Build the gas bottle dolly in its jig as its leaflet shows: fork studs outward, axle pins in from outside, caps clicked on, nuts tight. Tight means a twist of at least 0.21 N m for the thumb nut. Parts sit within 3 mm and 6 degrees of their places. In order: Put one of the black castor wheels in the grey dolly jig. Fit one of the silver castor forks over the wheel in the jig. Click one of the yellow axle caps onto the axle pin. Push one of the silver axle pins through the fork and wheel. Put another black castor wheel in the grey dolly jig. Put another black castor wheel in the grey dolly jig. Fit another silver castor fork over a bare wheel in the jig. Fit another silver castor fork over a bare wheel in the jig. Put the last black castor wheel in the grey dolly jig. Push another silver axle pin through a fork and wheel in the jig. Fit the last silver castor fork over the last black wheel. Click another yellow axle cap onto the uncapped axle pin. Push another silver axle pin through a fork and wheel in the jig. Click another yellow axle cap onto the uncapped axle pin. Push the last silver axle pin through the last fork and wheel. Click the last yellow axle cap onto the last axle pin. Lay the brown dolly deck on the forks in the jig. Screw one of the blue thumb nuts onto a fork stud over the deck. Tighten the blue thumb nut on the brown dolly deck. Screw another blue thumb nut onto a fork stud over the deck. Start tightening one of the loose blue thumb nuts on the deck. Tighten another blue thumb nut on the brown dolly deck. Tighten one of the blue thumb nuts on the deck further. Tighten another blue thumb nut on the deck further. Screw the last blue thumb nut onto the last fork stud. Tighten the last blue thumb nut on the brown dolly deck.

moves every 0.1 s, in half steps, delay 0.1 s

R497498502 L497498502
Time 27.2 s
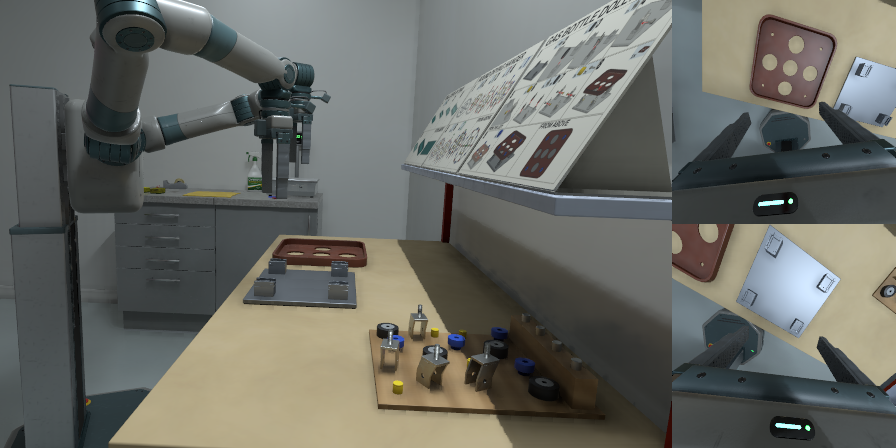C509 R465529513500600500538500407128e414449446 L470512615500600500537500407128e415467677

B500498498
B501491494
B502482488
R500500493 B503474482
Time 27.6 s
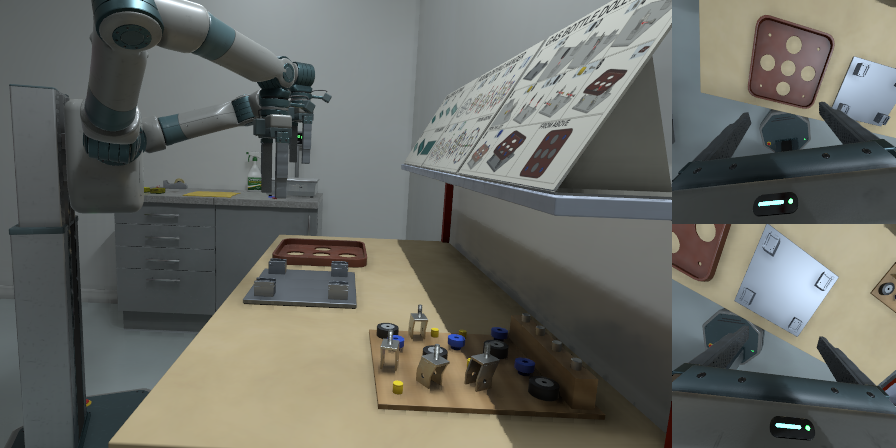C509 R465528510500600500536500407128e414449444 L472512612500600500536500407128e417467674

B504466476
B504459470
B504452466
B505447463
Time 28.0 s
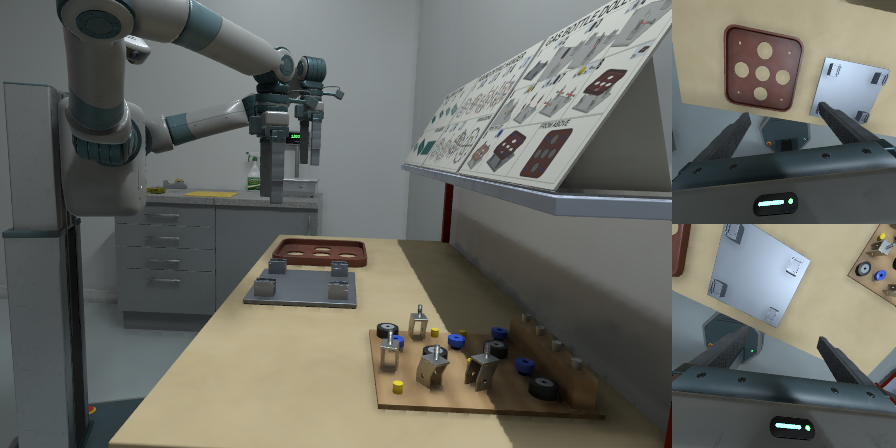C509 R467528484499600500529500404128e410449425 L482512585500600500529500404128e430467655

B505443459
L497498499 B505440456
B506437456
B506436455
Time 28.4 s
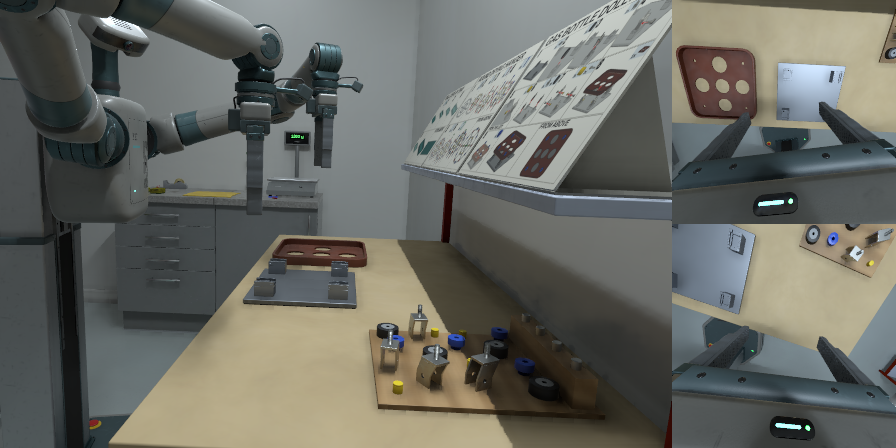C509 R466529443500600500516500401128e402449393 L493512542500600500516500401128e450467619

B505437455
B505439456
B505442458
B505446461
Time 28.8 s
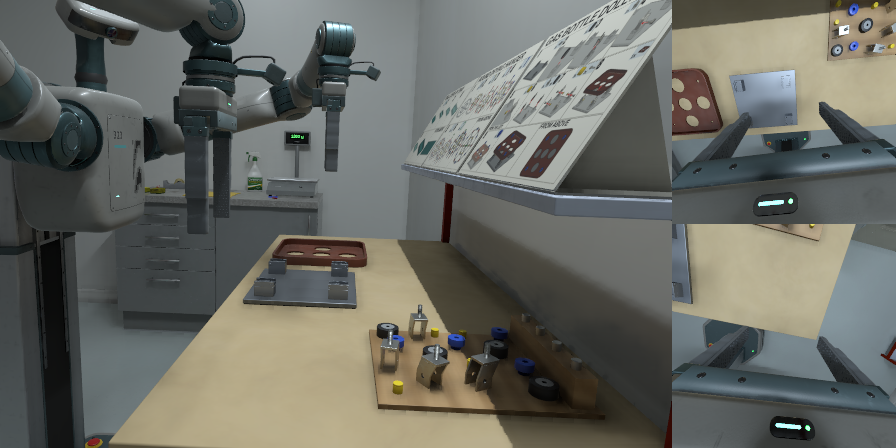C509 R458529400500600500503500400128e388449359 L498512494500600500503500400128e466467576

B505451465
B504457470
B503464474
B503472479
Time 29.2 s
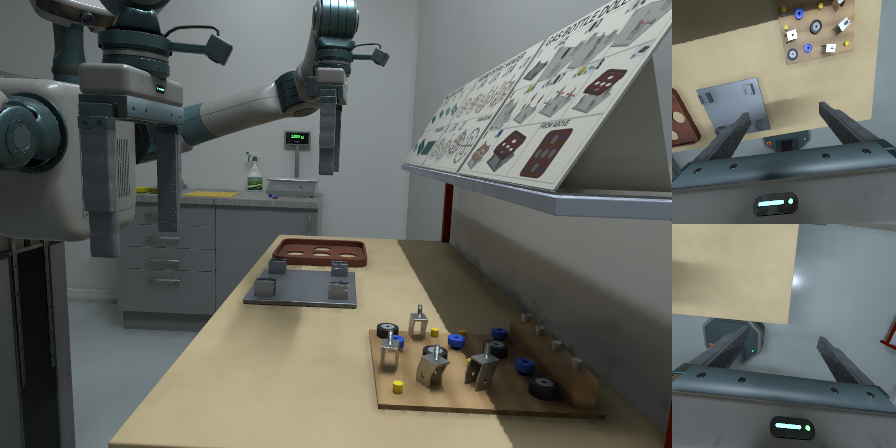C509 R448529369500600501492501400128e374449334 L498512458500600500492500400128e475467541

B503480486
B501489492
hold
hold
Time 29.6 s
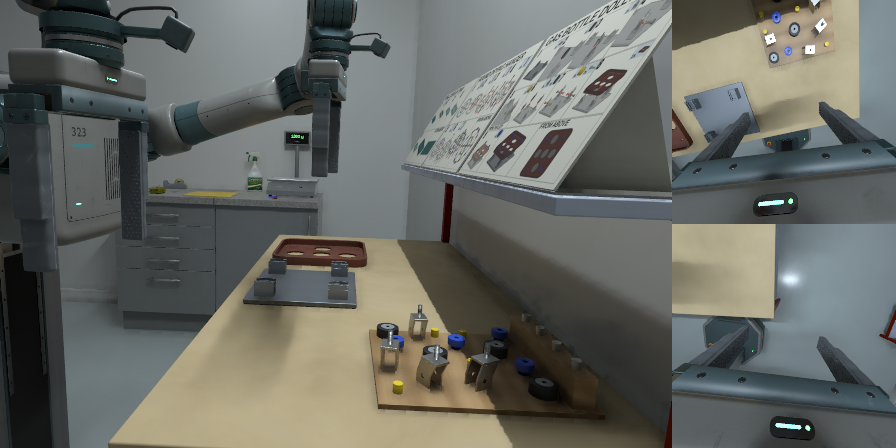C509 R444529357500600501489501401128e367449324 L497512445500600501488501401128e478467526

hold
hold
hold
hold
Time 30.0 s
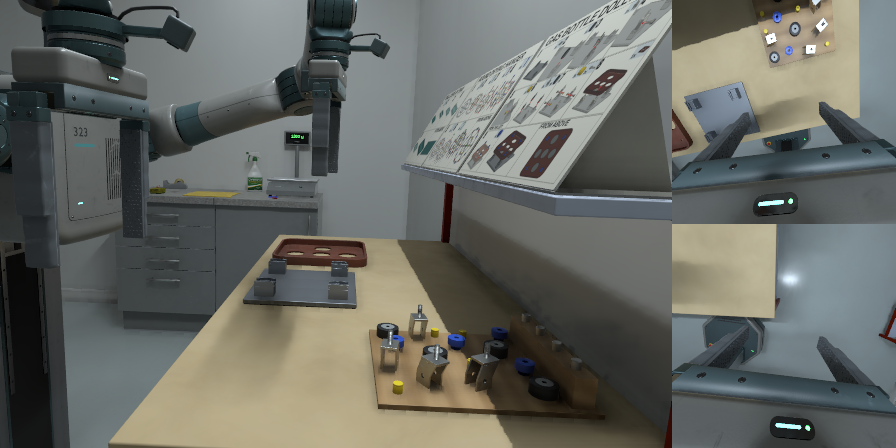C509 R444528358500600500489500401128e366449324 L497512446500600500489500401128e478467526

hold
hold
hold
hold
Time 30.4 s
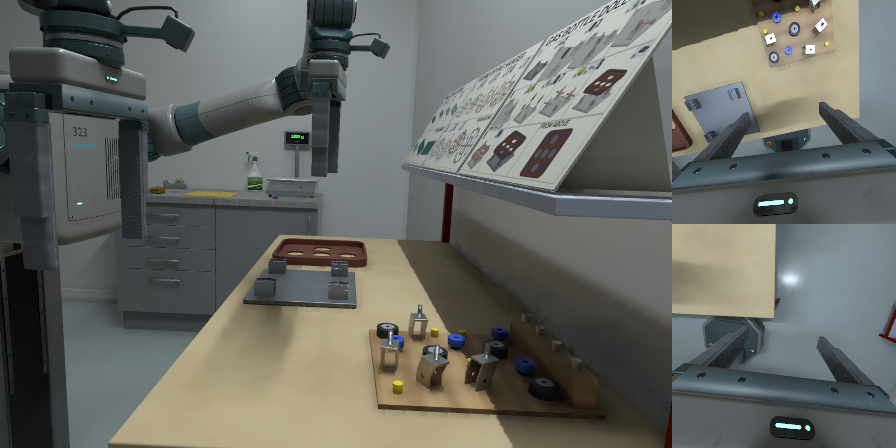C509 R444528358500600500489500401128e366449324 L497512446500600500489500401128e478467526

hold
R499500503
R507500507500502500494 L499504503499500498494e497490502
R525504519500510500500 L503518505499502491500e496482512
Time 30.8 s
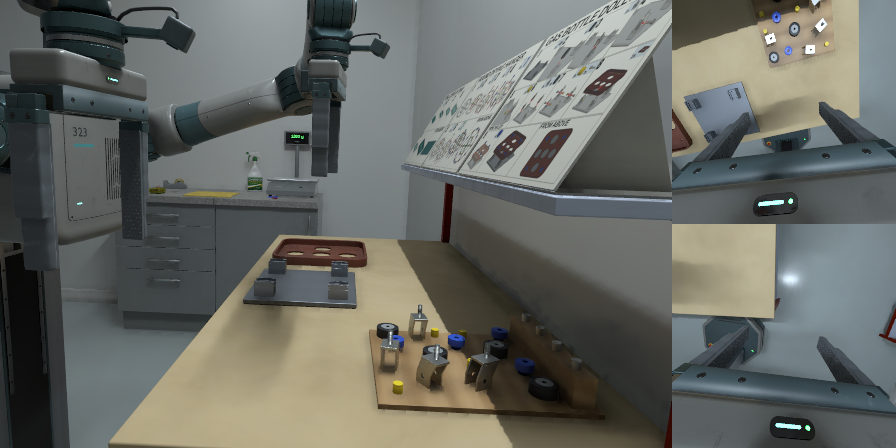C509 R444529358500600500489500401128e366449324 L497512446500600500489500401125e478467526

R546510532500516500490 L507536507497502485490e497482524
R568520544500524500500 L509558511496502476500e502498532
R585528551500530500491 L513576513495504472489e508516538
R595530559499534498500 L517586510495504467500
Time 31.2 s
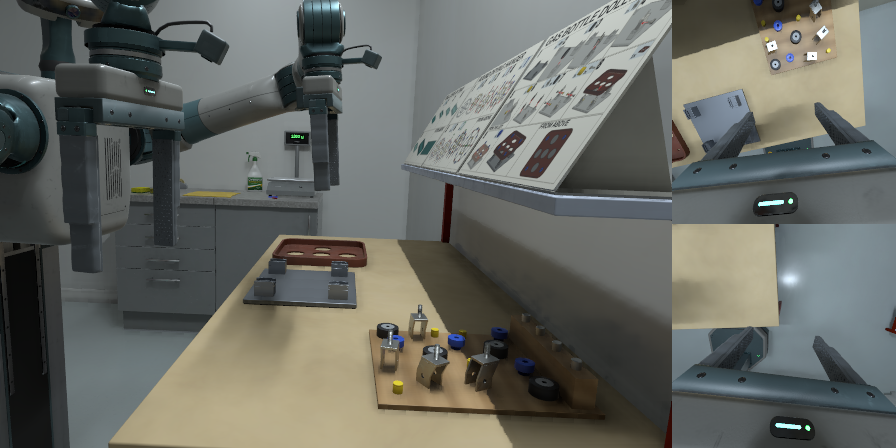C509 R452531363499600500478500402103e375443328 L498519446510599499488500401101e477464530

R599530561499534498491 L520590508494504466489
R603528563501534497500 L520590508493504464500
R603528563501534497490e620512549 L519590511493506464489
R602528566501536497500e615542531 L522588512493506464500
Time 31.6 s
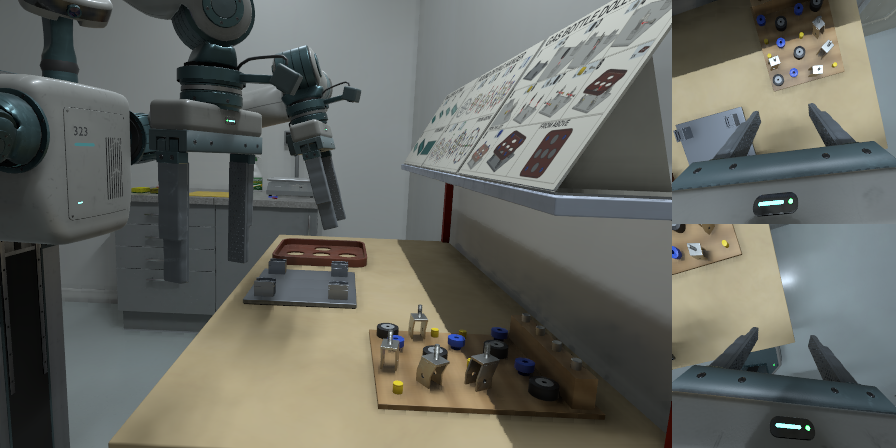C509 R470537373499600500459499409084e397436339 L503536448531595495485500401079e479469536

R600528566501536497491e609560523 L524588510494506463490
R598528564501536497500e606548535 L526588507494504463500
R597528562501534497491e602540547 L527588504493504464491
R596526563501534497500e599542551 L529586504493504464500
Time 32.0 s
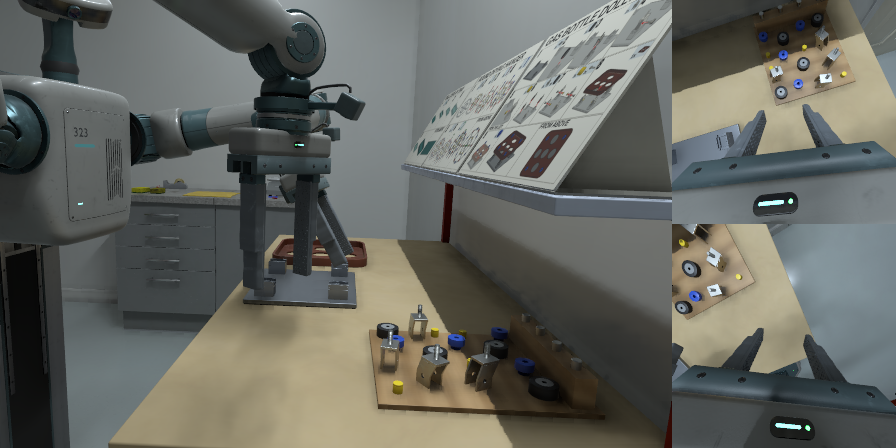C509 R488542384499600500440499420066e416443345 L507552449551586491482500402060e481478539

R594524565501534497494e592548551 L531584503492502467496
R583522555501530497500e581548545 L530568502494502473500
R567520542501526497500e564554531 L527550501495500479500
R543514524e542544515 L517526500497500485500
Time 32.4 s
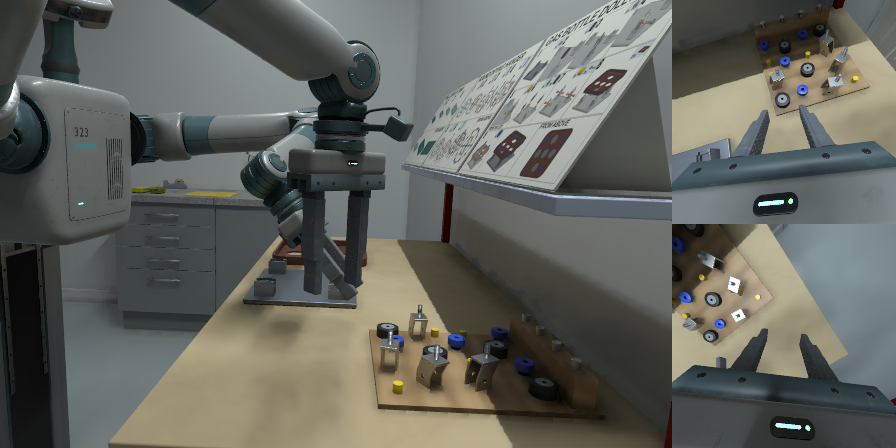C509 R504547394499600500426499433060e432449354 L513566449565574487481500402056e483489538

R522508512501510497500e525534505 L507512500
L501502502
R501498502
hold
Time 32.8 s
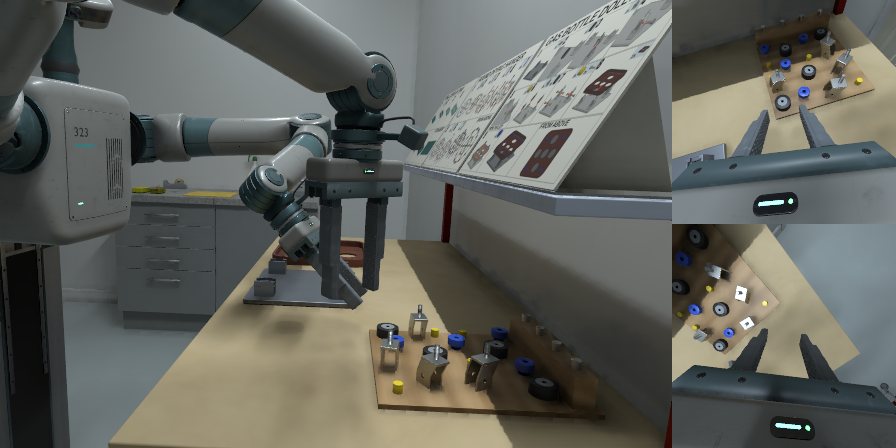C509 R508549396500600500422500437060e437455356 L515568449569571486481500402056e483492537

hold
hold
L498498501
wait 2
R496496505 L497496502
hold
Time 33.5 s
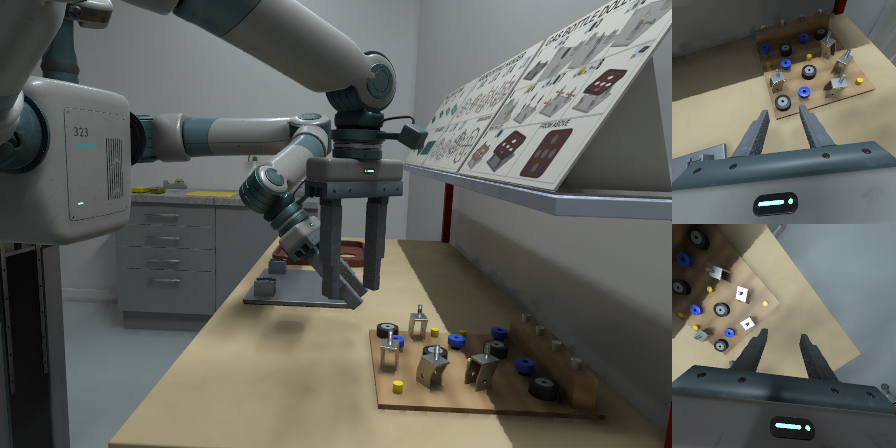C509 R508549396500600500422500437060e437455356 L515568449569571486481500402056e483493537

hold
R497496502
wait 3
L501500502
L506504501
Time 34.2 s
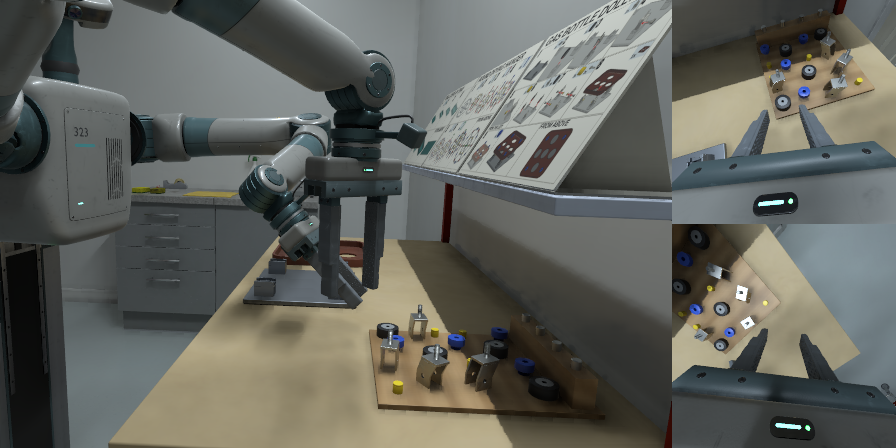C509 R508548397500600500422500437060e437455356 L515568449569571486481500402056e483492537

L519518499
L529530497500500500503
L541542497
L544548497499502498495
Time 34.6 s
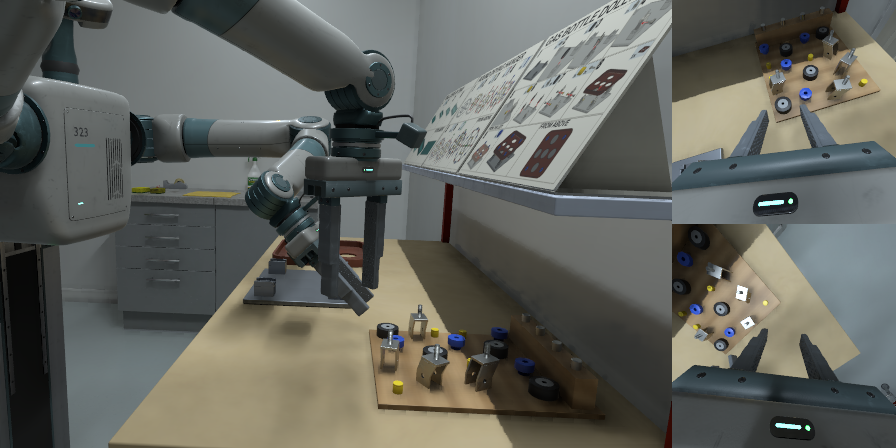C509 R508548397500600500422500437060e437455356 L519572449569571487481500402059e483494537

L544546497
L538540496
L528528495
L517516496
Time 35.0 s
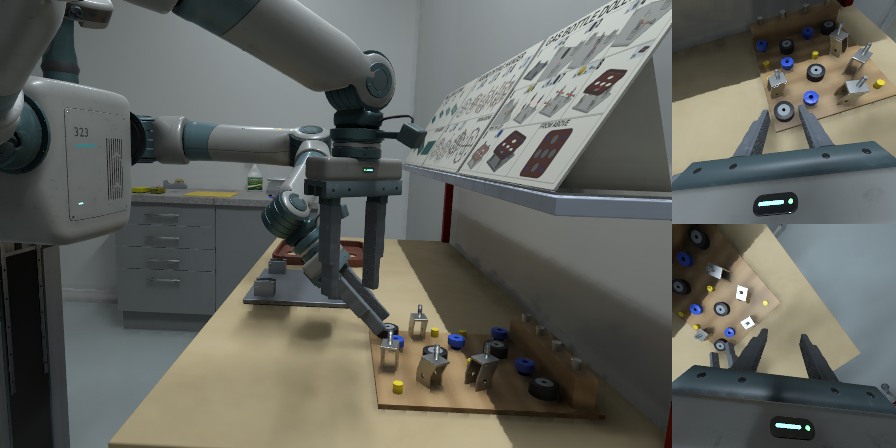C509 R508548397500600500422500437060e437455356 L526580448569571486480500402054e483500536

L507506500500500500500
hold
L498498501
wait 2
L498498501500500500460
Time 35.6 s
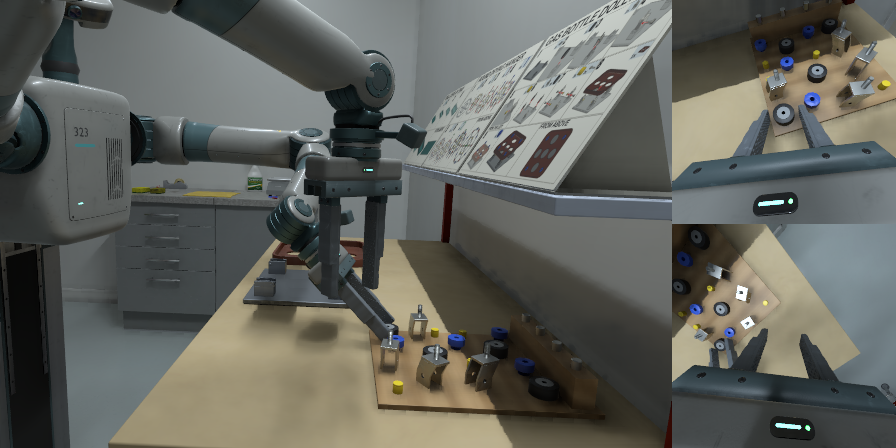C509 R508548397500600500422500437060e437455356 L528582447569571486480500402054e483502535

L498498501500500500460
L497498502500500500461
hold
hold
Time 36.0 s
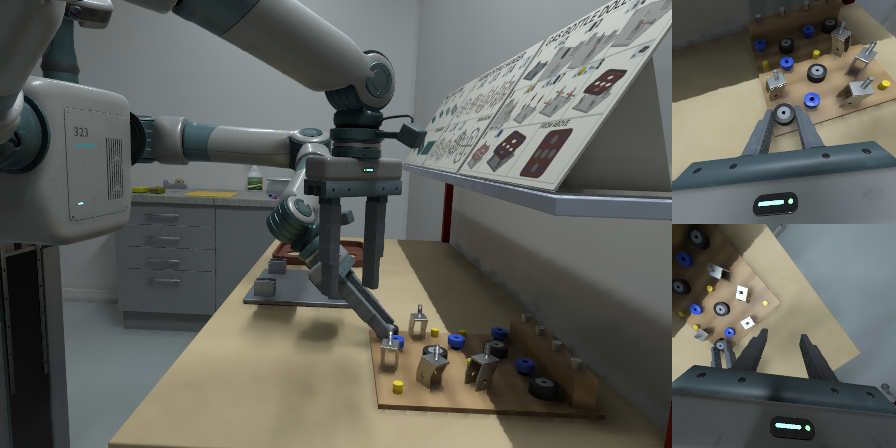C509 R508548397500600500422500437060e437455356 L528582447569571486480500402038e483502535

L499498503
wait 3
L498496501
L497492502
L494484502
L489472502
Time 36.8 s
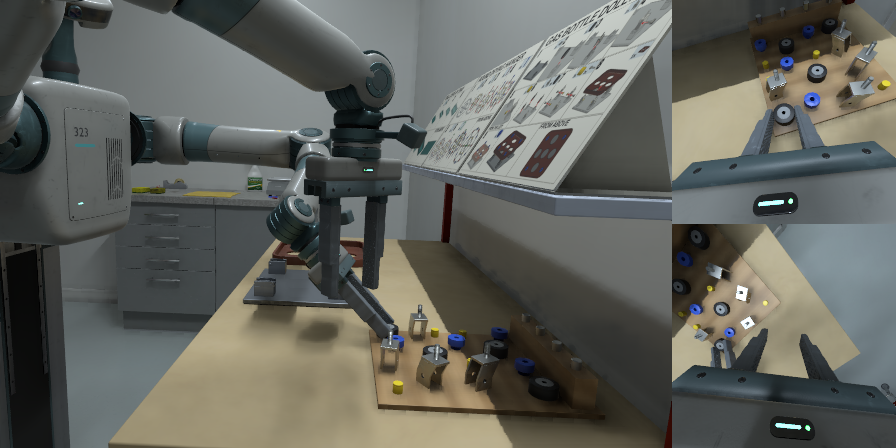C509 R508548397500600500422500437060e437455356 L528581447569571486480500402038e483502535

L487458506500498500500
L482446509501496504500
L474442515499490510500
L466444521500484517500
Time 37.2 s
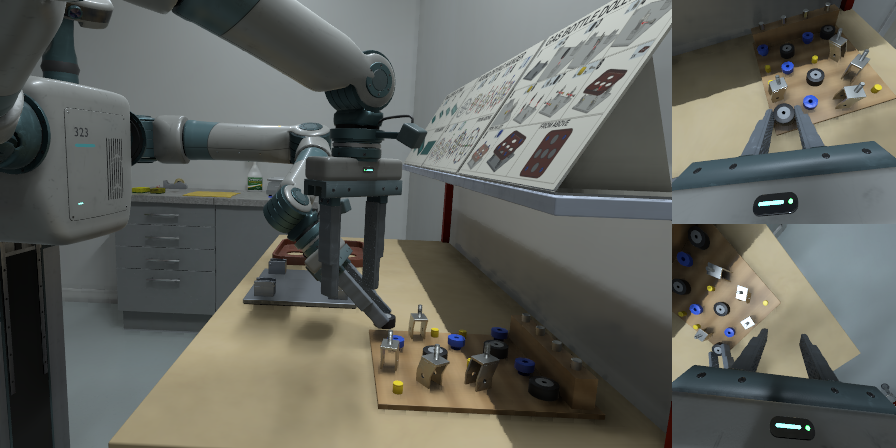C509 R508548397500600500422500437060e437455356 L526575448569571487481500402038e483497536

L460450530498478523500
L459456535499472527500
L456460539498470530500
L455462540498470533500
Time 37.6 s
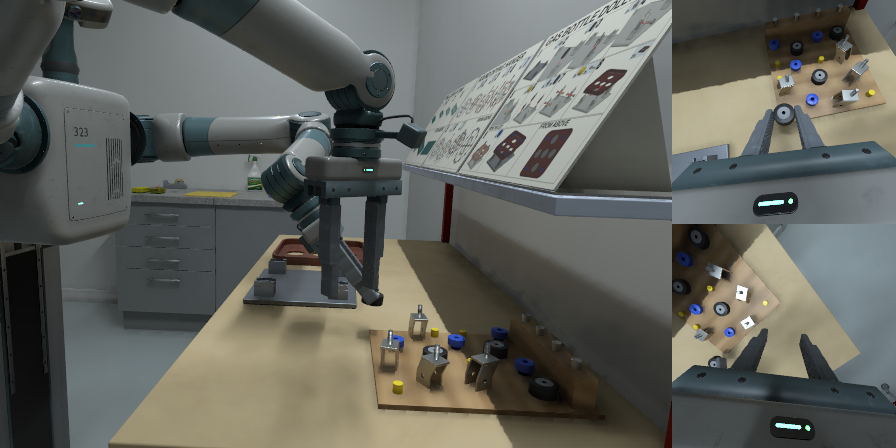C509 R508548397500600500422500437060e437455356 L520567452561579494493497400038e483490538

L453464541498468533500
L453464541498468533500
L453466541498468533500
L455466540497470531500
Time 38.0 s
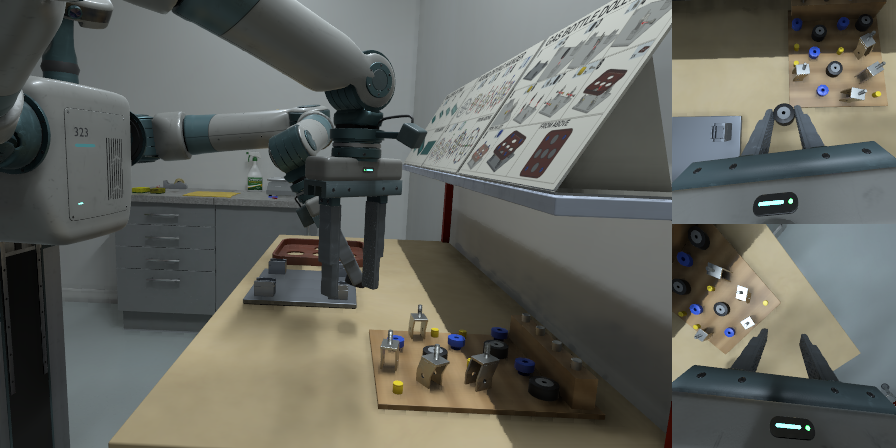C509 R508548397500600500422500437060e437455356 L512560459545589503512497401038e483486541

L455470540496470529500
L456474542493468529500
L457480541487468528500
L458488538485468527500
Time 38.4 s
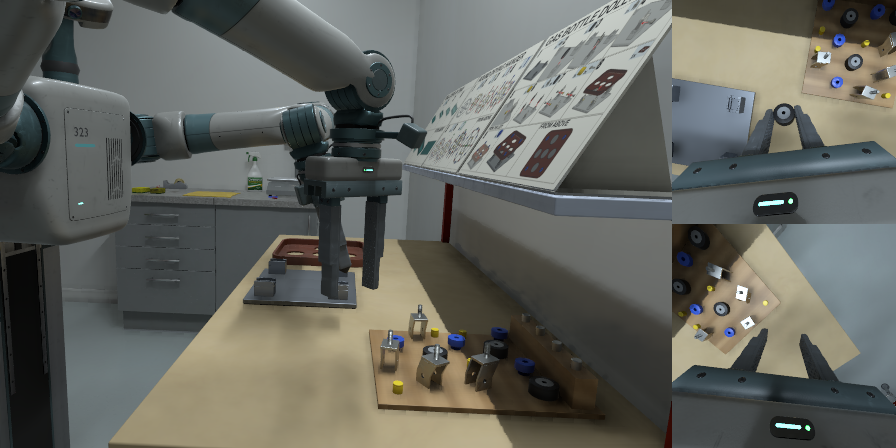C509 R508548397500600500422500437060e437455356 L505555465527596507531498405038e482484546

L457492536482468524500
L456494535481468522500
L454494536478468522500
L455492537478468522500
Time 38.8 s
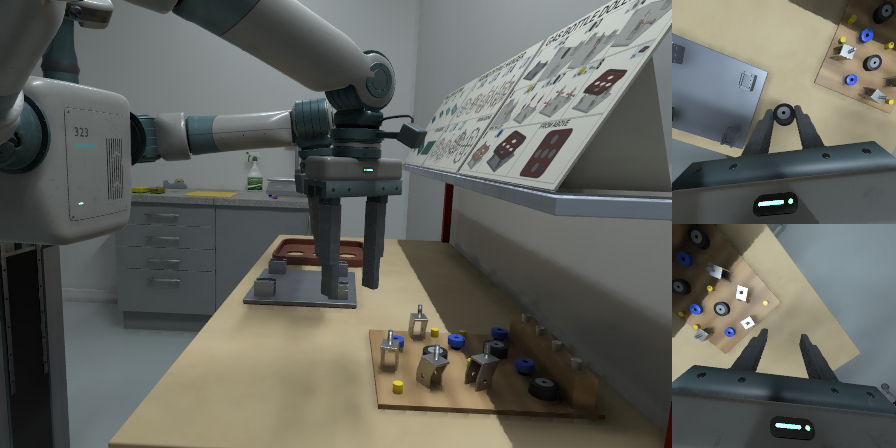C509 R508548397500600500422500437060e437455356 L497554471512599500550494413038e481486556

L455494537478468522500
L457498536480468523500
L460500537480468523500
L464498536480468523500e473524578
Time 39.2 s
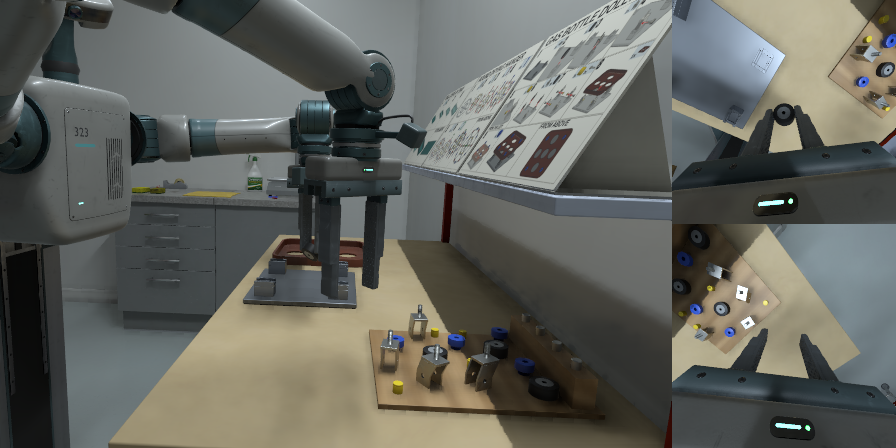C509 R508548397500600500422500437060e437455356 L490553478500599489567491426038e478491570

L461500536478468522500
L461498536478468522500
L459496535478468522500
L459496535478468522500
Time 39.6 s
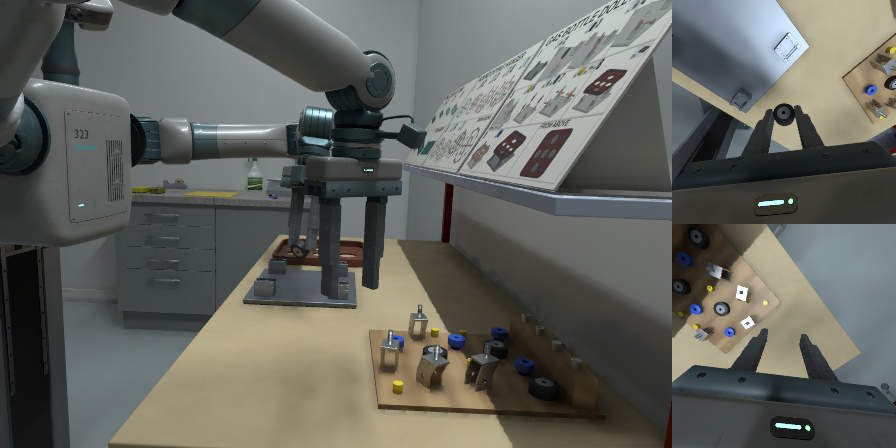C509 R508548397500600500422500437060e437455356 L484553484491596475581493442038e473495584

L457500533478468522500
L457502533477468520500
L458510531475468517500
L459516528473466513500
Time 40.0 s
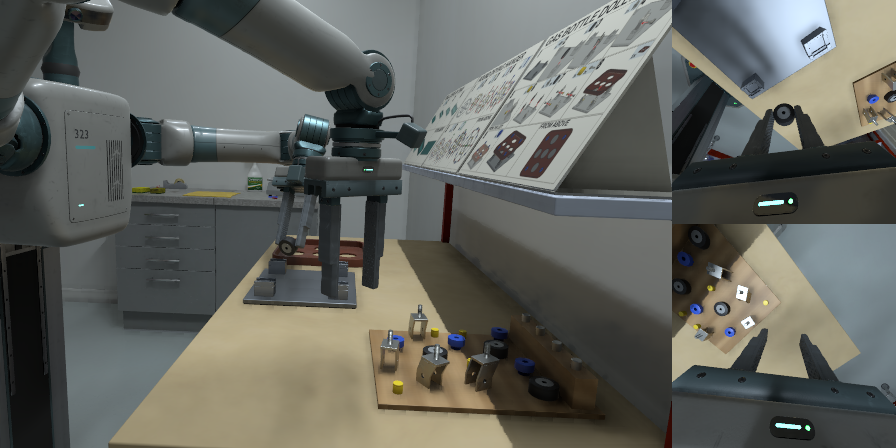C509 R508548397500600500422500437060e437455356 L477553490485591460591497459038e465501598

L457522526473466511500
L458526523472466509500
L460530522473468506500
L463532520475470505500
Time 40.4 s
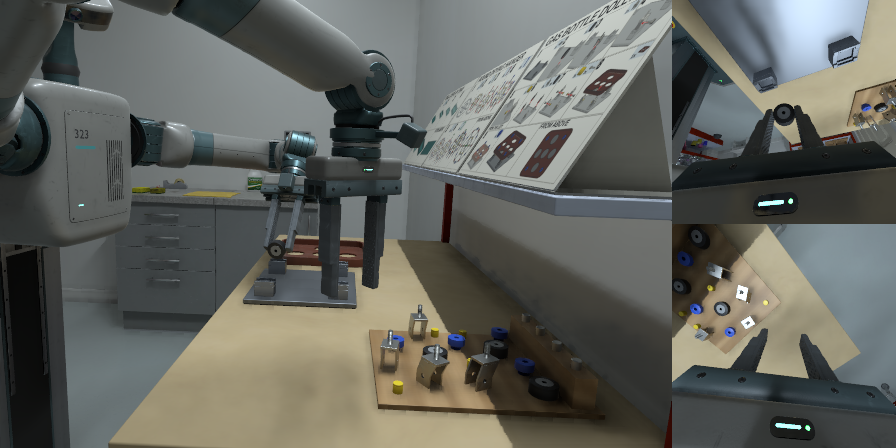C509 R508548397500600500422500437060e437455356 L470557494489582444598499479038e452508613

L468534517479476505500
L475536512485482503500
L484532506489488502500
L492526503
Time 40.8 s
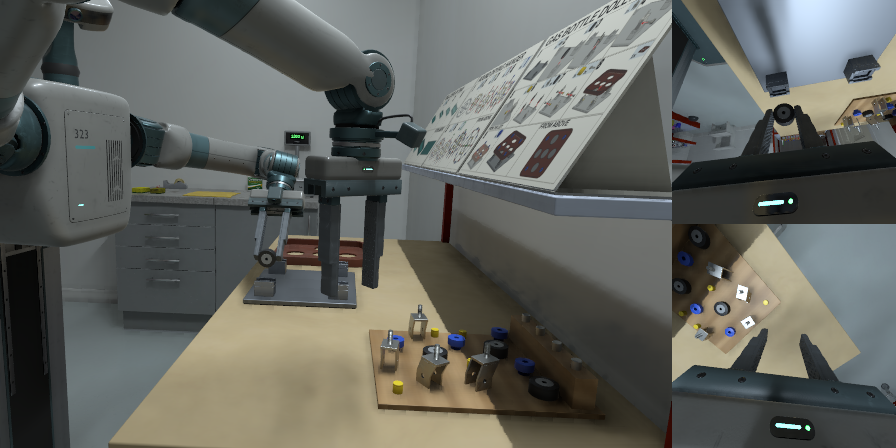C509 R508548397500600500422500437060e437455356 L464563498497573432600500495038e439514624

L496516501
hold
L497502499
hold
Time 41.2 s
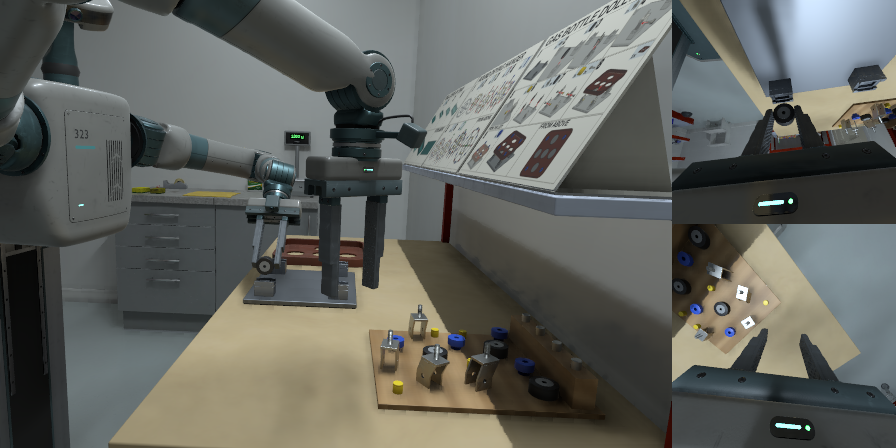C509 R508548397500600500422500437060e437455356 L464567498498572430600500498038e437516625

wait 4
L498498497
hold
hold
hold
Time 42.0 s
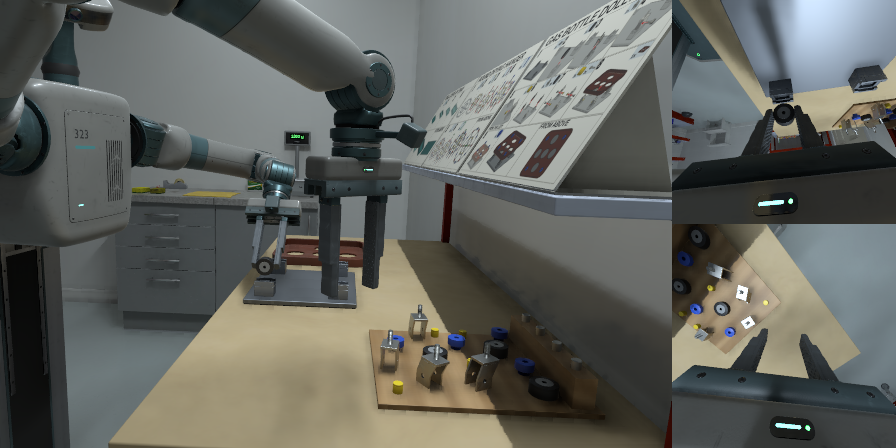C509 R508548397500600500422500437060e437455356 L464567498498572430600500498038e437516625

L498506501e500496500
L497514502
L498520504499498498500
L498520504
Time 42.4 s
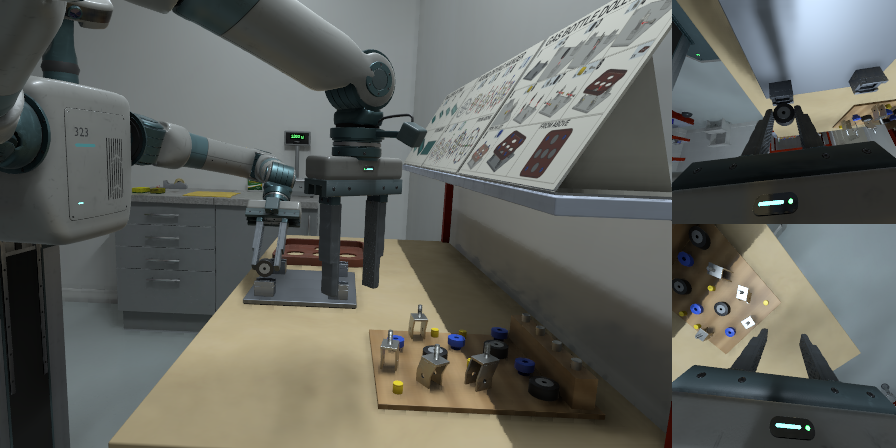C509 R508548397500600500422500437060e437455356 L463569498498572430600500498038e437515625

L498512501
hold
hold
hold
L499502498
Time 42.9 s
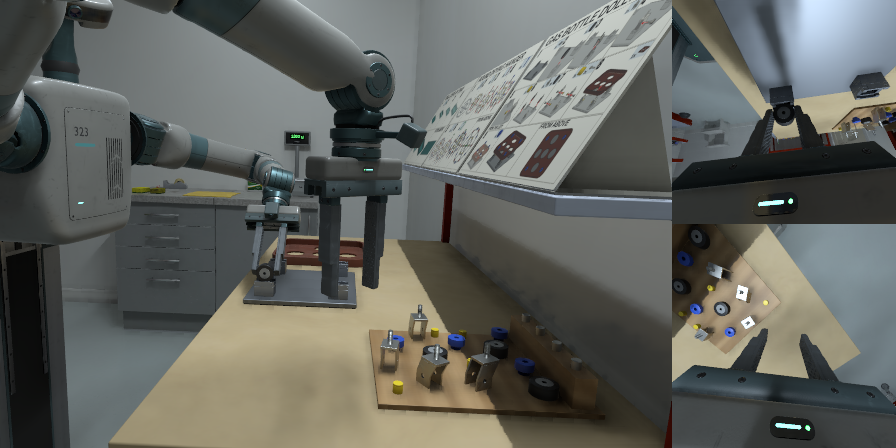C509 R508548397500600500422500437060e437455356 L464571498499571430600500499038e436516626

L499506498500502500500
L499508498
L499508498
hold
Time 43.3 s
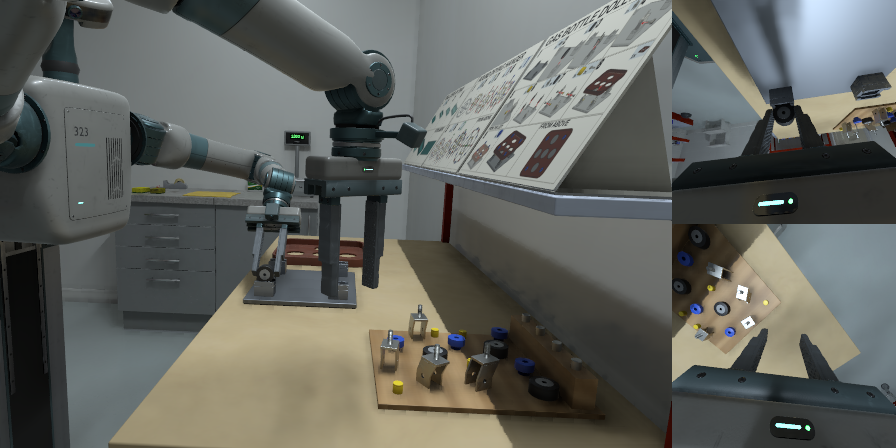C509 R508548397500600500422500437060e437455356 L464572498499571430600500498038e436517625

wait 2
L497506499
L497504499
L496502501
L496500501
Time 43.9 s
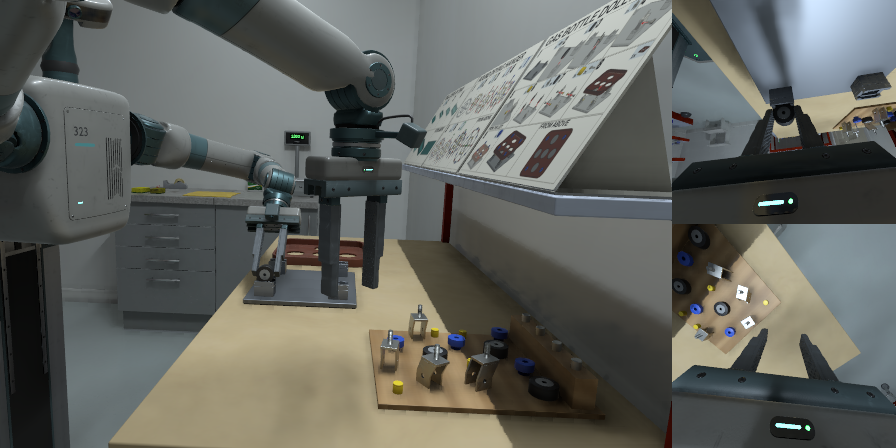C509 R508548397500600500422500437060e437455356 L464572498499571429600500498038e435517626

hold
hold
L497500502
L497498502
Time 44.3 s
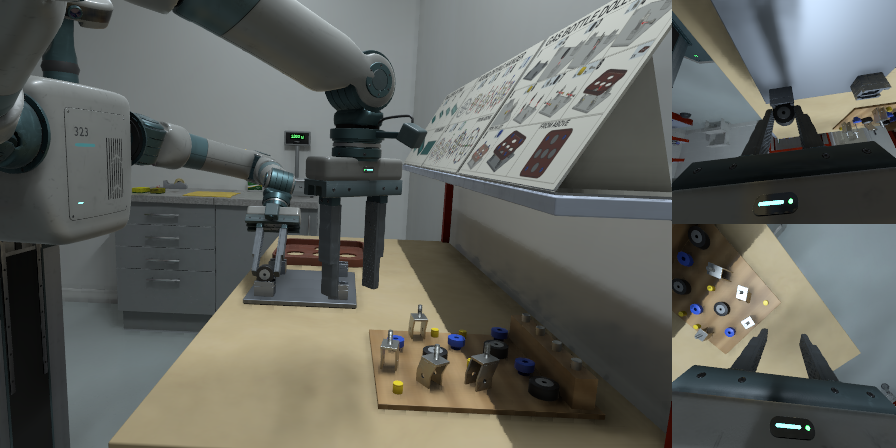C509 R508548397500600500422500437060e437455356 L464572498499571430600500498038e436517626

L498498504
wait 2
L498500501
L498502501
L498504501
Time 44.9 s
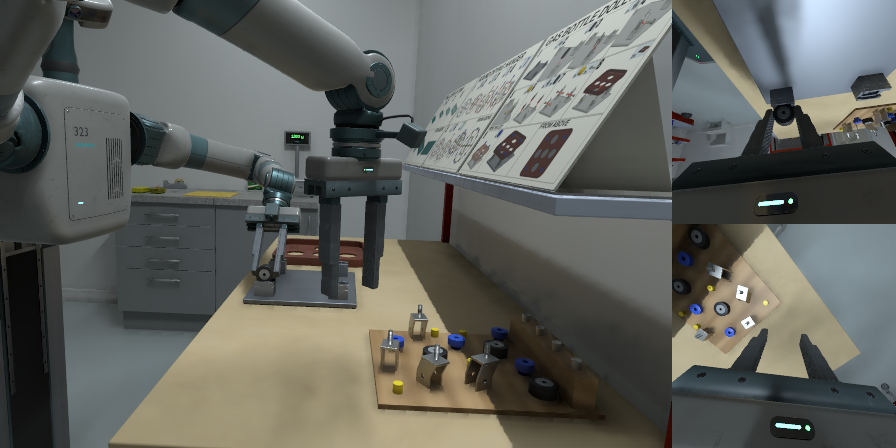C509 R508548397500600500422500437060e437455356 L463572499499571430600500498038e435517626

hold
hold
hold
L498500501500500500516
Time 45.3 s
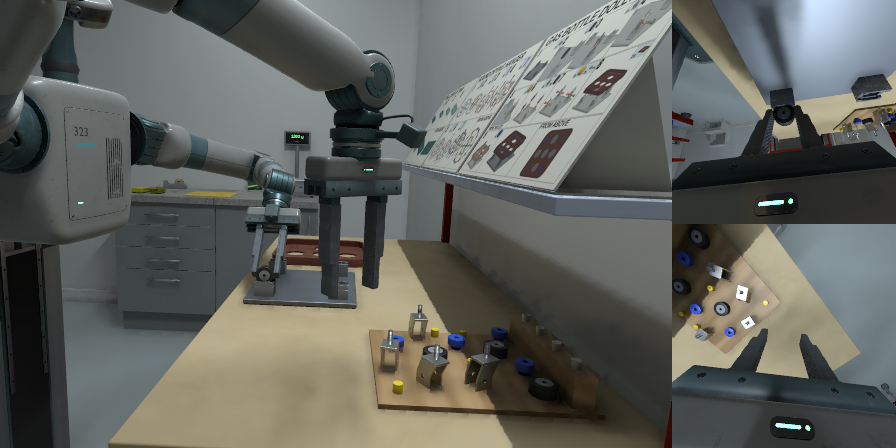C509 R508548397500600500422500437060e437455356 L463572499499571430600500498038e435517626

hold
L497500499
hold
L497498499
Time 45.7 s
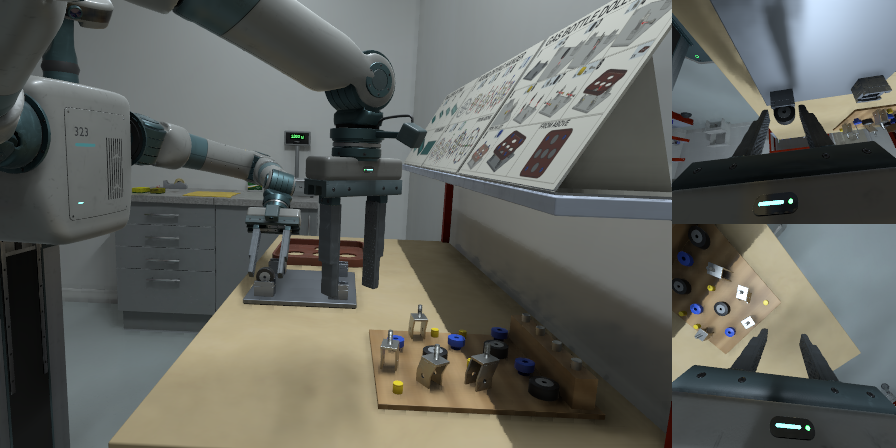C509 R508548397500600500422500437060e437455356 L463573499499571430600500498054e435517626

L498492501
L498484508
L498462523
L498440540
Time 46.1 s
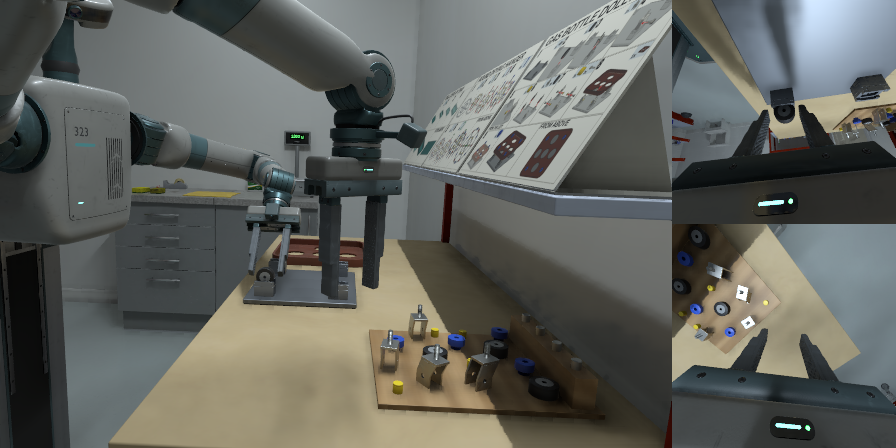C509 R508548397500600500422500437060e437455356 L463571500499571430600500498054e435517626

L497420557
L497412564
L498428554
L500450539
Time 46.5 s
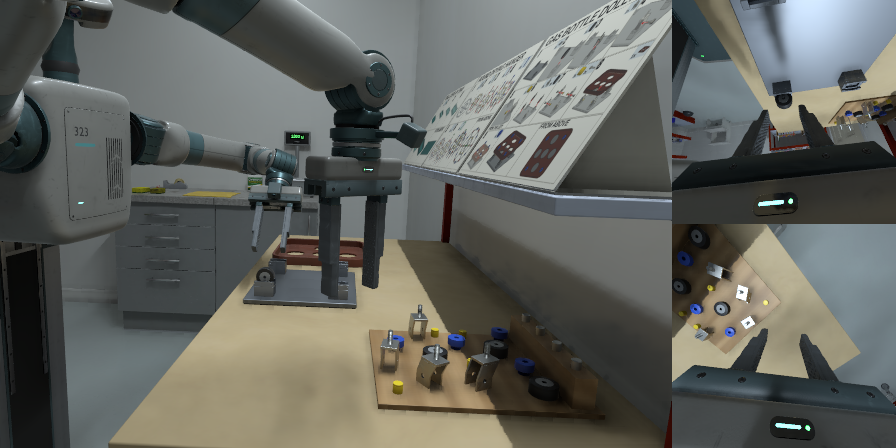C509 R508548397500600500422500437060e437455356 L464558510499571430600500498054e427510632

L499474520
hold
hold
hold
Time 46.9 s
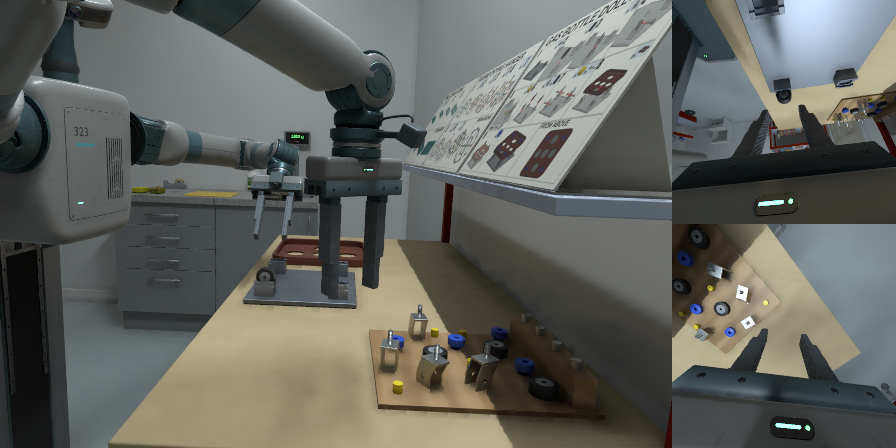C509 R508548397500600500422500437060e437455356 L464553513499571430600500498054e422507635

hold
R498496497
R497494492
R496492486499502498500
R494488477497504499500
R492482470496504498500
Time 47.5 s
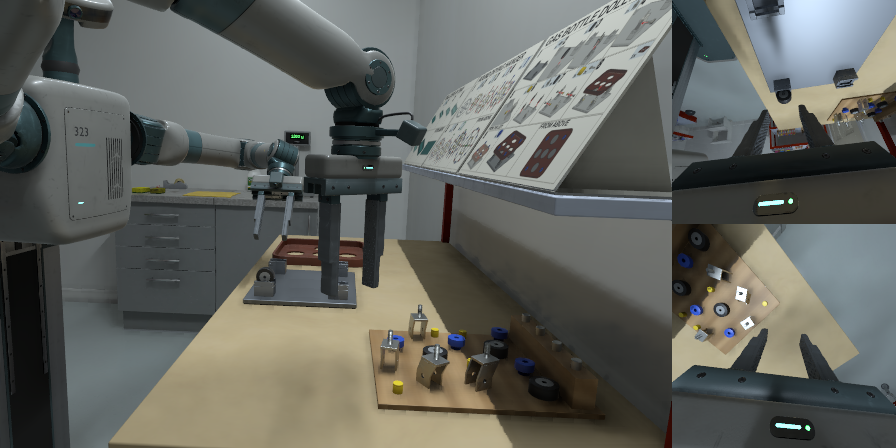C509 R508547396500600500422500438060e437455355 L464554513499571430600500498054e422507635

R490476461496504498500
R488474453494506499500
R485470445493508497500e473478489
R482466437493510497500e468474485
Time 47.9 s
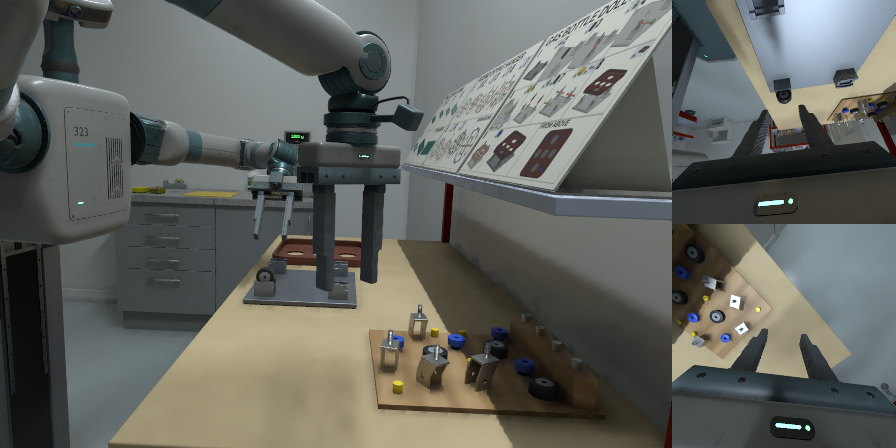C509 R506544389501600497420499440060e433453353 L464554513499571430600500498054e422507635

R478460431493510497500e462474482
R473458424493510497500e459474479
R468456420491512497500
R465454415491514497500
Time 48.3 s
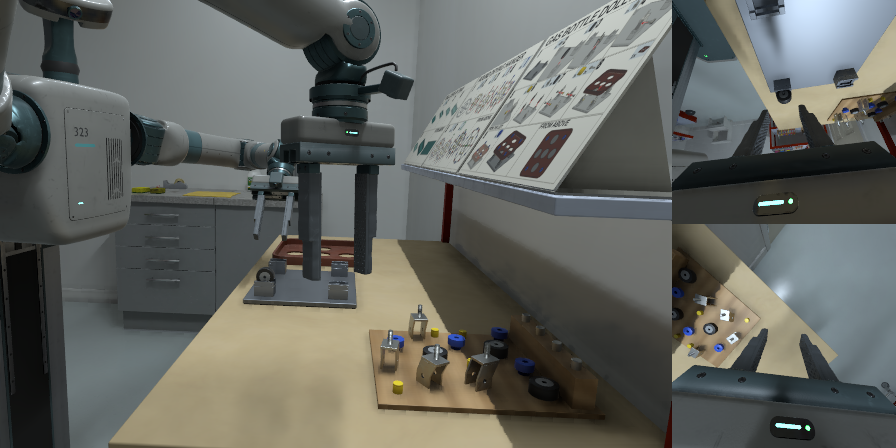C509 R503537377503600493416498445060e426448349 L464554513499571430600500498054e422507635

R458452413491514497500
R453452409493516497500e438476472
R445452407493516497500e433476473
R440454408493518497500e429478473
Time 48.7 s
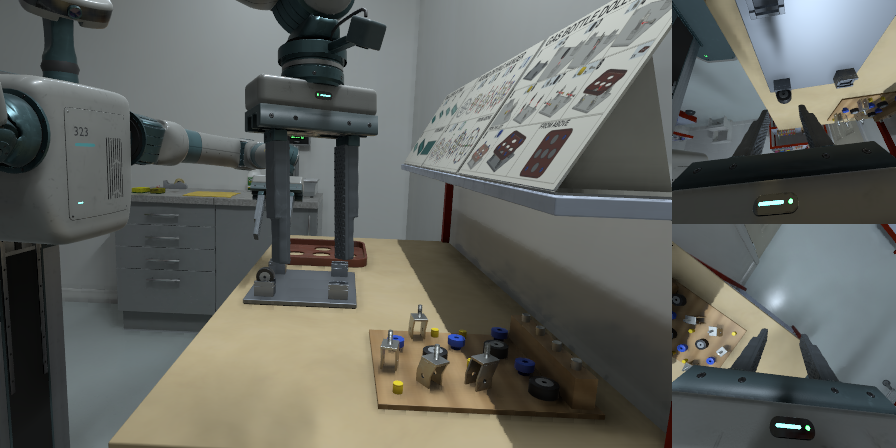C509 R496529361504599488412498453060e415443344 L464554513499571430600500498054e422507635

R435456407493518497500e427484470
R429460408496518498500e424488469
R425464410497518499500e421494469
R419470415499518498500e418500468
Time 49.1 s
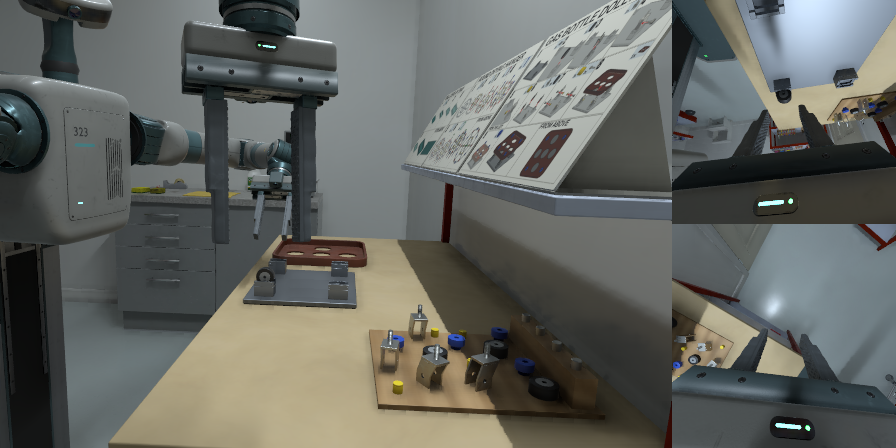C509 R485522345505599485407499463060e401440338 L464553513499571430600500498054e422507635

R416476419500520500500e418504468
R414482425502518499500e416510468
R412488429503518501500e418516468
R412494437503518501500e418524468
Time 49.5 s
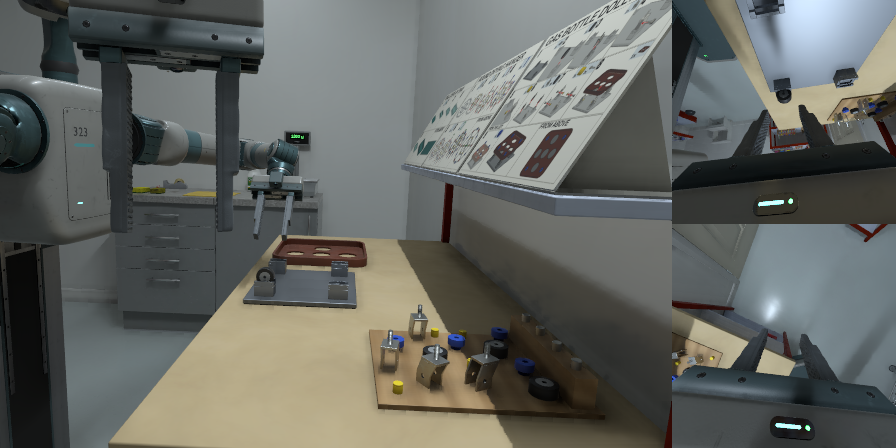C509 R470518331504599485404500473060e385441332 L464553513499571430600500498054e422507635

R412500441503518501500e422530470
R415508449506516501500e423536472
R418514456506514501500e429542473
R422520466508514502500e433548473
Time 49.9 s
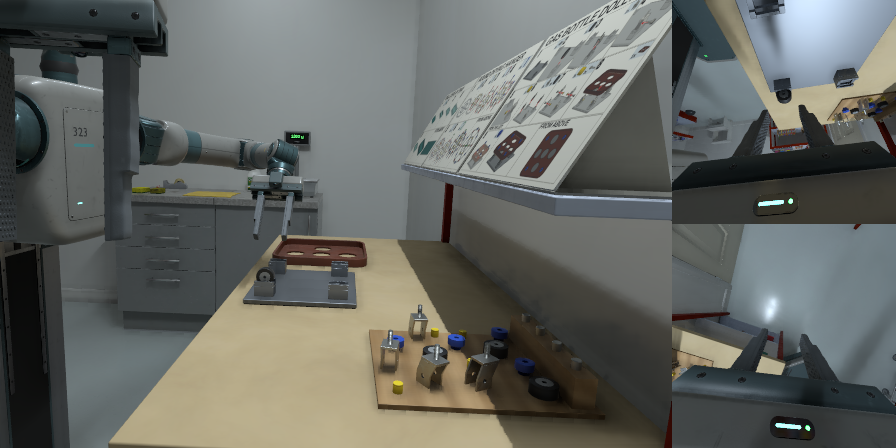C509 R456519321503599488401501483060e370447326 L464554513499571430600500498054e422507635

R427526474508512502500e439552474
R433532483511510502500
R440538490511508502500
R448542499511504502500e461566478
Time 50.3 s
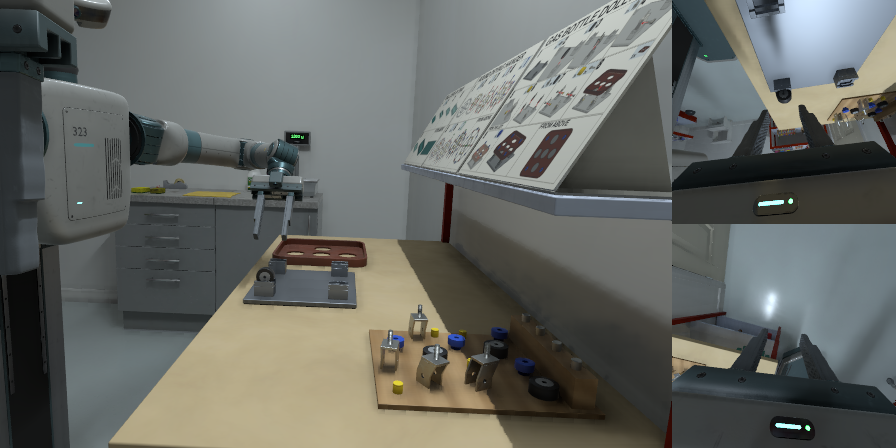C509 R443523316503600494400502490060e358456321 L464553513499571430600500498054e422507635

R456544506511502502500e469570480
R466544513511500502500e478574478 Le504496499
R473544521511500502500e487574480
R481544525509498503500e495574482
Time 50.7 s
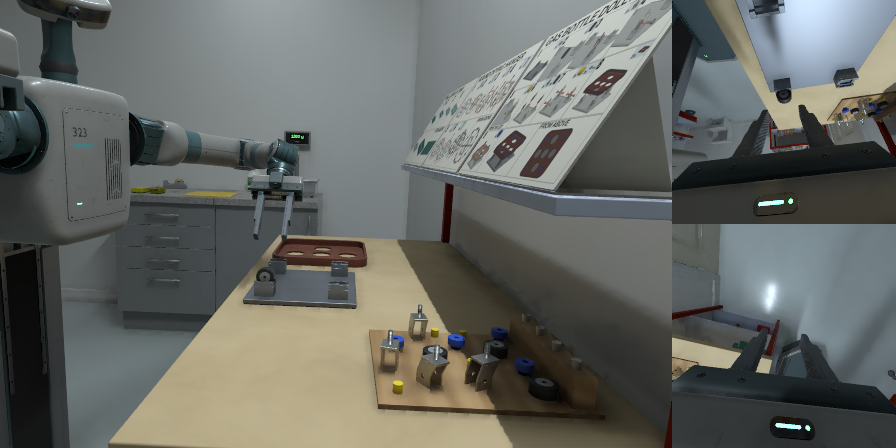C509 R437531317502600501400502492060e350469317 L464553513499571430600500498054e423507635

R487542531509496503500e503574483 L498500501
R495540535509492503500e512574485
R502536539508490502500e520574487
R507532543508488502500e525572488
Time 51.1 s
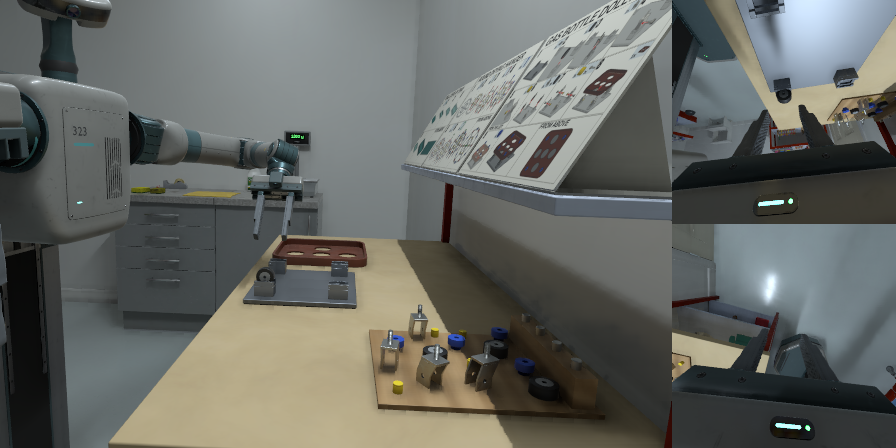C509 R435539322501600507401501489060e350481314 L464554513499571430600500498054e423506635

R514528546507488500500e532570490
R517522547506488501500
R520520547503486501500
R522514548503486501500e545554496
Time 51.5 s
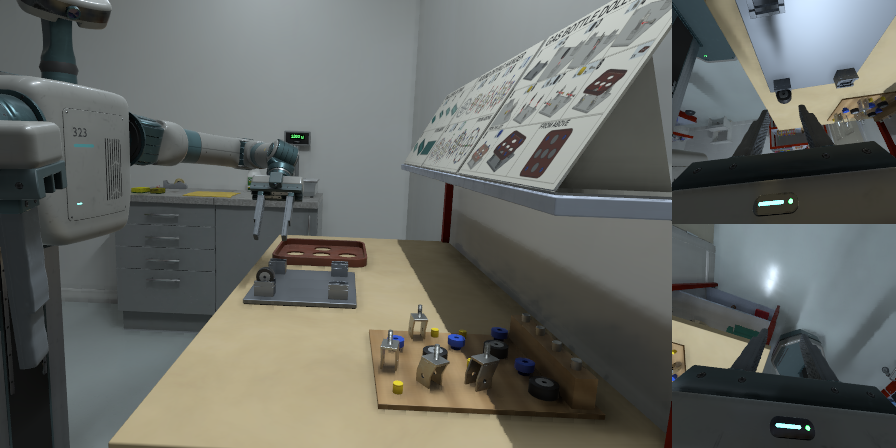C509 R438544330499599511402501482060e354492312 L464554513499571430600500498054e423507635

R524510547502484499500e547544498 Le503496501
R526506545500484500500e548536499 Le503498501
R525502544499484498500e550532500
R526498543497486499500e552526501
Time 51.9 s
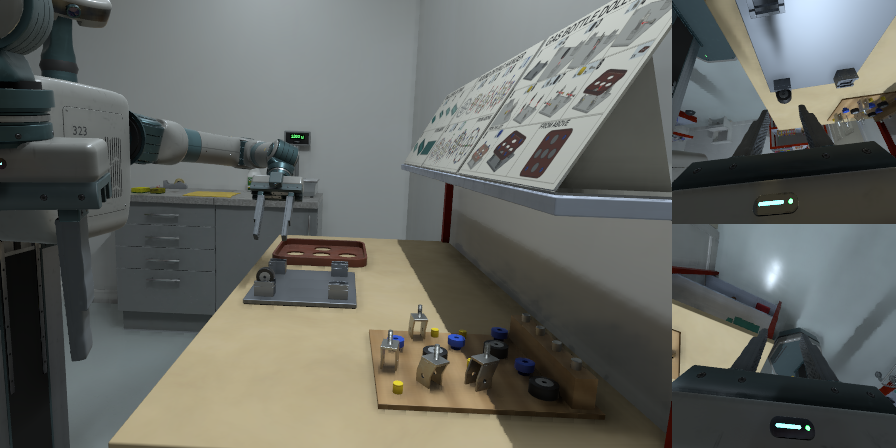C509 R442546338498599511404502472060e362500312 L464554513499571430600500498054e423506635

R527496540496486498500e553522503
R526494538496486498500e551516504
R525492537496486498500e548514504
R521490534494486499500e549510505
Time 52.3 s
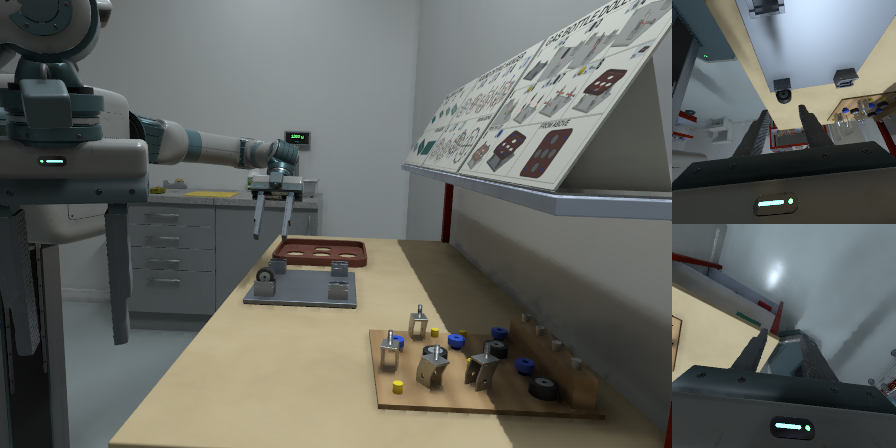C509 R447546344499600509407502464060e370504312 L464554513499571430600500498054e423506635

R520488530494488499500e548506506
R519486528494488499500e542502505
R517488525494490499500e537500504
R516488523494490499500e535500505
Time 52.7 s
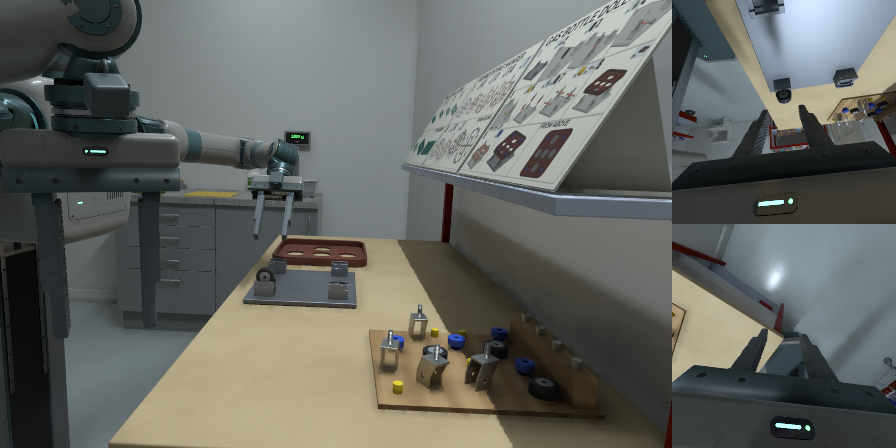C509 R451544350498600505410501457060e378505313 L464554513499571430600500498054e423506635

R515488522494492499500e532500505
R512488518496492498500
R507490514496494498500
R506490513496494498500
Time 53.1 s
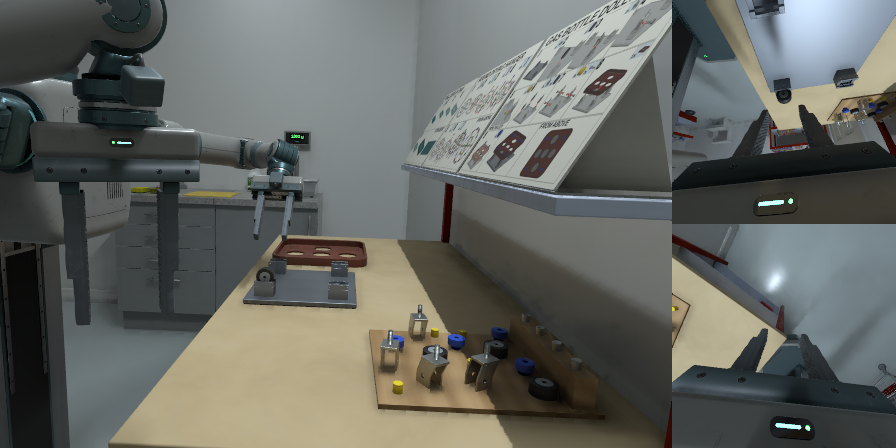C509 R453543353499600502412500453060e383505314 L464554513499571430600500498054e422506635

R505492511
R504494507497496499500
R502496503
R499496503
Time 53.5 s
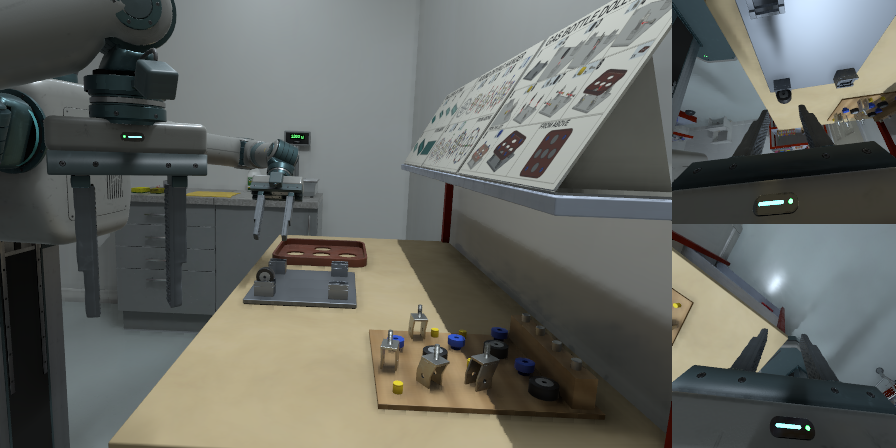C509 R455541354500600500413500450060e386505314 L464554513499571430600500498054e422506635

hold
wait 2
R501500502
R506502506e508494502
R517506515499500498500e523492506
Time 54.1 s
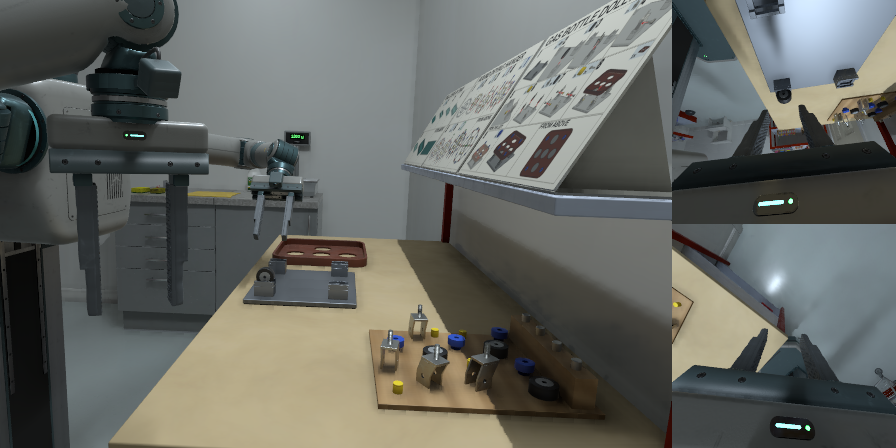C509 R455541355500600500413500450060e387505315 L464554513499571430600500498054e422506635

R534508525498500497503e541492511
R558516543496500498500e564494517
R578522556495500496496e589492529
R592528566493500497500e601488536
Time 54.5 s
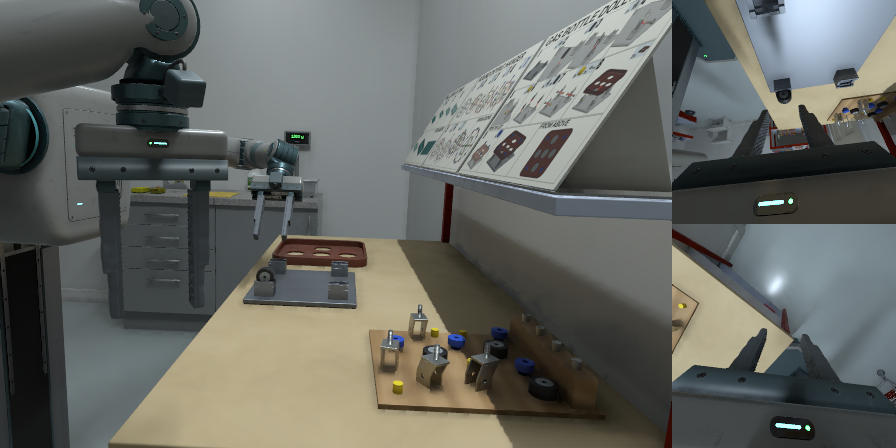C509 R460543359500600499413500450063e393504316 L463554513499571430600500498054e423507635

R598530571494500494500e607494544
R601530575494500494500e609498552
R602530576493500493500e610494559
R602530576493500493500e605490562
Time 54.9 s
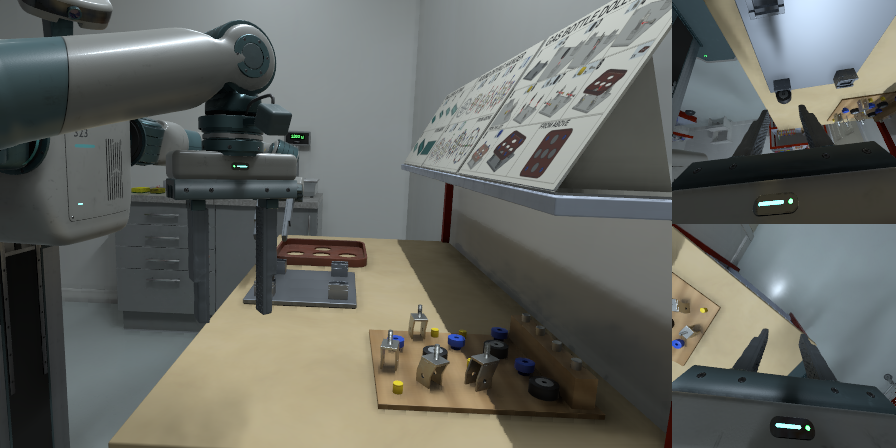C509 R477549370502600495413499450057e411502323 L464554513499571430600500498054e423507635

R601530575493500493497
R604530572494500494507
R606528571494500494507
R607530573494500494500
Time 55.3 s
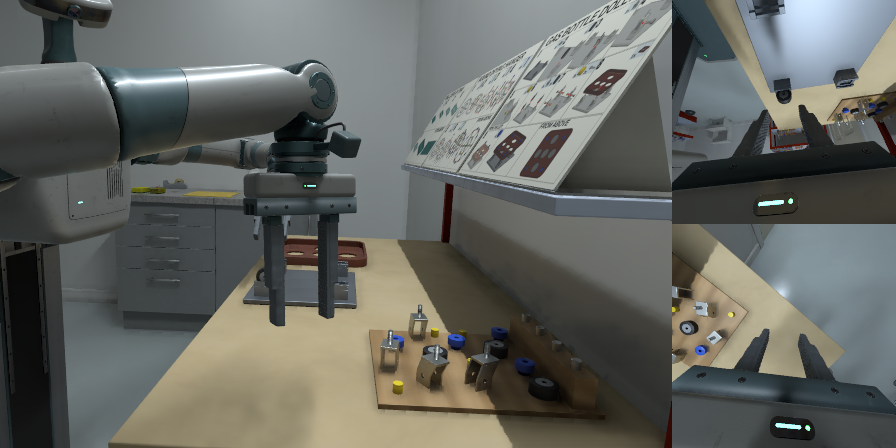C509 R496554383504600491413499450054e429502335 L464554513499571430600500498054e422506635

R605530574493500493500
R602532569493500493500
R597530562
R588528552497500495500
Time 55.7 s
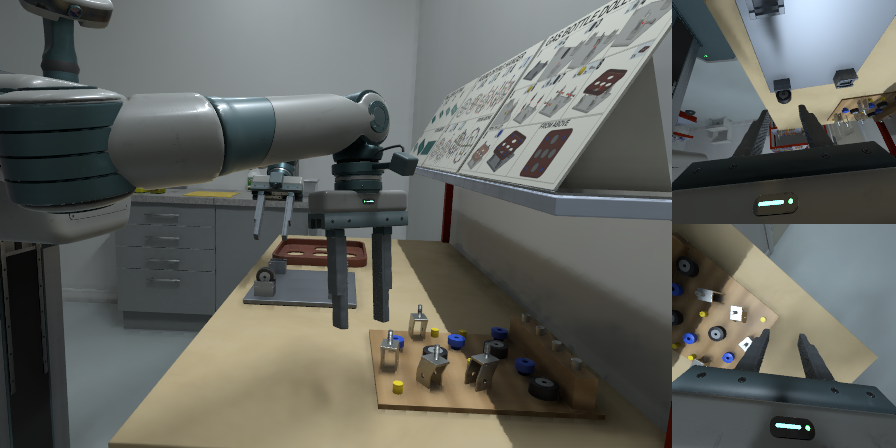C509 R514559396507599487413499450053e445503351 L464554513499571430600500498054e422506635

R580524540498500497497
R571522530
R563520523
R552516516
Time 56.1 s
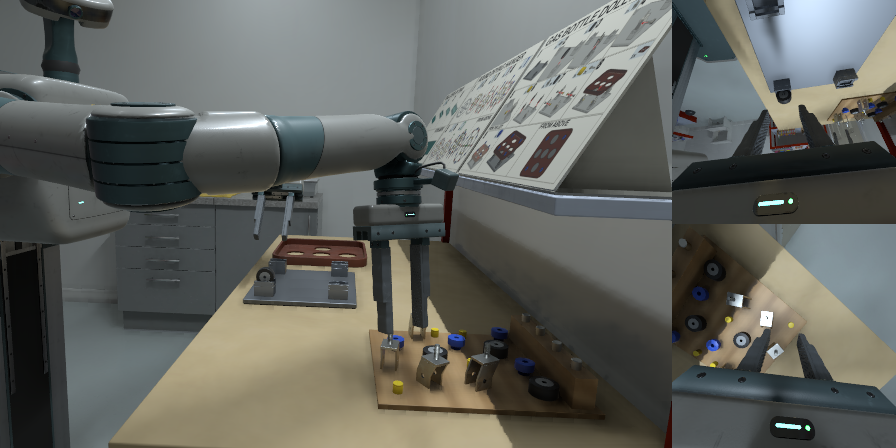C509 R529564404507599485413499451050e455505365 L464554513499571430600500498054e422506635

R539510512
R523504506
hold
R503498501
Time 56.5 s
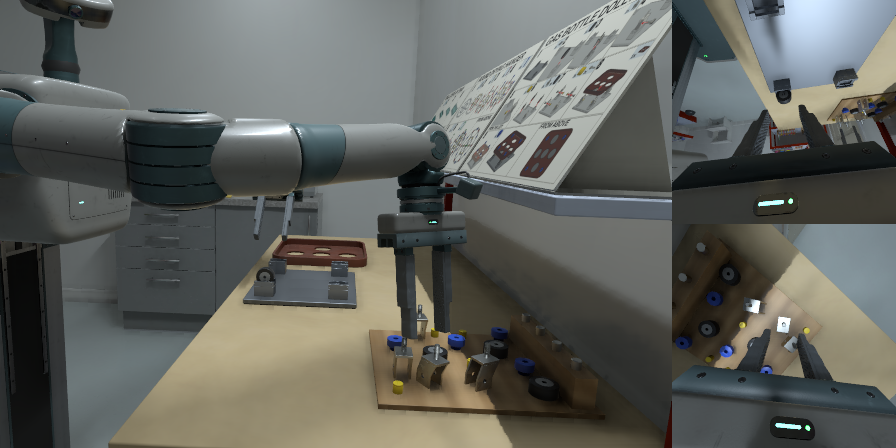C509 R537567407508599485413499450050e459505373 L464554513499571430600500498054e422506635

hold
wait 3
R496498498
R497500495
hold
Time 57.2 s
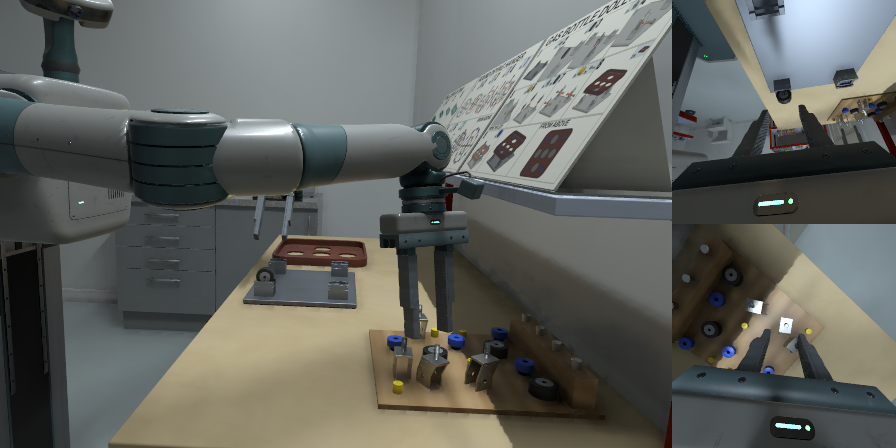C509 R538567407508599485413500450050e459505373 L464554513499571430600500498054e422506635

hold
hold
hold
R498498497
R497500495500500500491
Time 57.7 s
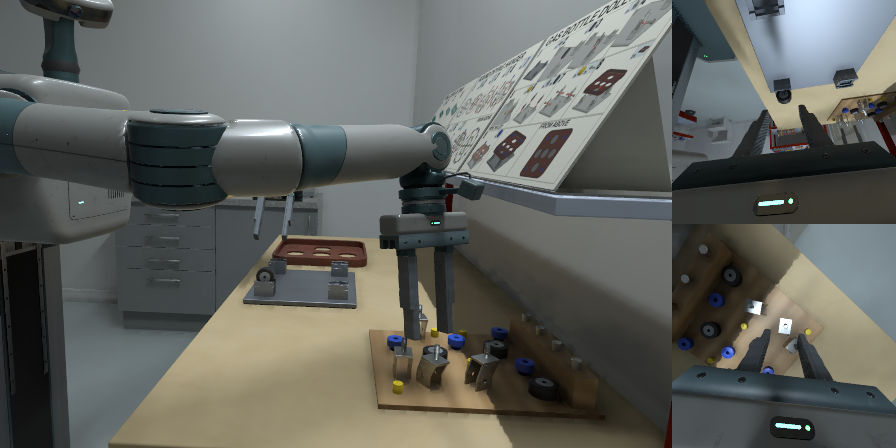C509 R538567407508599485413500450050e459505373 L464554513499571430600500498054e422506635

R499504491
R503508486499500498493
R505512482
R505514482
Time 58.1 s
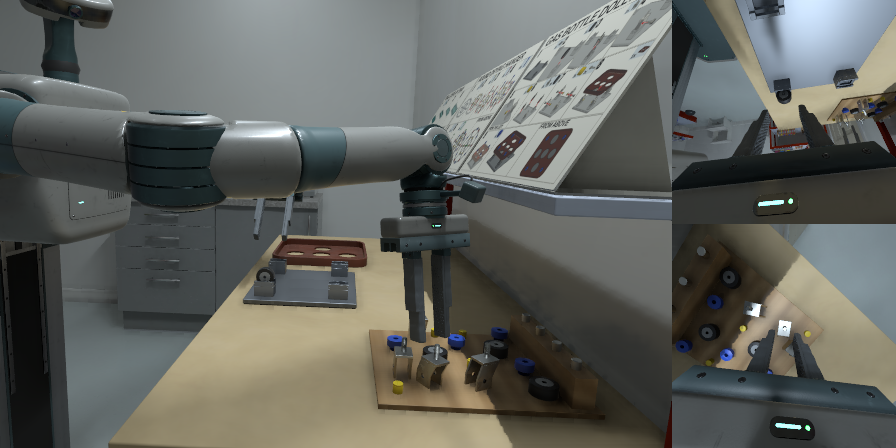C509 R538568405508598485413500450034e459505372 L464554513499571430600500498054e422506635

R503520486
R502526489
R500530493
R498532494
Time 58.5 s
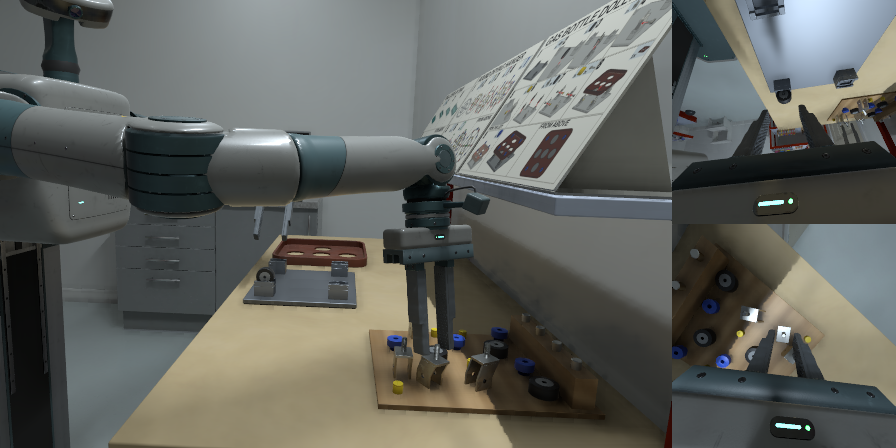C509 R539572403509598485413500450034e458507372 L464554513499571430600500498054e422506635

R498530494
R500528493
R501522494
R501514497
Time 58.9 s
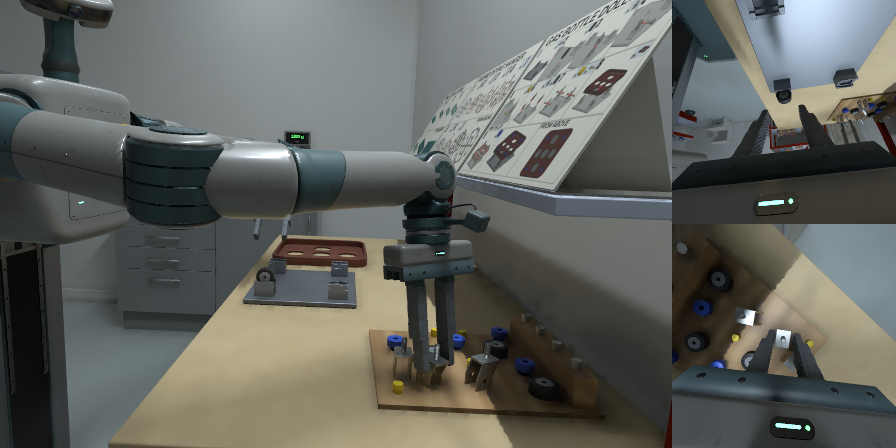C509 R540577402509598485413500450034e458510372 L464554513499571430600500498054e422506635

hold
hold
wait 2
R500498500500500500466
hold
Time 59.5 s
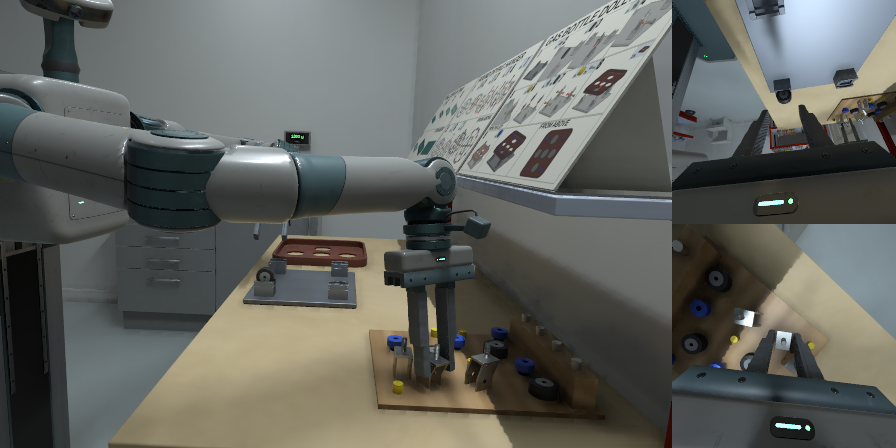C509 R540579402509598485413500450034e458511372 L464554513499571430600500498054e422506635

hold
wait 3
R497496499
R499492498
R500484493
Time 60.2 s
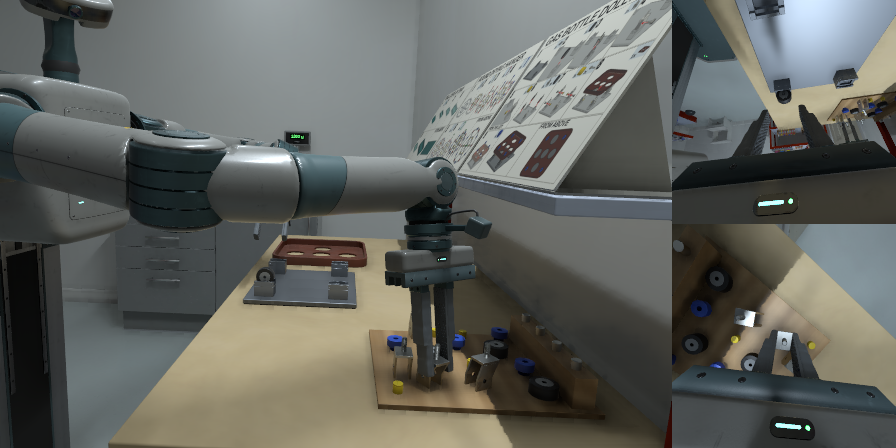C509 R540579402509598485413500450025e458511373 L464554513499571430600500498054e422506635

R502476484 L500498500
R499470477
R493466471 L500498500
R483466463 L498498501
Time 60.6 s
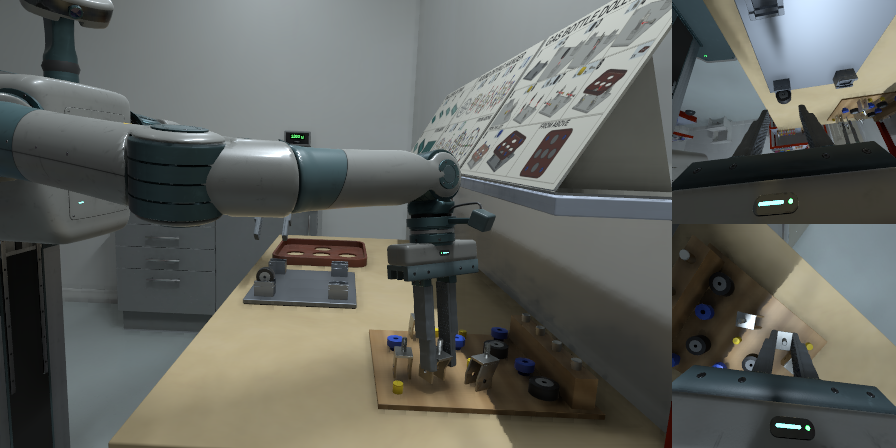C509 R541576400509598485413500450025e458509372 L464554514499571430600500498054e422506635

R477468455
R471472450 L497496502
R470476448 L497496502
R463474452501504502500 L498496504
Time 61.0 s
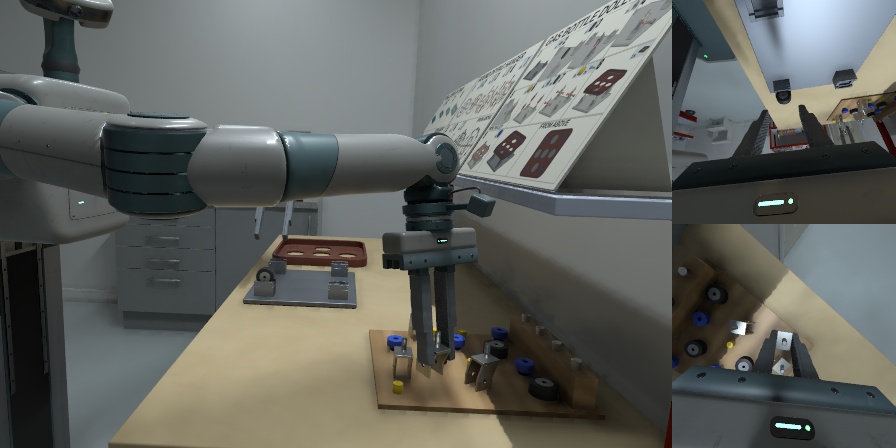C509 R538570394509598484413500450025e455507365 L464554514499571430600500498054e422506635

R458468459501508502500 L497498507
R450456469503512501500 L497498507
R443446480502518499500 L497500509502500499503
R437440489500522500500 L497498509
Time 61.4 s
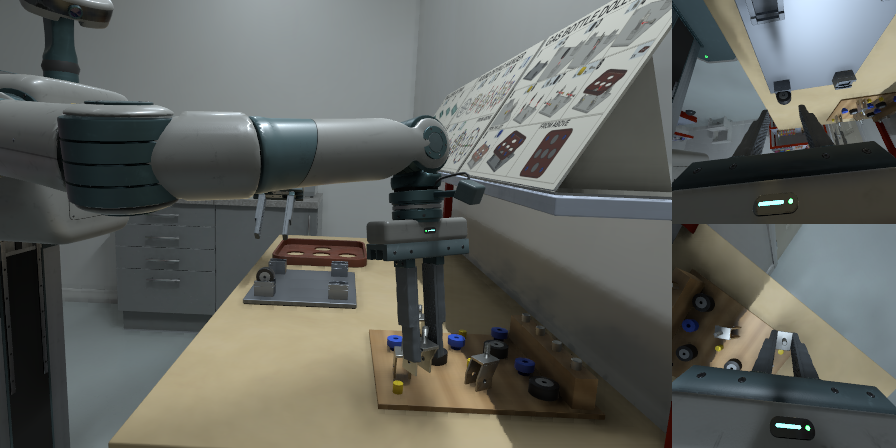C509 R531565386508599485411500454025e450504357 L464553515499571430600500498054e421506635

R435442496501524502500 L498498511500500500494
R435450510501526502500 L499498513
R436456524501530502500 L500498514500500500496
R437462540501534502500 L500498517
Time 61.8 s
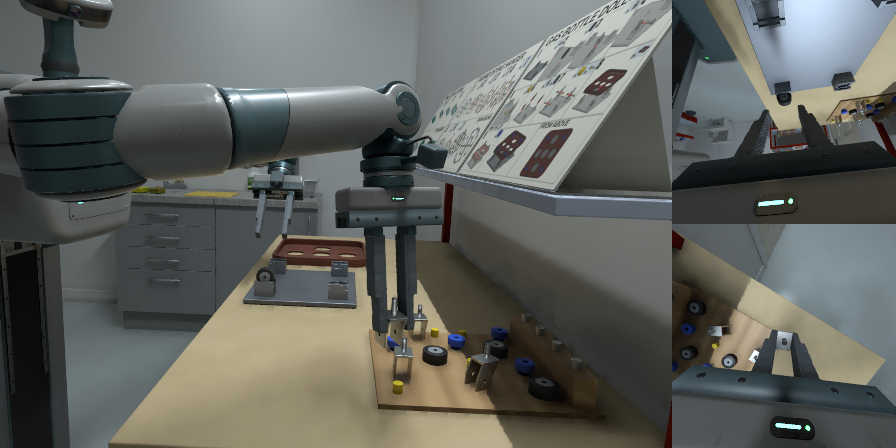C509 R520556385507599484406501466025e445501350 L464553517499571430600500498051e419505636

R441466549499536503500e502442503 L498498518e492500503
R445470558499536503500e505430511 L499498520e488498503
R448470562501538502500e508426516 L499496520500500500497
R445472566501538502500e512442521 L499496520
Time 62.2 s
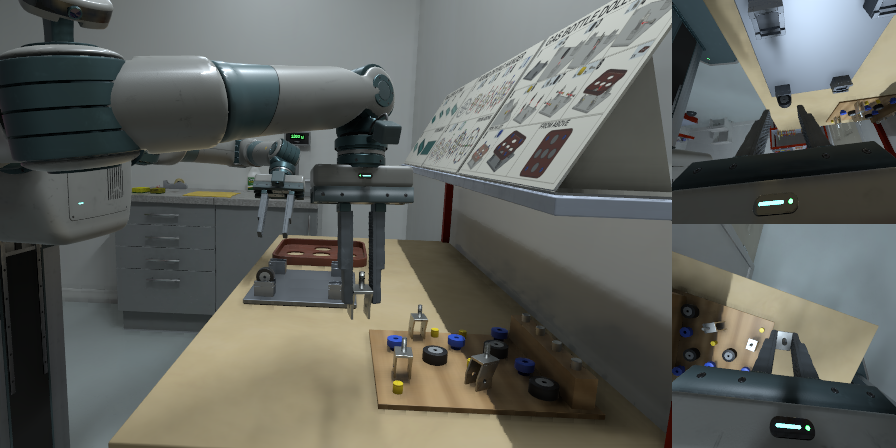C509 R510550393503598483401501486025e444493350 L464553520499571430600500498049e416505637

R444474564501538502500e509444520 L499496520
R443476562501538502500e509456520 L499496520
R445478561501538502500e510470522 L499496520500500500496
R448480562501538502500e514480524 L499496520
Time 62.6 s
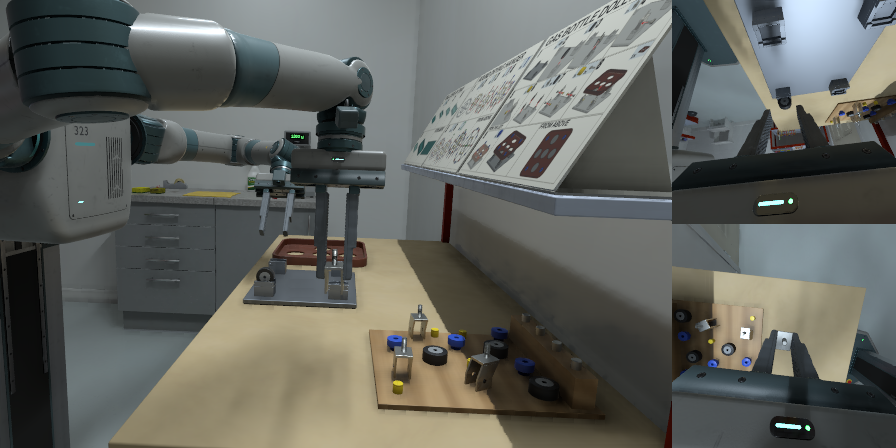C509 R501545405499599483400500509025e445483353 L464553524499571430600500498046e413504639

R451482567501538502500 L497494521
R455486569501538502500 L497494521
R456492575500536500500 L497496521500500500496
R458496574500536500500 L500498522
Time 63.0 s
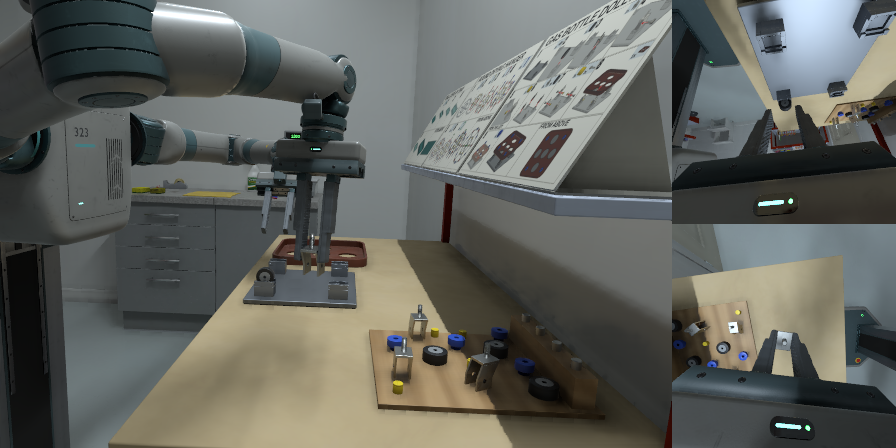C509 R493543416494599484405500532025e448480357 L464552528499571430600500498042e410503640

R458500574502536499500 L502498521
R460500573503538501500 L500496522
R461500572501538502500 L498496518500500500497
R461496572501538502500 L496496519500500500507
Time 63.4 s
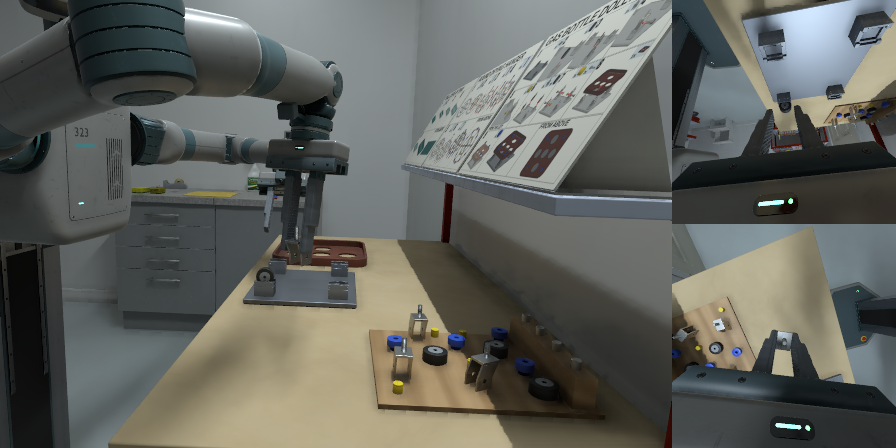C509 R486542429491599486415500552025e452479364 L465552532498571430600500498038e407502641

R461494572500538500500 L498496518
R461494572500538500500 L498496518
R461496572500538500500 L500496517500500500496
R461498572500536500500 L498496516
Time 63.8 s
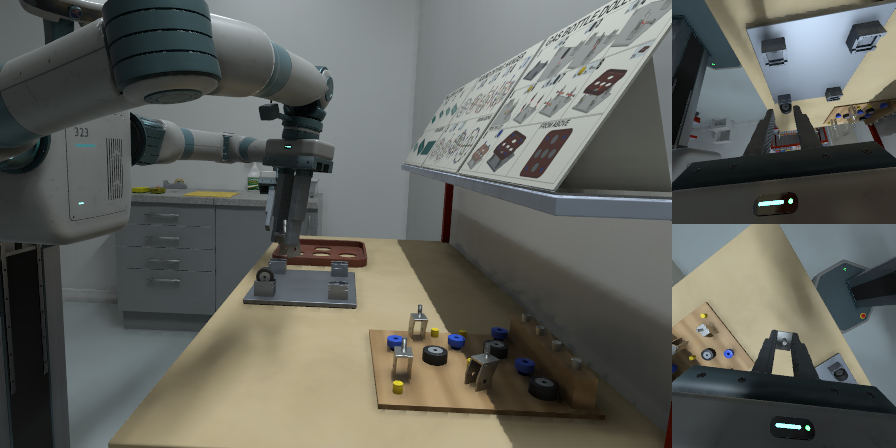C509 R480542442488599488429500571025e456477371 L465552536498571429600500498035e404502642

R461498572503536501500e517486547 L499496513502500499497
R460498573503536501500 L498496511
R459498571503536501500 L498496508
R463502571500534500500 L498496508500500500500
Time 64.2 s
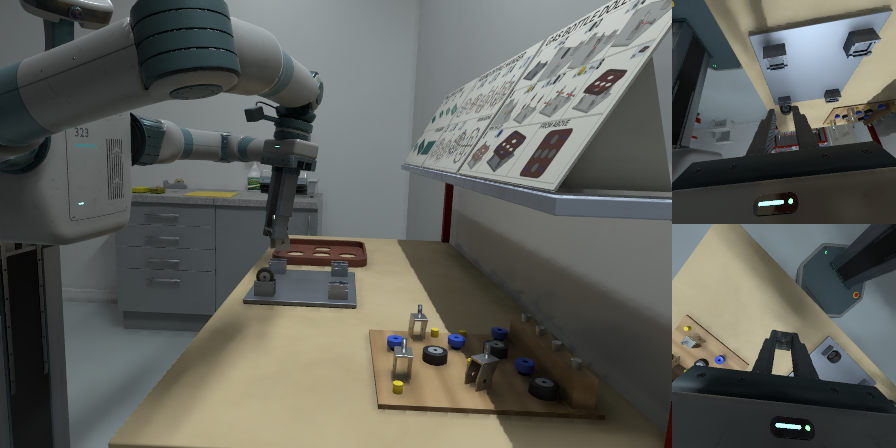C509 R473542455485599491447500585025e459474380 L465552538499571430600500498030e402501642

R471506572500532500500 L498498508
R476512572500530500500 L498498508
R479516572503528501500 L498500508
R478516571503528501500
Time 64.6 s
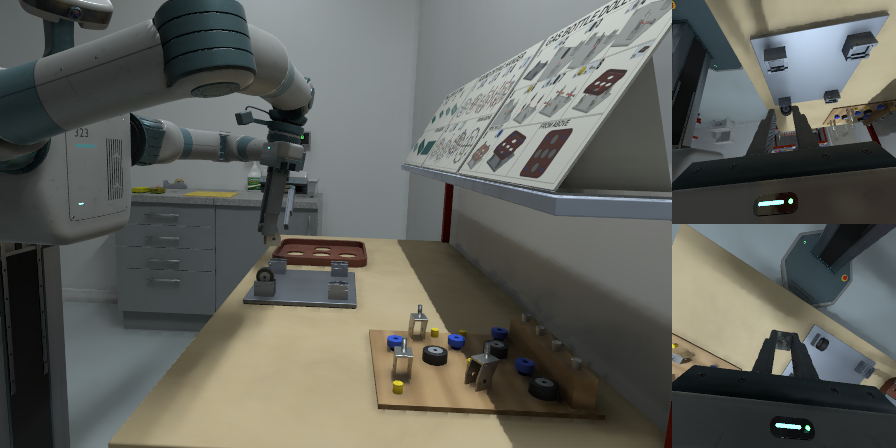C509 R468543468484598494464500593025e462473389 L465551540498571430600500498030e401501643

R478516571503528501500 L497498502
R479514569500526500500 L498496501
R481514568500526500500
R484516569500526500500
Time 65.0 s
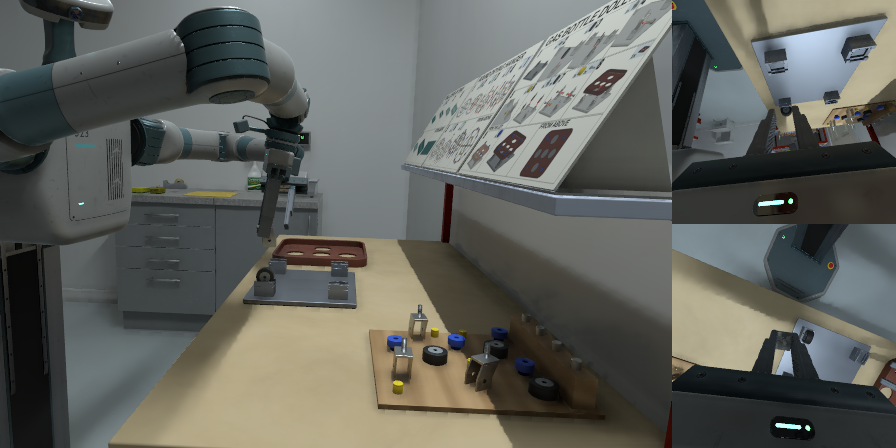C509 R464546481483598497481499598025e465474399 L465551541499571430600500498030e400501643

R484516566502526499500
R485516561502522499500 L496498498
R485512549502518499500
R490508531502514499500
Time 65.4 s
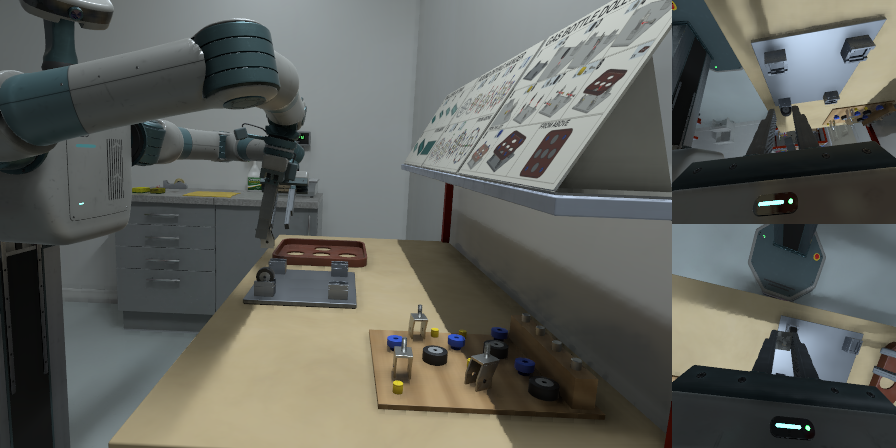C509 R462549493482598500496499600025e466475408 L465551541498571430600500498030e400501643

R494502516
hold
R498498501
hold
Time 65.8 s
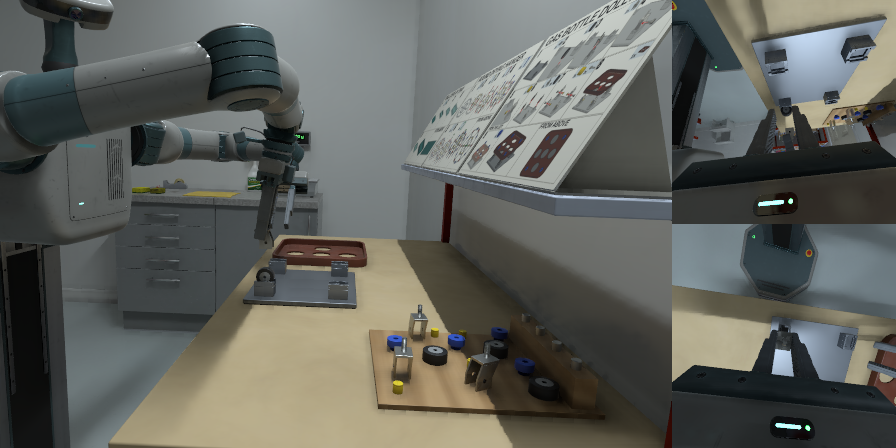C509 R461551497483598501502499600025e467475412 L465551541499571430600500498030e400501643

hold
R496508501
R493520504
R492538506
R492546506
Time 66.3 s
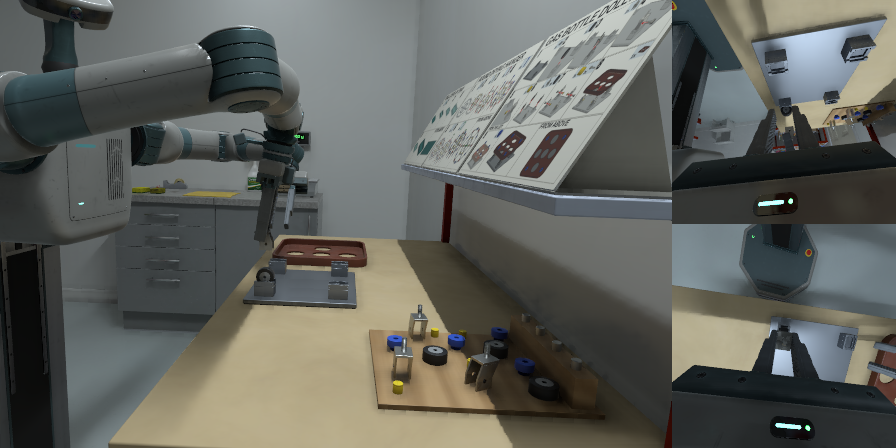C509 R461552498483598501502499600025e467476412 L465551541499571430600500498030e400501643

R494546502
R496536501500500500500
R496522501
hold
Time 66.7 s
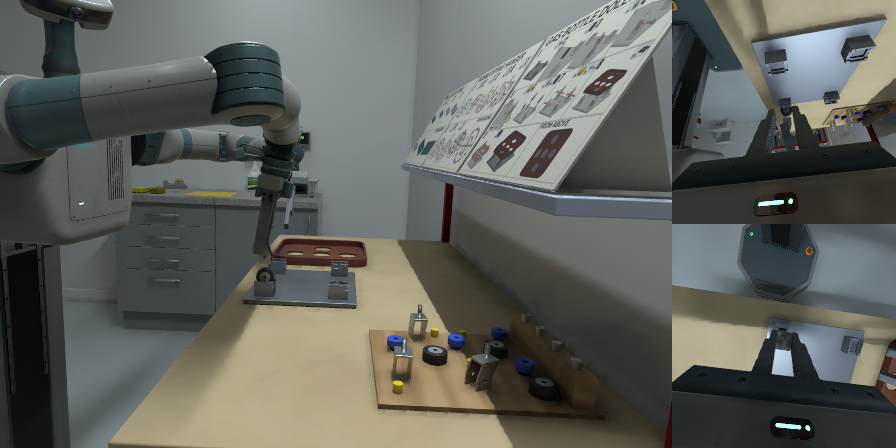C509 R460560499482598501502499600025e468480414 L465551541499571430600500498030e400501643

hold
hold
R498498494
R500498493
R501498490
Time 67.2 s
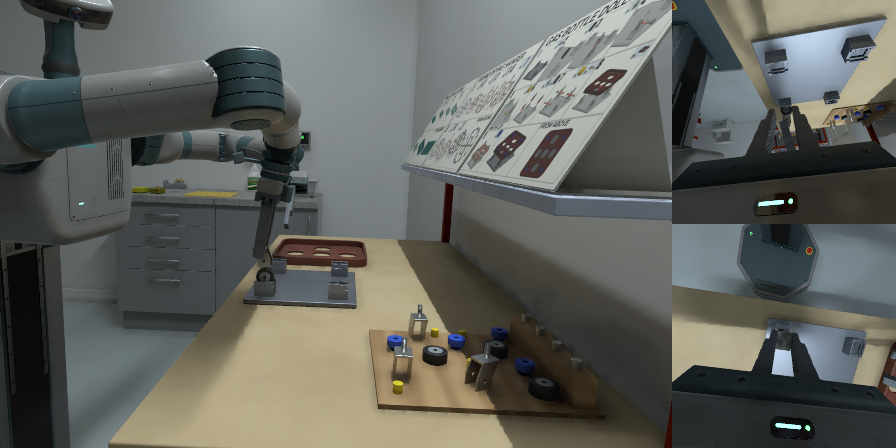C509 R460561499482598501502499600025e468481414 L465551541499571430600500498030e400501643

hold
R498498494
hold
hold
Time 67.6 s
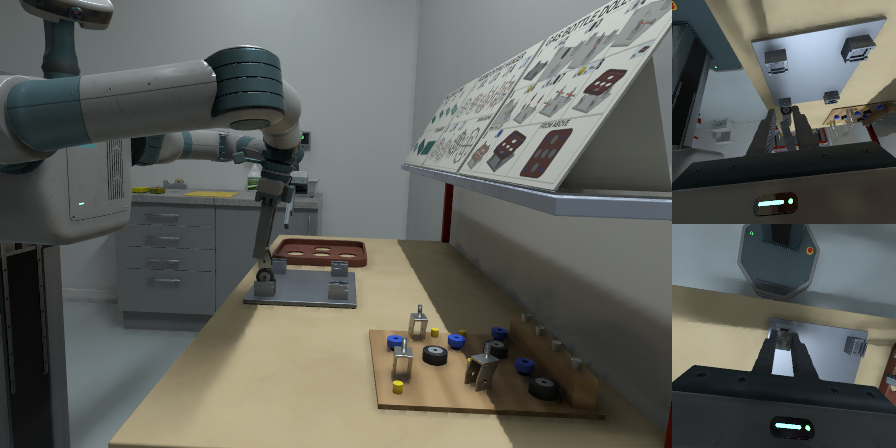C509 R460561498482598501502499600025e468481413 L465551541499571430600500498030e400501643

hold
R498498501
R498500501
R498500501
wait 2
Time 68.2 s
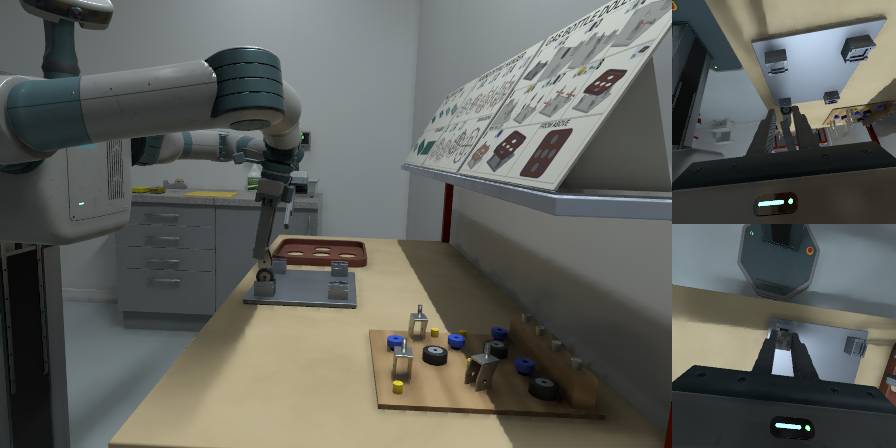C509 R460562498482598501502499600025e468482413 L465551541499571430600500498030e400501643

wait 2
R498502497
R498506497
R499510498
R497512499497498499500
R497516499
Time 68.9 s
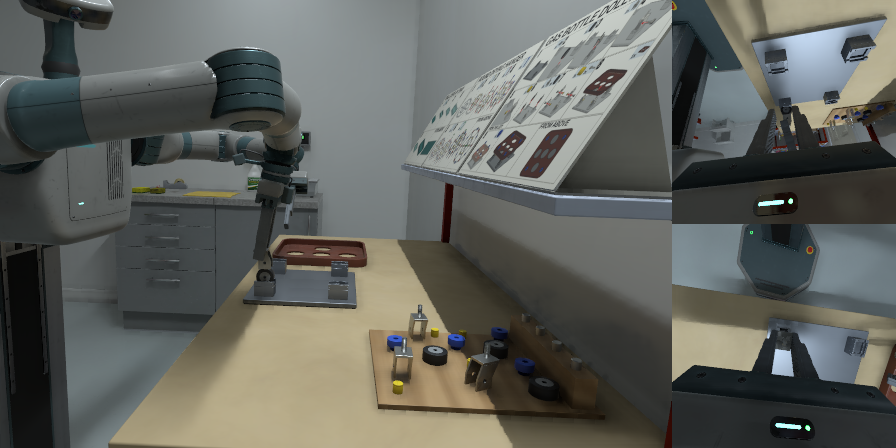C509 R460562498483598502502499600025e468482413 L465551541499571430600500498030e400501643

R499522498
R499528496
R499532496
R499538496
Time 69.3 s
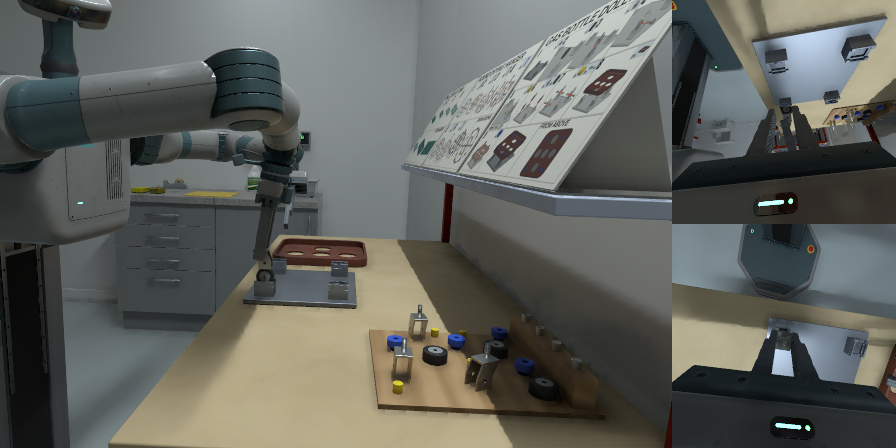C509 R460562498483599501501499600025e468482414 L464551541499571430600500498030e400501643

R497528499
hold
hold
hold
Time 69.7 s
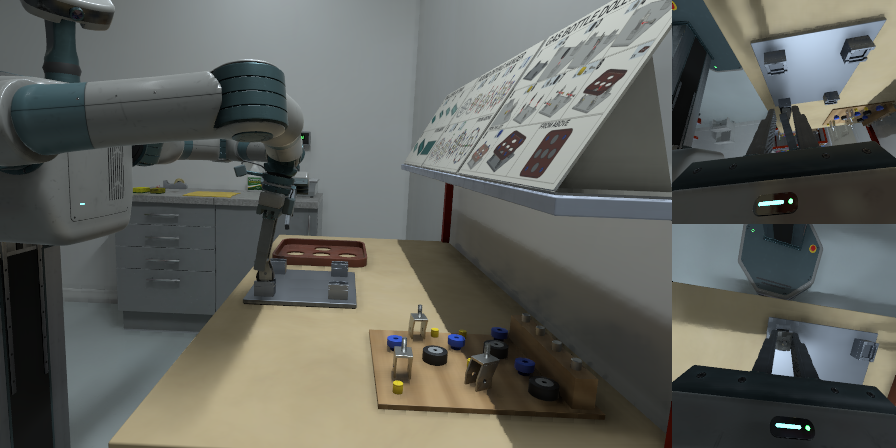C509 R461568498482598500501500600025e469485415 L465551541498571430600500498030e400501643

hold
hold
hold
R497500499
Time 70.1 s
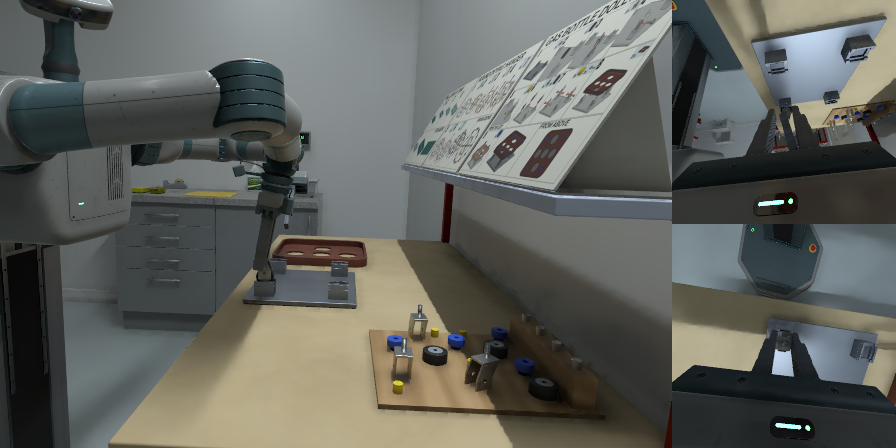C509 R460568498483598500501500600025e469485415 L465551541499571430600500498030e400501643

R497502499
R497506499
R497506499
R497506499
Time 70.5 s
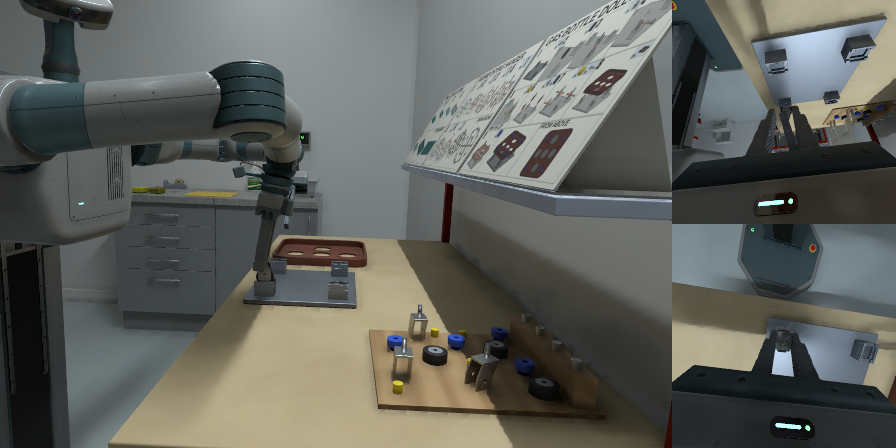C509 R460569498483598500501500600025e469486415 L465551541499571430600500498030e400501643

R497506499
R497508499
R497510499
hold
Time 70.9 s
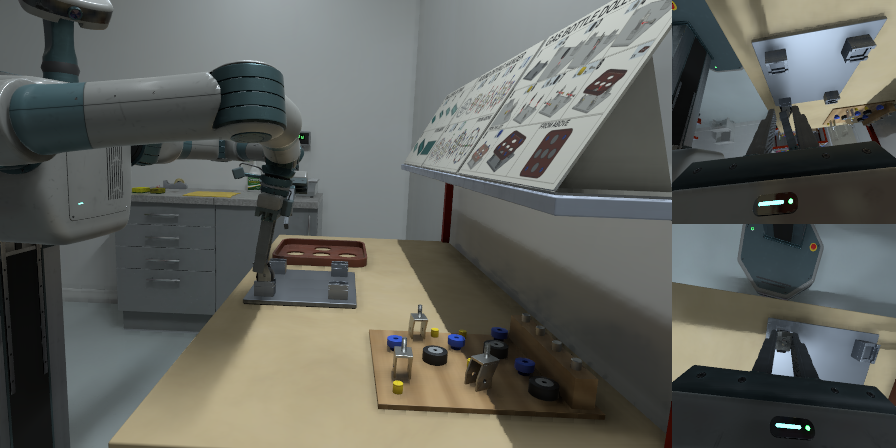C509 R460570498483599500501501600025e469486415 L465551541499571430600500498030e400501643

hold
hold
R499504498
R499498498
hold
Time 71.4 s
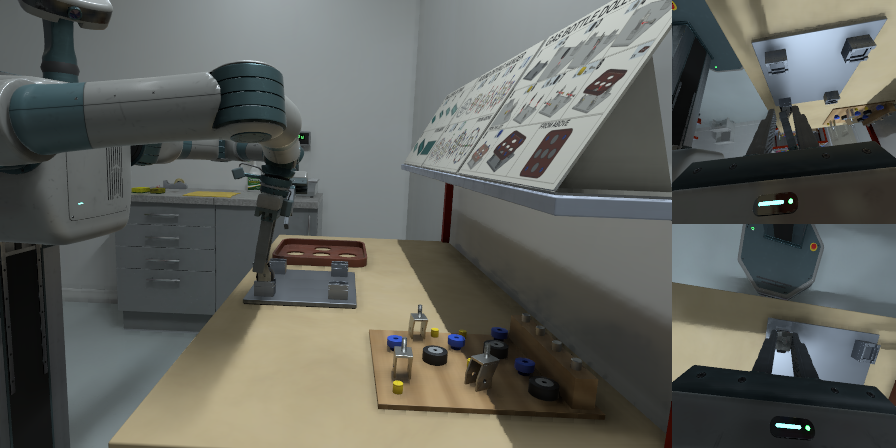C509 R460570498483599499501501600025e469486415 L465551541499571430600500498030e400501643

R499496498501502502500
hold
hold
hold
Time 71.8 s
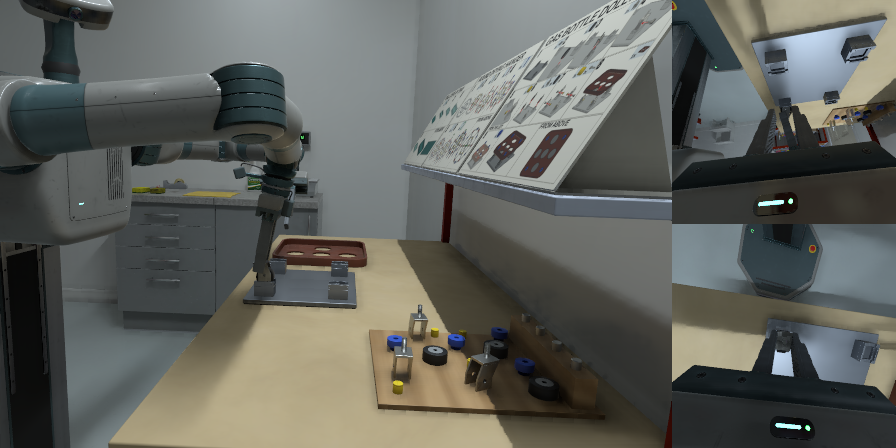C509 R460569498482598500502501600025e469486415 L465551541498571430600500498030e400501643

R499494498
R499492498
hold
hold
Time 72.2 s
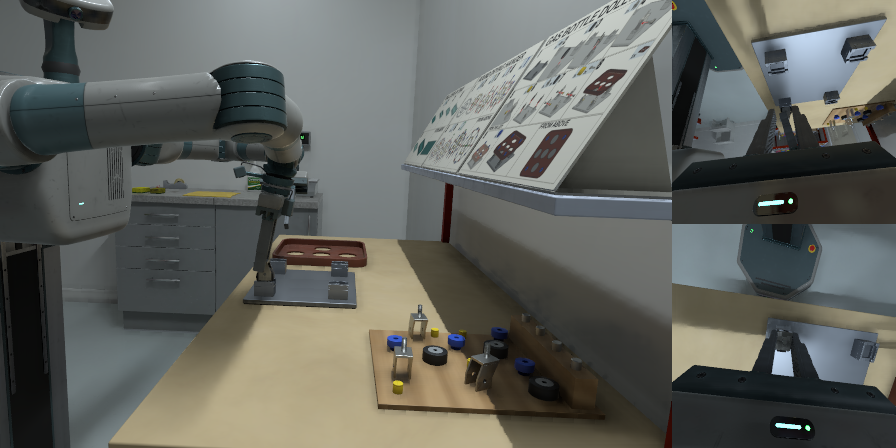C509 R460569498482598500502500600025e469486415 L465551541499571430600500498030e400501643

hold
R496498498501500502500
R494498499502500503500
hold
hold
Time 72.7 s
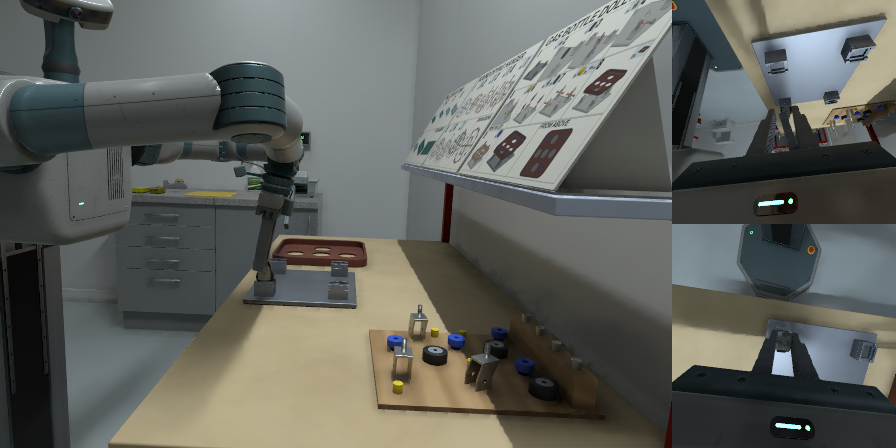C509 R460569498481598501502500600025e469486414 L465551541499571430600500498030e400501643

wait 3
R499502498
R501504497
R499504496
R499504496
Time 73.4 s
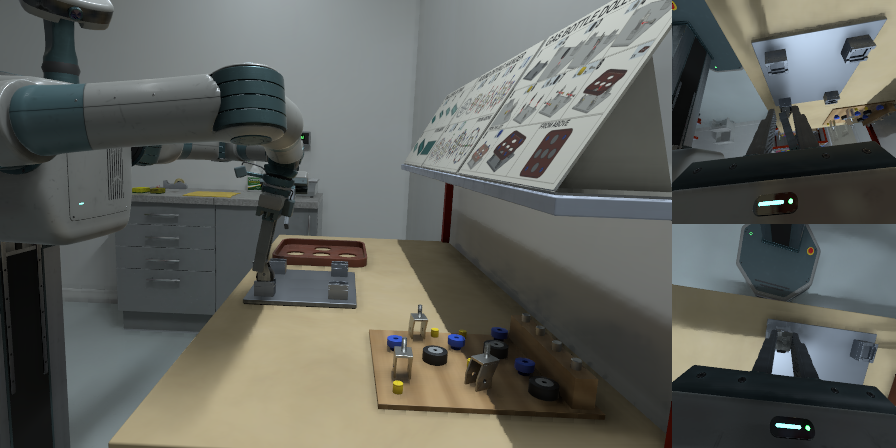C509 R460569498481598501502500600025e469487414 L465551541499571430600500498030e400501643

hold
hold
R499500498
hold
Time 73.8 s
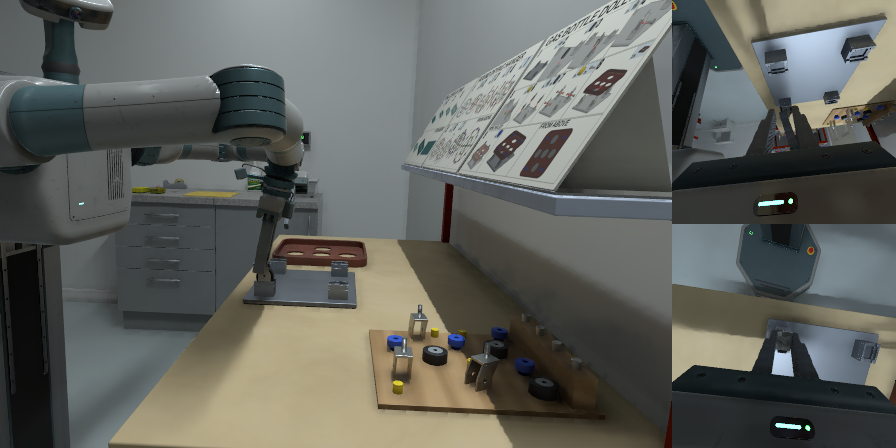C509 R460570498480598501502500600025e469487414 L465551541499571430600500498030e400501643

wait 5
R499502498
R500504500
hold
hold
hold
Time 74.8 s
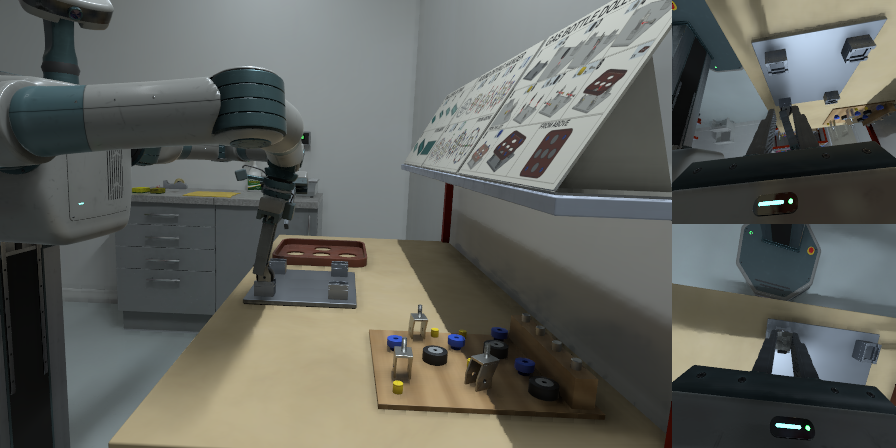C509 R460571498480598501502500600025e469488414 L465551541499571430600500498030e400501643

R499500498502500499517
hold
hold
R499498498499500498500
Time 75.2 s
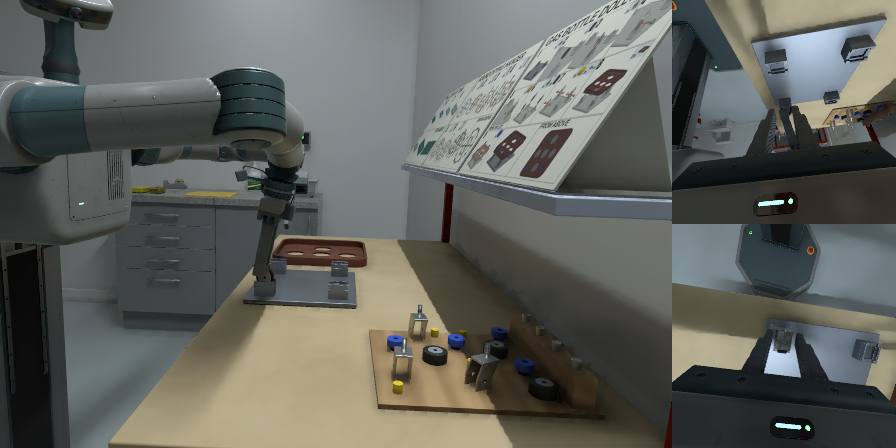C509 R460571498480598501502499600042e469488414 L465551541498571430600500498030e400501643

R497494499
R497490499
R499480498
R503464498
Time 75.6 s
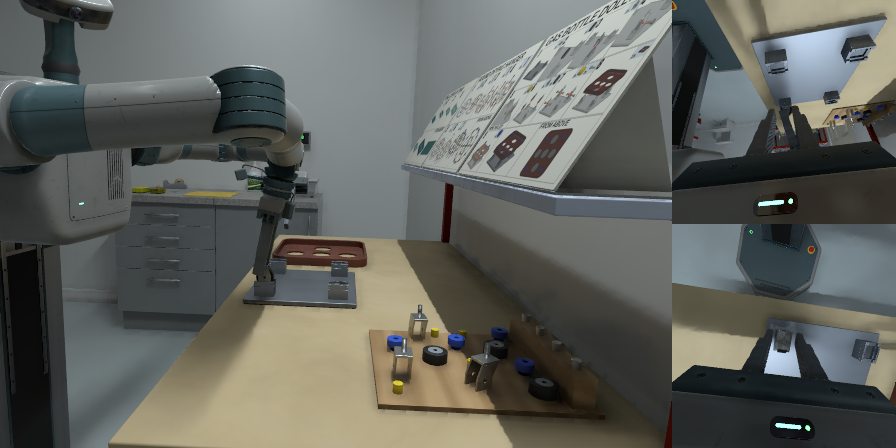C509 R460570498481598501502500600042e469487414 L465551541499571430600500498030e400501643

R508450497
R509442496
R506434491
R503422486
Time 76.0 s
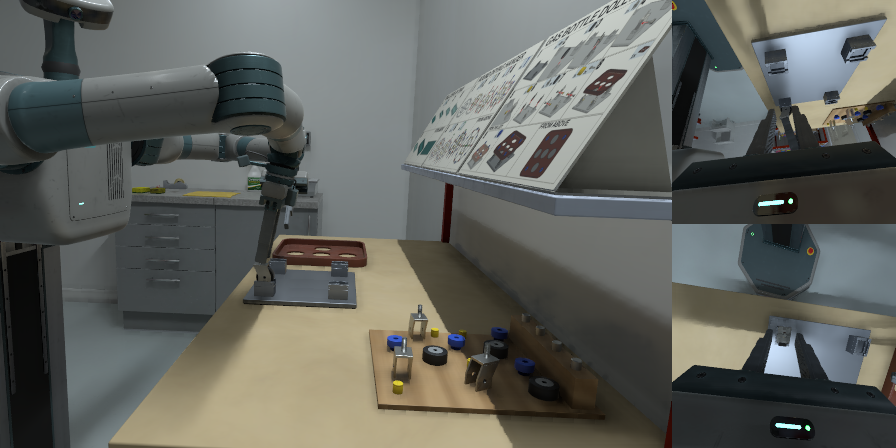C509 R462562498481598501502500600042e468483414 L465551541499571430600500498030e400501643

R499426484
R497444488
R494468492
hold
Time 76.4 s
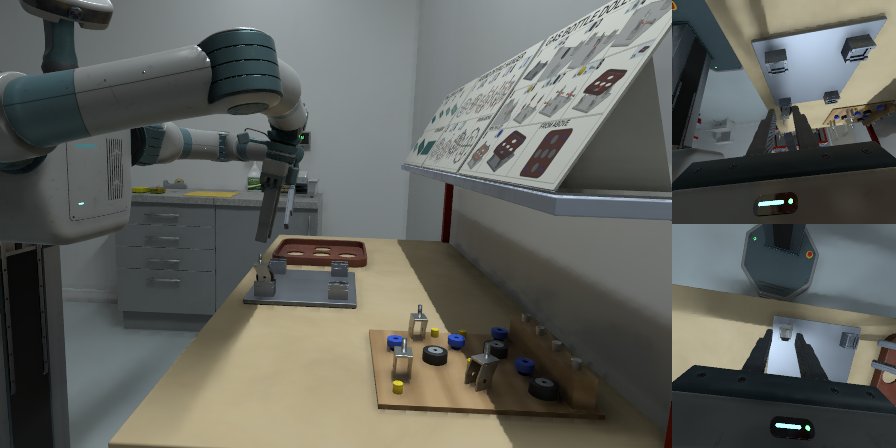C509 R462551496481598501502500600042e467476411 L465551541499571430600500498030e400501643

L499498498
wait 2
R498498497 L498496497
R501496494500498500500
R502492484501492502500 L501492497504504499500
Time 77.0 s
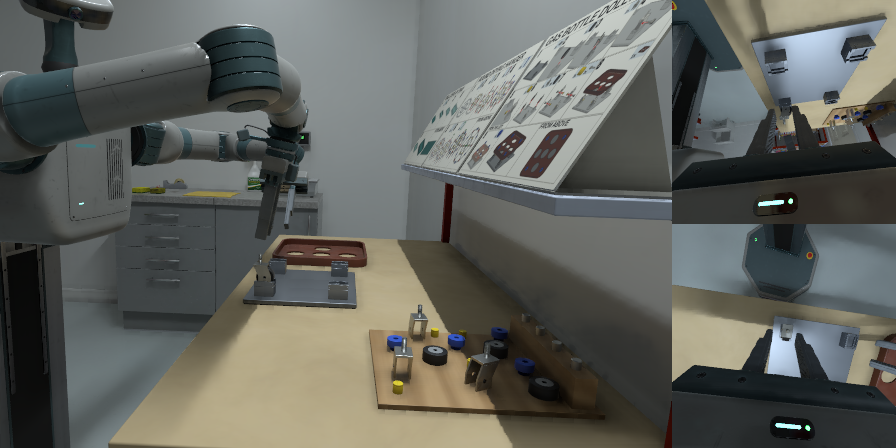C509 R462550496481598501502500600042e467475411 L465551541499571430600500498030e400501643

R504488473501486502500 L505488497506508498500
R508484458499476503500 L513482494512512497500
R514478442498468501500 L516478492517516496500
R520472433499462503500 L519474489519518497500
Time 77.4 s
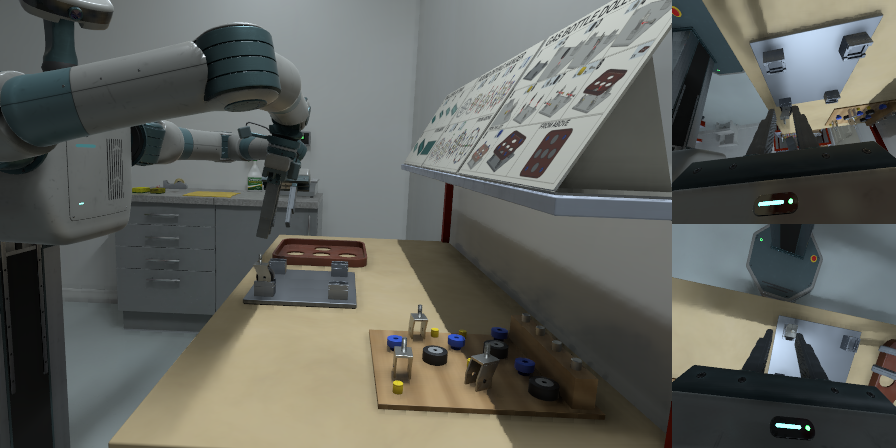C509 R463548492480598499494499600042e466475408 L466550541496573432600499494030e404501642

R525468426498460504500 L522470490521520495500
R525468423498456504500 L521472488521522495500
R524468421497456502503 L521472488521522495500e581490467
R522470422497456502500 L522472490521522495500e579488464
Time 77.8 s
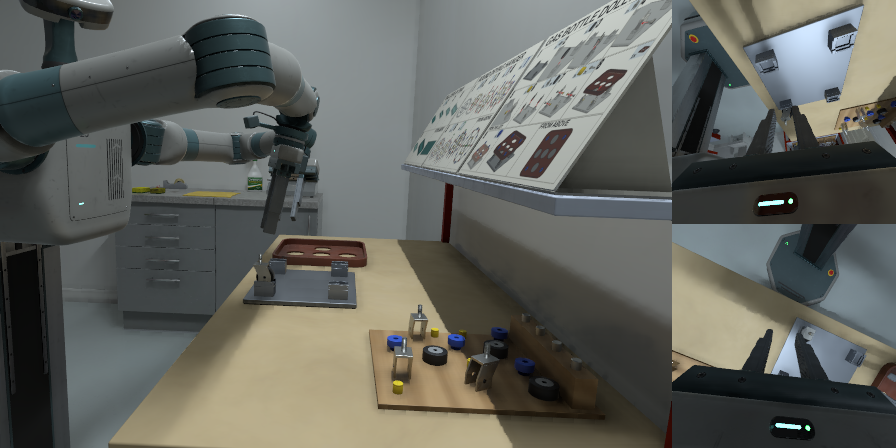C509 R467543480479598494470500596042e465475401 L470545539491581442598498482030e416502638

R521470423498456504496e490488463 L522472490523522494500
R521470423498456504500 L522474485522522493500
R519472424497456502497e485476467 L521478481520524491500
R521476428495456503500e482464473 L523484477519524489500
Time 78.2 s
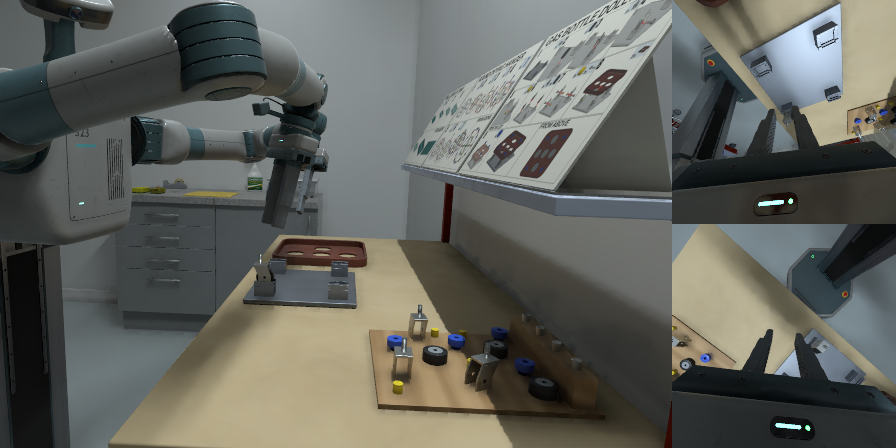C509 R472538467480597487446500584041e463473393 L474541538486588455595499469030e429499631

R525480433492456503500e482454483 L524488474517526486500
R526486439491458501500e483452492 L525492473516526484500
R526494442488458501500e486458500 L525496473515526483500
R527498443488458501503e488470501 L527498475515526483500
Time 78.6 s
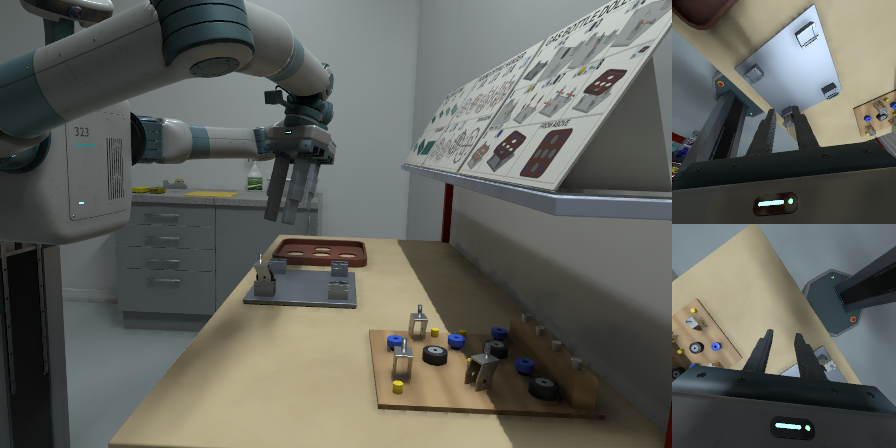C509 R476535455483596479426501567040e460466389 L479539534487593466589496454030e440497624

R528498445488458501500e489472502 L527496475514528481500
R528498445488458501500e489470502 L525496473515528483500
R529498447486456500495e490474499 L526494471514528481500
R531498446486456500500e490474499 L523496470515526480500
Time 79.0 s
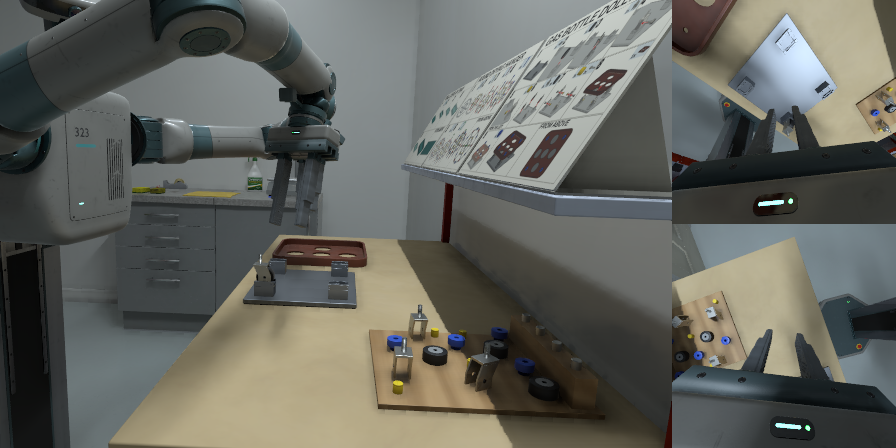C509 R482535445489594468411505546043e458460388 L484539530492597476579492440030e449495617

R533498444487458499500e486474497 L525498469515526480500
R533498444487458499500e487478492 L526498471515526483500
R533498444487458499500e488488486 L527498472515528483500
R531498446487458502500 L527498472514528481500
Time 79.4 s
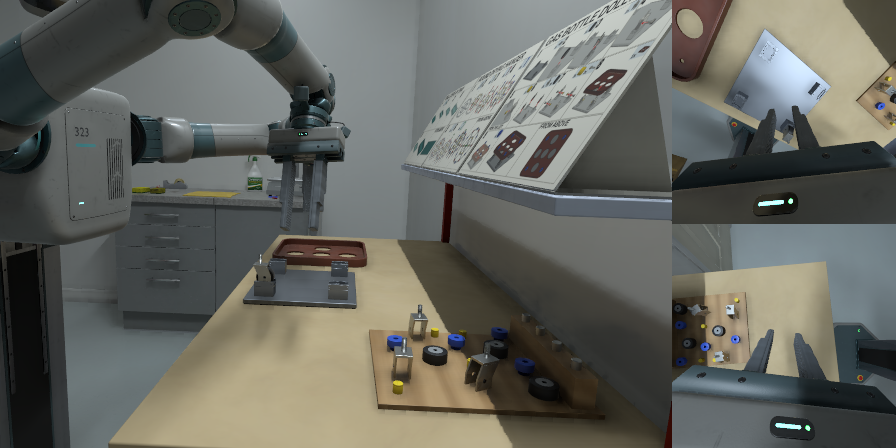C509 R488535436498591459402507521038e455455388 L488539525500599486567490427030e456493609

R532496447487458502503 L524498472514528481500
R530496448488458501500 L524498472514526481500
R530498448487458499495 L526498471514526481500
R528500448487458499500 L526498471514528481500
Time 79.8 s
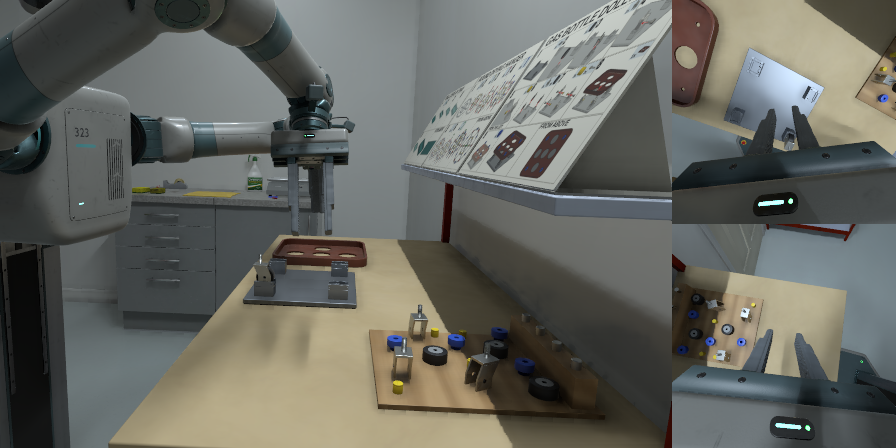C509 R494535427509588453400507494041e453454384 L493539520509599493553490416030e461491603

R528500448487458499500 L528498469515528483500
R529500447487458499500 L529498471515528483500
R531500446487456502500 L529498471514526481500
R531498446487458502500 L527498472514526481500
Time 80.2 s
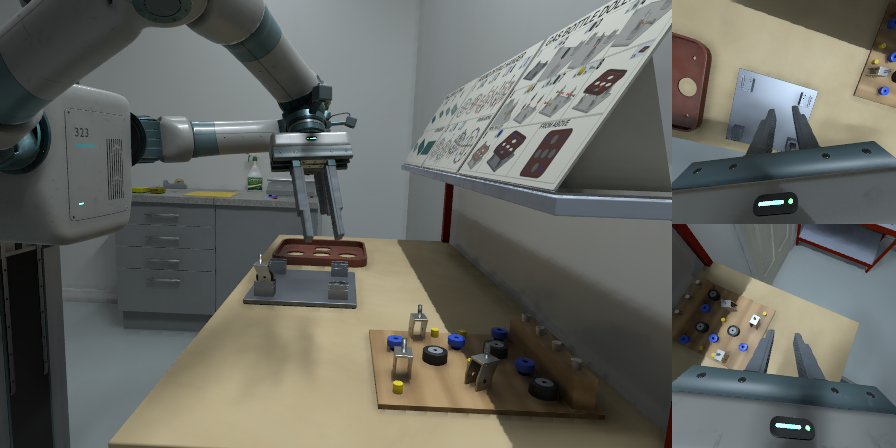C509 R499535418521584450405506469036e451455377 L499539515519598500537493407030e466490596

R529498447487458499500 L525500473514528481500
R531500450489458498500 L528502469511528481500
R535500455488460496503e475504456 L531502464509528482500
R540502466488462493500e480506463 L535506459505528482500
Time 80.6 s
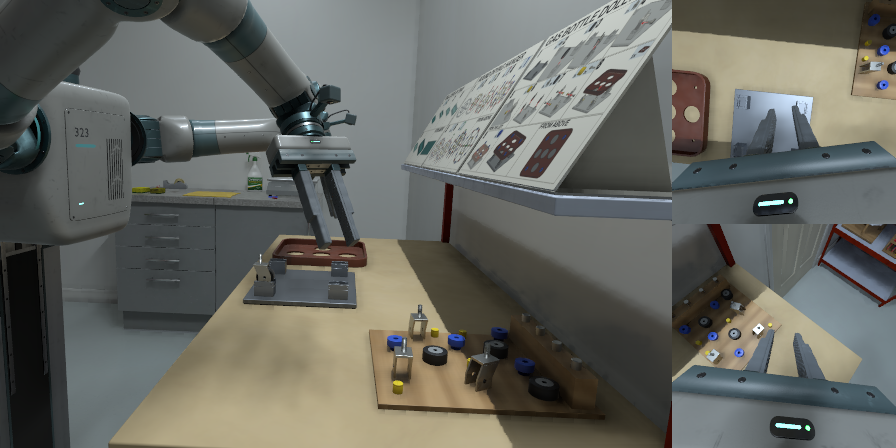C509 R505535409534580451416502445036e446456368 L504539510530595503521497402030e469489590

R545502474491462489496e485510467 L539510457502528482500
R550506481492464488500e488518467 L542516455498528482500
R553508486494464487500 L541518450495528482503
R554510488494466487500 L541518453495528482500
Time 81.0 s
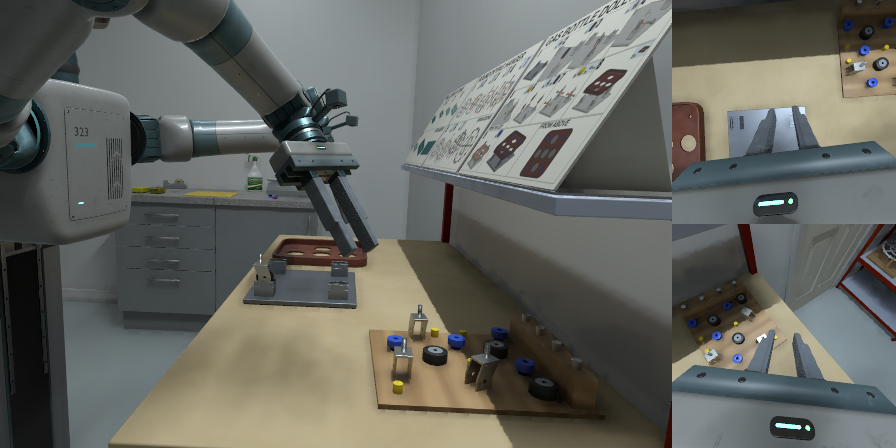C509 R513536403548576456431502427033e443457362 L511541503540592500503498400030e472491586

R557510488494464487500 L540518456495528482496
R557510488494464487500 L540516456495528482500
R555510489493464486503 L539516454495530482500
R555510489493466486500 L540516452495530482500
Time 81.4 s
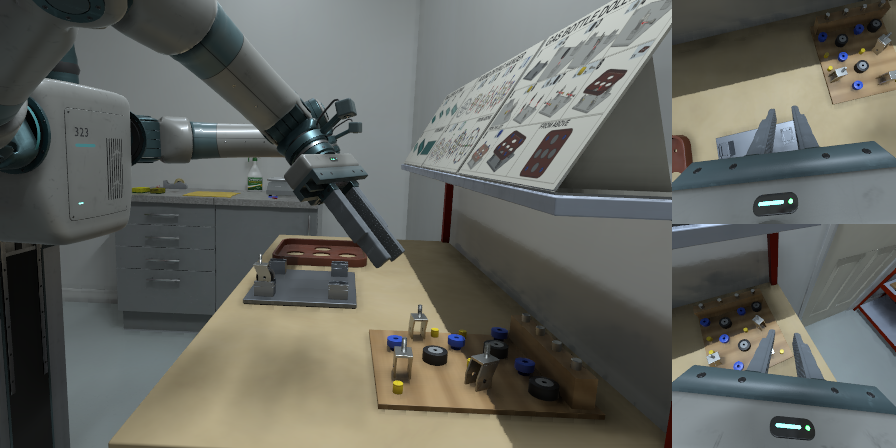C509 R523538401562570465449503414033e441461356 L518544495548587490486496401029e472495585

R555510489493466486494 L541514450495528482500
R555510492494466487500 L543514452496528483500
R554508495494464487500e487528473 L544512451495528482500
R554508495494466487500e490528478 L544514454495530482500
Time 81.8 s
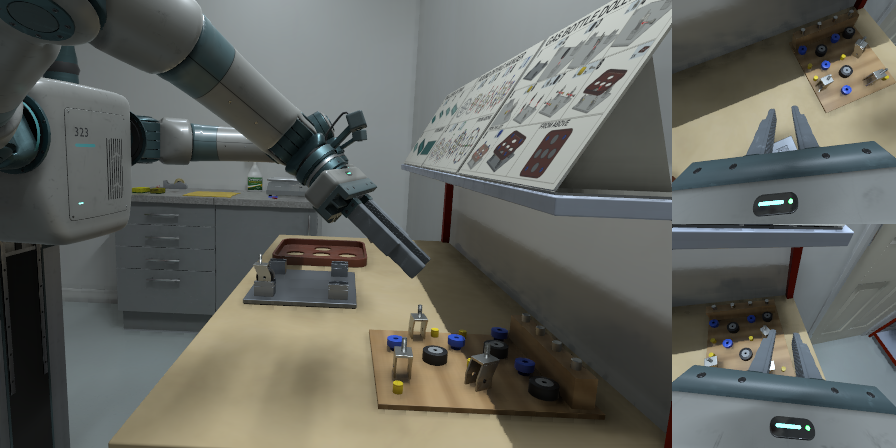C509 R533540399573564476467502405030e438466350 L526548486554581479469496405029e473500584

R554510495494470487500e495530482 L545516455495530482500
R556516494496476491500e503532491 L546518457495528482500
R557520495497482492500e513532501 L543520457494526484500
R559526499499486496500e522532512 L540522456496524486500
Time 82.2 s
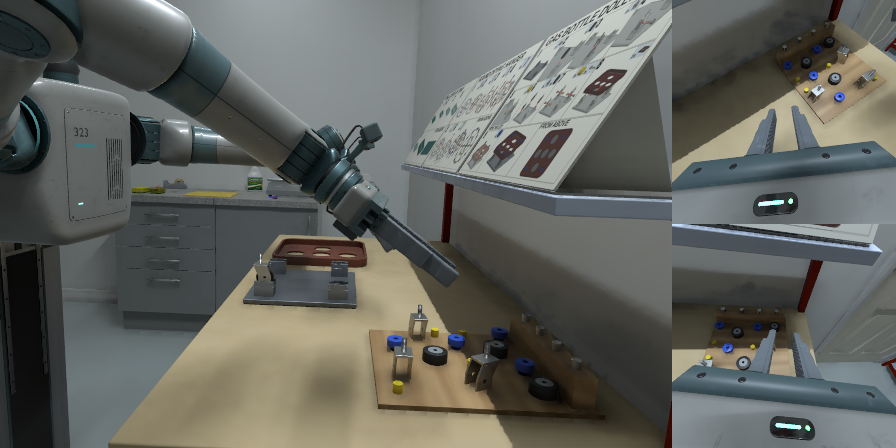C509 R543543398581558488486500401030e437471347 L534550478557575467452498412029e474504583

R560528503499490496500e531532520 L538520460496520486500
R561530505501494497500e535530527 L532522462495516489500
R561532505501496497500e537532533 L528522467494512492500
R558532504501496497500 L527522468496508493500
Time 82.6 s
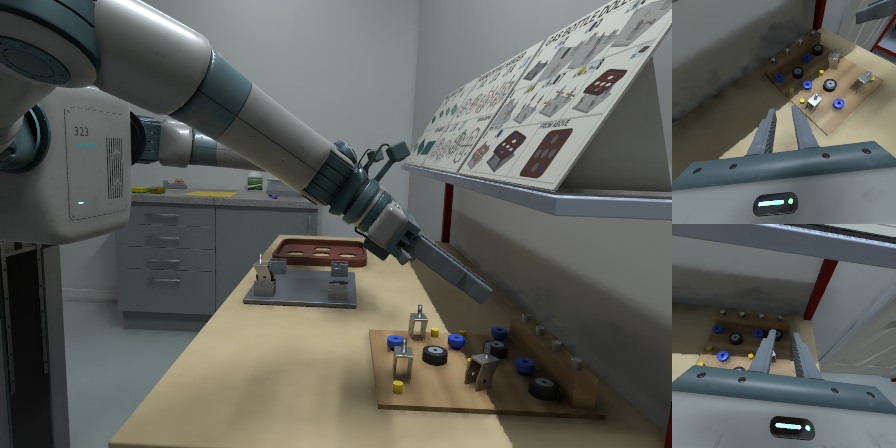C509 R554548398583556494492500400030e441476350 L541555471558570458441500419029e474509580

R557530503499496498500 L529524471497506495500
R556530501499494498500e532544529 L529522471497506495500
R556528501e529552526 L527522472497506495500
R554530502502496499500 L525524473497506495500
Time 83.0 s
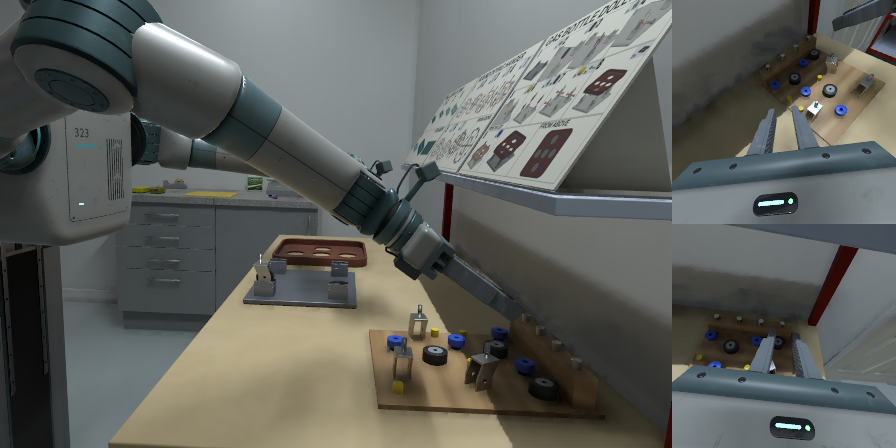C509 R565554399583555496495500400030e446481355 L547559465558567453437500422029e476513576

R550526503501496497500 L522524476498506497500
R541522504 L517522482498504497500
R529516504499496498500 L512514485
R516508502
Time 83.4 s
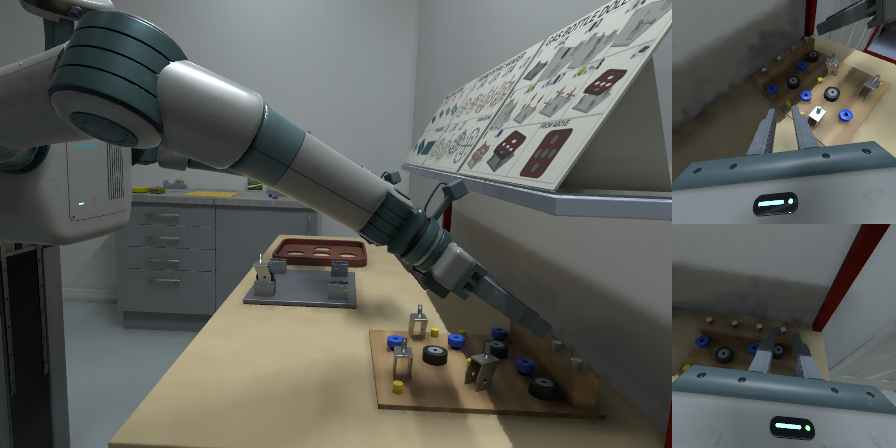C509 R574559399584555498497500400030e451488359 L551564461558565450435500424029e477516572

R506502501 L500500493
R502498499
L497498499
R498498501
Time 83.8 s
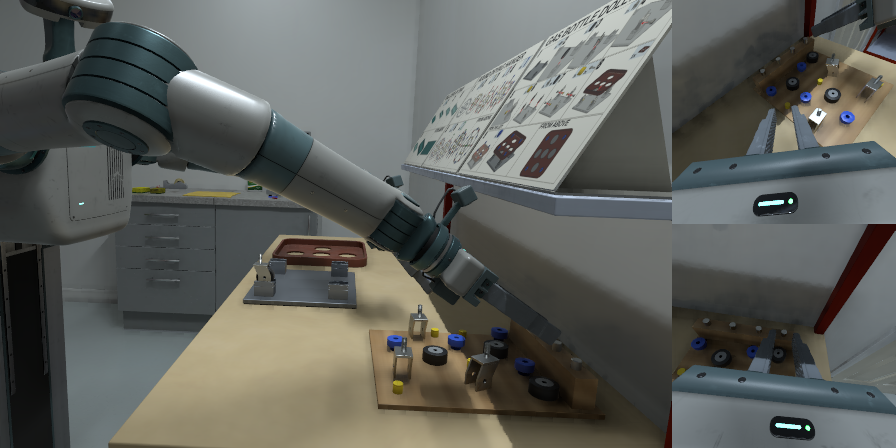C509 R577561399584555499499500400030e452489361 L552565459558564450434500425029e477517570

hold
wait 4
R497496502 L498498504
hold
hold
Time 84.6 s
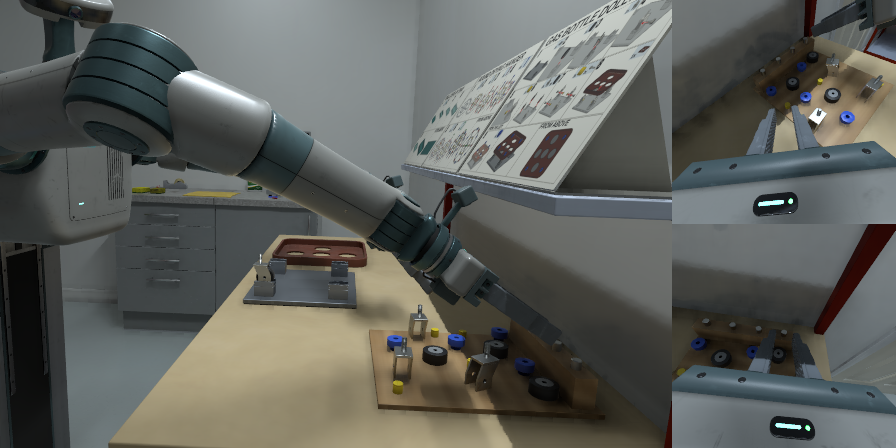C509 R577561399584555499499500400030e452490361 L552565459558564450435500424029e477517570

hold
hold
R498498501 L499500498500502500503
R499500503 L501504497
R504504502 L506510491500500500495
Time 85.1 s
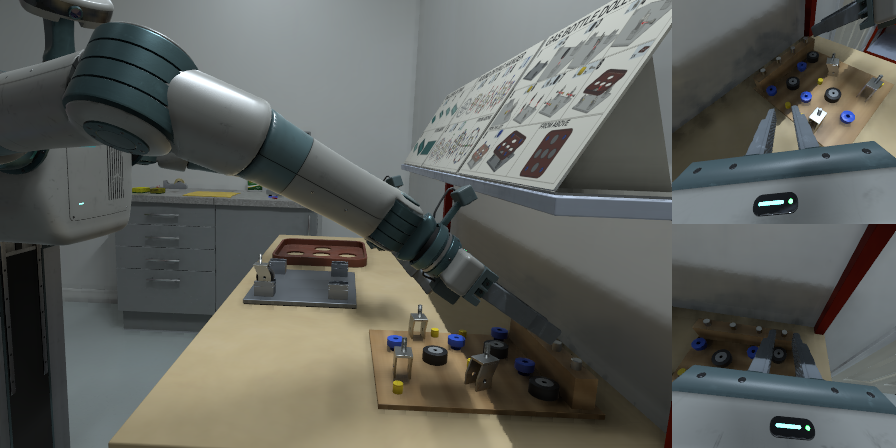C509 R577561399584555499499500400030e452489361 L552565459558564450434500425032e477517570

R509510499500500500503 L509518484
R515514497 L513524479
R518516498500502500495 L516526477
R519518499 L518526476
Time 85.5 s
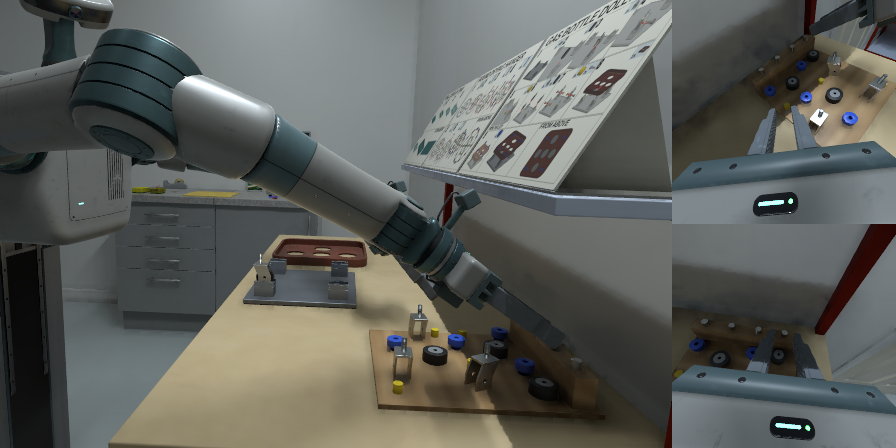C509 R579562399584555499499500400033e453491362 L554568457558565450434500425027e477518567

R519518499 L516526477
R519518499 L515526476499500498503
R519518499 L515526476
R517514500 L516524477500500500496
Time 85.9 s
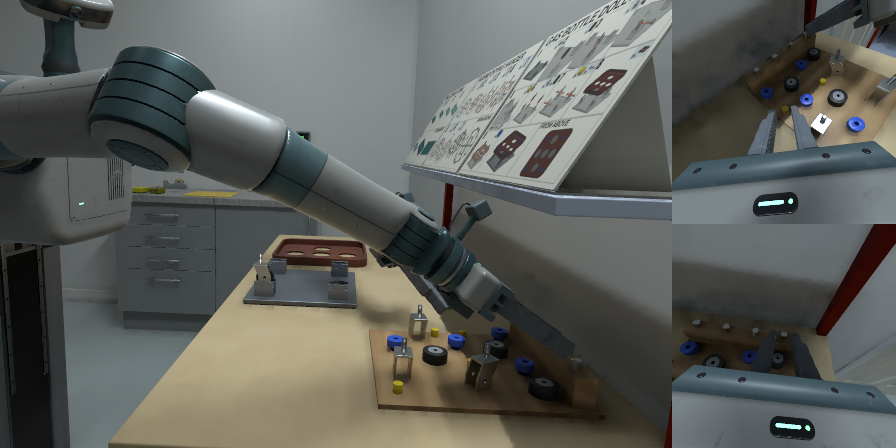C509 R583566399584555498498500400029e455494366 L557573453558564450434500425030e478521562

R517510500 L517522482500500500500
R516506502 L516520484
R514506503 L515520487
R513506501 L514516488
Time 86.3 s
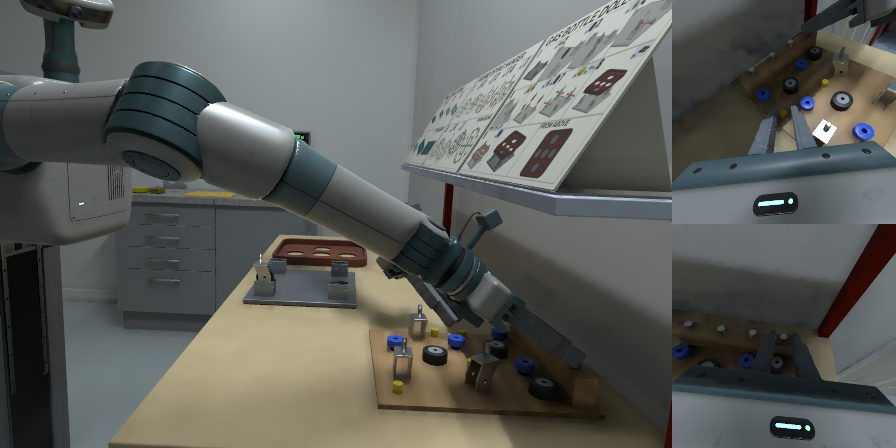C509 R586568398584555498498500400029e457496369 L560577449557564449434500425026e479523556

R510506501 L512514489
R507504500 L508510490
L504506495
hold
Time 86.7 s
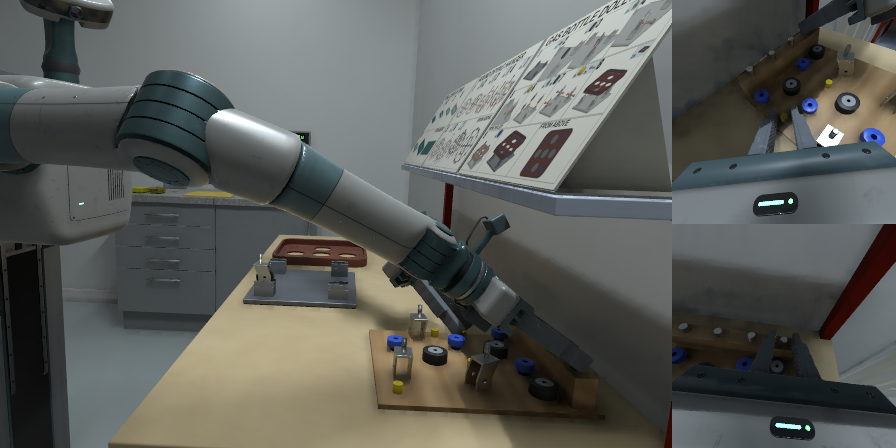C509 R589570399584555498498500400029e459498372 L563581447557564449434500425026e479525553

hold
hold
R496498501 L498500501
R494500499 L499502503
hold
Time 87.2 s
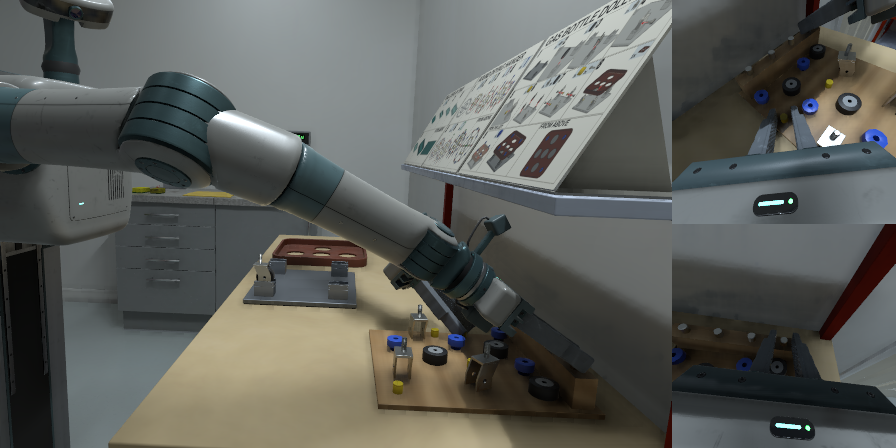C509 R589570399584555498498500400029e459498372 L563581447558564449434500425026e479525552

hold
hold
R497498502500500500471 L497498502500500500473
hold
hold
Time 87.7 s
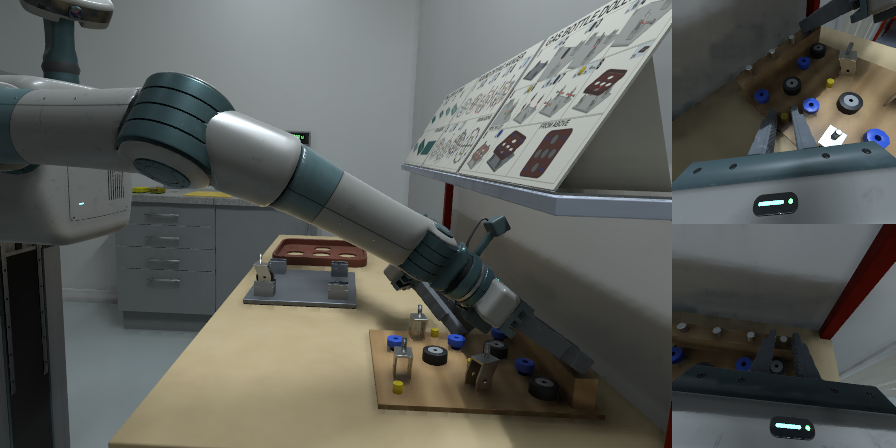C509 R589570398584555498498500400029e459498372 L564582447558564449434500425021e479525552

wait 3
R497496502 L498496501
R496494501 L498492501
R496488501 L499484503
R497480499 L496476505
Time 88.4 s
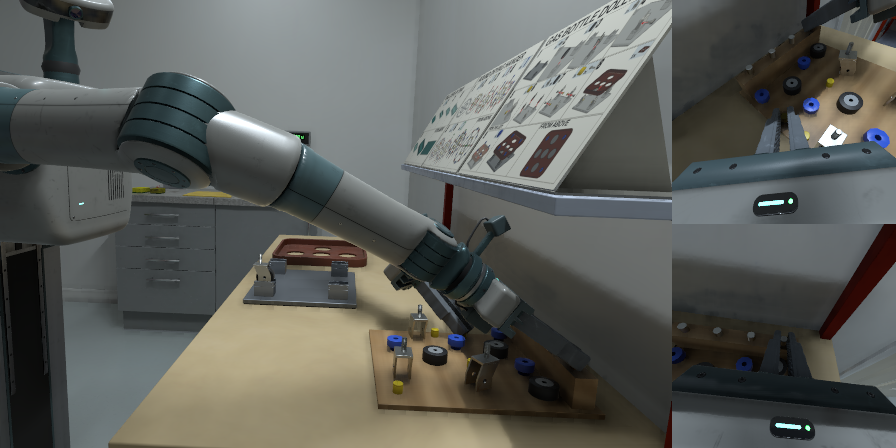C509 R589570398584555498498500400012e459498372 L564581447557564449434500425013e479525552

R497474499 L494466509
R497472499 L490460517
R496472501 L485454527
R497470502 L479450533
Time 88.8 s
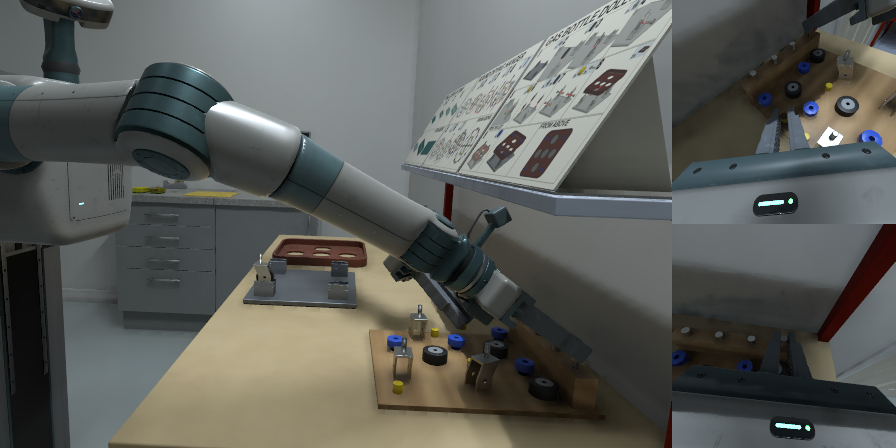C509 R589567398584555498498500400012e458495371 L563577448558564450434500425013e480522554

R497468502 L472446538
R497470502 L469446540
R497472502 L471448539
R498474501 L476456536
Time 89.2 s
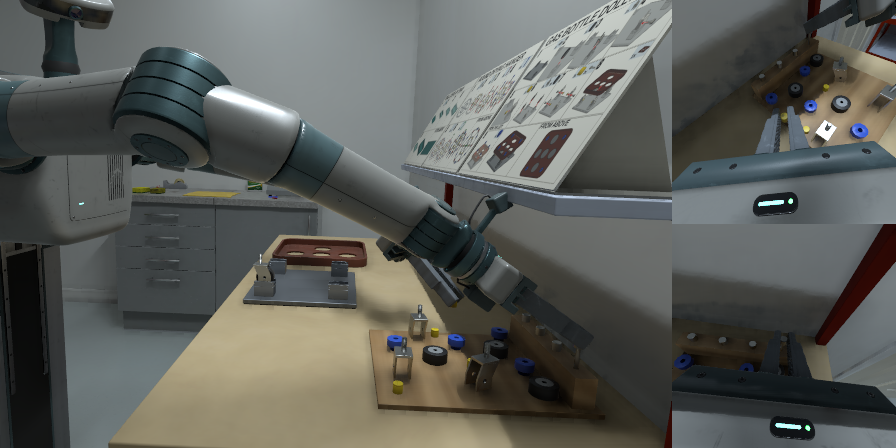C509 R589562398584555498498500400012e458492371 L559568454558564450434500425013e479517563

R498482501 L483468526
L490480517
R496494501
hold
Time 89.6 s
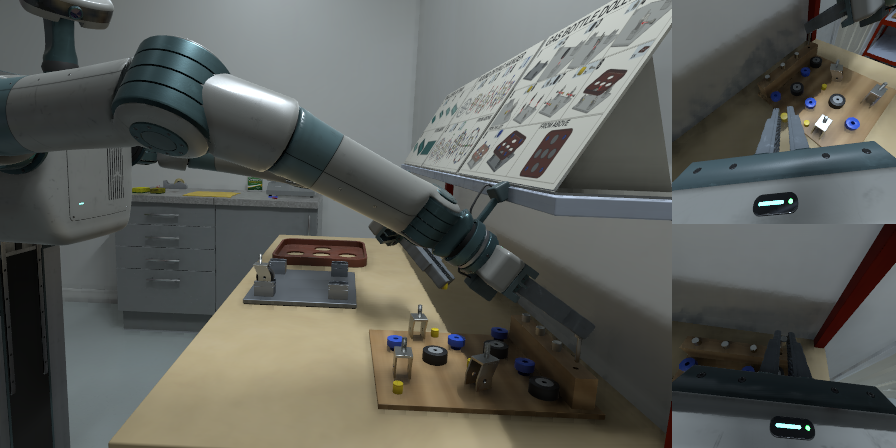C509 R589559398583555498498500400012e458490371 L556562459558564449434500425013e478514569

L498496501
hold
hold
R498498501
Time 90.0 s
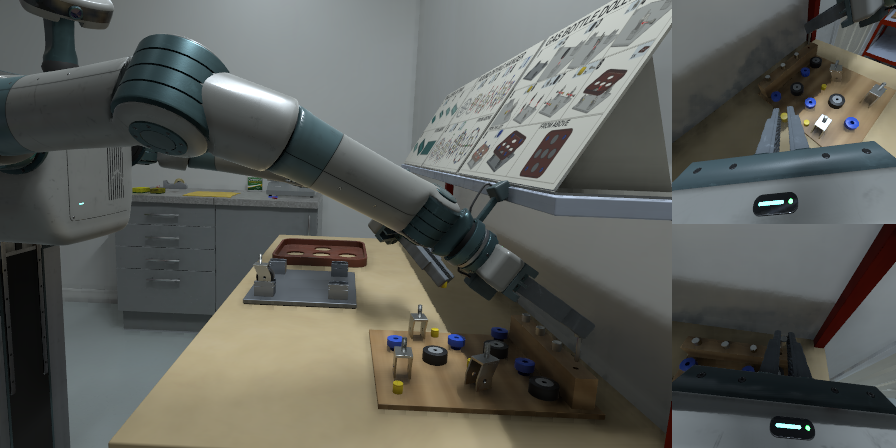C509 R589559398584555498498500400012e458489371 L556561460557564449434500425013e478514569

hold
hold
R496498501
R493498500 L495496503
R487496499 L492492510501496502500
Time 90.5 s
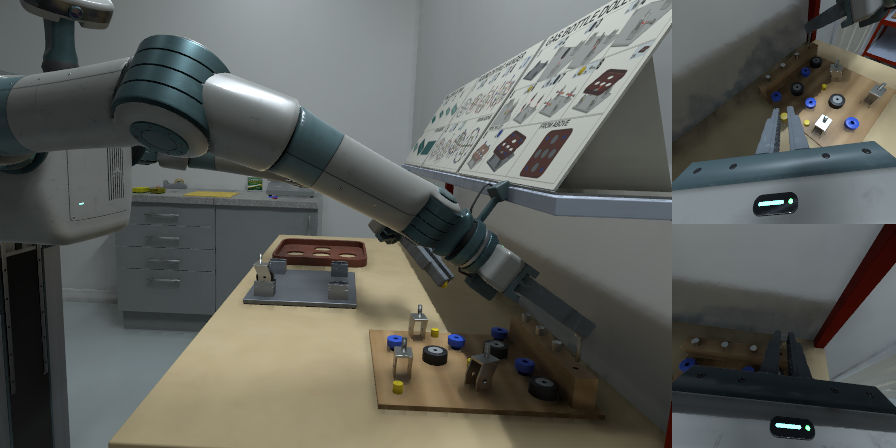C509 R589559398584555498498500400012e458489371 L556561460557564449434500425013e478514569

R481494496 L486486519502492503500
R470492491 L477474530503486505500
R461490488 L467464541504480509500
R452488489 L462458552505476511500
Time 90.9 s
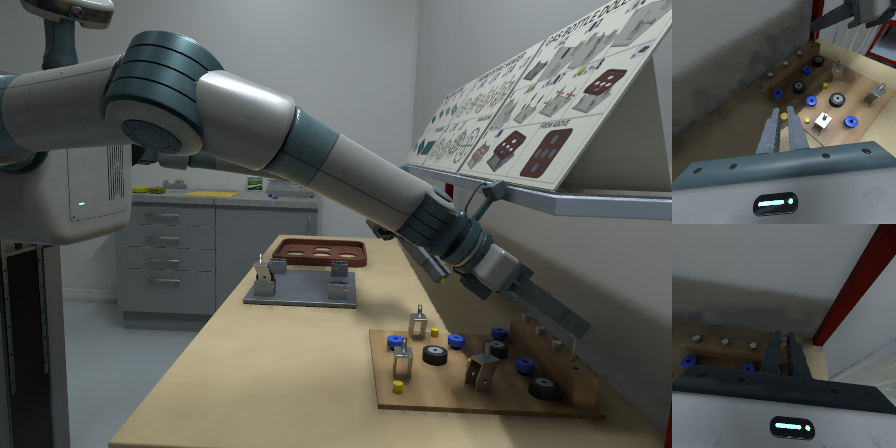C509 R586558398584555498498500400012e456489368 L554560462558566452437499422013e477512571

R446486488 L459456561508474512500
R440482490e472482459 L458458567508472512500
R436478490501500502500e465478456 L458456567508472512500
R427472489501502502500e463474455 L458458567507472514500
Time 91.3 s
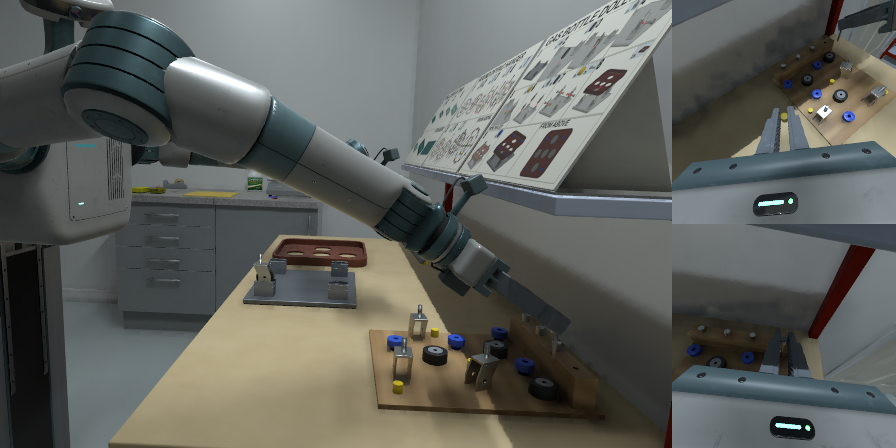C509 R578556395584555498498500400012e451487360 L548552472561571464450499413013e476506576

R419472487e459472453 L459458564507472514500
R414470490501502504500e456470452 L456462561506470516500
R412468491501504504500e455470455 L457466558504470517500
R412466494501504504500e456470460 L456476553501470519500
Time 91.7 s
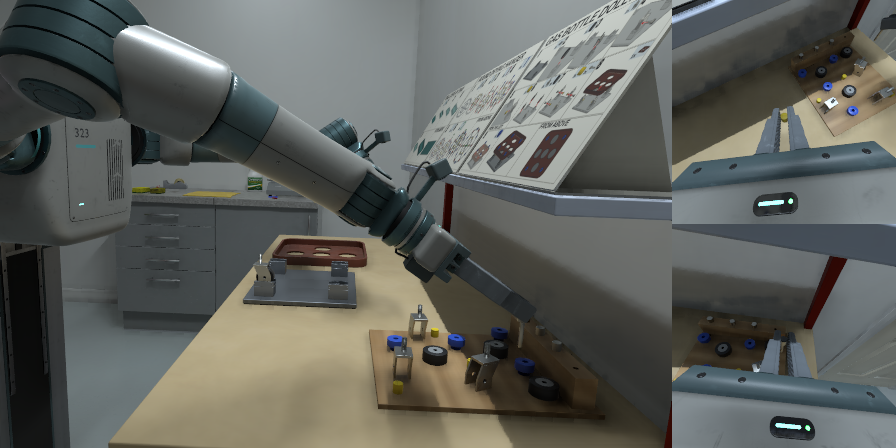C509 R565552393583556497496500400012e443481350 L541545483560577477465498406013e475500580

R413464496501504504500 L456482546499470520500
R412462499502506506500 L456492539496470522500
R415464502501508509500 L459496535494470523500
R420470510504512514500 L459498535492468524500
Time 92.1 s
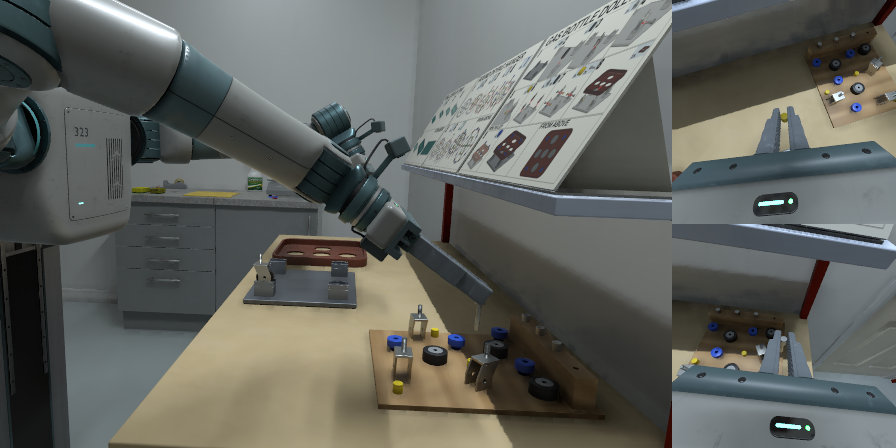C509 R550546392582557495494501400012e434476343 L534542492554583486483495402013e474496582

R429478519507516517500 L460498537492468524500
R434484527509522520500 L459500535492468524500
R437490535510526525500e520454537 L459500535492470524500
R440492540511528527500 L457500533492470524500
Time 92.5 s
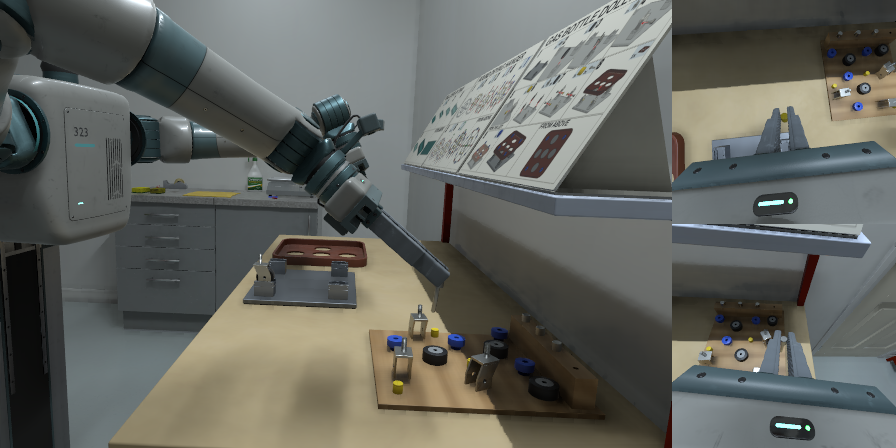C509 R537541395576565491485504401012e431470342 L527542498543590492504489401013e473495584

R441494542512530528500 L459498535492470524500
R440492543512530528500 L457496533492468524500
R441490542512530528500 L459498535493468526500
R439492541512530528500 L457498536492468524500
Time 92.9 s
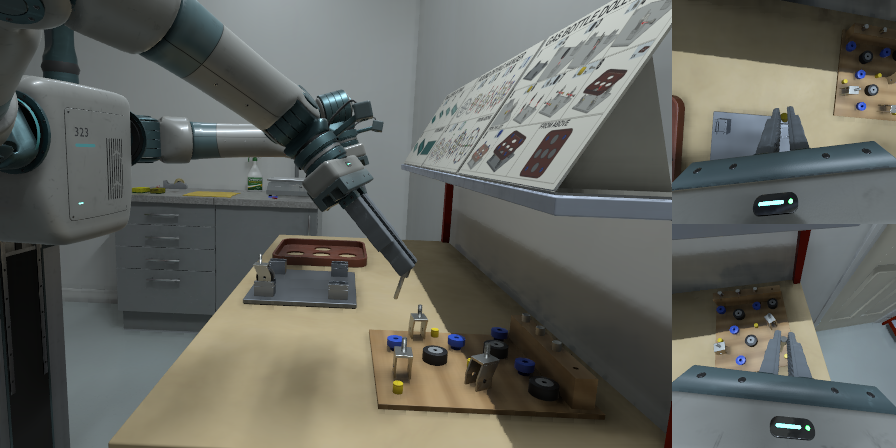C509 R527540401562576484467507406012e435463348 L520542503531595494524486404013e472494587

R440494540512530528500 L459498535492470524500
R441496542512530528500 L459498535492470524500
R441496542513530527500e522480540 L460498534492470524500
R439496541513530527500 L460498534492468524500
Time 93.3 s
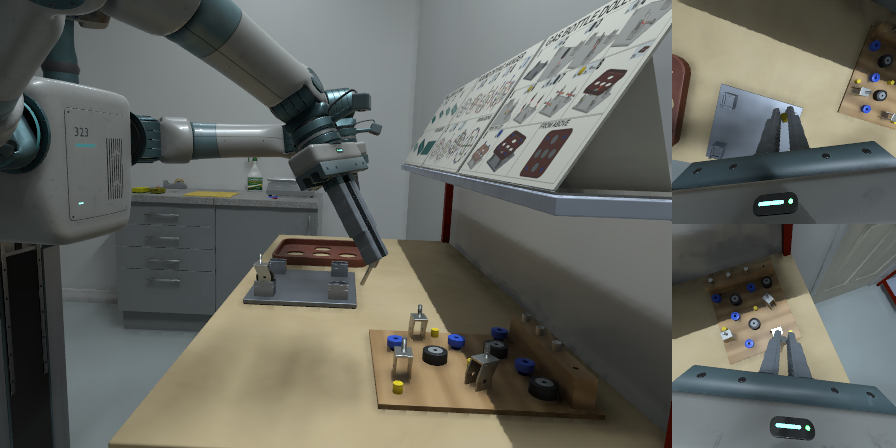C509 R516540408545587480450506414012e438458355 L513542510518598494544487411013e470495590

R436494541513528527500 L457496533492468524500
R437496540515528526500 L457496533492468524500
R441500542517528525500 L456498535492470524500
R445506544520528523500 L457500536492470524500
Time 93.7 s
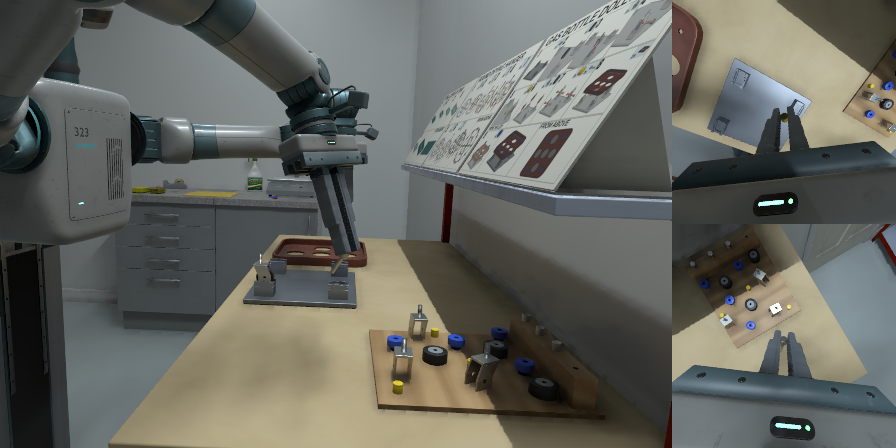C509 R506539416527594481434504425012e441455360 L506542515505600491562490422013e467496596

R449510549522528519500 L456502535490470524500
R448512552526528517500 L455502530488470522500
R448514555527528515500 L453506524487470521500
R447512557529528514500e501518490 L452510515487470516500
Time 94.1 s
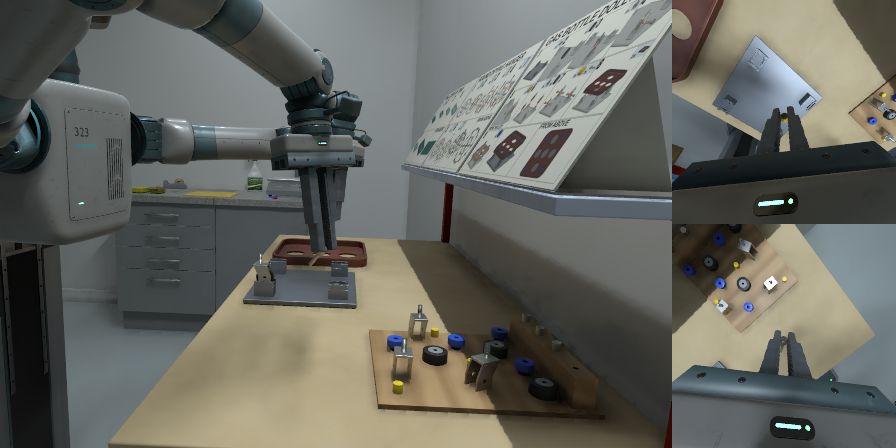C509 R497541424513599490422504438012e442457361 L499543522493599485576496435013e462498603

R447514557529528514500e499518488 L451516509485472513500
R447514557531528513500 L450520505482472512500
R450514558529528512500 L450526500480472509500e449522553
R451514560529526512500 L450530497480472509500
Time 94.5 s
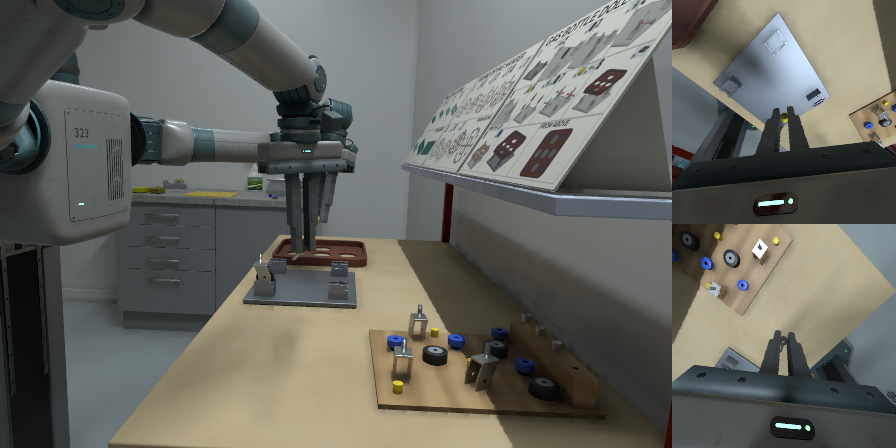C509 R488543434504600505412506453012e442459359 L491545524488596475586498450013e455501611

R452512561528526513500 L450530497478472507500
R451512560529528514500 L448528499478472507500
R453512558531528513500e500528478 L448526499478472507500
R450514558531528513500e497528478 L447526497478472507500
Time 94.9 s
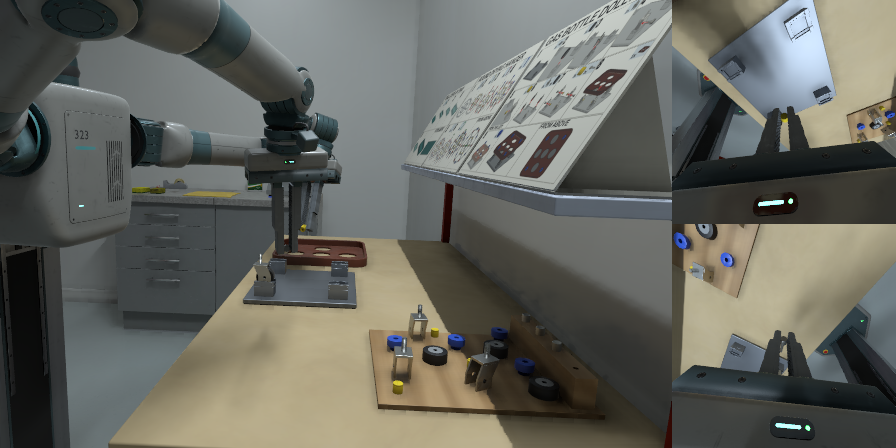C509 R480546445499598521405506469012e442464356 L482551524489591461594496466013e445505621

R448516559529526512500 L446526495478472507500
R451522557527524511500 L446528495478472507500
R457526555526522509500 L451528495480474506500
R464536553522518507500 L454528492483476507500
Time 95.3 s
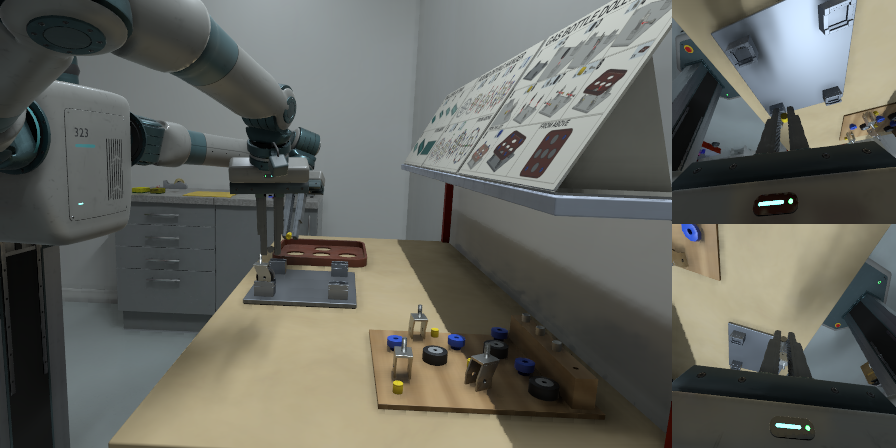C509 R472549455497592538401503486012e441469353 L473556523493585448598497483013e432508629

R468544553518516505500 L460528491484480506500
R471554551514512503500 L469528487489486505500
R473560549513510501500e528532524 L479530483492492503500
R479558548510508501500e531532528 L487534477496496501500
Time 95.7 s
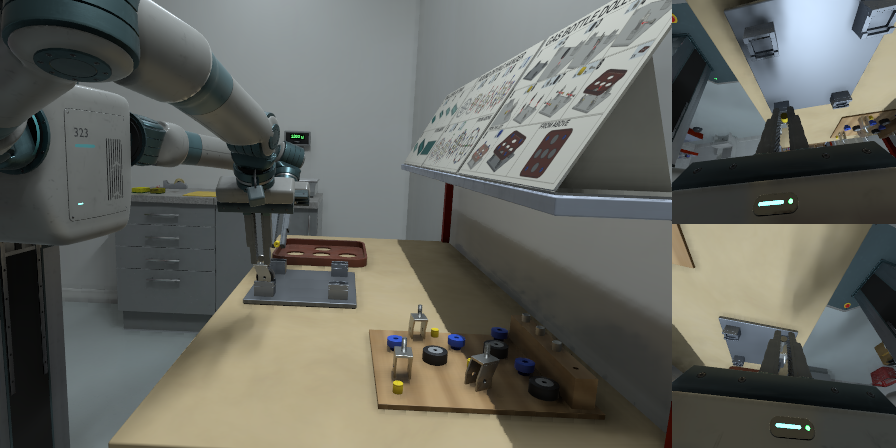C509 R466557465498588548400500496012e444475354 L466561522498580440600500496013e422509634

R484554544510506501500e530532530 L495536475
R490548538507506500500e527534530 L496536476
R492542532 L497536478
R495534525 L497534481
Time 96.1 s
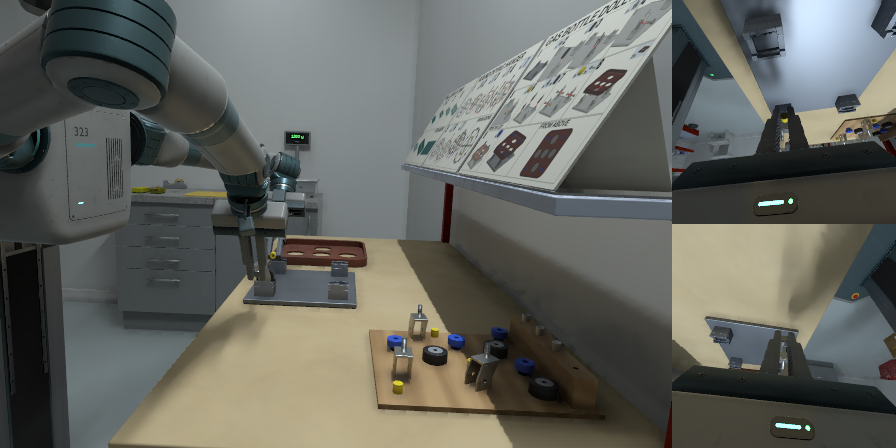C509 R464567473500585553400500501012e449480359 L465568518498578438600500497013e424512633

R496528522 L496532483
R498520516 L496524486
R499514510 L495518489
R499508506 L496510491
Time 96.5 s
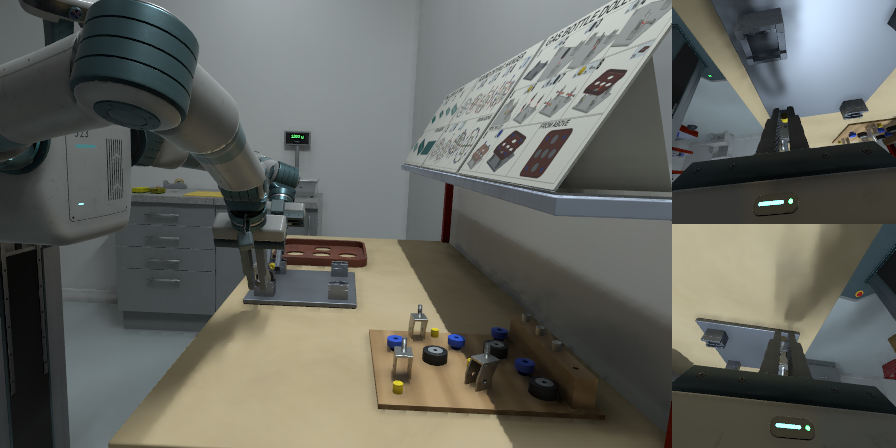C509 R463572477501584554400500502012e453484363 L465574515498578438600500497013e426515632

hold
hold
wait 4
R498500497 L499498496
hold
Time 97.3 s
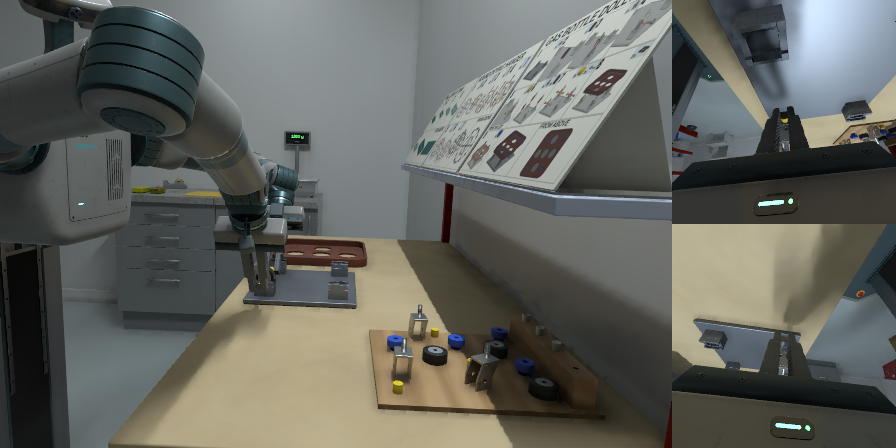C509 R463574478501584554400500502012e453485364 L465575514498578438600500497013e426516631

hold
L498498497
R499498498
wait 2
R497498502
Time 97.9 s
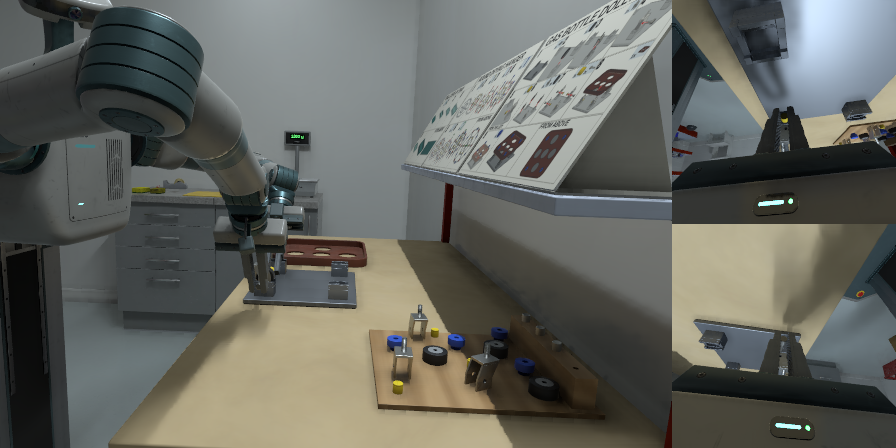C509 R464574478501584554400500502012e453485363 L465575514498578438600500497013e427516631

R497498507502500499500
R498498511
R498498516
R498498516
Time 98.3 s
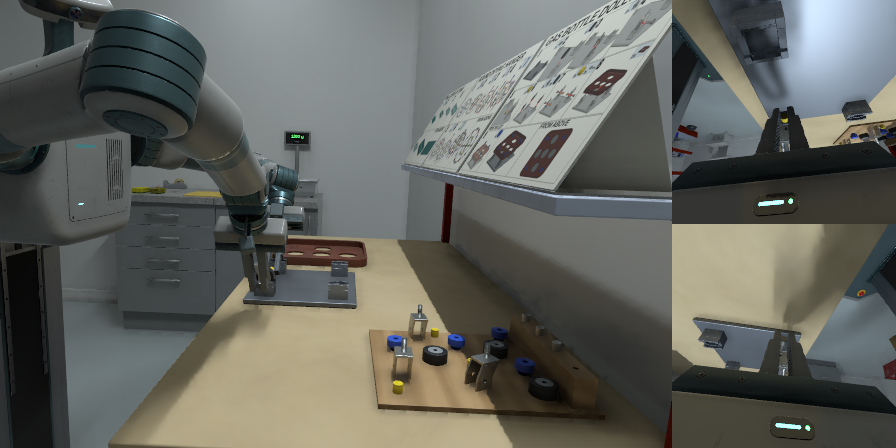C509 R464574479501584554400500501012e454486364 L465575514498578438600500497013e427516631

R500498514
R498498508
hold
hold
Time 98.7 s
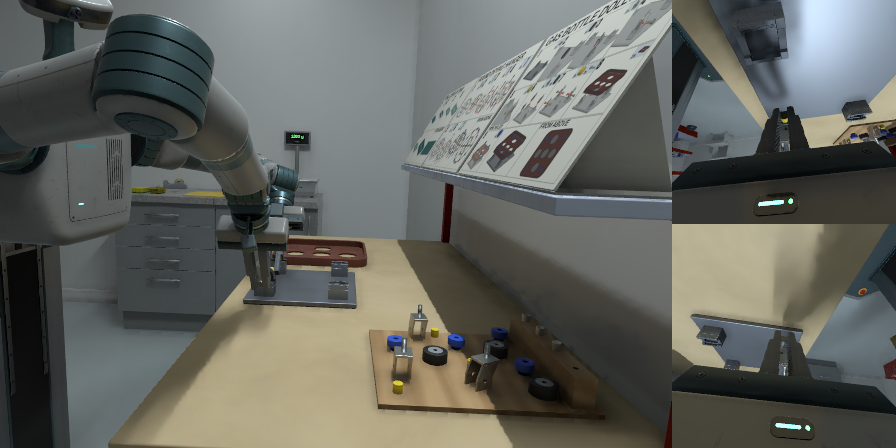C509 R464574482501584554400500502012e455486366 L465575514498578438600500497013e427516631

hold
hold
R496496501
R495496503
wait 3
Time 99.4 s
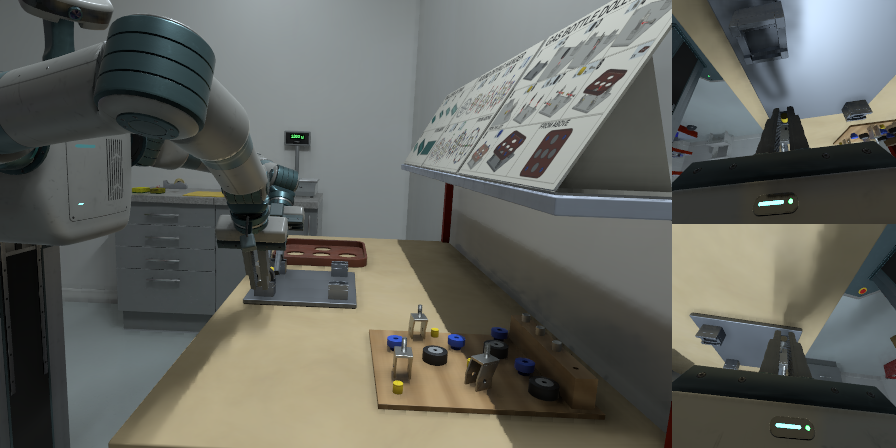C509 R463573482501584554400500502012e455486367 L465575514498578438600500497013e427516631

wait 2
R497498502
R494498506
R496498508
R496498508
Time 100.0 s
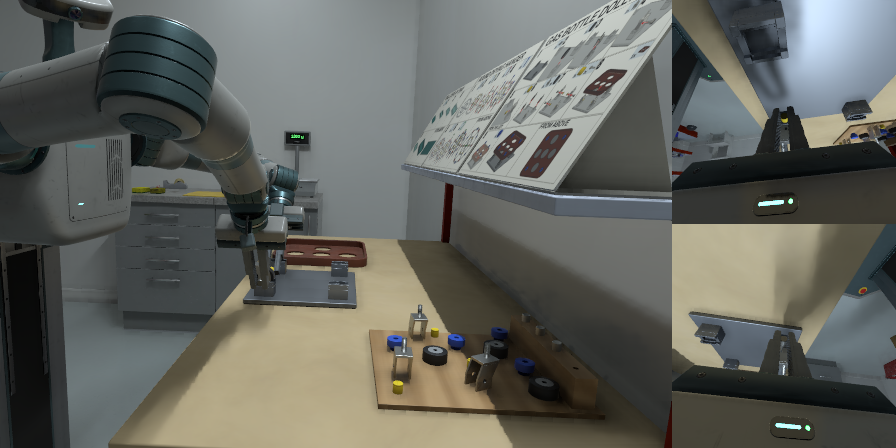C509 R463573483501584554400500502012e456486367 L465575514498578438600500497013e427516631

R498498508
R499498510
R499498510
R498498508
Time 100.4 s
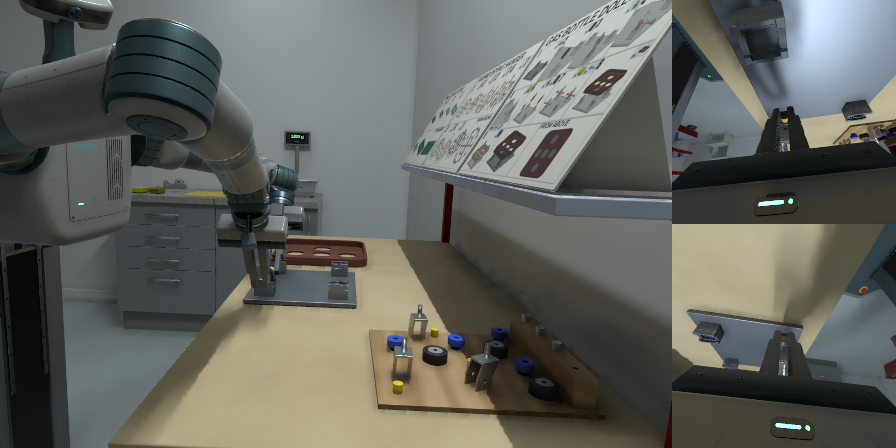C509 R463573485501584554400500502012e456486369 L465575514498578438600500497013e427516631

hold
hold
hold
R499498506e504498507
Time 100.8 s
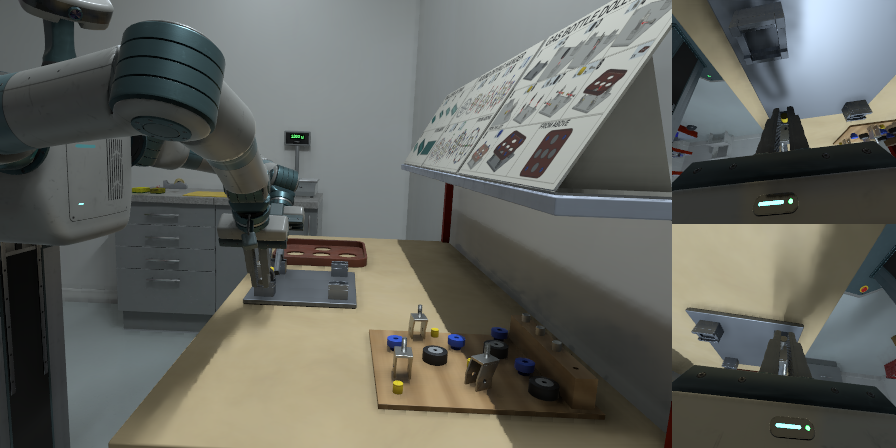C509 R463573486501584554400500502012e457486370 L465575514498578438600500497013e427516631

R499498510e506498513
R499498513e507500514
R498500511e506502513
R497498509e505502511
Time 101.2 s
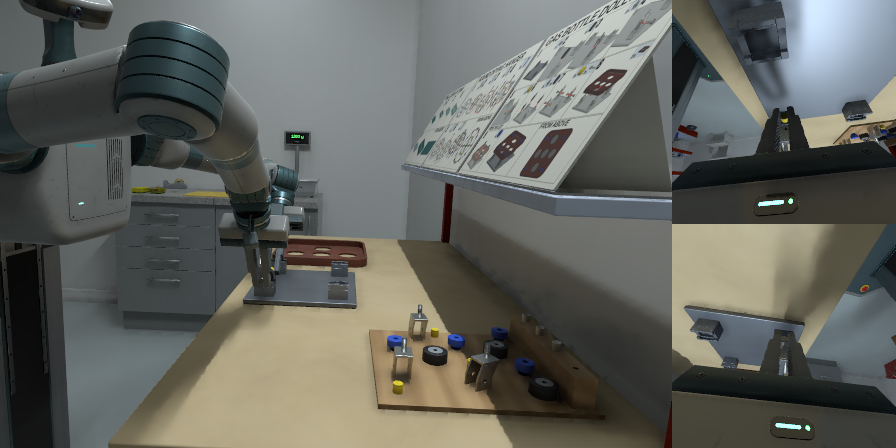C509 R463574488501584554400500502012e458486372 L465575514498578438600500497013e427516631

R497498509e506502508
R497498509e504504507
R497500509e506504508
R498500508e504504507
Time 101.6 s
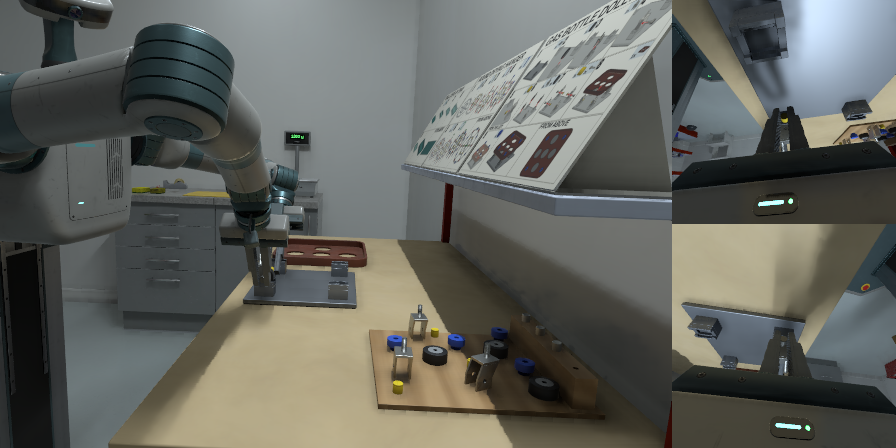C509 R463574489501584554400500502012e459486374 L465575514498578438600500497013e427516631

R498500508e504502507
R497500507e504502509
R497498507e504502509
Re503500505
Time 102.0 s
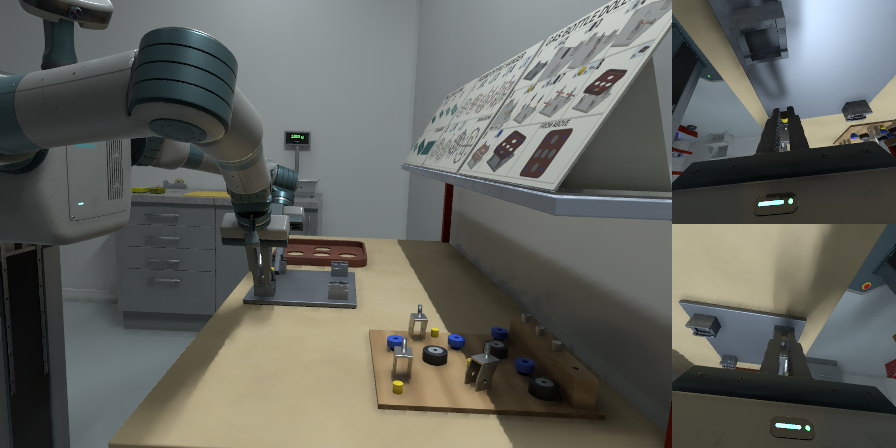C509 R463574491501584555400500502012e459486375 L465575514498578438600500497013e427516631

hold
hold
hold
hold
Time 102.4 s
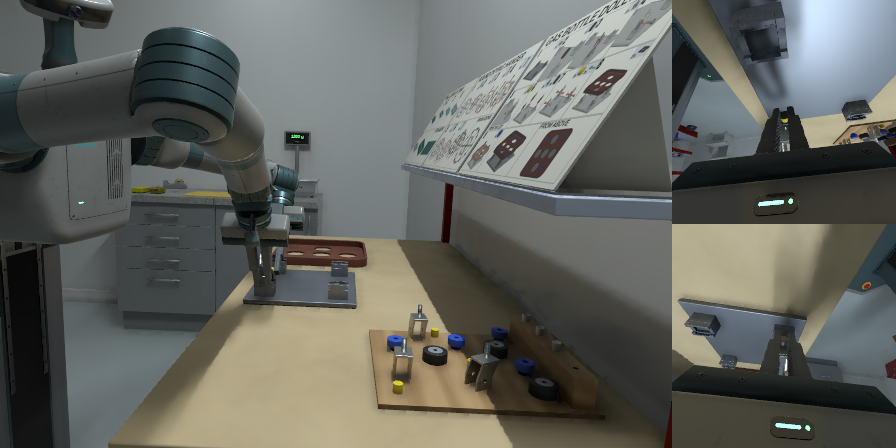C509 R463574491501584554400500502012e460486376 L465575514498578438600500497013e427516631

R498498501 L497496492
R499498503 L497496488
R501498504 L496496483
R499498503 L495496482
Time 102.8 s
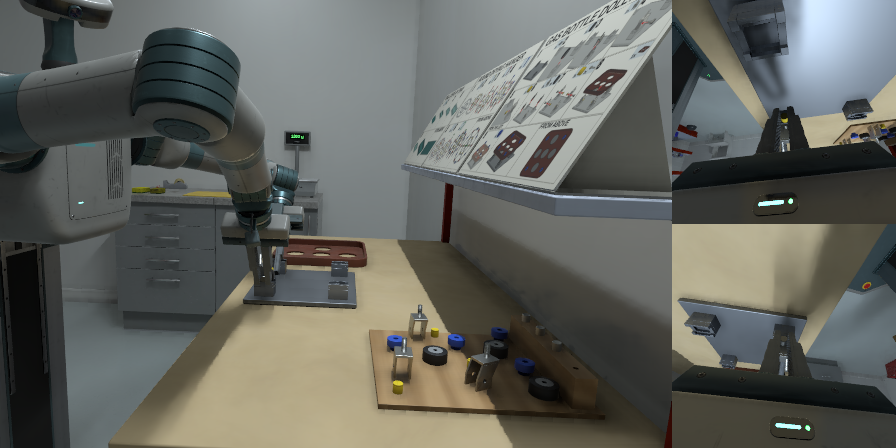C509 R464574492501584554400500502012e460486376 L464575513498578438600500497013e428516631

L495496482498498501500
R498498501502500499500 L496496483
L496498483
L496498483499500498500
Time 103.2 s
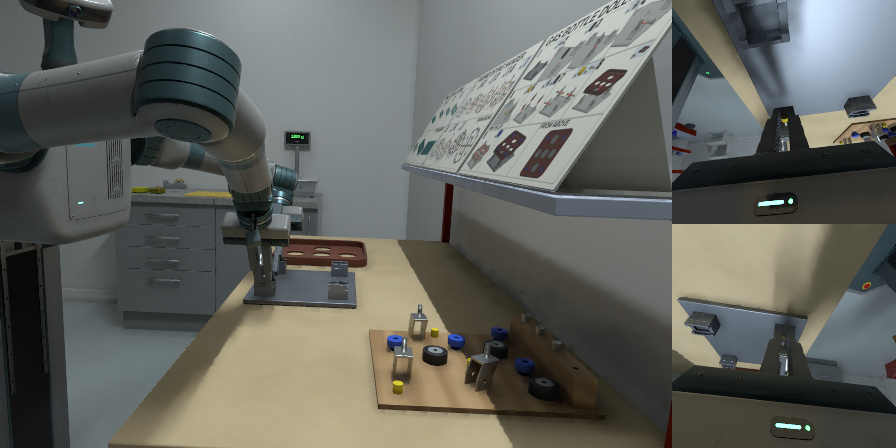C509 R464574492501584554400500501012e460486377 L464575510498578438600501498013e429517629

hold
hold
hold
hold
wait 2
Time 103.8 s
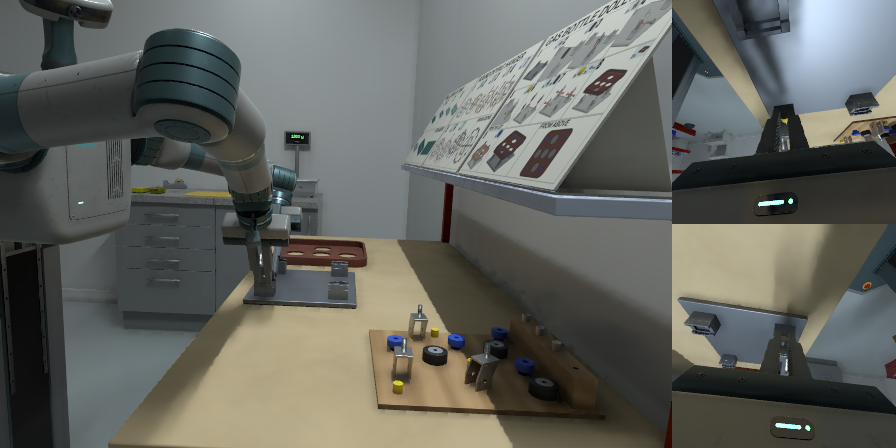C509 R464574492501584554400500501012e460486376 L464575508499578437600500498013e431518628

L497500495
L496500491
L497498488
L498498489
L499498491
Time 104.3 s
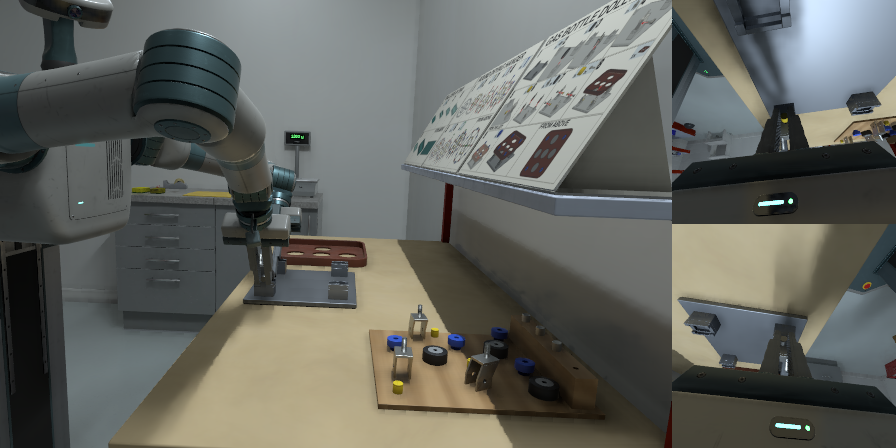C509 R464574492501584554400500501012e460486376 L464575507499578437600500498013e431519628

L499498491
L498498489
L498498489
L497498492
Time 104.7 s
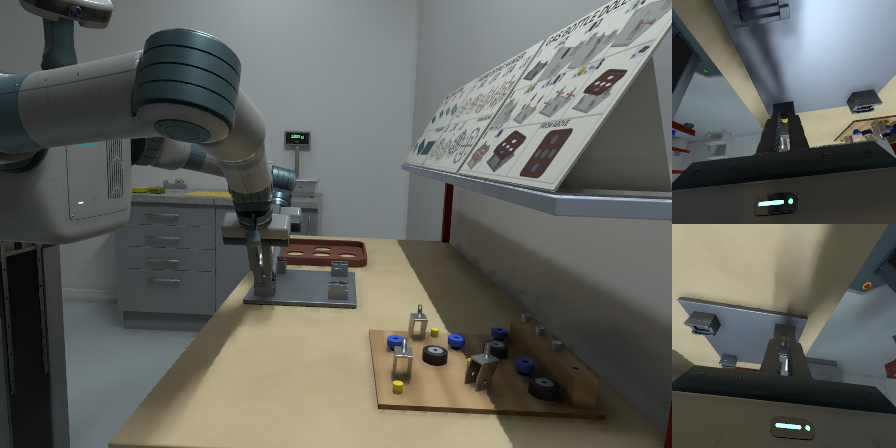C509 R464574492501584554400500501012e460486376 L464575506499578437600500498013e433519627

L497498492
hold
hold
hold
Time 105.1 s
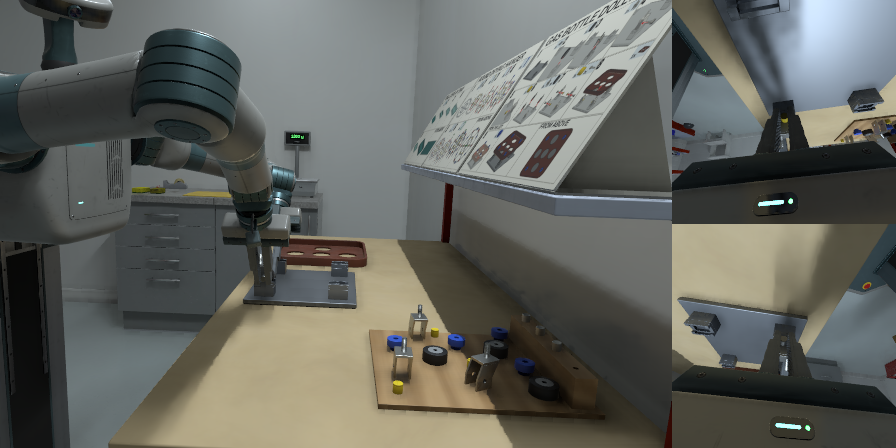C509 R464574492501584554400500501012e460486376 L464575505499578437600500498013e434520626

L498498497
L497498495
R499496503 L496498493
hold
R499496506 L496498491
R498496508
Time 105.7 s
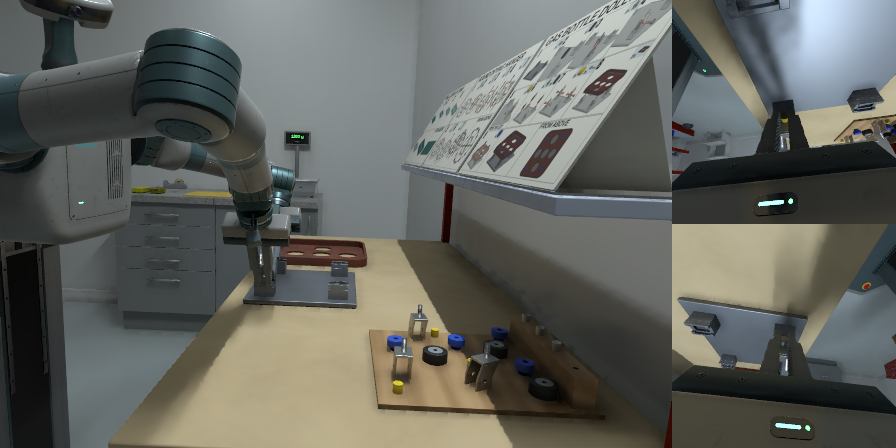C509 R464574492501584554400500501012e460486377 L464575504499578437600500498013e434520626

hold
hold
hold
R499496506 L496498493
R497496502 L496498498
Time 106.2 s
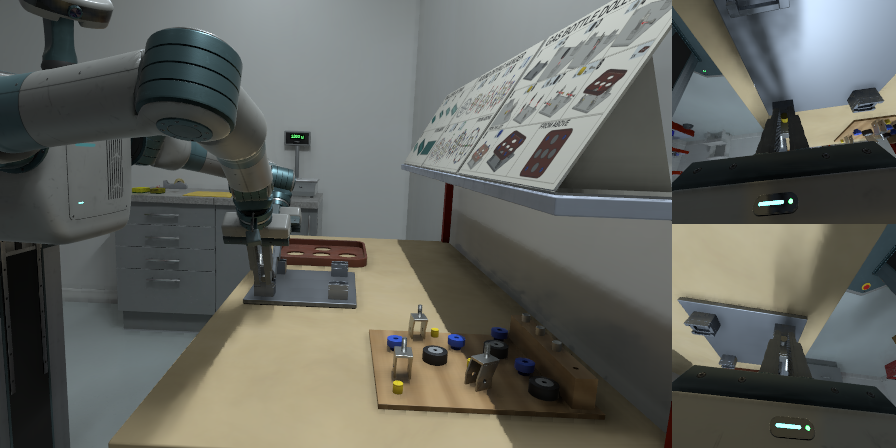C509 R464574492501584554400500501012e460486377 L464574504499578438600500498013e434520626

R497496499 L496498501
R498496497 L497500502
hold
R498496497
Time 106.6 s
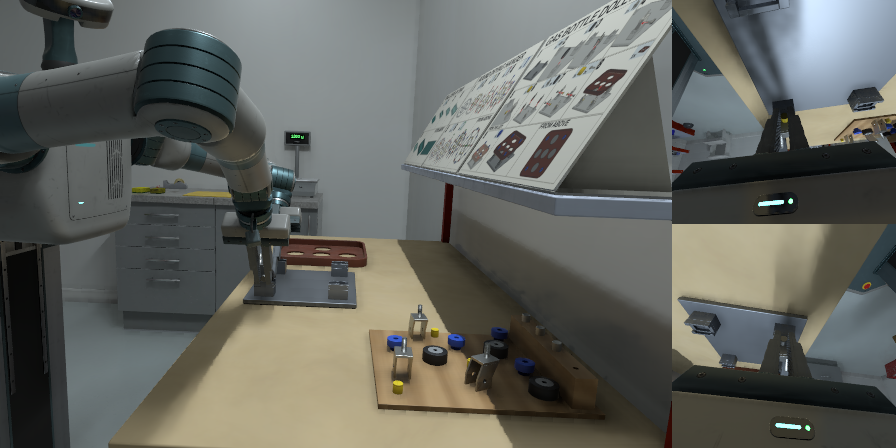C509 R464574492501584554400500501012e460486376 L464574504499577437600500498013e434520626

hold
hold
L497500502
R497498499500500500518 L497500499503500501517
hold
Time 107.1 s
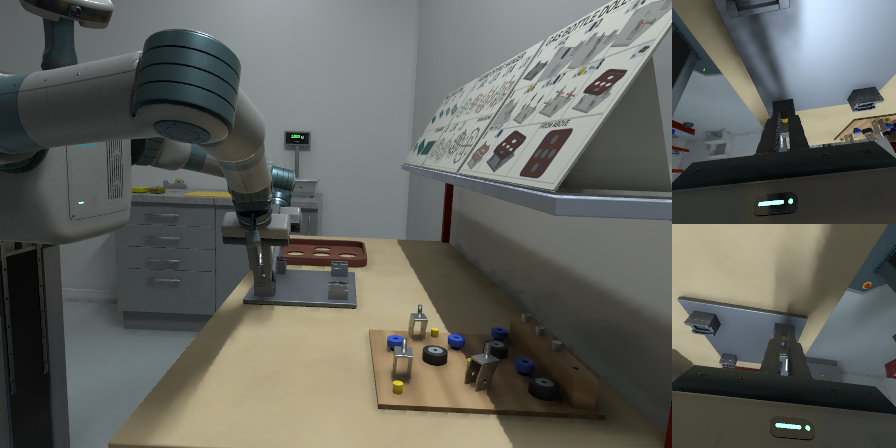C509 R463573492501584555400500501015e460487376 L464574504499577437600500498014e433520626

hold
hold
hold
R498498497 L498496501
R498494494 L498494504
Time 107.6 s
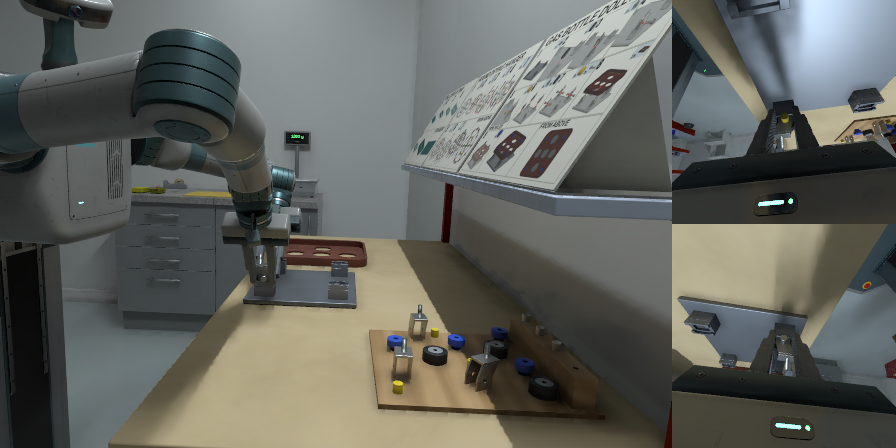C509 R463573492501584555400500501030e460486376 L464575505499578437600500498030e434520626

R497484485 L498484511
R496472476500500500507 L498472518500500500507
R495458467e479468468 L500456529
R495448460500500500508e473462460 L501444538500500500510
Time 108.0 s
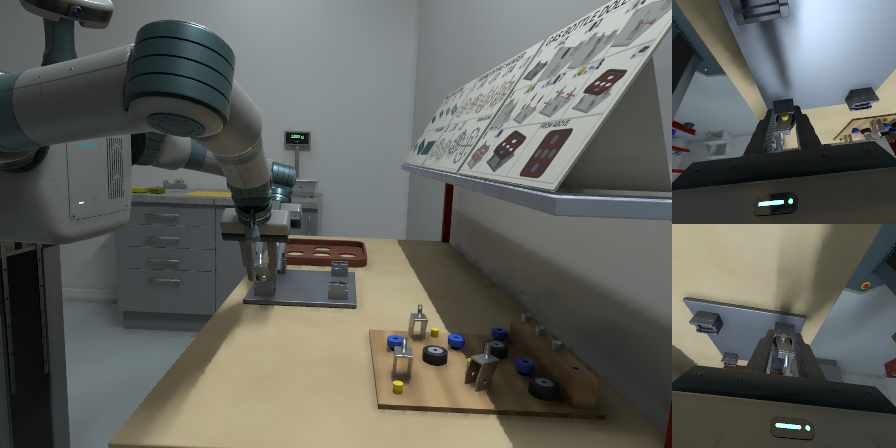C509 R463570490501584555400500501037e459485374 L464572507499578437600500498037e432518627

R495442457e468460456 L502438542
R498444458e468466456 L501440540e470462523
R498458468e477478465 L498456530
R498472479e485488478 L498472516
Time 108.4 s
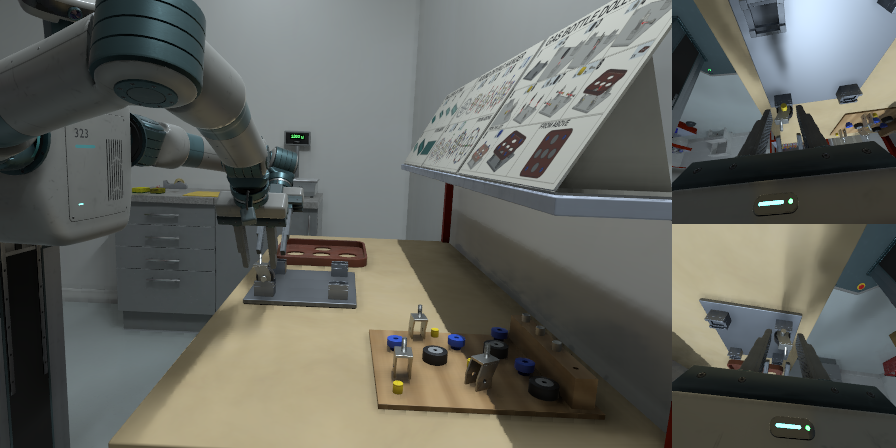C509 R463561483501584555400500501045e454478367 L464562514499578437600500498045e427512632

Re493496490
L498496501
hold
hold
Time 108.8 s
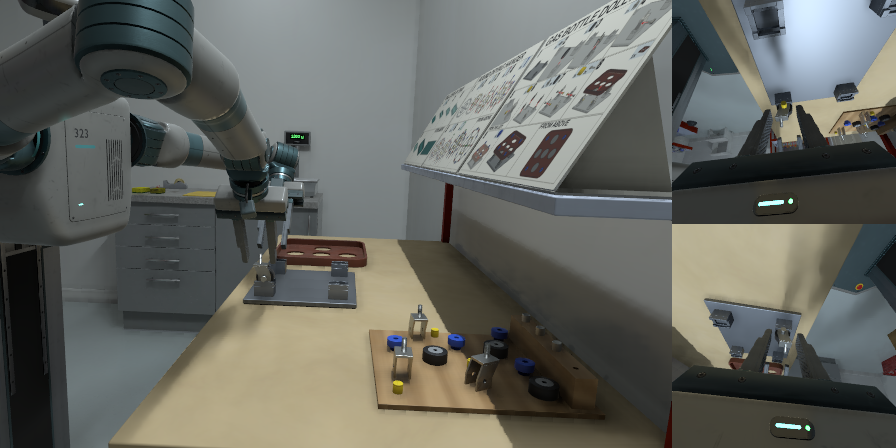C509 R463559481501584555400500501045e452476364 L464560516499578437600500498045e425510633

hold
R498496497
L499494498502502499500
R498494494 L499488503504506499500
R498492489497498499500 L503478508509510499505
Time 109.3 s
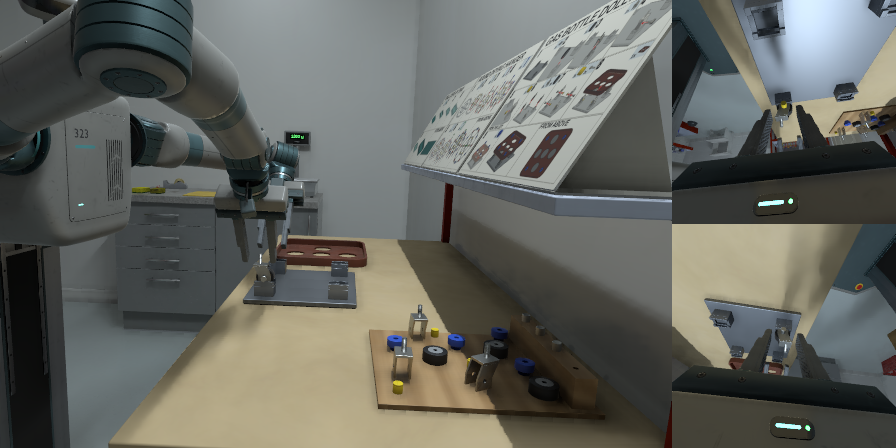C509 R463559481501584554400500501045e451476364 L464559516498578438600500498045e425510633

R500486478497496499500 L509466513513514498500
R503480469494494499504 L513454520517518496500
R504476456493492500500 L516446523521522495500
R503470447490490499500 L518442524524526496500
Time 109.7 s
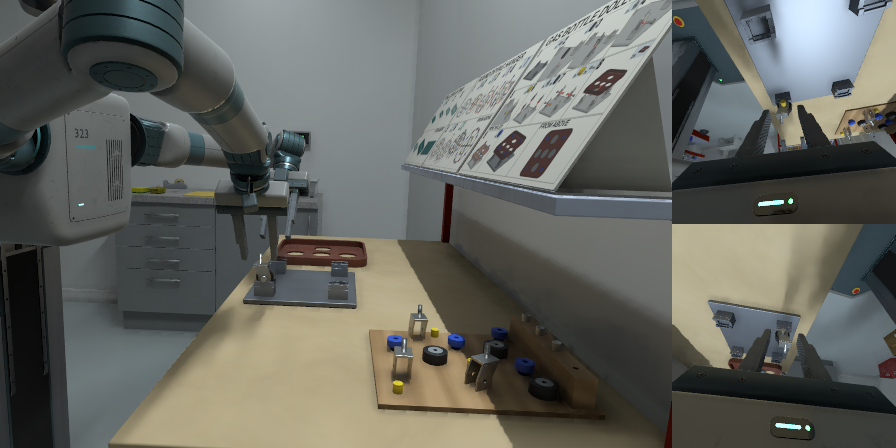C509 R464556477500585553400500499049e450475362 L466553519494583444599499489050e429508631

R503468440488490501500e475478471 L518444519524528496500
R507466435487490499500 L522448514524528493500
R509466434487488499500 L525460505522528490500
R507466435486488497500 L530472494522530485500
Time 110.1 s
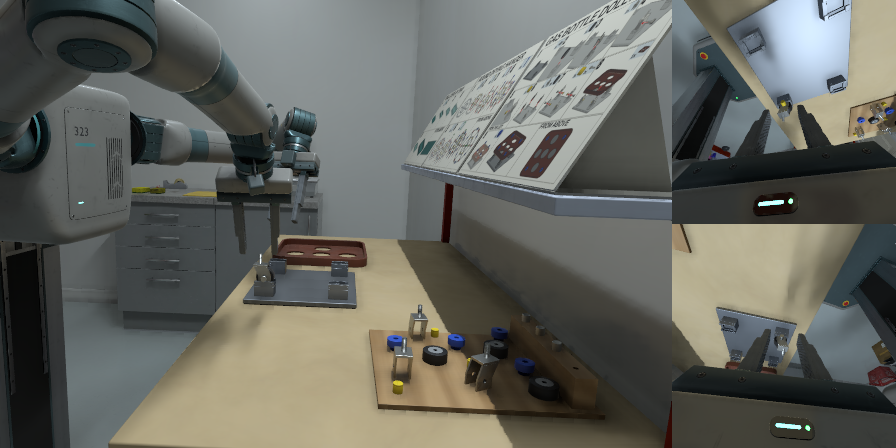C509 R465551467497588546400500493049e445471357 L470544522489590458596499472050e438503625

R509464438486486497500 L532482483520530484500
R513464441485486496500 L536486478519530482500
R515470439485484496500 L535488474517532482500
R518474440484482494500 L537488473517532482500
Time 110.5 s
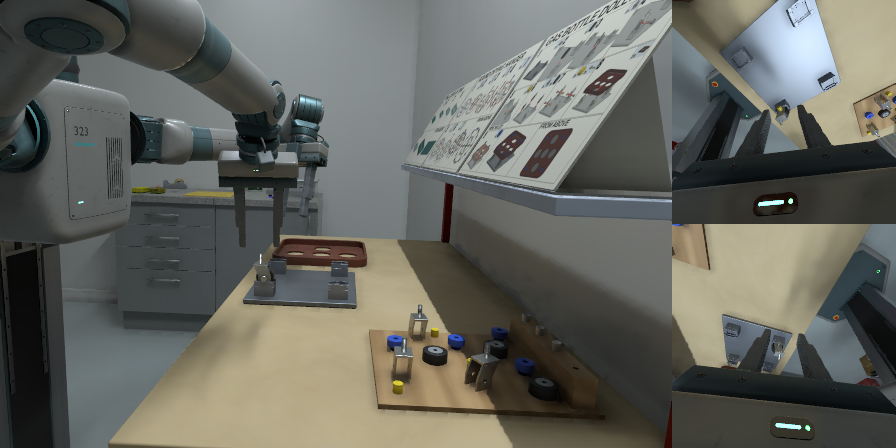C509 R467545456495592539401501484049e441468352 L476541520491595470589494455050e449500617

R521480438483480492500e487484495 L537490473518532481500
R524486438482478491500e488484496 L537490473518530481500
R526490439482476488500e491486497 L537492473518532481500
R528492441482476488500 L537492473518532481500
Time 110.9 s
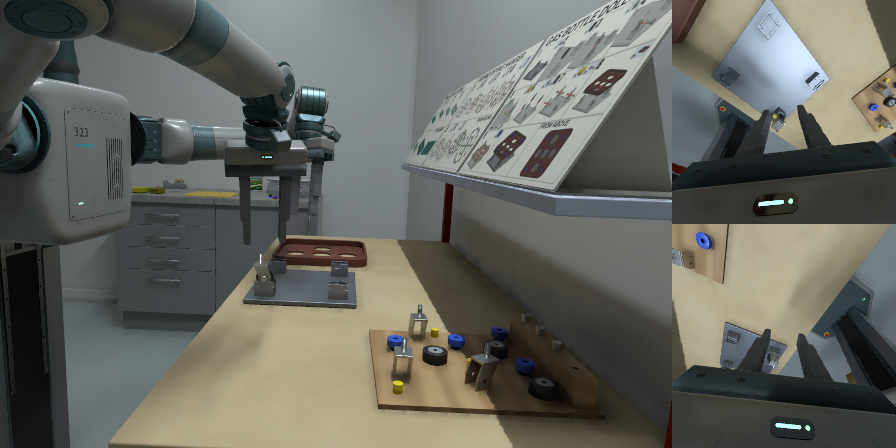C509 R472542445496596529404504472049e438465350 L483540515497598482578490438050e459497606

R528492441482476488500 L539494472518532481500
R526492439482476488500 L537496473518530481500
R529492439482476488500 L537494473517530482500
R531492438482476488500 L535490474517532482500e529476449
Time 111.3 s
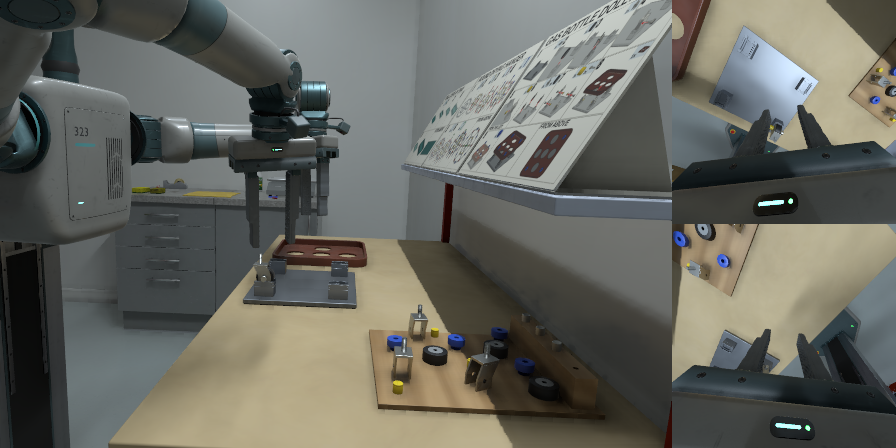C509 R477541435499598519410507457049e436464349 L490539511506600492563490423050e466494596

R528494441482476488500 L533492473517532482500e524464453
R526494442479476487500 L534492475518532481500e520456455
R527492443481476486500 L535494474518532481500e519462456
R530490444482476488500 L537492475517532482500
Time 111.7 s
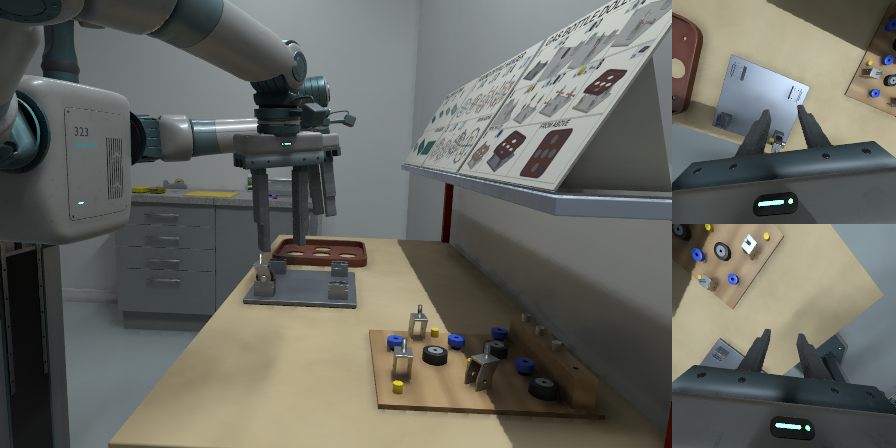C509 R482540424504600508418508444049e434463348 L497538506516599501546493411050e470489588

R530490444482478488500 L539494472515532480500
R530488444482478488500e491490497 L541496468514530481500
R530488444482476488500 L544500458510530479500
R531488443482476488500 L549504450507530478500
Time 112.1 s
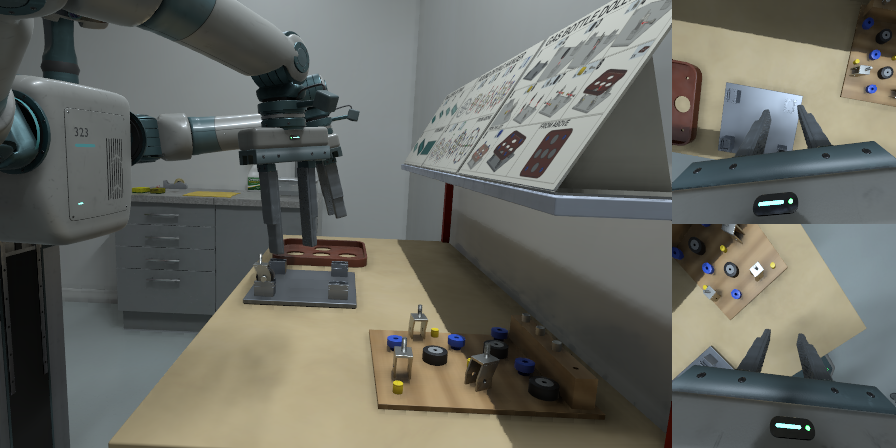C509 R488539414511599499427507432049e432462346 L504537501527596506528498404050e473485581

R533488442482476488500 L551506444504530478500
R533488442481476486500 L555508439500530478500
R531490443482476488500 L556512436498530479500
R528492448482478488500 L557514435498530479500
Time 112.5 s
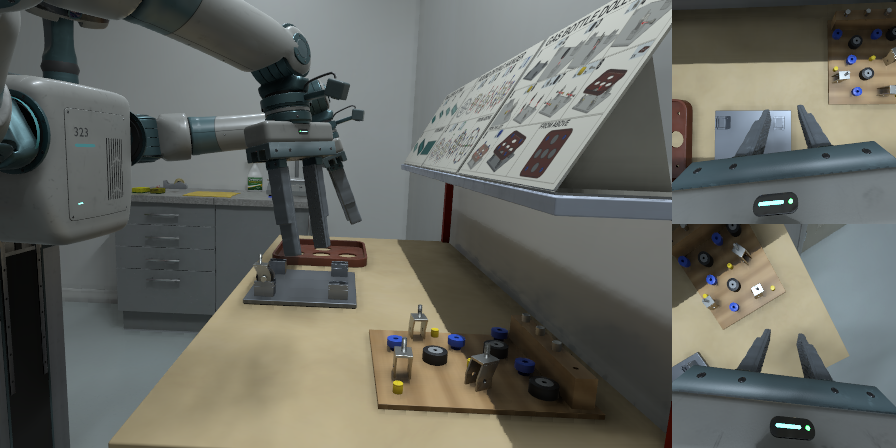C509 R494537404519598491439505421049e429461344 L513539490540592502509498400050e476485574

R526494453485480488500 L556516436497530478500
R528498459488480486500 L556516436497530478500
R528500467491482487500 L556516436497530478500
R527502472492482488500e491508489 L556514436497530478500
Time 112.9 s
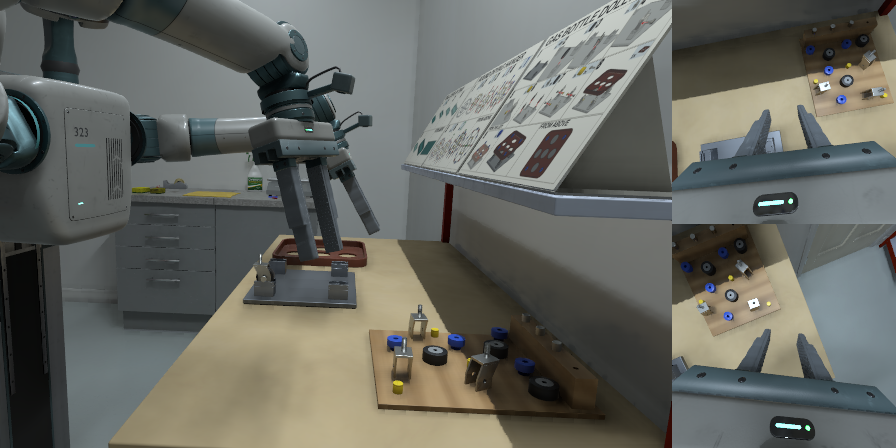C509 R499536396528595486449502414049e426463341 L524542479550586493491497400050e478489569

R526502478495484489500 L556512433497530478500
R527502482495484489500 L555512434497530478500
R527502482497484488500 L552514434495528479500
R527504482497484488500 L551516437497526481500
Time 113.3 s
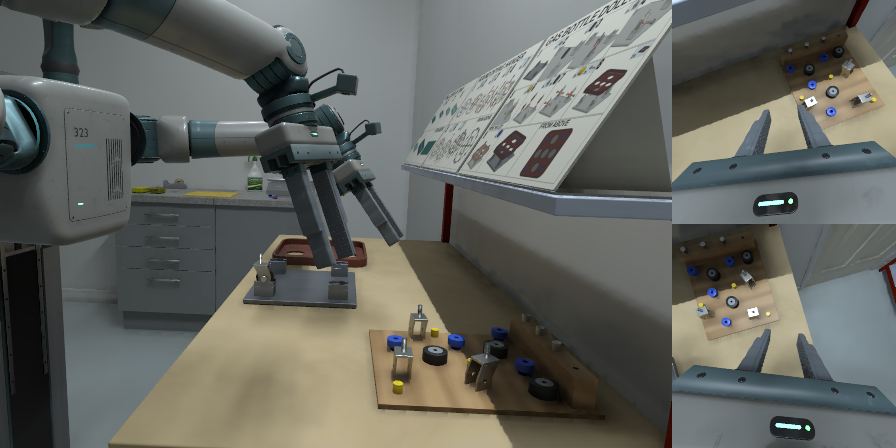C509 R504537392535593486459502409049e424464338 L534544467558579482473498404050e480493564

R525504480497486488500 L547518442496520483500
R527504482497486488500 L541522446497516488500
R527504482495484489500 L536526454497510492500
R527502482495484489500 L534528460498506494500
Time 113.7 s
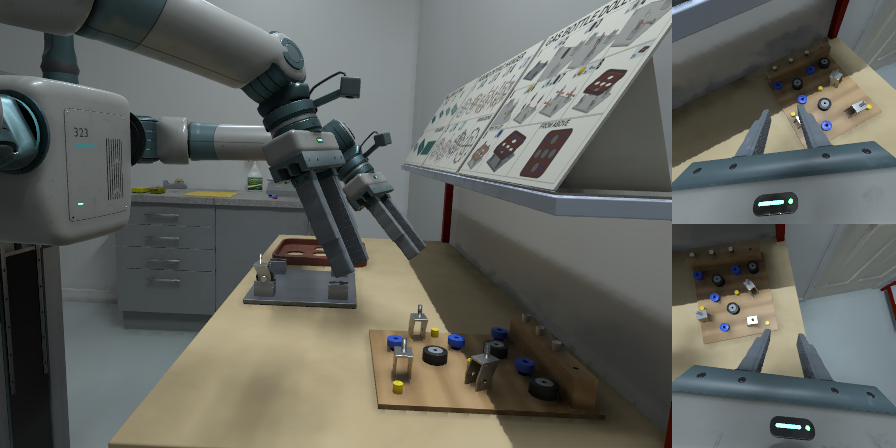C509 R509538388543590488467503406049e422467336 L542548457562574474461500408050e481497558

R527502482497484488500 L531530464
R524502482497486488500 L528530467498502497500
R524502482497486488500 L527528468
R524502482497484488500 L527528468499502498500
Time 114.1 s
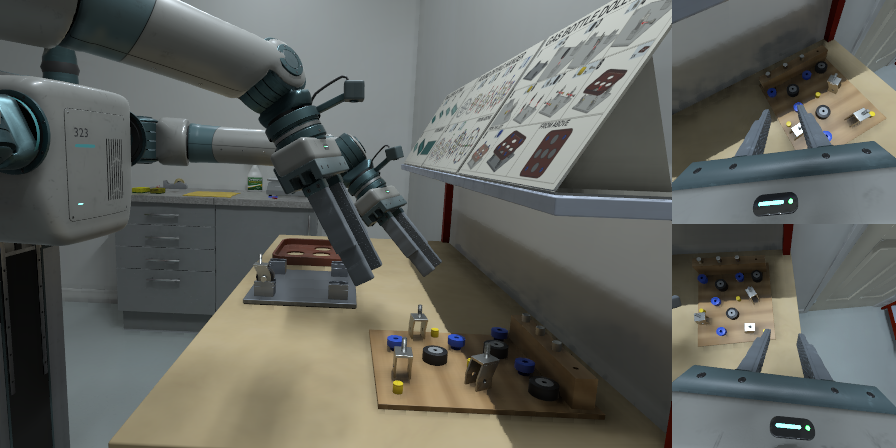C509 R514539385549586490476502403049e420470333 L548554450563572472460500409050e483501552

R524504482497484488500 L528530469499502498500
R522504483497484488500 L528530469
R522502483498486489500 L530532470498502497500
R522502483496486491500e492510491 L531534467
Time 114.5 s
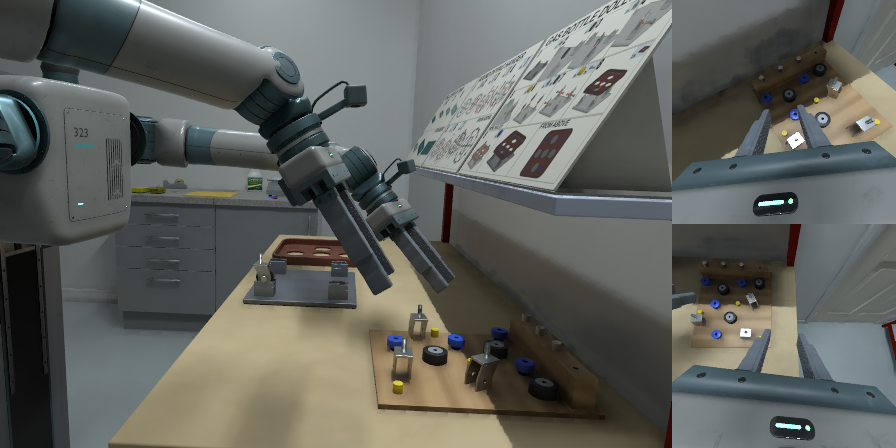C509 R518540381556583494486502401049e417474330 L553559444563572471459500409050e483505545

R519500485496488491500 L530532470
R517502489497490492500 L526528471499502498500
R510500493498494494500 L519522478
R508500497499496496500 L513516484
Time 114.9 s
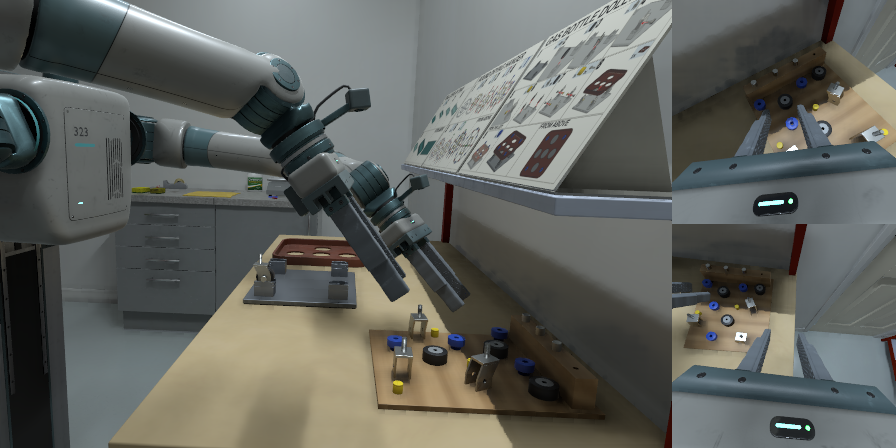C509 R522541378560580496493501400049e415475328 L559565438563571470458500409050e483509538

L509506492499500498500
L502502496
L499500498
hold
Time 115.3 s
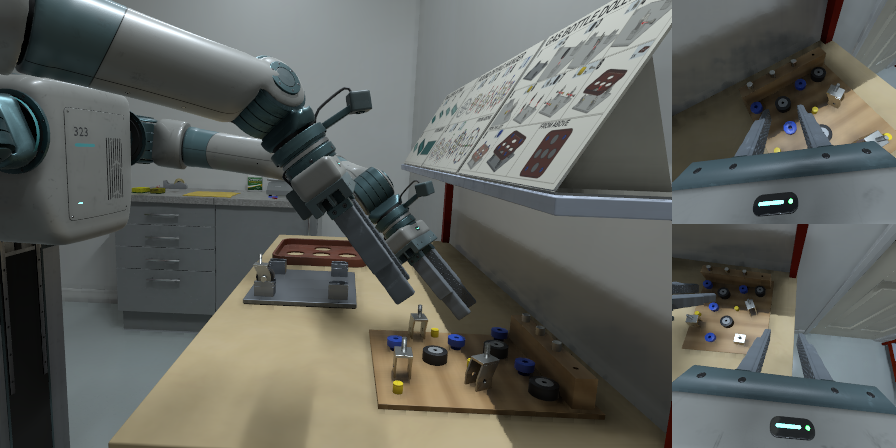C509 R523541378561579497494501400049e414476328 L560567436564571470457500410050e483510535

hold
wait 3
R497496507 L496496505
L497496507
hold
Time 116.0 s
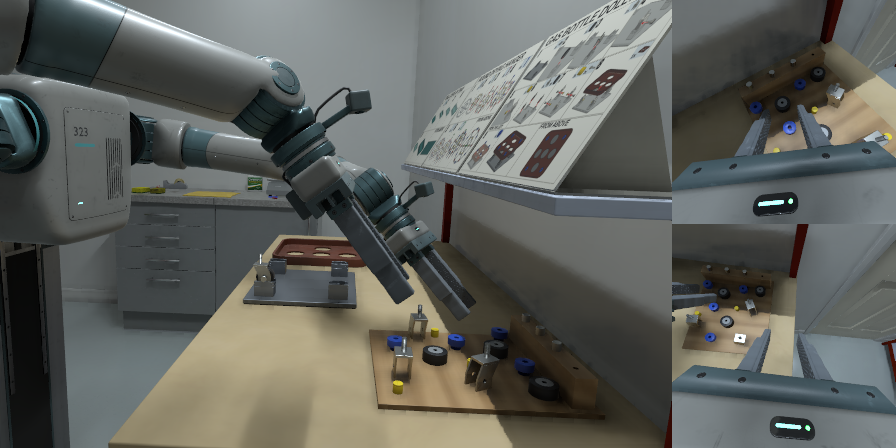C509 R523541378561579497494501400049e414476328 L560567436564571470457500410050e483511534

hold
hold
L500500500
L504504499
L512514497
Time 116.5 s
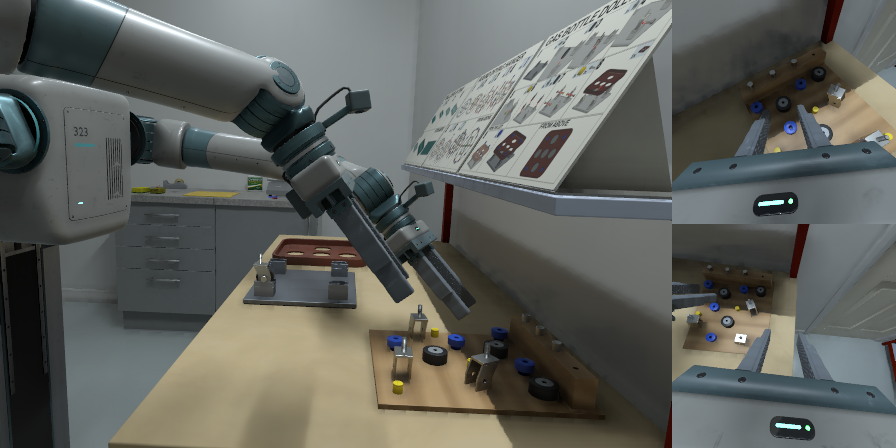C509 R523541378562579497494501400049e415476328 L560568437564571470457500410050e483510535

L520522494
L525530490
L527534489
L527532489499500498500
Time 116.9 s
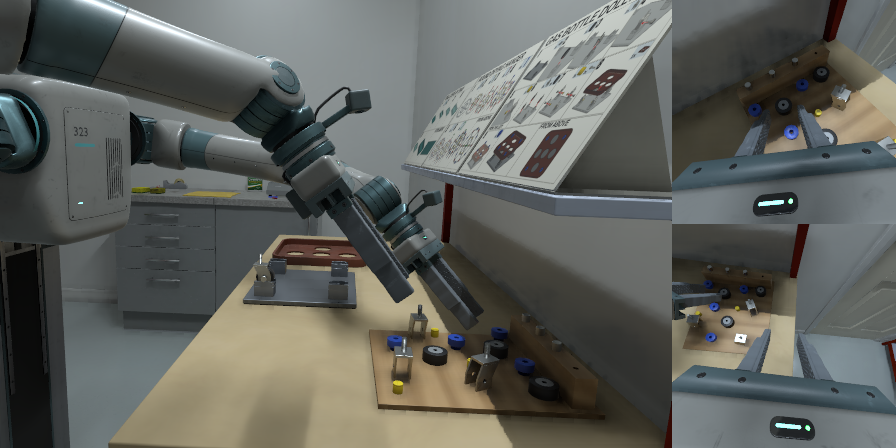C509 R523541378562579497494501400049e415476328 L564572435564571470457500410050e482512531

L528530491
L523526494
L517526493
L516524494
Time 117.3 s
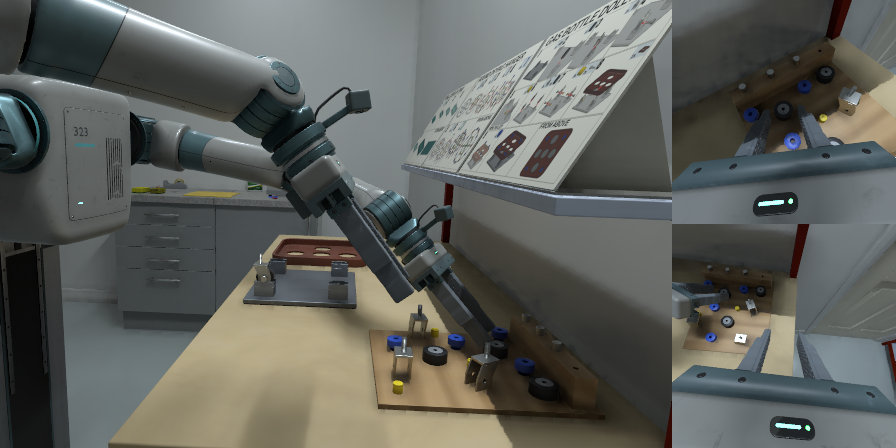C509 R523541378561579497494501400049e415476328 L569578433564571470457500410050e481516526

L514520493
L511512495
L506506498
L502500499
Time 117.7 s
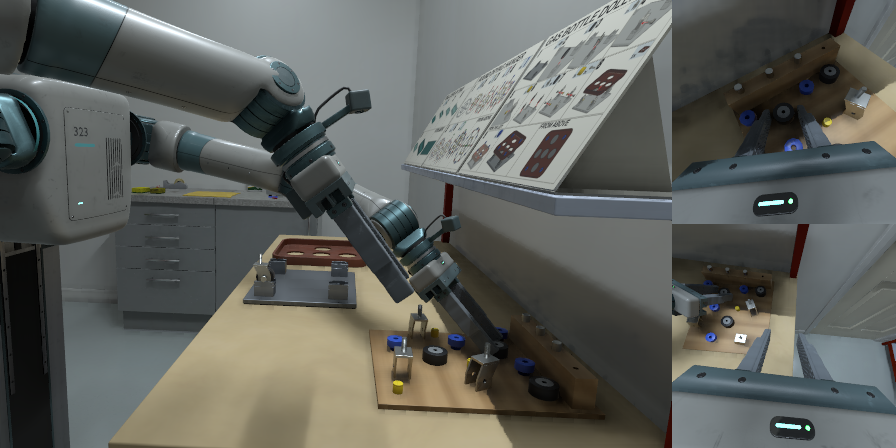C509 R523541378561579497494501400049e415476328 L572581432564571470457500410050e480518522

hold
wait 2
L498498504
L496498505500500500460
L496500505500500500460
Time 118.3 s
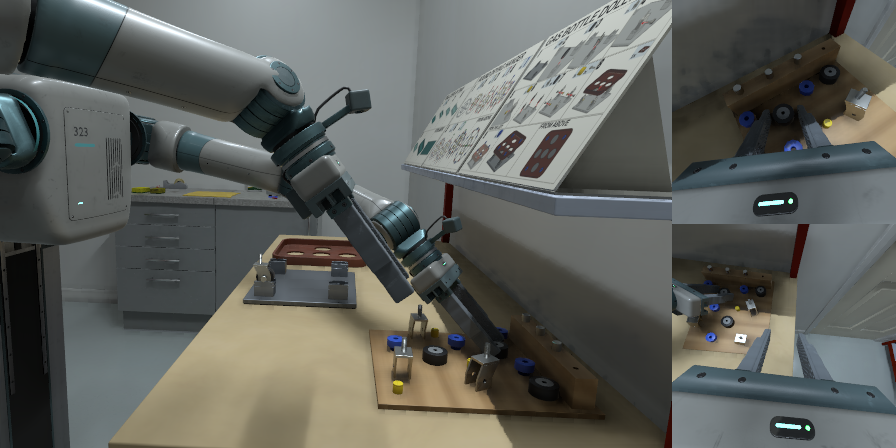C509 R523541378562579497494501400049e415476328 L572581431564571470457500410050e480519521

L497498502500500500460
L497498502500500500490
L497498502500500500490
L497498502500500500490
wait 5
L498496504
L496490505
R499498503 L493480507
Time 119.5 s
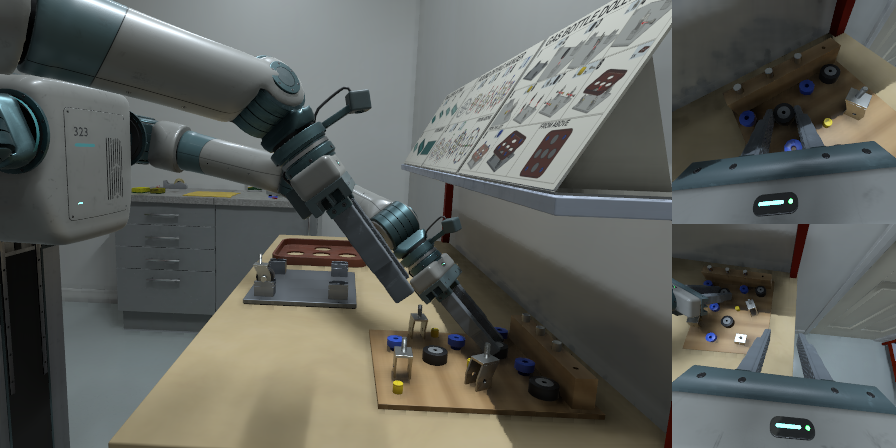C509 R523541378562579497494501400049e415476328 L572582432564571470457500410038e480519521

L488466508
R499498503 L485454510
R501498502 L481448518500498500500
R504498502 L476446526
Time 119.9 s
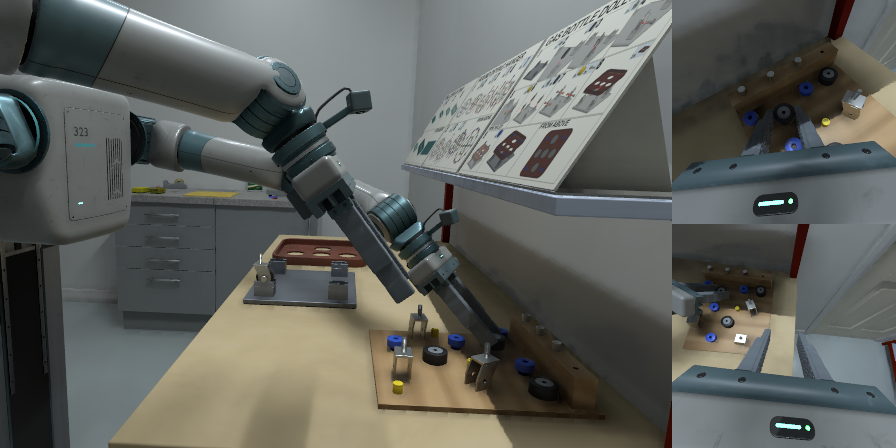C509 R523541378561579497494501400049e415476328 L571577433564570470457500410038e481516524

R504498502 L471448532499498503500
R505496504 L468446538499498503500
R505498504 L462446540502498503500
R507498503 L456446539502498503500
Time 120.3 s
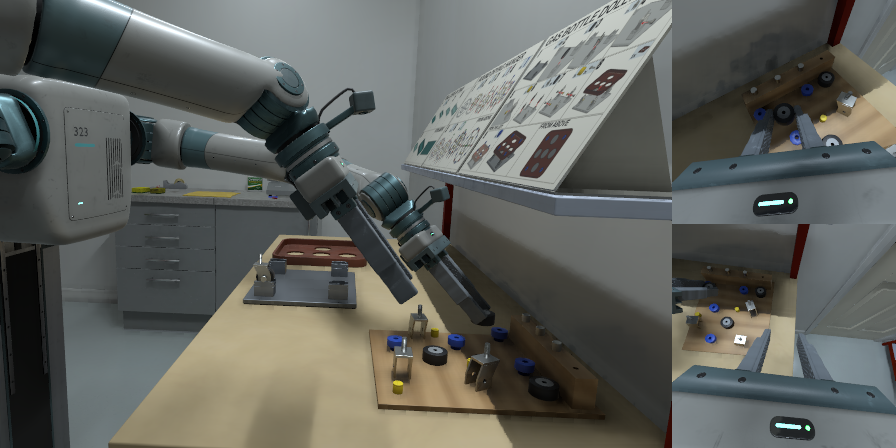C509 R524541378561579497494501400049e416476329 L566568437564571471459500409038e483510532

R506498501 L455444537502496503500
R507498503 L454446538501496504500
R505498504 L452446544502494506500
R505500504 L449450553503490508500
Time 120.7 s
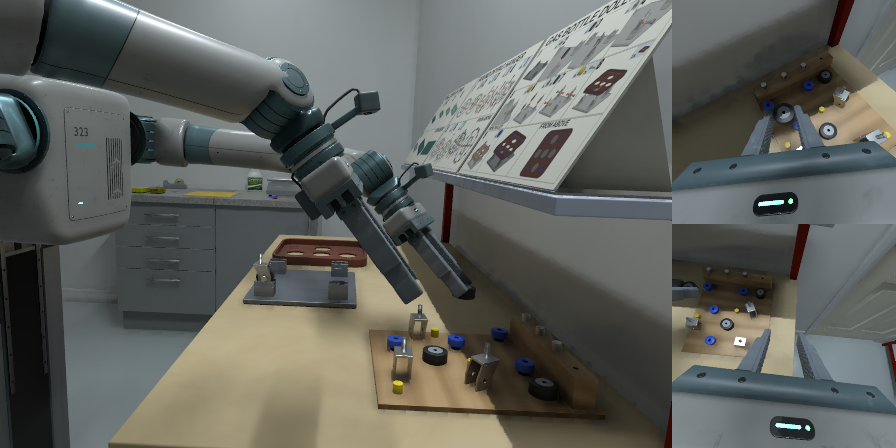C509 R525541378561579497494501400049e417476329 L559559444564572473460500408038e483504541

R505498504 L443452565502484511500
R507498503 L436456577503480512500
R509500503 L430458586503476515500
R515502504 L427462585504474517500
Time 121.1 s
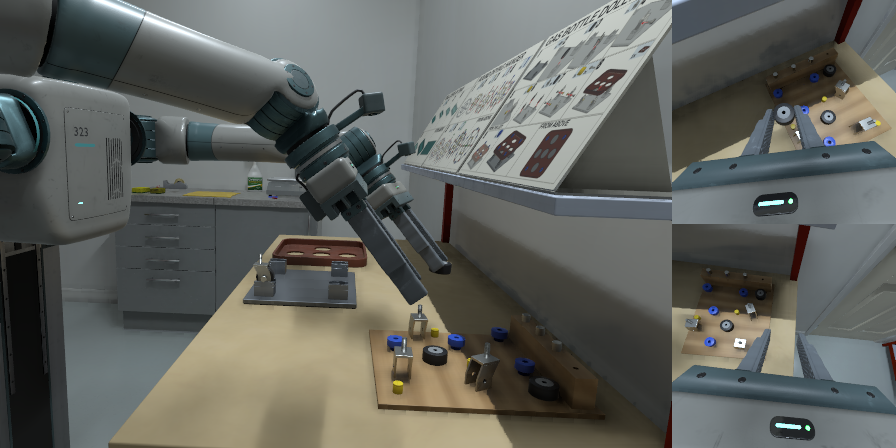C509 R527542379561579497494501400049e418476330 L550551454562576478468499405038e483498550

R520506508499498498500 L425464586504474517500
R523506509 L424466587505472518500
R526508509 L425466589503472519500
R531506510501498497500 L425466586503470519500
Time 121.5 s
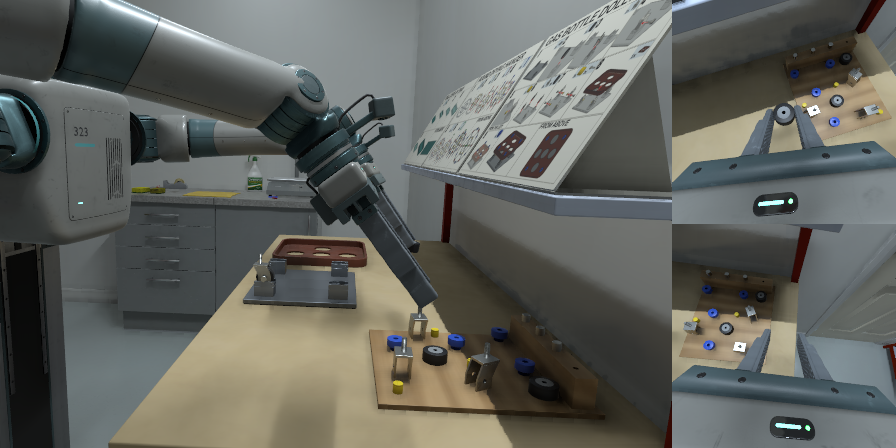C509 R530543379562579497495500400049e420477331 L537545469557581489483499401038e481491560

R533510514 L431472580499470520500
R535510513499498496500 L435480575496470522500
R536510514 L440488569492468524500
R534510515 L445494566489468527500
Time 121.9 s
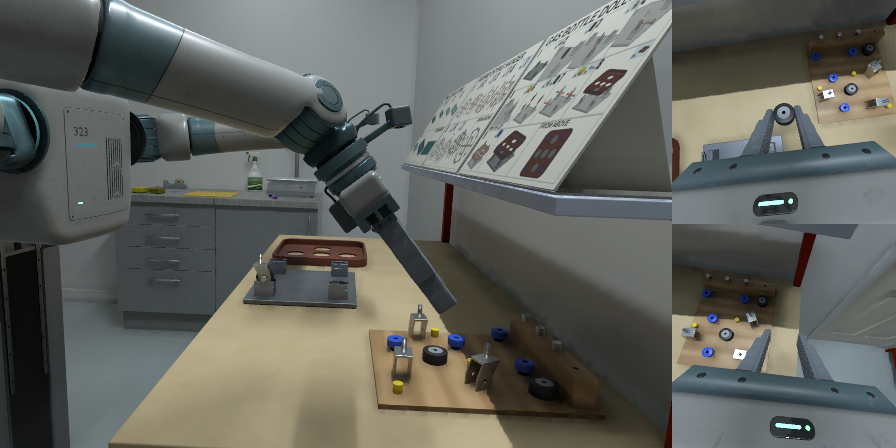C509 R536545381563578498496501400049e425478334 L525540483549587498501497400038e478487568

R534512515499498498500e534504525 L450500562487466528500
R536512517499498496500e532504527 L452504561485466527500
R534510515e531506525 L452502561485466527500
R533512514 L449500561483466526500
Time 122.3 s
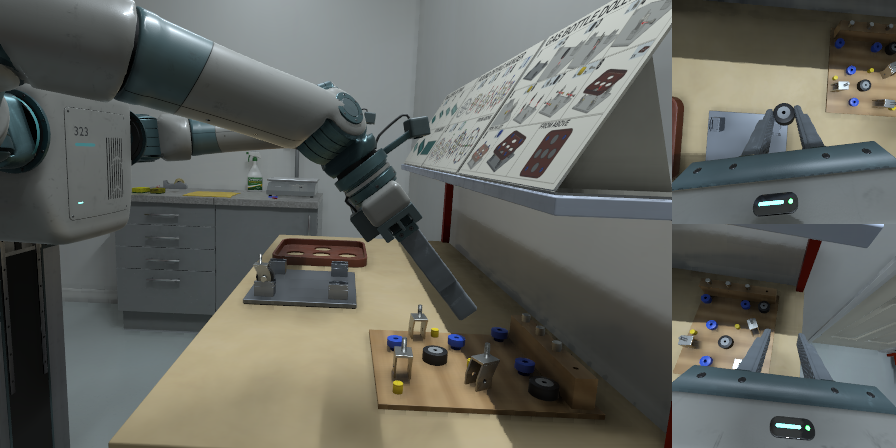C509 R543547383564577498497500400049e430479338 L516540494535594499521491403038e476487577

R531510513499498498500 L450500558485466527500
R526510514499498498500 L450502555485466527500
R523508513 L452502554485466527500
R522510512 L452500554483466526500
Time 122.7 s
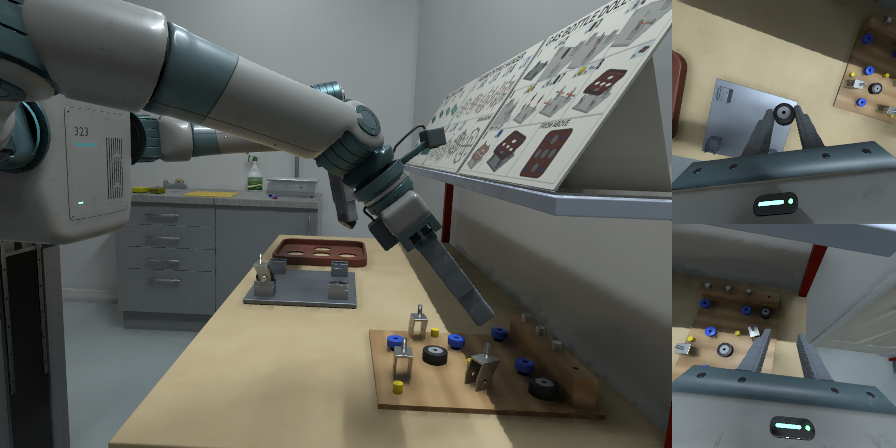C509 R548550386565576499498500400049e434480342 L508540504520598496542487410038e471490587

R518510512 L451500557483466526500
R516510513 L451502557485468527500
R515508512 L453504558485468527500
R516508513 L453506558485468527500
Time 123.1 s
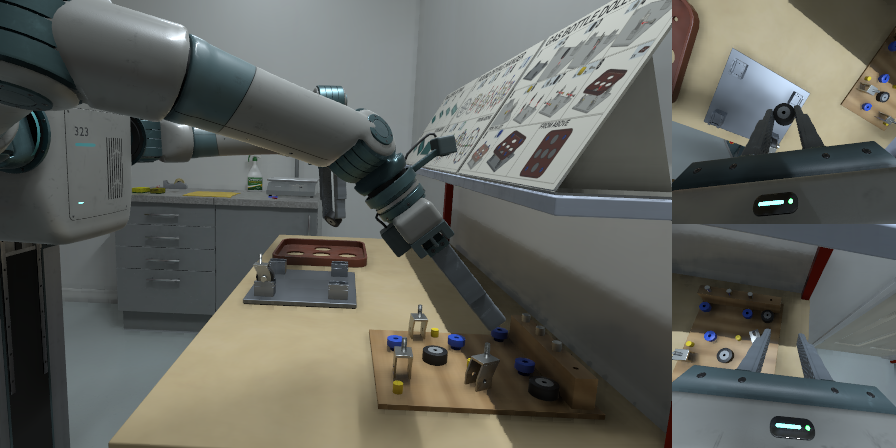C509 R552552388565576499498500400049e438481344 L500541513506599488562487422038e465493598

R516510513 L453506556483466526500
R514512514 L452506554483466526500
R515512512 L452506554483466526500
R515510512 L453506556483468526500
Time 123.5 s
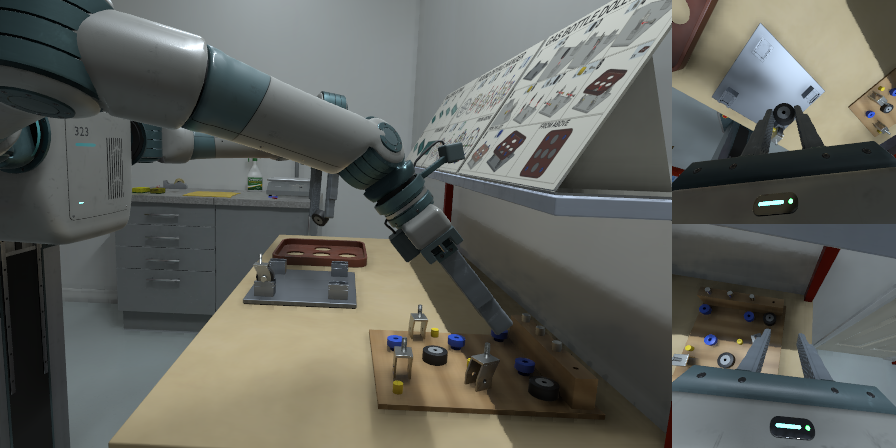C509 R556554390565576499498500400049e441483347 L492542523494598479578491438038e456496610

R513510513 L451508552482468524500
R512508511500500500500 L450512548483470521500
R513510513 L451518542480472516500
R513510513 L455522537479472512500
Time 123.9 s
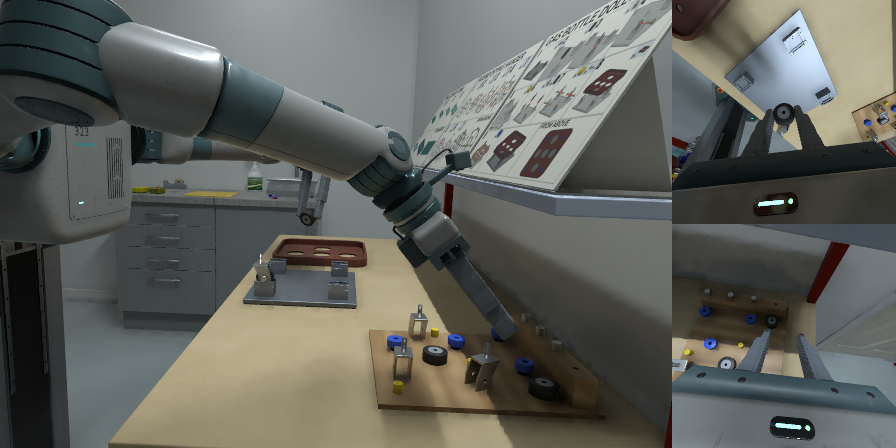C509 R558556392565576499498500400049e443484350 L484544532486593467589497455038e444500621

R515512512 L456528532477472508500
R514512510 L457530526476474507500
R514512510500500500500 L455532523476474507500
R514510510 L456532525477474506500
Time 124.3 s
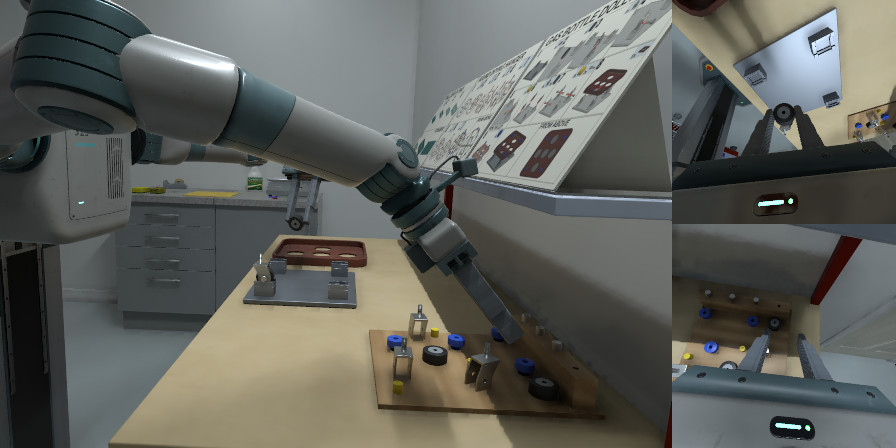C509 R561559394565576499498500400049e446486353 L476549538487587452596498471038e427503632

R516512509 L456532525477474506500
R516512509 L458532523477474506500
R512512511 L461532521477476506500
R511510509500500500500 L463532520481478503500
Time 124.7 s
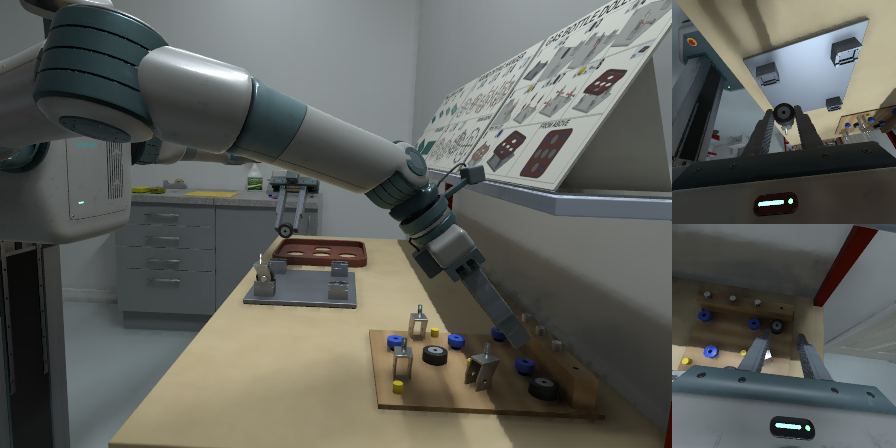C509 R564561396564577499498500400049e449488356 L469555543493579439599499487038e410503640

R511508509 L472534516485482503500
R510508508 L480536509489488502500
R509506506 L489538502
R508506504 L495536496
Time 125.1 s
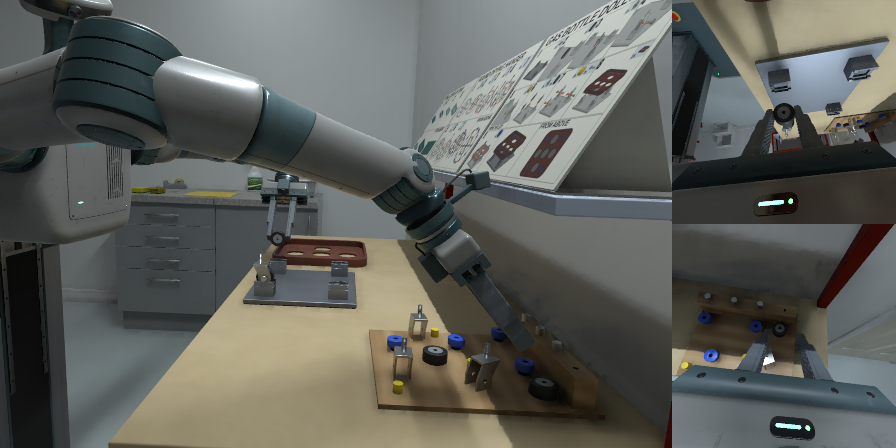C509 R567563398564577499498500400049e451489359 L464561546499572430600500498038e397500643

L497530495
R503500501 L498520494
R500500500 L498512497
hold
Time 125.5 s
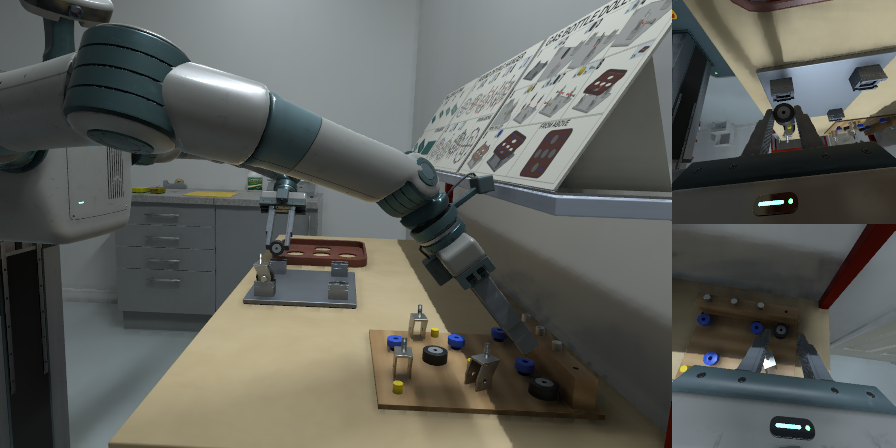C509 R568564399564577499498500400049e452490360 L464567545499571430600500499038e398501643

hold
hold
L499498498
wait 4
R497498495 L497498495
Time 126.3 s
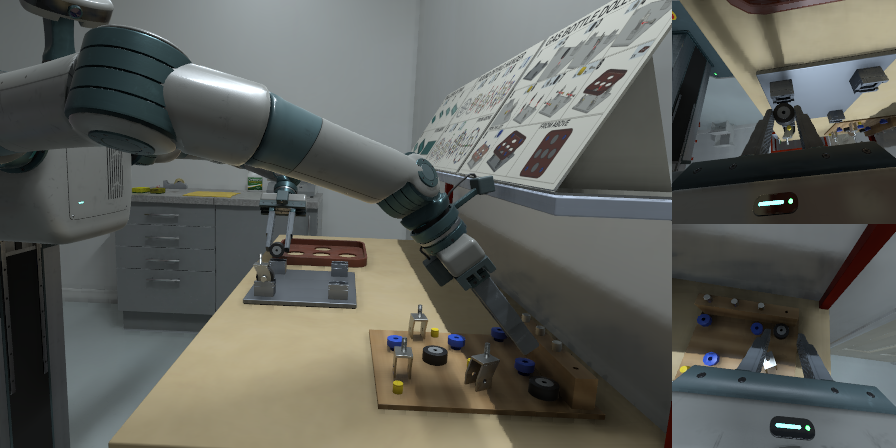C509 R568564399564577499498500400049e452490361 L464568545499571430600500499038e398502643

L498498494
R497498495
hold
hold
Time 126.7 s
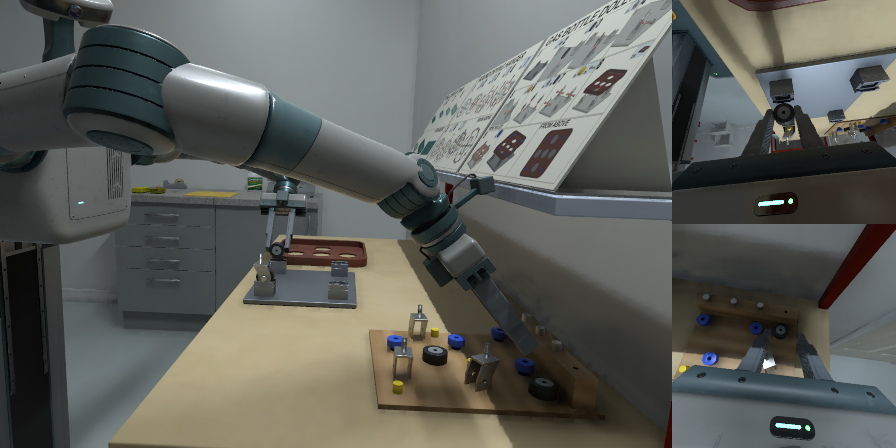C509 R568564398564577499498500400049e452490360 L464568545499571430600500499038e398502643

hold
R499500498 L497502499
R499502498 L498506501
R502512499 L498510501
R506520501 L499510503
R508526502501500502500 L499510503
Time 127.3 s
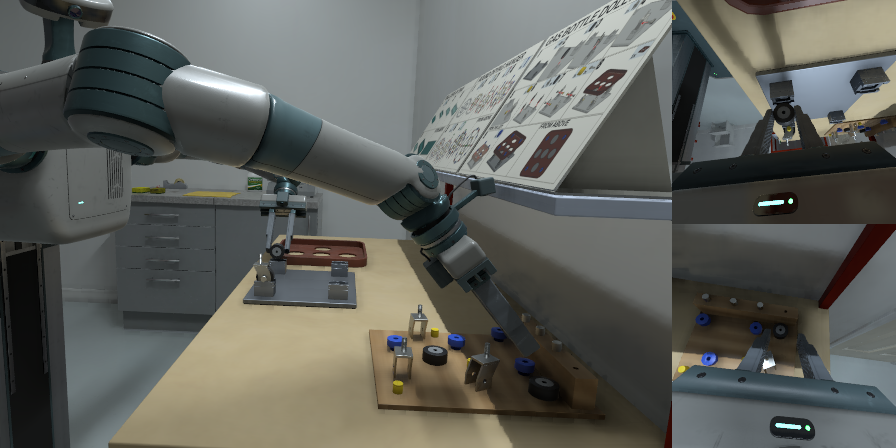C509 R568565398564577499498500400049e452491361 L464569545499571430600500499038e399502643

R509528503 L499508503
R509532503
R509532503
R512530504
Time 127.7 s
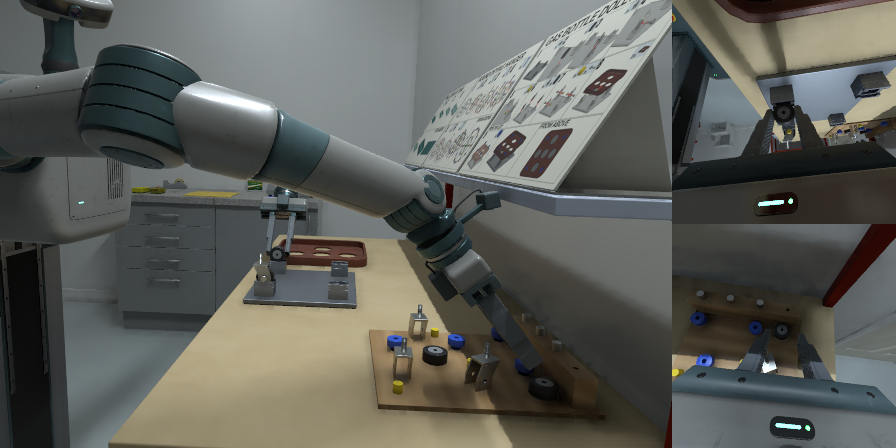C509 R570570399563577499498500400049e454494363 L464571546499571430600500499038e399502643

R515528504 L499498498
R514526503
R514522500
R513522498
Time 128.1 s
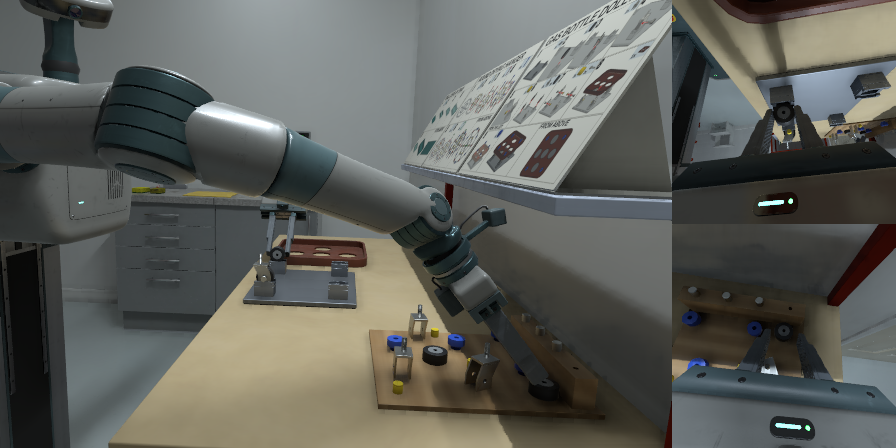C509 R573575400563577499498500400049e456498366 L464571546499571430600500499038e399502643

R513520498 L497498499
R513518498
R512516499
R507512500
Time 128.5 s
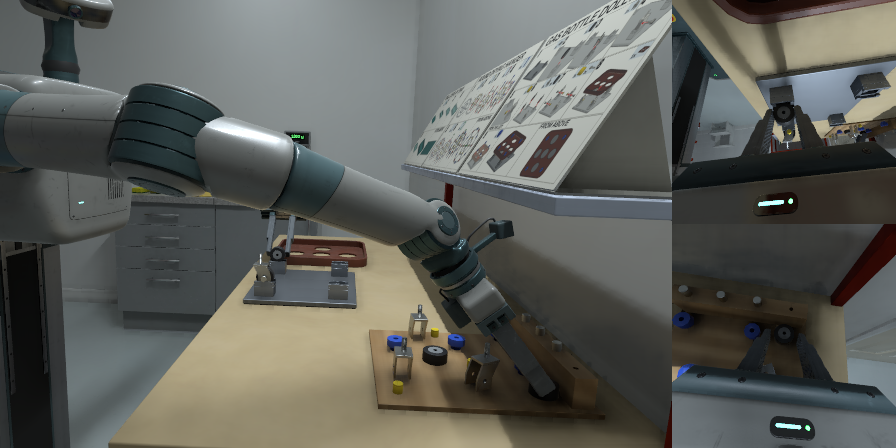C509 R576579400563577499498500400049e458501370 L464571546499571430600500499038e399502643

R503506498
hold
R499498498
hold
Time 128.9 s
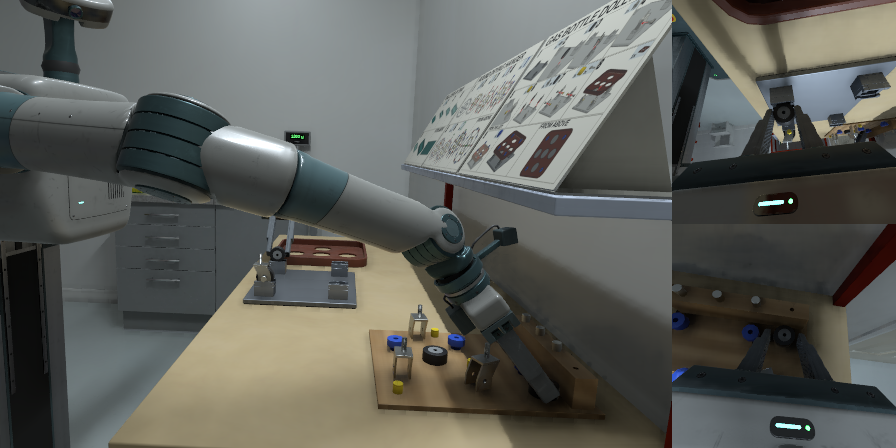C509 R578581400564577499498500400049e458503371 L464571546499571430600500499038e399502643

hold
R498498501 L499502498
R498500501 L499504498
L500504500
R497500499500500500460 L498502501
R497498499500500500460 L498502501
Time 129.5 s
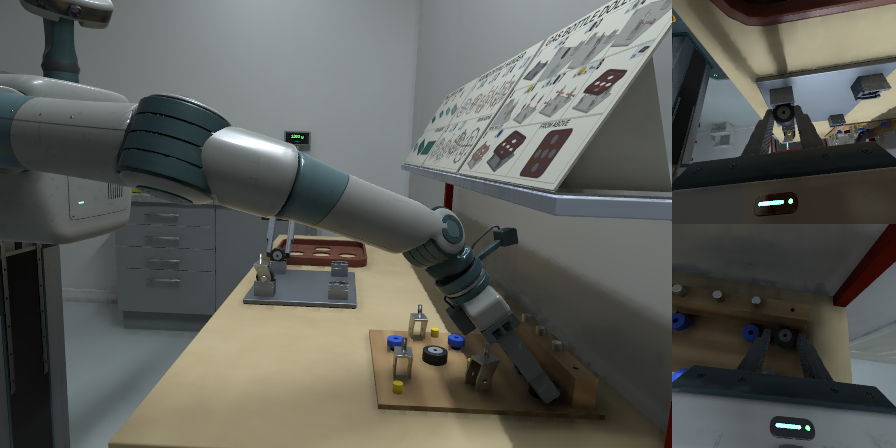C509 R578582400564577499498500400049e459503372 L464572546499571430600500499038e399502643

R497498499500500500460
R497498499500500500490
R497498499500500500490
R497498499500500500490
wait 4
L498502501
L497502502
hold
hold
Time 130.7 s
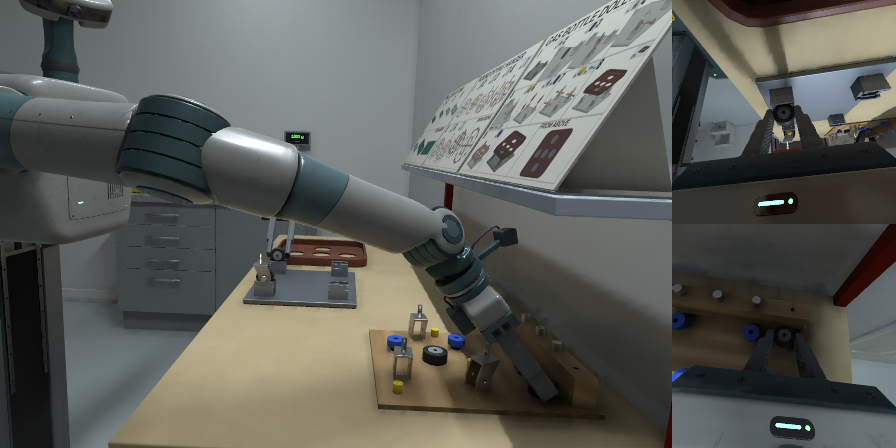C509 R578582400563577499498500400039e459503372 L464572546499570429600500499038e399502643

L497504502
hold
L497502502
hold
hold
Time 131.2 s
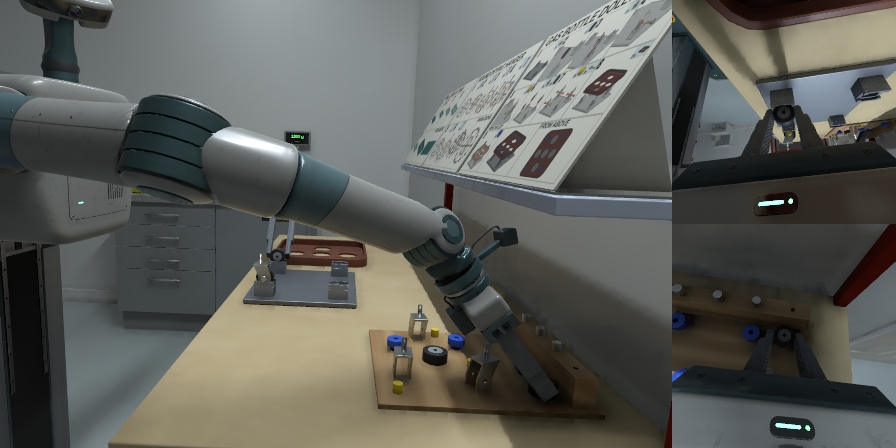C509 R578582400563577499498500400039e459503372 L464572546499571429600500499038e399502643

hold
R496496498 L498498501503500501517
R496492498
R493484497
R488474496 L497496499
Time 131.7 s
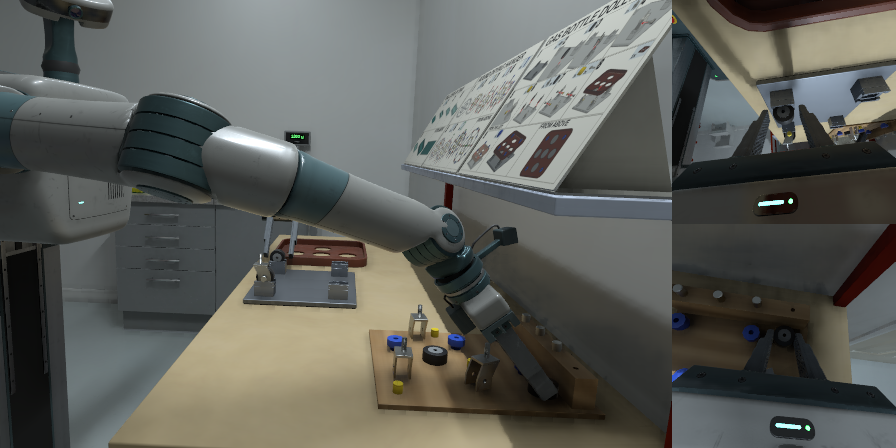C509 R578581400563577499498500400039e459503372 L464572547499571430600501499055e399502643

R481464493 L497490502
R475456488 L497478509
R470452484e483462471 L498466516500500500494
R467448479501500497500 L506454520
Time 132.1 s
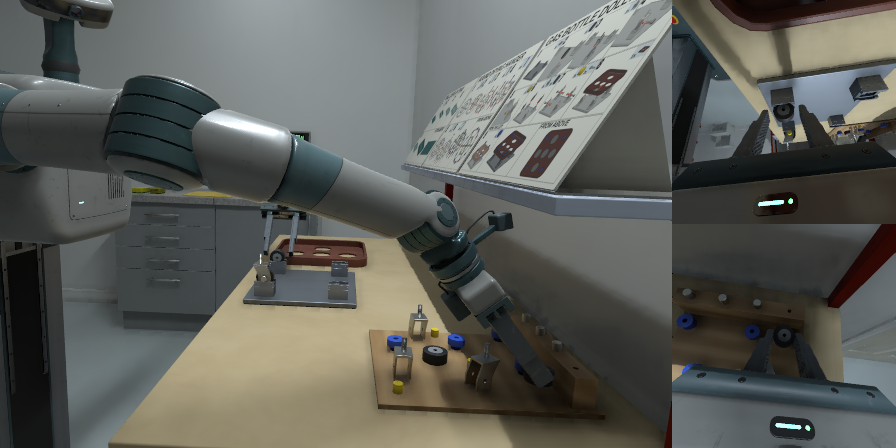C509 R575575399564577499498500400039e457499368 L464570548499572430600501498055e398502643

R462448475 L513444523499500498492
R461446474501500497500 L516438523
R461446471501500497500 L514436524500500500495
R463448470 L512438525
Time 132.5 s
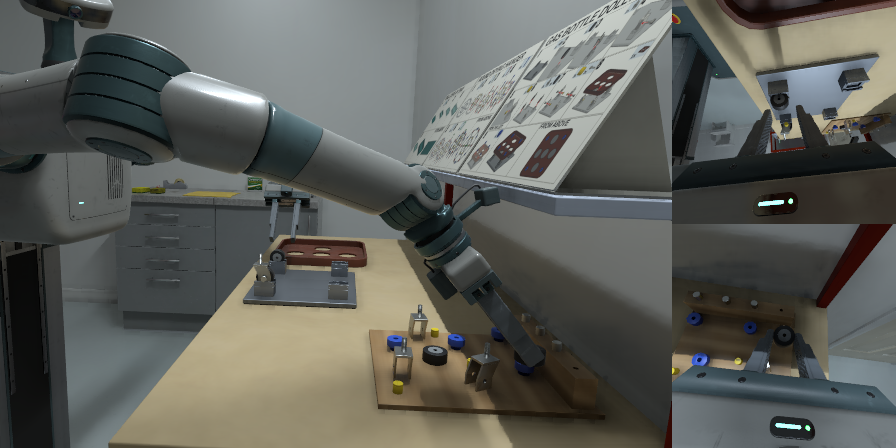C509 R569566395565576499498500400039e452492360 L467561552499571430600500499040e396500644

R461448471501502497500 L511444524
R454448478500504500500 L509458518
R447448485500506500500 L506472508
R436448497501510504500 L502486503
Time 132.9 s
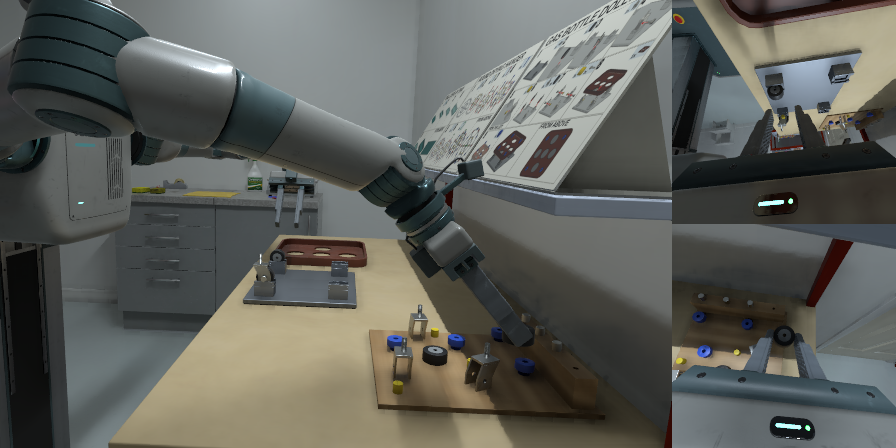C509 R562557391566575498497500400039e446486352 L469552556499571430600500499040e395499644

R427450506501514509500
R419450516501518512500
R414452519502520513500
R416454525503522515500e489452505
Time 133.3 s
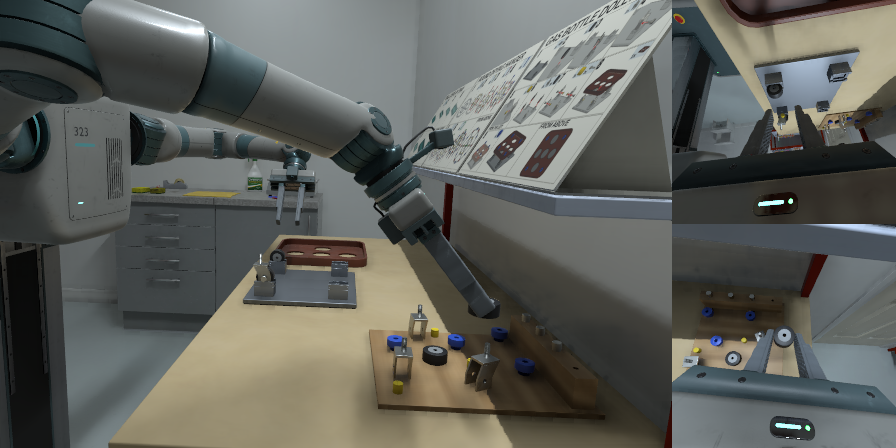C509 R549549392562578493488500401039e440479348 L469551556499571430600500499040e395499644

R422460531507524517500e496454512
R431470541509526520500
R441480552513526523500
R450490562517528525500
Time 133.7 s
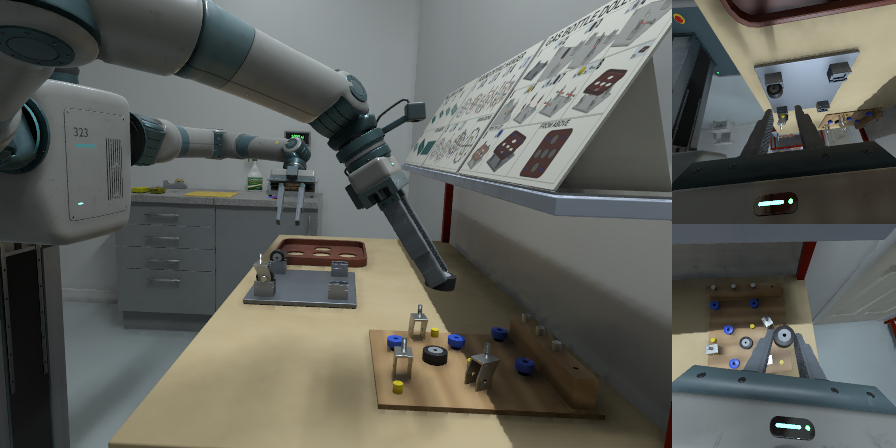C509 R536542398553584488474502404039e438472348 L469551556499571430600500499040e395499644

R458496567521528527500
R462498569522528526500
R463500571522528526500
R463500571522530526500
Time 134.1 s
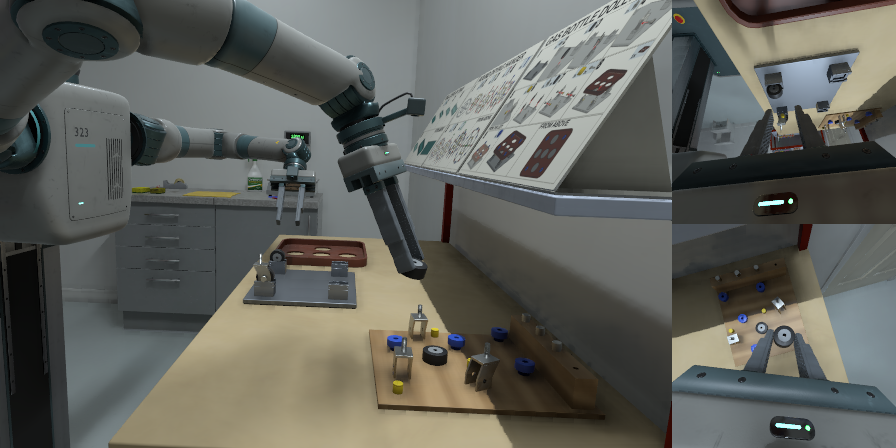C509 R529542410537592490457508410039e443469355 L469551556499571430600500499040e395499644

R465498569523530528500
R465498569523530528500
R466498568522528526500e528502541
R466498568522528526500
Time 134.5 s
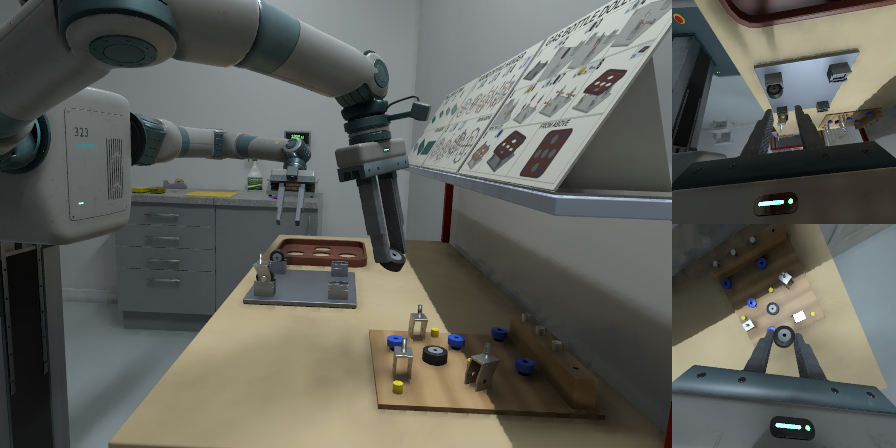C509 R524542422520598498440511421039e448469362 L469551556499571430600500499040e395499644

R468496570522528526500
R466496568522530526500
R468496567522530526500
R468498567522530526500
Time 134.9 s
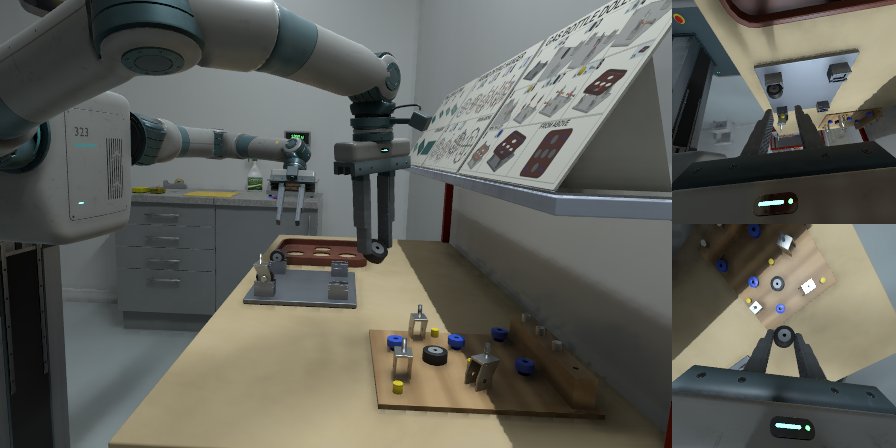C509 R518541434505599509425510434039e453470369 L469551556499571430600500499040e395499644

R468500570522528526500
R466502568522528526500
R470504566524528525500
R473506567524528522500
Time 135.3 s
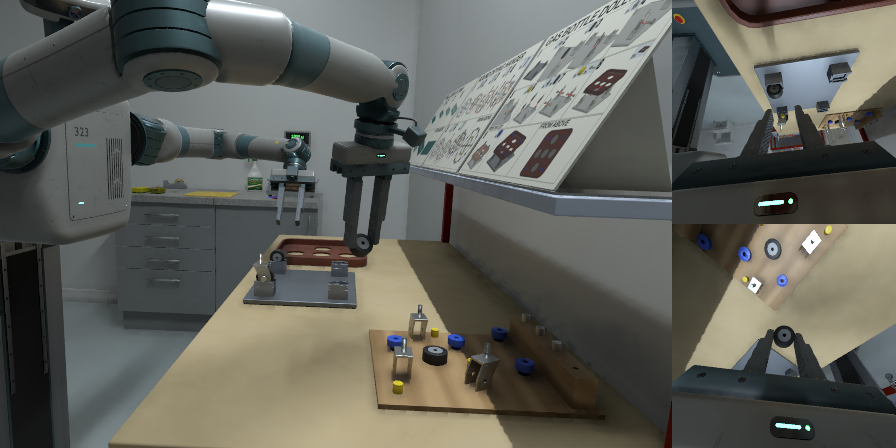C509 R513542447492597522414505450039e456473373 L469551556499571430600500499040e395499644

R476510569527526518500e509530503
R480516571528526513500
R481520573528524510500
R485526571529524507500
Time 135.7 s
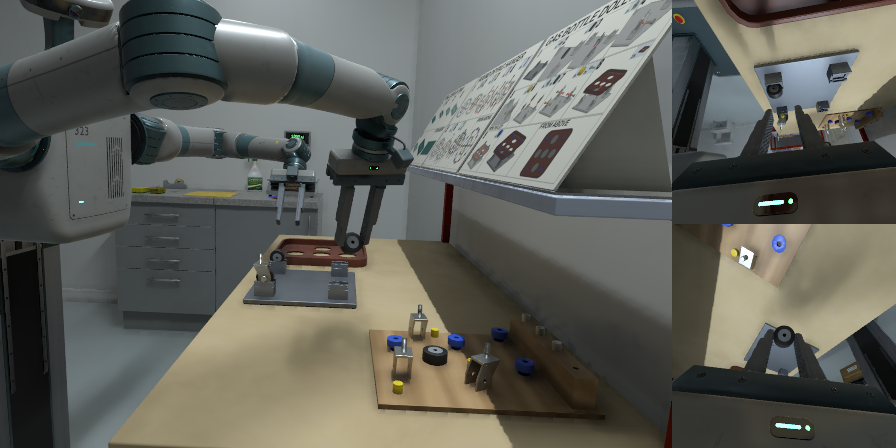C509 R509544459487592538406502465039e457478373 L469551556499571430600500499040e395498644

R489526570528522505500
R488526571529522504500
R488524571529522504500
R488524571529524504500
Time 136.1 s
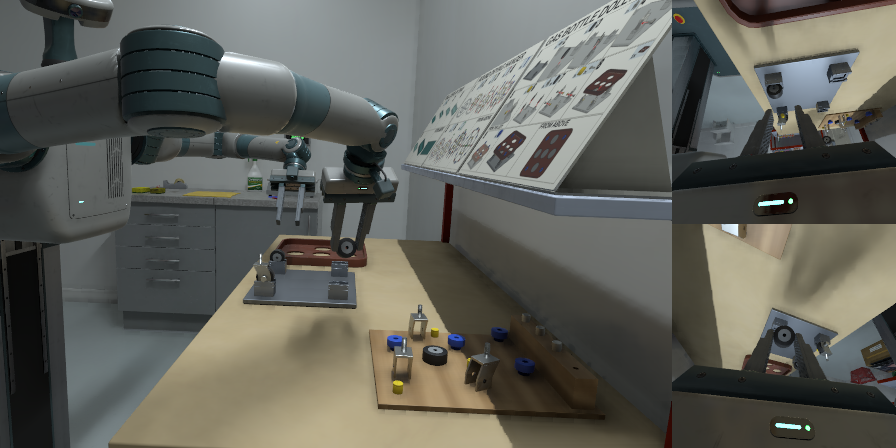C509 R507549472490583554402503478039e458486372 L469551556499571430600500499040e395498644

R489524573528524505500
R491526573528522505500e502548503
R491528573528520505500 Le503506501
R490530564524518503500
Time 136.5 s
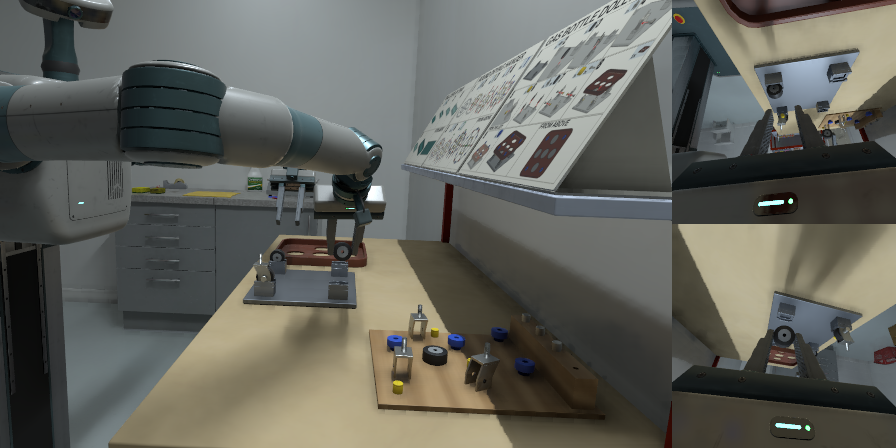C509 R506554485496573568400502492039e458494371 L469551556499572430600500499040e395499644

R492530553521516503500
R491536537516512502500
R495536525
R496536515
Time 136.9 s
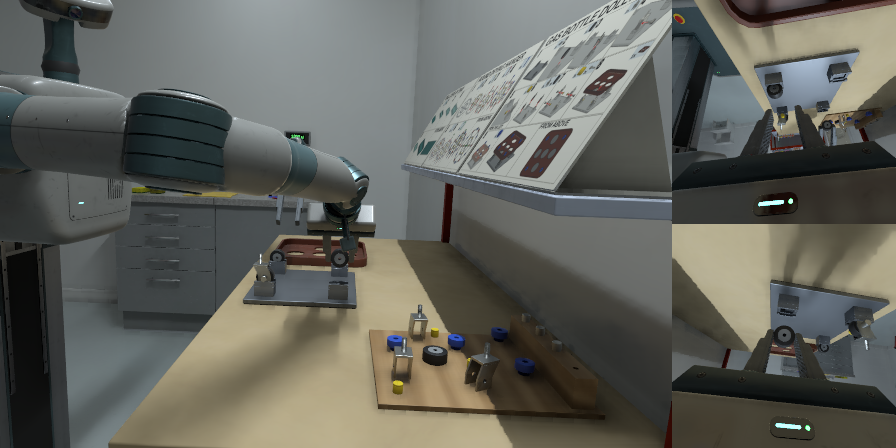C509 R505560494501565576400500501039e459501372 L469551556499571430600500499040e395499644

R497536509
R497528507
R499518506
R499510503
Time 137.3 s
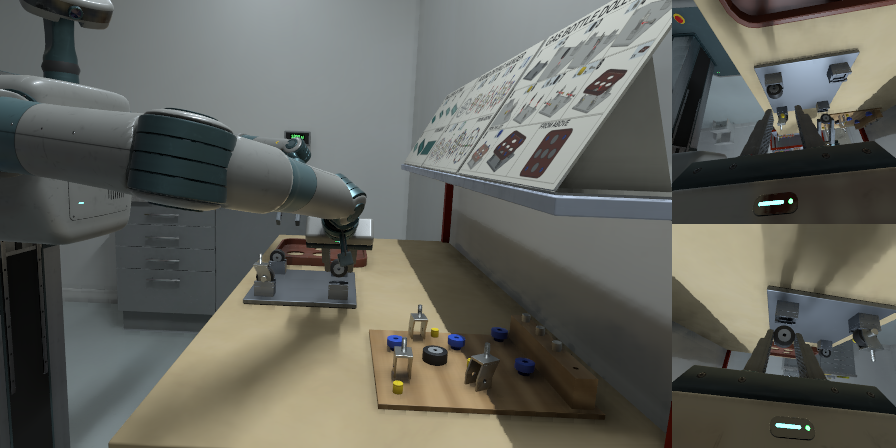C509 R505566496501564577400500502039e459506373 L469551556499571430600500499040e395499644

R498506501
hold
hold
hold
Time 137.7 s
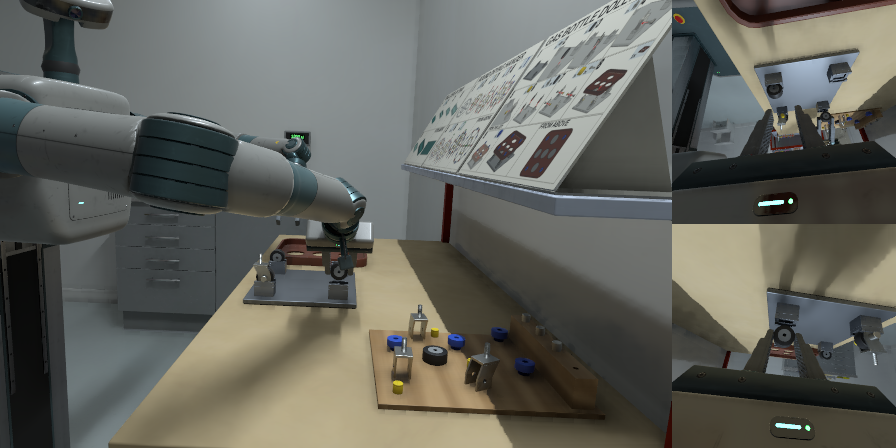C509 R505567497502564577400500502039e460507374 L469551556499571430600500499040e395499644

R496500498
R496504498500502500500
R496508498
R496508498
R497508499
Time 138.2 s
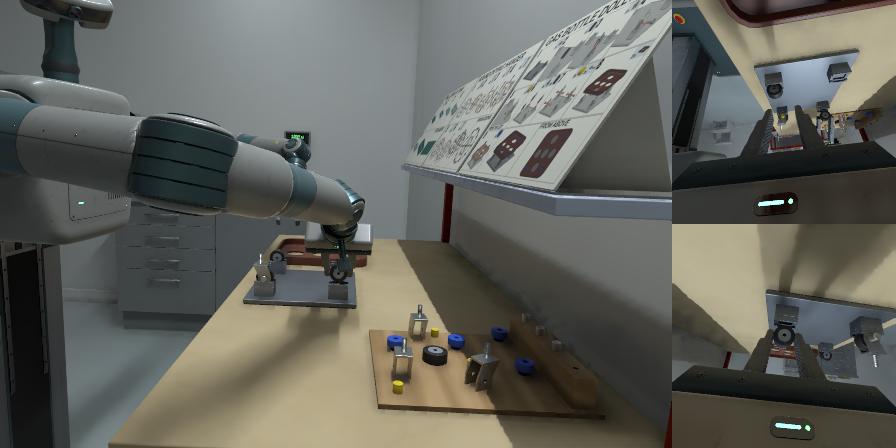C509 R505569497502564577400500503039e459507374 L469551556499571430600500499040e395499644

R497508499
hold
hold
hold
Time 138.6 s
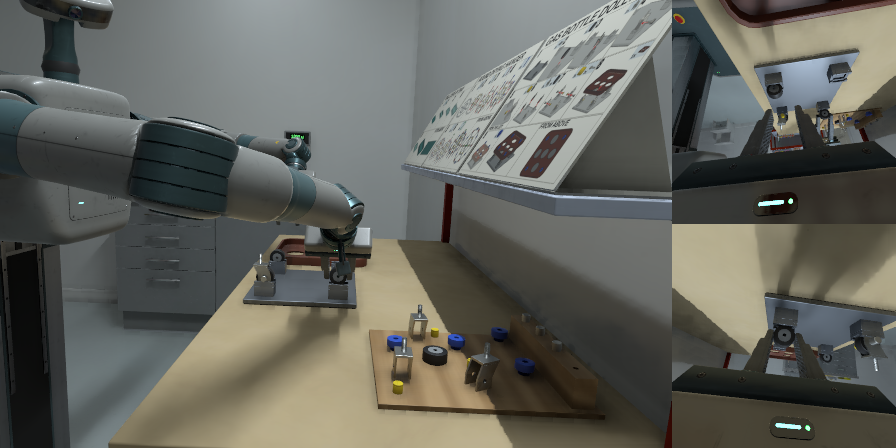C509 R505570497502564577400500503039e459508374 L469551556499571430600500499040e395499644

R499502498
R499506498
R499506498
R499504498
hold
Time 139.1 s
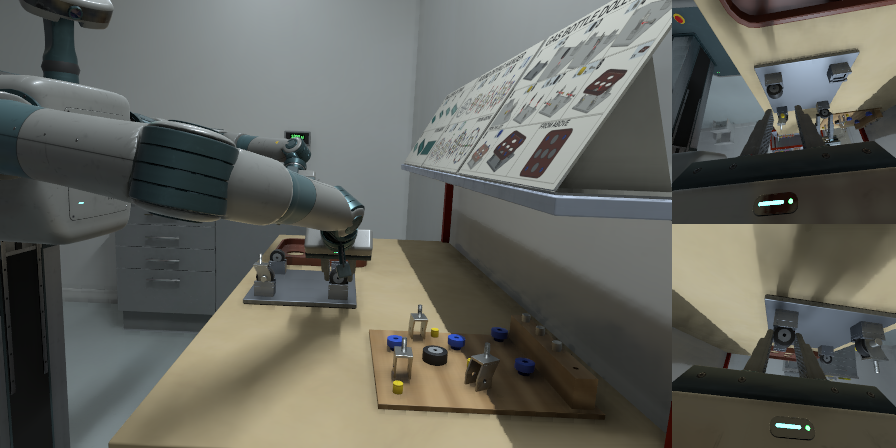C509 R505571497502564577400500503039e459509374 L469551556499571430600500499040e395499644

R499500498
hold
hold
R497498499500500500516
hold
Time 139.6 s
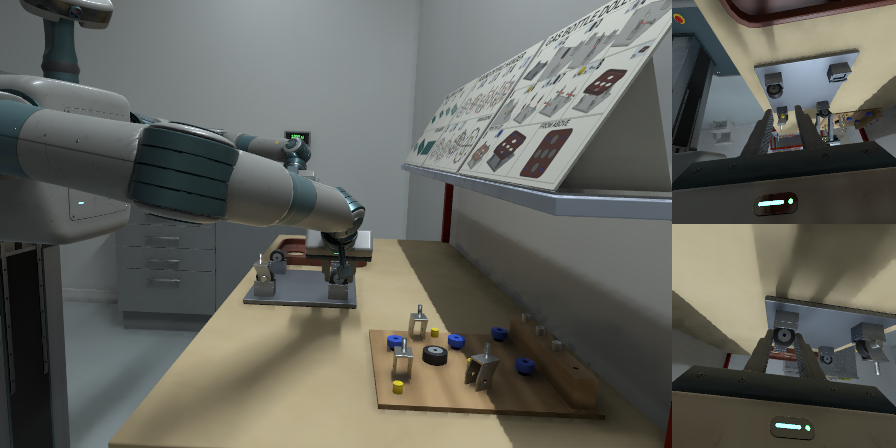C509 R505572497502564577400500503039e459509375 L469551556499571430600500499040e395499644

hold
hold
R498496497
hold
R499488491
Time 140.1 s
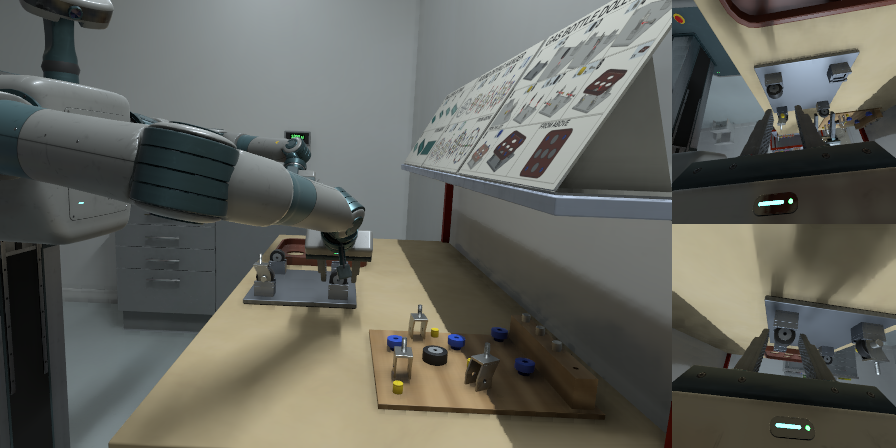C509 R505572497502564577400500503055e460509375 L469551556499571430600500499040e395499644

R497476485
R497462478500500500503
R497448471
R497442466500500500492
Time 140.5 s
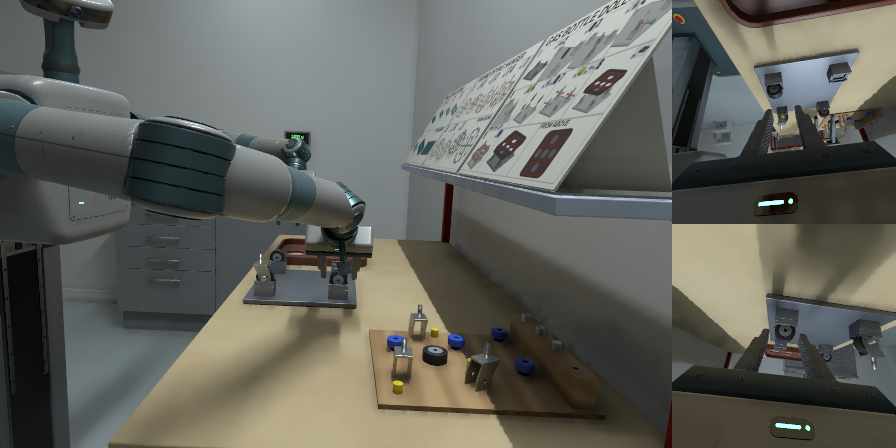C509 R505568495502564577400500503058e459508373 L469551556499571430600500499040e395499644

R495438465
R494448470
R498464479
R498482487
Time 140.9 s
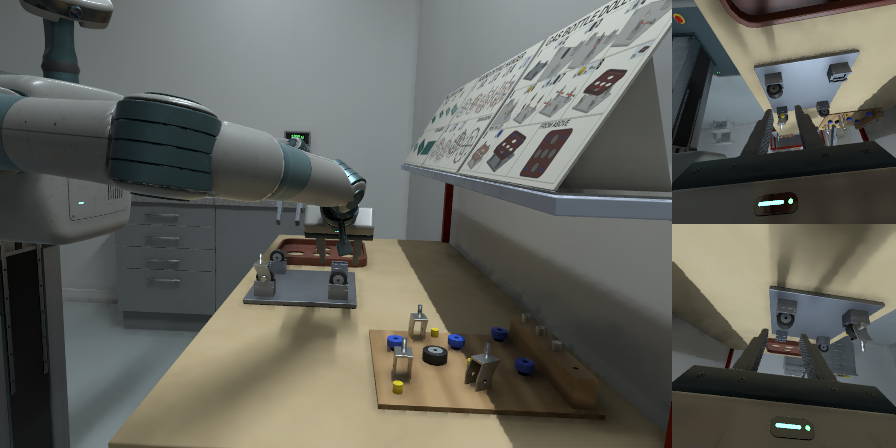C509 R505559489502564577400500503058e456502367 L469551556499571430600500499040e395499644

hold
hold
R497498499
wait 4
R498498497 L499496498500498500515
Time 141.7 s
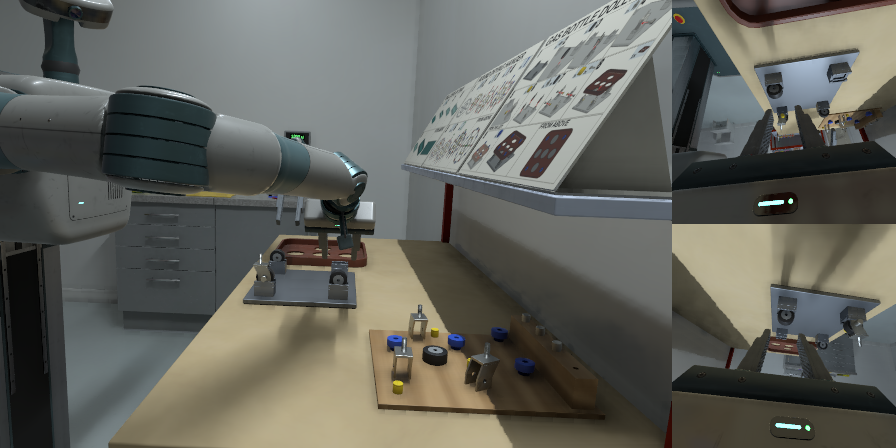C509 R505557488502564576400500503050e456501366 L469551556499571430600500499040e395499644

R497496495
R498494489497498499500 L501494494503494501500
R498490482494496499503 L504492492507488503497
R496484469491492497500 L508488487511480505500
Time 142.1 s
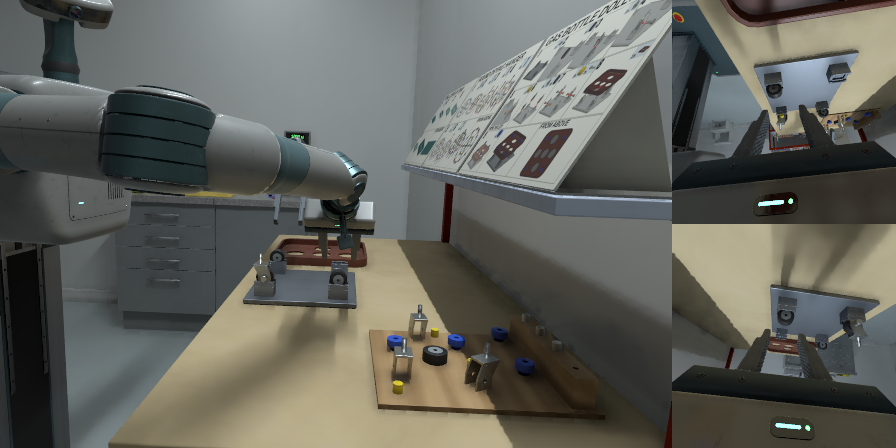C509 R505557487502565576400500502050e456501366 L470551556500572430600501500055e395498644

R496478455486488497493 L512486482514472507496
R494472441481482496500 L514484478516468509500
R493468432476480497500 L514484478518464509500
R496466426473478496500 L516486477519462511500
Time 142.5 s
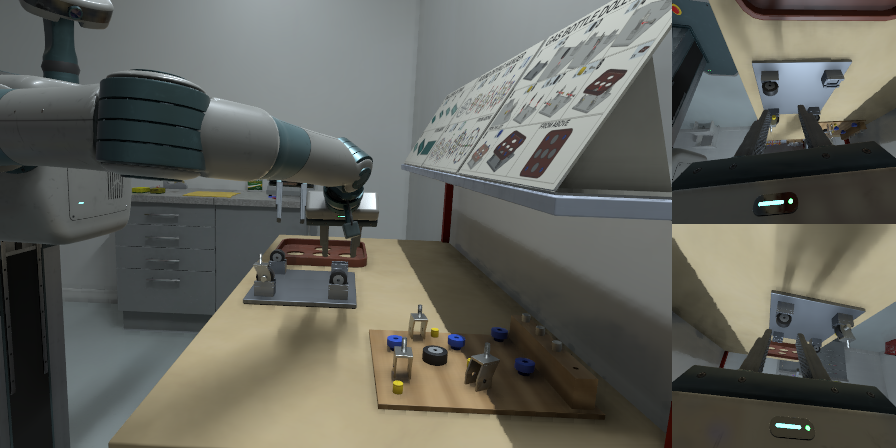C509 R504553481498570571400501496046e455497365 L472549554506577436599504515051e396499644

R496464423472478495497 L516486477519462511496
R500462421472478495507e500444507 L517486474519462511500
R501462422471478496500e501442512 L517484474519462511500
R502464424472476495500e500448514 L518484476521462510500
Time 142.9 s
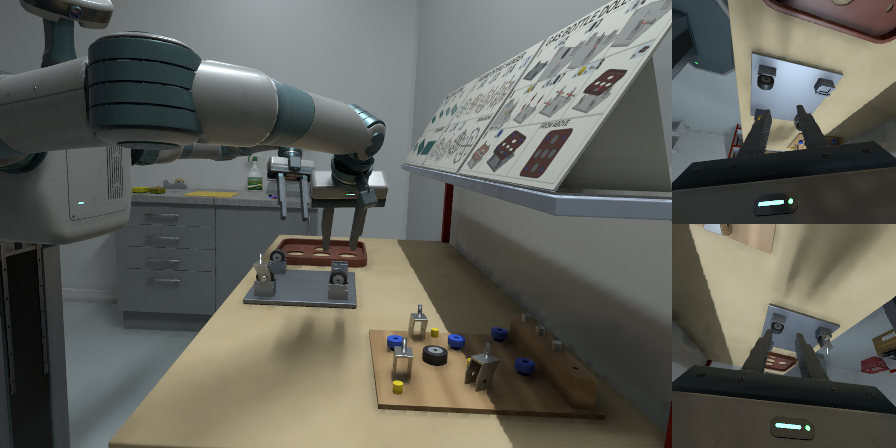C509 R504548468492581558402503482043e454488364 L475547550514584448592508538047e403500642

R503470428474476493500e501468512 L518484476521460510497e579502474
R502478431476476492500e499466510 L518484476519460511507
R503482433479474490503 L518482476518462509500
R503488440481472486500 L518482476518462509500
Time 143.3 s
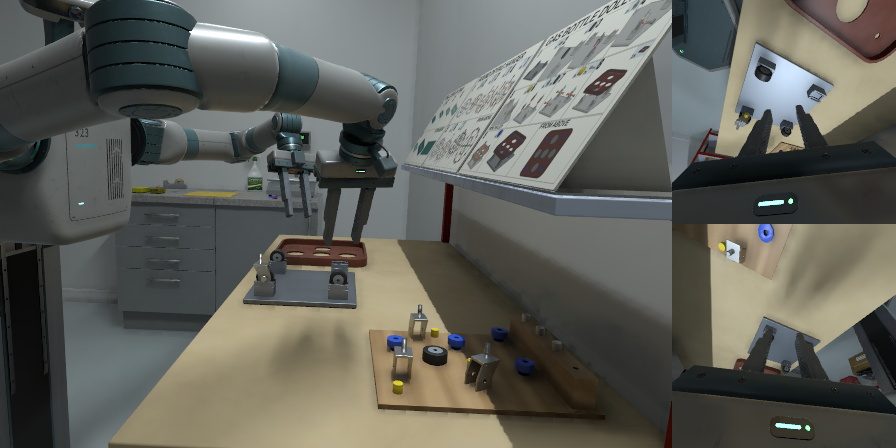C509 R505542455488589544405503468043e453481365 L478545546519591463580508559044e416500638

R506492445483472485495 L516484477521462510496
R509494448484472484500 L515484476519460511500
R509498448484472484500 L515486473518460512500
R509496448486472483500 L518488469515462512500
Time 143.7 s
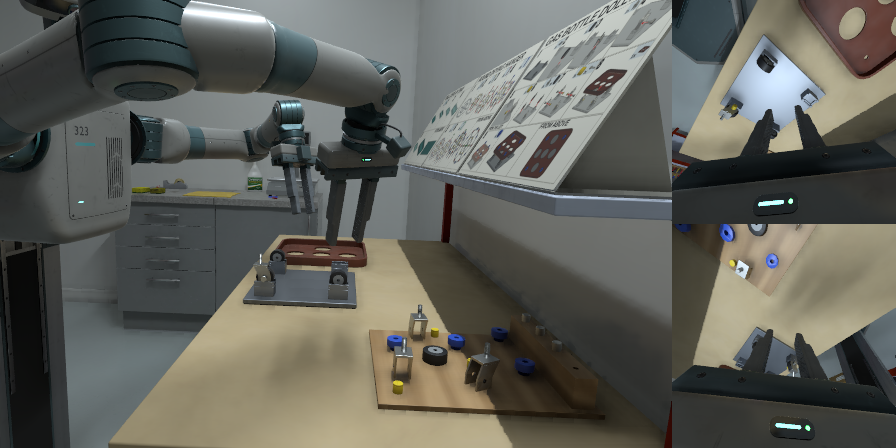C509 R506541446489594532412506452041e452477364 L482542542519596478564504577040e431498630

R510496450486472483500 L518492466512462514500
R509496448486470483500 L520496462507460514500
R507498449486470483500 L521500459503458515500
R507498449486472483500 L521502457500458514500
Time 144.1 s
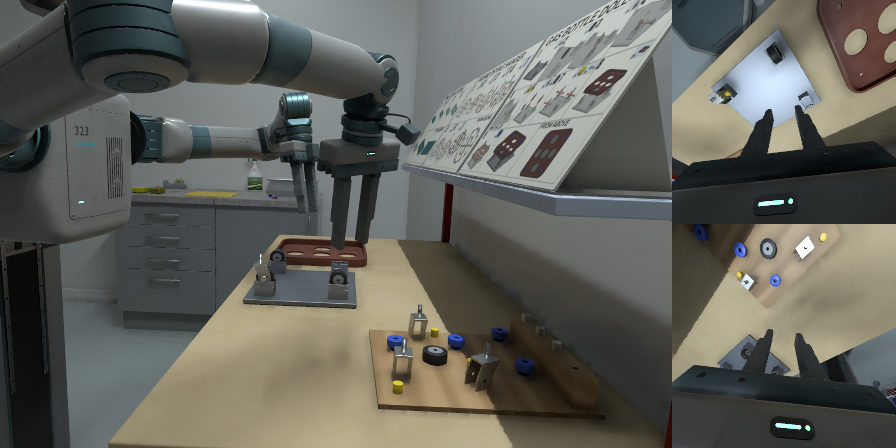C509 R508541437494597523423510437041e451475362 L485541537515598489544503590040e445497620

R507496449486472483500e486488486 L521502457497460514503
R507496449486472483500e486488486 L523502456497460514500
R509494448486472483500 L523500456497460514496
R510496450486472483500 L523500456498458516500
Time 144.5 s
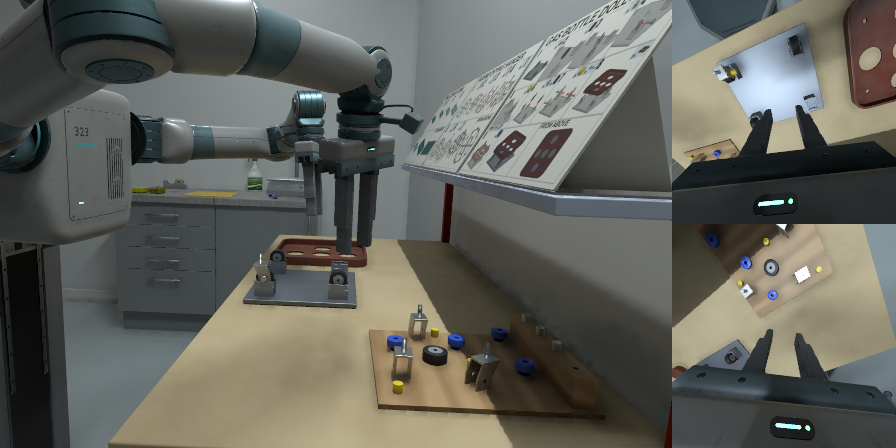C509 R510540428501599514436512424041e448473359 L489542530508599492520507598043e454497612

R508496451486472483500 L525500454498458516500
R507498449487470485500 L525500454498458516500
R507498449487470485500 L526498456497460514500
R507498449486472483500 L526498456497460514500
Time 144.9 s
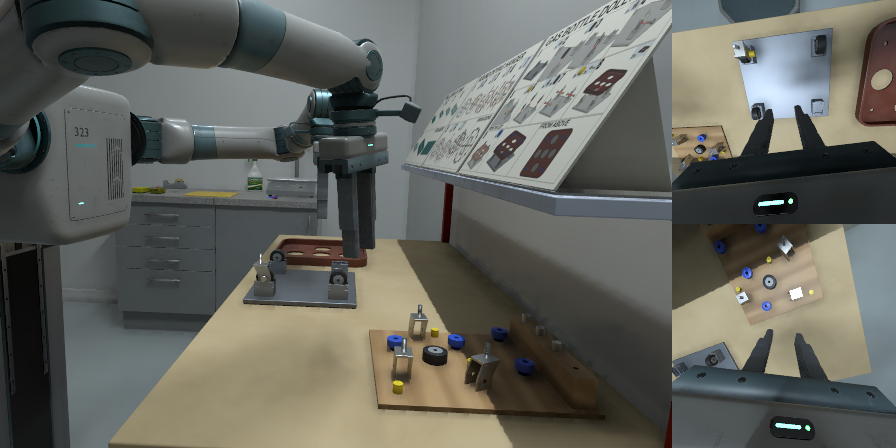C509 R512540419510599507452511413041e444472355 L494542522500600492493508599039e462497603

R510496450486472483500 L525500459497460514503e529494457
R510496450486472483500e479498476 L523502456498458516500
R510496450486472483500 L523502456498458516496
R510496454486472483500 L524500453497458514500
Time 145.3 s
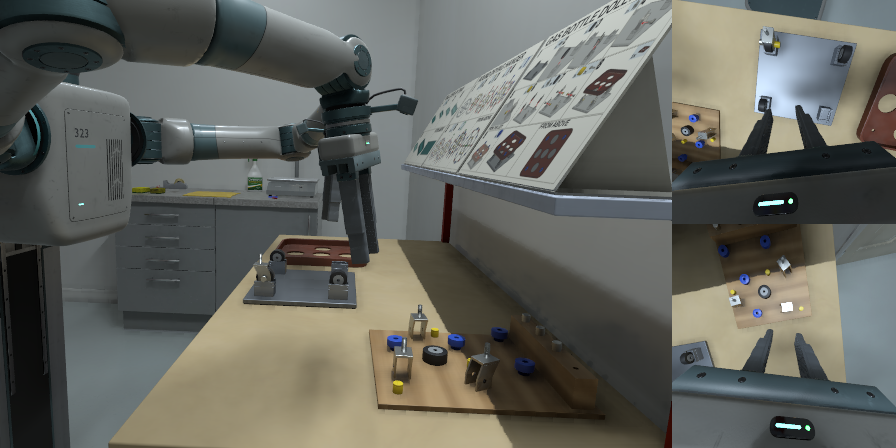C509 R514540411519598502469508405041e440472350 L499542514493599490468508595042e467496595

R510498457489472483500 L525500454497458514500
R513500462492474484500 L523500456497460514500
R514504467494474484500 L521500457497460514500
R517508472496476486500 L523504458497460514500
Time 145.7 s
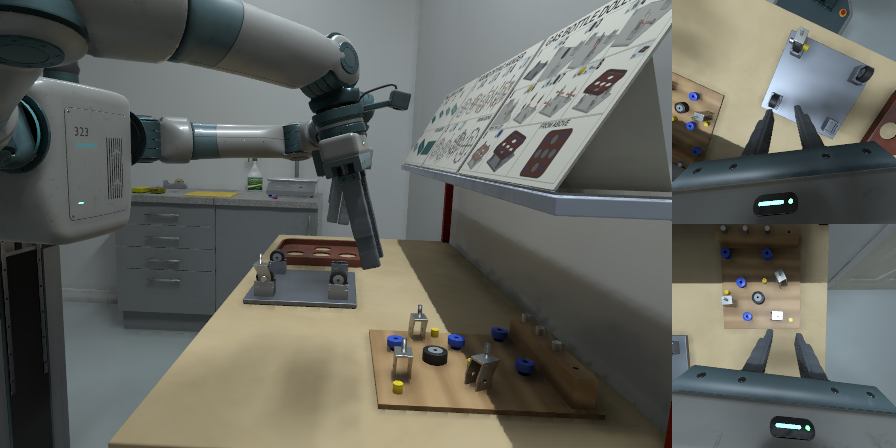C509 R516540403529596499486503401041e435473344 L503543506487598486445505583038e471495588

R519510478498476487500 L524508457496460512500
R522512483499478488500 L525514459497464509500
R524512486501478487500 L524518460496466505500
R527512487501478487500 L523518463495468503500
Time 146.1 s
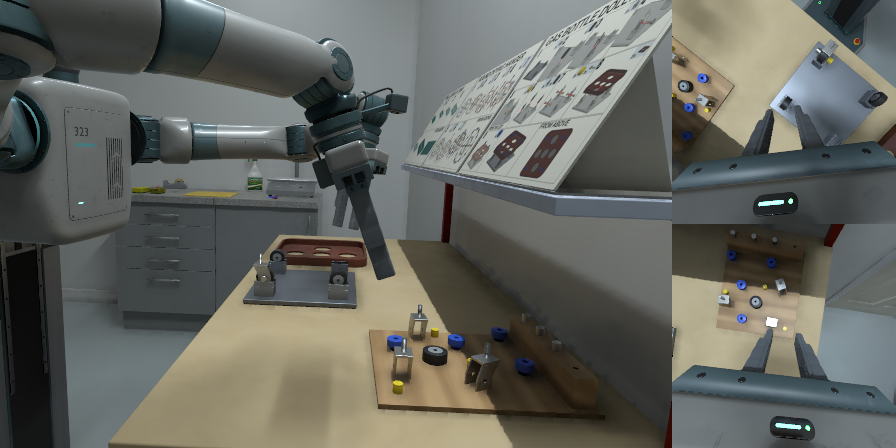C509 R520542398536593502501502400041e432476340 L508544499483597481427501568038e474497582

R524512486503478486500 L523520466494468502500
R524512486503478486500 L521520467494468502500
R523512484503478486500 L519520468496468501500
R526514485501480487500 L518520466496470501500
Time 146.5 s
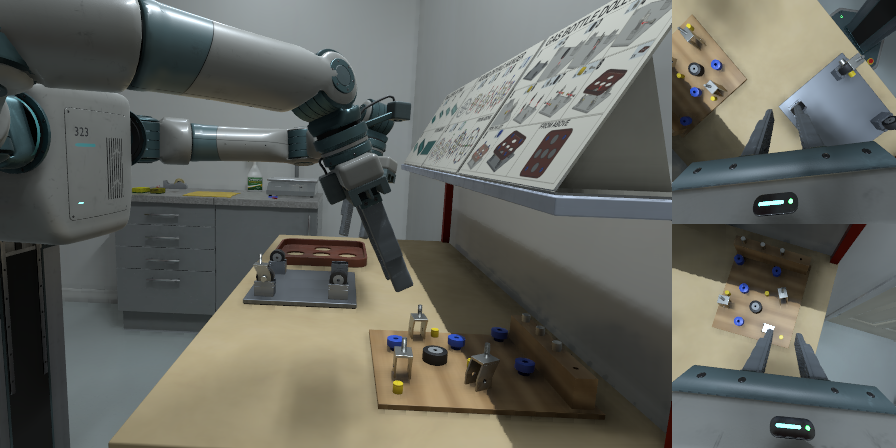C509 R525544396542590509514503401041e429481337 L512548492485596475415501552038e475499579

R528514484501478487500 L520522465496470501500
R527514487501478487500 L520522465494470502500
R527516487503478486500 L521522464494470502500
R527516489503480486500 L523522463494470502500
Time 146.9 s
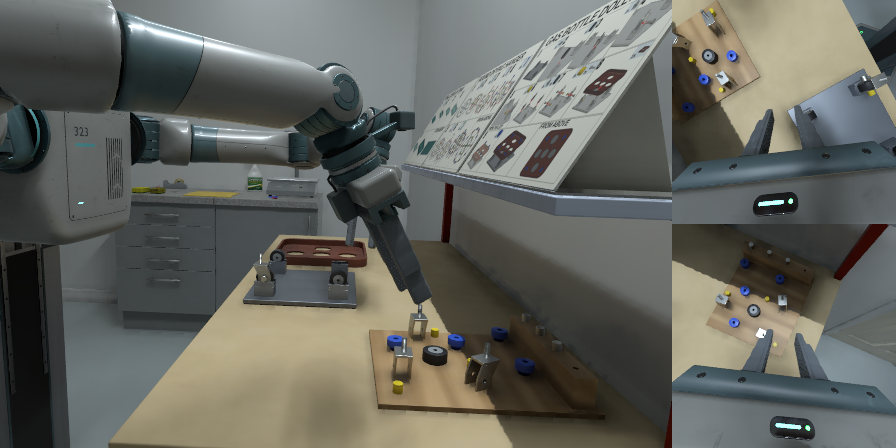C509 R530547393547587515528502404041e427485335 L516552486489595470407501536038e476502576

R526518492502482489500 L524522464496470501500
R527518494501484490500 L523520463496470501500
R528520498502486492500 L523520466494470499500
R528518505501490494500 L522522468496472501500
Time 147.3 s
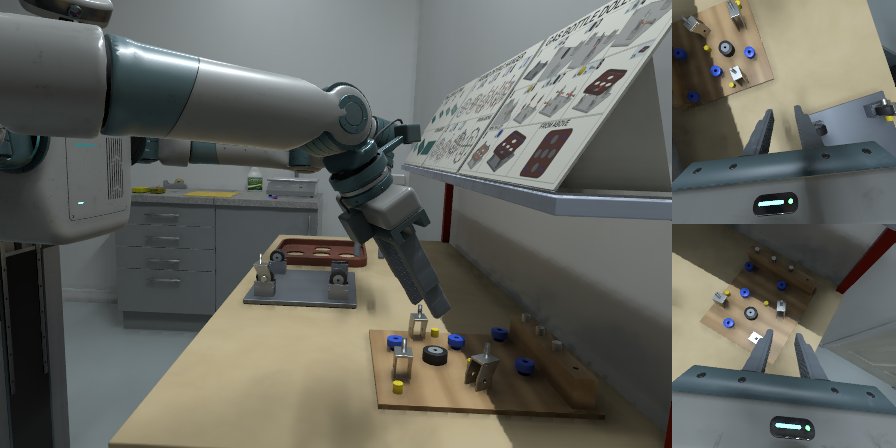C509 R535551391551583522539501408041e426490333 L520556479494594466402500518038e478504573

R527520511 L520526469496476501500
R527520515e527508523 L523526470496480501500
R527522515 L526526471497486499500
R526520517 L529524471497490499500
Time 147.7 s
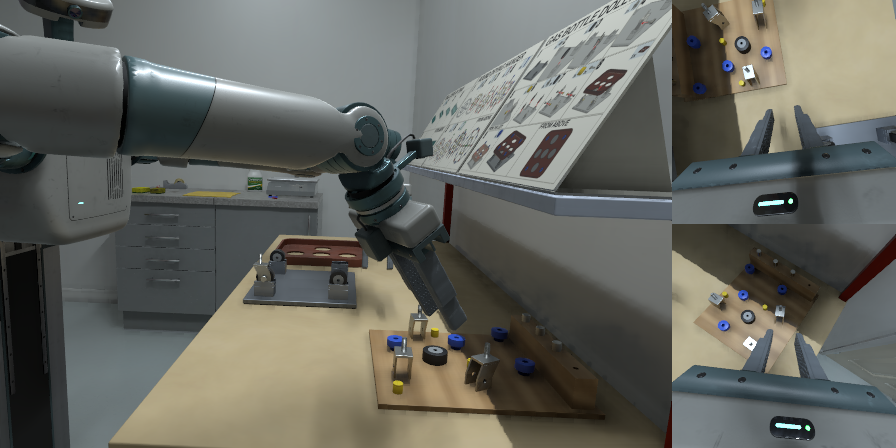C509 R540555392551582525543501410041e430492336 L525561473499593463400500503038e478507569

R526518517 L530524473499492498500
R522520514 L528524477500492500500
R516518513 L524522479500494500500
R511512509 L522518485
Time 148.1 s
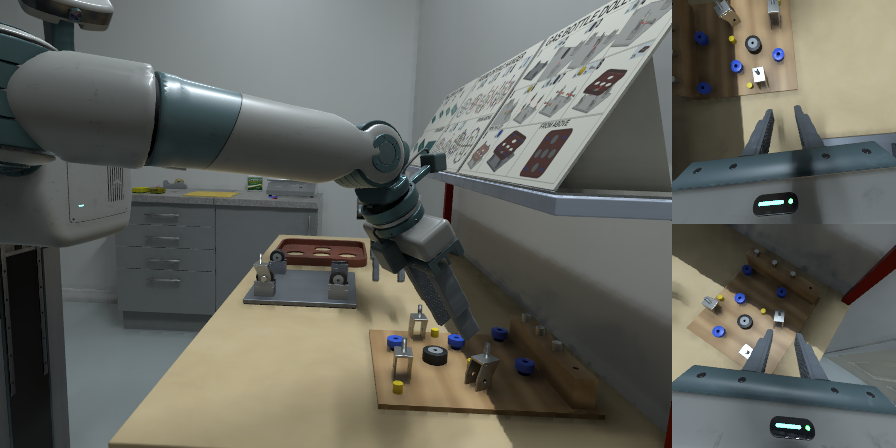C509 R545559395551582525543501410041e434494339 L530565468501593462400500497038e480510563

R507506507 L517514489499496498500
L511508495
hold
R499498503
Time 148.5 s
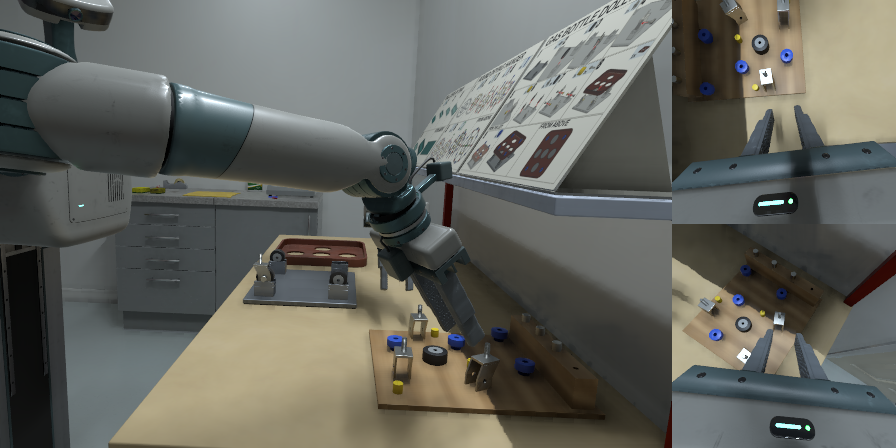C509 R547561396552582525543501410041e436495341 L534568466502593462400500495038e481511559

hold
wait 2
L498498504
R498498504 L499498506
hold
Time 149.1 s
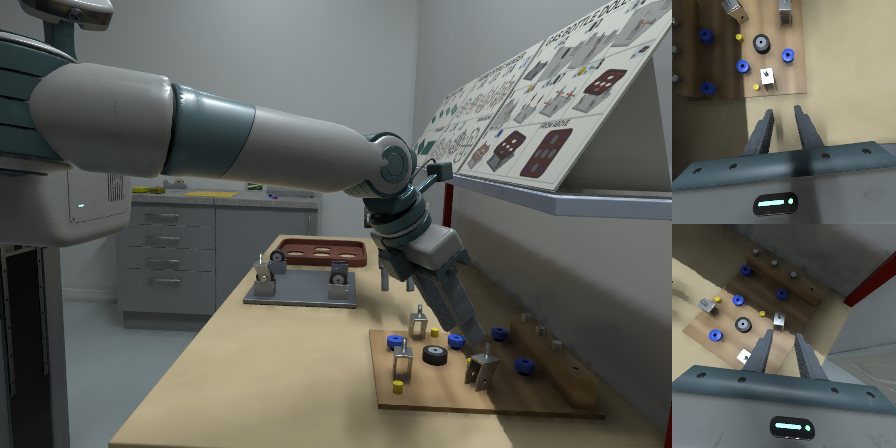C509 R547561396552582525543501410041e436495341 L534569466502593462400500495038e481511559

L498498504
hold
R497496502
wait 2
R498498501 L498500501
R499500503 L501502502
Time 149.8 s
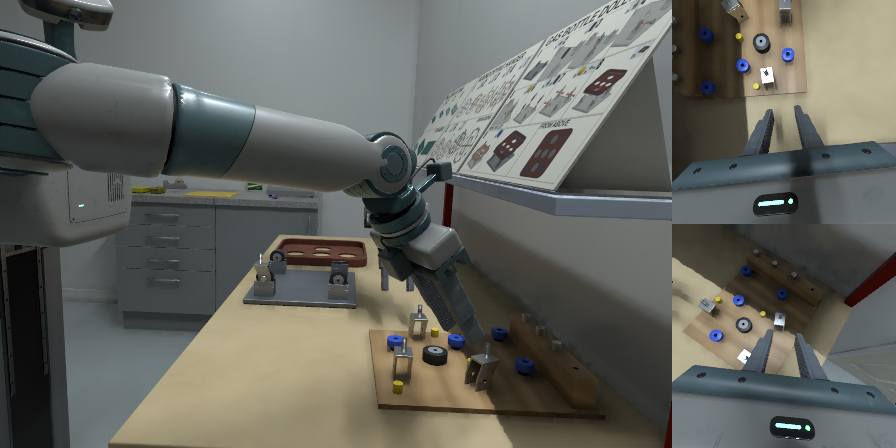C509 R547561396552582525543501410041e436495341 L534569466502593462400500495038e481511560

R501508509 L507508496
R506514516499498498500 L512512489
R508520519 L517516482502500499500
R512520521 L519518478
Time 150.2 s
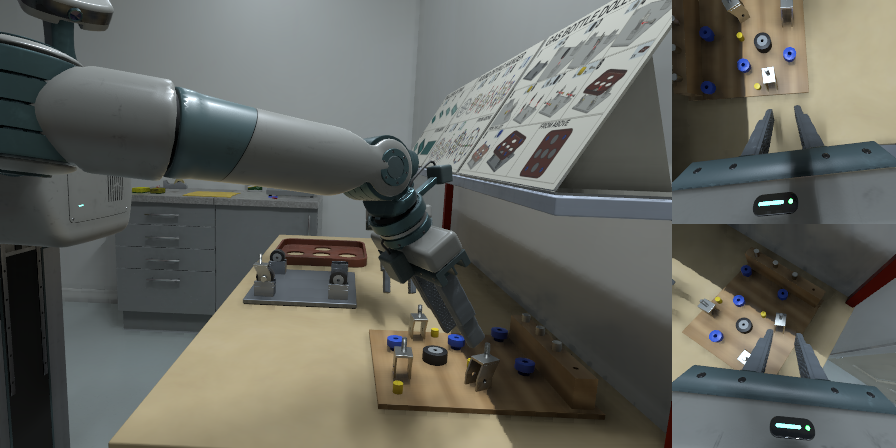C509 R547562397552582525543500410041e437496342 L535570466502593462400500494038e481512558

R513522520 L520518479
R515522522500500500503 L520518479
R514522517 L514516478
R513522515500500500496 L509514474
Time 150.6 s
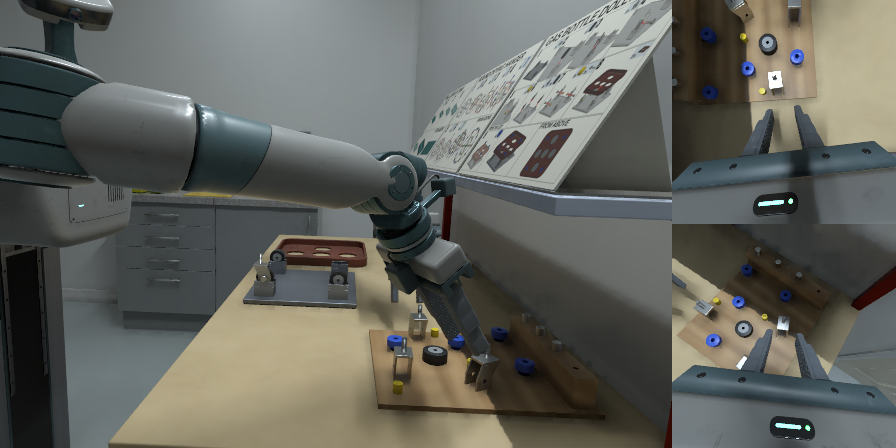C509 R550567400552582525543500410044e440498345 L539574462502593463400500495038e482513552

R512524514 L504512473
R512522511 L501510473
R514522510 L501508473
R512520511 L501508473
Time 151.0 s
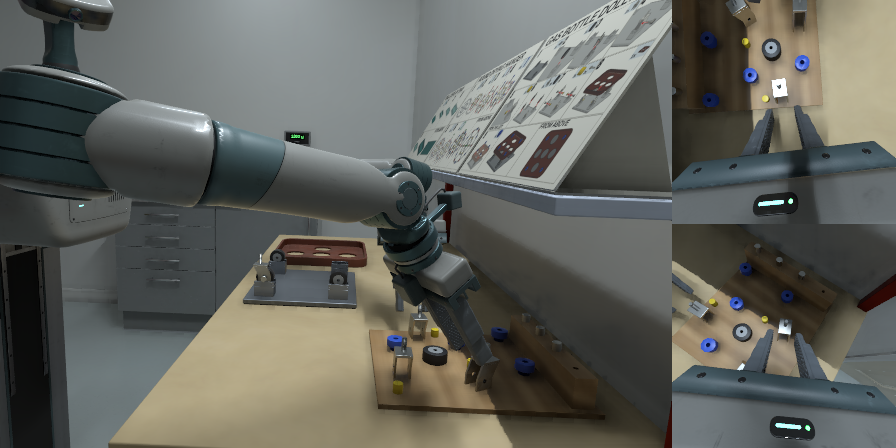C509 R553571403552582525543500410040e442501347 L540576457502593463400500495038e482514546

R513522508 L499506474
R512520507499500498503 L499504477
R510518508 L496502476
R508516509499500498495 L497502478
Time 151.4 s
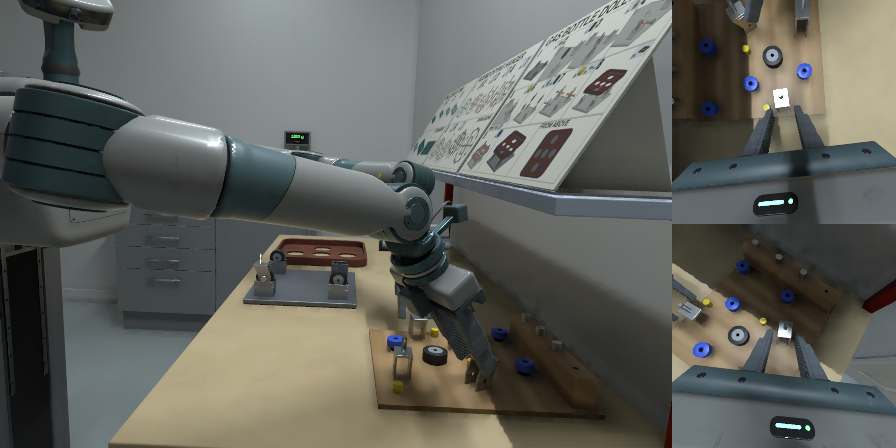C509 R555575404552582525544500410043e445503350 L541578452502593463400500495038e482515541

R506512508 L497502485
R503506505 L498500489
hold
R499498503
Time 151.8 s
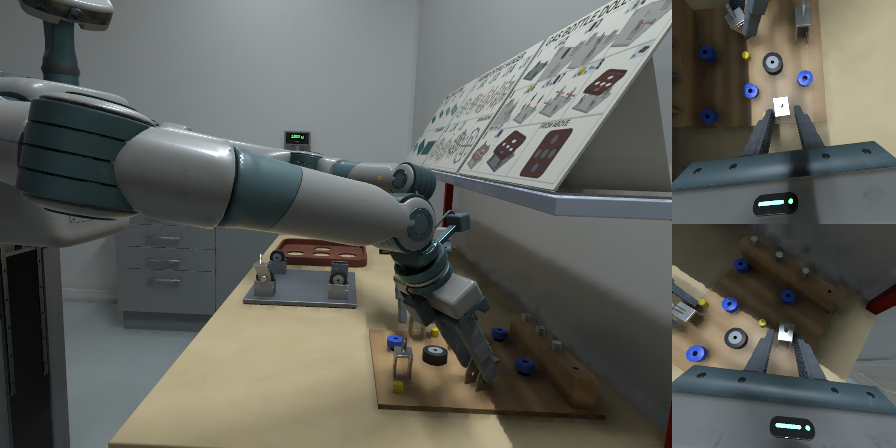C509 R557578405552582525544500410038e446505352 L541579448502593463400500495038e482515538

hold
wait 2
L499496503
R498496501500500500462 L502496503500500500461
hold
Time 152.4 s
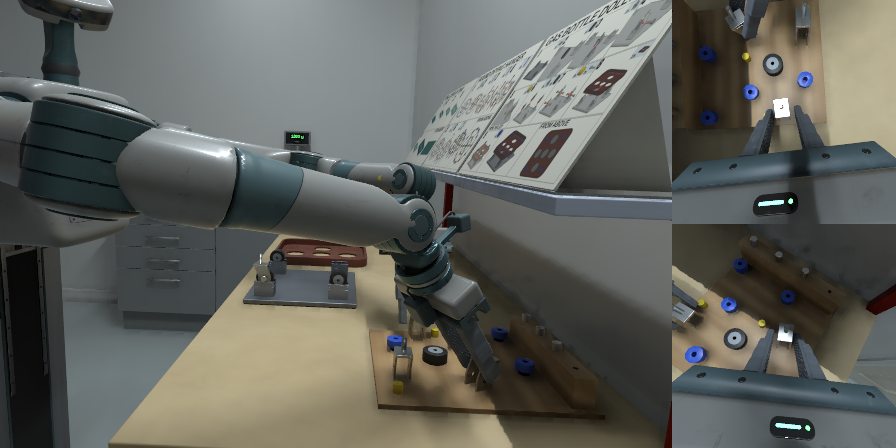C509 R557578405552582525544500410038e446505352 L541578448502593463400500495038e482515537

L501498502
hold
hold
hold
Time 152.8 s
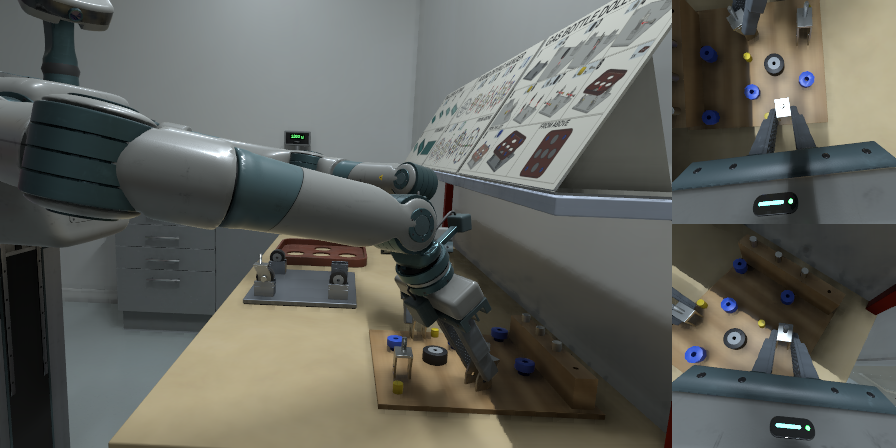C509 R557578405552582525544500410025e446505352 L541578448502593463400500495025e482515537

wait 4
R498496504 L497498502
L495496503
R498494504 L494492506
R497492502 L494486509
R496488501 L493478514
R493486500 L490474521
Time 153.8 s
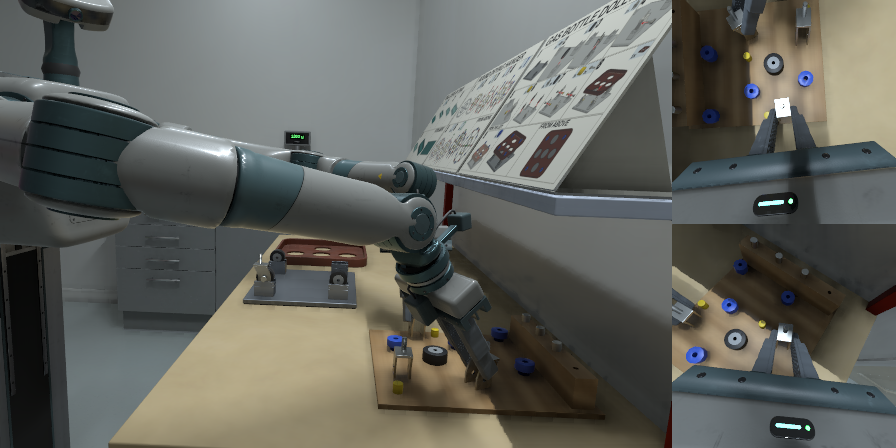C509 R557578405552582525544500410025e446505352 L541577449502593463400500494025e482515538

R493482500 L484474530
R493480500 L479478541
R492478498 L474482547
R492476498 L469484550
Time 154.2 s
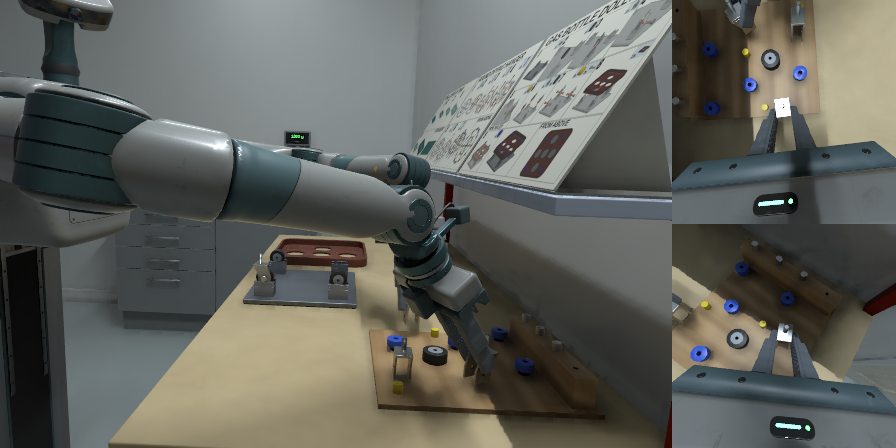C509 R556575405552582525543500410025e446504351 L539574454503593463400501494025e482513544

R491476497 L462482547
R491476497e499484498 L454478543
R489478495e499486498 L449472539
R490480492 L448468537
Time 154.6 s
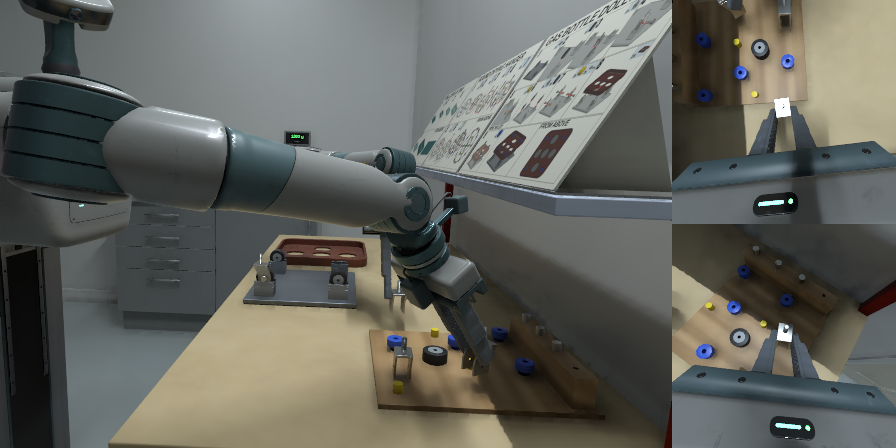C509 R555571404552582525543500410025e444501350 L532571462503593463400501494025e481512555

R488484489 L448460537499504503500
R487484487 L448454537499506503500
R486480486 L455444533498510501500
R487480487 L461436528500512500500
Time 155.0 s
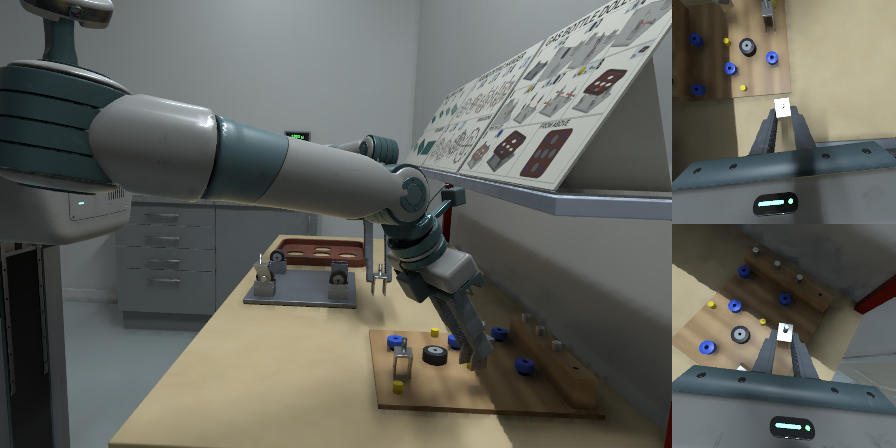C509 R553569402552582525543500410025e443499348 L523564468502593463400500496025e479509565

R487480487 L467430530500516500500
R485480488 L467430534501518502500
R485480488 L466438542501520502500
R483480490 L461444550501524502500
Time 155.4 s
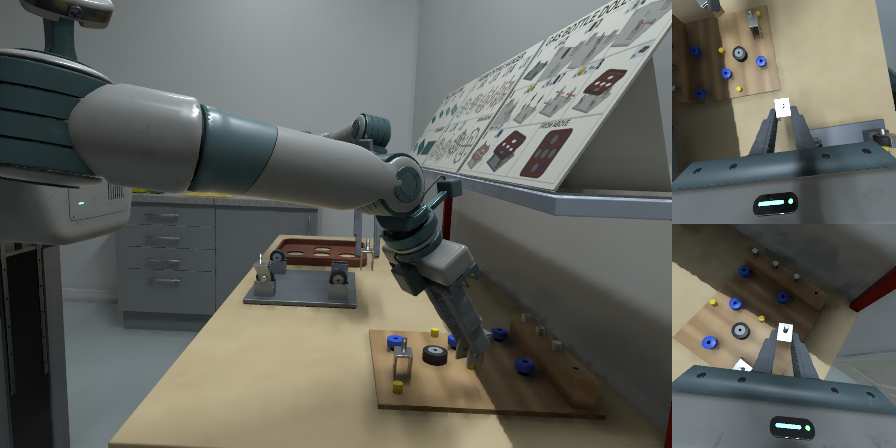C509 R551566399552582525543500410025e440498345 L518552473498593463400500506025e478504571

R484480487 L456456563500530500500
R484482487 L454466575500536500500
R484482484 L452472583503538501500
R486482486 L453476587503540501500
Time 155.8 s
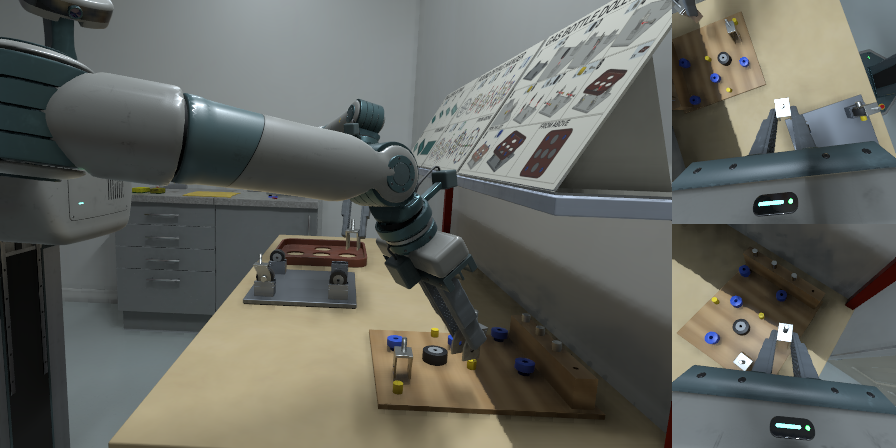C509 R549563397552582525544500410025e438496343 L511545484492593464403501524025e475501580

R486480486 L452482590504540499500
R486480486 L452484590503542501500
R484480487 L453484587503540501500
R483482490 L453484584503540501500
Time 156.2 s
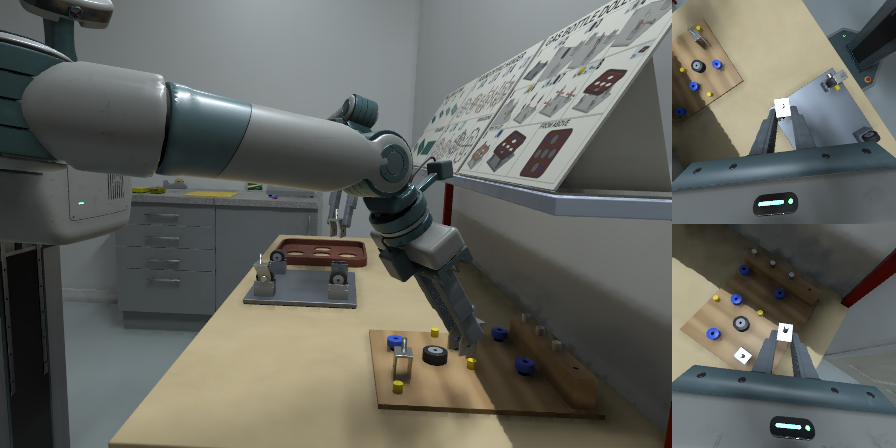C509 R547560394552582525544500410025e435495340 L503542500484594469412501547025e470500590

R484482491500502500500 L455488573503540501500
R483482492 L456490563501540502500
R482482495500504500500 L458494552501538502500
R482482495500504500500 L460498548500536500500
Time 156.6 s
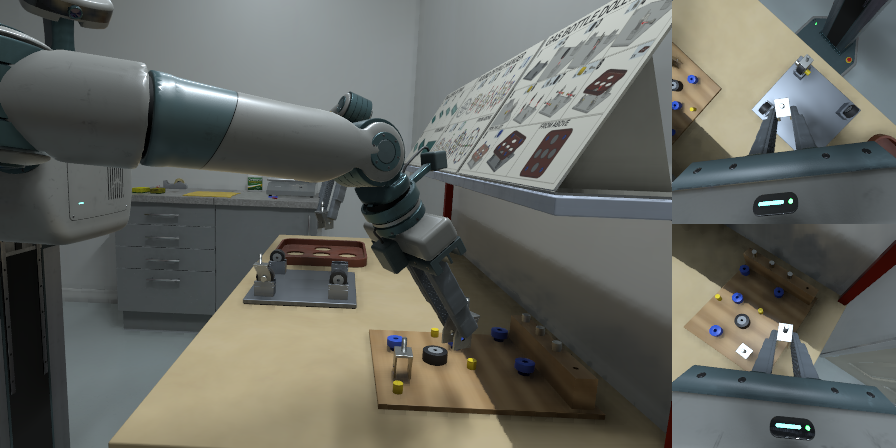C509 R544557392552582524543500410025e433494338 L495540512477594474425500566025e465499598

R482480498500504500500 L461502546500536500500
R481480496498506501500 L461504546498536501500
R480482499498506501500 L461506546499536503500
R479484502500506500500 L461506546499536503500
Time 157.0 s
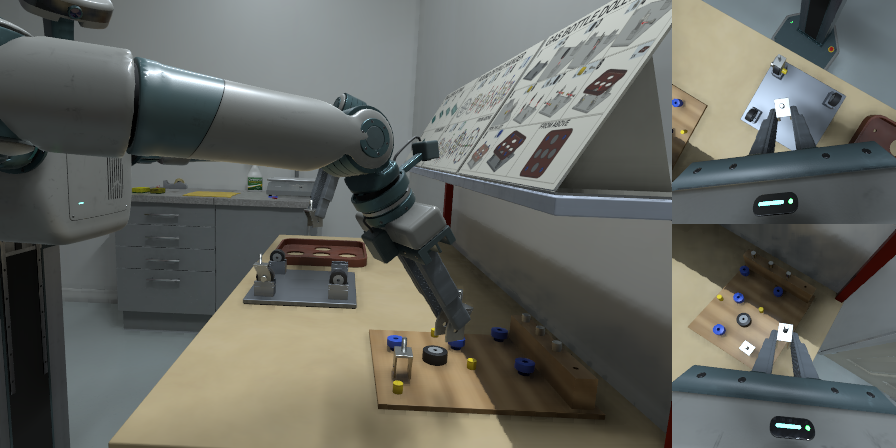C509 R541554392553582522540499408025e431492336 L489541520472594479442500581025e462500602

R481482501500506500500e495498496 L462504547501536502500e485492520
R481480501500506500500e492488496 L461502546500536500500e482478524
R480480499500506500500e493486497 L461500546500536500500e481468525
R477482498500506500500 L461502543498536501500e480470523
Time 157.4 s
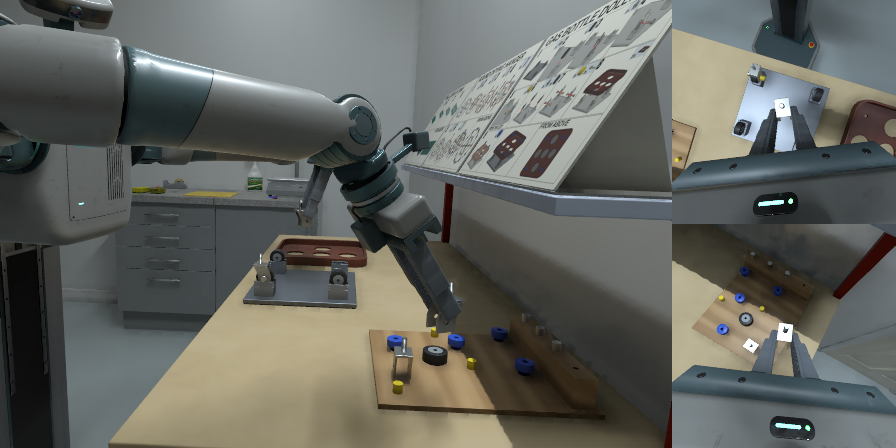C509 R538552392554582520536499407025e429490335 L482542528467594486461500592025e459499606

R479482497501508502500 L460502541499536503500e483480518
R480482499 L459502542499536503500e482482519
R481484501500506500500 L460504541500536500500e480482521
R481480501500506500500 L461504543500534500500e480486521
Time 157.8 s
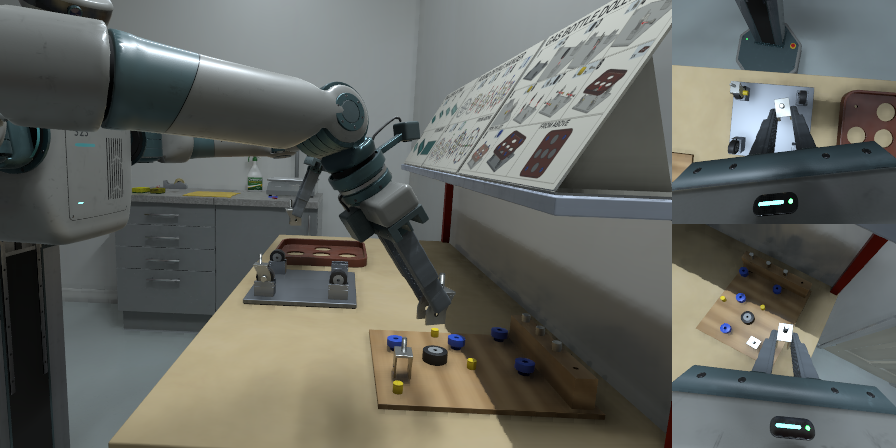C509 R535549391554582518533500405025e426488334 L475543536464593493482500598025e455495611

R481478501500508500500 L464510536500530500500
R481478501500506500500 L468516531501524502500
R481482501500506500500 L473526525499516503500
R483484500500506500500 L479530519
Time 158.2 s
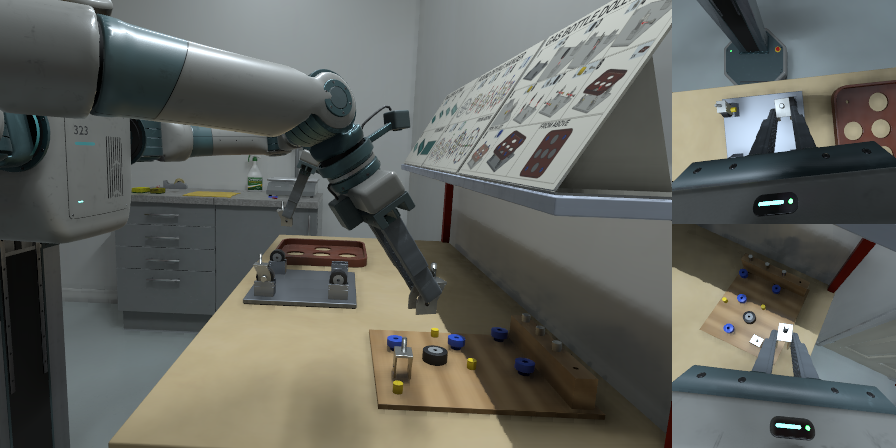C509 R532546391555582516529500404025e425485333 L470545542464593499499500600025e451493615

R483484500500506500500 L483534514
R483484500500506500500 L484536508
R486486500 L486538507
R490488499500504500500 L487536506
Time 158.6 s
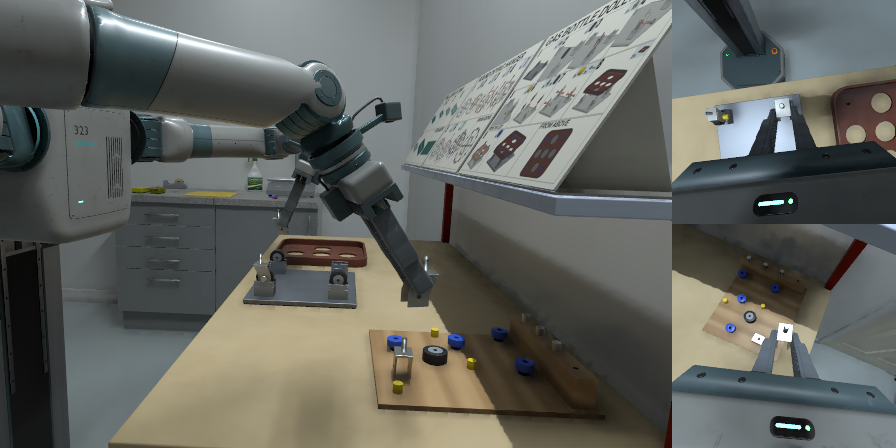C509 R530543391555582514525500403025e423484332 L467551544463593500501501600025e449497617

R493492500 L487530506
R493494500 L489520505
L489512502
L493506500
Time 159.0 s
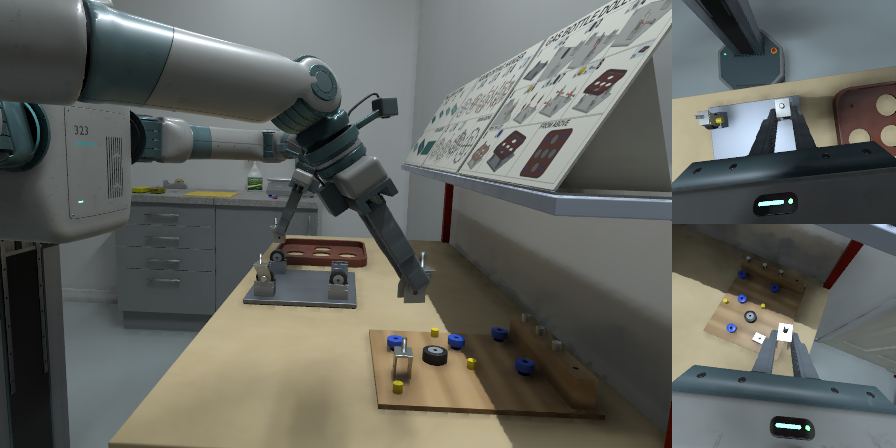C509 R529542391555582513524500403025e423484331 L465557545463593500501501600025e447499618

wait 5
R497498499
hold
R499500498 L499498498
hold
R497498499 L497498499
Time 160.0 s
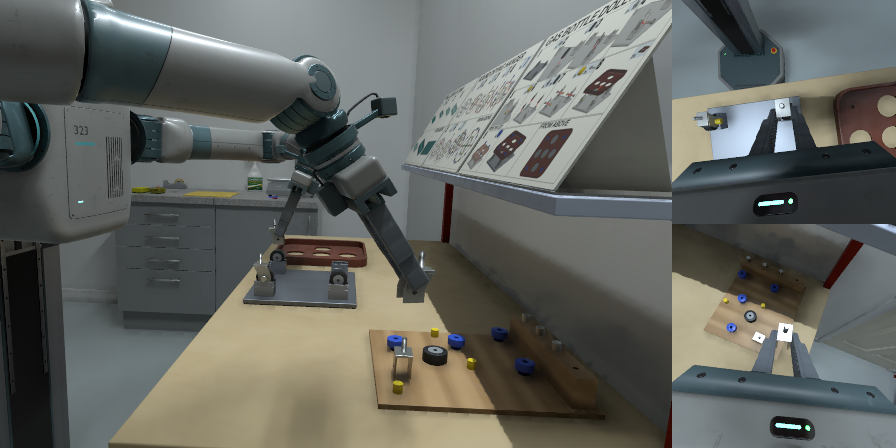C509 R528542391555582513524500403025e422484331 L465557545463593500501501600025e447500619

L497498499
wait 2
L496502501502500499500
L496508501
L494512502501502497500
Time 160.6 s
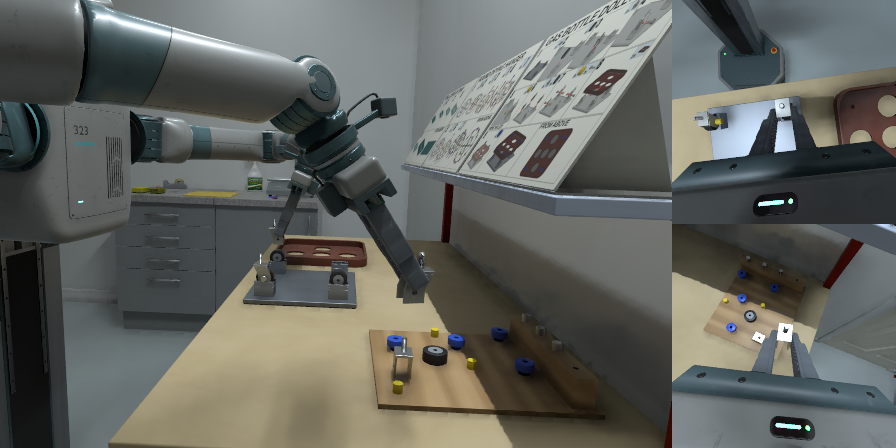C509 R528542391555582513524500403025e422484331 L465557545463593500501501600025e447500619

L495512503
L495510503
L495510503
L497506502502500499500
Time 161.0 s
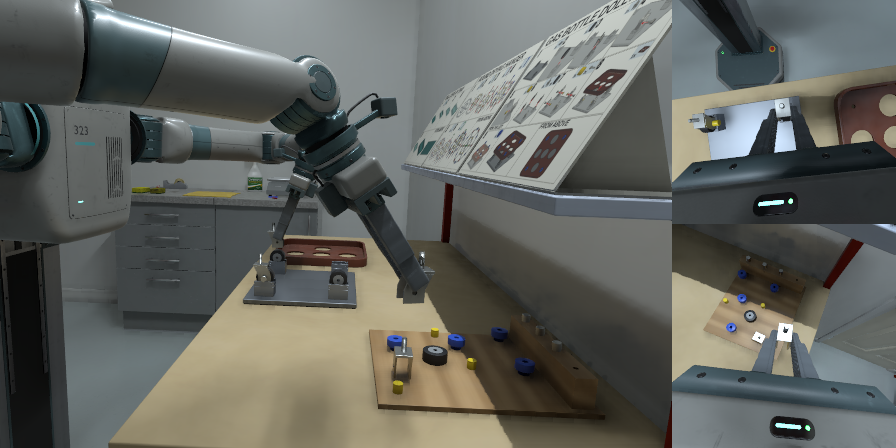C509 R528542391555582513524500403025e422484331 L464560545464593500502500600025e446501619

hold
hold
L497498499
hold
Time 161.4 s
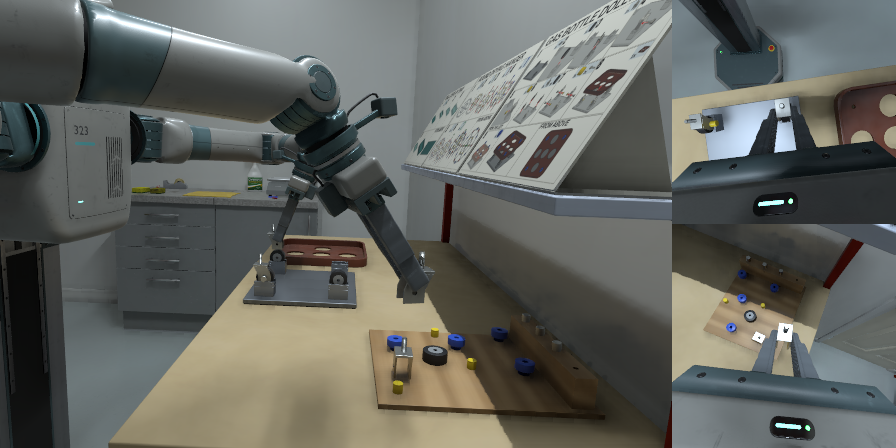C509 R528542391555582513524500403025e422484331 L464561546464593501502500600025e446501619

hold
L497504499
L499510498
L498512501
L498512501500498500500
L498514501
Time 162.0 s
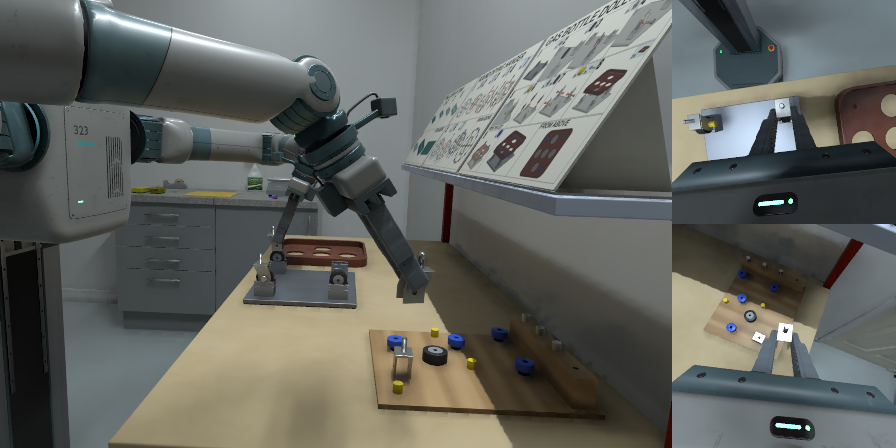C509 R528542391555582513524500403025e422484331 L464562545464593501502499600025e446502619

L500514500
L500516500
L499516498
L499514498
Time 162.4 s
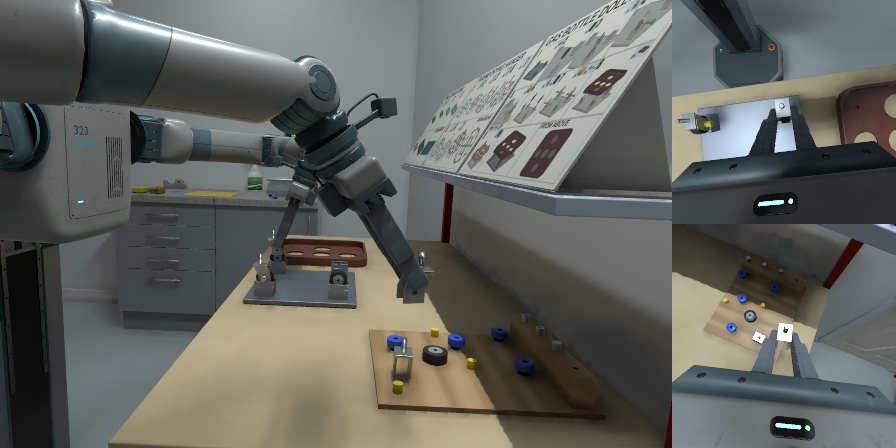C509 R528542391555582513524500403025e422484331 L464565546464593501501499600025e446503619

L499512498
hold
L498504501498500501500
L498500501
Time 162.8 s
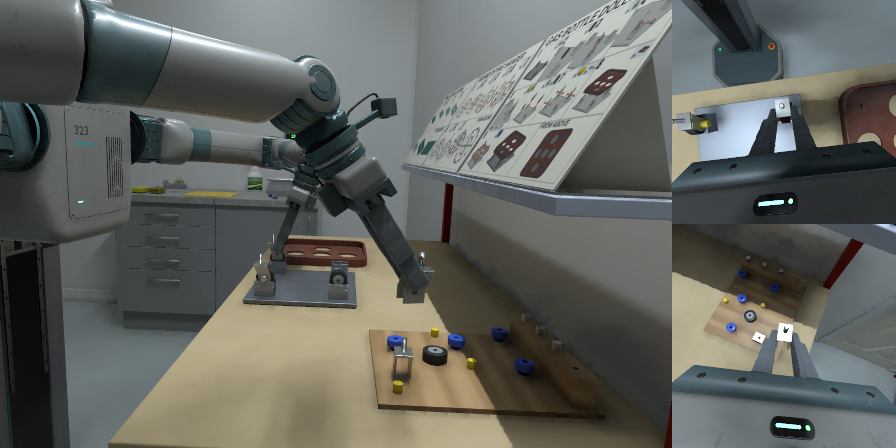C509 R528542391555582513524500403025e422484331 L464568545464593501501500600025e446504619

hold
hold
L497500499
L498504501
L497506502
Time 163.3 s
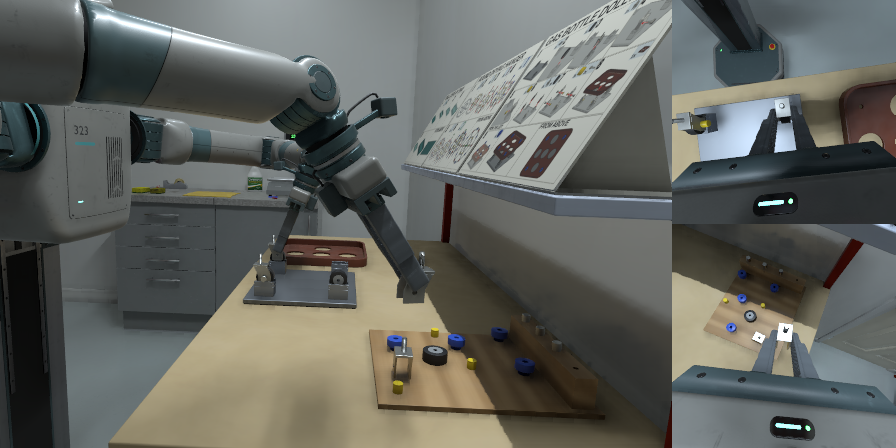C509 R528542391555582513524500403025e422484331 L464568545464593500501500600025e446504619

hold
L497502502
L497502499
hold
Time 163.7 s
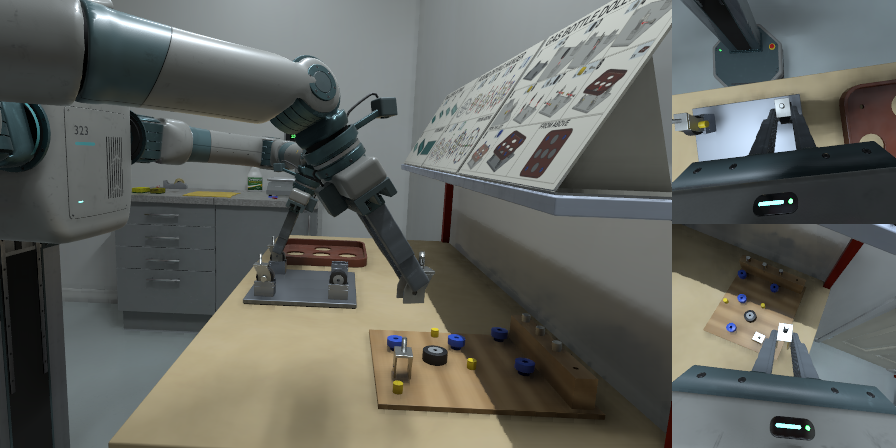C509 R528542391555582513524500403025e422484331 L464569546464593500501500600025e446505619

hold
hold
L498500501
L498504501
hold
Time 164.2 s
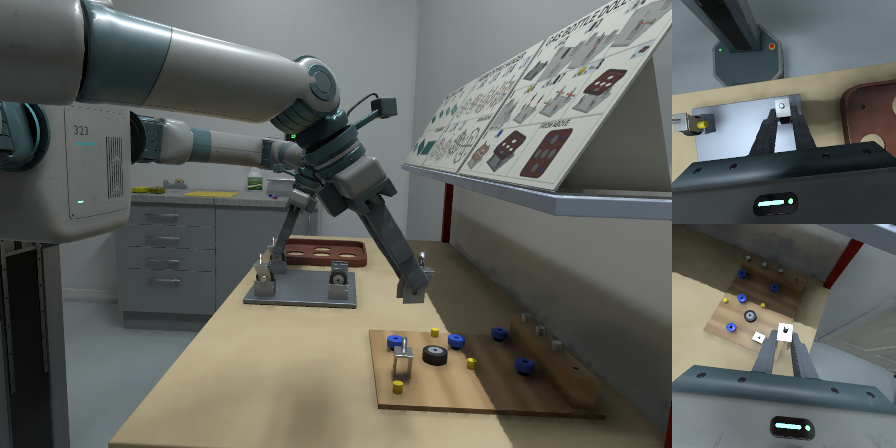C509 R528542391555582513524500403025e422484331 L464570546464593500501500600025e446505619

L498502501500500500517
hold
hold
hold
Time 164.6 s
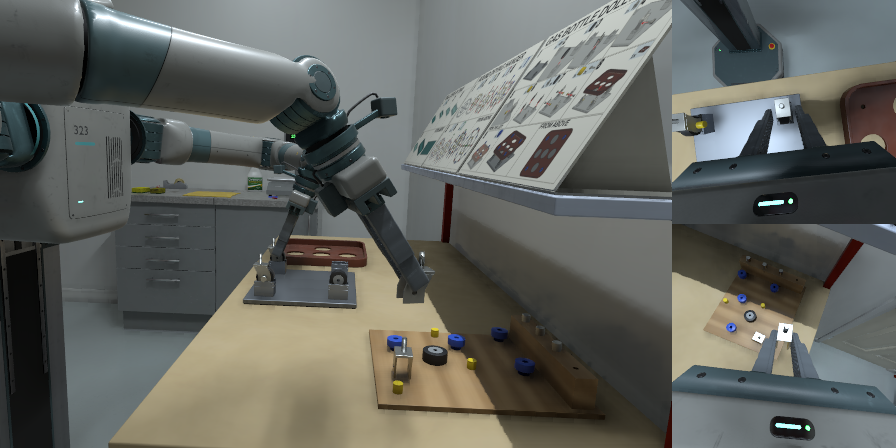C509 R528542391555582513524500403025e422484331 L464570546464593500501500600042e446505619

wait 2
L497496499
R497498502 L498494501
R495498503 L500490500
R494498506500502500500 L502484499
R492496510 L506474498
R490492517500502500500 L510466501e508480494
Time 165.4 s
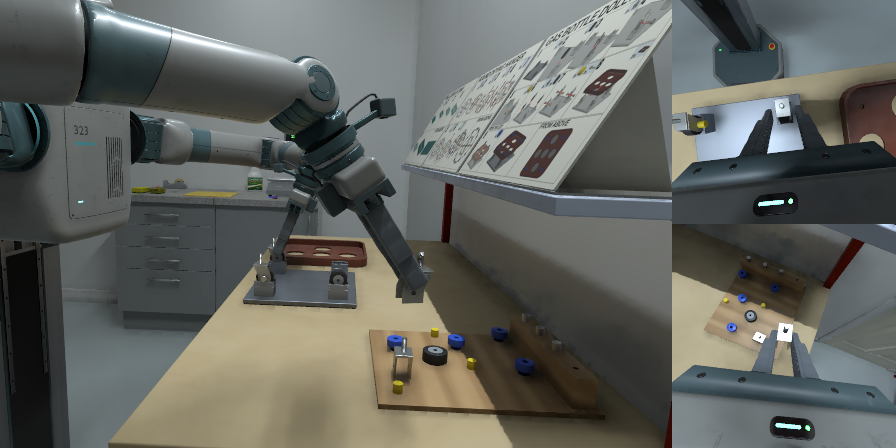C509 R528543391555582513523500403025e422484331 L464569546464593500501500600042e446505619

R488490522500502500500 L514458503
R486490526500504500500 L517454503
R484490530500504500500 L520450501
R483490533500504500500 L523446502
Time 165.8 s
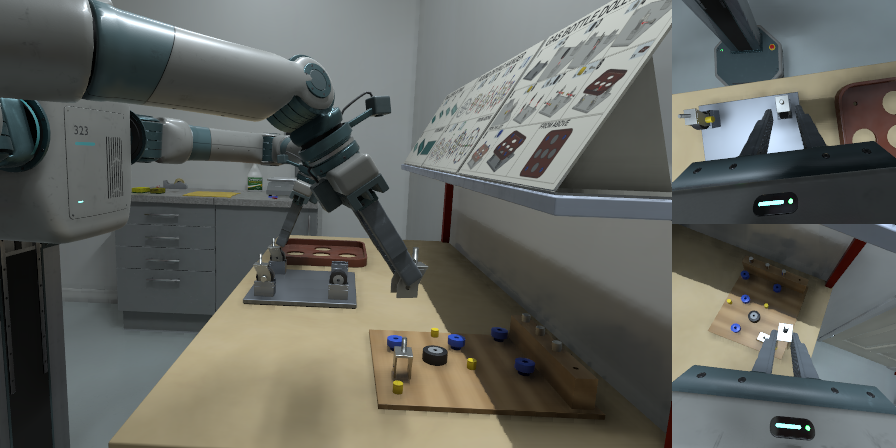C509 R527542395555582512522500402025e423483332 L467562546464593500501500600042e447501619

R483490536500504500500 L527444504
R484492540500504500500 L531444506501502497500
R482492546500506500500 L529450507498506494500
R482494553500506500500 L528458505497512492504
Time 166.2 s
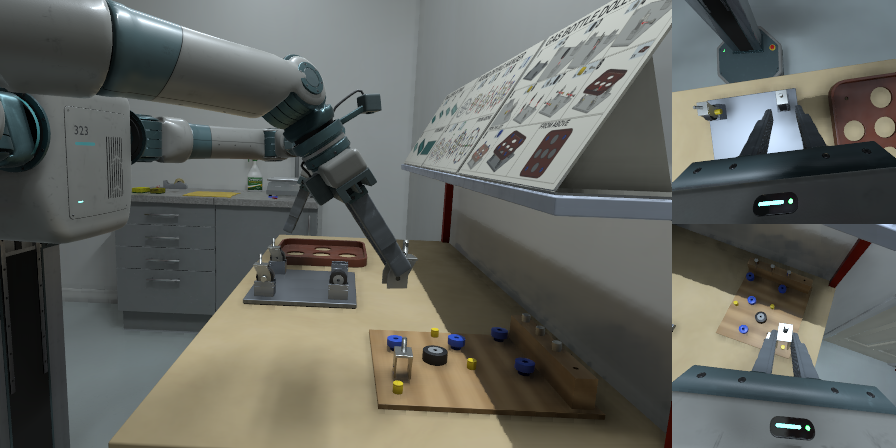C509 R524540401556582511519500402025e425481334 L472553547464593500501500600042e449498617

R481494558500506500500 L523468506495518489500
R481496561500506500500 L523478509493524486500
R482498563500506500500 L518484509492526484500
R485498563500506500500 L516488509491528482500
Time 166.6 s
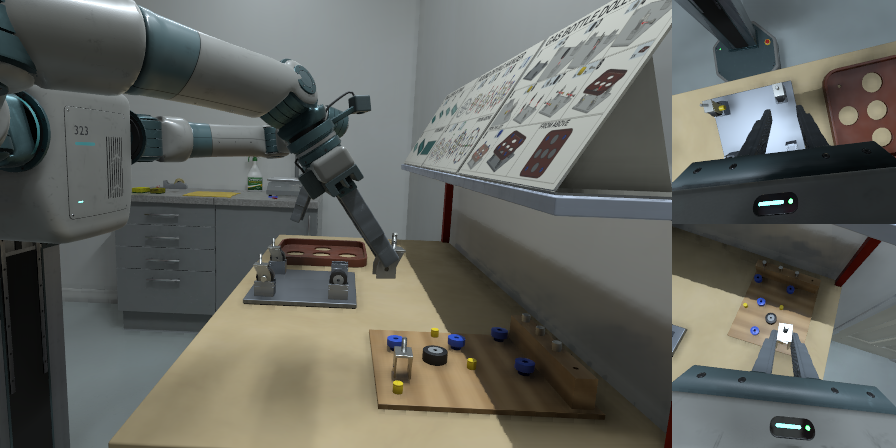C509 R521540410556582508516500401025e430480338 L477547548470595501511503599046e449495617

R483498567500506500500 L516490509491528482500
R481496568502506499500e539486544 L516492509491528482500
R479496565502506499500 L517494508491528482500e485498513
R479496562500506500500 L516494506492530481500
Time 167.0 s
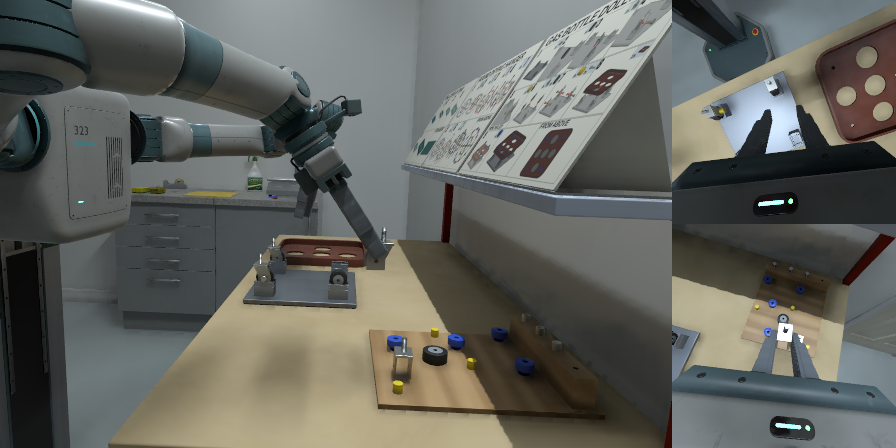C509 R519540422556582506512500401025e437478345 L480546549480598499528506596046e446495619

R481496561500506500500 L516492509491530480500
R482498563500506500500 L514490510489530481504
R482498563500506500500 L516492509491528482500
R480496564500506500500 L514492507491528482500
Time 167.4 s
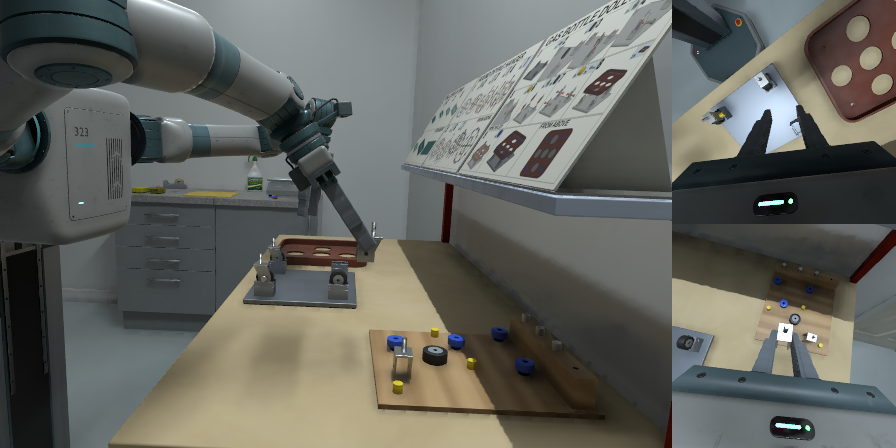C509 R516540433557582504508500400025e443476352 L483545551491600496546507589050e442495622

R481494561500506500500 L516492506491528482500
R481494561500506500500 L516492509491528482500
R481496561 L514492507491528482500
R480500564500504500500 L514490507491528480500
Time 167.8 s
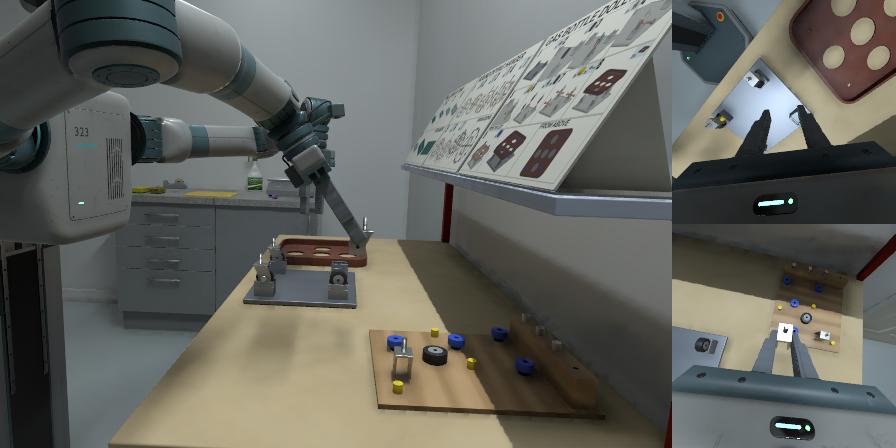C509 R513539444557582502504500400025e450474362 L486544553500600491561507579050e438495626

R483504564502504499500 L514490507491530480500
R487508564 L514492507491530482500
R490508564500502500500e530498566 L513494505491528482500
R492510563500502500500e530498569 L514494503490526485500
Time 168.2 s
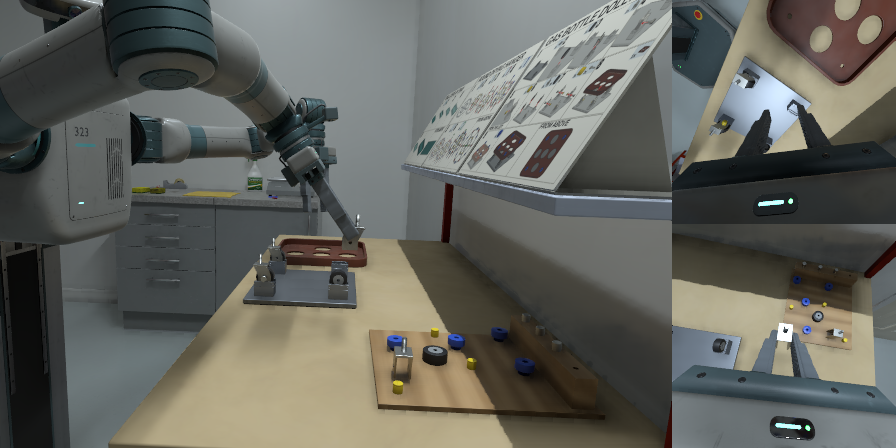C509 R510540456557582501501500400025e456473372 L489542554509598485575503566050e432496630

R492510563 L513496501488526486500
R492510563 L513498498488524489500
R490510564499502498500 L514502496484522491500
R490508564 L514504493486522493500
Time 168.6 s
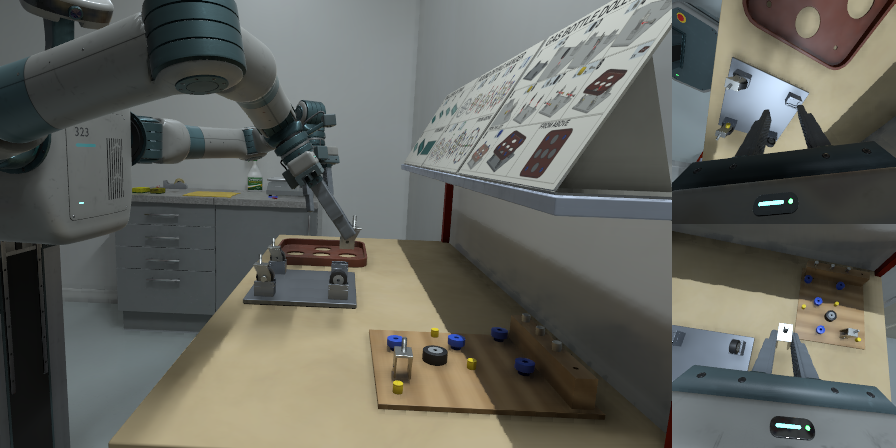C509 R509542467557582500500499400025e460473384 L492542555514596476584500554050e427498632

R490508564 L514504493484522494500
R492508563502502499500 L513506491485522496500
R491506562 L513504491485522496500
R489506558 L513504491485520496500
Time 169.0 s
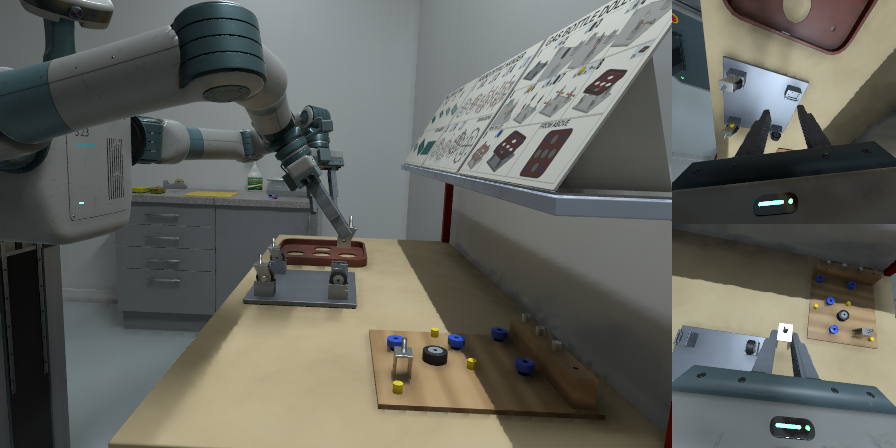C509 R508544479557582499499499400025e464474396 L495543554514593466591502542050e425499634

R490510553 L513504491485520496500
R491516547 L513506491484520494500
R494518538 L513506491485522496500
R496520529500502500500 L514506493487522495500
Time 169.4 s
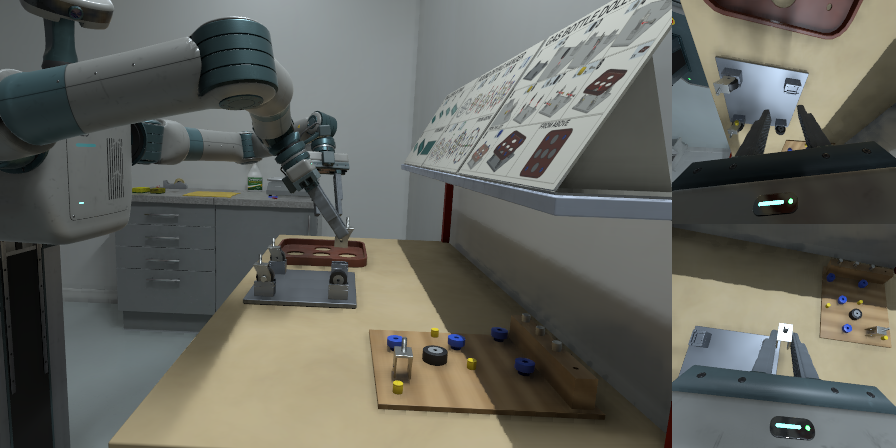C509 R507546489557582499499499400025e466475406 L497545553511589456596503529050e424501634

R497524524 L514506493487522495500
R499528520 L512508492485520496500
R500528517 L511506491484520494500
R500526514 L512504492484520494500
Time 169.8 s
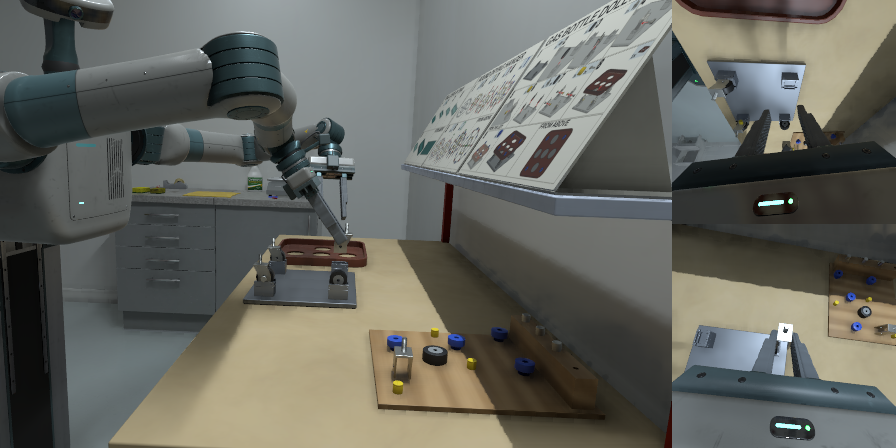C509 R507551494557582498497499400025e467478411 L500546552507584447599502516050e425503633

R498524511 L514502493487520495500e516506492
R498522508 L513502494488518496500
R497518507 L510502493491516497500
R496512505 L506500494492512498500
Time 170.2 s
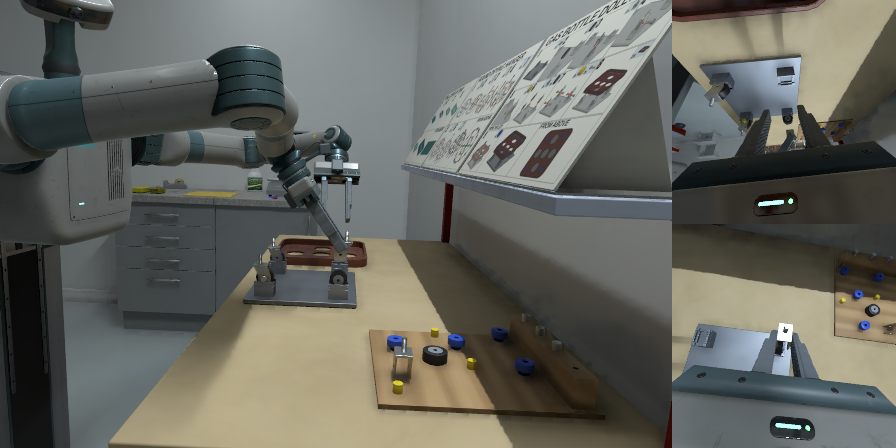C509 R507555496557582498498499400025e468482414 L503548551502579439600500504050e427505632

L501500494
L499500496497504499500
R497498499
hold
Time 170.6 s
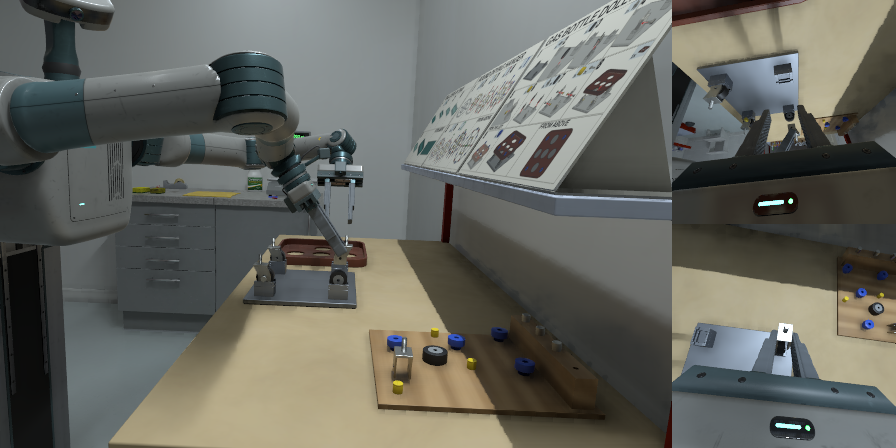C509 R507557497557582498498499400025e468483415 L504548550499577436600500498050e429506631

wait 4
R498498497
L496496498
hold
hold
L498498497
hold
hold
R497502499
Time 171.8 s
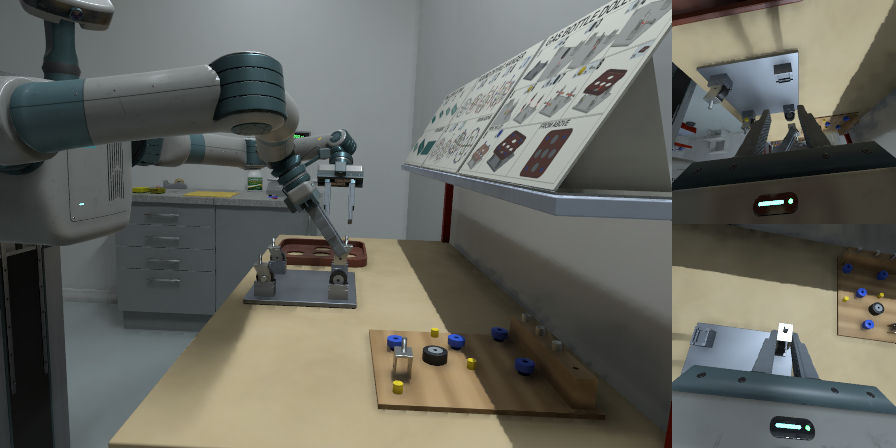C509 R507557497557582498498499400025e468483415 L504548550499577436600500498050e429506631

R496506501
R496510501
R496512501
R496512501
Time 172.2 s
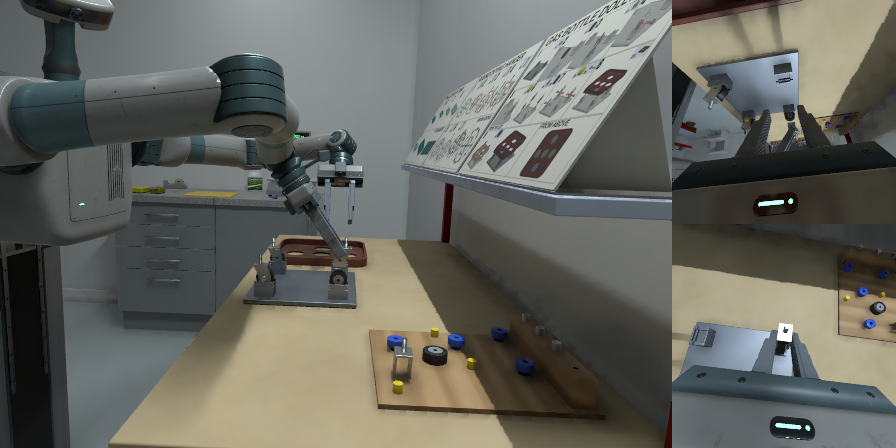C509 R507559497557582498498499400025e468484415 L504548550499577436600500498050e429506631

R496510501
hold
hold
hold
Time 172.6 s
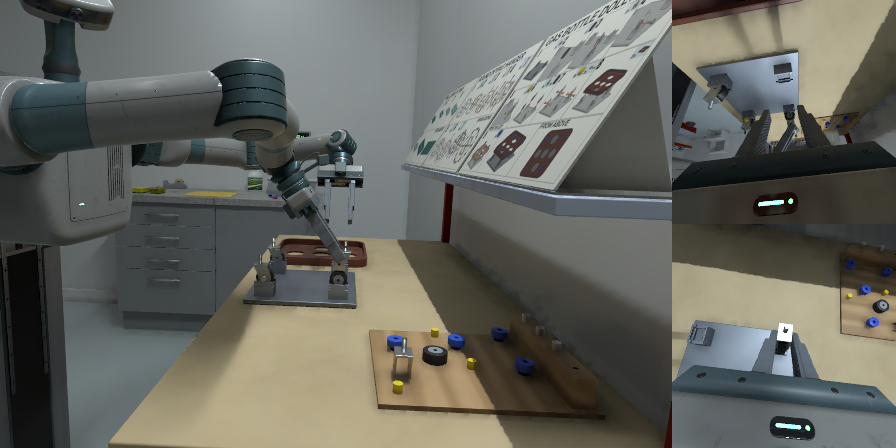C509 R506561498557582498498499400025e469485416 L504548550499577436600500498050e429506631

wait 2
R498504497
R498510497
R498516497
R499514498
R497514499
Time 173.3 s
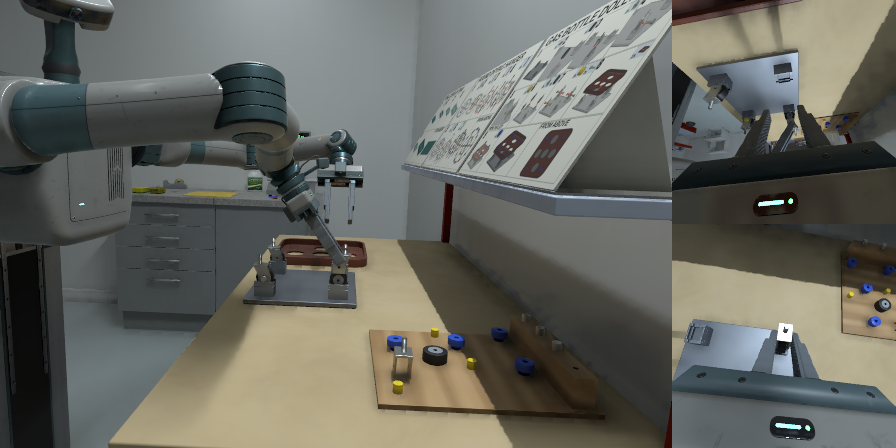C509 R506563497557582498498499400025e469486416 L504548550499577436600500498050e429506631

R496512498
R496512498
R496512498
R498512497
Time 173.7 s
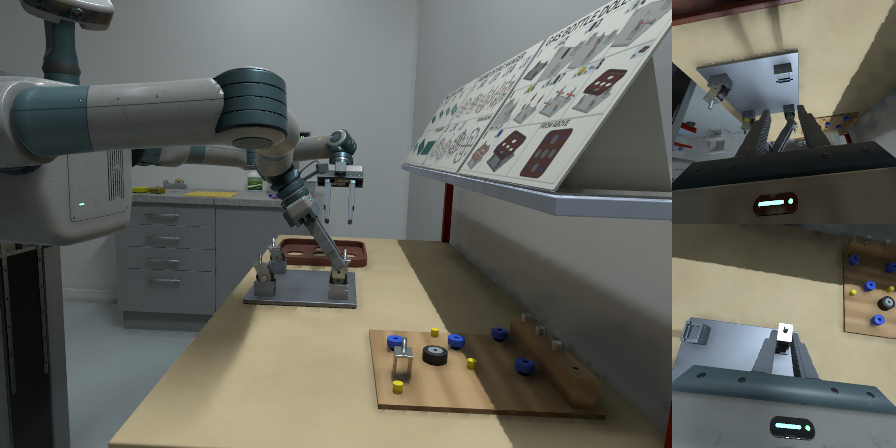C509 R506565497557582498498499400025e469488416 L504548550499577436600500498050e429506631

R498512497
R498508497
hold
hold
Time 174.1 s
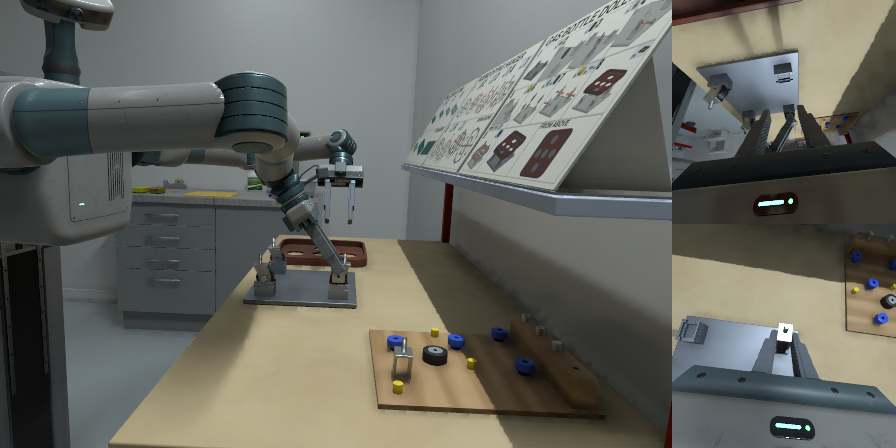C509 R506568497557582498498499400025e469489416 L504548550499577436600500498050e429506631

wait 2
R499500498
R497502499
R498504501
R498504501
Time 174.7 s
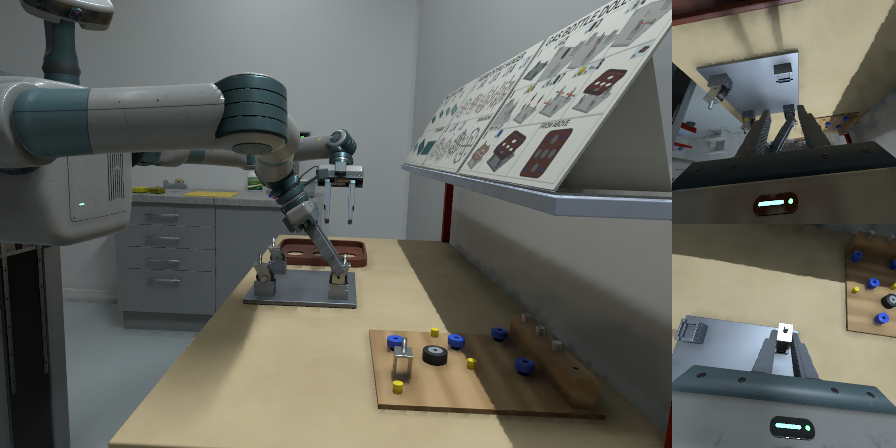C509 R506568497557582498498499400025e469490416 L504548550499577436600500498050e429506631

hold
R500502500
hold
hold
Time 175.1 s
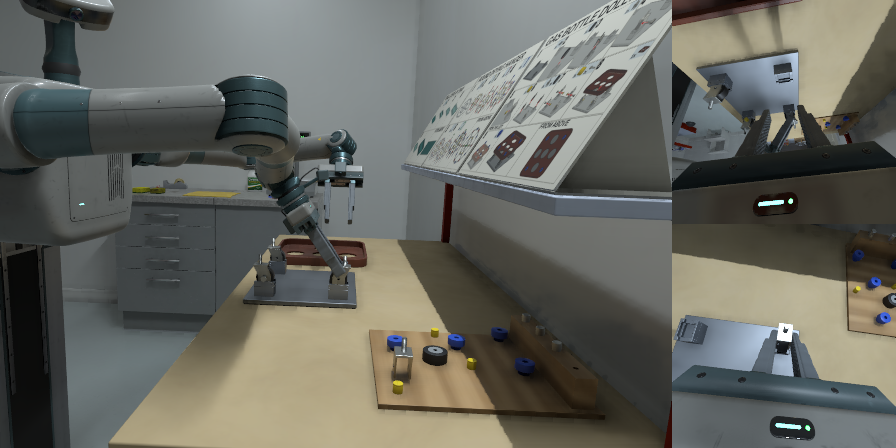C509 R506569498557582498498499400025e469490417 L504548550499577436600500498050e429506631

hold
R497502499
R496504498
R496506498
R496502498500498500517
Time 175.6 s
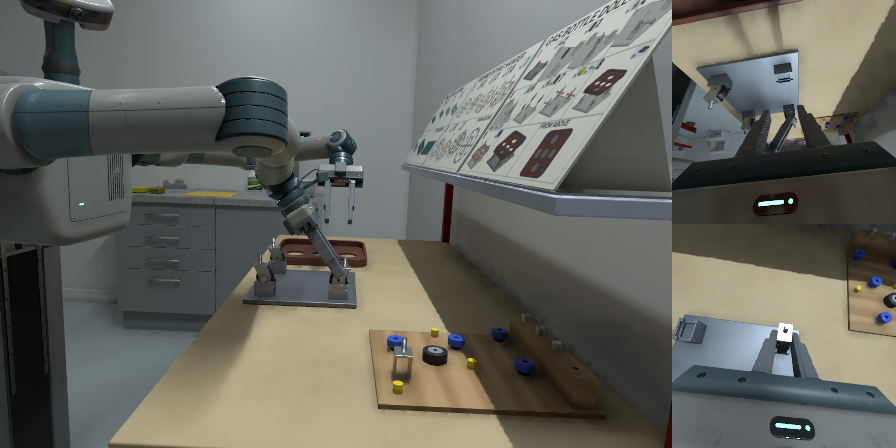C509 R506570498557582498498499400025e469491417 L504548550499577436600500498050e429506631

hold
hold
R499498498
hold
hold
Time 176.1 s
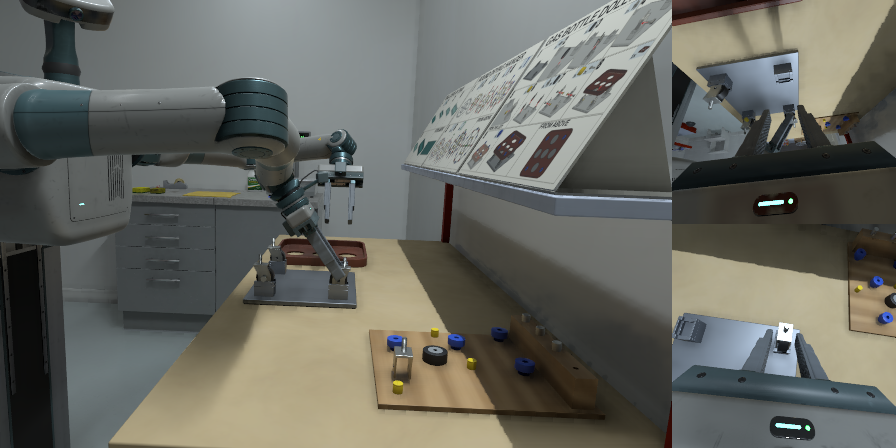C509 R506570498557582498499499400042e469491417 L504548550499577436600500498050e429506631

R497494499
R494490499
R487480499
R483468500
R480460499
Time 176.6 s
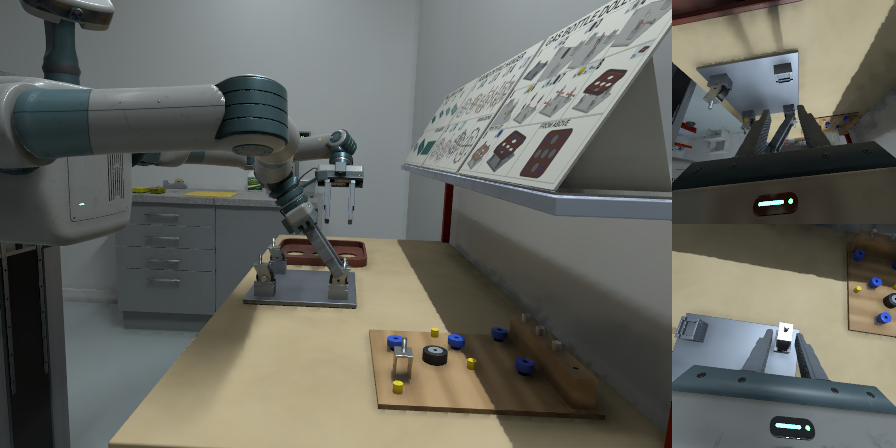C509 R505568498557582499499499400042e469490417 L504548550499577436600500498050e429506631

R479454497
R479450497
R478448493
R481444489
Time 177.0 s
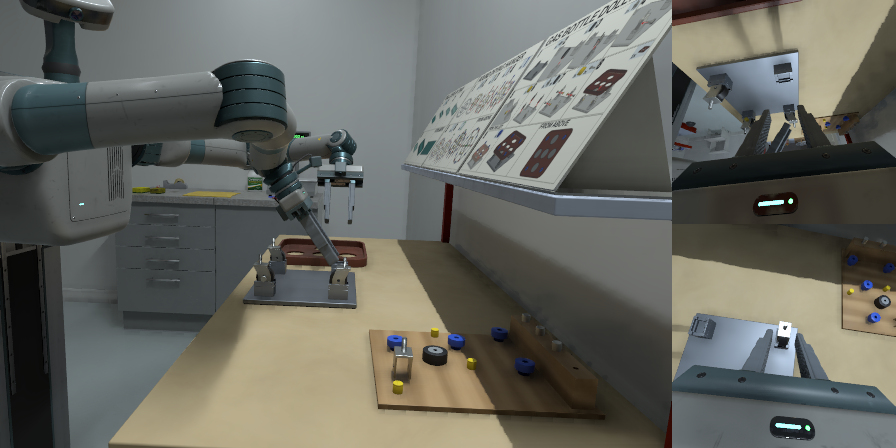C509 R502561498557582499499499400042e469485416 L504548550499577436600500498050e429506631

R480442485
R486454486
R491470489
hold
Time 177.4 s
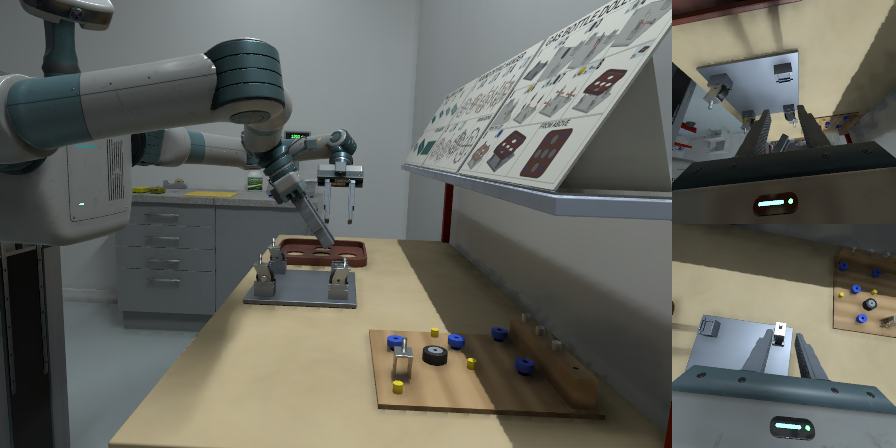C509 R499552496557582499499499400042e468479414 L504548550499577436600500498050e429506631

hold
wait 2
R498498497 L499496498502500499500
R497498495 L499494496502502499500
R497498492 L500494493503504498500
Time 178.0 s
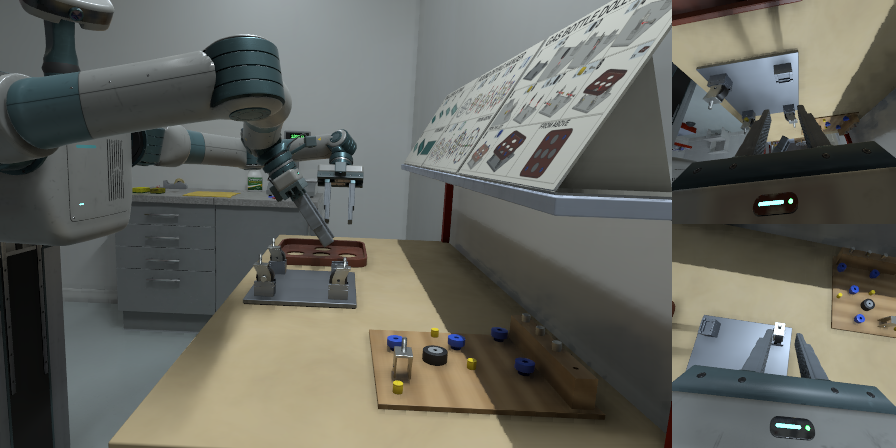C509 R499551495557582498499499400042e467478413 L504548550499577436600500498050e429506631

R497496488 L499492488506506498500
R497492481 L500490486508508497500
R497490473 L499488481509512499500
R495486465500502500503 L499486481509512499500
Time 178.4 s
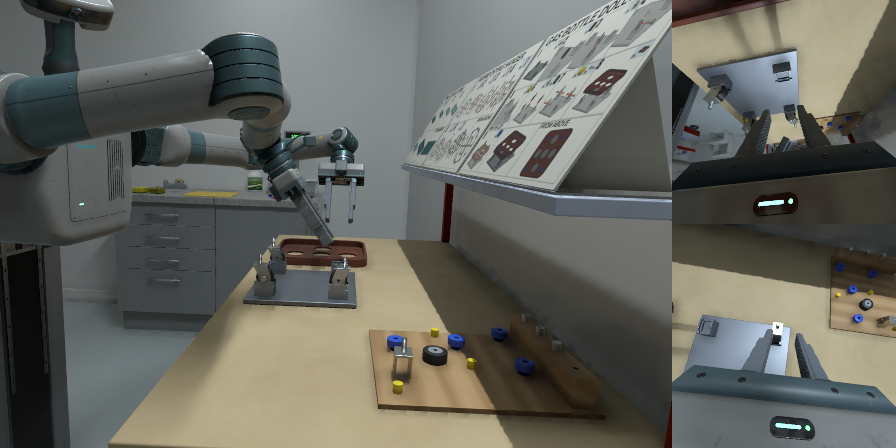C509 R499551494557582498498499400042e467478412 L504547548498579438600499495050e431505630

R494484456 L499486481509512499500
R493484450500500500494 L502484482511512498500
R491482443 L502486482511512498500
R493482440 L504486481511512498500
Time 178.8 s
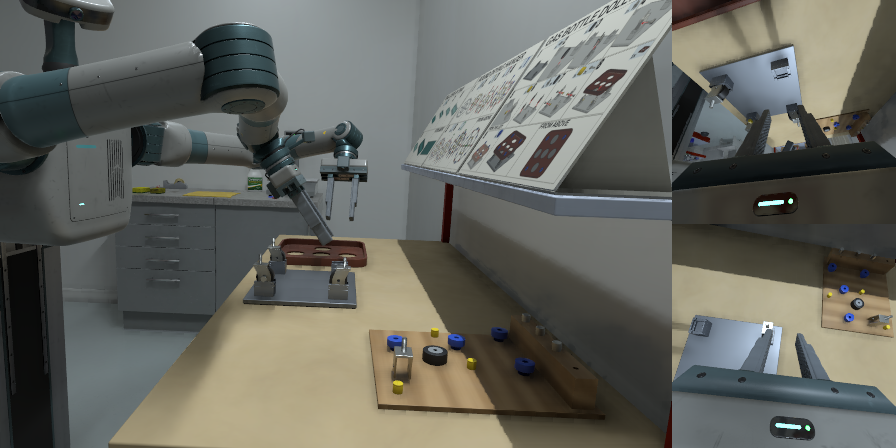C509 R498549487557582498498499400039e466476405 L505545546494582443599498487050e436504627

R494480437 L502488482509512499500
R493478435502502499500 L502486482509514499500
R493478432 L502486484511514498500
R493478432499502498503 L500484483511514498500
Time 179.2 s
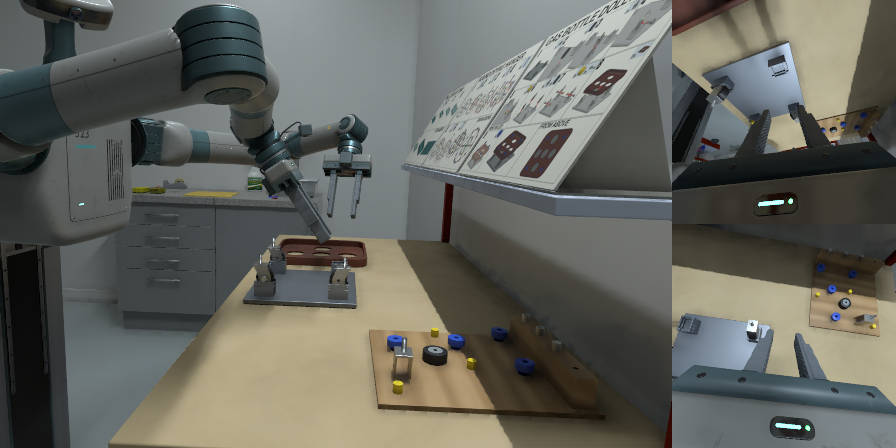C509 R498545476557582499498500400039e464474394 L505543543491585448598498480050e442503623

R493480432499500498500 L499484481511512498500
R492480431499500498495 L498486482511512498500
R495482431 L500486483511512498500
R495484431 L501484480509514496500
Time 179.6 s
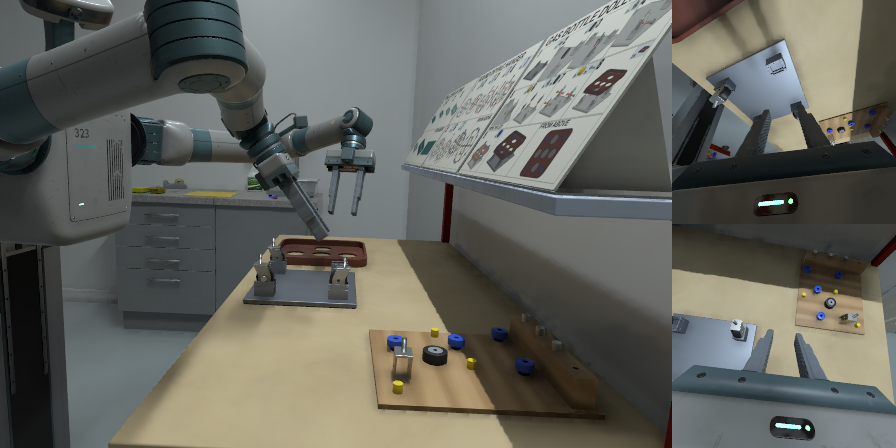C509 R497542465558581498498500400035e459472382 L506541540488588454596499472050e447501619

R498484432 L502486477509516496500
R499486431501500497500e465494434 L502488474510518493500
R502486431 L505490468512522489500
R501488430499500496503 L505492461514524486500
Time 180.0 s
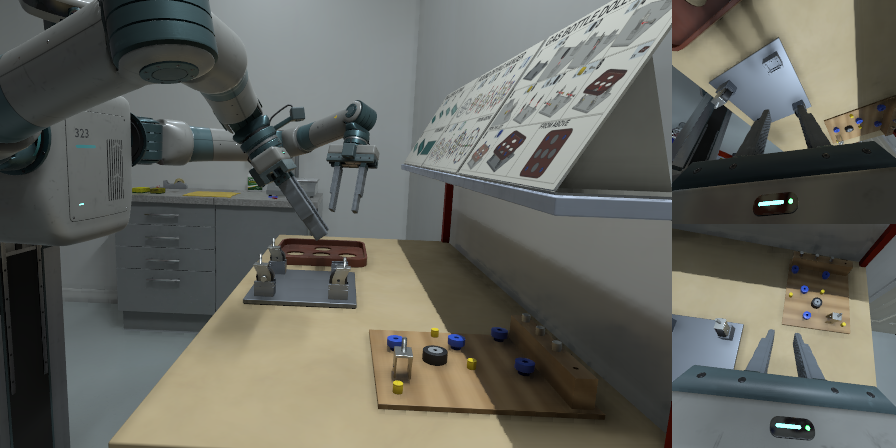C509 R497540453559581498498500400035e454471370 L507539536486591461593498463050e452499614

R501488430499502496500 L506494455515528483500
R502490431499502496495 L506496452514530481500
R503492433501500494500 L508494454514530481500
R504494430501500494500 L506494455514530481500
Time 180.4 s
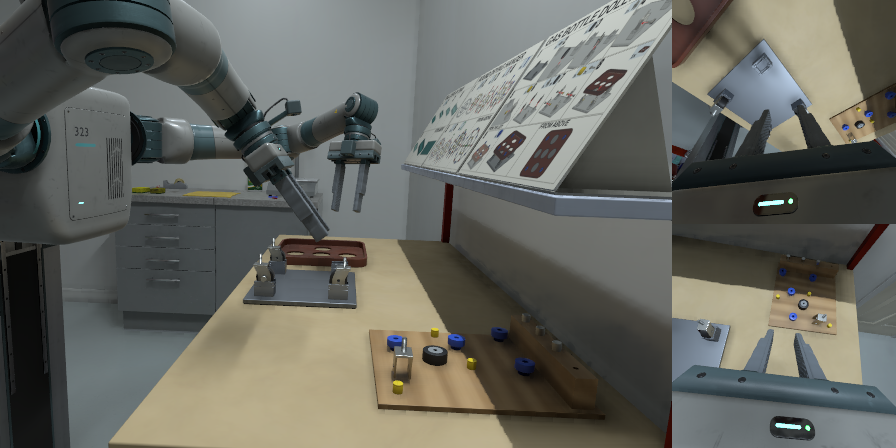C509 R497538441561580498498500400034e447471359 L508538529489595471585494448050e458497608

R504496430499500496500 L506494455514530481500
R504498430498500494500 L504496456514530481500
R505498432498500494500 L506496455514530481500
R505498432500500493503 L507496457514530481500
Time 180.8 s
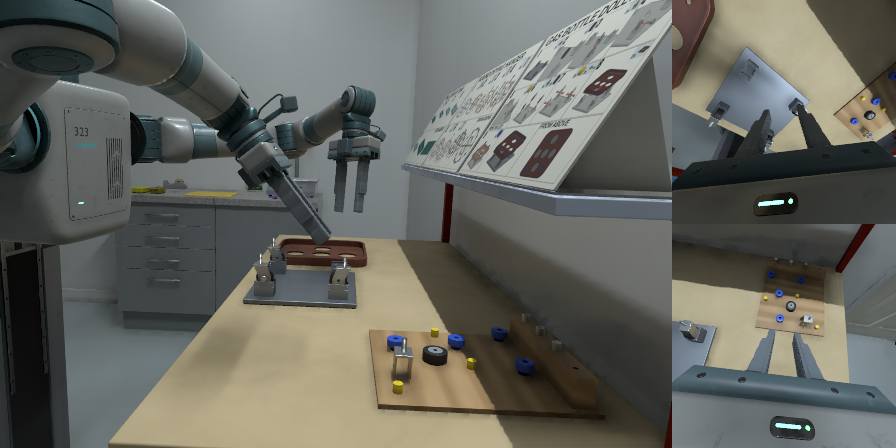C509 R498537429563578499498500400033e438474348 L509538521496598480573490433050e463494601

R506496431 L507496457515530480500
R506498431501500494495e445514450 L505496458515530480500
R506498431498500494500 L506496455514530481500
R505498432498500494494 L506494455514530481500
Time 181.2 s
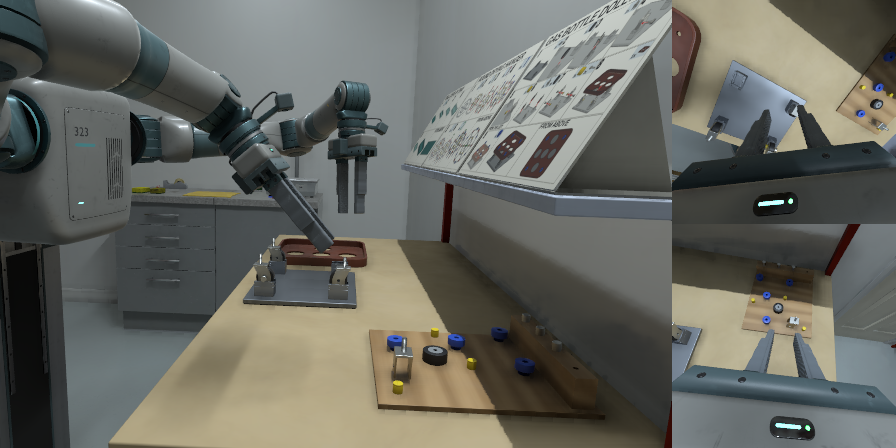C509 R500537417566575499498500400036e429477338 L511537514504599489558489420050e468492593

R504498435500500493500 L508496454514530481500
R504498437 L508496454514532481500
R504498445501500494500 L508496454514532481500
R506498448498500494500 L507496457514530481500
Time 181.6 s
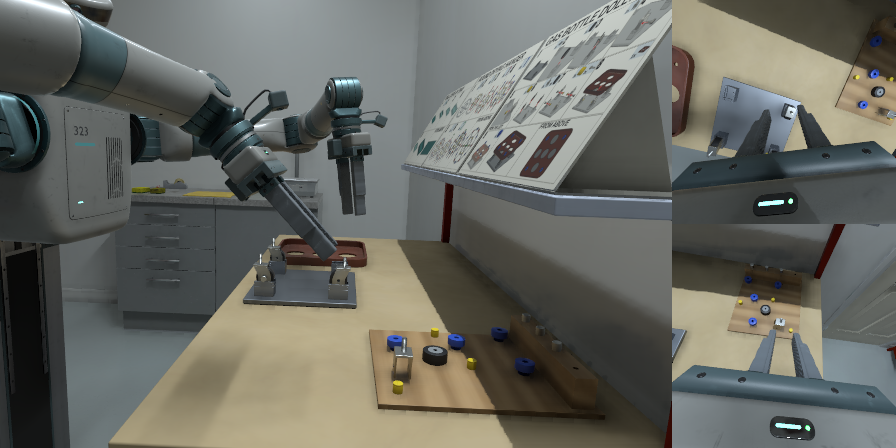C509 R501537405568573499498500400030e419480329 L513537506514599496541491409050e472490585

R507498457498500494500 L507496457513530479500
R508498461499502496500 L507496457513530479500
R508498468499502496500 L508498454511530481500
R508500473499500496500 L510500450511530481500
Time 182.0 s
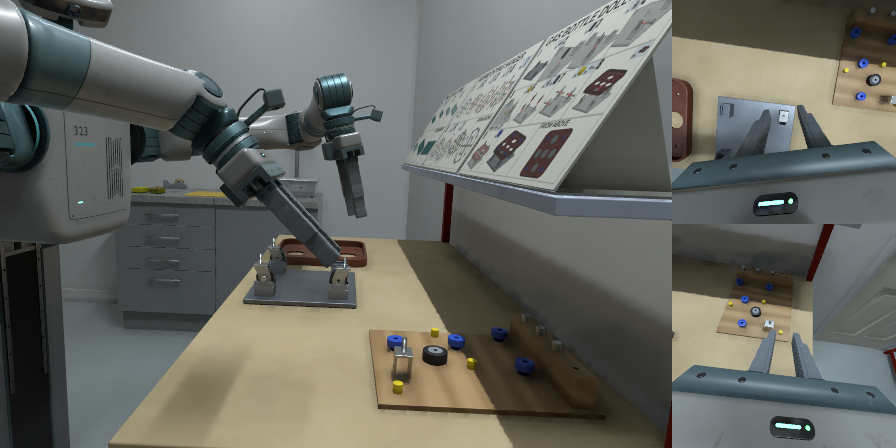C509 R502537397570571498498500400030e412483325 L514537498525597501523495403050e475488578

R506502477499500496500 L510504447508530483500
R504502481501500494500 L510508443505532482500
R503500483501500494500 L511512442499532481500
R506500484498500494500 L511516437498532482500
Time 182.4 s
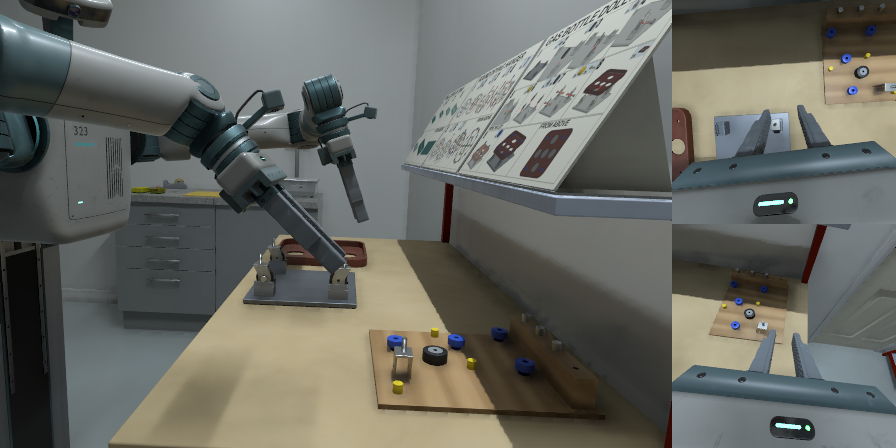C509 R504538392572569498498500400030e408485323 L516537488536593500504499400050e478487571

R506502484499500496500 L513518436495530482500
R509502484499500496500 L513520433493532483500
R507502486499500496500 L515522432493532483500
R507500486499500496500 L516522434493532483500
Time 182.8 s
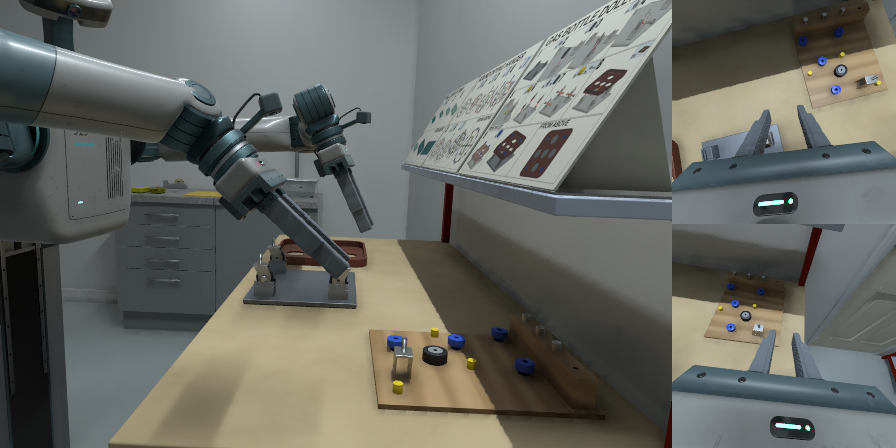C509 R505538389574567498498500400030e405487321 L519541477545589491485498401050e479490567

R507500486499500496500 L517524436493532483500
R507500486501500494500 L517522436493532483500
R506500484499500496500 L515522437493532483500
R506500484498500494500 L514520435493532483500
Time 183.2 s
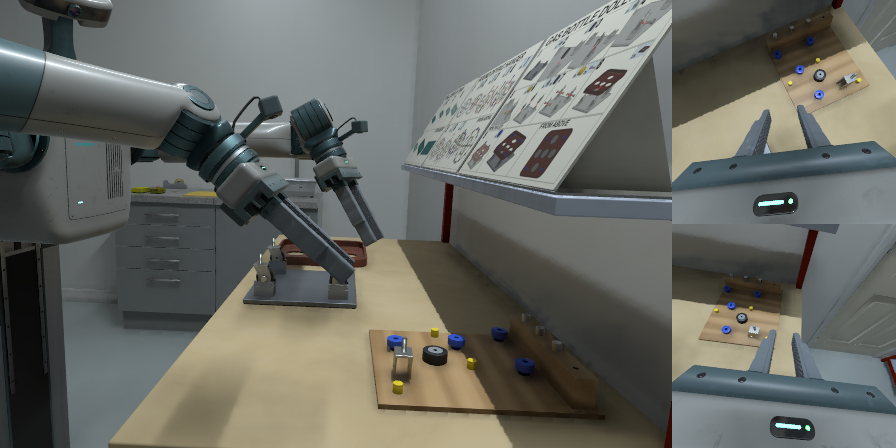C509 R507539386576565498498500400030e403488320 L522545465550584479466497406050e480495564

R506500484498500494500 L515520432493532483500
R503502483 L515522432493532483500
R506502484499500496500 L517522436493530483500
R507502486501500494500 L516522441494528484500
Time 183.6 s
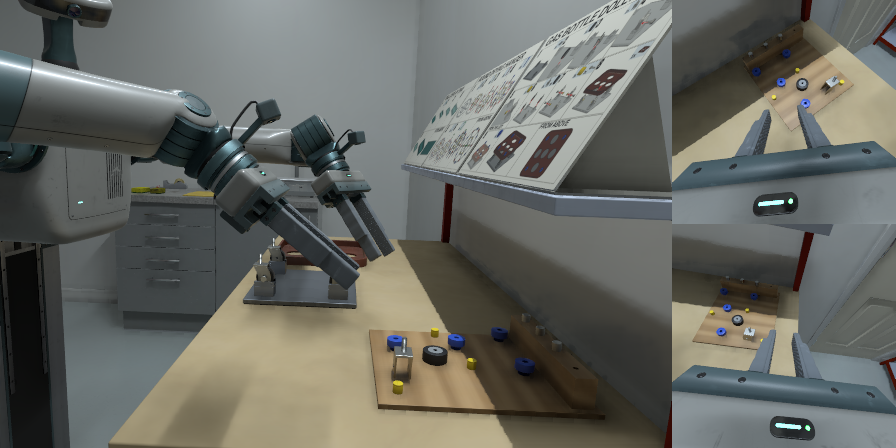C509 R508540382578563498498500400030e401490319 L525549453553578466448498415050e481500560

R507502486501500494500 L518524447494524487500
R504502485499500496500 L519526456496518491500
R506502484499500496500 L520530462497512495500
R506502484499500496500 L521530467497506495500
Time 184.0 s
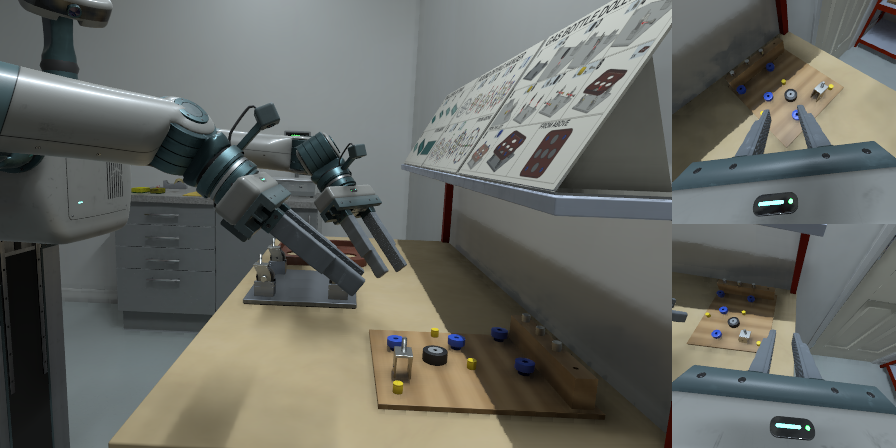C509 R510540379580560498498500400030e399491318 L528554443553573456436500423050e481506557

R507500486 L522532471498504497500
R505500489499500496500e497498499 L520534472
R504500492 L522530476499502498500
R502498496 L519528478499502498500
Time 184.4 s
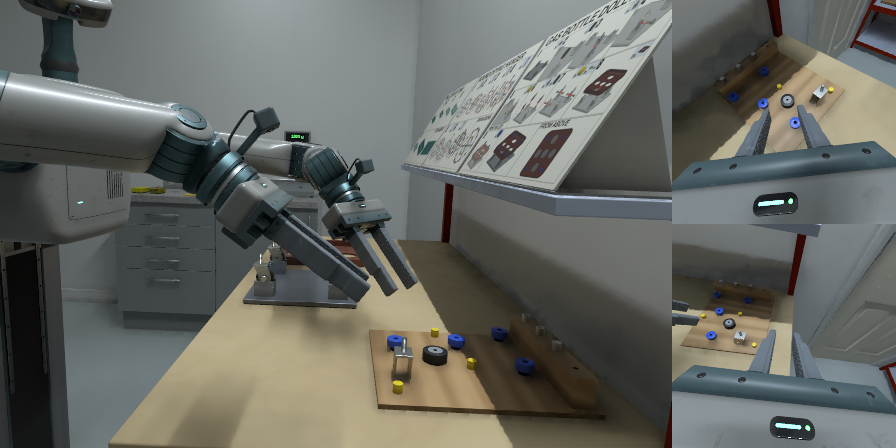C509 R511541376581559498498500400030e397492318 L532560437552571453433501426050e482510552

R501498497 L515522483
L509516489499502498500
L504508495
L501504497
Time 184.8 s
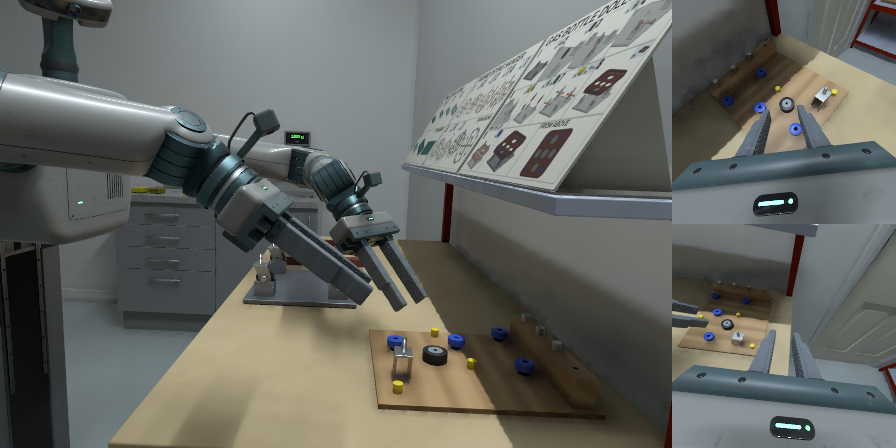C509 R512541375581558498498500400030e397492317 L536565433552571453432501427050e482513549

hold
hold
hold
hold
hold
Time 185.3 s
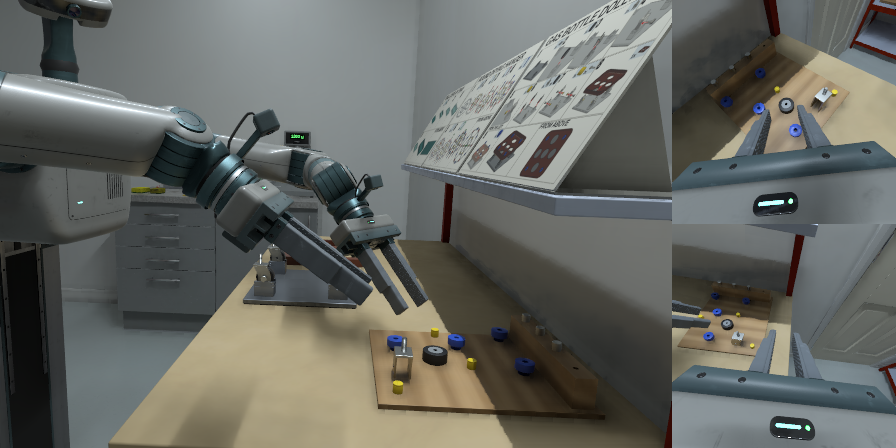C509 R512541375581558498498500400030e397492317 L536565433552571452432501427050e482513548

R499498506 L499498506
L500498507
R497498507
hold
R498496504
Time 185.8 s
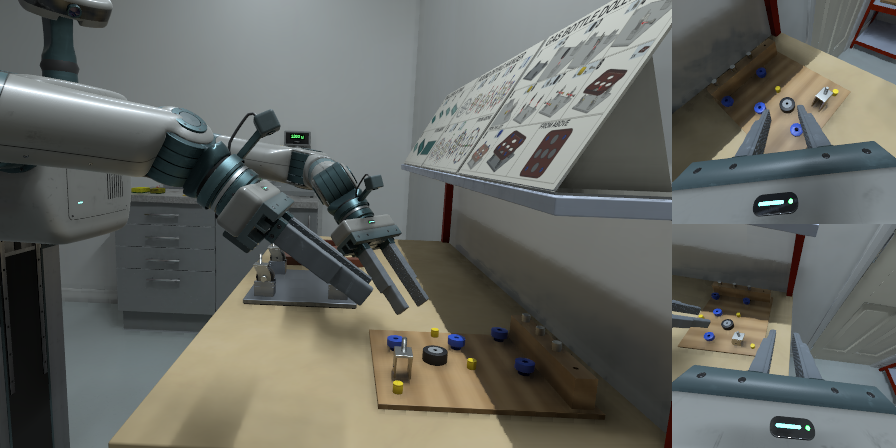C509 R512542376581558498498500400030e397492318 L536565433552571452432501427050e482513549

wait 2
L498500501
L500502500
L504512492498500501500
L509522484
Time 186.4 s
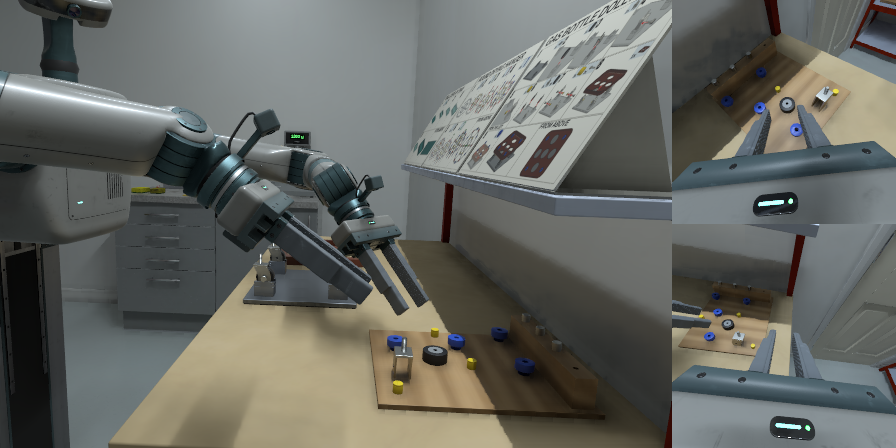C509 R512541376581558498498500400030e397492318 L536566433552571452432501427050e482513548

L513530479
L514534478
L513534479
L513532479
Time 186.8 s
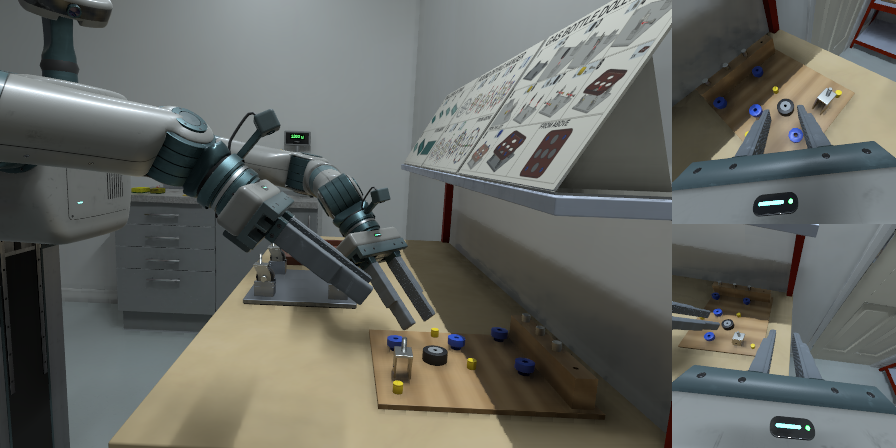C509 R512541376581558498498500400030e397492318 L539572429552571452432500427050e482516545

L515530483
L513528484
L513524487
L514520488
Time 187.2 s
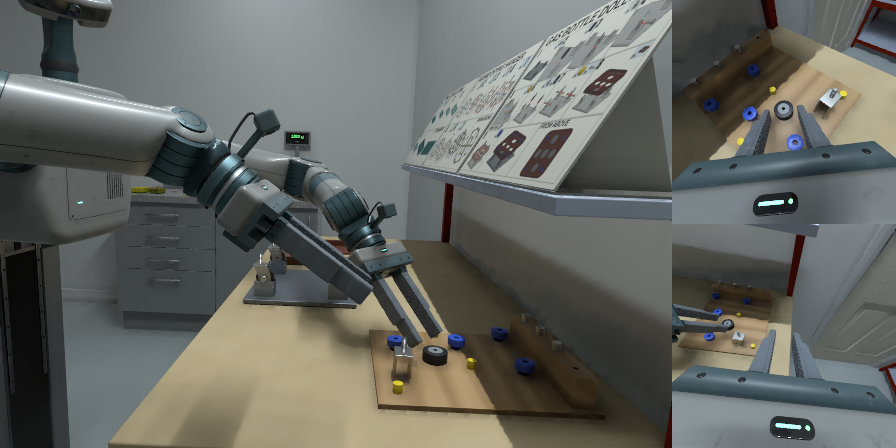C509 R512541376581558498498500400030e397492318 L542577426552571452432500427050e481520540

L511518491
L508516490
L506512494
L502508496
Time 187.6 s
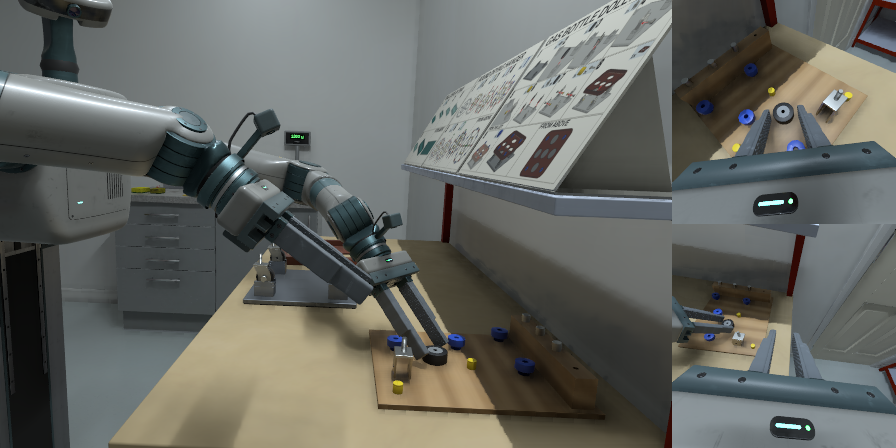C509 R512541376581558498498500400030e397492318 L544581424552571452432500427050e481522536

hold
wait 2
L499496503
L502498503500500500460
L502498503500500500460
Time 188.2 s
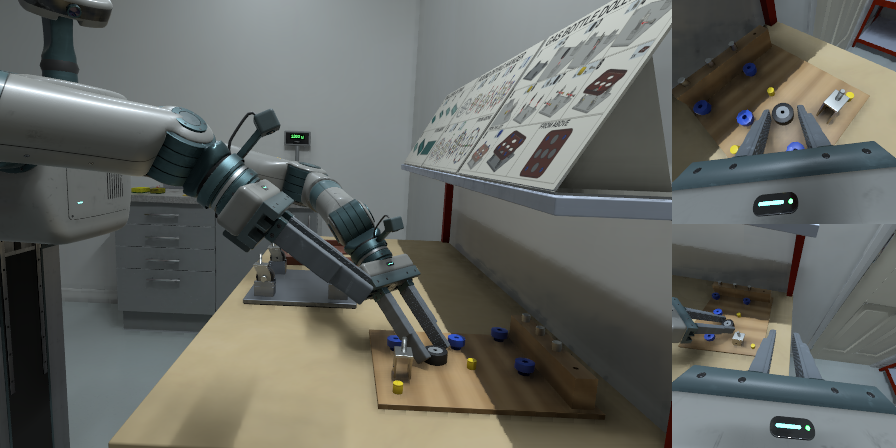C509 R512541376581558498498500400030e397492318 L544582423552571452432500427050e481522535

L499498503498500501460
L498498501498500501490
L499498503500500500490
L499498503500500500490
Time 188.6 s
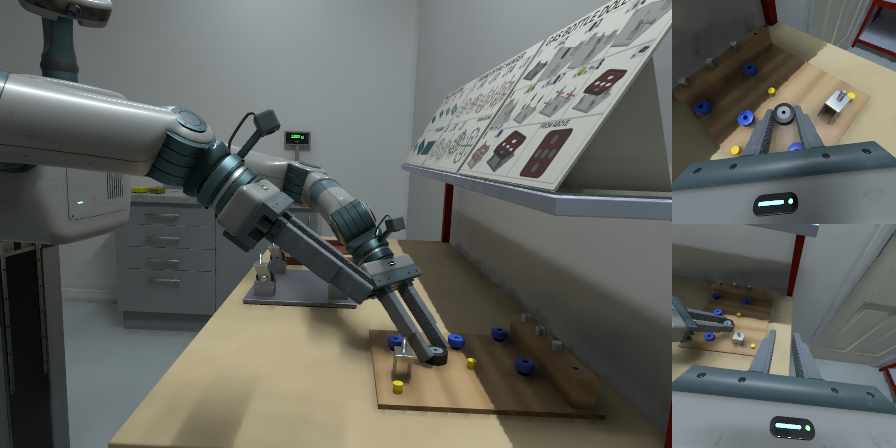C509 R512541376581558498498500400030e397492318 L545582423552571452432500427038e481522535

hold
hold
hold
L497498502
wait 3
L497496502
L497494502
L495488503
L493480507
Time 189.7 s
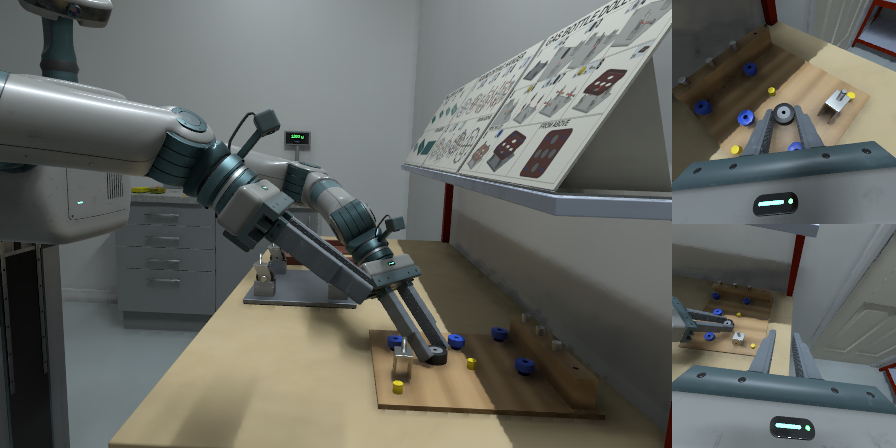C509 R512541376581558498498500400030e397492318 L545582423552571452432500427038e481522536

L491468511
R499496503 L488458515
R502496503 L483448518
R505496504 L478442522501498502500
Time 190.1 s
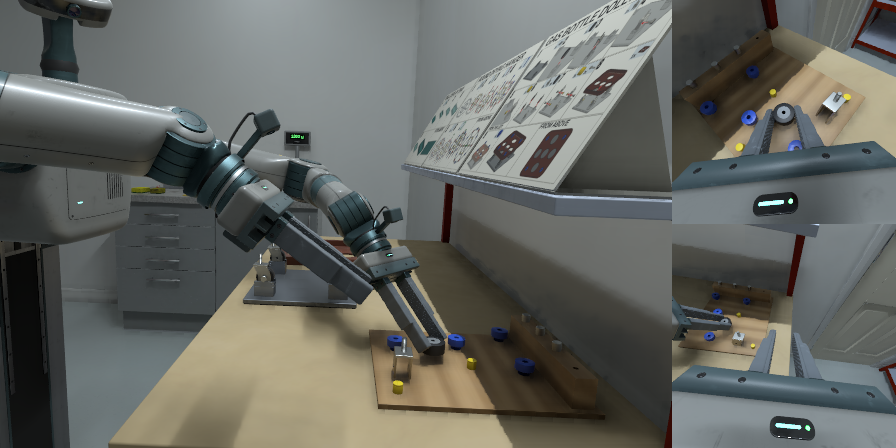C509 R512541376581558498498500400030e397492318 L543577425552571452432500427038e481520538

R507496503 L474440529
R505498504 L473440535502496503500
R505498504 L471440539504496502500
R503500505 L469442540504496502500
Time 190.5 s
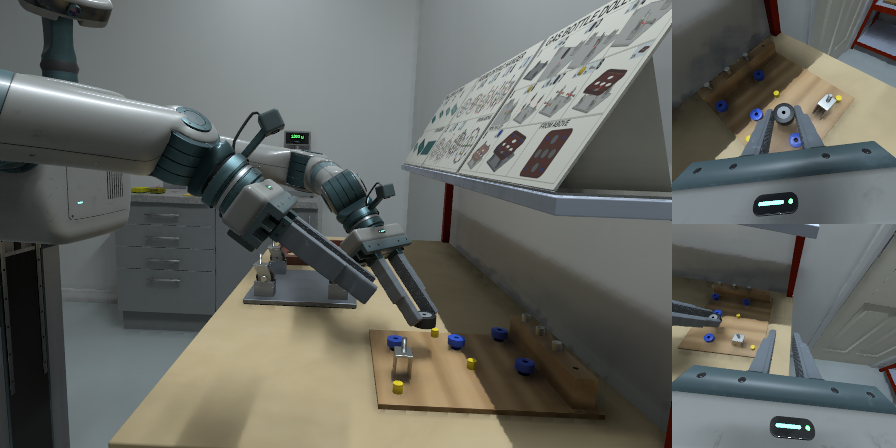C509 R513541376581558498498500400030e398492318 L540568429552571453433500426038e482514543

R503498505 L470442542504496502500
R502498503 L470442542503494505500
R505496504 L471440543503492505500
R505496504 L469444547504488507500
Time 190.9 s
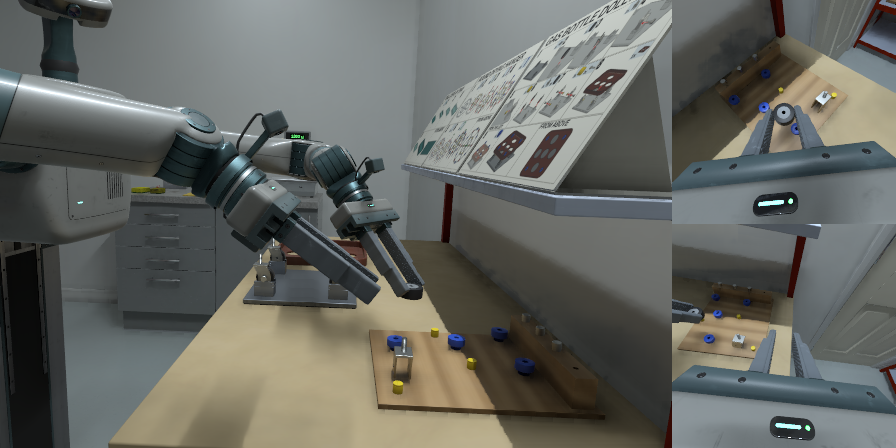C509 R514541377581558498498500400030e399492318 L535558436552573456435500424038e483507549

R505496504 L474450554505482511500
R503496505 L476458562504476514500
R503496505 L478464571506470516500
R503498505 L475470574507466517500
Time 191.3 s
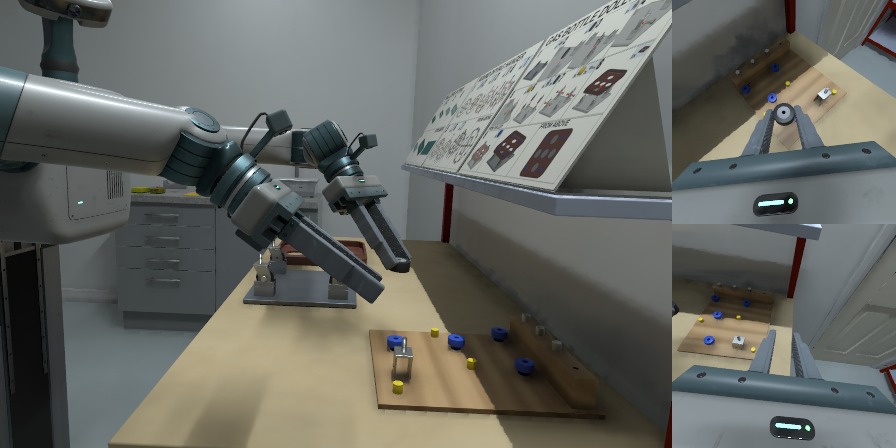C509 R515541377581558498498500400030e400492319 L530549445552577463443499418038e482499554

R506498506 L476470576508464519500
R508498509 L479472579508464519500
R513498513 L480472581508464519500
R519498518 L477472581508464519500
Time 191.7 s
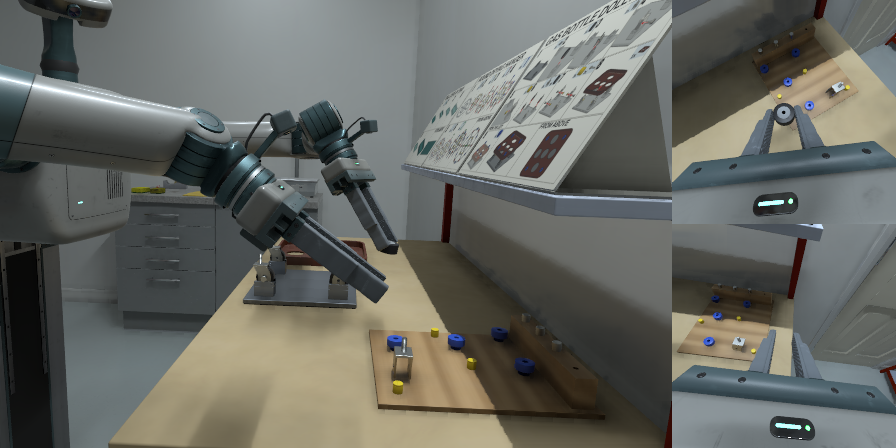C509 R516541378581558498498500400030e402491319 L527544458550583476461497408038e481493558

R526498524 L476470579508464519500
R532498529 L476470576508464519500
R537498533501500497500 L477472573505464518500
R541498535 L479476572503464519500
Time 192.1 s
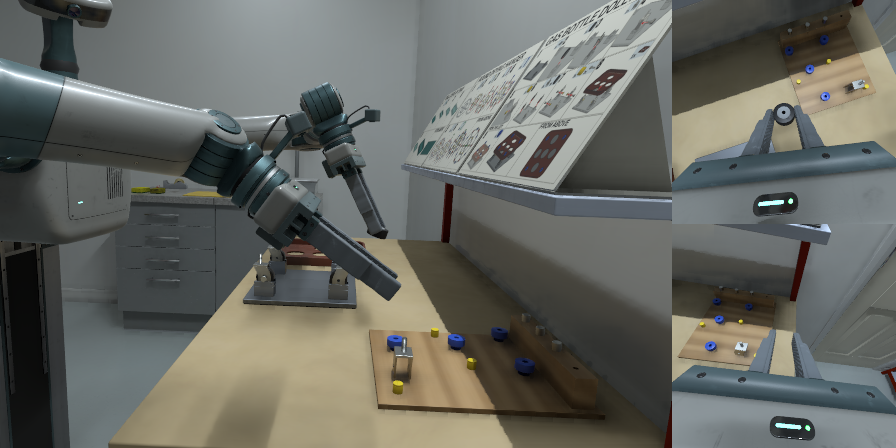C509 R521542381581558498498500400030e407491322 L523539471544589490482498402038e480488561

R541500535 L481484568497466521500
R540500538 L485492563494466523500
R541500540 L486498558491464523500
R543498539e555494535 L487504557488464522500
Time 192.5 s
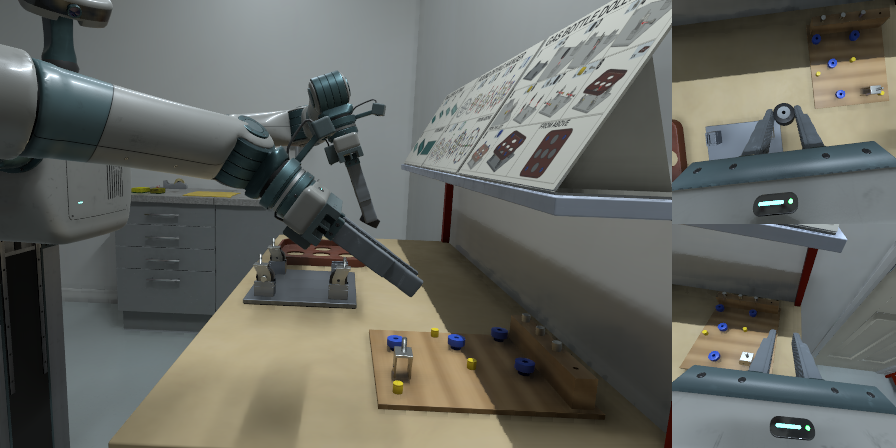C509 R528542387582557498498500400030e416491326 L520536483534594498504496400038e479485566

R542500537499500498500e552494535 L486504555487464523500
R542500537 L485504556484464523500
R540498538 L486504555484464523500
R539498536501500497500 L486504555485464524500
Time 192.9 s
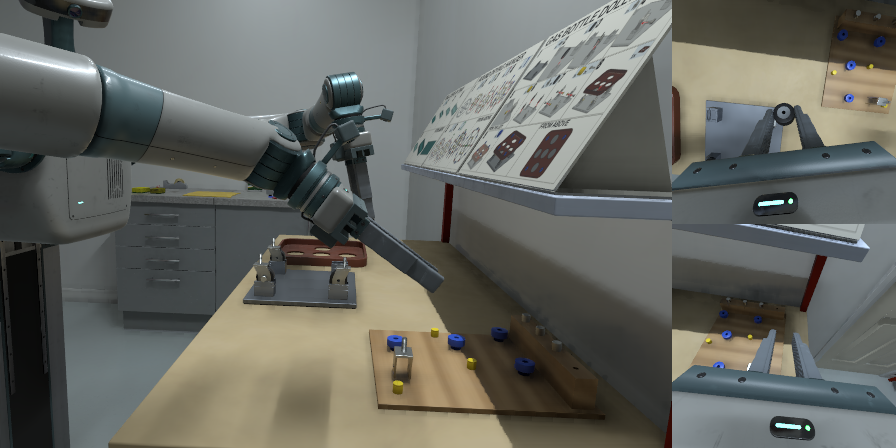C509 R536542393582557498498500400030e424490332 L518537492521598496526491404038e477488574

R540500534 L485504553485466524500
R538502532 L484506554487466523500
R536506529 L485506556486466522500
R533508524 L486506555486464522500
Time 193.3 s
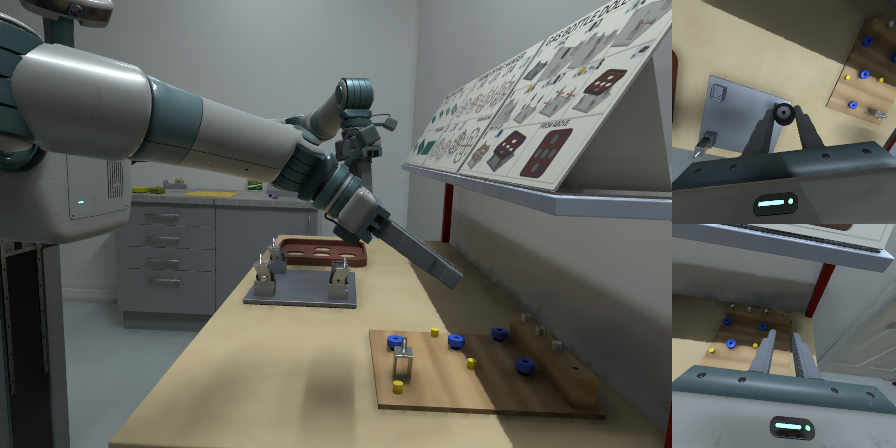C509 R544543399583556498498500400030e432491337 L516538502508599490548488413038e474491582

R531510520 L486504555485464524500
R529512514 L487504552485464524500
R528514513 L487504552485466524500
R525514512 L487506552486466522500
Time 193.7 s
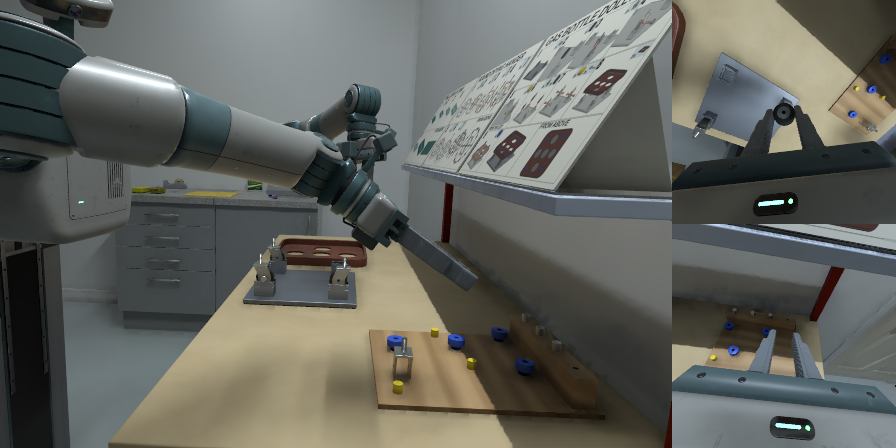C509 R550545403583556498498500400030e437492342 L514539511497598482567489427038e469494591

R526512514 L487506552486464522500
R525512512 L487508552486464522500
R527514511499500498500 L487508552484466523500
R527516511 L486510551483466521500
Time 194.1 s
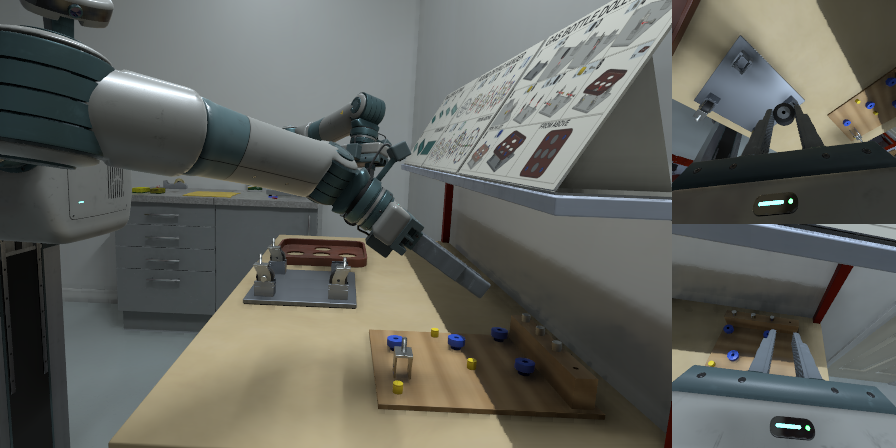C509 R555548405583556498498500400030e440494345 L512541520489595472582493444038e464498600

R527516511 L486514551483468518500
R528514513 L486518548481470515500
R526514514 L486524543479472512500
R526516514501500497500 L488530539477472508500
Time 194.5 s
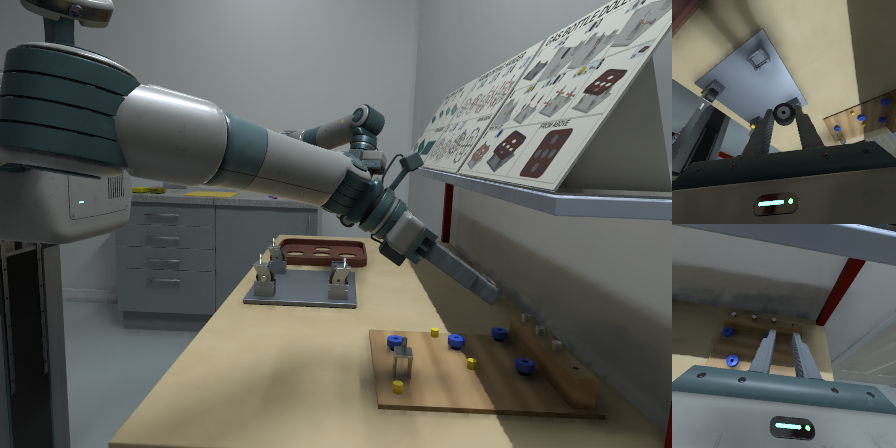C509 R560551407583556498498500400030e444496349 L510543529485590459592498461038e456502609

R526516514 L487534538477472506500
R528516513 L490536538477472506500
R528512513 L490538538476474504500
R526512514 L490540538476474504500
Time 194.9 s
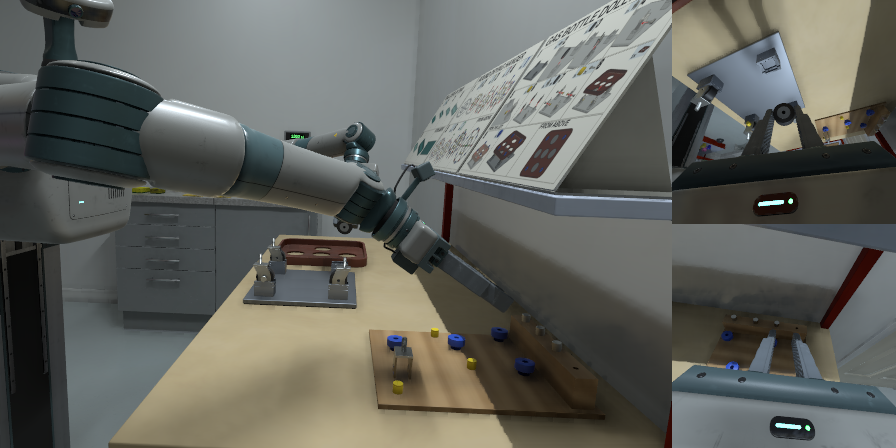C509 R565554409583555498498500400030e447499354 L508549536489583445597499478038e445508620

R527514511 L490540536479476505500
R528514513 L490540531481478503500
R527514511 L491540523485484503500
R524514515 L494542516489488502500
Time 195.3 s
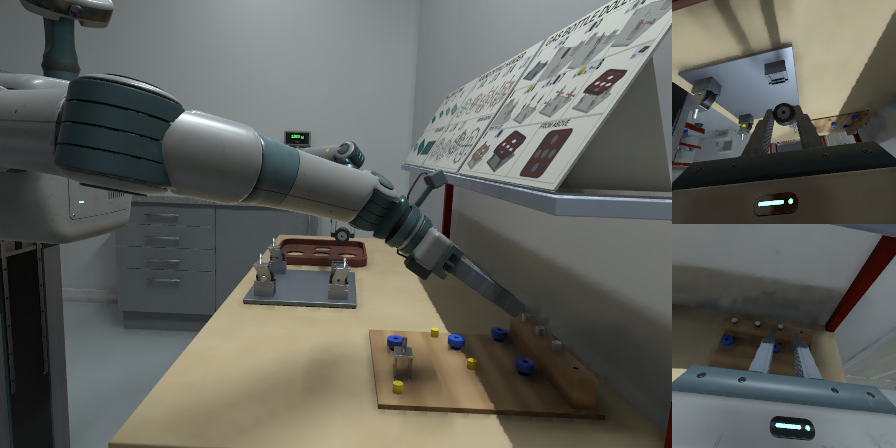C509 R570557412583555498498500400030e451501358 L507557543495575434600499493038e434512627

R521512510 L497540507
R520510508 L499538503
R515506504 L497530499
R508504502 L496522498
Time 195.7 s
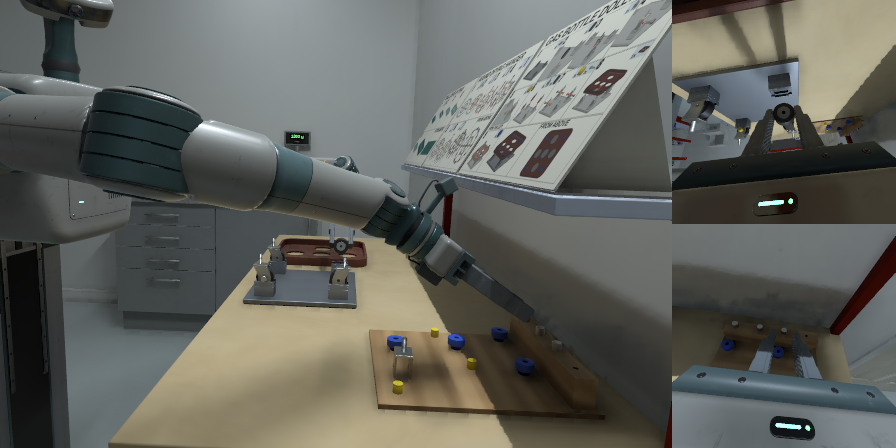C509 R575559414583555498498500400030e454502363 L506564545498571430600500498038e430515629

L496512498
R499500498
R499498498
hold
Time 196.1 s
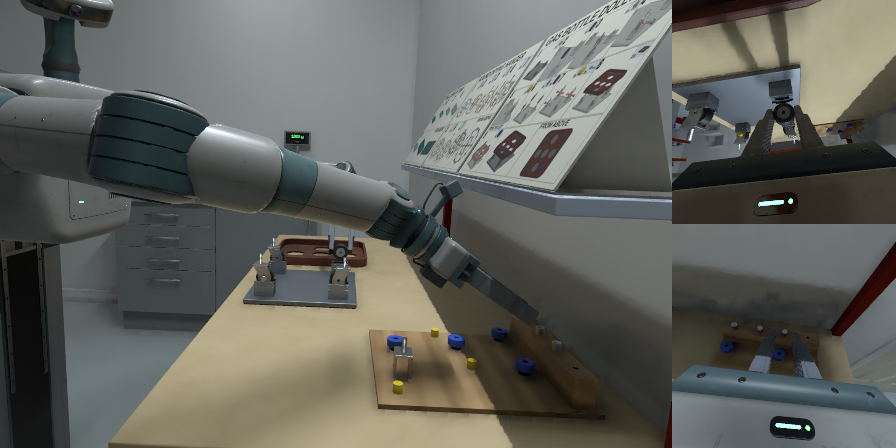C509 R576560414583555498498500400030e454503364 L506568545498571430600500498038e430516629

L499498498
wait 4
R498498497
R497498495 L497498495
hold
R497498495
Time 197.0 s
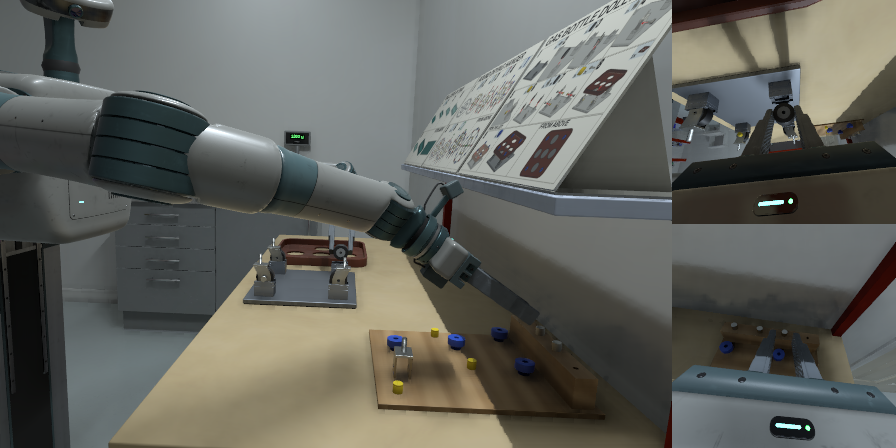C509 R576560414583555498498500400030e454503364 L506568545498571430600500498038e430516629

hold
hold
hold
R499500498 L497502499e504496499
R502504499502500499503e507500510 L497506499
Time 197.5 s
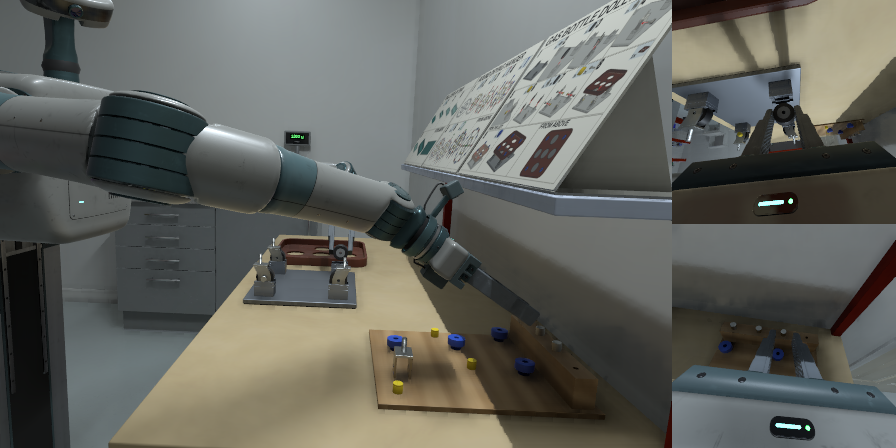C509 R576560414583555498498500400030e454503364 L506568544498571430600500498038e430516629

R512510499 L497508502
R522516500499500498495 L497510502
R528524498 L497510502
R532526498500500500500 L497508502
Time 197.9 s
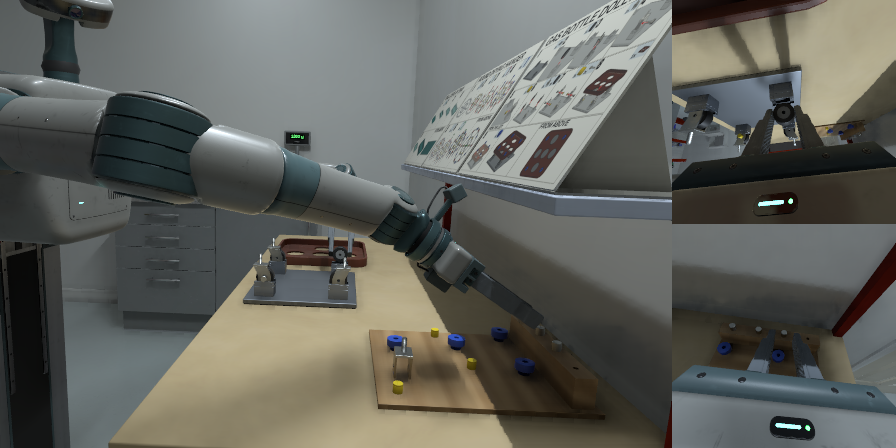C509 R578562414584555498498500400028e455503366 L506569545498571430600500498038e430515629

R531524496
R529520497 L497500499
R525518498
R521518498
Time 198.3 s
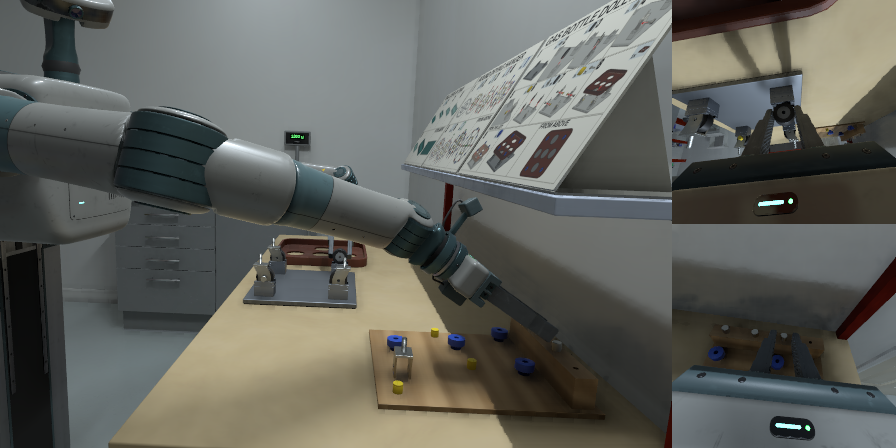C509 R584566414584555498498500400028e458506371 L506571545498571430600500498038e430515629

R517516496
R514512500
R509506499
R504502499
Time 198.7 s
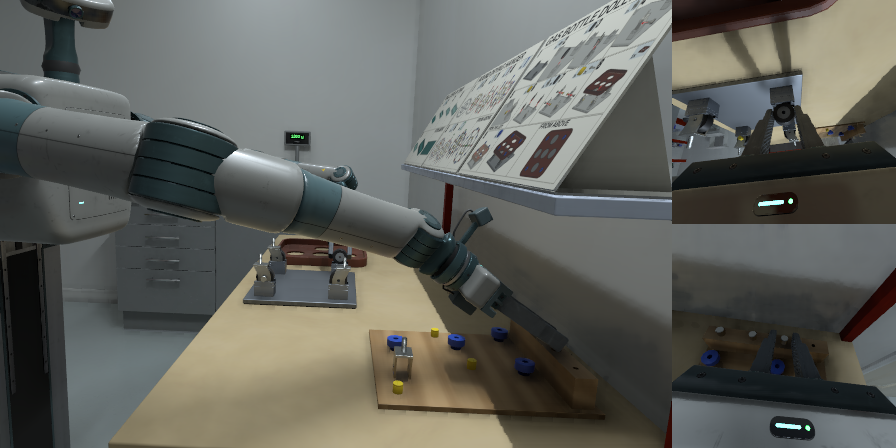C509 R588570414584555498498500400028e460509375 L506571545498571430600500498038e430515629

hold
hold
hold
R498500497 L499502498
R499502496 L498506497
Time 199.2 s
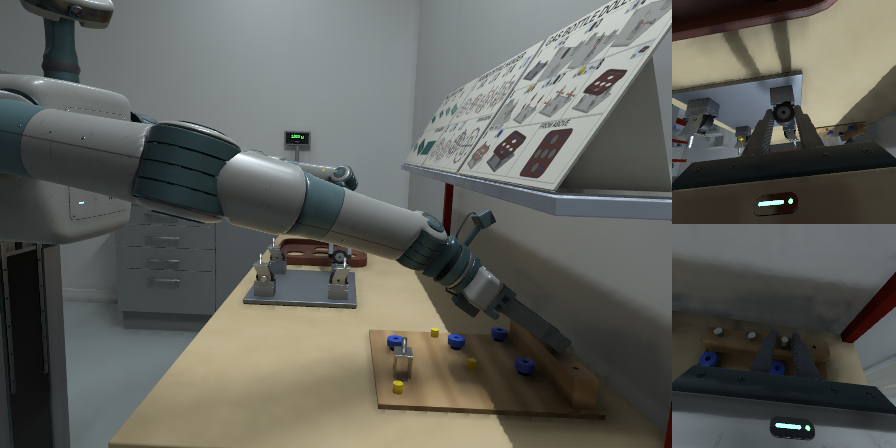C509 R589570414584555498498500400028e460509376 L506571545498571430600500498038e430515629

R499502496 L498506497
L499504498
hold
hold
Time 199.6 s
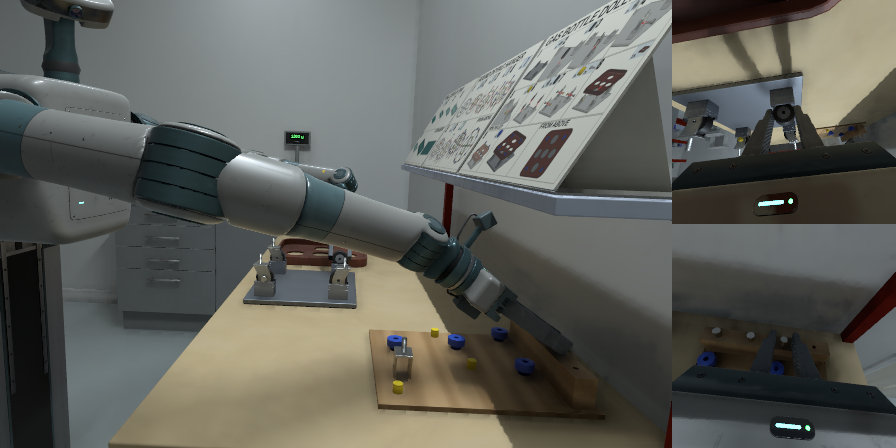C509 R589571413584555498498500400028e460510376 L506572545498571430600500498038e430516629

hold
R496498498500500500472
hold
hold
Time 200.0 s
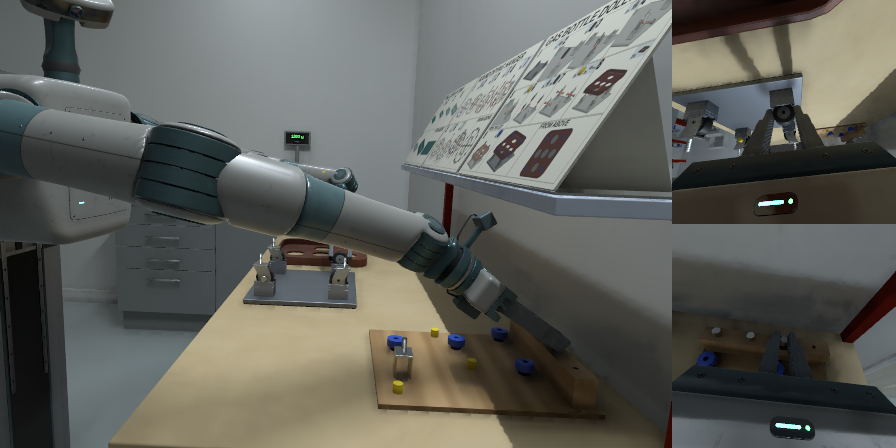C509 R589571413584555498498500400013e460510376 L506572545498571430600500498038e430516629

hold
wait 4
R499496498 L497498499500500500517
R499494498
R500486500 L497496499
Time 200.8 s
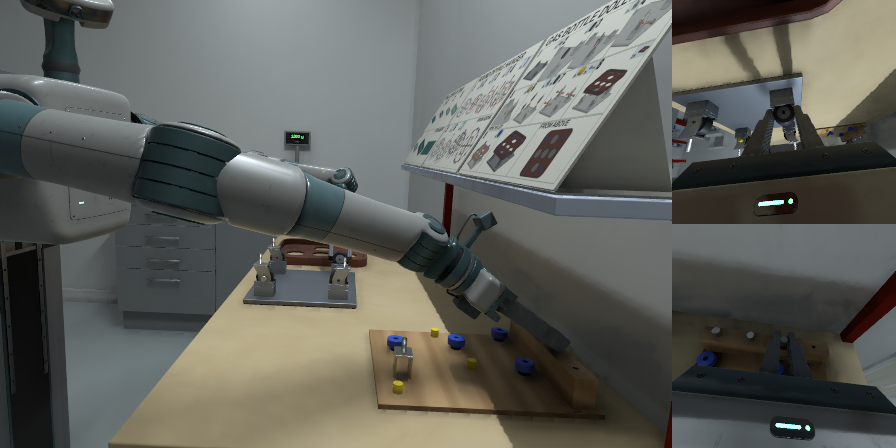C509 R589571413584555498498500400012e460509376 L506572545498571430600500498052e430516629

R497480499 L498492501
R497474499 L500482507
R496472498 L499472513499500498497
R496472498 L498462516
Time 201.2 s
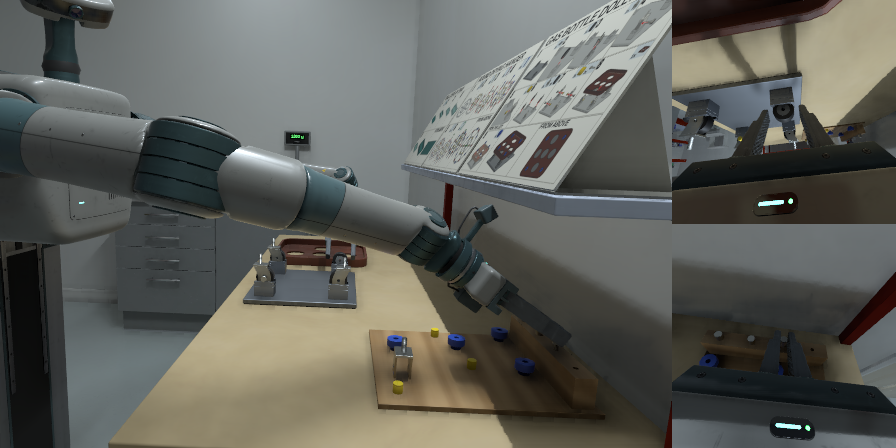C509 R590568413584555498498500400012e460508376 L506571546498571430600500498055e430516629

R496474498 L497454517500500500495
R496474498 L494446516
R498474497 L494442516500500500496
R499472498 L495442513
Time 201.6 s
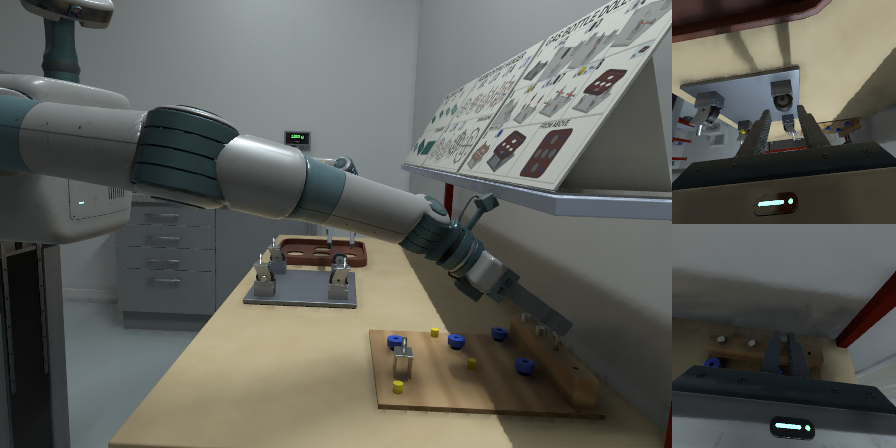C509 R589563413584555498498500400012e460505375 L506563549498571430600500498045e428513631

R499474498 L495448511
R497482499 L497460507
R496488498 L498476504
L500486500
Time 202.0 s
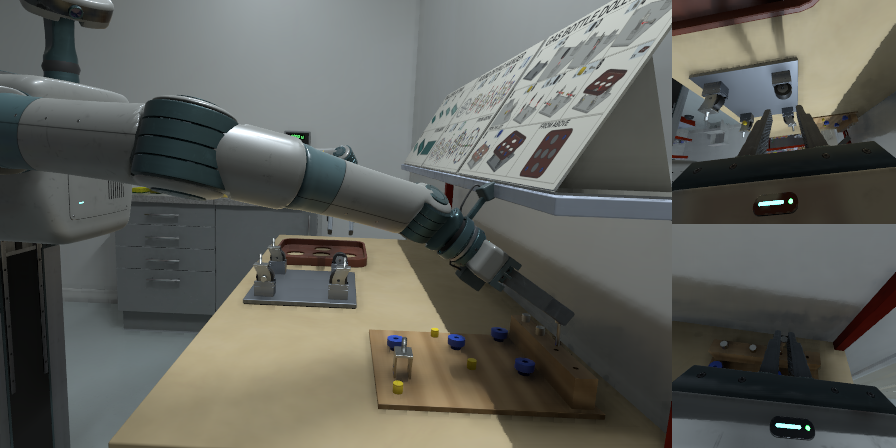C509 R590560413584555498498500400012e460503374 L505555551499571430600500498045e427510632

hold
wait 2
R496496498
R493496497 L499496498
R486494493 L499492496
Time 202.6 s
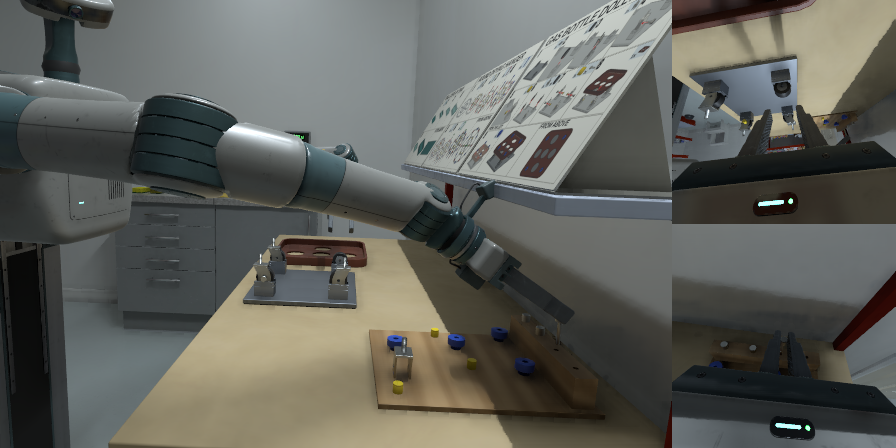C509 R589559413584555498498500400012e460502374 L506554551498571429600500498045e427510632

R478492488 L499486496502500499503
R464490483 L502482492503500501500
R452486479 L502478489504500499495
R442484471 L503476486
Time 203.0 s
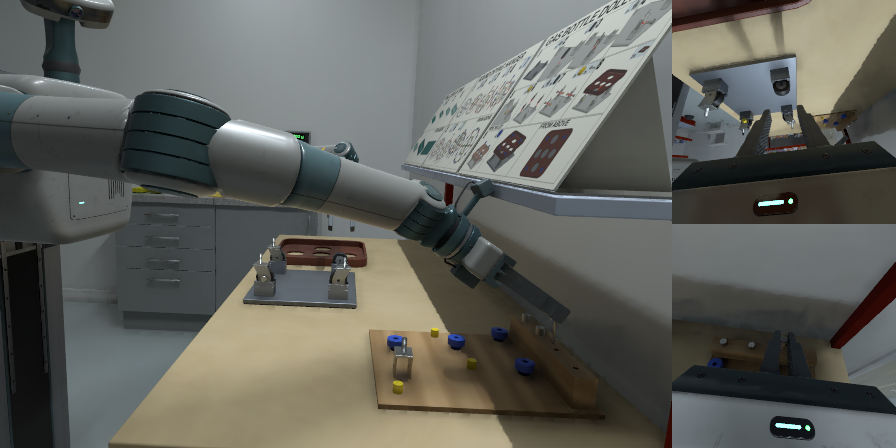C509 R586558412584555498498500400012e458501370 L506553551499571430600500498048e428510631

R437482470 L504472485504500499500
R431480465 L504472485
R426476461501502502500 L505472482504500499500
R420468453 L505474479
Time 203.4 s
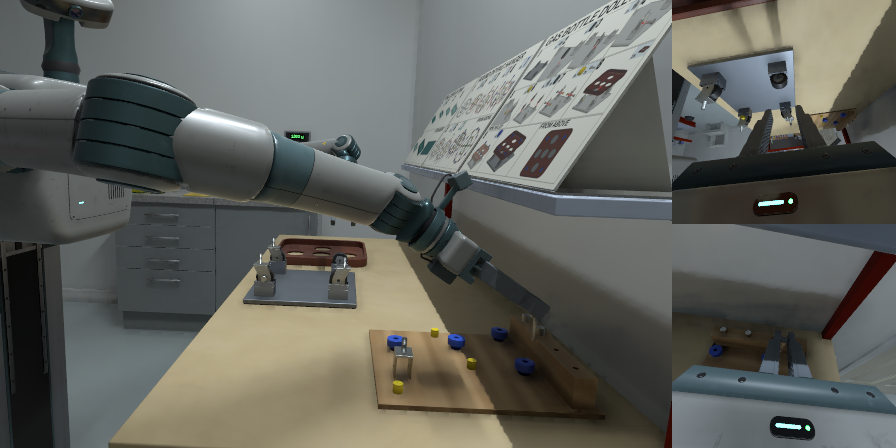C509 R576556407584555498498500400012e452499359 L507548549498573432600500498042e431509630

R417462445501502504500 L505474472504500499503
R415460442501504504500 L505478461
R415462442499504506500 L504480449504500499495
R417464445499504506500 L505482436504500499500
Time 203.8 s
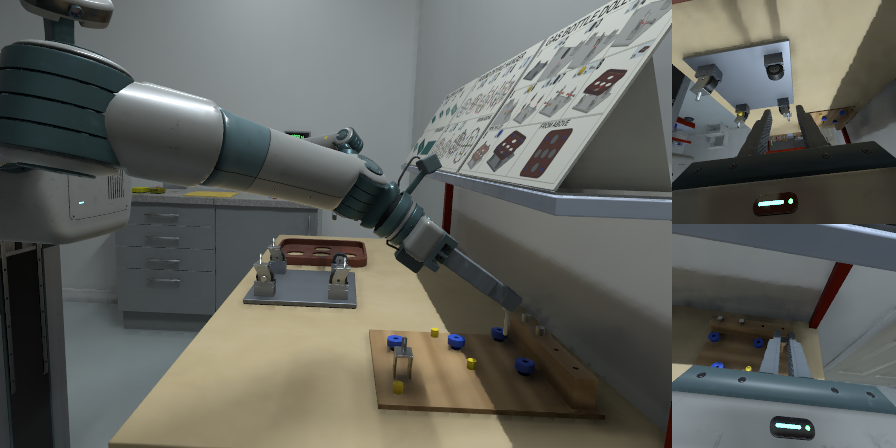C509 R562550398583556497496500400012e442495347 L508544544499574433600500498045e434508628

R417466448500506507500 L507482428504500499500
R414468452503508508500e443468454 L510482421504500499500
R411470454502512511500 L514482416504500499500e560490453
R409476458503516515500 L511484413504500499500
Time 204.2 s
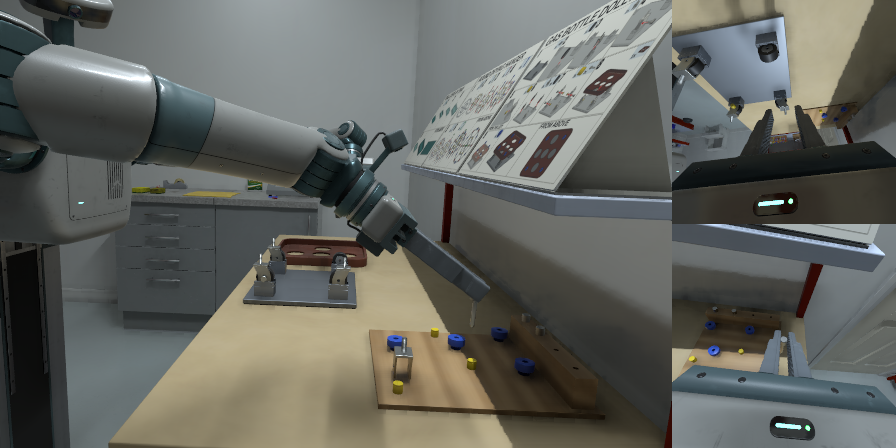C509 R548544389581558494493500400012e430490336 L510542533499576435600500498040e441507623

R408482460505522518500 L511484413506500498500
R411492464506524523500 L508488415
R412496465507526524500 L509490420504502499500
R412496470507528524500 L511488420504502499500
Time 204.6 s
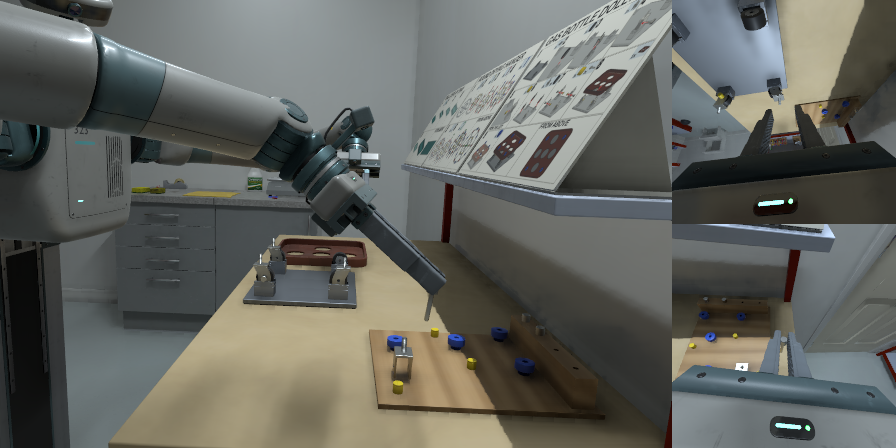C509 R532541382574566487482501402012e422485331 L512539518499578438600500498040e451506615

R412498473507528524500 L511486420504500499500
R414494473506526523500 L511488416504500499500
R420492474506524523500 L510490414504500499500e552484434
R433492480503522519500 L507494411504500499500
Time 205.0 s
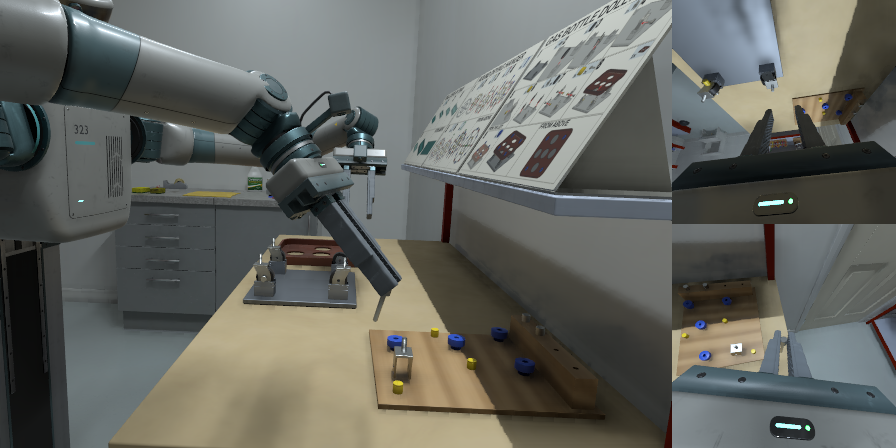C509 R518541377562576479466502406012e418482329 L515538503498580440600500497040e460504605

R448494487504518517500 L507498411
R464496493503514512500 L507506406502500499500
R477494498503510508500 L506512405502502499500
R484494501502506506500 L506516405
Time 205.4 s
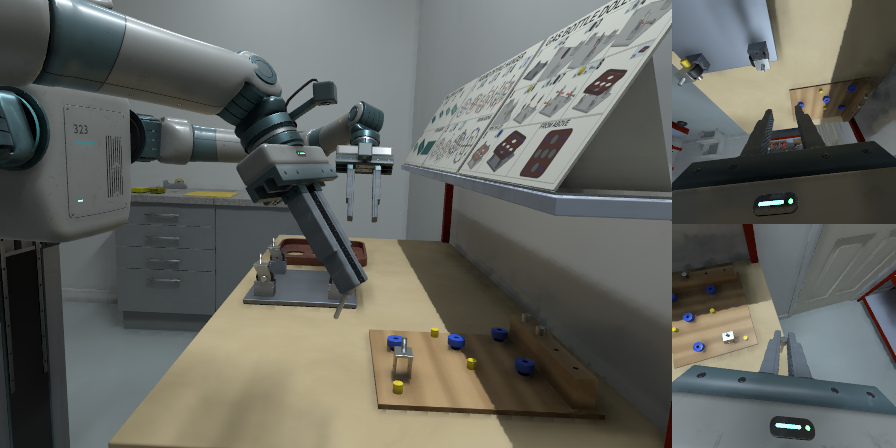C509 R508540374551582475456500410012e416480328 L516538487498581442600500497040e468502593

R486496504503504505500 L507516406502502499500
R486498504503504505500 L507516406502500499500
R486498504502506503500 L507514406502500499500
R487498506502506503500 L508514408503500498500
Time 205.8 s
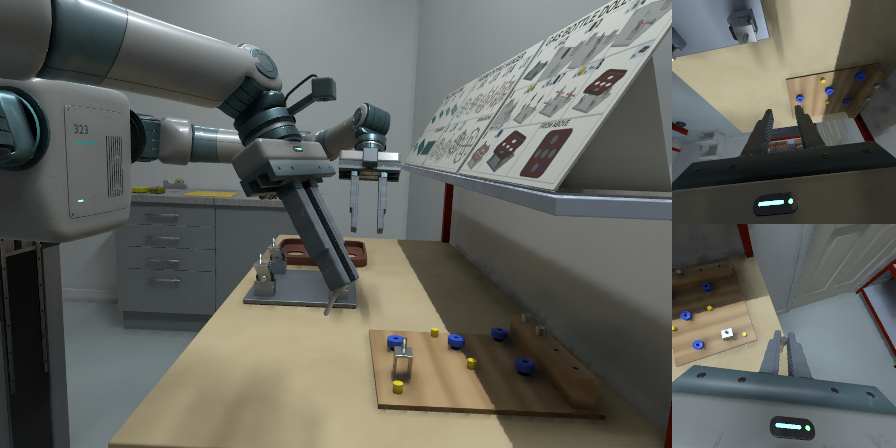C509 R505539374548584474453500412012e416479328 L518541471497582443600501495040e475503579

R489496505502504503500 L508514408
R489496505503504505500 L511514408
R488496503502504506500 L509514410502500499500
R488498503501506504500 L509516412
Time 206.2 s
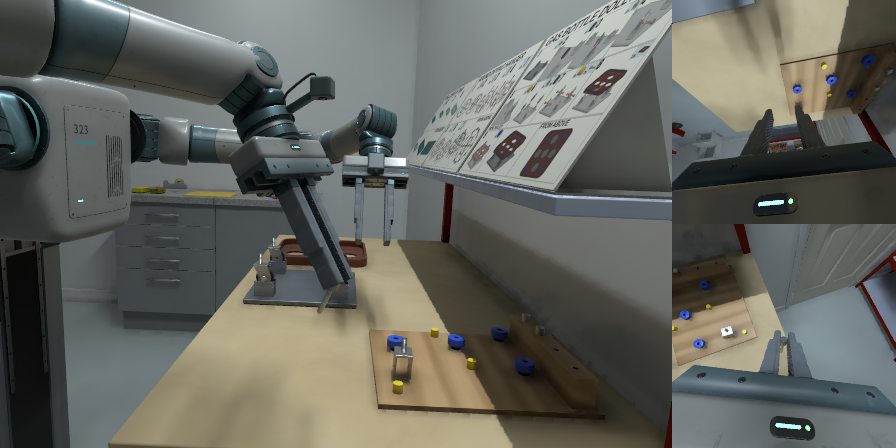C509 R504539374545586474450500413012e416478328 L520544454497583445600500495040e480503564

R489498505502504503500 L506516416502500499500e514500413
R489498505502504503500 L505518422e512498417
R488496503502504503500e503496505 L506518431
R488494503502506503500 L507522442
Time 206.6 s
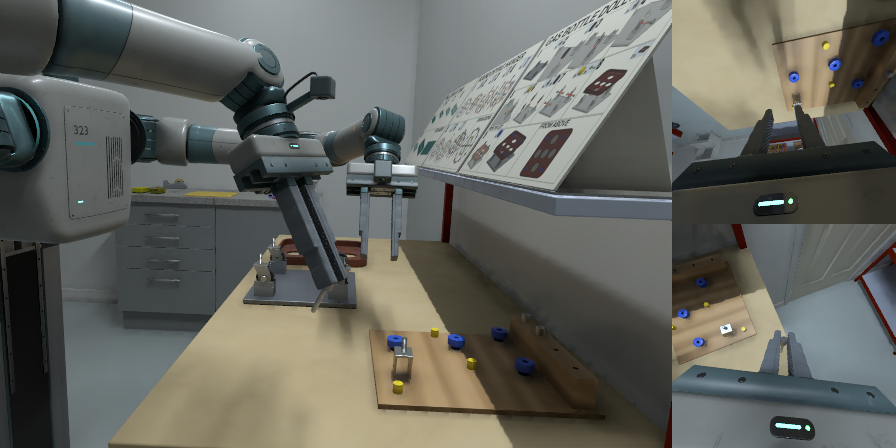C509 R502540375542587474448500415012e417478329 L521547439497584446600501494040e483503549

R487494506502506503500 L508526454
R488498508503506505500 L509532463
R490500507503504505500 L510532464
R490498507503504505500 L510530464
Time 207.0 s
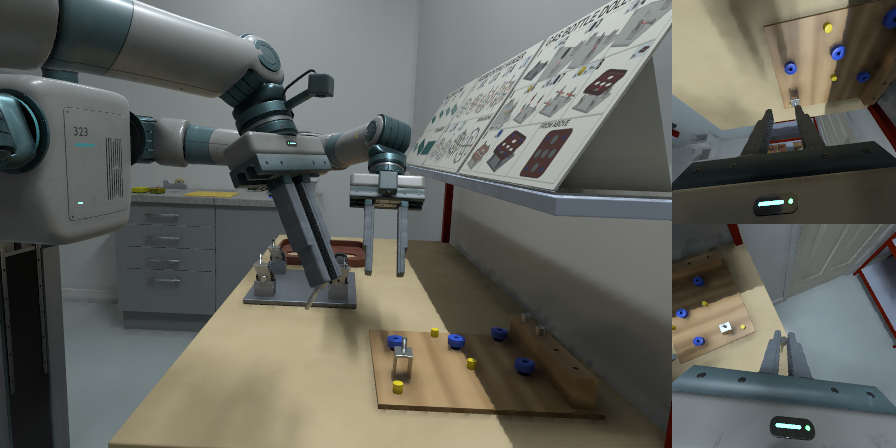C509 R500539375539588474445500417012e417477329 L523552429497584446600500495040e483504540

R489498505502504503500 L508530466
R488496503501504504500 L509528470
R488496503501504504500 L508528473
R491496504 L508522480
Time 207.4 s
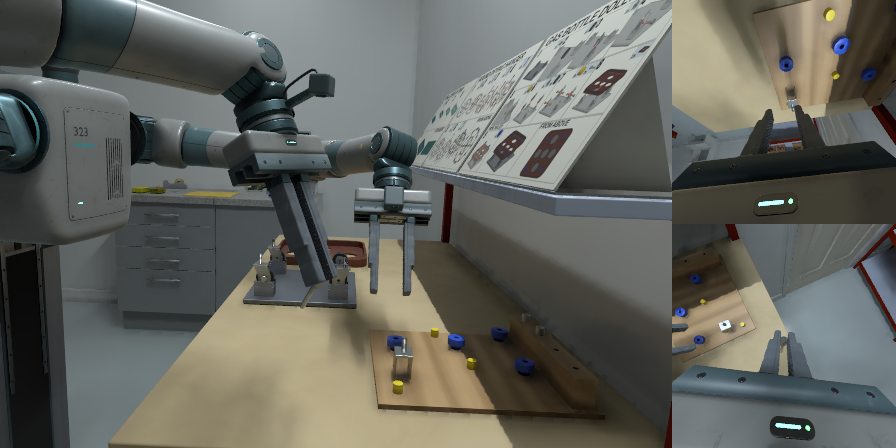C509 R499539376536590475443500418012e417477330 L525557423497584446600500494040e483507533

R493498504501504502500 L504514485
L502506492
R497498502 L499502496
hold
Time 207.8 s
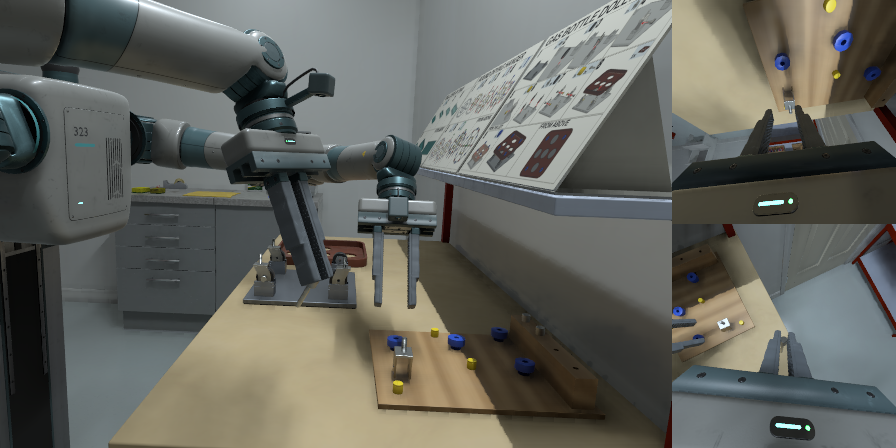C509 R498539376534591475441500419012e418476330 L526561420497584446600500495040e482509528

hold
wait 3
R498496504 L498496504
R499496506 L496496505
hold
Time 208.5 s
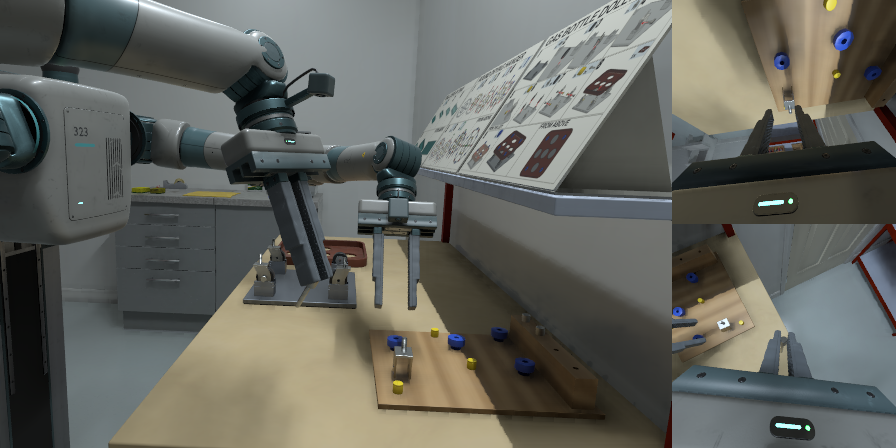C509 R498539376534591475441500419012e418476330 L527561419497584446600500495040e482509528

hold
R498498504
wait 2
L498498501
L500500500
L503502498500502500500
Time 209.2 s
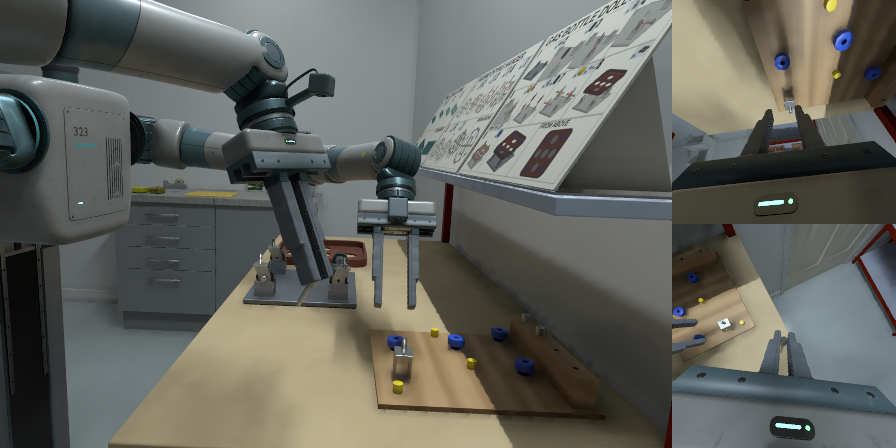C509 R498539376534591475441500419012e418476330 L526561419497584446600500495040e482509528

L506506494
L509510492
L512512492
L512516492
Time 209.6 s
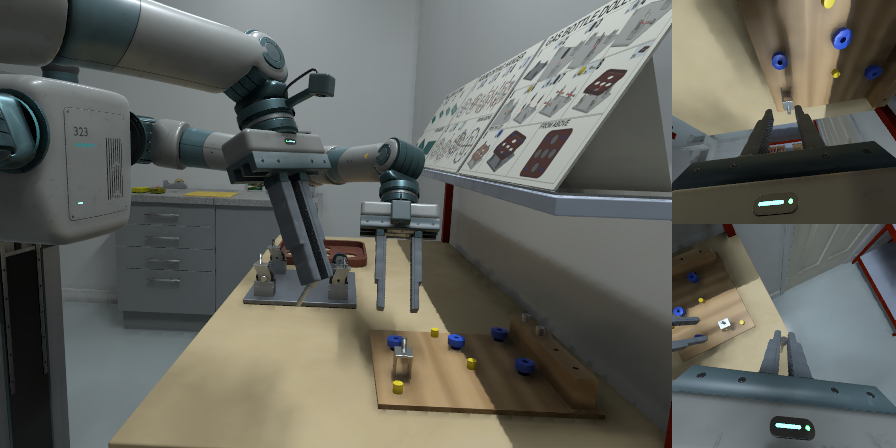C509 R498539376534591475441500419012e418476330 L528562418496584446600500494040e482510526

L508520490499500498503
L503524486
L500526486500500500496
L499528484
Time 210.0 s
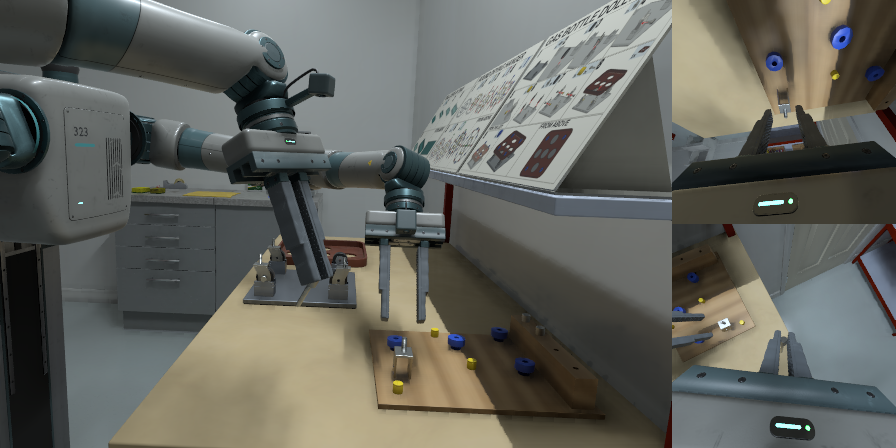C509 R498539376534591475441500419012e418476330 L529566416496584445600500494043e481512522

L497528485
L496528486
L494526484
L494526484
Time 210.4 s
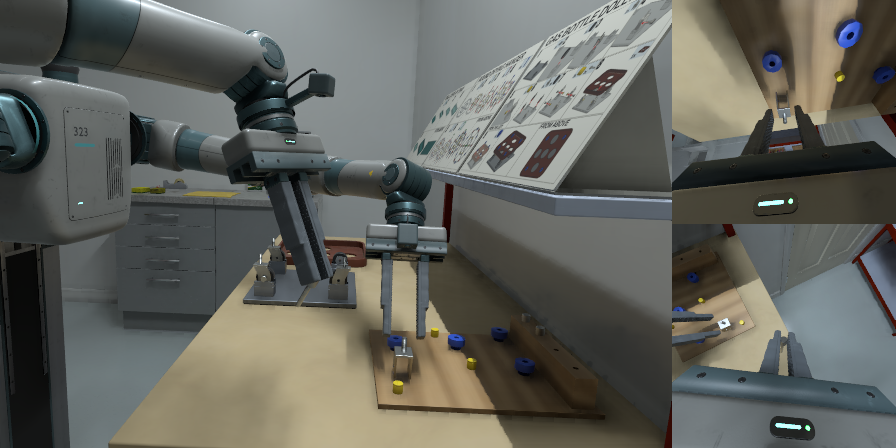C509 R498539376534591475441500419012e418476330 L530571413496584446600501494039e480514518

L496526483501500497503
L497524485
L497520485499500498495
L499512491
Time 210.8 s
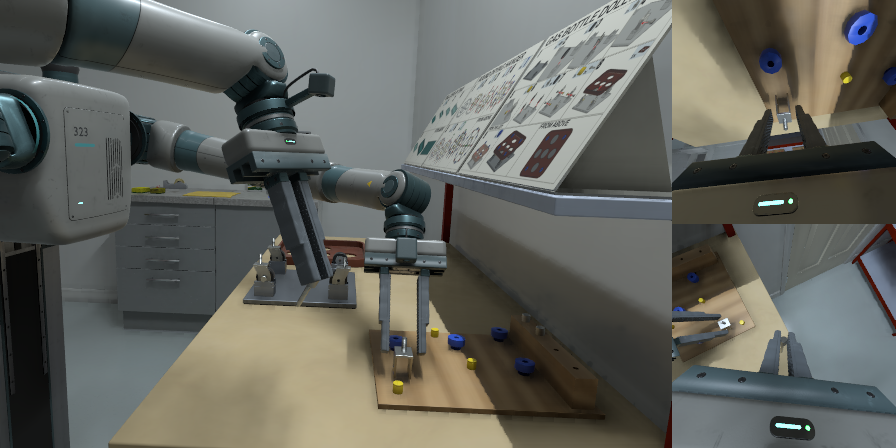C509 R498539376534591475441500419012e418476330 L529576410497584446600500493042e479517514

L501506497
hold
hold
hold
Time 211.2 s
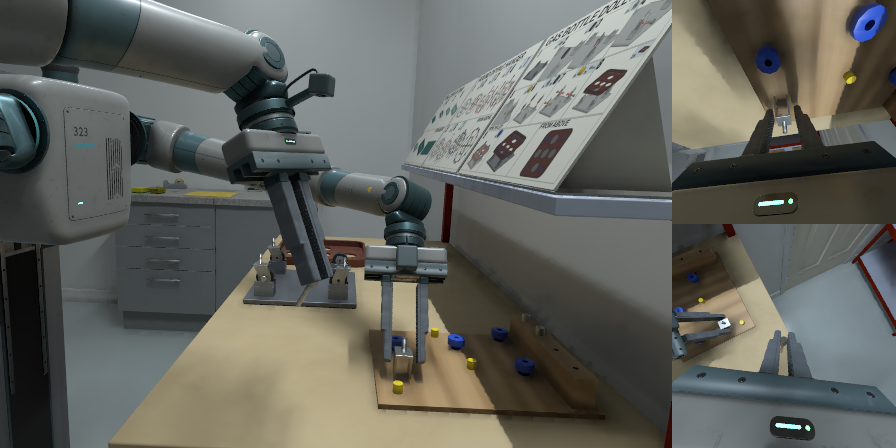C509 R498539376534591475441500419012e418476330 L529578408497584445600500494037e479518512

L495496503
L494496502500500500462
hold
hold
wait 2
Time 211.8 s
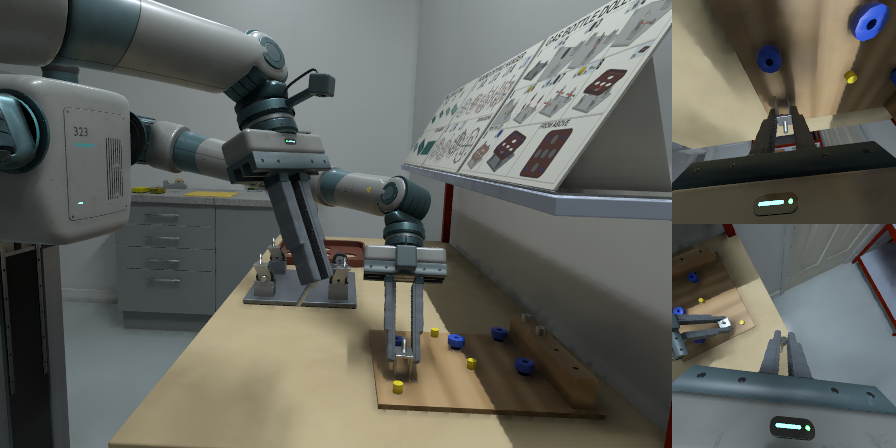C509 R498539376534591475441500419012e418476330 L529578408497584446600500494025e479518512

hold
L498496504
L496494505
L496488505
L494480506
L493468507
L491458511
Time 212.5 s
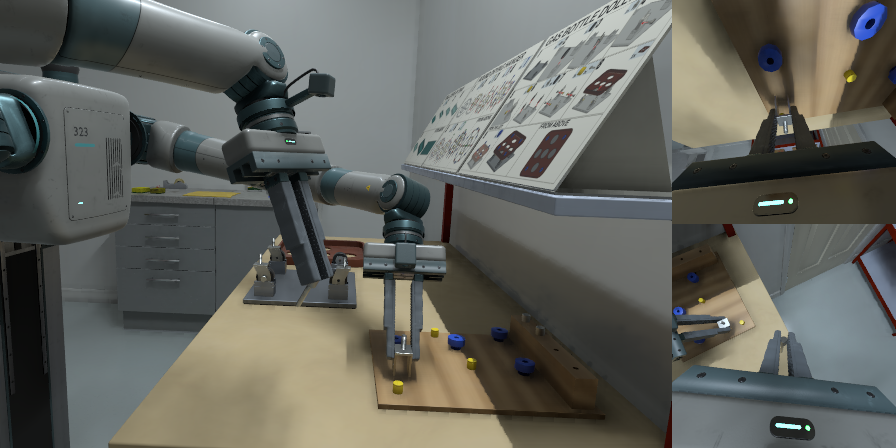C509 R498539376534591475441500419012e418476330 L529577408497584446600500494025e479517513

L487450521
L486444529
L480442538
L472440545
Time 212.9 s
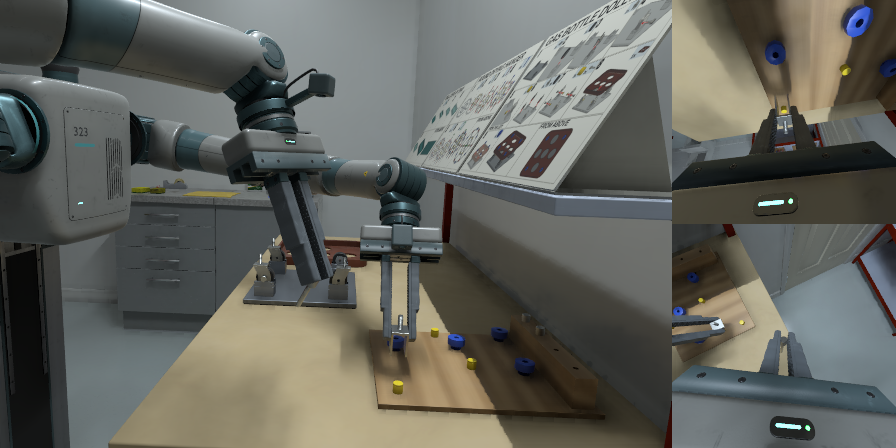C509 R498539376534591475441500419012e418476330 L527569411497584446600499494025e481513519

L470438552
L470436556
L471440558501498502500
L475442563501496502500
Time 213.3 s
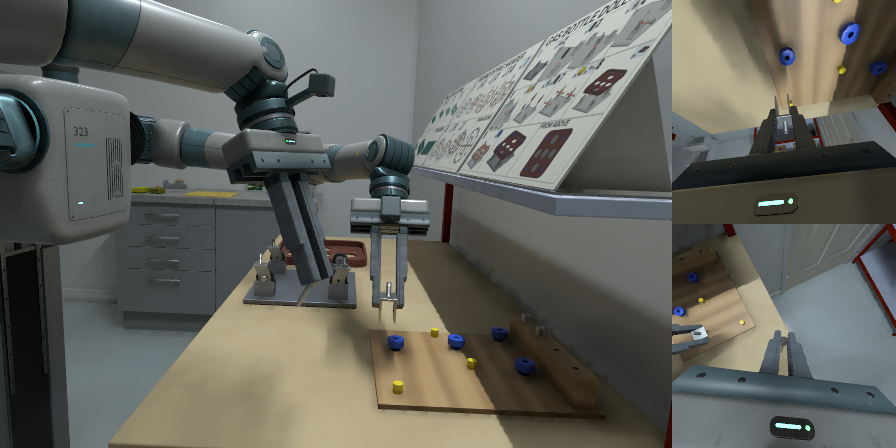C509 R498539376534591475441500419012e418476330 L523559419497584445600499494025e483508530

L477446573501492502500
L479448587498488501500
L479454598498482501500
L481460604498480501500
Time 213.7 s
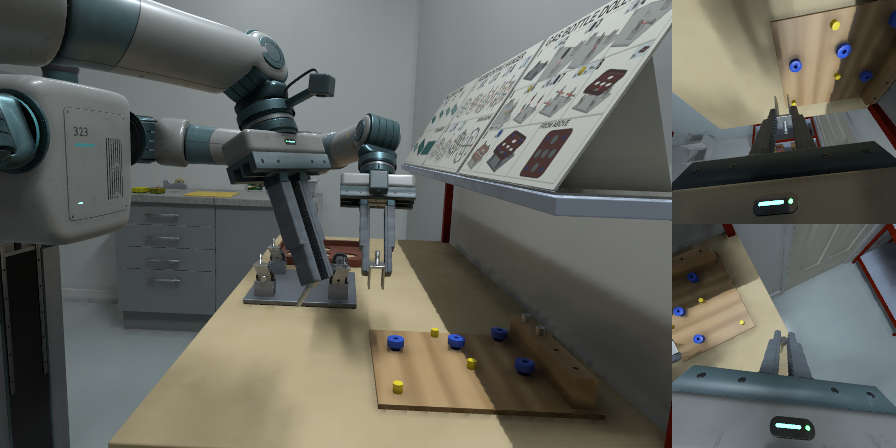C509 R498539376534591475441500419012e418476330 L519550431500584446600499499025e483503545

L481462604501478502500
L480462603501478502500
L477460602501476502500
L477460605501476502500
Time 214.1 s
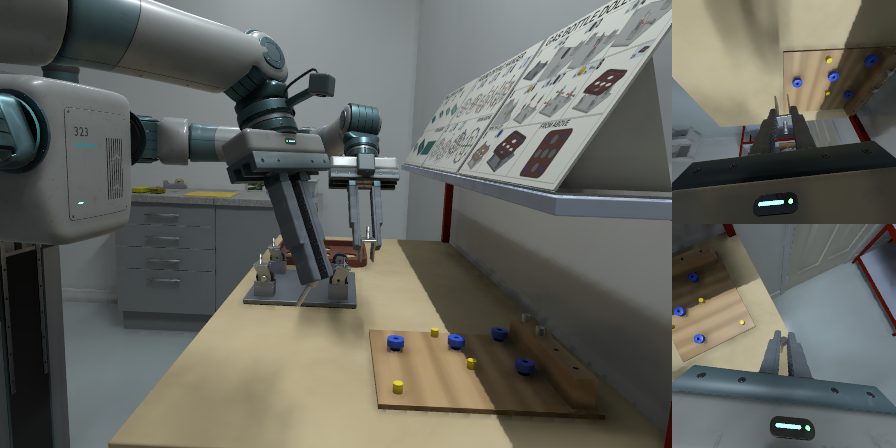C509 R498539376534591475441500419012e418476330 L516543449507584446599499512025e480499564

L479462608500476500500
L482466609500476500500
L483474603499472503500
L484482595499468503500
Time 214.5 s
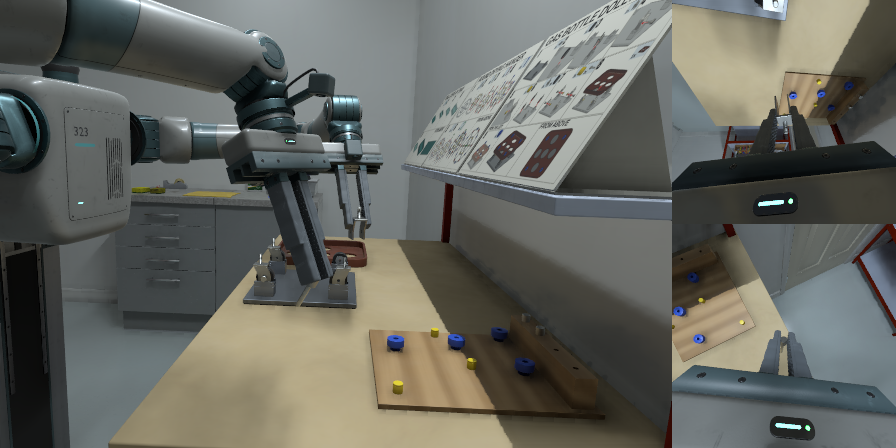C509 R498539376534591475441500419012e418476330 L513537467515584447596499527025e474496582

L486492587501464502500
L491498583500460500500e462488562
L492502585500458500500
L493502587500456500500
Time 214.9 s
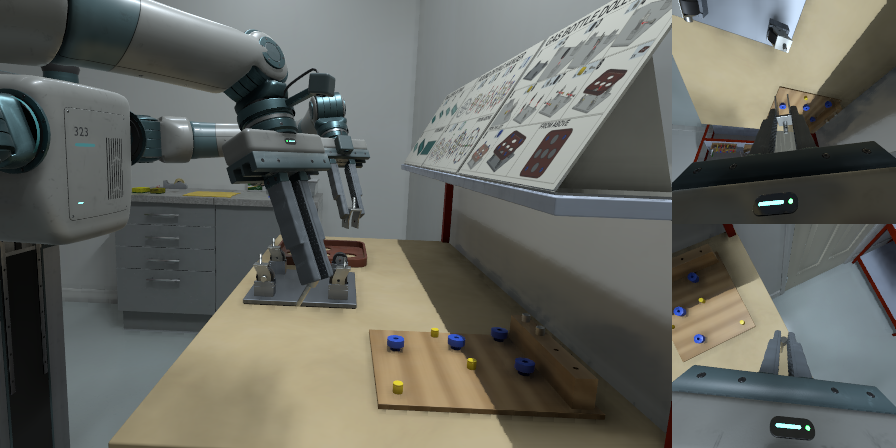C509 R498539376534591475441500419012e418476330 L511535483525584451589500546025e467494595

L490502586500456500500
L490502586501456502500
L491504583501456502500
L491504580501456502500
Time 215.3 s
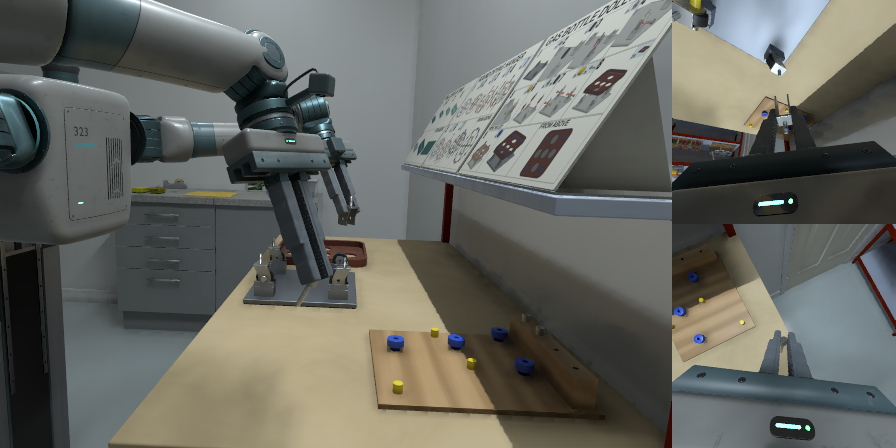C509 R498539377534591475441500419012e418476330 L509536498537584460573501568025e460493605

L492504578502456499500e471494532
L492504578502454499500e472494531
L490506579500456500500e472496526
L489508577500456500500
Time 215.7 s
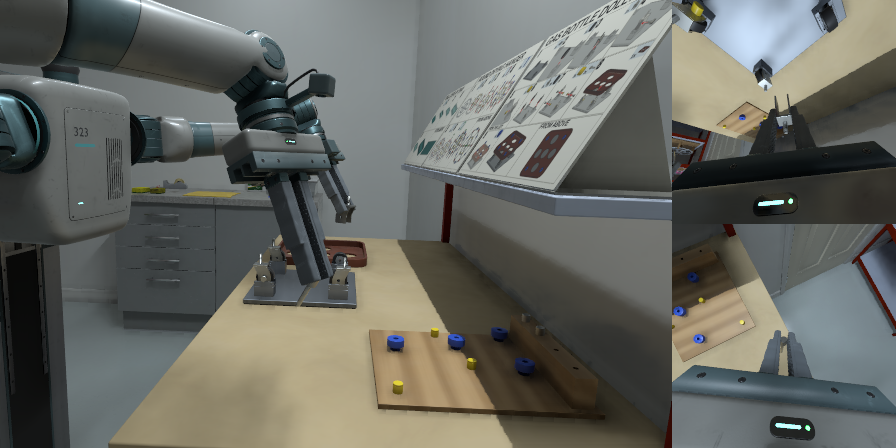C509 R498539377534591475441500419012e418477330 L508537512547584471552500585025e454492612

L490512579500458500500
L492514578501460502500
L493522579501464502500
L494528577503466501500
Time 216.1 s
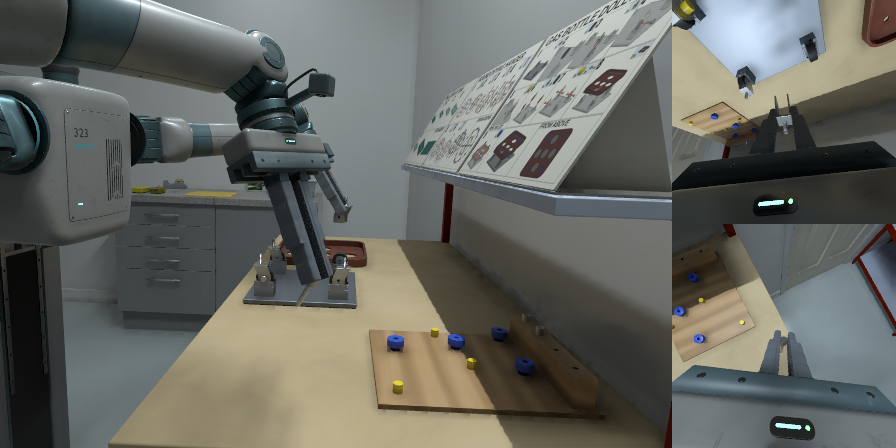C509 R498539377534591475441500419012e418477330 L507539525552584484529501596025e448493617

L497534574502468499500
L500536568502472499500
L502534557500478500500e478514517
L500534543500484500500e481510515
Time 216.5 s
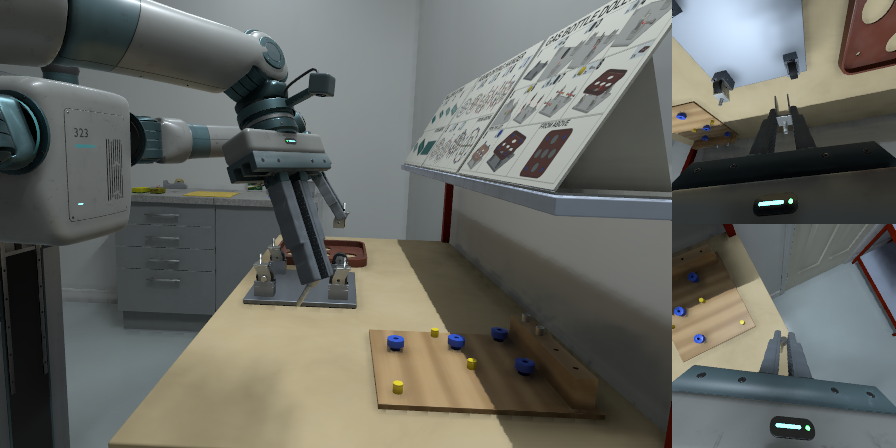C509 R498539377534591475441500419012e418477330 L507544538554584495510500600025e443496622

L499536527500490500500
L496538515
L496536508
L498530504
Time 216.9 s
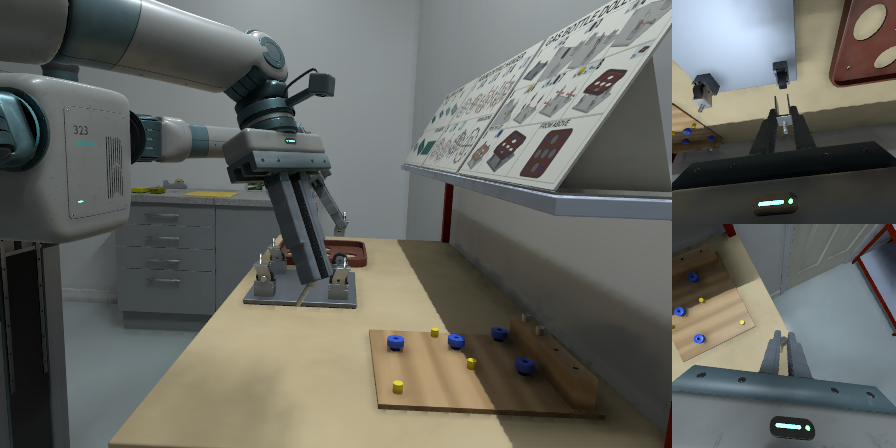C509 R498539377534591475441500419012e418476330 L507551544554584499502500600025e440498624

L499526503
L499518503
L499510503
hold
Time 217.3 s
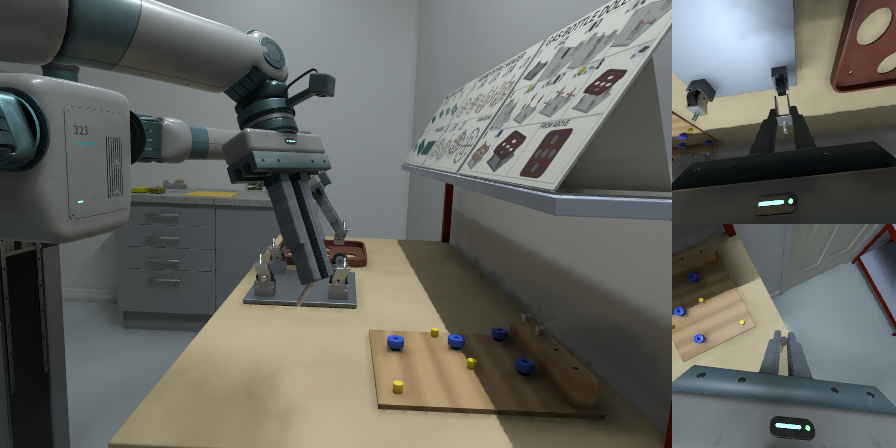C509 R498539377534591475441500419012e418476330 L507556545554584499502500600025e439501625

hold
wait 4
L498498497
hold
hold
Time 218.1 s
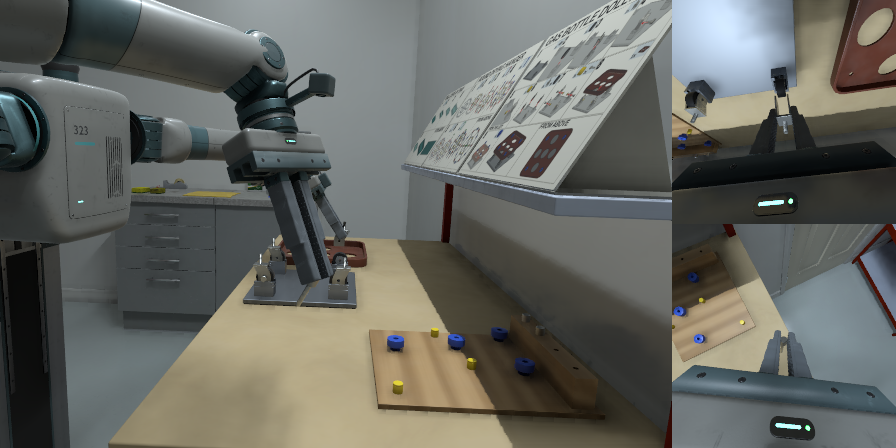C509 R498539377534591475441500419012e418476330 L507557545554584499502500600025e439501625

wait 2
L500504500
L500508500
L500512500502500499500
L500512500
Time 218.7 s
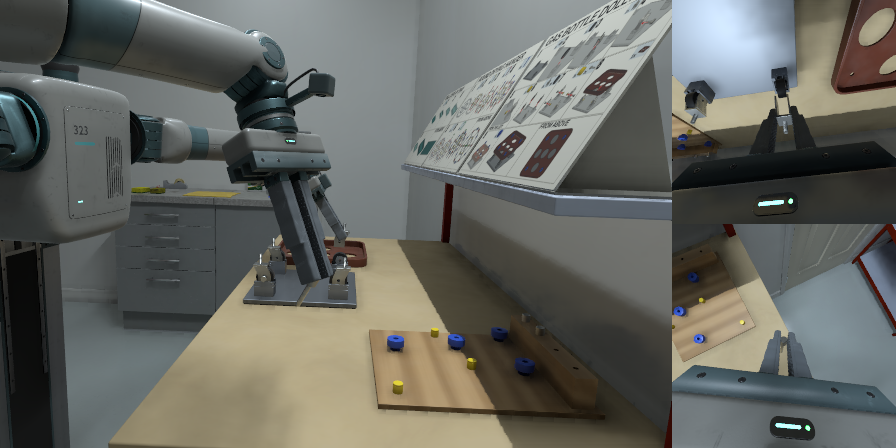C509 R498539377534591475441500419012e418476330 L508558545554584499502500600025e439502625

L500512500
L501512502
hold
hold
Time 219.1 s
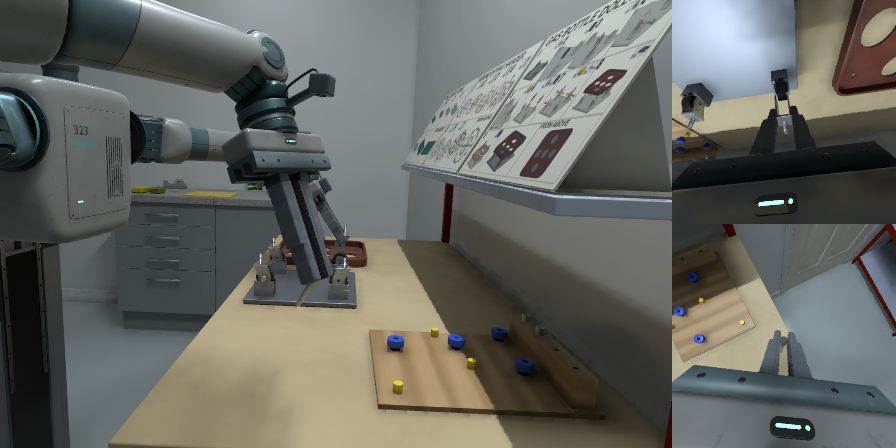C509 R498539377534591475441500419012e418476330 L508560545554584499502499600025e440503624

hold
L497498499
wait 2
L499500498
L501500497
hold
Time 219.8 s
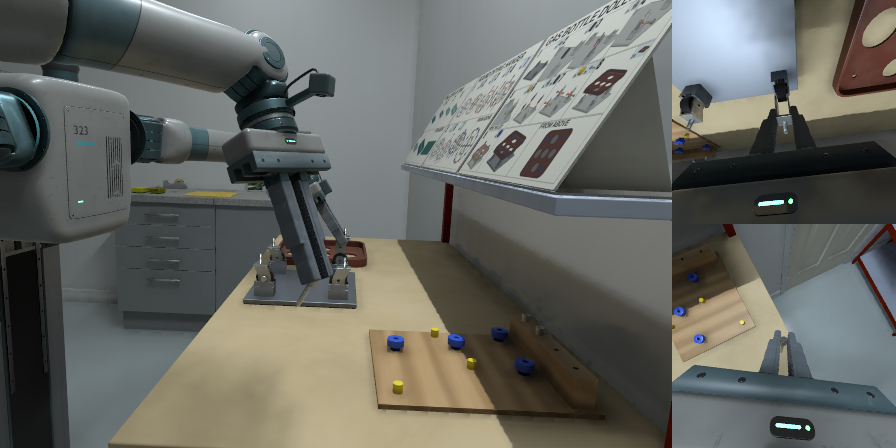C509 R498539377534591475441500419012e418476330 L508561545554584499502499600025e440503624

L501500497
L500504500
L498510501
L497512502
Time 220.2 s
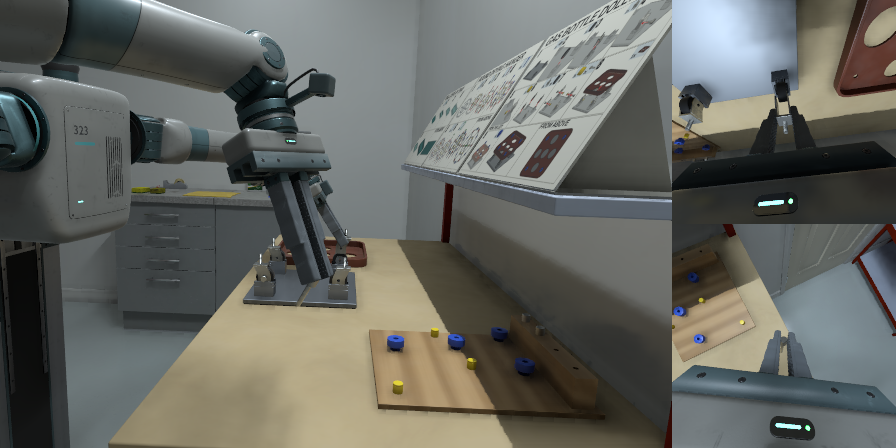C509 R498539377534591475441500419012e418476330 L509562545554584499502499600025e440503624

L497516502
L498522501500500500500
L498526501
L498530501
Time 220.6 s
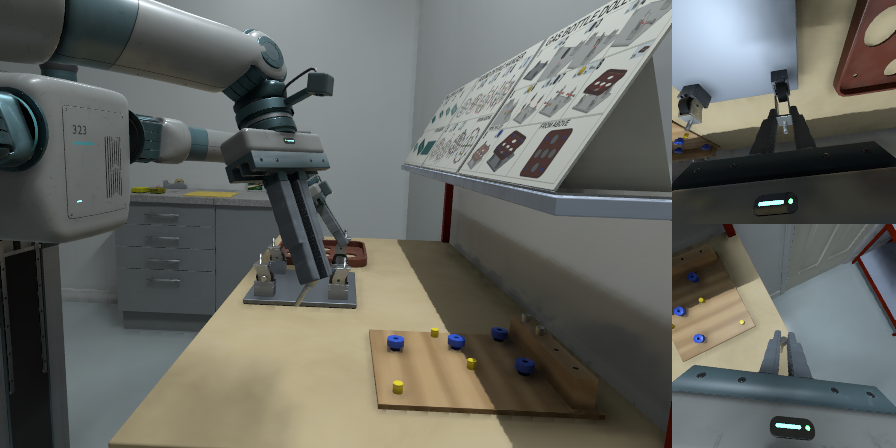C509 R497539376534591475441500419012e418476330 L509562545556583500502499600025e440504624

L498534501
L498538501
L497542502
hold
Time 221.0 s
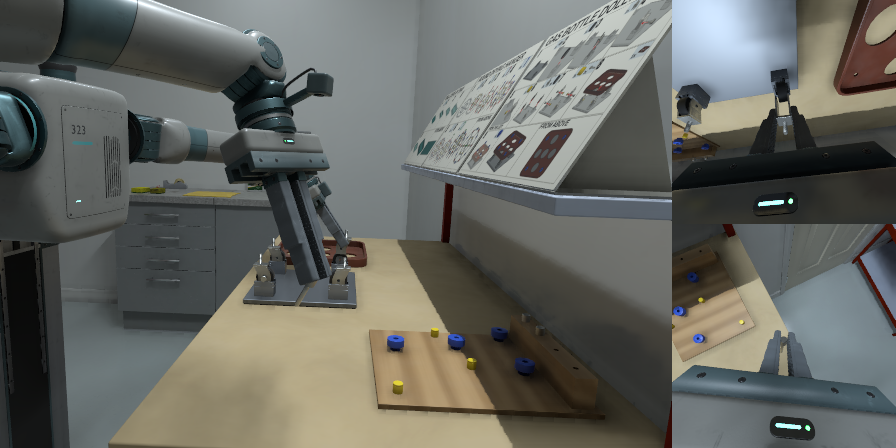C509 R497539376534591475441500419012e418476330 L509562544557582501502498600025e440505624

L495540503
hold
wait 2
L495530503
L495520503e500496500
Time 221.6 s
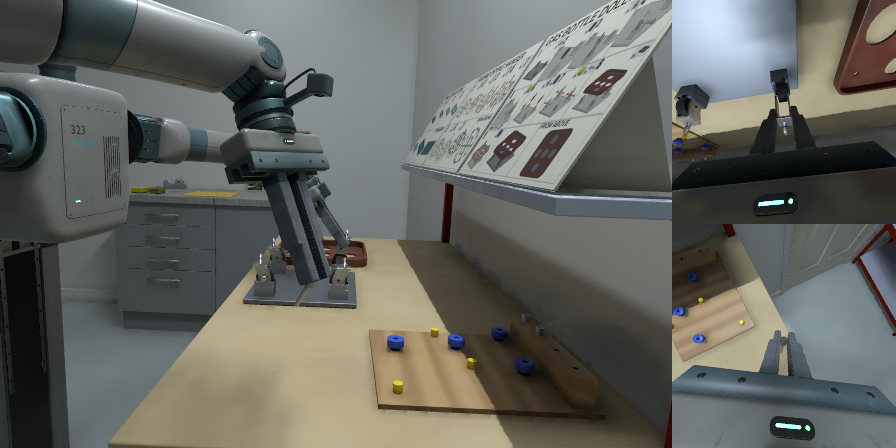C509 R497539376534591475441500419012e419476330 L509562544558582501502498600025e440505624

L495510503
L495502503
L494496502
L496492501
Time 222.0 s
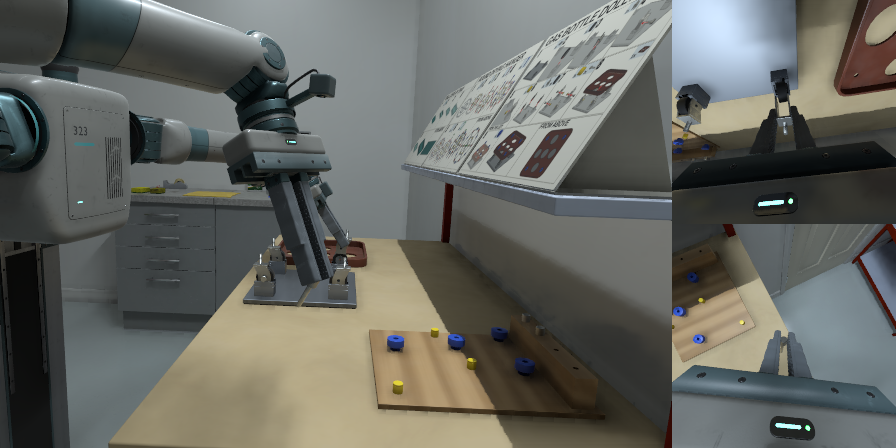C509 R498539376534591475441500419012e418476330 L509562545556583500502499600025e440504624

L496488501
L498484501
hold
hold
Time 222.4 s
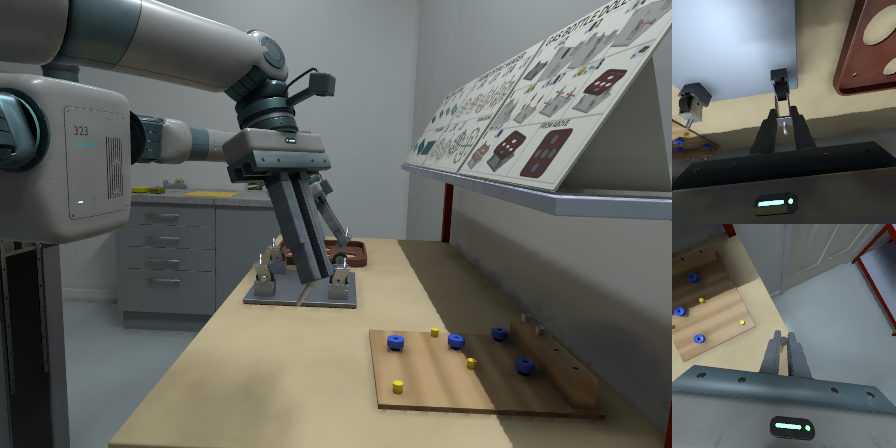C509 R498539377534591475441500419012e418476330 L509561545555584499502499600025e440503624

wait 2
L497500499499500498500
L497502499499500496500
L497502499500500493500
L497502499499500491500
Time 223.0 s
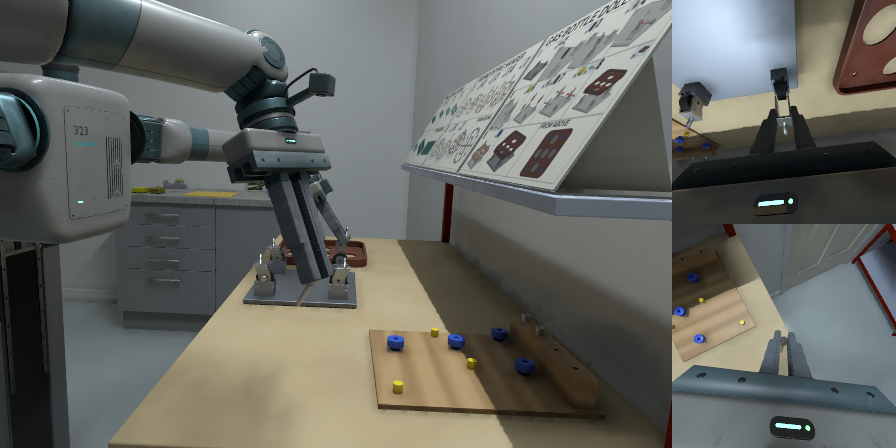C509 R498539377534591475441500419012e418476330 L509561545555583499502500600025e440503624

L496504501
L496504501498500494500
L496504501499500496500
hold
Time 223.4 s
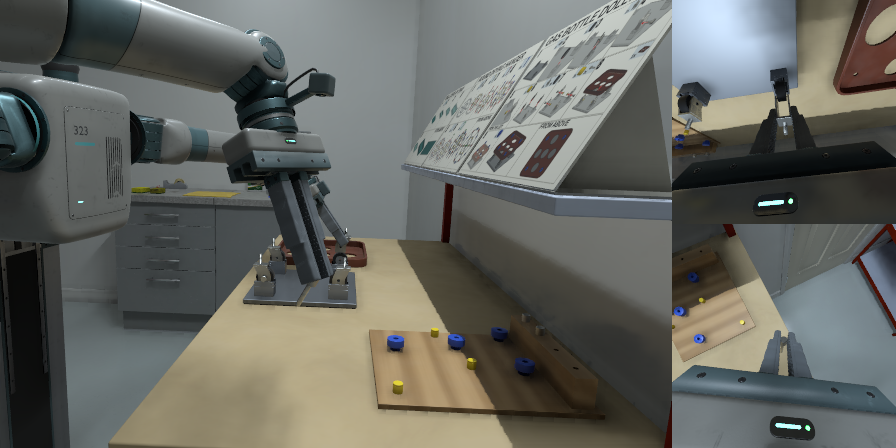C509 R498539377534591475441500419012e418476330 L508562545559581499502500600025e439504625

hold
L497498499
hold
hold
hold
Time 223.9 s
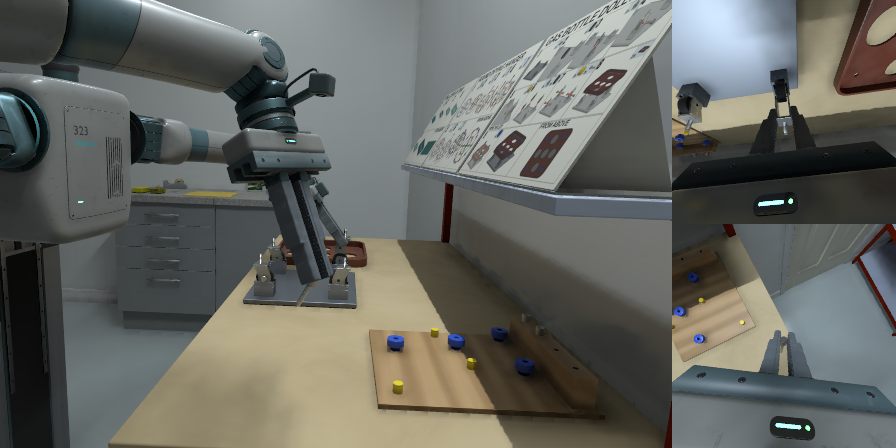C509 R498539377534591475441500419012e418476330 L508562545560580499502500600025e438505625

L498500501
L498502501
L498504501
hold
L498506501
hold
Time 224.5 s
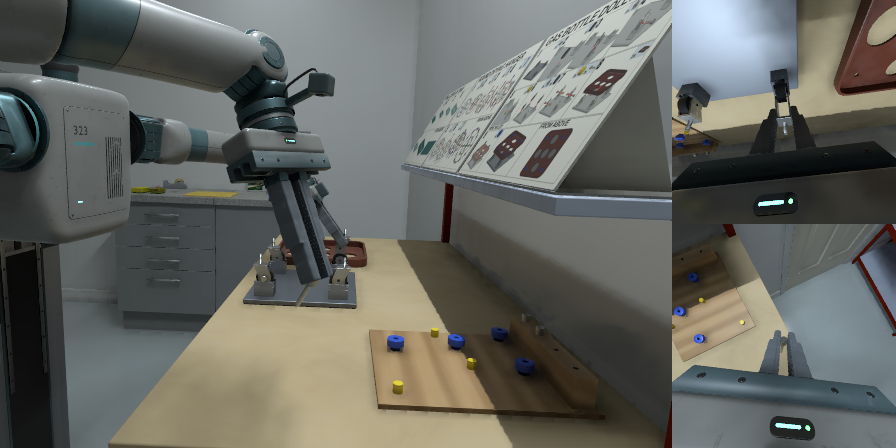C509 R498539377534591475441500419012e418476330 L508562545560580499502500600025e438505625

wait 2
L498500501
L498496501
hold
L499496498
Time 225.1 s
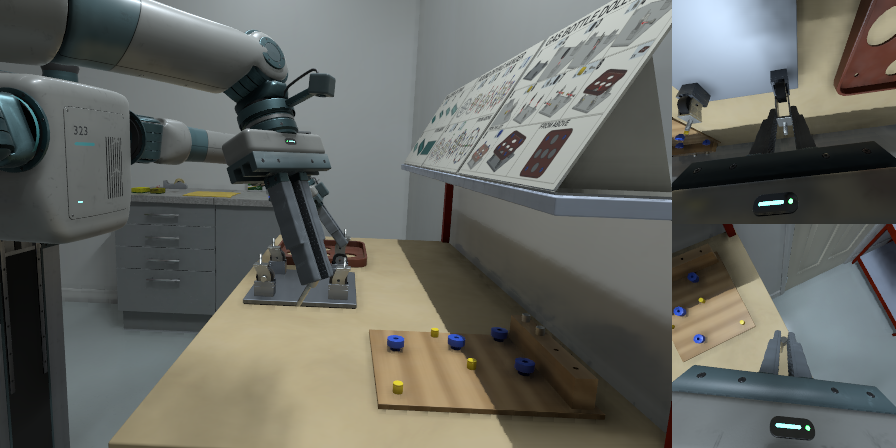C509 R498539377534591475441500419012e418476330 L508562545560580499502500600025e438505625

hold
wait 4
L497500499
L499502498
L499504498
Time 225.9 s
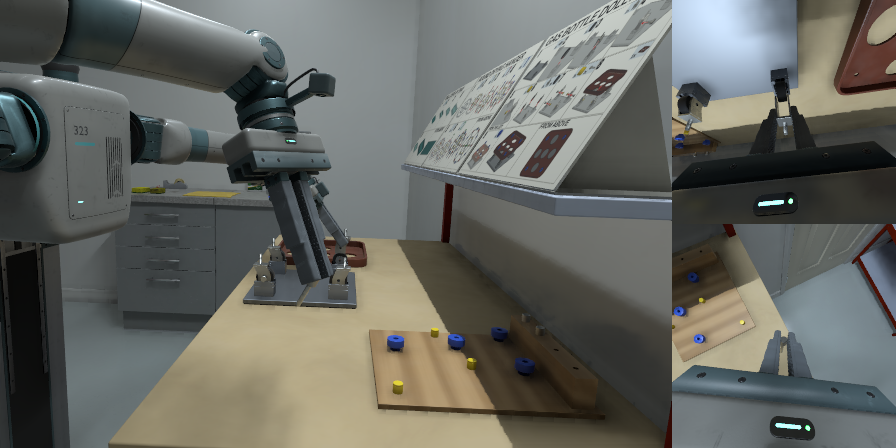C509 R498539377534591475441500419012e418476330 L508562545560580499502500600025e438505625

hold
L497504499
hold
L497502499
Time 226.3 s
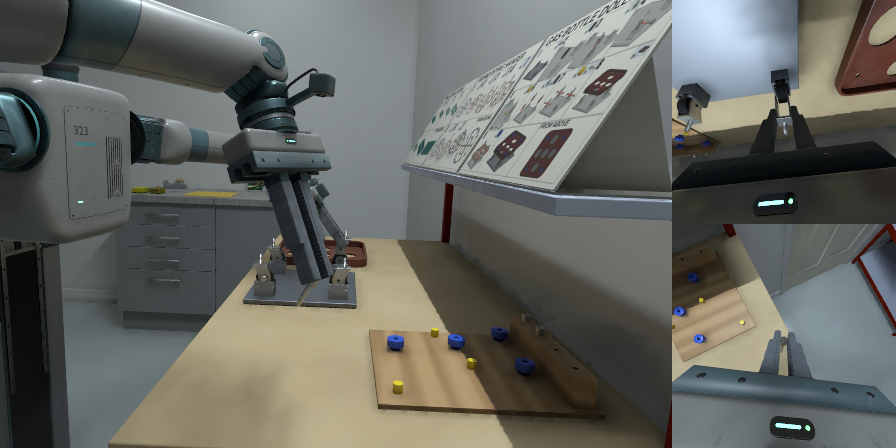C509 R498539377534591475441500419012e418476330 L509563545560580499502500600025e439505625

hold
hold
hold
L498502501
L498506501
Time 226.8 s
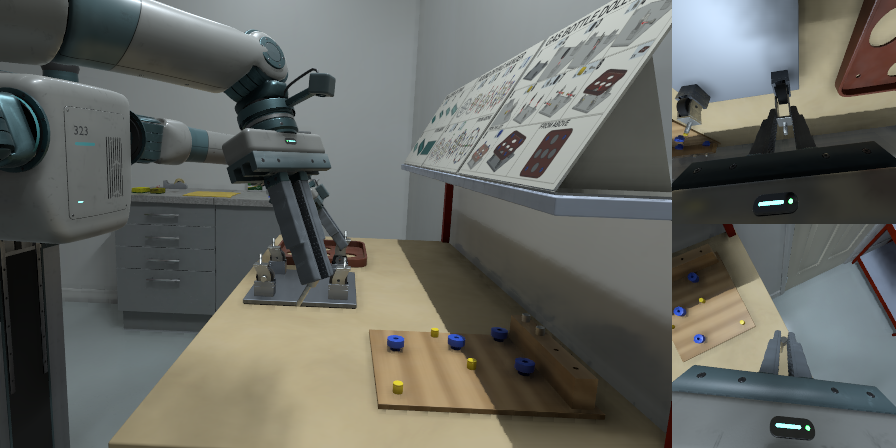C509 R498539377534591475441500419012e418476330 L509563545560580499502500600025e439505625

L498508501
L498508501
L498506501
L497506499
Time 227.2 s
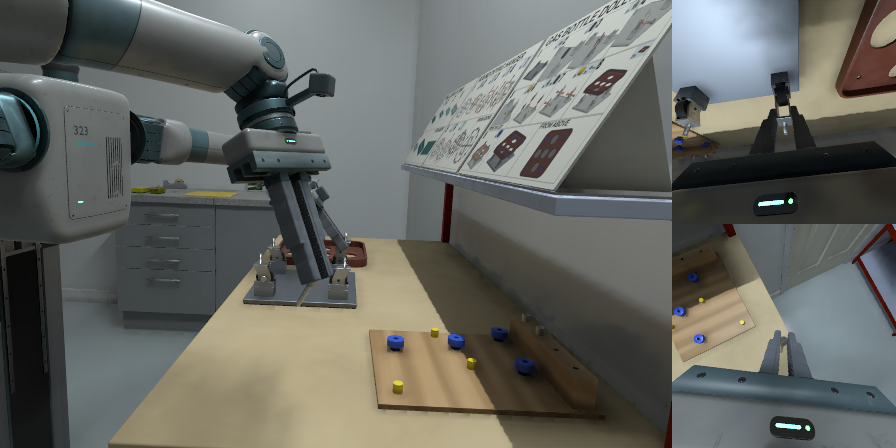C509 R498539377534591475441500419012e418476330 L509565545560580499502500600025e439506625

L497508499
L497510499501500497500
L497510499
L497508499
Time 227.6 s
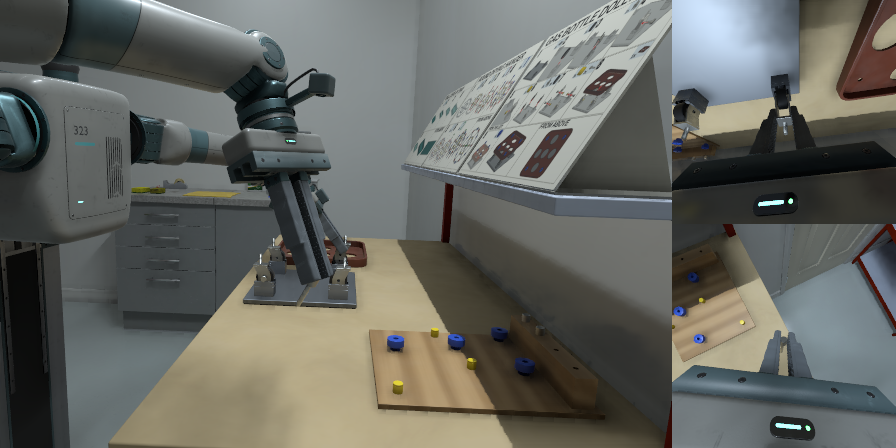C509 R498539377534591475441500419012e418476330 L509567545560580499502500600025e438507625

L497504499
hold
hold
hold
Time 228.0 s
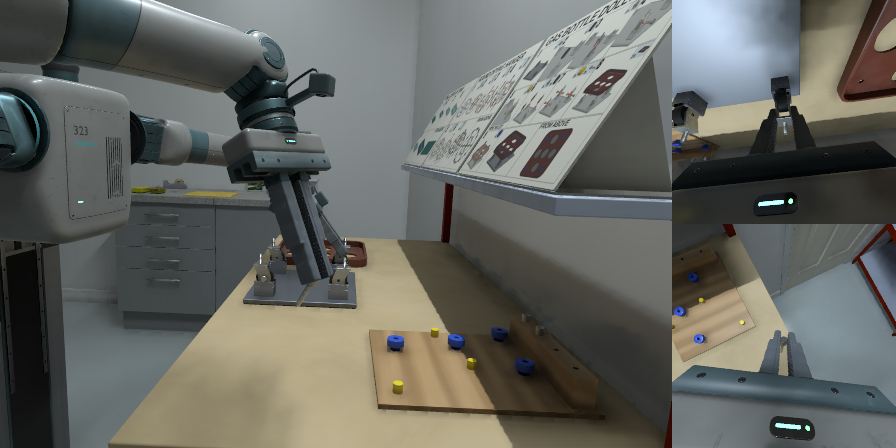C509 R498539377534591475441500419012e418476330 L508568545561580499502500600025e438508625

L498502501
L498504501
L498504501
L497504499
hold
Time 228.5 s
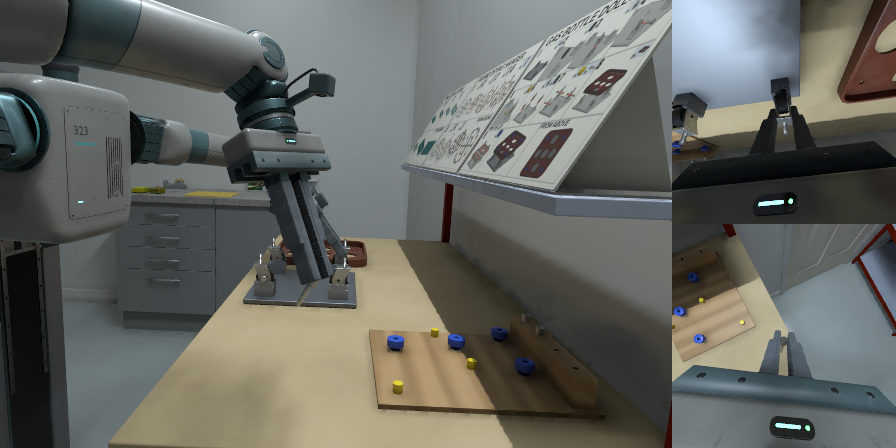C509 R498539377534591475441500419012e418476330 L508569545561580499502500600025e438508625

L498502497
hold
hold
hold
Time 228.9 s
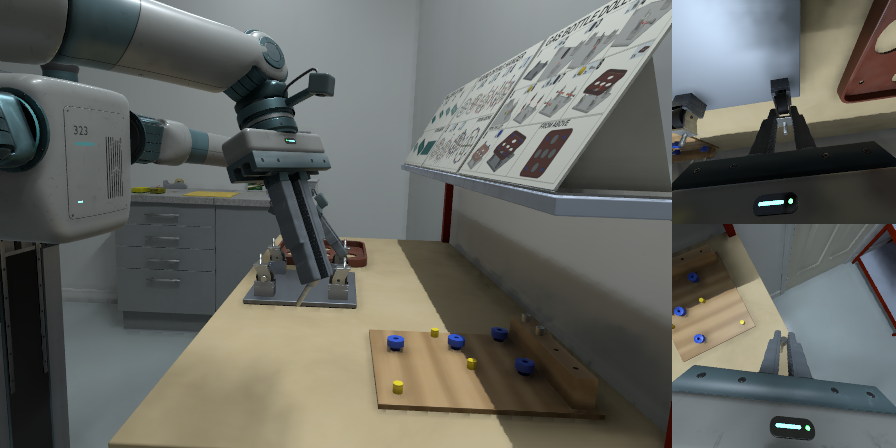C509 R498539377534591475441500419012e418476330 L508569545561579500502499600025e439509625

hold
hold
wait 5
L497500499
L498502501
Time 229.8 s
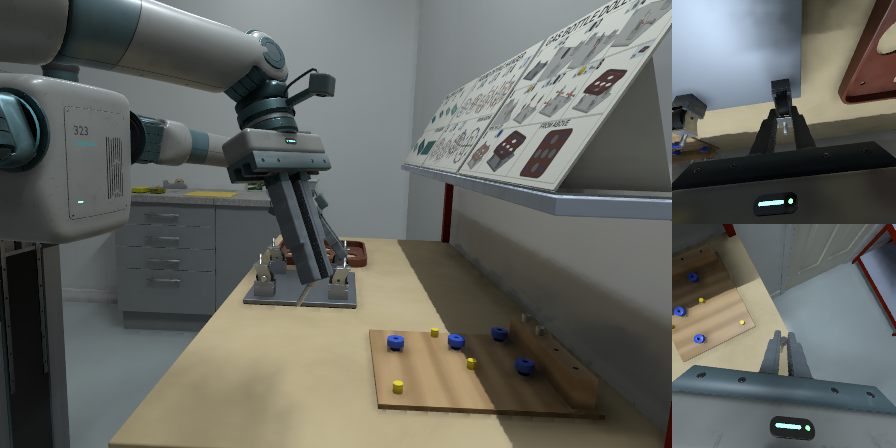C509 R498539377534591475441500419012e418476330 L508570545561580499502500600025e439509625

hold
L498502501500500500517
hold
hold
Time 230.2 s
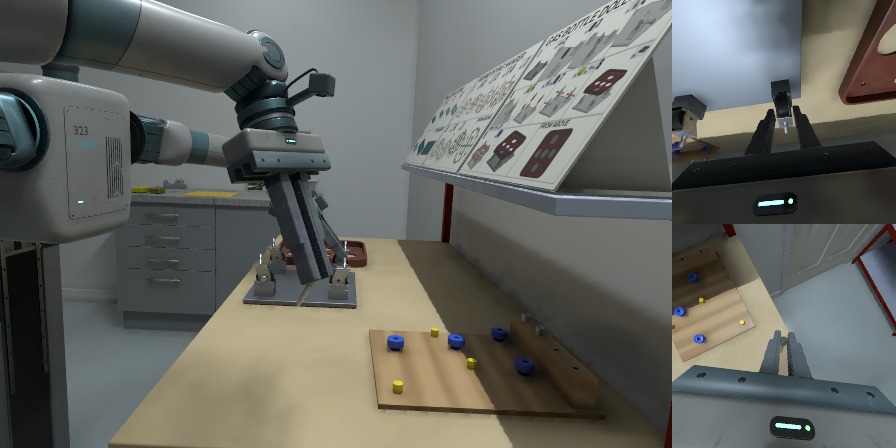C509 R498539377534591475441500419012e418476330 L508570545561580499502500600042e438509625

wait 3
L497494499
L494490499e503490501
L488478501
L485468503
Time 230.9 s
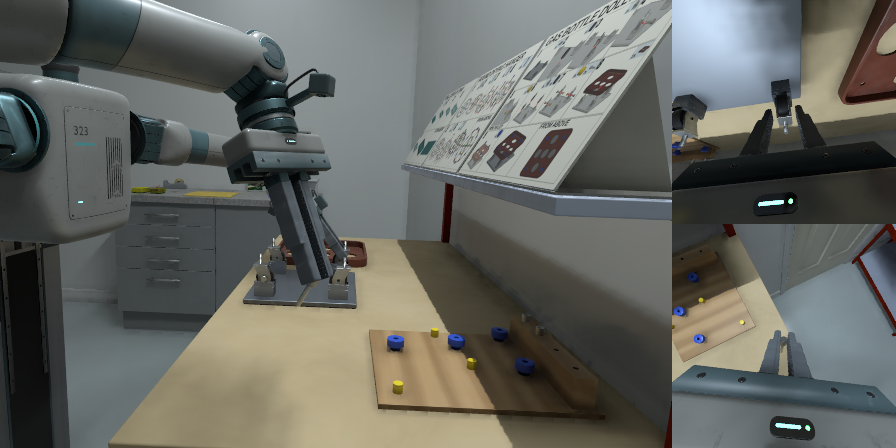C509 R498539377534591475441500419012e418476330 L508570545561580499502500600042e438509625

L479460502
L477454501500500500503
L476448500
L477442498500500500490
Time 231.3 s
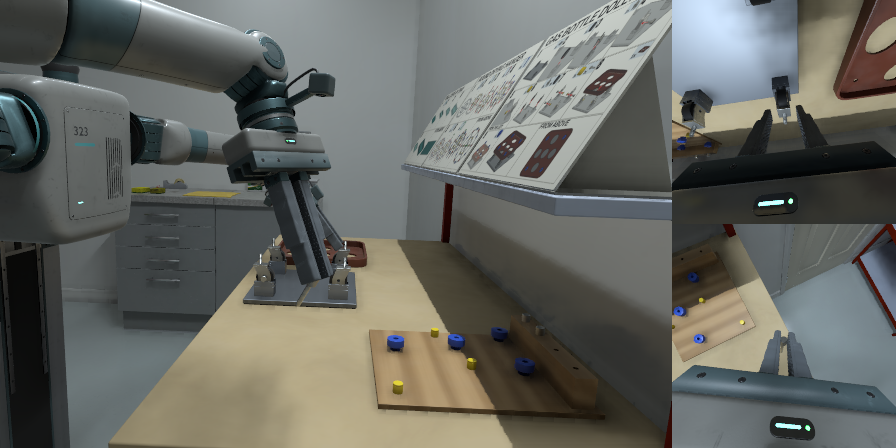C509 R498539377534591475441500419012e418476330 L505563545561579499502500600045e437506626

L478438496
L481440493
L487452495
L492470496e506482498
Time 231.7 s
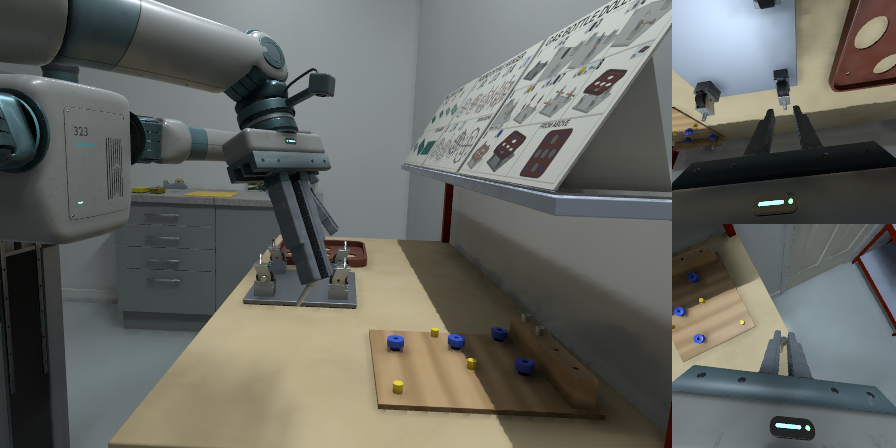C509 R498539377534591475441500419012e418476330 L501553544561579499502500600035e437502627

hold
hold
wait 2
L499498498
L498496497500502500500
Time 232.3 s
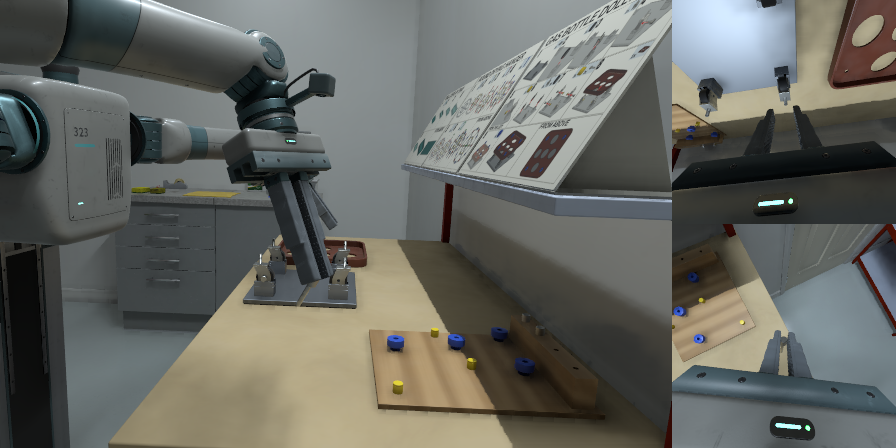C509 R498539377534591475441500419012e418477330 L501550544561580499502500600035e437499626

L498492494501508502500
L497488492502514503503
L499484488502522506500
L497480485502530506495
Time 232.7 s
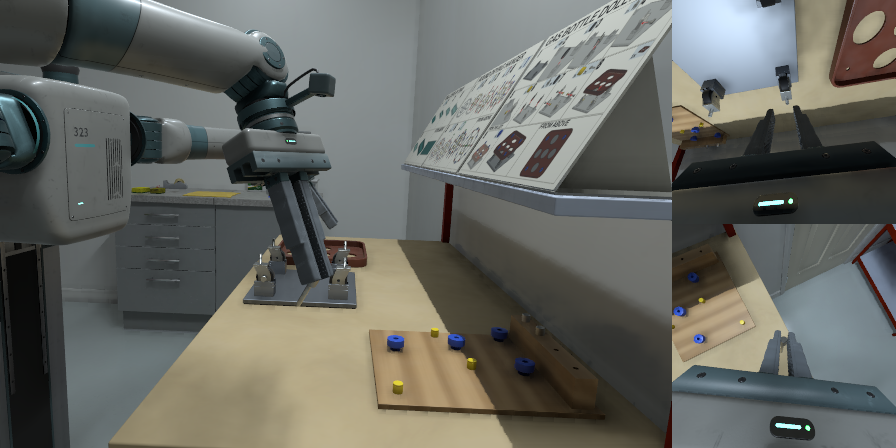C509 R498539377534591475441500419012e418477330 L501549543560580497506499600038e437499626

L498474482503536508500
L497472481504540509500
L497470481504542509505
L497470481504544509500
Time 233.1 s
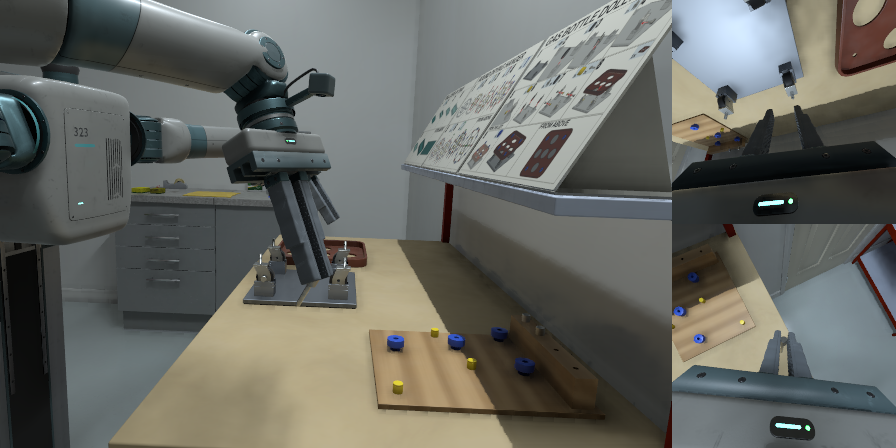C509 R498539377534591475441500419012e418477330 L501546540554583487526498597038e435497628

L498468479504544509500
L500468478504544509500
L500468478504544509500e512480492
L501470480504544509497
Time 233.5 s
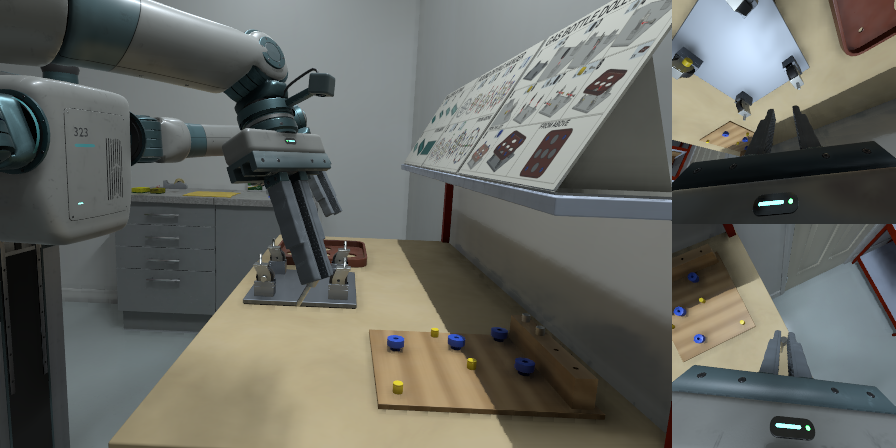C509 R498539377534591475441500419012e418477330 L501541537544586476550498586033e434494628

L501472480506542508507
L500476478506542508500
L500478476509542506500
L502482474511542505500
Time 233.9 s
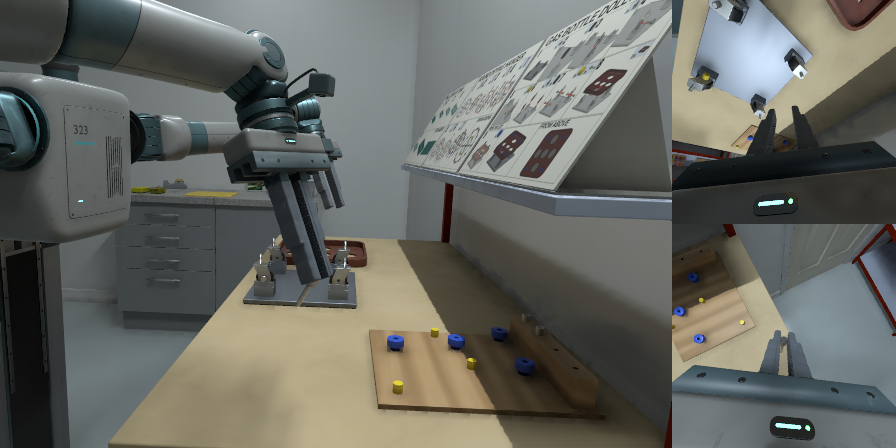C509 R498539377534591475441500419012e418476330 L501536533532589469571499570030e437491626

L505486472514542503500
L507490471516540502500
L510492469517540500500
L512494468518540498500
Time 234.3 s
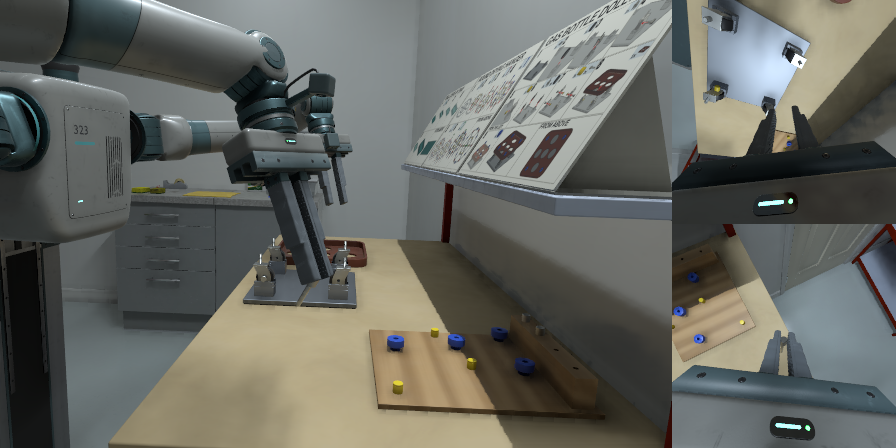C509 R498539377534591474441500419012e418476330 L503534529522593469586496550030e445490620

L512494468518540498500e549480450
L509494467518540498500
L510492469518540498500
L510492469518540498500
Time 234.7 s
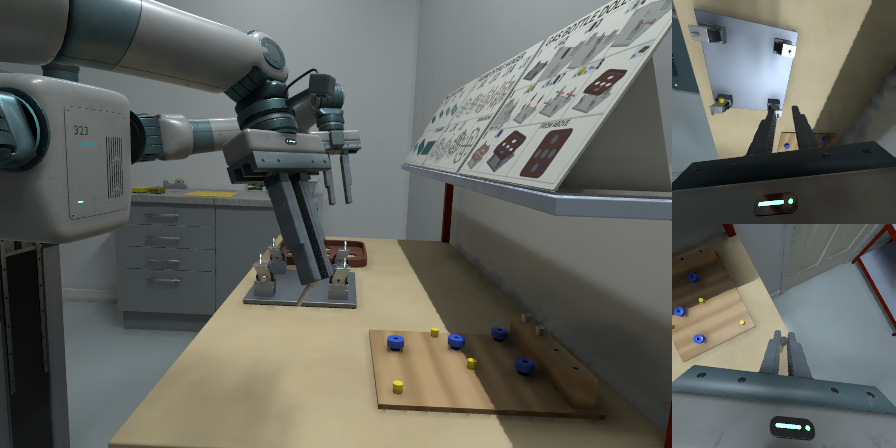C509 R498539377534591474441500419012e418476330 L505533523516595475596491527030e453487612

L510494469519540499500
L510496469519540499500
L510496469518540498500
L509494467518542498500
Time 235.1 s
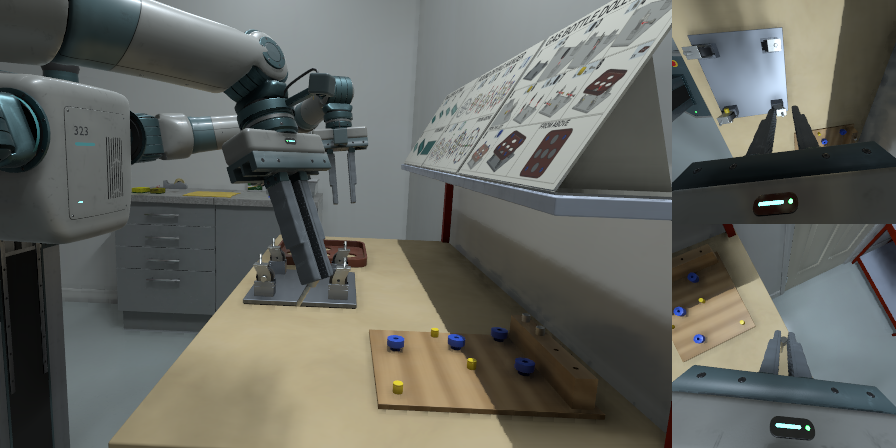C509 R498539377534591474441500419012e418476330 L507532517511598482599489501030e460484603

L509494467518542498500
L510494469518540498500
L510496469518540498500
L510496469518540498500
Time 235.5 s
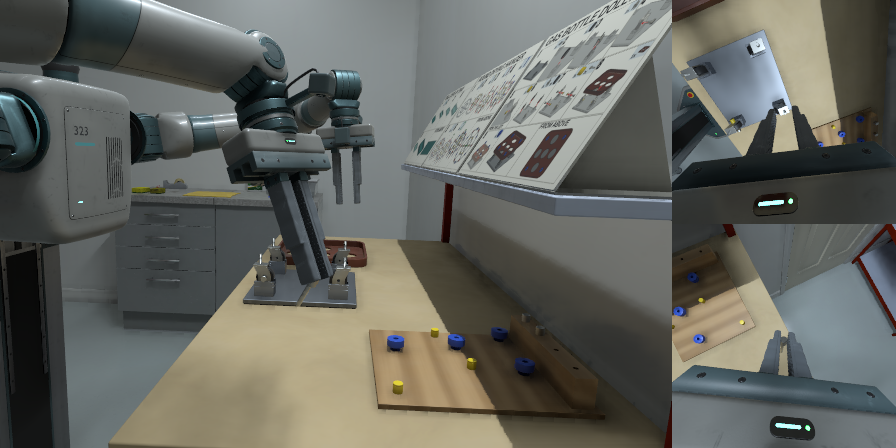C509 R498539376534591475441500419012e418476330 L509532512508599490596490475030e467481593

L510496469518540498500
L510498469518540498500
L509496467518540498500
L509494467518540498500e521482438
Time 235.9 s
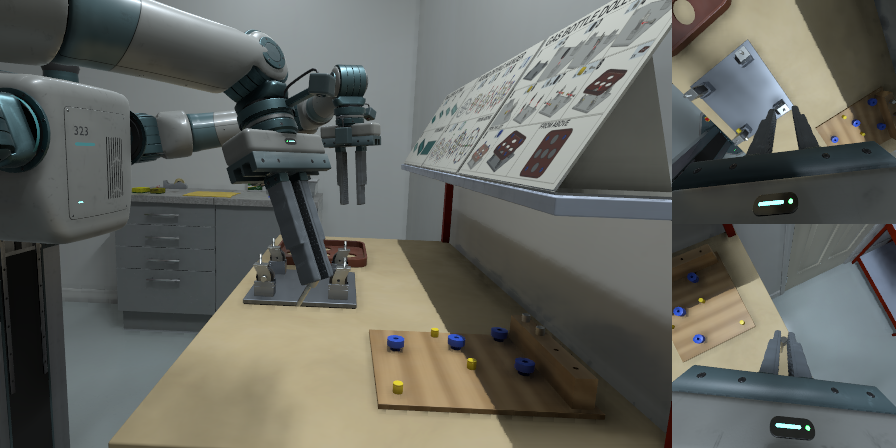C509 R498539376534591475441500419012e418476330 L512531506508600499587493452030e472479583

L511494466517540496500e518482440
L511496466516540494500
L513504465512538489500
L514510464510536486500
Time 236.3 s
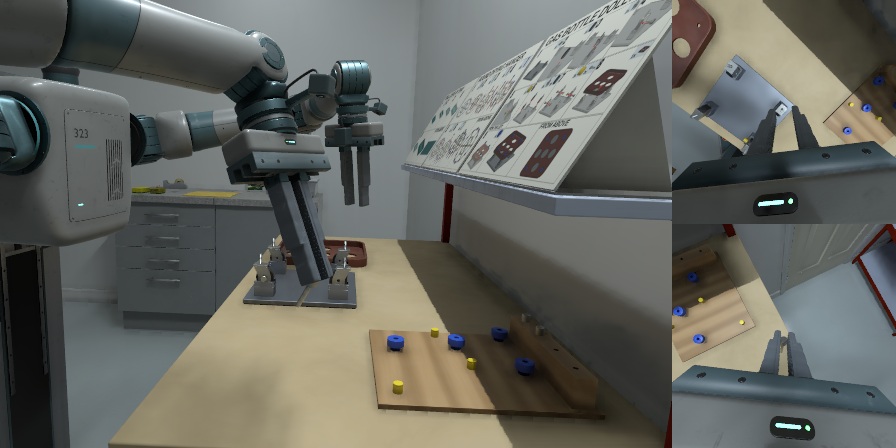C509 R498539376534591475441500419012e418477330 L514531500510599507573498431030e475476573

L518516462507536481500
L521516459505534479500
L520514458504534481500
L518512459504534481500
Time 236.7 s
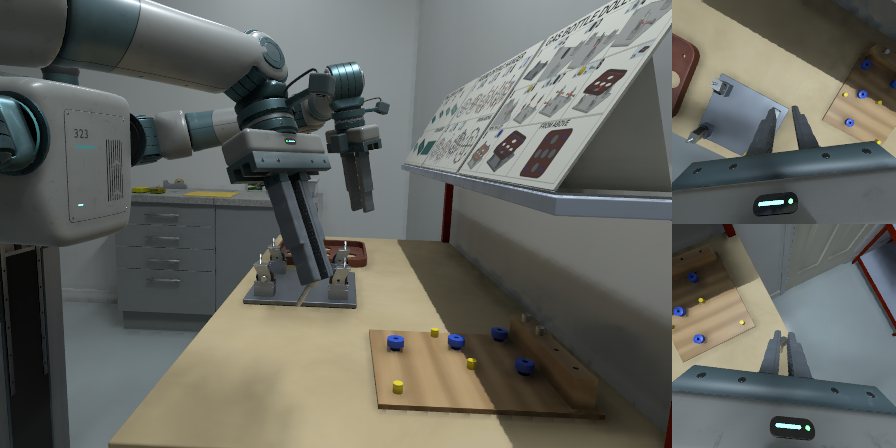C509 R498539376534591475441500419012e418477330 L517533493522597509556495417030e477476567

L516514460503534479500
L516514460503534479500
L518516459504534478500
L519516461505534479503
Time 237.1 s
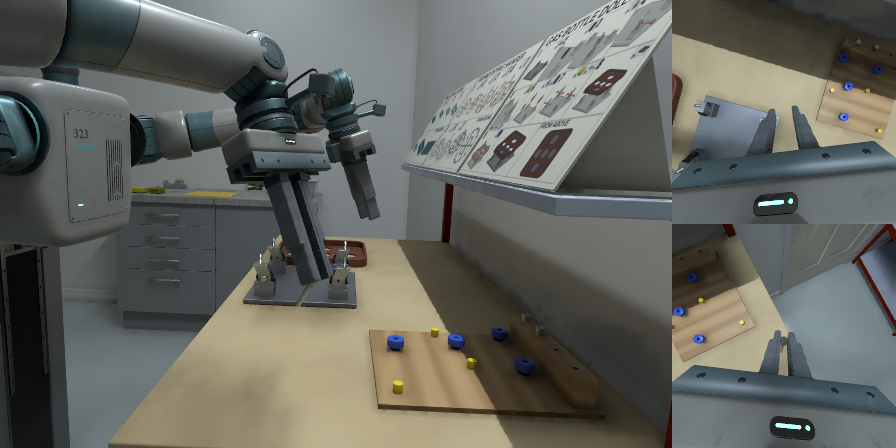C509 R498539376534591475441500419012e418477330 L521536485535594506537492407030e478478564

L521516459503534479500
L522516461503534479496
L520516462503534479500
L520516462505534479500
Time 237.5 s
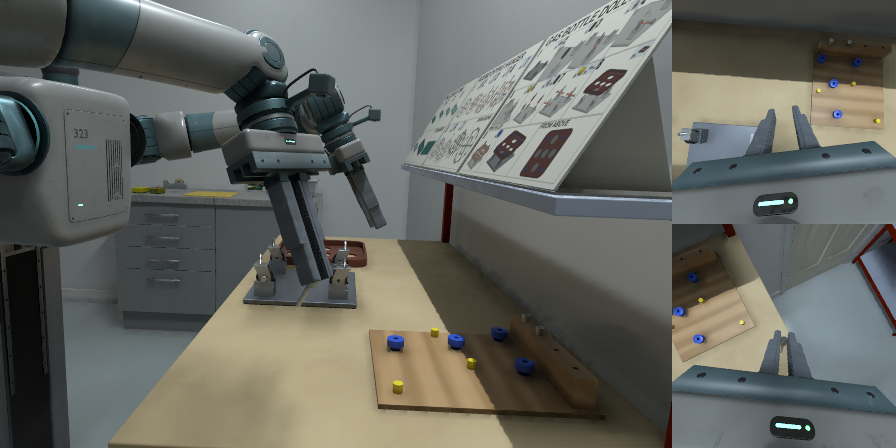C509 R498539376534591475441500419012e418477330 L525539478547588500516491402029e479480562

L519516461504536481500
L518516459504536481500
L519516461503534479500
L520514462503534479503
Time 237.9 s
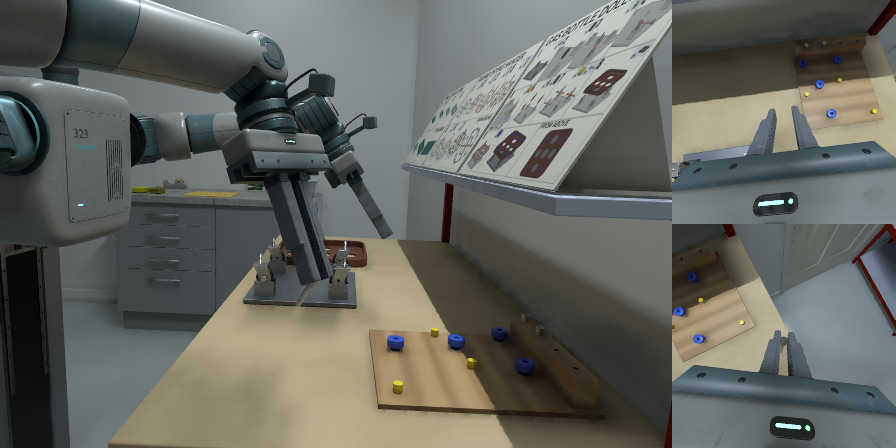C509 R498539376534591475441500419012e418477330 L528542471556583491494494400029e480483561

L520518462503532479500
L521520464502530482496
L520526465502524484500
L519532471500518486500
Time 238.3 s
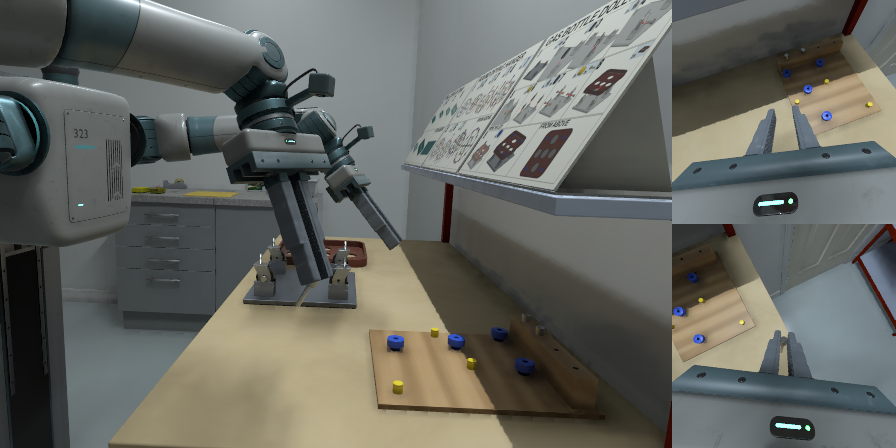C509 R498539376534591475441500419012e418477330 L532546464563576481474498403028e480487560

L517540474498514489500
L517544479496510491500
L517546479496508491500
L519546478496508491500
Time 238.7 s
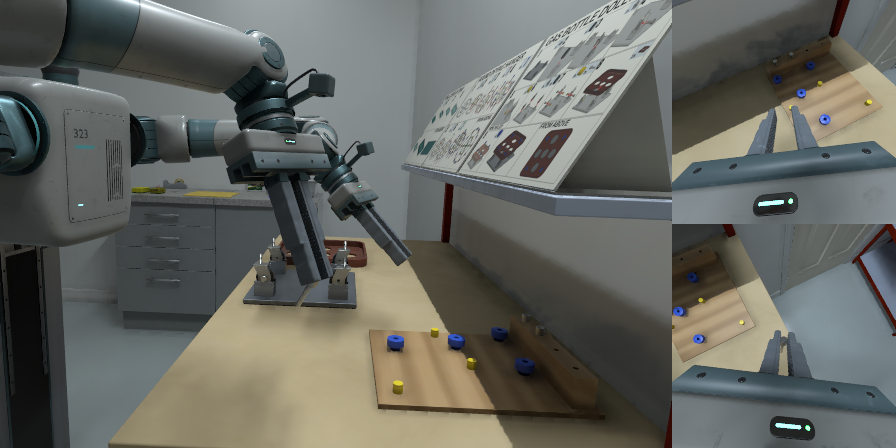C509 R498539376534591475441500419012e418477330 L536553458566571475465500406028e481493559

L520546479497506492500
L521544481497506492500
L518542483497506492500
L517538486496506493500
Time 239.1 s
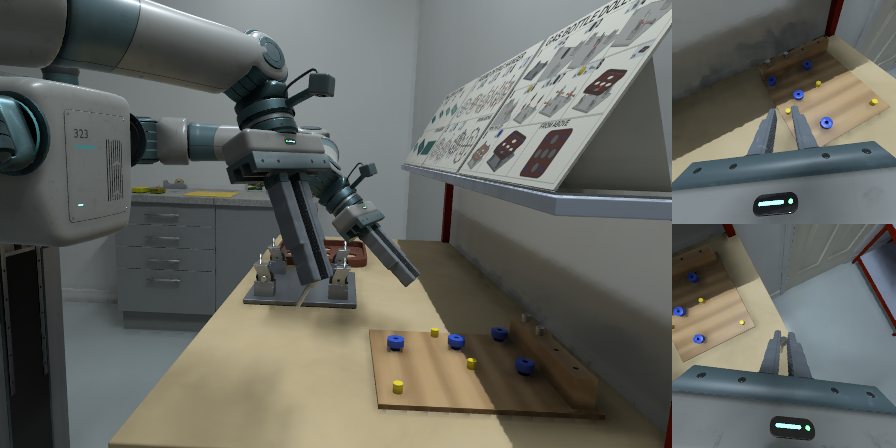C509 R498539376534591475441500419012e418477330 L540561454568568471461500408028e482500557

L511532488497506495500
L506524491
L501514494
L499504498499500498500
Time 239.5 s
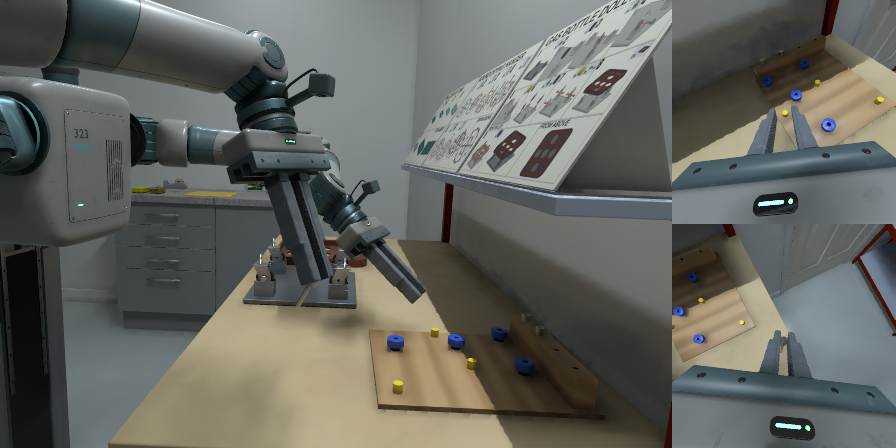C509 R498539376534591475441500419012e418477330 L542567452569565468458500409028e482505556

hold
hold
hold
hold
hold
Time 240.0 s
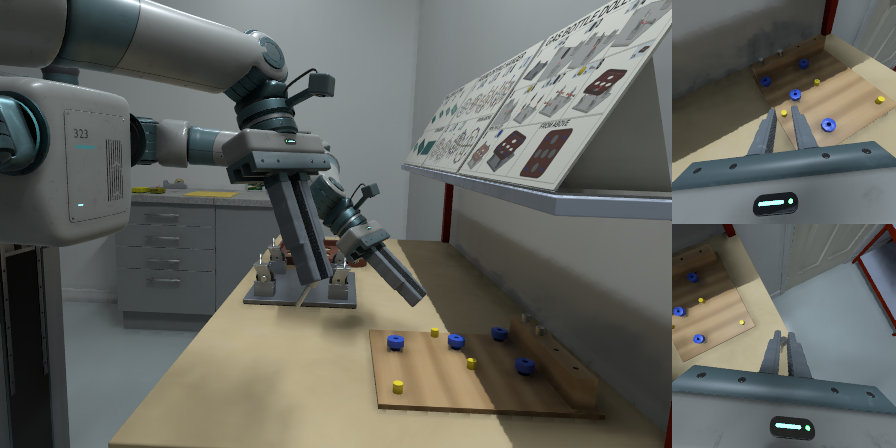C509 R498539376534591475441500419012e418477330 L542568451569564468458500409028e482506555

L499498506
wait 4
L498498501
hold
hold
L500500500
L504506499
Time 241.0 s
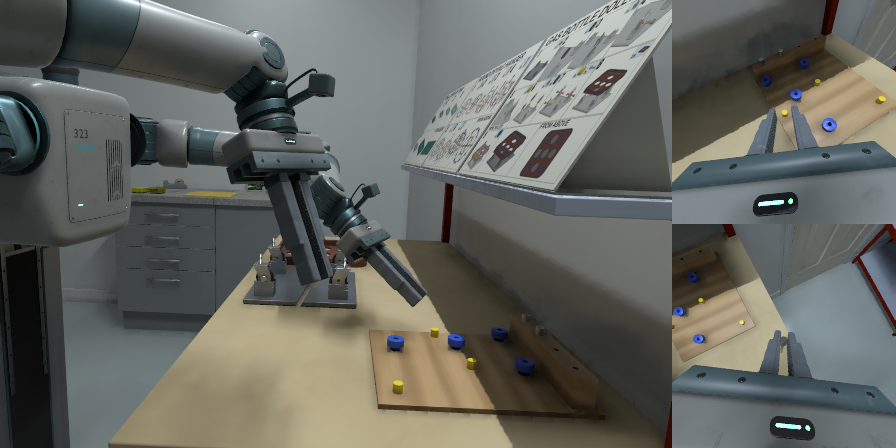C509 R498539376534591475441500419012e418477330 L543568452569564468458500409028e482506556

L512518497
L520532494499502498500
L525540490
L526540492
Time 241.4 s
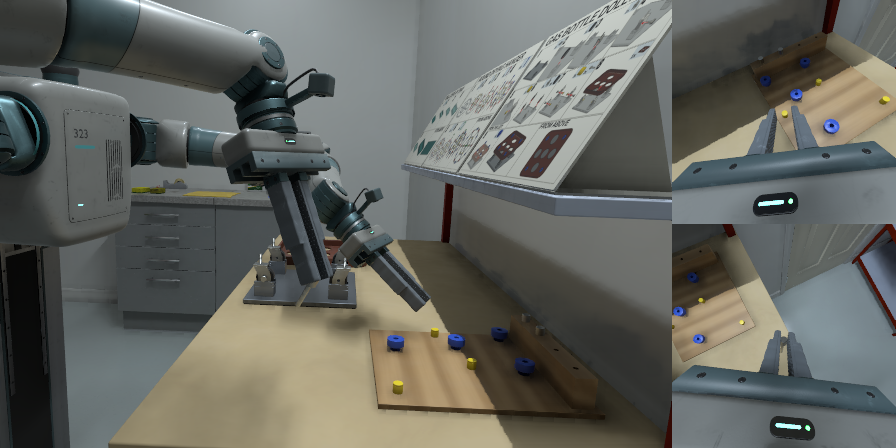C509 R498539376534591475441500419012e418477330 L545571451569564468458500409028e482508554

L522534493
L518530495
L516524494
L516518494
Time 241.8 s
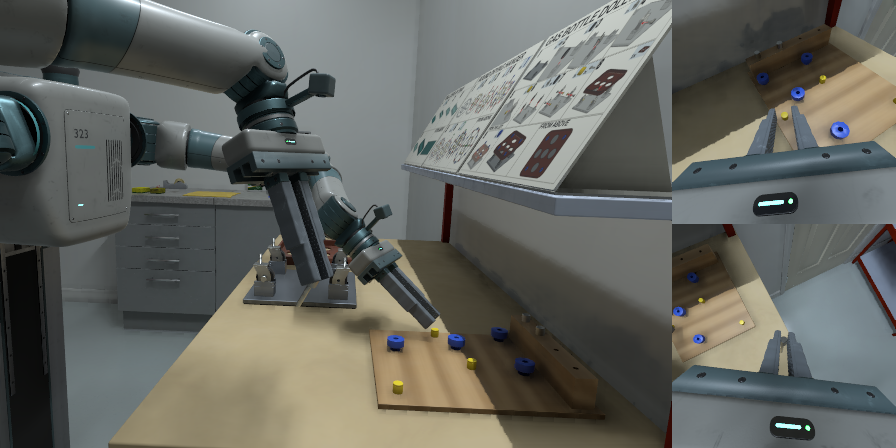C509 R498539376534591475441500419012e418477330 L549578449569564467457500410028e482513551

L512512497
L506506498
hold
L498498501
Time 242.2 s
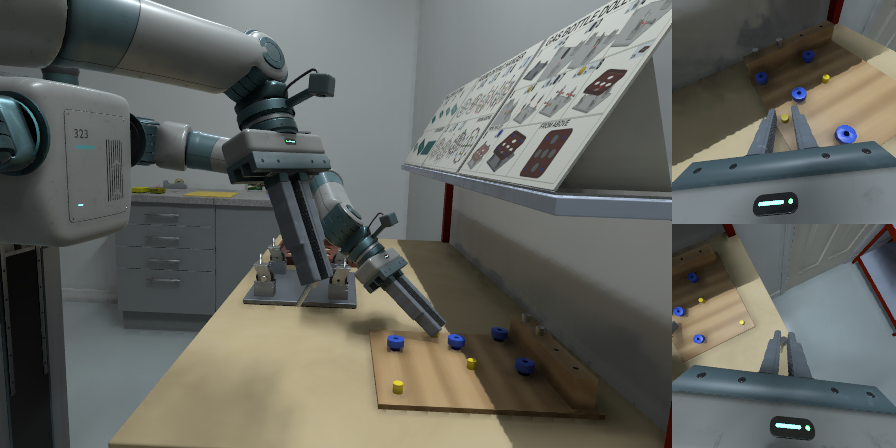C509 R498539376534591475441500419012e418477330 L552581448569564467457500410028e482515549

hold
hold
hold
L497500502
L497500502500500500472
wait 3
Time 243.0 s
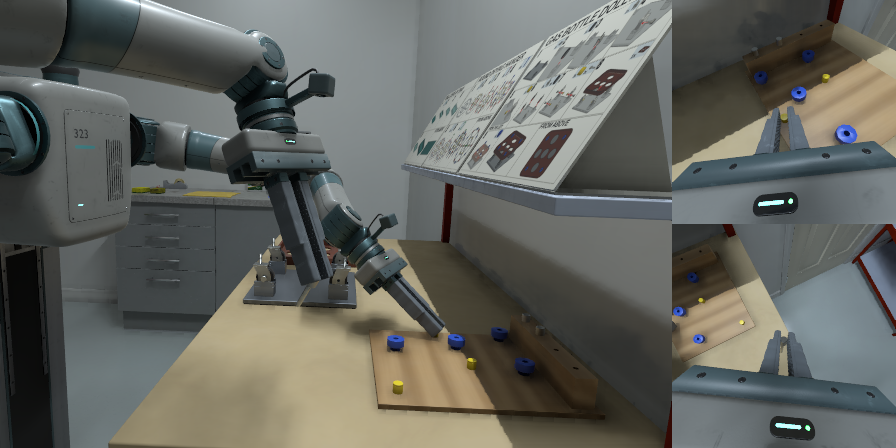C509 R498539376534591475441500419012e418477330 L552581448569564467457500410013e482515549

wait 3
L498496501
L497488502
L495478503
L492462506501500502500
L487448509502498503500
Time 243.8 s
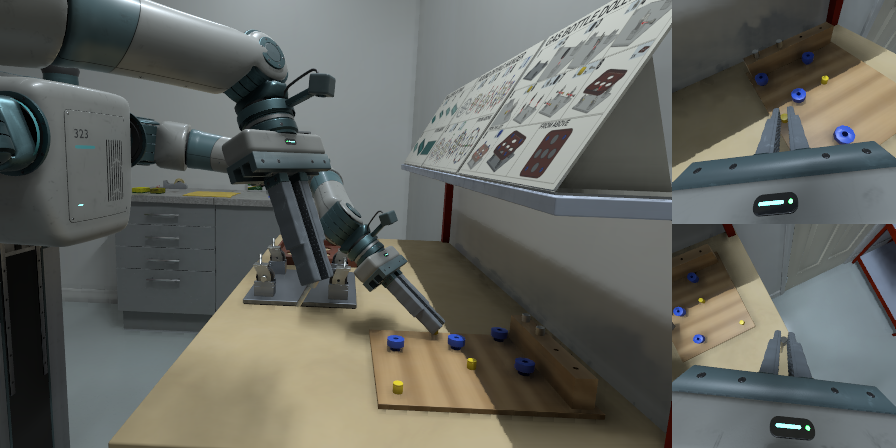C509 R498539376534591475441500419012e418477330 L551579448569564467457500410013e482514549

L481436518503496505500e504444509
L473426528504492509500
L462418537506488513500
L453416541507486517500
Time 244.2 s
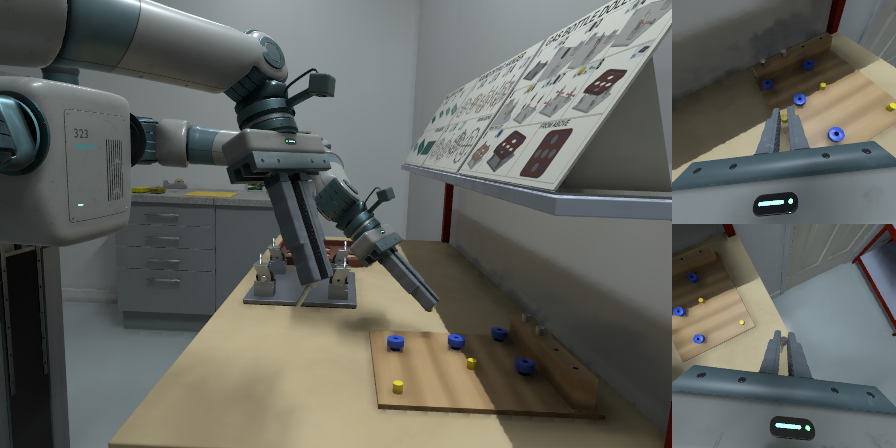C509 R498539376534591475441500419012e418477330 L548568451568567470460500408013e482505552

L451420542506482520500
L454428546505478521500
L459440547502472525500
R498496504 L465450548501468526500
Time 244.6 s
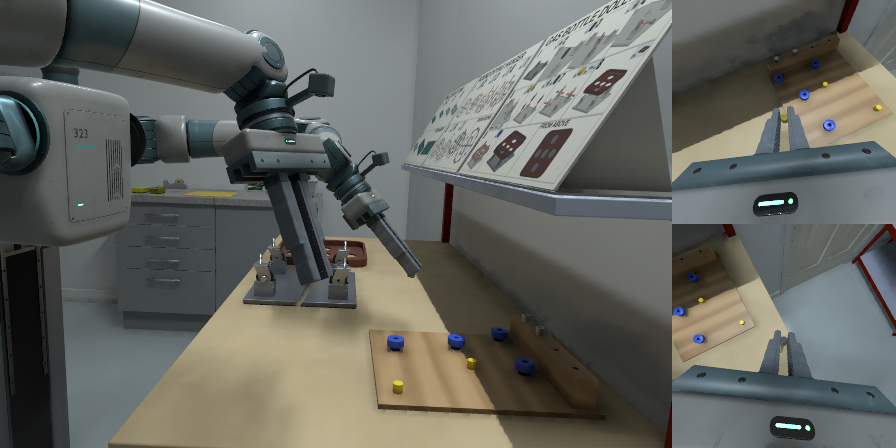C509 R498539376534591475441500419012e418477330 L540555458563575480471499404013e482493555

R499496506 L469460547499464527500
R499496510501502502500 L469466547499464527500
R499496520506506506500 L471468546498462526500
R498496533508512509500 L472468545498462526500
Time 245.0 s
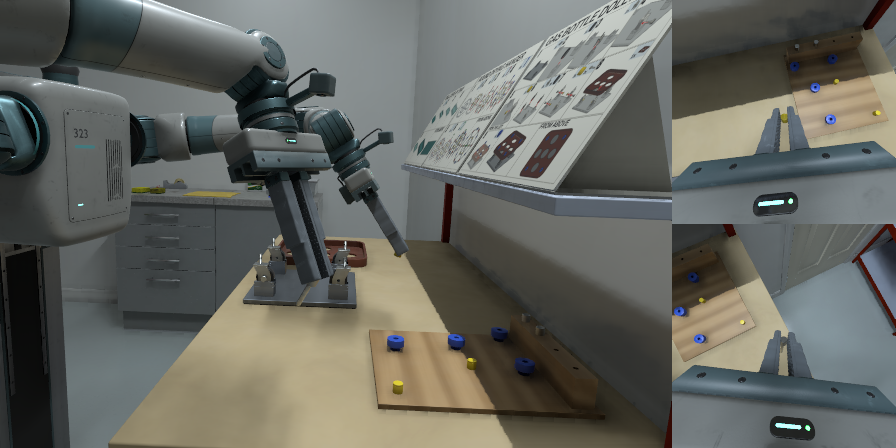C509 R498539377533591475440500420012e418477330 L535548466553584491491495400013e481486555

R498496547512516511500 L474464544498464526500
R498498562514520514500e549486537 L474464544499464527500
R499498570517522515500e552486542 L474464544499464527500
R498498576518524517500e555488545 L472464545499462527500
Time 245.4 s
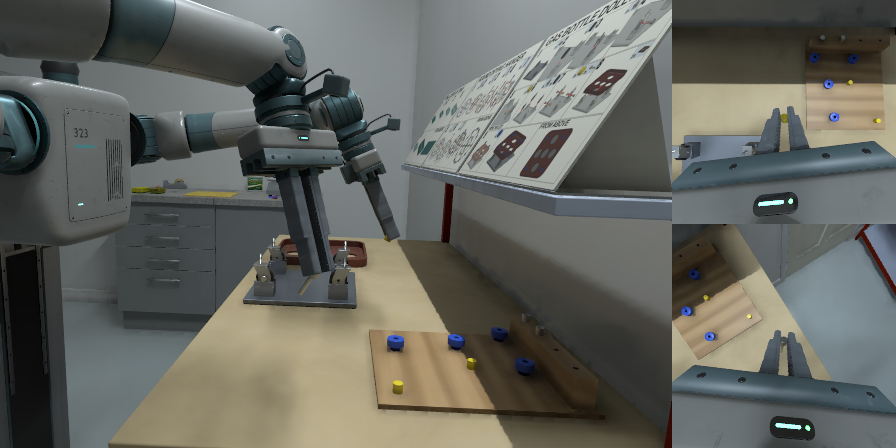C509 R498539385524595479432501426012e424475335 L531543474540592501515494401013e480481556

R498498576518524517500e553494546 L471466543498464526500
R498496579519524518500 L471466546498464526500
R499496578519524518500 L471470546497464524500
R500498579520524515500 L471476546494464523500
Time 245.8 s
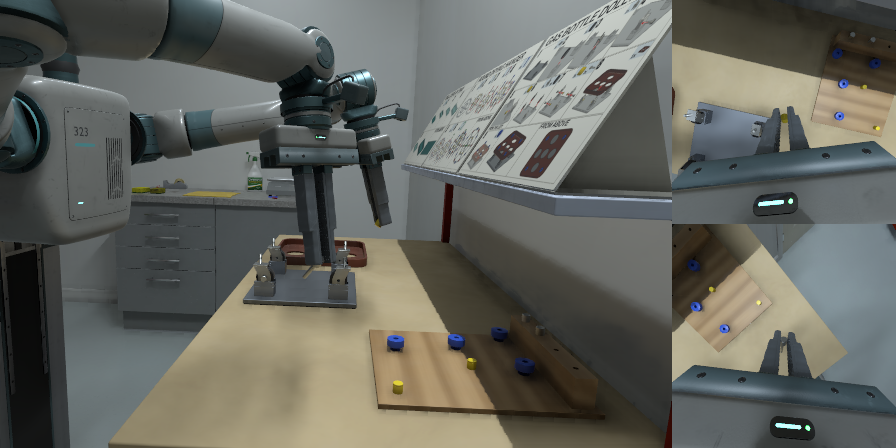C509 R498539398511599487422501437012e433473342 L526537481524597507537497407013e480478556

R502502578522524514500 L472484541488464522500
R505504579524524510500 L473494535483466521500
R505506576524524510500 L475502534479466519500
R503508575526522509500 L476506533478466517500
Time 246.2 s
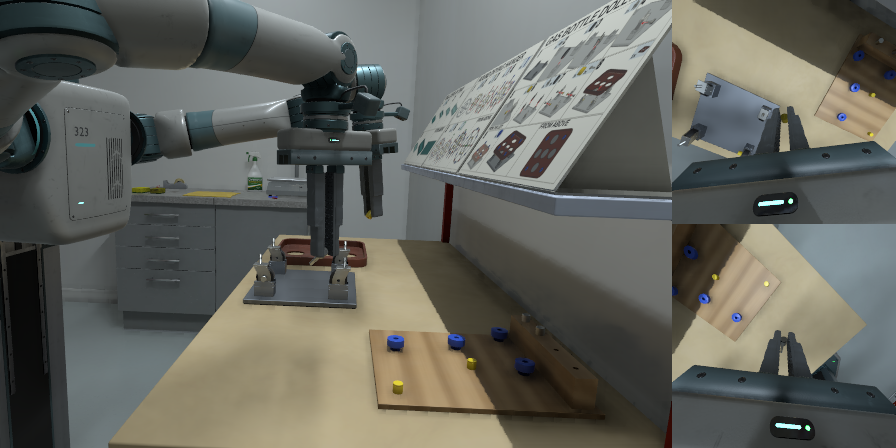C509 R499540412502600499414501450012e440474349 L522535488510599503556496417013e479478562

R503508575526522509500e523520520 L476508536478466517500
R503510573526522509500e519520518 L475508534476466518500
R505512572526524509500 L476508533476466518500
R504512570526524509500 L478510532475466517500
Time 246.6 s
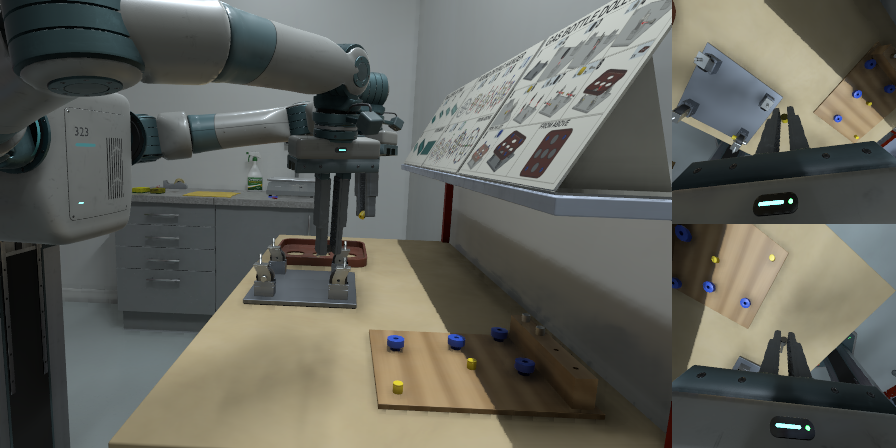C509 R500542425497599514407502462012e444477352 L518536494501600490573493432013e476482572

R504510570527524508500 L479510533475468517500
R502512571527524508500 L479510533475468517500
R502512571524522508500 L479508536475466517500
R502516571524522508500 L477506534475466517500
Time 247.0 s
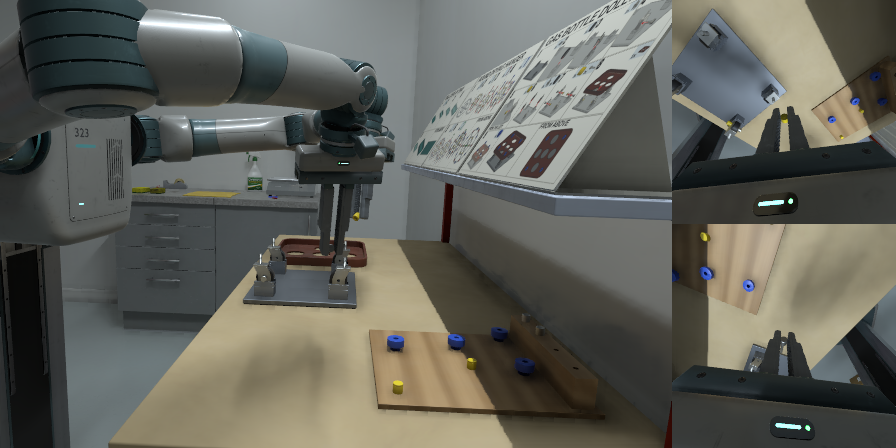C509 R501544437494595530403502476012e446482354 L514538499494597475586492449013e472488585

R504518570521520505500 L476508533475466517500
R505524569518518505500 L477508530476468518500
R506528566516514502500 L478512529476468518500
R505534564513512501500e520530523 L477512527477468516500
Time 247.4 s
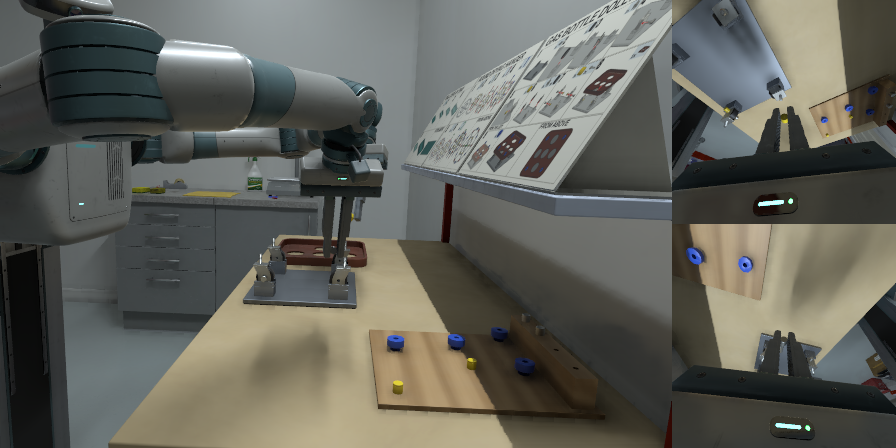C509 R502548449495591542401500488012e449488356 L511540505491591460595495469013e466494597

R502536561512510499500e520524525 L480524523477472513500
R501536562510510501500 L479534519480474509500e456536553
R500536558510510501500 L482548512483478507500
R501532552510510501500 L484552508483482504500
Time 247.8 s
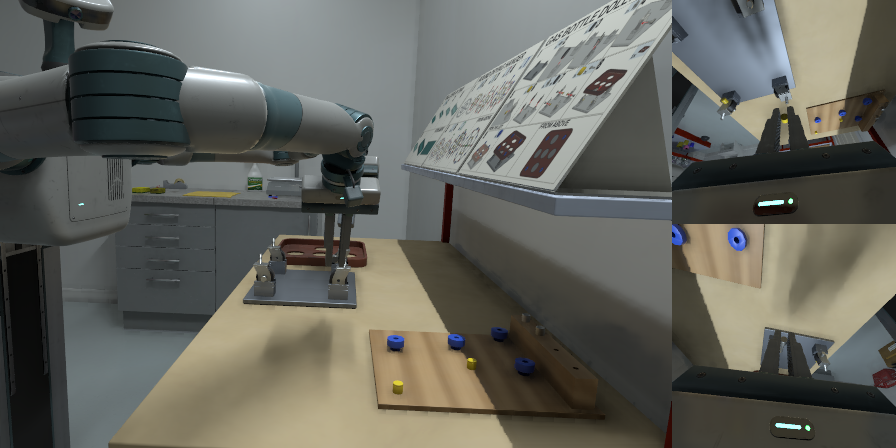C509 R503555460497588548400500494012e452492360 L507545509493584447599499486013e458501608

R501534548509508499500 L483558504485484503500
R501532545507508500500 L483558504487486502500
R504526538507506500500 L485546503488488501500
R503520529 L491534504492490498500
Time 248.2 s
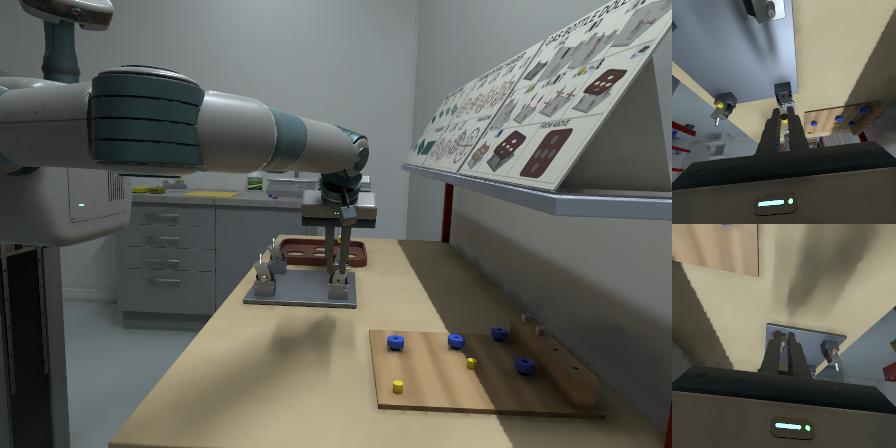C509 R503560469499585552400500499012e454497364 L505555510497579439600500496013e451507614

R502512518504504499500 L494518502494494499500
R500504507502502499500 L497508499
hold
hold
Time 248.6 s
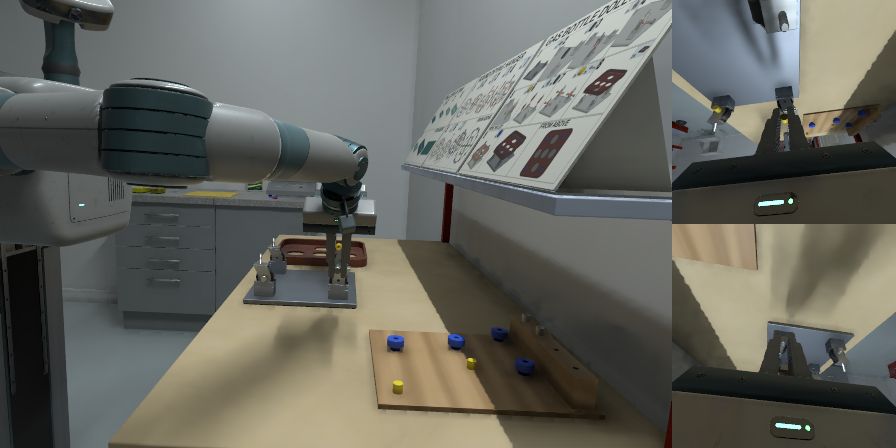C509 R504563472500584554400500501012e456499366 L504559511499577436600500499013e448510617

R497498499
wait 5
R498498497 L498496497
R497498495 L497496495
hold
R498498497 L497498495
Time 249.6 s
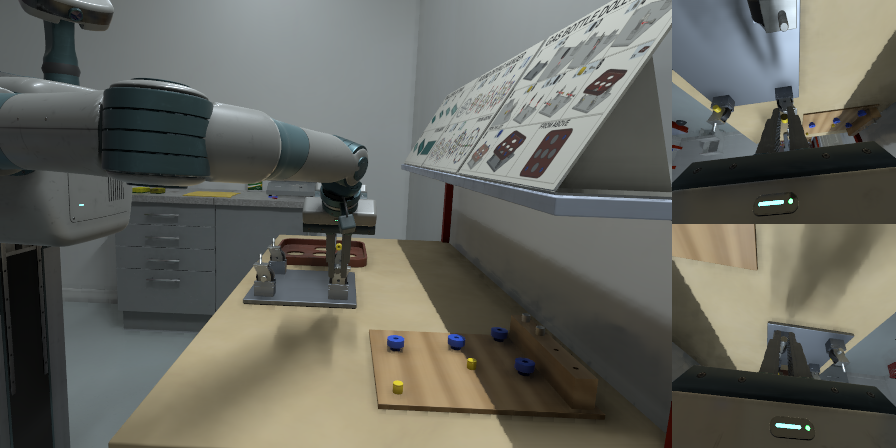C509 R504563472500584554400500501012e456499366 L504559511499577436600500499013e448510617

hold
hold
hold
R497500499 L499502498
R498506501 L498508497
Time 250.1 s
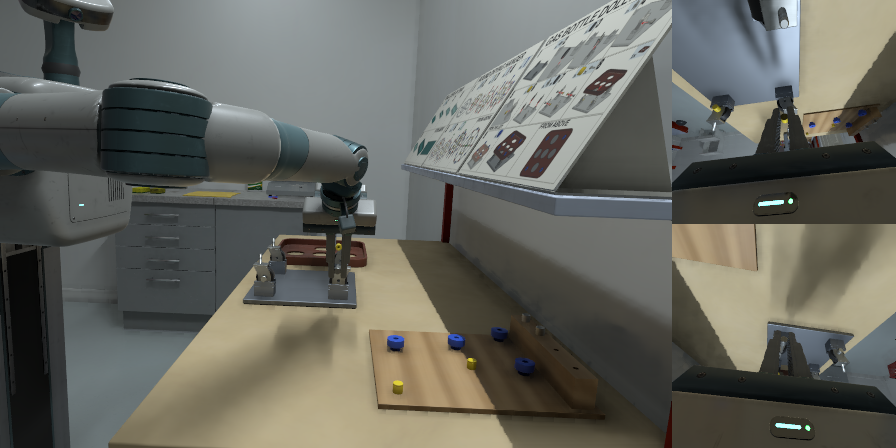C509 R504563472500584554400500501012e455499366 L504559510499577436600500499013e448510617

R499520510 L499524496
R501532516500502500500 L501538494
R501540523 L503548493
R501538526 L503550493
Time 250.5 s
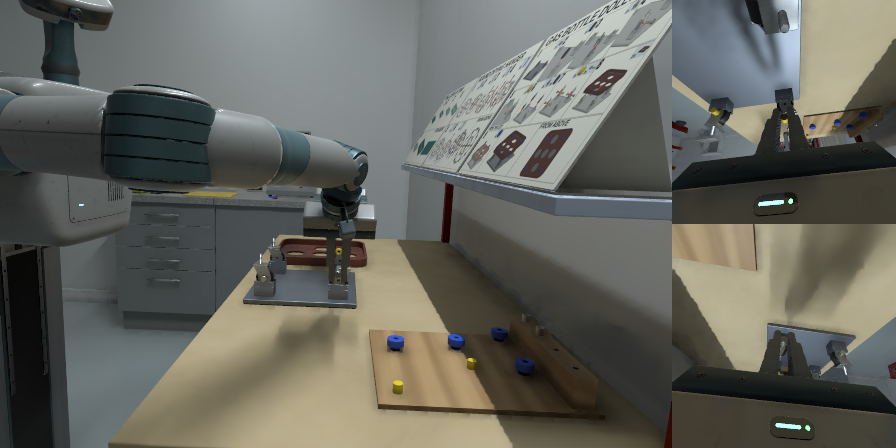C509 R504566473500584554400500501012e456501367 L505562510499577436600500499013e448512617

R501530526 L503542493
R500520524 L499534496
R497512521 L498528497
R498506518 L498524497
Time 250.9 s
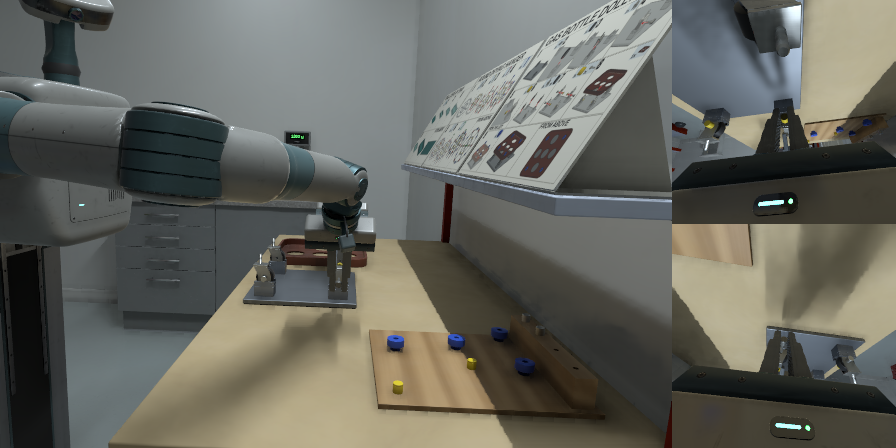C509 R505572478501584554400500502012e458505371 L505571509499577436600500499013e449516615

R498502511 L498516497
L498508497
hold
R497498499
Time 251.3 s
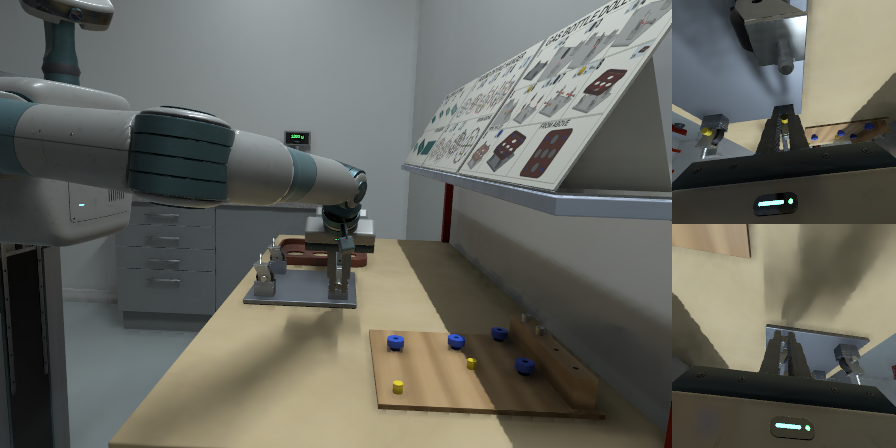C509 R505573481501585553400500502012e459505373 L505574509499577436600500499013e449517615

hold
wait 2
R496500501
R497502502
R498504504502500499500
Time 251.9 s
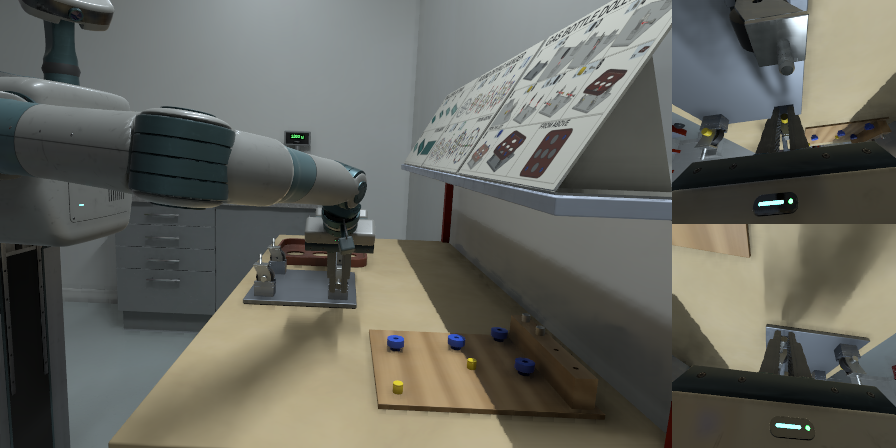C509 R505573481501584554400500502012e459505373 L505574509499577436600500499013e449517615

R501504504
hold
hold
hold
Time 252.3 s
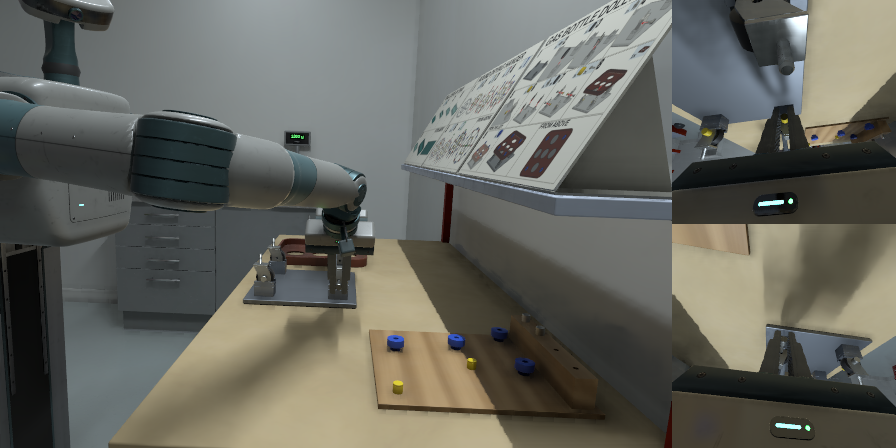C509 R505574482501584554400500502012e459506373 L505574509499577436600500499013e449517615

R496498498
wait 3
R497498499
R496498501
R494498502
R494498502
R497498502
R498496504
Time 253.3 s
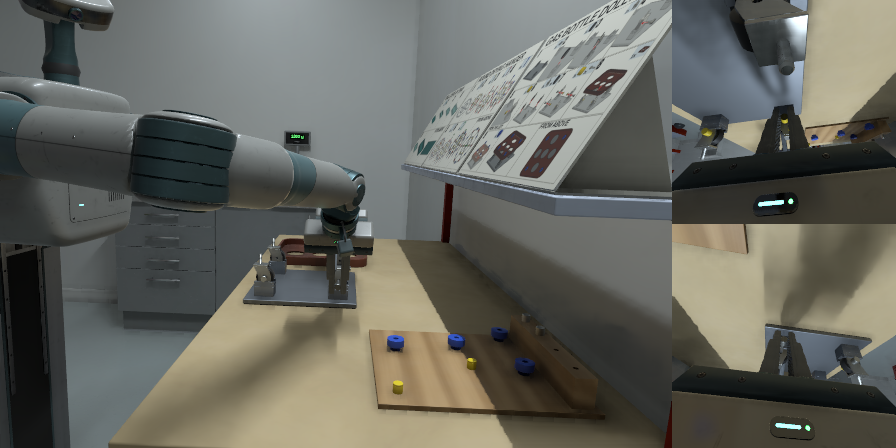C509 R504574482501584554400500502012e459506373 L505574509499577436600500499013e449517615

R499498506
R500498507
R498498508
R498498508
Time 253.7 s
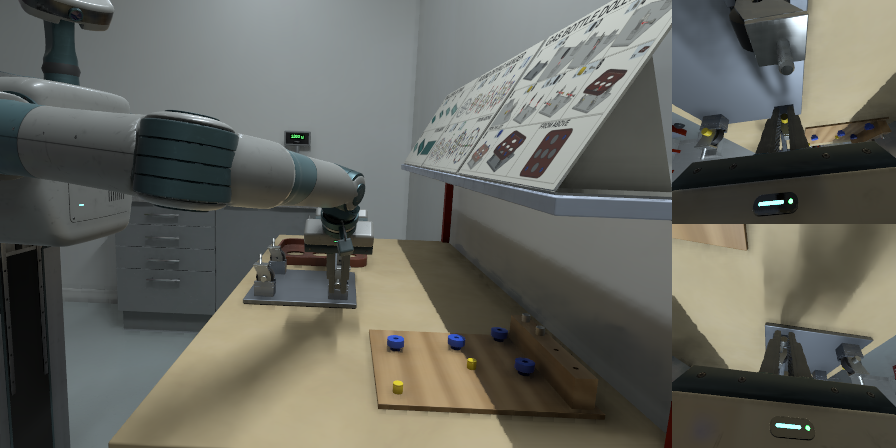C509 R504574483501584554400500502012e460506374 L505574509499577436600500499013e449517615

R497496507
R497496507
hold
hold
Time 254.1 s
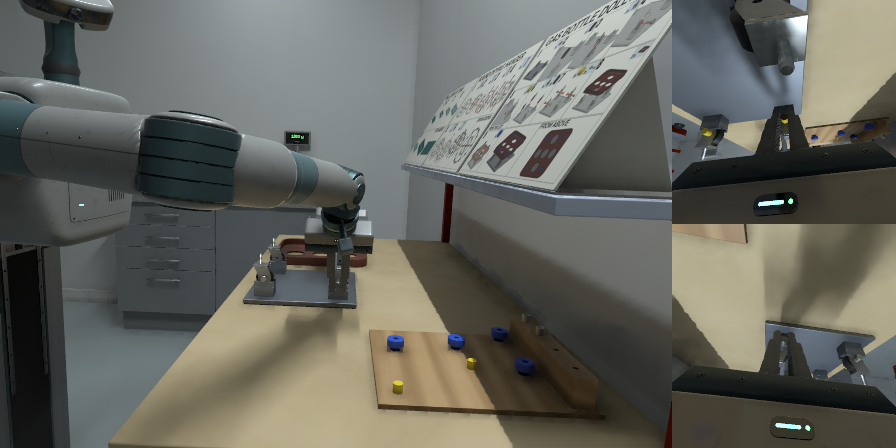C509 R504574485501584554400500502012e460506376 L505574509499577436600500499013e449517615

hold
hold
R498498501
R498496504
R498496508 L498500497
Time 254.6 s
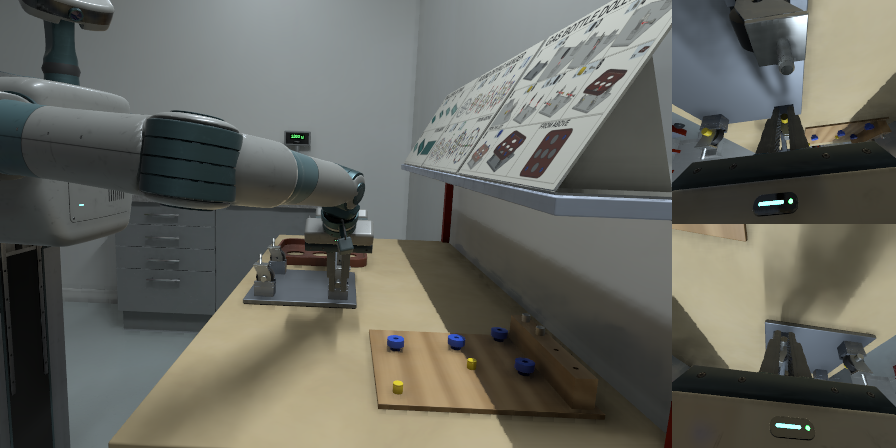C509 R505574485501584554400500502012e461506376 L505574509499577436600500499013e449517615

R499498510
R498498511 L496500498
R498498508
R497498507
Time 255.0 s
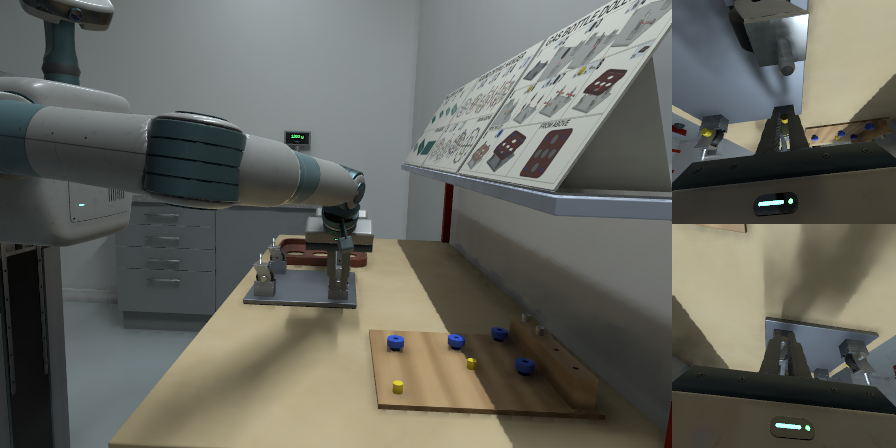C509 R505574487501584554400500502012e461506378 L505575509499577436600500499013e449517615

R497500507
R497500507
R497498507
R499498506
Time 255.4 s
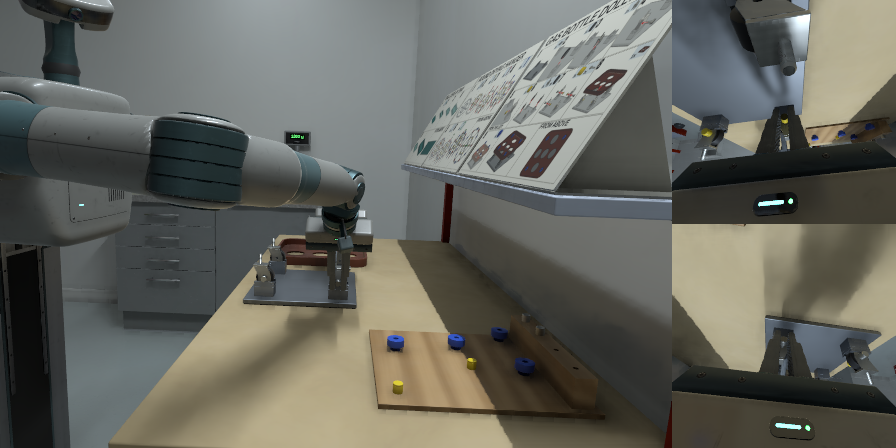C509 R505574489501584554400500502012e462506379 L505575509499577436600500499013e449517615

R499498506
R498498508
R497498509
hold
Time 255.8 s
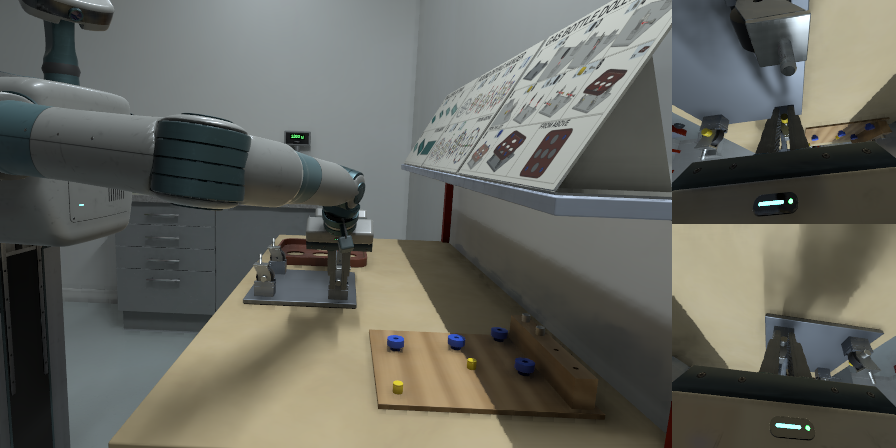C509 R505574490501584554400500502012e462506380 L505575509499577436600500499013e449517615

hold
hold
R497496499 L497498495
R498496501
R498496504 L496500493
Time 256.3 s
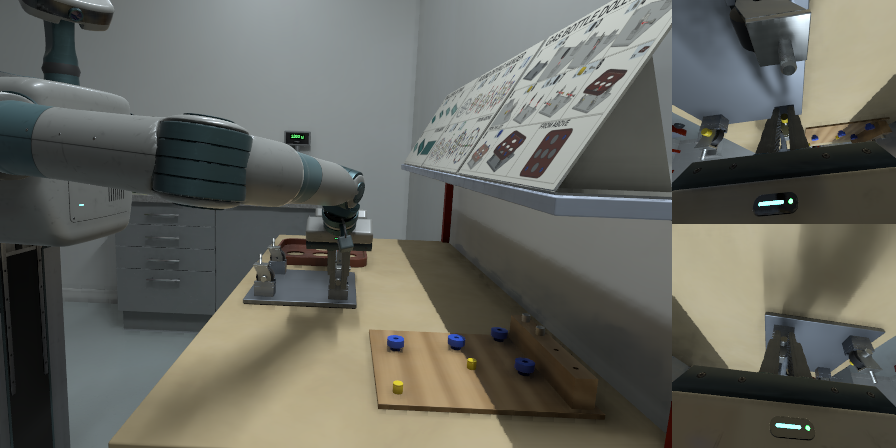C509 R505574491501584554400500502012e462506381 L505575508499577436600500499013e449517615

R498498504
L497498495
hold
hold
hold
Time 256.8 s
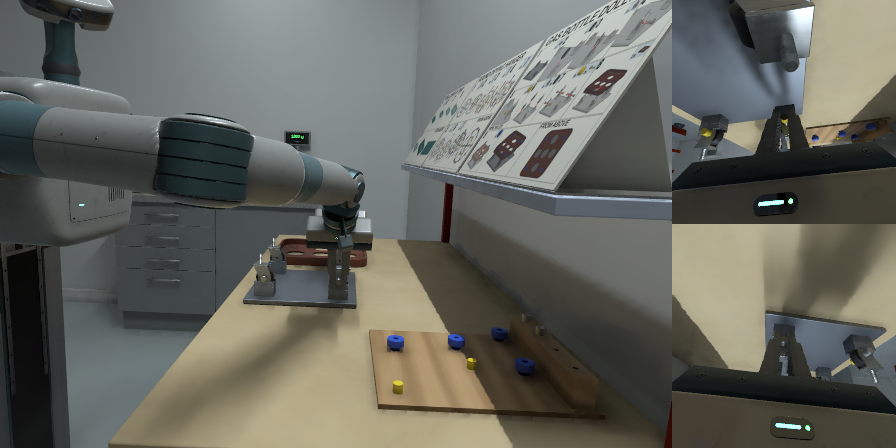C509 R505574492501584554400500502012e463506381 L505575508499577436600500499013e449518615

hold
L499498496
L500498493
L499498491
L499498491
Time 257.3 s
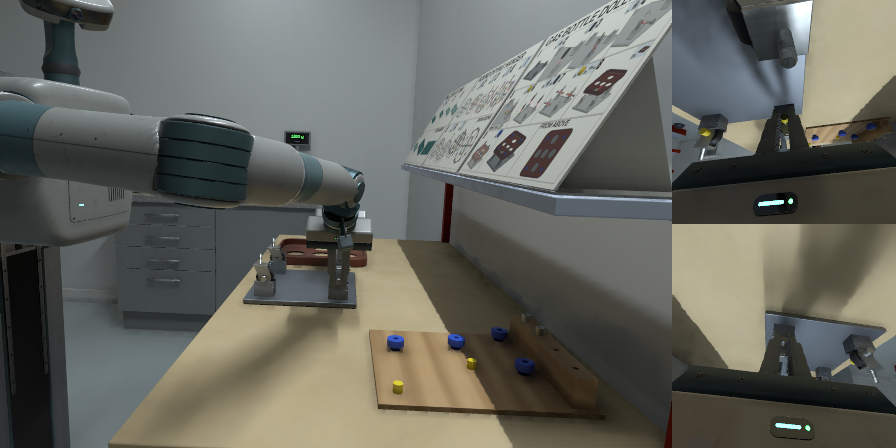C509 R505574492501584554400500502012e463506381 L505575507499577436600500499013e449518614

L499498491e507496493
L499498491
L499498491
L497498492
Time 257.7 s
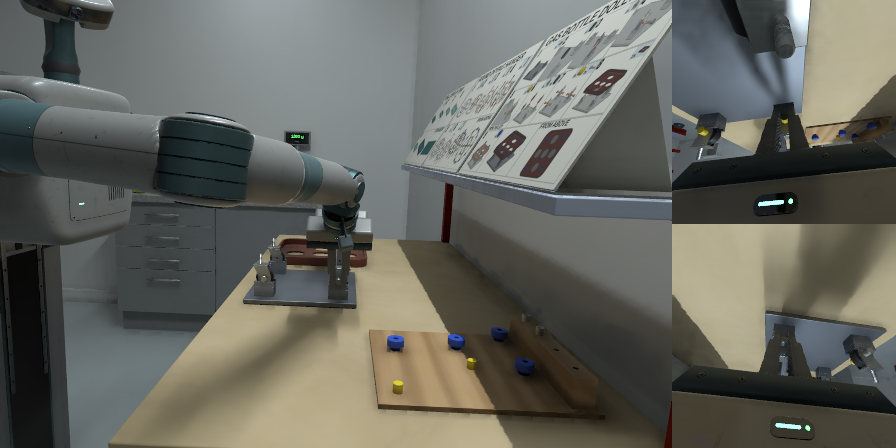C509 R505574492501584554400500502012e463506381 L505575506499577436600500499013e450517614

L498498494
R497498499 L498498494
L499498491
L499498491
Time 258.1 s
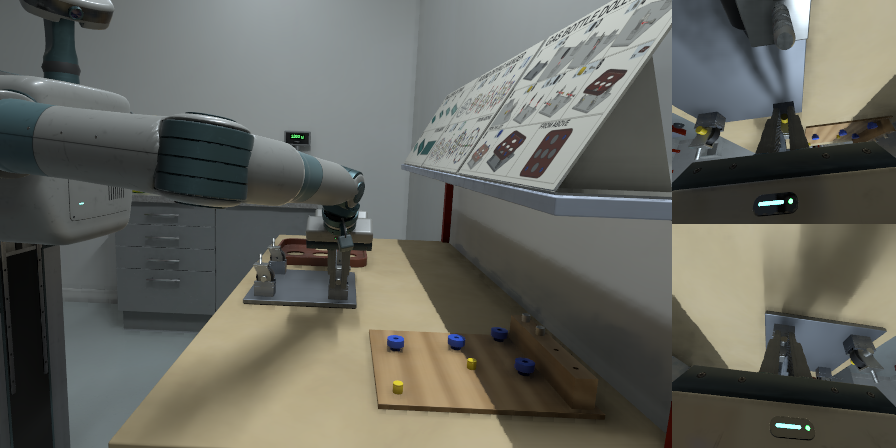C509 R505574492501584554400500502012e463506381 L505575505499577436600500499013e451517613

hold
hold
hold
L498498497
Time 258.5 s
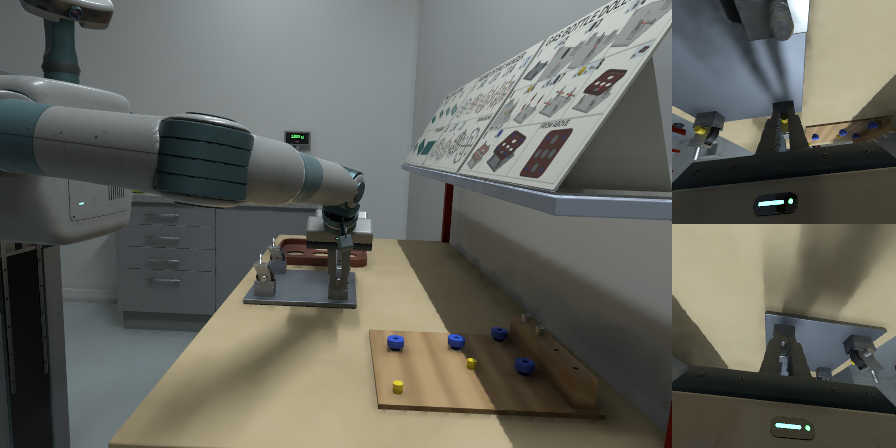C509 R505574492501584554400500502012e463506381 L505575504499577436600500499013e451517612

R498496501 L498498494
L497498492
L496498491
R498496504 L496498491
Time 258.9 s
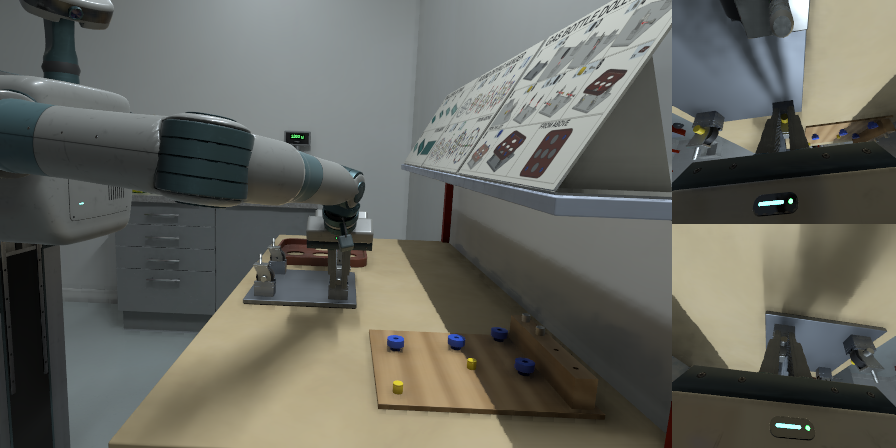C509 R505574492501584554400500502012e463506382 L505575504499577436600500499013e451517612

L497498488
hold
hold
L496498491497500499500
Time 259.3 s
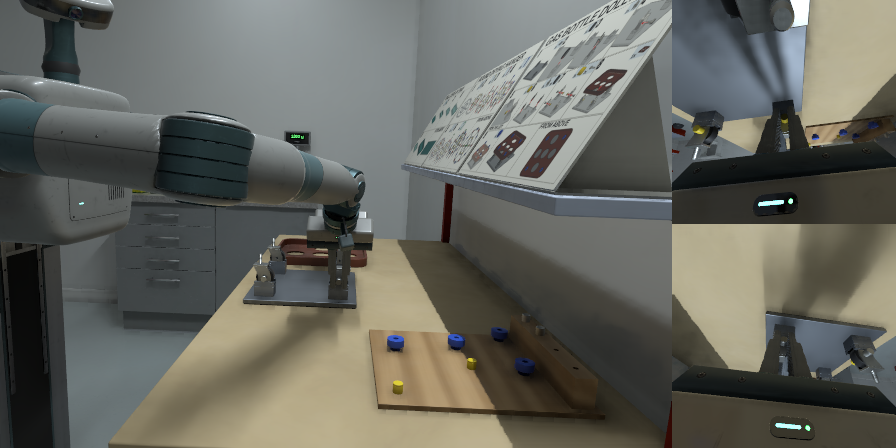C509 R505574491501585553400500502012e463506382 L505575504499577437600500499013e452517612

hold
hold
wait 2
R498496504 L496498493
R497496502 L496498498
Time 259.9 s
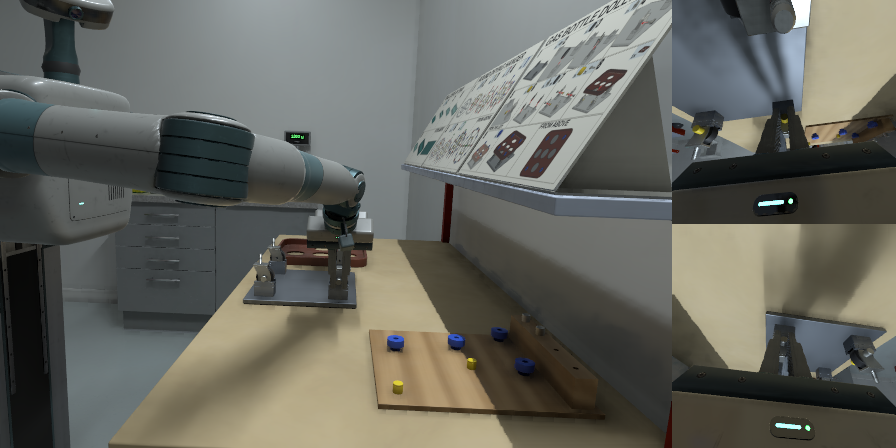C509 R505574491501585553400500502012e463506382 L505575504500577436600500499013e451517612

L496496501
R497498499
R496498498 L498498501
hold
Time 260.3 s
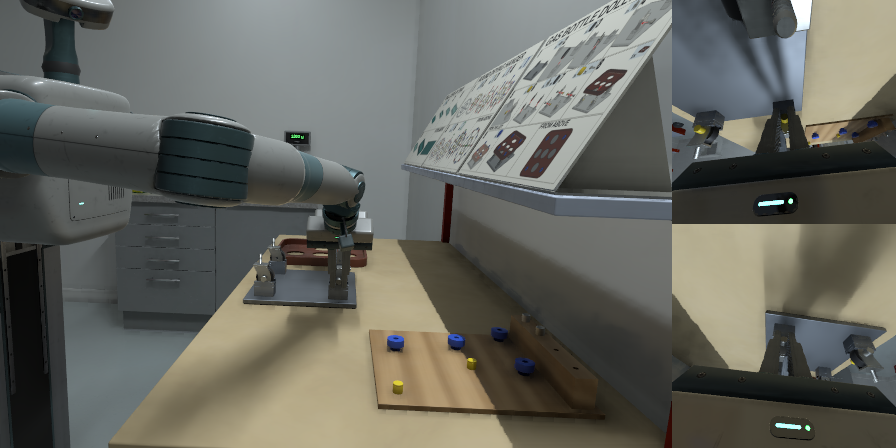C509 R505574492501584554400500502012e463506382 L505575504500577436600500499013e451517613

R498498497500500500500 L498498501
hold
hold
hold
L497498499
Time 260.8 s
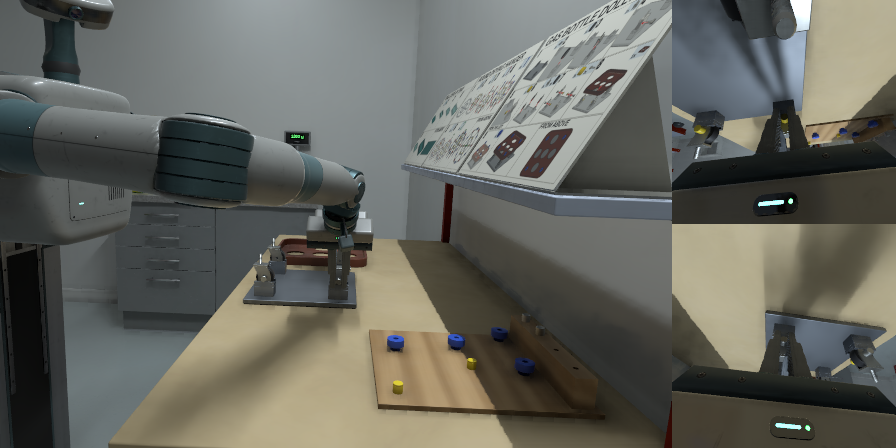C509 R505574492501584554400500502012e463506381 L505575504499576435600500499013e451518613

R497498499500500500517 L498498497502500499517
hold
hold
hold
hold
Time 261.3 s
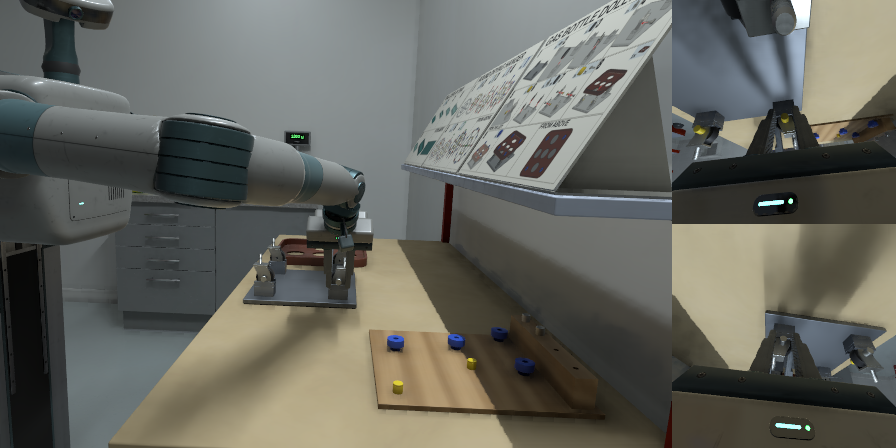C509 R505574492501584554400500502029e463506382 L505575504500577436600499499030e451517613

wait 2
R498496497 L497496499
R497494495 L497492502
R496490491 L496486505
R496484483 L497474509
R498476475 L497462514
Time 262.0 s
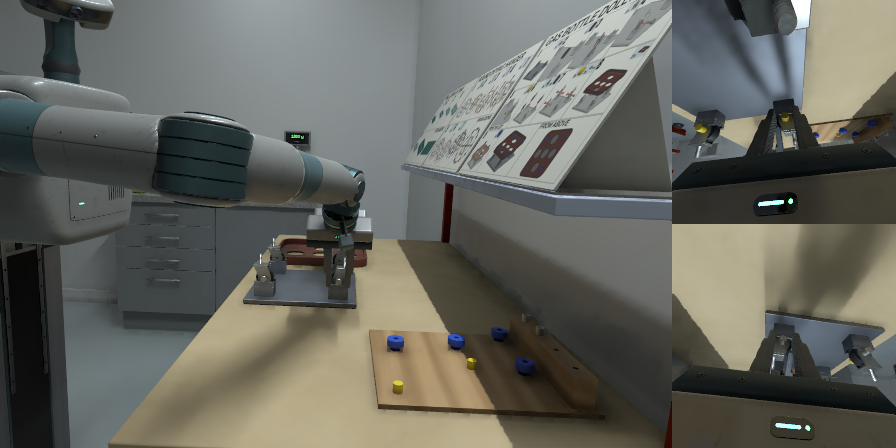C509 R505573491501584554400500502029e463506381 L505573504500577436600500499030e451517613

R497466463 L500448517
R496458452 L501436519
R496450437497496499500 L500426517503504501500
R496446426494494499500e480466453 L501422512507508500500
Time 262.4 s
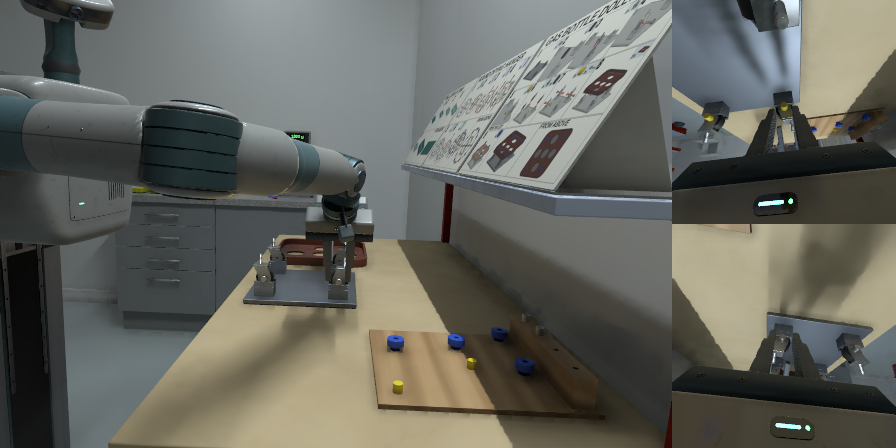C509 R505568485501584554400500502029e461503376 L505564508500577436600499499030e450514615

R496446408489488498500e477458455 L503424501513514498500e517478489
R498446393486482497500e475456456 L507428493519520497500e546450457
R497448381481476496500 L508432487525526498500e561440440
R495448374476472497500 L512434485529530497500
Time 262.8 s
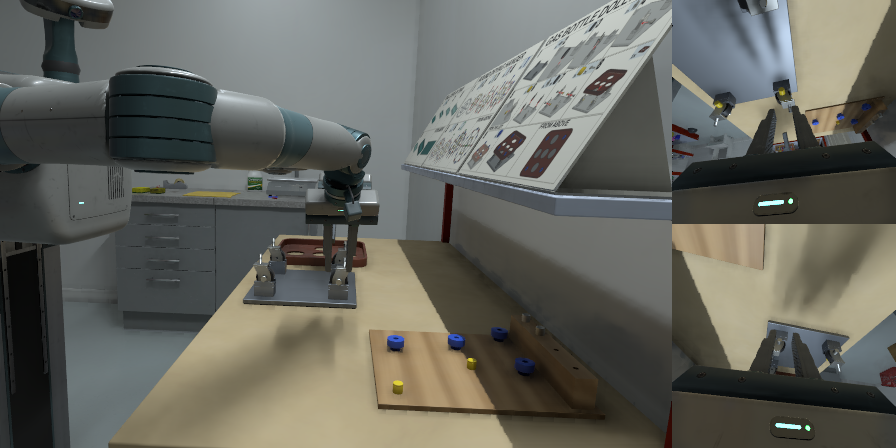C509 R504558469499587548400502494029e456496367 L506552508495582443599499490030e453508612

R492450370472470495500 L510438483530530494500
R492450370471468496500e478448474 L512442482530532492500
R495456374469466494500e480452477 L514450478529532490500
R497464381471466493500e483458482 L517460474529530485500
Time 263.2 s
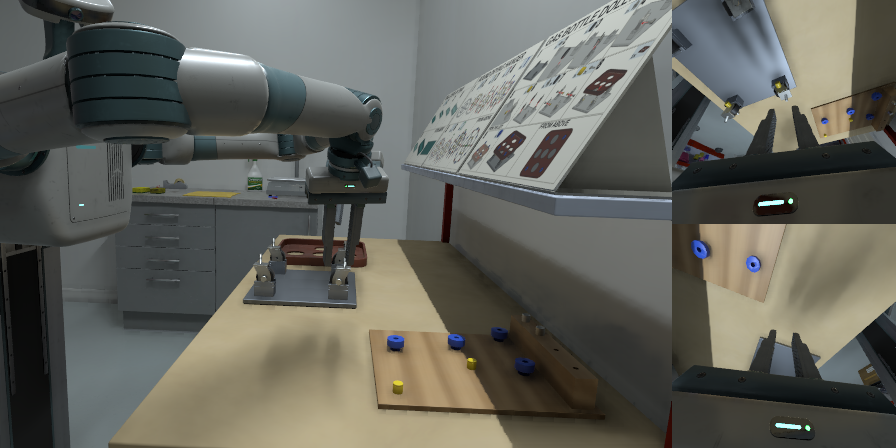C509 R504550446494594534403503476029e451488360 L509542505489591459596499471030e463497601

R502474395474468491500 L519474471527530482500
R502480414475468488500 L519484468525530480500
R504488430477470484500 L521488467524532479500
R503494443481470482500 L524490467524532479500
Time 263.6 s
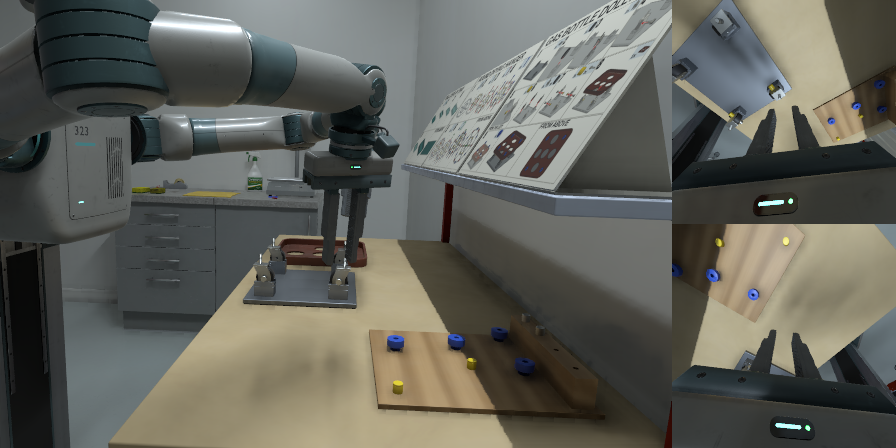C509 R504546429495598518410504457029e448482356 L512537500492597476588495453030e470488588

R503500450482470481500 L521490467523532477500
R506504455484470480500 L520492465523530477500
R508506458484470480500 L520492465523530477500
R508506461484470480500 L520492465523530477500
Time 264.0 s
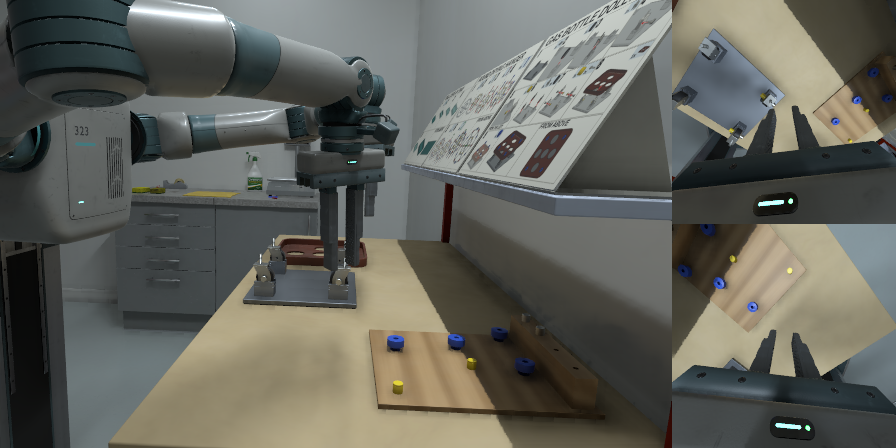C509 R505546420505600508420508440029e445480352 L516536494502600491577493437030e475483576

R506506462484470480500 L519492468523532477500
R504504463484470480500 L519492468523532477500
R503504464484470480500 L519492468523532477500
R503504462484470480500 L519494468523530477500
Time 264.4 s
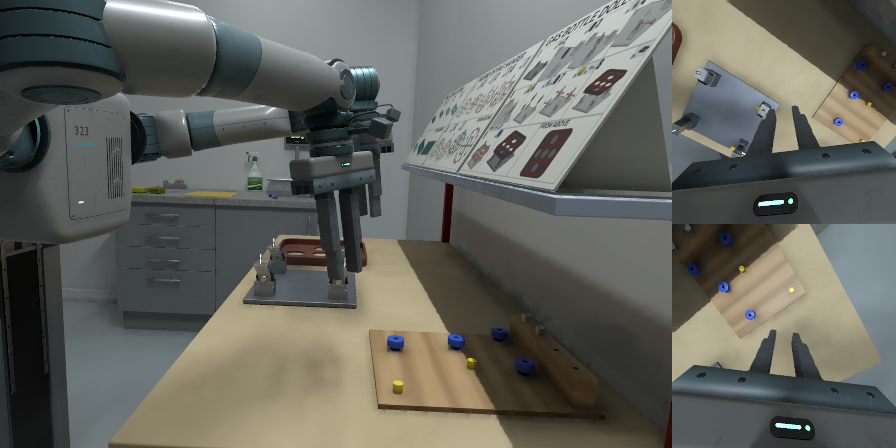C509 R507547413516599500434511426029e441480349 L520535488515599503562493422030e478478566

R504504463484470480500e473500475 L521496467522530478500
R506504462484470480503e472502473 L524498464520530477500
R504504463484470480500e471506471 L529502461518532476500
R506504462484470480496e470510470 L533506456515532473500
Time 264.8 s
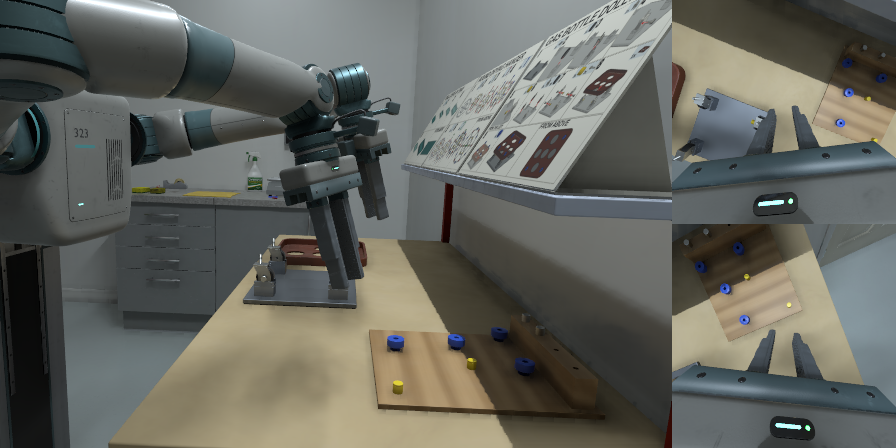C509 R508549406529596495450511414032e436480344 L524535482529595512546497411030e479476556

R504506463485470481500e469512468 L540514452510532472500
R507504464485470481500 L546522447506532469503
R505504465485470478500 L551528444503532469500
R505504465485470478500 L554532440503532469496
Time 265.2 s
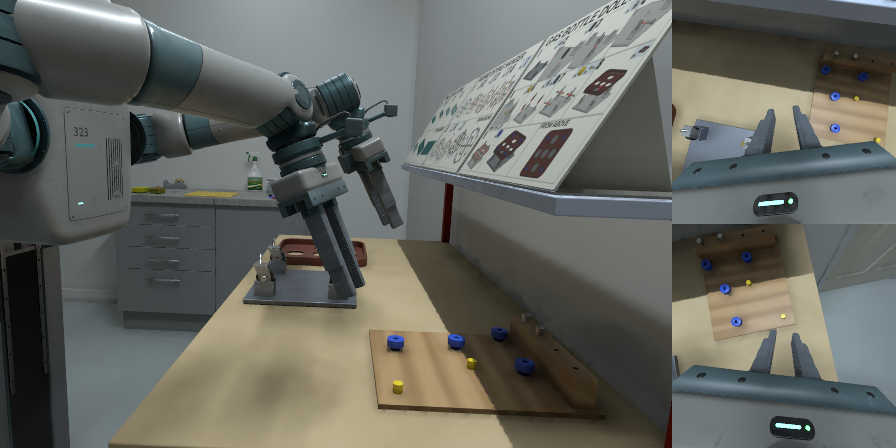C509 R509550399541591493468507406028e430481338 L532538473547588511528497404033e480475549

R507504467487472480500 L552530438503532469500
R507506471488472482500 L551524439502532467500
R508512480491476482500 L551524439502532467500
R509516489493480483500 L551524439500534468500
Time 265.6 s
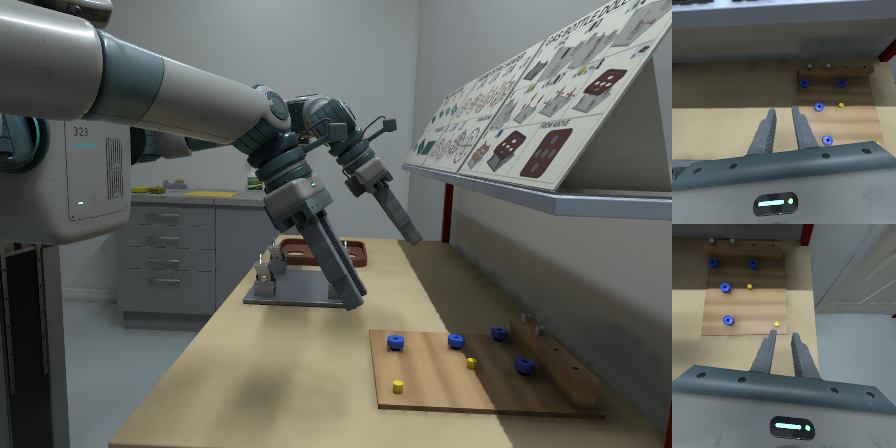C509 R511551394553585494485503401028e423485332 L541543462564577502508496400029e482480544

R512520497496482486500 L554522440502532470500
R512520504498484487500 L555522442502530470500
R511522505499486488500 L551524444501526473500
R509522506501486487500 L550524449500522478500
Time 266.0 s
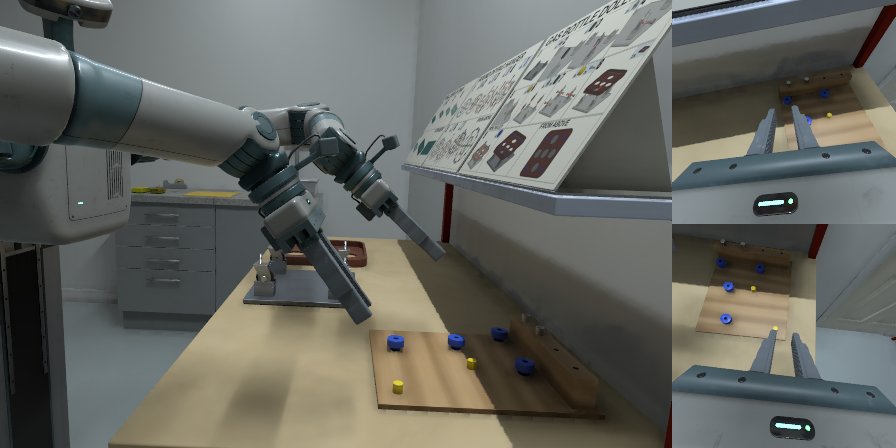C509 R513555393560580498496501400028e419489329 L551547451575565490489498401029e483485540

R510524508501486487500 L547522459499516484500
R509524511501486487500 L547520466498510487500
R509524511499486488500 L546522469499506491500
R508522509499486488500 L546522469497506492500
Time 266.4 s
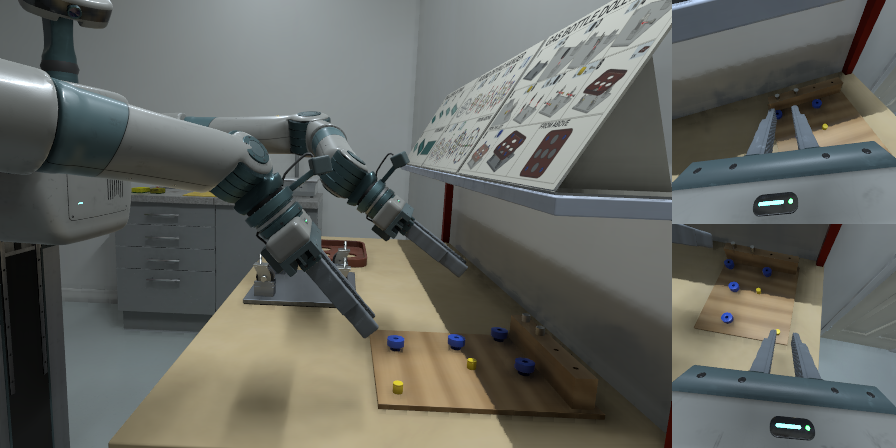C509 R515560394566575504505501400028e417493327 L560552443580558483480500402029e483491535

R510522508501486487500 L546520469
R510522508501486487500 L548522470498504494500
R510522508501486487500 L546520469497504492500
R510522508499488488500 L545522470497504492500
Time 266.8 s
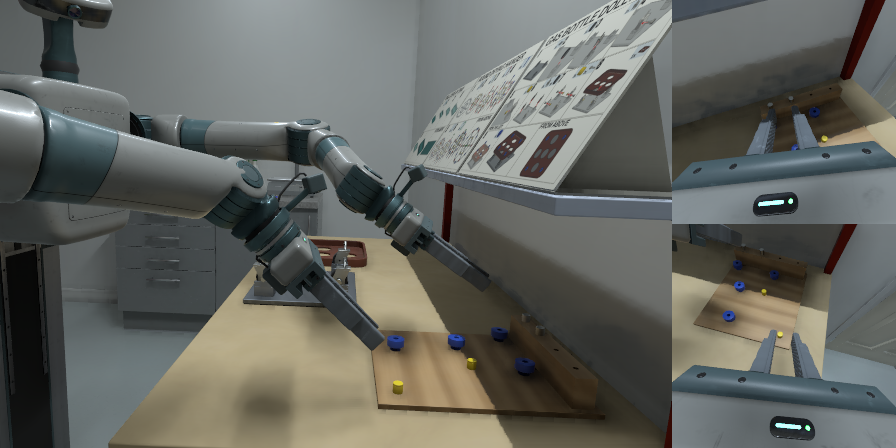C509 R517564395570570510513501401028e415498326 L569556437582555481477500403029e483496528

R507520507501488490500 L541520472498504494500
R507518507501490490500 L538518474498504494500
R504514507502492492500 L532514479
R503508505501494494500 L522510483498502497500
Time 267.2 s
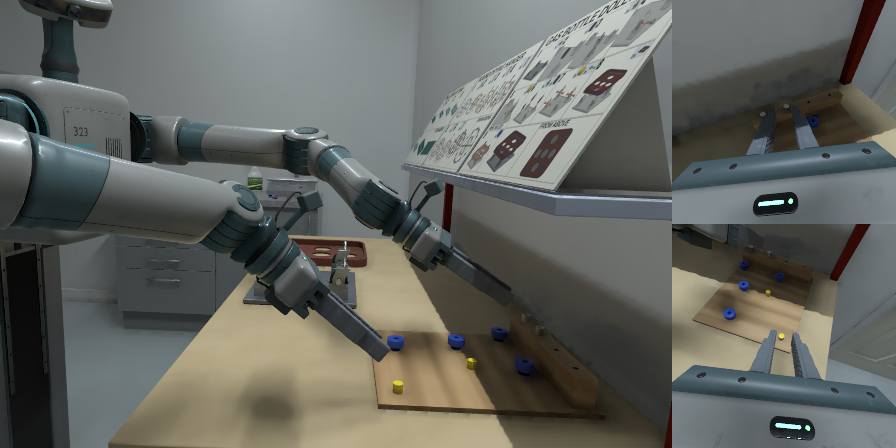C509 R519568396574566515520500402028e414502325 L576560432583552478475500403029e482502521

L513504491
R501498502499498498500
L500498500
hold
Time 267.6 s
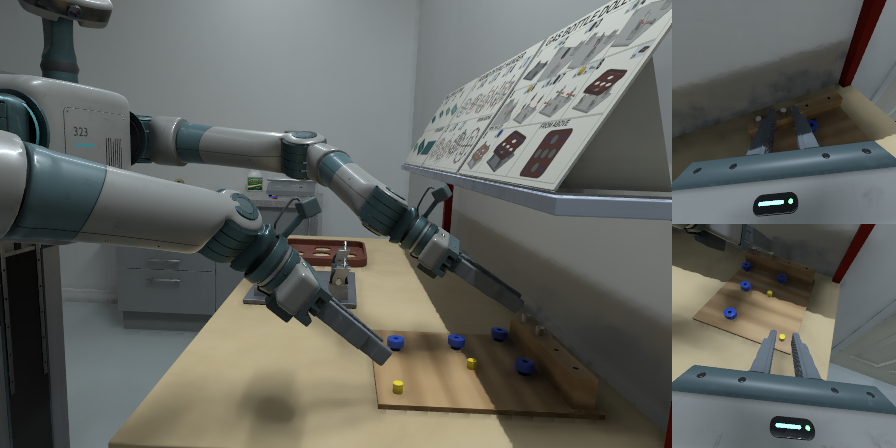C509 R520569396575564517522500402028e413503324 L579561430583551477474500403029e481504517

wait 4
R499498506 L497496507
L498496508
R499496506
hold
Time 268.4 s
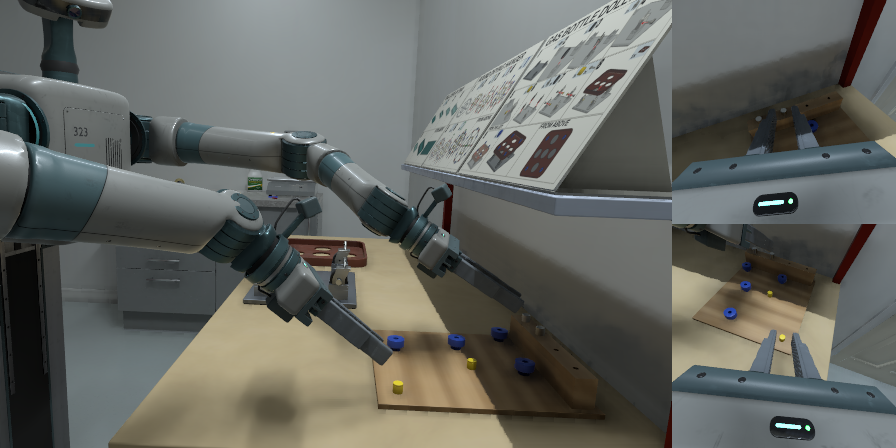C509 R520569396575564517522500403028e413503325 L579561430583551477474500403029e481504517

R498496504 L497498502
Re503494501
hold
hold
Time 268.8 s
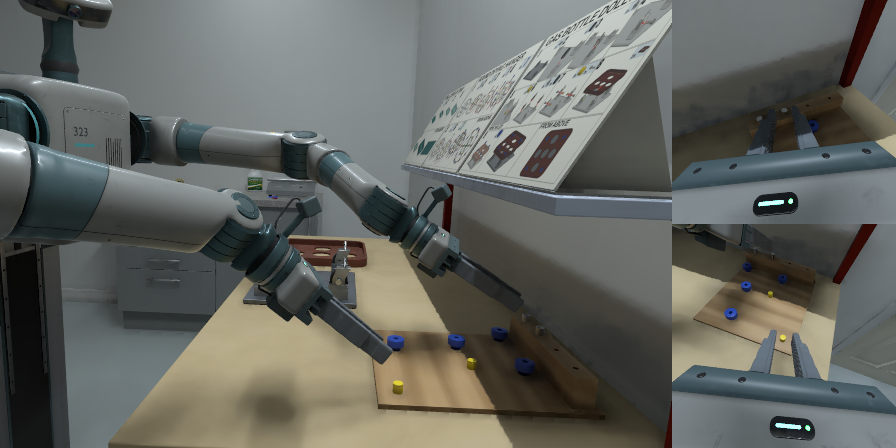C509 R520569396575564517522500403028e413503325 L579561430583551477474500403029e481504517

R499500503 L499498503
R501504502 L502500503
R507514503 L508506502
R512528504 L519516499
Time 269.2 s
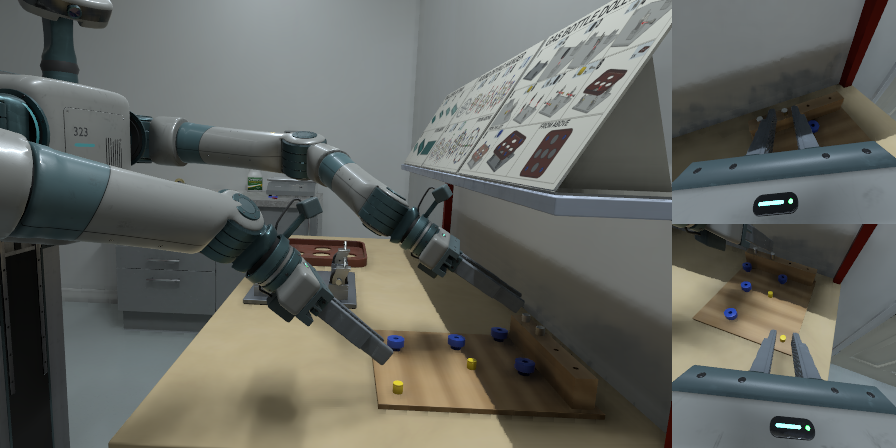C509 R520569396575564517522500403028e414503325 L579561431583551477474500403029e481504517

R519536507 L528524498499500498500
R522540507 L531528496
R520534508 L528526495
R518528509 L524522496
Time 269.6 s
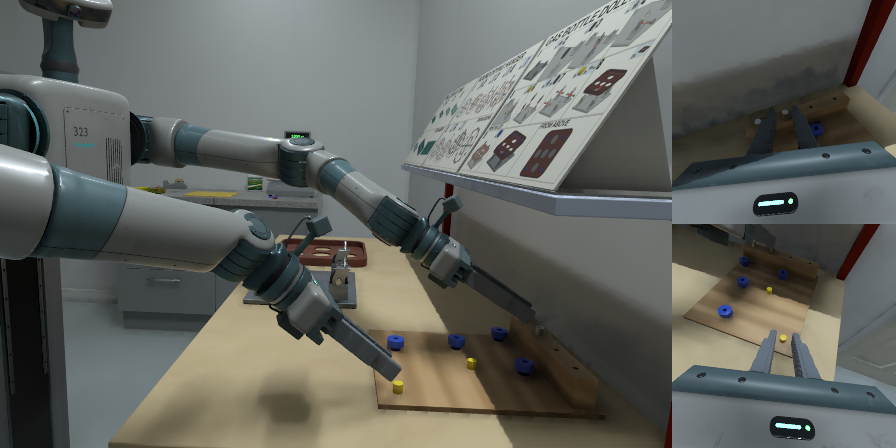C509 R524576397574565517522500403028e416506327 L584566430583550477474500403029e480508513

R514520507e522510514 L519516497
R514518507e518508512 L515514497
R511514505e517506510 L509508499
R507510503 L506502501
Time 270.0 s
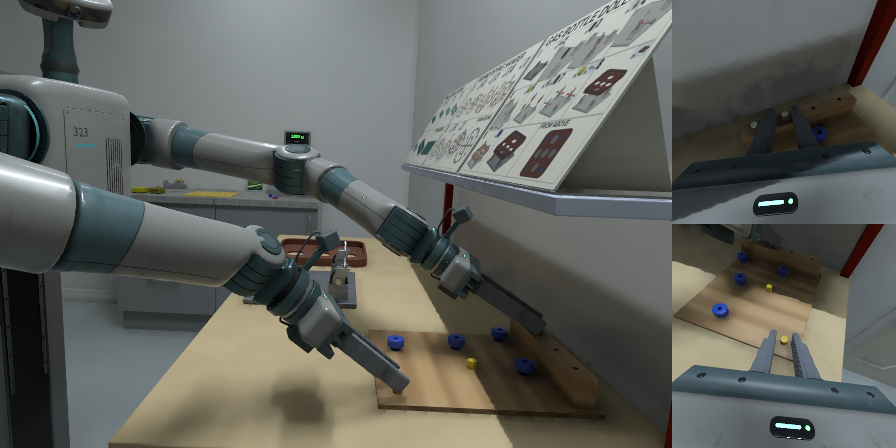C509 R527580398575564517522500403028e420509329 L588569428583550477474500403029e478512507

hold
R501498502
hold
hold
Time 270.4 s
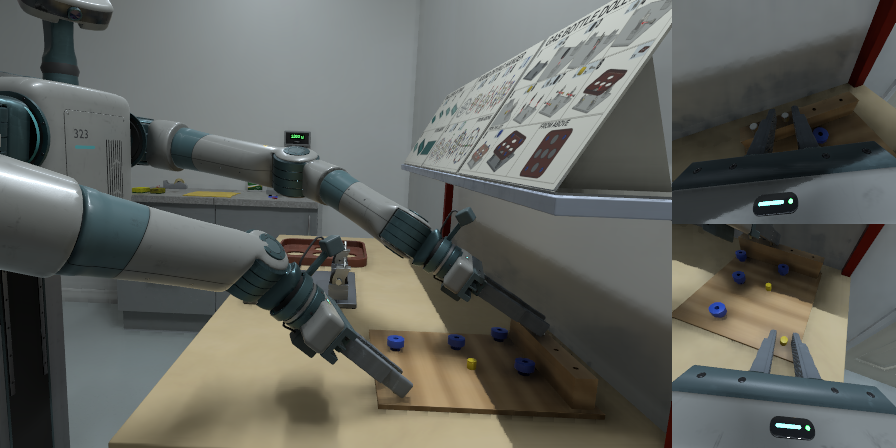C509 R527581398575564517522500402028e421509329 L589570428584550477474500403029e477513506

hold
R501498502 L498500501
R501500502 L500500500
hold
hold
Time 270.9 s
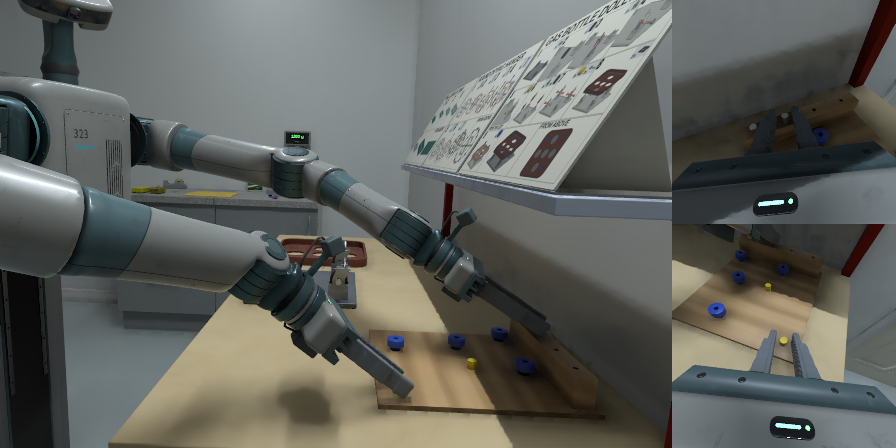C509 R528582398575564517522500402028e421509330 L590570428584550477474500403029e477514505

hold
R499496503500500500472 L496498505500500500471
hold
hold
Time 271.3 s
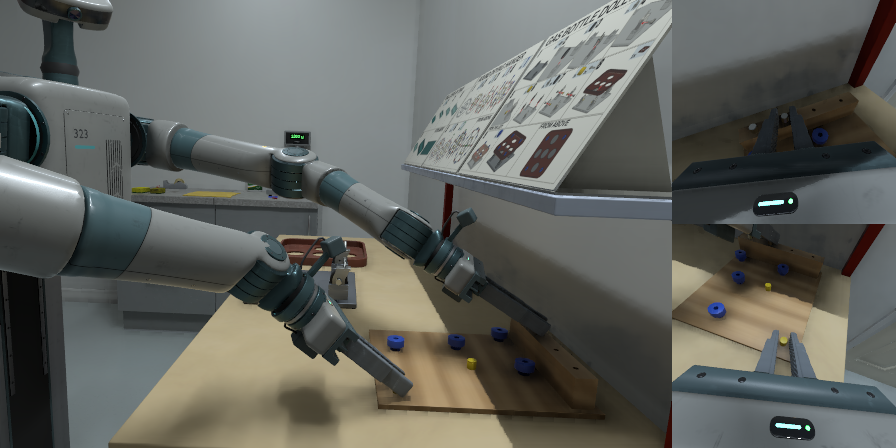C509 R528582398575564517522500402013e421510330 L590570428584550477474500403012e477514504

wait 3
L497496502
R497496502 L497492502
R497490502 L497486502
R496482501 L497478502
R494476502 L495472503
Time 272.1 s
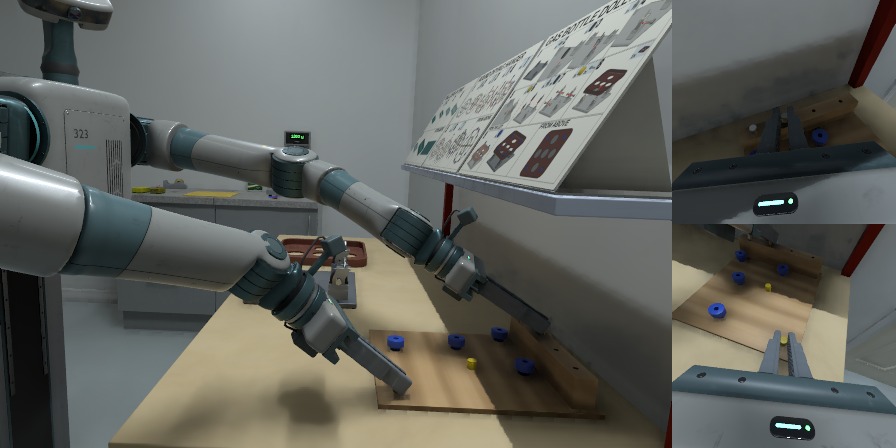C509 R528581398575564517522500402013e421509330 L590569428583550477474500403012e477514504

R494474502 L496468505
R494474502 L496464505
R496472501 L496462505
R497472502 L496462505
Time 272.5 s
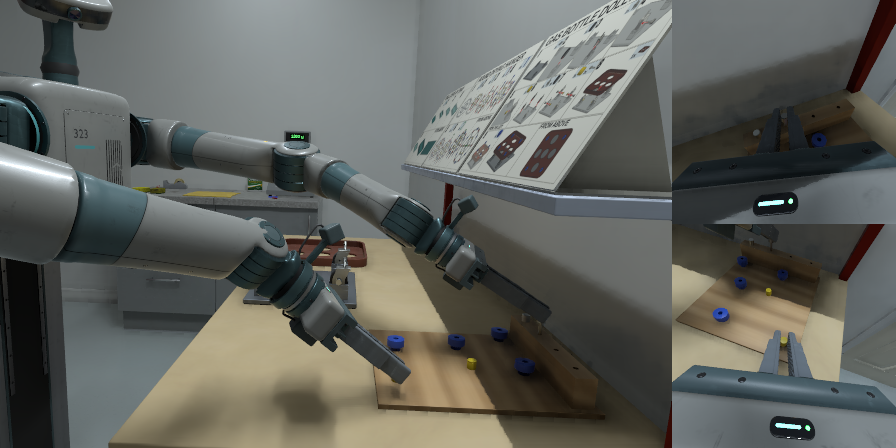C509 R527577398575564517522500403013e420507329 L590564428583550477474500404012e478510506

R495474503 L498464504
R495482503 L498472504
hold
R498494504 L497490502
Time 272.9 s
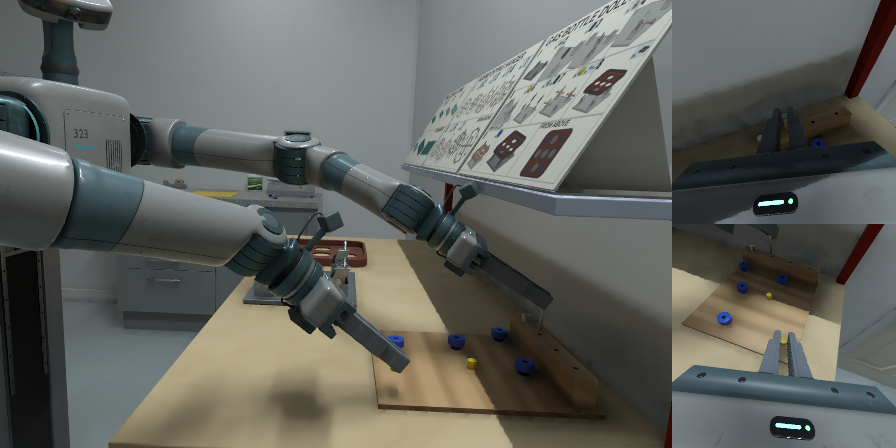C509 R527573398575564517522500402013e420505328 L590559428583550477474500403012e479507507

hold
L497496502
hold
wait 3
L494496502
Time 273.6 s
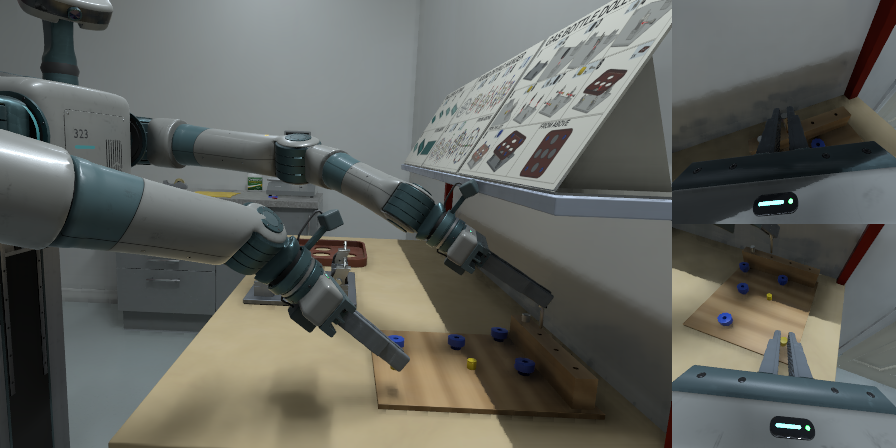C509 R527573398575564517522500402013e420505328 L590559428583550477474500403012e479506507

R497496502 L486494504
R496492501 L480492509
R494488502 L465492516
R492484503 L451490521
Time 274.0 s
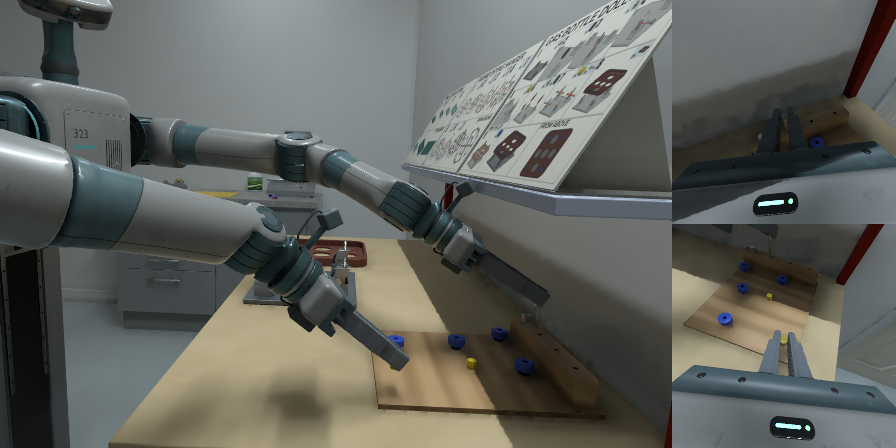C509 R526573398575564517522500402013e419505328 L588558429584550477474500403012e479505509

R492484503 L441486530501498502500
R491482504 L432480539501496504500
R489482502 L422472545502496506500
R488480503 L412468552503494508500
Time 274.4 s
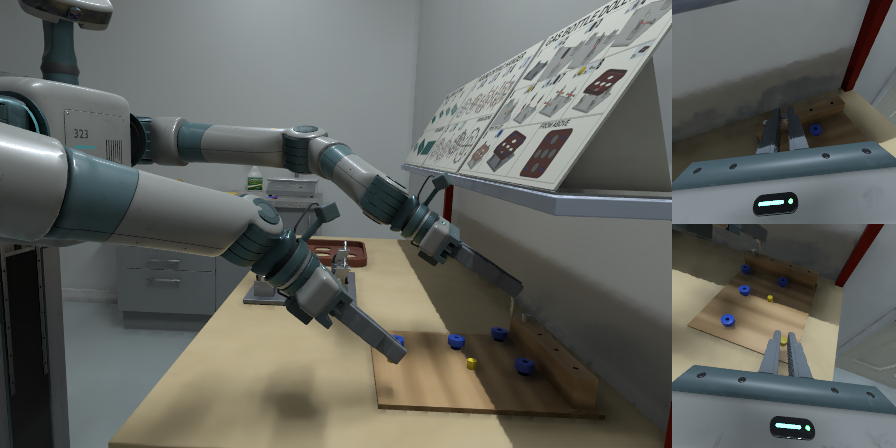C509 R525570399575564517522500403013e419503328 L578556433583551478475500403012e482501520

R482476502501504504500 L408466557502492511500
R475470502498508508500 L407466562502490513500
R467464498499512513500 L412468566501486516500
R462460494497514517500 L419470569501482519500
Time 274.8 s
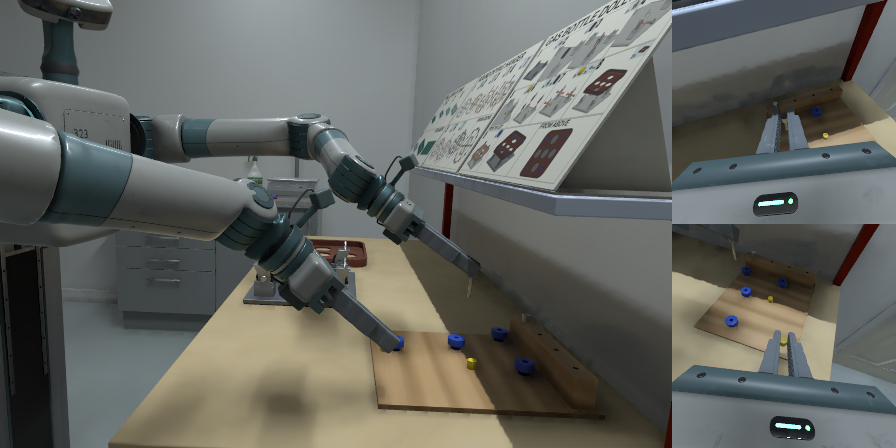C509 R522566398573567515519501402013e418501327 L562550443581556483479499402012e483493533

R458454492498516518500e506450506 L428470572500476524500
R457452493497516521500 L436466577499474527500
R458450495497518521500 L441466578498470530500
R457452497497518521500 L444468578498470530500
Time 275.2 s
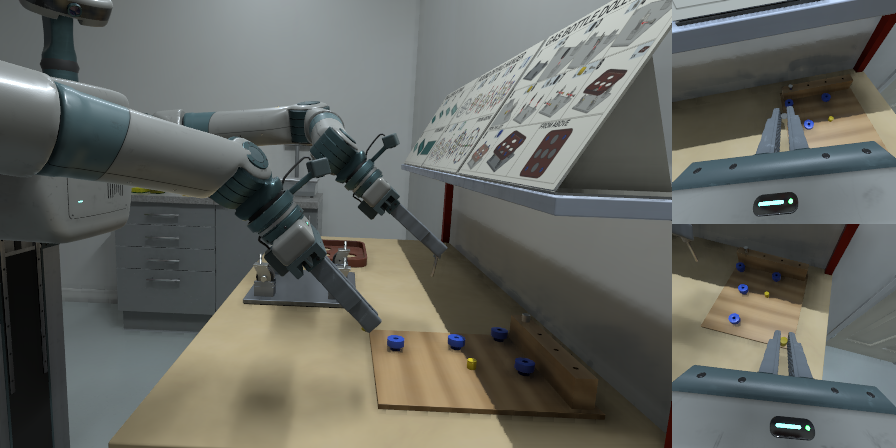C509 R515558397566574508510501401013e417493327 L550545456575566493493497400012e482484542

R457452505498520523500 L445466576497468531500
R456454517501522523500 L443466572497468531500
R458458538504526524500 L443466572497468531500
R459462557507530524500 L445468573498470533500
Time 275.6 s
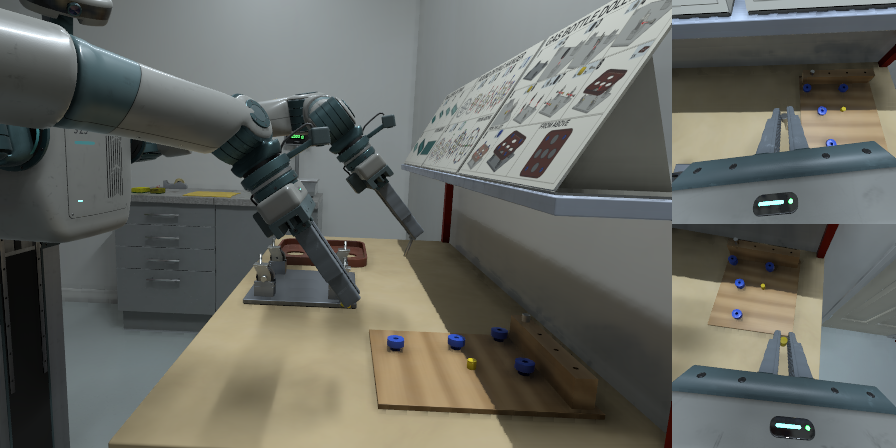C509 R508551398557582500497502400013e420486329 L541539468562578504512495401012e481478548

R459468576508532526500e568454562 L444470574497470531500
R460472587510534525500e572456572 L444470574497470531500
R459474593511534527500e572460575 L442474575494468531500
R458472591512536525500e566464574 L441472578493468529500
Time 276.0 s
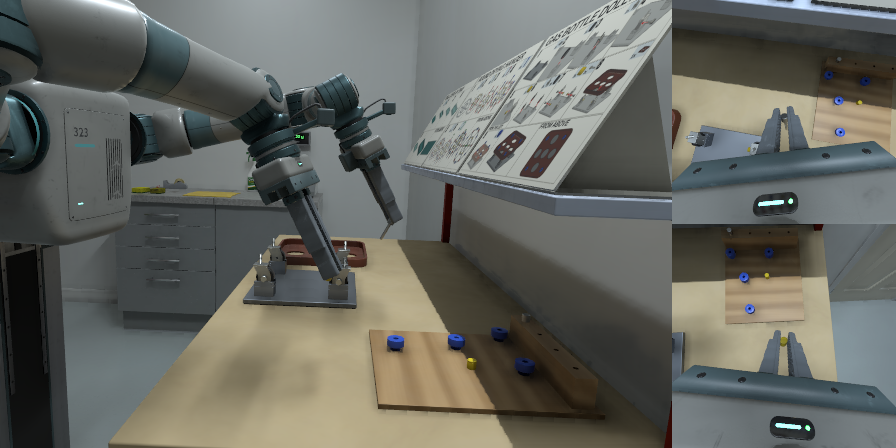C509 R501545411543590495477505403013e430478338 L531535481546588512530497405012e479474554

R458472588512536525500e561466572 L440480579489468527500
R460474587512536525500 L439488582488468525500
R462470591512536525500 L440496583484468523500
R463470592512536525500 L440500583481468522500
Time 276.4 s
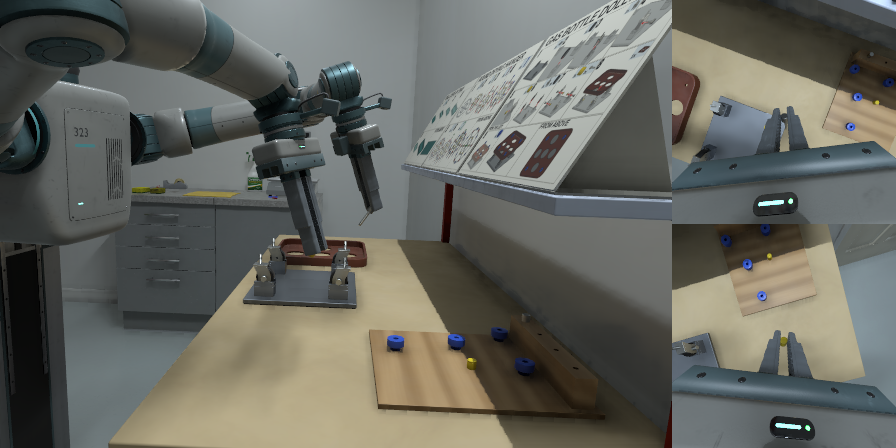C509 R495541426528596494456507411013e441471351 L521532494530595513548497413012e477473565

R460470592512536525500 L443502584481468522500
R459472590512534525500 L443498584481466522500
R455472591514534524500 L444496586480466521500
R453474592513536523500e531486561 L443494584480466521500
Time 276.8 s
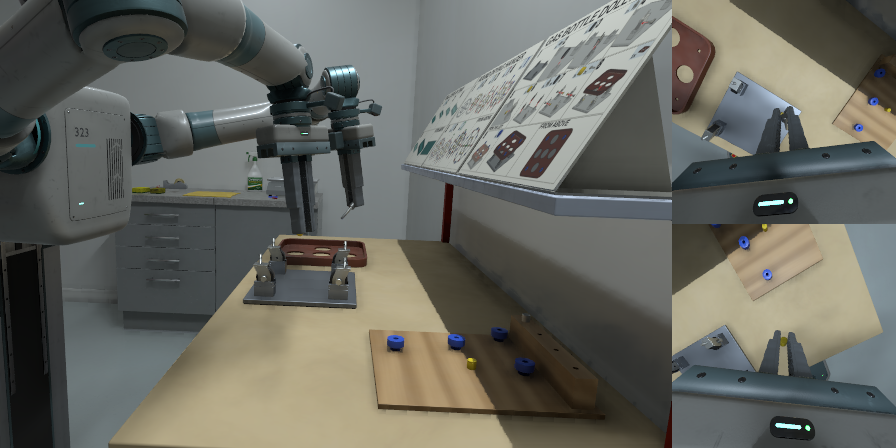C509 R488536442511599497436505423013e449467363 L512532509516599506565494424012e471476581

R457482597516536520500e529492558 L444498581480468521500
R462490601519534521500e528500553 L441502578482468519500
R464498608524532518500 L441502578482468519500
R466504614527532515500 L440500579482468519500
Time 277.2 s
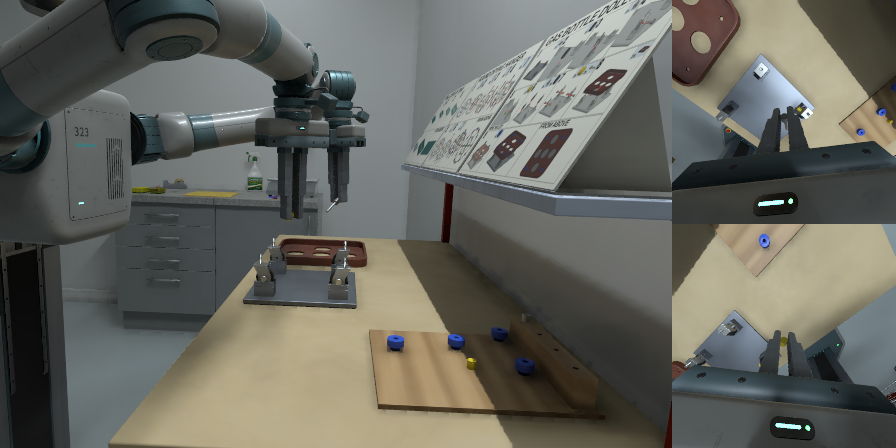C509 R481533459498600505421502439013e454465374 L502532523504600496579494440012e463479599

R467506619529532512500 L441500581482468519500
R466508622529534512500 L441502581481468518500
R466512622532534512500e523530538 L444510581480470516500
R469514619532532512500 L445518583480472513500e404532584
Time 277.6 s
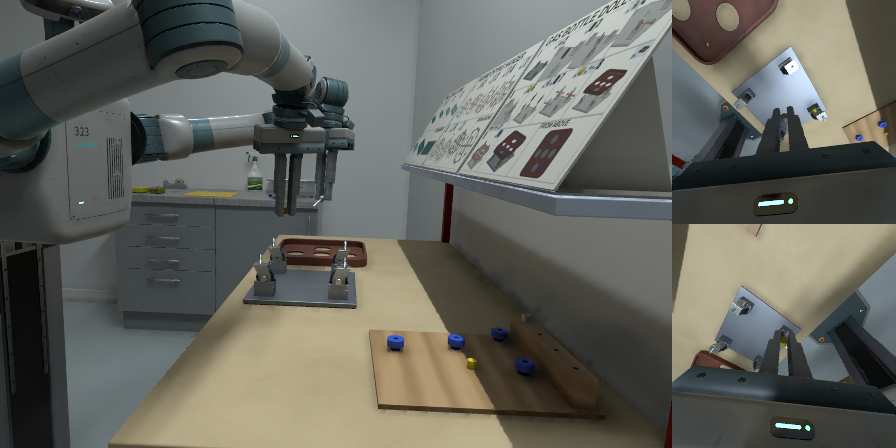C509 R476535480494597522410504456013e458468382 L492533538495599484590497457012e450484615

R469514619531532510500 L443528584481472511500e393534584
R471512618531532510500 L438534583478472507500
R473510617531532510500 L435538582480472506500
R472514615531532510500 L435540582479474505500
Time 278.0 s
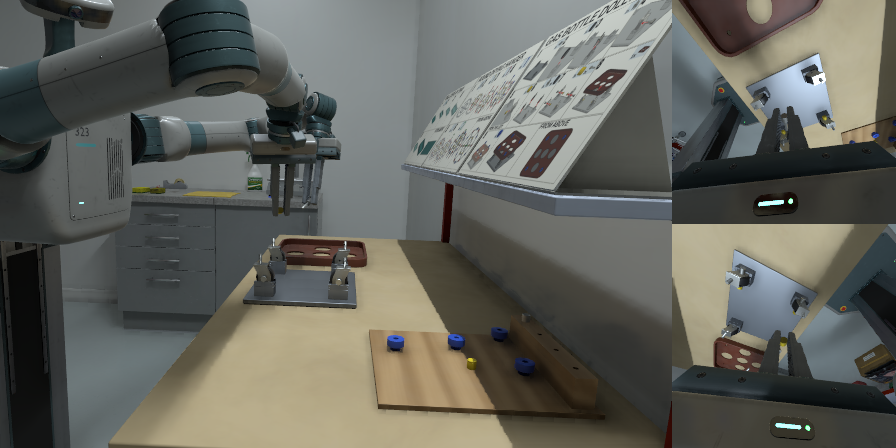C509 R471537501493591540403504476013e462473389 L483538553493595470596498473012e431490630

R475518606529528507500 L438540580480476506500
R474524594526524507500 L440542576482476505500
R480534574522518504500 L446546563483478504500
R483544557517514503500 L454550546488482503500
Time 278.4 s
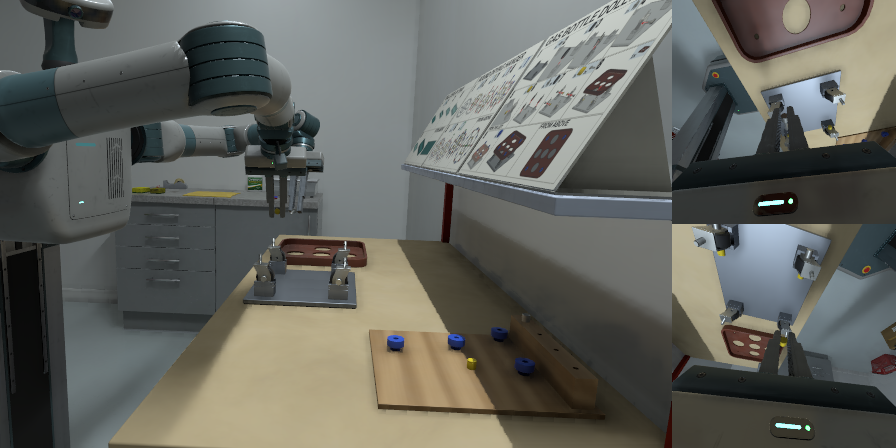C509 R467541520496583555400501492013e465478397 L472546567496591458599499488012e407496641

R489552544513510501500 L463554527489486502500
R491556537510508501500e510538529 L471554515494490502500
R493556533509506499500 L479552505496492501500
R494552531507506500500 L483548500
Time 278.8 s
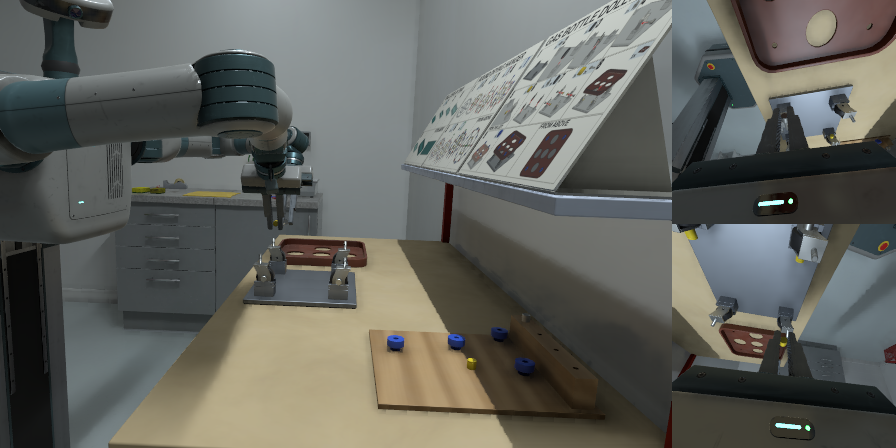C509 R465550528499579561400500499013e467485402 L466556572498588452600500497012e393498644

R494542523506504498500 L487538499499496498500
R496532515504504499500 L492528498
R496518508 L494514499500498500500
R496508505
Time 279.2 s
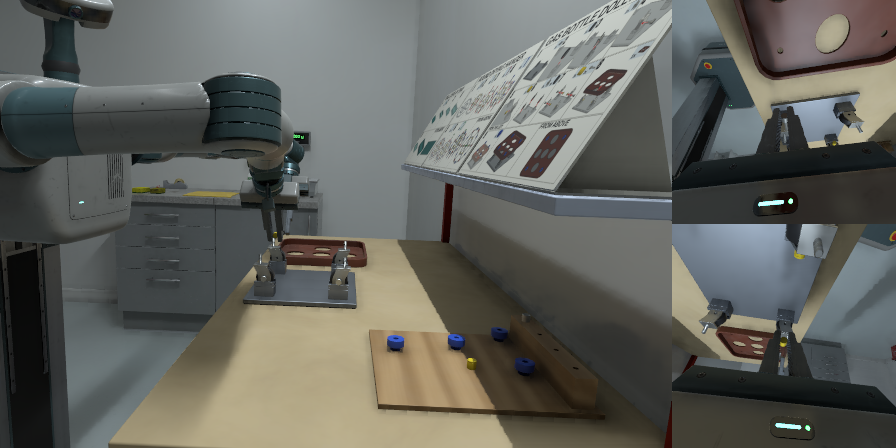C509 R464558532501577564400500501013e469491405 L464562572500587452600500499012e389499645

hold
L498498497
hold
hold
hold
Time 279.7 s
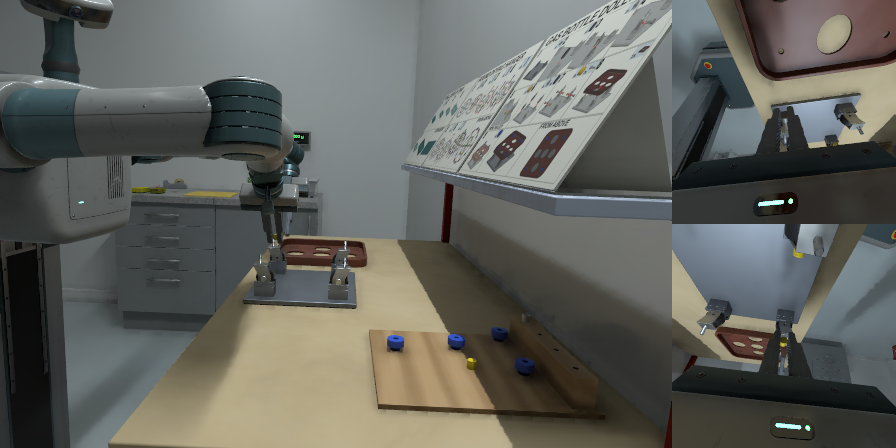C509 R464559533501577564400500501013e469492406 L464563572499587451600500499012e389499645

R498498497
R497498495 L497498495
R496498493 L498498494
R497498495
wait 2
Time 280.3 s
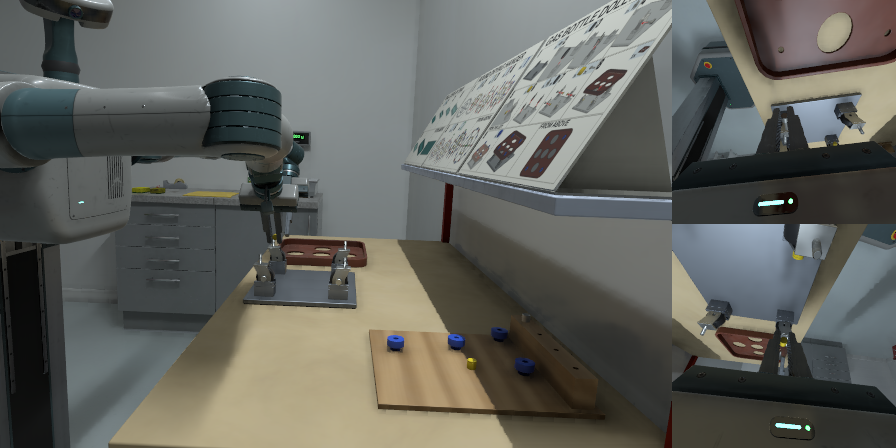C509 R464559532501577564400500501013e469492405 L464563572499587452600500499012e390499645

R497502499 L498500497
R497508502 L498504494
R496520505502500499500 L498518487499500498500
R497534507 L499530481
R498544508 L499540477
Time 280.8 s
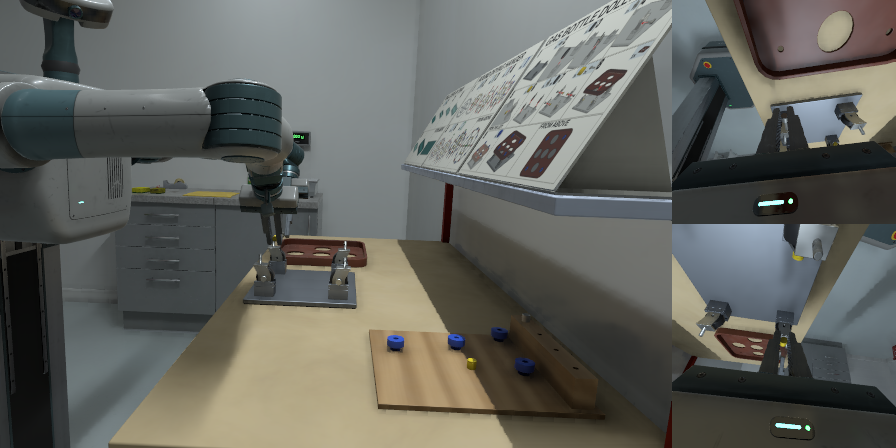C509 R464560533501577564400500501013e469494406 L464564571500587451600500499012e390499644

R500546507e503534512 L499542474
R499542506e501532512 L499534474
R497536502e500526507 L498526475e515506497
R497530499e501520504 L496516476
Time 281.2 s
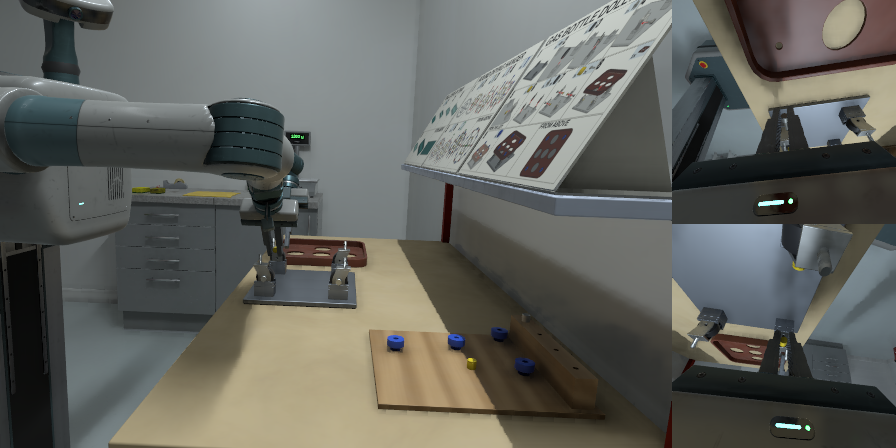C509 R464568534501576564400500501013e469500408 L465572567500587451600500499012e393500644

R496526498 L495510479e515500497
R498516497 L497504485
R499508498 L498498489497500499500
hold
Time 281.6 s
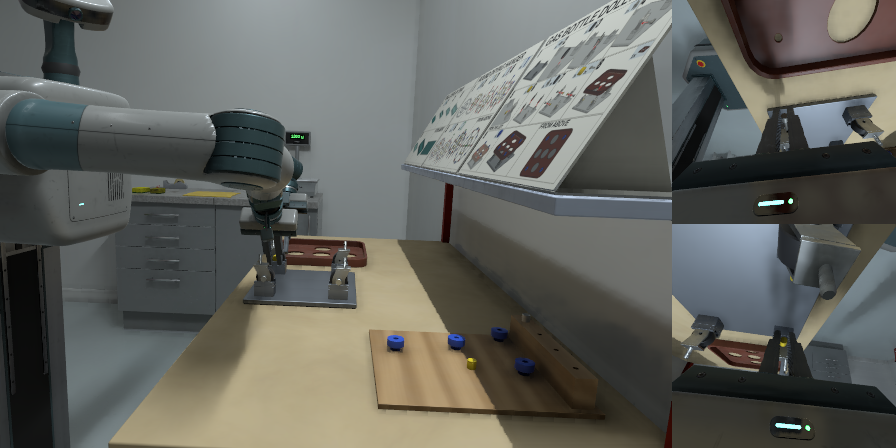C509 R464573534501576565400500501013e469503408 L464574563500587451600499499012e395501644

R497500499 L498498497
hold
hold
hold
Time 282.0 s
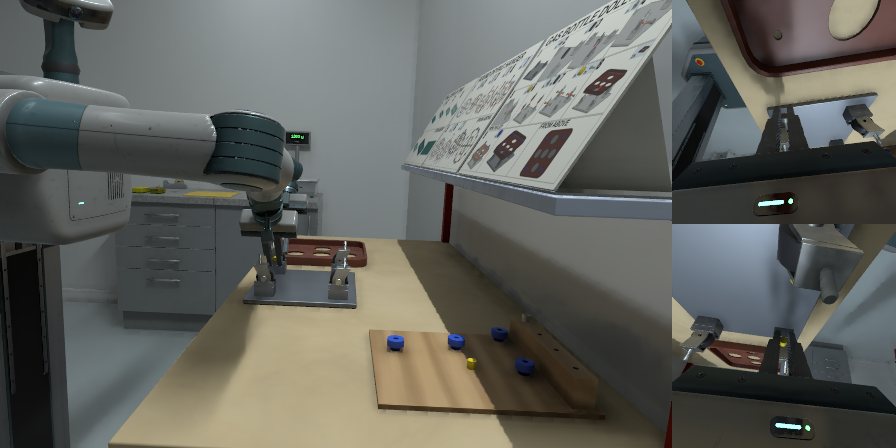C509 R464574535501576565400500501013e469503408 L464574563500587450600499499012e395500644

hold
L499498496
L500498493
L499498491
hold
L497498492
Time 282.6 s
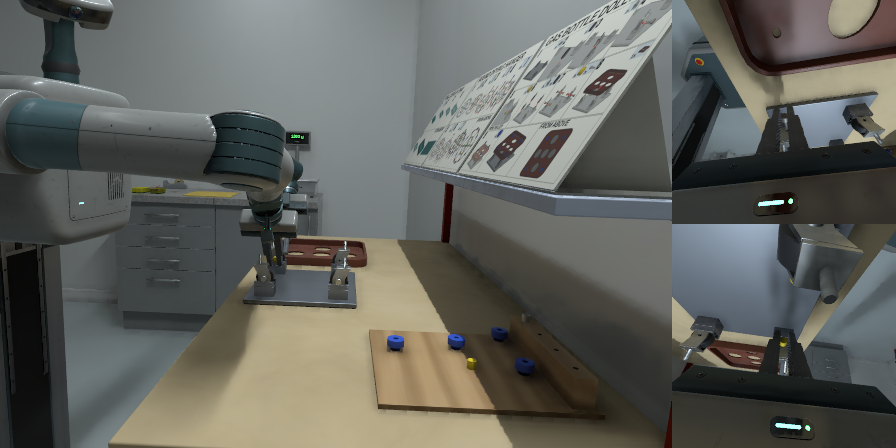C509 R464574535501576565400500501013e469503408 L465574562500587450600499499012e396501644

L497498492
L499496491
L499496491
L496496491
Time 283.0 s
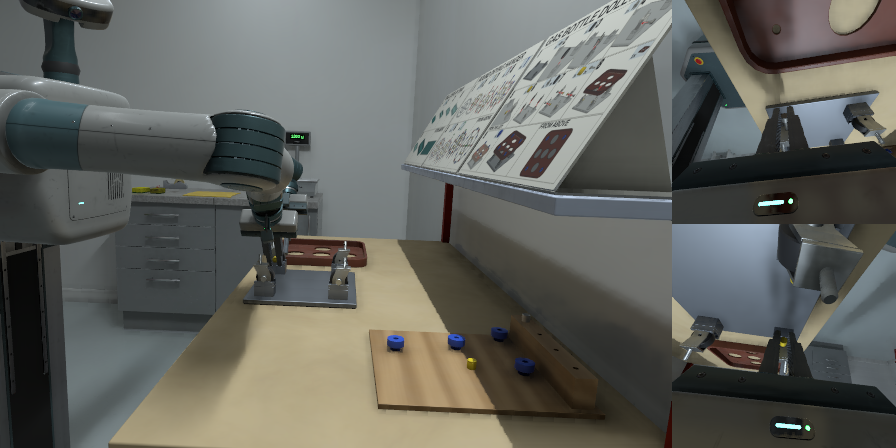C509 R464574535501576565400500501013e469503408 L465574561500587450600499499012e396501643

L496498491
hold
L497498492
L499496491
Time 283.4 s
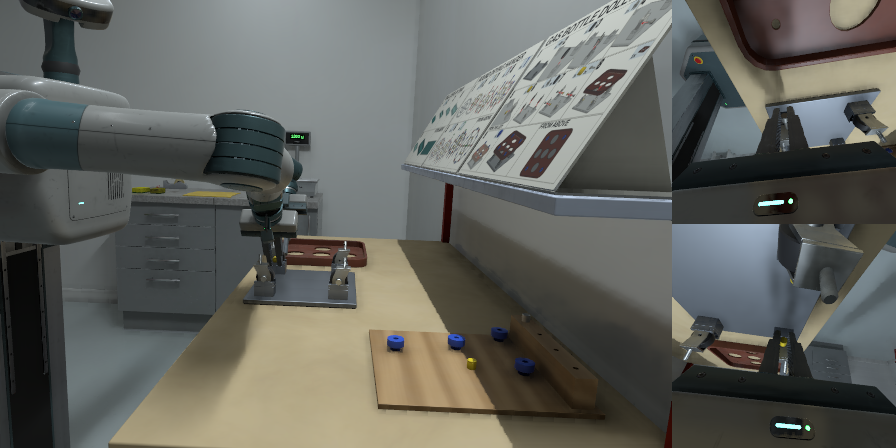C509 R464574535501576565400500501013e469503408 L464574560500587450600499499012e397501643

hold
hold
hold
L498498497
R496498501 L498500494
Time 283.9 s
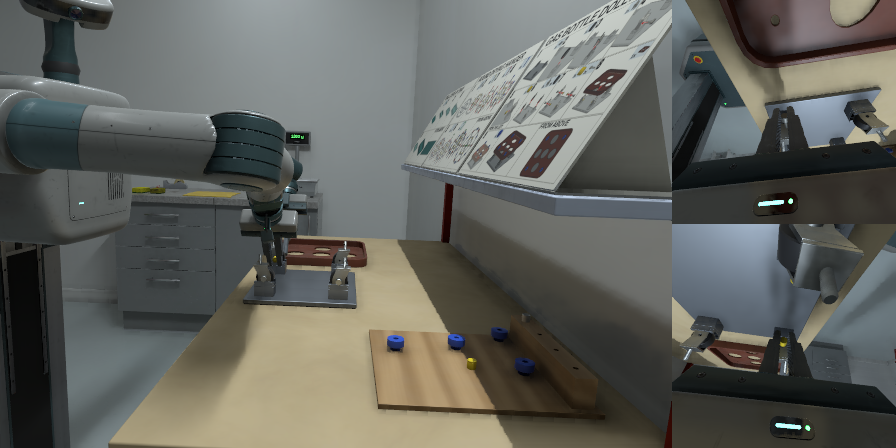C509 R464574535501576565400500501013e469503408 L465574559500587450600499499012e398501643

L499500491
R498498501 L499500488
L498498487
R497498499501500502500 L497496485
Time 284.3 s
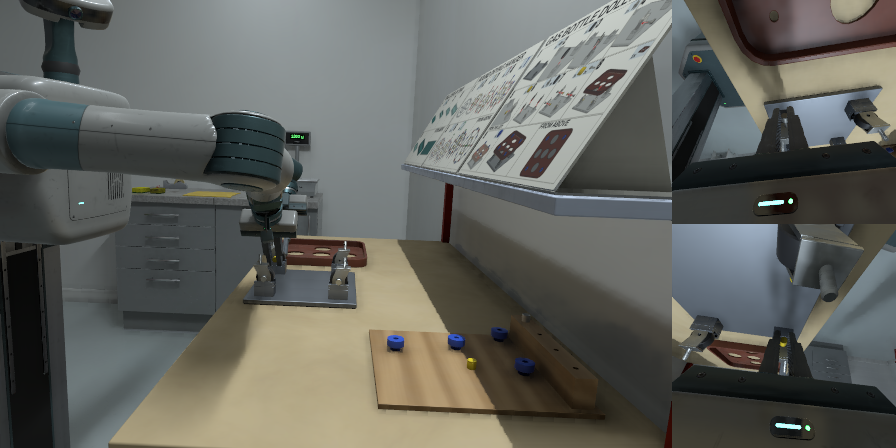C509 R464574535501576564400500501013e469503409 L465574557500587450600499499012e399501643

R497498499 L498496487
L497496488
L497496488
L497496488
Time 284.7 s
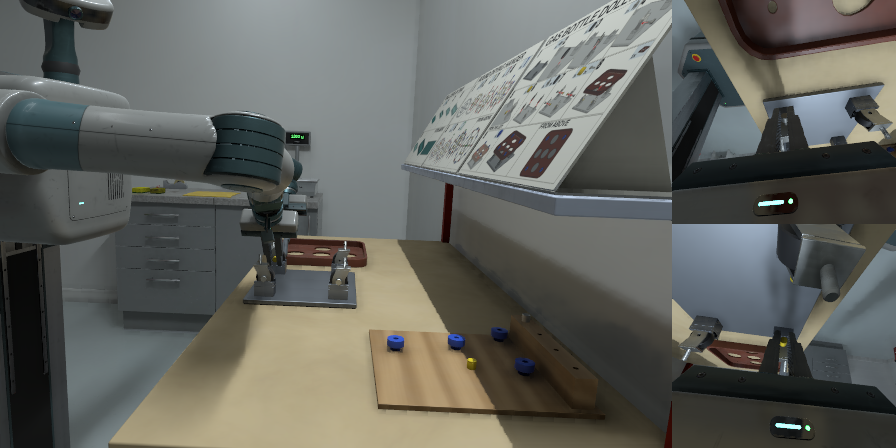C509 R464574535501576565400500501013e469503409 L465574556500587450600499499012e400501643

L497498488
L497498488
L497498488
L498496489
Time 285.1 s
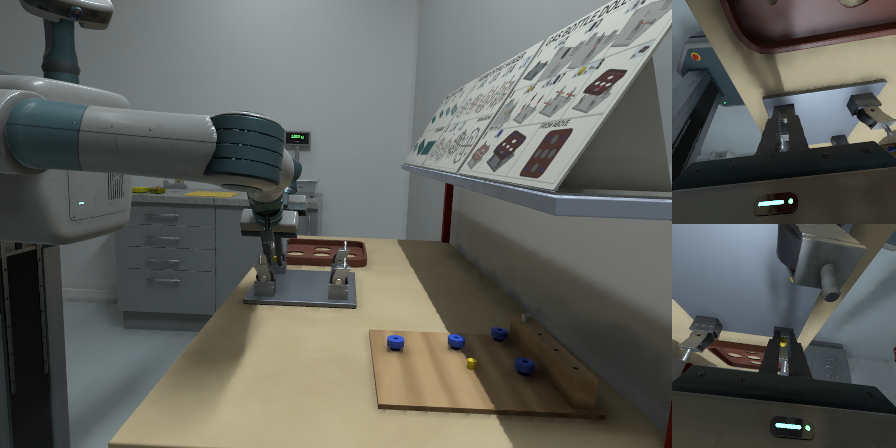C509 R464574535501576565400500501013e469503409 L464574554500587450600499499012e401501642

hold
hold
L498498497
hold
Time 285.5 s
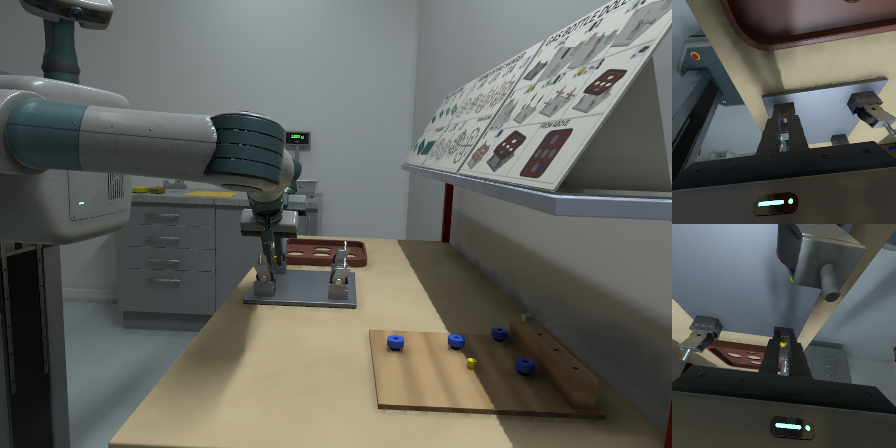C509 R464574535501576565400500501013e469503409 L464574553500587450600499499012e402501642

hold
hold
hold
R497500499 L501498497
R498500501 L502498496
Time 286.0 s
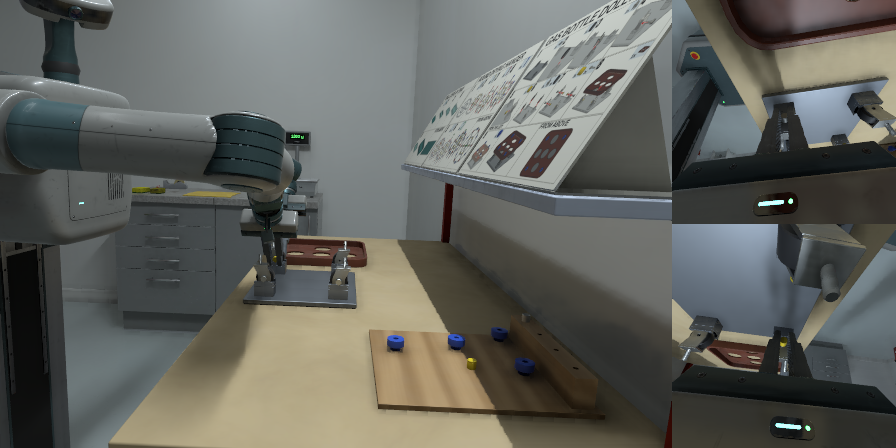C509 R464574535501576565400500501013e469503409 L464574553500587450600499499012e402501642

R498502501 L501500494
hold
R498500501
L498498497
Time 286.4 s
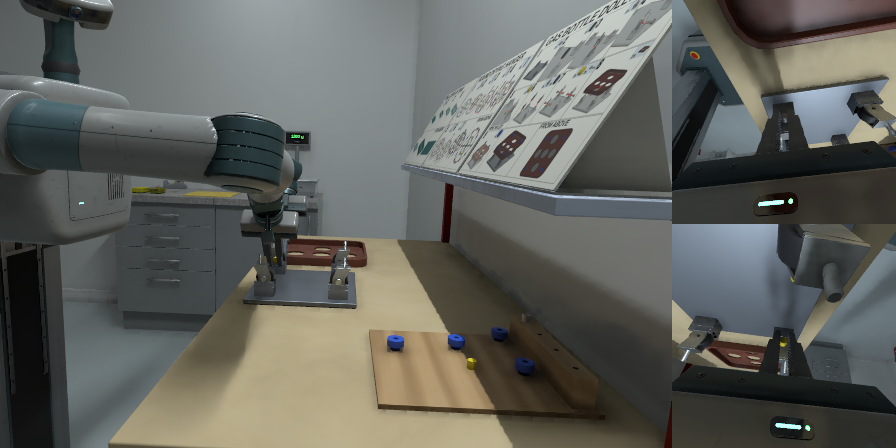C509 R464574535501576565400500501013e469504409 L465574552500587450600500499012e403502642

hold
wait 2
R499498498
R500500500
hold
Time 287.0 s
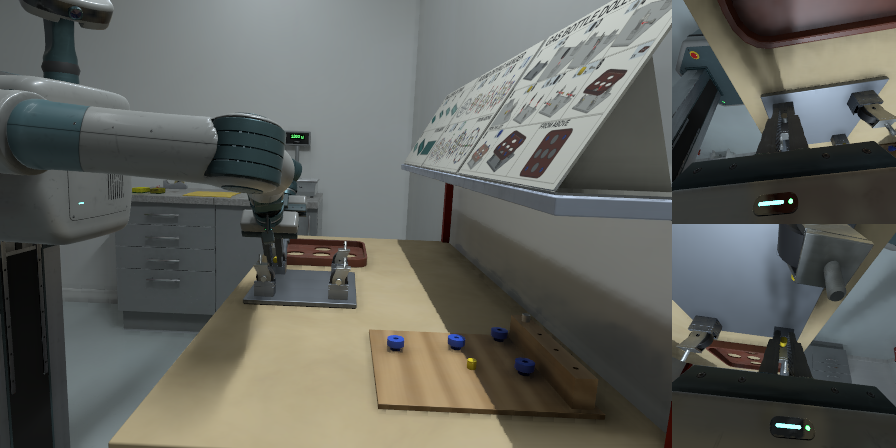C509 R464574536501576565400500501013e469504409 L465574552500587450600499499012e403502642

R498498501
R498498504
R496496505
R497498507
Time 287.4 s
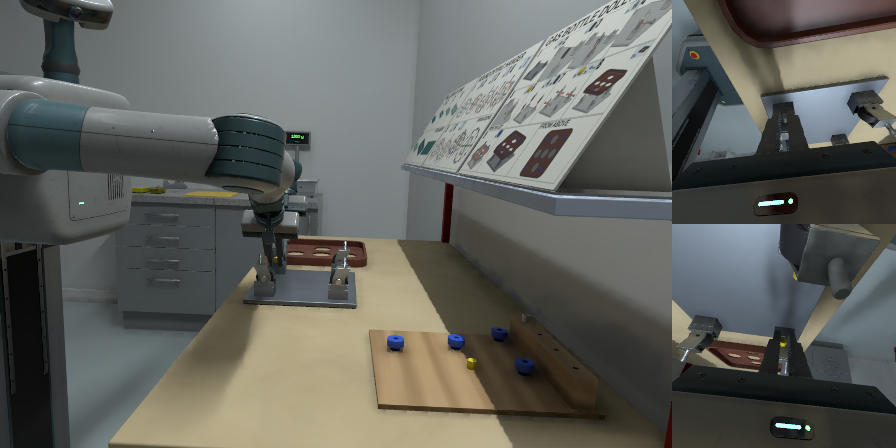C509 R465575536501576565400500501013e469504410 L465574552500587450600499499012e403502642

hold
R498498504
R498498504
R499498506
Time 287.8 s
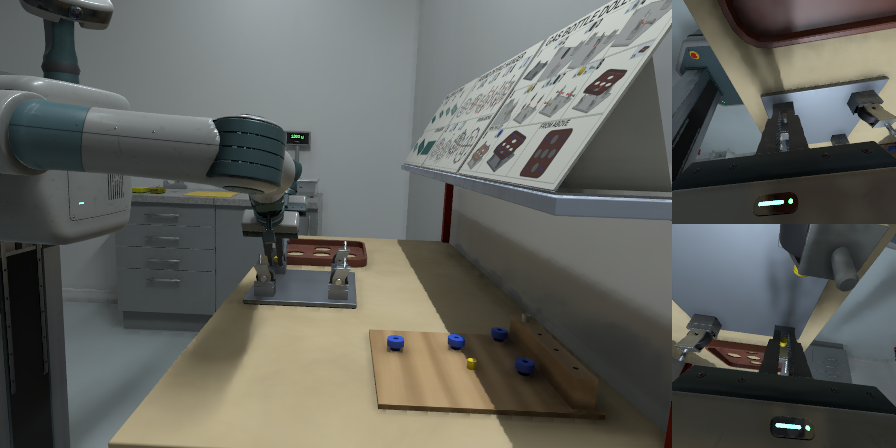C509 R464575537501576565400500501013e469504411 L465574552500587450600499499012e403502642

R499498506
R498498504
R498498504
hold
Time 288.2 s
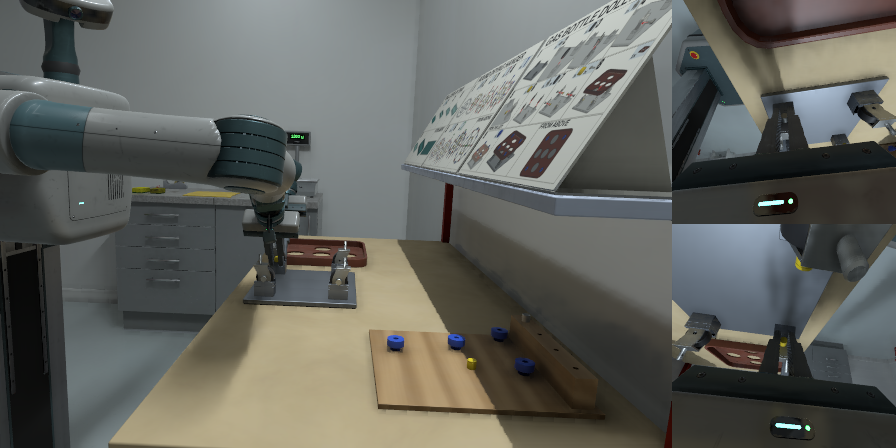C509 R465575539501576565400499501013e469504412 L465574552500587450600499499012e403502642

hold
hold
R498498501 L499498496
hold
R498498504
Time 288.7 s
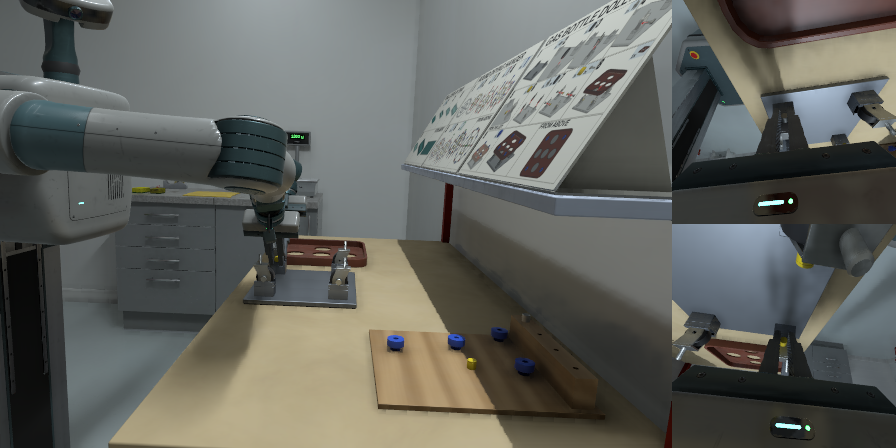C509 R465575539501576565400500501013e469504413 L465574552500587450600499499012e403502642

R499498506 L499498496
R497498507
L500496493
R497498507
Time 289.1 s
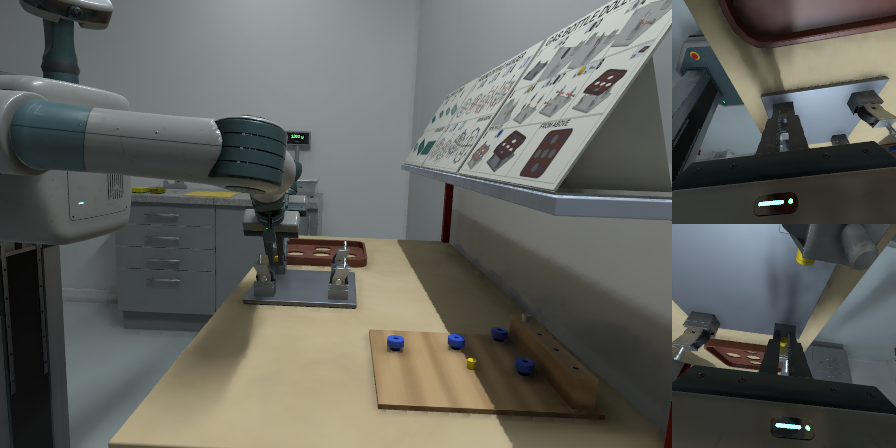C509 R464575540500577564400499501013e469504413 L465574552500587450600500499012e403502642

L500498493500500500500
R499498506502500499500
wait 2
R498498504 L498498494
R498500501
R497500499 L498498497
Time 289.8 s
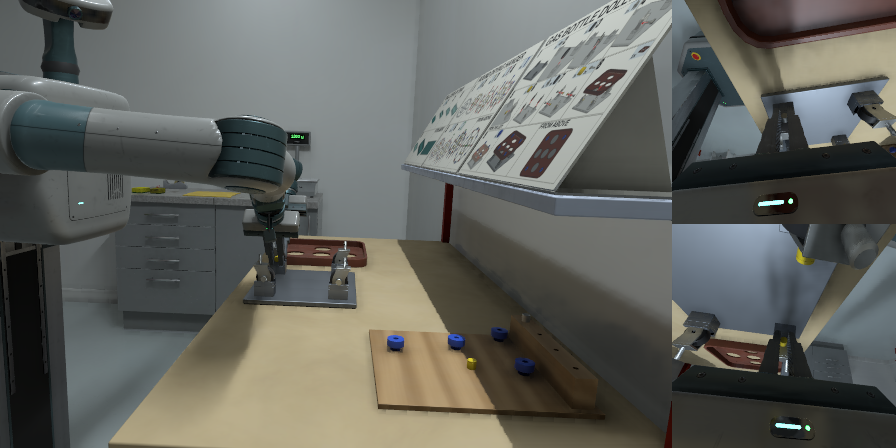C509 R465575540501577564400500501013e469504413 L465574552499587451600500499012e403502642

R498500497 L499498498
R497498495 L497498499
L498498501
hold
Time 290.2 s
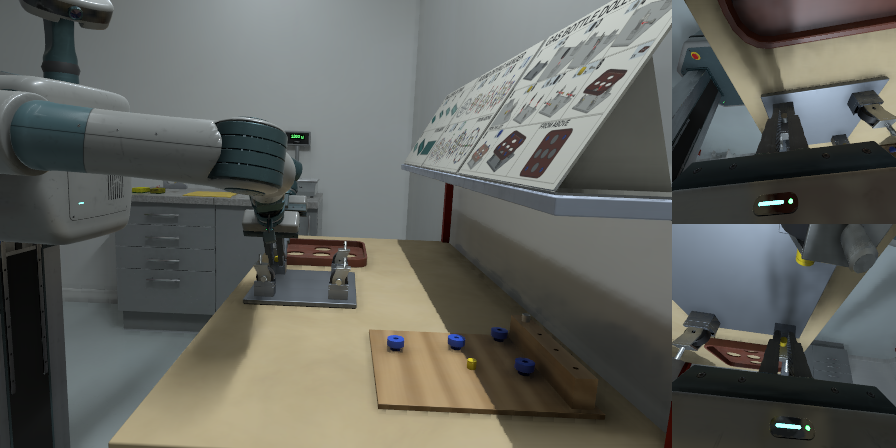C509 R464575540501576565400500501013e469505413 L465574552500587450600500499012e403502642

R497498495
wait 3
R497498492 L499498506
hold
L500498507
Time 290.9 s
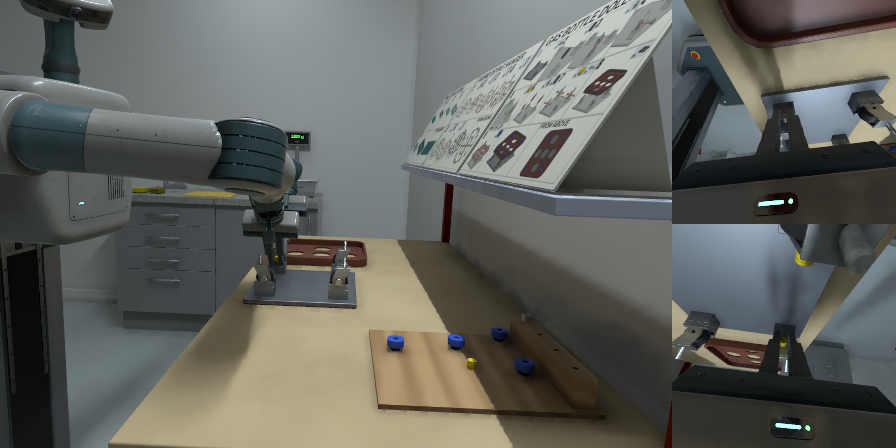C509 R464575539501576565400500502013e469505413 L465574552500587450600500499012e403502642

hold
hold
R499498498
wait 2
R498498494
R499498491
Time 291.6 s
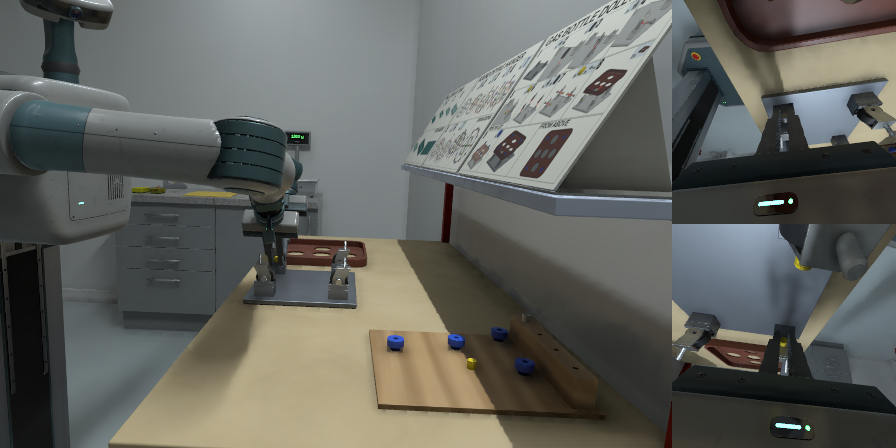C509 R464575539501576565400500501013e469505412 L465574553499587450600500499012e402502642

R499498488
R497498488
R497498488 L499498496
R497498488 L498500494
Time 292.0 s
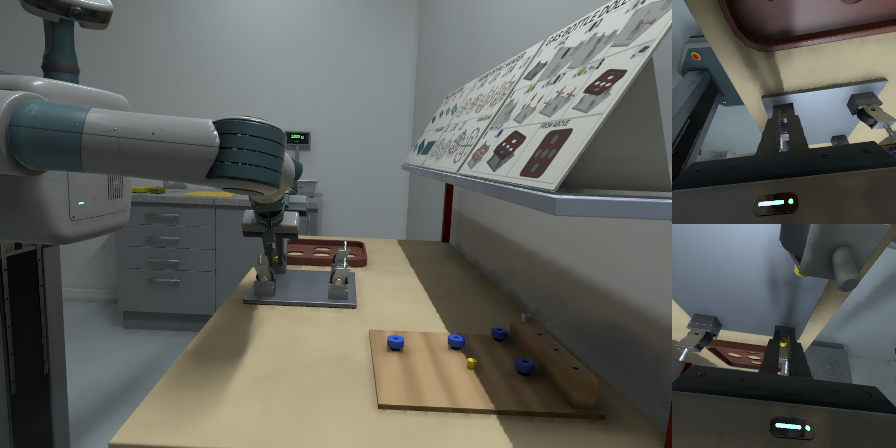C509 R465575537501576565400500501013e469505411 L465574553499587450600500499012e402502642

L499500491
L498500489
hold
hold
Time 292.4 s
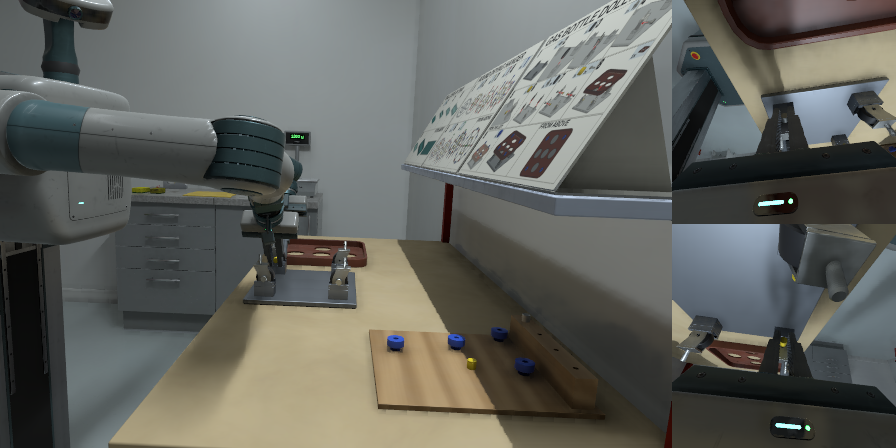C509 R464575536501576565400500501013e469505409 L465574552500587450600500499012e403502642

hold
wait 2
R498498501
R499498503
R499498503
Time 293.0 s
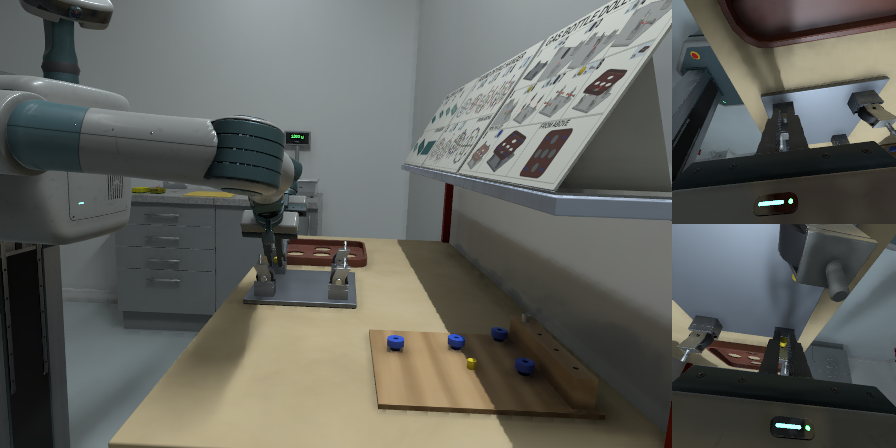C509 R464575536501576565400500501013e469505409 L465574552500587450600500499012e403502642

R498498504
R498498504
R497498507
R497498507
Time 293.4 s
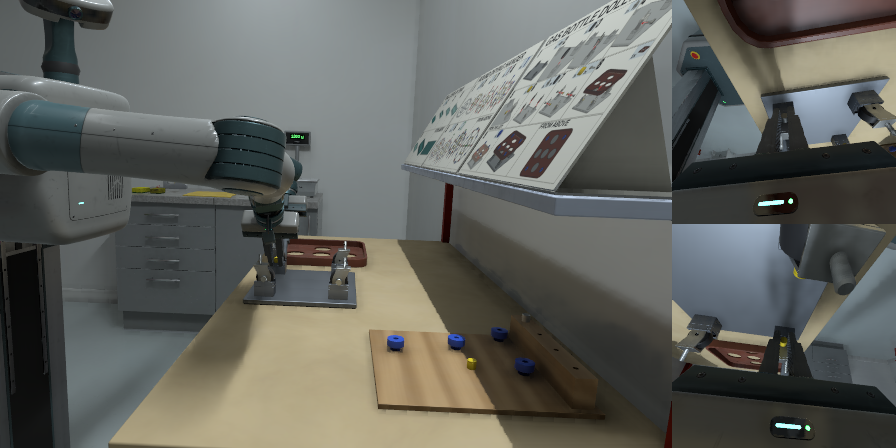C509 R465575537501576565400500501013e469505410 L465574552500587450600500499012e403502642

R496498505
R496498505
R496498505
R497498507 L499498496
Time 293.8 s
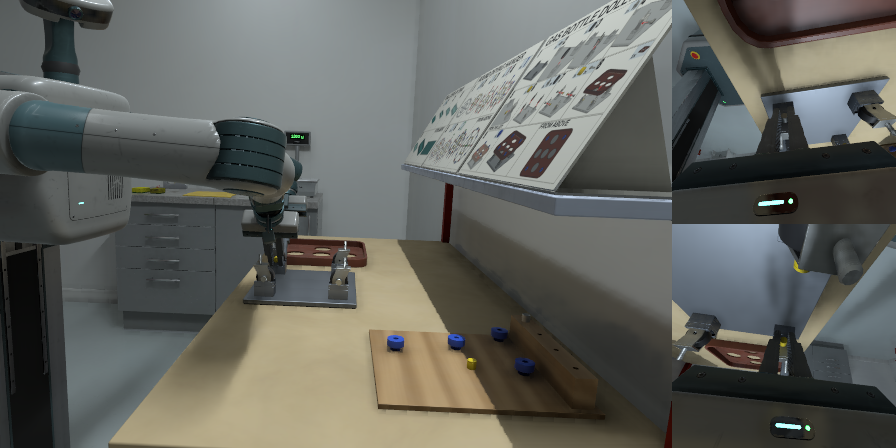C509 R464575538501576565400500501013e469505412 L465574552500587450600500499012e403502642

R497498507
L498500494
R498496504 L499500491
R497496507
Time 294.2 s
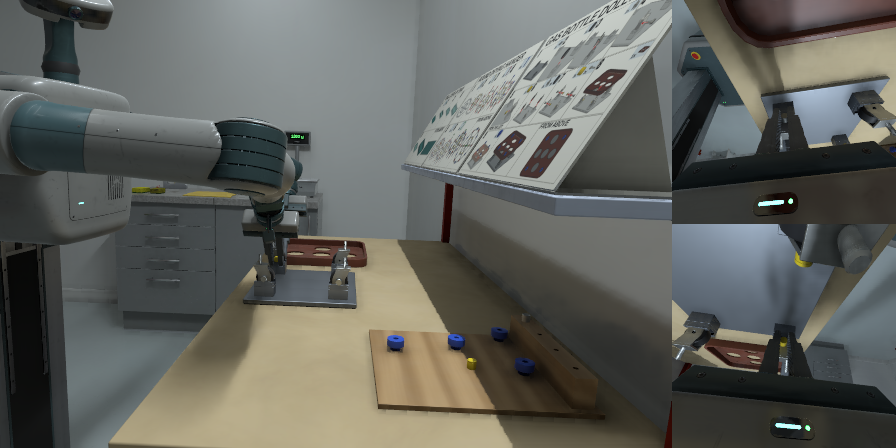C509 R464575539501576565400500502013e469505413 L465574552499587451600500499012e403502642

R496496508 L498500489
hold
R496496508
hold
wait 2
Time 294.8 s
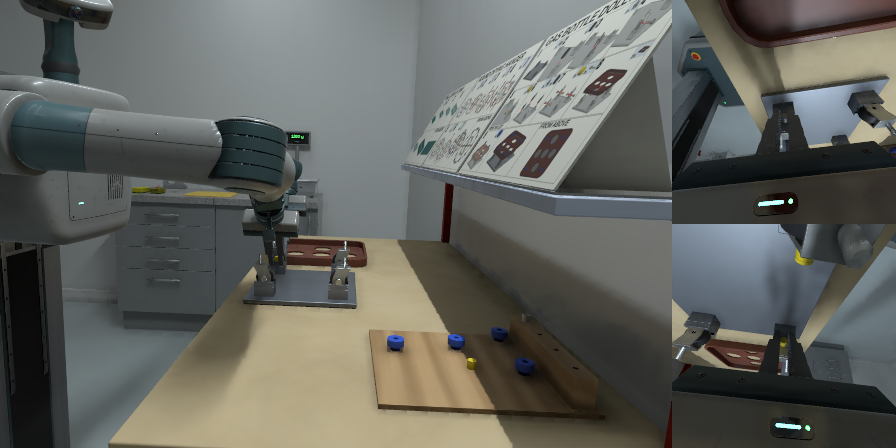C509 R464575539501577564400500502013e469505413 L465574552500587451600500499012e404502642

R496496505 L499500491
R498496504 L497498492
R497498499 L498498494
L498498497
R497498495
R496498493 L497498499
hold
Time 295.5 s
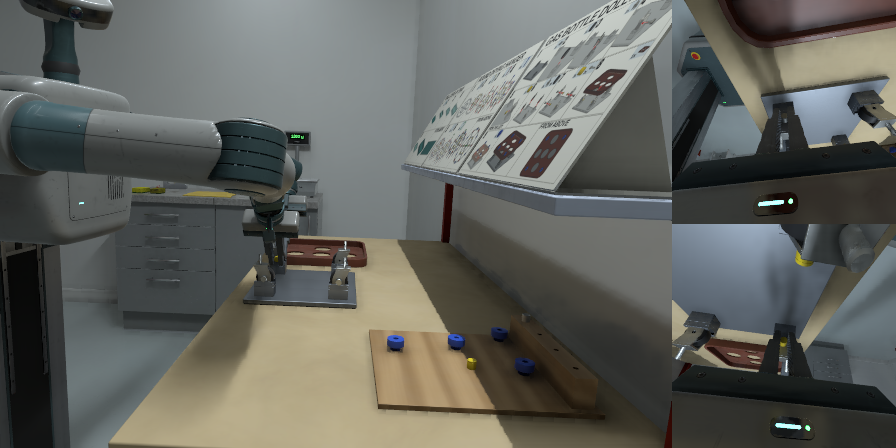C509 R464575539501576565400500502013e469505413 L465574552500587451600500499012e403502642

hold
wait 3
R497498495 L499498498
R498498497500500500517 L498498497500498500518
hold
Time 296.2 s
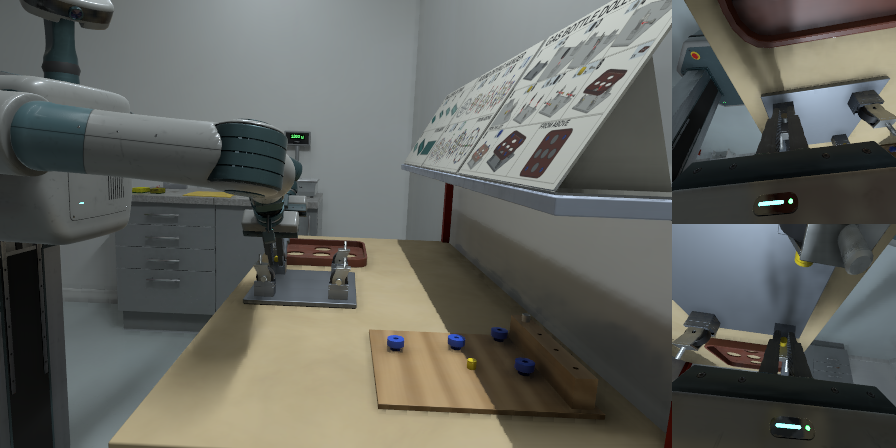C509 R464575539501576565400500502013e469506412 L465574552500587450600500499012e403502642

hold
hold
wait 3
R497496499 L498496501
R498492497e501486502 L499494503
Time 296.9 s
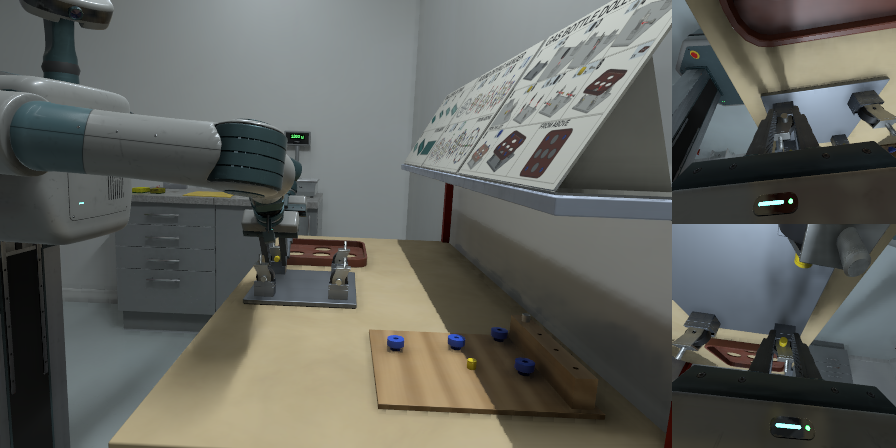C509 R464575539501576565400500502030e469506412 L465574552500587450600500500030e403502642

R498486494e502484499 L500490507e498494501
R498474489 L499482513
R497462485 L500474517
R499446481 L497462521
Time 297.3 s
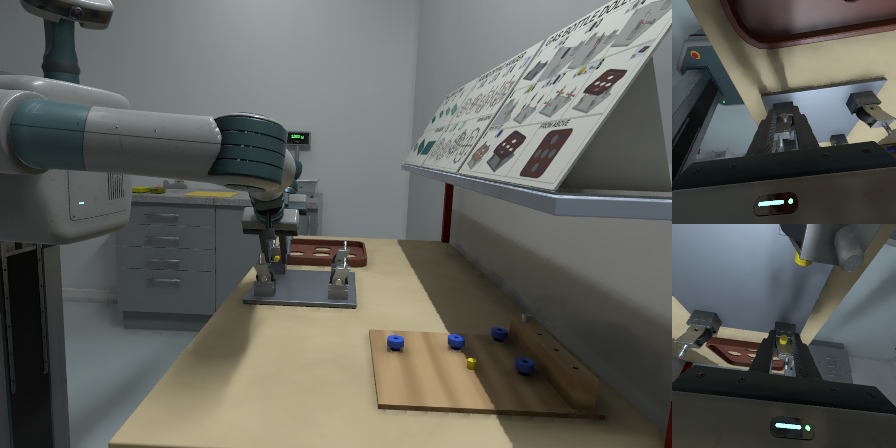C509 R464573539501576565400500502030e469503412 L465573553500587450600500500030e402501642

R500430478 L496452522
R502414467497498499500 L497442524
R502408453493494500500e492422462 L498438523
R504408435487488499500e487418456 L505434518502504499500
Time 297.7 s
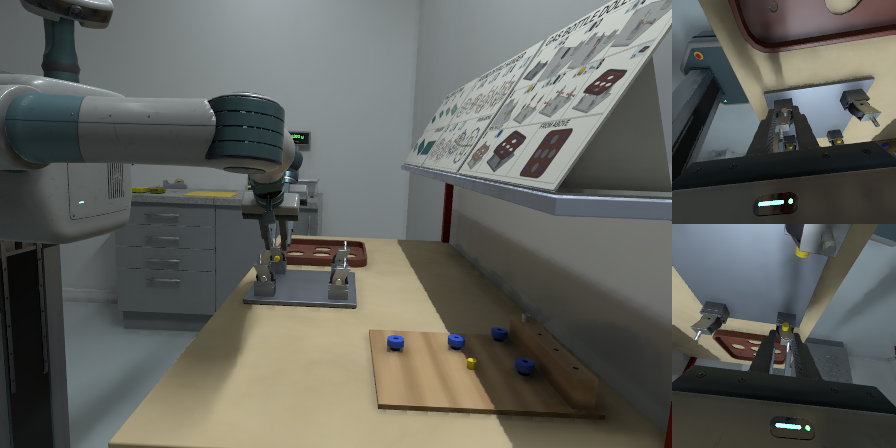C509 R465562535501576565400500502030e469496408 L465566557500587450600500500030e398500643

R509412420484484498500e484426451 L514432510504506499500
R512416407480480499500 L528434498509512499500
R517420397477478498500 L542436487515518497500
R522430389474476498500e486468468 L551438473519524497500e609478468
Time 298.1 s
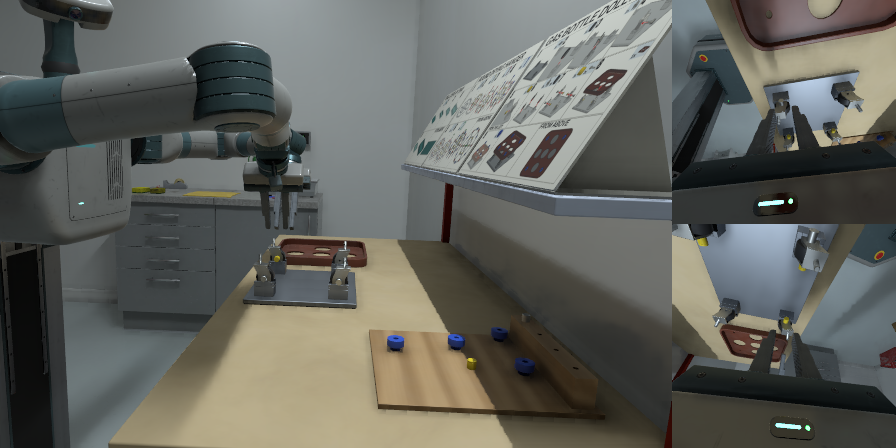C509 R467546522497582558400501494030e466482399 L467554560499588452600499497030e400499643

R526438384472474495500e479454454 L560436464521528495500e624470455
R530454376471470493500e477458455 L563438458524530496500
R534464371472468490500 L563440458525530495500
R537478369472466487500 L566442455526532492500
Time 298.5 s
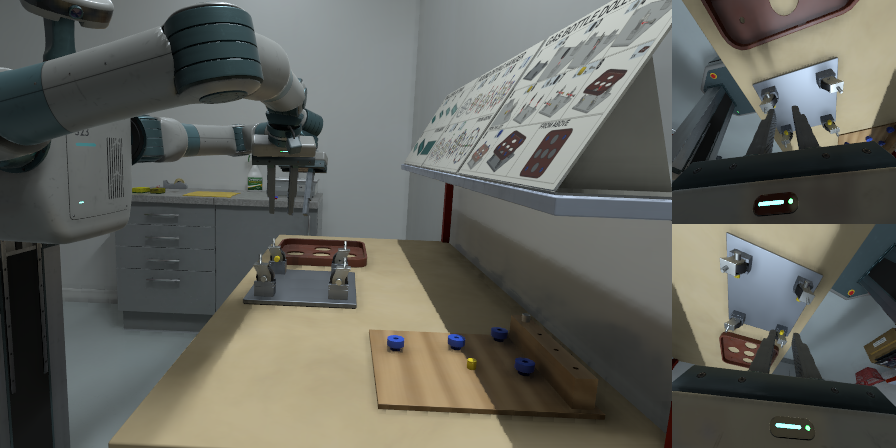C509 R472535503492590544402502478030e462474389 L477544555494593463598498480030e420494636

R540484369471464486500 L570444453525532490500
R544488369471464486500 L567454445524532489500e606456421
R546488368471464486500 L561464437523532487500e597456418
R546492368470464484500 L557478428520534484500
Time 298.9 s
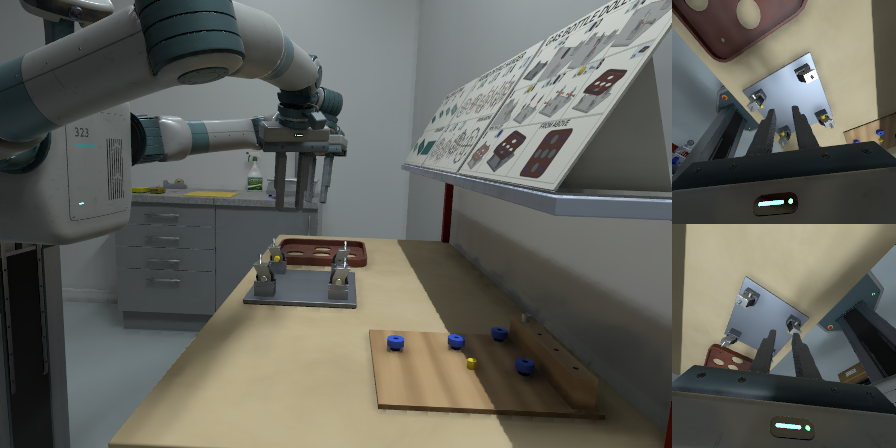C509 R479532481492596527409505458030e458470381 L490535547493598479592498462030e440487624

R546496368470464484500 L555486420521534481500
R548498371470464484500e479486466 L553490418520534479500
R547502377472464483500e479488466 L553492418520536479500
R548506386475464481500e478494464 L552496419519536478500
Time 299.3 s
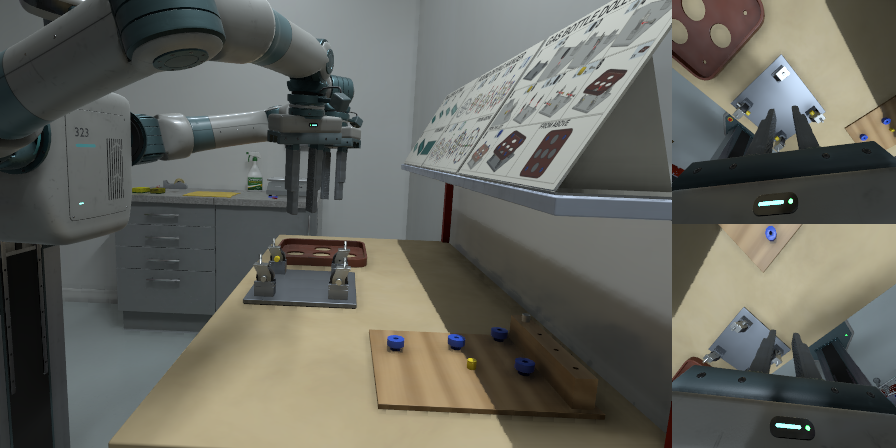C509 R487531458497599510421504439030e454467374 L500532534500600492582496443030e455481609

R548508400478464478500e480502463 L549498422519536478500
R548514417483464478500e483508463 L549500422519534478500
R545516434486466476500 L549498422519534478500
R543520445489466476500 L549498422520536479500
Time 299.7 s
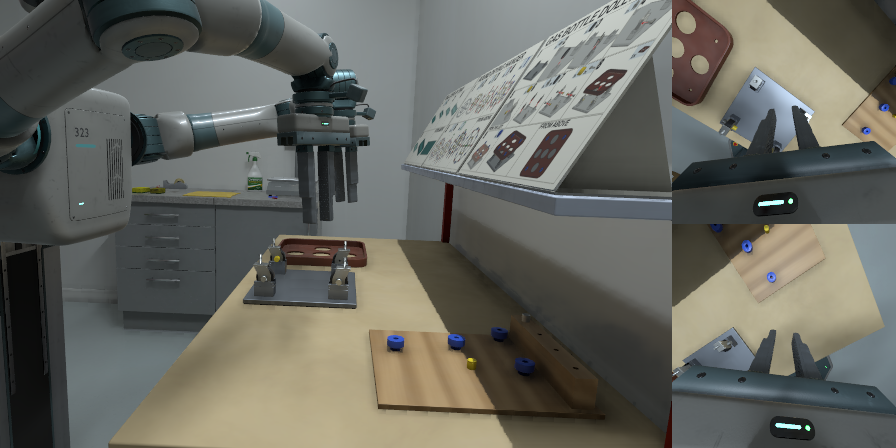C509 R496532440509600497437504423030e450466367 L509531520512599503567494426030e465477594

R545520448490466475503 L550498420518536481500
R545520453492464474500 L550500420517536479500
R546520454492464474496 L550502420516534477500
R545522455492466474500 L550504423515534476500
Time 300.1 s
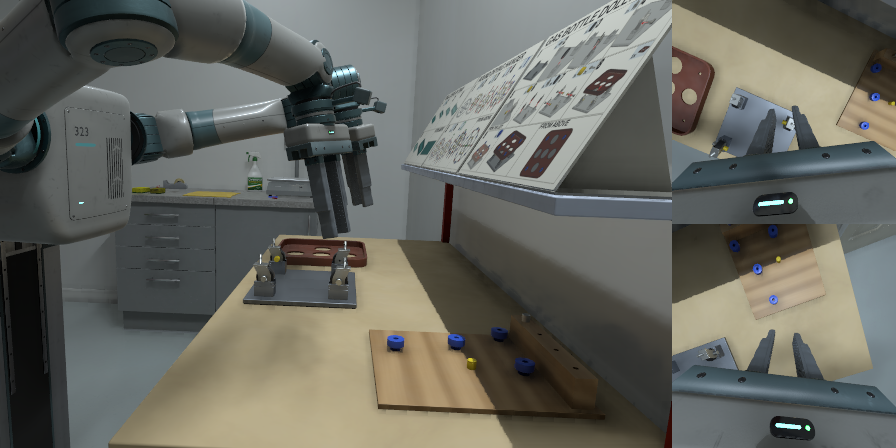C509 R504536431524597495455507411033e447469360 L518532506525596510549497413030e472475579

R546522454492466474500 L552506427511534473500
R545520453492466474500 L554512433507534471500
R545520453492464474500 L553520435504534471503
R545522455493464476500 L550526435503534469500
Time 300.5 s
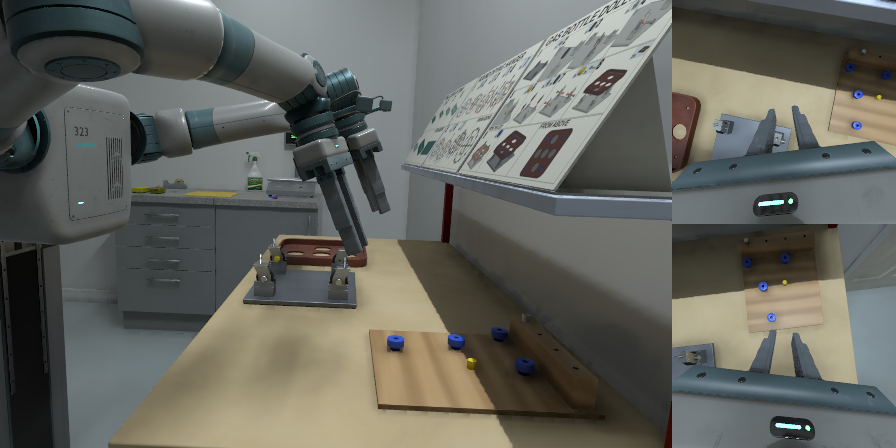C509 R513540423539592497476508403029e442475352 L528533493541591511530498405030e476475568

R543522457493466476500 L550530435500532468496
R540524456493466476500 L551532432500534468500
R539524457494466473500 L554530433500534468500
R541524460495468475500 L555530434500534468500
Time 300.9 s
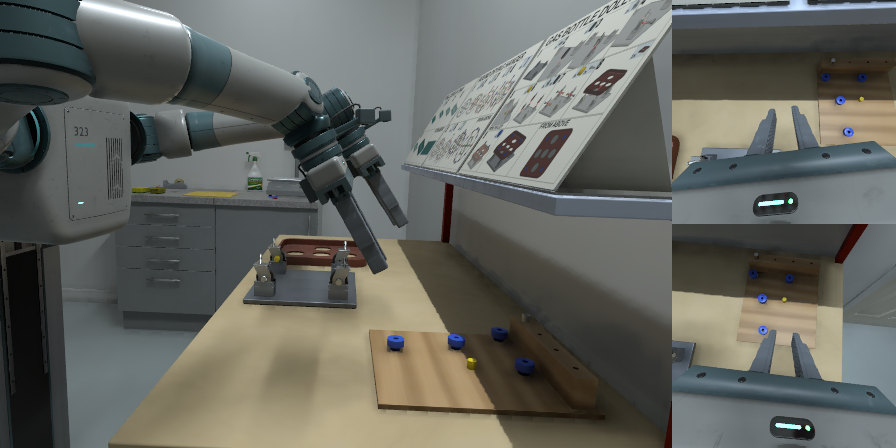C509 R521545415552585504498505400029e436481343 L537538481558582503510496401029e479480563

R543524467494472477500 L553528435500534468500
R543524478497476481500 L552528438500532468500
R540524492499480484500 L553528443499532469500
R537526502501484487500e503524501 L550528449498528472500
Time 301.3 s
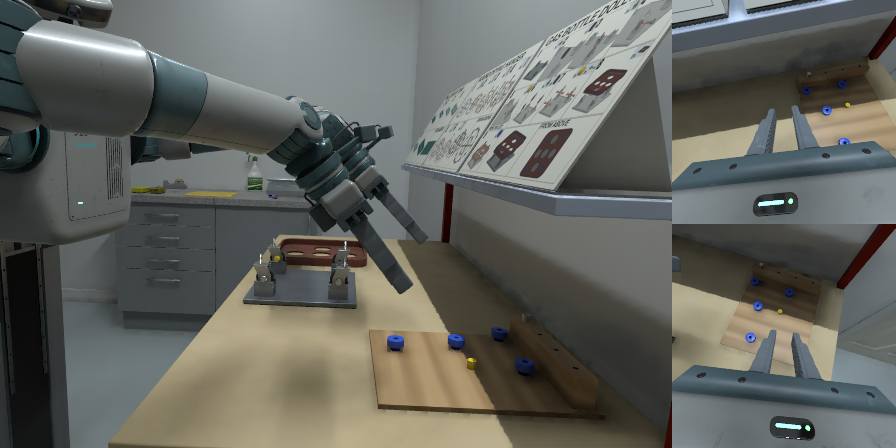C509 R528549409562578511517501401029e431488337 L547544469571570490489498401029e481486559

R536526510502488492500 L548528456497524478500e506538484
R535526513502490492500 L548526463498518482500
R536526514502490492500 L548524468498512487500
R533530514503490491500 L548524470497508492500
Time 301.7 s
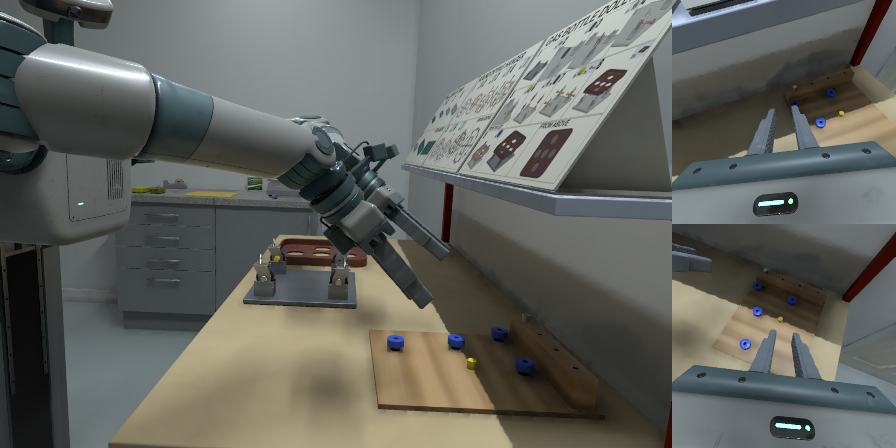C509 R535554409565574517525501403029e432491338 L556549461578559479474500403029e482492556

R533530514503490491500 L546524472497508492500
R531532513502490492500 L546522472497506492500
R531532513502490492500 L545524470497506492500
R532532515502490492500 L546522469497506495500
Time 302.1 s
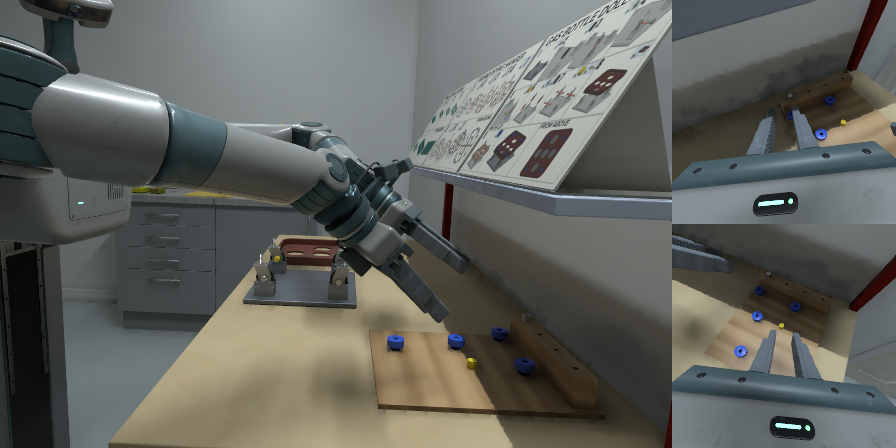C509 R541560412567570523531501405029e434496339 L565554455579555475469500405029e483497551

R534530515502490492500 L548520470497506495500
R532528515503492493500 L545520470497506495500
R527526511503492493500 L541518475498506494500
R521520510501494494500 L533512480498504494500
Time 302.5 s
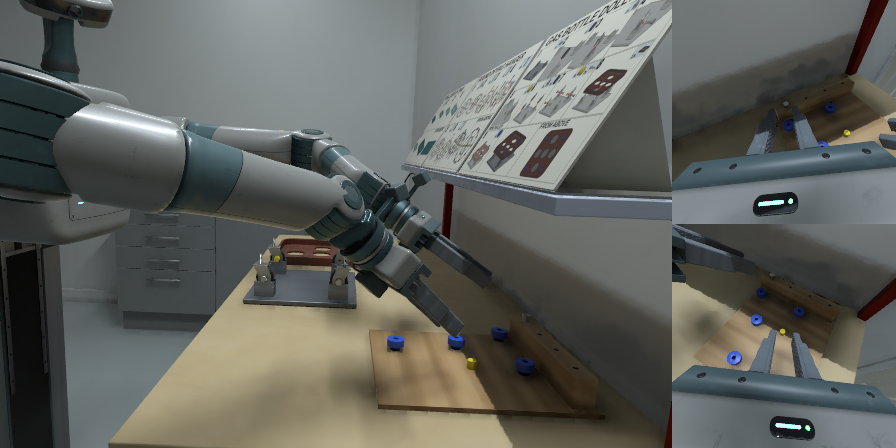C509 R547566414569567528537500407029e437501342 L573558449580553471466500406029e483502544

R516514509501494494500 L523508487
R509506506 L513504491
R502502503 L508500497499502498500
hold
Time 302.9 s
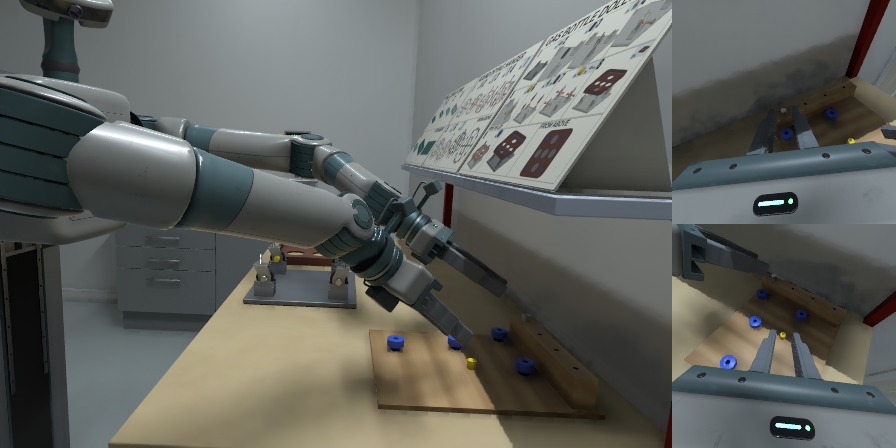C509 R551569415570565531540500409029e438504343 L579560446581550469464500407029e483505539

hold
L497498502
hold
hold
hold
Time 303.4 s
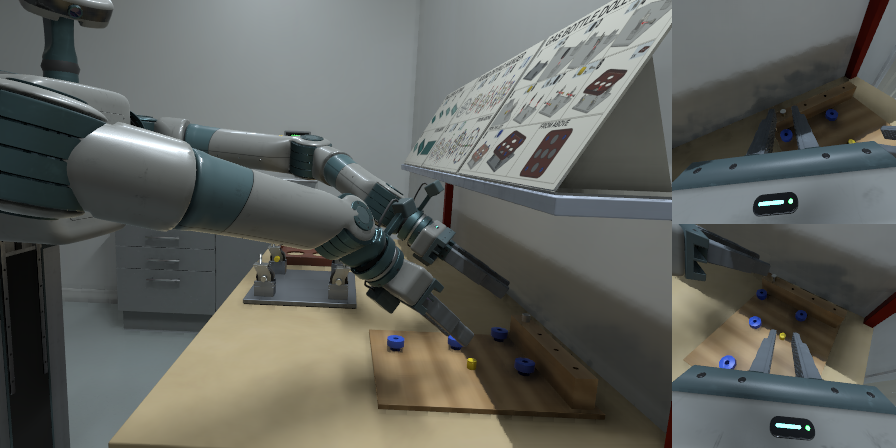C509 R551569415570565531540500409029e438504343 L579560446581550468464500407029e483505539

hold
R499498506 L499498506
L497498507
hold
R498496504
hold
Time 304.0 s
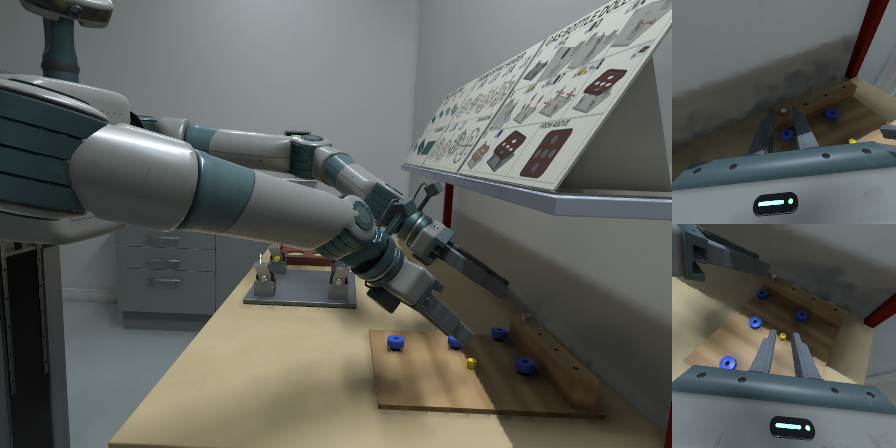C509 R551569415570565531540500409029e439504344 L579561446581550468464500407029e483505539

hold
R499500503 L501500502
R501506504 L504504502
R507518507 L514514500
R517528510 L524522496500498500500
R521536513 L532530493
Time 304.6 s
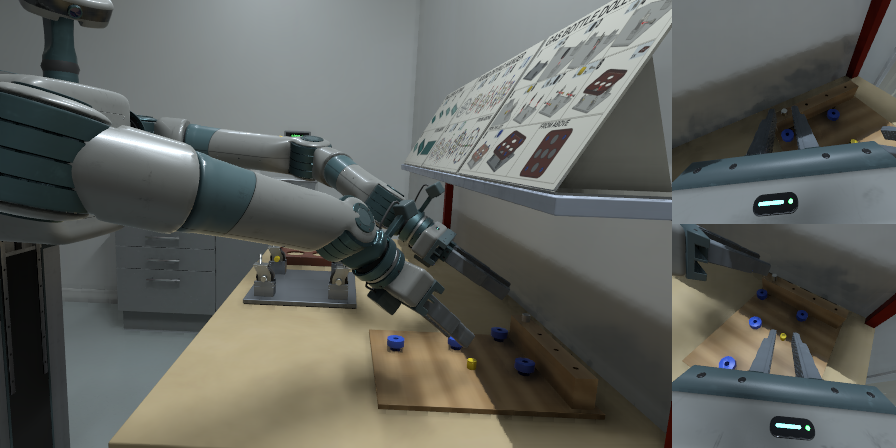C509 R552571416570564531540500409029e439505344 L580562446581550468464500407029e483506539

R523540513 L532530490
R521534513 L529526493
R519526514 L522520493
R516520513 L517516496
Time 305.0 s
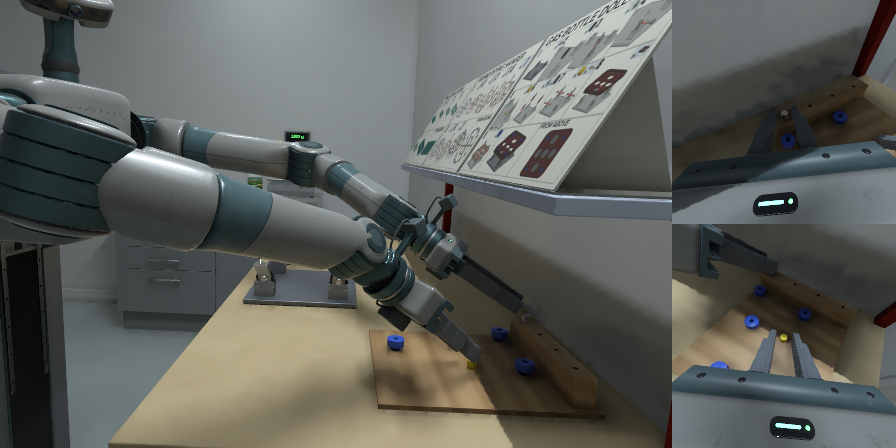C509 R556577418570565531541500409029e443508349 L586567444581550469464500407029e483510532

R515516512 L514512496
R511510509 L511508498
R505506504 L504504499
hold
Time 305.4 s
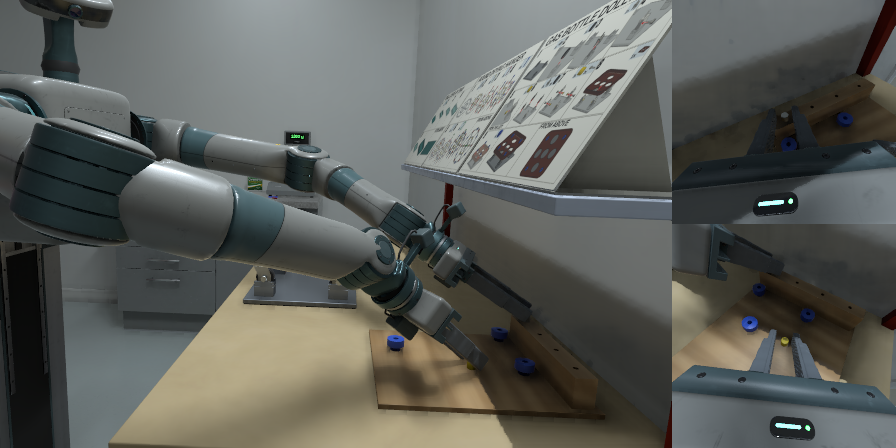C509 R559581419570565531541500409029e445511352 L589570443581550469464500407029e482512527

hold
R498498504
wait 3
R496498501
R494498499500500500471 L498498501500500500471
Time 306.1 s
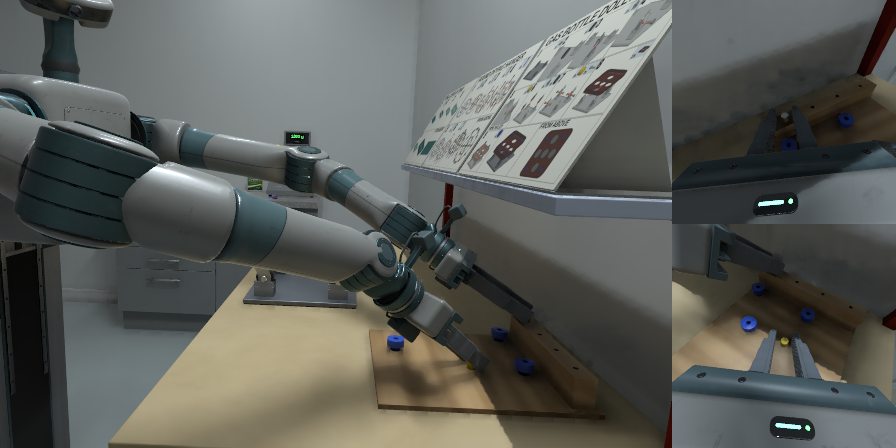C509 R560582419570565531540500409029e445511352 L590570443581550469464500407029e482513527

hold
R497498499
hold
hold
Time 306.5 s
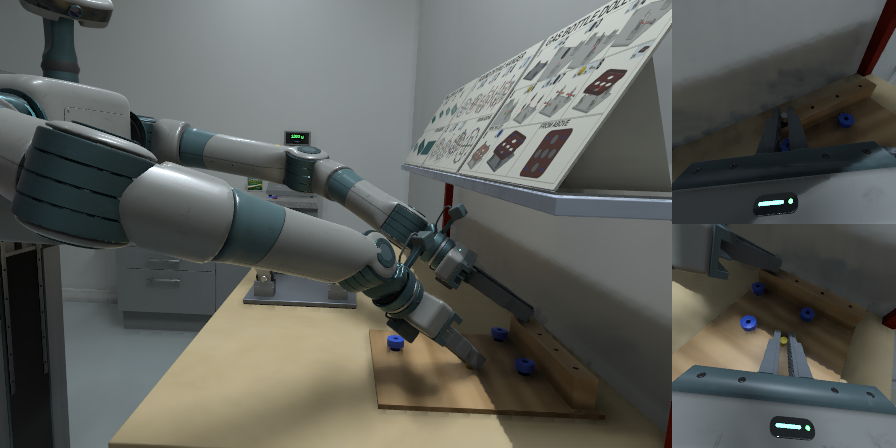C509 R559582419570565531540500409013e445511352 L590570443581550469464500407012e482513527

hold
R497492502 L498496504
R494486502 L498492504
R489476498 L498482504
R483468492 L498472504
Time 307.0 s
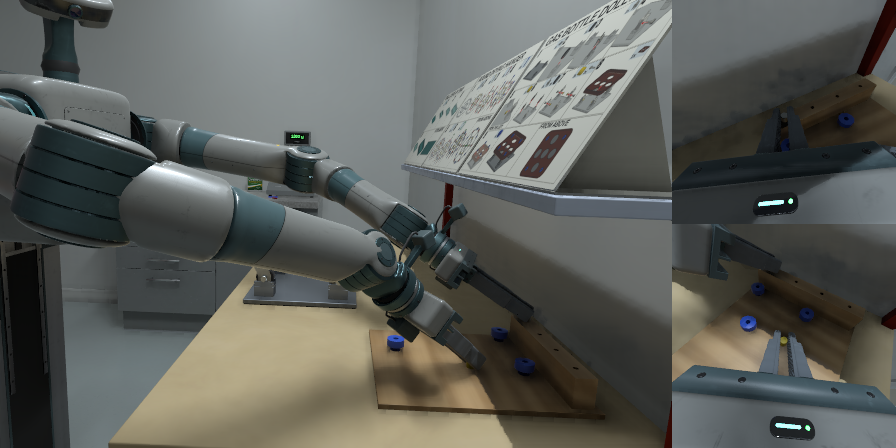C509 R559581419570565531540500409013e445511352 L590570443581550469464500407012e482513527

R473462482 L497464502
R463462477 L497460502
R458466470 L496458501
R458468470 L496458501
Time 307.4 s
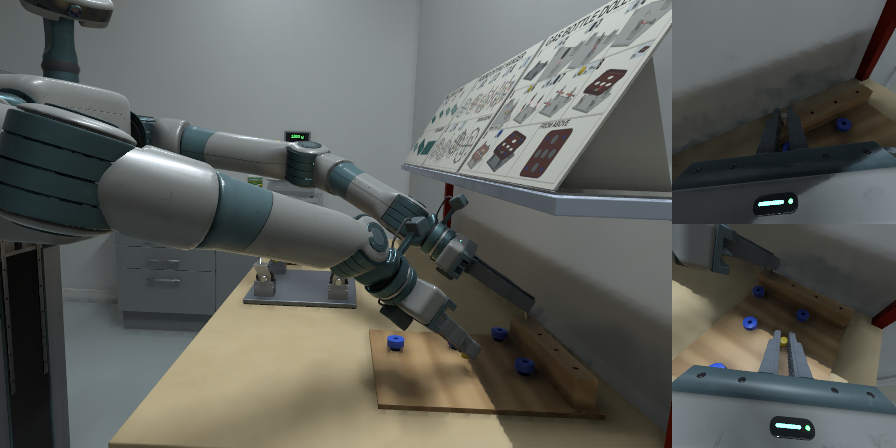C509 R555575416570564531540500408013e442507347 L590565443581550469464500407012e482509528

R466472475 L496464501
R474478483 L496476501
R486488493 L497486502
hold
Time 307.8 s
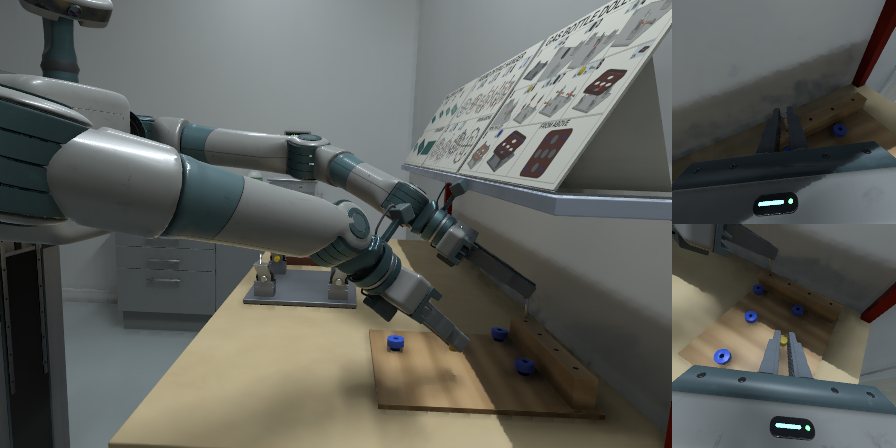C509 R549571411570564531540500409013e436505341 L589559443581550469464500407012e483505529

hold
R497496502
hold
hold
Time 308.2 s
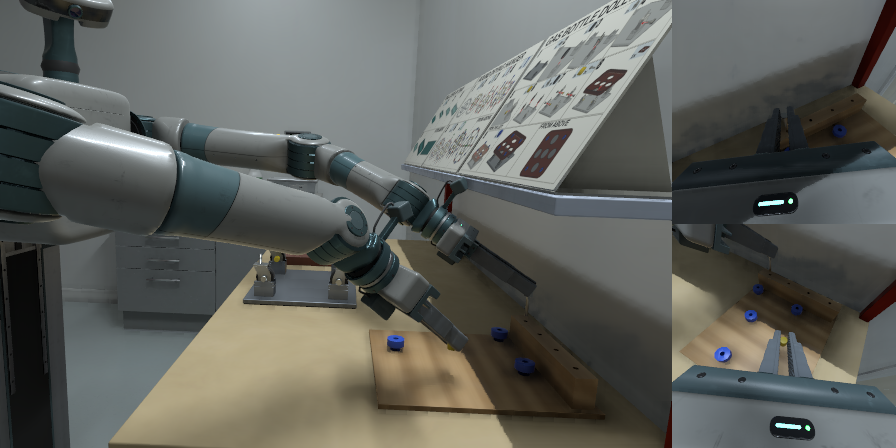C509 R549570410570565531540500409013e435504341 L590559443581550469464500407012e483505529

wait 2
L495498503
R497496502 L490498507
R493496500 L484496508
R489494498 L473492513
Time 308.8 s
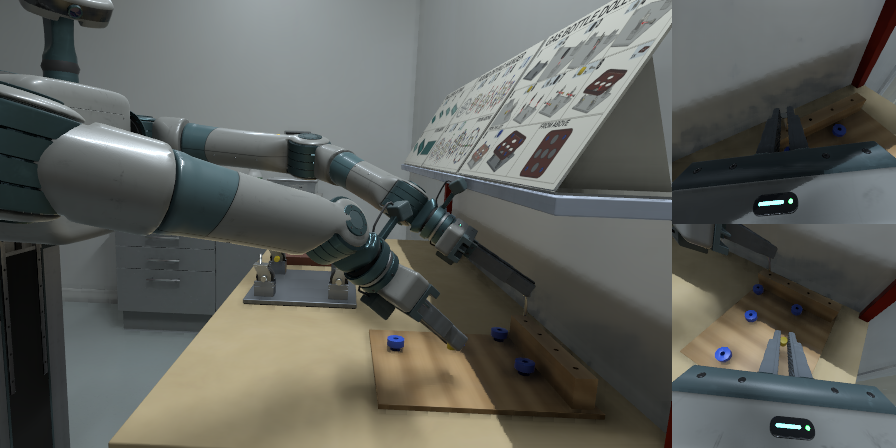C509 R549570410570565531540500409013e435504340 L589559443581550469464500407012e483505529

R485492496 L463490517
R482490495 L449486525499498503500
R482488495 L439484531
R481486493 L430478542501496504500
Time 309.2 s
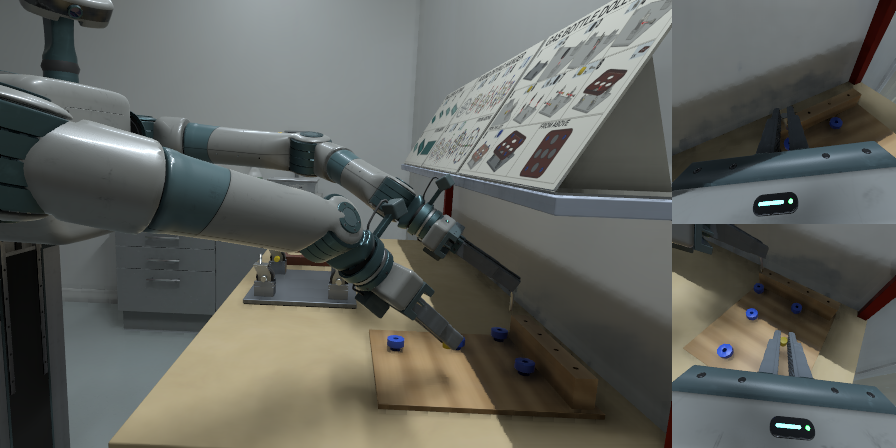C509 R547569409570565531540500409013e434504339 L582557446581550470465500406012e483503536

R479484495498502501500 L422472552502492506500
R472480495498506504500 L418466560503490508500
R465474495497510509500 L415466564502488511500
R454464492496516512500 L418468565502486513500
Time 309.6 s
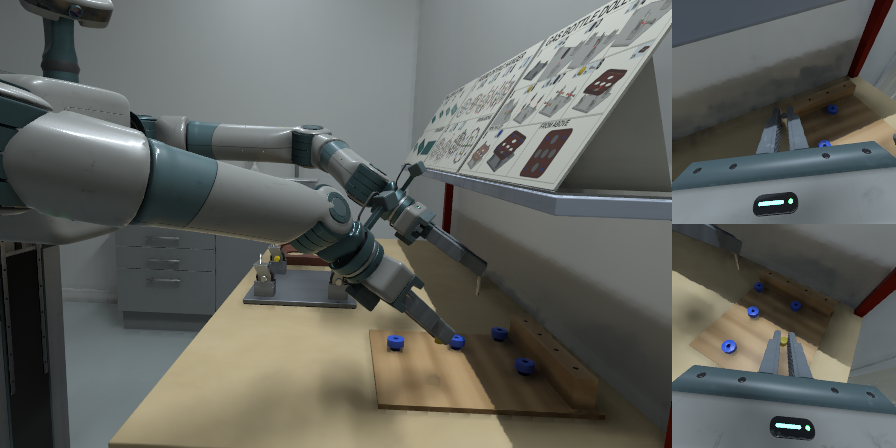C509 R543566408570566529538500408013e431502337 L569553455581553474469500405012e483499548

R448454494496518515500 L421470562501484516500
R445450494495522518500e496452498 L429472562502480521500
R442450493495522521500 L436470562501476523500
R445450496495524521500 L443470562501472526500
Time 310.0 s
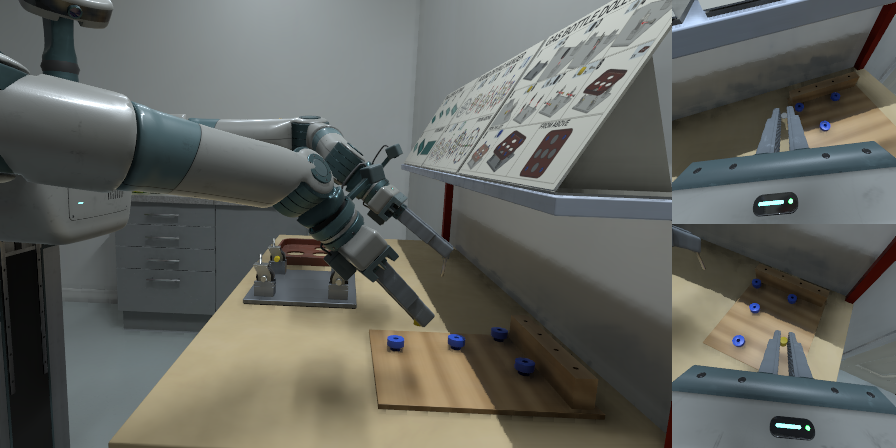C509 R534559406566572520528501404013e429497335 L556548465577561482479498402012e481492558

R446450502495524521500 L448468562499470527500
R451454513496526522500 L449470561499470527500
R455458526498530523500 L450472562499468527500
R460464541501532523500 L452472561499468527500
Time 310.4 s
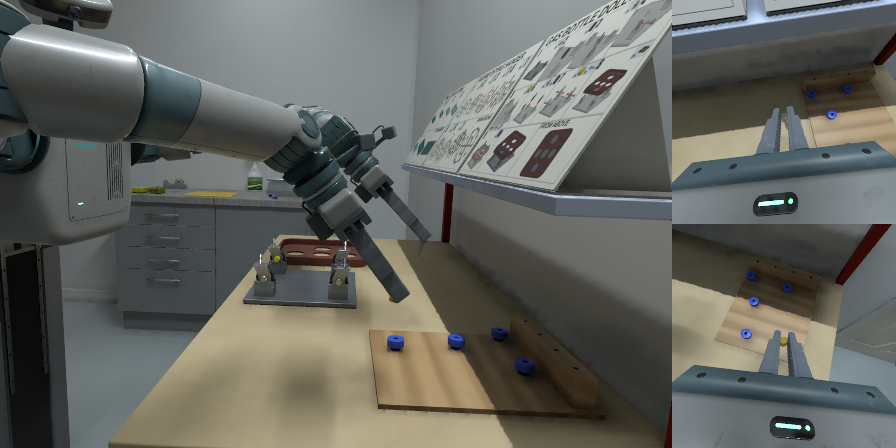C509 R525551407559580509513501401013e430488336 L547542476569572494497495400012e480485562

R465470552504534524500 L453474563497468528500
R469474562507536524500 L453472563497470528500
R471474568510536525500 L453474563498470530500
R473474571510536525500 L452472561498470530500
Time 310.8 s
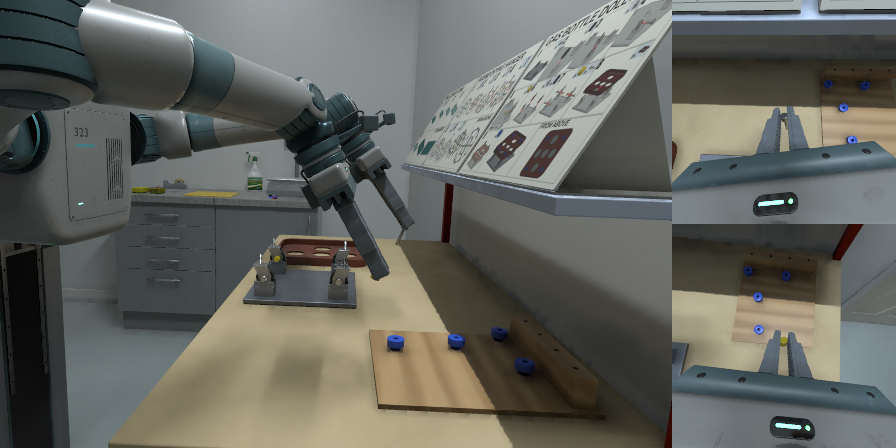C509 R520546415548588500491505400013e438481344 L539538486557582505516495401012e478480565

R473476571508536523500 L453472558499468527500
R473474571508536523500e551468576 L456474561496468527500
R476472572508536523500 L458478562495470525500
R476472572508536523500 L461482564492470524500
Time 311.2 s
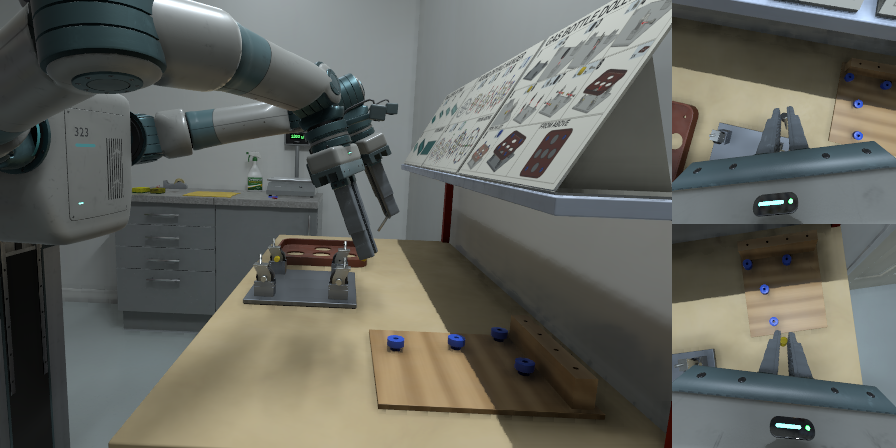C509 R515542428534594496469507405013e447476357 L532534497541590512535497406012e476476568

R479472572508536523500 L464488565488470522500
R477472573510536522500 L470492566486470522500
R476474572510536522500 L472496569485470520500
R476476572510536522500 L475496570482468519500
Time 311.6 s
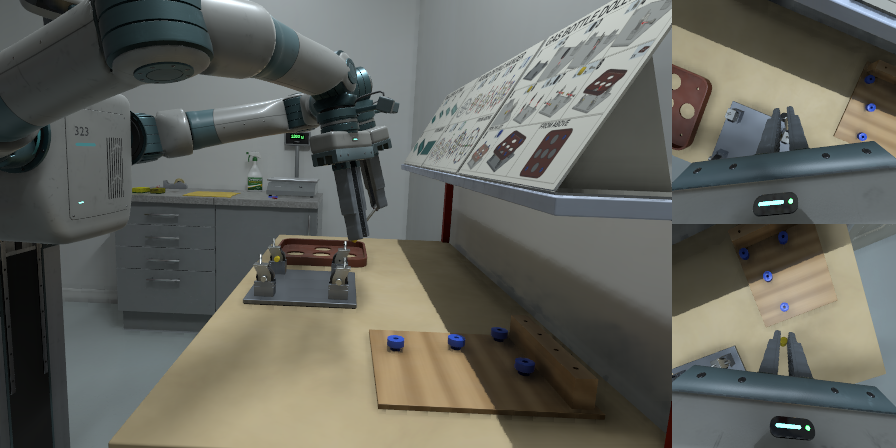C509 R512537440520598495448506415013e454472369 L526532508526596512551497414012e474475576

R475480570510536522500 L475496570481468518500e474512561
R477482573510536522500 L474498568482468519500e471512561
R481486576515536522500 L473498567483470518500
R485492582518534519500 L470498566483470518500
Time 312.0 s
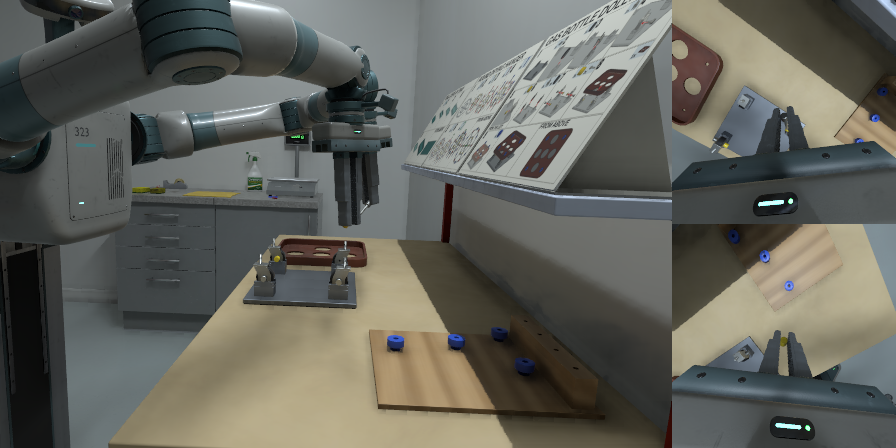C509 R508534453505600498430502429013e458470381 L522532521513599504567494426012e469477588

R489500587521534517500e521516549 L470500566482470517500
R493504597526532514500 L473500567481470518500
R497506603528532513500 L475502567482470519500
R498508608529532512500 L476502564482468519500
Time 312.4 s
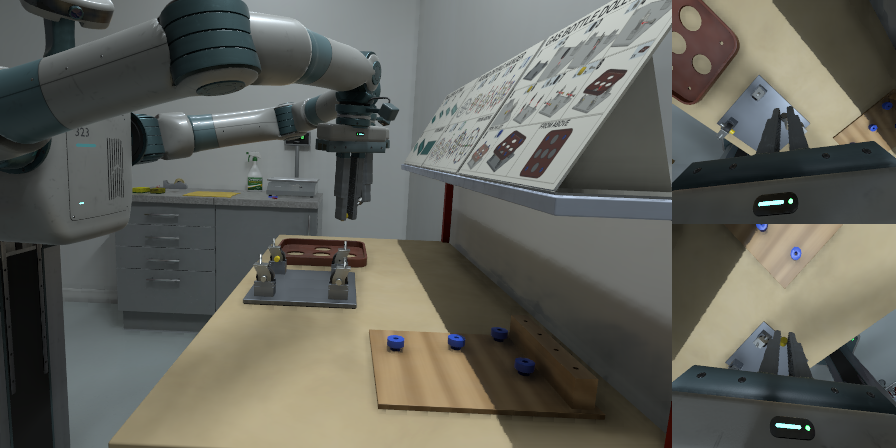C509 R507534469496599511417502445013e462472390 L518532533503600495580494440012e462480599

R496508609528532510500 L476504562482468517500
R494508610530532509500 L474508566481470515500
R494508610531532510500 L473514571481470515500
R495510612531532510500 L474522576477470513500
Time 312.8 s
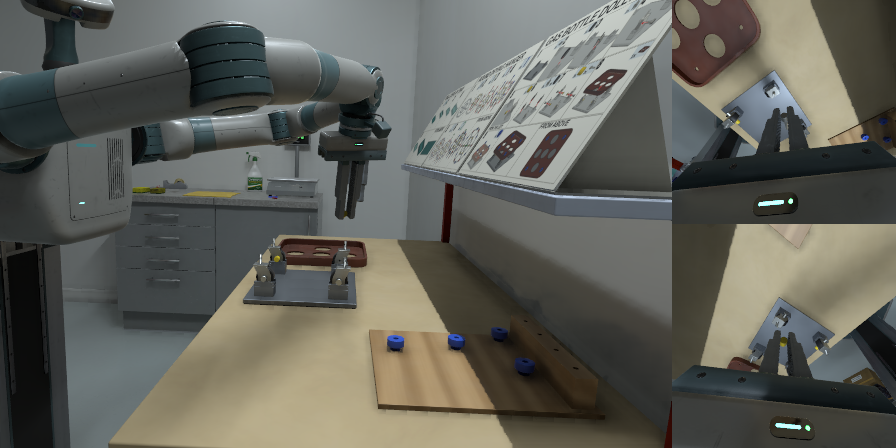C509 R507536488493596529407504463013e465478397 L514534544495598483590498457012e455484609

R498510612531532510500e513538537 L475528577478468510500
R500512611528532510500 L479538579477468508500
R498512605528530510500 L481544580476470507500e428534561
R494520598527526508500 L481548576477472506500
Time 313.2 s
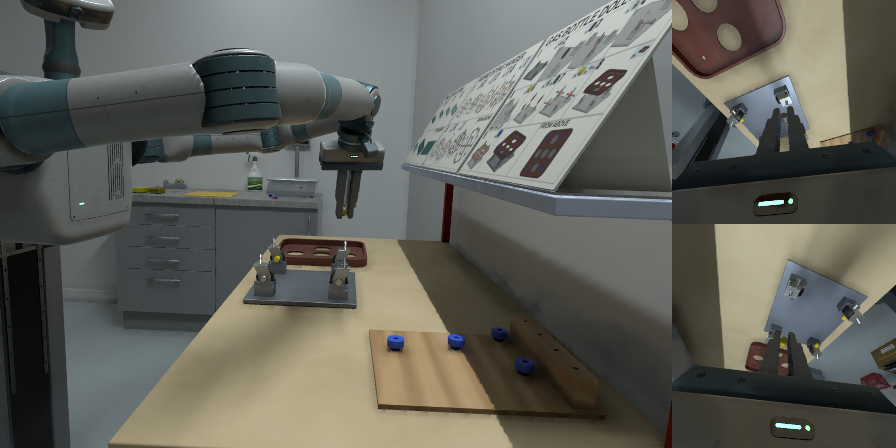C509 R507538508494589546402502482013e467484403 L510539558493595468597499475012e444491621

R490528586523522506500 L482548570479472505500
R492540570519518504500 L484550554482476502500
R494548552516514502500 L486552541485480503500
R496554541513510501500 L490554521489486502500
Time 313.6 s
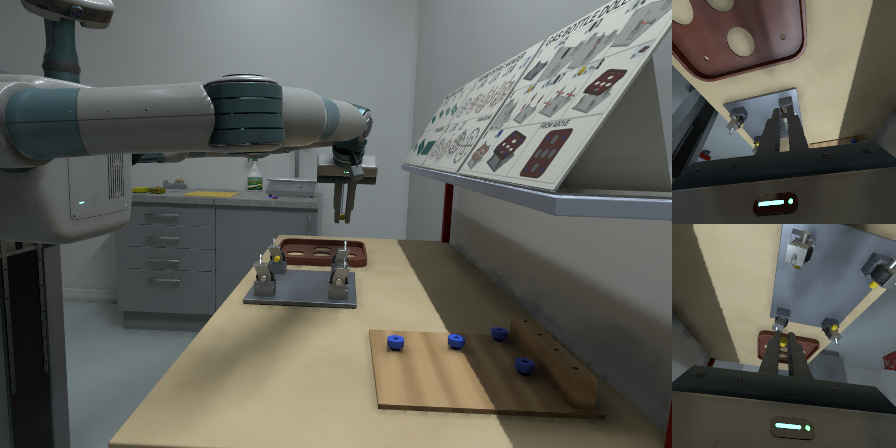C509 R506544523497582558400500495013e469491408 L507548570497589455600499491012e431496630

R495558535510508501500 L493556507493492500500
R493556529507506500500 L494554499496494501500
R492550524506506498500 L493548497497496499500
R495540518506504498500 L493536497497498499500
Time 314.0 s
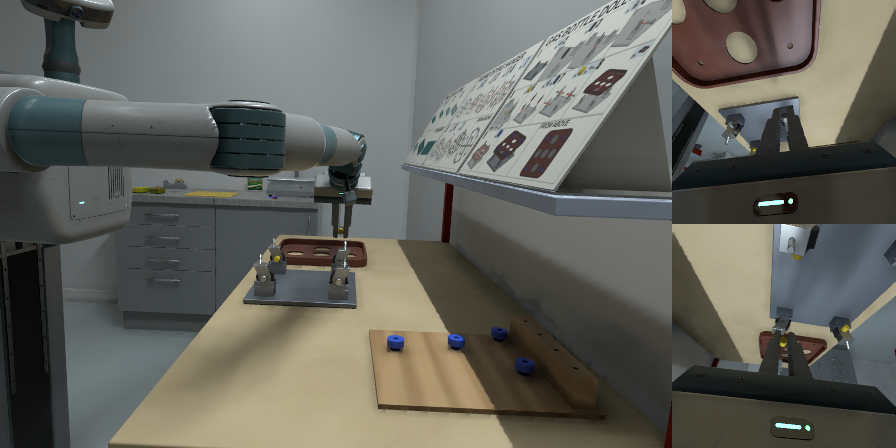C509 R505554530500578562400500500013e469499410 L506559572498587451600500496012e427500633

R497526514504504499500 L494524499497498499500
R498514508 L496512498
R498506504 L497506499
R498502501 L497500499
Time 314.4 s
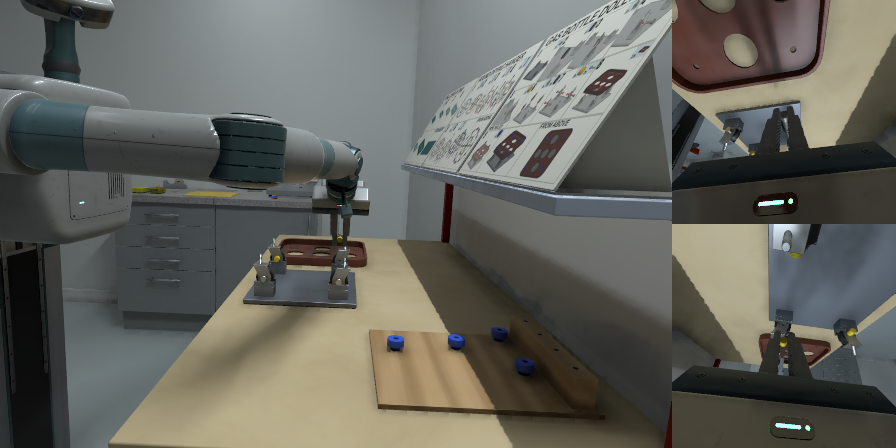C509 R505559532501577564400500502013e469503411 L506563572499587450600500498012e426502633

hold
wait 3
R498498497
R497498495 L498496494
hold
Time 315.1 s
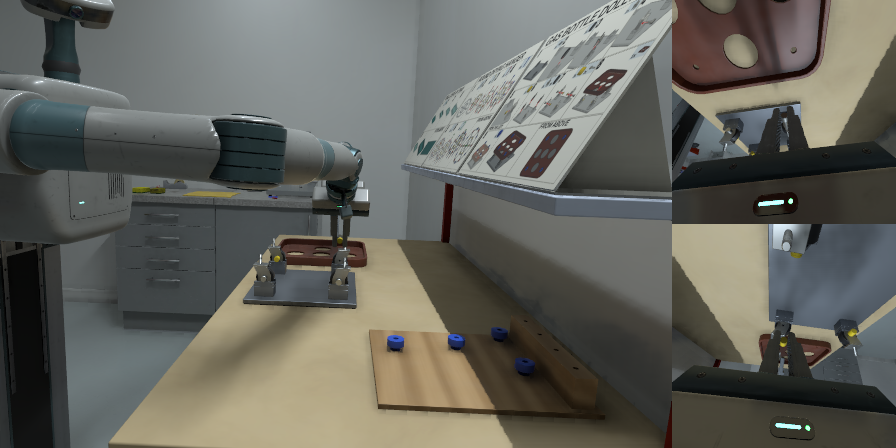C509 R505560532501577564400500502013e469503412 L506563572499587450600500498012e426502633

R497498495
hold
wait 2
R499500498 L498500497
R497506499502500499500 L498504494
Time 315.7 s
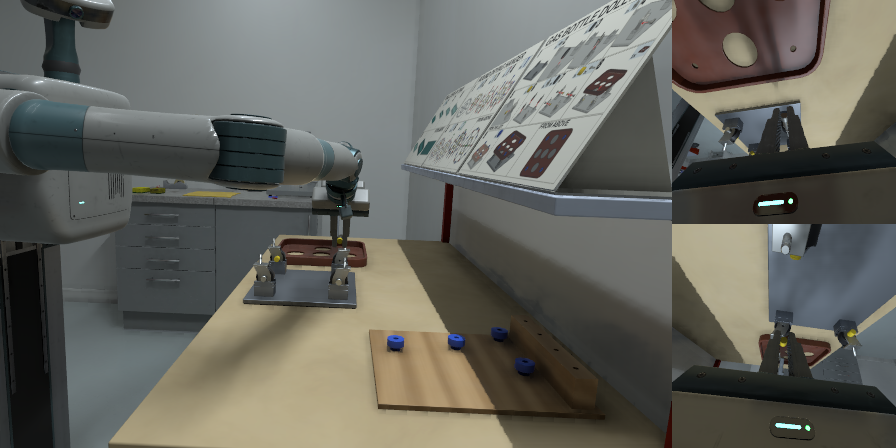C509 R505560532501577564400500502013e469503411 L506563571499587450600500498012e426502633

R499520503 L497518485
R501534504 L499530477
R501542504502500499500 L499538469
R501544504 L499538467
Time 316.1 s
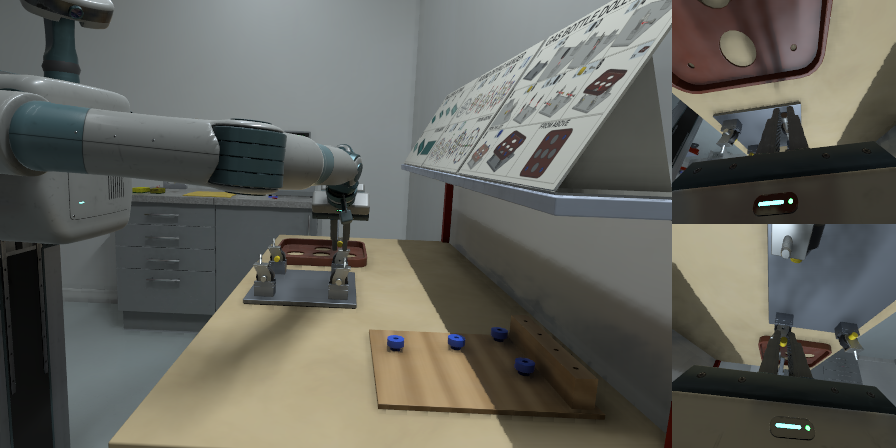C509 R505563532501577564400500502013e469506411 L506566570499587450600500498012e427503633

R499538503 L499528467
R498530501 L499520469
R497522499 L499512474
R499518498 L498508479
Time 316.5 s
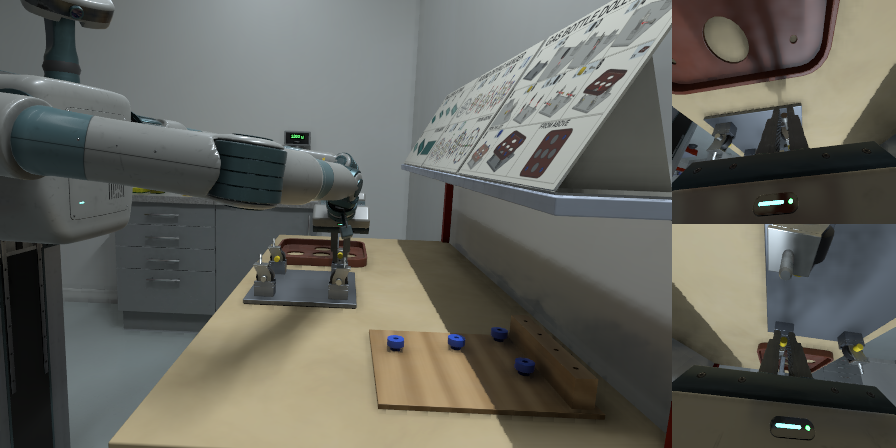C509 R506570533501576565400500502013e469510412 L506572564499587450600500498012e429505631

R499512498 L498504487
R499508498
L497498495
hold
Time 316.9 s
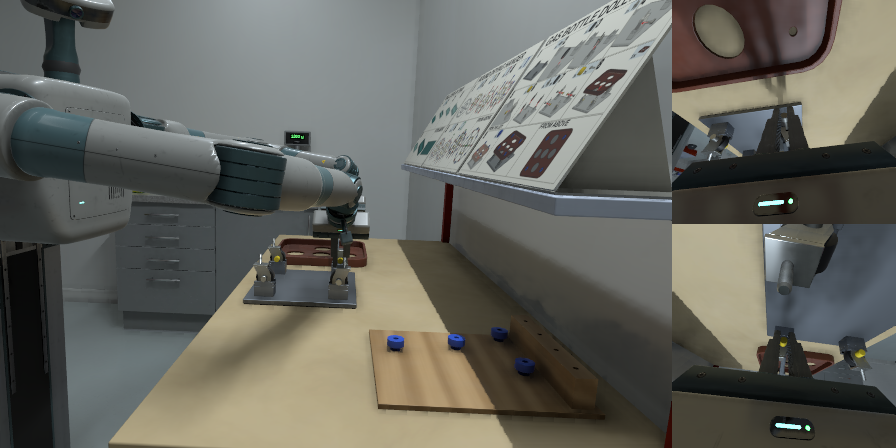C509 R506573533501576565400500502013e469512413 L506574562499587450600500498012e430506631

hold
L499498498
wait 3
L496498498
R496498498 L495498496
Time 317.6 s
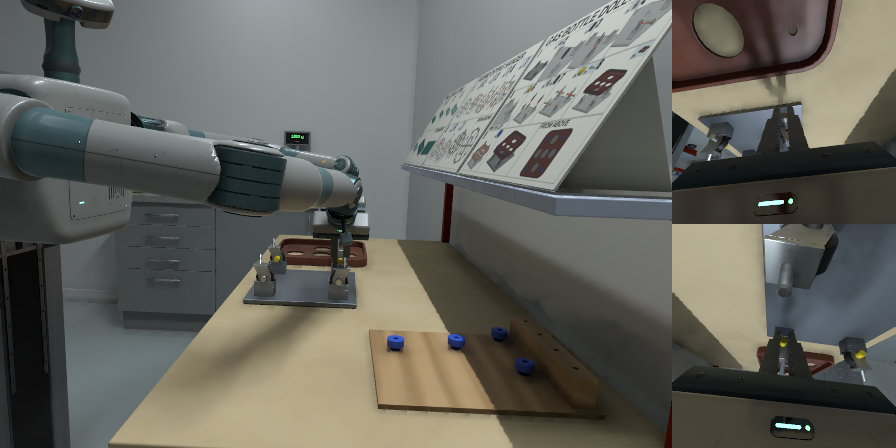C509 R506573533501576565400500502013e469512413 L506574562499587450600500498012e430506631

R497500499 L494498494
R497500499501500502500 L497498495e503494498
R497502499 L497498495
R497502499 L498498494
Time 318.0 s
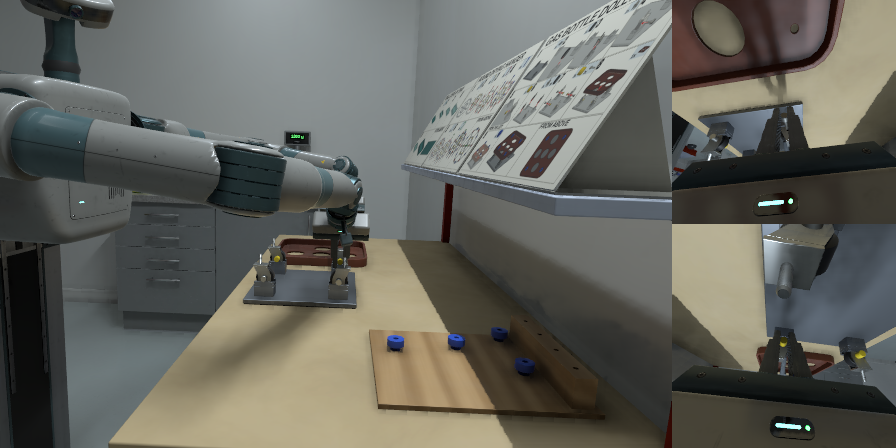C509 R506574533501576565400500502013e469513413 L506574561499587450600500498012e430505631

R496504501 L497498492
L497496492
L497496492
L496496491
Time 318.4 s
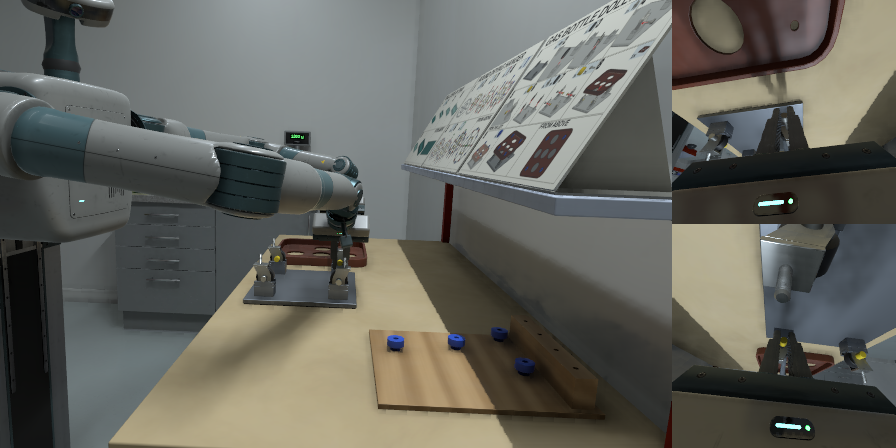C509 R506574534501576565400499502013e468513413 L506574560499587450600500498012e430505631

L498498489
L496498491
L498498489
hold
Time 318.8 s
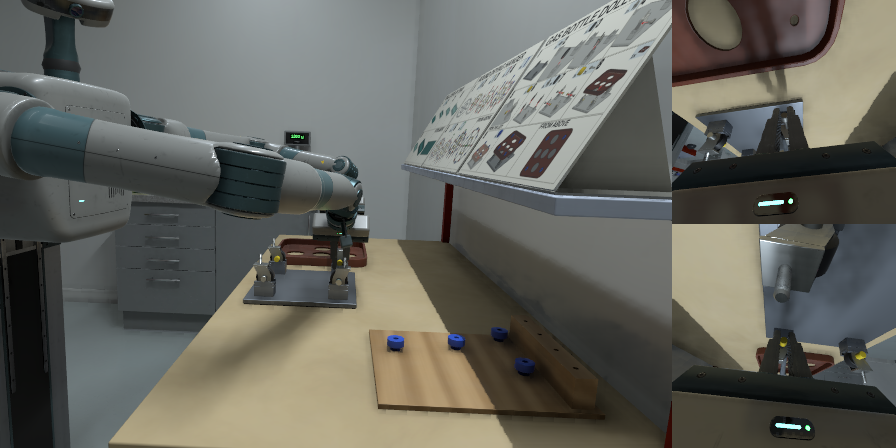C509 R506574534501576565400499502013e468513413 L506574559499587450600500498012e431505630

L498496494
hold
hold
hold
R497498499 L498498494
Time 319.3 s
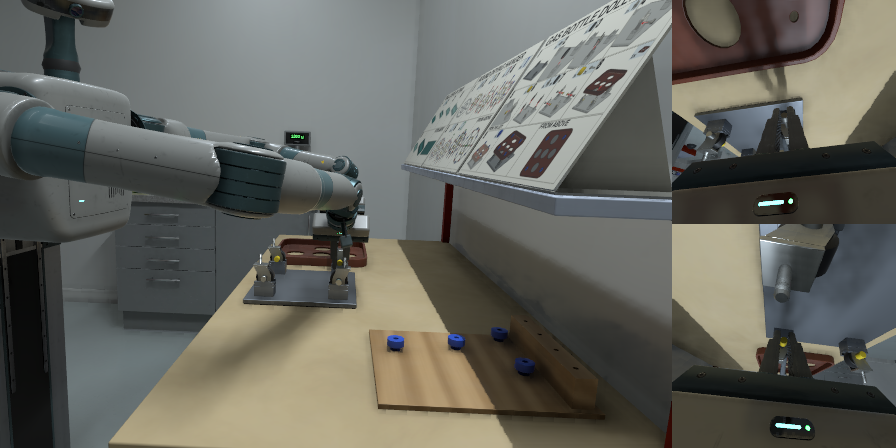C509 R506574534501576565400499502013e468513413 L506574558499587450600500498012e431505630

R498500501 L499498491
R498500504 L498498489
L498496489
R498498504 L498496487
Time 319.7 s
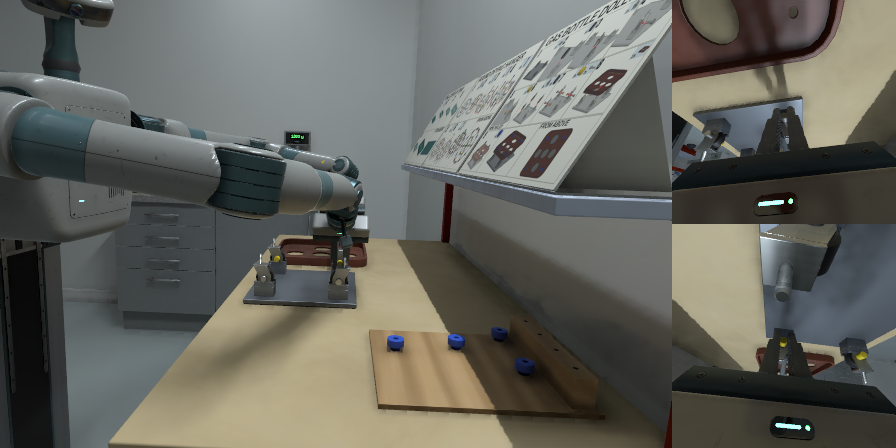C509 R506575534501576565400499502013e468513414 L506574557499587450600500498012e431505630

L498498487
L498498487
L498498489
L498496489
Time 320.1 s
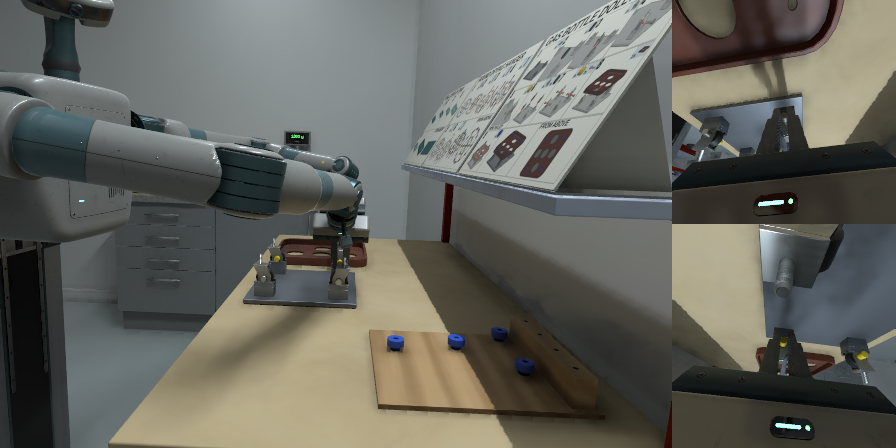C509 R506575535501576565400499502013e468513414 L506574555499587450600500498012e432505629

L496496491
L498496489
L497496488
L497494488
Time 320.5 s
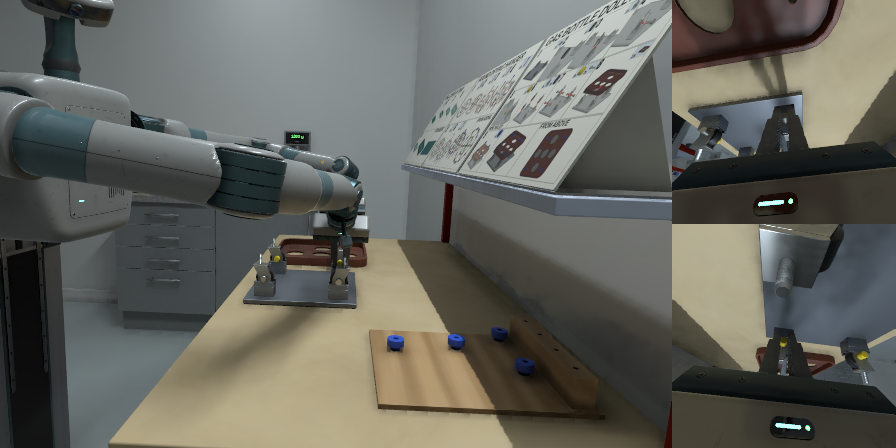C509 R506575535501576565400499502013e468514414 L506574554499587450600500498012e433505629

L497494488
L498496489
L499498491
L498498494
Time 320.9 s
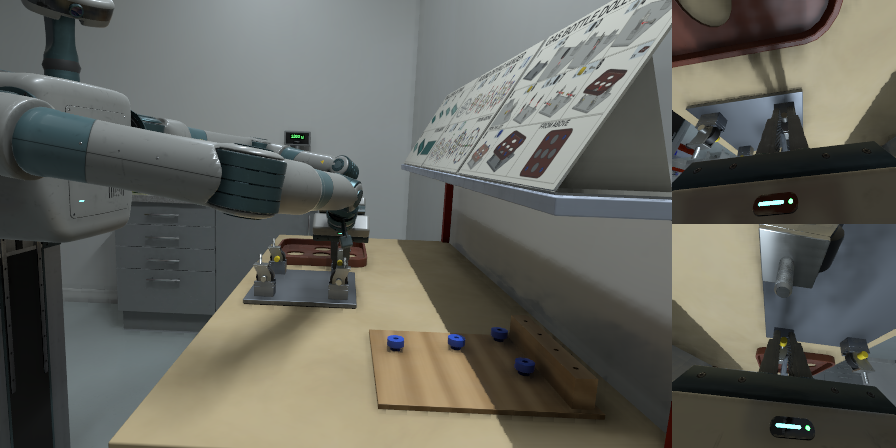C509 R506575535501576565400499502013e468514414 L506574552499587450600500498012e433505629

hold
hold
R496496501 L498498497
L498498494
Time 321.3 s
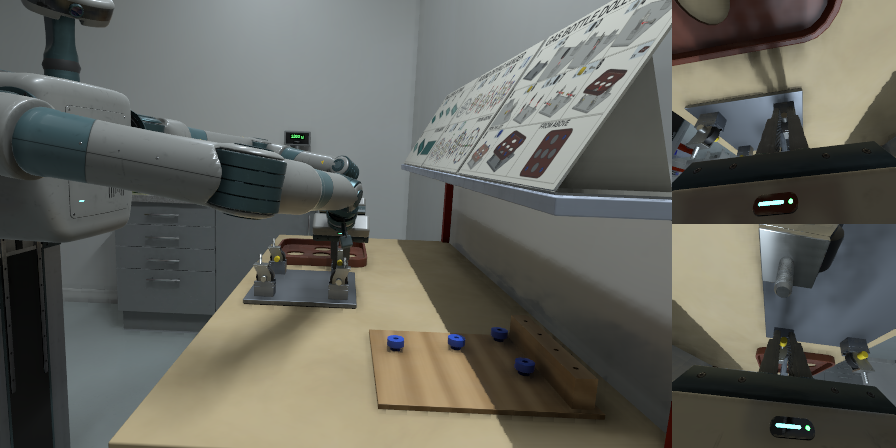C509 R506575535501576565400499502013e468513414 L506574551499587450600500498012e434505628

R495496503
R498496504
R499498506
R499498506
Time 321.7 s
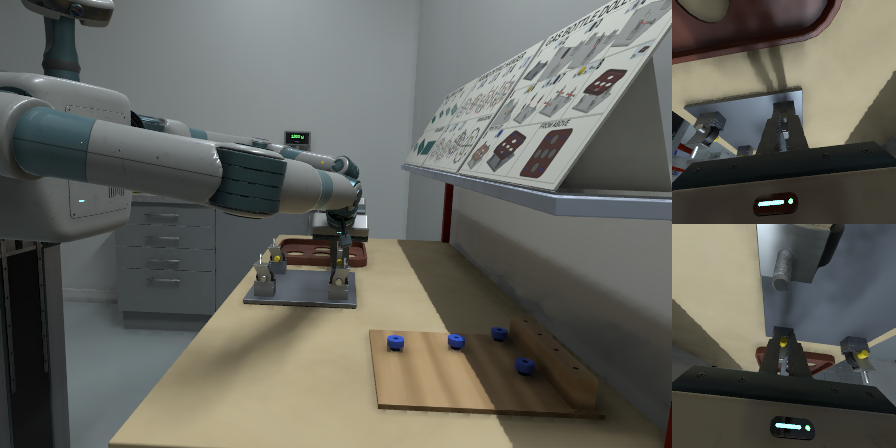C509 R505574536501576565400499502013e469513415 L506574551499587450600500498012e434505628

R497498507
hold
R496496505
R496496505
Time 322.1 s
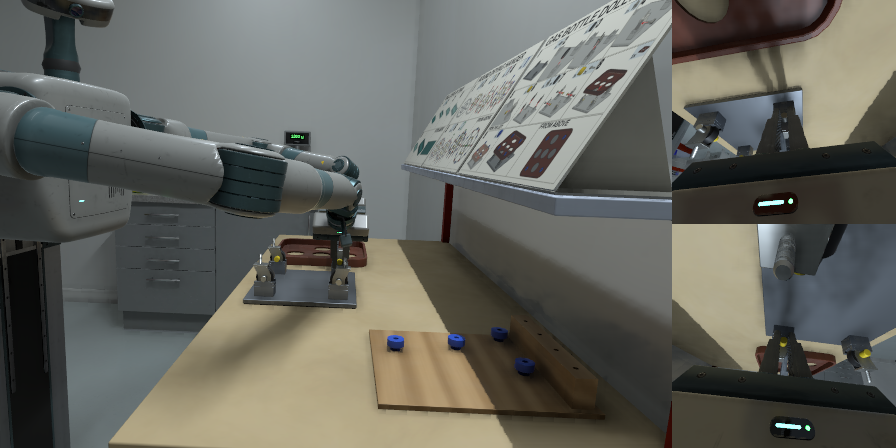C509 R506575537501576565400499502013e469513416 L506574551499587450600500498012e434505628

R497498507
R497498507
hold
hold
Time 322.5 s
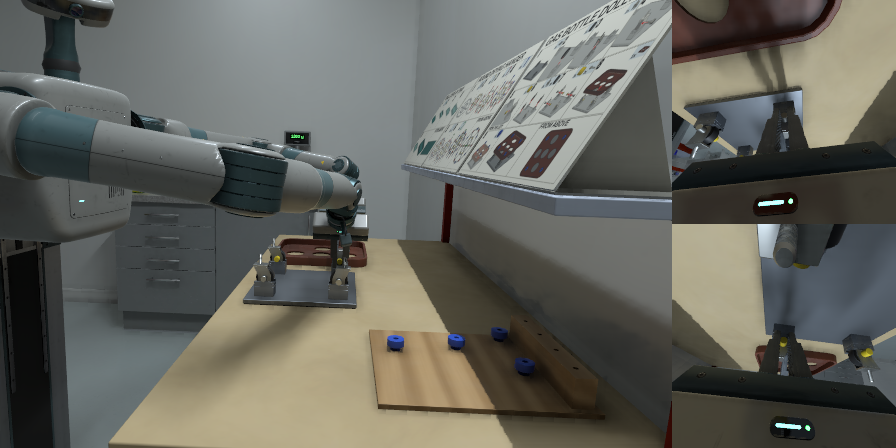C509 R506575538501576565400499502013e469513418 L506574551499587450600500498012e434505628

hold
R497498502 L498498497
hold
R498496504 L498498494
R498496504 L497496492
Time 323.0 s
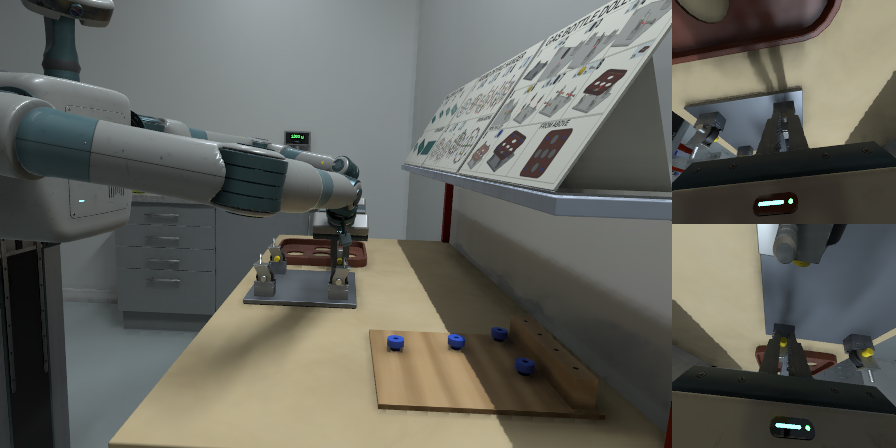C509 R506575539501576565400499502013e469513418 L506574551499587450600500498012e434505628

R497496507
R497496507 L498496489
hold
hold
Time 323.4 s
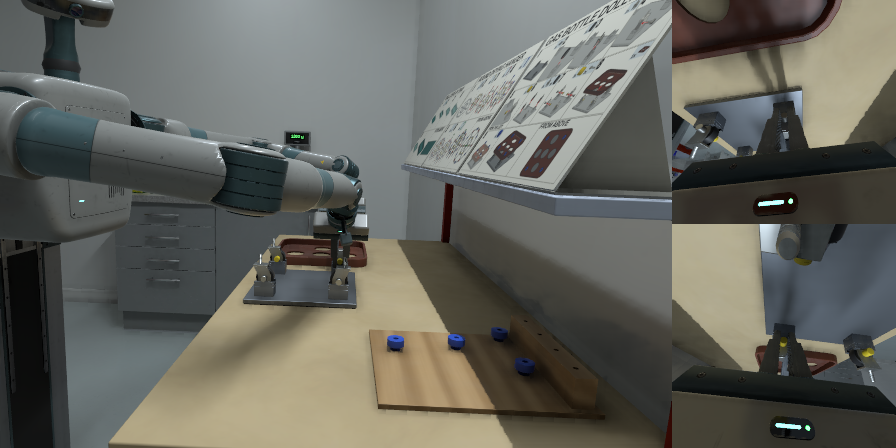C509 R506575539501576564400499502013e469513418 L506574551499587451600500498012e434505628

hold
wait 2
R496496505 L497498492
R498496504 L498498494
R498496501 L498498497
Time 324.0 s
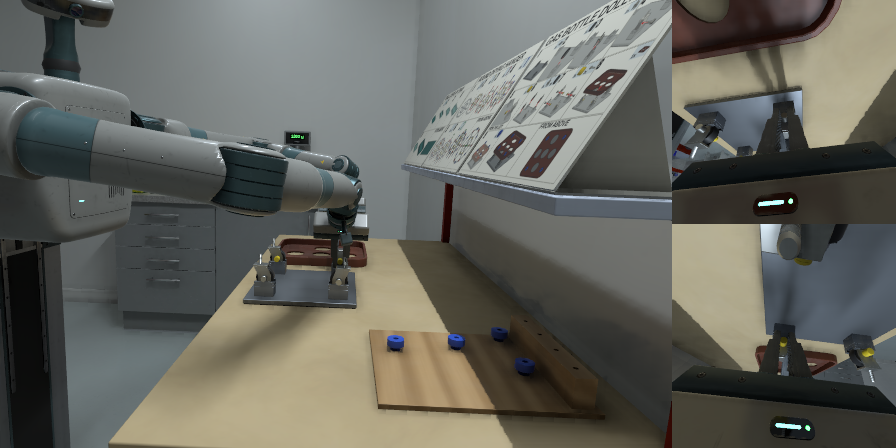C509 R506575539501577564400499502013e469513418 L506574551499587451600500498012e434505628

R497496499 L499498498
R498496497 L497498499
R497496495 L496498501
R496496493
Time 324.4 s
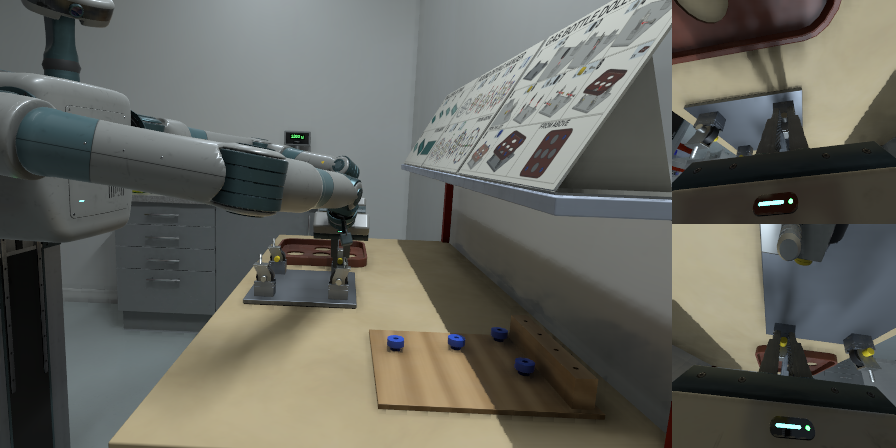C509 R506574539501576565400500502013e469513418 L506574551499587450600500497012e434505628

hold
hold
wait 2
R498496497
R498496497500500500517 L499498498502500499518
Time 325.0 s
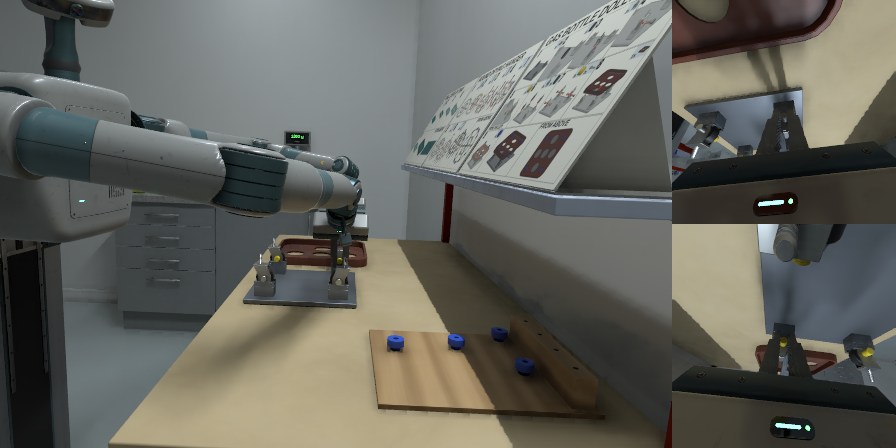C509 R506574539501576565400500502013e469513418 L506574551499586450600500498012e434505628

hold
R499498498
hold
hold
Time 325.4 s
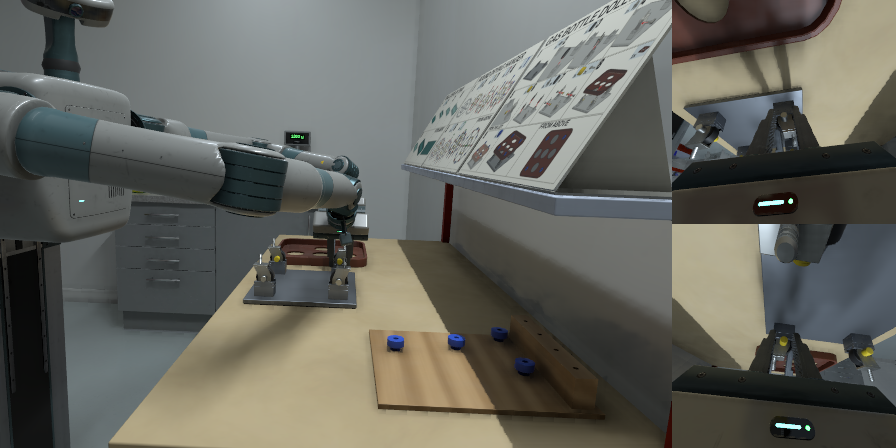C509 R506574538501576565400499502030e469513418 L506574551499587450600500498030e434505628

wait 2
R496496498
R497490495 L499496498
R497482492 L498492501
R497470488 L499488506
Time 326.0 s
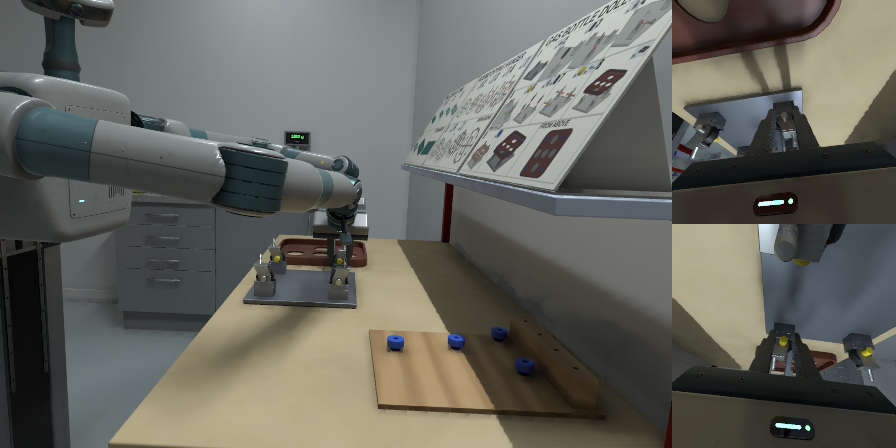C509 R506574538501576565400499502030e469513418 L506574551499587450600500498030e434505628

R495456482 L498484511
R494436477 L497480514
R495420472499498498500 L497478517
R497412463494494499500 L498474518
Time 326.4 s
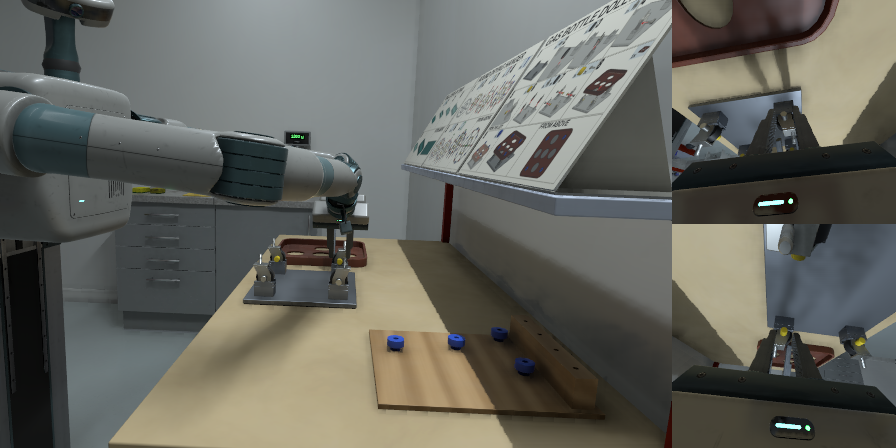C509 R505566535501576565400500502030e469509415 L506571553499587450600500498030e433505629

R497414449490490499500 L499468520
R499420433484484498500 L500462524
R500428418478476496500 L499458527500500500503
R504438406472472495500 L497458531503500501500
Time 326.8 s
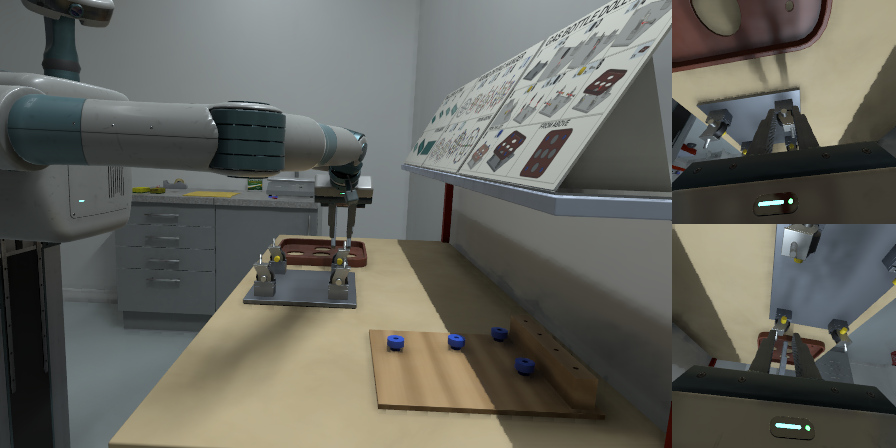C509 R505552526498580560400501495030e469499410 L506566557499587450600500498031e431503630

R505444400469468494500 L495462535504500499514
R506452397469468494500 L489470541507500500500
R507458399471466493505 L488476547510500501514
R510472404474464493500 L484480552514500500500
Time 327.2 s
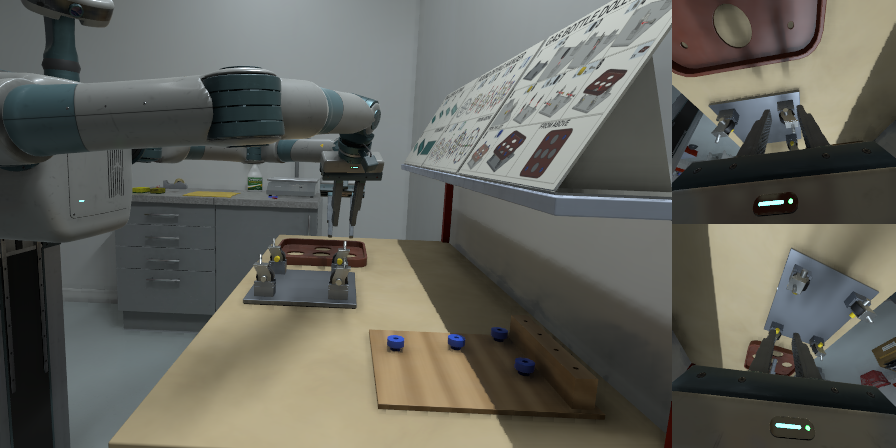C509 R507542509492589544403503477030e469488407 L505560564499588453600500498060e429501631

R515486411477460491500 L482482553516500499514
R517498414482460488500 L481482554517500500500
R515504415485458488500 L480480557517500500514
R517506414487458487500 L477480556516500502500
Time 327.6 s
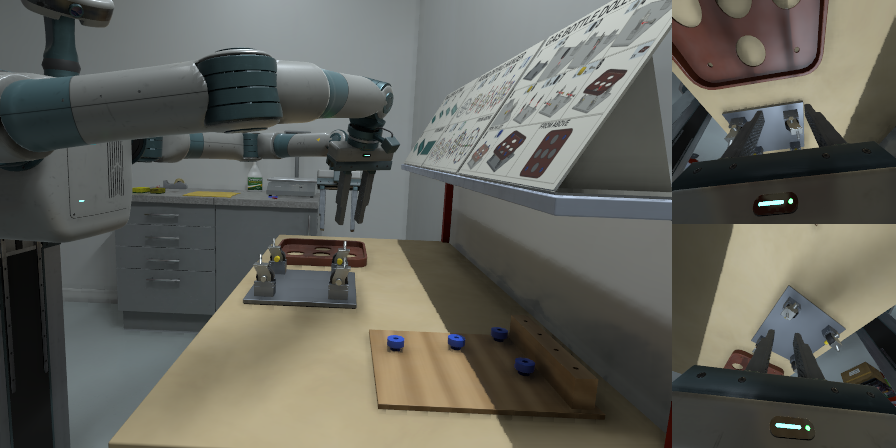C509 R510540494489595530411504454035e468483405 L503557574499592461600500498088e425499633

R516506412487458487503 L477482556516500499514
R514508413487458487500e494490477 L482484556516500499500e484486508
R512510415487458487505 L485486553516500499508
R514510413487458487500 L485492549516500502500
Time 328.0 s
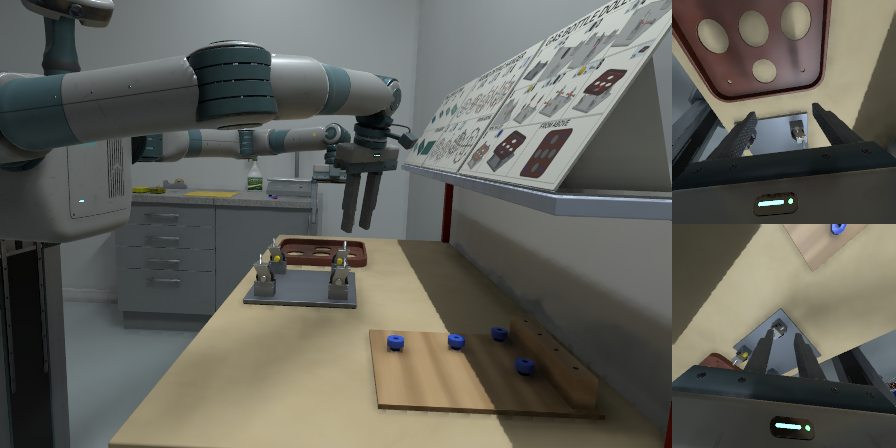C509 R513542479489597520426506433040e467482399 L500555584500595470600499498111e421497636

R516510412487458487500 L486498543513500501500
R515512411487458487500 L485508539513500501500
R514512413487458487505 L487514535512500499504
R514510416487458487500 L490520531512500499500
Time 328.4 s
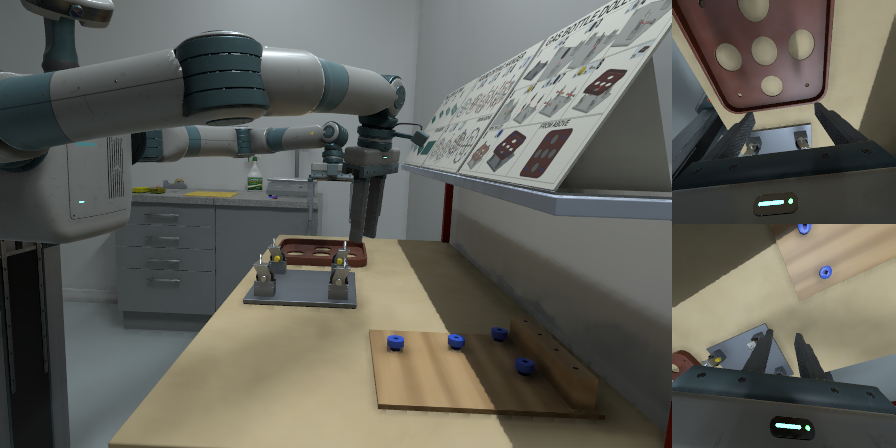C509 R516544464493599510446505416045e465481393 L498555592499597477600500498115e418496637

R514510421488460489500 L490522528510500501500
R516518427489462491500 L490524528510500501500
R516528434492466491500 L489524527509500499504
R516536446494470494500 L487526528509500499500
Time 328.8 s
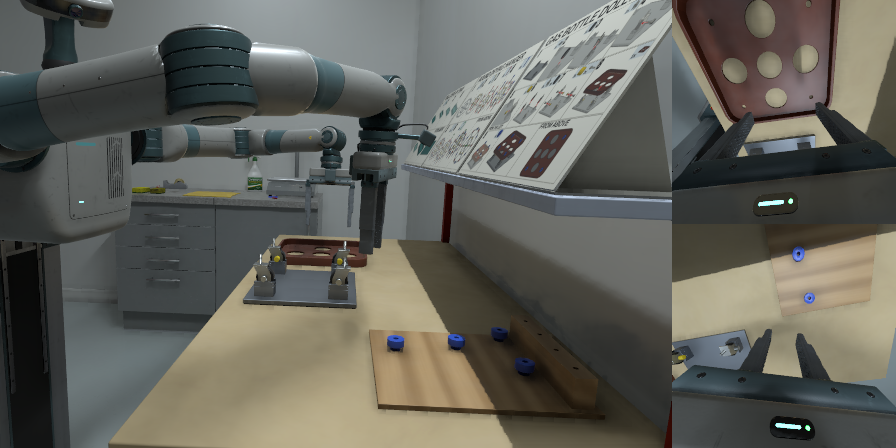C509 R519547451498600502468502405045e463482386 L496559597499599483600501498119e417497637

R516538456498472497500 L487528528509500499500
R518540462499476498500 L487528531510500501500
R520544465499476498500 L486528529510500501504
R519548468500478500500 L486526529510500501500
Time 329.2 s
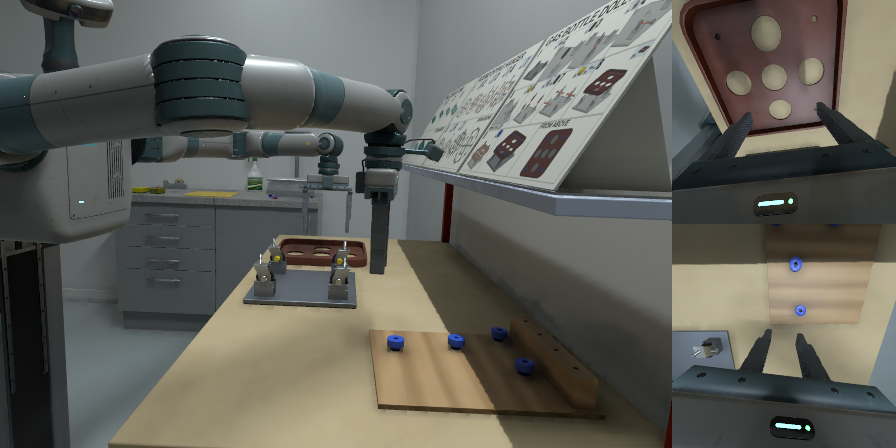C509 R522554443500600501485501401045e462486382 L494565602499599488600500498123e414498638

R520548469500478500500 L486526526509500499500
R518546469500478500500 L489526527511500498500
R516544470499478498500 L490526524509500499504
R515540468499478498500 L491524526509500499500
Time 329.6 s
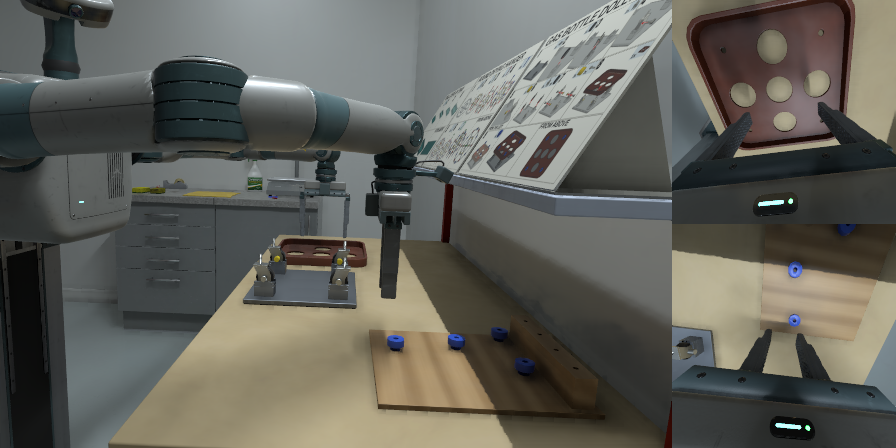C509 R526562438500600501498501400045e462491381 L492570607500600494600500498127e412499639

R514538471499480498500 L490520524507500500500
R510530476502484499500 L492514520507500500500
R508520483502488499500 L492508513
R504512488500492500500 L493504507
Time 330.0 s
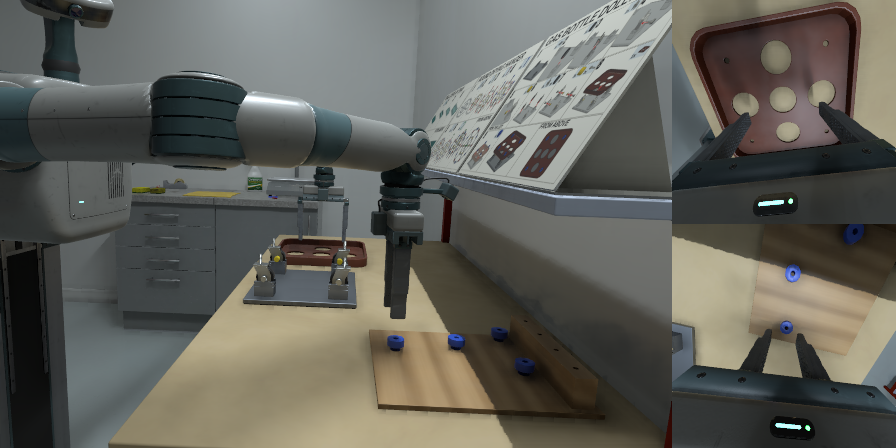C509 R528569434500600501510501400045e462495379 L491574611500600498600500498127e411500640

hold
L497498502502500499500
hold
hold
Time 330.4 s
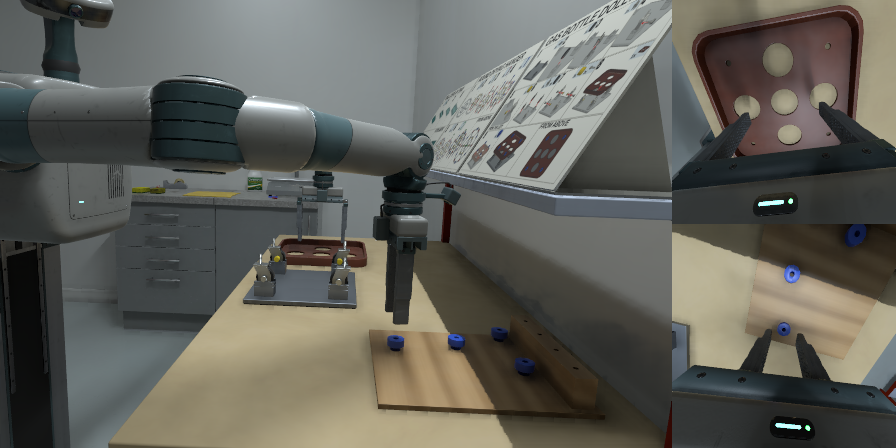C509 R529570433500600500513500401045e462496379 L491574612500600499600500498127e410500640

hold
R499502498 L500500500
R499510498 L499506503
R500524500 L501520502
R500536500500500500503 L502532503503498501500
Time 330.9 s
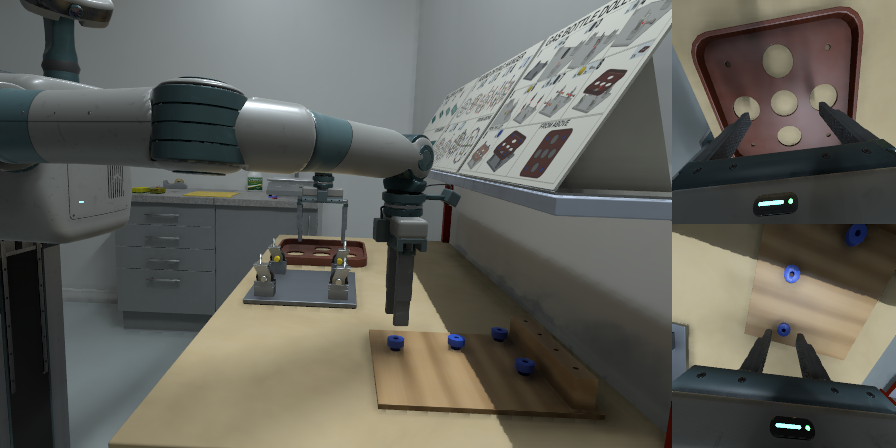C509 R529571433500600500512500401045e462497379 L491575613500600499600500498127e410500640

R501542502 L502540503
R500544500499500498496 L499540503
R499540498 L497534499
R497532499 L496524498
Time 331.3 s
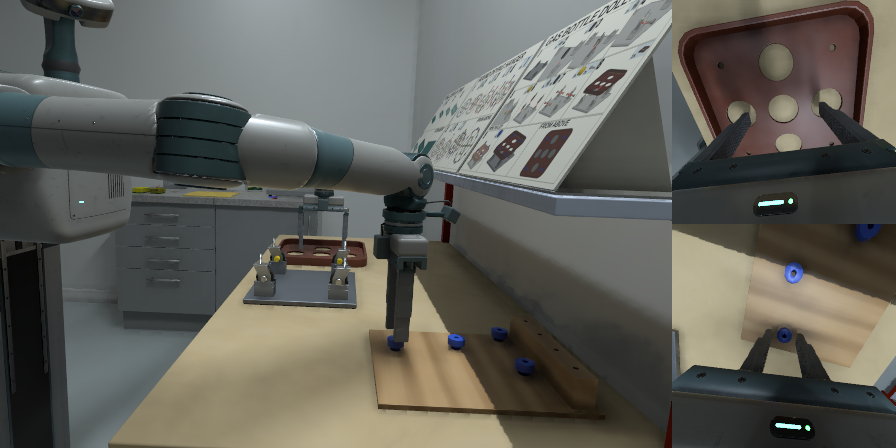C509 R530579433500600500512500401044e463501381 L492582613499600500600501499127e411501639

R496522498 L496514498
R496514498 L496508498
hold
hold
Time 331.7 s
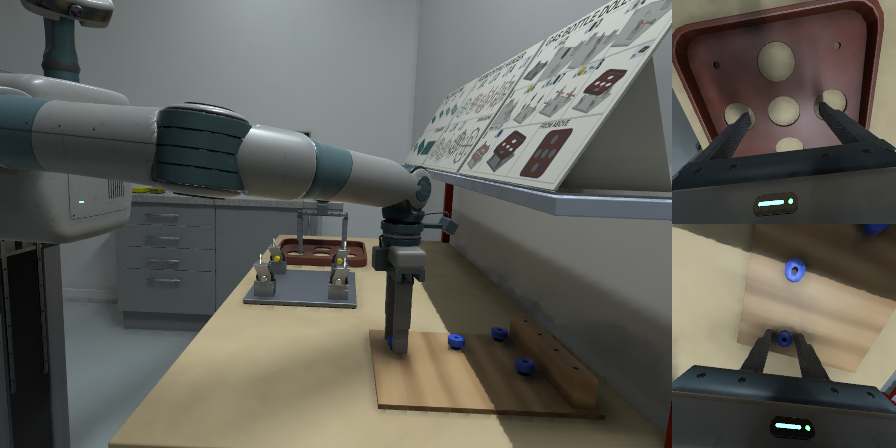C509 R530583433500600500513500401044e463503381 L491585613500600500600500499127e411502639

L499496498
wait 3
R496496498501500502500 L499500498499500498500
L499502498
R496496498501498502500 L497502499
hold
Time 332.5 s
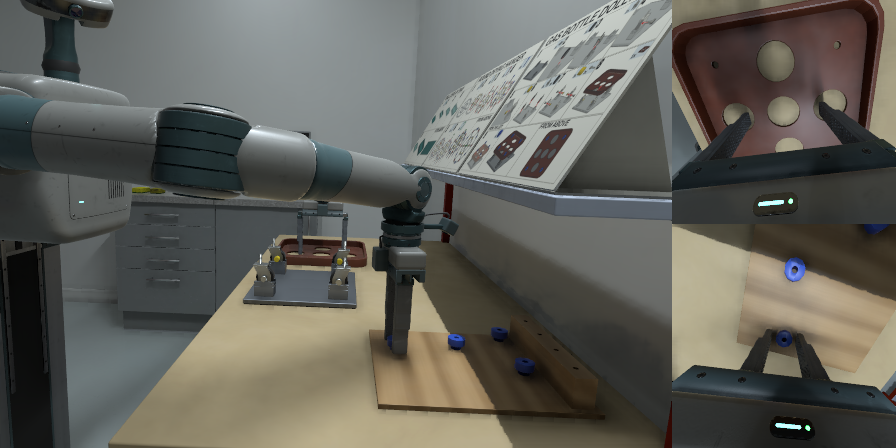C509 R529583433500600500512500401044e462504381 L491586613500600500600500499127e411502639

hold
hold
R497498499500500500460 L499498498500500500460
R499498498500500500460 L499498498500500500460
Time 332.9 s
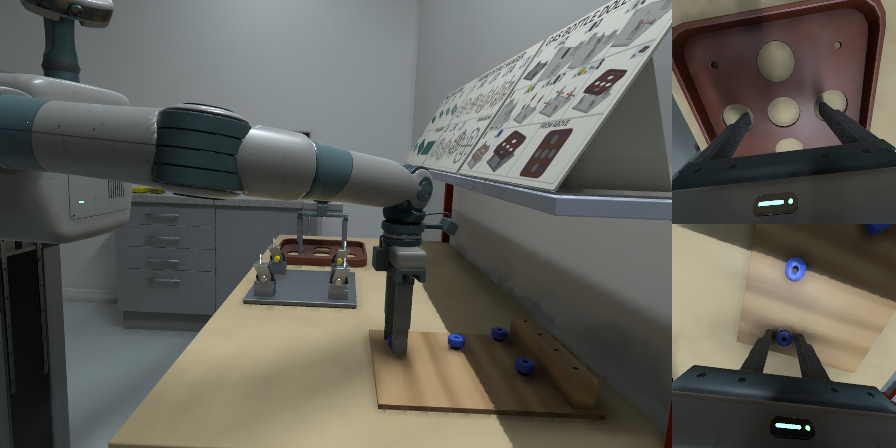C509 R529583433499600500513500401044e462504381 L491586613500600500600500499127e411502639

R499498498500500500464 L499498498500500500460
L499498498500502500490
L499496498500502500490
L499496498500500500490
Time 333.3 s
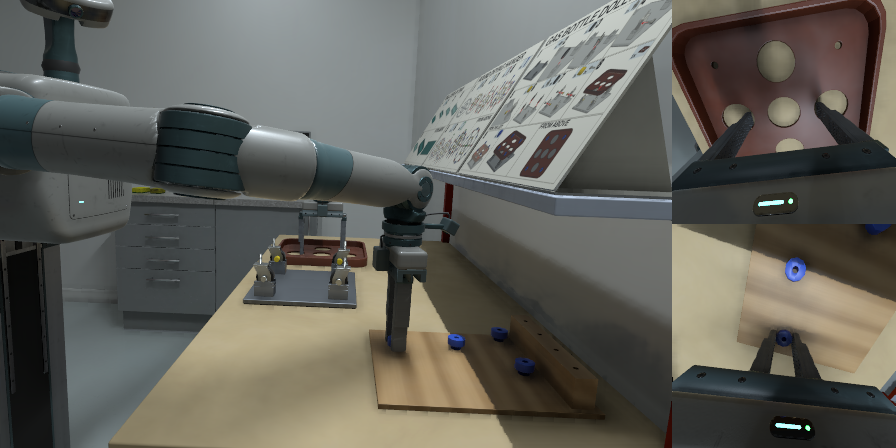C509 R529583433499600500513500401028e463504381 L491586613500600500600500498118e411502639

hold
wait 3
R496498498502500499516 L496496498500500500514
hold
L497494499
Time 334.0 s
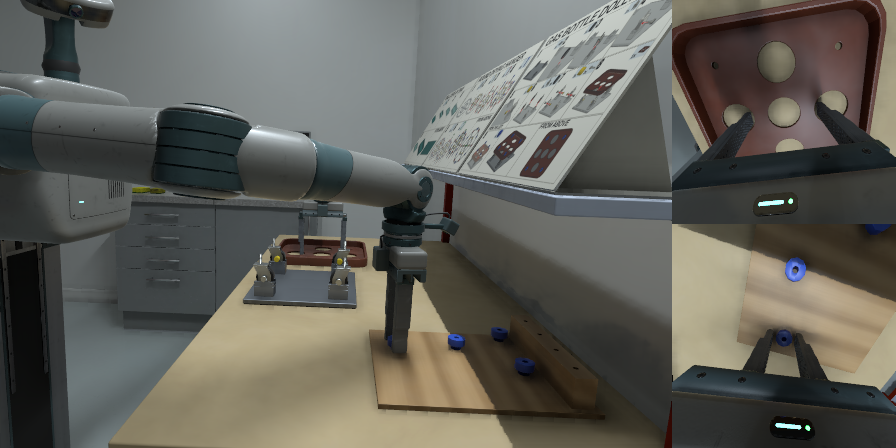C509 R529583433499600500513501401044e463504381 L491586613500600500600500499128e411502639

hold
R499494498 L499494498
R500490500 L499492498
R498484501 L498486497
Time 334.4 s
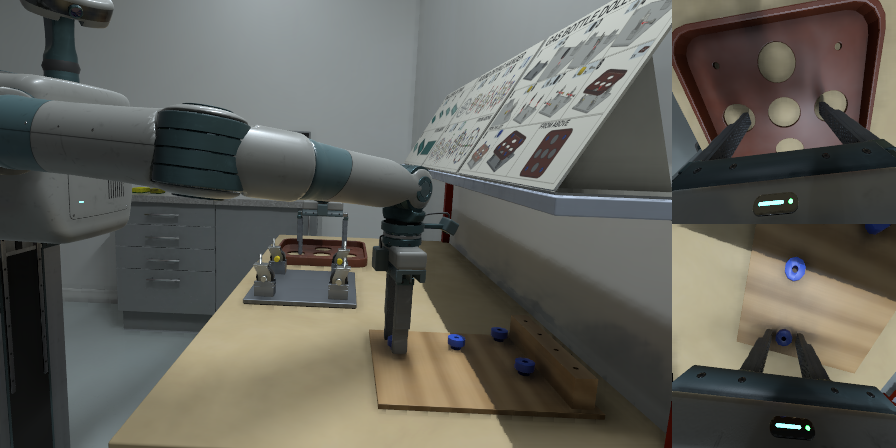C509 R529582433499600501513501401044e462504380 L491585613500600500600500499128e411502639

R496480501 L499478498
R493472497 L499472498
R492468496 L498466501
R492464496e501476502 L498464501e503498498
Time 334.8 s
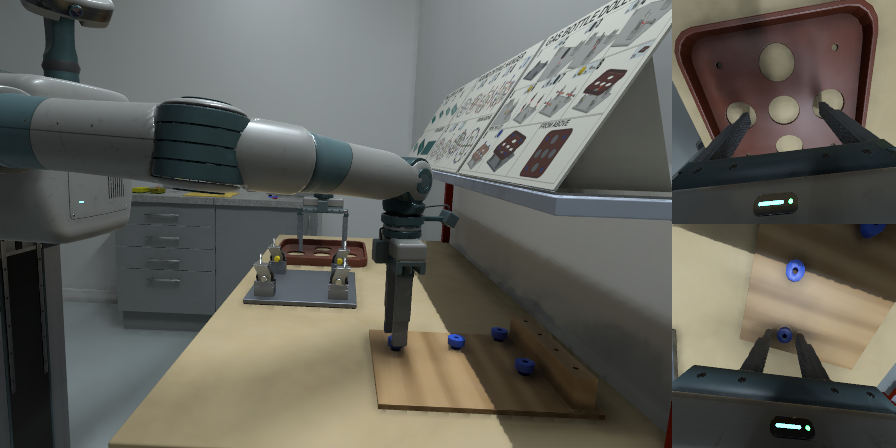C509 R529579433500600501513501401044e462502380 L492582613500600500600500499128e411502640

R493466497 L497464499e501490502
R496470498 L496472501e503488501
R497480499 L497480499
R497488499 L496488498
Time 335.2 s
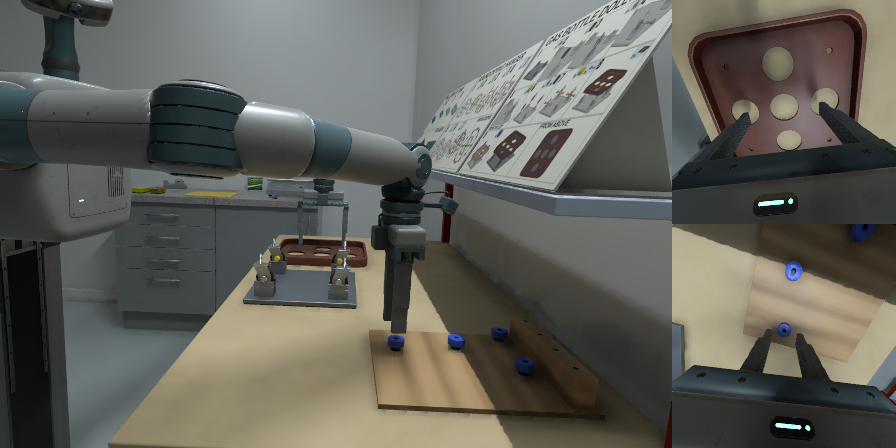C509 R528573433500600501513501401044e462498379 L491577614500600500600500499128e410500640

hold
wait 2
R499500498 L499498498
R499504498 L498502497
R499516498 L498516497
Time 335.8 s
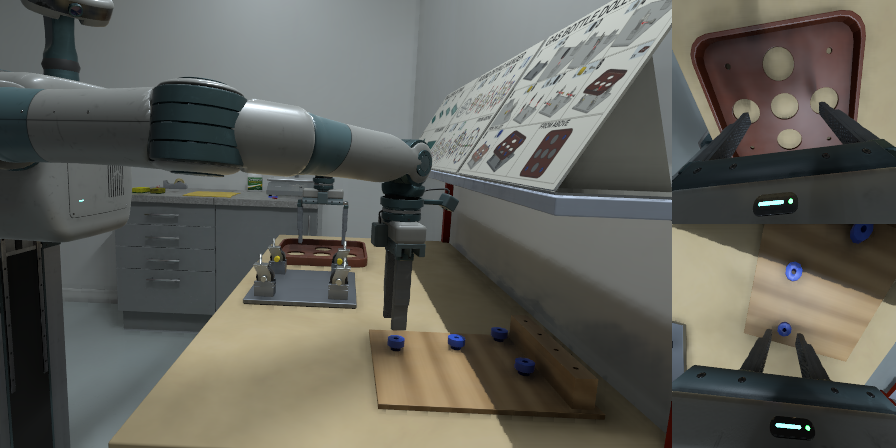C509 R528573433499600501513501401044e462497379 L491576614500600500600500499128e410499640

R500526500497498499500 L497528495
R500534500 L498534497
R501536502 L498534497500502500500
R502534499 L501530497
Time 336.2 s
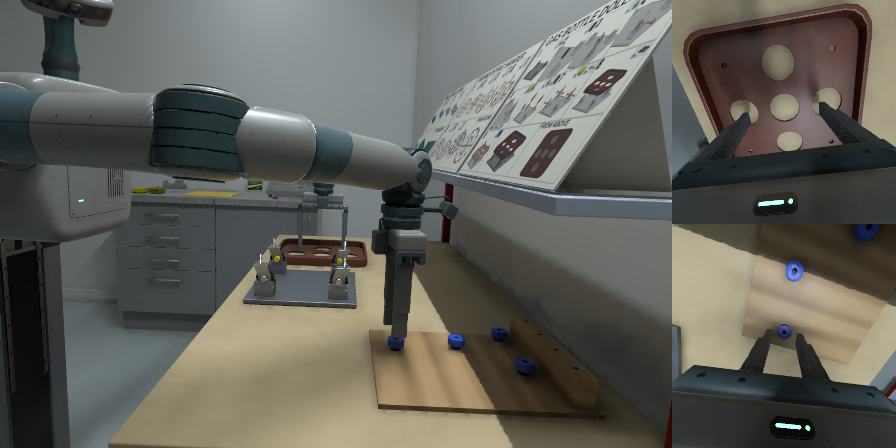C509 R529577433499600500514500401044e462499380 L491580613500600500600500498128e411500640

R502526499 L501522497
R499518498 L501514497
hold
R499502498
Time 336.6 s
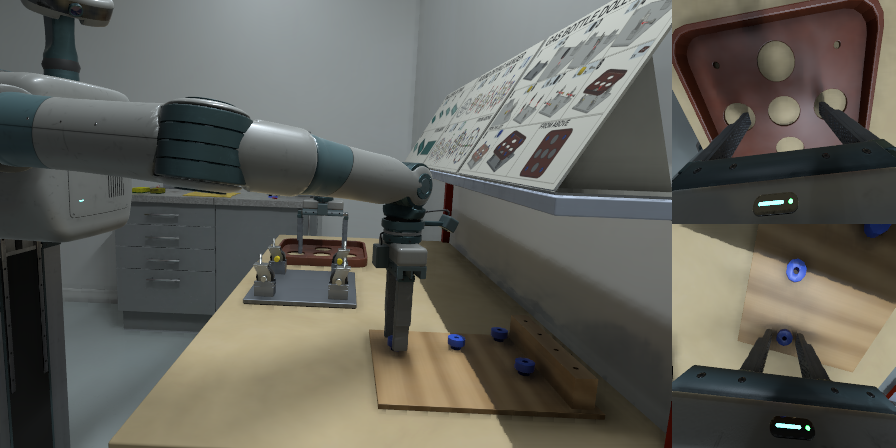C509 R529582433499600500514500401044e463502381 L491585613500600500600500498128e412501639

L499498498
R499498498500500500460 L499498498500500500460
R497498499500500500460 L499498498500500500460
R497498499500500500464 L499498498500500500460
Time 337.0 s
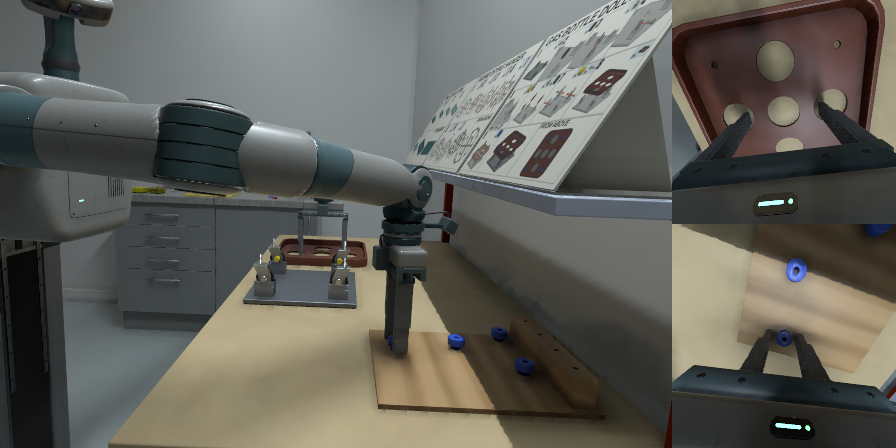C509 R530582433499600499514500401036e463502381 L492586613500600500600500498119e412501639

L498498497502500499490
L498498497502500499490
L498498497500500500490
hold
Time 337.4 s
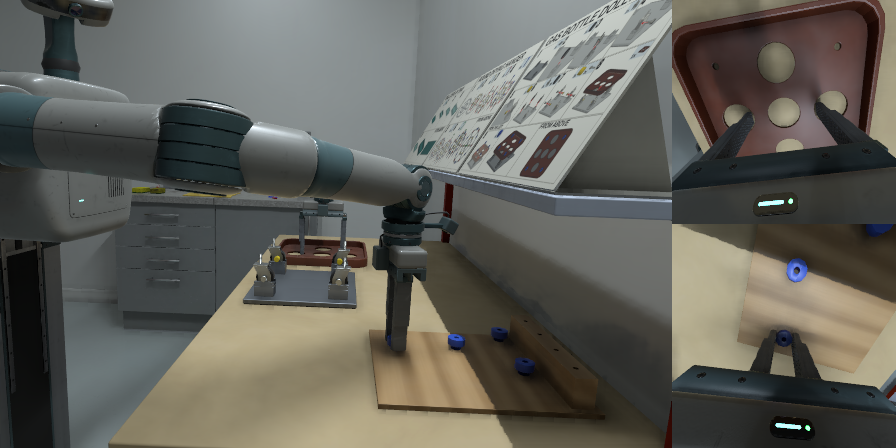C509 R529583433499600499514499401028e463502382 L492586613500600500600500498117e412501639

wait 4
L497496499
R496496498
R498492497 L500492500
R498486497 L500488500
R497480499 L499480498
R496474501 L498472497
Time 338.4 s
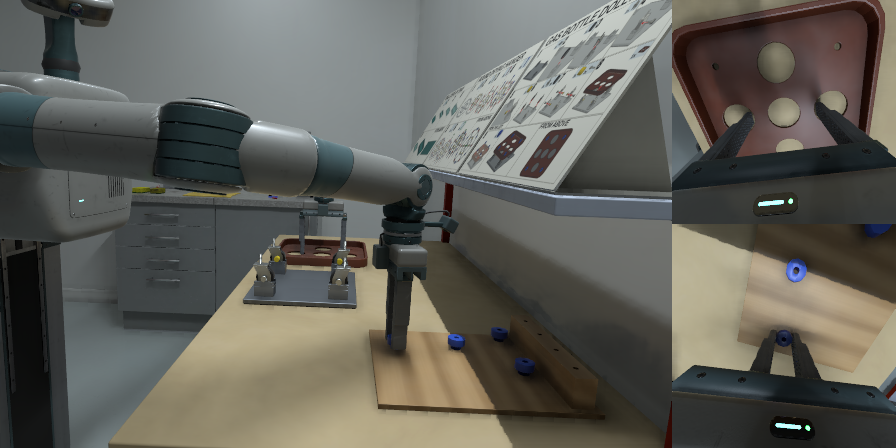C509 R530582433499600499514499401028e463502381 L492585613500600500600500498117e412501639

R494470499 L498466497
R494466499 L496460498
R494464499 L496458498
R494464499 L498460497
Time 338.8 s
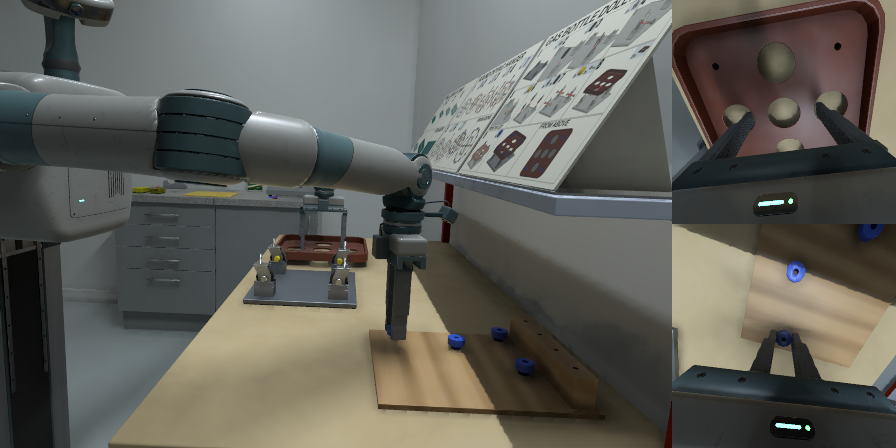C509 R529577433499600499514499401028e463499381 L492581613500600500600500498117e411501639

R494474499 L498470497
R494484499 L498478497
hold
hold
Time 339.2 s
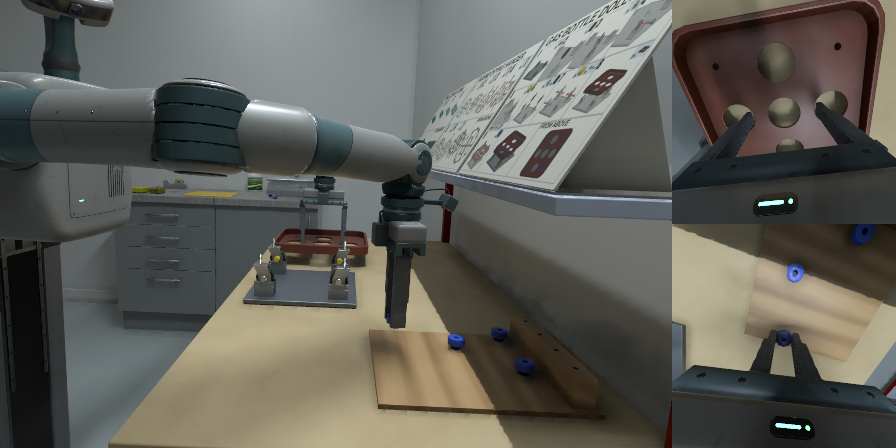C509 R529573434499600499514499401028e462497380 L492576613500600500600500498117e411500640

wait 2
L499492498
R496494498 L498482497
R493490497 L499470496
R491482497 L500456493
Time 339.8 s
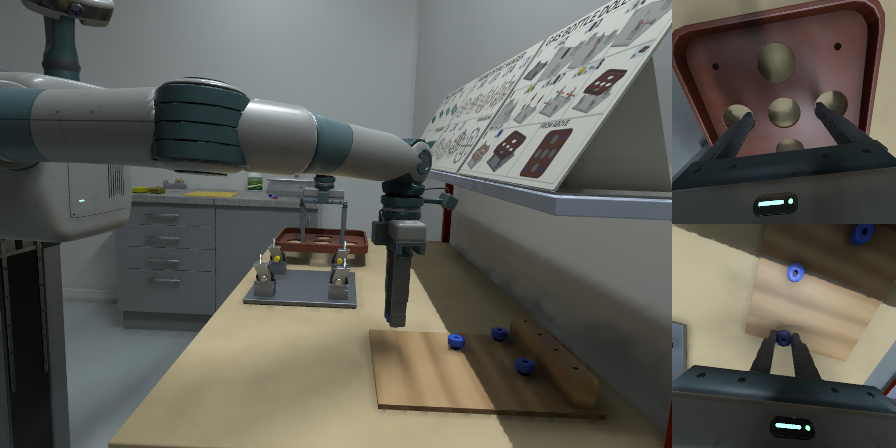C509 R529572434499600499514499401028e462497380 L492575613500600500600500498117e411500640

R489474498 L499444491
R487466499 L496434491
R481460501 L494430487
R477458501502498499500 L492432484
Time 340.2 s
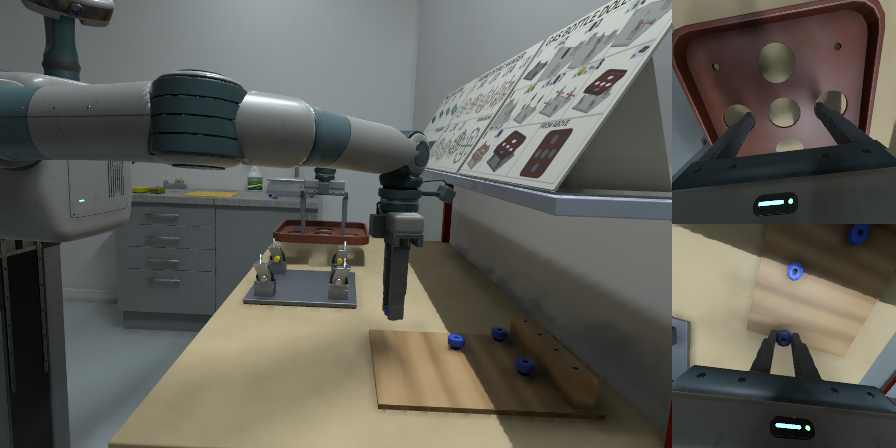C509 R527568433500600499514499401028e462495379 L492567612500600500600500498117e411498640

R474458501502496499500 L490438475
R474462501502494496500 L490446463
R471464503502490496500 L492450452
R470470506503488493500 L493454442
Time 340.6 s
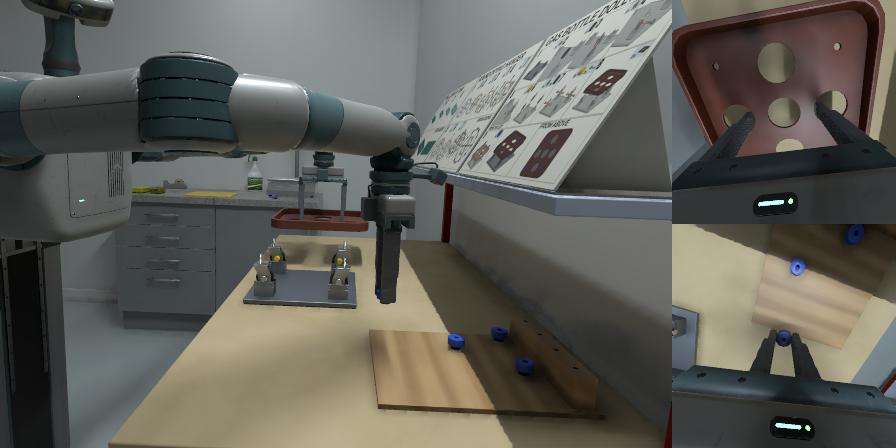C509 R524562434501600500516500401028e460491375 L491557608500600500600500498117e411497639

R468472507504486492500 L493456435499500498500
R467476508503484491500 L490460432e528486488
R465476509503482491500 L489462430e530484487
R465476509503482491500 L490466427
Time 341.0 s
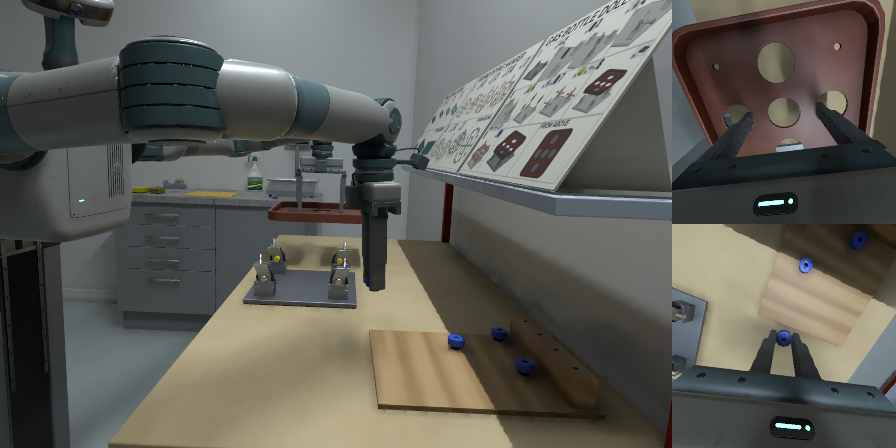C509 R519557435506600502524501403028e457488370 L490550598500600500600500499117e415495638

R467478508505482489500 L491472426
R467478508506482491500 L491480426
R468478510506482491500 L492484423
R468478510505482489500 L490488425
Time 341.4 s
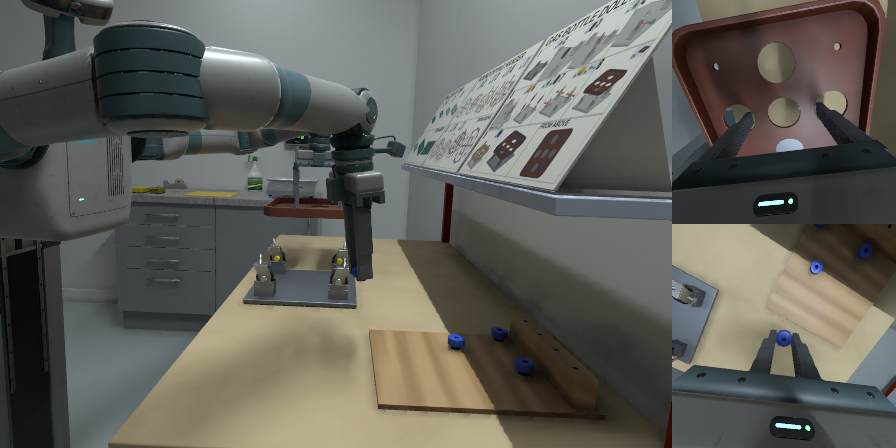C509 R513553437512599505535501406028e454487365 L488546585500600500600500499117e421493636

R467478512505482489500 L491490426
R466478511503482491500 L490494425e544490475
R466478511503482491500 L492498423e545490474
R467482512506482491500 L491496422e549490469
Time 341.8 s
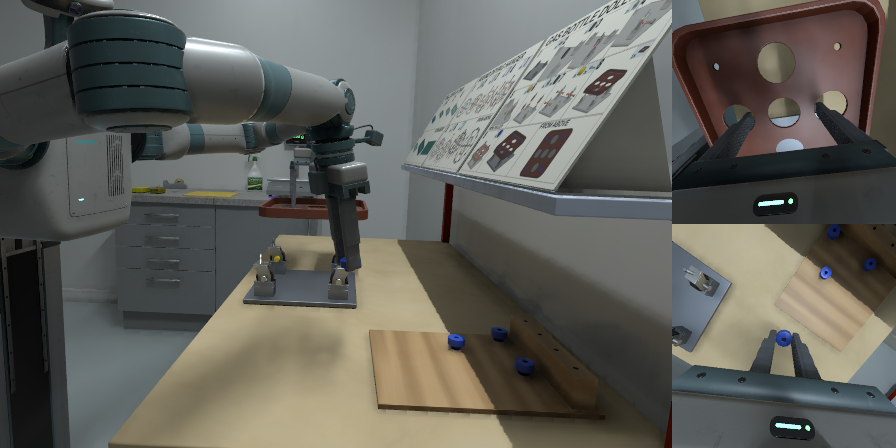C509 R508550439517598509545501411028e451486360 L487545573500600499600500499117e428493632

R467484512506482491500e484496480 L492494421e552492470
R466488513506482491500 L491494422e551494465
R467486515506482491500 L492496423e554492462
R467490515509482492500 L492496423
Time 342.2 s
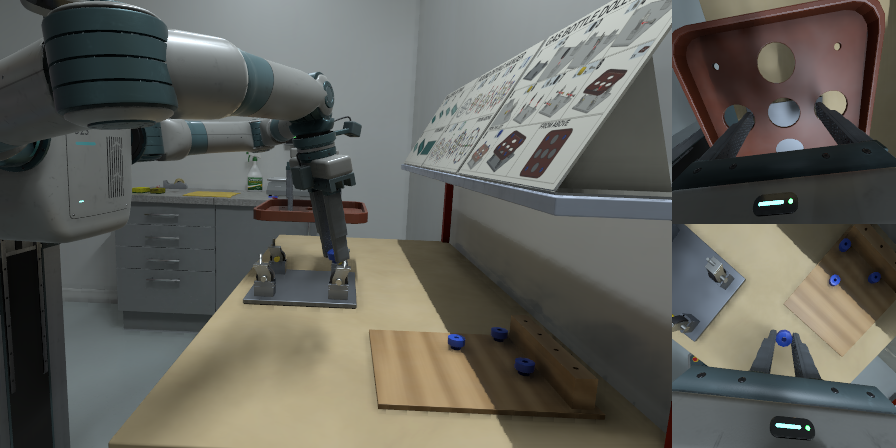C509 R502547442521597514554500416028e449485356 L486545559501600499600499499117e436491627

R466492513509482492500 L494494422
R464496515509482492500 L494496422
R462494516507482493500 L492496423
R463494517507482493500 L491500429
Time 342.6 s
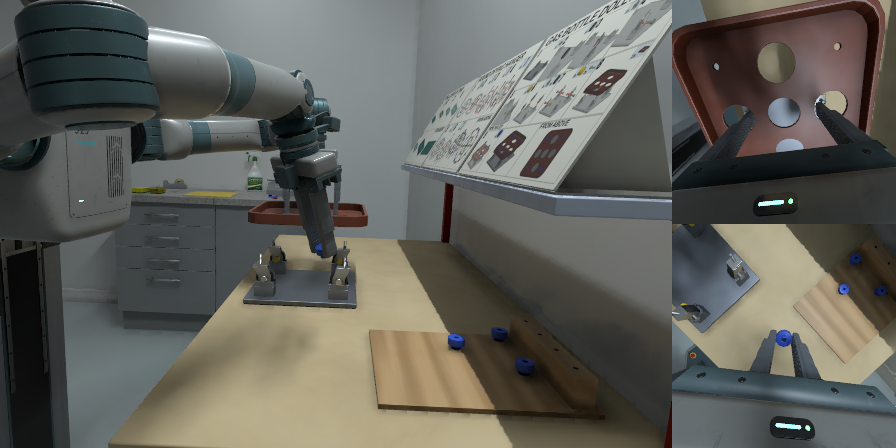C509 R497546444525595521563501422028e446486352 L486545546500600500600500499117e445490620

R462494516507482493500 L493502435
R462494516509482492500 L495508443
R463492517509482492500 L497514449e534500465
R464494515507482493500 L496520452
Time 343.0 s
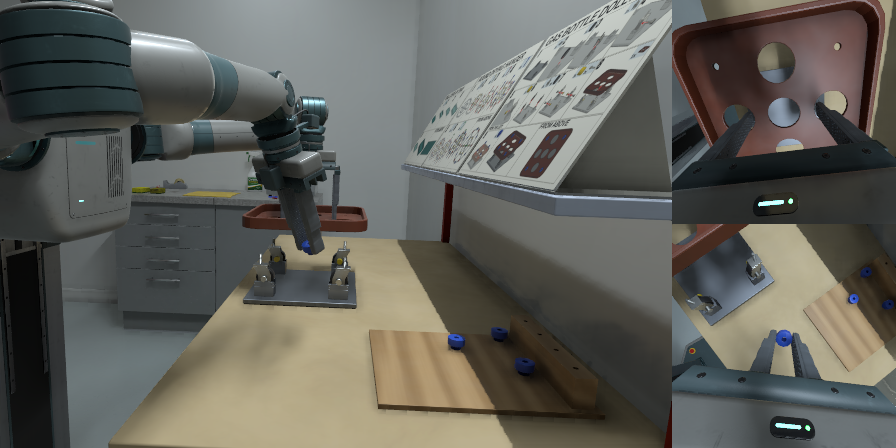C509 R491545448526592528571501430028e443488349 L485546534500600499600500498117e453490613

R466494513507484493500 L495524453
R470496513507484496500 L493522457
R475496512507488496500 L493520461
R480496509505490497500 L496514469
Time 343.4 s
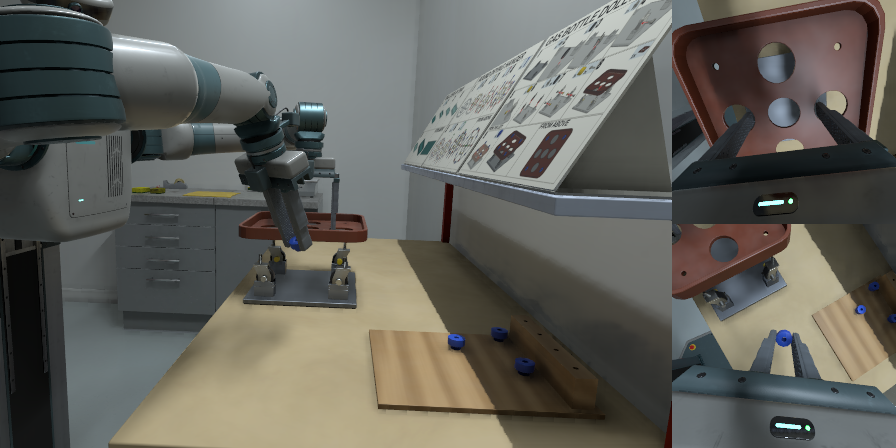C509 R485544450527590535578500437028e441489346 L484551526500600500600500498117e458491607

R486496507 L496510476
R491496504503496498500 L497504485
R495496503 L497498492
hold
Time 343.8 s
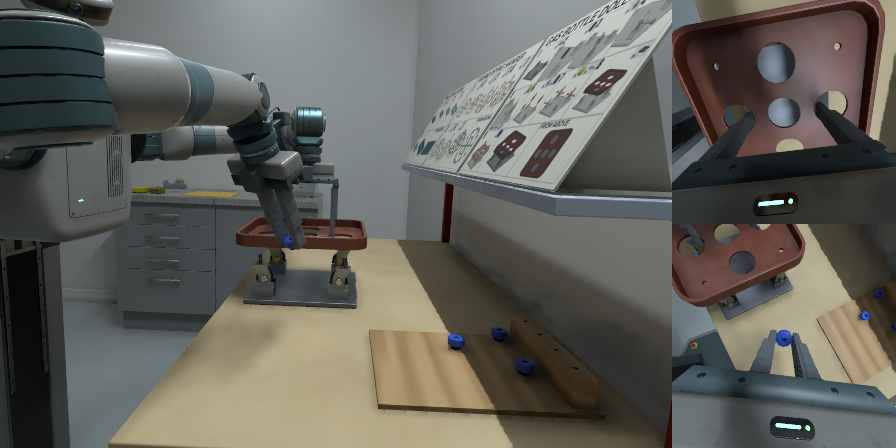C509 R483544452527589538581501441028e440490345 L484553522500600499600500498117e461492604

hold
R497500499499500498500
hold
hold
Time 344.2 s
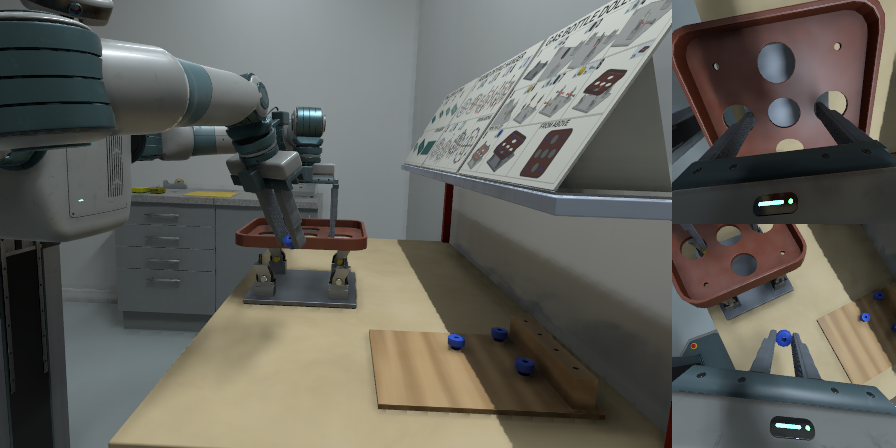C509 R483544452527588538581500441028e440491345 L484553521500600499600500498117e461492603

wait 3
R498496501
L497496502
R498498501
hold
L497496499
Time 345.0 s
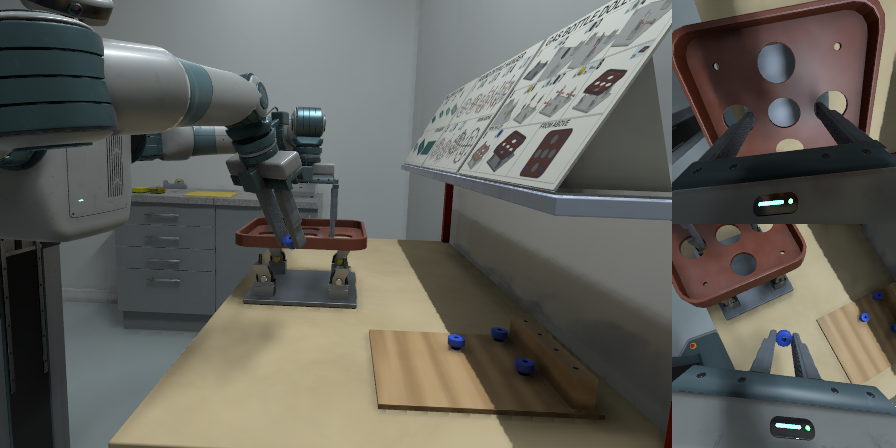C509 R483544452528588538581500441028e440491345 L484553522500600499600500498117e461492604

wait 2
L499500498
L499504498
L501508497
L501508497
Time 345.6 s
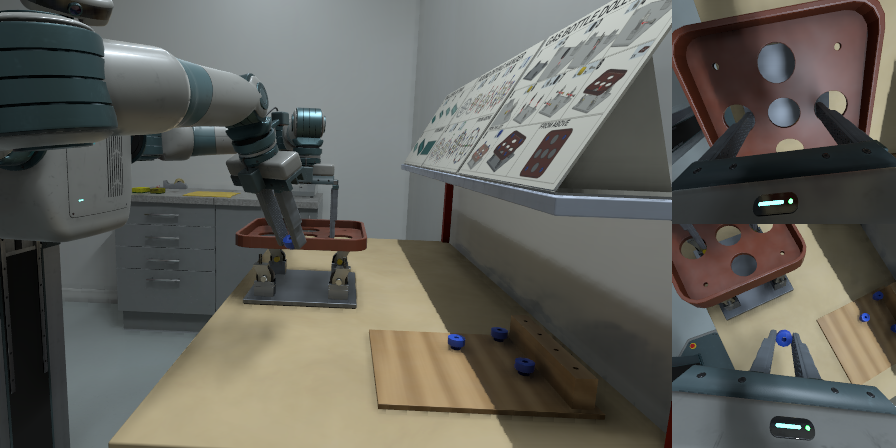C509 R483544452528588538581500441028e440491345 L484554522500600499600500498117e461492604

L501508497
L501508497
L501508497
L499506498
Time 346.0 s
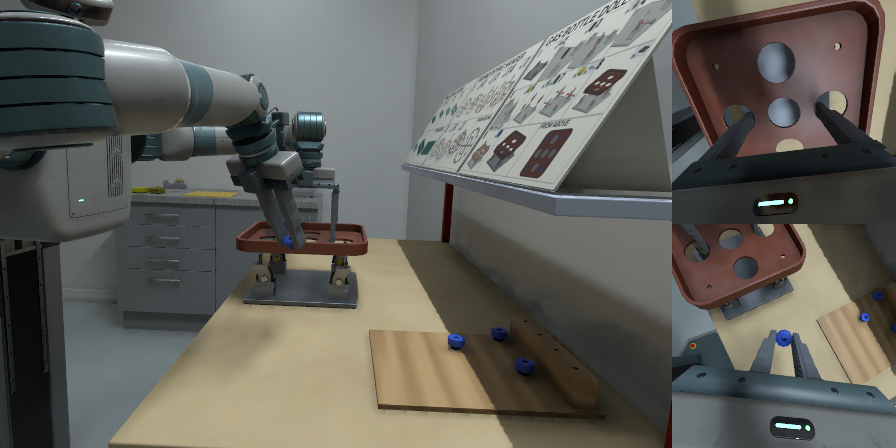C509 R483544452528588538581500441028e440491345 L485556521500600499600500498117e461494603

L499506498
L500504500
L498502501
L498500501
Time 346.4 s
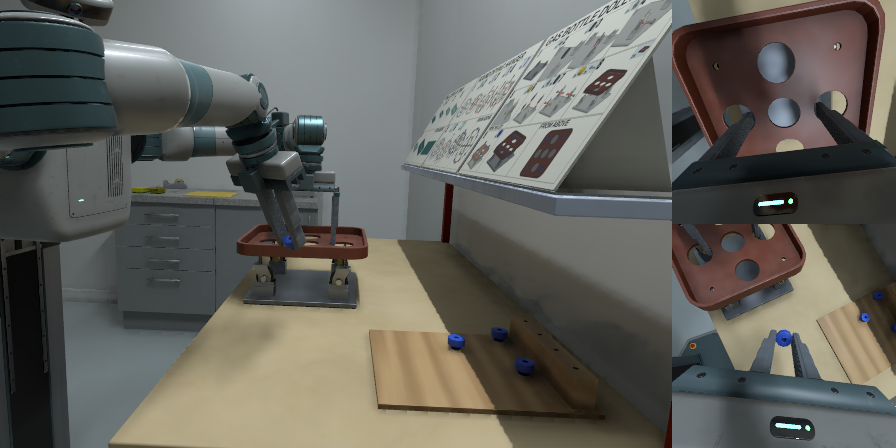C509 R483544452528588538581500441028e440491345 L485558521500600499600500498117e461495603

hold
hold
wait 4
L497496502
L497498502
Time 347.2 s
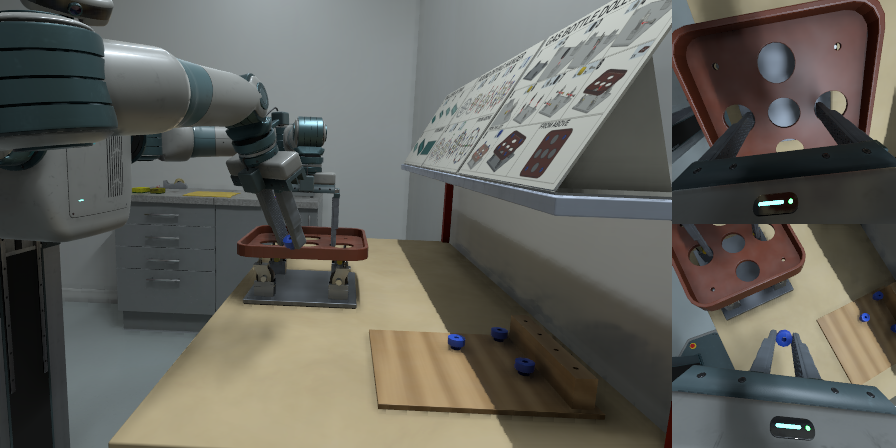C509 R483544452528588538581500441028e440491345 L485559521500600499600500498117e461495603

L496500501
L497500499
L497500499
L497502499
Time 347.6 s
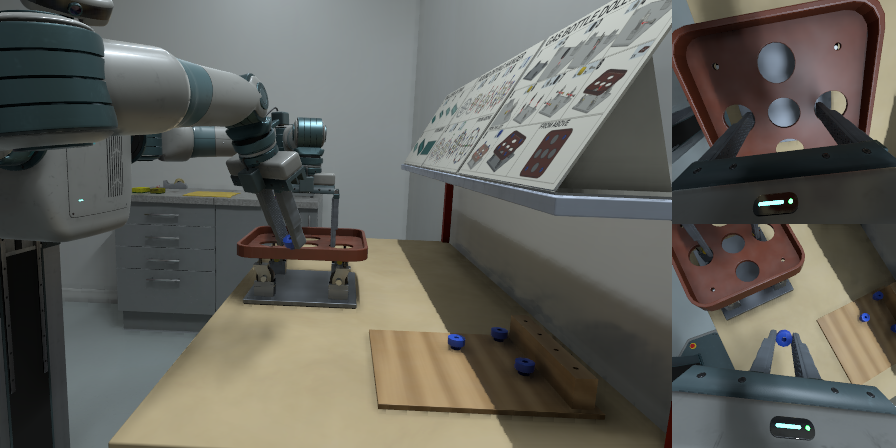C509 R483544452528588538581500441028e440491345 L485559521500600499600500498117e461495604

L497502499
L497502499
L496502501
hold
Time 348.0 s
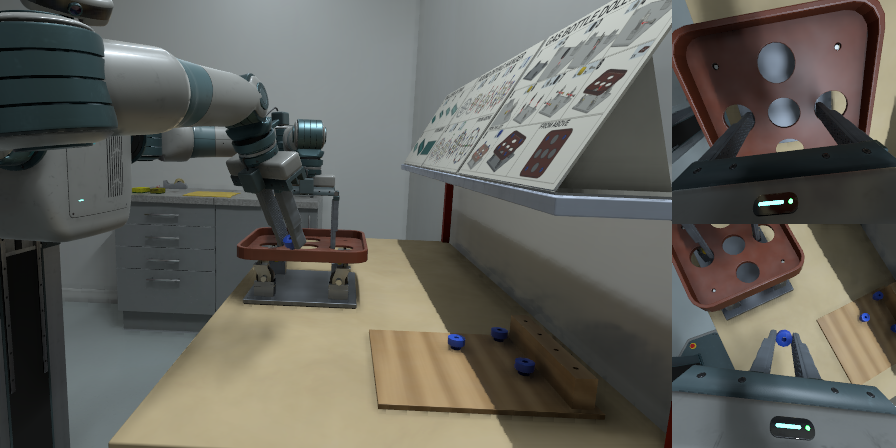C509 R483544452528588538581500441028e440491345 L485560521500600499600500498117e461496604

hold
hold
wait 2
L499498498
L500502500
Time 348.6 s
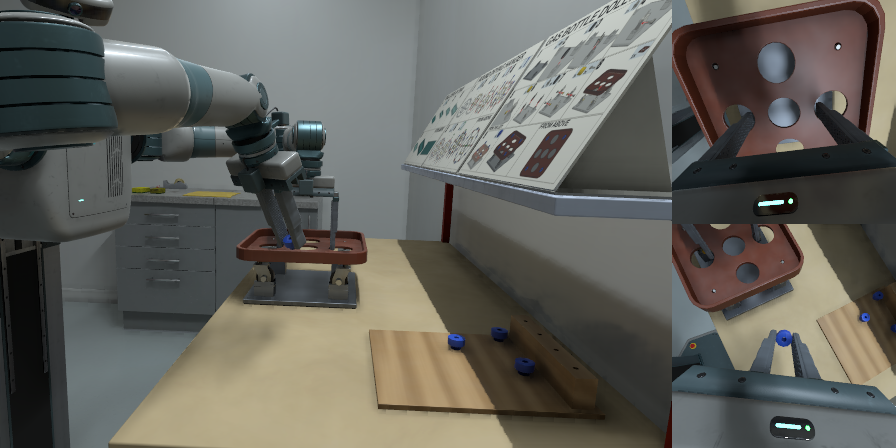C509 R483544452528588538581500441028e440491345 L484561522500600499600500498117e461496604

L498506501
L497506499
L497506499
L497506499
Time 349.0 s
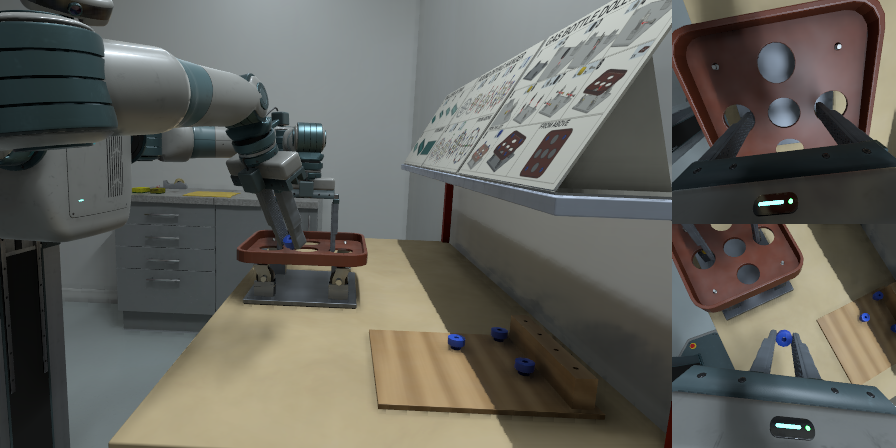C509 R483544452528588538581500441028e440491345 L485562522500600499600500498117e461497604

L497506499
L497504499
L497502499
L497502499
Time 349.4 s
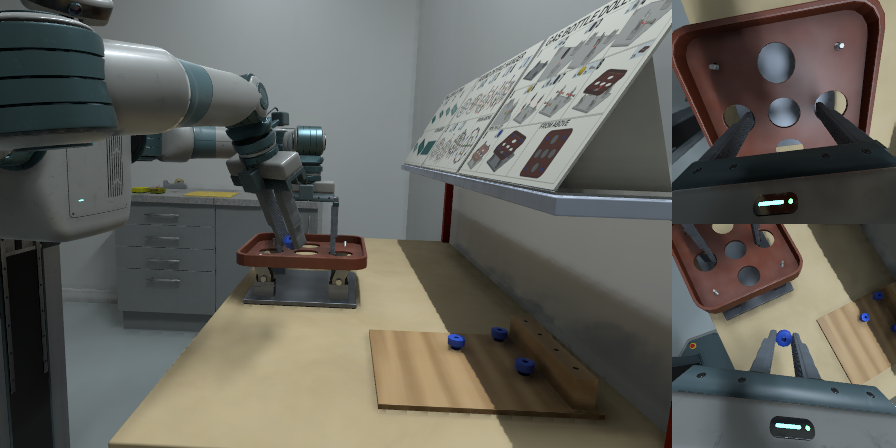C509 R483544452528588538581500441028e440491345 L485564522500600499600500498117e461498604

hold
hold
hold
hold
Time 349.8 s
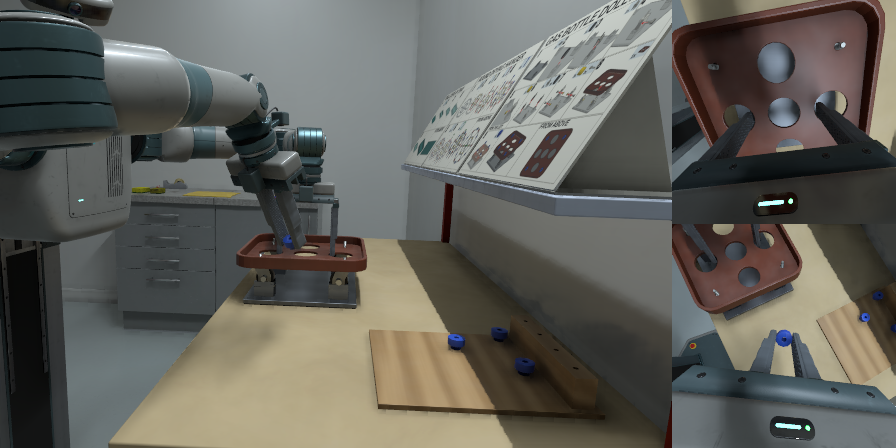C509 R483544452528588538581500441028e440491345 L484565522500600500600500498117e461498603

hold
L500498500500500500514
hold
hold
hold
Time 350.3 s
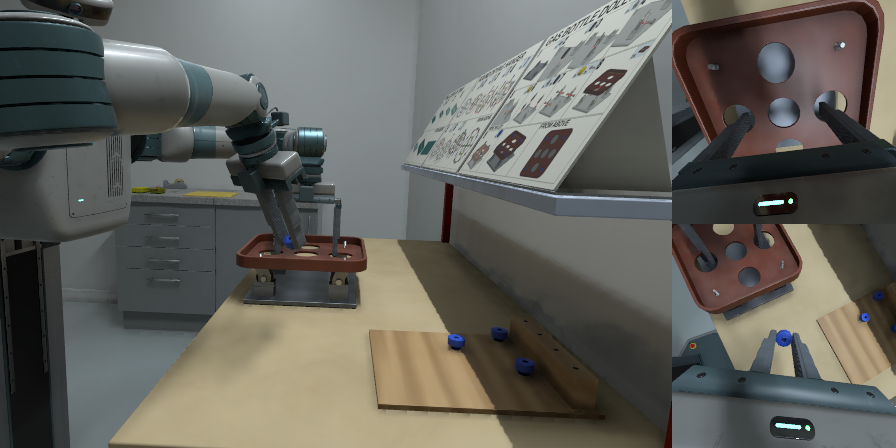C509 R483544452528588538581500441028e440491345 L485565522500600500600500498128e461498603

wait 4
L497496499
R498498501 L497492499
R497498502 L497488499
Re503502505 L498482501e500486500
L498476501
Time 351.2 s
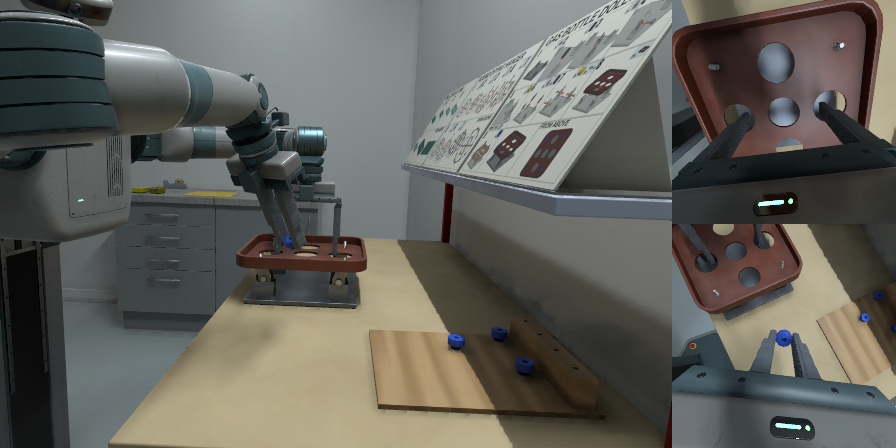C509 R483544452528588538581500441028e440491345 L485564522500600500600500498128e461498603

R497498502 L498468501
L498460501
L499456503500502500500
L500456507500504500500
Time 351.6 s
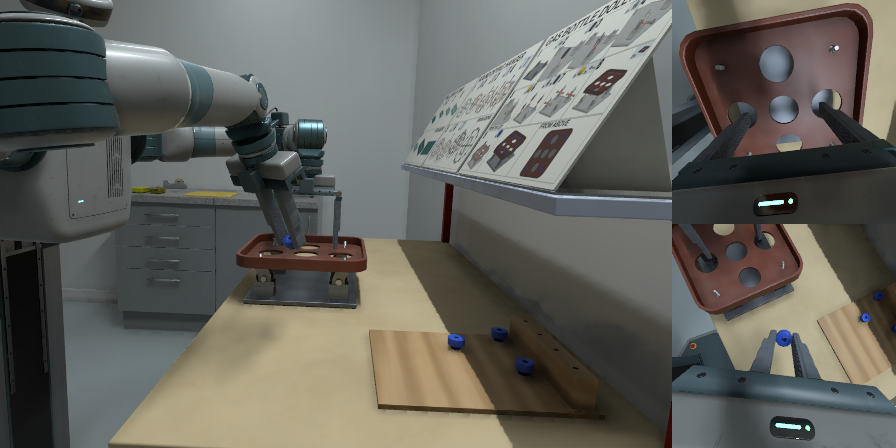C509 R483544452528588538581500441028e440491345 L485559522500600500600500498128e461495604

L501458512500508500489
L503460519500516500500
R496498501 L503464527502522499489
L506468534502528499500
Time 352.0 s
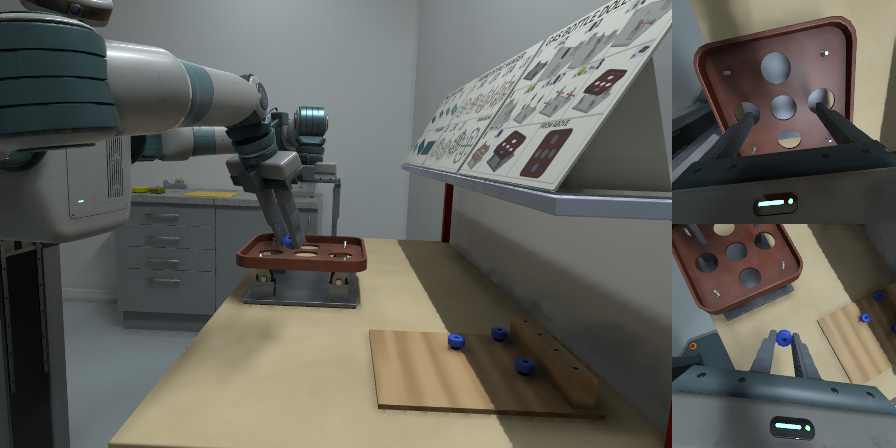C509 R483544452528588538581500441028e440491345 L485552524500600500600500493117e460491605

R496496501 L511470541500532500489
L511470545500536500500
R497496502 L511470548500538500490
L511470545500538500500
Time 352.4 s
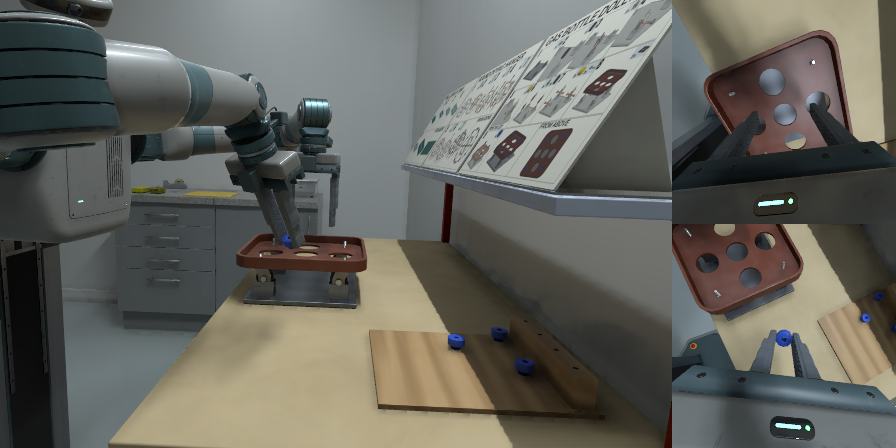C509 R482544453528588538581500441028e440491345 L487547530500600500597500475095e456490609

L513470544502536499489
R497500499 L513474544502536499500e481490518
L512478543502536499494e481492518
R497500499 L508482540500534500500e481496518
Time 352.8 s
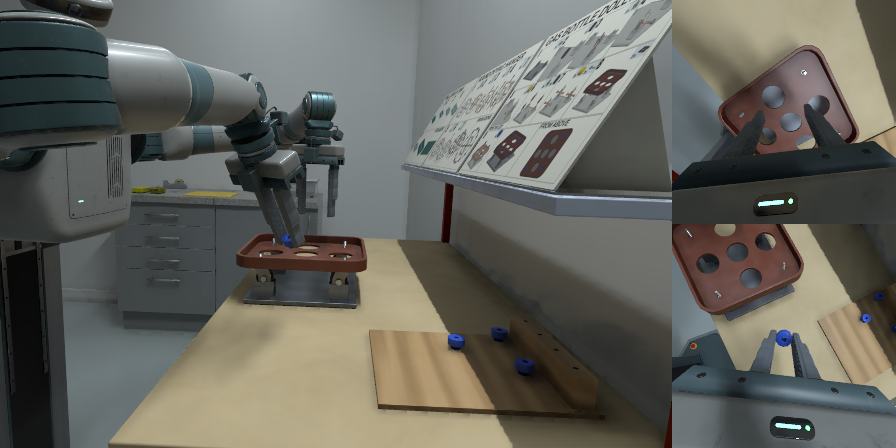C509 R482544453528588538581500441028e440491346 L490542538500600500589499454074e452489614

R497498502498500501500 L507488536500534500500e484500516
R494496509497498502500 L507492532500532500500
R490494517495496503500 L507498529502532499496
R480490528492492506500 L507500524502530499500
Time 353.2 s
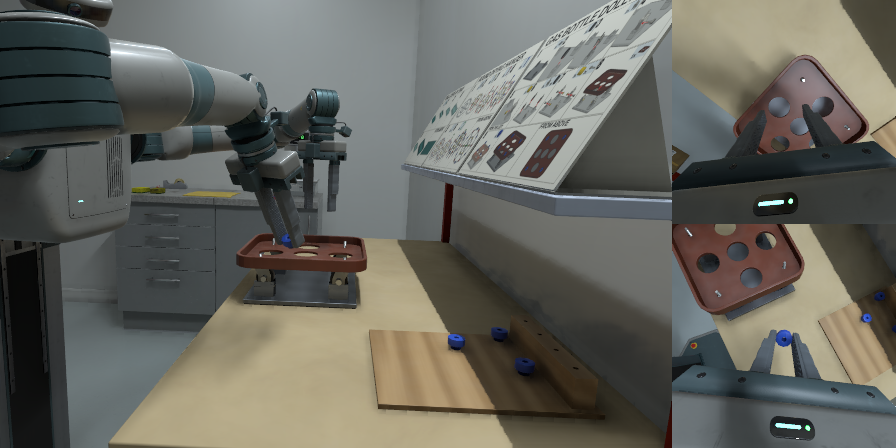C509 R482544453527589537581500442028e441490346 L491540545500600499577499436068e448488617

R474486539487488506500 L507502524500530500497
R466484554482484509500 L507500524500528500500
R461484564481482511500e557454589 L507500524500528500500
R460484570479482512500e557452599 L506500523502530499500
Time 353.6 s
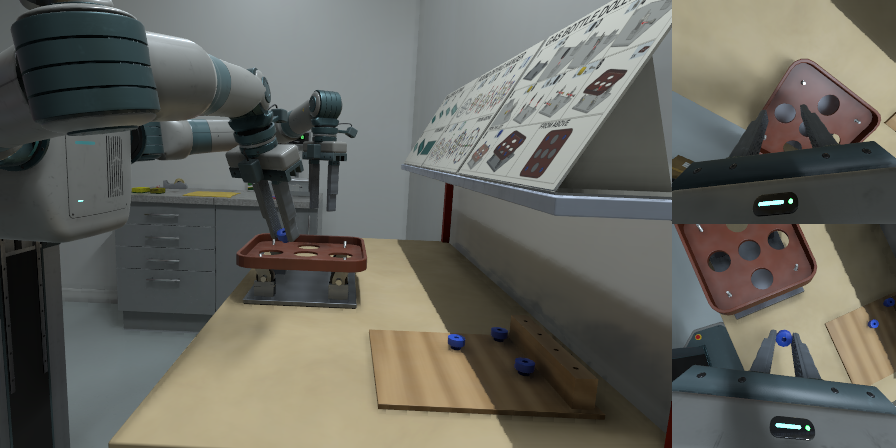C509 R478542460521592533585499447028e447486355 L493540550500600499564500423061e446489619

R459484568479482512500e553454604 L506500523502530499495
R463488566479482512500 L507500522502530499500
R466490564481482511500 L510498522500530500500
R470498559484484508500 L509500520500530500500
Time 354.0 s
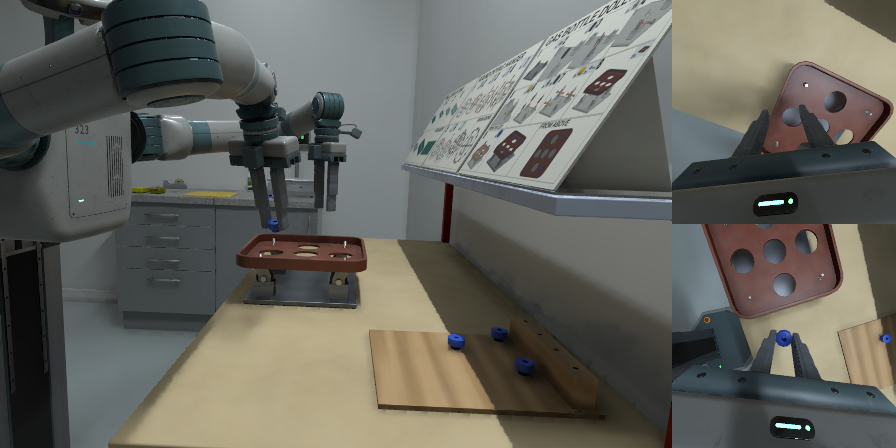C509 R472540472512597522590499457028e457477372 L495541554500600500549500413056e444490621

R473504557484484506500 L506500520500530500495
R475510556486486504500 L506500520500528500500
R476514554486488504500 L507500522500528500500
R476516554488488503500 L507500522502528499500
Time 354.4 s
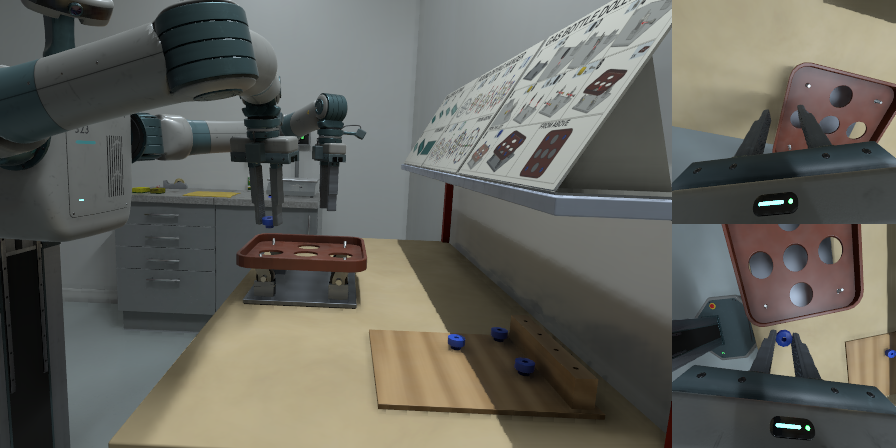C509 R467540483505599513594500466028e463474389 L496541558500600500532500405051e443491622

R478516553488488503500 L507500522502528499495
R477516552488488503500 L505498518502526499500
R478514546488488503500e509496578 L506498516500522500500
R479512536491490504500 L504498509500518500500
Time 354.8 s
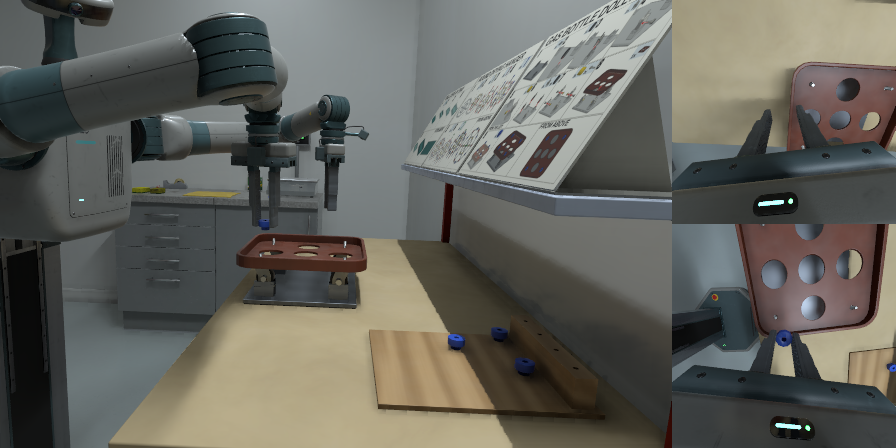C509 R464543492502600505596500473028e466474404 L498542562500600500516500401046e441491623

R483508526494494502500 L502498506500512500500
R489504512 L499498503
R493502504
R496500501500498500500
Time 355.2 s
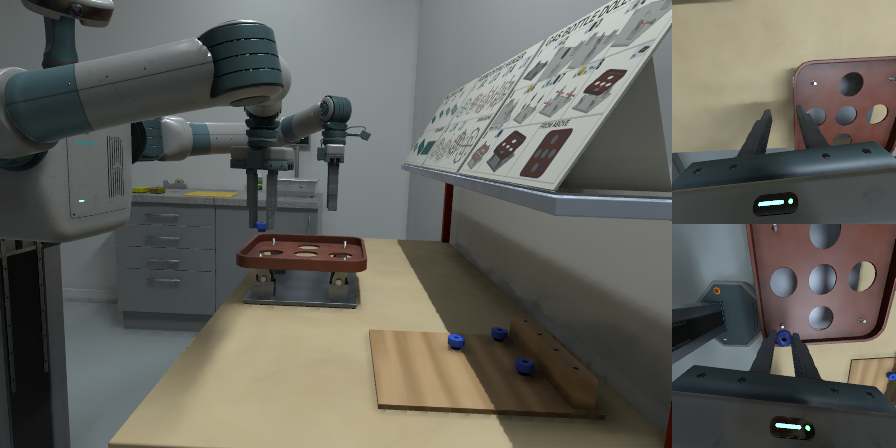C509 R461545498500600500597500477028e467473413 L499542564500600500508500400046e441492623

hold
hold
hold
hold
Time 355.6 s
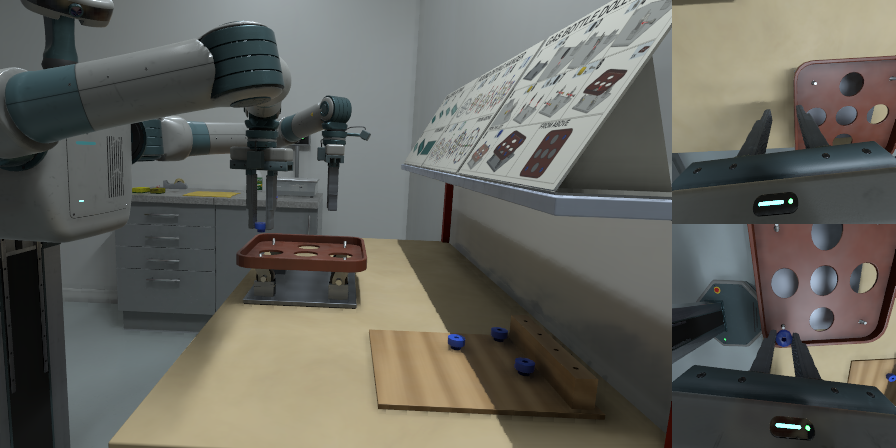C509 R461546498500600500597500478028e467473413 L499542564500600500508500400046e441492623

hold
hold
R498498497 L498498497499502498500
hold
hold
L498496497
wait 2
R496502498
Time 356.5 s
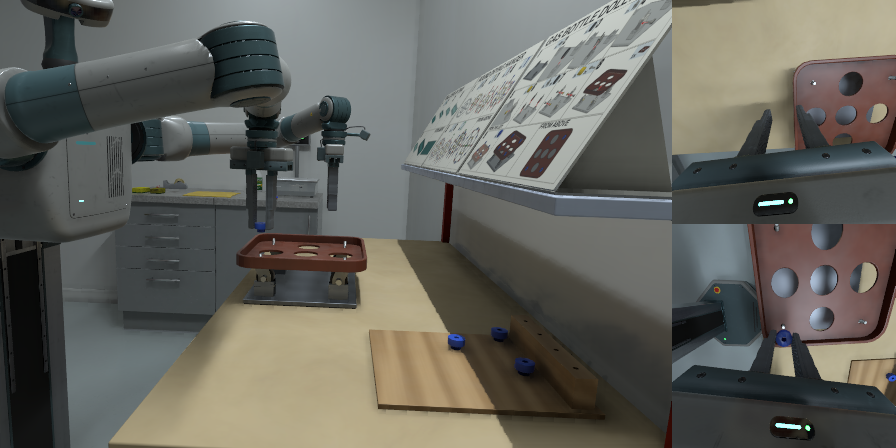C509 R461546498500600500597500478028e467473413 L499542564500600499507499400046e441492624

R496506498
R497520495498498501500
R497534495498496501500
R498542497
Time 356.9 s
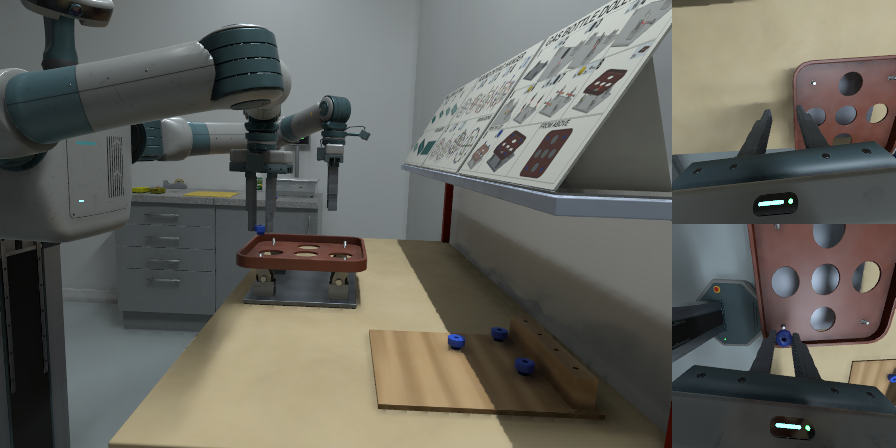C509 R461548498500600500598500478028e467474413 L499542564501600499507499400046e441492624

R499540498500496500500
R497534499
R497526499
R497516499
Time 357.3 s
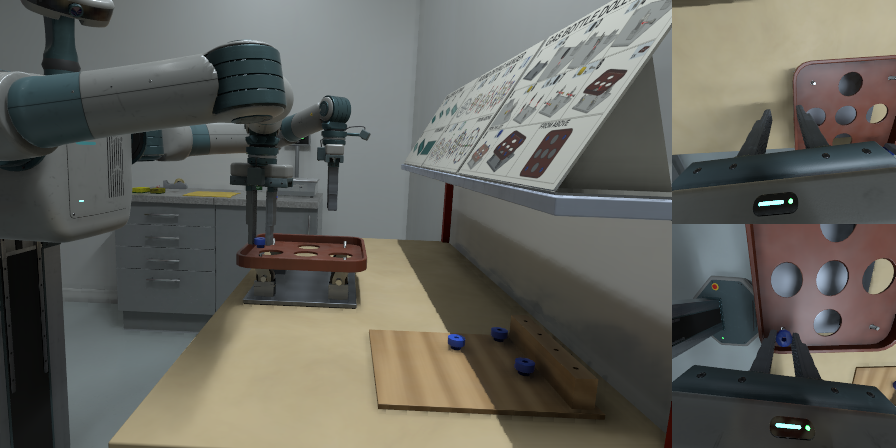C509 R461555498499600499598501480028e468479413 L499542564500600499507499400046e441492624

R499508498
hold
hold
hold
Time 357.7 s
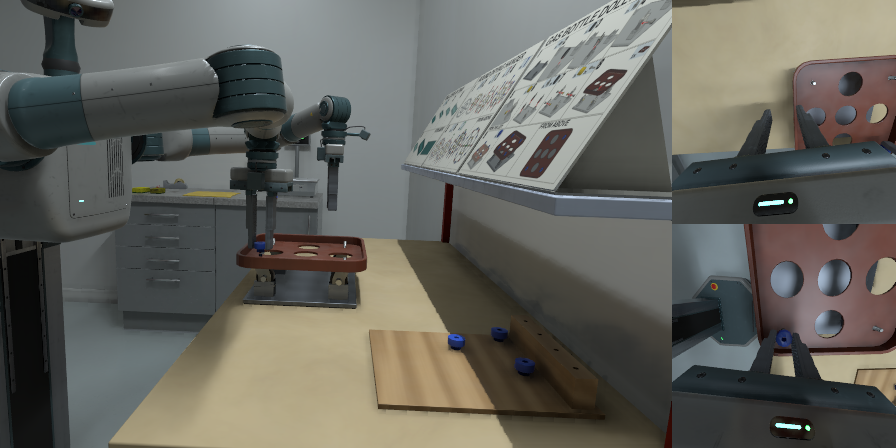C509 R461557498499600499598500480028e468481414 L499542564501600499507499400046e441492624

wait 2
R496498498
R496498501
R496500501
R496502501
R497504499
R497506499
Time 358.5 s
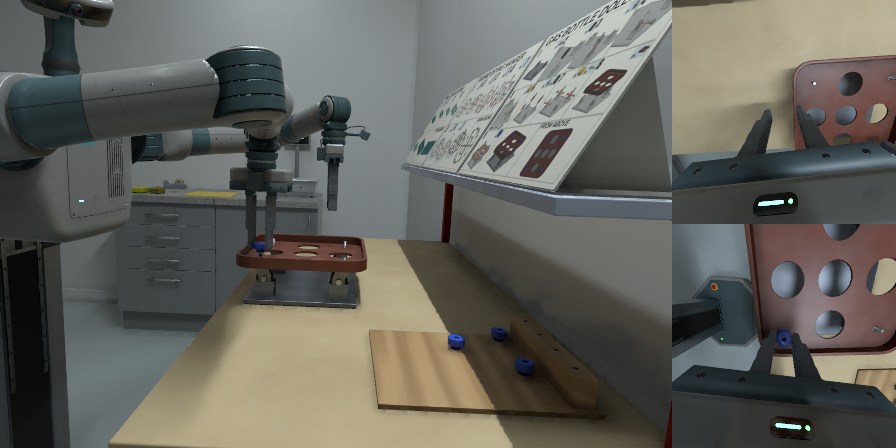C509 R460557498499600499598500480028e468481414 L499542564500600499507499400046e441492624

R499506498
hold
R498504497
R498504497
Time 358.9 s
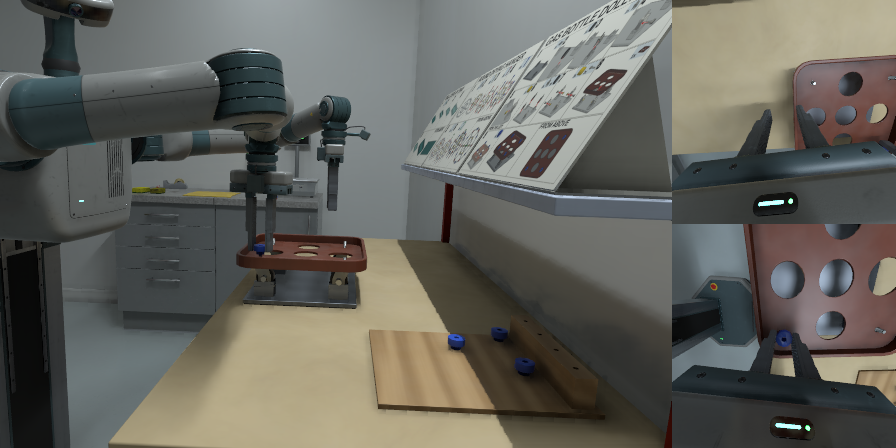C509 R460558498499600499598500480028e468482414 L499542564500600499507499400046e441492624

hold
hold
hold
hold
hold
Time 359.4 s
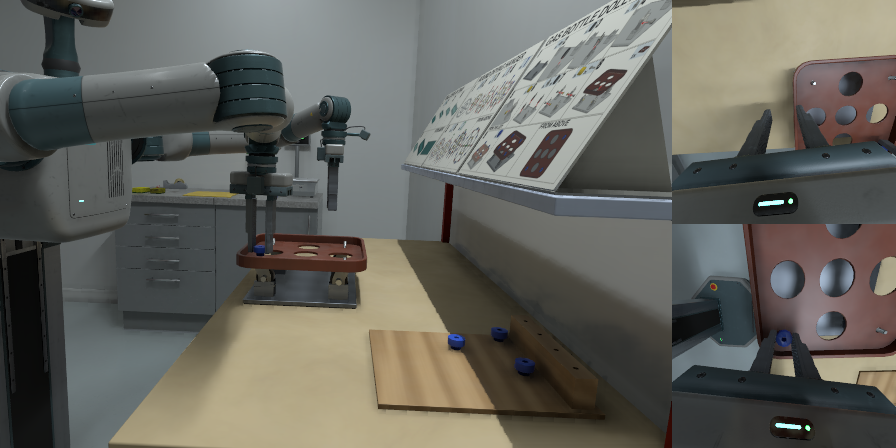C509 R460559498499600500598501480028e468482414 L499542564500600499507499400046e441492624

R498500497
R498502497
R498504497
R498504497
hold
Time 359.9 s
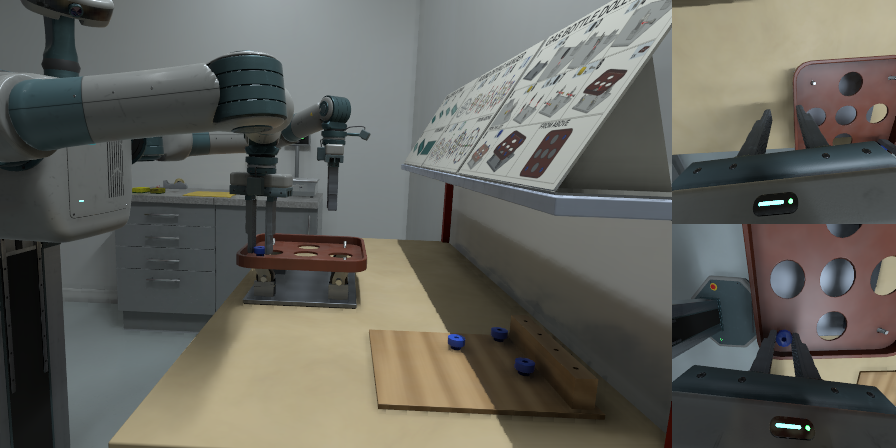C509 R460560498499600500598501480028e469483414 L499542564500600499507499400046e441492624

hold
R496500498
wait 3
R496502498
hold
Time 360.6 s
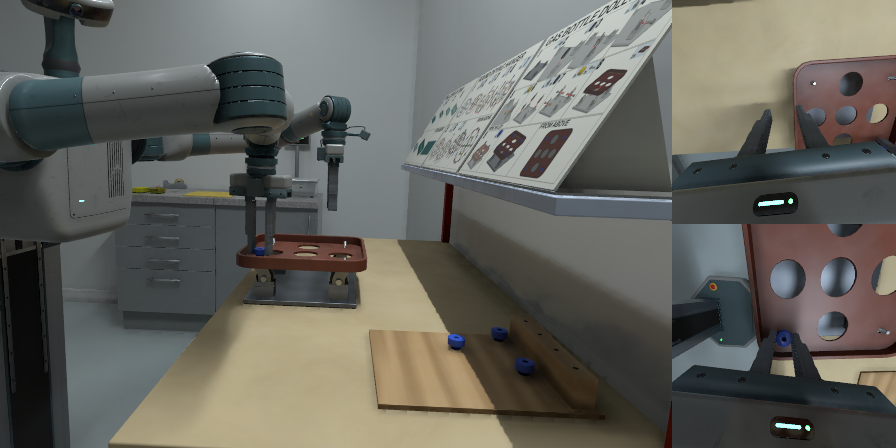C509 R460560498500600500598500480028e469483414 L499542564500600499507499400046e441492624

R498504497
hold
hold
hold
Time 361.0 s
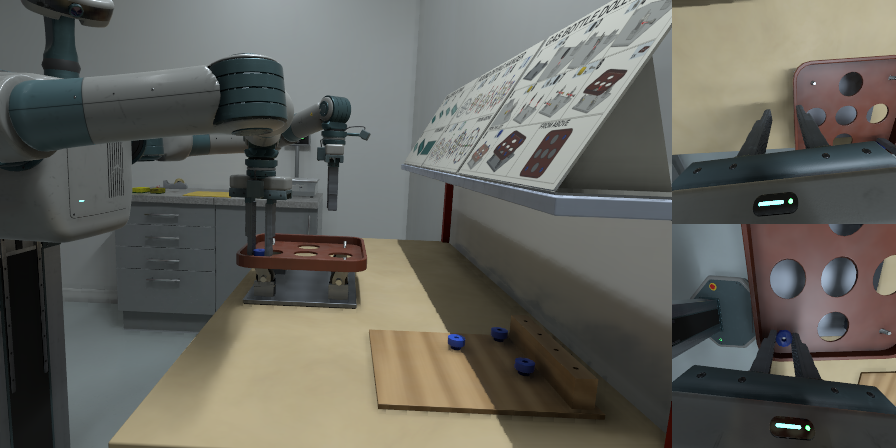C509 R460561498499600500598500480028e469484414 L499542564500600499507499400046e441492624

hold
hold
R497500499
hold
R497502499
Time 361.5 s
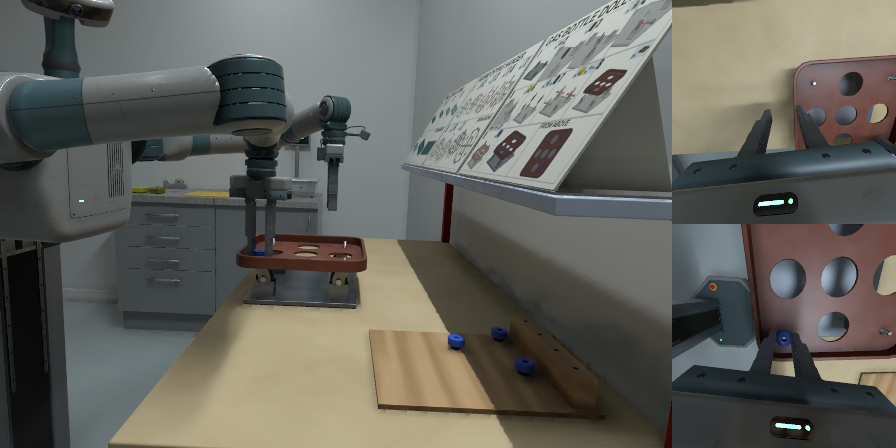C509 R460561498499600500598500480028e469484414 L499542564501600499507499400046e441492624

hold
R498502497
hold
hold
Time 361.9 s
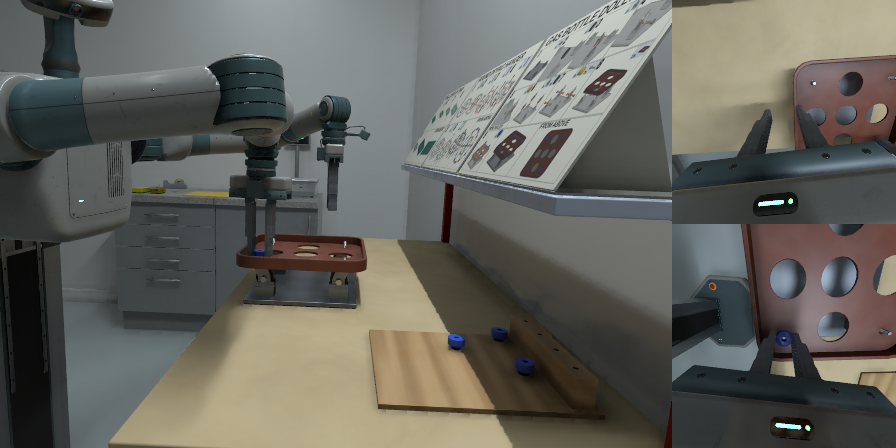C509 R460561498500600499598500480028e469484414 L499542564501600499507499400046e441492624

hold
hold
R496502498500538500504
R496502498500578500500e499490506
R496504498499606498500e499486506
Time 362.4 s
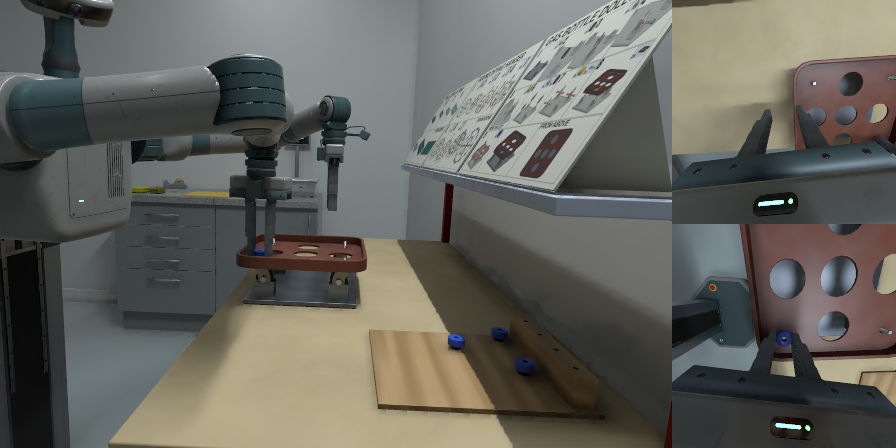C509 R460561498500600500597500475028e469484414 L499542564500600499507499400046e441492624

R496504498499614498500e499486506
R499504498500616500500e498488504
R499504498500616500500
R499504498500616500500
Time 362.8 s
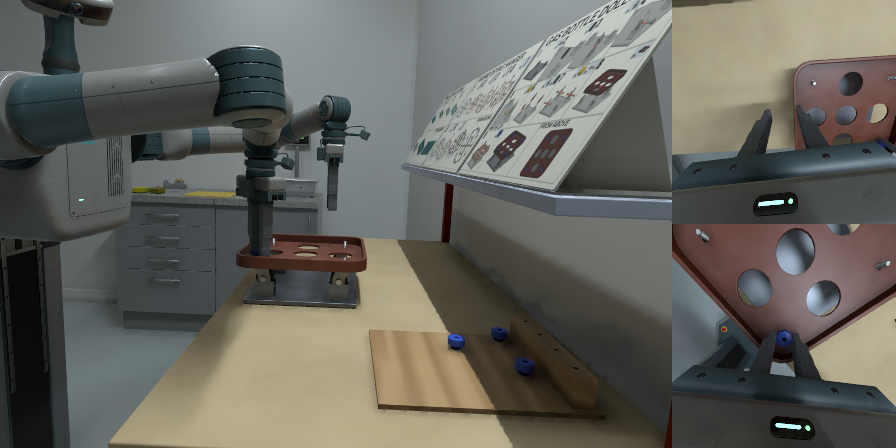C509 R460561498500600500562500422028e468480414 L499542564501600499507499400046e441492624

R499504498499616498500
R498504497499616498500
R498504497499616498500
R498504497499618498500e497484507
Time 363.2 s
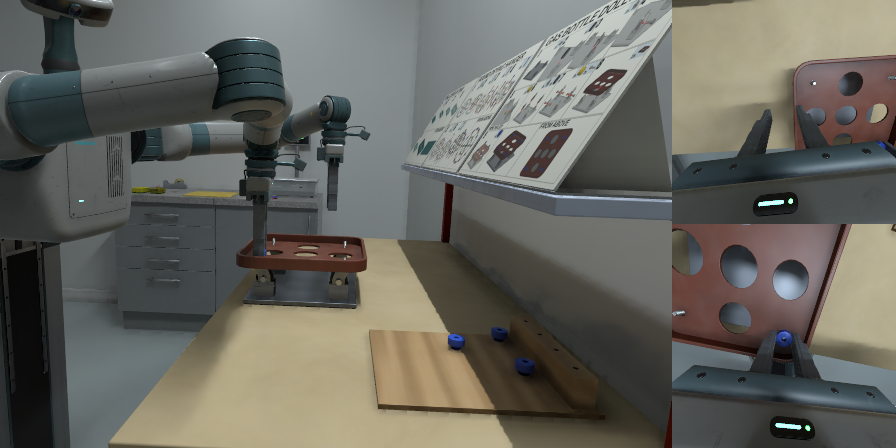C509 R460561498499600500498500400028e468478415 L499542564500600499507499400046e441492624

R498504497500610500500e497482507
R498504497498578501500
hold
hold
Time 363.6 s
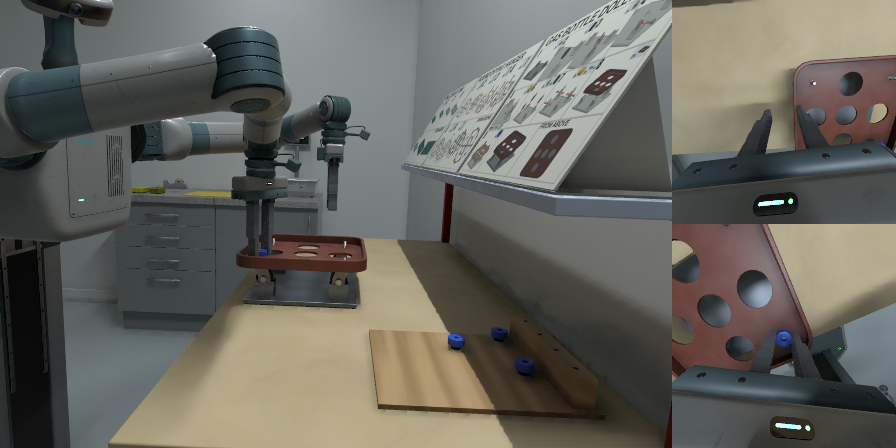C509 R460561498500600500439500421028e467475415 L499542564501600499507499400046e441492624

R497504495500504500500
hold
hold
hold
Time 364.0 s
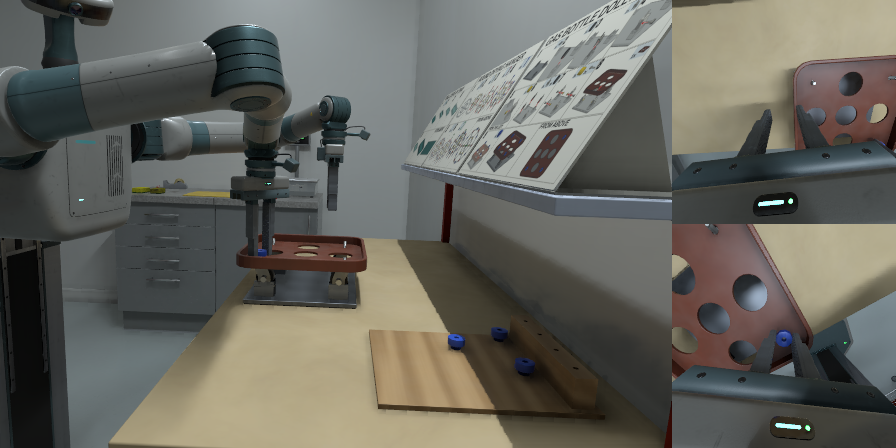C509 R460561498500600501434500425028e467474415 L499542564501600499507499400046e441492624

R498504497497540499500
R498504497497578499500
R498504497497606499500
R498504497498614501500e494482509
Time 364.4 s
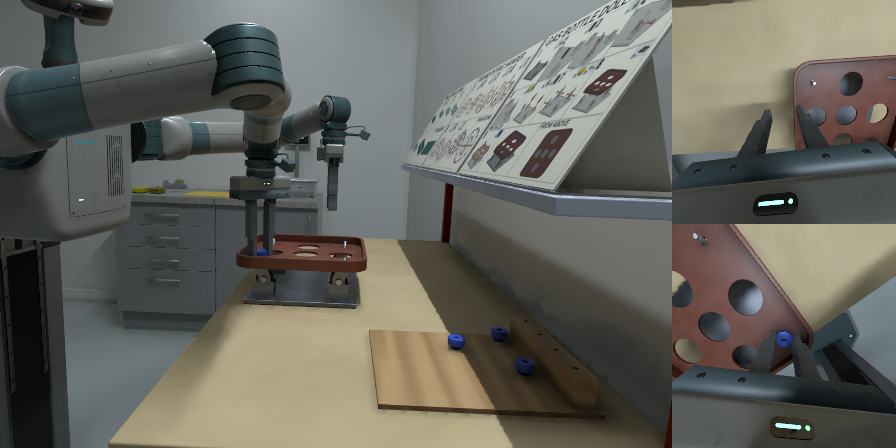C509 R460561498500600500421500439028e467474416 L499542564501600499507499400046e441492624

R498504497500616500500 Le505498497
R497504495500616500500
R495504496499616498500
R495504496498616501500
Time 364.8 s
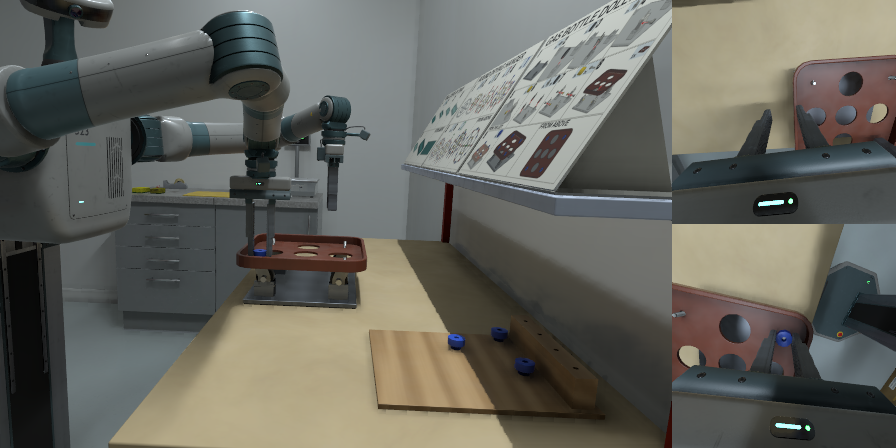C509 R460561498500600500400500503028e466469417 L499542564500600499507499400046e441492623

R495504496498616501500
R496504498498610501500
R496504498498578501500
R496504498500542500500
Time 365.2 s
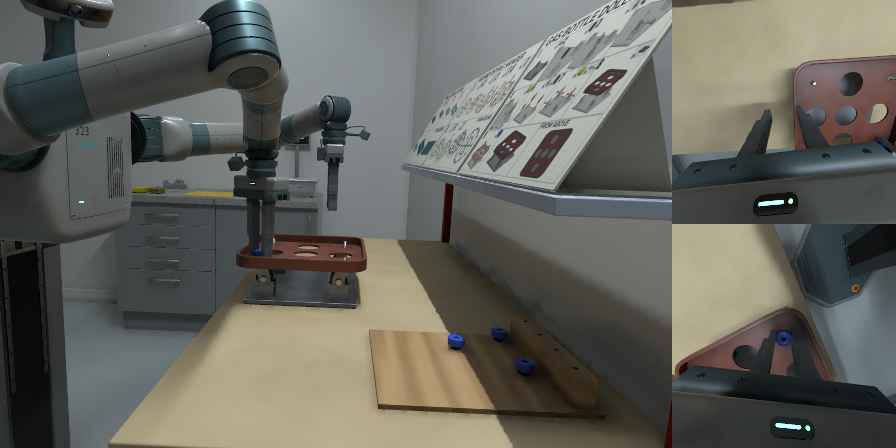C509 R460561498500600500424500566028e465466418 L499542563500600499507499400046e441492624

hold
hold
hold
hold
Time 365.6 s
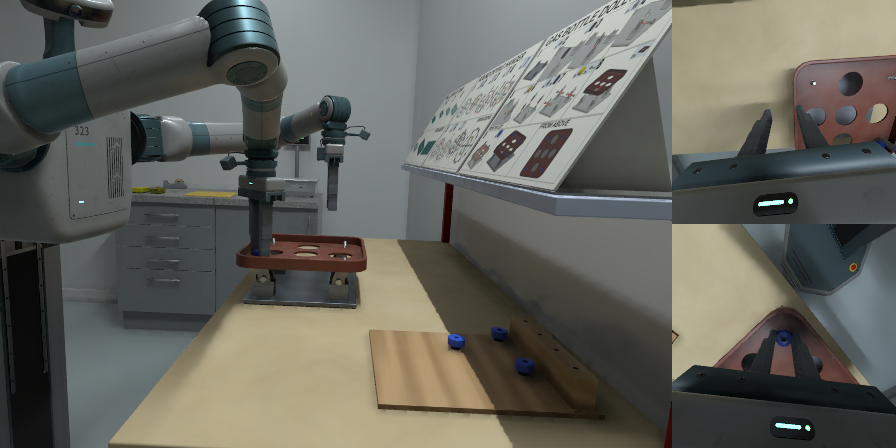C509 R460561498500600500438500578028e464464418 L499542563501600499507499400046e441492624

R495504496498538501500e498490508
R495504496498578501500
R495506496498606501500
R495506496500614500500
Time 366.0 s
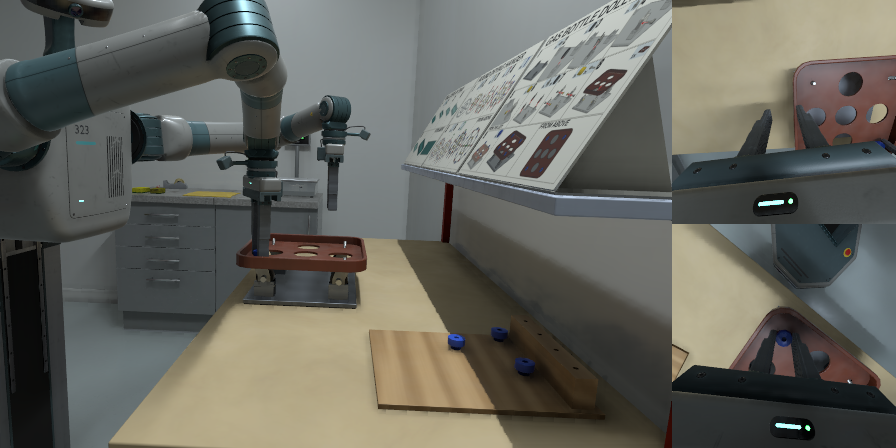C509 R460561498500600500461500592028e464462419 L499542564500600499507499400046e441492624

R495506496497614499500
R497506495498616501500
R497506495498616501500e487470523
R498506497498616501500
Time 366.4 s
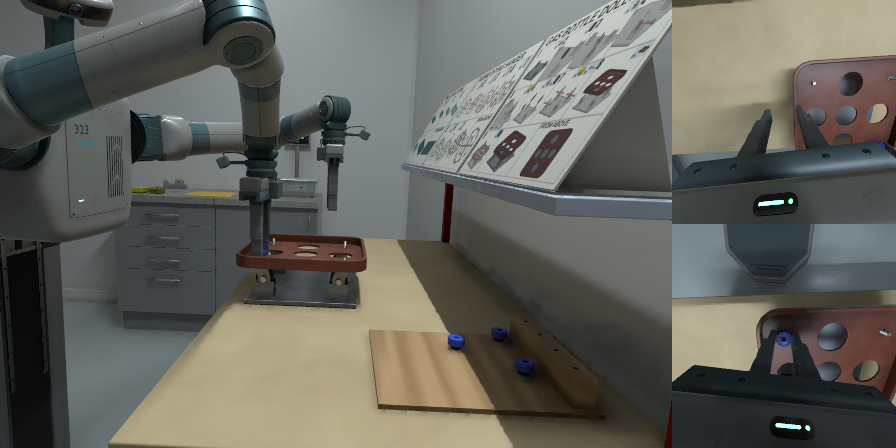C509 R460561498500600500528500596028e462457421 L499542564500600499507499400046e441492624

R498506497497616499500
R498506497497610499500
R498506497497578499500
R498506497500542500500
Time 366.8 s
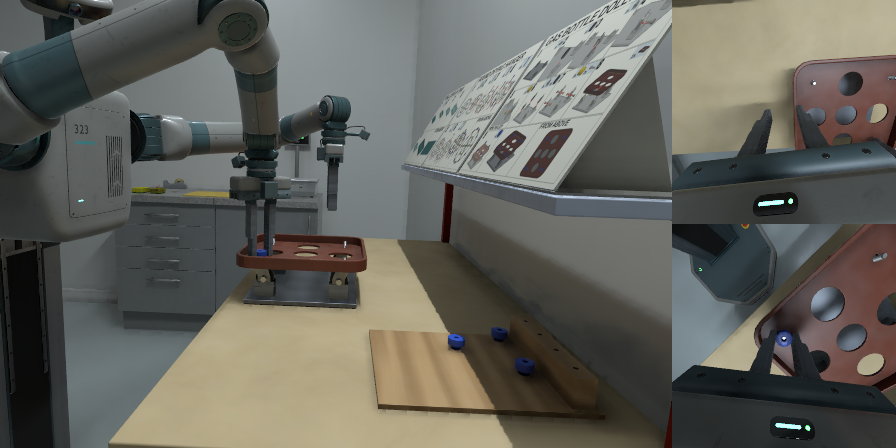C509 R460561498500600500582500558028e459451425 L499542564501600499507499400046e441492624

hold
hold
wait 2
R498504497
R498502497498500501515
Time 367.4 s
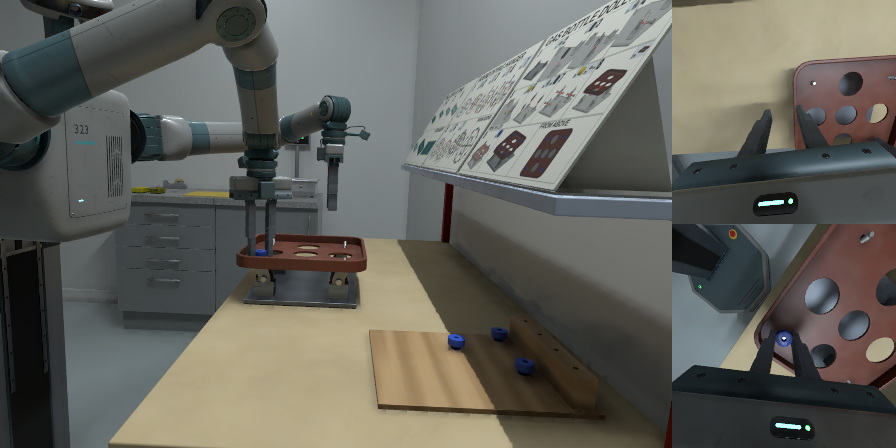C509 R460561498500600500588500548028e458449425 L499542563501600499507499400046e441492624

R498502497500500500511
hold
R496498498
R496498498500492500500
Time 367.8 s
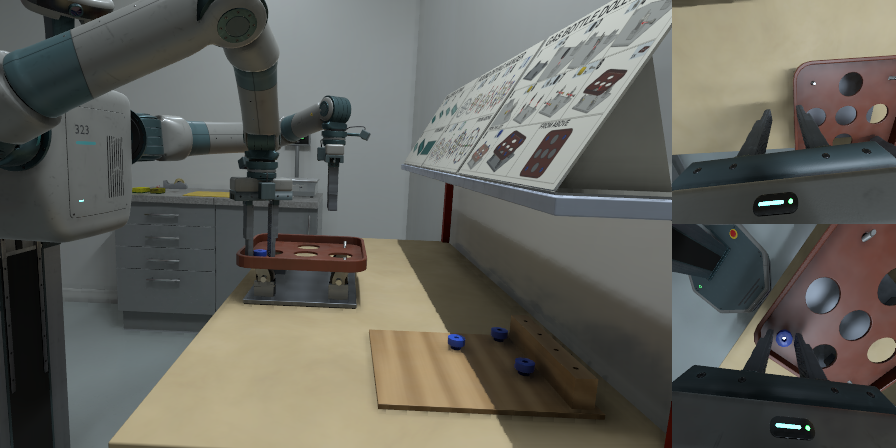C509 R461562498500600500588501548039e458449425 L499542564500600499507499400046e441492624

R496498498500458500500
R497500499500416500500
R499498498500388500500
R499498498500376500500
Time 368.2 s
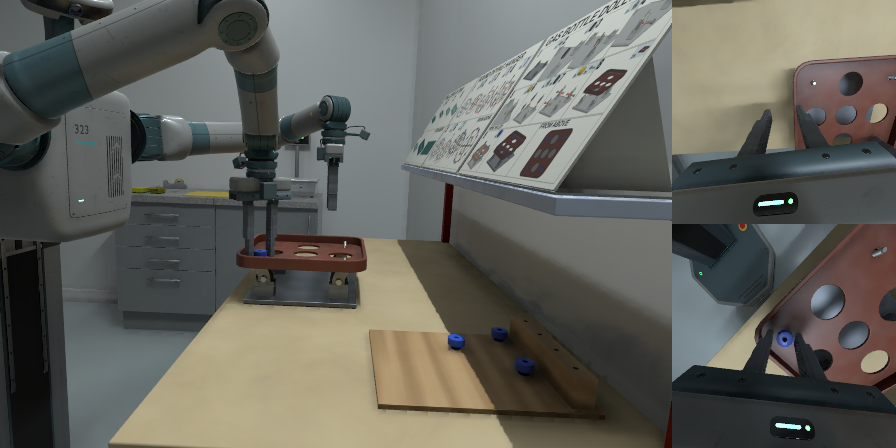C509 R460562498500600500575501566039e459451424 L499542564501600499507499400046e441492624

R499498498500374500500
R497500499500372500500
R497498499500372500500
R499498498500372500500e513536487
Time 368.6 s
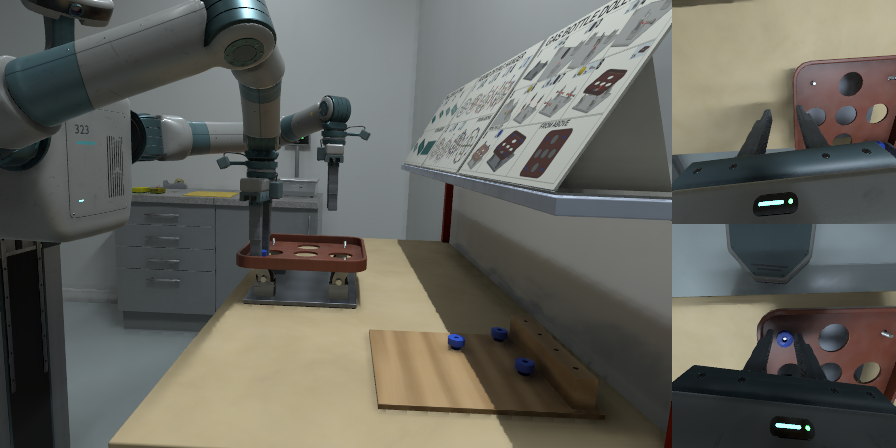C509 R460562498500600499509501600039e462459421 L499542563501600499507499400046e441492624

R499498498501372502500e511534488
R499500498501372502500e511534488
R497500499501374502500e512534489
R497500499500374500500e511534491
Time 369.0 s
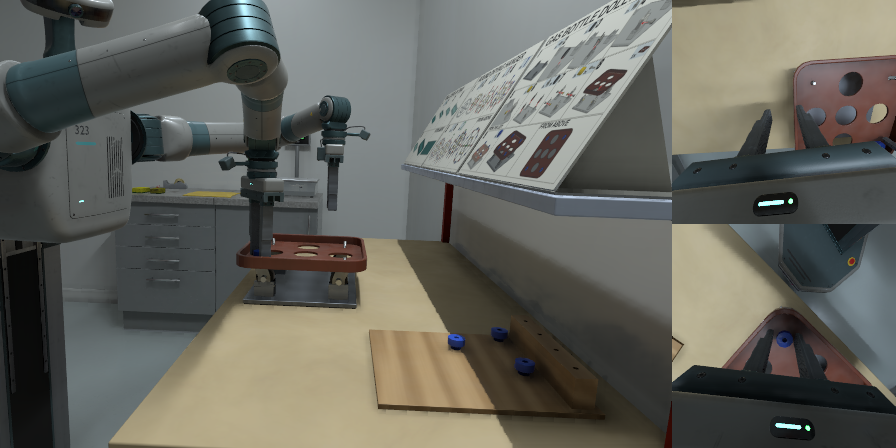C509 R461562498500600499437500577039e464464419 L499542564501600499507499400046e441492624

R497498499502372499500e509532492
R497500499501372502500e509532492
R497498499501372502500
R497498499500374500500
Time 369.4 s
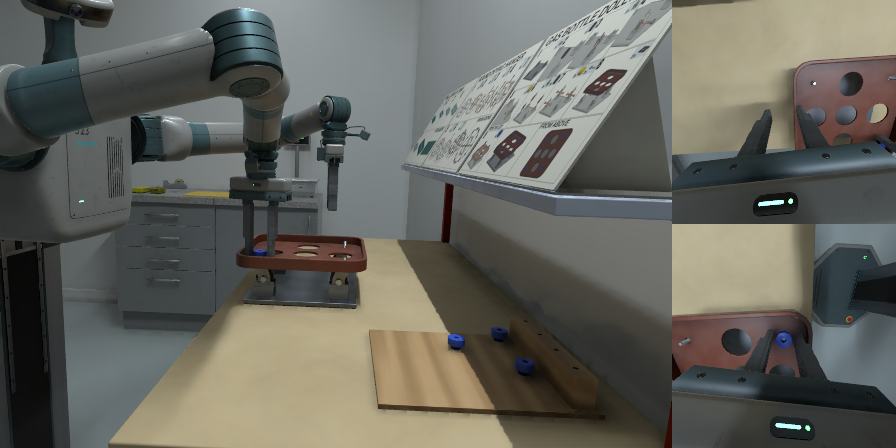C509 R460562498500600500401500512039e466470417 L499542564500600499507499400046e441492624

R496498498500374500500
R496498498500372500500
R498498497500372500500
R496498498501372502500e504522495
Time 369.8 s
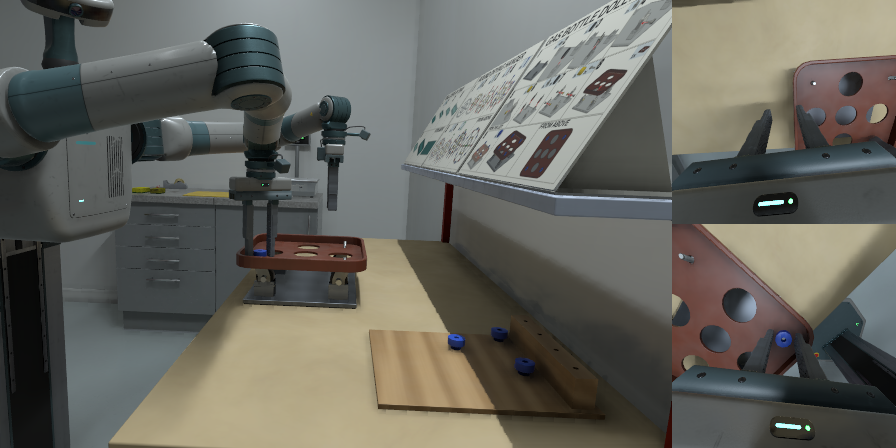C509 R460562498500600499421499439039e467475416 L499542564501600499507499400046e441492624

R496500498501372502500e503520498
R498500497500372500500
R499498498500372500500
R499498498500372500500
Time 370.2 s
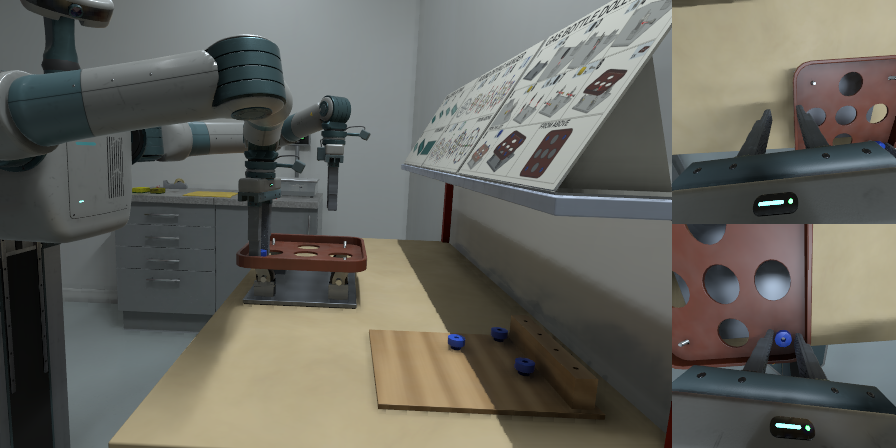C509 R460562498499600500486499401039e468478415 L499542564500600499507499400046e441492624

R499498498500372500500
R499498498500380500500e503516501
R497498499500416500500e501508502
hold
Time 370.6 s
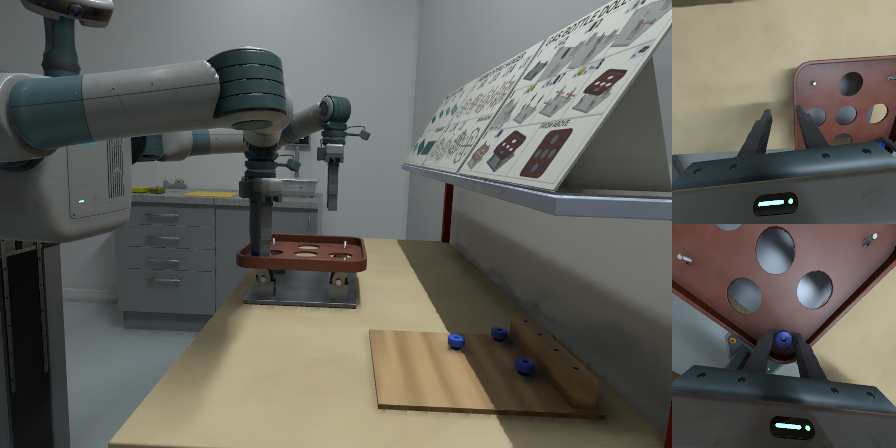C509 R460562498500600499558500419039e468482414 L499542564500600499507499400046e441492624

R497500499500486500500
hold
hold
R498498497500500500495
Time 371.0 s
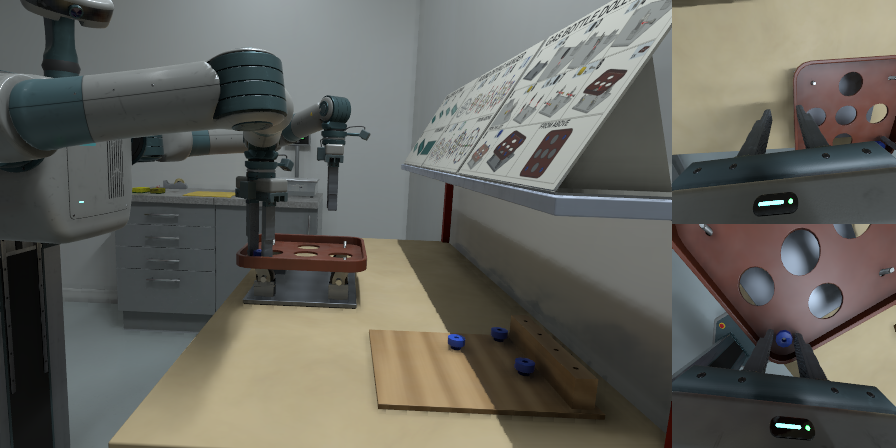C509 R460562498500600499573500431039e468482415 L499542564501600499507499400046e441492624

hold
R496498498500500500495
R497498499
R497498499500500500495
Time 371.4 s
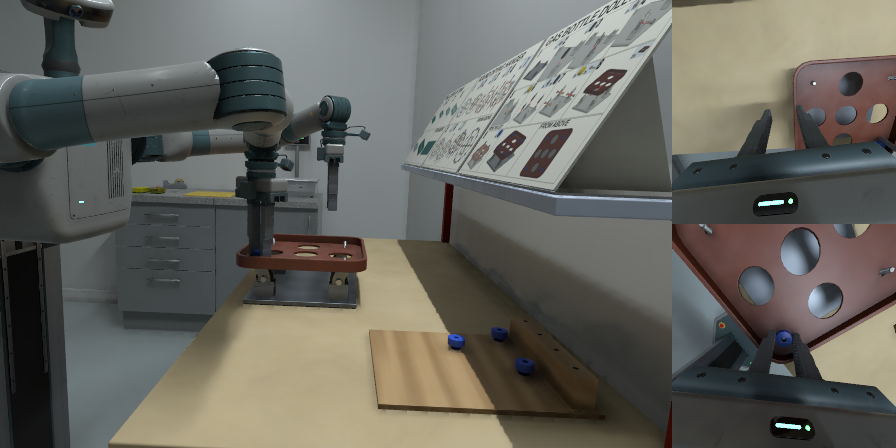C509 R460562498499600499573500431030e468482415 L499542564501600499507499400046e441492624

hold
R499498498500500500495
hold
R499498498502500499495
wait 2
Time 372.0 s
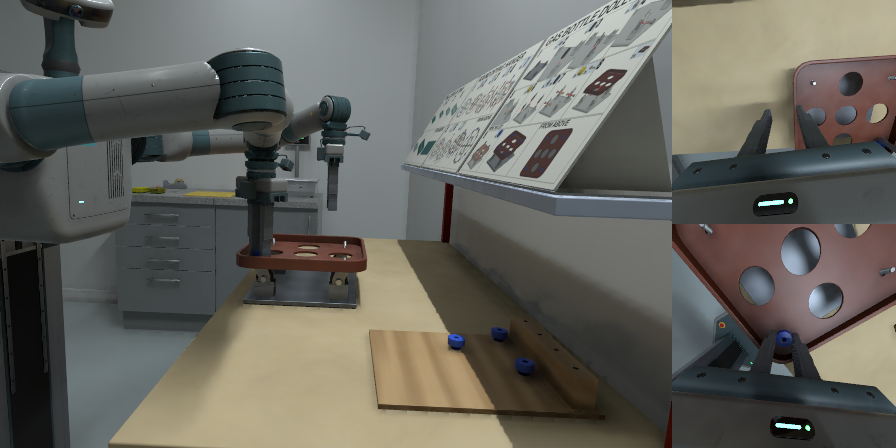C509 R460562498499600499573500432028e468482415 L499542564501600499507499400046e441492624

hold
R499498498500540500504
R499500498500578500500
R497500499500606500500
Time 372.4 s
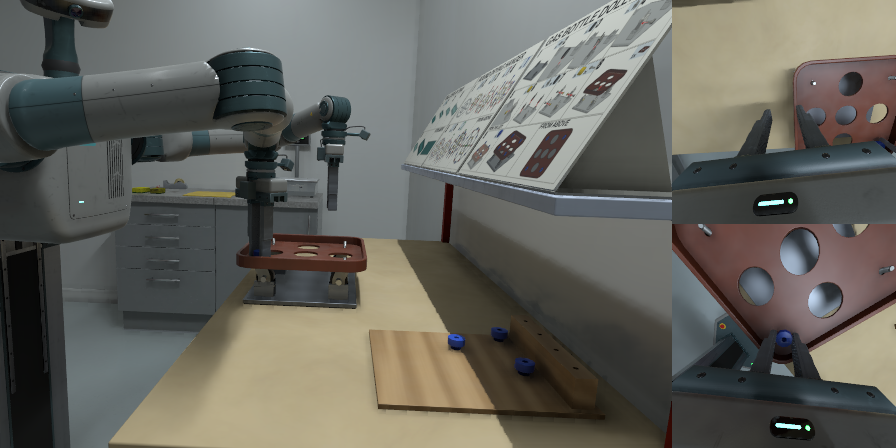C509 R460562498499600499569500428028e468482414 L499542564500600499507499400046e441492624

R499498498499612498500
R499500498499614498500e499482506
R499500498499614498500e498480504
R499500496499616498500e496480505
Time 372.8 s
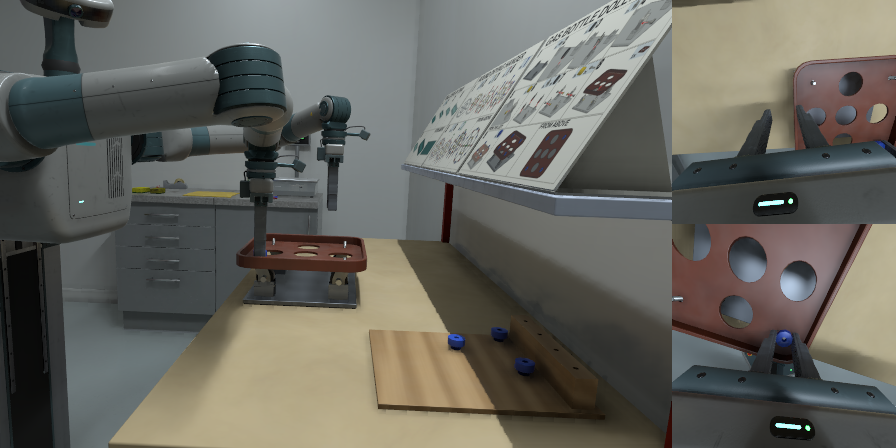C509 R460562498499600500511500401028e468480415 L499542564500600499507499400046e441492624

R499500496499616498500
R499500496499616498500
R498500497499608498500
R498500497499576498500
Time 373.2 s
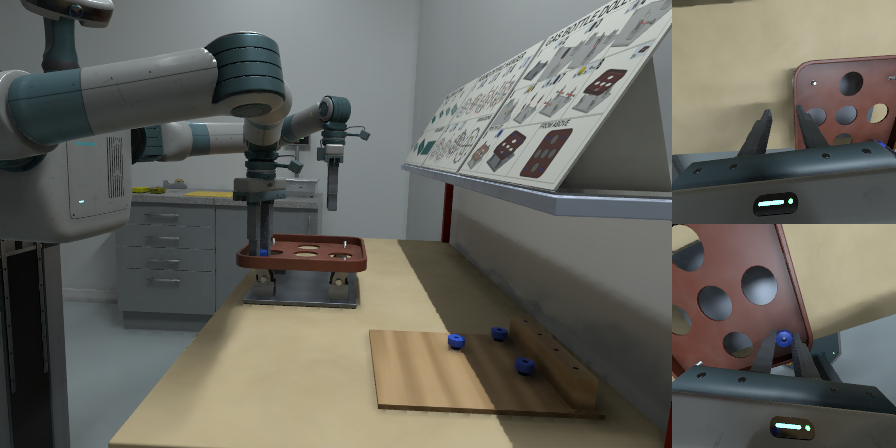C509 R460562498499600500444500417028e467476415 L499542564500600499507499400046e441492624

R497500495500540500500
hold
hold
hold
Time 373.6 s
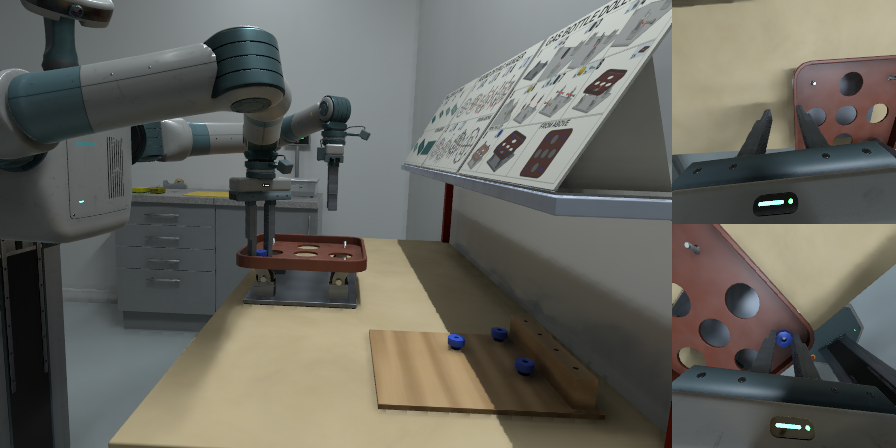C509 R460562498500600501420500440028e467475415 L499542564500600499507499400046e441492624

R498500497497532499500
R497502495497566499500
R497502495498590501500e497482509
R497500495498598501500
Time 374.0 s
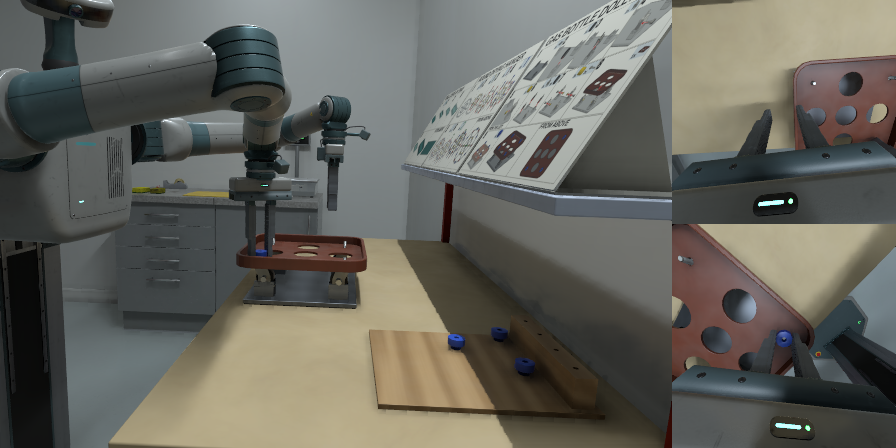C509 R460562498500600500411500455027e467474416 L499542564501600499507499400046e441492624

R497500495500600500500
R498500497500602500500
R498500497500602500500
R496500498497596499500
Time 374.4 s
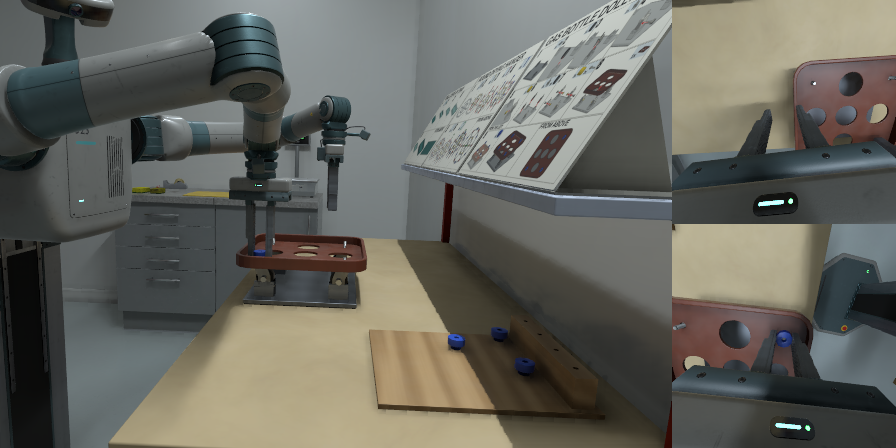C509 R460562498500600500401500513027e466470416 L499542564500600499507499400046e441492624

R495500496497566499500
hold
R495500496500510500500
hold
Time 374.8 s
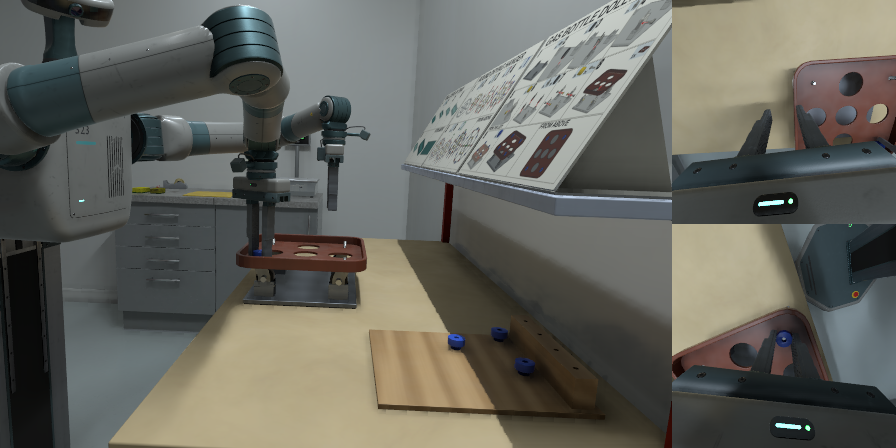C509 R460562498500600500416500554027e465468418 L499542564500600499507499400046e441492624

hold
hold
R498500497498510501500
R498500497498518501500
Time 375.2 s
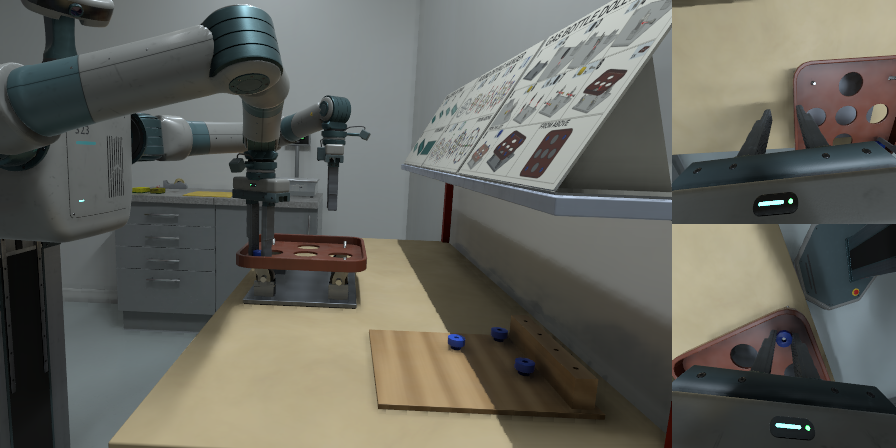C509 R460562498500600500417500555027e465468417 L499542564500600499507499400046e441492624

R498500497500526500500
R498500497500528500500e496490505
R498500497500528500500e497490507
R498500497500526500500e497494507
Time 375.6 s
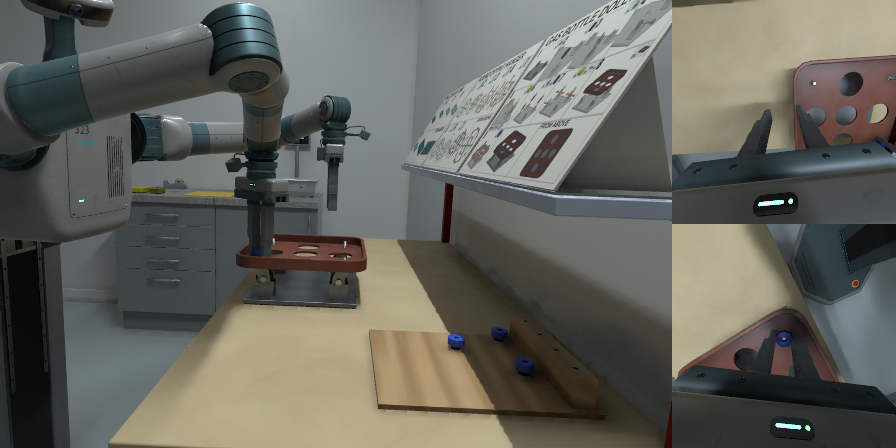C509 R460562498500600500425500566027e465467418 L499542564500600499507499400046e441492624

R498500497499518498500e501498504
hold
hold
hold
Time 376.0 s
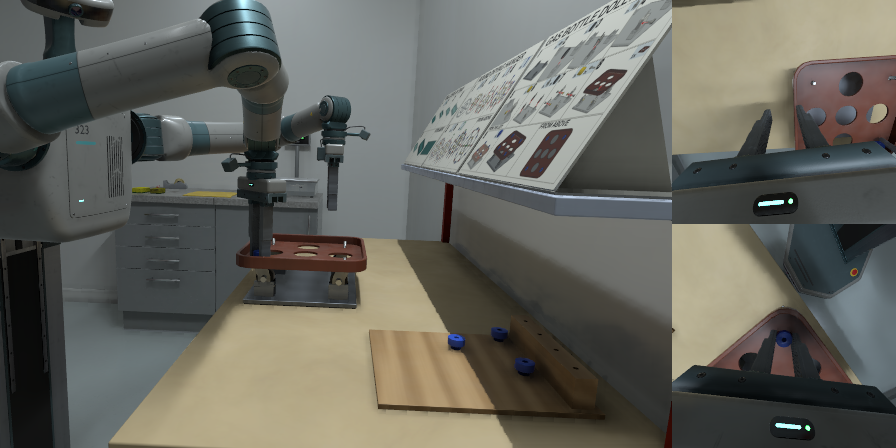C509 R460562498500600500433500575027e465466418 L499542564501600499507499400046e441492624

hold
R498500497500522500500
R498500497500544500500
R498500497499558498500
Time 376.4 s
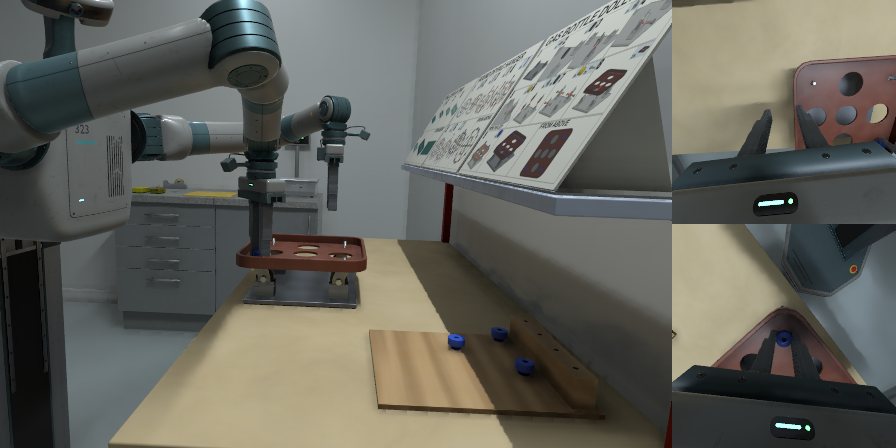C509 R460562498500600500439500579027e465465418 L499542564500600499507499400046e441491624

R498500497497562499500
R498500497497564499500
R498500497497564499500
R498500497499564498500
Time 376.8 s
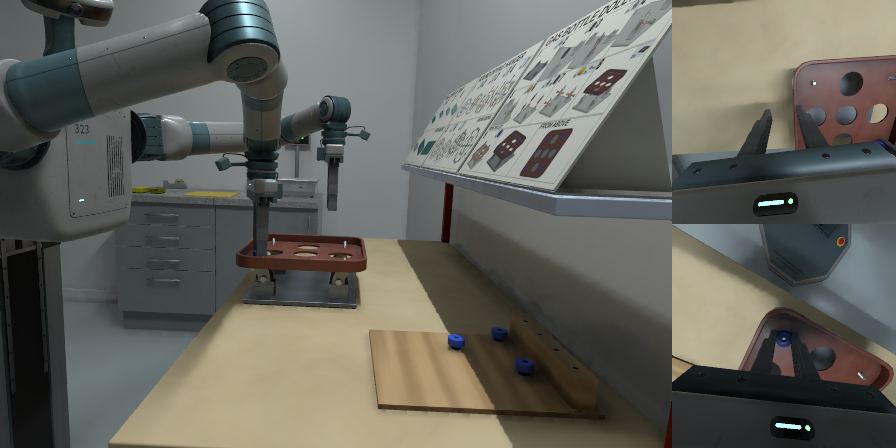C509 R460562498500600500472500596027e464463419 L499542564500600499507499400046e441491624

R498500497499562498500e493482512
R498500497499544498500e495486511
Re497492509
hold
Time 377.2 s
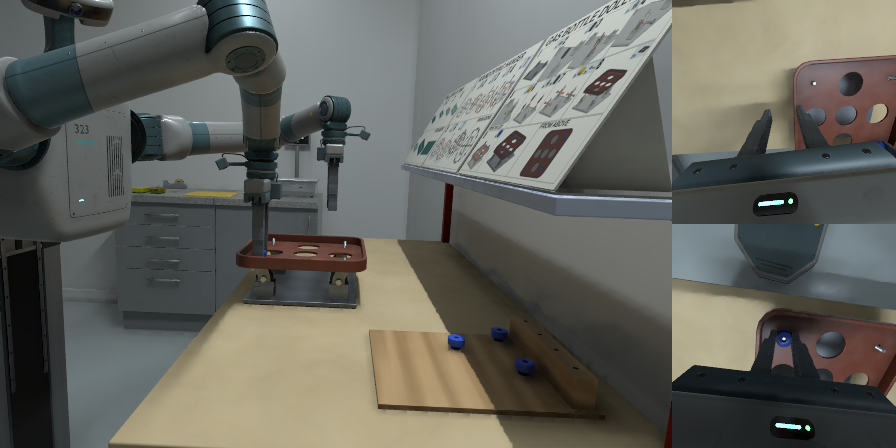C509 R460562498500600500505500600027e463460420 L499542564500600499507499400046e441491624

hold
hold
R498498497498532501500
R499498498498564501500
R499498498497586499500
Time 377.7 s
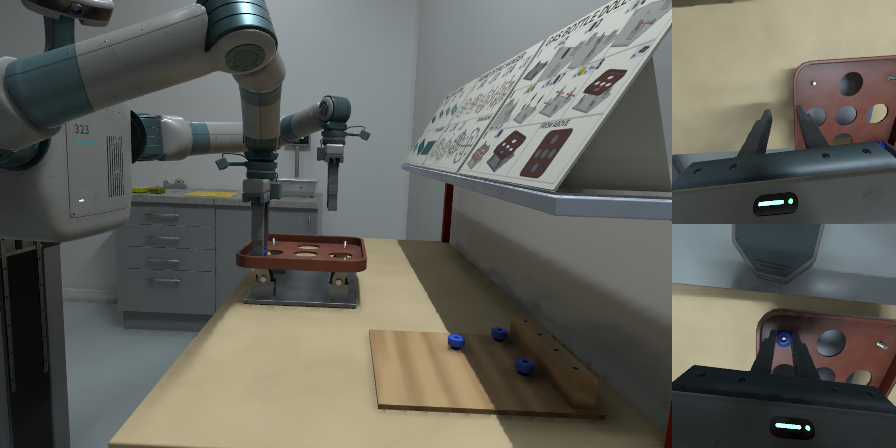C509 R460562498500600500511500599027e463459420 L499542564500600499507499400046e441492624

R496500498497594499500
R496500498499596498500
R498500497499590498500
R498500497499562498500
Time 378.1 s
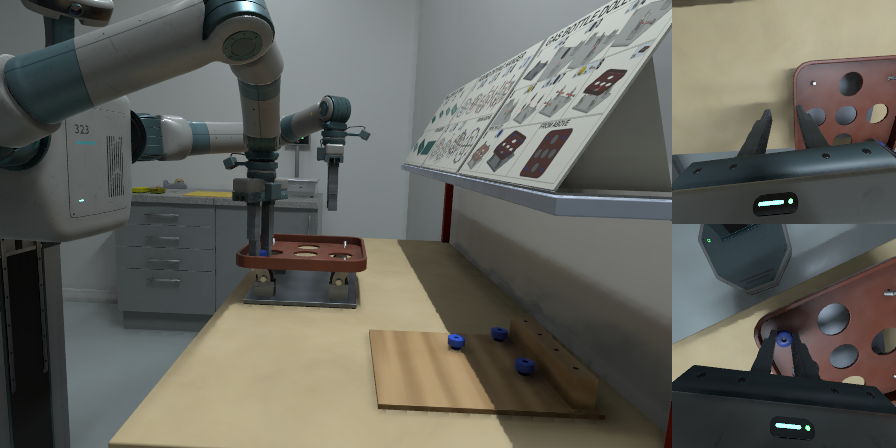C509 R460562498500600500561500579027e461455423 L499542564500600499507499400046e441492624

R498500497498532501500
hold
hold
hold
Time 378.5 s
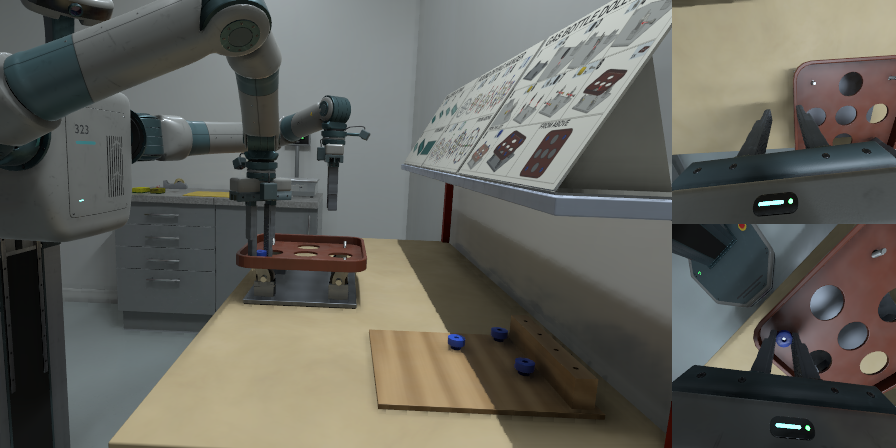C509 R460562498500600500580500560027e460453424 L499542564501600499507499400046e441492624

R498498497
R498496497499500498515
R498496497499500498512
hold
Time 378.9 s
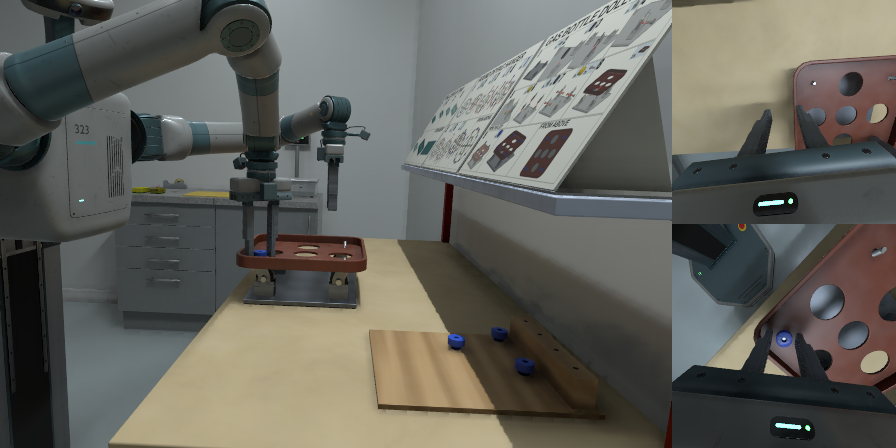C509 R460562498500600500580500560042e460453424 L499542564500600499507499400046e441492624

R497498499
R497498499498494501500
R497498499500458500500
R497498499500416500500
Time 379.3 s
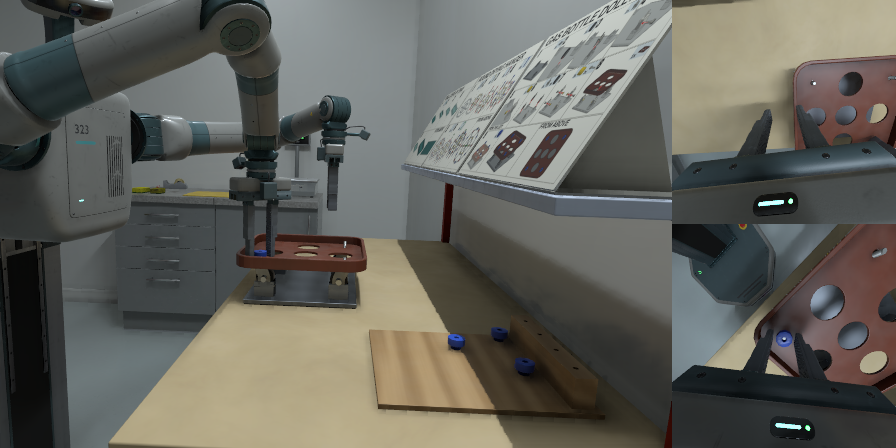C509 R460562498500600499579501562039e460452424 L499542564501600499507499400046e441492624

R498498497501386502500e515536483
R498498497501374502500
R498498497500372500500
R497498499500372500500
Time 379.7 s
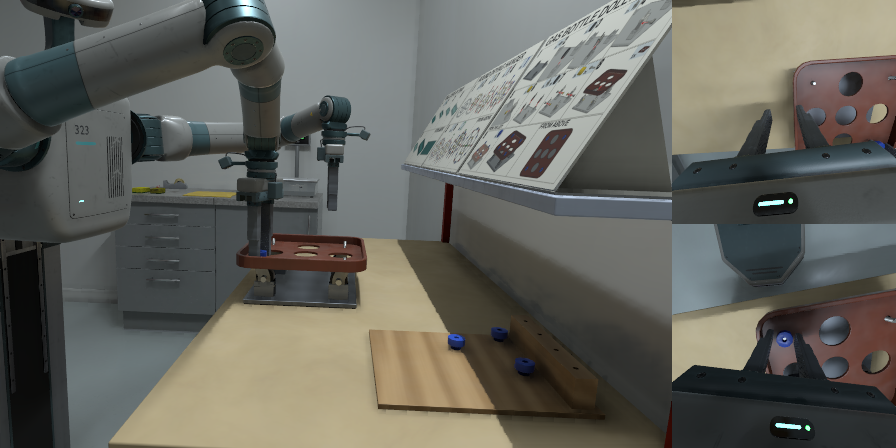C509 R460562498499600499524501597039e462457421 L499542563500600499507499400046e441492624

R499500498500372500500
R497500499501370502500
R499500498503370501500
R497500499501372502500e511532491
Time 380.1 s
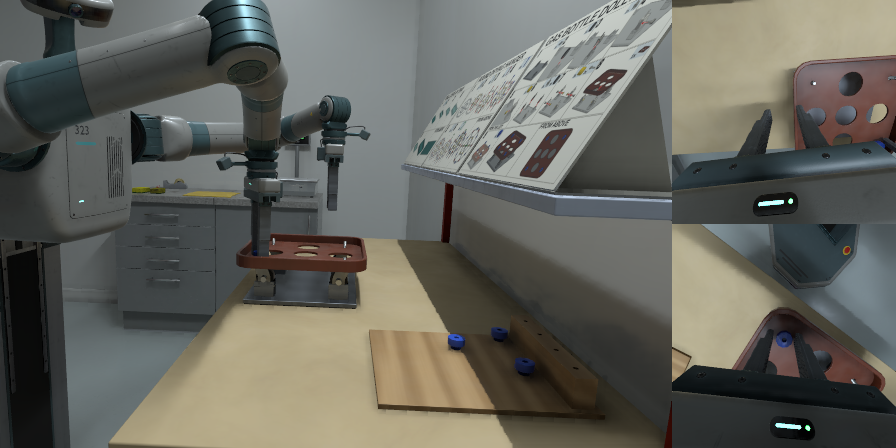C509 R460562498500600499448500586039e464464419 L499542564501600499507499400046e441492624

R497498499502372499500
R497498499500372500500
R497498499500370500500
R499500498500372500500
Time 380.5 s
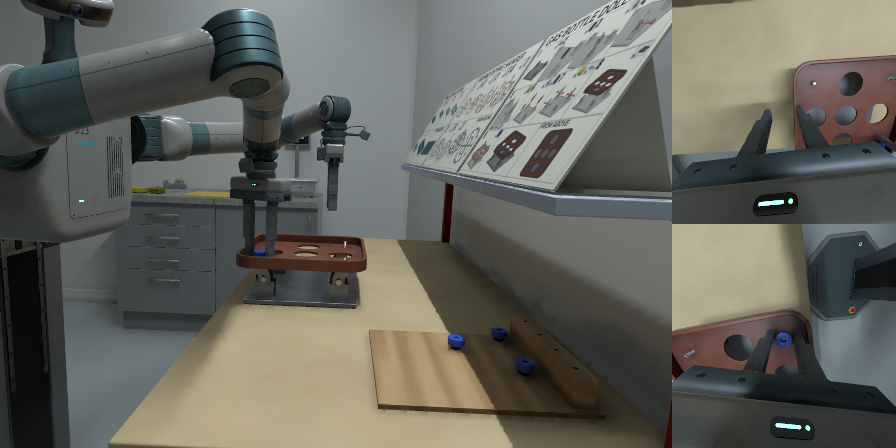C509 R460562498500600500403500525039e466469417 L499542564501600499507499400046e441492624

R498500497501372502500e506526494
R496498498501372502500
R496498498500370500500
R499498498500370500500
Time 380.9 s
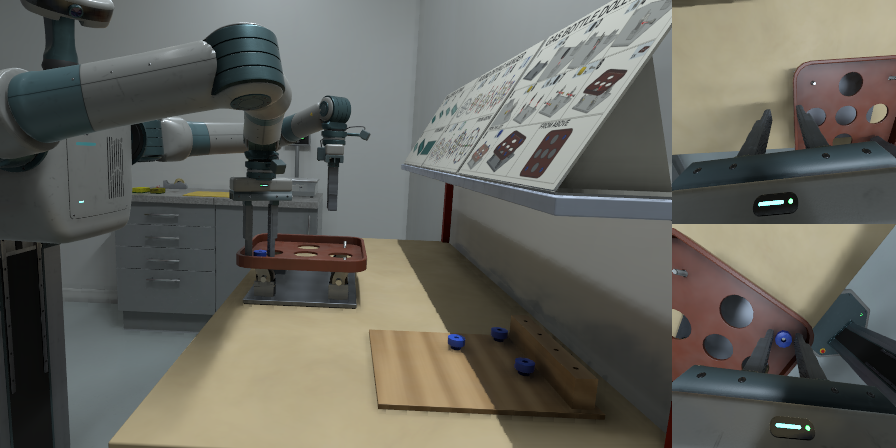C509 R460562498499600500414499450039e467474416 L499542564500600499507499400046e441492624

R499498498500372500500
R499498498501372502500e505522497
R497498499501372502500e503518498
R497498499500370500500e504518499
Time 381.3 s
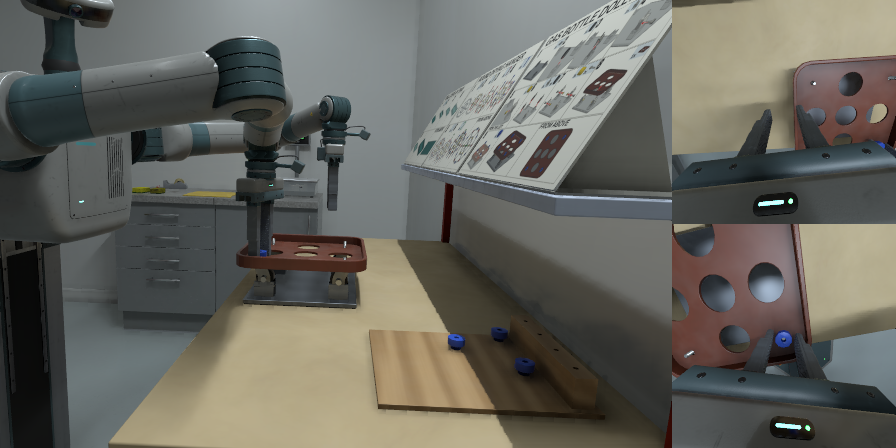C509 R460562498499600500474499403039e468478415 L499542564500600499507499400046e441492624

R496500498500370500500e504522499
R499500498500372500500e504520499
R499500498500372500500e503520501
R499498498500378500500e502518499
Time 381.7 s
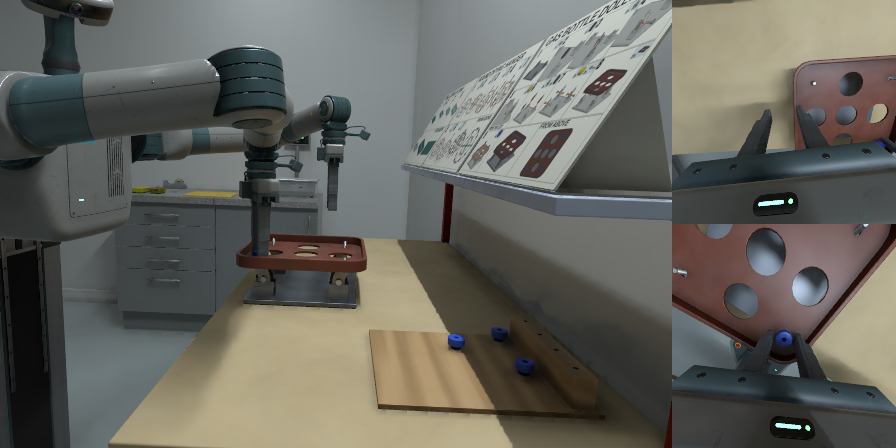C509 R460562498499600499550500413039e468481415 L499542564500600499507499400046e441491624

R497498499500414500500e502514499
Re502508499
R499498498500486500500
hold
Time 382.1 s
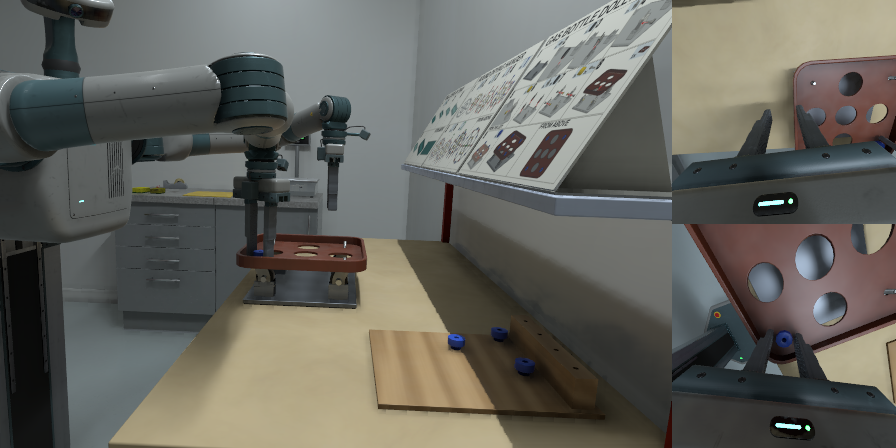C509 R460562498499600499584500445039e469483415 L499542564501600499507499400046e441492624

hold
R498498497500500500495
hold
R496498498500500500495
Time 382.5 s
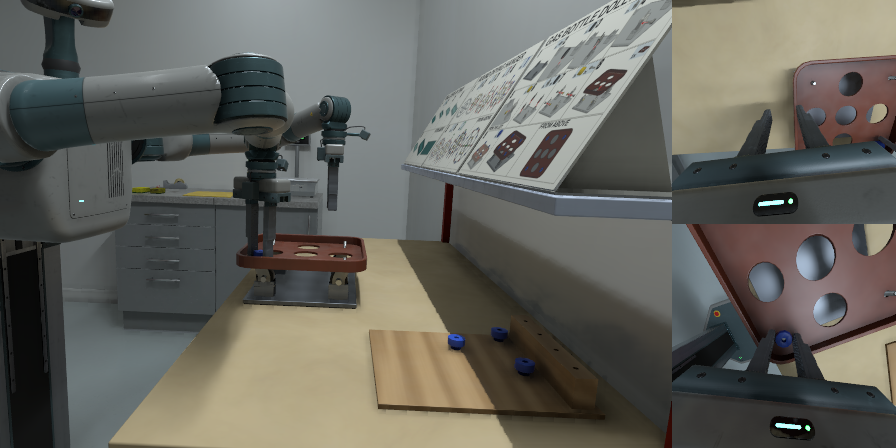C509 R460562498499600499584500446034e469483415 L499542564500600499507499400046e441492624

R497498499
R497498499502500499495
hold
R497498499500500500495
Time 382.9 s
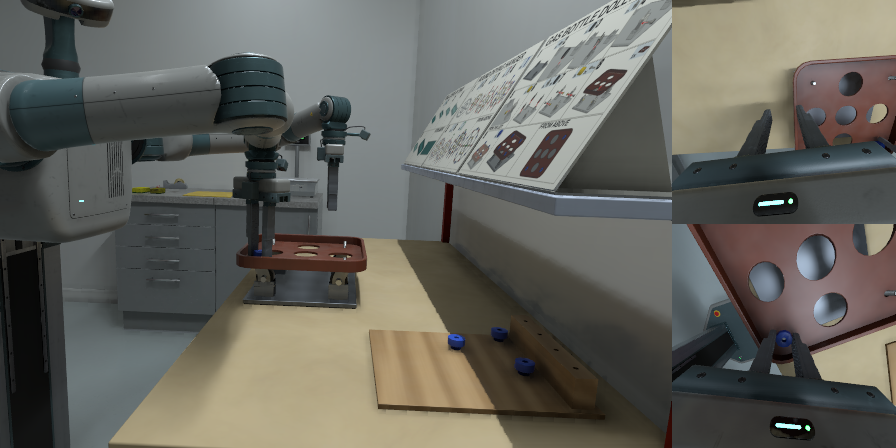C509 R460562498499600499584500446029e469483415 L499542563500600499507499400046e441492624

R497498499500500500504
hold
hold
R499500498500546500500
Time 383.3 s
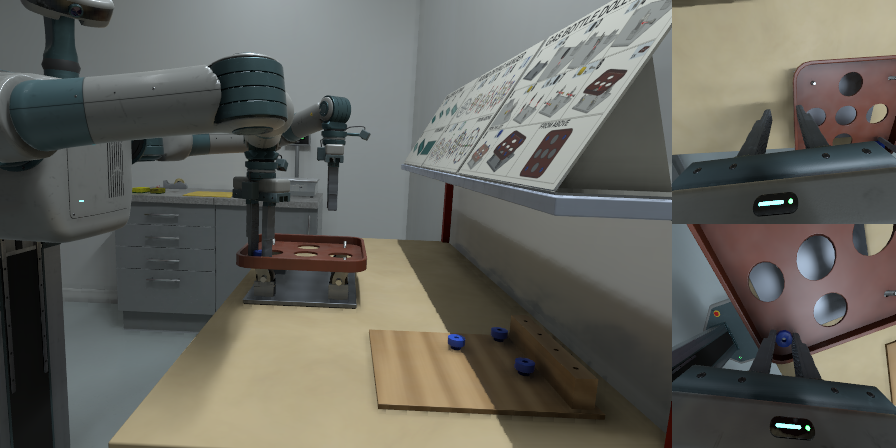C509 R460562498499600499584500446029e469483415 L499542563500600499507499400046e441492624

R499500498500590500500
R498500497499622498500e498486501
R498500497499630498500e497482502
R498498497499632498500e497480502
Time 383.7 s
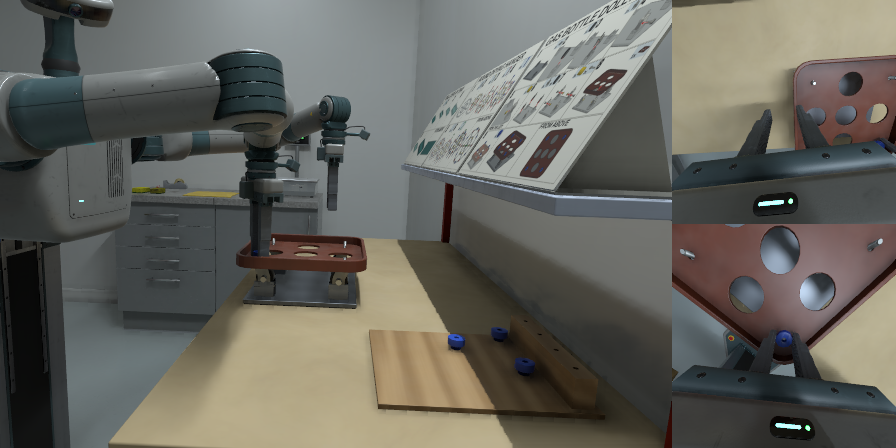C509 R460562498499600499546500411029e468482415 L499542564501600499507499400046e441492624

R498498497499632498500e498482504
R498498497499634498500e498480504
R498498497499634498500e497480507 L496498498
R498498497499634498500e496480508
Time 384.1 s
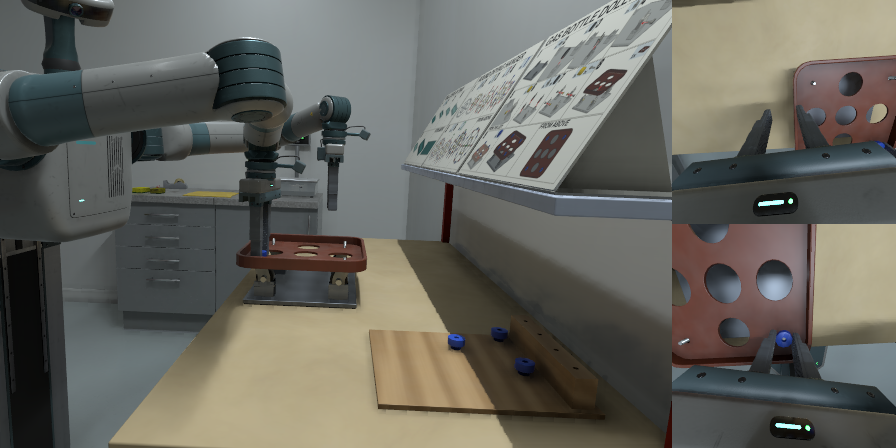C509 R460562498499600500468500405029e468478415 L499542564500600499507499400046e441491624

R498498497497632499500e496480508
R498498497497632499500e496480508
R498498497497632499500e496478508
R498498497499634498500e496478508
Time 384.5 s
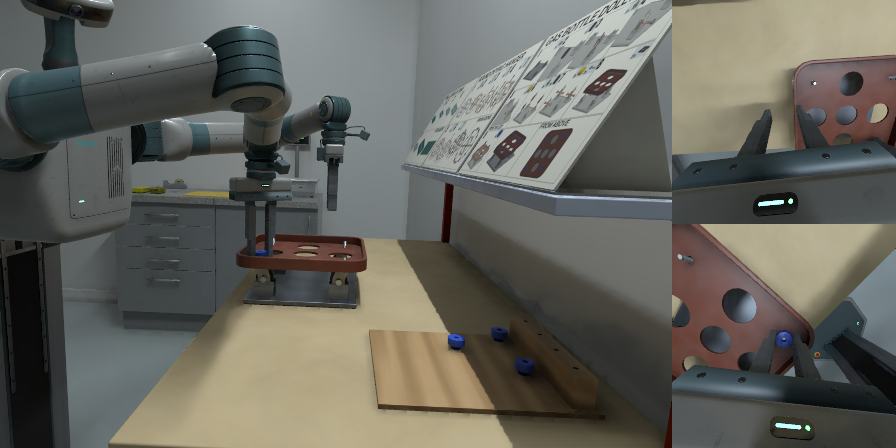C509 R460562498500600500410500457029e467475416 L499542564500600499507499400046e441492624

R498498497500634500500e496476508
R497498495500634500500e494476509
R497498495500634500500e492474510
R497498495497634499500
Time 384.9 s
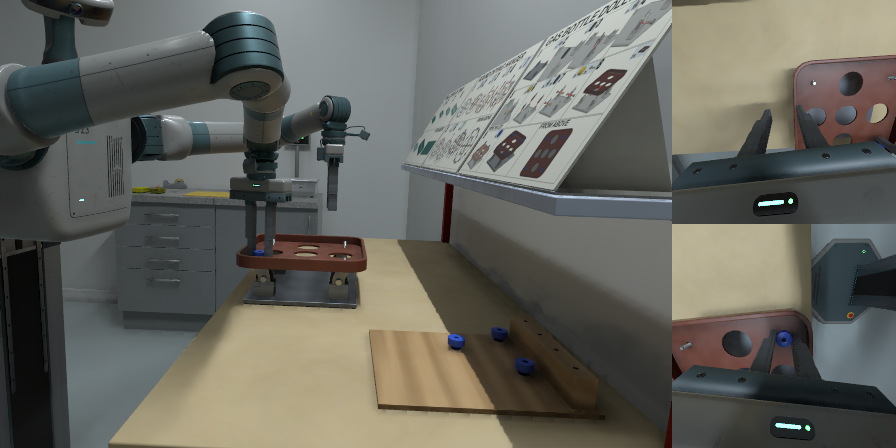C509 R460562498500600500407500536029e466470417 L499542564501600499507499400046e441491624

R498498497497632499500
R498498497497632499500
R498498497499632498500
R498498497499634498500e488464518
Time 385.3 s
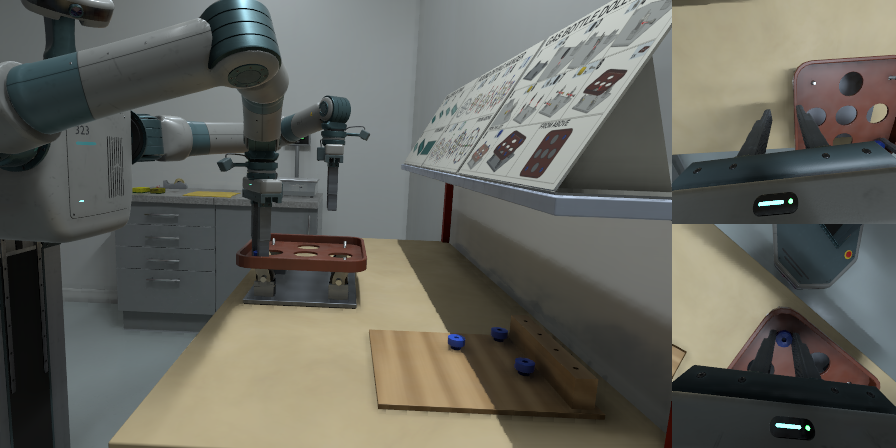C509 R460562498500600500461500592029e465465418 L499542564500600499507499400046e441492624

R498498497499634498500e486462519
R498498497497634499500e486460522
R498498497497632499500
R498498497497632499500
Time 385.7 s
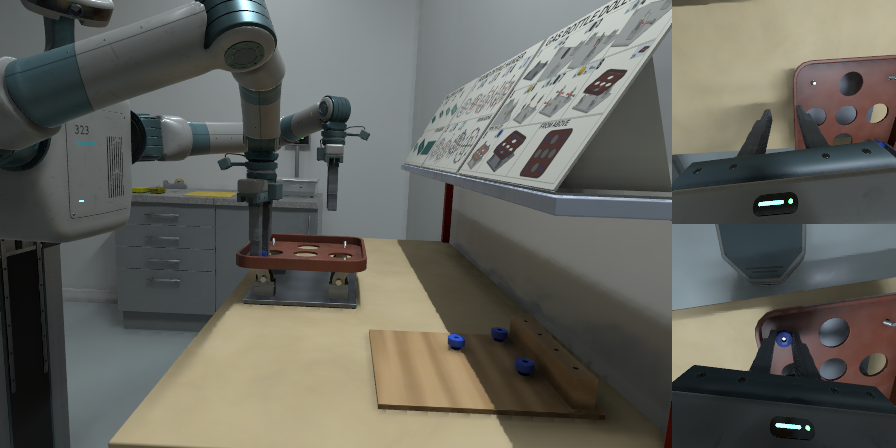C509 R460562498500600500539500592029e462459421 L499542564500600499507499400046e441492624

R498498497497626499500
R499498496497590499500
hold
R498498497500516500500
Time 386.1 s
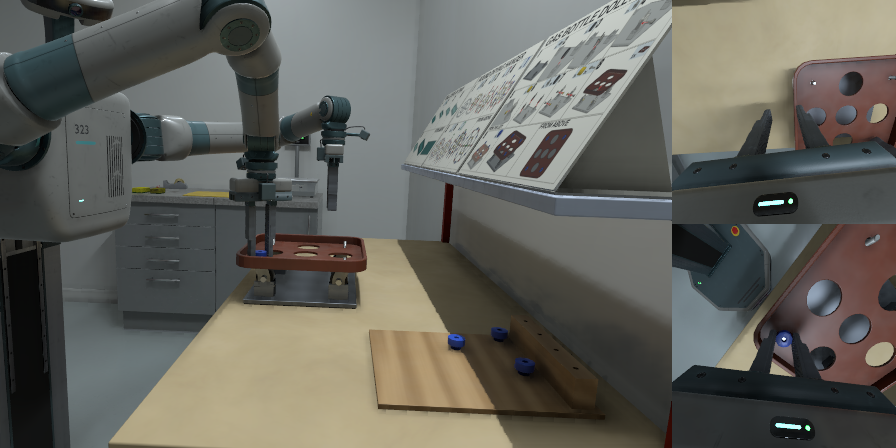C509 R460562498500600499587500548029e460452424 L499542564500600499507499400046e441492624

hold
hold
hold
hold
R498498497500500500515
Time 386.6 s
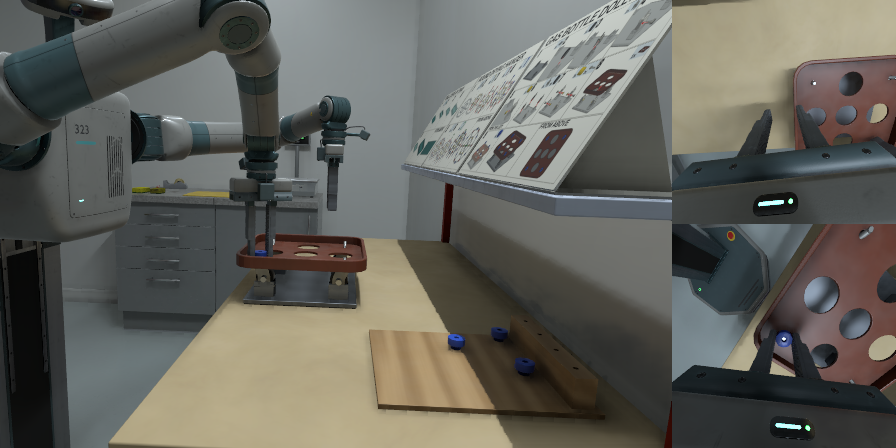C509 R460562498500600500589500545029e459452424 L499542564500600499507499400046e441492624

R498496497500500500510
hold
hold
R497498499500492500500
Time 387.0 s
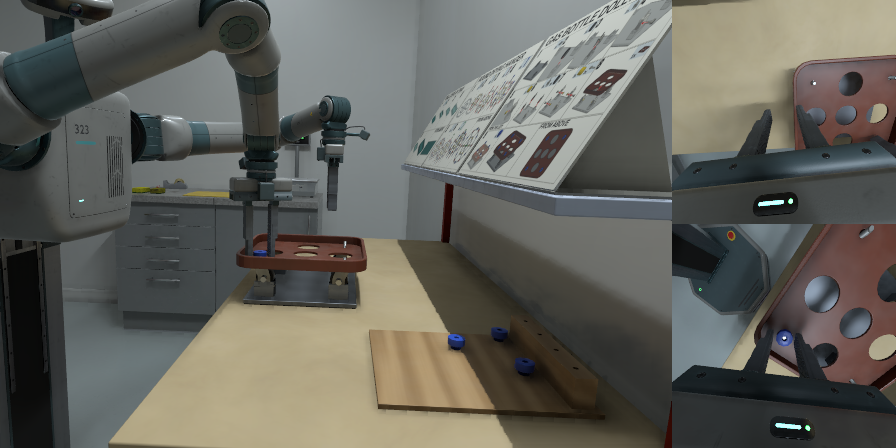C509 R460562498500600500589500545039e459452424 L499542563501600499507499400046e441492624

R497498499500454500500
R496498498500412500500
R496498498500382500500
R498498497500370500500
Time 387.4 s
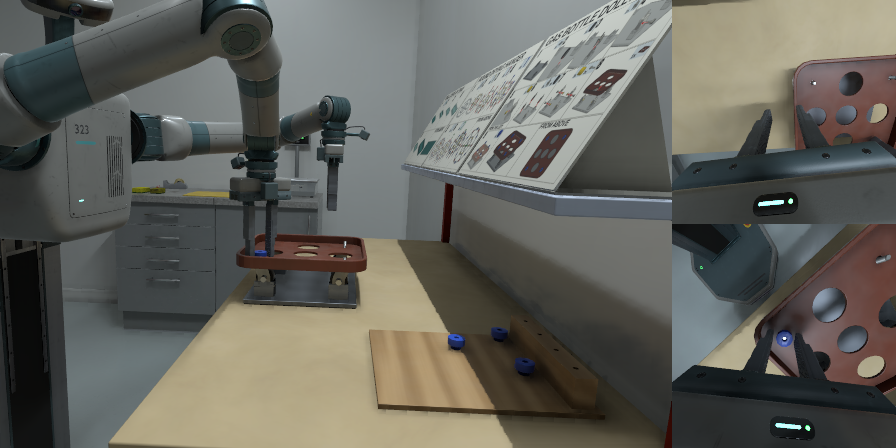C509 R460562498500600499570501571039e460454423 L499542564501600499507499400046e441492624

R499500498500368500500
R499500498500368500500e515540487
R497498499500368500500e512536489
R497498499501366502500e512536489
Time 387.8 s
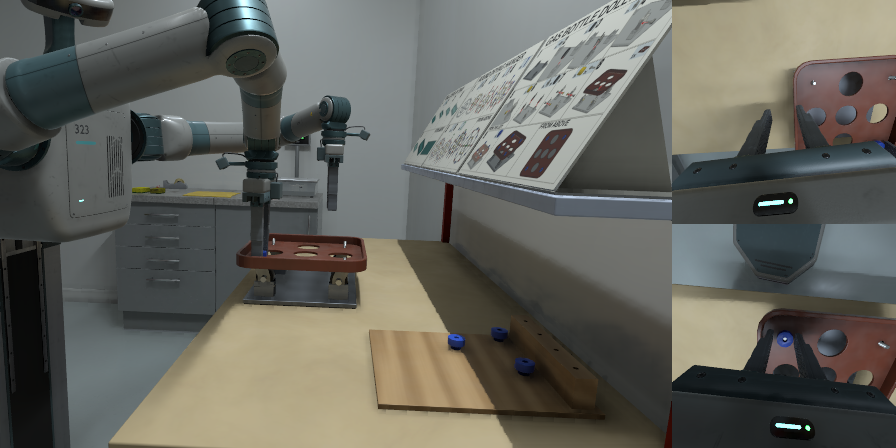C509 R460562498500600499498501600039e463461420 L499542564501600499507499400046e441492624

R497498499501366502500e512536489
R497498499501366502500
R499498498502366499500
R499498498502366499500
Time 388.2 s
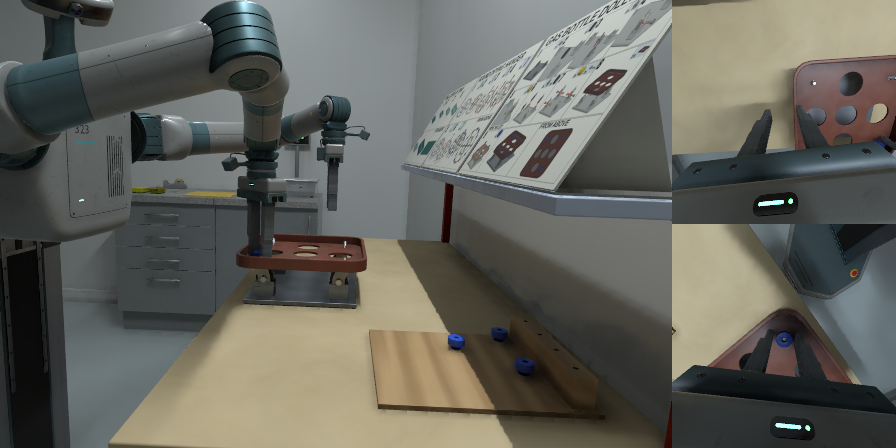C509 R460562498499600499426500567039e465467418 L499542564501600499507499400046e441491624

R499500498500368500500
R499500498500368500500
R499500498500368500500e505526497
R499498498501366502500e504524495
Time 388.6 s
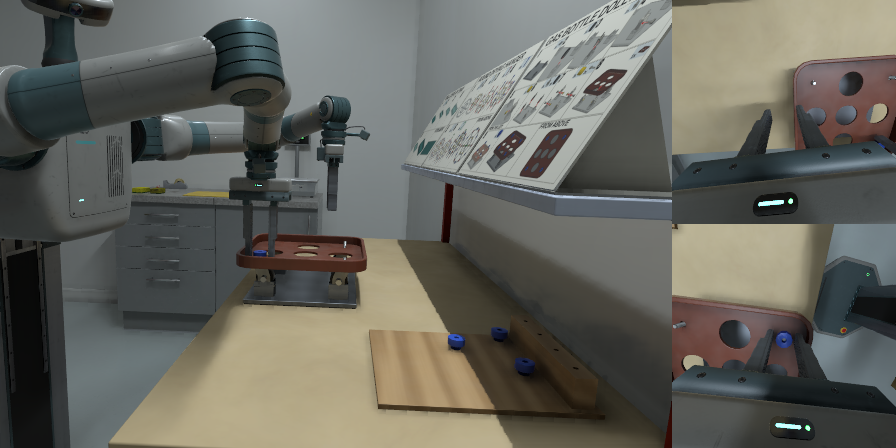C509 R461562498500600500400500493039e467472416 L499542564501600499507499400046e440491624

R499498498501366502500e505524497
R499498498500366500500
R497498499500366500500
R496500498500366500500
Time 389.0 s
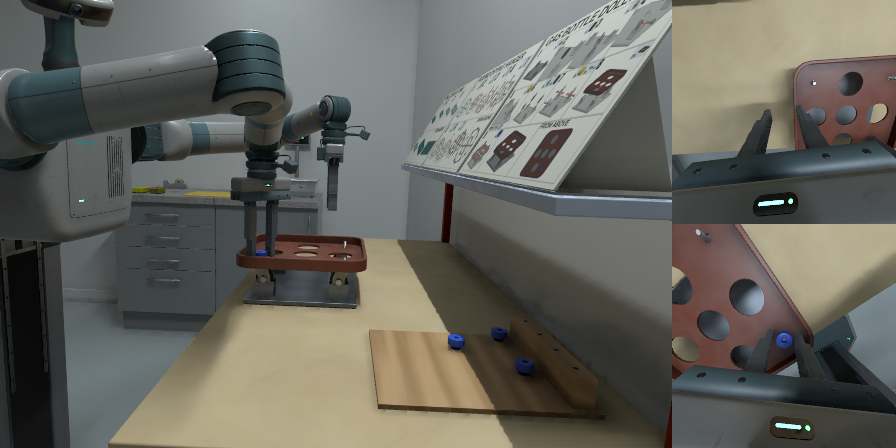C509 R461562498500600500436500423039e467476415 L499542564501600499507499400046e441492624

R499500498500368500500
R499500498500368500500
R496498498500368500500e502518499
R496498498500366500500e502514499
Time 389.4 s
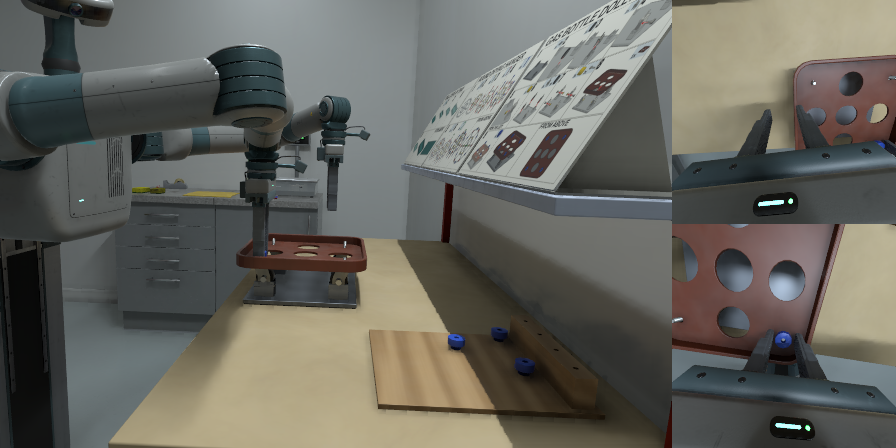C509 R461562498500600500511500401039e468480415 L499542564500600499507499400046e440492624

R496498498500366500500e502514499
R496498498500366500500e503516501
R496498498500366500500
R498498497500374500500
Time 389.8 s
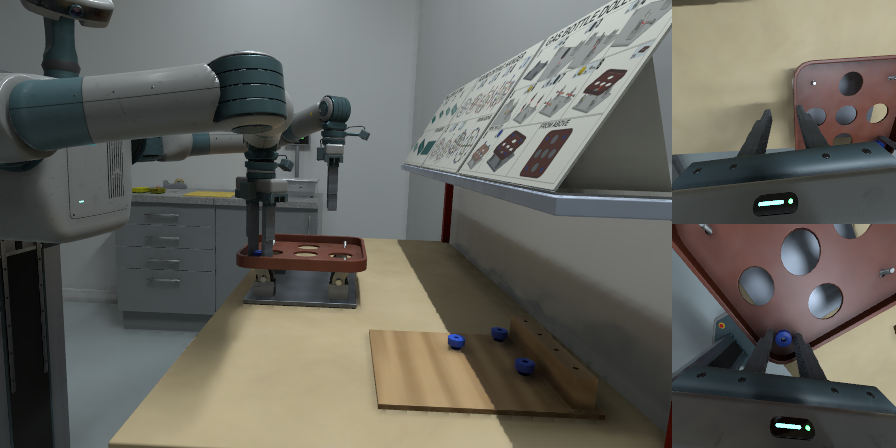C509 R460562498500600500580500440039e468483414 L499542564501600499507499400046e441492624

R498498497500412500500
R499498498500454500500
hold
hold
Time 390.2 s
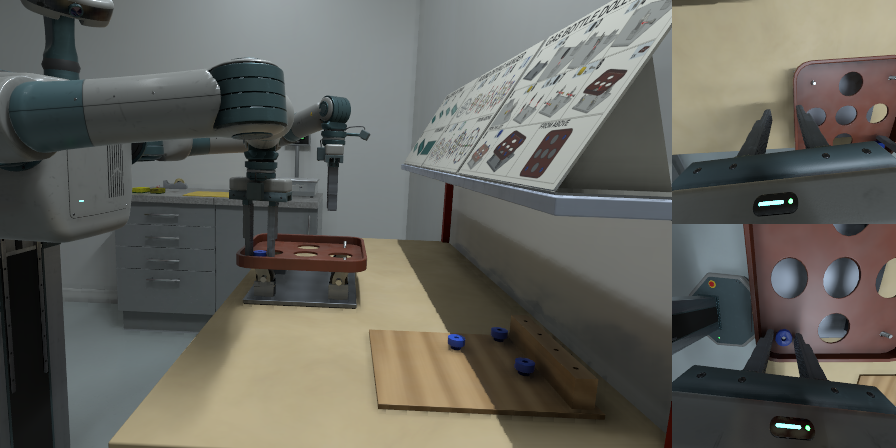C509 R460562498500600499599500484039e469485414 L499542564500600499507499400046e441492624

hold
R496498498500502500495
hold
R496498498500500500495
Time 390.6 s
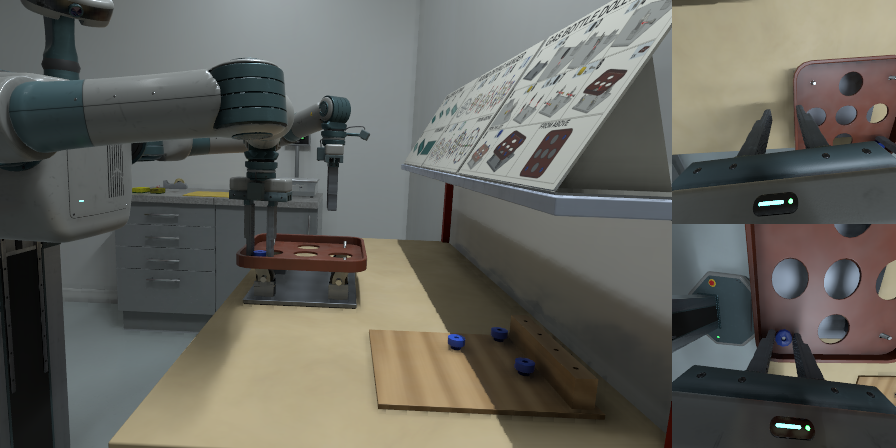C509 R460562498500600499599500484034e469485414 L499542564500600499507499400046e441492624

hold
R499500498500500500495
hold
R499500498500500500495
R499500498500500500504
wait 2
R499500498500542500500
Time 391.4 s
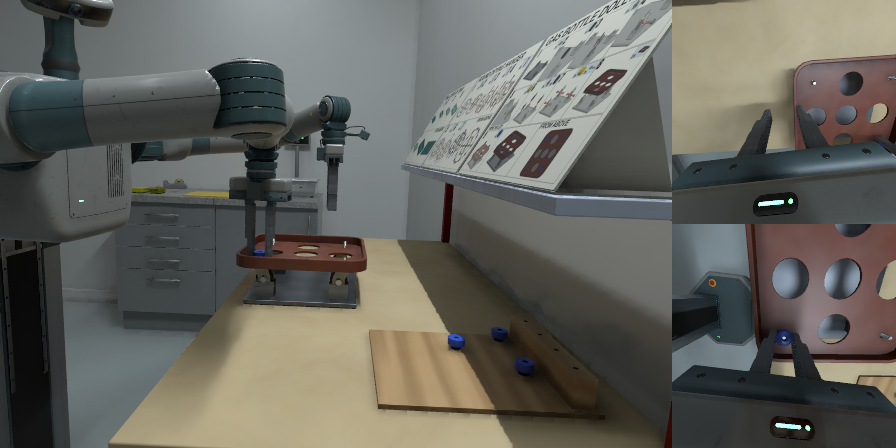C509 R460562498500600499599500485029e469485414 L499542564501600499507499400046e441492624

R500500500500584500500
R500500500500614500500e498488504
R500500500499624498500
R500500500499626498500
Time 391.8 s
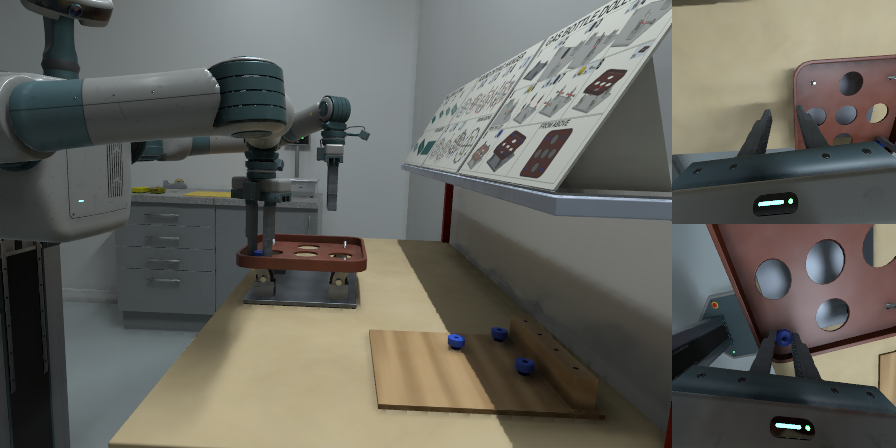C509 R460562498499600499586501449029e469484414 L499542564501600499507499400046e441492624

R500500500499626498500
R499500498501626497500
R501500497501626497500
R501500497499626498500e498482504
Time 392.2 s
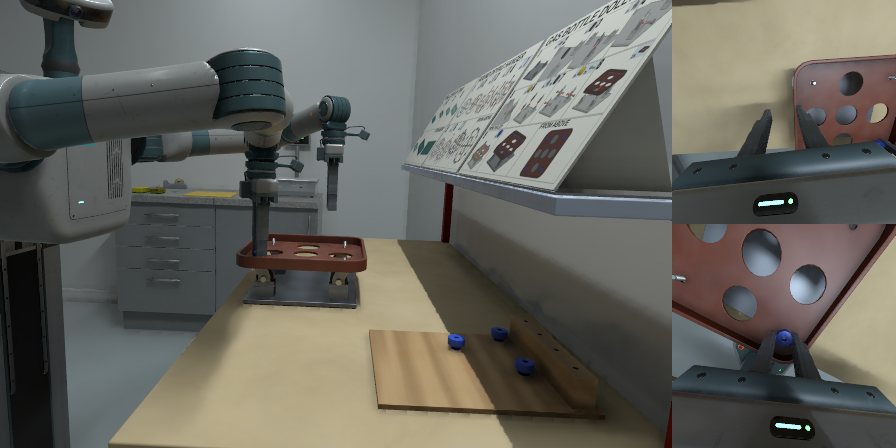C509 R460562498499600499527500404029e468481415 L499542564501600499507499400046e441492624

R501500497499626498500e497478507
R501500497497626499500e497478509
R501500497499620498500
R499500496499584498500
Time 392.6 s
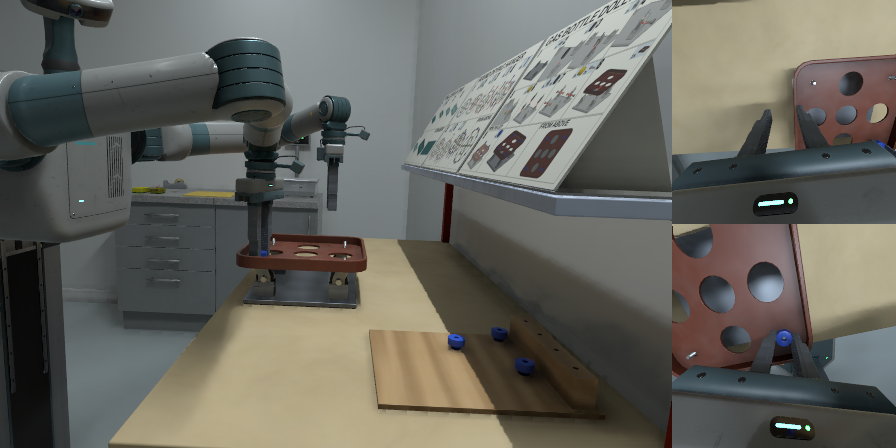C509 R460562498499600500454500411029e468478415 L499542564501600499507499400046e441492624

R499500496499544498500
hold
hold
hold
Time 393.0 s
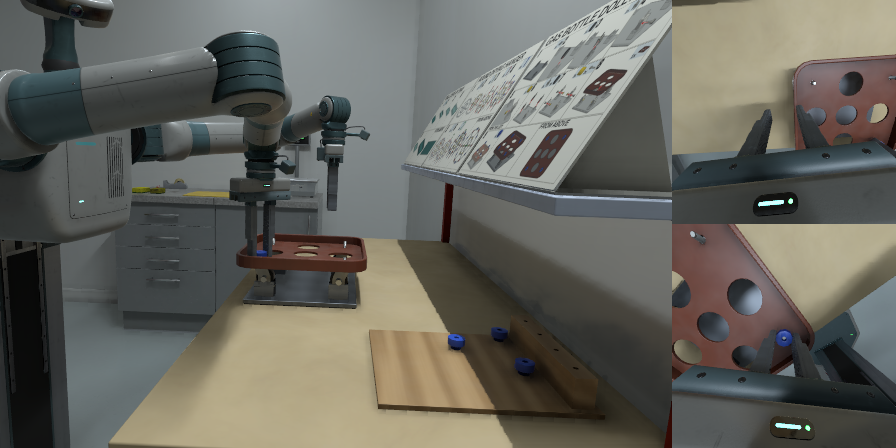C509 R460562498500600501425500434029e467476415 L499542564500600499507499400046e441492624

hold
R499500496497532499500
R498500494497562499500
R498500494497584499500
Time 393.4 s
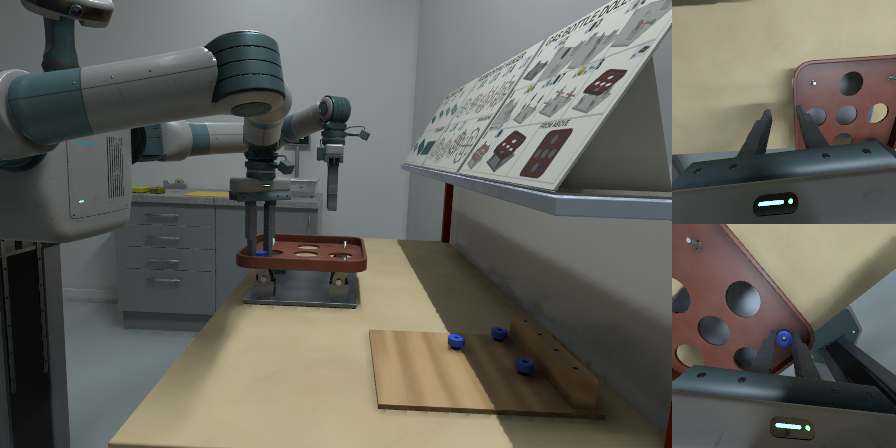C509 R460562498500600500419500442029e467476415 L499542564501600499507499400046e441492624

R497498495499586498500
R497498495500562500500
hold
R497498495498512501500
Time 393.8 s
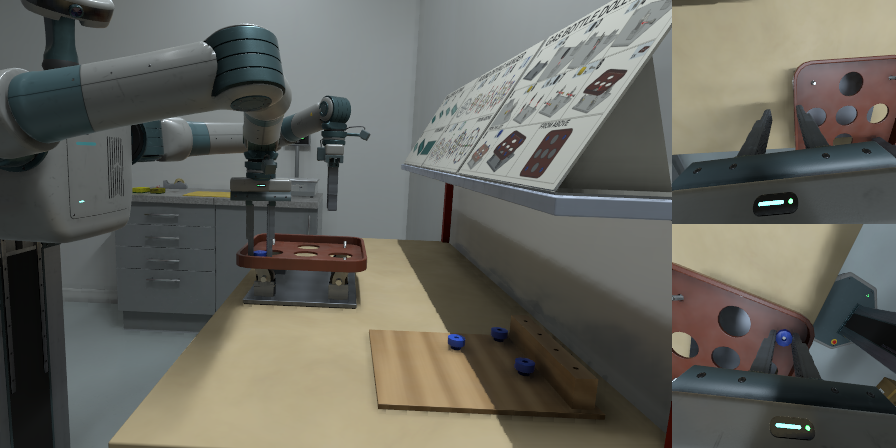C509 R460562498500600501402500482029e467474416 L499542564500600499507499400046e441492624

hold
hold
hold
R497500495498530501500e499492506
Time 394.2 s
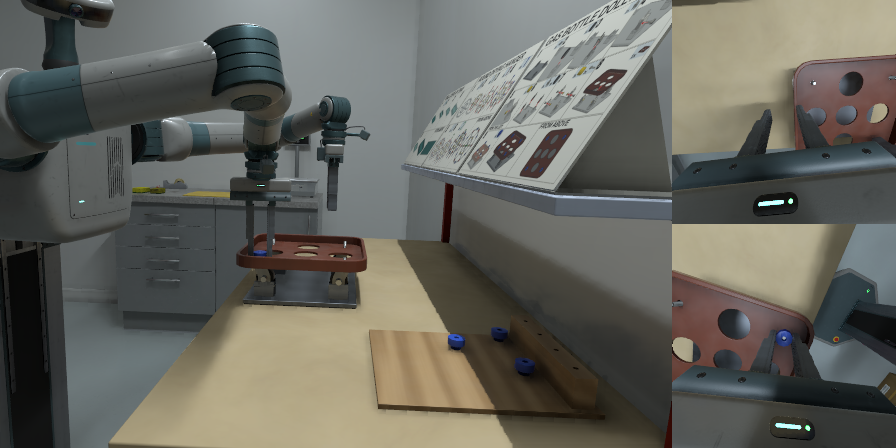C509 R460562498500600500401500485029e467474416 L499542564500600499507499400046e441492624

R497500495498562501500
R499500496497584499500
R499500496499586498500
R499500496499562498500
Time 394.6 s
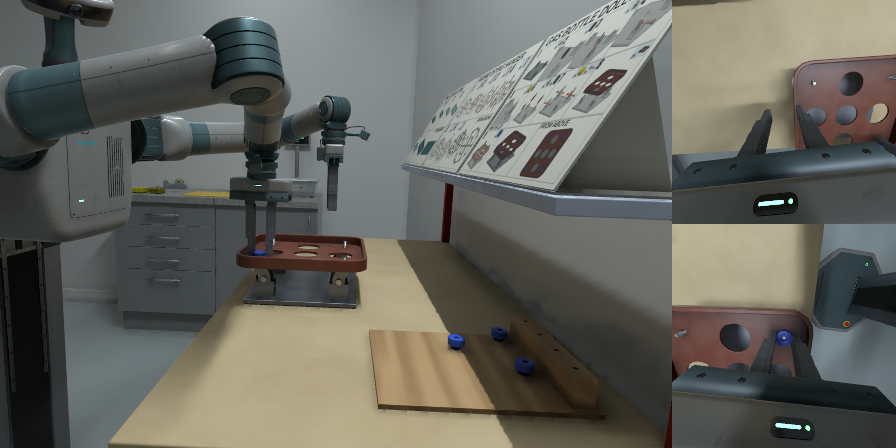C509 R461562498500600500402500519029e467472416 L499542564501600499507499400046e441492624

hold
hold
hold
hold
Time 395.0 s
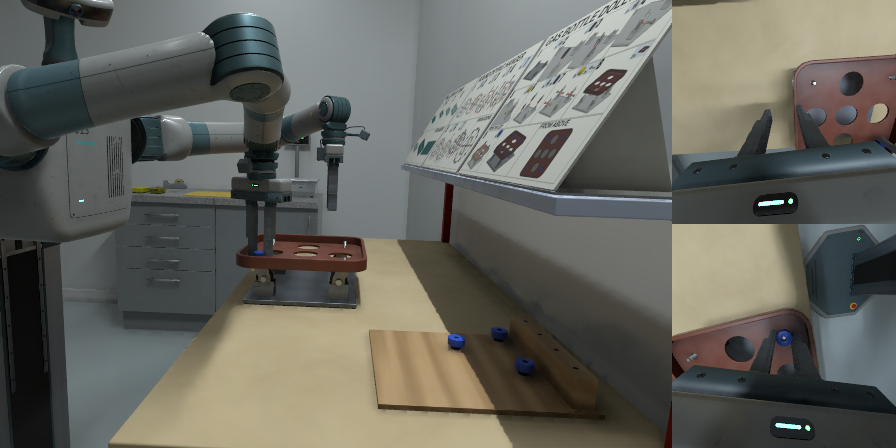C509 R461562498500600500408500539029e466471417 L499542564500600499507499400046e441492624

R497500495500532500500
R497500495499562498500
R497500495497584499500
R495500496497586499500e493478512
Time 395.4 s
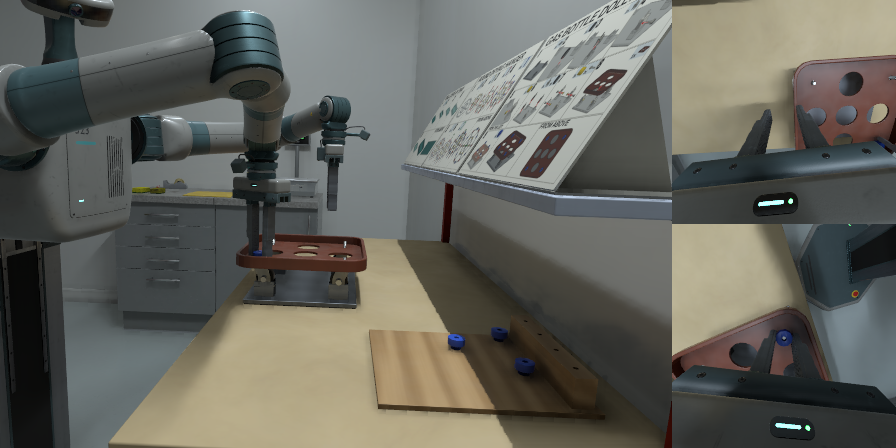C509 R461562498500600500419500558028e466470417 L499542564500600499507499400046e441492624

R495500496498562501500
hold
hold
hold
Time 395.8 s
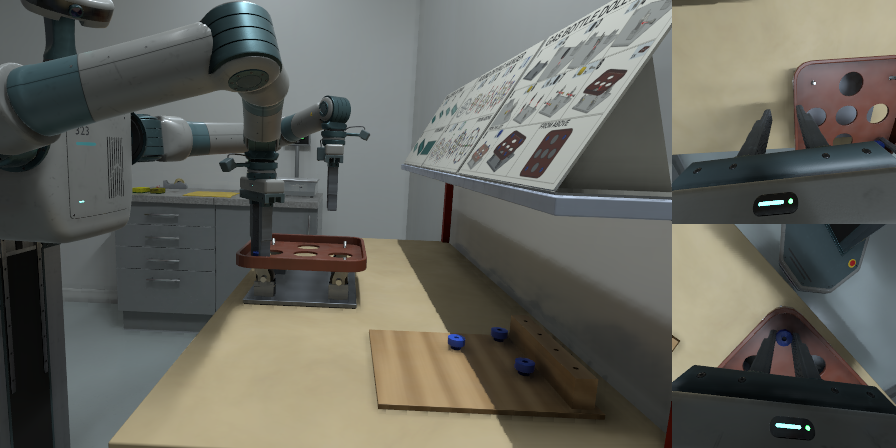C509 R461562498500600500442500582028e465467418 L499542564500600499507499400046e441492624

hold
R495500496500532500500
R495500496500562500500
R495500496498584501500
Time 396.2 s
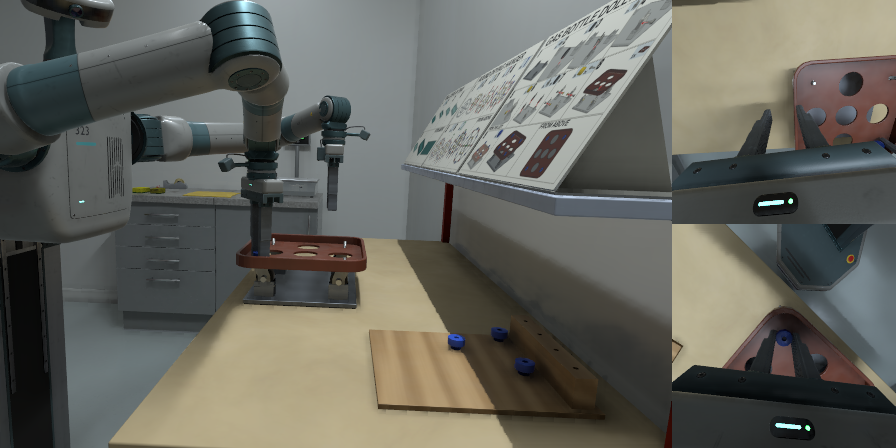C509 R461562498500600500451500587028e465466418 L499542564500600499507499400046e441492624

R495500496498590501500
R495500496497592499500
R495500496497588499500
R495500496497562499500
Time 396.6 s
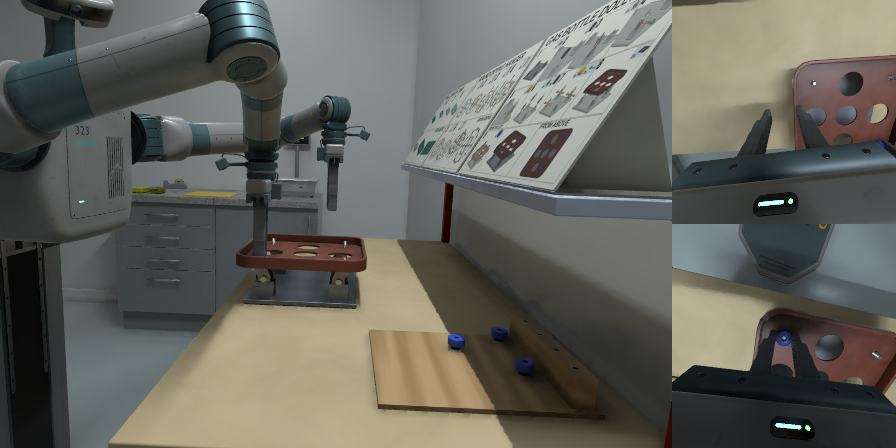C509 R460562498500600500502500600028e464463419 L499542564500600499507499400046e441492624

hold
R495500496498510501500
hold
hold
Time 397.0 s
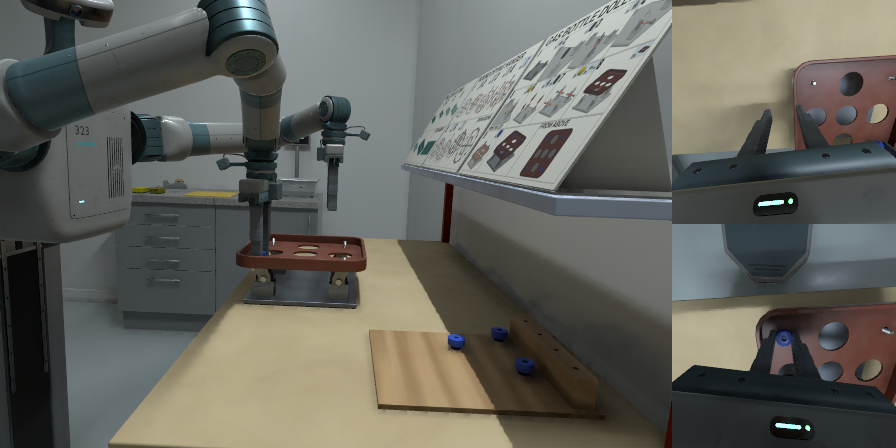C509 R460562498500600500522500597028e463461420 L499542564500600499507499400046e441492624

R497500495498530501500
R497500495498562501500e495482513
R498502497498584501500
R498502497497590499500
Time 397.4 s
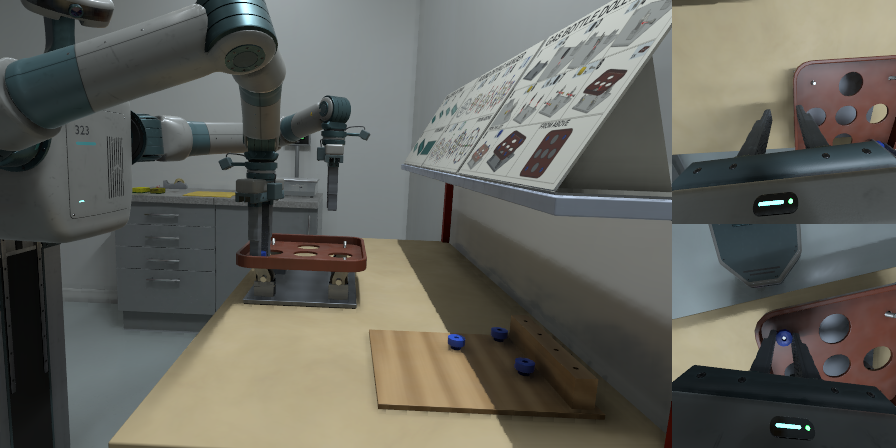C509 R460562498500600500543500590028e463460420 L499542564500600499507499400046e441492624

R498502497497592499500
R496500498497588499500
R496500498500562500500
hold
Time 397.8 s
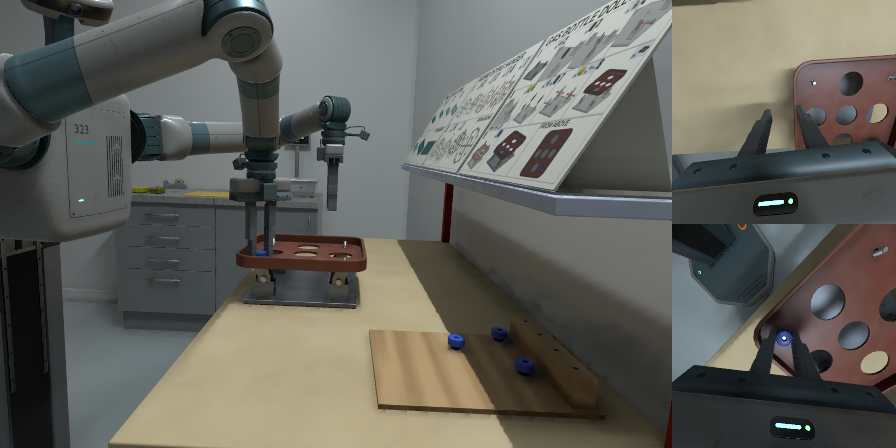C509 R460562498500600499583500555028e461455423 L499542564500600499507499400046e441492624

R496500498500510500500
hold
hold
hold
hold
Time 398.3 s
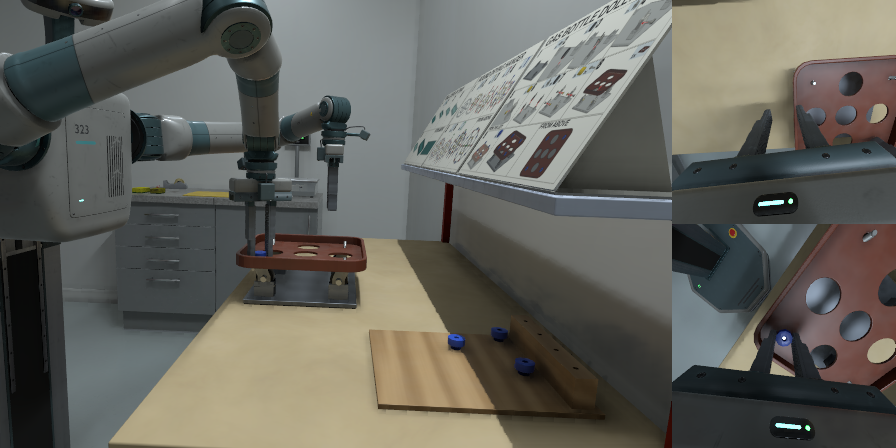C509 R460562498500600500588500548028e460453423 L499542564500600499507499400046e441492624

R497500499500500500514
R497500499500498500510
hold
hold
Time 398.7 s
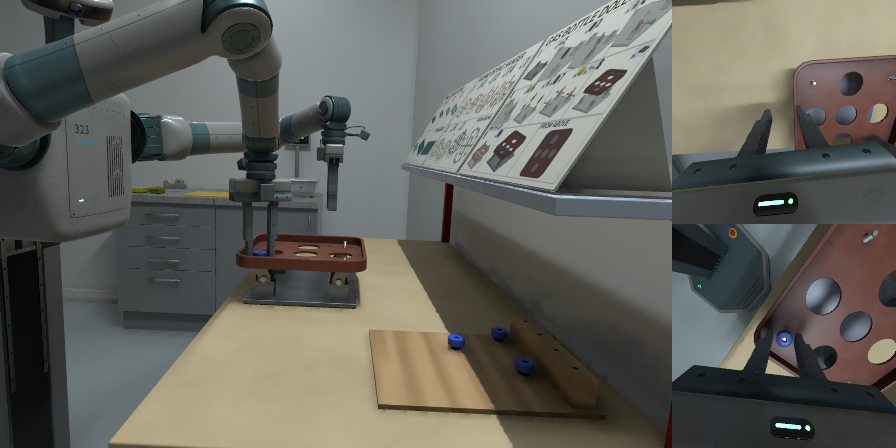C509 R460563498500600500587500548038e460453424 L499542564501600499507499400046e441492624

R499498498500492500500
R498498497500456500500
R498496497500414500500
R499496498500382500500
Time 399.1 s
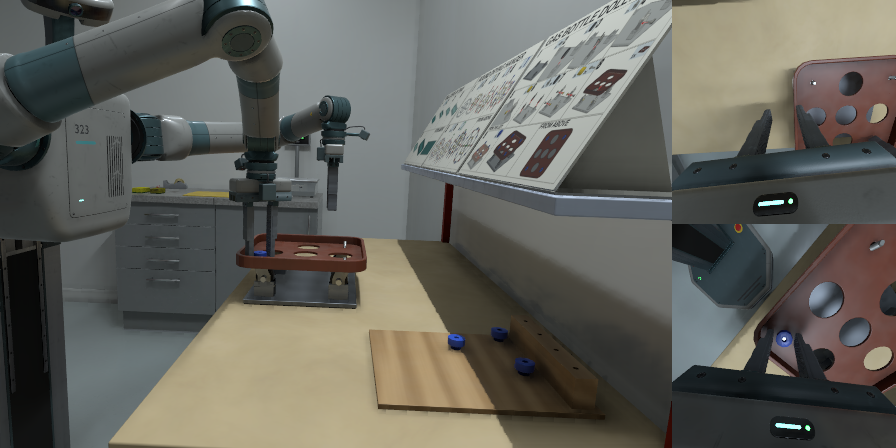C509 R460562498500600499579500561038e460454423 L499542564501600499507499400046e441492624

R499498498500370500500
R497498499500368500500
R496500498501368502500
R496498498501366502500e512536489
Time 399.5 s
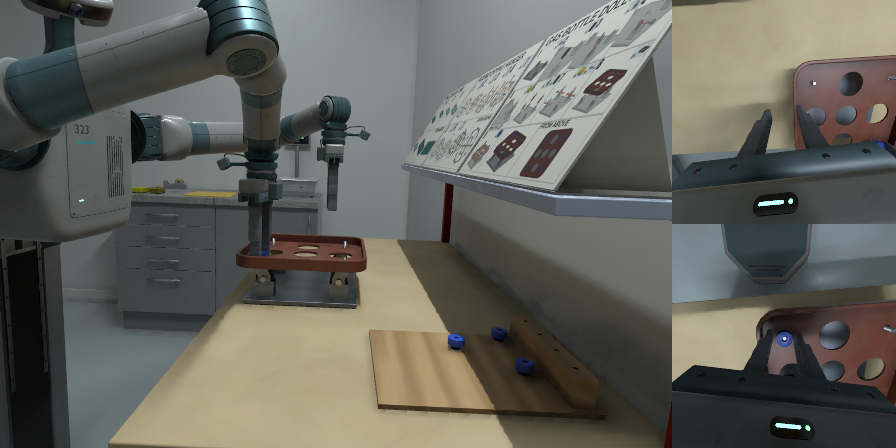C509 R460562498500600499514501599038e463461420 L499542564501600499507499400046e441492624

R496498498500366500500
R497498499500366500500
R497500499500366500500
R499500498501368502500
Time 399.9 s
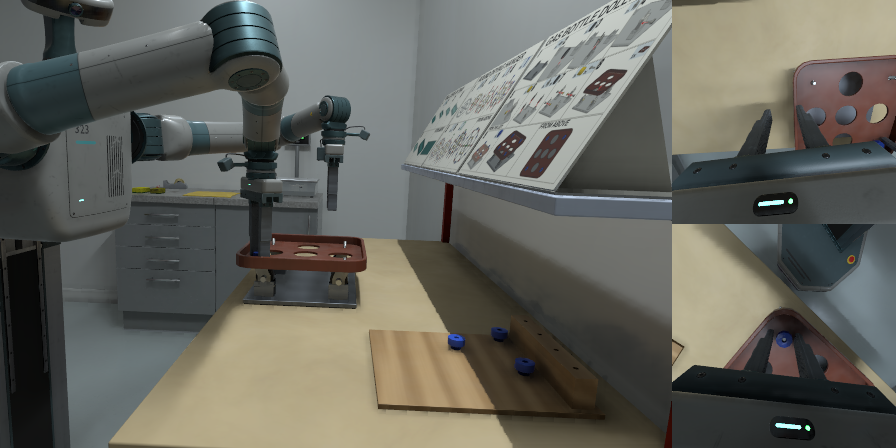C509 R460562498500600499438501579038e465466418 L499542564501600499507499400046e440492624

R499498498501368502500
R499498498501368502500e507528493
R498498497500366500500e506524494
R499498498502366499500e504524495
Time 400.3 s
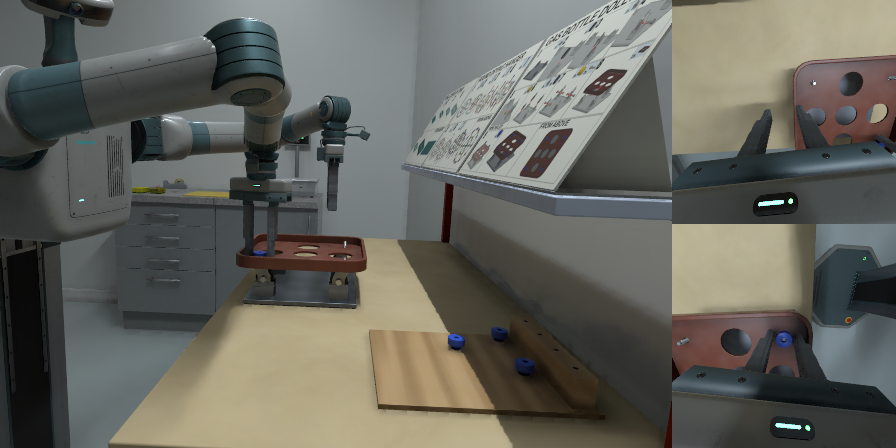C509 R460562498499600499401499510038e467472417 L499542564500600499507499400046e440491624

R497498499501366502500e506526494
R499498498501366502500e505526497
R496498498500366500500e505524497
R496500498500368500500e505524497
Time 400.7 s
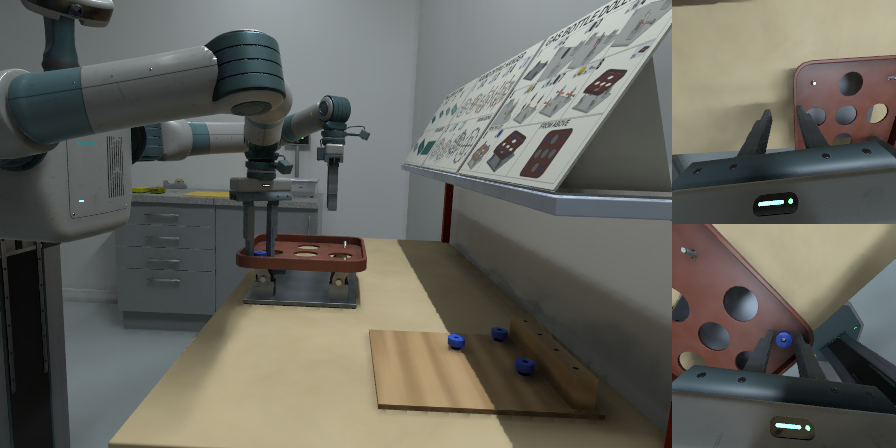C509 R461562498499600500424499435038e467476415 L499542564501600499507499400046e441492624

R498500497500368500500e505524497
R498500497500368500500e504522495
R498500497500366500500e503522498
R496500498500366500500e503522498
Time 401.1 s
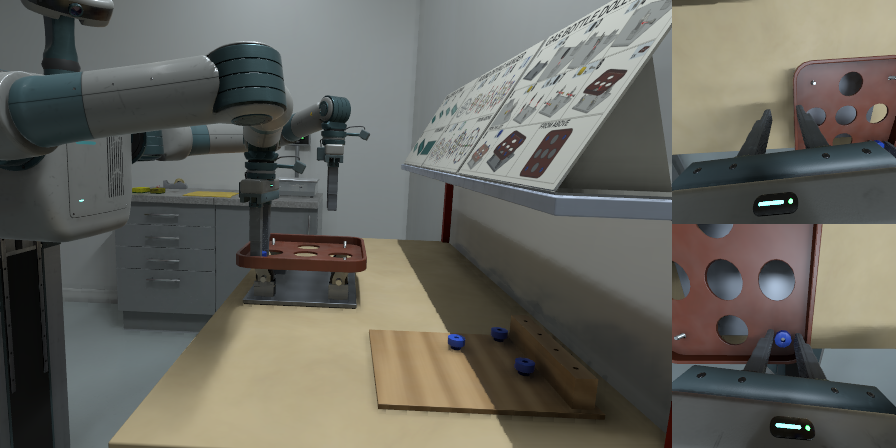C509 R460562498500600500494499400038e468480415 L499542564500600499507499400046e441492624

R497498499500366500500e503520498
R497500499500366500500e503518501
R499498498500366500500
R499498498500368500500
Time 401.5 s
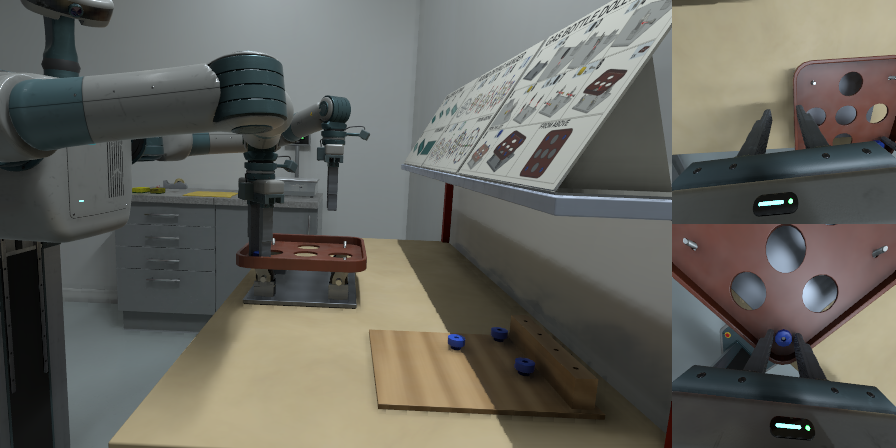C509 R460563498500600499569500427038e469483414 L499542564501600499507499400046e441492624

R499498498500374500500
R496500498500412500500
R496500498500454500500
hold
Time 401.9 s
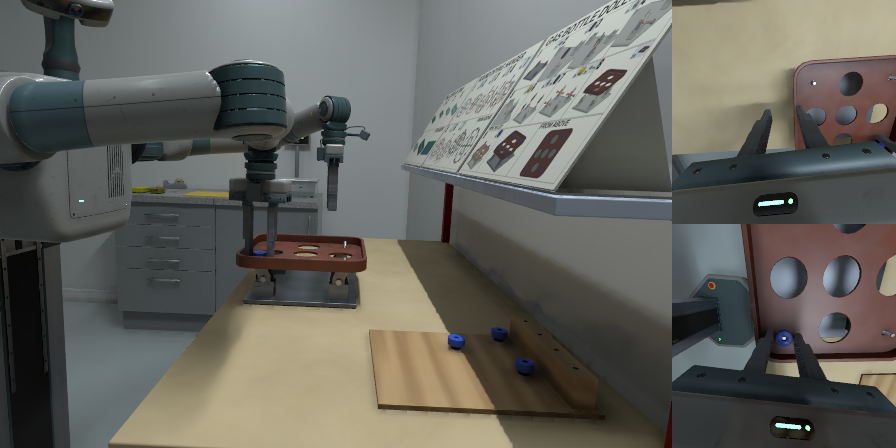C509 R460563498500600499599500485038e469485414 L499542564500600499507499400046e441492624

hold
hold
R499498498500500500495
hold
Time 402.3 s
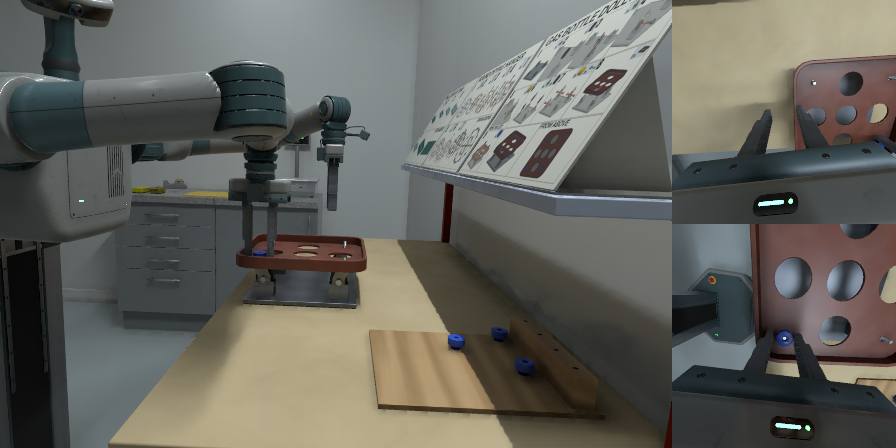C509 R460563498500600499599500488038e469486414 L499542564500600499507499400046e441492624

R497498499500500500495
R497498499
R497498499500500500495
hold
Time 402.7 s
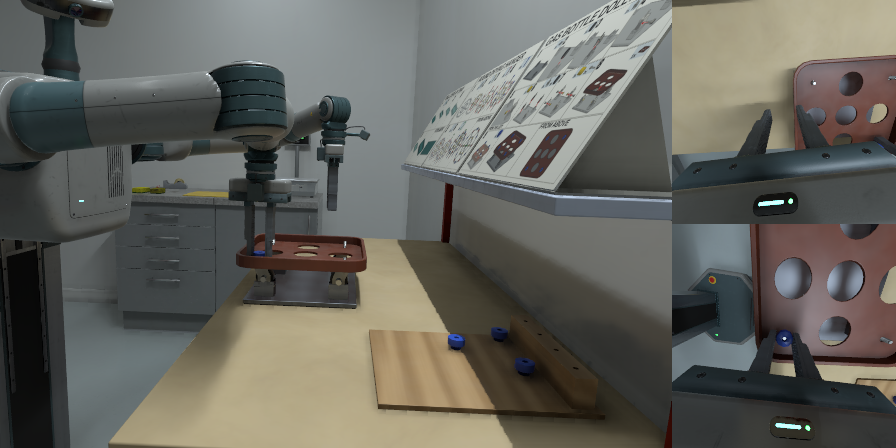C509 R460563498500600499599500488028e469486414 L499542564500600499507499400046e441492624

R499498498500500500495
hold
R499498498500500500495
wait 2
R497498499501532497504
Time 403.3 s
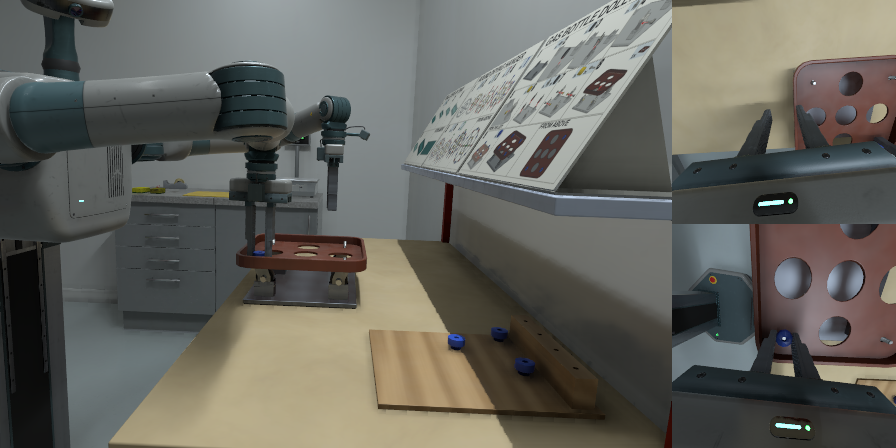C509 R460563498499600499599501488027e469486414 L499542564501600499507499400046e440492624

R497498499501566497500
R497496499499588498500e499488503
R499496498500594500500e498486504
R499498498500596500500
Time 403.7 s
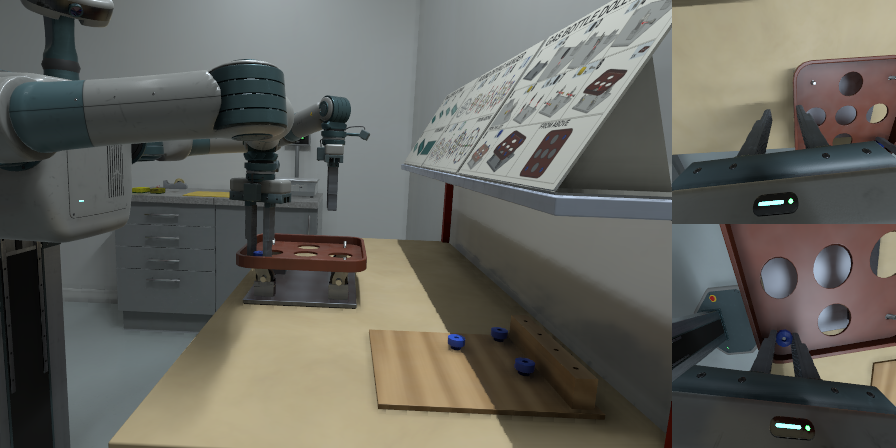C509 R460563498500600499591500459027e469485414 L499542564500600499507499400046e440492624

R498498497499590498500
R498498497499564498500
hold
hold
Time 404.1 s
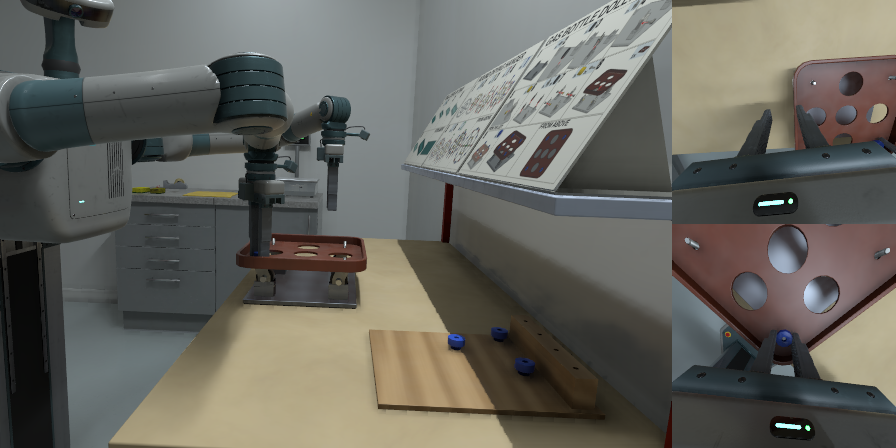C509 R460563498500600500558500419027e469483414 L499542564501600499507499400046e441492624

hold
hold
R498498497500532500500
R498498497499564498500
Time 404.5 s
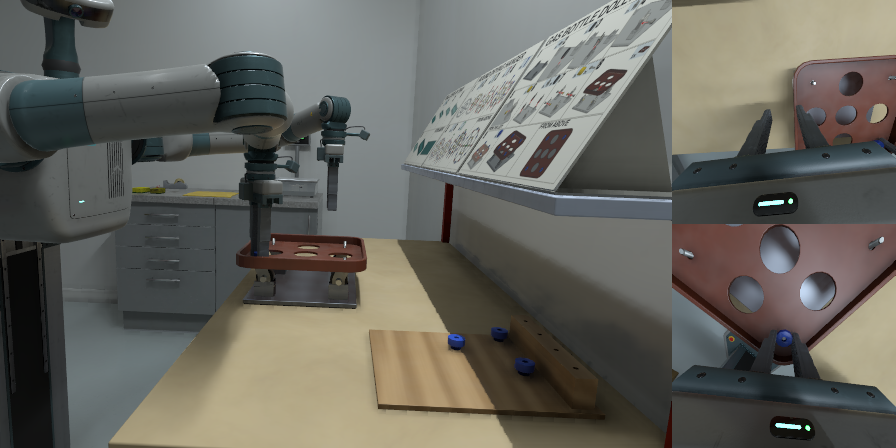C509 R460563498499600500555500416027e469483414 L499542564501600499507499400046e441492624

R498498497499588498500
R498498497497594499500e499486506
R499498496498596501500e499486506
R499498496498590501500
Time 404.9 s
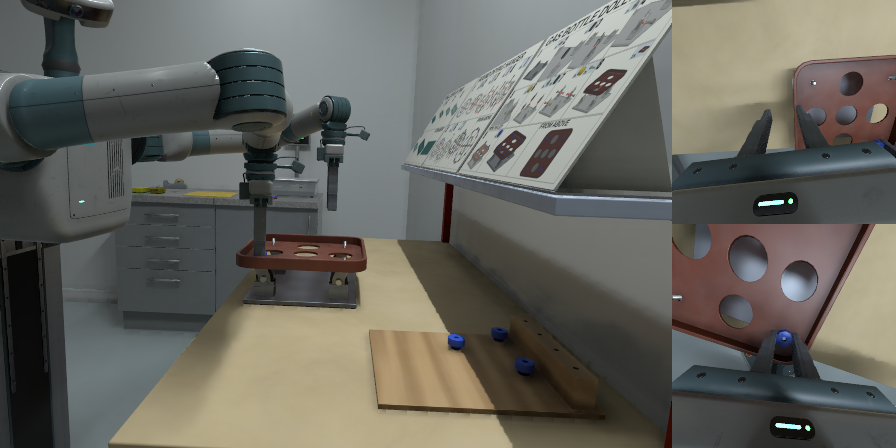C509 R460563498500600500513500401027e468482415 L499542564500600499507499400046e441492624

R499498496499564498500
R499498496499534498500
hold
hold
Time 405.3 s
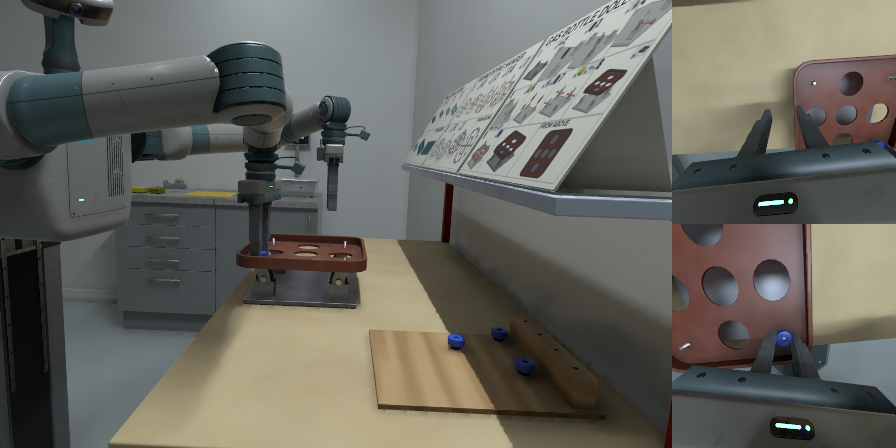C509 R460563498499600500472500404027e468480415 L499542564501600499507499400046e441491624

hold
R499498496497532499500
R499498496497564499500
R499498496499588498500
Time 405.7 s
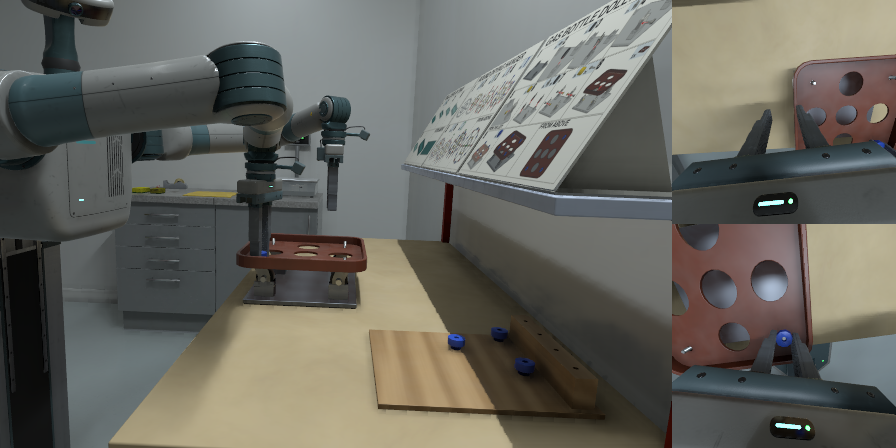C509 R460563498499600500466500406027e468480415 L499542564500600499507499400046e441491624

R499500496499594498500e496484505
R498500494499596498500
R498498494497590499500
R498498494497564499500
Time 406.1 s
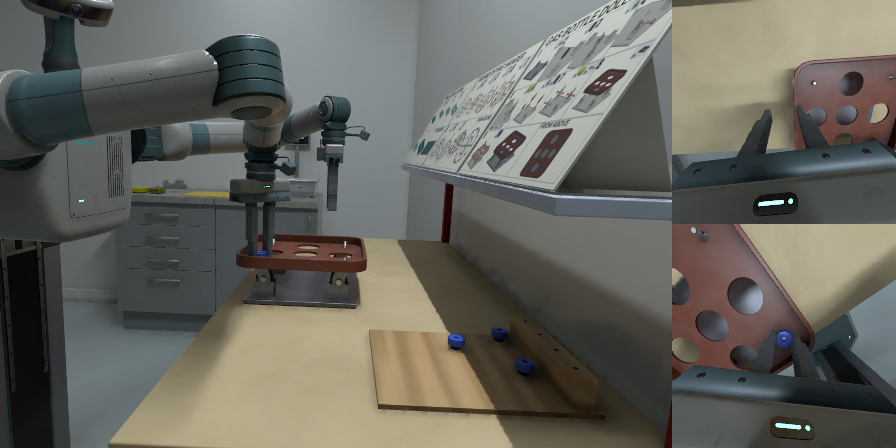C509 R460563498500600500423500437027e468477415 L499542564500600499507499400046e441492624

hold
R498498494500512500500
hold
hold
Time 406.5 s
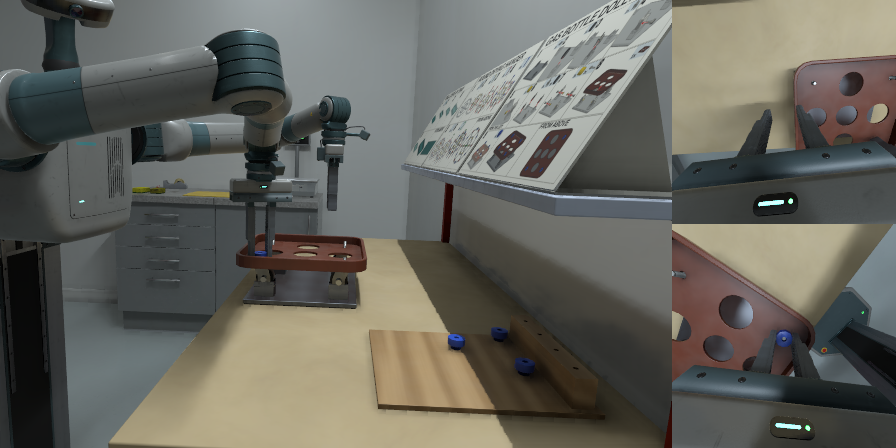C509 R460563498499600500408500461027e467476415 L499542564500600499507499400046e441492624

hold
R497498495497532499500
R497498495497564499500
R497498495497588499500
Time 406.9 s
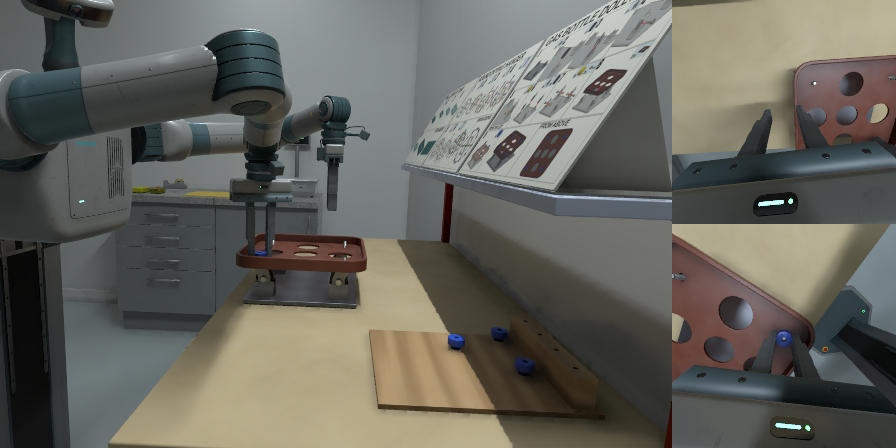C509 R460563498499600500406500465027e467476415 L499542564501600499507499400046e441492624

R498498494499594498500
R497498495499596498500e496480505
R497500495499590498500e496480508
R497500495499564498500
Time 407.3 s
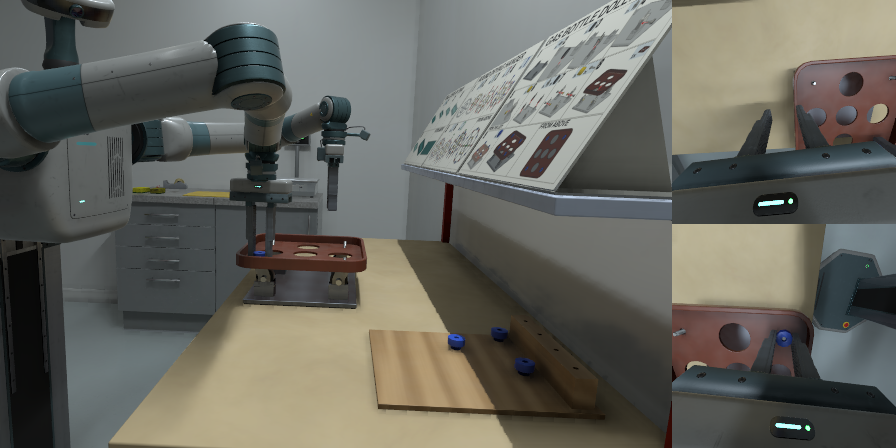C509 R461563498499600500402499519027e467473416 L499542564500600499507499400046e441492624

hold
R496498493
hold
hold
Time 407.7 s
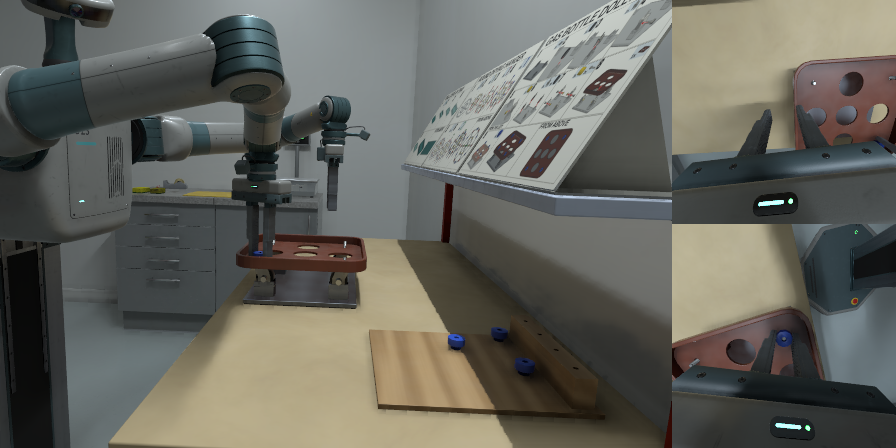C509 R461563498500600500411500545027e466471417 L499542564500600499507499400046e441492624

R496498493498534501500
R496498493498566501500
R496498493497588499500
R496498493497594499500
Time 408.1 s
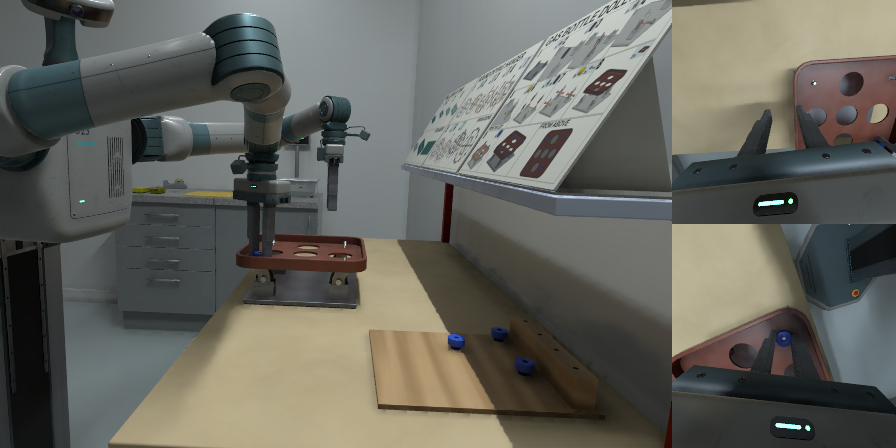C509 R461563498500600500419500559027e466470417 L499542564500600499507499400046e441492624

R496500493499596498500
R496500493499592498500
R496500493498566501500e496484508
hold
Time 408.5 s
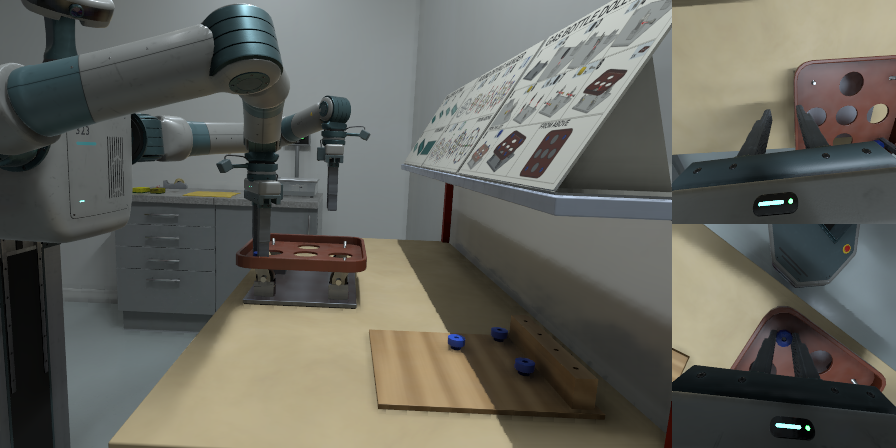C509 R461563498500600500463500593027e465467418 L499542564500600499507499400046e441492624

R494500494498514501500
hold
hold
hold
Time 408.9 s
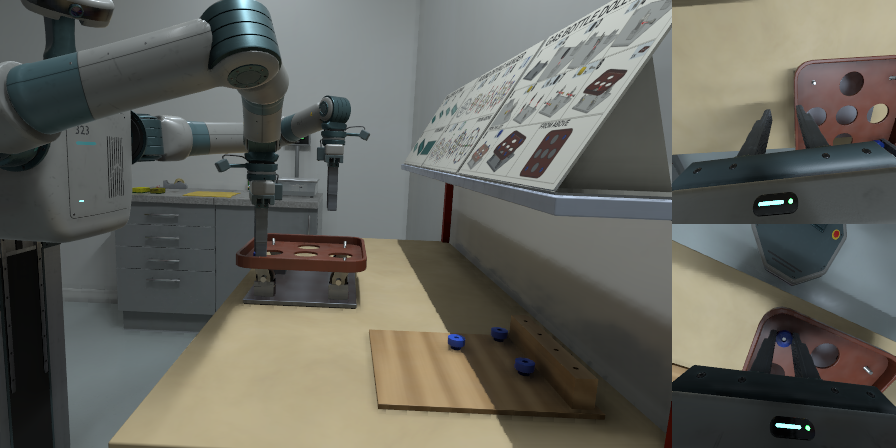C509 R461563498500600500477500597028e465465418 L499542564500600499507499400046e441492624

R497500495498520501500
R496498493498536501500
R497498495499536498504
R497498495499522498504
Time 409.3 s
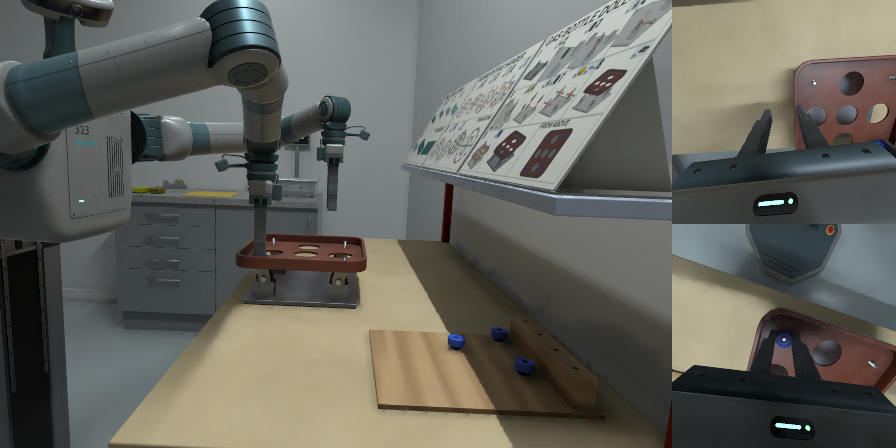C509 R460563498499600500488500599029e465465418 L499542564501600499507499400046e441492624

R499498496
hold
hold
hold
hold
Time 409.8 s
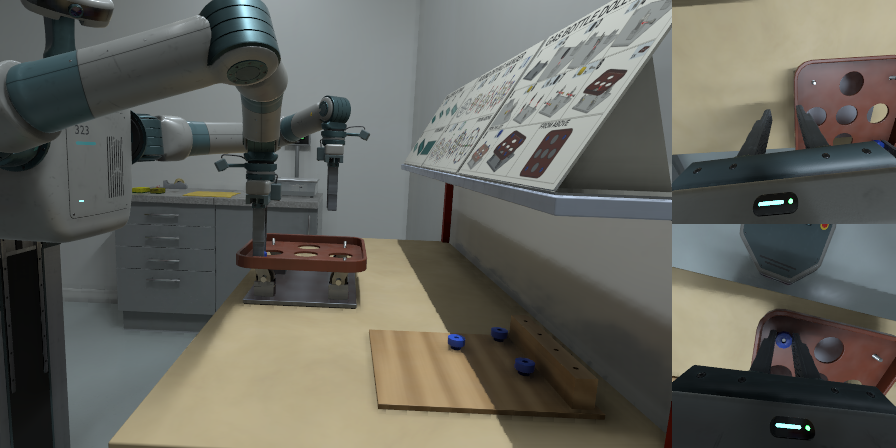C509 R460563498500600500494500600029e464464419 L499542564500600499507499400046e441492624

R499498496500522500500
R501498494500538500500
R501498494499534498500
R500498493497520499504
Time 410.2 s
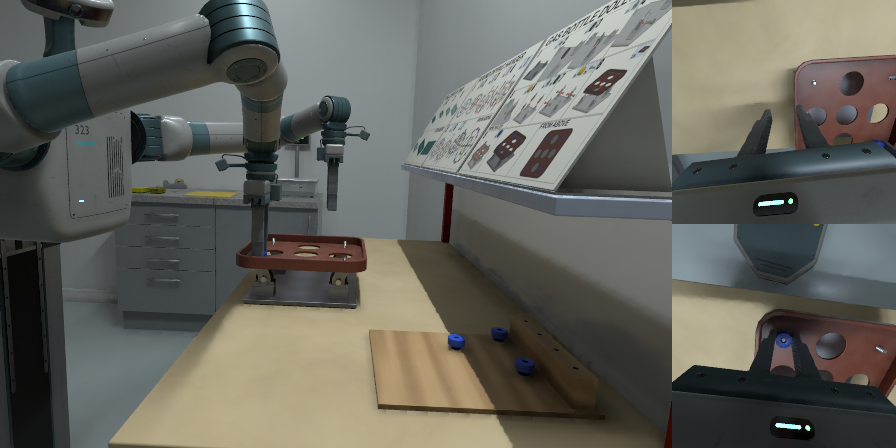C509 R460563498500600500507500600029e464464419 L499542564501600499507499400046e441492624

hold
R498498494
hold
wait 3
R498498494499520498500
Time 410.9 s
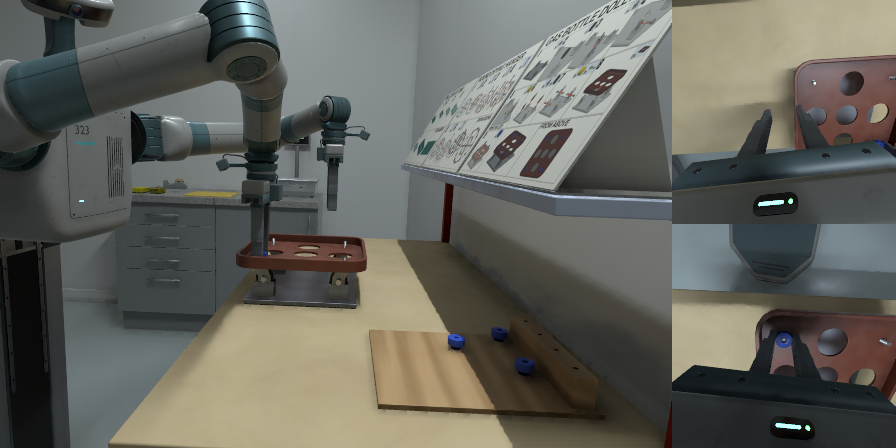C509 R460563498500600500512500599029e464463419 L499542564500600499507499400046e441492624

R499498496499536498500
R499498496499534498500
hold
R497498495498508501500
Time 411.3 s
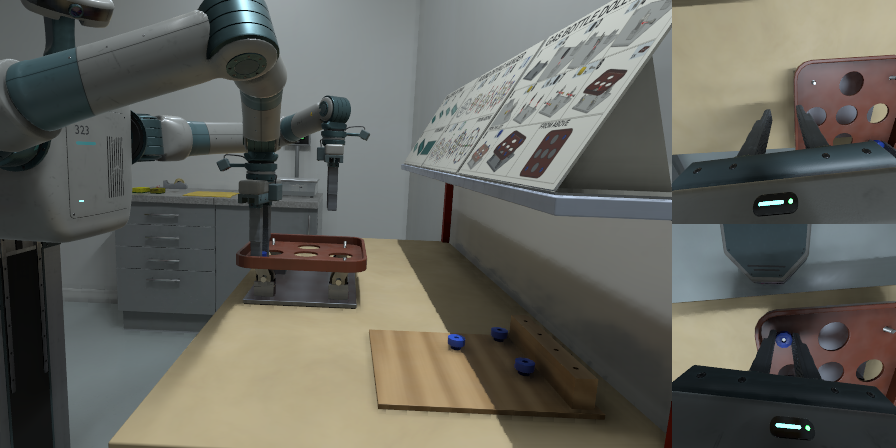C509 R460563498500600500526500597029e464462420 L499542564501600499507499400046e441492624

hold
hold
R497498495500500500504
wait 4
R497498495500500500490
R497498495500502500500
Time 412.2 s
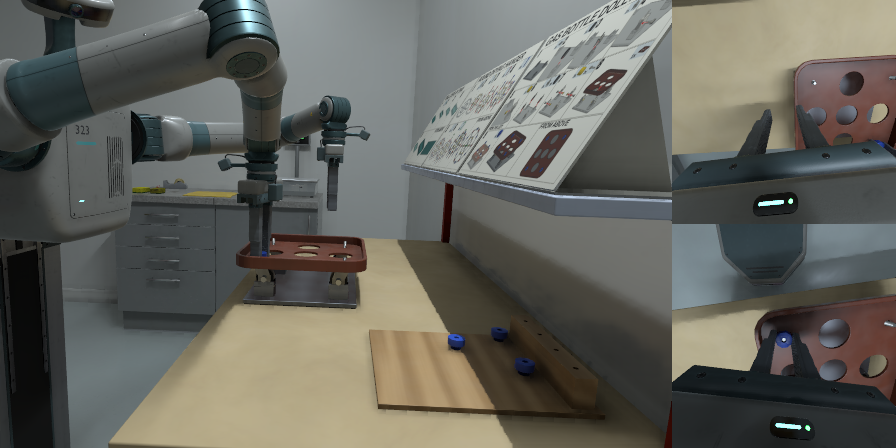C509 R460563498500600500530500596028e463462420 L499542564500600499507499400046e441492624

R498500497500512500500
R498500497499522498500
R498500497499530498500
R498500497497532499500
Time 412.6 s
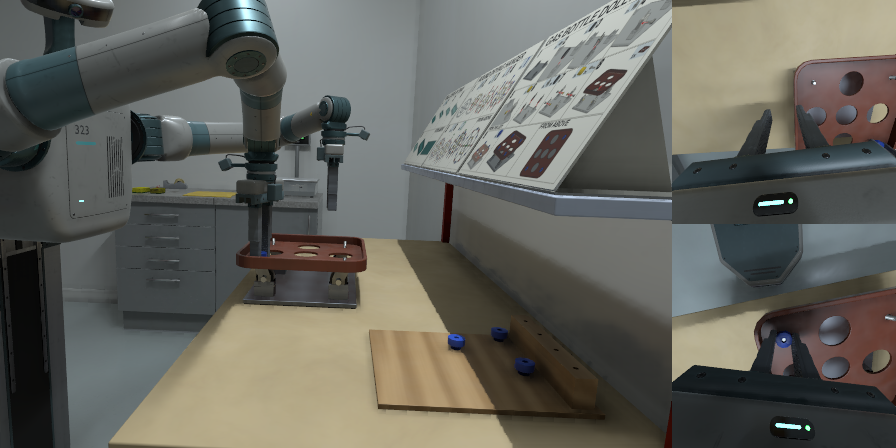C509 R460563498500600500537500593027e463461420 L499542564501600499507499400046e441492624

R498498497498534501500
R498498497498534501500
R498498497500526500500
hold
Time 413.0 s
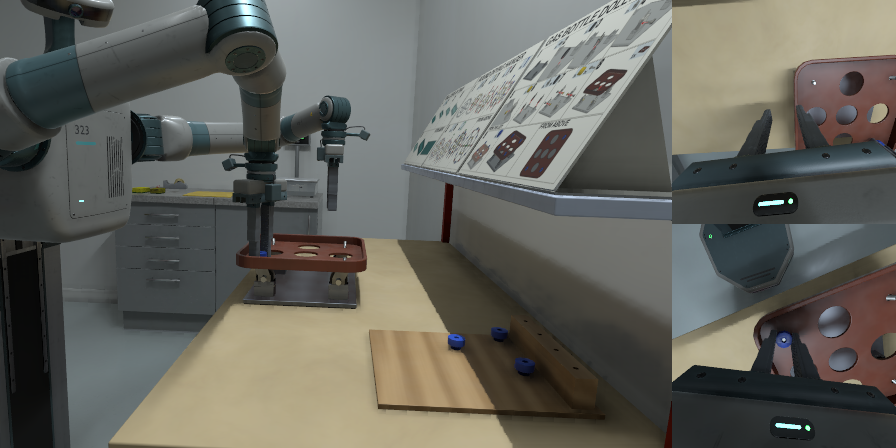C509 R460563498500600500553500585027e463460421 L499542564500600499507499400046e441492624

hold
hold
hold
hold
R497498495500500500515
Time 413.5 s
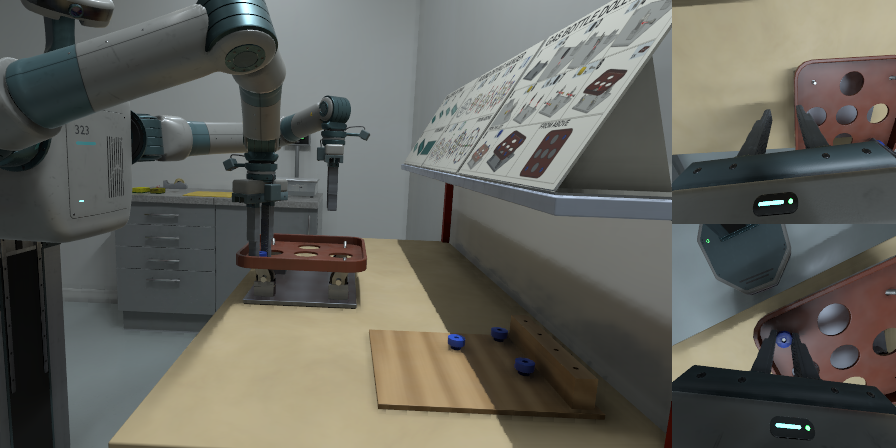C509 R460563498500600500556500583027e463460421 L499542564500600499507499400046e441492624

R497498495500500500513
hold
R497498499
hold
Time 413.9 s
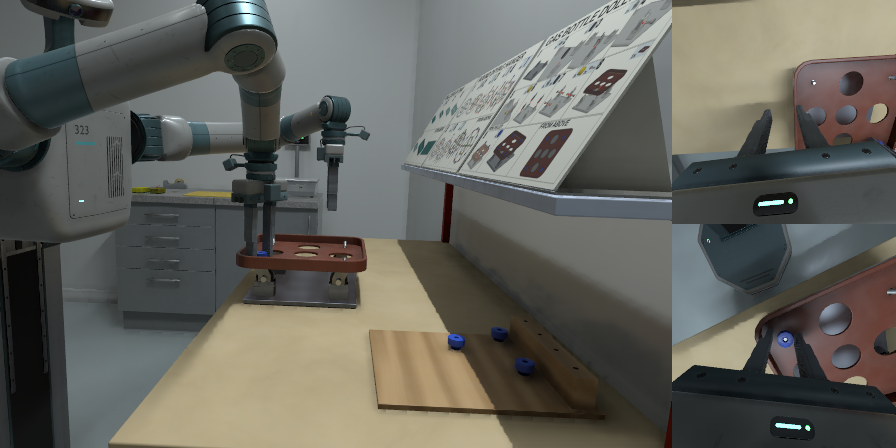C509 R460563497500600500556500583040e463460420 L499542563501600499507499400046e441492624

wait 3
R499498498
R499494498
R497490499500498500500
R497482499500494500500
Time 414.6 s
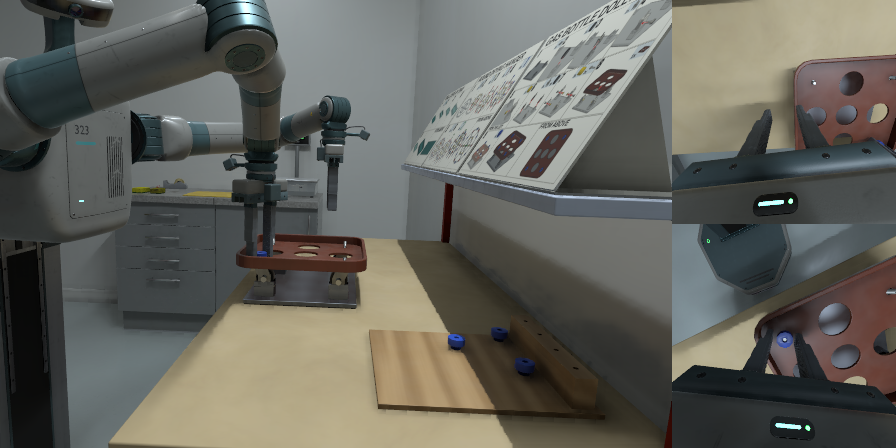C509 R460563498500600500556500583040e463460421 L499542564500600499507499400046e441492624

R497474499500488500500
R500470500500482500500
R500468500500474500500 L498498497
R499466498500468500500
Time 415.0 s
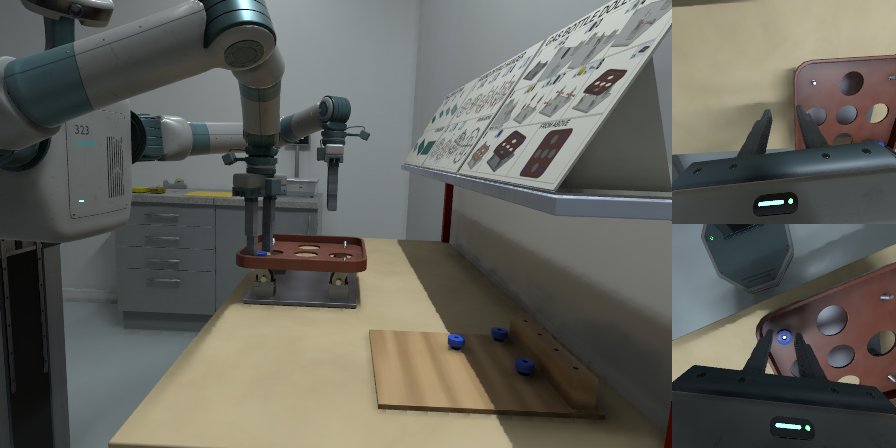C509 R460559498500600500551501586040e462458420 L499542564500600499507499400046e441492624

R498464497502462499500
R497466492502460499500
R497470488500460500500
R499474481500460500500
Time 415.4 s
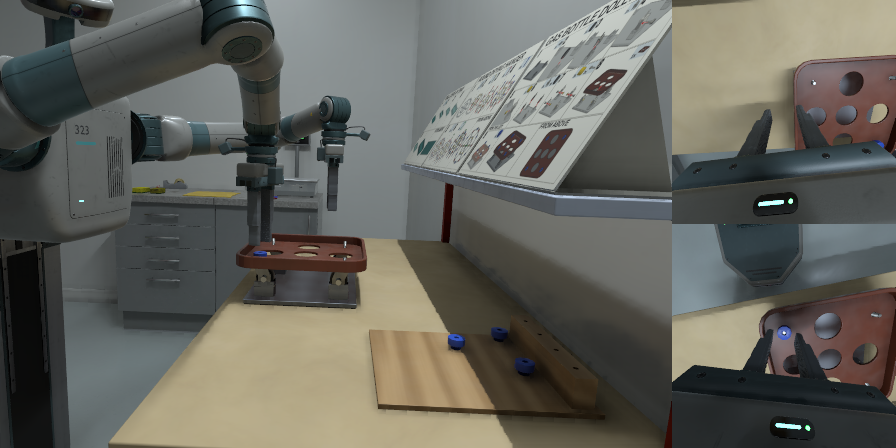C509 R460553498500600500531500595040e462457418 L499542563500600499507499400046e441492624

R502480474500460500500 L498498497
R505484468500458500500
R506488462500458500500 L499498498
R507488459500460500500 L499498498
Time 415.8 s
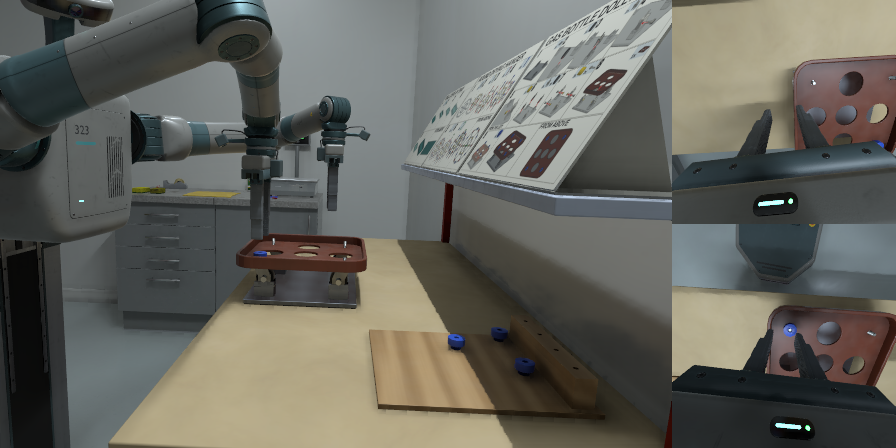C509 R461550494500600500507500600040e461457413 L499542563500600499507499400046e441492624

R508488461500460500500
R506488462500460500500e497504463 L499496498
R506490462499460498500
R507490459499460498500
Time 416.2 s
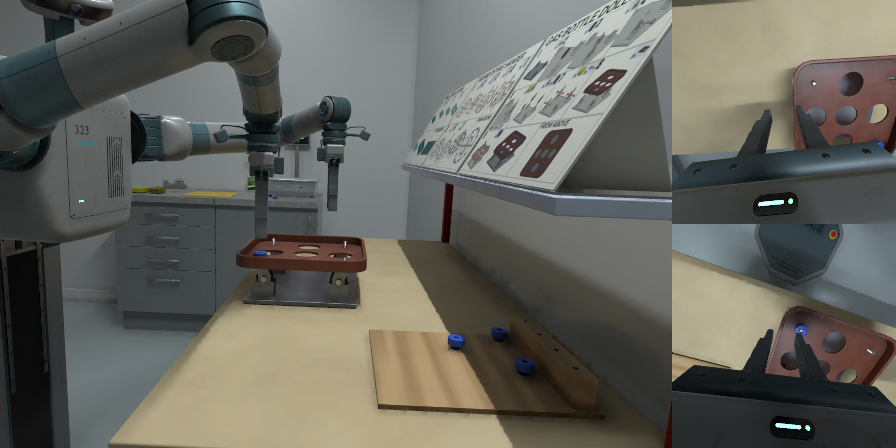C509 R463548487500600500482500598040e461459405 L499542563500600499507499400046e441492624

R508488458500460500500
R508488458500460500500 L498498497
R510490457500460500500 L497498495
R508490458500458500500
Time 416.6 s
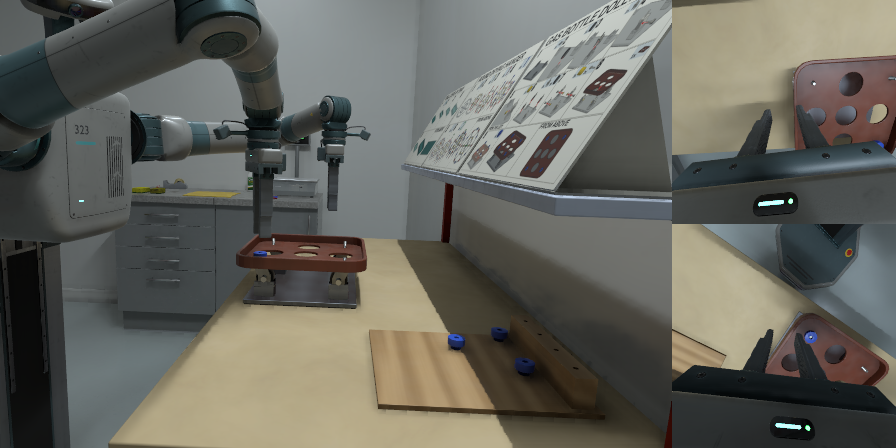C509 R464546481500600500459500591040e460459398 L499542563501600499507499400046e441492623

R507490459500458500500 L498498497
R508488461500460500500 L498498497
R508488461500460500500
R509490460500460500500 L498496497
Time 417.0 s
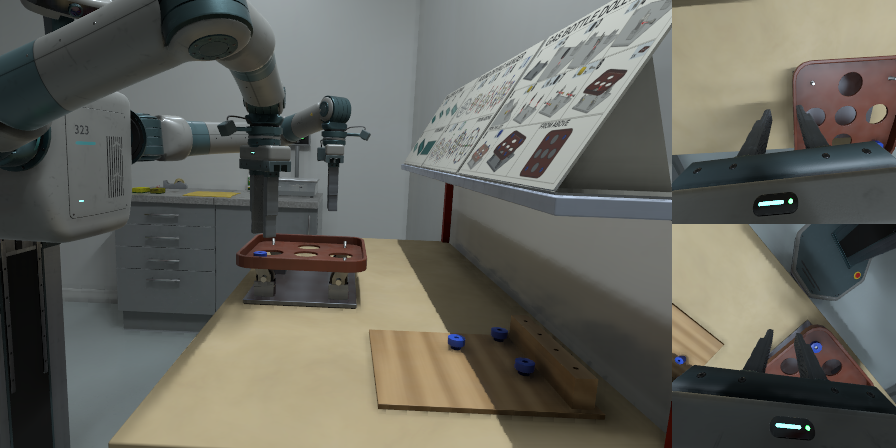C509 R466545474500600500437500578040e459461390 L499542563501600499507499400046e441492623

R508490458500460500500 L499496496
R507490457500460500500 L502496492502500499500
R508490458500460500500 L506496484501500497500
R508490458497460499500 L513492469501502494500
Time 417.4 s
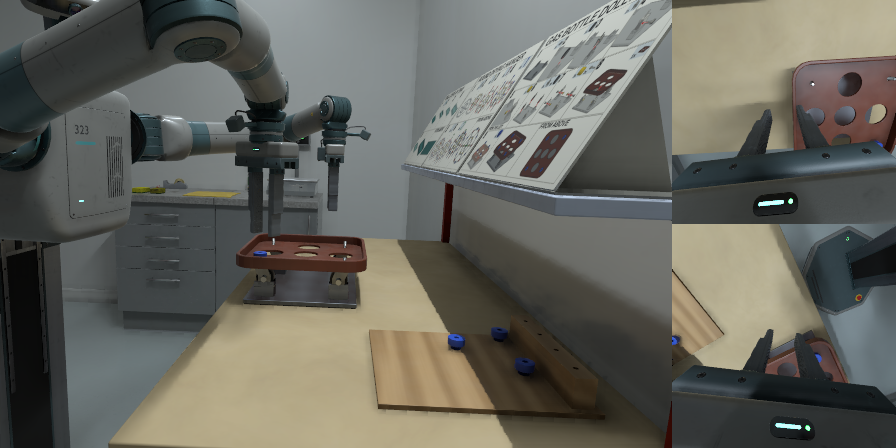C509 R468543467500600501420500560040e458464383 L499542562501600499507499400046e441492623

R509492460497460499500 L519490453501502490503
R511494459497460499500e489508469 L526488439501504487500
R515496454497460499504e488510467 L531490428502504484495
R520496451497460499500e487510466 L535490423502504484500
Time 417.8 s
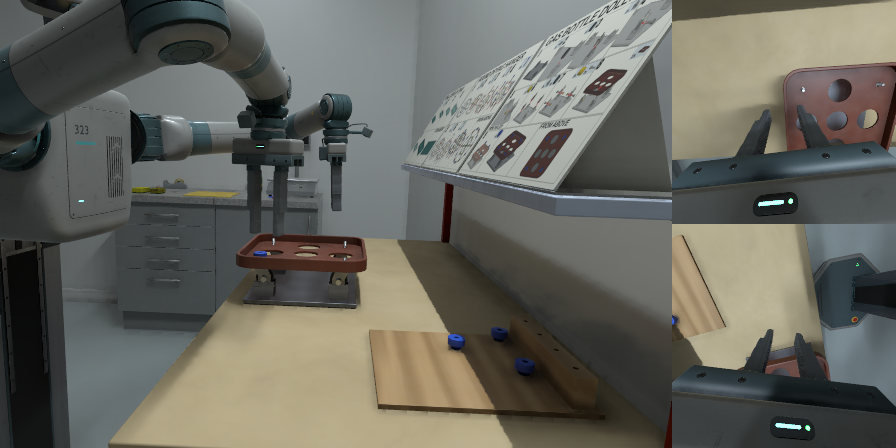C509 R470542460500600500408500539040e456465377 L503541556505600500505500400049e446491619

R523494448497460499500 L537492422500504483500
R522494447496460498500 L540492423500504483500e545490453
R519494446494458499500 L540490423500506483500
R518496447494458499500 L540488420500506483500
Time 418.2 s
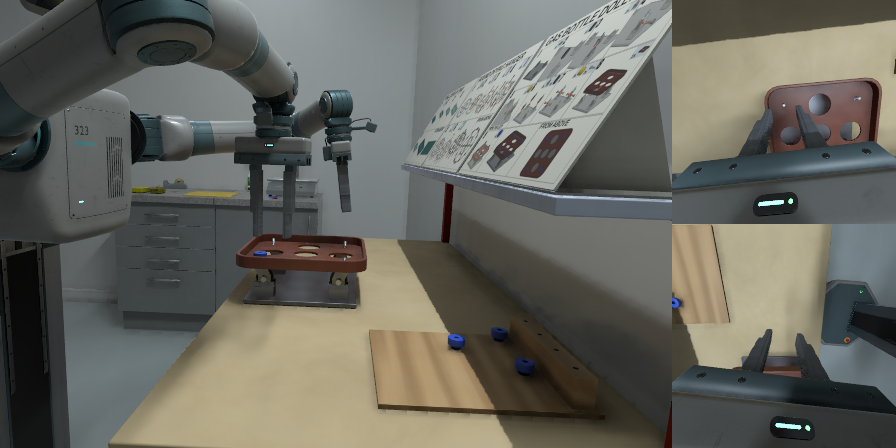C509 R474541451501600498401501515044e453467371 L510540543515599501503500400044e454490612

R518498447494460499503 L539490418500506483503
R518500447496460498500 L538492417499504481500
R518498447496460498500 L537494415499504481495
R518498447494460499496 L537500415499504481500
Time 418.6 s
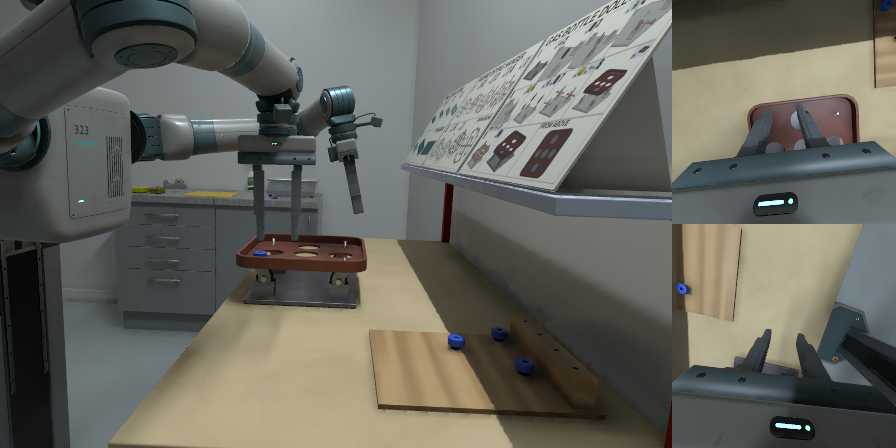C509 R478541442503600496401502490047e450469365 L517538529525597500500500400047e461489602

R519498449494460499500 L539504411499504481500
R520500448494460499500 L539510411499504481500
R522500447496460498500 L541514410498504479500
R520500448496460498500 L542516409498506479500
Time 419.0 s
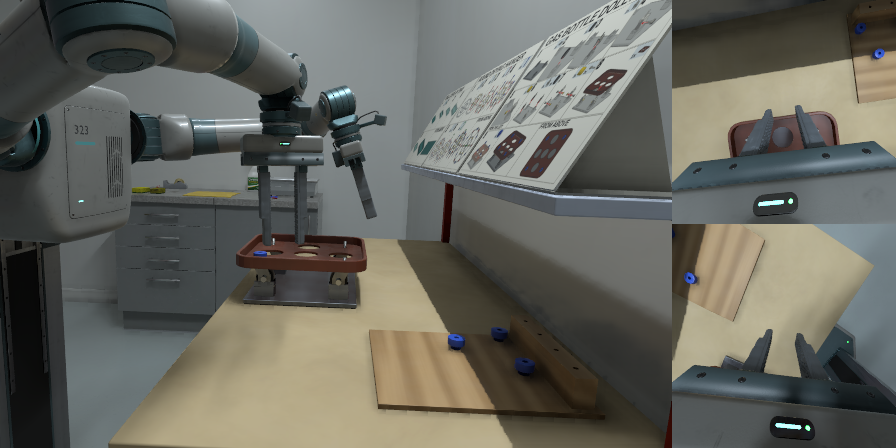C509 R481541433504600494406502466043e447471359 L524539514535594500498501400042e469489591

R519498449495460496500e480506470 L544516408498506479500
R519498449493460497505e479504473 L546518407498504479500
R518498447493460497503 L547522408498504479500
R521500445494460499500 L545522409498504479500
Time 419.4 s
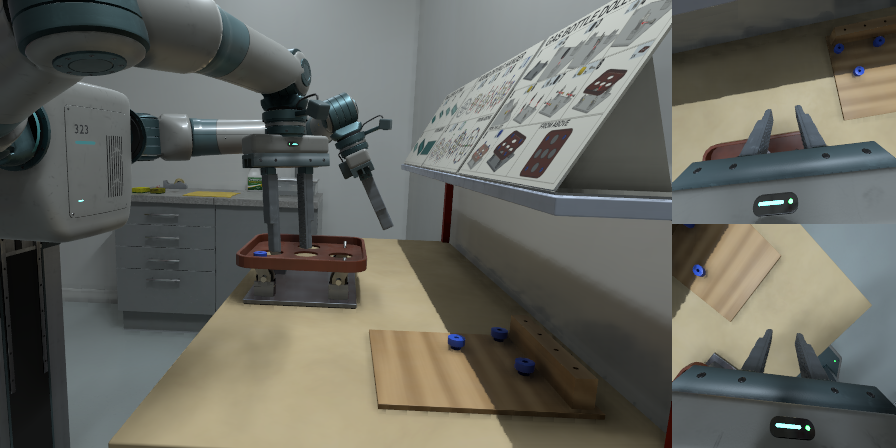C509 R485541424508599493417502444048e443473353 L532542498546589498495500400042e475491579

R524498446496460498500 L543516411498504479500
R526498449495462496500 L542516412498504479500
R531500453494462492500 L540518413498504479500
R534504458492464488500 L541520414498504482500
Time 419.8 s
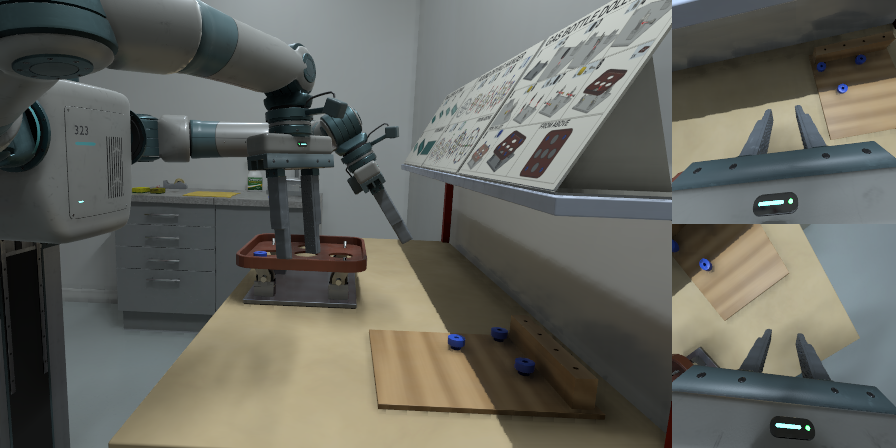C509 R490541415511599492433501426046e439475347 L540546482555583496493501400042e480495566

R539508462492464484500 L542520419498504482500
R544510468492466481500 L541524429499504484500
R546510472493466478500 L539530440498504487500
R548508475493468476500 L539534450498504489500
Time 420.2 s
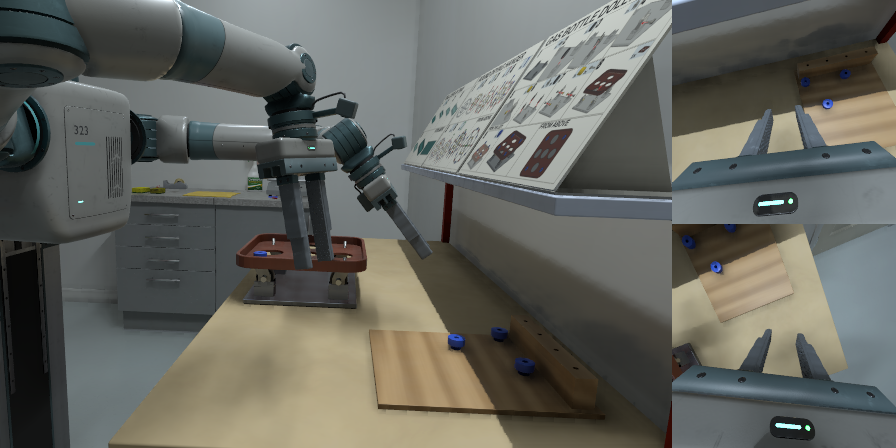C509 R496543408520598491451502413046e435477343 L548550467563577495490501400042e482498553

R548506475493468476500e479516476 L538536460499502491500
R548506475493468476500e476516475 L539536469
R548506475493466476500 L537532473499502496500
R547508473493466476500 L537532473498502497500
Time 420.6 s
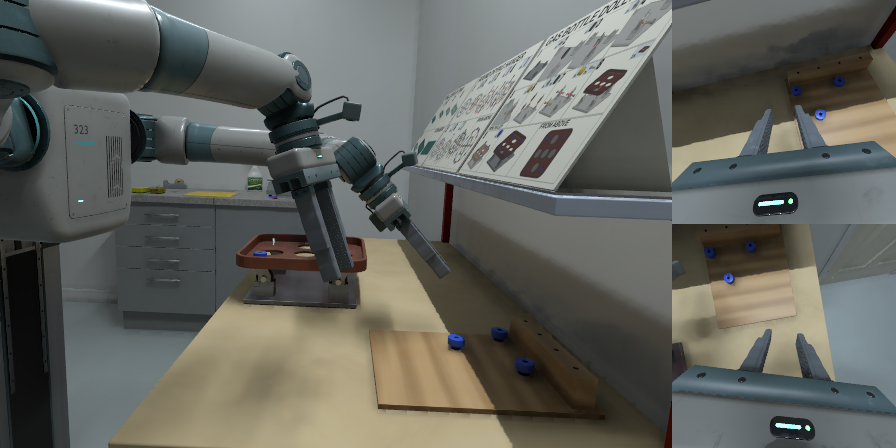C509 R505544403535593493470504405046e431480339 L555557459567574494489501401042e483503544

R549506472495468475500 L537532473498502497500
R550508474495468475500 L536532471499500496500
R548508475493468476500 L535530474499500496500
R546508479494470477500 L535530474499502496500
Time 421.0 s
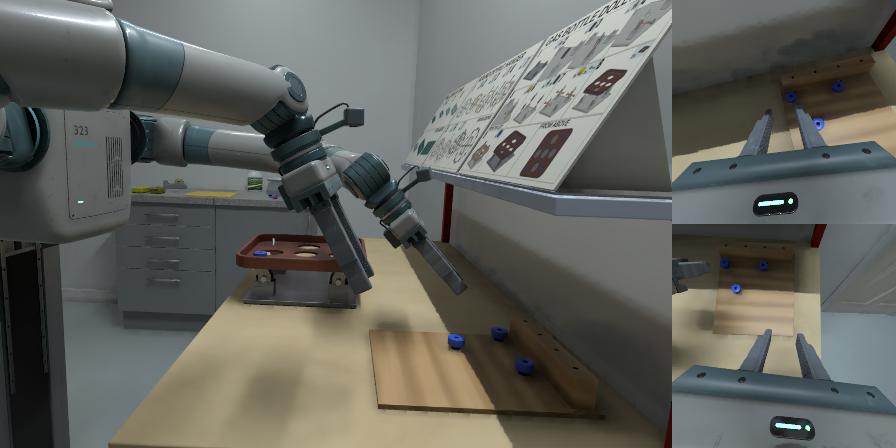C509 R514546398549587499490504401046e426485334 L562563453568573493488501401042e483507537

R542506479494474480500 L535530477
R533504485496478483500 L528524481
R522502490497484488500 L520516487498500497500
R511500495 L510508493
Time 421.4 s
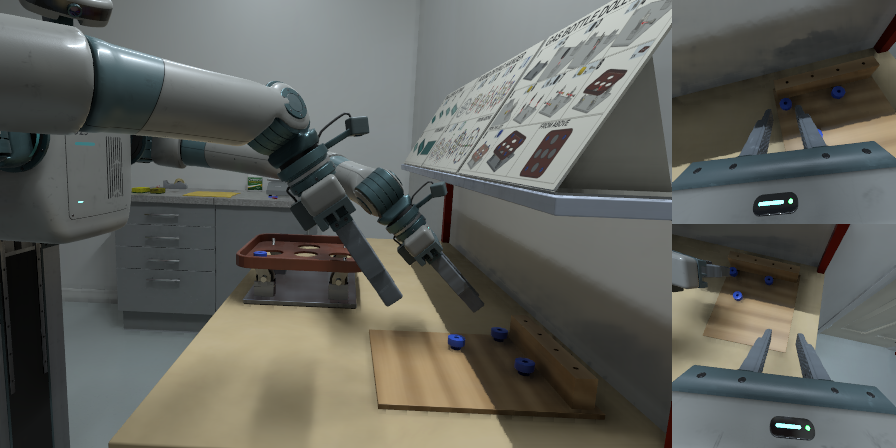C509 R522548394559581505508501400046e422489330 L568569449569572492488501401042e482510530

hold
hold
hold
hold
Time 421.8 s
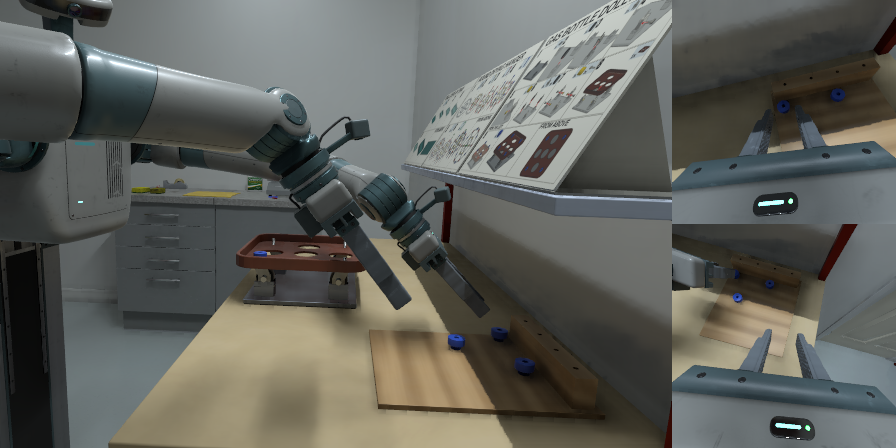C509 R524548393561579507511500401046e421490329 L570570448570571492488500401042e482511528

hold
R497498507 L499498506
hold
hold
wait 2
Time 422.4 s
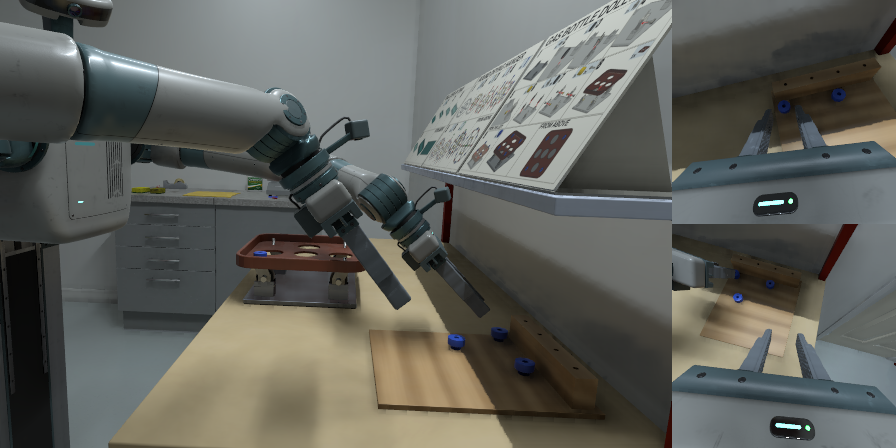C509 R524548393561579507511500401046e421490330 L570570448570571492488500401042e482511528

L498498501
hold
R498498501500498500500 L498500501
hold
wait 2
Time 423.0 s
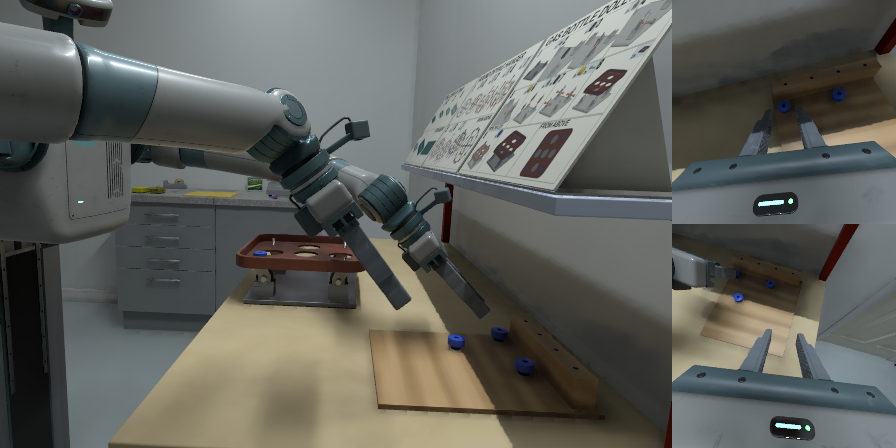C509 R524548393561579507512500401046e421490330 L570570448570571492488500401042e482512528

L501498502
L504502502
L512514499500498500500
L519528499500496500500
L526534499500494500500
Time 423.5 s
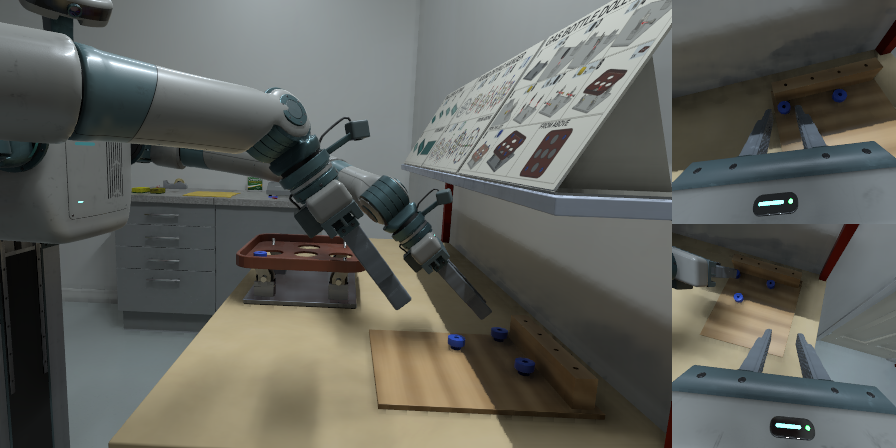C509 R524548393561579507512500401046e421490329 L571571448570571492488500401042e482512527

L527534501
L523528502
L518524502
L514520500
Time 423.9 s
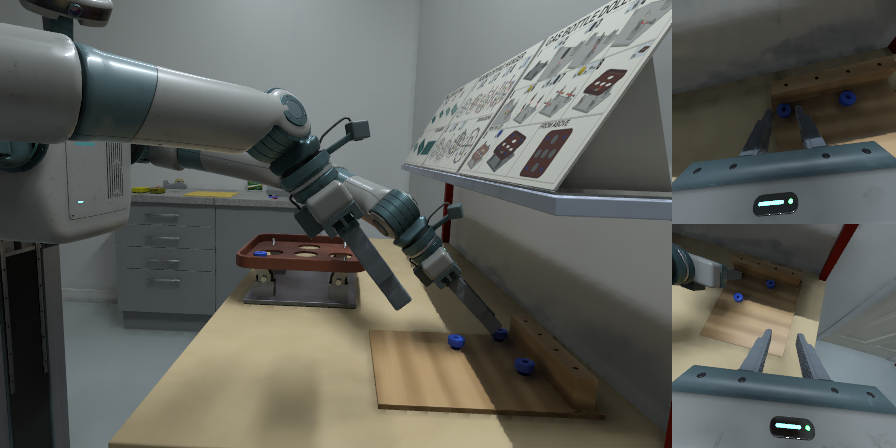C509 R524549393561579507512500401046e421490329 L576578447570571494491501400042e481515521

L513516498
L510512501
L506506501
hold
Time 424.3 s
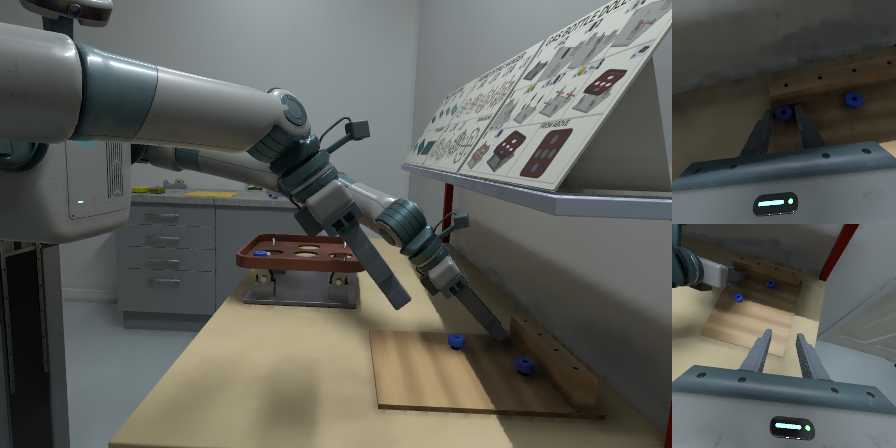C509 R524548393561579507512500401046e421490329 L579581447570571494491501400042e480517518

hold
hold
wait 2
L497498502500500500460
L497498502500500500460
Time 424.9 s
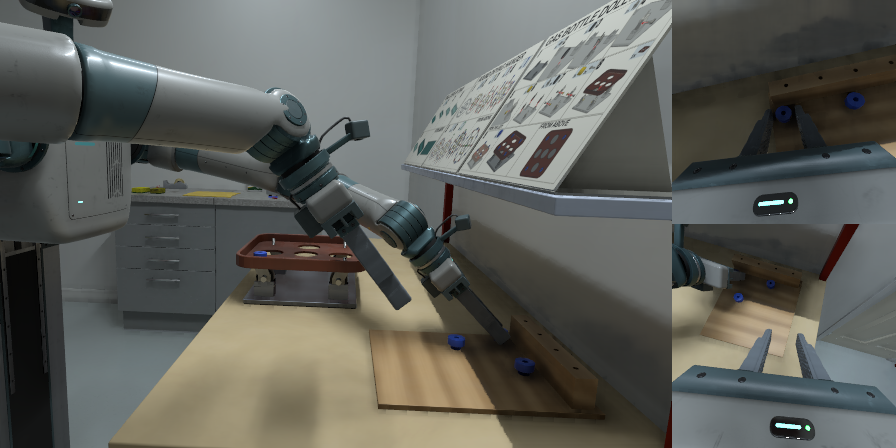C509 R524548393561579507512500401046e421490329 L579582447570571494491501400042e479518517

L497498502500500500460
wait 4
L497496502
L492492503
R498498504 L489484505
L482472505
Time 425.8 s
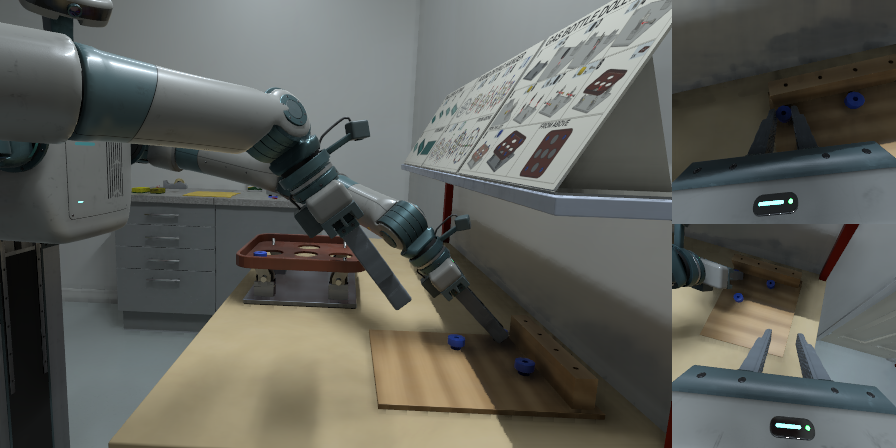C509 R524549393561579507512500401046e421490329 L579581447570571494491501400027e480518517

R498496504 L473460506
L461448510
L451438513500498500500
R497496502 L439432520
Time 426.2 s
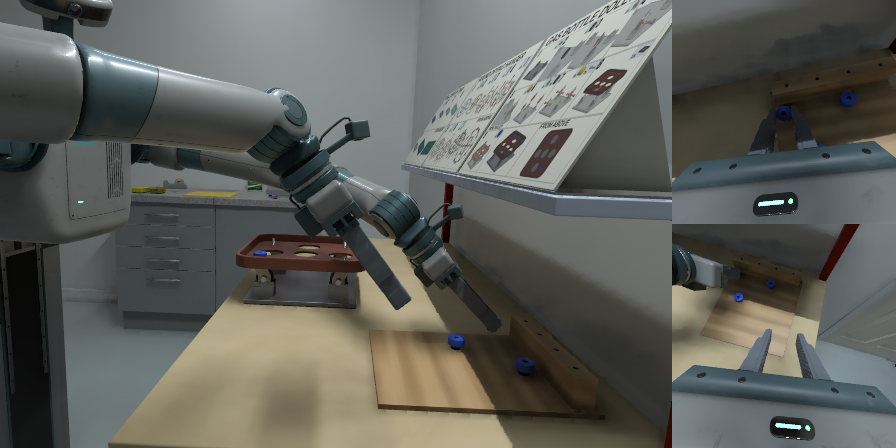C509 R524548393561579507512500401046e421490330 L575576448570571494491501400027e481514523

L432430529499496503500
L428434546501492504500
L426438562499488506500
L425442575500484507500
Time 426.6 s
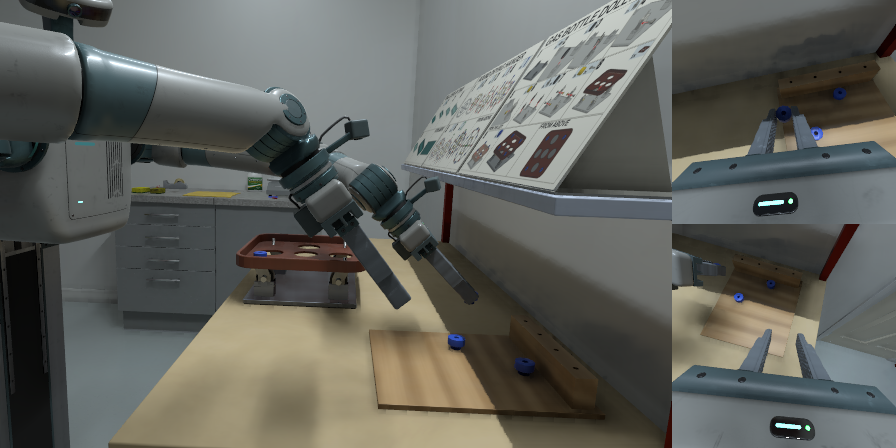C509 R523548393561579507512500401046e421490329 L564564452570571495493500400027e483507533

L422442581499480510500
L417444585499478510500e497470564
L412444588499478510500e496472563
L410448589499476510500e494476562
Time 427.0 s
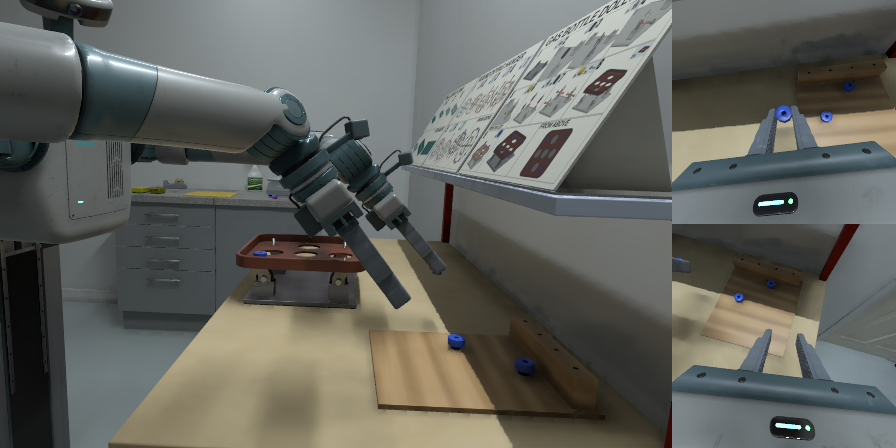C509 R523548393561579507512500401046e421490329 L551554465567574502503499400027e483501546

L412448588499474510500
L418454582499470510500
R498500501 L423460576499468510500e494466531
L431470573498462508500e493446522
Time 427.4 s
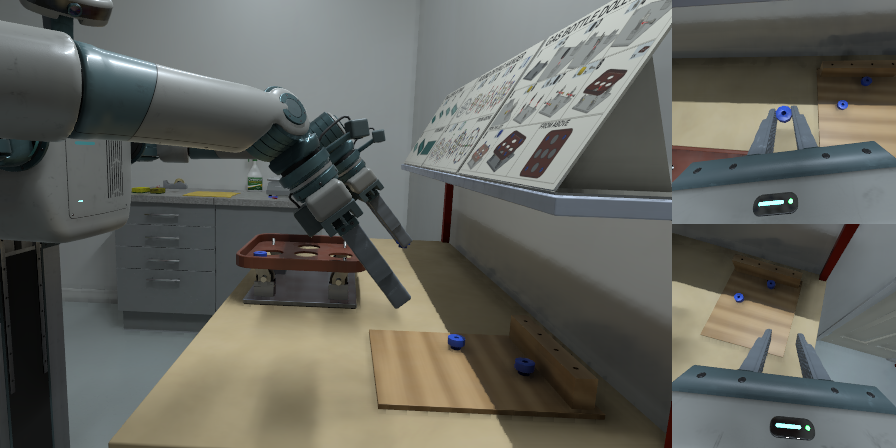C509 R523548393561579507512500401046e421490329 L536546480563577510518499402027e482496557

L435476572497458507500e491428518
L438482576499454506500e488422515
R502496503 L439480575499454506500e486418514
R508498509501502497500 L442480575499454506500e483418511
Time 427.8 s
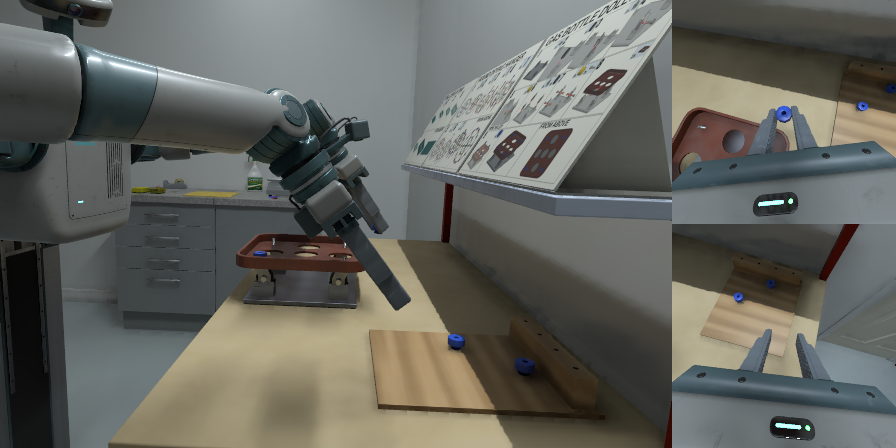C509 R524549393561579507512500401046e421490329 L525541492556580523540498408027e480485561

R516502513 L445482573497454507500e480418513
R528506520499502496500 L447482572497452507500e477420513
R537510526499504496500 L445484573496452505500e475420512
R543514529499504496500 L444484571496452505500e470422513
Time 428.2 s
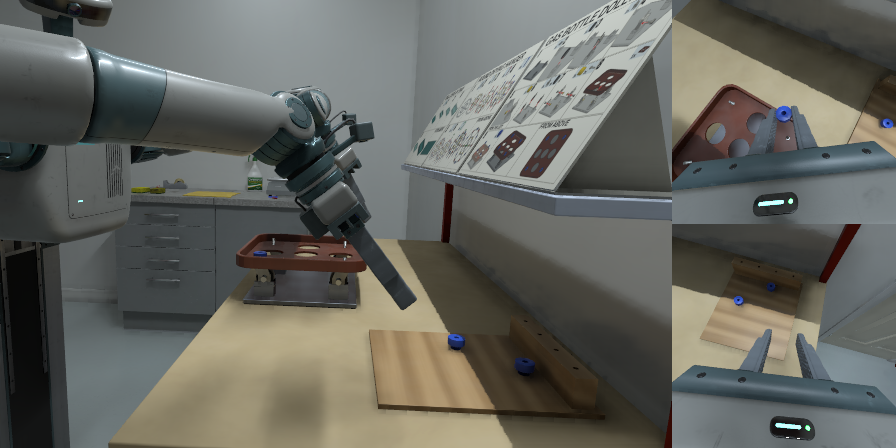C509 R526549395562578507511500401046e423491331 L515538504546581536563499423027e477471564

R547514531501504494503 L443482570498454504500e468426514
R550516531501504494500 L441486566498454504500e473438513
R553514532500506493496 L439488563499454503500e473444511
R554514534500504493500 L435494558502454503500e481460508
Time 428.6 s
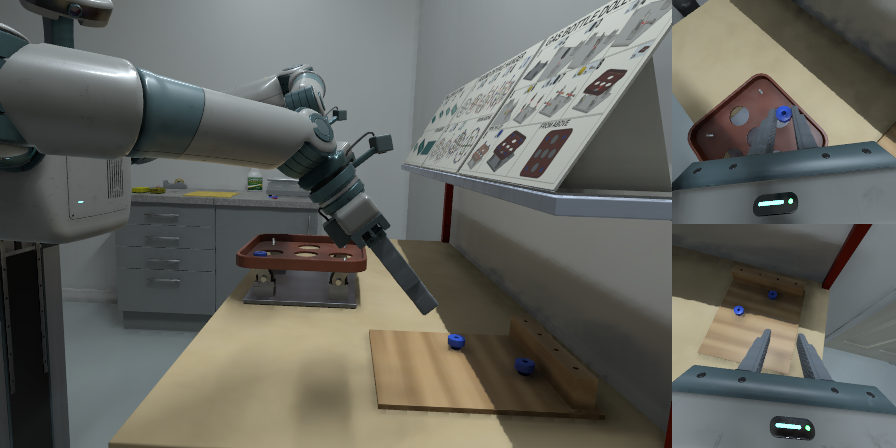C509 R535552400564577506509500400049e431493336 L506536516533583545582499443027e471457567

R552516535500504493500 L433498555504454502500e487478506
R550516531501504494500 L431502549506454501500e494490502
R549514530499504496500 L428504544508456502500e494484494
R544514526499504496500 L430506542510456501500e491476487
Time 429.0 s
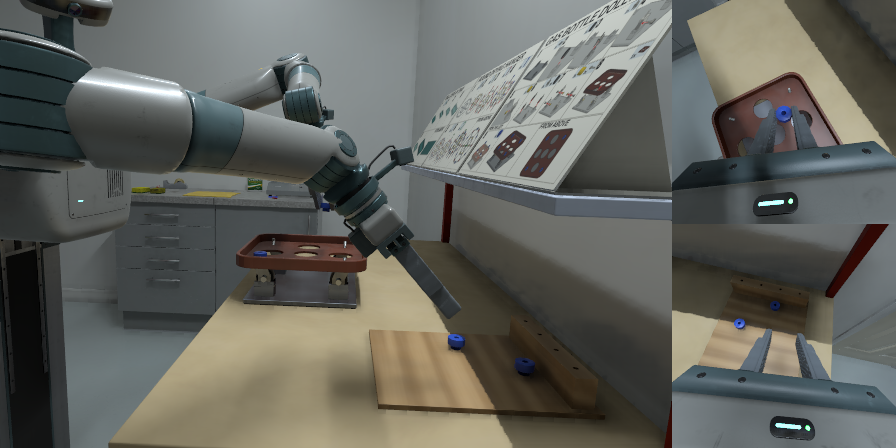C509 R544555405567574504506500400045e438495343 L495536526518582554595500468027e468452569

R539516519499504496503 L431506541510456501500e493480490
R536520514 L432508539510454501500e498492497
R536520514 L432508536509454499500
R536522514499502498496 L434510535509456499500
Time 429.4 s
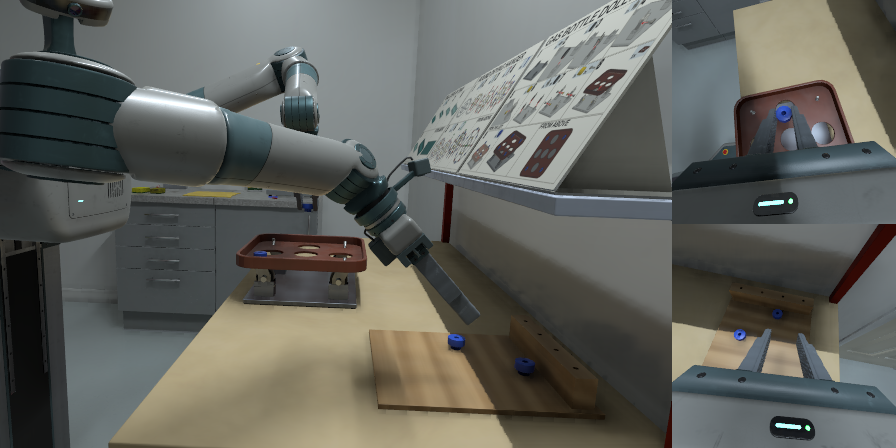C509 R552559409568573503504500400048e444498349 L483537533503579561600501494027e466448568

R534524515 L435512536510458501500
R534522515 L437516535508460502500
R536520517501502497500 L440520533508464502500
R534518515 L448528530508472502500
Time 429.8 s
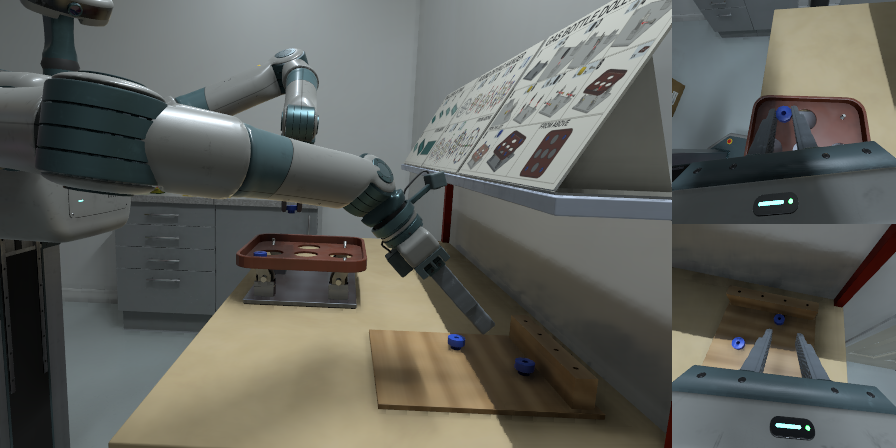C509 R559563411568573502503499400044e448500355 L472540539486576564598500520027e466449570

R532516515 L455532526507478503500
R529516512 L461536521507482503500
R527516511499502498500 L465536519504484502500e512538514
R523514509 L470530516504488502500
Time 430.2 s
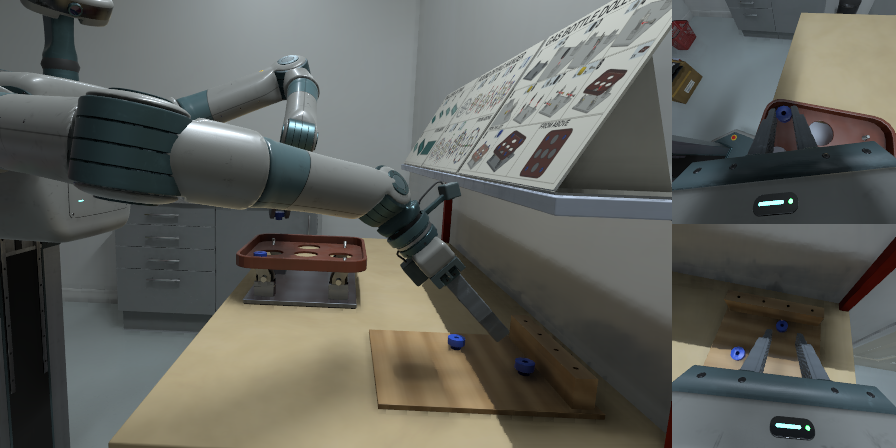C509 R565567414569572502502500400044e452503360 L464545544476572564594500535027e467453573

R517510508 L477522513501492502500
R511504505 L486512507501496502500
R504502502
L496500501
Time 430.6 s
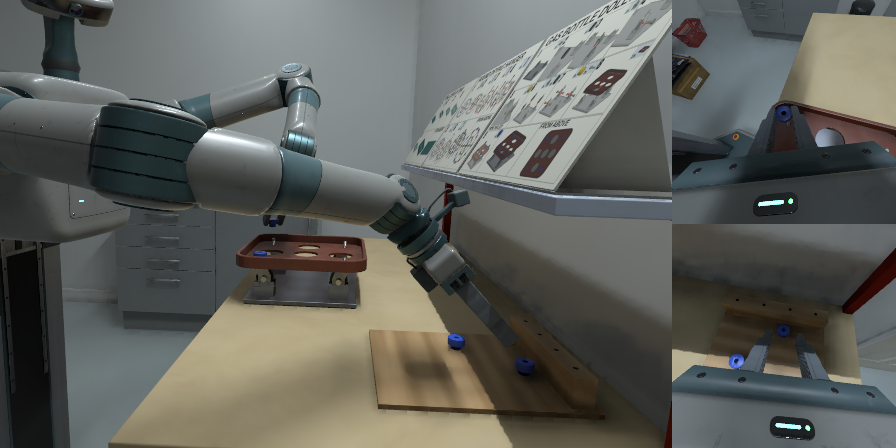C509 R569569415569572500501499400044e454505364 L460550546471571564591501540027e468457575

hold
hold
R500500500
R503504501 L499500498
R511518502 L502506499502500499500
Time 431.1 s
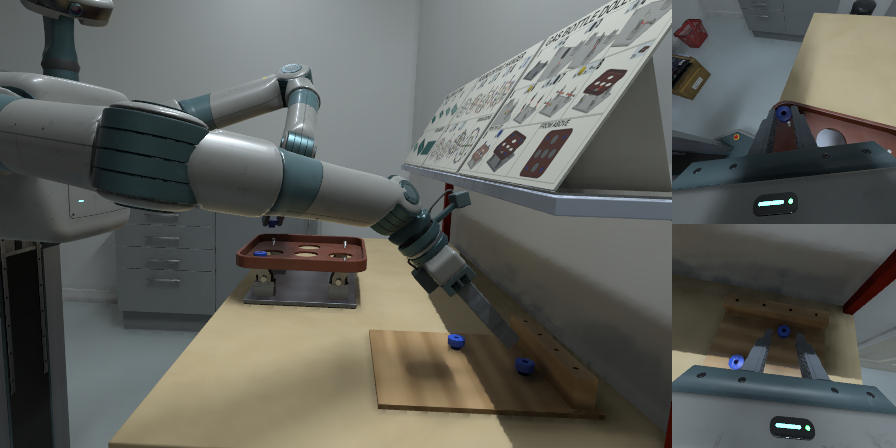C509 R569569415569572501501499400044e455505365 L460550546471571564591501541027e469458575

R518530502503500501500 L505512497
R526536502 L506518498
R528534503 L506520498
R522530504 L503520498
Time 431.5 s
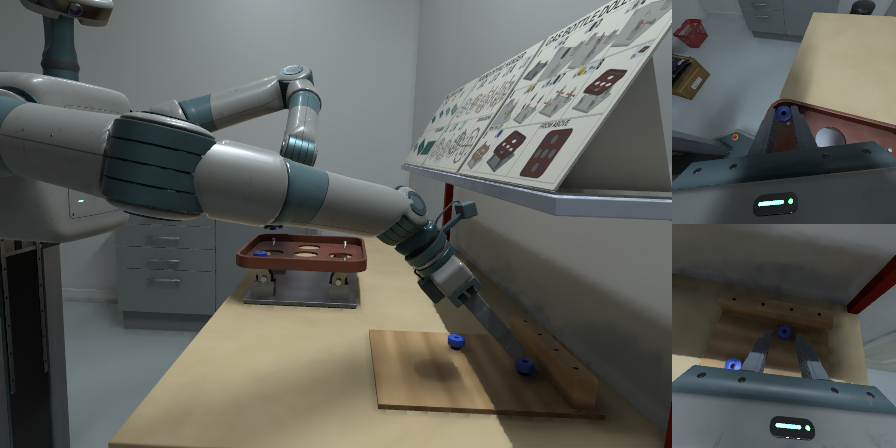C509 R572574416569572501502500400044e456508368 L461552546471570565591501541027e470459573

R517526503 L501518497
R513522501 L499514498
R512520499 L500510500
R509514499 L500506500499500498500
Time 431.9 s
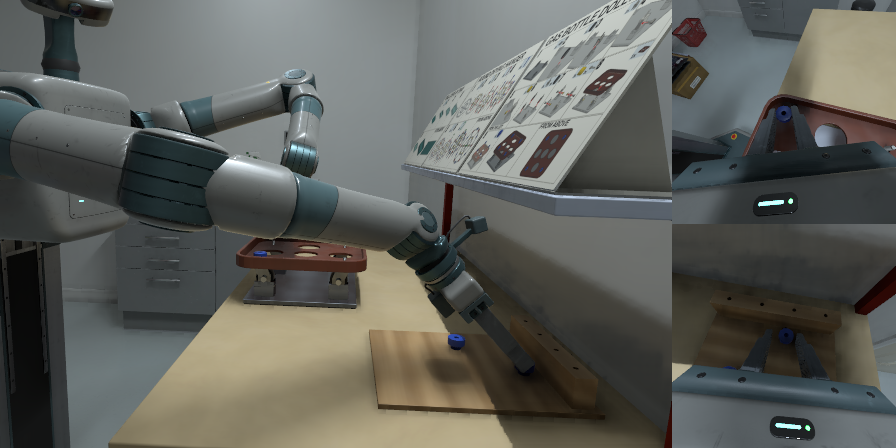C509 R576579416569572502502501400044e458511372 L461555545471570565591500540027e471461572

R506508498
hold
hold
hold
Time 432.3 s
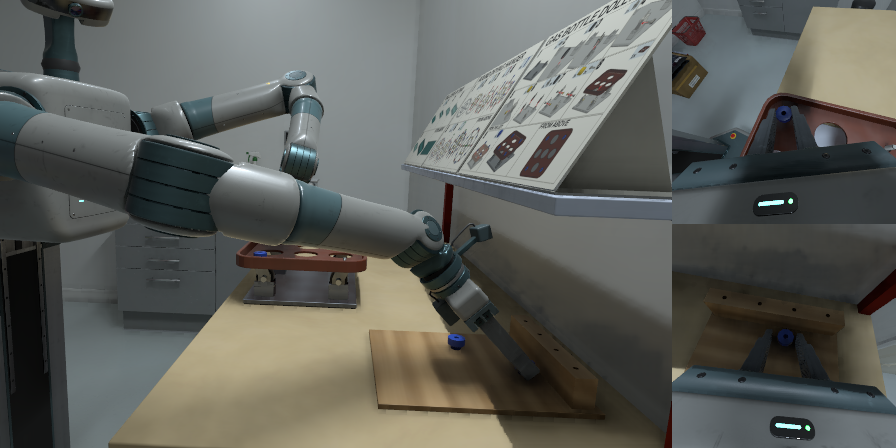C509 R578582416569572501502501400044e459513374 L462556545471571564591500541027e471462573

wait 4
R497496499 L497498499
hold
hold
L497500499
R496498498 L496500501
L497502502
L497502502
L497504502
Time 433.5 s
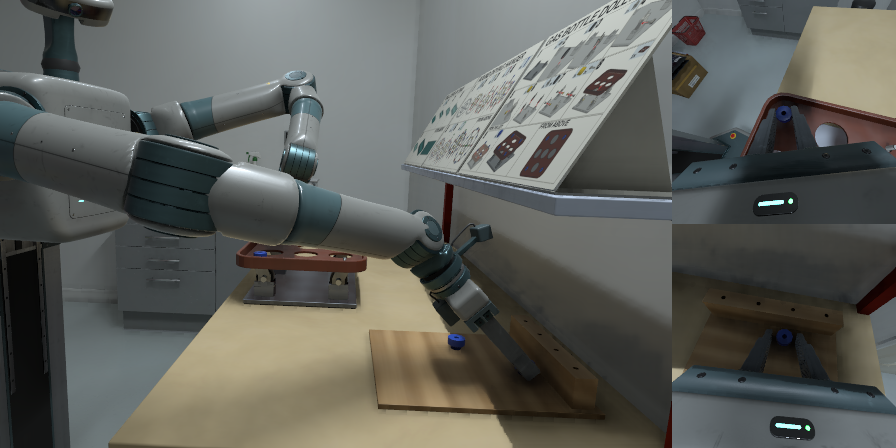C509 R578582415569572501501501400044e458512373 L461557545471571564591500540027e471462573

L498504501
L498504501
L498504501
hold
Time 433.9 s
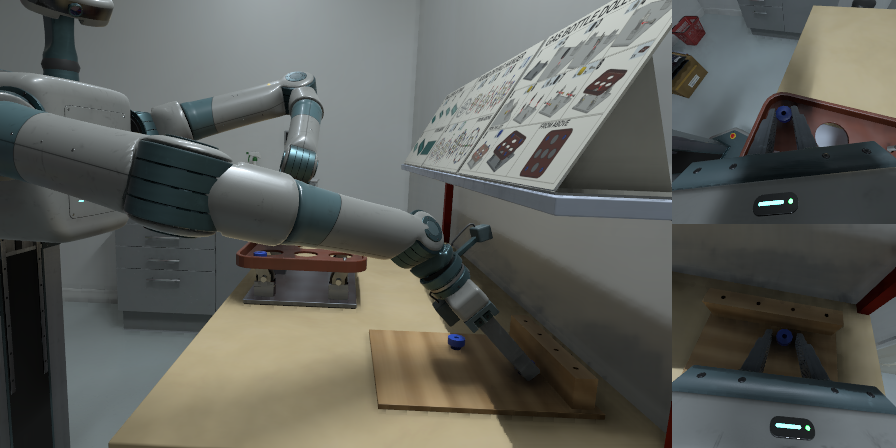C509 R578582415569572501502501400044e458513373 L461557546471571564591500541027e471463573

R498498501500500500460
R498498501500500500460
R498496501500500500461
hold
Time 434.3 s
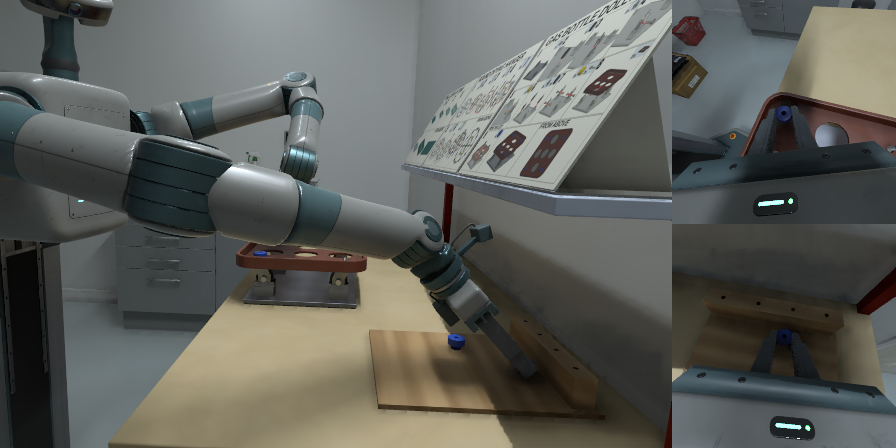C509 R578582415569572502502501400027e458513374 L461557546471571565591500541027e472463573

hold
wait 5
L499504498
L498504497
hold
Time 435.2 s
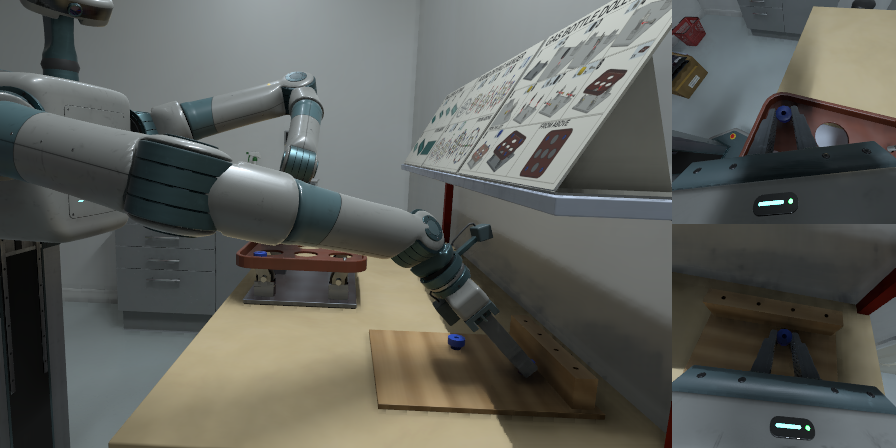C509 R578581415569572501502501400027e458512374 L461557546471570565591500541027e472463572

hold
L496504501
L495504503
hold
hold
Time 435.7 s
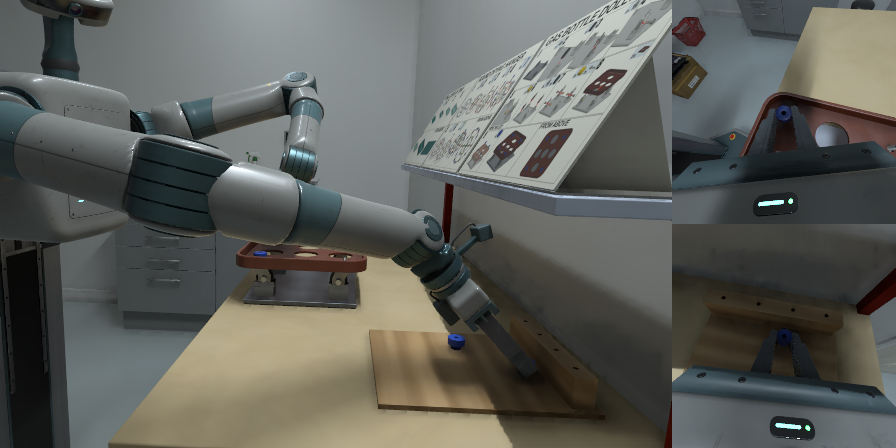C509 R578581415569572501502501400027e458512374 L461557546472570565591500540027e472463572

hold
L497506499
hold
hold
hold
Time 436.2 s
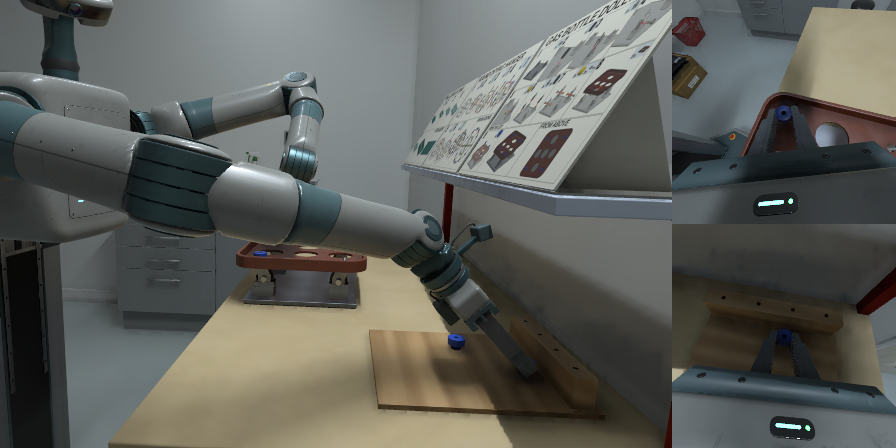C509 R578581415569572501502501400027e458512373 L461557545471570565591500540027e472463572

L496502501
hold
L497500502
hold
hold
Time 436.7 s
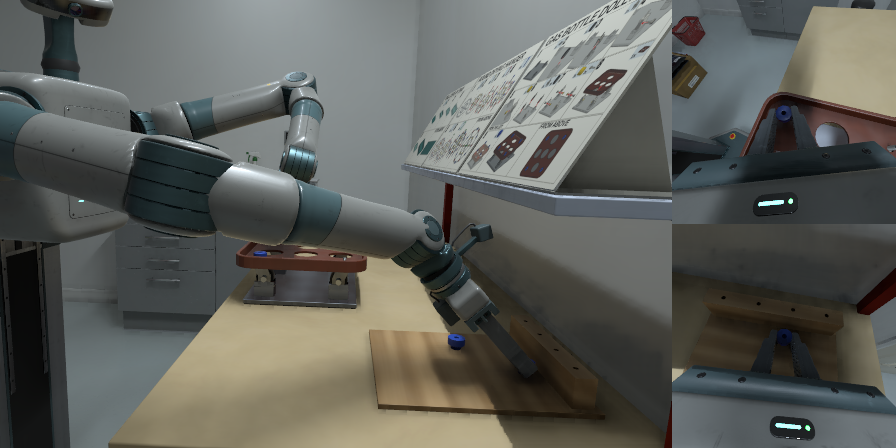C509 R578581415569572502502501400027e458512374 L461557546472571565591500540027e472463572

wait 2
L495500503
hold
L496500505
L499500503
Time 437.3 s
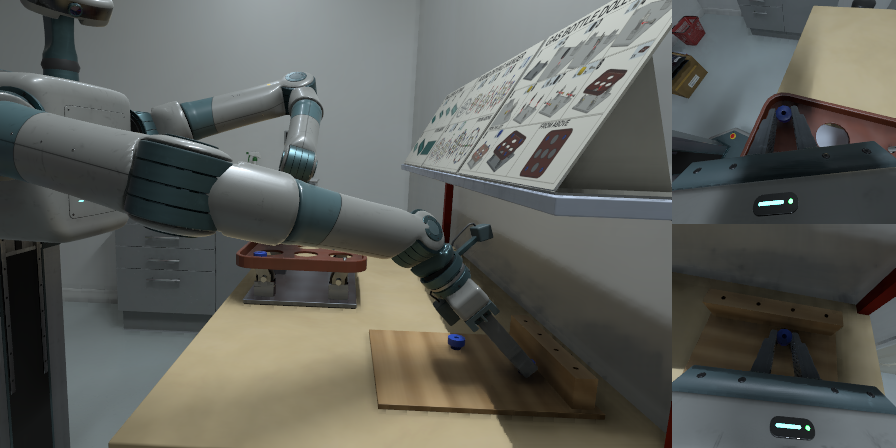C509 R578581415569572501502501400027e458512373 L461557546471571565591500540027e471463573

L501500502
L502500499
L501500497
L499500496
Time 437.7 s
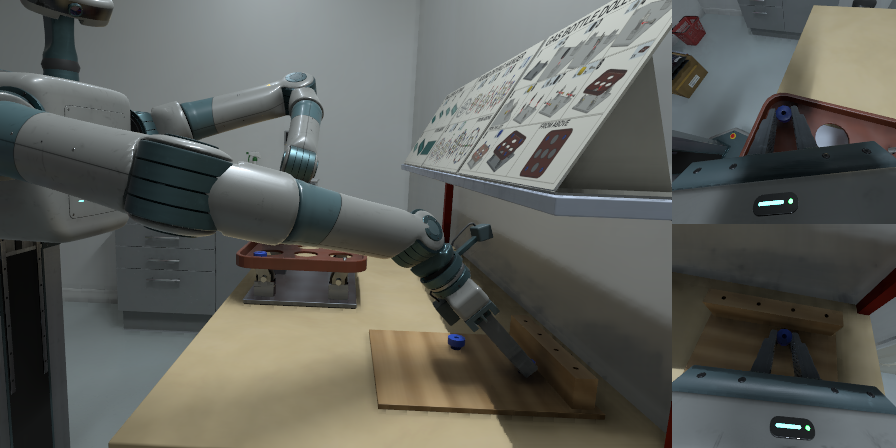C509 R578581415569572501502501400027e458512373 L461558546471571564591500541027e471463573

hold
L499498496
L498498497
hold
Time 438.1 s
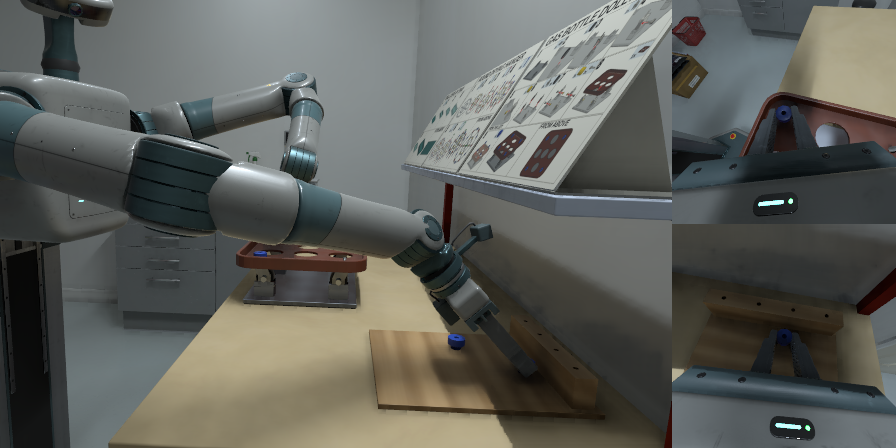C509 R578581415569572501502501400027e458512374 L461558546471571565591500541027e472463573

L497498499
R497498499 L496496501
L497498502
L497498502
hold
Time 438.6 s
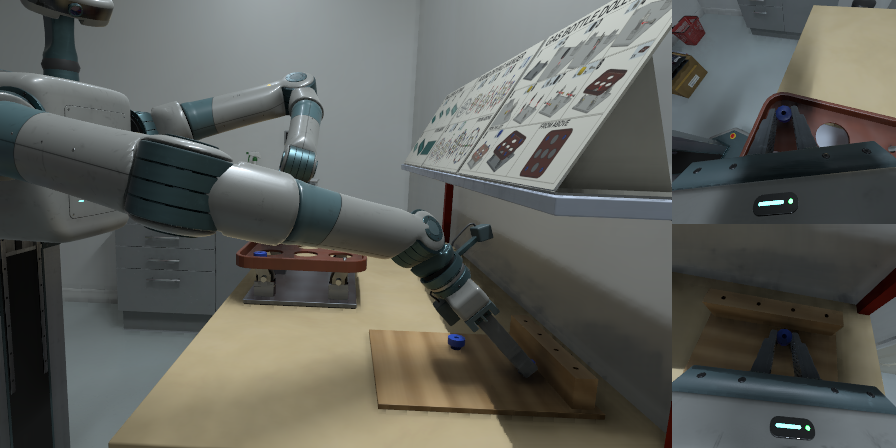C509 R578581415569572501502501400027e458512373 L461558546471571564591500540027e471463573

L498498501
hold
L500498500
hold
hold
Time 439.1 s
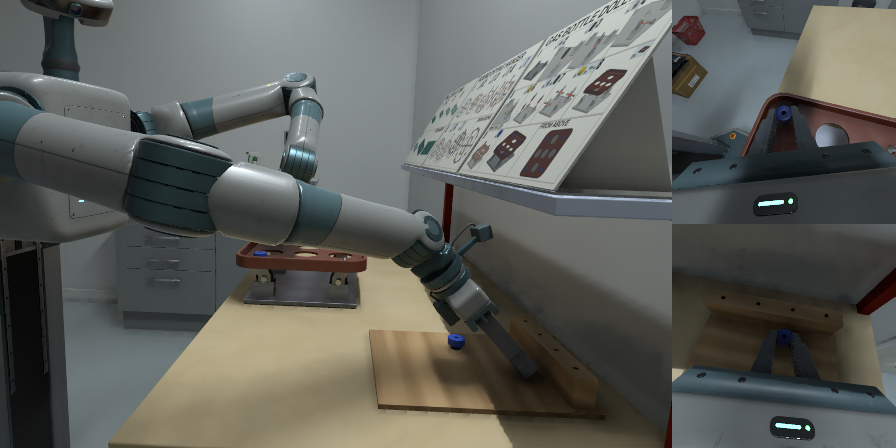C509 R578581415569572501502501400027e458512373 L461558546471571564591500541027e471463573

hold
L497500499
L497502499
L497504499
L497506499
hold
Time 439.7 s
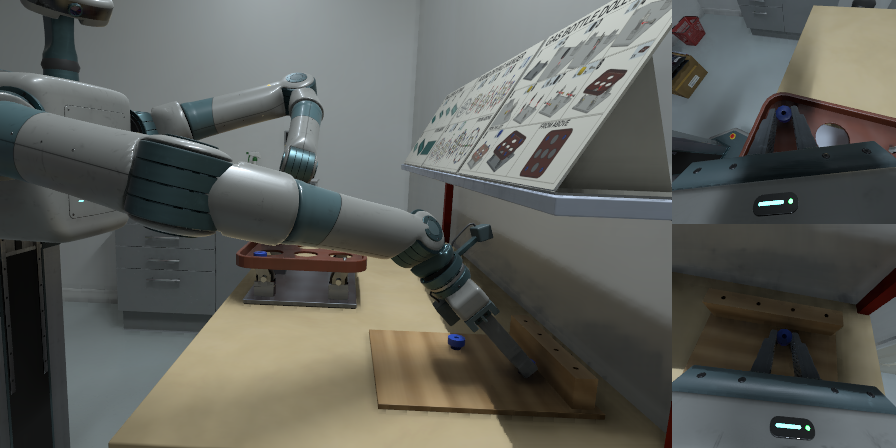C509 R578581415569572501502501400027e458512373 L461558546471571565591500540027e472463573

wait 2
L498500501
L497502502
L497504502
L497506502
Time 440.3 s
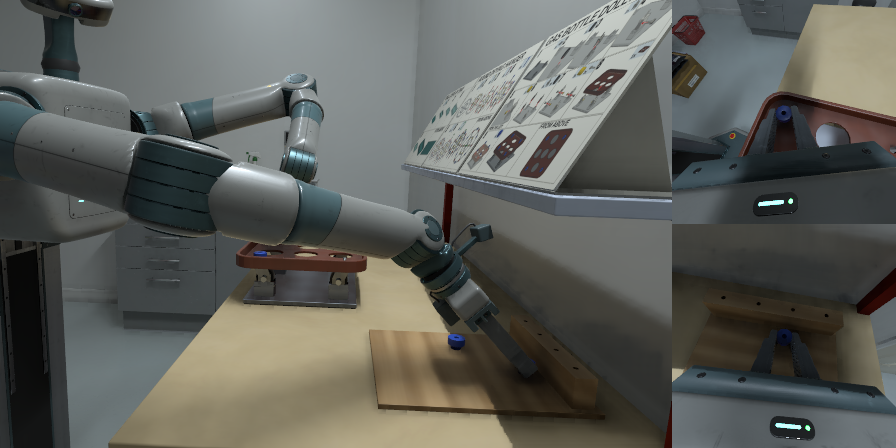C509 R578581415569572501502501400027e458512373 L461559546471571564591500540027e472464573

L497506499
L499506498
hold
hold
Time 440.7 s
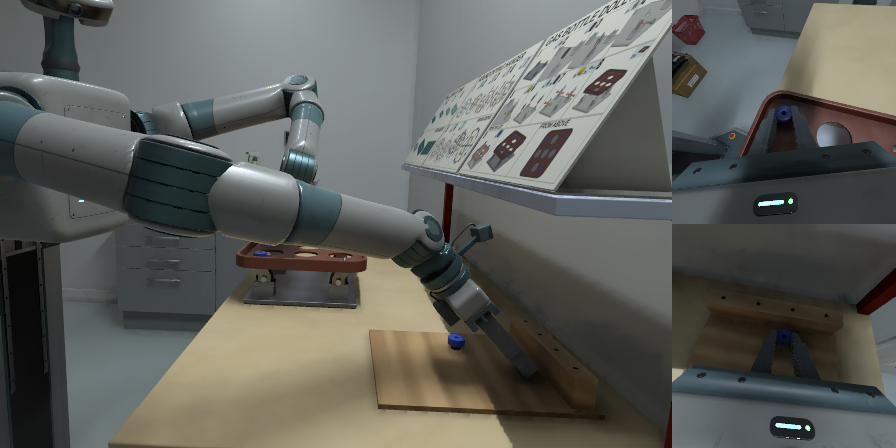C509 R578581415569572501502501400027e458512373 L461560546471571564591500541027e472465573

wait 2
L498500501
L498500501500500500515
L498498501500500500510
hold
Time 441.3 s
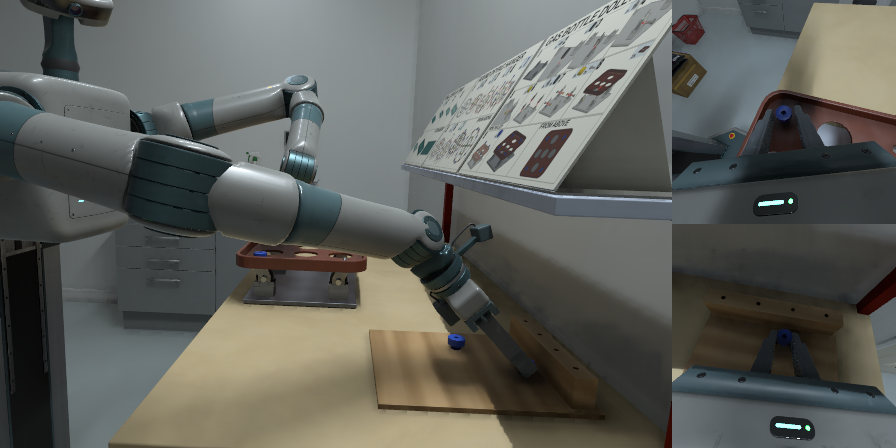C509 R578582415569572501502501400027e458512374 L461560546471571564591500541042e472465573

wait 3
R497498499
hold
R496496501 L499496498
R496492501 L498490497
R494488502 L498484494499498498500e497488495
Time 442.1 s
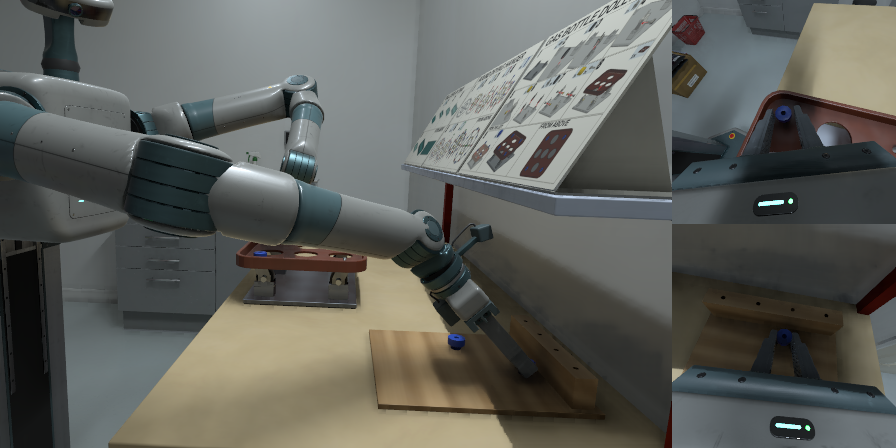C509 R578582415569572501502501400027e458512373 L461560546471571565591500541037e472465573

R489484502 L498482494496496498504e494484502
R483478500 L498480494493492497500
R479472497 L499478496489488495500
R472466497 L501478497488484493500
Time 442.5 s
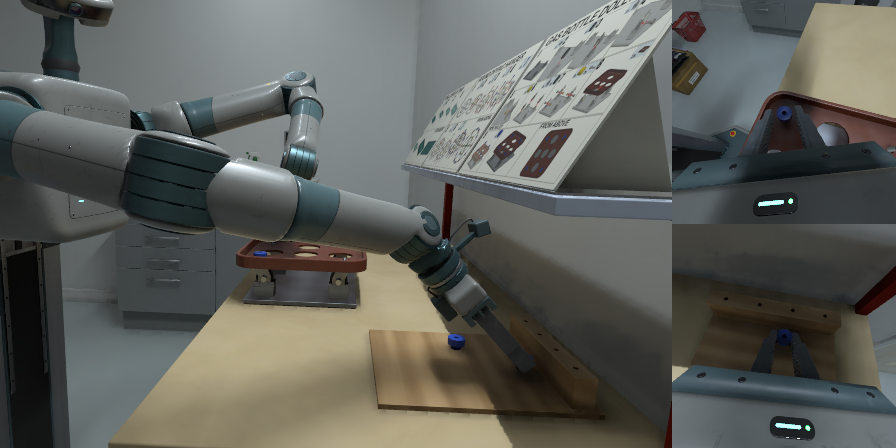C509 R577579415569572501501501400027e458511372 L461557545471572563591500542041e471462574

R467460498 L499476498486480490500
R461452500 L498480497486478490500
R460450498 L498482497485474488503
R454450500 L499488498487470487500
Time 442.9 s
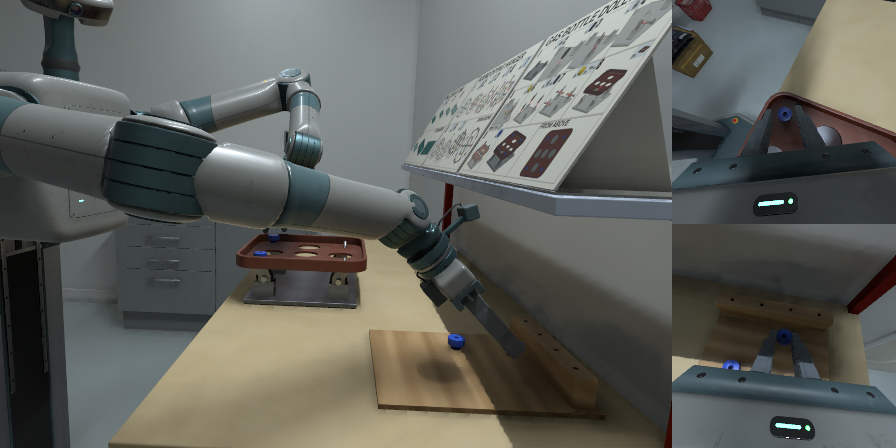C509 R572573415569572501501500400027e455507366 L462554545468578553585499552041e466459581

R453452502 L499492498487466485496
R448454509500498500500 L497494499488464482500
R447456514498496501500 L497494499488462482500
R446456527498492501500 L498496501488462482500e466512557
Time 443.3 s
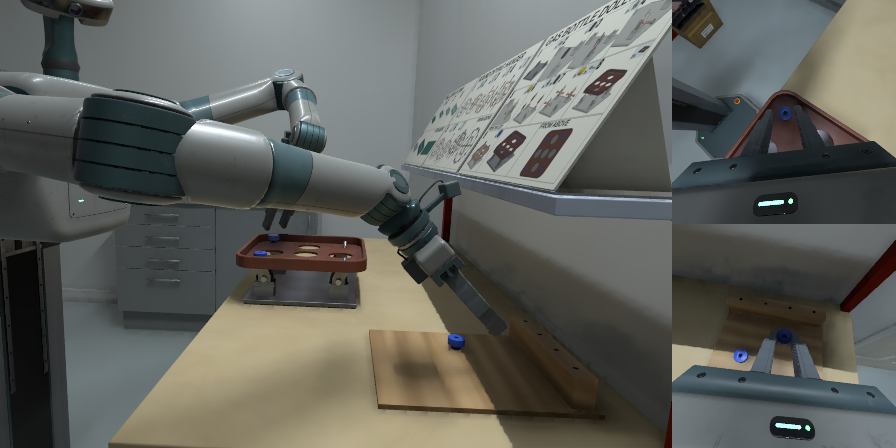C509 R564565415569572501502500400027e452502360 L461552544466585540573497568040e461458591

R445460537499490503500 L498496501488462482500e466516557
R445462544499488503500 L498498501491460482500e465526559
R446464548499488503500e496472493 L497496499491460482500e465532559
R445466551499488503500 L497496499489460481500e463530556
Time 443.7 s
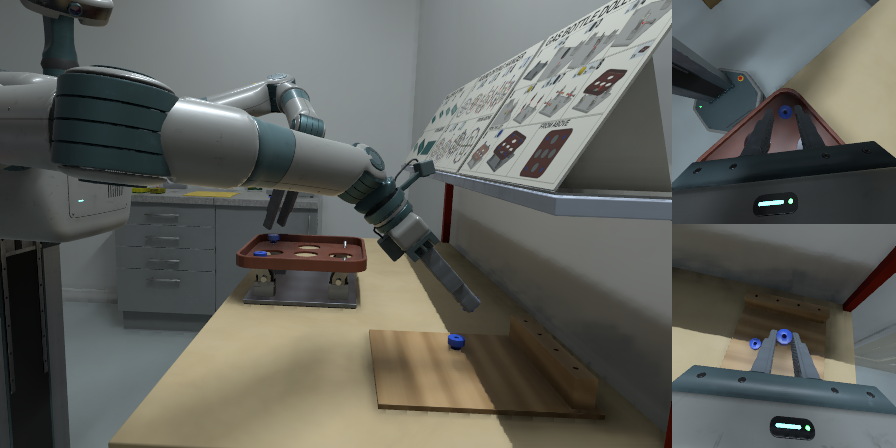C509 R555558421569572505507500400027e450498356 L462552545468591526555495583040e454460601

R446466553501486502500 L497494499488462482505
R445466551499486503500 L497496499488462482500
R446466548499486503500 L499498498489460483497
R444464550499486503500 L499496498491460482500
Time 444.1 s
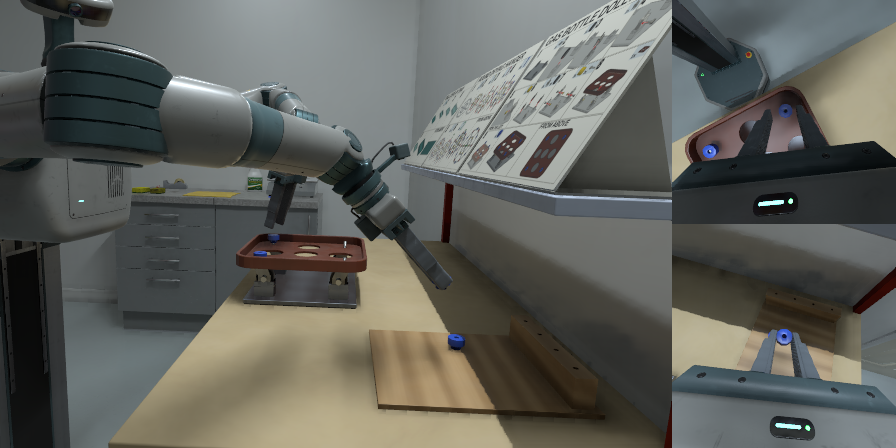C509 R545552430567573510515500401027e449493355 L461551545474596513533496594045e447465612

R445462551501486502500 L497496499493460483500
R445460551500486500500 L497496499496458486500
R445462554500484500500 L496498501498458487500
R448470559498484501500 L497500499501458490500e482496512
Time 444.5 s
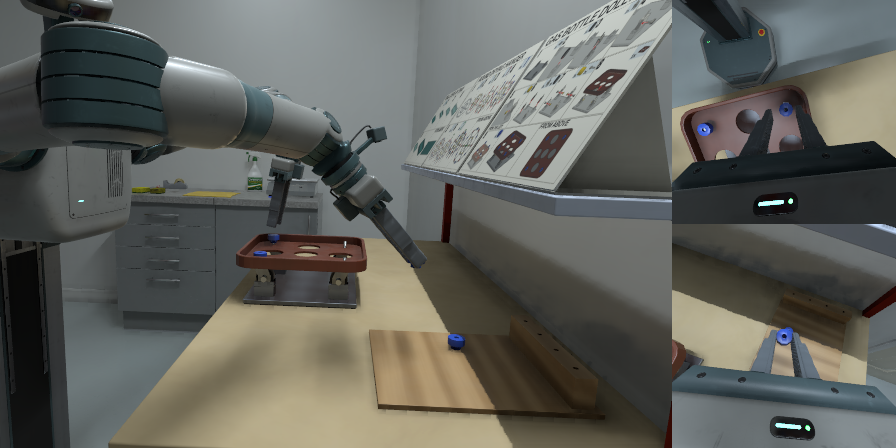C509 R536546439566574515523500403027e448489355 L461551545482598503509499600042e440467619

R453476563499484503500 L497500499503456491500
R458484567500482500500 L499500498503456491500
R462490569502482499500 L499500498503456491500e494510509
R463494573502480499500 L499500498503456491500e495520511
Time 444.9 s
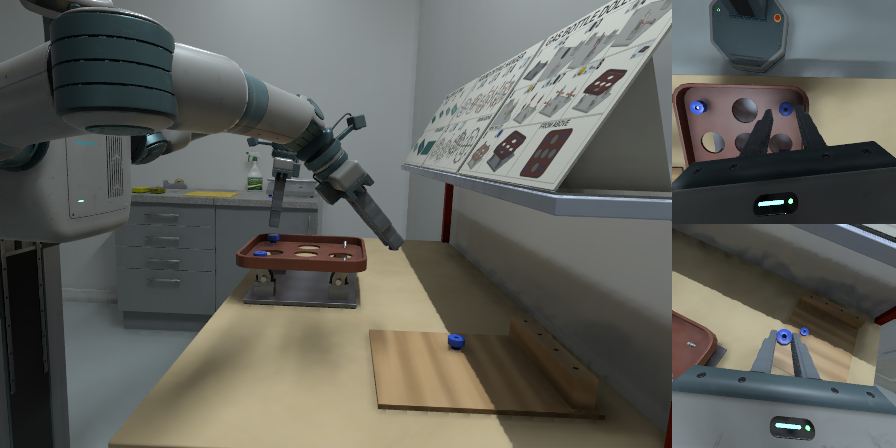C509 R528541450564574521532499405027e450486358 L461551545488599500482498598042e436466621

R462496576502480499500 L499498498502456492500e497518509
R464496575502480499500 L497498499502456492500e496508505
R465494577502480499500 L497498499503458491500e497500502
R465494574502480499500 L497500499504458492500e497498499
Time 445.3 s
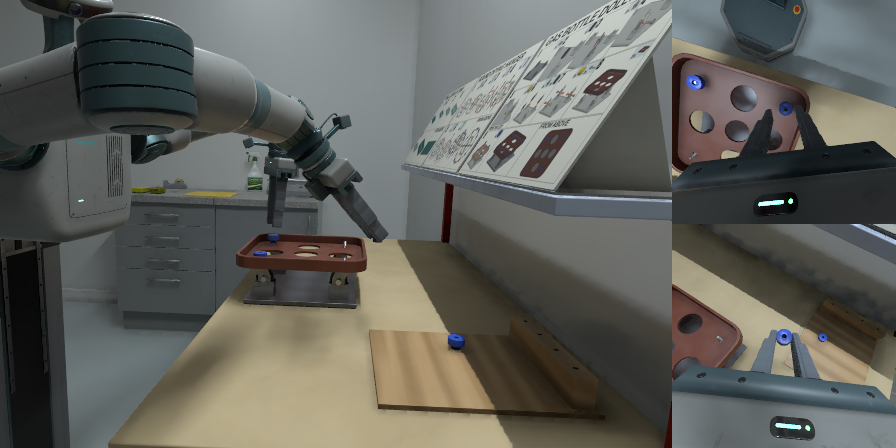C509 R522541463561574529543499410027e453486363 L462551545493600498456498590042e435469623

R465494574502480499500 L499500498504458492500e499498498
R465494574502480499500 L499500498503458493500e499496498
R465496574502480499500 L497502499501460494500e502496499
R466500568502482499500 L497502499501462497500
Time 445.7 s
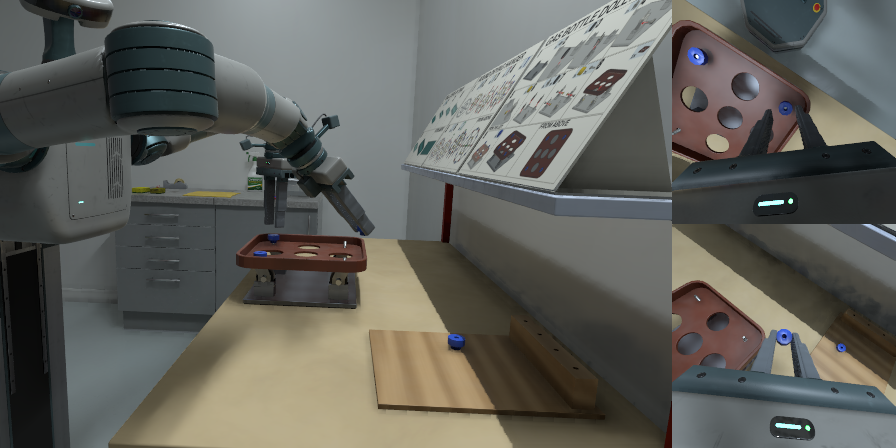C509 R516540476558573537554500416027e457486369 L462552545498600500435499576042e434468623

R469504564502484499500 L499500498502462499500
R472510552502486499500 L499502498500462500500
R477514542501488497500 L499500498500464500500
R482520531502490499500 L498500497500464500500
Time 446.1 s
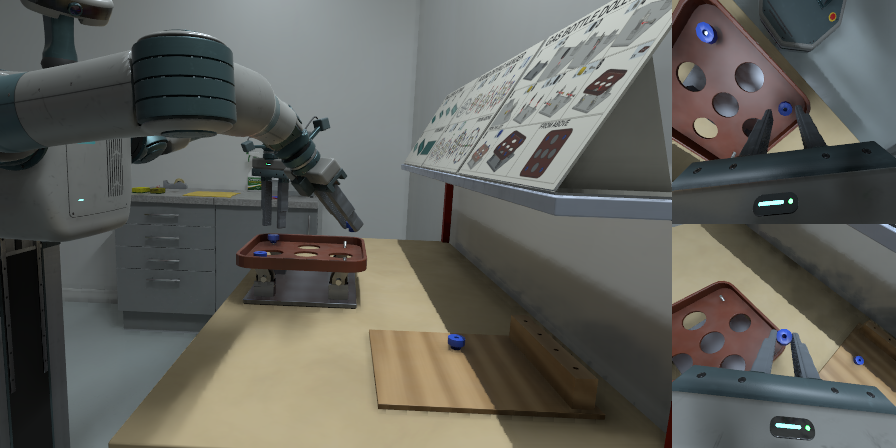C509 R511541488554572543562500421027e460486376 L462552545500600500419500558042e434468623

R487526528502492499500 L498500497500464500500
R490526524500492500500 L496500498502464499500
R491524523500492500500 L497500499502466499500
R492520520 L496502498500468500500e502494496
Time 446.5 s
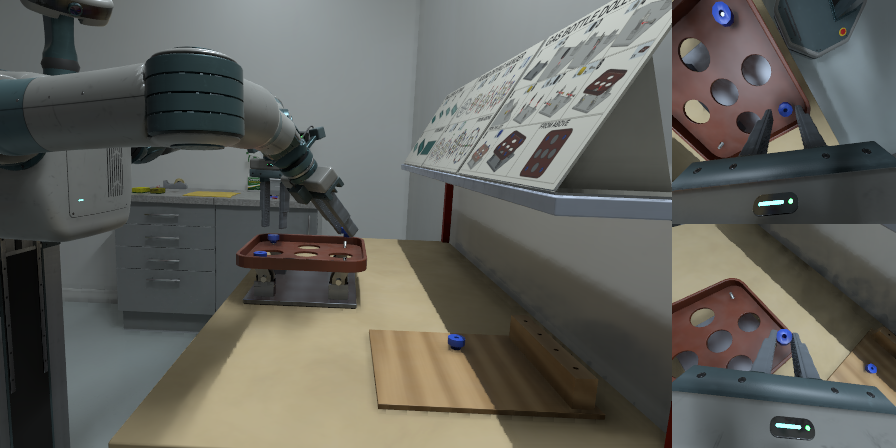C509 R509545493552572546566500425027e462490379 L462553545500600500408500539042e434468623

R493520519500496500500 L498502497500470500500
R494516516502496499500 L498502497500474500500
R496512512 L499500498500480500500
hold
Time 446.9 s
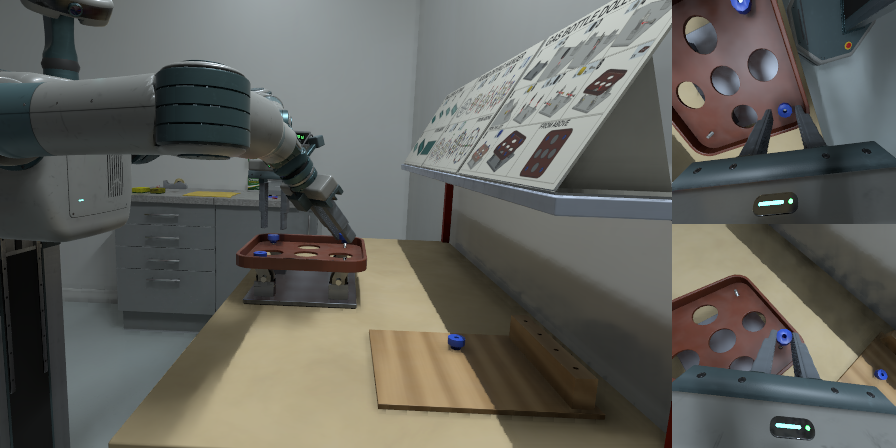C509 R508549497551572547568500427027e463493381 L461553545500600500402500521042e435467623

L497498499500494500500
R497498502
hold
R497498499
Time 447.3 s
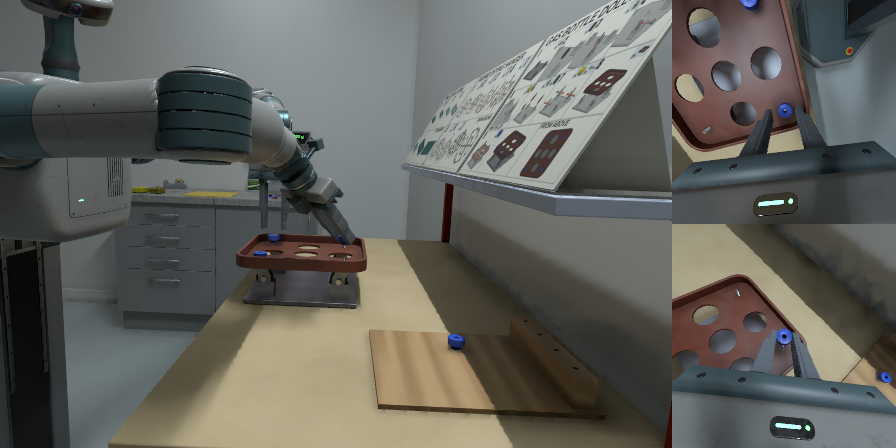C509 R508550498550572548569500428027e463494382 L461554545500600500401500516042e434467623

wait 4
R498498497 L498498497
hold
hold
hold
L496498498
hold
hold
R498502497 L497500499
R497506495498500501500 L497506499
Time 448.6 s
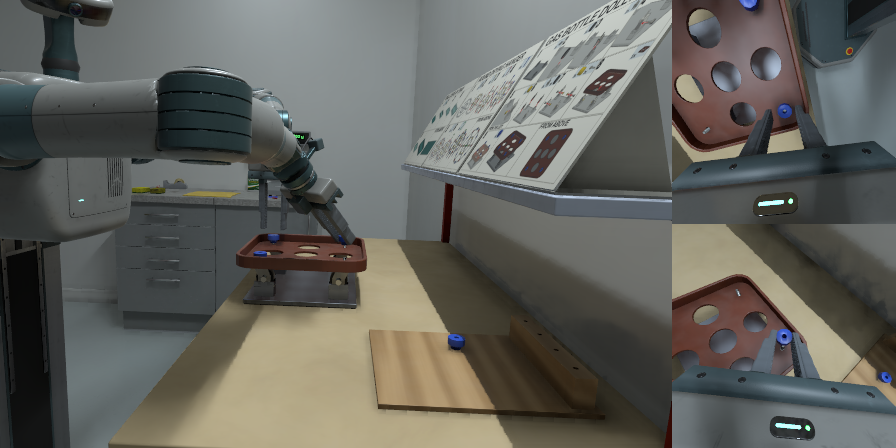C509 R508550498550572548569500428027e463494382 L461554545500600500401500516042e435467623

R496516493 L498518501
R496524493 L498528501502500499500
R498528494 L498532501e511532502
R499524496 L498530501e509534503
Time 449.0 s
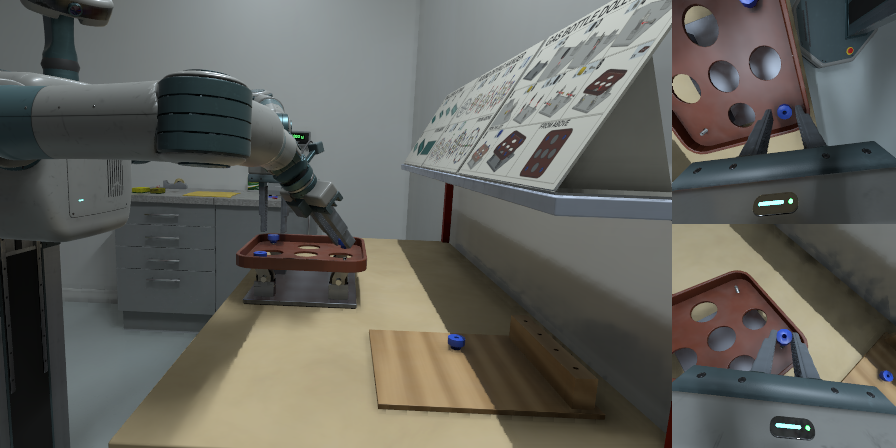C509 R508553498550572547569500428027e463495382 L461556545500600500401500516042e435469623

R501516497 L497522499e506528506
R499508498 L496512501
L496504498
hold
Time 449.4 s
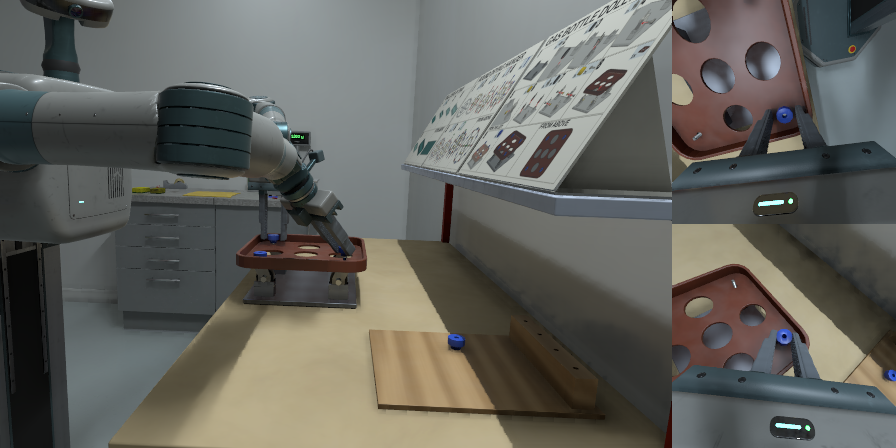C509 R508556497550572548569500428027e463498381 L461561545500600500401500516042e436473623

hold
hold
hold
L498498501
R498500501
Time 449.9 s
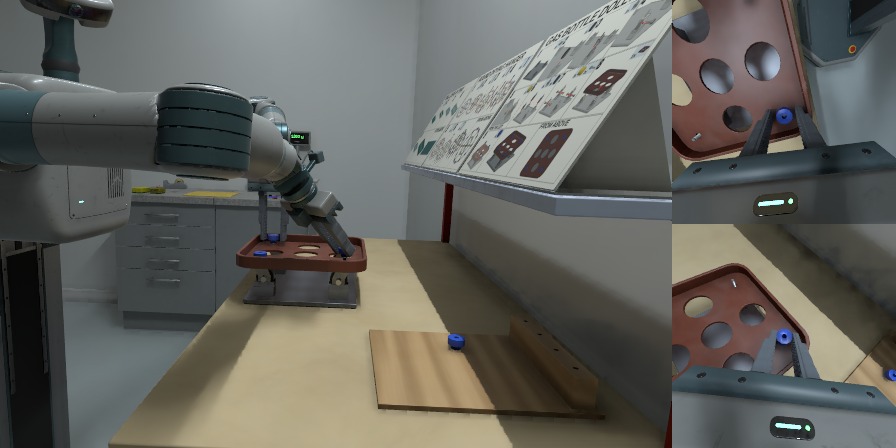C509 R508557497550572547569500428027e463498381 L461561545500600500401500516042e436473623

L498498501
R497502499 L498498501
R499502498
R498502497
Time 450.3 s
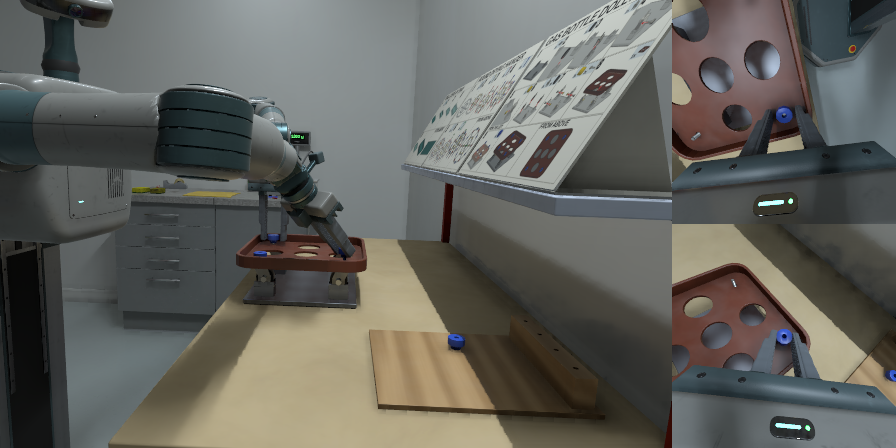C509 R508557497550572547569500428027e463498382 L461561546500600500401500516042e436474624

hold
hold
hold
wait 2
L498498497499502498495
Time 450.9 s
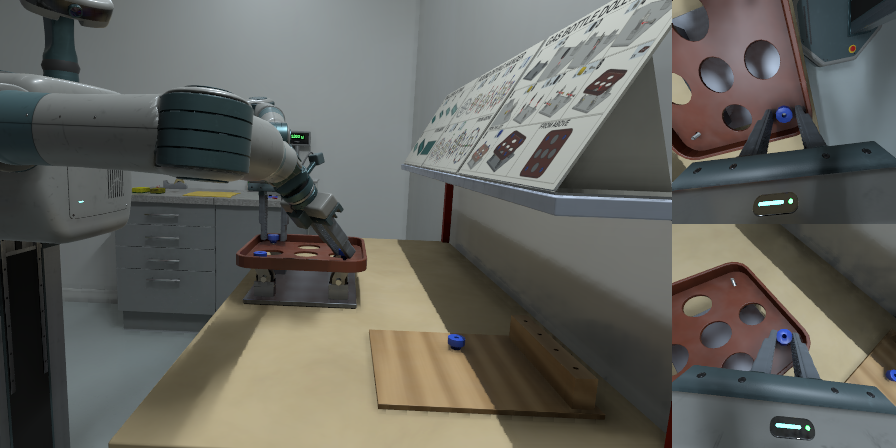C509 R508558497550572547569500428027e463499381 L461561546500600500401500516042e436474624

hold
L497498499500500500495
L497498499
L497498499500500500495
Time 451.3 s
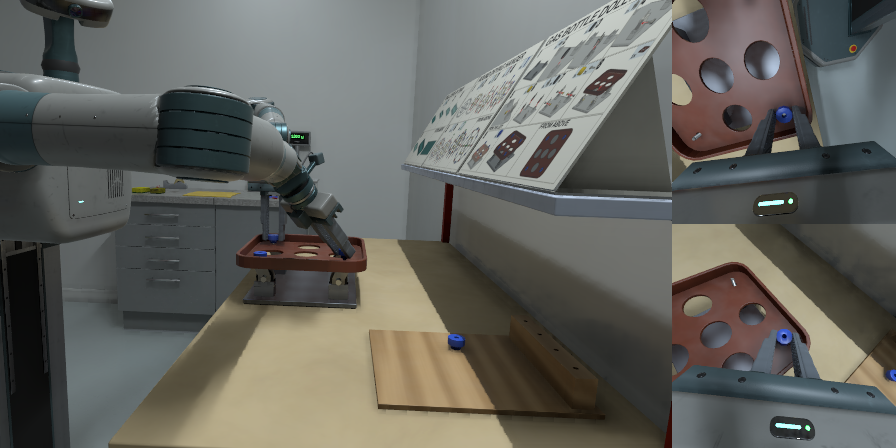C509 R508558497550572547569500428027e463499381 L461561546500600500401500516032e436474624

hold
L499498498500500500495
hold
L499498498500500500495
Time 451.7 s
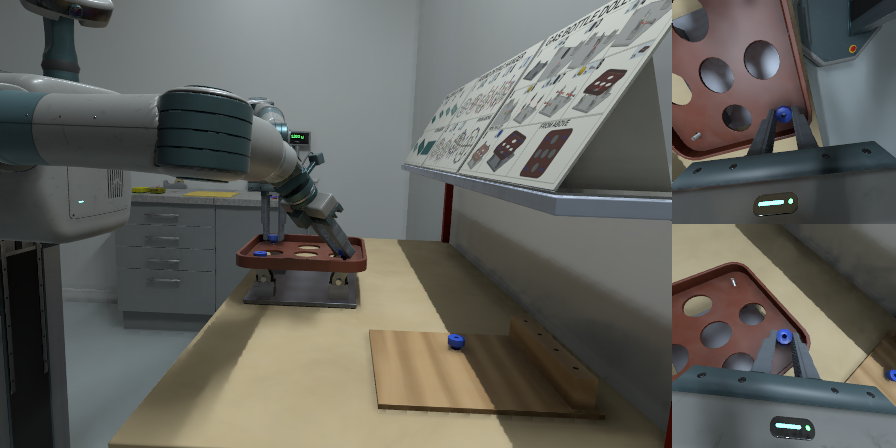C509 R508558497550572547569500428027e463499381 L461561546500600500401500516028e435474624

L499498498500500500504
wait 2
R500500500
R501500502
hold
R499498498
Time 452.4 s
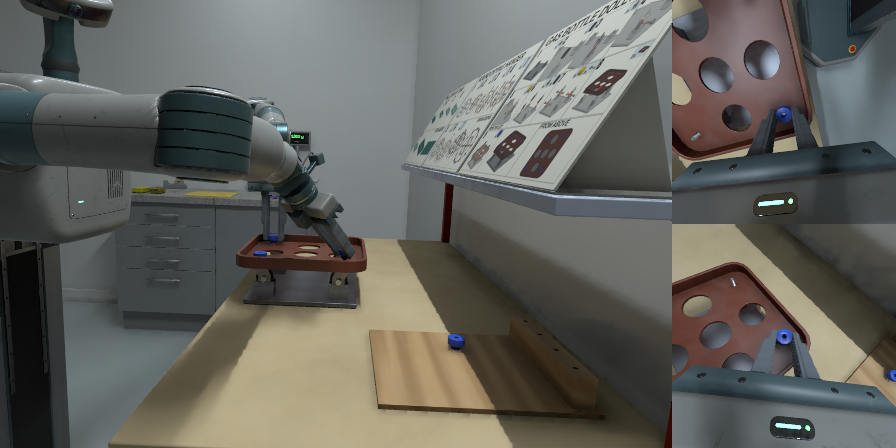C509 R508558498550572548569500428027e463499382 L461561546500600500401500516028e436474624

R498498497
hold
R497498495
R495498496
hold
R494498499
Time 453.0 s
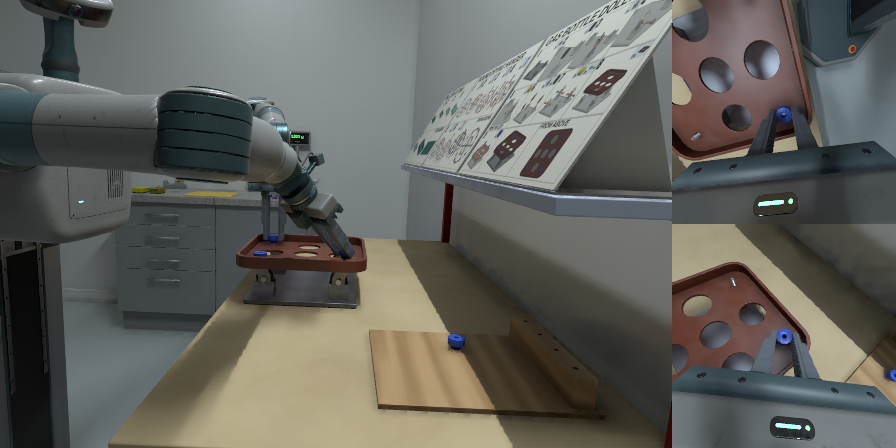C509 R508558497550572548569500428027e463499381 L461561546500600500401500516028e436474624

hold
R496498501
Re502490506
R497498502
hold
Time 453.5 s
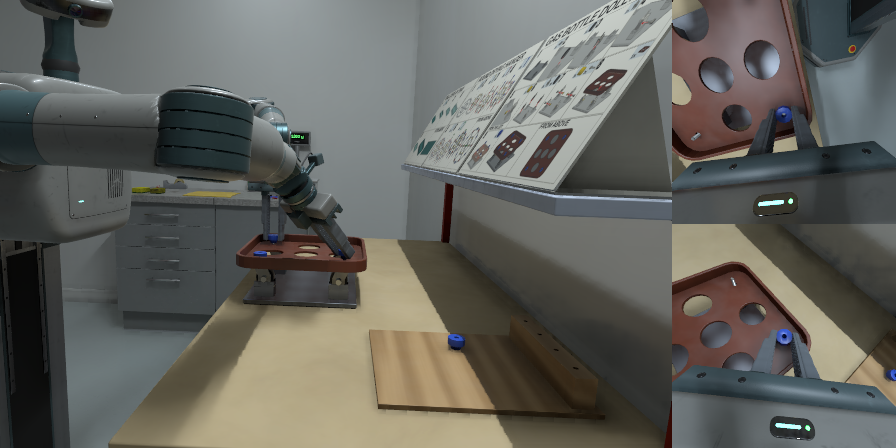C509 R508558497550572547569500427027e463499382 L461561546500600500401500516028e436474624

hold
R499498498
hold
hold
hold
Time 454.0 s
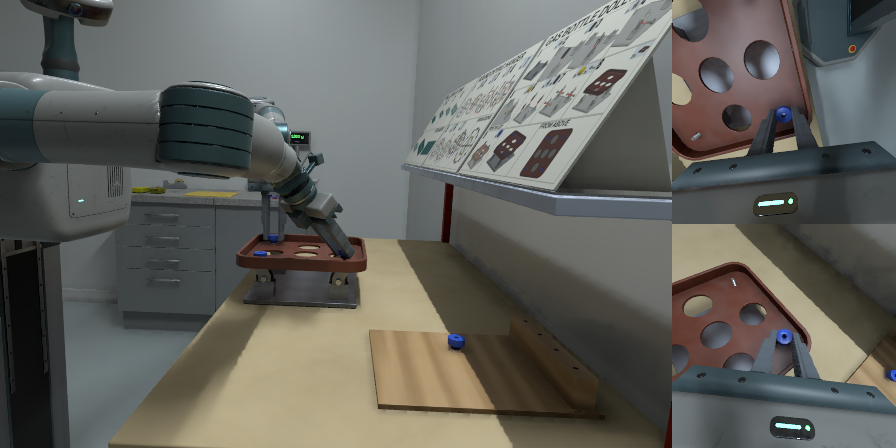C509 R508558498550572547569500428027e463498382 L461561546500600500401500516028e436474624

hold
hold
R497500499
R497502499
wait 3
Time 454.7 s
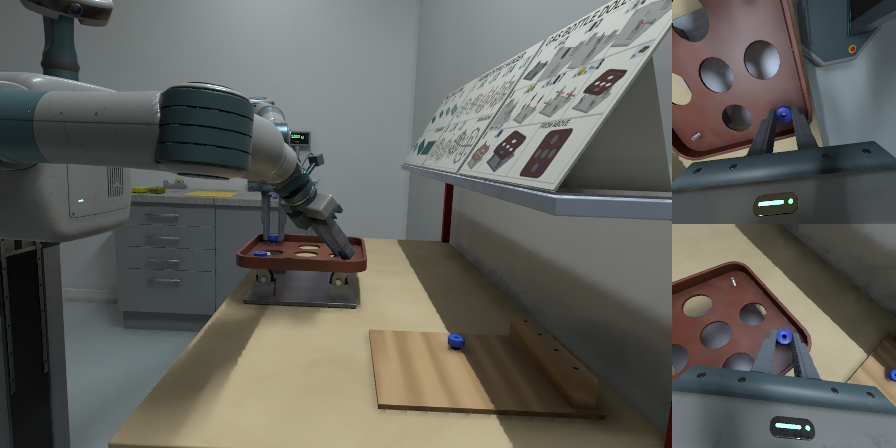C509 R508558498550572547569500428027e463498382 L461561546500600500401500516028e436474624

R497502499
R497504499
R497506499
R497504499
R497502499
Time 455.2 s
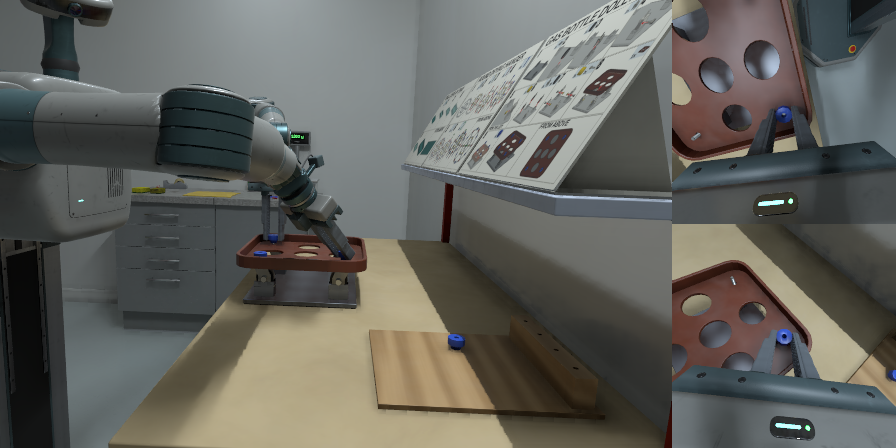C509 R508559498550572547569500428027e463499382 L461561546500600500401500516028e436474624

hold
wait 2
R499500498
R499502498
R499504498
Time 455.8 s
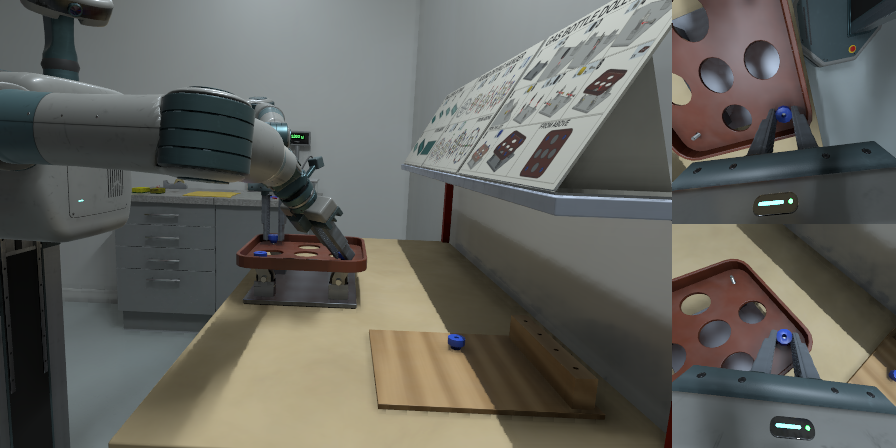C509 R508560498550572547569500428027e463499382 L461561546500600500401500516028e436474624

hold
R497500499
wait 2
L499500498
R497500499500500500515
R497500499500500500509 L499502498
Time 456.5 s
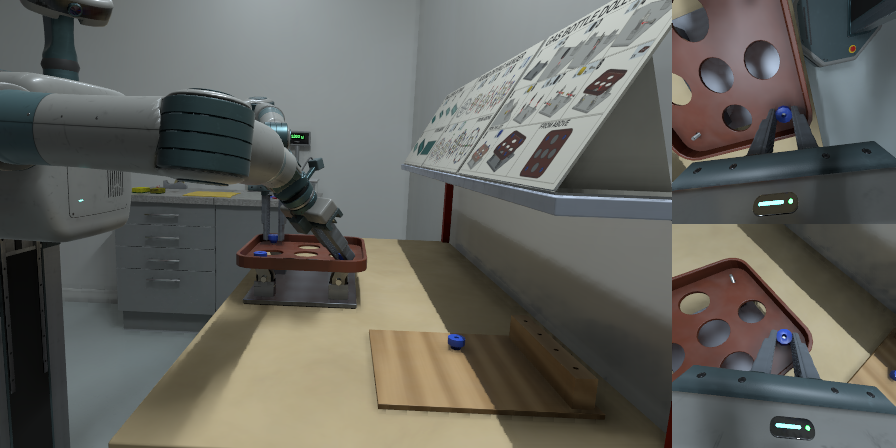C509 R508560498550572547569500428027e463500382 L461561546500600500401500516028e436474624

hold
hold
hold
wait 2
L497504499502544499500
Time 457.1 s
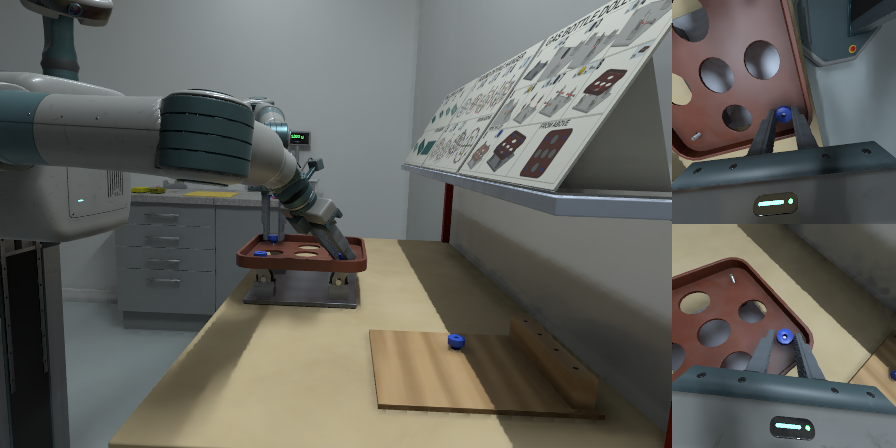C509 R508560498550572547569500428036e463500382 L461561546500600500401500516028e436474624

L497504499502588499500
R498494497 L496504501500618500500e500506500
R498490497498498501500 L496504501500628500500e500504500
R496484498 L496504501500630500500e502504499
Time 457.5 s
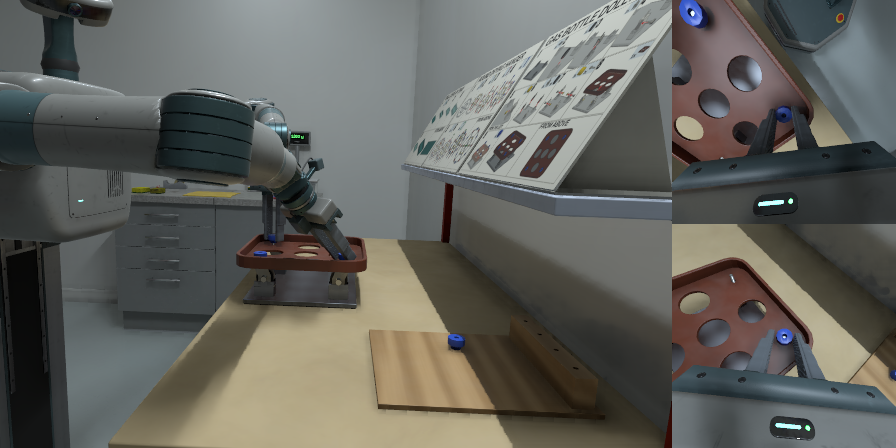C509 R508560498550572547569500428036e463500382 L461561546500600500421500562028e436475624

R496480498495498503505 L496504501503630501500e504506499
R494478499493500507500 L496504501503630501500e504506499
R497476499489498512500 L496504501501630502500e503506498
R496474501486498514500 L496504501501632502500e504504499
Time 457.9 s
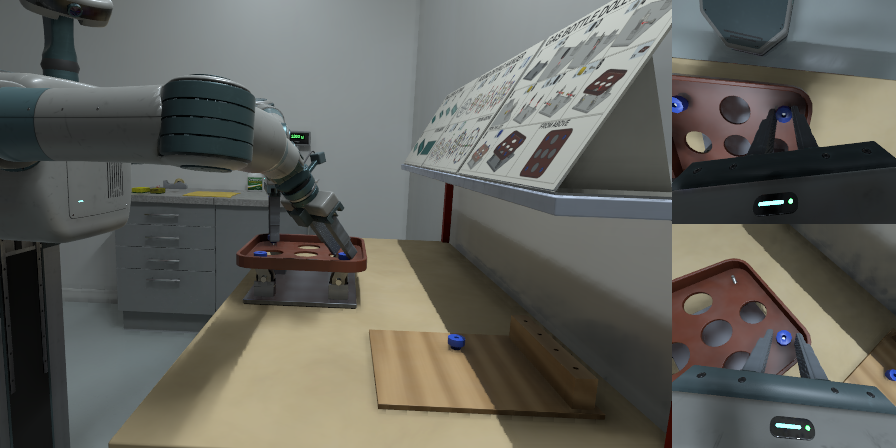C509 R508557497548575545570499428041e463496383 L462561546501600500487500599028e436475624

R494474499482496517500 L495504503501632502500e503504498
R494478499480496521500 L495504503503632501500e504504499
R496482498478496522500 L495504503503630501500e503506498
R497488499477496523500 L495504503503630501500e505506497
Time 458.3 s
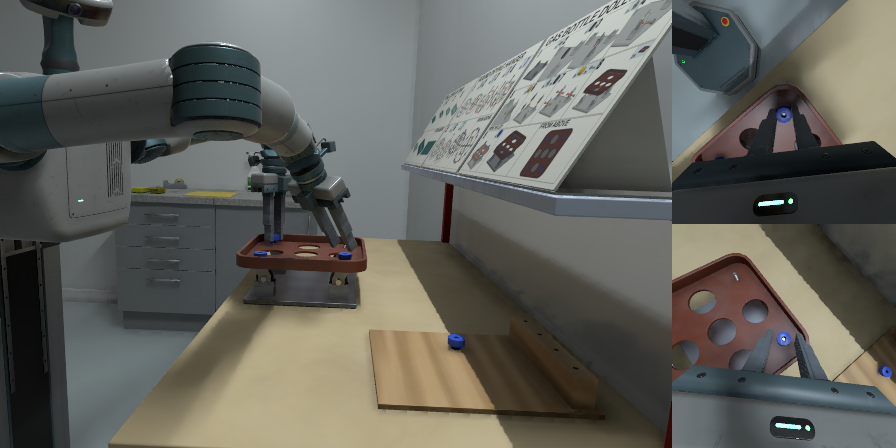C509 R507553497538584538571499430041e465486388 L461561546501600500562500579028e435475625

R497492499475494524500 L497504502503630501500e505504497
R497494499475494524500 L497504502503632501500e506504498
R497496499475494524500 L497504502503632501500e506504498
R498498497474494522500 L497504502503630501500e506506498
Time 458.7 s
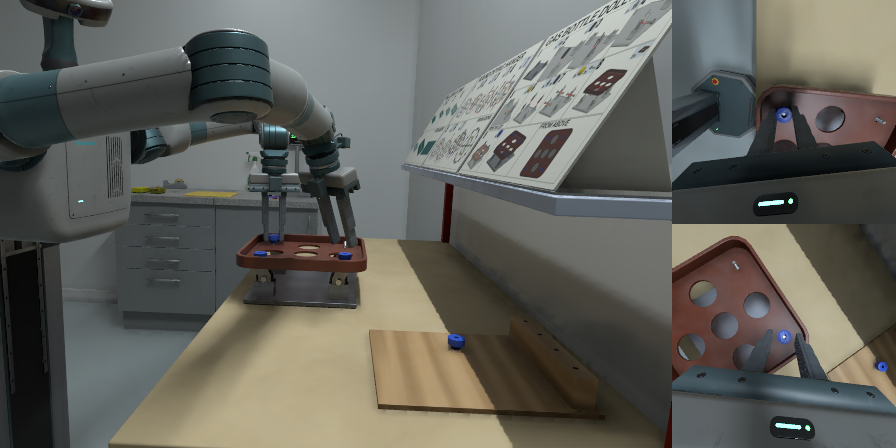C509 R507552497524594526574500432041e466480398 L461561546501600500599499512028e435476625

R498500497474494522500 L497504502503630501500e505506497
R498504497476496521500 L497504502503630501500e503506498
R499506498477496520500 L497506502503632501500e503506498
R499508498480496516500 L497506502503632501500e504504499
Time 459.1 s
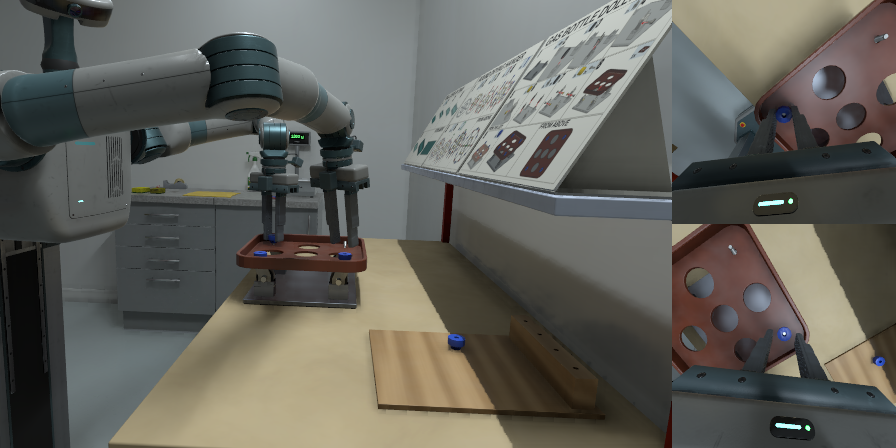C509 R507553497510599512576500435041e467478409 L461562546501600500579499439028e435477625

R497508499483496514500 L497504502501630502500e503504498
R496506498485496510500 L498506501501630502500e504506499
R496504498488496508500 L498506501503630501500e506506498
R497500499493498504500 L498506501503632501500e505506497
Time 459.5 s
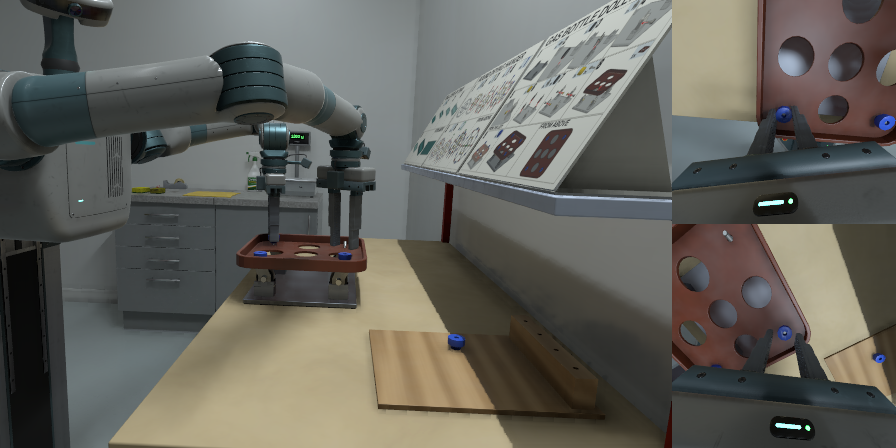C509 R507554497502600502577500437041e468479419 L461562546501600499513499401028e435477625

L498506501503632501500e505506497
L500506500503630501500e505506497
L500506500503624501500e506506498
L500506500502588499500e506504498
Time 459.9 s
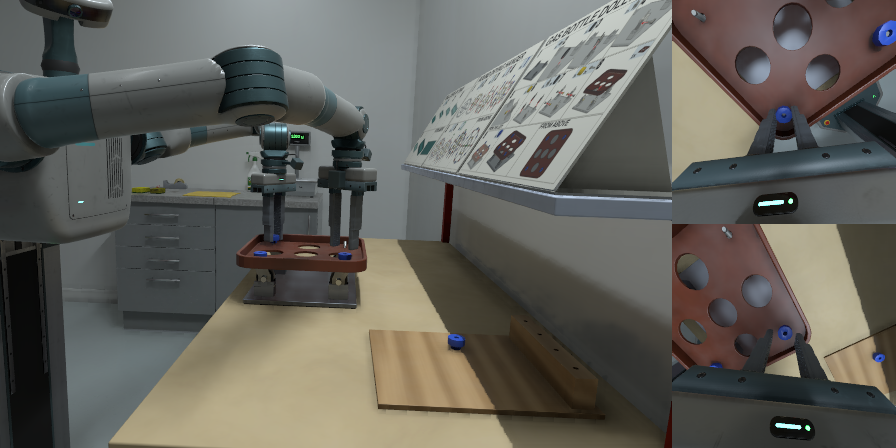C509 R507554497500600500578500437041e468479422 L461562546500600500439500421028e436477625

hold
hold
hold
hold
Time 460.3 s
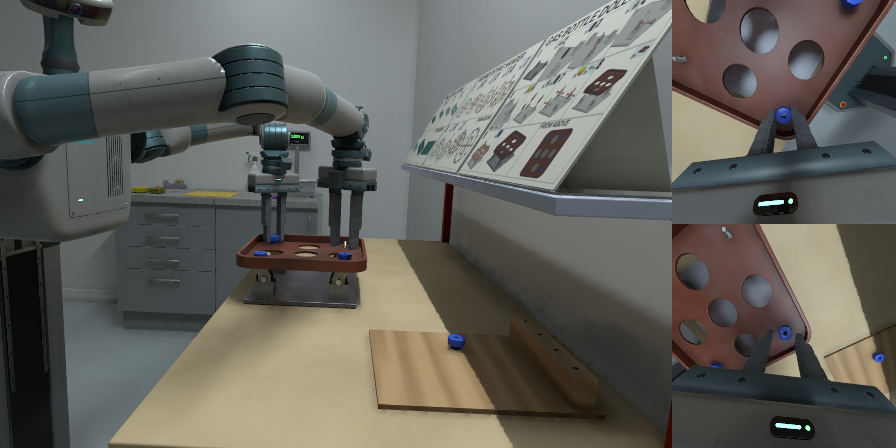C509 R507554497500600500578500437041e468479422 L461562546500600500419500442027e436477625

L498502501
L498502501500500500515
L498500501500500500512
hold
hold
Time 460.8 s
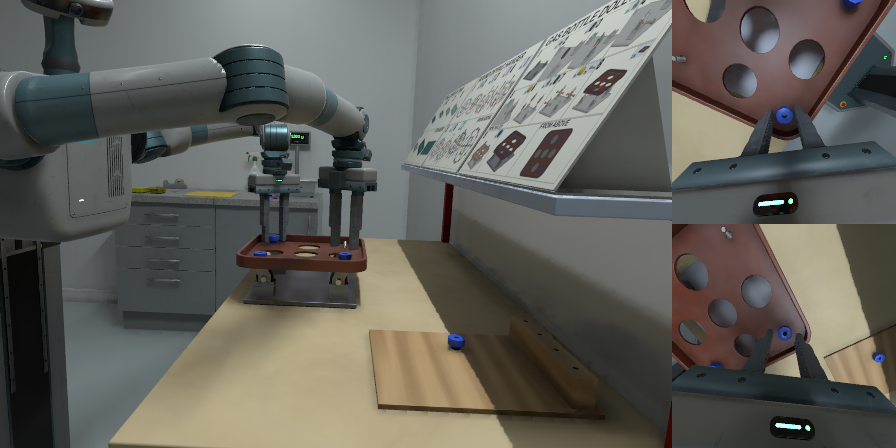C509 R507555497500600500578500437041e468479422 L461562546500600500419500442039e436478625

R496498498 L496498498502494499500
R496500498 L496498498502456499500
R497504499 L499498498500416500500
R499512498 L499498498500386500500e502498499
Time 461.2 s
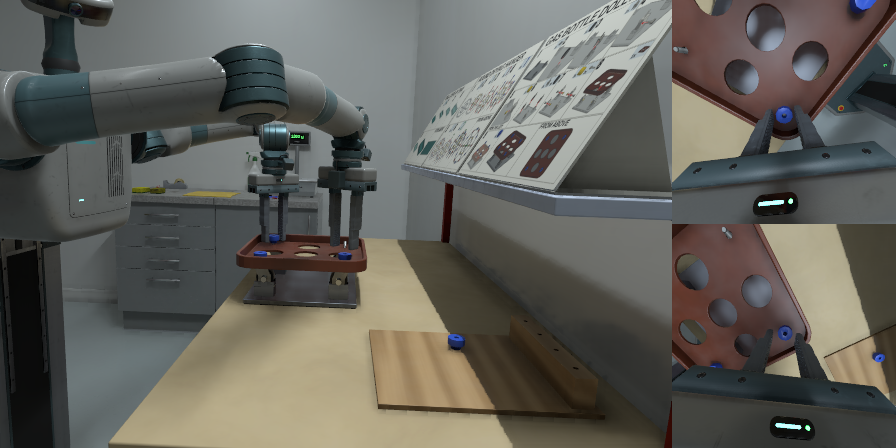C509 R507555497500600500578500437041e468479422 L461562546501600500428501431039e436478625

R500518500 L499498498500374500500e501494497
R501522497 L498498497500370500500e502494496
R501520497500502500500 L498498497500370500500e502496499
R499518496 L499496498499370498500e500498500
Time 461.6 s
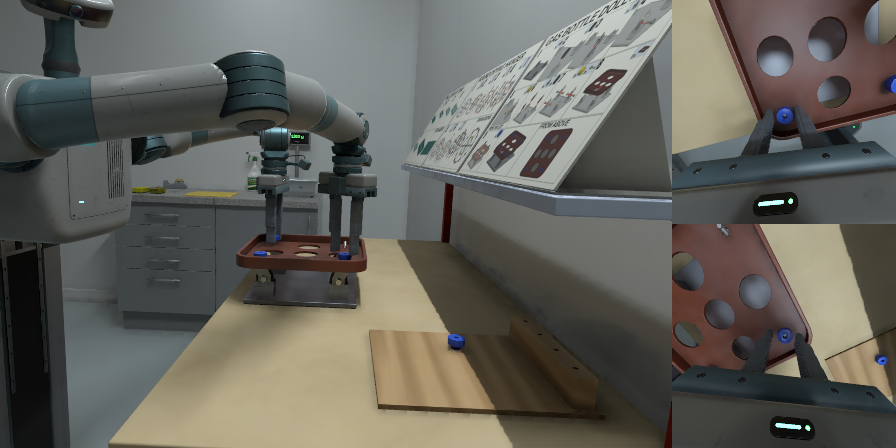C509 R507558497500600500578500437041e468481422 L461562546500600500494500400039e436477625

R498516497 L499498498499370498500e500498500
R498512497 L497498499499370498500
R498508497 L496498498500370500500
L496498498500370500500e502498499
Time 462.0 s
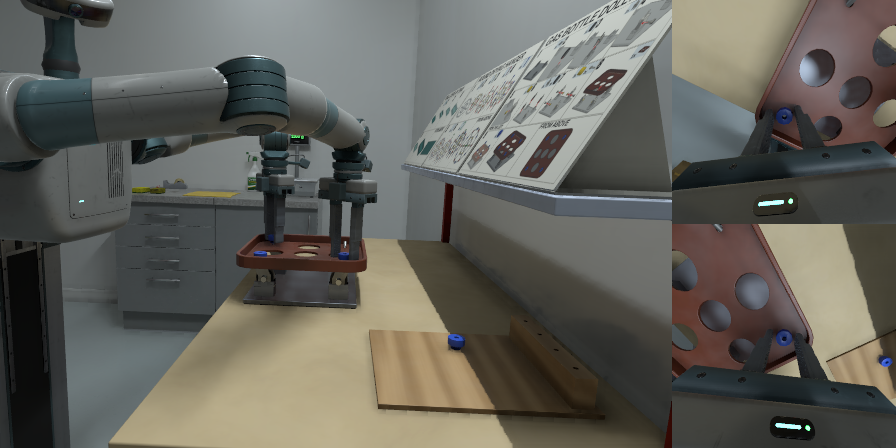C509 R508561497500600499577500436041e469483422 L461562546501600500567500426039e436477625

L496498498500370500500e502496499
L498498497499372498500e500494500
L499498498499372498500e500496500
L499498498499370498500e502498499
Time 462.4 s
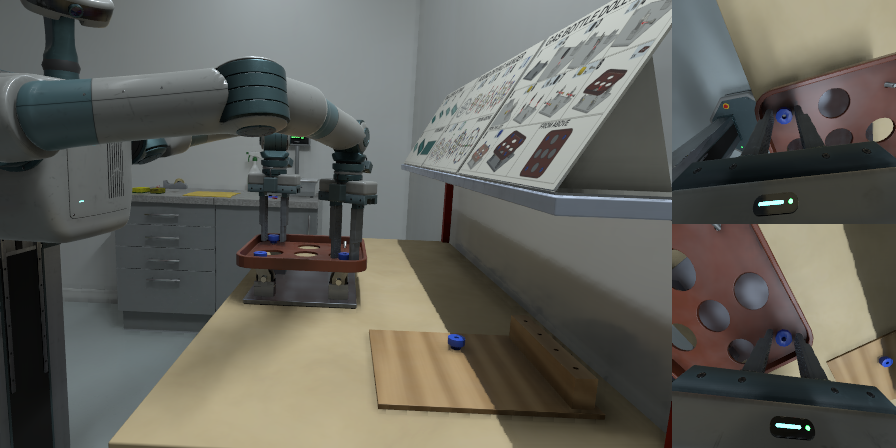C509 R508561497500600499577500436041e469483422 L461562546500600500600500494039e436476624

L499498498500370500500e502500499
L499498498500370500500e502500499
L499498498500370500500e502498499
L499498498499370498500e501496497
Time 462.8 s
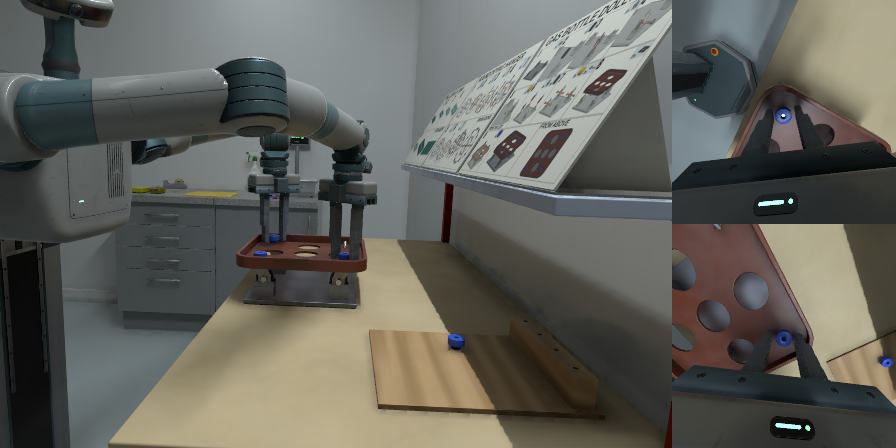C509 R508561497500600499577500436041e469483422 L462562546500600500574500567039e436476624

L496498498499370498500e502498499
L496498498500372500500e502500499
L497498499500372500500e502498499
L497498499500370500500e501498497
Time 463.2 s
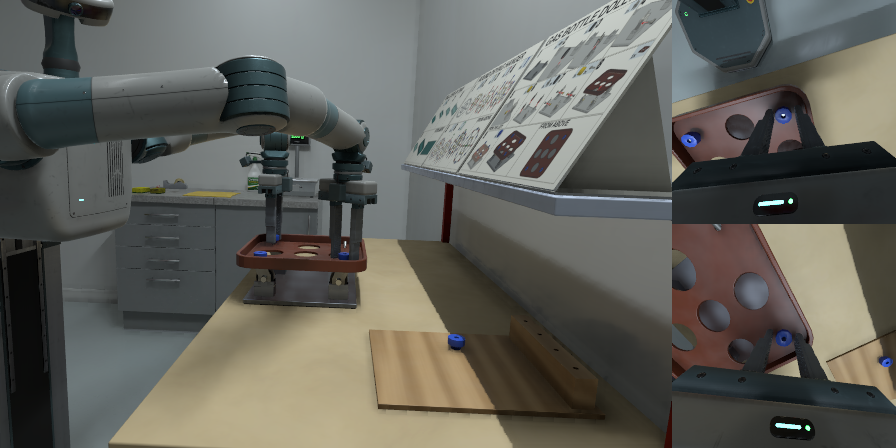C509 R508561497500600499577500436041e469483422 L461562546500600500506500600039e436475624

L496498498500370500500e502498499
L496498498500370500500e502498499
L496498498500370500500e503498498
L499498498502370499500e502498499
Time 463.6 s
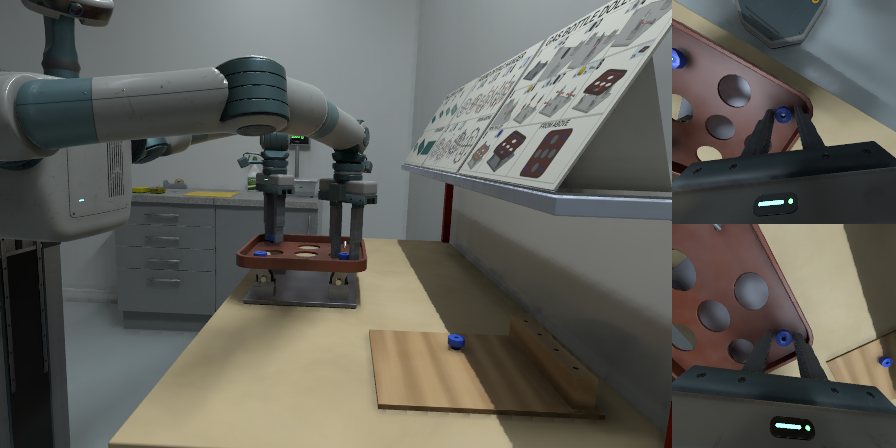C509 R508561497500600499577500436041e469483422 L461562546500600500433500575039e436475624

L499498498502378499500e502498499
L499498498500414500500e502498499
L498496497500456500500e501498502
hold
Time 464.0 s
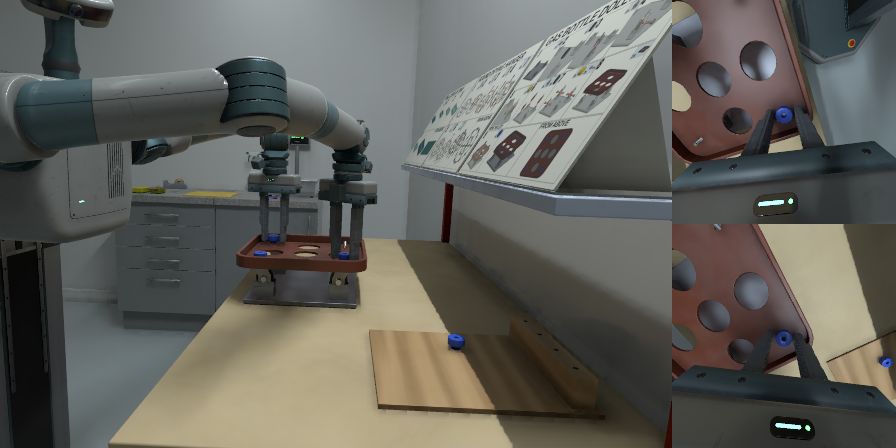C509 R508561497500600499577500436041e469483422 L461562546500600500402500519039e436474624

hold
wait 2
L497496499
R497496499
hold
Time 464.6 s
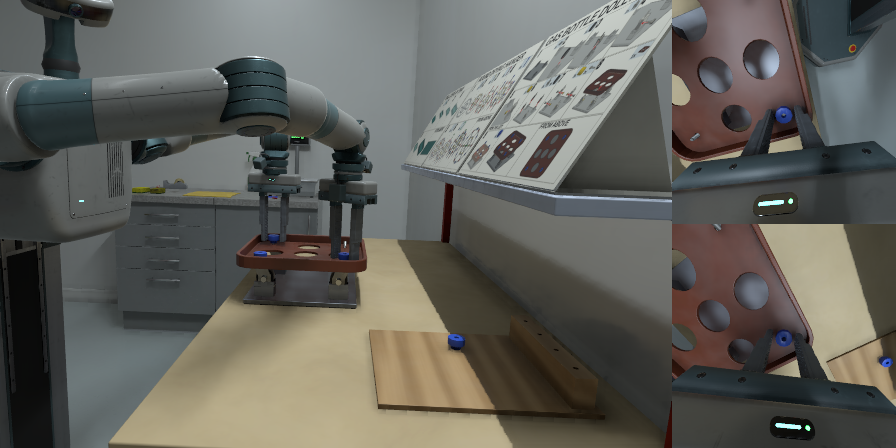C509 R508561497500600499577500436041e469483422 L461562546500600500401500517039e436474624

hold
hold
R499498498500500500495 L499498498500500500495
hold
R497498499500500500495 L499498498500500500495
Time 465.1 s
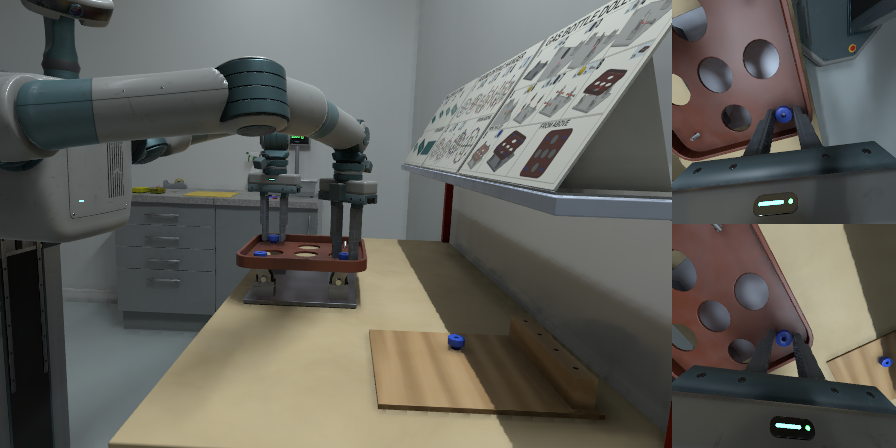C509 R508561497500600499577500436036e469483422 L461562546500600500401500517034e436474624

hold
R497498499500500500495 L496498498499500498495
hold
R496498498500500500495 L498496497502500499495
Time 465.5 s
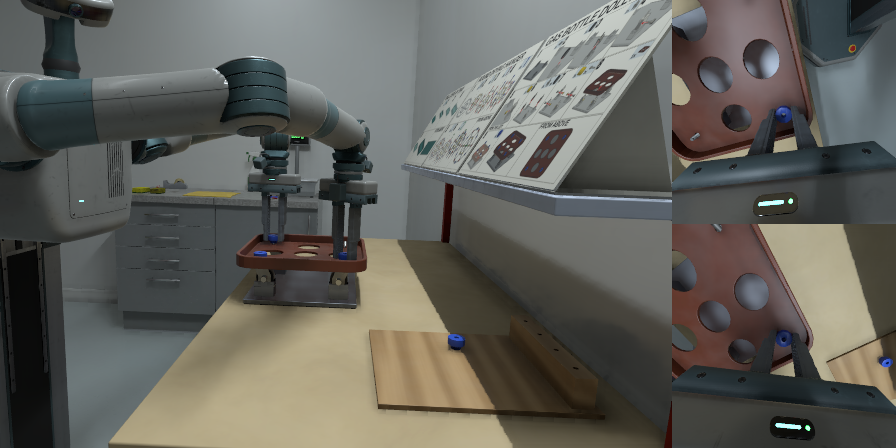C509 R508561497500600499577500436028e469483422 L461562546500600500401500517027e436474624

hold
R498498497500500500495 L499496498500500500495
hold
R496498498500500500504 L497498499500500500504
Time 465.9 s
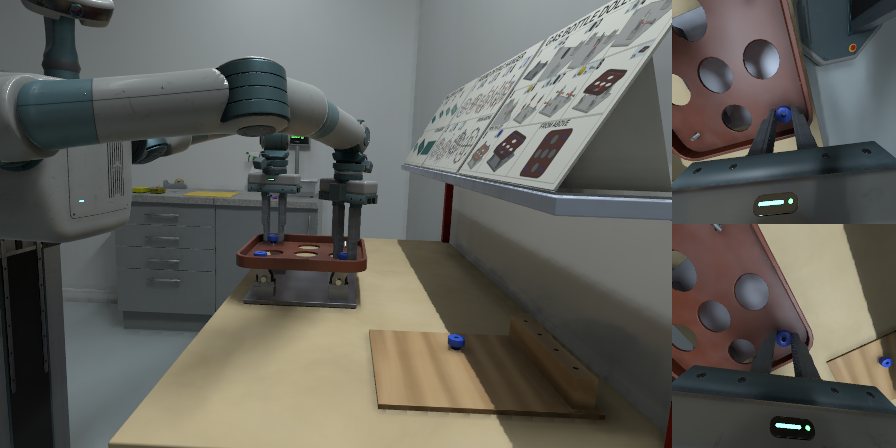C509 R508561497499600499577500437028e469483422 L461562546500600500401500517027e436474624

hold
hold
R499500498
R499502498
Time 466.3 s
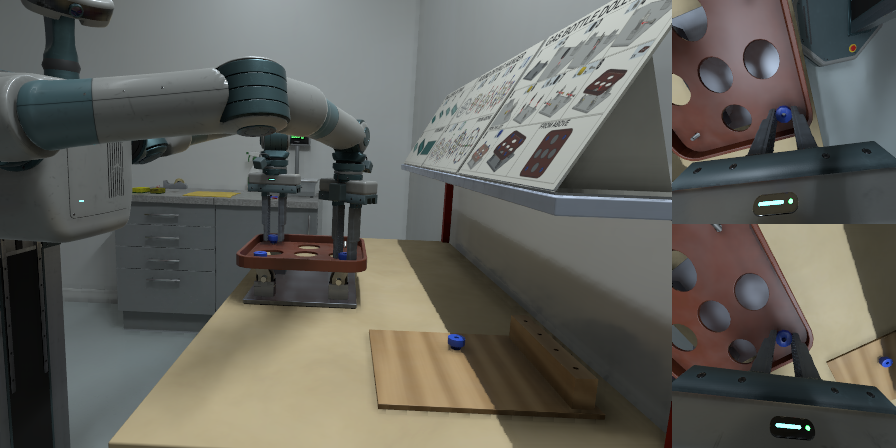C509 R508561497500600500577500436028e469483422 L461562546500600500401500517027e436474624

hold
R499504498500506500500 L496496498500500500500
R499504498500542500500
R499504498499584498500
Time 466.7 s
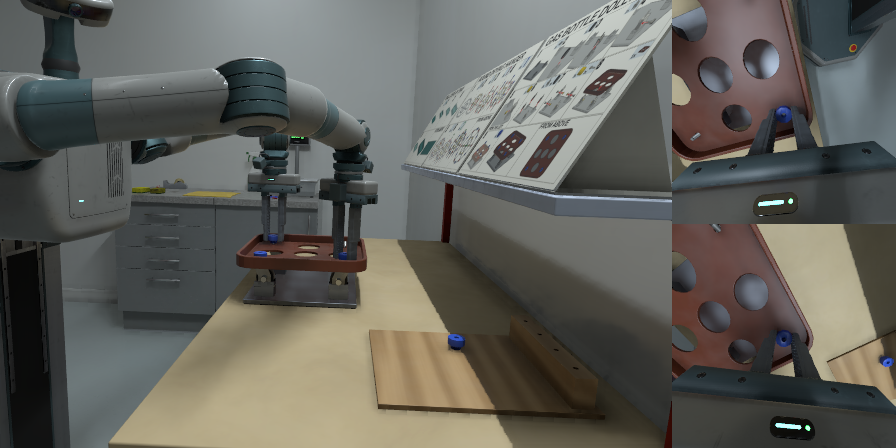C509 R508561497499600499576500435028e469483422 L461562546500600500401500517027e436474624

R499504498499616498500 L499496498
R499504498499628498500
R499504498501630497500e497486507
R499504498502630499500e497484507
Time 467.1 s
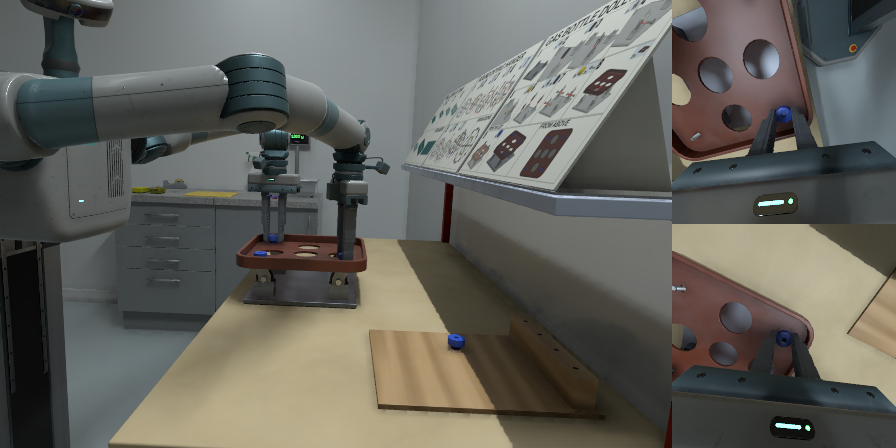C509 R508561497499600499519499402027e468482423 L461562546500600500401500517027e436474624

R497504499502632499500
R497502499499632498500
R497502499499632498500
R497502499499630498500
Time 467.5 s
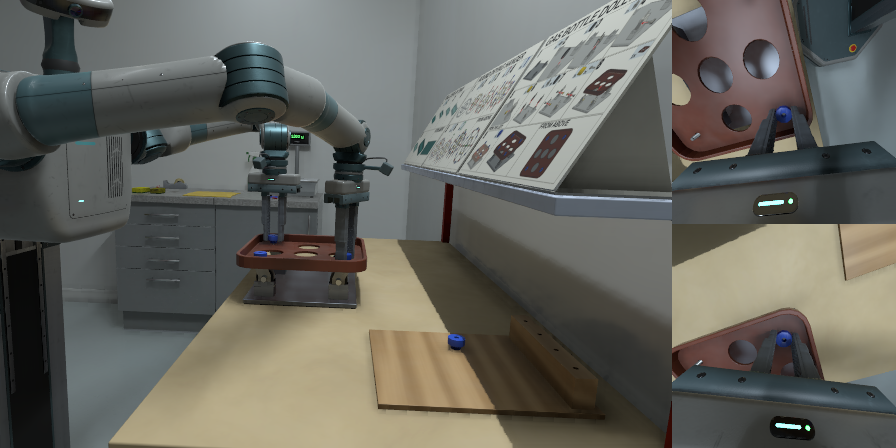C509 R508561497499600499444499417027e468478424 L461562546500600500401500517027e436474624

R497504499501630497500
R497504499501632497500e496482512
R497504499501632497500e495480513
R496504501500632500500e494478516
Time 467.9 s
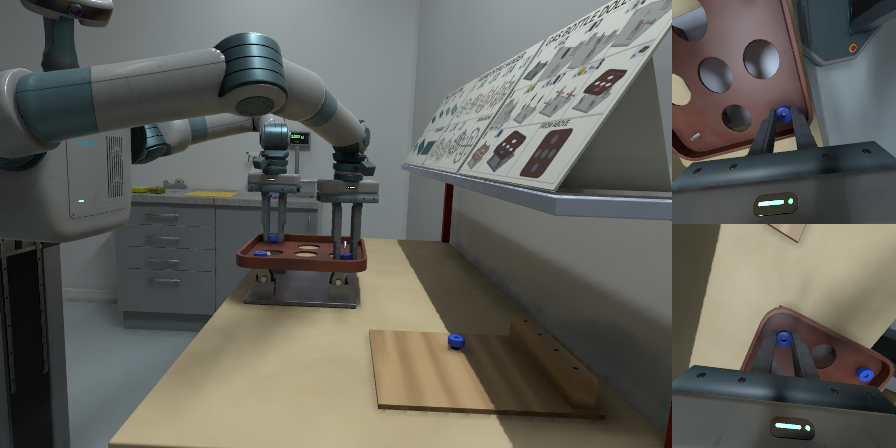C509 R508561497500600500402500481027e467475425 L461562546500600500401500517027e436474624

R496504501500630500500
R496504501499630498500
R496504501499630498500
R496504501499632498500
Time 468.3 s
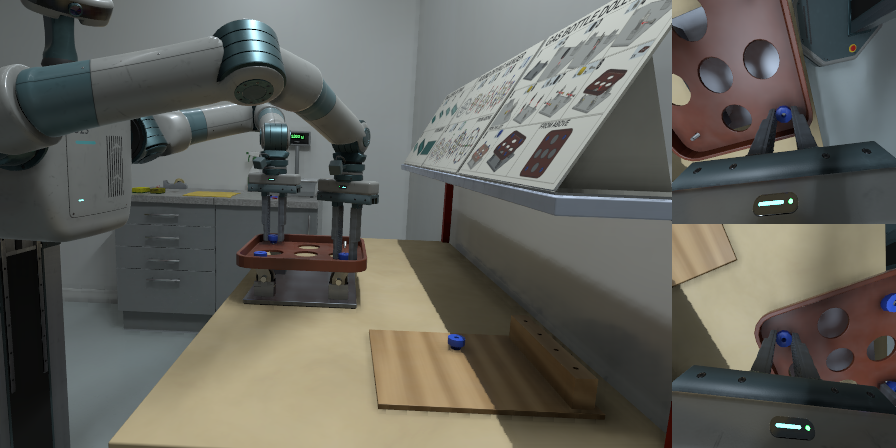C509 R508561497500600500417500556027e466470427 L461562546500600500401500517027e436474624

R497504499500632500500
R496504498500632500500e490476524
R496502498500630500500
R496502498499630498500
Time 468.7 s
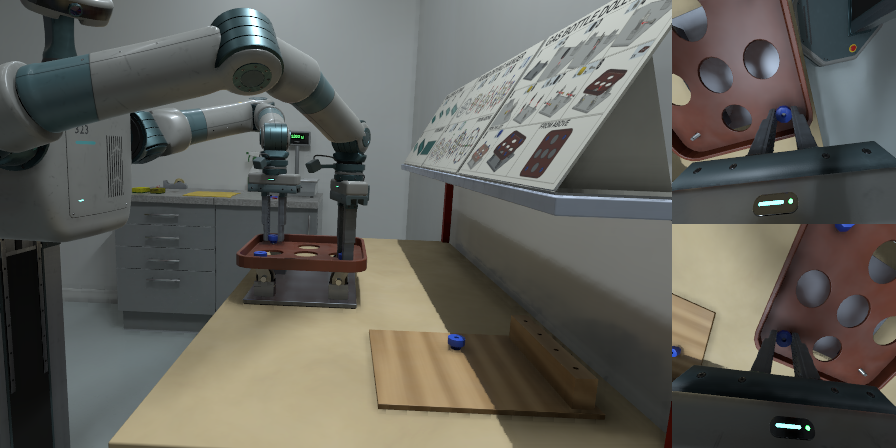C509 R508561497500600500481500598027e464466430 L461562546500600500401500517027e436474624

R497502499499630498500
R497502499499632498500
R497502499500632500500
R497502499500632500500
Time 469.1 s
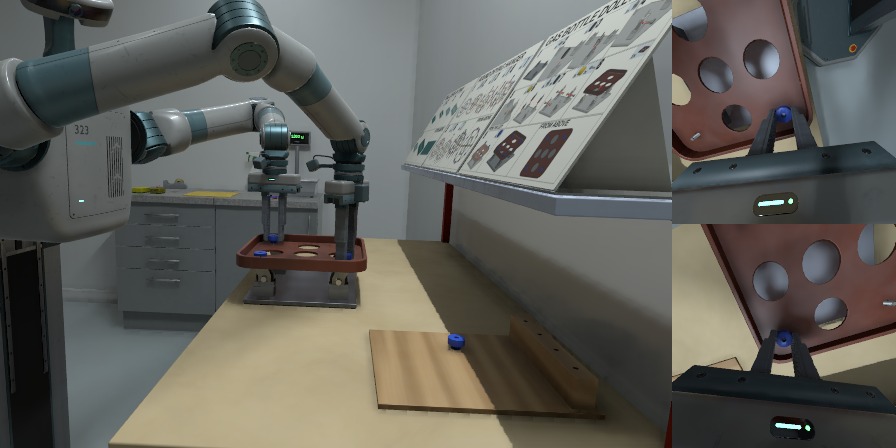C509 R508561497500600500556500583027e462460434 L461562546500600500401500517027e436474624

R497504499500632500500
R497504499500624500500
R497504499500588500500
hold
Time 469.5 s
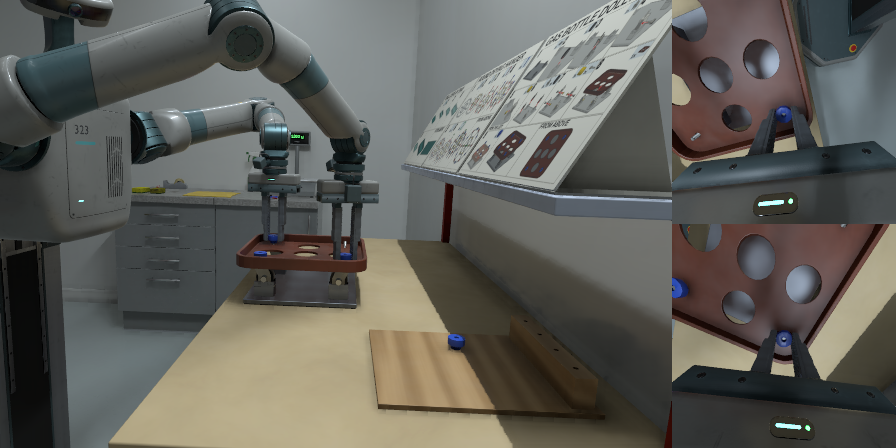C509 R508562497500600500598500522027e459456439 L461562546500600500401500517027e436474624

R497504499500516500500
hold
hold
hold
R497502499
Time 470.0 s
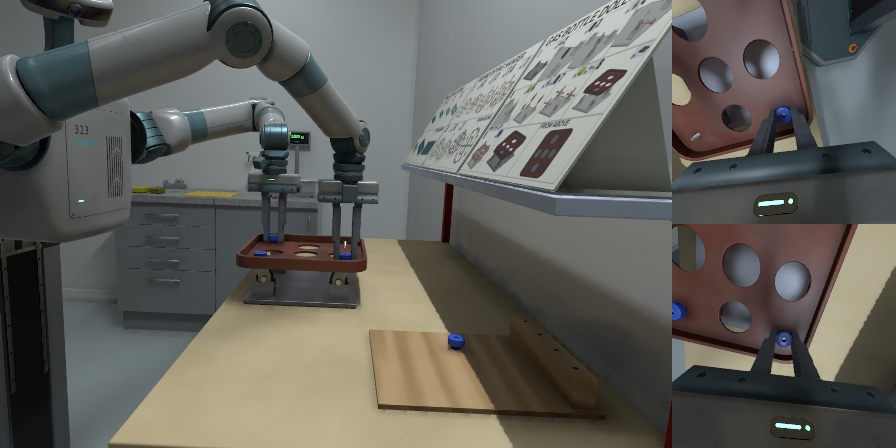C509 R508562497500600499599500510027e458454440 L461562546500600500401500517027e436474624

R497500499500500500515
R497500499500500500512
hold
hold
hold
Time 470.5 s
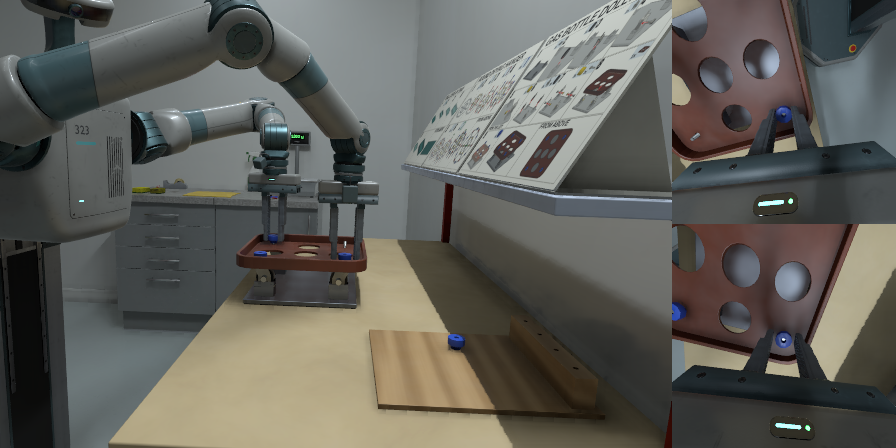C509 R508562498500600499599500510039e458455440 L461562546500600500401500517027e436474624

R498496497
hold
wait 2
R494498499500456500500e524542464 L496498498500542500500
R494496499500412500500e541574436 L496498498500586500500
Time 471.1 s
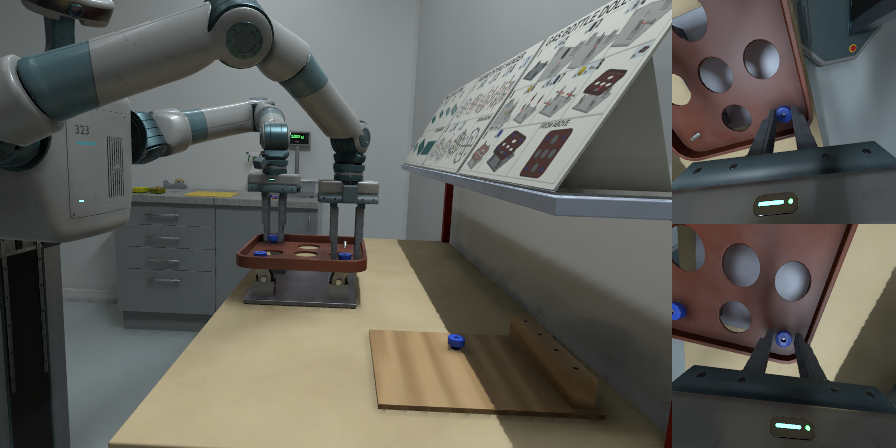C509 R508562498500600499599500511039e458454440 L461562546500600500402500518027e436474624

R498498497500382500500e540580434 L496498498500618500500
R501498494502374499500e527562458 L496498498503628501500
R499498498502372499500 L496498498500630500500e502502499
R496496501500372500500 L496498498500630500500e502502499
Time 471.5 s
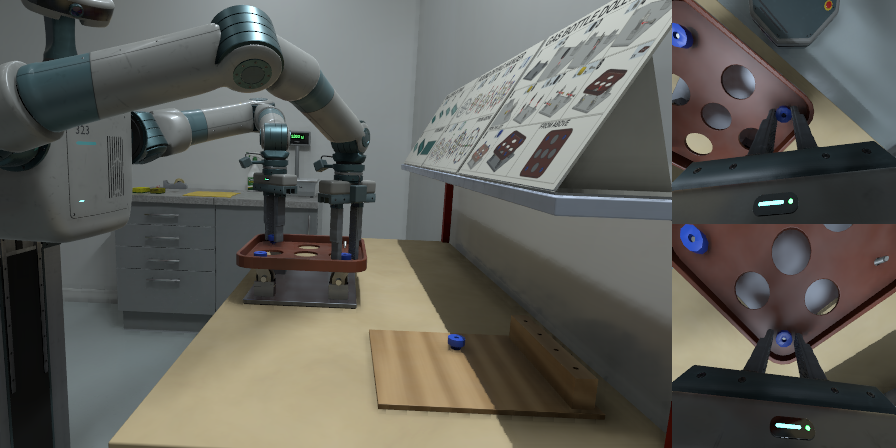C509 R508562497500600499569500572039e464465430 L461562546500600501435500576027e436474624

R497496499500372500500 L497498499500630500500e502504499
R497498499500372500500 L497498499501630502500e502506499
R496500498501370502500 L497498499503630501500e502506499
R496500498501370502500 L496498501503628501500e502506499
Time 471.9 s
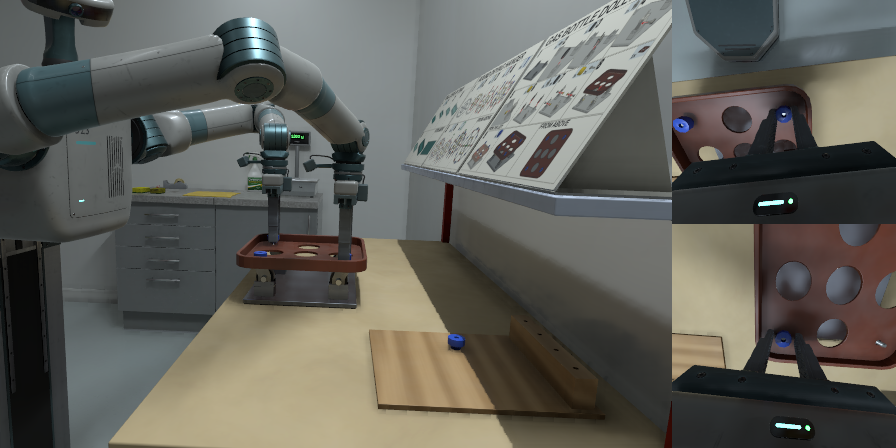C509 R508561498500600499499501600039e466470427 L462562546501600500508500600027e436475624

R498498497500370500500 L496498501503630501500e503504501
R498498497500370500500 L497498502503630501500e503504501
R497498499500370500500 L497498502503630501500e503502501
R497500499501370502500 L498498504503630501500e503504501
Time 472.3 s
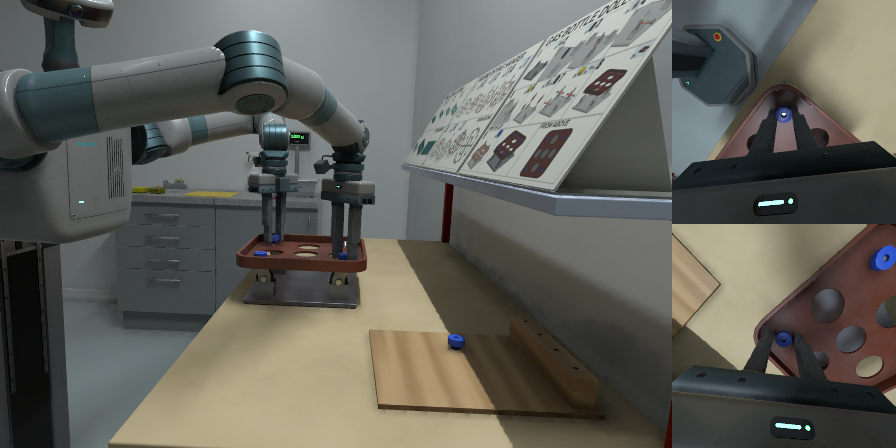C509 R508561497500600499428500570039e467474425 L461562546501600500576500565027e436476625

R498498501501372502500 L498498504503630501500e503502498
R499498498500372500500 L499500503503628501500e505502497
R499500498500370500500 L499500503504628499500e506502498
R499498498500370500500 L499500503503630498500e505502497
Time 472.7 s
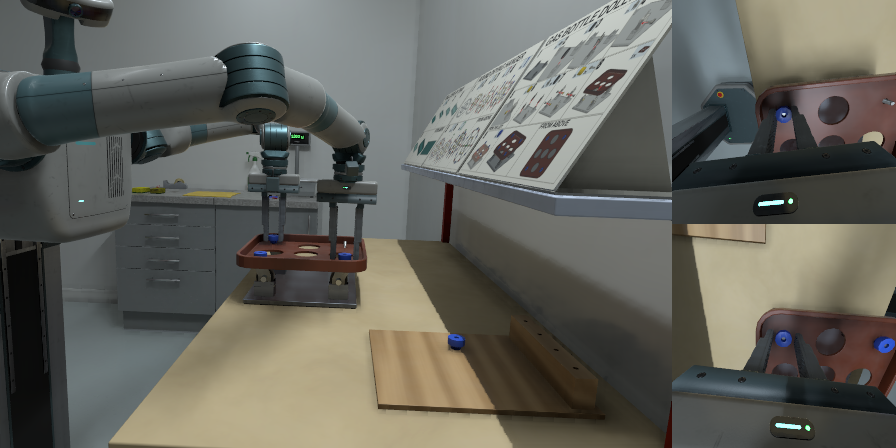C509 R508562497500600500400500499039e468478424 L461562546500600499600500492027e435476625

R499500498501370502500 L499500503503630498500e505502497
R499498498501370502500 L501500502502630499500e505504497
R499498498500370500500 L501500502502630499500e505504497
R499498498500370500500 L501500502502630499500e503504498
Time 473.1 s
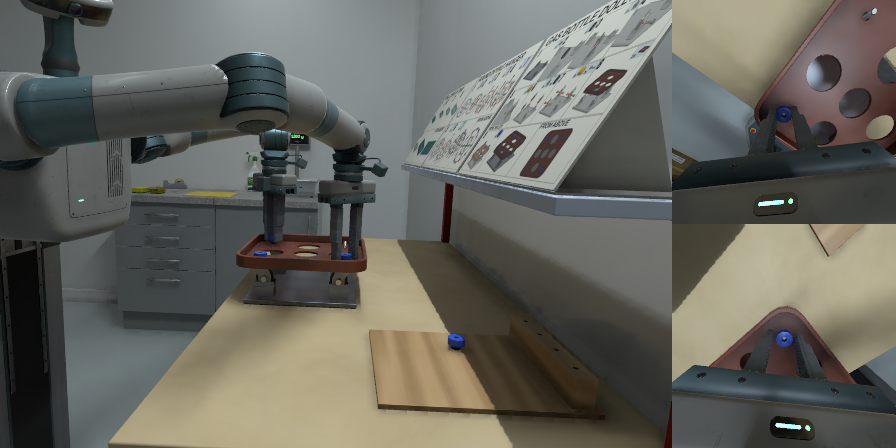C509 R508562498499600500430499428039e468482423 L461562546500600499565499424027e435477625

R496500498500372500500 L501500502502630499500e503504498
R498500497500372500500 L501500502502628499500e503504498
R498498497500370500500 L500500500502628499500e505504497
R499498498501370502500 L500500500502630499500e505504497
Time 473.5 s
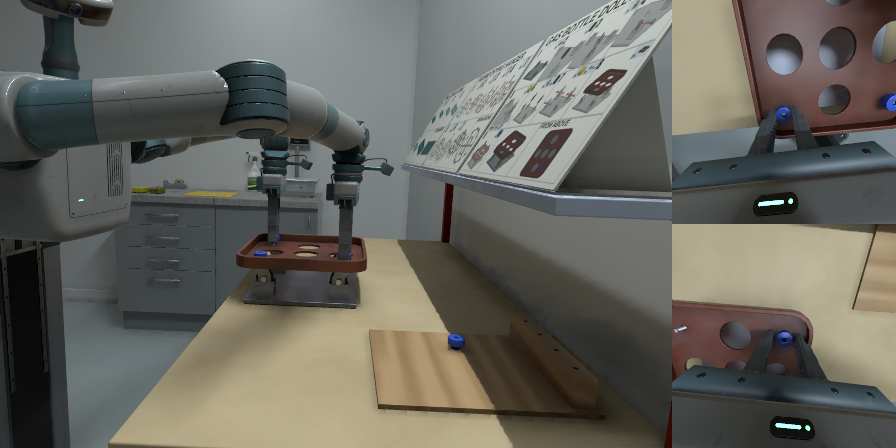C509 R508562497500600500501500400039e469484422 L461562546500600499492499400027e436477625

R497498499500370500500 L500498500502630499500e503504498
R497498499500378500500 L500498500502622499500e502504499
R496498498500414500500 L500498500502586499500e502502499
R498498497500456500500
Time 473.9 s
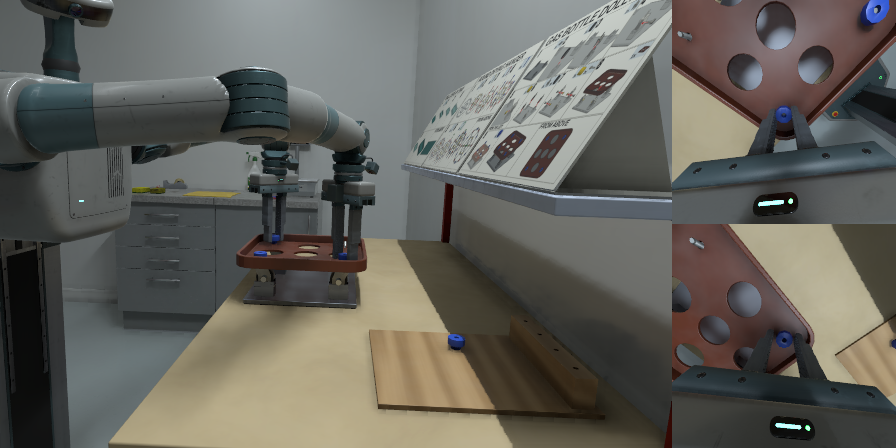C509 R508562498500600500569500428039e469486422 L461562546500600500426500433027e436478625

L499498498
L499498498502504499500
R497498499
R497498499500500500500
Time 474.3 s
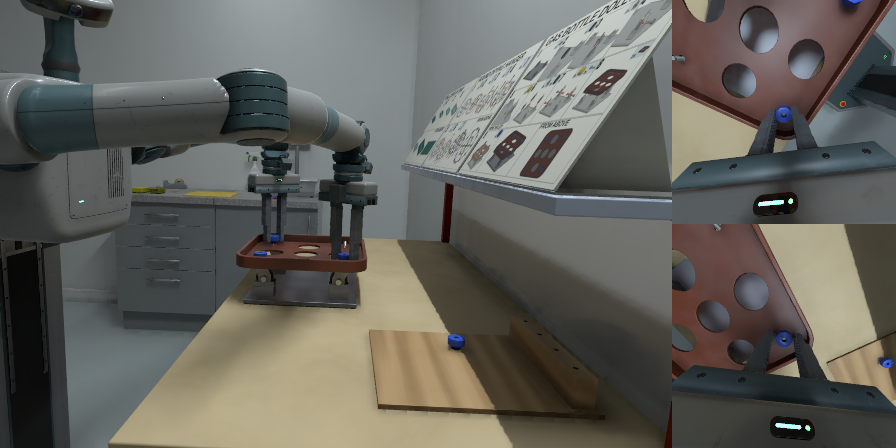C509 R508562497500600499577500437039e469487422 L461562546500600500419500442027e436478625

hold
hold
R499498498500500500495 L499498498500500500515
L499498498500500500512
R496498498500500500495
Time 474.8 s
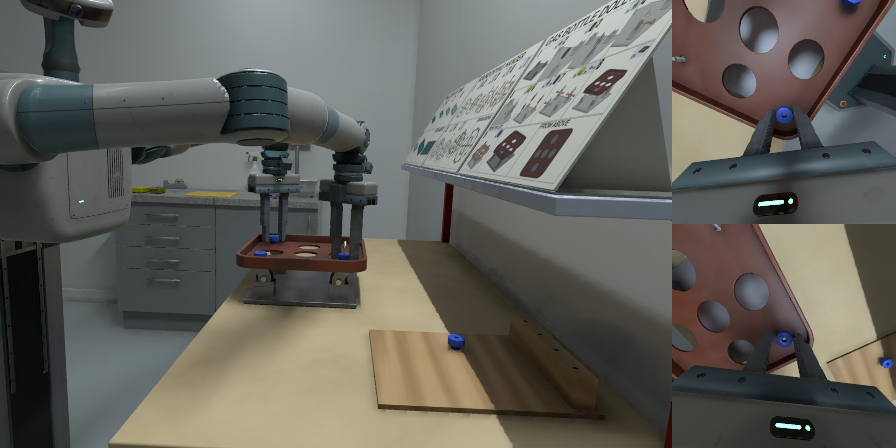C509 R508562497499600499577500437039e469487422 L461562546500600500419500442041e436478625

R496498498
hold
R499496498500500500495
hold
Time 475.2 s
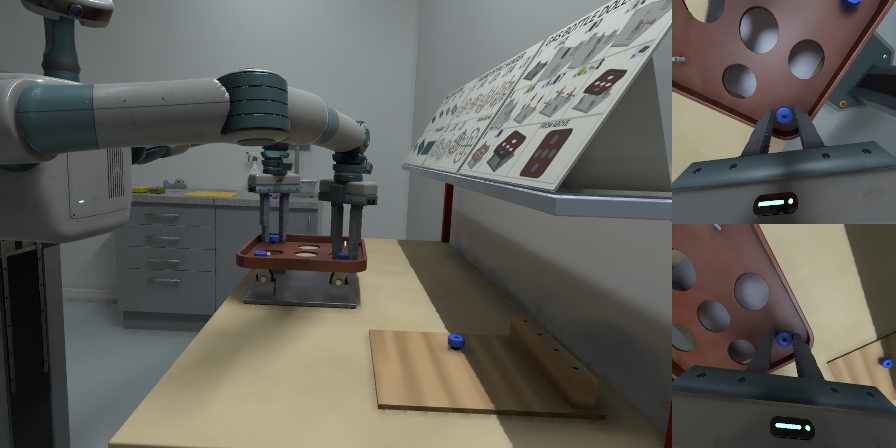C509 R508562497499600499577500437029e469487422 L461562546500600500419500442039e436478625

R497498499500500500495
hold
R496498498502500499495
hold
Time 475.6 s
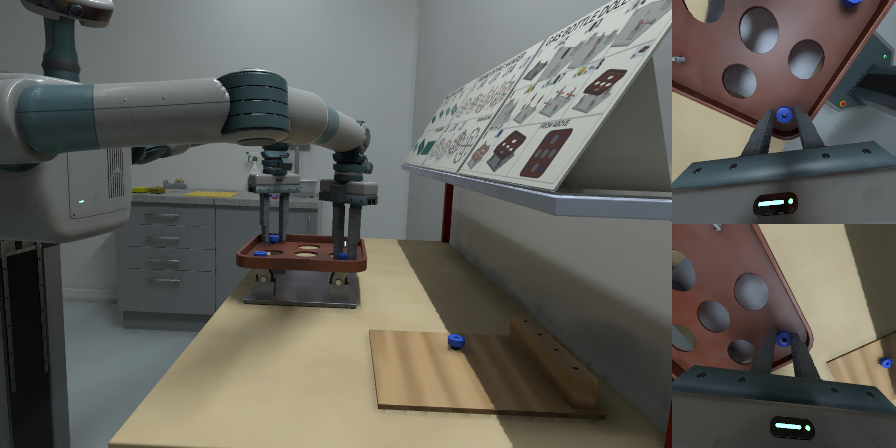C509 R508562497499600499577500437027e469487422 L461562546500600500419500442039e436478625

R497498499500500500495
hold
hold
hold
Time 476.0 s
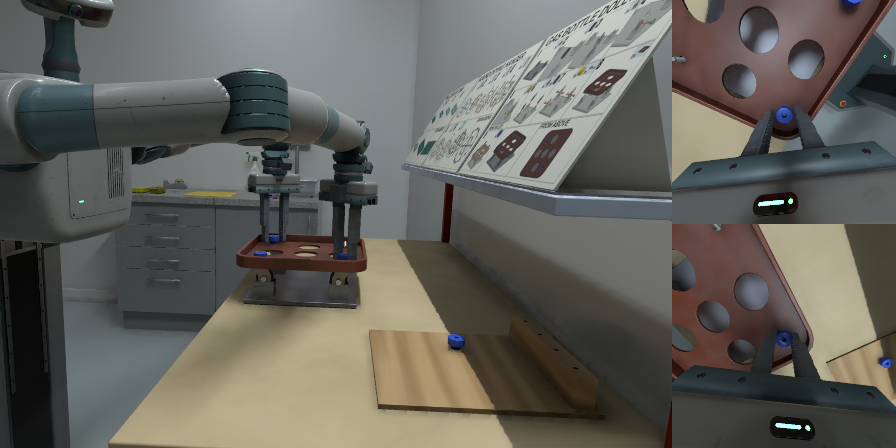C509 R508562497499600499577500437027e469487422 L461562546500600500419500442039e436478625

R496498498502544499500 L499498498501456497500
R496498498502588499500 L497498499501412497500
R496498498502618499500 L496498498500382500500e502498499
R496500498500626500500 L496498498500374500500e502494499
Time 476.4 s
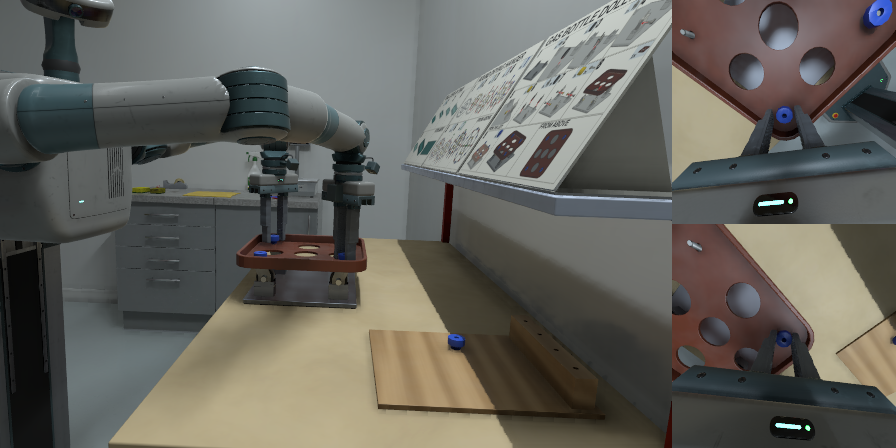C509 R508562497500600499554500416027e469486422 L461562546501600500440501420039e436478625

R497500499500628500500 L498498497500372500500e503494498
R499500498500630500500 L498498497500370500500e502498499
R499500498500630500500 L498498497499370498500e500498500
R497500499499630498500 L497500499499370498500e500498500
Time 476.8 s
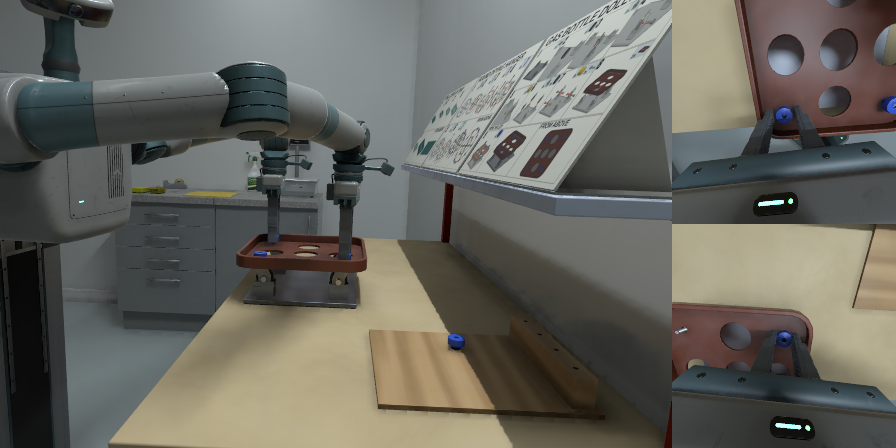C509 R508562497499600500480500402027e469485422 L461562546500600500514500401039e436477625

R497500499499630498500 L497500499499370498500e500498500
R497500499499630498500 L497500499500370500500
R499500498499630498500 L499498498500370500500
R499500498499630498500e497484509 L499498498500370500500e500500500
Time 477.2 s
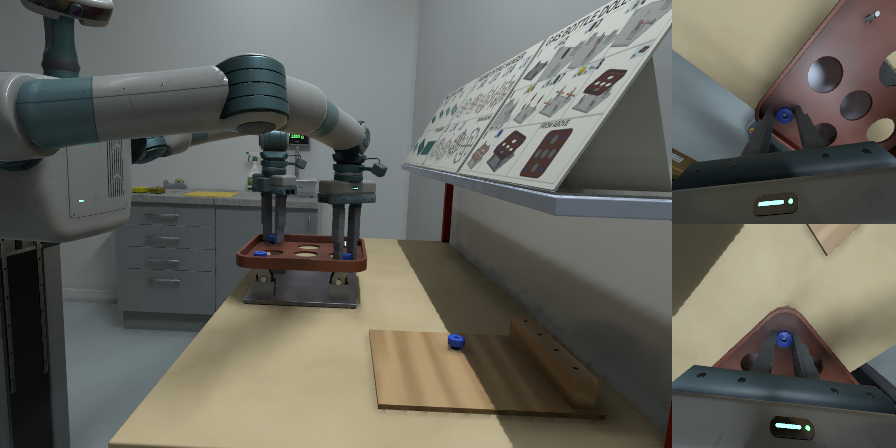C509 R508562498499600500416499445027e468482423 L461562546500600501580500440039e436477625

R499500498499630498500e497482509 L499498498499370498500e498498501
R499500498499630498500e497482509 L497498499499370498500e498496501
R497498499500630500500e497482509 L497498499499370498500e498496501
R497498499500630500500 L497498499500370500500e500498500
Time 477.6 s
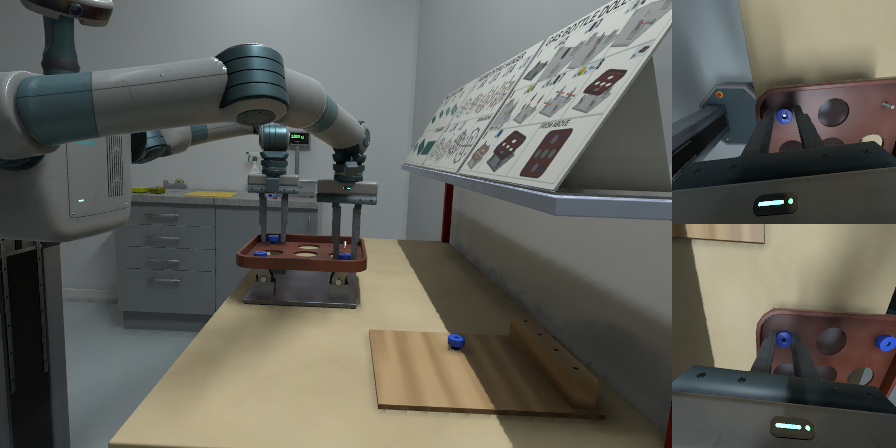C509 R508562498500600500402500520027e468479424 L461562546500600500599499514039e436476625

R497498499500630500500 L499496498500372500500e500498500
R497498499499630498500 L499496498500372500500e500498500
R497498499499630498500 L499496498499370498500e500498500
R496498498500630500500 L497496499499370498500e499498498
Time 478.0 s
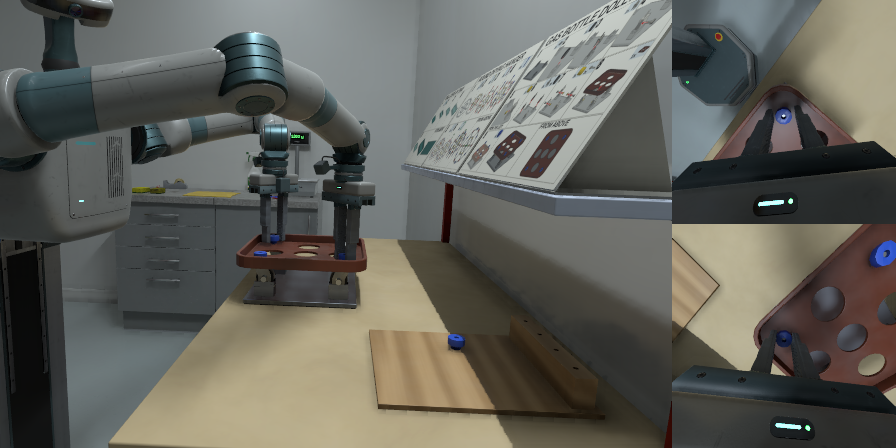C509 R508562497500600500445500584027e467475425 L461562546500600500560500580039e436476624

R496498498500628500500 L497498499500370500500e502498499
R496498498500628500500 L499498498500370500500e503498498
R496498498500630500500 L499498498500370500500e503498498
R496498498500630500500 L499498498500370500500e502496496
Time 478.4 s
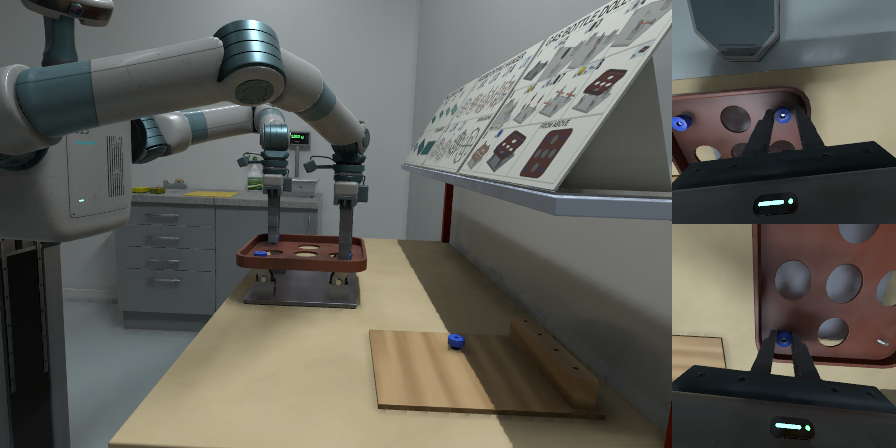C509 R508562497500600499520501598027e466470427 L461562546500600500486500599039e436475625

R497498499500630500500 L499498498500372500500e502498496
R496498501500630500500 L498498497500372500500e502498496
R496498501500630500500 L498498497502370499500e504498499
R496498501500622500500 L496498498502378499500e503498498
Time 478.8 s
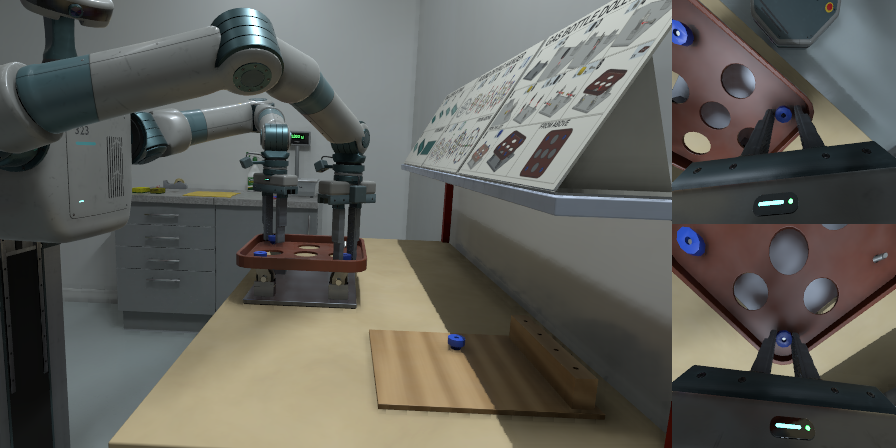C509 R508562497500600499584500555027e464466430 L461562546500600500420500560039e436475624

R497498499500586500500 L497498499500414500500e502498499
R497498499500544500500 L497498499500456500500
R497498499500516500504
hold
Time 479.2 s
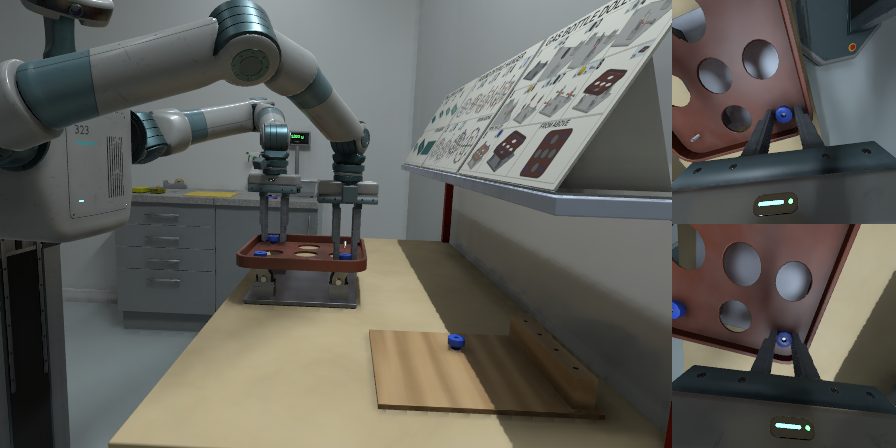C509 R508562498500600499599500511027e463462433 L461562546500600500401500517039e436474624

hold
hold
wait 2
R496498498500498500514 L498498497499500498495
R496498498500498500512
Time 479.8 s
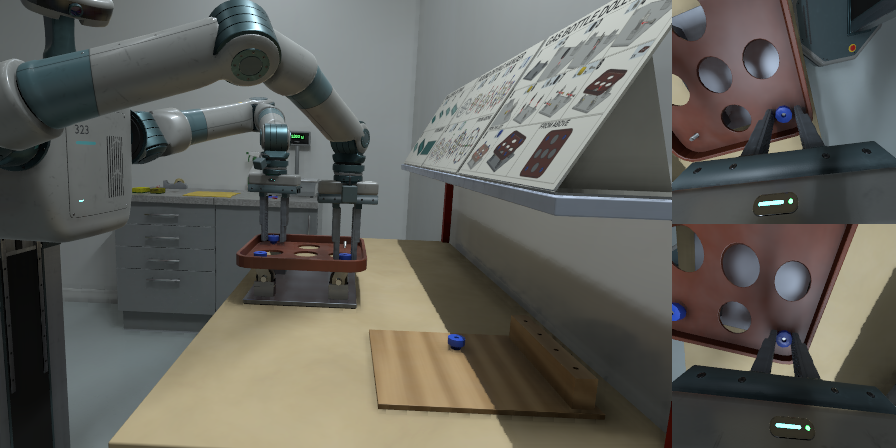C509 R508562498500600499600500509027e463462433 L461562546500600500401500517039e436474624

L496498498500500500495
L497498499
L499498498500500500495
hold
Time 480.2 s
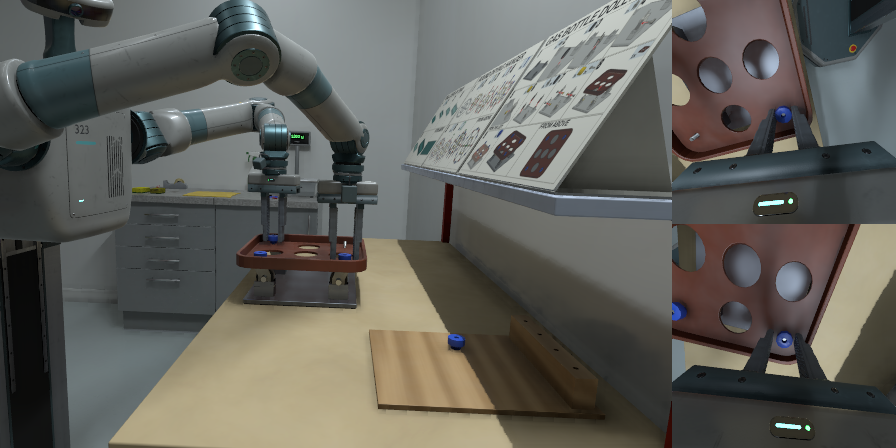C509 R508562498500600499599500510039e463462433 L461562546500600500401500517029e436474624

L499498498500500500495
hold
L499498498502500499495
hold
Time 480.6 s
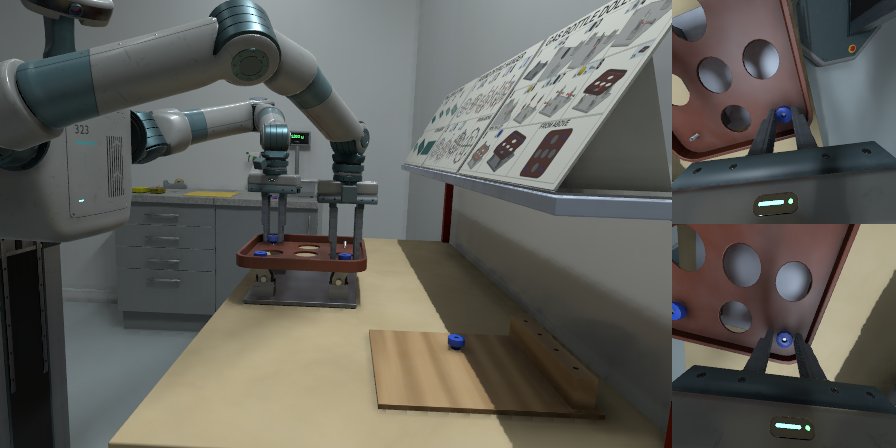C509 R508562498500600499599500510039e463462433 L461562546500600500401500517027e436474624

hold
R497498499
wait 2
R499498498501458502500 L497498499499542498500
R498498497501414502500 L497496499500586500500
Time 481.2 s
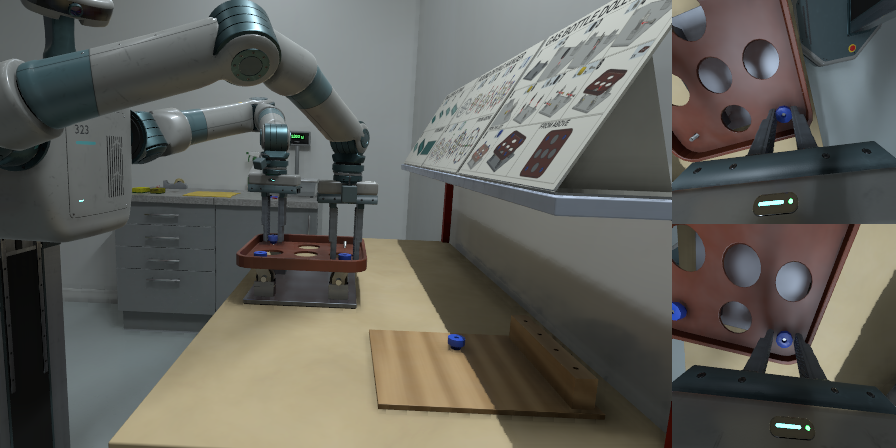C509 R508562498500600499599500510039e463462433 L461562546500600500401500517027e436474624

R498498497503382501500 L497496499500618500500e500504500
R496498498502372499500 L496498498502628499500e502500499
R497496499502370499500 L496498498502630499500e502500499
R497498499500370500500 L497498499500630500500e502504499
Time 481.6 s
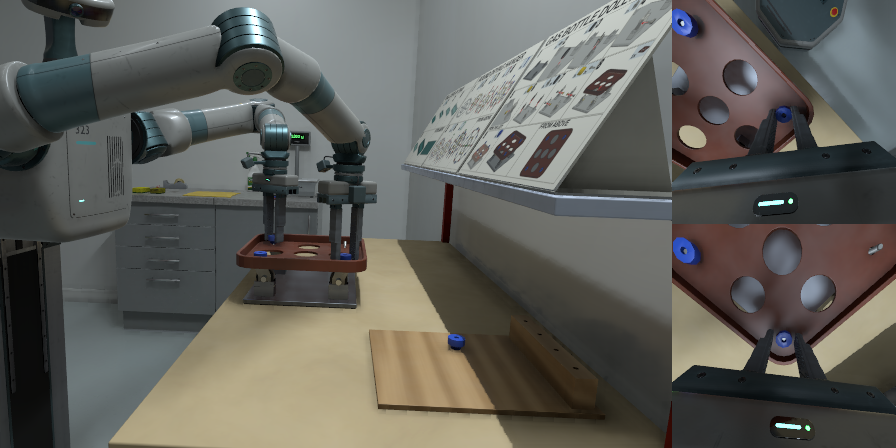C509 R508562497500600500576500565039e464466429 L461562546500600500428500569027e436475624

R499498498500372500500 L497498499501630502500e503504501
R497498499500372500500 L497498499501628502500e503504501
R497498499500370500500 L497498499501628502500e502504499
R496498498500370500500 L497498499501630502500e502504499
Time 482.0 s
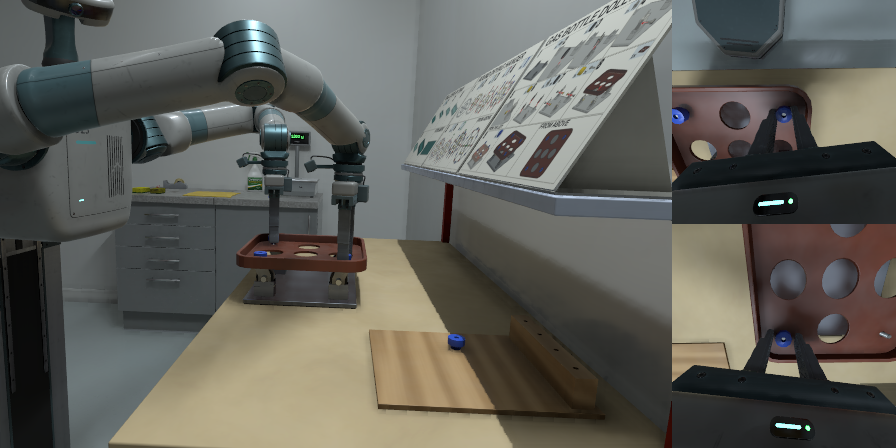C509 R508562498500600499509501600039e466471427 L462562546501600500498500600027e436475624

R498498497500370500500 L496498501501630502500e502504499
R499498498501372502500 L496498501503630501500e504504499
R499500498501370502500 L496498501503630501500e504504499
R497498499501370502500 L496498501503630501500e503504498
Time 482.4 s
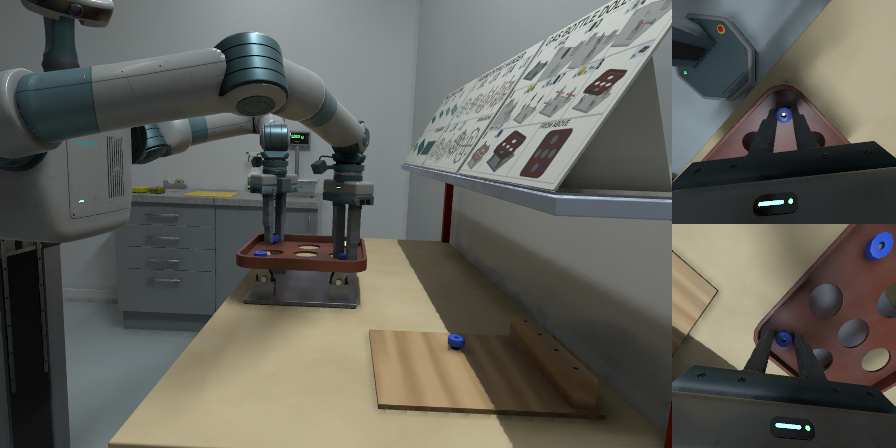C509 R508562497500600499436500576039e467475425 L462562546501600500569500572027e436476625

R496498498500370500500 L496498501503630501500e503502498
R496498498500370500500 L496498501503630501500e503502498
R498498497502370499500 L497498502503630501500e505502497
R498500497501372502500 L498498501503628501500e504502499
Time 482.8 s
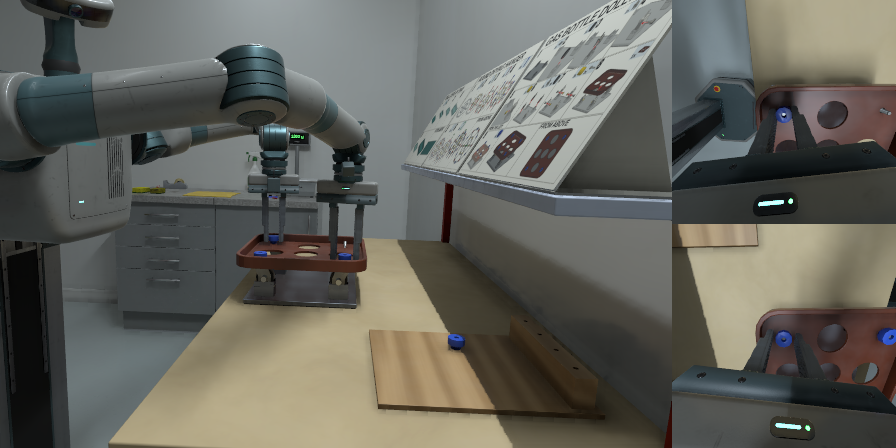C509 R508562498500600499400500508039e468479424 L461562546501600500600499502027e435476625

R498500497501372502500 L498498501503628501500e504502499
R497498499500372500500 L499500503503630501500e503502498
R499498498500370500500 L499500503503630501500e503504498
R497498499500370500500 L499500503503630501500e505504497
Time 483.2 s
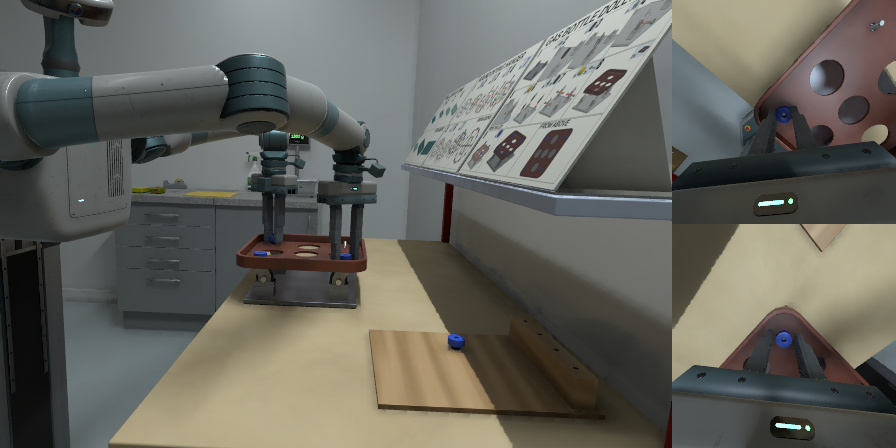C509 R508562497500600500423499436039e469482423 L461562546501600499572499431027e435477625

R499498498500370500500 L501500502503630501500e507502496
R497498499500370500500 L501500502504630499500e507502496
R497498499500370500500 L501498502503630498500e507502496
R499500498500370500500 L500498500503628498500e505502497
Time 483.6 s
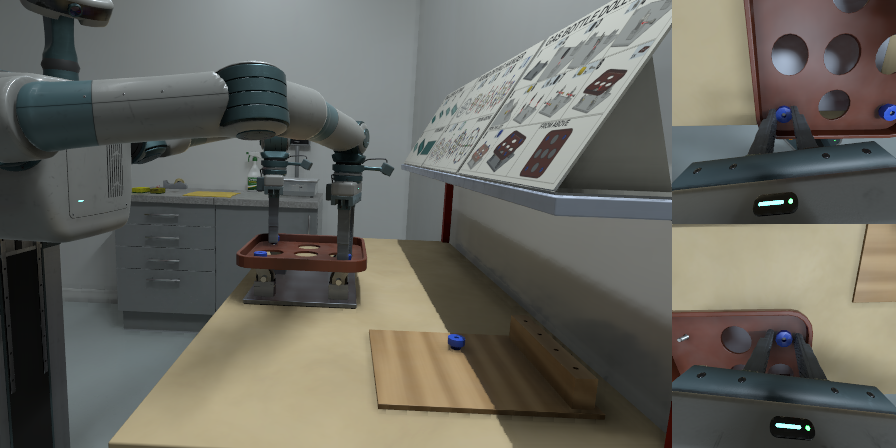C509 R508562497500600500491500400039e469485422 L461562546500600499502499400027e435477625

R499498498500370500500 L500498500502628499500e505502497
R497500499500378500500 L500498500502622499500e505502497
R497498499500414500500 L500498500502586499500
R497498499500456500500 L500498500502546499500
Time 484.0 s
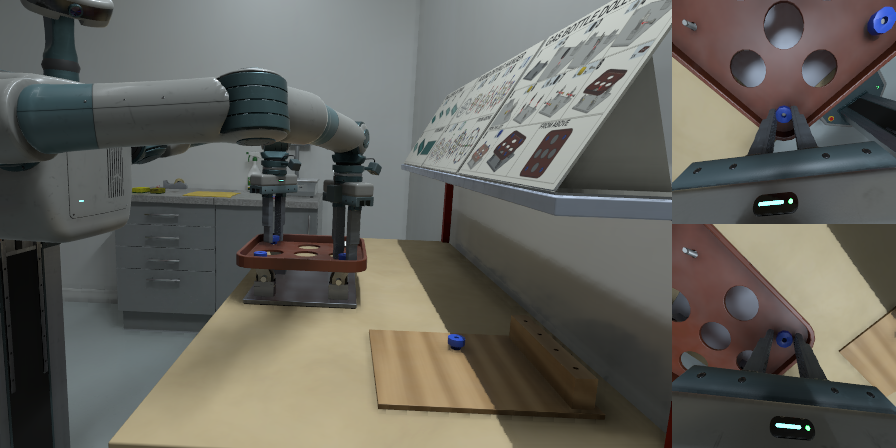C509 R508562498500600500564500423039e469487422 L461562546500600499432499427027e436478625

hold
hold
hold
hold
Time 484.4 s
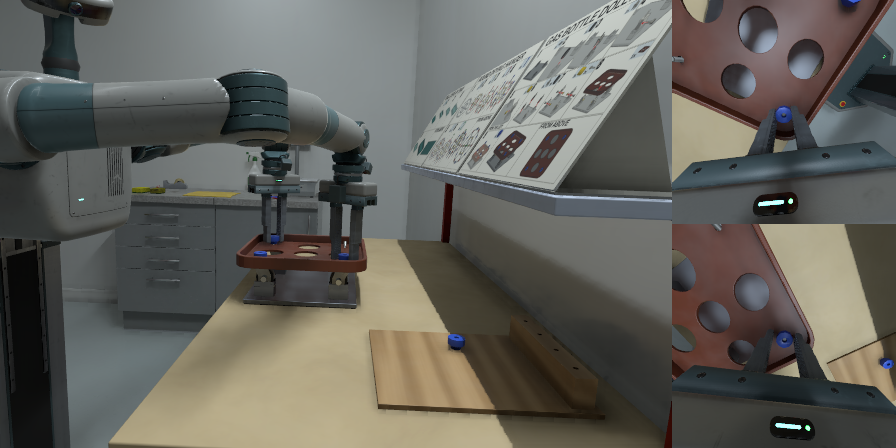C509 R508562498500600500577500437039e469487422 L461562546500600499418499442027e436478625

R498498497500500500495 L499498498502498499515
L499498498502498499512
R498498497500500500495 L499498498
hold
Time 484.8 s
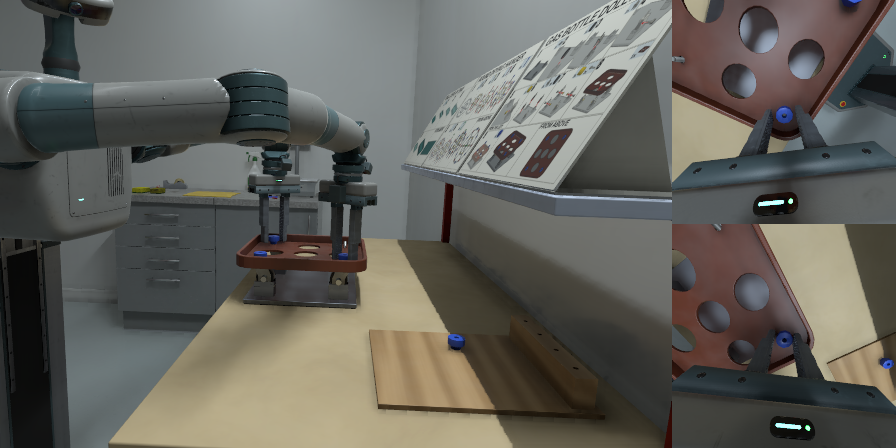C509 R508562498500600499577500437034e469487422 L461562546500600500419500442042e436478625

R497498499500500500495
hold
R497498499500500500495
hold
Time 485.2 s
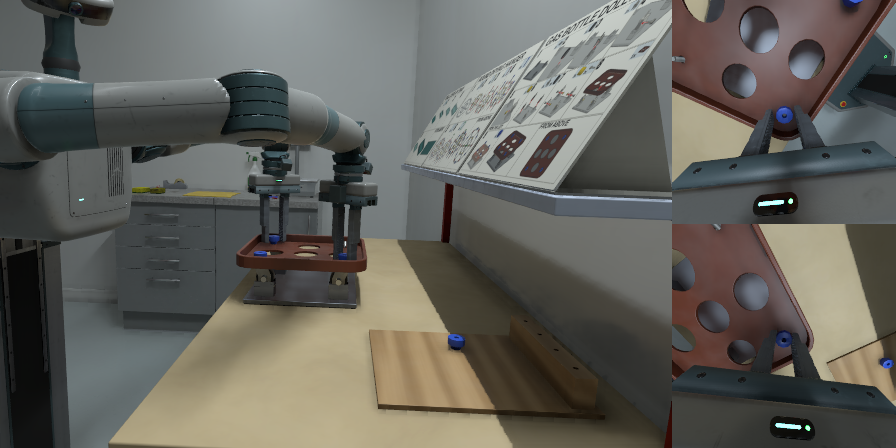C509 R508562497499600499577500437027e469487422 L461562546500600500419500442039e436478625

R497498499500500500495
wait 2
R497498499502544499500 L499498498500456500500
R498498497502588499500 L499498498500412500500
R498498497500618500500 L499498498500382500500e501498497
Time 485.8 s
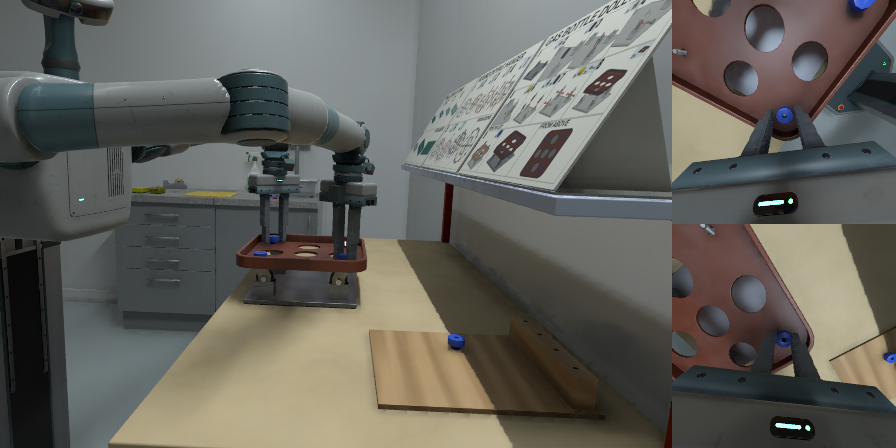C509 R508562497500600499568500427027e469487422 L461562546500600500427500431039e436478625

R499496498500626500500 L497498499502374499500e501494497
R499496498499628498500e498488508 L496498498502372499500e501494497
R499496498499630498500e498484508 L496498498500370500500e502496499
R498496497499630498500e498484508 L498498497499370498500e502498499
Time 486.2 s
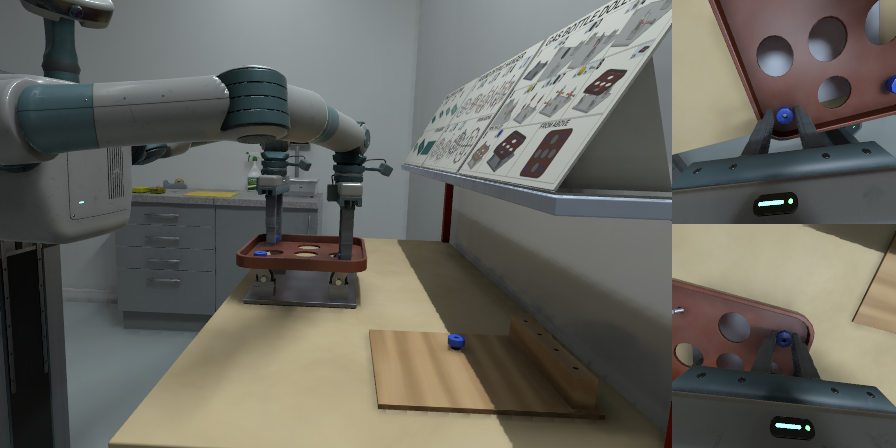C509 R508562497499600499499499400027e469486422 L461562546500600501494501400039e436477625

R498498497500630500500e499486506 L499498498499370498500e502498499
R496498498499630498500 L496500498499370498500e502500499
R497498499499630498500 L498498497500370500500e502500499
R497498499499630498500 L498498497500370500500e502500499
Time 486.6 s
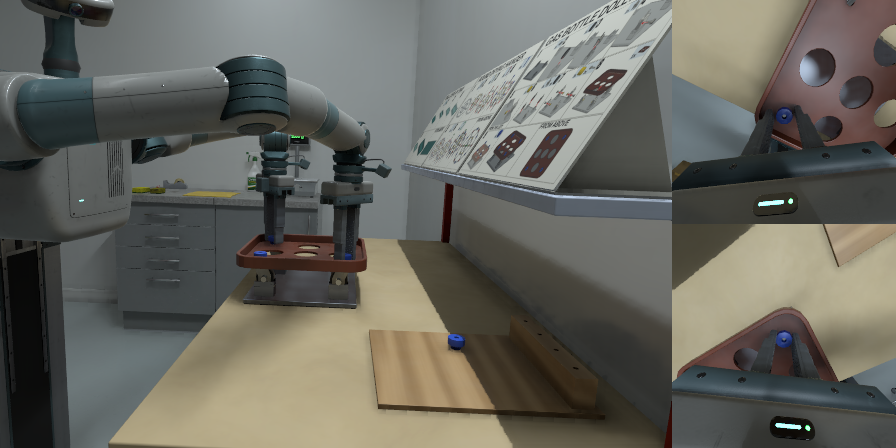C509 R508562497499600500429499430027e469483423 L461563546501600500567500426039e436477625

R499498498500630500500 L499498498500370500500e502498499
R498498497500630500500 L499498498499372498500e500498500
R498498497500630500500 L496498498499372498500e500498500
R498498497499630498500 L497498499499370498500
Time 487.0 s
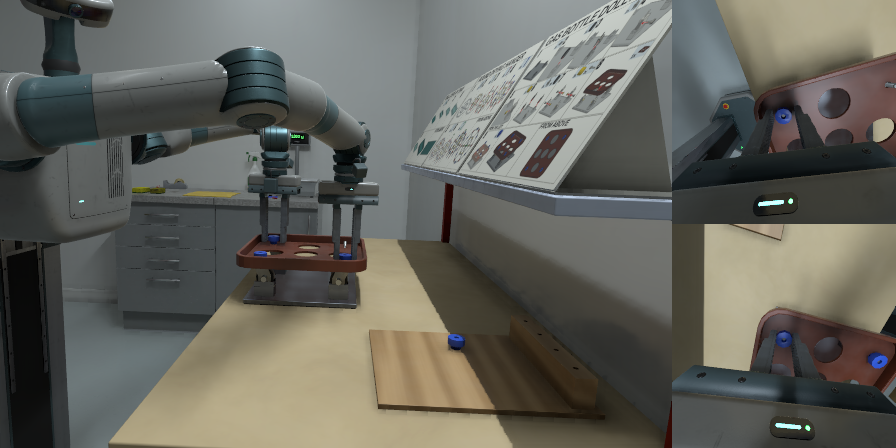C509 R508562497499600500400499501027e468480424 L462563546500600500600500494039e436476624

R496498498499630498500 L497496499500370500500
R497498499499630498500 L499496498500370500500e502498499
R497498499500630500500 L499498498500370500500e502494499
R497498499500630500500 L498498497499370498500e501494497
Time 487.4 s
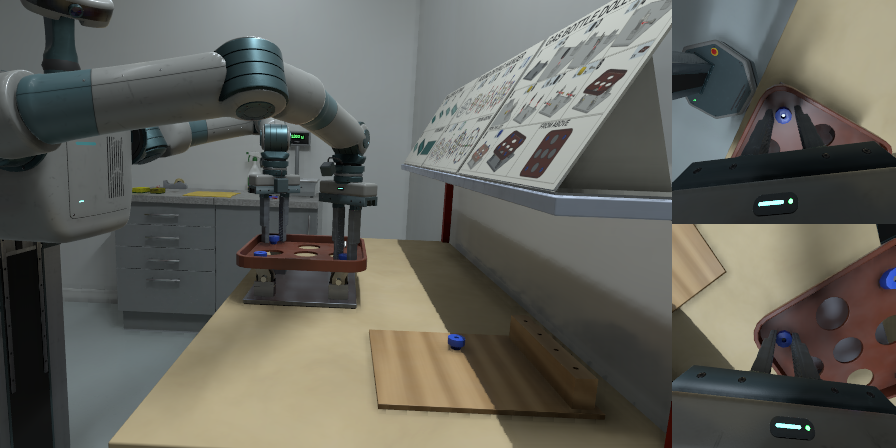C509 R508562497500600500430500571027e467477424 L462562546500600500575500567039e436476624

R497496499500630500500 L499498498499370498500e501496497
R497496499500630500500 L497498499499372498500e501498497
R497496499500630500500 L497498499500372500500e502498499
R496496498500628500500 L497498499500370500500e502500499
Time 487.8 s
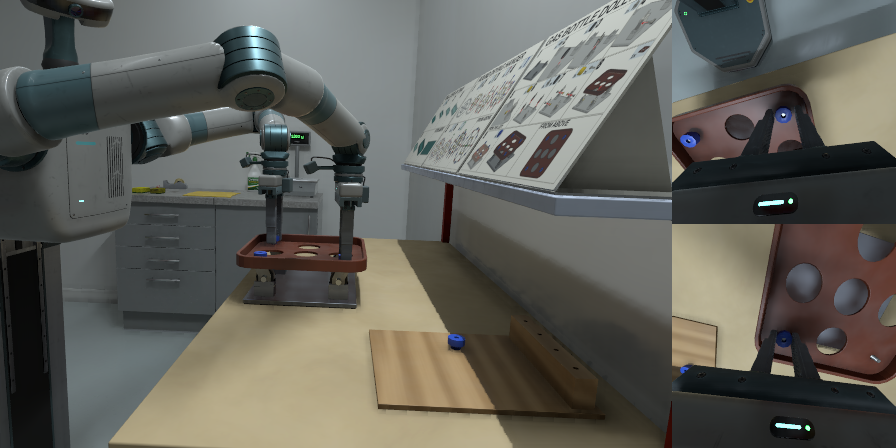C509 R508562497500600500501500600027e466473426 L462562546500600500506500600039e436475624

R494496499500628500500 L496498498500370500500e503498498
R496496498500630500500 L496496498500370500500e502498499
R497496499500630500500 L494496499500370500500e502498499
R497498499500630500500 L494498499500370500500e502498499
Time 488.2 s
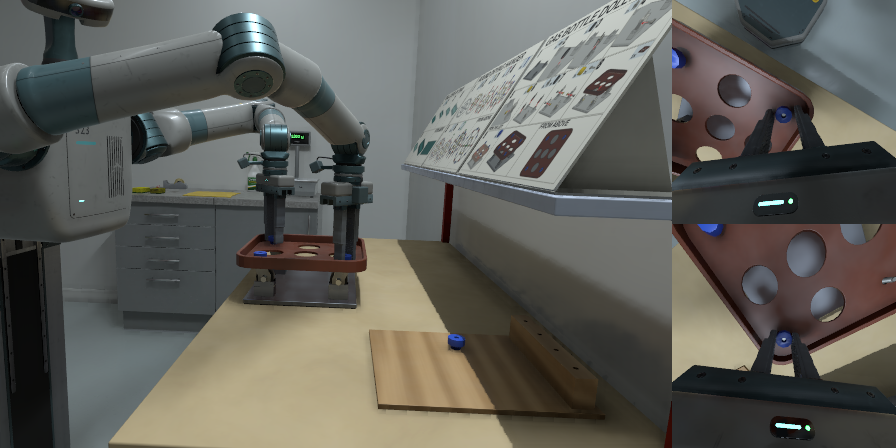C509 R508562497500600500571500570027e465468428 L461562546500600500433500575039e436475624

R497498499500622500500 L497498499500378500500e502498499
R497498499500586500500 L499498498500414500500
R497498499500544500500
hold
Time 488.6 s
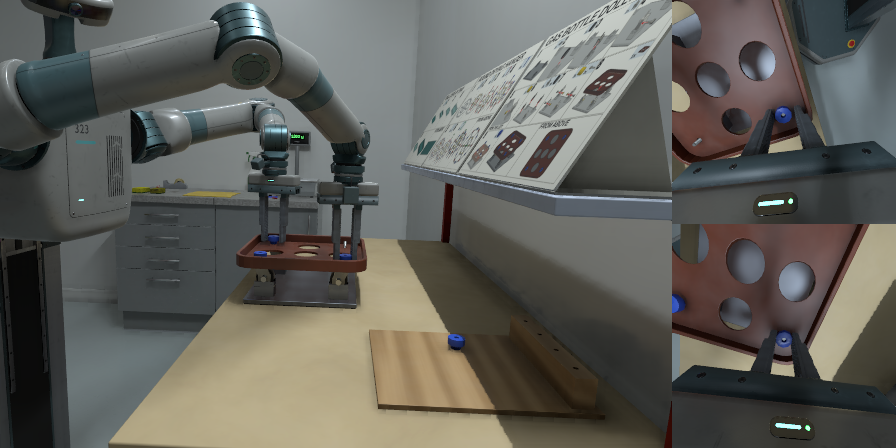C509 R508562497500600499599500513027e463463431 L461562546500600500402500520039e436474624

R497498499500504500500
hold
hold
hold
hold
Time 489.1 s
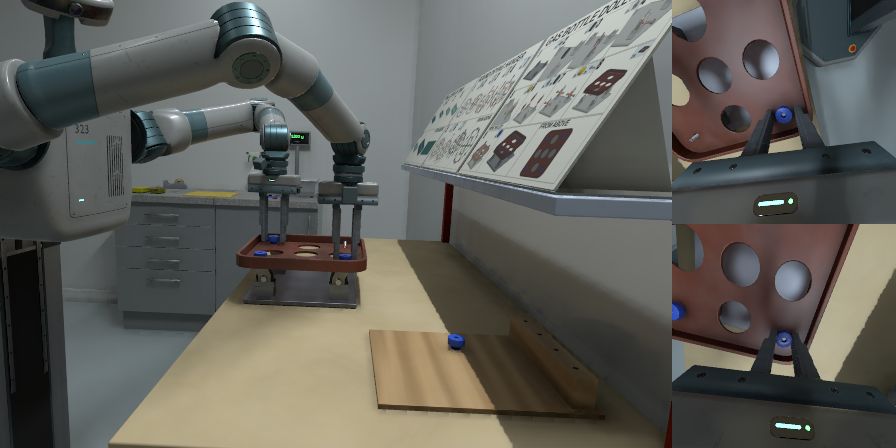C509 R508562497500600499600500510027e463463432 L461562546500600500401500517039e436474624

R497496499500500500515 L497498499502500499495
R497496499500500500512
L496498498500500500495
R498498497
L498498497500498500495
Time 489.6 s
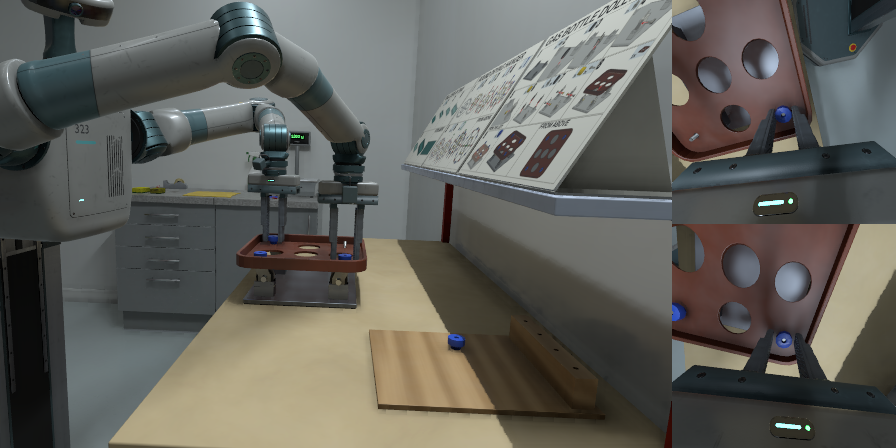C509 R508562498500600499600500510039e463463432 L461562546500600501401500517030e436474624

hold
L499498498500500500495
hold
L499498498499500498495
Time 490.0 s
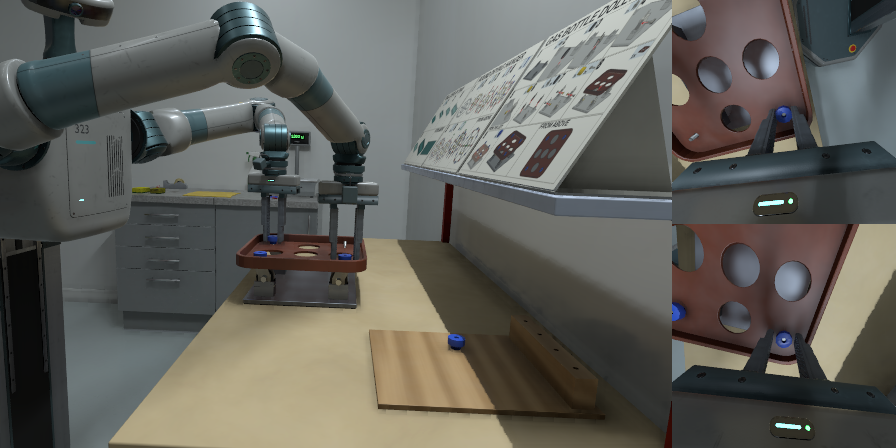C509 R508562498500600499600500510039e463463432 L461562546500600500401500516027e436474624

hold
L499498498501500497504
hold
hold
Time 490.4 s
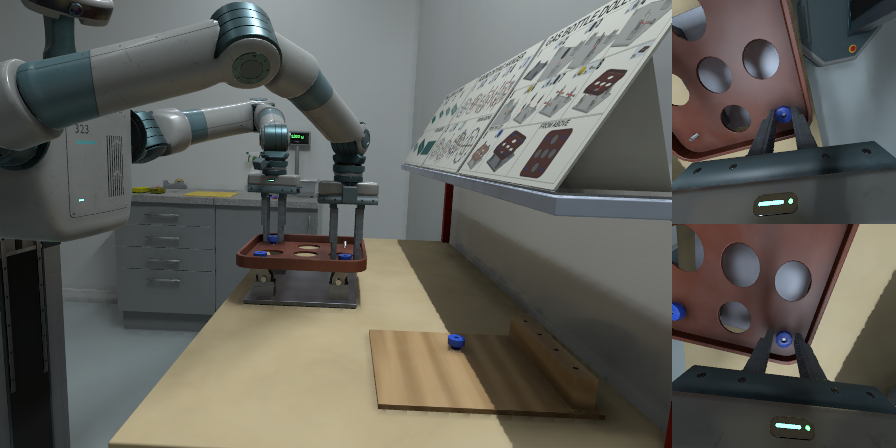C509 R508562497500600499600500510039e463463432 L461562546500600500401500516027e436474624

L499498498500500500500
hold
R496498498502476499500 L499498498500524500500
R498498497502434499500 L499498498502566499500
R498498497500398500500 L499498498502602499500e500502500
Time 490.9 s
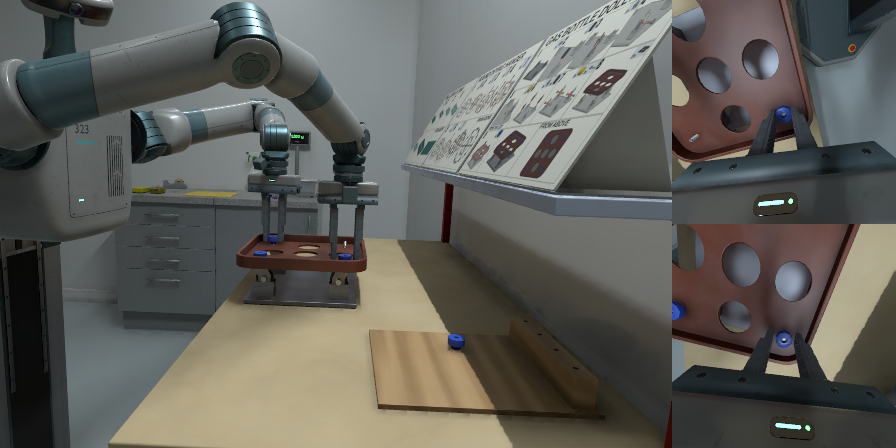C509 R508562498500600499599500513039e463463432 L461562546500600500402500520027e436475624

R498496497500378500500 L499500498500622500500e500502500
R498496497500372500500 L499500498500628500500e498502501
R496498498501372502500 L496500498499628498500e499504503
R497500499501370502500 L496498498499628498500e499506503
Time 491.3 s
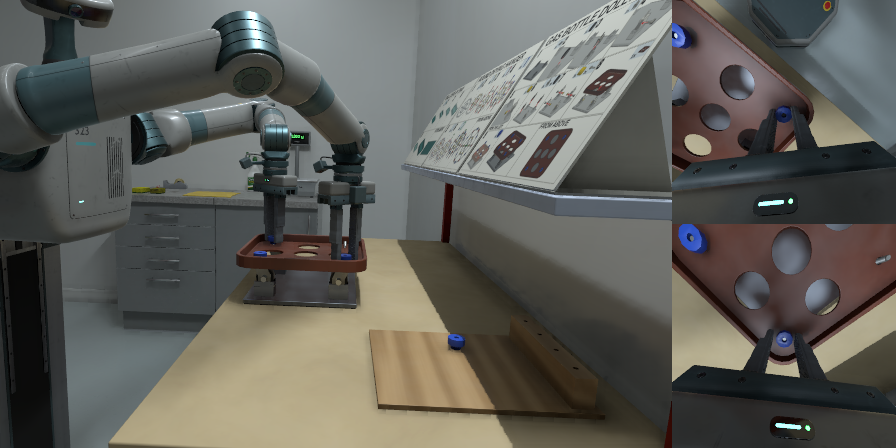C509 R508562497500600499570500572039e465468428 L461562546500600501435499576027e436475624

R497498499500370500500 L496498498500630500500e499506503
R497498499500370500500 L497498499501630502500e498506501
R497498499500372500500 L496498498501630502500e500506500
R499496498500372500500 L496498498501630502500e503504501
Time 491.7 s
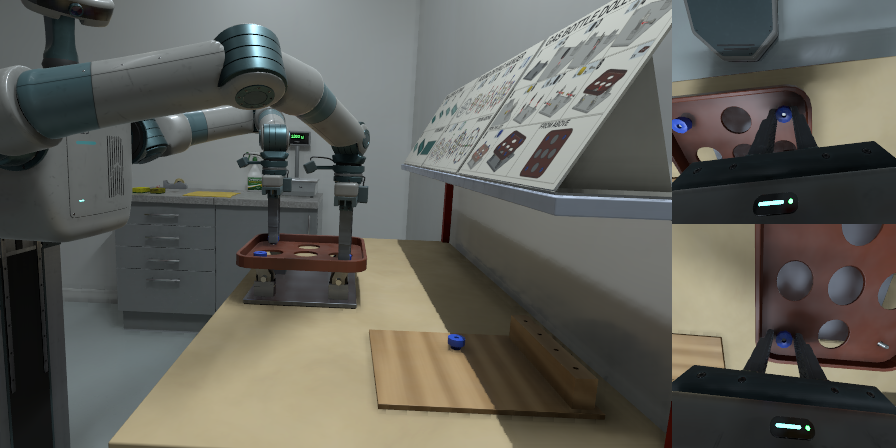C509 R508562497500600499498501600039e466473426 L462562546501600501508499600027e436475624

R497498499503370501500 L496498498501630502500e503504501
R497500499501370502500 L497498499501630502500e503504501
R497500499500370500500 L497498499501630502500e502504499
R499498498500370500500 L497498499501630502500e502502499
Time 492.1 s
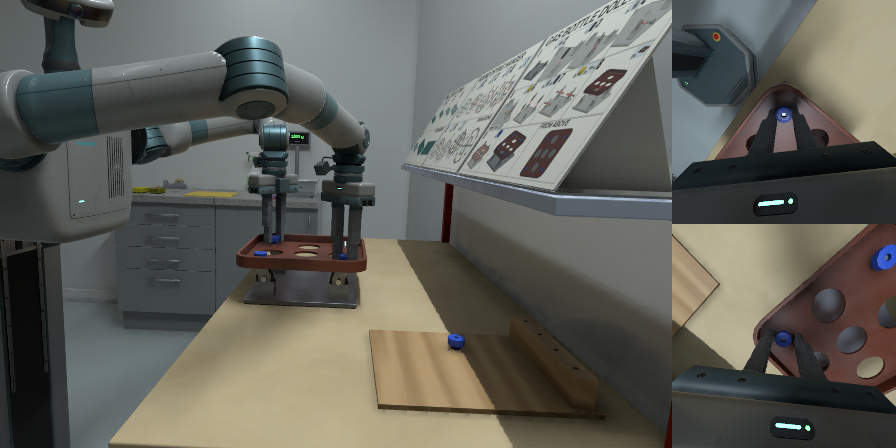C509 R508562497500600500428500570039e467477424 L462562546501600500576499565027e436476624

R498498497500370500500 L497498499501630502500e503502498
R498498497501370502500 L497498499503630501500e504504499
R498498497501372502500 L496498501503630501500e505504497
R497500499501372502500 L496498501503628501500e503502498
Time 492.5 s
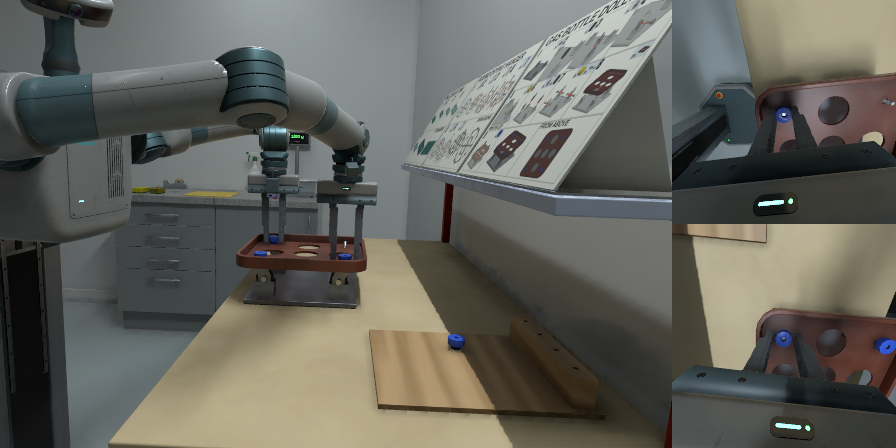C509 R508562497500600499400500498039e468480423 L461562546501600499600499492027e436477625

R498498501500370500500 L497498502503628501500e503502498
R497498499500370500500 L497500502503630501500e505502497
R496498501500370500500 L497500502503630501500e505502497
R497498499500370500500 L498500501503630501500e507502496
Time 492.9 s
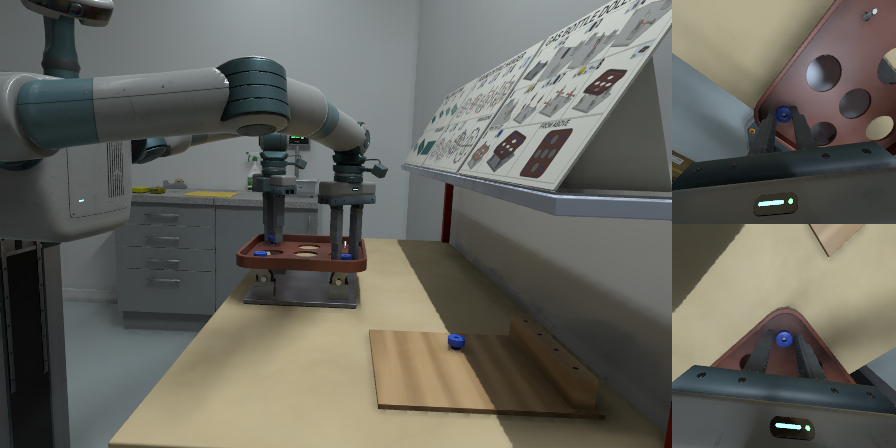C509 R508562498499600499430499428039e469483423 L461562546501600499565499424027e435477625

R499498498500370500500 L498500501504630499500e507502496
R498498497501370502500 L498500501504630499500e508502494
R498498497501372502500 L497500499504630499500e508502494
R498498497500372500500 L499500498503630501500e508502494
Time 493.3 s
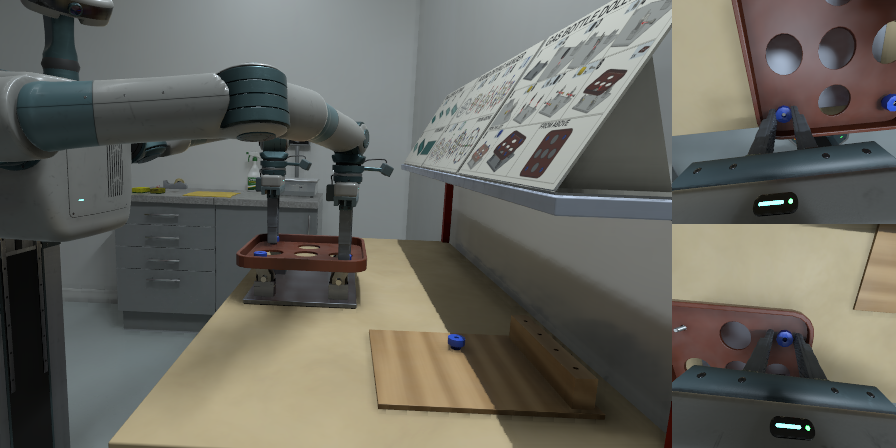C509 R508562498500600499502499400039e469486422 L461563546501600499492499400027e435478625

R497498499500370500500 L499500498503630501500e507502496
R497496499500394500500 L499500498503606501500e506502498
R499498498500436500500 L499500498502564499500e505502497
L499500498502528499500
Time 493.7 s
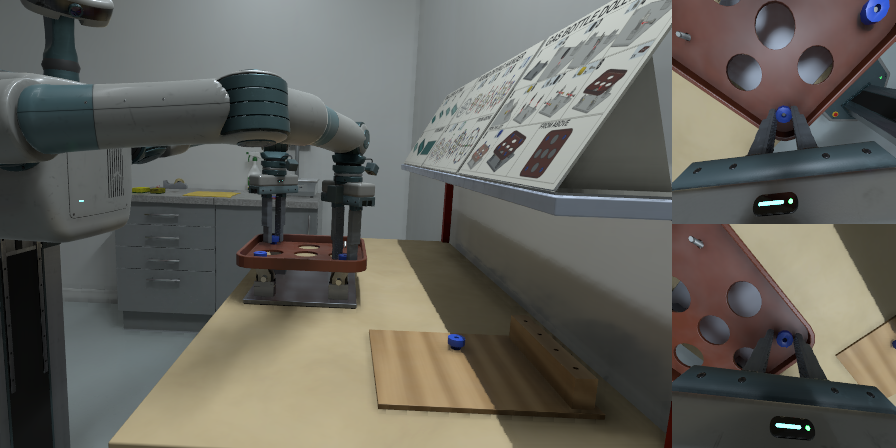C509 R508562498499600499569500428039e469488422 L461563546500600500426500432027e436478625

R496498498500492500500
hold
hold
R499498498
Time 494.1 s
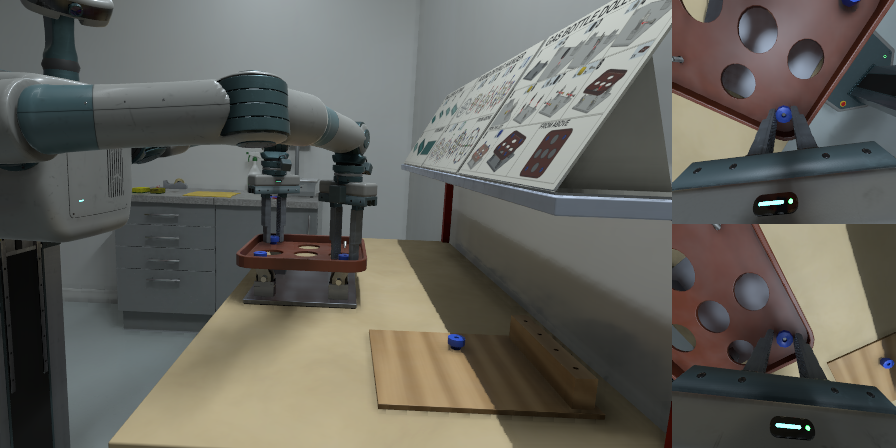C509 R508562497499600499578500437039e469488422 L461563546500600500418500442027e436478625

hold
R499498498500500500495 L499500498502498499515
L499500498502498499512
R497498499502500499495
hold
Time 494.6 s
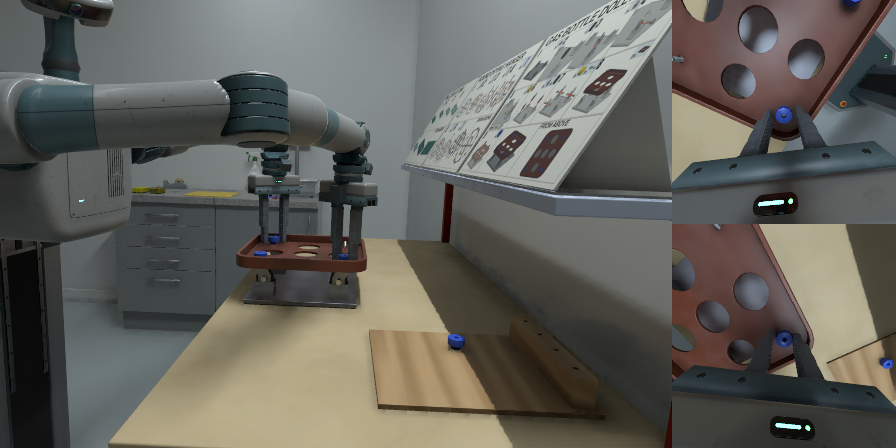C509 R508562497499600499578500437034e469488422 L461563546500600500419500442039e436478625

R496498498500500500495
R496498498500500500500
R496498498500500500495
hold
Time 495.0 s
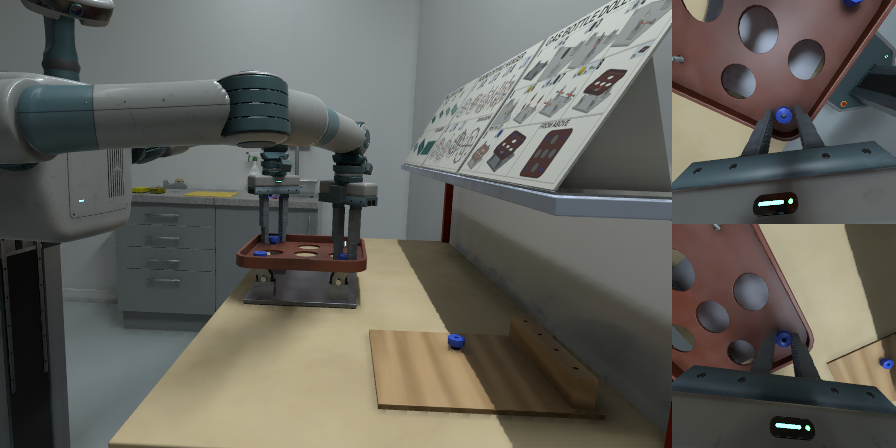C509 R508562497500600499577500437027e469488422 L461563546500600501419501442039e436478625

R496498498500500500495
hold
hold
R497498499500544500500 L497498499500458500500
R497498499500588500504 L497498499499414498500
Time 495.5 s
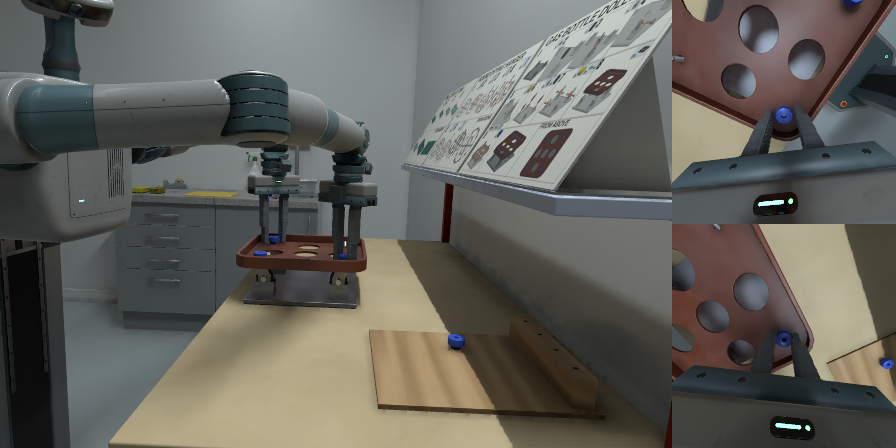C509 R508562497500600500577500437027e469488421 L461563546500600500419501442039e436478625

R497498499500618500500 L497498499499382498500e498500501
R497498499500626500500 L499498498499372498500e502496499
R497498499500628500500 L499498498500370500500e502494496
R497498499500630500500e498488508 L499498498500370500500e502498496
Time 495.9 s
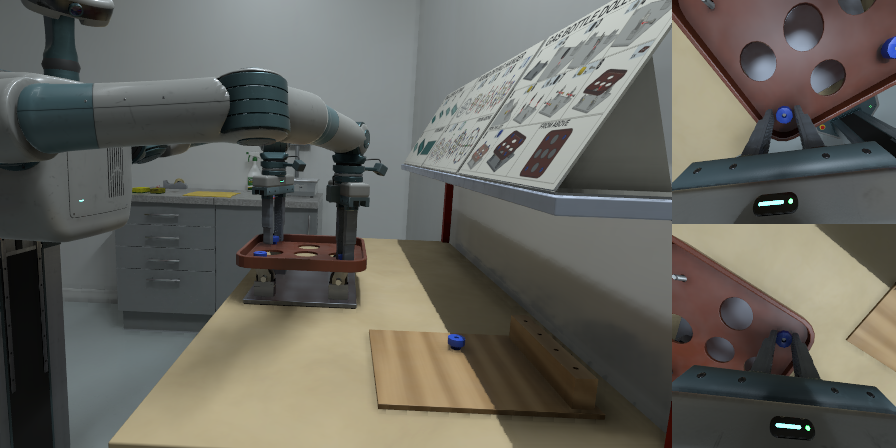C509 R508562497500600500528500404027e469487422 L461563546501600500466501406039e436478625

R496498498500630500500 L498498497500370500500e502498499
R496498498499630498500 L499496498499370498500e502498499
R496498498499630498500 L499498498499370498500e500498500
R496498498500630500500 L497498499499372498500
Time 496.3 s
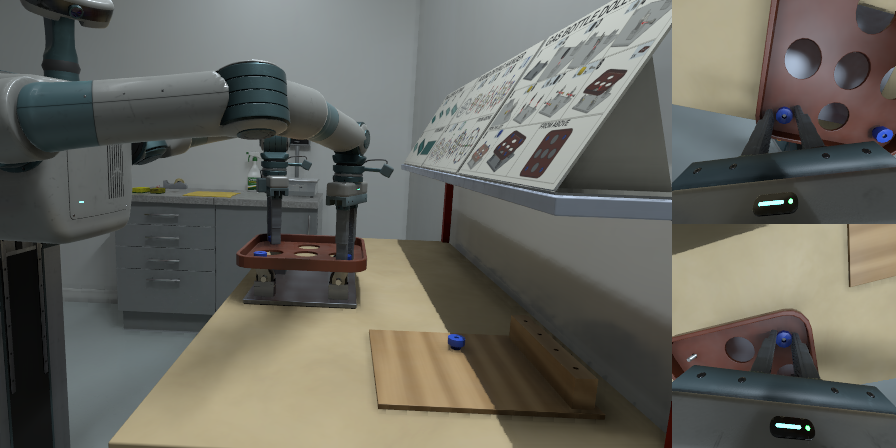C509 R508562497500600500452500412027e469484422 L461563546500600501542500409039e436477624

R494498499500630500500 L496498498500372500500
R494498499500630500500 L496498498500370500500e503498501
R494498499500630500500 L496498498499370498500e502496499
R496498498500630500500 L496496498499370498500e500494500
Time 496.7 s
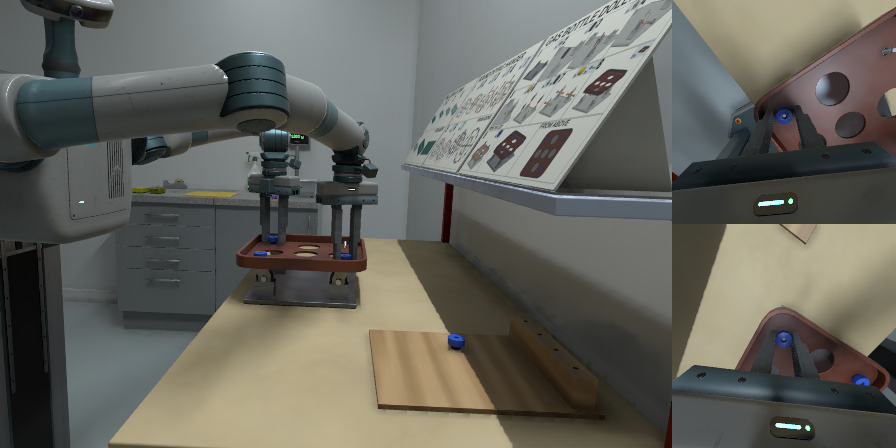C509 R508562497500600500404500472027e468481423 L461563546500600501594500466039e436477624

R497498499500630500500 L497496499499370498500e500498500
R497498499500630500500 L499498498500370500500e501498502
R497498499501630502500 L500500500500370500500e502500499
R497498499500630500500 L499500498500370500500
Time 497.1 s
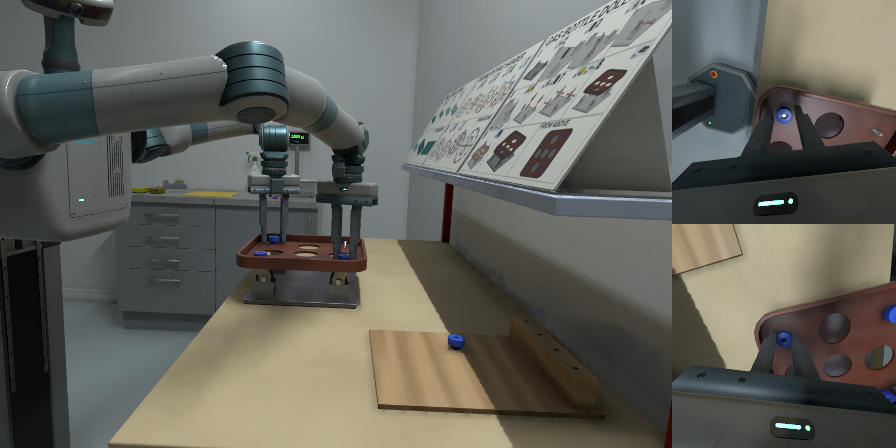C509 R508562497500600499412501548027e468478424 L461563546500600500591499542039e436476624

R497498499500630500500 L499498498499372498500e500498500
R496498501500630500500 L499498498499372498500e500498500
R497498499502628499500 L497498499499370498500e499496498
R497498499502628499500 L497498499500370500500e501498497
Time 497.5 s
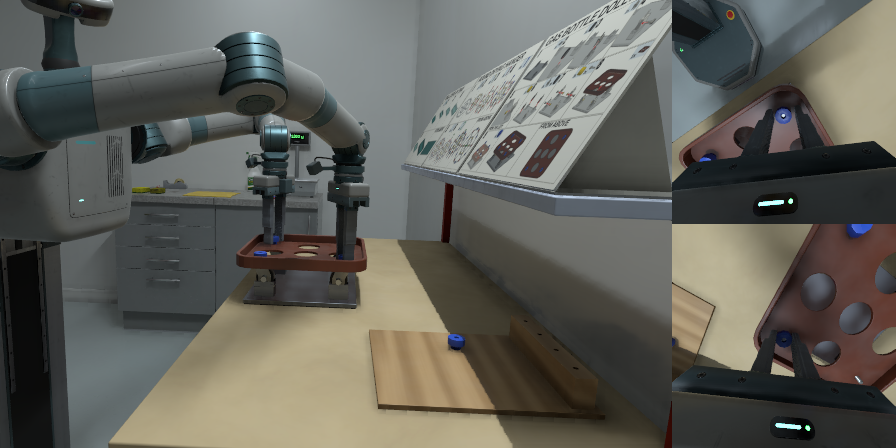C509 R508562497500600499472501596027e467474426 L461563546500600500535500594039e436476624

R497498499500630500500 L496498498500370500500e502498496
R497498499500630500500 L499498498500370500500e503498498
R497498499500630500500 L499498498500370500500e503498498
R496498501502630499500 L499498498500370500500e503498498
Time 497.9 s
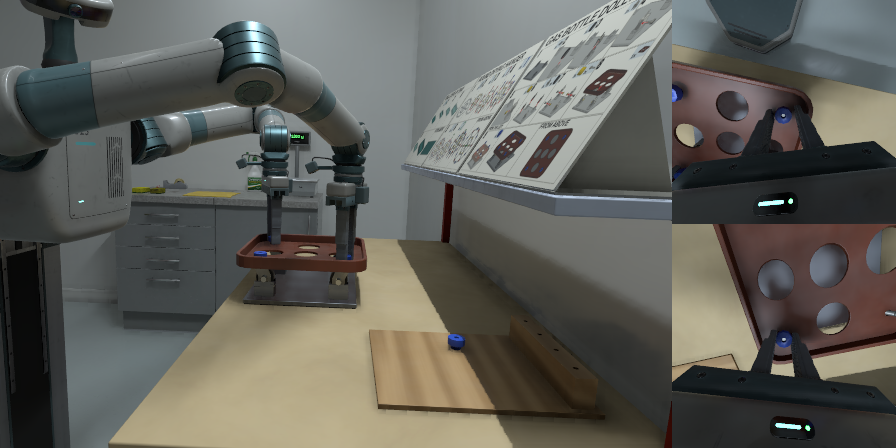C509 R508563497500600499548501588027e466470428 L461563546500600500458500591039e436475624

R497498499500630500500 L498498497500372500500e503498498
R497498499500622500500 L498498497500378500500e503498498
R497498499500586500500 L497498499502414499500
hold
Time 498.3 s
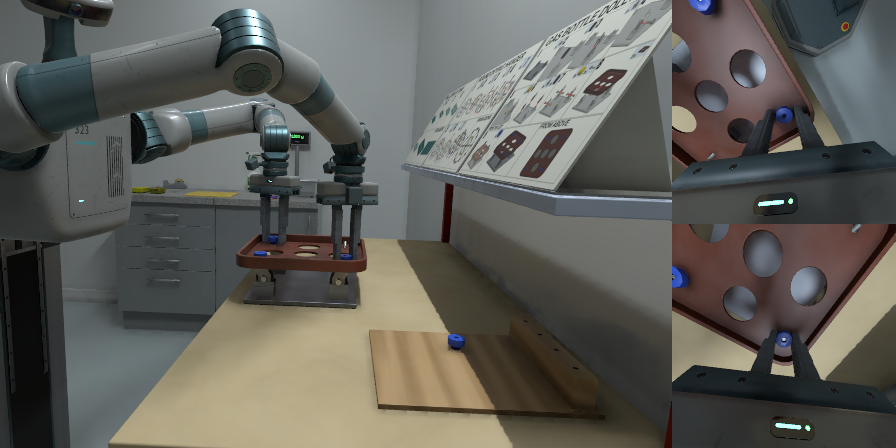C509 R508563497500600499596501529027e464465431 L461563546500600500406500535039e436475624

L499498498500486500500
hold
hold
hold
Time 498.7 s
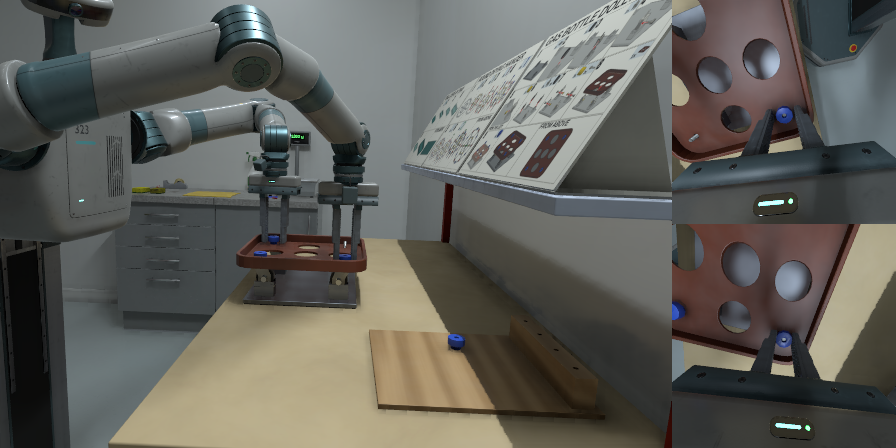C509 R508563497500600499599501510027e464464432 L462563546500600500401500516039e436475624

R497496499
R497496499502500499514
R497496499502502499512
hold
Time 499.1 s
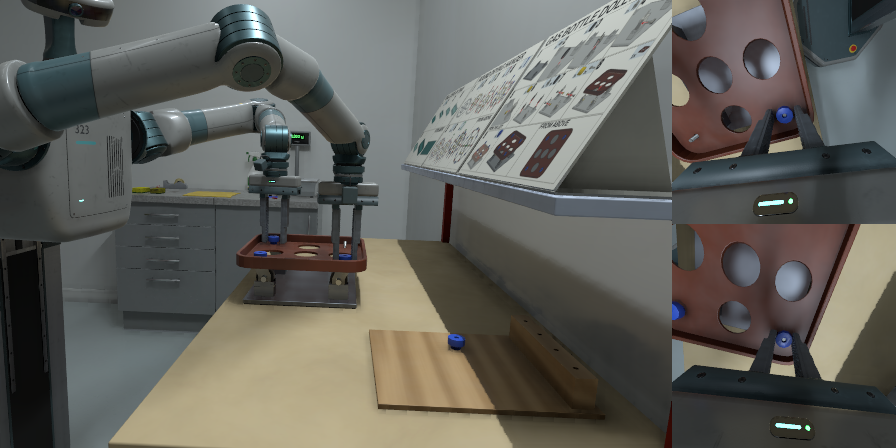C509 R508562498500600499599500510041e464464431 L462563546500600500401500517039e436475624

R498498497500500500500
R498498497
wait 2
L497498499502500499461
hold
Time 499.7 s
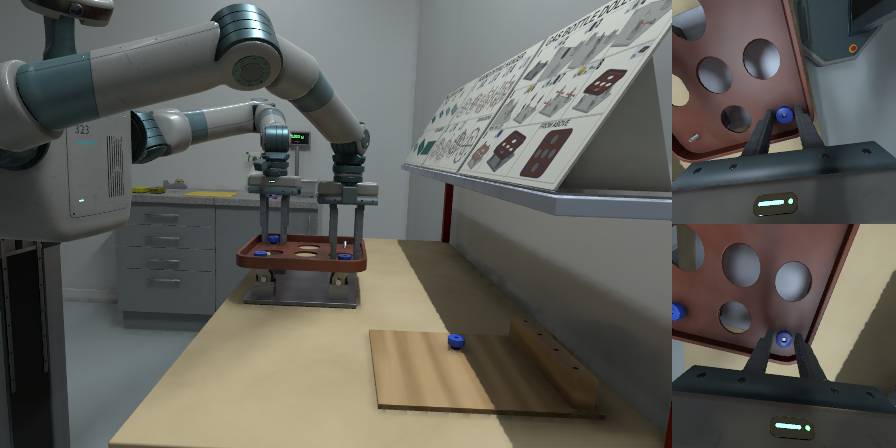C509 R508562498500600499599500510039e464464431 L462563546500600500401500517039e436475624

hold
hold
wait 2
R497498499500456500500 L498498497500526500500
R496498498500414500500 L498498497500552500500
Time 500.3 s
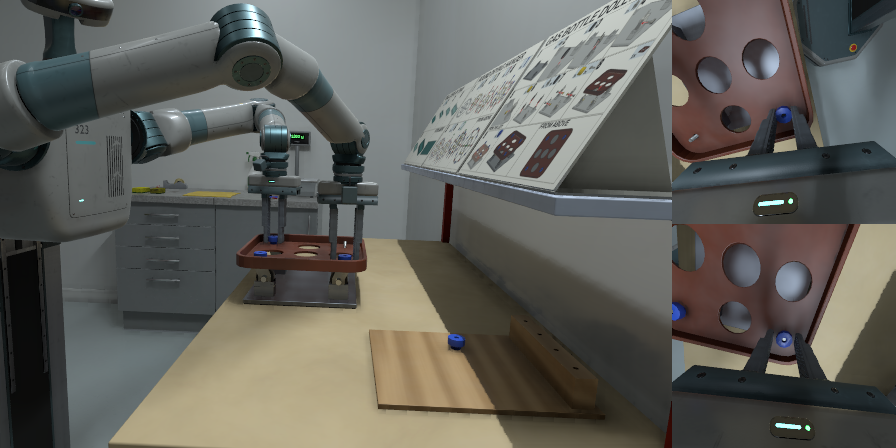C509 R508562498500600499599500510039e464464431 L461563546500600500401500517027e436475624

R498498497500382500500 L498498497500572500500
R498498497500374500500 L496498498500578500500e498500501
R498498497500372500500 L496498498500578500500
R498498497501370502500 L496498498500578500500
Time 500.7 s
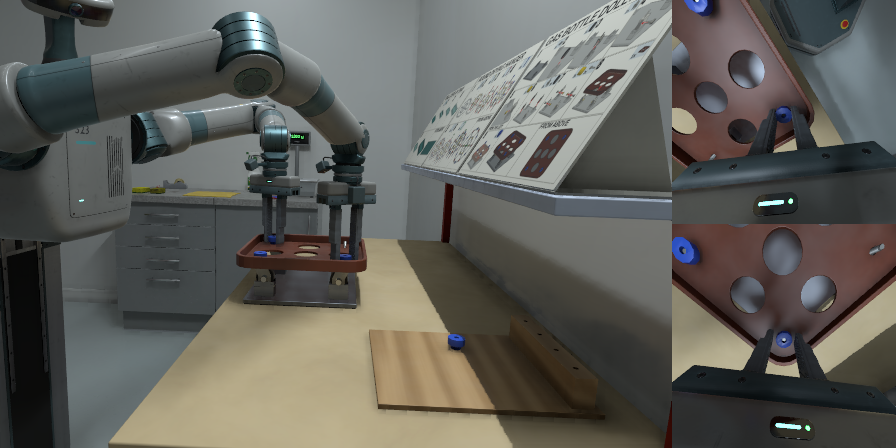C509 R508562498500600499576501565039e465468429 L461563546500600500414500551027e436475624

R497498499501370502500e507528493 L496498498500578500500
R497498499501370502500 L497498499501580502500
R497498499502370499500 L497498499501580502500
R496500498502370499500 L496496501501580502500e502498499
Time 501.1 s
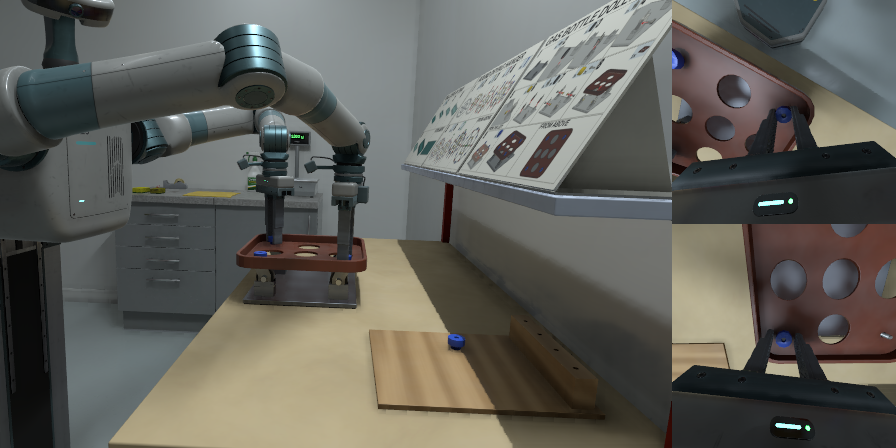C509 R508562498499600499508501600039e466472427 L462563546501600500447500585027e436476624

R498500497500372500500 L494496499500578500500e501496497
R499500498500372500500 L494496499502578499500
R497498499500370500500 L496496501503578501500
R497498499500370500500 L497496499501580502500
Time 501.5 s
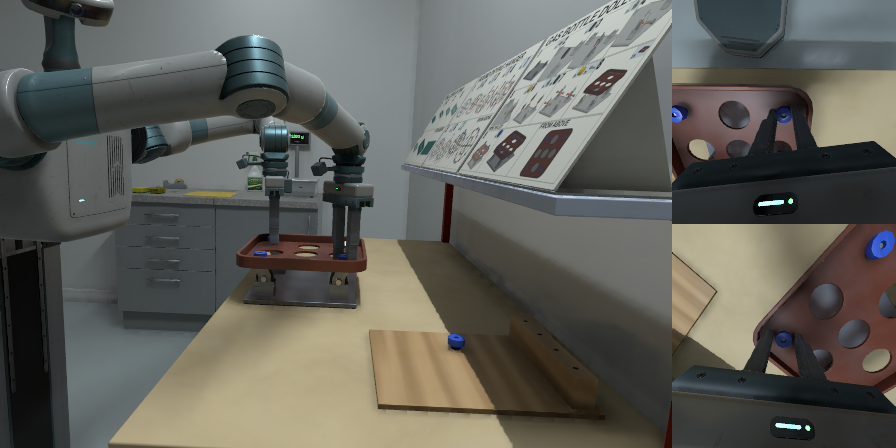C509 R508563497500600499436500577039e467476425 L462563546501600500492500600027e436476624

R496496498500370500500 L498496501501580502500
R497496499501372502500 L498496501503578501500e503498498
R497496499501370502500 L498496501503578501500e504496495
R499498498501370502500 L498496501503578501500e504496495
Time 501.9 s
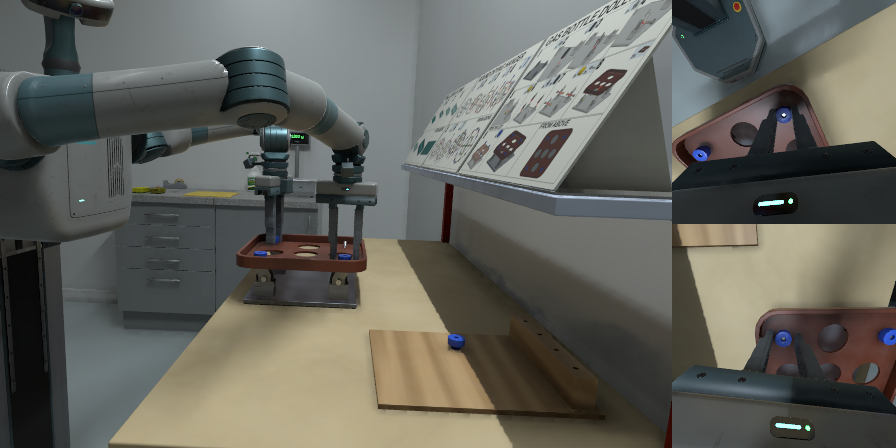C509 R508562498500600500400500508039e468480423 L462563546500600499539501592027e436477625

R499498498500370500500 L498496501503580501500e503498498
R498498497500370500500 L497496502502580499500e503500498
R497498499500370500500 L497496502502578499500e505500497
R499498498500370500500 L497496502503578498500e505500497
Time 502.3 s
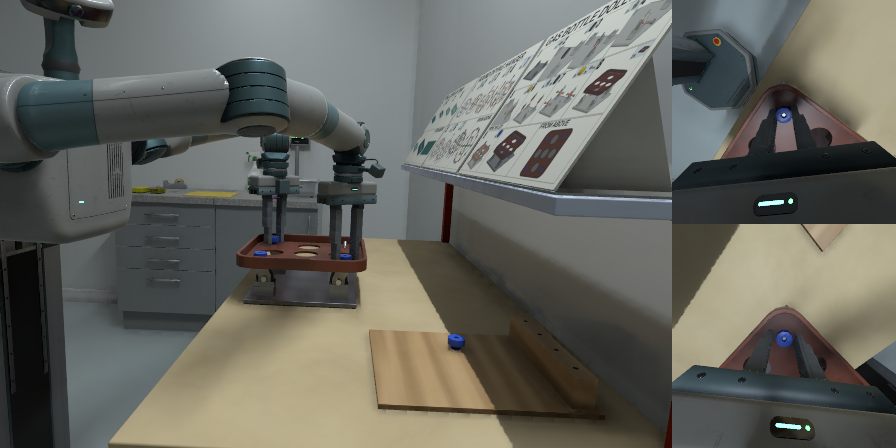C509 R508562498499600500424499435039e469483423 L462563546500600499577501563027e436477625

R497498499500372500500 L497496502503578498500e504500495
R497498499500378500500 L497496502503574498500e502502499
R497498499500414500500 L497496502502552499500e502500499
L498496504502528499500
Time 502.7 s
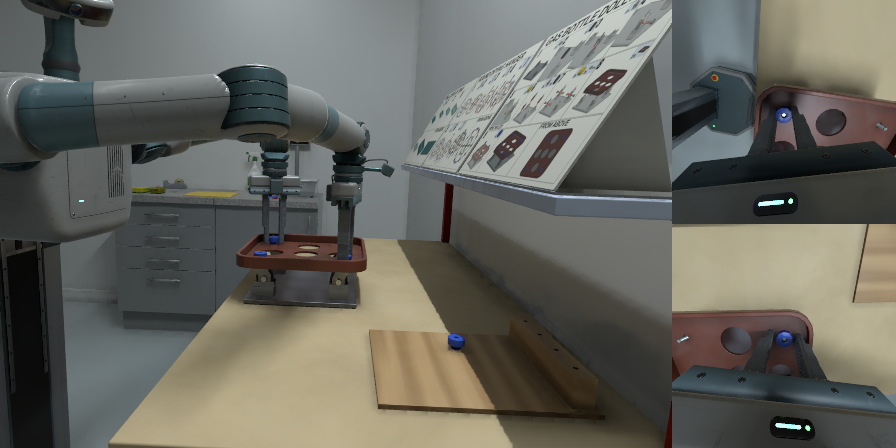C509 R508562498500600500490499400039e469486422 L461563545500600499598500522027e436477625

R496498498500486500500
hold
hold
R497498499
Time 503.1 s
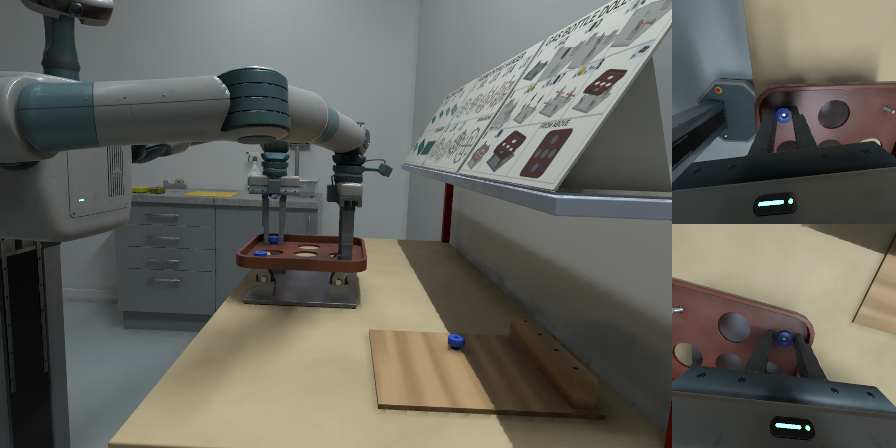C509 R508562497500600499510499401039e469486422 L461563545500600499600500509027e436477625

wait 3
L497496502502510499500
L498496504502522499500
L498496504502530499500
L498496504502532499500
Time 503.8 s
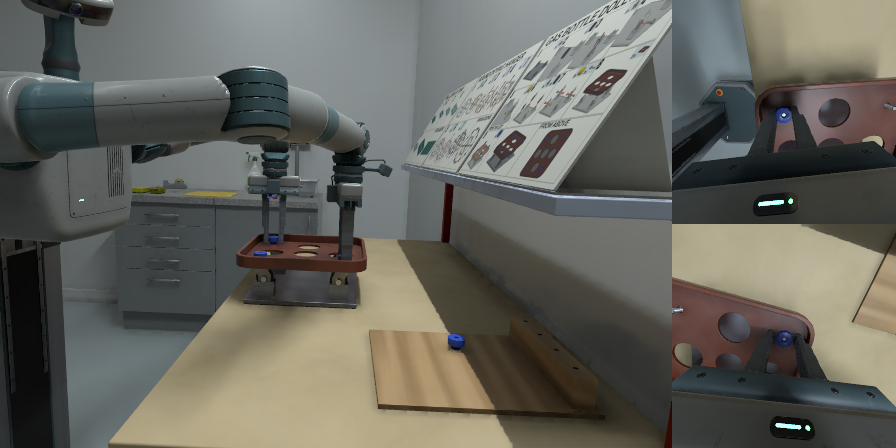C509 R508563498500600499510499400039e469486422 L461563545500600499600500503027e436477625

L498496504503522498500
hold
hold
hold
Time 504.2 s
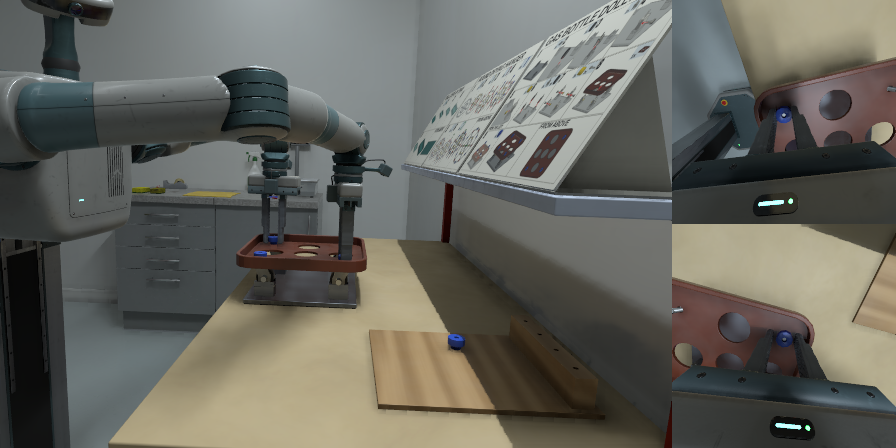C509 R508562498500600499510499400039e469486422 L461563545500600500599500489027e436477625

L499496503502512499500
L499496503502522499500
L499496503502530499500
L499496503502532499500
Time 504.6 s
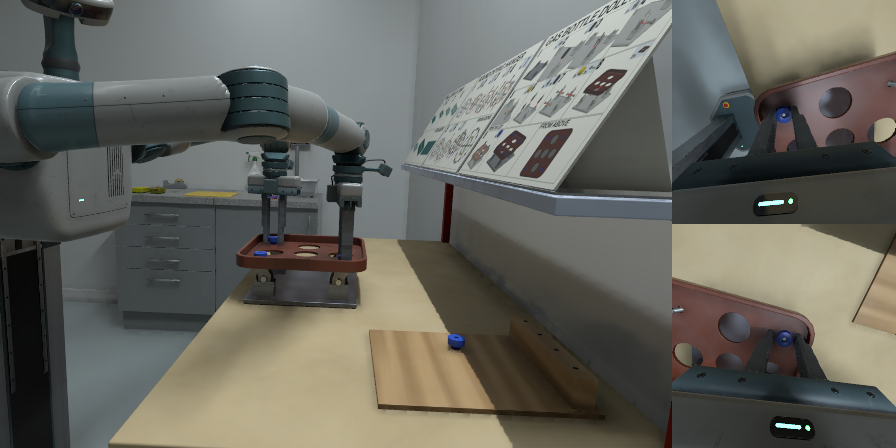C509 R508562498500600499510499400039e469486422 L461563545500600500598500483027e436477625

L499496503502522499500
hold
L499496503501504497500
hold
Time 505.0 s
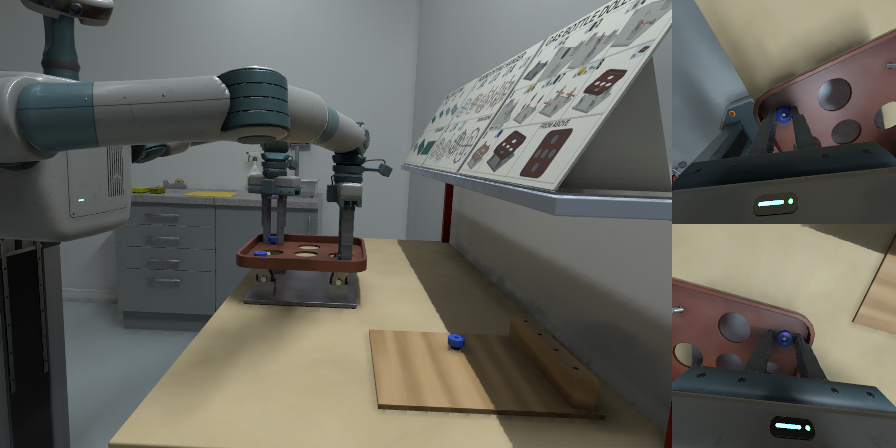C509 R508562498500600499510499400039e469486422 L461563545500600500595500469027e436478625

hold
hold
L499496503502510499500e499494498
L499496503502522499500e499494498
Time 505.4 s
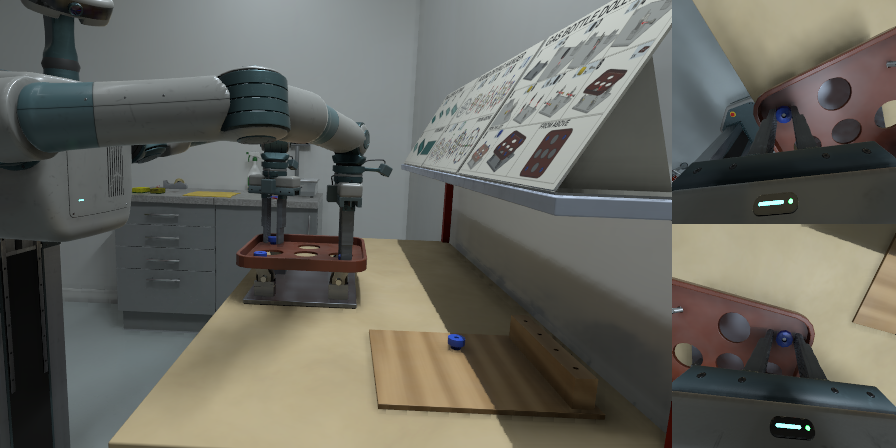C509 R508563498500600499510499400039e469486422 L461563545500600500595500468027e436478625

L499496503501530497500e499496498
L499496503501532497500
L499496503502524499500
hold
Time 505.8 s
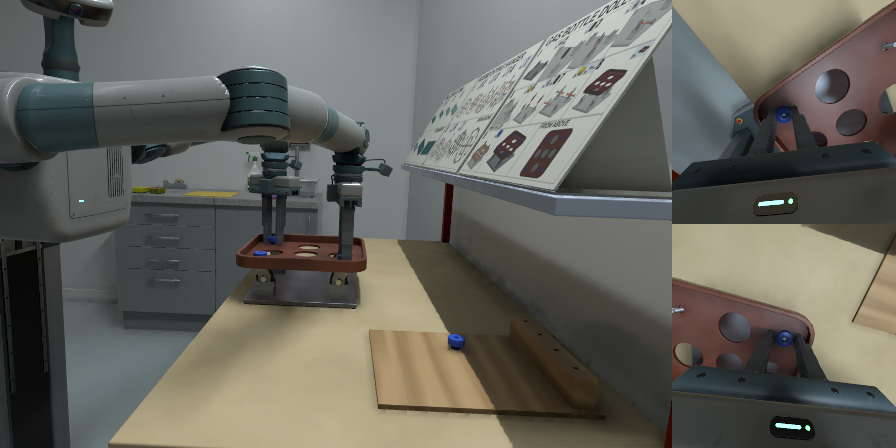C509 R508562498500600499510499400039e469486422 L461563545500600500588500452027e436477624

hold
hold
hold
L499496503501510497500
L501496502501522497500
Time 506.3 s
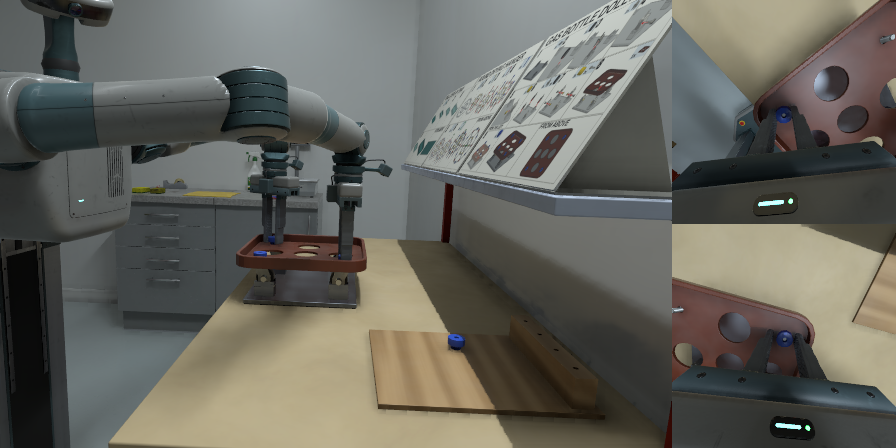C509 R508563498500600499510499400039e469486422 L461563545500600500586500449027e436477624

L501496502501532497500
L501494502501532497500
L501494502501524497500
hold
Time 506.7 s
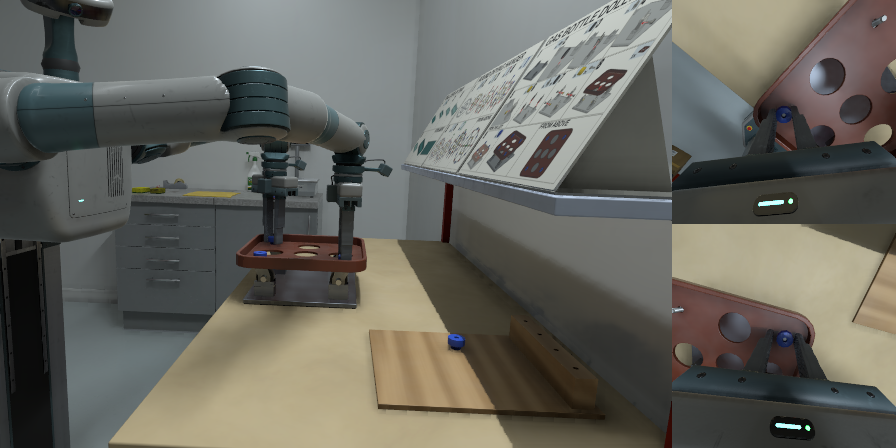C509 R508562498500600499510499400039e469486422 L461563546500600500576500435027e436477625

hold
hold
hold
L501494502501512497500
L499494503501524497500
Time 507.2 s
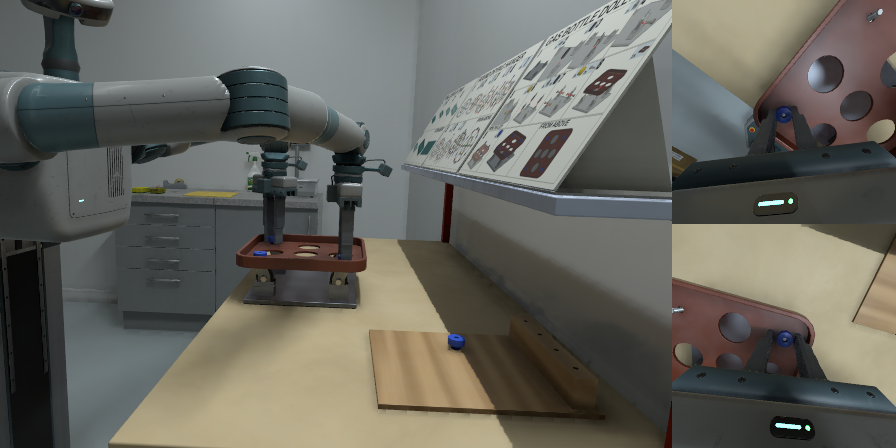C509 R508562498500600499510499400039e469486422 L461563546500600500574500433027e436478625

L501494502501532497500
L501494502501534497500
L501494502501526497500
hold
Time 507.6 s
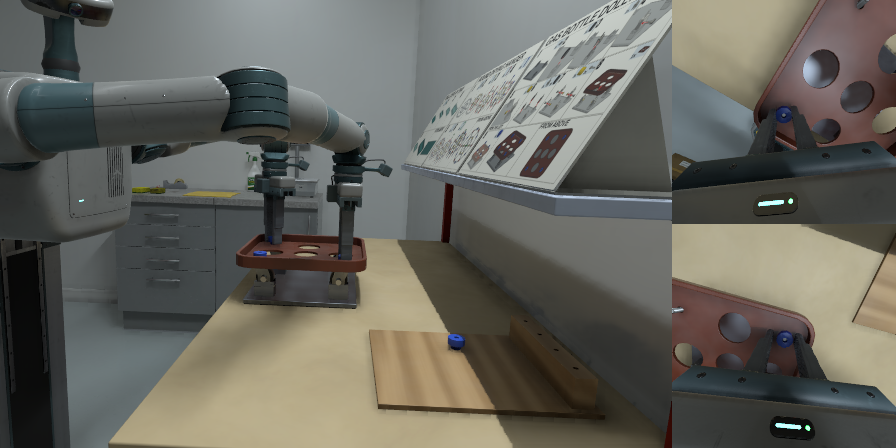C509 R508562498500600499510499400039e469486422 L461563546500600500563500422027e436478625

hold
hold
hold
L500494500502514499500e501492497
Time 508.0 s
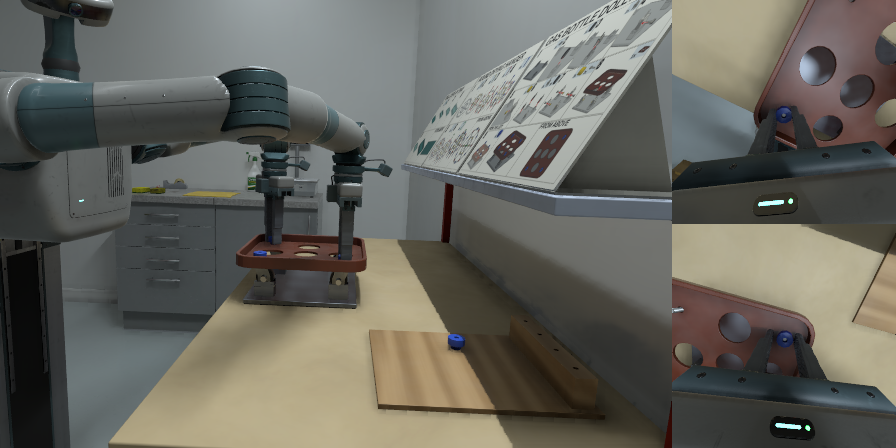C509 R508562498500600499510499400039e469486422 L461563546500600500559500419027e436478625

L498496501502526499500e501492497
L499496503502534499500
L499496503502534499500
L499496503502526499500
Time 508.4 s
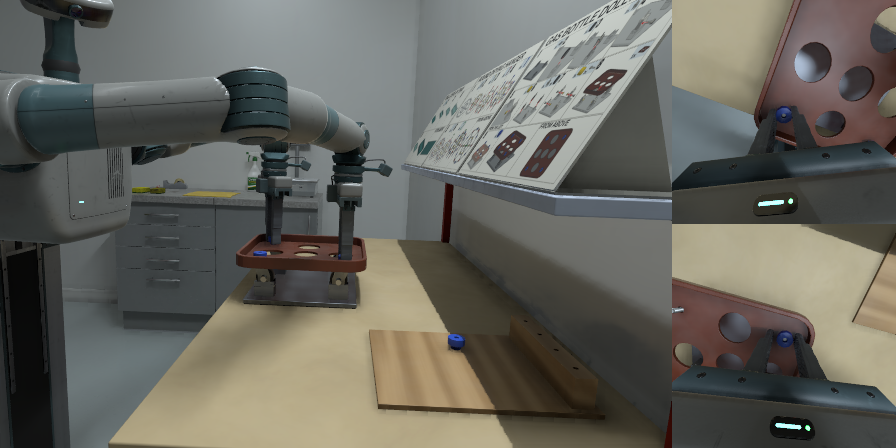C509 R508562498500600499510499400039e469486422 L461563546500600500548500412027e436477625

hold
hold
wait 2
L500496500502502499500
L500496500502500499514
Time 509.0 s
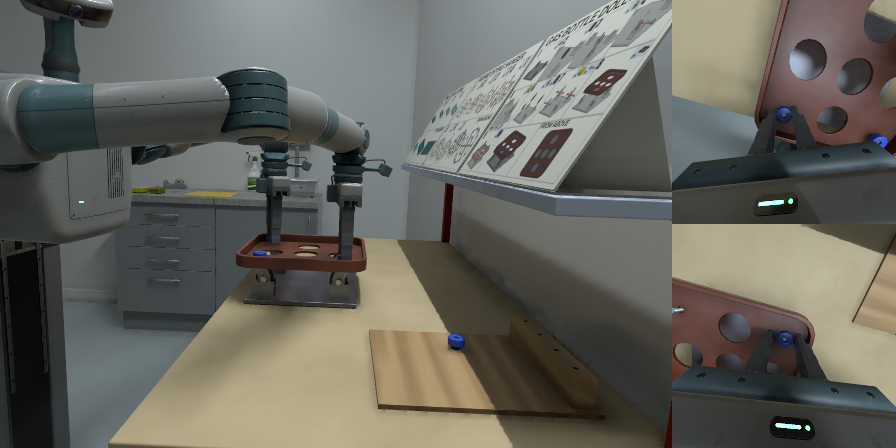C509 R508562498500600499510499400039e469486422 L461563546500600500541500409027e436478625

L500496500502500499513
hold
hold
hold
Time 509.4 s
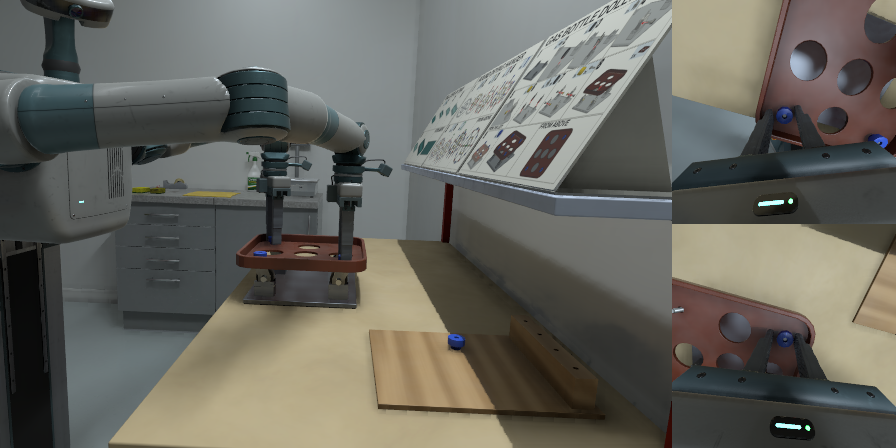C509 R508563498500600499510499400039e469486422 L461563546500600500542500409040e436477625

hold
R497498499500500500461
hold
hold
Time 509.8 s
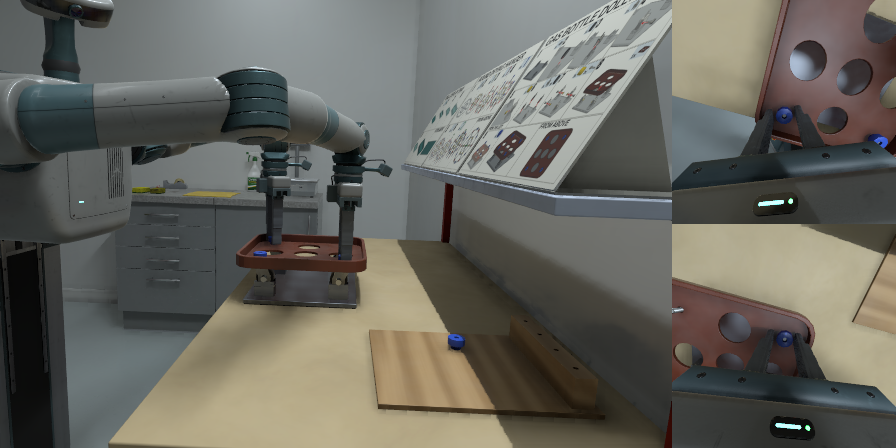C509 R508562498500600499510499400027e469487422 L461563546500600501541500409040e436477624

R497498499
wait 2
R497498499500528500500 L496488498
R496498498500558500500 L496476498
R496498498500578500500 L498460497
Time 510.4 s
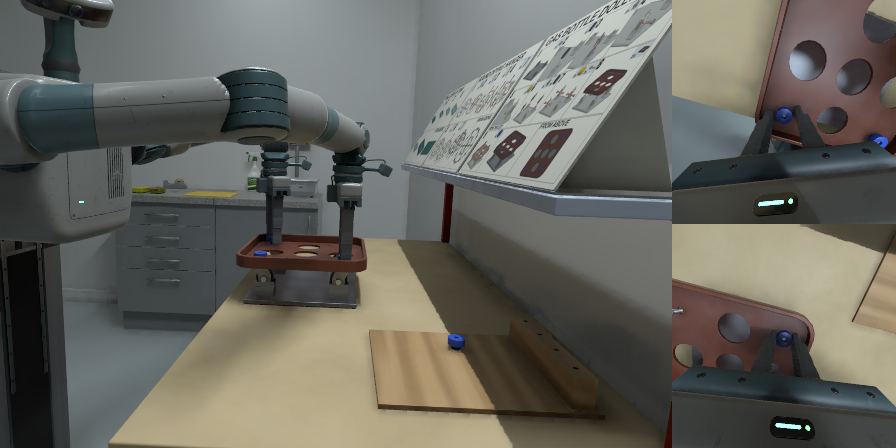C509 R508562498500600499506499400027e469486422 L461563546500600501541500409040e436477624

R496498498500584500500e499490506 L499450498
R496498498500586500500 L499442498
R496498498500586500500 L497442495
R496498498500586500500 L495458496
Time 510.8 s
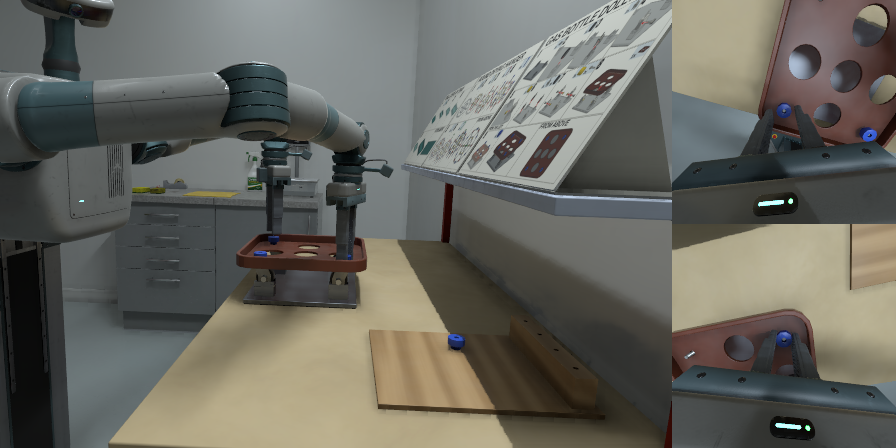C509 R508562498500600499458499409027e469484422 L461555546500600500541500409040e435474625

R496498498500586500500
R497498499500586500500
R497498499501586502500
R496496498501586502500
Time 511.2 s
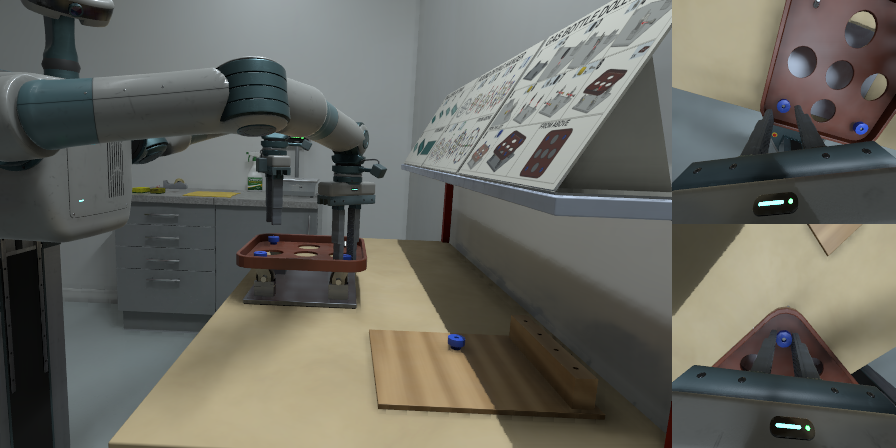C509 R508563498500600499419500442027e469483423 L461550546500600500541500409040e434472625

R496496498500588500500
R496496498500588500500
R496496498500586500500
R496496498500586500500e497488509
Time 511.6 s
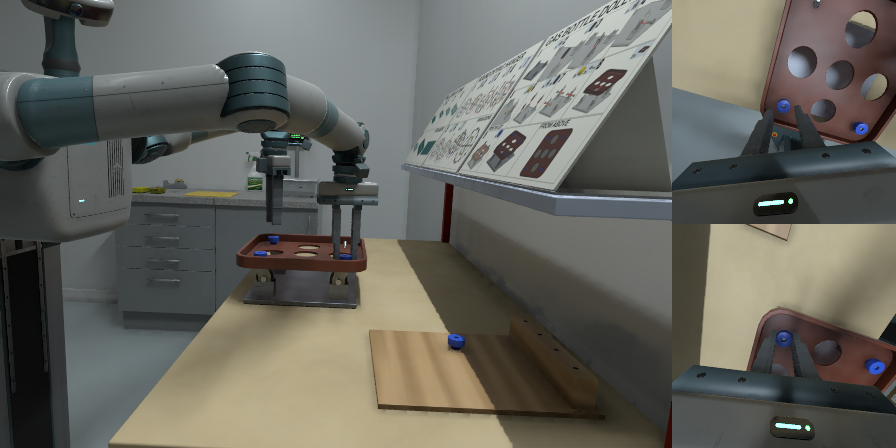C509 R508563497500600499400500491027e468481423 L461550546500600500541500409040e434472625

R496496498500586500500e497486509
R496496498501586502500e497488509
R496498498501586502500 Le500496500
R496498498500586500500
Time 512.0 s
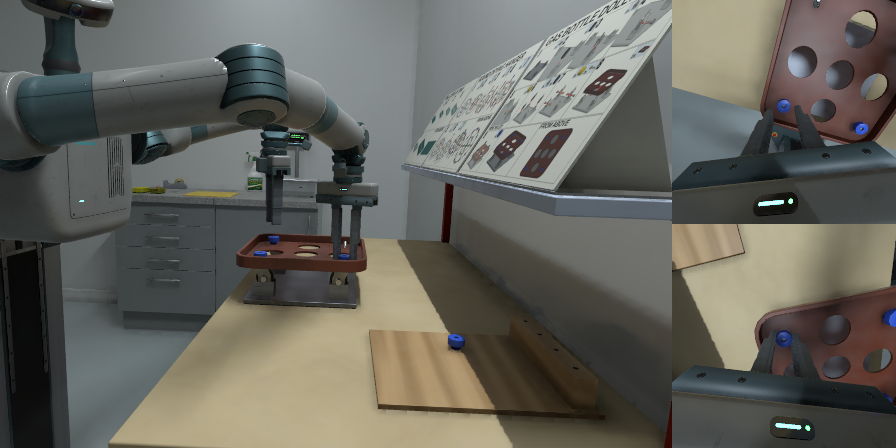C509 R508563497500600500409501542027e468478424 L461550546500600500541500409040e434472625

R497498499500586500500
R497498499500586500500
R497498499500586500500
R497498499500586500500
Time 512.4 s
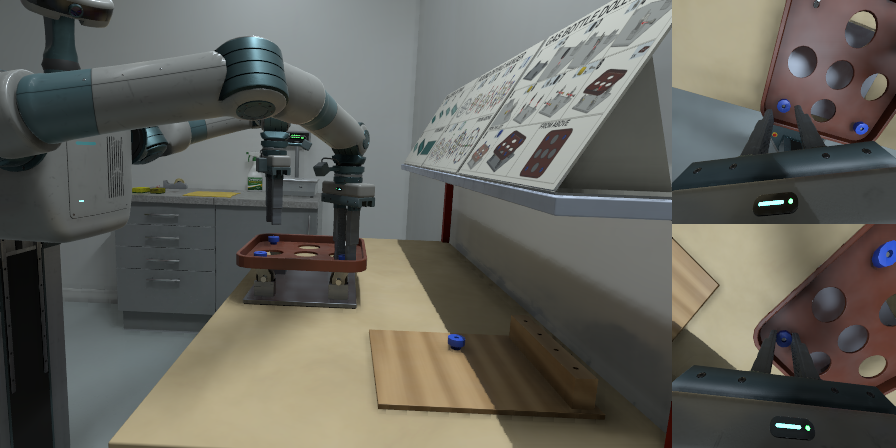C509 R508563497500600499442501582027e467476425 L461550546500600501541500409040e434471625

R497496499500582500500
R497496499500558500500
hold
hold
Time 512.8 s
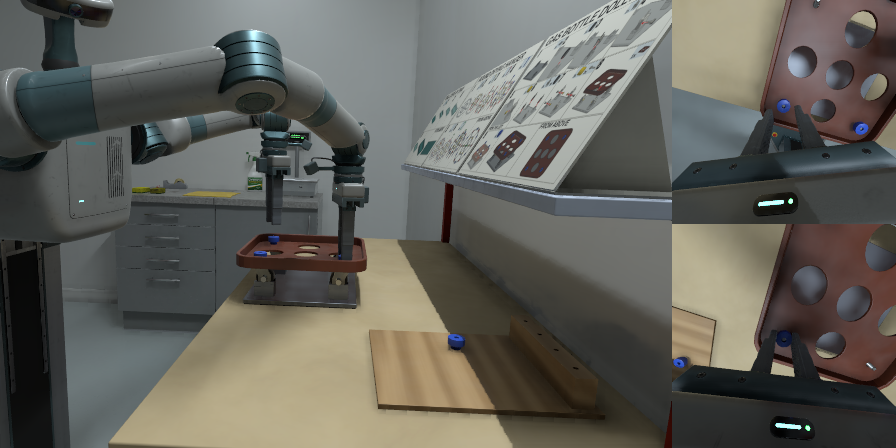C509 R508563497500600499486501599027e467474426 L461550545500600501541500409040e434472625

hold
hold
R497496499501512502500
R496498498500524500500
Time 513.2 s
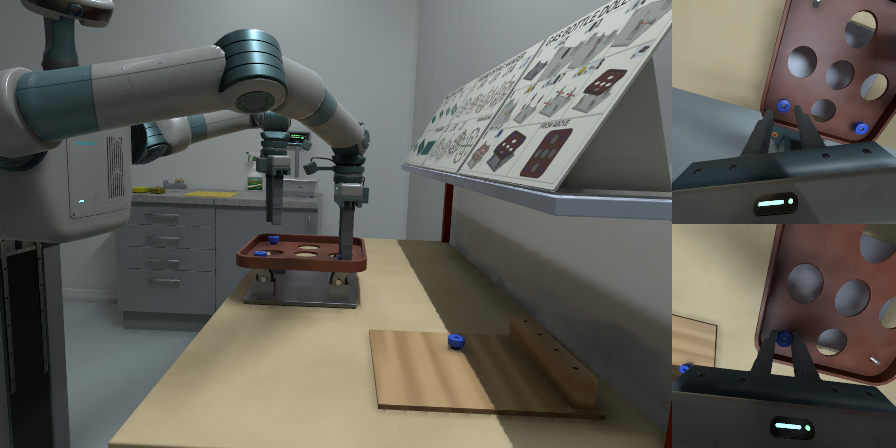C509 R508563497500600499490501600027e467474426 L461550545500600501541500409040e434472625

R494496499500532500500
R494496499500532500500
R494496499500524500500
hold
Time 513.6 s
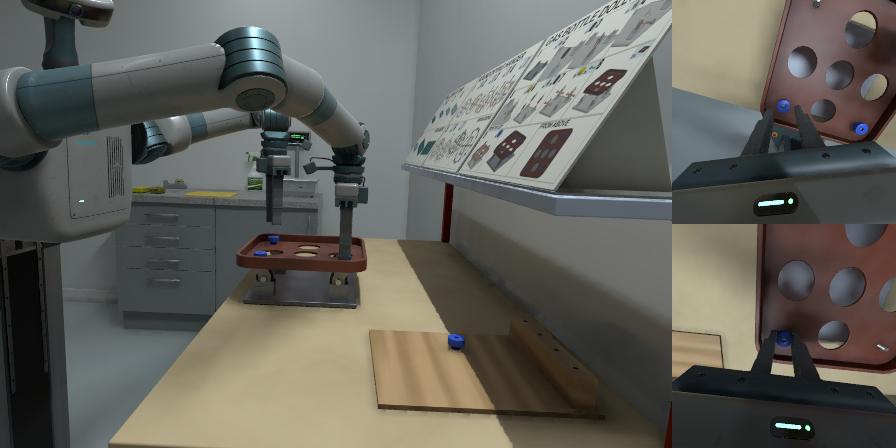C509 R508563497500600499508501600027e467473426 L461550546500600501541500409040e434472625

L496496498
hold
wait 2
R496496501500512500500
R496496501500522500500
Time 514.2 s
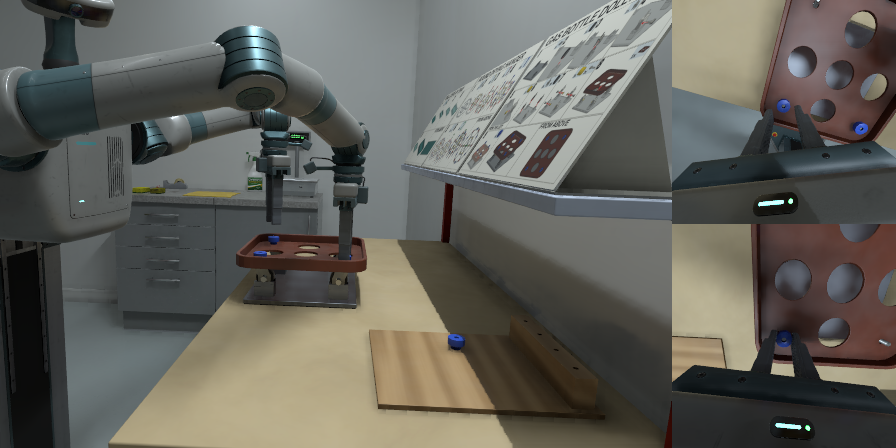C509 R508563497500600499511501599027e466473426 L461550545500600501541500409040e434471625

R496496501500532500500
R497496499500532500500
R498496501500524500500
hold
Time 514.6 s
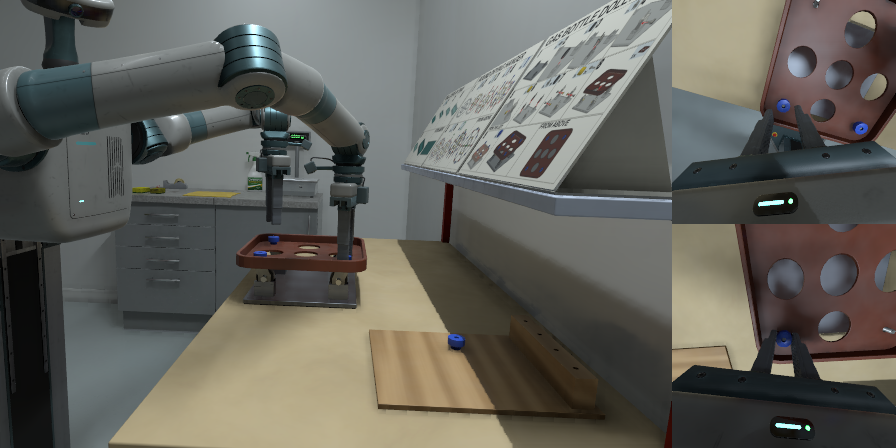C509 R508563497500600499526501597027e466472427 L461550545500600501541500409040e434471625

hold
hold
R497496499500514500500
R497496499500524500500
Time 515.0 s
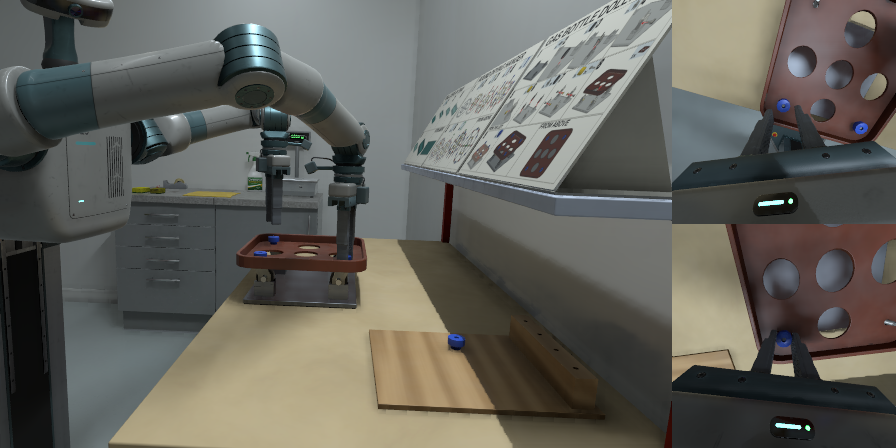C509 R508563497500600499531501595027e466472427 L461550545500600501541500409040e434471625

R497496499500534500500
R496496501500534500500
R496496501500526500500
hold
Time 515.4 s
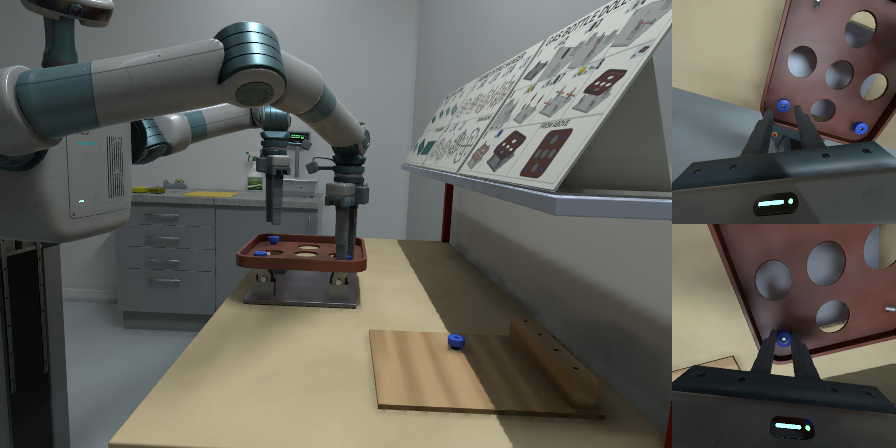C509 R508563497500600499545501589027e466471427 L461550545500600501541500409040e434471625

hold
hold
hold
R497496499500500500500
R497496499500498500515
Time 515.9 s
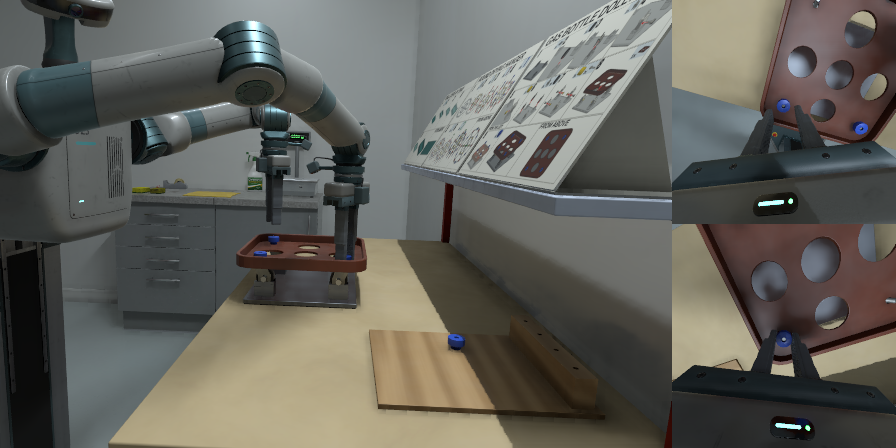C509 R508563497500600499549501587027e466471427 L461550545500600501541500409040e434471625

R497496499500498500513
hold
L499498498
hold
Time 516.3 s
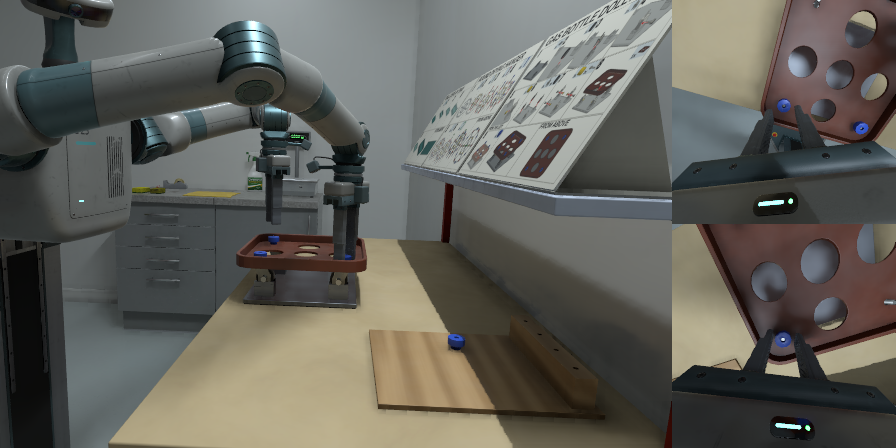C509 R508562498500600499549501587040e466471428 L461550546500600500541500409040e434471625

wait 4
R496496498 L497500499
R496494498
R496488498
R497478499 L499496498
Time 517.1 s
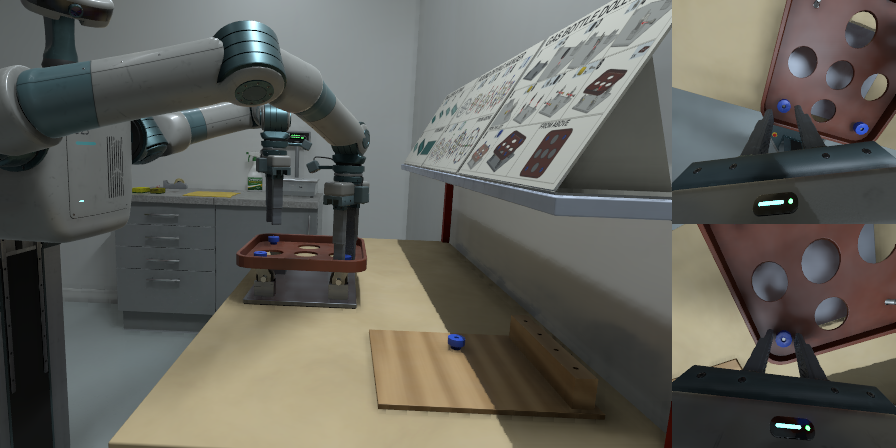C509 R508562497500600499549501587040e466470427 L461550546500600501541500409040e434472625

R497466499
R498452497 L499494498
R497442492 L501494497
R492438481502498499500 L501494497
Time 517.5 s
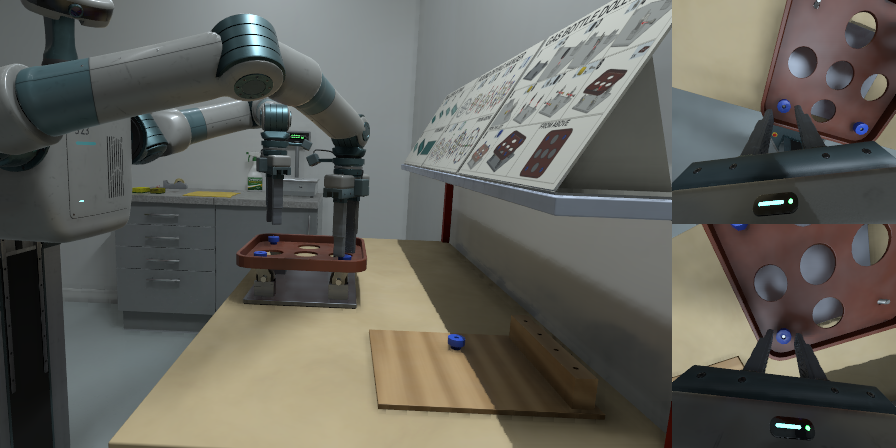C509 R508557498500600499549501587040e465468427 L461550546500600500541500409040e434472625

R485440467502496499500 L501494497
R477450448500494500500 L499492498
R470460431500492500500 L499490498
R468470416500490500500 L499490498
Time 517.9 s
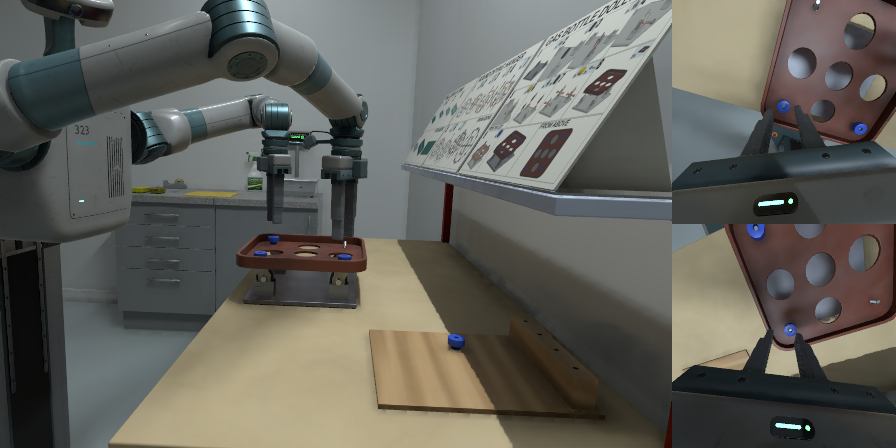C509 R506547493501600500547500588040e463461421 L462549546500600500541500409040e434471625

R465478405500488500500e482472409 L499492498
R464480399501486502500e478474406 L499492496
R461478399501486502500e474478404 L501492494
R460476397498488501500 L508490490501502497500
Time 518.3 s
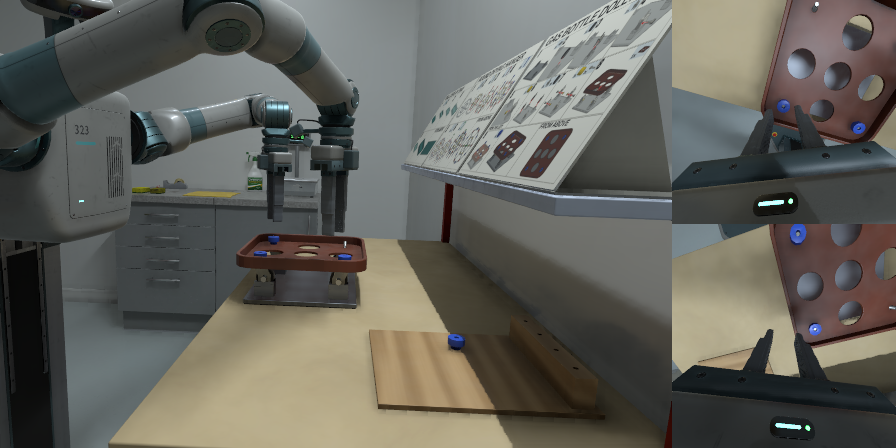C509 R500543477501600500541500591040e460455405 L462548546500600500541500409040e434471625

R460476397498488501500 L515488483501504497504
R461478399498488501500 L530484470501506494500
R462482400501486502500 L545482455502510492500
R463486402501486502500 L557480442503512491500e558462439
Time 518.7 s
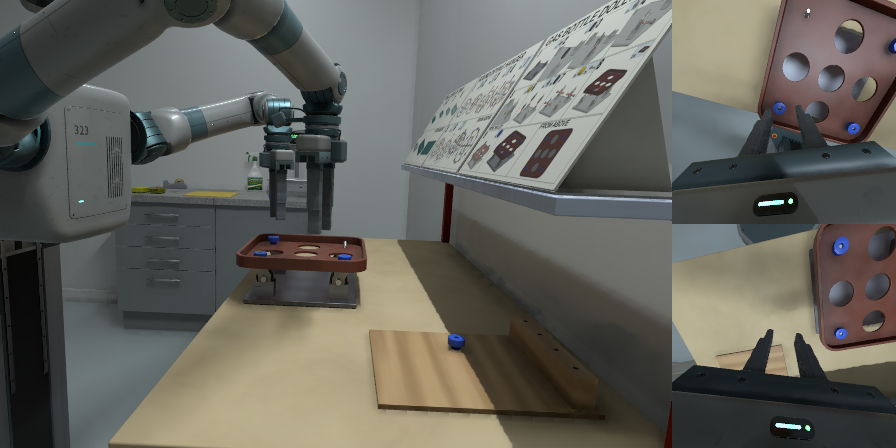C509 R494539460501600500534500594040e454451387 L465546543502600501540500408044e436469622

R462488405500488500500 L562478432504516488500
R462490408498488501500 L566478427504516488500
R463494412498488501500 L567478424503516486503
R464496414498488501500 L569474427503516486500
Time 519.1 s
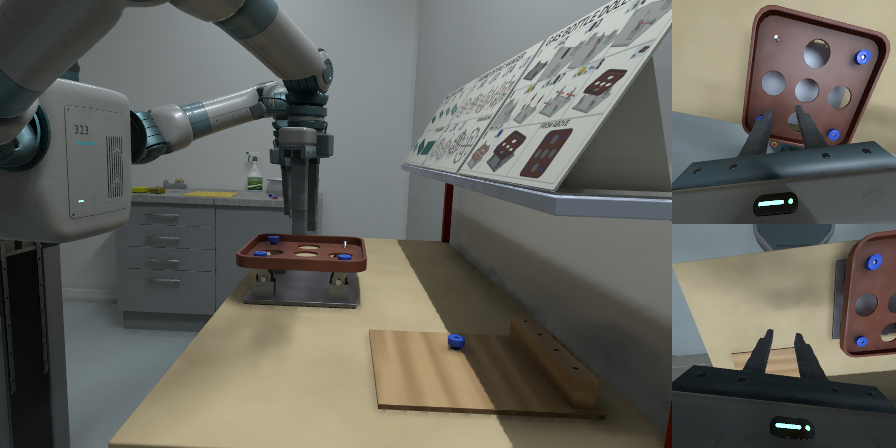C509 R488537443501600500526499597040e446451371 L476543532508600502532500405044e446463611

R463496416500488500500e454508428 L571472426503518486497e551472425
R461496417500486500500e450508430 L571472426503518486500e546472425
R463496419500486500500e450510433 L567478424503518486500
R461498420498488501500 L563484422503516486500
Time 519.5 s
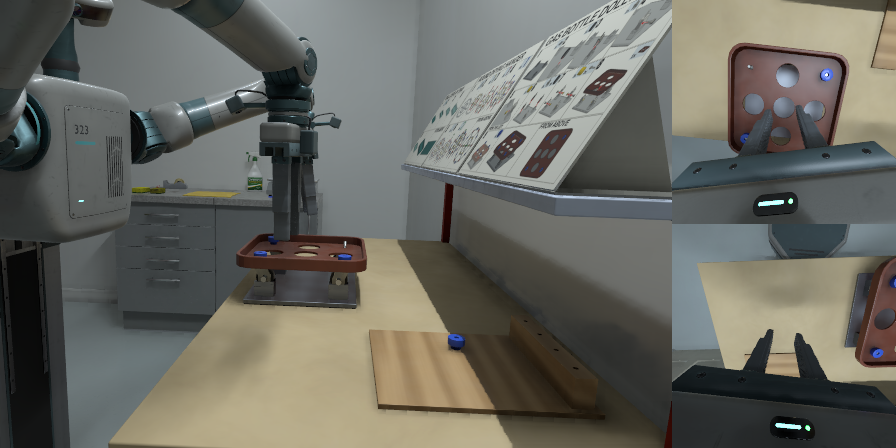C509 R482537429501600500518499598040e437452357 L488539519516599503522500402044e455458598

R462498422498488501500 L562492420502516484500
R463498424498488501500 L563500414499516484500
R463498426500488500500 L562506410499518484500
R465498430500488500500 L560512407499518484500e541508417
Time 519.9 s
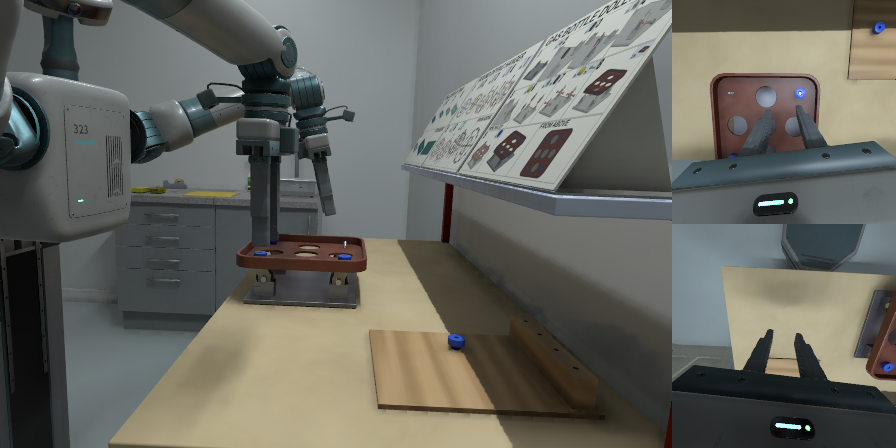C509 R475537415501600500511500599040e428455345 L500537505524597503512500401044e463456585

R465500434500490500500 L561514404499518484500e539508414
R472500444498492501500 L561514404499518484500
R479498458498494501500 L562514405499518484500
R487498473 L563514407498518482500
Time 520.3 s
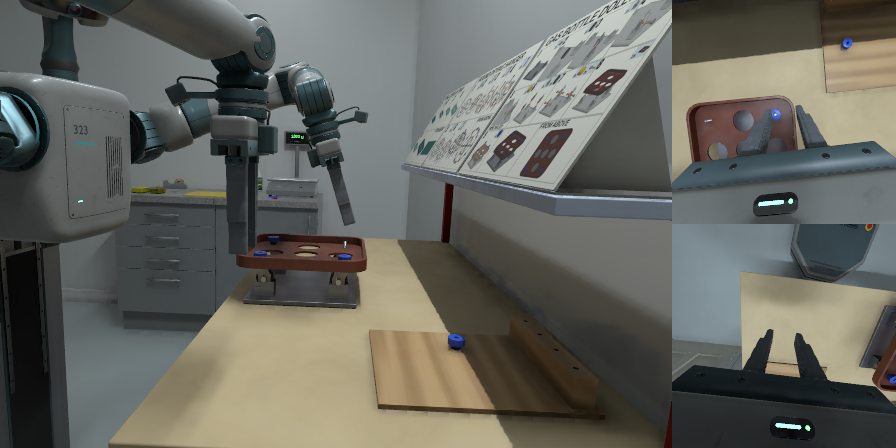C509 R470537403501600501504499600040e418459336 L511540488532595500501499400044e470457570

R490498485500496500500 L562514405498518482500
R493498493500498500500 L560514407498518482500
R493496497 L558516408499516484500
R494496499 L556520414499516484500
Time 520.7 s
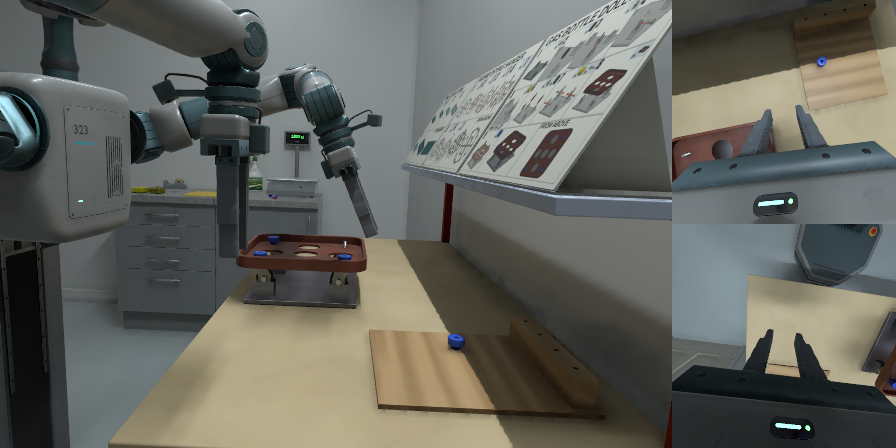C509 R468537399501600501502499600040e414460333 L522542472540591495490499400044e475461555

L551526422498514487500e517530428
R496498501 L547532437498512489500
L543538449499508491500
R497500499 L539540462498506494500
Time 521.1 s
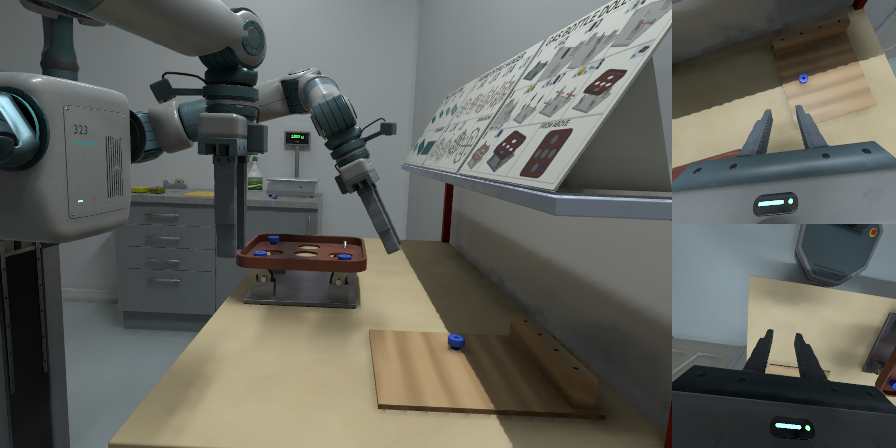C509 R468537398501600500502500600040e414460333 L531547457546588491482500402044e478465543

R497500499 L536538468498506494500
R496498498 L532536472
L530536473498506497500
R496496498 L530536473498506497500
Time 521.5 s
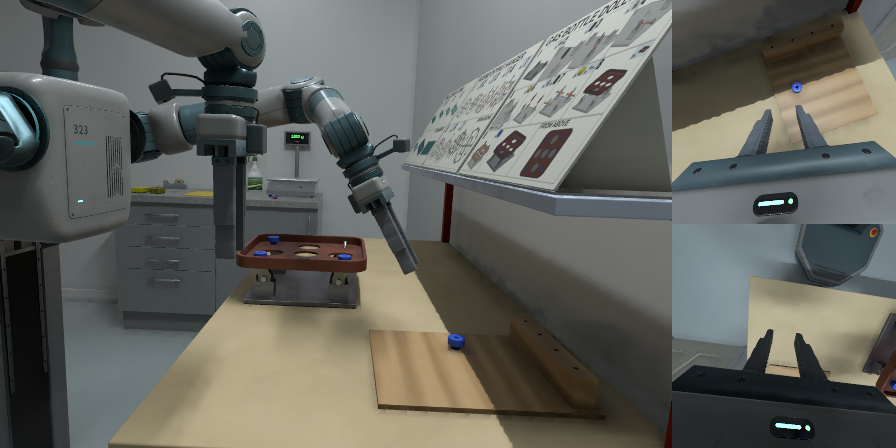C509 R467537398501600500502500600040e413461332 L538554450549587489478500402044e480472536

Re499494503 L530538473
R496498498 L533540473499504496500
L534542472499504496500
R494496499 L534540472499504496500
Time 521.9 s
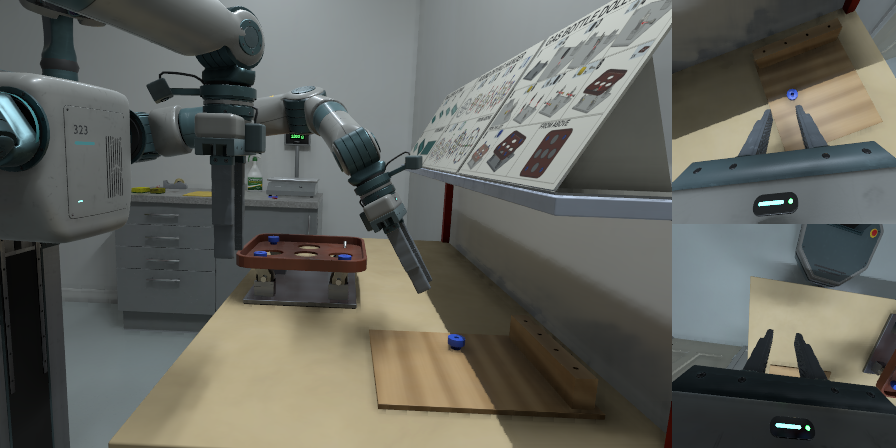C509 R467537397501600500502500600040e413460332 L544561445549586488475500403044e481478530

R496496501 L530536473498504497500
R496498501 L524528479498504497500
L516518484
L509508492
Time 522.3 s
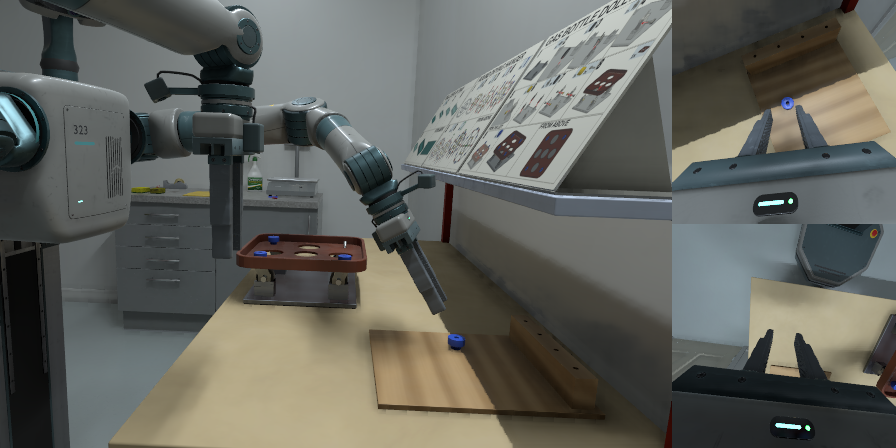C509 R467537396501600500502500600040e412460332 L550568440550585486473500404044e482485524

R498498501 L502504496
hold
hold
L498498501
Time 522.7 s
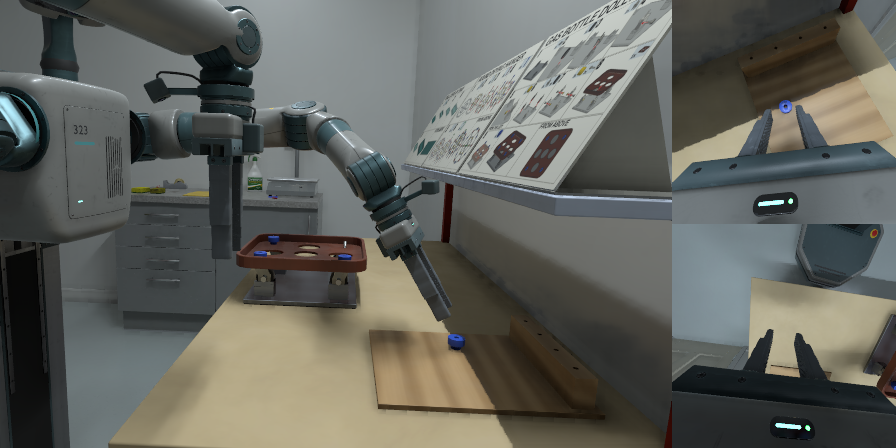C509 R467537396501600500502500600040e412460332 L551570439551585485473500404044e482487523

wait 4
R499498506 L497496507
hold
R497498507
hold
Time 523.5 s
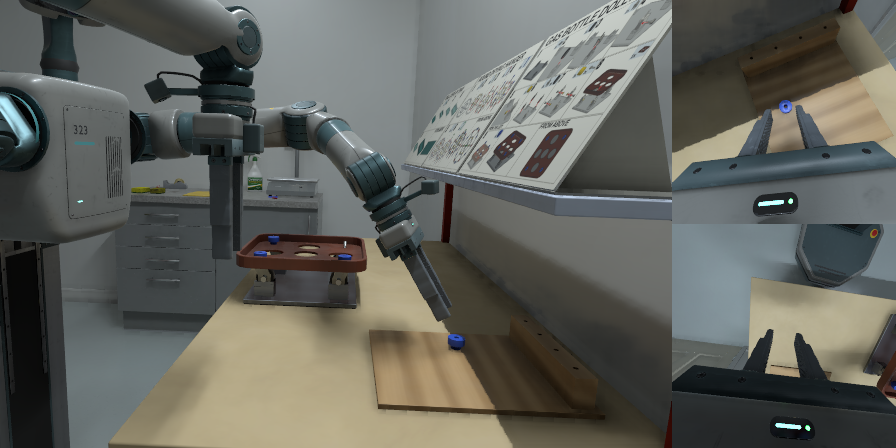C509 R467537397501600500502500600040e412460332 L551570439551585485473500404044e482487523

hold
hold
L500502500
L502510499
L507524496
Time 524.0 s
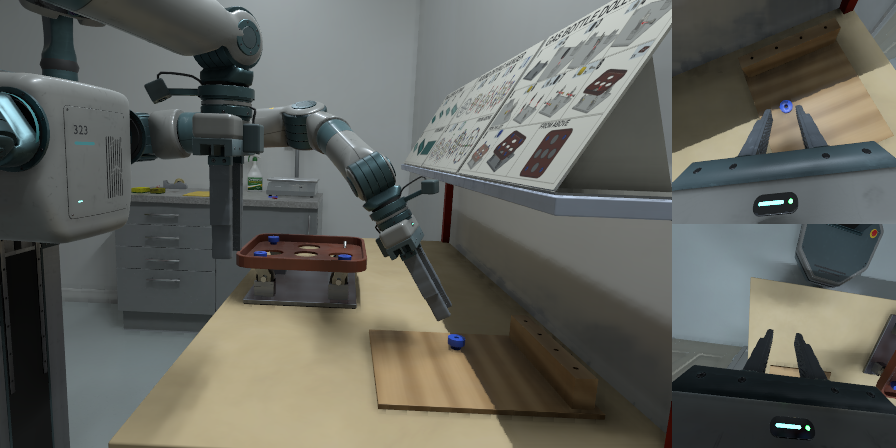C509 R467537397501600500502500600040e412460332 L551570439551585485473500404044e482487523

L513538491
L517542489
L516538492
L516530494
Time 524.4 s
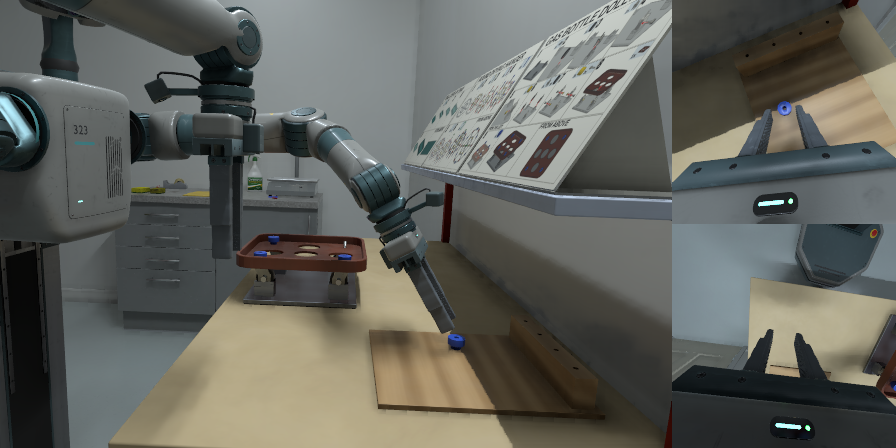C509 R467537397501600500502500600040e412460332 L553576437551585485473500404044e482492520

L512526497
L507518500
L506510501
hold
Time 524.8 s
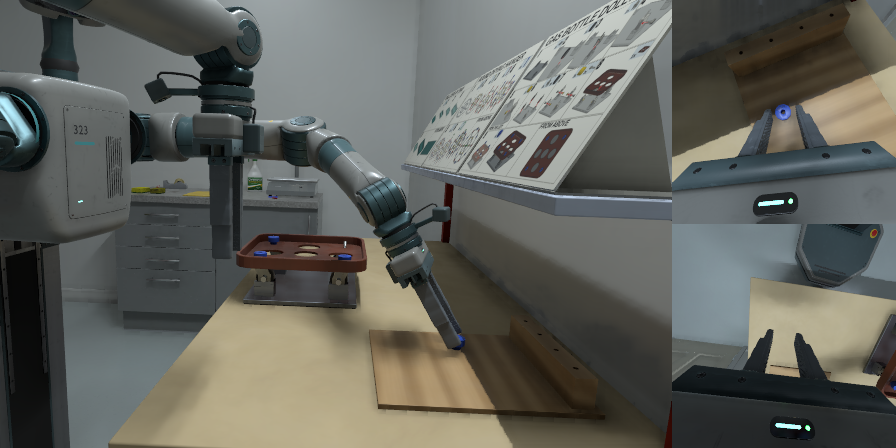C509 R467537397501600500502500600040e412460332 L556581436551585485473500404044e481496517

hold
hold
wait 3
L498500504500500500460
L498500504500500500460
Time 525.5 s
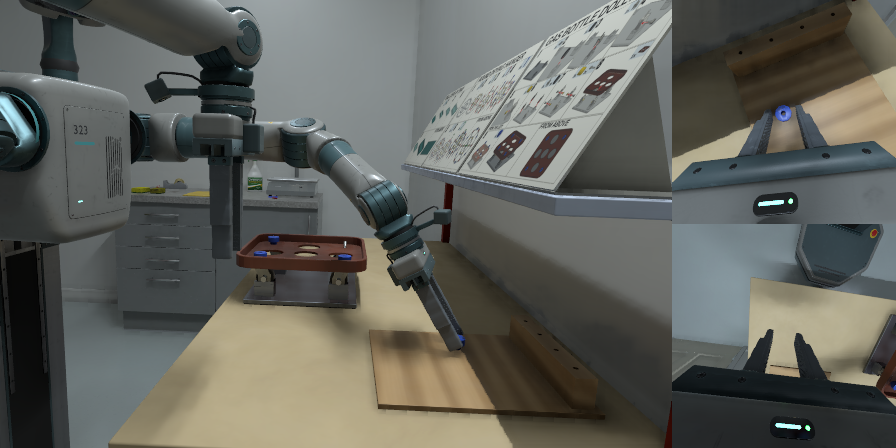C509 R467537397501600500502500600040e412460332 L556582436551585485473500404044e481497516

L499498503500500500465
L499498503
hold
hold
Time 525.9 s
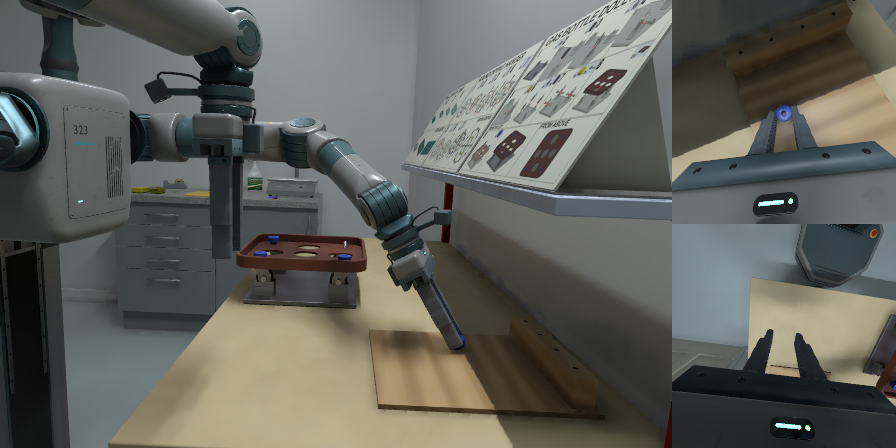C509 R467537397501600500502500600040e412460332 L557582436551585485473500404027e481497516

L497498502
L497496502
L497492502
L495486503
L491474504
L486462507
L477448513500496500500
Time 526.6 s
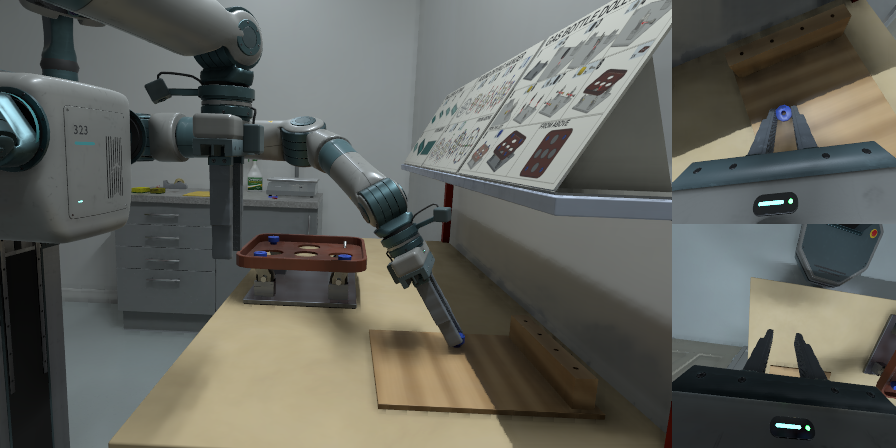C509 R467537397501600500502500600040e412460332 L556580436551585485473500404027e481496517

L469434518500494500500
L462424526500492500500
L457418533500490500500
L454420543500486500500
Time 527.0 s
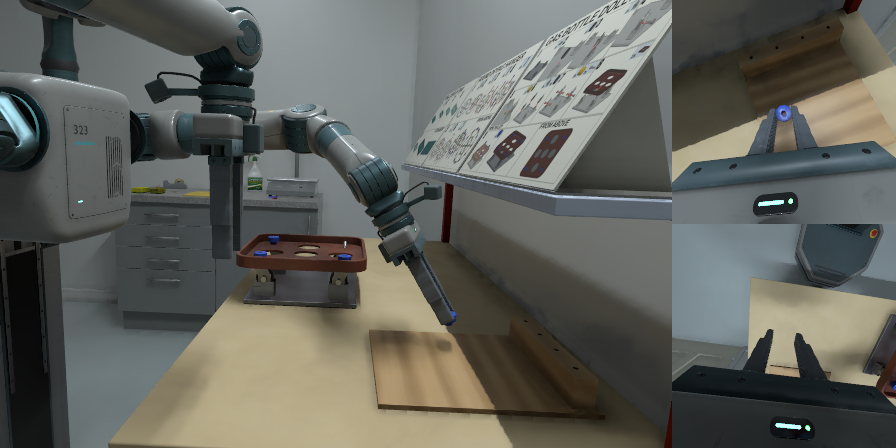C509 R467537397501600500502499600040e412460332 L552570439552585487475500403027e482487522

L453424556501482502500
L454428575499474503500e491434547
L453432592501468504500
L451438603501462504500
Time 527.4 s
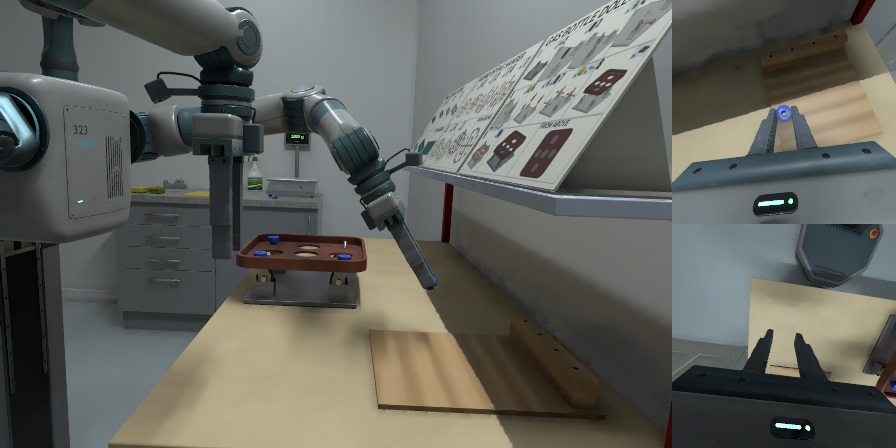C509 R467537397501600501502499600040e412460332 L544557448553584492485500401027e481475530

L449442607501458504500
L448446609501456504500
L448448612501456504500
L451452613501456504500
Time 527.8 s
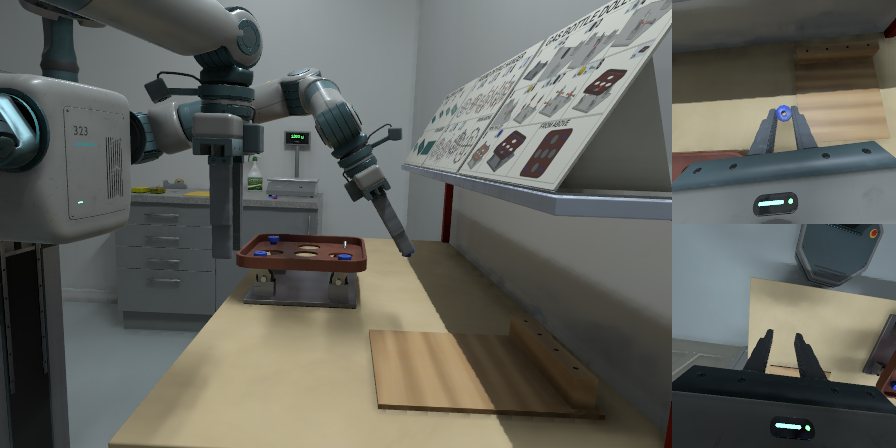C509 R467537397501600501502499600040e412460332 L536546465552585504509499400027e478465542

L452458612501454504500
L457470611501454502500
L460480609501454502500e485474546
L462488605501454502500
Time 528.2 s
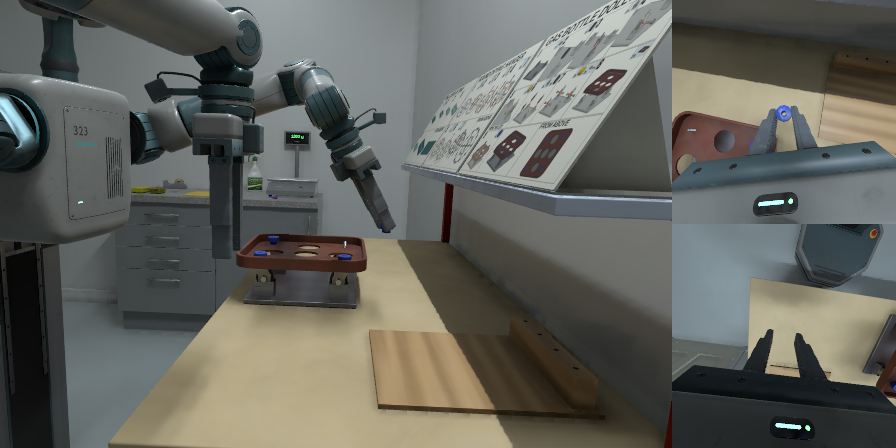C509 R467537397501600501502499600040e412460332 L528539484548586517534499406027e474458552

L462492601501454502500
L463500599503454501500
L465502598503454501500
L466504600502456499500
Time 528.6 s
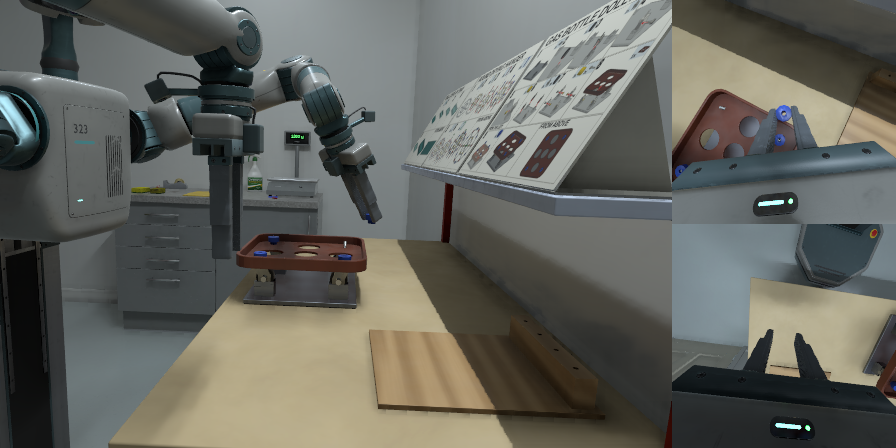C509 R467537397501600500502500600040e412460332 L522538502541586529558500419027e472455561

L464504601500456500500
L464504601500456500500e484500547
L465504598500456500500
L465506591503458501500
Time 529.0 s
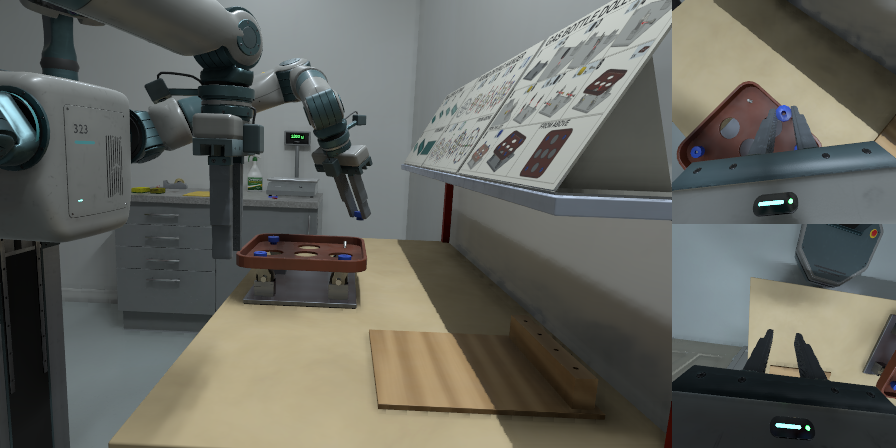C509 R467537397501600500502499600040e412460332 L516539519533586539578499437027e469455570

L469506583502462499500
L476514572502468499500
L484520562502474499500
L487528549502480499500
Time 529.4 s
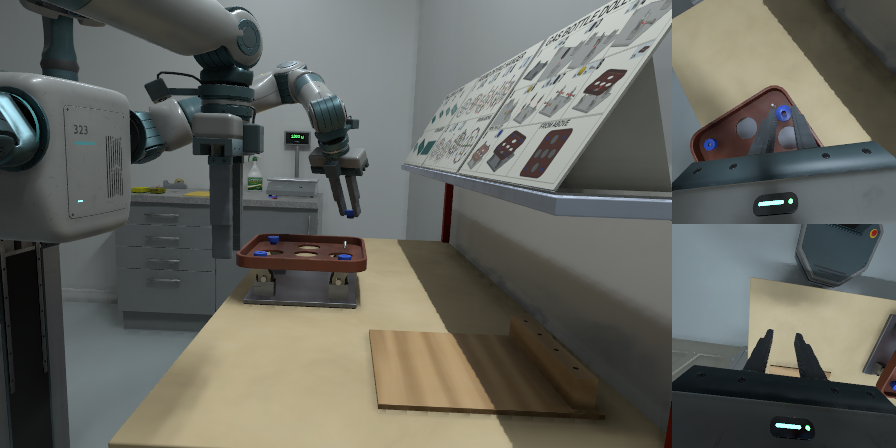C509 R467537397501600500502500600040e412460332 L511540534523586546590499457027e466456578

L492532542502484499500
L493534536502486499500
R498498501 L492532532502488499500
L493526526502492499500
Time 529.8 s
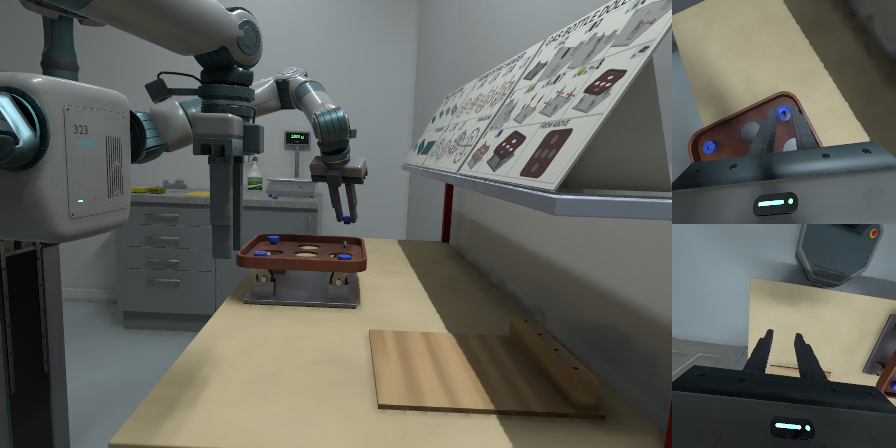C509 R467537397501600500502500600040e412460332 L509546542518585550595499467027e466459582

L493518519502494499500
L496510512
L496506505
hold
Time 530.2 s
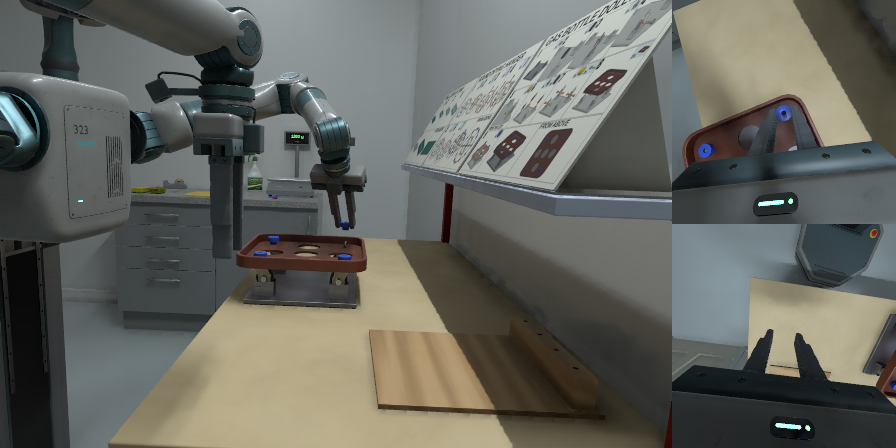C509 R467537397501600500502500600040e412460332 L509550545516584551596499472027e466462584

L498500501
hold
hold
L497502499
L497508499
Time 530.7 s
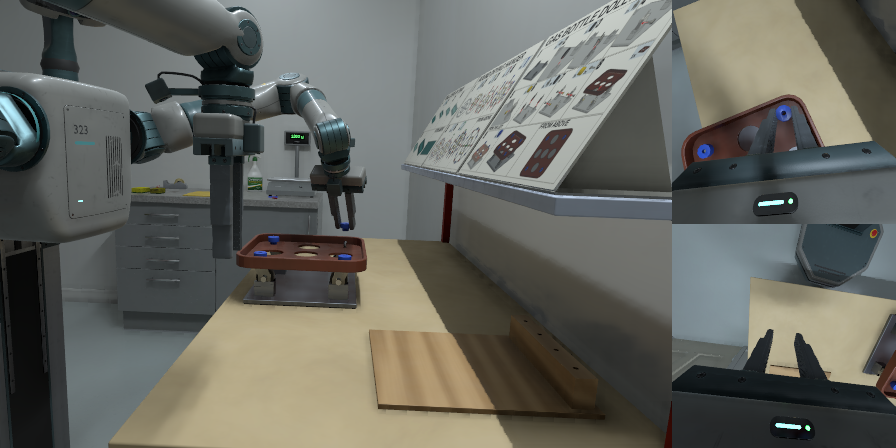C509 R467537397501600500502500600040e412460332 L509550545516584551596499472027e466462584

L501522497e509508489
L502532496499500503500
L499528496
L499518498
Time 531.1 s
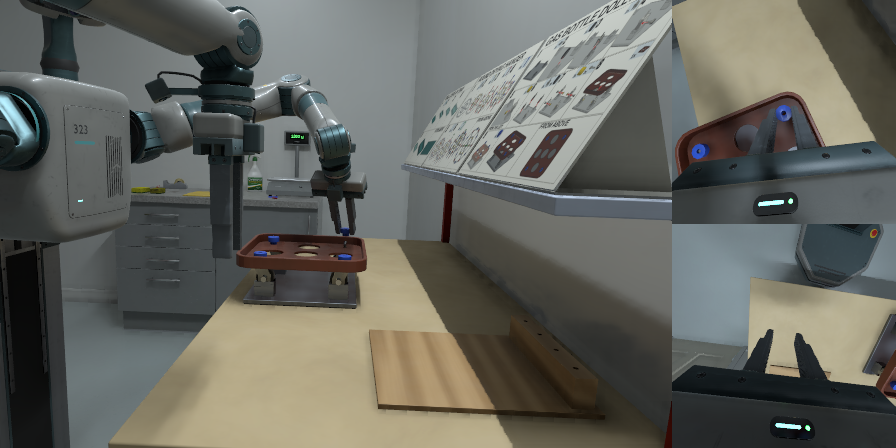C509 R467537397501600500502500600040e412460332 L509555545515585551596500472027e467463582

hold
hold
hold
hold
hold
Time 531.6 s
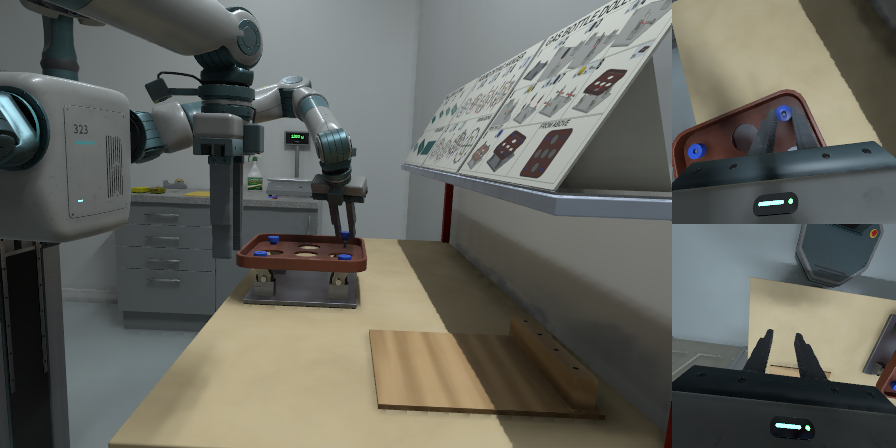C509 R467537397501600500502500600040e412460332 L509556545515585551596500472027e468464582

hold
L497500499
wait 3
L497500502
L498502504
L496502505
L498502504
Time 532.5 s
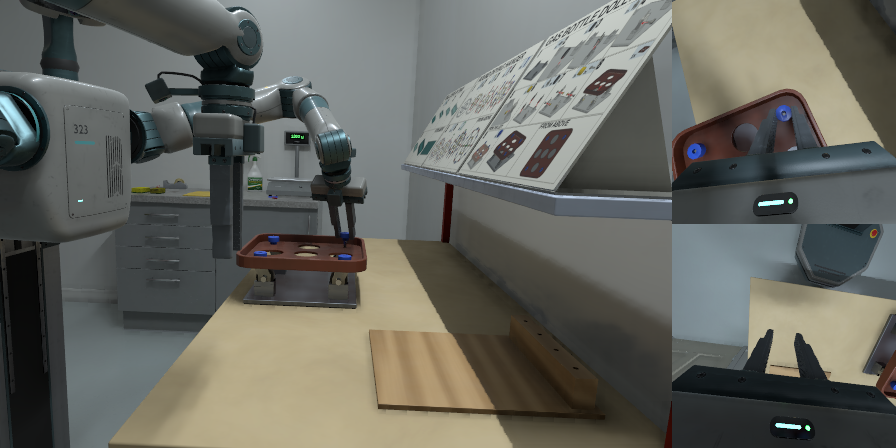C509 R467537397501600500502500600040e412460332 L509557545515585551596500472027e468465582

L497502502
hold
L497502499
hold
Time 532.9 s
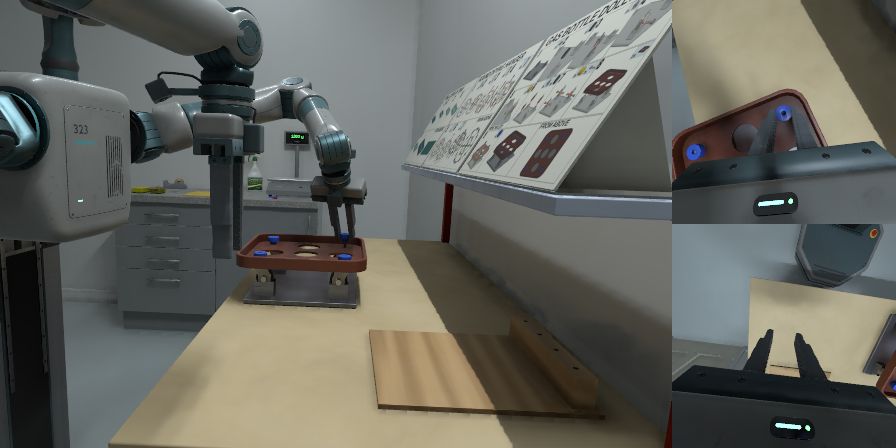C509 R467537397501600500502500600040e412460332 L509557545515585551596500472027e468465582

hold
L498498501
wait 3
L498500501
L498502501
L498504501
hold
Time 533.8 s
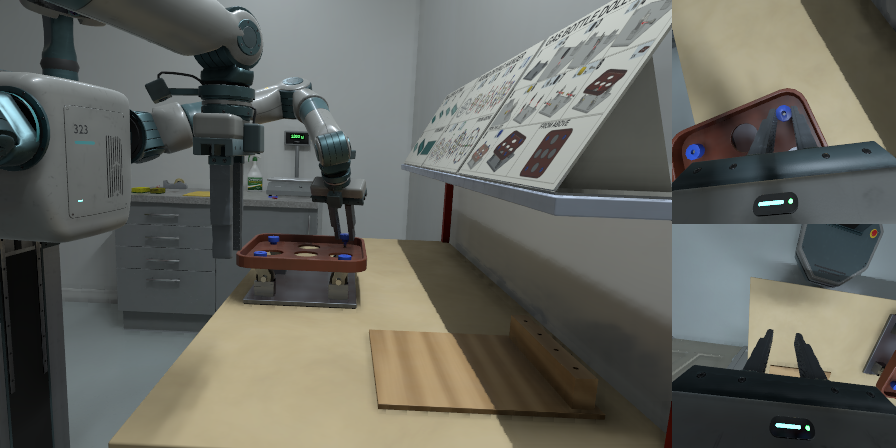C509 R467537397501600500502500600040e412460332 L509558545515585551596500472027e468465582

hold
hold
L497500502
L497502502
L497504502
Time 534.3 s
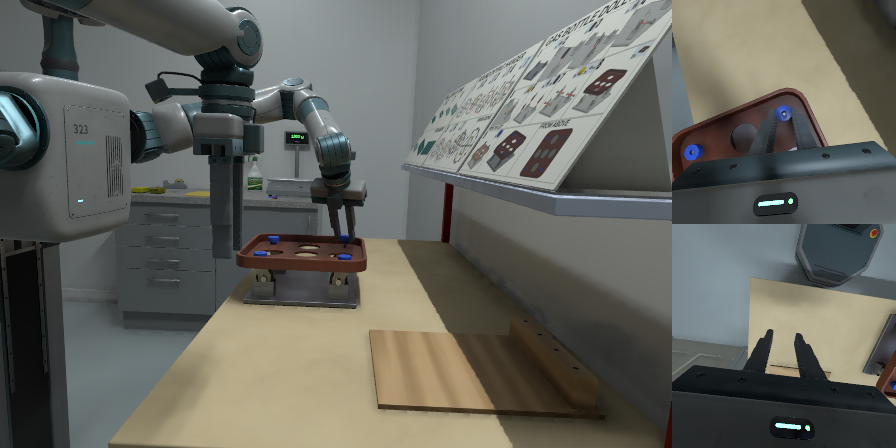C509 R467537397501600500502500600040e412460332 L509558545515585551596500472027e469466582

L497504502
L498504501
L497504499
hold
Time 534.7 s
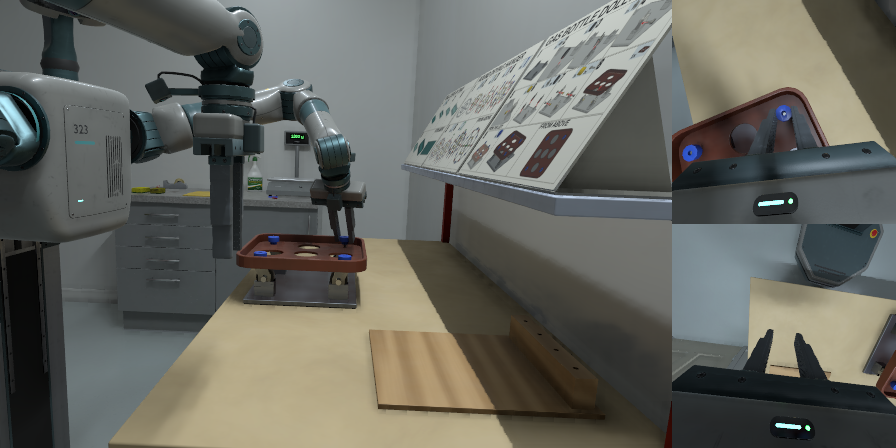C509 R467537397501600500502500600040e412460332 L509559545515585551596500472027e469466582

hold
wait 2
L496500501
L497502502500500500514
L497502502500500500509
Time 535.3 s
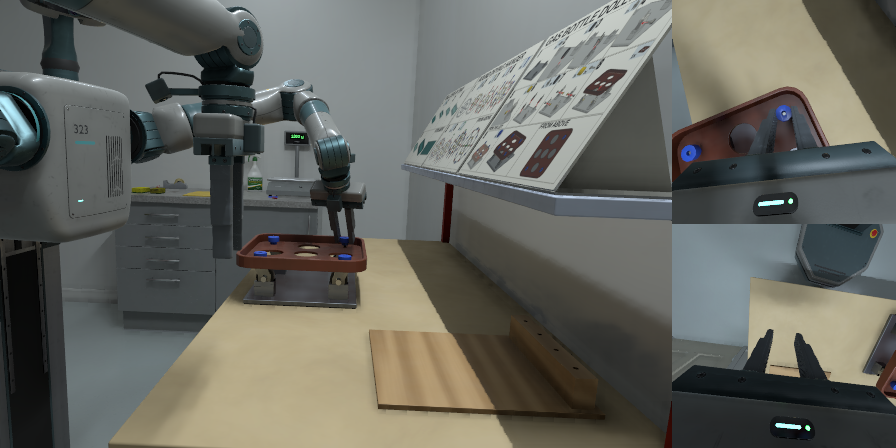C509 R467537397501600500502500600040e412460332 L509560545515585551596500472027e469467582

hold
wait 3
L498496501
L497492502500500500504
L496482501497498499500
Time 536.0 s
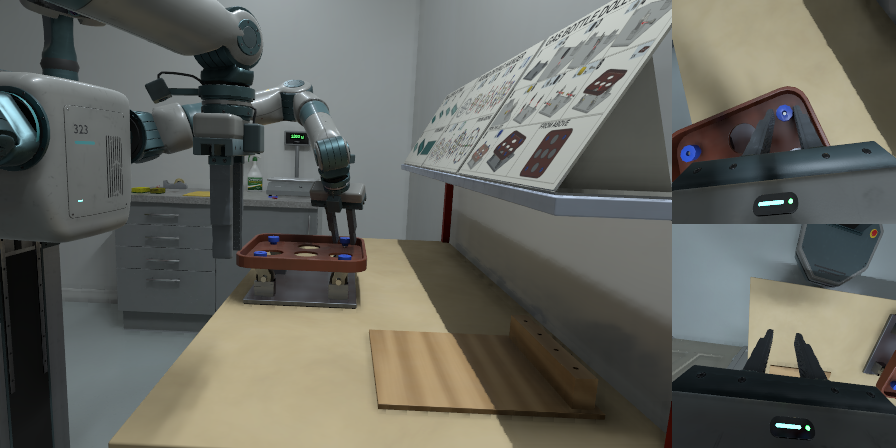C509 R467537397501600500502500600040e412460332 L509560545515585551596500472036e469467582

L496474501497494499500
L497466499494488502500
L497466499491480501500
L496472498487472502500
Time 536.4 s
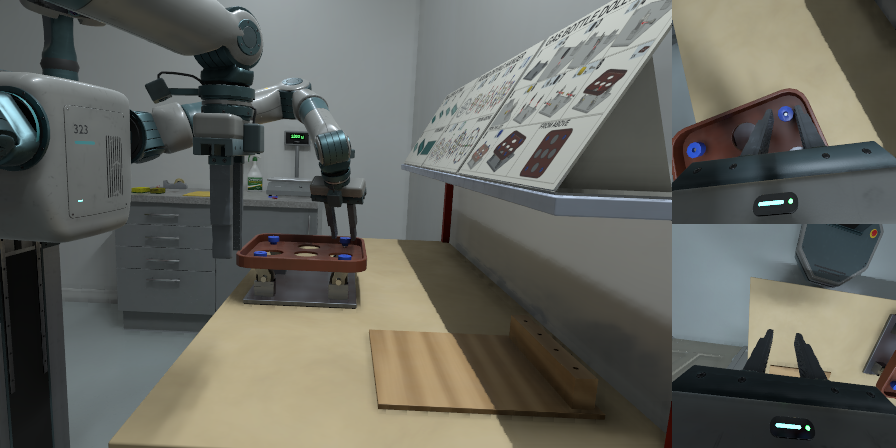C509 R467537397501600500502500600040e412460332 L508557545513585550597500475040e468465583

L495482496484466501500
L498488497484462501500
L499494498484460498500
L500496500486458497500e497504507
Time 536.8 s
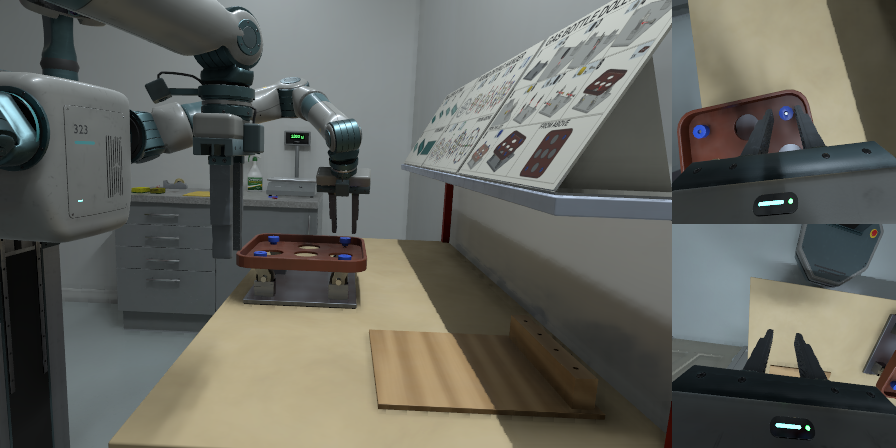C509 R467537397501600500502500600040e412460332 L508553544503590544600499494040e467465585

L501496502487456495500
L501494502488456493500
L500494500488456493500
L498496501488458493500
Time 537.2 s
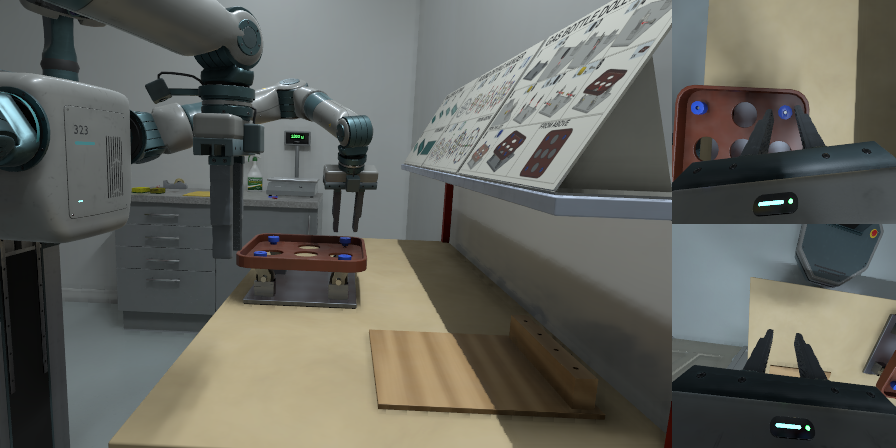C509 R467537397501600500502500600040e412460332 L508552544495593536598497520040e466465588

L496496501488458493500
L496496501488458493500
L496496501488458493500
L497496499488458493500
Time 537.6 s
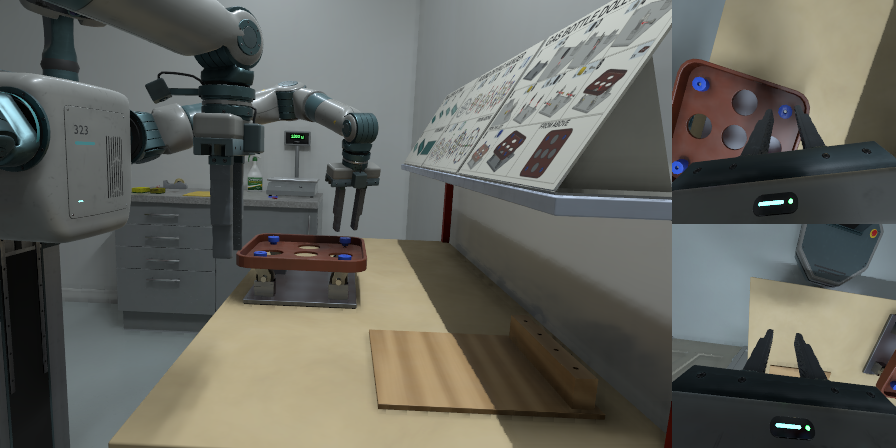C509 R467537397501600500502500600040e412460332 L508552544490596528589496545040e464466591

L499496498488456493500
L498498501489456495500e490502517
L497498499489458495500
L498498501488458493500
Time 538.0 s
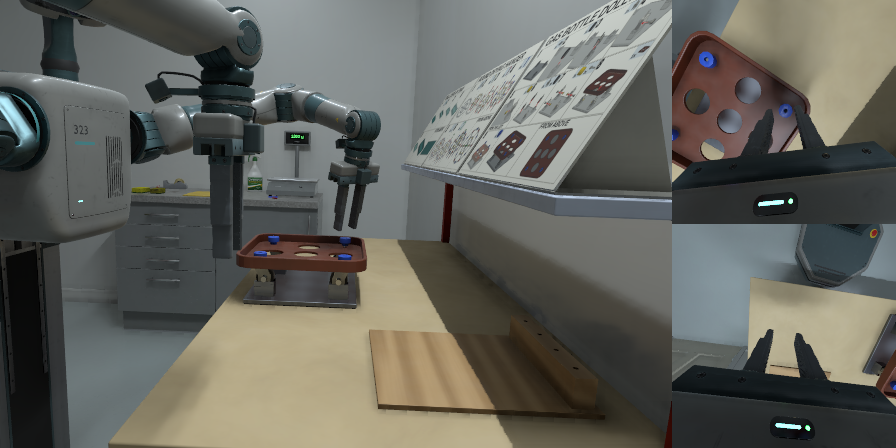C509 R467537397501600500502500600040e412460332 L508552544488598518574497567040e462467595

L500496500488458493500
L500496500491456494500
L498498501494456494500
L498498501496456493500
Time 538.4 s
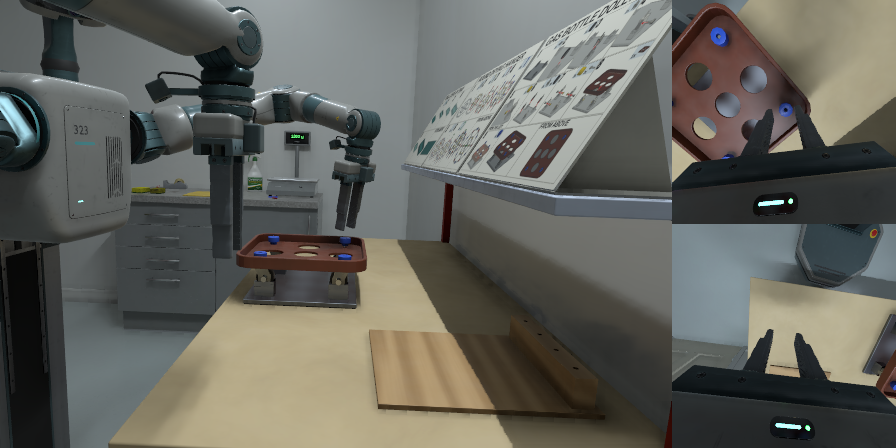C509 R467537397501600500502500600040e412460332 L508551544488599509555499584040e459468599

L497500499498456494500
L497500499500456493500
L497500499501456494500
L498500501501456494500e495492503
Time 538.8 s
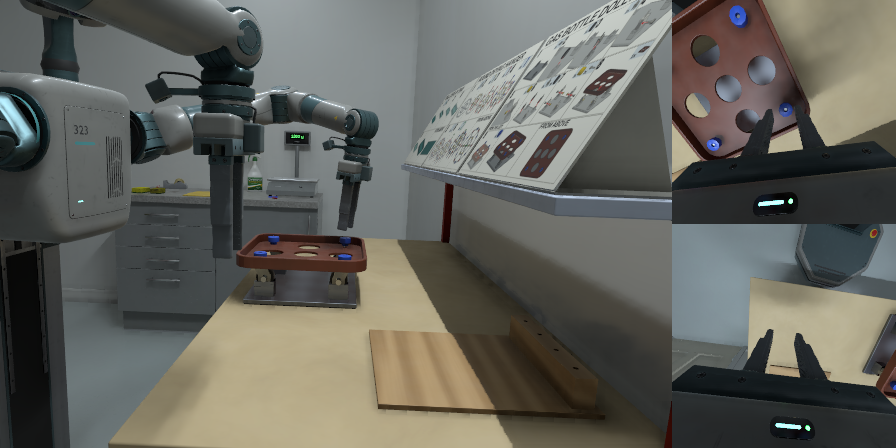C509 R467537397501600500502500600040e412460332 L508552544490599504530499595040e457468602

L498500501499456496500e495492503
L498498501498456494500
L496498501500456493500
L497498499500456493500
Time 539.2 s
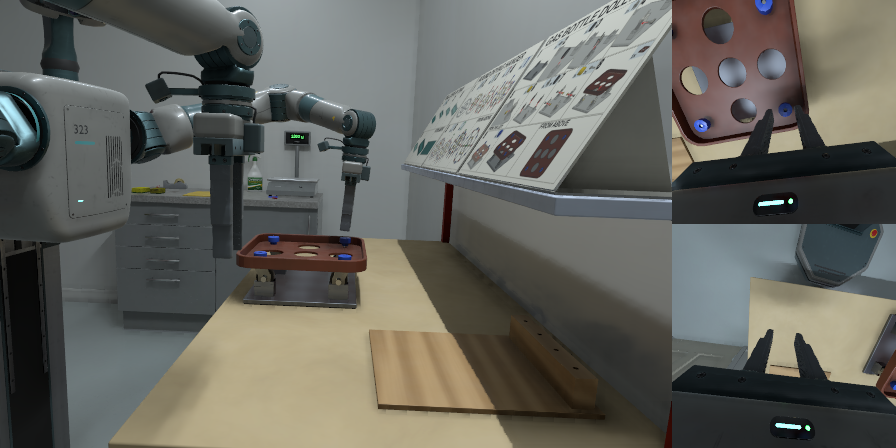C509 R467537397501600500502500600040e412460332 L508552544492600502504498600040e456467603

L497498499501456494500
L497500499499454496500
L498500501499456496500
L497500502501456494500
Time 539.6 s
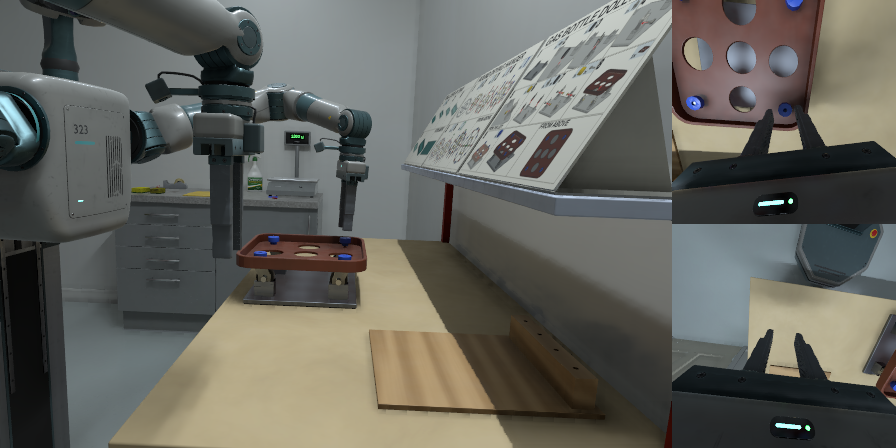C509 R467537397501600500502500600040e412460332 L508552544495600500476499597040e454466605

L497498502501456494500e496490501
L498500501501456494500e496490498
L498500501499456496500e498492497
L497502499501456497500e501496497
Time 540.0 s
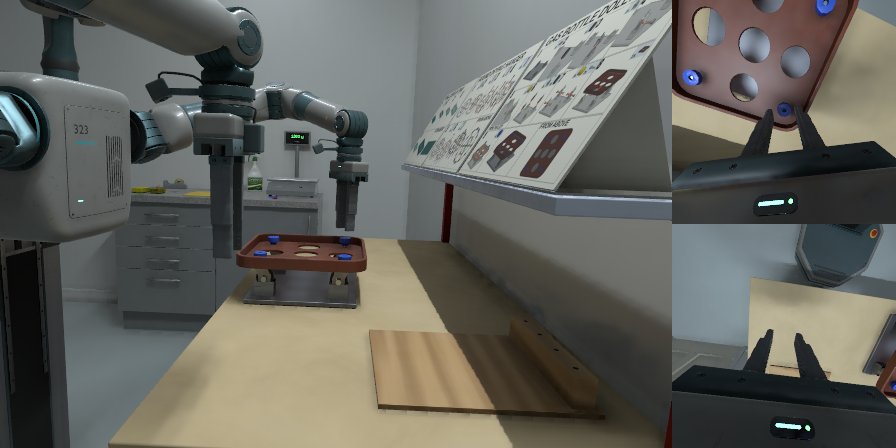C509 R467537397501600500502500600040e412460332 L508552544499600500451500587040e453465606

L497500499499454498500e503508501
L497500499500454500500e505518504
L498500501500456500500e505518504
L498500501500456500500e504508499
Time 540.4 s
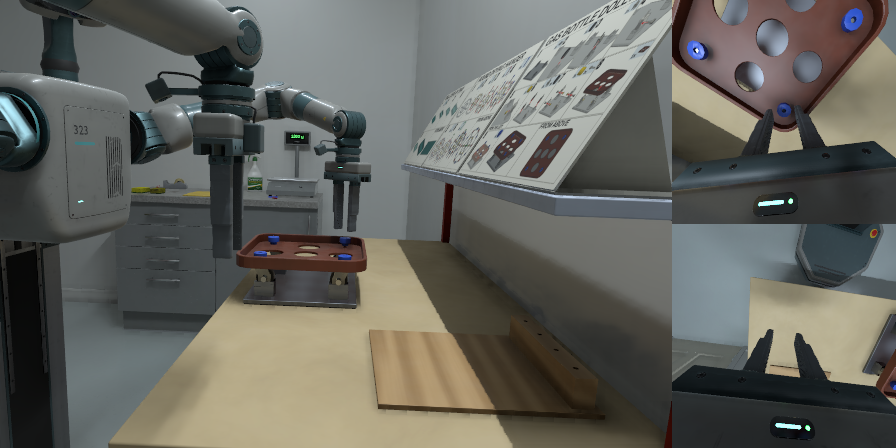C509 R467537397501600500502500600040e412460332 L508553544500600499429500571040e452465606

L498500501500456500500
L497500499500454500500
L497500499500456500500
L497500499500456500500
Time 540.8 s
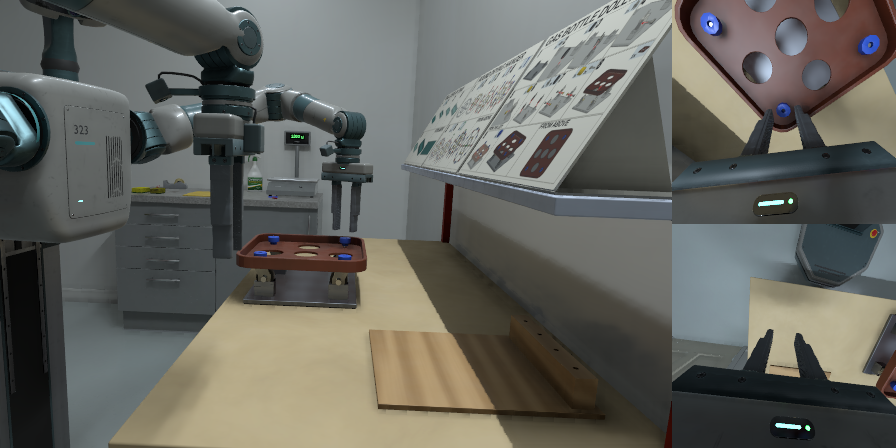C509 R467537397501600500502500600040e412460332 L508553544500600499413500549040e452466606

L498500501500456500500
L500500500500454500500
L499500498500454500500
L499502498500456500500
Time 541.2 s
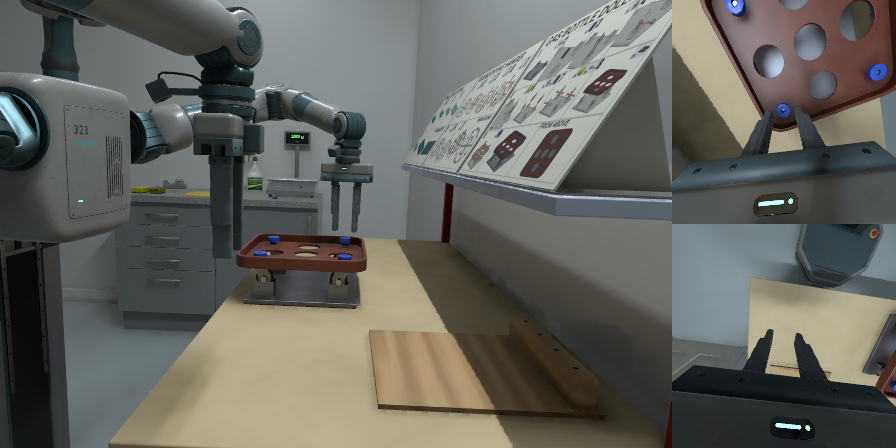C509 R467537397501600500502500600040e412460332 L508553544500600499403500524040e452465606

L497502499500456500500e505492489
L498502501500458500500
L498502501500462500500
L497500499500468500500
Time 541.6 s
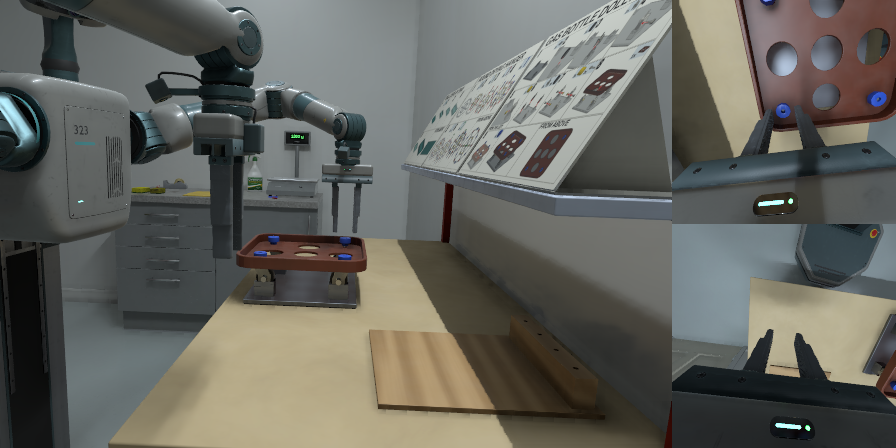C509 R467537397501600500502500600040e412460332 L508554544500600499400500497040e452464605

L497500499500476500500
L497498499500486500500
L498498501500492500500
hold
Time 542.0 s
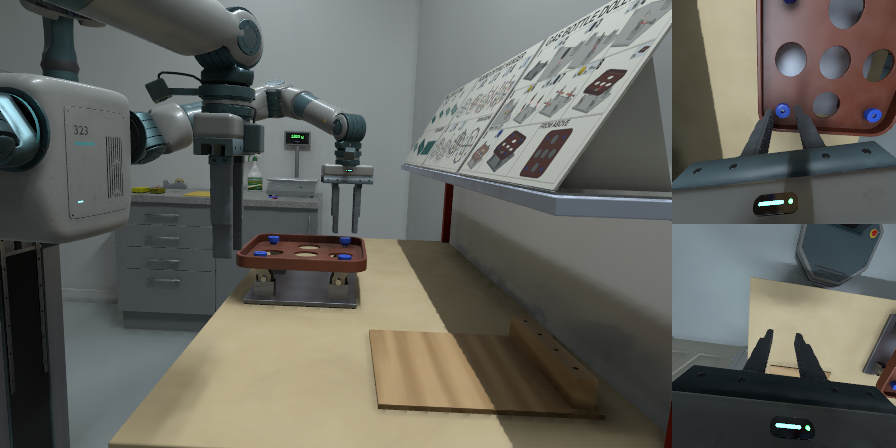C509 R467537397501600500502500600040e412460332 L508554544500600499402500481040e452464605

hold
hold
L498500501
L499504503
L501516504502502499500
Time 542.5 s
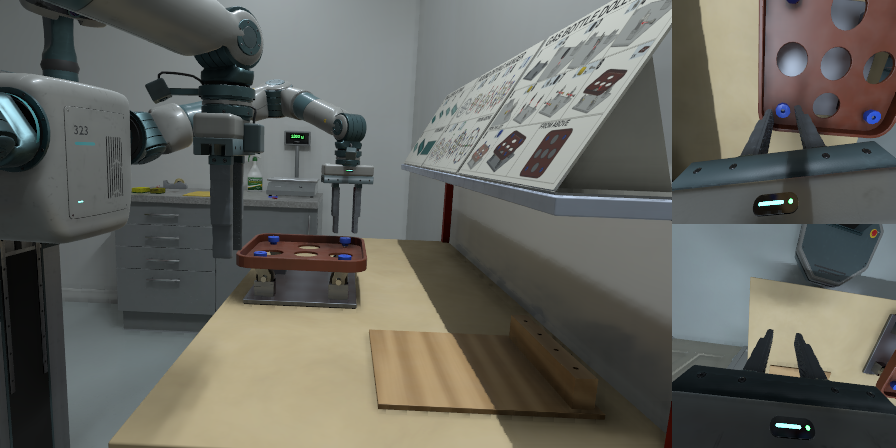C509 R467537397501600500502500600040e412460332 L508554544500600499402500479040e452464605

L502526506
L501532504
L498532504
L497524502
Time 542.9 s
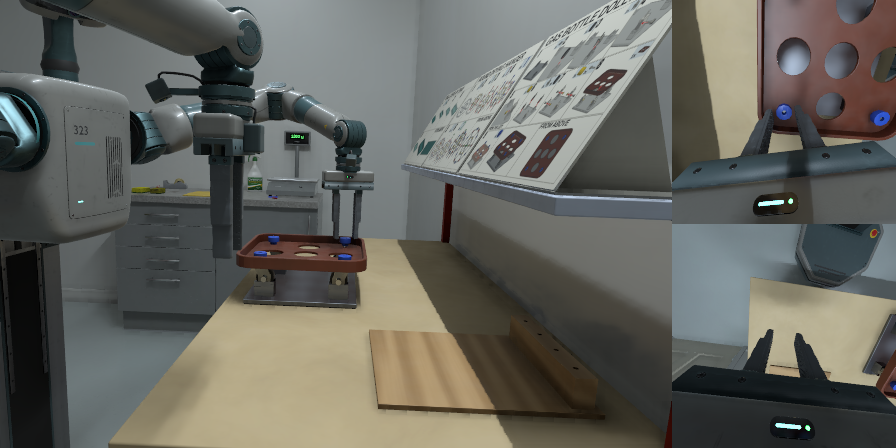C509 R467537397501600500502500600040e412460332 L509559545500600500402500480040e453465605

hold
L497504499
hold
hold
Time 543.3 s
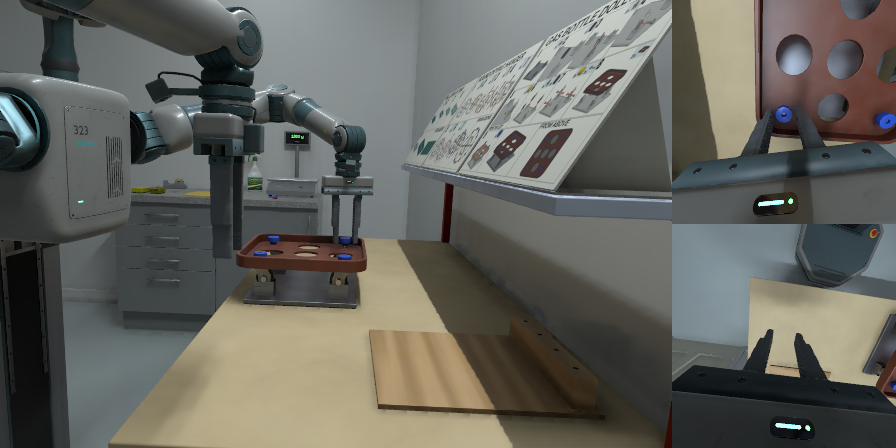C509 R467537397501600500502500600040e412460332 L509562545500600500402500480040e454467605

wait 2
L499498498500500500495
hold
L499498498500500500495
hold
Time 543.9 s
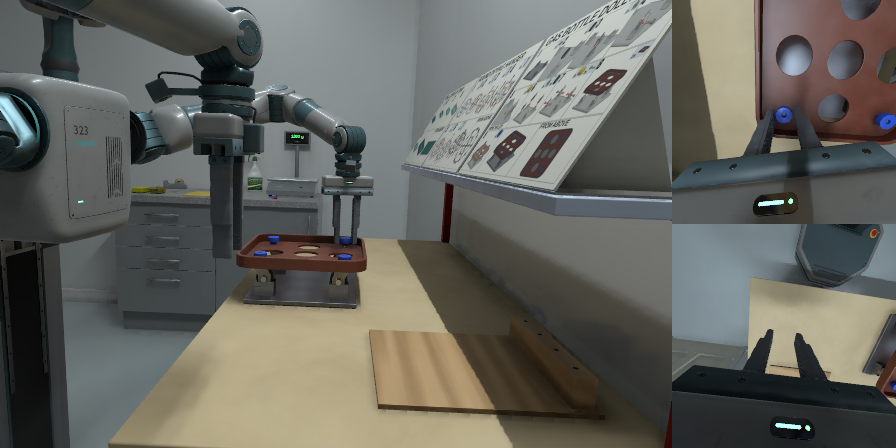C509 R467537397501600500502500600040e412460332 L509562545500600500402500480035e454467605

L498498501500500500495
hold
L498498501500500500495
L498498501500500500504
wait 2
L497500499
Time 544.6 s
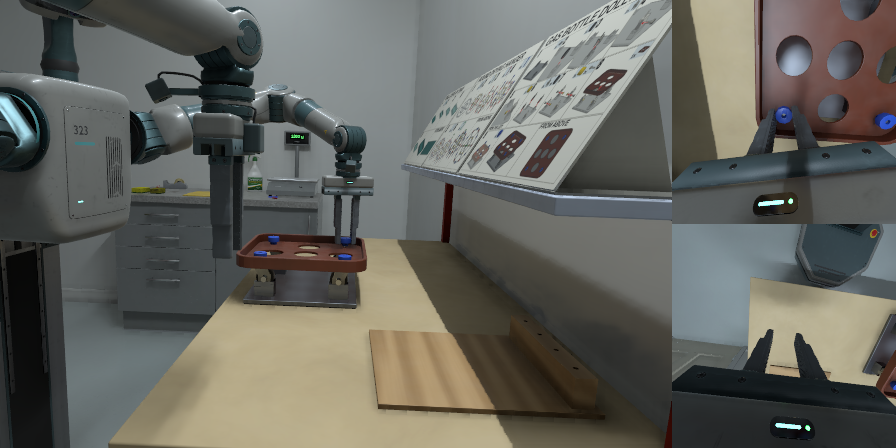C509 R467537397501600500502500600040e412460332 L509562545500600500402500480029e454467605

hold
L499500498
L499502498
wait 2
L499502498500544500500e505524504
L499502498500588500500e506534508
L499502498500618500500e504534509
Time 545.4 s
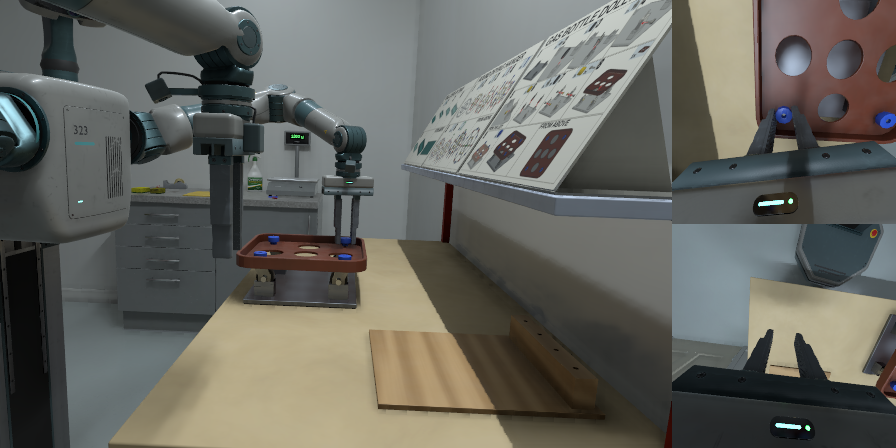C509 R467537397501600500502500600040e412460332 L509562545500600501401500486029e454468605

L497504499500628500500e504524507
L497502499500630500500e503520505
L497502499498630501500e502516503
L497502499498630501500e502516503
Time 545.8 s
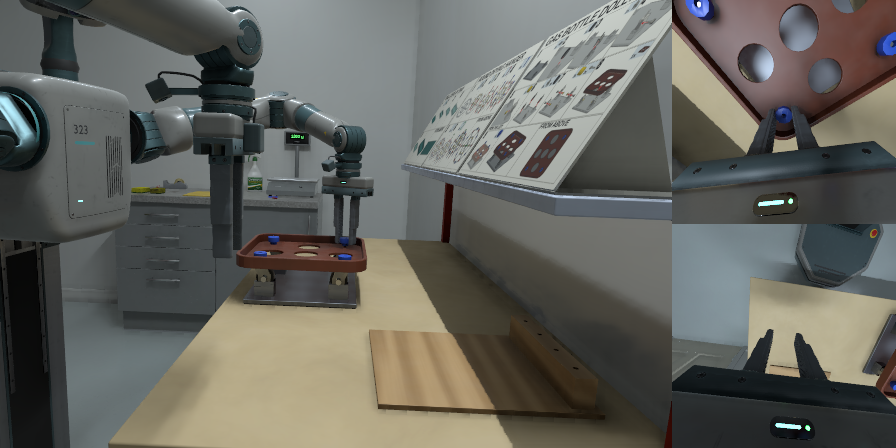C509 R467537397501600500502500600040e412460332 L509562545500600501417500556029e455472607

L496502501500632500500e504516502
L496502501500632500500e504516502
L496502501500632500500e504514499
L497502499501632502500
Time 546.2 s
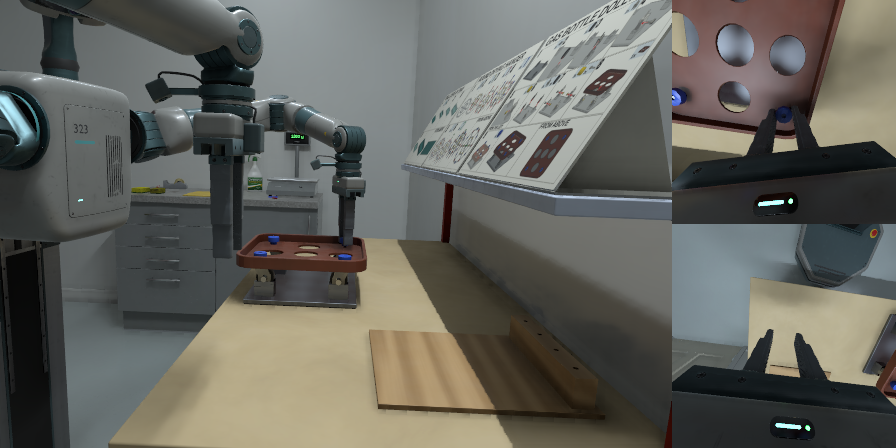C509 R467537397501600500502500600040e412460332 L509562545500600500480500598029e454474608

L497502499501632502500
L497502499500630500500
L497502499500630500500e504512499
L497502499500630500500e503508498
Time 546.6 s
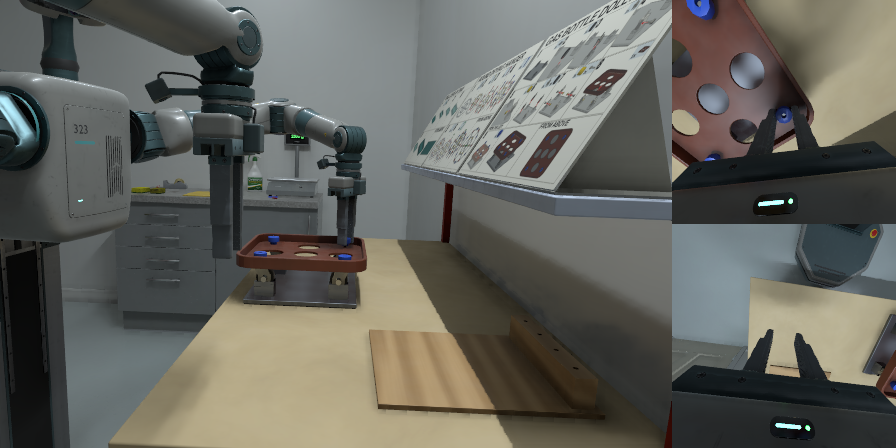C509 R467537397501600500502500600040e412460332 L509562545500600500556500583029e455477608

L497502499500632500500e505508497
L498502501500632500500e503512498
L498502501500632500500e504512499
L498502501500630500500e504512499
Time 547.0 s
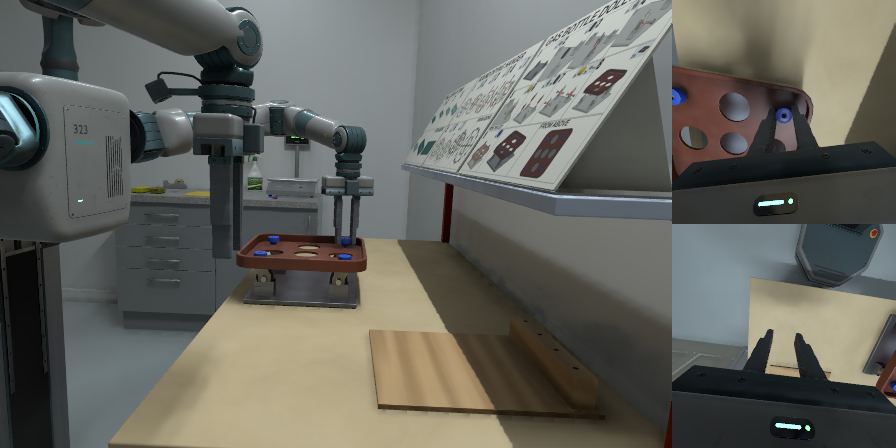C509 R467537397501600500502500600040e412460332 L509562544500600500598500520029e455478608

L498502501502630499500e503510498
L498502501502632499500e503510498
L498502501500632500500e503512498
L498502501500632500500e504510499
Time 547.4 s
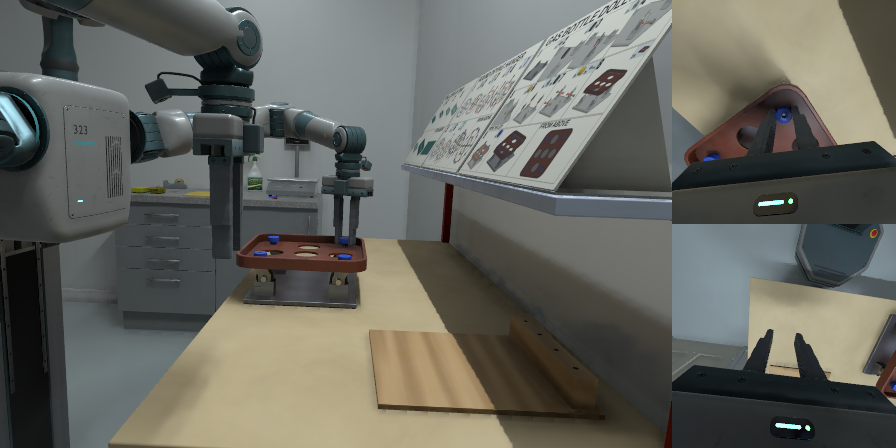C509 R467537397501600500502500600040e412460332 L509562544500600500583500445029e455479609

L498502501500630500500e503510501
L498502501500630500500e503510501
L498502501500632500500e503512498
L497502499500632500500e503510498
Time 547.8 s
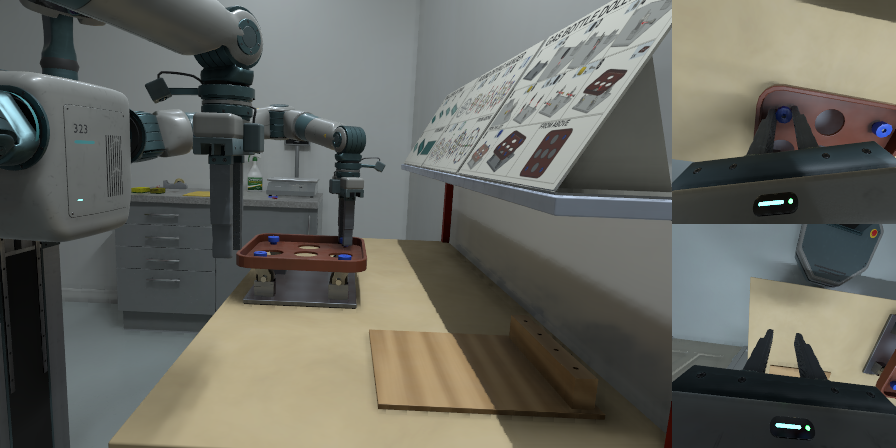C509 R467537397501600500502500600040e412460332 L509562545500600500520500402029e455481609

L497502499500624500500e505510497
L499502498500588500500
hold
hold
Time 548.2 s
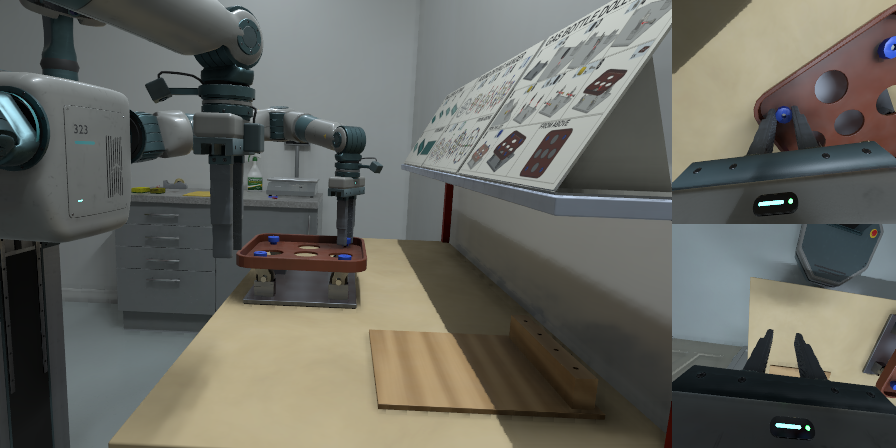C509 R467537397501600500502500600040e412460332 L509562545500600500451500413029e455482609

hold
hold
L499500498
L499498498500502500514
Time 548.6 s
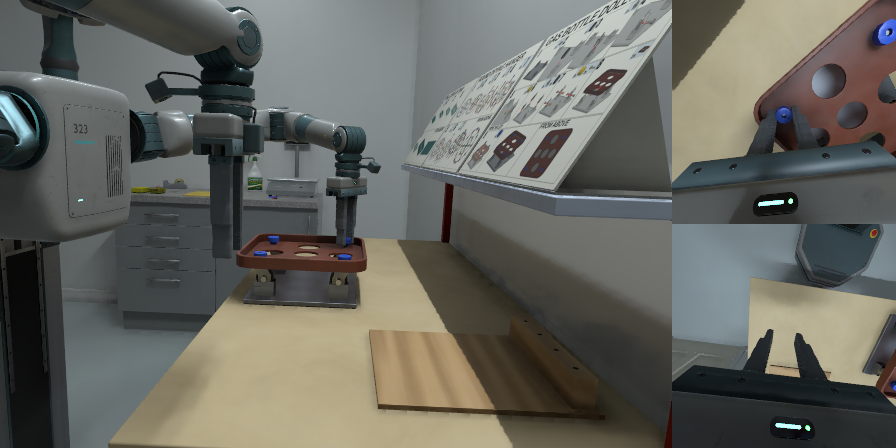C509 R467537397501600500502500600040e412460332 L509562545500600500445500416029e455482609

L499498498500502500510
L497498499500494500500
L497496499499456498500
L498496501499414498500
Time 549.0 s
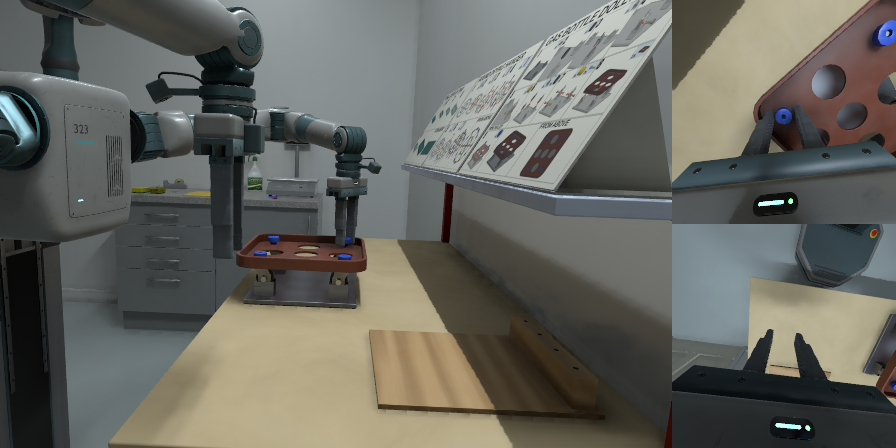C509 R467537397501600500502500600040e412460332 L509562544500600500447500415039e455482609

L498498501499384498500e503492493
L498500501500372500500
L499498498500368500500
L499496498500368500500
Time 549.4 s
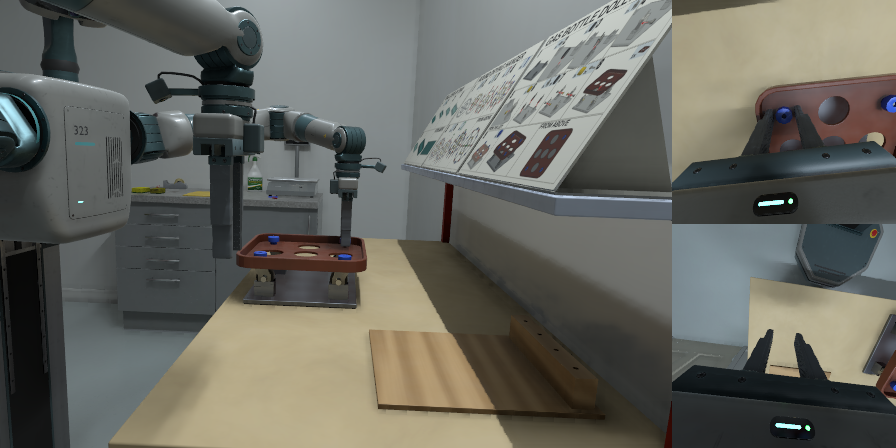C509 R467537397501600500502500600040e412460332 L509562545500600500512500401039e455481609

L497498499500368500500e504492495
L497498502500368500500e504490495
L498498501499368498500e502490496
L497498499499368498500e502492496
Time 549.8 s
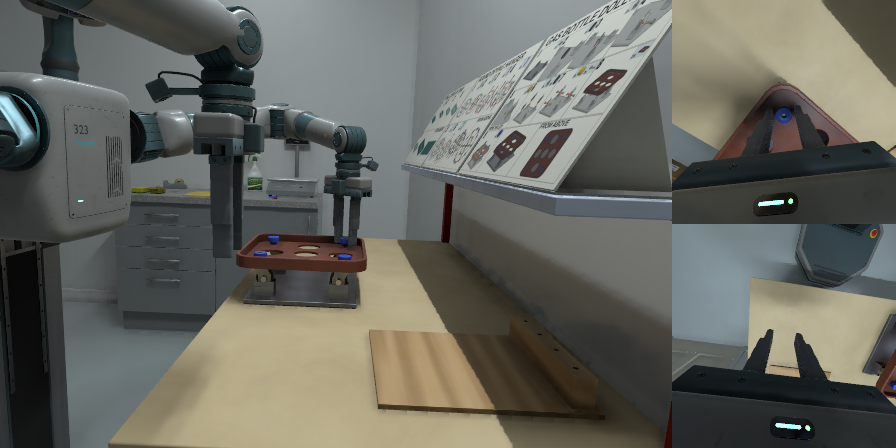C509 R467537397501600500502500600040e412460332 L509562545500600501580500440039e455480609

L497498499499370498500e503492493
L498498501500370500500e503492493
L498498501500368500500e503494493
L497500499500368500500e504494495
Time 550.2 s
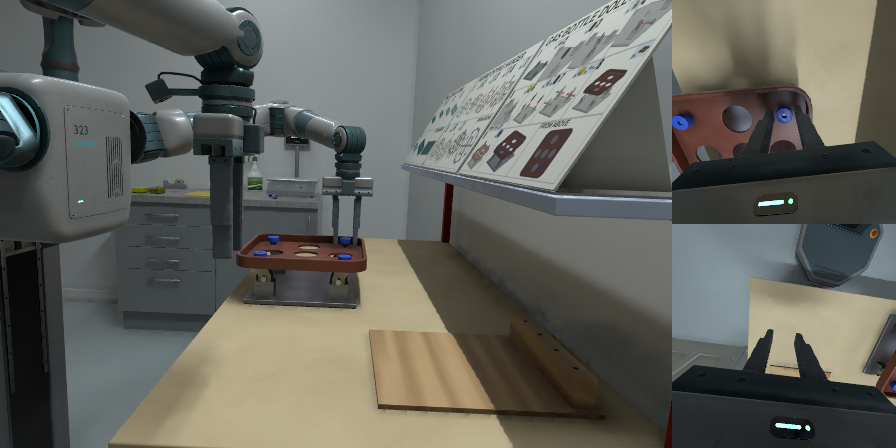C509 R467537397501600500502500600040e412460332 L509562545500600500599500514039e455478608

L497498499499368498500e504492495
L497498499499368498500e504490495
L498498501500368500500e503492493
L498498501500368500500e503492493
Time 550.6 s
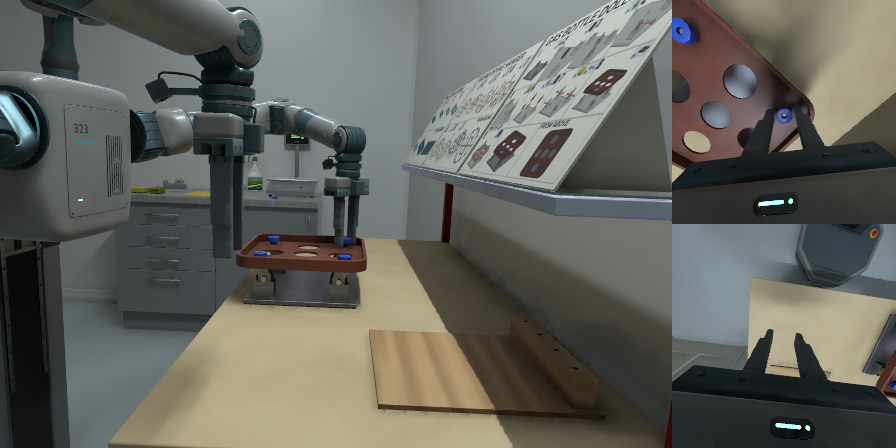C509 R467537397501600500502500600040e412460332 L509562545500600500559500581039e455476608

L498498501500370500500e503492493
L497498499502370499500e503490493
L497498499502368499500e504490492
L497496499502368499500e504488492
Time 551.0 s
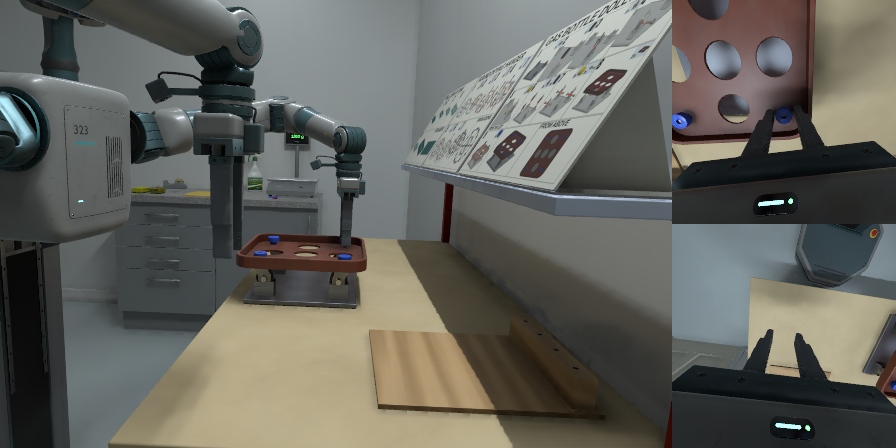C509 R467537397501600500502500600040e412460332 L509562545500600500483500599039e454475608

L498496501499368498500e503488493
L498498501499368498500e503488493
L497498499499368498500e502488492
L497498499500370500500e503488491
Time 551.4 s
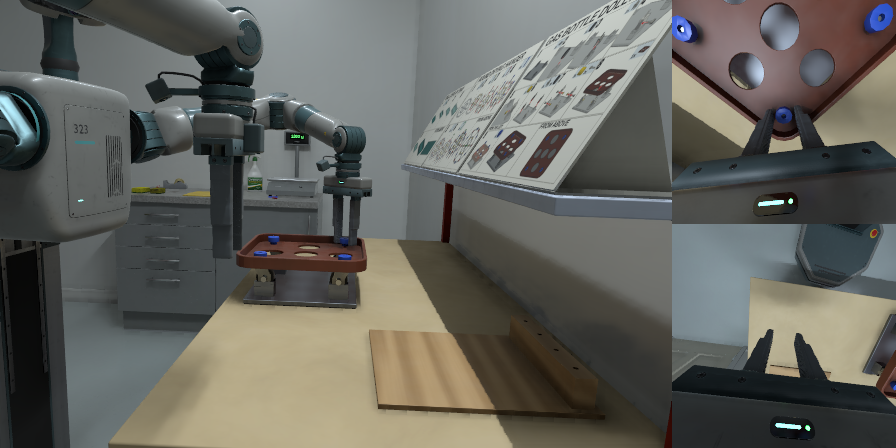C509 R467537397501600500502500600040e412460332 L509562545500600500418500557039e454473607

L497498499500370500500e503488491
L498498501500376500500e503488491
L498498501500412500500
L497498499500454500500
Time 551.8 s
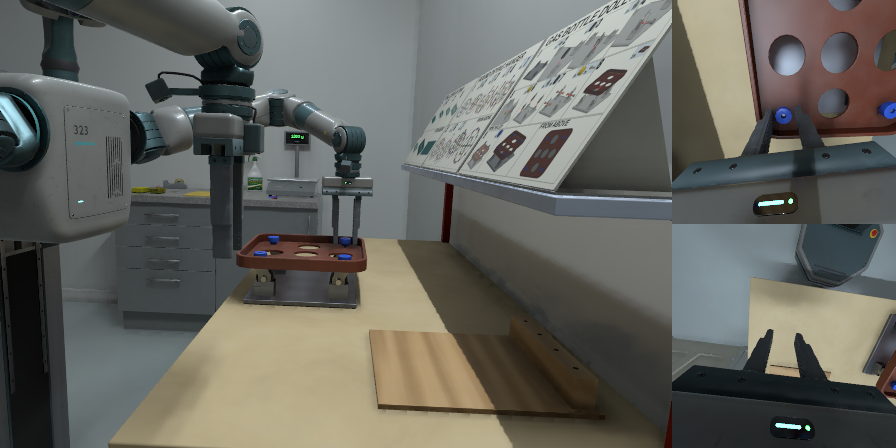C509 R467537397501600500502500600040e412460332 L509562545500600500401500484039e454470606

hold
L497498499
hold
L498498501500500500495
hold
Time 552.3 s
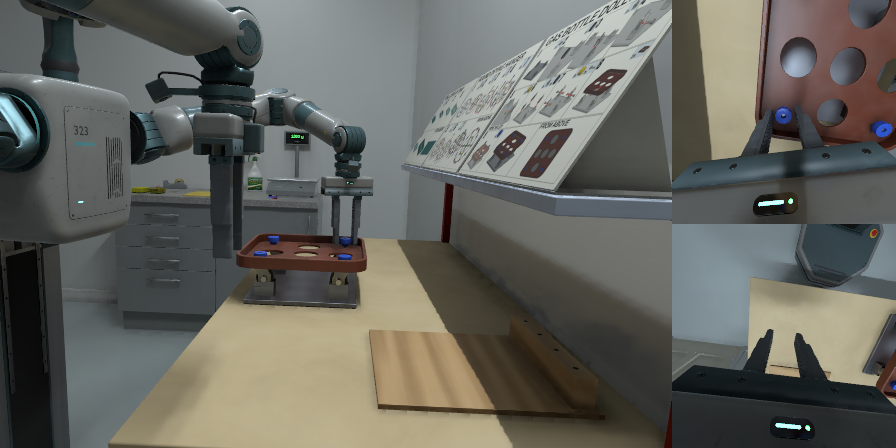C509 R467537397501600500502500600040e412460332 L508562545500600500404500472039e454469606

L498498501500500500495
L497498499
L497498499500500500495
hold
L497498499500508500495
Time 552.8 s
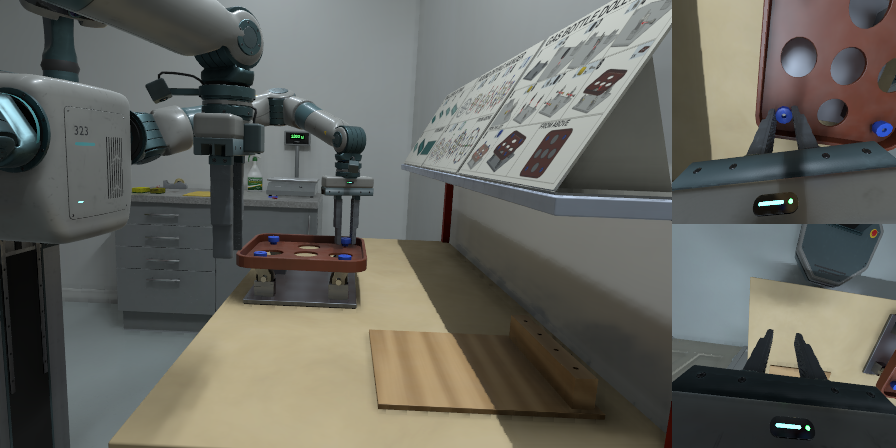C509 R467537397501600500502500600040e412460332 L509562545500600500404500472029e454469606

L497498499500546500504
L497498499500588500500
L498498501500616500500e504514502
L498498501500628500500e504512502
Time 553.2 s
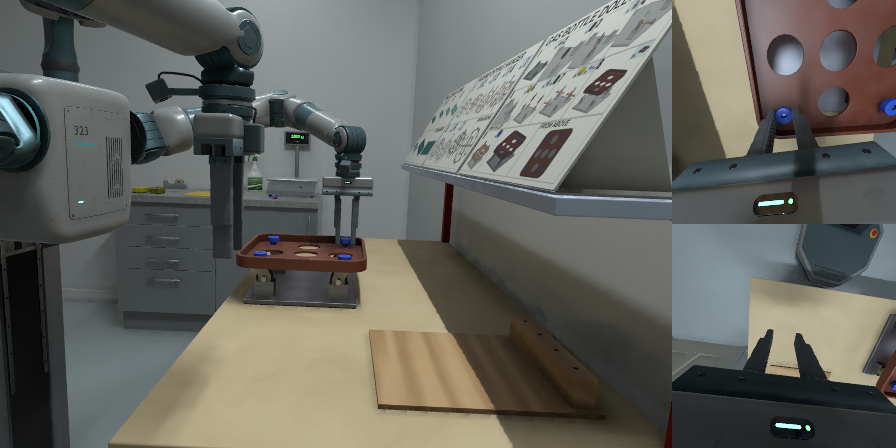C509 R467537397501600500502500600040e412460332 L509562545500600500400500504028e454471606

L497498499500630500500e504512499
L497498499500632500500e504514499
L497500499500632500500e504516499
L498500501500632500500e506516501
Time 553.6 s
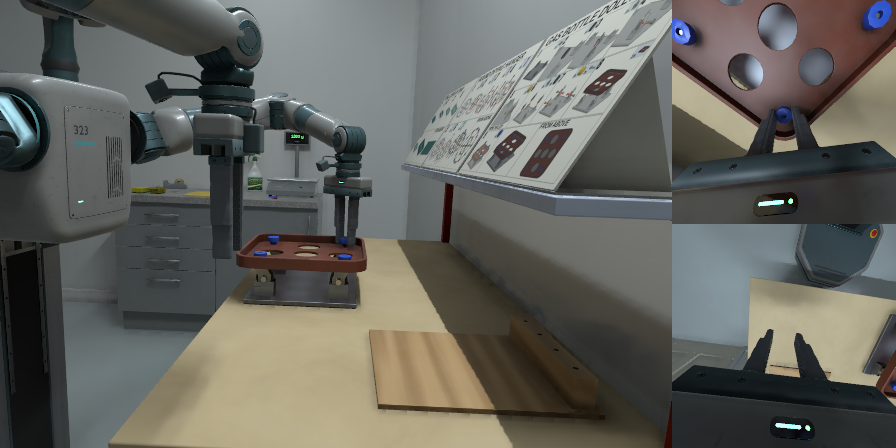C509 R467537397501600500502500600040e412460332 L509562545500600500432500574028e454473607

L498500501500632500500e506514501
L498500501500632500500e504514499
L498500501500632500500e504514499
L498500501500632500500e504514499
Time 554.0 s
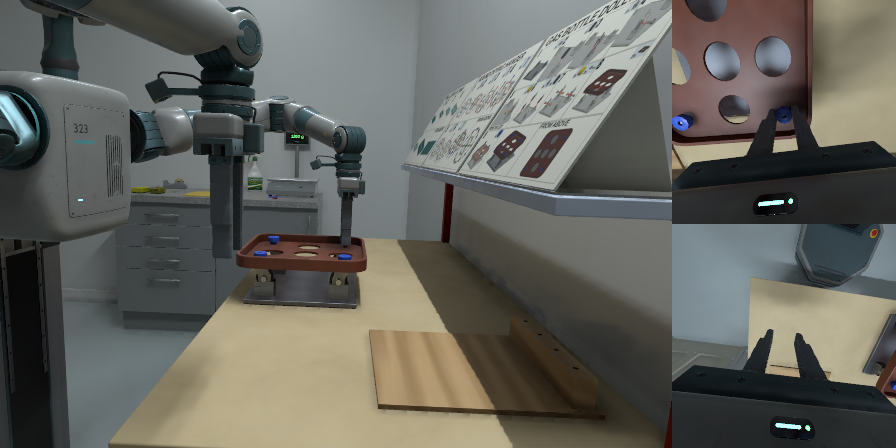C509 R467537397501600500502500600040e412460332 L509562545500600500506500600028e454475608

L498500501500632500500e504514499
L497500499500632500500e505512497
L497500499500632500500
L497500499502632499500
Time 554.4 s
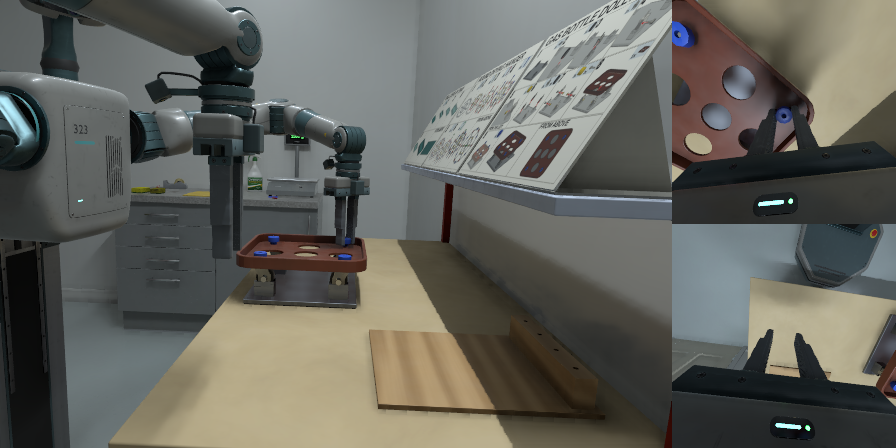C509 R467537397501600500502500600040e412460332 L509562545500600500575500566028e454477608

L497500499500632500500
L497500499500632500500e505508497
L497500499500632500500
L497500499502632499500
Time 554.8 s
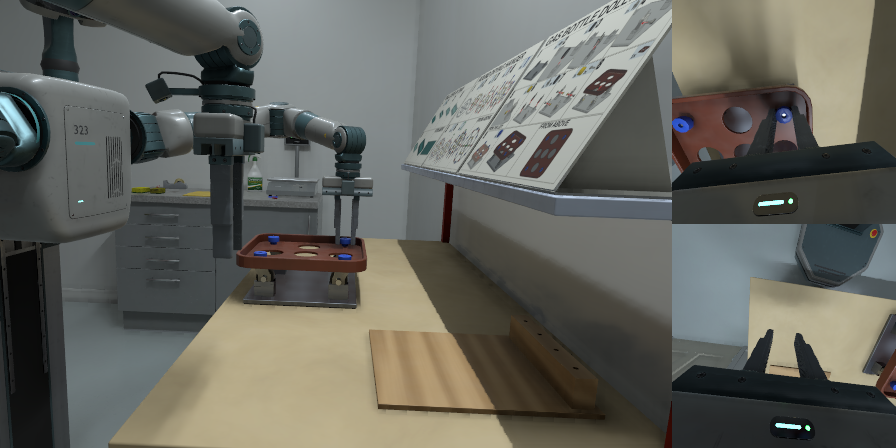C509 R467537397501600500502500600040e412460332 L509562545500600500600500492028e454479609

L500500500502632499500
L500500500500632500500e505508497
L500500500500630500500e505506497
L500500500500630500500e505506497
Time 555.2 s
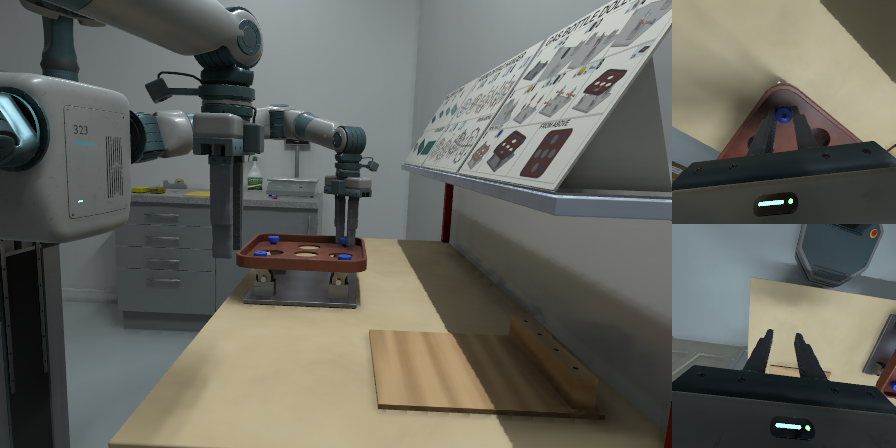C509 R467537397501600500502500600040e412460332 L509562545500600500564500423028e455480609

L500500500500632500500e505508497
L500500500500632500500e503510498
L500500500500632500500e503510498
L499500498502624499500e503508498
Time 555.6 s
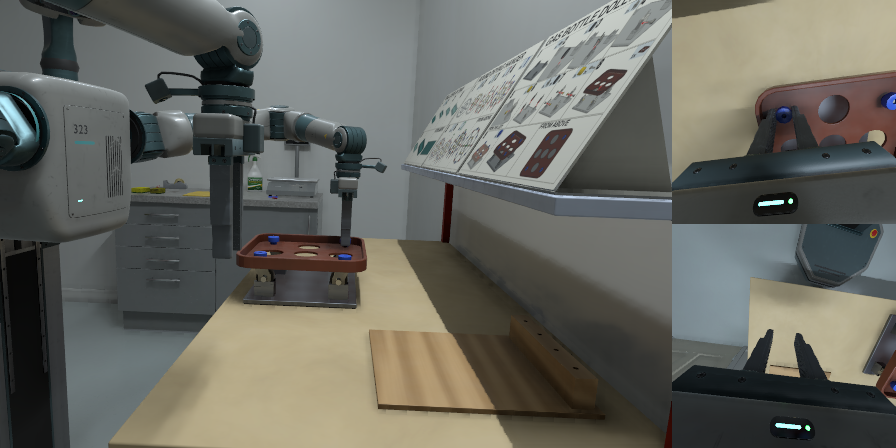C509 R467537397501600500502500600040e412460332 L509562545500600500490500401028e455481609

L499500498502588499500
hold
L500500500500516500500
hold
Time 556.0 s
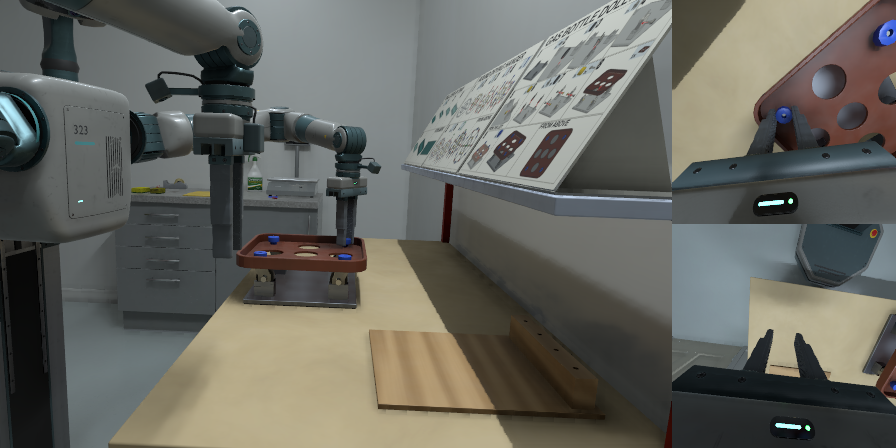C509 R467537397501600500502500600040e412460332 L509562545500600501445500417028e455482609

hold
hold
L497500499499500498515
L497500499499500498510
hold
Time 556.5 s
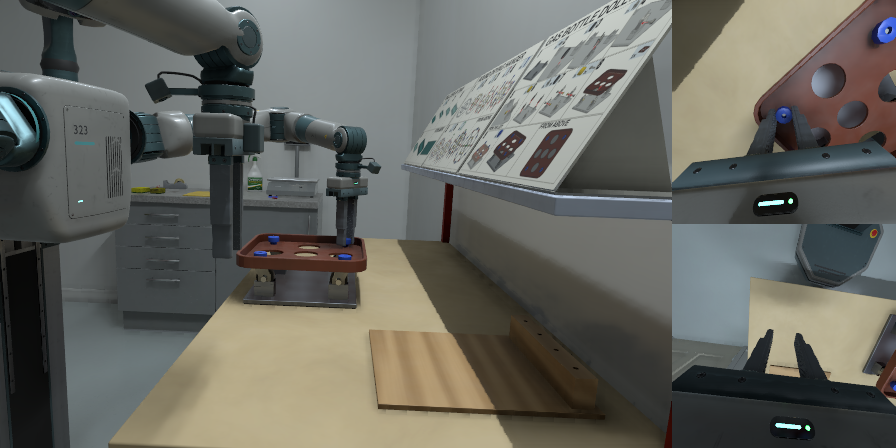C509 R467537397501600500502500600040e412460332 L509562545500600500444500417040e455482609

hold
L498498501500474500500
L498496501500432500500
L498496501500394500500e504492495
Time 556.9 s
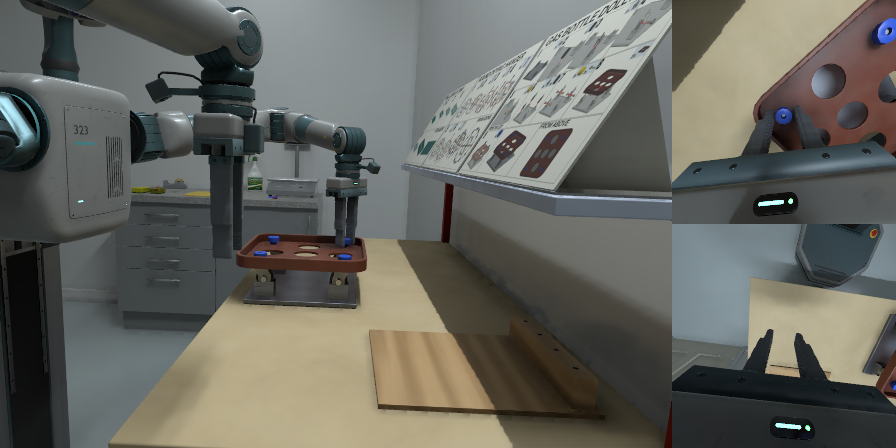C509 R467537397501600500502500600040e412460332 L509562545500600500447500415038e455483610

L500498500500374500500e504490492
L497498499500368500500e504490492
L497498499500368500500e504494495
L497496499500368500500e504492495
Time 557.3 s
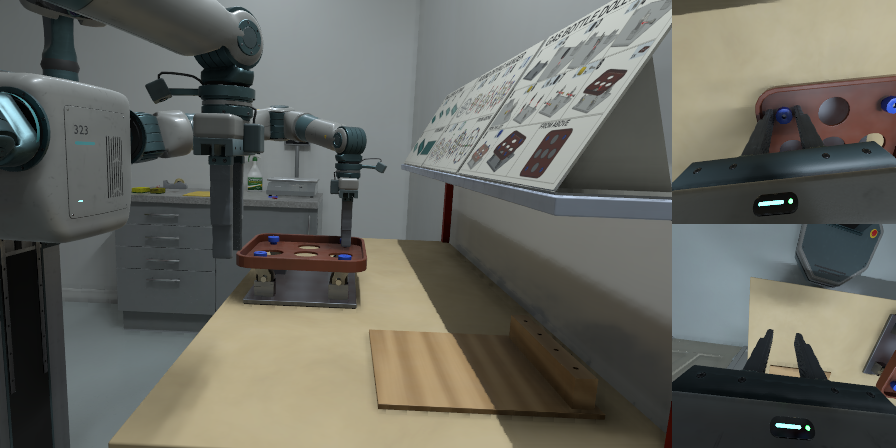C509 R467537397501600500502500600040e412460332 L509562545500600500513500401038e455481609

L497498499500368500500e504492495
L497500499500366500500e504494495
L497500499499366498500e502494496
L497500499499366498500e502494496
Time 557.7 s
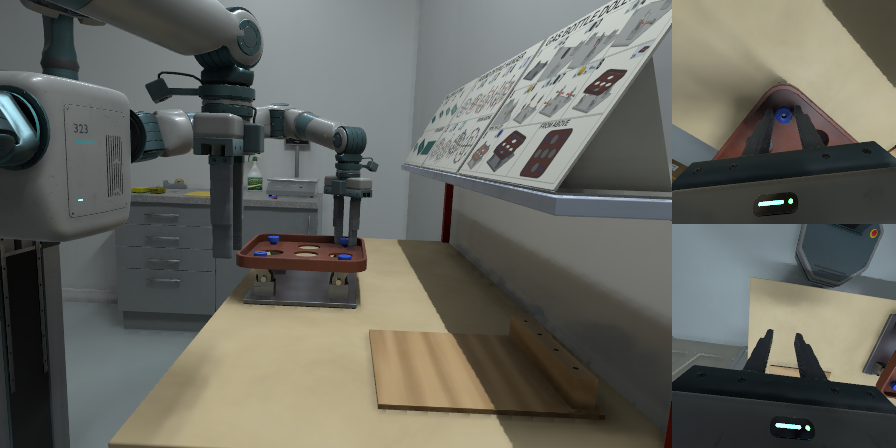C509 R467537397501600500502500600040e412460332 L509562545500600500580500440038e455480609

L497498499500366500500e503494493
L497496499500366500500e504494492
L500496500500366500500e504492492
L500498500501368497500e503492493
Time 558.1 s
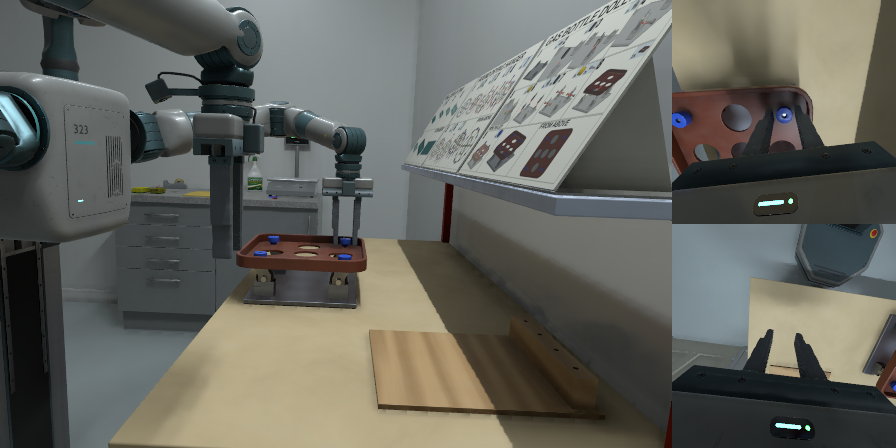C509 R467537397501600500502500600040e412460332 L509562544500600500599500517038e455478608

L498498501501368497500e503492493
L498498501500368500500e503492493
L498496501500366500500e503490493
L497498499500366500500e504490492
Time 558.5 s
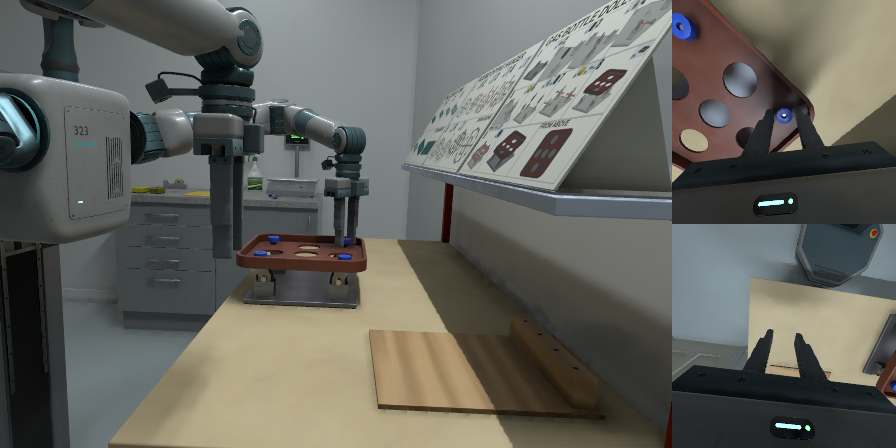C509 R467537397501600500502500600040e412460332 L509562545500600501556499583038e455476608

L497500499500366500500e504490495
L497498499499366498500e504490495
L497498499499366498500e503490493
L497498499502368499500e504490492
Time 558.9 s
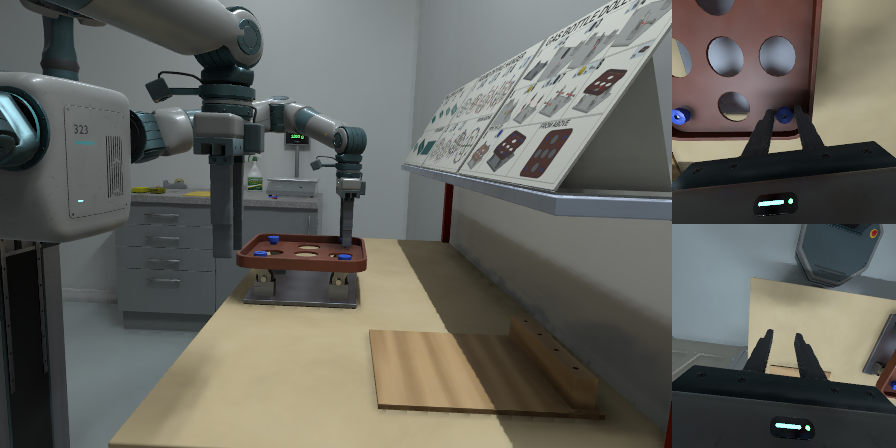C509 R467537397501600500502500600040e412460332 L509562545500600500479500598038e455474607

L497498499500368500500e503490491
L497498499500366500500e503488491
L498500501500366500500e503490491
L498498501500366500500e503488491
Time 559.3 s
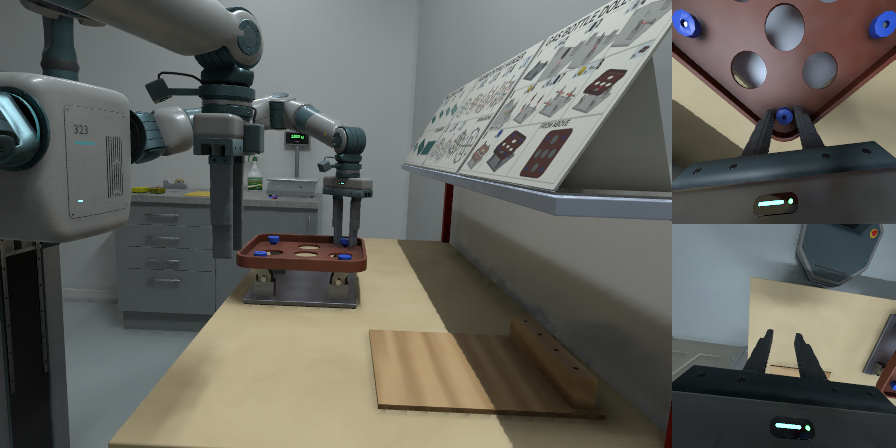C509 R467537397501600500502500600040e412460332 L509563544500600500415500552038e455472607

L498498501500366500500e504488492
L498498501500392500500e504490492
L497498499500434500500
hold
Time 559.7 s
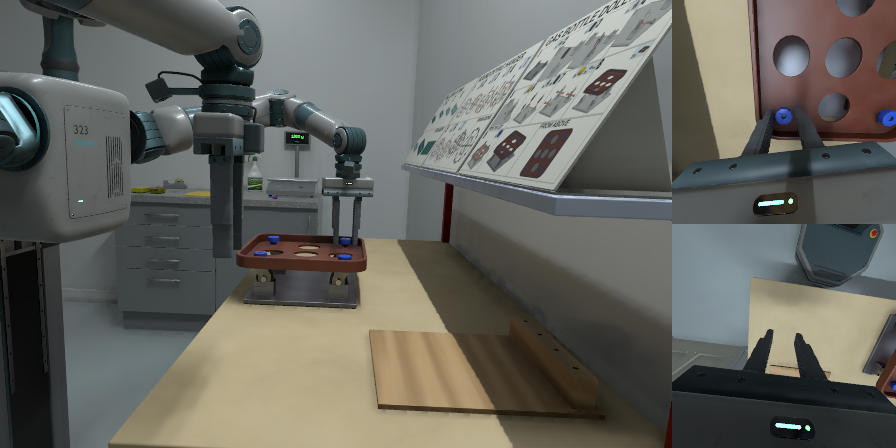C509 R467537397501600500502500600040e412460332 L509562545500600500403500478038e455470606

hold
hold
hold
L498498501502500499495
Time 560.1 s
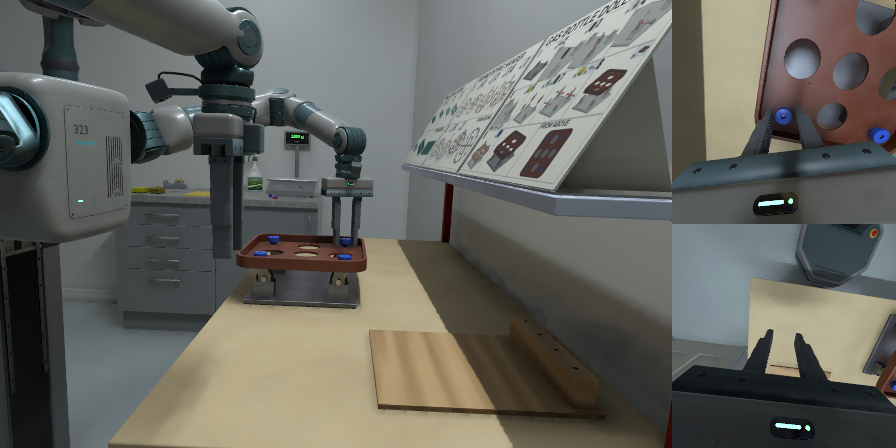C509 R467537397501600500502500600040e412460332 L509563545500600500406500466038e455470606

hold
L497498499500500500495
L497498499
L497498499500500500495
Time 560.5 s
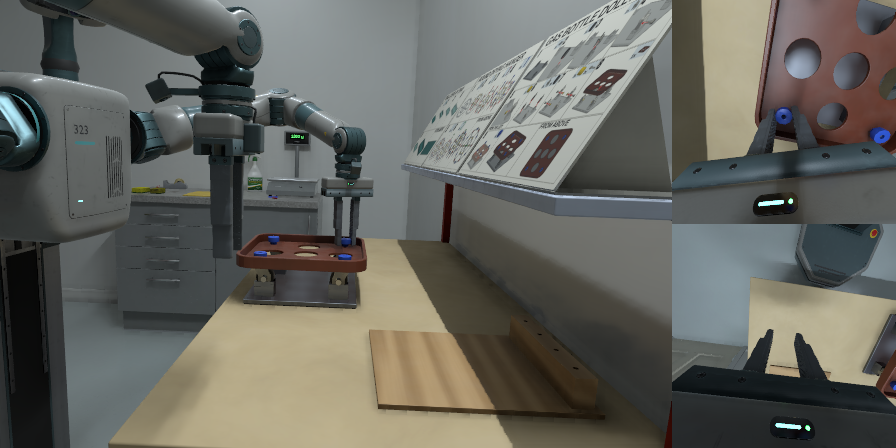C509 R467537397501600500502500600040e412460332 L509563545500600501406500466029e455470605

hold
hold
hold
L497498499500524500495
L497498499500566500500
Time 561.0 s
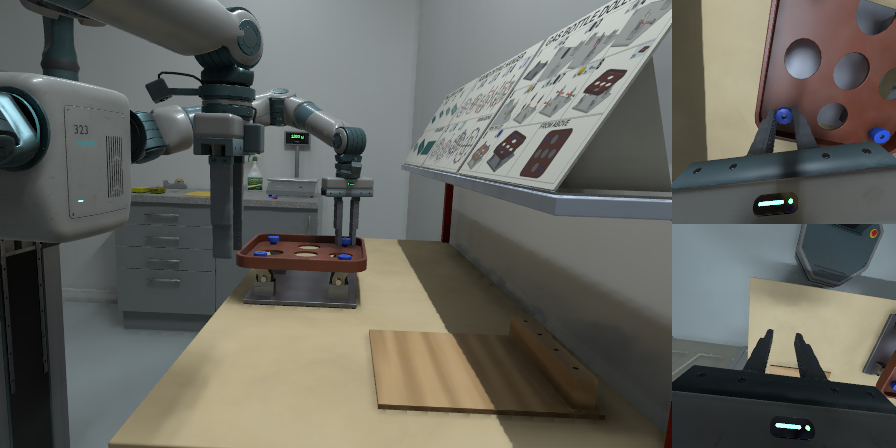C509 R467537397501600500502500600040e412460332 L509563545500600501406500466027e455470605

L498498501500604500504
L498498501500626500500e502514503
L497496502500632500500e502512503
L497496502500632500500e501512502
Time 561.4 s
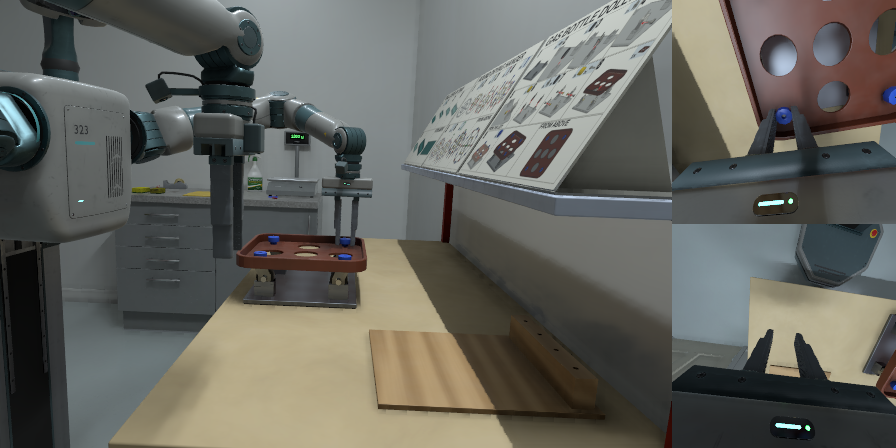C509 R467537397501600500502500600040e412460332 L509563545500600501401500516027e455472606

L497496502500632500500e501514502
L498496501500632500500e503514501
L498498501500632500500e504512499
L498498501500632500500
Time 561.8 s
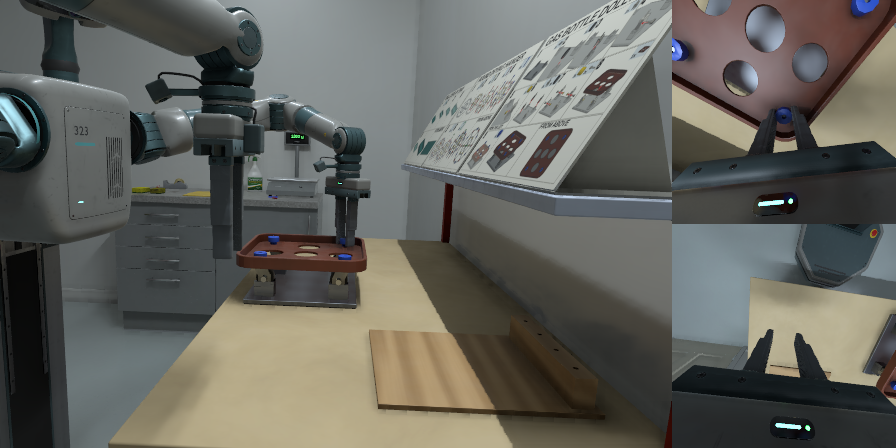C509 R467537397501600500502500600040e412460332 L509563545500600500443500582027e454474607

L500498500500634500500
L500498500500634500500
L498498501500632500500e505510497
L497498499500632500500e505506497
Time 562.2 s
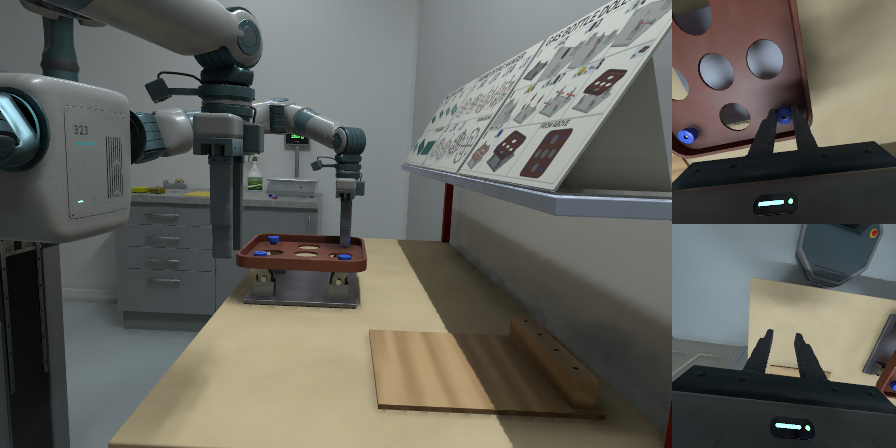C509 R467537397501600500502500600040e412460332 L509563545500600500520500598027e454476608

L497498499500632500500e505508497
L499498498500634500500e505510497
L497498499500634500500e505512497
L497498499500632500500e505510497
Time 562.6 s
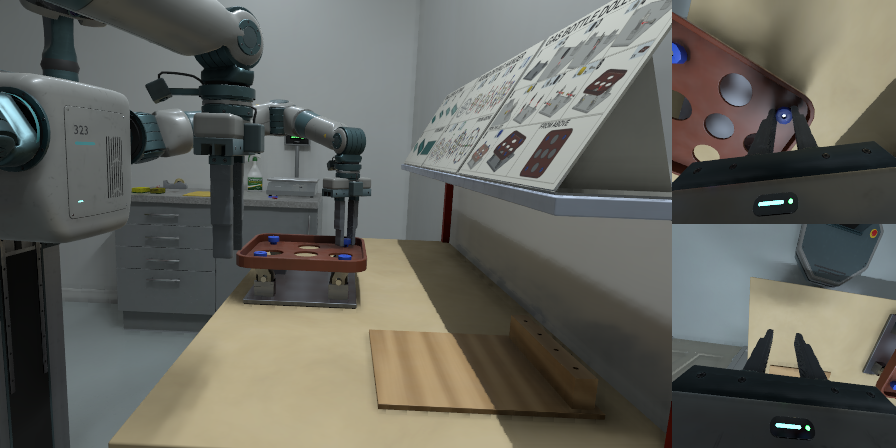C509 R467537397501600500502500600040e412460332 L509563545500600500584500554027e454478608

L497498499500632500500
L497498499500632500500
L497498499500634500500
L497498499500634500500e507508496
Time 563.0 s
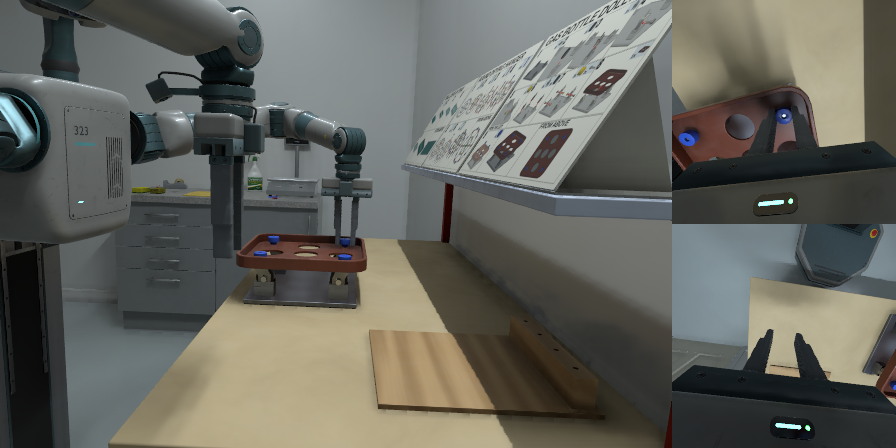C509 R467537397501600500502500600040e412460332 L509563545500600500597500477027e454479609

L497498499502632499500e507504496
L498498501502632499500e505504497
L498498501500632500500e505508497
L497498499501632502500e505508497
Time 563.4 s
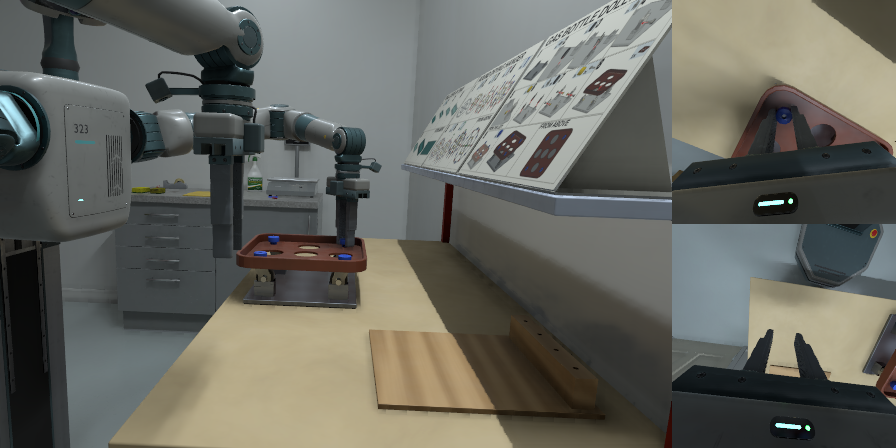C509 R467537397501600500502500600040e412460332 L509563545501600500551500414027e455481609

L497498499503632501500e505508497
L497498499502634499500e503508498
L497498499500610500500
L497498499500566500500
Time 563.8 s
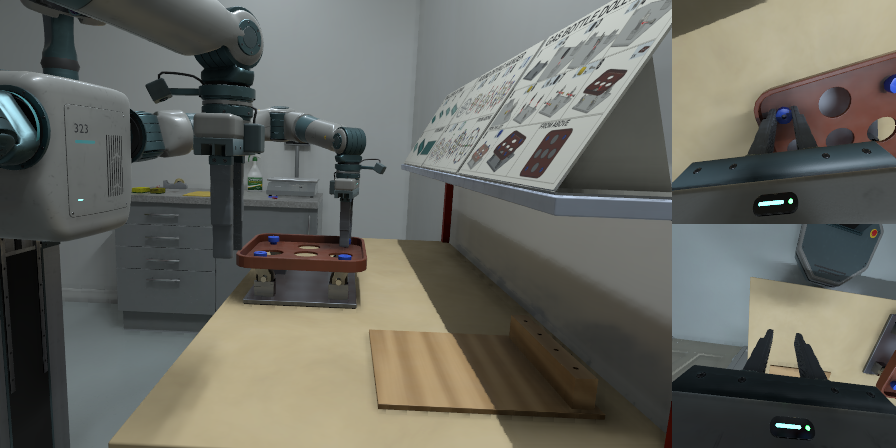C509 R467537397501600500502500600040e412460332 L509563545500600500474500404027e455482609

hold
L497496499502508499500
hold
hold
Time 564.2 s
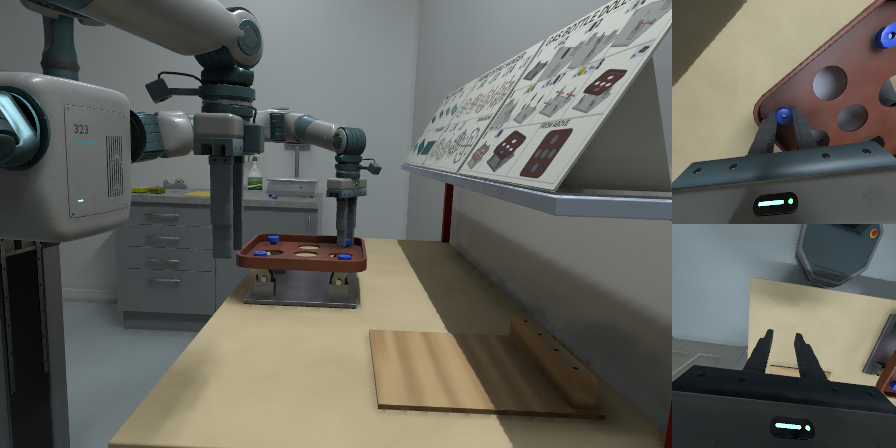C509 R467537397501600500502500600040e412460332 L509563545500600500447500415027e455483610

L498498501500500500500
hold
L498498501500500500515
L498498501500500500512
hold
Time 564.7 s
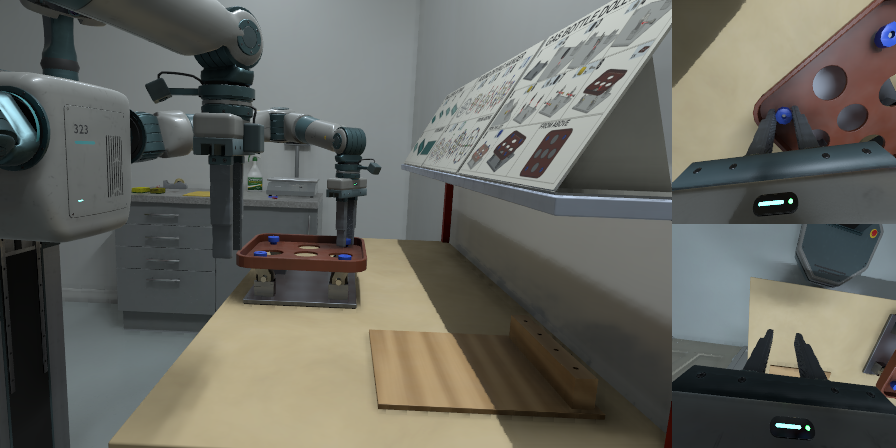C509 R467537397501600500502500600040e412460332 L509563545500600500447500415042e455483610

L497498499
L497498499500476500500
L497498499500432500500
L497498499500394500500e502492496
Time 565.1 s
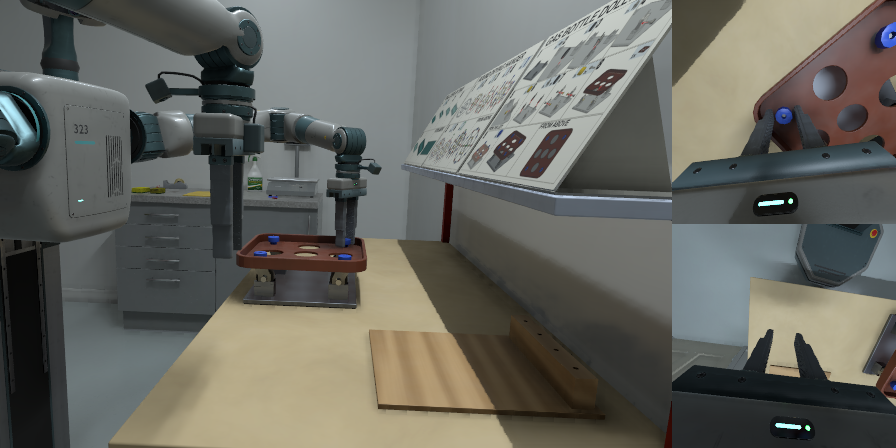C509 R467537397501600500502500600040e412460332 L509563545500600500450500414039e455483610

L497496499500374500500e503490493
L497496499500370500500e503490493
L497498499500368500500e504494495
L498498501500366500500e504494495
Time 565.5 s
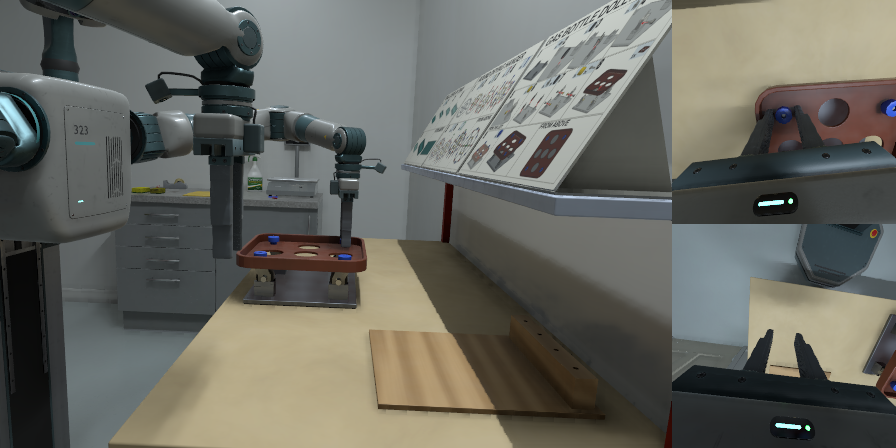C509 R467537397501600500502500600040e412460332 L509563545500600500516500401039e455481609

L500498500499366498500e504494495
L498500501499366498500e502494496
L498498501500368500500e504494495
L498498501500368500500e503494493
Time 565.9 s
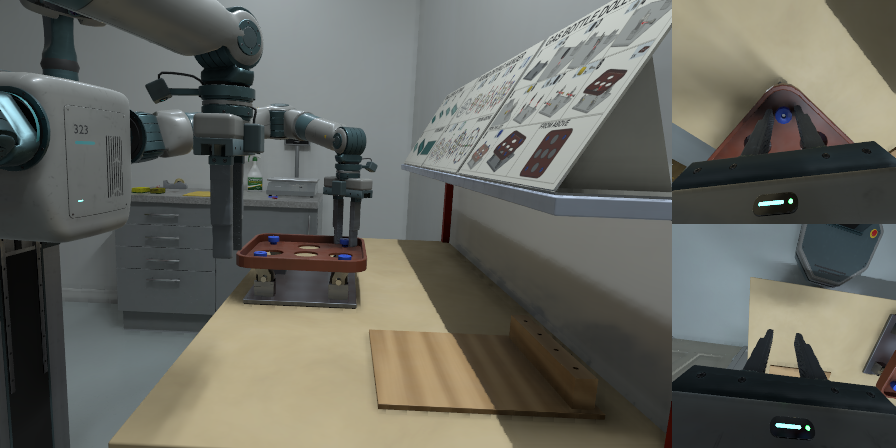C509 R467537397501600500502500600040e412460332 L509563545500600500582500443039e455480609

L497498499500366500500e503494493
L497498499502366499500e503492493
L497498499499366498500e504492495
L499498498499366498500e504492495
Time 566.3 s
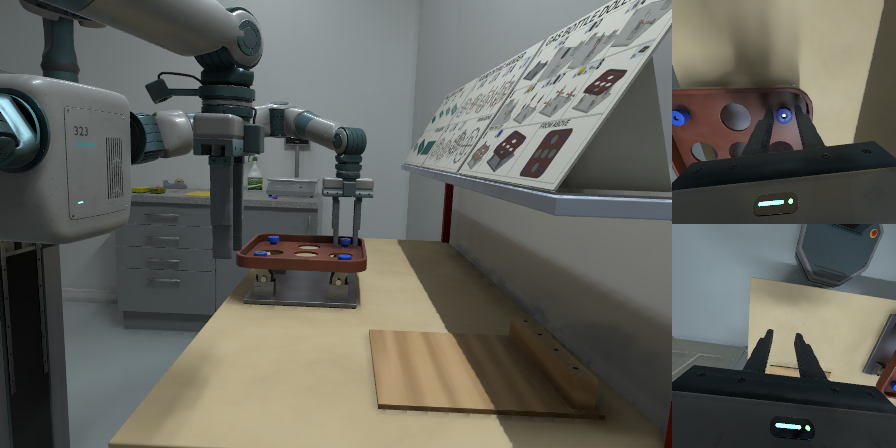C509 R467537397501600500502500600040e412460332 L509563545500600501598500520039e455478608

L498498501499366498500e504492495
L498498501500368500500e503492493
L498498501500368500500e503492493
L499498498500366500500e504490492
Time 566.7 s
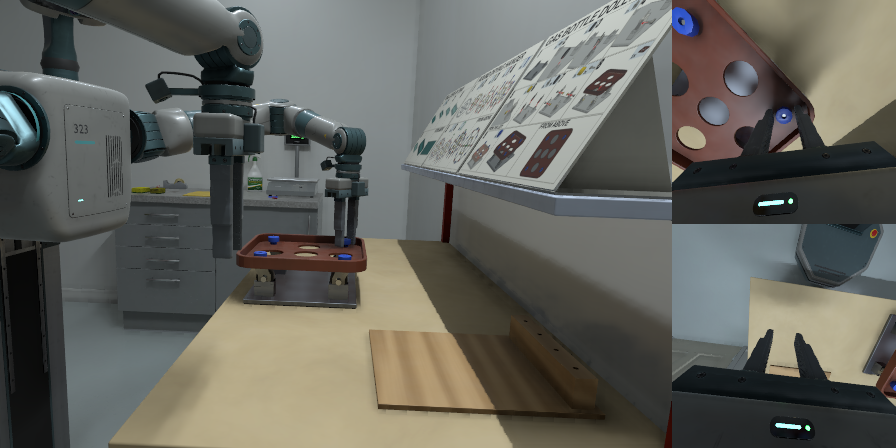C509 R467537397501600500502500600040e412460332 L509563545500600500553500585039e455477608

L499498498500366500500e504490492
L497498499502366499500e504490492
L498498501502368499500e503490493
L498496501500368500500e503488493
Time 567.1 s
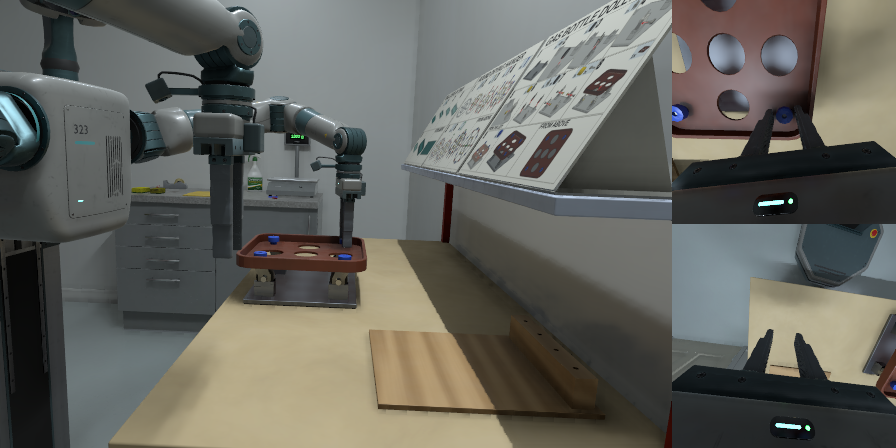C509 R467537397501600500502500600040e412460332 L509563545500600500475500597039e455475607

L498498501499366498500e503488493
L497498499499366498500e503490493
L496498501500366500500e503490491
L497498499500366500500e503488491
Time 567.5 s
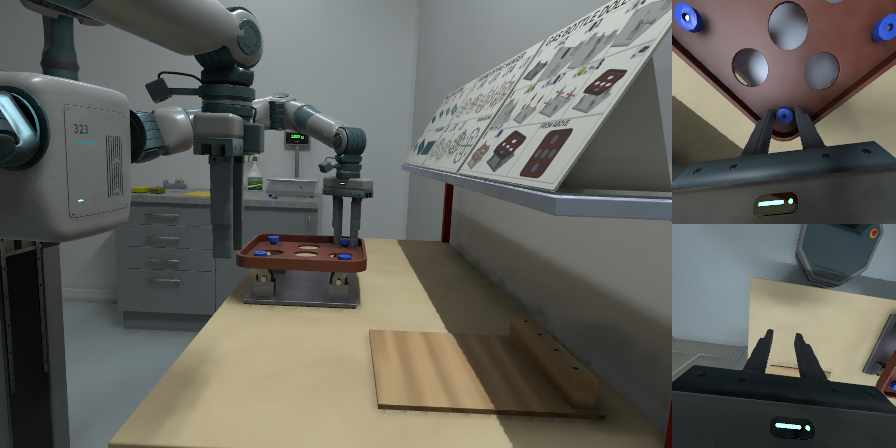C509 R467537397501600500502500600040e412460332 L509563545500600500413500549039e455473607

L498498501500366500500e505488489
L498498501500392500500
L498498501500434500500
hold
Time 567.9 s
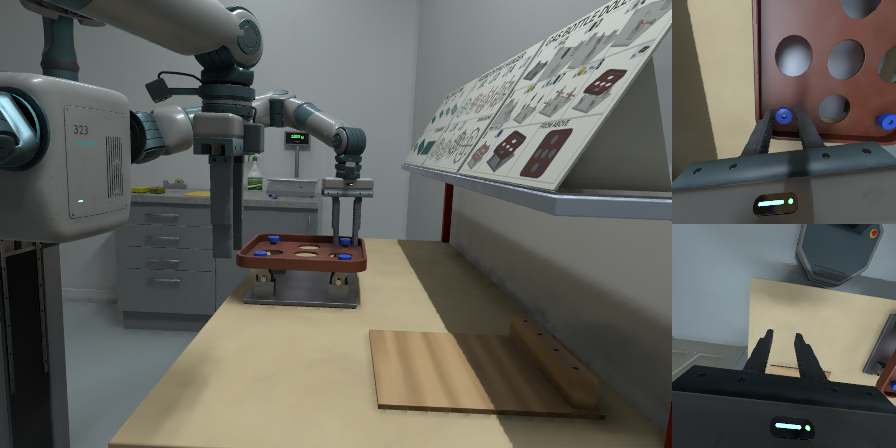C509 R467537397501600500502500600040e412460332 L509563545500600500403500474039e455470606

hold
hold
hold
L497498499500500500495
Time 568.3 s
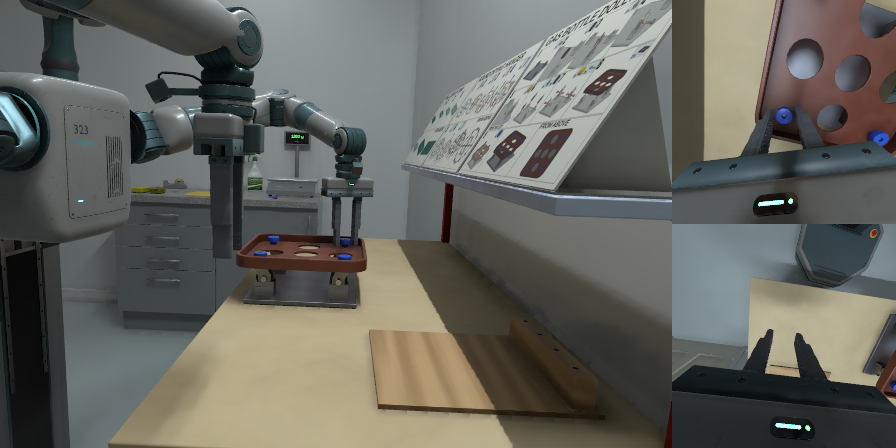C509 R467537397501600500502500600040e412460332 L509563545500600500407500463039e455470606

hold
L497498499500500500495
hold
L498498501500500500495
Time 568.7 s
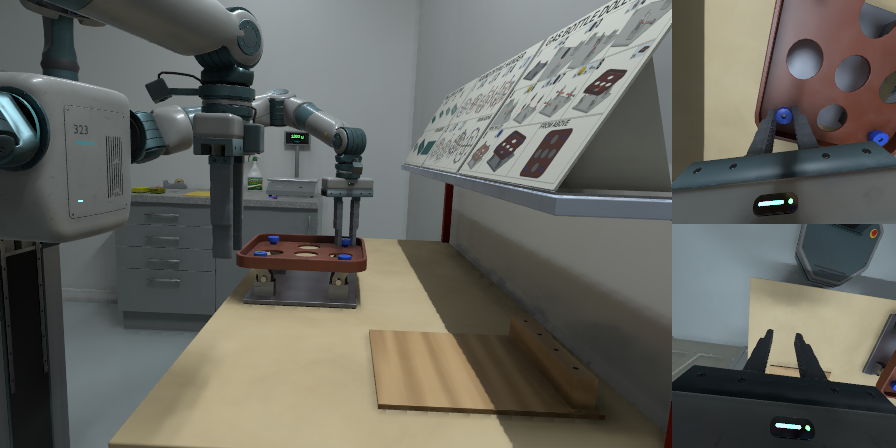C509 R467537397501600500502500600040e412460332 L509563545500600500407500462029e455470606

hold
hold
hold
L498498501500524500495
L498498501500568500500
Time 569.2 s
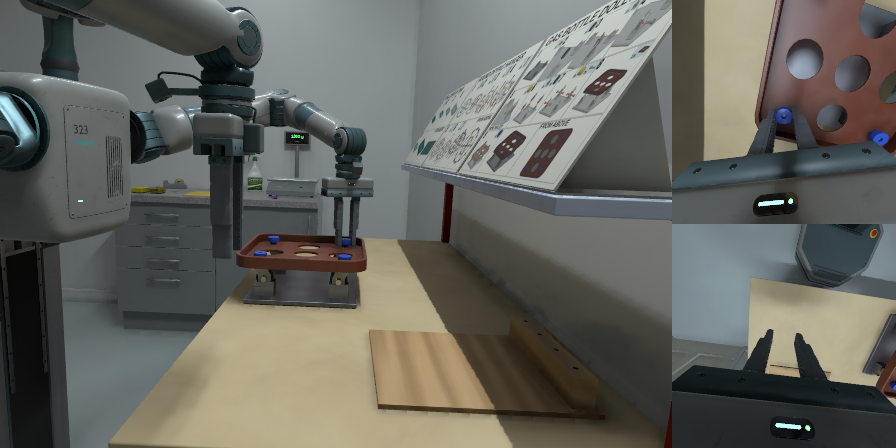C509 R467537397501600500502500600040e412460332 L509563545500600500407500463028e455470606

L498498501500606500504
L498498501500624500500e503512501
L498498501500630500500e504510499
L498498501500632500500e503510501
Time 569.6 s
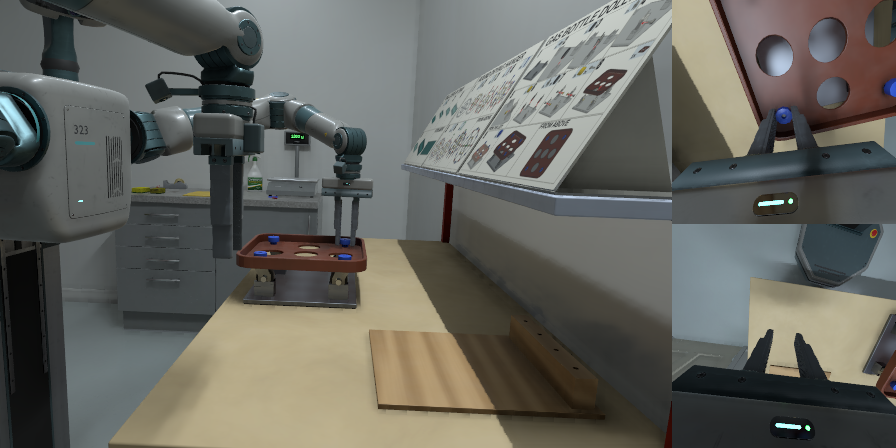C509 R467537397501600500502500600040e412460332 L509563545500600500403500523027e455472606

L498498501500632500500e503512501
L497498499500632500500e503514501
L497498499500632500500e503514501
L497498499500634500500e503514501
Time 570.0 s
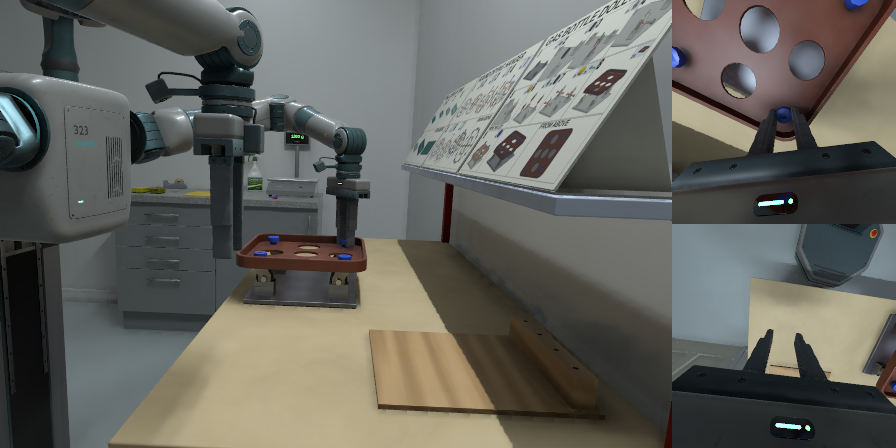C509 R467537397501600500502500600040e412460332 L509563545500600501449499586027e455474607

L497498499500634500500e504512499
L497498499500632500500e504512499
L497498499500632500500e504512499
L497498499500632500500e504512499
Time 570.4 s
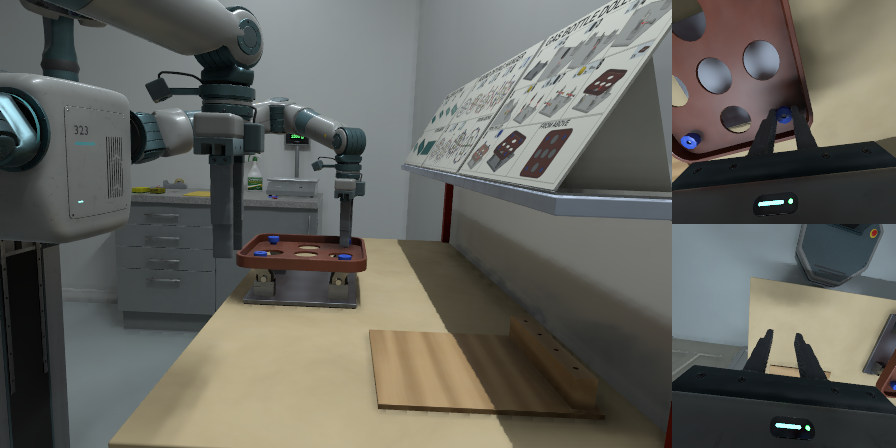C509 R467537397501600500502500600040e412460332 L509563545500600500526499597027e455476608

L498498501501634502500e504512499
L498498501501634502500e504512499
L497498502501632502500e504512499
L497498502500632500500e503510498
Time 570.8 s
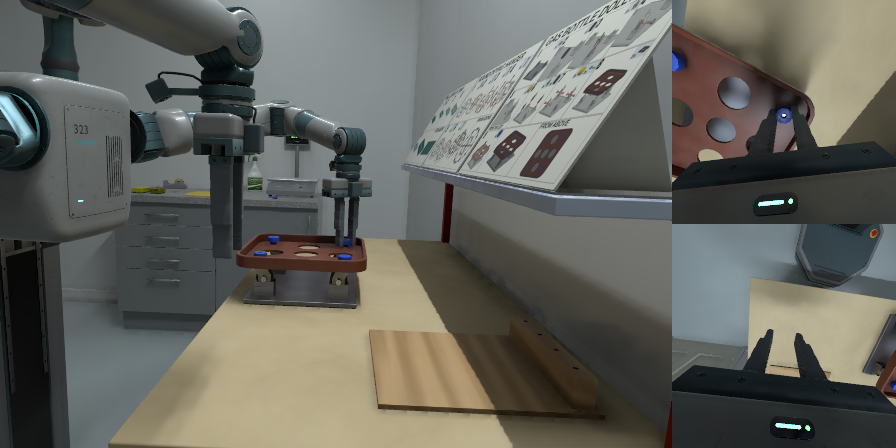C509 R467537397501600500502500600040e412460332 L509563545500600500588500548027e455478608

L497498502500632500500e503510498
L497498502500632500500e503510498
L497498502500632500500e505510497
L498498501501634502500e505508497
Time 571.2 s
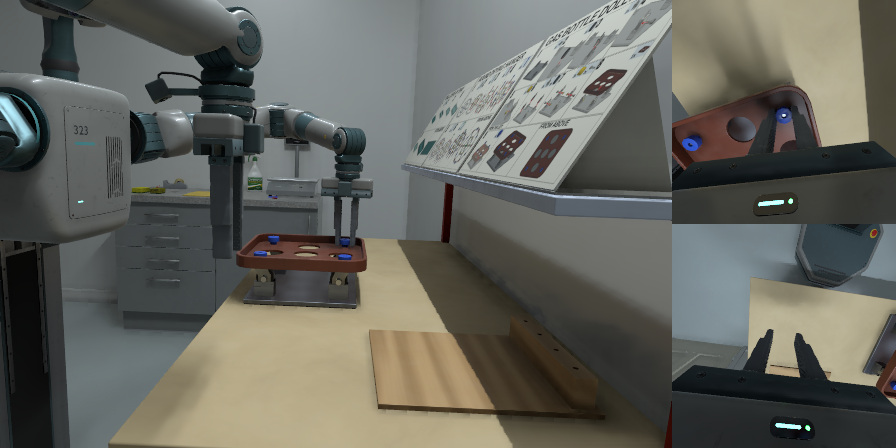C509 R467537397501600500502500600040e412460332 L509563545500600500596500471027e454479609

L498498501503634501500e507508496
L498498501502634499500e507510496
L498498501500632500500e505508497
L498498501500632500500e505508497
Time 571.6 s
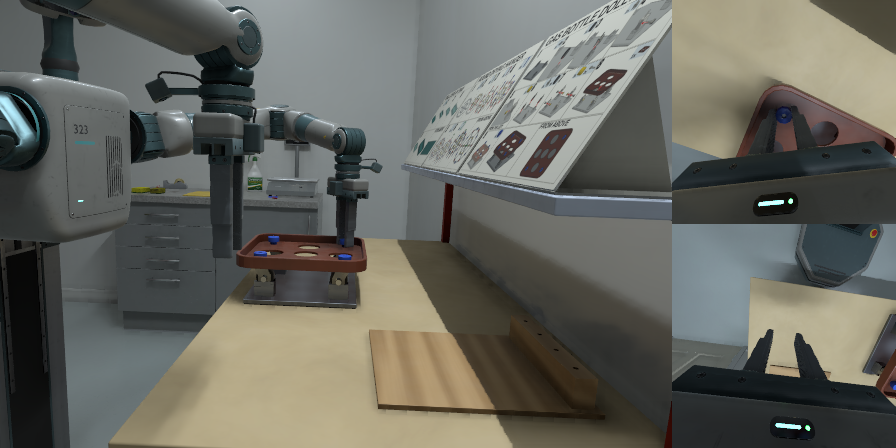C509 R467537397501600500502500600040e412460332 L509563545500600500545500411027e455481609

L498498501500632500500e505508497
L498498501502632499500e505508497
L498498501502610499500
L498498501502566499500
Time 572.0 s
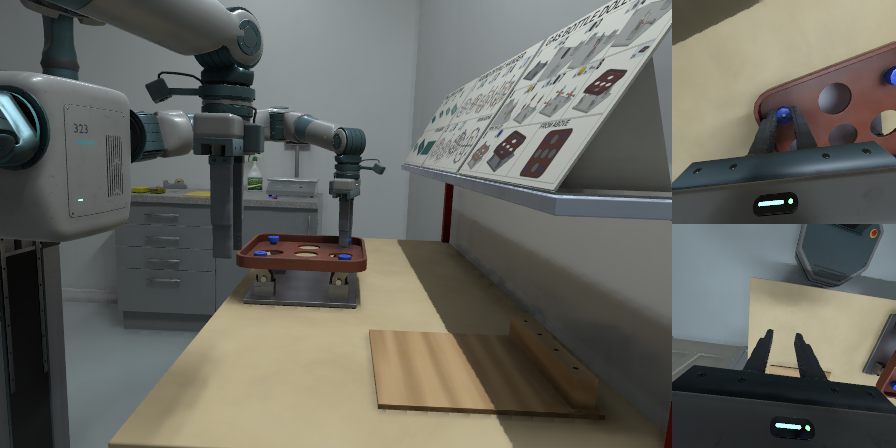C509 R467537397501600500502500600040e412460332 L509563545500600500468500405027e454482610

hold
hold
hold
hold
L500498500500502500514
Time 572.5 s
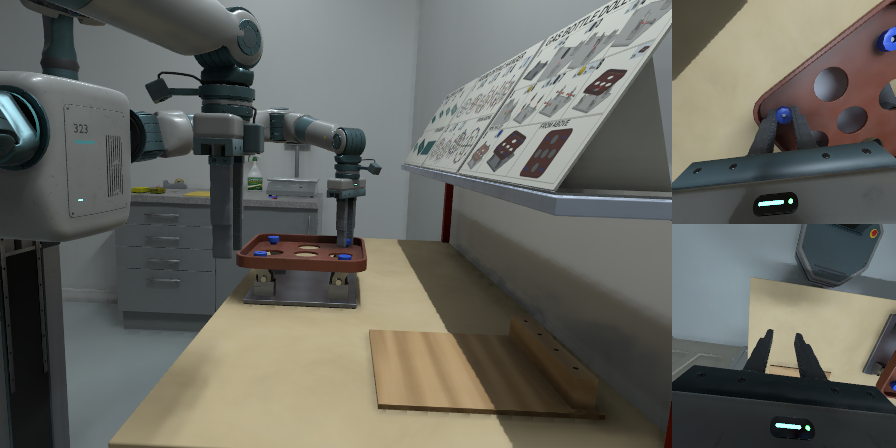C509 R467537397501600500502500600040e412460332 L509563545500600500450500413027e454483610

L500498500500502500512
hold
L497498499
L497498499502476499500
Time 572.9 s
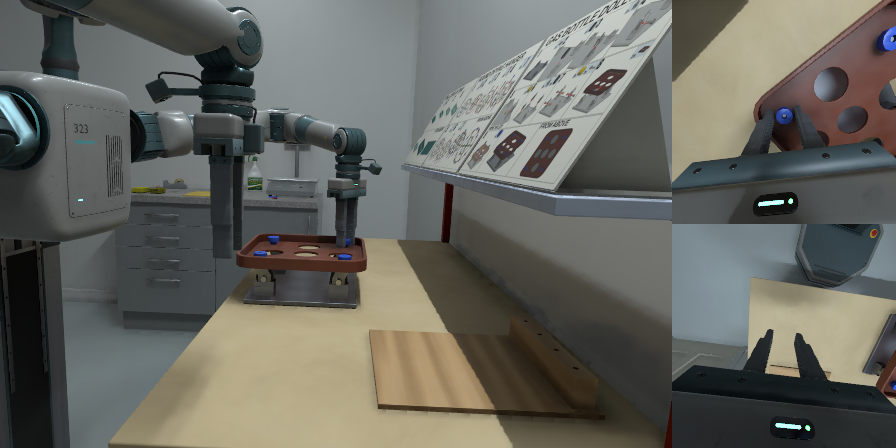C509 R467537397501600500502500600040e412460332 L509563545500600500450500414039e455483610

L496498501502432499500
L497498499500396500500e503494493
L497498499500376500500e503492493
L498498501500370500500e503490493
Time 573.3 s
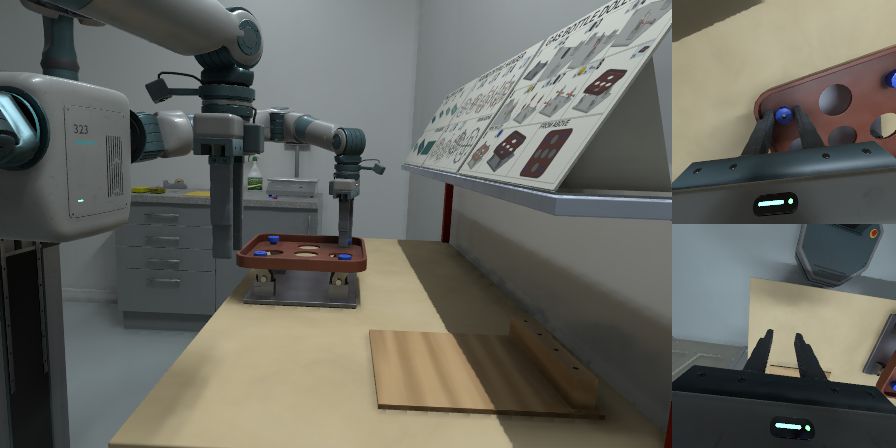C509 R467537397501600500502500600040e412460332 L509563545500600500489500401039e455482610

L498498501500368500500e504492495
L498498501499368498500e502494496
L498498501499368498500e502494496
L498500501499368498500e502496496
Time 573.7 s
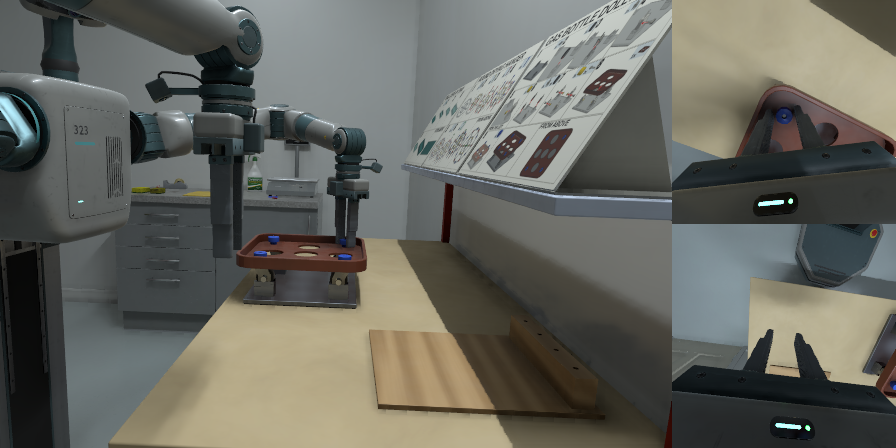C509 R467537397501600500502500600040e412460332 L509563545500600501563500422039e455481609

L497498499500368500500e504494495
L497498499500368500500e504494495
L499498498499368498500e504492495
L499498498499368498500e504492495
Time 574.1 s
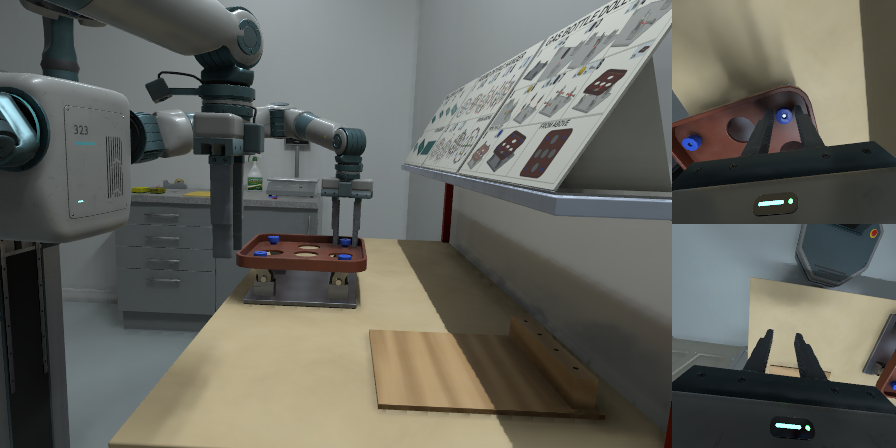C509 R467537397501600500502500600040e412460332 L509563545500600501600500491039e455479609

L499496498499368498500e503492493
L497496499500368500500e503492493
L497498499500368500500e503492493
L497498499500368500500e504492495
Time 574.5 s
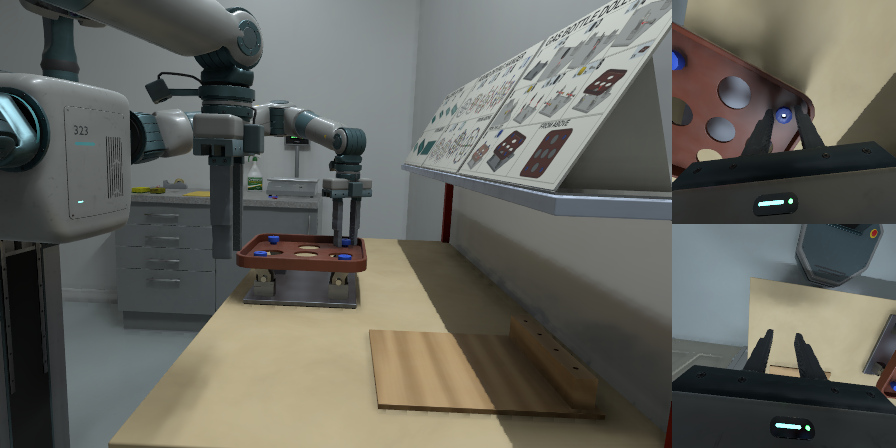C509 R467537397501600500502500600040e412460332 L509563545500600500576500565039e455478608

L497498499499368498500e504492495
L499498498499368498500e503492493
L498498501500368500500e503492493
L498498501500368500500e504492492
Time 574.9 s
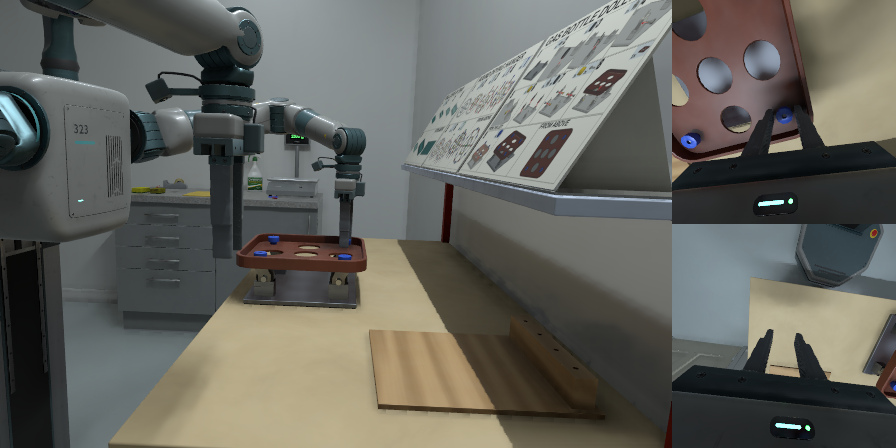C509 R467537397501600500502500600040e412460332 L509563545500600500506500600039e455476608

L498498501500368500500e504490492
L498498501502392499500
L498498501502434499500
hold
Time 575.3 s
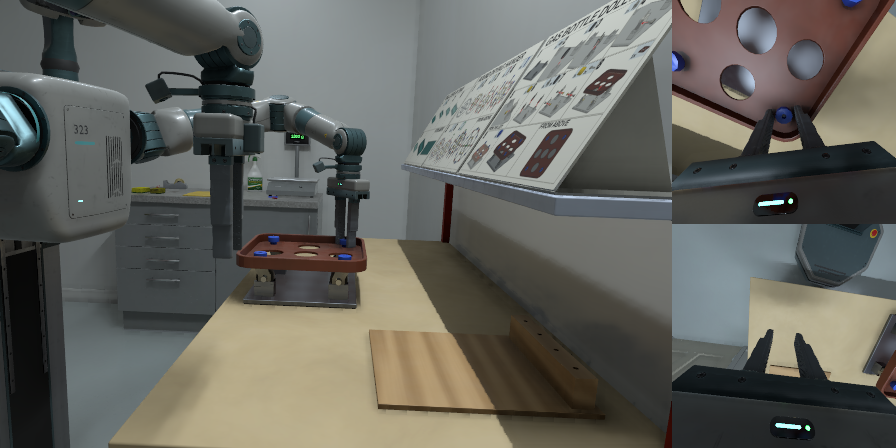C509 R467537397501600500502500600040e412460332 L509563545500600500438500579039e455474607

hold
hold
hold
L498498501500500500461
hold
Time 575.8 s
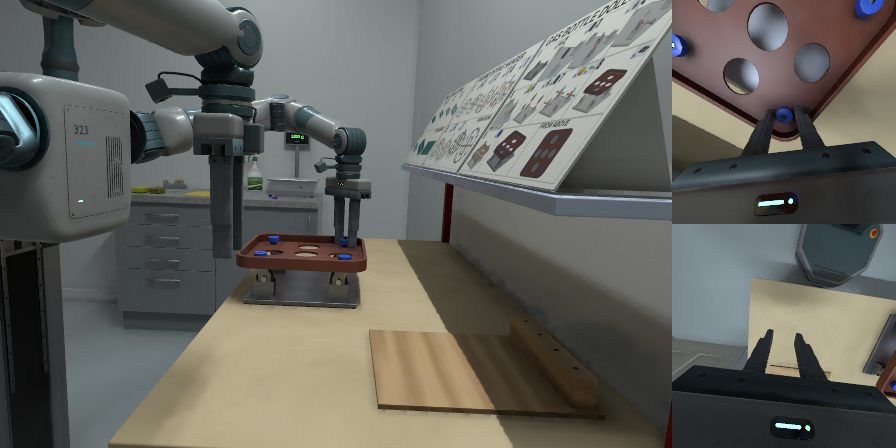C509 R467537397501600500502500600040e412460332 L509563545500600501433500574039e455474607

hold
hold
L497500499500508500500
L497500499500544500500
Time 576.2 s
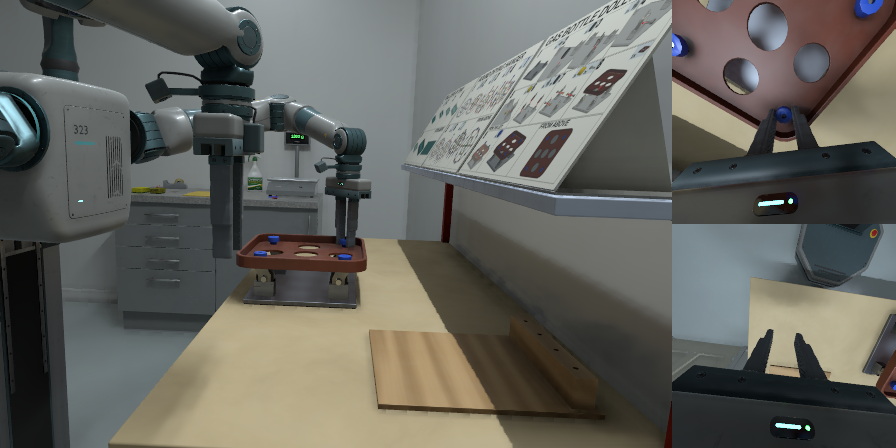C509 R467537397501600500502500600040e412460332 L509563545500600501433500574028e455474607

L497500499500584500500
L497500499500614500500e503510501
L496498498500624500500e503508501
L494498499500628500500e504510499
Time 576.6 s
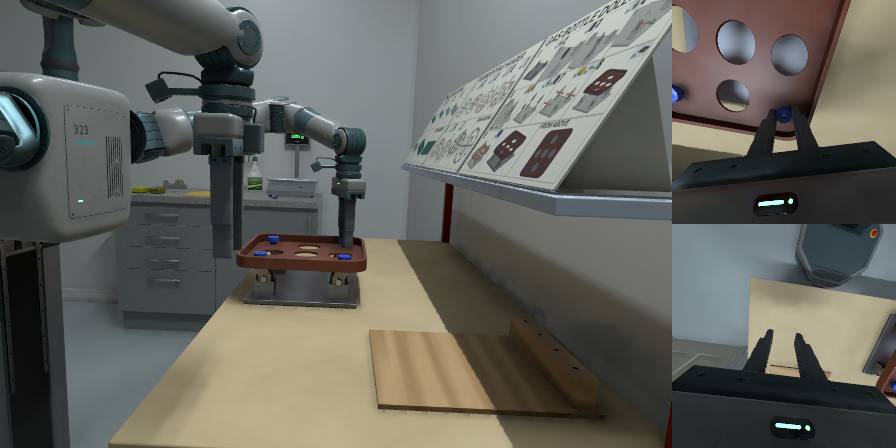C509 R467537397501600500502500600040e412460332 L509563545500600501477500597028e455475607

L494500499501628502500e504512499
L497500499501628502500e503512498
R497498499 L497500499501628502500e505512497
L497500499501628502500e503512498
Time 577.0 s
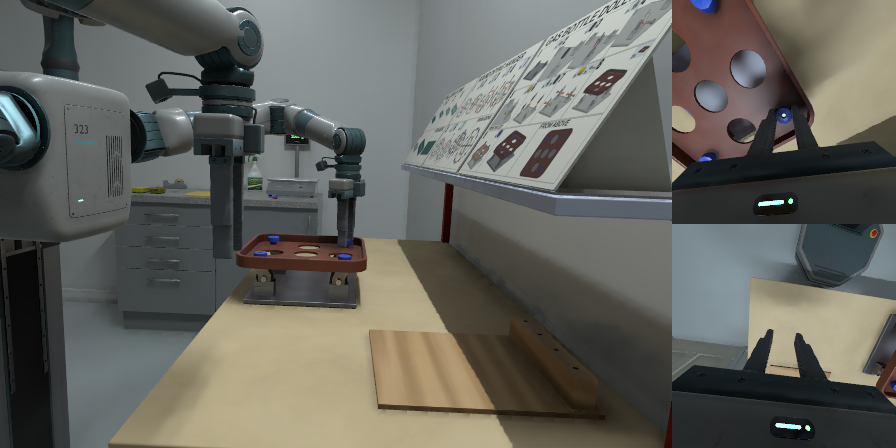C509 R467537397501600500502500600040e412460332 L509563545501600500551499586028e455477608

L497500502501630502500e504512499
L497500502501630502500e504512499
L497500502501628502500e504510499
L498500501501628502500e505510497
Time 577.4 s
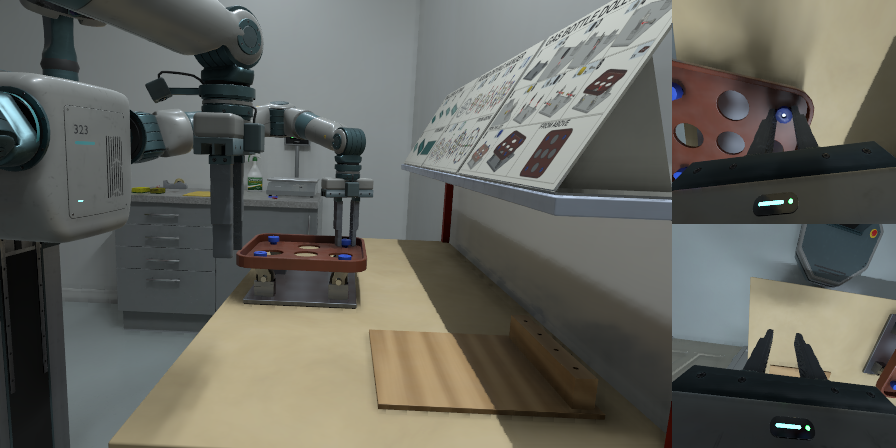C509 R467537397501600500502500600040e412460332 L509563544500600500597500525028e455478609

L498500501501622502500e505508497
L498500501500586500500
hold
hold
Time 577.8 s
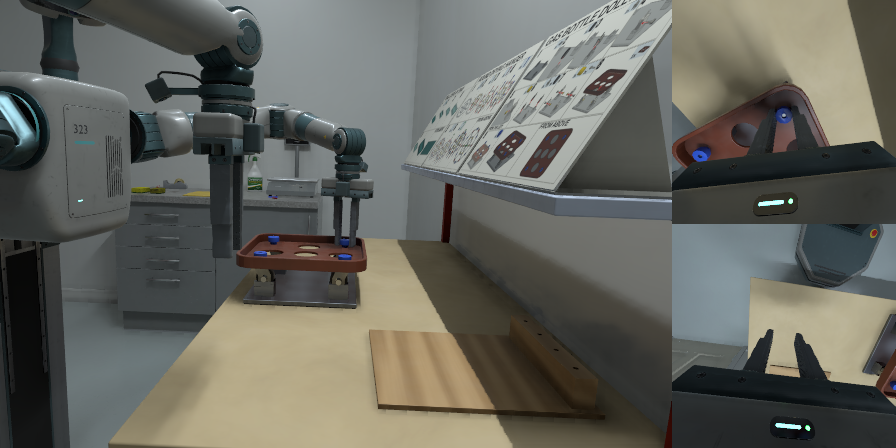C509 R467537397501600500502500600040e412460332 L509563544500600500593500462028e455480609

L498500501502504499500
hold
hold
L498500501502524499500
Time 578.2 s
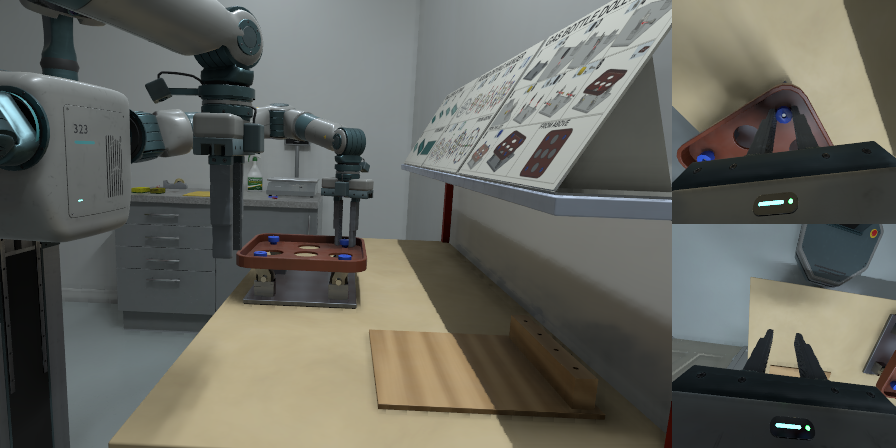C509 R467537397501600500502500600040e412460332 L509563544500600500591500459028e455480609

L498500501500546500500
L498500501500562500500
L498500501502564499500
L498500501502546499500
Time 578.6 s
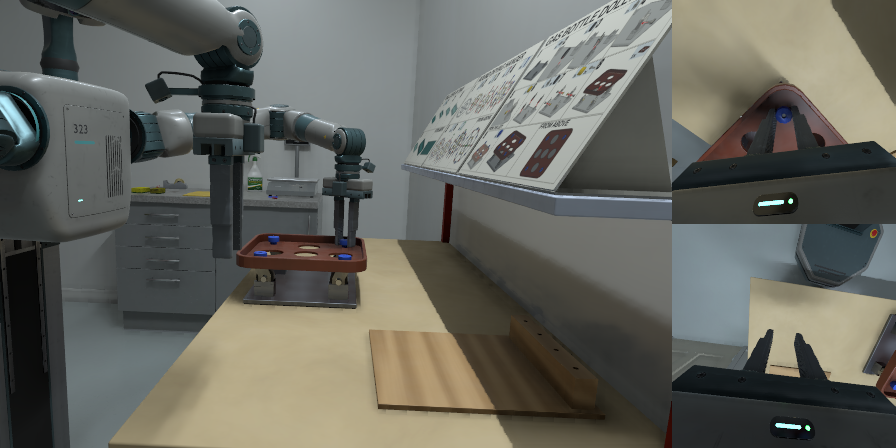C509 R467537397501600500502500600040e412460332 L509563545500600500578500437028e455481609

L498500501500526500500
hold
hold
hold
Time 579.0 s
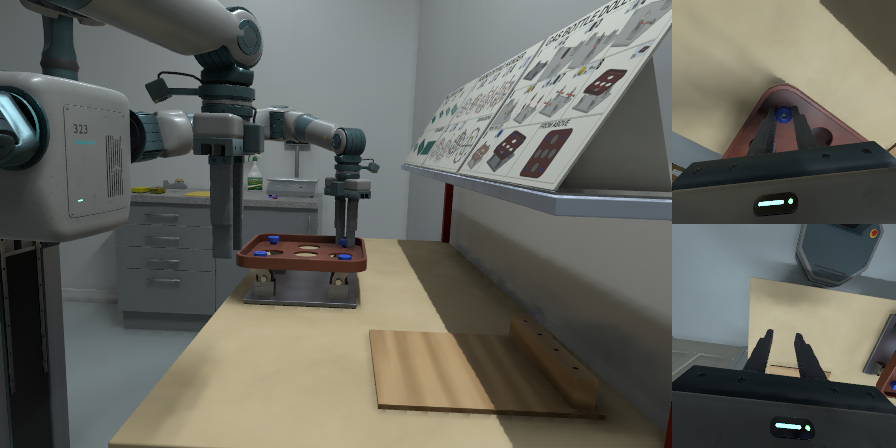C509 R467537397501600500502500600040e412460332 L509563545500600500567500426028e455481609

hold
L498500501500512500500
L498500501500524500500
L498500501500534500500e504496495
L499500503502534499500
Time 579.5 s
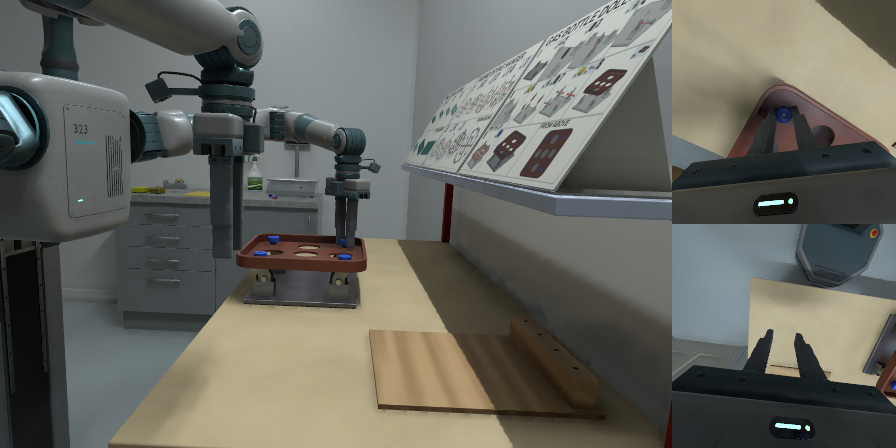C509 R467537397501600500502500600040e412460332 L509563545500600500561500421028e455482609

L499500503502526499500
hold
hold
hold
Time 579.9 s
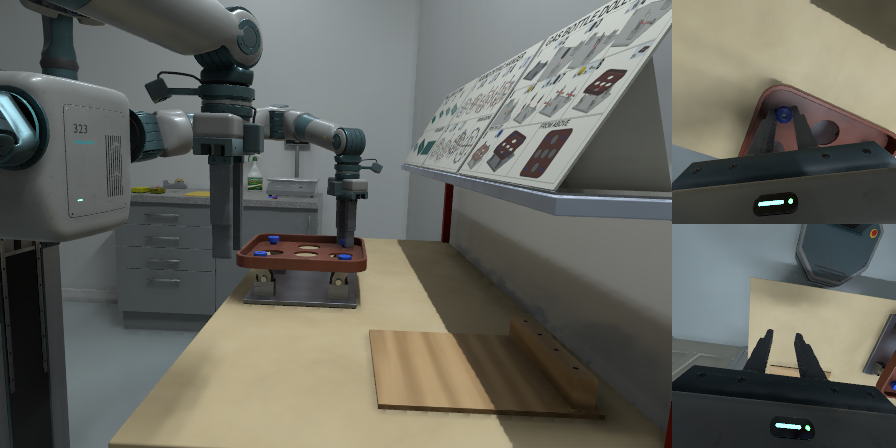C509 R467537397501600500502500600040e412460332 L509563545500600500551500414028e455481609

hold
L498500501500514500500
L498500501500526500500
L498500501500534500500
L498500501500534500500
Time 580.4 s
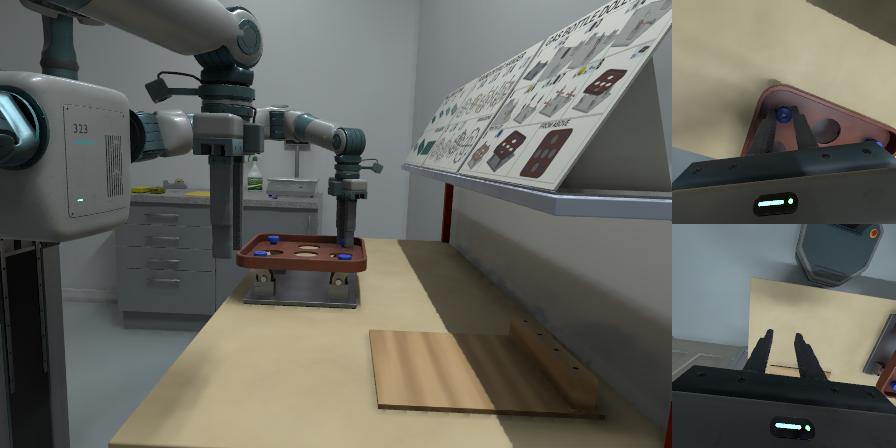C509 R467537397501600500502500600040e412460332 L509563545500600500546500411028e455481609

L496500501500526500500
L496500501
hold
hold
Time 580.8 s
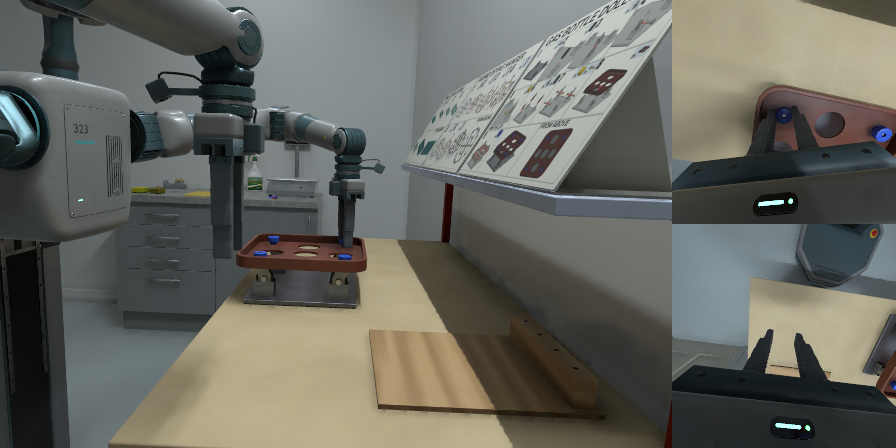C509 R467537397501600500502500600040e412460332 L509563545500600500532500405029e455482610

hold
L497500502500502500515
L497500502500502500508
hold
L499498498
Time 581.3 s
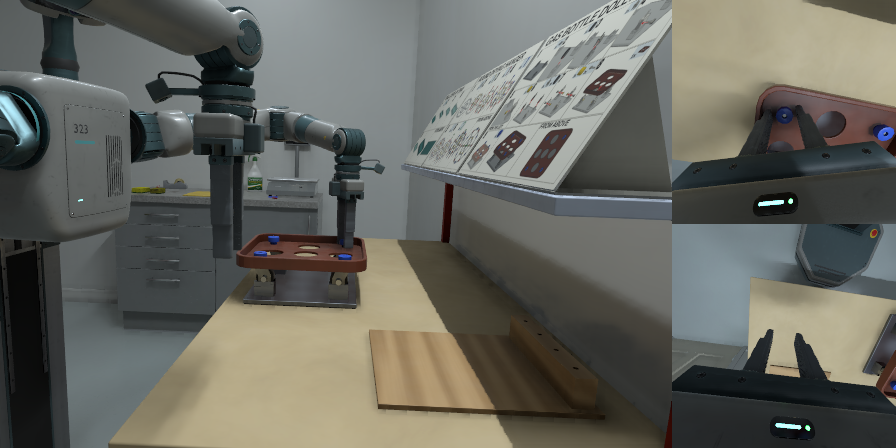C509 R467537397501600500502500600040e412460332 L509563545500600500531500405042e454482610

L499498498500494500500
L499498498500482500500
L497498499500470500500
L497498499500466500500
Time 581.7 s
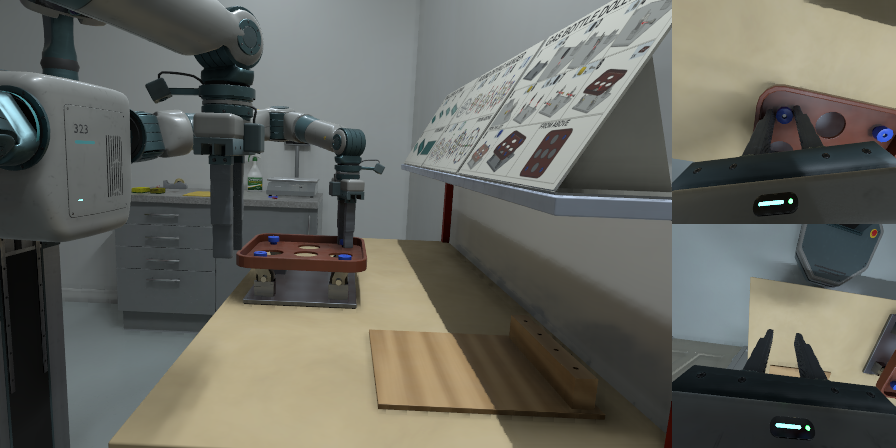C509 R467537397501600500502500600040e412460332 L509563545500600500535500406036e455482610

L497498499502470499500
hold
L500498500500492500500
hold
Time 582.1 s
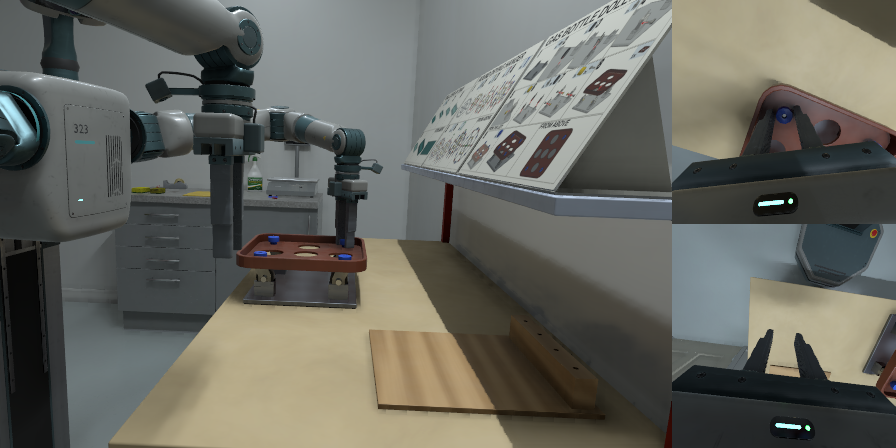C509 R467537397501600500502500600040e412460332 L509563545500600501550500414036e455482609

hold
L497498499
L497498499500500500463
hold
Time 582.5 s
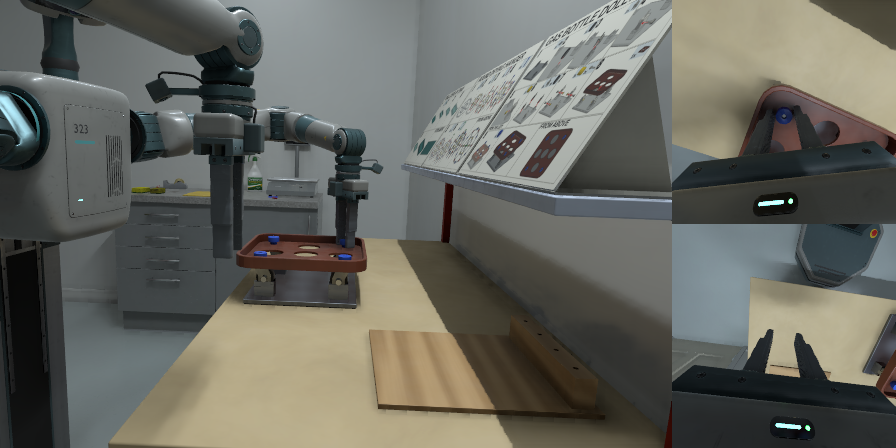C509 R467537397501600500502500600040e412460332 L509563545500600500551500414036e455482609

hold
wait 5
L498498501500508500500
L498498501500516500500
hold
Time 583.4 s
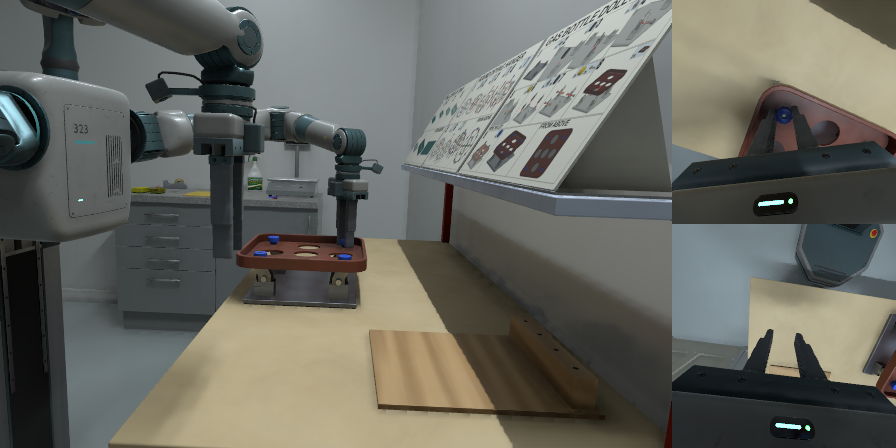C509 R467537397501600500502500600040e412460332 L509563545500600500550500414028e455482609

hold
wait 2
L497498499
L497498499502500499514
L497498499502500499511
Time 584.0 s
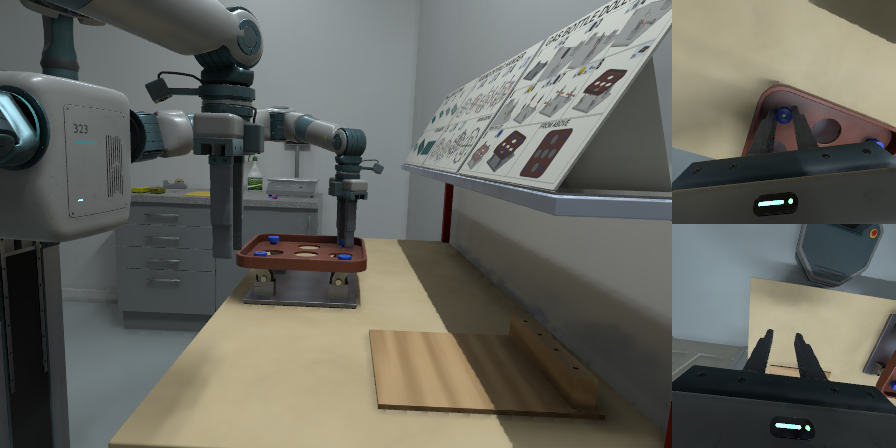C509 R467537397501600500502500600040e412460332 L509563545500600500547500411028e455482609

hold
hold
hold
hold
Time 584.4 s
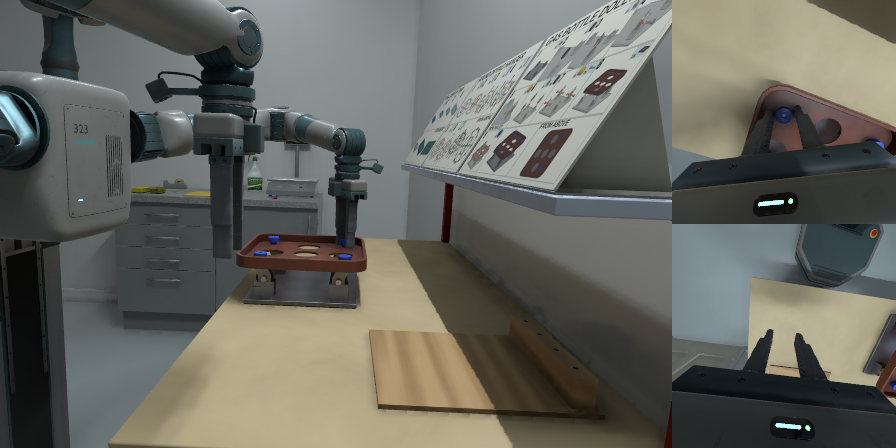C509 R467537397501600500502500600040e412460332 L509563545500600501547501412039e455482609

hold
L497492499
L497476502498500501500e497486499
L493458507498502501500
L484442523498508501500
L475432538498514501500
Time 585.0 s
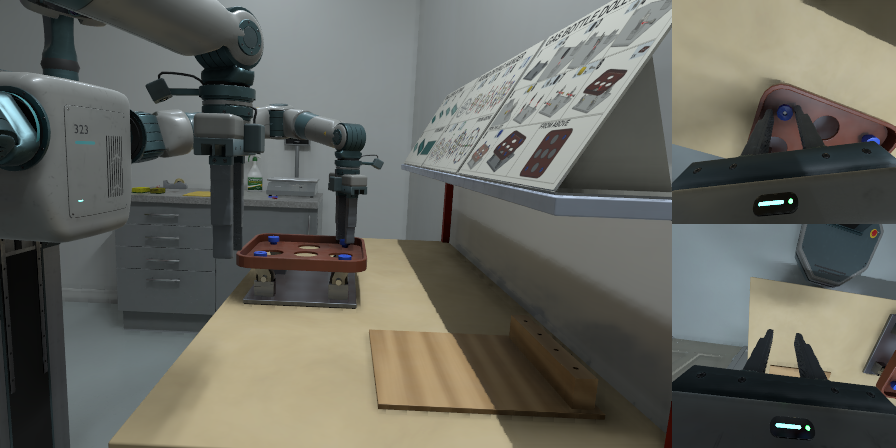C509 R467537397501600500502500600040e412460332 L508559545500600500546500411039e454480610

L459434561500522500500
L445442580500528500500
L435458597500532500500
L431472605500536500500
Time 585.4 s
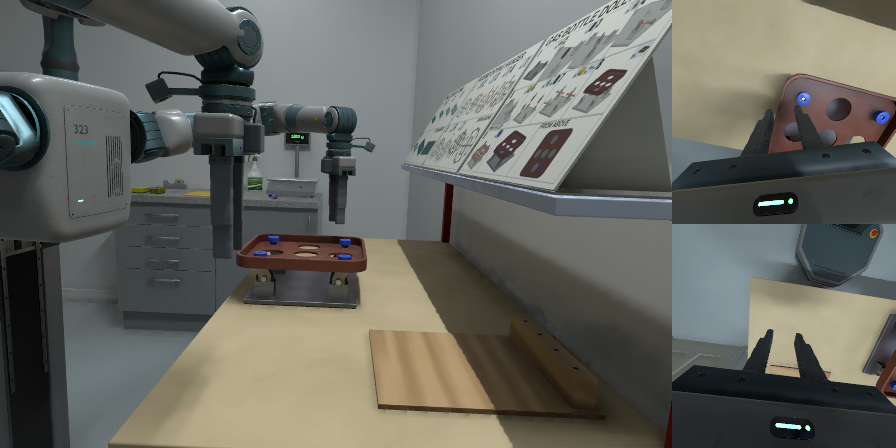C509 R467537397501600500502500600040e412460332 L501548556500600500533499406039e445478618

L430484607501536502500e404522569
L431488609501538502500e403526563
L428490608501536502500e402534559
L427492610501536502500e399540554
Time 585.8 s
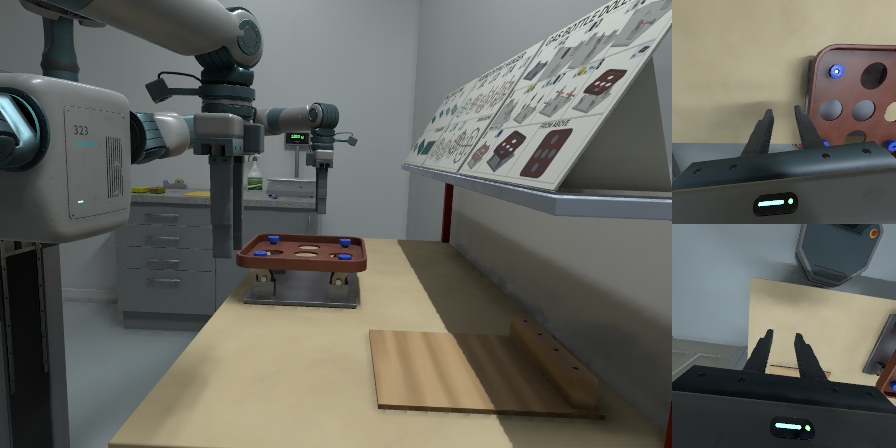C509 R467537397501600500502500600040e412460332 L489545575500600499512499401039e428482631

L427494610501536502500e397540548
L429496610501536502500
L432496606501536502500
L433494598501534502500
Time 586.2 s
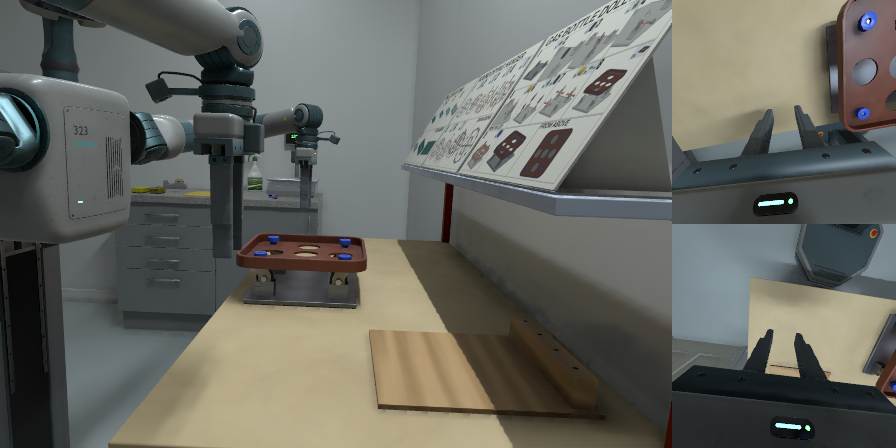C509 R467537397501600500502500600040e412460332 L477545594500600499490499401039e409489640

L444496581503528501500
L456496561503520501500
L474498537503512501500
L486498519
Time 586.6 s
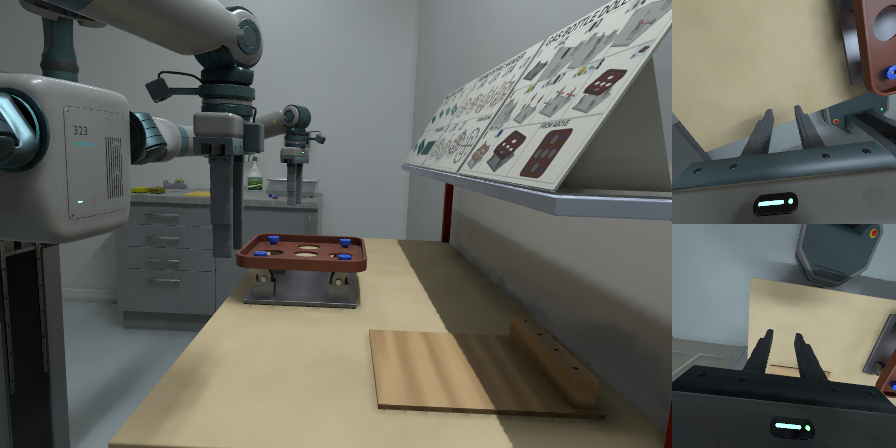C509 R467537397501600500502500600040e412460332 L468544608500600499474499404039e395497644

L493500507500502500500
hold
hold
hold
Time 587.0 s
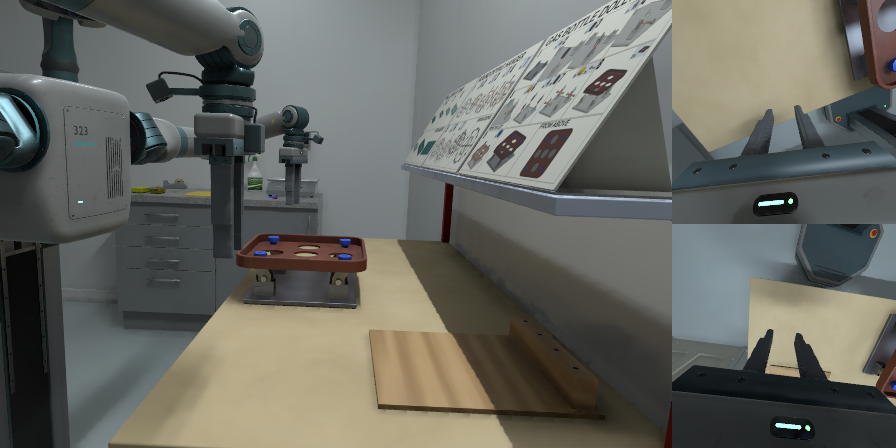C509 R467537397501600500502500600040e412460332 L467545610500600499472499404039e392499644

hold
hold
L498496497
L497496495
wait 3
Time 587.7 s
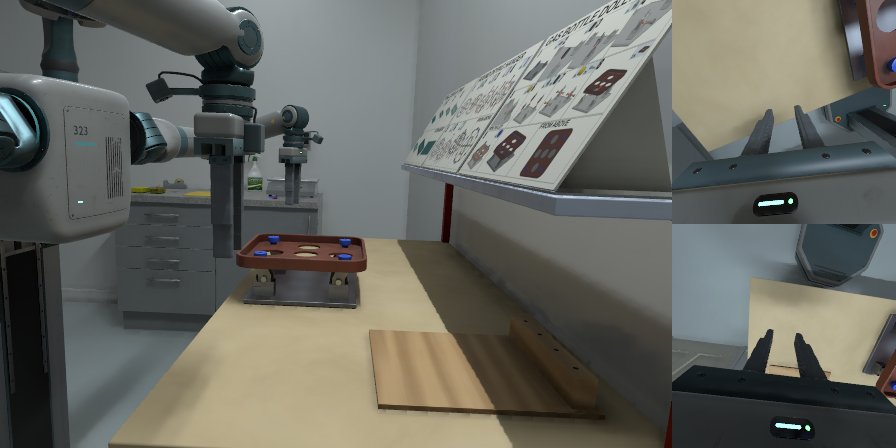C509 R467537397501600500502500600040e412460332 L467544610500600499472499404039e392499644

hold
hold
hold
hold
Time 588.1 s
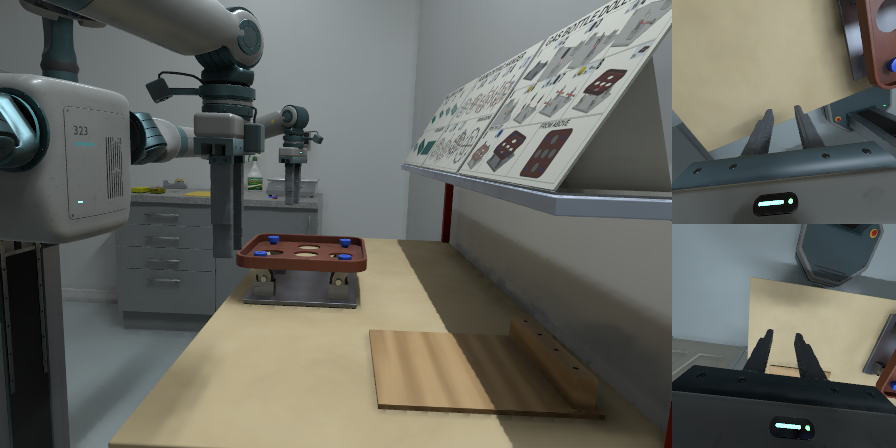C509 R467537397501600500502500600040e412460332 L467544609500600499472499404039e392499644

hold
hold
hold
hold
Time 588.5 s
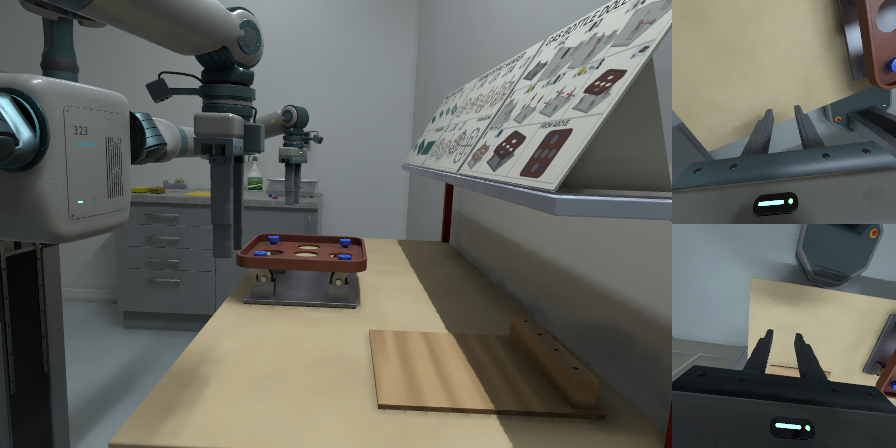C509 R467537397501600500502500600040e412460332 L467544609500600499472499404039e392499644

done
